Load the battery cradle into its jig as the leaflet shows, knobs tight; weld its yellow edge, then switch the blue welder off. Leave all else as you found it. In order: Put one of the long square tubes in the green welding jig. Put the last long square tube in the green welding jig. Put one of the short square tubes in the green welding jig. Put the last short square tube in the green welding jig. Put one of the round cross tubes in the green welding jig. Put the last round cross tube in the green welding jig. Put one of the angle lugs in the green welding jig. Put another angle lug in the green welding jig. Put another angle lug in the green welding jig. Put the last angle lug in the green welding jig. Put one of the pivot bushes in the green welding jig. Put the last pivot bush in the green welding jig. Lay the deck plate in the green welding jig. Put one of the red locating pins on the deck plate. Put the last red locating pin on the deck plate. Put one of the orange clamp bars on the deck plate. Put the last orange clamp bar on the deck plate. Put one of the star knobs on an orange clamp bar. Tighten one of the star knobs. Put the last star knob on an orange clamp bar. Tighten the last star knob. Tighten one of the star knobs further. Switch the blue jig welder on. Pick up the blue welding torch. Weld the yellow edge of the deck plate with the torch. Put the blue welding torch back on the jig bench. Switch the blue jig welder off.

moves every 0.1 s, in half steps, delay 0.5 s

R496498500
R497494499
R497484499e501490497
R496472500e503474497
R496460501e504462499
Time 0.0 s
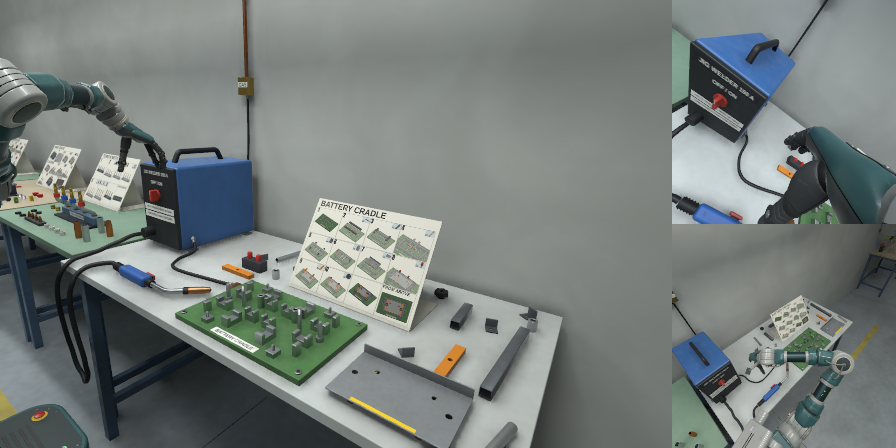C516 R351539542500600501559500581096t515488623i521606624m504606625r487607622l472604602e345491438

R496450501e501458497
R497444499e499458496
R497448499e500460496
R496454500e503462497
R496458500e504462499
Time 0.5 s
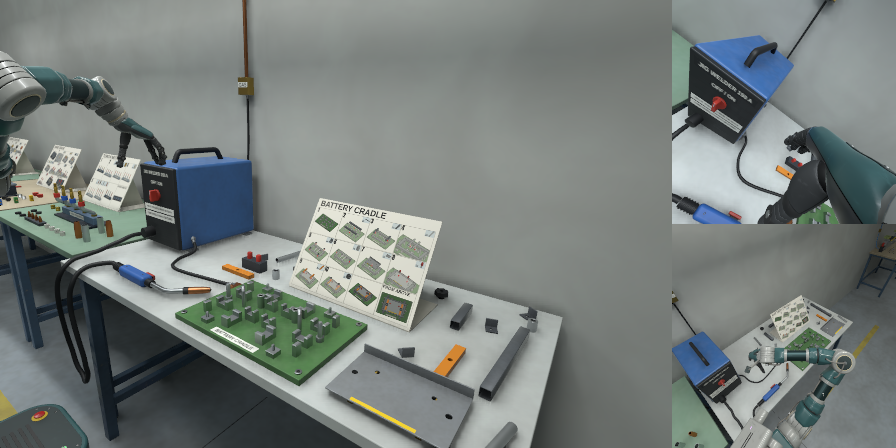C516 R351533542499600501559500581096t515488623i521606624m504606625r487607622l472604602e345486438

R496456500e501460497
R497458499e501462497
R496458500e501464497
R496462500e503466497
R496460501e503464497
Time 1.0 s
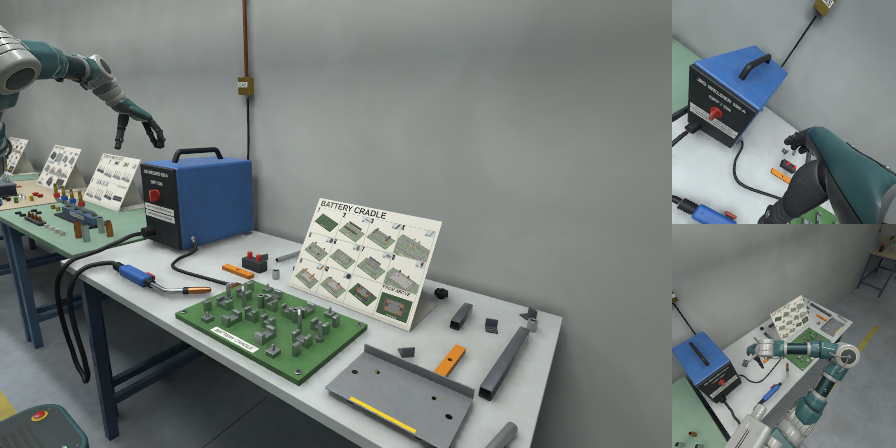C516 R351520541500600501559500581096t515488623i521606624m504606625r487607622l472604602e344474438

R498460501e503464497
R497466499e505466496
R496480500e505476496
R496492500
hold
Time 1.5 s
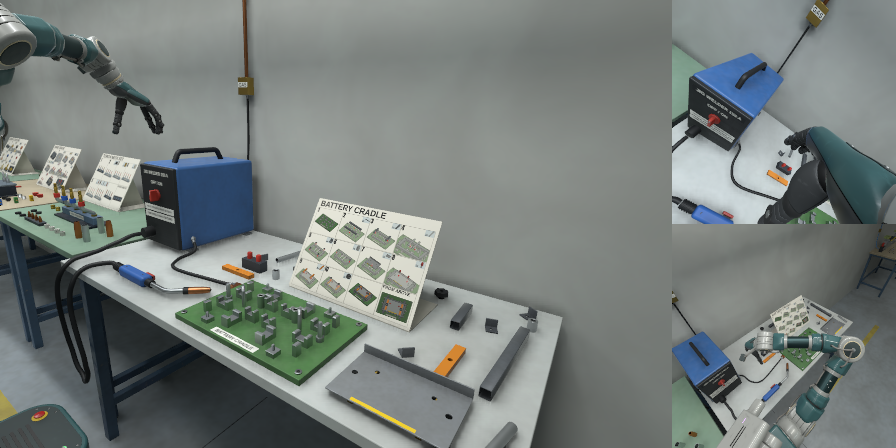C516 R351509542499600501559500581096t515488623i521606624m504606625r487607622l472604602e344463438

hold
hold
hold
hold
B500498500
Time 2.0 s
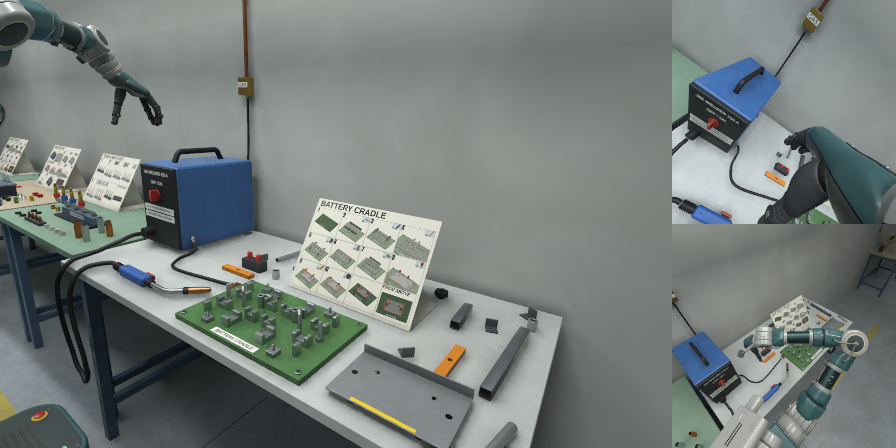C516 R351505542499600501559500581096t515488623i521606624m504606625r487607622l472604602e345457438

B500495501
B500492502
B500490502
B500488502
B500485503
B500482504
B500480504
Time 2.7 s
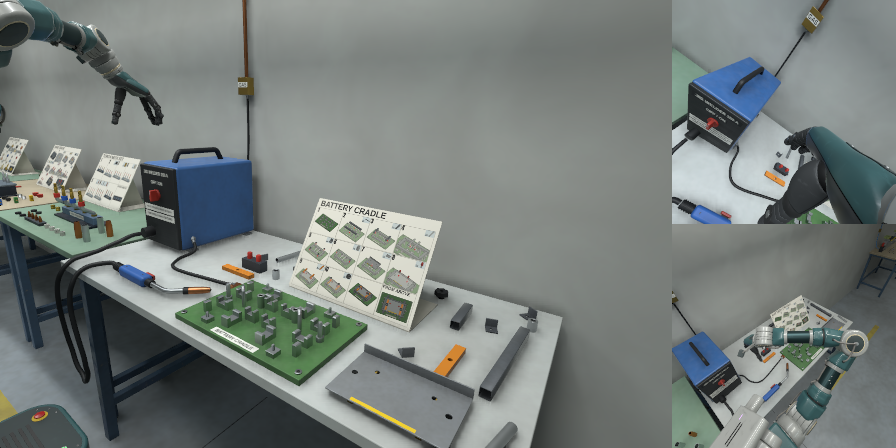C516 R352504541500600501559500581096t515488623i521606624m504606625r487607622l472604602e346457437

B500478504
B500475505
B500473506
B500471506
B500469506
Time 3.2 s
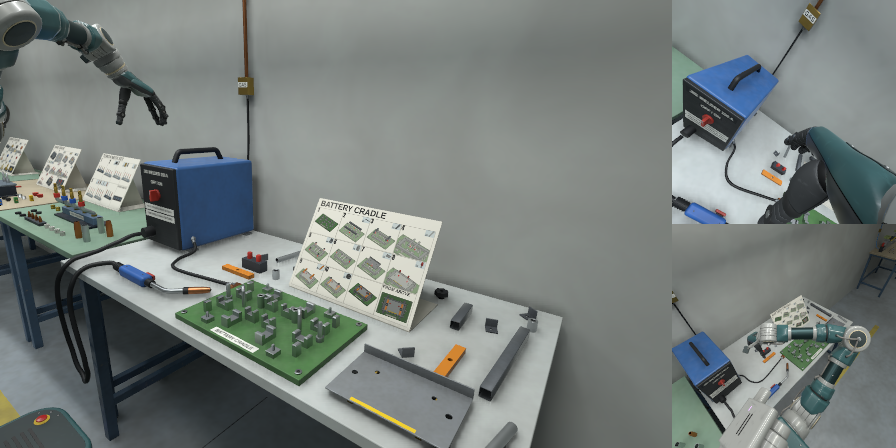C516 R358504538500600501558500582096t515488623i521606624m504606625r487607622l472604602e353457434

B500466507
B500464507
B500462508
B500461508
B501459508
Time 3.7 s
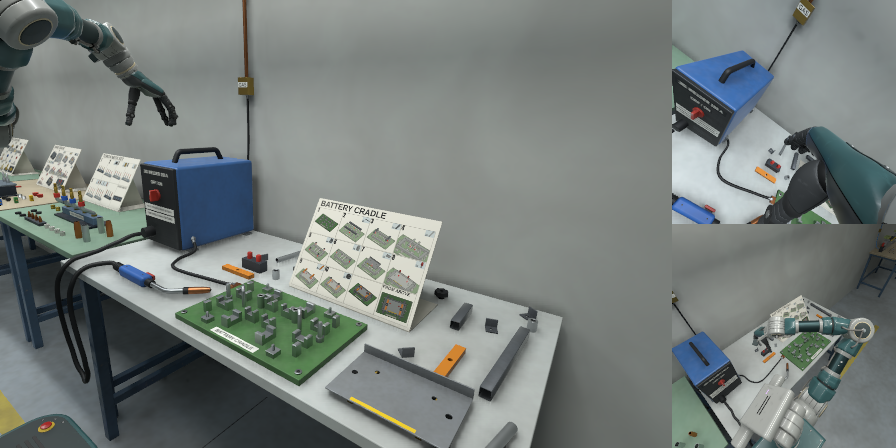C516 R368504531499600501556500583096t515488623i521606624m504606625r487607622l472604602e366457427

B501457508
B500455509
B500454510
B500453510
B500451509
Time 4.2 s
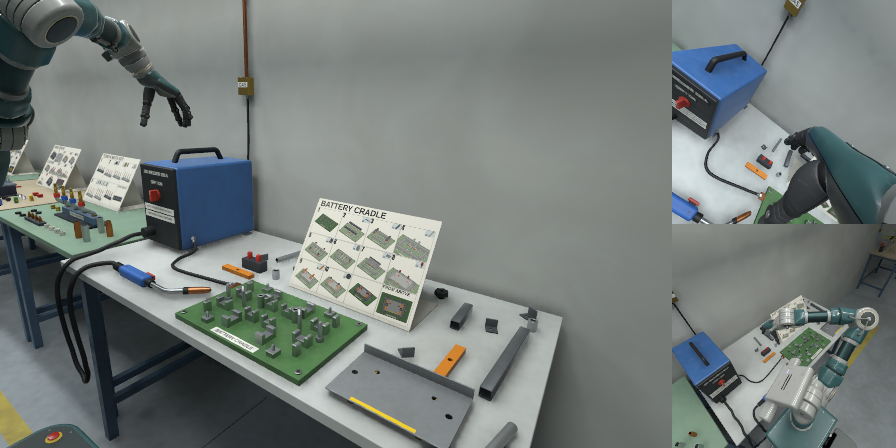C516 R383504523499600501554500584096t515488623i521606624m504606625r487607622l472604602e384457419

B500450510
B500449510
B500448511
B500447511
B501446511
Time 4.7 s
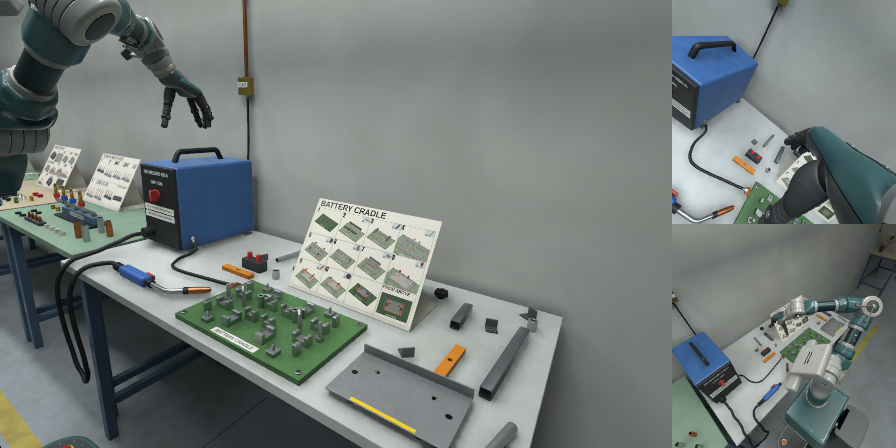C516 R402504514499600501551500586096t515488623i521606624m504606625r487607622l472604602e407457409

B501446511
B501445511
B500445511
B500444511
B500444511
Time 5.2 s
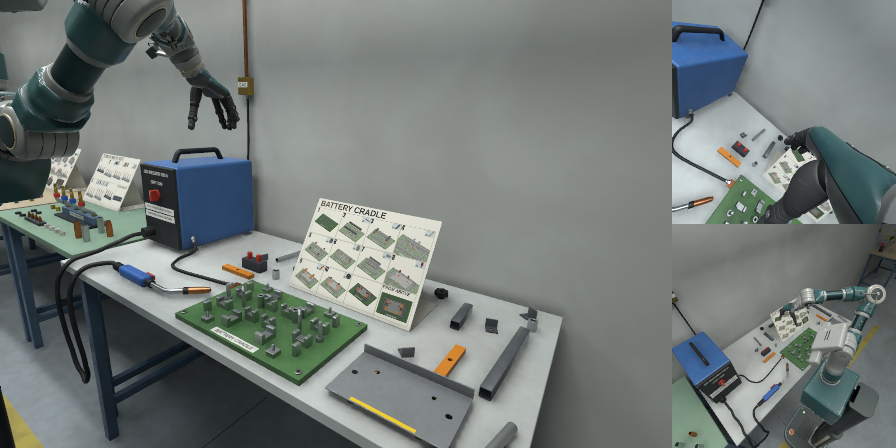C516 R423504503499600501548500588096t515488623i521606624m504606625r487607622l472604602e433457399

B501444511
B501445511
B500445512
B500445511
B500445511
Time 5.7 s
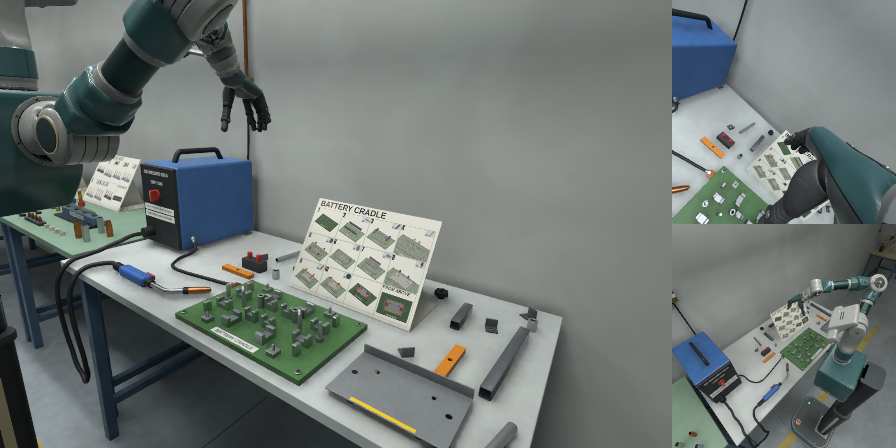C516 R446504494499600501544500590096t515488623i521606624m504606625r487607622l472604602e460457390

B500446511
B500446511
B501447510
B501448510
B500450510
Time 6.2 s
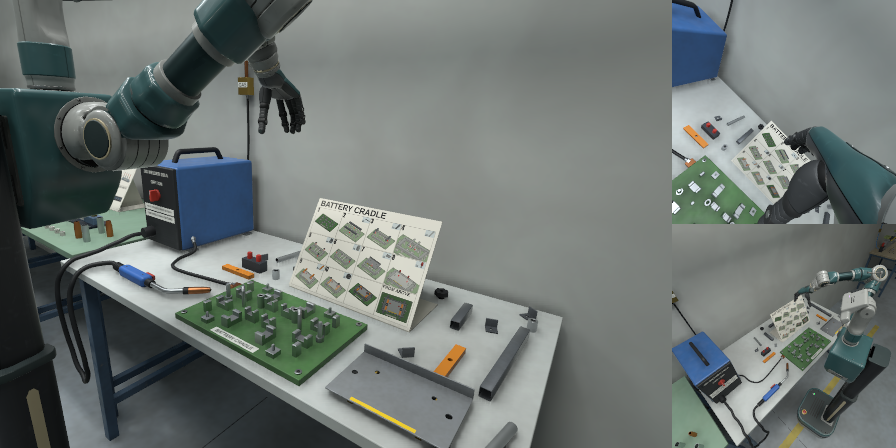C516 R470504485499600501540500592096t515488623i521606624m504606625r487607622l472604602e488457382

B500451510
B500452510
B500453510
B500455510
B500456509
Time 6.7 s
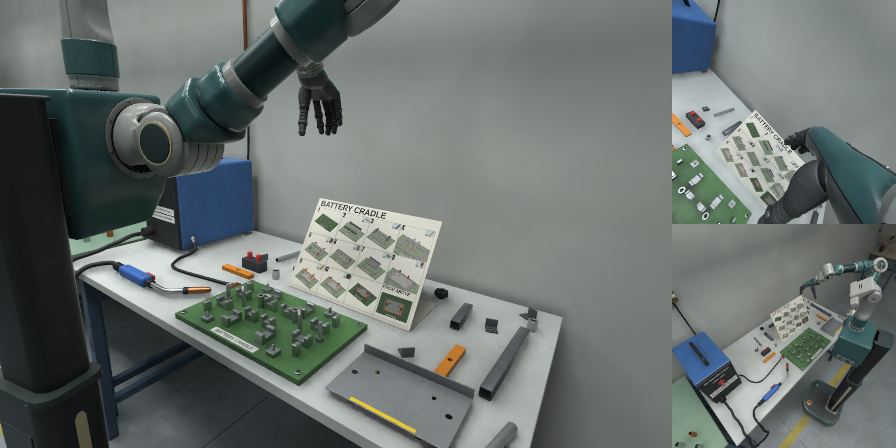C516 R493504477499600501537500593096t515488623i521606624m504606625r487607622l472604602e515457375

B501458508
B501459508
B500461508
B500463508
B500466507
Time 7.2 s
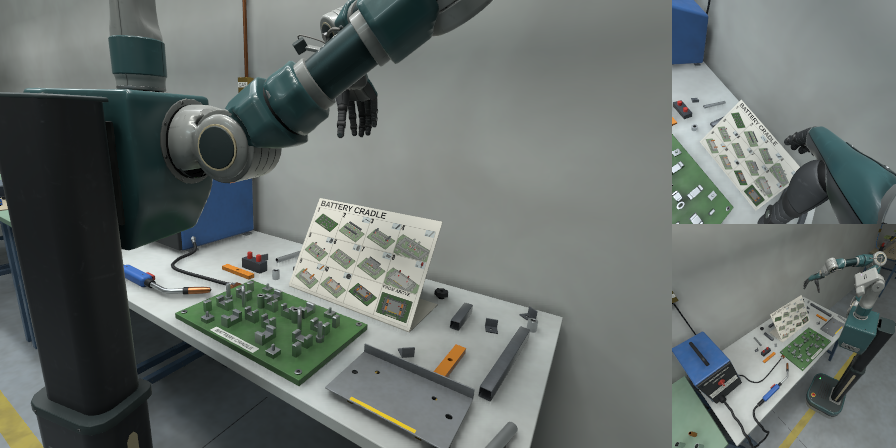C516 R513504471499600501533500594096t515488623i521606624m504606625r487607622l472604602e539457370

B500468506
B500470506
B500472506
B500474505
B500476504
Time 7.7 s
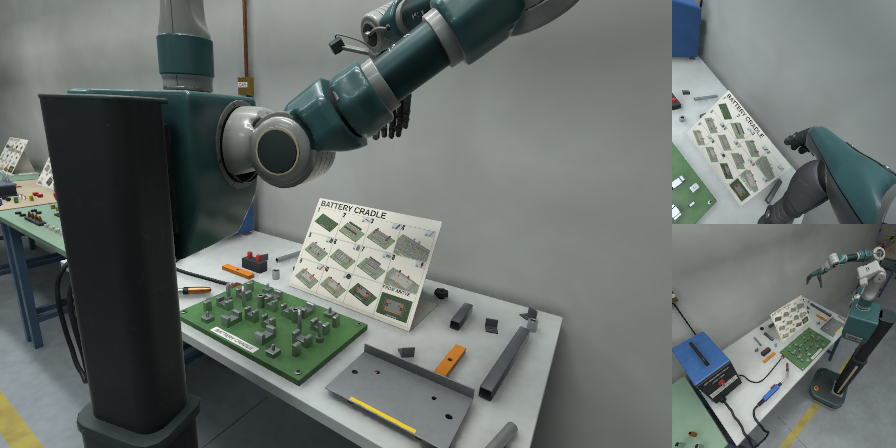C516 R531504467499600501530500595096t515488623i521606624m504606625r487607622l472604602e559457367

B500479504
B500481504
B500484503
B500486503
B500489502
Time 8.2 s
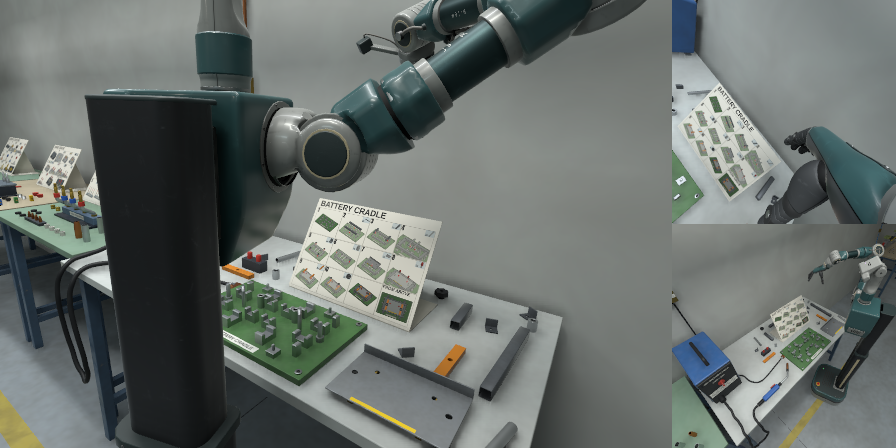C516 R543504464499600501528500596096t515488623i521606624m504606625r487607622l472604602e573457365

B500491502
B500494501
hold
hold
hold
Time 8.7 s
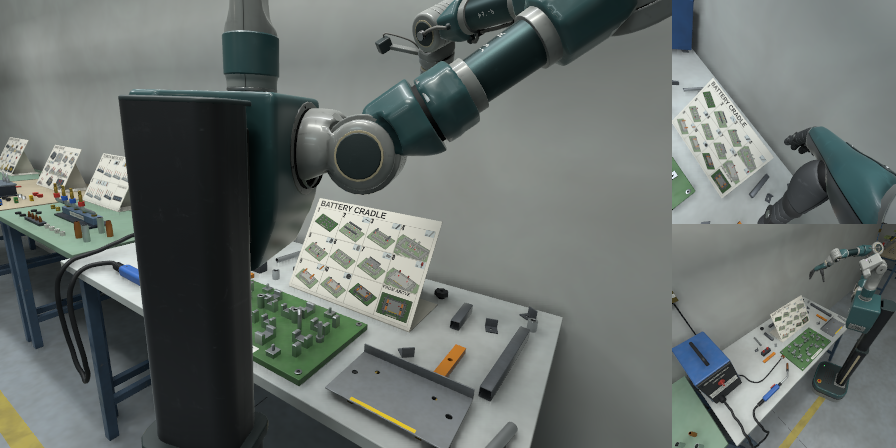C516 R551504463499600501527500596096t515488623i521606624m504606625r487607622l472604602e581457364

hold
R499502496499502503500
R499506496497506510500
R498512494496512517500
R495518493494518524500e506510493
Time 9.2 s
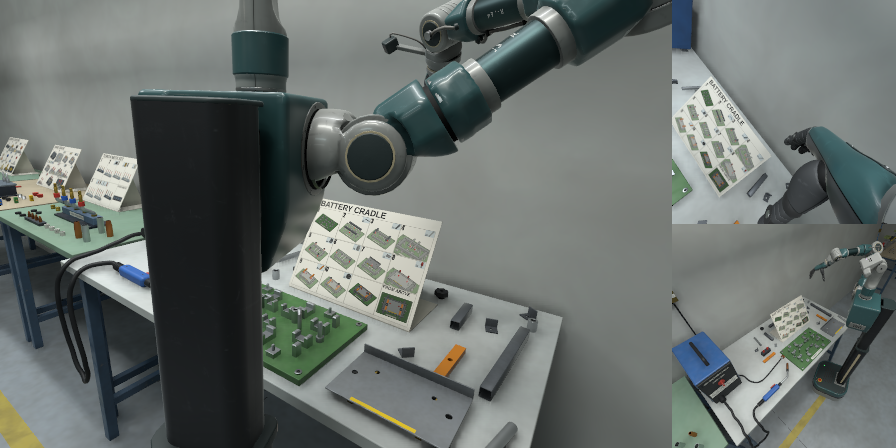C516 R553504462499600501527500596096t515488623i521606624m504606625r487607622l472604602e582457363

R494522491493524531500e505510491
R494524490491530538500e509514490
R494528490488534546500e511518489
R494530490486542553500e511520489
R493530492482548559500e515524488
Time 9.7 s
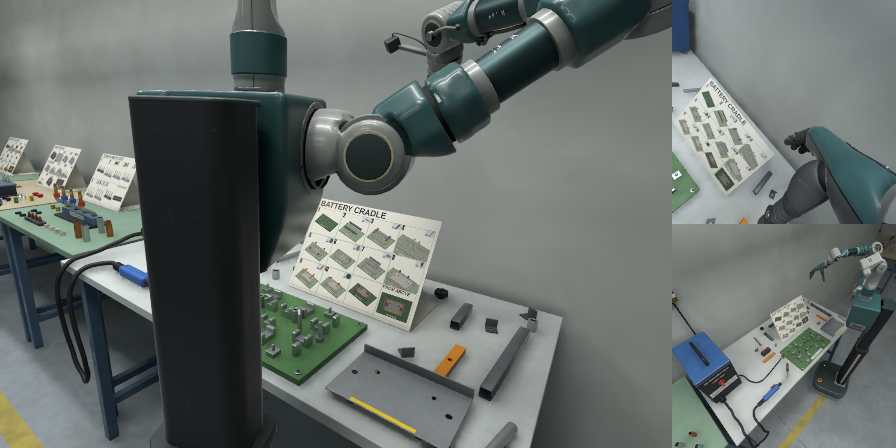C516 R552506462490600498533505594096t515488623i521606624m504606625r487607622l472604602e583458363

R493528492478554565500e515526490
R496528495476560570500e515528488
R499526498471568574500e515530488
R505526502466572578500e515532488
R511526506461576582500e515534488
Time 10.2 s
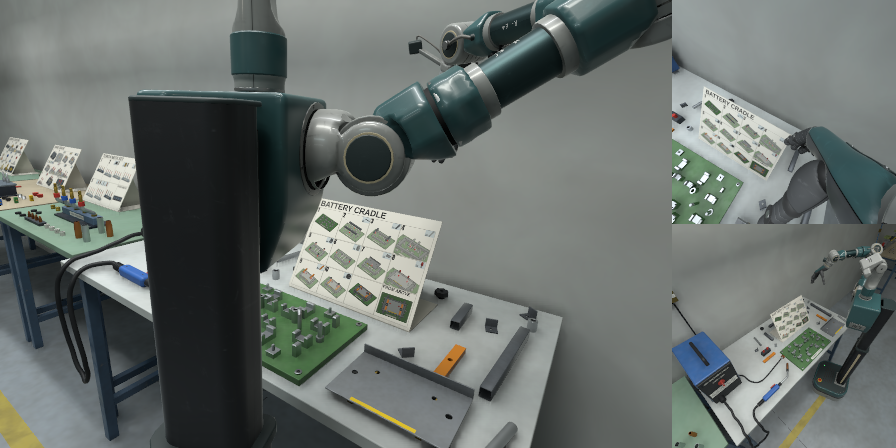C516 R550513459450587498553533578096t515488623i521606624m504606625r487607622l472604602e586462361

R521528509457580586500e516538487
R530532512450582591500e517538489
R541540512445584595500e515538490
R549548511439586597500e513540490
R559556509436586600500
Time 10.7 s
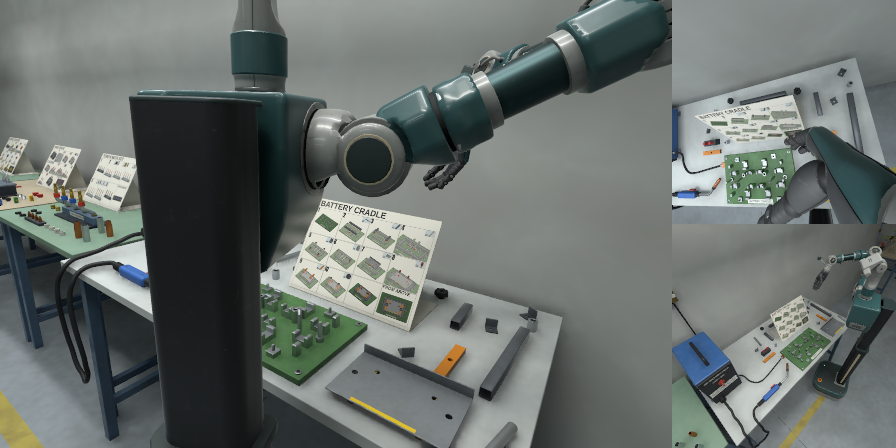C516 R549519461411538525545585529096t515488623i521606624m504606625r487607622l472604602e589469358

R568562510439584602500
R582566513446584599500
R600568514454586591500
R619566513466588578500e508544488
R638566512475590562500e507546486
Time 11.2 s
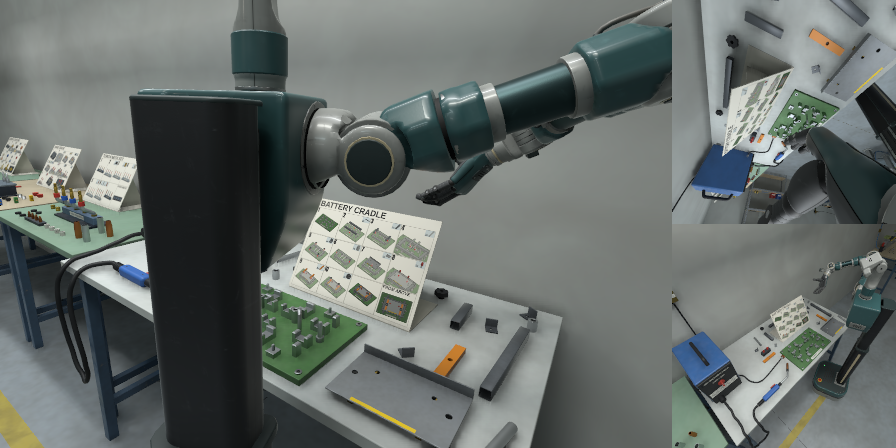C516 R561528466442497581459588475096t515488623i521606624m504606625r487607622l472604602e593479355

R654564504478592543500e506546487
R662566490479590528500e505542490
R655568473475584518500e504538494
R636570457467576515500e504532500
R610570446463566515500e505532502
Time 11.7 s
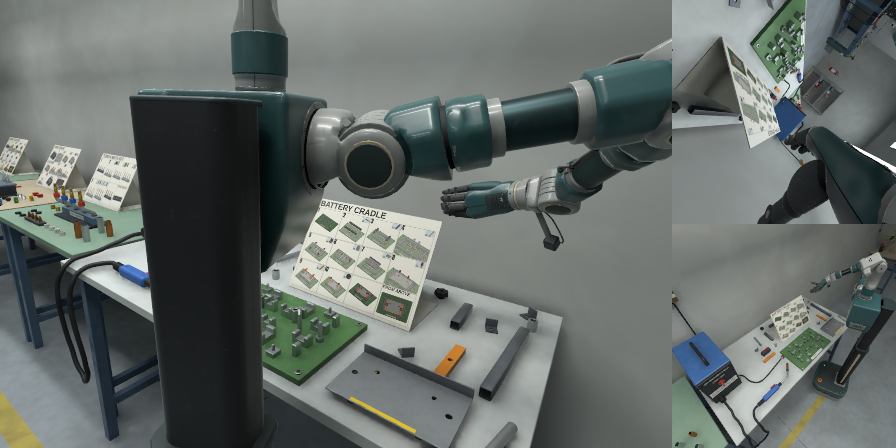C516 R592546471514517597402516512096t515488623i521606624m504606625r487607622l472604602e595490353

R581570438459554516500e504528505
R552570434457544521500e506526509
R522570435455532528500e504524511
R496562441458524534500e508524514
R473554448460516540500e506522515
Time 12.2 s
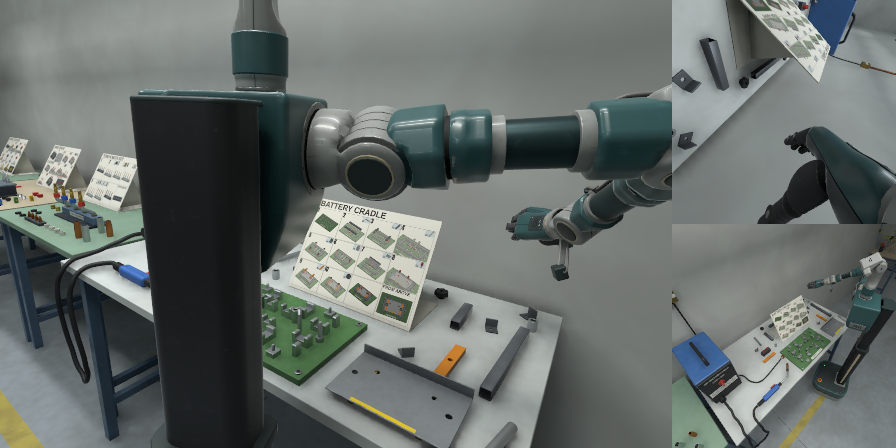C516 R634567464568548555434506575096t515488623i521606624m504606625r487607622l472604602e597500352

R457540457465508542500e505520517
R445530464468502545500e505520517
R439518470473498545500
R435506478478494543500
R434496485483490543500
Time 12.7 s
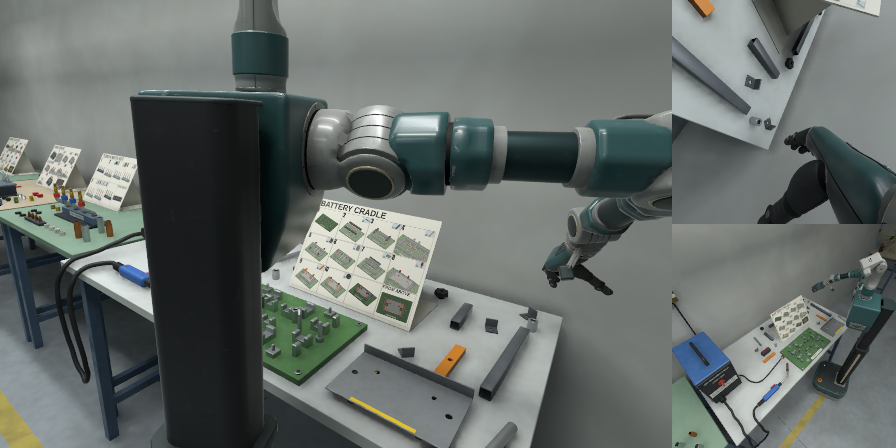C516 R642587446562578507457526586096t515488623i521606624m504606625r487607622l472604602e598506355

R435486489486488542500
R441480493491486538500
R448476495494486535500e504508516
R454474497495486532500e505506517
R459472499498488529500e504504516
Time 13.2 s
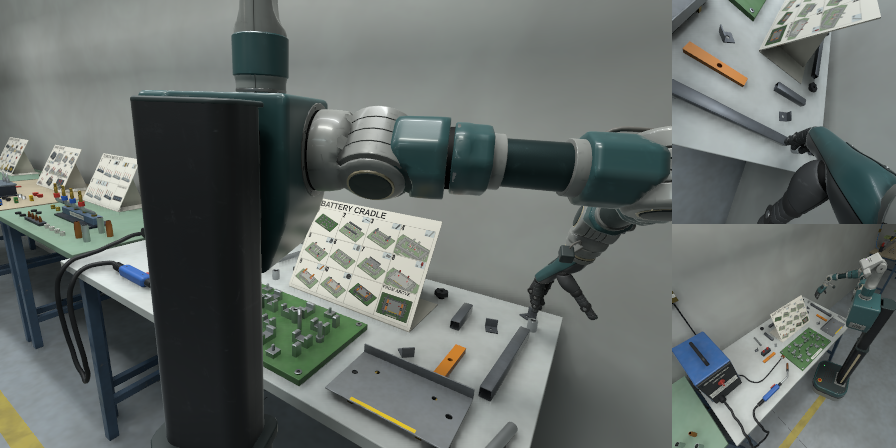C516 R626594437527595485444528578096t515488623i521606624m504606625r487607622l472604602e599510359

R465474499499490524500
R473478498499490520500
R478482498500492515500
R483484500500494511500
R488490498
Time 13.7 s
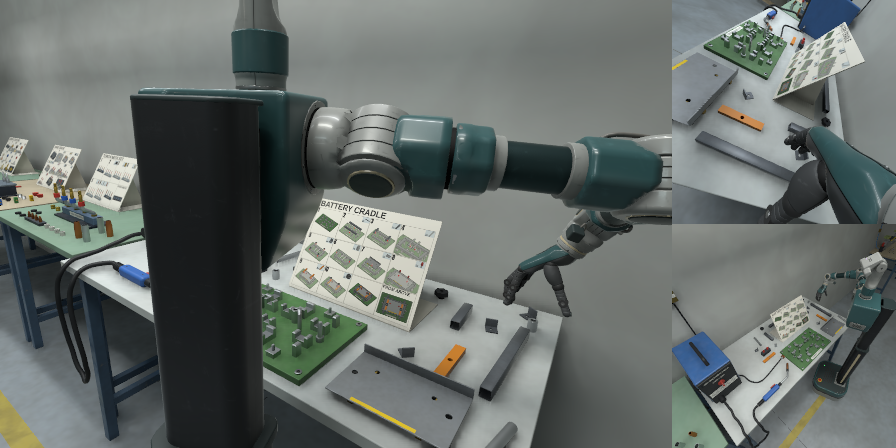C516 R611589436497598480427512568096t515488623i521606624m504606625r487607622l472604602e599512362

R495496498501500502500
hold
hold
hold
hold
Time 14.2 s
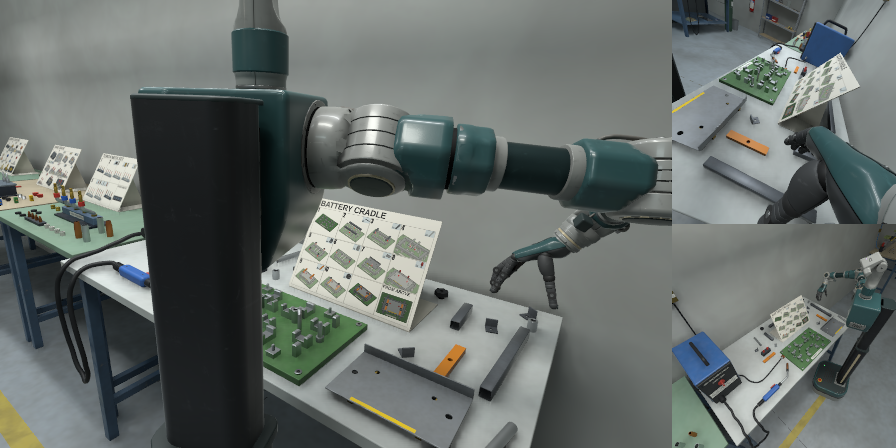C516 R605584436484597480422500562096t515488623i521606624m504606625r487607622l472604602e600512364

R495498498
R495496498
hold
hold
hold
hold
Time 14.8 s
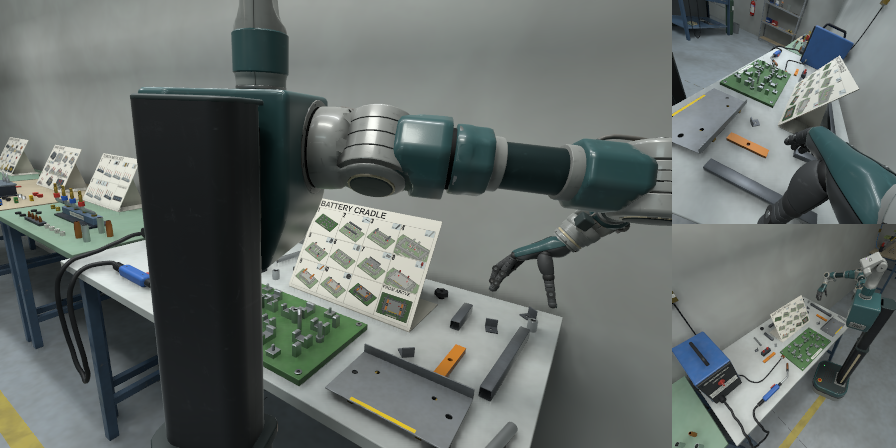C516 R605584435484597480422500562096t515488623i521606624m504606625r487607622l472604602e600512363

Ri501500500r500495501
Rm501500500r500472499l501485506
Ri502500500m502500500r501440477l505454502
Ri502500500r502440452l507436478
Rr504464447l506451454
Rr503491465l504479458
Rr500500487l501498479
Rl500502494
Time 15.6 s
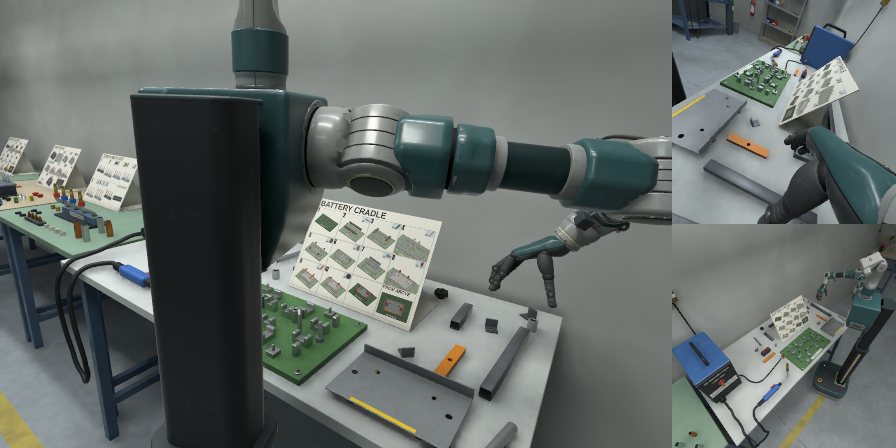C516 R605584435484597480422500562096t515488623i522606624m504606625r487590622l472597606e600512363

R497506499t500504501i500493501m500495500l500501496
R498524501t500510501i500487501m500490500
R497548503t500511501i500486501m500488500
R498568507t500512500i500488500m500488500
R499580509t500512500i500489500m500488500
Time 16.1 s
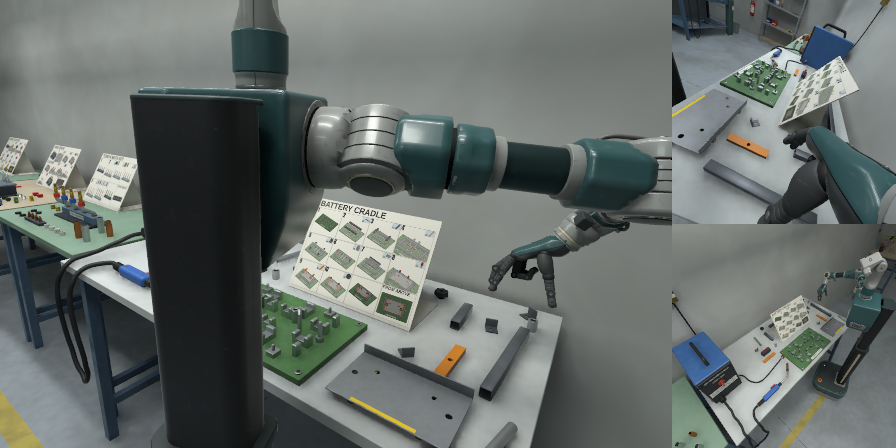C516 R605584435484597480422500562096t515488623i524605624m506606625r490540567l479538563e600512363

R498578507t500513500i500489500m500488500
R497566503t500514500i500489500m500488500
R498548501t500512500i500495500m500488500
R497530499t500503500i500495500m500495500
R497514499t500502500i500497500m500495500
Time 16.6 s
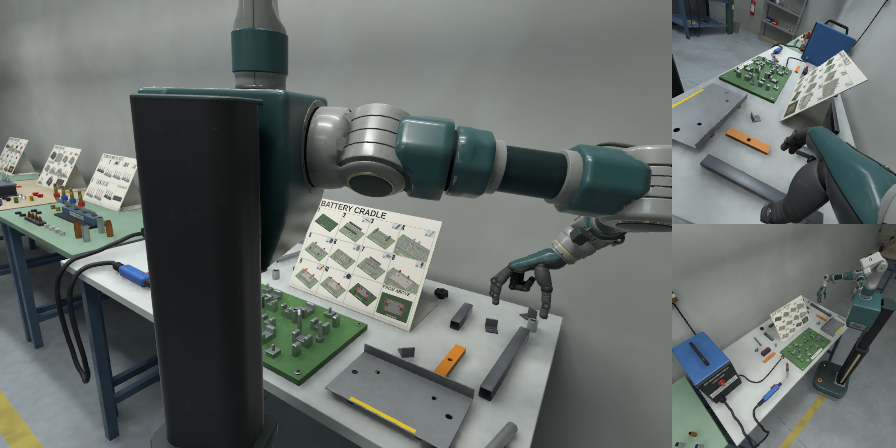C516 R605595437484597480422500562074t515501624i524589626m506592625r490540567l478539560e600518369

Rt500498500i500499500m501500500
Rt500507499i500497499m500495499r500500499l501500499
Rt500501500i500499500m500499500l501500500
Rt500504500i500497500m500498500
Rt501513498i499493499m500493499r500501498l500500498
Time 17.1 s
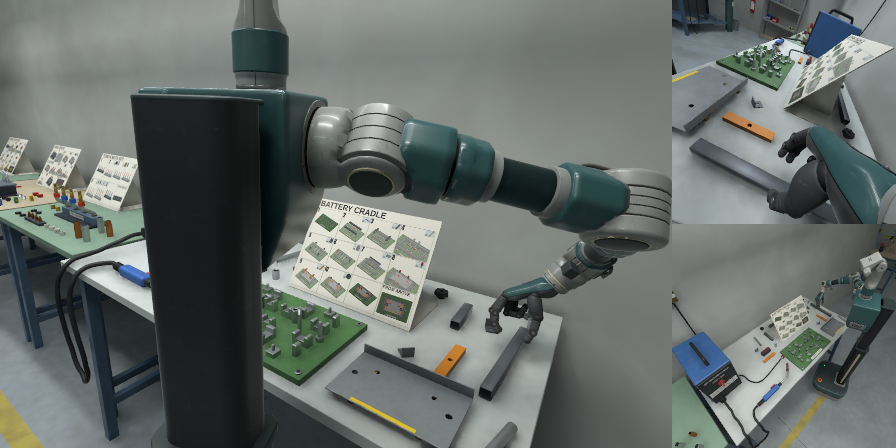C516 R605610438483596480422500562046t515516624i524577626m506577625r490540567l478539560e599524373

Rt500501500i500501500m500501500r500500501l500499500
Ri500502500m500502500r500500501l500500501
R497502499t499493501r500500501l500500501
R497514497500502500500
R493526494
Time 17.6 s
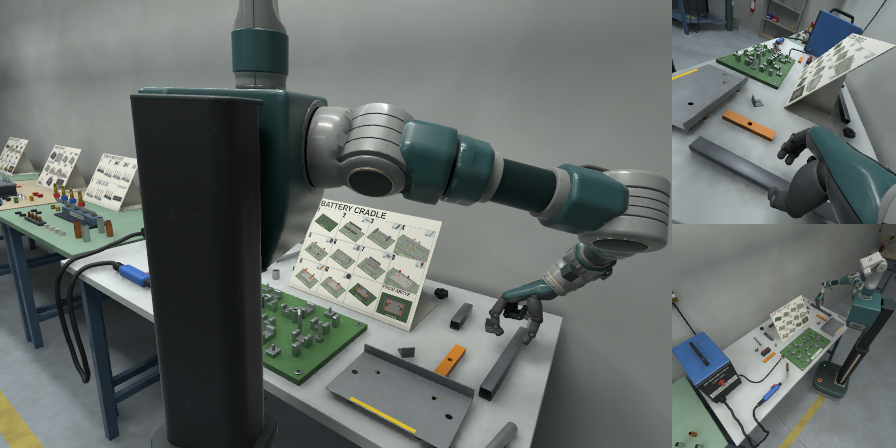C516 R605610438484597480422500562039t515519624i524573625m506574625r490540566l479539560e599524373

R492536490
R492538490
R492536490
R491528493
R493520494
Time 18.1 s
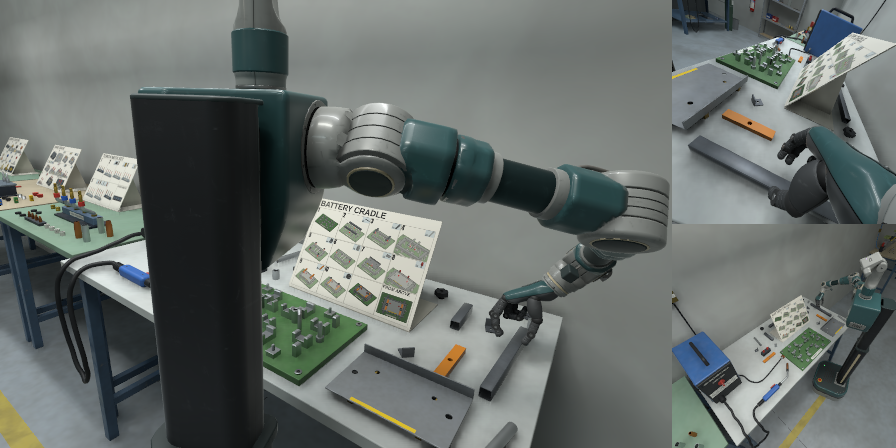C516 R605612437483597480422500563039t515520624i523574625m506574625r490540566l479539560e599525374

R496512495
hold
hold
hold
Rt500505500i500496500m500496500
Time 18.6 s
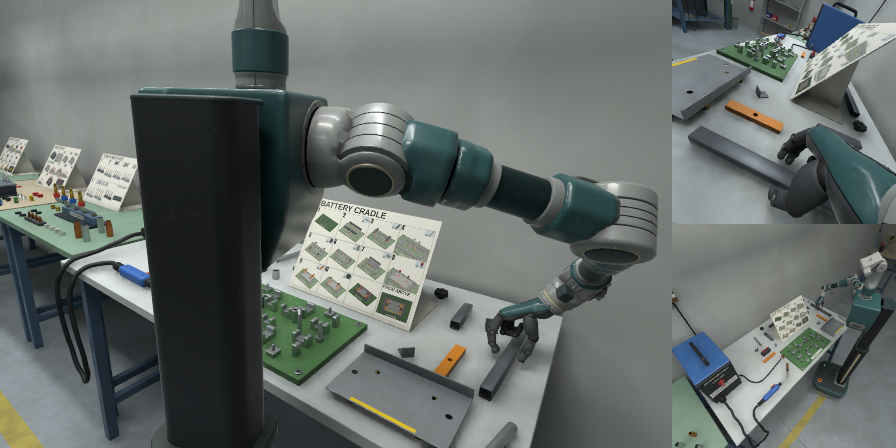C516 R603621435483596480423500563040t515520624i523574625m506574625r490540566l479539559e598529375

hold
Rt500505500i500496500m500496500
Rt500504500i500496500m500496500
Rt500504500i500496500m500496500
Rt500504500i500496500m500496500
Rt500504500i500496500m500496500
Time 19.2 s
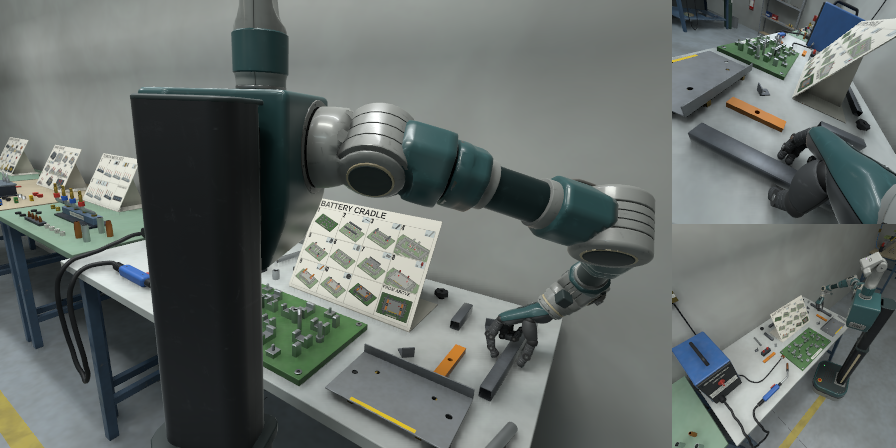C516 R603622435483597480423500563036t515521624i523572625m506573625r490540566l479539559e598530375

Rt500504500i500496500m500496500
Rt500499500i501500500m500495500
Rt501509498i500496499m500497499r500500499
Rt502521493i499491497m500492496r500500497l500500497
Rt503532487i498485495m499487493l501500497
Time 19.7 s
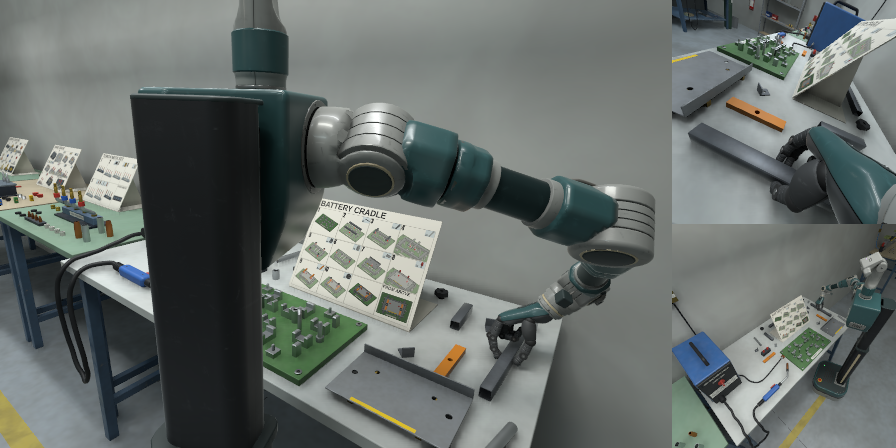C516 R603622435483597480423500563024t515528624i523566625m506566625r490540566l479539559e598530375

Rt503530488r500500497
R496498500i498485495m499486494r500500497l501501498
Rl501501498
Rt503529488i497485495r500500497l500500498
Rr500500497l500500498
R497488499
R497464499r500501497l500501498
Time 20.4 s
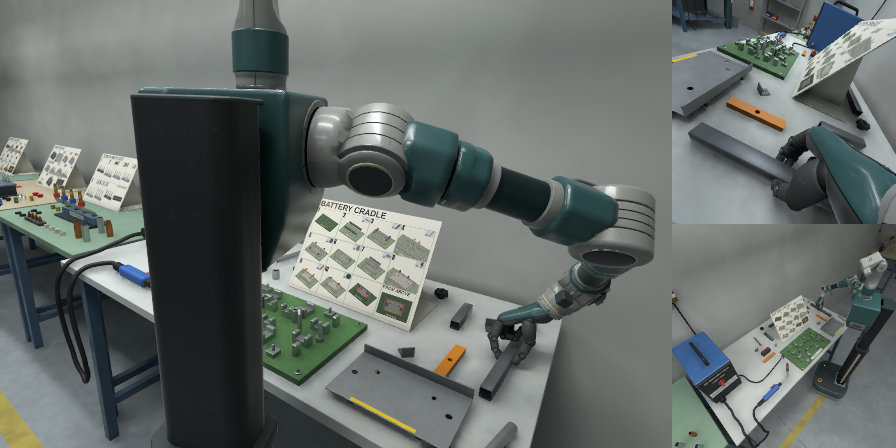C516 R603623435483596480423500563019t515530624i524564625m506564625r490540562l479540556e598530375

R493432505
R484402513
R472386526r499501499l500501499
R463382536500502500500
R457384543
R454386546r500501499l500501499
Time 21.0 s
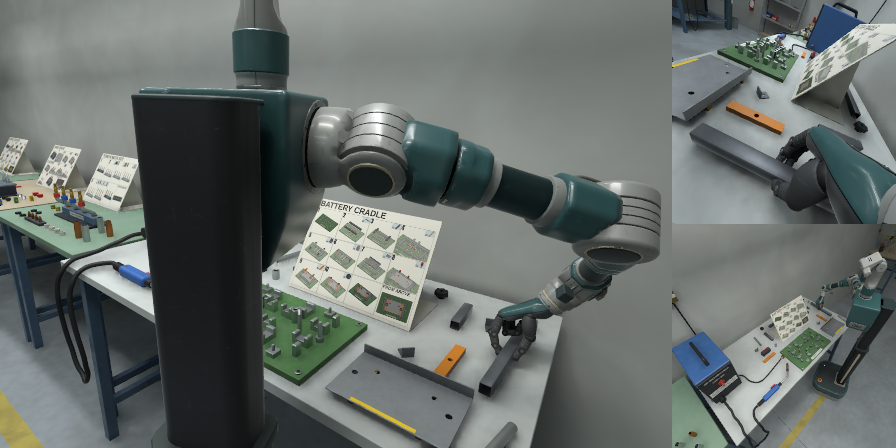C516 R603616436483597480422500563019t515530624i523565625m506565625r490541558l479541553e599526373

R454386546e504482509
R454386546e503484514
R451386545e504488520
R447388547500502500500
R439398546502508499500
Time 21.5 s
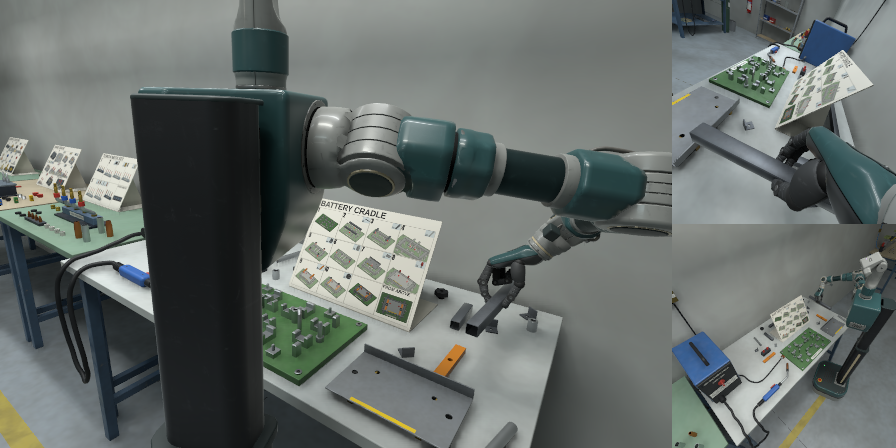C516 R594586445484597480423500564019t515531624i523565625m506565625r490542557l478542552e600516367

R418416543501520497500
R400440540502532495500
R382466534504542494500
R374486530504548494500
R371496527505550496500
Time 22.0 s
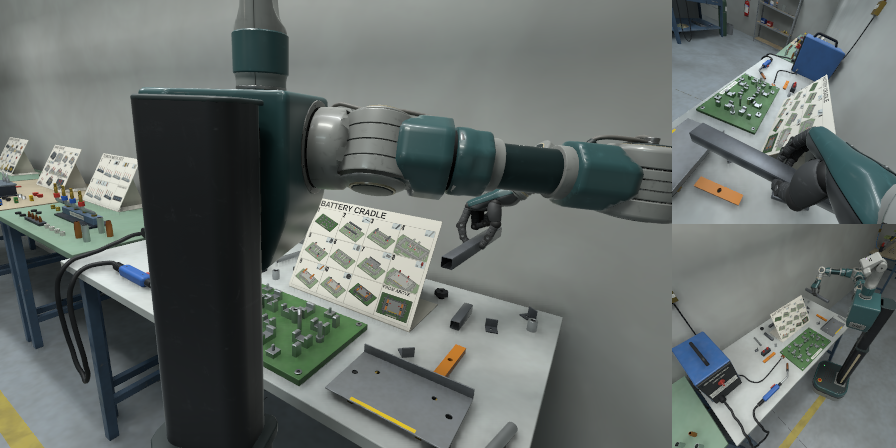C516 R580557457484597481424500565019t515531624i523565625m506565625r490542556l478542551e601513372

R372500529505552496500
R372500529504552499500e499508567
R371498527504552499500e490514599
R371498527504552499500e475520628
R371498527504554500500e458524650
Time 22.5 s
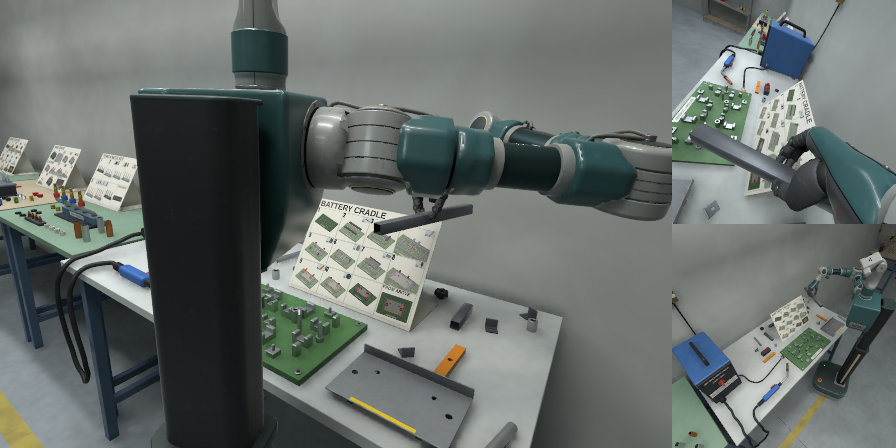C516 R550549467483598489454502589019t515531624i523565625m506565625r490542556l478542551e601513376

R371498527505554502500e432520666
R371498527503552503500
R374498528503552503500
R375504528503552503500e369498647
R377518525502550506500e365466622
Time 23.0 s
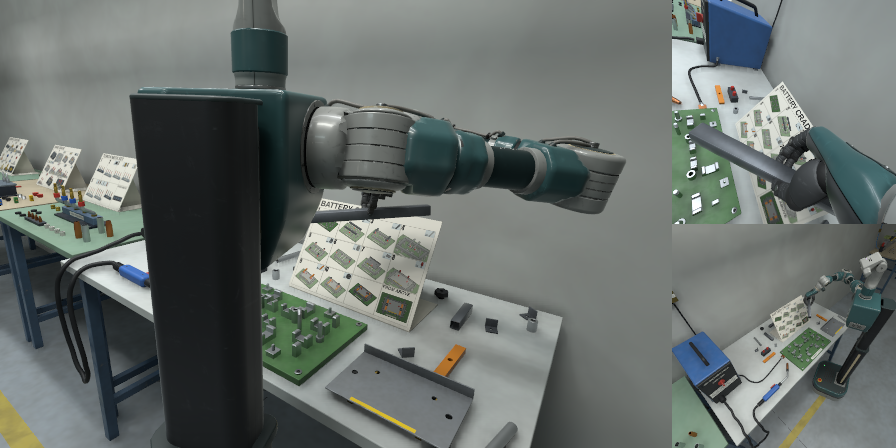C516 R517549475481598500499500600019t515531624i523565625m506565625r490542556l478542551e595517406

R394544520502544506500e383452589
R430580513503530503500e417492550
R466610507501516502500e455540518
R489624500501506502500e482564498
R501626497e496566489
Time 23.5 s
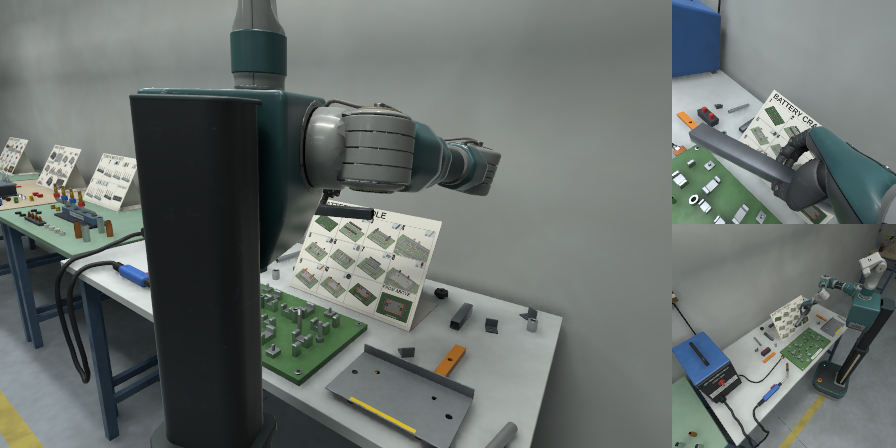C516 R483551483480597511545499589019t515531624i523565625m506565625r490542556l478542551e564517447

R502628495e500580478
R500624496e499578477
R500612496e496566478
R500590496e495548483
R500566496e495534487
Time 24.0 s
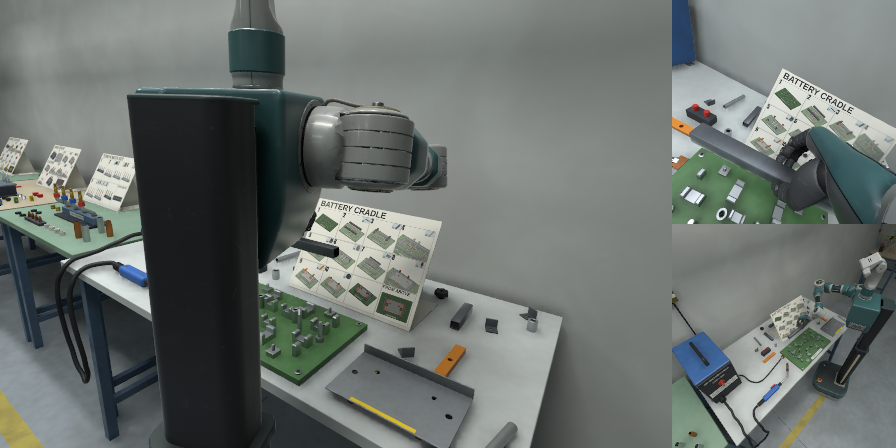C516 R473579485480597516558499582019t515531624i523565625m506565625r490542556l478542551e551525453

R499542498e497520493
R499518498e500508496
Re502500499
R499498498t502528489r500501500
hold
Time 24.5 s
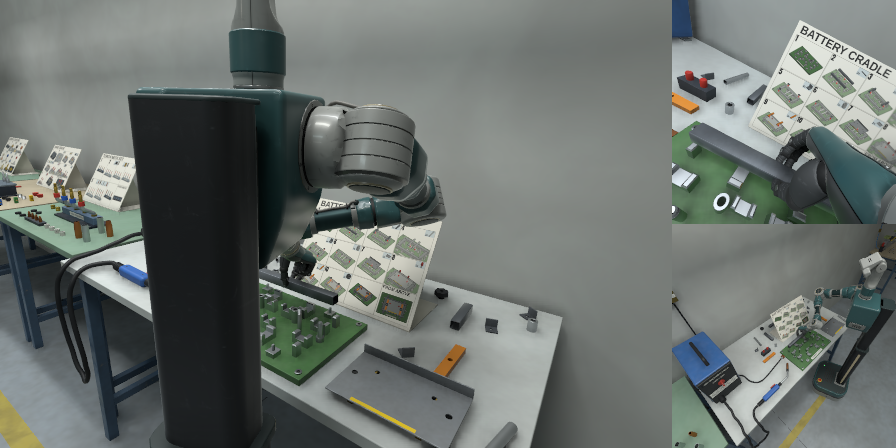C516 R474606485480597516558499582019t515531624i523565625m506565625r490542556l478542551e549541448

hold
R499496496
R498494494497498499500
R497490493
R497488493496500500500
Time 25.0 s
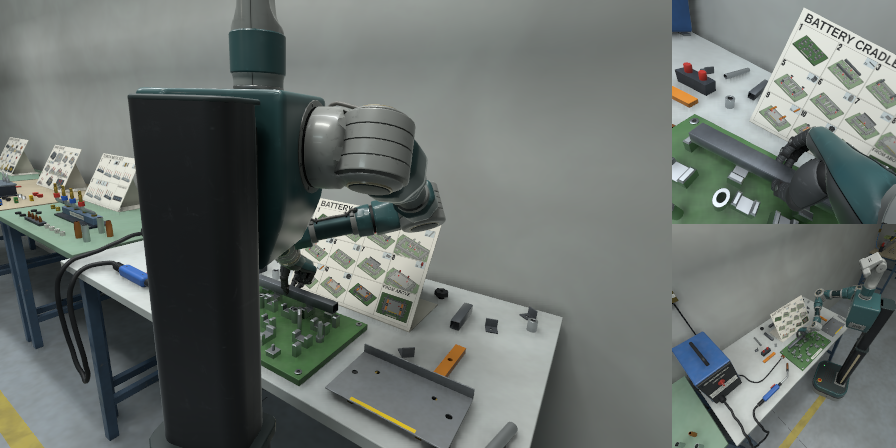C516 R474609485480597516558499582019t514530624i523564625m506565625r490543556l478542551e549542448

R497492493
R498498494
R499504496
R499506498
R497506499
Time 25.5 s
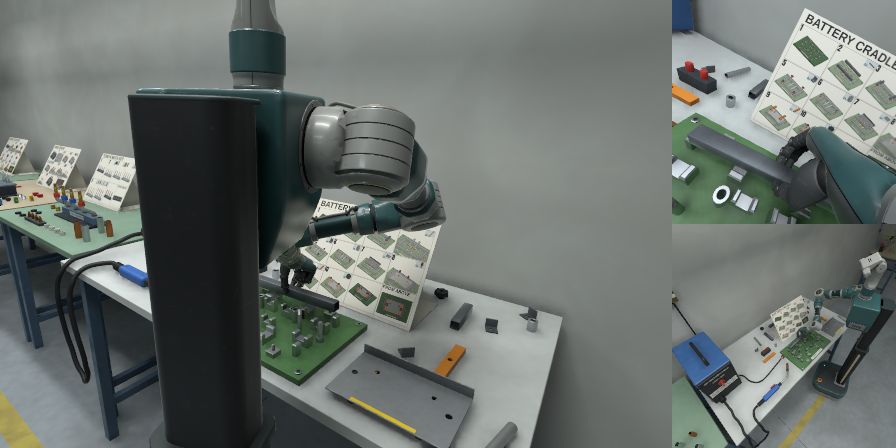C516 R474608483480597513557501582019t514530624i523564625m506565625r490543556l478542551e549541448

R497506499
R496504500
R493502503
R493502503
R494504500501498502500
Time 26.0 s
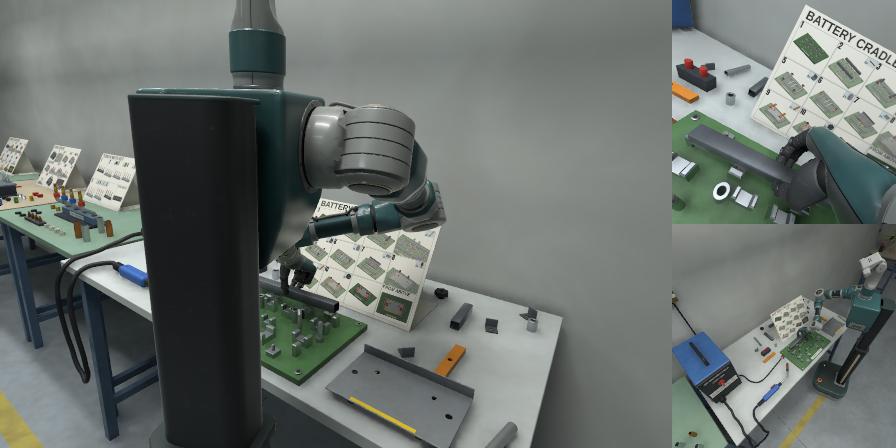C516 R474609483480597513557501582019t514530624i523564625m506565625r490543556l478542551e549542448

R497506497503498503500
R499506498503500503500
R499506498
R499508498501500502500
R499508498
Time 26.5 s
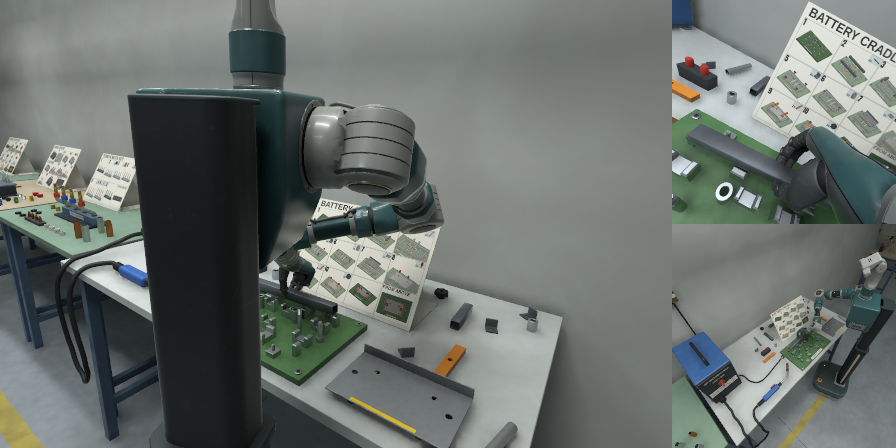C516 R473611484479597513557501582019t514530624i523564625m506565625r490543556l478542551e548543447

R499508498e498500501
R499508498e497496503
R497506499e498500501
R497508499
R499498498
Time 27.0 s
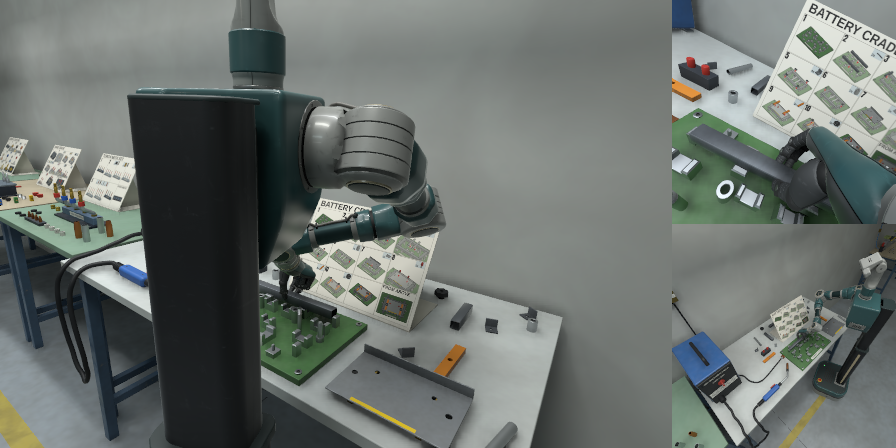C516 R473613483477596514557501582019t514530624i523564625m506565625r490543556l478542551e549545446

hold
hold
R497498499
hold
hold
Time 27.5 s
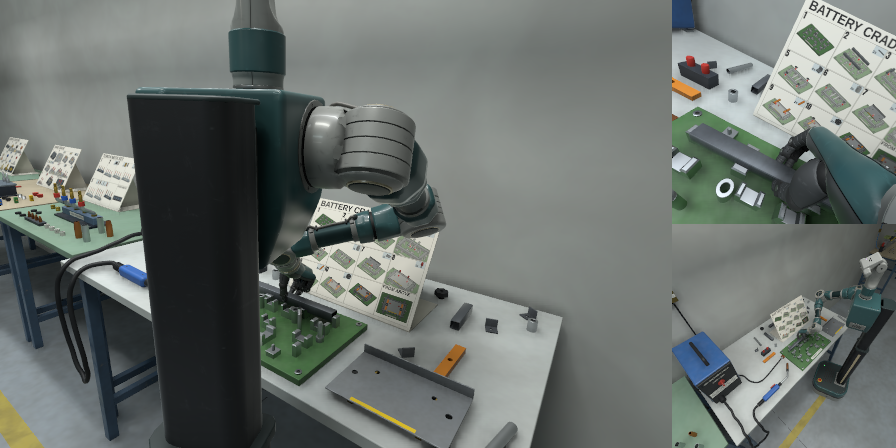C516 R473614483477596515557501582019t514530624i523564625m506564625r490543556l478542551e549545446

R498498501
R498500501t502522493i499489497m500489496
Rt501508498i500496499m500496499
R500500500t500499500i500501500m500501500
Ri500502500m500502500
Rt500499500i500502500m500502500
Rt500499500i500503500m500503500
Rt500494499i500505500m500506500r500499501l500499501
Rm500504500r500500503l501498504
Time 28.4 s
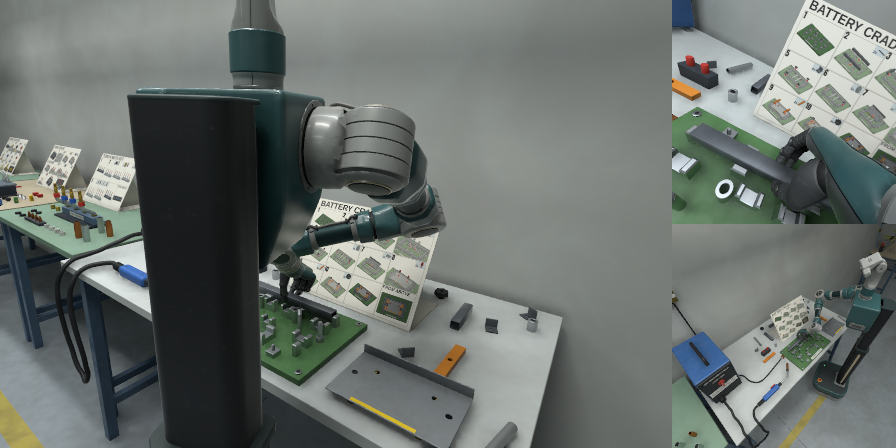C516 R473614484477596514557501582021t515529624i523564625m506564625r490543556l478542551e549545446

R497500499t500495500r500499504l500498503
Rt500499500r500499503l501498505
Rm500501500r500498506l500500503
Rl500500503
Rr500499505l500500502
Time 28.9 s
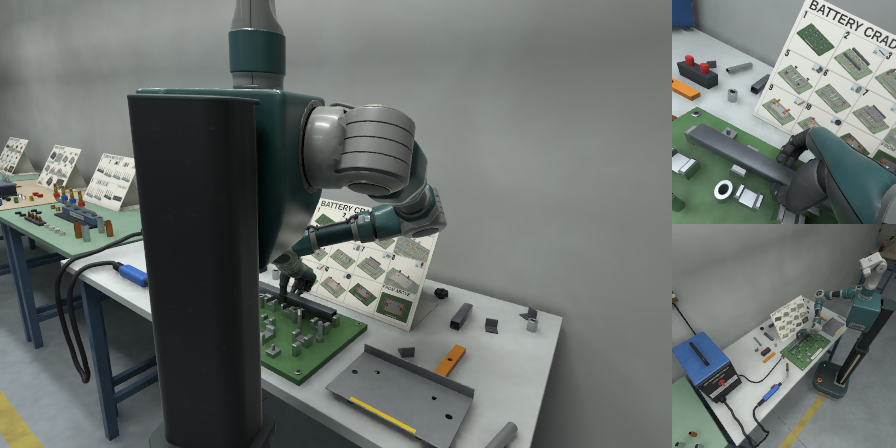C516 R473614484477596514557501582032t515523624i523570625m506571625r490542557l478541552e549545446

Rr500500502
Rl501500501
R497496499r500500501l501500501
R497474499
R500448500e510472509
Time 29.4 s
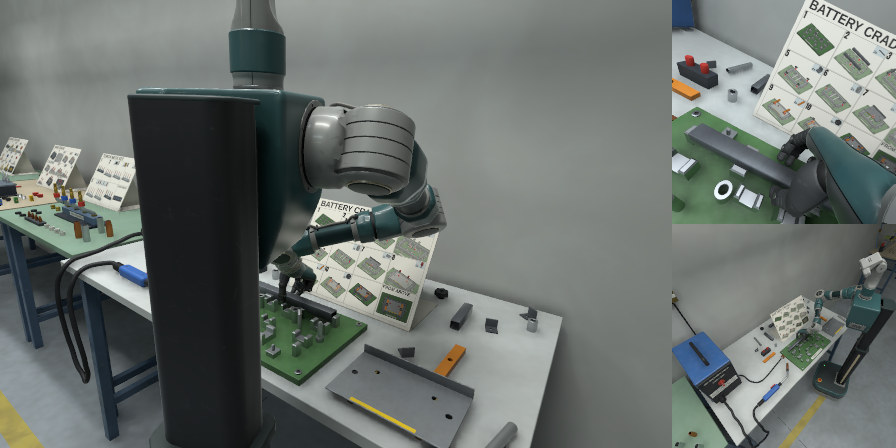C516 R473614484477596514557501582034t515522624i523571625m506572625r490540565l478540557e549545446

R513422499503492497500l500499501e526450511
R530408499503484492500t500497500i501503500m500503500e545432506
R560412500506470487500e580418485
R586426500507456484500e604410459
R603438498508450482500i500501500e616406435
R605440499507448480500e611404417
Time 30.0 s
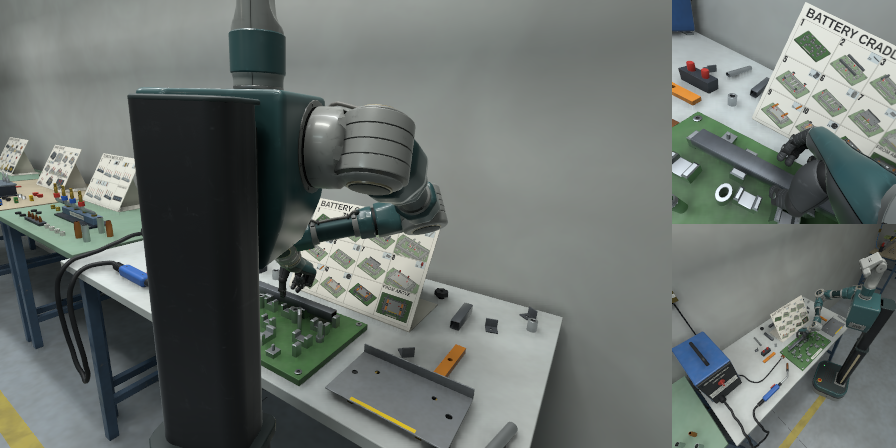C516 R474606484477596515556501583034t515522624i523571625m506572625r490540566l479540559e552539448

R603440500505446481500e602406399
R601440501503446481500
R603440498501446480500
R601442499501448480500e555422384
R592444500502452482500e534422401
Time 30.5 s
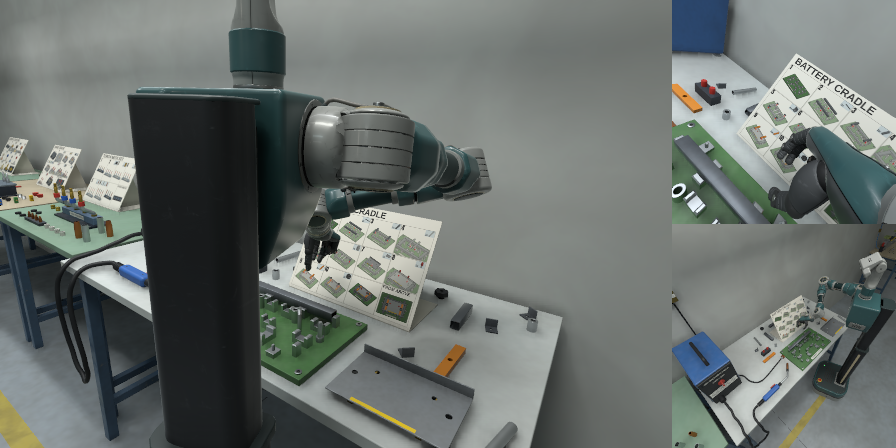C516 R495586484485598515524489596040t514519624i524574625m506575625r490540566l479539560e577515436

R584450501500454485500e516422421
R574456501499458487500
R563462501500466489500
R555466502500472489500e496460467
R550468502498474490500e506500467
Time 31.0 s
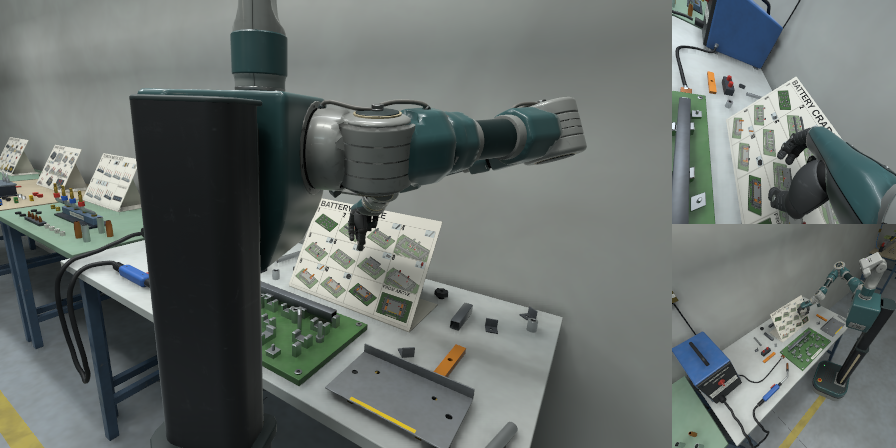C516 R523570484497599514473486595040t514519624i524574625m506575625r490540566l479539560e595494407

R554468500497470488500e519540462
R564462498497464486500e524562463
R574456497496458484500e519558471
R587450496493452483500
R594444499493448481500
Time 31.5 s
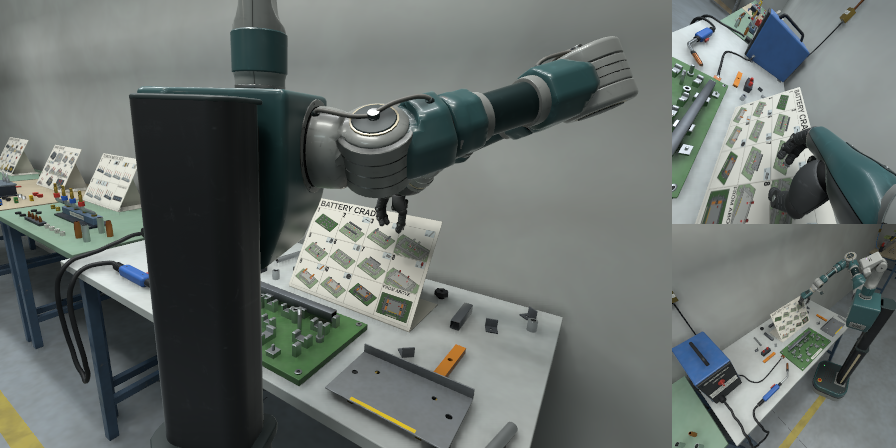C516 R542560485503599514443490582040t514519624i524574625m506575625r490540566l479539560e595481395

R589444501493450483500
R579452499492456484500
R562464499492466486500
R543474500496478489500
R519486499498488494500
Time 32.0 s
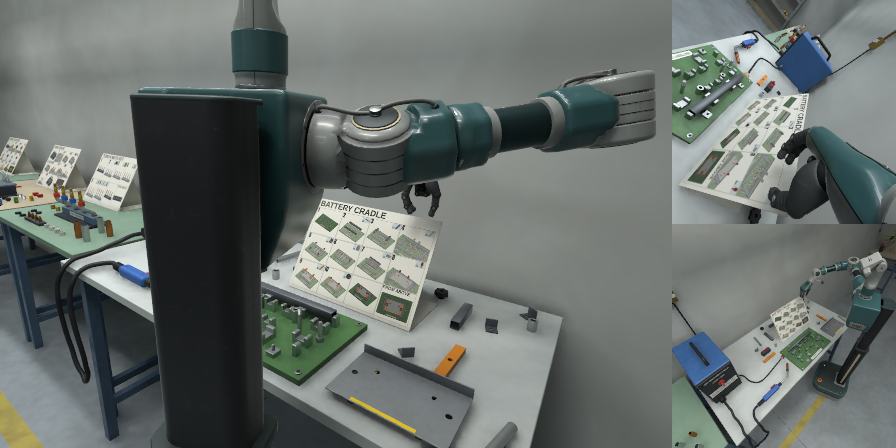C516 R563549485512598514417502556040t514519624i524574625m506575625r490540566l479539560e599491389

R504494499
R497498499
R497498499499500498500
hold
hold
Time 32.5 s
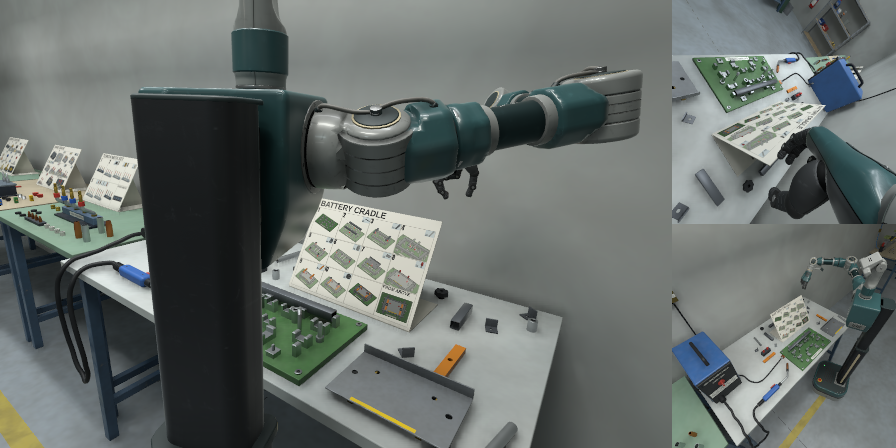C516 R581539486518597514405513528040t514519624i524574625m506575625r490540566l479539560e597489394

B502500507
B506501520
B511502536
B515504550
B518505561
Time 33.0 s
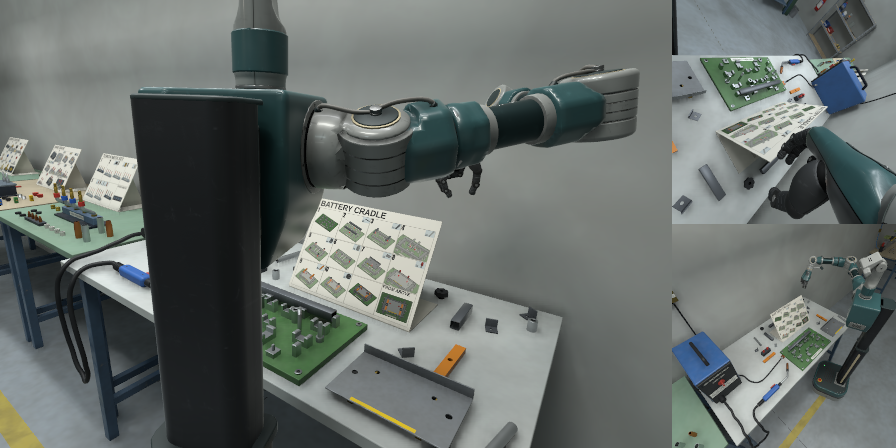C516 R581538486518597514405514526040t514519624i524574625m506575625r490540566l479539560e597489395

B520505568
B521505572
B521505573
B521505570
B519505563
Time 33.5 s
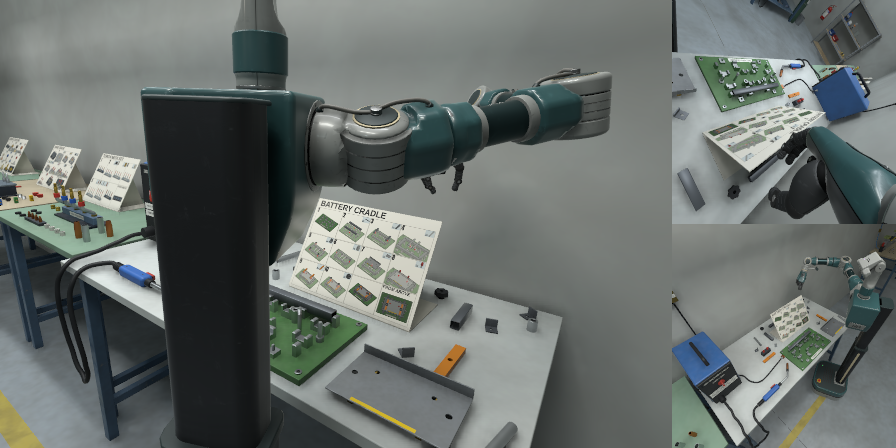C516 R568538503516597516402514515040t514519624i524574625m506575625r490540566l479539560e593489419

B516504554
B512503542
R500498494 B508502527
B503501511
hold
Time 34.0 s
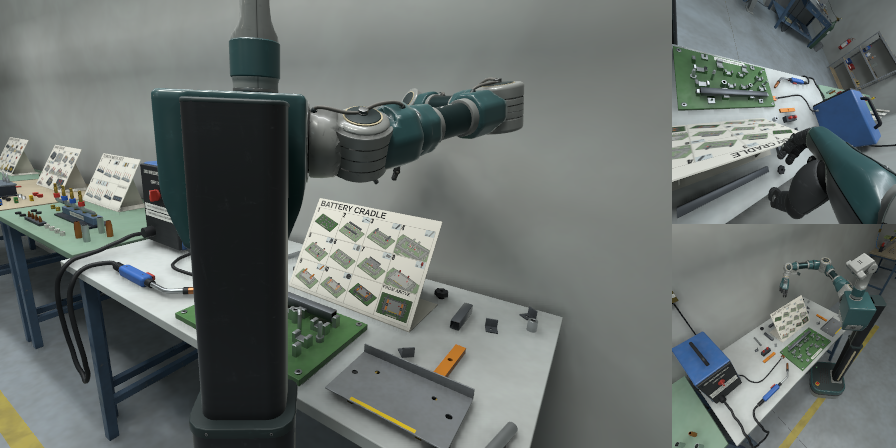C516 R531538535512597519402514489040t514519624i524574625m506575625r490540566l479539560e578489460

hold
R514508497499488496500 B500500501
R530520501499474492500
R548532501497460486500
R564538498496450484500
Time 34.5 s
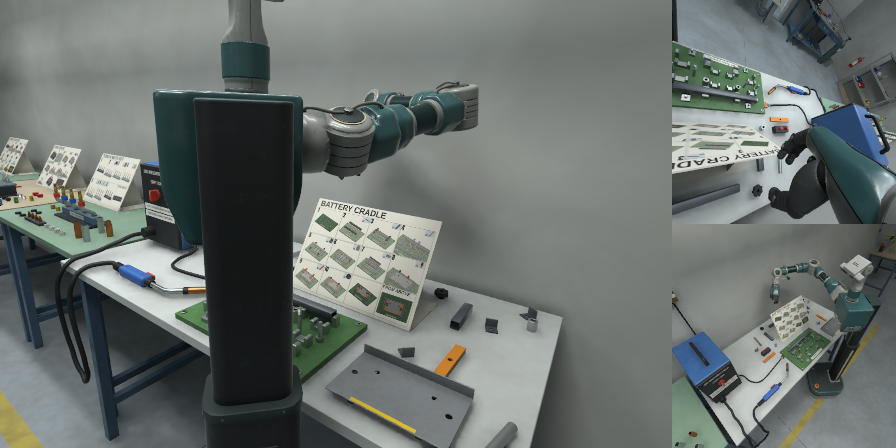C516 R513538545510597520403514478040t514519624i524574625m506575625r490540566l479539560e570489472

R574544497495446483500
R575550494495444481500e484508519
R567570495495448481500e483514522
R555590498495458483500e485526521
R535610497496474489500e485534521
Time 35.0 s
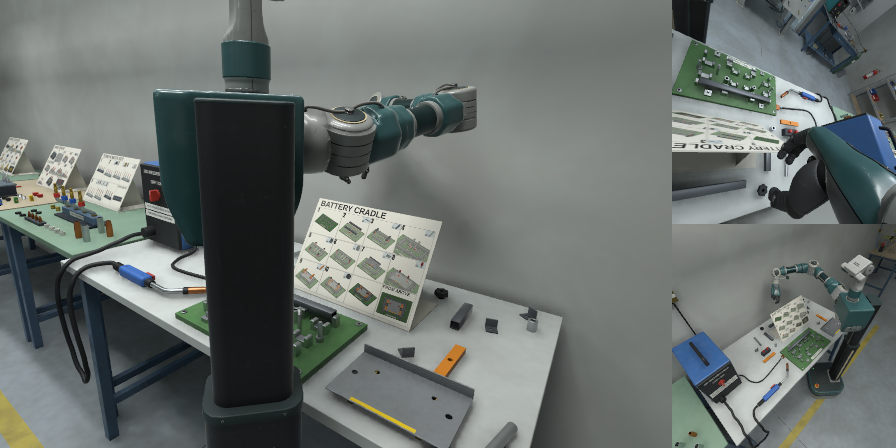C516 R521543545512597522412520457040t514519624i524574625m506575625r490540566l479539560e568491475

R514618497498488494500e485542521
R502622495501496497500e485546521
R497622493e484548519
R496620489e482550520
R495616487e477554522
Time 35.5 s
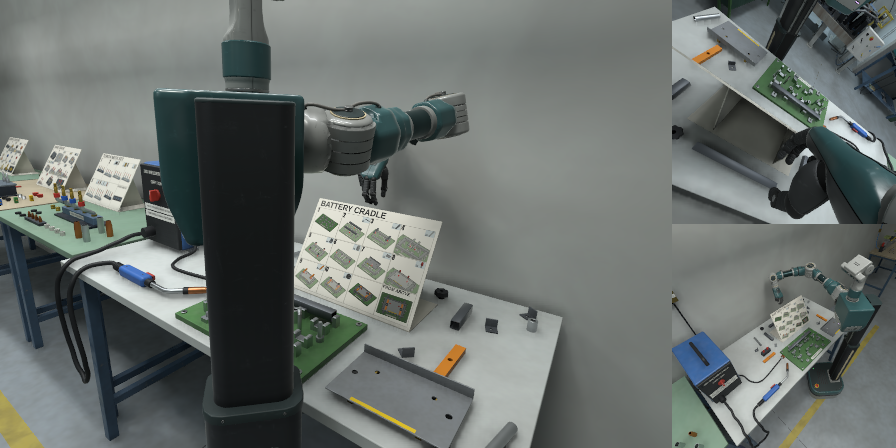C516 R539563546516596524442529423040t514519624i524574625m506575625r490540566l479539560e564497480

R494600490
R494576491
R495542493
hold
hold
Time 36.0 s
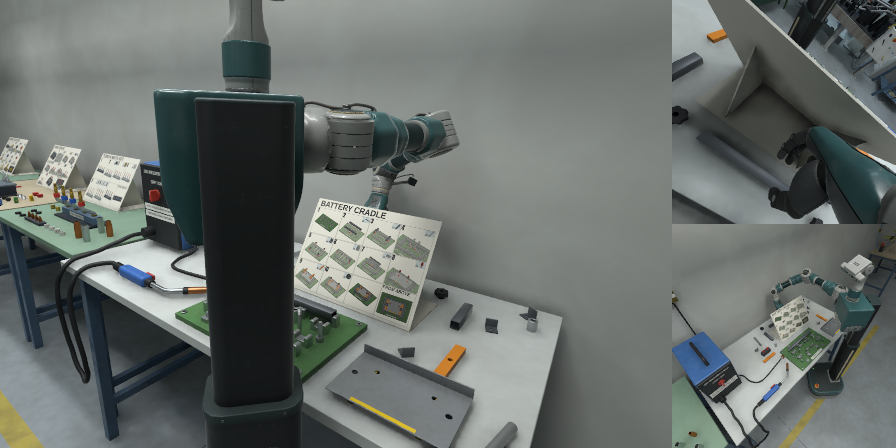C516 R539596544517596524445529422040t514519624i524574625m506575625r490540566l479539560e560509485

hold
hold
R506508493
R512520491
R512532497
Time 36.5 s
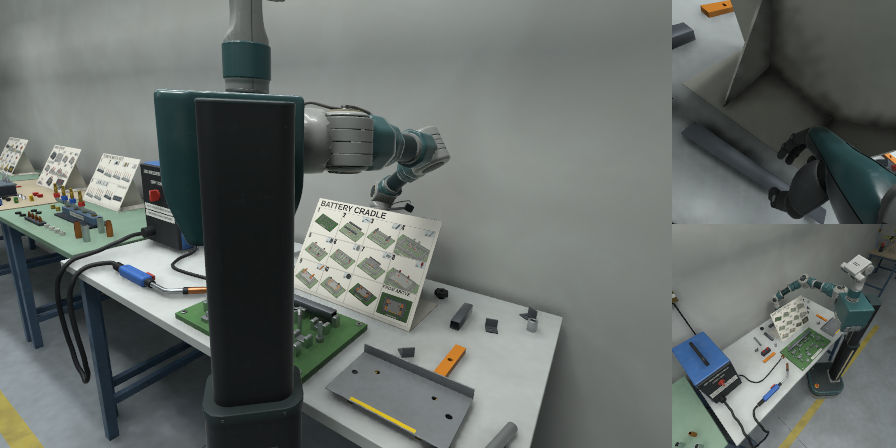C516 R538610543517596524445529422040t514519624i524574625m506575625r490540566l479539560e558515486

R509538505
R505536507
R504530505
R501522504
R503514501
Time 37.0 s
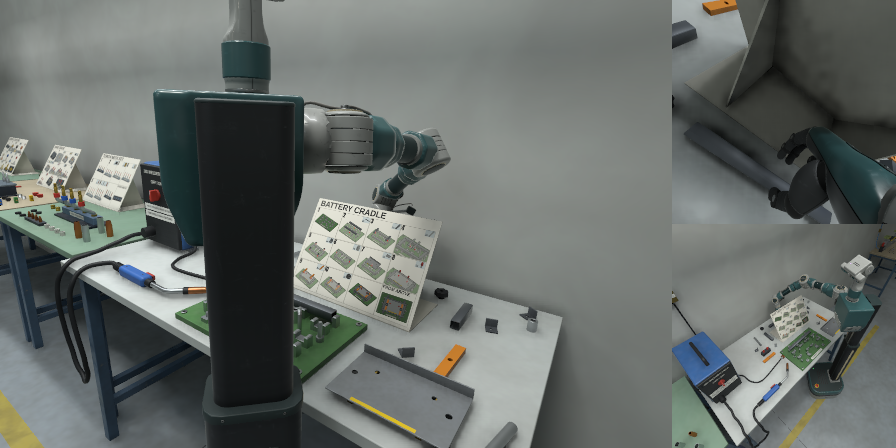C516 R541614543517596524445529422040t514519624i524574625m506575625r490540566l479539560e557517486

hold
hold
R499498496
hold
Rt501502500i500498500m500498500
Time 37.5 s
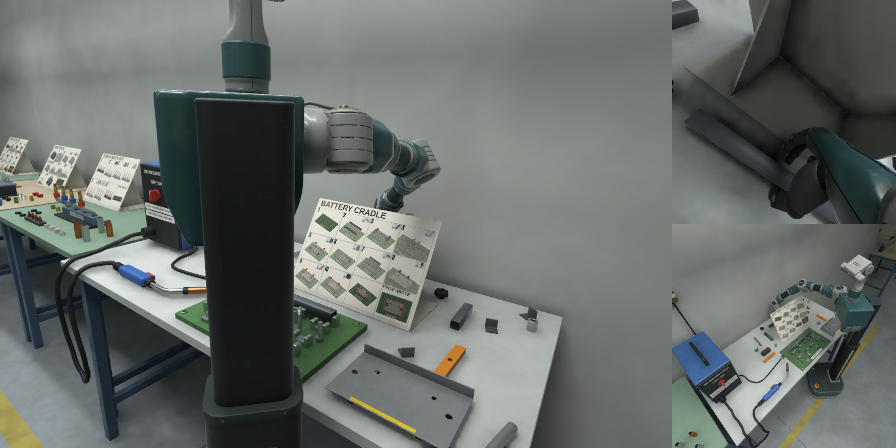C516 R542622545517596524445529422040t514519624i524574625m506575625r490540566l479539560e553524488

Rt501504500i500495500m500496500
hold
Rt500504500i500495500m500496500
Ri500495500m500496500
Rt500503500i500495500m500496500
Ri500495500m501496500
Rt500503500i500499500m501496500
Rt500503501m500496501
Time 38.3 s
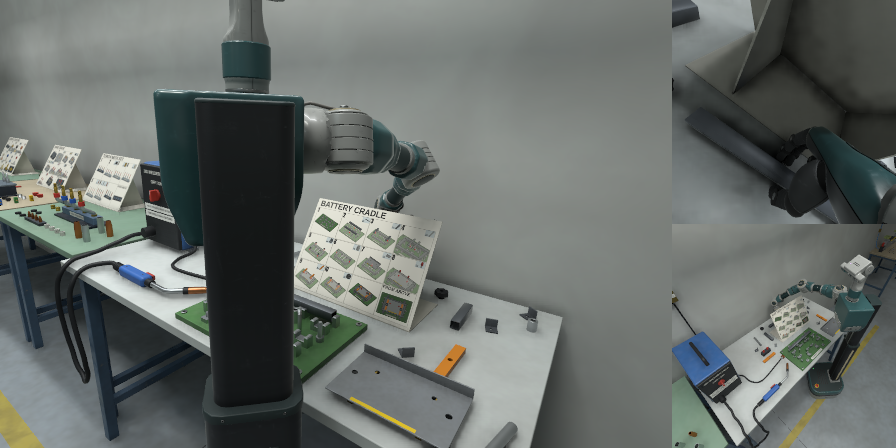C516 R542622545517596524445529422033t515523624i524569625m506571625r490540566l479539560e553524488

Rt500499500m500496500
Rt500505499i499495499m500498499r500500499
Rt501517495i498490497m500493496r500500497l500501498
Rt503529490i498485495m499488494l501500497
Rt503530489i498485495m499487494r500500497l501501497
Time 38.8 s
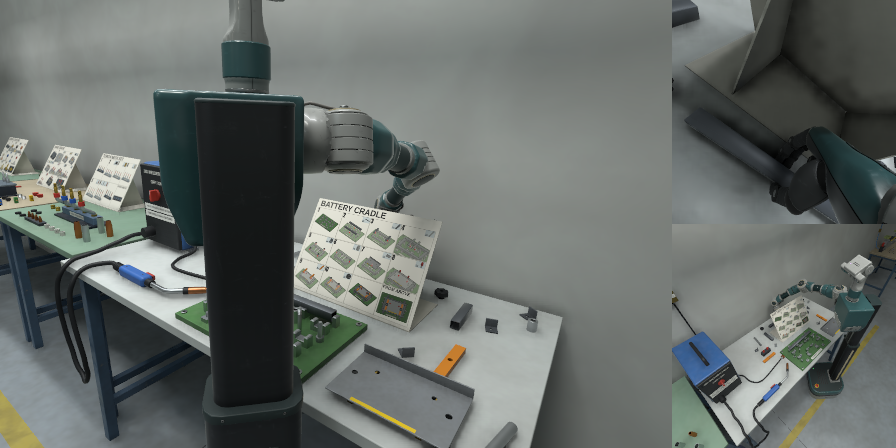C516 R542622545517596524445529422025t515525624i524565626m507565625r490540566l479539560e553524488

Rt503529489i498484495m499486494r500500497l501501497
Rr500500497
Rr500500497l500500498
Rr500500497l500500498
hold
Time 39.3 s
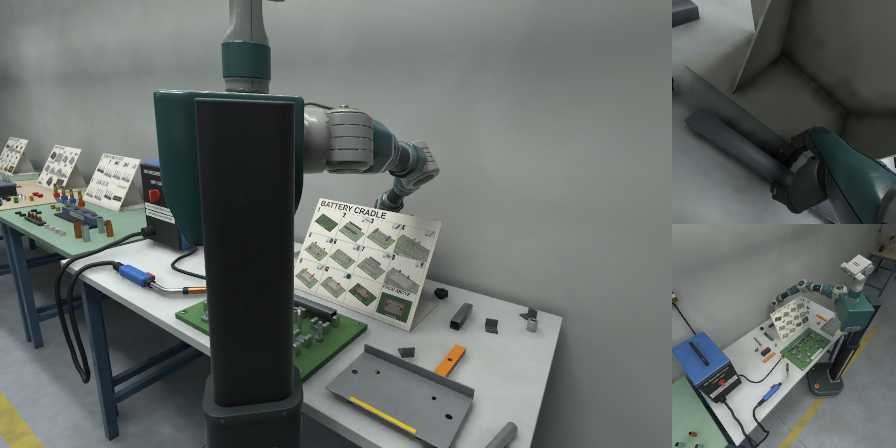C516 R542622545517596524445529422021t515528624i524564625m506564625r490540563l479539557e553524488

Ri498483494r500501497l500501498
R499490496
R499482496e501486502
R499468498r499501499l500501498
R496456500
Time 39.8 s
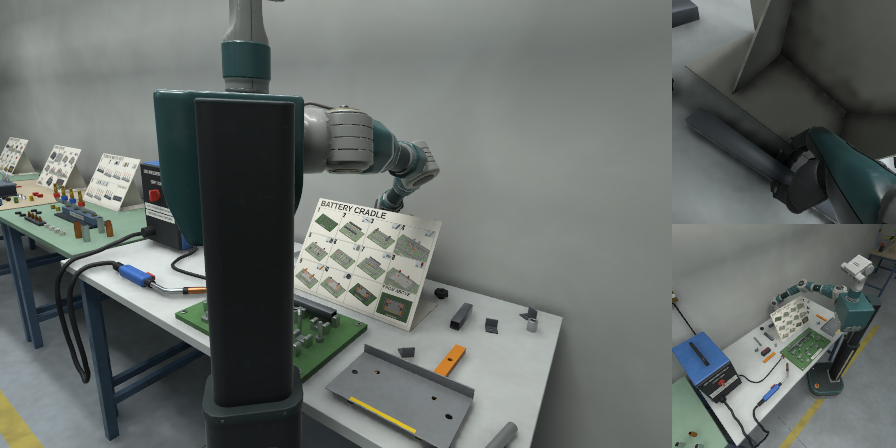C516 R542622545517596524445529422021t515528624i524564625m507564625r490540559l479540554e553524488

R497446497
R498446494r500501499
R498462494
R497484497
hold
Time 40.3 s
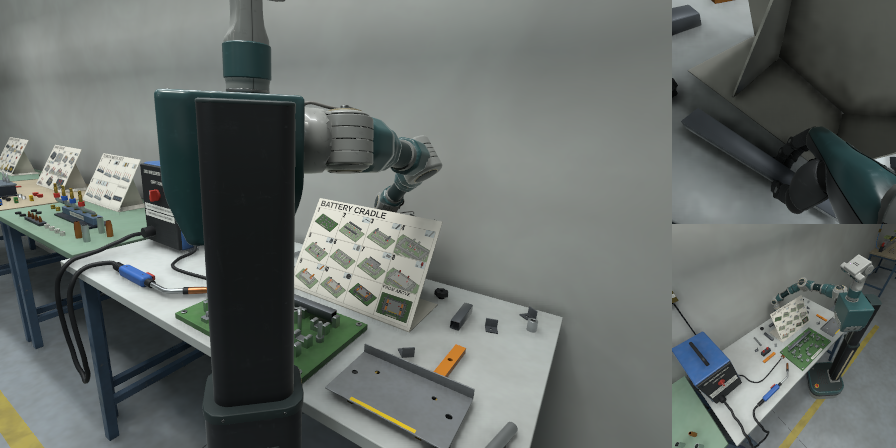C516 R542617545517596524445529422020t515528624i525564625m507564625r490542557l478542551e555519487

hold
R499472496
R499442496
R497412497
R497394497
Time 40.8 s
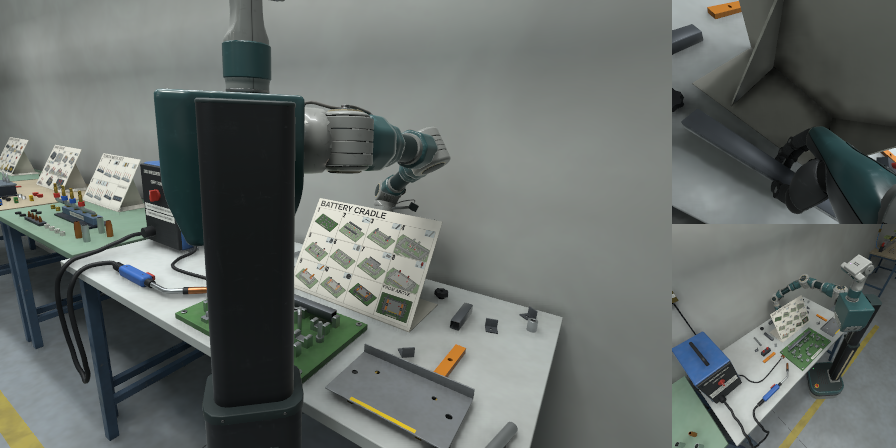C516 R542610545517596524445529422020t515528624i525564625m507564625r490542556l478542551e557515486

R497380497500502500500e516446485
R497378497e511442489
R495376498
R495376498
R495378498
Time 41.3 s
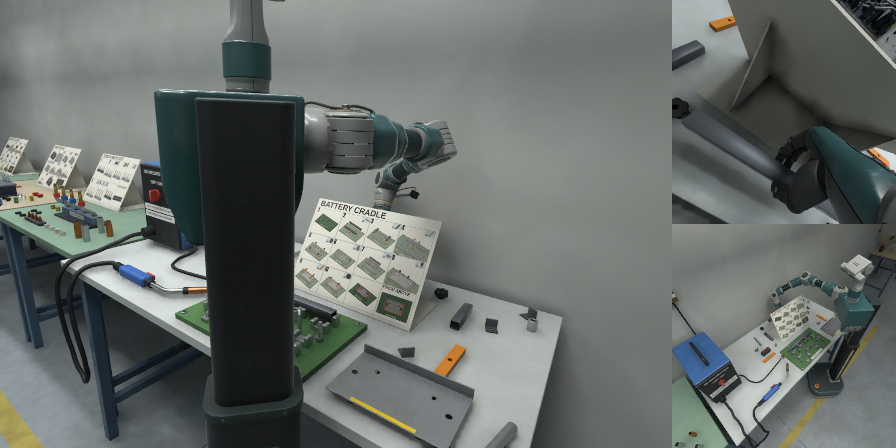C516 R542593545517596524445530422020t515528624i525564625m507564625r490542556l478542551e562508482

R490380491e500460494
R472392472t505527490r500501500e507464484
R450412449498500501500e513470478
R431446428498498501500e519484473
R420476418e520496475
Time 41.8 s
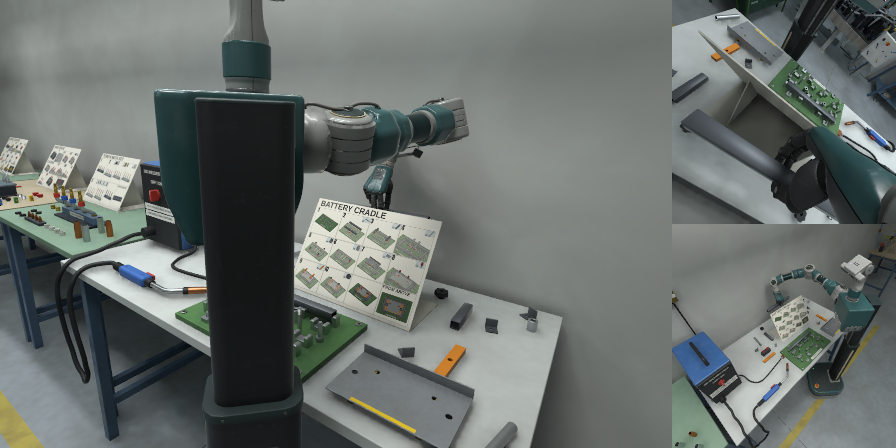C516 R541561545517595525445530422020t515529624i525564625m507564625r490542556l478542551e566496478

R415496411498498501500e519502477
R413504412498498501500e513502484
R413516412e509504490
R414528413500498500500e505504496
R419542416e500510504
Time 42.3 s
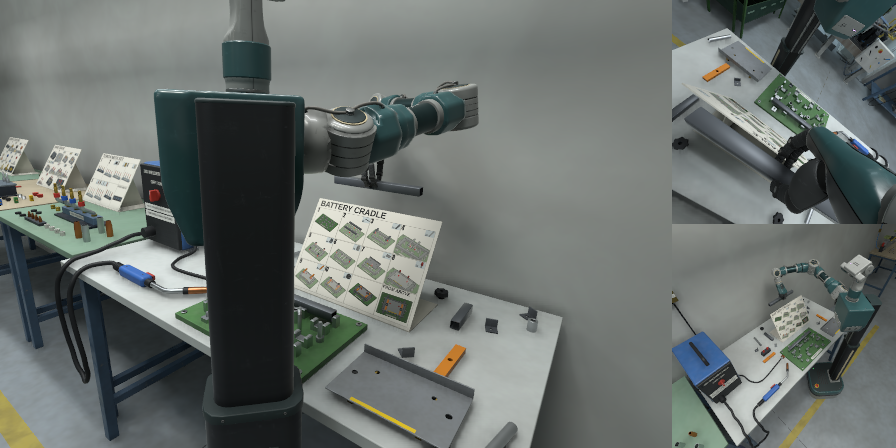C516 R528542531517596524446530421020t516528624i525564625m507564625r490543556l478542551e570489471

R423554419e494508511
R426562422e488508518
R427564424e484504524
R426564422
R426564422
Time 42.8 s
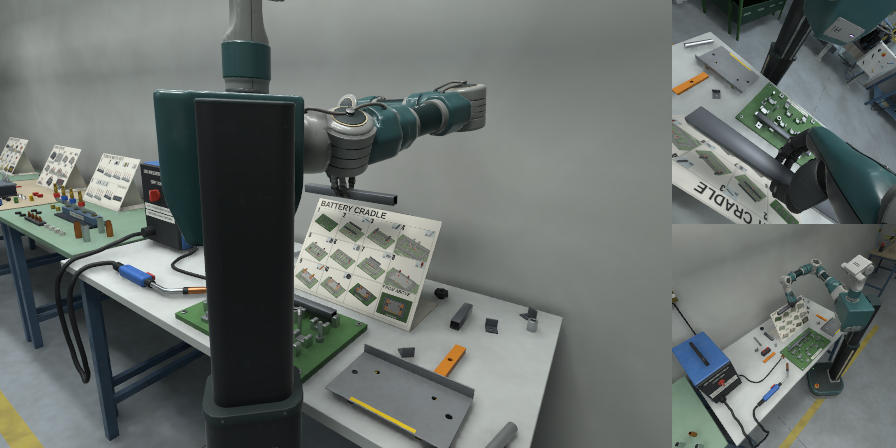C516 R507548508517595525447530420020t516528624i525564625m507564625r490543556l478542551e572490470

R428564421
R428564421e440510554
R426564422e429512560
R426566422e417520563
R426566422501500502500e404530562
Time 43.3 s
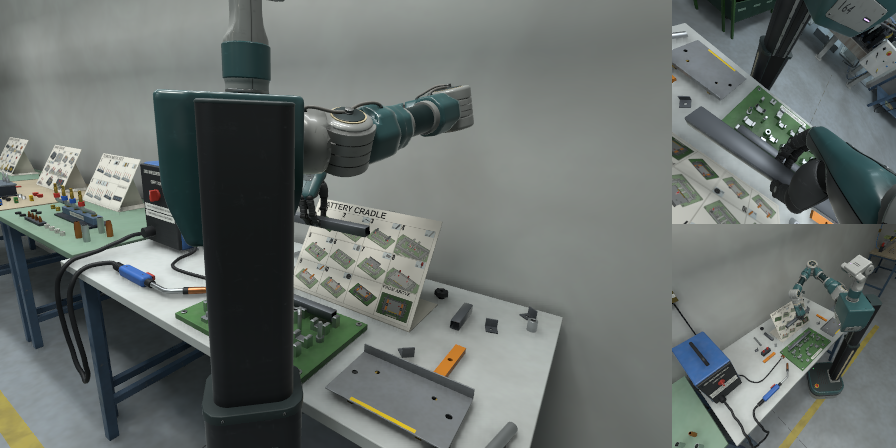C516 R488565488517595524447530420020t516528624i525564626m507563625r490543556l478542551e565491478

R429566423t502528490e395538556
R429568423
R430572427
R437576439
R450576455
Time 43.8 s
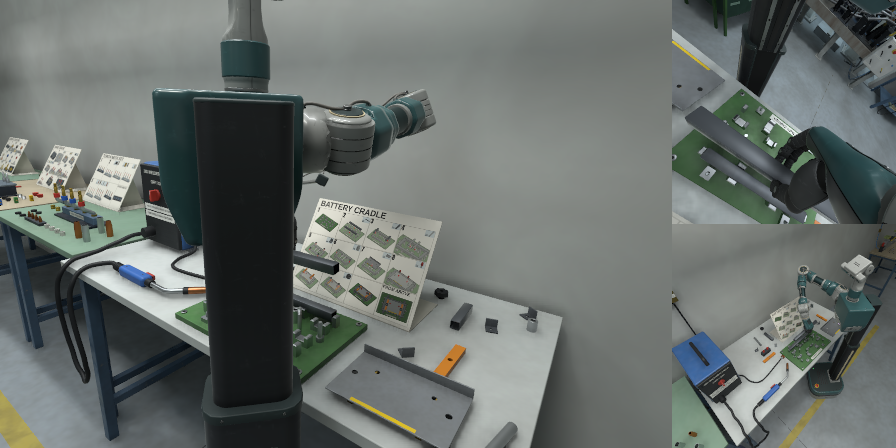C516 R470582468517595524447530420020t516528624i525564626m507563625r490543556l478542551e543495494

R469566471501498502500
R485550484
R494528491
hold
hold
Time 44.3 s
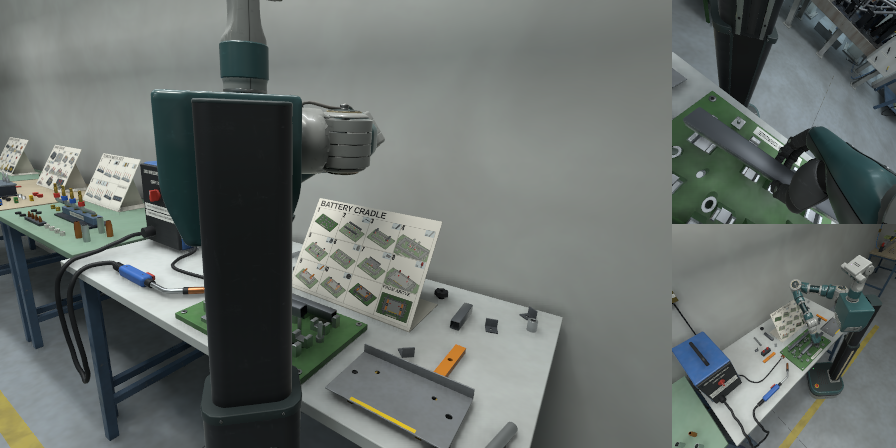C516 R453601452517596524447529421020t515528624i525564625m507564625r490543556l478542551e516512503

hold
hold
R497496499499500503500
R498494501498502505500
R498494501497502508500i496482494
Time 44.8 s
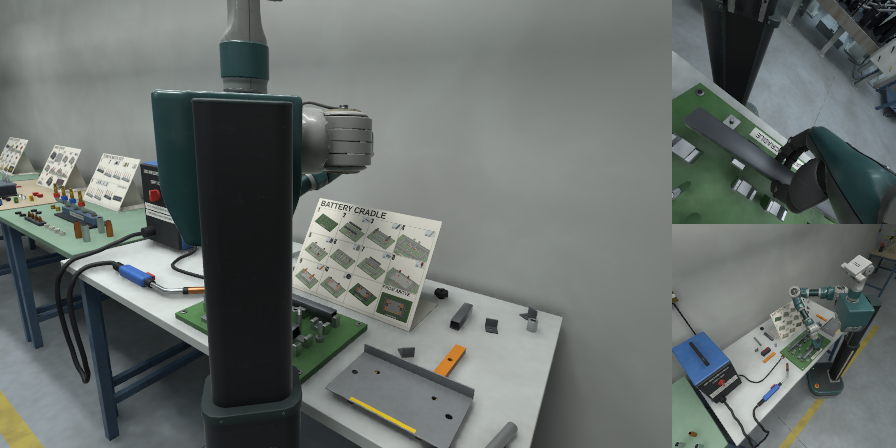C516 R452608450516596524447529420020t515528624i525564625m507564625r490543556l478542551e513518503

R498494501495502510500
R498494501495502510500
R498494501495504510500
R497496499497502508500
R497502499
R497506499
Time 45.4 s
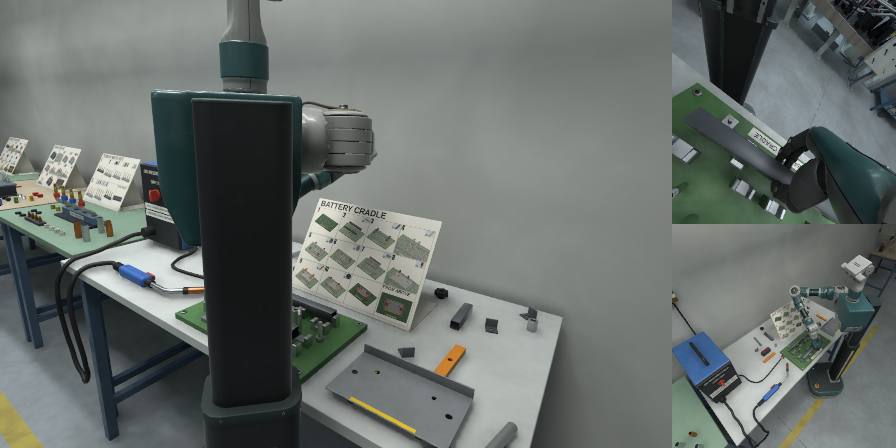C516 R451608451512597522445525420020t515528624i524564626m507564625r490543556l478542551e517518502

R497506497
R499506496
R500506496
R500504496
R504502494
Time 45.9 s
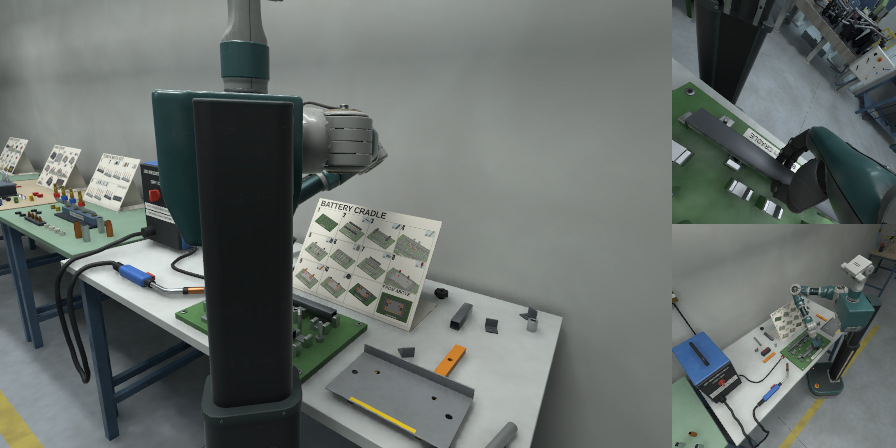C516 R451608452506598519442519421020t515528624i523564626m506563625r490543556l478542551e521519502

R504504494499500498500
R502504495497500497500
R497506497497500497500
R497506499499500496500
R497508499499500496500
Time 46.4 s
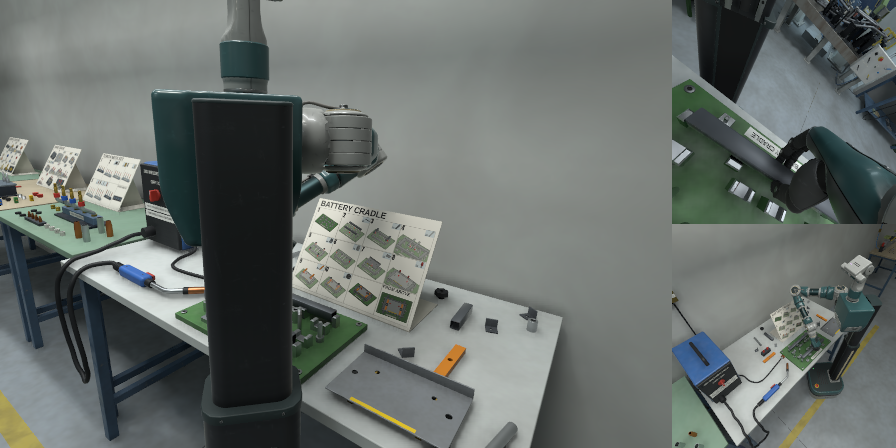C516 R451610451506598519442519420020t515528624i523564626m506564625r490543556l478542551e521520501

R497508499
R497508497
R499506496
R499506498
R499508498
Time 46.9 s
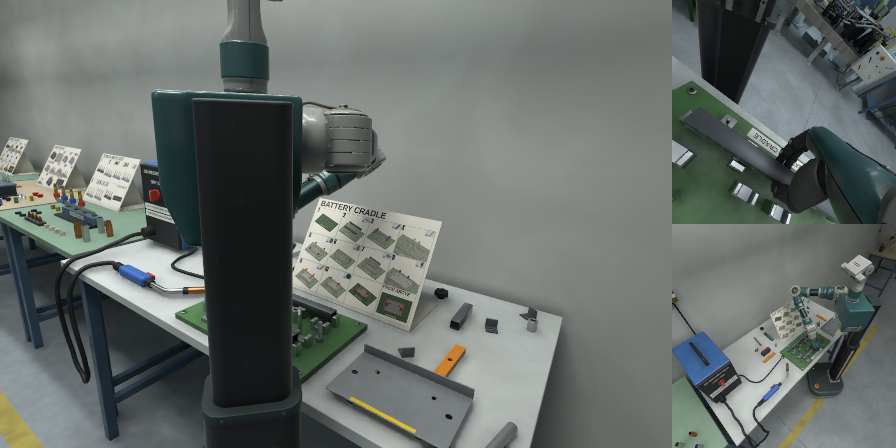C516 R452612451509598517443519420020t515528624i523563626m506564625r490543556l478542551e520521502

R499506496
R499498498
hold
hold
hold
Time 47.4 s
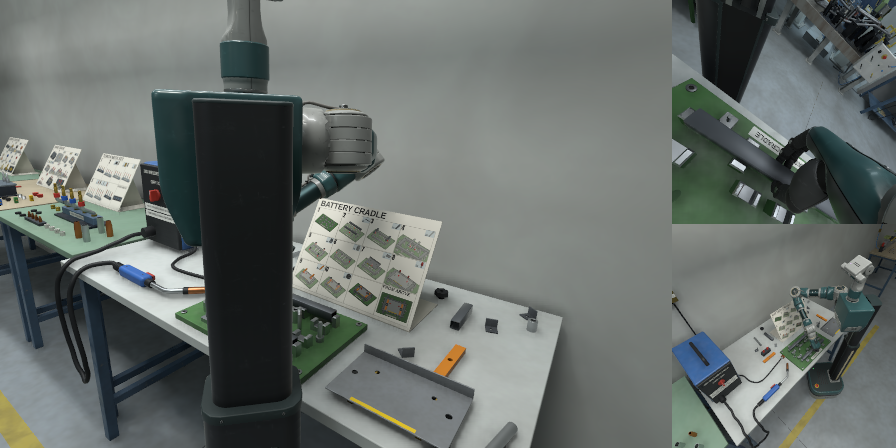C516 R451614451509598516443519420020t515528624i523563626m506563625r490543556l478542551e519523501

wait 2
R497498497
R496500495t503522493i499487495m499491496
Rt501507499i500496499m500497499
Rt500499500i500501500m500501500
Rt500499500i499502500m500501500
Rt500499500i499502500m500502500
Rt500499500i500503500m500503500
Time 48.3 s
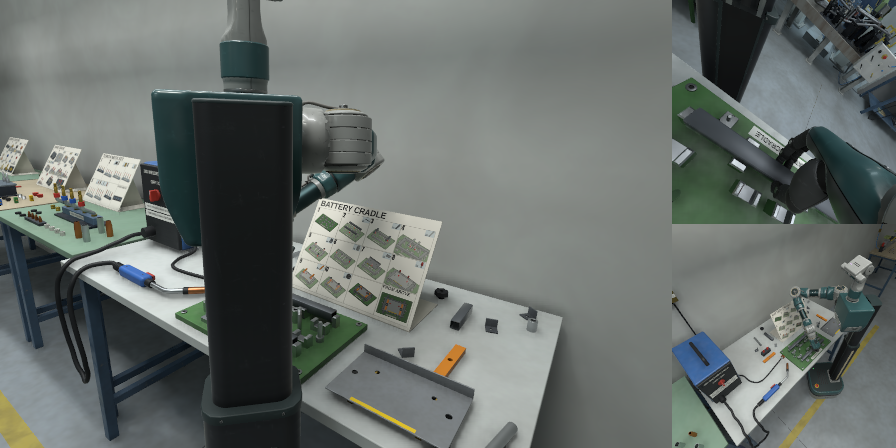C516 R451614451509598516443519420020t515528624i523563626m506563625r490543556l478542551e519523501

Rt500496500i500507500m500506500r500499501l500499501
Rt500495499r500500503
Rt500497500i501504500r500498506l500499504
Rt501500500m500502500r500499503l500499504
Rr500498506l501499506
Rl501499504
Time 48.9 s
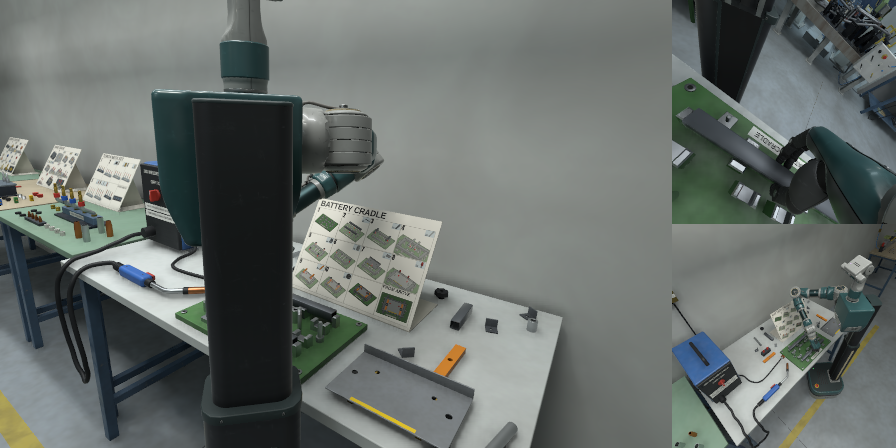C516 R451614451509598516443519420028t515524624i523567626m506567625r490543556l478542551e519523501

Rt500501500r500499505l501499504
Rr500500502l500500502
hold
R499496498l500500501
R499474498
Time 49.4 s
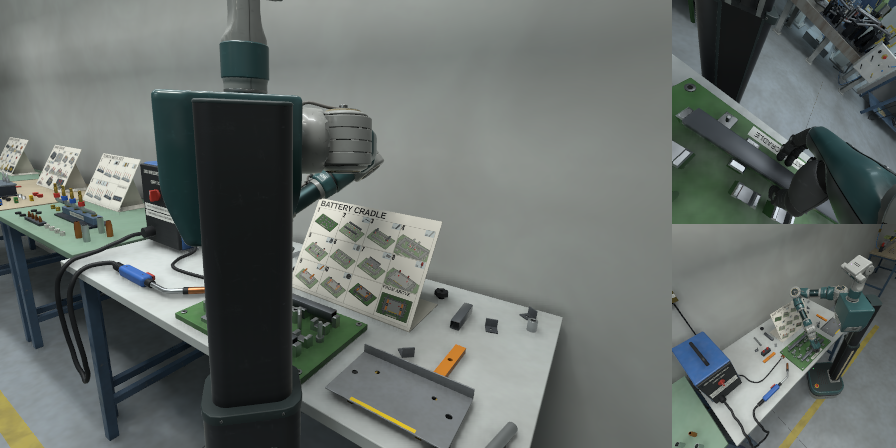C516 R451614451509598516443519420035t515522624i524571626m506571625r490541564l479540557e519523501

R499448498
R509422505
R526410518t500498500i500502499m500502500
R553416535
R574430550
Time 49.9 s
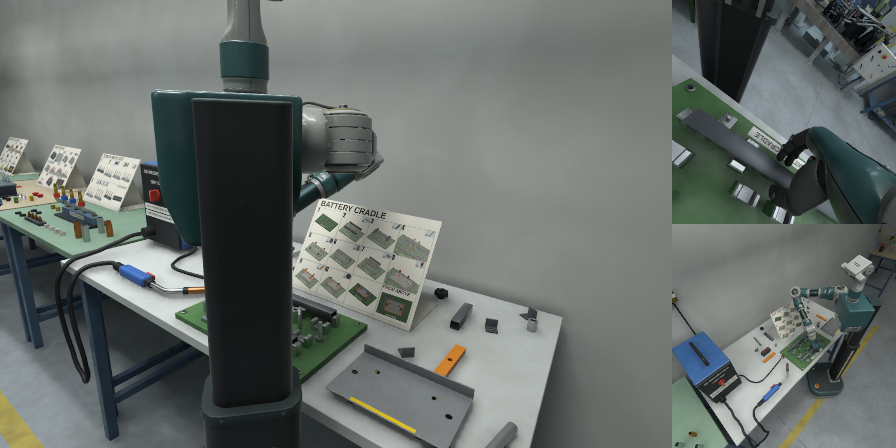C516 R451612451509598516443519420034t515522624i524571626m506571625r490540566l478539560e520521502

R586440559i500501500
R587444562497502499500
R587446562
R587446562e606478415
R586446561e589486415
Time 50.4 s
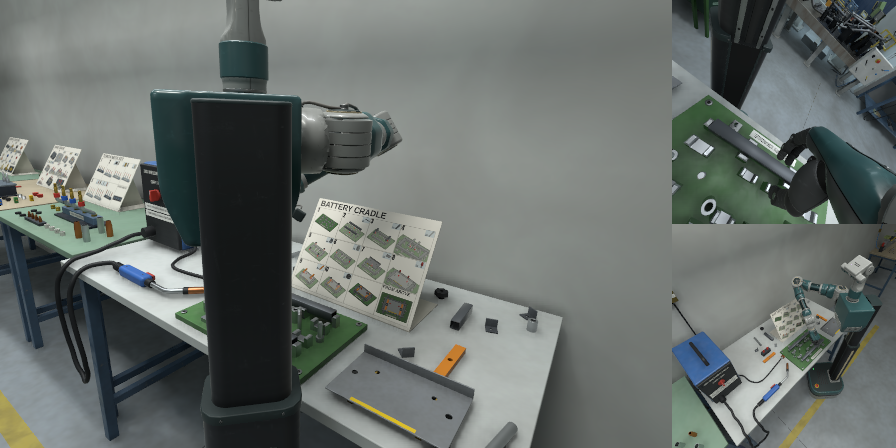C516 R462591458509598517443519420037t515521624i524573625m506573625r490540566l479539560e537504498

R587446562e577496418
R588446564e566504422
R590448564499500498500e552506430
R590448564e539508441
R590446564e530508451
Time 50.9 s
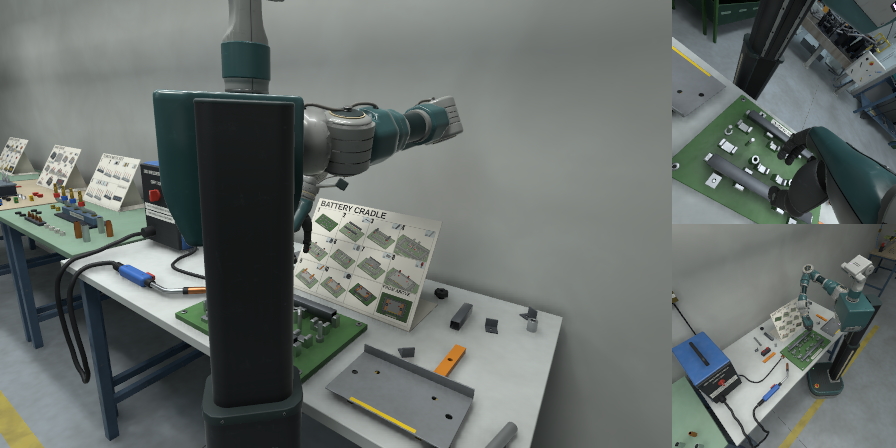C516 R485576476509598517443518420038t515520624i524573625m506573625r490540566l479539560e567496477

R590446564e520504464
R587446562
R578450557
R569458550499500498500
R553468537
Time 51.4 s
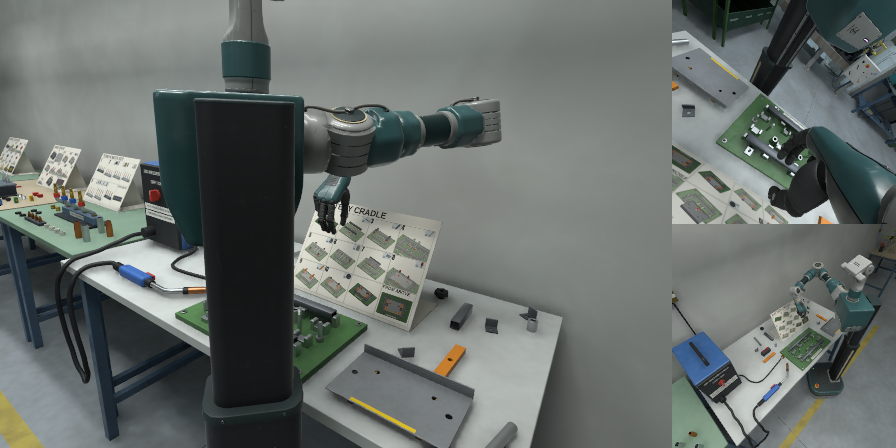C516 R509562493509598517443518420038t515520624i524573625m506573625r490540566l479539560e580498460

R537478524
R520488512
hold
hold
hold
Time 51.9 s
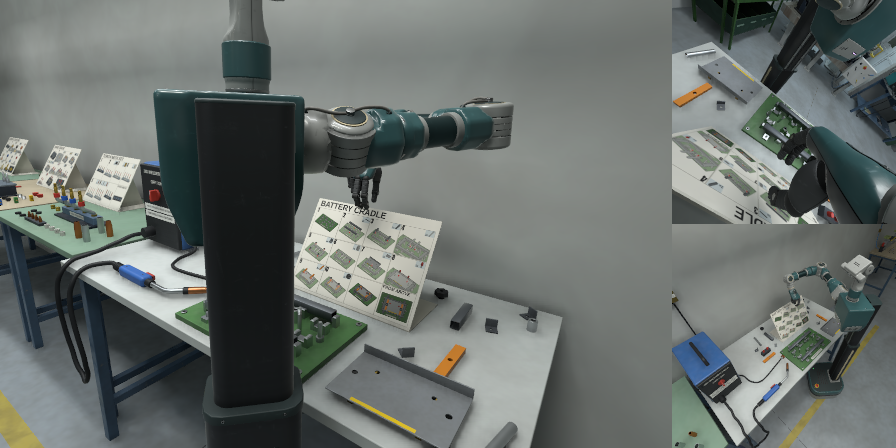C516 R529550507508598516443518420038t515520624i524573625m506573625r490540566l479539560e582498456

B501501496
B502503486
B504506471
R497498497 B507509456
B510512443
B511514434
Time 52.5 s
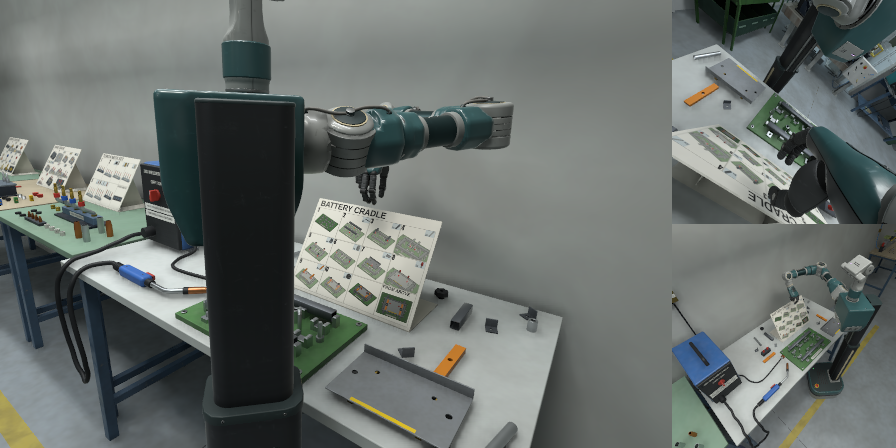C516 R532549509509598516443519420038t515520624i524573625m506573625r490540566l479539560e582498456

B512515428
B512516427
B512515428
B510514434
B509512443
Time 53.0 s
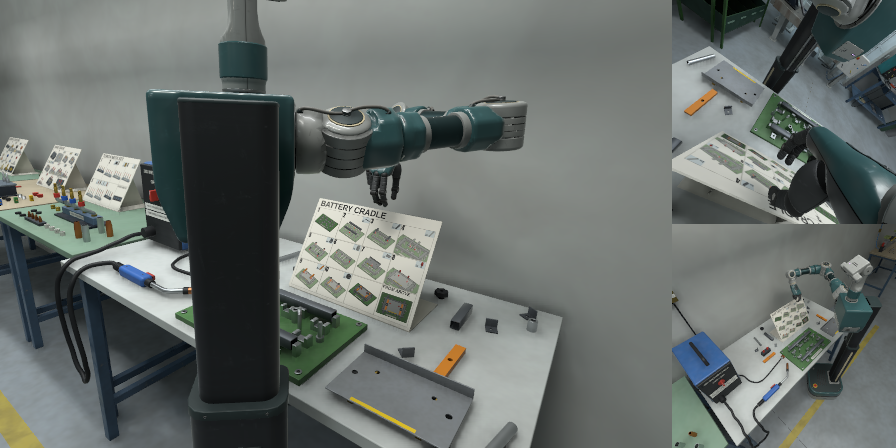C516 R542549501512598515432519429038t515520624i524573625m506573625r490540566l479539560e585498439

B507509454
B505506468
B503503483
hold
hold
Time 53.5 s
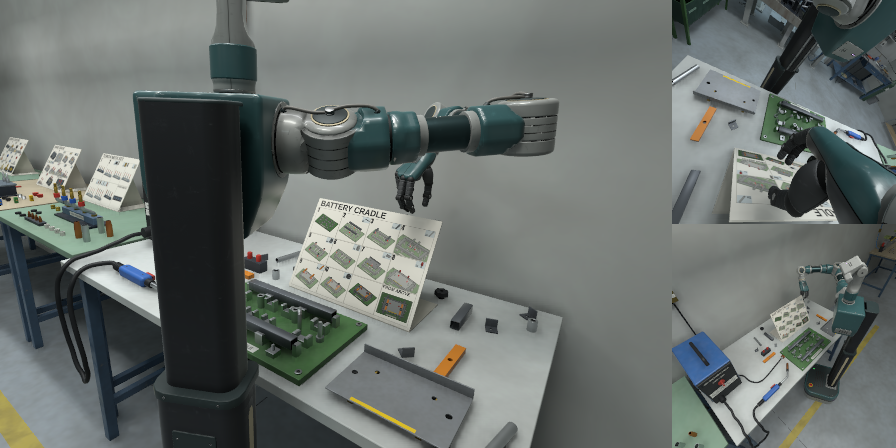C516 R558549484515598511416519449038t515520624i524573625m506573625r490540566l479539560e583498413

hold
hold
R501500497
R522508491
R550520485
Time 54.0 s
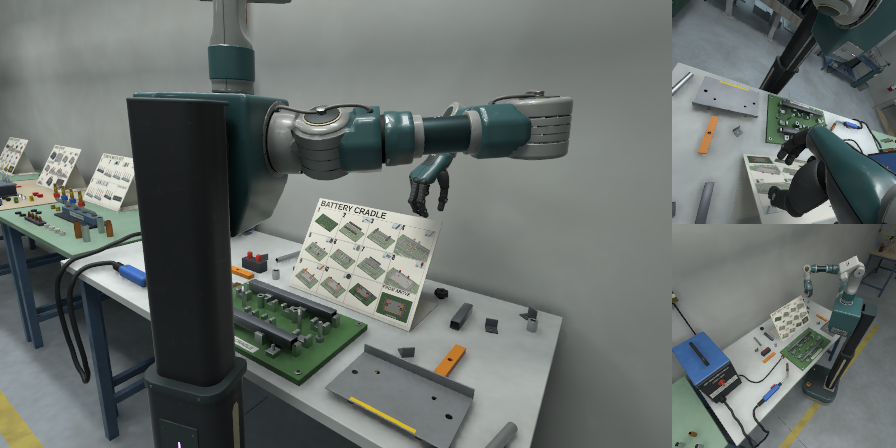C516 R563549477516598510412519456038t515520624i524573625m506573625r490540566l479539560e583498407

R581532477
R603542472
R615546470
R616548472500502500500
R606560480501514502500e500502517
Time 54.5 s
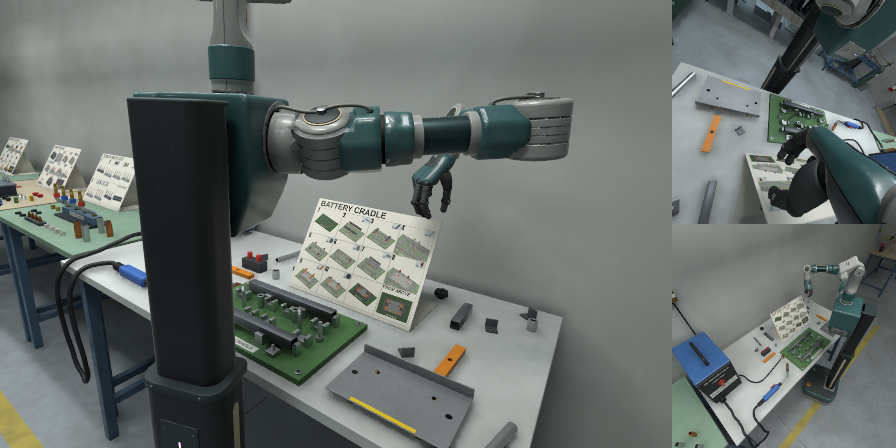C516 R568551476516598510412519456038t515520624i524573625m506573625r490540566l479539560e583499405

R588574489501530504500e502498532
R548578507502546506500e502506533
R506578521502558510500e503522525
R482578531502562510500e503528518
R474576532502564510500
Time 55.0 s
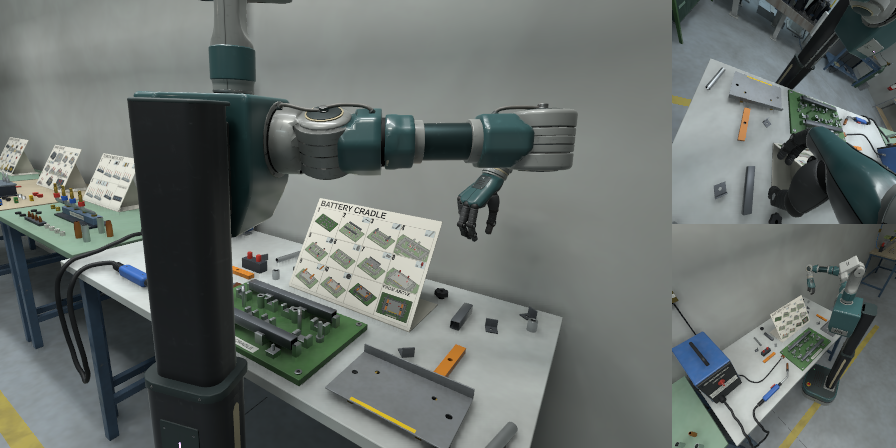C516 R598564470514599510410517460038t515520624i524573625m506573625r490540566l479539560e583502404

R471574535500566511500
R472576533500566511500
R473574530499560509500
R476568527498550507500e497532510
R482558520500534504500e496530512
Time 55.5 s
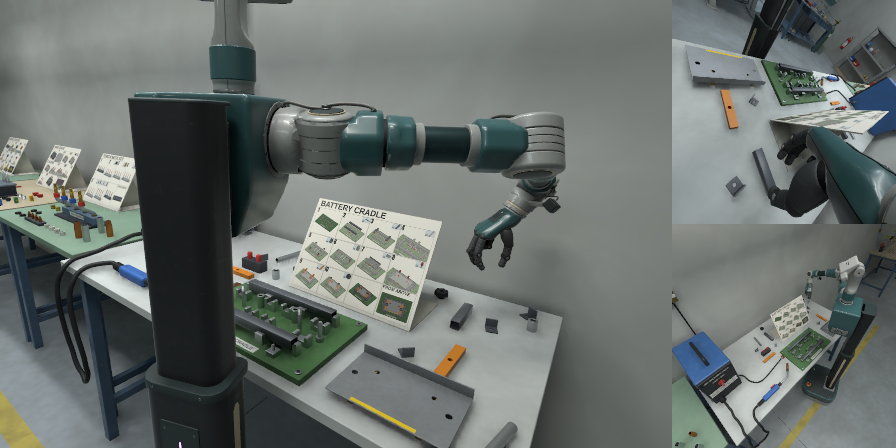C516 R601586475508600504401508509038t515520624i524573625m506573625r490540566l479539560e583507410

R488548509501520502500e497524514
R493526503e499518509
Re500510504
hold
hold
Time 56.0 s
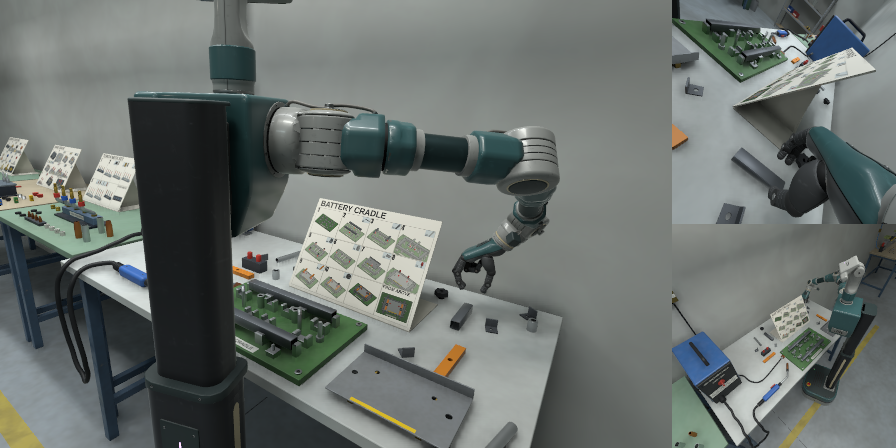C516 R596605483501600499416501554038t515520624i524573625m506573625r490540566l479539560e583514413

hold
hold
hold
hold
R496498500
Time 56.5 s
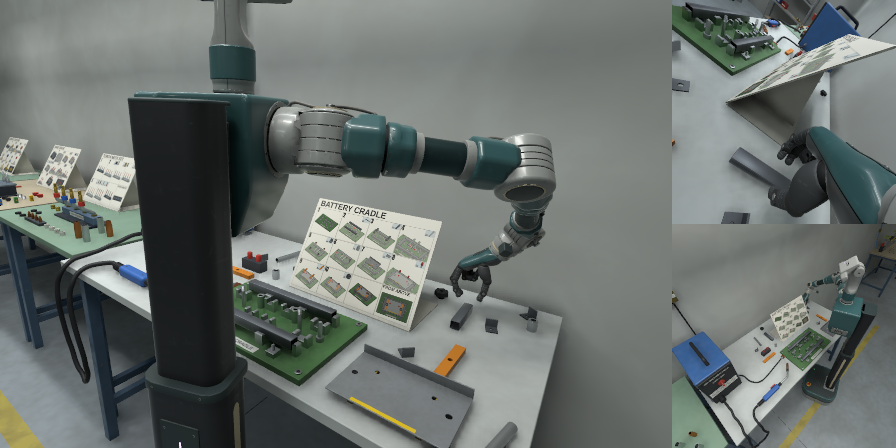C516 R595608483500600500418500557038t515520624i524573625m506573625r490540566l479539560e583515413

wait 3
R496506512
R494516524
R495528519500498500500
R498538505e492534524
R499538496e493538514
R498532494e493534509
R497522499e495530509
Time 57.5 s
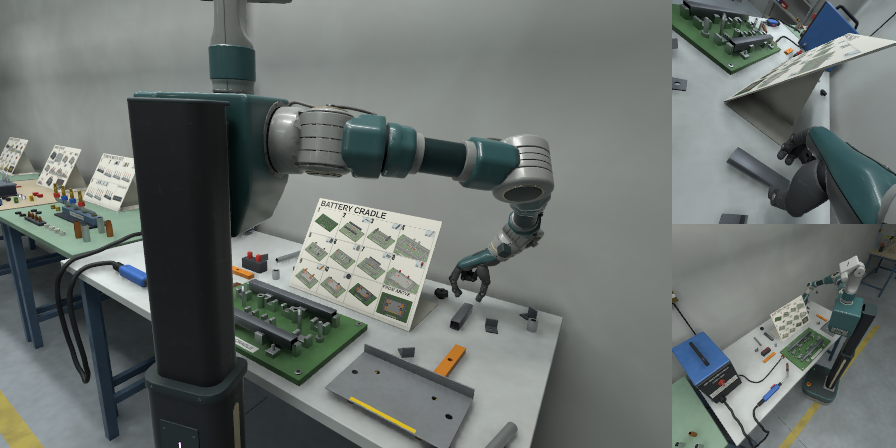C516 R595610486500600500418500557038t515520624i524573625m506573625r490540566l479539560e582517417

R496514500
R496506500
R497500499
hold
hold
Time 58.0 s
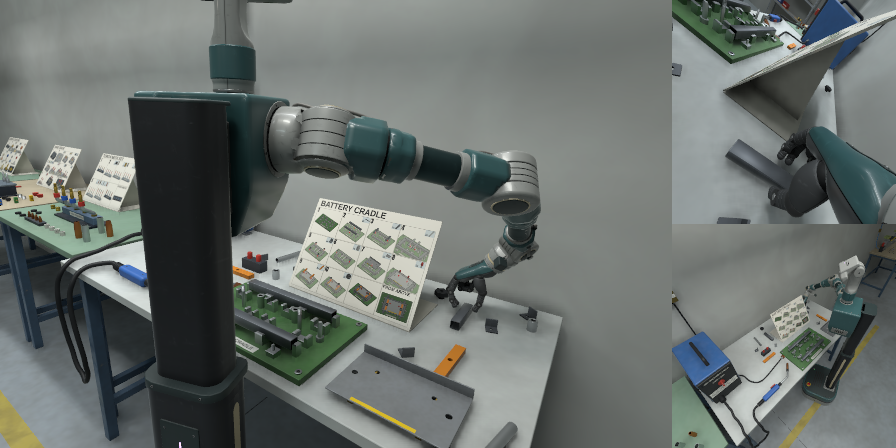C516 R595619487500600500417500556038t515520624i524573625m506573625r490540566l479539560e581524420

Rt500503500i500498500m500498500
Rt500505500i500496500m500496500
Rm500496500
Rt500504500i500496500m500496500
Rt500504500i500496500m500496500
Ri500496500m500496500
Rt500504500i500496500m500496500
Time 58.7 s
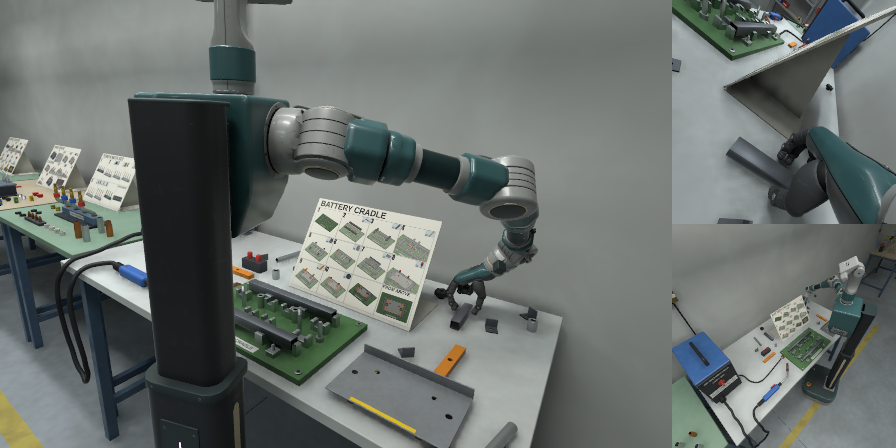C516 R595620487500600500417500556036t515522624i524572625m506572625r490540566l479539560e581525420

Rt500504500i500496500m500496500
Rt500499500i500498500m500501500
Rt501510497i499496499m500496498r500500499l500500499
Rt502522493i498491497m499490496r500500497l501500497
Rt503531488i498486495m499486494
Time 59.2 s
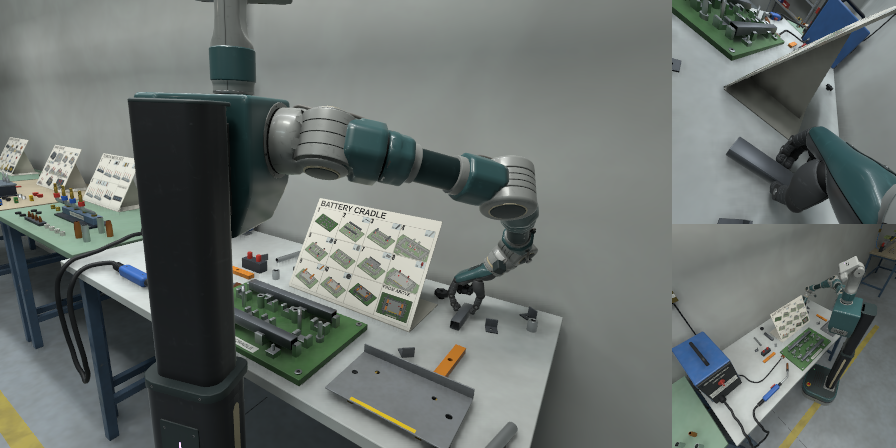C516 R595620487500600500417500556024t515527624i524566625m506566625r490540566l479539560e581525420

Rr500500497
Ri498485495m500486494r500500497l501500497
hold
Rr500500497
Rr500500497l500500498
R497494499
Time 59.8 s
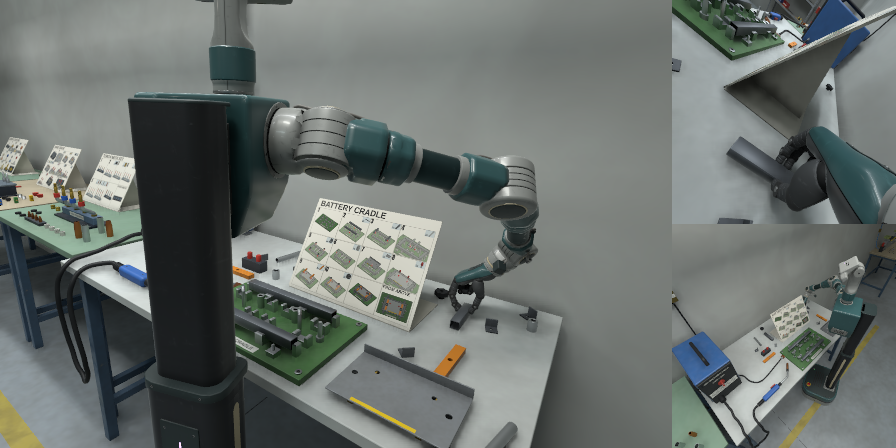C516 R595620487500600500417500556019t515530624i524564625m506565625r490540563l479539557e581525420

R497470497
R497444493r499501498l500501498
R501422470
R505410442
R509412415
R512422399499500503500r500502499l500501499
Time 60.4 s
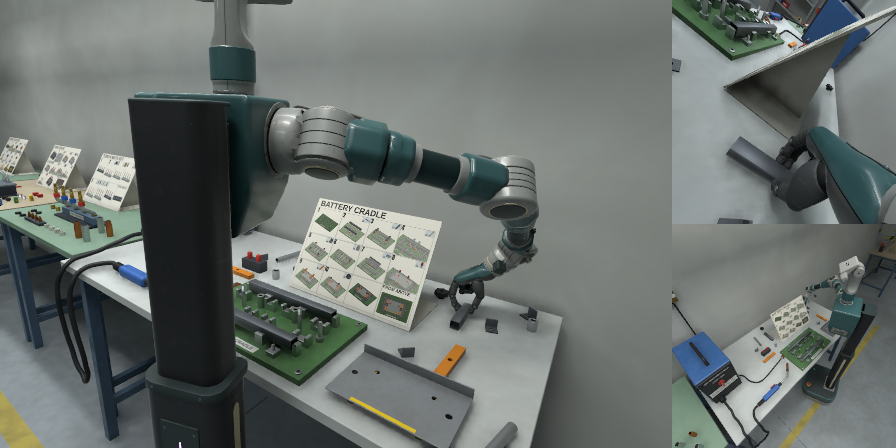C516 R595620487500600500417500556019t515530624i523564625m507565625r491540559l479539553e581524419

R513428392
R508430394
R480436405
R446444424501502502500
R410468469
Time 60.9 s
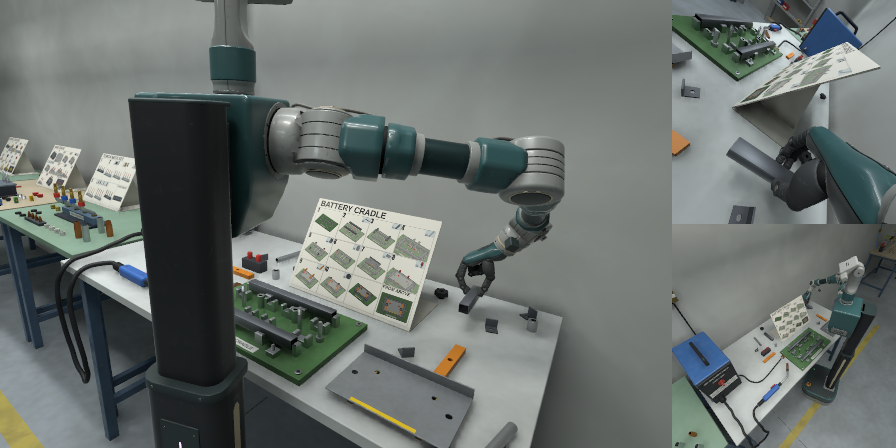C516 R597599473501600500417500556019t515530624i523564625m507565625r490541557l479540552e582512397

R385494509e484492465
R373508533
R374508539
R375508537
R374508535
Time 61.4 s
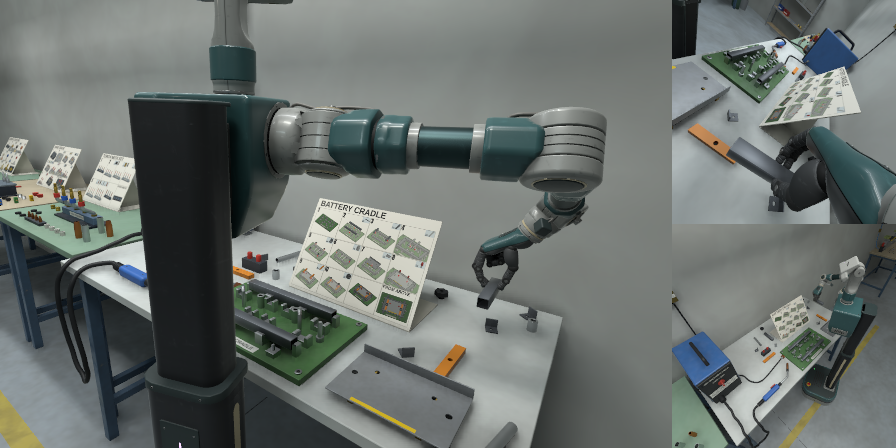C516 R592583449500600501418500557019t515530624i523564625m507565625r490543556l478541551e575502373

R372508535
R373510537500500500500
R375510537
R375508537
R374508535500502500500
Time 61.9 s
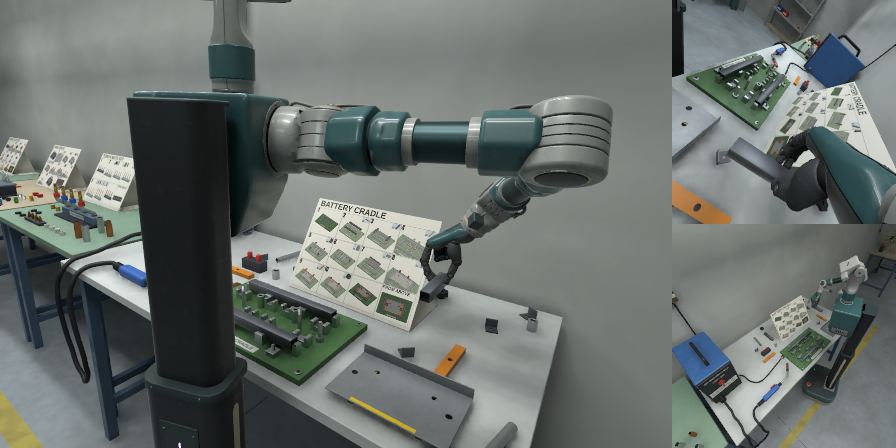C516 R559585457500600500418500557019t515530624i523564625m507565625r490543556l478541551e575502373

R372508535
R372508535
R374510535e503558621
R374510535
R374508535
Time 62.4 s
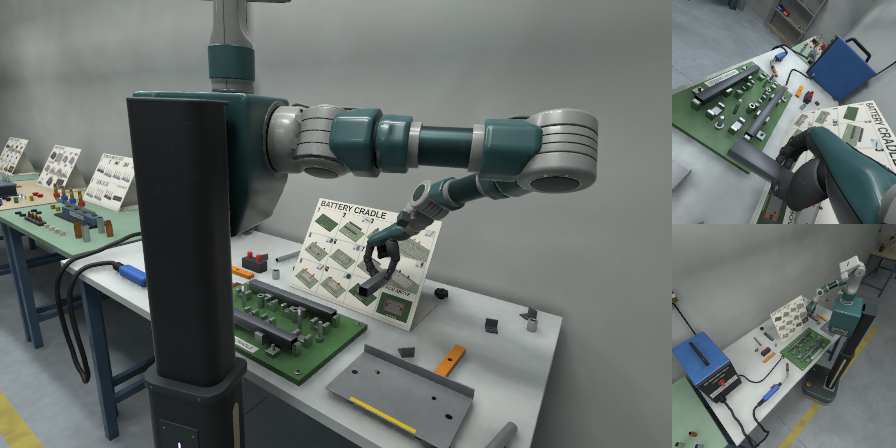C516 R526588466500600500418500557019t515530624i523564625m507565625r490543556l478541551e581509390

R371508534502502499500
R374510535
R374510535
R374510535e410562615
R374510535e400552606
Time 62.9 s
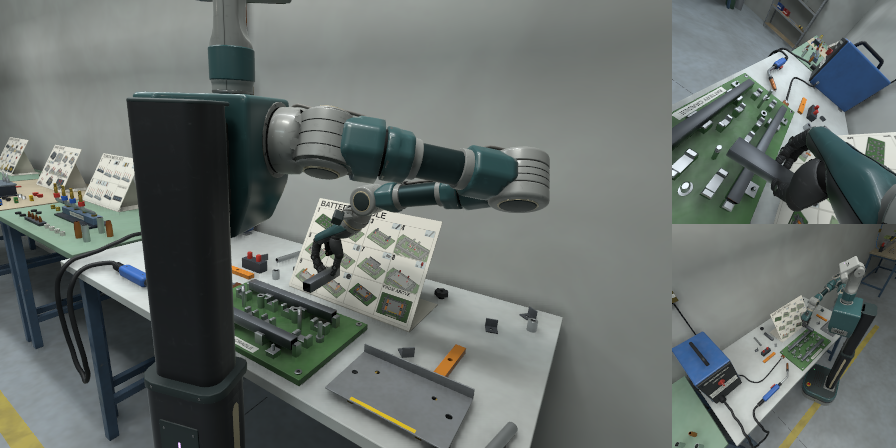C516 R493591476500600499418500557019t515530624i523564625m507565625r490543556l478541551e580527424

R378512533502500499500e396546591
R393520527
R414530521
R452538510
R484540502
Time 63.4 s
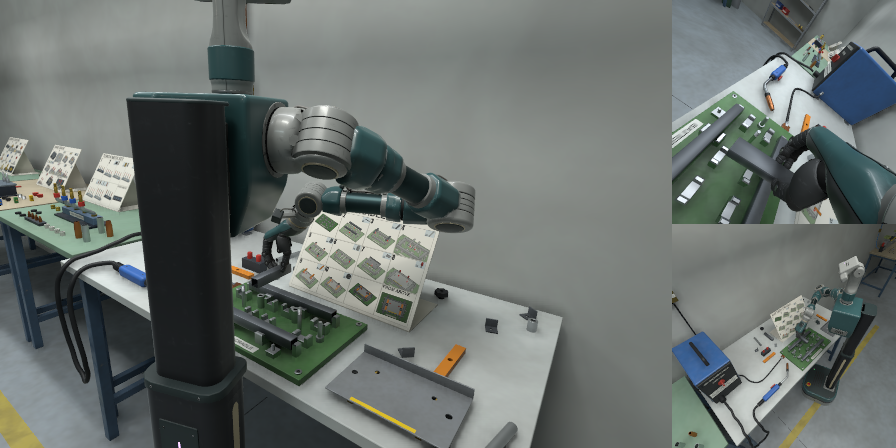C516 R459593485500600499419500558019t515530624i523564625m507565625r490543556l478541551e557546457

R499526498
hold
R499500498
hold
hold
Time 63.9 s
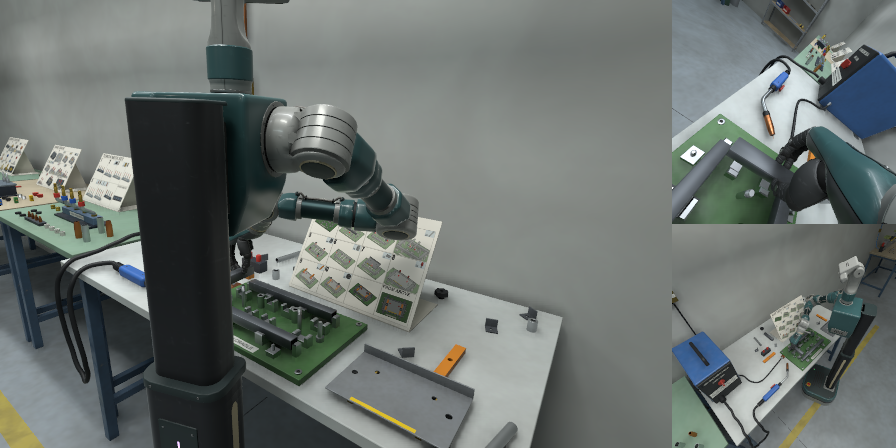C516 R438601491500600499419500558019t515530624i523564625m507565625r490543556l478541551e540555466

hold
hold
R499500498
hold
R499500498
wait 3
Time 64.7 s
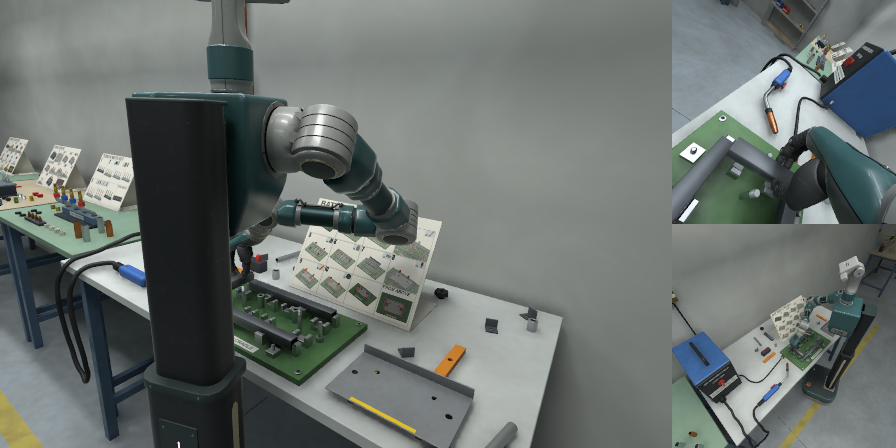C516 R438603491500600500419500558019t515530624i523564625m507565625r490543556l478541551e540555465

R498500501496500501500
R496502501491498506500
R497502503490498506500
R497502503490500506500
R497502503491500506500
R496500501492500507500
R498502501
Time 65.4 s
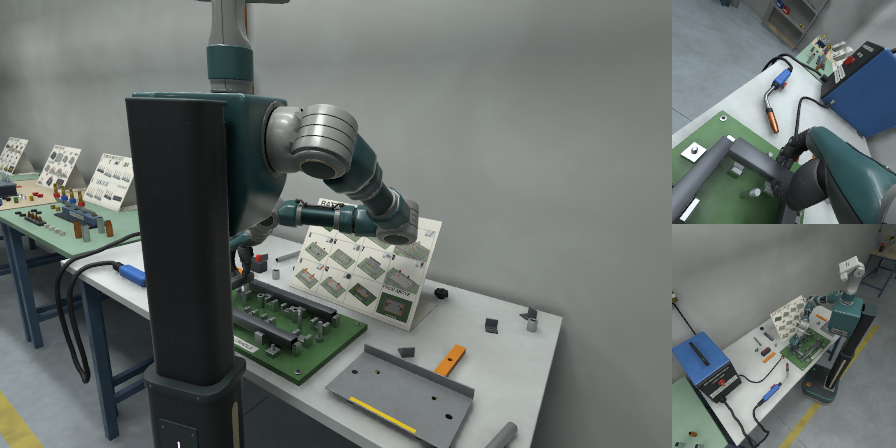C516 R438603491498600497418500558019t515530624i523564625m507565625r490543556l478541551e541555465

R498506501
R497508499
R497508497
R497508497
R498506501
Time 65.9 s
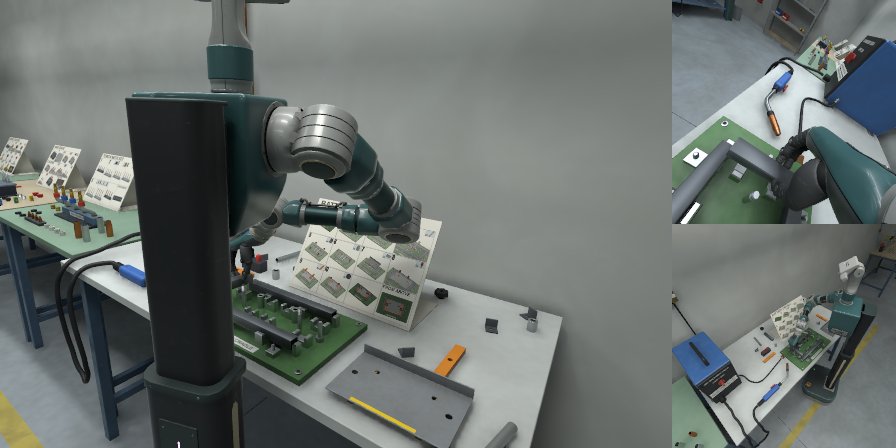C516 R438604492492599490418500558019t515530624i523564625m507565625r490543556l478541551e542554465

R501504504
R502504506
R501504502503500497500
R497504499507500495500
R496504495509500494500e493500505
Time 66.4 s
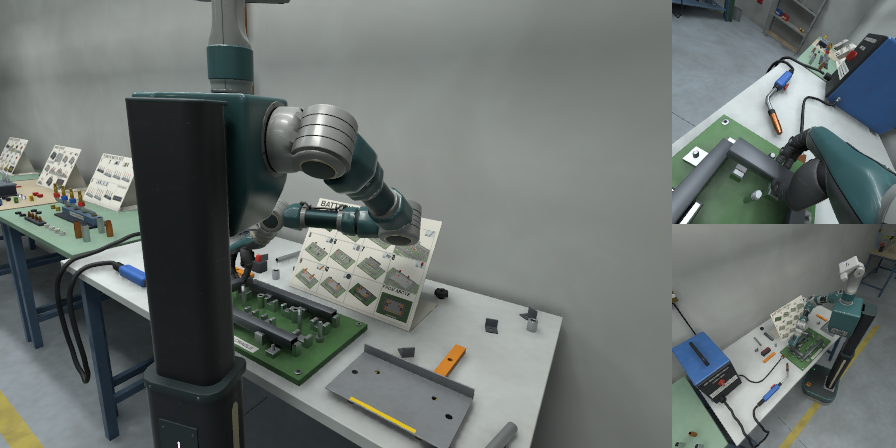C516 R438606492493599490418500558019t515530624i523564625m507565625r490543556l478541551e542555464

R496504495509500494500
R497506497505498496500
R497508497
R497510497
R497510497t502528489i499485495m498486495l500501500
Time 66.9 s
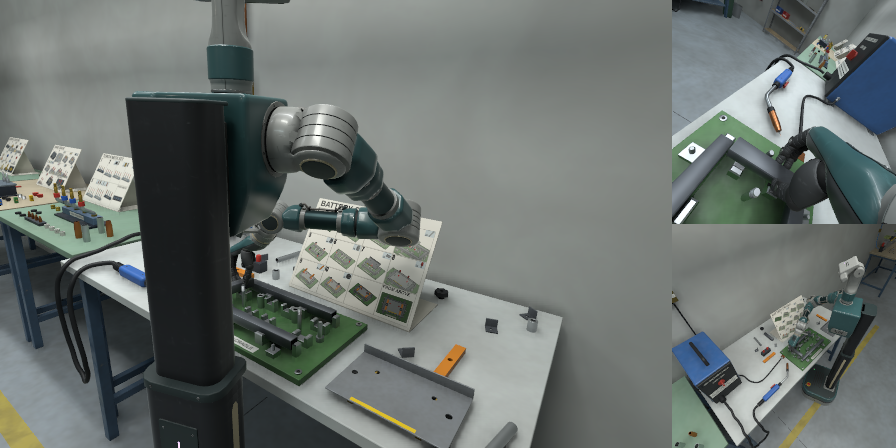C516 R438608493495600493418500558019t515530624i523564625m507565625r490543556l478541551e541556464

R497510499
R497508499
R497508497
R497508497
R497510497
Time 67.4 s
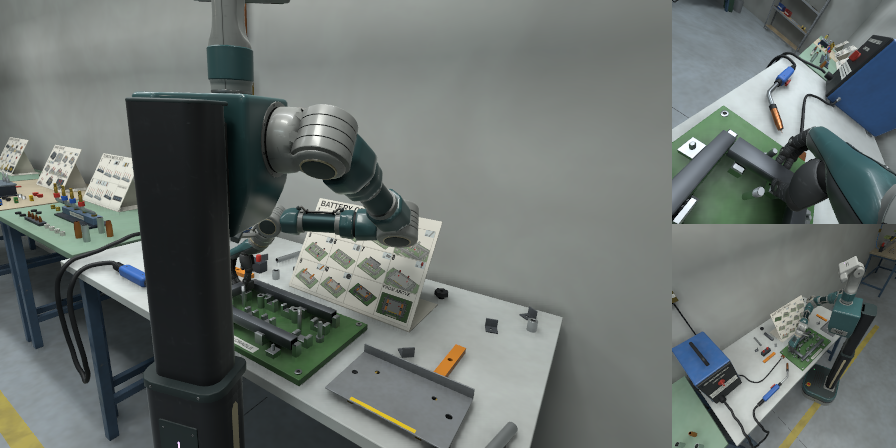C516 R438610493497600495418500557019t515530624i523564625m506565625r490543556l478541551e541557464

R497510497
hold
R497498499
hold
R497500499
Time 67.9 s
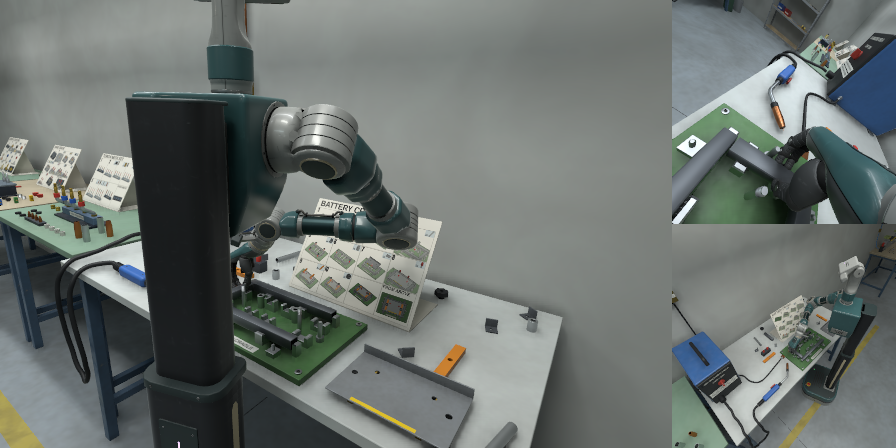C516 R438612493497600496418500557019t515530624i524564625m505564625r490543556l478542551e540558463

hold
hold
hold
Rt501516495i499492498m500493498
Rt500502500i500499500m500499500
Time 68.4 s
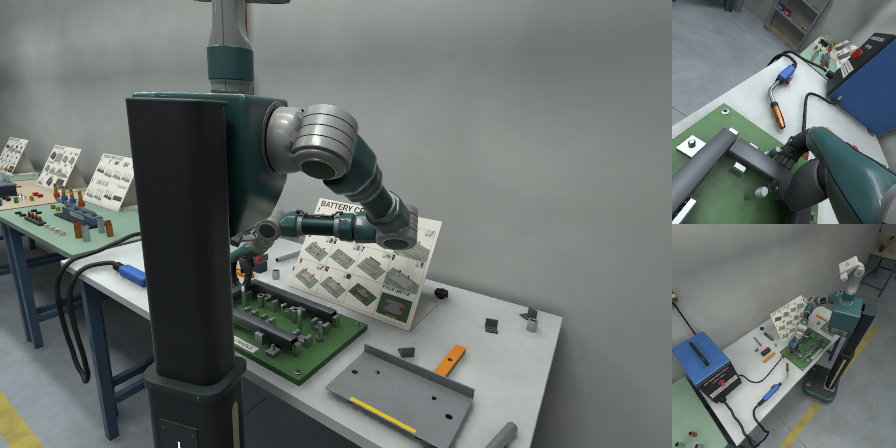C516 R438612493497600495418500557019t515530624i524564625m505564625r490543556l478542551e540558463

Rt500499500i500501500m500501500
Rt500499500i500502500m500502500
Rt500499500i500502500m500502500
Rt500498500i500503500m500503500
Rt500495500i500506500m500504500r500498502l500499501
Ri500506500m501503500r500497504l501498505
Rt500498500i500506500m501502500r500498506l500498503
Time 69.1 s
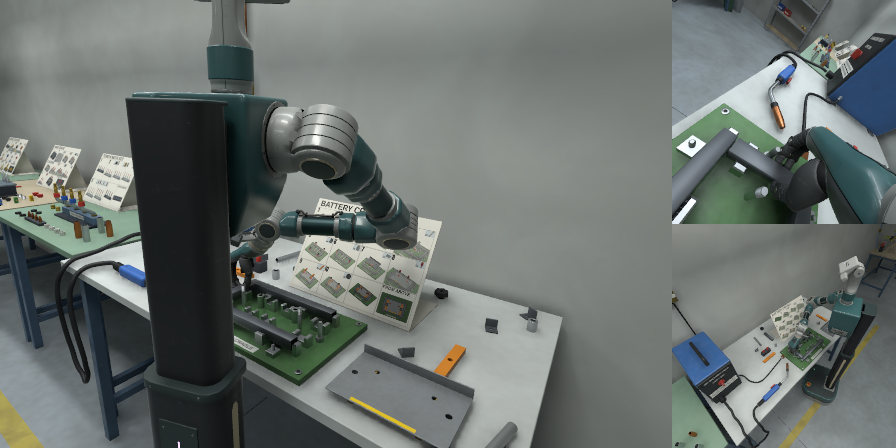C516 R438612493497600495418500557024t515527624i524566625m505566625r490543556l478542551e540558463

Ri500502500l501498506
Ri499500500r500500503
Ri500498500r500500502l501499504
Rr500500502
Ri500498500r500500502l500500502
Rr500500502
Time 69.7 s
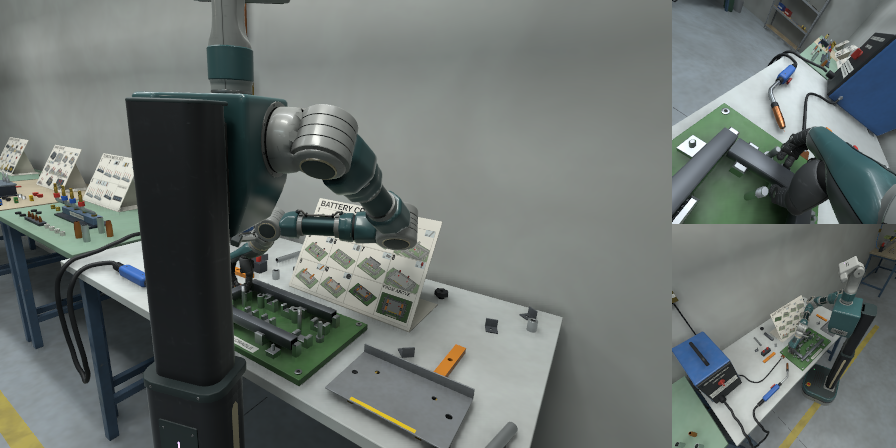C516 R438612493497600495418500557034t515523624i524573625m506570625r490540561l478540555e540558463

Rr500500502e500494506
Re502480516
Re502466527
Re501470523
R499502498
R499500498
R499500498
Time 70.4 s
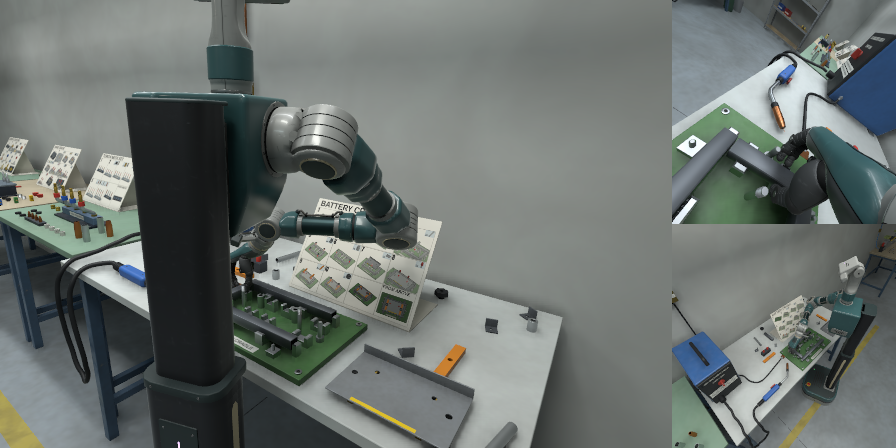C516 R438612493497600495418500557032t515523624i524570625m506570625r490540566l478539560e540556465

hold
hold
R497474499
R499446498501504497500
R514430499501520497500e517476504
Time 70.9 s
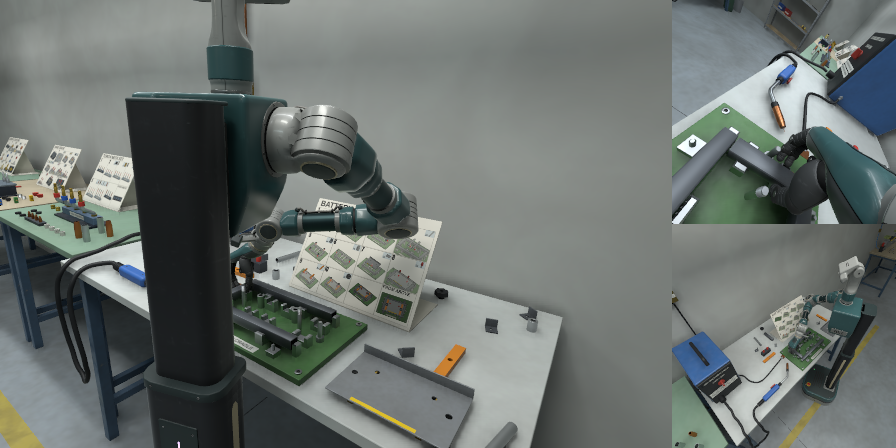C516 R438612492497600495418500557032t515523624i524570625m506570625r490540566l478539560e541552468

R532432494501536497500t500497500i500503500m500503500e524486490
R546454492501550497500e526506474
R555480491500558496500e521524466
R558494490500562496500e516528464
R558498490500564496500e510528466
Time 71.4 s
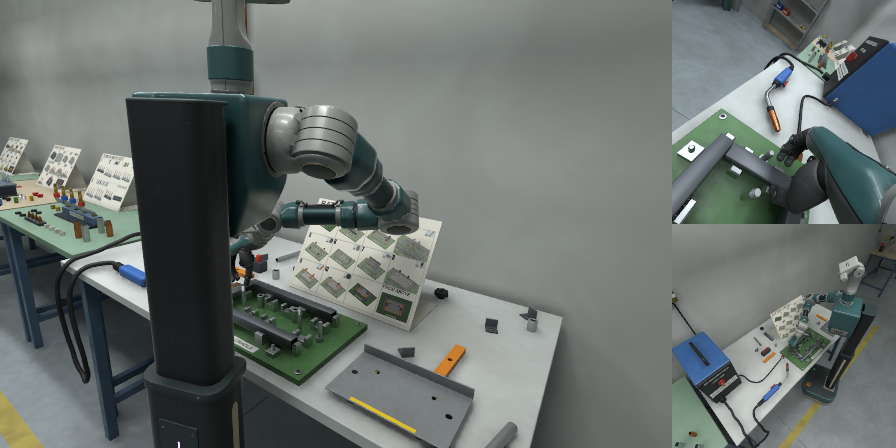C516 R439603492497600496421501562032t515523624i524570625m506570625r490540566l478539560e542549469

R557500492500564496500
R557500492502562495500
R559500492502562495500
R558500490500564496500e497524475
R558498490500564496500e496522480
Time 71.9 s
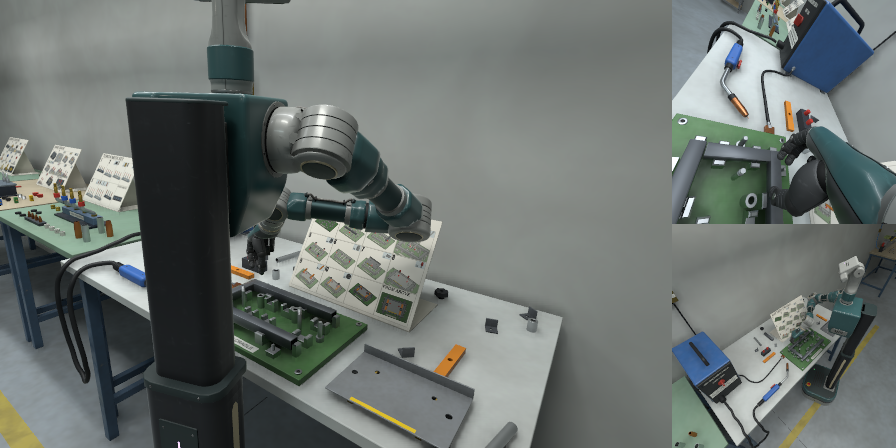C516 R454596491498600497463502593038t515520624i524573625m506573625r490540566l478539560e548554460

R557498492502562495500e495522481
R547500494503552497500e495518483
R534500493501540497500e500506494
R528500495499534498500e510466530
R535500495501538497500e521404580
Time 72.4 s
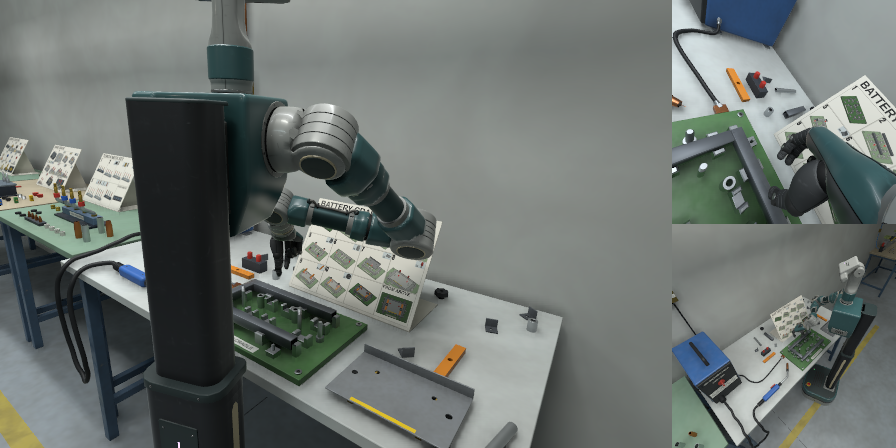C516 R471596489499600498520502598038t515520624i524573625m506573625r490540566l478539560e548560453

R550498495501550497500e521366597
R552496497501550497500e513386570
R531496496499530498500e504438533
hold
hold
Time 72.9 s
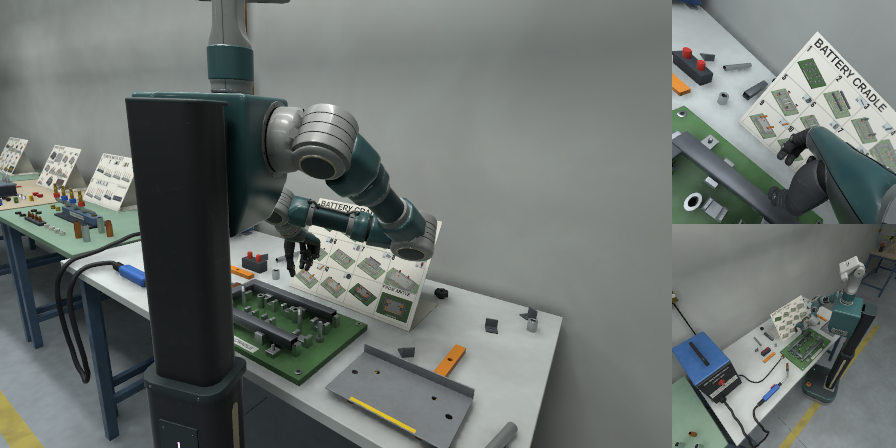C516 R482596488499600500556500583038t515520624i524573625m506573625r490540566l478539560e550554459

R497502497499500498500
R497502499
R497500499
B500501500
B501506500
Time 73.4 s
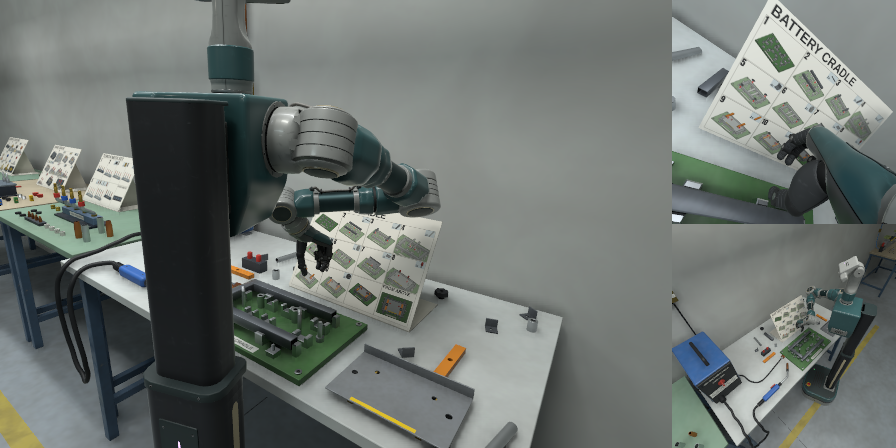C516 R489595487500600500574500568038t515520624i524573625m506573625r490540566l478539560e551539468

B502515500
B503525500
B504534500
B505542500
B506549500
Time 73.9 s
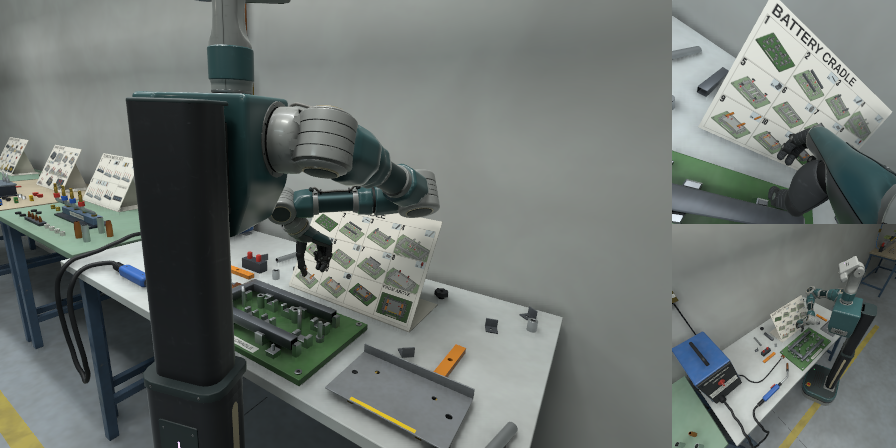C516 R488596487500600500574499567038t515520624i524573625m506573625r490540566l478539560e550539468

B507555500
B508561500
B508565501
B508568501
B508569500
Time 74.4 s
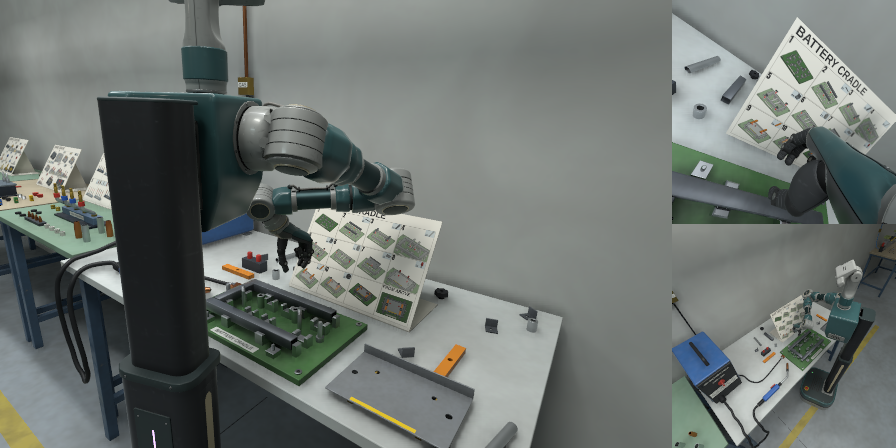C516 R470596495501600500574499567038t515520624i524573625m506573625r490540566l478539560e532539476

B509570500
B509569500
B509567500
B508564500
B507561501
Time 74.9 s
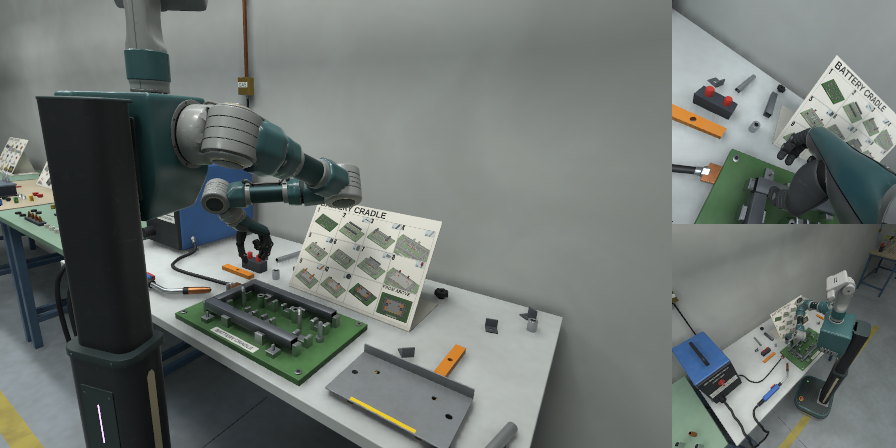C516 R438596508501600500574499568038t515520624i524573625m506573625r490540566l478539560e500539489

B506556500
B506549500
B505542500
B505534500
B503525500
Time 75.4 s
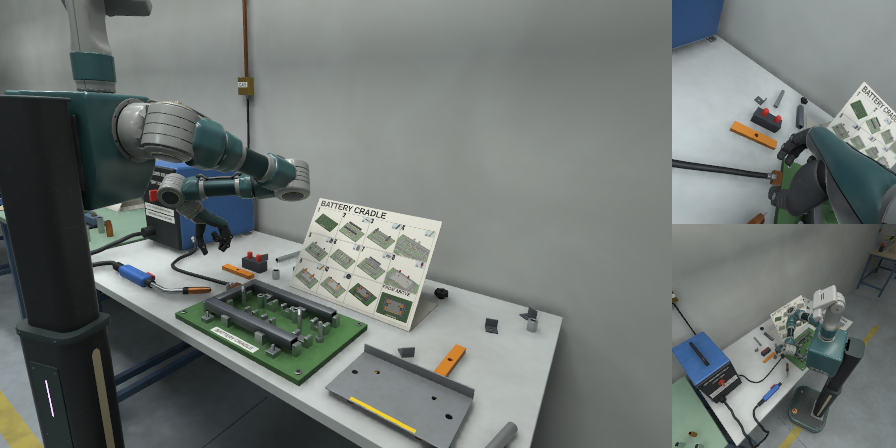C516 R405596522501600500574499568038t515520624i524573625m506573625r490540566l478539560e468539503

B502516500
B501508500
hold
hold
hold
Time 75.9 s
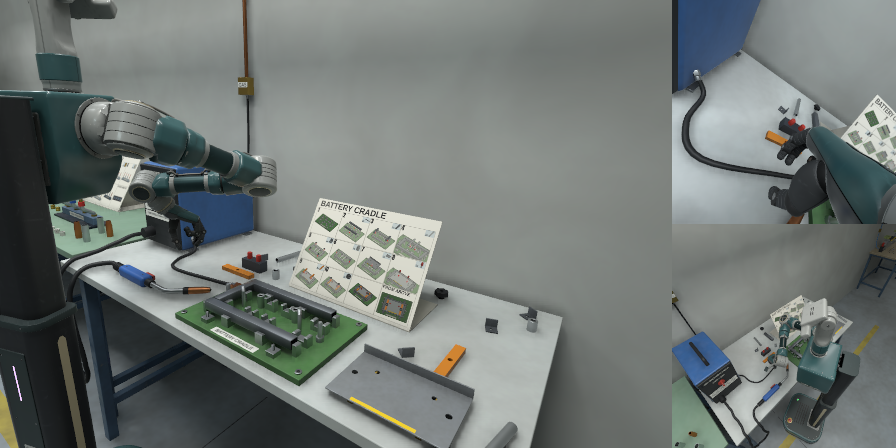C516 R385596531501600500574499568038t515520624i524573625m506573625r490540566l478539560e448539511

hold
hold
R523500508498512501500e518474497
R555502519498526501500e536444494
R590500531496540500500e551440476
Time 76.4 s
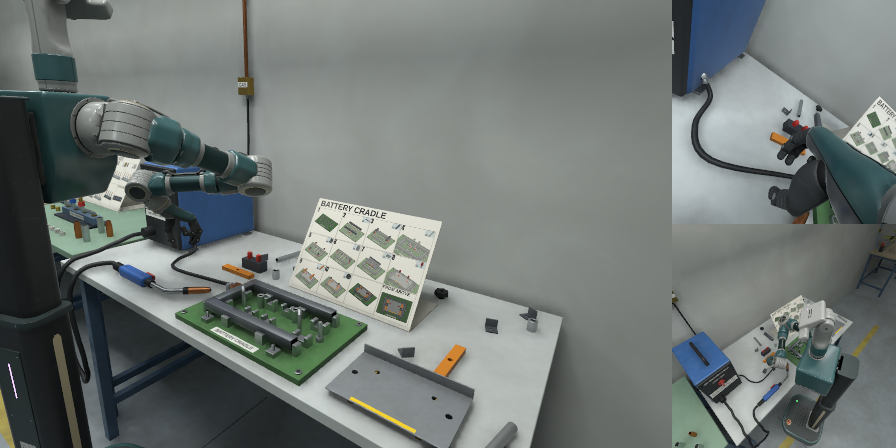C516 R384596531500600500574499568038t515520624i524573625m506573625r490540566l478539560e446539512

R610500538494550500500e558454456
R620500543494556500500e556470446
R623502546493558498500e546476452
R625502545491558499500
R625500545492558497500
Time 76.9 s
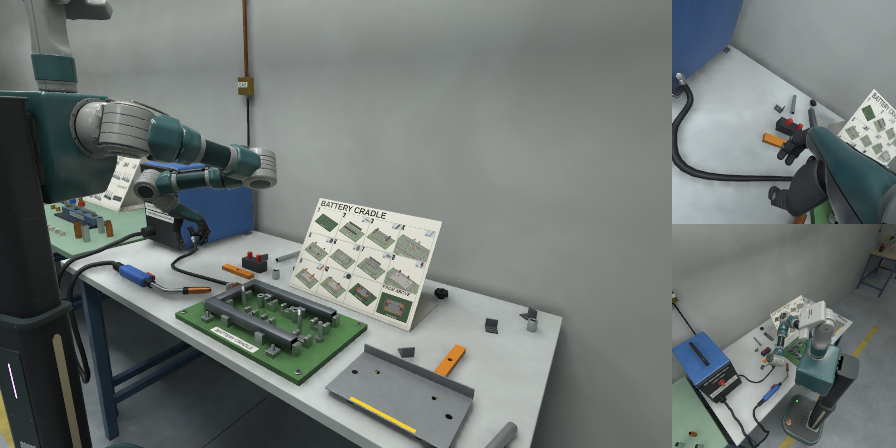C516 R394596535500600498584501554038t515520624i524573625m506573625r490540566l478539560e452530510

R625500545491556495500
R625502543491556495500e502494499
R625506543493556494500e494496511
R621512540493554494500e485506521
R611526531495548493500e478514530
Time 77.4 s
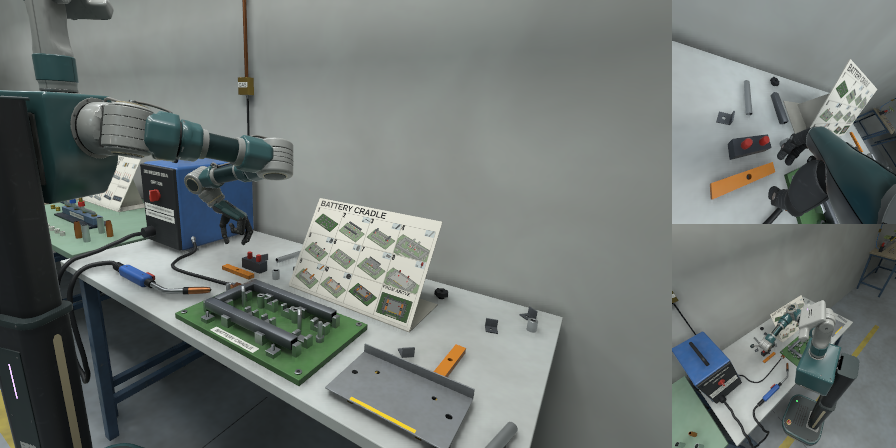C516 R428597547497600491600503504038t515520624i524573625m506573625r490540566l478539560e463525499

R594538521497538493500
R571538511497528493500
R547532505500518494500
R522518502
hold
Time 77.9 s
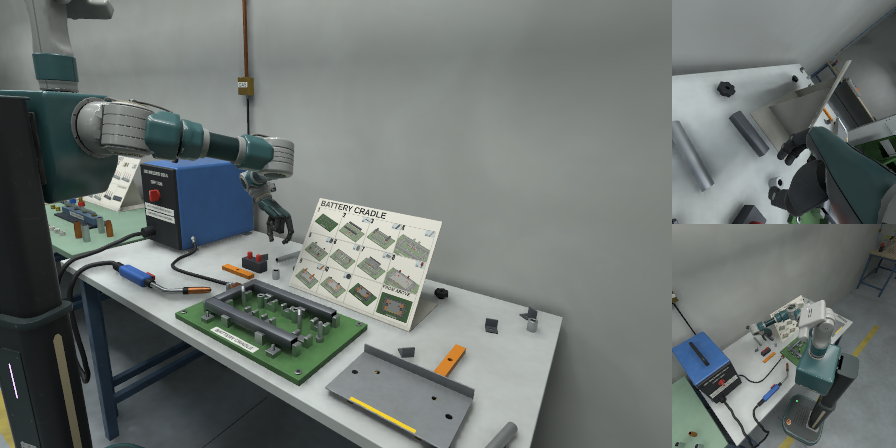C516 R461601558494599485589498455038t515520624i524573625m506573625r490540566l478539560e461525502

hold
hold
hold
R503506497
R510512494
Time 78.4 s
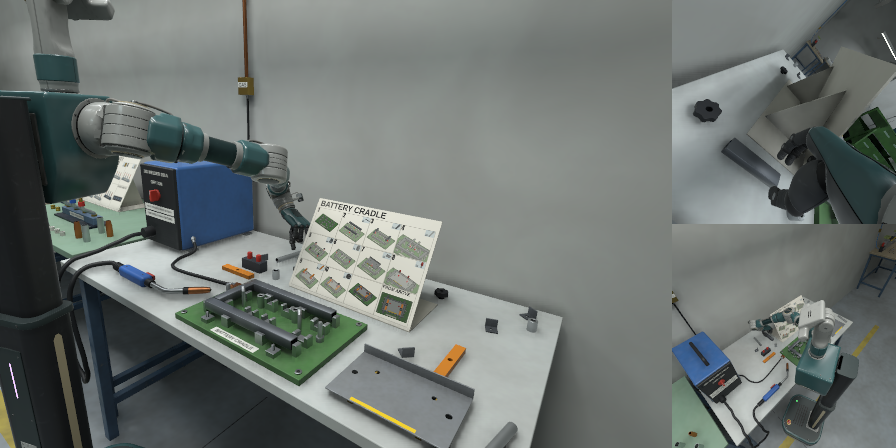C516 R473608561495599484582495443038t515520624i524573625m506573625r490540566l478539560e457529505

R516518492498502501500
R517522489
R509532490500500500500
R501538491
R494538491
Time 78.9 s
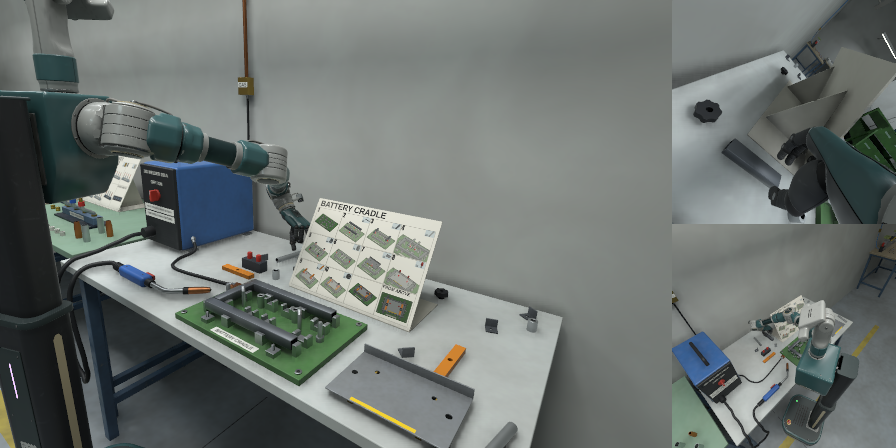C516 R474609560495599484582495443038t515520624i524573625m506573625r490540566l478539560e457530505

R495530493
R498522494
R499514496
R497506497
hold
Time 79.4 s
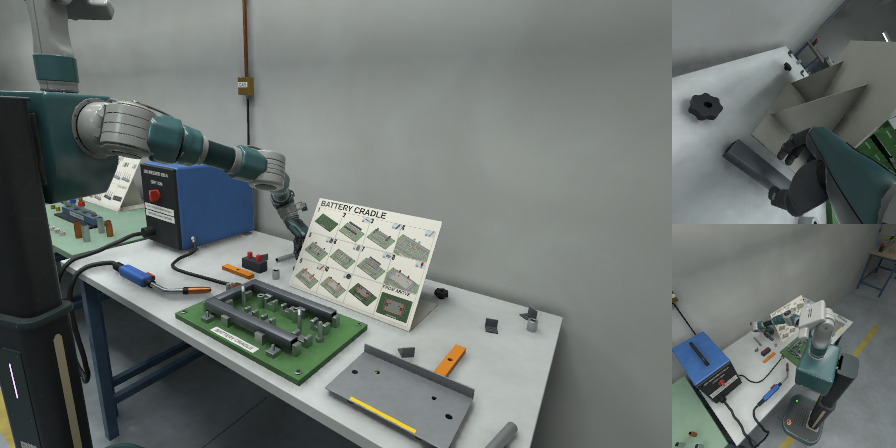C516 R476618558495599484582495442038t515520624i524573625m506573625r490540566l478539560e455534505

hold
hold
hold
hold
hold
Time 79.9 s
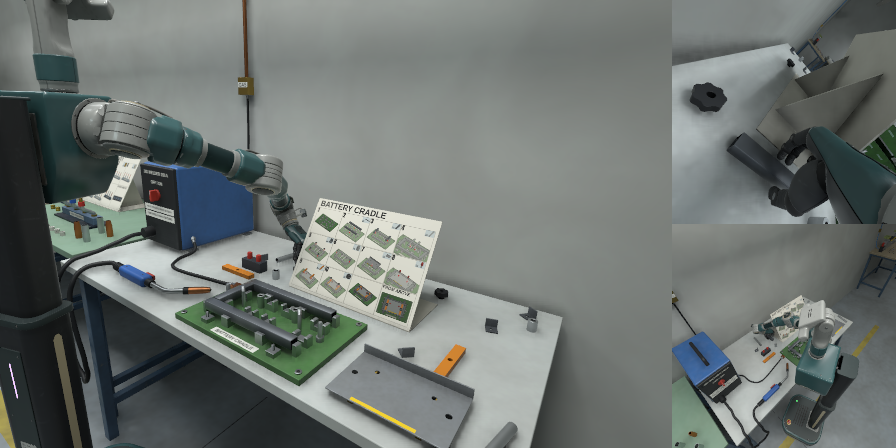C516 R476622557495599484582495442038t515520624i524573625m506573625r490540566l478539560e454537506

hold
Rt500506500i500495500m500495500
hold
Rt500506500i500495500m500495500
Rt500505500i500495500m500495500
Rt500505500i500495500m500495500
Rt500505500i500495500m500495500
Rt500501500i500499500m500499500
Rt501512496i499495498m500494497r500500499l501500499
Rt502523492i498490497m500489495r500500497l501500497
Rt504531487i498485495m499485493
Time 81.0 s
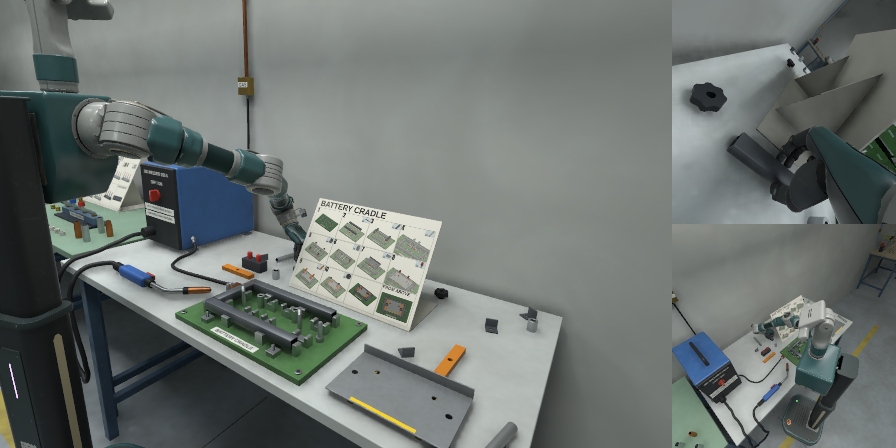C516 R476622557495599484582495442024t515527625i524566625m506567626r490540566l478539560e454537506

R499496496r500500497
Rt503530488i498485495m499485494r500500497l501500497
Rt503529488
R497498499r500500497
Ri498484495r500500497l500500498
R496488500
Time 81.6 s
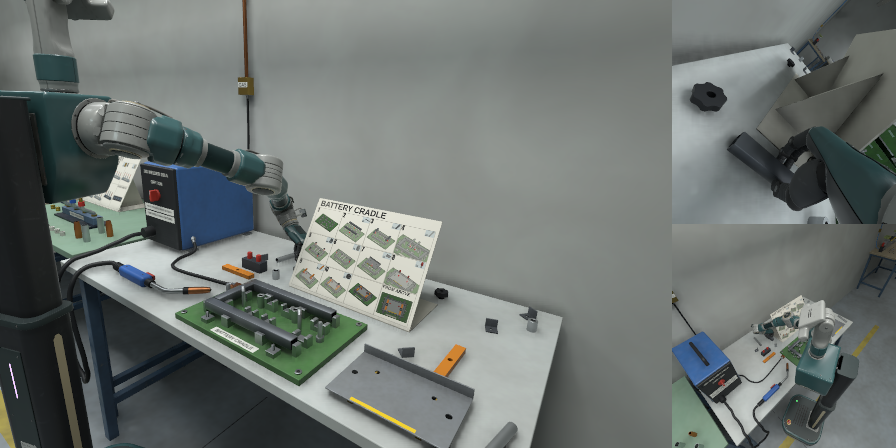C516 R476622557495599484582495442019t515530624i524565625m506565625r490540563l479539557e454537506

R492468501
R481444505m500485493r500501498l500501498e513470499
R465424510e514460503
R447416502500498500500
R429420479500494500500
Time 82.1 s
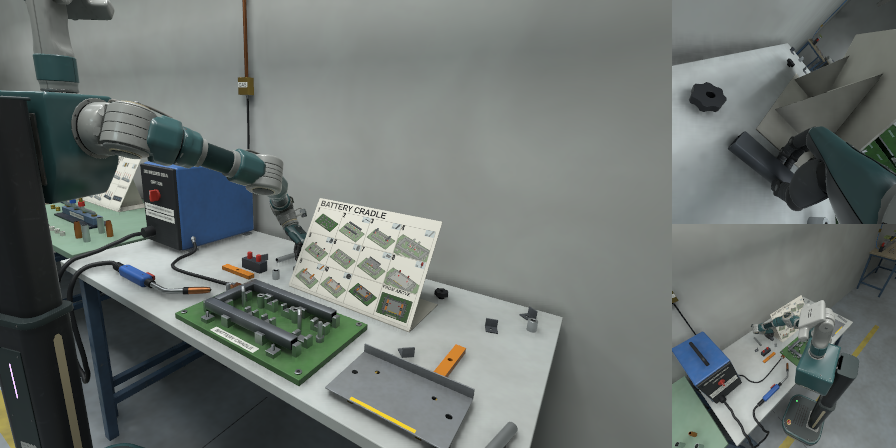C516 R476621557495599484582495442019t515531624i523565625m506565625r490540559l479539554e454536505

R421432452500488500500r499501499l500501499
R419448431500484500500e535462463
R420464418498482501500e531446469
R420470411498480501500r500502499l500501500e525442475
R419472409498480501500e517446483
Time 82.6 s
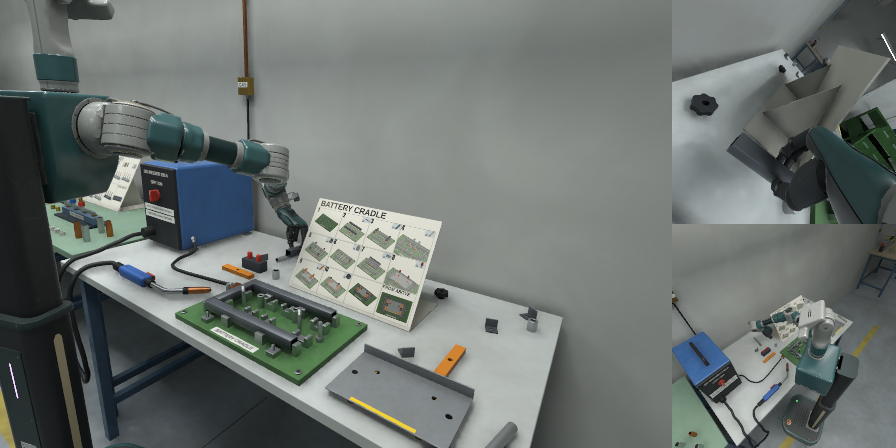C516 R465603557496599484583495444019t515530624i523564625m507564625r490541557l479540552e460527502

R419472409496482501500e512458487
R438476430496486501500
R468488463
hold
hold
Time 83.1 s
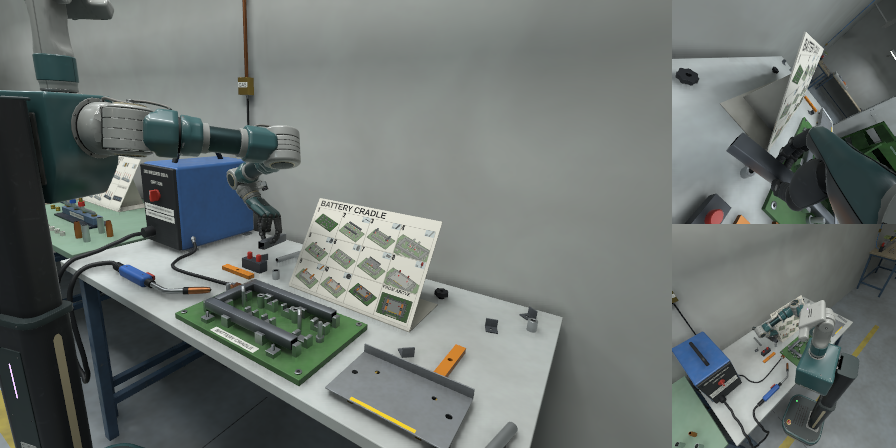C516 R445592536499599485591494459019t515530624i523564625m507564625r490543556l478542551e468514494

hold
hold
hold
R496500500
R496500500
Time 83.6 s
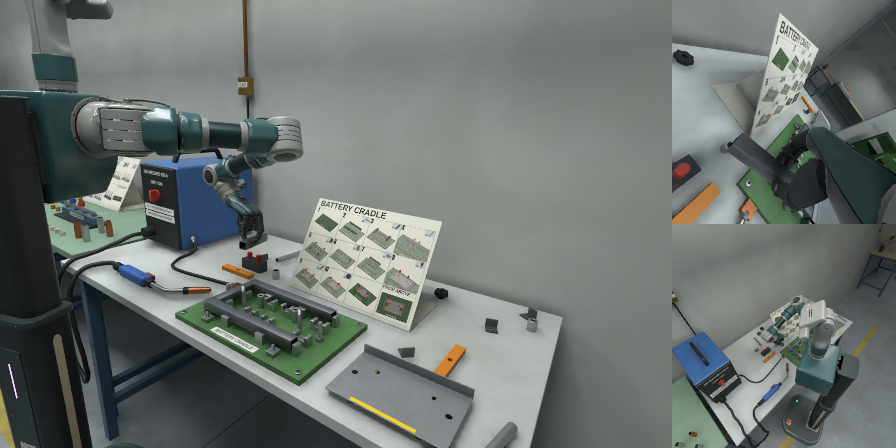C516 R438590527500599483594494465019t515530624i523564625m507564625r490543556l478542551e468512493

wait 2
B499499496
B495498484
B489497467
B483497451
B478496440
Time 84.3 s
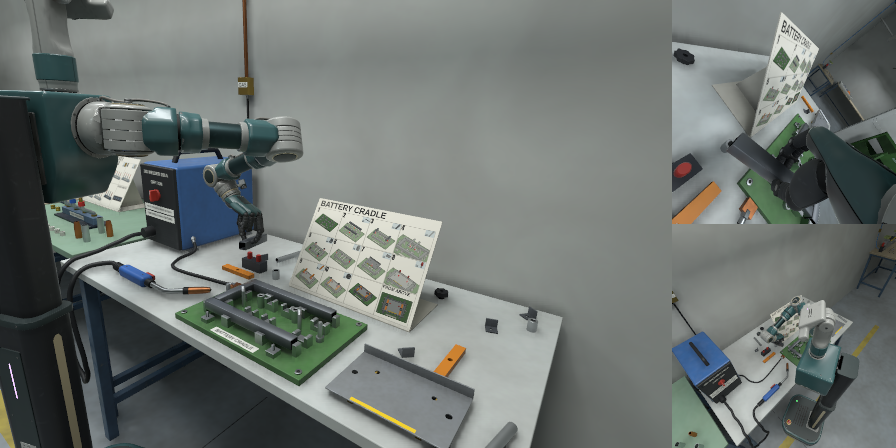C516 R437590527500599483594494465019t515530624i523564625m507564625r490543556l478542551e468512493

B476495433
B476495431
B477496434
B480497442
B484497454
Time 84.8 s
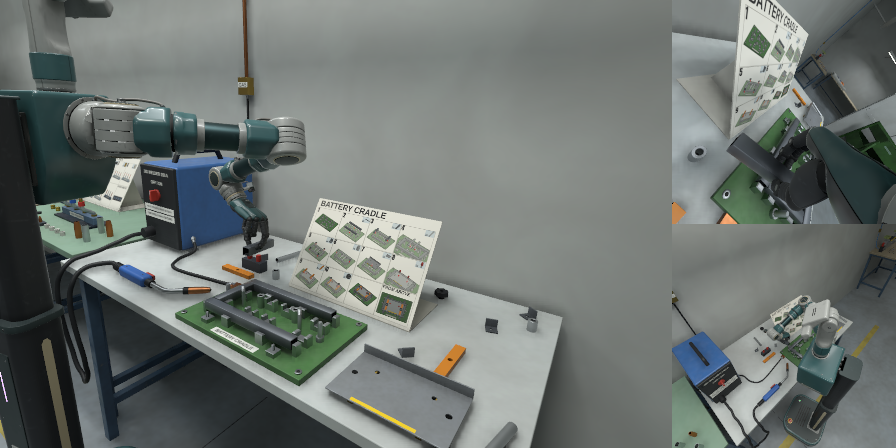C516 R446590508497598483588494453019t515530624i523564625m507564625r490543556l478542551e473512470

B490498470
B496499487
hold
hold
hold
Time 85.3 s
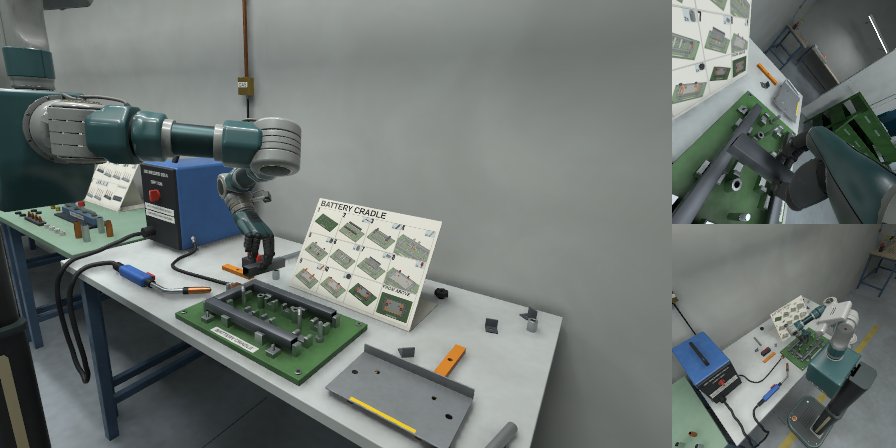C516 R455590473494599484575494434019t515530624i523564625m507564625r490543556l478542551e472512431

hold
R496496495502500499500
hold
hold
hold
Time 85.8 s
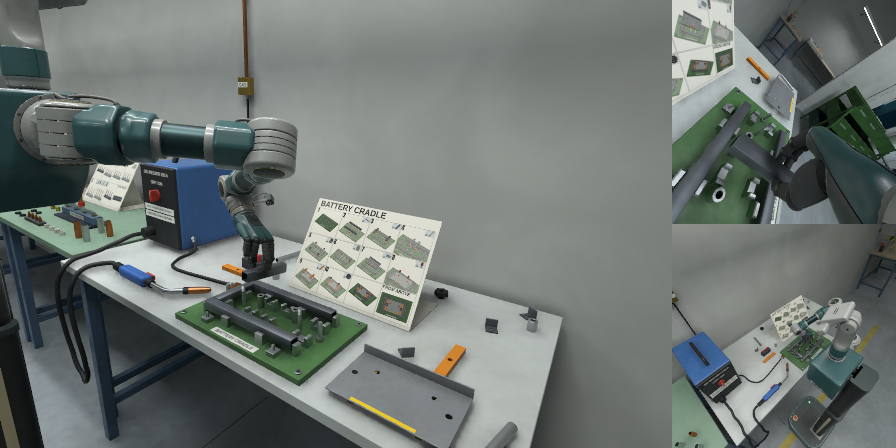C516 R456590471493598484574494433019t515530624i523564625m507564625r490543556l478542551e472512428

R517500483500498500500
R539500463500496500500
R563502443500492500500
R578504431500490500500
R586506423500490500500e491486400
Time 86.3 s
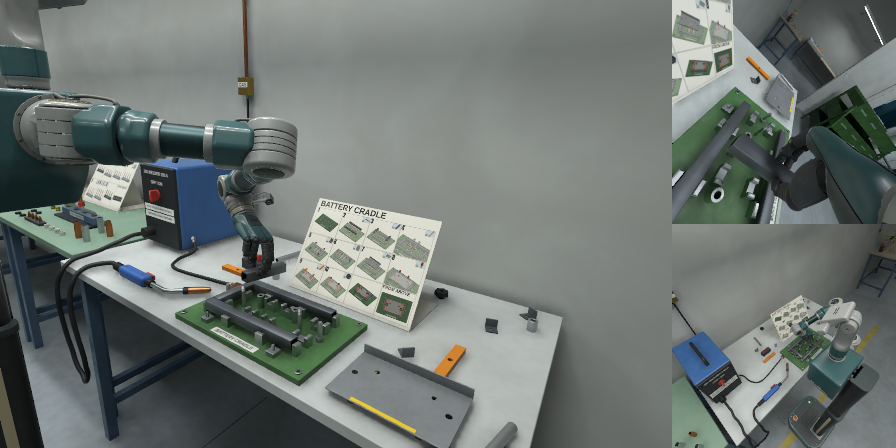C516 R456590470493599485574495433019t515530624i523564625m507564625r490543556l478542551e472512427

R586510423500490500500
R575526434500490500500
R559544447
R533550470501496497500
R513546489
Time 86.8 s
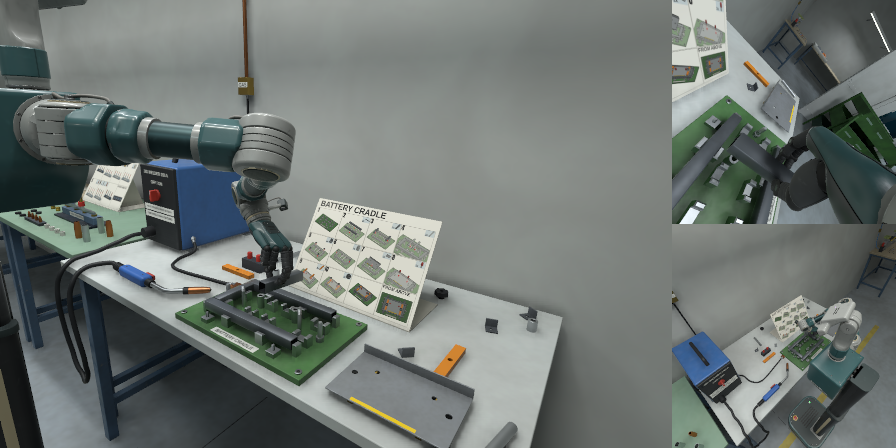C516 R474591455494599484578495438019t515530624i523564625m507564625r490543556l478542551e471509406

R499526498
hold
R496498500500500500500t502529488m499485494
hold
hold
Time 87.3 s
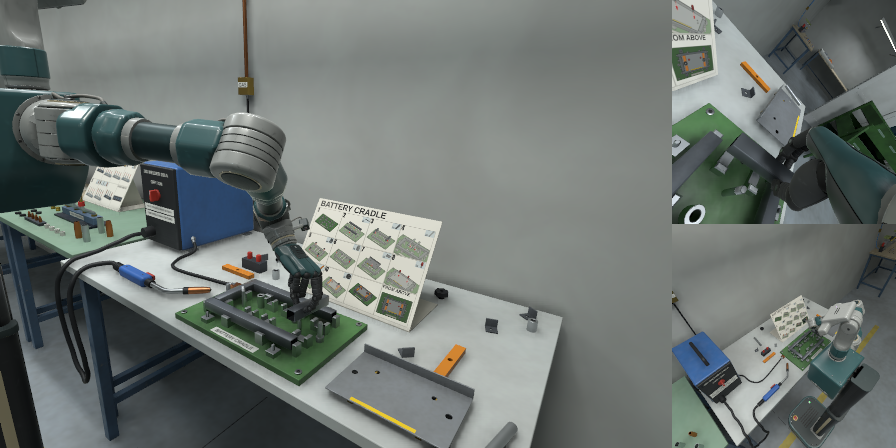C516 R487602444495599484581495442019t515530624i523564625m507564625r490543556l478542551e469512396

hold
hold
hold
R498496501
R499496503
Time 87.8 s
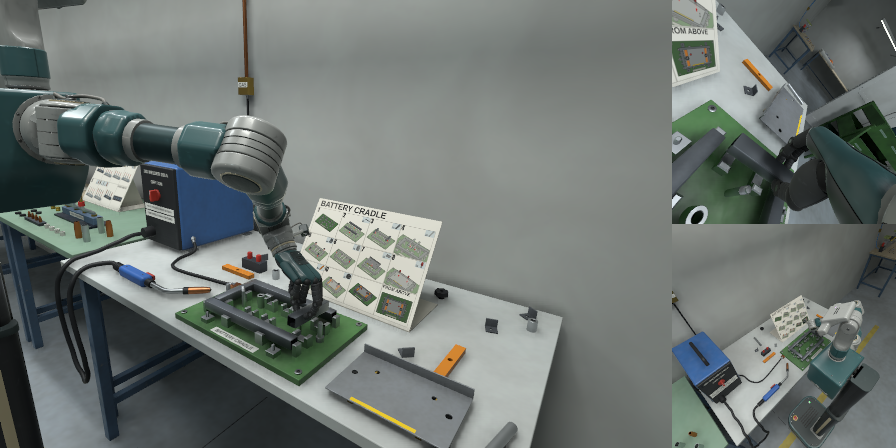C516 R487603444495599484581495442019t514530624i523564625m507565625r490543556l478542551e469512396

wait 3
R497500499503500497500
R498504501507500495500
R499506503510498492500
R501506504512498491500
R501506504512500491500
R501506504510500492500
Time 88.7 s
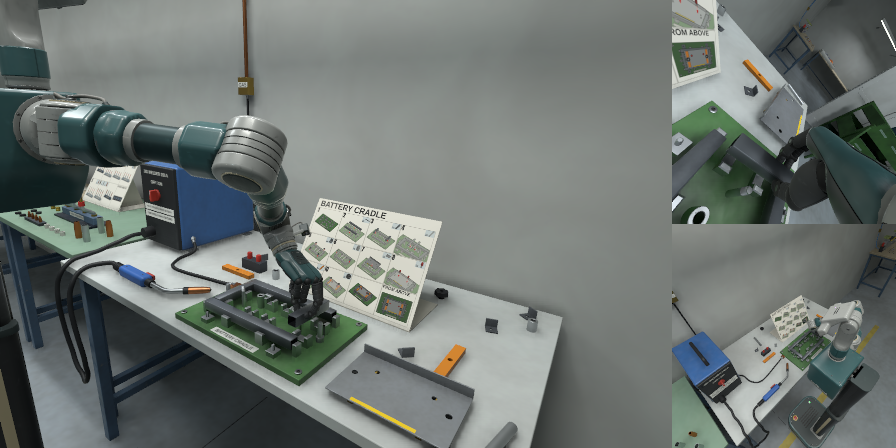C516 R487603444495599484581495442019t514530624i523564625m507565625r490543556l478542551e469512396

R500506504509500494500
R498506501
R497506499
R497506499
R498506501
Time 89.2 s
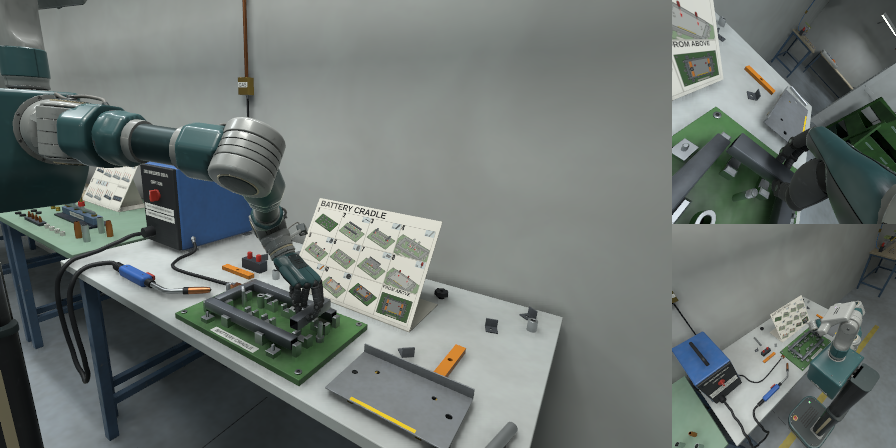C516 R489605445502600493581495442019t514530624i523564625m506565625r490543556l478542551e469513394

R498506501
R495504498
R493502494
R493500494498500501500
R497502497494500502500
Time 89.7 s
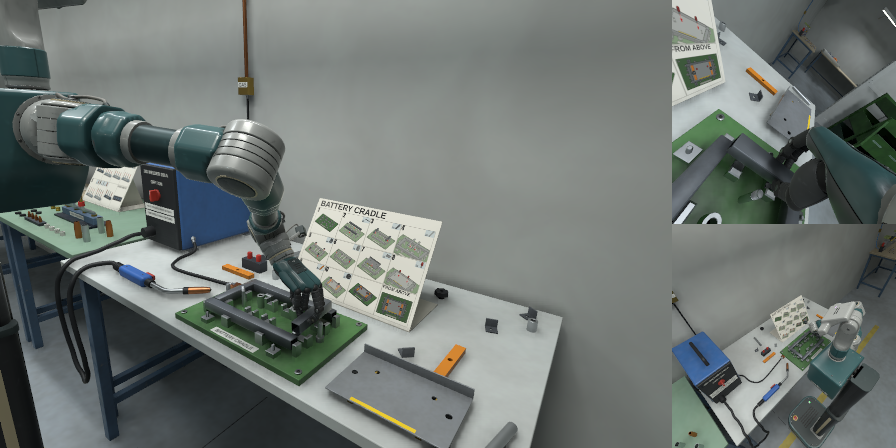C516 R489607446503600496581495442019t514530624i523564625m506565625r490543556l478542551e469514394

R499504503491500506500
R500504504491500506500
R500504504493500505500t504528489i499484494
R498506501
R497506499
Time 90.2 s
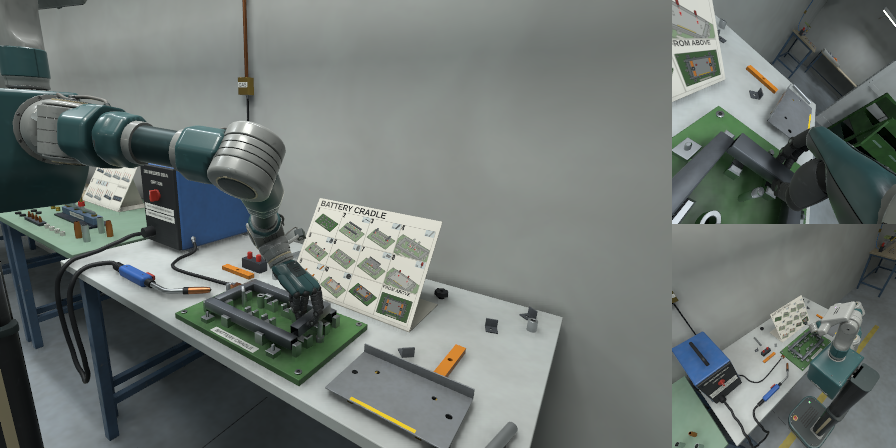C516 R488609445502600495581495442019t514530624i523564625m506565625r490543556l478542551e469514395

R497508499
R498508501i497486495
R498508501
R498506501
R499508503
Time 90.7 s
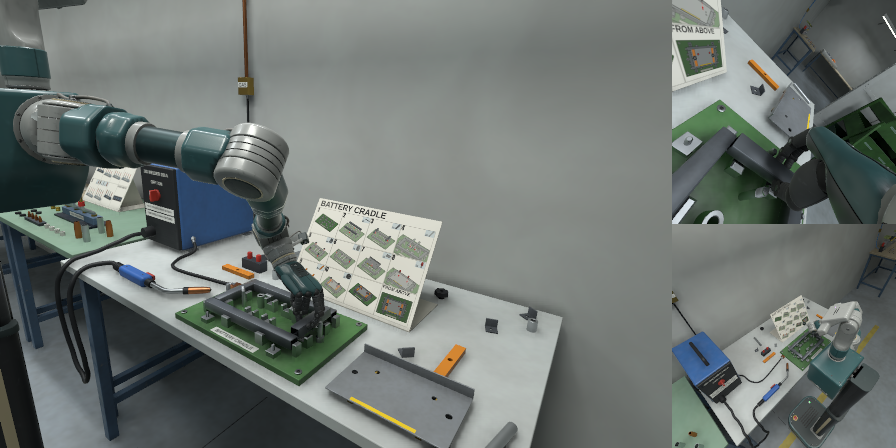C516 R488611445498599489582495442019t515530624i525564625m507564625r490543556l478542551e470515398

R499508503
R498510501
R498498501
hold
hold
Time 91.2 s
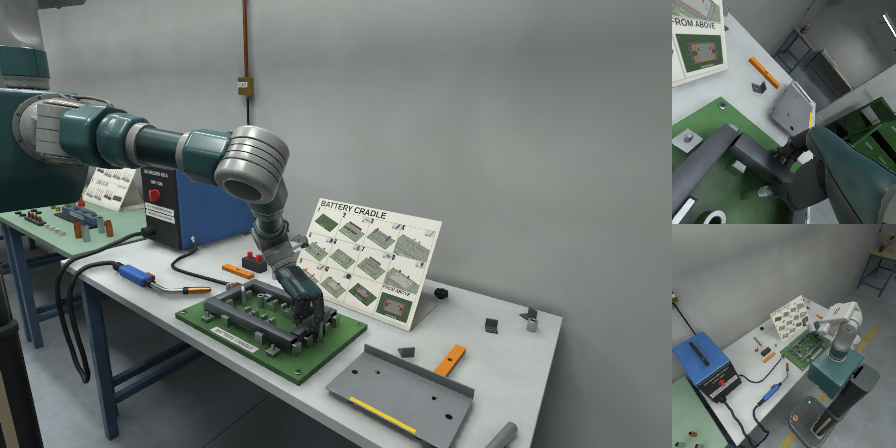C516 R488613445499599489581495442019t515530624i524564625m507564625r490543556l478542551e470516399

hold
hold
hold
R499500503t502521493i499489497m499489496
R499500503500498500500t501506499i500497499m500497499
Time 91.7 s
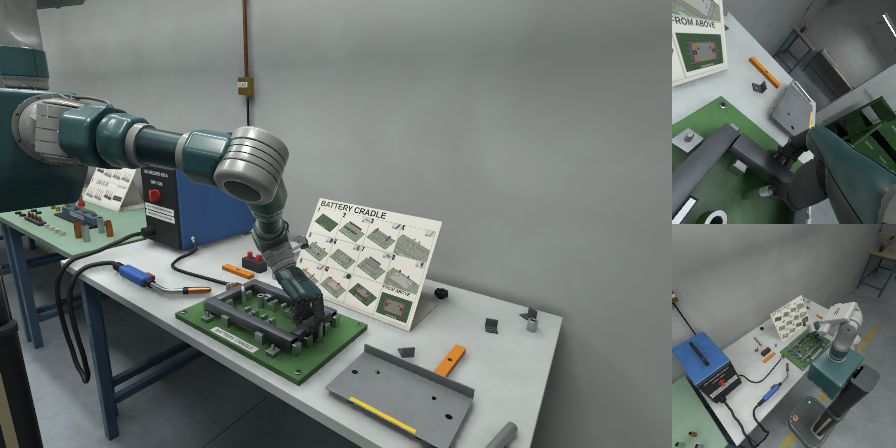C516 R489613445499599489581495442019t515530624i524564625m507564625r490543556l478542551e470516399

Rt500499500i500501500m500501500
Rt500499500i500502500
Rt500498500i500502500m500502500
Rt500498500i500503500m500503500
Rt500495500i501507500m500505500r500499502l500499501
Ri501508500r500498504l501498503
Rt500497500i501507500m500502500l501497504
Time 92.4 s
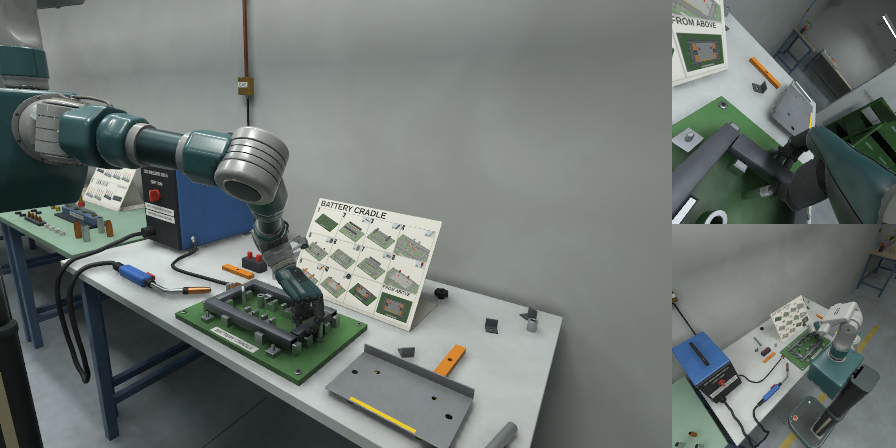C516 R488613445499599489582495443022t515528625i524565625m507565626r490543556l478542551e470516400

Ri501505500r500499506l501499505
hold
Rr500500504l500499503
Rt500501500r500499503l500500502
Rr500500502l500500502
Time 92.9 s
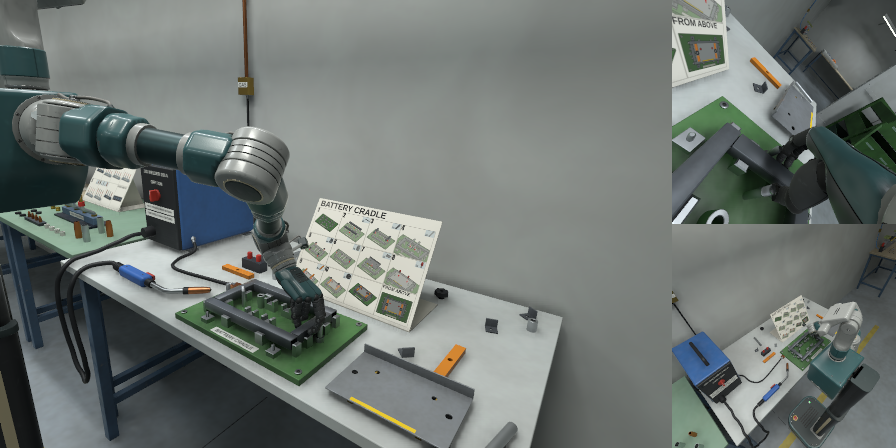C516 R489613445499599489582495443033t515523625i524571625m507571626r490541558l478540553e470516400

Ri500500501r500500502
Ri500499501
hold
Ri500498500
hold
R497498497i500497499
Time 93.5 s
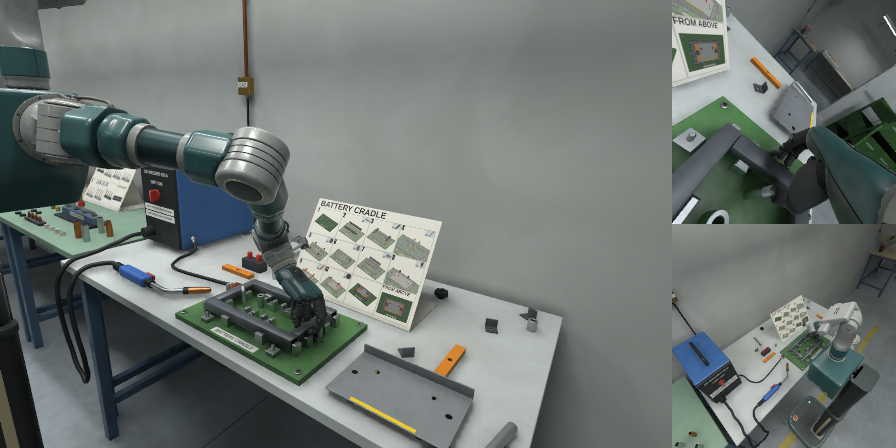C516 R489613445499599489582495443034t515523625i524574626m507571626r490540566l478539559e470516400

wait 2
R496496501
R496476501i500501500
R494452502
R488428513
R477420528i500499500
R460440557e510486535
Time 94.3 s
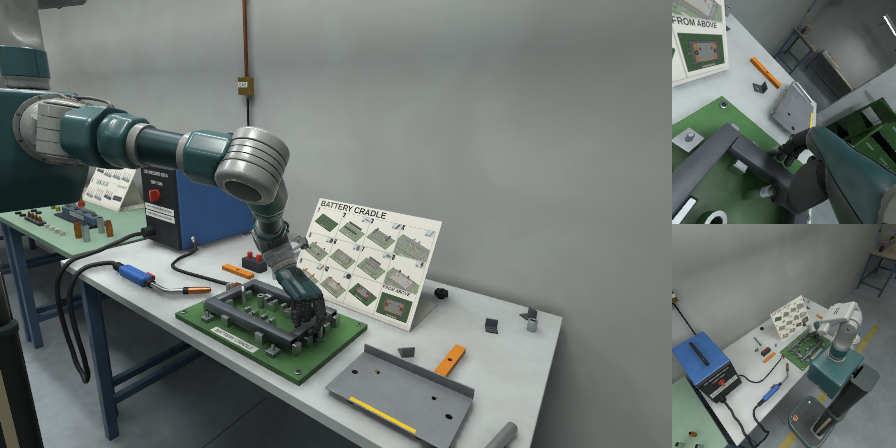C516 R489613445499599489582495443032t515524625i524571625m507571626r490540566l478539559e470516399

R444468582e517496575
R434486595e516508599
R432490596e510510601
R432490594e503510604
R432488594e495514603
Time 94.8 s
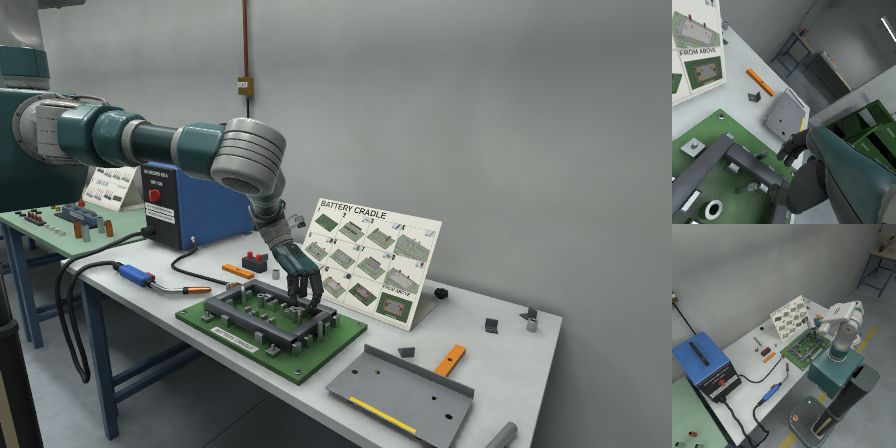C516 R484597451499599490582495443032t515524625i524571625m507571626r490540566l478539559e470512398

R432490594e489512603
R433490593501500497500e482512602
R441490586e477504595
R447492573e475490585
R461494554e479482566
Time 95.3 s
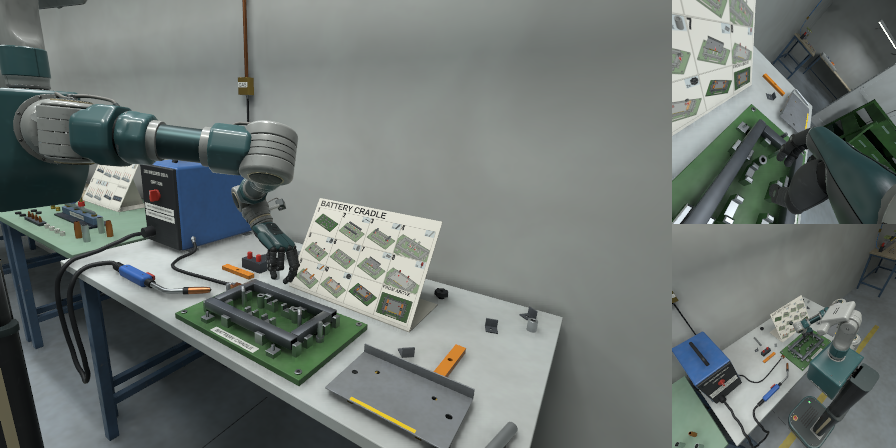C516 R466594477499599489582495443032t515524625i524571625m507571626r490540566l478539559e472514426

R472496537e483486545
R485496517e490492523
R493498505e497496508
hold
hold
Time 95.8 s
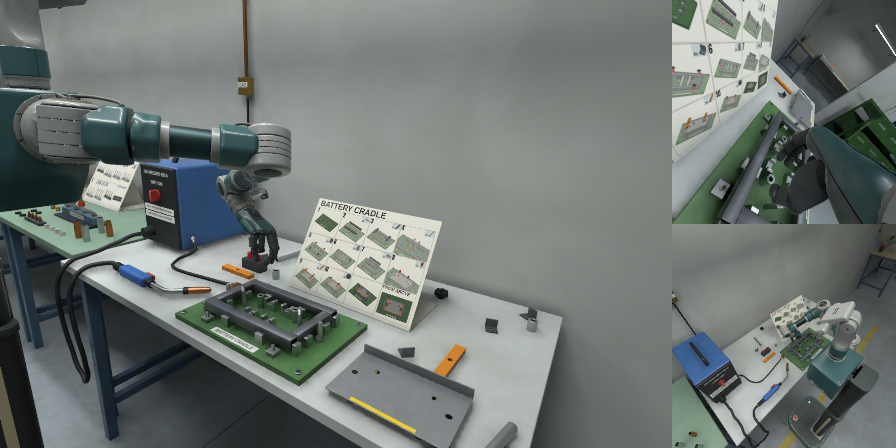C516 R452592497500599489582494443032t515524625i524570625m507571626r490540566l478539559e466514450

hold
B505502500
B513505501
B523509503
B531513504
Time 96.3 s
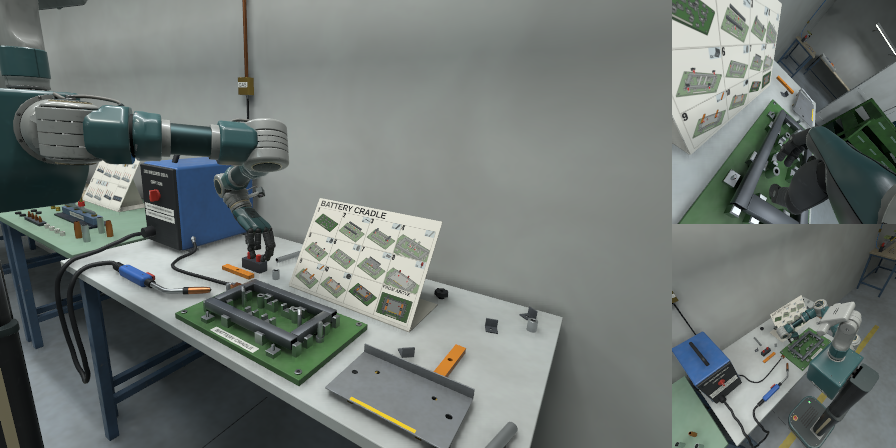C516 R450592500499599489582494443032t515524625i524570625m507571626r490540566l478539559e465513453

B539516505
B544518505
B548519506
B549520506
B549520506
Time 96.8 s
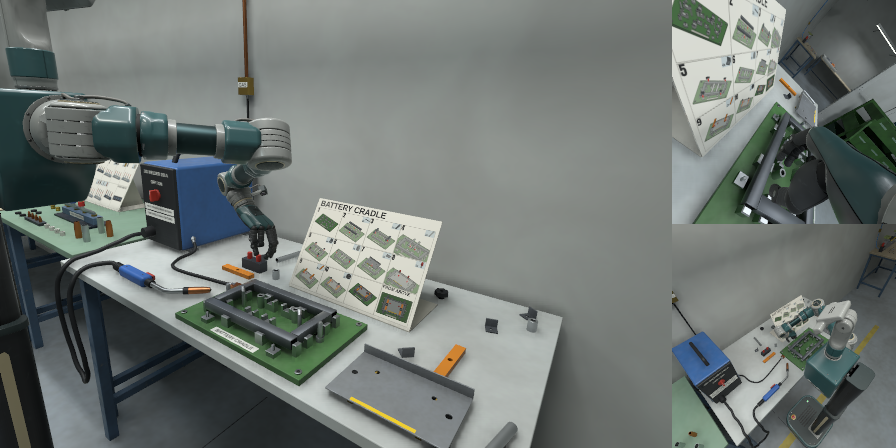C516 R452592509499599489582494443032t515524625i524570625m507571626r490540566l478539559e467513463

B546519505
B543517505
B537515504
B530512504
B521509503
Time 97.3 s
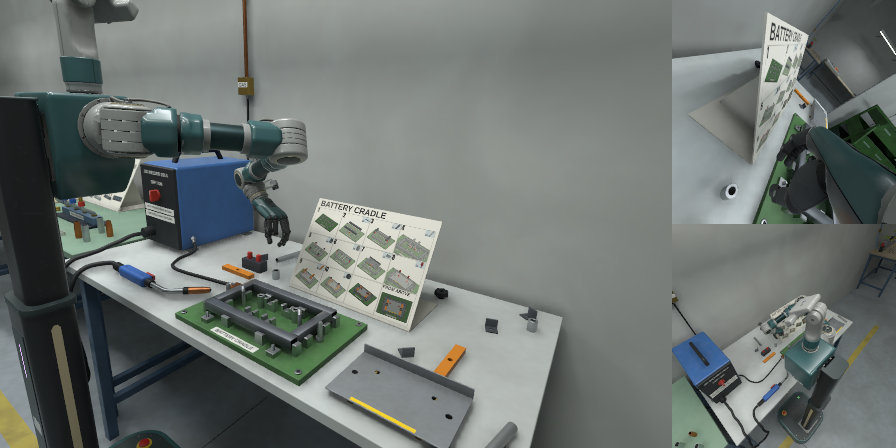C516 R458592538499599489583494445032t515524625i524570625m507571626r490540566l478539559e473513492

B512505501
hold
hold
R497498499
hold
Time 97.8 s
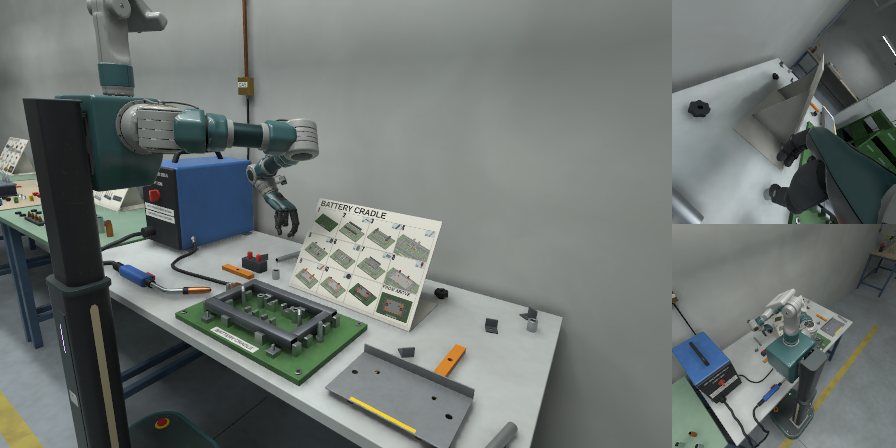C516 R461592559500599489584494447032t515524625i524570625m507571626r490540566l478539559e478513512

hold
hold
hold
hold
R498510522
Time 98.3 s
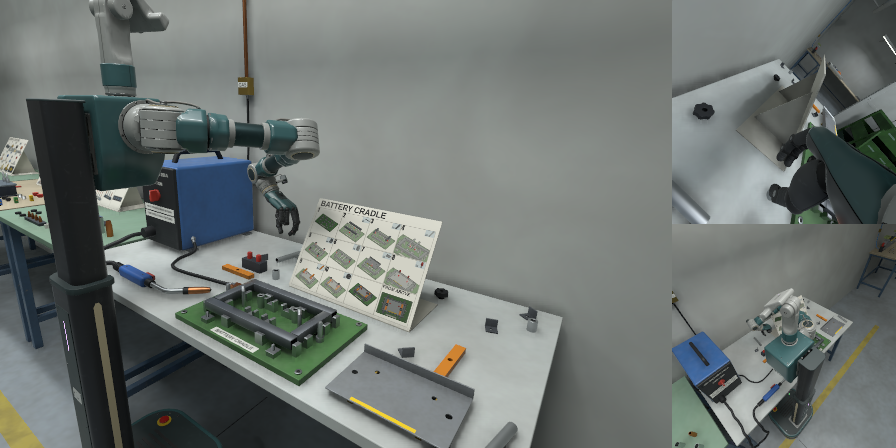C516 R461592559500599489584494446032t515524625i524570625m507571626r490540566l478539559e478513513

R498522550
R499538578504506499500
R500550592509514496500
R500556586514520497500
R500556571516522498500e454538548
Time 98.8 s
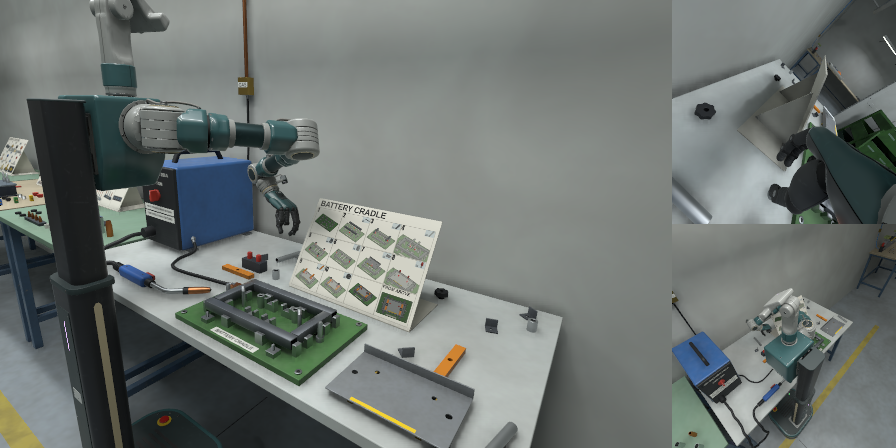C516 R462593561500599489584494446032t515524625i524570625m507571626r490540566l478539559e477513515

R500550543514516499500
R499540520508508499500
R498522505504504499500
R498506501
hold
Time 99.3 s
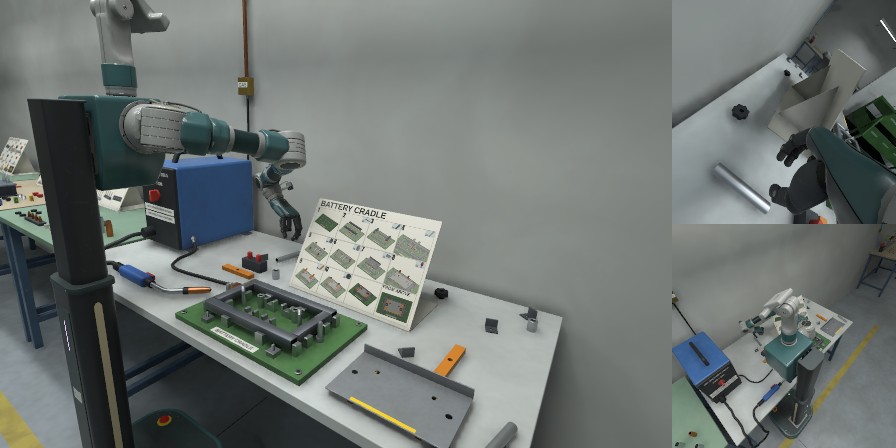C516 R462606582500600496576498435032t515524625i524570625m507571626r490540566l478539559e465523530

hold
hold
R493510498
R491522499
R491534499
R496538500500500500500
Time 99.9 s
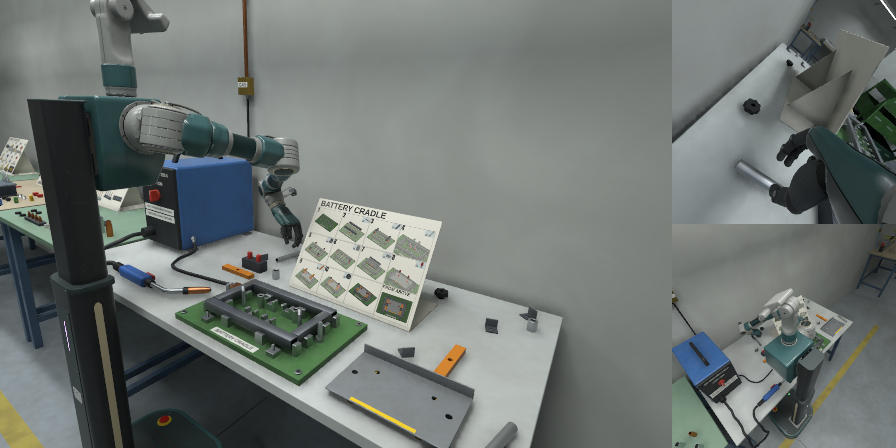C516 R462612585500600500573500432032t515524625i524570625m507571626r490540566l478539559e463527532

R497538499
R497532499
R497524499
R497516499
hold
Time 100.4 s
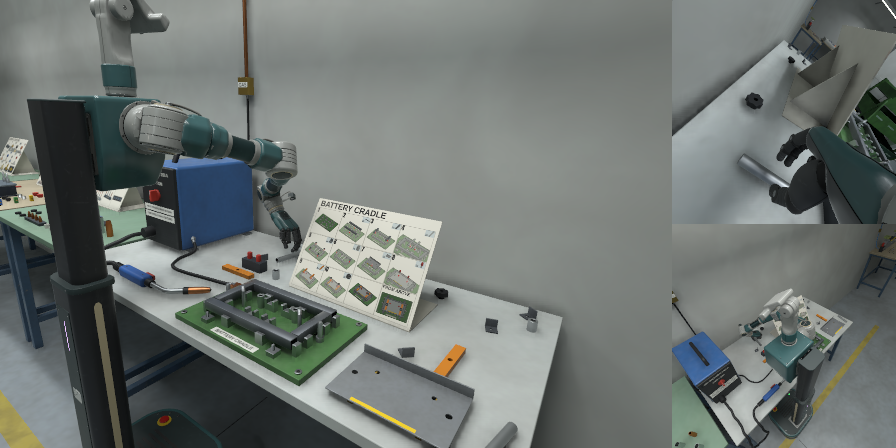C516 R461618585500600500573500432032t515524625i524570625m507571626r490540566l478539559e460531532

hold
hold
Rt500503500i500498500m500496500
Rt500505500i500496500m500494500
Ri500496500
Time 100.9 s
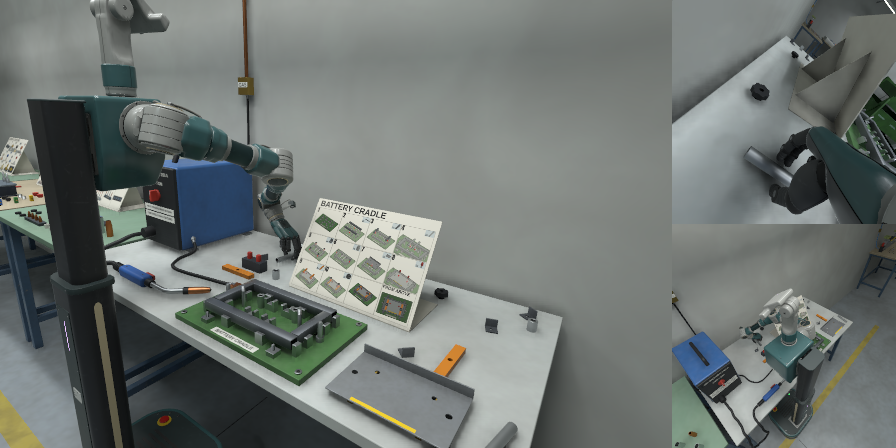C516 R461624585500600500573500432032t515524625i524570625m507571626r490540566l478539559e458535533

Rt500506500i500496500m500494500
Rt500505500i500496500m500494500
Rt500505500i500496500m500494500
Rt500506499i500496500m500497499
Rt500501499i500495500m500499499
Ri500495500
Rt500504499i499500500m499497499
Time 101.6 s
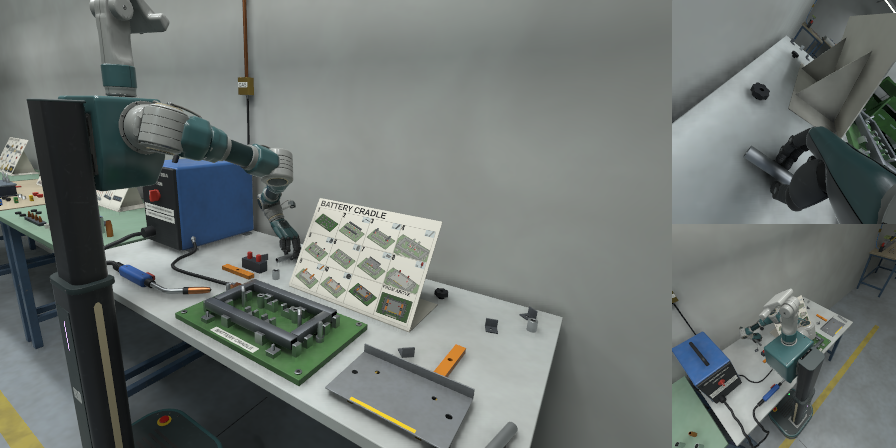C516 R461624585500600500573500432021t515529625i524566625m507563626r490540566l478539559e458535533

Rt501509498i499499499m499496498r500500499
Rt501514497i499497499m499494498r500500497l501500497
Rt501514496i499495498
Rr500500497
Rt501512497i499494498m500493497r500500497l501501498
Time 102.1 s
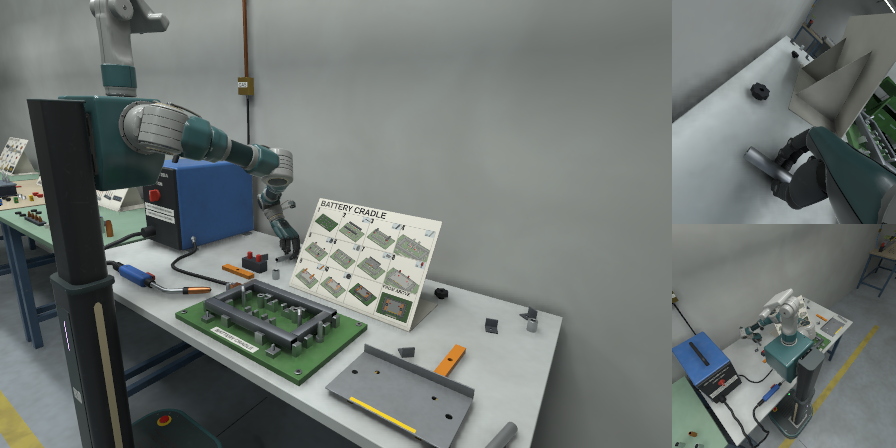C516 R461624585500600500573500432017t515529624i524561626m507561626r490540566l478539559e458535533

Rl501501498
Rr500500497l500500498
R498496501r500500497l500500498
R498474501
R496448500500498500500r500501497l500501498e516466498
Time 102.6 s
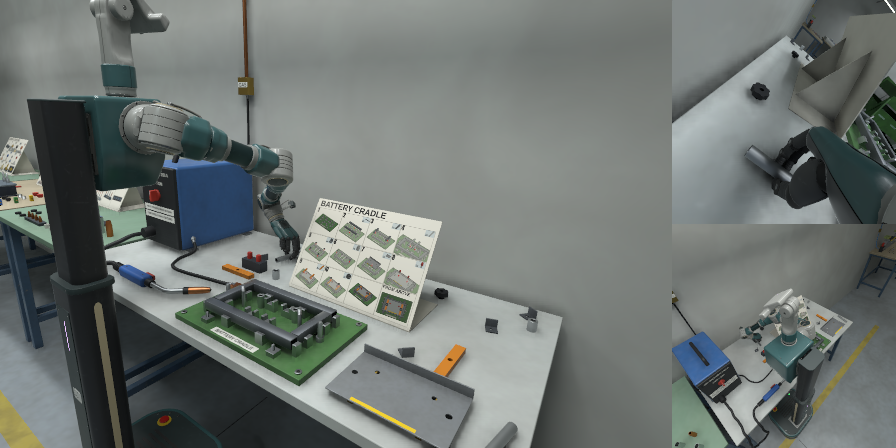C516 R461624585500600500573500432014t515532624i523562625m506561626r490540562l479540556e458535533

R485436495500482500500e527452492
R473440491500462500500
R466460485498448501500t500512496r499501499l500501499
R463476487498442501500
R461488488498440501500e515472490
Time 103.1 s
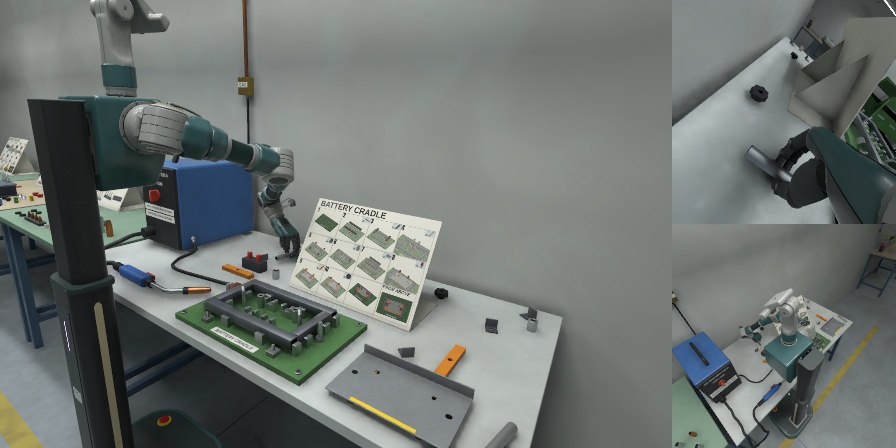C516 R461619585500600500574500432015t515532625i523562625m506561625r490540558l479540553e460531532

R461488488500438500500r500501499e512470493
R460490486500438500500
R460488486498440501500
R461488488498440501500
R461488488498438501500e514472486
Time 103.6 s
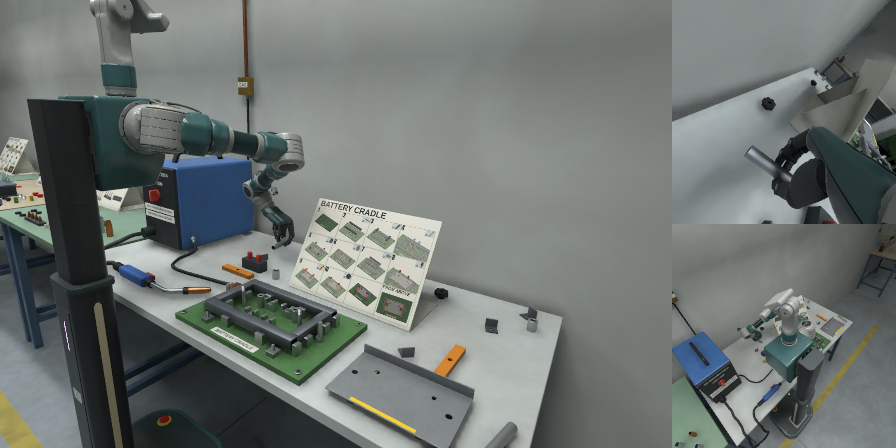C516 R453609582500600500596500472015t515532624i523562625m506561625r490542557l478542551e467521528

R460490486500438500500e512472487
R458490486501438502500e516486476
R458490486499438503500e523498465
R460490486498438501500e526508457
R461488488500440500500e524506458
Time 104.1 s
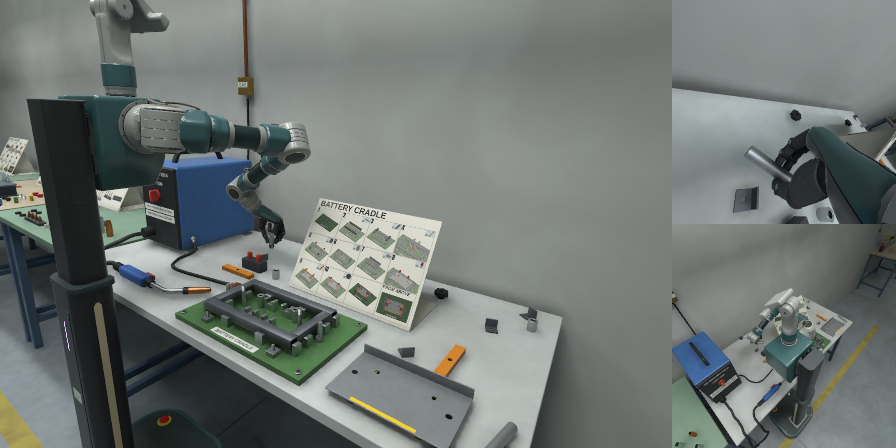C516 R443607579500600499596500529014t515532624i523561625m506561625r490542556l478542551e471514525

R461488488501440502500e519498462
R461490488499438503500e522498457
R460490486498438501500e520502458
R460490486500438500500e519506456
R461488488501438502500
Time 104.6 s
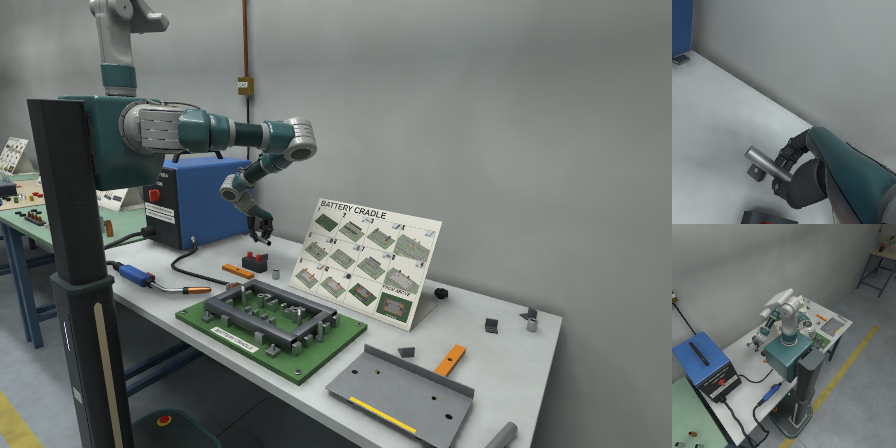C516 R433604575500600500565500576014t515532624i523561625m506561625r490542556l478542551e476513517

R461488488501440502500e509488475
R461488488501440502500e506484483
R463490489499444503500e505474491
R470490490498452501500e501478497
R476492492500464500500e501488497
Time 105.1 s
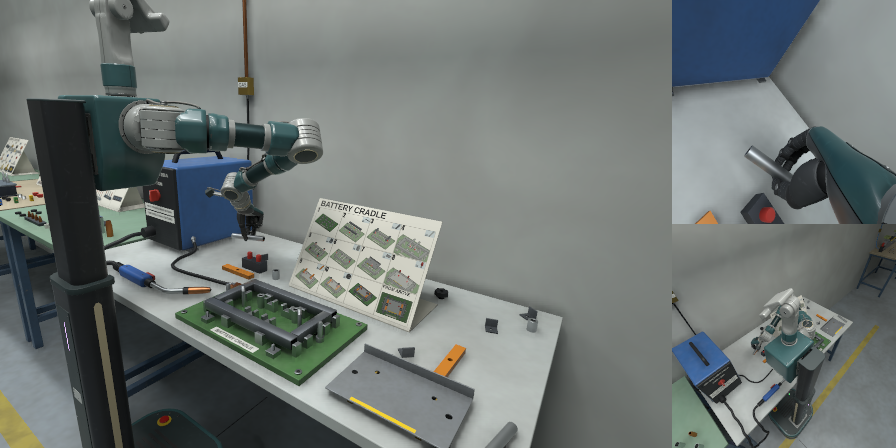C516 R423601572500600500512500599014t515532624i523561625m506561625r490542556l478542551e481513507

R483496494500476500500e502490499
R491498495500488500500
hold
hold
hold
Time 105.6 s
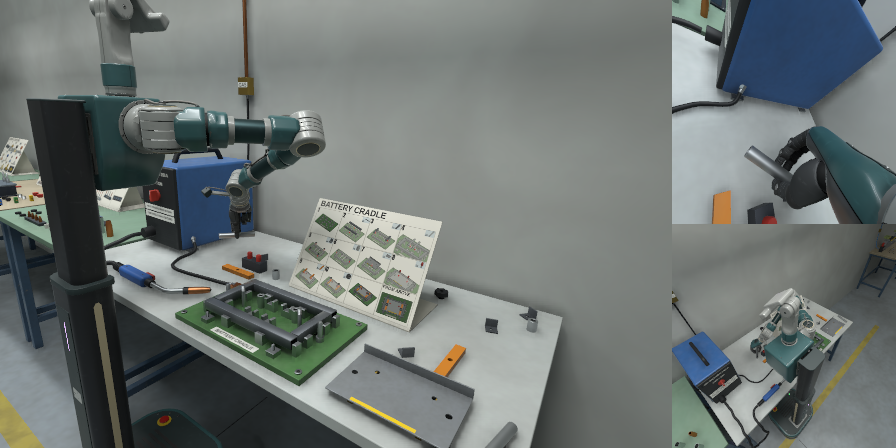C516 R414598569500600500466500594014t515532624i523561625m506561625r490542556l478542551e482508505

hold
R496500501
hold
R496500500
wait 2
Rt499511497
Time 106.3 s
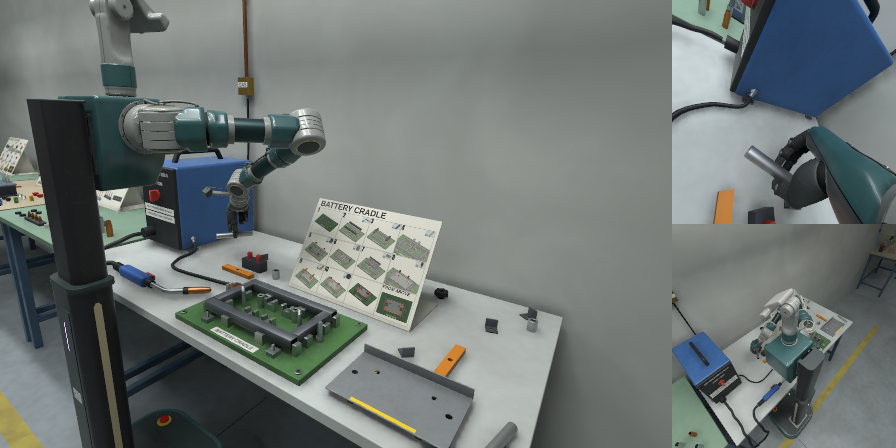C516 R414598569500600500461500592014t515532624i523561625m506561625r490542556l478542551e482507505

hold
B498496498
B496489493
B493481488
B491473483
B488466479
B486461475
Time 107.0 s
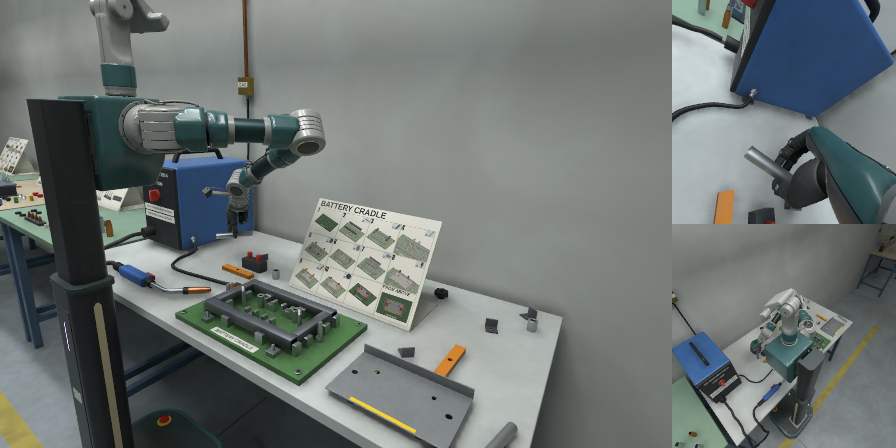C516 R413598569500600500461500592015t514532624i523561625m506561626r490542556l478542551e482508505

B484456472
Rt501512497 B483452469
B481449467
B480448466
B480447466
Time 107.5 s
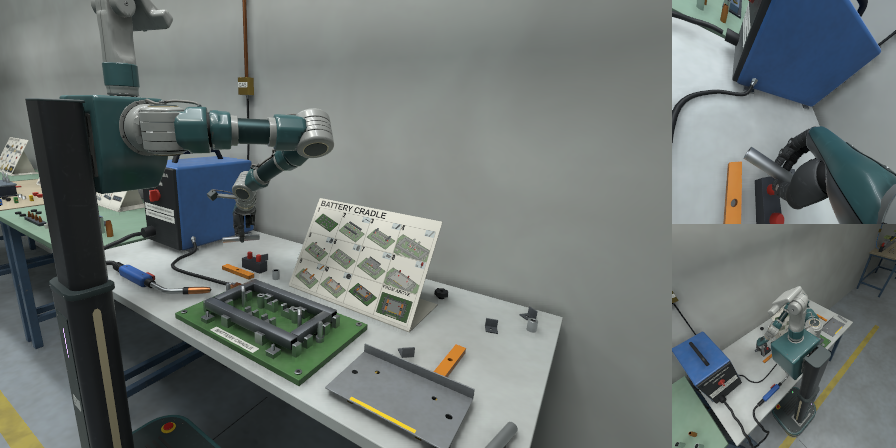C516 R426598554500600500466500594015t514531624i523561625m506561626r490542556l478542551e492507483

B481447466
B481448467
B482451468
B483455471
B486460474
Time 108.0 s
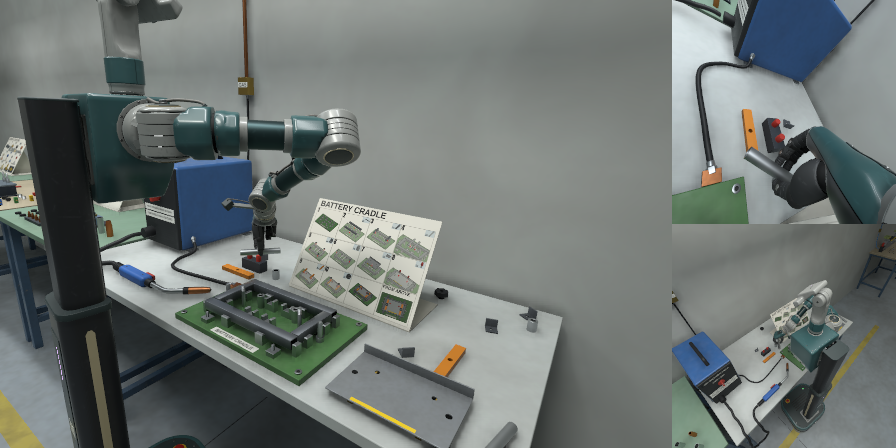C516 R449598522500600500478500598015t514531624i523561625m506561625r490542556l478542551e506508443

B488466478
B490472482
B492479487
B495486491
hold
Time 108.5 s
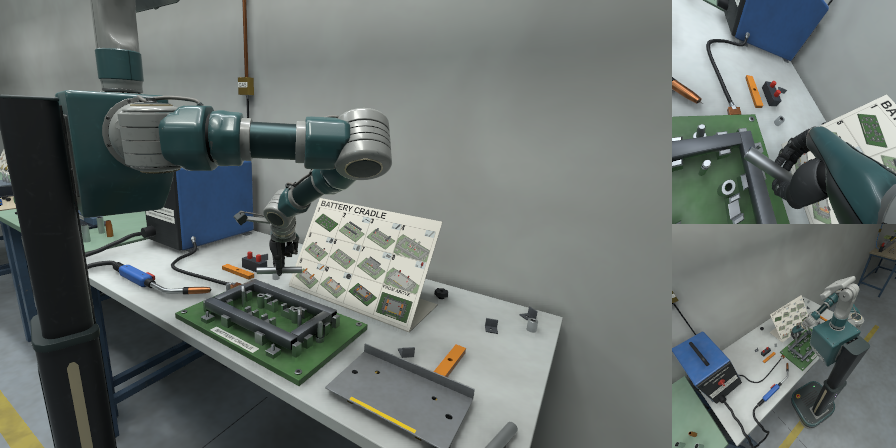C516 R468598488500600500489500599015t514531624i523561625m506561625r490542556l478542551e515508405

hold
hold
R489498500500488500500 B500499500
R480498499500474500500
R470498501500460500500
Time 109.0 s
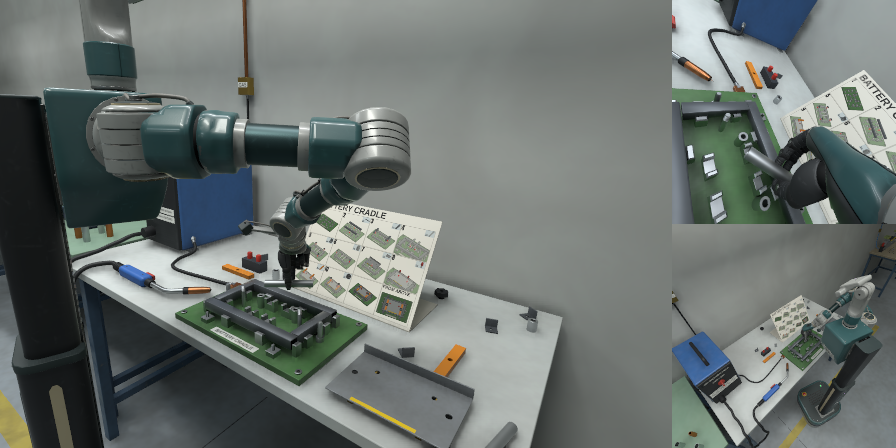C516 R475598472500600500495500600015t514531624i523561625m506561625r490542556l478542551e517508389

R464500506500448500500
R459500510500442500500
R461498509498444501500
R472498505498460501500t502512497m500494498
R484498502500476500500
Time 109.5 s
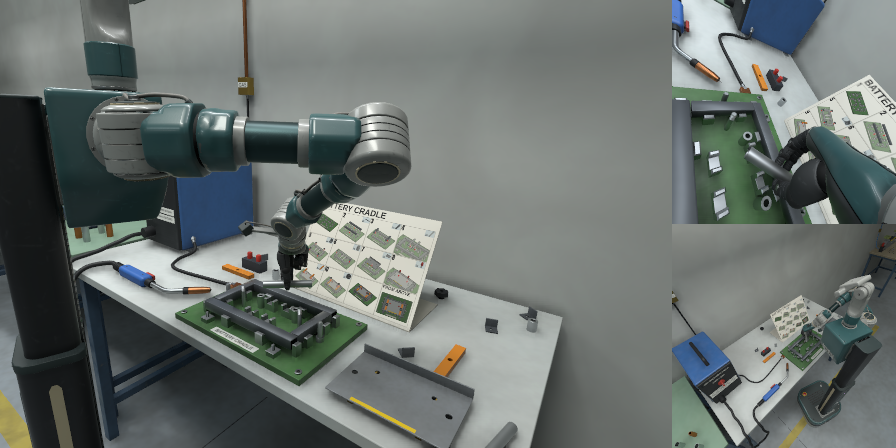C516 R472598472500600500482500598015t514531624i523561625m506561625r490542556l478542551e517503393

R487500499500484500500
R489500500500486500500
R488500503500486500500
R487498505500486500500
R485498506500486500500
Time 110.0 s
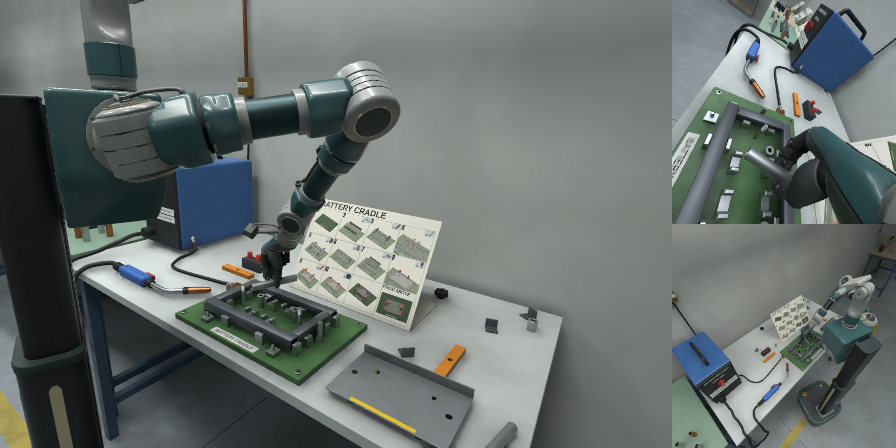C516 R463599473500600500441500581015t514532625i523561625m506561626r490542556l478542551e512489412

R486500503500484500500
R481510501499476498500
R477524501497468499500
R481534501498476501500
R490538502500490500500
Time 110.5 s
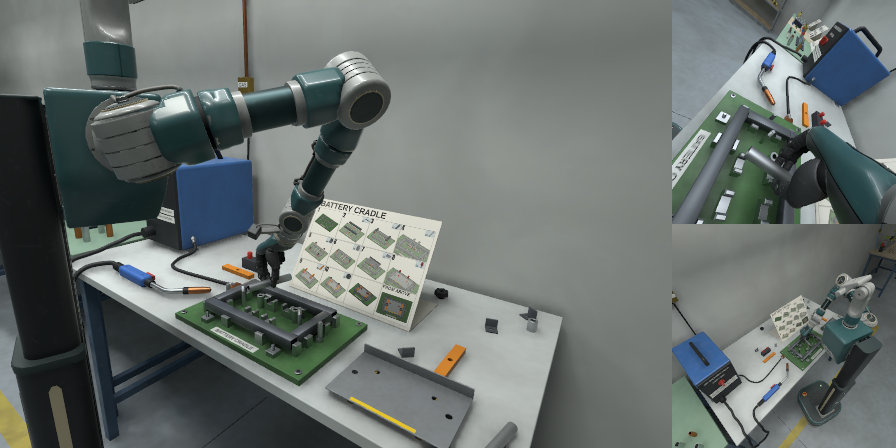C516 R461599474500600500431500572015t514532625i523561625m507561626r490542556l478542551e508485419

R497528499
hold
hold
hold
hold
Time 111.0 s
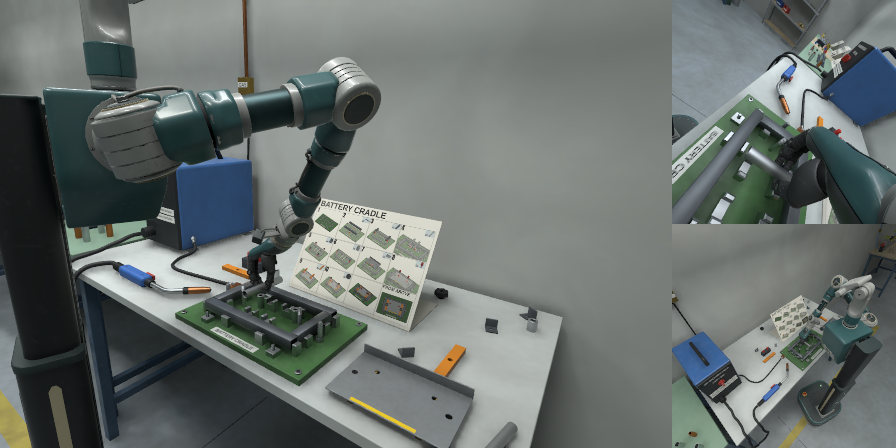C516 R456604474500600500418500557015t514532625i523561625m507561626r490542556l478542551e506490426

hold
hold
R498498501
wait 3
R496500500497498503500
R494502496493498505500
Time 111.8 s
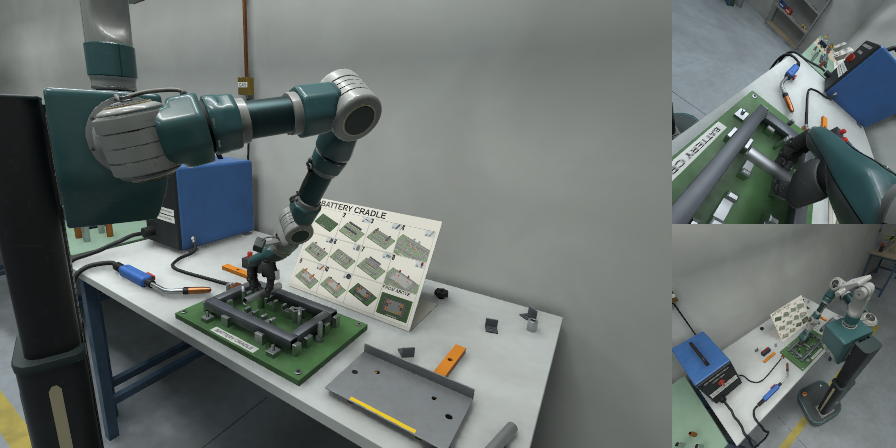C516 R457607474500600500418500557015t515532625i523561625m507561626r490542556l478542551e507491426

R493502494491498506500
R493502492492500507500
R493504494
R495506498499500503500
R496508500
R496508501
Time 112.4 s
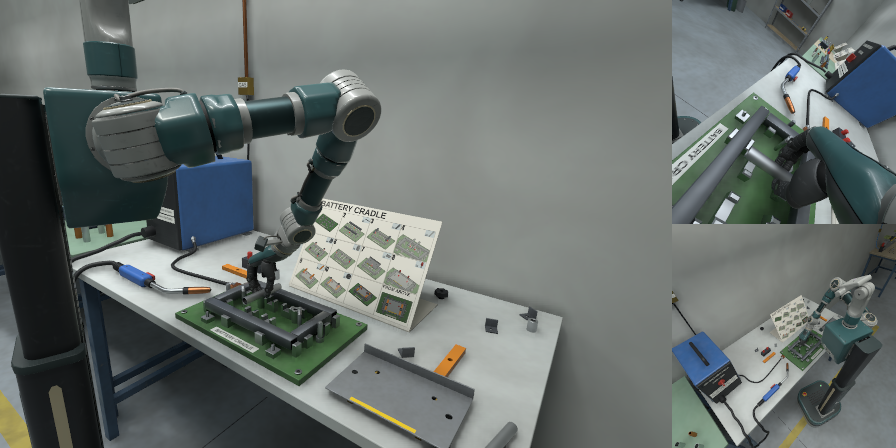C516 R456607473497600496417500556015t515532625i523561625m507561626r490542556l478542551e506492426

R498506501
R498506501
R499506503
R502504506
R500504504503500497500
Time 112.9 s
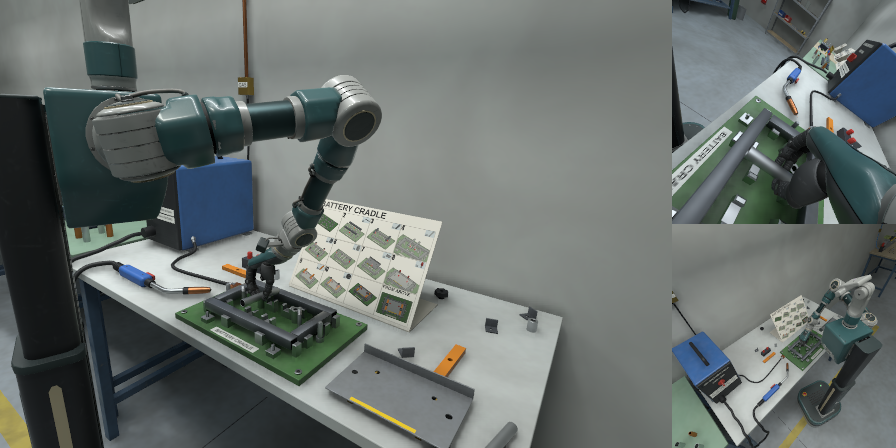C516 R455609472494600495417498556015t514532625i523561625m507561626r490542556l478542551e507494426

R496506501506500493500
R496506500508500493500
R497506497509500494500
R497508499507500495500
R497510499
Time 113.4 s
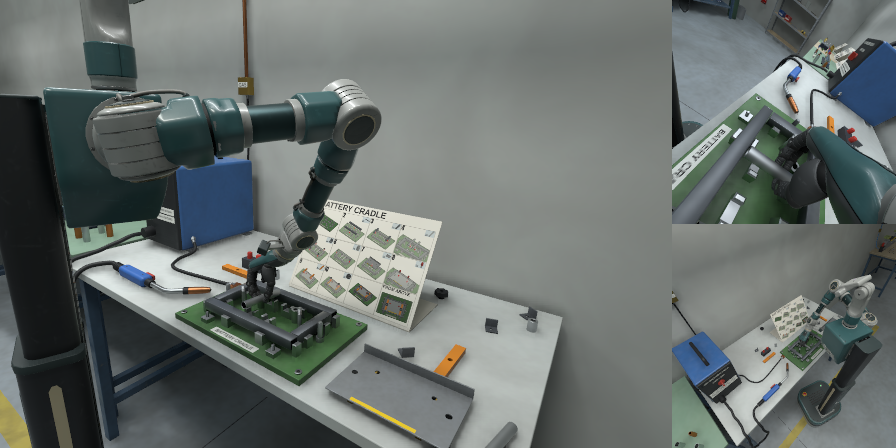C516 R456610473495600495417498556015t515532625i523561625m507561626r490542556l478542551e507496427

R496508500
R496508501
R498508501
R497508499
R497508499
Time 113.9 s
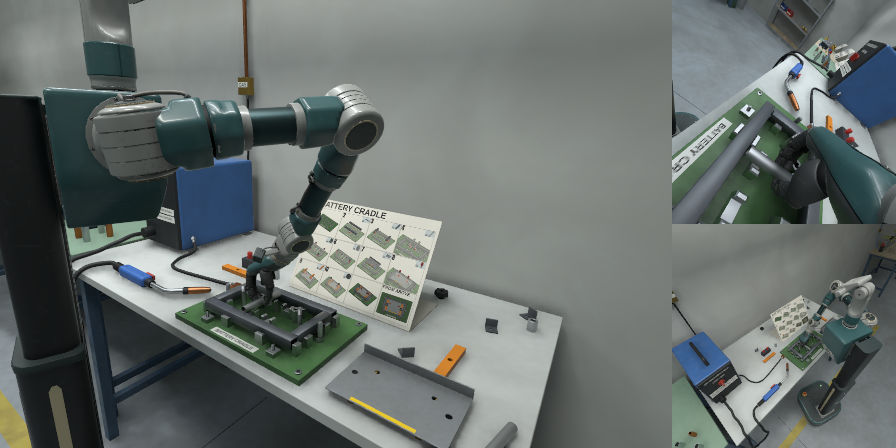C516 R456613473500600501417499556015t515532625i523561625m507561626r490542556l478542551e508498425

R496508500
R496508500
R498500501
hold
hold
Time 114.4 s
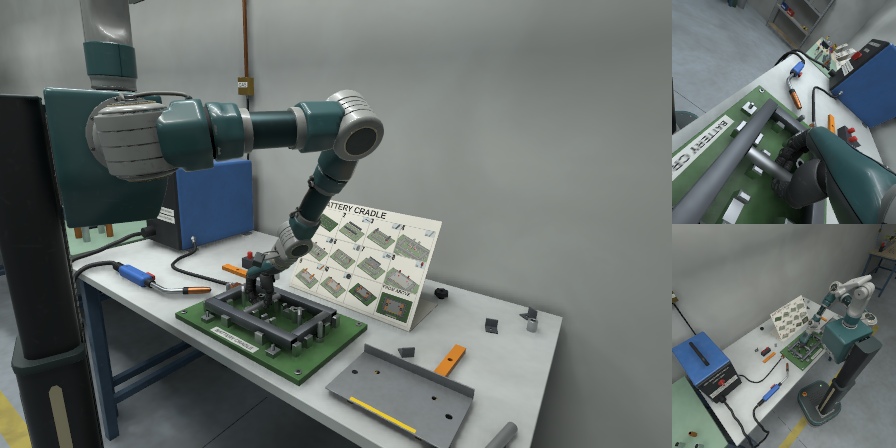C516 R456615473500600501417499556015t515531625i523561625m507561626r490542556l478542551e508500425

R496500500
hold
hold
Rt500511497i500495498
Rt500505499i500498499m500497499
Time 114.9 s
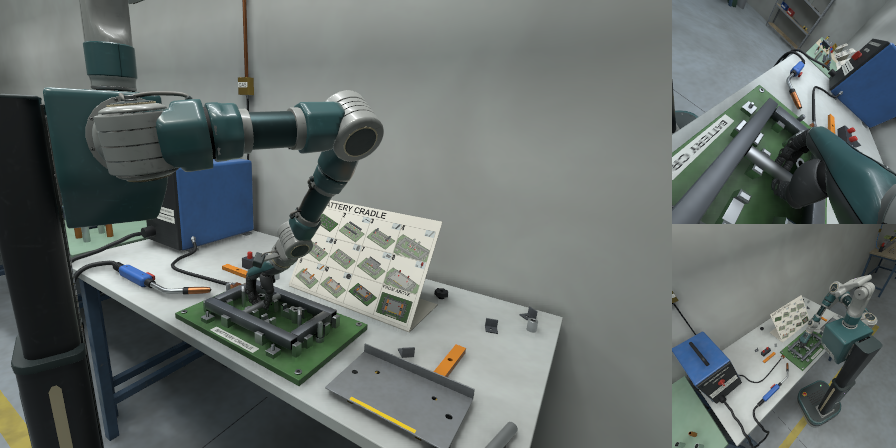C516 R456615473500600501417499556015t515531625i523561625m507561626r490542556l478542551e508500425

Rt500499500i500501500m500501500
hold
Rt500499500i500502500m500502500
Rt500498500i500502500m500502500
Rt500497500i500504500m500504500
Rt500495500i500504501m500506500r500498503l500499503
Rt501497499r500498506
Ri500502500r500498506l501498506
Rm500500499r500500503
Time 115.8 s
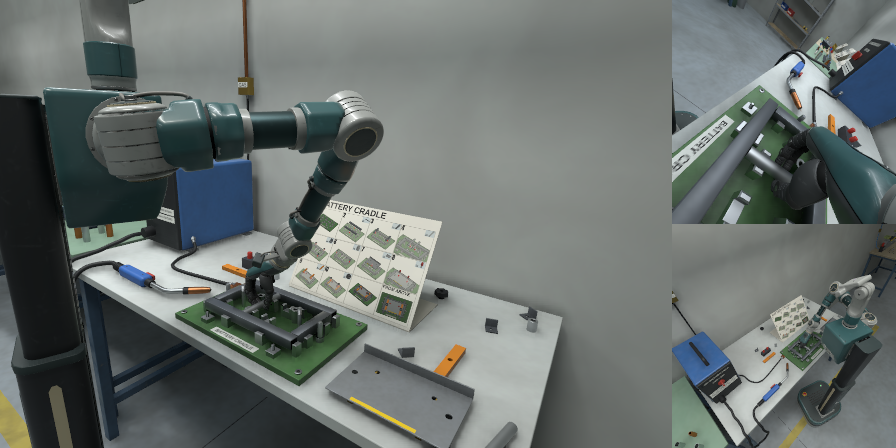C516 R455615473500600501417499556019t514529625i524563625m507563626r490542556l478542551e508500425

Rr500500502l500500503
Rt500501500r500500502l500500502
Rl500500502
Rr500500502
Rr500500502
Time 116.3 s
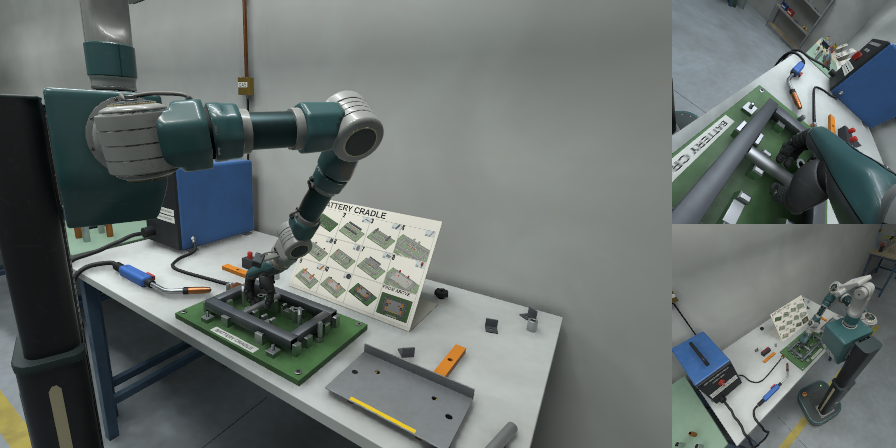C516 R455615473500600501417499556028t515525624i524567625m507568626r490540562l479540557e508500425

Rr500500502
hold
R498484501
R498458501
R505432496500508500500
R518414486500520500500
R519428484500520500500
R509466490
R500494500498502501500e505504490
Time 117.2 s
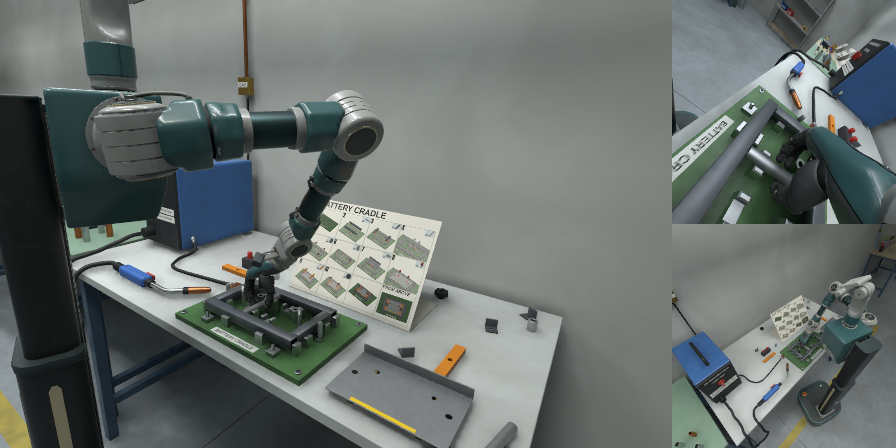C516 R456613473500600501417499556027t515526624i524568625m507568625r490540566l478540559e508496425

Re507512491
hold
hold
Re506512489
R496500500
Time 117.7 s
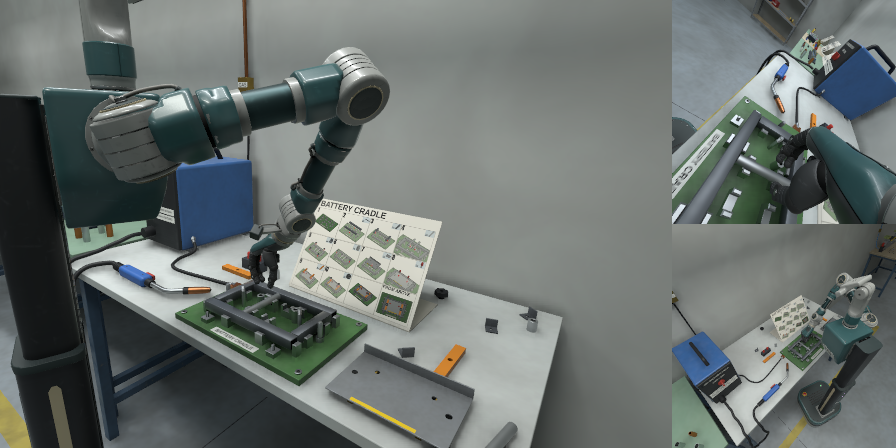C516 R459598470500600501424499565027t515526624i524568625m507568625r490540566l478540559e509485417

Re507516486
hold
Re512518480
R496500500
Re511526479
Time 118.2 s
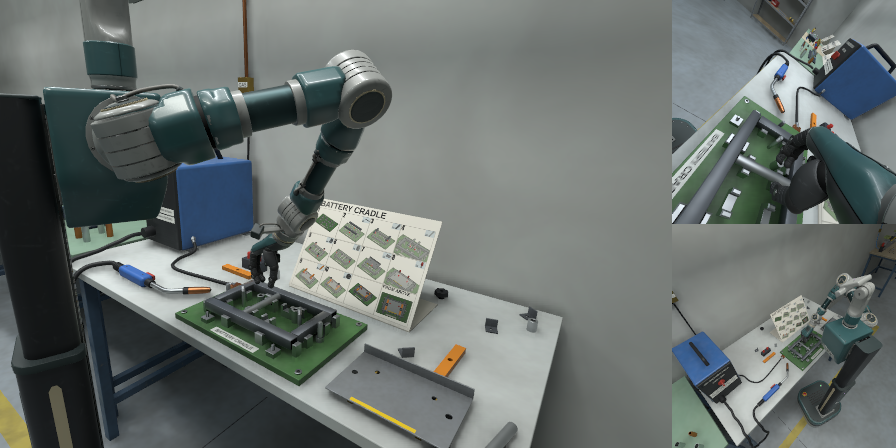C516 R459598471499600501424499565027t515526624i524568625m507568625r490540566l478540559e510486415

Re514530471
Re515538466
R496500500e516542464
Re515554457
Re515562451
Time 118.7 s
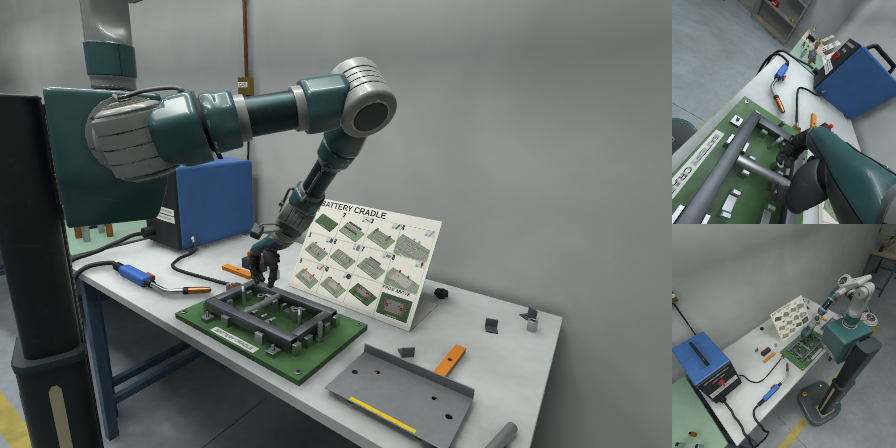C516 R459598470500600501424499565027t515526624i524568625m507568625r490540566l478540559e512490411

R496502500e512568450
R496502500501500502500e506574450
R494502500e502580450
Re497578454
Re491576461
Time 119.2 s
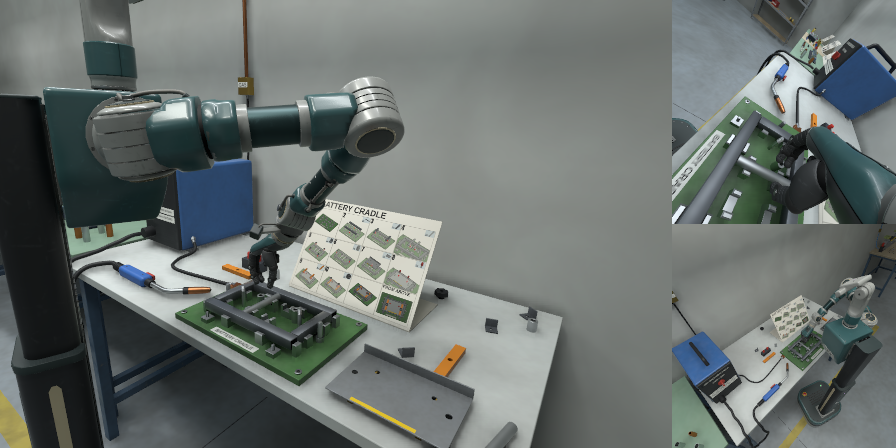C516 R459598470500600501424499565027t515526624i524568625m507568625r490540566l478540559e516501401

R494500500e487576462
Re482574466
R506496493500508500500t500497500i500503500m500503500e481560458
R534488476499532498500e487522430
R550484463499548498500
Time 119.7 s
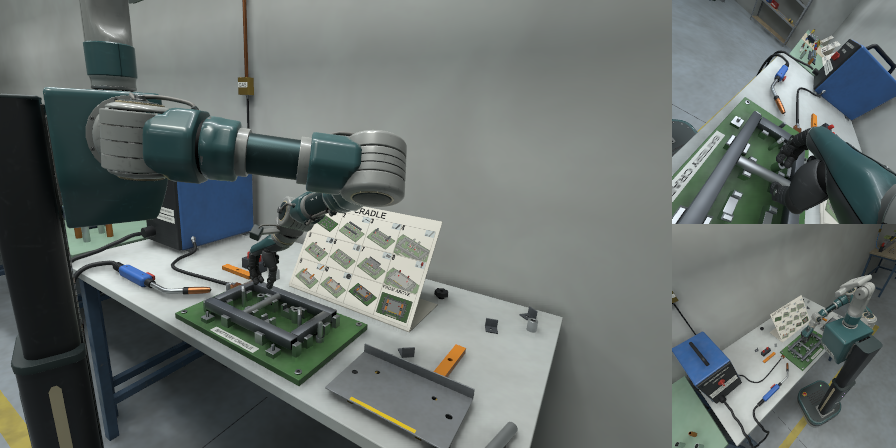C516 R459598470499600501424499565027t515526624i524568625m507568625r490540566l478540559e516521389

R544486465500544500500
R535490473500534500500
R527492481500530500500e482512449
R525494482498528501500e464554441
R524494480497526499500e443588438
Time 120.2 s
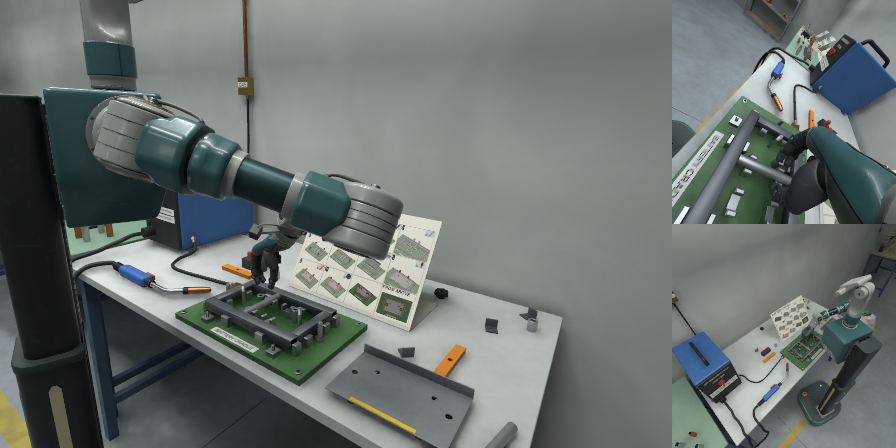C516 R464596467500600501435499576031t515524624i524570625m507570625r490540566l478540559e513531374

R524494480499526498500e432596447
R525494482499526498500e429590457
R525496482499524498500e430580470
R516498487499518498500e450554481
R505498496e476524492
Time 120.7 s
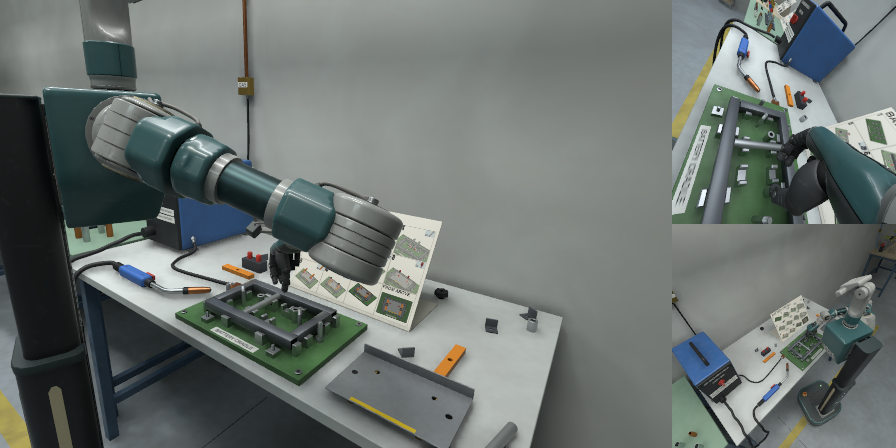C516 R474594460499600500461499592032t515523624i524570625m507571625r490540566l478540559e505541359

hold
hold
hold
B501496500
B504487500
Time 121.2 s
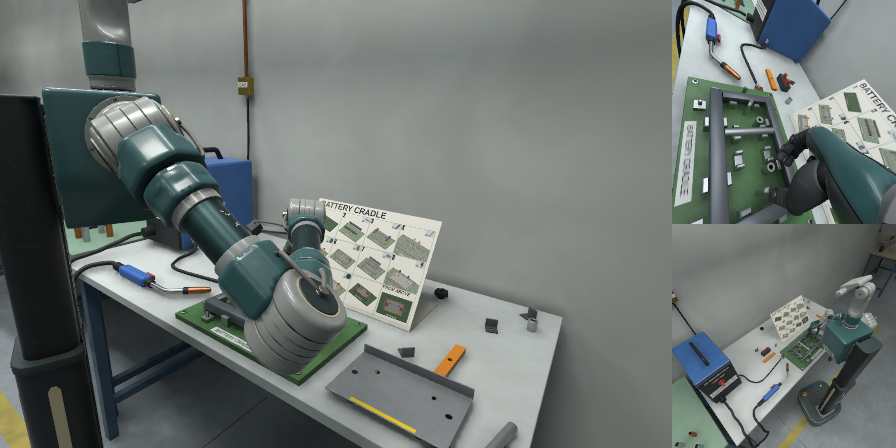C516 R480593455500600500481500598032t515523624i524570625m507571625r490540566l478540559e491558352

B508475501
B511464501
B513458501
B513456500
B513457500
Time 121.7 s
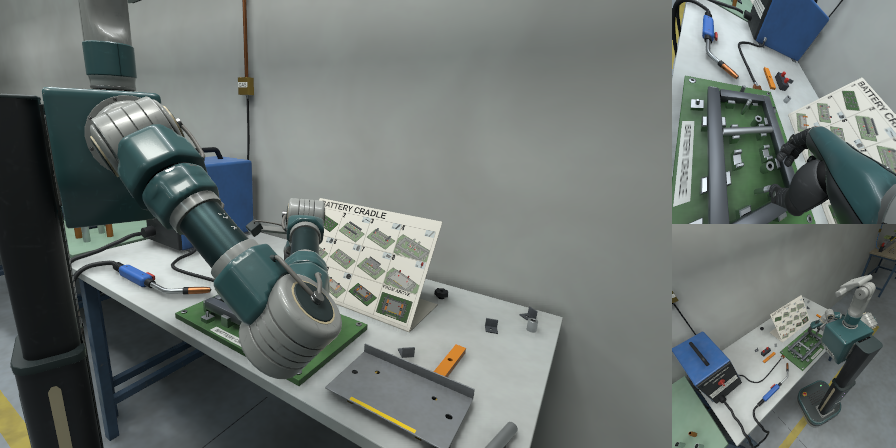C516 R481593455500600500481500598032t515523624i524570625m507571625r490540566l478540559e492558351

B511463501
B508472501
B505483501
hold
hold
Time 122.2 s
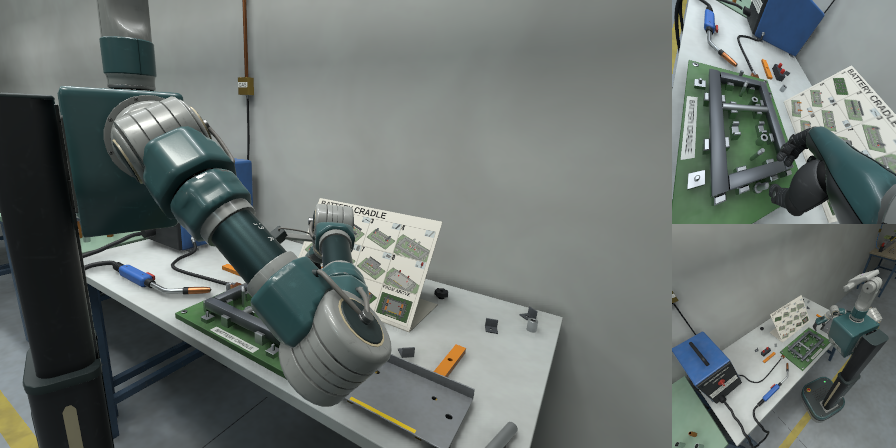C516 R498593442500600500480500598032t515523624i524570625m507571625r490540566l478540559e510558337

hold
hold
hold
hold
hold
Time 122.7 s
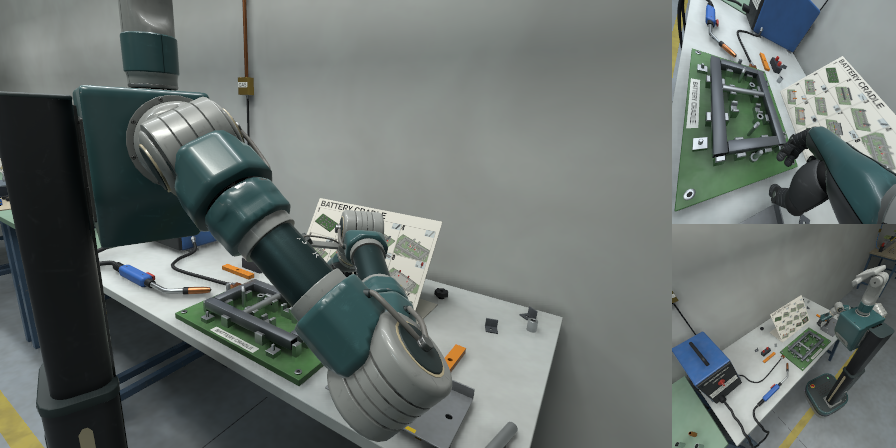C516 R506593435500600500480500598032t515523624i524570625m507571625r490540566l478540559e517558333

hold
R517502483500496500500
R542504460500490500500
R569508436500484500500
R583510422500480500500
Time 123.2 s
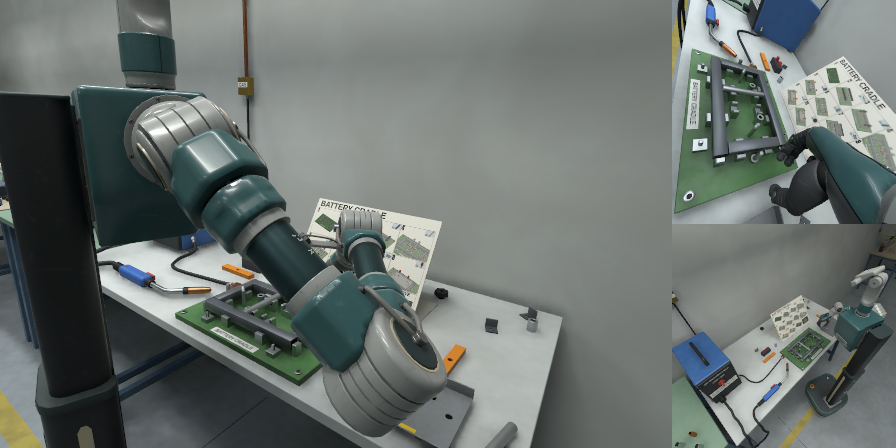C516 R506593435500600500480500598032t515523624i524570625m507571625r490540566l478540559e517558332

R593512414500478500500
R597512412500478500500
R596512411500478500500
R596510411500476500500
R596510411500476500500
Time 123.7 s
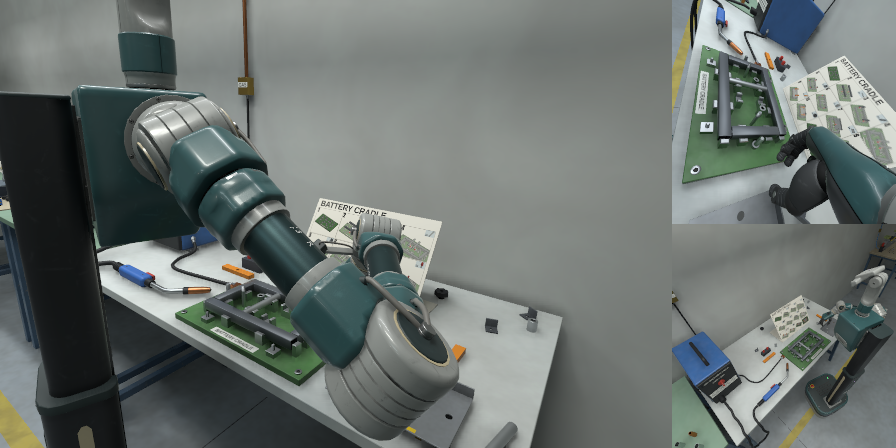C516 R517594426500600500471500596032t515523624i524570625m507571625r490540566l478540559e517547321

R597512412500476500500
R597512412497476499500
R593514414497476499500
R581526423499480498500
R567542437499484498500
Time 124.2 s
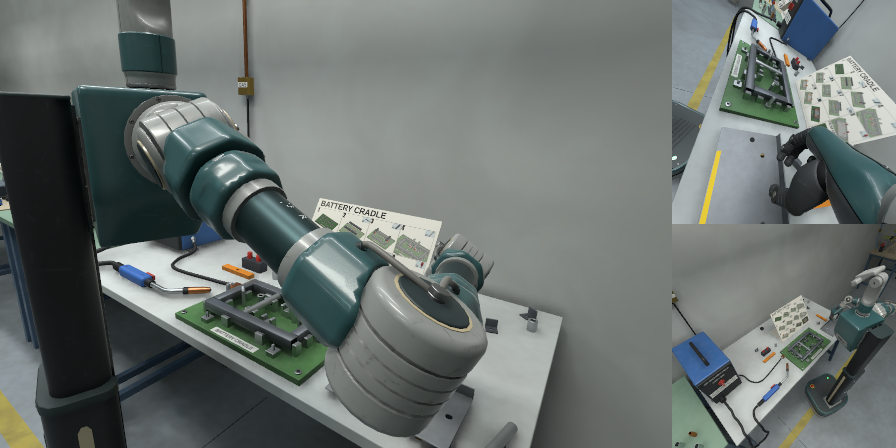C516 R543597402500600500452500588032t515523624i524570625m507571625r490540566l478540559e517537313

R538550461497488499500
R514548486
R501530497
hold
hold
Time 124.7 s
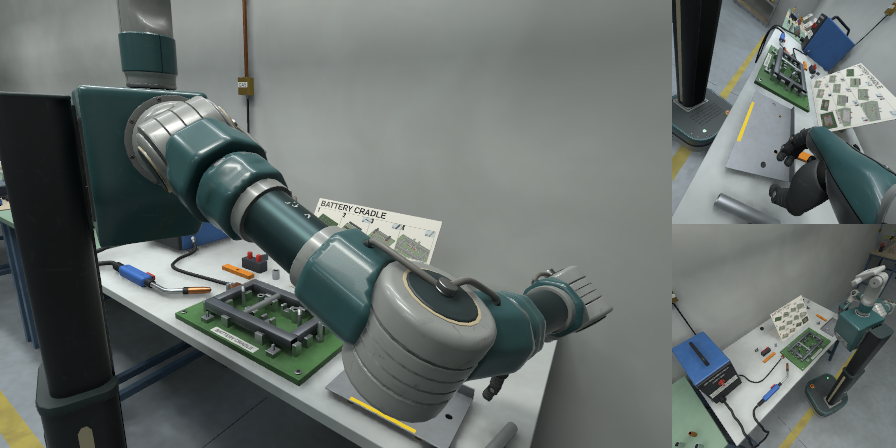C516 R568603380500600501436499577032t515523624i524570625m507571625r490540566l478540559e521540320

hold
hold
R503510501
R508522499
R506534500498500501500
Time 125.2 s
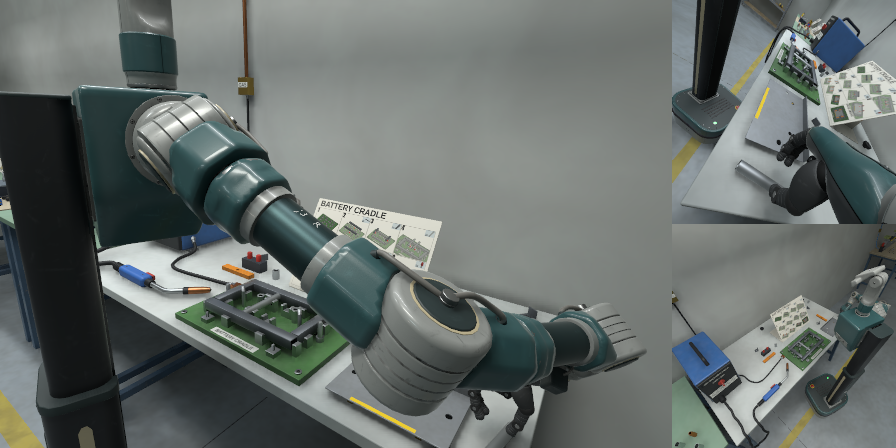C516 R572611376500600500433500574032t515523624i524570625m507571625r490540566l478540559e522543324

R500540500
R496538501
R496532500
R496522500
R496514500
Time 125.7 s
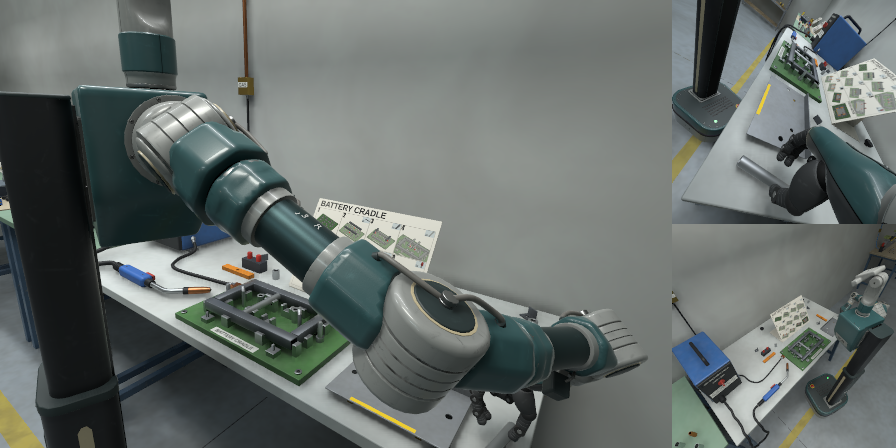C516 R574616376500600500433500575032t515523624i524570625m507571625r490540566l478540559e523545327

R498506501
hold
hold
hold
Rt500505500i500496500m500496500
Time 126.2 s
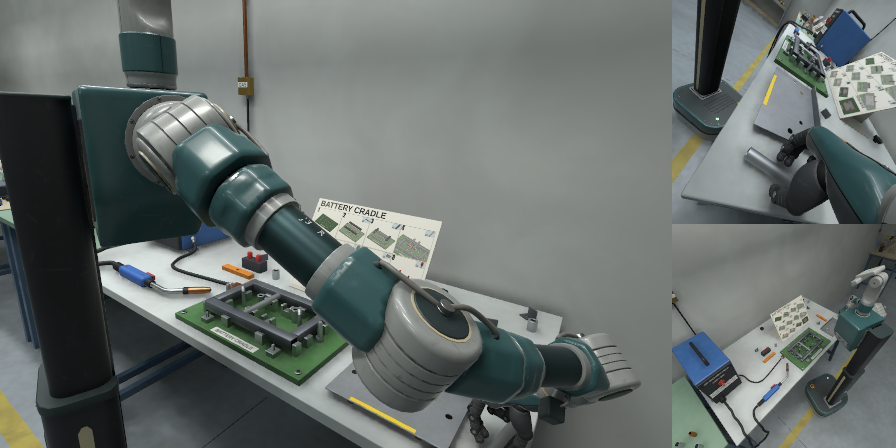C516 R574624376500600499433500575032t515523624i524570625m507571625r490540566l478540559e523548331

hold
Ri500495500m500496500
Rt500504500i500495500m500496500
Ri500495500m500496500
Rt500503500i500495500m500496500
Rt500503500i500495500m500496500
Rt500503500i500495500m500496500
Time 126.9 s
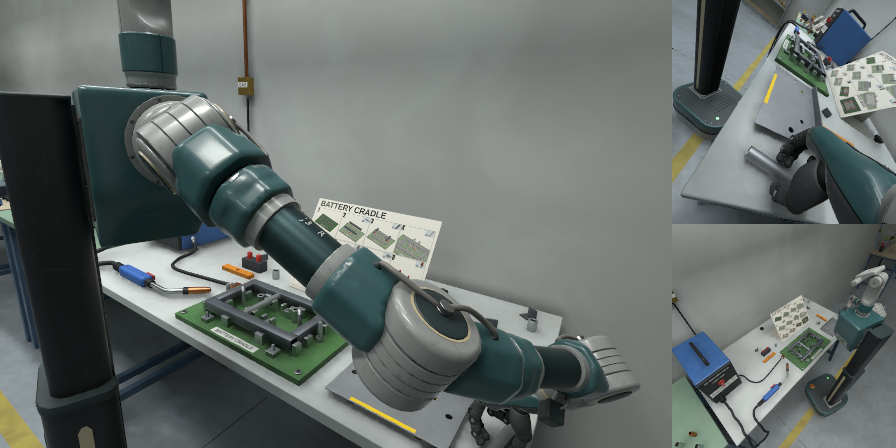C516 R574624376500600499433500575025t515527624i524567625m507567625r490540566l478540559e523549331

Rt500499500i500500499m500496500
R497500499t500503499i500498499m500499500
Rt500508498i499496499m499498499r500500498l500500499
Rt501513496i499494498m499497498r500500497l501500497
Rt501512497
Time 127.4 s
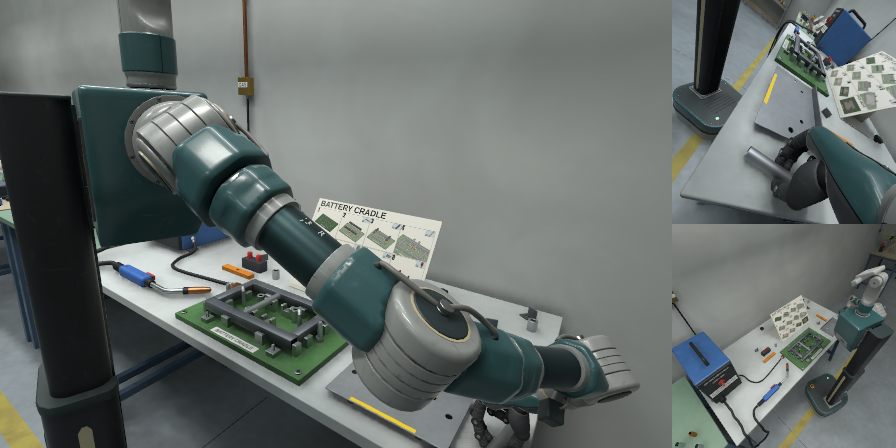C516 R574624376500600500433500575017t515530624i524562626m507562625r490540566l478540559e523549331

Ri499494498m500495498r500500497
Rr500500497l500500498
Rl500500498
Rt501511497r500500497l500500498
R496486501r500500497l500501498
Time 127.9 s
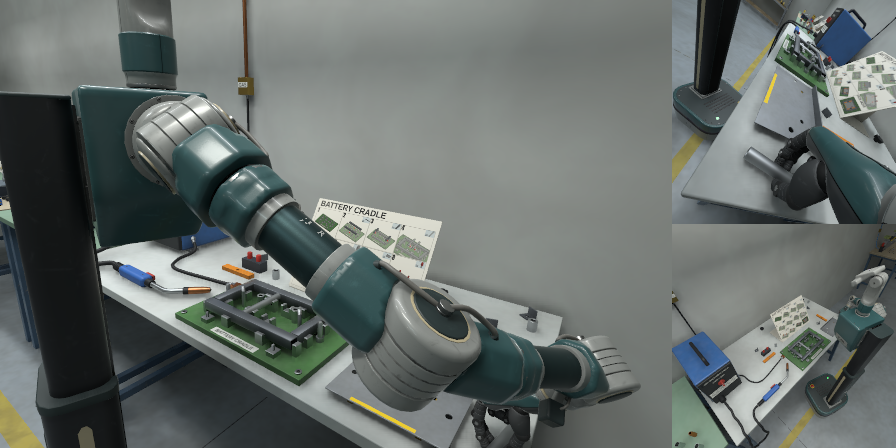C516 R574624376500600499433500575015t515531624i524561625m506561625r490540564l479540557e523549331

R496460501
R486432508r500501498l500501498
R467412520
R445408535
R428414548r500501499l500501498
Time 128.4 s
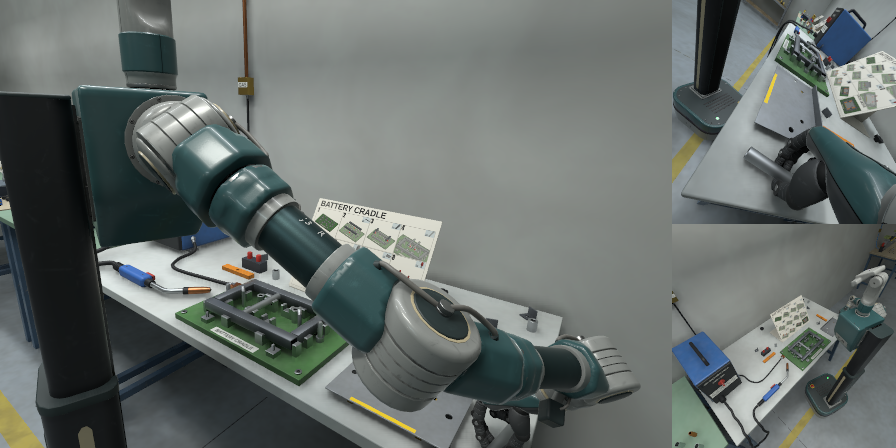C516 R574624376500600499433500575015t515531624i524561625m506561625r490540560l479540554e523548330

R418426558
R412438567
R408454573501498502500r499501499
R406470578503494501500
R403486581503492501500
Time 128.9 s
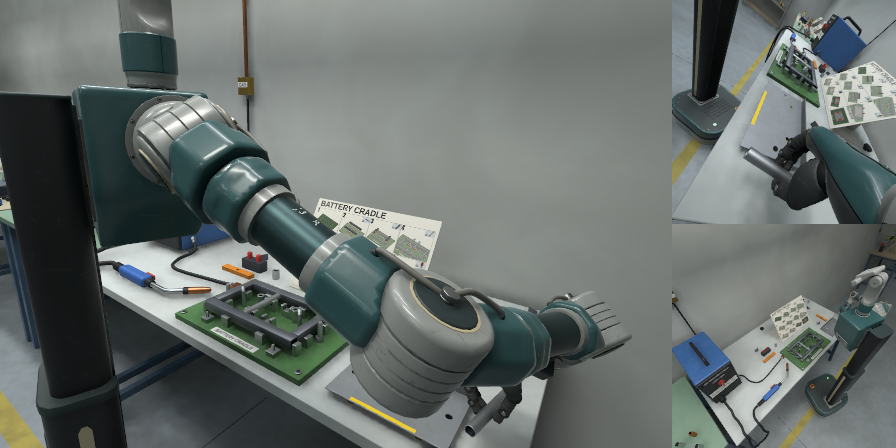C516 R566604381500600499433501574015t515531624i524561625m506561625r490541558l478541552e520539318

R404496583500494500500
R404498583500494500500
R402498584501492502500
R404498583503492501500
R404500583502492499500
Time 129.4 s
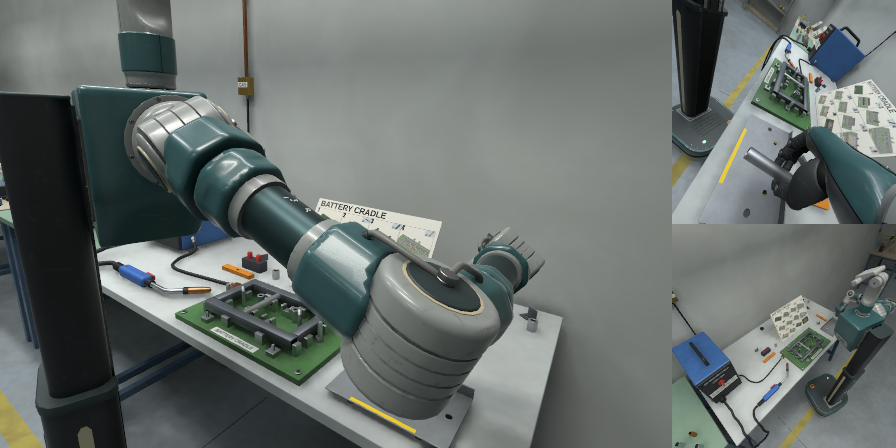C516 R542592399500600499431501572015t515531624i524561625m506561625r490542556l478542551e520537317

R404500583500492500500
R404498583500492500500
R404498583502492499500
R403500581502492499500
R403500581500494500500
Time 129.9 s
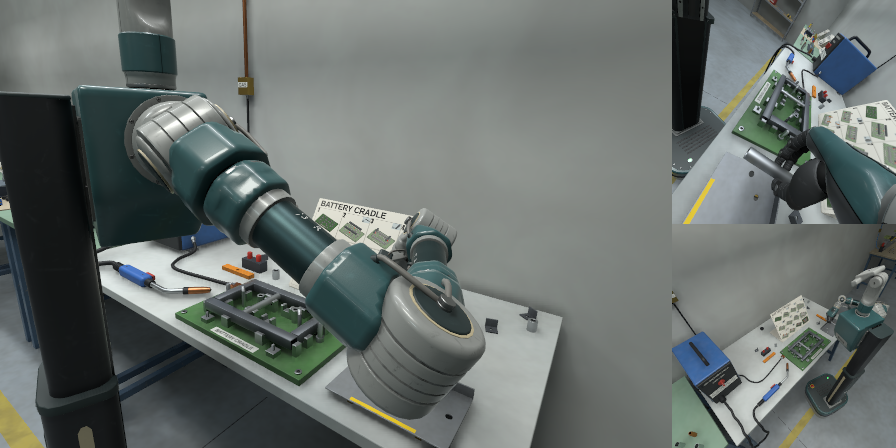C516 R517592421500600499427500568015t515531624i524561625m506561625r490542556l478542550e522549331

R403498581500494500500
R406502582502492499500
R405510581502492499500
R421530566500494500500
R450556541500496500500
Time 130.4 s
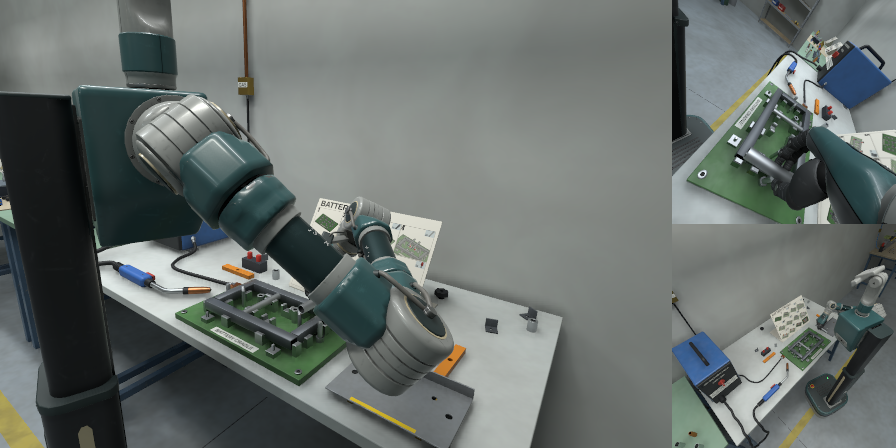C516 R492592443500600499422501562015t515531624i524561625m506561625r490542556l478542550e522562356

R475566518
R491558504
R497538499
R499516498502500499500
R498502501
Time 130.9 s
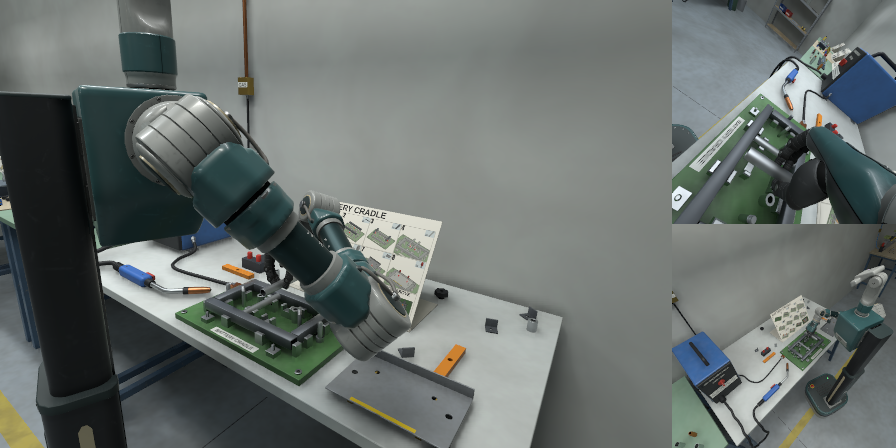C516 R469596463500600499418501557015t515531624i524561625m506561625r490542556l478542550e514570378

hold
hold
hold
R500500500498500501500
R504500499494502507500
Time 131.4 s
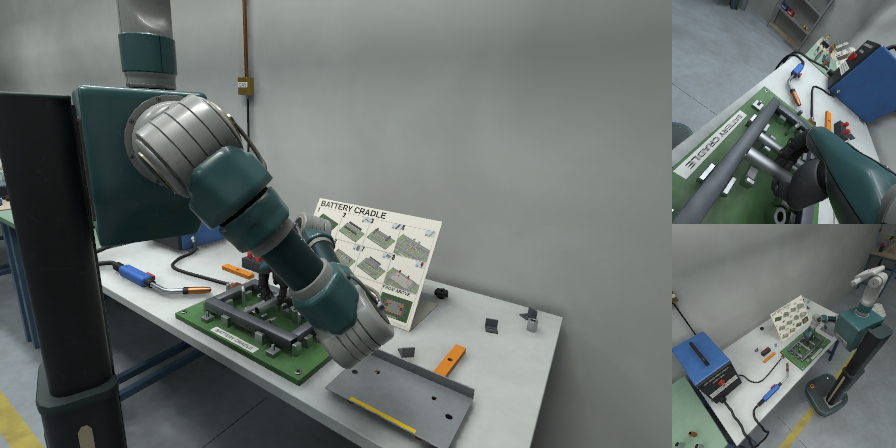C516 R468607464500600499418501557015t515531624i524561625m506561625r490542556l478542550e512573377

R506498498491502510500
R507500497490502508500
R506502498491502506500
R502504499
R498506501
R496508501
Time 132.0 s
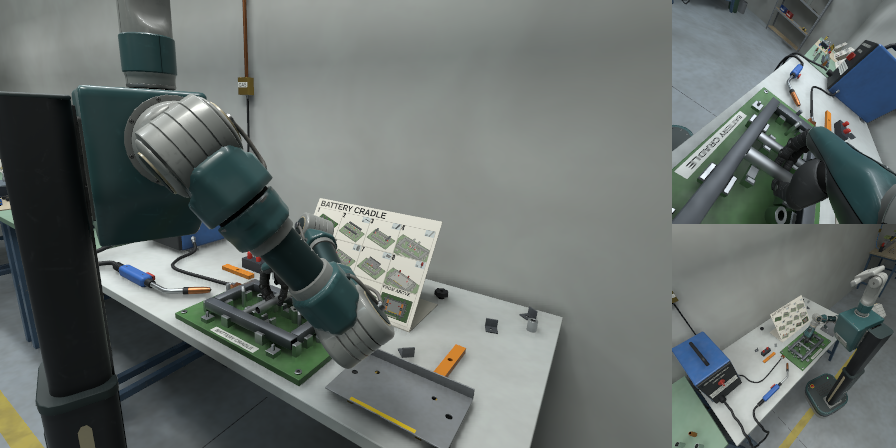C516 R468607464496600496418499558015t515531624i524561625m506561625r490542556l478542550e512573377

R496508501
R498508501
R499506503
R502504506
R500504506504500499500
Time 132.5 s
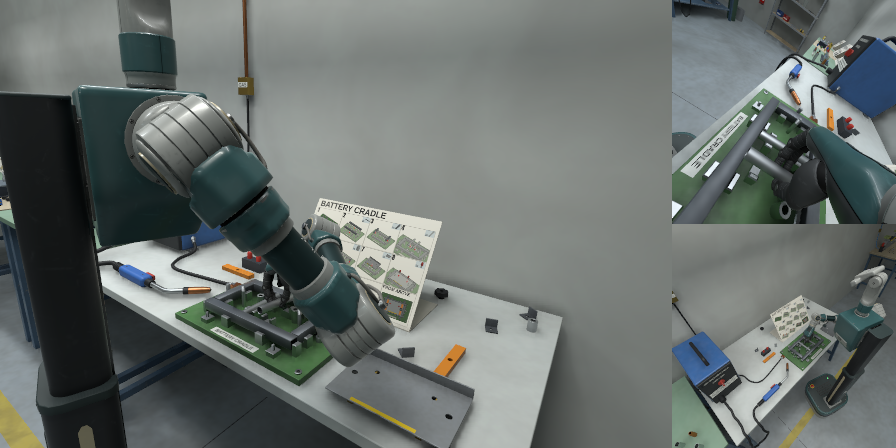C516 R469608464493599492419499559015t515531624i524561625m506561625r490542556l478542550e512573377

R499506503507500495500
R497508497509500494500
R497508497509500494500
R496508500507500495500
R496508500503500497500
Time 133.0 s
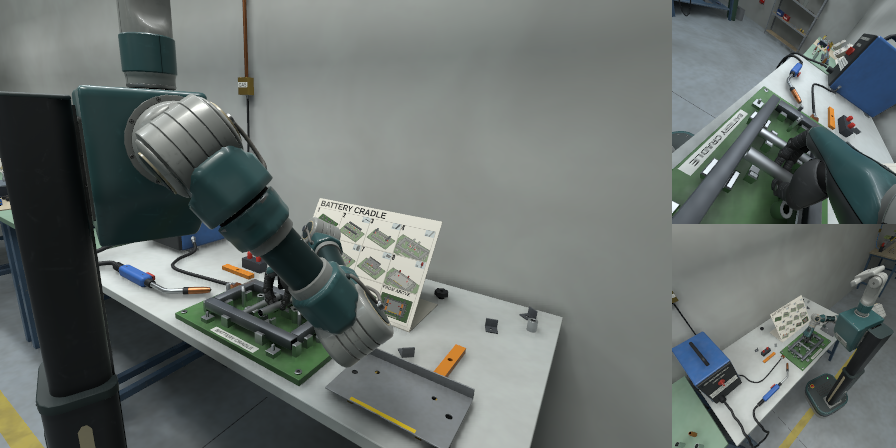C516 R470610465494600493419499559015t515531624i524561625m506561625r490542556l478542550e511573378

R496508500
R498508501
R498508501
R496508500
R496508500
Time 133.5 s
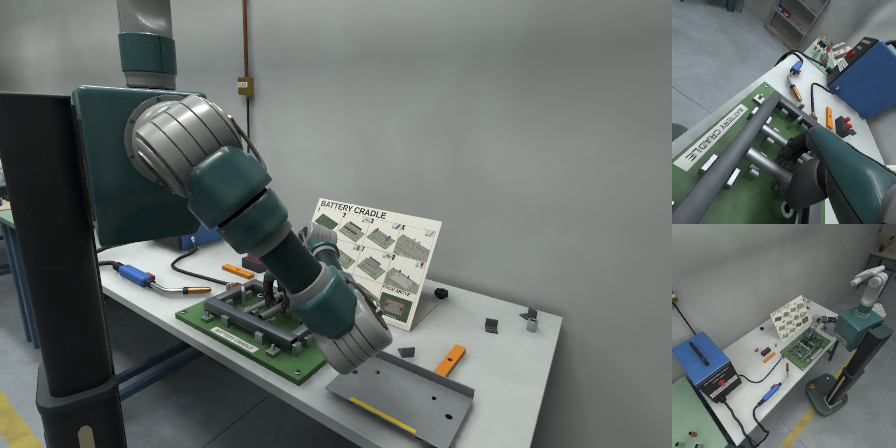C516 R470612464498600499419499559015t515531624i524561625m506561625r490542556l478542550e511574375

R498508501
R498508501
hold
hold
R498500501
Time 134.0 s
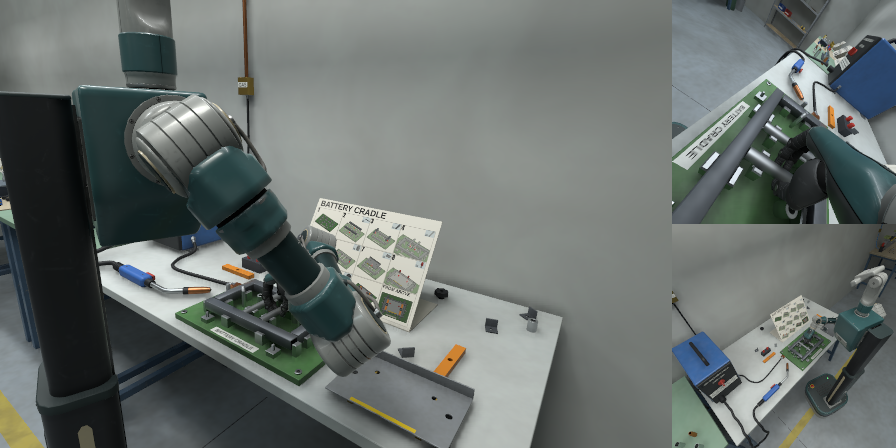C516 R470615464498600499419499559015t515531624i524561625m506561625r490542556l478542550e510574374

hold
hold
hold
R498500501
hold
hold
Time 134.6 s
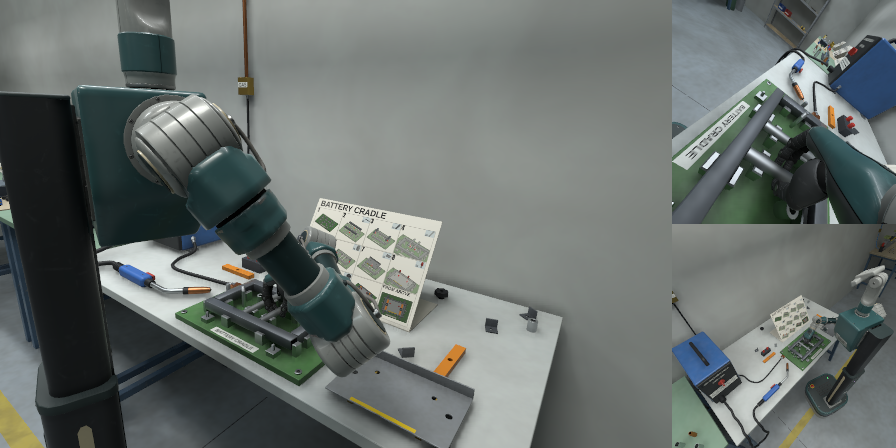C516 R470615464498600499419499559015t515531624i524560625m506561625r490542556l478542550e510574374

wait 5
Rt502509498i499496499r500501500
Rt501503499i500498499m500498499
Rt500499500i500501500m500501500r500499500
Rt500499500i500501500r500499500
Rt500498500i500502500m500502500
Rt500498500i500503500m500503500
Rt500496500i500504500m500504500
Rt500498500i500505500m500504500r500499502l500499501
Rm500503500r500498503l501498505
Rr500499506l500499504
Rl501498504
Rr500500503l500499504
Rr500500502l501499504
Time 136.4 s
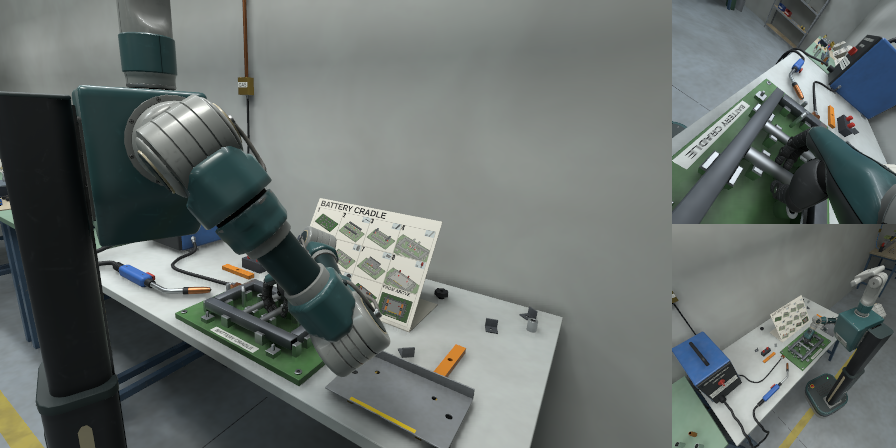C516 R470615464498600499419499559023t515527624i524565625m506565625r490542556l478542550e510574374

Rr500500502
Rr500500502
R498498501r500500502l500500501
R497488499r500500502
R496474500
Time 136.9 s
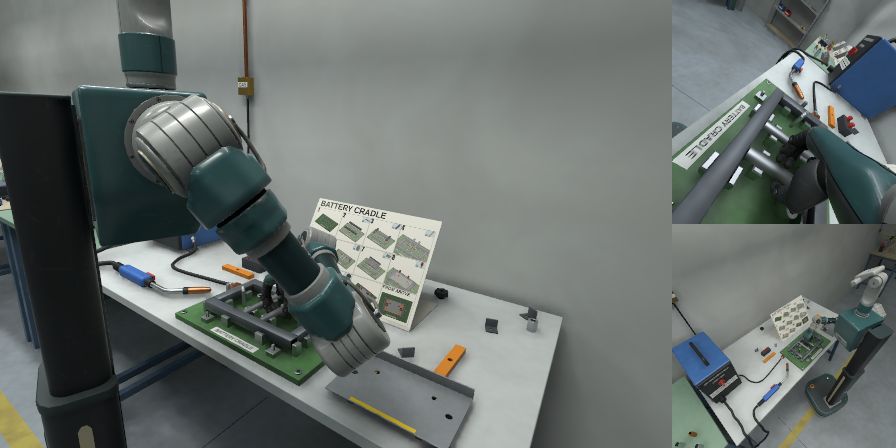C516 R470615464498600499419499559026t515526624i524568625m507567625r490540562l478539557e510574374

R496454501
R499438503
R498434501
R498438501
R496452501
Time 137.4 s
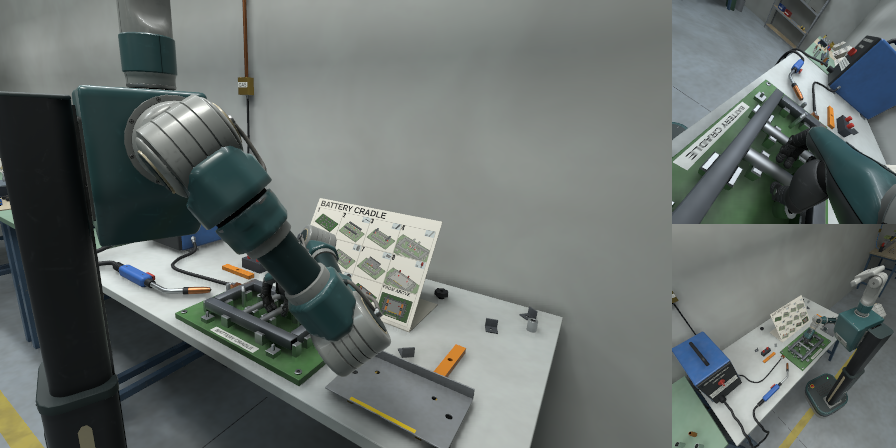C516 R470612464498600499419499559026t515526624i524568625m507567625r490540566l478539559e511574375

R496468501
R498482501
hold
R497500499
hold
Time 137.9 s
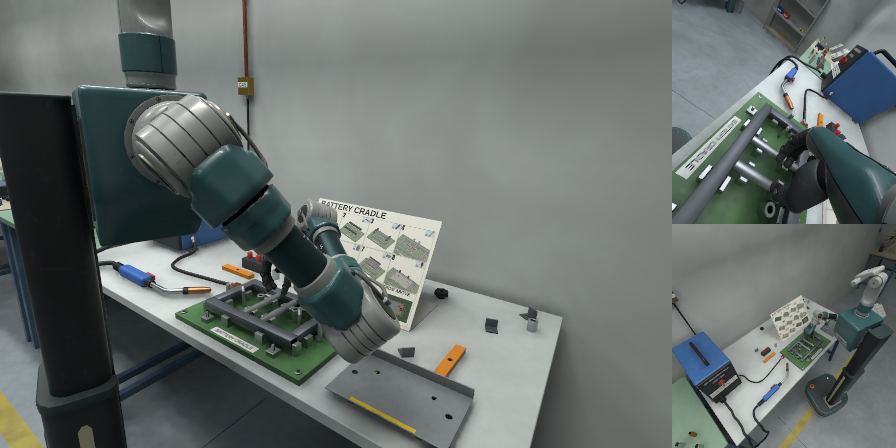C516 R470597464498600499419499558026t515526624i524568625m507567625r490540566l478539559e514570378

hold
hold
Re515486500
R498500501e540460504
Re558438505
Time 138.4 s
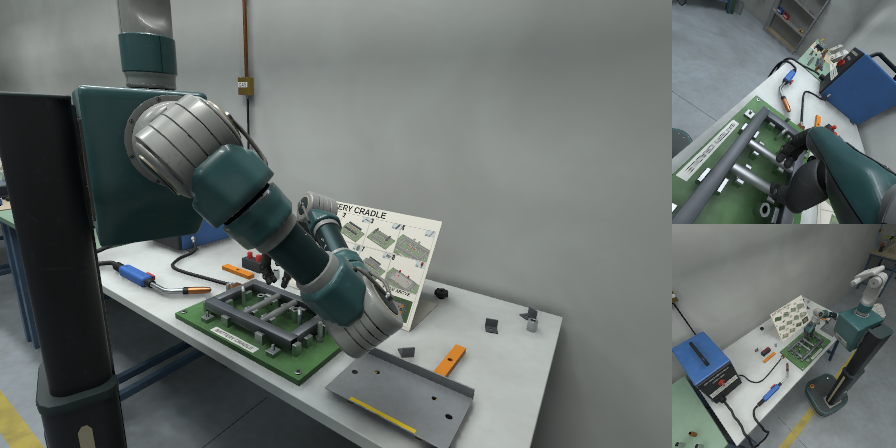C516 R470594464498600499419499558026t515526624i524568625m507567625r490540566l478539559e515570379

R500500500e559428507
R500500500e553426509
Re548424513
R498500501e543422515
R500500500500502500500e537420518
Re532418522
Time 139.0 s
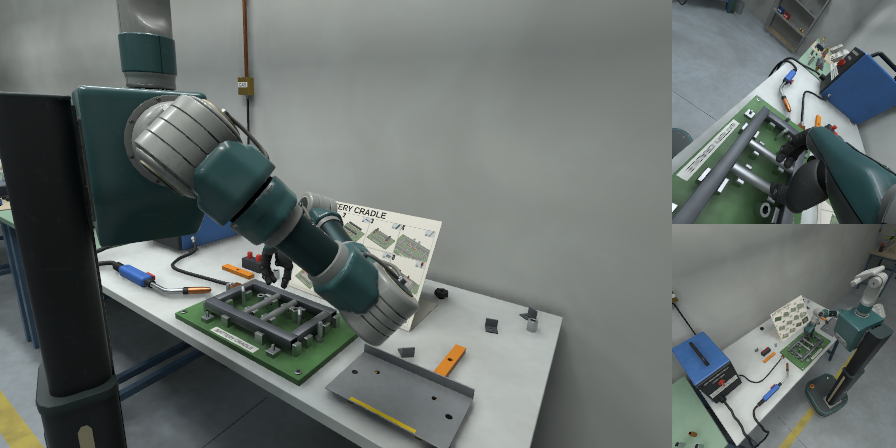C516 R470594464498600499419499558026t515526624i524568625m507567625r490540566l478539559e525558380

Re525422525
R498498501e520416529
Re514416531
R498498501e507420534
R498498501e501416536
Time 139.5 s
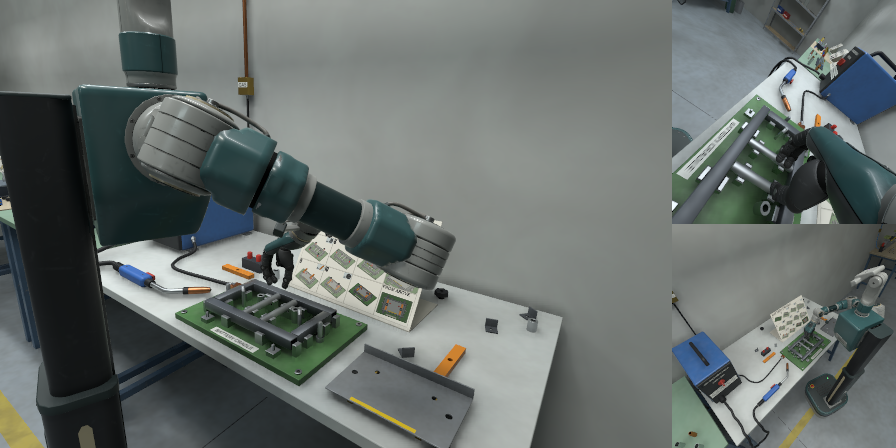C516 R470594464498600499419499559026t515526624i524568625m507567625r490540566l478539559e536537385

R500498500e495424536
Re494452524
hold
hold
hold
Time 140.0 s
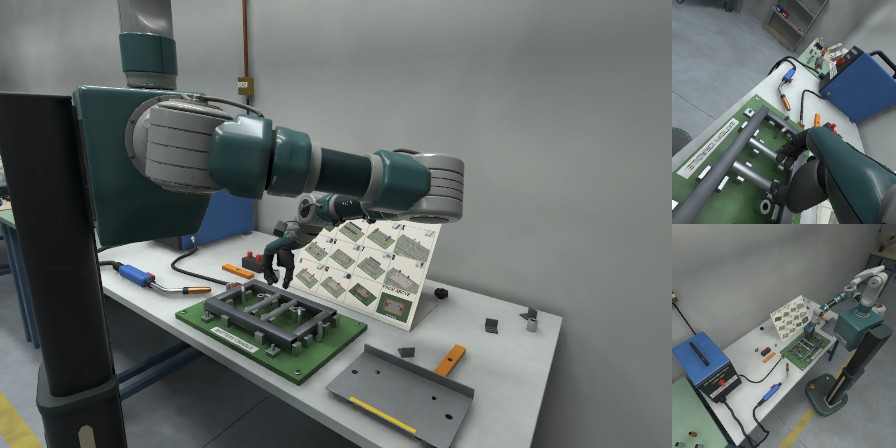C516 R470594464498600499419499558026t515526624i524568625m507567625r490540566l478539559e539515394

hold
hold
hold
R492496501501500504500
R486492503505498507500e503506492
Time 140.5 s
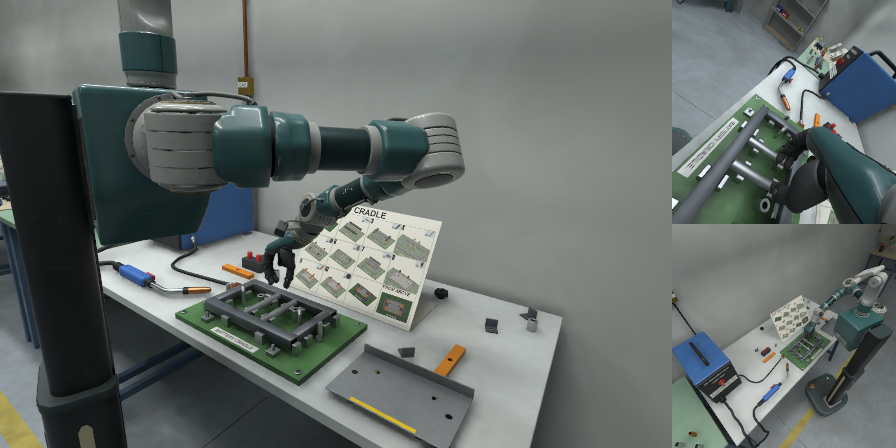C516 R470594464498600499419499558026t515526624i524568625m507567625r490540566l478539559e538509397

R483490505506498509500e502504495
R480486508506496510500e502506495
R477482511510496513500e503506492
R475478512513498516500e502508493
R476474516516500518500e504510488
R476470520518500519500e504512488
R478466526520502518500e505516485
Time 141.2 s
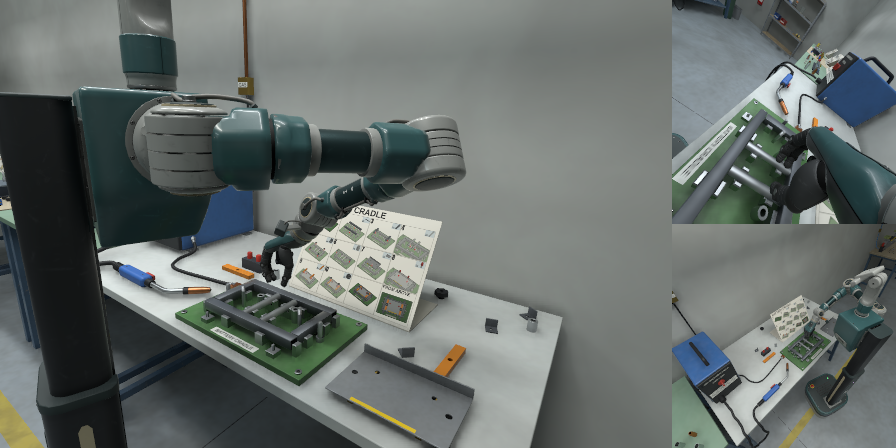C516 R467592465493600502418493557026t515526624i524568625m507567625r490540566l478539559e538509396

R482464531522506517500e503520486
R490462534524510516500e505518481
R498462538525512514500e504516483
R505464541526516511500e504516483
R514468542524520508500e503520481
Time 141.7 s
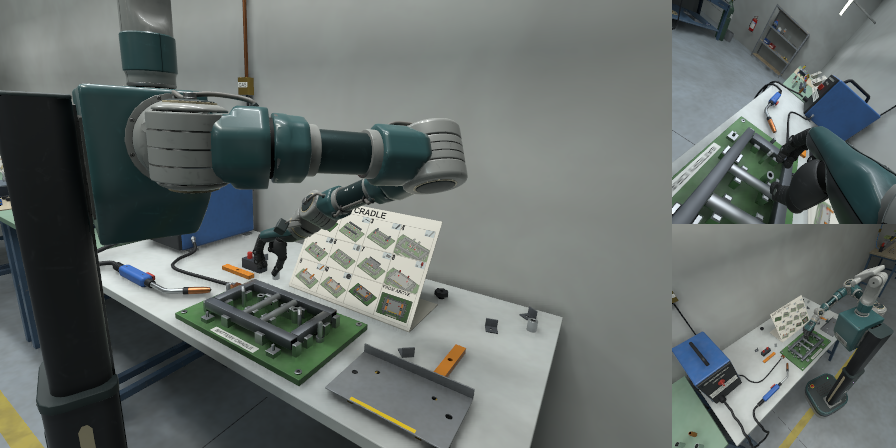C516 R461585470477596515420473553026t515526624i524568625m507567625r490540566l478539559e539511394

R524474540520524503500e503518481
R534480536517526500500e502520482
R541490533513528495500e503516481
R547498527507528491500e502518482
R552508518501526487500e503516480
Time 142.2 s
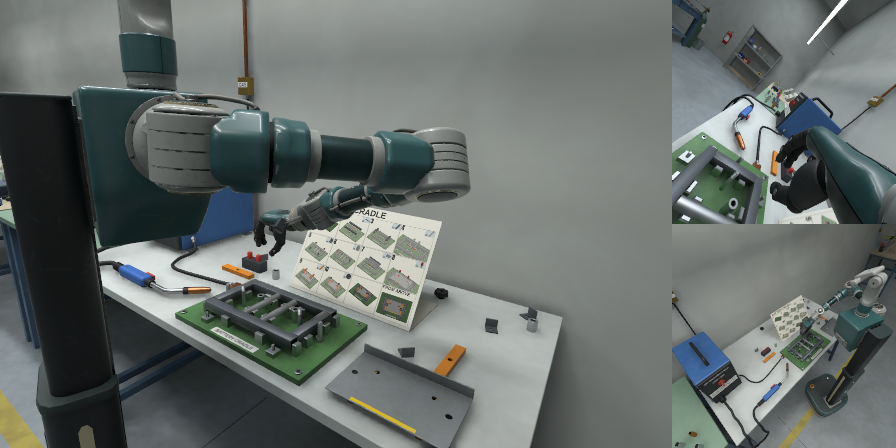C516 R461575481468587539431451554026t515526624i524568625m507567625r490540566l478539559e540514390

R552518507495524483500e503514480
R549526498488522481500e502516482
R544534487484516481500e503514480
R538538476480510482500e501516480
R530540467476506482500e502510482
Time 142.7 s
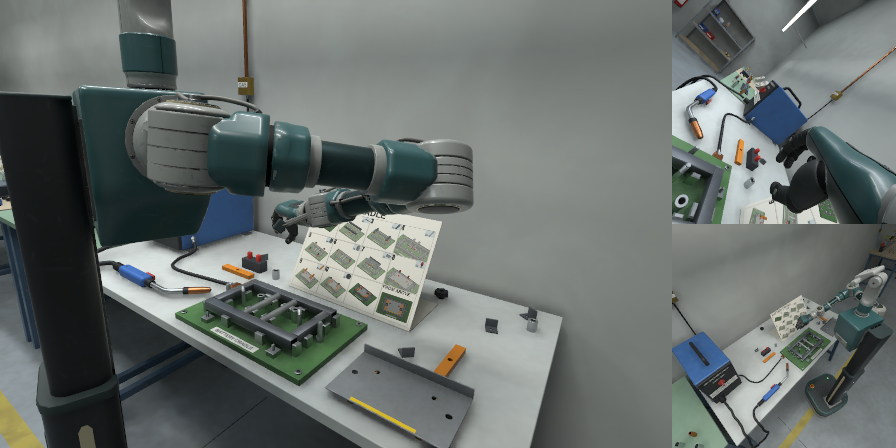C516 R472572490483582554444447563026t515526624i524568625m507567625r490540566l478539559e541518386

R522540459473500485500e500508485
R512536454471494488500e500508485
R504534451470488490500e500510485
R497528448472484494500e499508487
R490524448473482498500e501504487
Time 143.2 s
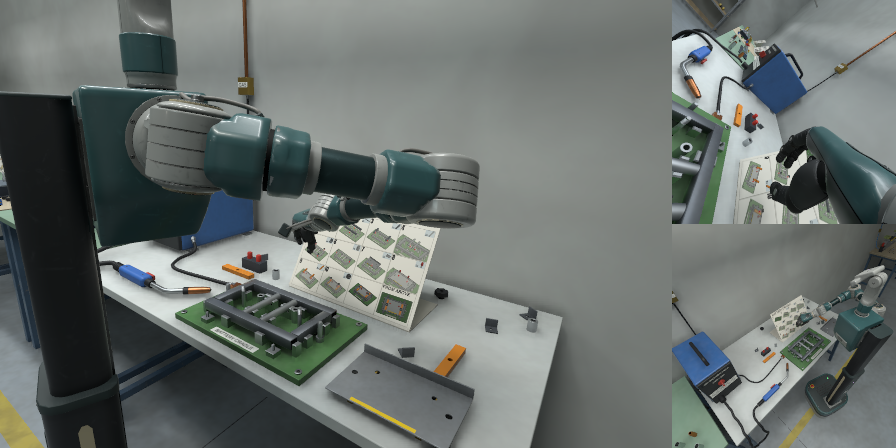C516 R486580487504590543447465577026t515526624i524568625m507567625r490540566l478539559e541522381

R484518448477480501500e499508487
R481514452479478502500e500506489
R480510454480478504500e501504491
R480504461483478507500e501502491
R480500465488480507500e499506492
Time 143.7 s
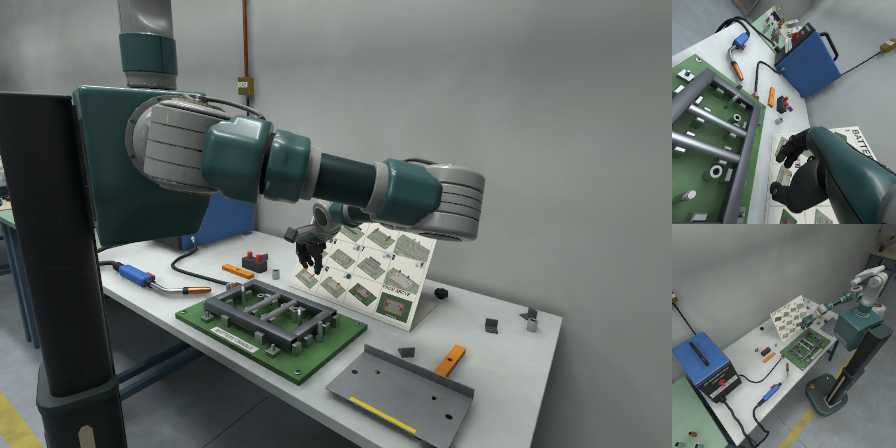C516 R489590473510597520438490578026t515526624i524568625m507567625r490540566l478539559e541525377

R482500471490482506500
R484500476491486506500
R486498482494490507500
R489498487497492503500
R493498492
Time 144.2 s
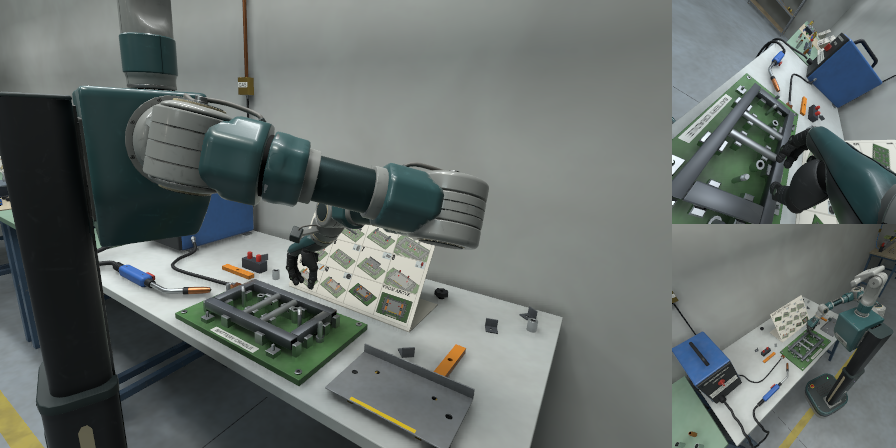C516 R485593460505600505424500564026t515526624i524568625m507567625r490540566l478539559e541526374

R495498498498498501500
hold
hold
R498500501
R498498501
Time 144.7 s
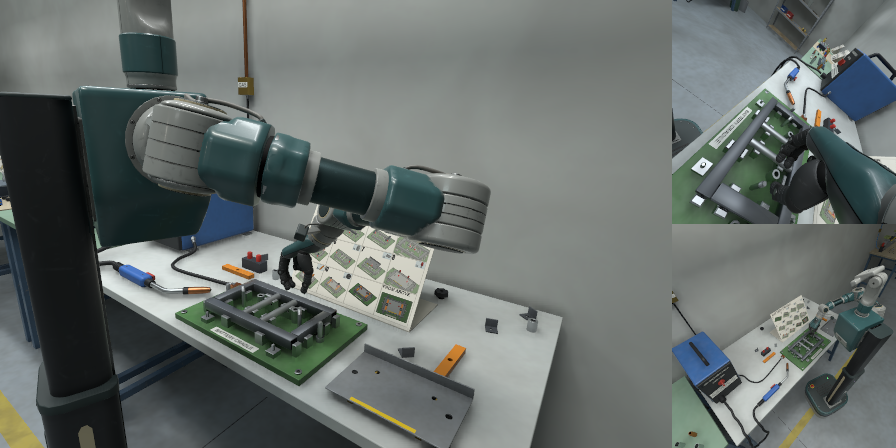C516 R482592454501600500417500556026t515526624i524568625m507567625r490540566l478539559e541527373

R498480501
R498462501
R496458501
R496464500
R496480501
R498494501
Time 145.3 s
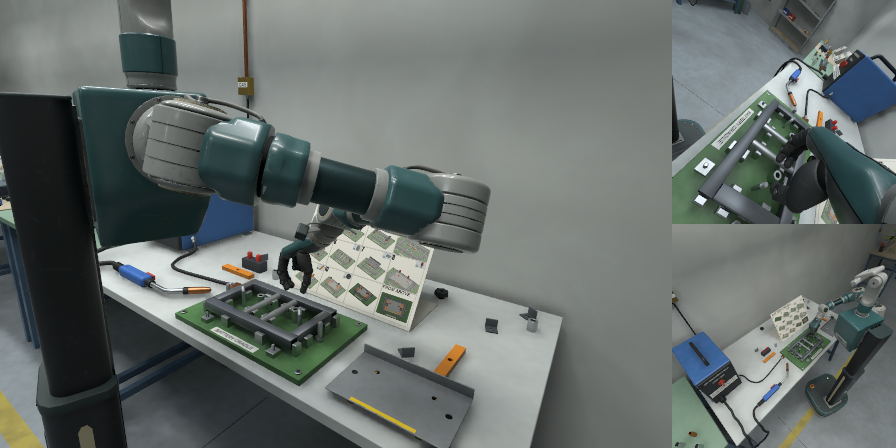C516 R481592454500600500417500555026t515526624i524568625m507567625r490540566l478539559e541526373

hold
hold
Rt500499500
Rt500495501i499506501m499497498
Rt499484502i497518502m499484486
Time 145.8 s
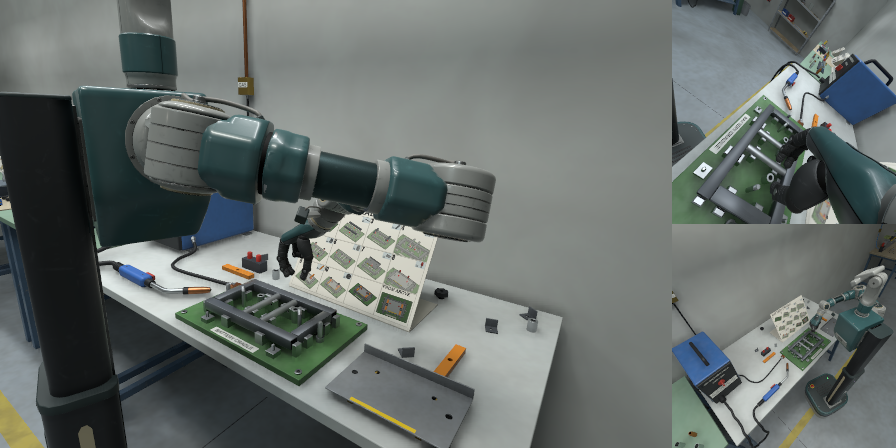C516 R481584454500600500417500555026t515526624i524568625m507567625r490540566l478539559e542523373

Rt500472501i495527501m499479470
Rt500468498i495531498m500481459
Rt501476497i494521497m501491465
Ri496511497m501498479
Rm500500491
Rm500500497
R500500500t500506501i500498501
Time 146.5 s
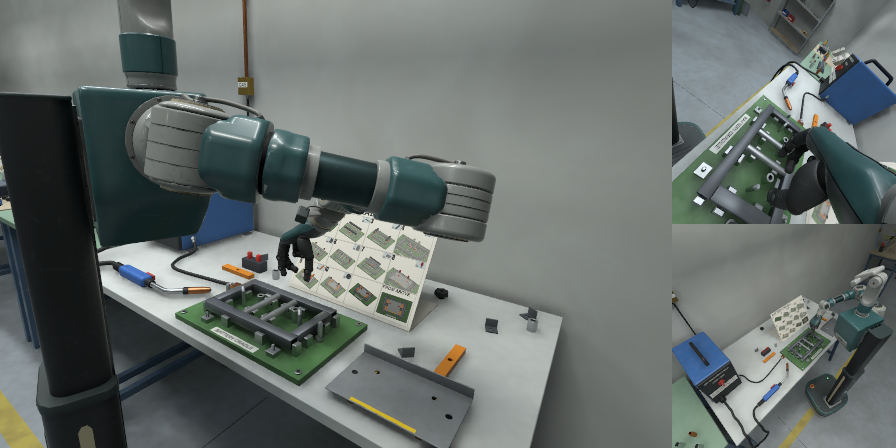C516 R482584454500600500417500555048t514506626i520590627m505549603r490540566l478539559e542523373

R521508494500492500500t500511501i500492502
R547520488500484500500t500512501i500489502
R576532481500476500500t500511499i500488501
R597542474500468500500t500510493i500489495
R609546472500464500500t500512485i500490490
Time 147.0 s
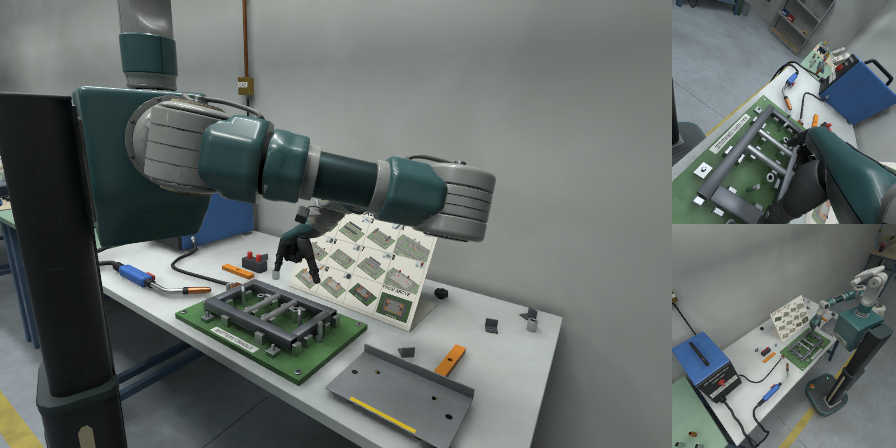C516 R482584454500600500417500555072t515488623i516606624m506544575r490540566l478539559e542523373

R612546473500464500500t500511484i500489484e496514495
R612546473500464500500t501509488i501489486e497510510
R612546473500462500500i500495492
R614546472499462498500t500503498i500497497
R612544473499464498500t500503499i500500499
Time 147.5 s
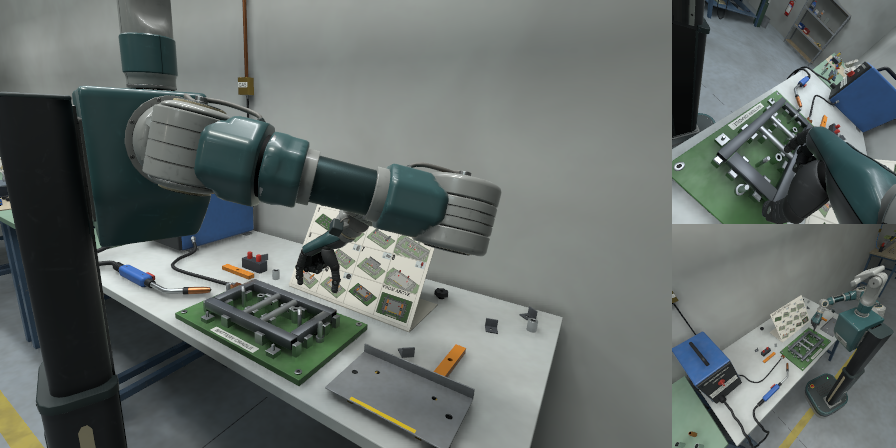C516 R500591450500600500407500537044t516507621i516588624m506544574r490540566l478539559e541527366

R598544476499468498500t500505499i500497499m500500498r500500499l501500499
R581544481499472498500t500501500i500499500m500500499r500501500l501500500
R553542488499480496500t500502500i500497500m500500499r500500499l500500499
R528536493499490496500t500498500i500499500m500500501r500500501l500500501e492512533
R508522499
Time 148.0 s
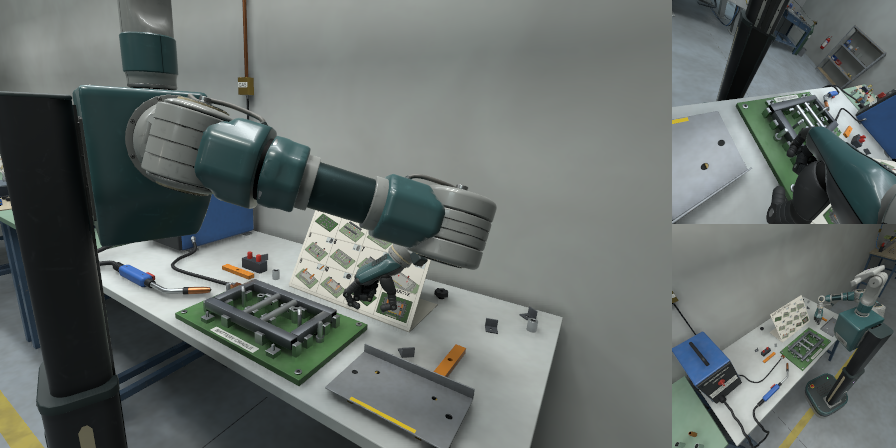C516 R531604442499600501400499505027t516518607i516577608m506544574r490540566l478539559e540531371

R500506500
hold
hold
hold
R497510508499498498500
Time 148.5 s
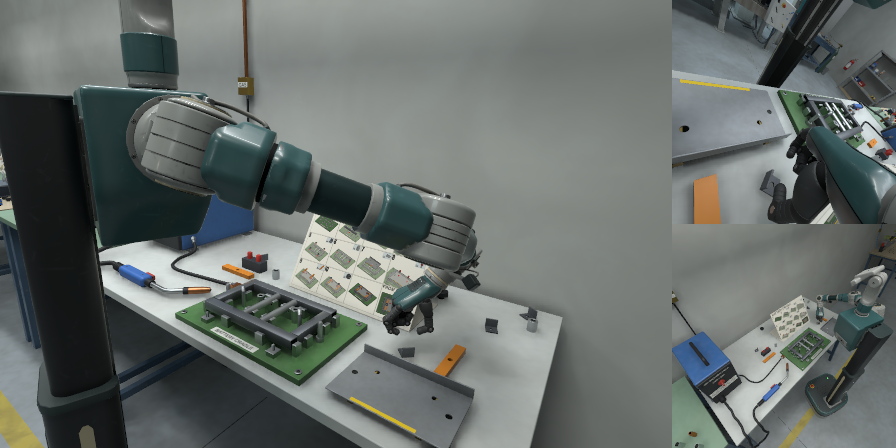C516 R547615438499600500401499488023t516520606i516574607m506544574r490540566l479539559e538535380

R496522512
R497534508
R496540501
R497540499
R497532499
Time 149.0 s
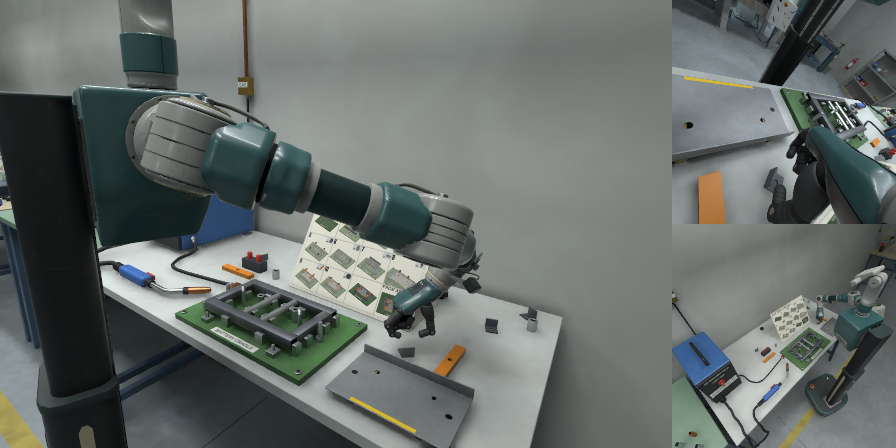C516 R547616438500600500401500487025t516519606i516574607m506544574r490540566l479539560e538535381

R497522499
R496514501
R498508501
R497502499
hold
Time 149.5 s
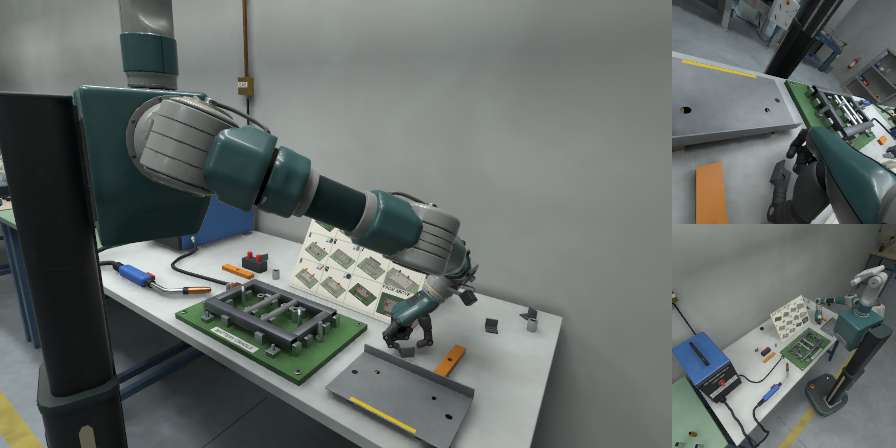C516 R547626440500600500401500487025t516519606i516574607m506544574r490540566l479539560e534541386

hold
hold
hold
hold
R498500501
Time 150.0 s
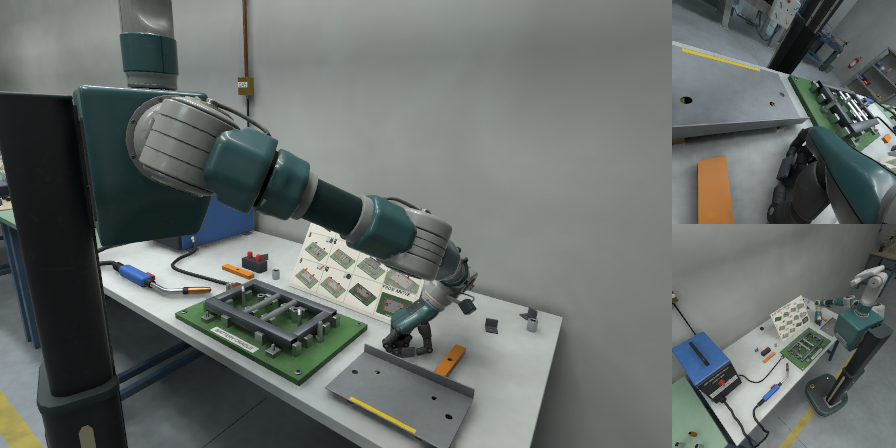C516 R547629440500600500401500487025t516519606i516574607m506544574r490540566l479539560e533542387

Rt501504500i501495500
R496500500
hold
Ri500495500
Rt500502500
Rt500503500i500495500
Rt500504500i500495500
R498500501t500501499i500498499r500500499
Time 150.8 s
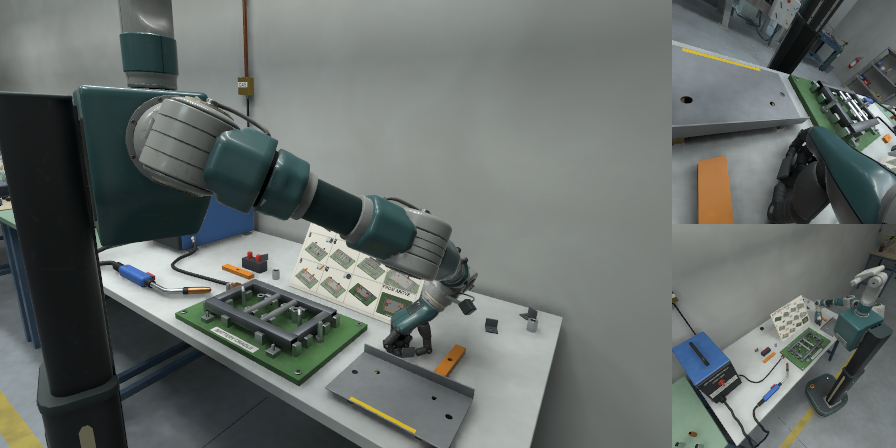C516 R547629440500600500401500487019t517522606i517570607m506544574r490540566l479539560e533542387

R498502501t500506498i501494497m500500498r500500497l500500498
Rt501510496i502490495m500500497l501500497
Rt501511496i502489495m500500497r500500497
Rt501512496i502487495m500500497r500500497l501501497
Rm500500497r500500497
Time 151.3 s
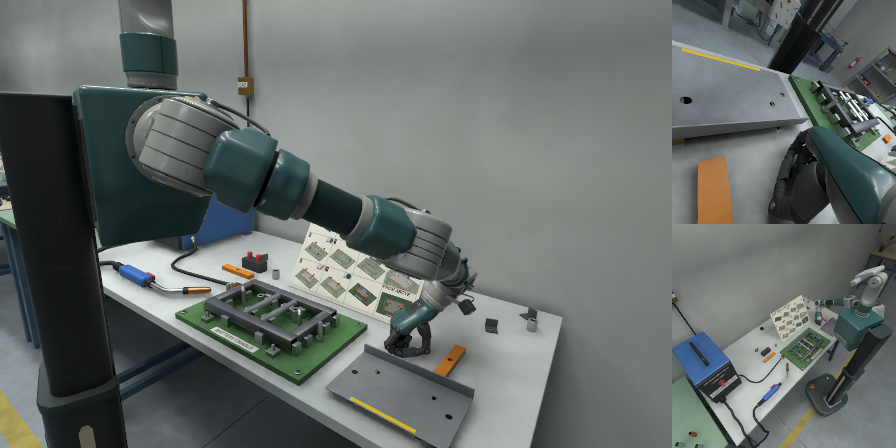C516 R547629440500600500401500487015t517525607i517566608m506544574r490540566l479539560e533542387

Rm500500497r500500497l500500498
Rm500500497r500500497l500500498
hold
Rm500500497r500501497l500501498
R496486500
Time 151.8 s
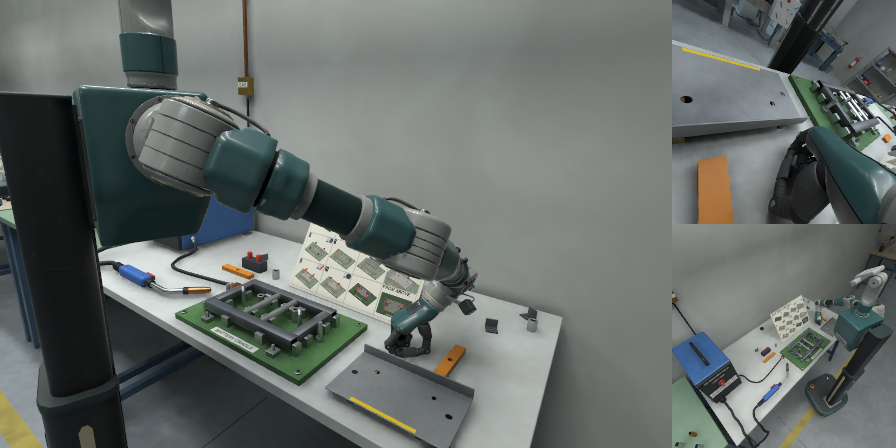C516 R547629440500600500401500487014t517526606i517566608m506544570r490540562l479540556e533542387

R496462500m500500497l500501498
R482438509498506501500t500510496i502489495r500501498
R457424528495518504500t500506497i502492496m500501498
R433424548491530506500t499505497i501494497l500501499e512472487
R414436560489540504500i501493497r499502499e509476496
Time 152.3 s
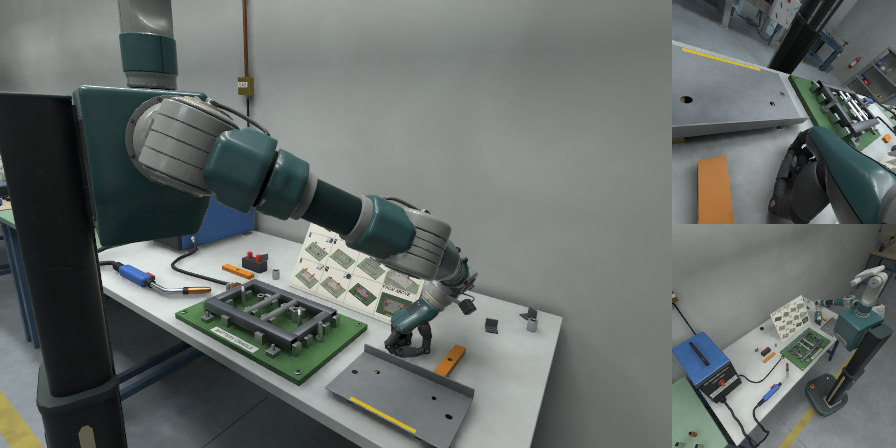C516 R547628440500600500401500487014t518526607i517566608m506544565r490541558l479540553e534542387

R402450569487544505500t500507497i501492496
R398462573485548506500t500508496i502490495
R394476574484550504500t500509496i502489495
R394488574484550502500t500510495i502488494e492504533
R401504569486544501500t500512495i502487494e488504539
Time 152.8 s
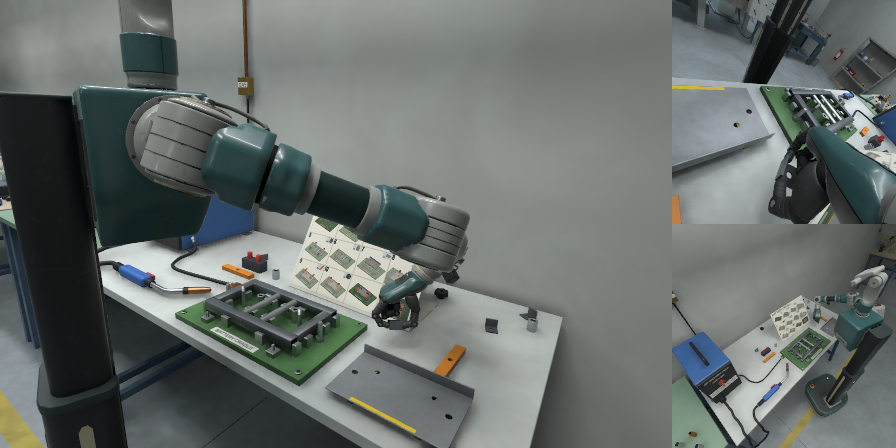C516 R535610448497600494400498506015t517526607i517566608m506545563r490542556l478542551e538535381

R418520558487538501500e484512541
R444536537492526501500e484520530
R474544517497512499500
R493534503
R499518498t500510495i502488494
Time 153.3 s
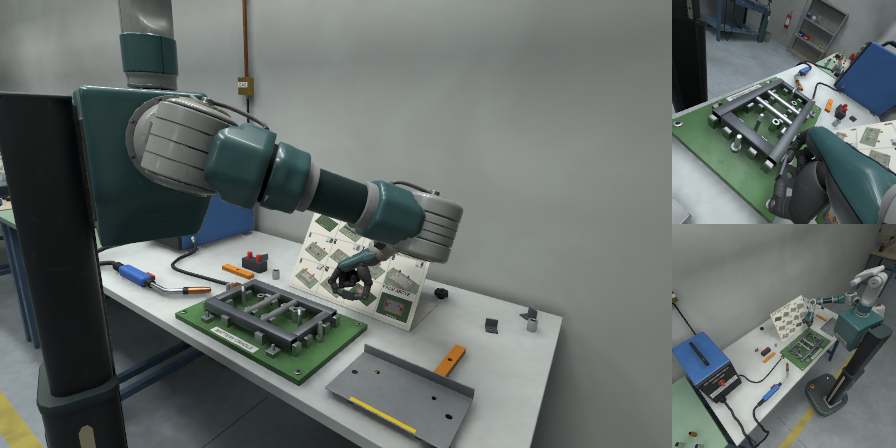C516 R508605467489598482412499548015t517526607i517566608m506545563r490543556l478542551e536535389

Rt500506497i501492497
Rt500505497i501493497
R496498501
hold
hold
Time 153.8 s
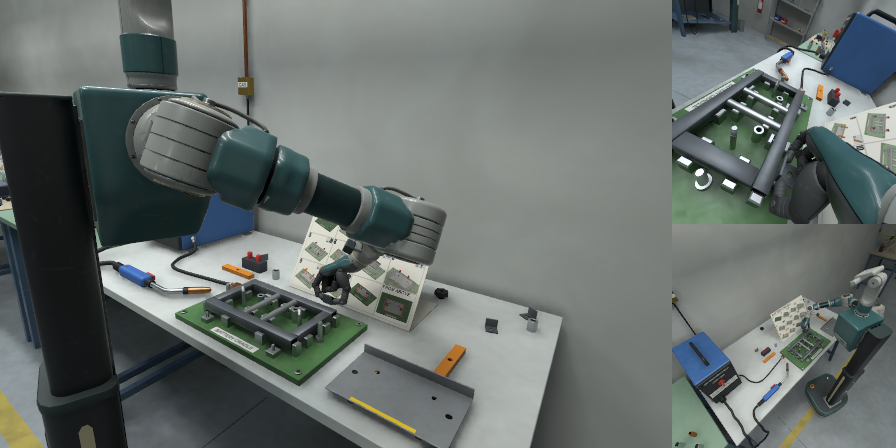C516 R501613471486597480418500558015t517526607i517566608m506545563r490543556l478542551e533539393

hold
R496500501499500503500
R495502504498498505500
R496502506496498506500
R496502506494496507500
R495504504
R494506502499498503500
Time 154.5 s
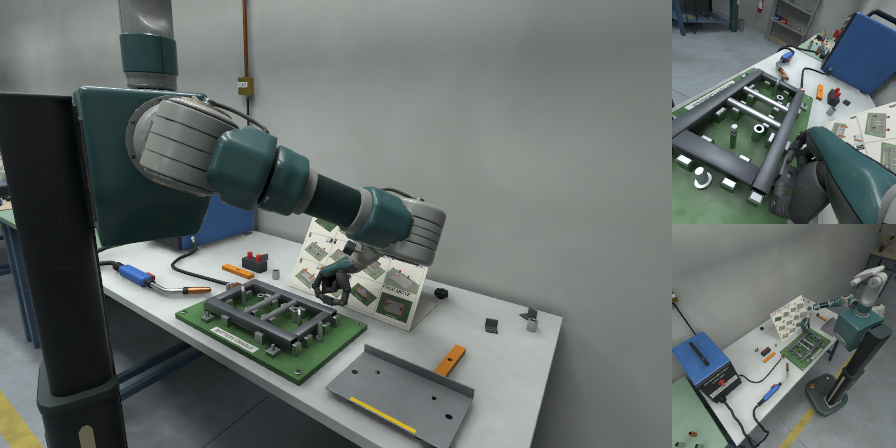C516 R501613472486597480418500558015t517526607i517566608m506545563r490543556l478542551e533540393

R497506499
R497506499
R497508499
R497506499
R497506499
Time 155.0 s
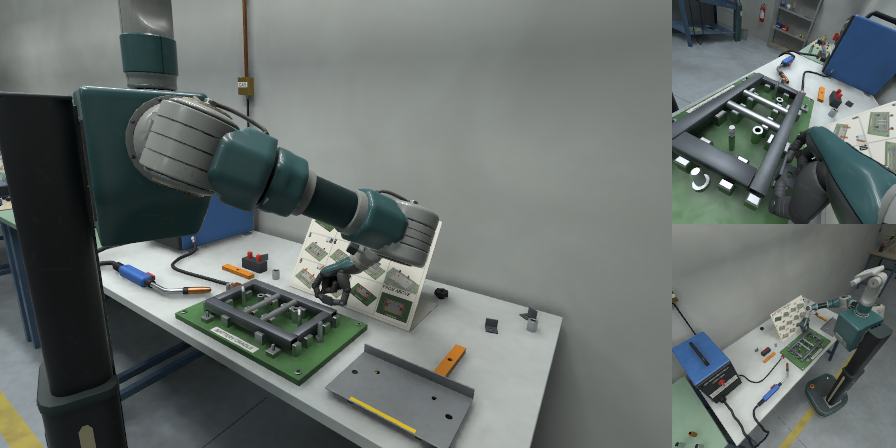C516 R500614473482596477417498556015t517526607i517566608m506545563r490543556l478542551e531542397

R497506499
R496506500
R496506500
R496508500
R497508499
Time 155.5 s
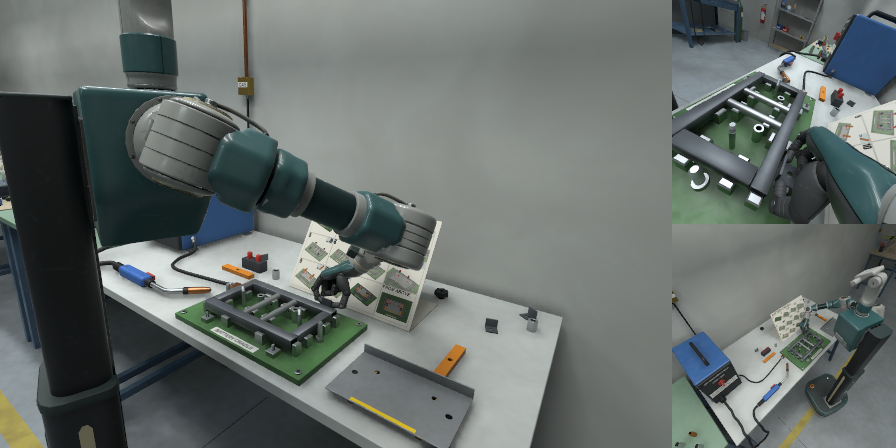C516 R500616472481595477417498556015t517526607i517566608m506545563r490543556l478542551e530543397

R498508501
R496510501t499506497i501492496
R496508501t499504498i501493497
R496508501
R496508501
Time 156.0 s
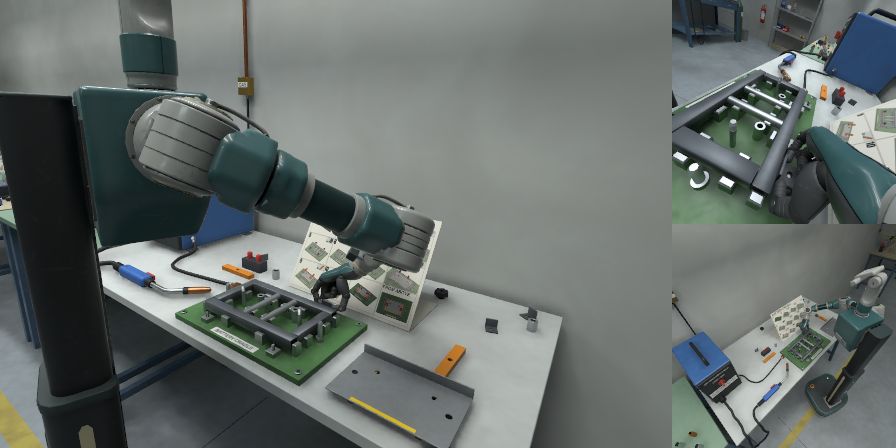C516 R500618472481595477417498556015t518526607i517566608m506545563r490543556l478542551e529544397

R496510501t499506497
R496498501t499507496i501492496
Rt499508496
hold
hold
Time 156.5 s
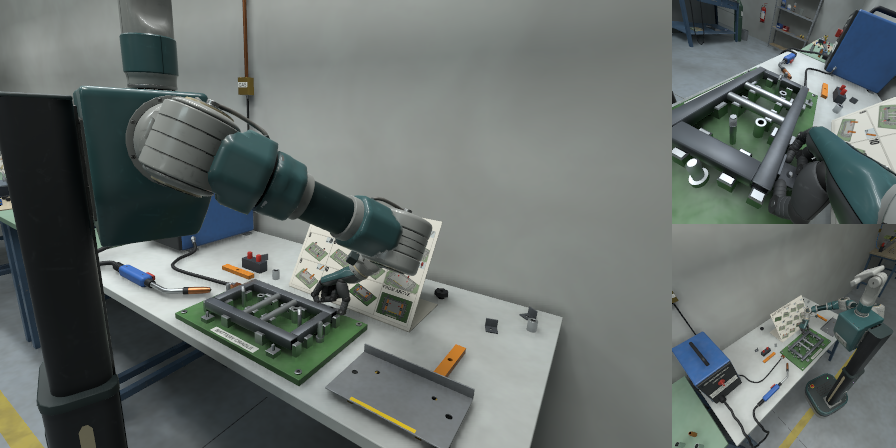C516 R500620472481595477417497556015t518525607i517566608m506545563r490543556l478542551e528545397

hold
hold
Rt500505498i501494498
Rt500501499i500499499
Rt500499500i500501500
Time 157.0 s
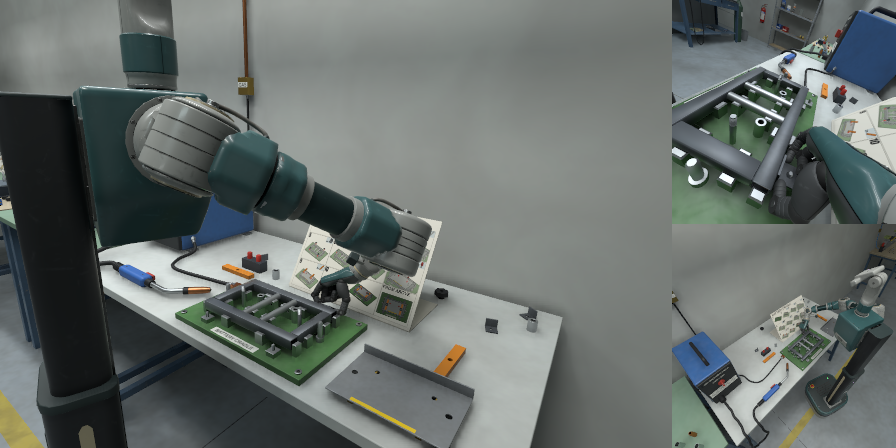C516 R500620472481595477417497556015t517525607i517566608m506545563r490543556l478542551e528545397

Rt500498500i500502500
Rt499497500i499503500
R496500500i499504500
hold
Ri499505501
Ri499505501
Ri499505501
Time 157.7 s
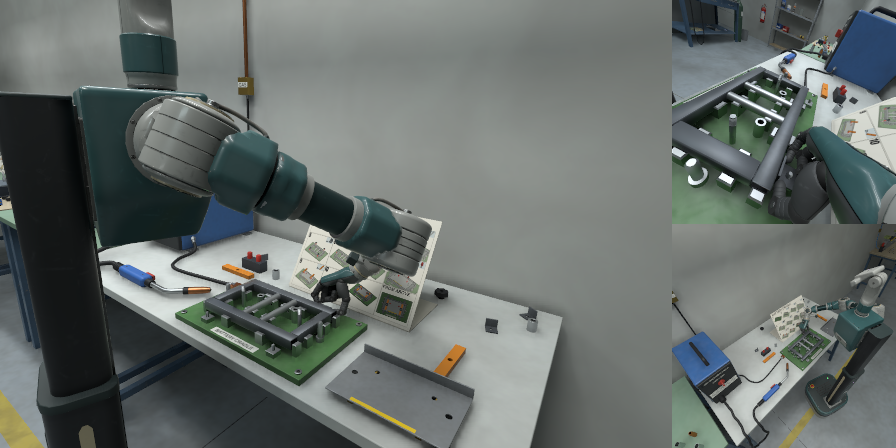C516 R500620472481595477417497556017t518524608i518566607m506545563r490543556l478542551e528545397

Ri499506502
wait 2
R494472502i499506501
R496444500
R511426479499504498500t500501500m500499502r500499502l500499501
R528426450499508498500t500498499i500502499m500499506r500498504l500498504e541454436
R548450419501510497500t500497499m500498507r501497505l501497504e541458407
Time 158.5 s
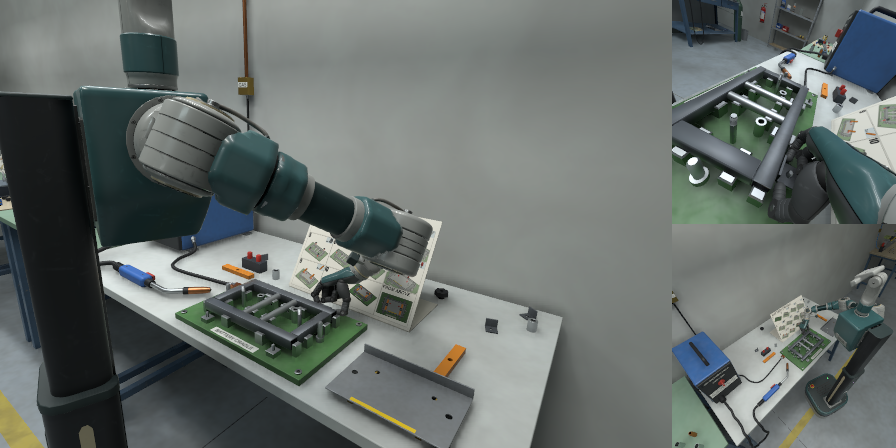C516 R500620472481595477417497556019t517522608i517568608m506545563r490543556l478542551e529545397

R560478397500512496500m500499507r500499506l501499505
R565494386500514496500m500500506
R565498386501516497500r500500502l500500503
R565500386501516497500r500500502l501499502e500478386
R565500388500514496500r500500502l500500502
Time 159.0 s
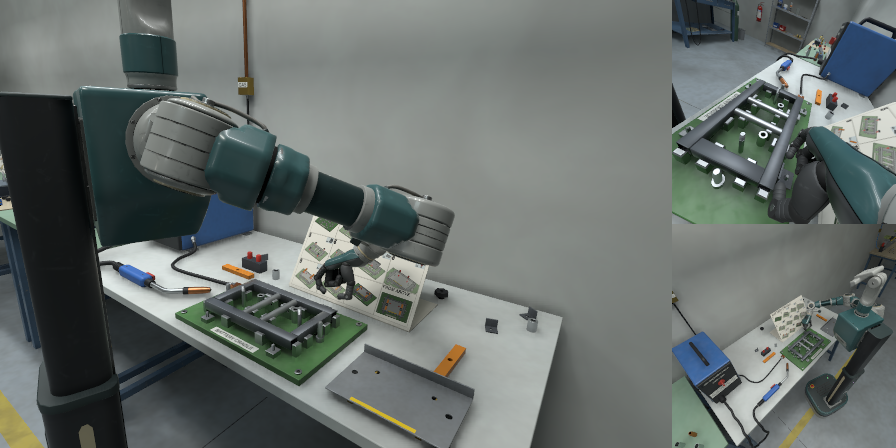C516 R506604463482596478419499559023t517521607i516574608m506543568r490541559l478540554e537536384

R565498388500514496500r500500502
R565498386501514497500r500500502l500500501
R567498386501514497500e475474411
R565500386500514496500
R565498388500514496500
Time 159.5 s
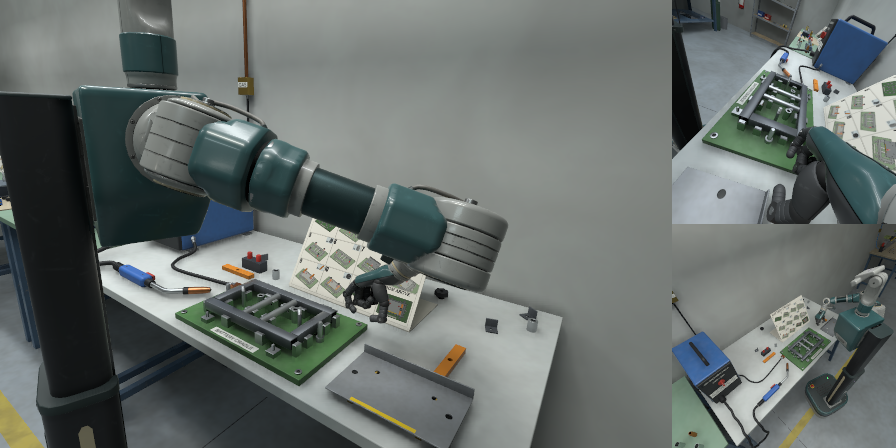C516 R525603433483597482429501570025t517519607i516575608m506543574r490541564l479539558e539530351

R565498388501514497500
R567498387501516497500
R567498386500516496500
R567498386500514496500e480480467
R564498389501514497500
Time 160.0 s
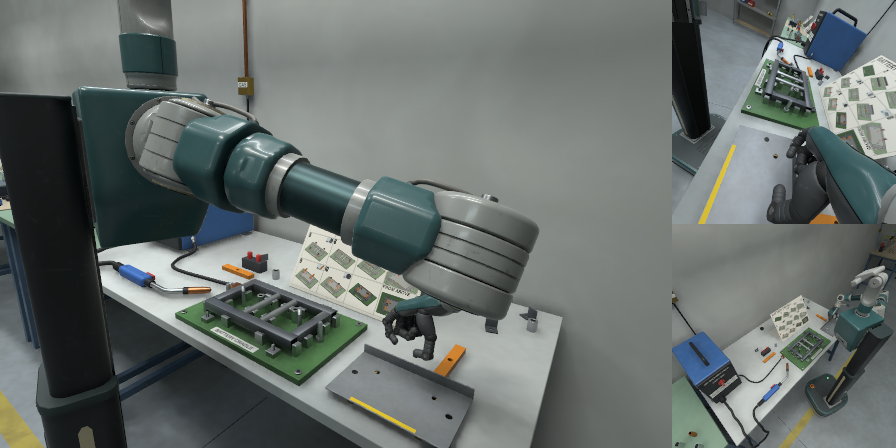C516 R543603402485598486439502579025t517519607i516575608m506543574r490541566l478539559e531524327

R560496401501514497500
R550498414500512496500
R536498434499508496500
R525498454499506498500
R511498479
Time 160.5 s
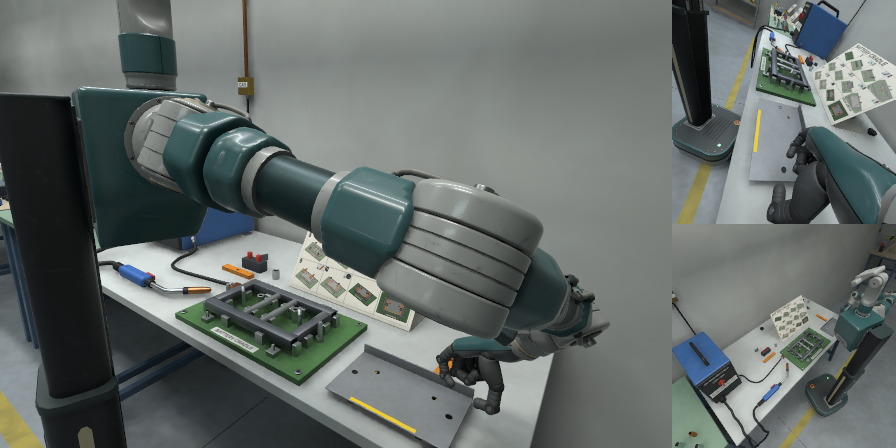C516 R562603372485598490450501587025t517519607i516575608m506543574r490541566l478539559e525520316

R502498493
R496498501
hold
hold
hold
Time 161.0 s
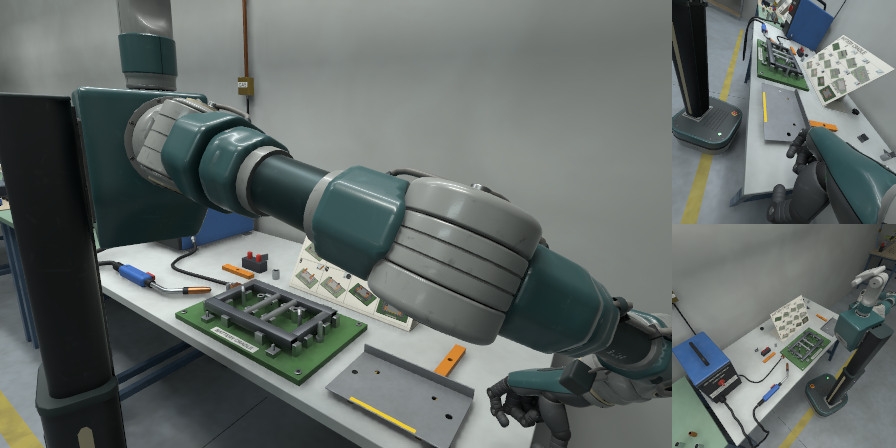C516 R572603356486599492457502590025t517519607i516575608m506543574r490541566l478539559e524520314

B500499502
B501496508
B502492518
B504488528
B505484538
B506480546
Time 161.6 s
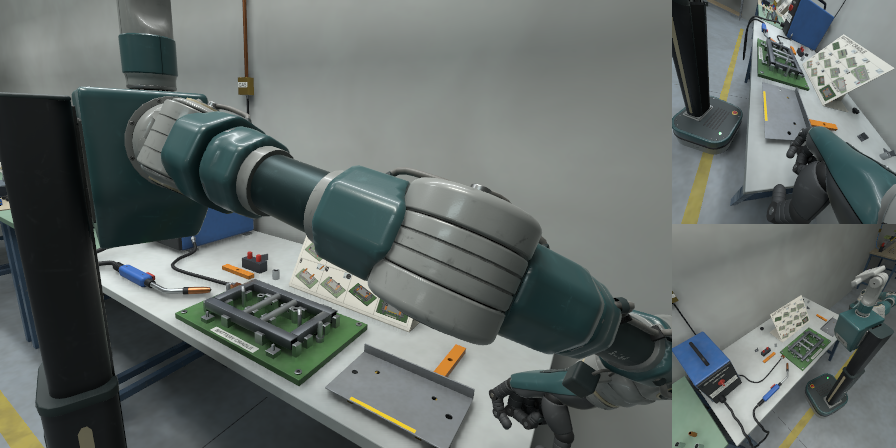C516 R572603356487599491457502590025t517519607i516575608m506543574r490541566l478539559e524520314

B507477554
B508474561
B509472567
B510470573
B511468577
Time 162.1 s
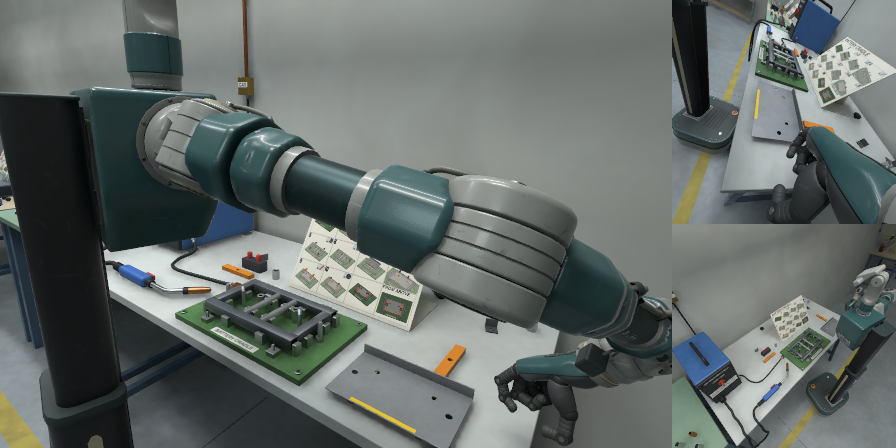C516 R581603369488599490447502585025t517519607i516575608m506543574r490541566l478539559e538520322

B511466580
B511466581
B512466582
B512466582
B511466581
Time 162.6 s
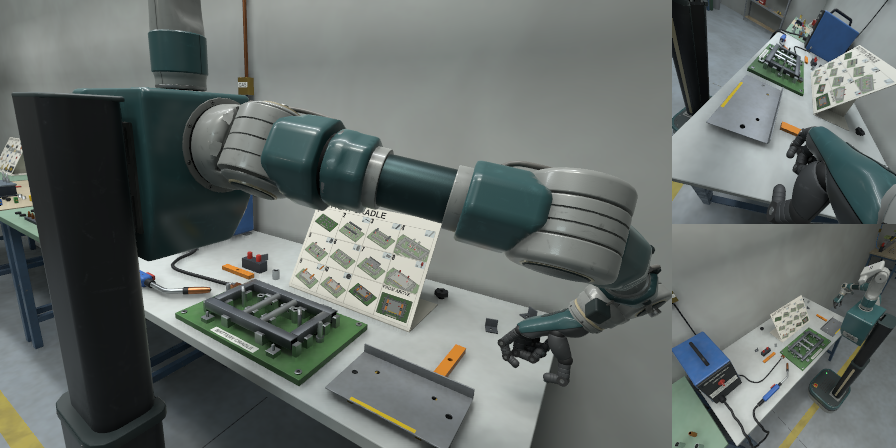C516 R595603401491599487427502569025t517519607i516575608m506543574r490541566l478539559e565520345

B511467579
B510469575
B509471569
B508473563
B508476557
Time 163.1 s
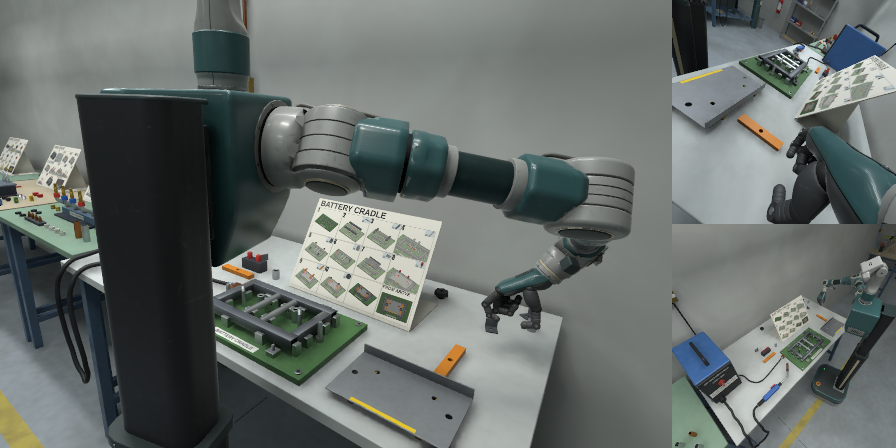C516 R601603442495599485410502544025t517519607i516575608m506543574r490541566l478539559e589520380

B507479549
B505483541
B504487532
B503491523
B501494513
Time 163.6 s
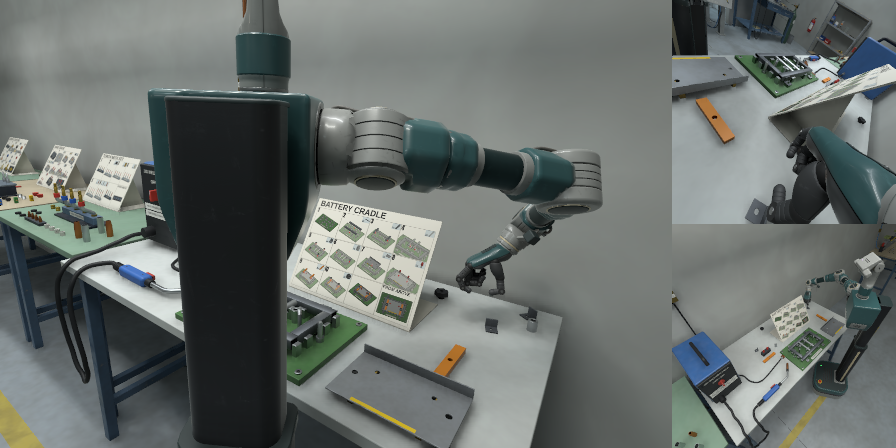C516 R596603476499599484402502520025t517519607i516575608m506543574r490541566l478539559e601520413

hold
hold
hold
hold
hold
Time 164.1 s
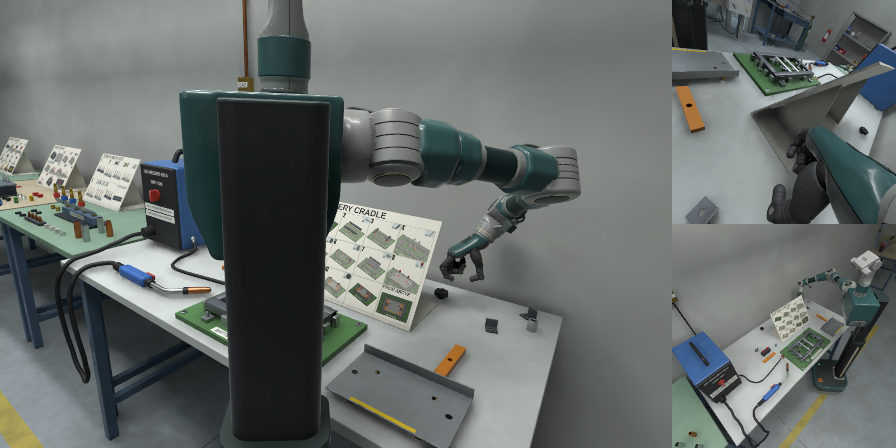C516 R591603491501599484400502509025t517519607i516575608m506543574r490541566l478539559e603520428

R511506485502504499500
R528514467503510501500
R546520447503516501500
R556526439504520500500
R556530439504520500500
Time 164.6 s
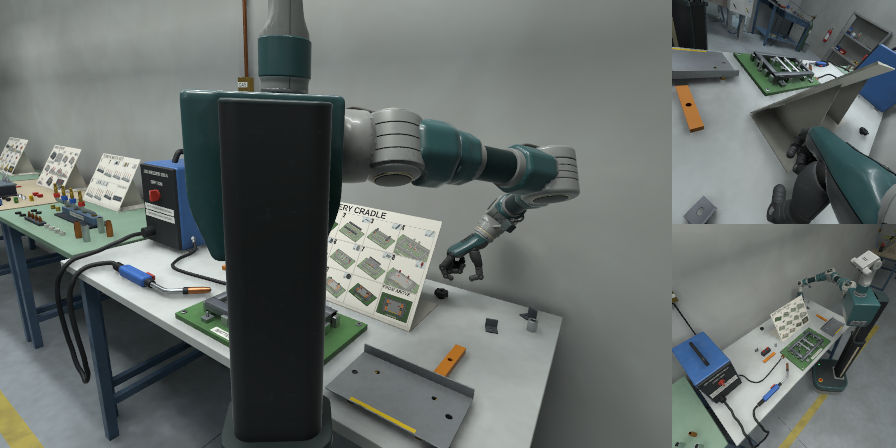C516 R591603490501599484400502509025t517519607i516575608m506543574r490541566l478539559e603520428

R547532449504516500500
R530532467503510501500
R512530482
R502518493
hold
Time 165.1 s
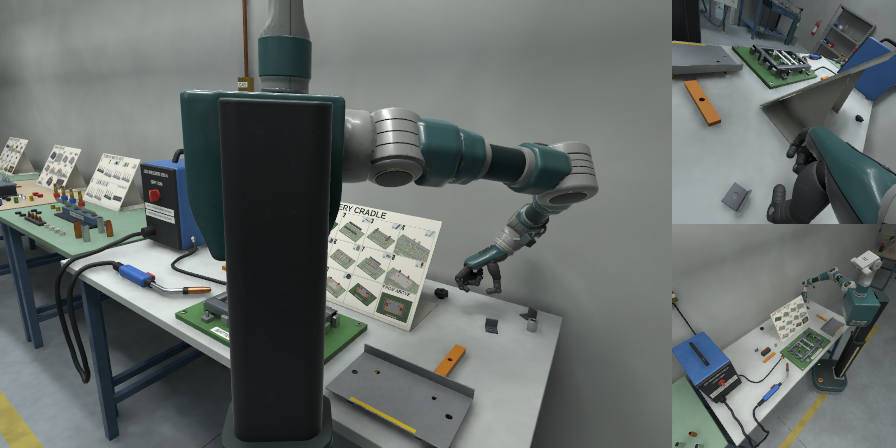C516 R603610478498599487403501523025t517519607i516575608m506543574r490541566l478539559e606518419

hold
hold
R497498499
hold
hold
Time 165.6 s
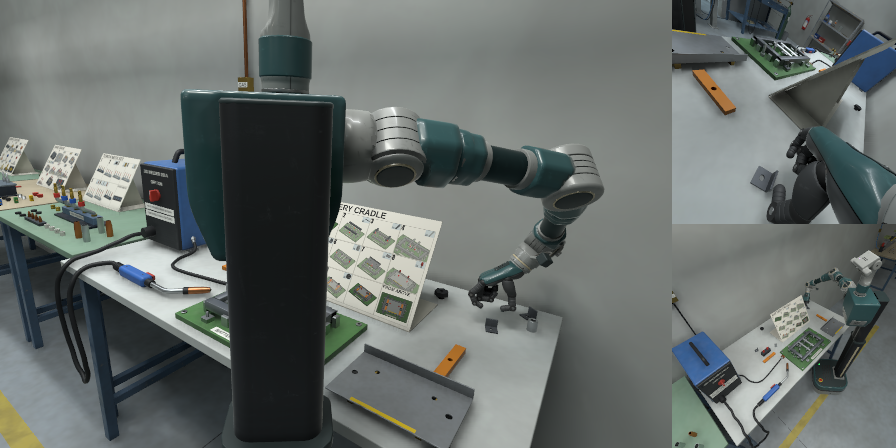C516 R608616474496599488404500528025t517519607i516575608m506543574r490541566l478539559e606519418

R504508499502504499500
R508522499502506499500
R505534496
R498540494
R497538493
R497532493
R496520495
R496512495
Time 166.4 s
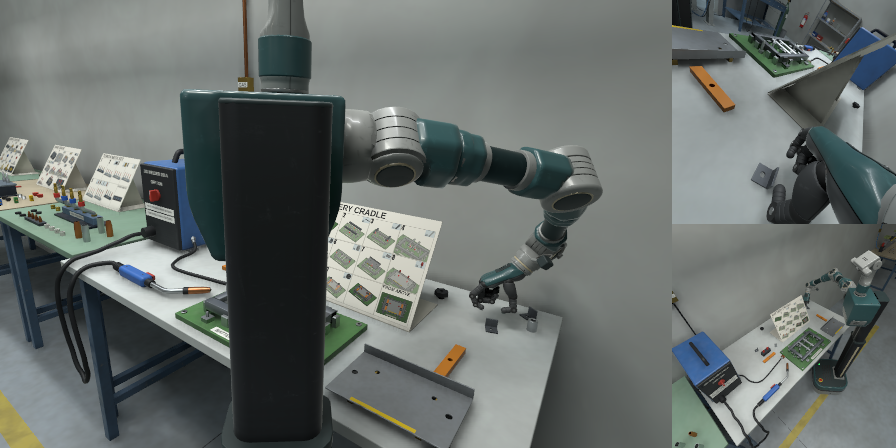C516 R609619474496599489405500530025t517519607i516575608m506543574r490541566l478539559e605522420

R495506493
R496502491
hold
hold
hold
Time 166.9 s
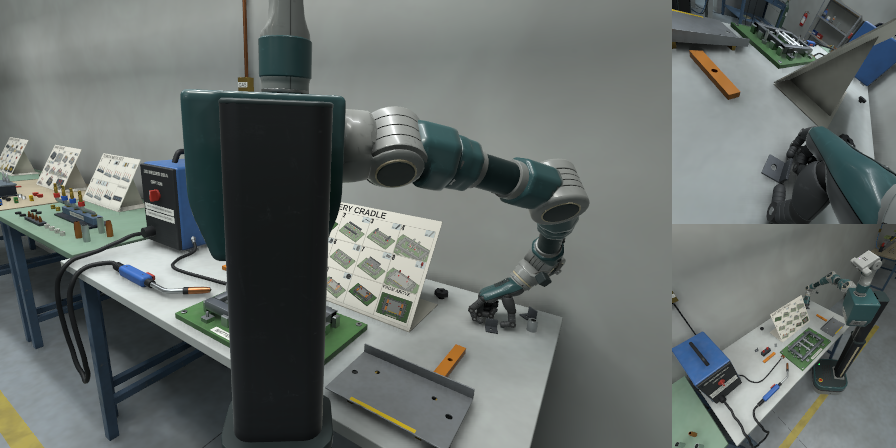C516 R609628473496599489405500530025t517519607i516575608m506543574r490541566l478539559e603527422

hold
hold
R497496497
hold
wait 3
R497500499
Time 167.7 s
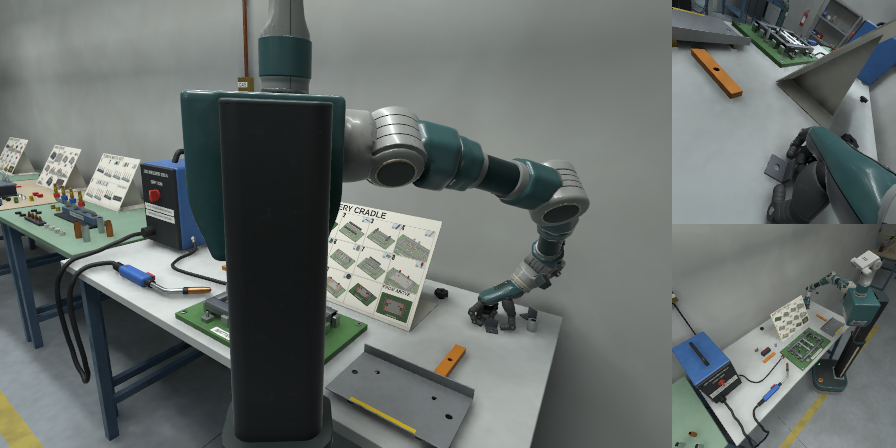C516 R609629472496599489405500530025t517519607i516575608m506543574r490541566l478539559e603527422

Rt500504500i501495500
R497500497
Ri500495500
Ri500495500
Rt500501500i500495500
Rt500503500i500495500
Ri501495500
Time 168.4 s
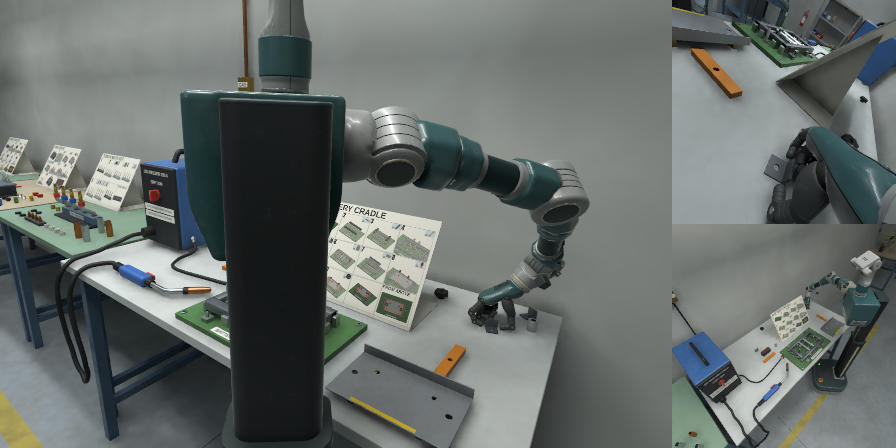C516 R608629472496599489405500530021t517522607i517571608m506543574r490541566l478539559e603527422

Rt500501499i500498499
R499500498t500504498i501495497m500500498r500500498l501500499
Rt501509496i502491495m500500497r500500497l501500497
R497500497t501511496i502489495m500500497
R497502497t501511496i502488494m500500497r500500497
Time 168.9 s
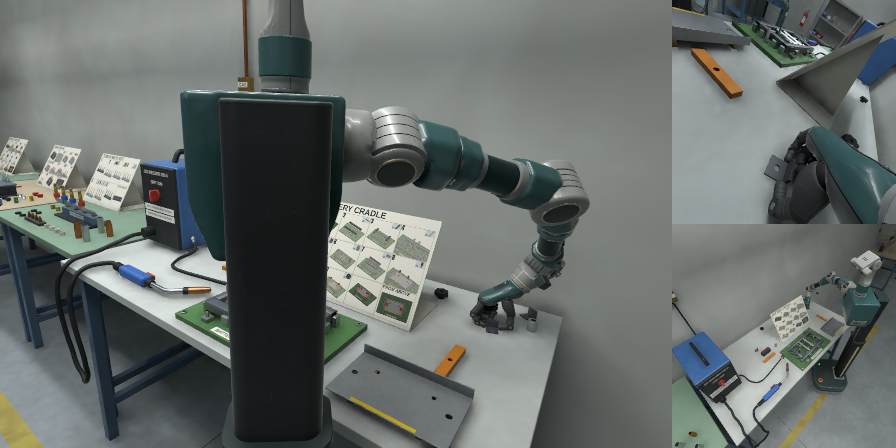C516 R608629472496599489405500530015t517525607i517566608m506543574r490541566l478539559e603527422

Rm500500497r500500497l501501497
R497500497m500500497
Rm500500497r500500497
Rm500500497r500500497l500500498
hold
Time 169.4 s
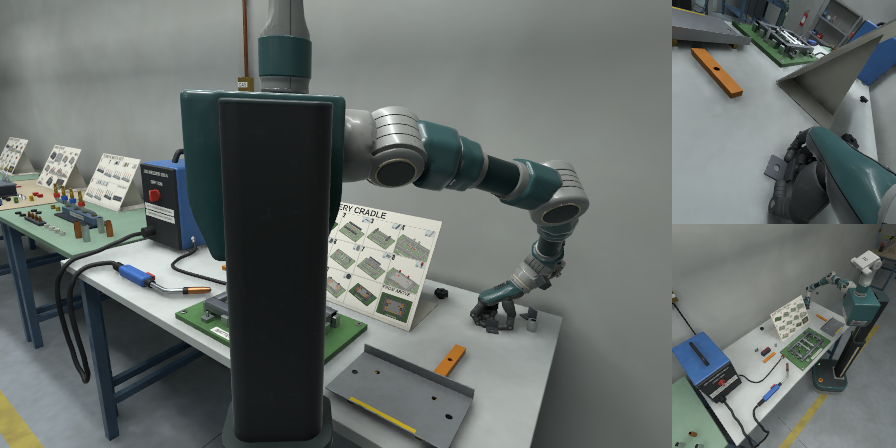C516 R609629472496599489405500530014t517526606i518566608m506543571r490540563l479539557e603527422

Rm500500497r500501497l500500498
hold
R497488497
R497468497m500501499r499501499l500501499
R490446502t500509496i502489495m500501499
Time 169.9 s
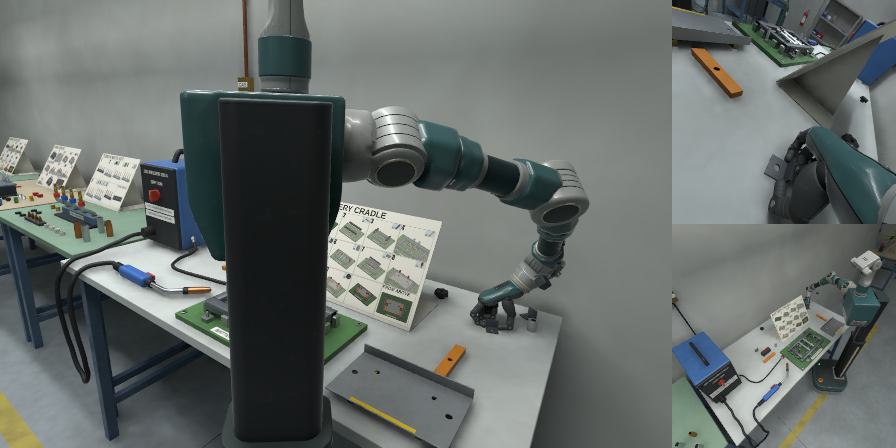C516 R609629472496599489405500530014t518526607i517566608m506544566r490540558l479540553e603527422

R477430511t499505497i501493497r499501499
R456426526t499503498i501494498m500501499r500502499l500501499
R438436539
R430448547
R434458545
R447466534
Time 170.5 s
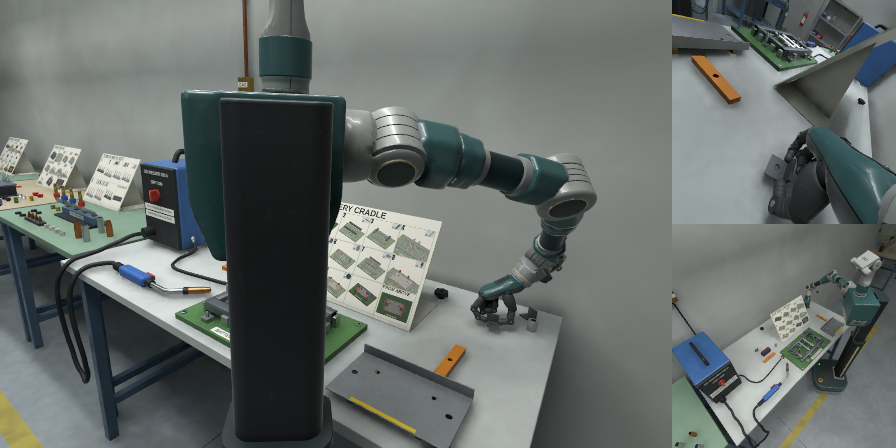C516 R607621473496599489405500530015t518526607i517566608m506544563r490542556l478541551e606520418

R460476524
R475484514
hold
hold
hold
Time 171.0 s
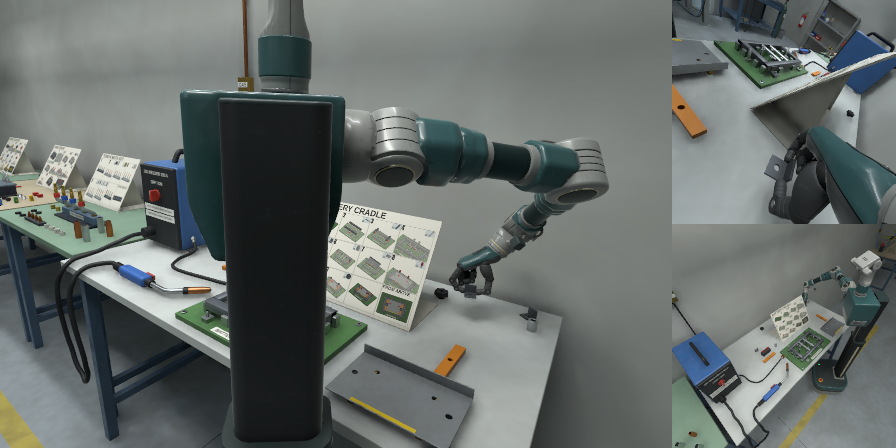C516 R592607484497599489405500530015t517526607i517566608m506545562r490543556l478542550e606516417

hold
R497498497 B499500499
B495503493
B487508480
B477515465
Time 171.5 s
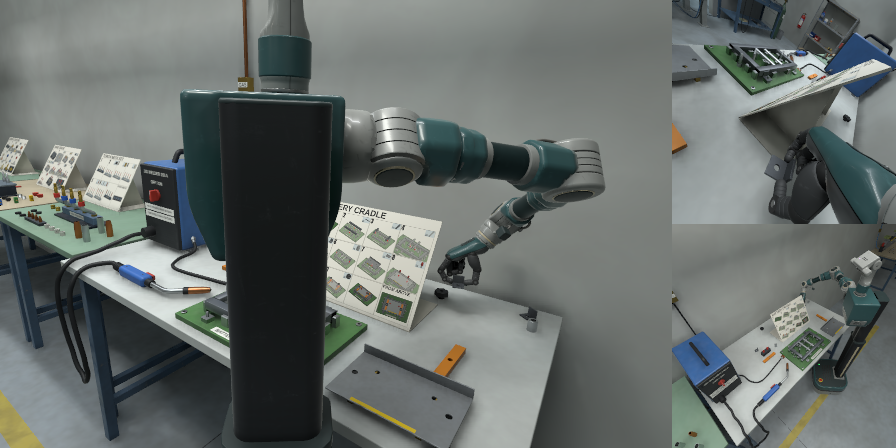C516 R588604486496599489405500530015t517526607i517566608m506545562r490543556l478542550e606516417

B467522451
B460527441
B455530433
B453533428
B452534426
B452534426
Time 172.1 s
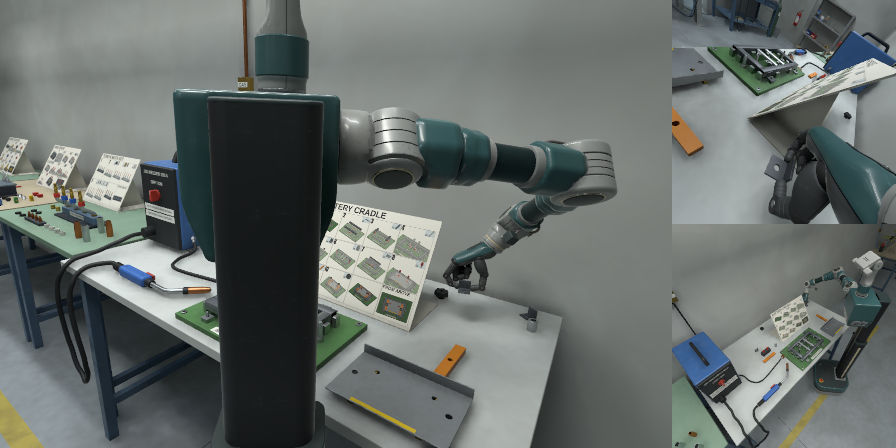C516 R592604472495599489407500537015t517526607i517566608m506545562r490543556l478542550e604516396

B454532430
B459528437
B465523447
B473518458
B481512471
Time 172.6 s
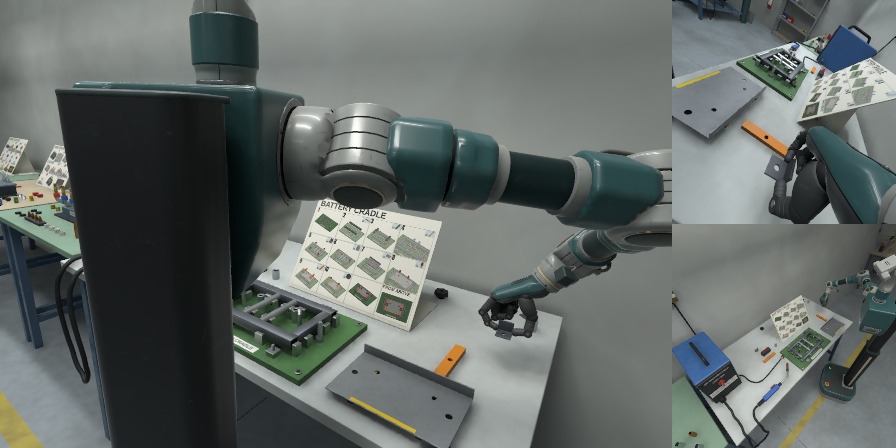C516 R595604416493599491419500559015t517526607i517566608m506545562r490543556l478542550e587516340

B491506486
hold
hold
hold
hold
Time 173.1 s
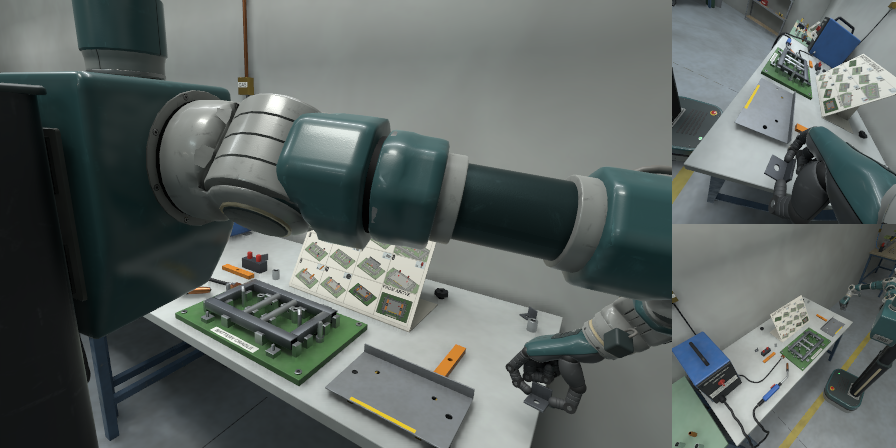C516 R587604373491599493433500574015t517526607i517566608m506545562r490543556l478542550e567516304

hold
hold
hold
hold
hold
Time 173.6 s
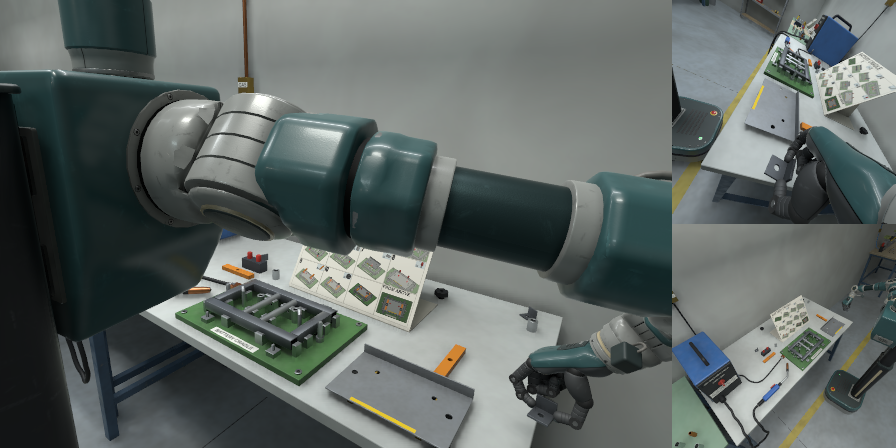C516 R587604372491599492434500575015t517526607i517566608m506545562r490543556l478542550e567516303

hold
R474498510502498499500
R449498524
R421498540503496497500
R404498551505494496500
R393498555505494496500
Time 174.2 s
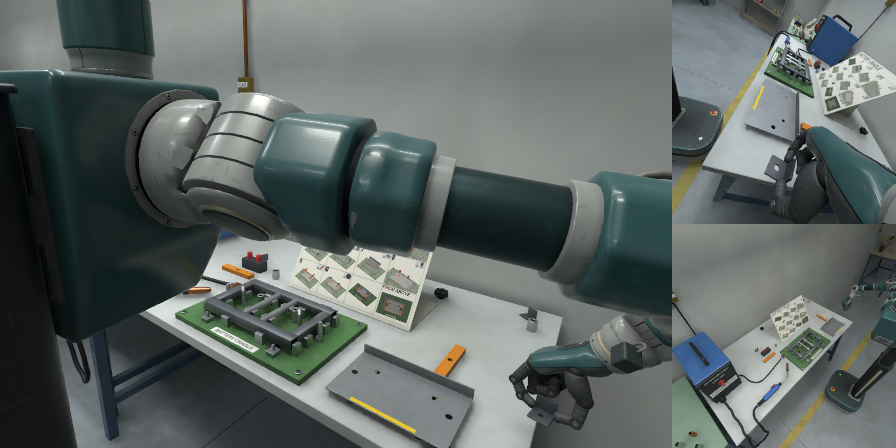C516 R587604371491599492434500575015t517526607i517566608m506545562r490543556l478542550e566516303

R389498557505494496500t498504498i501493497
R389500557505494496500t499505497i502492496
R390500559506492498500t499506497i502491496
R390498559506492498500t499503498i501493497
R388498559505494496500e509522550
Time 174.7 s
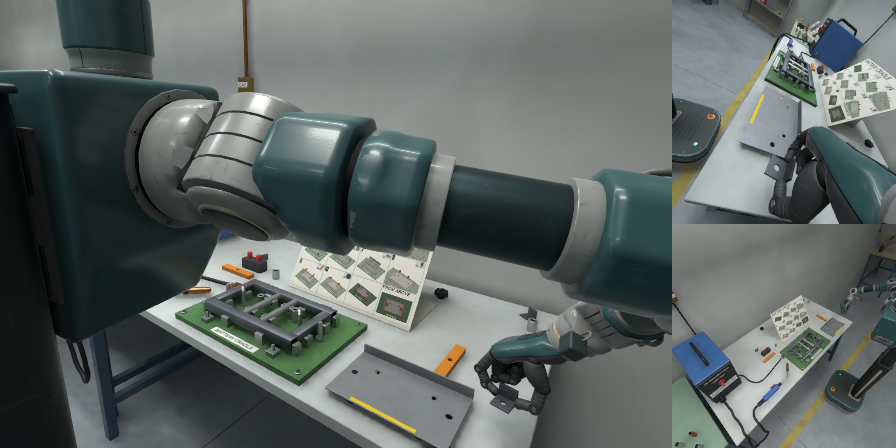C516 R569604381493600495431499573015t517526607i517566608m506545562r490543556l478542550e566516302

R387498557505494496500t500503498
R390496559505494496500t500504498
R389498557505494496500t500503498
R389500557505494496500t500504498
R389500557505494496500t500506497i502491496
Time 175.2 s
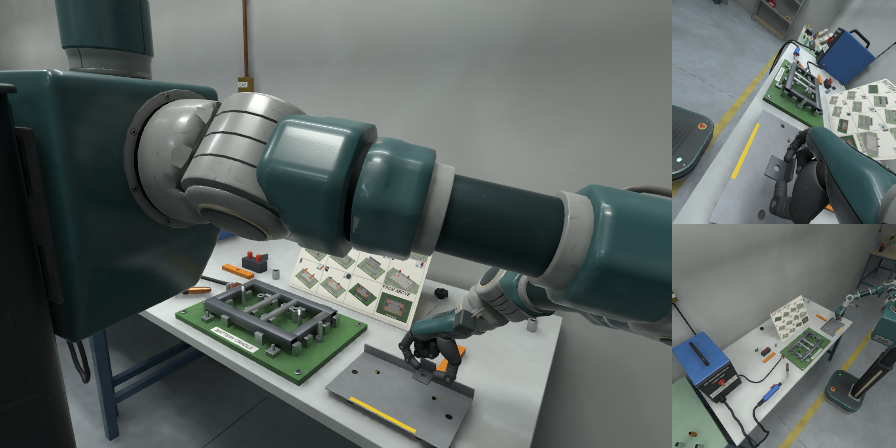C516 R540604396497600498427499568015t516526607i518566608m506545562r490543556l478542550e568522311

R389498557505494496500t500507496i502490495
R389498557505494496500t500508496i502489495e478540597
R389498557505494496500t500510496i502488494
R390498559505492496500i502487494
R393500555505492496500t500510495
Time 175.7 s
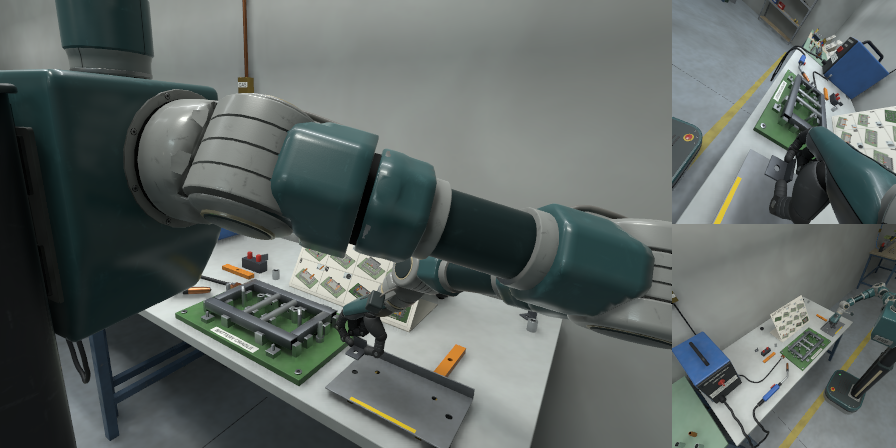C516 R511604412500600502423499564015t517526607i517566608m506545562r490543556l478542550e568532331

R414512545505496496500
R438526529503498497500
R467536513502498499500
R488538503
R499524498t500508496i502489495
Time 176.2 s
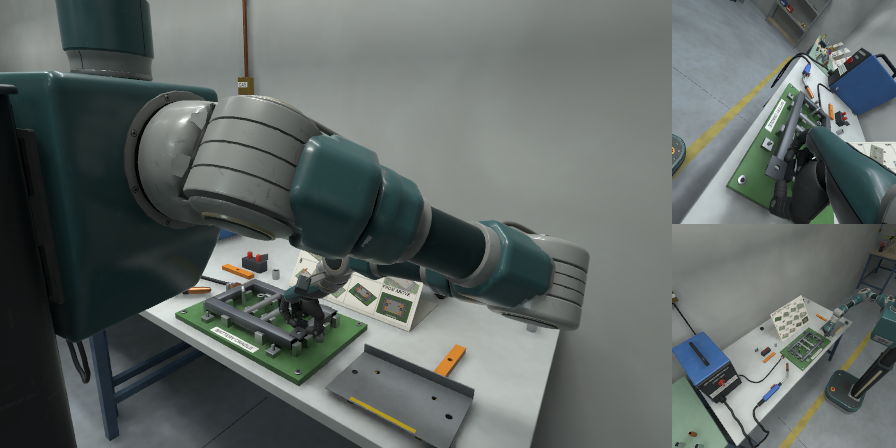C516 R482604427503600506419500559015t517526607i518566608m506545562r490543556l478542550e558544358

R499508498t500504497i501493496
Rt500503498i501494497
hold
hold
hold
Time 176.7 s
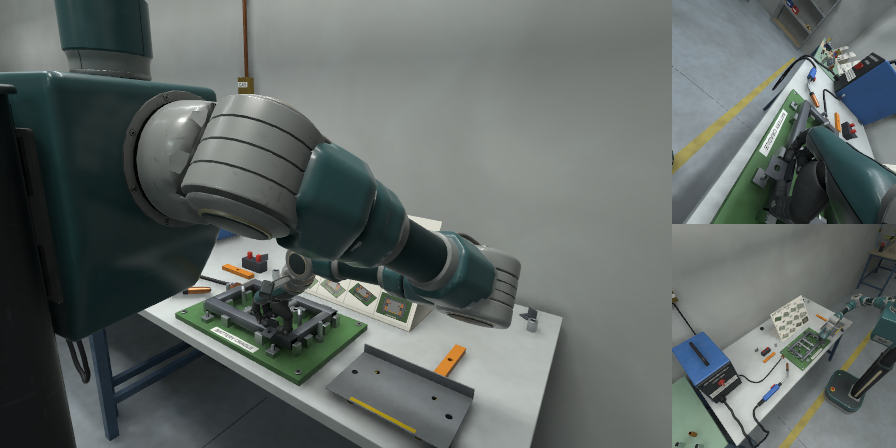C516 R471611433505600507418500557015t517526607i517566608m506545562r490543556l478542550e551550364

hold
R498500501
hold
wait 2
R499500498
R501502497501500502500
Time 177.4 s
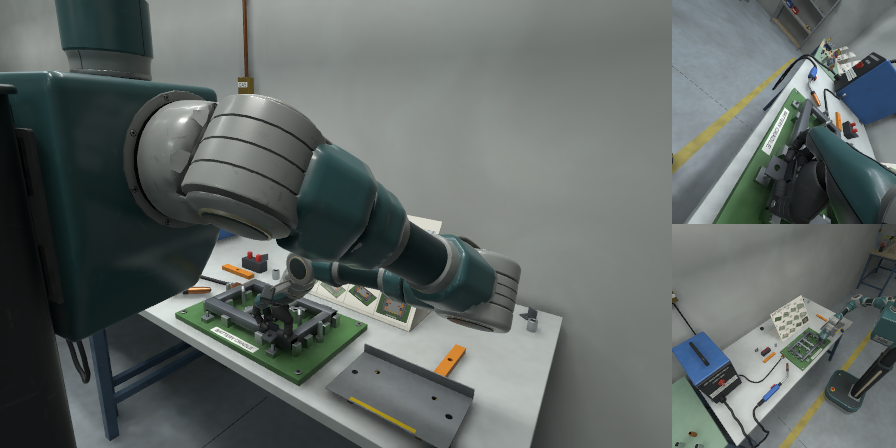C516 R471612433505600507418500557015t517526607i517566608m506545562r490543556l478542550e551550364

R503504497501502504500
R505504496501502504500
R503506497
R499506498
R497508499
R497508499
R497506499
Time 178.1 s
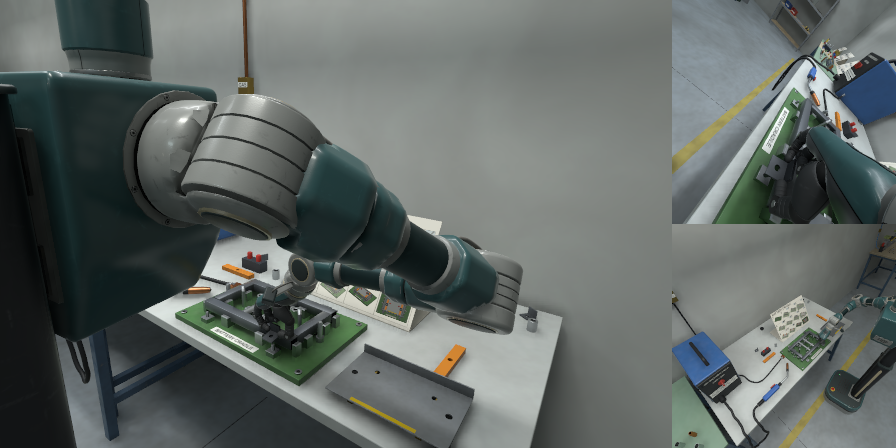C516 R472612433503600508419498558015t517526607i517566608m506545562r490543556l478542550e552551362

R498506501
R498506501
R498504501
R498506501
R498508501
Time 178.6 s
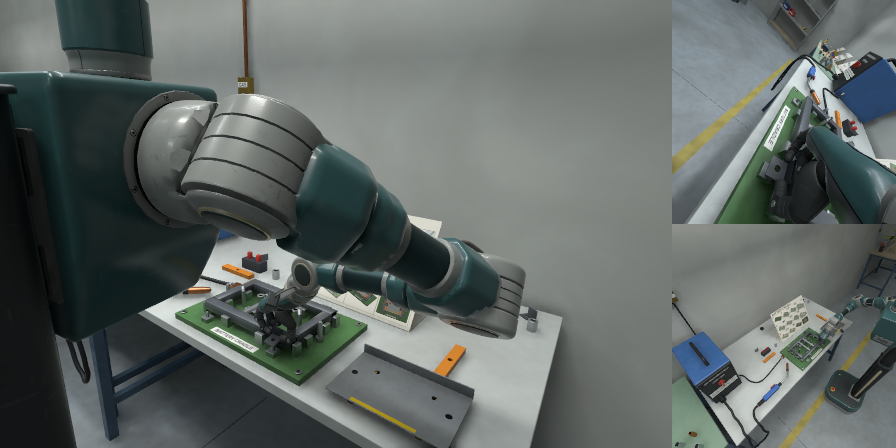C516 R473615433502600508419497558015t517526607i517566608m506545562r490543556l478542550e552551362

R498508501
R497508499t499504497
R499510498t499505497i501492497
R498512501t499507497i501491497
R498508501
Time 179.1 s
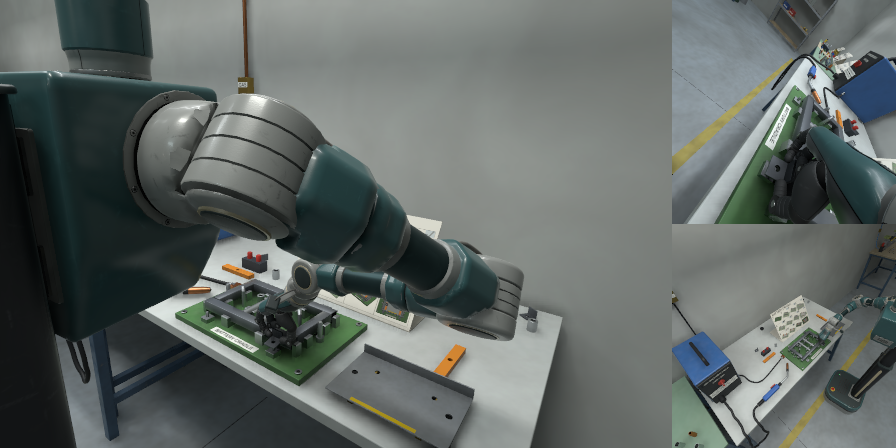C516 R473616433502600508419497558015t517526607i517566608m506545562r490543556l478542550e551552362

Rt500508496i502490496
Rt499509495i502489494
Rt499511495i502488494
hold
R497500499500500500500t500511495
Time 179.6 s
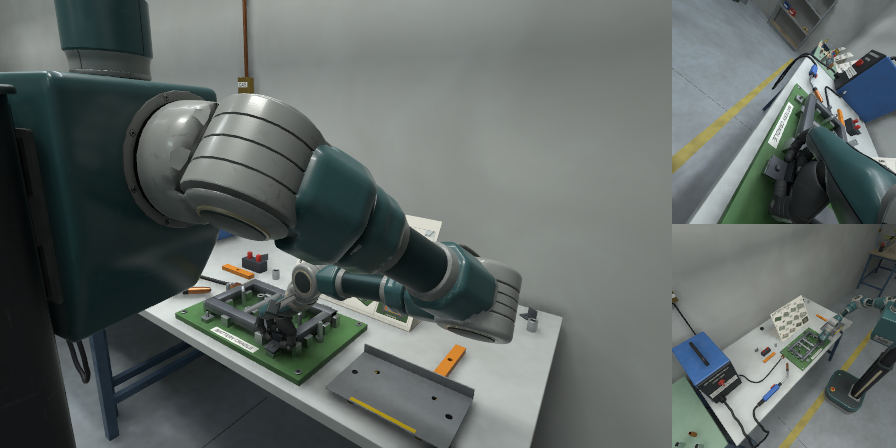C516 R473618433502600508419497558015t517526607i517566608m506545562r490543556l478542550e551553362

hold
hold
hold
hold
hold
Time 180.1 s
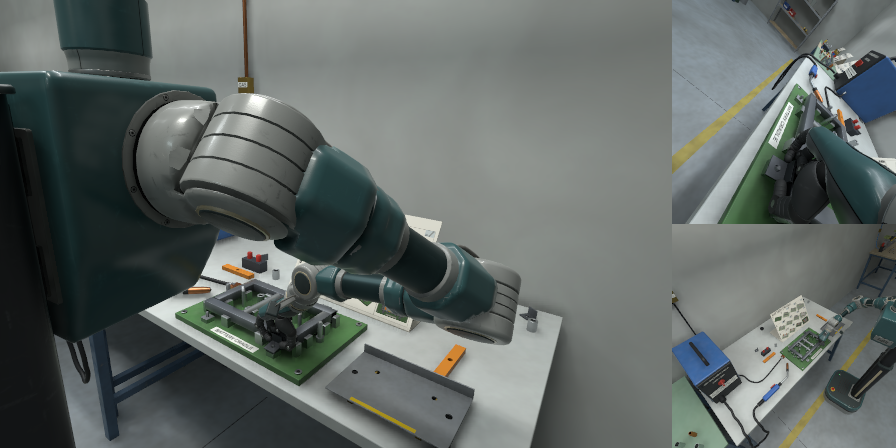C516 R473618433502600508419497558015t517526607i517566608m506545562r490543556l478542550e551553362

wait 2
Rt500508496i502491496
Rt500502499i501497499
Rt500499500i500501500
Rt500498500i499502500
Rt499497500i499503500
hold
Rt500499500i500502500
hold
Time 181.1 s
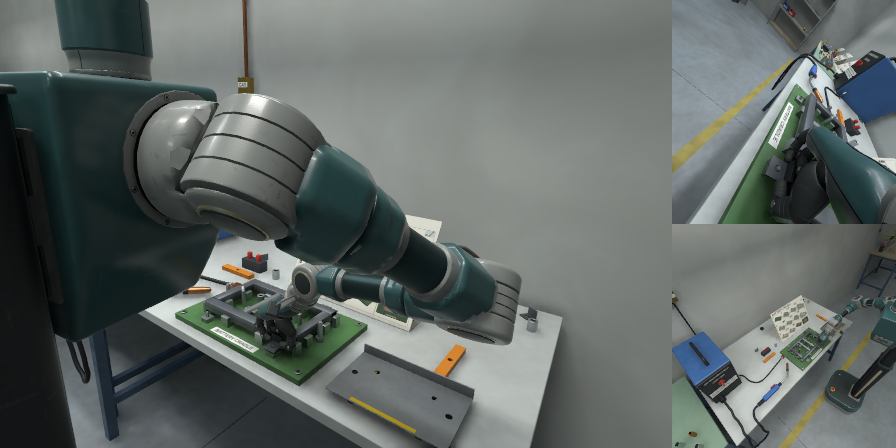C516 R473618433502600509419497558015t517526607i518566608m506545562r490543556l478542550e551553362

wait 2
R497476499
R502450499498502501500
R520428496498506501500i500501500m500499503r500498502l500499502
R541426490499510503500t500498500i500503500m500498507r500499504l501498505
R574450481498518505500t499496499i499505499m500499508r500498507l500499504
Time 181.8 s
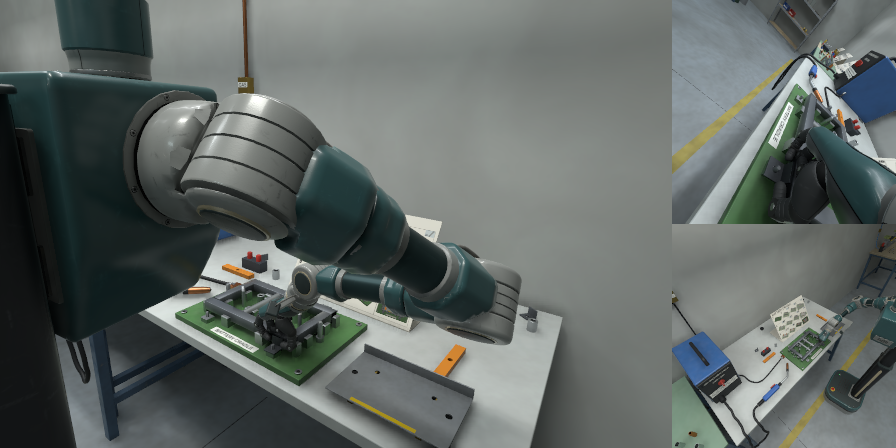C516 R473618433502600508419497558020t517523607i517570608m506545562r490543556l478542550e551553362

R604478474498524505500m500499507l501499506
R617496469496528506500m500500505r500500504
R617500469496528506500m500500504r500500502l501499504
R617500471496528506500r500500502l500500502
R617500471498528505500e521454423
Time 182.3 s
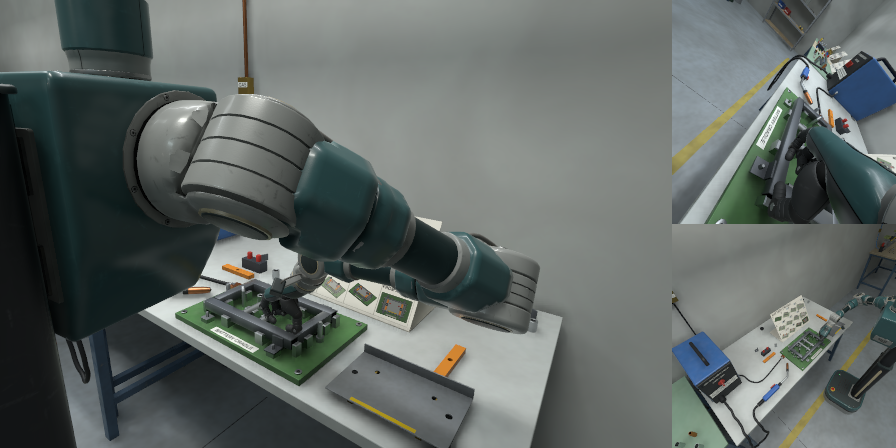C516 R479604432501600508422496562020t517522607i517571608m506544567r490542558l478540553e558545355

R617502471495528504500r500500502l500500501
R617500471495528504500r500499501
R617500471495530504500r500499501
R617500469495530504500
R617500469495528504500
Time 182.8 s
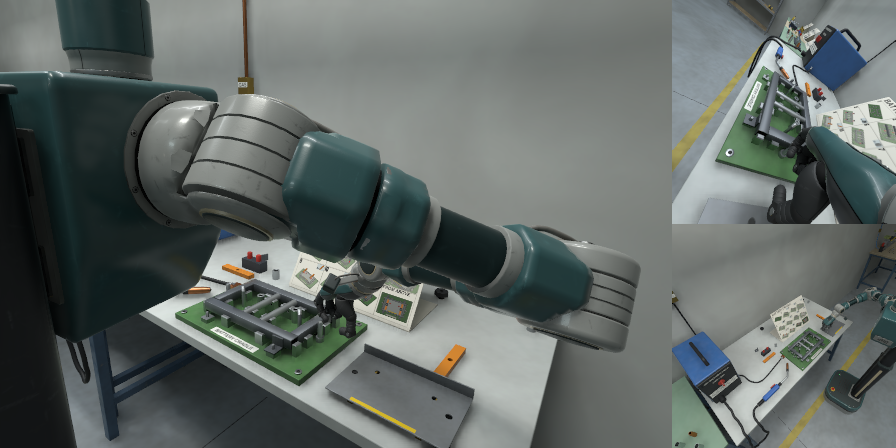C516 R511603424497600505441494580025t516519606i516575607m506543574r490541564l479539559e567534332

R617500471495528504500
R617500471495528504500
R615500470495528504500
R604500474494524502500
R590500477494522502500
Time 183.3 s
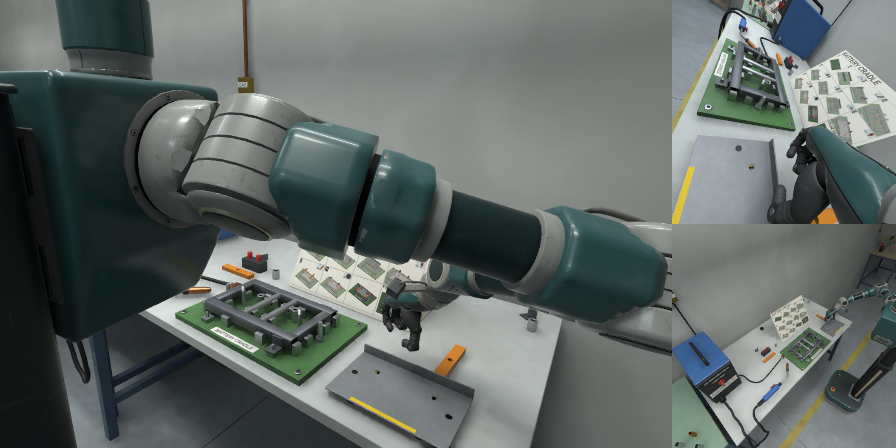C516 R543603416493600502464496593025t516519606i516575607m506544574r490540566l479539560e568526317

R566500482496516501500
R546498486498512501500
R521498494
hold
hold
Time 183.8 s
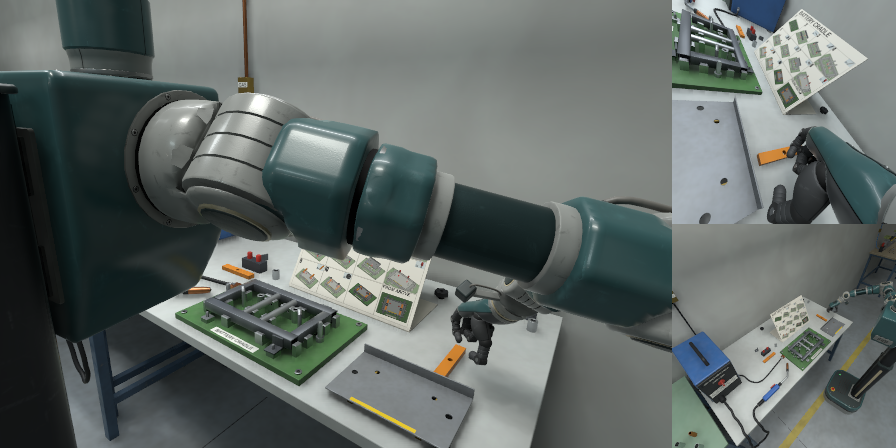C516 R574604409489599499487499599025t516519606i516575607m506544574r490540566l479539560e568524312

hold
R497498499
B502499501
B507498503
B516495506
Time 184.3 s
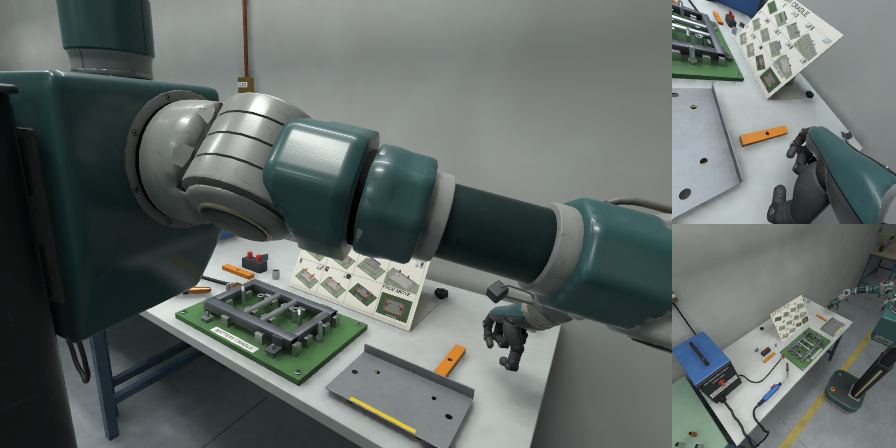C516 R582604407488599499495500600025t516519606i516575607m506544574r490540566l479539560e568524312

B525492509
B533489513
B540487515
B545486517
B550485519
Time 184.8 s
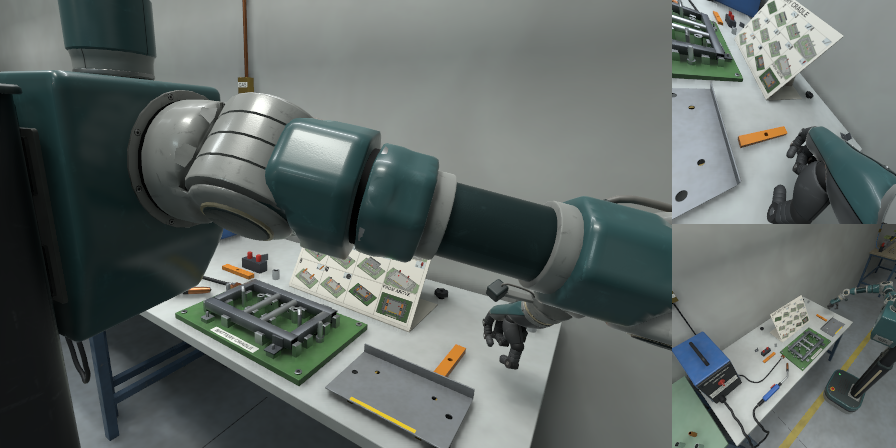C516 R584603410488599499494500600025t516519606i516575607m506544574r490540566l479539560e570524315

B553484521
B555483521
B555483521
B555483521
B553484520
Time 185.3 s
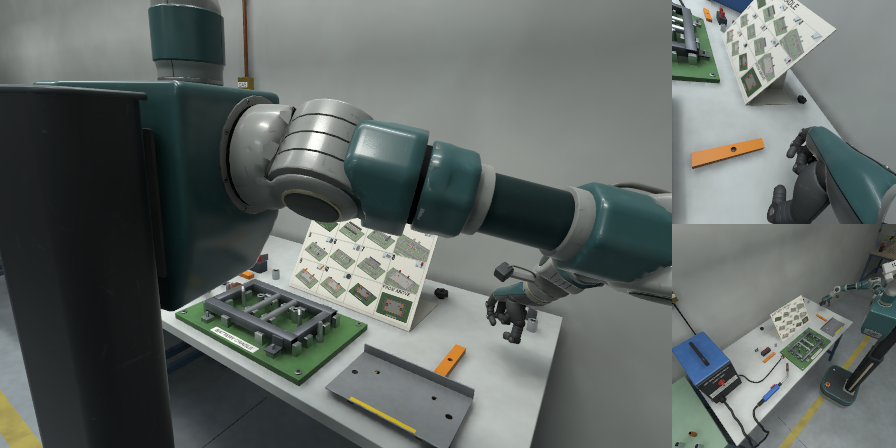C516 R595604435488599498488500599025t516519606i516575607m506544574r490540566l479539560e587524339

B550485519
B545486517
B539488515
B532490512
B524492509
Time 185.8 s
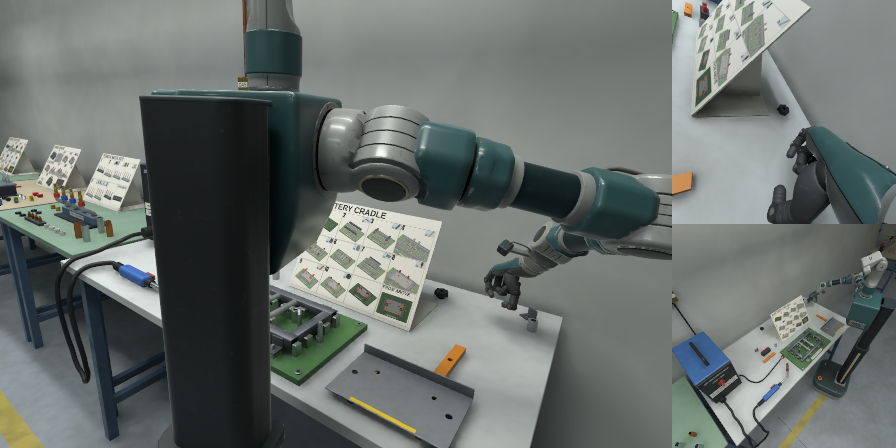C516 R608604469488599497480500598025t516519606i516575607m506544574r490540566l479539560e607524373

B516494506
B507497503
hold
hold
R514504492 B500500500
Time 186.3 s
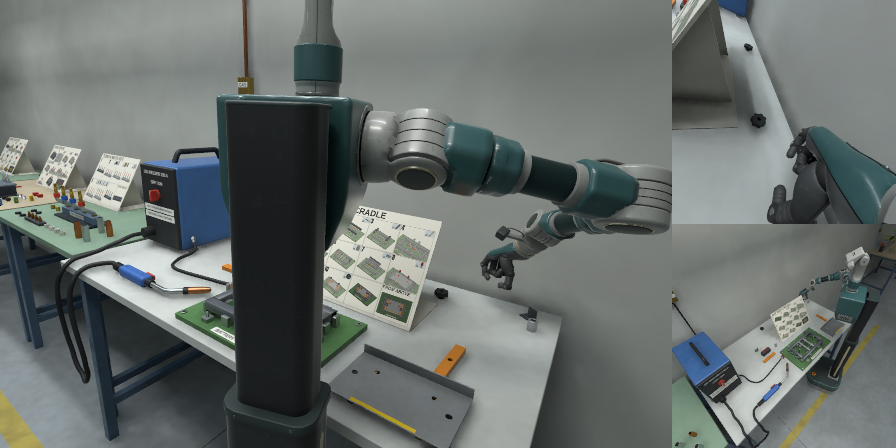C516 R615604492488599497475500597025t516519606i516575607m506544574r490540566l479539560e619523396

R536512488
R557518480
R566522472
R565526470
R558530473
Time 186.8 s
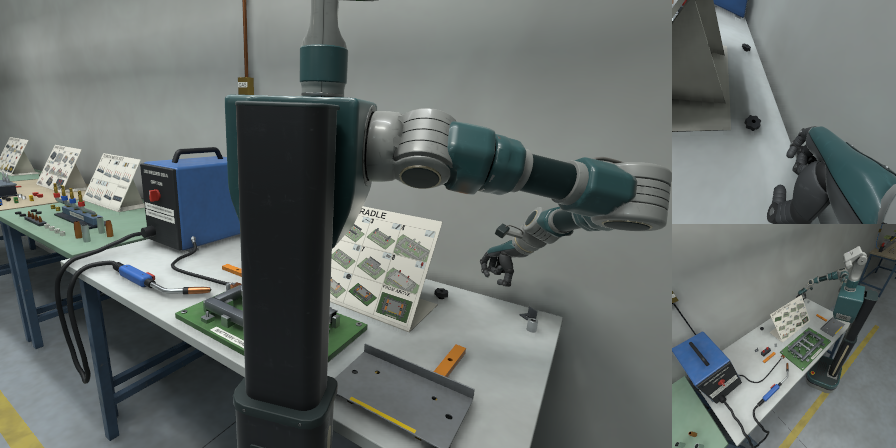C516 R616604493488599497475500597025t516519606i516575607m506544574r490540566l479539560e620524398

R540530482
R523526489
R509514494
R501504497
hold
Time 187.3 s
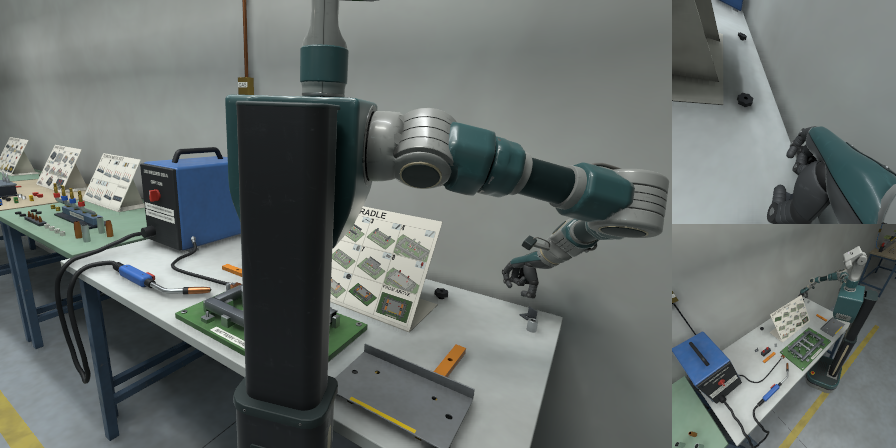C516 R633611488488599497475500597025t516519606i516575607m506544574r490540566l479539560e619527398

hold
hold
hold
hold
hold
R496496500500502500500
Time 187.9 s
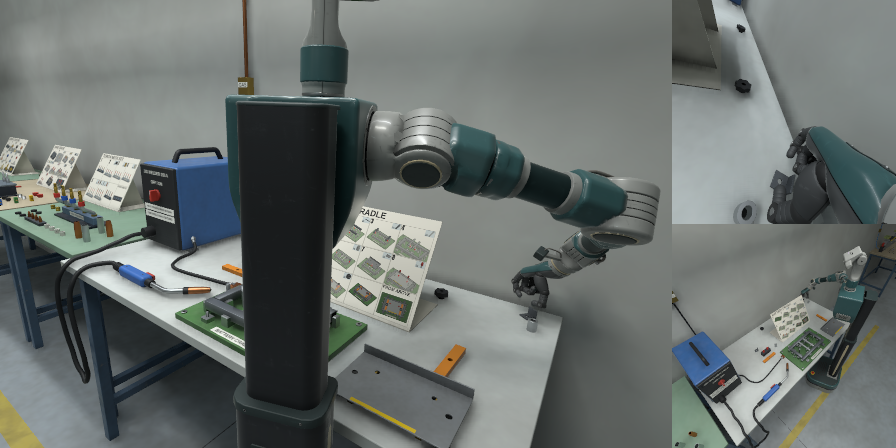C516 R637615486488599497475500597025t516519606i516575607m506544574r490540566l479539560e619530400

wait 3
R500500500
R504502500
R505502502
R505502502
R508504503
R508504503
R507504502
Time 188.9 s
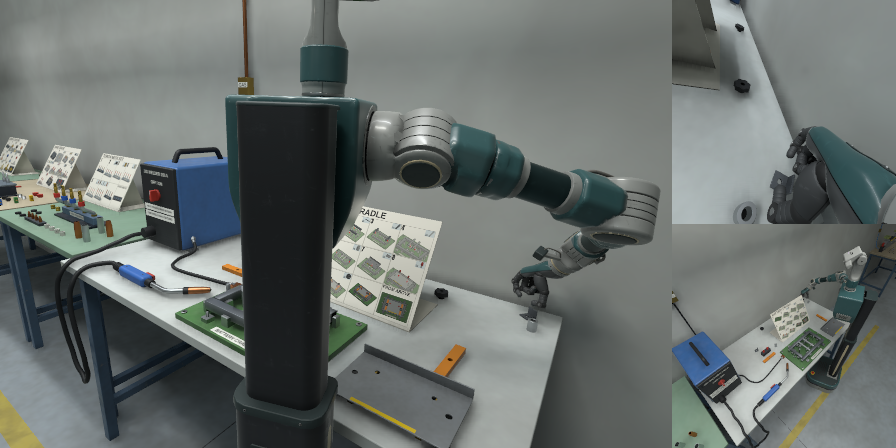C516 R637615487488599497476500597025t516519606i516575607m506544574r490540566l479539560e619530400

R507502502
R507502502
R506502504
R506504504
R505504502
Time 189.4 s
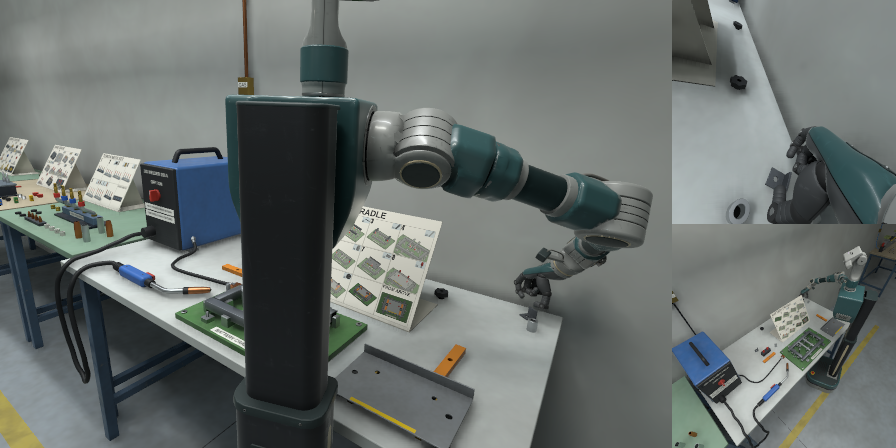C516 R640617488488599497476500597025t516519606i516575607m506544574r490540566l479539560e618532403

R505504502
R505506502502500499500
R504506500
R504508499
R503508501
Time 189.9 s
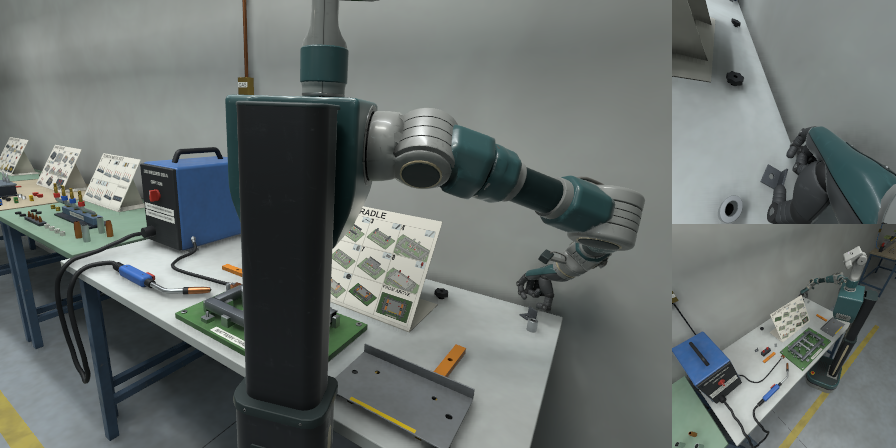C516 R642618489488599497476500597025t516519606i516575607m506544574r490540566l479539560e617534405

R501508502
R498508501
R499508498499500498500
R497508499
R497504499
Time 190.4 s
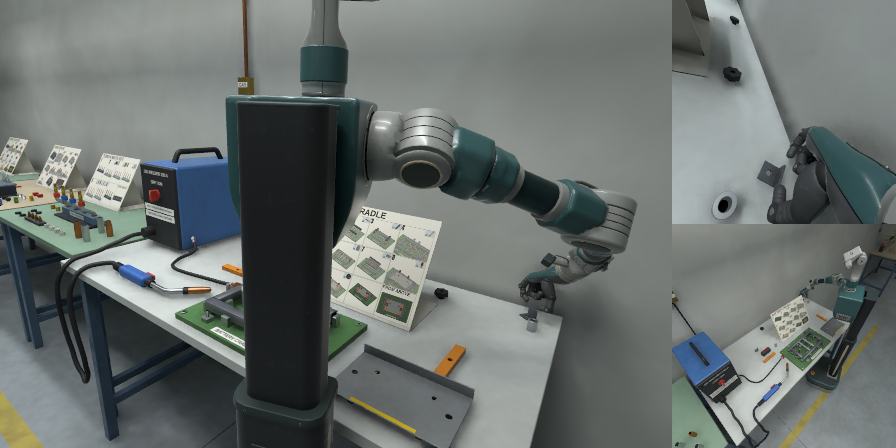C516 R644621489488599497476500597025t516519606i516575607m506544574r490540566l479539560e616537408

hold
hold
R495510498
R492520497
R492520497
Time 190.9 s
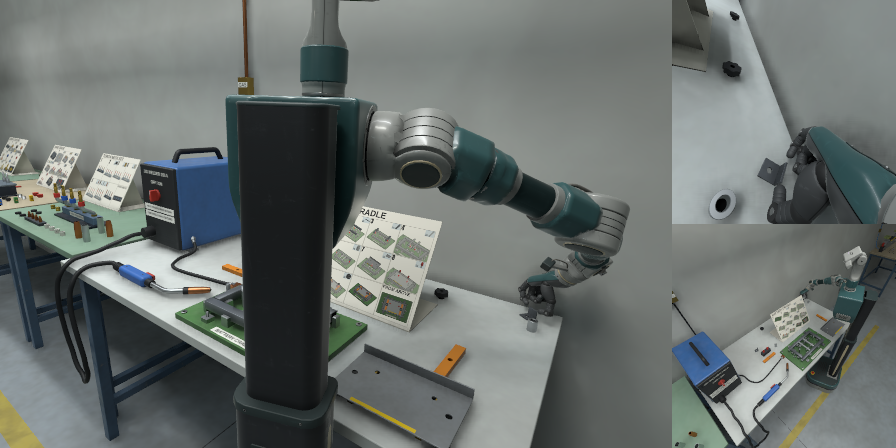C516 R644623490488599497476500597025t516519606i516575607m506544574r490540566l479539560e615538410

R495512498
R493506498
R492502497
R494498496
hold
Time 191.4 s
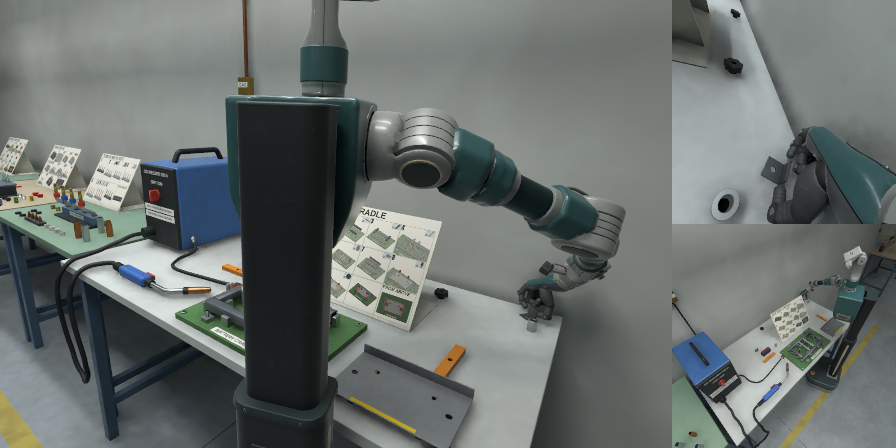C516 R644627489488599497476500597025t516519606i516575607m506544574r490540566l479539560e614540411

hold
hold
R496498500
R496500500
Rt501504500i501495500
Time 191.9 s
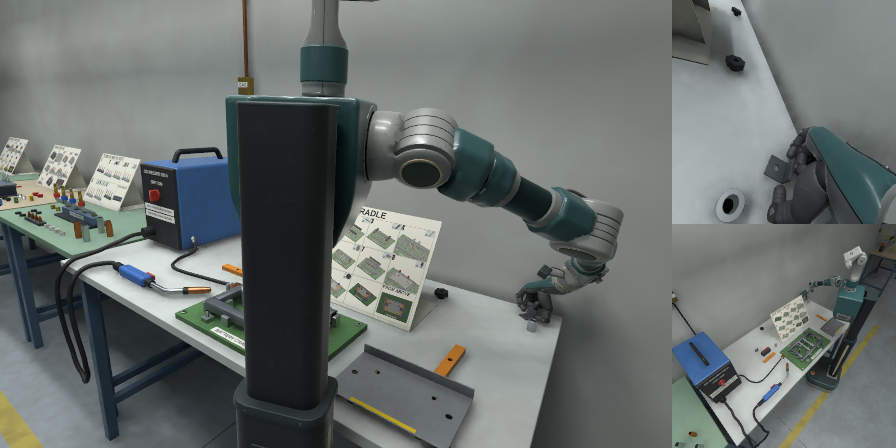C516 R643628489488599497476500597025t516519606i516575607m506544574r490540566l479539560e614541410

hold
R497498497
Ri500495500
Rt500501500i500495500
Rt500501500
Rt500503500i500495500
Rt500504500i500501500
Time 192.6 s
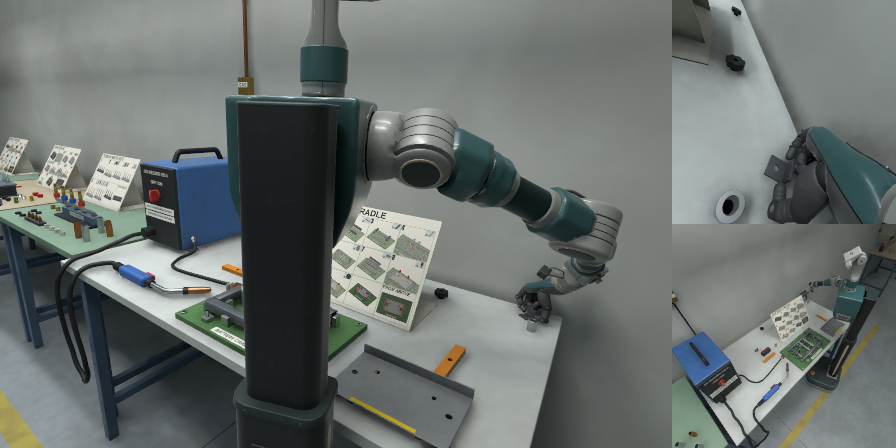C516 R643628489488599497476500597019t517522606i517570607m506544574r490540566l479539560e614541411

R497500499t500502499i500498499
Rt500505498i501494497m500500497r500500498l500500498
R496500500t501509497i502489495r500500497l501500497
Rm500500497
R495500498t500508497i502490496m500500497r500500497l501501497
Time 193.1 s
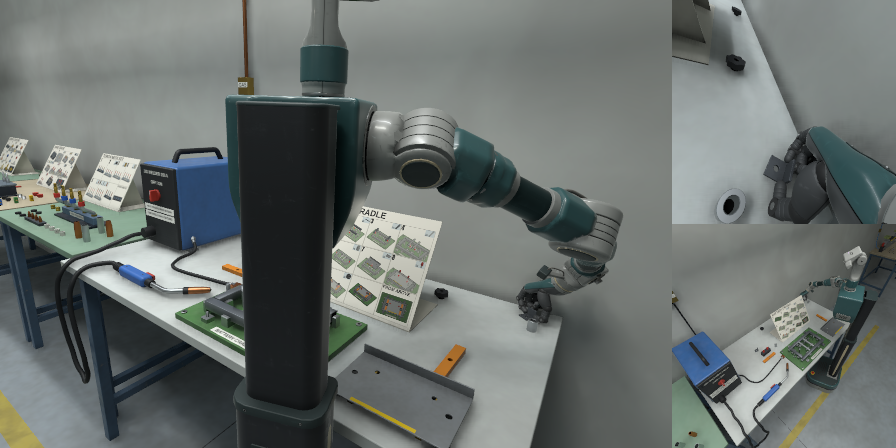C516 R643628489488599497476500597015t517524606i517566608m506544574r490540566l479539560e614541411

Rt500509496i502489495m500500497r500500497
Rt500510496i502487494m500500497l500500498
Rm500500497r500500497l500500498
Rm500500497l500500498
R497502497m500500497r500501497l500501498
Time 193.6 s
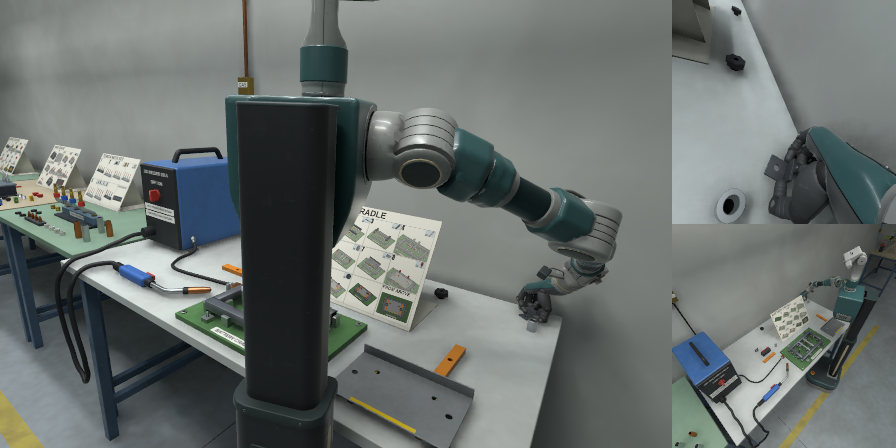C516 R643628489488599497476500597014t517526606i517566608m506544571r490540563l479539557e614541411

hold
Rm500501497l500501498
Rr499501498
R495490498
R490474497
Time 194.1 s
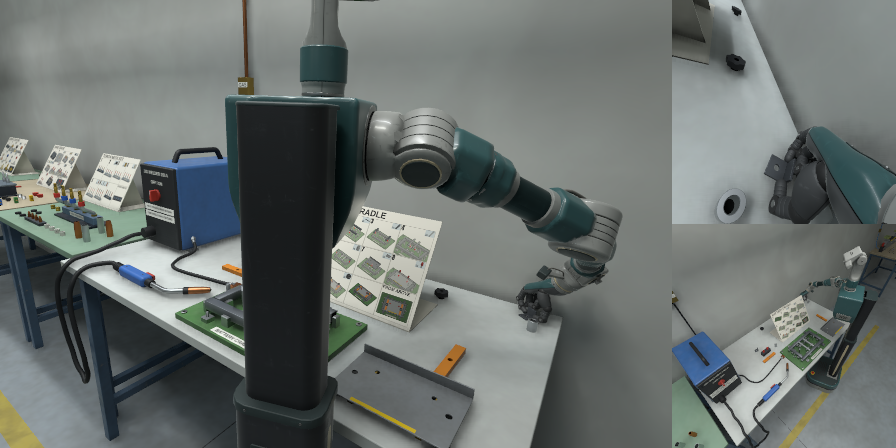C516 R643628489488599497476500597014t517526606i517567608m506544565r490541558l479540553e614541411

R480452497t500508496i502489495r500502499l500501499
R460430496t500504498i501493497
R438418490501498502500t500503498i501494498
R419420480501492502500i501493497
R406434464500482500500t499505498i501492497
R399452445500474500500t500506497i502491496
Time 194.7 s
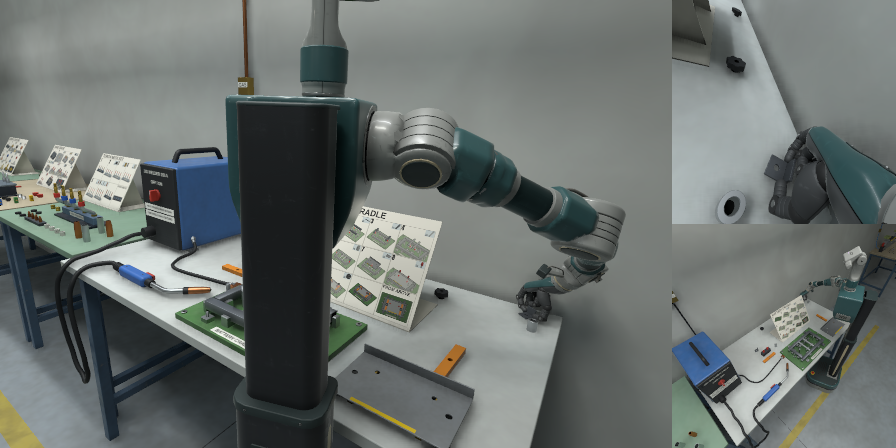C516 R642625489488599497476500597015t517526607i517566608m506545563r490542556l478541551e616538407

R396466433501468502500t500508496i502490495
R397472429499466503500t500509496i502488495
R397474429499466503500t500510496i502487494
R397476429499464503500
R418482444499472503500
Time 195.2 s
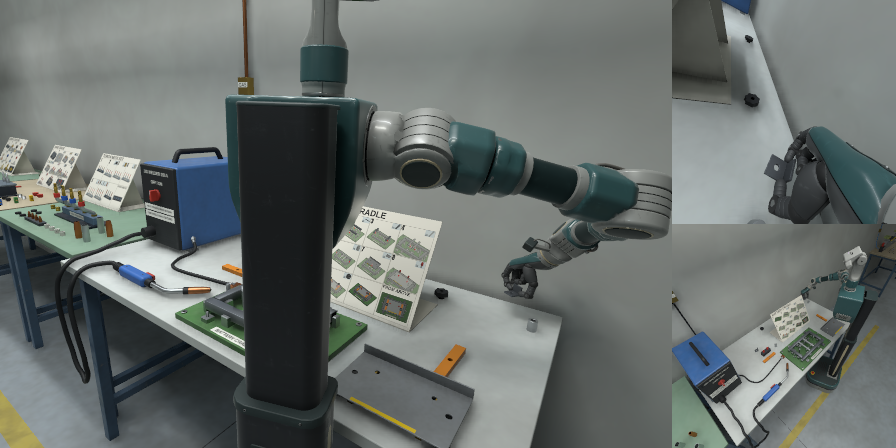C516 R623606484490599496467500594015t517526607i517566608m506545563r490543556l478542551e620521390

R459490471499486503500
hold
Rt500506497i502491496
Rt499503498i501494497
hold
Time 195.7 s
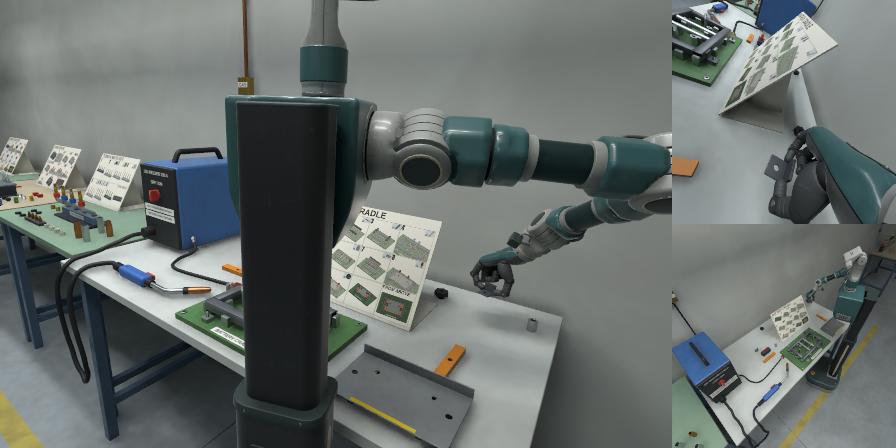C516 R597599465491599493440500580015t518526607i517566608m506545563r490543556l478542551e619509380

hold
B497504497
B493512492
B487522486
B482532481
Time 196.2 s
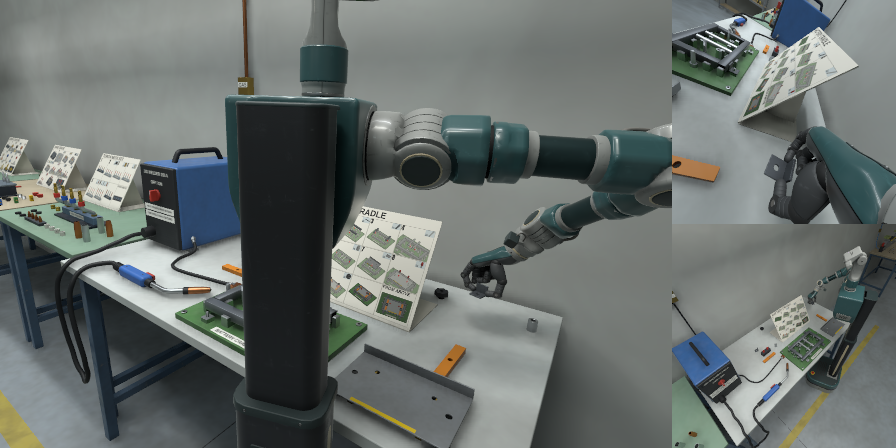C516 R594599463490599492438500578015t517526607i518566608m506545563r490543556l478542551e619509380

B478540476
B474546472
B471551469
B469555466
B468559464
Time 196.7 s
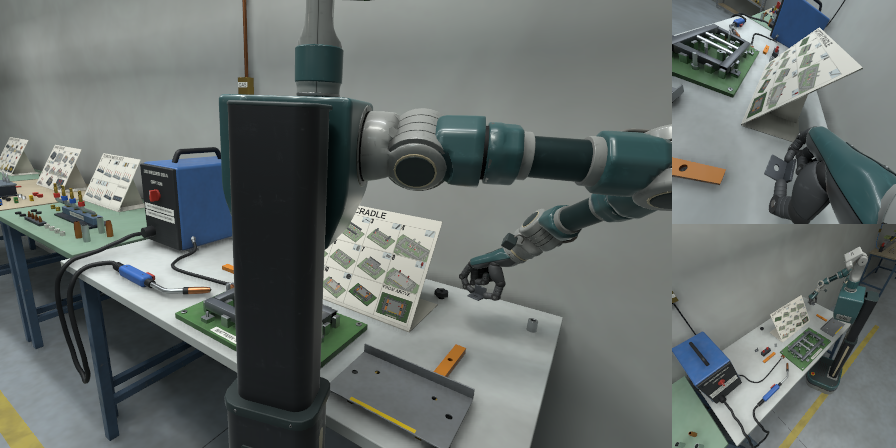C516 R590599458490599493440500580015t517526607i517567608m506545563r490543556l478542551e609508373

B467560463
B467560463
B468559464
B470557466
R498500501 B472552468
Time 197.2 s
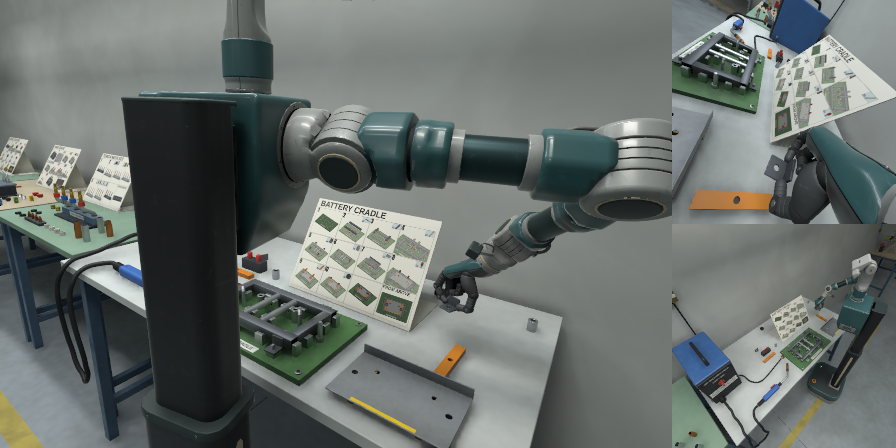C516 R566599440489599494449500586015t517526607i517567608m506545563r490543556l478542551e575509353

B474546471
B477540475
B482532480
B487524485
B491514491
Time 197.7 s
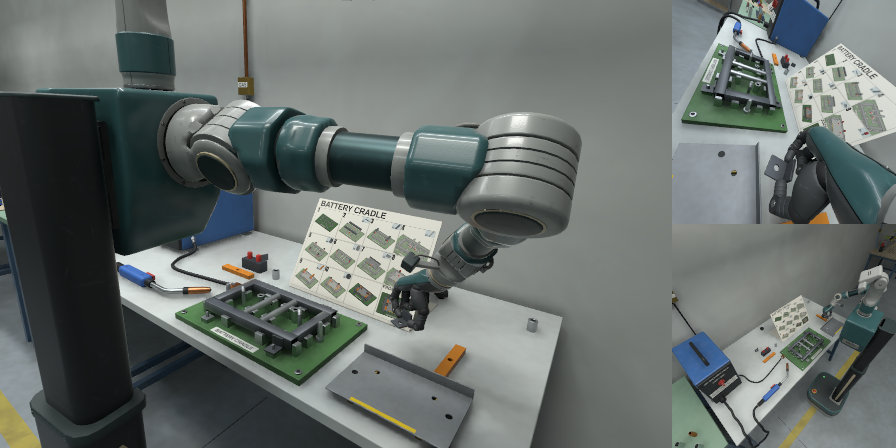C516 R536599423489599495461500592015t517526607i517567608m506545563r490543556l478542551e534509335

B496506497
hold
hold
hold
hold
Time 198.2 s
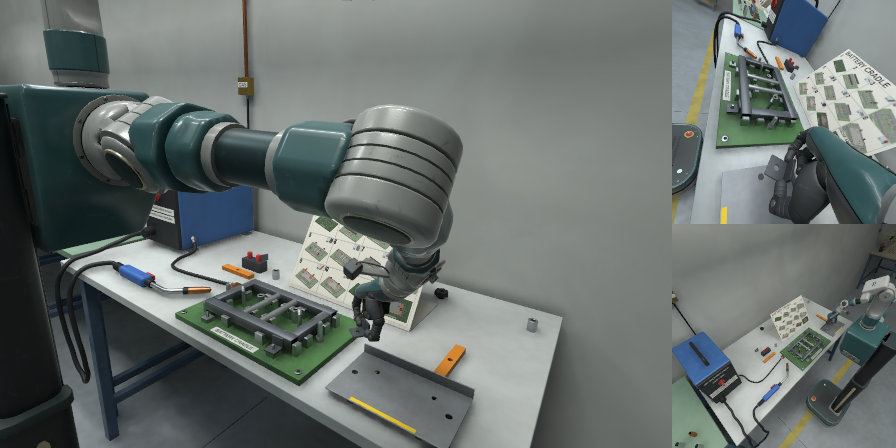C516 R518599415488599496468500595015t517526607i517567608m506545563r490543556l478542551e512509328

hold
hold
hold
R475498514502496499500
R447498529503490497500
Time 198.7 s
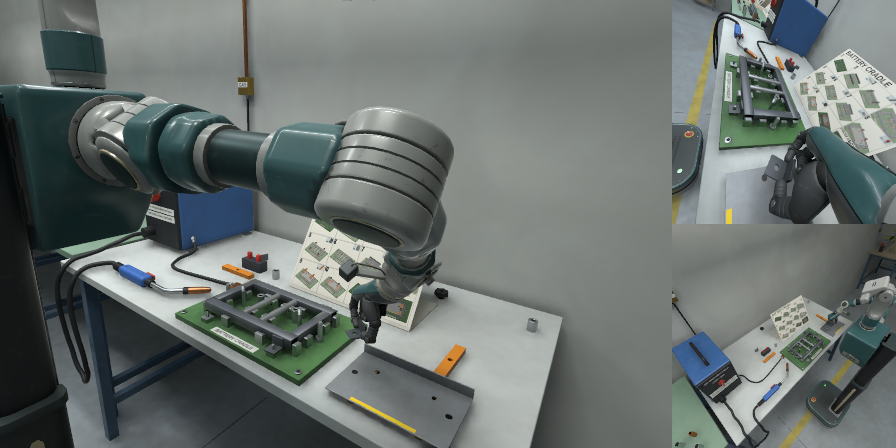C516 R518599415488599496468500595015t517526607i517567608m506545563r490543556l478542551e512509328

R420496547503484497500
R402496558505482496500
R392496564507480495500
R388496566506480493500
R388496564506478493500
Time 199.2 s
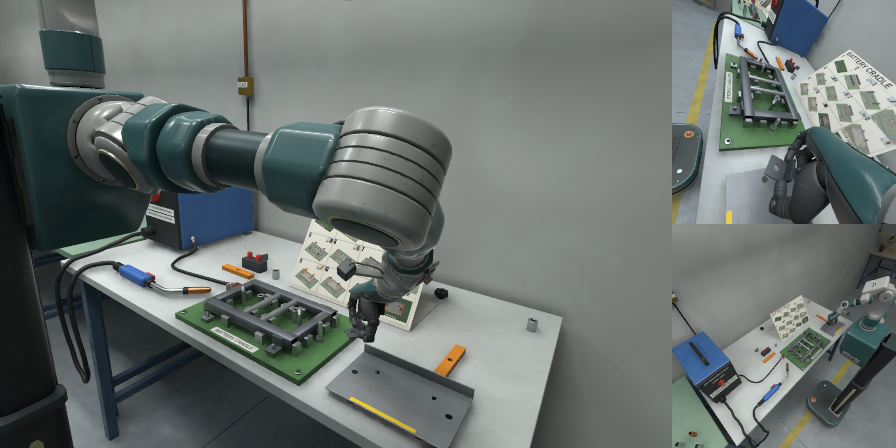C516 R514599417489599497466499594015t517526607i517567608m506545563r490543556l478542551e513510329

R388496566506478493500
R388496566504478494500
R386496565504480494500e505578588
R388496564506480493500
R388496564506478493500t499504497i501493497
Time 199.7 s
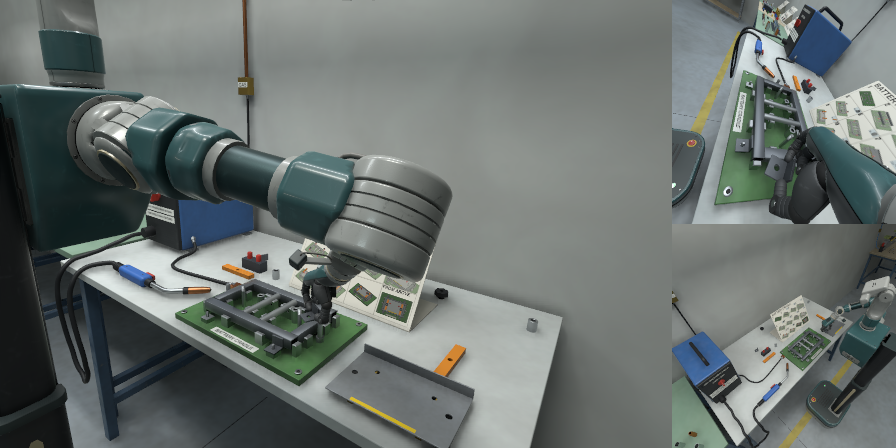C516 R488598432494600500451497587015t517526607i517567608m506545563r490543556l478542551e516524339

R388496564504478494500t499503498i501494498
R388498566503478492500t499504497i501493497
R390502565503478492500t500506497i502491496
R394512559503480492500t500507497i502490496
R413536547504484494500t500508496i502489495
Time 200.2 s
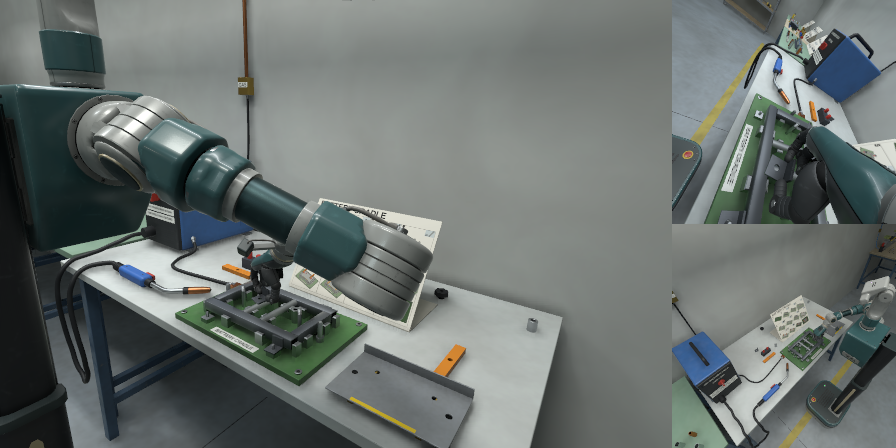C516 R459597450499600503435497576015t517526607i517567608m506545563r490543556l478542551e516546364

R438558533503488497500t500510496i502488494
R467562515i502487494
R488554503502498499500
R497532499t501510495
Rt500506497i501491496
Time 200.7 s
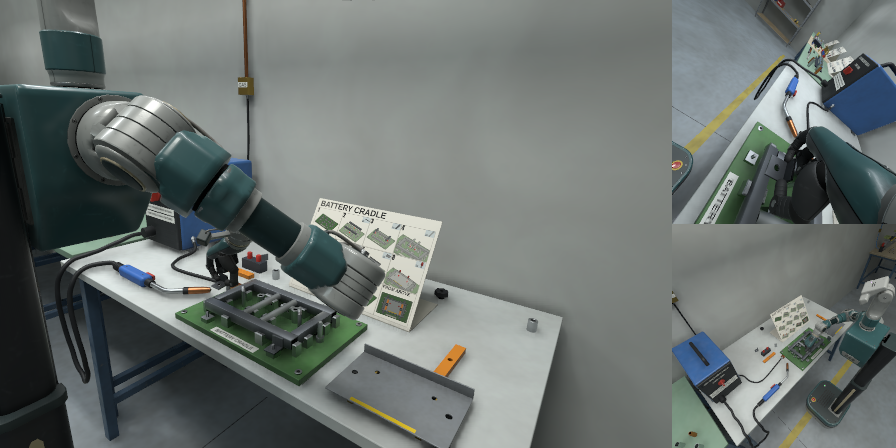C516 R431599467504600506421500562015t517526607i518567608m506545563r490543556l478542551e504562394

Rt500503498i501494498
hold
hold
Ri501494497
hold
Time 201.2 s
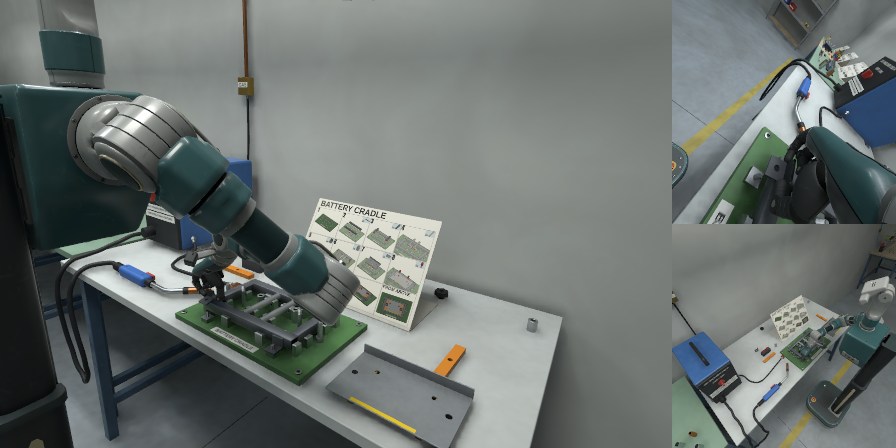C516 R425612470505600507419500558015t517526607i518566608m506545563r490543556l478542551e499567395

R499500498
hold
hold
hold
R500500483
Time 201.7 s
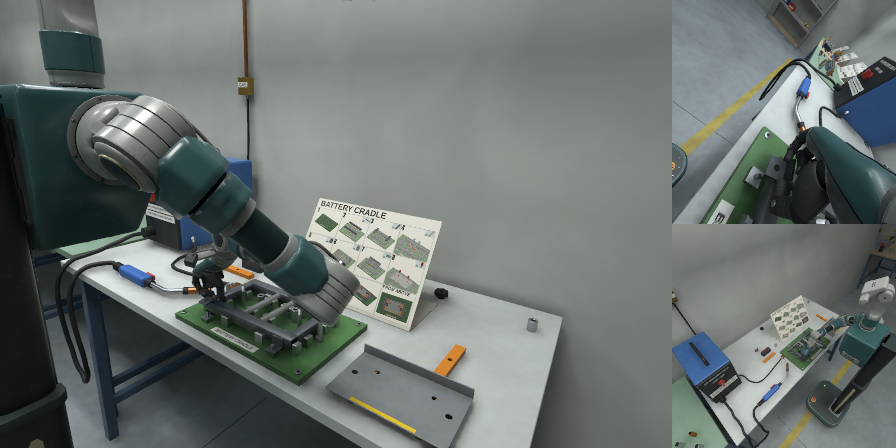C516 R425611470505600508419500558015t517526607i518567608m506545563r490543556l478542551e499567395

R503500471
R503500475
hold
hold
hold
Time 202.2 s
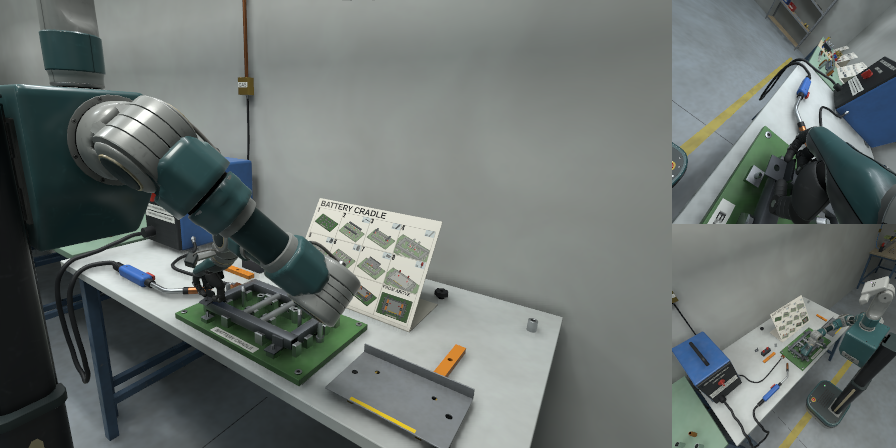C516 R426612469505600508419500558015t517526607i518567608m506545563r490543556l478542551e500566393

hold
R497498499
hold
hold
hold
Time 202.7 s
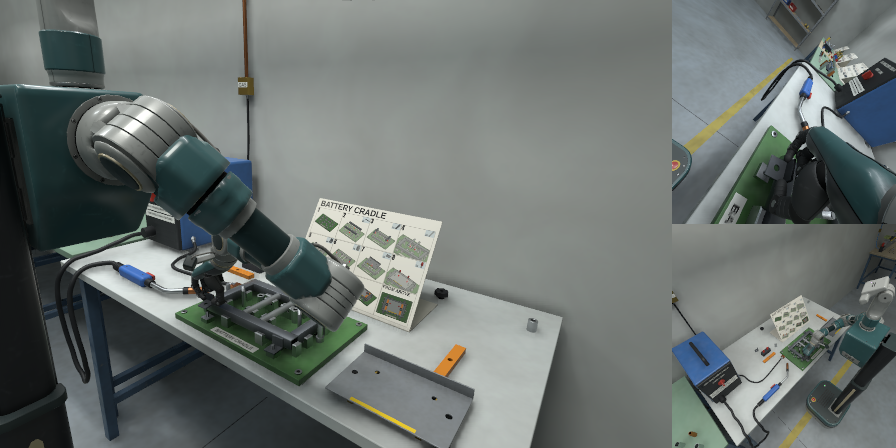C516 R426612466505600508419500558015t517526607i518567608m506545563r490543556l478542551e501566391

R497502499500502500500
R497504499503506501500
R497504499504506500500
R497504499504506500500
R497506499
R497508499
R497508499
R497506499
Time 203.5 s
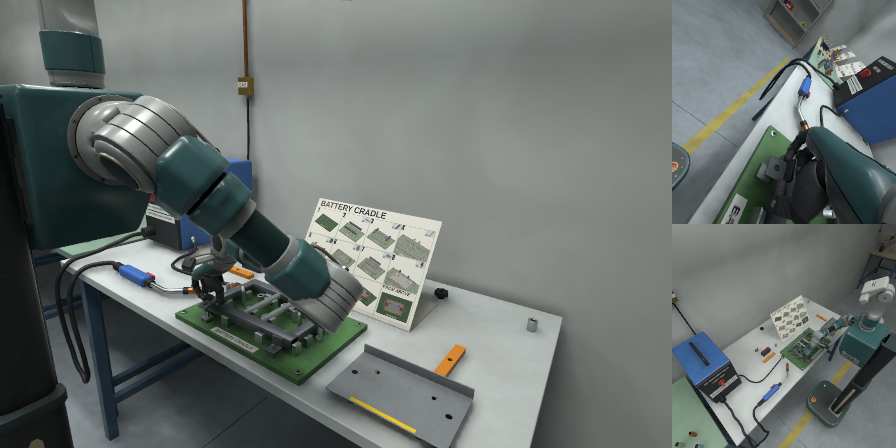C516 R426612466505599509421499561015t517526607i518567608m506545563r490543556l478542551e500567389

R498506501
R499506503
R499506503
R498506501
R497506499
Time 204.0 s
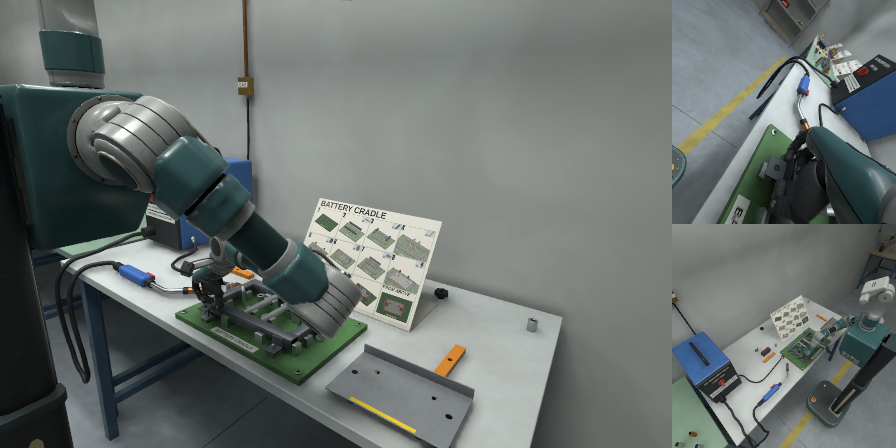C516 R426614466505599510422498562015t517526607i518567608m506545563r490543556l478542551e500568388

R497508499
R497510499t501503498
R497510499
R497508499
R497510499t501504498
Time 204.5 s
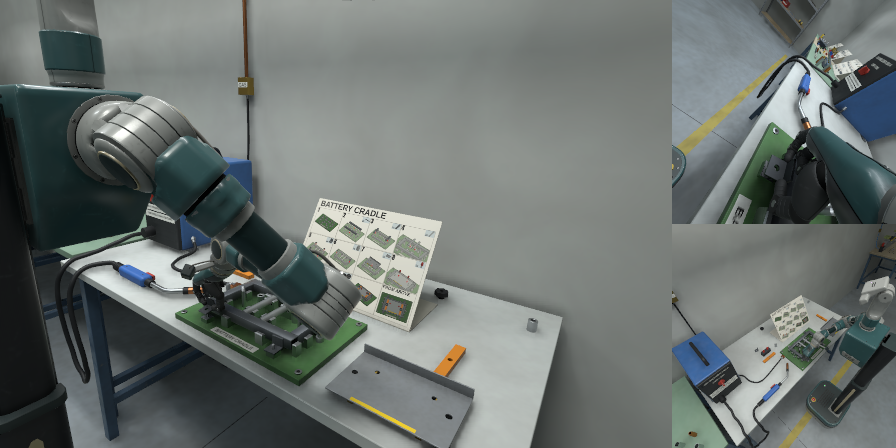C516 R426616466505599510422498562015t517526607i518567608m506545563r490543556l478542551e499568388

Rt501505497i501492497
Rt501507497i501491496
Rt501508497i501490496
Rt501509496i502489495
Rt501507497i502491496
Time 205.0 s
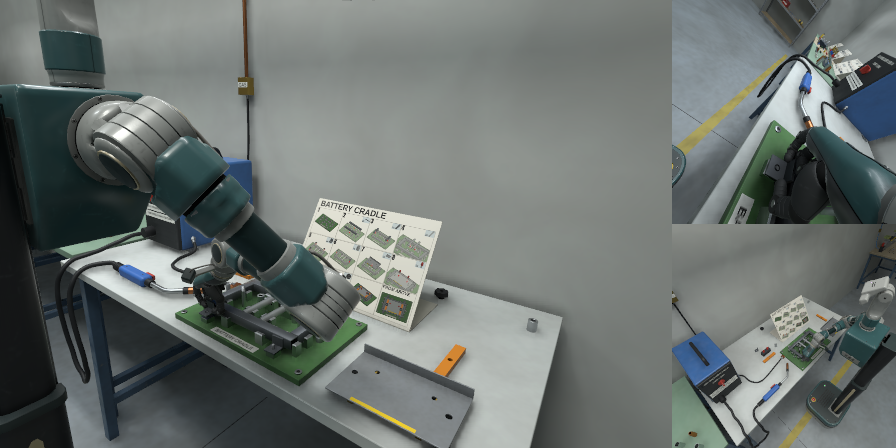C516 R427618466505599510422498562015t517526607i518567608m506545563r490543556l478542551e499569387

R497502499502500499500t500503499i500497499
Rt500499500i500501500
Rt500498500
Rt500497500i500502500
Ri500503500
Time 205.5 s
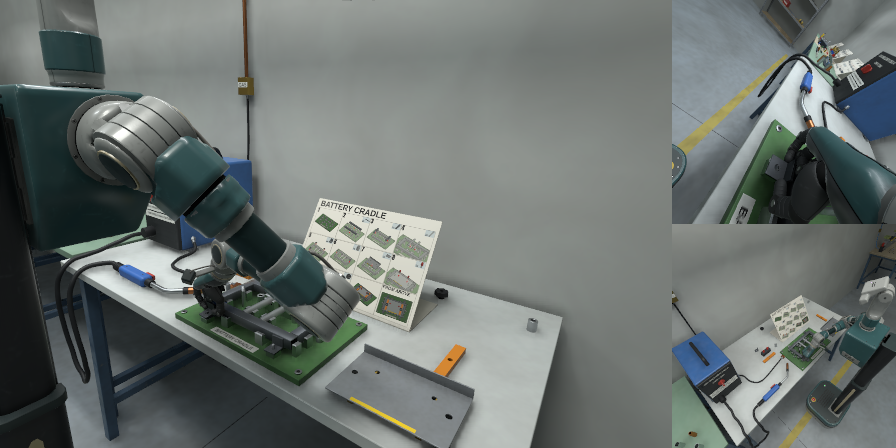C516 R427618466505599510422498562015t518526607i518566608m506545563r490543556l478542551e499569387

Rt500497500
hold
hold
R497500499t500498500
hold
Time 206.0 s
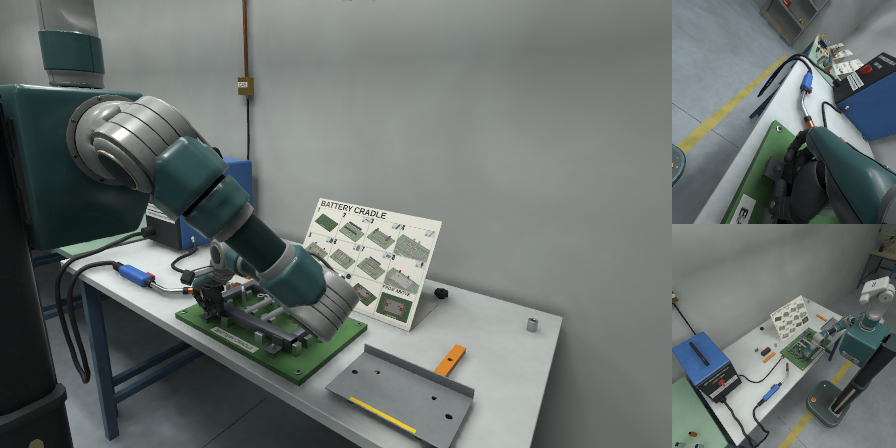C516 R426618466506599510422498562017t517525606i518568608m506545563r490543556l478542551e499569387

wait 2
R498476501t499500501e510488509
R501448502500498500500
R509422507498490501500t499501500i499500500m500499503r500498502l500499502
R519414510496480500500t500498500i499503500m500499507r500499504l500499503
R531430518495468498500t500497499i499505499m500498507r500498507l501498506
R538456519495462498500m500500506r500499506l501499503
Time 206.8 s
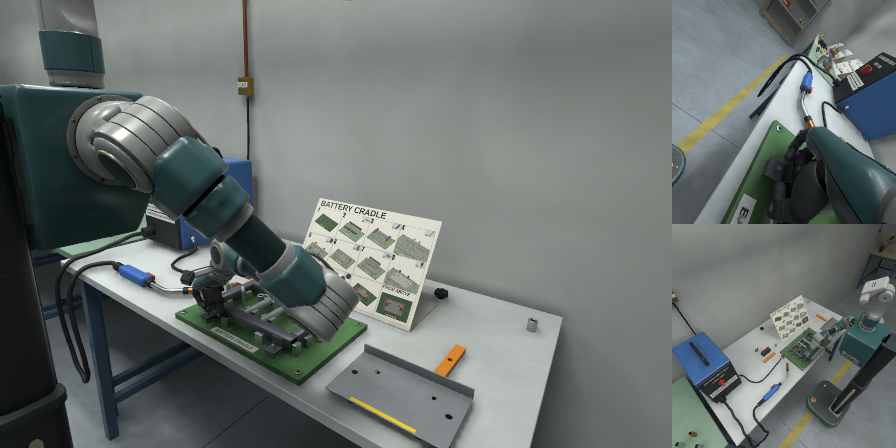C516 R426618466506599510422498562020t517522606i518570608m506545563r490543556l478542551e500568388

R534476516496466500500m500500505r500499503l500499502
R524484512496476500500r500500502l501499503
R511492506497486499500r500500502
Rm500500501l501499503
R496500500500500500500r500500502l500500502
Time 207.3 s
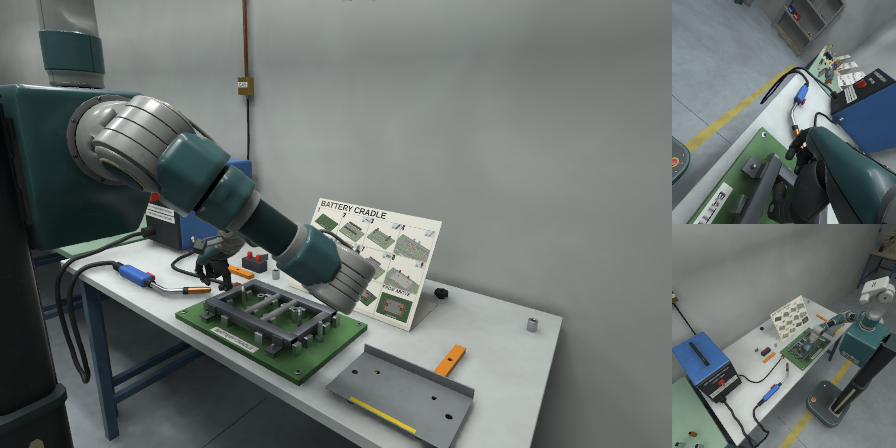C516 R432600468505599509412500547023t517520607i517573608m506543569r490541561l478540555e508556396

hold
R497500499
B503504500
B509511500
B516520500
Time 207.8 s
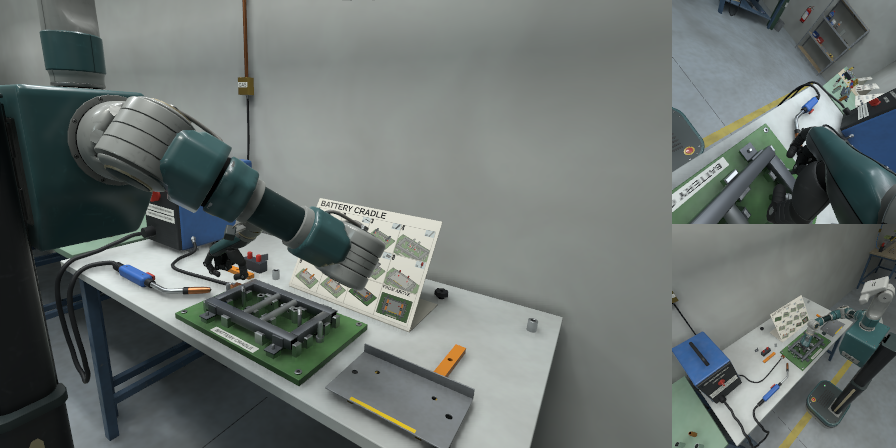C516 R436597471504600508406501533025t517519606i517575607m506543574r490541565l479539559e510552399

B522528500
B527535500
B531541500
B535546500
B538550500
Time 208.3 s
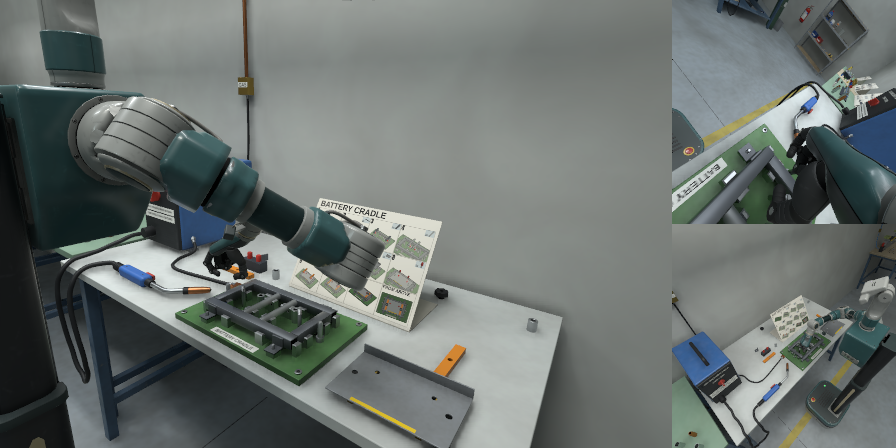C516 R436597473504600508406501533025t517519606i517575607m506543574r490541566l479539560e508553404

B541553499
B542555499
B542555500
B541554500
B540552500
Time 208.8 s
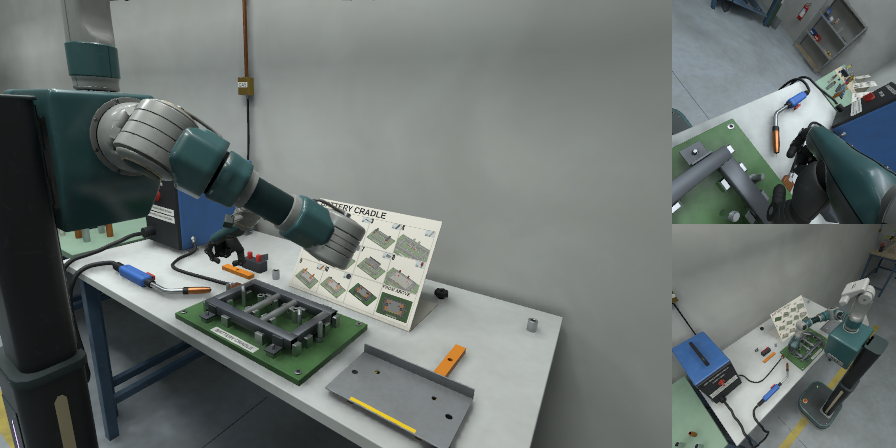C516 R428597499504600508406501533025t517519606i517575607m506543574r490541566l479539560e500553431

B538549499
B534545500
B529539500
B524532500
B519525500
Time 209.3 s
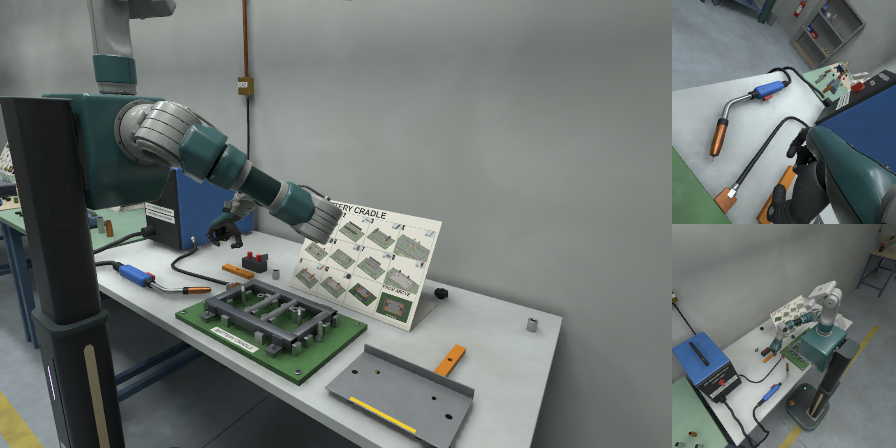C516 R417597534504600508406501533025t517519606i517575607m506543574r490541566l479539560e489552465

B514518500
B507509500
hold
hold
R512504504497488499500 B500500500
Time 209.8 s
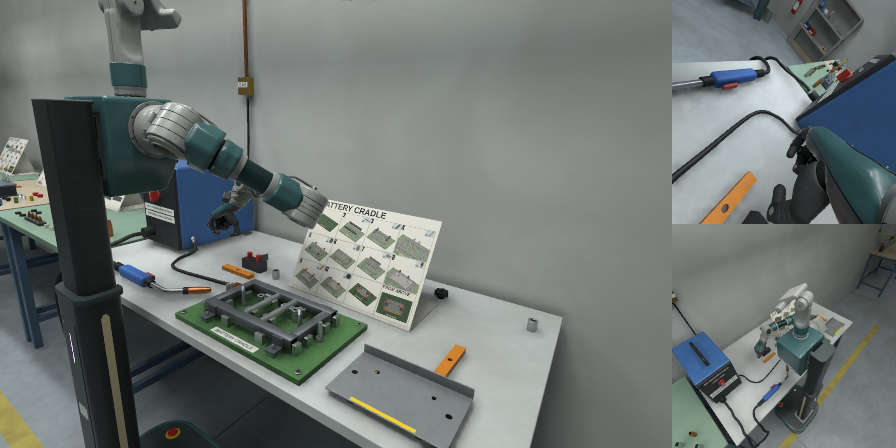C516 R409597560504600507406501533025t517519606i517575607m506543574r490541566l479539560e482552489

R527512515496472500500
R543520526496458500500
R554524528496448500500
R562524527494442500500
R565524528493438498500
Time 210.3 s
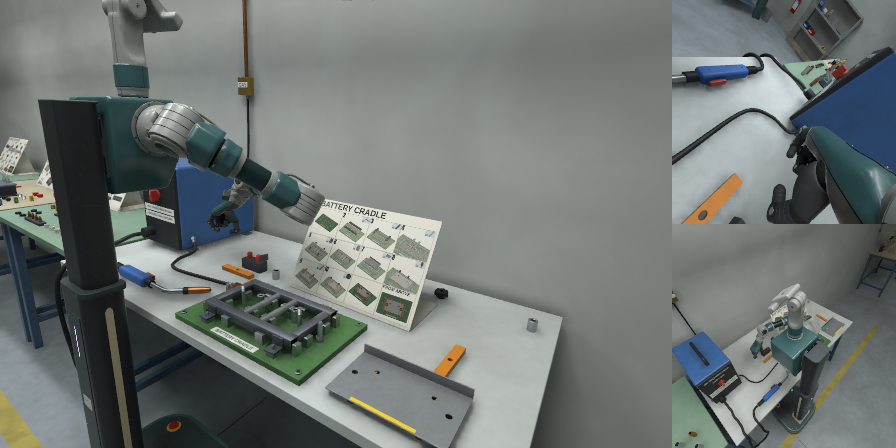C516 R408597563504600508405501533025t517519606i517575607m506543574r490541566l479539560e481552492

R563526529493438498500
R561526530494440500500
R558528527496444501500
R550530523496452500500
R534534515497466499500
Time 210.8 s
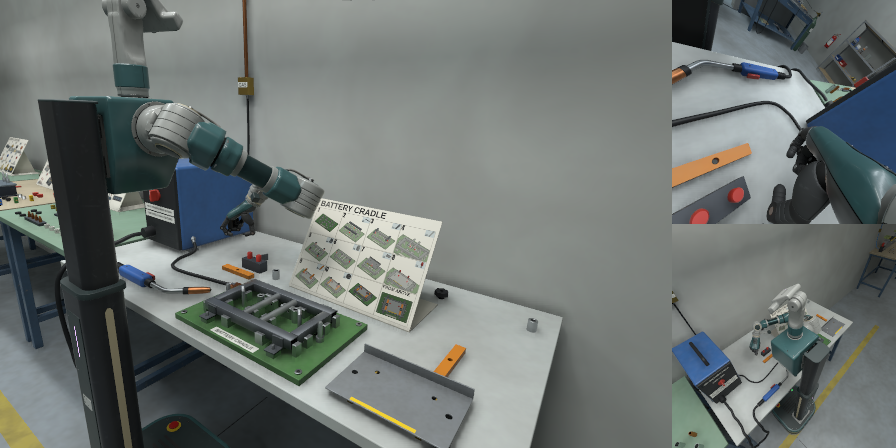C516 R422603570502600504401502489025t517519606i517575607m506543574r490541566l479539560e479549503

R516534509499480498500
R507522502
hold
R497500499
hold
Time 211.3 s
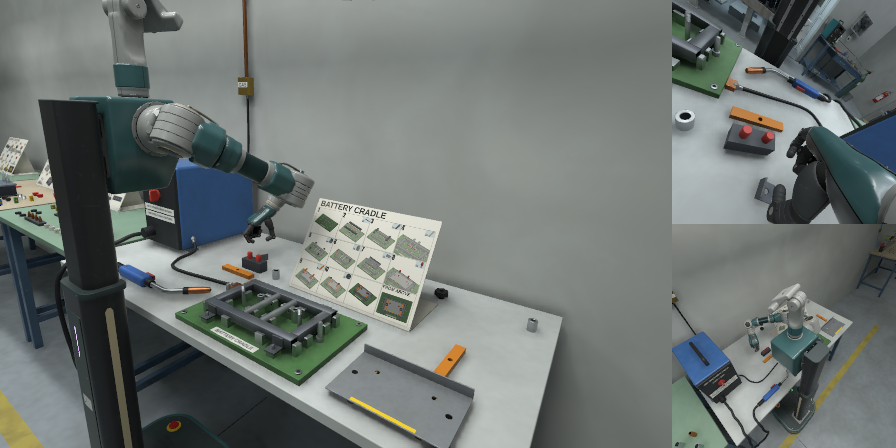C516 R437611577499600500418500443025t517519606i517575607m506543574r490541566l479539560e470547518

hold
hold
hold
R496500500
hold
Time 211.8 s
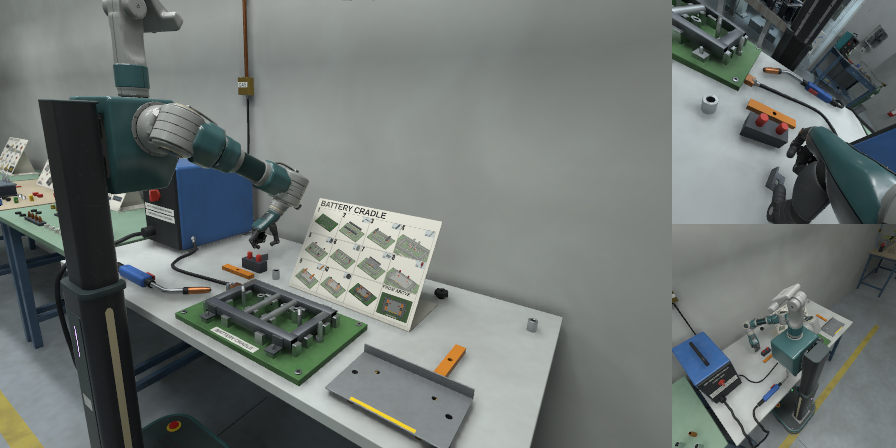C516 R439615578500600500421500439025t517519606i517575607m506543574r490541566l479539560e469547519

R496498500
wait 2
R491510504
R484524508
R488536507
R494540502500500500500
R497540499
R497534499
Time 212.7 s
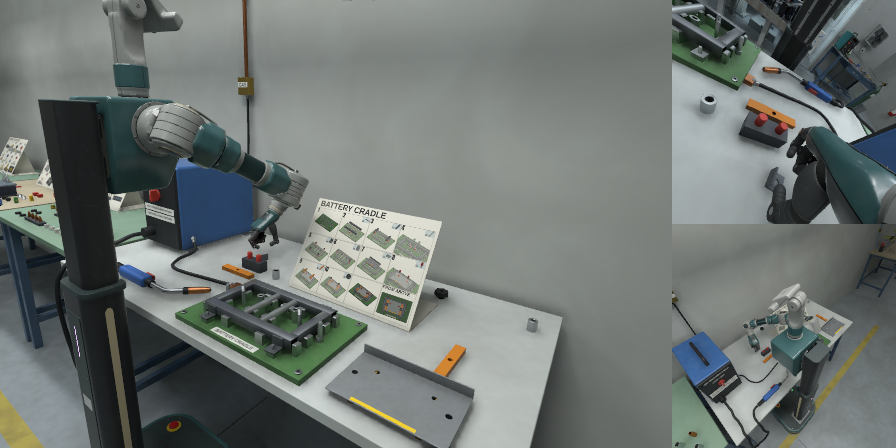C516 R438616578500600500421500439025t517519606i517575607m506543574r490541566l479539560e468548520

R497522499
R499514498
R497508499
hold
hold
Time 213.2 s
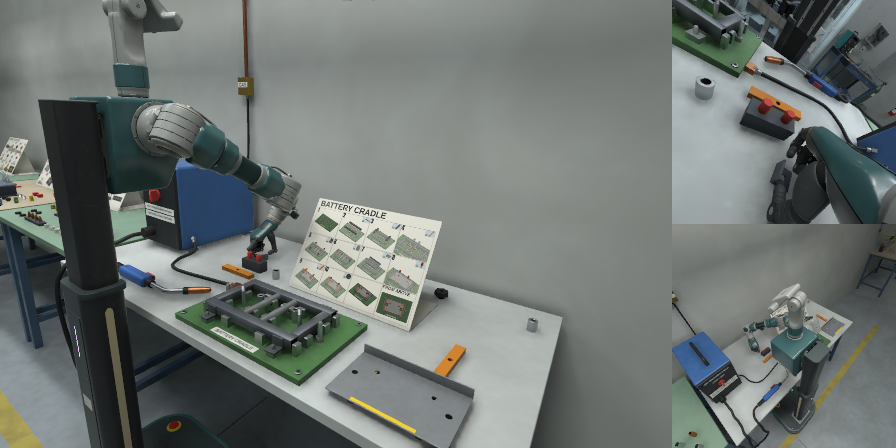C516 R437626579500600500421500439025t517519606i517575607m506543574r490541566l479539560e462552522

hold
hold
R499500498
R497502499t500504500i500495500
hold
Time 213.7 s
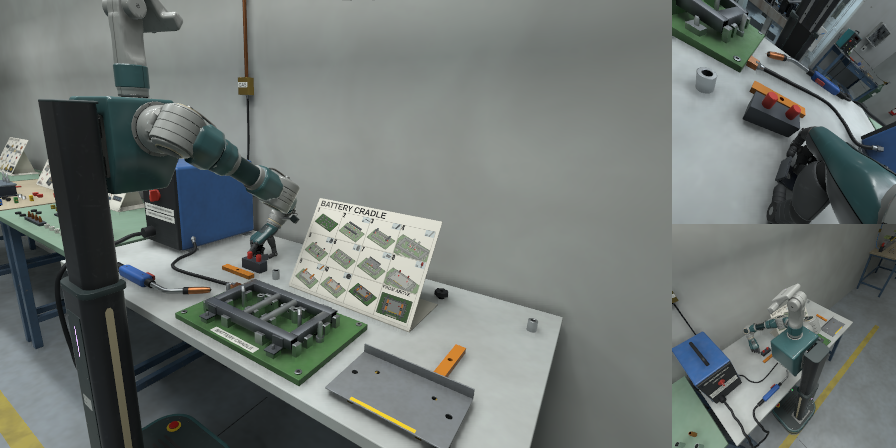C516 R437628579500600500421500439025t517519606i517575607m506543574r490541566l479539560e461552522

hold
Ri500496500
Ri500496500
Rt500502500i500496500
Rt500503500i500496501
Rt501504500i501496501
Rt500499500i500500501
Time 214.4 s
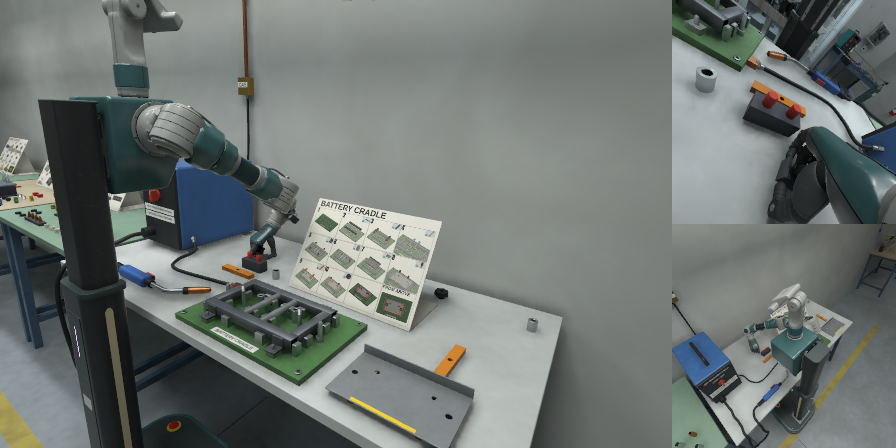C516 R437629579500600500421500439019t517523606i517570607m506543574r490541566l479539560e461553522

R500502500t500503499i500497499m500500499r500500499l500500499
Ri500497498m500500498r500500498l500500498
Rt500505499i500496498m500500497r500500497
R497502499i501495498l501501498
Rt500505499i501494498m500500497r500500498l501501498
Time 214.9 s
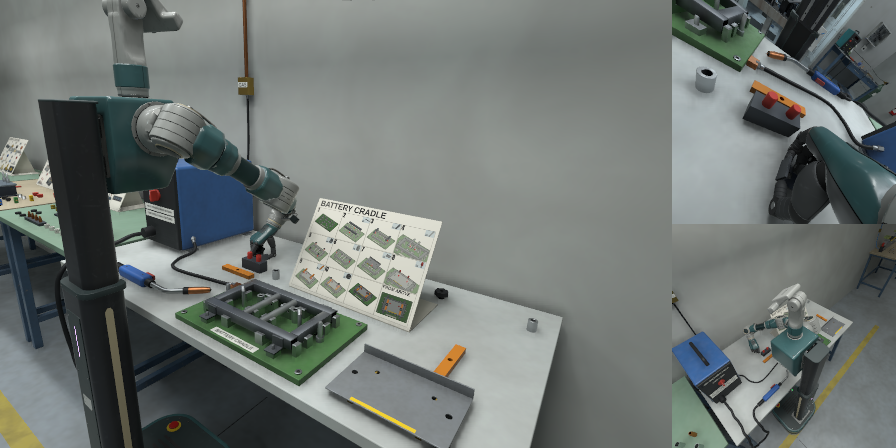C516 R437628579500600500421500439015t517525607i518566608m506543574r490541566l479539560e461552522

Rt500505498i501493497r500500498
Rt500506498m500500498r500501498l500500498
Ri501492497m500501498r500501498
Rt501507498i502491497m500501498r500501498l500500498
hold
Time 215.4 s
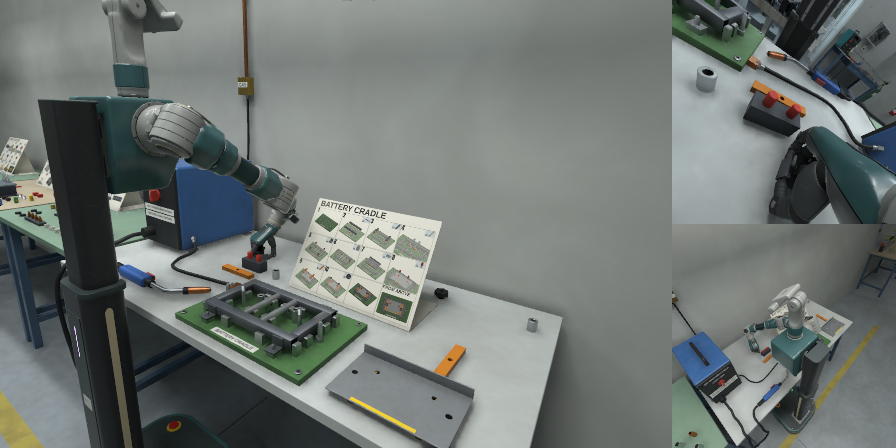C516 R437629579500600500421500439014t517526607i517566608m506543570r490541562l479540557e461552523

R497486499t501508497i502490496m500500498r500500498l500501498
R497464499
R491438488498508501500t500511496i501489495m500500498
R481420469496524501500
R471416449495540504500t500512495i502488494m500501498r499501499l500500499
R464426435491552506500t501513494i503487494r499501498l500501499e563496415
R462440427489558504500
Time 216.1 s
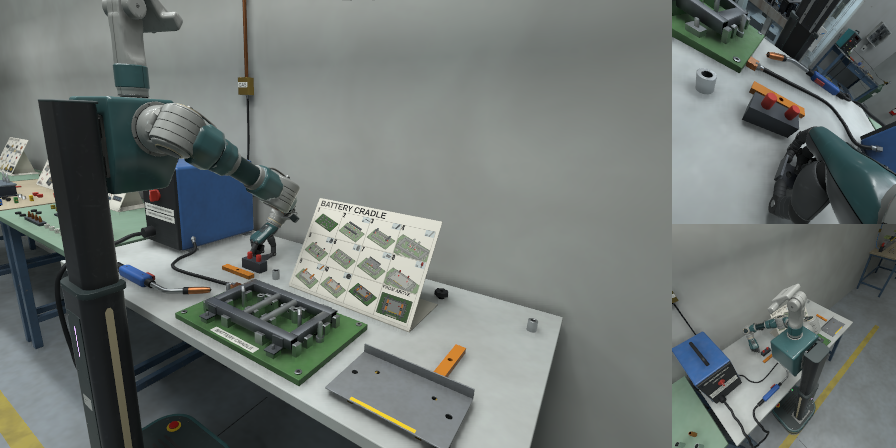C516 R437625579500600500421500439014t518526607i518566608m506544566r490542559l478541553e463551522

R467448421486558503500
R484458410486558503500
R507474398488556503500
R530490391488550503500
R547504389489544500500
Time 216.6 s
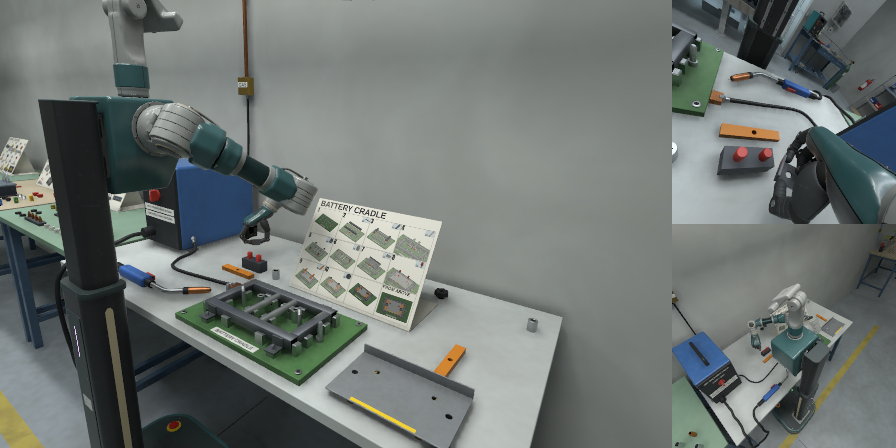C516 R430606566497600495404495471015t517526607i519566608m506545564r490543557l478542552e479550502

R552512393489540500500
R555514394489538500500
R555514394489536500500
R554514393488536498500
R550518403490532497500
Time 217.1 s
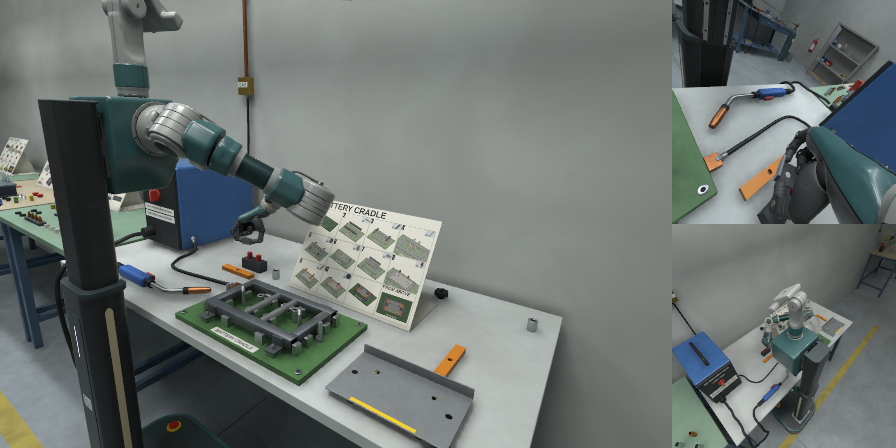C516 R435600539491599487402494519015t517526607i519566608m506545564r489543557l478542552e489545467

R543528418492526497500
R528538446493518498500
R512542476
R500532496499502498500
hold
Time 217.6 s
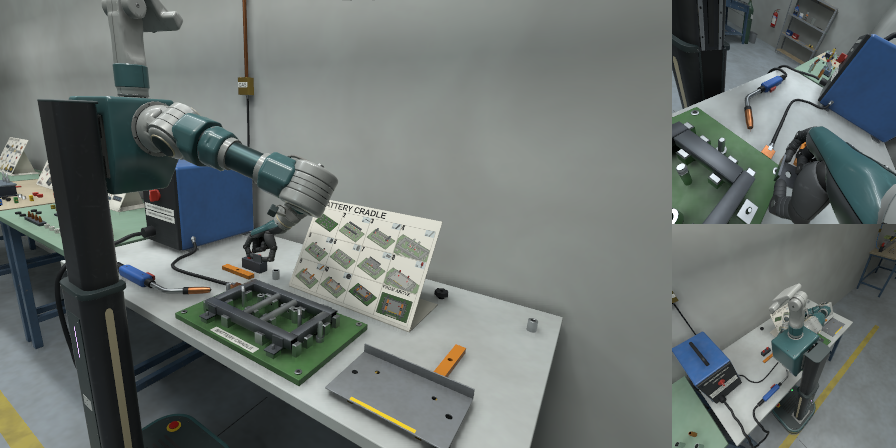C516 R450604511487597482414498551015t517526607i519566608m506545564r489543557l478542552e488529435

R496502500
hold
hold
hold
R498500501t502514494m500500499r500501499l500500499
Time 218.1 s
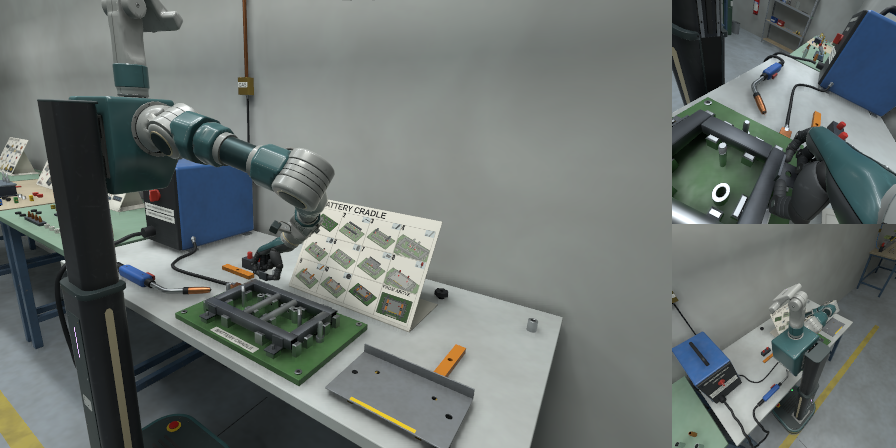C516 R454612504486597480419500558015t517526607i519566608m506545564r489543557l478542552e487526431

R500502504498500501500
R498504507496502501500
R499504509496502501500
R498504507496500500500e505504513
R498504507494500500500
R498504507
R497506503498502501500
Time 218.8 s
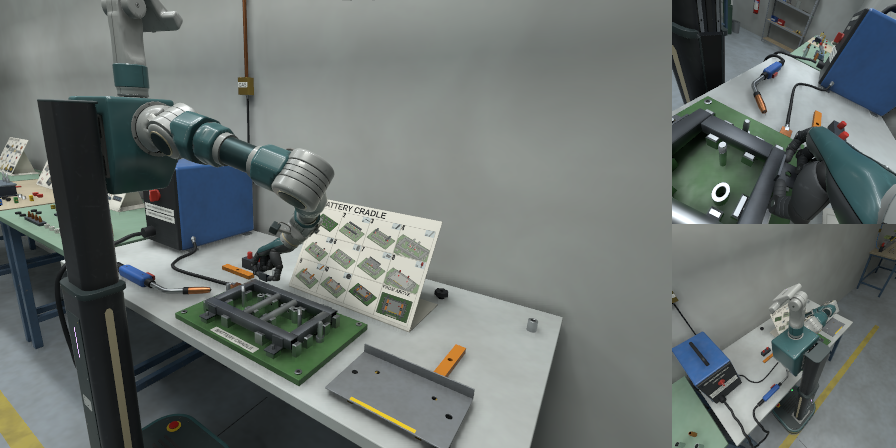C516 R454613504486597479419500558015t518526607i519566608m506545563r490543556l478542551e487528432

R498506501
R497506499
R497506499
R496506500
R496506500
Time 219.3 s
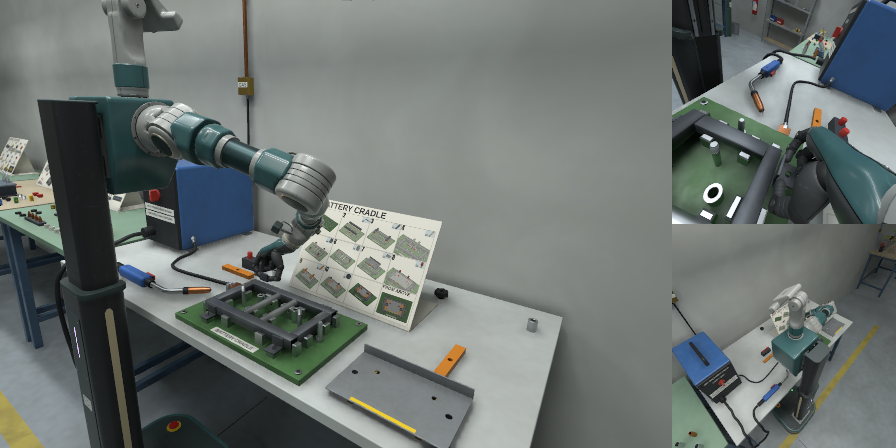C516 R454614506485596476419502559015t518526607i519566608m506545563r490543556l478542551e488530435

R497506497
R497506497
R497506499
R496508500
R497508499
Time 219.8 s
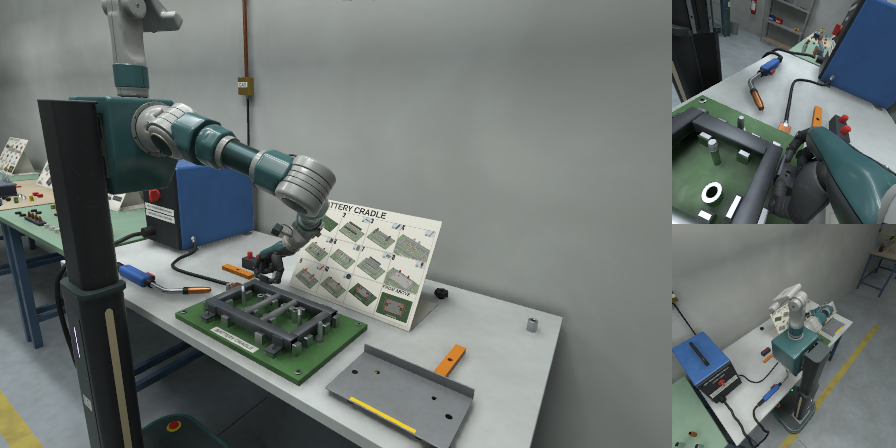C516 R454616506484596476419502559015t518526607i519566608m506545563r490543556l478542551e488531436

R497508499
R497508499
R497508499
R497508499
R497510499
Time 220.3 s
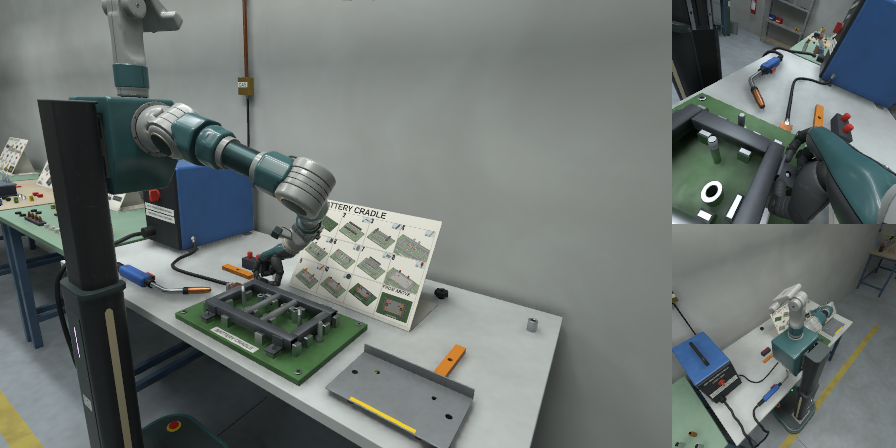C516 R454618506484596476419502559015t518526607i519566608m506545563r490543556l478542551e487532436

R497498499
hold
hold
hold
hold
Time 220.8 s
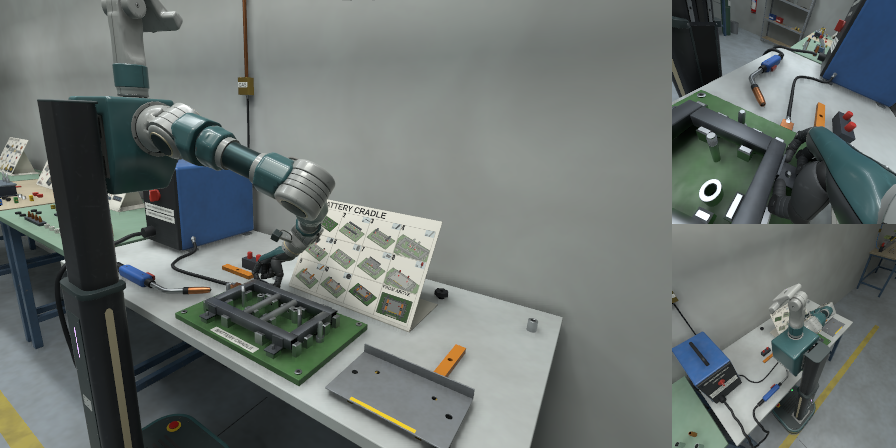C516 R454620506485596475419502559015t519526608i519566608m506545563r490543556l478542551e487532437

hold
R497500499t500511495i500490496
Rt500504499i500496499
Rt500499500i500501500
Rt500498500
Rt500497500i501502500
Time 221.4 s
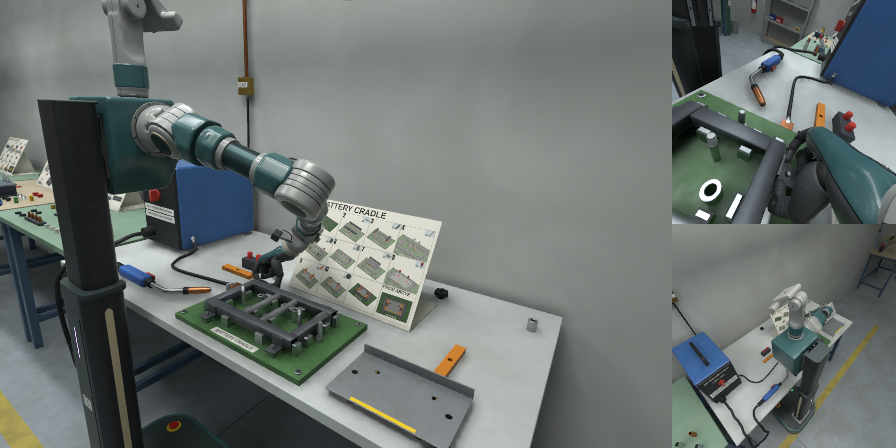C516 R454620506485596476419502559015t518526608i519566608m506545563r490543556l478542551e487532436

Rt500496500i500503500
Rt500496500i500503500
Rt500497500
hold
Rt500498501
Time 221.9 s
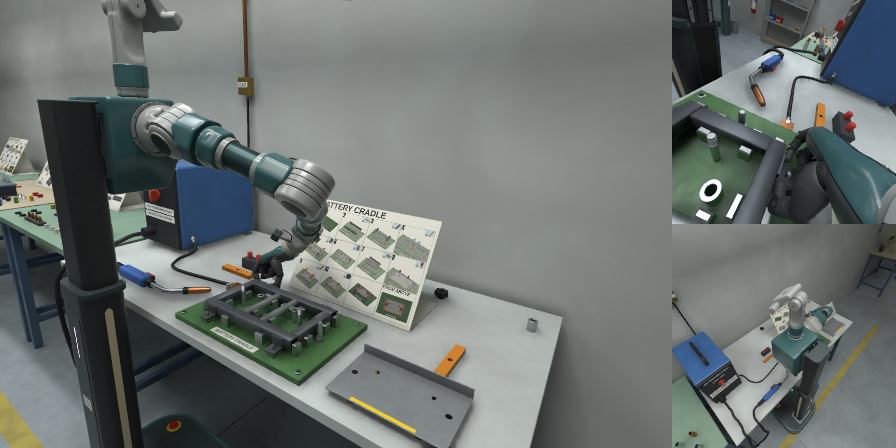C516 R454620506485596475419502559016t518525607i519567608m506545563r490543556l478542551e487532436

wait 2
R497484499
R497464499
R498444501500500500500t500501500i499501500m500499502r500499502l500500501
R496432501t500503499m500499506r500498503l501498503
R496430501r500498507l501498506
R496438501t499502499i499500500m500500506r500499504l501499503
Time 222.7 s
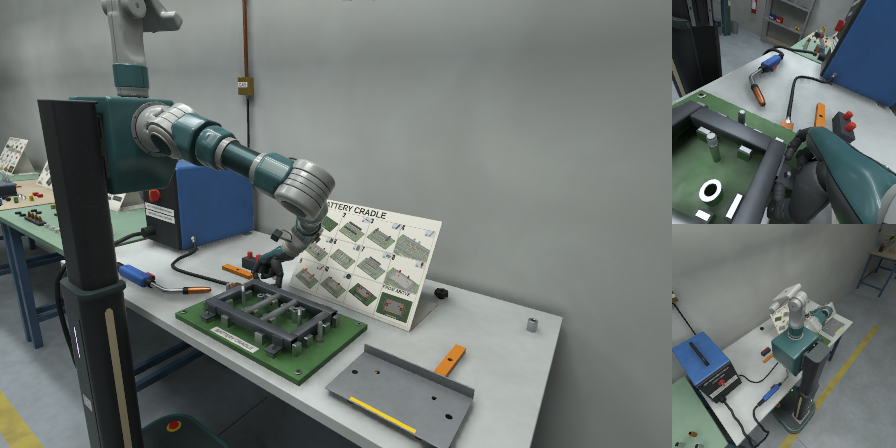C516 R454620506485596475419502559021t518521608i519570608m506545563r490543556l478542551e487532436

R498452501i499500499m500500506l500500502
R498466501r500500502l500500502
R496482500l500500502
hold
Rr500500502l501500502
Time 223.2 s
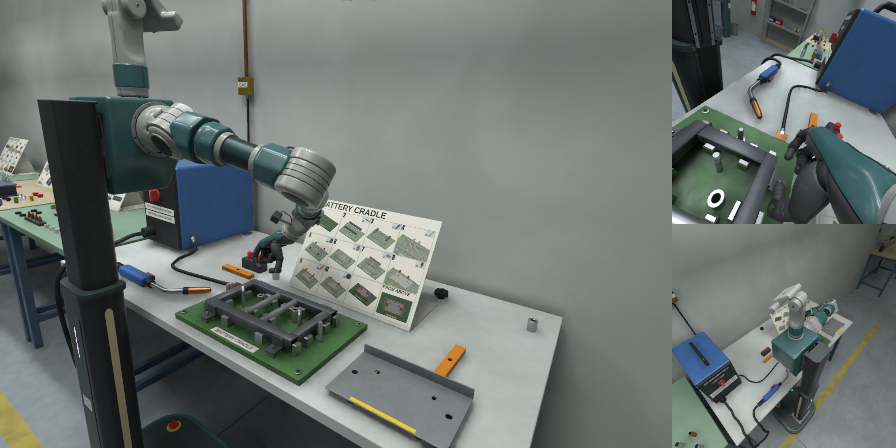C516 R454604506485596476419502559019t518523607i518570608m506544568r490541561l478540555e488524432

hold
Ri500500501
Rt501498504i499503506l500499501
Rt501489513i498514515
Rt502476517i498527516r500499501
Rt498469512i500530509
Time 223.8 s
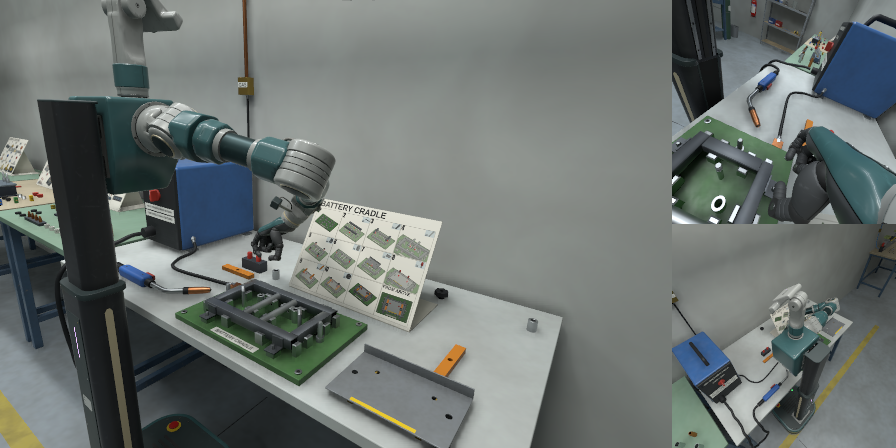C516 R454598506485596475419502559019t517523607i517570607m506544574r490541565l479540559e488522431

Rt499476504
Rt497488499
Rt499495499i500503500
hold
hold
R498498522504508494500t500507501i500497501
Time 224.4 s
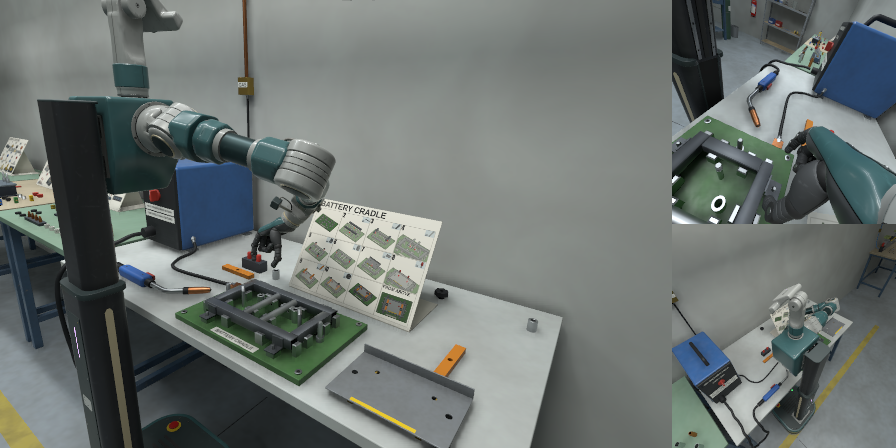C516 R454598506485596475419502559061t517496625i515601625m506544574r490540566l478539560e488522431

R499498548507514486500t499511501i499493501
R499498574511522479500t499513501i499489501
R498500593515528473500t500513500i500489500
R497500602518532469500t500512500
R499498606521534470500t500513500i500493499
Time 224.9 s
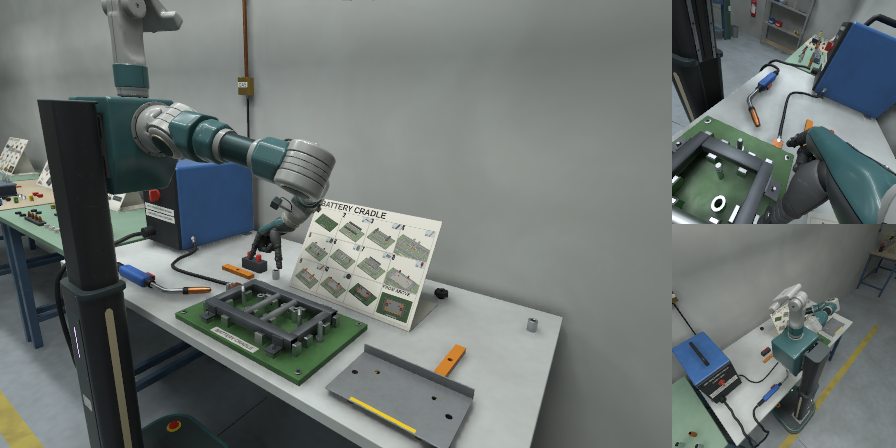C516 R454598506485596476420502559071t516488623i516604624m506544574r490540566l478539560e488522431

R499498606523534472500t500514500i500489500
R499500606524532473500t500512500i500488500e502548559
R498500598523530476500t500503500i500488500
R496498583522526480500t500501500i500495500
R496498562518520484500t500501500i500495500
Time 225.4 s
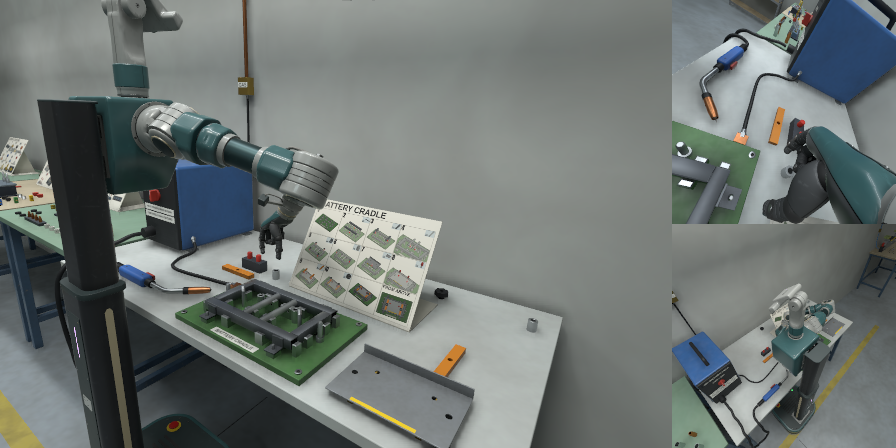C516 R455598529502599489438510578044t515507624i515590625m506544574r490540566l478539560e490531441

R497500542513514489500
R498500522i500495499
R498500507503502497500t501510498i501488498m500500498r500500498l501501498
Rt500501500i499500500m500500501r501500500l501500500
Ri500503501r500500501
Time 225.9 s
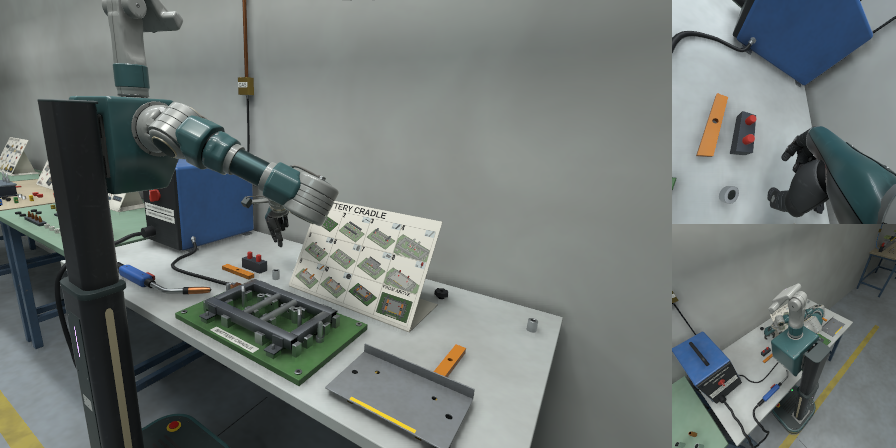C516 R456598555520598505462503593027t515518624i515575625m506544574r490540566l478539560e489544456

Rr500500501
hold
R497500499 B498498500
B492494502
B483487504
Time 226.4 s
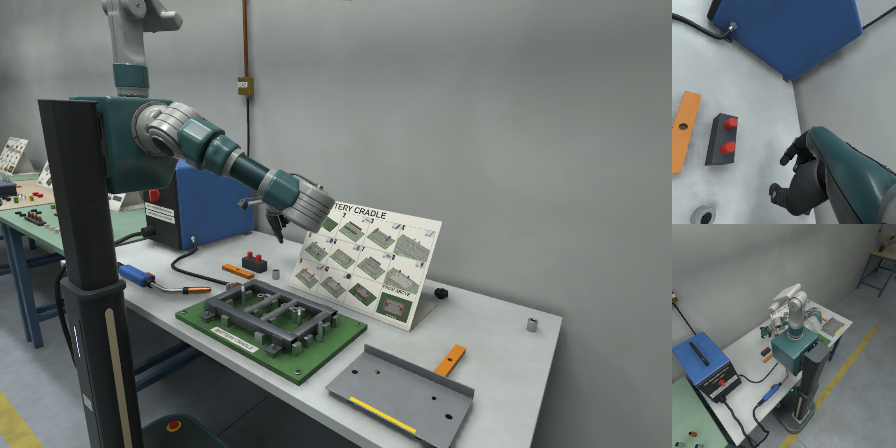C516 R456598559524597509467500594017t515524624i515568625m506544573r490540565l479539559e488546458

B474479505
B466472506
B459467507
B454463509
B450460510
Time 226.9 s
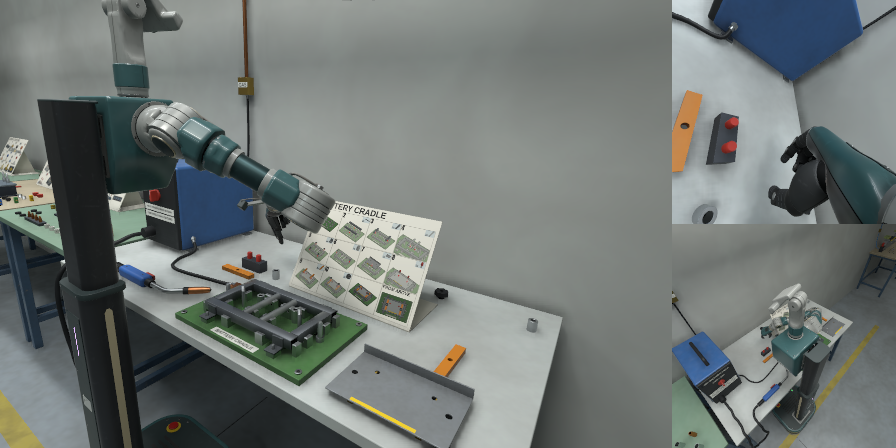C516 R456598557524597508467500594022t515521624i515572626m506544575r490540566l479539560e488546454

B448458510
B448457510
B449458510
B451460510
B455464509
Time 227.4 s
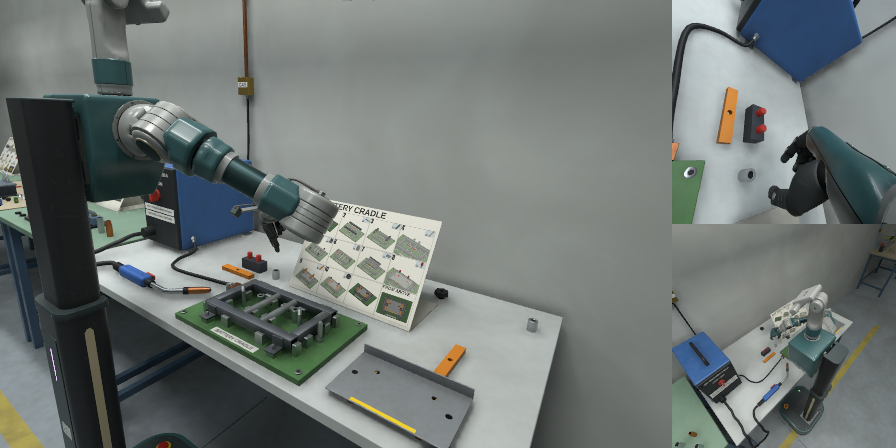C516 R456598533524597509464500593022t515521624i515572626m506544575r490540566l479539560e491546429

B460468508
B467473506
B474479505
B483486503
B492493502
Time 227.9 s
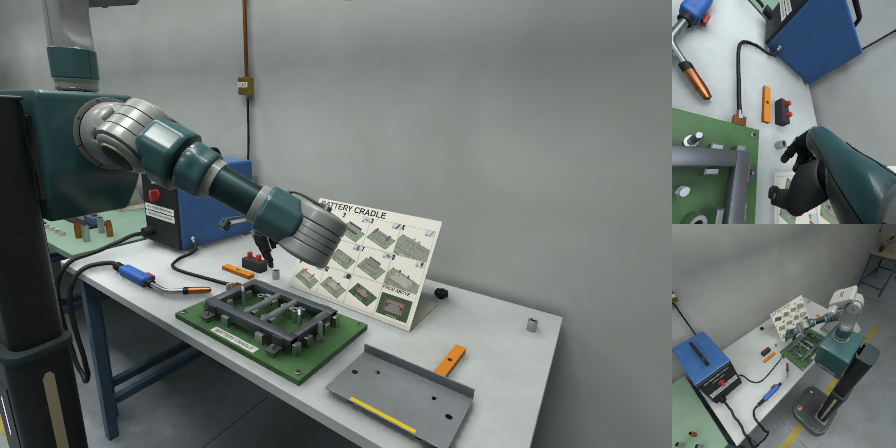C516 R456598501524597510461500592022t515521624i515572626m506544575r490540566l479539560e495546400

hold
hold
hold
hold
hold
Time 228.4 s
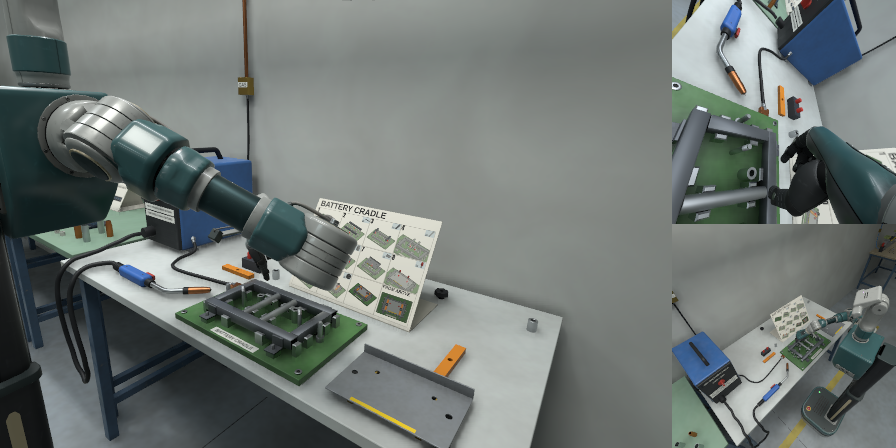C516 R457598483524597511459500591022t515521624i515572626m506544575r490540566l479539560e497547386

hold
hold
hold
R496502523
R495504552
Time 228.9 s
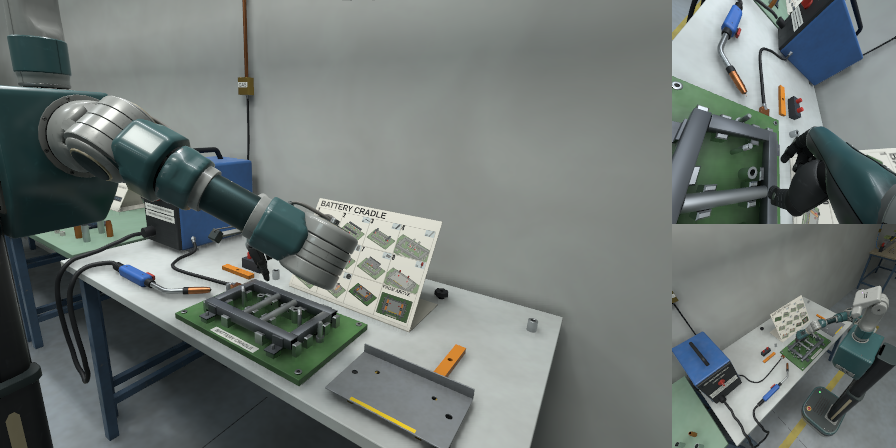C516 R457598484524597511459500591022t515521624i515572626m506544575r490540566l479539560e497546386

R489508582
R489508603
R489510614
R488510617502498499500
R487510615
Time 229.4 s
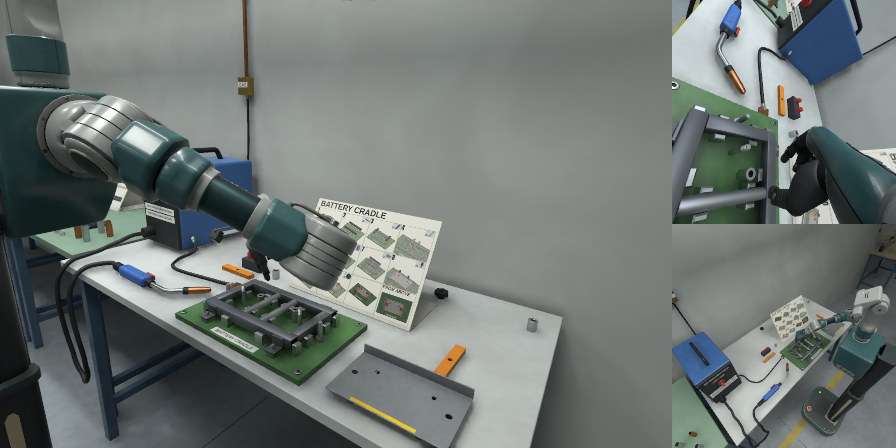C516 R457598489524597511459500591022t515521624i515572626m506544575r490540566l479539560e496548391

R489510614
R491514602
R491518587
R494524556501498497500
R497528529
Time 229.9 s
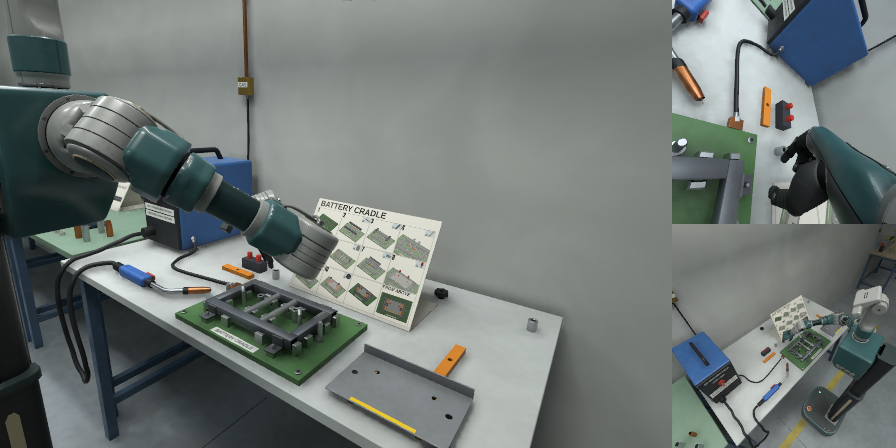C516 R454601519523597510458500591022t515521624i515572626m506544575r490540566l479539560e487554417

R499518509e493500509
R498506501
hold
hold
hold
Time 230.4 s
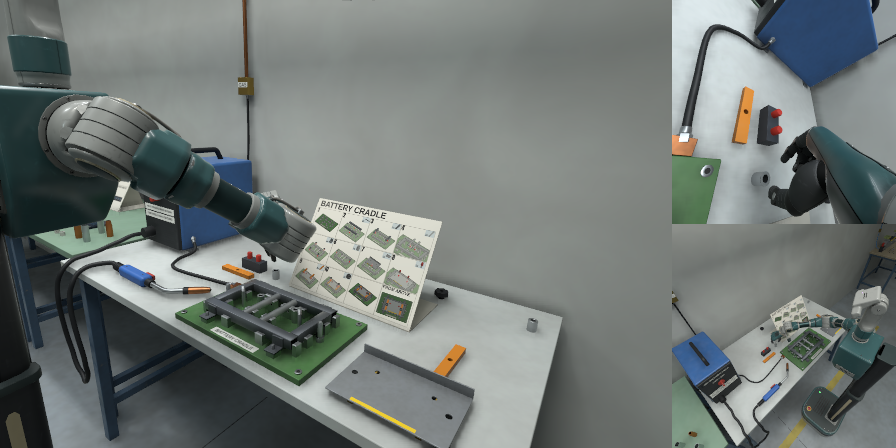C516 R452607538523597510457501590022t515521624i515572626m506544575r490540566l479539560e478555434

R498508494
R499520492502502499500
R505532496
R507538502
R506538504
R505532502
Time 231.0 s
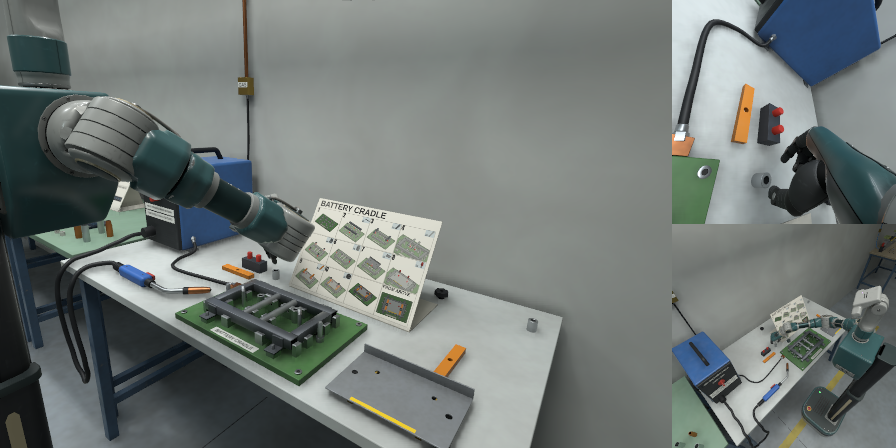C516 R452608539524597511457500590022t515521624i515572626m506544575r490540566l479539560e478555434

R504522500
R500514500
R498508501
hold
hold
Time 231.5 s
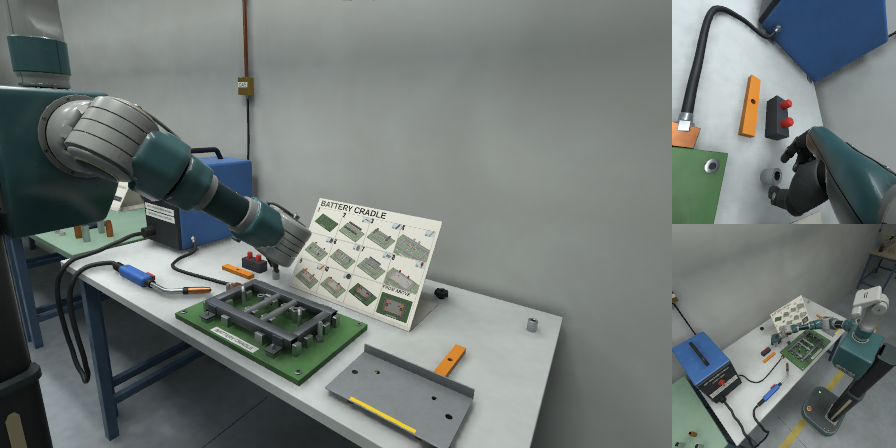C516 R454617538524597511458500591022t515521624i515572626m506544575r490540566l479539560e475558433

hold
hold
R499498498
hold
hold
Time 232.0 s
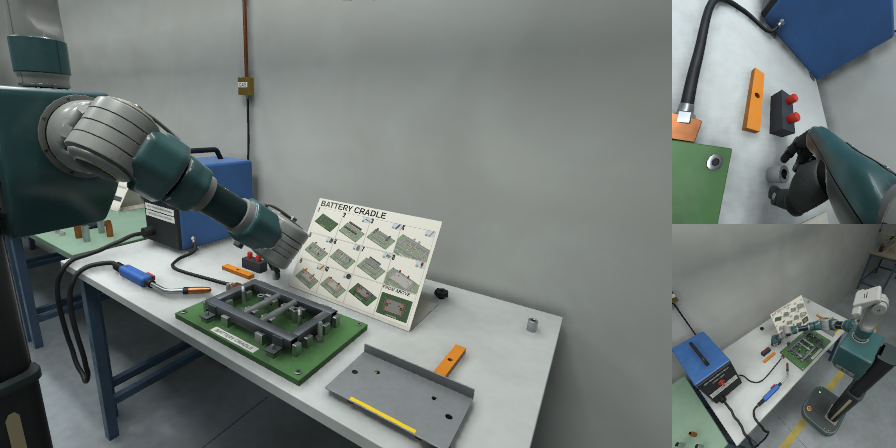C516 R455620539524596511458500591022t515521624i515572626m506544575r490540566l479539560e474558434

hold
Rt500506500i500494500
hold
Ri500494500
Rt500505500i500494500
Rt500504500i500494500
Rt500504500i500494500
Rt500501499i500497499
Rt501505499i501493498m500500499r500500499l500500499
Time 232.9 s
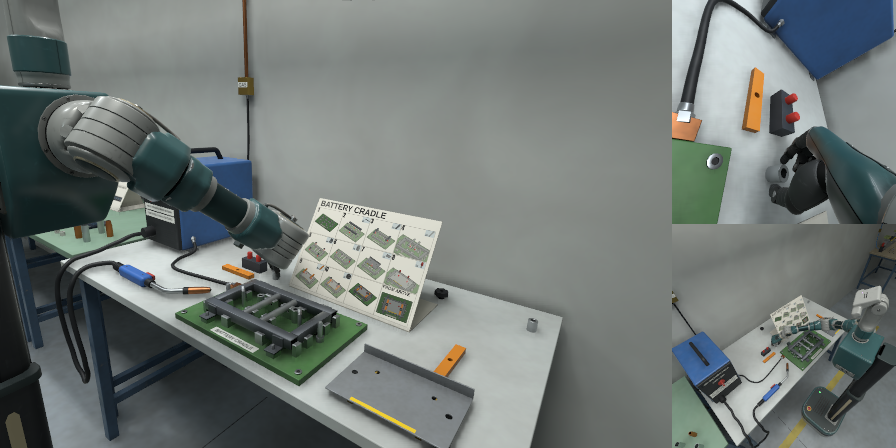C516 R455620539524596511458500591015t515526624i516568626m506544575r490540566l479539560e475558433

Rt501510497i502490496m500500497r500500497l500500497
Rt501513497i502489497l501500497
Rm500500497r500500497
Ri501489497m500500497r500500497l501501497
Rm500500497
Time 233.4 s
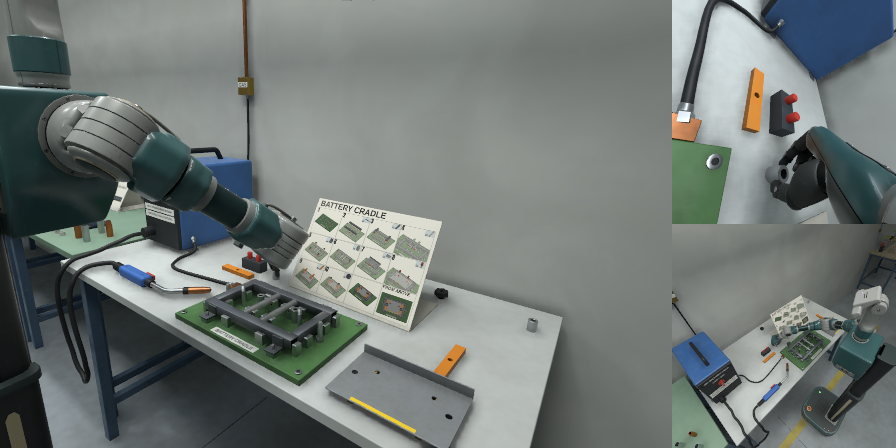C516 R455620539524596511458500591011t515528625i515563626m506544575r490540566l479539560e475558433

Ri501488496m500500497r500500497
Rm500500497r500500497l500500498
R497484499
R497460499m500500497r500501497l500500498
R490438487501506502500
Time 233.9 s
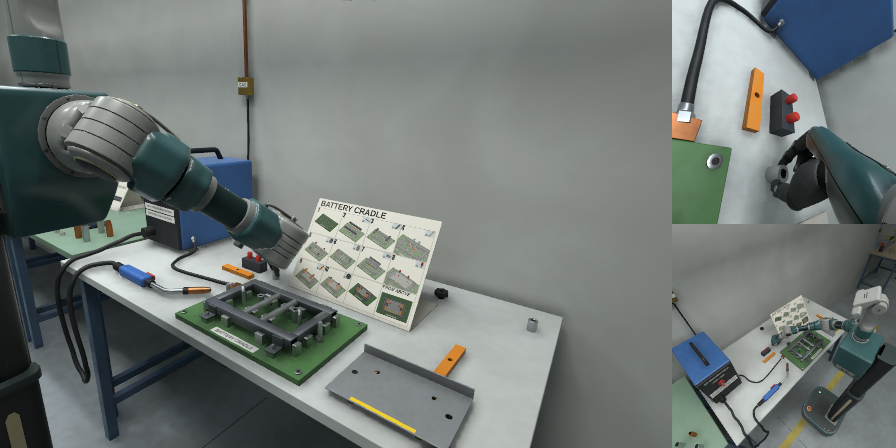C516 R455620539524596511458500591009t515529624i515562626m507544570r490540561l479540555e475558433

R477426464499520503500m500500497l500501499
R462430436499534503500
R448440417499546503500m500501498r499501499l500501499
R441454405499552503500e498526467
R440460401498556501500
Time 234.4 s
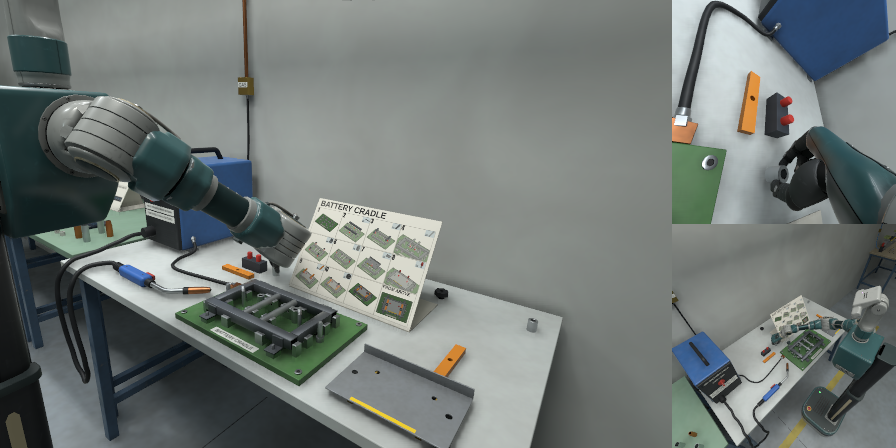C516 R455613538523597511460499591009t515529624i515562625m507544566r490541558l479540552e477557432

R439468399497558499500m500500499r500502499l500501499
R439472399499558496500
R442484407498552494500
R451500418498544494500
R465520443497532497500e467526498
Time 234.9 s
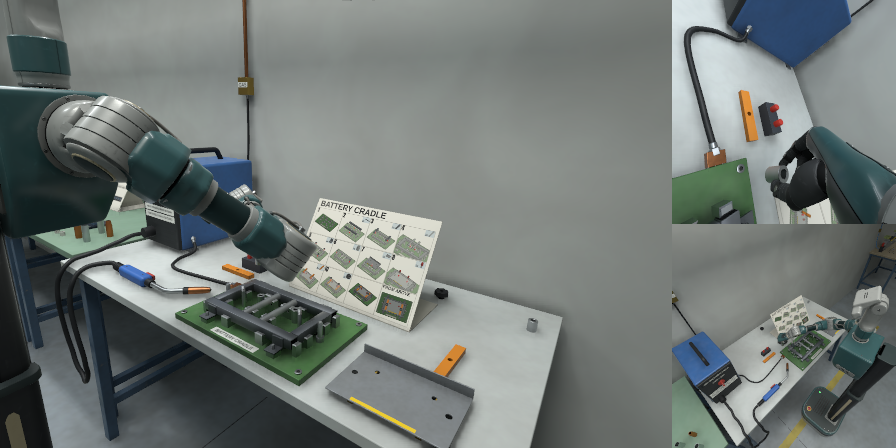C516 R443598516523597501499499600010t515529624i515562625m507545563r490542556l478541551e478562423

R481534473
R493532494
R497518499
R497504499499500498500
hold
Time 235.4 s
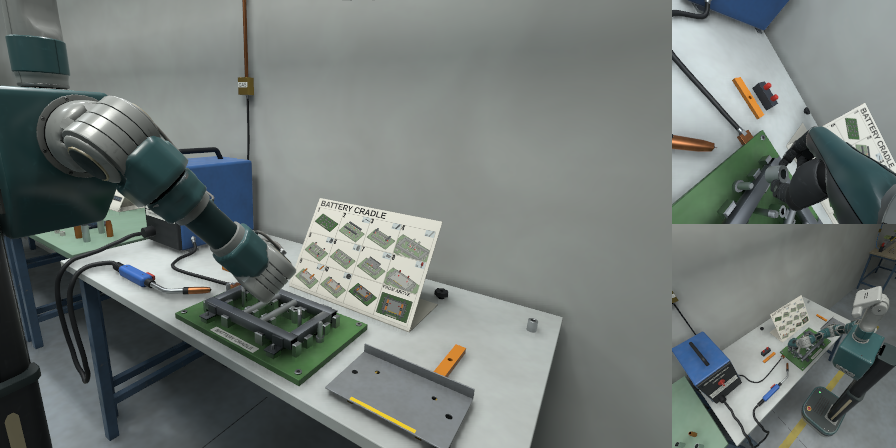C516 R430596493523597490541499591009t515529624i515562625m507545562r490543556l478542550e468572421

hold
hold
R496500500
R496504500500502500500
R497508499
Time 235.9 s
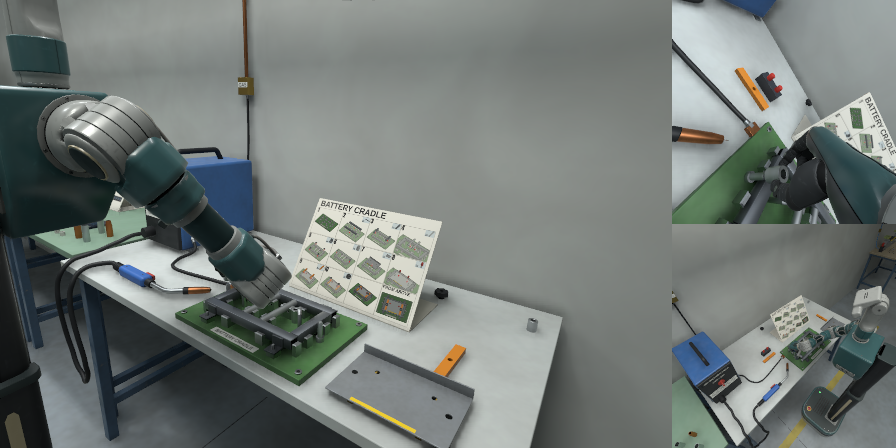C516 R430601492524597489543500591009t515529624i515562625m507545562r490543556l478542550e467573420

R497510497501502497500
R497510497
R497510499
R498510501
R497510499
R497510499
R497510499
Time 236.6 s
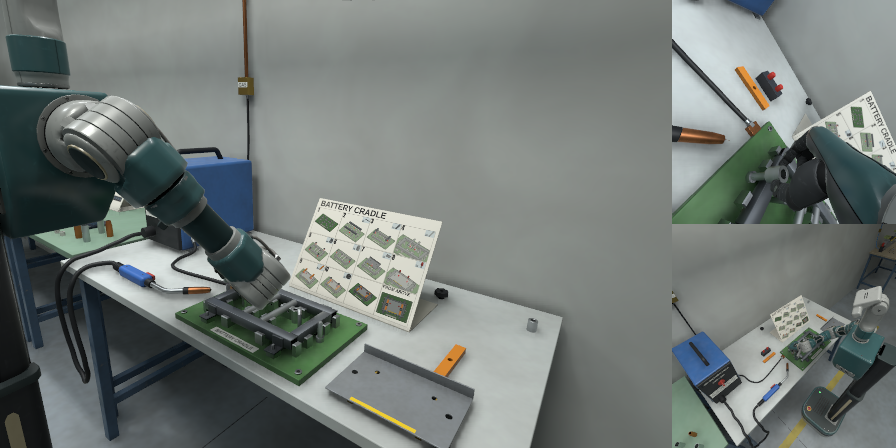C516 R430602492524596489544499590009t515529624i515562625m507545562r490543556l478542550e466574419

R497510499
R497510499
R497510499
R497510499
R498510501
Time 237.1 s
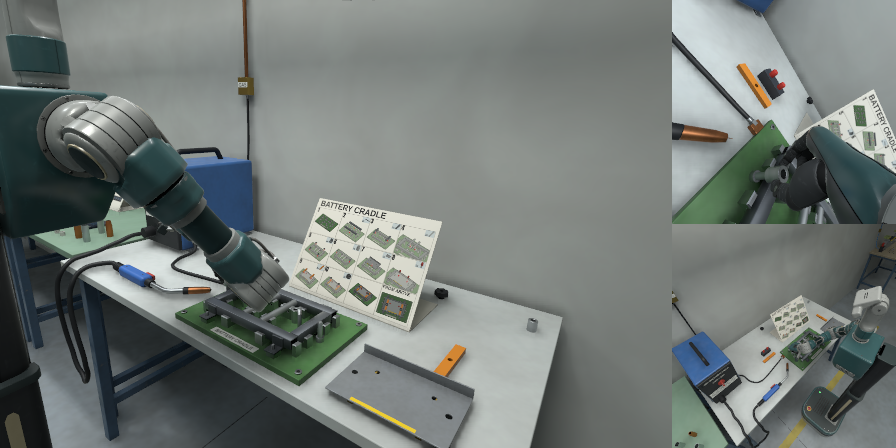C516 R430605492524596489544499590009t515529624i515562625m507545562r490543556l478542550e466574418

R498508501
R497508499t500512497i502489497
R496510500
R496512500
R497510499
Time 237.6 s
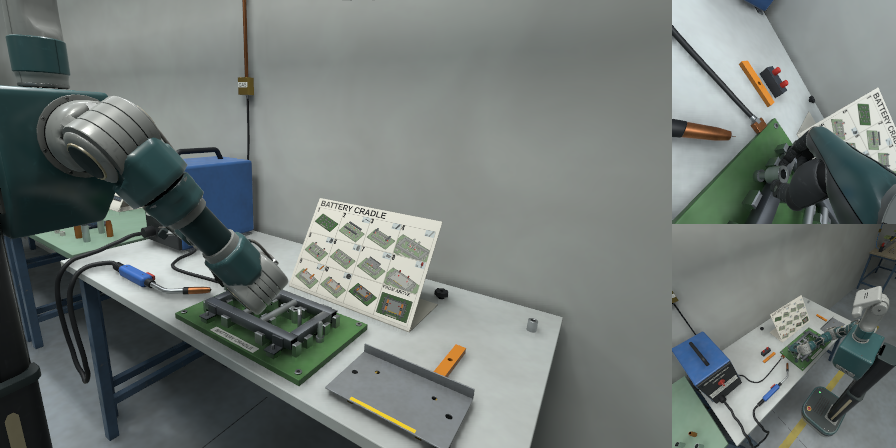C516 R430608492524596489544499590009t515529624i515562625m507545562r490543556l478542550e466575417

R497510499
R497510499
R497510499
R498508501
R498506501
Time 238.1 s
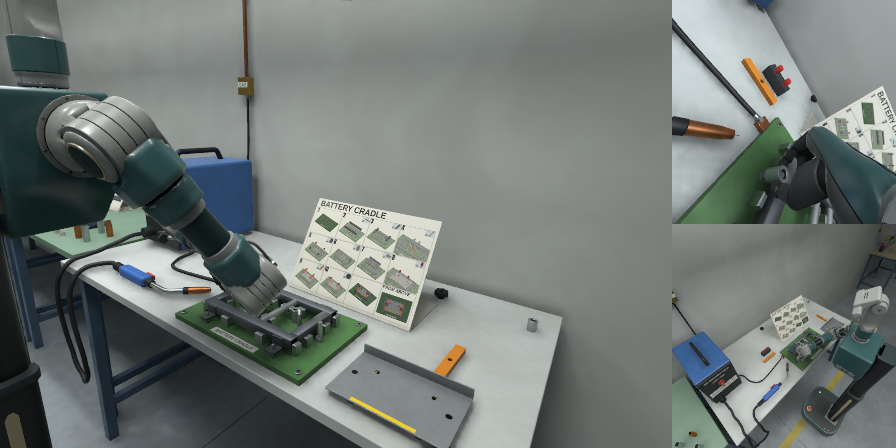C516 R430611492524596489544499590009t514529624i516562626m507545562r490543556l478542550e465576416

hold
R498498501
hold
hold
R497500499
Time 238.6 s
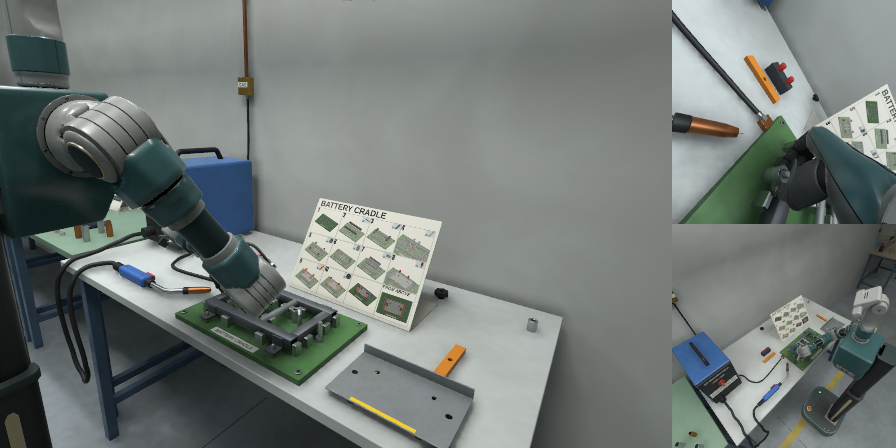C516 R430613492524596489544499590009t514529624i516562626m507545562r490543556l478542550e465576416

Rt503512497
hold
Rt502507498i501494498
Rt499501500i500499500
Rt499499500i500501500
Rt499498500i500502500
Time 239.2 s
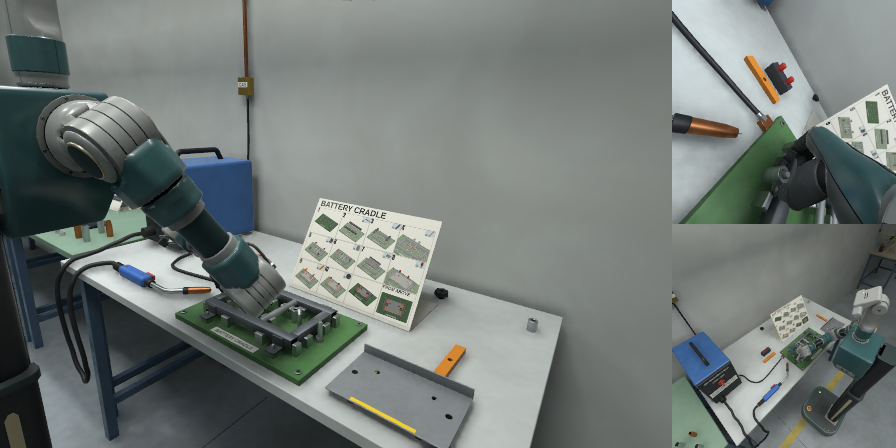C516 R430613492524596489544499590009t514529624i516562626m507545562r490543556l478542550e465576416

Rt500498500i500502500
Rt500498500i500503500
Rt501495500i500506500m500499504r500499502l500499501
Rt501497500m500499506r500498506l501498505
Rr500498504l500498504
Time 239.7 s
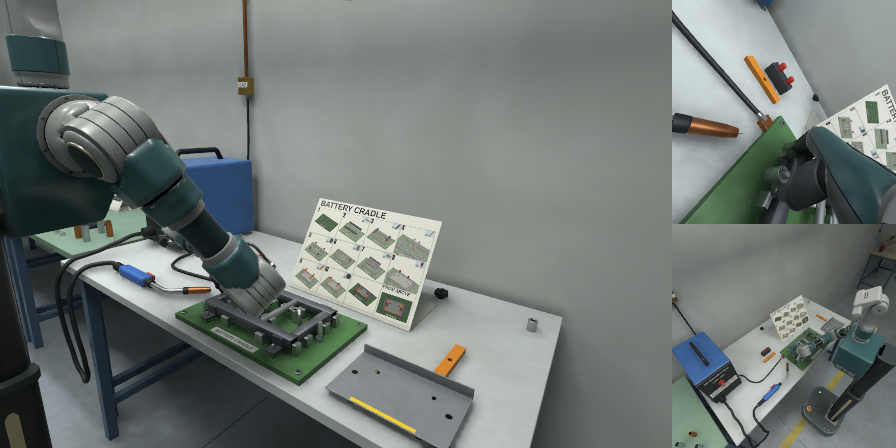C516 R430613492524596489544499590012t514527625i516564626m507545562r490543556l478542550e465576416

Ri499501500m499500506r500497504l501498506
Rt500498500m499500506r500498504
Rt501497500m500500502l501500504
Rm500500502l500500502
Rm500500502r500500502l500500502
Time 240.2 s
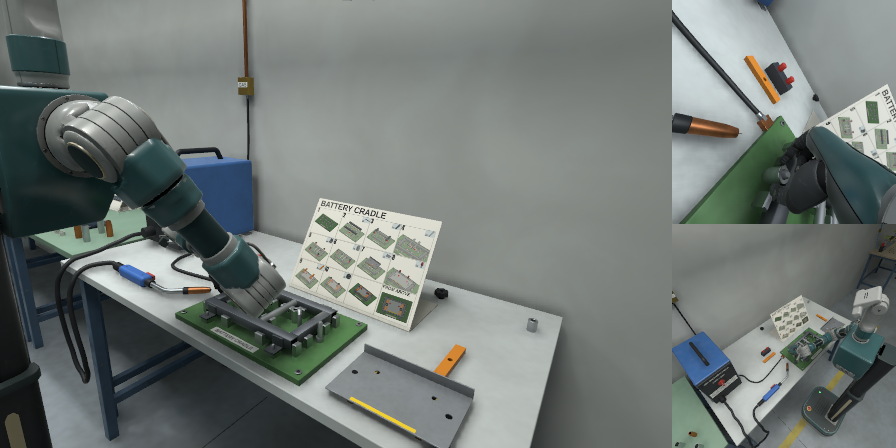C516 R430613492524596489544499590017t515525624i516570626m507544568r490541560l478540554e465576416

Rm500500502
Rm500500502r500501501
Rt500498500r500501501
R497488499
R497464499
R506438498501504502500
R524420490503510503500t500501500
R551422478507518502500t500499500i500502499
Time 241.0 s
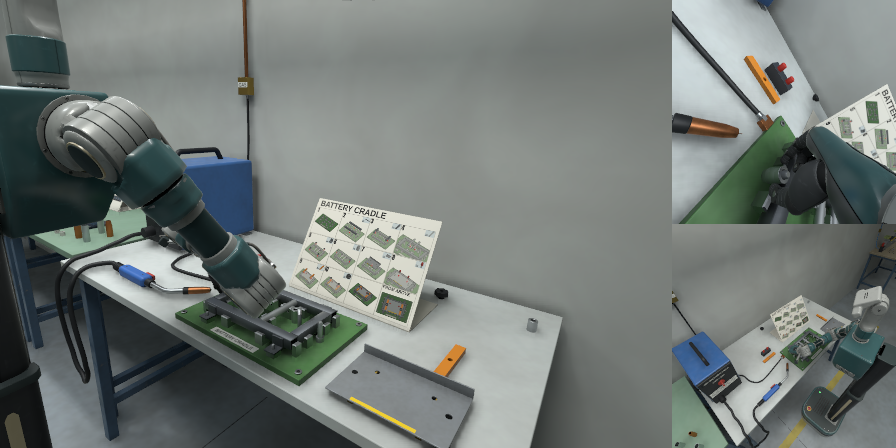C516 R430613492524596489544499590018t515524624i515570626m506543574r490540565l478539560e465576416

R584444462510528503500e548480457
R604466453510536505500i500502500e555478433
R613476449511538506500e552478424
R611478450509538507500e546476421
R612476451509538507500e541472424
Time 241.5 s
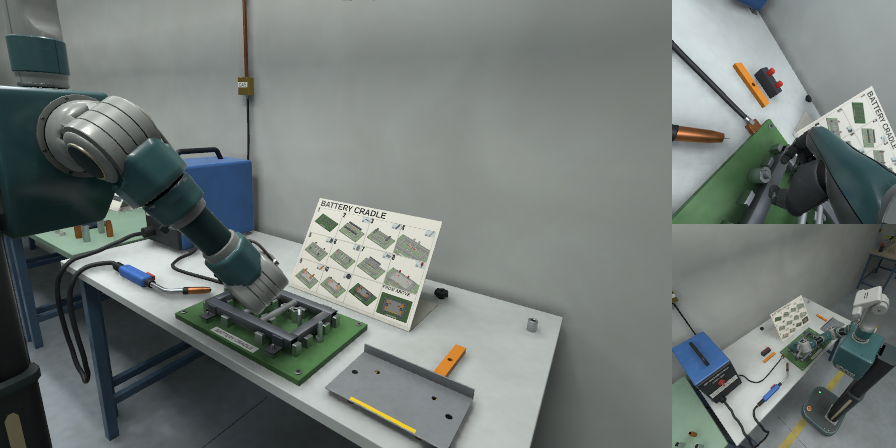C516 R433600491522597490548498588020t515522624i515570626m506543574r490540566l478539560e469574416

R612476451509540507500e537468425
R611478450509540507500e533464427
R611478450509540507500
R612476451507540506500
R606476454505538507500
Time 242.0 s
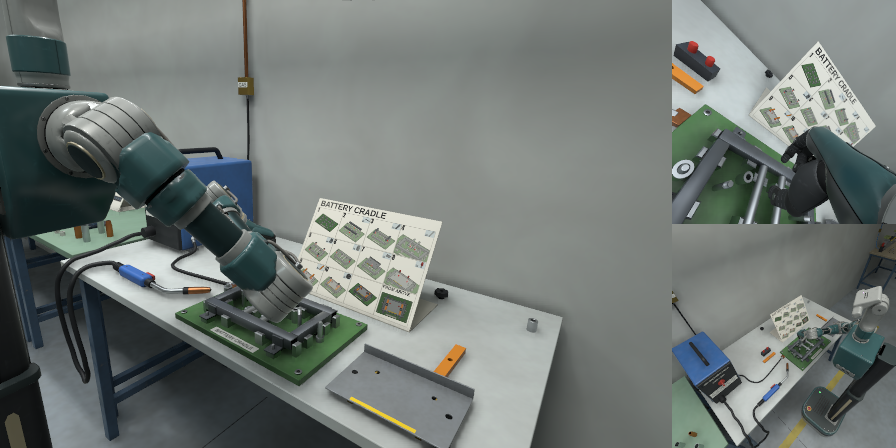C516 R462591479514599493574494567022t515521624i515573626m506544574r490540566l478539560e482567396

R595480458505534507500
R579484465504528505500
R556486474503520503500e512474476
R535490484501512502500
R514494492500506500500
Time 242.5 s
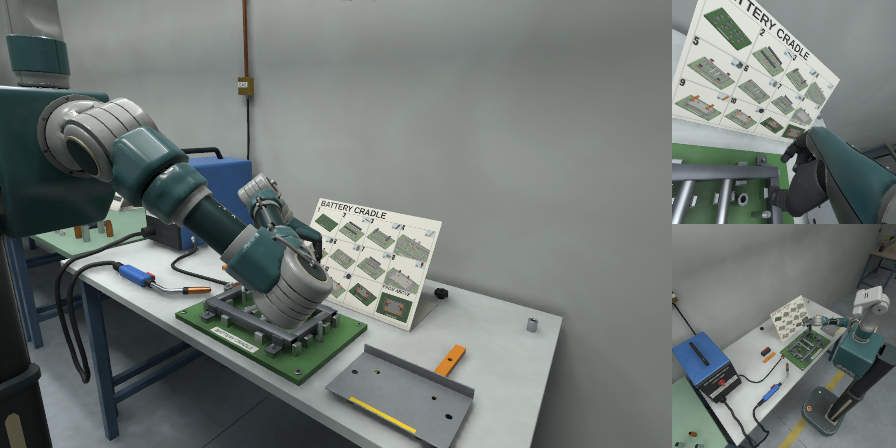C516 R492585466504600498593497536022t515521624i515573626m506544574r490540566l478539560e489558379

hold
R496500500
hold
hold
hold
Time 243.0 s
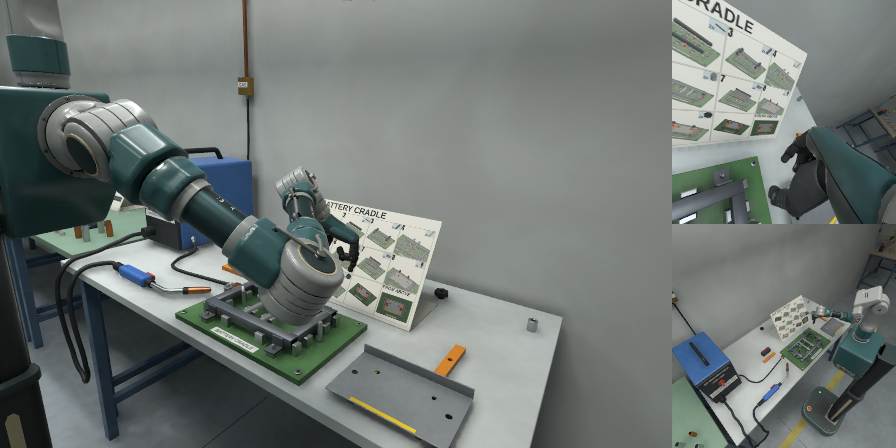C516 R509582459500600500599500517022t515521624i515573626m506544574r490540566l478539560e492553374

B503496499
B509489498
B516481496
B523473495
B529465494
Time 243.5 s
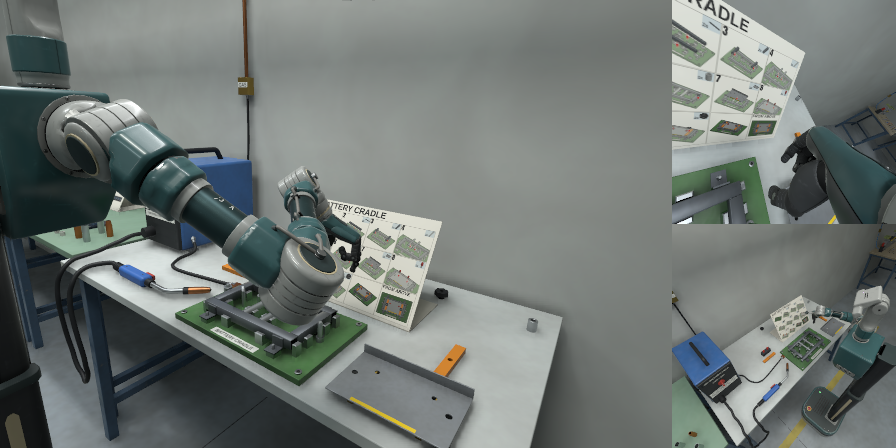C516 R509582459500600500599500517022t515521624i515573626m506544574r490540566l478539560e491553374

B534459493
B537455492
B539453491
B540451491
B540451491
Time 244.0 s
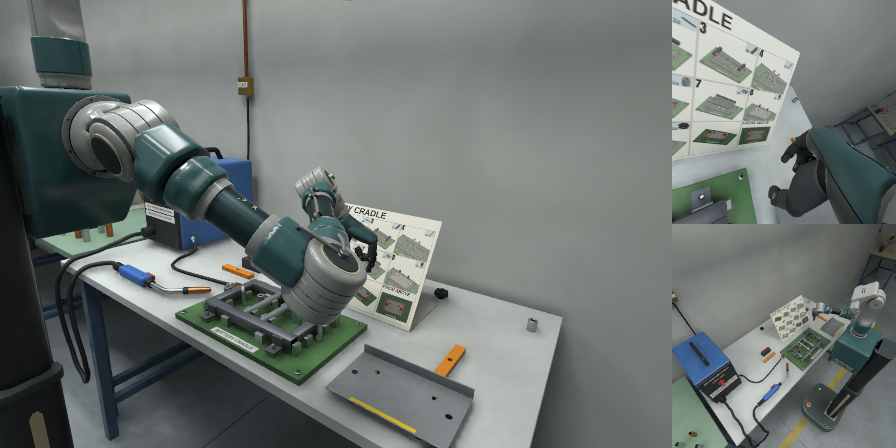C516 R524582459500600500599500515022t515521624i515573626m506544574r490540566l478539560e505553374

B539453491
B537456491
B533460492
B528466494
B522473495
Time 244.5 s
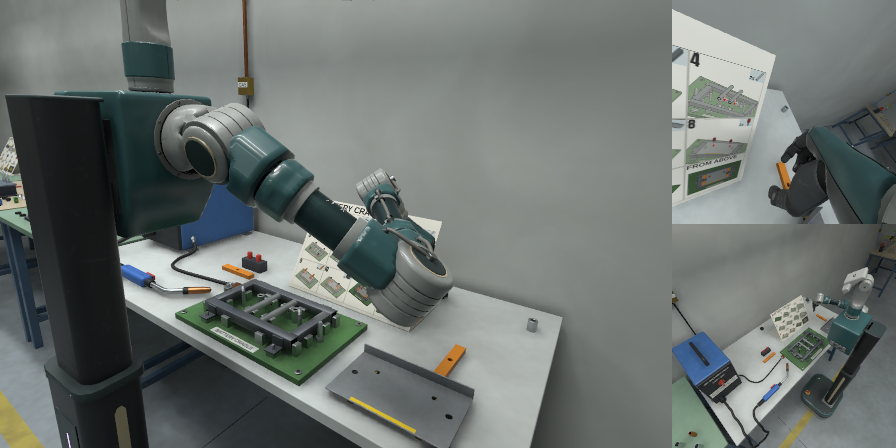C516 R559582459500600500599500512022t515521624i515573626m506544574r490540566l478539560e537553375

B516481496
B509489498
hold
hold
hold
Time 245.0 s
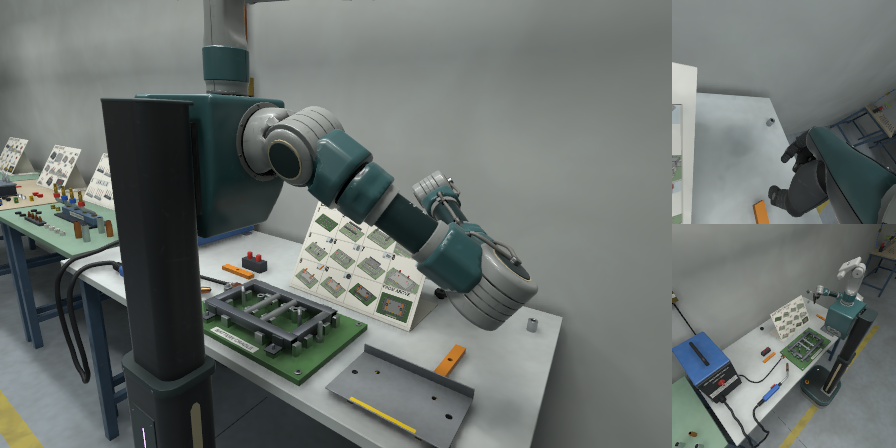C516 R586582458500600500600500509022t515521624i515573626m506544574r490540566l478539560e562553375

hold
hold
hold
hold
hold
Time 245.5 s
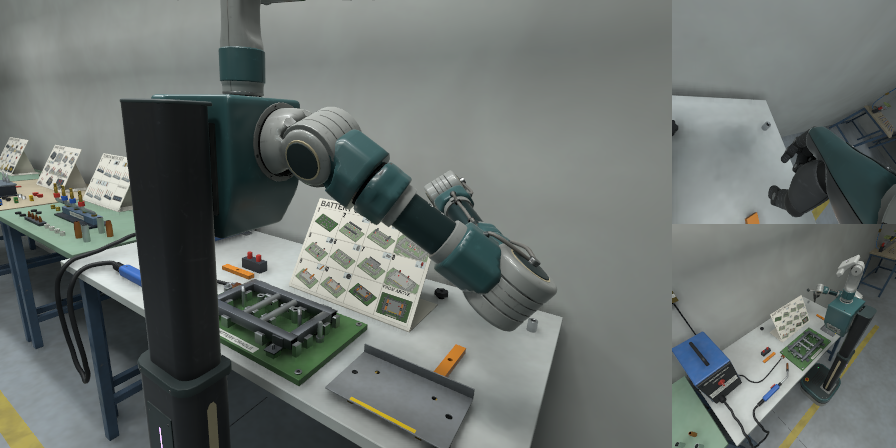C516 R589582458500600500600500509022t515521624i515573626m506544574r490540566l478539560e565553374

R517508504
R542518509
R569528516
R585534520
R594540521
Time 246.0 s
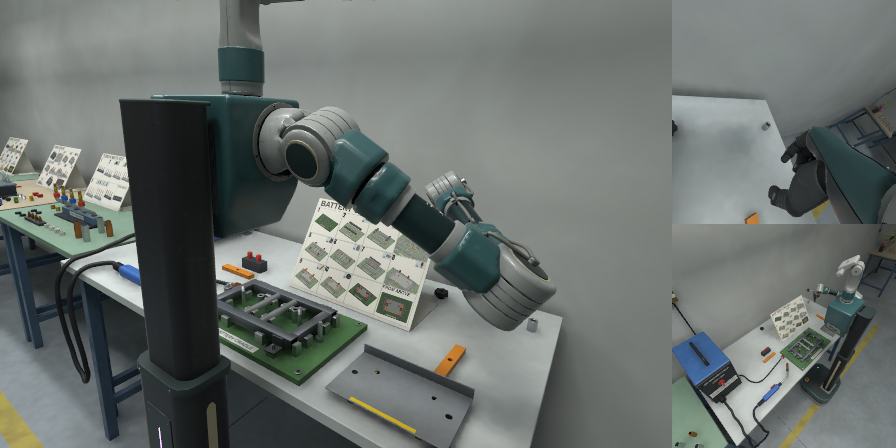C516 R589582458500600500600500509022t515521624i515573626m506544574r490540566l478539560e565553374

R596542520
R596542520
R594544521
R583546519
R566544515
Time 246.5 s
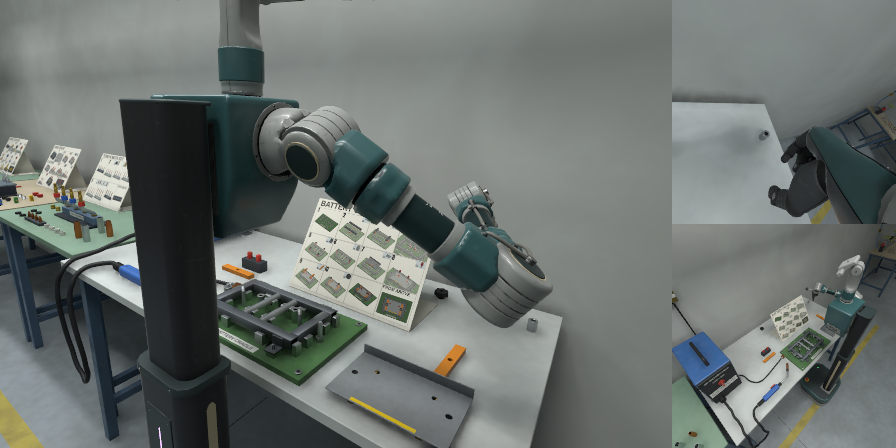C516 R608590462499600500600501509022t515521624i515573626m506544574r490540566l478539560e566554379

R542540509
R519532503
R504518500
hold
hold
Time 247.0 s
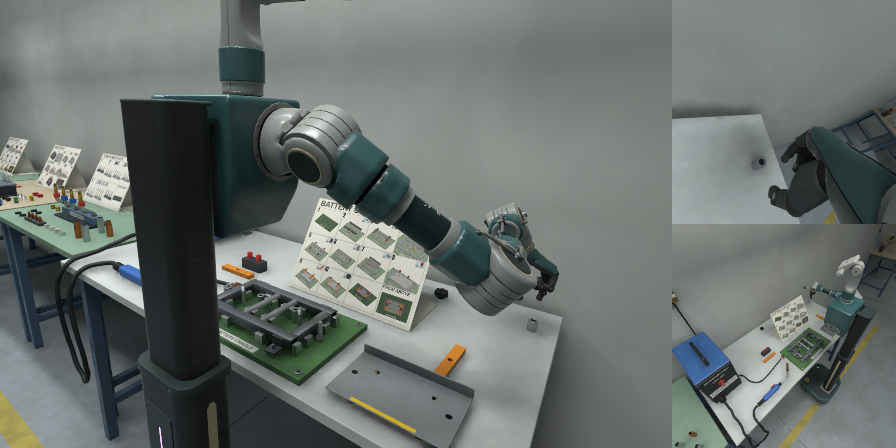C516 R632603468499600500600501509022t515521624i515573626m506544574r490540566l478539560e567556391

hold
hold
hold
hold
R496498500
hold
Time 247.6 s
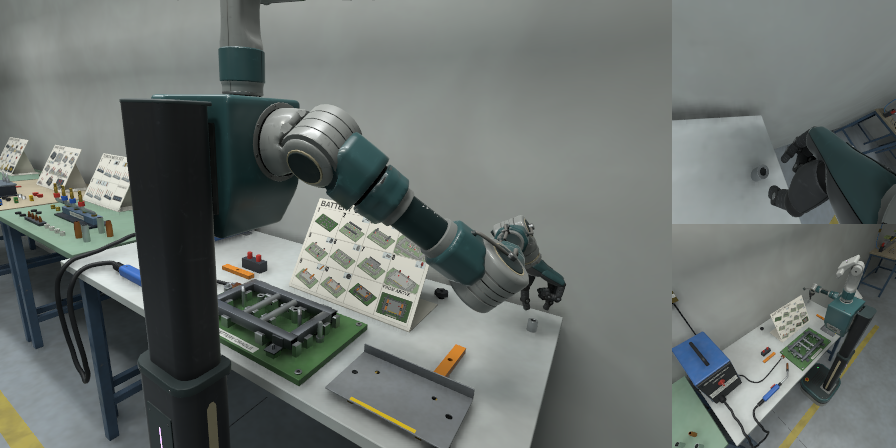C516 R635608468500600500600500509022t515521624i515573626m506544574r490540566l478539560e566557394

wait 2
R503506512499500498500
R506518521
R503530518
R500540506e495506515
R499538498
R499530496
R496522500
R496516500
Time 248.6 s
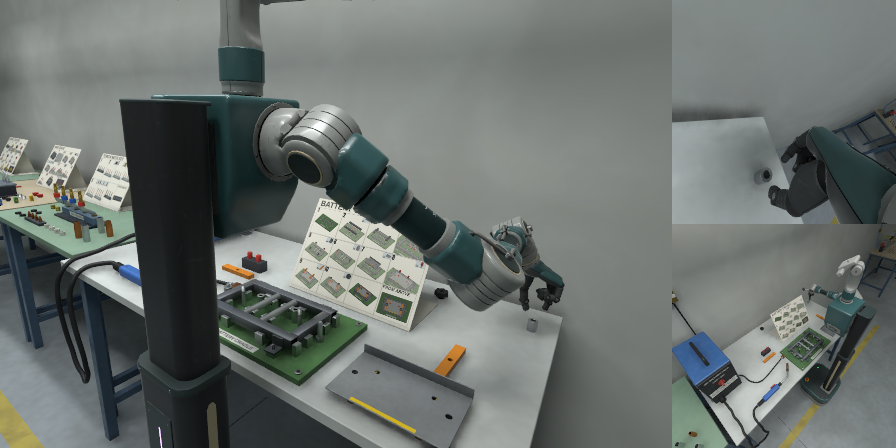C516 R636610471500600500600500509022t515521624i515573626m506544574r490540566l478539560e565558398

hold
hold
R497498499
hold
Rt500503500i500497500
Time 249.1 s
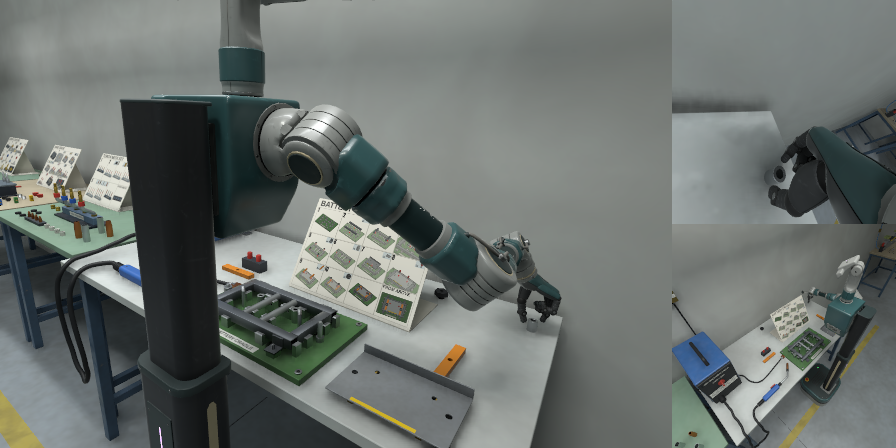C516 R636619471500600500600500509022t515521624i515573626m506544574r490540566l478539560e564560400

Rt500505500i500494500
hold
Rt500504500i500494500
Rt500503500i500494500
Rt499503500i500494500
Rt500503500i501494500
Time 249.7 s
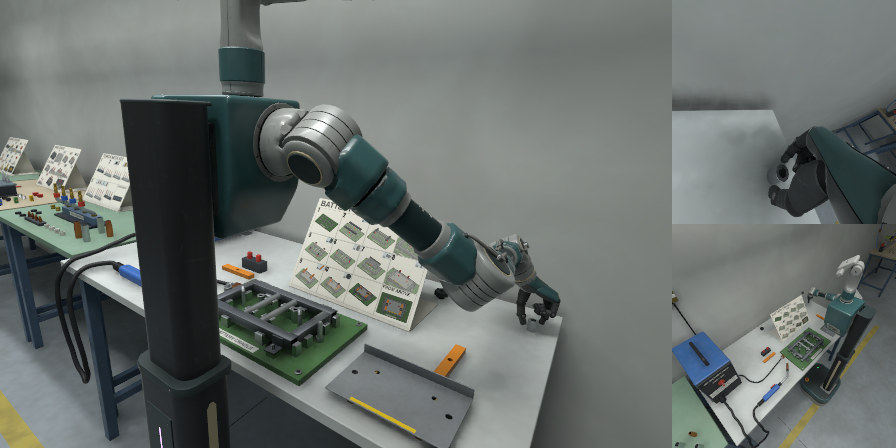C516 R636620471500600500600500509019t515523624i515571626m506544574r490540566l478539560e564560400

Rt500504500i500498499
Rt501503499i501495498m500500499
Rt501507498i501491497m500500497r500500498l501501498
Rt501511497i502487496r500500497
Ri502489497m500500497l501500497
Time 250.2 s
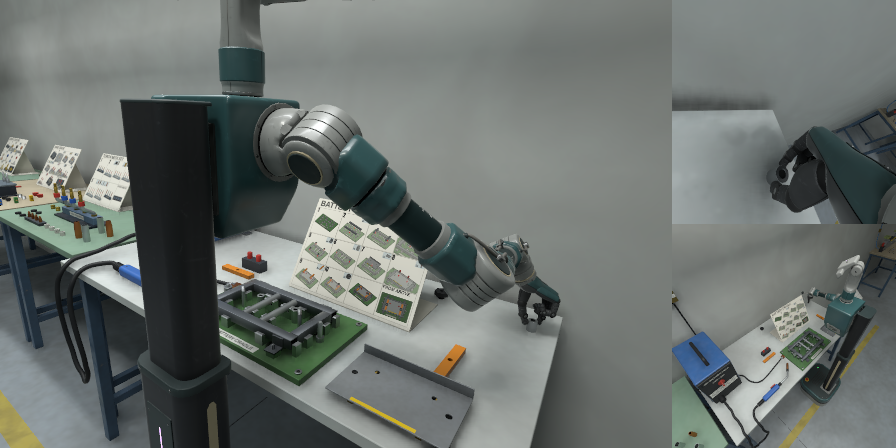C516 R636620471500600500600500509011t515528624i515563626m506544574r490540566l478539560e564560400

Rm500500497r500500497l501500497
Rm500500497r500500497
Rm500500497l500500498
R497494499i501489497m500500497r500500497l500500498
R497478499
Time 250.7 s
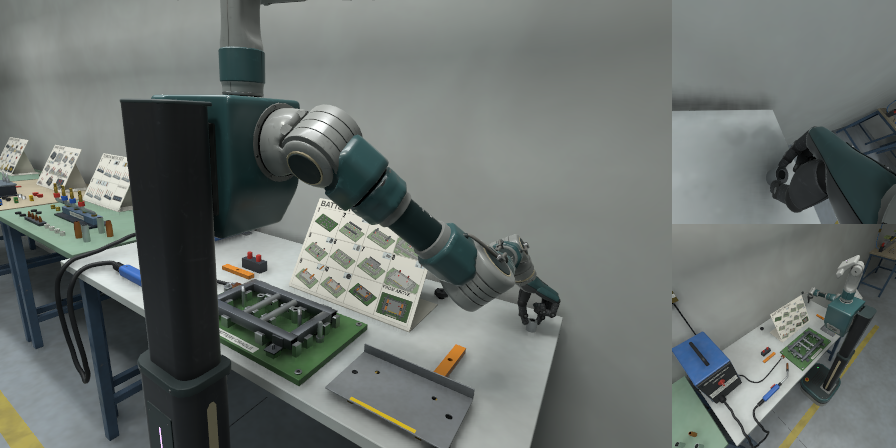C516 R636620471500600500600500509010t515528624i516561625m506544572r490540563l479540558e564560400

R497458499m500500497r500501497l500501498
R497440499
R496434501m500500497l500501498
R498442501r499501498l500501498
R498460501
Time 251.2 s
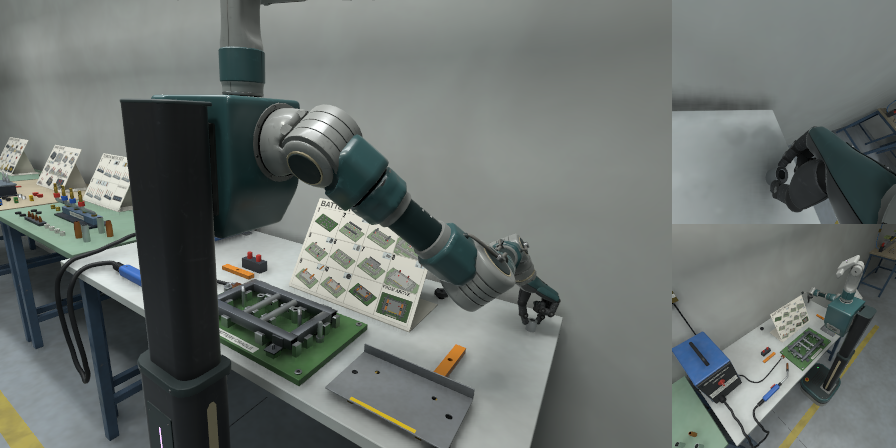C516 R636619471500600500600500509010t515528624i516561625m507544567r490540559l479540554e564560399

R496478500m500501498l500501499
Rm500501499r500502499
hold
hold
hold
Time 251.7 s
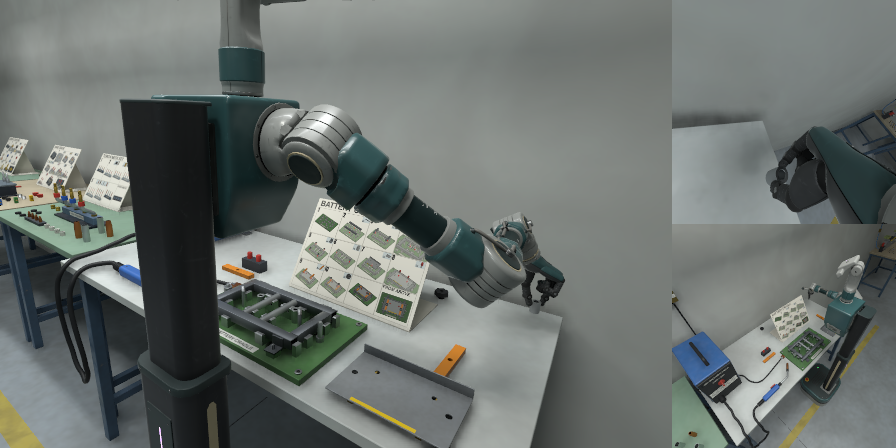C516 R636605471500600500600500509010t515528624i516561626m507544564r490541556l478541551e567556397

B499501500
R497498499 B494502496
B484506488
B472510479
B461515471
B452518464
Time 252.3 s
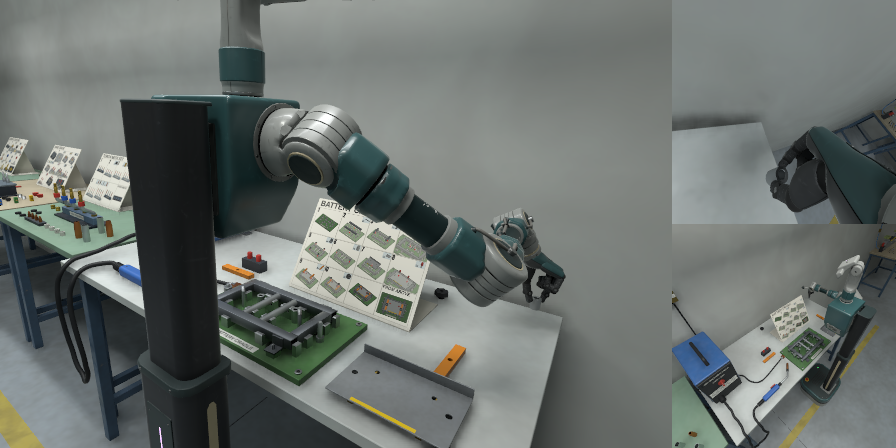C516 R636604471500600500600500509010t515528624i516561626m507545563r490543556l478542551e567556397

B445522459
B441524456
B439525455
B439524454
B441523455
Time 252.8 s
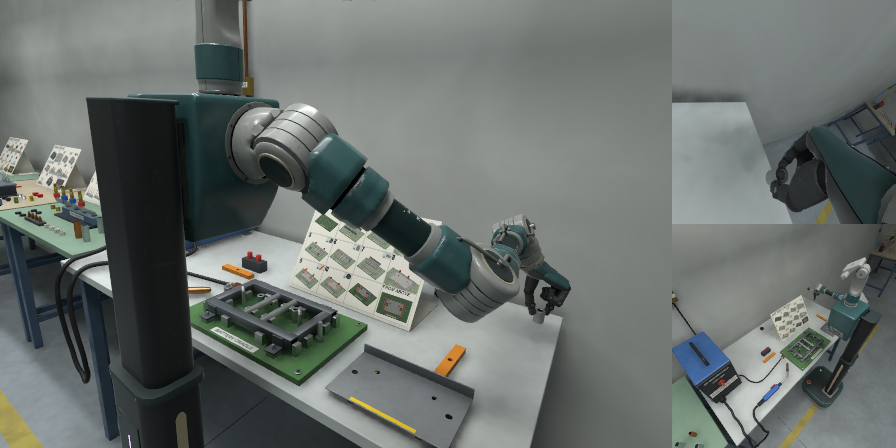C516 R626604446500600500600500501010t515528624i516561626m507545563r490543556l478542551e552556377

B446522459
B452519464
B460516470
B470511477
B482507486
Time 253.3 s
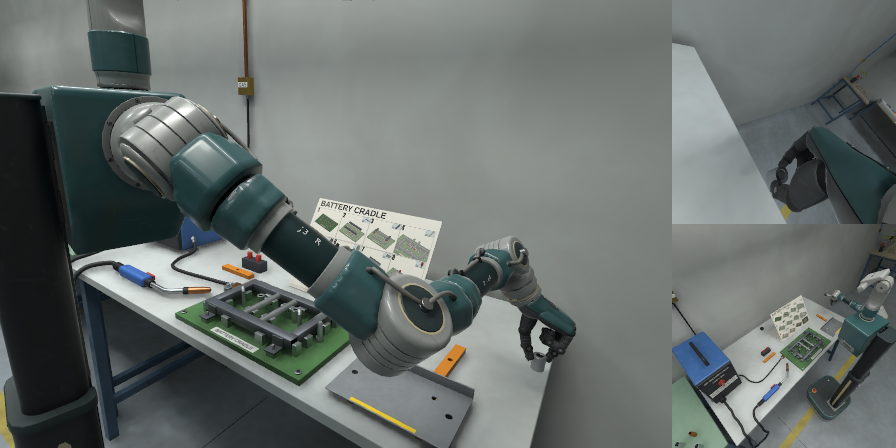C516 R600604400500600500599500484010t515528624i516561626m507545563r490543556l478542551e516556345

B493503495
Rt502512497
hold
hold
hold
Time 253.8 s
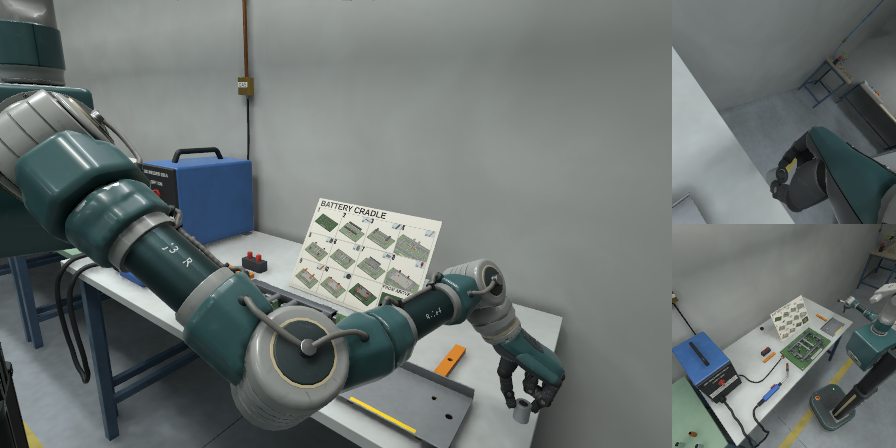C516 R581603374501600500597499474010t515528624i516561626m507545563r490543556l478542551e491556328

hold
hold
hold
hold
hold
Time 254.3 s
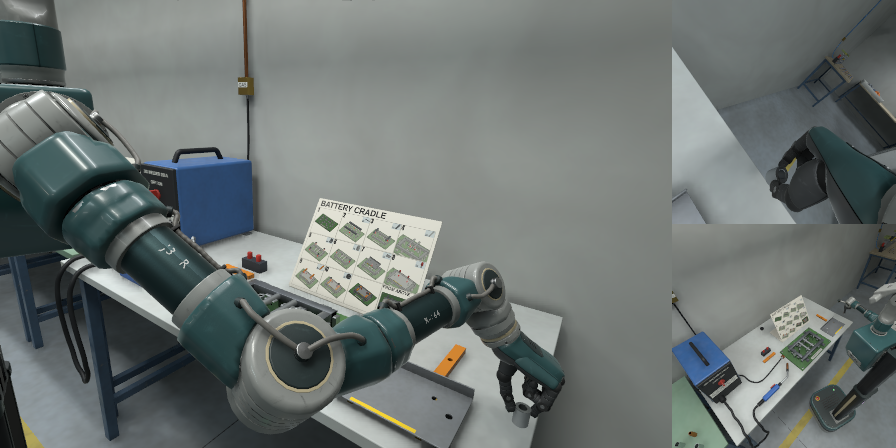C516 R581604374500600500597500474010t516528624i516561626m507545563r490543556l478542551e491556328

hold
R477494518500492500500
R454492535500484500500
R428490557500476500500
R412488571500472500500
R403488581500468500500
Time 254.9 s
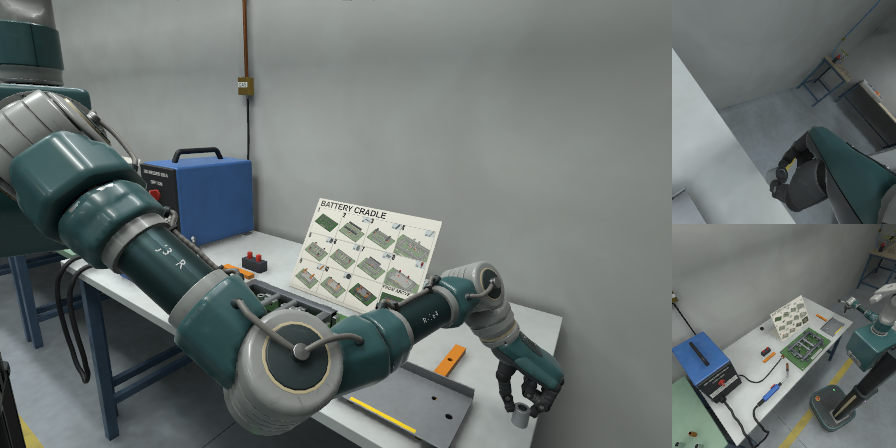C516 R581604374500600500597500474010t516528624i516561626m507545563r490543556l478542551e491556328

R402486584501466502500e489510494
R400486585501464502500t500511497e493508498
R401486582501464502500e494510507
R399488583501466502500e495514515
R399486583501466502500
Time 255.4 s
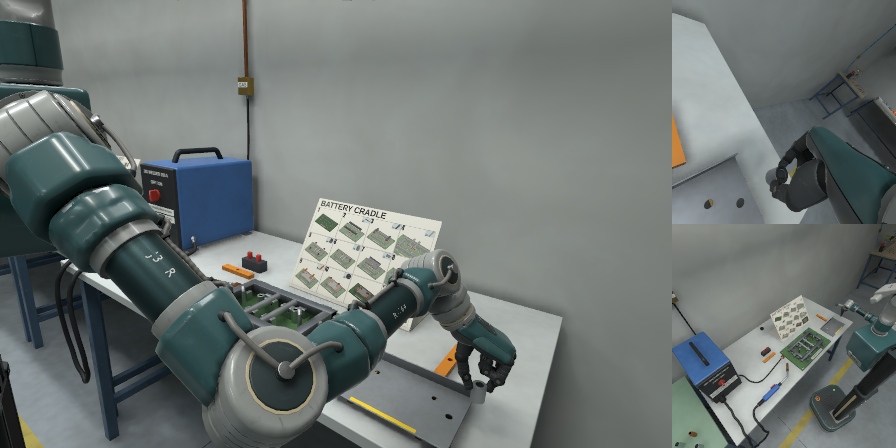C516 R563601389501600499600499496010t516528624i515561626m507545563r490543556l478542551e486559324

R399484583501466502500
R401484582500464500500
R401486582500464500500
R401486582500466500500
R401486582501466502500e502512553
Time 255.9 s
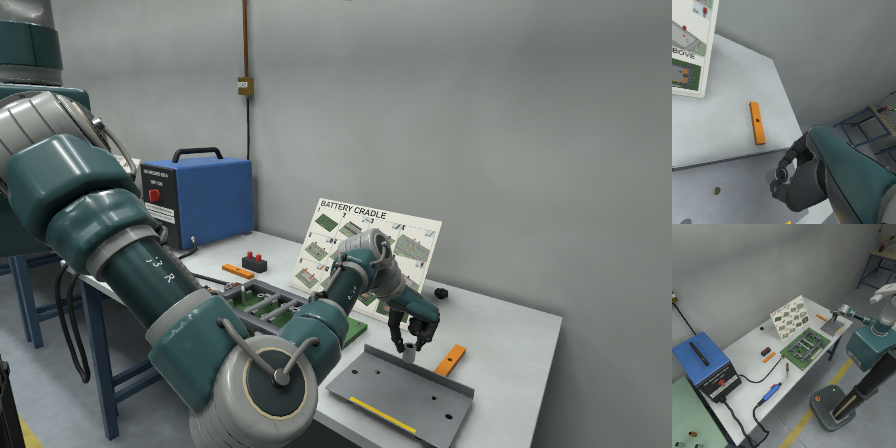C516 R537598411501600500596499527010t516528624i515561626m507545563r490543556l478542551e485563326

R402490579501466502500e501510556
R414502571500470500500e496512549
R431514555500476500500
R461528531500486500500
R485536510
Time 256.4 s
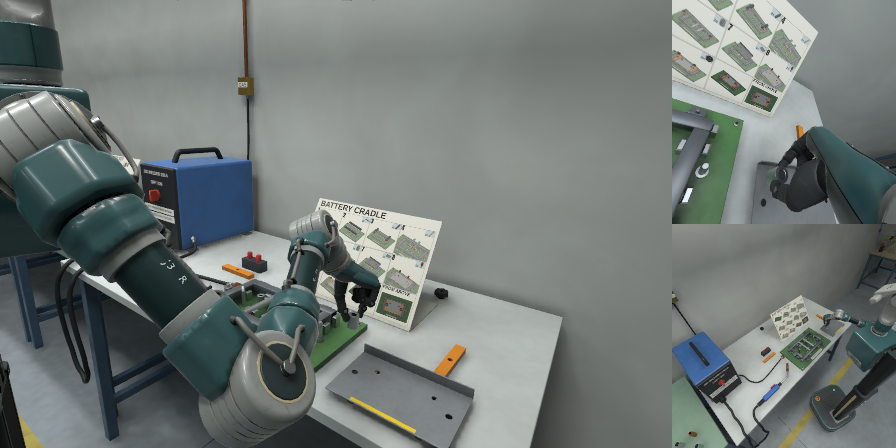C516 R511594433501600500583499556010t516528624i515561626m507545563r490543556l478542551e484568338

R496526500
hold
hold
R498498501
hold
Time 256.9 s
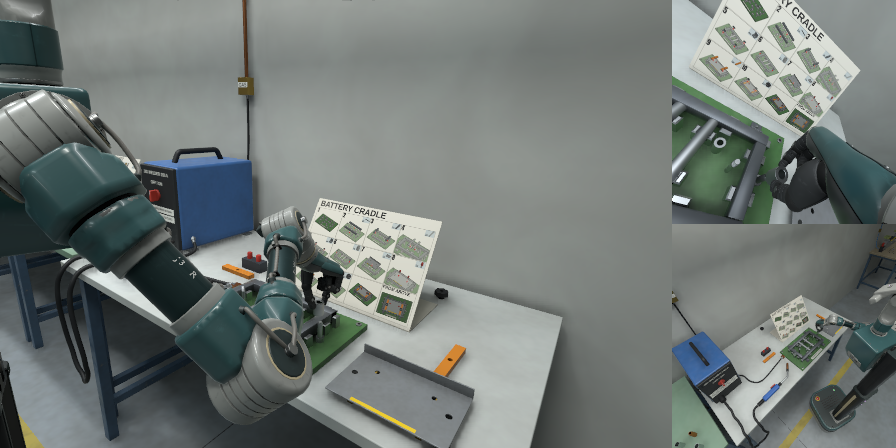C516 R497599444501600500571499570010t516528624i515561626m507545563r490543556l478542551e482571346

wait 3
R498500501
hold
hold
R498498501
hold
hold
R499500503
R501502504
R504504505
R504506505
R501506504
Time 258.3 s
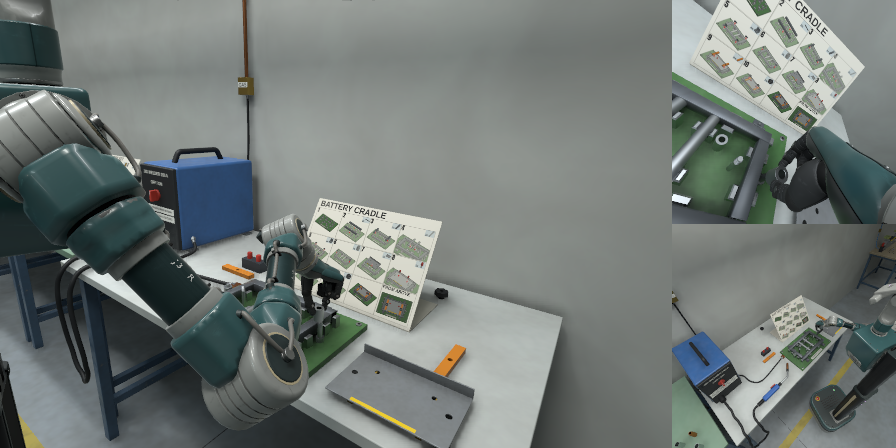C516 R497601444501600500571499570010t516528624i515561626m507545563r490543556l478542551e481571346

R498508501
R496510501
R496510501
R498510501
R497510499
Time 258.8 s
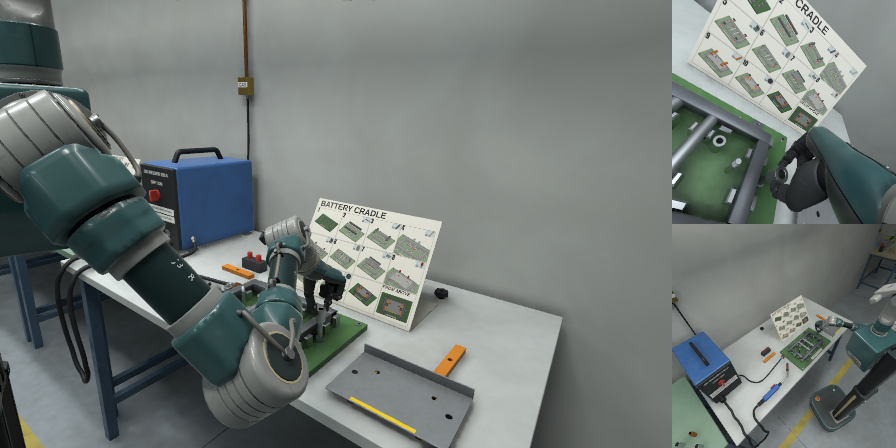C516 R498602445501600500571499570010t516528624i515561626m507545563r490543556l478542551e481571346

R497510499
R498510501
R498510501
R496510501t499511497
R498510501
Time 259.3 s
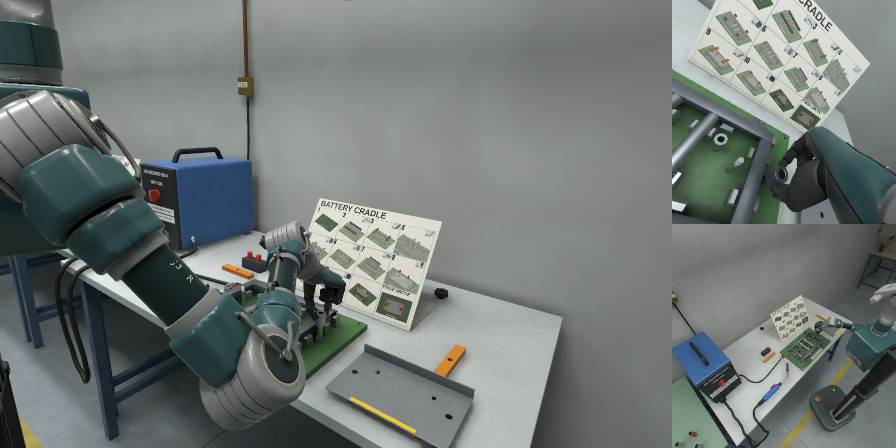C516 R498605445501600500571499570010t516528624i515561626m507545563r490543556l478542551e480572346

R498510501
R497508499
R498510501
R498510501
R498510501
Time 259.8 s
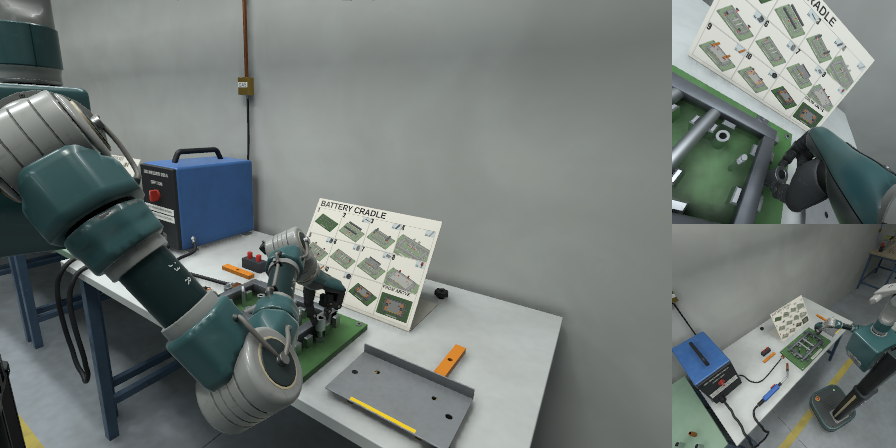C516 R498608445501600500571500570010t515528624i515561626m507545563r490543556l478542551e479573346

R498510501
R498510501
R498510501
R498510501
hold
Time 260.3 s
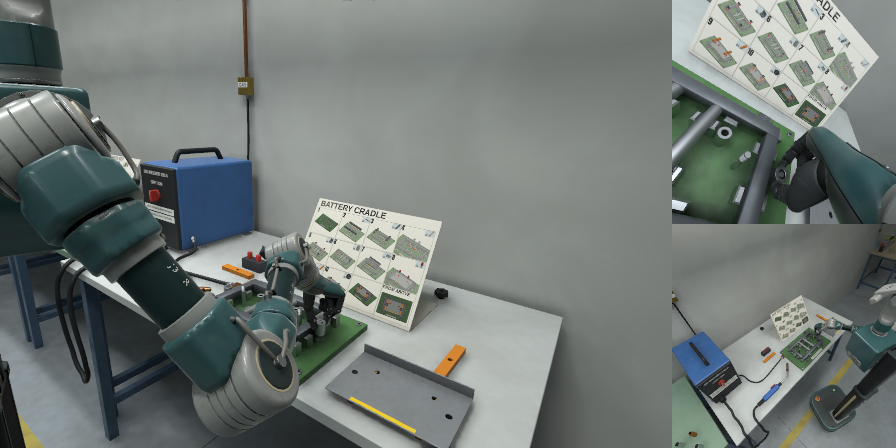C516 R498611445501600500571499570010t515528624i516561626m507545563r490543556l478542551e478574345

R498498501
hold
Rt502512497i502491497
hold
hold
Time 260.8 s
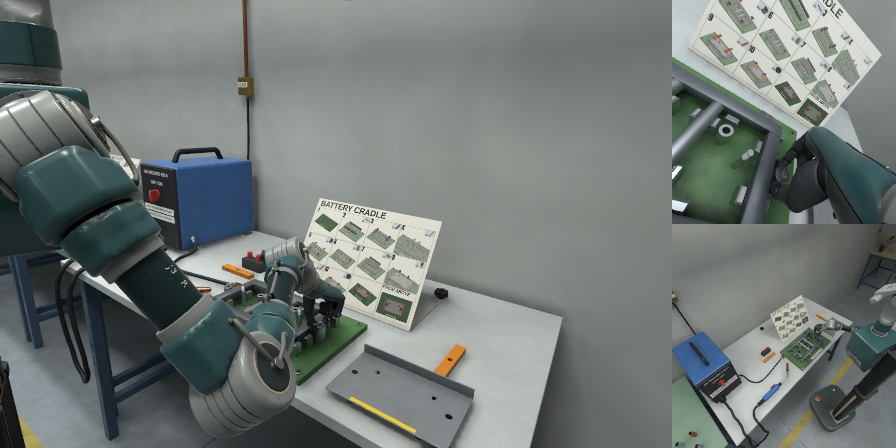C516 R498613446501600500572499570010t515528624i516561625m507545563r490543556l478542551e478574345

hold
Rt501509498i500493498
Rt500503499i500498499
Rt500499500i500501500
R497500499t500499500
Rt500498500i500502500
Rt500498500i500502500
Rt500495500i500507500m500500502r500499501l500499501
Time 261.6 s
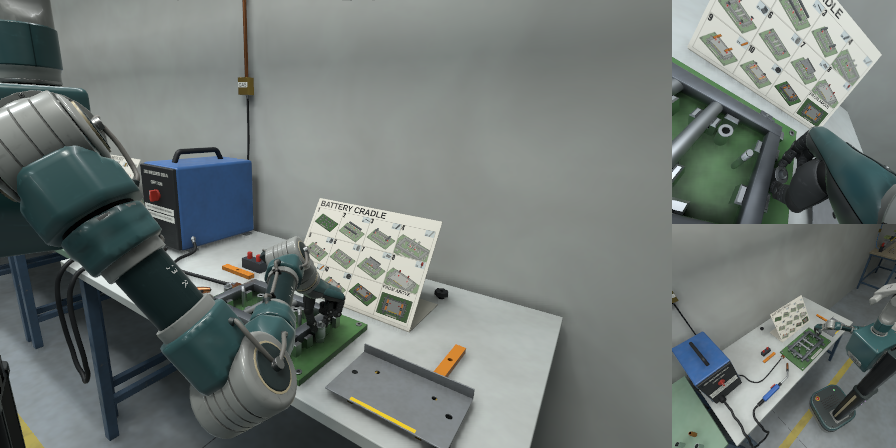C516 R498613446501600500572499570011t515527624i516561625m507545563r490543556l478542551e478574345

Rt500497500i499507500m500499506r500499502l500500503
Rt500499500m500498507r500498506l501498505
Rm500499507r500499504l500499503
Rm500500506r500497504l501498505
Rr500498504
Rl501499503
Rl500500502
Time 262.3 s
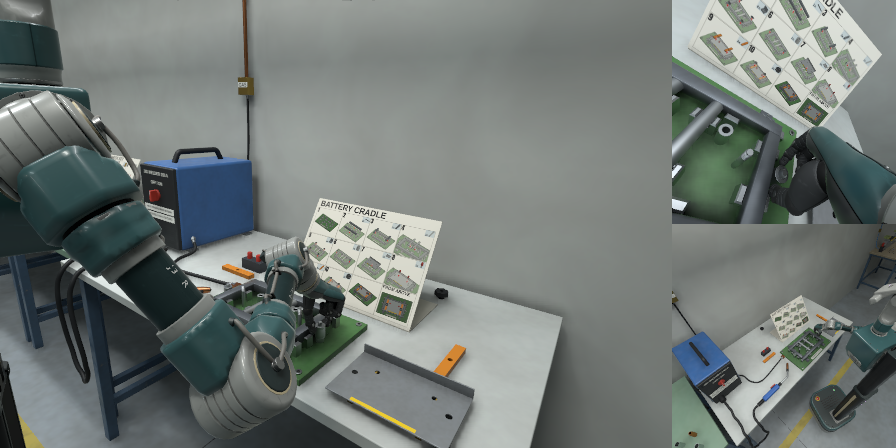C516 R498613445501600500571499570019t515522624i516569625m507544566r490542557l478541553e478574345

Rr500501501
R498496501r500501501
R498482501r500501501
R498462501r500501501
R496446501
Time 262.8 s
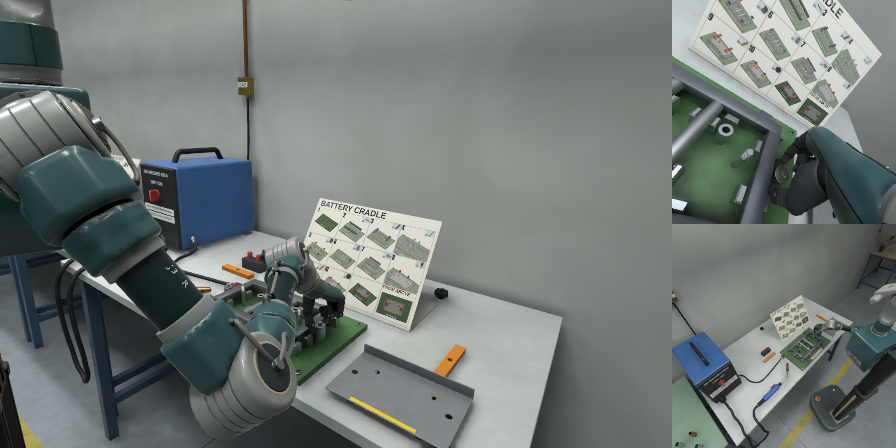C516 R498613445501600500571499570019t515523624i515570625m507544574r490539564l479539559e478574345

R497440503r500500501
R499448503
R498462501498500501500
R498480501
hold
hold
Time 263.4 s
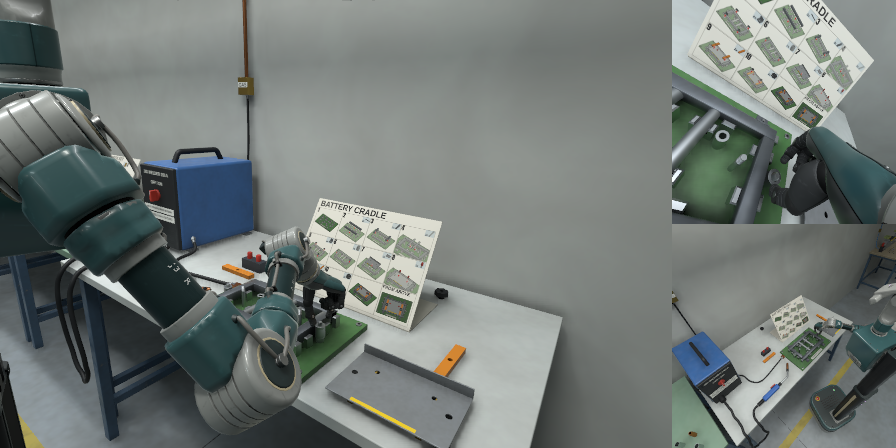C516 R498604445501600500572499570019t515523624i515570625m507544574r490540566l478539560e480572347

R496498500
hold
hold
R498500501t500496501i500505501m499500504r500500501
Rt500486502i500516502m499501520r500498512l501498505
Rt500474501i501527500m497522542r498512541l501500525
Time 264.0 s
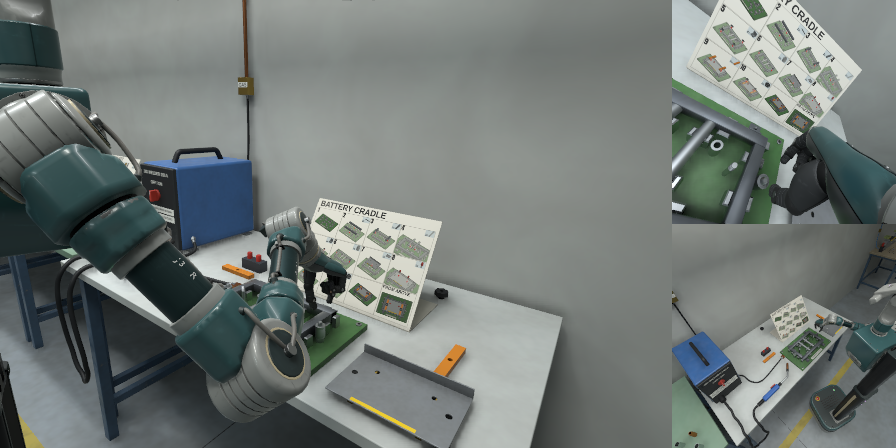C516 R498598446501600499572500570019t515523624i515570625m507544574r490540566l478539560e482571348

Rt500471499i505528498m497555546r497539553l497523546
Rt500477497i506520497m498554531r496565542l492559540
Rm500539510r499550518l492563518
Rm501519500r501528501l496540499
Rr501513498l500516494
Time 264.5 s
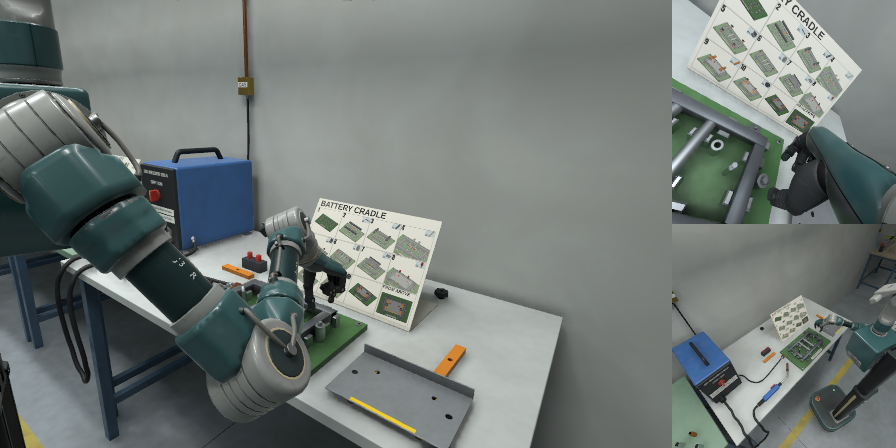C516 R498598445500600499572500570040t515511626i515586627m506545594r490538581l480537567e482571348

R501500497t500502501i500498501m500496500r500502498l501487504
R522500489498498501500t500508501i500492501m500488500r500494499l501487505
R545504478497496503500t500513501i500489501m500488500r500490499l500494503
R575506462493492505500t500514501i500487500m500488500r500488500l500498501
R595506452491490506500i500489500m500488500r500488500l500493500
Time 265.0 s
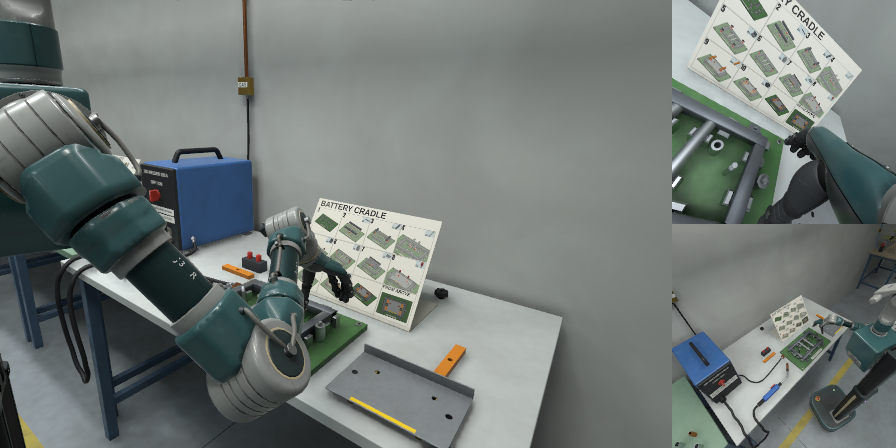C516 R498598445501600499571500570096t515488623i521606624m504605625r488601623l472600605e482571348

R606506447492490507500i500489500m500488500r500487500l500487501e534456461
R608506447494490507500t500502498i500488500m500488500r500488500l500489500
R612504445494490507500t500507499i500489500m500488500r500488500l500490500
R607506445492490507500t500510500i500488500m500488500r500488500l500496500
R597512451494492507500t500511500i500489500m500495500r500495500l500496500
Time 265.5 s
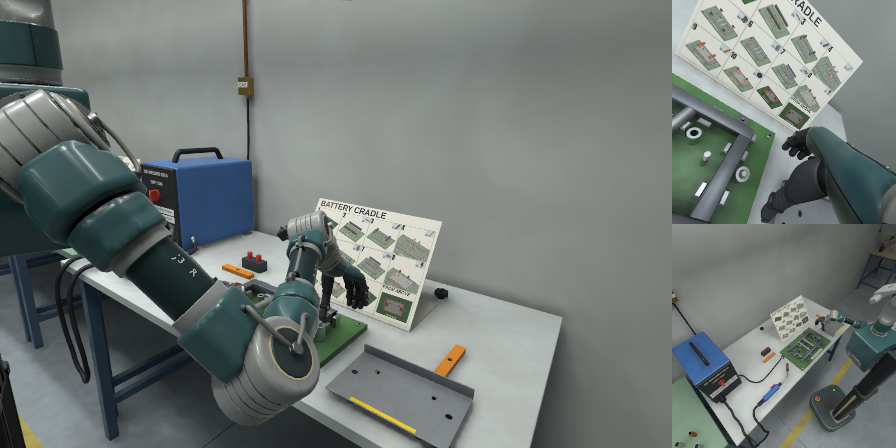C516 R513599438498600495567505574070t515504626i521590625m504587625r488589622l472587609e486566341

R581516459495494504500t500512500i500494500m500496500r500495500l500497500
R551524471496496501500t500511500i500496500
R526526485498496501500t500501500i500498500m500498500
R509520494t500505499i500495499m500497499
Rt500504500i500499500m500499500
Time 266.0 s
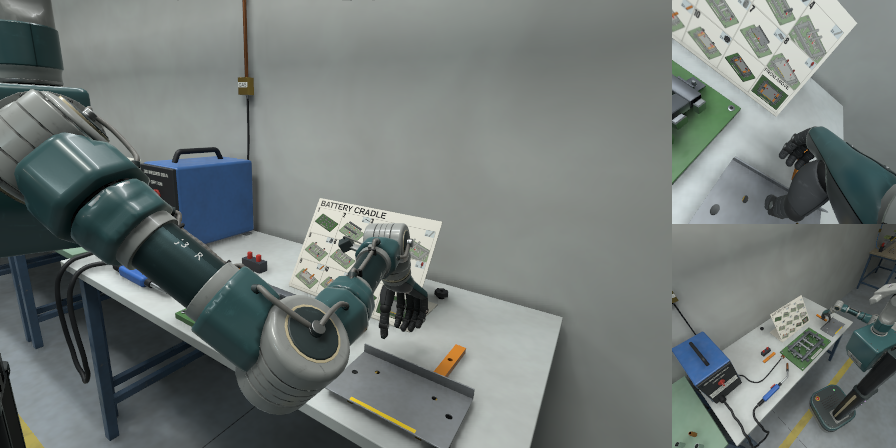C516 R542602424491599488560515579043t515513625i521573626m504570625r488572621l472574610e494556337

Rt500505500i500498500
R496498500t500501500i500502500m500501500
Rt500501500i500501500m500501500
hold
hold
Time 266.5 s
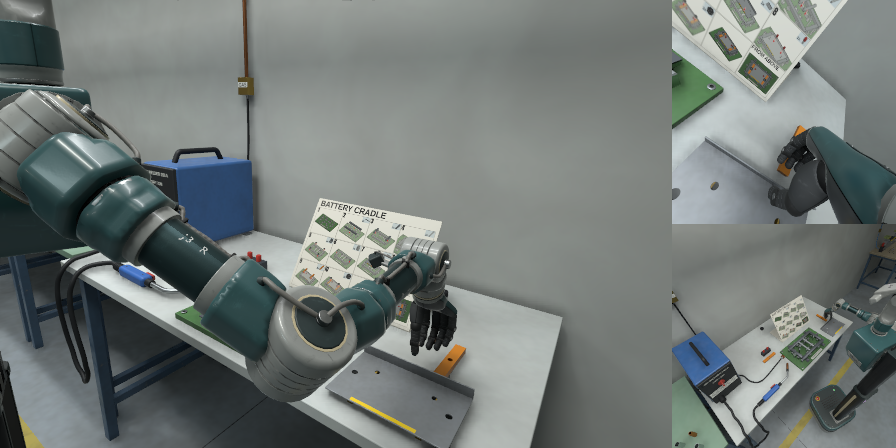C516 R550607420490599486557517580029t515523624i521566625m504567625r488569622l472571610e494555339

R494510502
R493522503498500501500
R492534501
R493538498
R491538495
R493532494
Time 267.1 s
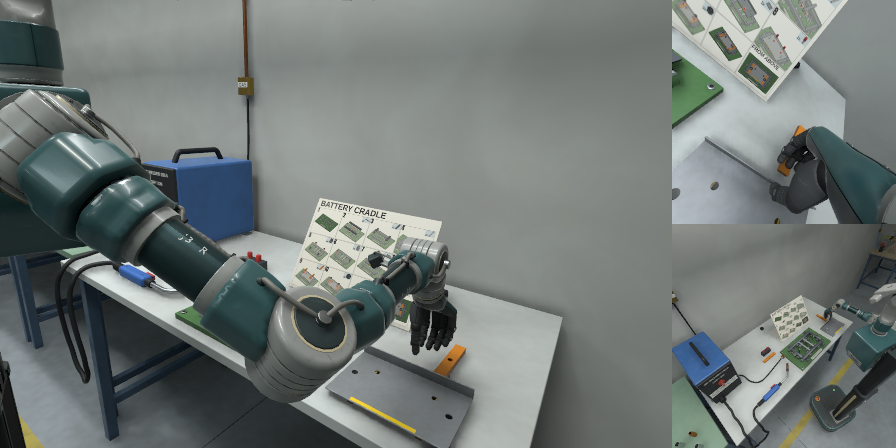C516 R550607420490599486557517580028t515525624i521568625m504568625r488569622l472571610e494555339

R494524496
R496514500
R496506500
R497502499
hold
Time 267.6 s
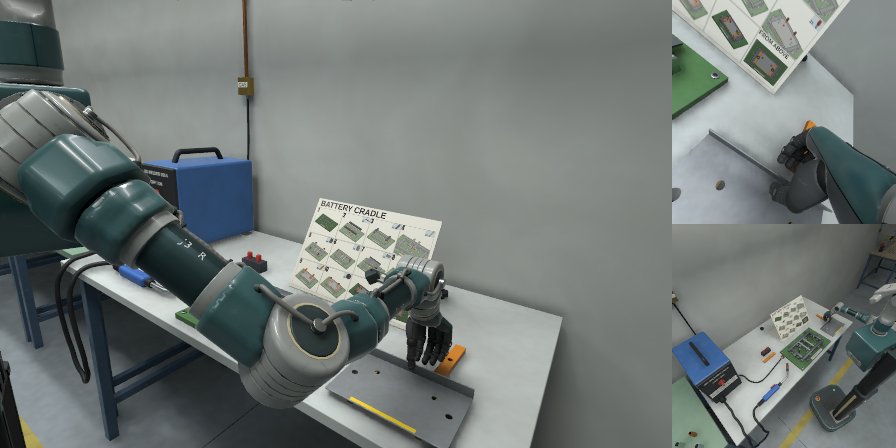C516 R548617419489598485557518580028t515525624i521568625m504568625r488569622l472571610e492559340

hold
Rt500503500i500497500m500498500r500497500l500497500
Rt500505500i500495500m500495500r500495500l500495500
Ri500495500l500495500
Rt500504500i500495500m500495500r500495500l500494500
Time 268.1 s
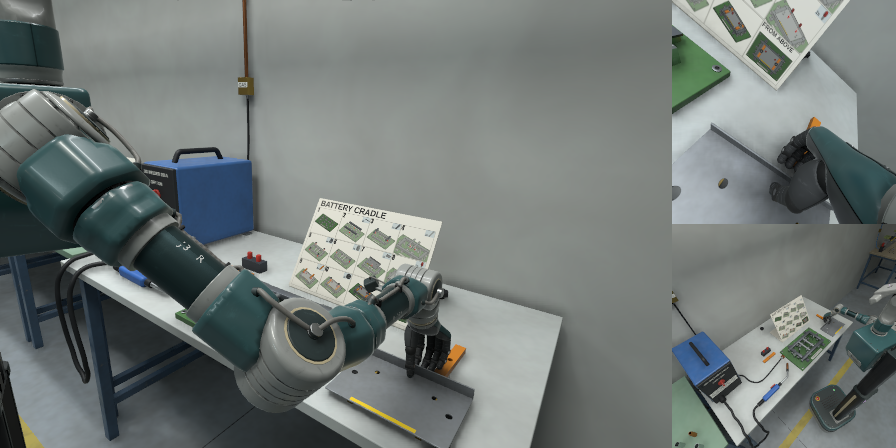C516 R548620419490598485557518580028t515525624i521568625m504568625r488569622l472571610e492559340

Rt500504500i500495500m500495500r500495500l500494500
Rt500504500i500495500m500495500r500495500l500494500
Rt500504500i500495500m500495500r500495500l500494500
Rt499504500i500495500m500495500r500495500l500494500
Rt499504500i500495500m500495500r500495500l501494500
Rt500505500i500494500m500495500r500495500l501495499
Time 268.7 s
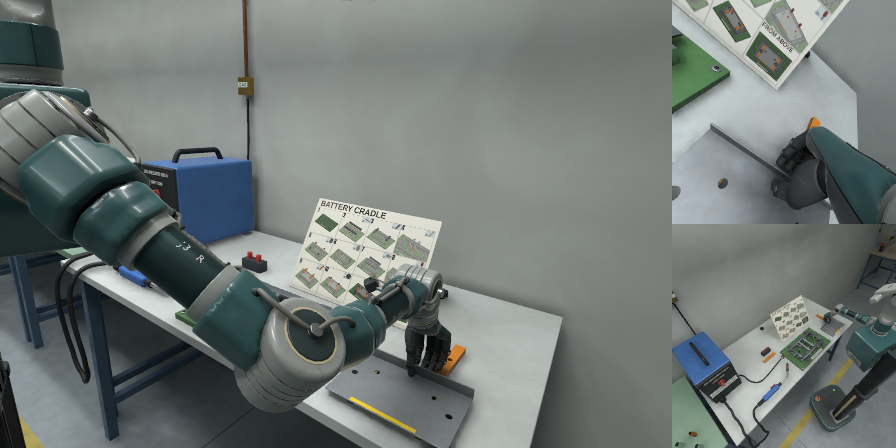C516 R548620419490598485557518580015t515531624i521561625m504562625r488562622l472563610e492559340

Rt500505500i500496500m500495500r500495500
Rt500505500i500499499m500500499r500496500
Rt501507498i499494498m500498499r500494500l500496500
Rt503521491i499487495m501494497r500497498
Rt505533482i498480491m501490495r501494497
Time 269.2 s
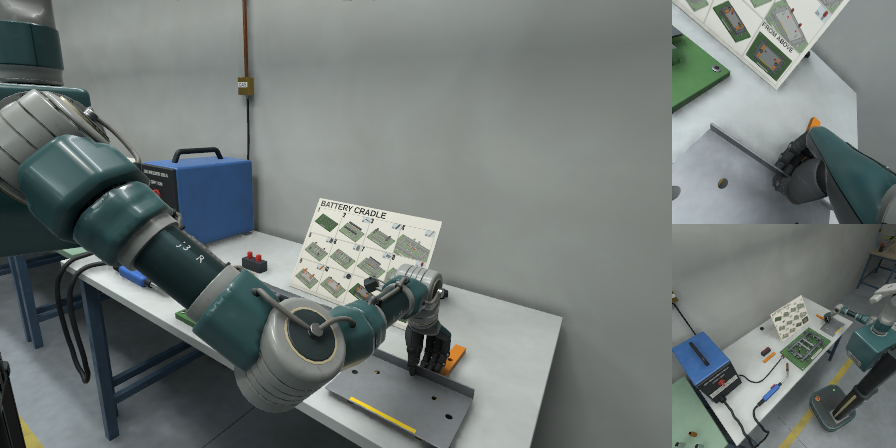C516 R548619419490598486557518580003t515537624i521555626m504555626r488555622l473554610e492559340

Rt505535480i498479490m501489495r501492496
Rt505535480i497478489r501494497
Rl500499500
Ri497479490m500490495
hold
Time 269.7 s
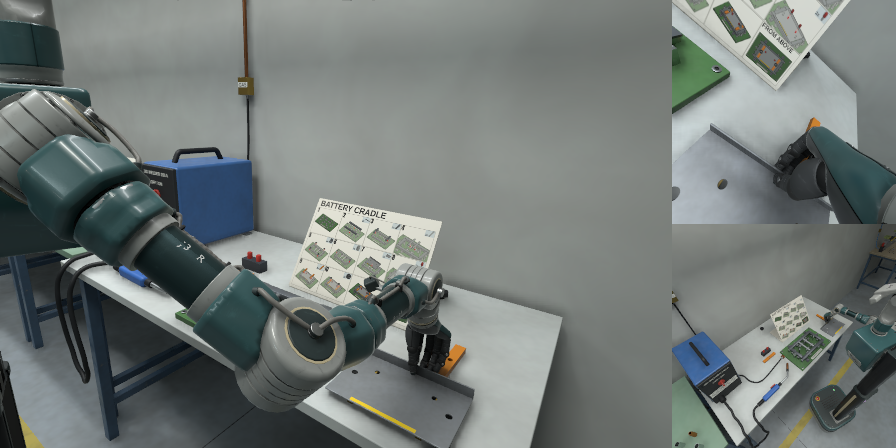C516 R548619419490598485557518580000t515540624i522552626m504553625r487552622l473549609e492559340

hold
R495490498505502496500
R494482496510502492500
R493470494516500487500
R491462495522500485500
R488456492525500482500
R485452489528500478500
R483448483530500477500
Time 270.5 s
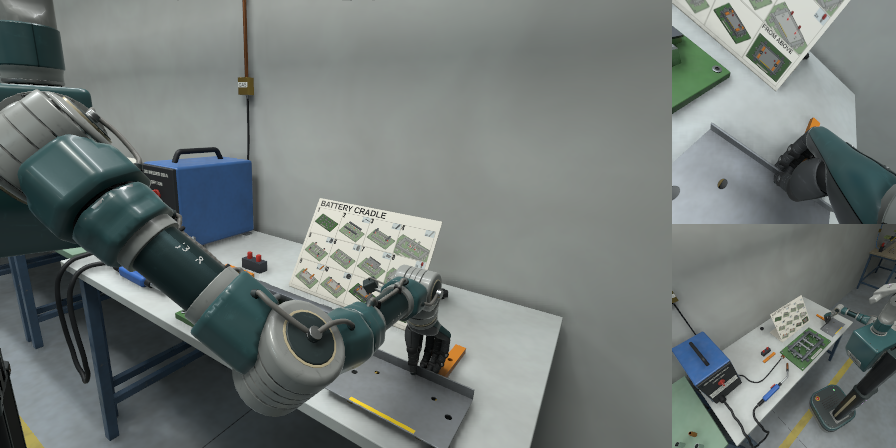C516 R548619418492599489558514581000t515540624i521552626m504553625r487552622l473549609e491560336

R482450481531500479500
R479454480531500479500
R479458478531500479500
R475462475531500479500
R474464474531500479500
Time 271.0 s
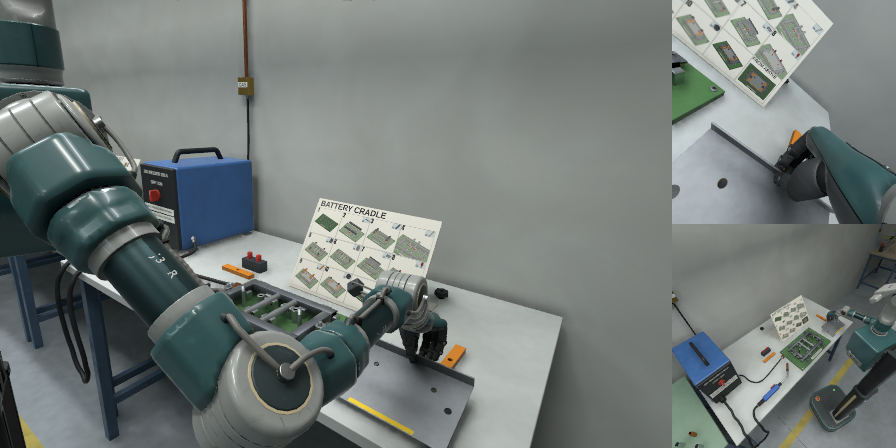C516 R546608415510599513557484581000t515540624i521552626m504552625r487552621l473549609e484560320

R472466472530500477500
R473468470530500477500
R474472472531500479500
R474474472529500480500
R477478475523500482500t504537480m501493496r501497499l500499500
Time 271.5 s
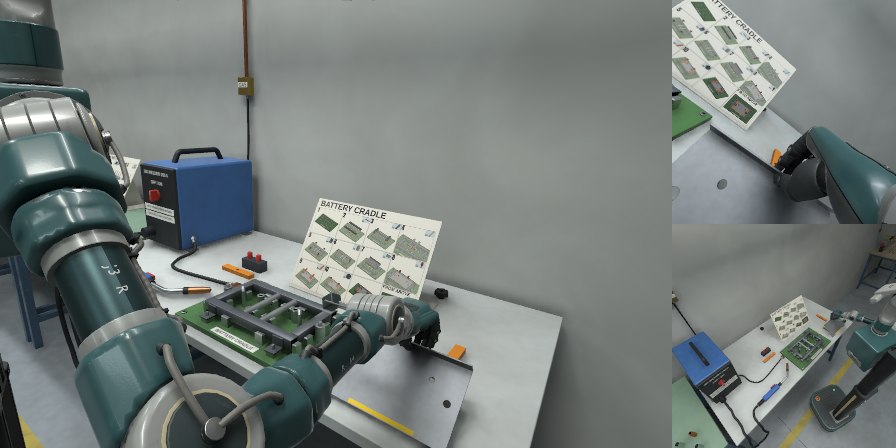C516 R542598410528587539550452571000t515539624i521551626m504552625r487551621l473548609e473559304

R480482478520500486500
R485480484515500490500
R488474492510500494500
R493464498
R496460500
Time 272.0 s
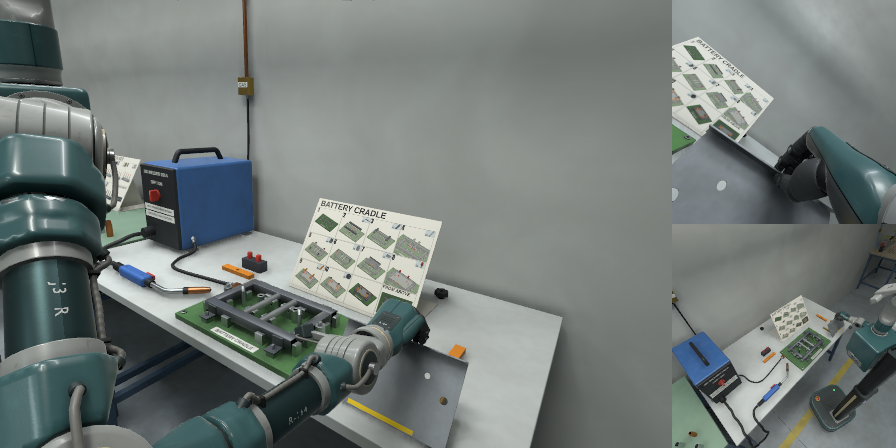C516 R536591402543568559539427556000t515539624i521551625m504551625r488551621l473548609e458562295

R497456499
R496460500
R496472500
hold
R498494501
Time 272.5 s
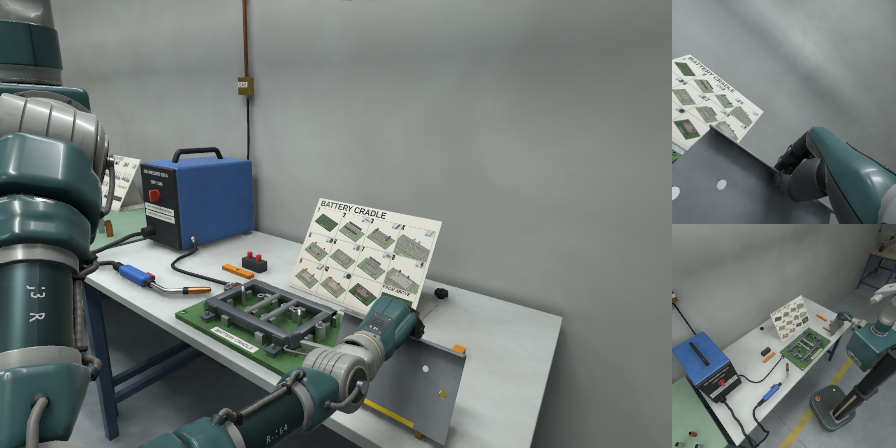C516 R535584400547560565535420549000t515538624i521551625m504551625r488550621l473548609e455562293

hold
hold
hold
Re494504502
hold
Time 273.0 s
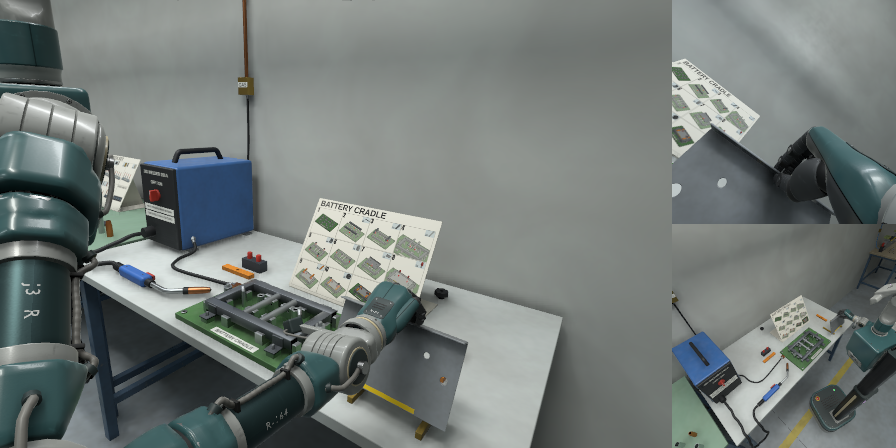C516 R534580400547560565535420549000t515538624i521551625m504551625r488550621l473548609e455561292

hold
hold
Re495508504
hold
hold
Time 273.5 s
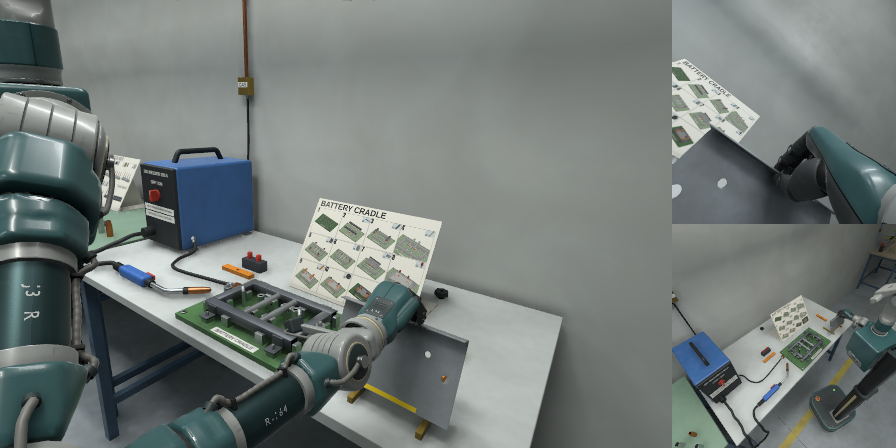C516 R535580400547560565534420549000t515538624i521551625m504551625r488550621l473548609e454562293

hold
Re495506504
R496494500
R486488508
R474476521t505538479i498481491m500494497
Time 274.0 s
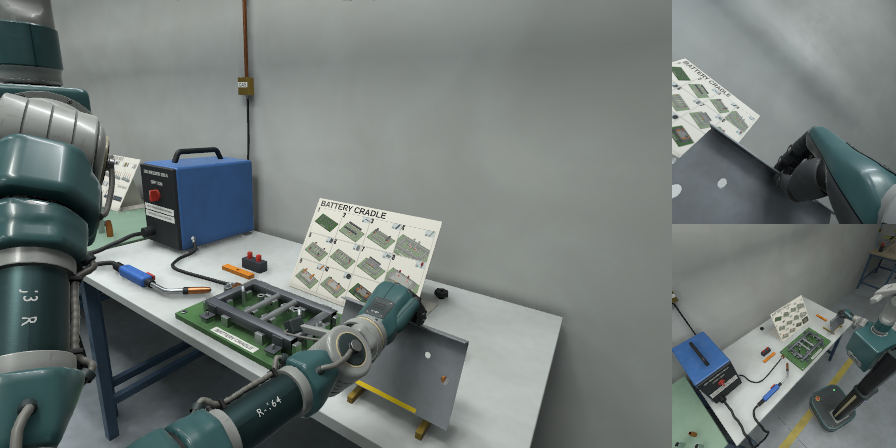C516 R535580400547560565535420550000t515538624i521551625m504551625r488550621l473548609e453564294

R457464538
R443454552
R434450561
R429454565
R424464564
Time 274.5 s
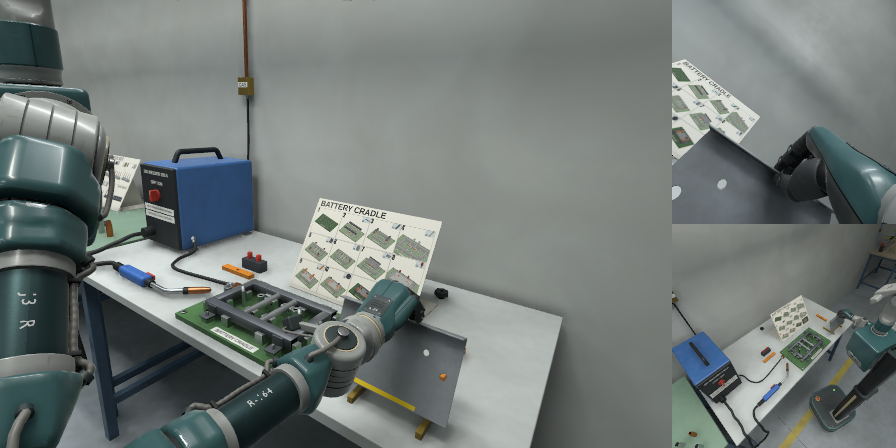C516 R532578402547560565535420550000t515538624i521551625m504551625r488550621l473548609e452564294

R422474565
R418482565
R416486565
R414490564
R414492564
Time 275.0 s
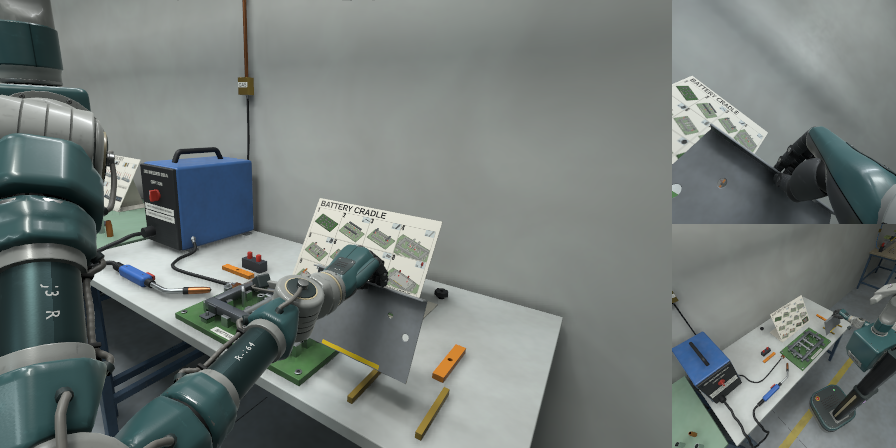C516 R516568418547561564535420550000t515538624i521551626m503551625r488550621l473548609e458564297

R415492564500498500500
R415490564
R415492564
R415492564e453540577
R414494564500498500500e450534576
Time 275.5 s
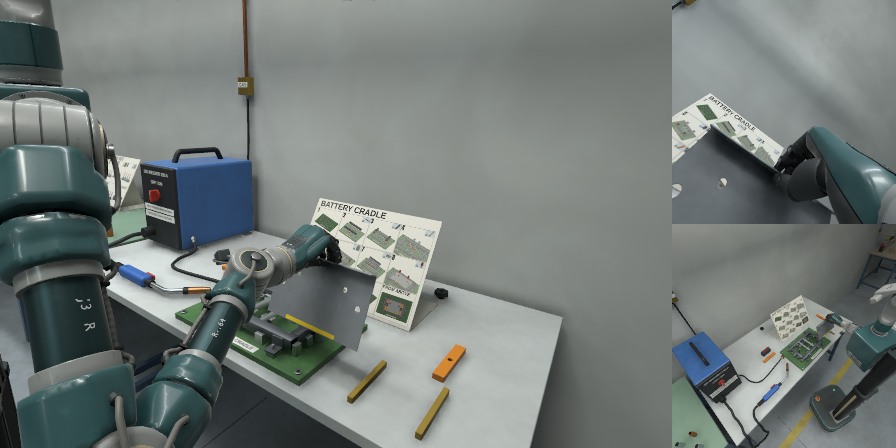C516 R495566435547561564535420549000t515538624i521551626m503551625r488550621l473548609e455577312

R415494564e448528574
R423502556e451520562
R437512547e468510543
R459524527e479504519
R482528509e487502499
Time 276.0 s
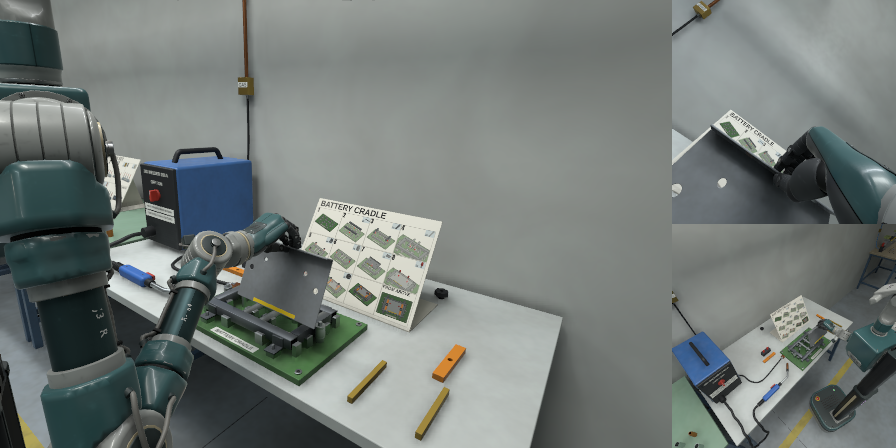C516 R474565453547560565535420549000t515538624i521551626m503551624r488550621l473548609e442589333

R496520500e494500491
R497506497m501495498r500499500e500500496
Re502500499
R496496500
hold
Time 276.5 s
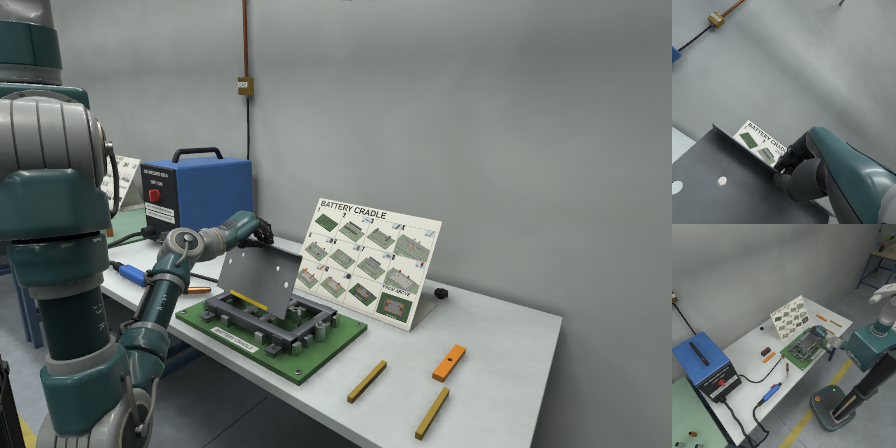C516 R461571463546561565535420550000t515538624i521551626m503551624r488550621l473548609e433592342

Rt504538479r500497499
hold
hold
R496502491497500499500
R497508486
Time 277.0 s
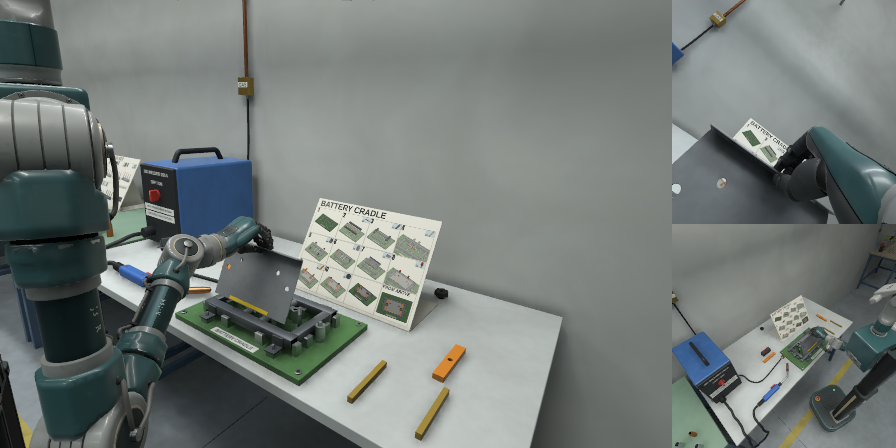C516 R461572463546561565535420550000t515538624i521551626m504551625r488550621l473548609e433592341

R496512489497500499500
R496510495
R496510500
R496506501
R499504503498500501500
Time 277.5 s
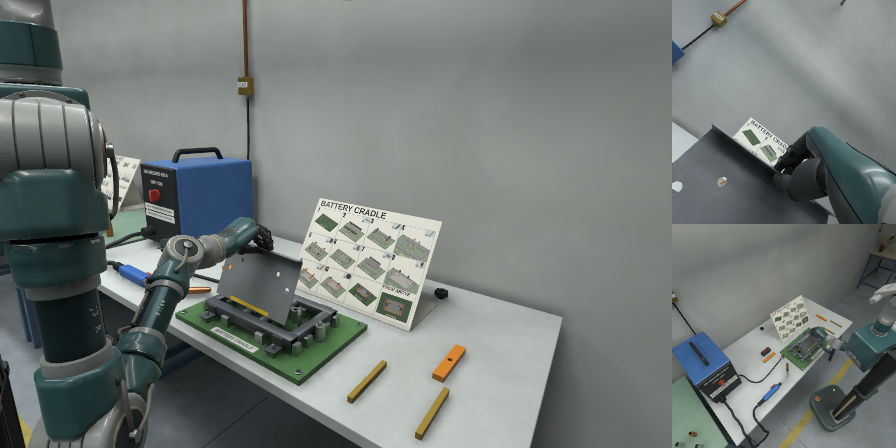C516 R461573461546561564534421550000t515538624i521551626m504551625r488549621l473548609e432592339

R501502504494500502500
R506502510490500506500
R509504518487500510500
R515508526480500514500
R519510531474500517500e547498559
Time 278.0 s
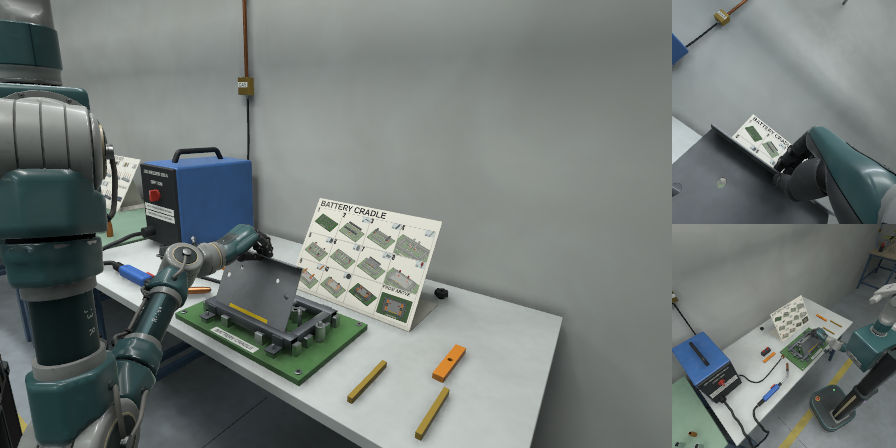C516 R461577461547561564534421551000t515538624i521551626m504551625r488549621l473548609e432592338

R522514534471500520500t504539478m501496498r501497498e549494564
R522520534471500520500e542492567
R521522532469500521500e539488566
R521522531469500521500e548482563
R520522529471502520500e558474559
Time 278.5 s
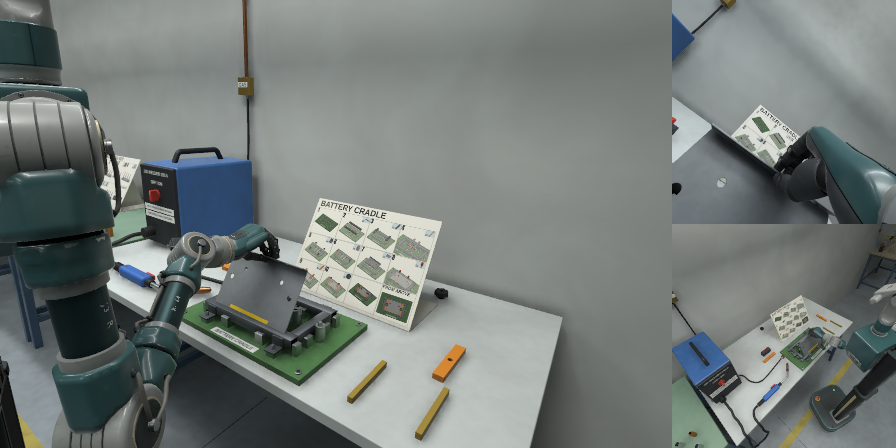C516 R465579467540574554542433562000t515538624i521551626m504551625r488550622l473548609e439592348

R521524526472502517500e547476554
R517520521476500516500
R511516517480500514500
R507510512487500510500e517486528
R503506507491500506500e522486517
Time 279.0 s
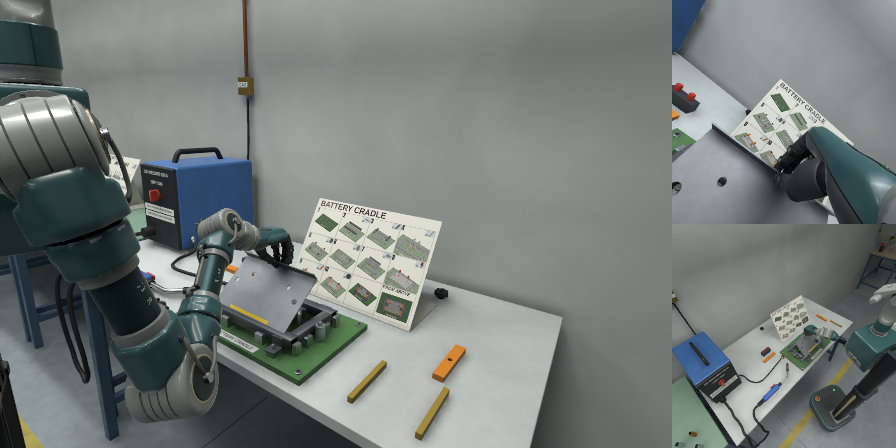C516 R470587475523592532552461576000t515539624i522551626m505551625r488550621l473548609e452587365

R501502502494500502500e516492509
Re506496504
hold
hold
hold
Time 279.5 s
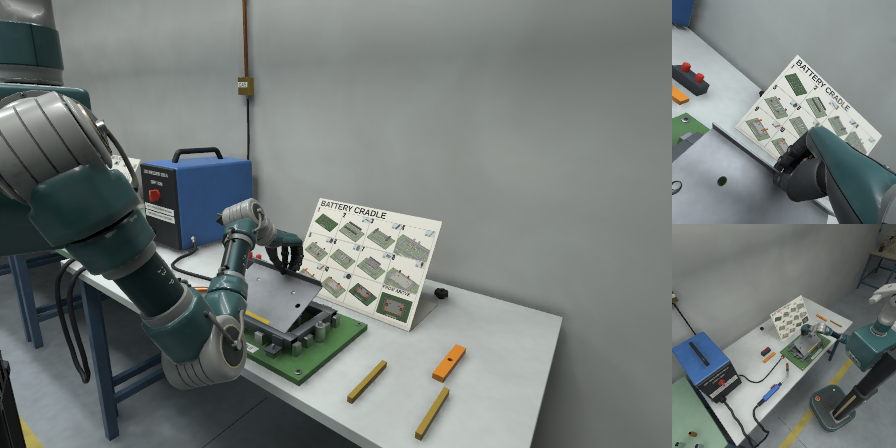C516 R473593479512598517555479581000t515539624i522551626m505552625r488550621l473548609e457583374

R496498501496498501500
R495502504494496502500
R496504506495498504500
R498506505493498505500
R499504503493500505500
R499504503493500505500
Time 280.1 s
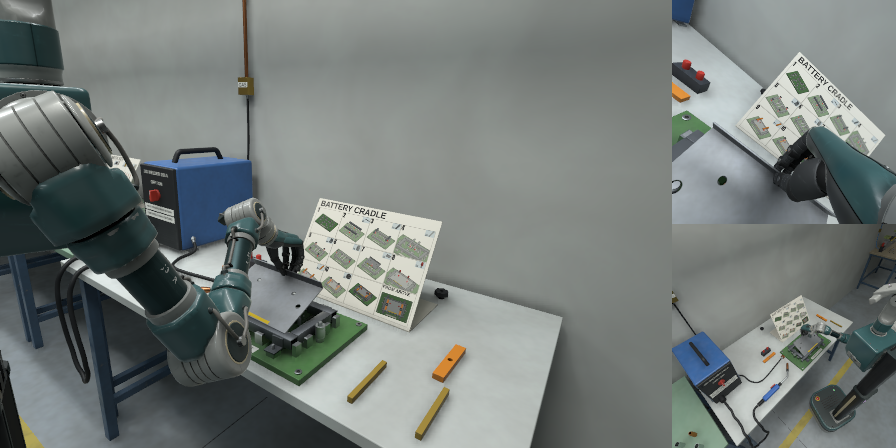C516 R473593479511598515555481581000t515539624i522552626m505552625r488550621l473548609e458583375

R499502503493500505500
R501502502494500502500
R501500504496500501500i497479490r500498499
R502498506
R504498505498500501500
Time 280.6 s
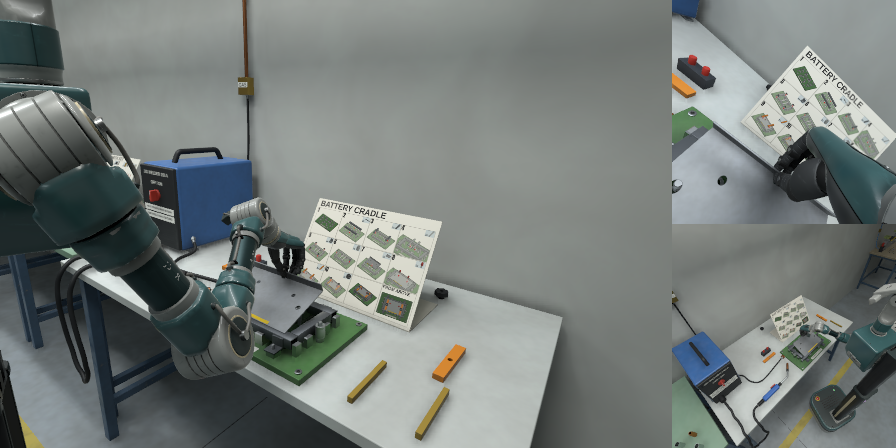C516 R473596480507599510554488583000t515539624i522552626m505552625r488550621l473548609e458582377

R504500505
R502500506498500501500
R501500504496500501500
R500498504
R500496504499500503500
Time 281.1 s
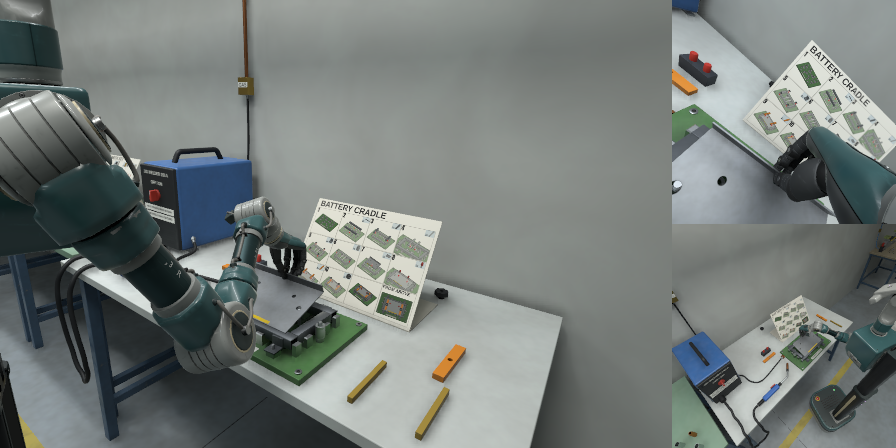C516 R474597481505600507554491584000t516539624i522552626m505552625r488550621l473548609e459581379

R501496504499500503500
R501496504498500501500
R501498504496500501500
R499498503496500501500
R499500503494500502500
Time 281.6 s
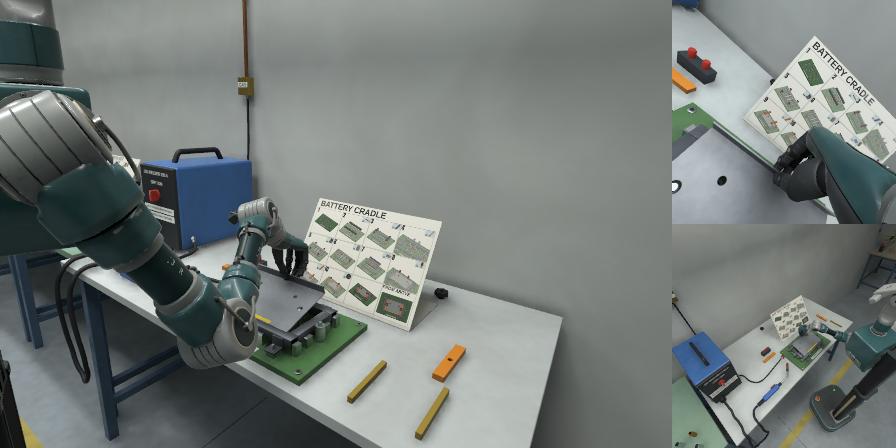C516 R474598482504600505555493584000t516539624i522552626m505552625r488550621l473548609e459580381

R498502501495500504500
R497504499495500504500
R497504499495500504500
R497500499494500502500
hold
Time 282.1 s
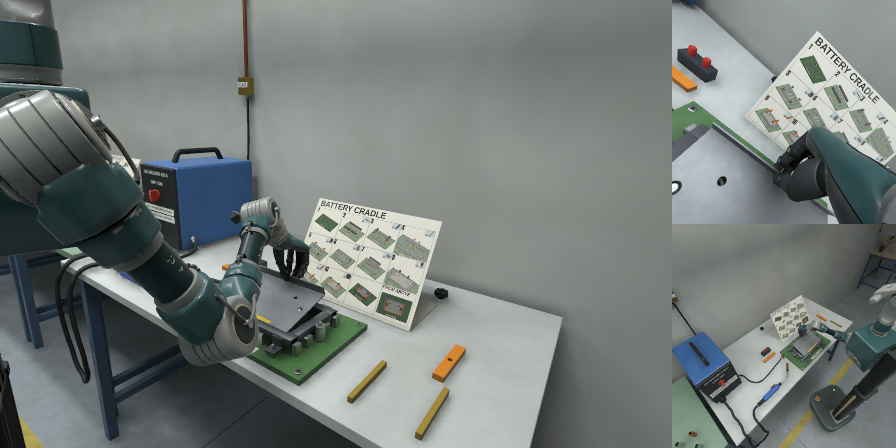C516 R475599482502600502555497584000t516539624i522552626m505552625r488550621l473548609e459579382

hold
hold
hold
hold
hold
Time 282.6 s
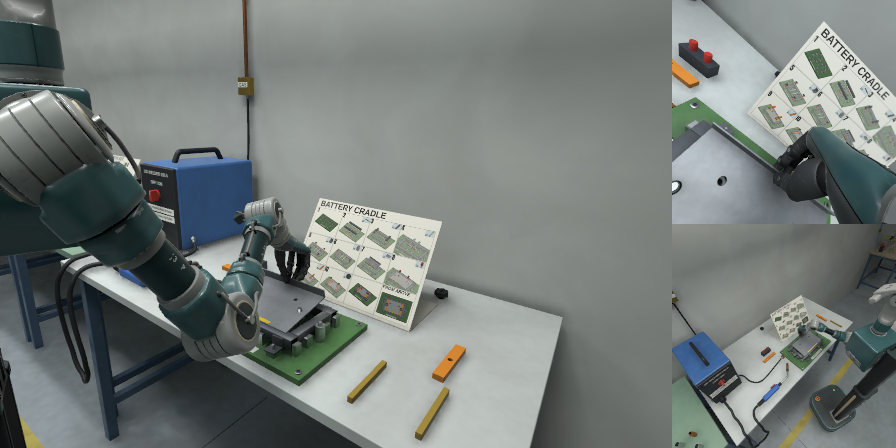C516 R475600482499600499555501584000t516539624i522552626m505552625r488551621l473548609e459579383

R497496497
hold
hold
R497496499
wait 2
R498498501498500501500t503538478i497478489r501497499e513494501
R499502503497500503500e521488505
R501506504493500505500e521486509
R501506504491500506500e517484510
R501506502491500506500
R501506502491500506500
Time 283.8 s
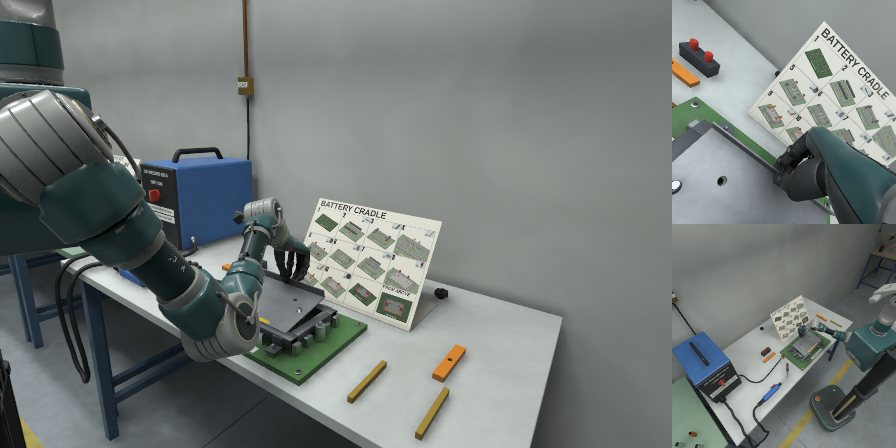C516 R474601482499600499555501584000t516540624i522552626m505552625r488551621l473548609e460579383

R501508502491500506500e511488511
R499508503491500506500e517486510
R501508502491500506500e517484510
R501506502493500505500e515484511
R501506502493500505500e515484511
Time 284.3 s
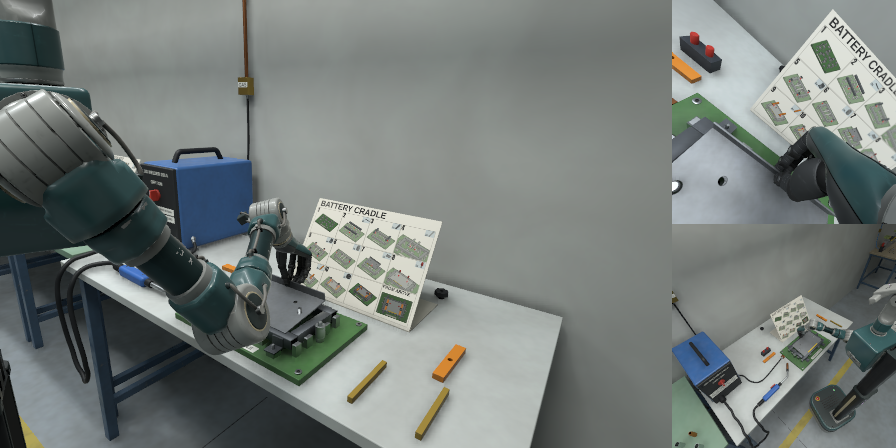C516 R475603483495600493555509583000t515540624i520552626m505552625r488551622l473548609e463576386

R501506502493500505500e515484511
R501506502493500505500e514484509
R500502500494500502500e514484509
R500500500494500502500e509488507
R500500500e504492505
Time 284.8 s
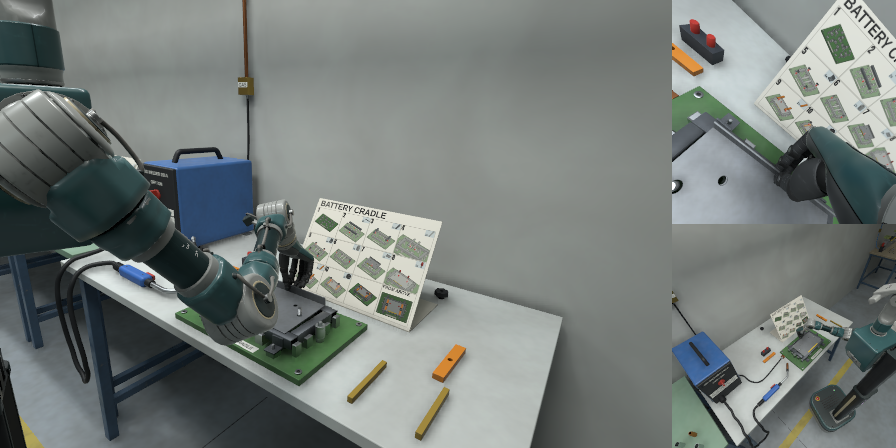C516 R475607483490599486554517583000t515540624i520552626m505552625r488551622l473548609e467572388

hold
hold
hold
hold
hold
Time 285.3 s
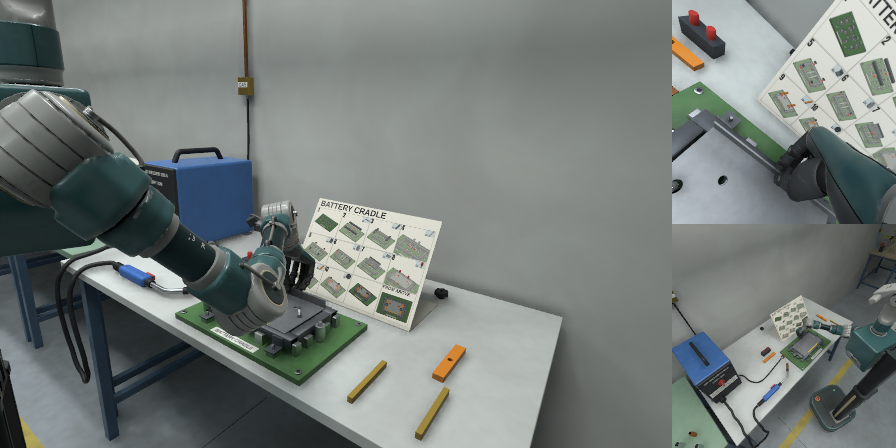C516 R475608483487597481553523582000t515540624i520552626m505552625r488551621l473548609e470569390

R498496501
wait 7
R497500499t503528487i499484493m500496499r500498499
Rt500509497i500495498m500499499r500499500
Rt500499500i500501500m500501500r500501500l500501500
Rt500499500i501501500m500501500r500502500l500502500
Rt500499500i500502500m500502500r500503500l500503500
Rt500498500i500502500m500503500r500503500l500503500
Rt500494500i500508500m500507500r500508500l498508501
Rt500491500i500515500m500509500r500508500l500511501
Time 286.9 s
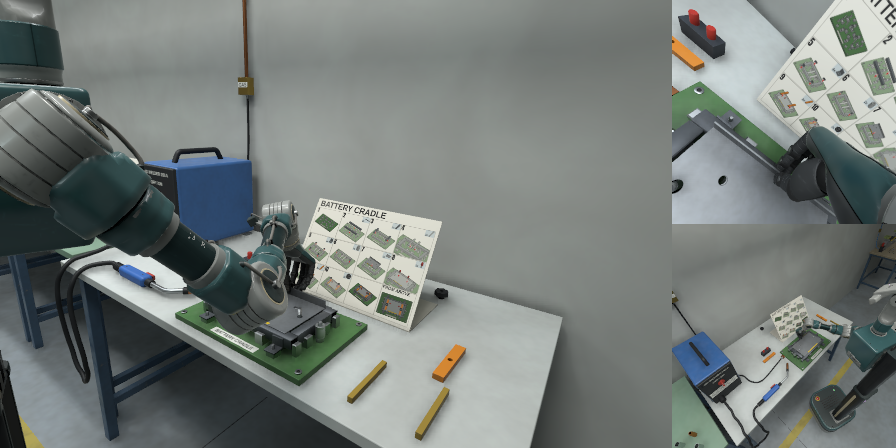C516 R475608484487597481553523582000t515539624i520553626m505553625r488551622l473548609e469569390

Rt500495500i500508499r500509500l499511500
Rl500506499
Ri501498500l500506499
Ri501498500r499501500
hold
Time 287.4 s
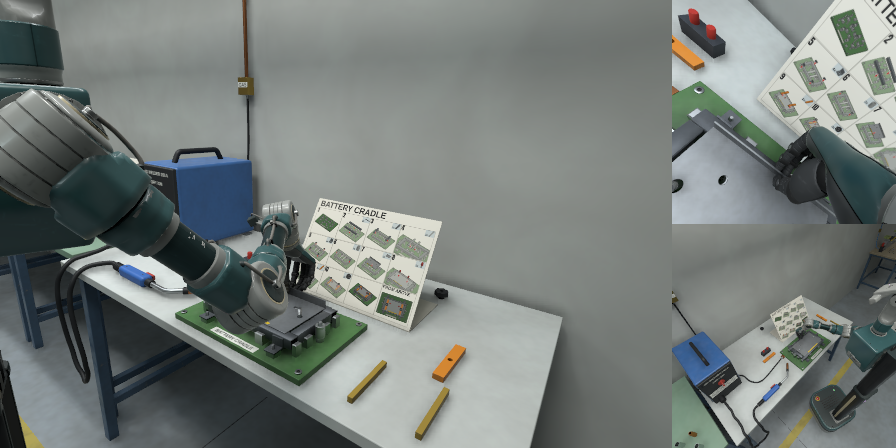C516 R475608483487597481553523582009t515534625i520558626m505558625r488557621l472554609e469569390

hold
hold
Re529480497
R500498500e554458496
R504498499e561448497
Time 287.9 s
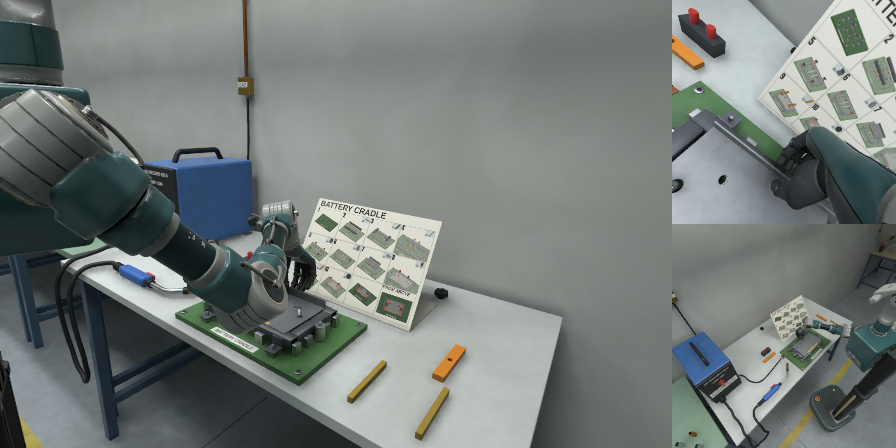C516 R475608483487597481553523582019t515530625i521564626m504563625r488564622l472565609e469569390

R501500497e554446500
R499500498e550442502
Re545438506
R502498499500502500500e540436510
Re535434512
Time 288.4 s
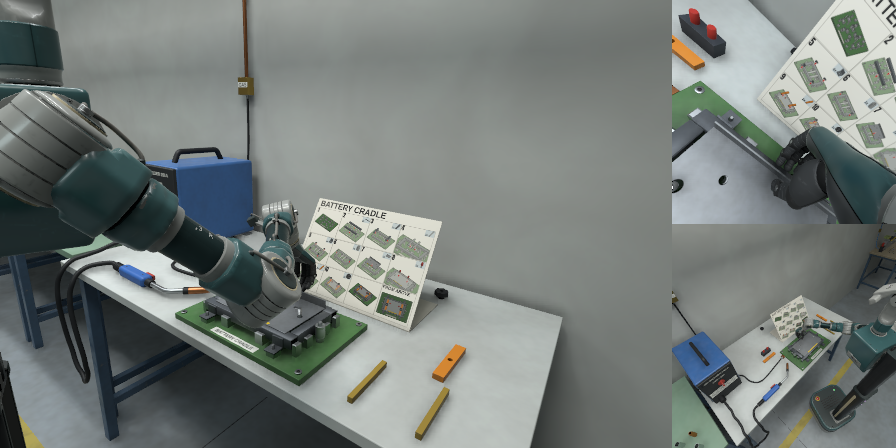C516 R475608484487597481553523582018t515530625i521563625m504564625r487564622l472566609e478562390

Re529432514
R499498498e526428516
R501498497e517440517
Re508468510
hold
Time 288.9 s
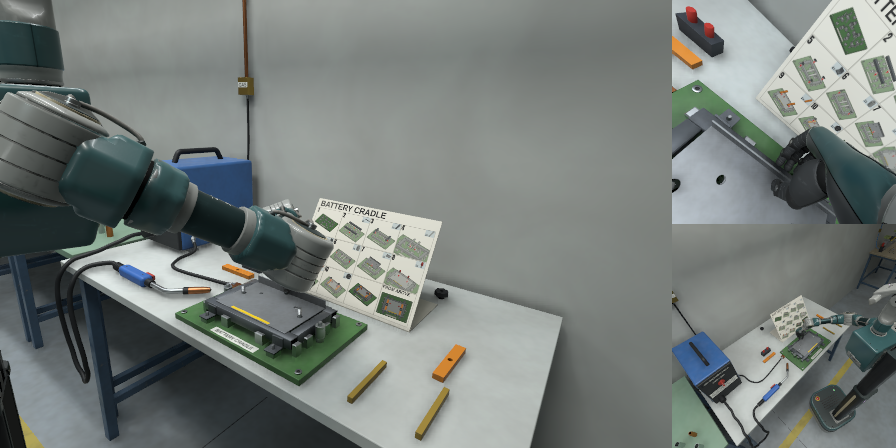C516 R475608484487597481553523582018t515530625i521563625m504564625r487564622l472566609e490546392

hold
hold
R498490501
R498478501
R498464501
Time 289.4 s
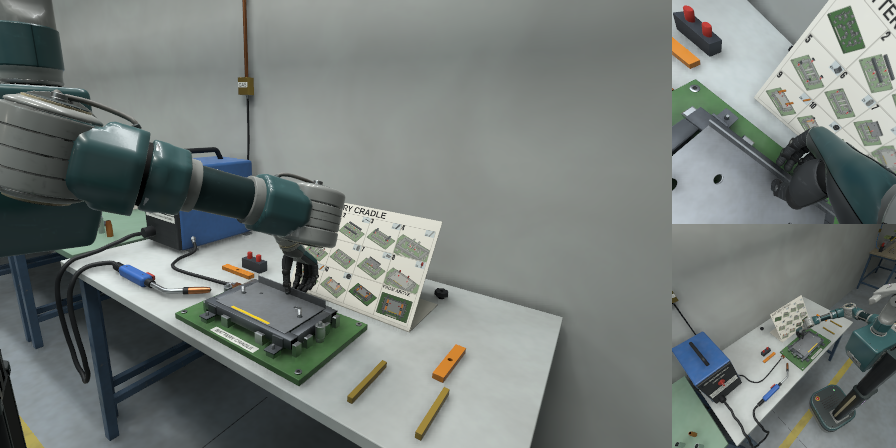C516 R475608483487597481553523582018t515530625i521563625m504564625r487564622l472566609e494534395

R497458499
R497462499
R497474499
R498486501
hold
hold
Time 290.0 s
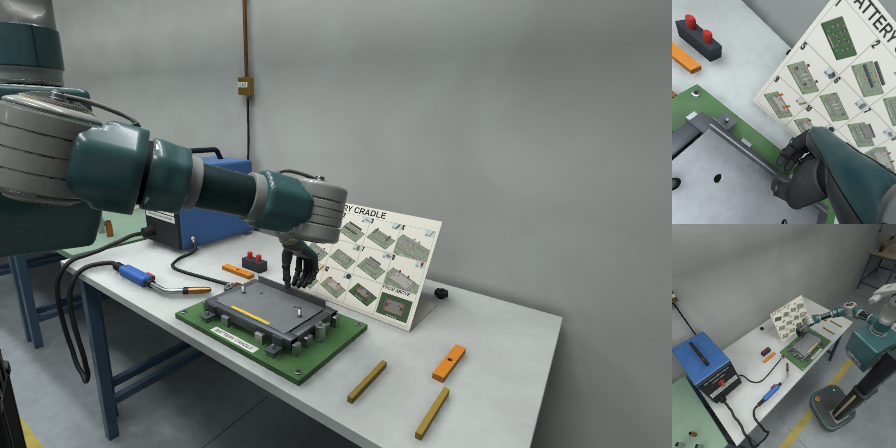C516 R475602483487597481553523582018t515530625i521563625m504564625r487564622l472566609e495531394

hold
Rt500499500i499502501m500499500
Rt500490502i499513503m500492494r501495497l500499500
Rt500475502i497528502m501481476r502482484l504488495
Rt500465500i495535498m501482461r503475465l507475479
Rt500467496i495529495m502491460r502481455l507474460
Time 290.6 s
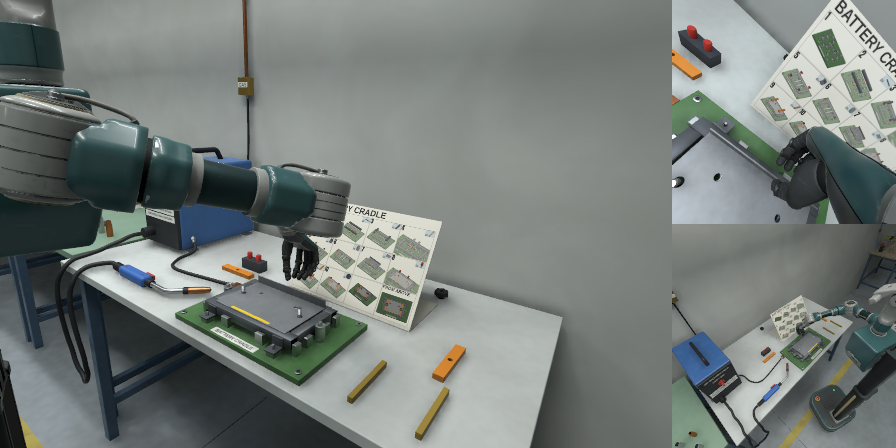C516 R475598483487597481553523582018t515530625i521563625m504564625r487564622l472566609e496530394

Ri497517496m501497475r501494465l503486458
Rr500502482
Rt500496499m500499494r500501494l500501492
Rl500500498
Rr500500498l500500498
Rr500500498
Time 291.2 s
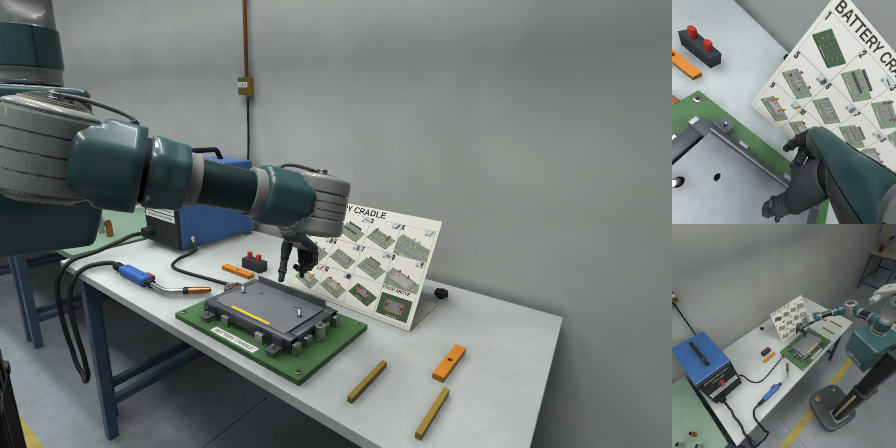C516 R475598483487597481553523582064t515494625i516601625m506544583r490538580l479538579e495530394

Rr500500498
R492492497503494501500t500511502i499495502r500500498
R482480492506484500500t500517502i499489502
R471466486509472501500t500516501i499489501e518480476
R460452479512460502500t500512500i500490500
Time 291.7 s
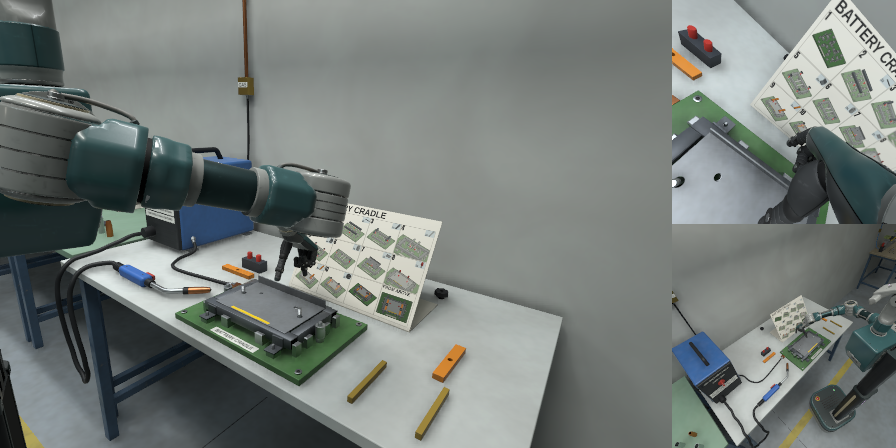C516 R475598483487597481553523582072t515487623i516606624m506543574r490540569l479539561e495530394

R456446476513456501500t500510500
R459450478512458502500t500513500i500493499
R465460482509464501500t500515500i500489500
R473470487506472500500i500488500
R482482492504484500500t500508500i500488500
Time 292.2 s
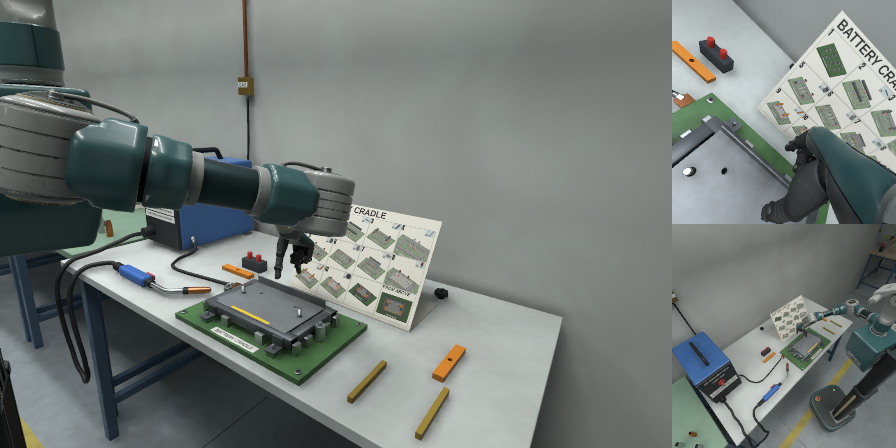C516 R471593481489598484540519590050t515504625i514594627m506543574r490540567l479539560e499526389

R490492497t500501500i500488500
Rt500501500i500495500
Rt500502500i500495500
Rt501508498i501492498r500500499l500501499
Rt500501500i500497500l500501500
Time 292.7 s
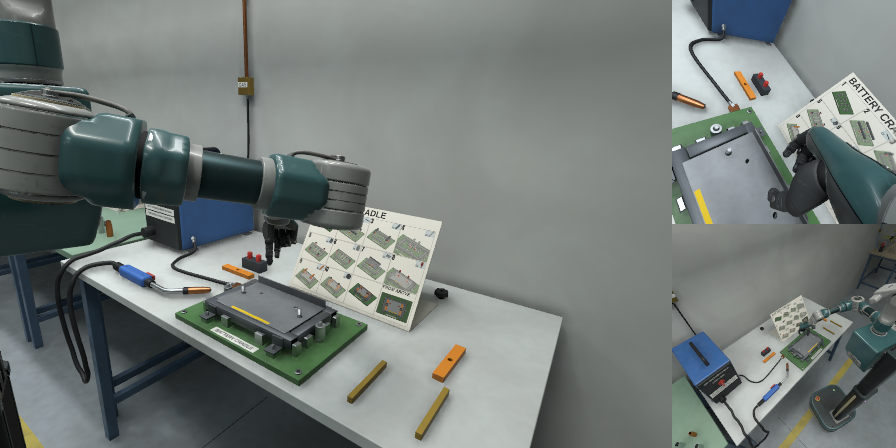C516 R463582476494599491508510599025t515521625i515580626m506543574r490540567l479539560e503523383

Rt501507498i501492498l500500499
Rt500497501i500502501l500500501 B502505500
B505513500
Ri499504501 B510524500
B514533500
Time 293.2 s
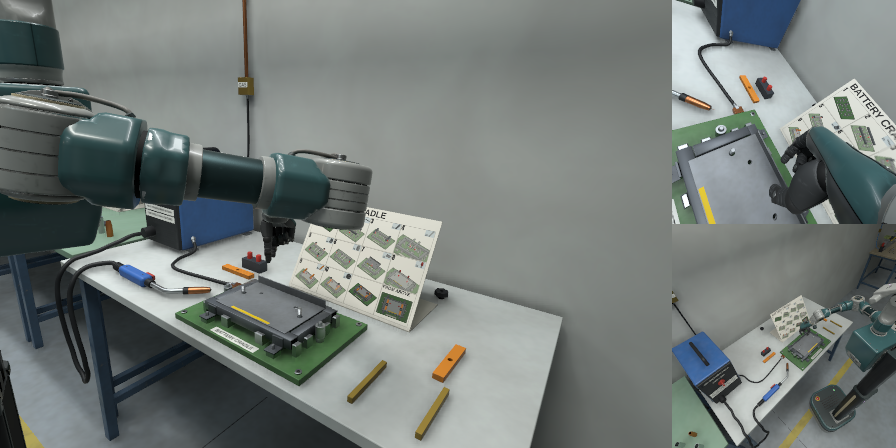C516 R462582476493599491508509599014t515526624i515568625m506543574r490540566l479539559e503523383

B517542500
B520549500
B522554500
B524558500
B526562500
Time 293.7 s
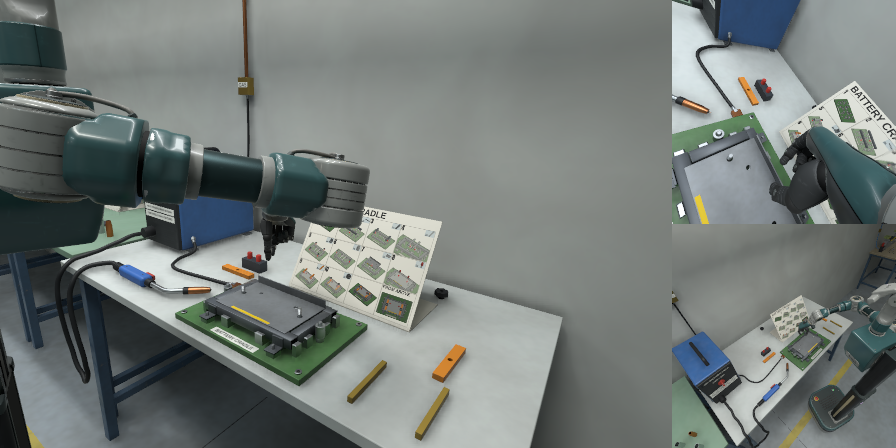C516 R461581483493599491508509599017t515525625i515569625m506543574r490540566l478539560e500523393

B527564500
B526564500
B525562500
B524559500
R497498497500498500500 B523554500
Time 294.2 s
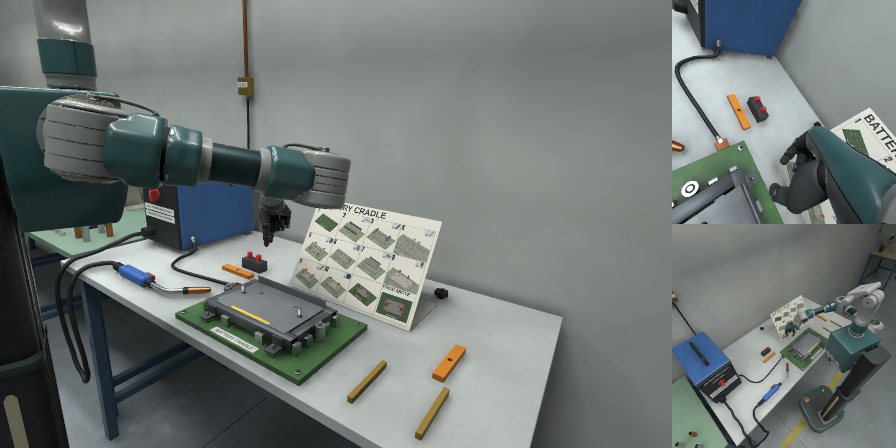C516 R454582513493599491508509599017t515524625i515569625m506543574r490540566l478539560e494523423

B520549500
R499498498500500500500 B517542500
B514534500
B511525500
B507516500
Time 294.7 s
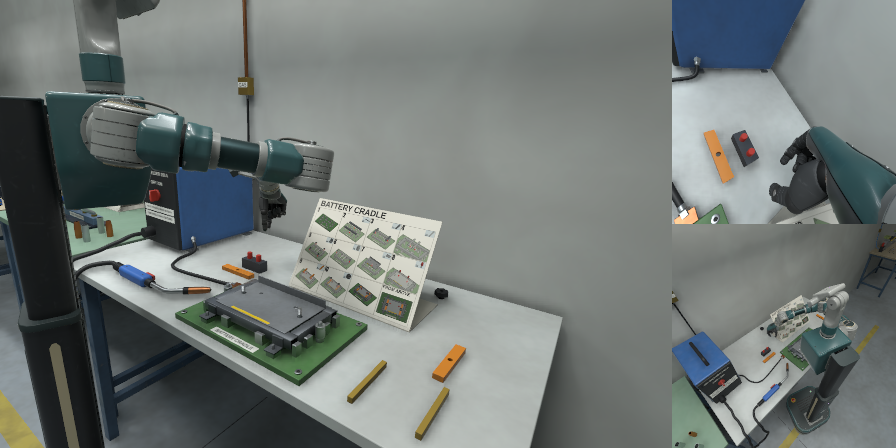C516 R447582548493599491508509599017t515524625i515569625m506543574r490540566l478539560e487523457

R500500496
hold
hold
hold
hold
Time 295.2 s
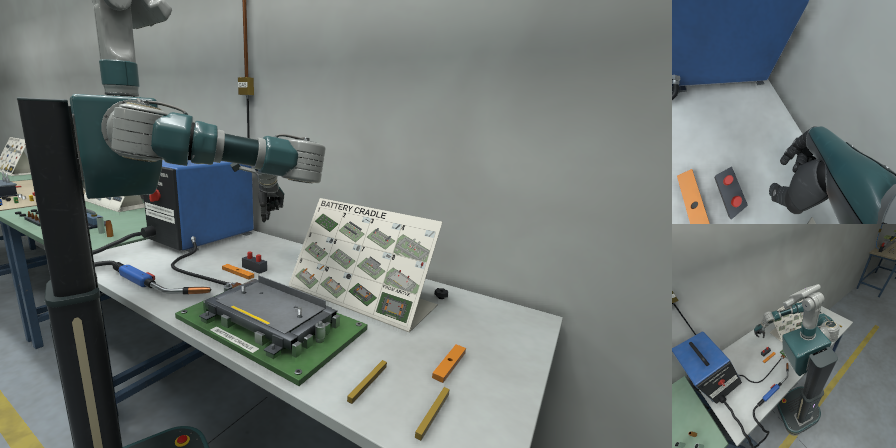C516 R442582569493599491507510599017t515524625i515569625m506543574r490540566l478539560e483523475

hold
hold
hold
hold
R486512493502488499500
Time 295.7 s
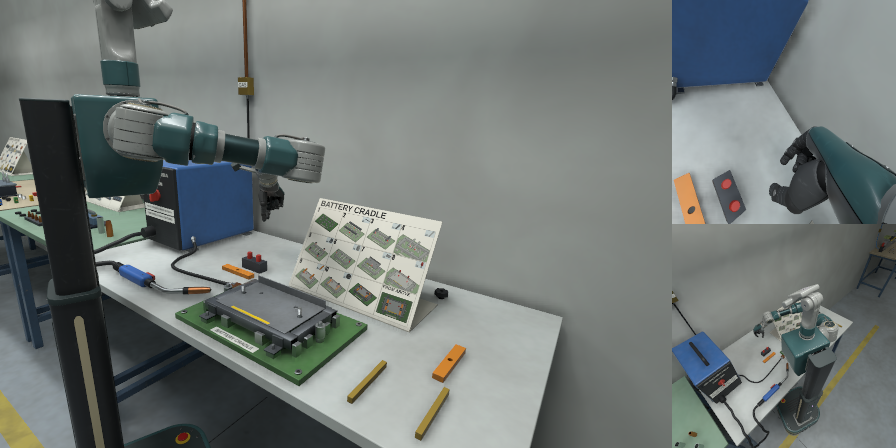C516 R443581568493599491507509599017t515524625i515569625m506543574r490540566l478539560e483523475

R475526486506474498500
R464540475509460496500
R458550469509452496500
R458556469509452496500
R462556474509458496500
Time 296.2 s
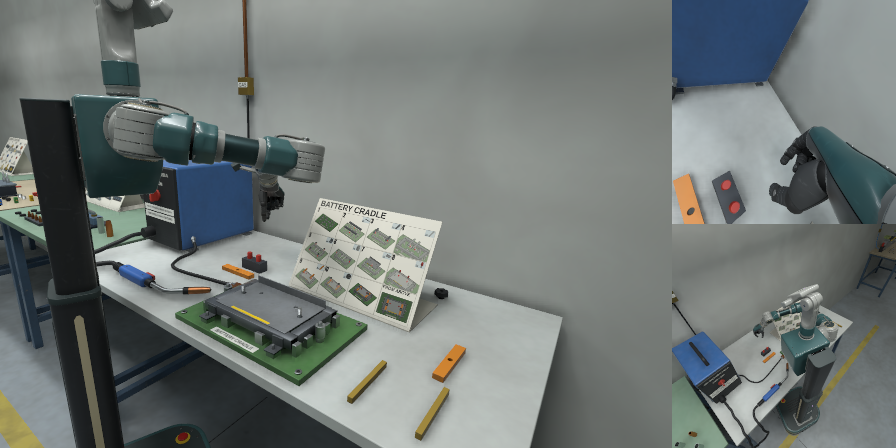C516 R442582568494599491504509600017t515524625i515569625m506543574r490540566l478539560e483523475

R474550482506472498500
R484542491502484499500e496512501
R492524497
hold
R497500499500500500500
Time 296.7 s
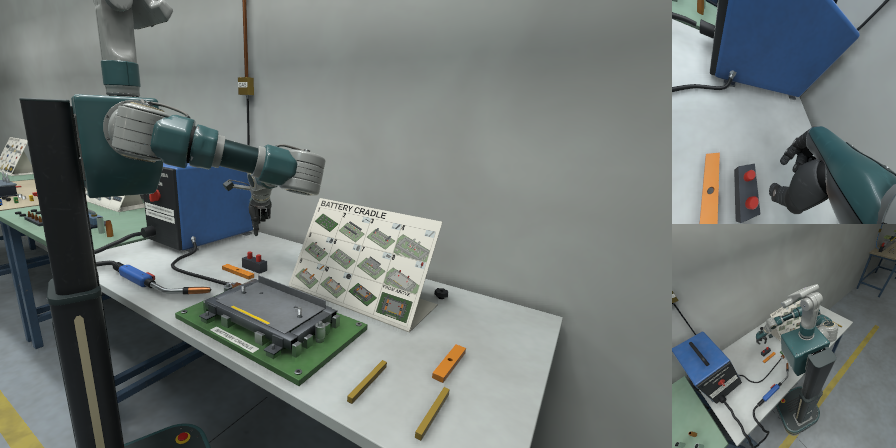C516 R433595561500600499466501594017t515524625i515569625m506543574r490540566l478539560e483531470

hold
hold
hold
R491508504
R483520507
R485534506
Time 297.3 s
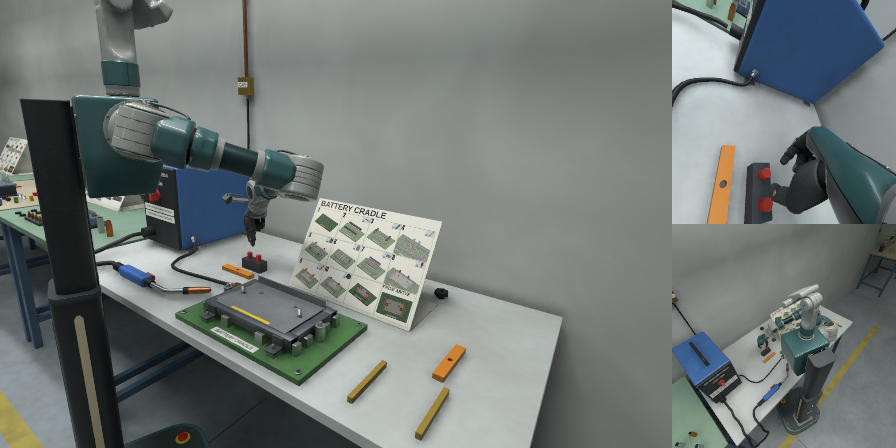C516 R431601560500600500459500591017t515524625i515569625m506543574r490540566l478539560e482532470

R492540501
R497540499
R497534499
R498524501
R496516501
R496508500
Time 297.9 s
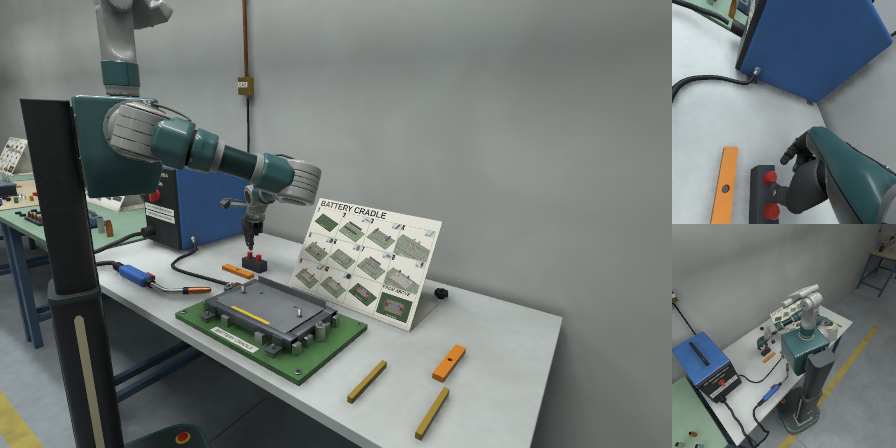C516 R429607561500600500459500591017t515524625i515569625m506543574r490540566l478539560e480537471

hold
R498500501
R498500501
hold
hold
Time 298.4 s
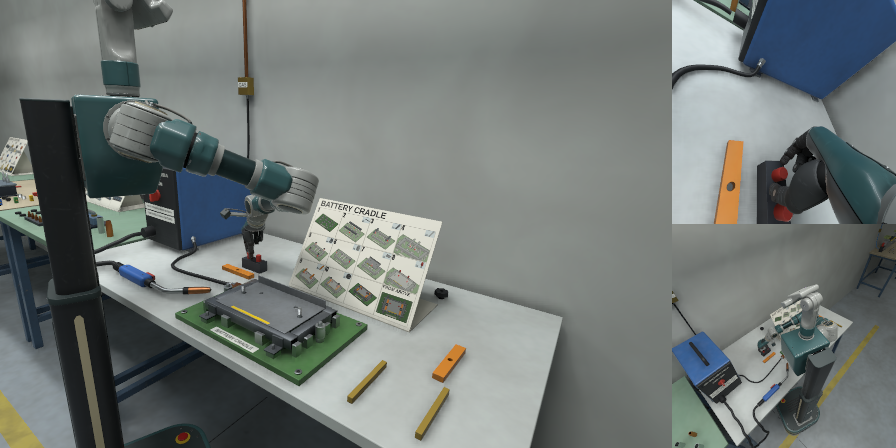C516 R429613561500600500459500591017t515524625i515569625m506543574r490540566l478539560e479540471

Rt500507500i500495500
hold
Ri500495500
Rt500505500i501495500
Rt500505500i501495500
Rt500505500i501495500
Rt500502499i500498499
Rt500507498i500493498m500500499l501500499
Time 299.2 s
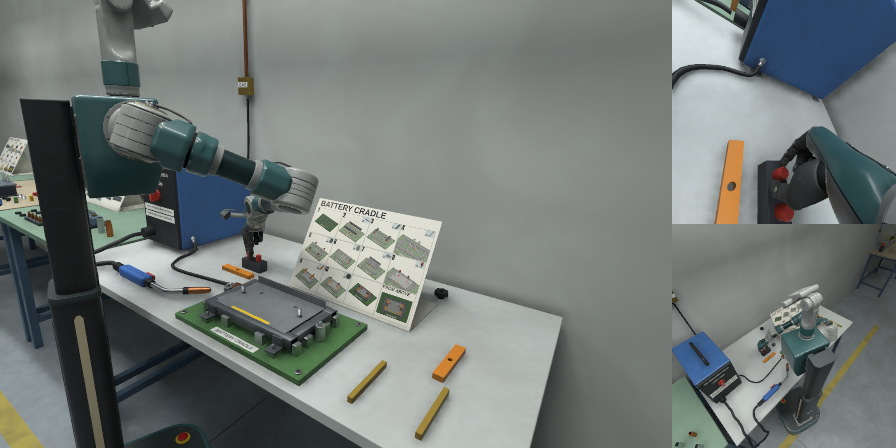C516 R429614561500600500459500591009t515530625i515565625m506543574r490540566l478539560e479540471

Rt501512496i501488496m500500497r500500497l501500497
Rt501515495i502486495
Rm500500497r500500497
Rt501515495i502486495m500500497r500500497l501500497
Rm500500497
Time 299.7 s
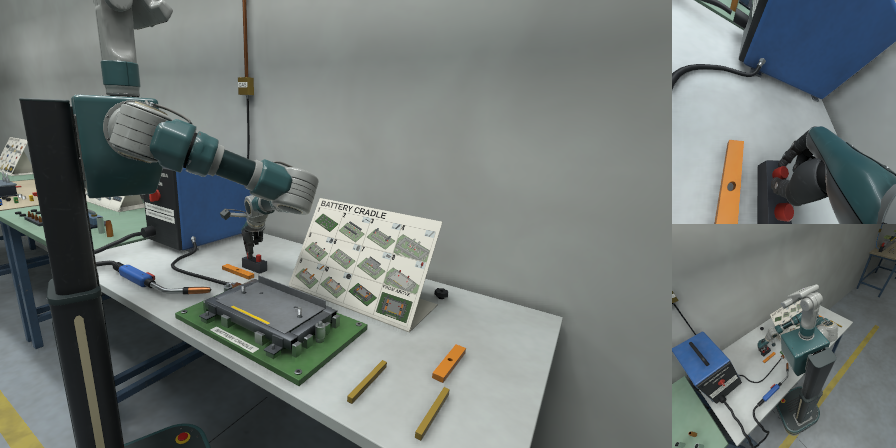C516 R429613561500600500459500591005t515532625i516562626m506543574r490540566l479539560e479540471

Rm500500497r500500497
Rm500500497r500500497l500500498
R498484501
R498458501m500500497r500501498l500500498
R503434490500496500500
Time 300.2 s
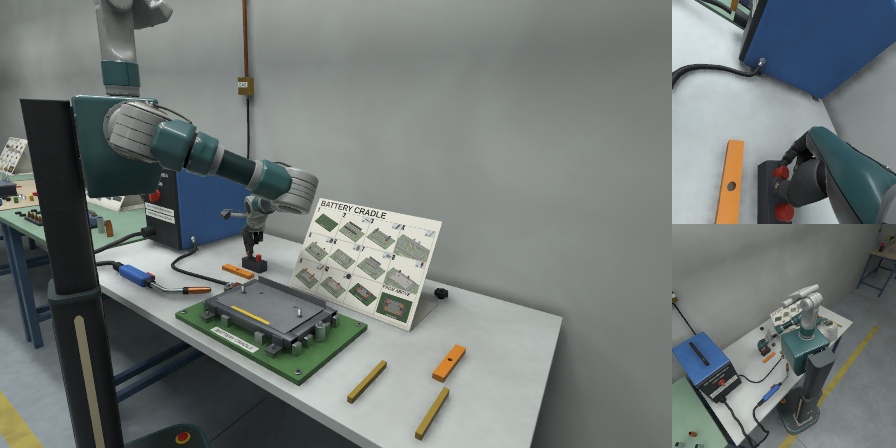C516 R429614561500600500459500591004t515533624i515561625m506544569r490540561l479539555e479540471

R514418471500490500500e530438473
R533426442500482500500m500501498r499501499l500501499e536432445
R551454411500472500500e535438415
R561476392498466501500e527458395
R565484386498464501500r500501499l500501499e516474384
R563486387498464501500e506484384
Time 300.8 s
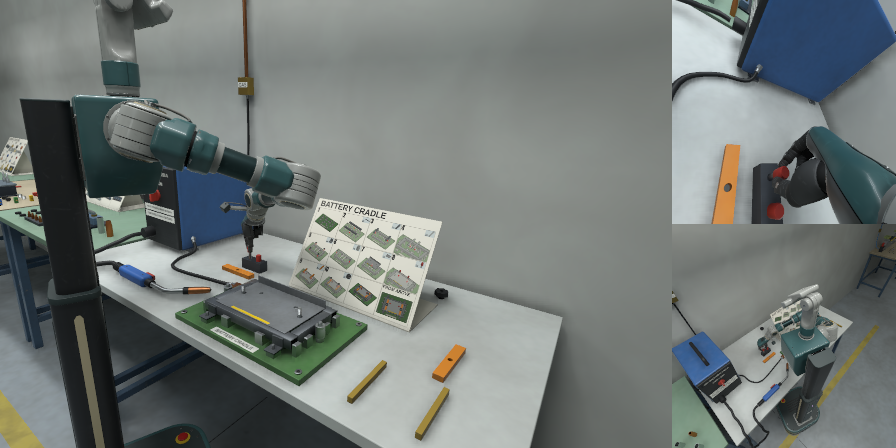C516 R430604560500600500457500590004t515534624i515561625m506544565r491540558l479540553e483532468

R558486387499464503500e496486387
R548488382499468503500t502515495r500502499
R537490376498476501500
R519492370498484501500
R502492370498490501500
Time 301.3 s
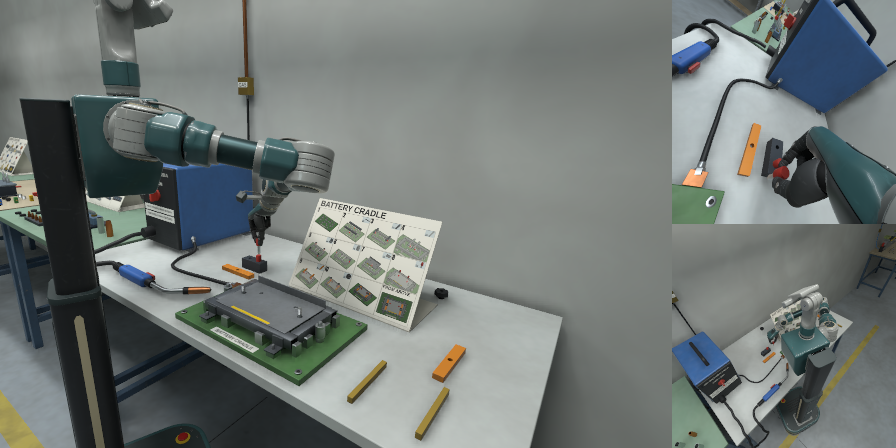C516 R445594534501600501434500575004t515534624i515561625m506545563r490541557l478541552e489522441

R493502378
R489514395
R491528428
R496538467e488498481
R497534493
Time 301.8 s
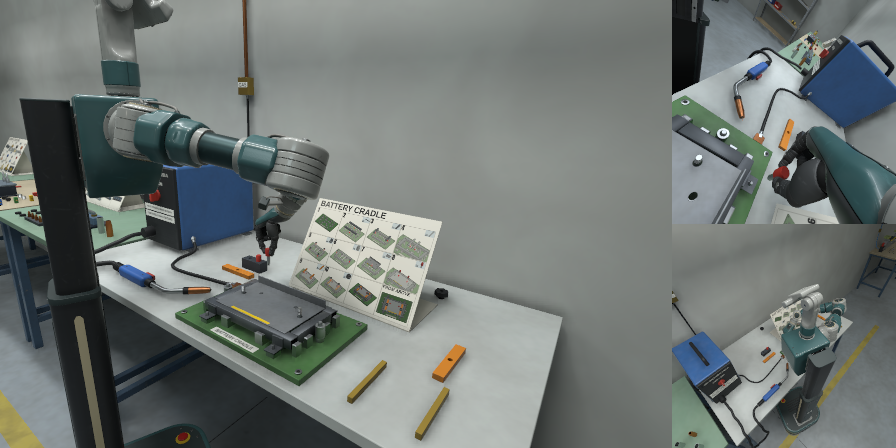C516 R456591502501600501419500559004t515534624i515561625m506545563r490543556l478541551e482518409

R498518501
hold
hold
hold
hold
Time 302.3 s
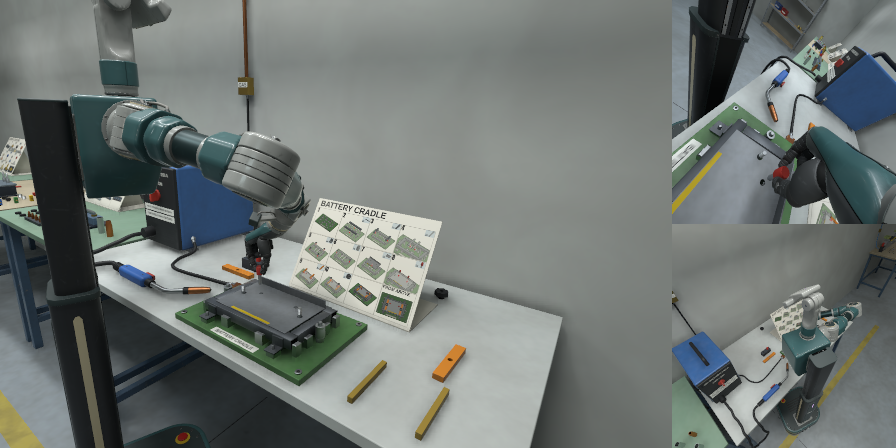C516 R455597482501600501419500558004t515534624i515561625m506545563r490543556l478541551e475517397

hold
hold
hold
R497498503
hold
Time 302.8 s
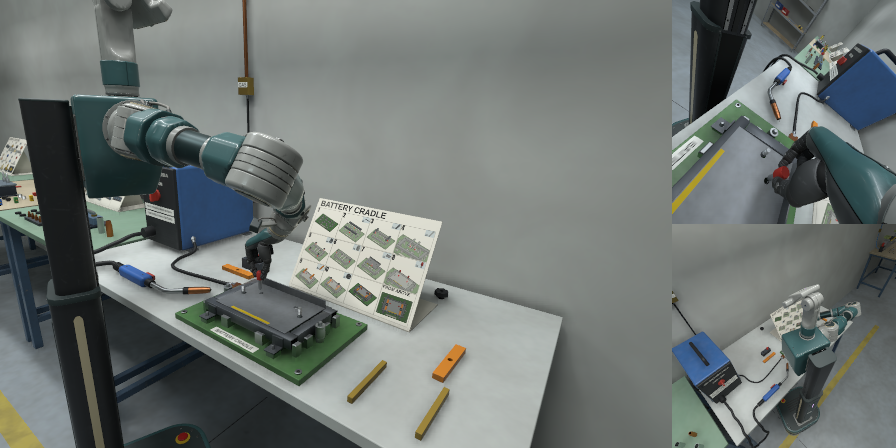C516 R455598483501600500419500558004t515534624i515561625m506545563r490543556l478541551e475518397

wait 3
R499502498503500501500
R499506498504500500500
R499510498506498500500
R499510498506498500500
R498508501
R498508501
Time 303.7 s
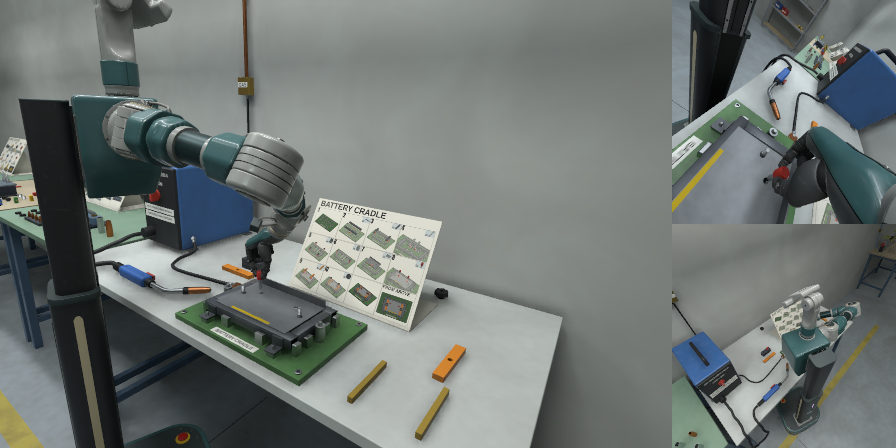C516 R455598483500600501419500558004t515534624i515561625m506545563r490543556l478541551e475518397

R496510501
R496510501
R496508501
R496508501
R496506501
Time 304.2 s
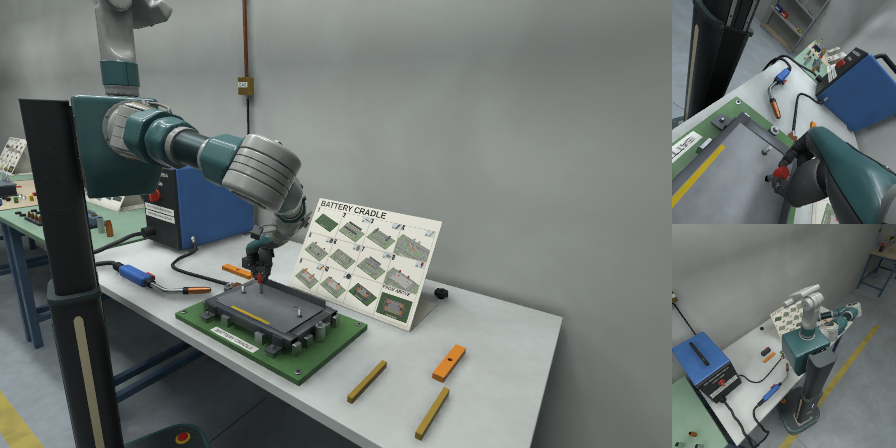C516 R455601483500600505418497558004t515534624i515561625m506545563r490543556l478541551e474519396

R496506501
R496506500
R496508500
R496510501
R496510501
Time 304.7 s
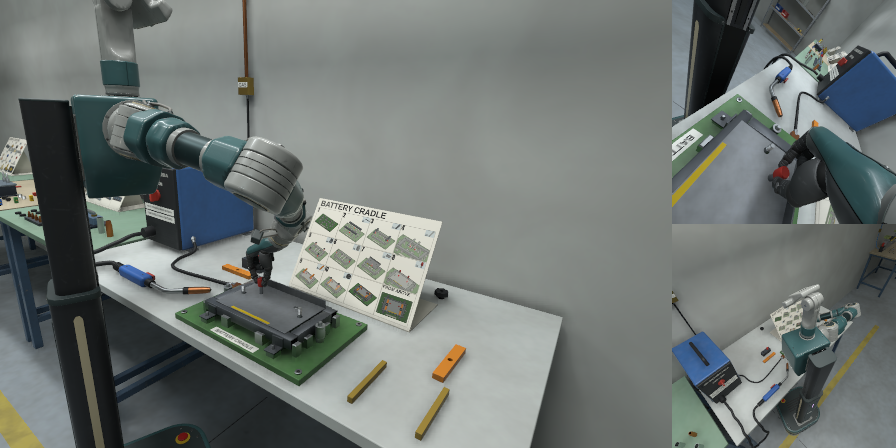C516 R455603483500600505418498558004t515534624i515561625m506545563r490543556l478541551e475520397

R496510501
R496510501
R498508501
R498508501
R496510501
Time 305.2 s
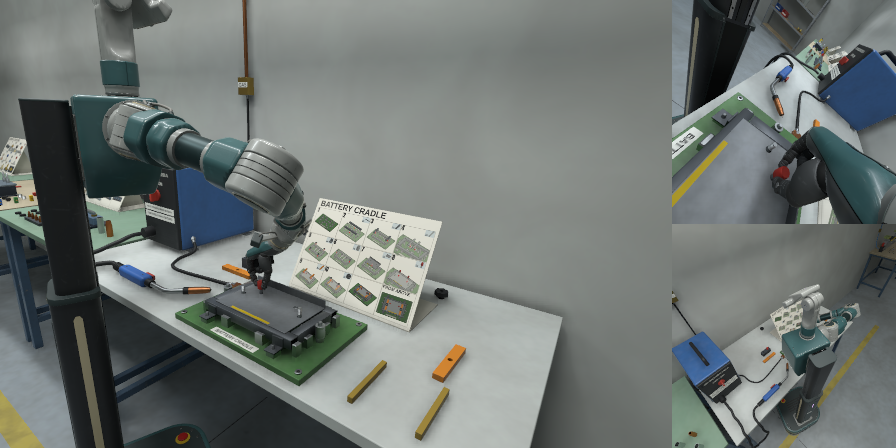C516 R455606483500600505418498558004t515534624i515561625m506545563r490543556l478541551e475521398

R496508500
R497504499
hold
hold
Rt501507498i501493498
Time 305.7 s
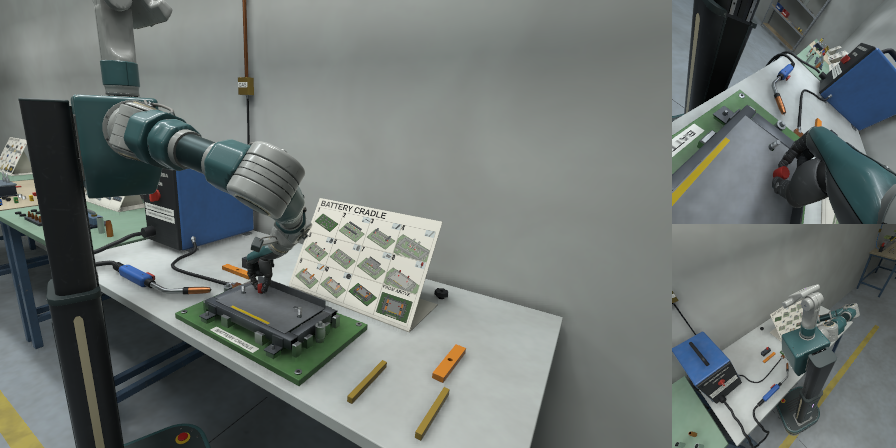C516 R455608483500600505418497558004t515534624i516561625m506545563r490543556l478541551e475522398

R496502501t500499500i500499500
Ri500501500
Rt500499500i500502500
R498500501t500499500i500502500
Rt500497500i500503500
Rt500494500i499504500m500500502r500498504l500500502
Rt501493500i500503500m500499507r500499503l500499503
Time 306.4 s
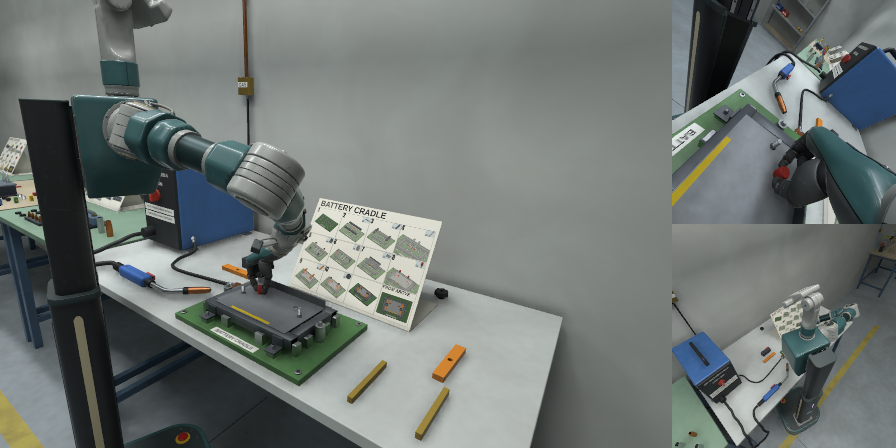C516 R455609483500600505418497558006t515532624i515561625m506545563r490543556l478541551e475522399

Rt501494500i500502500m500500505r500498507l501498506
Rt501496500m500500503r500500504
Rm500499504r500500504l500500503
Rr500500502l500500502
Rm500499504r500500502l500500502
Rt499500500
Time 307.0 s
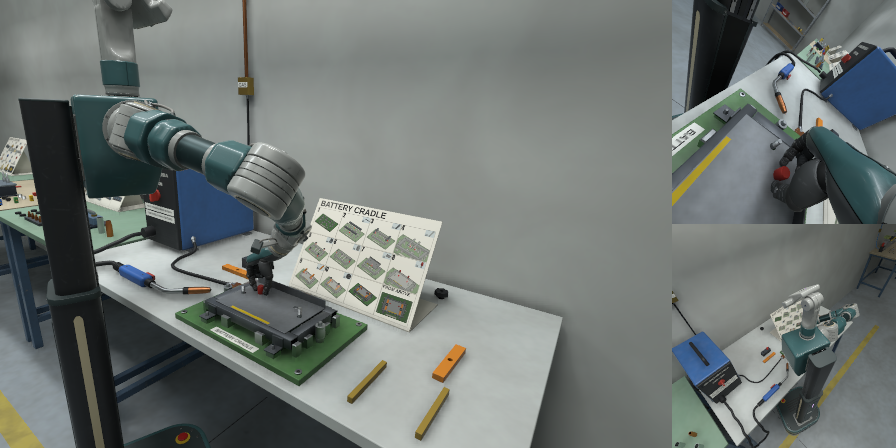C516 R455609483500600505418497558014t515526624i515567625m507544567r490542559l478541553e475522399

Rm500501502r500499502
R498486501t500501500
R498460501
R494436513500504500500t500502500
R489424537500510500500
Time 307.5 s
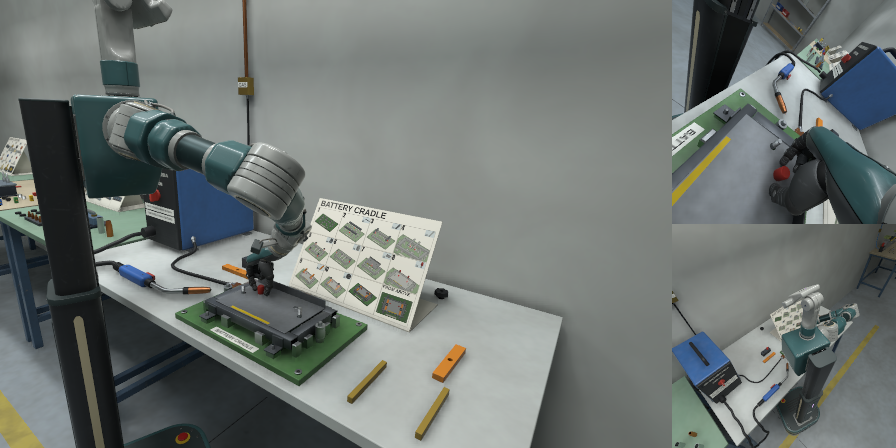C516 R455609483500600505418497558016t515524624i515567625m507543572r490541564l478539559e475522399

R482440569498520501500t500499500i500502500e523486532
R478472601496532501500
R473496622498538501500
R471504628498540501500
R470506626499540498500
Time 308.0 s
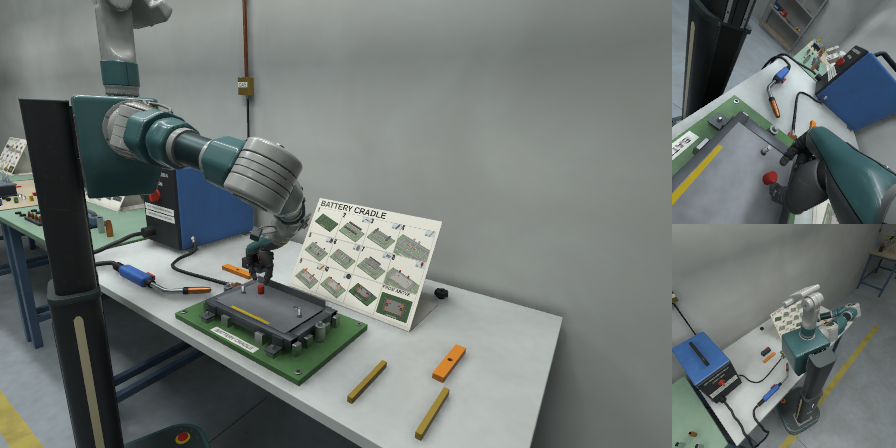C516 R454597486500600505420497560015t515526624i515567625m507544574r490540566l478539559e475519397

R470506626499540498500
R468506627500540500500
R469506628499540498500
R472510621499538498500e491544613
R475514606499534498500e483542599
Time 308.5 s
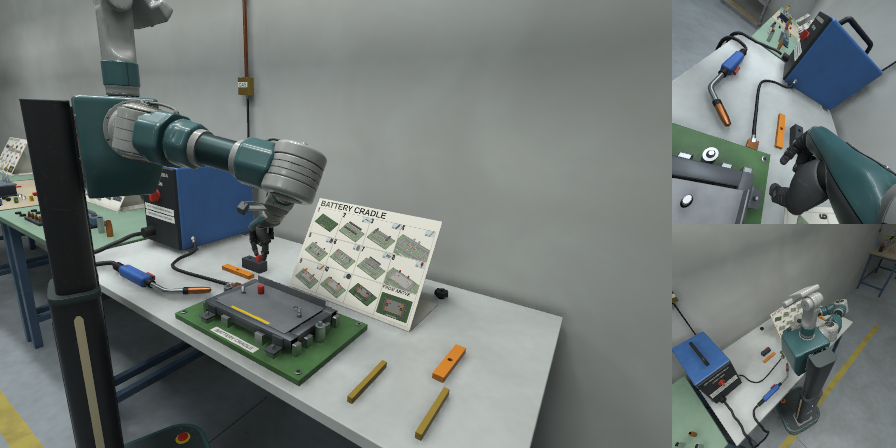C516 R448595516500600502444499583017t515524624i515569625m507544574r490540566l479539559e486522422

R480522579501526497500l500500501e480540575
R487530548501516497500
R494526522502508499500
R498514507
hold
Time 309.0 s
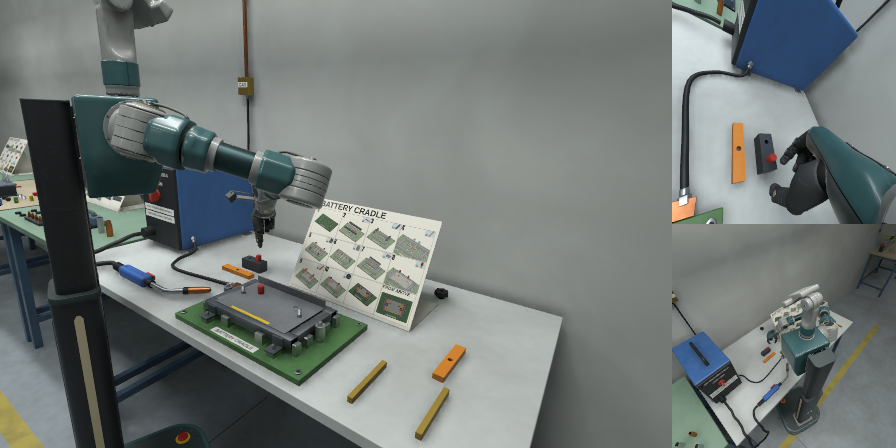C516 R440596548499600499475500597017t515524624i515569625m507544574r490540566l479539559e486533453

hold
hold
hold
R492508501499500498500
R490520502
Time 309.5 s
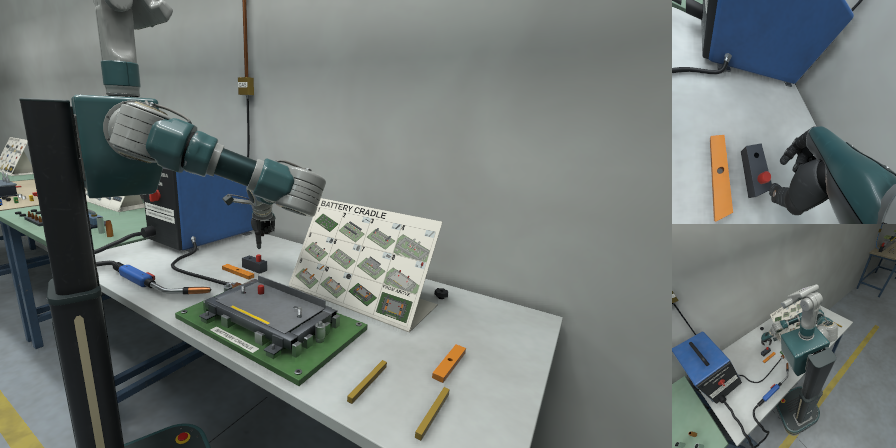C516 R439601555500600500483500598017t515524624i515569625m507544574r490540566l478539560e483538459

R492534501
R496542500
R497540499
R497534499
R498524501
R498516501
R497508499
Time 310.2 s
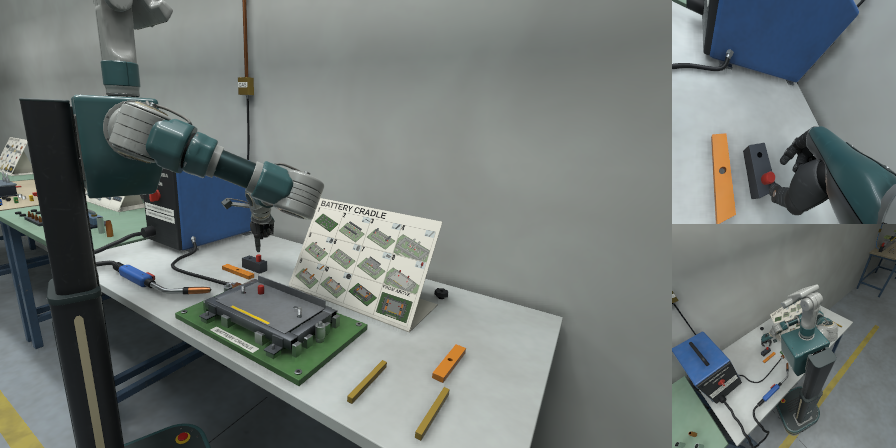C516 R438606555500600500483500598017t515524624i515569625m507544574r490540566l478539560e481542460

hold
hold
hold
Rt500504500i500495500
hold
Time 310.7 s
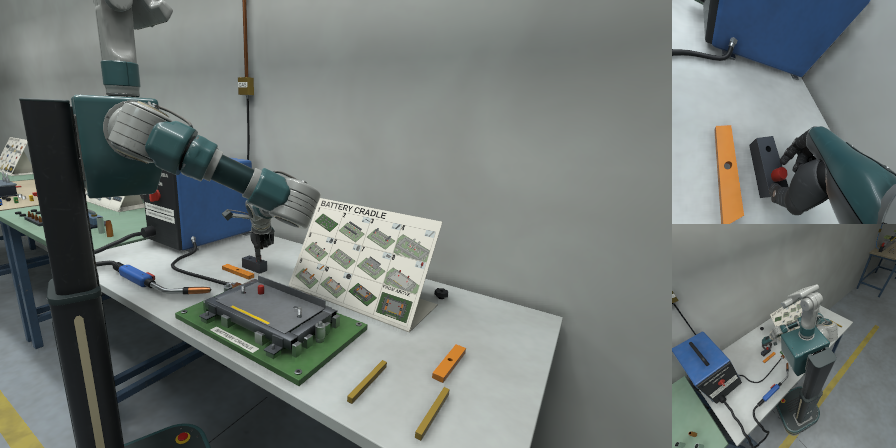C516 R438614555500600500483500599017t515524624i515569625m507544574r490540566l478539560e480545459

Rt500504500i500495500
Rt500504500i500495500
Ri500495500
Rt500503500i500495500
Rt500503500i501494500
Rt500501500i500499499
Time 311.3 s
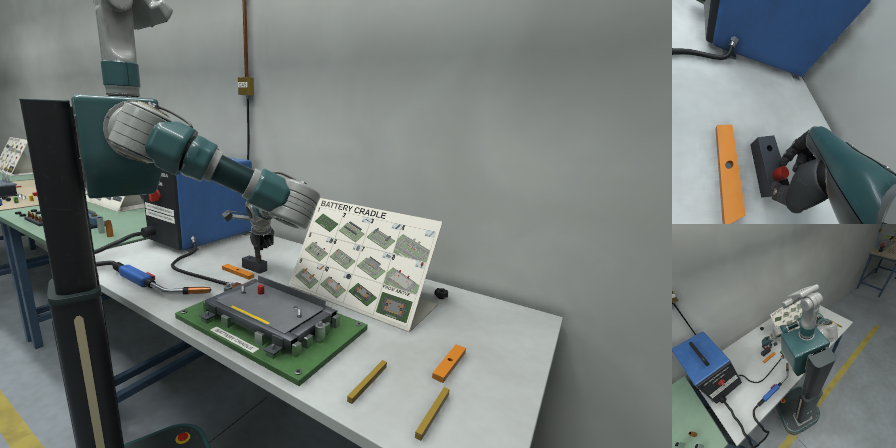C516 R438614555500600500483500599011t515528624i516565626m507544574r490540566l478539560e480545459

Rt500504499i501494498l501500499
Rt501510497i502489496m500500497r500500497l501500497
Rt501514496i502485495
Rm500500497r500500497
Ri502485495m500500497r500500497l500500498
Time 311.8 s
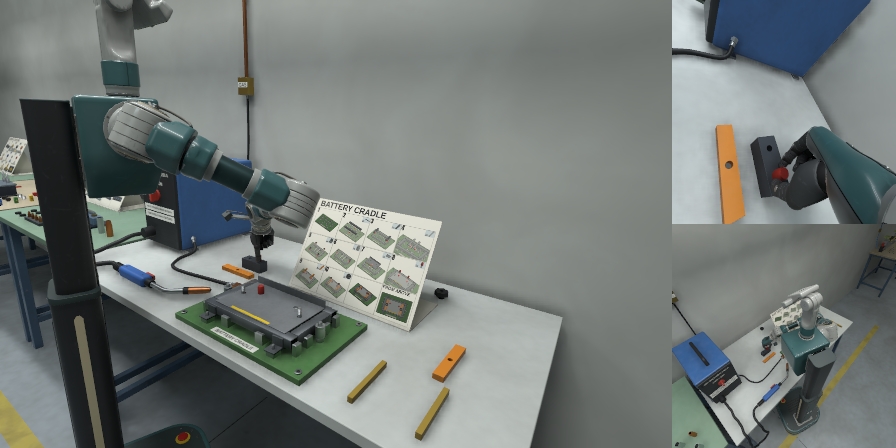C516 R438613555500600500483500599007t515530624i516560626m507544574r490540566l478539560e480545459

Rt501513496m500500497l501500498
Rm500500497r500500497l501500498
Rm500500497r500500497l500501498
hold
R498486501t500507498i501492497m500500497r500501497l500500498
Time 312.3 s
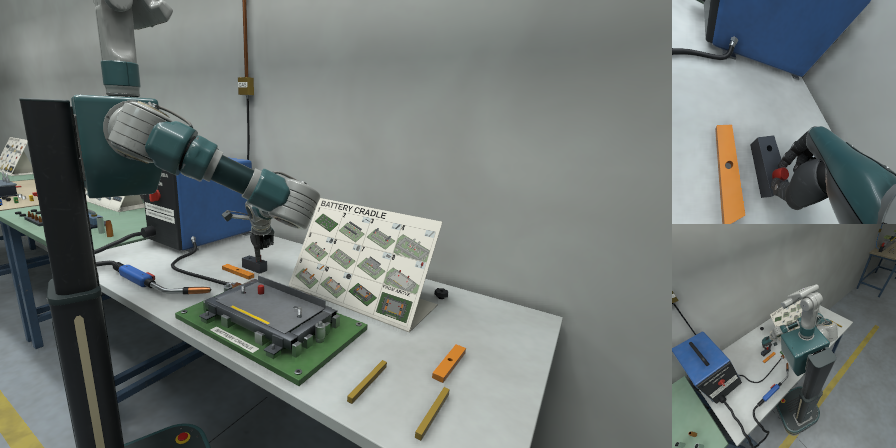C516 R438614555500600500483500598005t515532624i516559625m507544571r490540562l479539557e480545459

R498462501t500505499i501494498m500500497l500501498
R503436492500498500500t500506499i501493498r499501499e519458495
R513418478500494500500i501494498r499502500e529438480
R528428452498486501500t501508498i501492498
R547456423498478501500t501510497i501491497m500501500r500502499
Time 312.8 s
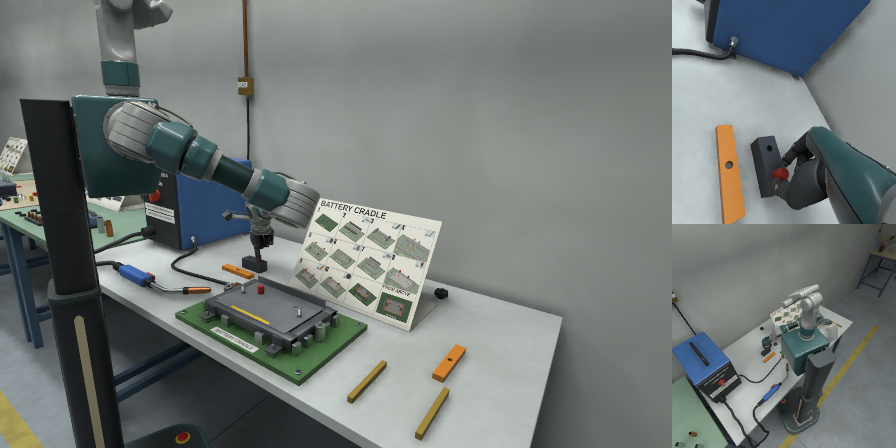C516 R438613555500600500483500598005t515532624i516559626m507544566r491540559l479540554e480545459

R561480403498472501500t502511497i502489497m500501499l500500499
R564488395499470503500t501512496i502488496
R563490398499470503500t501513496i502486495r500500499
R563492398501470502500i502486495
R563492398500468500500t501513496
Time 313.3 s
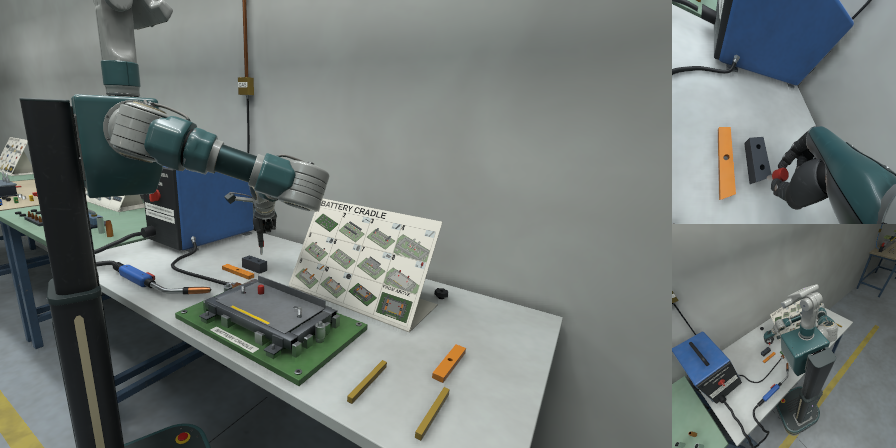C516 R445597545501600500473500596006t515531624i516559626m507544564r490543557l478541552e487531449

R565492397498468501500l500501500
R565492397499470503500
R565492397499470503500e472486429
R562492396498468501500e474482439
R562492396498468501500
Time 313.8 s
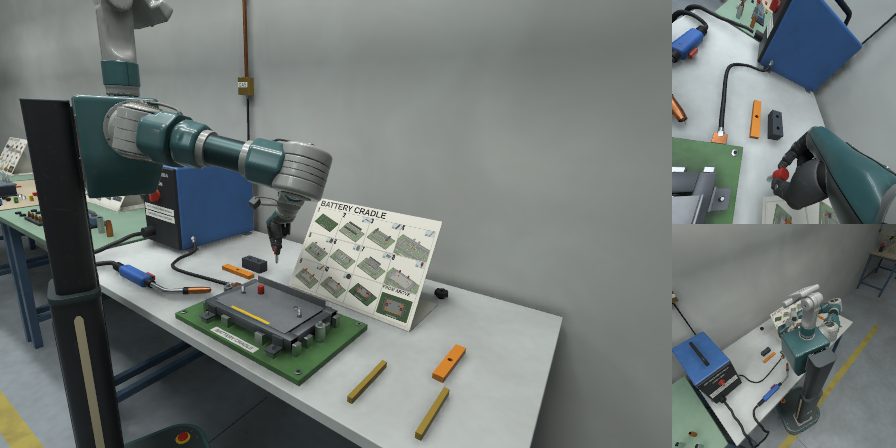C516 R462594517501600500448500585005t515532624i516559625m507545563r490543556l478541551e486521421

R550492392498472501500
R528490386498476501500
R499498393498484501500
R471512417500492500500
R466526447
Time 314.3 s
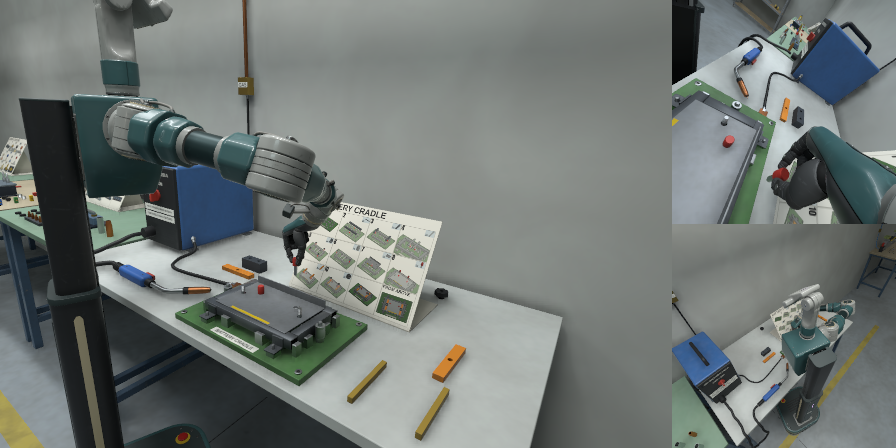C516 R480592490500600500426500567005t515532624i516559625m507545563r490543556l478542551e478517402

R480536476
R496532495t501511497i502489496
R501516502t501507498i501493498
Rt501505498i501494498l501499500
Rm500500501r500500501l501499501
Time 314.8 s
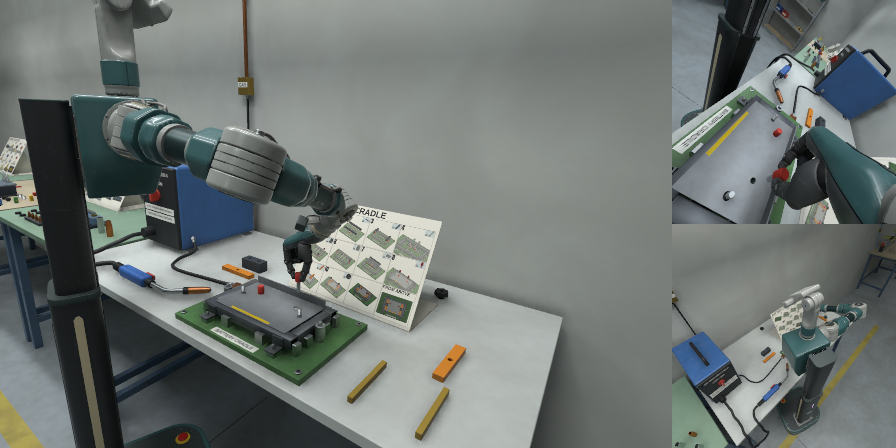C516 R480594466501600501418500558005t515532624i516559625m507545563r490543556l478542551e468515388

R496498500
Rm500499502
hold
hold
R497502499502500499500
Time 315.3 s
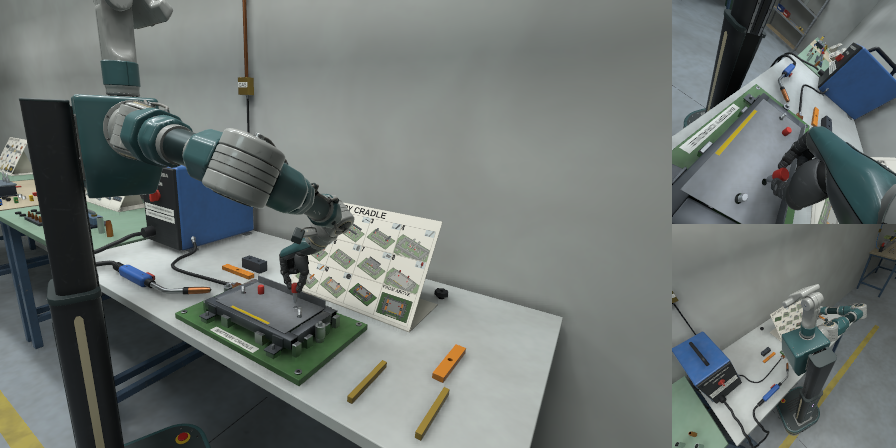C516 R480598465500600500418500558006t516531624i516559625m507545563r490543556l478541551e469516388

R499506498506500500500
R500508496508500499500
R500508496510500498500
R499510496508498499500
R497510499
R497508503
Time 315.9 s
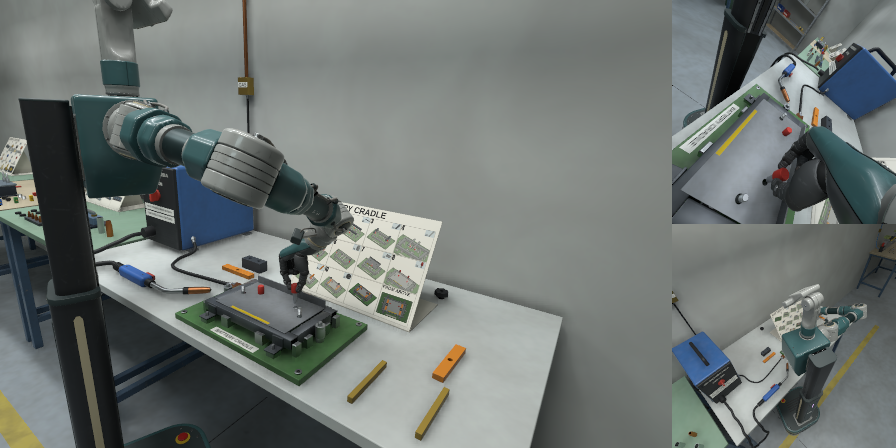C516 R480599465500600502418499558006t516531624i516559625m507544565r490543557l478541552e468516388

R497508503
R496508501
R496508500
R496508500
R496506501
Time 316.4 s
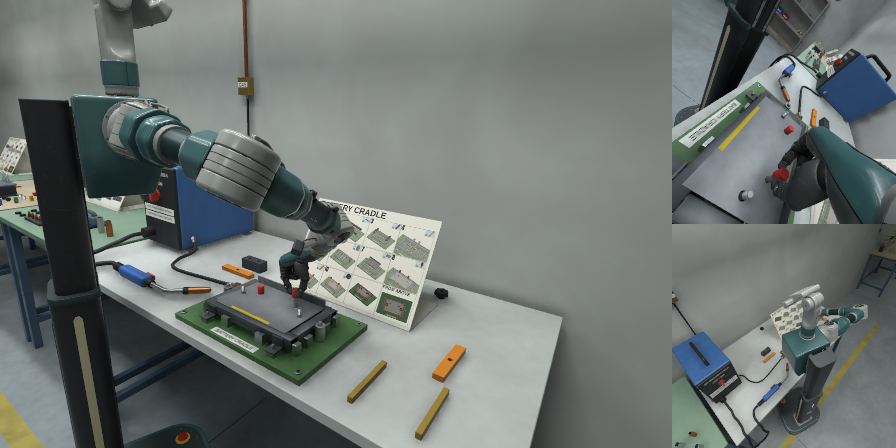C516 R480601465501600508418496557006t516531624i516559625m507544565r490543557l478541552e468516387

R496506501
R498506501
R498506501
R496508501
R496508501
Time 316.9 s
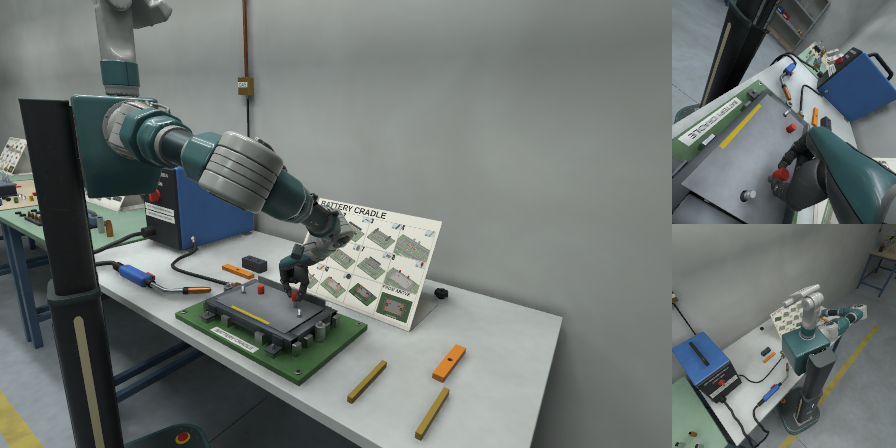C516 R480604465501600507418496557006t516531624i516559625m507544565r490543557l478541552e468517388

R498508501
R498508501
R497508499
R496508500
R496508500
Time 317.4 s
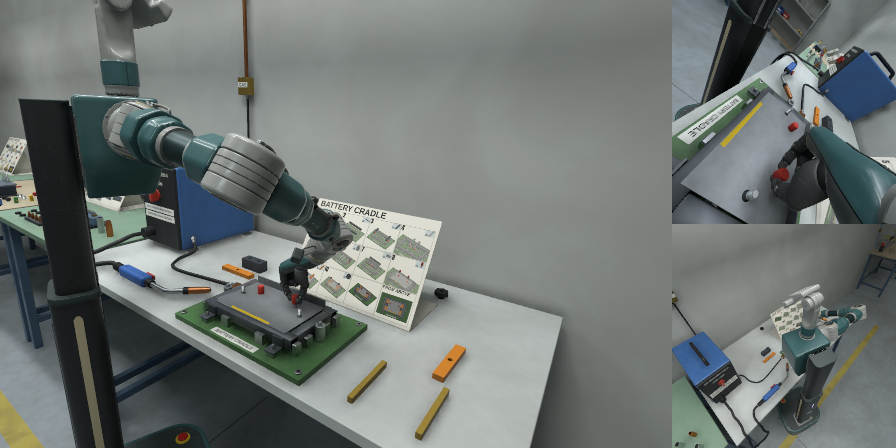C516 R480606465501600508418496557006t516531624i516559625m507544565r490543557l478541552e469518389

R498508501
hold
hold
Rt501508498i501493498
Rt501509498i501492498m499501499
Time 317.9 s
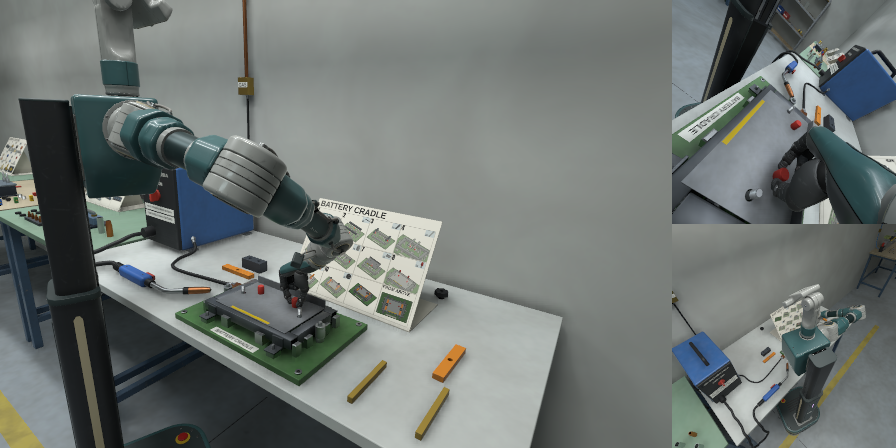C516 R480608465501600508418496557006t515531624i516559625m507544565r490543557l478541552e469519390

Rt501505499i501496499m500500499
Rt500499500i500500499m501500500
Ri500501500m501499501
Rt500498500i500502500m500500501
Rt500498500i500502500
Rt500496500i499503500
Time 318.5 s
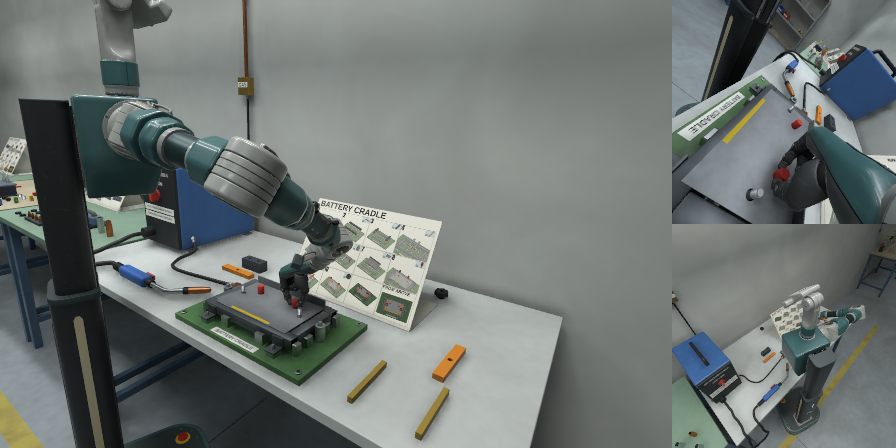C516 R480609465501600508418496557006t515531624i516559626m506545564r490543557l478541552e469519390

Rt500495500i499503500
Rt500495500
Ri500501500
hold
hold
Rt501499500
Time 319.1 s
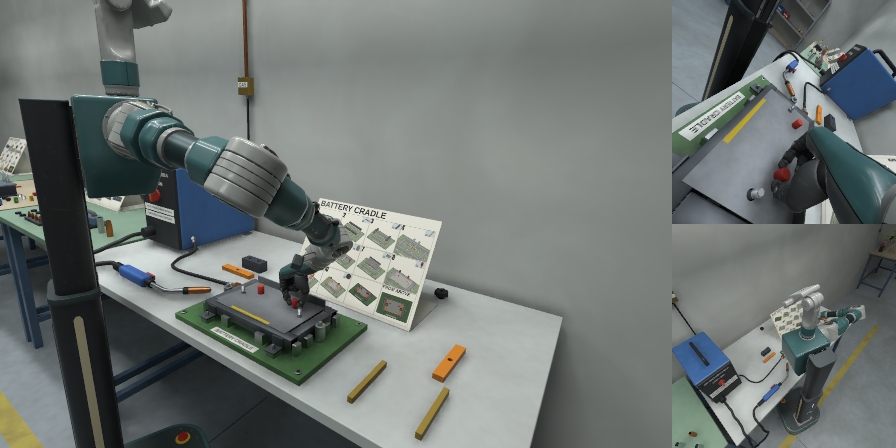C516 R480609465501600507418496557010t515528623i515562625m507544565r490543557l478541552e469519390

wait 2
R496486500e499490496
R496470501t500501501e498484494
R498458501t500502501i500503500m500500502r500500502l500499502
R498454501t499503501r500497504l500499504
R496460500m499497505r500497504l500499503
R496472501m499498505r500499502l501498503
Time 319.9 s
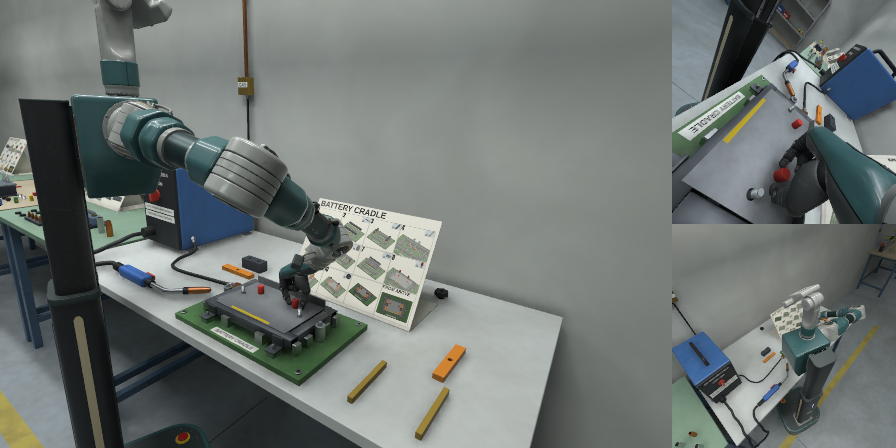C516 R480609465501600507418496557015t516524623i515564625m507544565r490543557l478541552e469519390

R498486501501500502500i500501500r500500502l501498503
Rm500500502r500500502
Rm500501502
Rr500500502l500500501
Rr500500502
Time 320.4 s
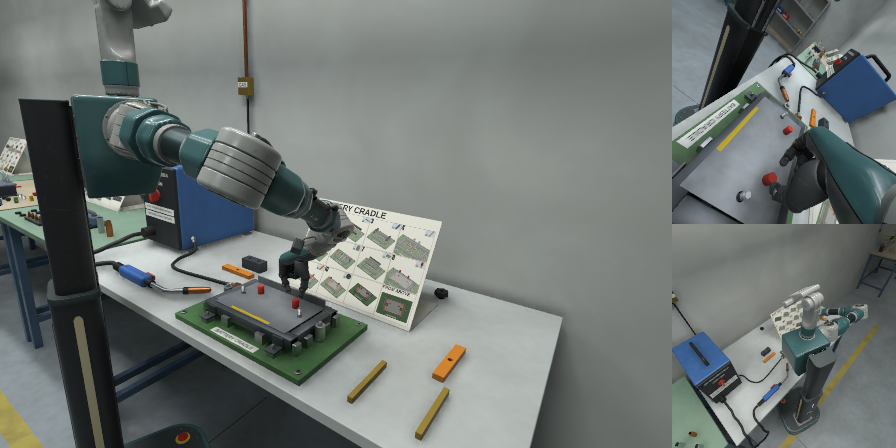C516 R480599465501600508418497557013t515526625i515567625m507543569r490540561l478540555e467515387

Rt500496501i500505501m500500505
Rt500484502i500517502m499505523
Rt500471500i503526501m498527544r500500501l500501501
Rt500467498i507531498m498550547
Rt500475497i506520498m501558530
Ri506512497m502535509
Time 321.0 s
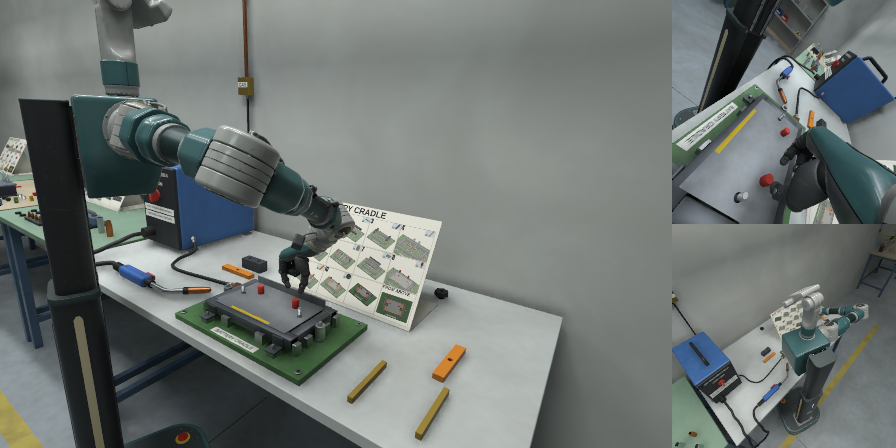C516 R480598465500600508418496557014t515527625i515568625m506543573r490540564l479538558e467515387

Ri503504499m502520500
hold
hold
hold
R492494529500510500500t500507501i500496501m500497499
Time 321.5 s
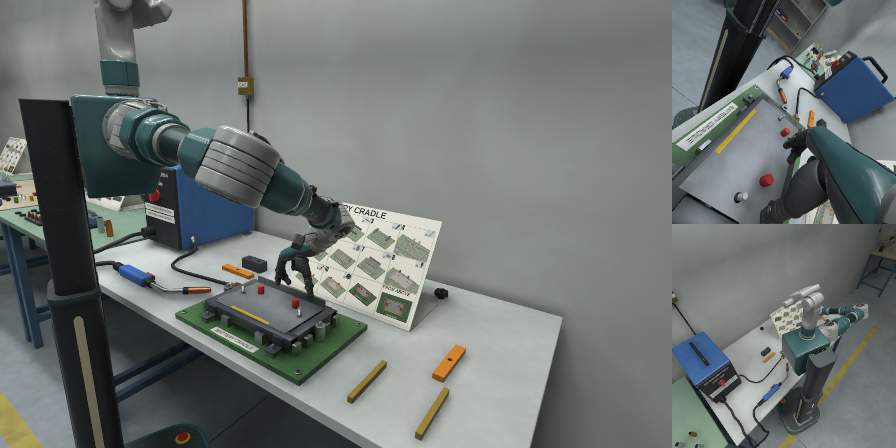C516 R480598465500600508418496557093t515491624i521603625m505595627r490540566l478539559e467515387

R487488559500520500500t500513501i500490501m500491499
R482482591500530500500t500515501i500488501m500489500
R478480612500540500500t500513500i500489500m500488500
R465484624500548500500t500512500i500490499m500487500e532508543
R453490622502550499500t500514500i500490500m500488500e534506549
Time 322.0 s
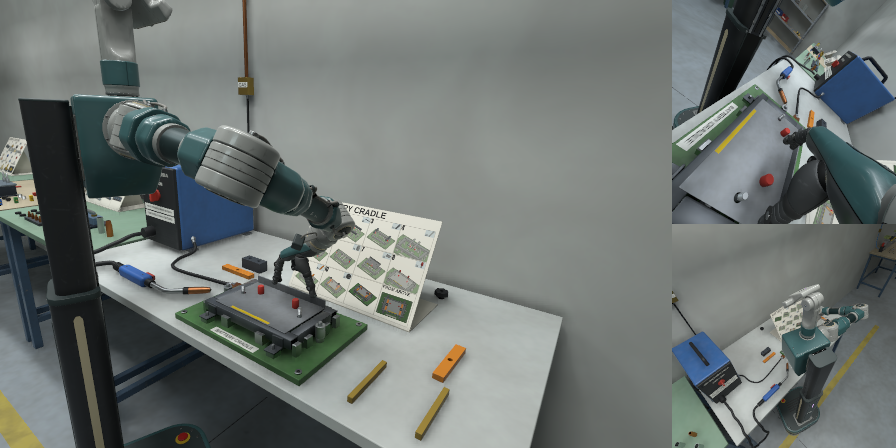C516 R480598465500600508418496558096t515488623i524605624m506606626r490540566l478539559e468515387

R446498599502548499500t500515500i500489500m500488500e530506548
R444504576503542501500i500488500m500488500
R441508564503540501500t500503500i500489500m500488500e515528533
R438514561502538499500t500502500i500495500m500495500e507560534
R434516562502540499500t500498500i500499500m501500500e497588536
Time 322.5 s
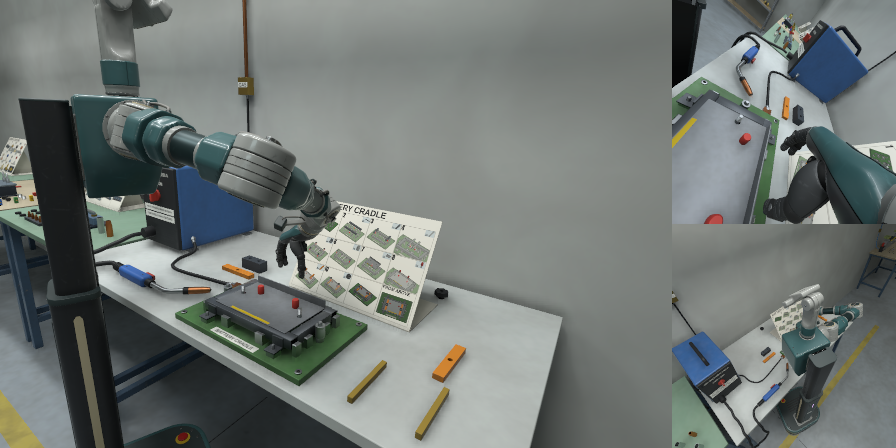C516 R474594492502600507443495582065t515509624i524588625m506589625r490540566l479539559e476518398

R433518563503542501500t500505499i500498499m500499499e487604544
R421522572504550500500t500502500i500498500m500498500e482618568
R410526583504558499500t500504500i500497500
R402526590504562499500t500499500i500501500m500500501
R400526591504564500500t500499500i500499500m500499500
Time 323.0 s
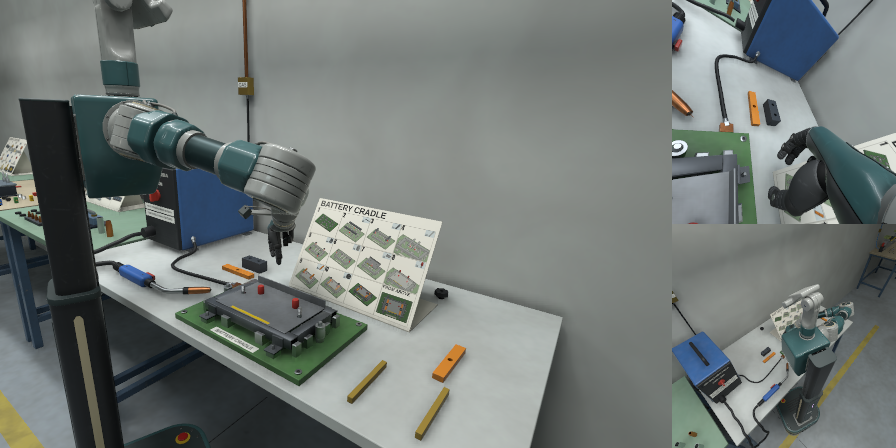C516 R459596512503600507477494597039t515520624i524574625m506574625r490540566l479539559e479530409

R408528584504558500500i500501500
R420530570504550499500i500499500e409584611
R444534548501534497500e431550575
R465536527501520497500e455528537
R485528510
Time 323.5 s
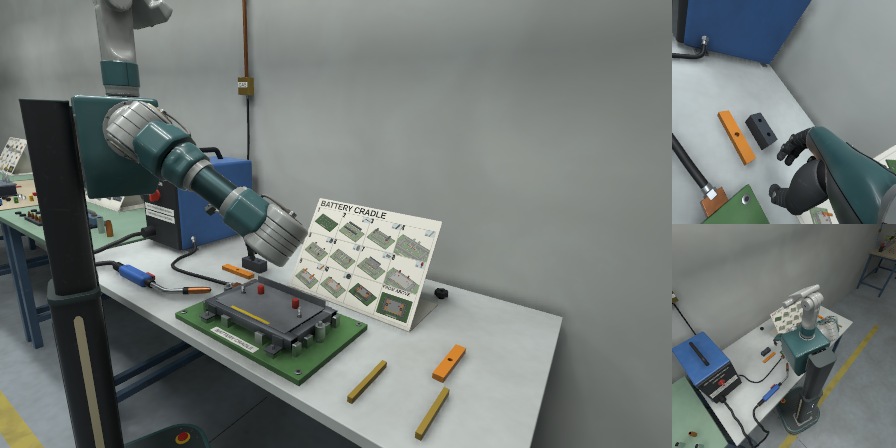C516 R437602533504600508526491596035t515523624i524572625m506573625r490540566l479539559e468564437

R494512502500502500500
hold
hold
R496500500
hold
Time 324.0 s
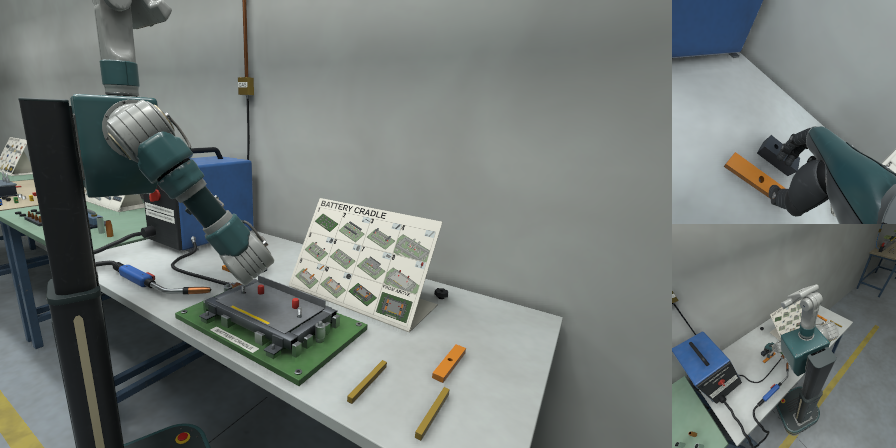C516 R422610546506599508557489582035t515522624i524572625m506572625r490540566l479539559e452578453

hold
hold
R496508500500502500500
R494516500
R494530502500502500500
R499540503
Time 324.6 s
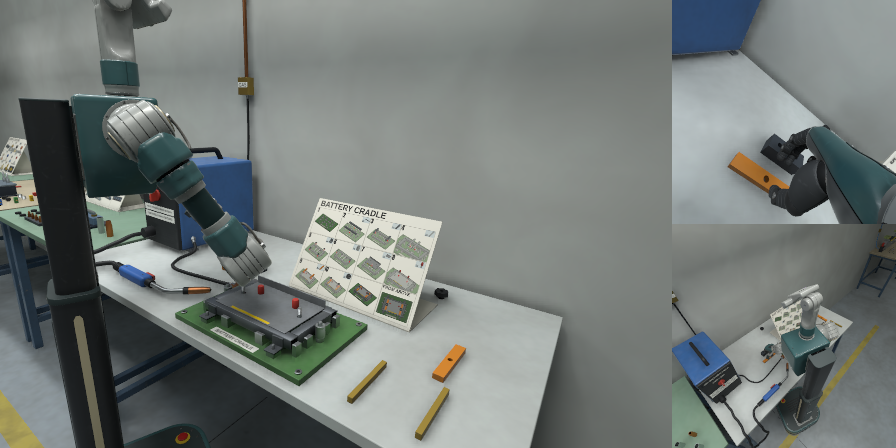C516 R422611546506599508557490581035t515522624i524572625m506572625r490540566l479539559e452578453

R501540502
R501534502
R499526503
R499516503
R499508503
Rm500504501
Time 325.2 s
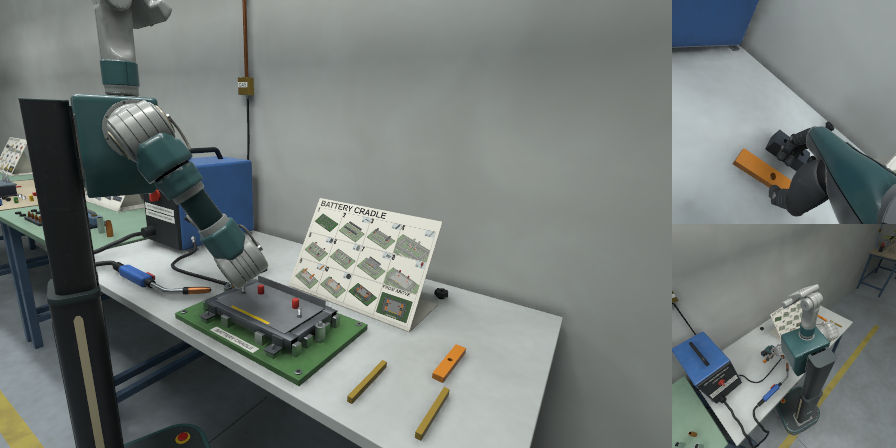C516 R422618547506599508558490581035t515522624i524572625m506572625r490540566l479539559e450580452

R501504502
Rm500505501
Rt500502500i500498500m500500501
Rt500504500i500496500m500497500
Rm500496500
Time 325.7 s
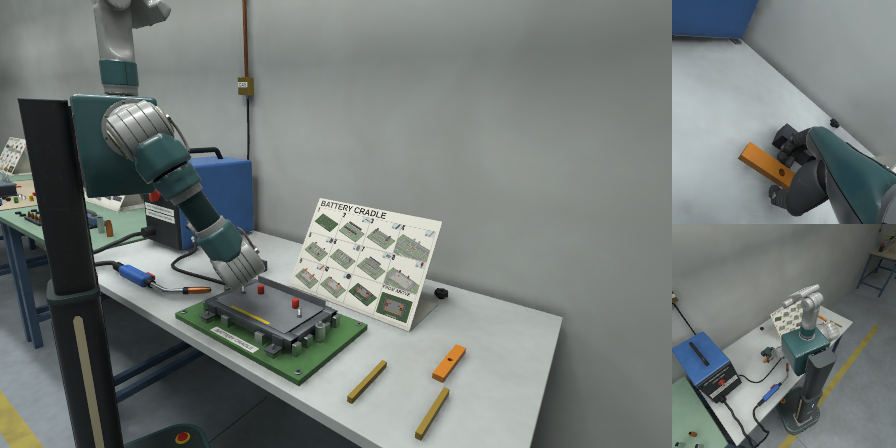C516 R422623547506599509558489580033t515522624i524572625m506569625r490540566l479539559e449580451

Rt500504500i500496500m500495500
Rt500504500i500496500m500501500
Rt500504500i500496500
Rt500504500i500496500
Rt500504500i500501500
Rt500504499i500498499m500498500
R498502501t501513496i499493498m500494498r500500498l500500498
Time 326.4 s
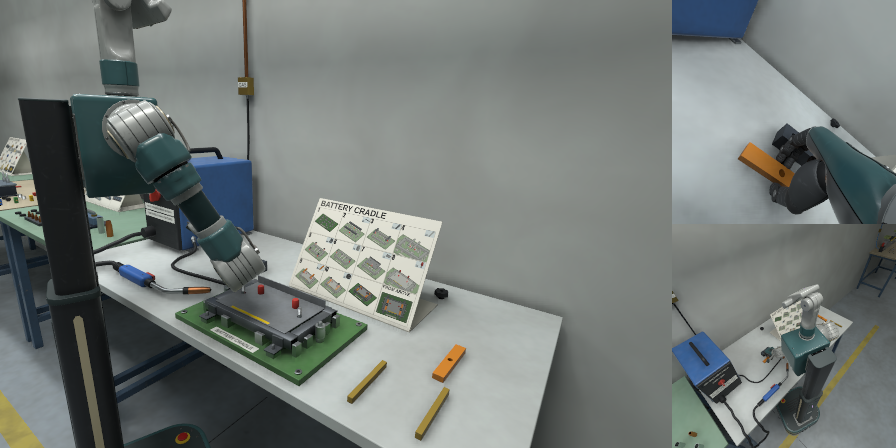C516 R422623547506599509558489580026t515525624i524567625m506566625r490540566l479539559e449580451

Rt502522492i498487496m500489496r500500497l501500497
Rt502524491i498487496m499489495
Rm499489496r500500497l501501497
Rr500500497
Ri498487496l500500498
Rr500500497l500500498
hold
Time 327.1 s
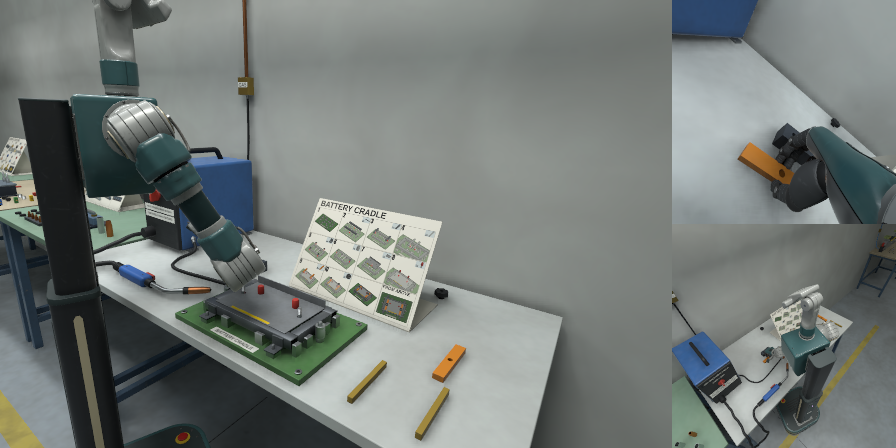C516 R422623547506599508558490581020t515530624i524564625m506565624r490540563l479539557e449580451

R498496501r500501497l500501498e506496504
R498476501e512494508
R499450498500498500500e516490507
R512428487500484500500r499501499l500501498e539474491
R526422473498468501500e567454469
R540436459496454501500e583434444
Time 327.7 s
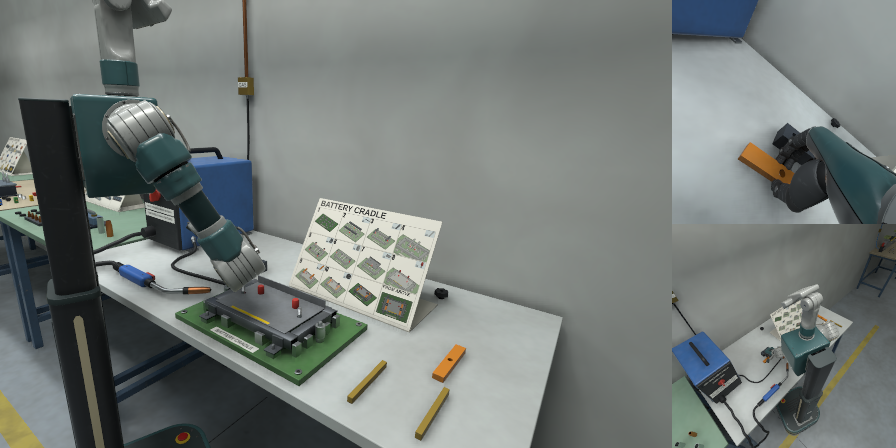C516 R422623547506599508558490581020t515530624i523564625m506564625r491540559l479540553e449580451

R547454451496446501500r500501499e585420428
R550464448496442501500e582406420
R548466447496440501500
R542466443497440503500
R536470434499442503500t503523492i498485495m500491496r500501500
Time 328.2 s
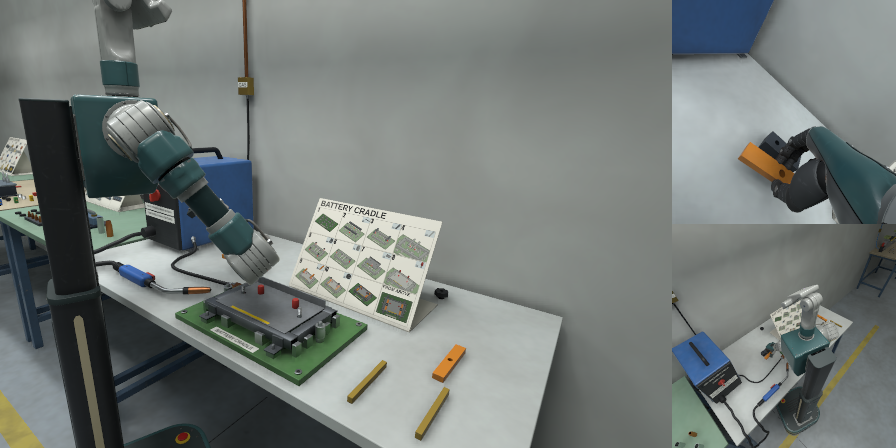C516 R427607542504600508540491591020t515530624i523564625m506564625r490541557l478541551e462571446

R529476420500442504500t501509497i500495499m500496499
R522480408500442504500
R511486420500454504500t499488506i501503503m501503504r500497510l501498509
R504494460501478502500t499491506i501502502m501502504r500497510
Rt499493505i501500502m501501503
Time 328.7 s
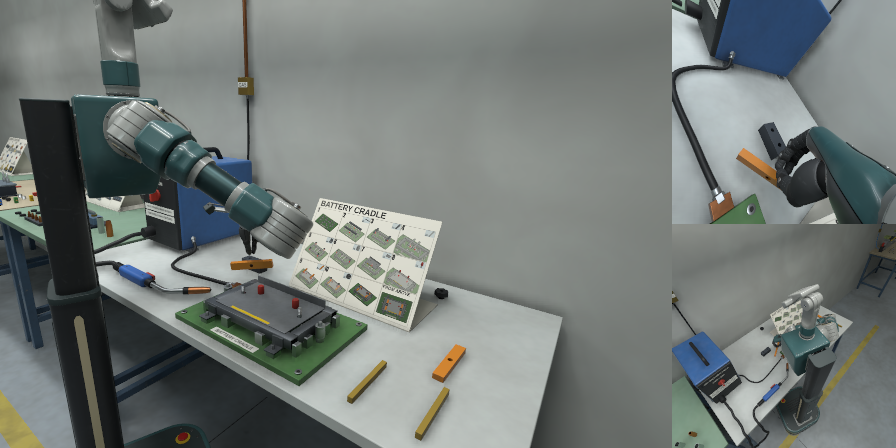C516 R439599526500600507487493599000t516547618i522555622m505555621r490542556l478541551e479545425

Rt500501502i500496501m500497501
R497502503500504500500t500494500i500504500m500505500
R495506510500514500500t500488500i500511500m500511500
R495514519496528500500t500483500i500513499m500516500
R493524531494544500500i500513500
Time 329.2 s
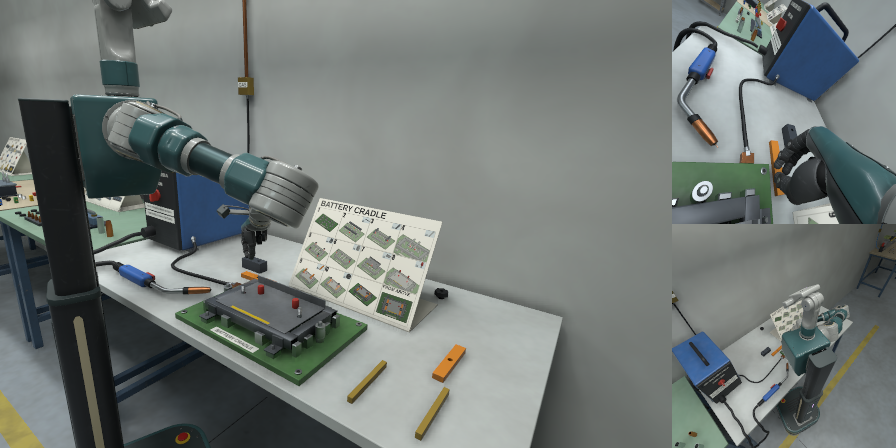C516 R442596512497600507457492590004t515538624i524557625m507557625r490540566l479539559e480530412

R492526540496554500500
R492524544496560500500i500504500
R492520544495562498500m500501500
R492518544495562498500
R494514543497560497500
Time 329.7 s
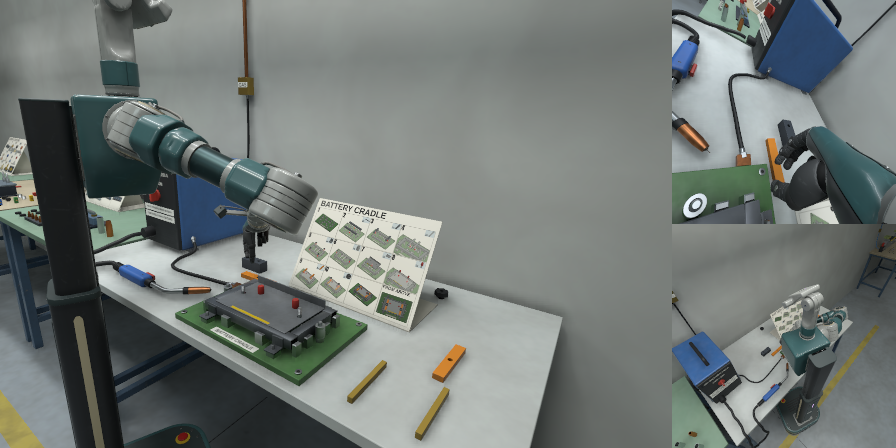C516 R442599515497600505476494597029t515525625i524568625m506570625r490540566l479539560e479536415

R494514539496554495500
R494518533496544495500e473548558
R495526521497530497500e479532539
R498530512499518498500e483520517
R497520503
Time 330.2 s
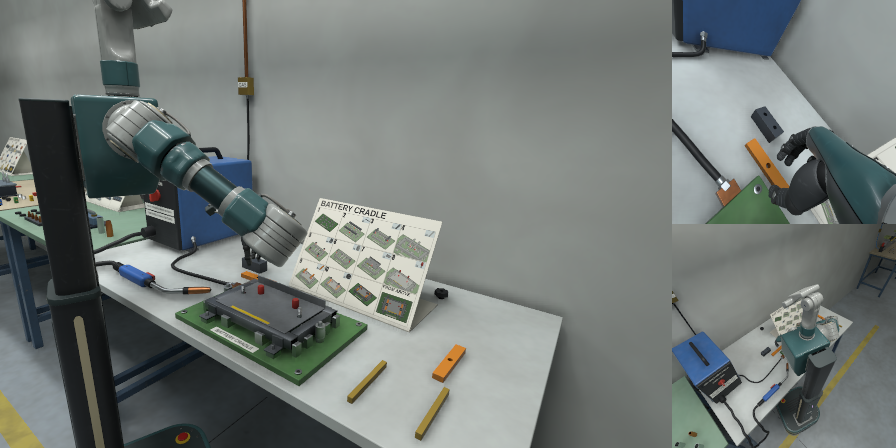C516 R441604527498600502530499595035t515522625i524572625m506572625r490540566l479539560e473557428

hold
hold
hold
hold
R504508509499504498500
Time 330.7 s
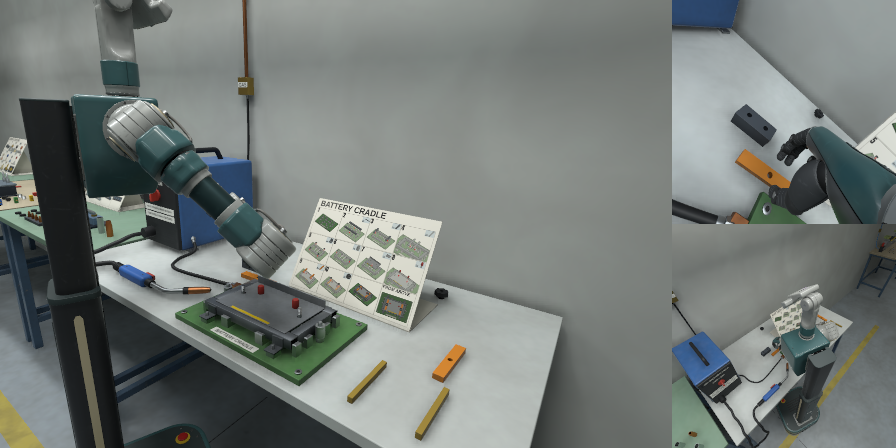C516 R440610532500600500553500585035t515522625i524572625m506572625r490540566l479539560e467565437

R507520517499506498500
R505534513
R501540504500502500500
R497540499
R496534500
R496524500
R497516499
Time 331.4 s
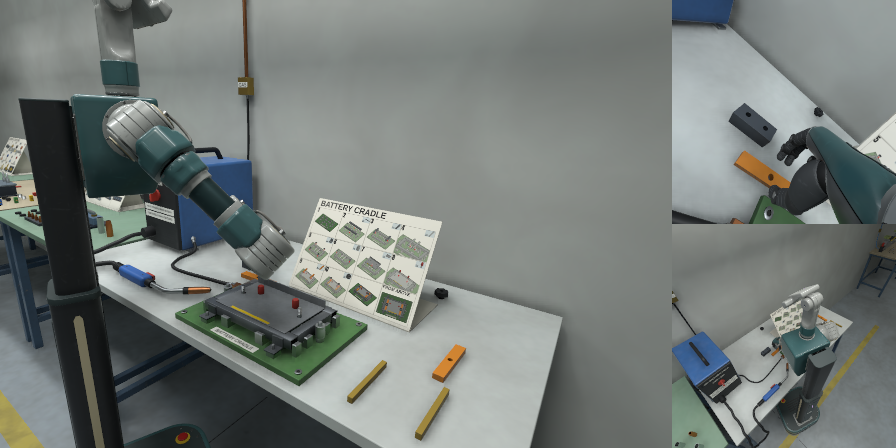C516 R442613534500600500556500583035t515522625i524572625m506572625r490540566l479539560e466567439

R500508500
hold
R498500501
hold
Rt499504500i500498500m500497500
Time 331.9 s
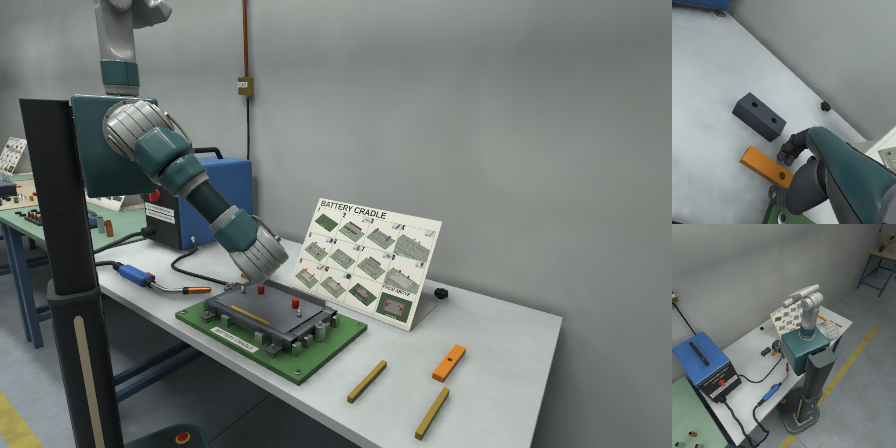C516 R441622534500600500556500583035t515522625i524572625m506572625r490540566l479539560e463569437

Rt499506500i500495500m500495500
Rt499506500m500495500
Rt499506500i500495500m500495500
Rt500505500i500495500m500495500
Rt500502500i500495500m500497500
Rt501506498i500498499m500497499
Rt502516495i499494498m499493497r500500498l500500498
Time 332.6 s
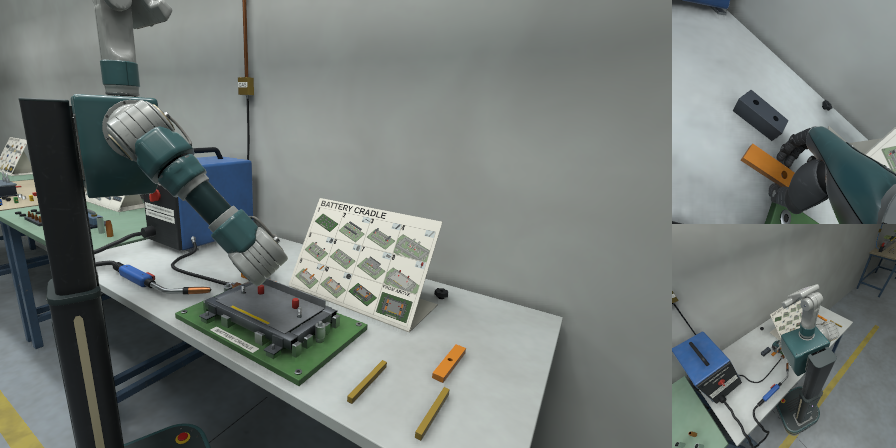C516 R442623534500600500556500583028t515526625i524569625m506569625r490540566l479539560e463569437

Rt503525491i498490496m499489495r500500497
Rt503525490i498488496m499488494l501500497
Rt503525490i498487496m500487494r500500497
Rt503525491m500487495r500500497l501500498
Rl500500498
Rr500500497l500500498
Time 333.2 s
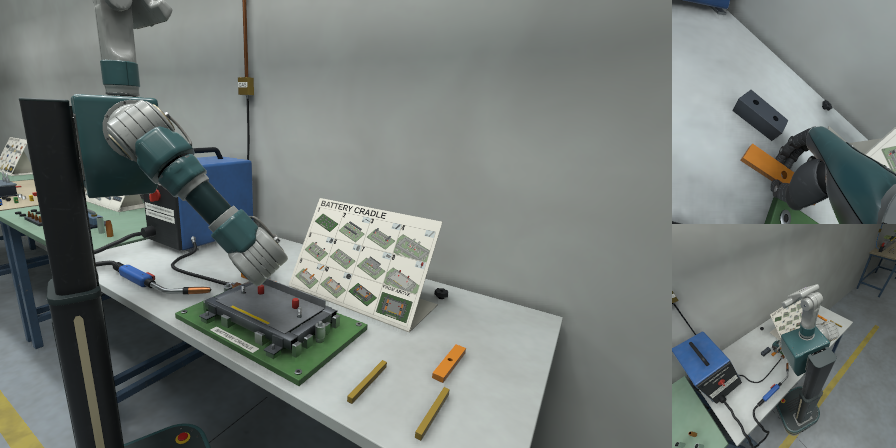C516 R442623534500600500556500583020t515530624i524565625m506565625r490540565l479539558e463569437

hold
R498494501r500501497l500500498
R498472501
R497446499500498500500t502525491r500501498l500501498e521480505
R498422484500484500500
R499408464498470501500r499501498
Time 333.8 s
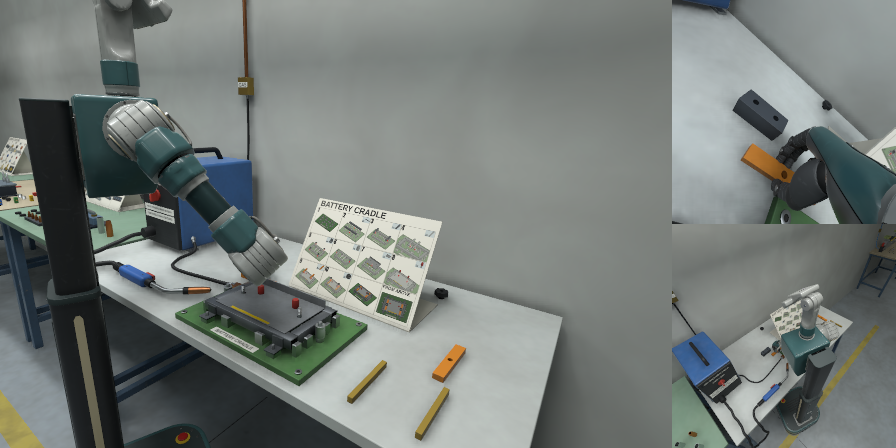C516 R442623534500600500556500583019t515530624i523565625m507565625r490540560l479539554e463569437

R500414446498456501500
R498430436498446501500m499490496r499501499l500501499
R501448431501442502500
R501462431501440502500
R499476432499440503500t505523492m499489495r500502499e515408419
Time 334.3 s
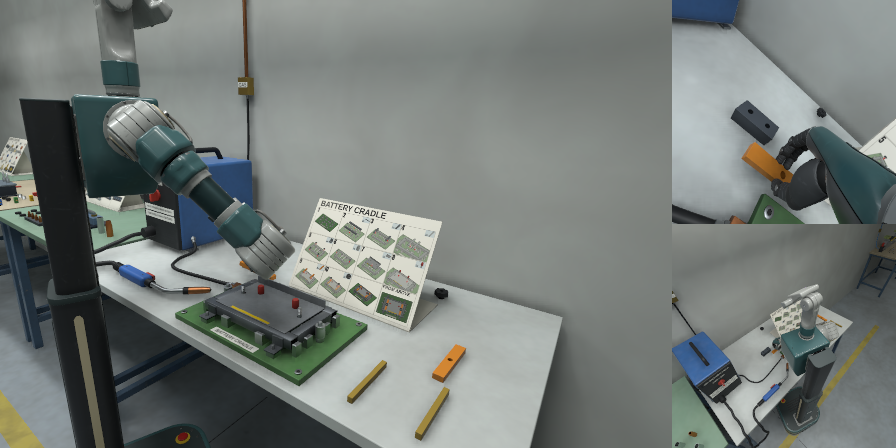C516 R442608530500600500547500588018t515531624i523565625m507563625r490541557l479540552e470562434

R499484432499440503500
R501488431499440503500
R501488431501440502500
R501488431501442502500
R499488432501442502500
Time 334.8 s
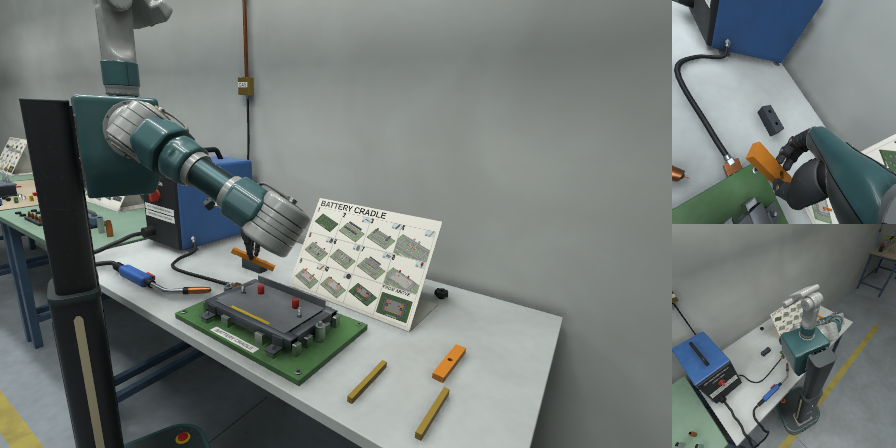C516 R442596512501600500496500600018t513532624i523565625m507564625r490542556l478541551e477540413

R500490434501440502500
R500492434499442503500
R499504442498448501500
R499516453500458500500
R498530473498476501500
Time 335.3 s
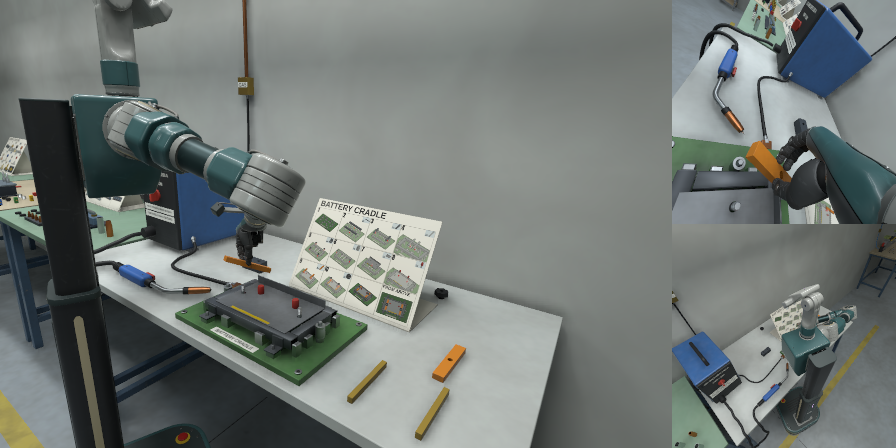C516 R443593494501600500445500583018t514532624i523565625m507564625r490543556l478541551e475524398

R498536490498492501500
R497524499
hold
hold
R496498500
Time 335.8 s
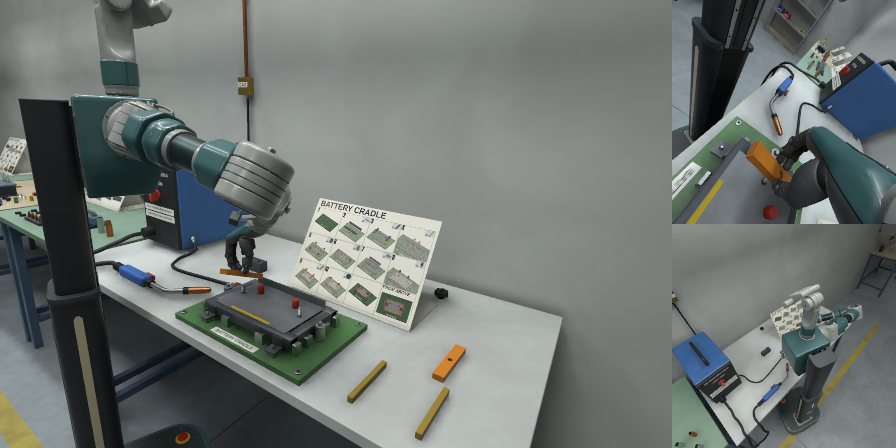C516 R443596480500600500416500554018t514532624i523565625m507564625r490543556l478541551e472521393

hold
hold
R496498501501502502500
R499500503503506503500
R500500504504508505500
R500500506505508507500
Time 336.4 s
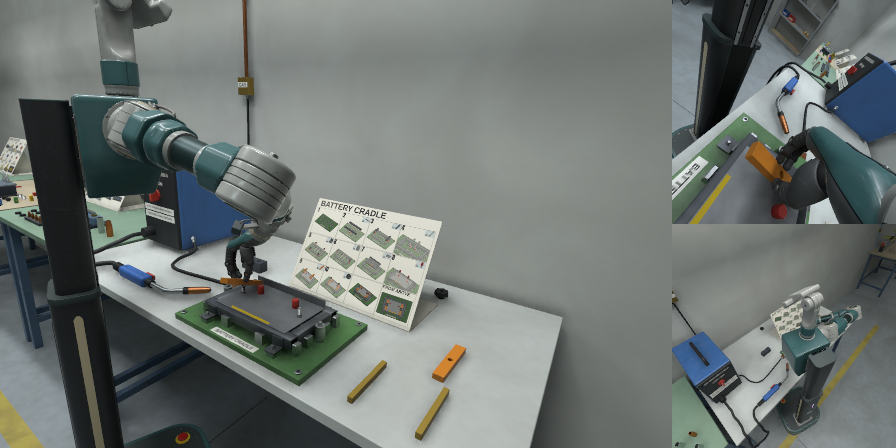C516 R443599480500600500416500554018t514532624i523565625m506564625r490543556l478541551e472523394

R500500506507508506500
R500498504507508506500
R498498505507508506500t505523491i498486495
R498500507507508506500
R500500504506506504500
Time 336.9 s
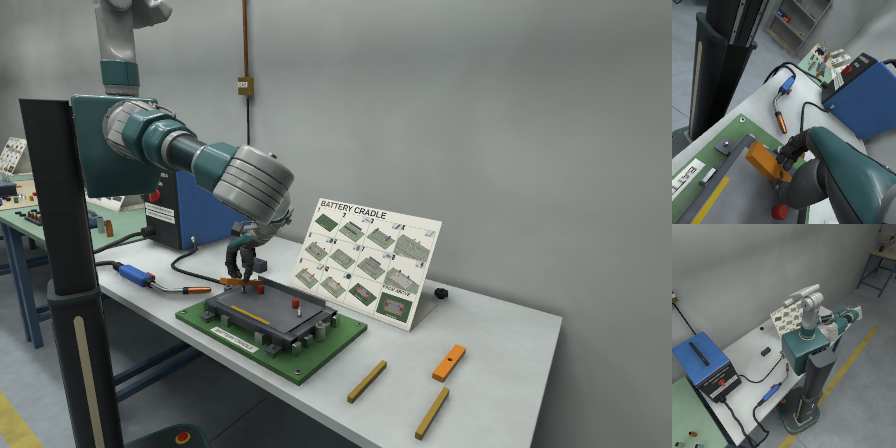C516 R443600481497600502418496557018t514532624i523565625m506564625r490543556l478541551e471523393

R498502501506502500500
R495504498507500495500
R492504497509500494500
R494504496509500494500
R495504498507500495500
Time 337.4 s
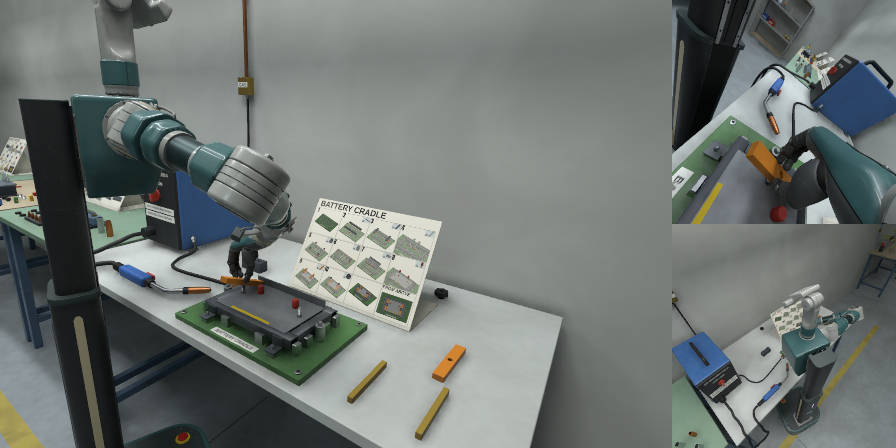C516 R444600482491599509423488563018t515532624i523566625m506563625r490543556l478541551e470523391

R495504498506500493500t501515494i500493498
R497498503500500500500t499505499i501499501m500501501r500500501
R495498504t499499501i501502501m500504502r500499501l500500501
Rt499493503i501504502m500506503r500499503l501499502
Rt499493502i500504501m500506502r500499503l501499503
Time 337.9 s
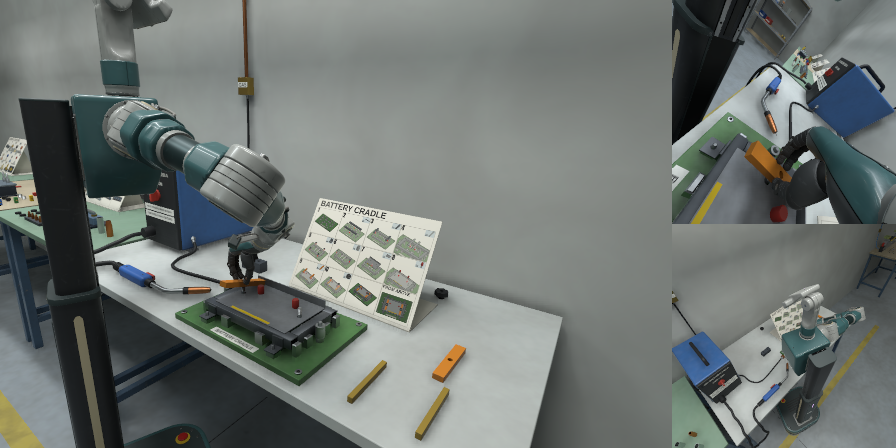C516 R444601482495599516423486562000t518545620i522556622m506555622r490543556l478541551e468522388

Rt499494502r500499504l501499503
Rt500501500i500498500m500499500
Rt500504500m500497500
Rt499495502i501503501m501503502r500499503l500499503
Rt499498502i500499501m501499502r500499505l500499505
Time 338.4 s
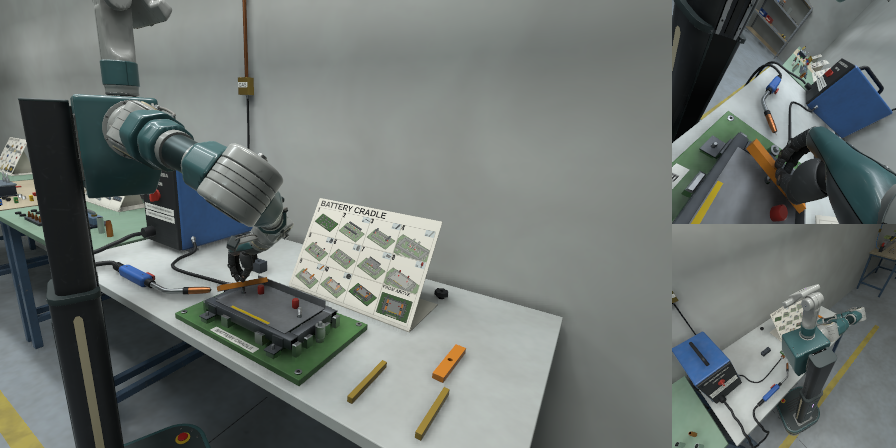C516 R444601482495599516423486562000t516543621i523559624m506558623r490542558l478541553e468522389

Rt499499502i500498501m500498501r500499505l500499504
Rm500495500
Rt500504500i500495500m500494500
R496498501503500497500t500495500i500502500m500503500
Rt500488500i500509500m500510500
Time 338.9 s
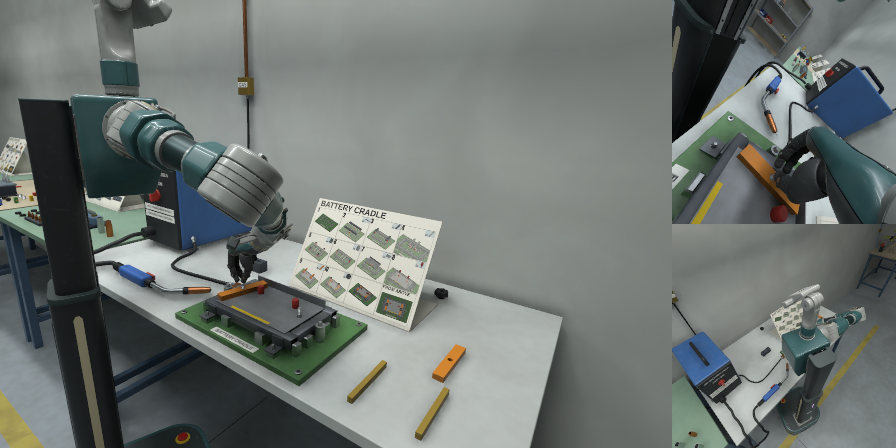C516 R443602482495599516423486562006t515539623i524560625m506560625r490541562l479539556e468522389

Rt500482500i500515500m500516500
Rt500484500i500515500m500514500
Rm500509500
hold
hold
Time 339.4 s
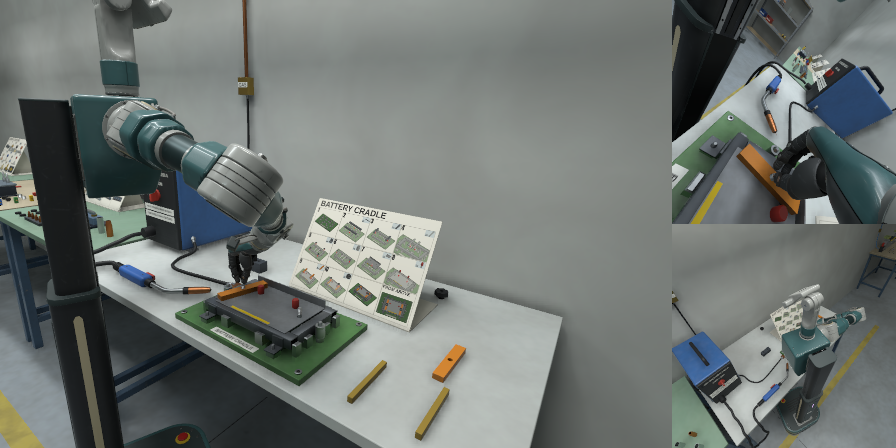C516 R443601482497598517423486562003t515539624i524557625m506557625r490540566l478539560e467522388

hold
hold
hold
R497500503496504500500
R497502503491510499500
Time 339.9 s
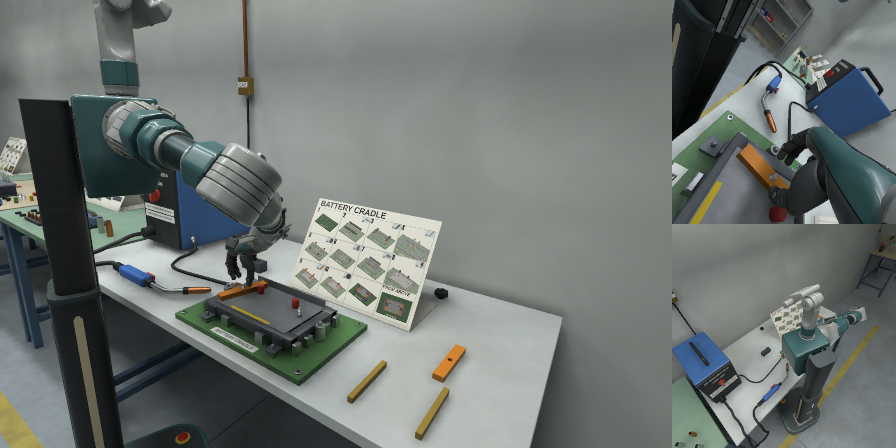C516 R443601482497598517423486562038t515520624i524573625m506573625r490540566l478539560e467522388

R498504505484516498500
R496508506481520497500
R496514506484518498500
R495520504486514497500
R496522501490510497500
R496520501
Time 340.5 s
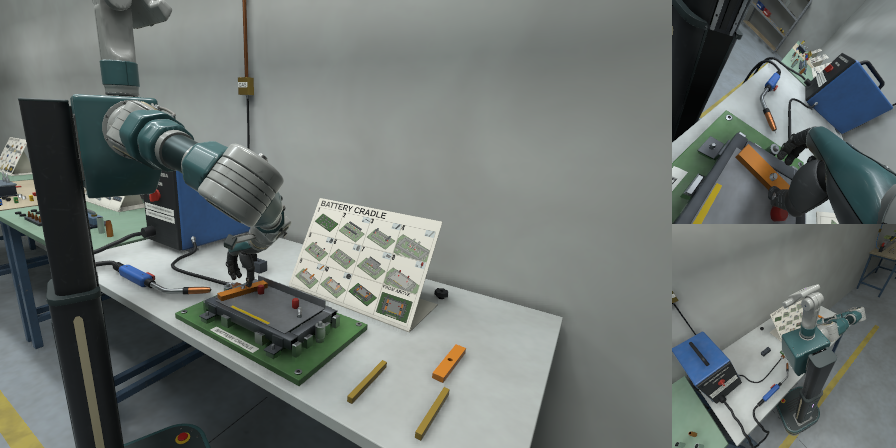C516 R444602482498599511427491568038t515520624i524573625m506573625r490540566l478539560e468522389

R498516501
R498512501
hold
R496502501
hold
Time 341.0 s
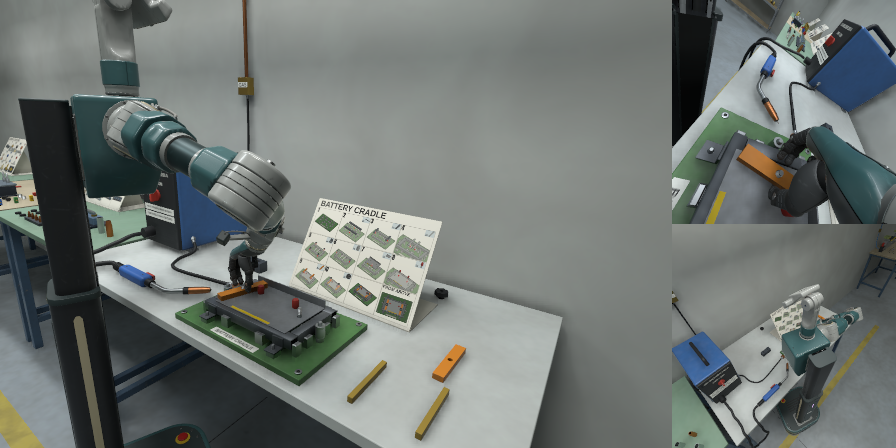C516 R443607483500600501435500576038t515520624i524573625m506573625r490540566l478539560e470525393

hold
Rt500504500i500497500m500497500
Rt500507500i500495500m500495500
Ri500495500m500495500
Rt500505500i500495500m500495500
Rt500504500i500495500m500495500
Rt500504500i500495500m500495500
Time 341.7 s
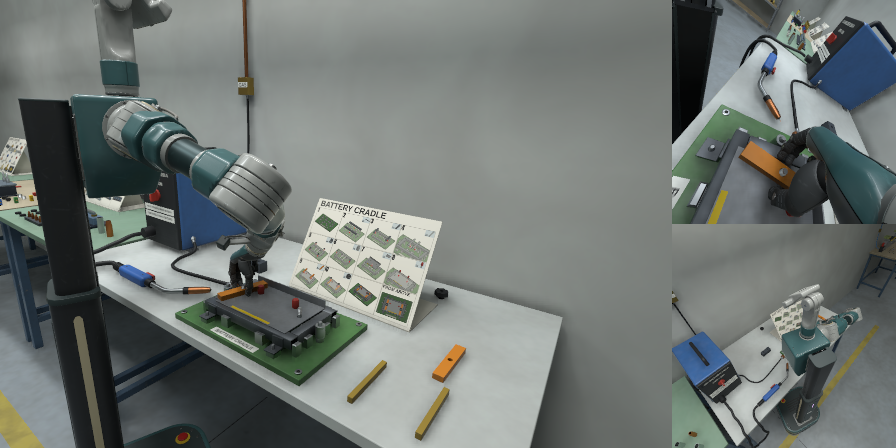C516 R443609483500600501435499576037t515521624i523573625m506573625r490540566l478539560e470526393

Rt500504500i500499500m500500499
Rt500503499i500498499m500498499
Rt501508497i499496498m500496498r500500498l500500499
Rt501513496i499492498m499492498r500500497l501500497
Rt501514496
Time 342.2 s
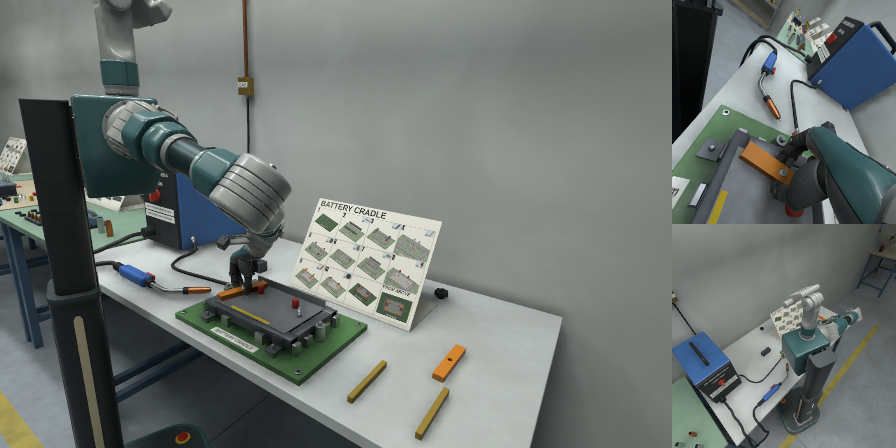C516 R443609483500600501435499576023t515528625i524566626m507566626r490540566l478539560e470526393

Rr500500497l501501497
Rr500500497l501501497
hold
Rr500500497l500500498
Rl500500498
R498498501500492500500
R498498501500486500500r500501498l500501498
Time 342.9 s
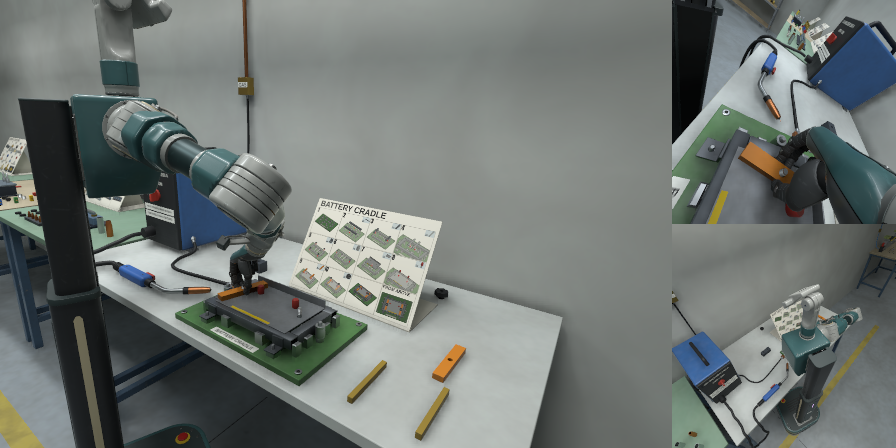C516 R443609483500600501435499576020t515530624i524565625m506565625r490540562l479539556e470526393

R496498501500480500500
R496498501500474500500
R498498501500472500500r500501498l500501499
R498498501500476500500
R498498501498484501500
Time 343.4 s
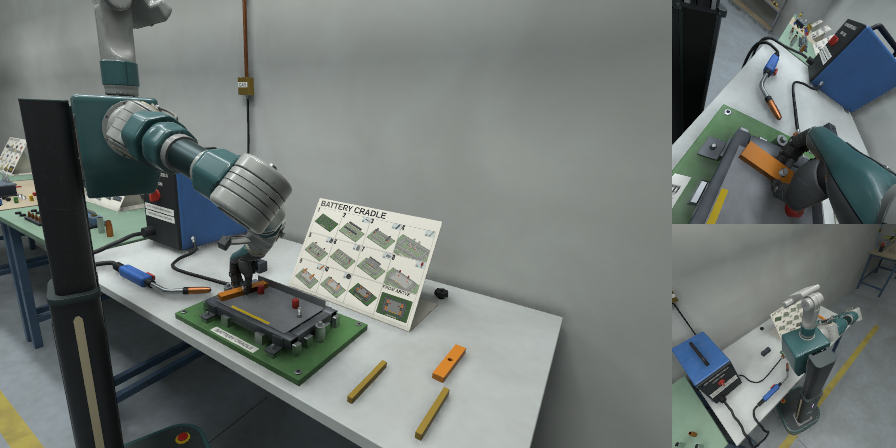C516 R443609483500600501431499573020t515530624i524565625m506565625r490540559l479540553e471526394

Rt500513496r499502499
hold
hold
Rt500507498i500496499m500497499r500499500
Rt500499500i500499500m500499500
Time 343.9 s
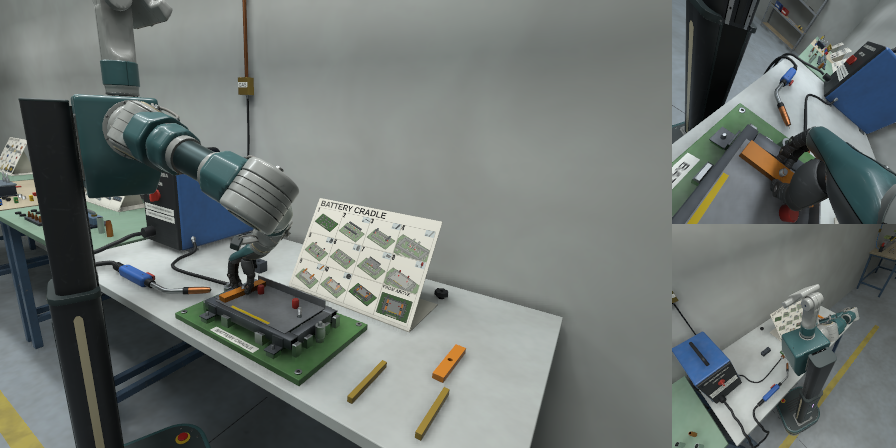C516 R443609483500600501418499557020t516530624i524565626m506565625r490542556l478542551e473528398

Ri500501500m500501500
Rt500499500i500502500m500502500
Rt500498500i500503500m500503500
Rt500497500i500503500m500503500
Rt500496500i500503500m500504500r500499504l501498502
Rl501497503
Rr500499507l500498505
hold
Rr500500504
Rr500500502l501500502
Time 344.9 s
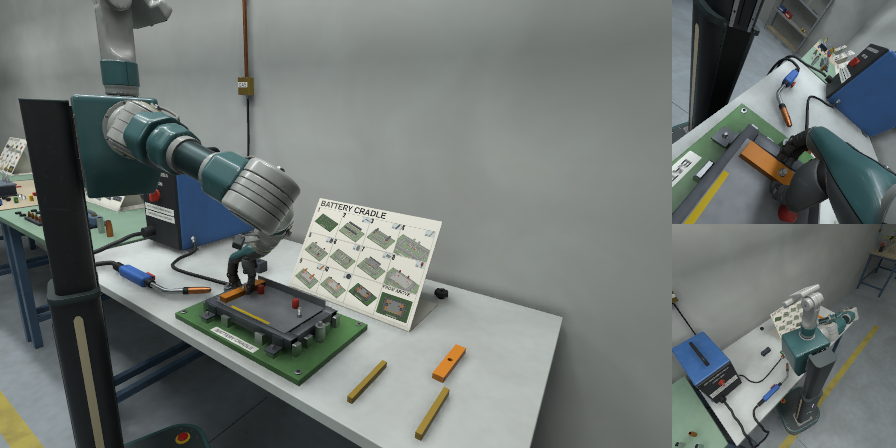C516 R444609483499600501417499556028t516526624i524569626m506568626r490542556l478542551e473528398

Rr500500502
Rr500500502l501500502
Rt499499500l500500502
R496486501
R496460501
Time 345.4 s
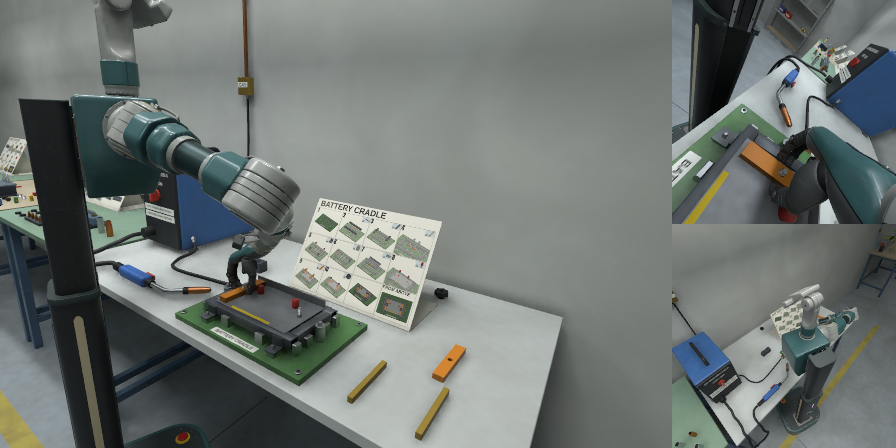C516 R444609483499600501417499556032t516524624i524571626m506571626r490540564l479539557e473528398

R510436498
R534426493
R568442488t500497500i500503500m500503500
R600474482e496470484
R620498476
R626508476
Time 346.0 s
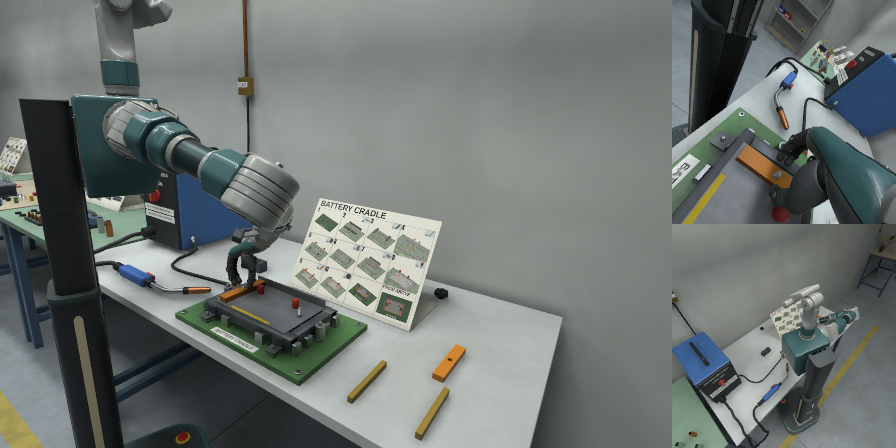C516 R444601483500600501417499556033t515523624i524571626m506571626r490540566l479539559e473525396

R626510476
R623508475
R623508475499502498500
R623508475
R623508473499510498500
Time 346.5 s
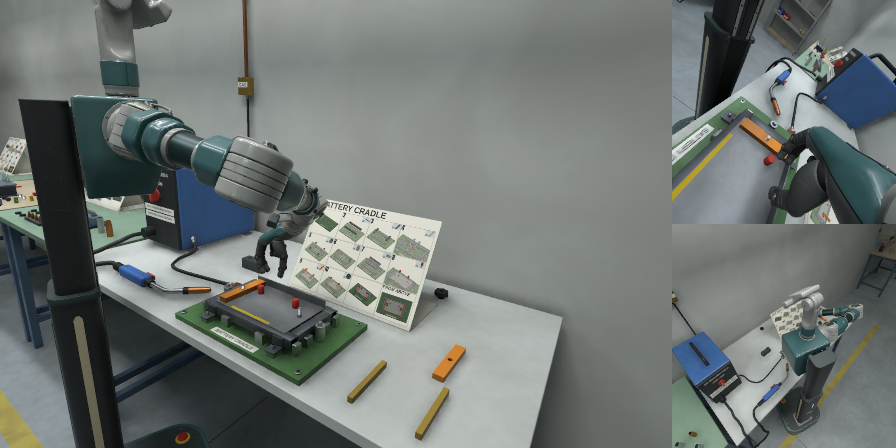C516 R471594478499600501417499556038t515520624i524573626m506574626r490540566l479539559e472519393

R619508470499524498500
R601510467497540497500e511506522
R569508468497554497500e495496493
R547506471499562496500e485496474
R536504471499564498500e483494468
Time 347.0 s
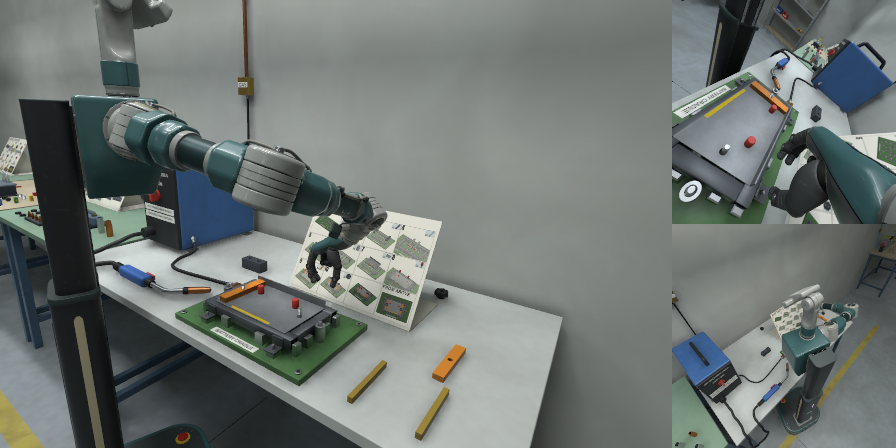C516 R505597471499600501419498559039t515520624i524574626m506574626r490540566l479539559e477522401

R533504474499564498500
R534504476499564498500
R534504476499564498500
R535504473499562498500
R535504473501562497500
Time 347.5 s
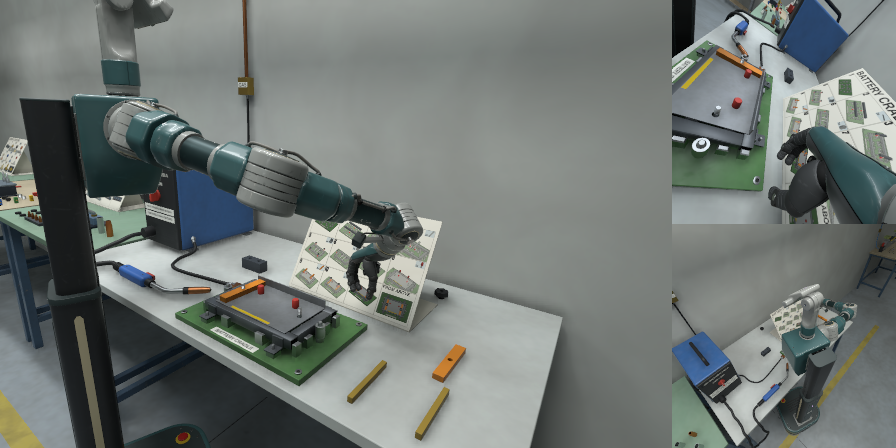C516 R524599463499600501456499590039t515520624i524574626m506574626r490540566l479539559e476522399

R533504474499564498500
R533504474499564498500
R534504476499562498500
R535504473499562498500
R535502475499564498500e502486499
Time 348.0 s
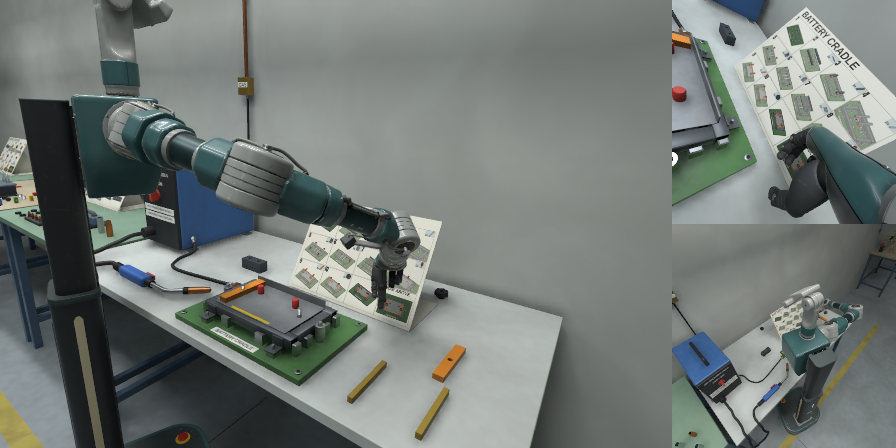C516 R535600456500600501513499599039t515520624i524574626m506574626r490540566l479539559e471520392

R534502476499564498500
R532502477499562498500
R529504476499562498500
R534504476499562498500
R535502475499564498500
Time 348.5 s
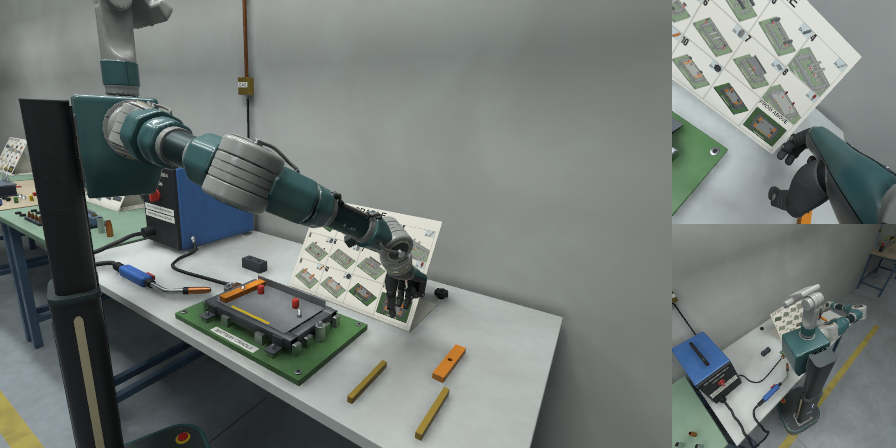C516 R545602449500600500565500576039t515520624i524574626m506574626r490540566l479539559e469517389

R535502475499564498500
R533504474499564498500
R533504474499566498500
R535502473499566498500e528514543
R535502473497564499500e534514553
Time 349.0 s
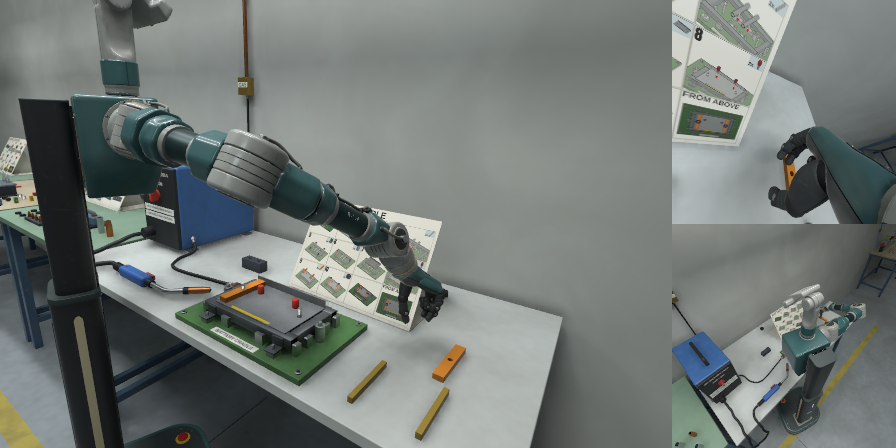C516 R555603442500600501596500528039t515520624i524574626m506574626r490540566l479539559e471517391

R534504476498560501500
R528508478500556500500
R521514483499544498500
R513524489497528499500
R504526494498516501500
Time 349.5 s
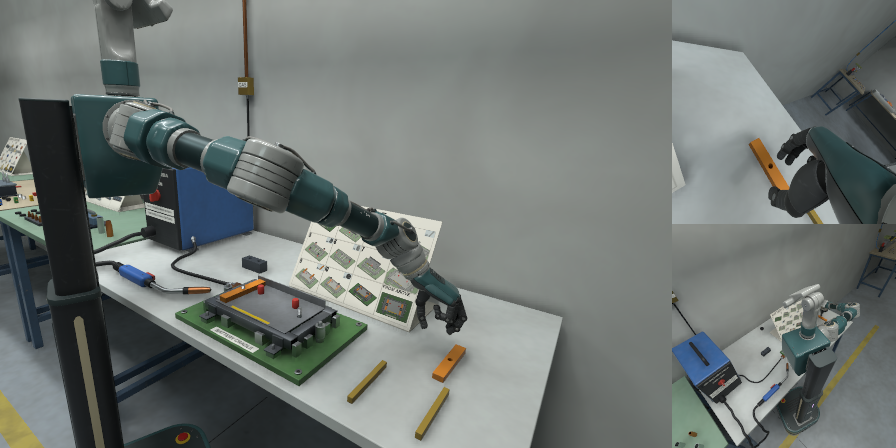C516 R565605435501600501595499470039t515520624i524574626m506574626r490540566l479539559e477520400

R499514498500506500500
hold
hold
R496496501
hold
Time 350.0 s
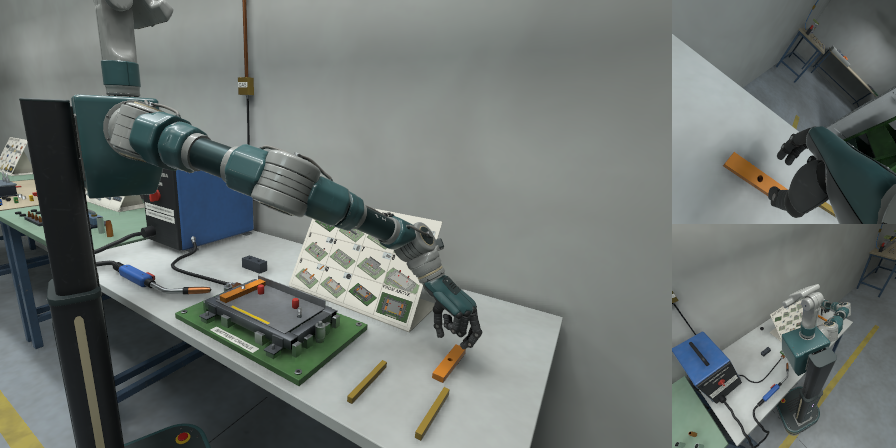C516 R570610431500600500580500440039t515520624i524574626m506574626r490540566l479539559e482526412

hold
hold
R499510509
R502522516
R501534514
R498538505
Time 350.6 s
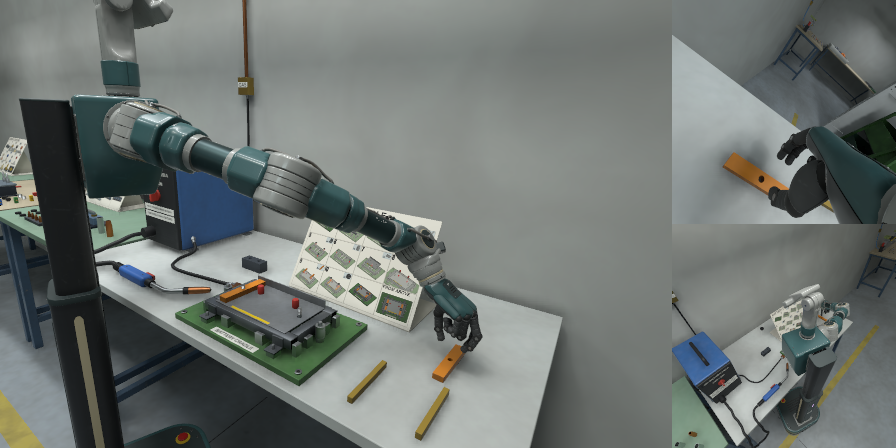C516 R571611431500600500580500439039t515520624i524574626m506574626r490540566l479539559e482526412

R496538500
R497530499499500498500
R496522501
R496512501
R496506501
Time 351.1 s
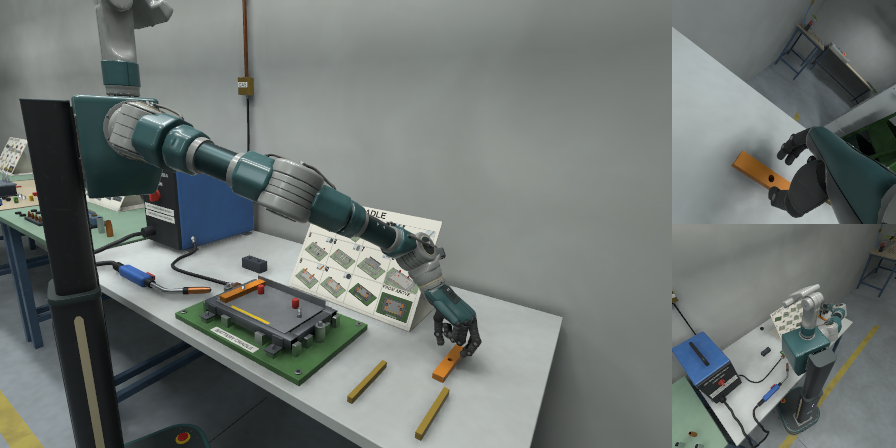C516 R571618433500600500580500439039t515520624i524574626m506574626r490540566l479539559e482530417

R496500500
hold
hold
hold
hold
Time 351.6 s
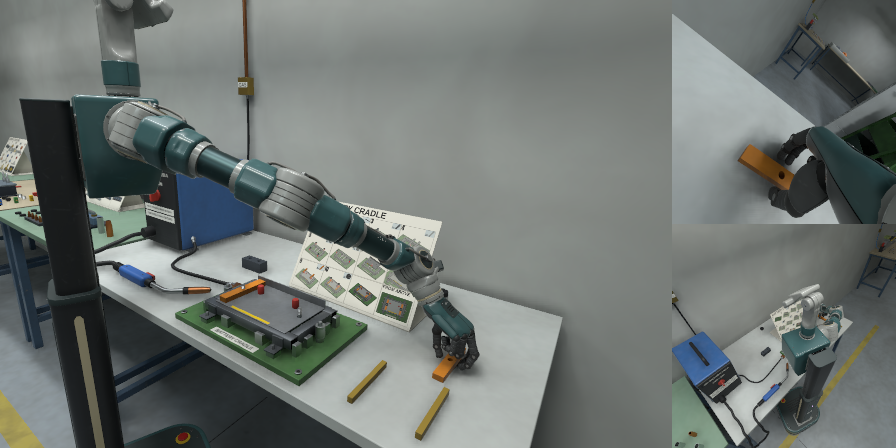C516 R571624433500600500579500439039t515520624i524574626m506574626r490540566l479539559e482534421

hold
R494496502
hold
R496496500
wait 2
Rt500505500i500494500m500494500
hold
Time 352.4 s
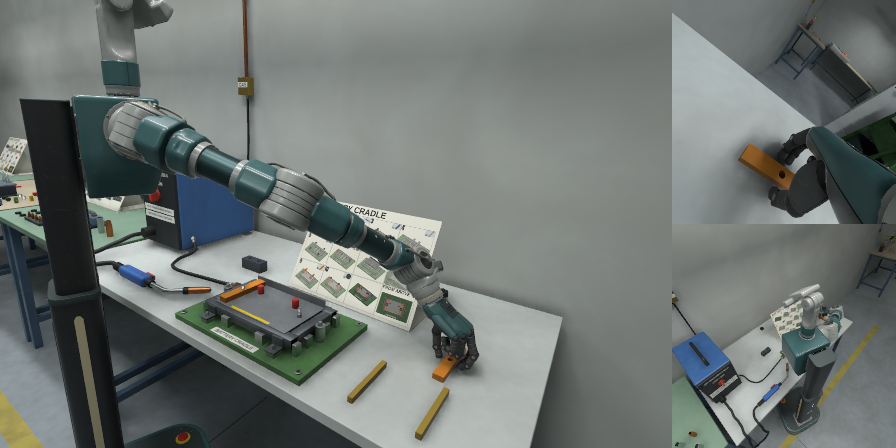C516 R571624433500600500579500439039t515520624i524574626m506574626r490540566l479539559e482534421

Rt500505500i500494500m500494500
Rt500504500i500493499m500494499
Rt500504500i500494500m500494500
Rt500504500i500494500m500495500
Rt500499500i500499500m501500500
Rt501510497i499495498m500496497r500500499l500500499
Rt502522493i498490496m500490495r500500497l501500498
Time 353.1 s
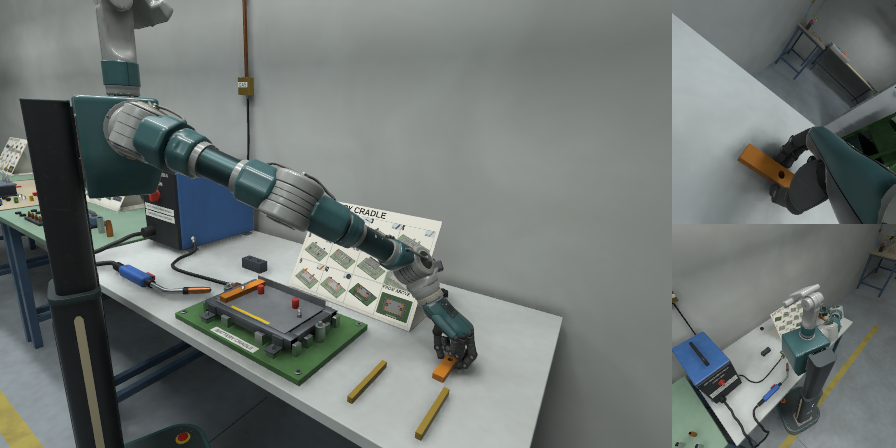C516 R571623433500600500579500439028t515525624i524567626m506568626r490540566l479539559e482534420

Rt503530489i498486495m499486494l501500497
Rt503528490i498486495r500500497
Ri498485495r500500497l501501497
hold
Rr500500497l500500498
Rr500500497l500500498
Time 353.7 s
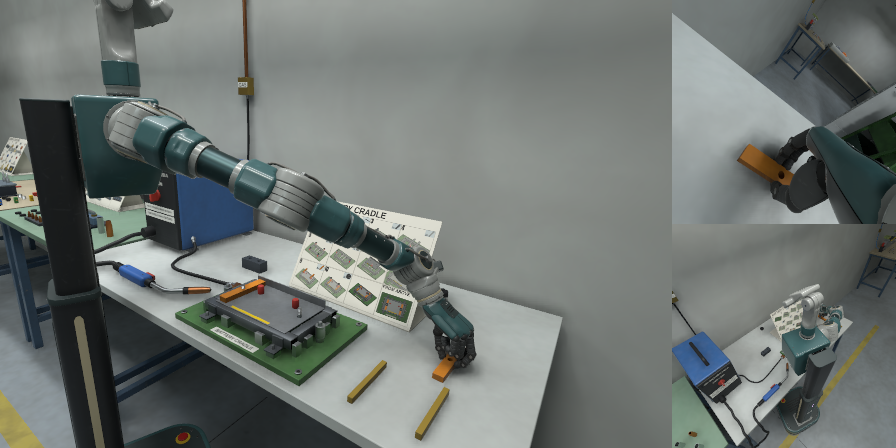C516 R571624433500600500579500439020t515528624i524563625m506564625r490540564l479539558e482534420

R496482501
R496456501r500501497l500501498
R478436504e499456460
R441428513
R407436520
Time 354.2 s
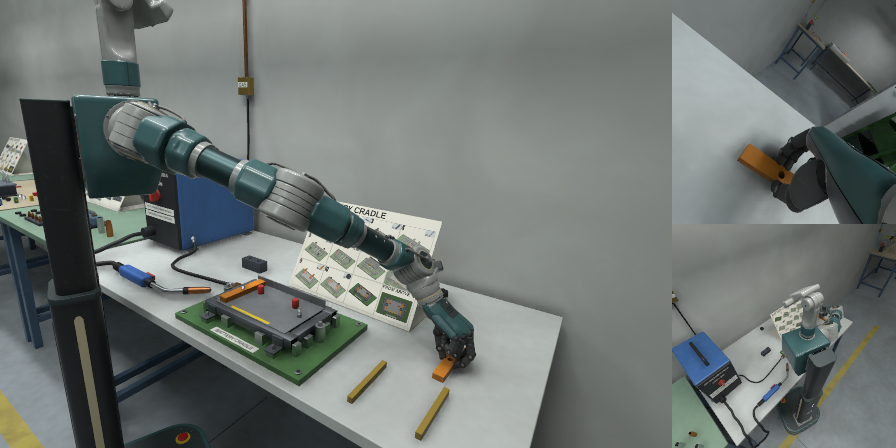C516 R571624433500600500579500439019t515529624i524563625m506563625r490540560l479539554e482534420

R385452526r499501499l500501499
R374468530
R369472534
R369474534
R369472534
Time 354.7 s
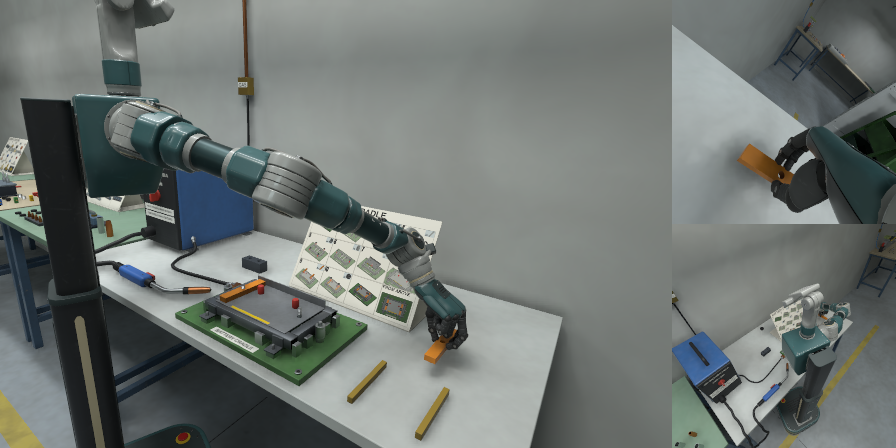C516 R561609436501600500580499439019t515529624i524563625m506563625r490541557l479540552e479523406

R369472532
R369472532
R371472534e494490490
R371470534500498504500
R380474533499494503500
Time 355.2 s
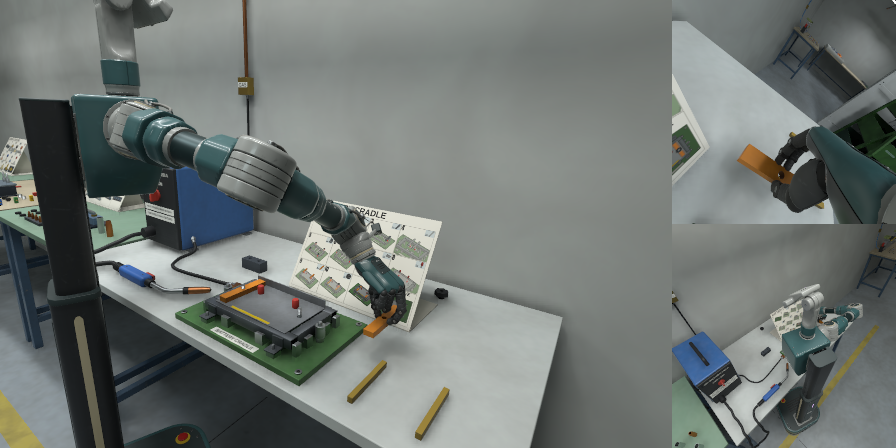C516 R528602444502600500580499440019t515529624i524563625m506563625r490542556l478541551e471518392

R393490527499494503500
R422510520501496502500
R459530510
R486532503
R497518499
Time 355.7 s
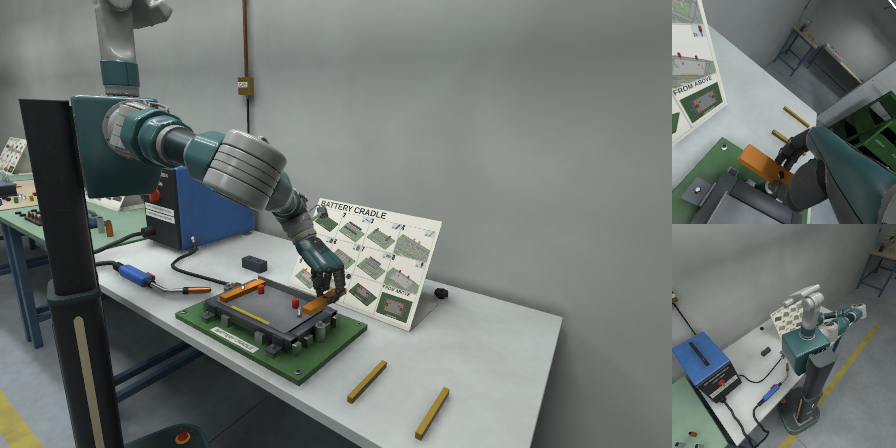C516 R494595451501600500581499441019t515529624i524563625m506563625r490542556l478541551e469517389

hold
R496496501
hold
hold
hold
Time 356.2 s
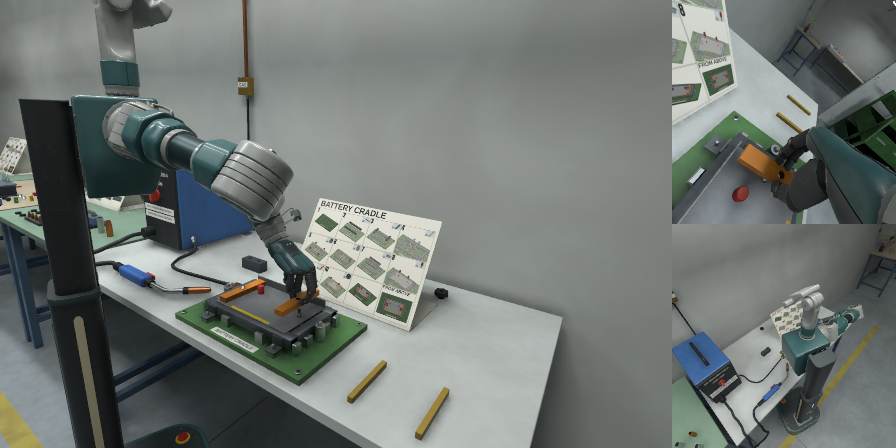C516 R484600454500600500582500442019t515529624i524563625m506563625r490542556l478541551e471521393

hold
hold
R498498501
hold
R498498501
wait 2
R498498501
R499502503501498497500
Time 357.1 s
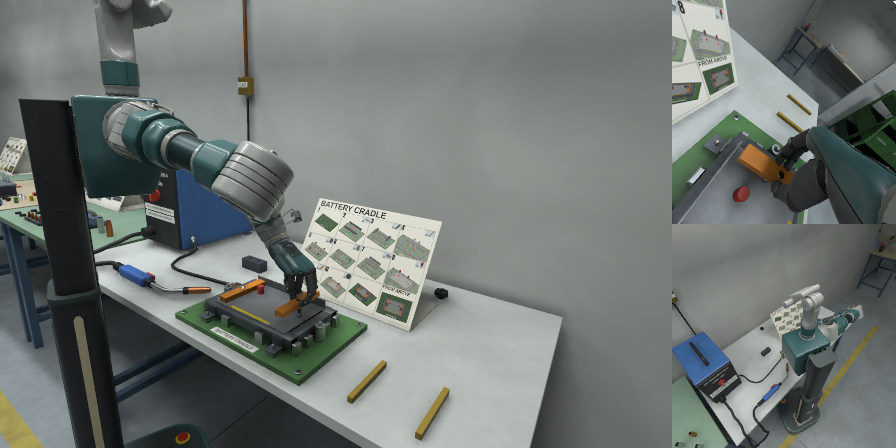C516 R485600454500600500582500442019t515529624i524563625m506563625r490542556l478541551e471521393

R500506504505498496500
R500506504506498498500t504528489r500501499
R501506502506498498500
R500506500
R498506501
R498508501
R498510501
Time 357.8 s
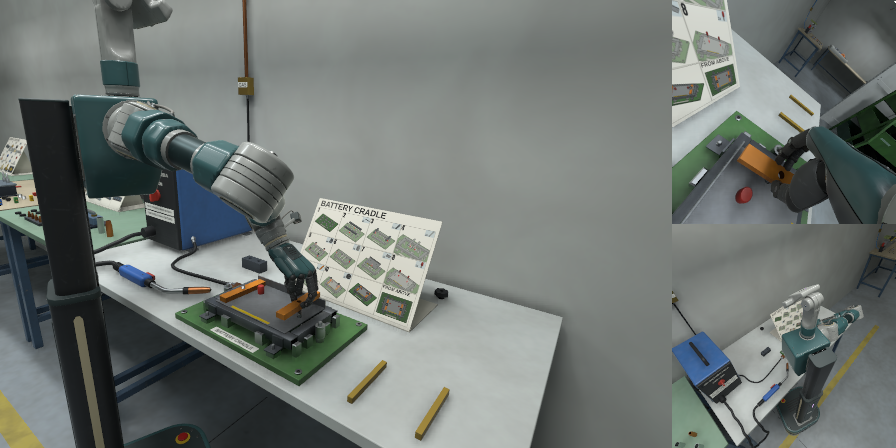C516 R485602455502600503582500443019t515529624i524563625m506563625r490542556l478541551e471521392

R498508501
R498506501
R497506499
R497506499
R498508501
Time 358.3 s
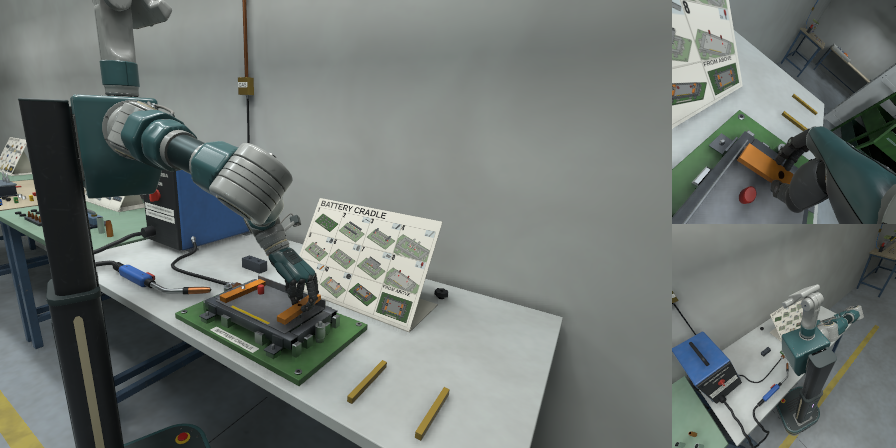C516 R485605455502600504583501444019t515529624i524563625m506563625r490543556l478541551e471522393

R498508501
R498506501
R497506499
R497508499
R498496501
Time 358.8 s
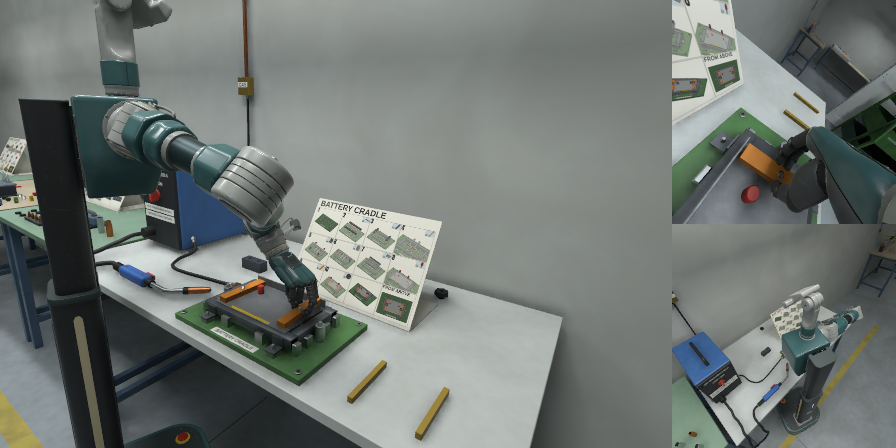C516 R485607455502600504583501444019t515529624i524563625m506563625r490543556l478541551e471523393

R498496501
hold
hold
hold
hold
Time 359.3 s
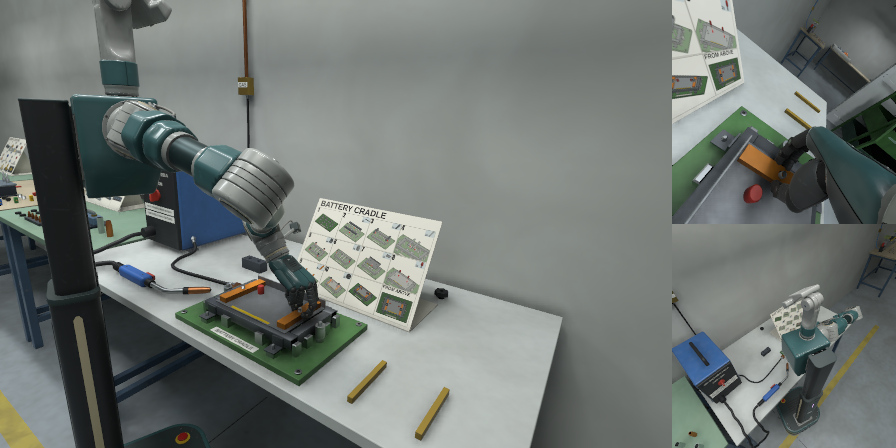C516 R485608455502600504583500444019t515529624i524563625m506563625r490543556l478541551e471524394

Rt503527490m500489496
R497500499t501513496i499493498m500494498
Rt500499500i500501500m499500500
Rm499501500
Rt500499500i500502500m500502500
Rt500499500i500502500m500502500
Rt500498500i500503500m500503500
Rt500496500i500506500m500505500r500498503l501498502
Rm501505500r500498506l501498505
Rt500498500r500499505l500499504
Rr500500503l500499503
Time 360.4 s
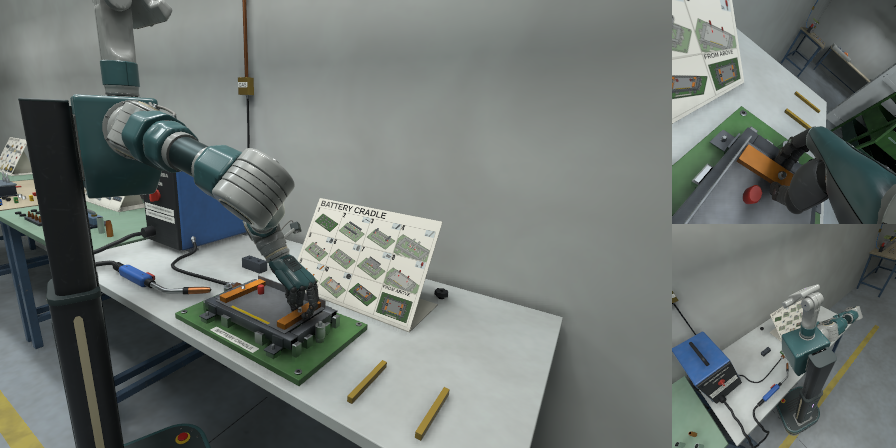C516 R485608455502600504583501444024t515525624i524565625m506565625r490543556l478541551e471524394

Rt500501500r500500502l500500502
Rr500500502
Rr500500502l501500502
Rr500500502
Rr500500502l500500502
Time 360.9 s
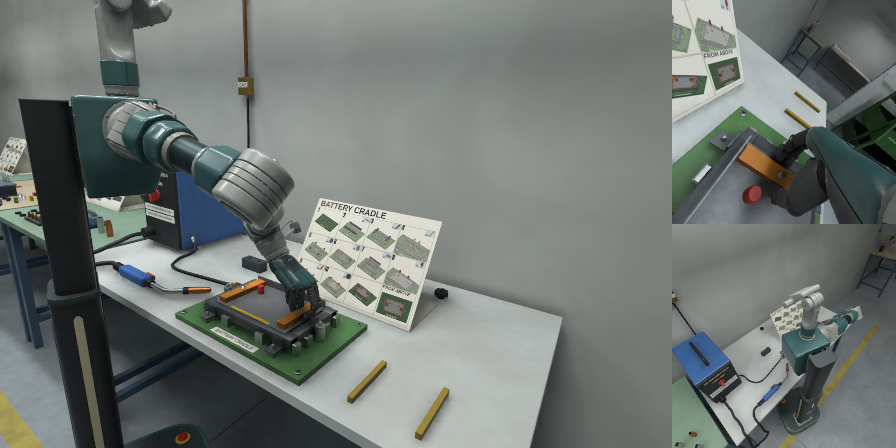C516 R485609455502600504583501444033t515522624i524571625m507570625r490541562l478539556e471524394

R498490501r500500502l500500502
R498478501
R498466501
R498458501r500499501
R496460501
R496470501
R499482503
R498492501
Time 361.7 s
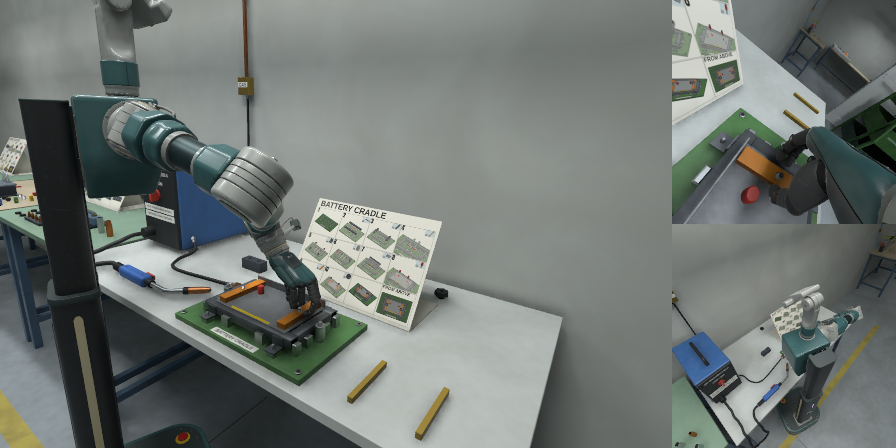C516 R486605455502600504583501444033t515523624i524571625m507570625r490541565l479539559e471523392

hold
hold
hold
Rt499499501i499503501m500499500
Rt500491502i498512502m499490494
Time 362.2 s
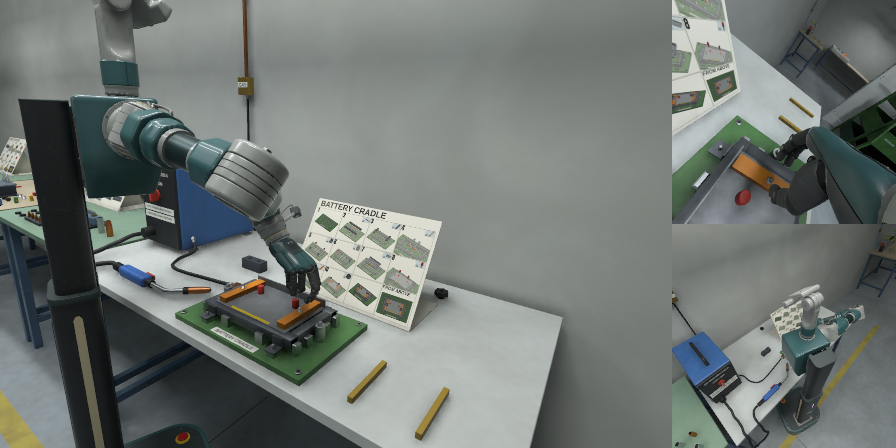C516 R486598455502600504583500444033t515523624i524571625m507570625r490540566l479539559e470520391

Rt499478501i496523501m498478477
Rt500471499i495529498m499477462
Rt500473497i494523496m502486460
Ri495513497m502495473
Rm500499488
Rm500498495
Rt501500500
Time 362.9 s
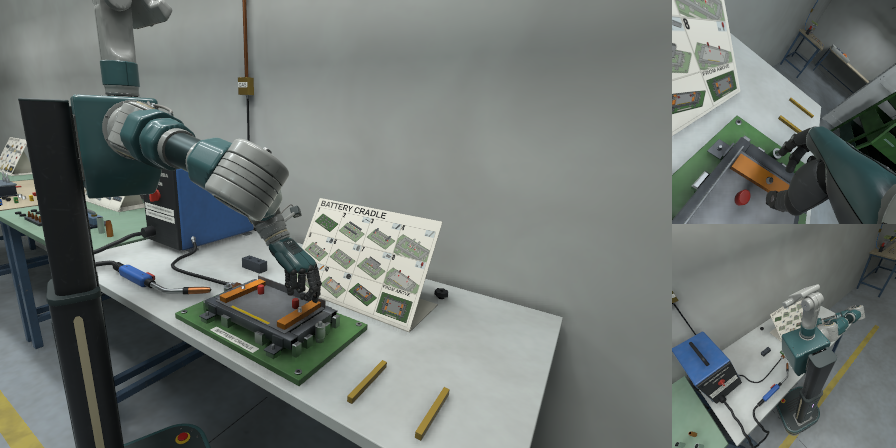C516 R486598455502600504583500444052t514504626i521592627m505549603r490540566l479539559e470520390

R493498516500496500500t500506501i499494501m500499498
R487494537498492501500t500511501i499489501
R480492564497488499500t500515501i500489501
R476490587497482499500t500513500i500488500e543526571
R471488602498480501500t500512500i500487500e547526591
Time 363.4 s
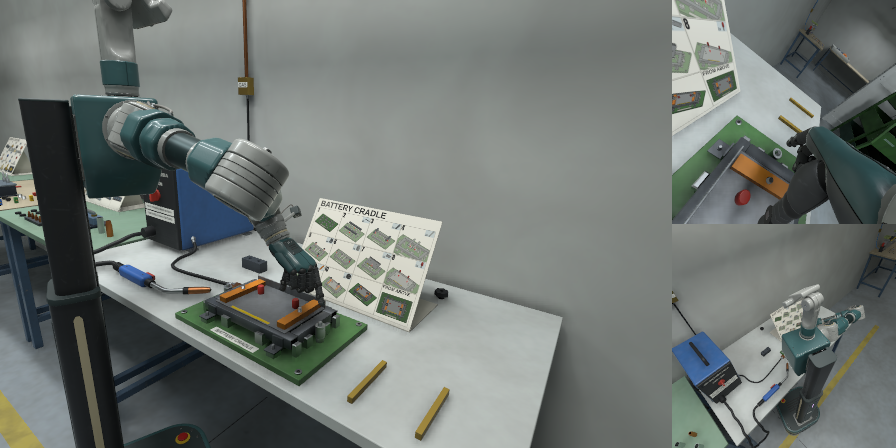C516 R486598455502600504583500444072t515488623i516606624m506544575r490540566l479539559e470520390

R469486607498478501500t500503500i500497500
R467486608497478499500t500512500i500489500m500500498r500501498l500500499
R469488607497478499500t500504500i500497500m500501500r500501500l501500500
R469488607498478501500t500507500i500492500m500500499e521514608
R469488607498478501500t501518498i502482498m500500498r500500498l500500498e517502609
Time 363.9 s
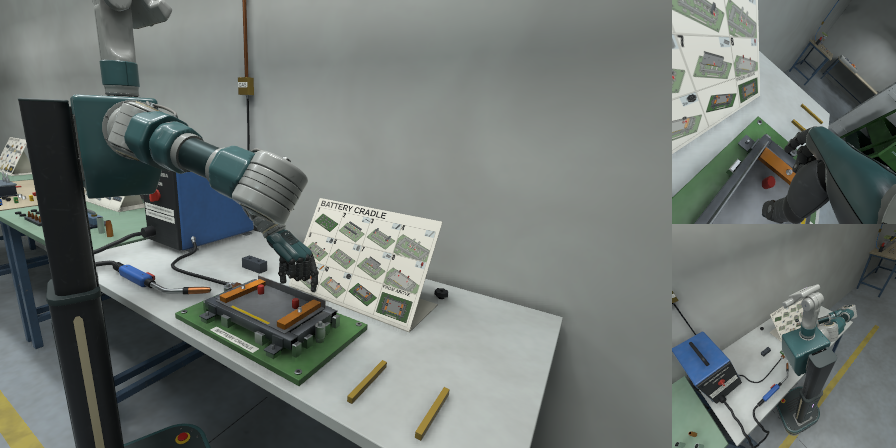C516 R480596473501600503589500455045t515506624i515588625m506543574r490540566l479539559e479526407

R471488602498480501500t500499500i500500501m500500501r500499500l500500501e514486606
R473488590498482501500t500496500i500504500l500500501e511468599
R479490571500486500500m500500502r500500502e508456581
R483492550500490500500e506458558
R489496528500494500500e504468533
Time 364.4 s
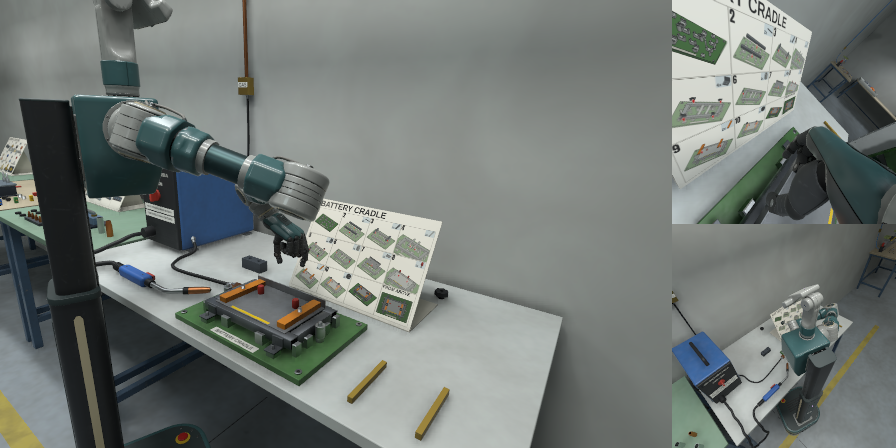C516 R472593501501600501597499474028t515517624i515576625m506544573r490541566l479539559e486532436

R494498511e501484514
Re500500500
hold
hold
B500500505
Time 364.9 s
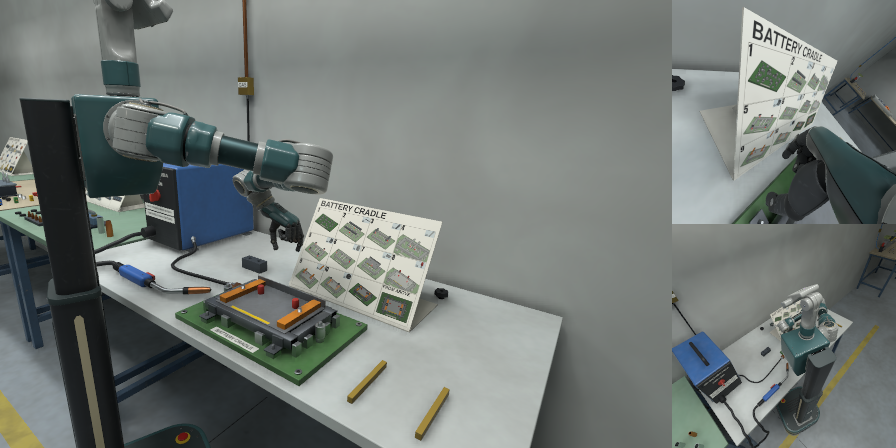C516 R467591518501600499599499486034t515513624i515580625m506544574r490540566l479539560e488523456

B500500517
B500500534
B500500550
B500500562
B500500568
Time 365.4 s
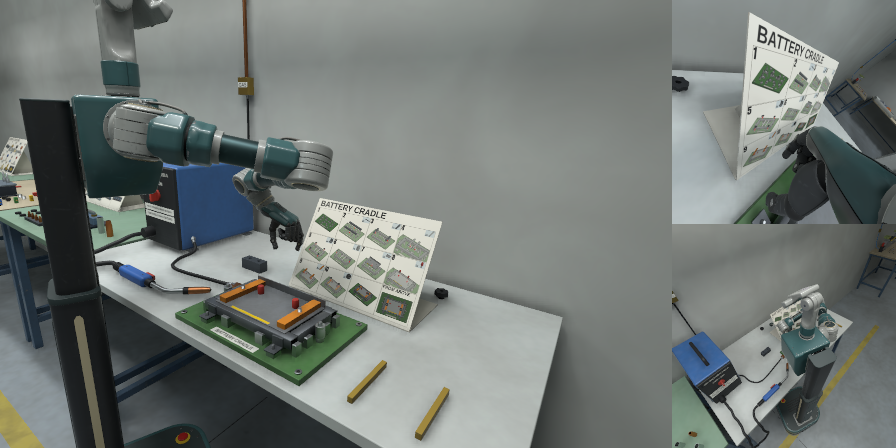C516 R467591518500600500599500486034t515513624i515580625m506544574r490540566l479539560e488523457

B500500570
B500500567
B500500559
B500500547
B500500532
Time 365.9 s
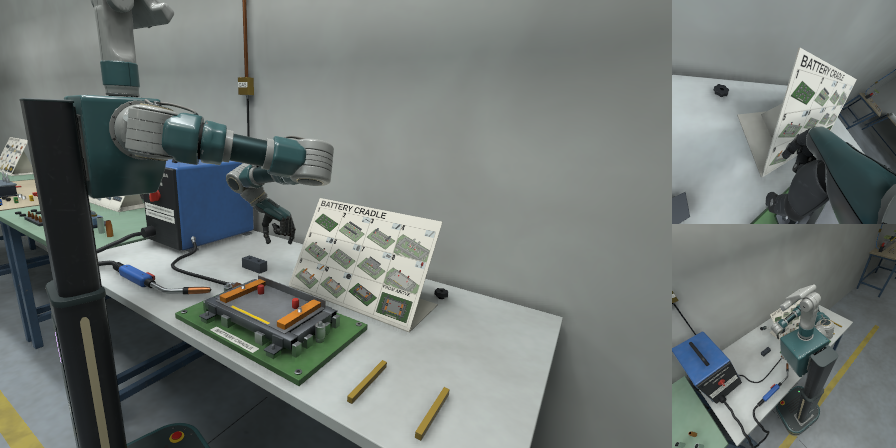C516 R456591536500600500600500505034t515513624i515580625m506544574r490540566l479539560e488523479

B500500515
hold
hold
R519500514490500497500 B500500501
R543502532483500496500
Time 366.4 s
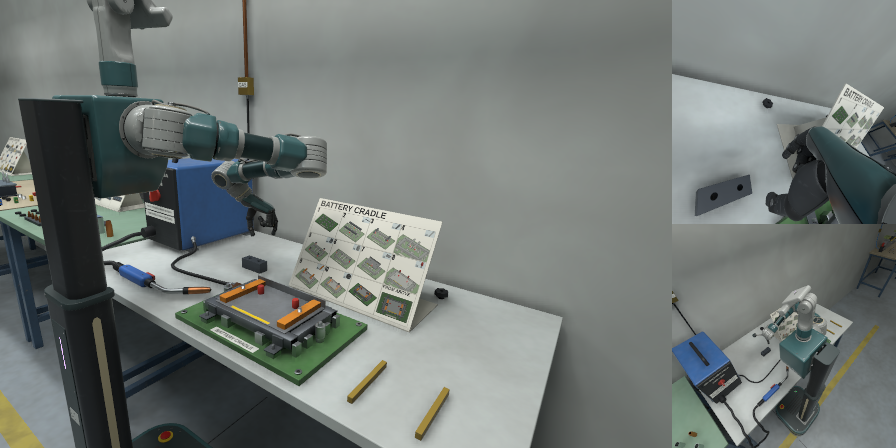C516 R441591552501600500597499524034t515513624i515580625m506544574r490540566l479539560e484523502

R568506553476502494500
R587510562476502494500e493482516
R597516565481500497500e494484513
R600520564490500497500e498494505
R602524563e495500509
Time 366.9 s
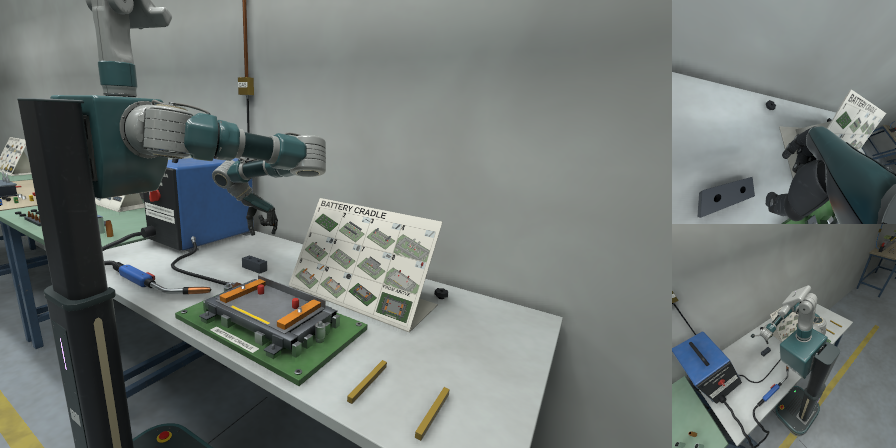C516 R445591555502600494597500525034t515513624i515580625m506544574r490540566l479539560e483522504

R600526564
R601526565
R598528562
R587528558
R572532547501498497500
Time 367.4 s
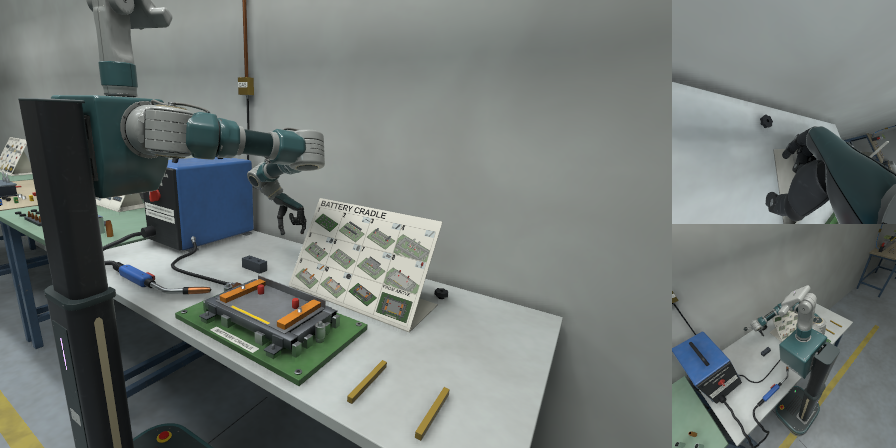C516 R471596572504598479597501524034t515513624i515580625m506544574r490540566l479539560e482519507

R549534530e468524528
R523532515
R507520506
hold
hold
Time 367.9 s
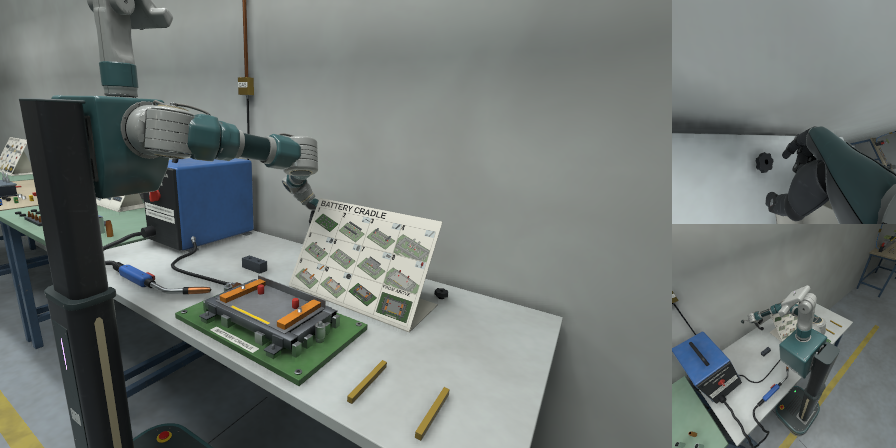C516 R496604588504598479597501524034t515513624i515580625m506544574r490540566l479539560e476525514

hold
hold
R504508488502500499500
R510520477
R510534477
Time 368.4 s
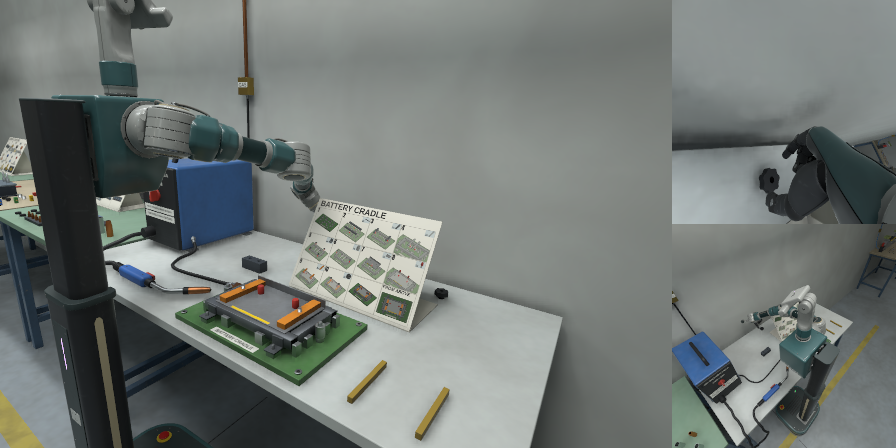C516 R499609590505598479597500525034t515513624i515580625m506544574r490540566l479539560e472528516

R503540486
R499538492
R497530493
R497522493
R498514494
hold
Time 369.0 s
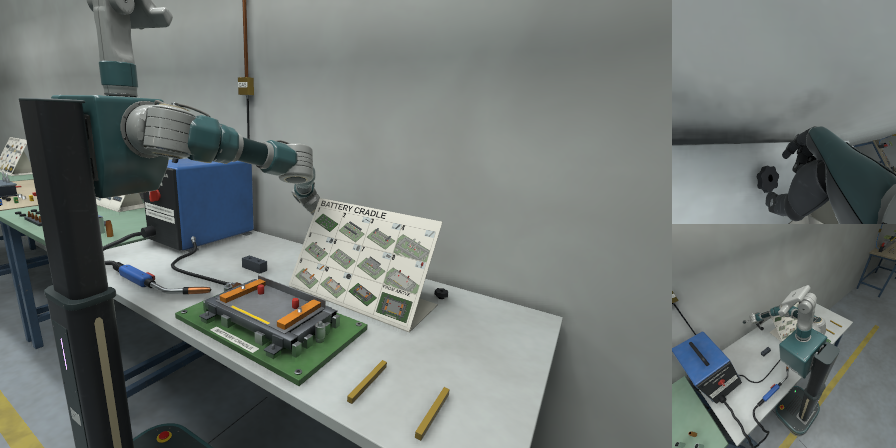C516 R502615587505598480597500525034t515513624i515580625m506544574r490540566l479539560e473531514

R497502499
hold
hold
hold
hold
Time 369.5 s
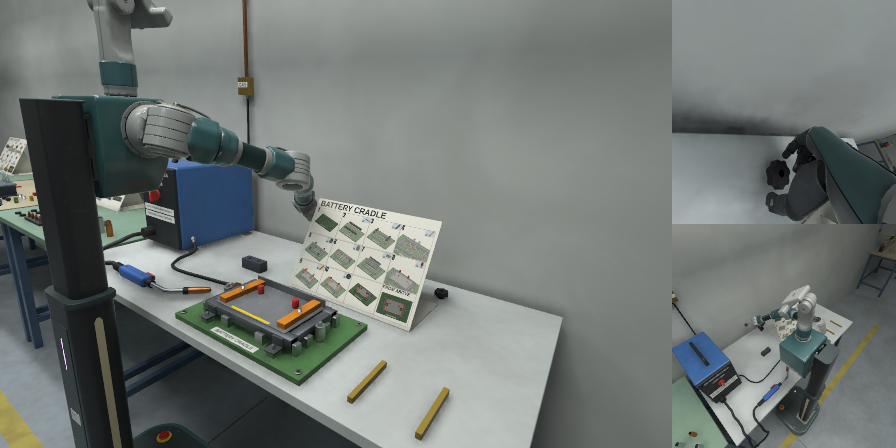C516 R502622585505598480597500525034t515513624i515580625m506544574r490540566l479539560e472535514

hold
R497496497
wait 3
Rt500506500i500495500
hold
Rt500506500
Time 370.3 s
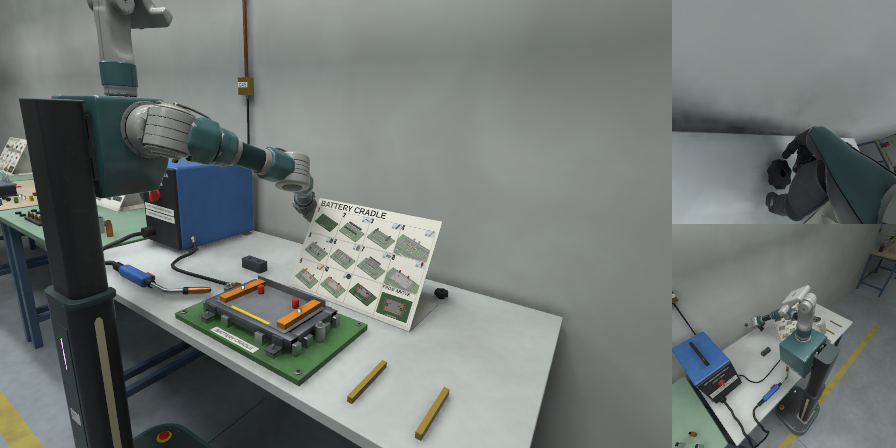C516 R502622585505598480597500525034t515513624i515580625m506544574r490540566l479539560e472535514

Rt500504500i500496500
Rt500504500i500496500
Ri500496500
Rt499500500i500499500
Rt500505499i500495499m500500499r500500499l500500499
Rt501510498i501490498m500500497r500500497l500500497
Rt501513498i501488498l501500497
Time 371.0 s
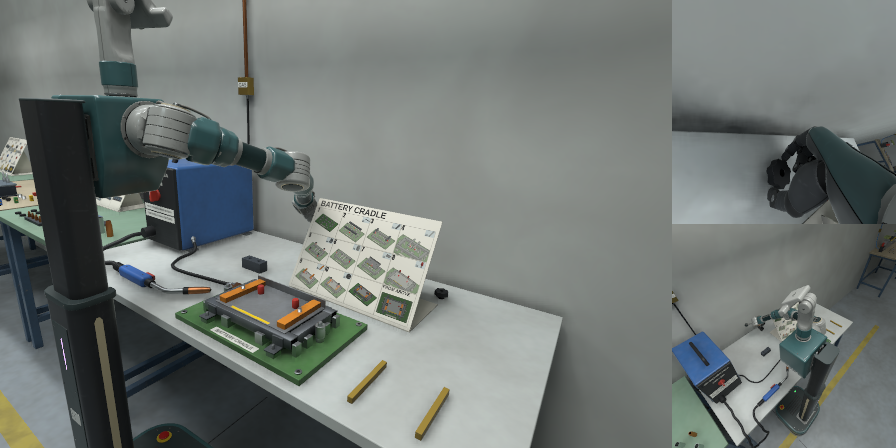C516 R502622585505598480597500525025t515520624i515575625m506544574r490540566l479539560e472535514

Rm500500497r500500497
Rt500513498i501487498m500500497r500500497l501501497
Rm500500497
Rm500500497r500500497
Rt501513497m500500497r500500497l500500498
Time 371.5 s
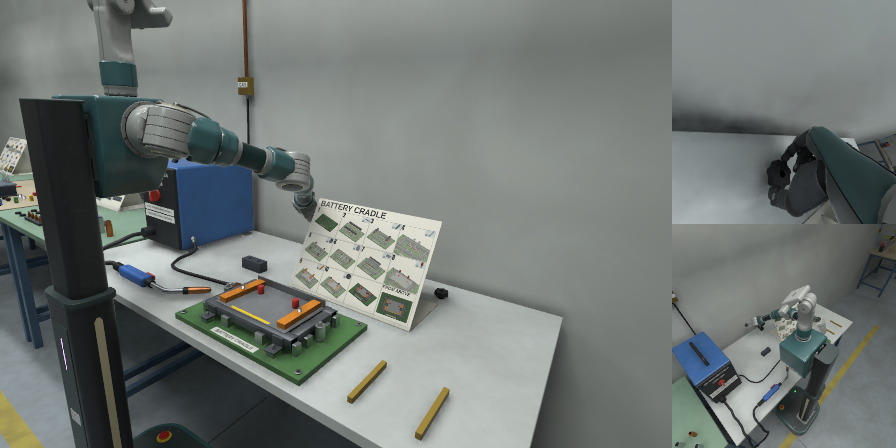C516 R502622585505598480597500525022t515521624i515573625m506544572r490540564l479539557e472535514

R497484499
R497458499m500500497r500501497l500500498e514474497
R482436498501492502500e530454484
R451424496503474503500m500500497l500501498
R418428494504456505500
R399442495504446505500m500501498r499501499
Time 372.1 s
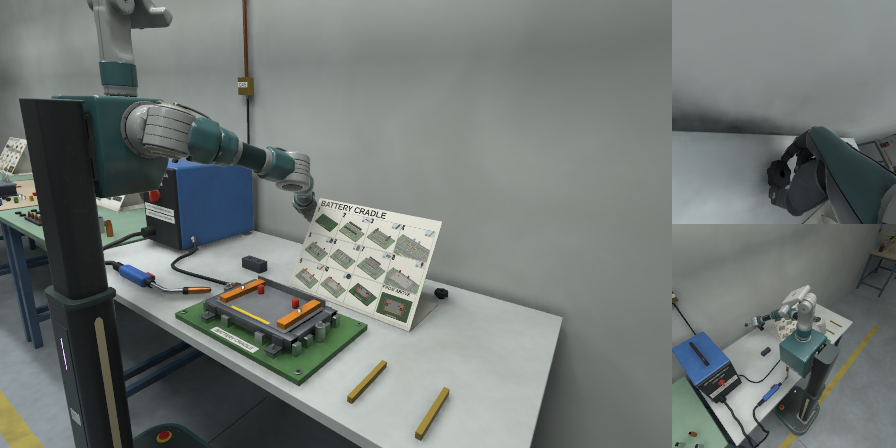C516 R502622585505598480597500525022t515522624i515573625m506544567r490540560l479540554e473534513

R389454497502440506500e525464471
R387458497502438506500e520464475
R393460497503440503500r500501499l500501499
R404466497503446501500
R421472497501456502500
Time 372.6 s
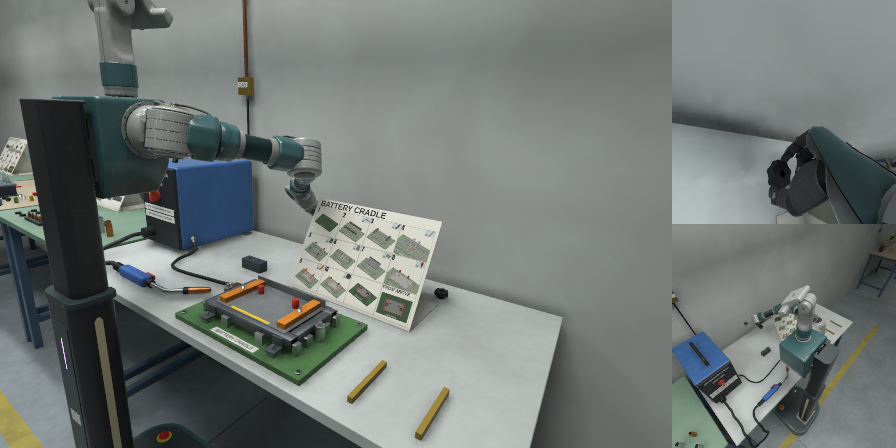C516 R490605585507599485589501546022t515522624i515573625m506544563r490541557l478541552e483522504

R441480498501468502500
R463486499501480502500
hold
R496498500
hold
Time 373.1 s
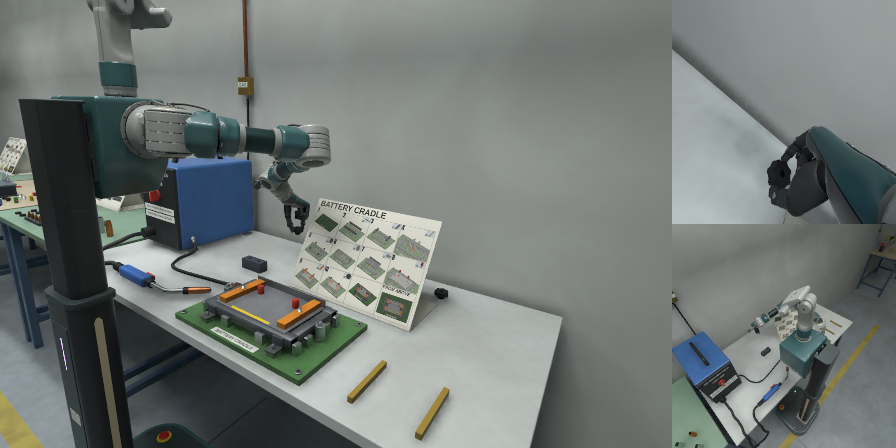C516 R463594584512599493553500585022t515522624i515573625m506545563r490542556l478542551e487515500

hold
hold
hold
hold
R496500501
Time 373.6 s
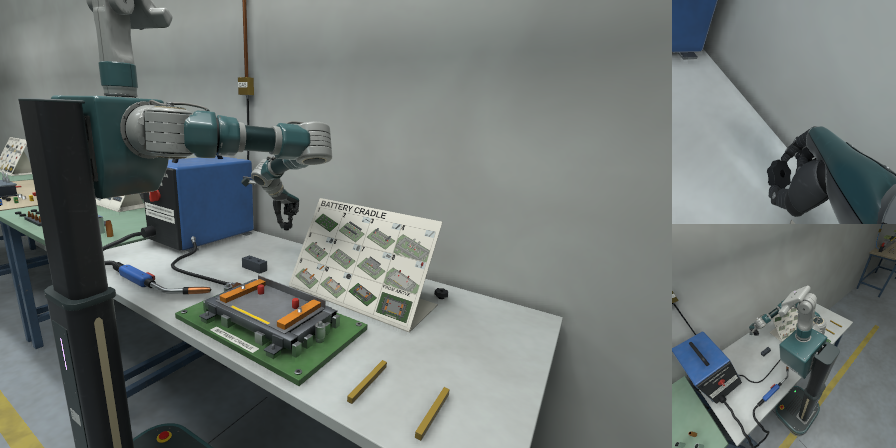C516 R457592584512599495543500590022t515522624i515573625m506545563r490542556l478542551e487514500

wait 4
B494497500
B485493500
R498498494 B473488500
B463484501
B453479501
B447476501
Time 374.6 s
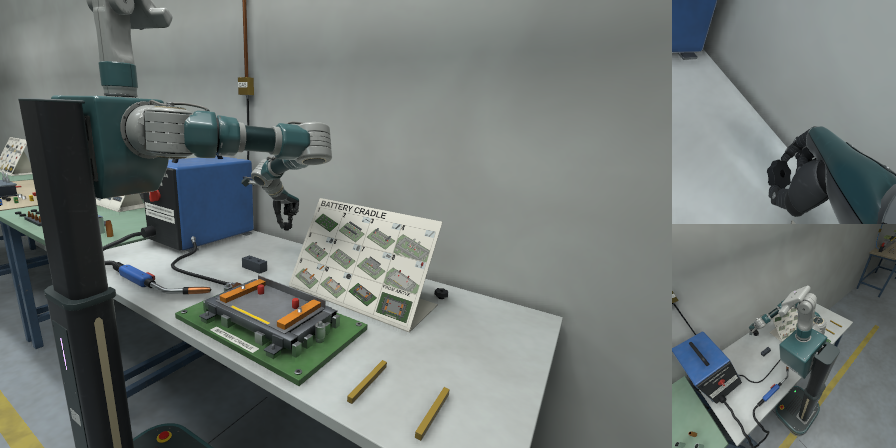C516 R457592584512599494543500590022t515522624i515573625m506545563r490542556l478542551e487514499

B442474501
B440474502
B440473502
B442474502
B446475502
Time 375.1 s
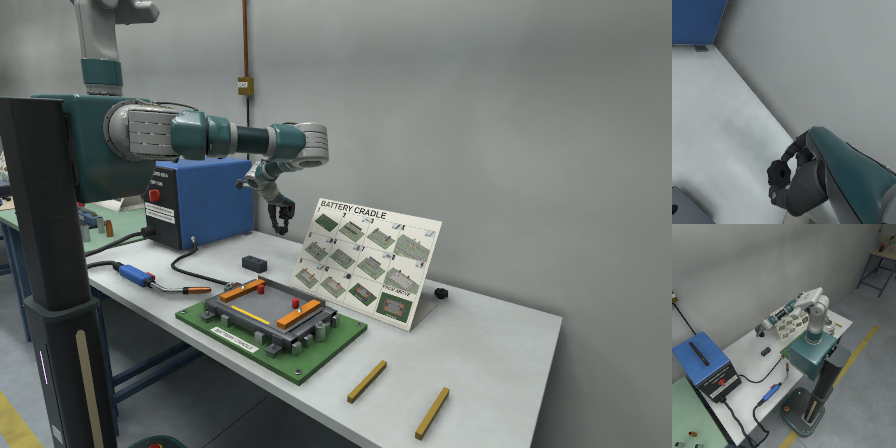C516 R454592565512599495543500590022t515522624i515573625m506545563r490542556l478542551e484514477

B452478502
B459482501
B468486501
B478491500
B490495500
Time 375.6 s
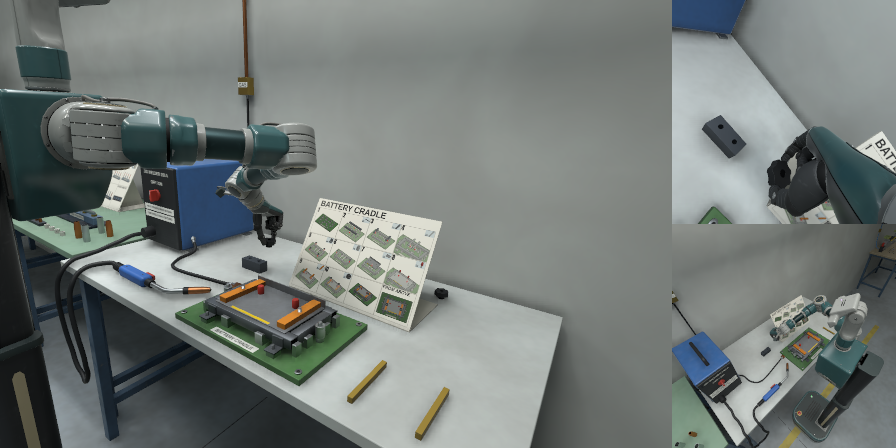C516 R448592531512599495542500591022t515522624i515573625m506545563r490542556l478542551e478514444

hold
hold
hold
hold
hold
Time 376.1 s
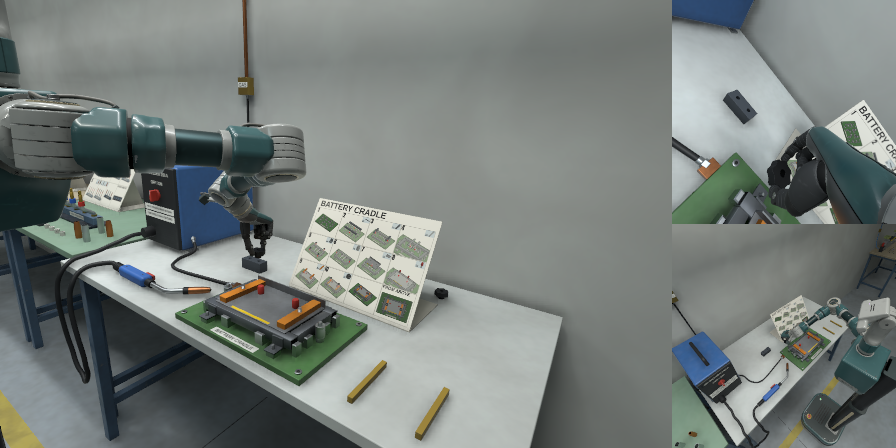C516 R445592512512599495542500591022t515522624i515573625m506545563r490542556l478542551e476515428

hold
hold
hold
hold
R494498485500488500500
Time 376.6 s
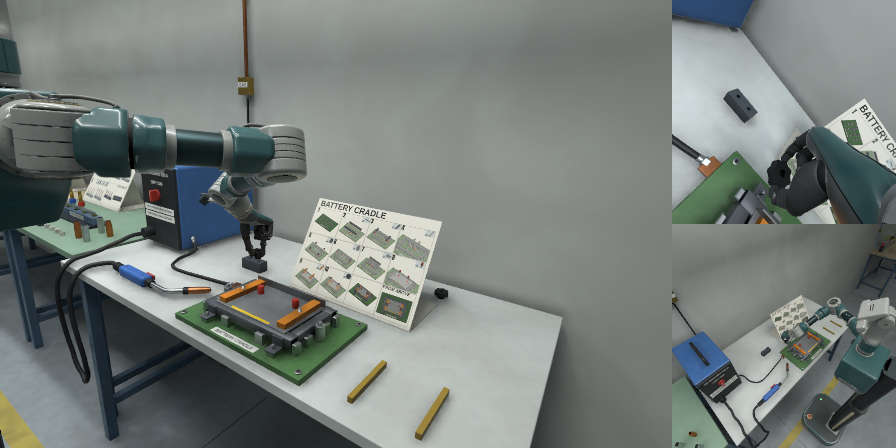C516 R446592512512599495542500591022t515522624i515573625m506545563r490542556l478542551e476514428

R492496469502474499500
R494494451501460497500
R491494439501450497500
R490494435501444497500e527478427
R487492434499442498500e524470426
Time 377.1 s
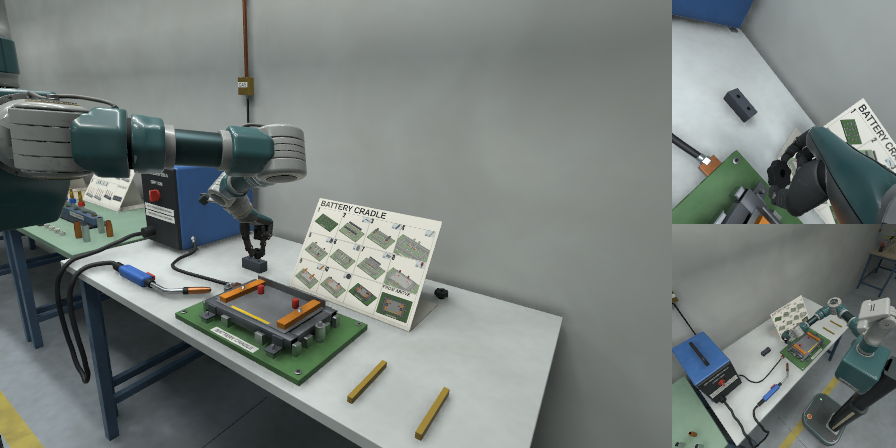C516 R445592511512599495539500592022t515522624i515573625m506545563r490542556l478542551e477514427

R487494434499442496500e520470432
R487496434500442494500
R490508442500450494500
R491520454499460496500
R494534474497478499500e504518483
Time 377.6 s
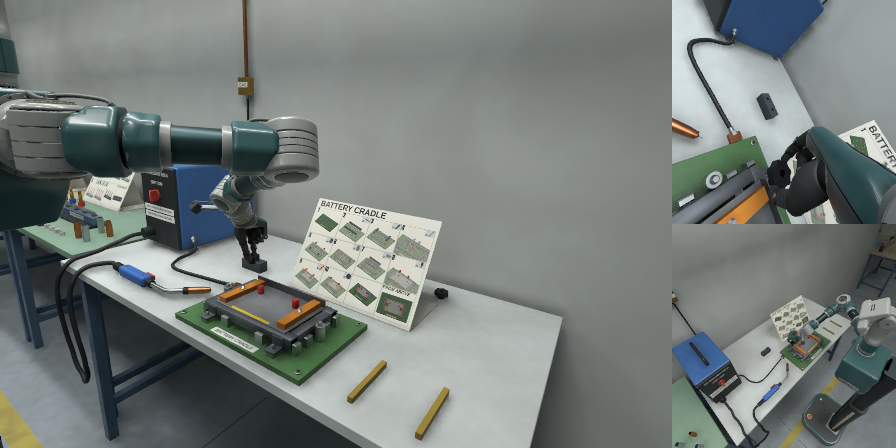C516 R444590496516599503494498600022t515522624i515573625m506545563r490542556l478542551e484509409

R497536493499492498500
R497526497
R496506500500500500500
hold
hold
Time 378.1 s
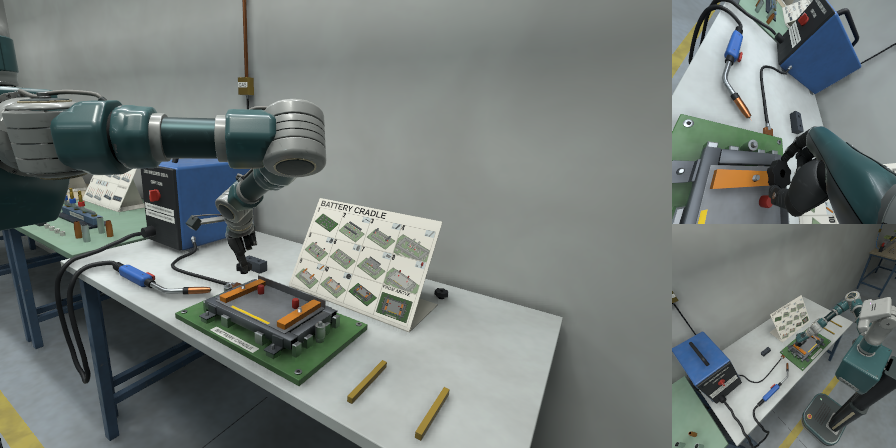C516 R442594483518598510456499590022t515522624i515573625m506545563r490542556l478542551e486507398

R497500499
hold
hold
hold
R496500500
R496504500502502499500
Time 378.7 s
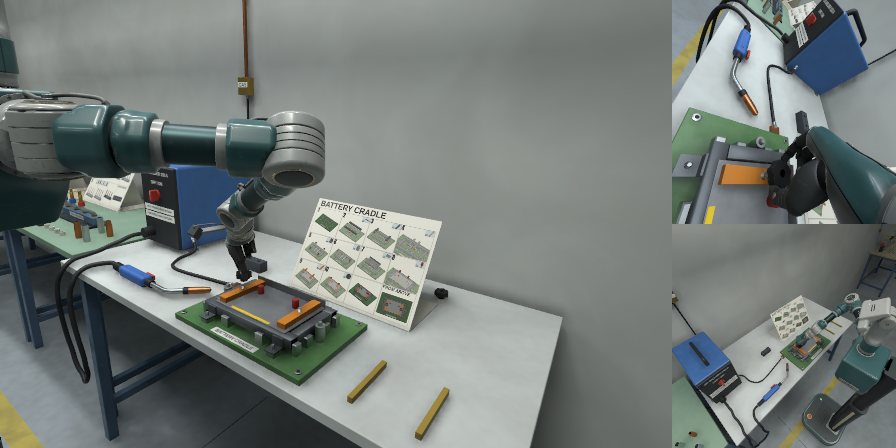C516 R442597483518598509455500590022t515522624i515573625m506545563r490542556l478542551e486510398

R495508498504504499500
R494508496504504500500
R495508498
R497508497502500499500
R497508499
R497508499
R497508499t502512498r500501500
R497508499
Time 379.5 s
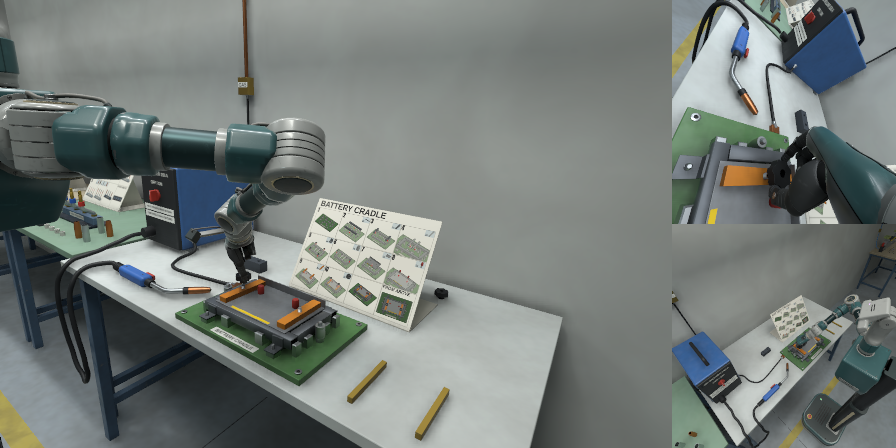C516 R442599483518598511458497591022t515522624i515573625m506545563r490542556l478542551e486513397

R498506501
R498498501
hold
hold
R497500499
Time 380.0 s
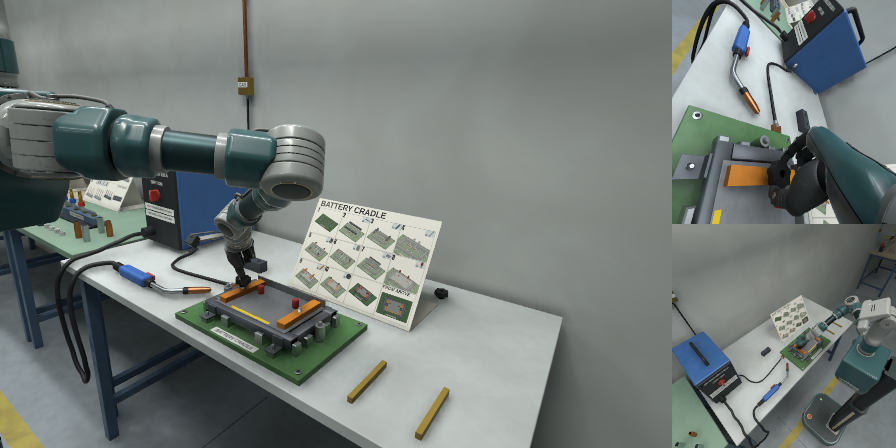C516 R442601483519598512457497590022t515521624i515572625m506545563r490543556l478542551e486515397

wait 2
R496500501500524500500
R496500501500550500500
R497500503501576497500e491552521
R498500505501594497500
R498500505501606497500e473560573
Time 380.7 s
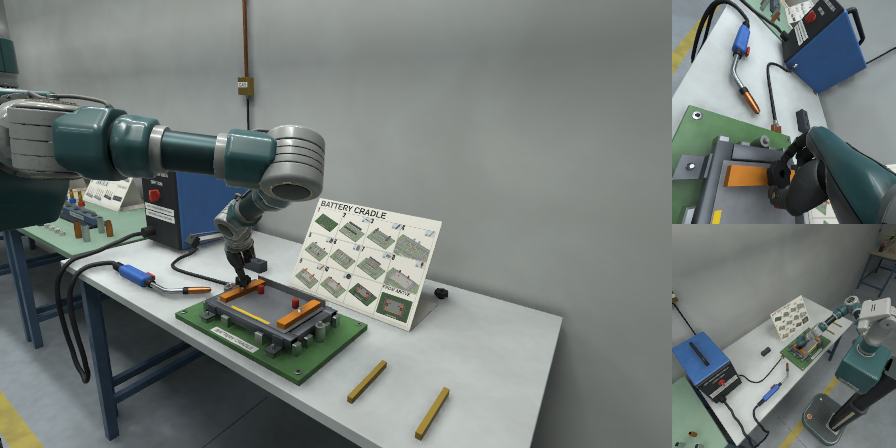C516 R442601483519598512457497590023t516521624i515572625m506545563r490543556l478542550e486515397

R500498504501612497500
R501498504500614496500e455554593
R501498502500614496500t500513497
R501498502500610496500e448550574
R500498500501604497500e454526568
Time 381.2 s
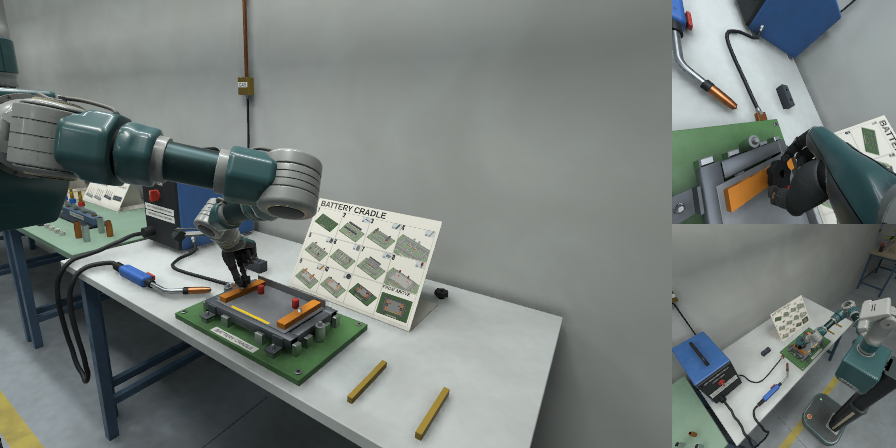C516 R442601483521598499517497599022t516521624i515572625m506545563r490543556l478542550e482528405

R502498499501592497500e467488564
R501496497499578498500e480460559
R499496498499546498500
R499496498499516498500t500509499i501490498
Rt500503500i500497500
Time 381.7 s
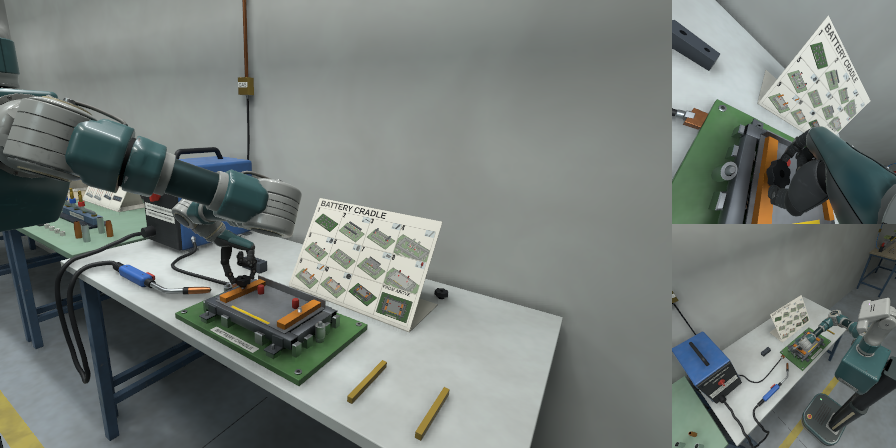C516 R442602484510598481593498537022t515522624i515573626m506545563r490543556l478542550e470541426

R497496497t499500500i500501500
Rt499499500i499502500
Rt499499500i500502500
Rt499498500i500502500
Rt499497500i500503500
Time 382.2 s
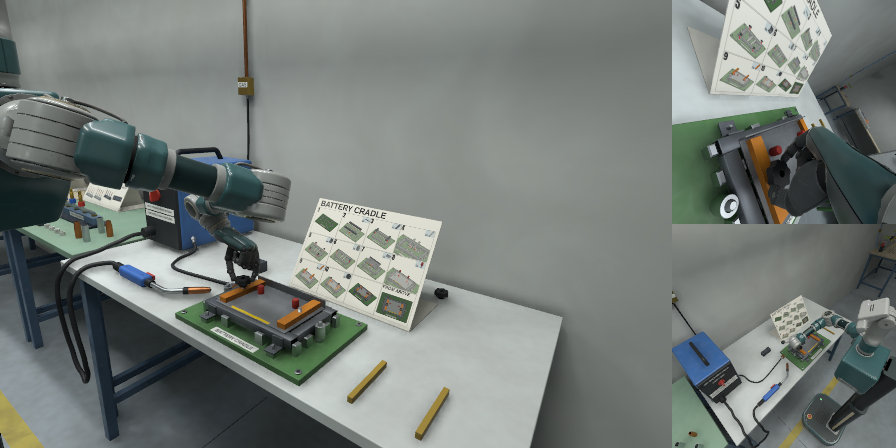C516 R442602483501598478600497491023t516521624i516573626m506545563r490543556l478542550e467536434

hold
Rm500499503r500498502l500499502
Rm500499506r500497504l500499503
Rr500498507l501498506
Ri500499500m500500506l501499503
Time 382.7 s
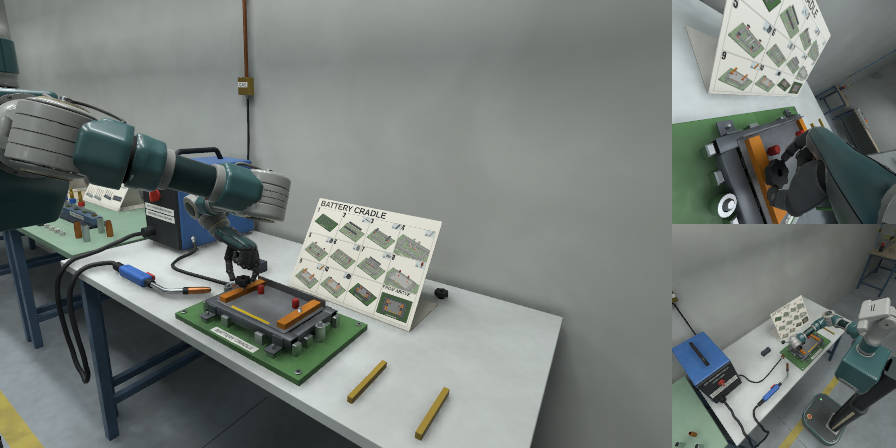C516 R442601483501598478600497492028t516518625i515577626m506545563r490543556l478542550e467536433

Rm500500506r500500503
Rm500500505r500500502l500500502
Rr500500502
R498500501502500499500e503492501
R499502503513500499500m500500501r500500502l500500502e509484496
R500502506524502501500e517476489
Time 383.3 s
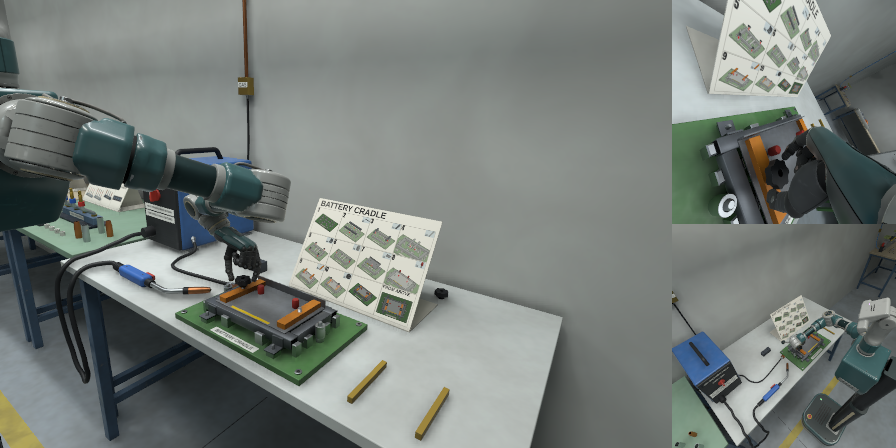C516 R442601483501598478600497492029t515516625i515578626m506544570r490541563l479540556e467536434

R500502506529502502500
R497502510527500502500
R475504514518500502500l501499501
R461500515
R475498503
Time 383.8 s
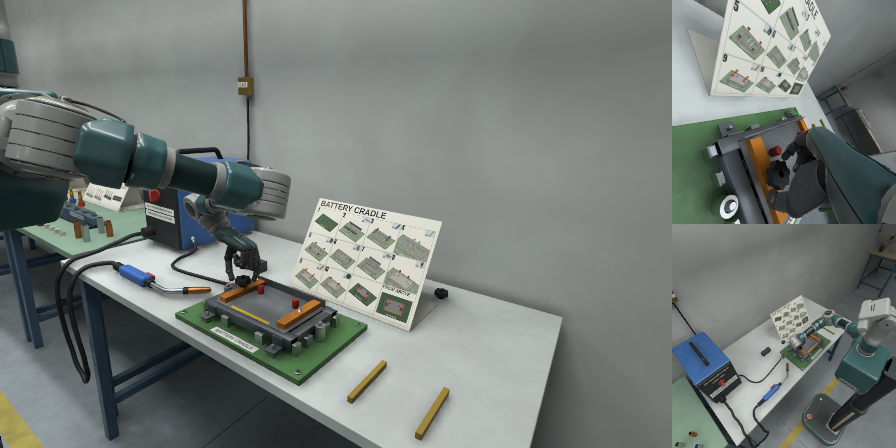C516 R442602484501599484600497492029t515516625i515577626m506544574r490541565l478540558e469533433

R502500482
R509500462i500495499
R498500456i499495499
R480500461e506500489
R477500470i499492499
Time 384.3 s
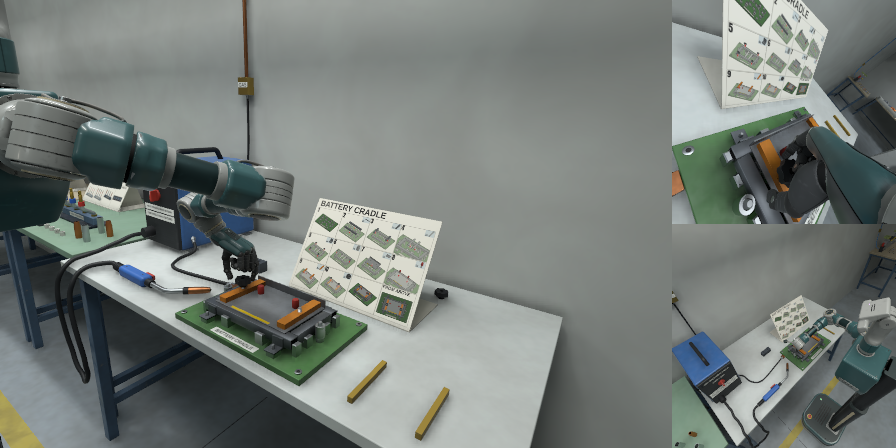C516 R438602488500600500600500490031t515516625i515581626m506544574r490540566l479539560e468535433

R521500481i499491499
R564500488i500490499
R550500502i500497500
R505500519i501502501
R490500534t502505500i500504501
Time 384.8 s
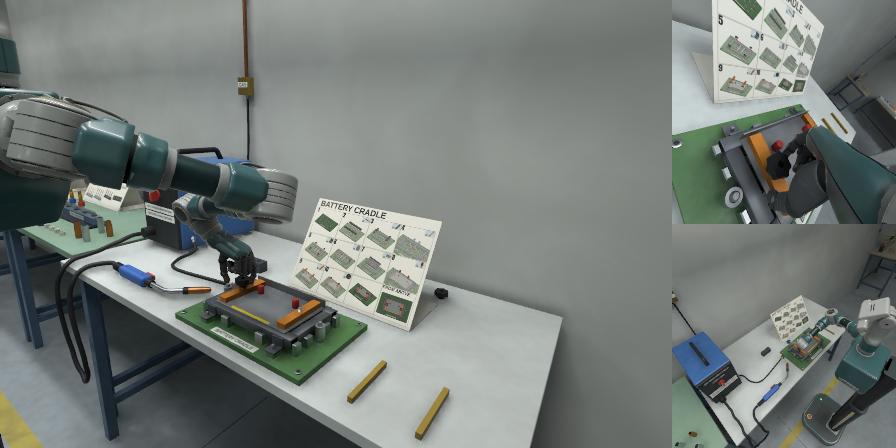C516 R438602480500600501600500490032t515516625i515582625m506544574r490540566l479539560e471535428

R496500540t505505500
R512498536t506507500e494490517
R517498528t507508500
R476498520t505510499
R431498510t502510499
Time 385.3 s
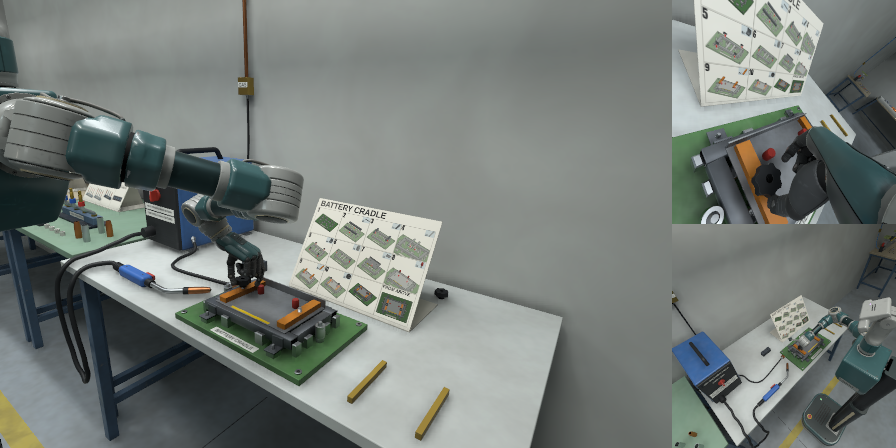C516 R445602480500600500600500491032t511513624i515575625m506544574r490540566l479539560e473533425

R444498494t500504500
R487498477t498498500
R507500463
R498500456t498496500i500495499e515496479
R480500461t499498500i500494499
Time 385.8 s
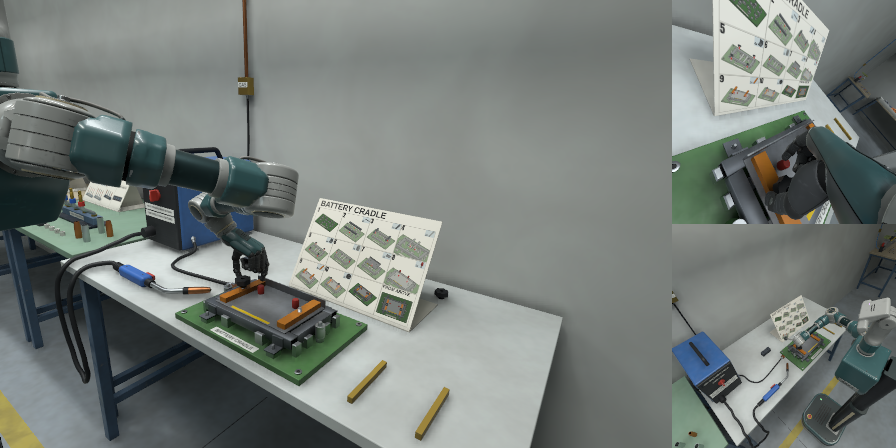C516 R443603488500600500600500490027t517518624i515577626m506544574r490540566l479539560e469534432

R478500472i499493499
R521500481i500491499
R565500490
R551500504i501497500
R505500519i500502501
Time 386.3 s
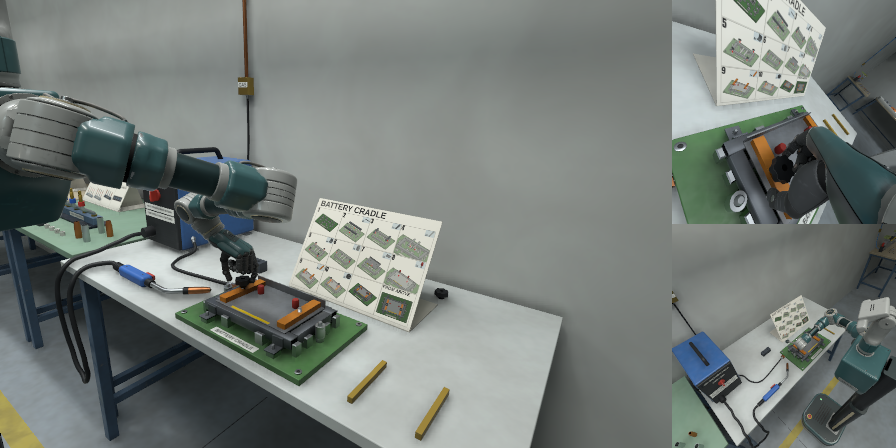C516 R440602481500600501600500490031t516517624i515582626m506544574r490540566l479539560e471534428

R490500534t502505500i500503501e488496529
R496500540t505505500
R513498538t506506500
R517498528t507509500i500501500
R475498518t505510500
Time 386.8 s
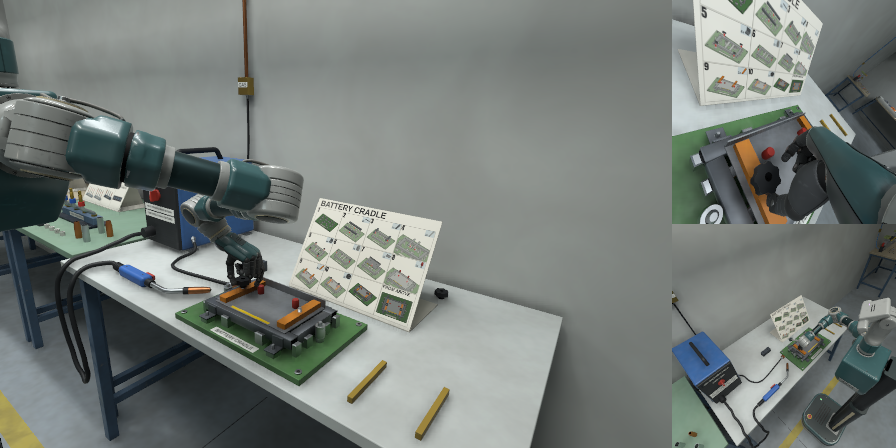C516 R446602479500600500600500491032t512512624i515574625m506544574r490540566l479539560e474533424

R428498509t503510500
R444500494t500504500
R489498478t498498500
R507500463t497496500i499495500e518492476
R498500458
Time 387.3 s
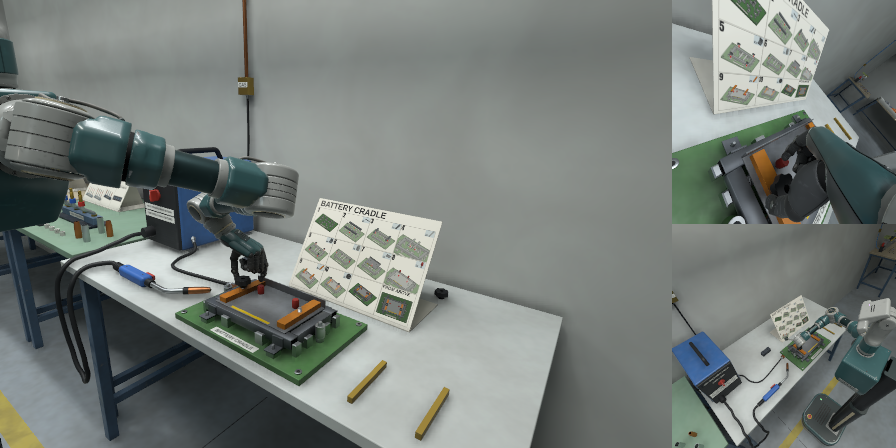C516 R447602487500600500600500490032t517513624i515577625m506544574r490540566l479539560e471533429

R481500462i499494499
R477500470i499493499
R520502479i500491499
R565502490
R551500504i501497500
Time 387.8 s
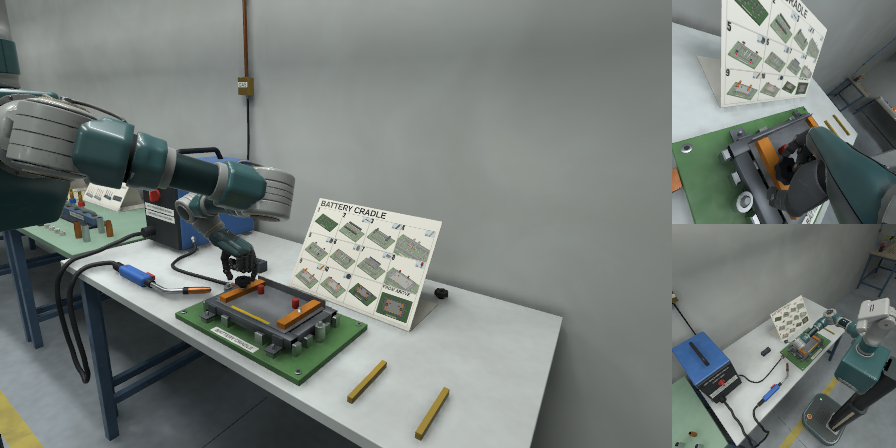C516 R440602484500600501600500491030t516518624i516581626m506544574r490540566l479539560e471534429

R505498519i501502500
R488498535t502505500e488496529
R497498542t505505500i500503500e488492529
R515498537t506506500
R517498528t507508500
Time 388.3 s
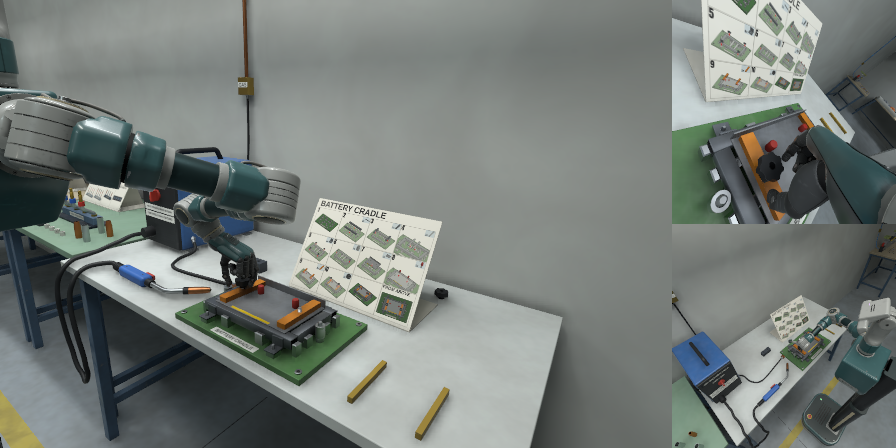C516 R446603478500600500600500490031t514513624i515574625m506544574r490540566l479539560e475533422

R474500517t505510500
R428500509t502510499
R444498494t500504500
R489498478t498498500
R507500463t497496500i499495500e518492476
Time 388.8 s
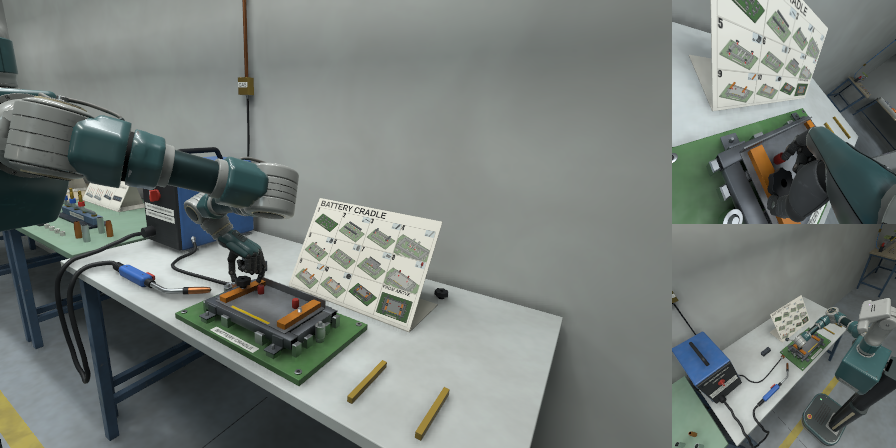C516 R447603486500600500600500491035t515510624i515577625m506544574r490540566l479539560e472532428

R498500458i499495500
R481500462t499498500i499494500
R478500472i499493500
R521500481i500492500
R565500490i500491500
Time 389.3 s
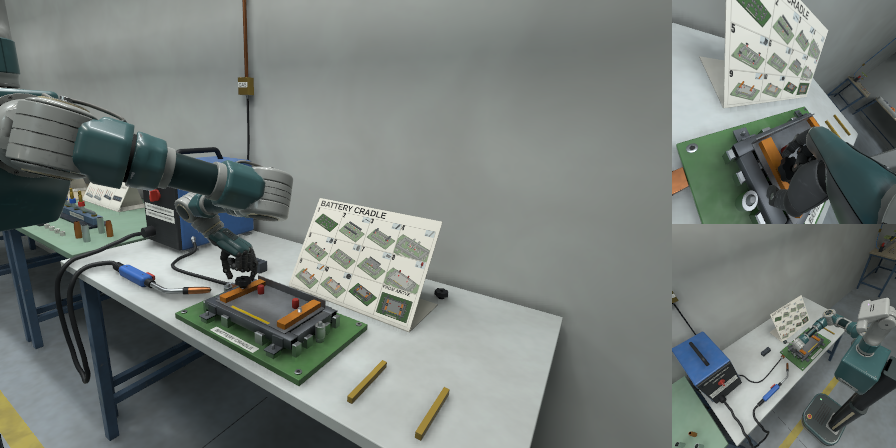C516 R440603486500600500600500490028t517519624i516581625m506544574r490540566l479539560e470534430

R551500504i501497500
R505500519i500502500
R488500535t502505500e488496529
R496500540t505506500
R515498537t506507500i500501500
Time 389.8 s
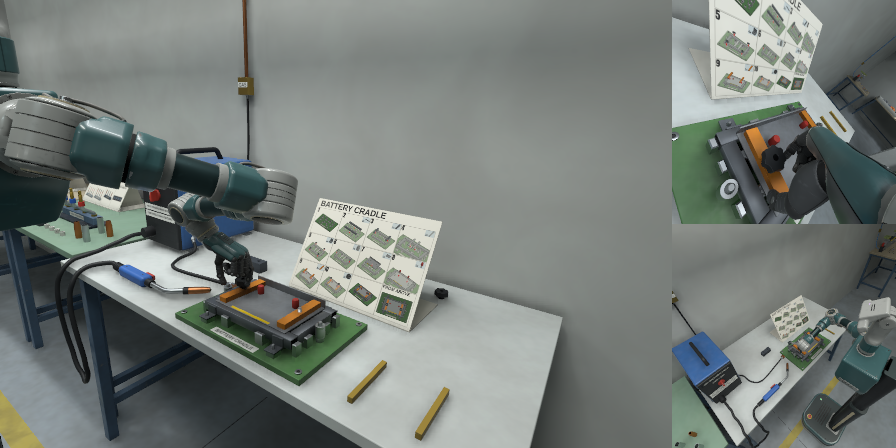C516 R442603478500600500600500490029t515516624i515576626m506544574r490540566l479539560e474533423

R517498528t507508500
R475498518t505510500
R428498509t502510500
R444498494t499503500
R488498481t498498500e506496493
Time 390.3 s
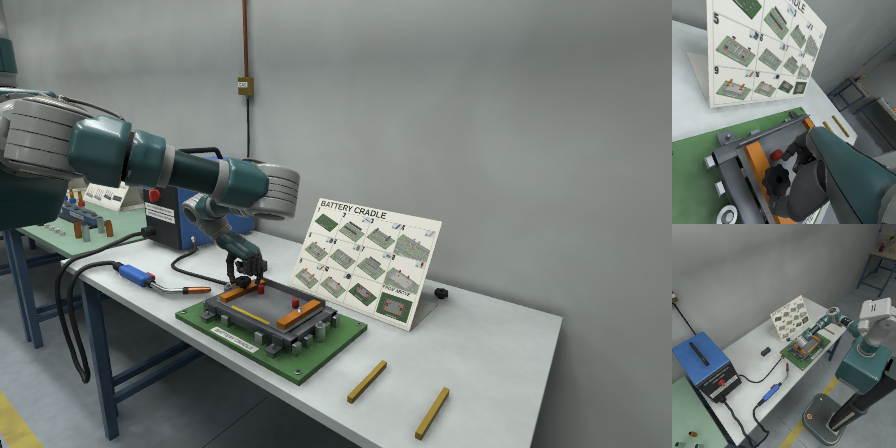C516 R445603485500600500600500491034t512511624i515577626m506544574r490540566l479539560e472532428

R509500479
R503500486t498497500i499495499
Ri499495499
Ri499495499
Ri499494499
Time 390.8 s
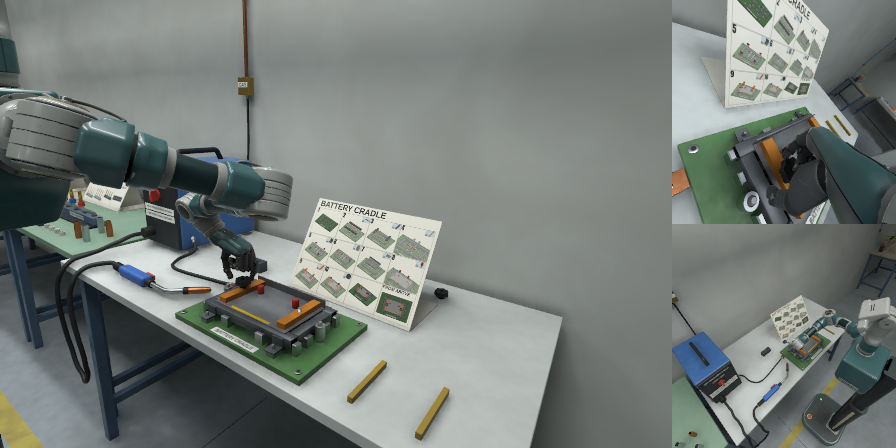C516 R439603488500600500600500490027t517520624i516581626m506544574r490540566l479539560e469534432

R493500483
R491500467i499493500
R481500462
R475500469i499490500
R515500479
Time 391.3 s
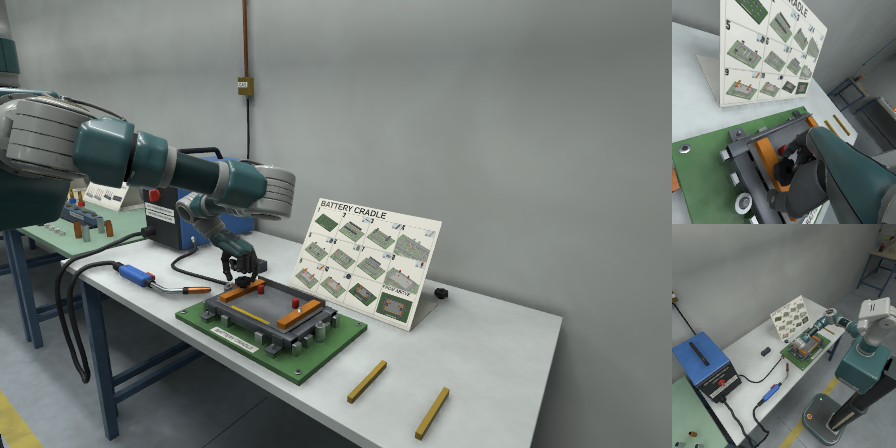C516 R440603486500600500600500491030t515517624i515580625m506544574r490540566l479539560e470534431

R564500488i501490499
R555500504i501496499e522478474
R509500518i501503500
R488498535t502504500i500505501
R495498541t505504500i500505501
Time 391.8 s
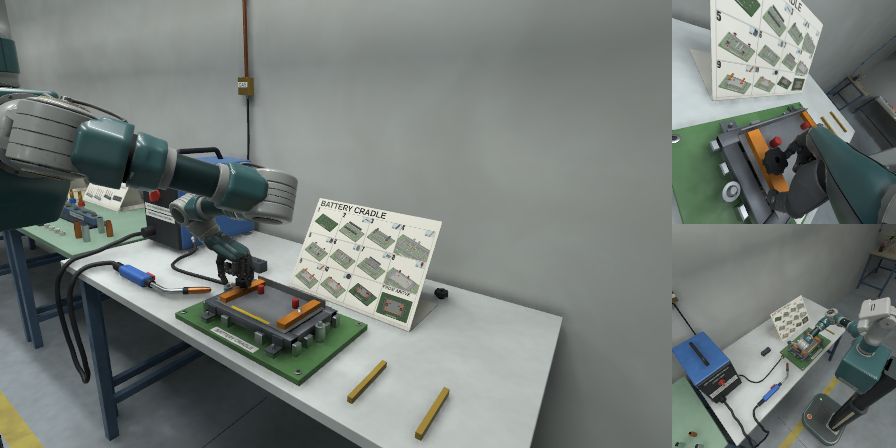C516 R438603479500600500600500490030t515517624i513579626m506544574r490540566l479539560e472535426

R511498539t507505500
R520498529t508508500
R479498519t506510500
R431500510t503511500e468514543
R440500496t500504500
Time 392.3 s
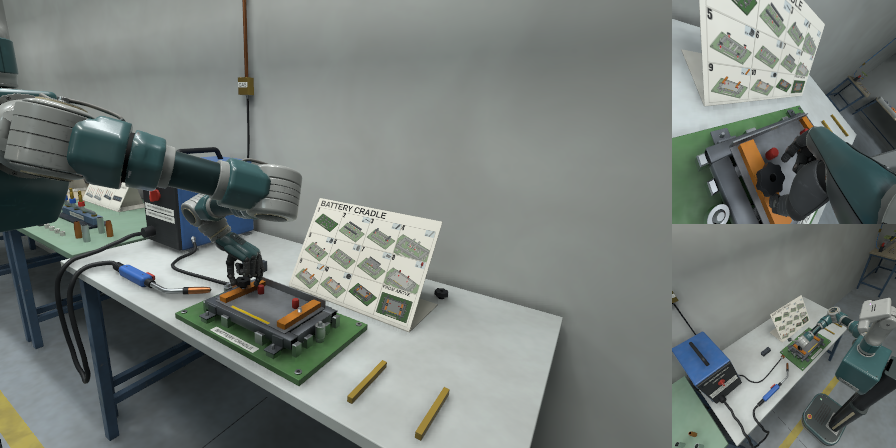C516 R445603482500600500600500491033t510512624i515576625m506544574r490540566l479539560e473533427

R486498480t498498500
R506500465t497496500
R500500457i499495499
R483500462i499494499
R476500471i499493499
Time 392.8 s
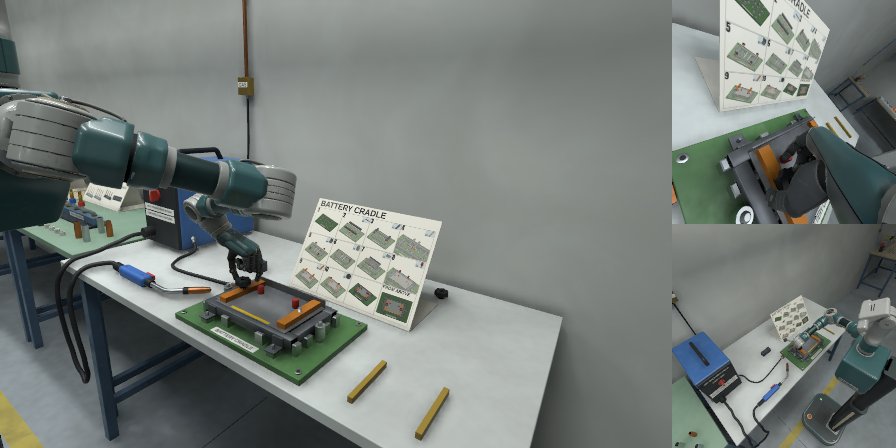C516 R439603488500600500600500490027t518520624i515579626m506544574r490540566l479539560e469534433

R515500479i500492499
R564500488i501491499e534476454
R555500502i501496500
R509500518i500502501
R488498535t502505500
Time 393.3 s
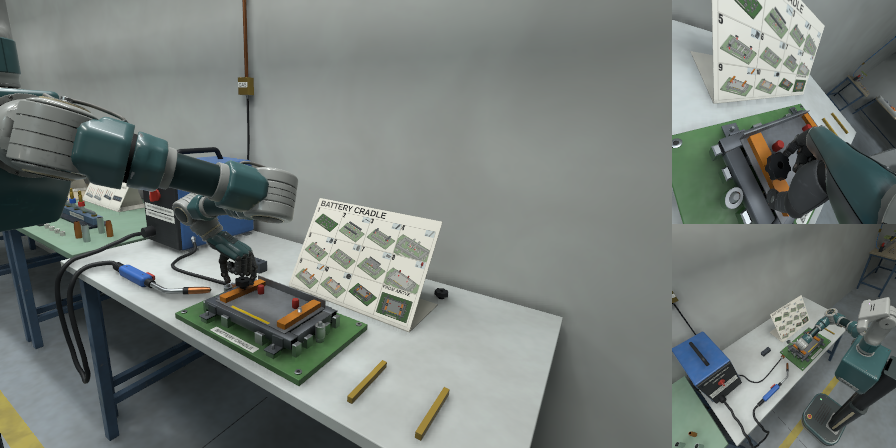C516 R439603480500600500600500490031t515517624i514582625m506544574r490540566l479539560e471535428

R495498541t505506500
R511498539i500501500
R520498529t507508500
R481498518t505510500e485500523
R431498510t503511499e469512542
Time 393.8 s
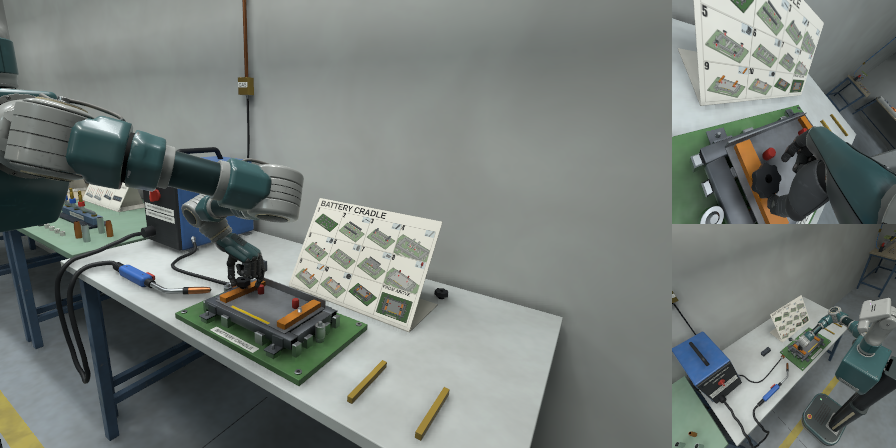C516 R445603480500600500600500491032t511512624i515575625m506544574r490540566l479539560e473533425

R438500496t500505500
R484500481t498498500
R508500465t497496500
R500500457i499495499
R482500460t499498500i499494499
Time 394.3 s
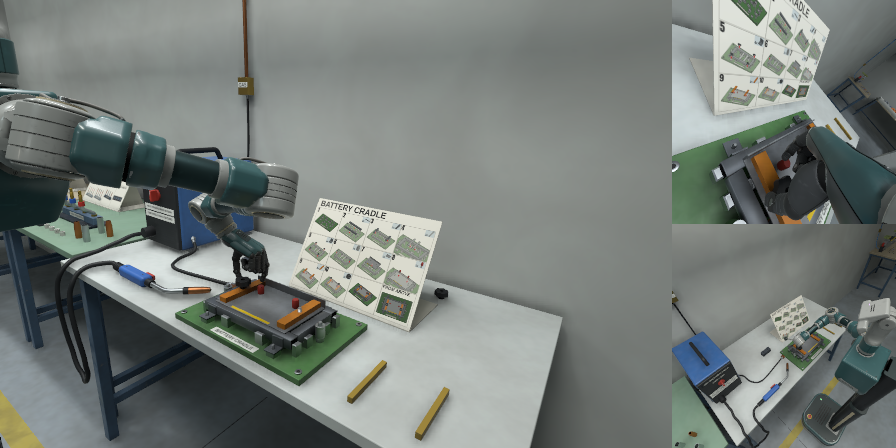C516 R444603488500600500600500490028t517518625i515577626m506544574r490540566l479539560e469533432

R476500471
R516500481i500492499
R564500488i501491500e532476455
R555500502i500496500e523476472
R509500518i500502501
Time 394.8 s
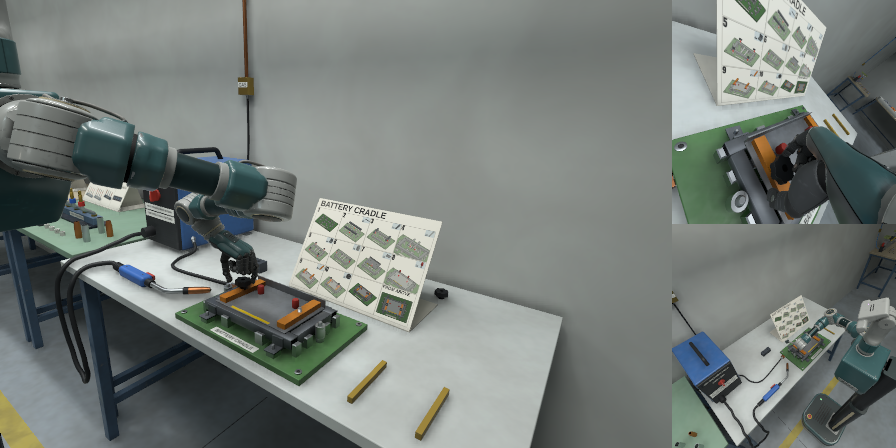C516 R440603482500600501600500490030t515517624i515581625m506544574r490540566l479539560e471535428

R488498535t502505500
R495498541t505505500
R511498539t506506500i500501500
R520498529t507508500
R479498519t505510500
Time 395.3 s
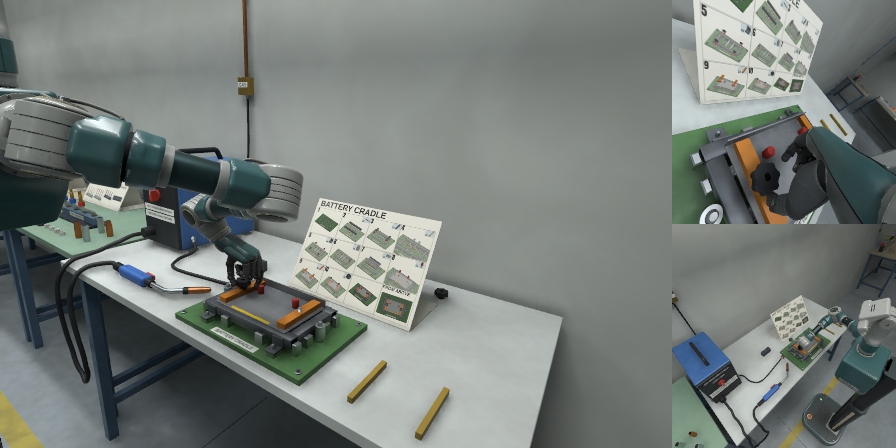C516 R446603478500600500600500491032t512512624i515574625m506544574r490540566l479539560e474532424

R432498512t503511500e469514542
R440498496t500504500e479510528
R486498480t498498500
R506500465
R500500457t498497500i499495500
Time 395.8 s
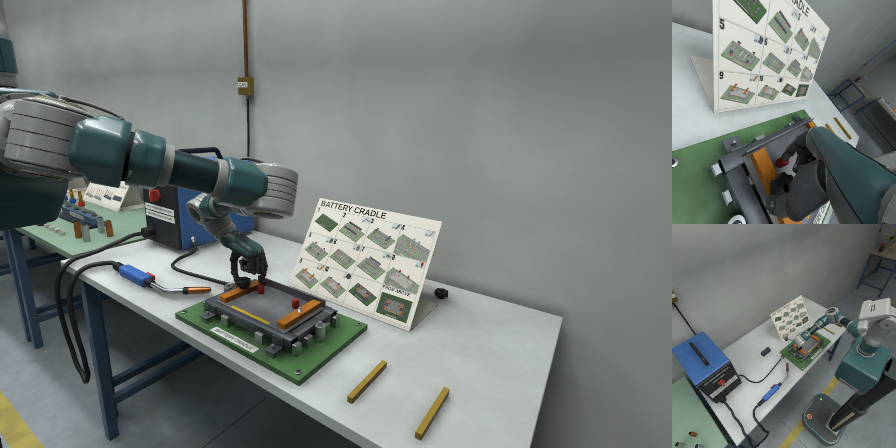C516 R447603487500600500600500490033t516512625i515577626m506544574r490540566l479539560e471533429

R482500460i499495499
R475500469i499493499
R516502481
R564500488i500491499e531476458
R555500502i501497500
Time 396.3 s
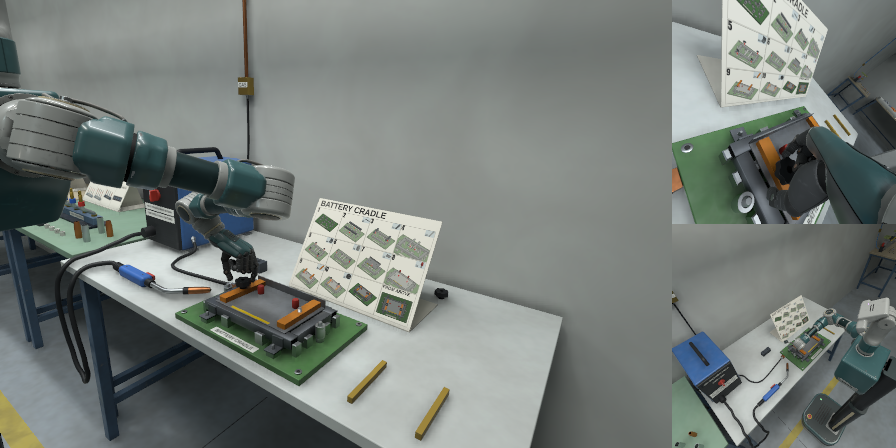C516 R440603484500600501600500491030t516518625i516581626m506544574r490540566l479539560e471534429

R509500518i501501501
R488498535i500503501
R495498541t505505500
R511498539t507506500
R520498529t507508500
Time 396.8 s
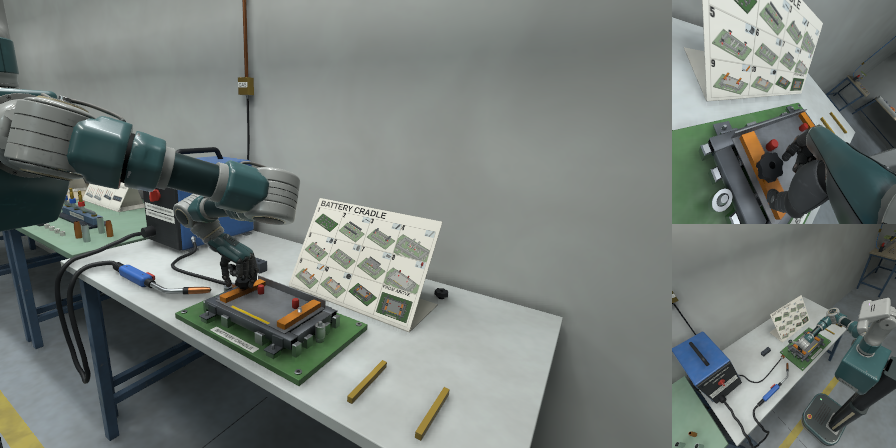C516 R446603478500600500600500490031t514513625i515574625m506544574r490540566l479539560e475532423

R479498519t505510500
R432498512t502511499e469512542
R440500496t500504500
R484498481t498498500
R506500465
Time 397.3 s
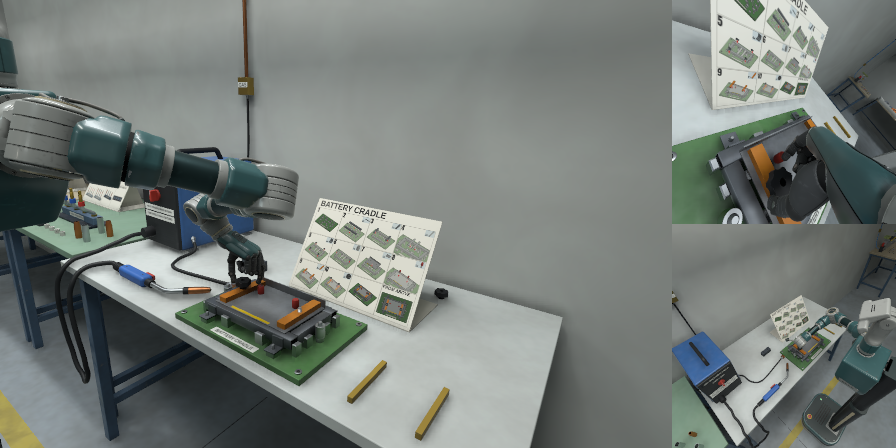C516 R446603486500600500600500491035t514510625i515577626m506544574r490540566l479539560e472532428

R500500457t498497500i499495499
R482500460i499494499
R475500469
R515502479i500492499
R564502488i501491499e532478455
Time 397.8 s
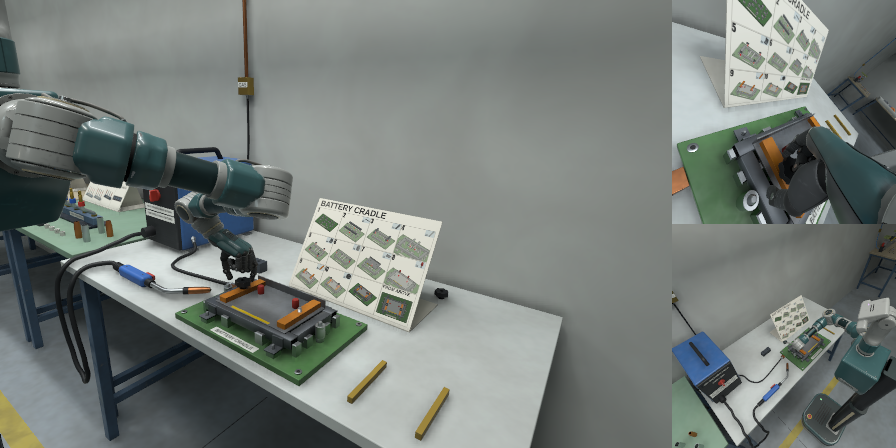C516 R439603486500600500600500491028t517519624i516581626m506544574r490540566l479539560e470534431

R555500502i501496500e522478474
R509498518i500502501
R487498520
Rt505505500i500503500
Rt505505500
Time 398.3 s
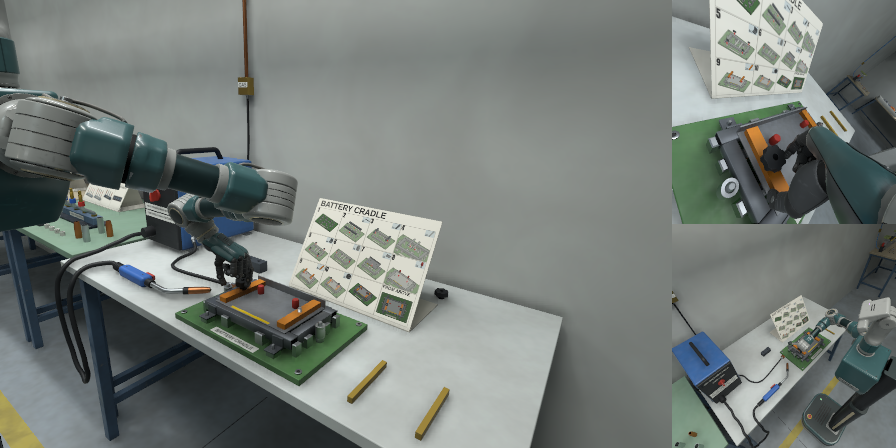C516 R441603478500600500600500490028t515517624i515576625m506544574r490540566l479539560e474533424

Rt506505500
R499498503t507506500
R500498517500500500500
R502498533t507507500
R515498537t508508500
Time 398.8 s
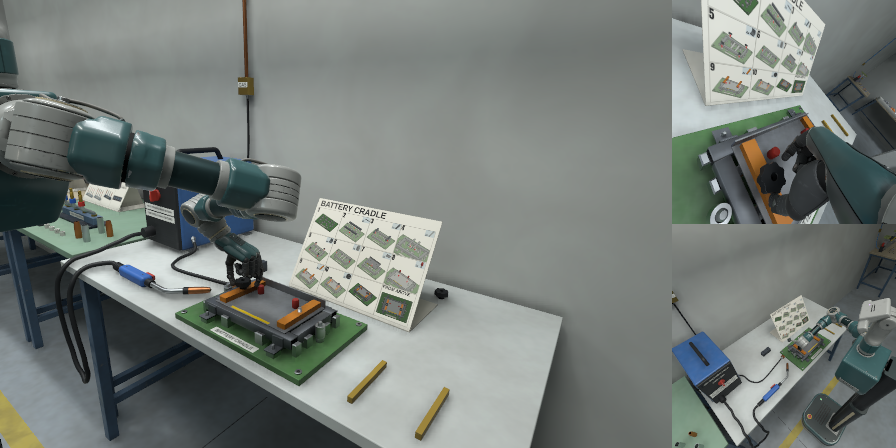C516 R445603480500600500600500491032t511514624i515577625m506544574r490540566l479539560e474533425

R523498530t508510499
R501498513t506512499
R469498497t502511499
R461494483t499506499
R477488475t497500500e504496494
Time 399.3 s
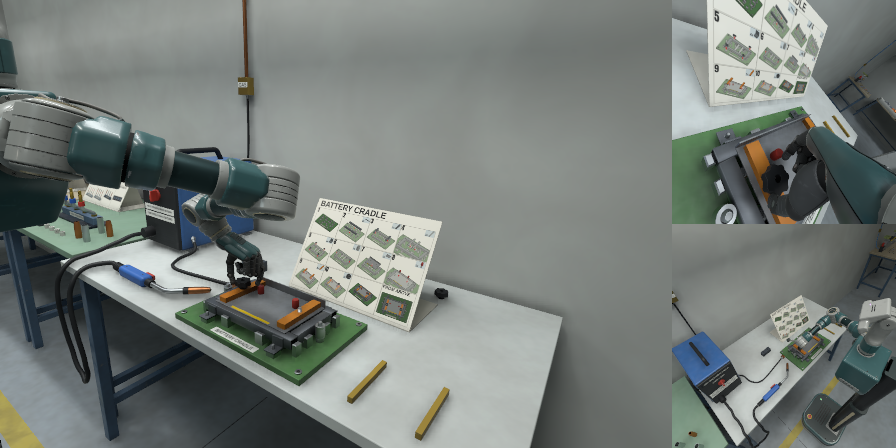C516 R445603484499600499600501491034t514511625i515577625m506544574r490540566l479539560e472533428

R491490478t495496500e507492491
Rt495494501
Rt495495500
Rt496496500
Rt499498500
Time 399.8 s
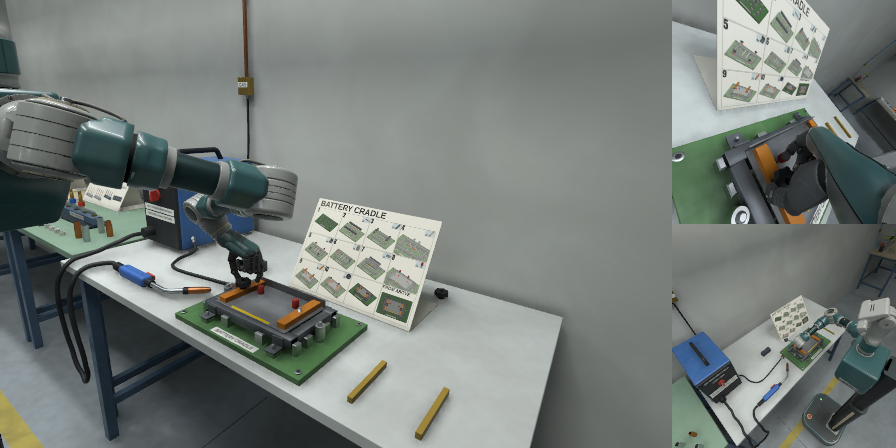C516 R443603485500600500600500491023t520523624i515577625m506544574r490540566l479539560e472533429

Rt501500500
hold
hold
R498474501
R501448497500496500500
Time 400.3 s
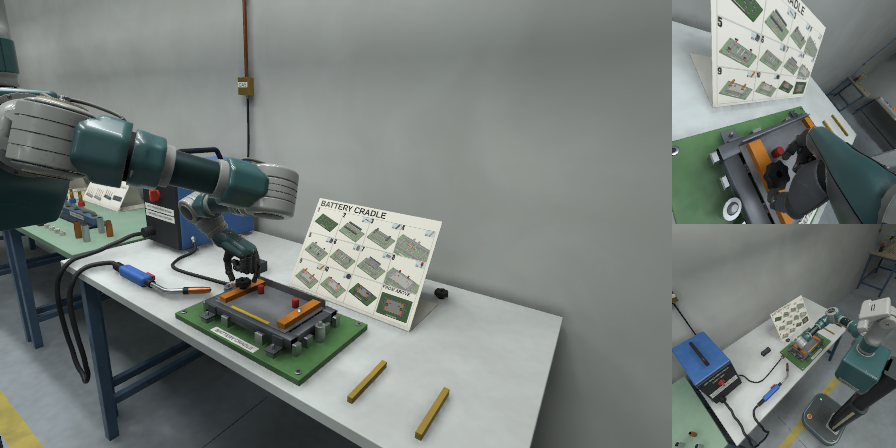C516 R442602483500600500600500491029t514516624i515577625m506544574r490540566l479539560e472533428

R520438486500478500500
R540446471500460500500t500497500i500503500
R554464462500446500500e551442407
R557484460500440500500
R557494460498440501500
R557496460499440503500
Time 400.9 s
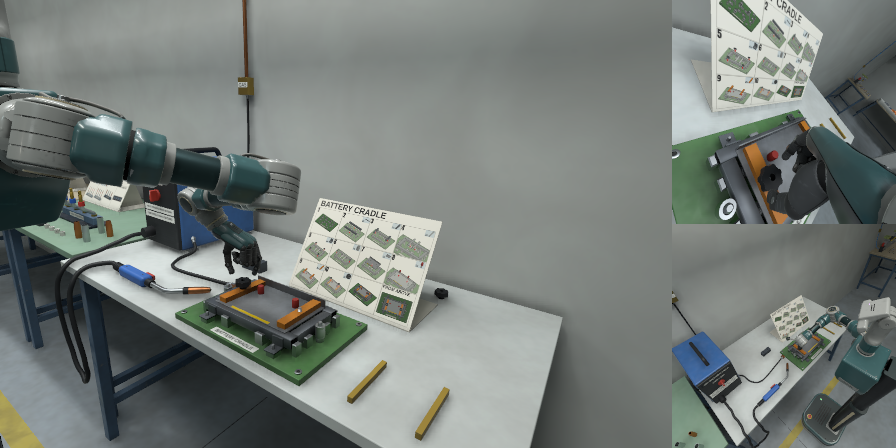C516 R444593482500600500600500497029t515516624i515577625m506544574r490540566l479539560e475528425

R559496459501438502500
R559496459501438502500
R559496459500438500500
R560496461501438502500
R558496462501440502500
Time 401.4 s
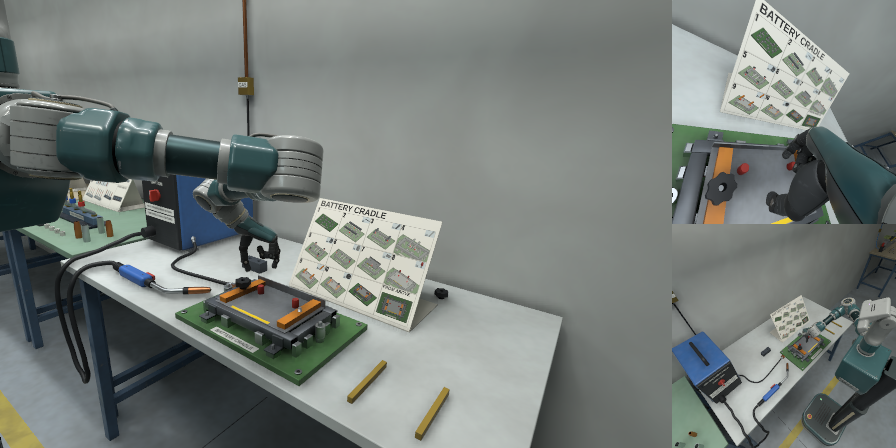C516 R460588472500600500587500548033t515514624i515580625m506544574r490540566l479539560e486516396

R558496462501442502500
R553496466501446502500
R547496471503452501500
R543496472502456499500
R542496470500456500500
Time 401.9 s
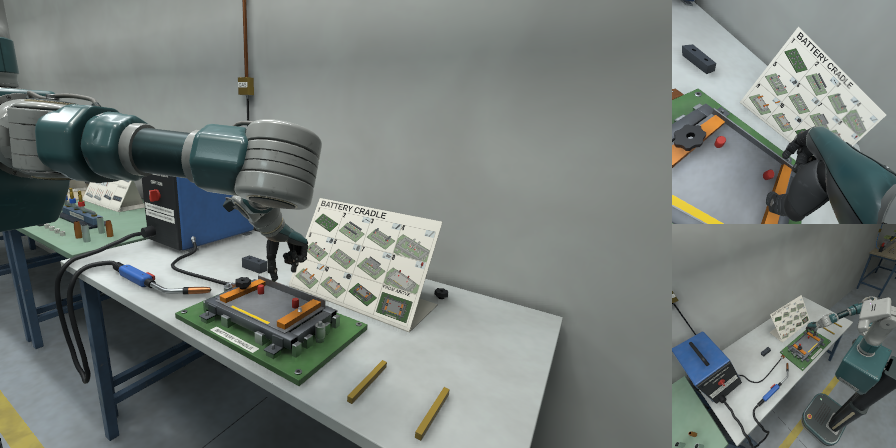C516 R477587462500600499547501588033t515513624i515580625m506544574r490540566l479539560e483511363

R542496470500456500500
R544496470500454500500
R548496468500448500500
R550496468500444500500
R548494468500446500500
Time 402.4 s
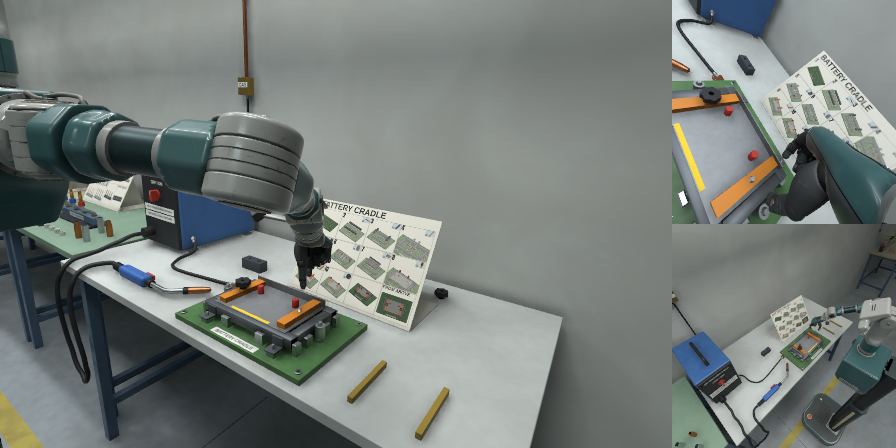C516 R490587453500600500505500600033t515513624i515580625m506544574r490540566l479539560e479510353

R543494472500452500500e513498533
R531494479502464499500e514496531
R520496486500476500500
R509496490500488500500
R500498496
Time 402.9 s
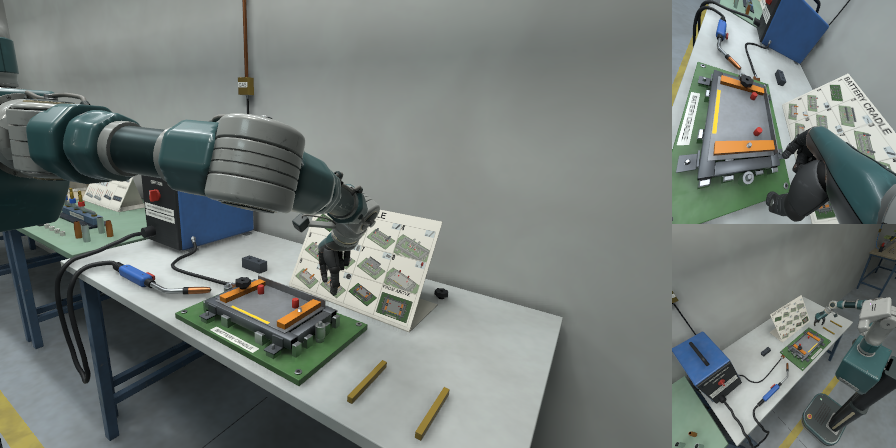C516 R504586445500600500460500592033t515513624i515580625m506544574r490540566l479539560e481510356

hold
hold
hold
B502497501
B505492502
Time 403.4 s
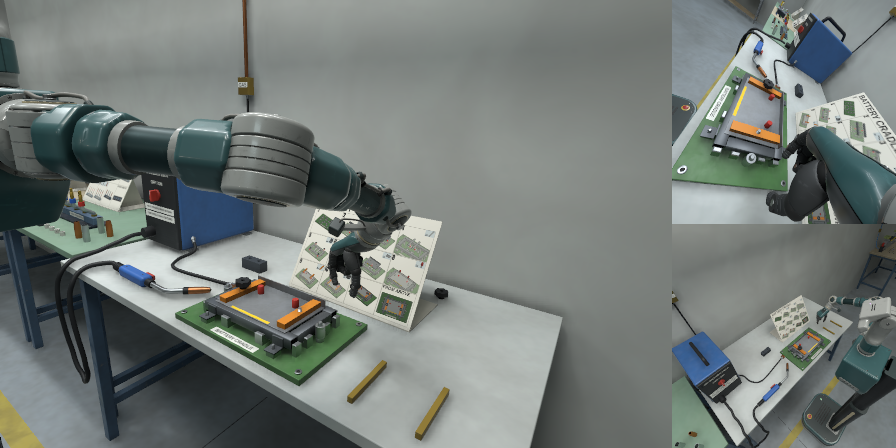C516 R510585442500600501443499582033t515513624i515580625m506544574r490540566l479539560e482510360

B509486503
B512481503
B516476504
B519471506
B522467507
B524463508
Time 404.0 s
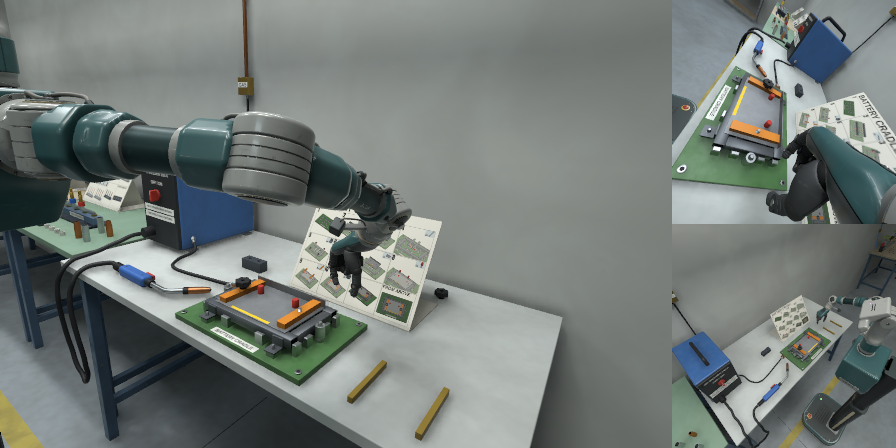C516 R511585442500600501443500582033t515513624i515580625m506544574r490540566l479539560e486510361

B526460508
B527457509
B529455509
B530453509
B531452509
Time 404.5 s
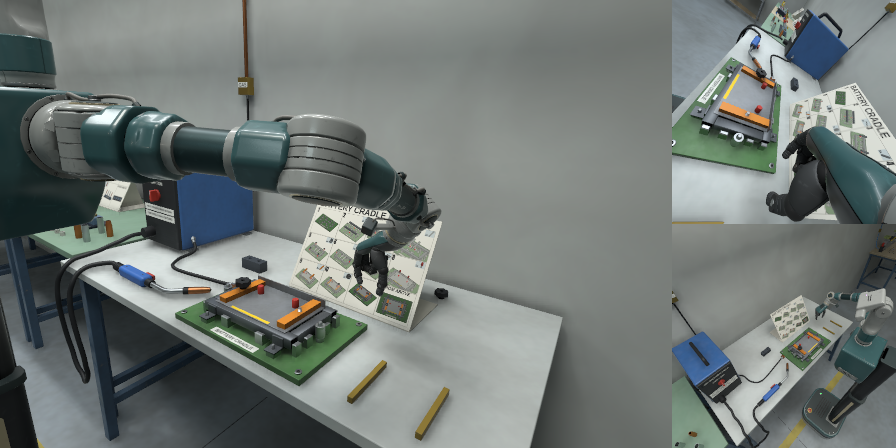C516 R528585446500600501441500581033t515513624i515580625m506544574r490540566l479539560e506510365

B531452510
B532452510
B531453510
B530454509
B528456509
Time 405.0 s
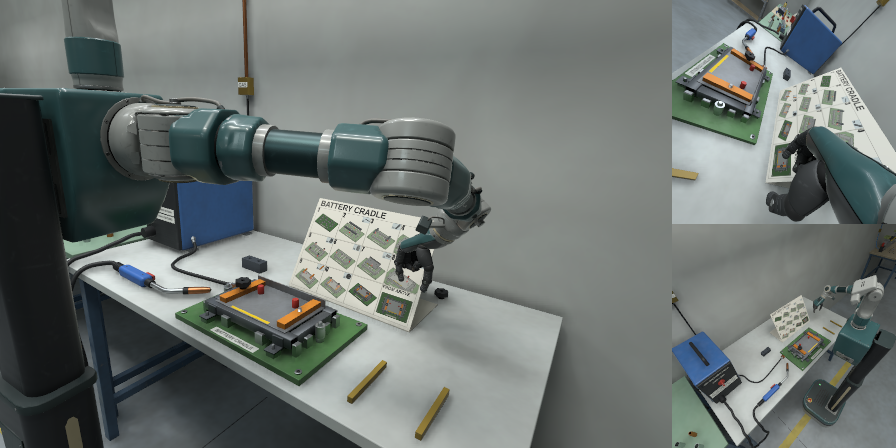C516 R555585452500600501439500579033t515513624i515580625m506544574r490540566l479539560e536510370

B527459508
B524462507
B522466507
B519470506
B517474505
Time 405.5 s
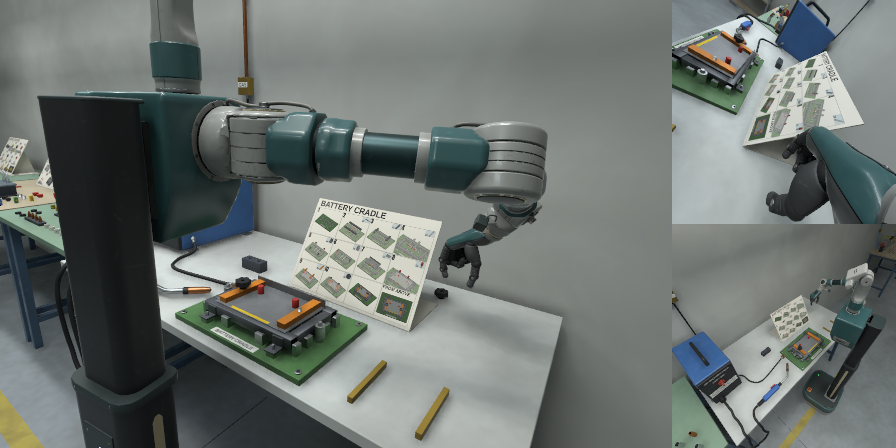C516 R583585460500600501436499577033t515513624i515580625m506544574r490540566l479539560e566510377

B514479504
B510484504
B507489502
hold
hold
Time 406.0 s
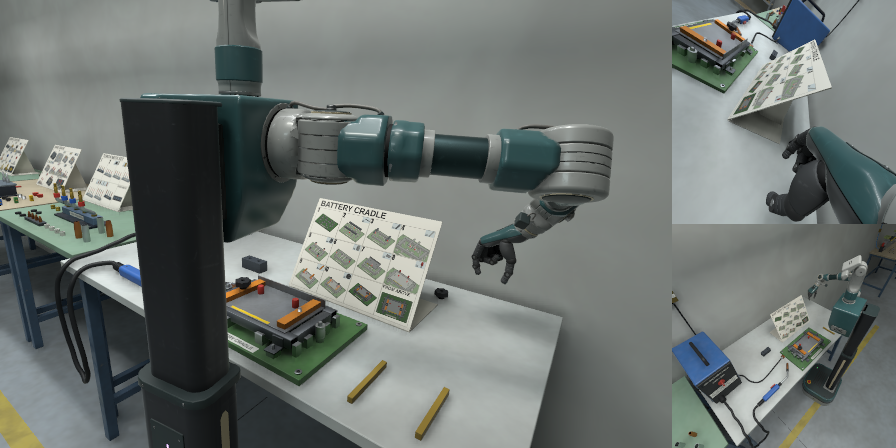C516 R603585466500600501434499575033t515513624i515580625m506544574r490540566l479539560e587510383

hold
hold
hold
R488508520500498500500
R474516543500494500500
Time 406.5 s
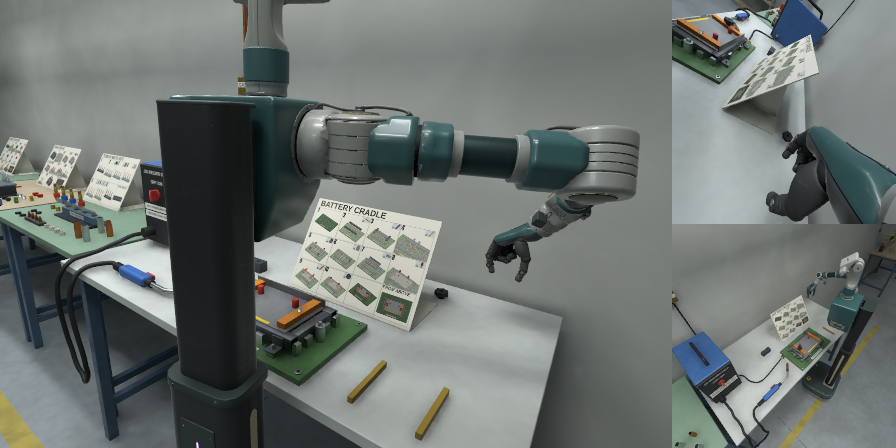C516 R611585469500600501433499574033t515513624i515580625m506544574r490540566l479539560e593509384

R461526569500490500500
R452532586499488498500
R447538594499488498500
R446538597500488500500e495518603
R446538597502488499500
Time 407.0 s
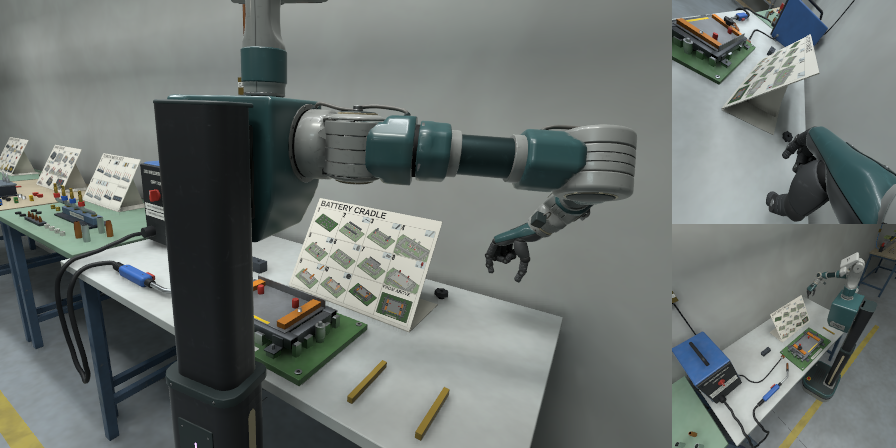C516 R609587471500600501432499574033t515513624i515580625m506544574r490540566l479539560e594510388

R447538594501488497500
R451540584499488498500
R459540570500490500500
R473538545502494499500
R485532521
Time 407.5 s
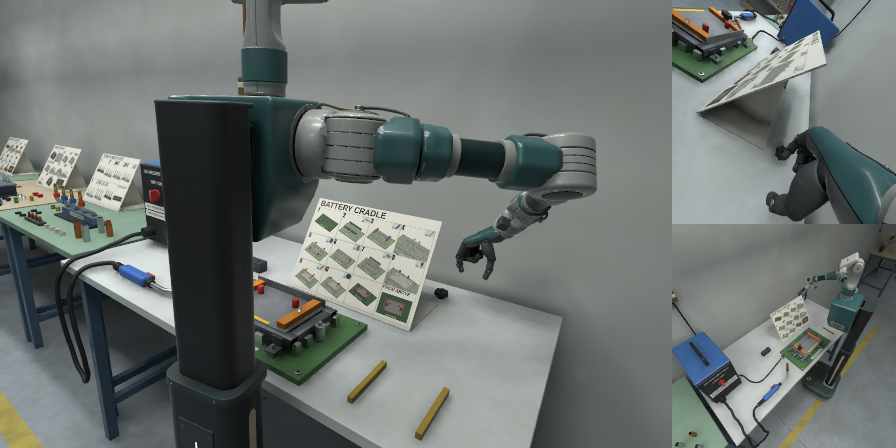C516 R596596495499600500425500566033t515513624i515580625m506544574r490540566l479539560e594515414

R493518505
hold
hold
hold
hold
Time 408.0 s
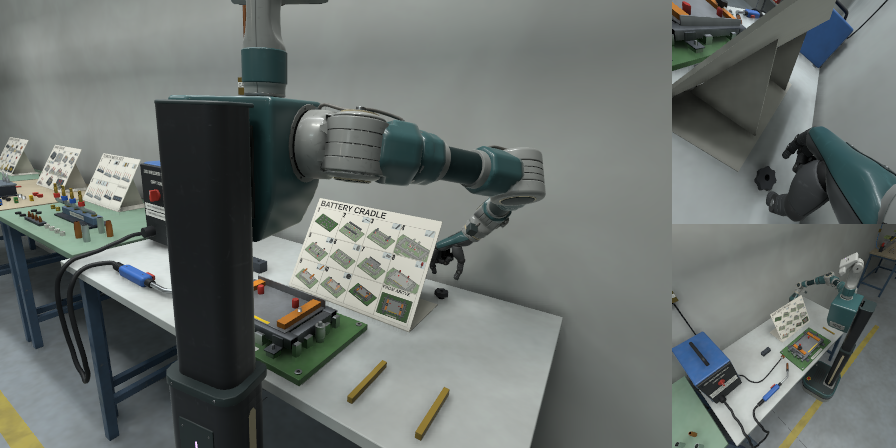C516 R586608513500600499420500559033t515513624i515580625m506544574r490540566l479539560e588523432

hold
hold
R497496499
Re498496505
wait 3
R496508500500498500500
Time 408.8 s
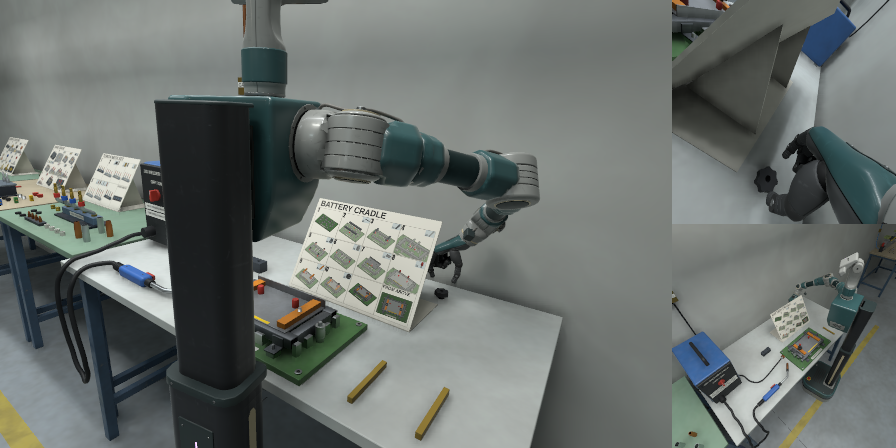C516 R586609514500600500420500560033t515513624i515580625m506544574r490540566l479539560e588524432

R496520500
R496532500
R497538499
R497538499
R497532497
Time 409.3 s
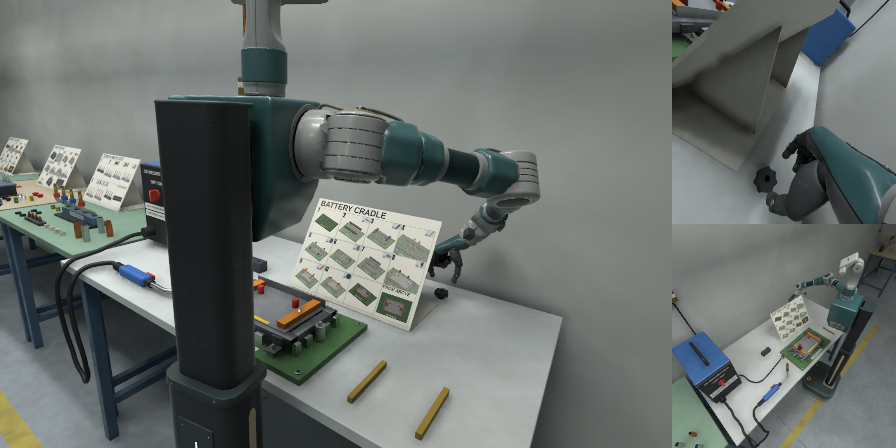C516 R586609514500600500420500560033t515513624i515580625m506544574r490540566l479539560e587524433

R495522498
R497514499
R497506499
hold
hold
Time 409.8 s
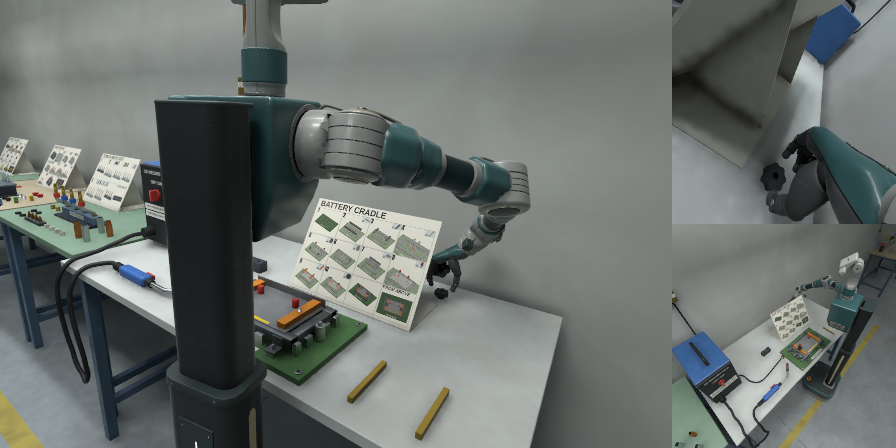C516 R585618514499600500419500559033t515513624i515580625m506544574r490540566l479539560e584530435

R497498499
Rt500503500i500497500
Rt500506500i500495500
hold
Rt500505500i500495500
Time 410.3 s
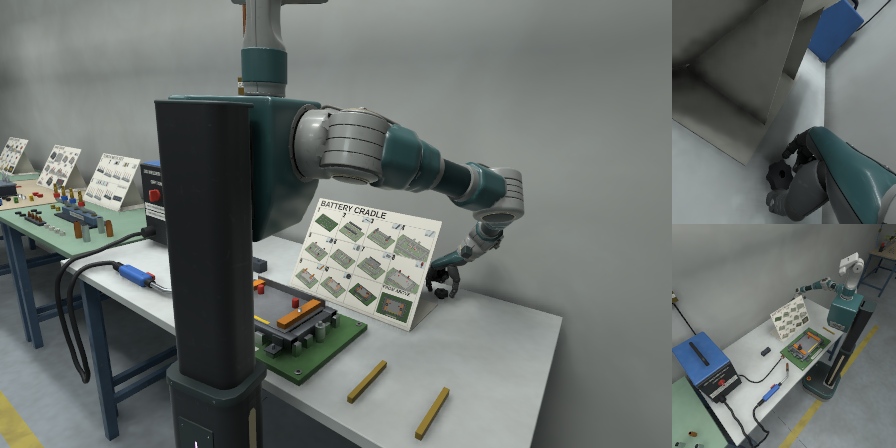C516 R585621514500600500419500559033t515513624i515580625m506544574r490540566l479539560e584532436

Rt500503500i500496500
Rt500503500i500496500
Rt500503500i500496500
Rt500501500i500499500
Rt500505499i500494499m500500499r500500499l500500499
Rt501510498i501490498m500500497r500500497l500500497
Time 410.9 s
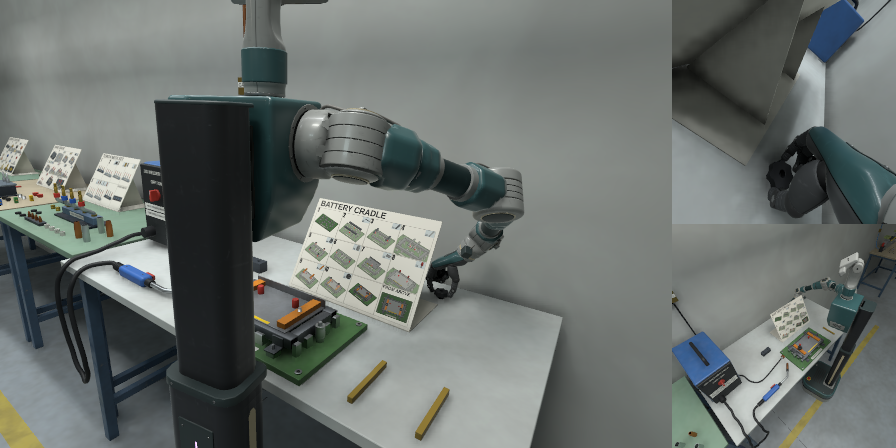C516 R585621514500600500419500559024t515520624i515574625m506544574r490540566l479539560e584532436

Rt501512498i502488498l501500497
Rt501513498i502487498m500500497r500500497
Rm500500497r500500497l501501497
Rm500500497
Rm500500497r500500497
R497494499m500500497r500500497l500500498
R497472497
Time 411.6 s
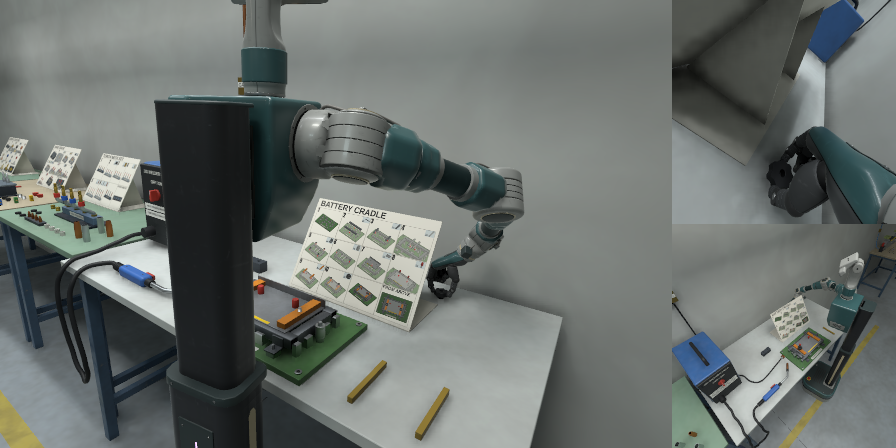C516 R585621514500600500419500559021t515521624i516572625m506544571r490540563l479539557e584532436

R498448490m500500497r500501497l500500498
R506430461
R513422428m500500497l500501499
R520424404
R521432395m500501498r499501499l500501499
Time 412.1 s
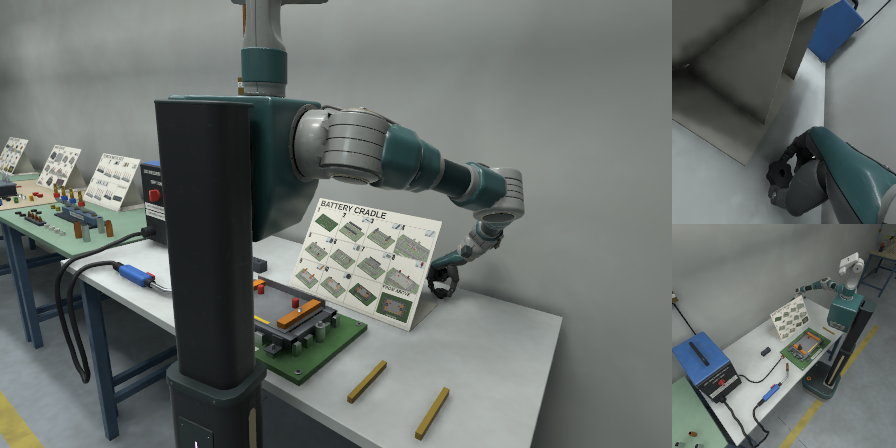C516 R585619514500600500419500559021t515522624i516572626m506544567r490540559l479540553e584531435

R520436393
R521438395
R519444402
R516452416
R512462437
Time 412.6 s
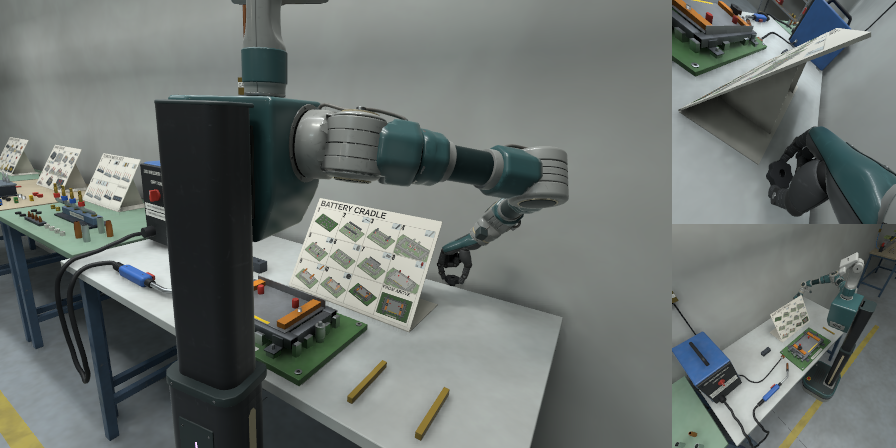C516 R590601495501600501419500559021t515522624i516572626m506544563r490541557l479541552e594518412

R506472457
R502486478
R499494492
hold
hold
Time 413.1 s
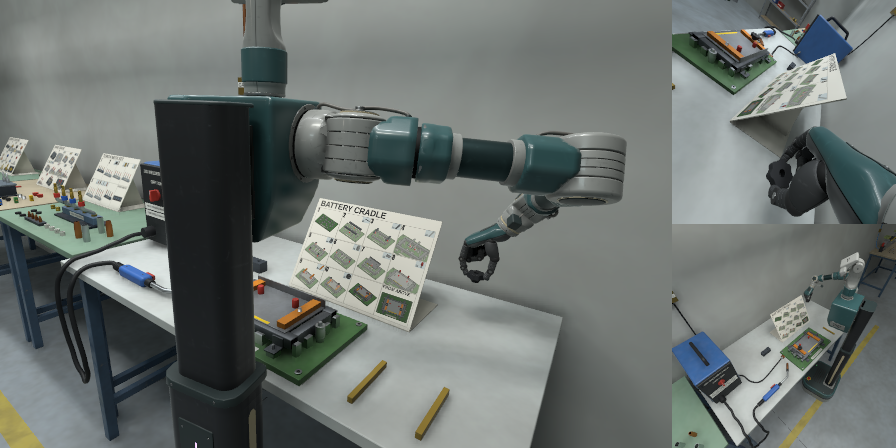C516 R596587472501600501419500559022t515522624i516572626m506545563r490542556l478541551e594512387

B498502500
B493508499
B485516499
B478524498
B471532498
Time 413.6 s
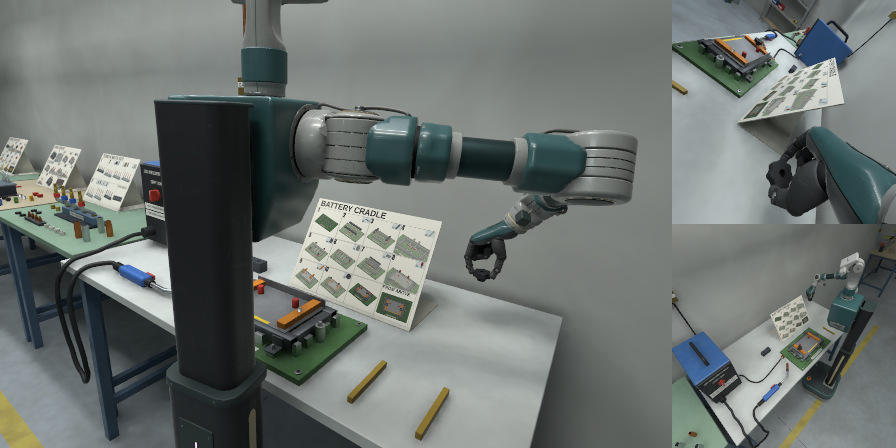C516 R596585469501600500419500559022t515522624i516572626m506545563r490542556l478541551e593511384

B465538497
B460543497
B457547497
B455549497
B454549497
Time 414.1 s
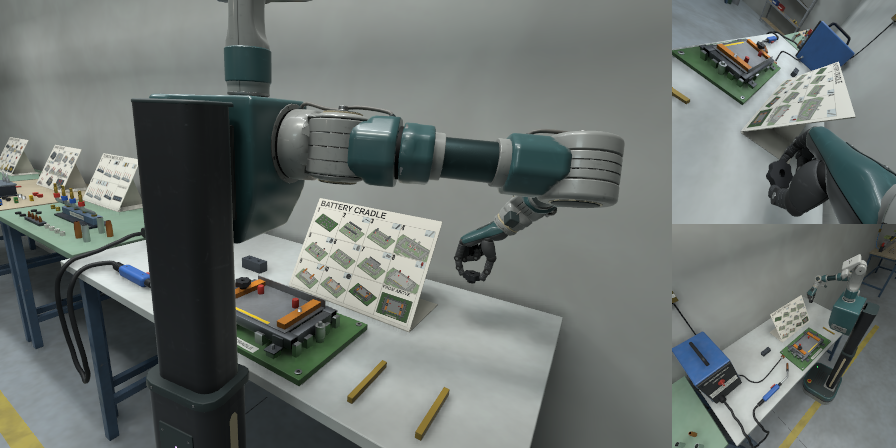C516 R584585464501600500419500559022t515522624i516572626m506545563r490542556l478541551e581511379

B454549497
B457547497
B460543497
B465538497
B470533498
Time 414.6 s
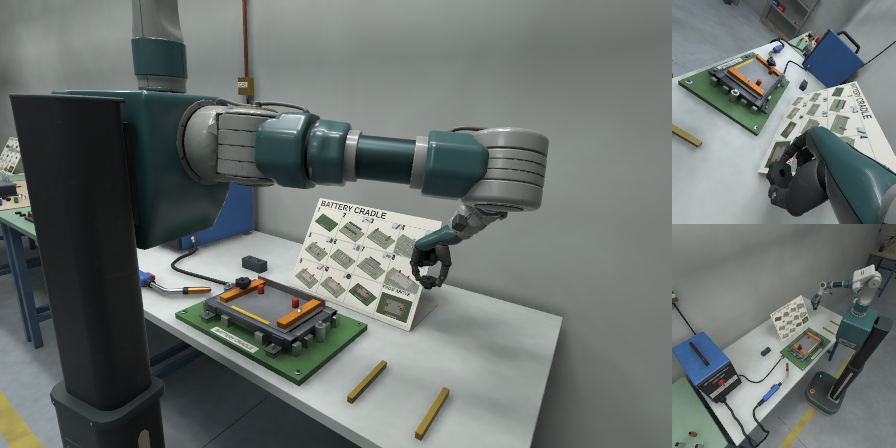C516 R553585453501600500420501560022t515522624i516572626m506545563r490542556l478541551e548511368

B476526498
B483518499
B491509500
hold
hold
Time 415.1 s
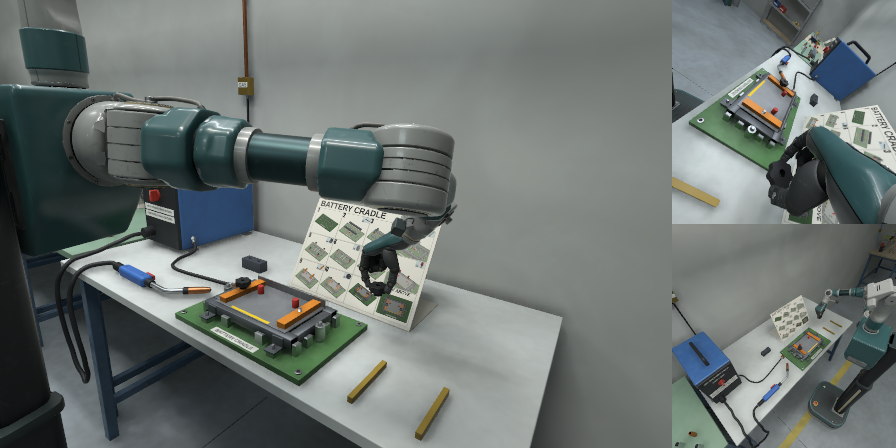C516 R524585442501600500421501561022t515522624i516572626m506545563r490542556l478541551e519511358

hold
hold
hold
Rt502512498r500501499l500501500
hold
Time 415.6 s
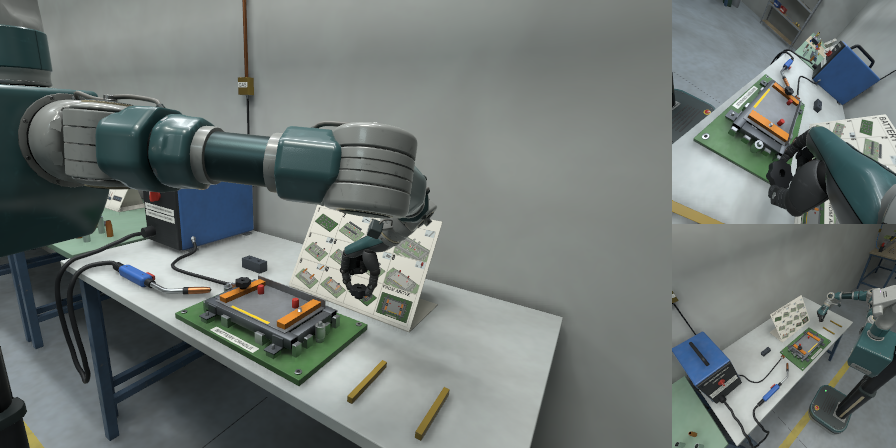C516 R519586440501600500421500561022t515522624i516572626m506545563r490542556l478541551e513511356

hold
hold
hold
R473500508
R447504519500498500500
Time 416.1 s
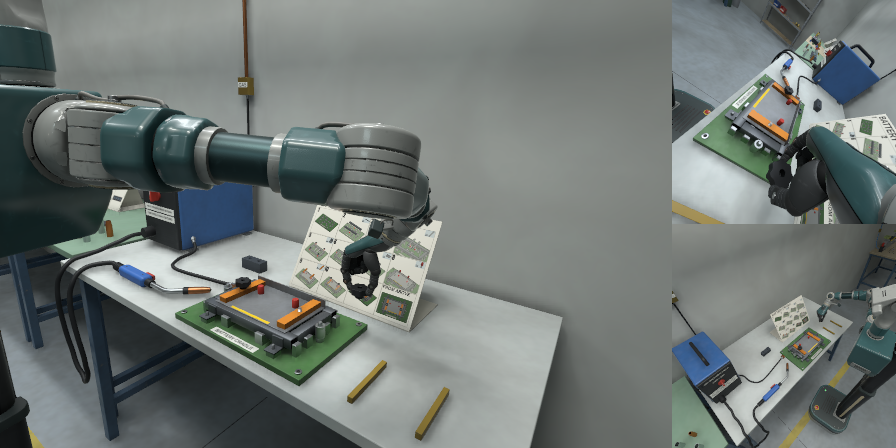C516 R518585440501600500421501561022t516522624i516571626m506545563r490543556l478542551e513511356

R422508531500496500500
R404510540500496500500
R393512544500494500500
R394514542501494502500e507504545
R408522534501496502500
R429532526
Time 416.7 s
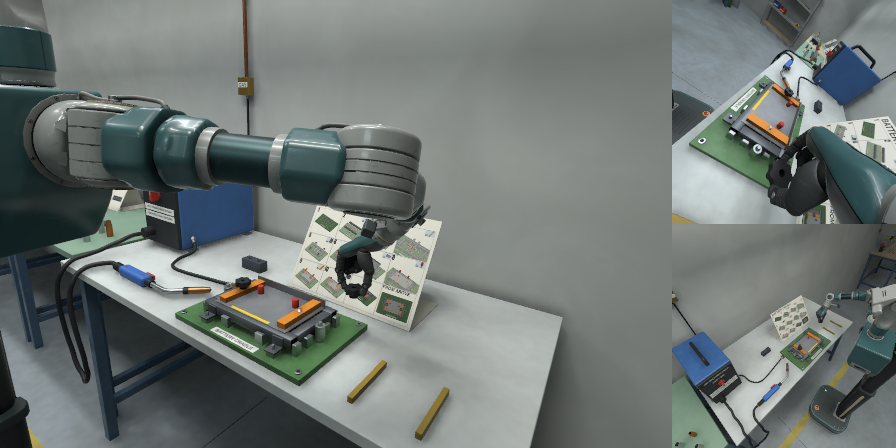C516 R511586443501600500420501560022t516521624i516571626m506545563r490543556l478542551e513512357

R458540512500498500500
R484536504
R497522499
hold
hold
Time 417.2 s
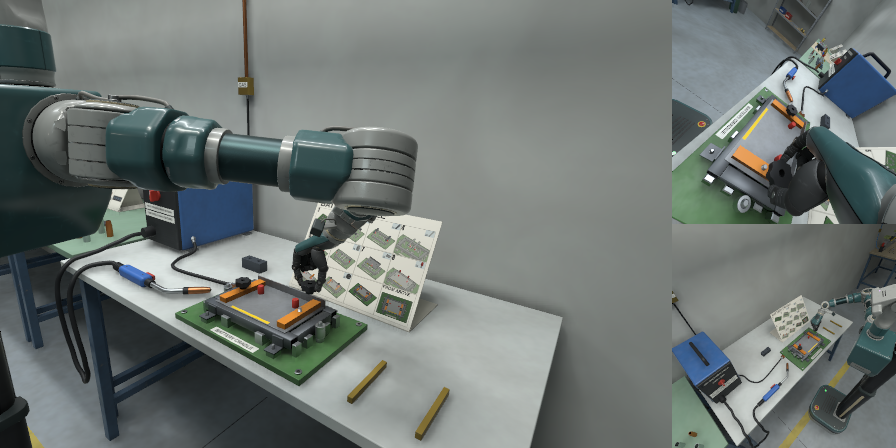C516 R486591454500600500418500557022t516522624i516571626m506545563r490543556l478542551e515514368

hold
hold
hold
hold
hold
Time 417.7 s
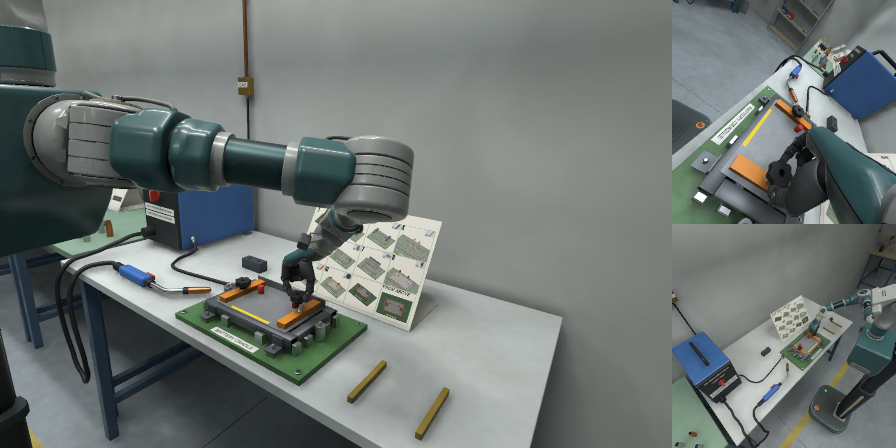C516 R483597455500600500417500556022t516521624i516571626m506545563r490543556l478542551e515516370

R498500501
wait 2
Rt500512498
hold
R499502496502500499500
R499506496504502499500
R500508496504502499500
R501508497
R500508500502500499500
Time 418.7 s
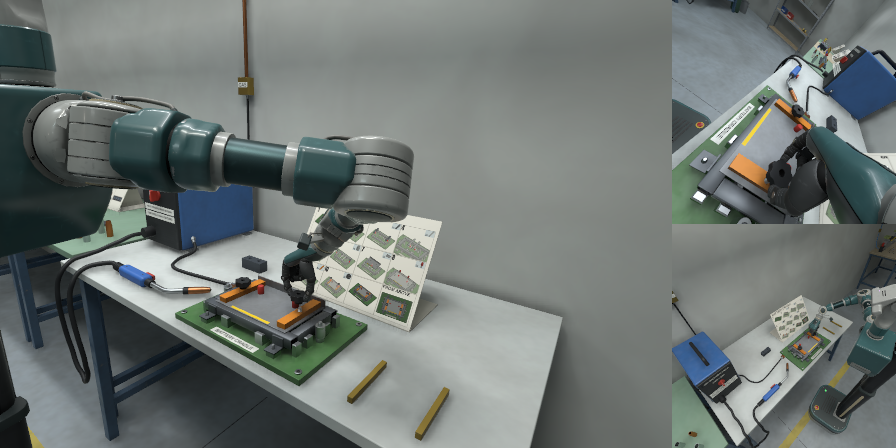C516 R483598455500600500417500556022t516521624i516571626m506545563r490543556l478542551e515516371

R497508499
R497508499
R497506499
R496506500
R496506501
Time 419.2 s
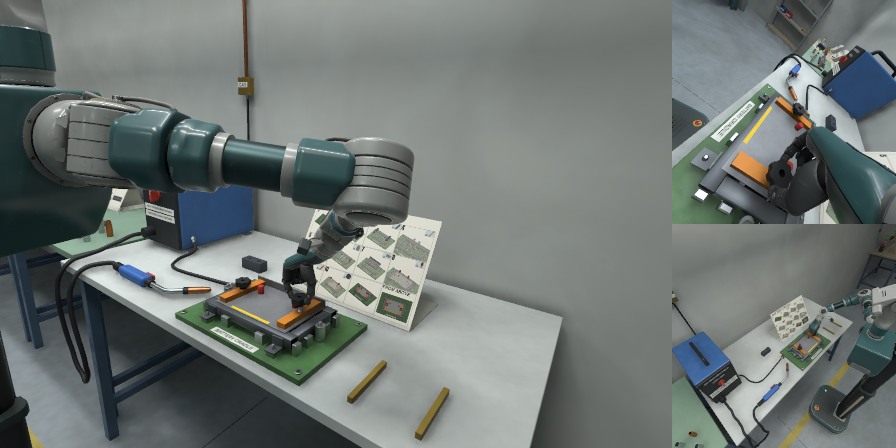C516 R484600455500600502418499557022t516521624i516571626m506545563r490543556l478542551e515516370

R497498499
hold
R498500501
hold
hold
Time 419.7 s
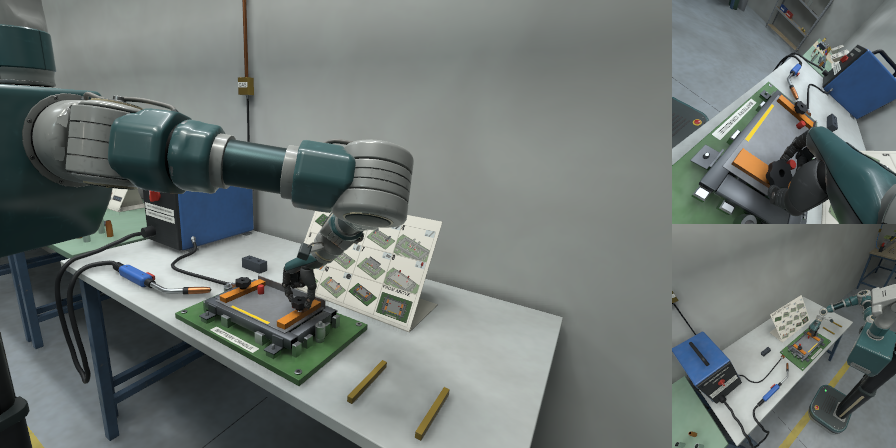C516 R483602455500600502418499557022t516521625i516571626m506545563r490543556l478542551e514517370

hold
R498500501500524500500
R498500501500548500500
R497500499502556499500
R499500498501554497500
R499500498499552498500
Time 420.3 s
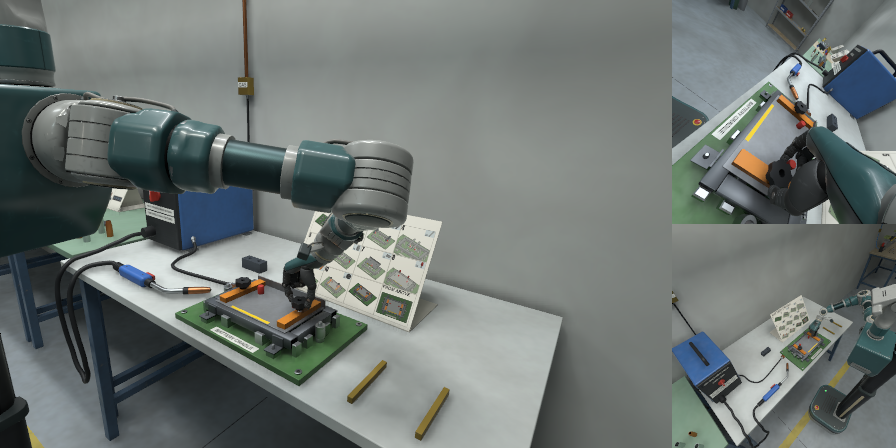C516 R483601455500600502418499557022t516521625i516571626m506545563r490543556l478542551e514517370

R497500499500552500500
R497500499502552499500
R497500499502554499500e494522479
R497500499500554500500e492534480
R497500499499556498500
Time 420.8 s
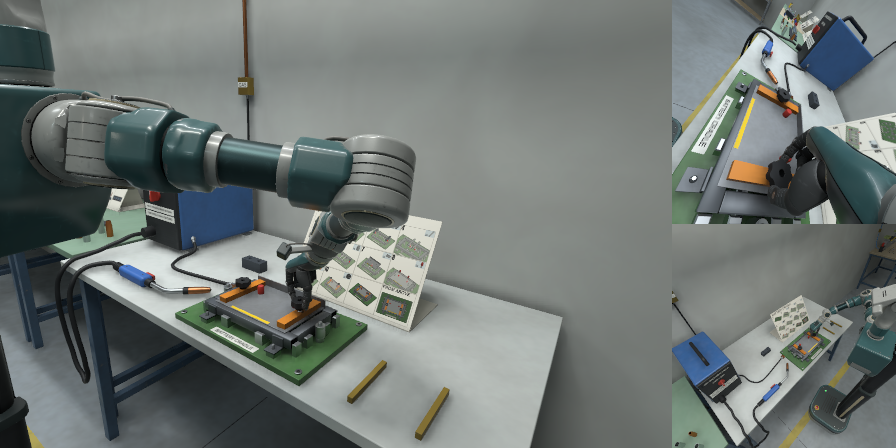C516 R484601455502600502447499585022t516521625i516571626m506545563r490543556l478542551e514515364

R497502499499570498500e492544497
R500500500501588497500
R499500498501598497500
R500500500501602497500
R499498498501598497500
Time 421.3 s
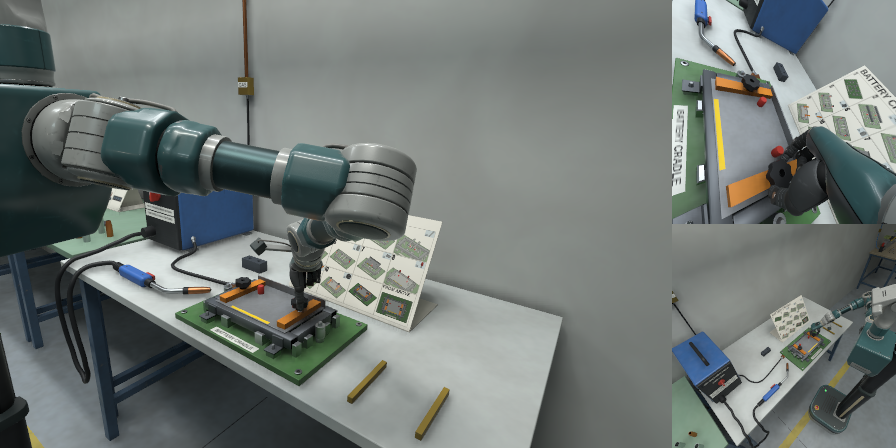C516 R484601454501600501493499600021t515522624i516572626m506545563r490543556l478542551e513520360

R499498498501588497500
R497498499499562498500
R497498497497530499500
Rt501506499i500493499
Rt501500500i500499500
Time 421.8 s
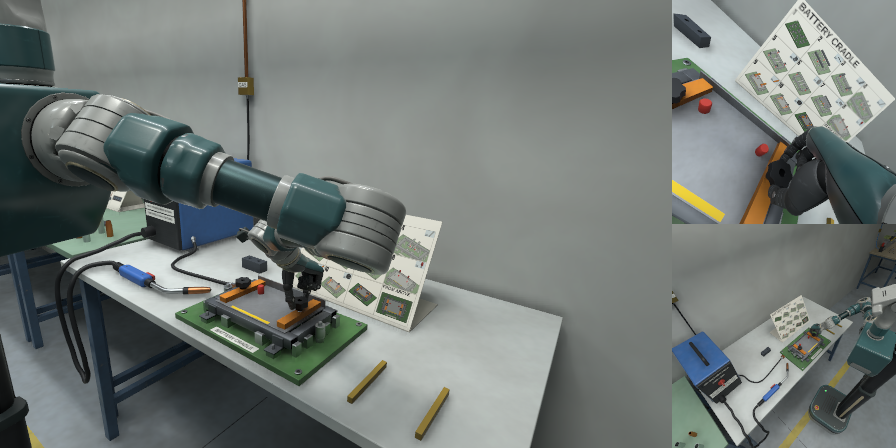C516 R484602454501600500569499573021t516522625i516572626m506545563r490543556l478542551e510536370

R497498497499500498500t500499500i500501500
Rt499498500i500501500
Rt499498500i500502500
Rt499497500i500502500
Rt500496500i500504500m500499504r500499504l501498502
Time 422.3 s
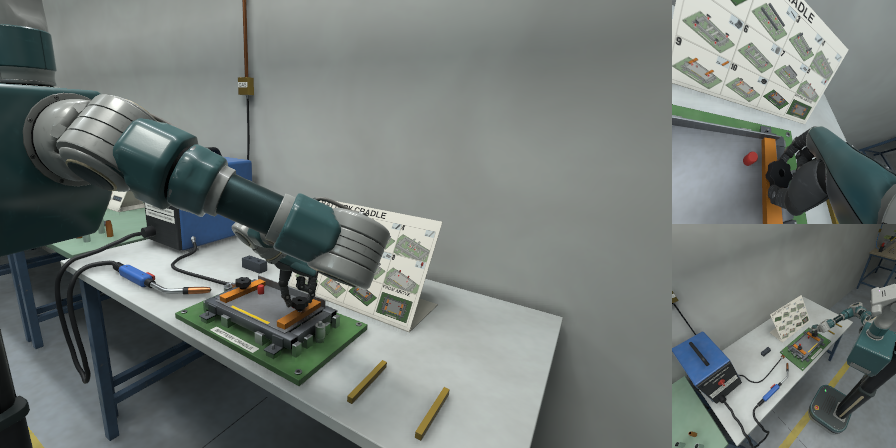C516 R484602454501600499591499542022t516521625i516572626m506545563r490543556l478542551e508541376

Rm500498507r500499503l500499503
Rt499499500i499502500m500498508r500498507l501498506
Rm500500506r500499504l500499504
Rm500501505
Rr500500502l500500502
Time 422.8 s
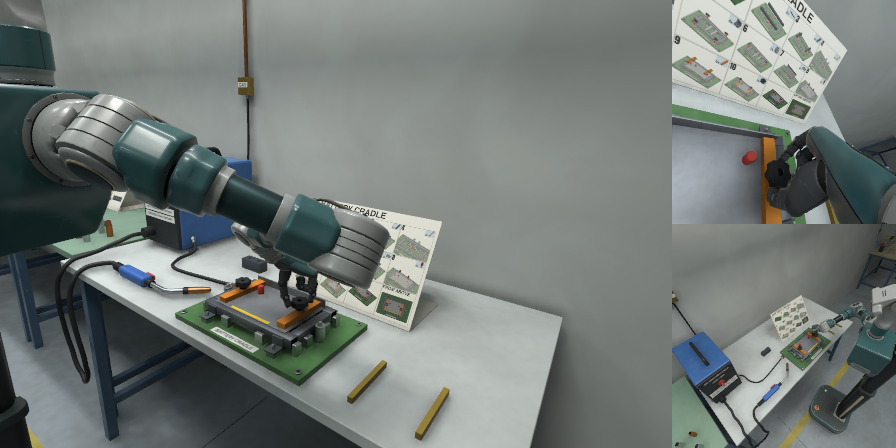C516 R484601454502600499591499542028t516518625i516576626m506544563r490542556l478542551e508542377

Rr500500502
Rr500500502
Rr500500502l501500501
R496500506r500500502
R491502516501500504500l500500501
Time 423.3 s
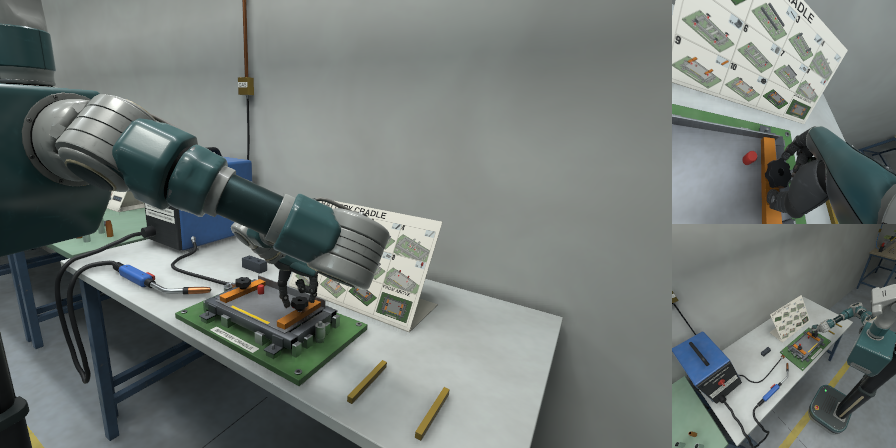C516 R484602454502600499591499542029t515516625i515578626m506544574r490541563l478540557e508542377

R477502518l500499501
R459500505
R465500494502498499500
R497500488i500499499
R520500479500500500500i500495499
R522500468i499495499
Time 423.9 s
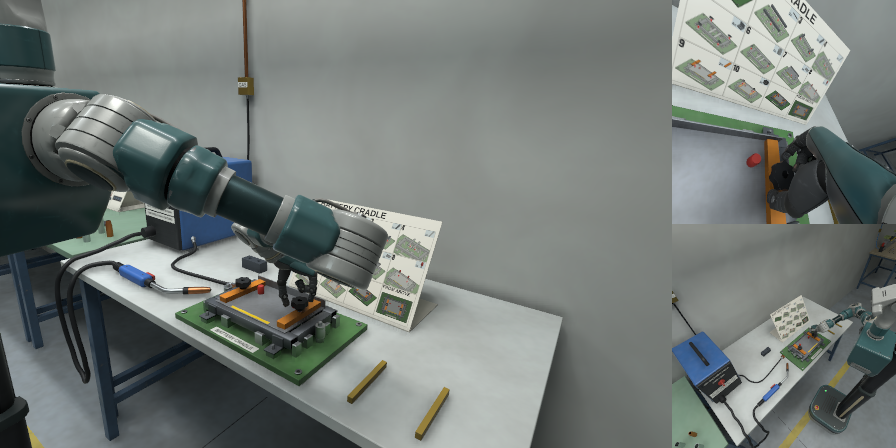C516 R482602457500600499591500542029t515516625i515578626m506544574r490541566l478539559e507543379

R510498460i498494499
R494498457e508482471
R510500477i500491499
R550500512i501490500
R556500532
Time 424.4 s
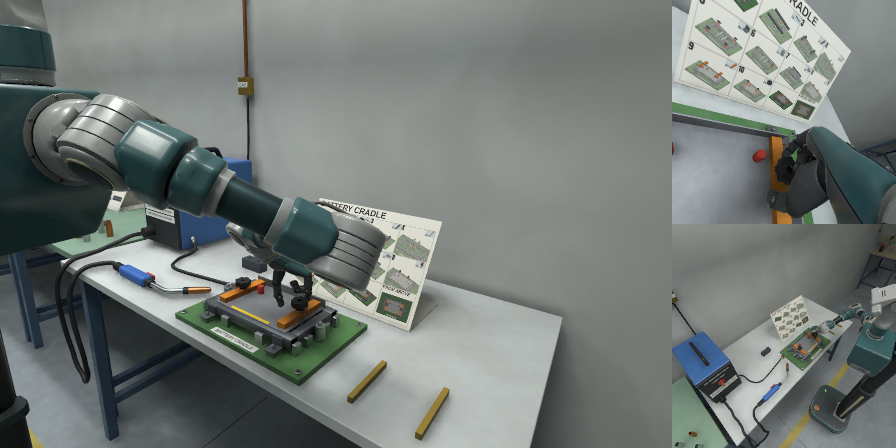C516 R481602454500600500590500543031t515516625i516582626m506544574r490541566l478539560e508542376

R517498526i500501501
R480498521i500503500
R473498530t504504500i500504500
R483498539t506504500
R501498540t508506499
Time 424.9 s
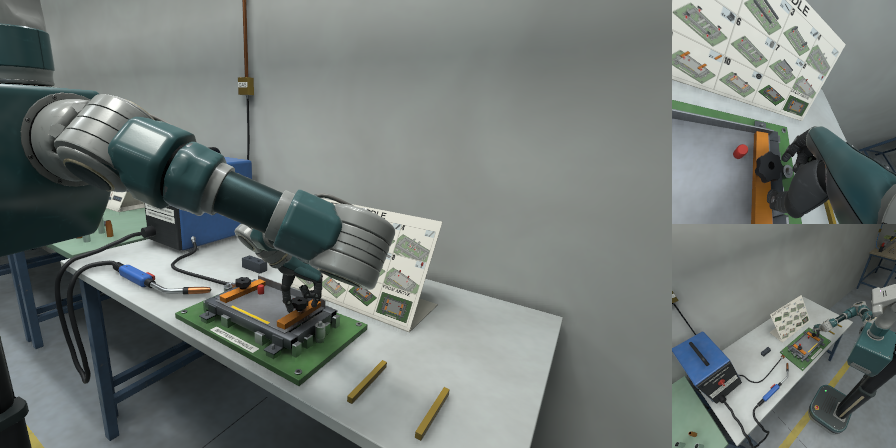C516 R489602452500600500590500543029t514515625i515573625m506544574r490541566l478539560e509538371

R487498520t507509499
R447498485t505511499e493512516
R439498466t501506500
R481496473t498499500
R515500477t497497501
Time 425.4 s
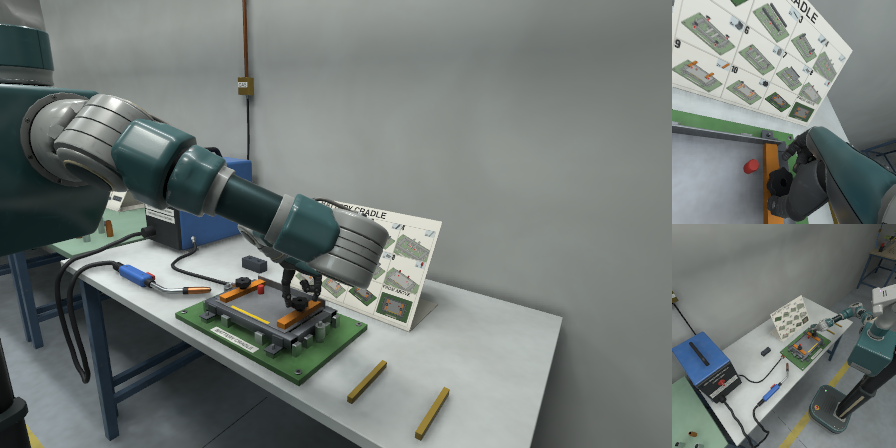C516 R486602459500600499590501543036t514510625i515577625m506544574r490541566l478539560e508542379

R524500467i499495500
R512500459i499494500
R494500457
R509500479i500491500
R551500514i501490499
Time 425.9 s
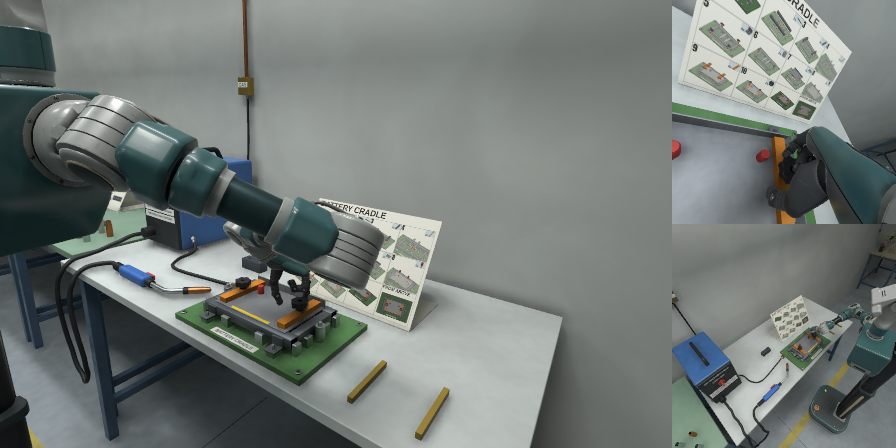C516 R480602455500600500590500543029t517518624i516581626m506544574r490541566l478539560e507543378

R556500532
R514500525i500501500
R480498521i500504500
R473498530e495512536
R485498538t506505500i500502500
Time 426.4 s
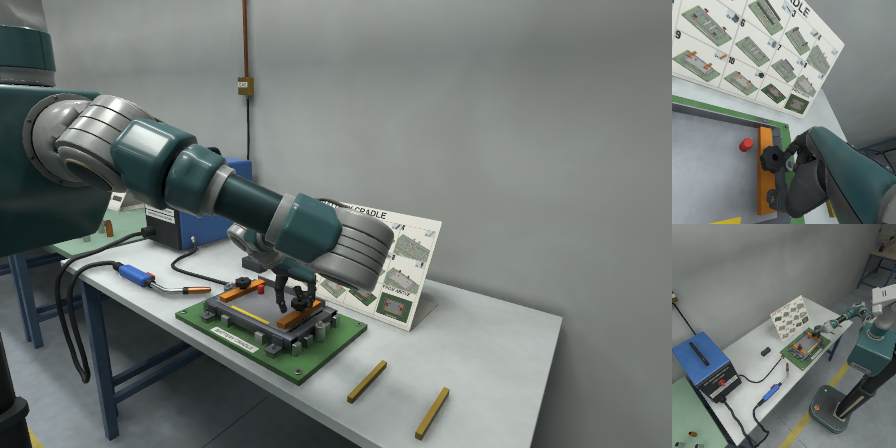C516 R486602450500600500590500543028t515516625i515575626m506544574r490541566l478539560e509539371

R501498540
R487498520t506509499
R445498485t504511499
R439500466t501507499
R480498471t499500500
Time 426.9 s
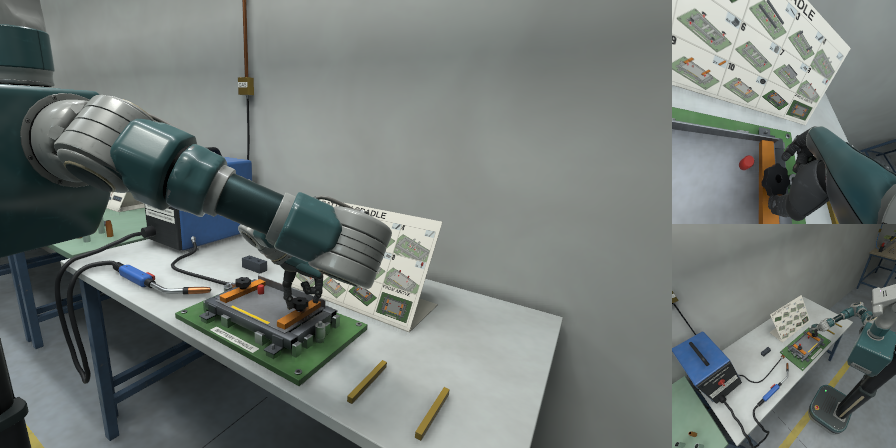C516 R486602457500600500590500543035t512510625i515577625m506544574r490541566l479539560e508541378

R516498476t498497501
R524500467t498497501
R510500460t498498500i498495499
R495500459t499499500i498493500
R509500479i499491500
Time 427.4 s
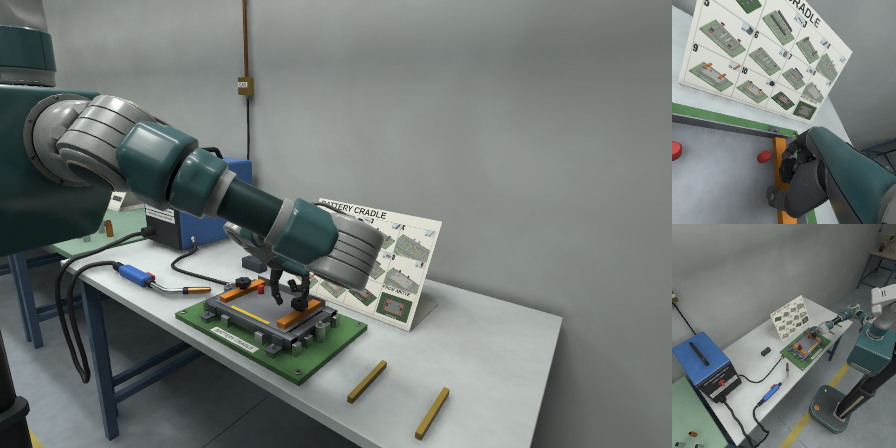C516 R478602456500600501590500543027t517520624i516581626m506544574r490541566l479539560e507544380

R550500512
R556500532i501494500
R515500526i501501500e503494514
R481498523i501503500
R473498530t504505500i500503500
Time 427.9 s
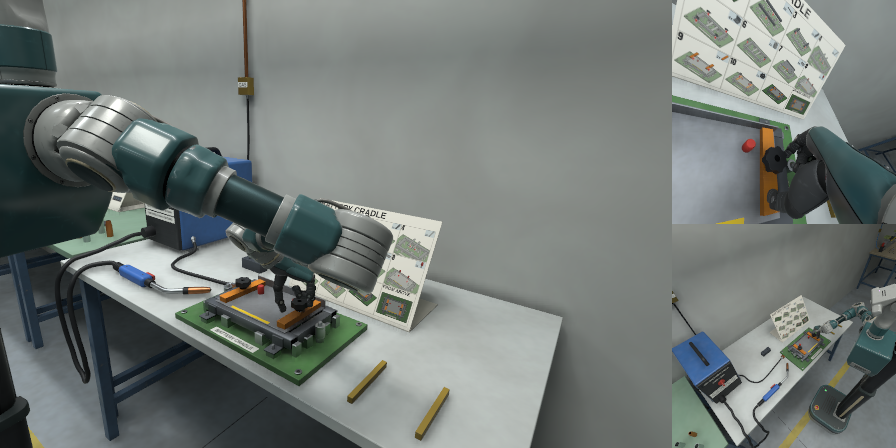C516 R483602448500600500590500543030t515516624i514579626m506544574r490541566l479539560e509540372

R485498538t506505500
R501498540t508507500
R487498520t507510500
R445498485t504512499
R439498466t501507500
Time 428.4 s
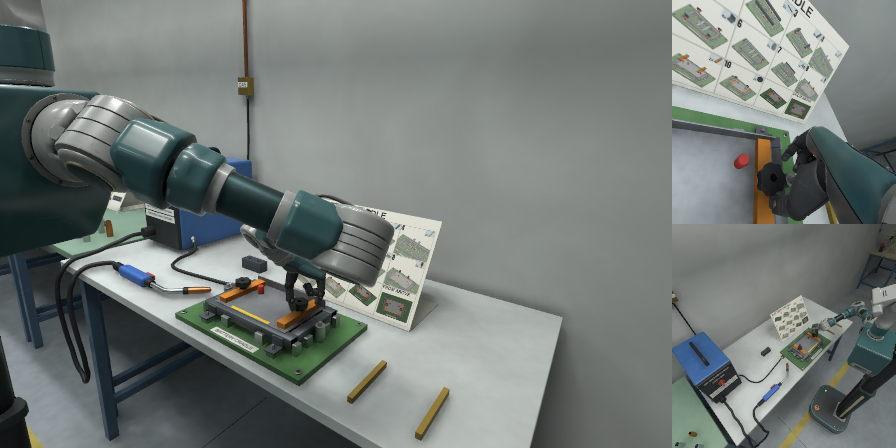C516 R486602455500600500590500543034t510512624i515577626m506544574r490541566l479539560e509540376

R480498471t498499500
R516500476t497496500
R524500467t497496500i499495499
R510500460i499494499
R495500459i499493499
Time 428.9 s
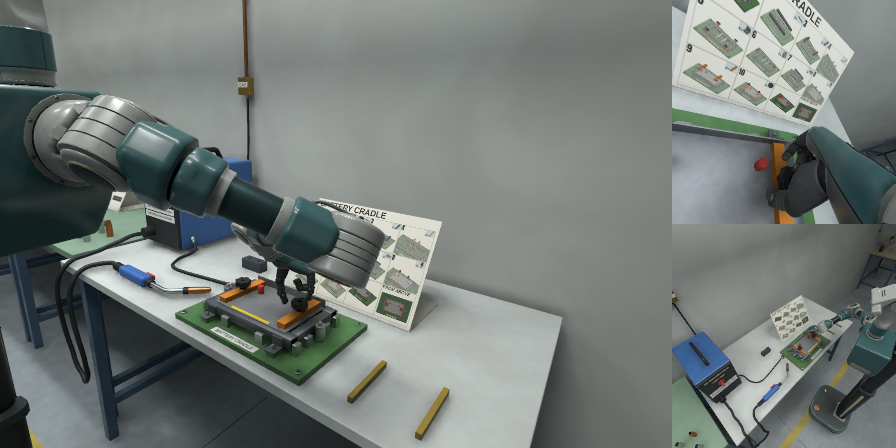C516 R478602457500600500590500543026t518520624i515579626m506544574r490541566l479539560e507545381

R509500479i500492499e507480480
R548500513i500491499
R556498532
R517498526i500501501
R480498521i500503501
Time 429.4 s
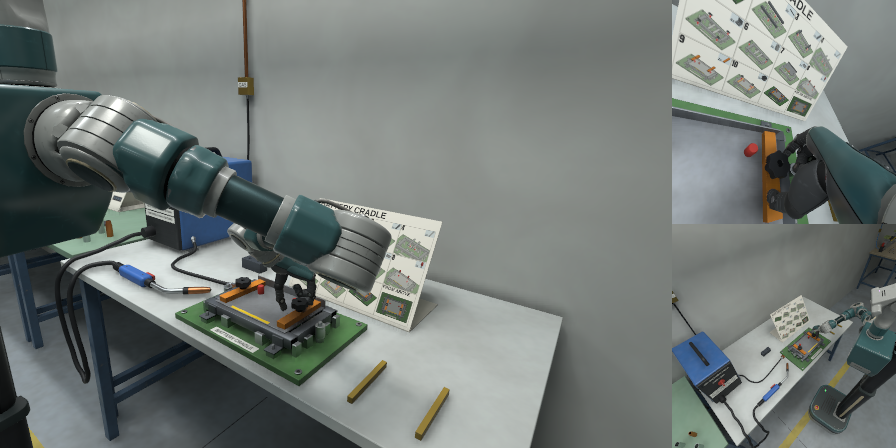C516 R482602449500600500590500543031t515516624i515582625m506544574r490541566l479539560e508541372

R473498530t504505500
R485498538t506505500
R501498540t507507500
R487498520t506509500
R445498487t504511500
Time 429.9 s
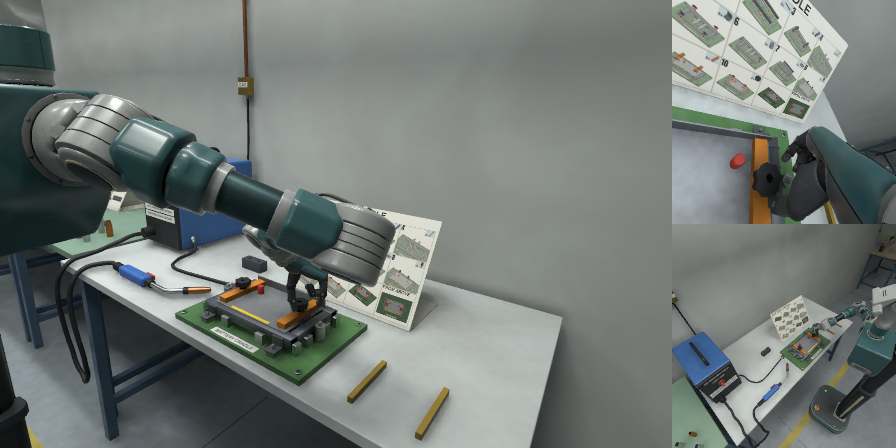C516 R488603453500600500590500543032t510513624i515576625m506544574r490541566l479539560e509539374

R440498468t501507500e495512504
R480498471t498500500e504494488
R516500476t497497500e511482472
R524500467
R513500467i499495499
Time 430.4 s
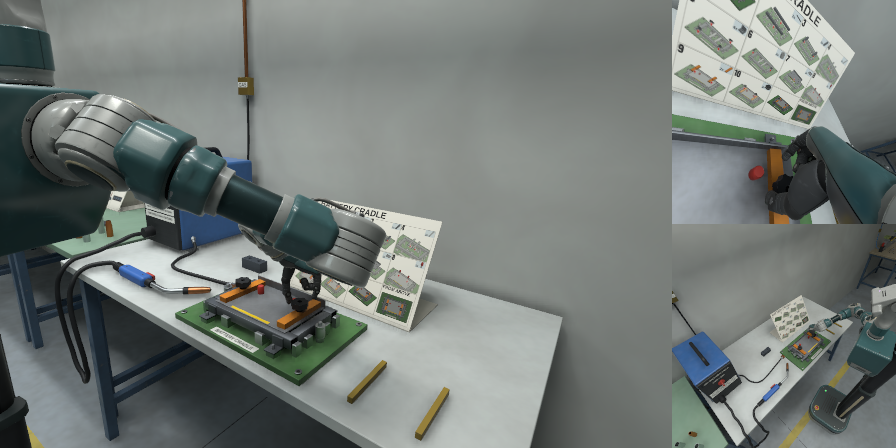C516 R482603459500600500590500543027t517518624i515577625m506544574r490541566l479539560e507544380

R503498480i499494499
Rt500499500i499493499
R496500500i500493500
Ri500492500
R492500490
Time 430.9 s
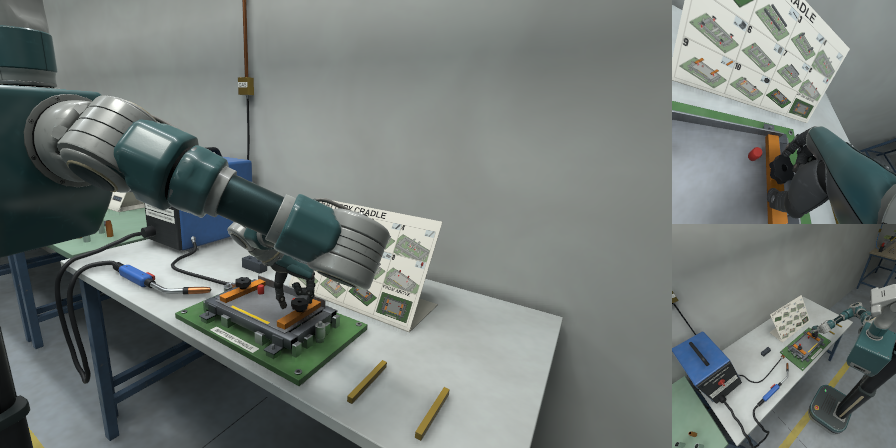C516 R482602452500600500590500543030t515517624i515581626m506544574r490541566l479539560e508541375

R486500475i501492499
R506500483i501491499
R548500513i502490499
R556500532i502492499
R515498526i500502500
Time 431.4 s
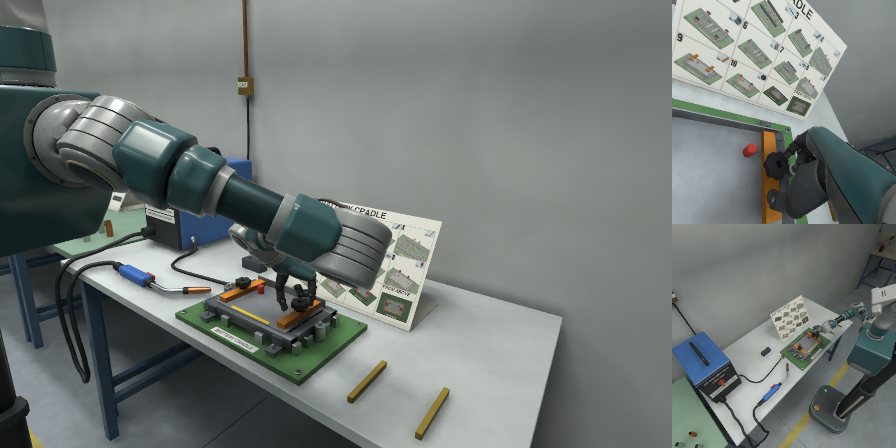C516 R483602451500600500591500542031t515516624i514580626m506544574r490541566l479539560e509541374

R480498521i500505501
R473498530t504505500i499506501
R485498538t506505500
R501498540t507507500e498502529
R487498520t506509500
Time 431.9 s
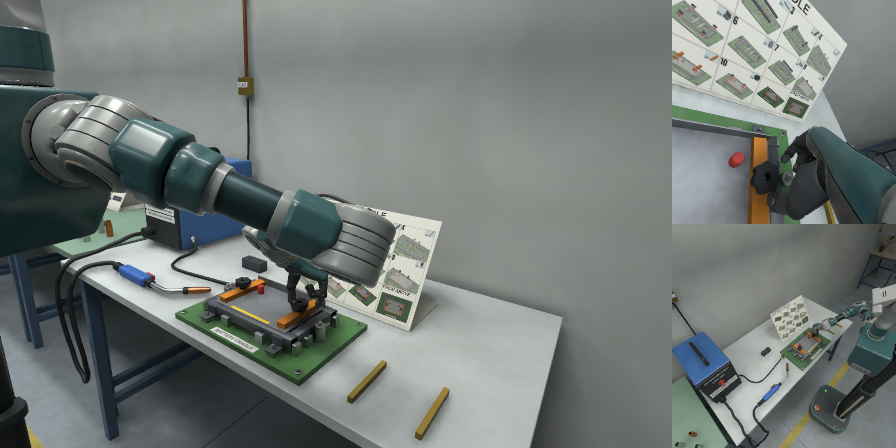C516 R489603453500600500590500543030t512512624i516571624m506544574r490541566l479539560e509539372

R445498485t503511500
R439500466t500506500
R481498473t498499500
R516500476
R524500467t498497500
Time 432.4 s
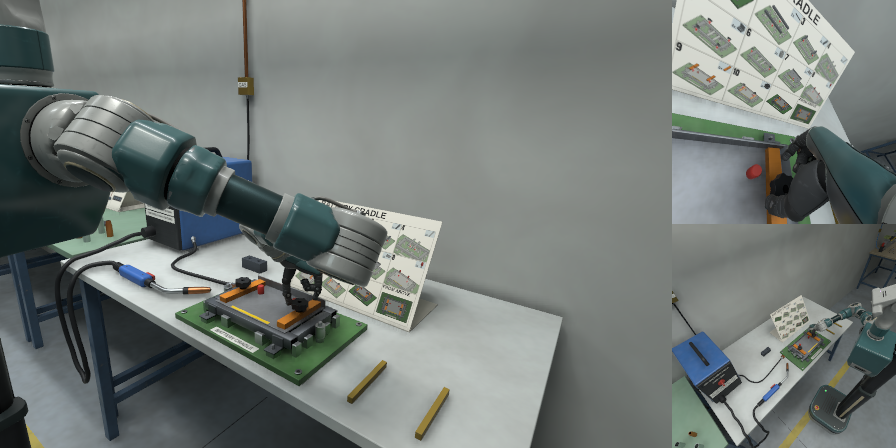C516 R485602460500600500590500543031t517514625i515577625m506544574r490541566l479539560e508542380

R512500459t499498500i499495500
R494500457i499493499
R509500479
R551500514i500491499
R556498532
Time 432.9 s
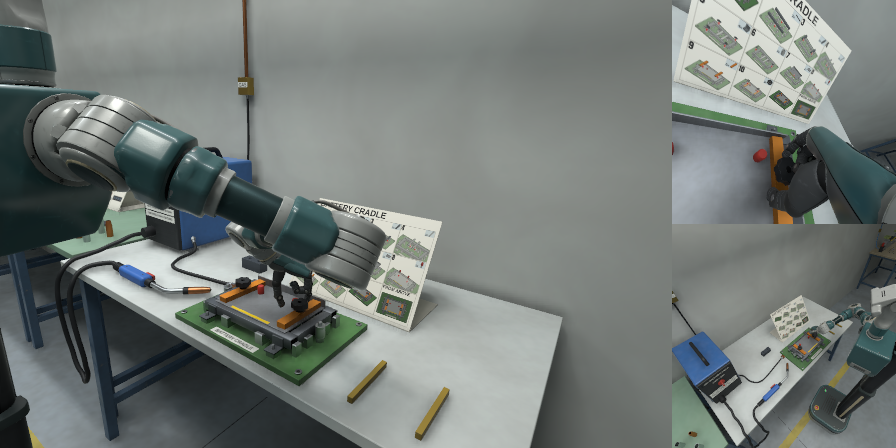C516 R481602454500600500590500543030t516518624i516582626m506544574r490541566l479539560e508542376

R514498525i500501501e503494514
R480498521
R473498530t504504500
R483498539t505505500i500501500
R501498540t506507500
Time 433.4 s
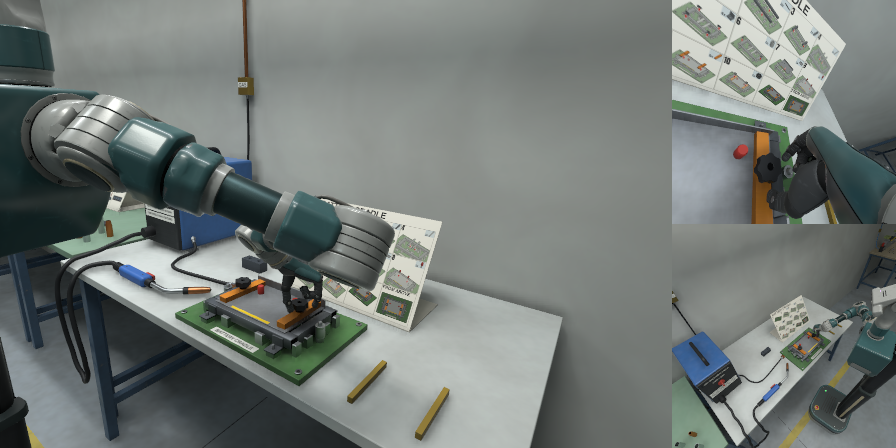C516 R489603452500600500590500543030t514514625i515574625m506544574r490541566l479539560e509539371

R487498520t506509500
R447498486t504511500
R440500468
R480498471t498499500
R515498477
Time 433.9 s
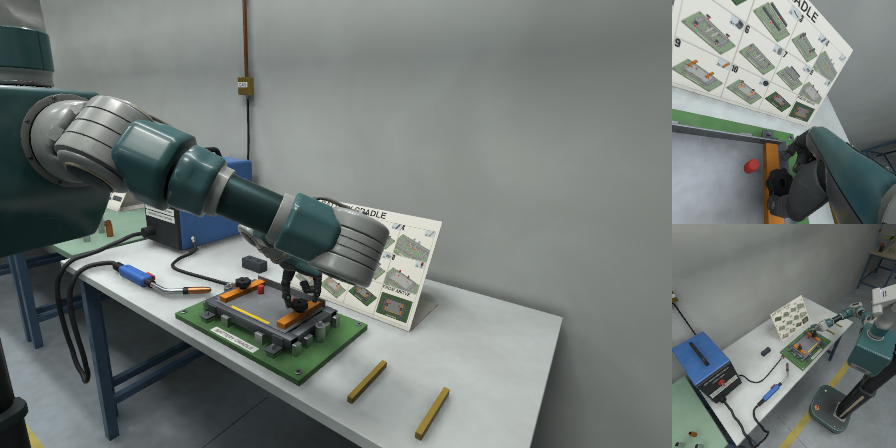C516 R486603459500600500590500543035t514510625i515577626m506544574r490541566l479539560e508542379

R524500467t497496500i499496499
R512500459t499498500i499495499
R494500457i499493499e506482472
R509500479i500492500
R551500514i500491500
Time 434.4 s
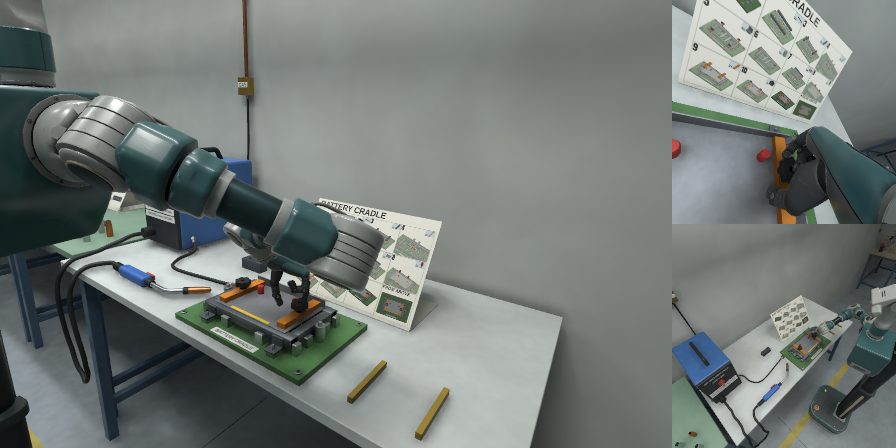C516 R480602456500600500590500543029t516518625i516581626m506544574r490541566l479539560e507543378

R556500532i501494500
R515498526i500501500
R480498521i500503500
R473498530t504505500
R484498536t505505500
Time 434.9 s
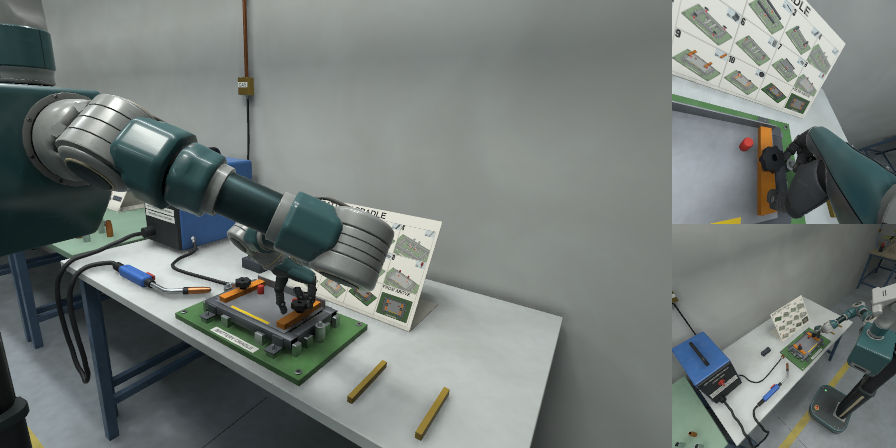C516 R486603450500600500590500543028t515517625i515575625m506544574r490541566l479539560e509539371

R499498541t507507500
R485496523t508510500
R447496491t509514500e494512517
R441500470t505510499
R480498471t499500500
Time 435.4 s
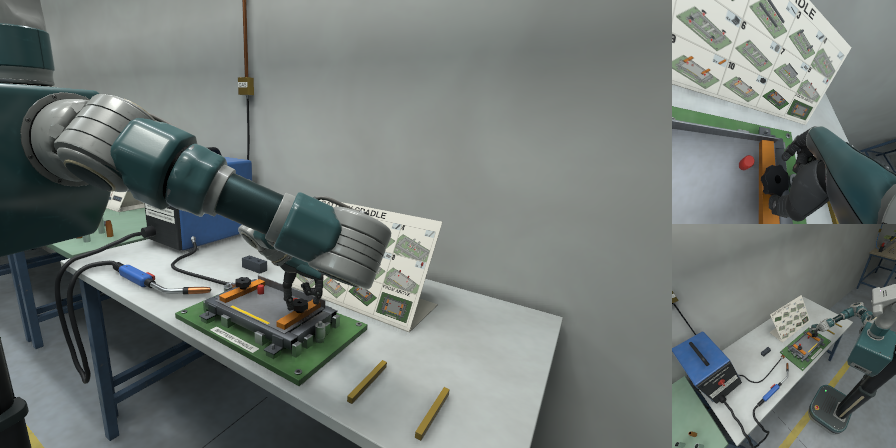C516 R486603457500600499590500543035t510510624i515577625m506544574r490541566l479539560e508541377

R516498474t497496500
R524500467i499497500
R512500459i498496500
R495500455
R508500477i499492499
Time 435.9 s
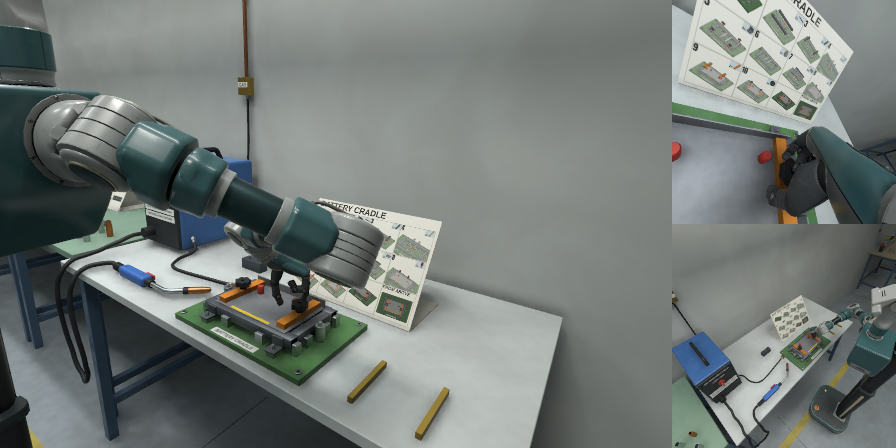C516 R478603457500600501590500543026t518521624i516580626m506544574r490541566l479539560e507544380

R550502512i500491499
R556500532
R515498526i501501500
R478498521
R473498530t504505500i500503500
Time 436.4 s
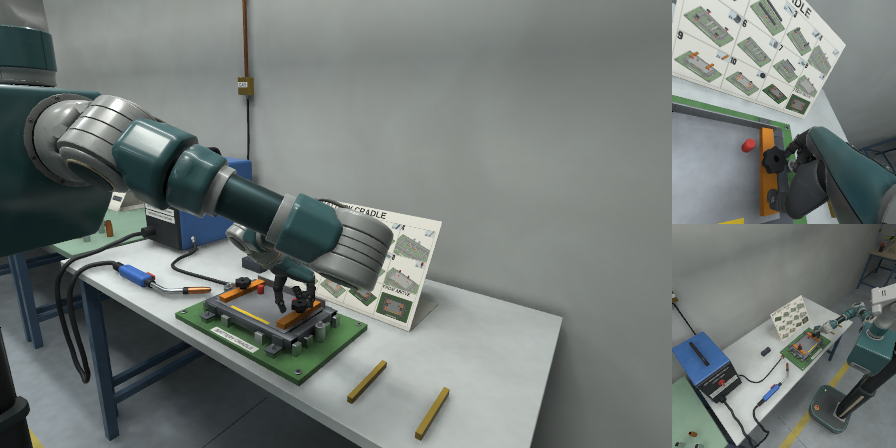C516 R483603448500600500590500543030t515517624i514579626m506544574r490541566l479539560e509540372

R484498536t506505500e496510534
R501498540t508507500e499500530
R486496525t510510501e495506521
R446496489t507513500e490518513
R440500468e494516500
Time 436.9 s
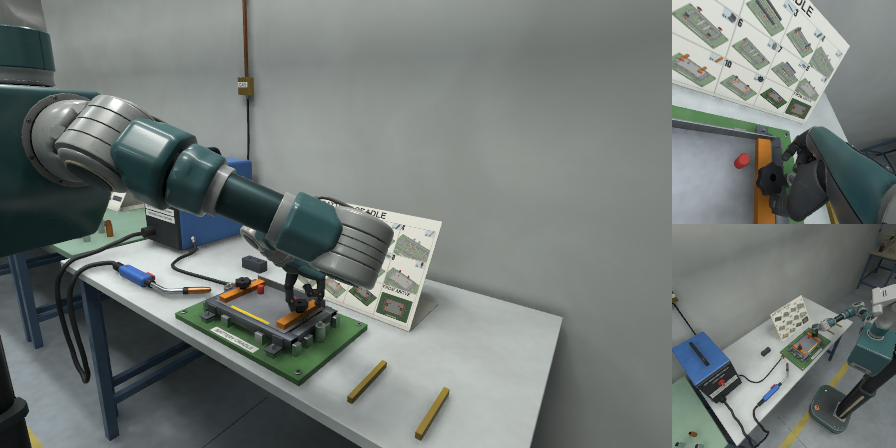C516 R487603455500600499590500543033t509512624i515576625m506544574r490541566l479539560e508541375

R480498471t498500500
R516500476t497497500
R524500467t497496500i499496500
R512500459
R493500455i499494500
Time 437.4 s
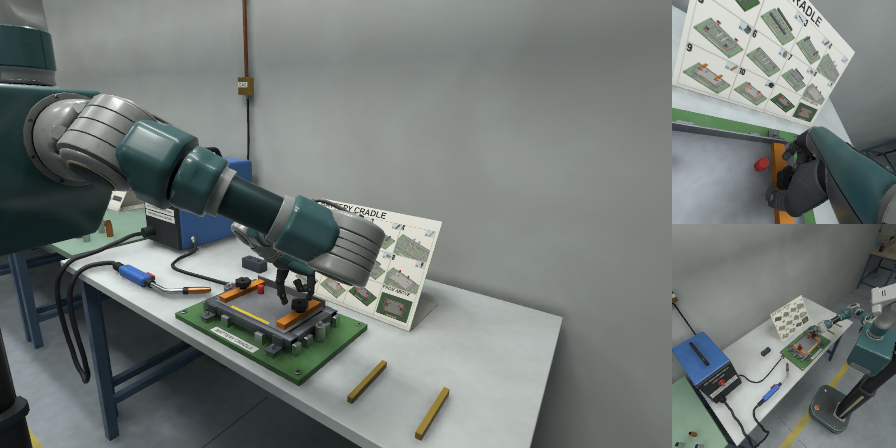C516 R479603457500600500590500543026t518520624i515579625m506544574r490541566l479539560e507544381

R508500477i499493500
R548500513i500491500
R556500532
R515500526i501500500
R480498521i501502500
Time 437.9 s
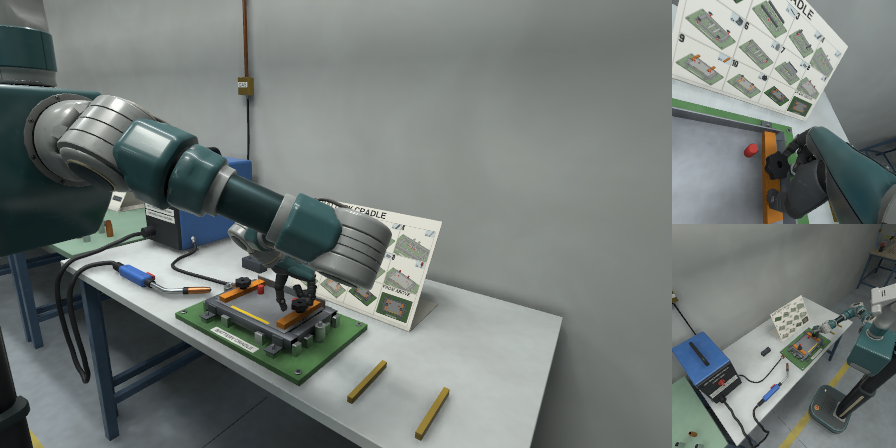C516 R482603449500600500590500543032t516517624i514583625m506544574r490541566l479539560e509541373

R475498529t504505500
R481498529t505506500i500502500
Rt507507500
Rt508510500
Rt505509500
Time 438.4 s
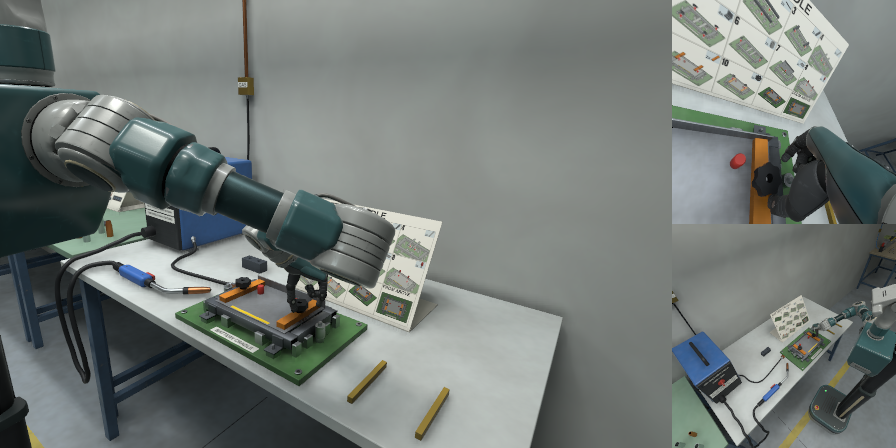C516 R488603454500600500590500543032t511512624i515575625m506544574r490541566l479539560e509540374

R500498500t505510500
R504498509t504510500e503492507
R510498524t504511499
R502498521
R480498499t504515499
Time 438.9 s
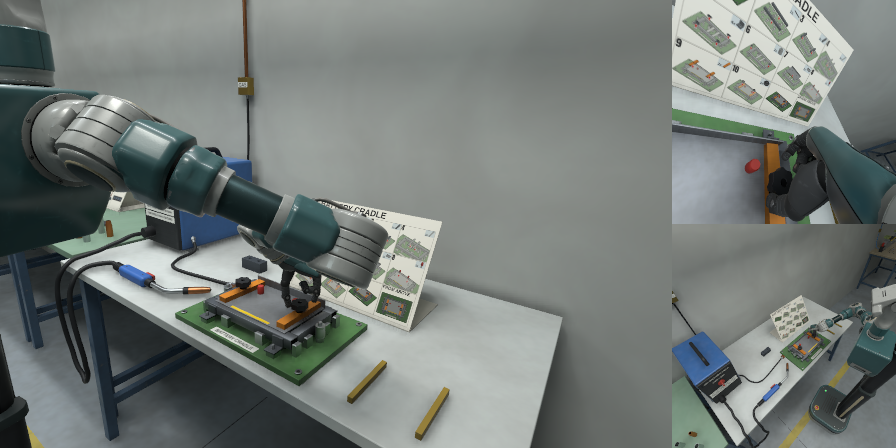C516 R485603457500600500590500543033t515512624i515577625m506544574r490541566l479539560e508542377

R474496474t499511499
R488490464t498506499
R502488471t497496500
Rt494494500
Rt494494500
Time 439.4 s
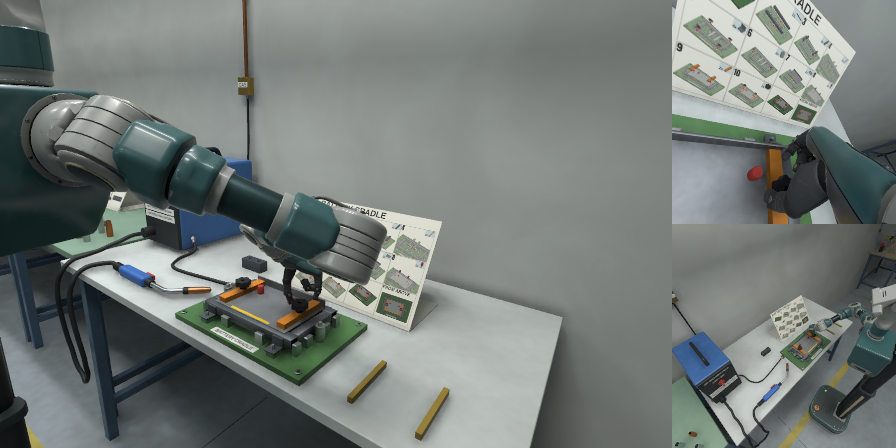C516 R485603460500600500590500543026t520520624i515577625m506544574r490541566l479539560e508542380

hold
Rt499497500
hold
R497498497
hold
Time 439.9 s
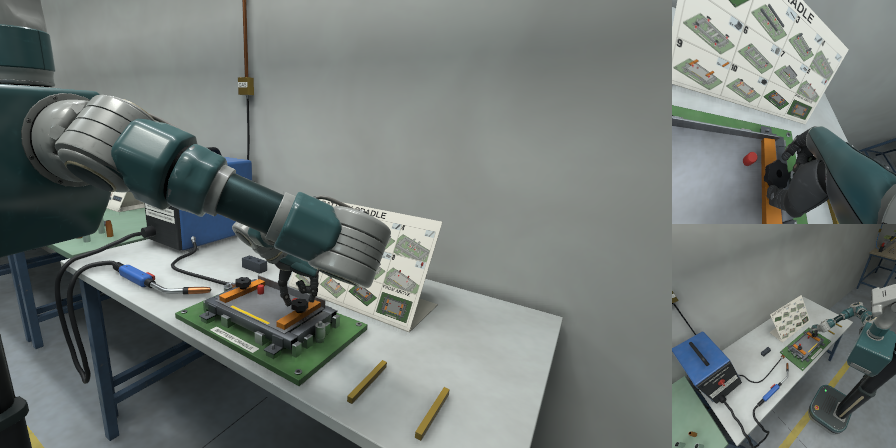C516 R484602454500600500590500543027t516519624i515577625m506544574r490541566l479539560e509541376

hold
Ri500502500m500500501
Rt500494501i501509501m499501512
Rt500483501i504515501m498513534
Rt501477500i507523500m499543548
Rt501478498i506520498m501558539
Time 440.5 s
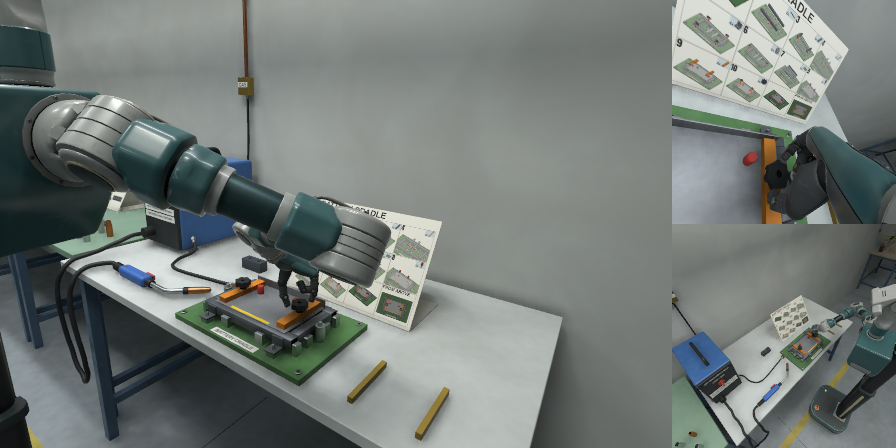C516 R484601454500600500590500543030t514516624i515577625m506544574r490541566l479539560e509541376

Ri505513498m502550518
Rm501525502
Rm500510499
Rt500499500
hold
Rt500506502i500499501m500499500
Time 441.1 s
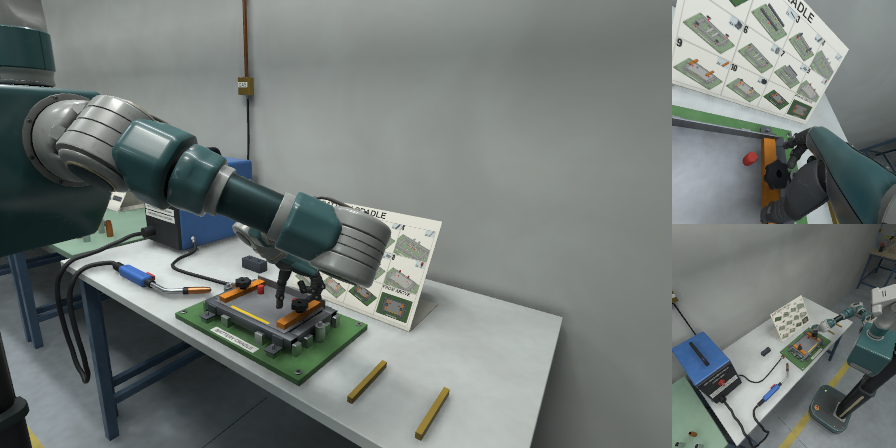C516 R484601454500600500590500543089t515492624i522603625m505589626r490541566l479539560e509541376

R497500499500490500500t500513502i500493501m500492500
R497500499500478500500t500511501i500488500m500488500
R497502499500464500500t500511500i500488500m500488500
R497502499500452500500t500508499i500490499m500488500
R497502499501444502500t500510500i500489500m500488500
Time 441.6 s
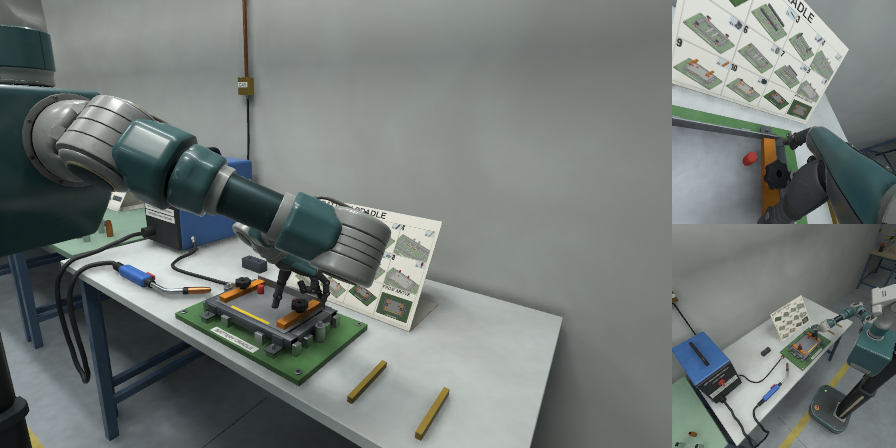C516 R484601454500600500590500543096t515488623i523604625m506606625r490541566l479539560e509541376

R497502499501442502500t500511500i500489500m500488500
R497500499501442502500t500506500i500495500m500495500
R496500500500442500500t500503500i500497500m500495500
R496502500500442500500t500499500m500499500
R497502499501442502500t500504500i500497500m500497500r500500499l500500499
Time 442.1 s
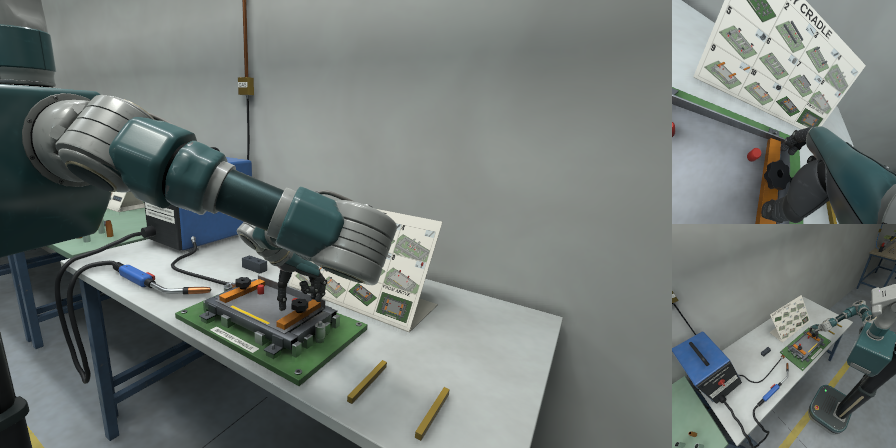C516 R484602454500600500574500568070t515505625i523588625m506590625r490541566l479539560e510535368

R499500498501442502500t500502500i500499500r500499500l501500500
R497502499501444502500t500504500i500498500m500497500e505468491
R496502500501448502500t499500500i500501500m501500500r500500501
R498500501500454500500
R497500499500462500500t500499500m500501500
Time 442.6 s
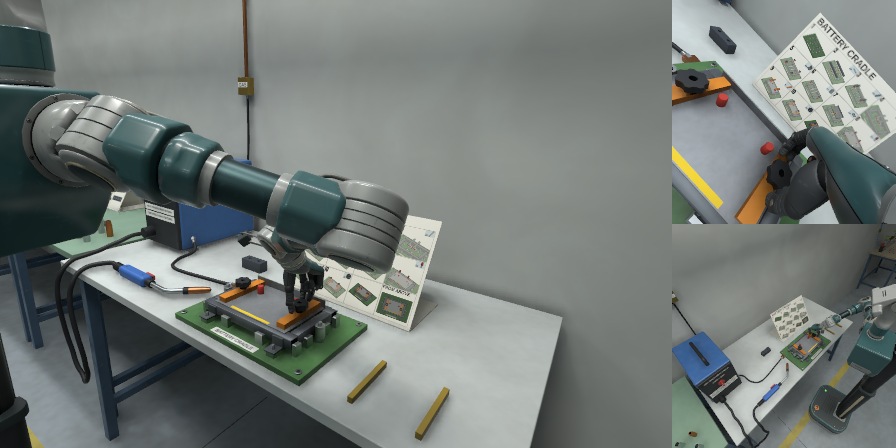C516 R484603454501600499528500596053t515512625i523580625m506581626r490541566l478539560e512527360

R497500499500472500500
R497500499500486500500
hold
hold
hold
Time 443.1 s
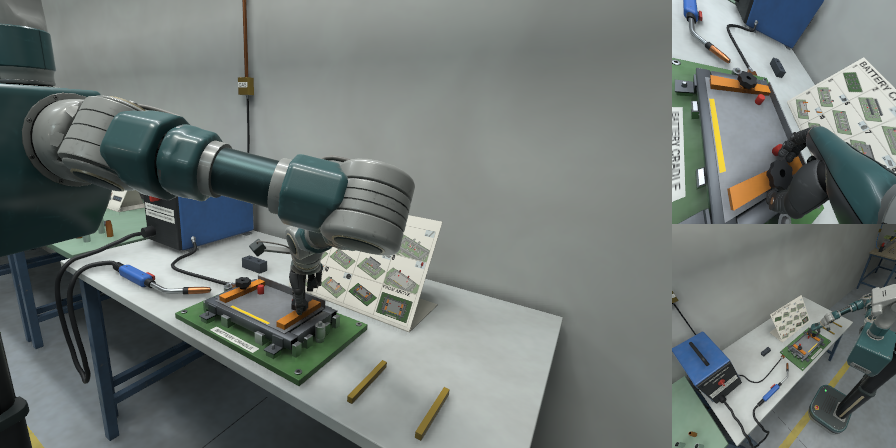C516 R484603455500600500481500598050t515515625i523579625m507579626r490540566l479539560e513521360

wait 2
R495500498
R495500498500498500500
hold
R497498499500500500500
hold
Rt500505500i500496500m500495500
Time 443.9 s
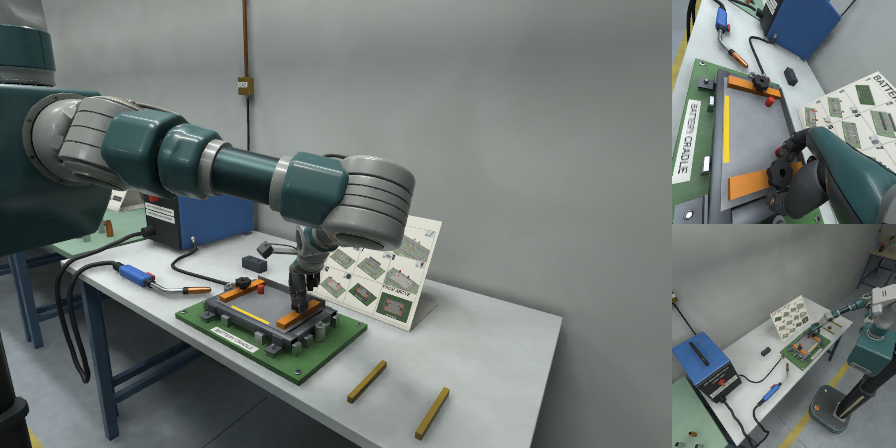C516 R483603455500600500473500596050t515514625i523580625m506579626r490540566l479539560e513521360

Ri500495500
R497500499t500505500m500495500
Rt500505500i500495500m500495500
Rt500505500i500495500m500495500
Ri500495500m500495500
Rt500499499i500495500m500500499
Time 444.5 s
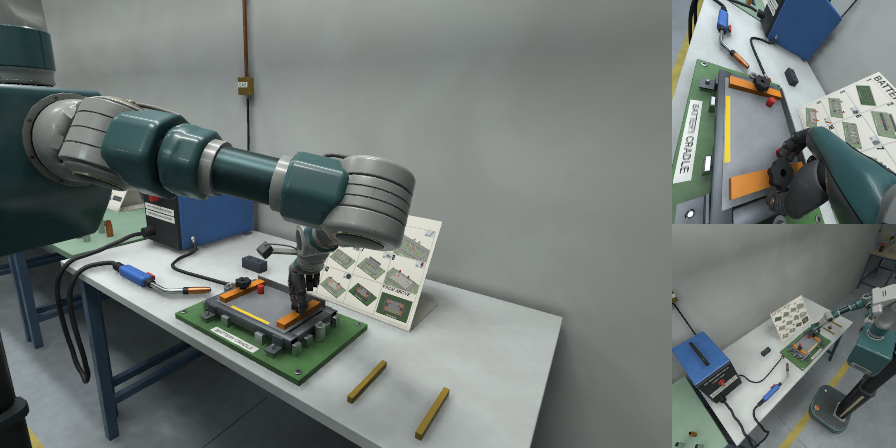C516 R483603454500600500472500596047t515516625i523578625m506577626r490540566l479539560e513521360

Rt500511498i500495499m500494498r500500499
Rt502526492i499489497m500488495r500500497l500500498
Rt503535488i498485495m500483494l500500497
Rt502530491i498487497m500486495r500500497l501500497
Rt502532489i498485496m499484494r500500497l501501497
Rt502535487i498483495m499482493r500500497
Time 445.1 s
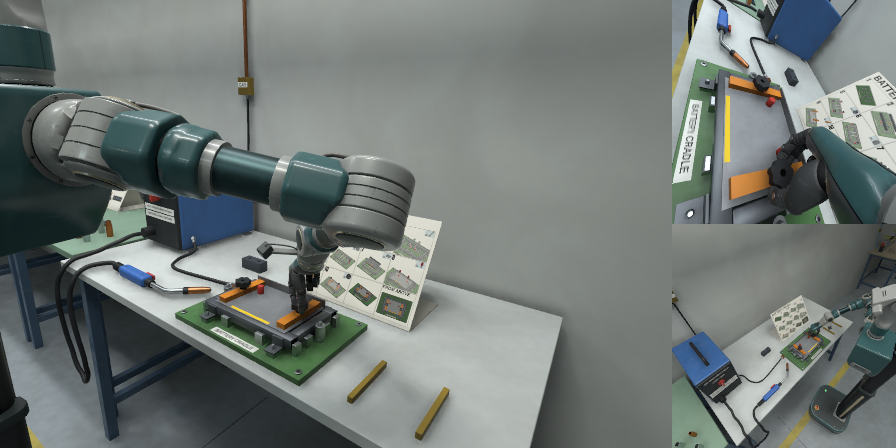C516 R483603454500600500472500596037t515520624i524571626m506572625r490540566l479539560e513521360

Rt503537486m499481493r500500497l500500498
Rt502531490i498485496m500484495r500500497l500500498
Rt501526492i499488497m500487496l500500498
Rr500501497l500501498
Rl500501498
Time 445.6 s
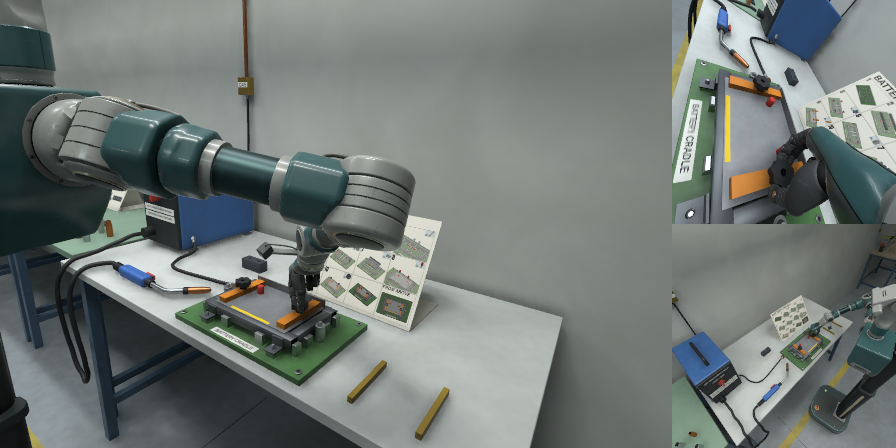C516 R483604454500600500472500596033t516523624i523570625m506571625r490540561l479540555e513521360

R496498501t501528491i498487496m500486495
Rt502532489i498485496m500484494r499501499l500501499
Rt502535487i498484495m500482493
Rt502537486i498483495r500501499l500501499
Rr500501499
R498498501500512500500
R498498501500528500500
R498498501499536498500
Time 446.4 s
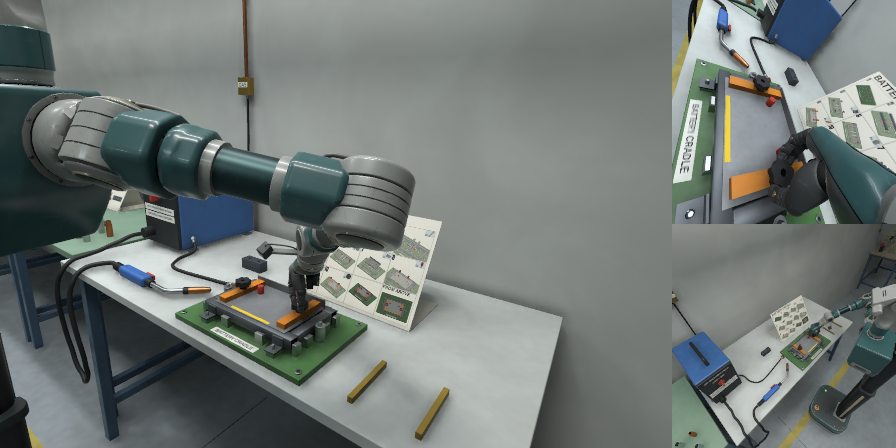C516 R483604454500600500472500596033t516523624i524570625m506571625r490541557l478541551e513521360

R498498501501538497500
R500498500502538499500t507537486m498481493r500501500
R500496500502538499500
R501496502499540498500t511537486
R503496501499540498500
R503496501501532497500
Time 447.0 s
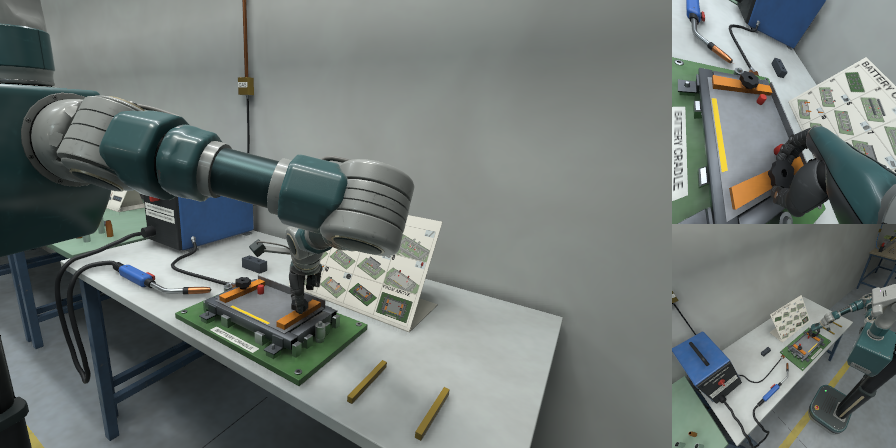C516 R483604454500600500495500600032t511523624i524568625m507571625r490542556l478542551e512523359

R502496499501522497500
R502496499499516498500t512537485
R502496499499514498500
R502496499500514500500
R502496499502516499500
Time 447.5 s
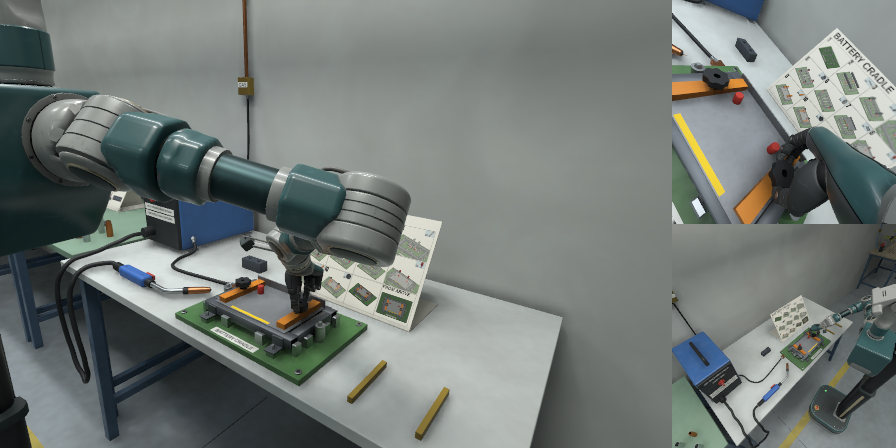C516 R483604455499600500526500596032t511523624i524568625m506572625r490543556l478542551e512527360

R502496499501516497500t512537486i497484495
R502496499499516498500
R502496499499516498500
R502496499499516498500t514537485m499480492
R502496499499516498500
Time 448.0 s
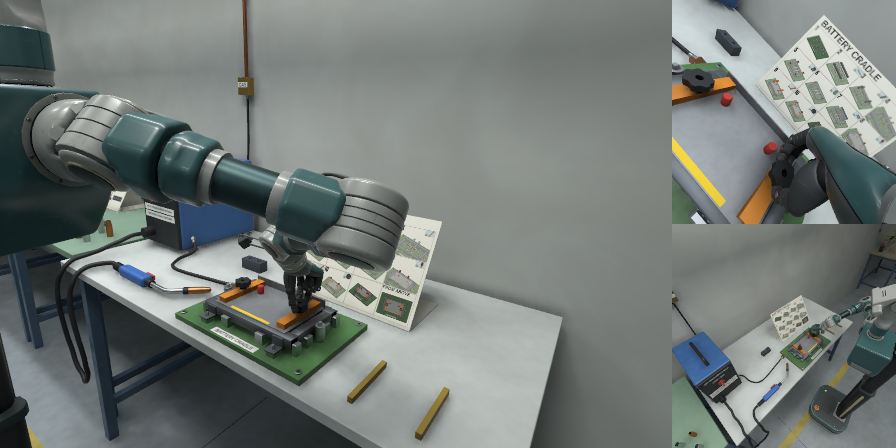C516 R483604455499600501538500593032t511523624i524569625m506572625r490543556l478542551e511529361

R502496499500516500500
R497498499500496500500
hold
hold
R497498499
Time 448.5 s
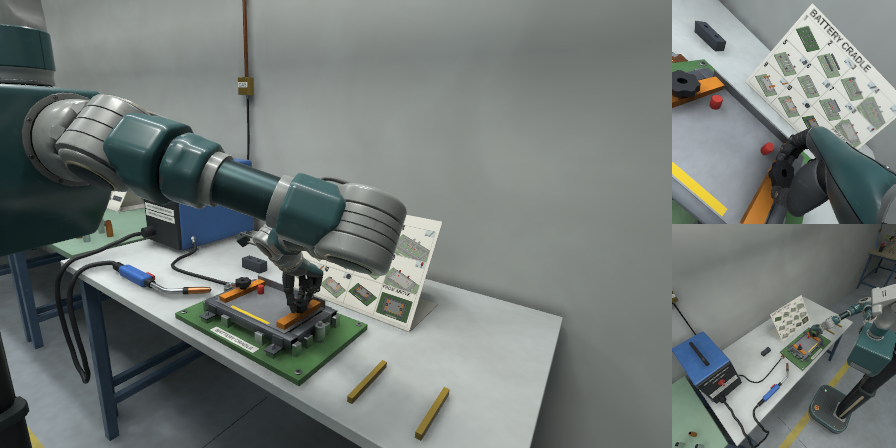C516 R483604455500600500548500588032t513523624i524568625m506572625r490543556l478542551e511531363

hold
Rt508525493i498489497m500487496
Rt502506499i500497499m500497499
Rt500499500i500501500m500501500
Rt500499500i500501500
Rt501499500i500502500m500501500
Rt501498500i500502500m500502500
Rt501493500i500507500m500507500r500499502l500499501
Rt500492500i500509501m500508500r500498504l501498505
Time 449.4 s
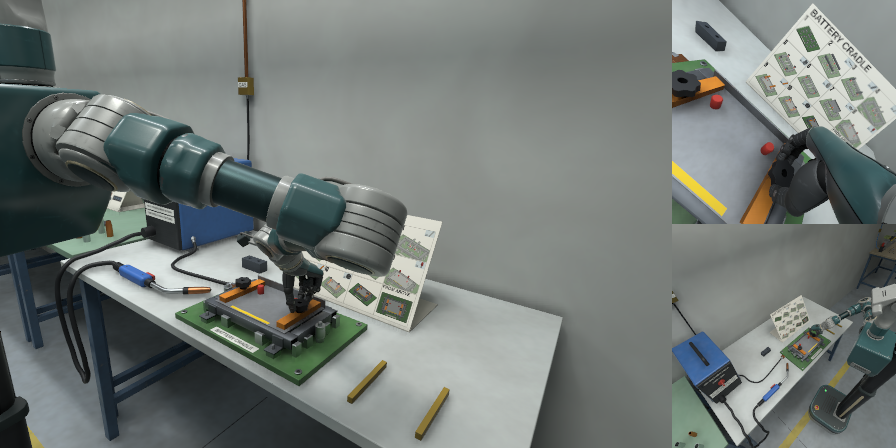C516 R483604455499600500546500589034t514522624i524570625m506572625r490543556l478542551e511530363

Rt500494500i500506500m500505500r500499503l500499504
Rt500498500m500500499r500499506l501498504
Rm500498500l500499504
Rt500501500r500499505l501499504
Rr500499503
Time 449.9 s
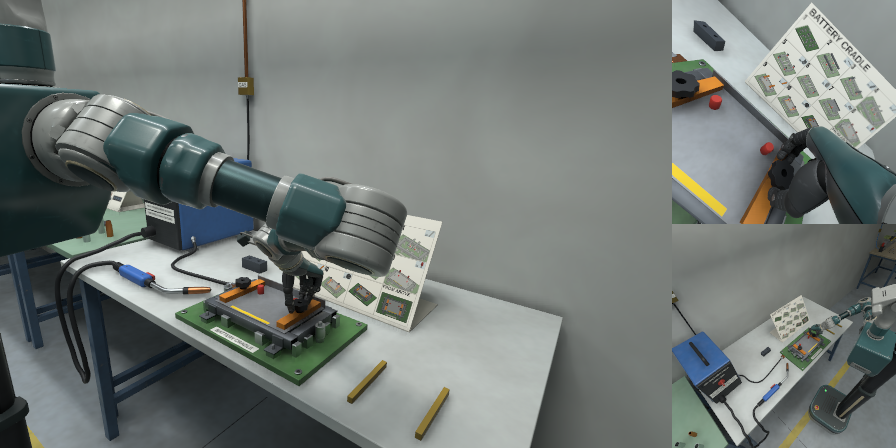C516 R483604455500600500547500588047t515516624i524577625m506579626r490542558l478540552e511530363

Rr500500502
Rr500500501l500500501
R497492499
R497470499
R493448503500496500500
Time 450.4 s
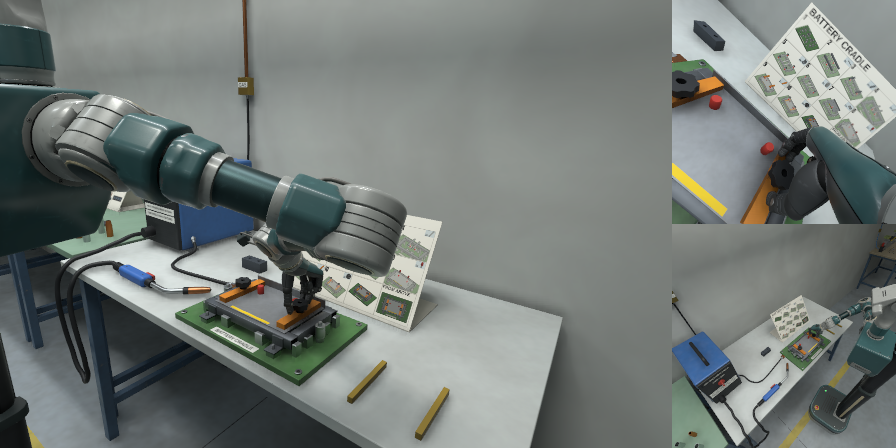C516 R483604455499600500547500588050t515514624i524579625m506579626r490540565l479539559e511531363

R472442517500480500500
R454450531500462500500t500499500i500501500m500501500
R442472542500450500500
R434492545500444500500
R432500546500440500500
R432498546500440500500e501504556
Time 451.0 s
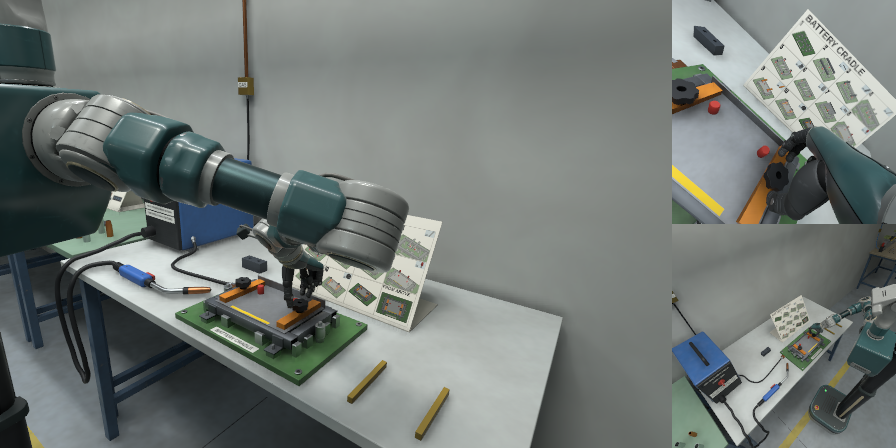C516 R482596455500600500544500590050t515514624i524579625m506579626r490540566l479539559e512528363

R432496546500442500500e499500563
R433496548500442500500e497500568
R432494546500440500500
R434494545500442500500
R441500541501448502500
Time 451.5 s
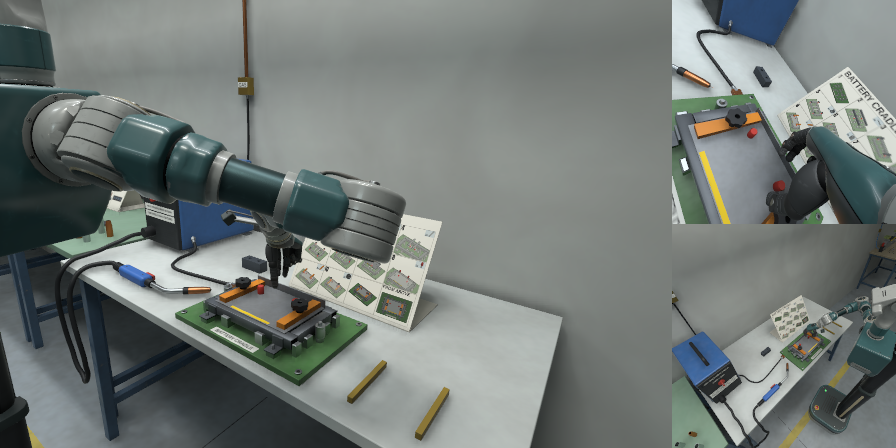C516 R466591467500600500497500600051t515514624i524580625m506580626r490540566l479539559e512530375

R450508532501456502500
R467518520500472500500
R480524510500484500500
hold
R496504500
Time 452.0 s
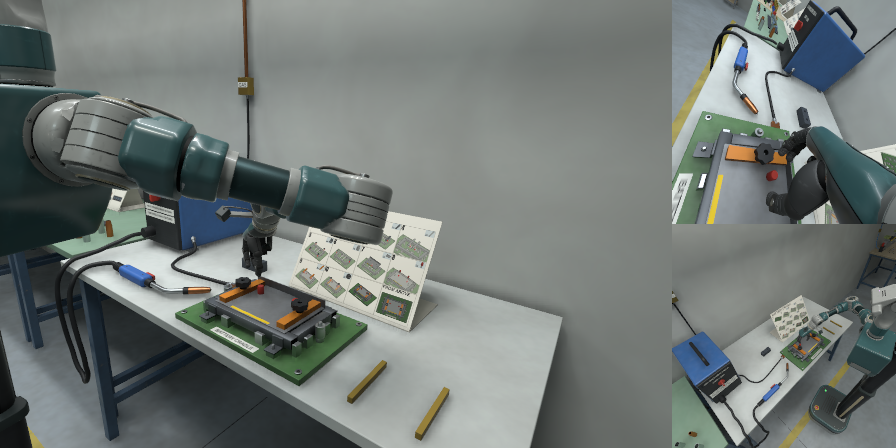C516 R449590479501600500446501584052t515514624i524580625m506580626r490540566l479539559e509530395

hold
hold
hold
R497504499502512499500t500501500i500499500m500499500
R495508498502524499500
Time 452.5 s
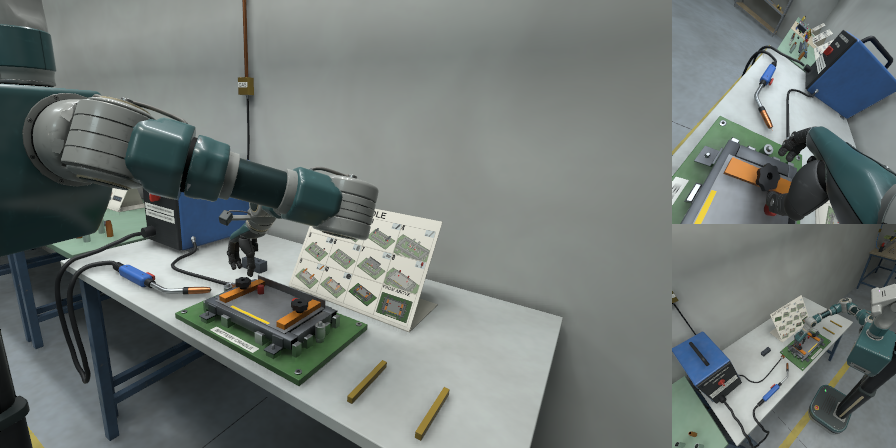C516 R443594483500600500431500572052t515514624i524580625m506580626r490540566l479539559e507533401

R491516495499532498500
R491524495499536498500
R494534496502526499500
R497536497502514499500
R497522497
hold
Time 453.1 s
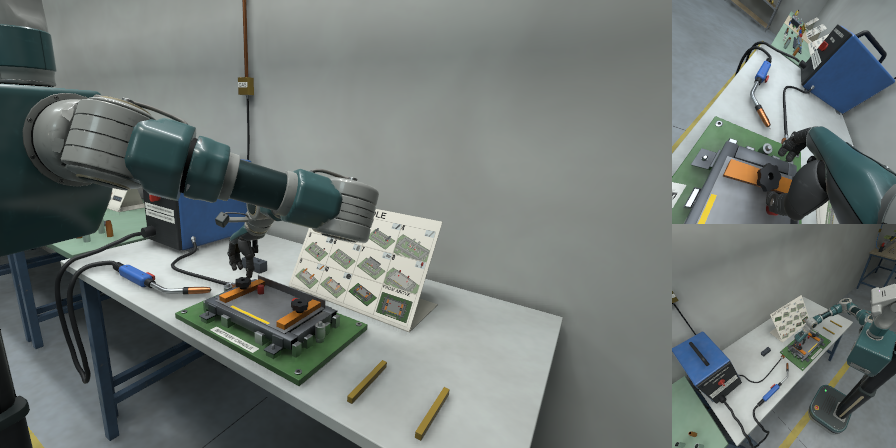C516 R443596483500600500440500580050t515514624i524579625m506579626r490540566l479539559e507535400

R497500499
hold
hold
hold
Rt500505500i500495500m500495500
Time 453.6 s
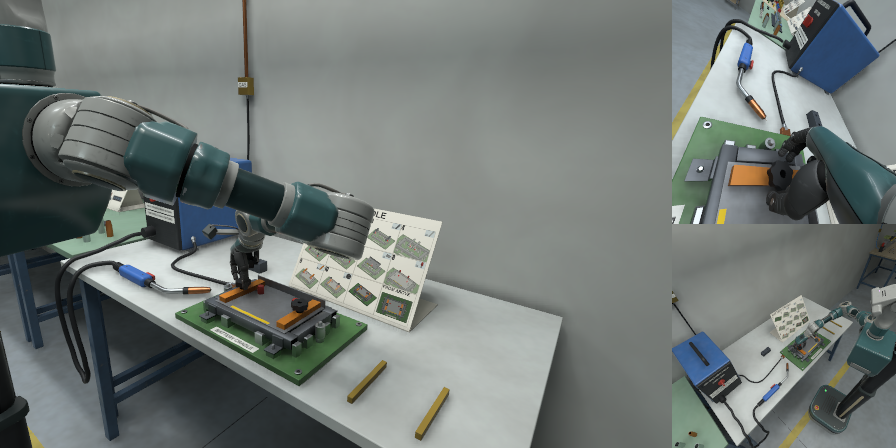C516 R442603483500600500454500589050t515514624i524579625m506579626r490540566l479539559e505540398

hold
Ri500495500m500494500
Rt500504500i499495500m500494500
Rt500504500i500496500m500494500
Rt500504500i500496500m500499499
Rt500499500i500496500m500500499
Ri500496500
Rt500507499i499498500m500495499
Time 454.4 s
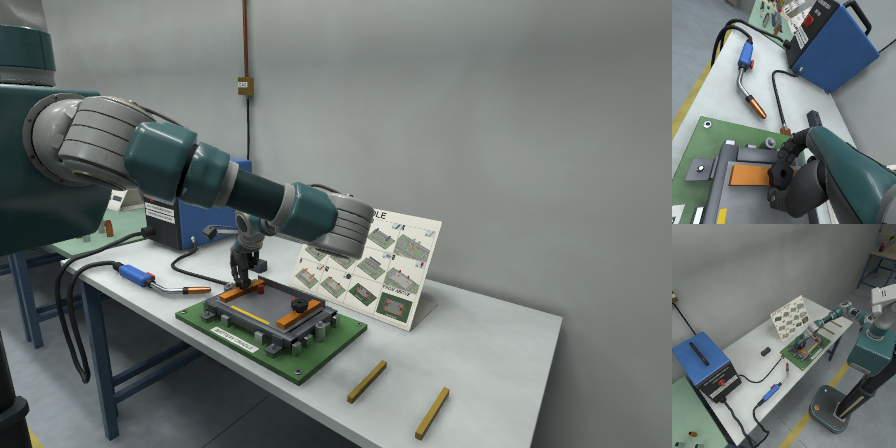C516 R442603483500600500454500589040t515519624i524574625m506574626r490540566l479539559e505540398

R497500499t502522495i499491498m500489497r500500498l500501498
Rt502524494i498490497m500488496r500500497l501500497
Rt502525493i498488497m499487496l501501497
Rt503528491i498487496m499485495r500500497l501501497
Rt503531489i498485495m499483494r500500497
Rt504535488i498483495m500482494l500500498
Rt504536487m500481493r500500497l500500498
Ri498483495l500500498
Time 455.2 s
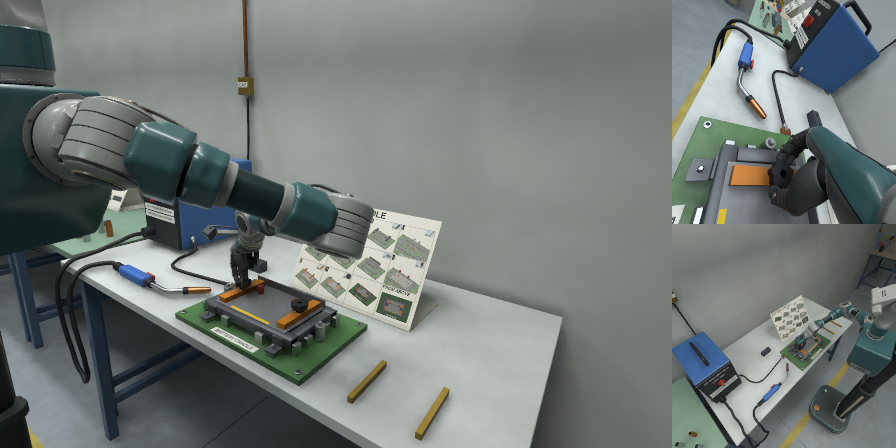C516 R442603483500600500454500589034t515522624i524569625m507572625r490540564l479539557e505540398

R497500499500510500500r500501497l500501498
R497500499500524500500e497506499
R497500499499534498500
R498500501499538498500r499501498l500501499
R498498501502538499500t508536486
R498498501502538499500
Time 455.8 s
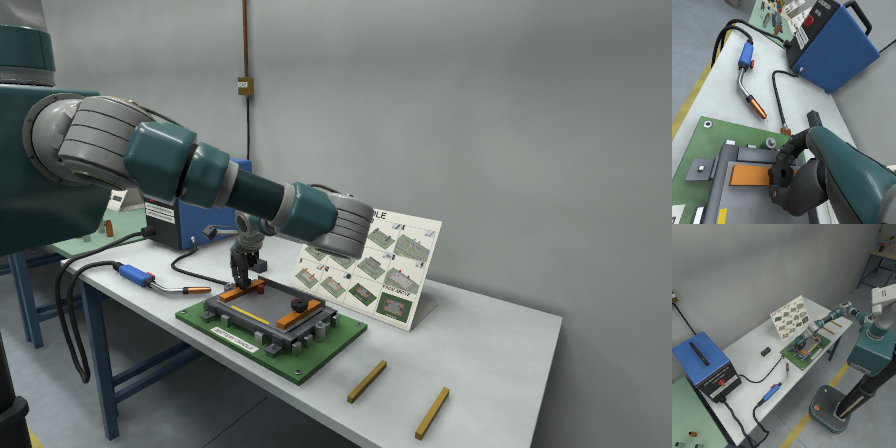C516 R442603483500600500454500589033t515523624i524569625m507572625r490540559l479540553e505540398

R500498500502540499500
R498498501499540498500t509536486m498480492r500502499l500500499
R498498501499538498500
R500498500499538498500
R499498498502534499500t510536486
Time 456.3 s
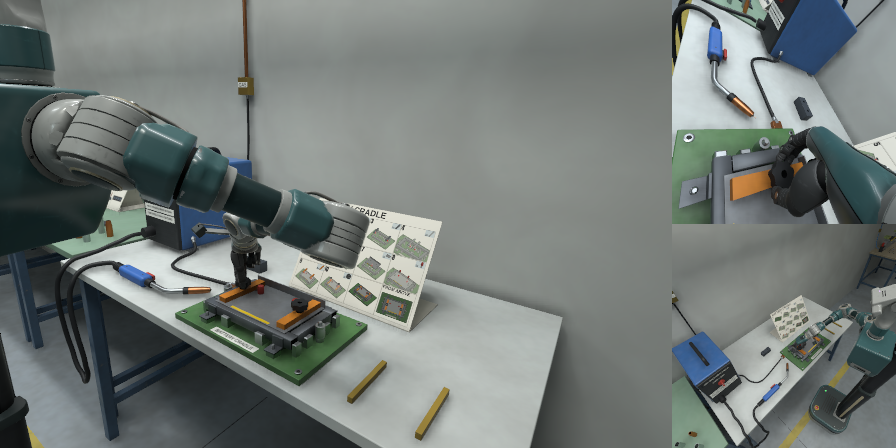C516 R442603483500600500483500599032t512523624i524568625m507572625r490542556l478542551e502546398

R499498498502524499500
R499498498499516498500
R499498498499514498500t512536486m499479492
R499498498499514498500
R499498498500514500500
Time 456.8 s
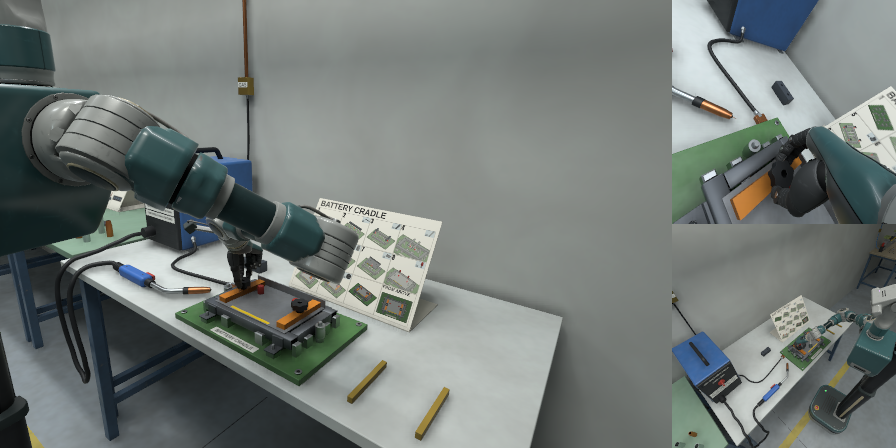C516 R442603483500600500518500598032t512523624i525568625m506572625r490543555l478542551e497553400

R499498498500516500500
R497498499499514498500
R497498499499514498500e494502513
R499498498500514500500t513536486
R499498498500514500500
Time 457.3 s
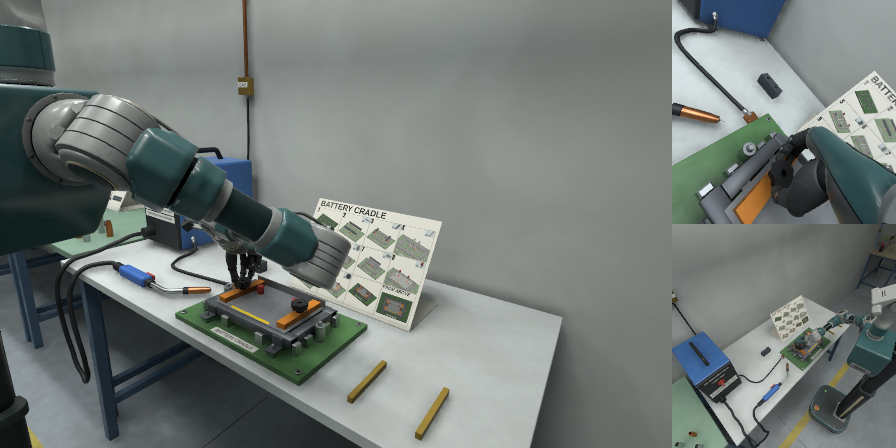C516 R442603483500600500531500595032t512523624i525568625m506573625r490543555l478542551e495555402

R499496498499516498500
R497498499499516498500
R497498499500516500500
R499496496500516500500t514537485i496483494
R499496496499514498500
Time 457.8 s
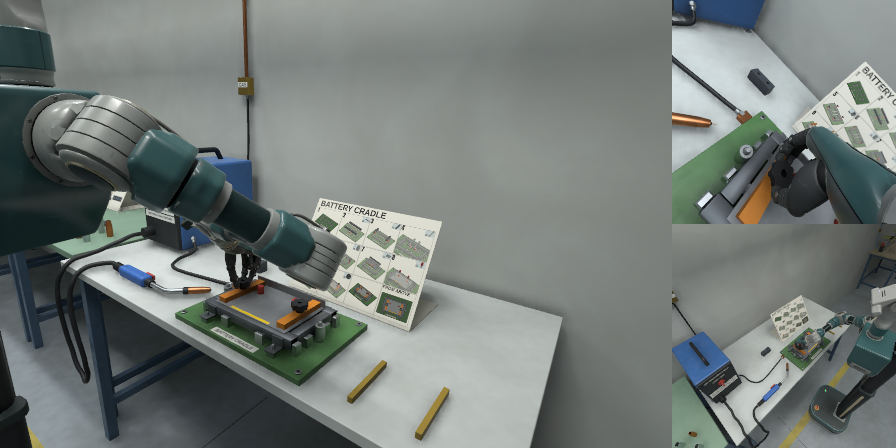C516 R442603483500600500542500591032t512523624i525568625m506572625r490543555l478542551e494556404

R497498499499514498500
R497498499500498500500
Rt515536485m499479491
hold
R497498499500502500500
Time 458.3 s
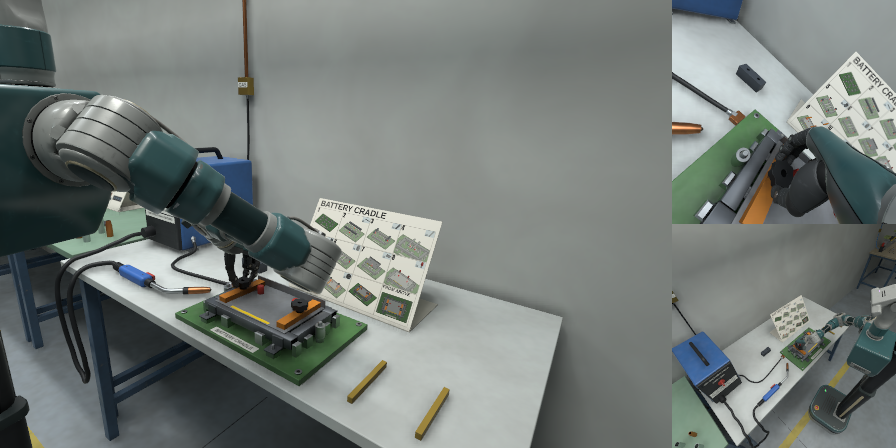C516 R442603483500600500552500585032t512523624i525568625m506573626r490543555l478542551e491558406

hold
Rt509523494i497489497m499487496
Rt502504500i499498500m500498500
Rt500499500i500501500m500501500
Rt500499500i500502500m500501500
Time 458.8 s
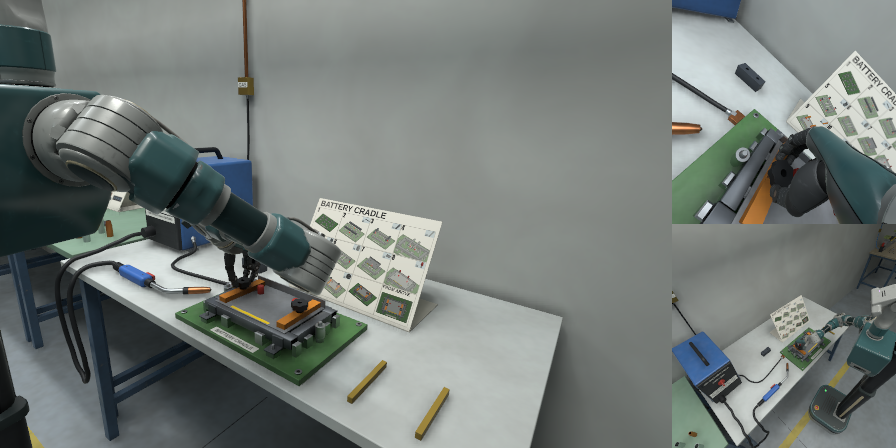C516 R442603483500600500551500586032t514523624i525569625m506572625r490543555l478542551e491558405

Rt501499500i500502500m500501500
Rt501498500i500502500m500502500
Rt502492500i499507500m500507500r500498502l500499502
Ri499509500m500508500r500499504l500499503
Rt501495500i498507500m500504499r500498507l501498506
Ri499502500m500499499l501499504
Rr500500504
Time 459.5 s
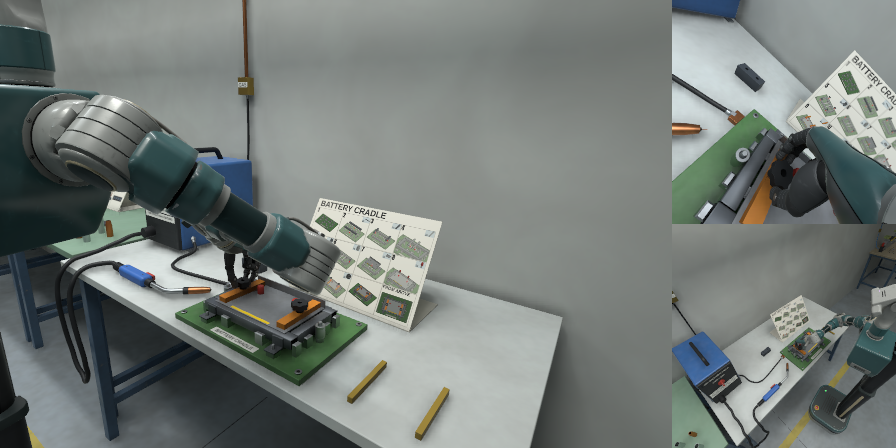C516 R442603483500600500552500586038t513520624i526572625m506575626r490543555l478542551e491558405

Rr500500502l500500502
Rr500500502
Rr500500502
Rr500500502l500500502
R497492499r500499501
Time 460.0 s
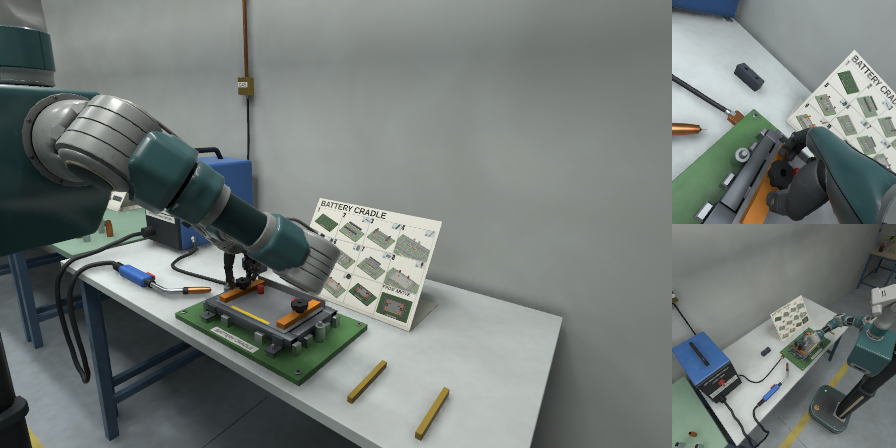C516 R442603483500600500552500585051t515514624i524579625m506580625r490541563l478540556e491558405

R497474499r500499501l501500501
R497460499r500499501l501500501
R497458499
R497468499
hold
R496496500
hold
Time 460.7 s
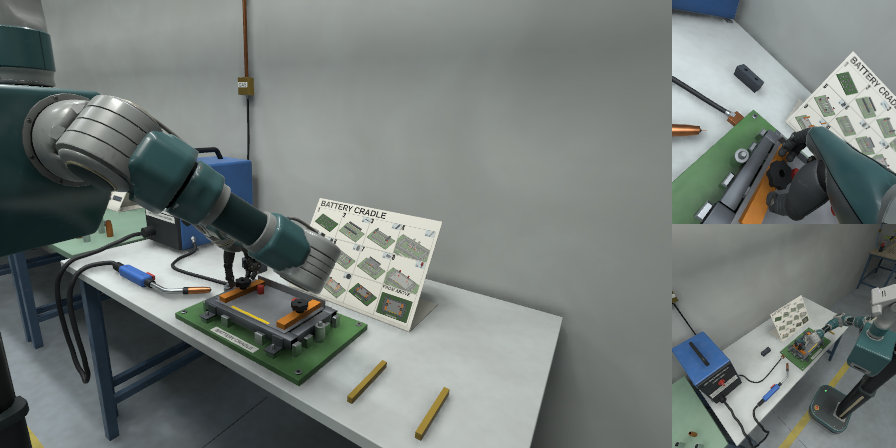C516 R442600483500600500552500586051t515514624i524579625m506580625r490540566l478540559e492557406

hold
Ri500501500
Rt500496501i499506501m500503501r500499503l500499500
Rt500487501i499515501m500511501r500498517l501497510
Rt500479500i498519500m499520501r498519546l500505533
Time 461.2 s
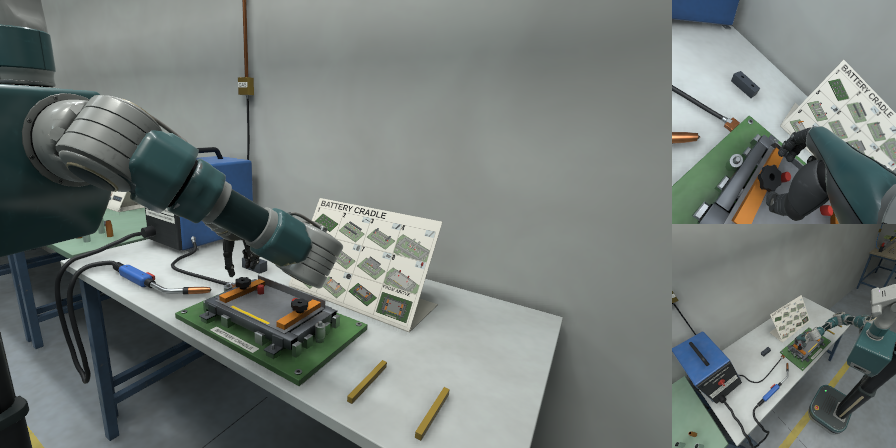C516 R442594483500600500552500586051t515514624i524579625m506580625r490540566l479540560e492556407

Rt500479498i498517499m498522500r496554552l496534547
Ri498510498m498516499r497560538l491563534
Ri499507498r500546512l493560511
Rr501520499
Rm500501500r501512498l500512494
hold
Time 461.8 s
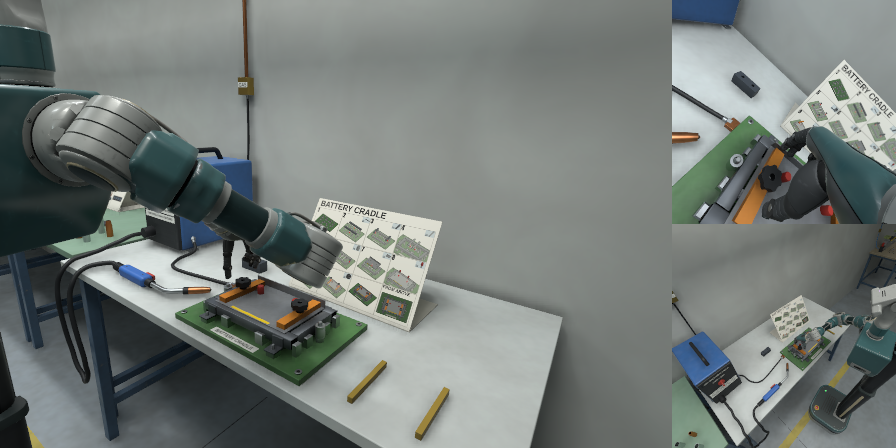C516 R442594483500600500552500586089t515494625i522599626m505598626r488555611l479543592e492556407

Rt500503501i500498501r500502499l500501500
R497496503505494496500t500510501i500490501m500494500r500492500l500495503
R495490510511486489500t500515501i500484501m500488500r500489500l500490505
R493482520518476480500r500488500l500492504e509484505
R490478530526468473500t500510500i500490500m500488500r500489500l500492503e511480506
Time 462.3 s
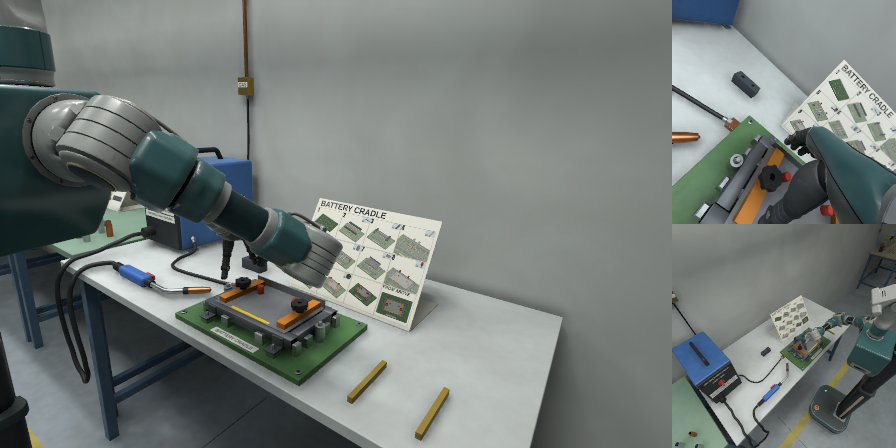C516 R442594483500600500552500586096t515489623i521606624m504606625r488606622l472601604e492556407

R488476535527462466500t500511500i500489500m500488500r500489500l500490502
R488476535526460462500t500514500i500487500m500488500r500488500l500488501
R489474537525460460500t500512500i500488500m500488500r500489500l500492499
R491476536524462456500t500510500i500488500m500488500r500488500l500496498
R492478533520466458500t500509500i500495500m500488500r500489500l500494499e506476515
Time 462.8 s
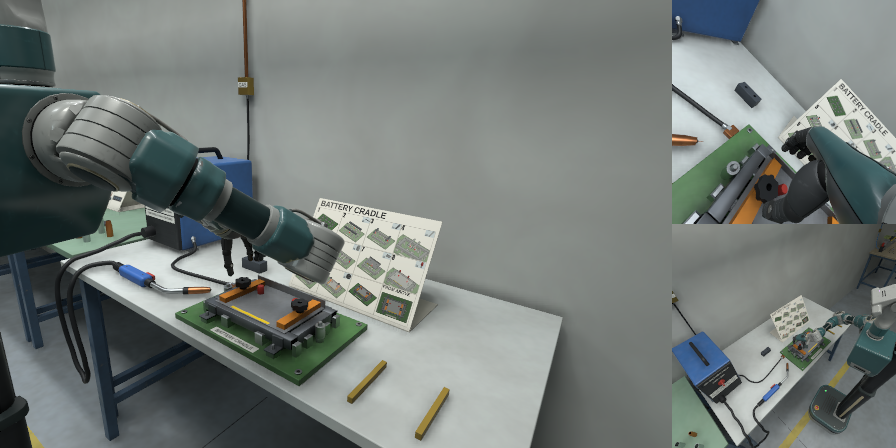C516 R441591488512598514536483592073t515504624i521589625m504594625r488592622l472592608e493553408

R492480529517472461500t500502500i500495500m500494500r500495500l500495500e505476517
R492484524513478467500t500503500m500495500r500496500l500495500
R494488517508484476500t501503499i500496499m500499499l500497500
R495492510505492485500t502515496i500492498m500496498
Rt501504500i500498500m500499500
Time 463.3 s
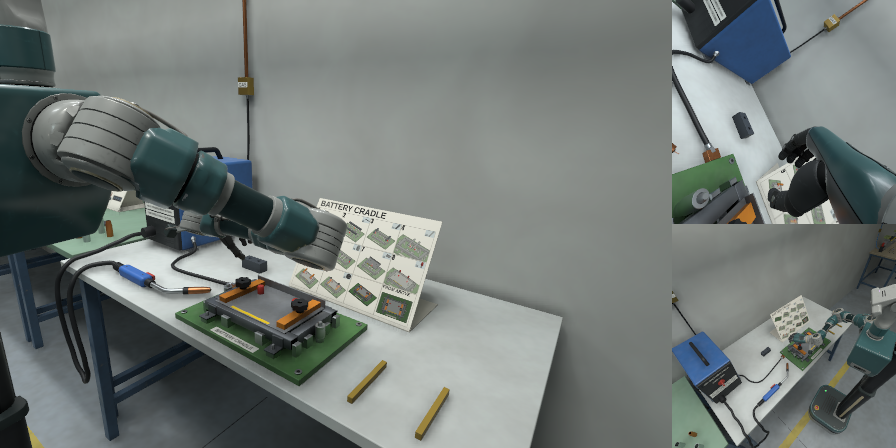C516 R440584498538582543492457590037t515521625i521571625m504575626r488574622l473578609e495548411

Rt501509498i500495499m500497500
Rt499493502i500505501m500500501
Ri500504501
hold
Rm500501500
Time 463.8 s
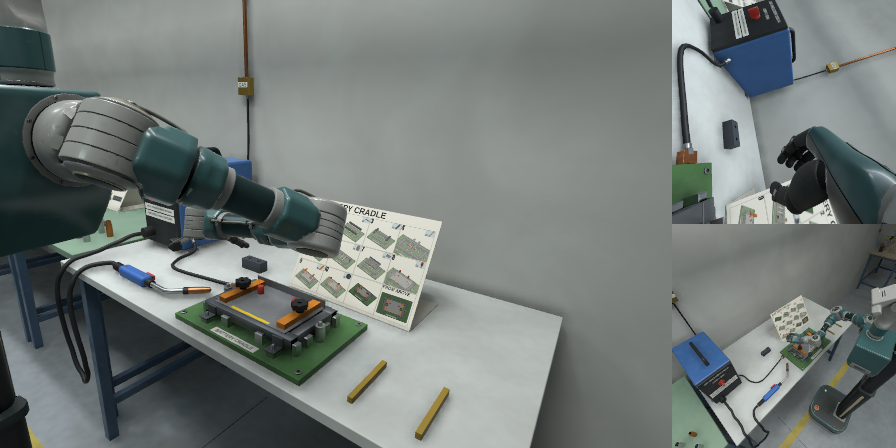C516 R440581503547570553473454585020t516531622i521565624m504569624r488570622l473572609e495546414

B500504499
B499511498
B499519497
B499526496
B499533495
B498540494
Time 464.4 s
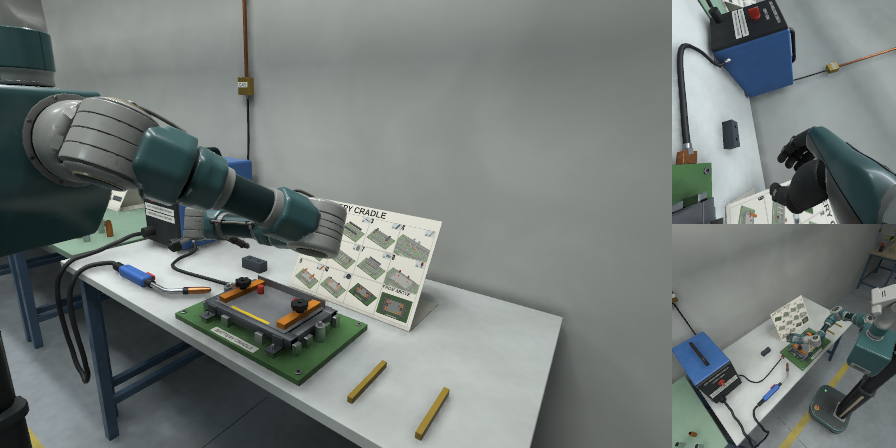C516 R440581503547571553473454585029t515525624i521569626m504569625r488570622l473572609e495546414

B497545493
B497551492
B497556492
B498560491
B498564490
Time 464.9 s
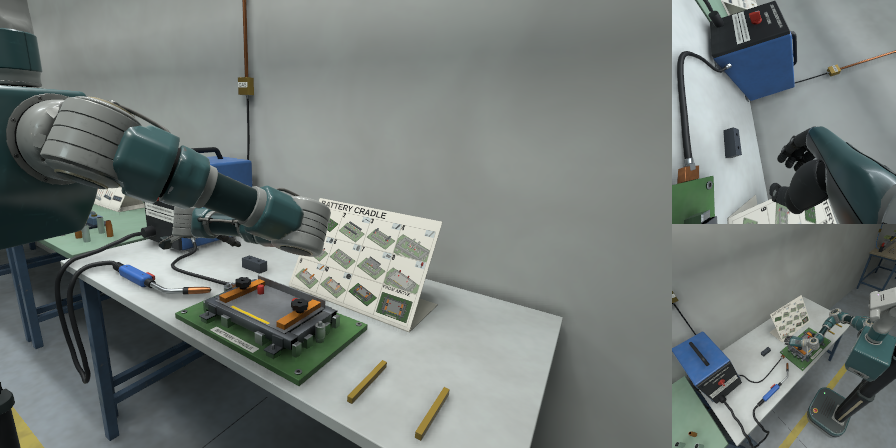C516 R430581507548571552474454585030t515525624i521569626m504569625r488570622l473572609e482546419

B497567489
B497570489
B497572489
B497573489
B496572489
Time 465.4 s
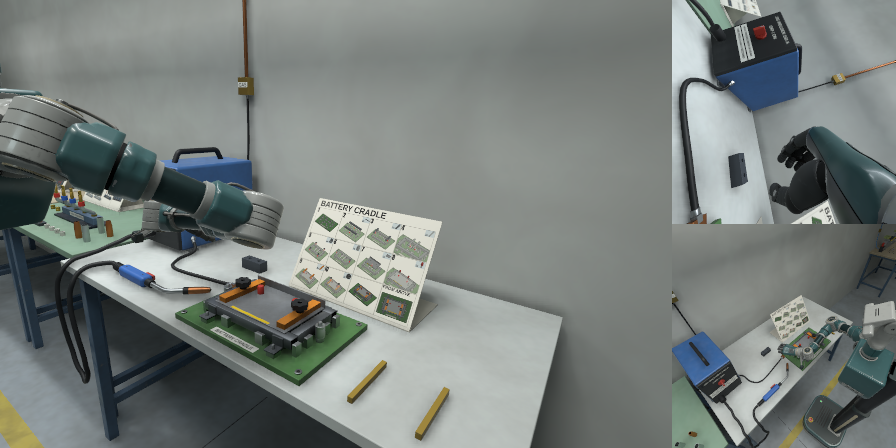C516 R407581518549571551477454586030t515525624i521569626m504569625r488570622l473572609e455546428

B497572489
B497571489
B497569489
B497566489
B497562490
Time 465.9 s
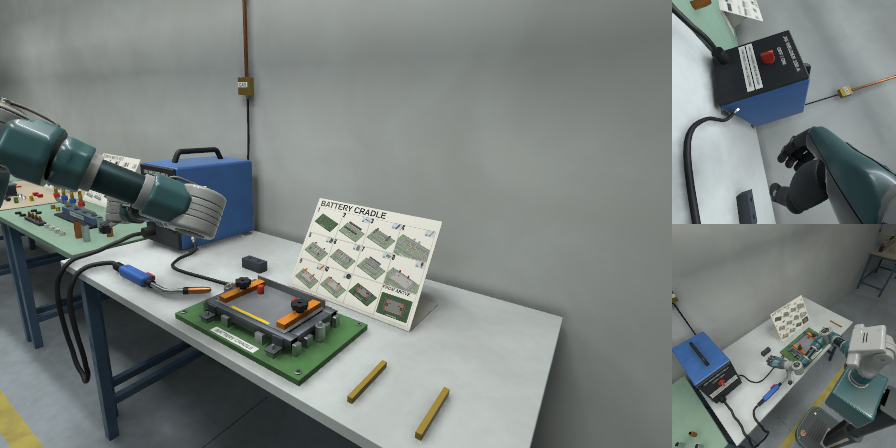C516 R378581533551571549480454587030t515525624i521569626m504569625r488570622l473572609e422546440

B497558491
B497553492
B498548492
B498542493
B499536495
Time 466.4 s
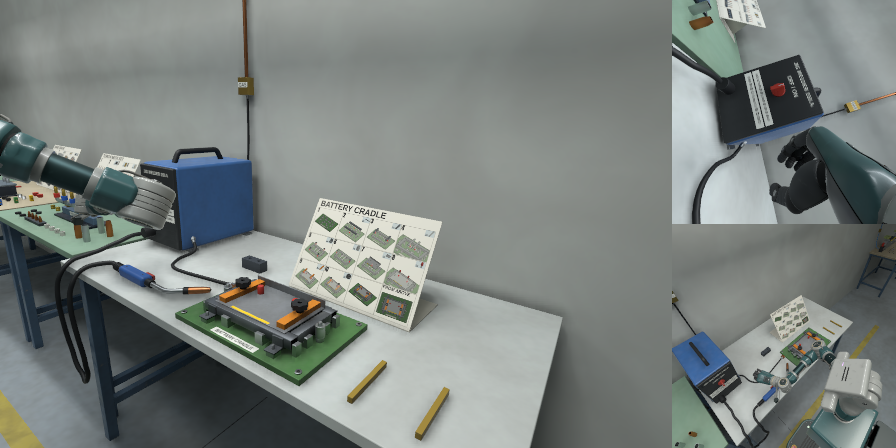C516 R351581548553571547484454587030t515525624i521569626m504569625r488570622l473572609e392546454

B499529496
R497500499500498500500 B499522497
B499515497
B499508499
hold
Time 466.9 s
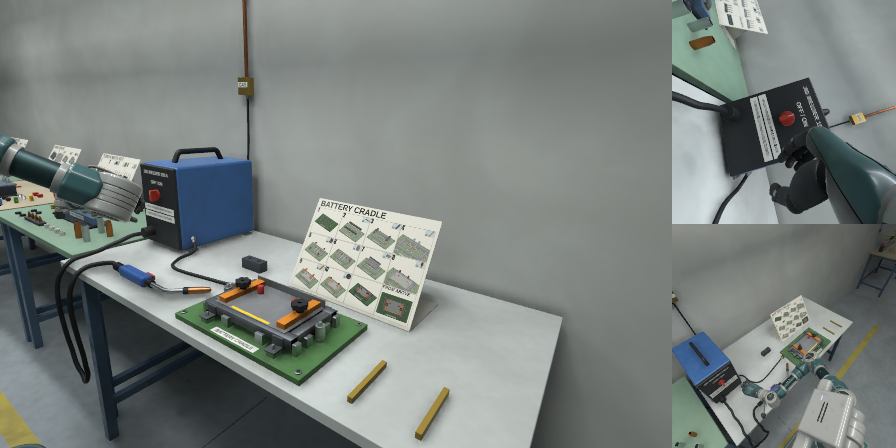C516 R331581559555571545486454588030t515525624i521569626m504569625r488570622l473572609e371546463

hold
hold
hold
hold
hold
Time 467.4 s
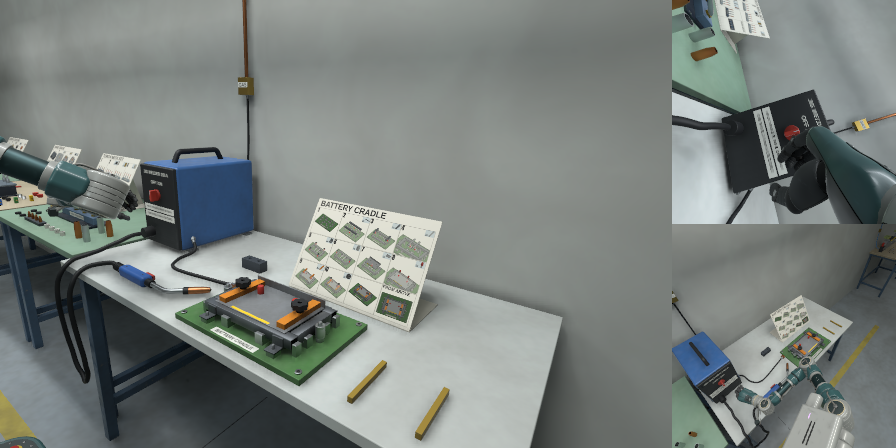C516 R325581564555571545486455588030t515525624i521569626m504569625r488570622l473572609e365546466

hold
hold
hold
hold
R497494508502494488500
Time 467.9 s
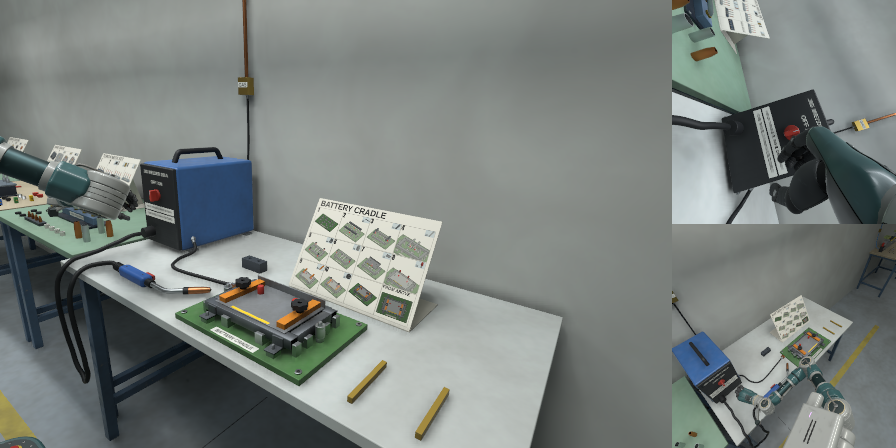C516 R325581563555571545486454588030t515525624i521569626m504569625r488570622l473572609e365546466

R495490519503488475500
R493484531504482460500
R491480538502478450500
R491480542501478442500e495470541
R492478544502480439500e492466546
R492478546499484438500
R494480543497488439500
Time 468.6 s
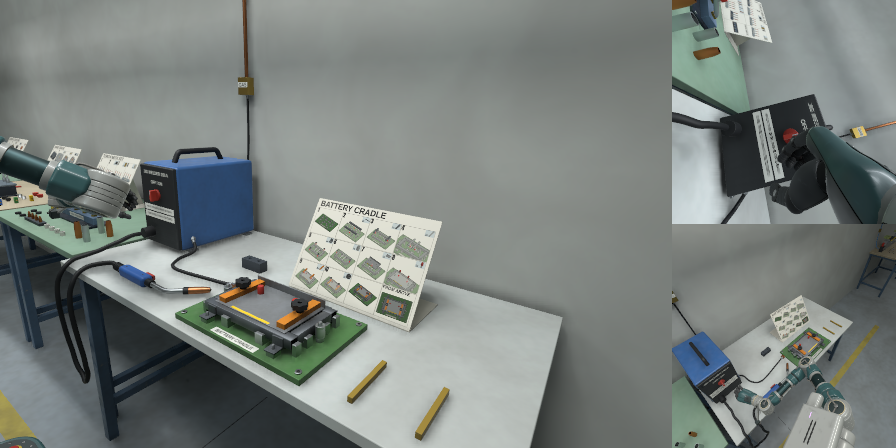C516 R325580566560563549476455586030t515525624i521569626m504569625r488570622l473572609e365544469

R495484541499492444500
R494492535498494451500e481482540
R494508524498496467500e482492531
R497520514500498478500e484504519
R498518505
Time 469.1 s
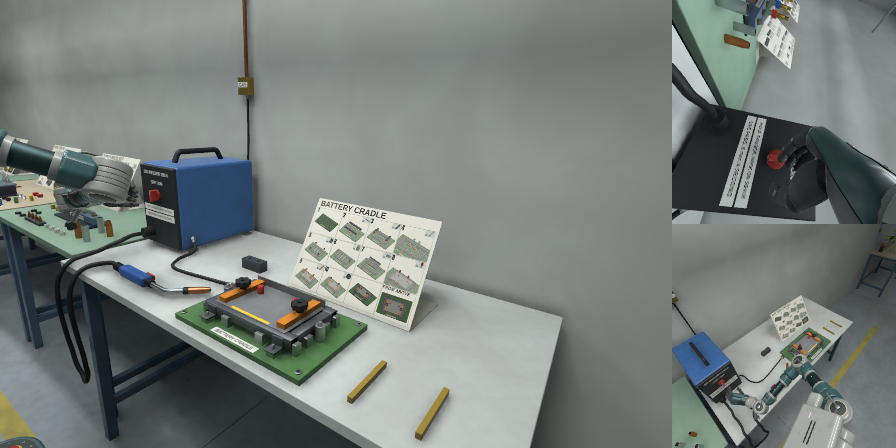C516 R324573578575525561443479579030t515525624i521569626m504569625r488570622l473572609e362537481

hold
hold
hold
hold
hold
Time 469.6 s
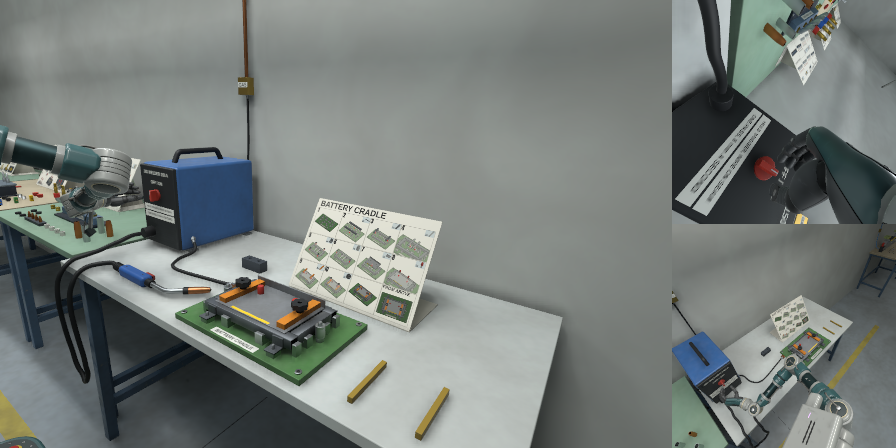C516 R323573586577500564436500577030t515525624i521569626m504569625r488570622l473572609e358535488

R497500499
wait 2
R504500511t500503499i500498499r500498500l500498500
R510502524501500502500t501508499i500495499m500498500
R516500535t500503500i500498500m500499500l500498500
R519500538t501508498i500496499m500498499
R518498534t499496500i500501500m500499500
R513498523i500501500
R506498510
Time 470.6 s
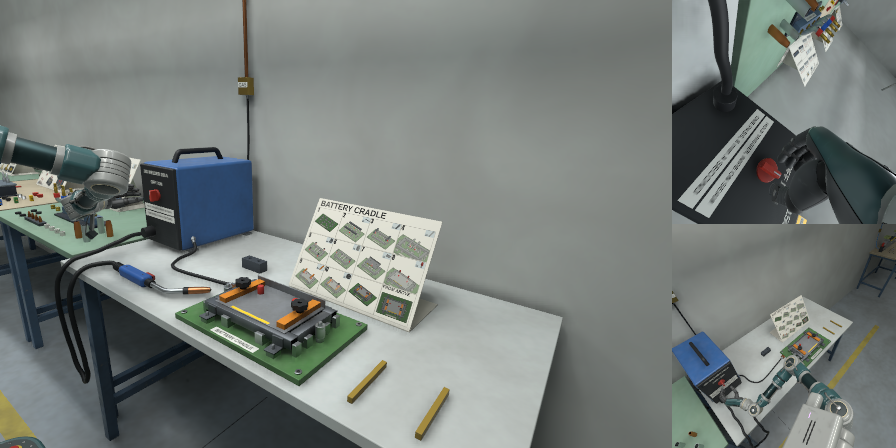C516 R324574587577500564436499577028t515526624i521568625m504569625r488569622l472571609e358536488

Rt500498501
hold
hold
Rt500502500i500499500m500498500r499497500l500497500
Rt500505500i500496500m500496500r499495500l500495500
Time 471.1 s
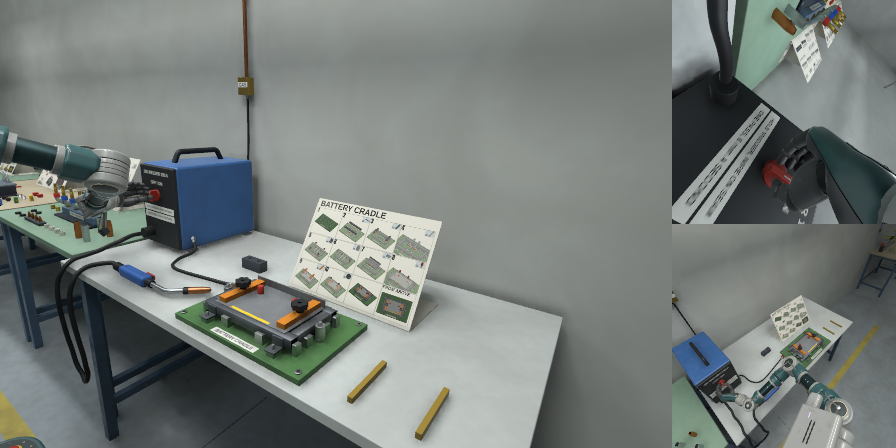C516 R329574595577501564436499577025t515527624i521567625m504567625r488568622l472570609e356535490

Rm500495500r500495500l500495500
Rt500504500i500496500m500495500r500494500l500495500
Rt500504500i500496500m500495500r500494500l500495500
Rt500504500i500496500m500495500r500494500l500495500
Rt500504500i500496500m500495500r500494500l500495500
Rt500504500i500496500m500501500r500494500l500495500
Rt500503499i500499500m500499499r500497500
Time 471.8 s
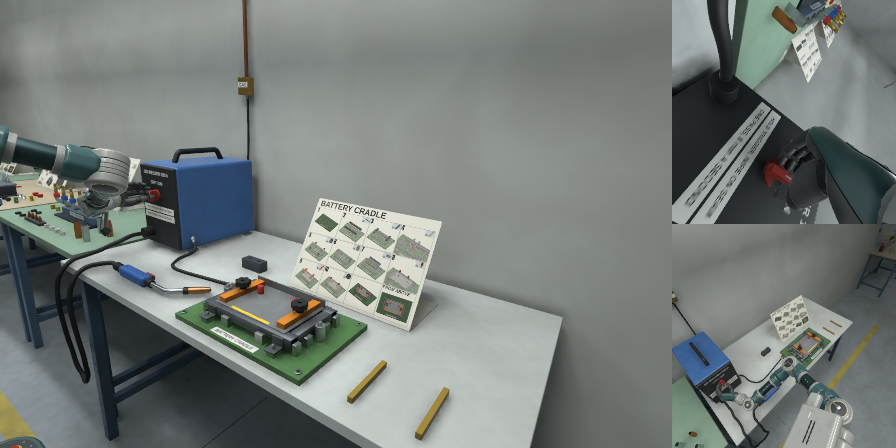C516 R329574595577501564436499577018t515531624i521563625m504563625r487564622l472565609e356535490

Rt501509497i500497499m500497499
Rt501515495i499494497m500494498r500500499
Rt501511496m500495498
Rt501511497m500495498r500498499l500499500
hold
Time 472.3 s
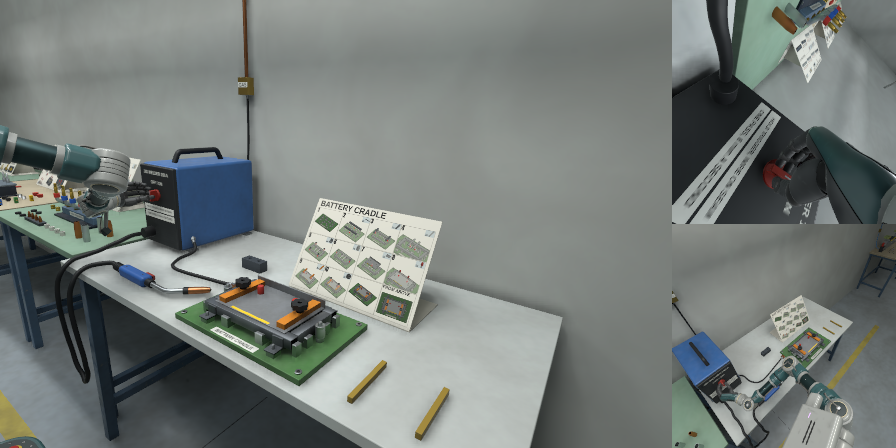C516 R329574595577501564436499577011t515534625i521559626m504560626r487555622l472558609e356535490

hold
R496498500510500515500t501513495i500493498m500494498e497506499
R496496500521500531500t501515495i500492498
R494496500531500546500t502516494
R494494500540500557500e488552481
R495494498547500565500
R495494498551500570500e476554488
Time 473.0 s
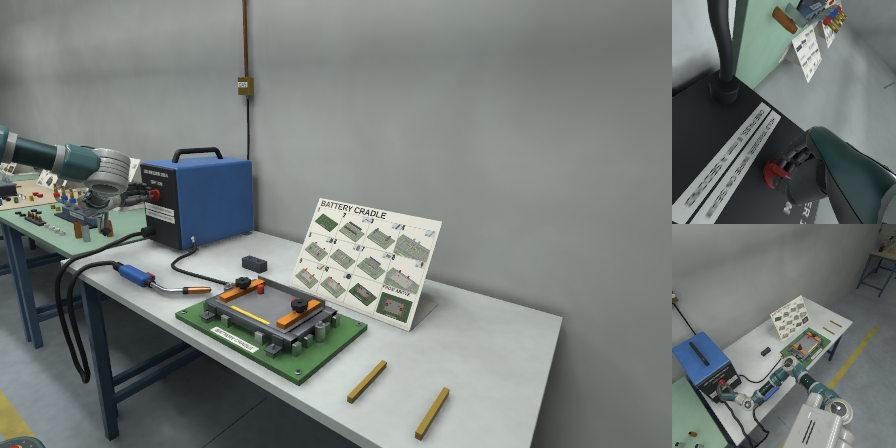C516 R329574595577502564436494577009t515536624i521559625m504559625r487555622l472556609e356536490

R495494498552500572500
R495494498552500572500
R495494498551502570500e461546500
R495494498549502569500
R495494498547500565500
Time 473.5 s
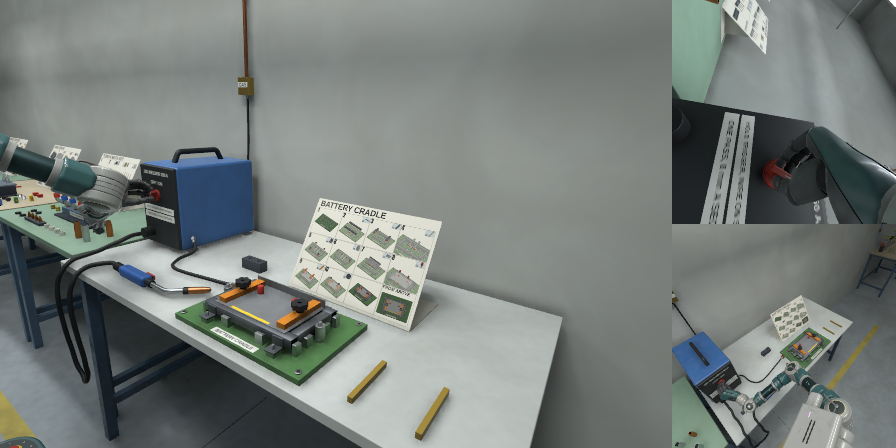C516 R329573595571518568455437564008t515535624i521558625m503559626r487554622l472556609e353548485

R495496498543500560500e461530505
R495496498534500549500
R493496498525500535500
R493496498514500520500m501493497r501500500
hold
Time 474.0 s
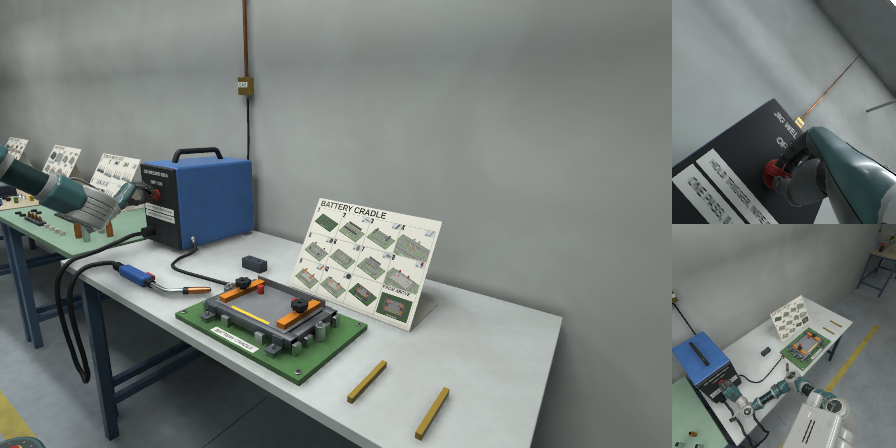C516 R329573595557527578509404526009t514535624i521558625m503559626r487554622l472556609e344560484

Rt506518494i500497499m501491497
hold
Rt504514496m500494498
Rt501505499i500499500m500498499
Rt500499500i500501500m500501500r500501500l500501500
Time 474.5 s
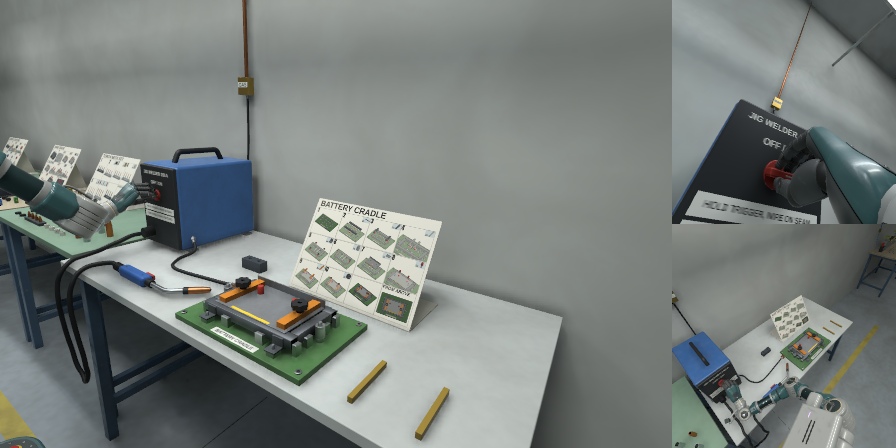C516 R330573595550525583536407507009t512534624i521556624m504560626r487555622l472556609e339564484

Rt500499500m500502500r500502500l500502500
Rt500499500i500502500m500502500r500503500l500503500
Rt500498500i500503500m500503500r500503500l500503500
Rt501495499i500506500m500505499r500508500l500507500
Rt502493499i500509500m500506499r500509500l500512500
Rt502494500r501508499
Ri500505501r500507499l501507500
Rt501499500r500504500
Rr500502500
Rt501501500
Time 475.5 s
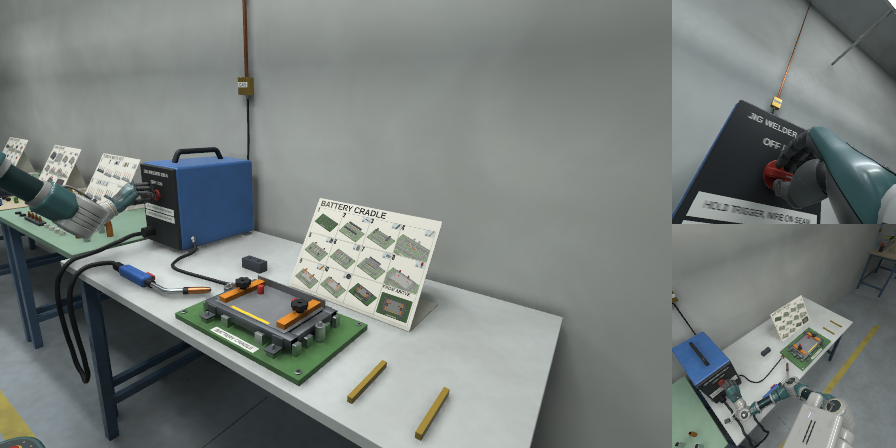C516 R329573595549526583536407507019t512529624i521561625m504565626r487562622l472561609e338564484

Rr500499500
hold
R494500496
R483500479
R470500458498500501500
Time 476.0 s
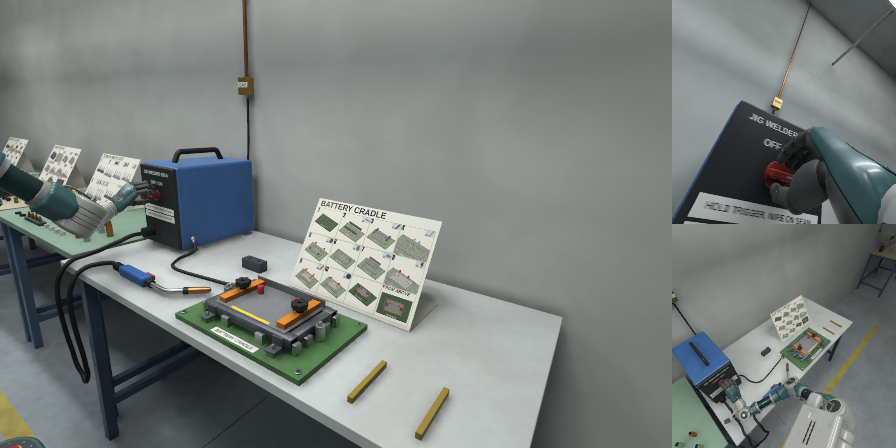C516 R329573595549526583536407507028t515525624i521568626m504569625r488569621l473571609e339564484

R469506428489500504500e524512458
R477516408475500508500t500497500i500503500m500502500r500503500l500503500e540508439
R502526402459498512500t500491500i500509500m500508500r500508500l500509500e554500425
R523536407448496516500t500486500i500514500m500513500r500512500l500512500e562488417
R536538413445494518500t500483500i500517500m500517500r500514500l500517499e565476419
R538538416445492518500t500485500i500515500m500515500r500515500e562466424
R539536420445492518500e558458428
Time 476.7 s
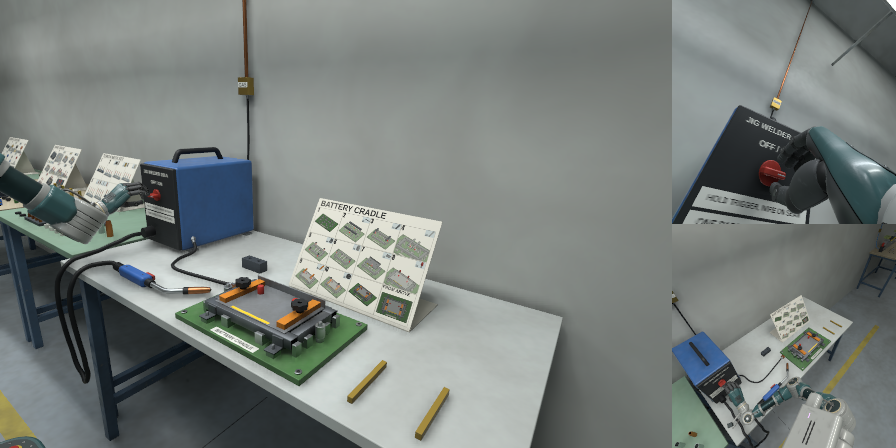C516 R324574584549531581538408513028t515526624i521568626m504569625r488569621l473571609e344567475

R539536420445490519500m500504500e555450431
R539538420446490521500e552442434
R539540420446490521500e547438439
R539540420447490523500
R537544421448488525500
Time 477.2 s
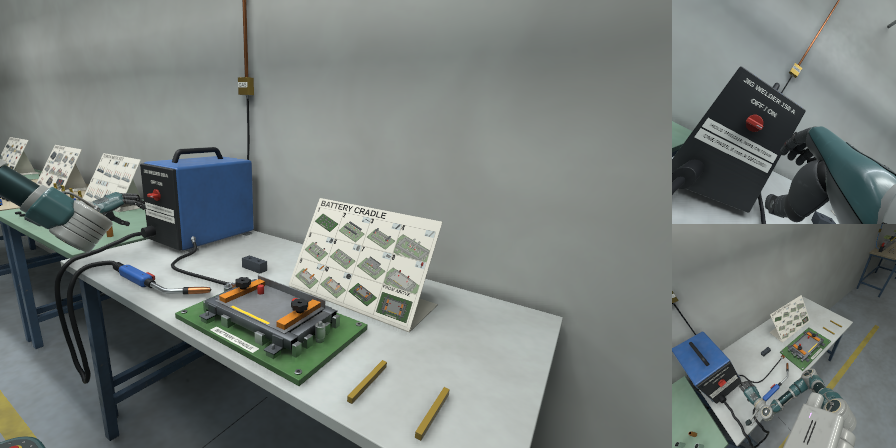C516 R331585559537572559548431554067t515506624i521588626m504588625r488587622l473590609e360560454

R535548430455490522500
R527552444464492518500
R514550464477496513500
R504540483490498506500
R498524494
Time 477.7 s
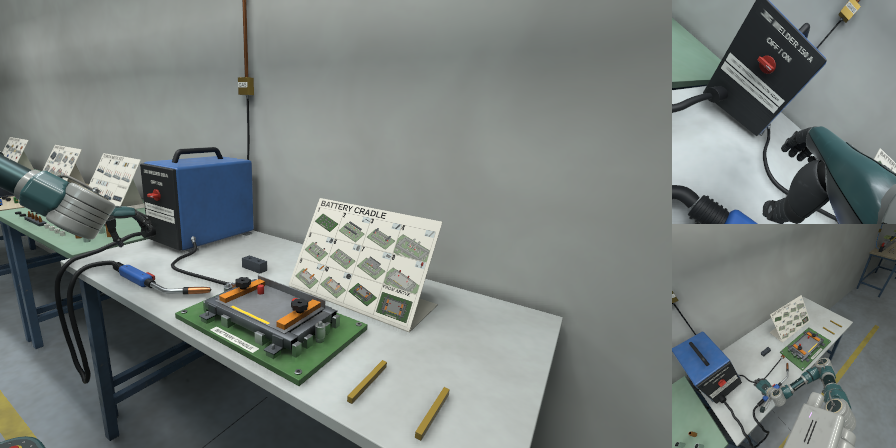C516 R341597537516597520550475583072t515503624i521591626m504590625r488591622l473591608e371545438

hold
R498500501
hold
hold
hold
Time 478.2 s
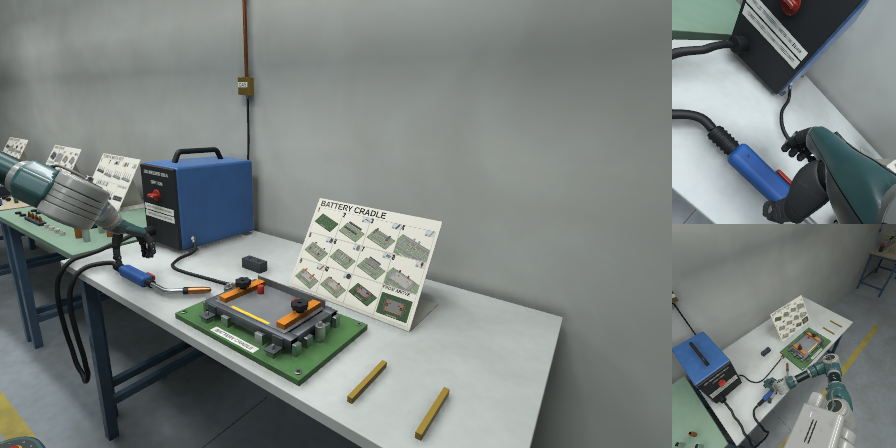C516 R346609526503600498546500589072t515503624i521591626m504590625r488591622l473591608e372542433

R496516501e500500506
R495534504500498500500
R495546504
R496548501
R497540499
R497526499
R497512499
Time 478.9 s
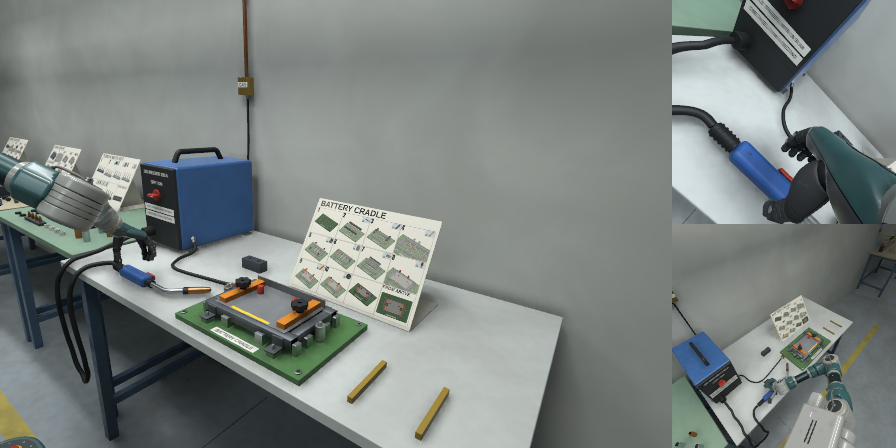C516 R346612526503600498546500589072t515503624i521591626m504590625r488591622l473591608e372543434

hold
hold
hold
Rt500506500i500497500m500495500r500495500l500493501
hold
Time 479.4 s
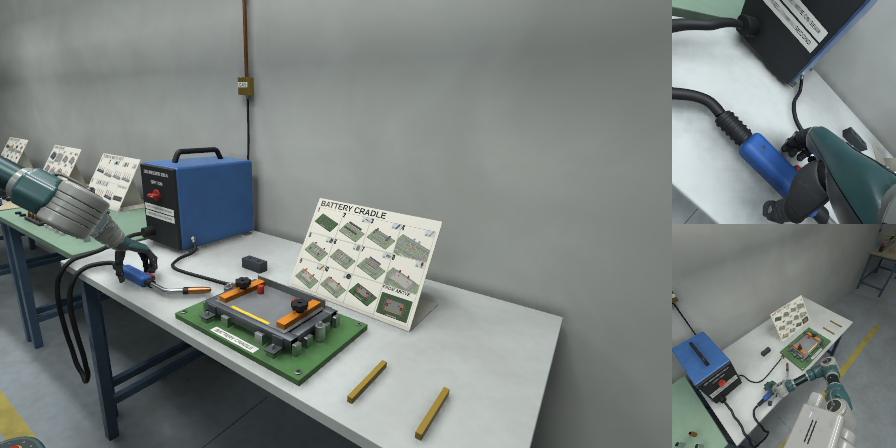C516 R346622527503600498545500589072t515503624i521591626m504590625r488591622l473591608e370547435

Ri500497500m500495500r500495500l500493500
Rt500505500i500496500m500495500r500495500l500496500
Rt500504500m500495500r500495500l500496500
Rt500504500i500497500m500495500r500495500l500495500
Rt500504500i500496500m500495500r500495500l500495500
Rt500504500i500496500m500495500r500495500l500495500
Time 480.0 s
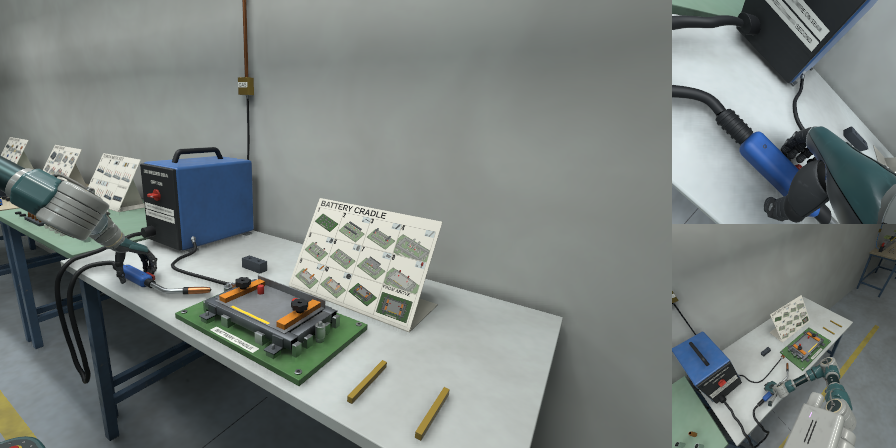C516 R346622527503600498546500589063t515508624i521588626m504586625r488586622l473583609e370547435

Rt500504500i500496500m500495500r500501500l500495500
Rt500504500i500496500m500495500r500501500l500495500
Rt500504500i500495500m500495500l500495500
Rt500504500i500495500m500495500l500495500
Rt500504500i500494500m500495500l500495500
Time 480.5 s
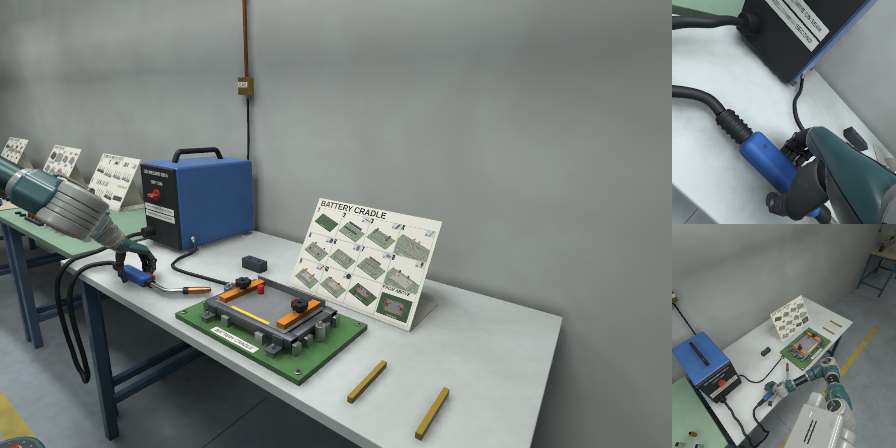C516 R346622527503600498545500589051t515514624i521582626m504578625r488580622l473576609e370547435

Rt500504500i500494500m500495500l500501500
Rt500504500i500494500m500499500l500501500
Rt500499500i500493500
Rt500504499i500496499m500498499
Rt501511497i500493498m500495498r500498500
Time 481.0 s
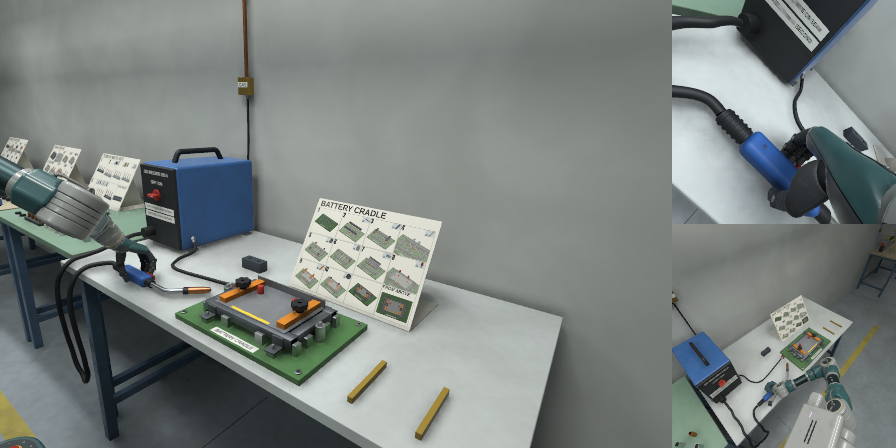C516 R346622527503600498545500589038t515520624i521575626m504571625r487582622l473570609e370547435

Rt502520495i499491497m500494498l500499500
Ri499490498r500497500
R498498501
R498496501t501518496
R500494500r500497500
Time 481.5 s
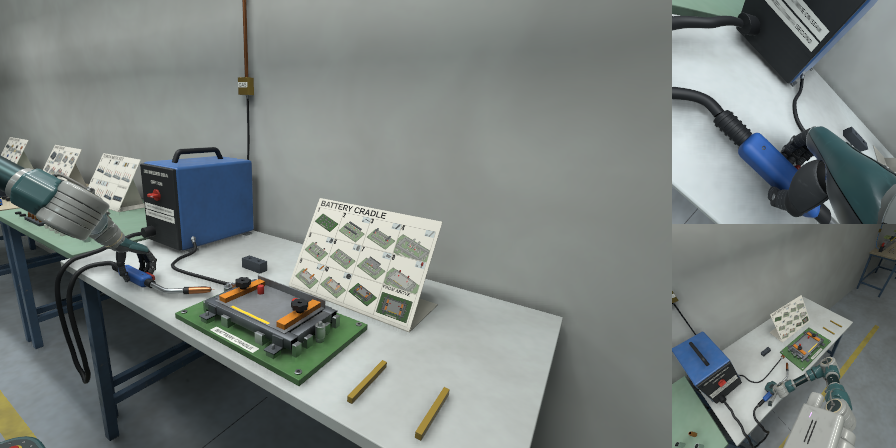C516 R346622527503600498546500589034t515521624i521571626m504569625r487581622l473571609e370547435

hold
R498492501
hold
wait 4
R498494501
R498490501t501520495i500489497m500494498l500499500
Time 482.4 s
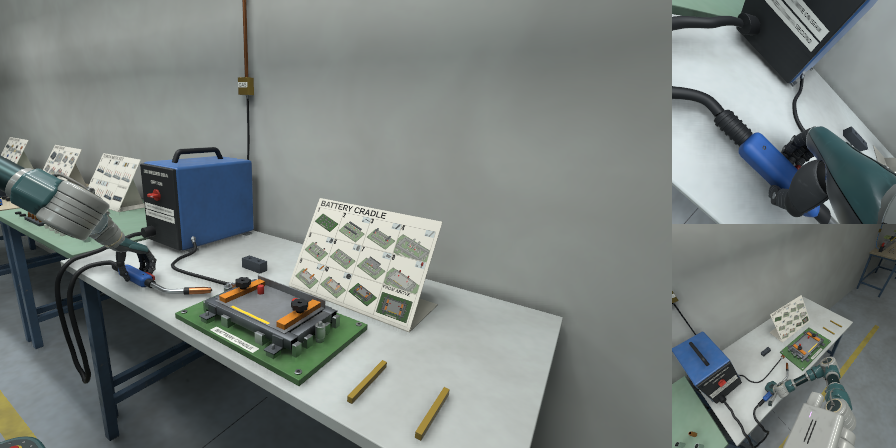C516 R346622527503600498545500589033t515522624i521571626m504569625r487580622l473571609e370547435

R498484501498500501500
R498478501496500501500
R498472501494500502500
R498464501493500503500
R497454503493500505500
R497454503493500505500
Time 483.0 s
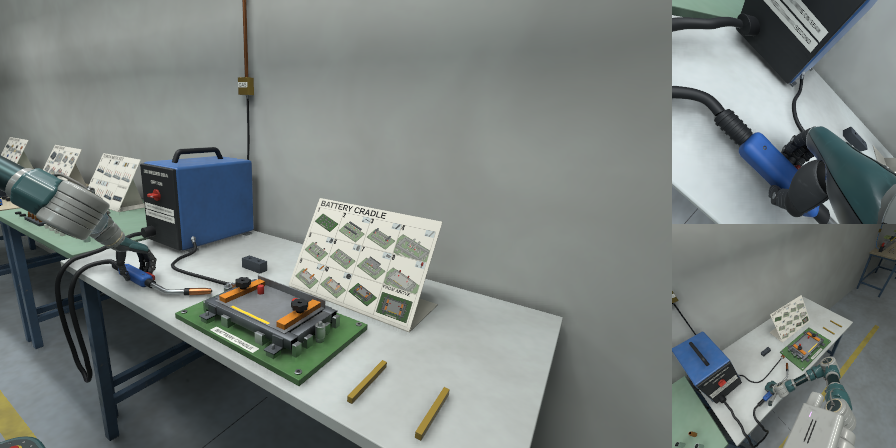C516 R346621527503600497545501589033t515522624i521571625m504569625r487580622l473570609e370546435

R498456501491500506500
R497464499491500506500
R498468501e507480508
R498476501496500501500
R498480501496500501500
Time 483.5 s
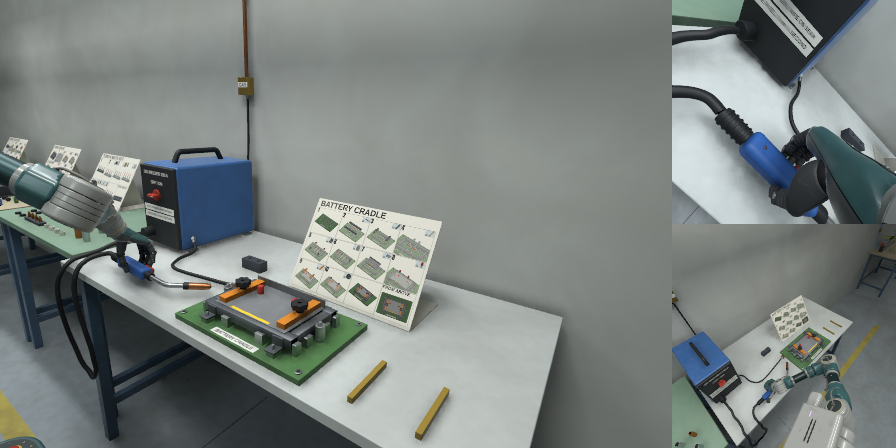C516 R346612527499600492545508589033t515522624i521571625m504569625r487580622l473570609e372542436

hold
hold
hold
hold
hold
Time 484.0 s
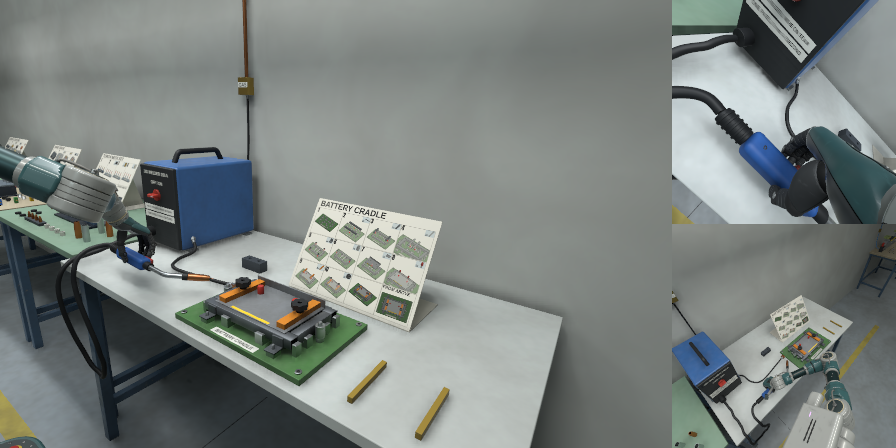C516 R346606527496599487545513589033t515522624i521571625m504569625r487580622l473570609e374538438

hold
hold
R499488496496500501500
R502480493494498502500t500518496i499490498r501497499l500499500
R505472491491498506500
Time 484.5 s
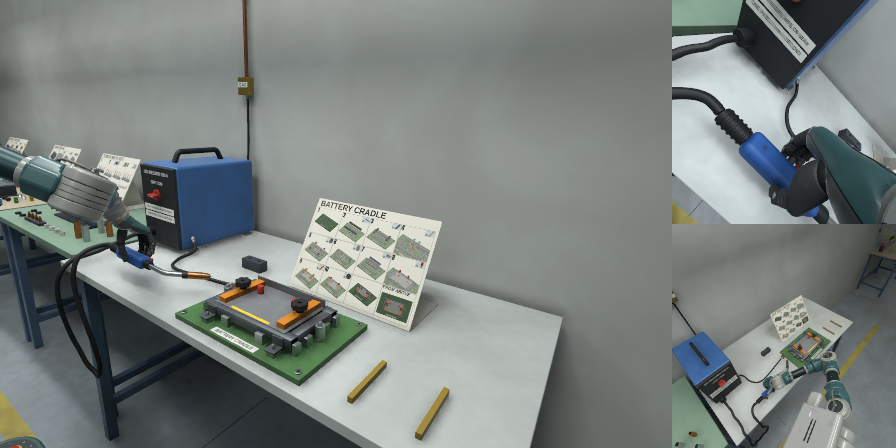C516 R346606527496599487544514589033t515522624i521571625m504569625r487580622l473570609e374538438

R506468487490496506500
R509462484486494508500
R508456477484494508500
R513450473481492512500t500516496m500494499r500498500l500499500
R515446466478490515500
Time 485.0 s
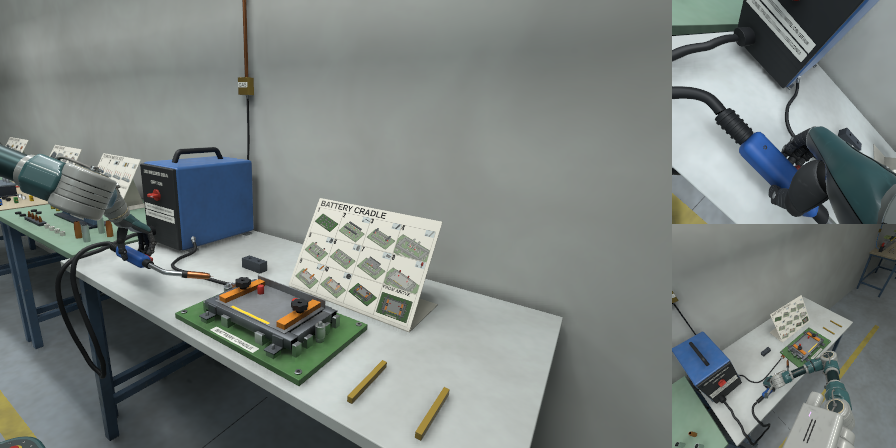C516 R347604525494598483543518588033t515522624i521571626m504569625r488579622l473569609e375536437

R521440460474492517500
R522438453472492517500
R524438446473490519500
R526442440474490521500
R531450436474492521500
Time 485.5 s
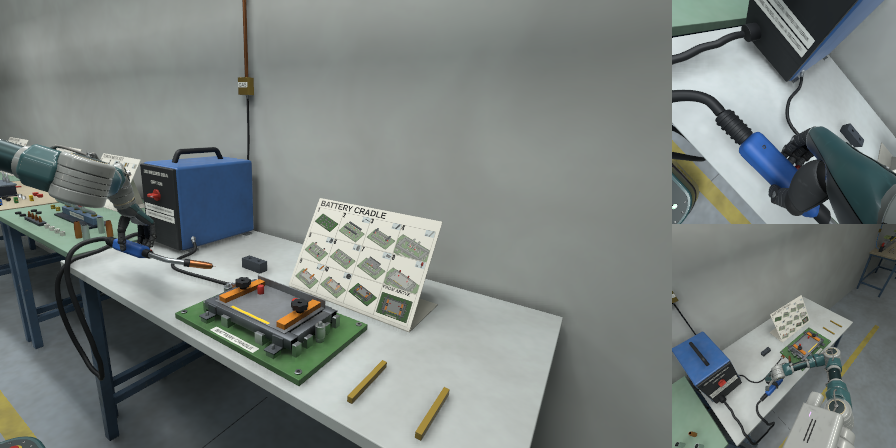C516 R350593518487594467534535587033t515523624i520572626m504570626r488580622l473568609e377529434

R534458433476494520500e500472468
R537470431478494520500
R542482432479494519500
R542492438481496516500
R540496443484498513500t499515496l500499500
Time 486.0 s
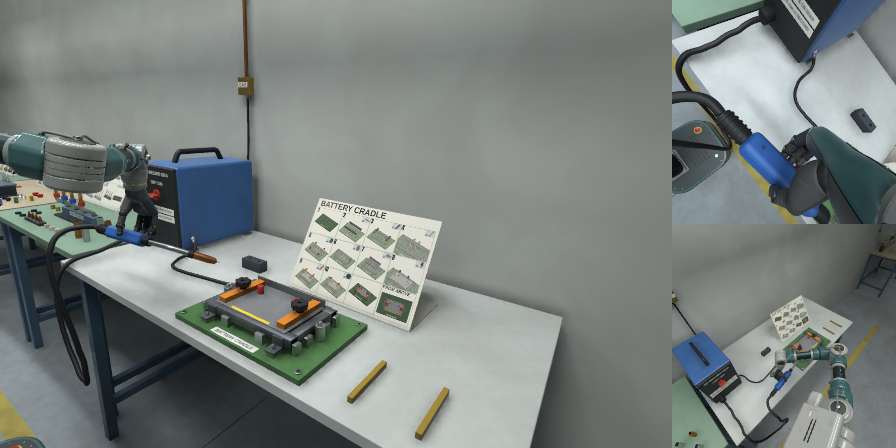C516 R357579502476580445519559578033t515523624i520572626m504570626r488580622l473568609e378522428

R535500452487498511500
R531502460490498508500
R526506468491498506500
R523510476493498505500
R518510484
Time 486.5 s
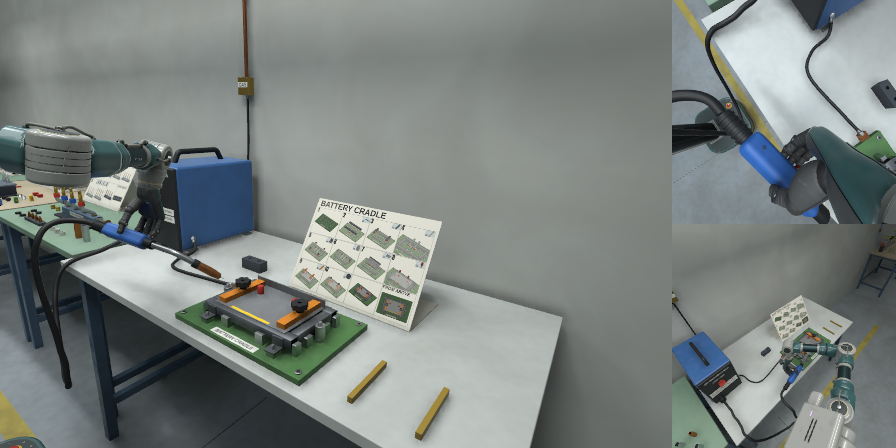C516 R368575485467565432505574568033t515523624i520573626m503570626r487580622l473568609e377518419

R513506490
R505502496t498514496i501488497m501492497l500499500
R499498498
hold
hold
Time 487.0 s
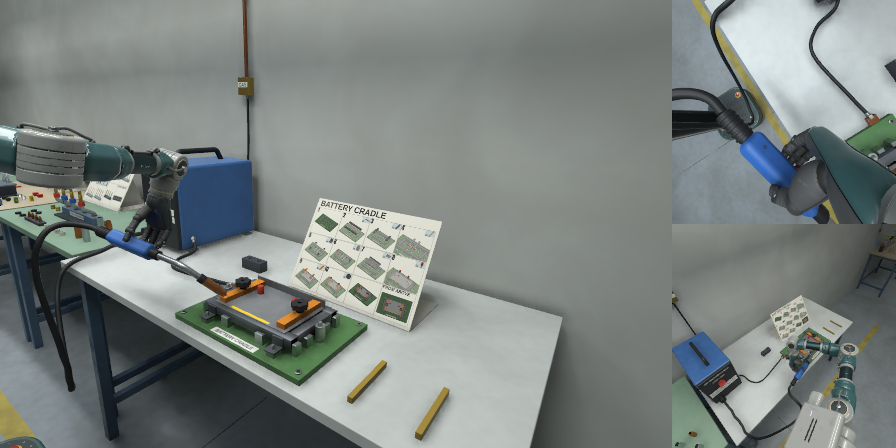C516 R376578477465559428500578563033t515523624i520573626m503570626r487580622l473567609e376518417

hold
hold
hold
hold
hold
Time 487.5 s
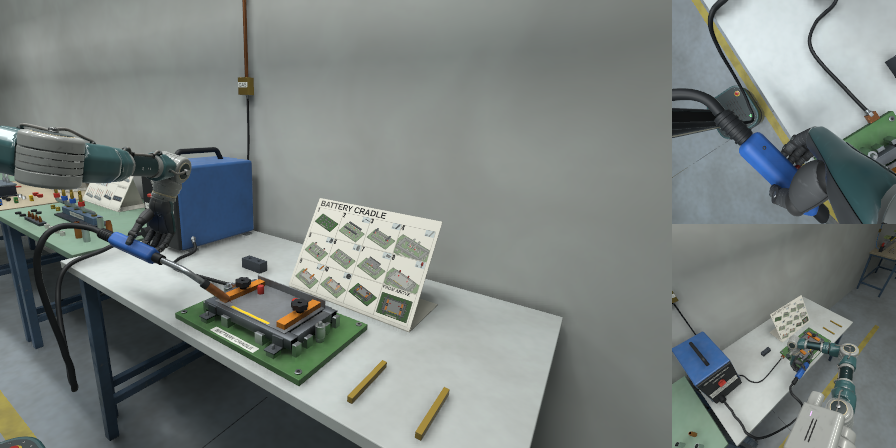C516 R377579476465559428501578563033t514523624i521573626m504570626r488580622l473566609e376518417

R496494500
hold
R496494501
R496494501
Rt500515497
hold
R497498503498498501500
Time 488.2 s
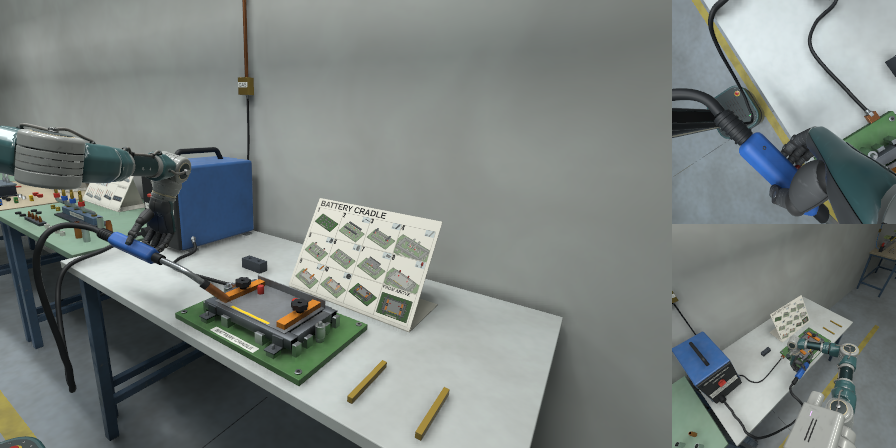C516 R377579476465559428501578563033t514523624i521573626m504570626r488580622l473566609e376518416

R498504505496498501500
R498510505496500501500
R498510505496500501500
R496512506
R496512506496500501500
R497508503
R498504501
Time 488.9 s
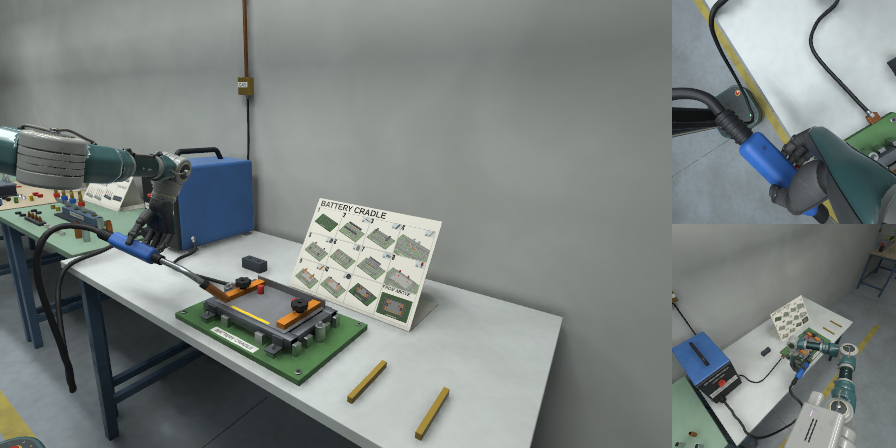C516 R377580477465558427500578562033t515523624i521573626m504571626r488580622l473566609e376519418

hold
R496498501
R496498501
hold
hold
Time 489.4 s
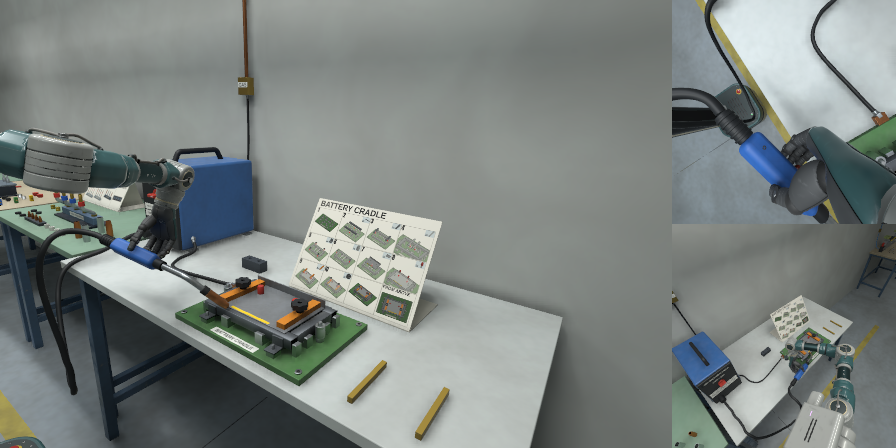C516 R377584478464556425499580560033t515523624i521573626m504571626r488580622l473566609e377521421

hold
hold
Rt500518495i499486497m501491497
Rt501530490i499480495m501487496r500495499l500499500
Rt502534487i499478494m501486495
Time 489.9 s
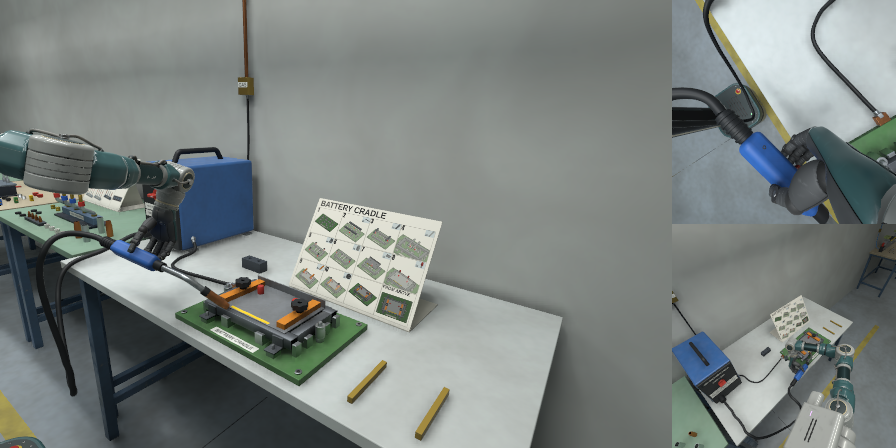C516 R377585478464556425499580560033t515523624i521573626m504571626r488580622l473566609e377521421

Rt502535487i499476493m500485495l500498500
Ri499475493m500484495r500495499l500498499
hold
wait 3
R498498501
R500498500
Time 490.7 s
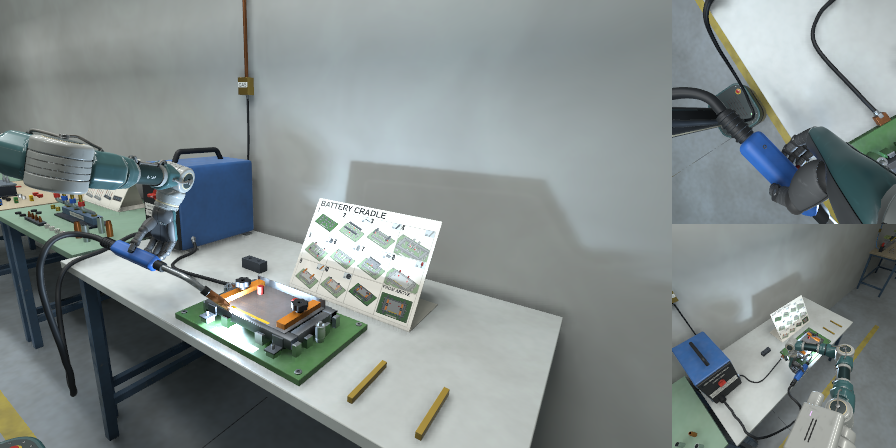C516 R377585478464556426499580561032t515525624i520573626m504570626r487579621l472565609e377521421

R500498500
R500496500
R500496500
hold
R499494498
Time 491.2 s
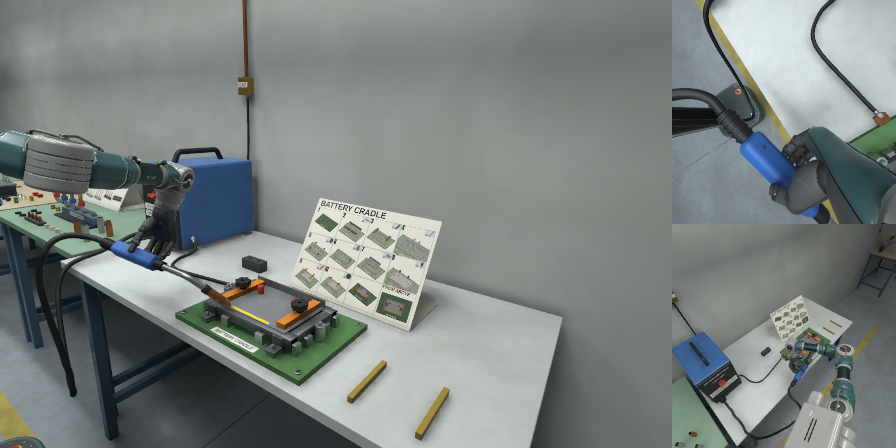C516 R377585478464556426499580561032t515524624i520573626m504570626r487579621l472565609e377521421

R499494498t501535486m501484494
R501494497
hold
hold
hold
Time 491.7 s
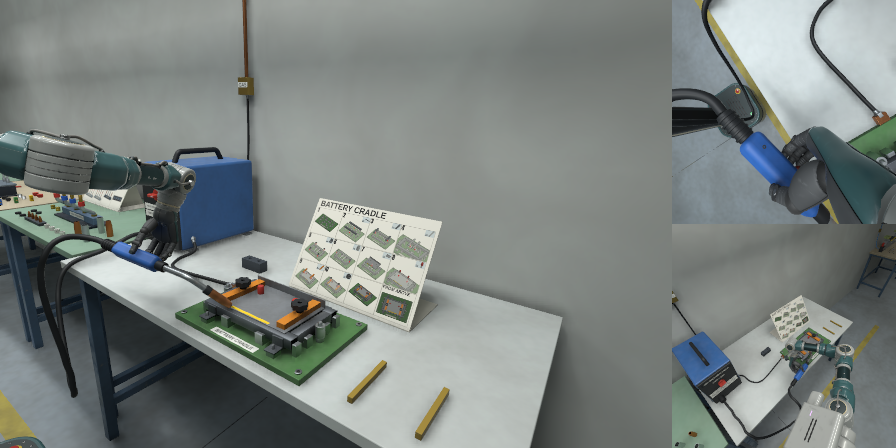C516 R377586478464556426499580561032t515524624i520573626m504570626r487579621l472565609e377521421

R496498500
R494502500
R494502500
R494498502
Rt500534486l500500501
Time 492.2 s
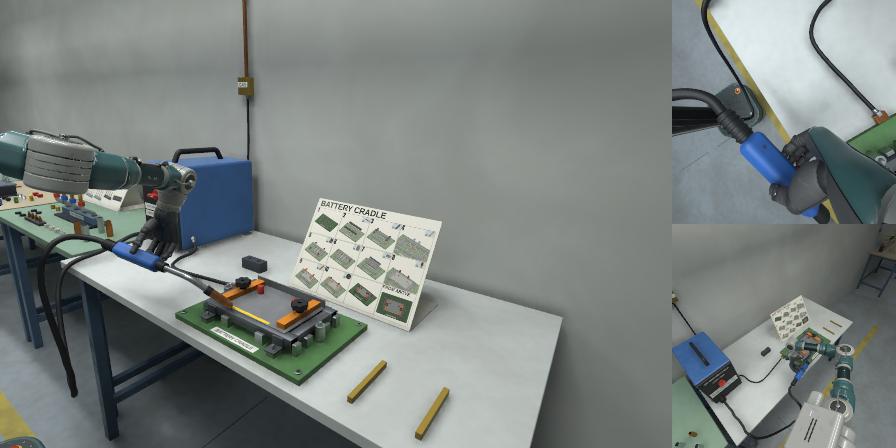C516 R378586477464556426499580561032t515525624i520573626m504570626r487579621l472565609e377521421

hold
hold
hold
hold
hold
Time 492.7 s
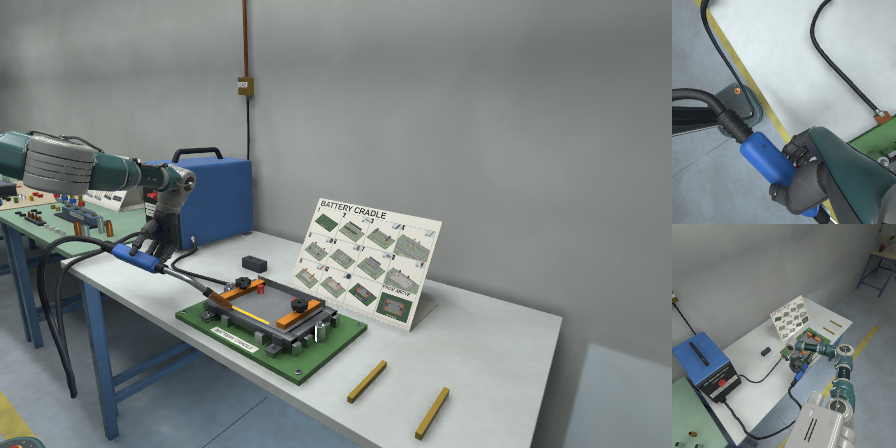C516 R377587477464556425499580560032t515525624i520573626m504570626r487579621l472565609e377522421

R494496502
R493496503
R493496503
R493496503
Rt499534486r501496500
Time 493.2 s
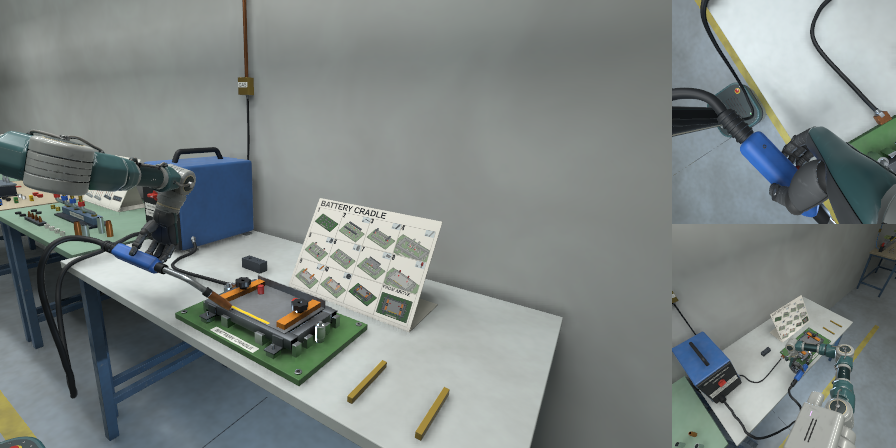C516 R377587477464556425499580560032t515525624i520573626m504570626r487579621l472565610e377522421

hold
hold
R499494498
hold
R501494497
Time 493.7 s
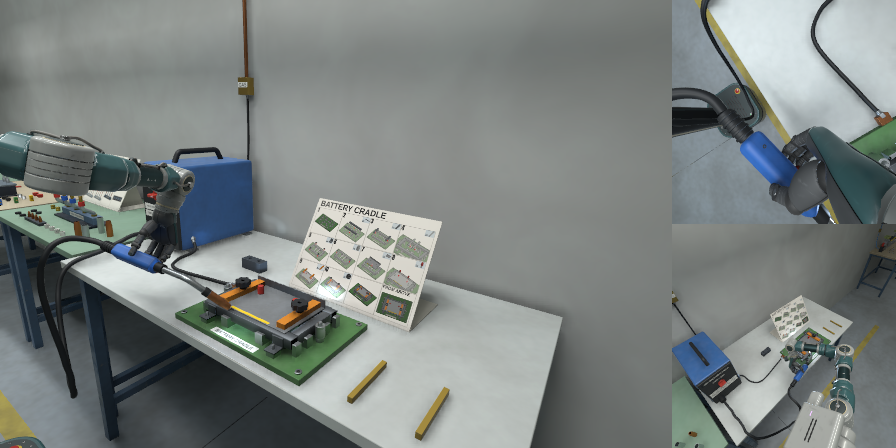C516 R376587478464556425499580560032t516525624i520573626m504570626r487579621l472565610e377522421

hold
R501496497
hold
R501496497t498534486i501475492m501483493
hold
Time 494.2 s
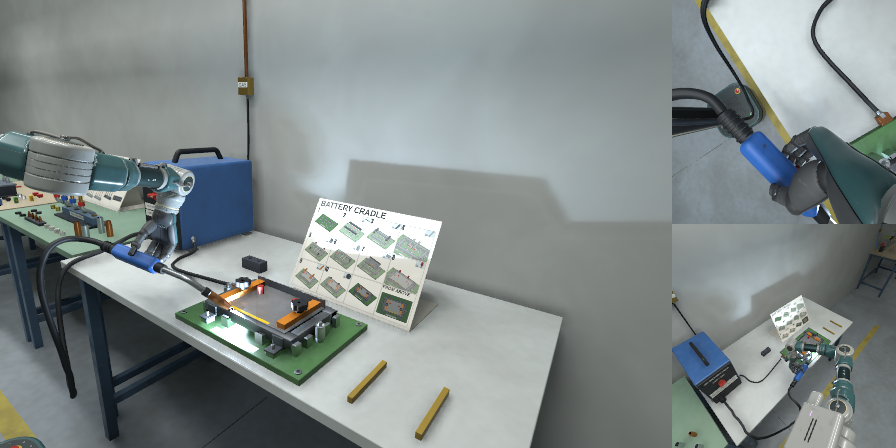C516 R377587477464556425499580560032t515525624i520573626m504570626r487579621l472565610e377522421

R501494497
R500494500501498502500
R500494500
hold
hold
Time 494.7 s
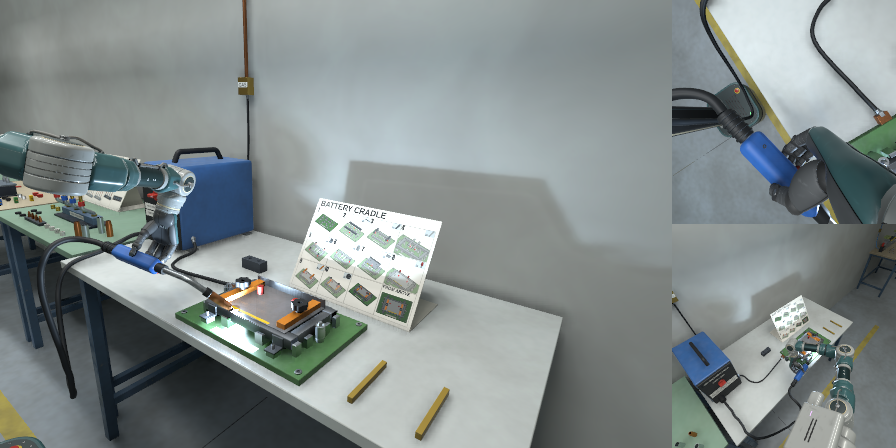C516 R378587477464556425499580560032t515524624i521573626m504570626r487579621l473565610e376522421

hold
R497494499
R499494496
R500494496
R500494496
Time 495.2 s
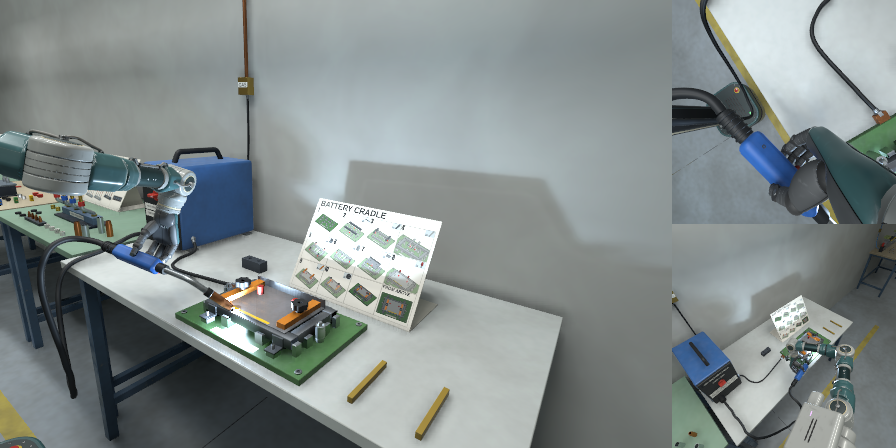C516 R378587477465557425499579561032t516524624i522573626m504570626r488578621l473565609e376522420

R501494497
R501494497
hold
R499494498
R501496497
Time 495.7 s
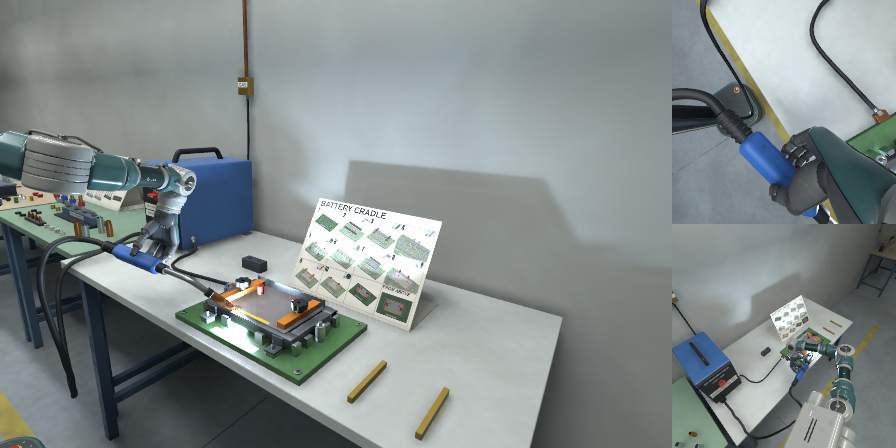C516 R379587476465557426499579561032t516524624i522573626m505570626r488578621l473565609e376521420

R501496497
R499496498499500503500
hold
hold
R497494499
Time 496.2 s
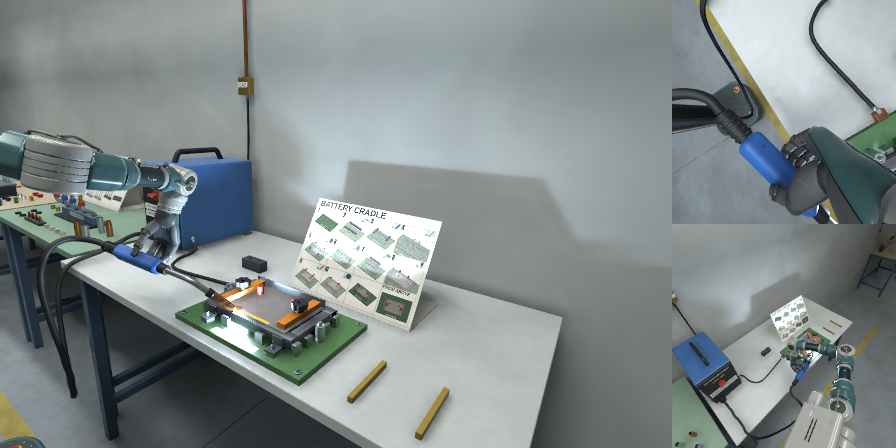C516 R380587475465557425499579561032t515524624i522572626m505570626r488578621l473565610e376521419

R499492496
R500492496
R500492496
R501494497
R501494497
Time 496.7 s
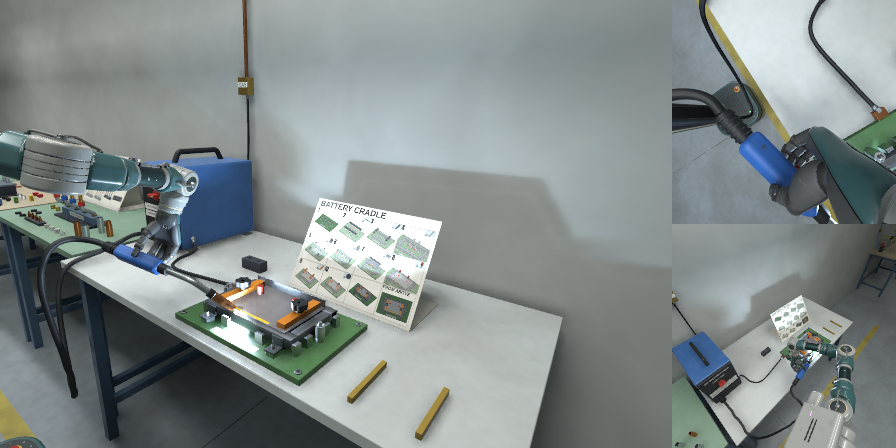C516 R380587475465556425499580561032t515524624i522572626m505570626r488578621l473565609e376521419

R501494497
R501494497
R501496497
R501496497
hold
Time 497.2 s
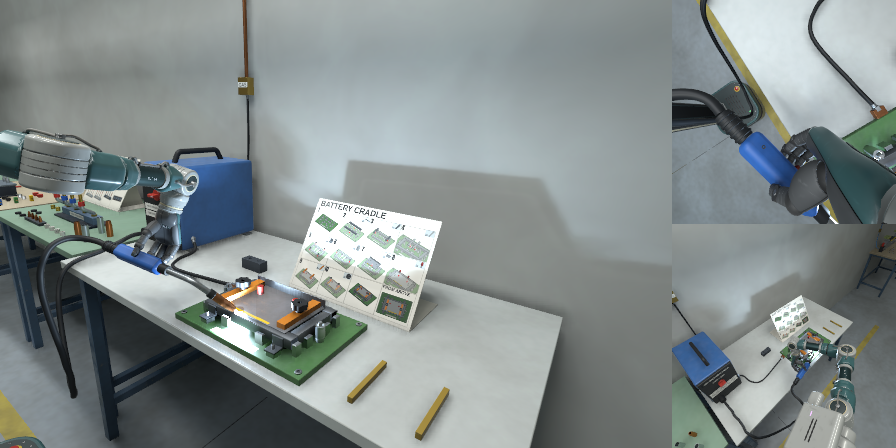C516 R381586474464556425499580561032t515524624i522572626m505570626r488578621l473565610e376521419

hold
hold
R497494499
R499494498
R501492497
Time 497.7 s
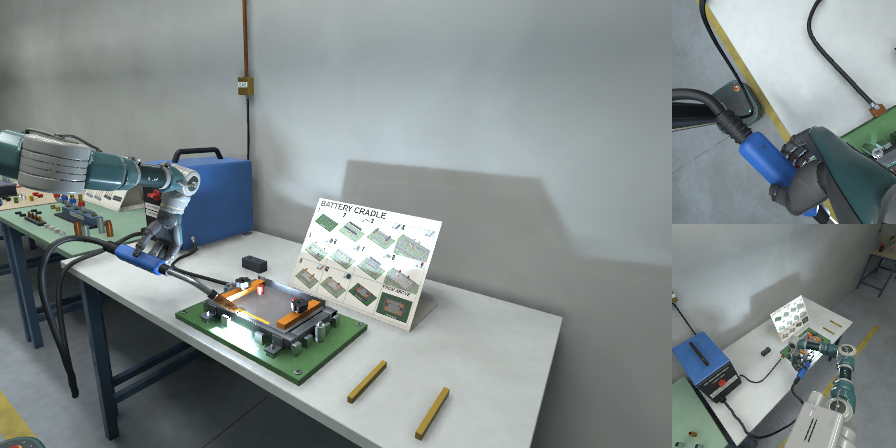C516 R382586473464556425499580561032t515524624i522572626m505570626r488578621l473565610e376521418

R501494497
R501494497
R500494496
R500494496
R501496497
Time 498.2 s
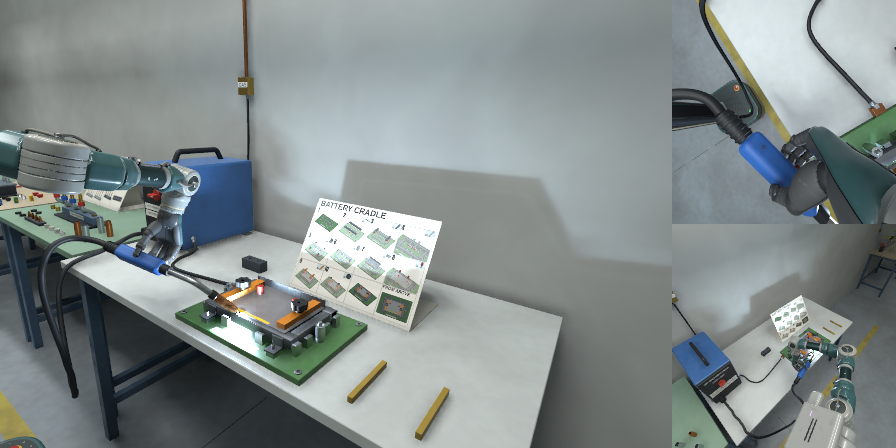C516 R382586473464556425499580561032t515524624i522572626m505570626r488578621l473565610e376521418

R501496497
hold
R499494498
hold
Ri498476493l501499499
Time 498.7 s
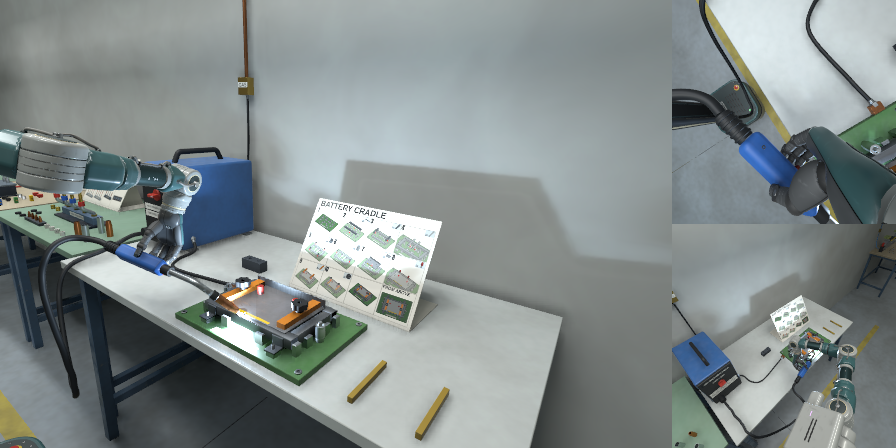C516 R383586472464556425499580561032t515524624i522572626m505570626r488578621l473565610e376521418

hold
hold
R498494501
R500494500
R501494497
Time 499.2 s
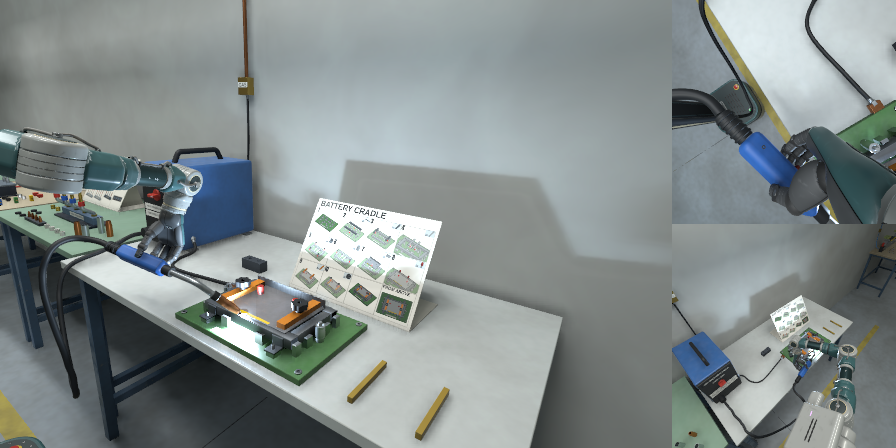C516 R384586471464556425499580561032t515524624i522572626m505570626r488578621l473565610e376521417

hold
R501494497500500500500
R501494497
R501494497
R501494497
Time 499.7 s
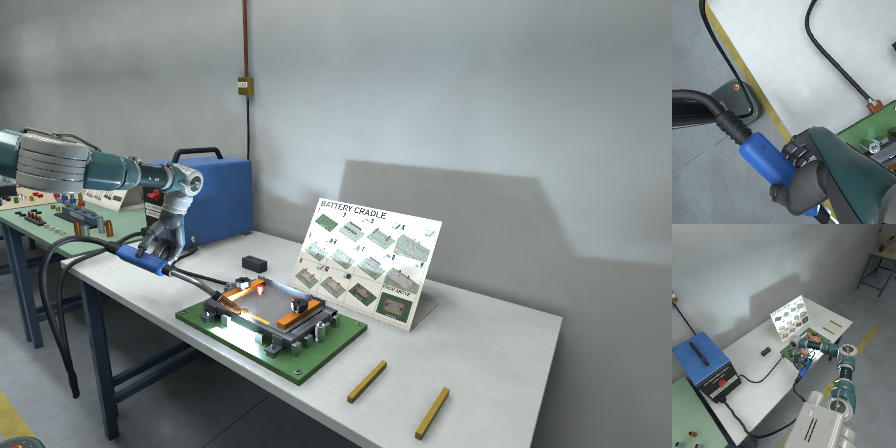C516 R385586471464556425498580561032t515524624i521572626m504570626r488578621l473565609e376521418

Rt499535487l499500500
R499496498
R499496498
hold
Rl501498500
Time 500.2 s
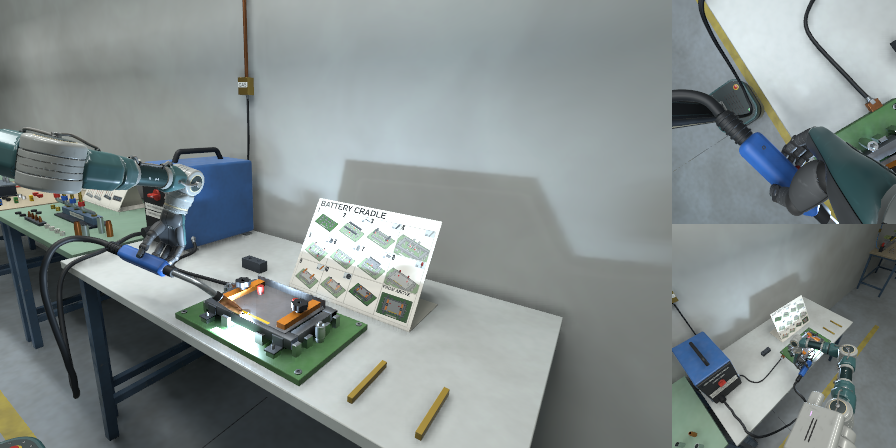C516 R386585471464556426499579561032t514524624i521572626m504570626r488578621l473565609e376520417

hold
hold
R497494499
R499494496
R499494496
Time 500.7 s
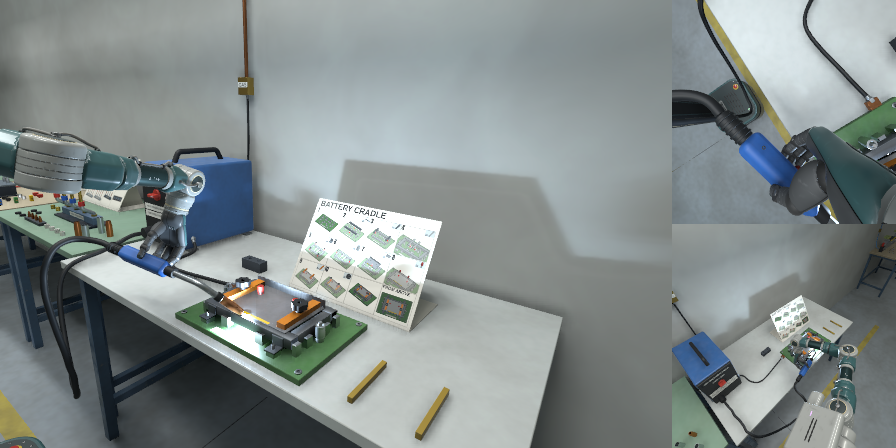C516 R386586470464556426499579561032t514524624i521572626m504570625r488578621l472565609e376520417

R499494496
R501494497
R501494497t500535487r500496500l499499500
R501494497
hold
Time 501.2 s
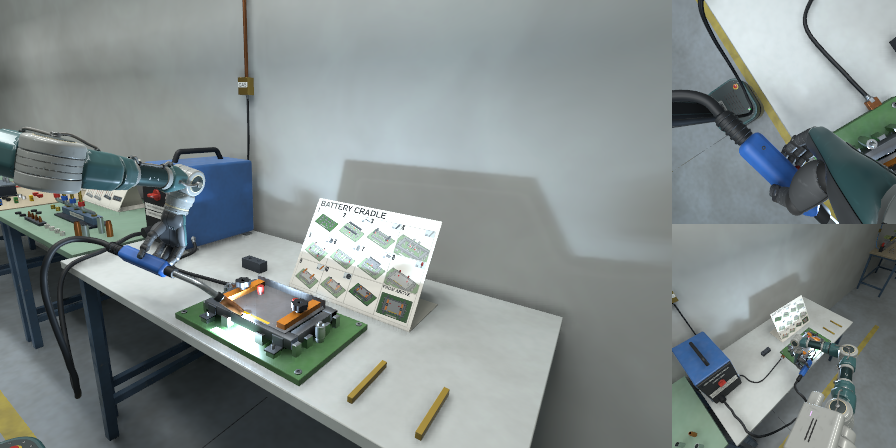C516 R386586470464556426499579561032t514524624i521572626m504570625r488578621l473565609e376520416

R499496498
R499496498
hold
hold
R498494501
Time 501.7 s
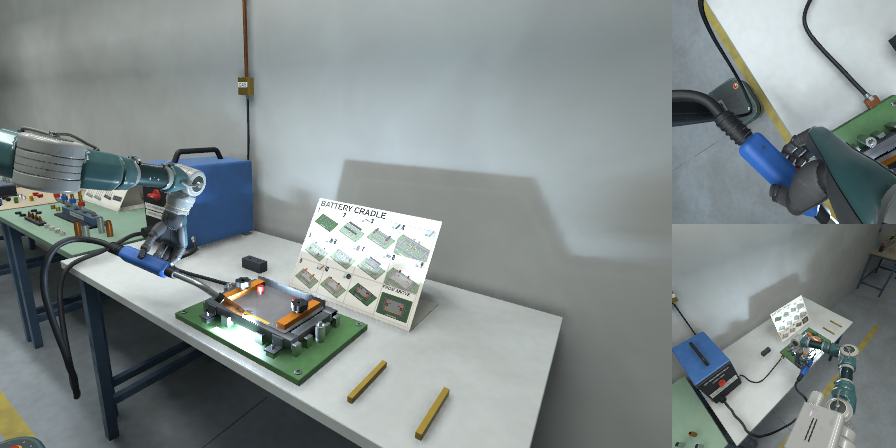C516 R387585469464556426499579561032t514524624i521572626m504570625r487578622l472565609e376520416

hold
hold
hold
R497496499
R499496498
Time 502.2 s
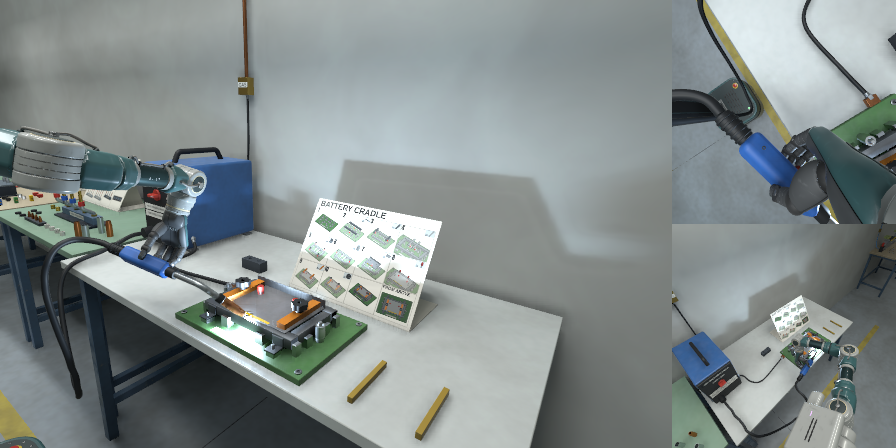C516 R388586468464556426499579561032t514524624i520572626m504570625r487578622l472565609e376520416

R501496497
R501496497
R501496497
R501494497
R501494497
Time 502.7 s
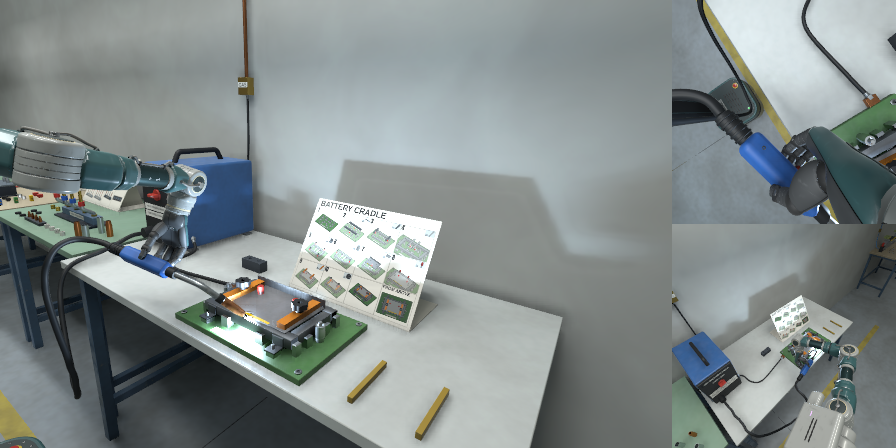C516 R388586468464557426499579561032t514524624i520572626m504570625r487578622l472565609e376520416

hold
R499494498
R499494498e501494504
hold
hold
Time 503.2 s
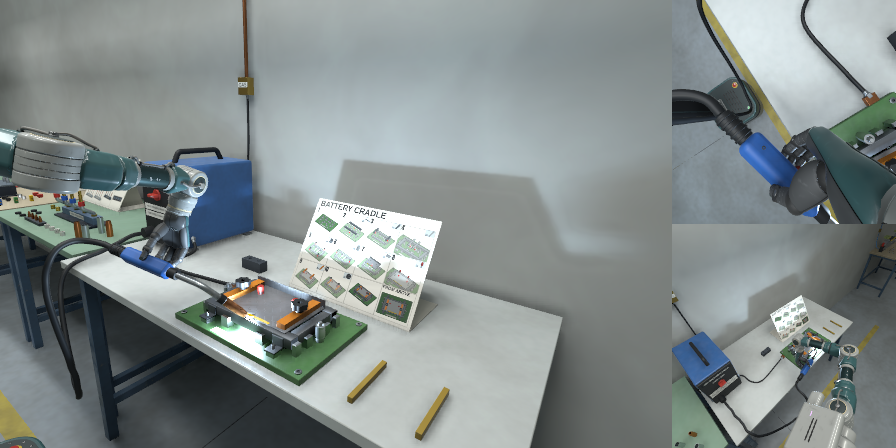C516 R389586468464556426499579561032t514524624i520572626m504570625r487578622l472565609e376520416

R498496501
hold
hold
hold
hold
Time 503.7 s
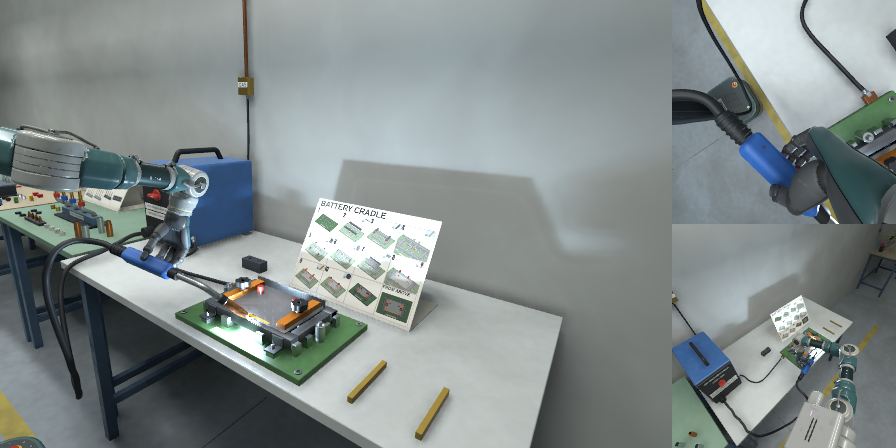C516 R390586467464557426499579561032t514524624i520572626m504570625r487578622l472565609e376519416

R497494499t501535487
R499496498
R501496497
hold
R499494498
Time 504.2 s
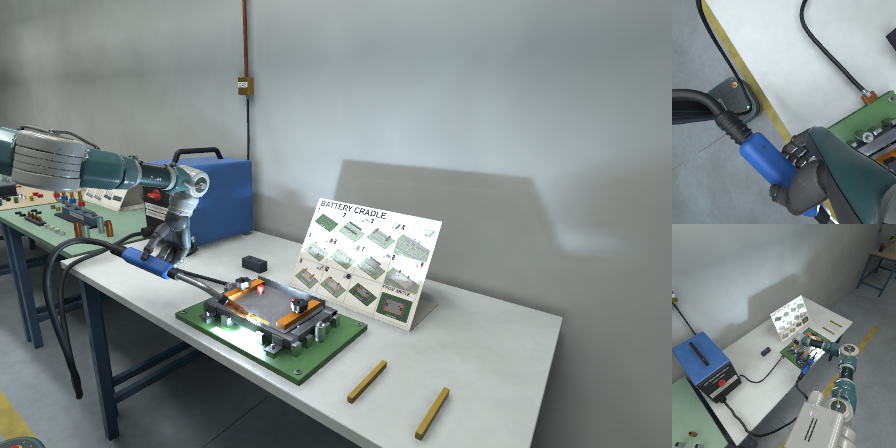C516 R390586467464556426499579561032t514524624i520572626m504570625r487578622l472565609e376519416

R501494497
hold
R499494498
R499494498
R501494497
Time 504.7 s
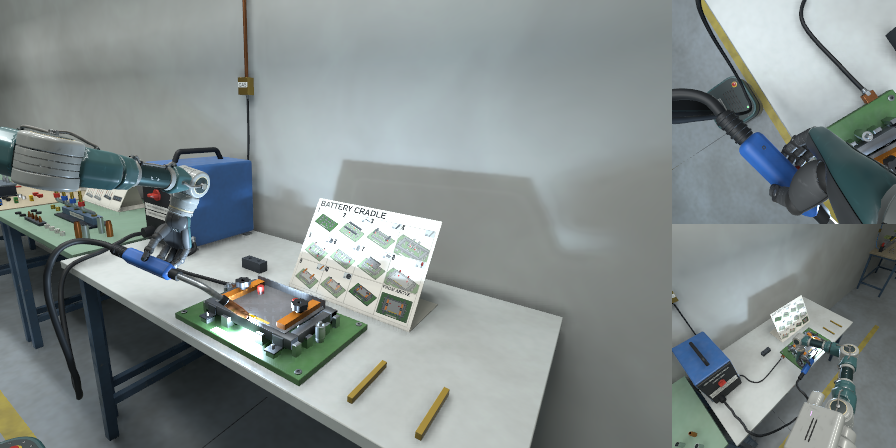C516 R390586467464556426499579561032t515524624i520572626m504570625r487578622l472565609e376519416

hold
hold
hold
R498496501
R500496500
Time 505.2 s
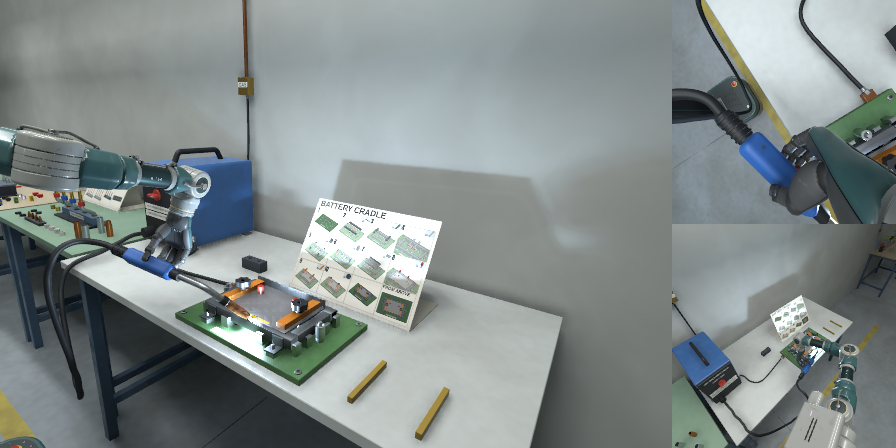C516 R391586466464557426499579561032t515524624i520572626m504570625r487578622l472565609e376519416

R502496499
hold
R499496498
R499496498
R501494497
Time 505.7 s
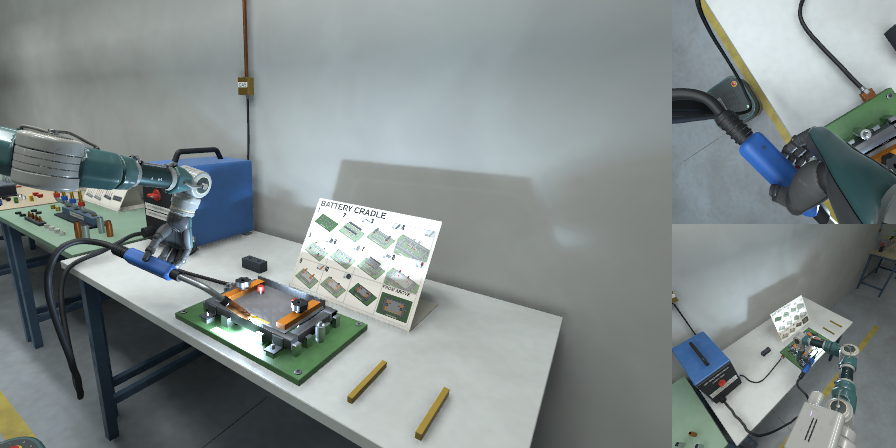C516 R392586466464557426499579561032t515524624i520572626m504570625r487578622l472565609e376519416

R501494497
hold
R499494498
hold
hold
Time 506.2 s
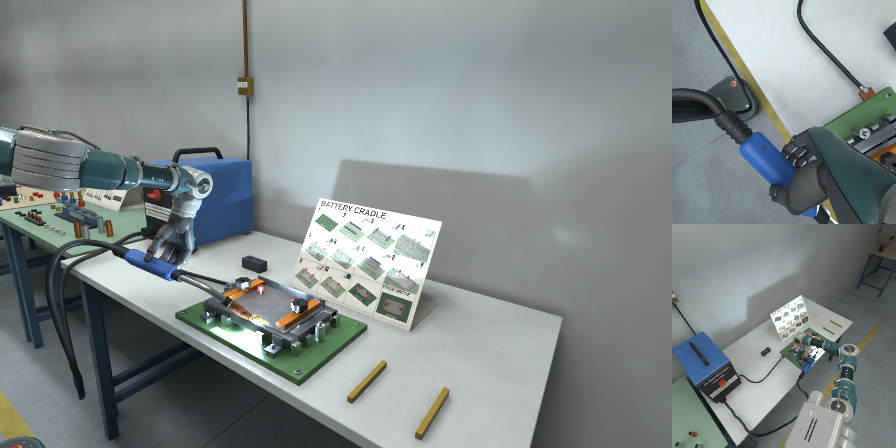C516 R393586466464556426499579561032t515524624i520572626m504570625r487578622l472565609e376519416

hold
hold
R498496501
R499496498
R501496497
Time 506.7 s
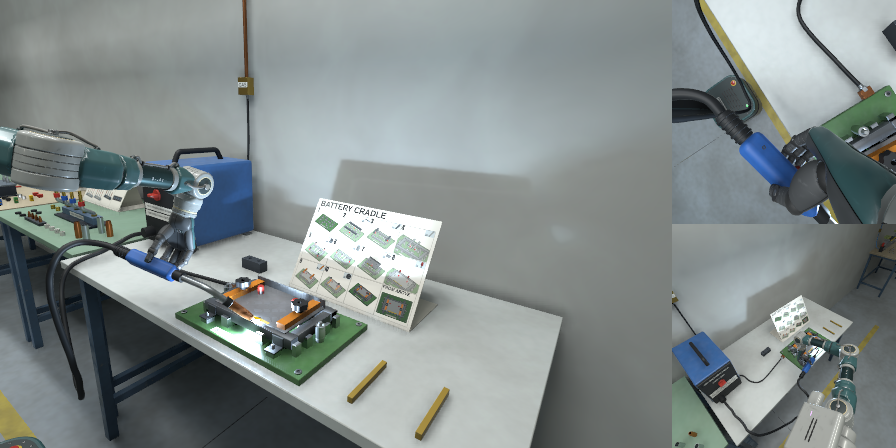C516 R393586465464557426499579561032t515524624i520572626m504570625r487578622l472565609e376519416

R501496497
R501496497
hold
R499494498
R501494497
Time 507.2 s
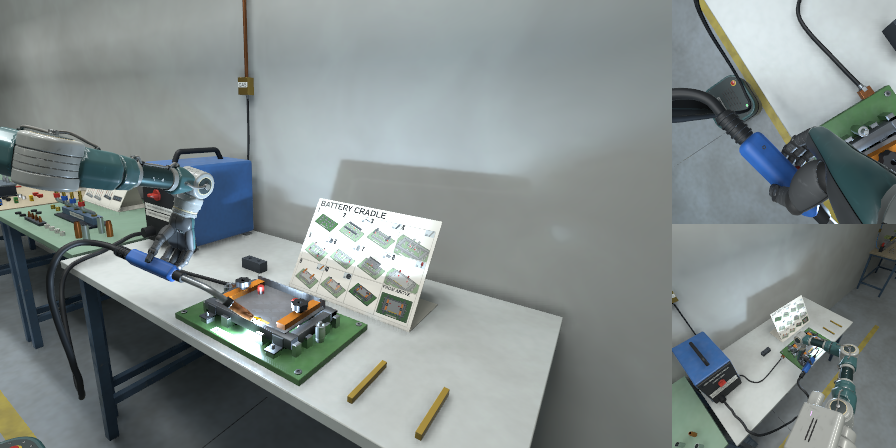C516 R394586465464556426499579561032t515524624i520572626m504570625r487578622l472565609e376519416

R501494497
R499494498
hold
hold
hold
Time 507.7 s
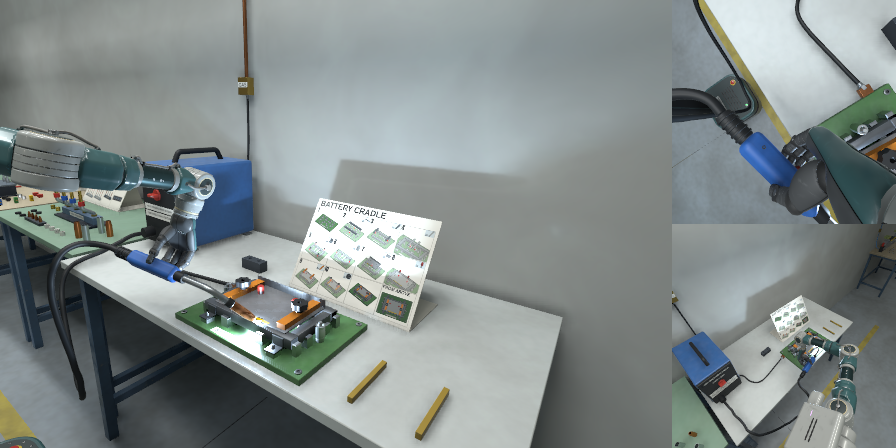C516 R395586464464556426499579561032t515524624i520572626m504570625r487578622l472564609e376519416

R499494498
R501494497
R501496497t499535486i500476493m500484494l501499500
R499496498
R499494498
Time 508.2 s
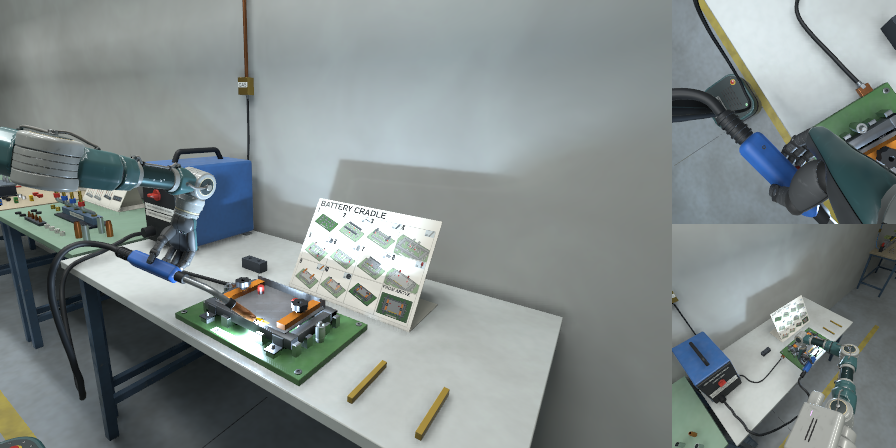C516 R395586464464557426499579561032t515524624i520572626m504570625r487578622l472564609e376519416

R501494497
R501494497
R499494498
R499494498
R501496497
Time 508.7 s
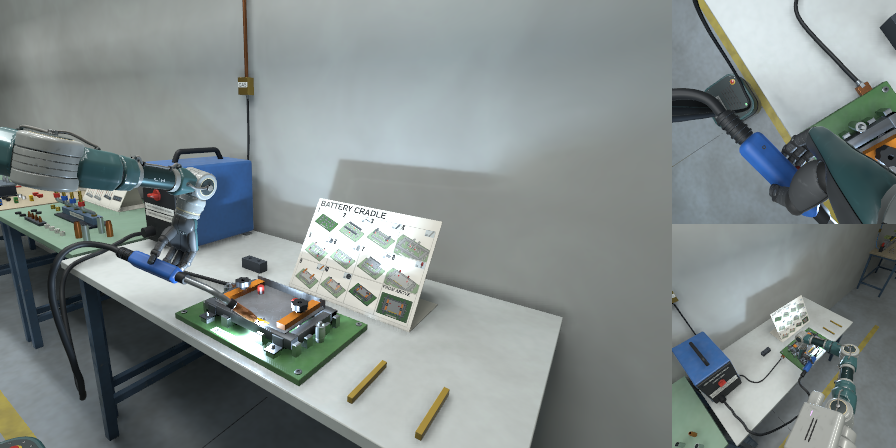C516 R396586463464557426499579561032t515524624i521572626m504570625r487578622l472564609e376519415

hold
hold
R496494501
hold
hold
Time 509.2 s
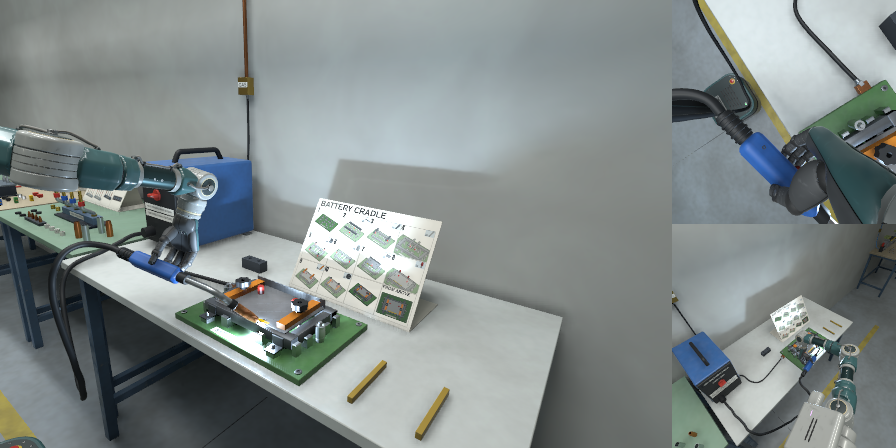C516 R397586462464557426499579561032t515524624i521572626m504570625r487578622l472564609e376519415

R497494499
hold
R499494498
R501496497
hold
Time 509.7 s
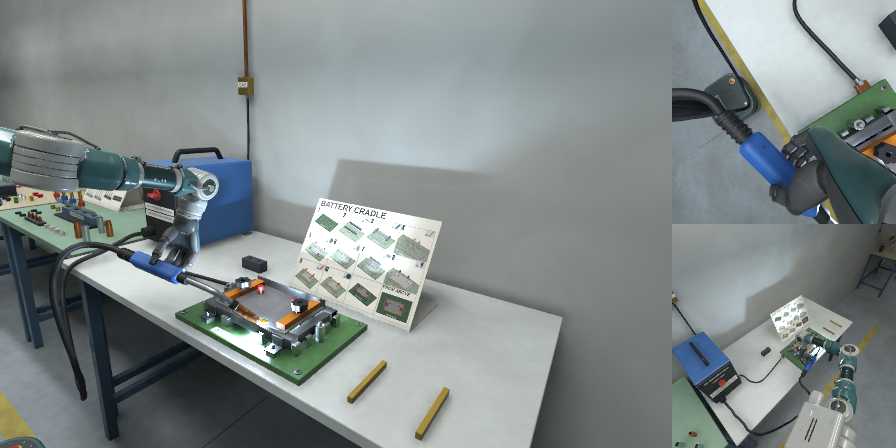C516 R397586462464557426499579561032t515524624i521572626m503570625r487578622l472564609e376519415

R499494498l499499500
R499494498
R501494497
hold
R499494498l500501500
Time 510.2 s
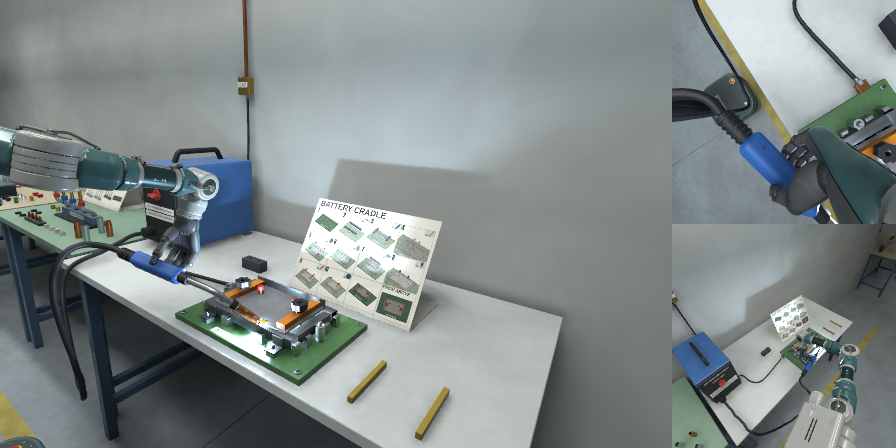C516 R398586462464557426499579561032t515524624i521572626m503570625r487578622l472564609e376519415

hold
hold
Rt499535487l500499499
hold
hold
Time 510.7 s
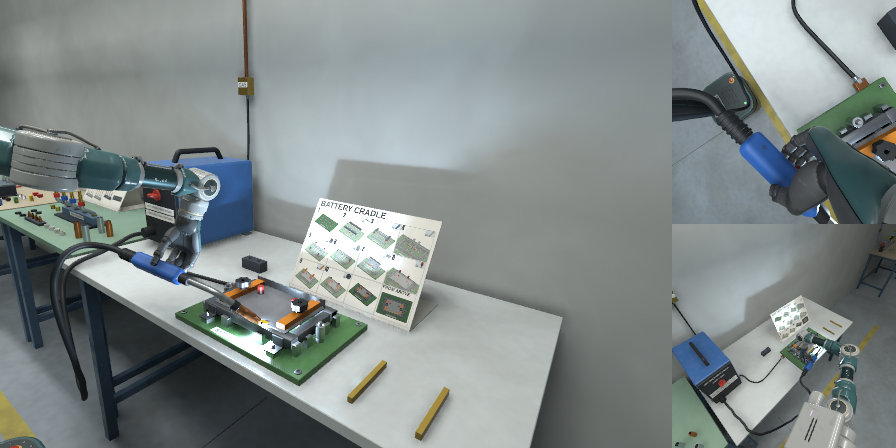C516 R399586461464557426499579561032t515524624i521572626m503570625r487578622l472564609e376519415

R497496499
R499494498
R501494497
hold
R499494498
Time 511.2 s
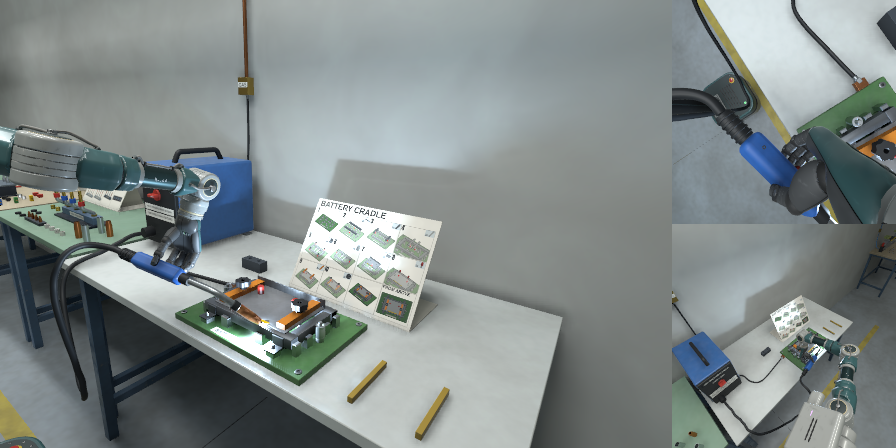C516 R399586461464557426499579561032t515524624i521572626m503570625r487578622l472565609e376519415

R499494498
R501494497
R501496497
R501496497
hold
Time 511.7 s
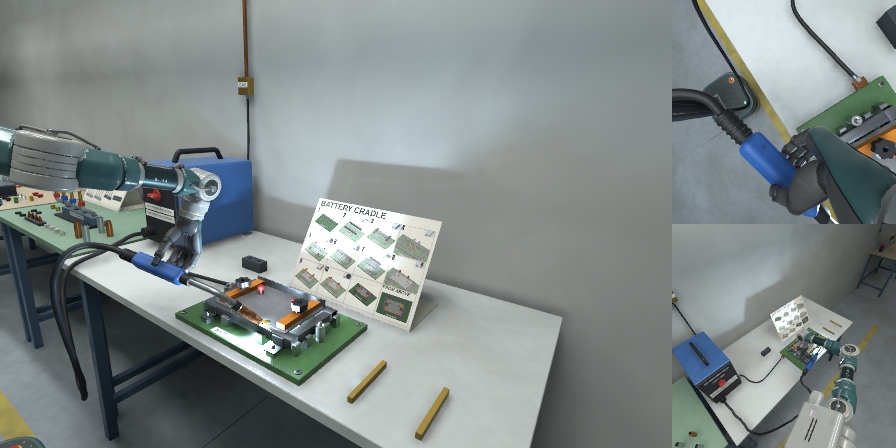C516 R399586461464557426499579561032t515524624i521572626m503570625r487578622l472565609e376519415

R499494498
R497494499
hold
hold
Rt499532488i500479494m501486495l500499501
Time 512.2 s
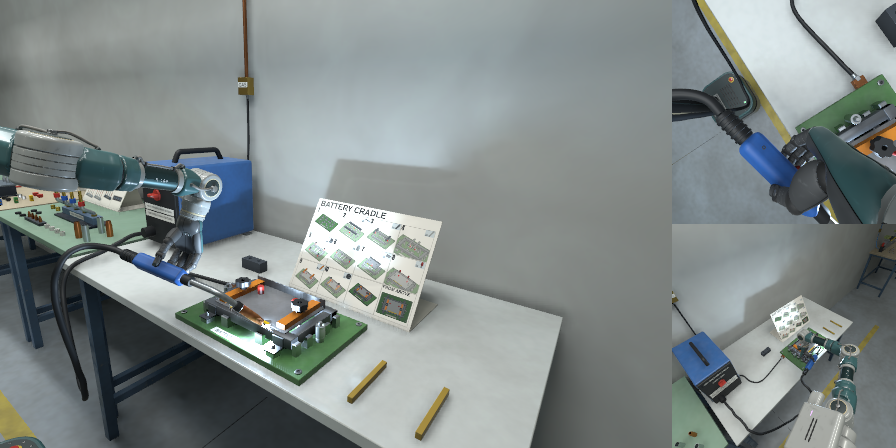C516 R401586460464557426499579561032t515524624i521572626m503570625r487578622l472565609e376519415

R499494498t498527491i500482495m501487495r500497500
Rt497523493i500484496m501488496r500498500
R499496496t497520494i500485497l500501500
Rt496519495i500486497m501489496
Rt496517495i500487497r500498500
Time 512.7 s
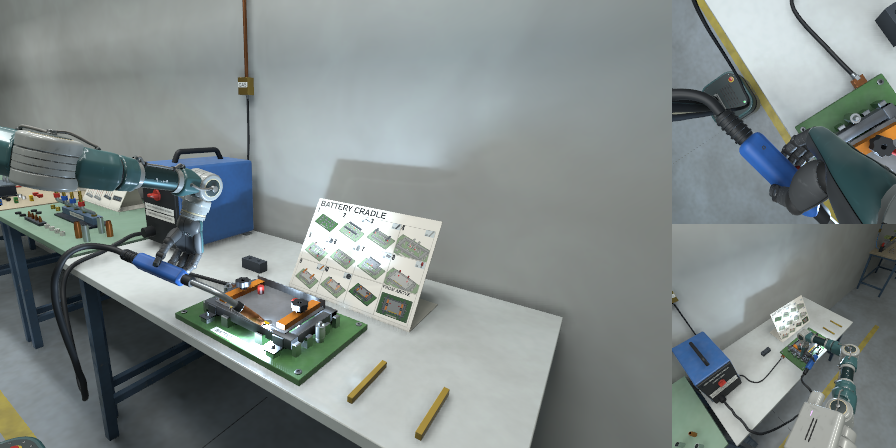C516 R401586460464557426499579561032t515524624i521572626m503570625r487578622l472565609e376519415

Rt496516496l501500500
Rm500490497l501499500
Rt496515496r500498500
R496494501i500488497l500499500
R495494504l499500500
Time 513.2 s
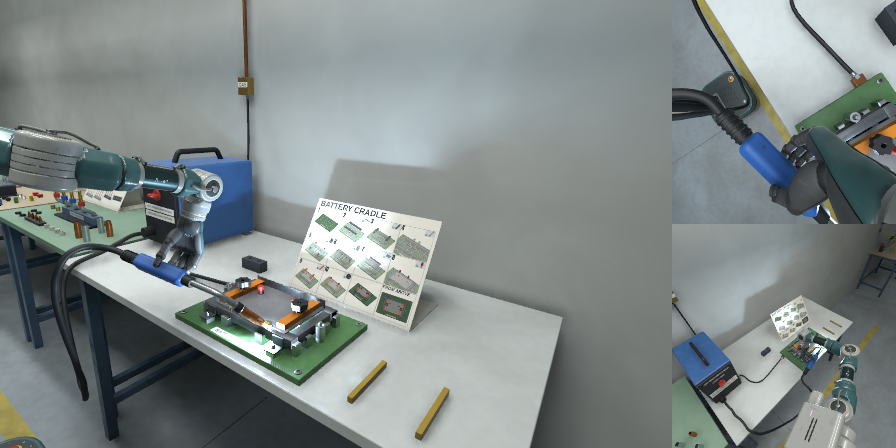C516 R401586459464557426499579561033t515523624i521573626m504570626r487579622l472565609e375519415

R491494506
R491492506l500501500
hold
hold
hold
hold
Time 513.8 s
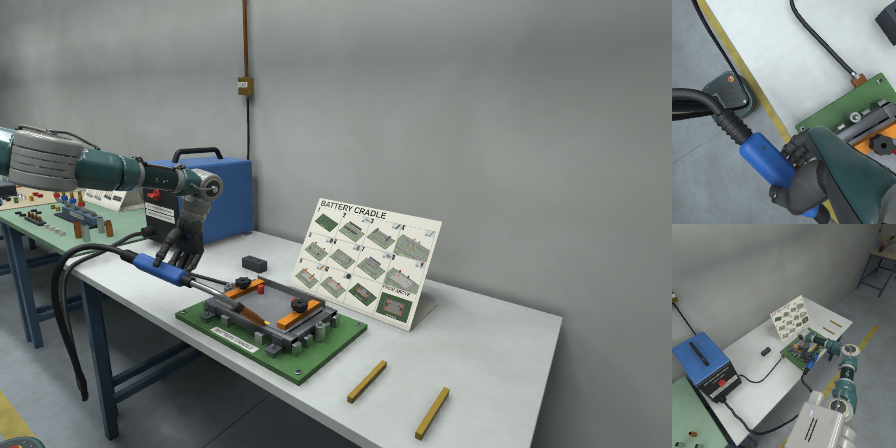C516 R401586460464557426499579561033t514523625i521572626m504570626r487579622l472564609e376519415

R496486501t497516496l500499500
R494476502501500502500t497517495i500487497
R488462509501500504500m501490496
R480452514
R465446527501500504500
R451444534
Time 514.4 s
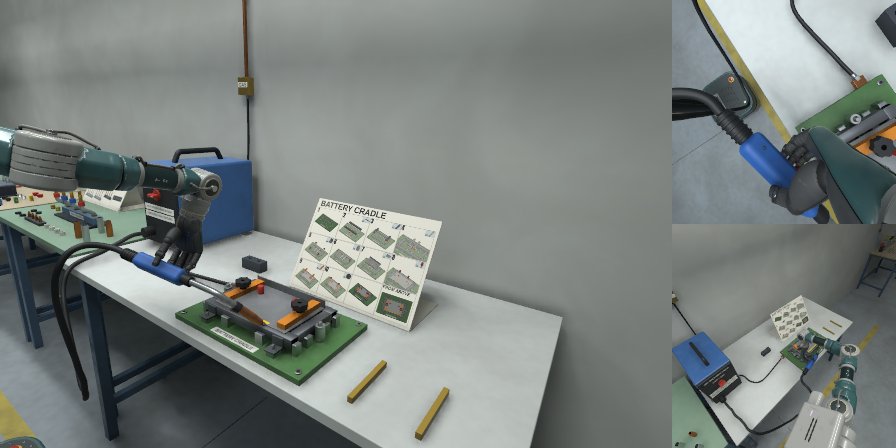C516 R400586460464556426499579561033t514523625i521572626m504570626r487579622l472565609e376519415

R434450545503500501500
R423460554504500499500
R417474561504500499500t499517496e504494511
R414488566506502498500
R419500568509502494500
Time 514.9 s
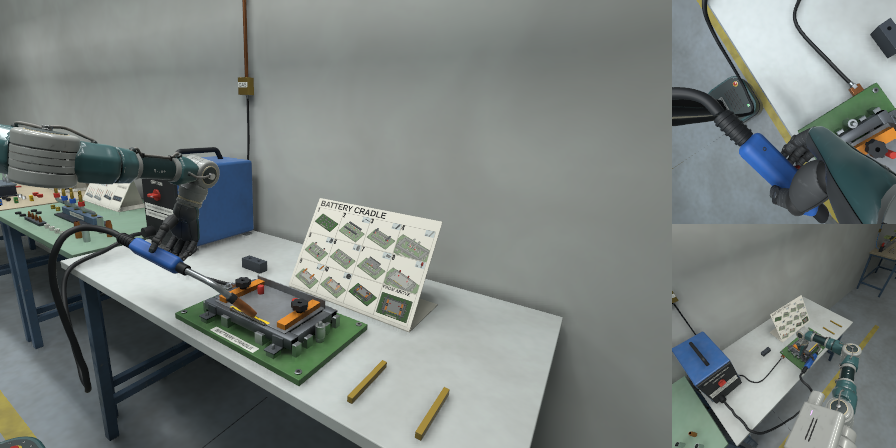C516 R395576464463557427497578562033t513523624i521572625m504570625r487580622l472565609e375517414

R424510573513502489500
R433520576518504484500
R444526580521506483500t500518496i500488498
R454534580522506480500
R460538578526506479500
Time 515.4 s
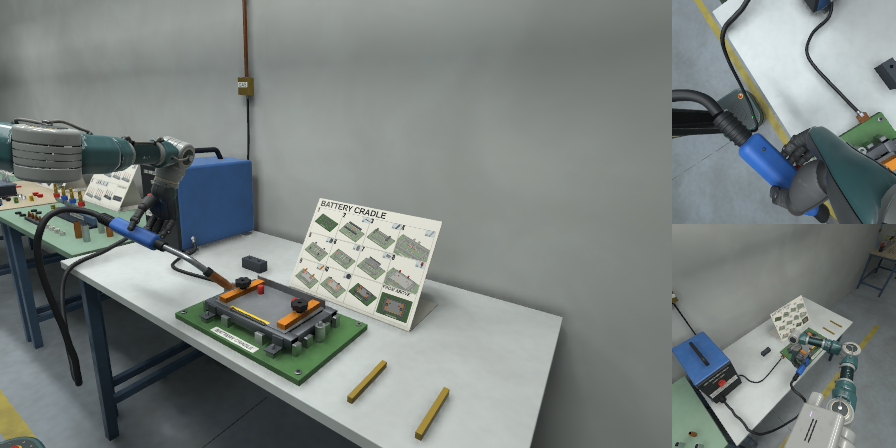C516 R375570479464561430499575566033t513523624i521572625m504570625r487580622l472565609e377516418

R465542574528504478500
R467544569529504476500
R467546563531504475500
R467544558532504477500
R472538548527502481500t501518495l499500500
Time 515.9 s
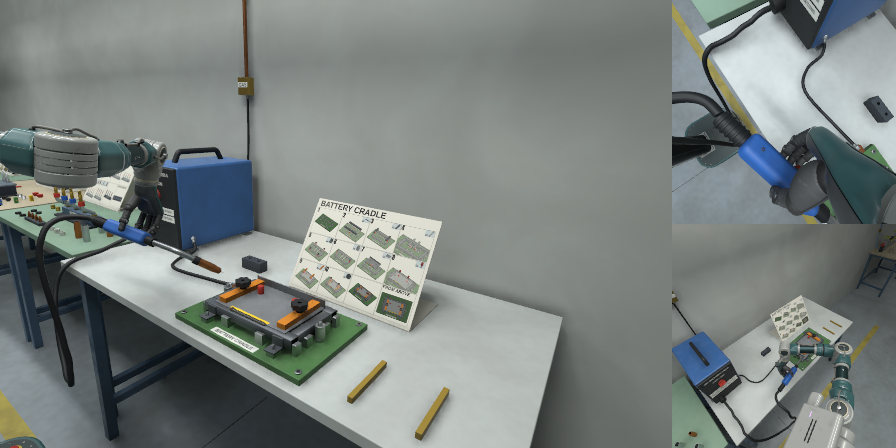C516 R360578500472578443513562578033t514522625i521572626m504570625r487580622l472565609e378521427

R476530537522500485500
R481522527518500486500e495512510
R486512519513500490500
R491504510507500495500
hold
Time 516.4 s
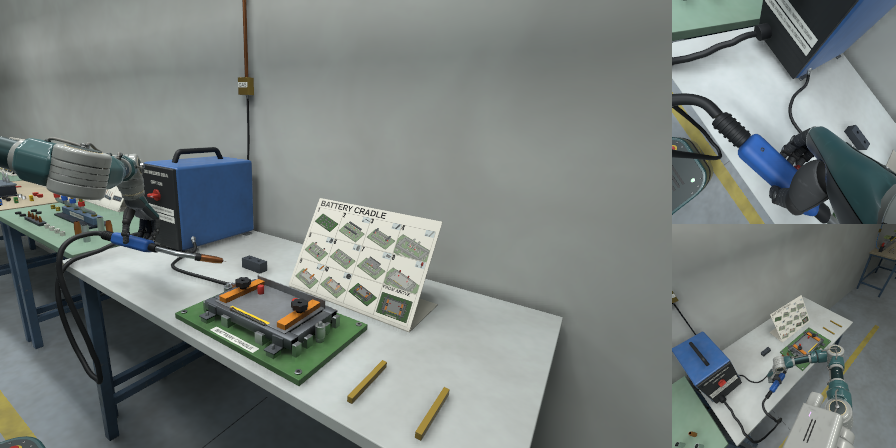C516 R352592519488594467526535590033t514522625i521571626m504569625r487580622l472565609e377529434

hold
hold
hold
hold
hold
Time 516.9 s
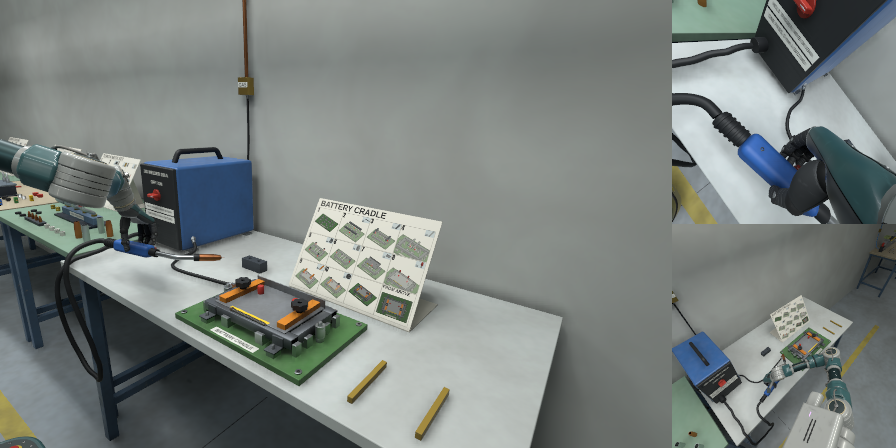C516 R349597524496598479529522593033t515522625i522571626m504569625r487580622l471565609e376531436

hold
hold
hold
hold
hold
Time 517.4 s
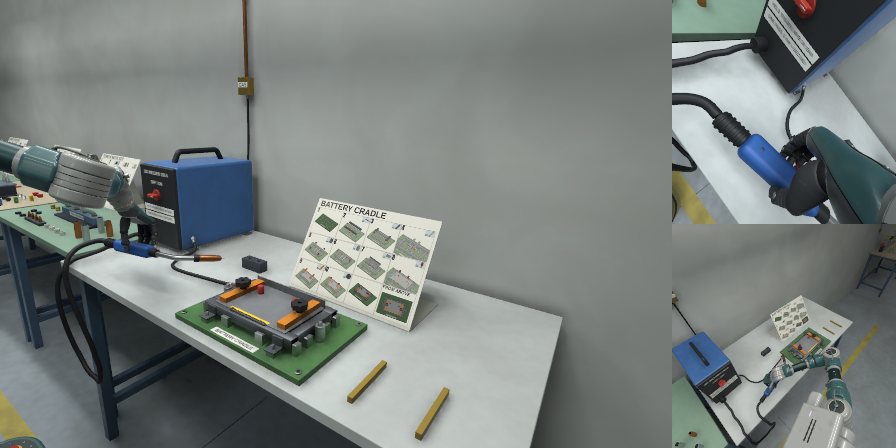C516 R349597524496598479529522593033t515522625i522571626m504569625r487580622l471565609e376531436

Rm500492497r501497499l501500500
hold
hold
R499488498498500501500
R502484493494502502500
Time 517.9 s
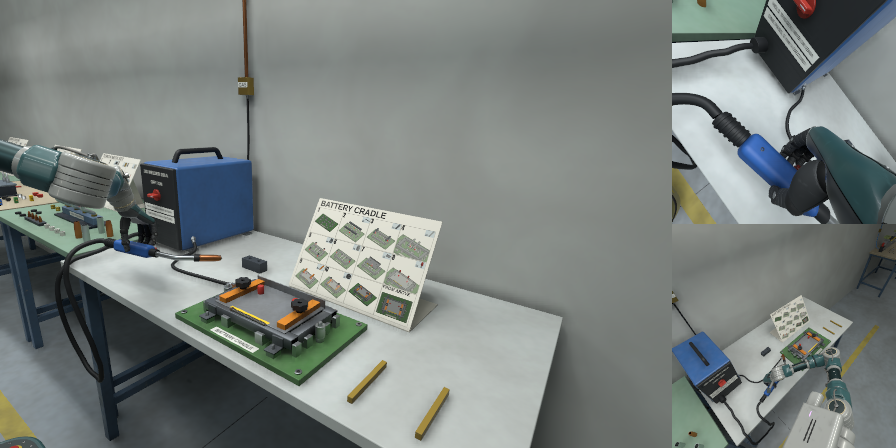C516 R349597524496598479529522593033t515522625i522571626m504569625r487580622l471565609e376531436

R506478489491502506500
R507474484490502508500
R512468480487502510500
R513466473483500511500
R515460468479500513500
R519456460476500516500
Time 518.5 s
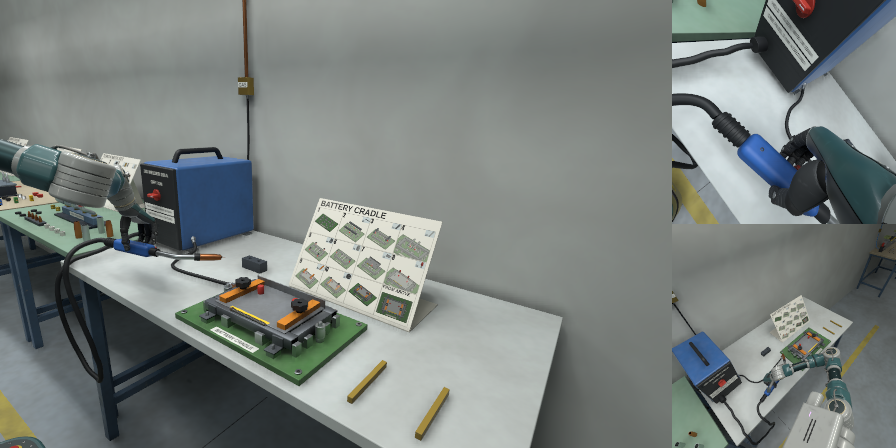C516 R350596523494597476529524593033t515522625i522571626m504569625r488579622l472565609e377530435

R523452454473500519500
R524450446471500520500
R528452440471498520500
R530460434472498522500
R534470433474498521500t501517496r500498500
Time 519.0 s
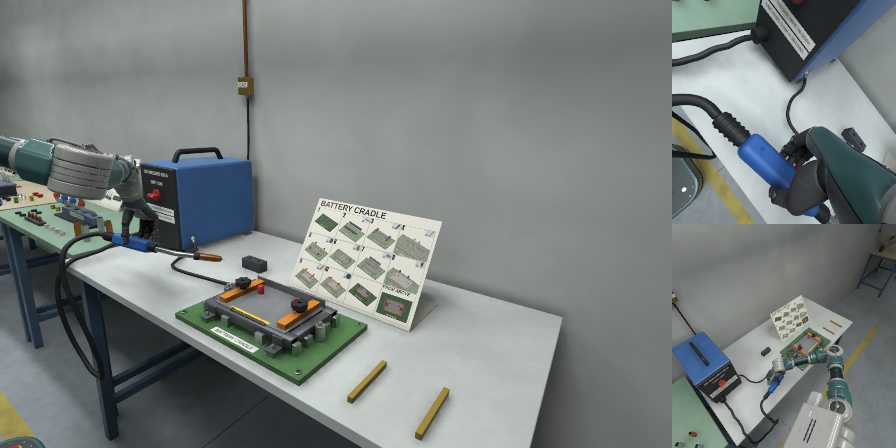C516 R354588516485591462526540588033t515522625i522571626m504569625r488579621l472565609e378525432

R536480434475496518500
R536488439479496517500
R534494444482498516500
R530498451485498512500
R528502457487496510500
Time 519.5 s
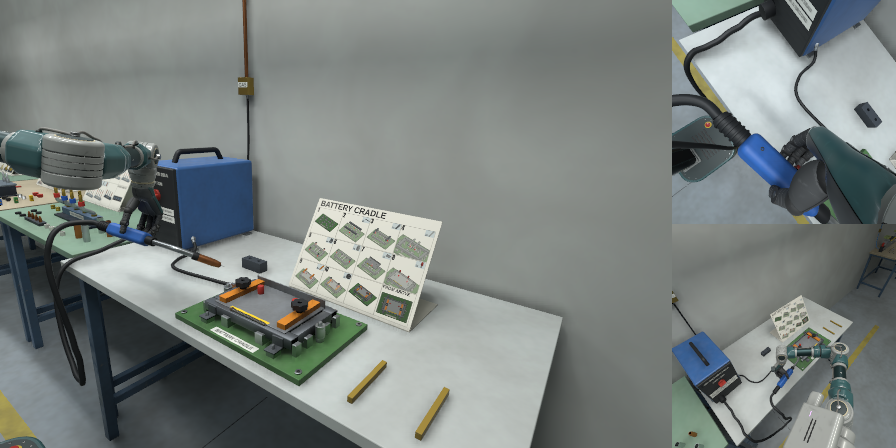C516 R361578499470575441515564575033t515522624i522572626m504569625r488579621l472565609e378520426

R525506464490498508500
R522508474493498505500e500494494
R517508483494498502500
R512506491
R505502496498500501500
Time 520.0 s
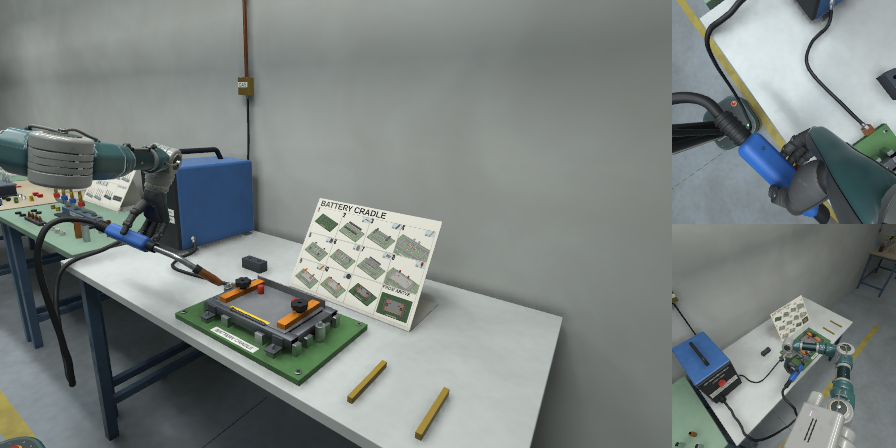C516 R371576484463561430504577564033t515523624i522572626m504570625r487580622l472565609e377519421

hold
R498496501
hold
hold
hold
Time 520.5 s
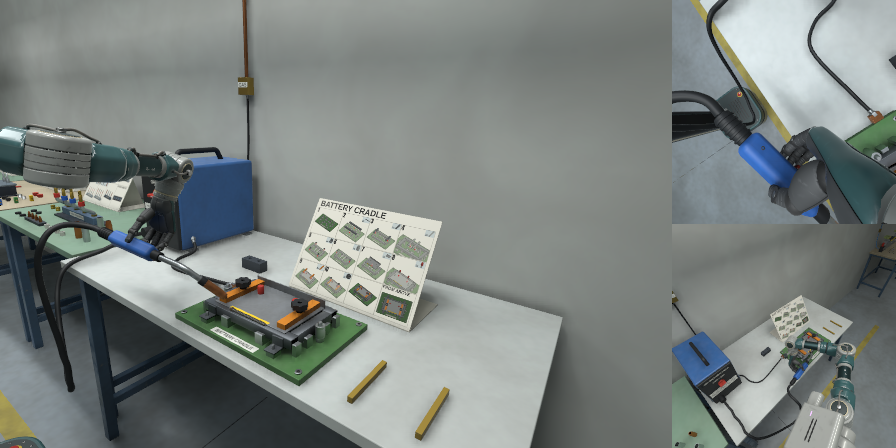C516 R376579478462556427501580560033t515523624i522572626m504570625r487580622l472565609e377519420

hold
hold
hold
hold
R496498500499498503500
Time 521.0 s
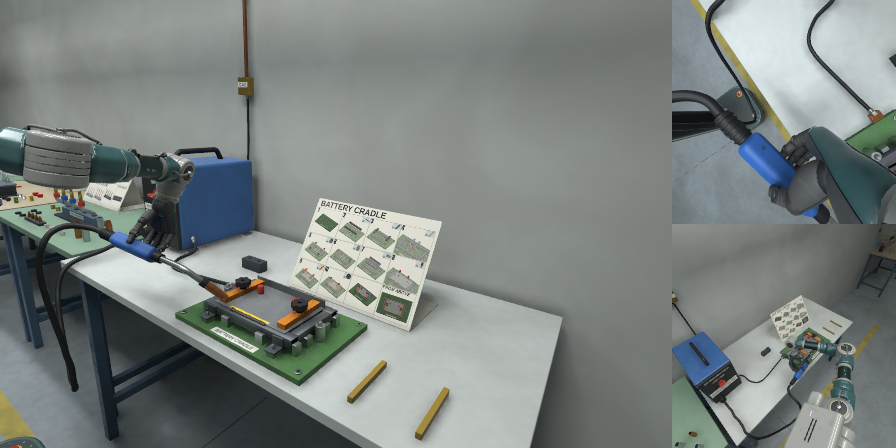C516 R376580478461556427501580560033t515523624i522572626m504570625r487580622l472565609e377519420

R496502500t499517496m501491498
R498506501499498503500
R498508501
R496510501501498504500
R496512500
R497508499499498503500
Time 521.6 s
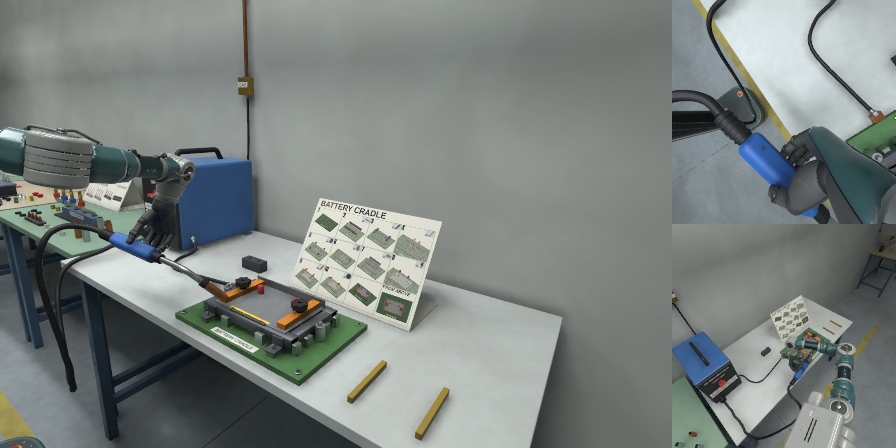C516 R376580478461555426499580560033t515523624i522572626m504570625r487580622l472565609e377519420

R498504501
R496500501
R496498500
hold
R497496499
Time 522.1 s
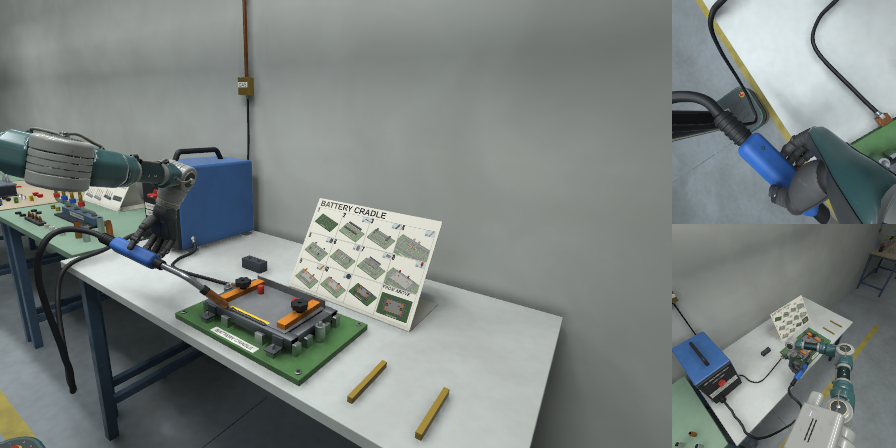C516 R376584478461555426497579561033t515523625i522572626m505570626r487580622l472565609e377521421

R498496501
hold
hold
hold
hold
R496496501t498520495i499484496m500490497r501497500
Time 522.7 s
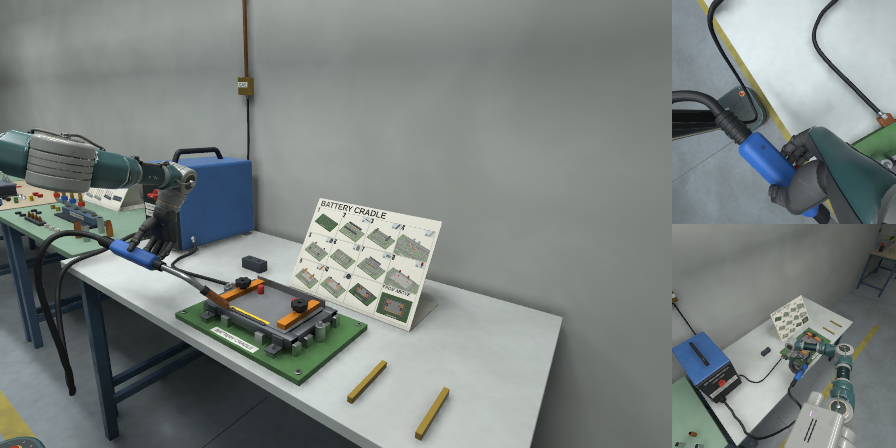C516 R376585478461555426497580560033t516523625i522573626m505570626r487580622l472565609e377521422

Rt500532489i499478493m500486495r501496500l501499500
Rt501535486i499476492m500485494r501495499
R496496500t501535486
Rr500495499
Ri499475492
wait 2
R498496501
R500496500
hold
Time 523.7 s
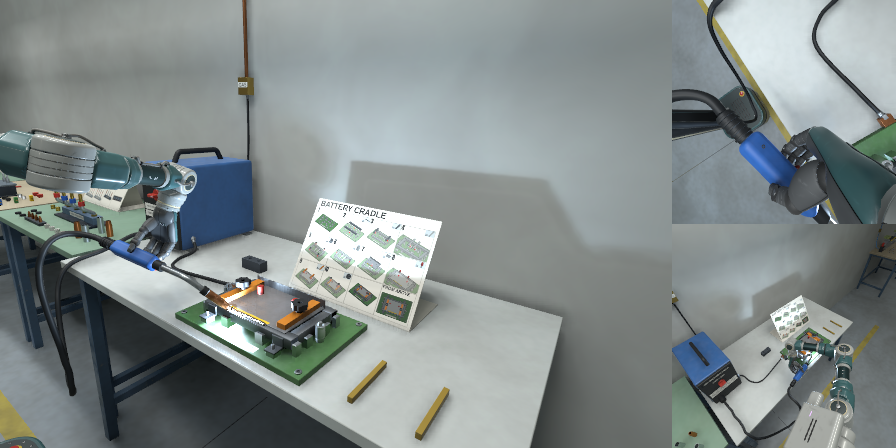C516 R376585478462555426497580560032t516524624i521573626m504570626r488579621l473564609e377521422

Rt499534487
R498494501
hold
hold
hold
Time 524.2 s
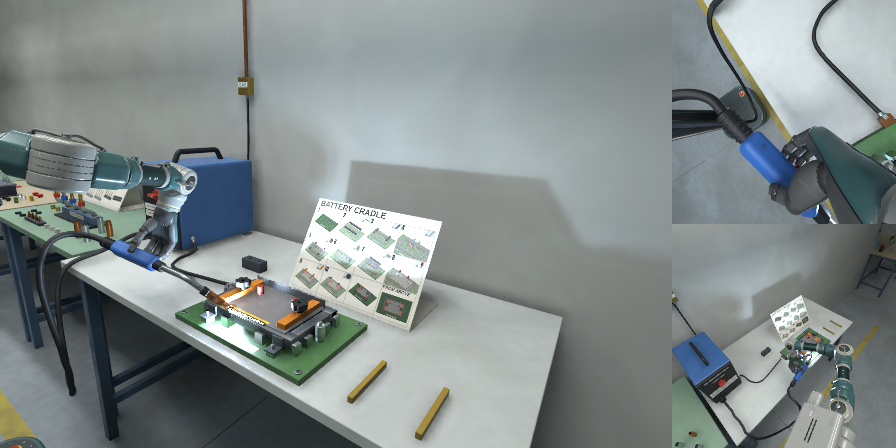C516 R376585478461555426497580560032t516524624i520573626m504570626r487579622l473564609e377521422

R498496501
R500496500
R502496499
hold
hold
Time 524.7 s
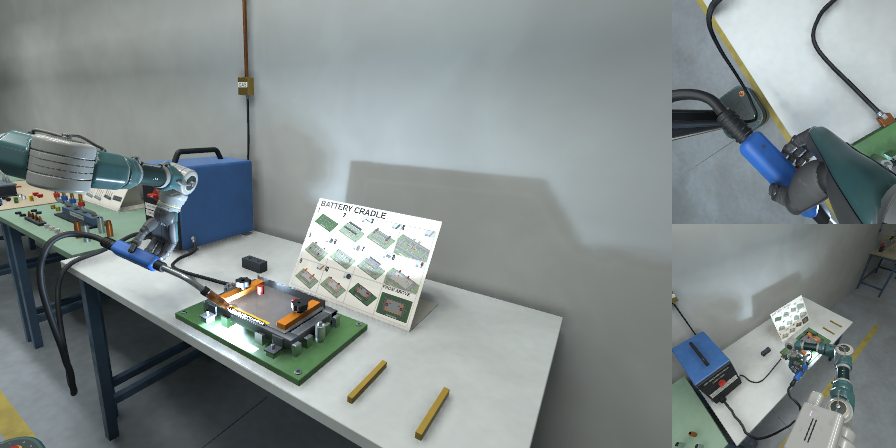C516 R377585478461555426497580560032t516524624i520573626m504570626r487579622l473564609e377521422

hold
hold
R496494501t497529490i500480494m501487495r501496500l500501500
R494494502t496524492i500482495m501488496r501497500
R493494503t495521494i500484496m501489496
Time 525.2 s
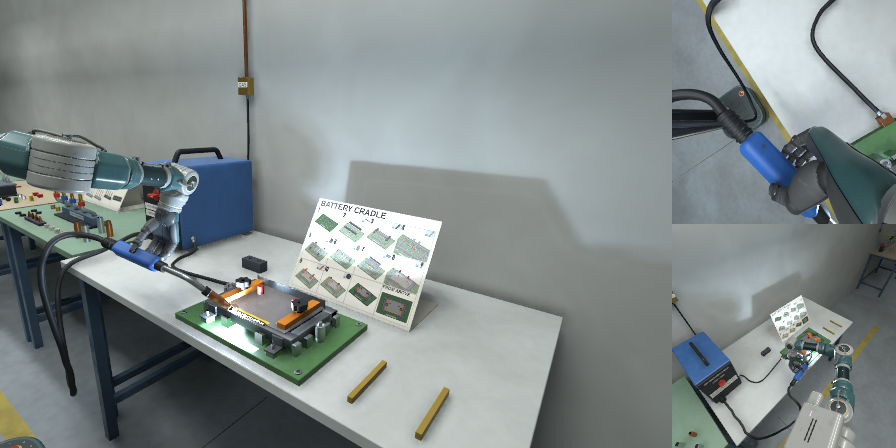C516 R377585478461555426497580560032t516524624i520573626m504570626r487579622l473564609e377521422

R493494503t495519494i500485496r501497500
Rt495517495i500486497r501498500
R496496501t495516495i500485496m500490496
R496496501t495516496i500486497
Rt495515496m500490497
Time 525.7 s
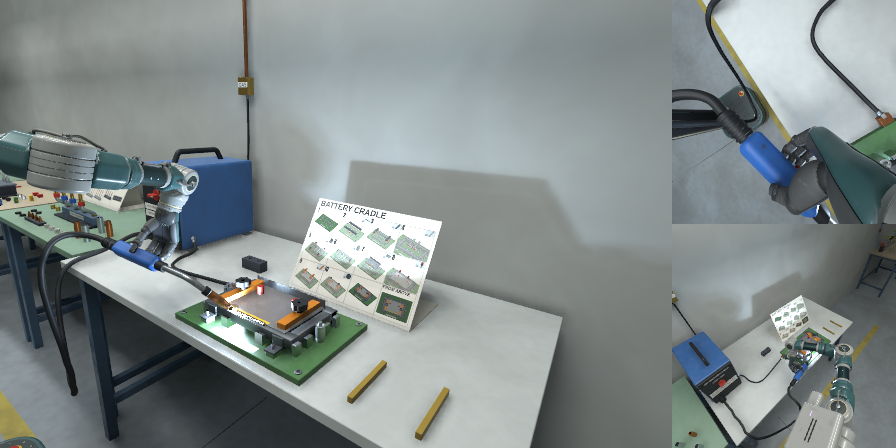C516 R377585478461555426497580560033t516524624i521573626m504570626r488579622l472564609e377521422

Ri500487497
R496494500m501491497
Rt496515496
R496492501r500498500
R496492501
hold
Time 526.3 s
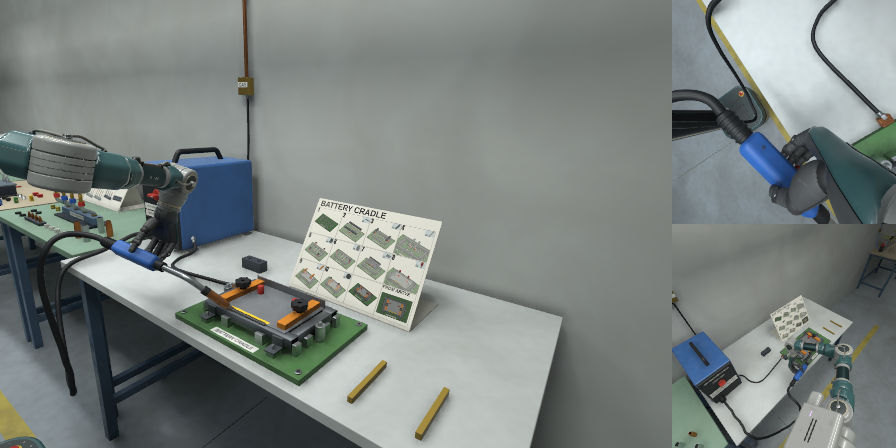C516 R376585479461555426497580560033t515523625i521573626m504570626r488579622l472564609e377521422

hold
hold
R499490498
R503484497
R510482492
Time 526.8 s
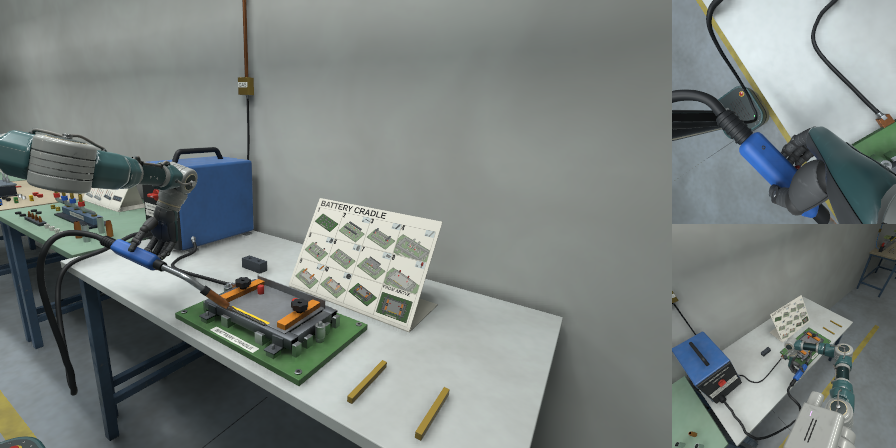C516 R376585479461555426497580560033t515523624i521573626m505570626r488580622l472565609e377521422

R518480484
R529480476
R538480472t498516496
R548480464
R552482458499500503500
R554486457
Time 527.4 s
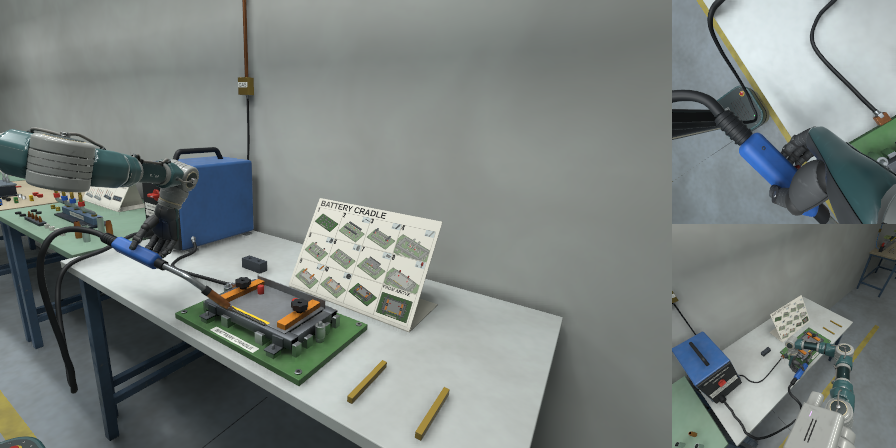C516 R379582477461555426497580560033t514523624i521572626m505570626r488580622l472565609e377520421

R550490459
R544492465500498500500t501516496m500490497
R536494471
R525496477499498503500
R517496483
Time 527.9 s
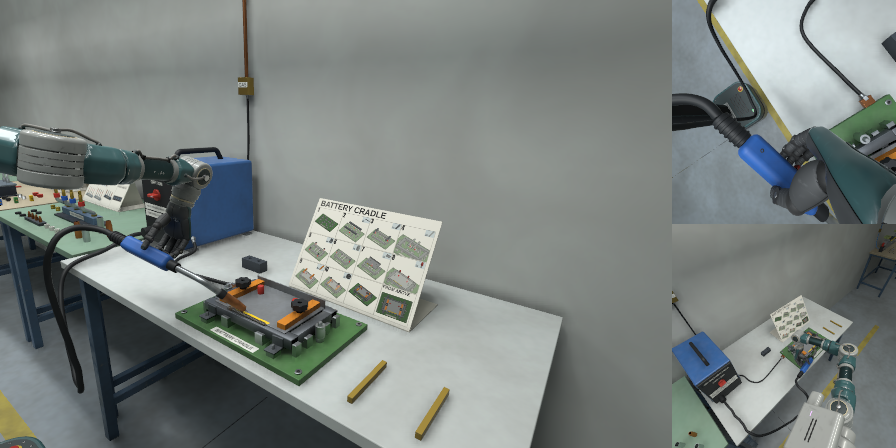C516 R392579467460554426496579561034t513523624i521572626m505571626r488580622l472565609e376518417

hold
R499494498
hold
Rt502517496r500497499
hold
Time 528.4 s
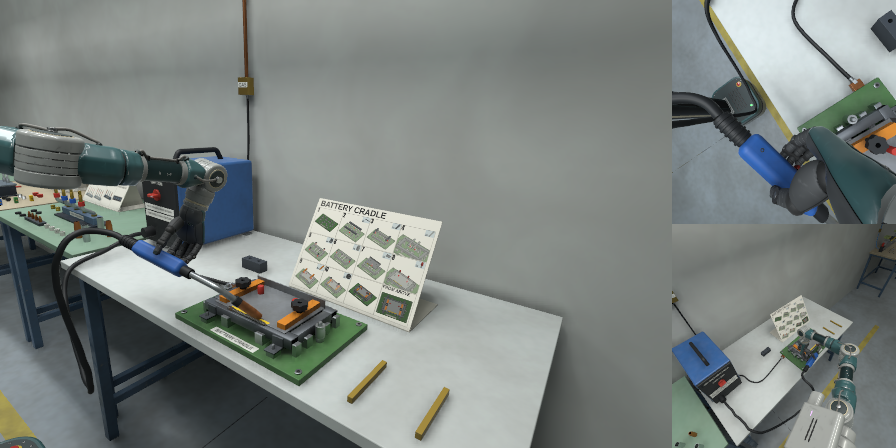C516 R402579460460554426494579561034t513523624i521572626m505571626r488580622l472565609e376518416

hold
hold
hold
hold
R496500501497498499500
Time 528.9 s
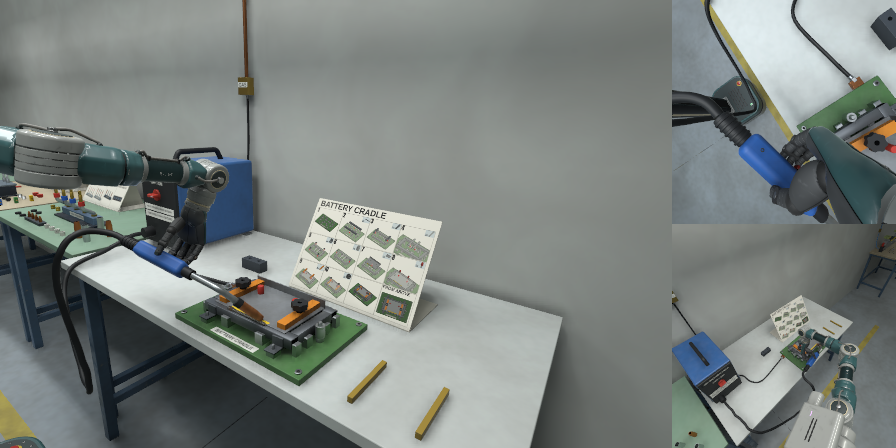C516 R402579460460554426494579561034t514523624i521573626m505570626r488580622l472565609e376518416

R497506503493498498500
R497510503491498499500e504502522
R497510503491498499500
R497512503493496498500
R496514501494496500500
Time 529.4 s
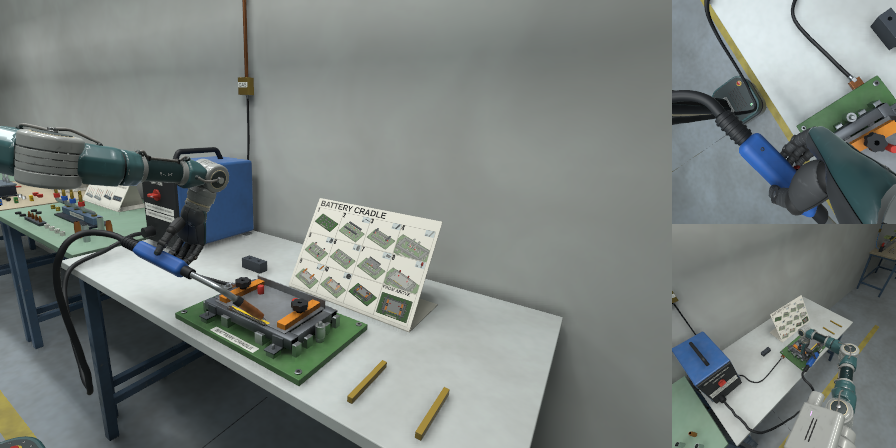C516 R402579460461554426495579560034t515522625i521573626m505570626r488580622l472565609e376518416

R496510501496498500500
R496504501
R496500501
R497498499
hold
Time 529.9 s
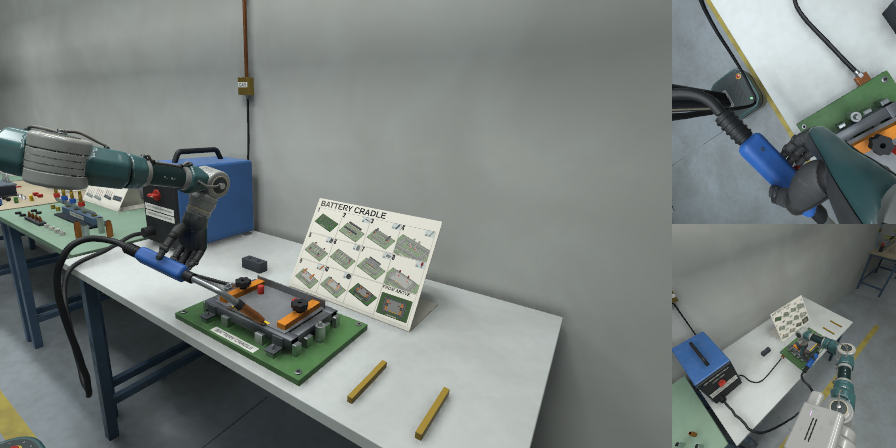C516 R402584460463549421494583555034t515523625i521573626m505570626r488580622l472565609e377520421

hold
hold
R496496501r500498500
R494498502
R494500502t500518496
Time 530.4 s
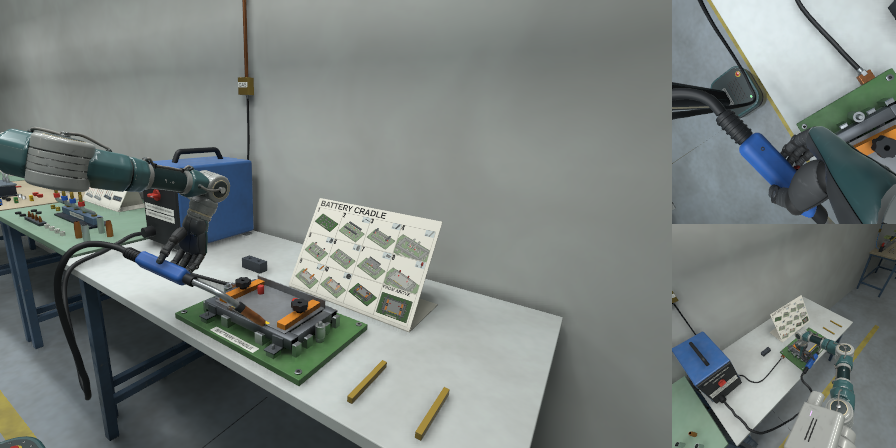C516 R402585460463549421494584554034t515523625i521573626m505570626r488580622l472565609e377520421

hold
hold
R497496499
hold
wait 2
R494496502
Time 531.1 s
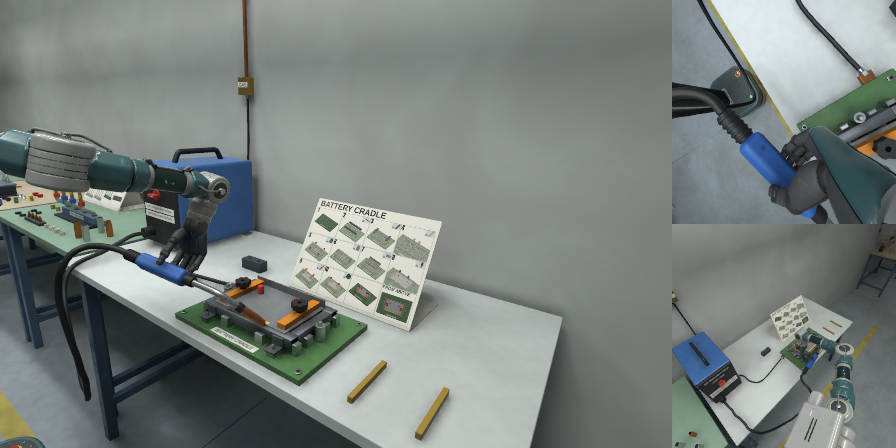C516 R402586460463549421494584554034t516523625i521573626m505570626r487580622l472565609e377521421

R493496503t499518495i501485497m500489496
R491498504
R493498503
R494496502499500503500
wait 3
R497496499t499528491i499480495m500487496r500496499l500499500
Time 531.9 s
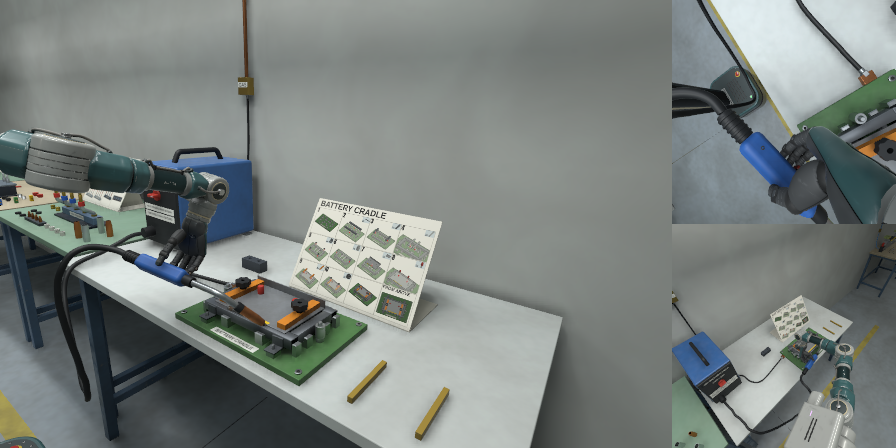C516 R401587461463549421495584554034t516523625i522573626m504570626r487580622l472565609e377521421

Rt501535487i499476494m500485495r500495499
R497496499t501536486i499476493m500485494
Ri499475493m501484494
Rt500534487
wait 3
R497496499
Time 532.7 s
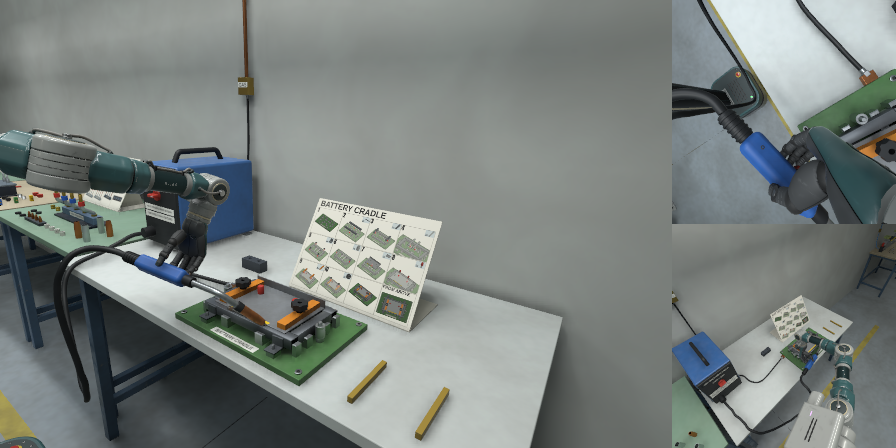C516 R401587461463549421494584554033t516524624i521574626m504570626r487579621l472564609e377521422

hold
R497496499
hold
hold
hold
R496496500t499534487l500501500
R495496498
hold
hold
R496496500
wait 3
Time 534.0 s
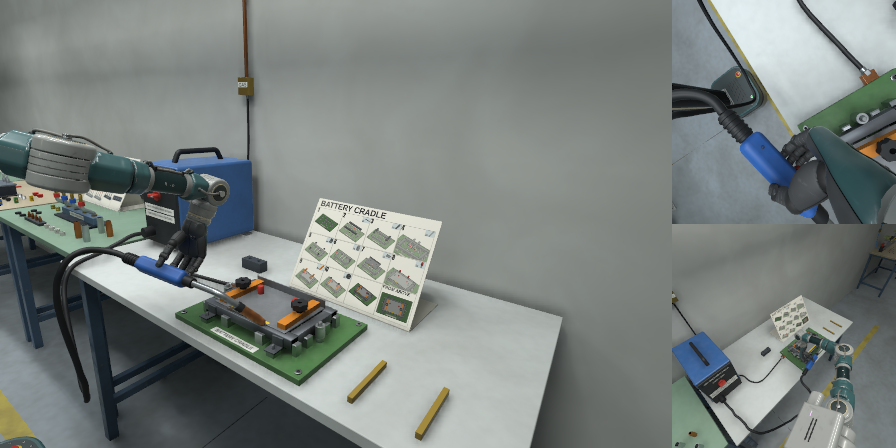C516 R401588460463549421494584554033t516524625i521573626m504570626r487579621l472564609e377521421

Rt498534487r501495500l500499500
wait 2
Rt498534486l500501500
hold
R496494500
hold
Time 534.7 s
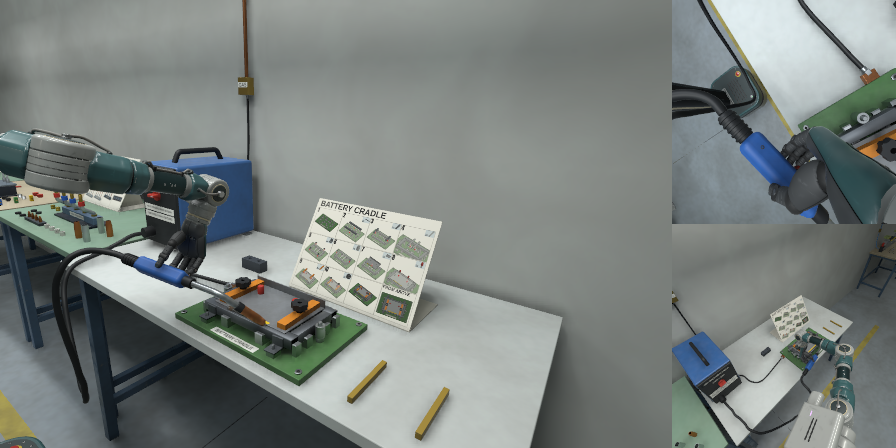C516 R401588460463549421494584554033t516524625i521573626m504570626r487579622l472564609e377521421

hold
hold
hold
R495494498
hold
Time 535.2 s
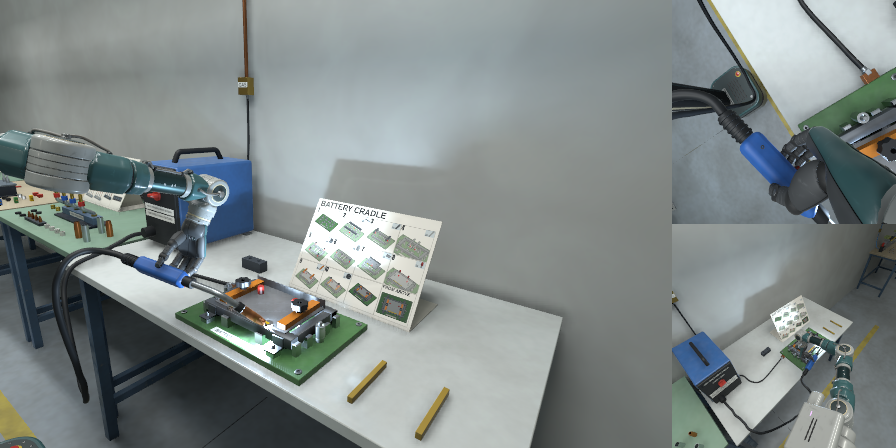C516 R401588460463549421494584554033t516524624i521574626m504570626r488578622l473564609e377521421

hold
hold
hold
hold
hold
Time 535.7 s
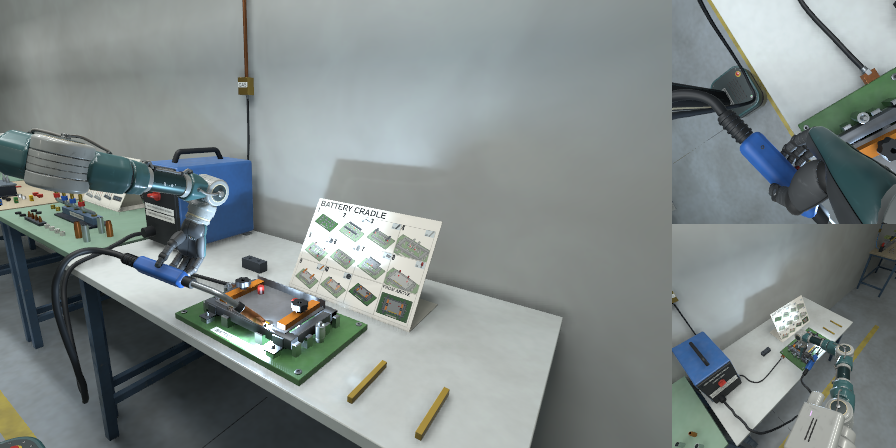C516 R401588460463549421494584554033t516524624i521573626m504571626r488578622l473564609e377521421

Rt496528490i500479494m500486495
R495494498t495524493i500482496m500488496r501497500
Rt494521494i501483496
Rt494519495i501485497
Rt494518495r500498499
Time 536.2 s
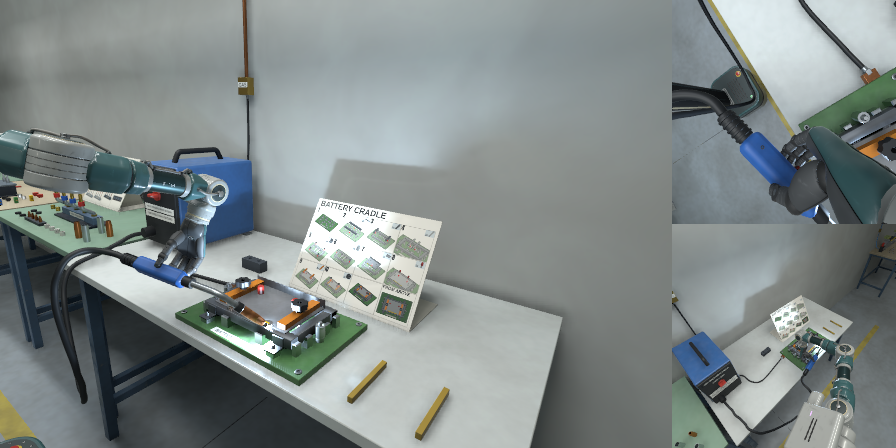C516 R401588460463549421494584554033t516524624i521573626m504571626r488578622l473564609e377521421

Rt495517495i500487497m501489496
Rt495516495i500486497
Rr500499500
Rt495515496m500490497
R496492500i500487497
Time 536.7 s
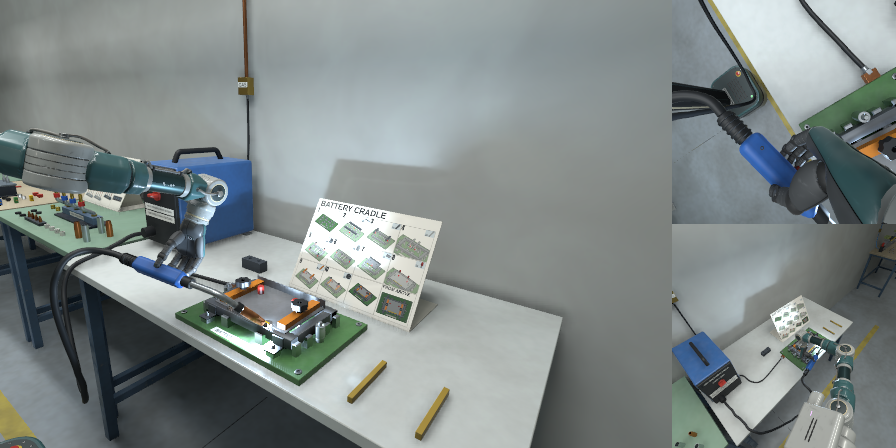C516 R401587460463549421494584554034t515523625i522573626m504570626r488579622l472564609e377521420

hold
hold
R496494500t495515496
hold
hold
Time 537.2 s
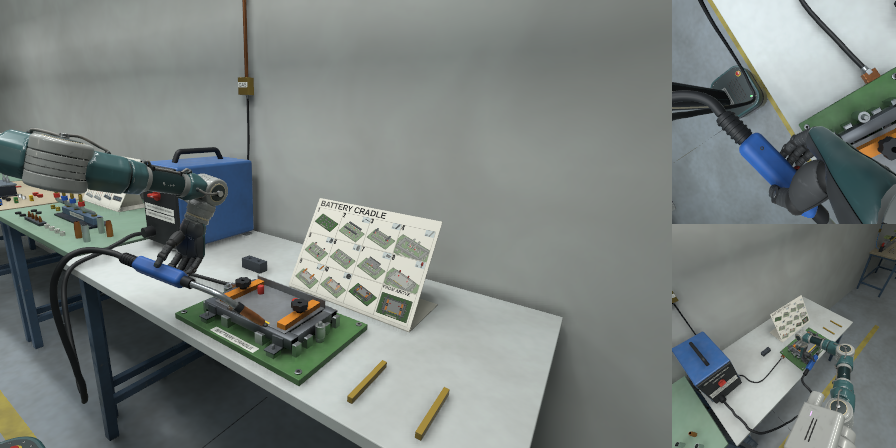C516 R401587460463549421494584554034t515523625i522573626m504570626r488579622l472564609e377521420

hold
R498486501501500504500t496517495i500486497
R496476501t496519495i500485497m500489496l501500500
R490462508501500504500t497520495
R480450514502502506500
R465442527l500499500
R451442534503502503500
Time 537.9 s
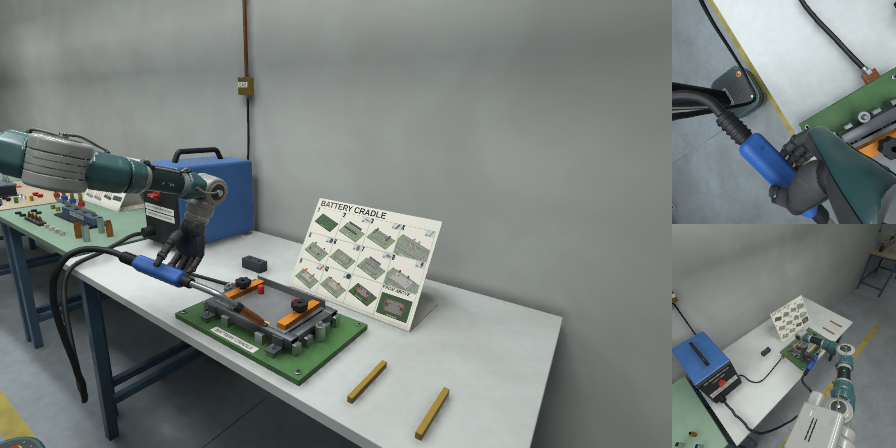C516 R401586460463549421494584555034t515523625i522573626m504570626r488580622l472565609e377520420

R435448547t501520495
R424458554503500501500
R417474561506500498500e502496510
R414488564507502497500e503496514
R415500568509502494500
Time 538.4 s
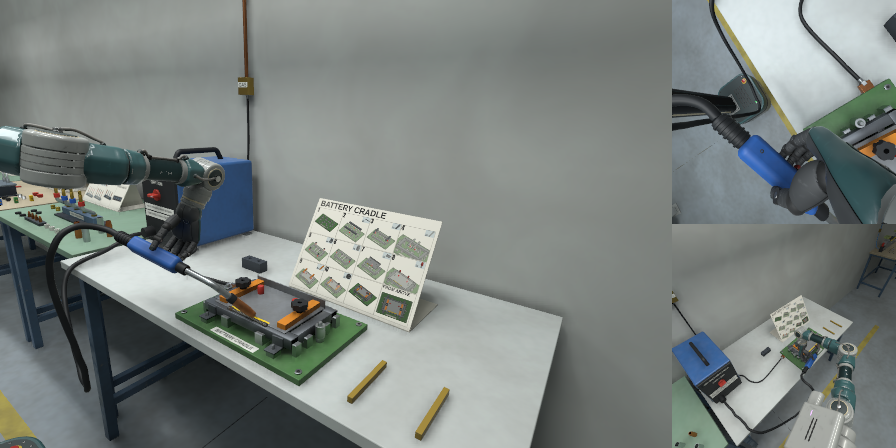C516 R394575465460550423492582557034t512523625i522572626m504570626r488581622l473565609e377518418

R422508574512504491500t502521495i499486497l499500500
R432518578516504487500
R441526579519504484500
R452534579522506480500
R458538579525506477500
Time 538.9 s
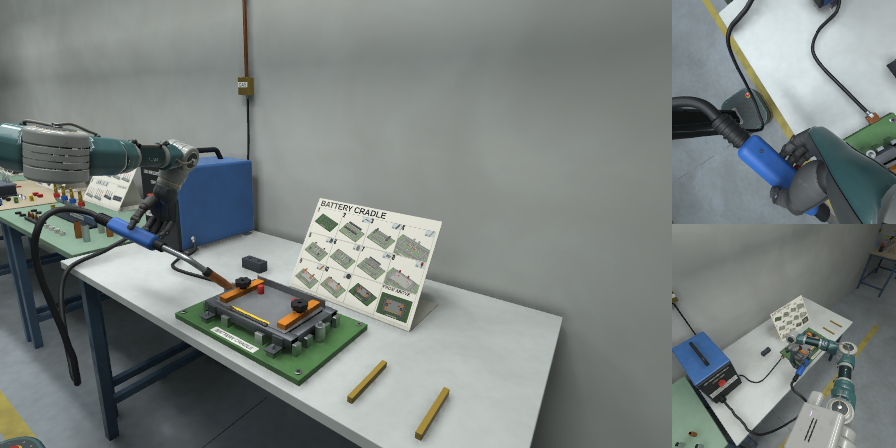C516 R373570481461556427495578562034t513522625i522572626m504570625r488581622l473565609e377517421

R464542577529506476500
R468544571532506477500
R467546564532504477500e498516518
R467544558530502477500
R470536549527502481500
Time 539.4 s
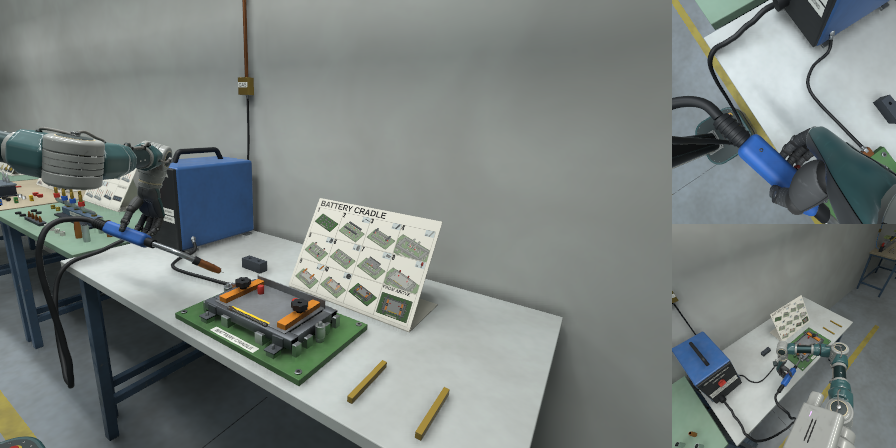C516 R359579502469574440510565575034t514523625i521573626m504570626r488581622l472565609e378522430

R474530538523502482500t502520494m501489496
R481522529518500486500
R486514519513500490500
R493504509
R495496504
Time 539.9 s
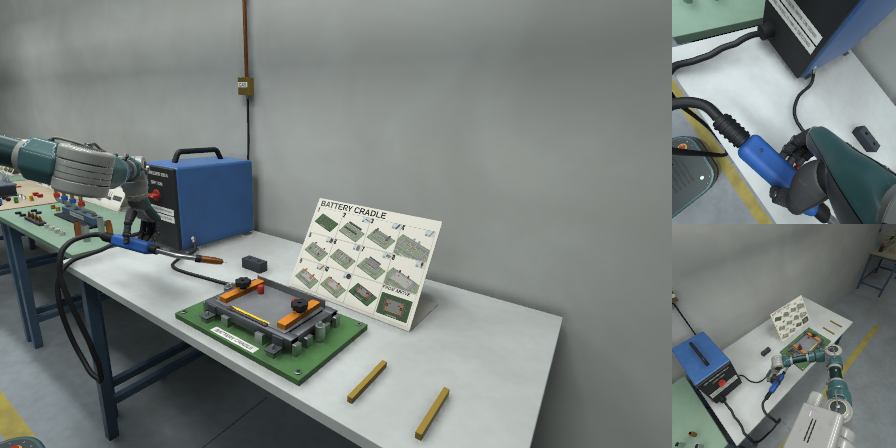C516 R351593519483592464523540589034t514523625i521572626m504570625r488581622l472565609e377527436

hold
hold
hold
hold
R496496500501502497500
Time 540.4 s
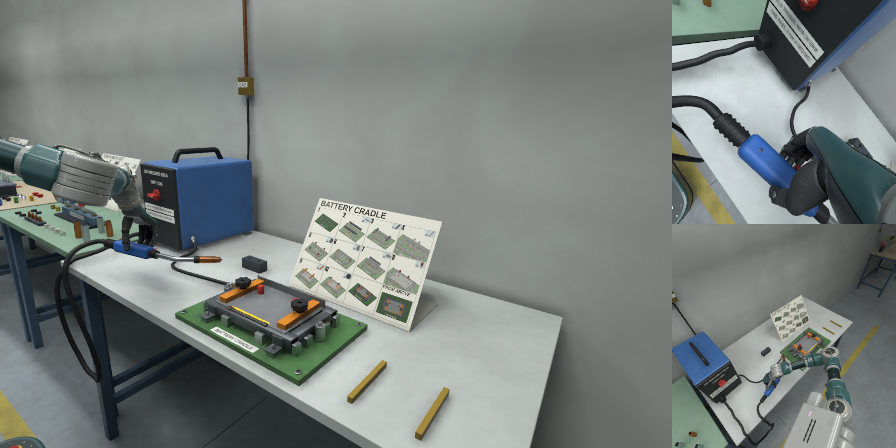C516 R349597524490596473526529592034t515522624i521572626m504570625r488580622l472565609e376531437

R496498500505504496500
R494504500506506493500
R493508503508508493500
R489518504512512491500t502521495m500490497
R487526505515514490500
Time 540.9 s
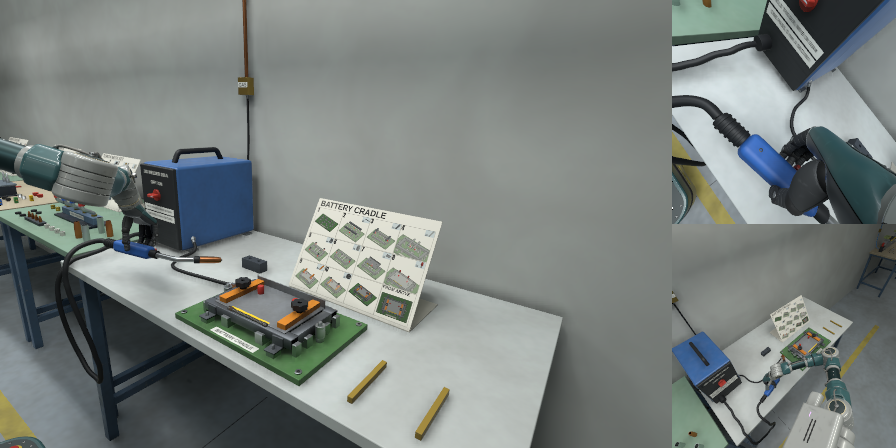C516 R349597524490596474527528592034t515522624i522572626m504570625r488580622l472565609e376531437

R487534505517514489500
R489536504515514490500
R490538502512512491500
R492540501509508494500
R494538500505504496500
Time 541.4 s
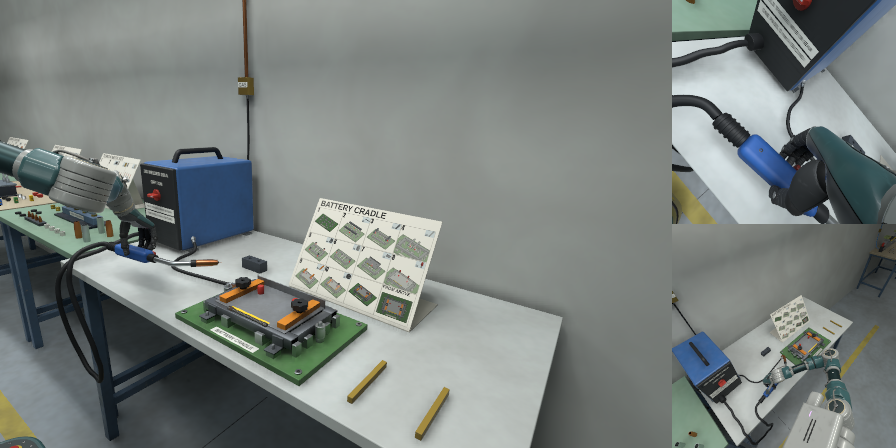C516 R348603526495598483537517591034t515522625i522571626m504569626r488580622l472565609e375535436

R498532501e494512507
R498524501e496506506
R498516501e497506503
R496512500e498506501
R497508499e498504501
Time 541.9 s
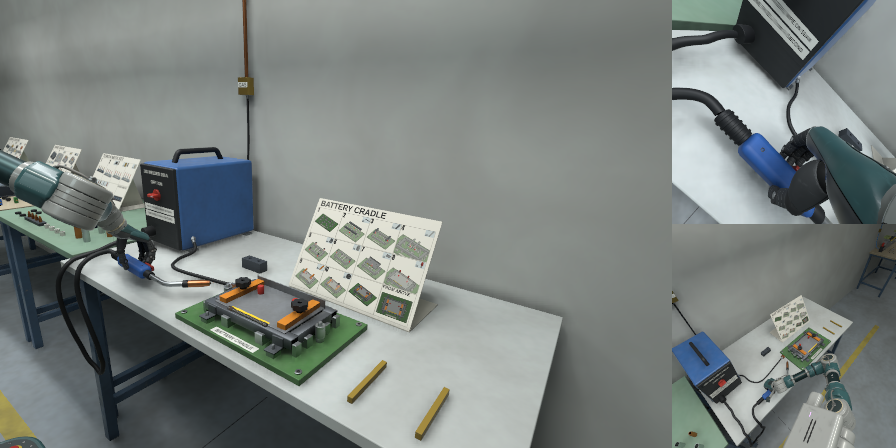C516 R346615527500600493546506589034t515521625i522571626m504569626r488580622l472565609e372543436

Re499502498
R499502498
hold
hold
hold
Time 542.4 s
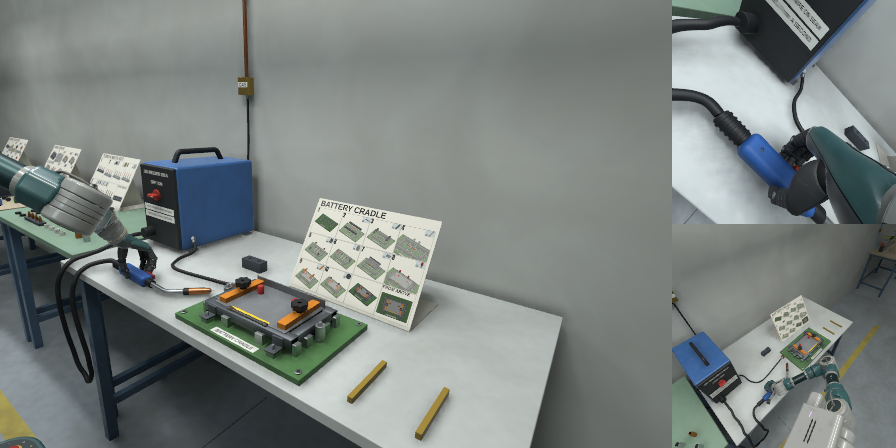C516 R346620527500600494546506589033t515522625i522571626m504569626r488580622l472565609e371545437

R497494499500500500500
hold
hold
hold
R497494499500500500500
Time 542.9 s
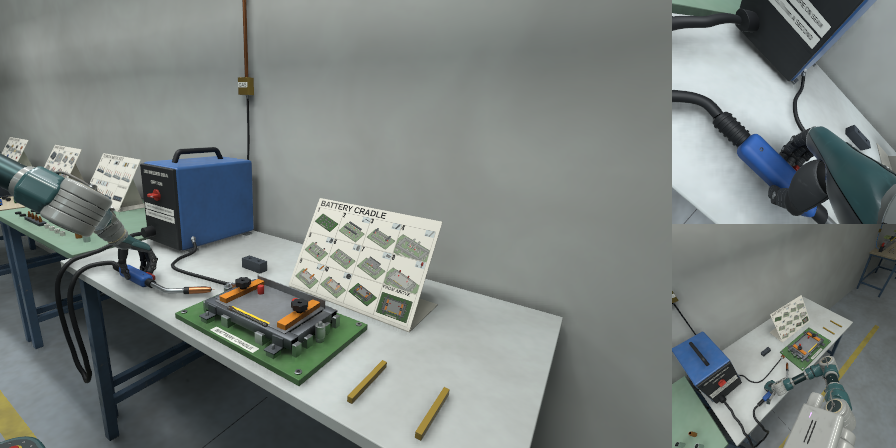C516 R346621527500600493546506589033t515522625i522571626m504569626r488580622l472565609e371546437

hold
hold
hold
R498500501t501516497i499491498m500494498
Rt500506499i500497499m500498499r500499500
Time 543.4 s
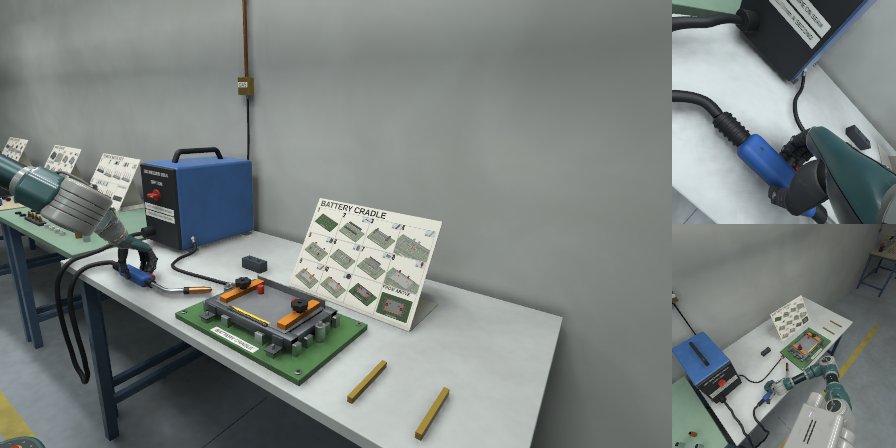C516 R346620527500600493546507589033t515522625i522571626m504569626r488580622l472565609e371545437

Rt500499500i500501500m500501500r500501500
R497498499t500499500i500501500m500501500r500502500l500502500
Rt500498500i500502500m500502500r500502500l500503500
Rt500498500i500503500m500503500r500503500l500504500
Rt500495500i500506500m500507500r500506500l500507500
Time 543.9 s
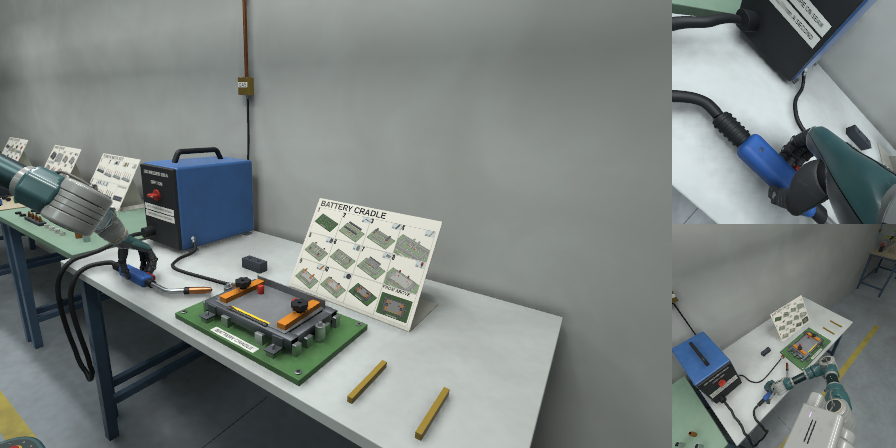C516 R346620527500600493546507589034t515521625i521571626m504569626r488580622l472565609e371546437

Rt500491500i500509500m500511500r500511500l500515500
Rt500490500i500511500m500512500r500512500l499519500
Rr500507500l500515500
Ri499504499r500501500
Rr500497500
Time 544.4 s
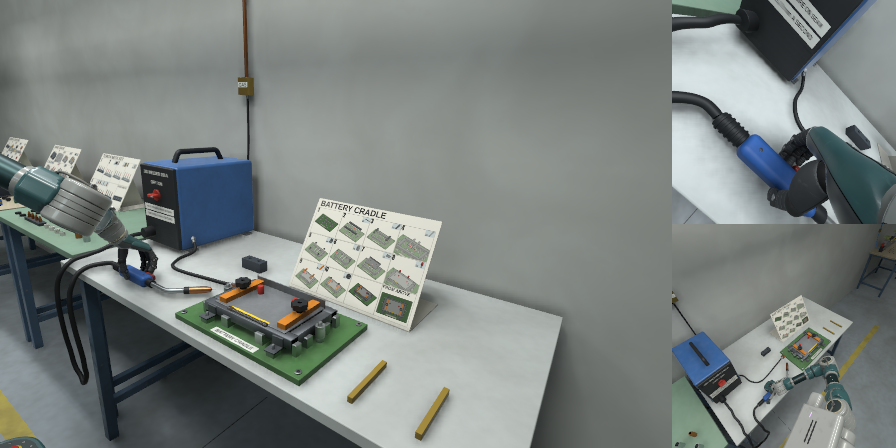C516 R346620527500600493546506589042t515518625i522575626m504573626r488584622l472569609e371546437

Rr500495500l501500500
Rt500501499r500495500l500501499
Rr500495500
Rr500496500
hold
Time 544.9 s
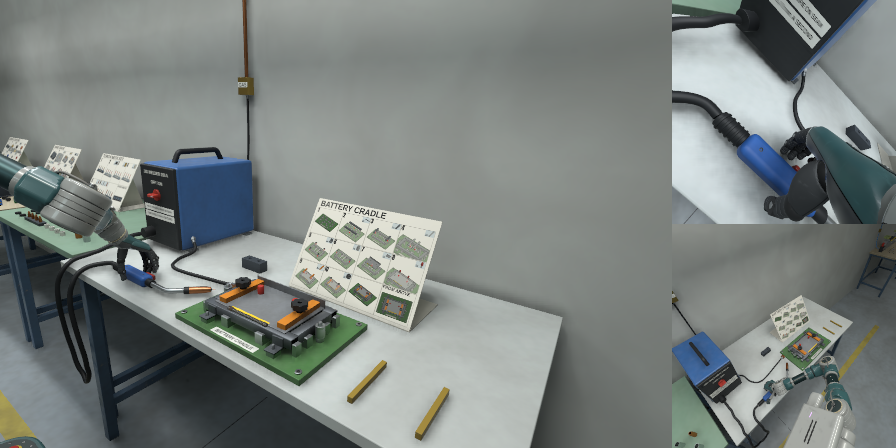C516 R346620527500600493546506589062t515508625i521585625m504585626r488593622l472589609e371546437

Rl499502499
R497494499
R497474499502500499500
R496450501506502498500
R492424512510502494500
R483410528516502487500
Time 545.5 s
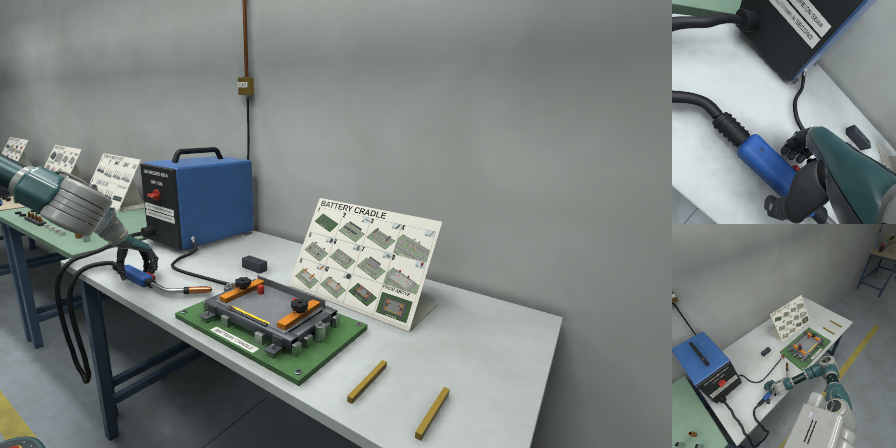C516 R346620527500600493546506589062t515509624i521586625m504585626r488586622l473586610e371546437

R471418552529502480500e498504529
R460434572543502472500t500504500i500496500m500496499r500497500l500503499e485528545
R454444580550504468500t500510500i500490500m500491499r500491500l500497499e474546553
R453448583550504469500t500513501i500487501m500488500r500488500l499494499e467554558
R453448583550504469500t500512500i500488500m500488500r500488500l499494499e462552562
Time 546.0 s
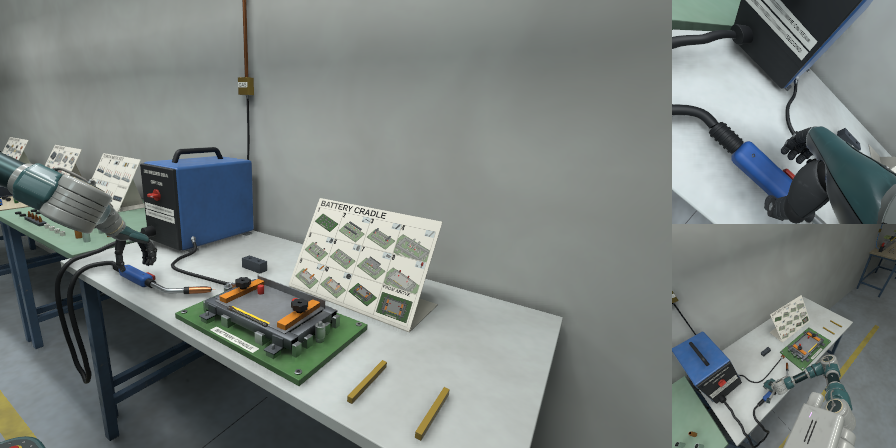C516 R346608529503600499547500588061t515509624i521586625m504585626r488586622l473585610e372543436

R455450582552504469500t500502500i500499500m499500500r500494500l499493499e456550563
R453452583553502471500t500509498i500495499m500498499r500495500l500493500e452544564
R453454583553502471500t500502500i500497500m500498500l500497500e449540567
R456454584553502471500t500503500i500496500m500497500l500497500e447532573
R457456582551500471500t501508499i500494499m500495500e445522573
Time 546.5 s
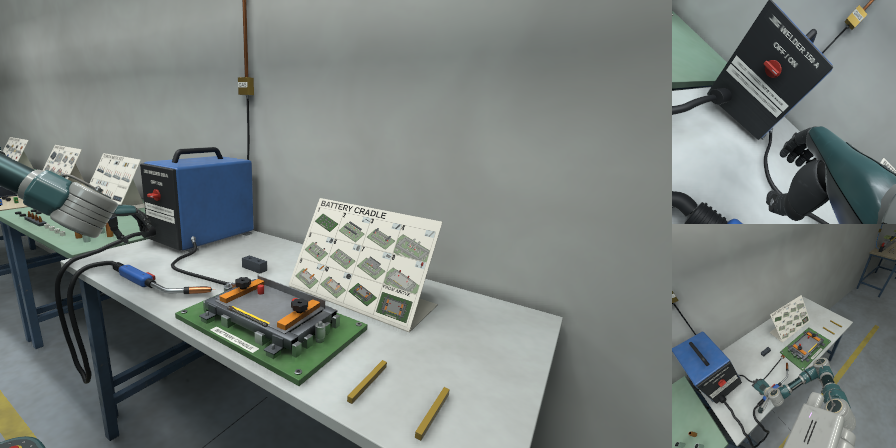C516 R337591549528589536544455577042t515519624i521575626m504575625r488576622l473580610e365553451

R461464576547500473500t500499500i501500500m500500501e447514568
R467476563541500478500t500506499i500496500m500498500e449512561
R478498541528500485500t499495501i500503501m500501500e461510543
R485512523516498492500m500499500
R493510509
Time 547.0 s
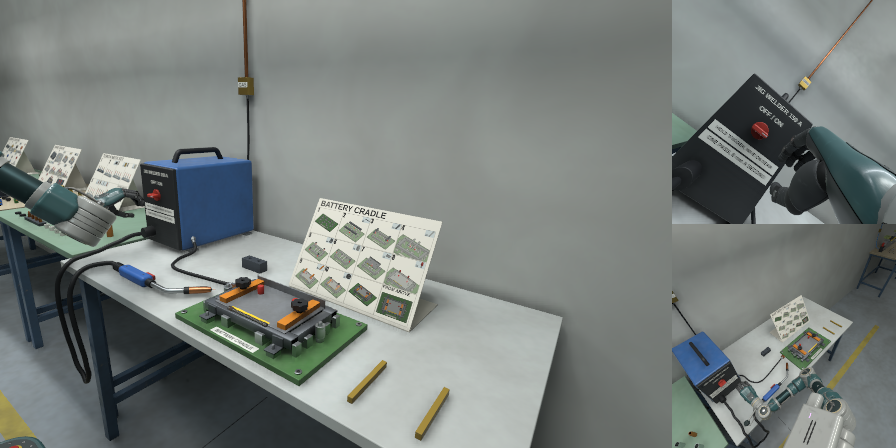C516 R327576573549553569529415544030t515525624i521569625m504571625r488570622l472573609e352563470

R496504501502500499500i500501500
hold
hold
hold
hold
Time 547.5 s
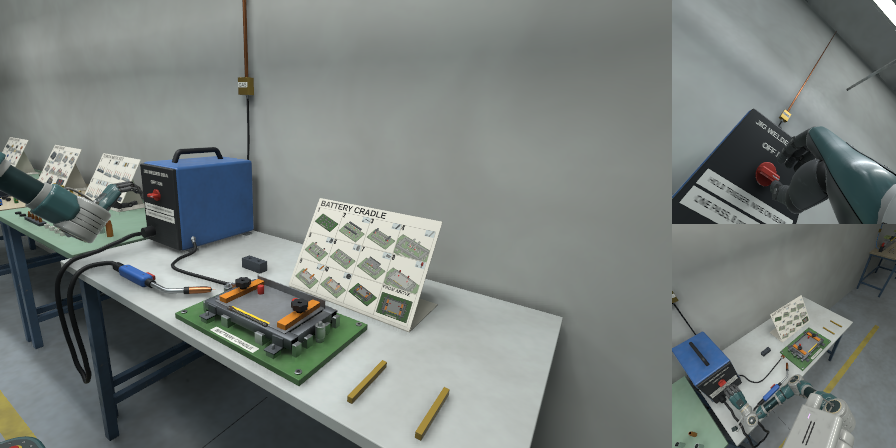C516 R321573585555525580516403520029t515525624i521569626m504569625r488569622l472572609e343565480

hold
R498500501
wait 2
R499498503i500499500m500499500r500499500
R509496512t500502500i500498500r500498500l500498500
R521494522498502501500t501509498i500495499m500497499
R528494534t500503500i500498500m500499500l500498500
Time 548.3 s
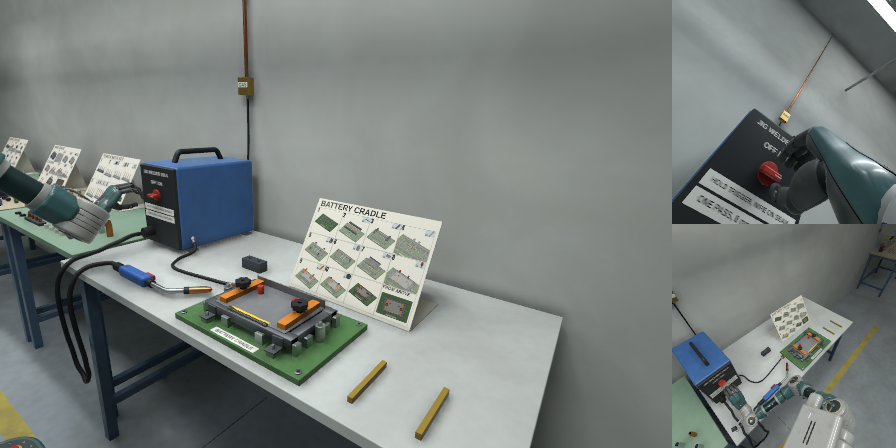C516 R321574586555525580516403519030t515524624i521569626m504569626r488569622l472572609e342565480

R531494539t500500501i501500500
R525496535t500496501i500502500
R516498524i500501500
R507498512t500499500
hold
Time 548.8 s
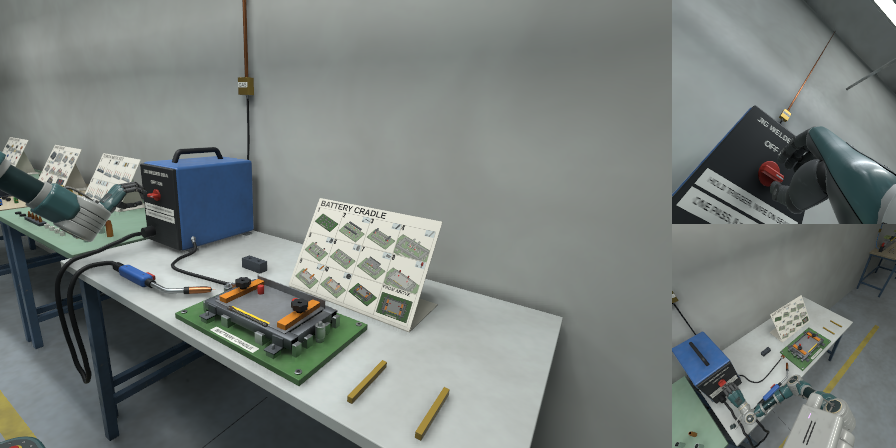C516 R325573590556526579517403520021t515530623i521566625m504567625r488568622l472571609e342564481

hold
hold
Rt500505500i500495500m500495500r500494500l500495500
hold
Rt500505500i500495500m500494500r500494500l500495500
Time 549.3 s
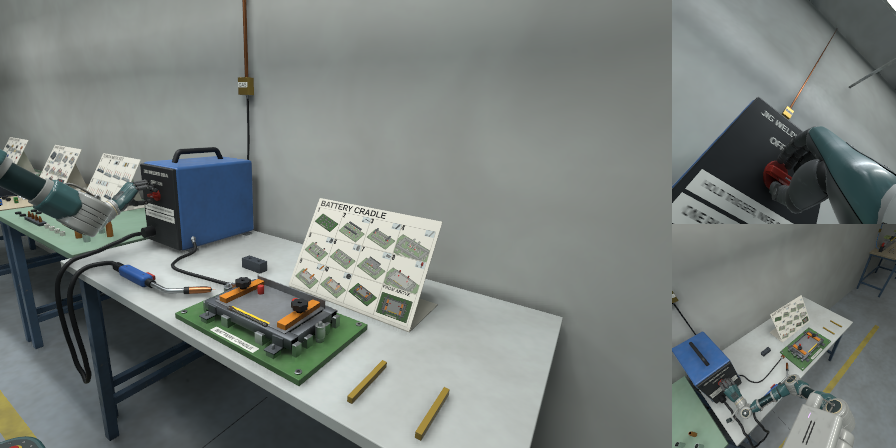C516 R330573596555526579517403520026t515526624i521567625m504567626r488568622l473570609e342562484

Rt500505500i500495500m500494500r500494500l500494500
Rt500505500i500495500m500494500r500494500l500494500
Rt500500499i500495500m500494500r500494500l500494500
Rt500499500i500495500m500494500r500494500l500494500
Ri500495500m500499499r500494500l500494500
Ri500494500l500494500
Rt500506498i500498499m500497498r500498499l500495500
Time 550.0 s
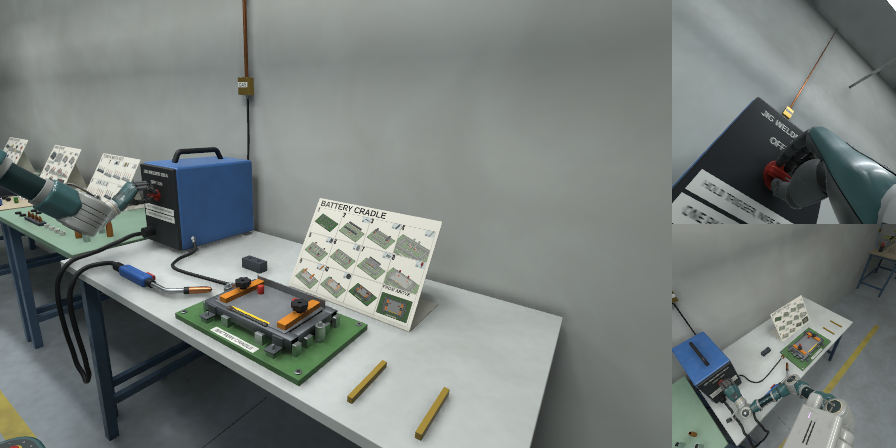C516 R330573596555526579517403520014t515532625i521561625m504560626r488559622l472563609e342562484

Rt501513496i499495497m500494498r500497499
Rt501519494i499492496m500493498r500496498
Ri499491496
hold
hold
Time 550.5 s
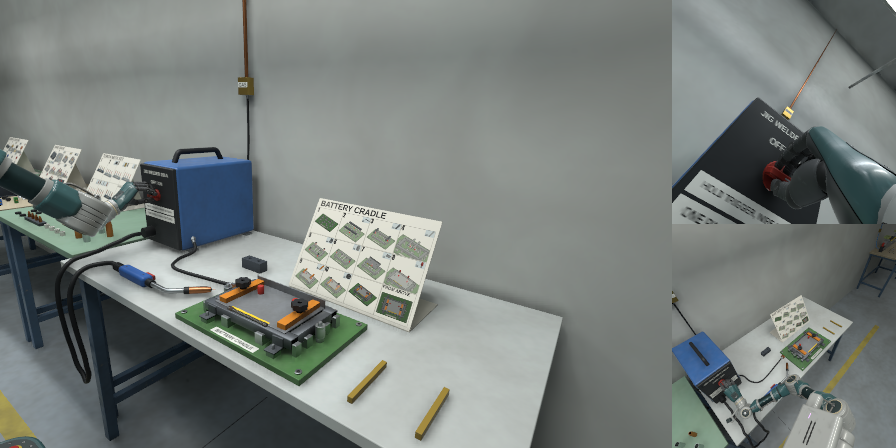C516 R330572596555526579516403520011t515530625i521555626m504557625r487553623l472554610e342562484

R496502500490502487500m501493497e506488504
R494504500479502469500
R494504500466500453500
R494504500455500440500
R494506502449500430500t499516495i500488496e539456502
R496506501445500425500
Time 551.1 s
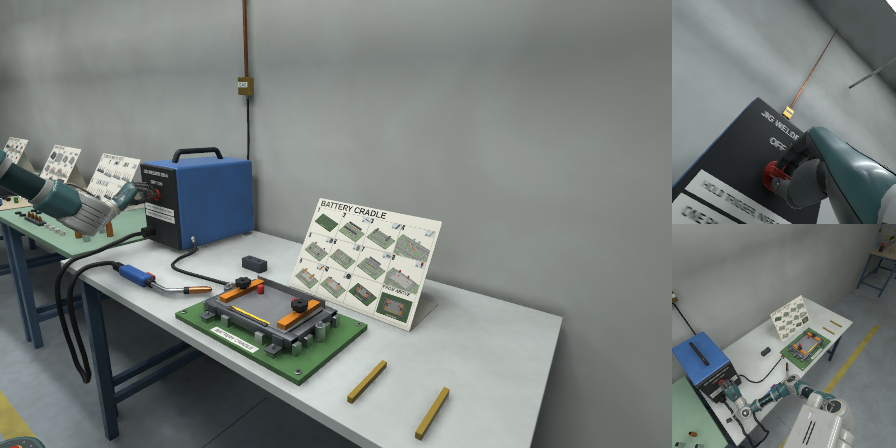C516 R330573596557526578513403522008t515533624i521556625m503555626r487552622l472552610e342561484

R497508499444500423500e535446508
R499508498444500423500t498515494i499487495r501500500e530444512
R502508499445502425500e524442516
R502506499446502429500e517442521
R503506497449502432500t497515495i500488496
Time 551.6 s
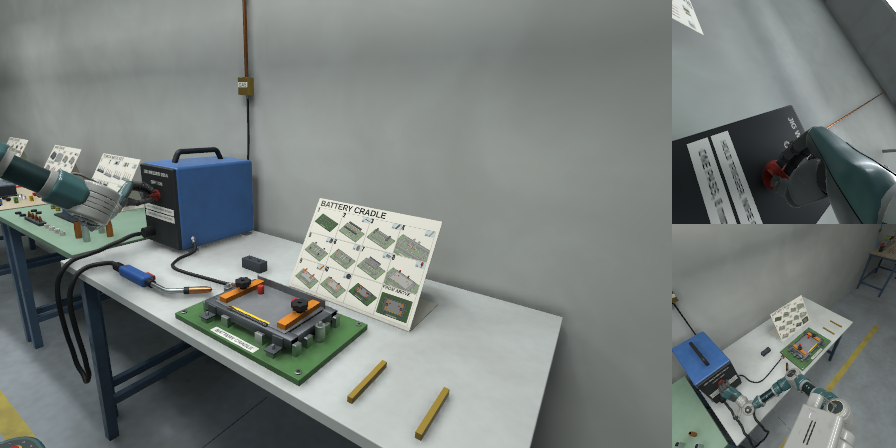C516 R329573596570519569464426557007t517534624i521558626m504555625r487550621l472552610e350552485

R505504496453502437500e505440528
R505502496460502449500
R506502498470502462500
R506500498483502479500
hold
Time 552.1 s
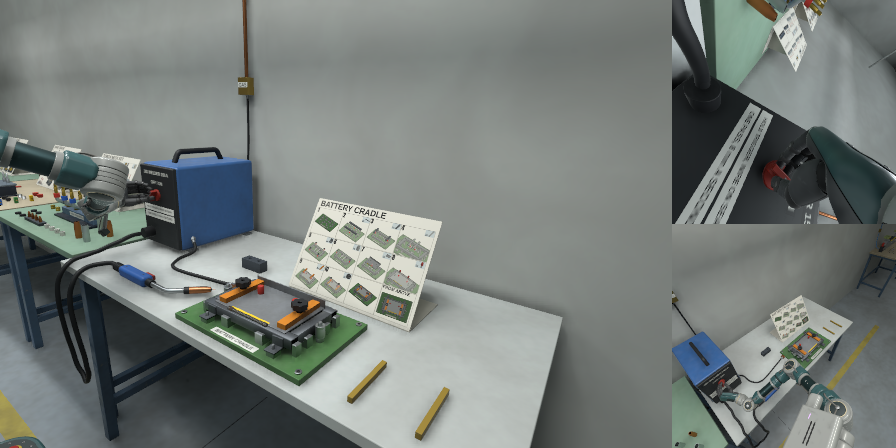C516 R329574596577500564436496577008t517533624i521557626m504555625r488550621l472552610e356538489

Rt494515494m500496498r500499499
hold
R499498498500500500500
hold
hold
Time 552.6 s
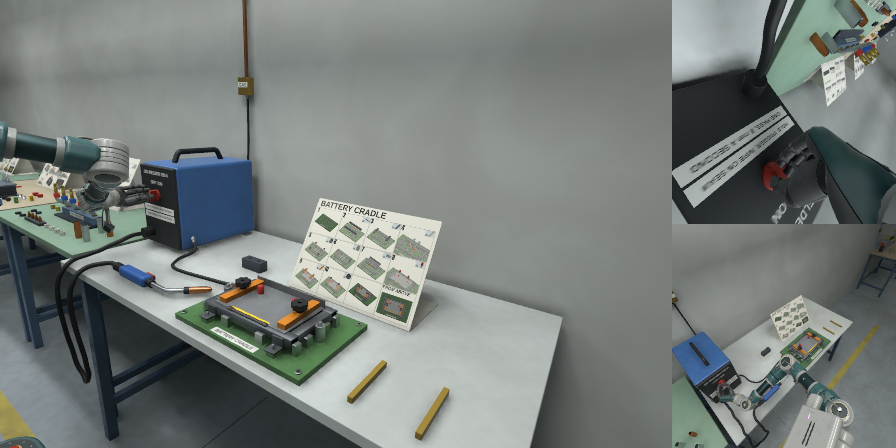C516 R328574596575492565440531574007t518533624i521558626m504553625r488550621l472552610e355529494

Rt493515495r500501500
R497498499500500500500
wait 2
Rt492516494
R497498499500500500500
hold
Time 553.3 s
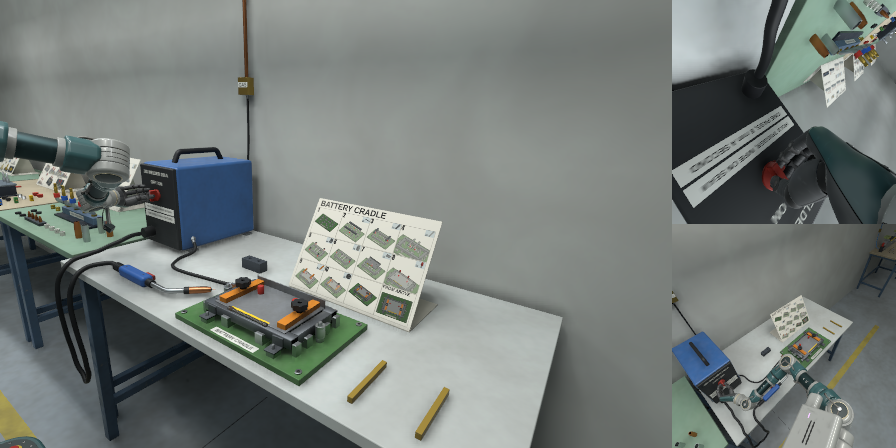C516 R328574596575492566439531573007t518533624i521558626m503553625r488550620l472552610e356529493

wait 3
Rt495509497i500493497m501498499
Rt499501500i500499500m500499500
Rt500499500i500501500m500501500r500501500l500501500
Rt500499500i500502500m499502500r500502500l500502500
Rt499498500i500502500m500503500r500503500l500503500
Rt499498500i500503500m500503500r500504500l500504500
Rt498492499i500509499m500511500r500509500l500508500
Ri500509499m500512500r500514501l500512500
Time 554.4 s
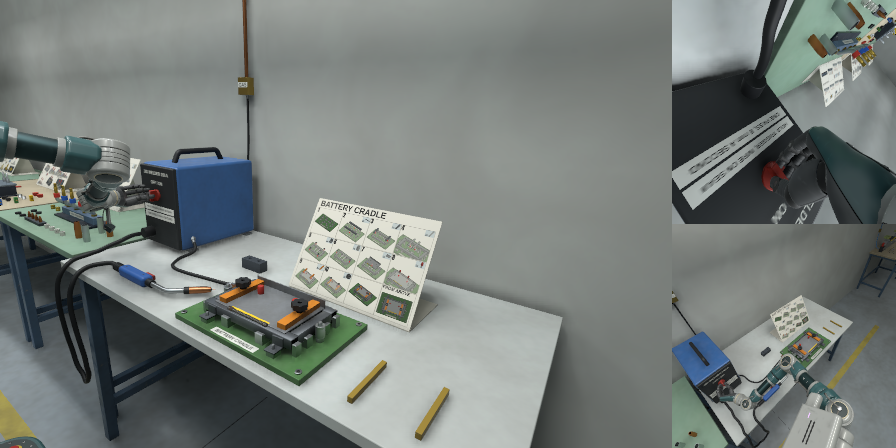C516 R328574596574492566438531573010t519531625i521559626m504553625r488550620l473552610e356529493

Rt498496500i500506500r500513501
Rt498500500i500502500m501505500r499509501l500508500
Rl500506500
hold
Rr500501500
hold
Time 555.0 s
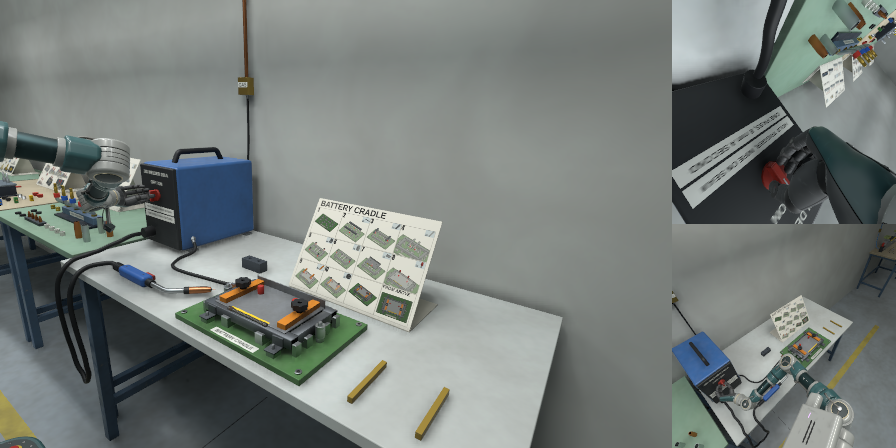C516 R328574596575492566439531573028t517524624i521568625m503565625r488562621l473563610e356529493

hold
R491500482499504498500
R482500464499506498500
R466500447
R453496437e505512490
R449494436e502506495
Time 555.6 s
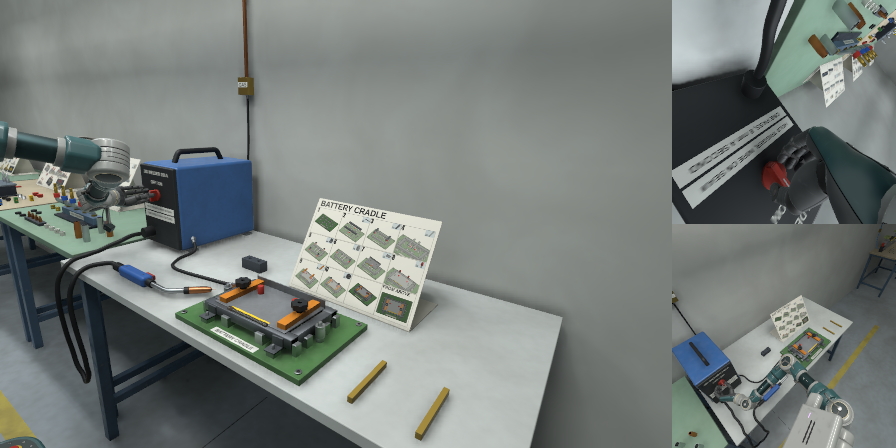C516 R328574596575492566439531573028t515525624i521569625m504568625r487569621l473570610e356529493

R454490443e499506498
R464490458e499506498
R476492471e499506498
R486496486e498502501
R493498494
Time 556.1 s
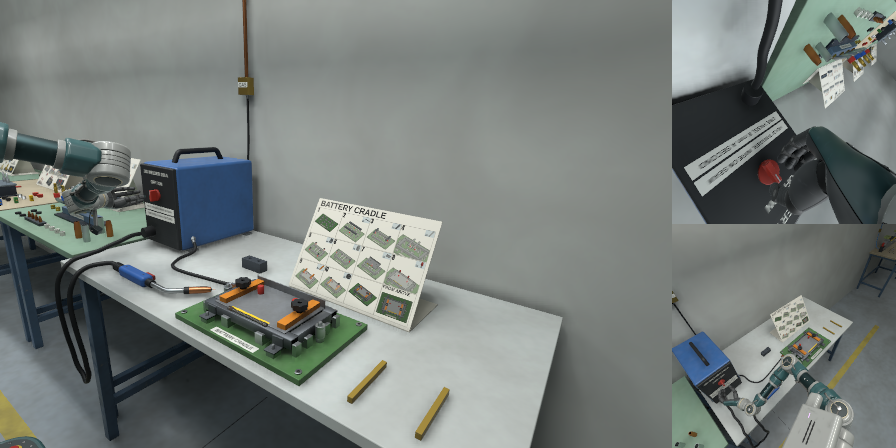C516 R321574584576492564441532574028t515525624i521569625m504568625r487569621l473570610e357531491

hold
hold
hold
hold
hold
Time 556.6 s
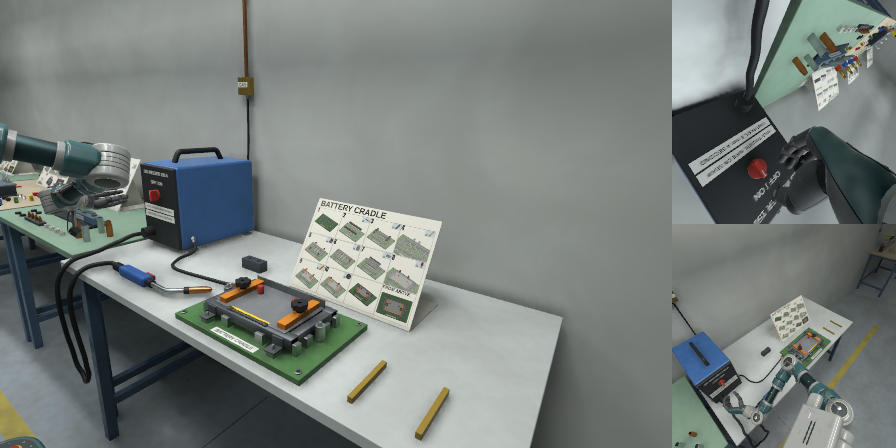C516 R315572576576492564441532574028t515525624i521569625m504568625r487569621l473570610e357532491

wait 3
R511498489t500494500i500505500m500506500r500506500l500506500
R527494476t500489500i500511500m500512500r500511500l500511500
R545490463t500484500i500516500m500516500r500516500l500517500
R557488454t500484500i500516500m500516500r500515500l500513499e545474446
R562488450r500511500e548472436
R561486448l500504499e544474431
R556488452e538474433
R550490459e530474441
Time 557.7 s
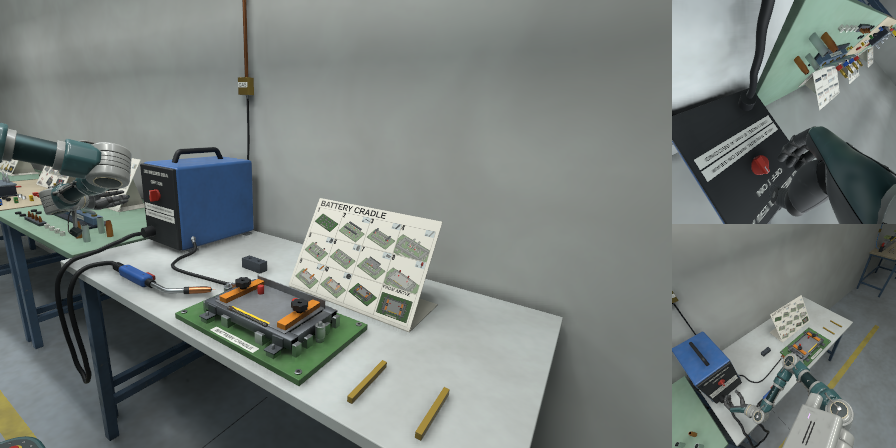C516 R319571572576492564441532574043t515518624i521576626m504576625r487576621l473578610e362530485

R538492470e521484451
R524494480e514490464
R511496489
hold
hold
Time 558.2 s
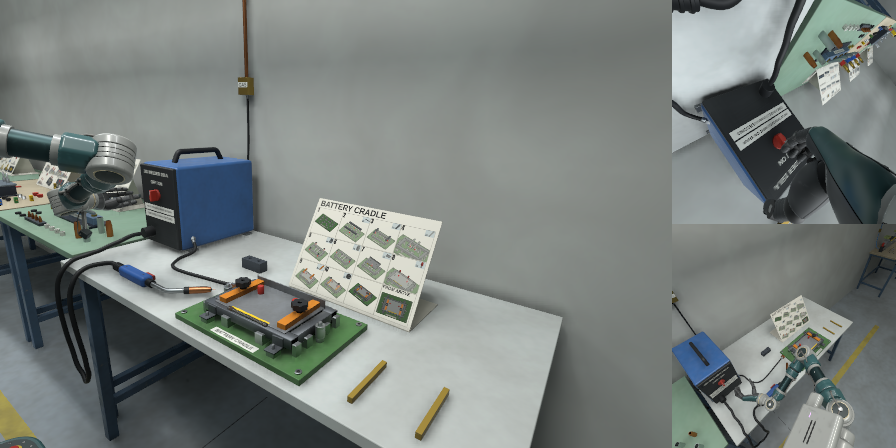C516 R335568560576492565441532574069t515505624i521589626m504589625r487590621l473590609e373523468

hold
hold
hold
hold
hold
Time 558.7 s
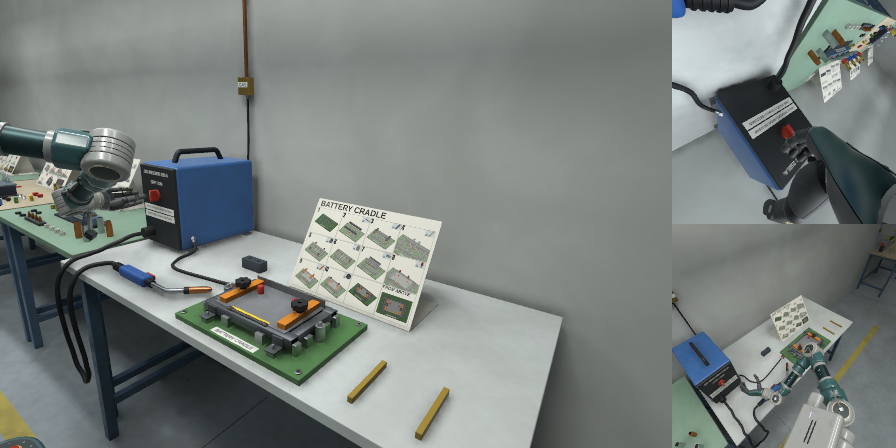C516 R340567556576491564441532574069t515505624i521589626m504589625r487590621l473590609e375522463

hold
hold
hold
hold
hold
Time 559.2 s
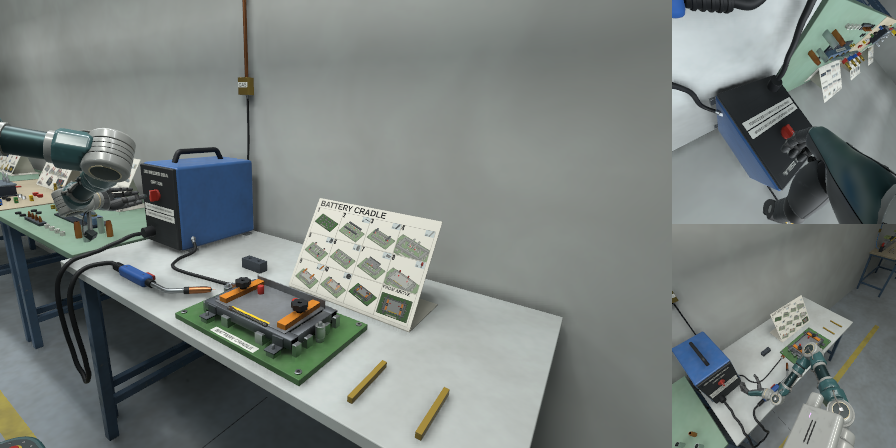C516 R340567556576491564441532574069t515505624i521589626m504589625r487590621l473590609e374522464

hold
hold
hold
hold
hold
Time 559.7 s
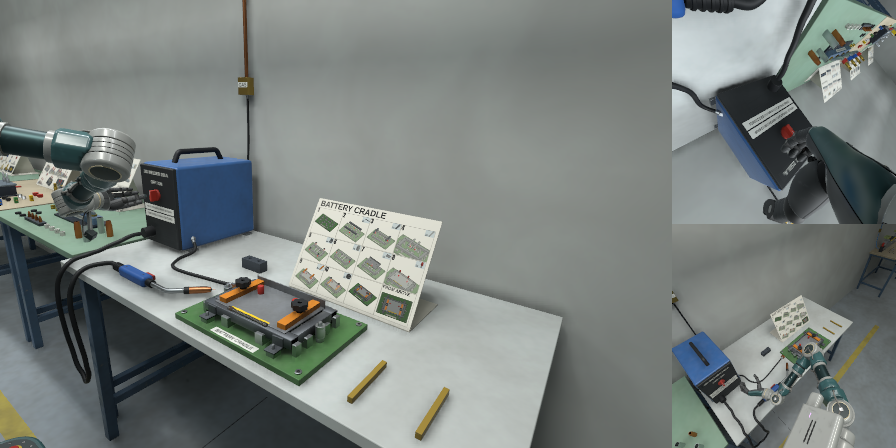C516 R340567556576491564441532574069t515505624i521589626m504589625r487590621l473590609e374522464

done
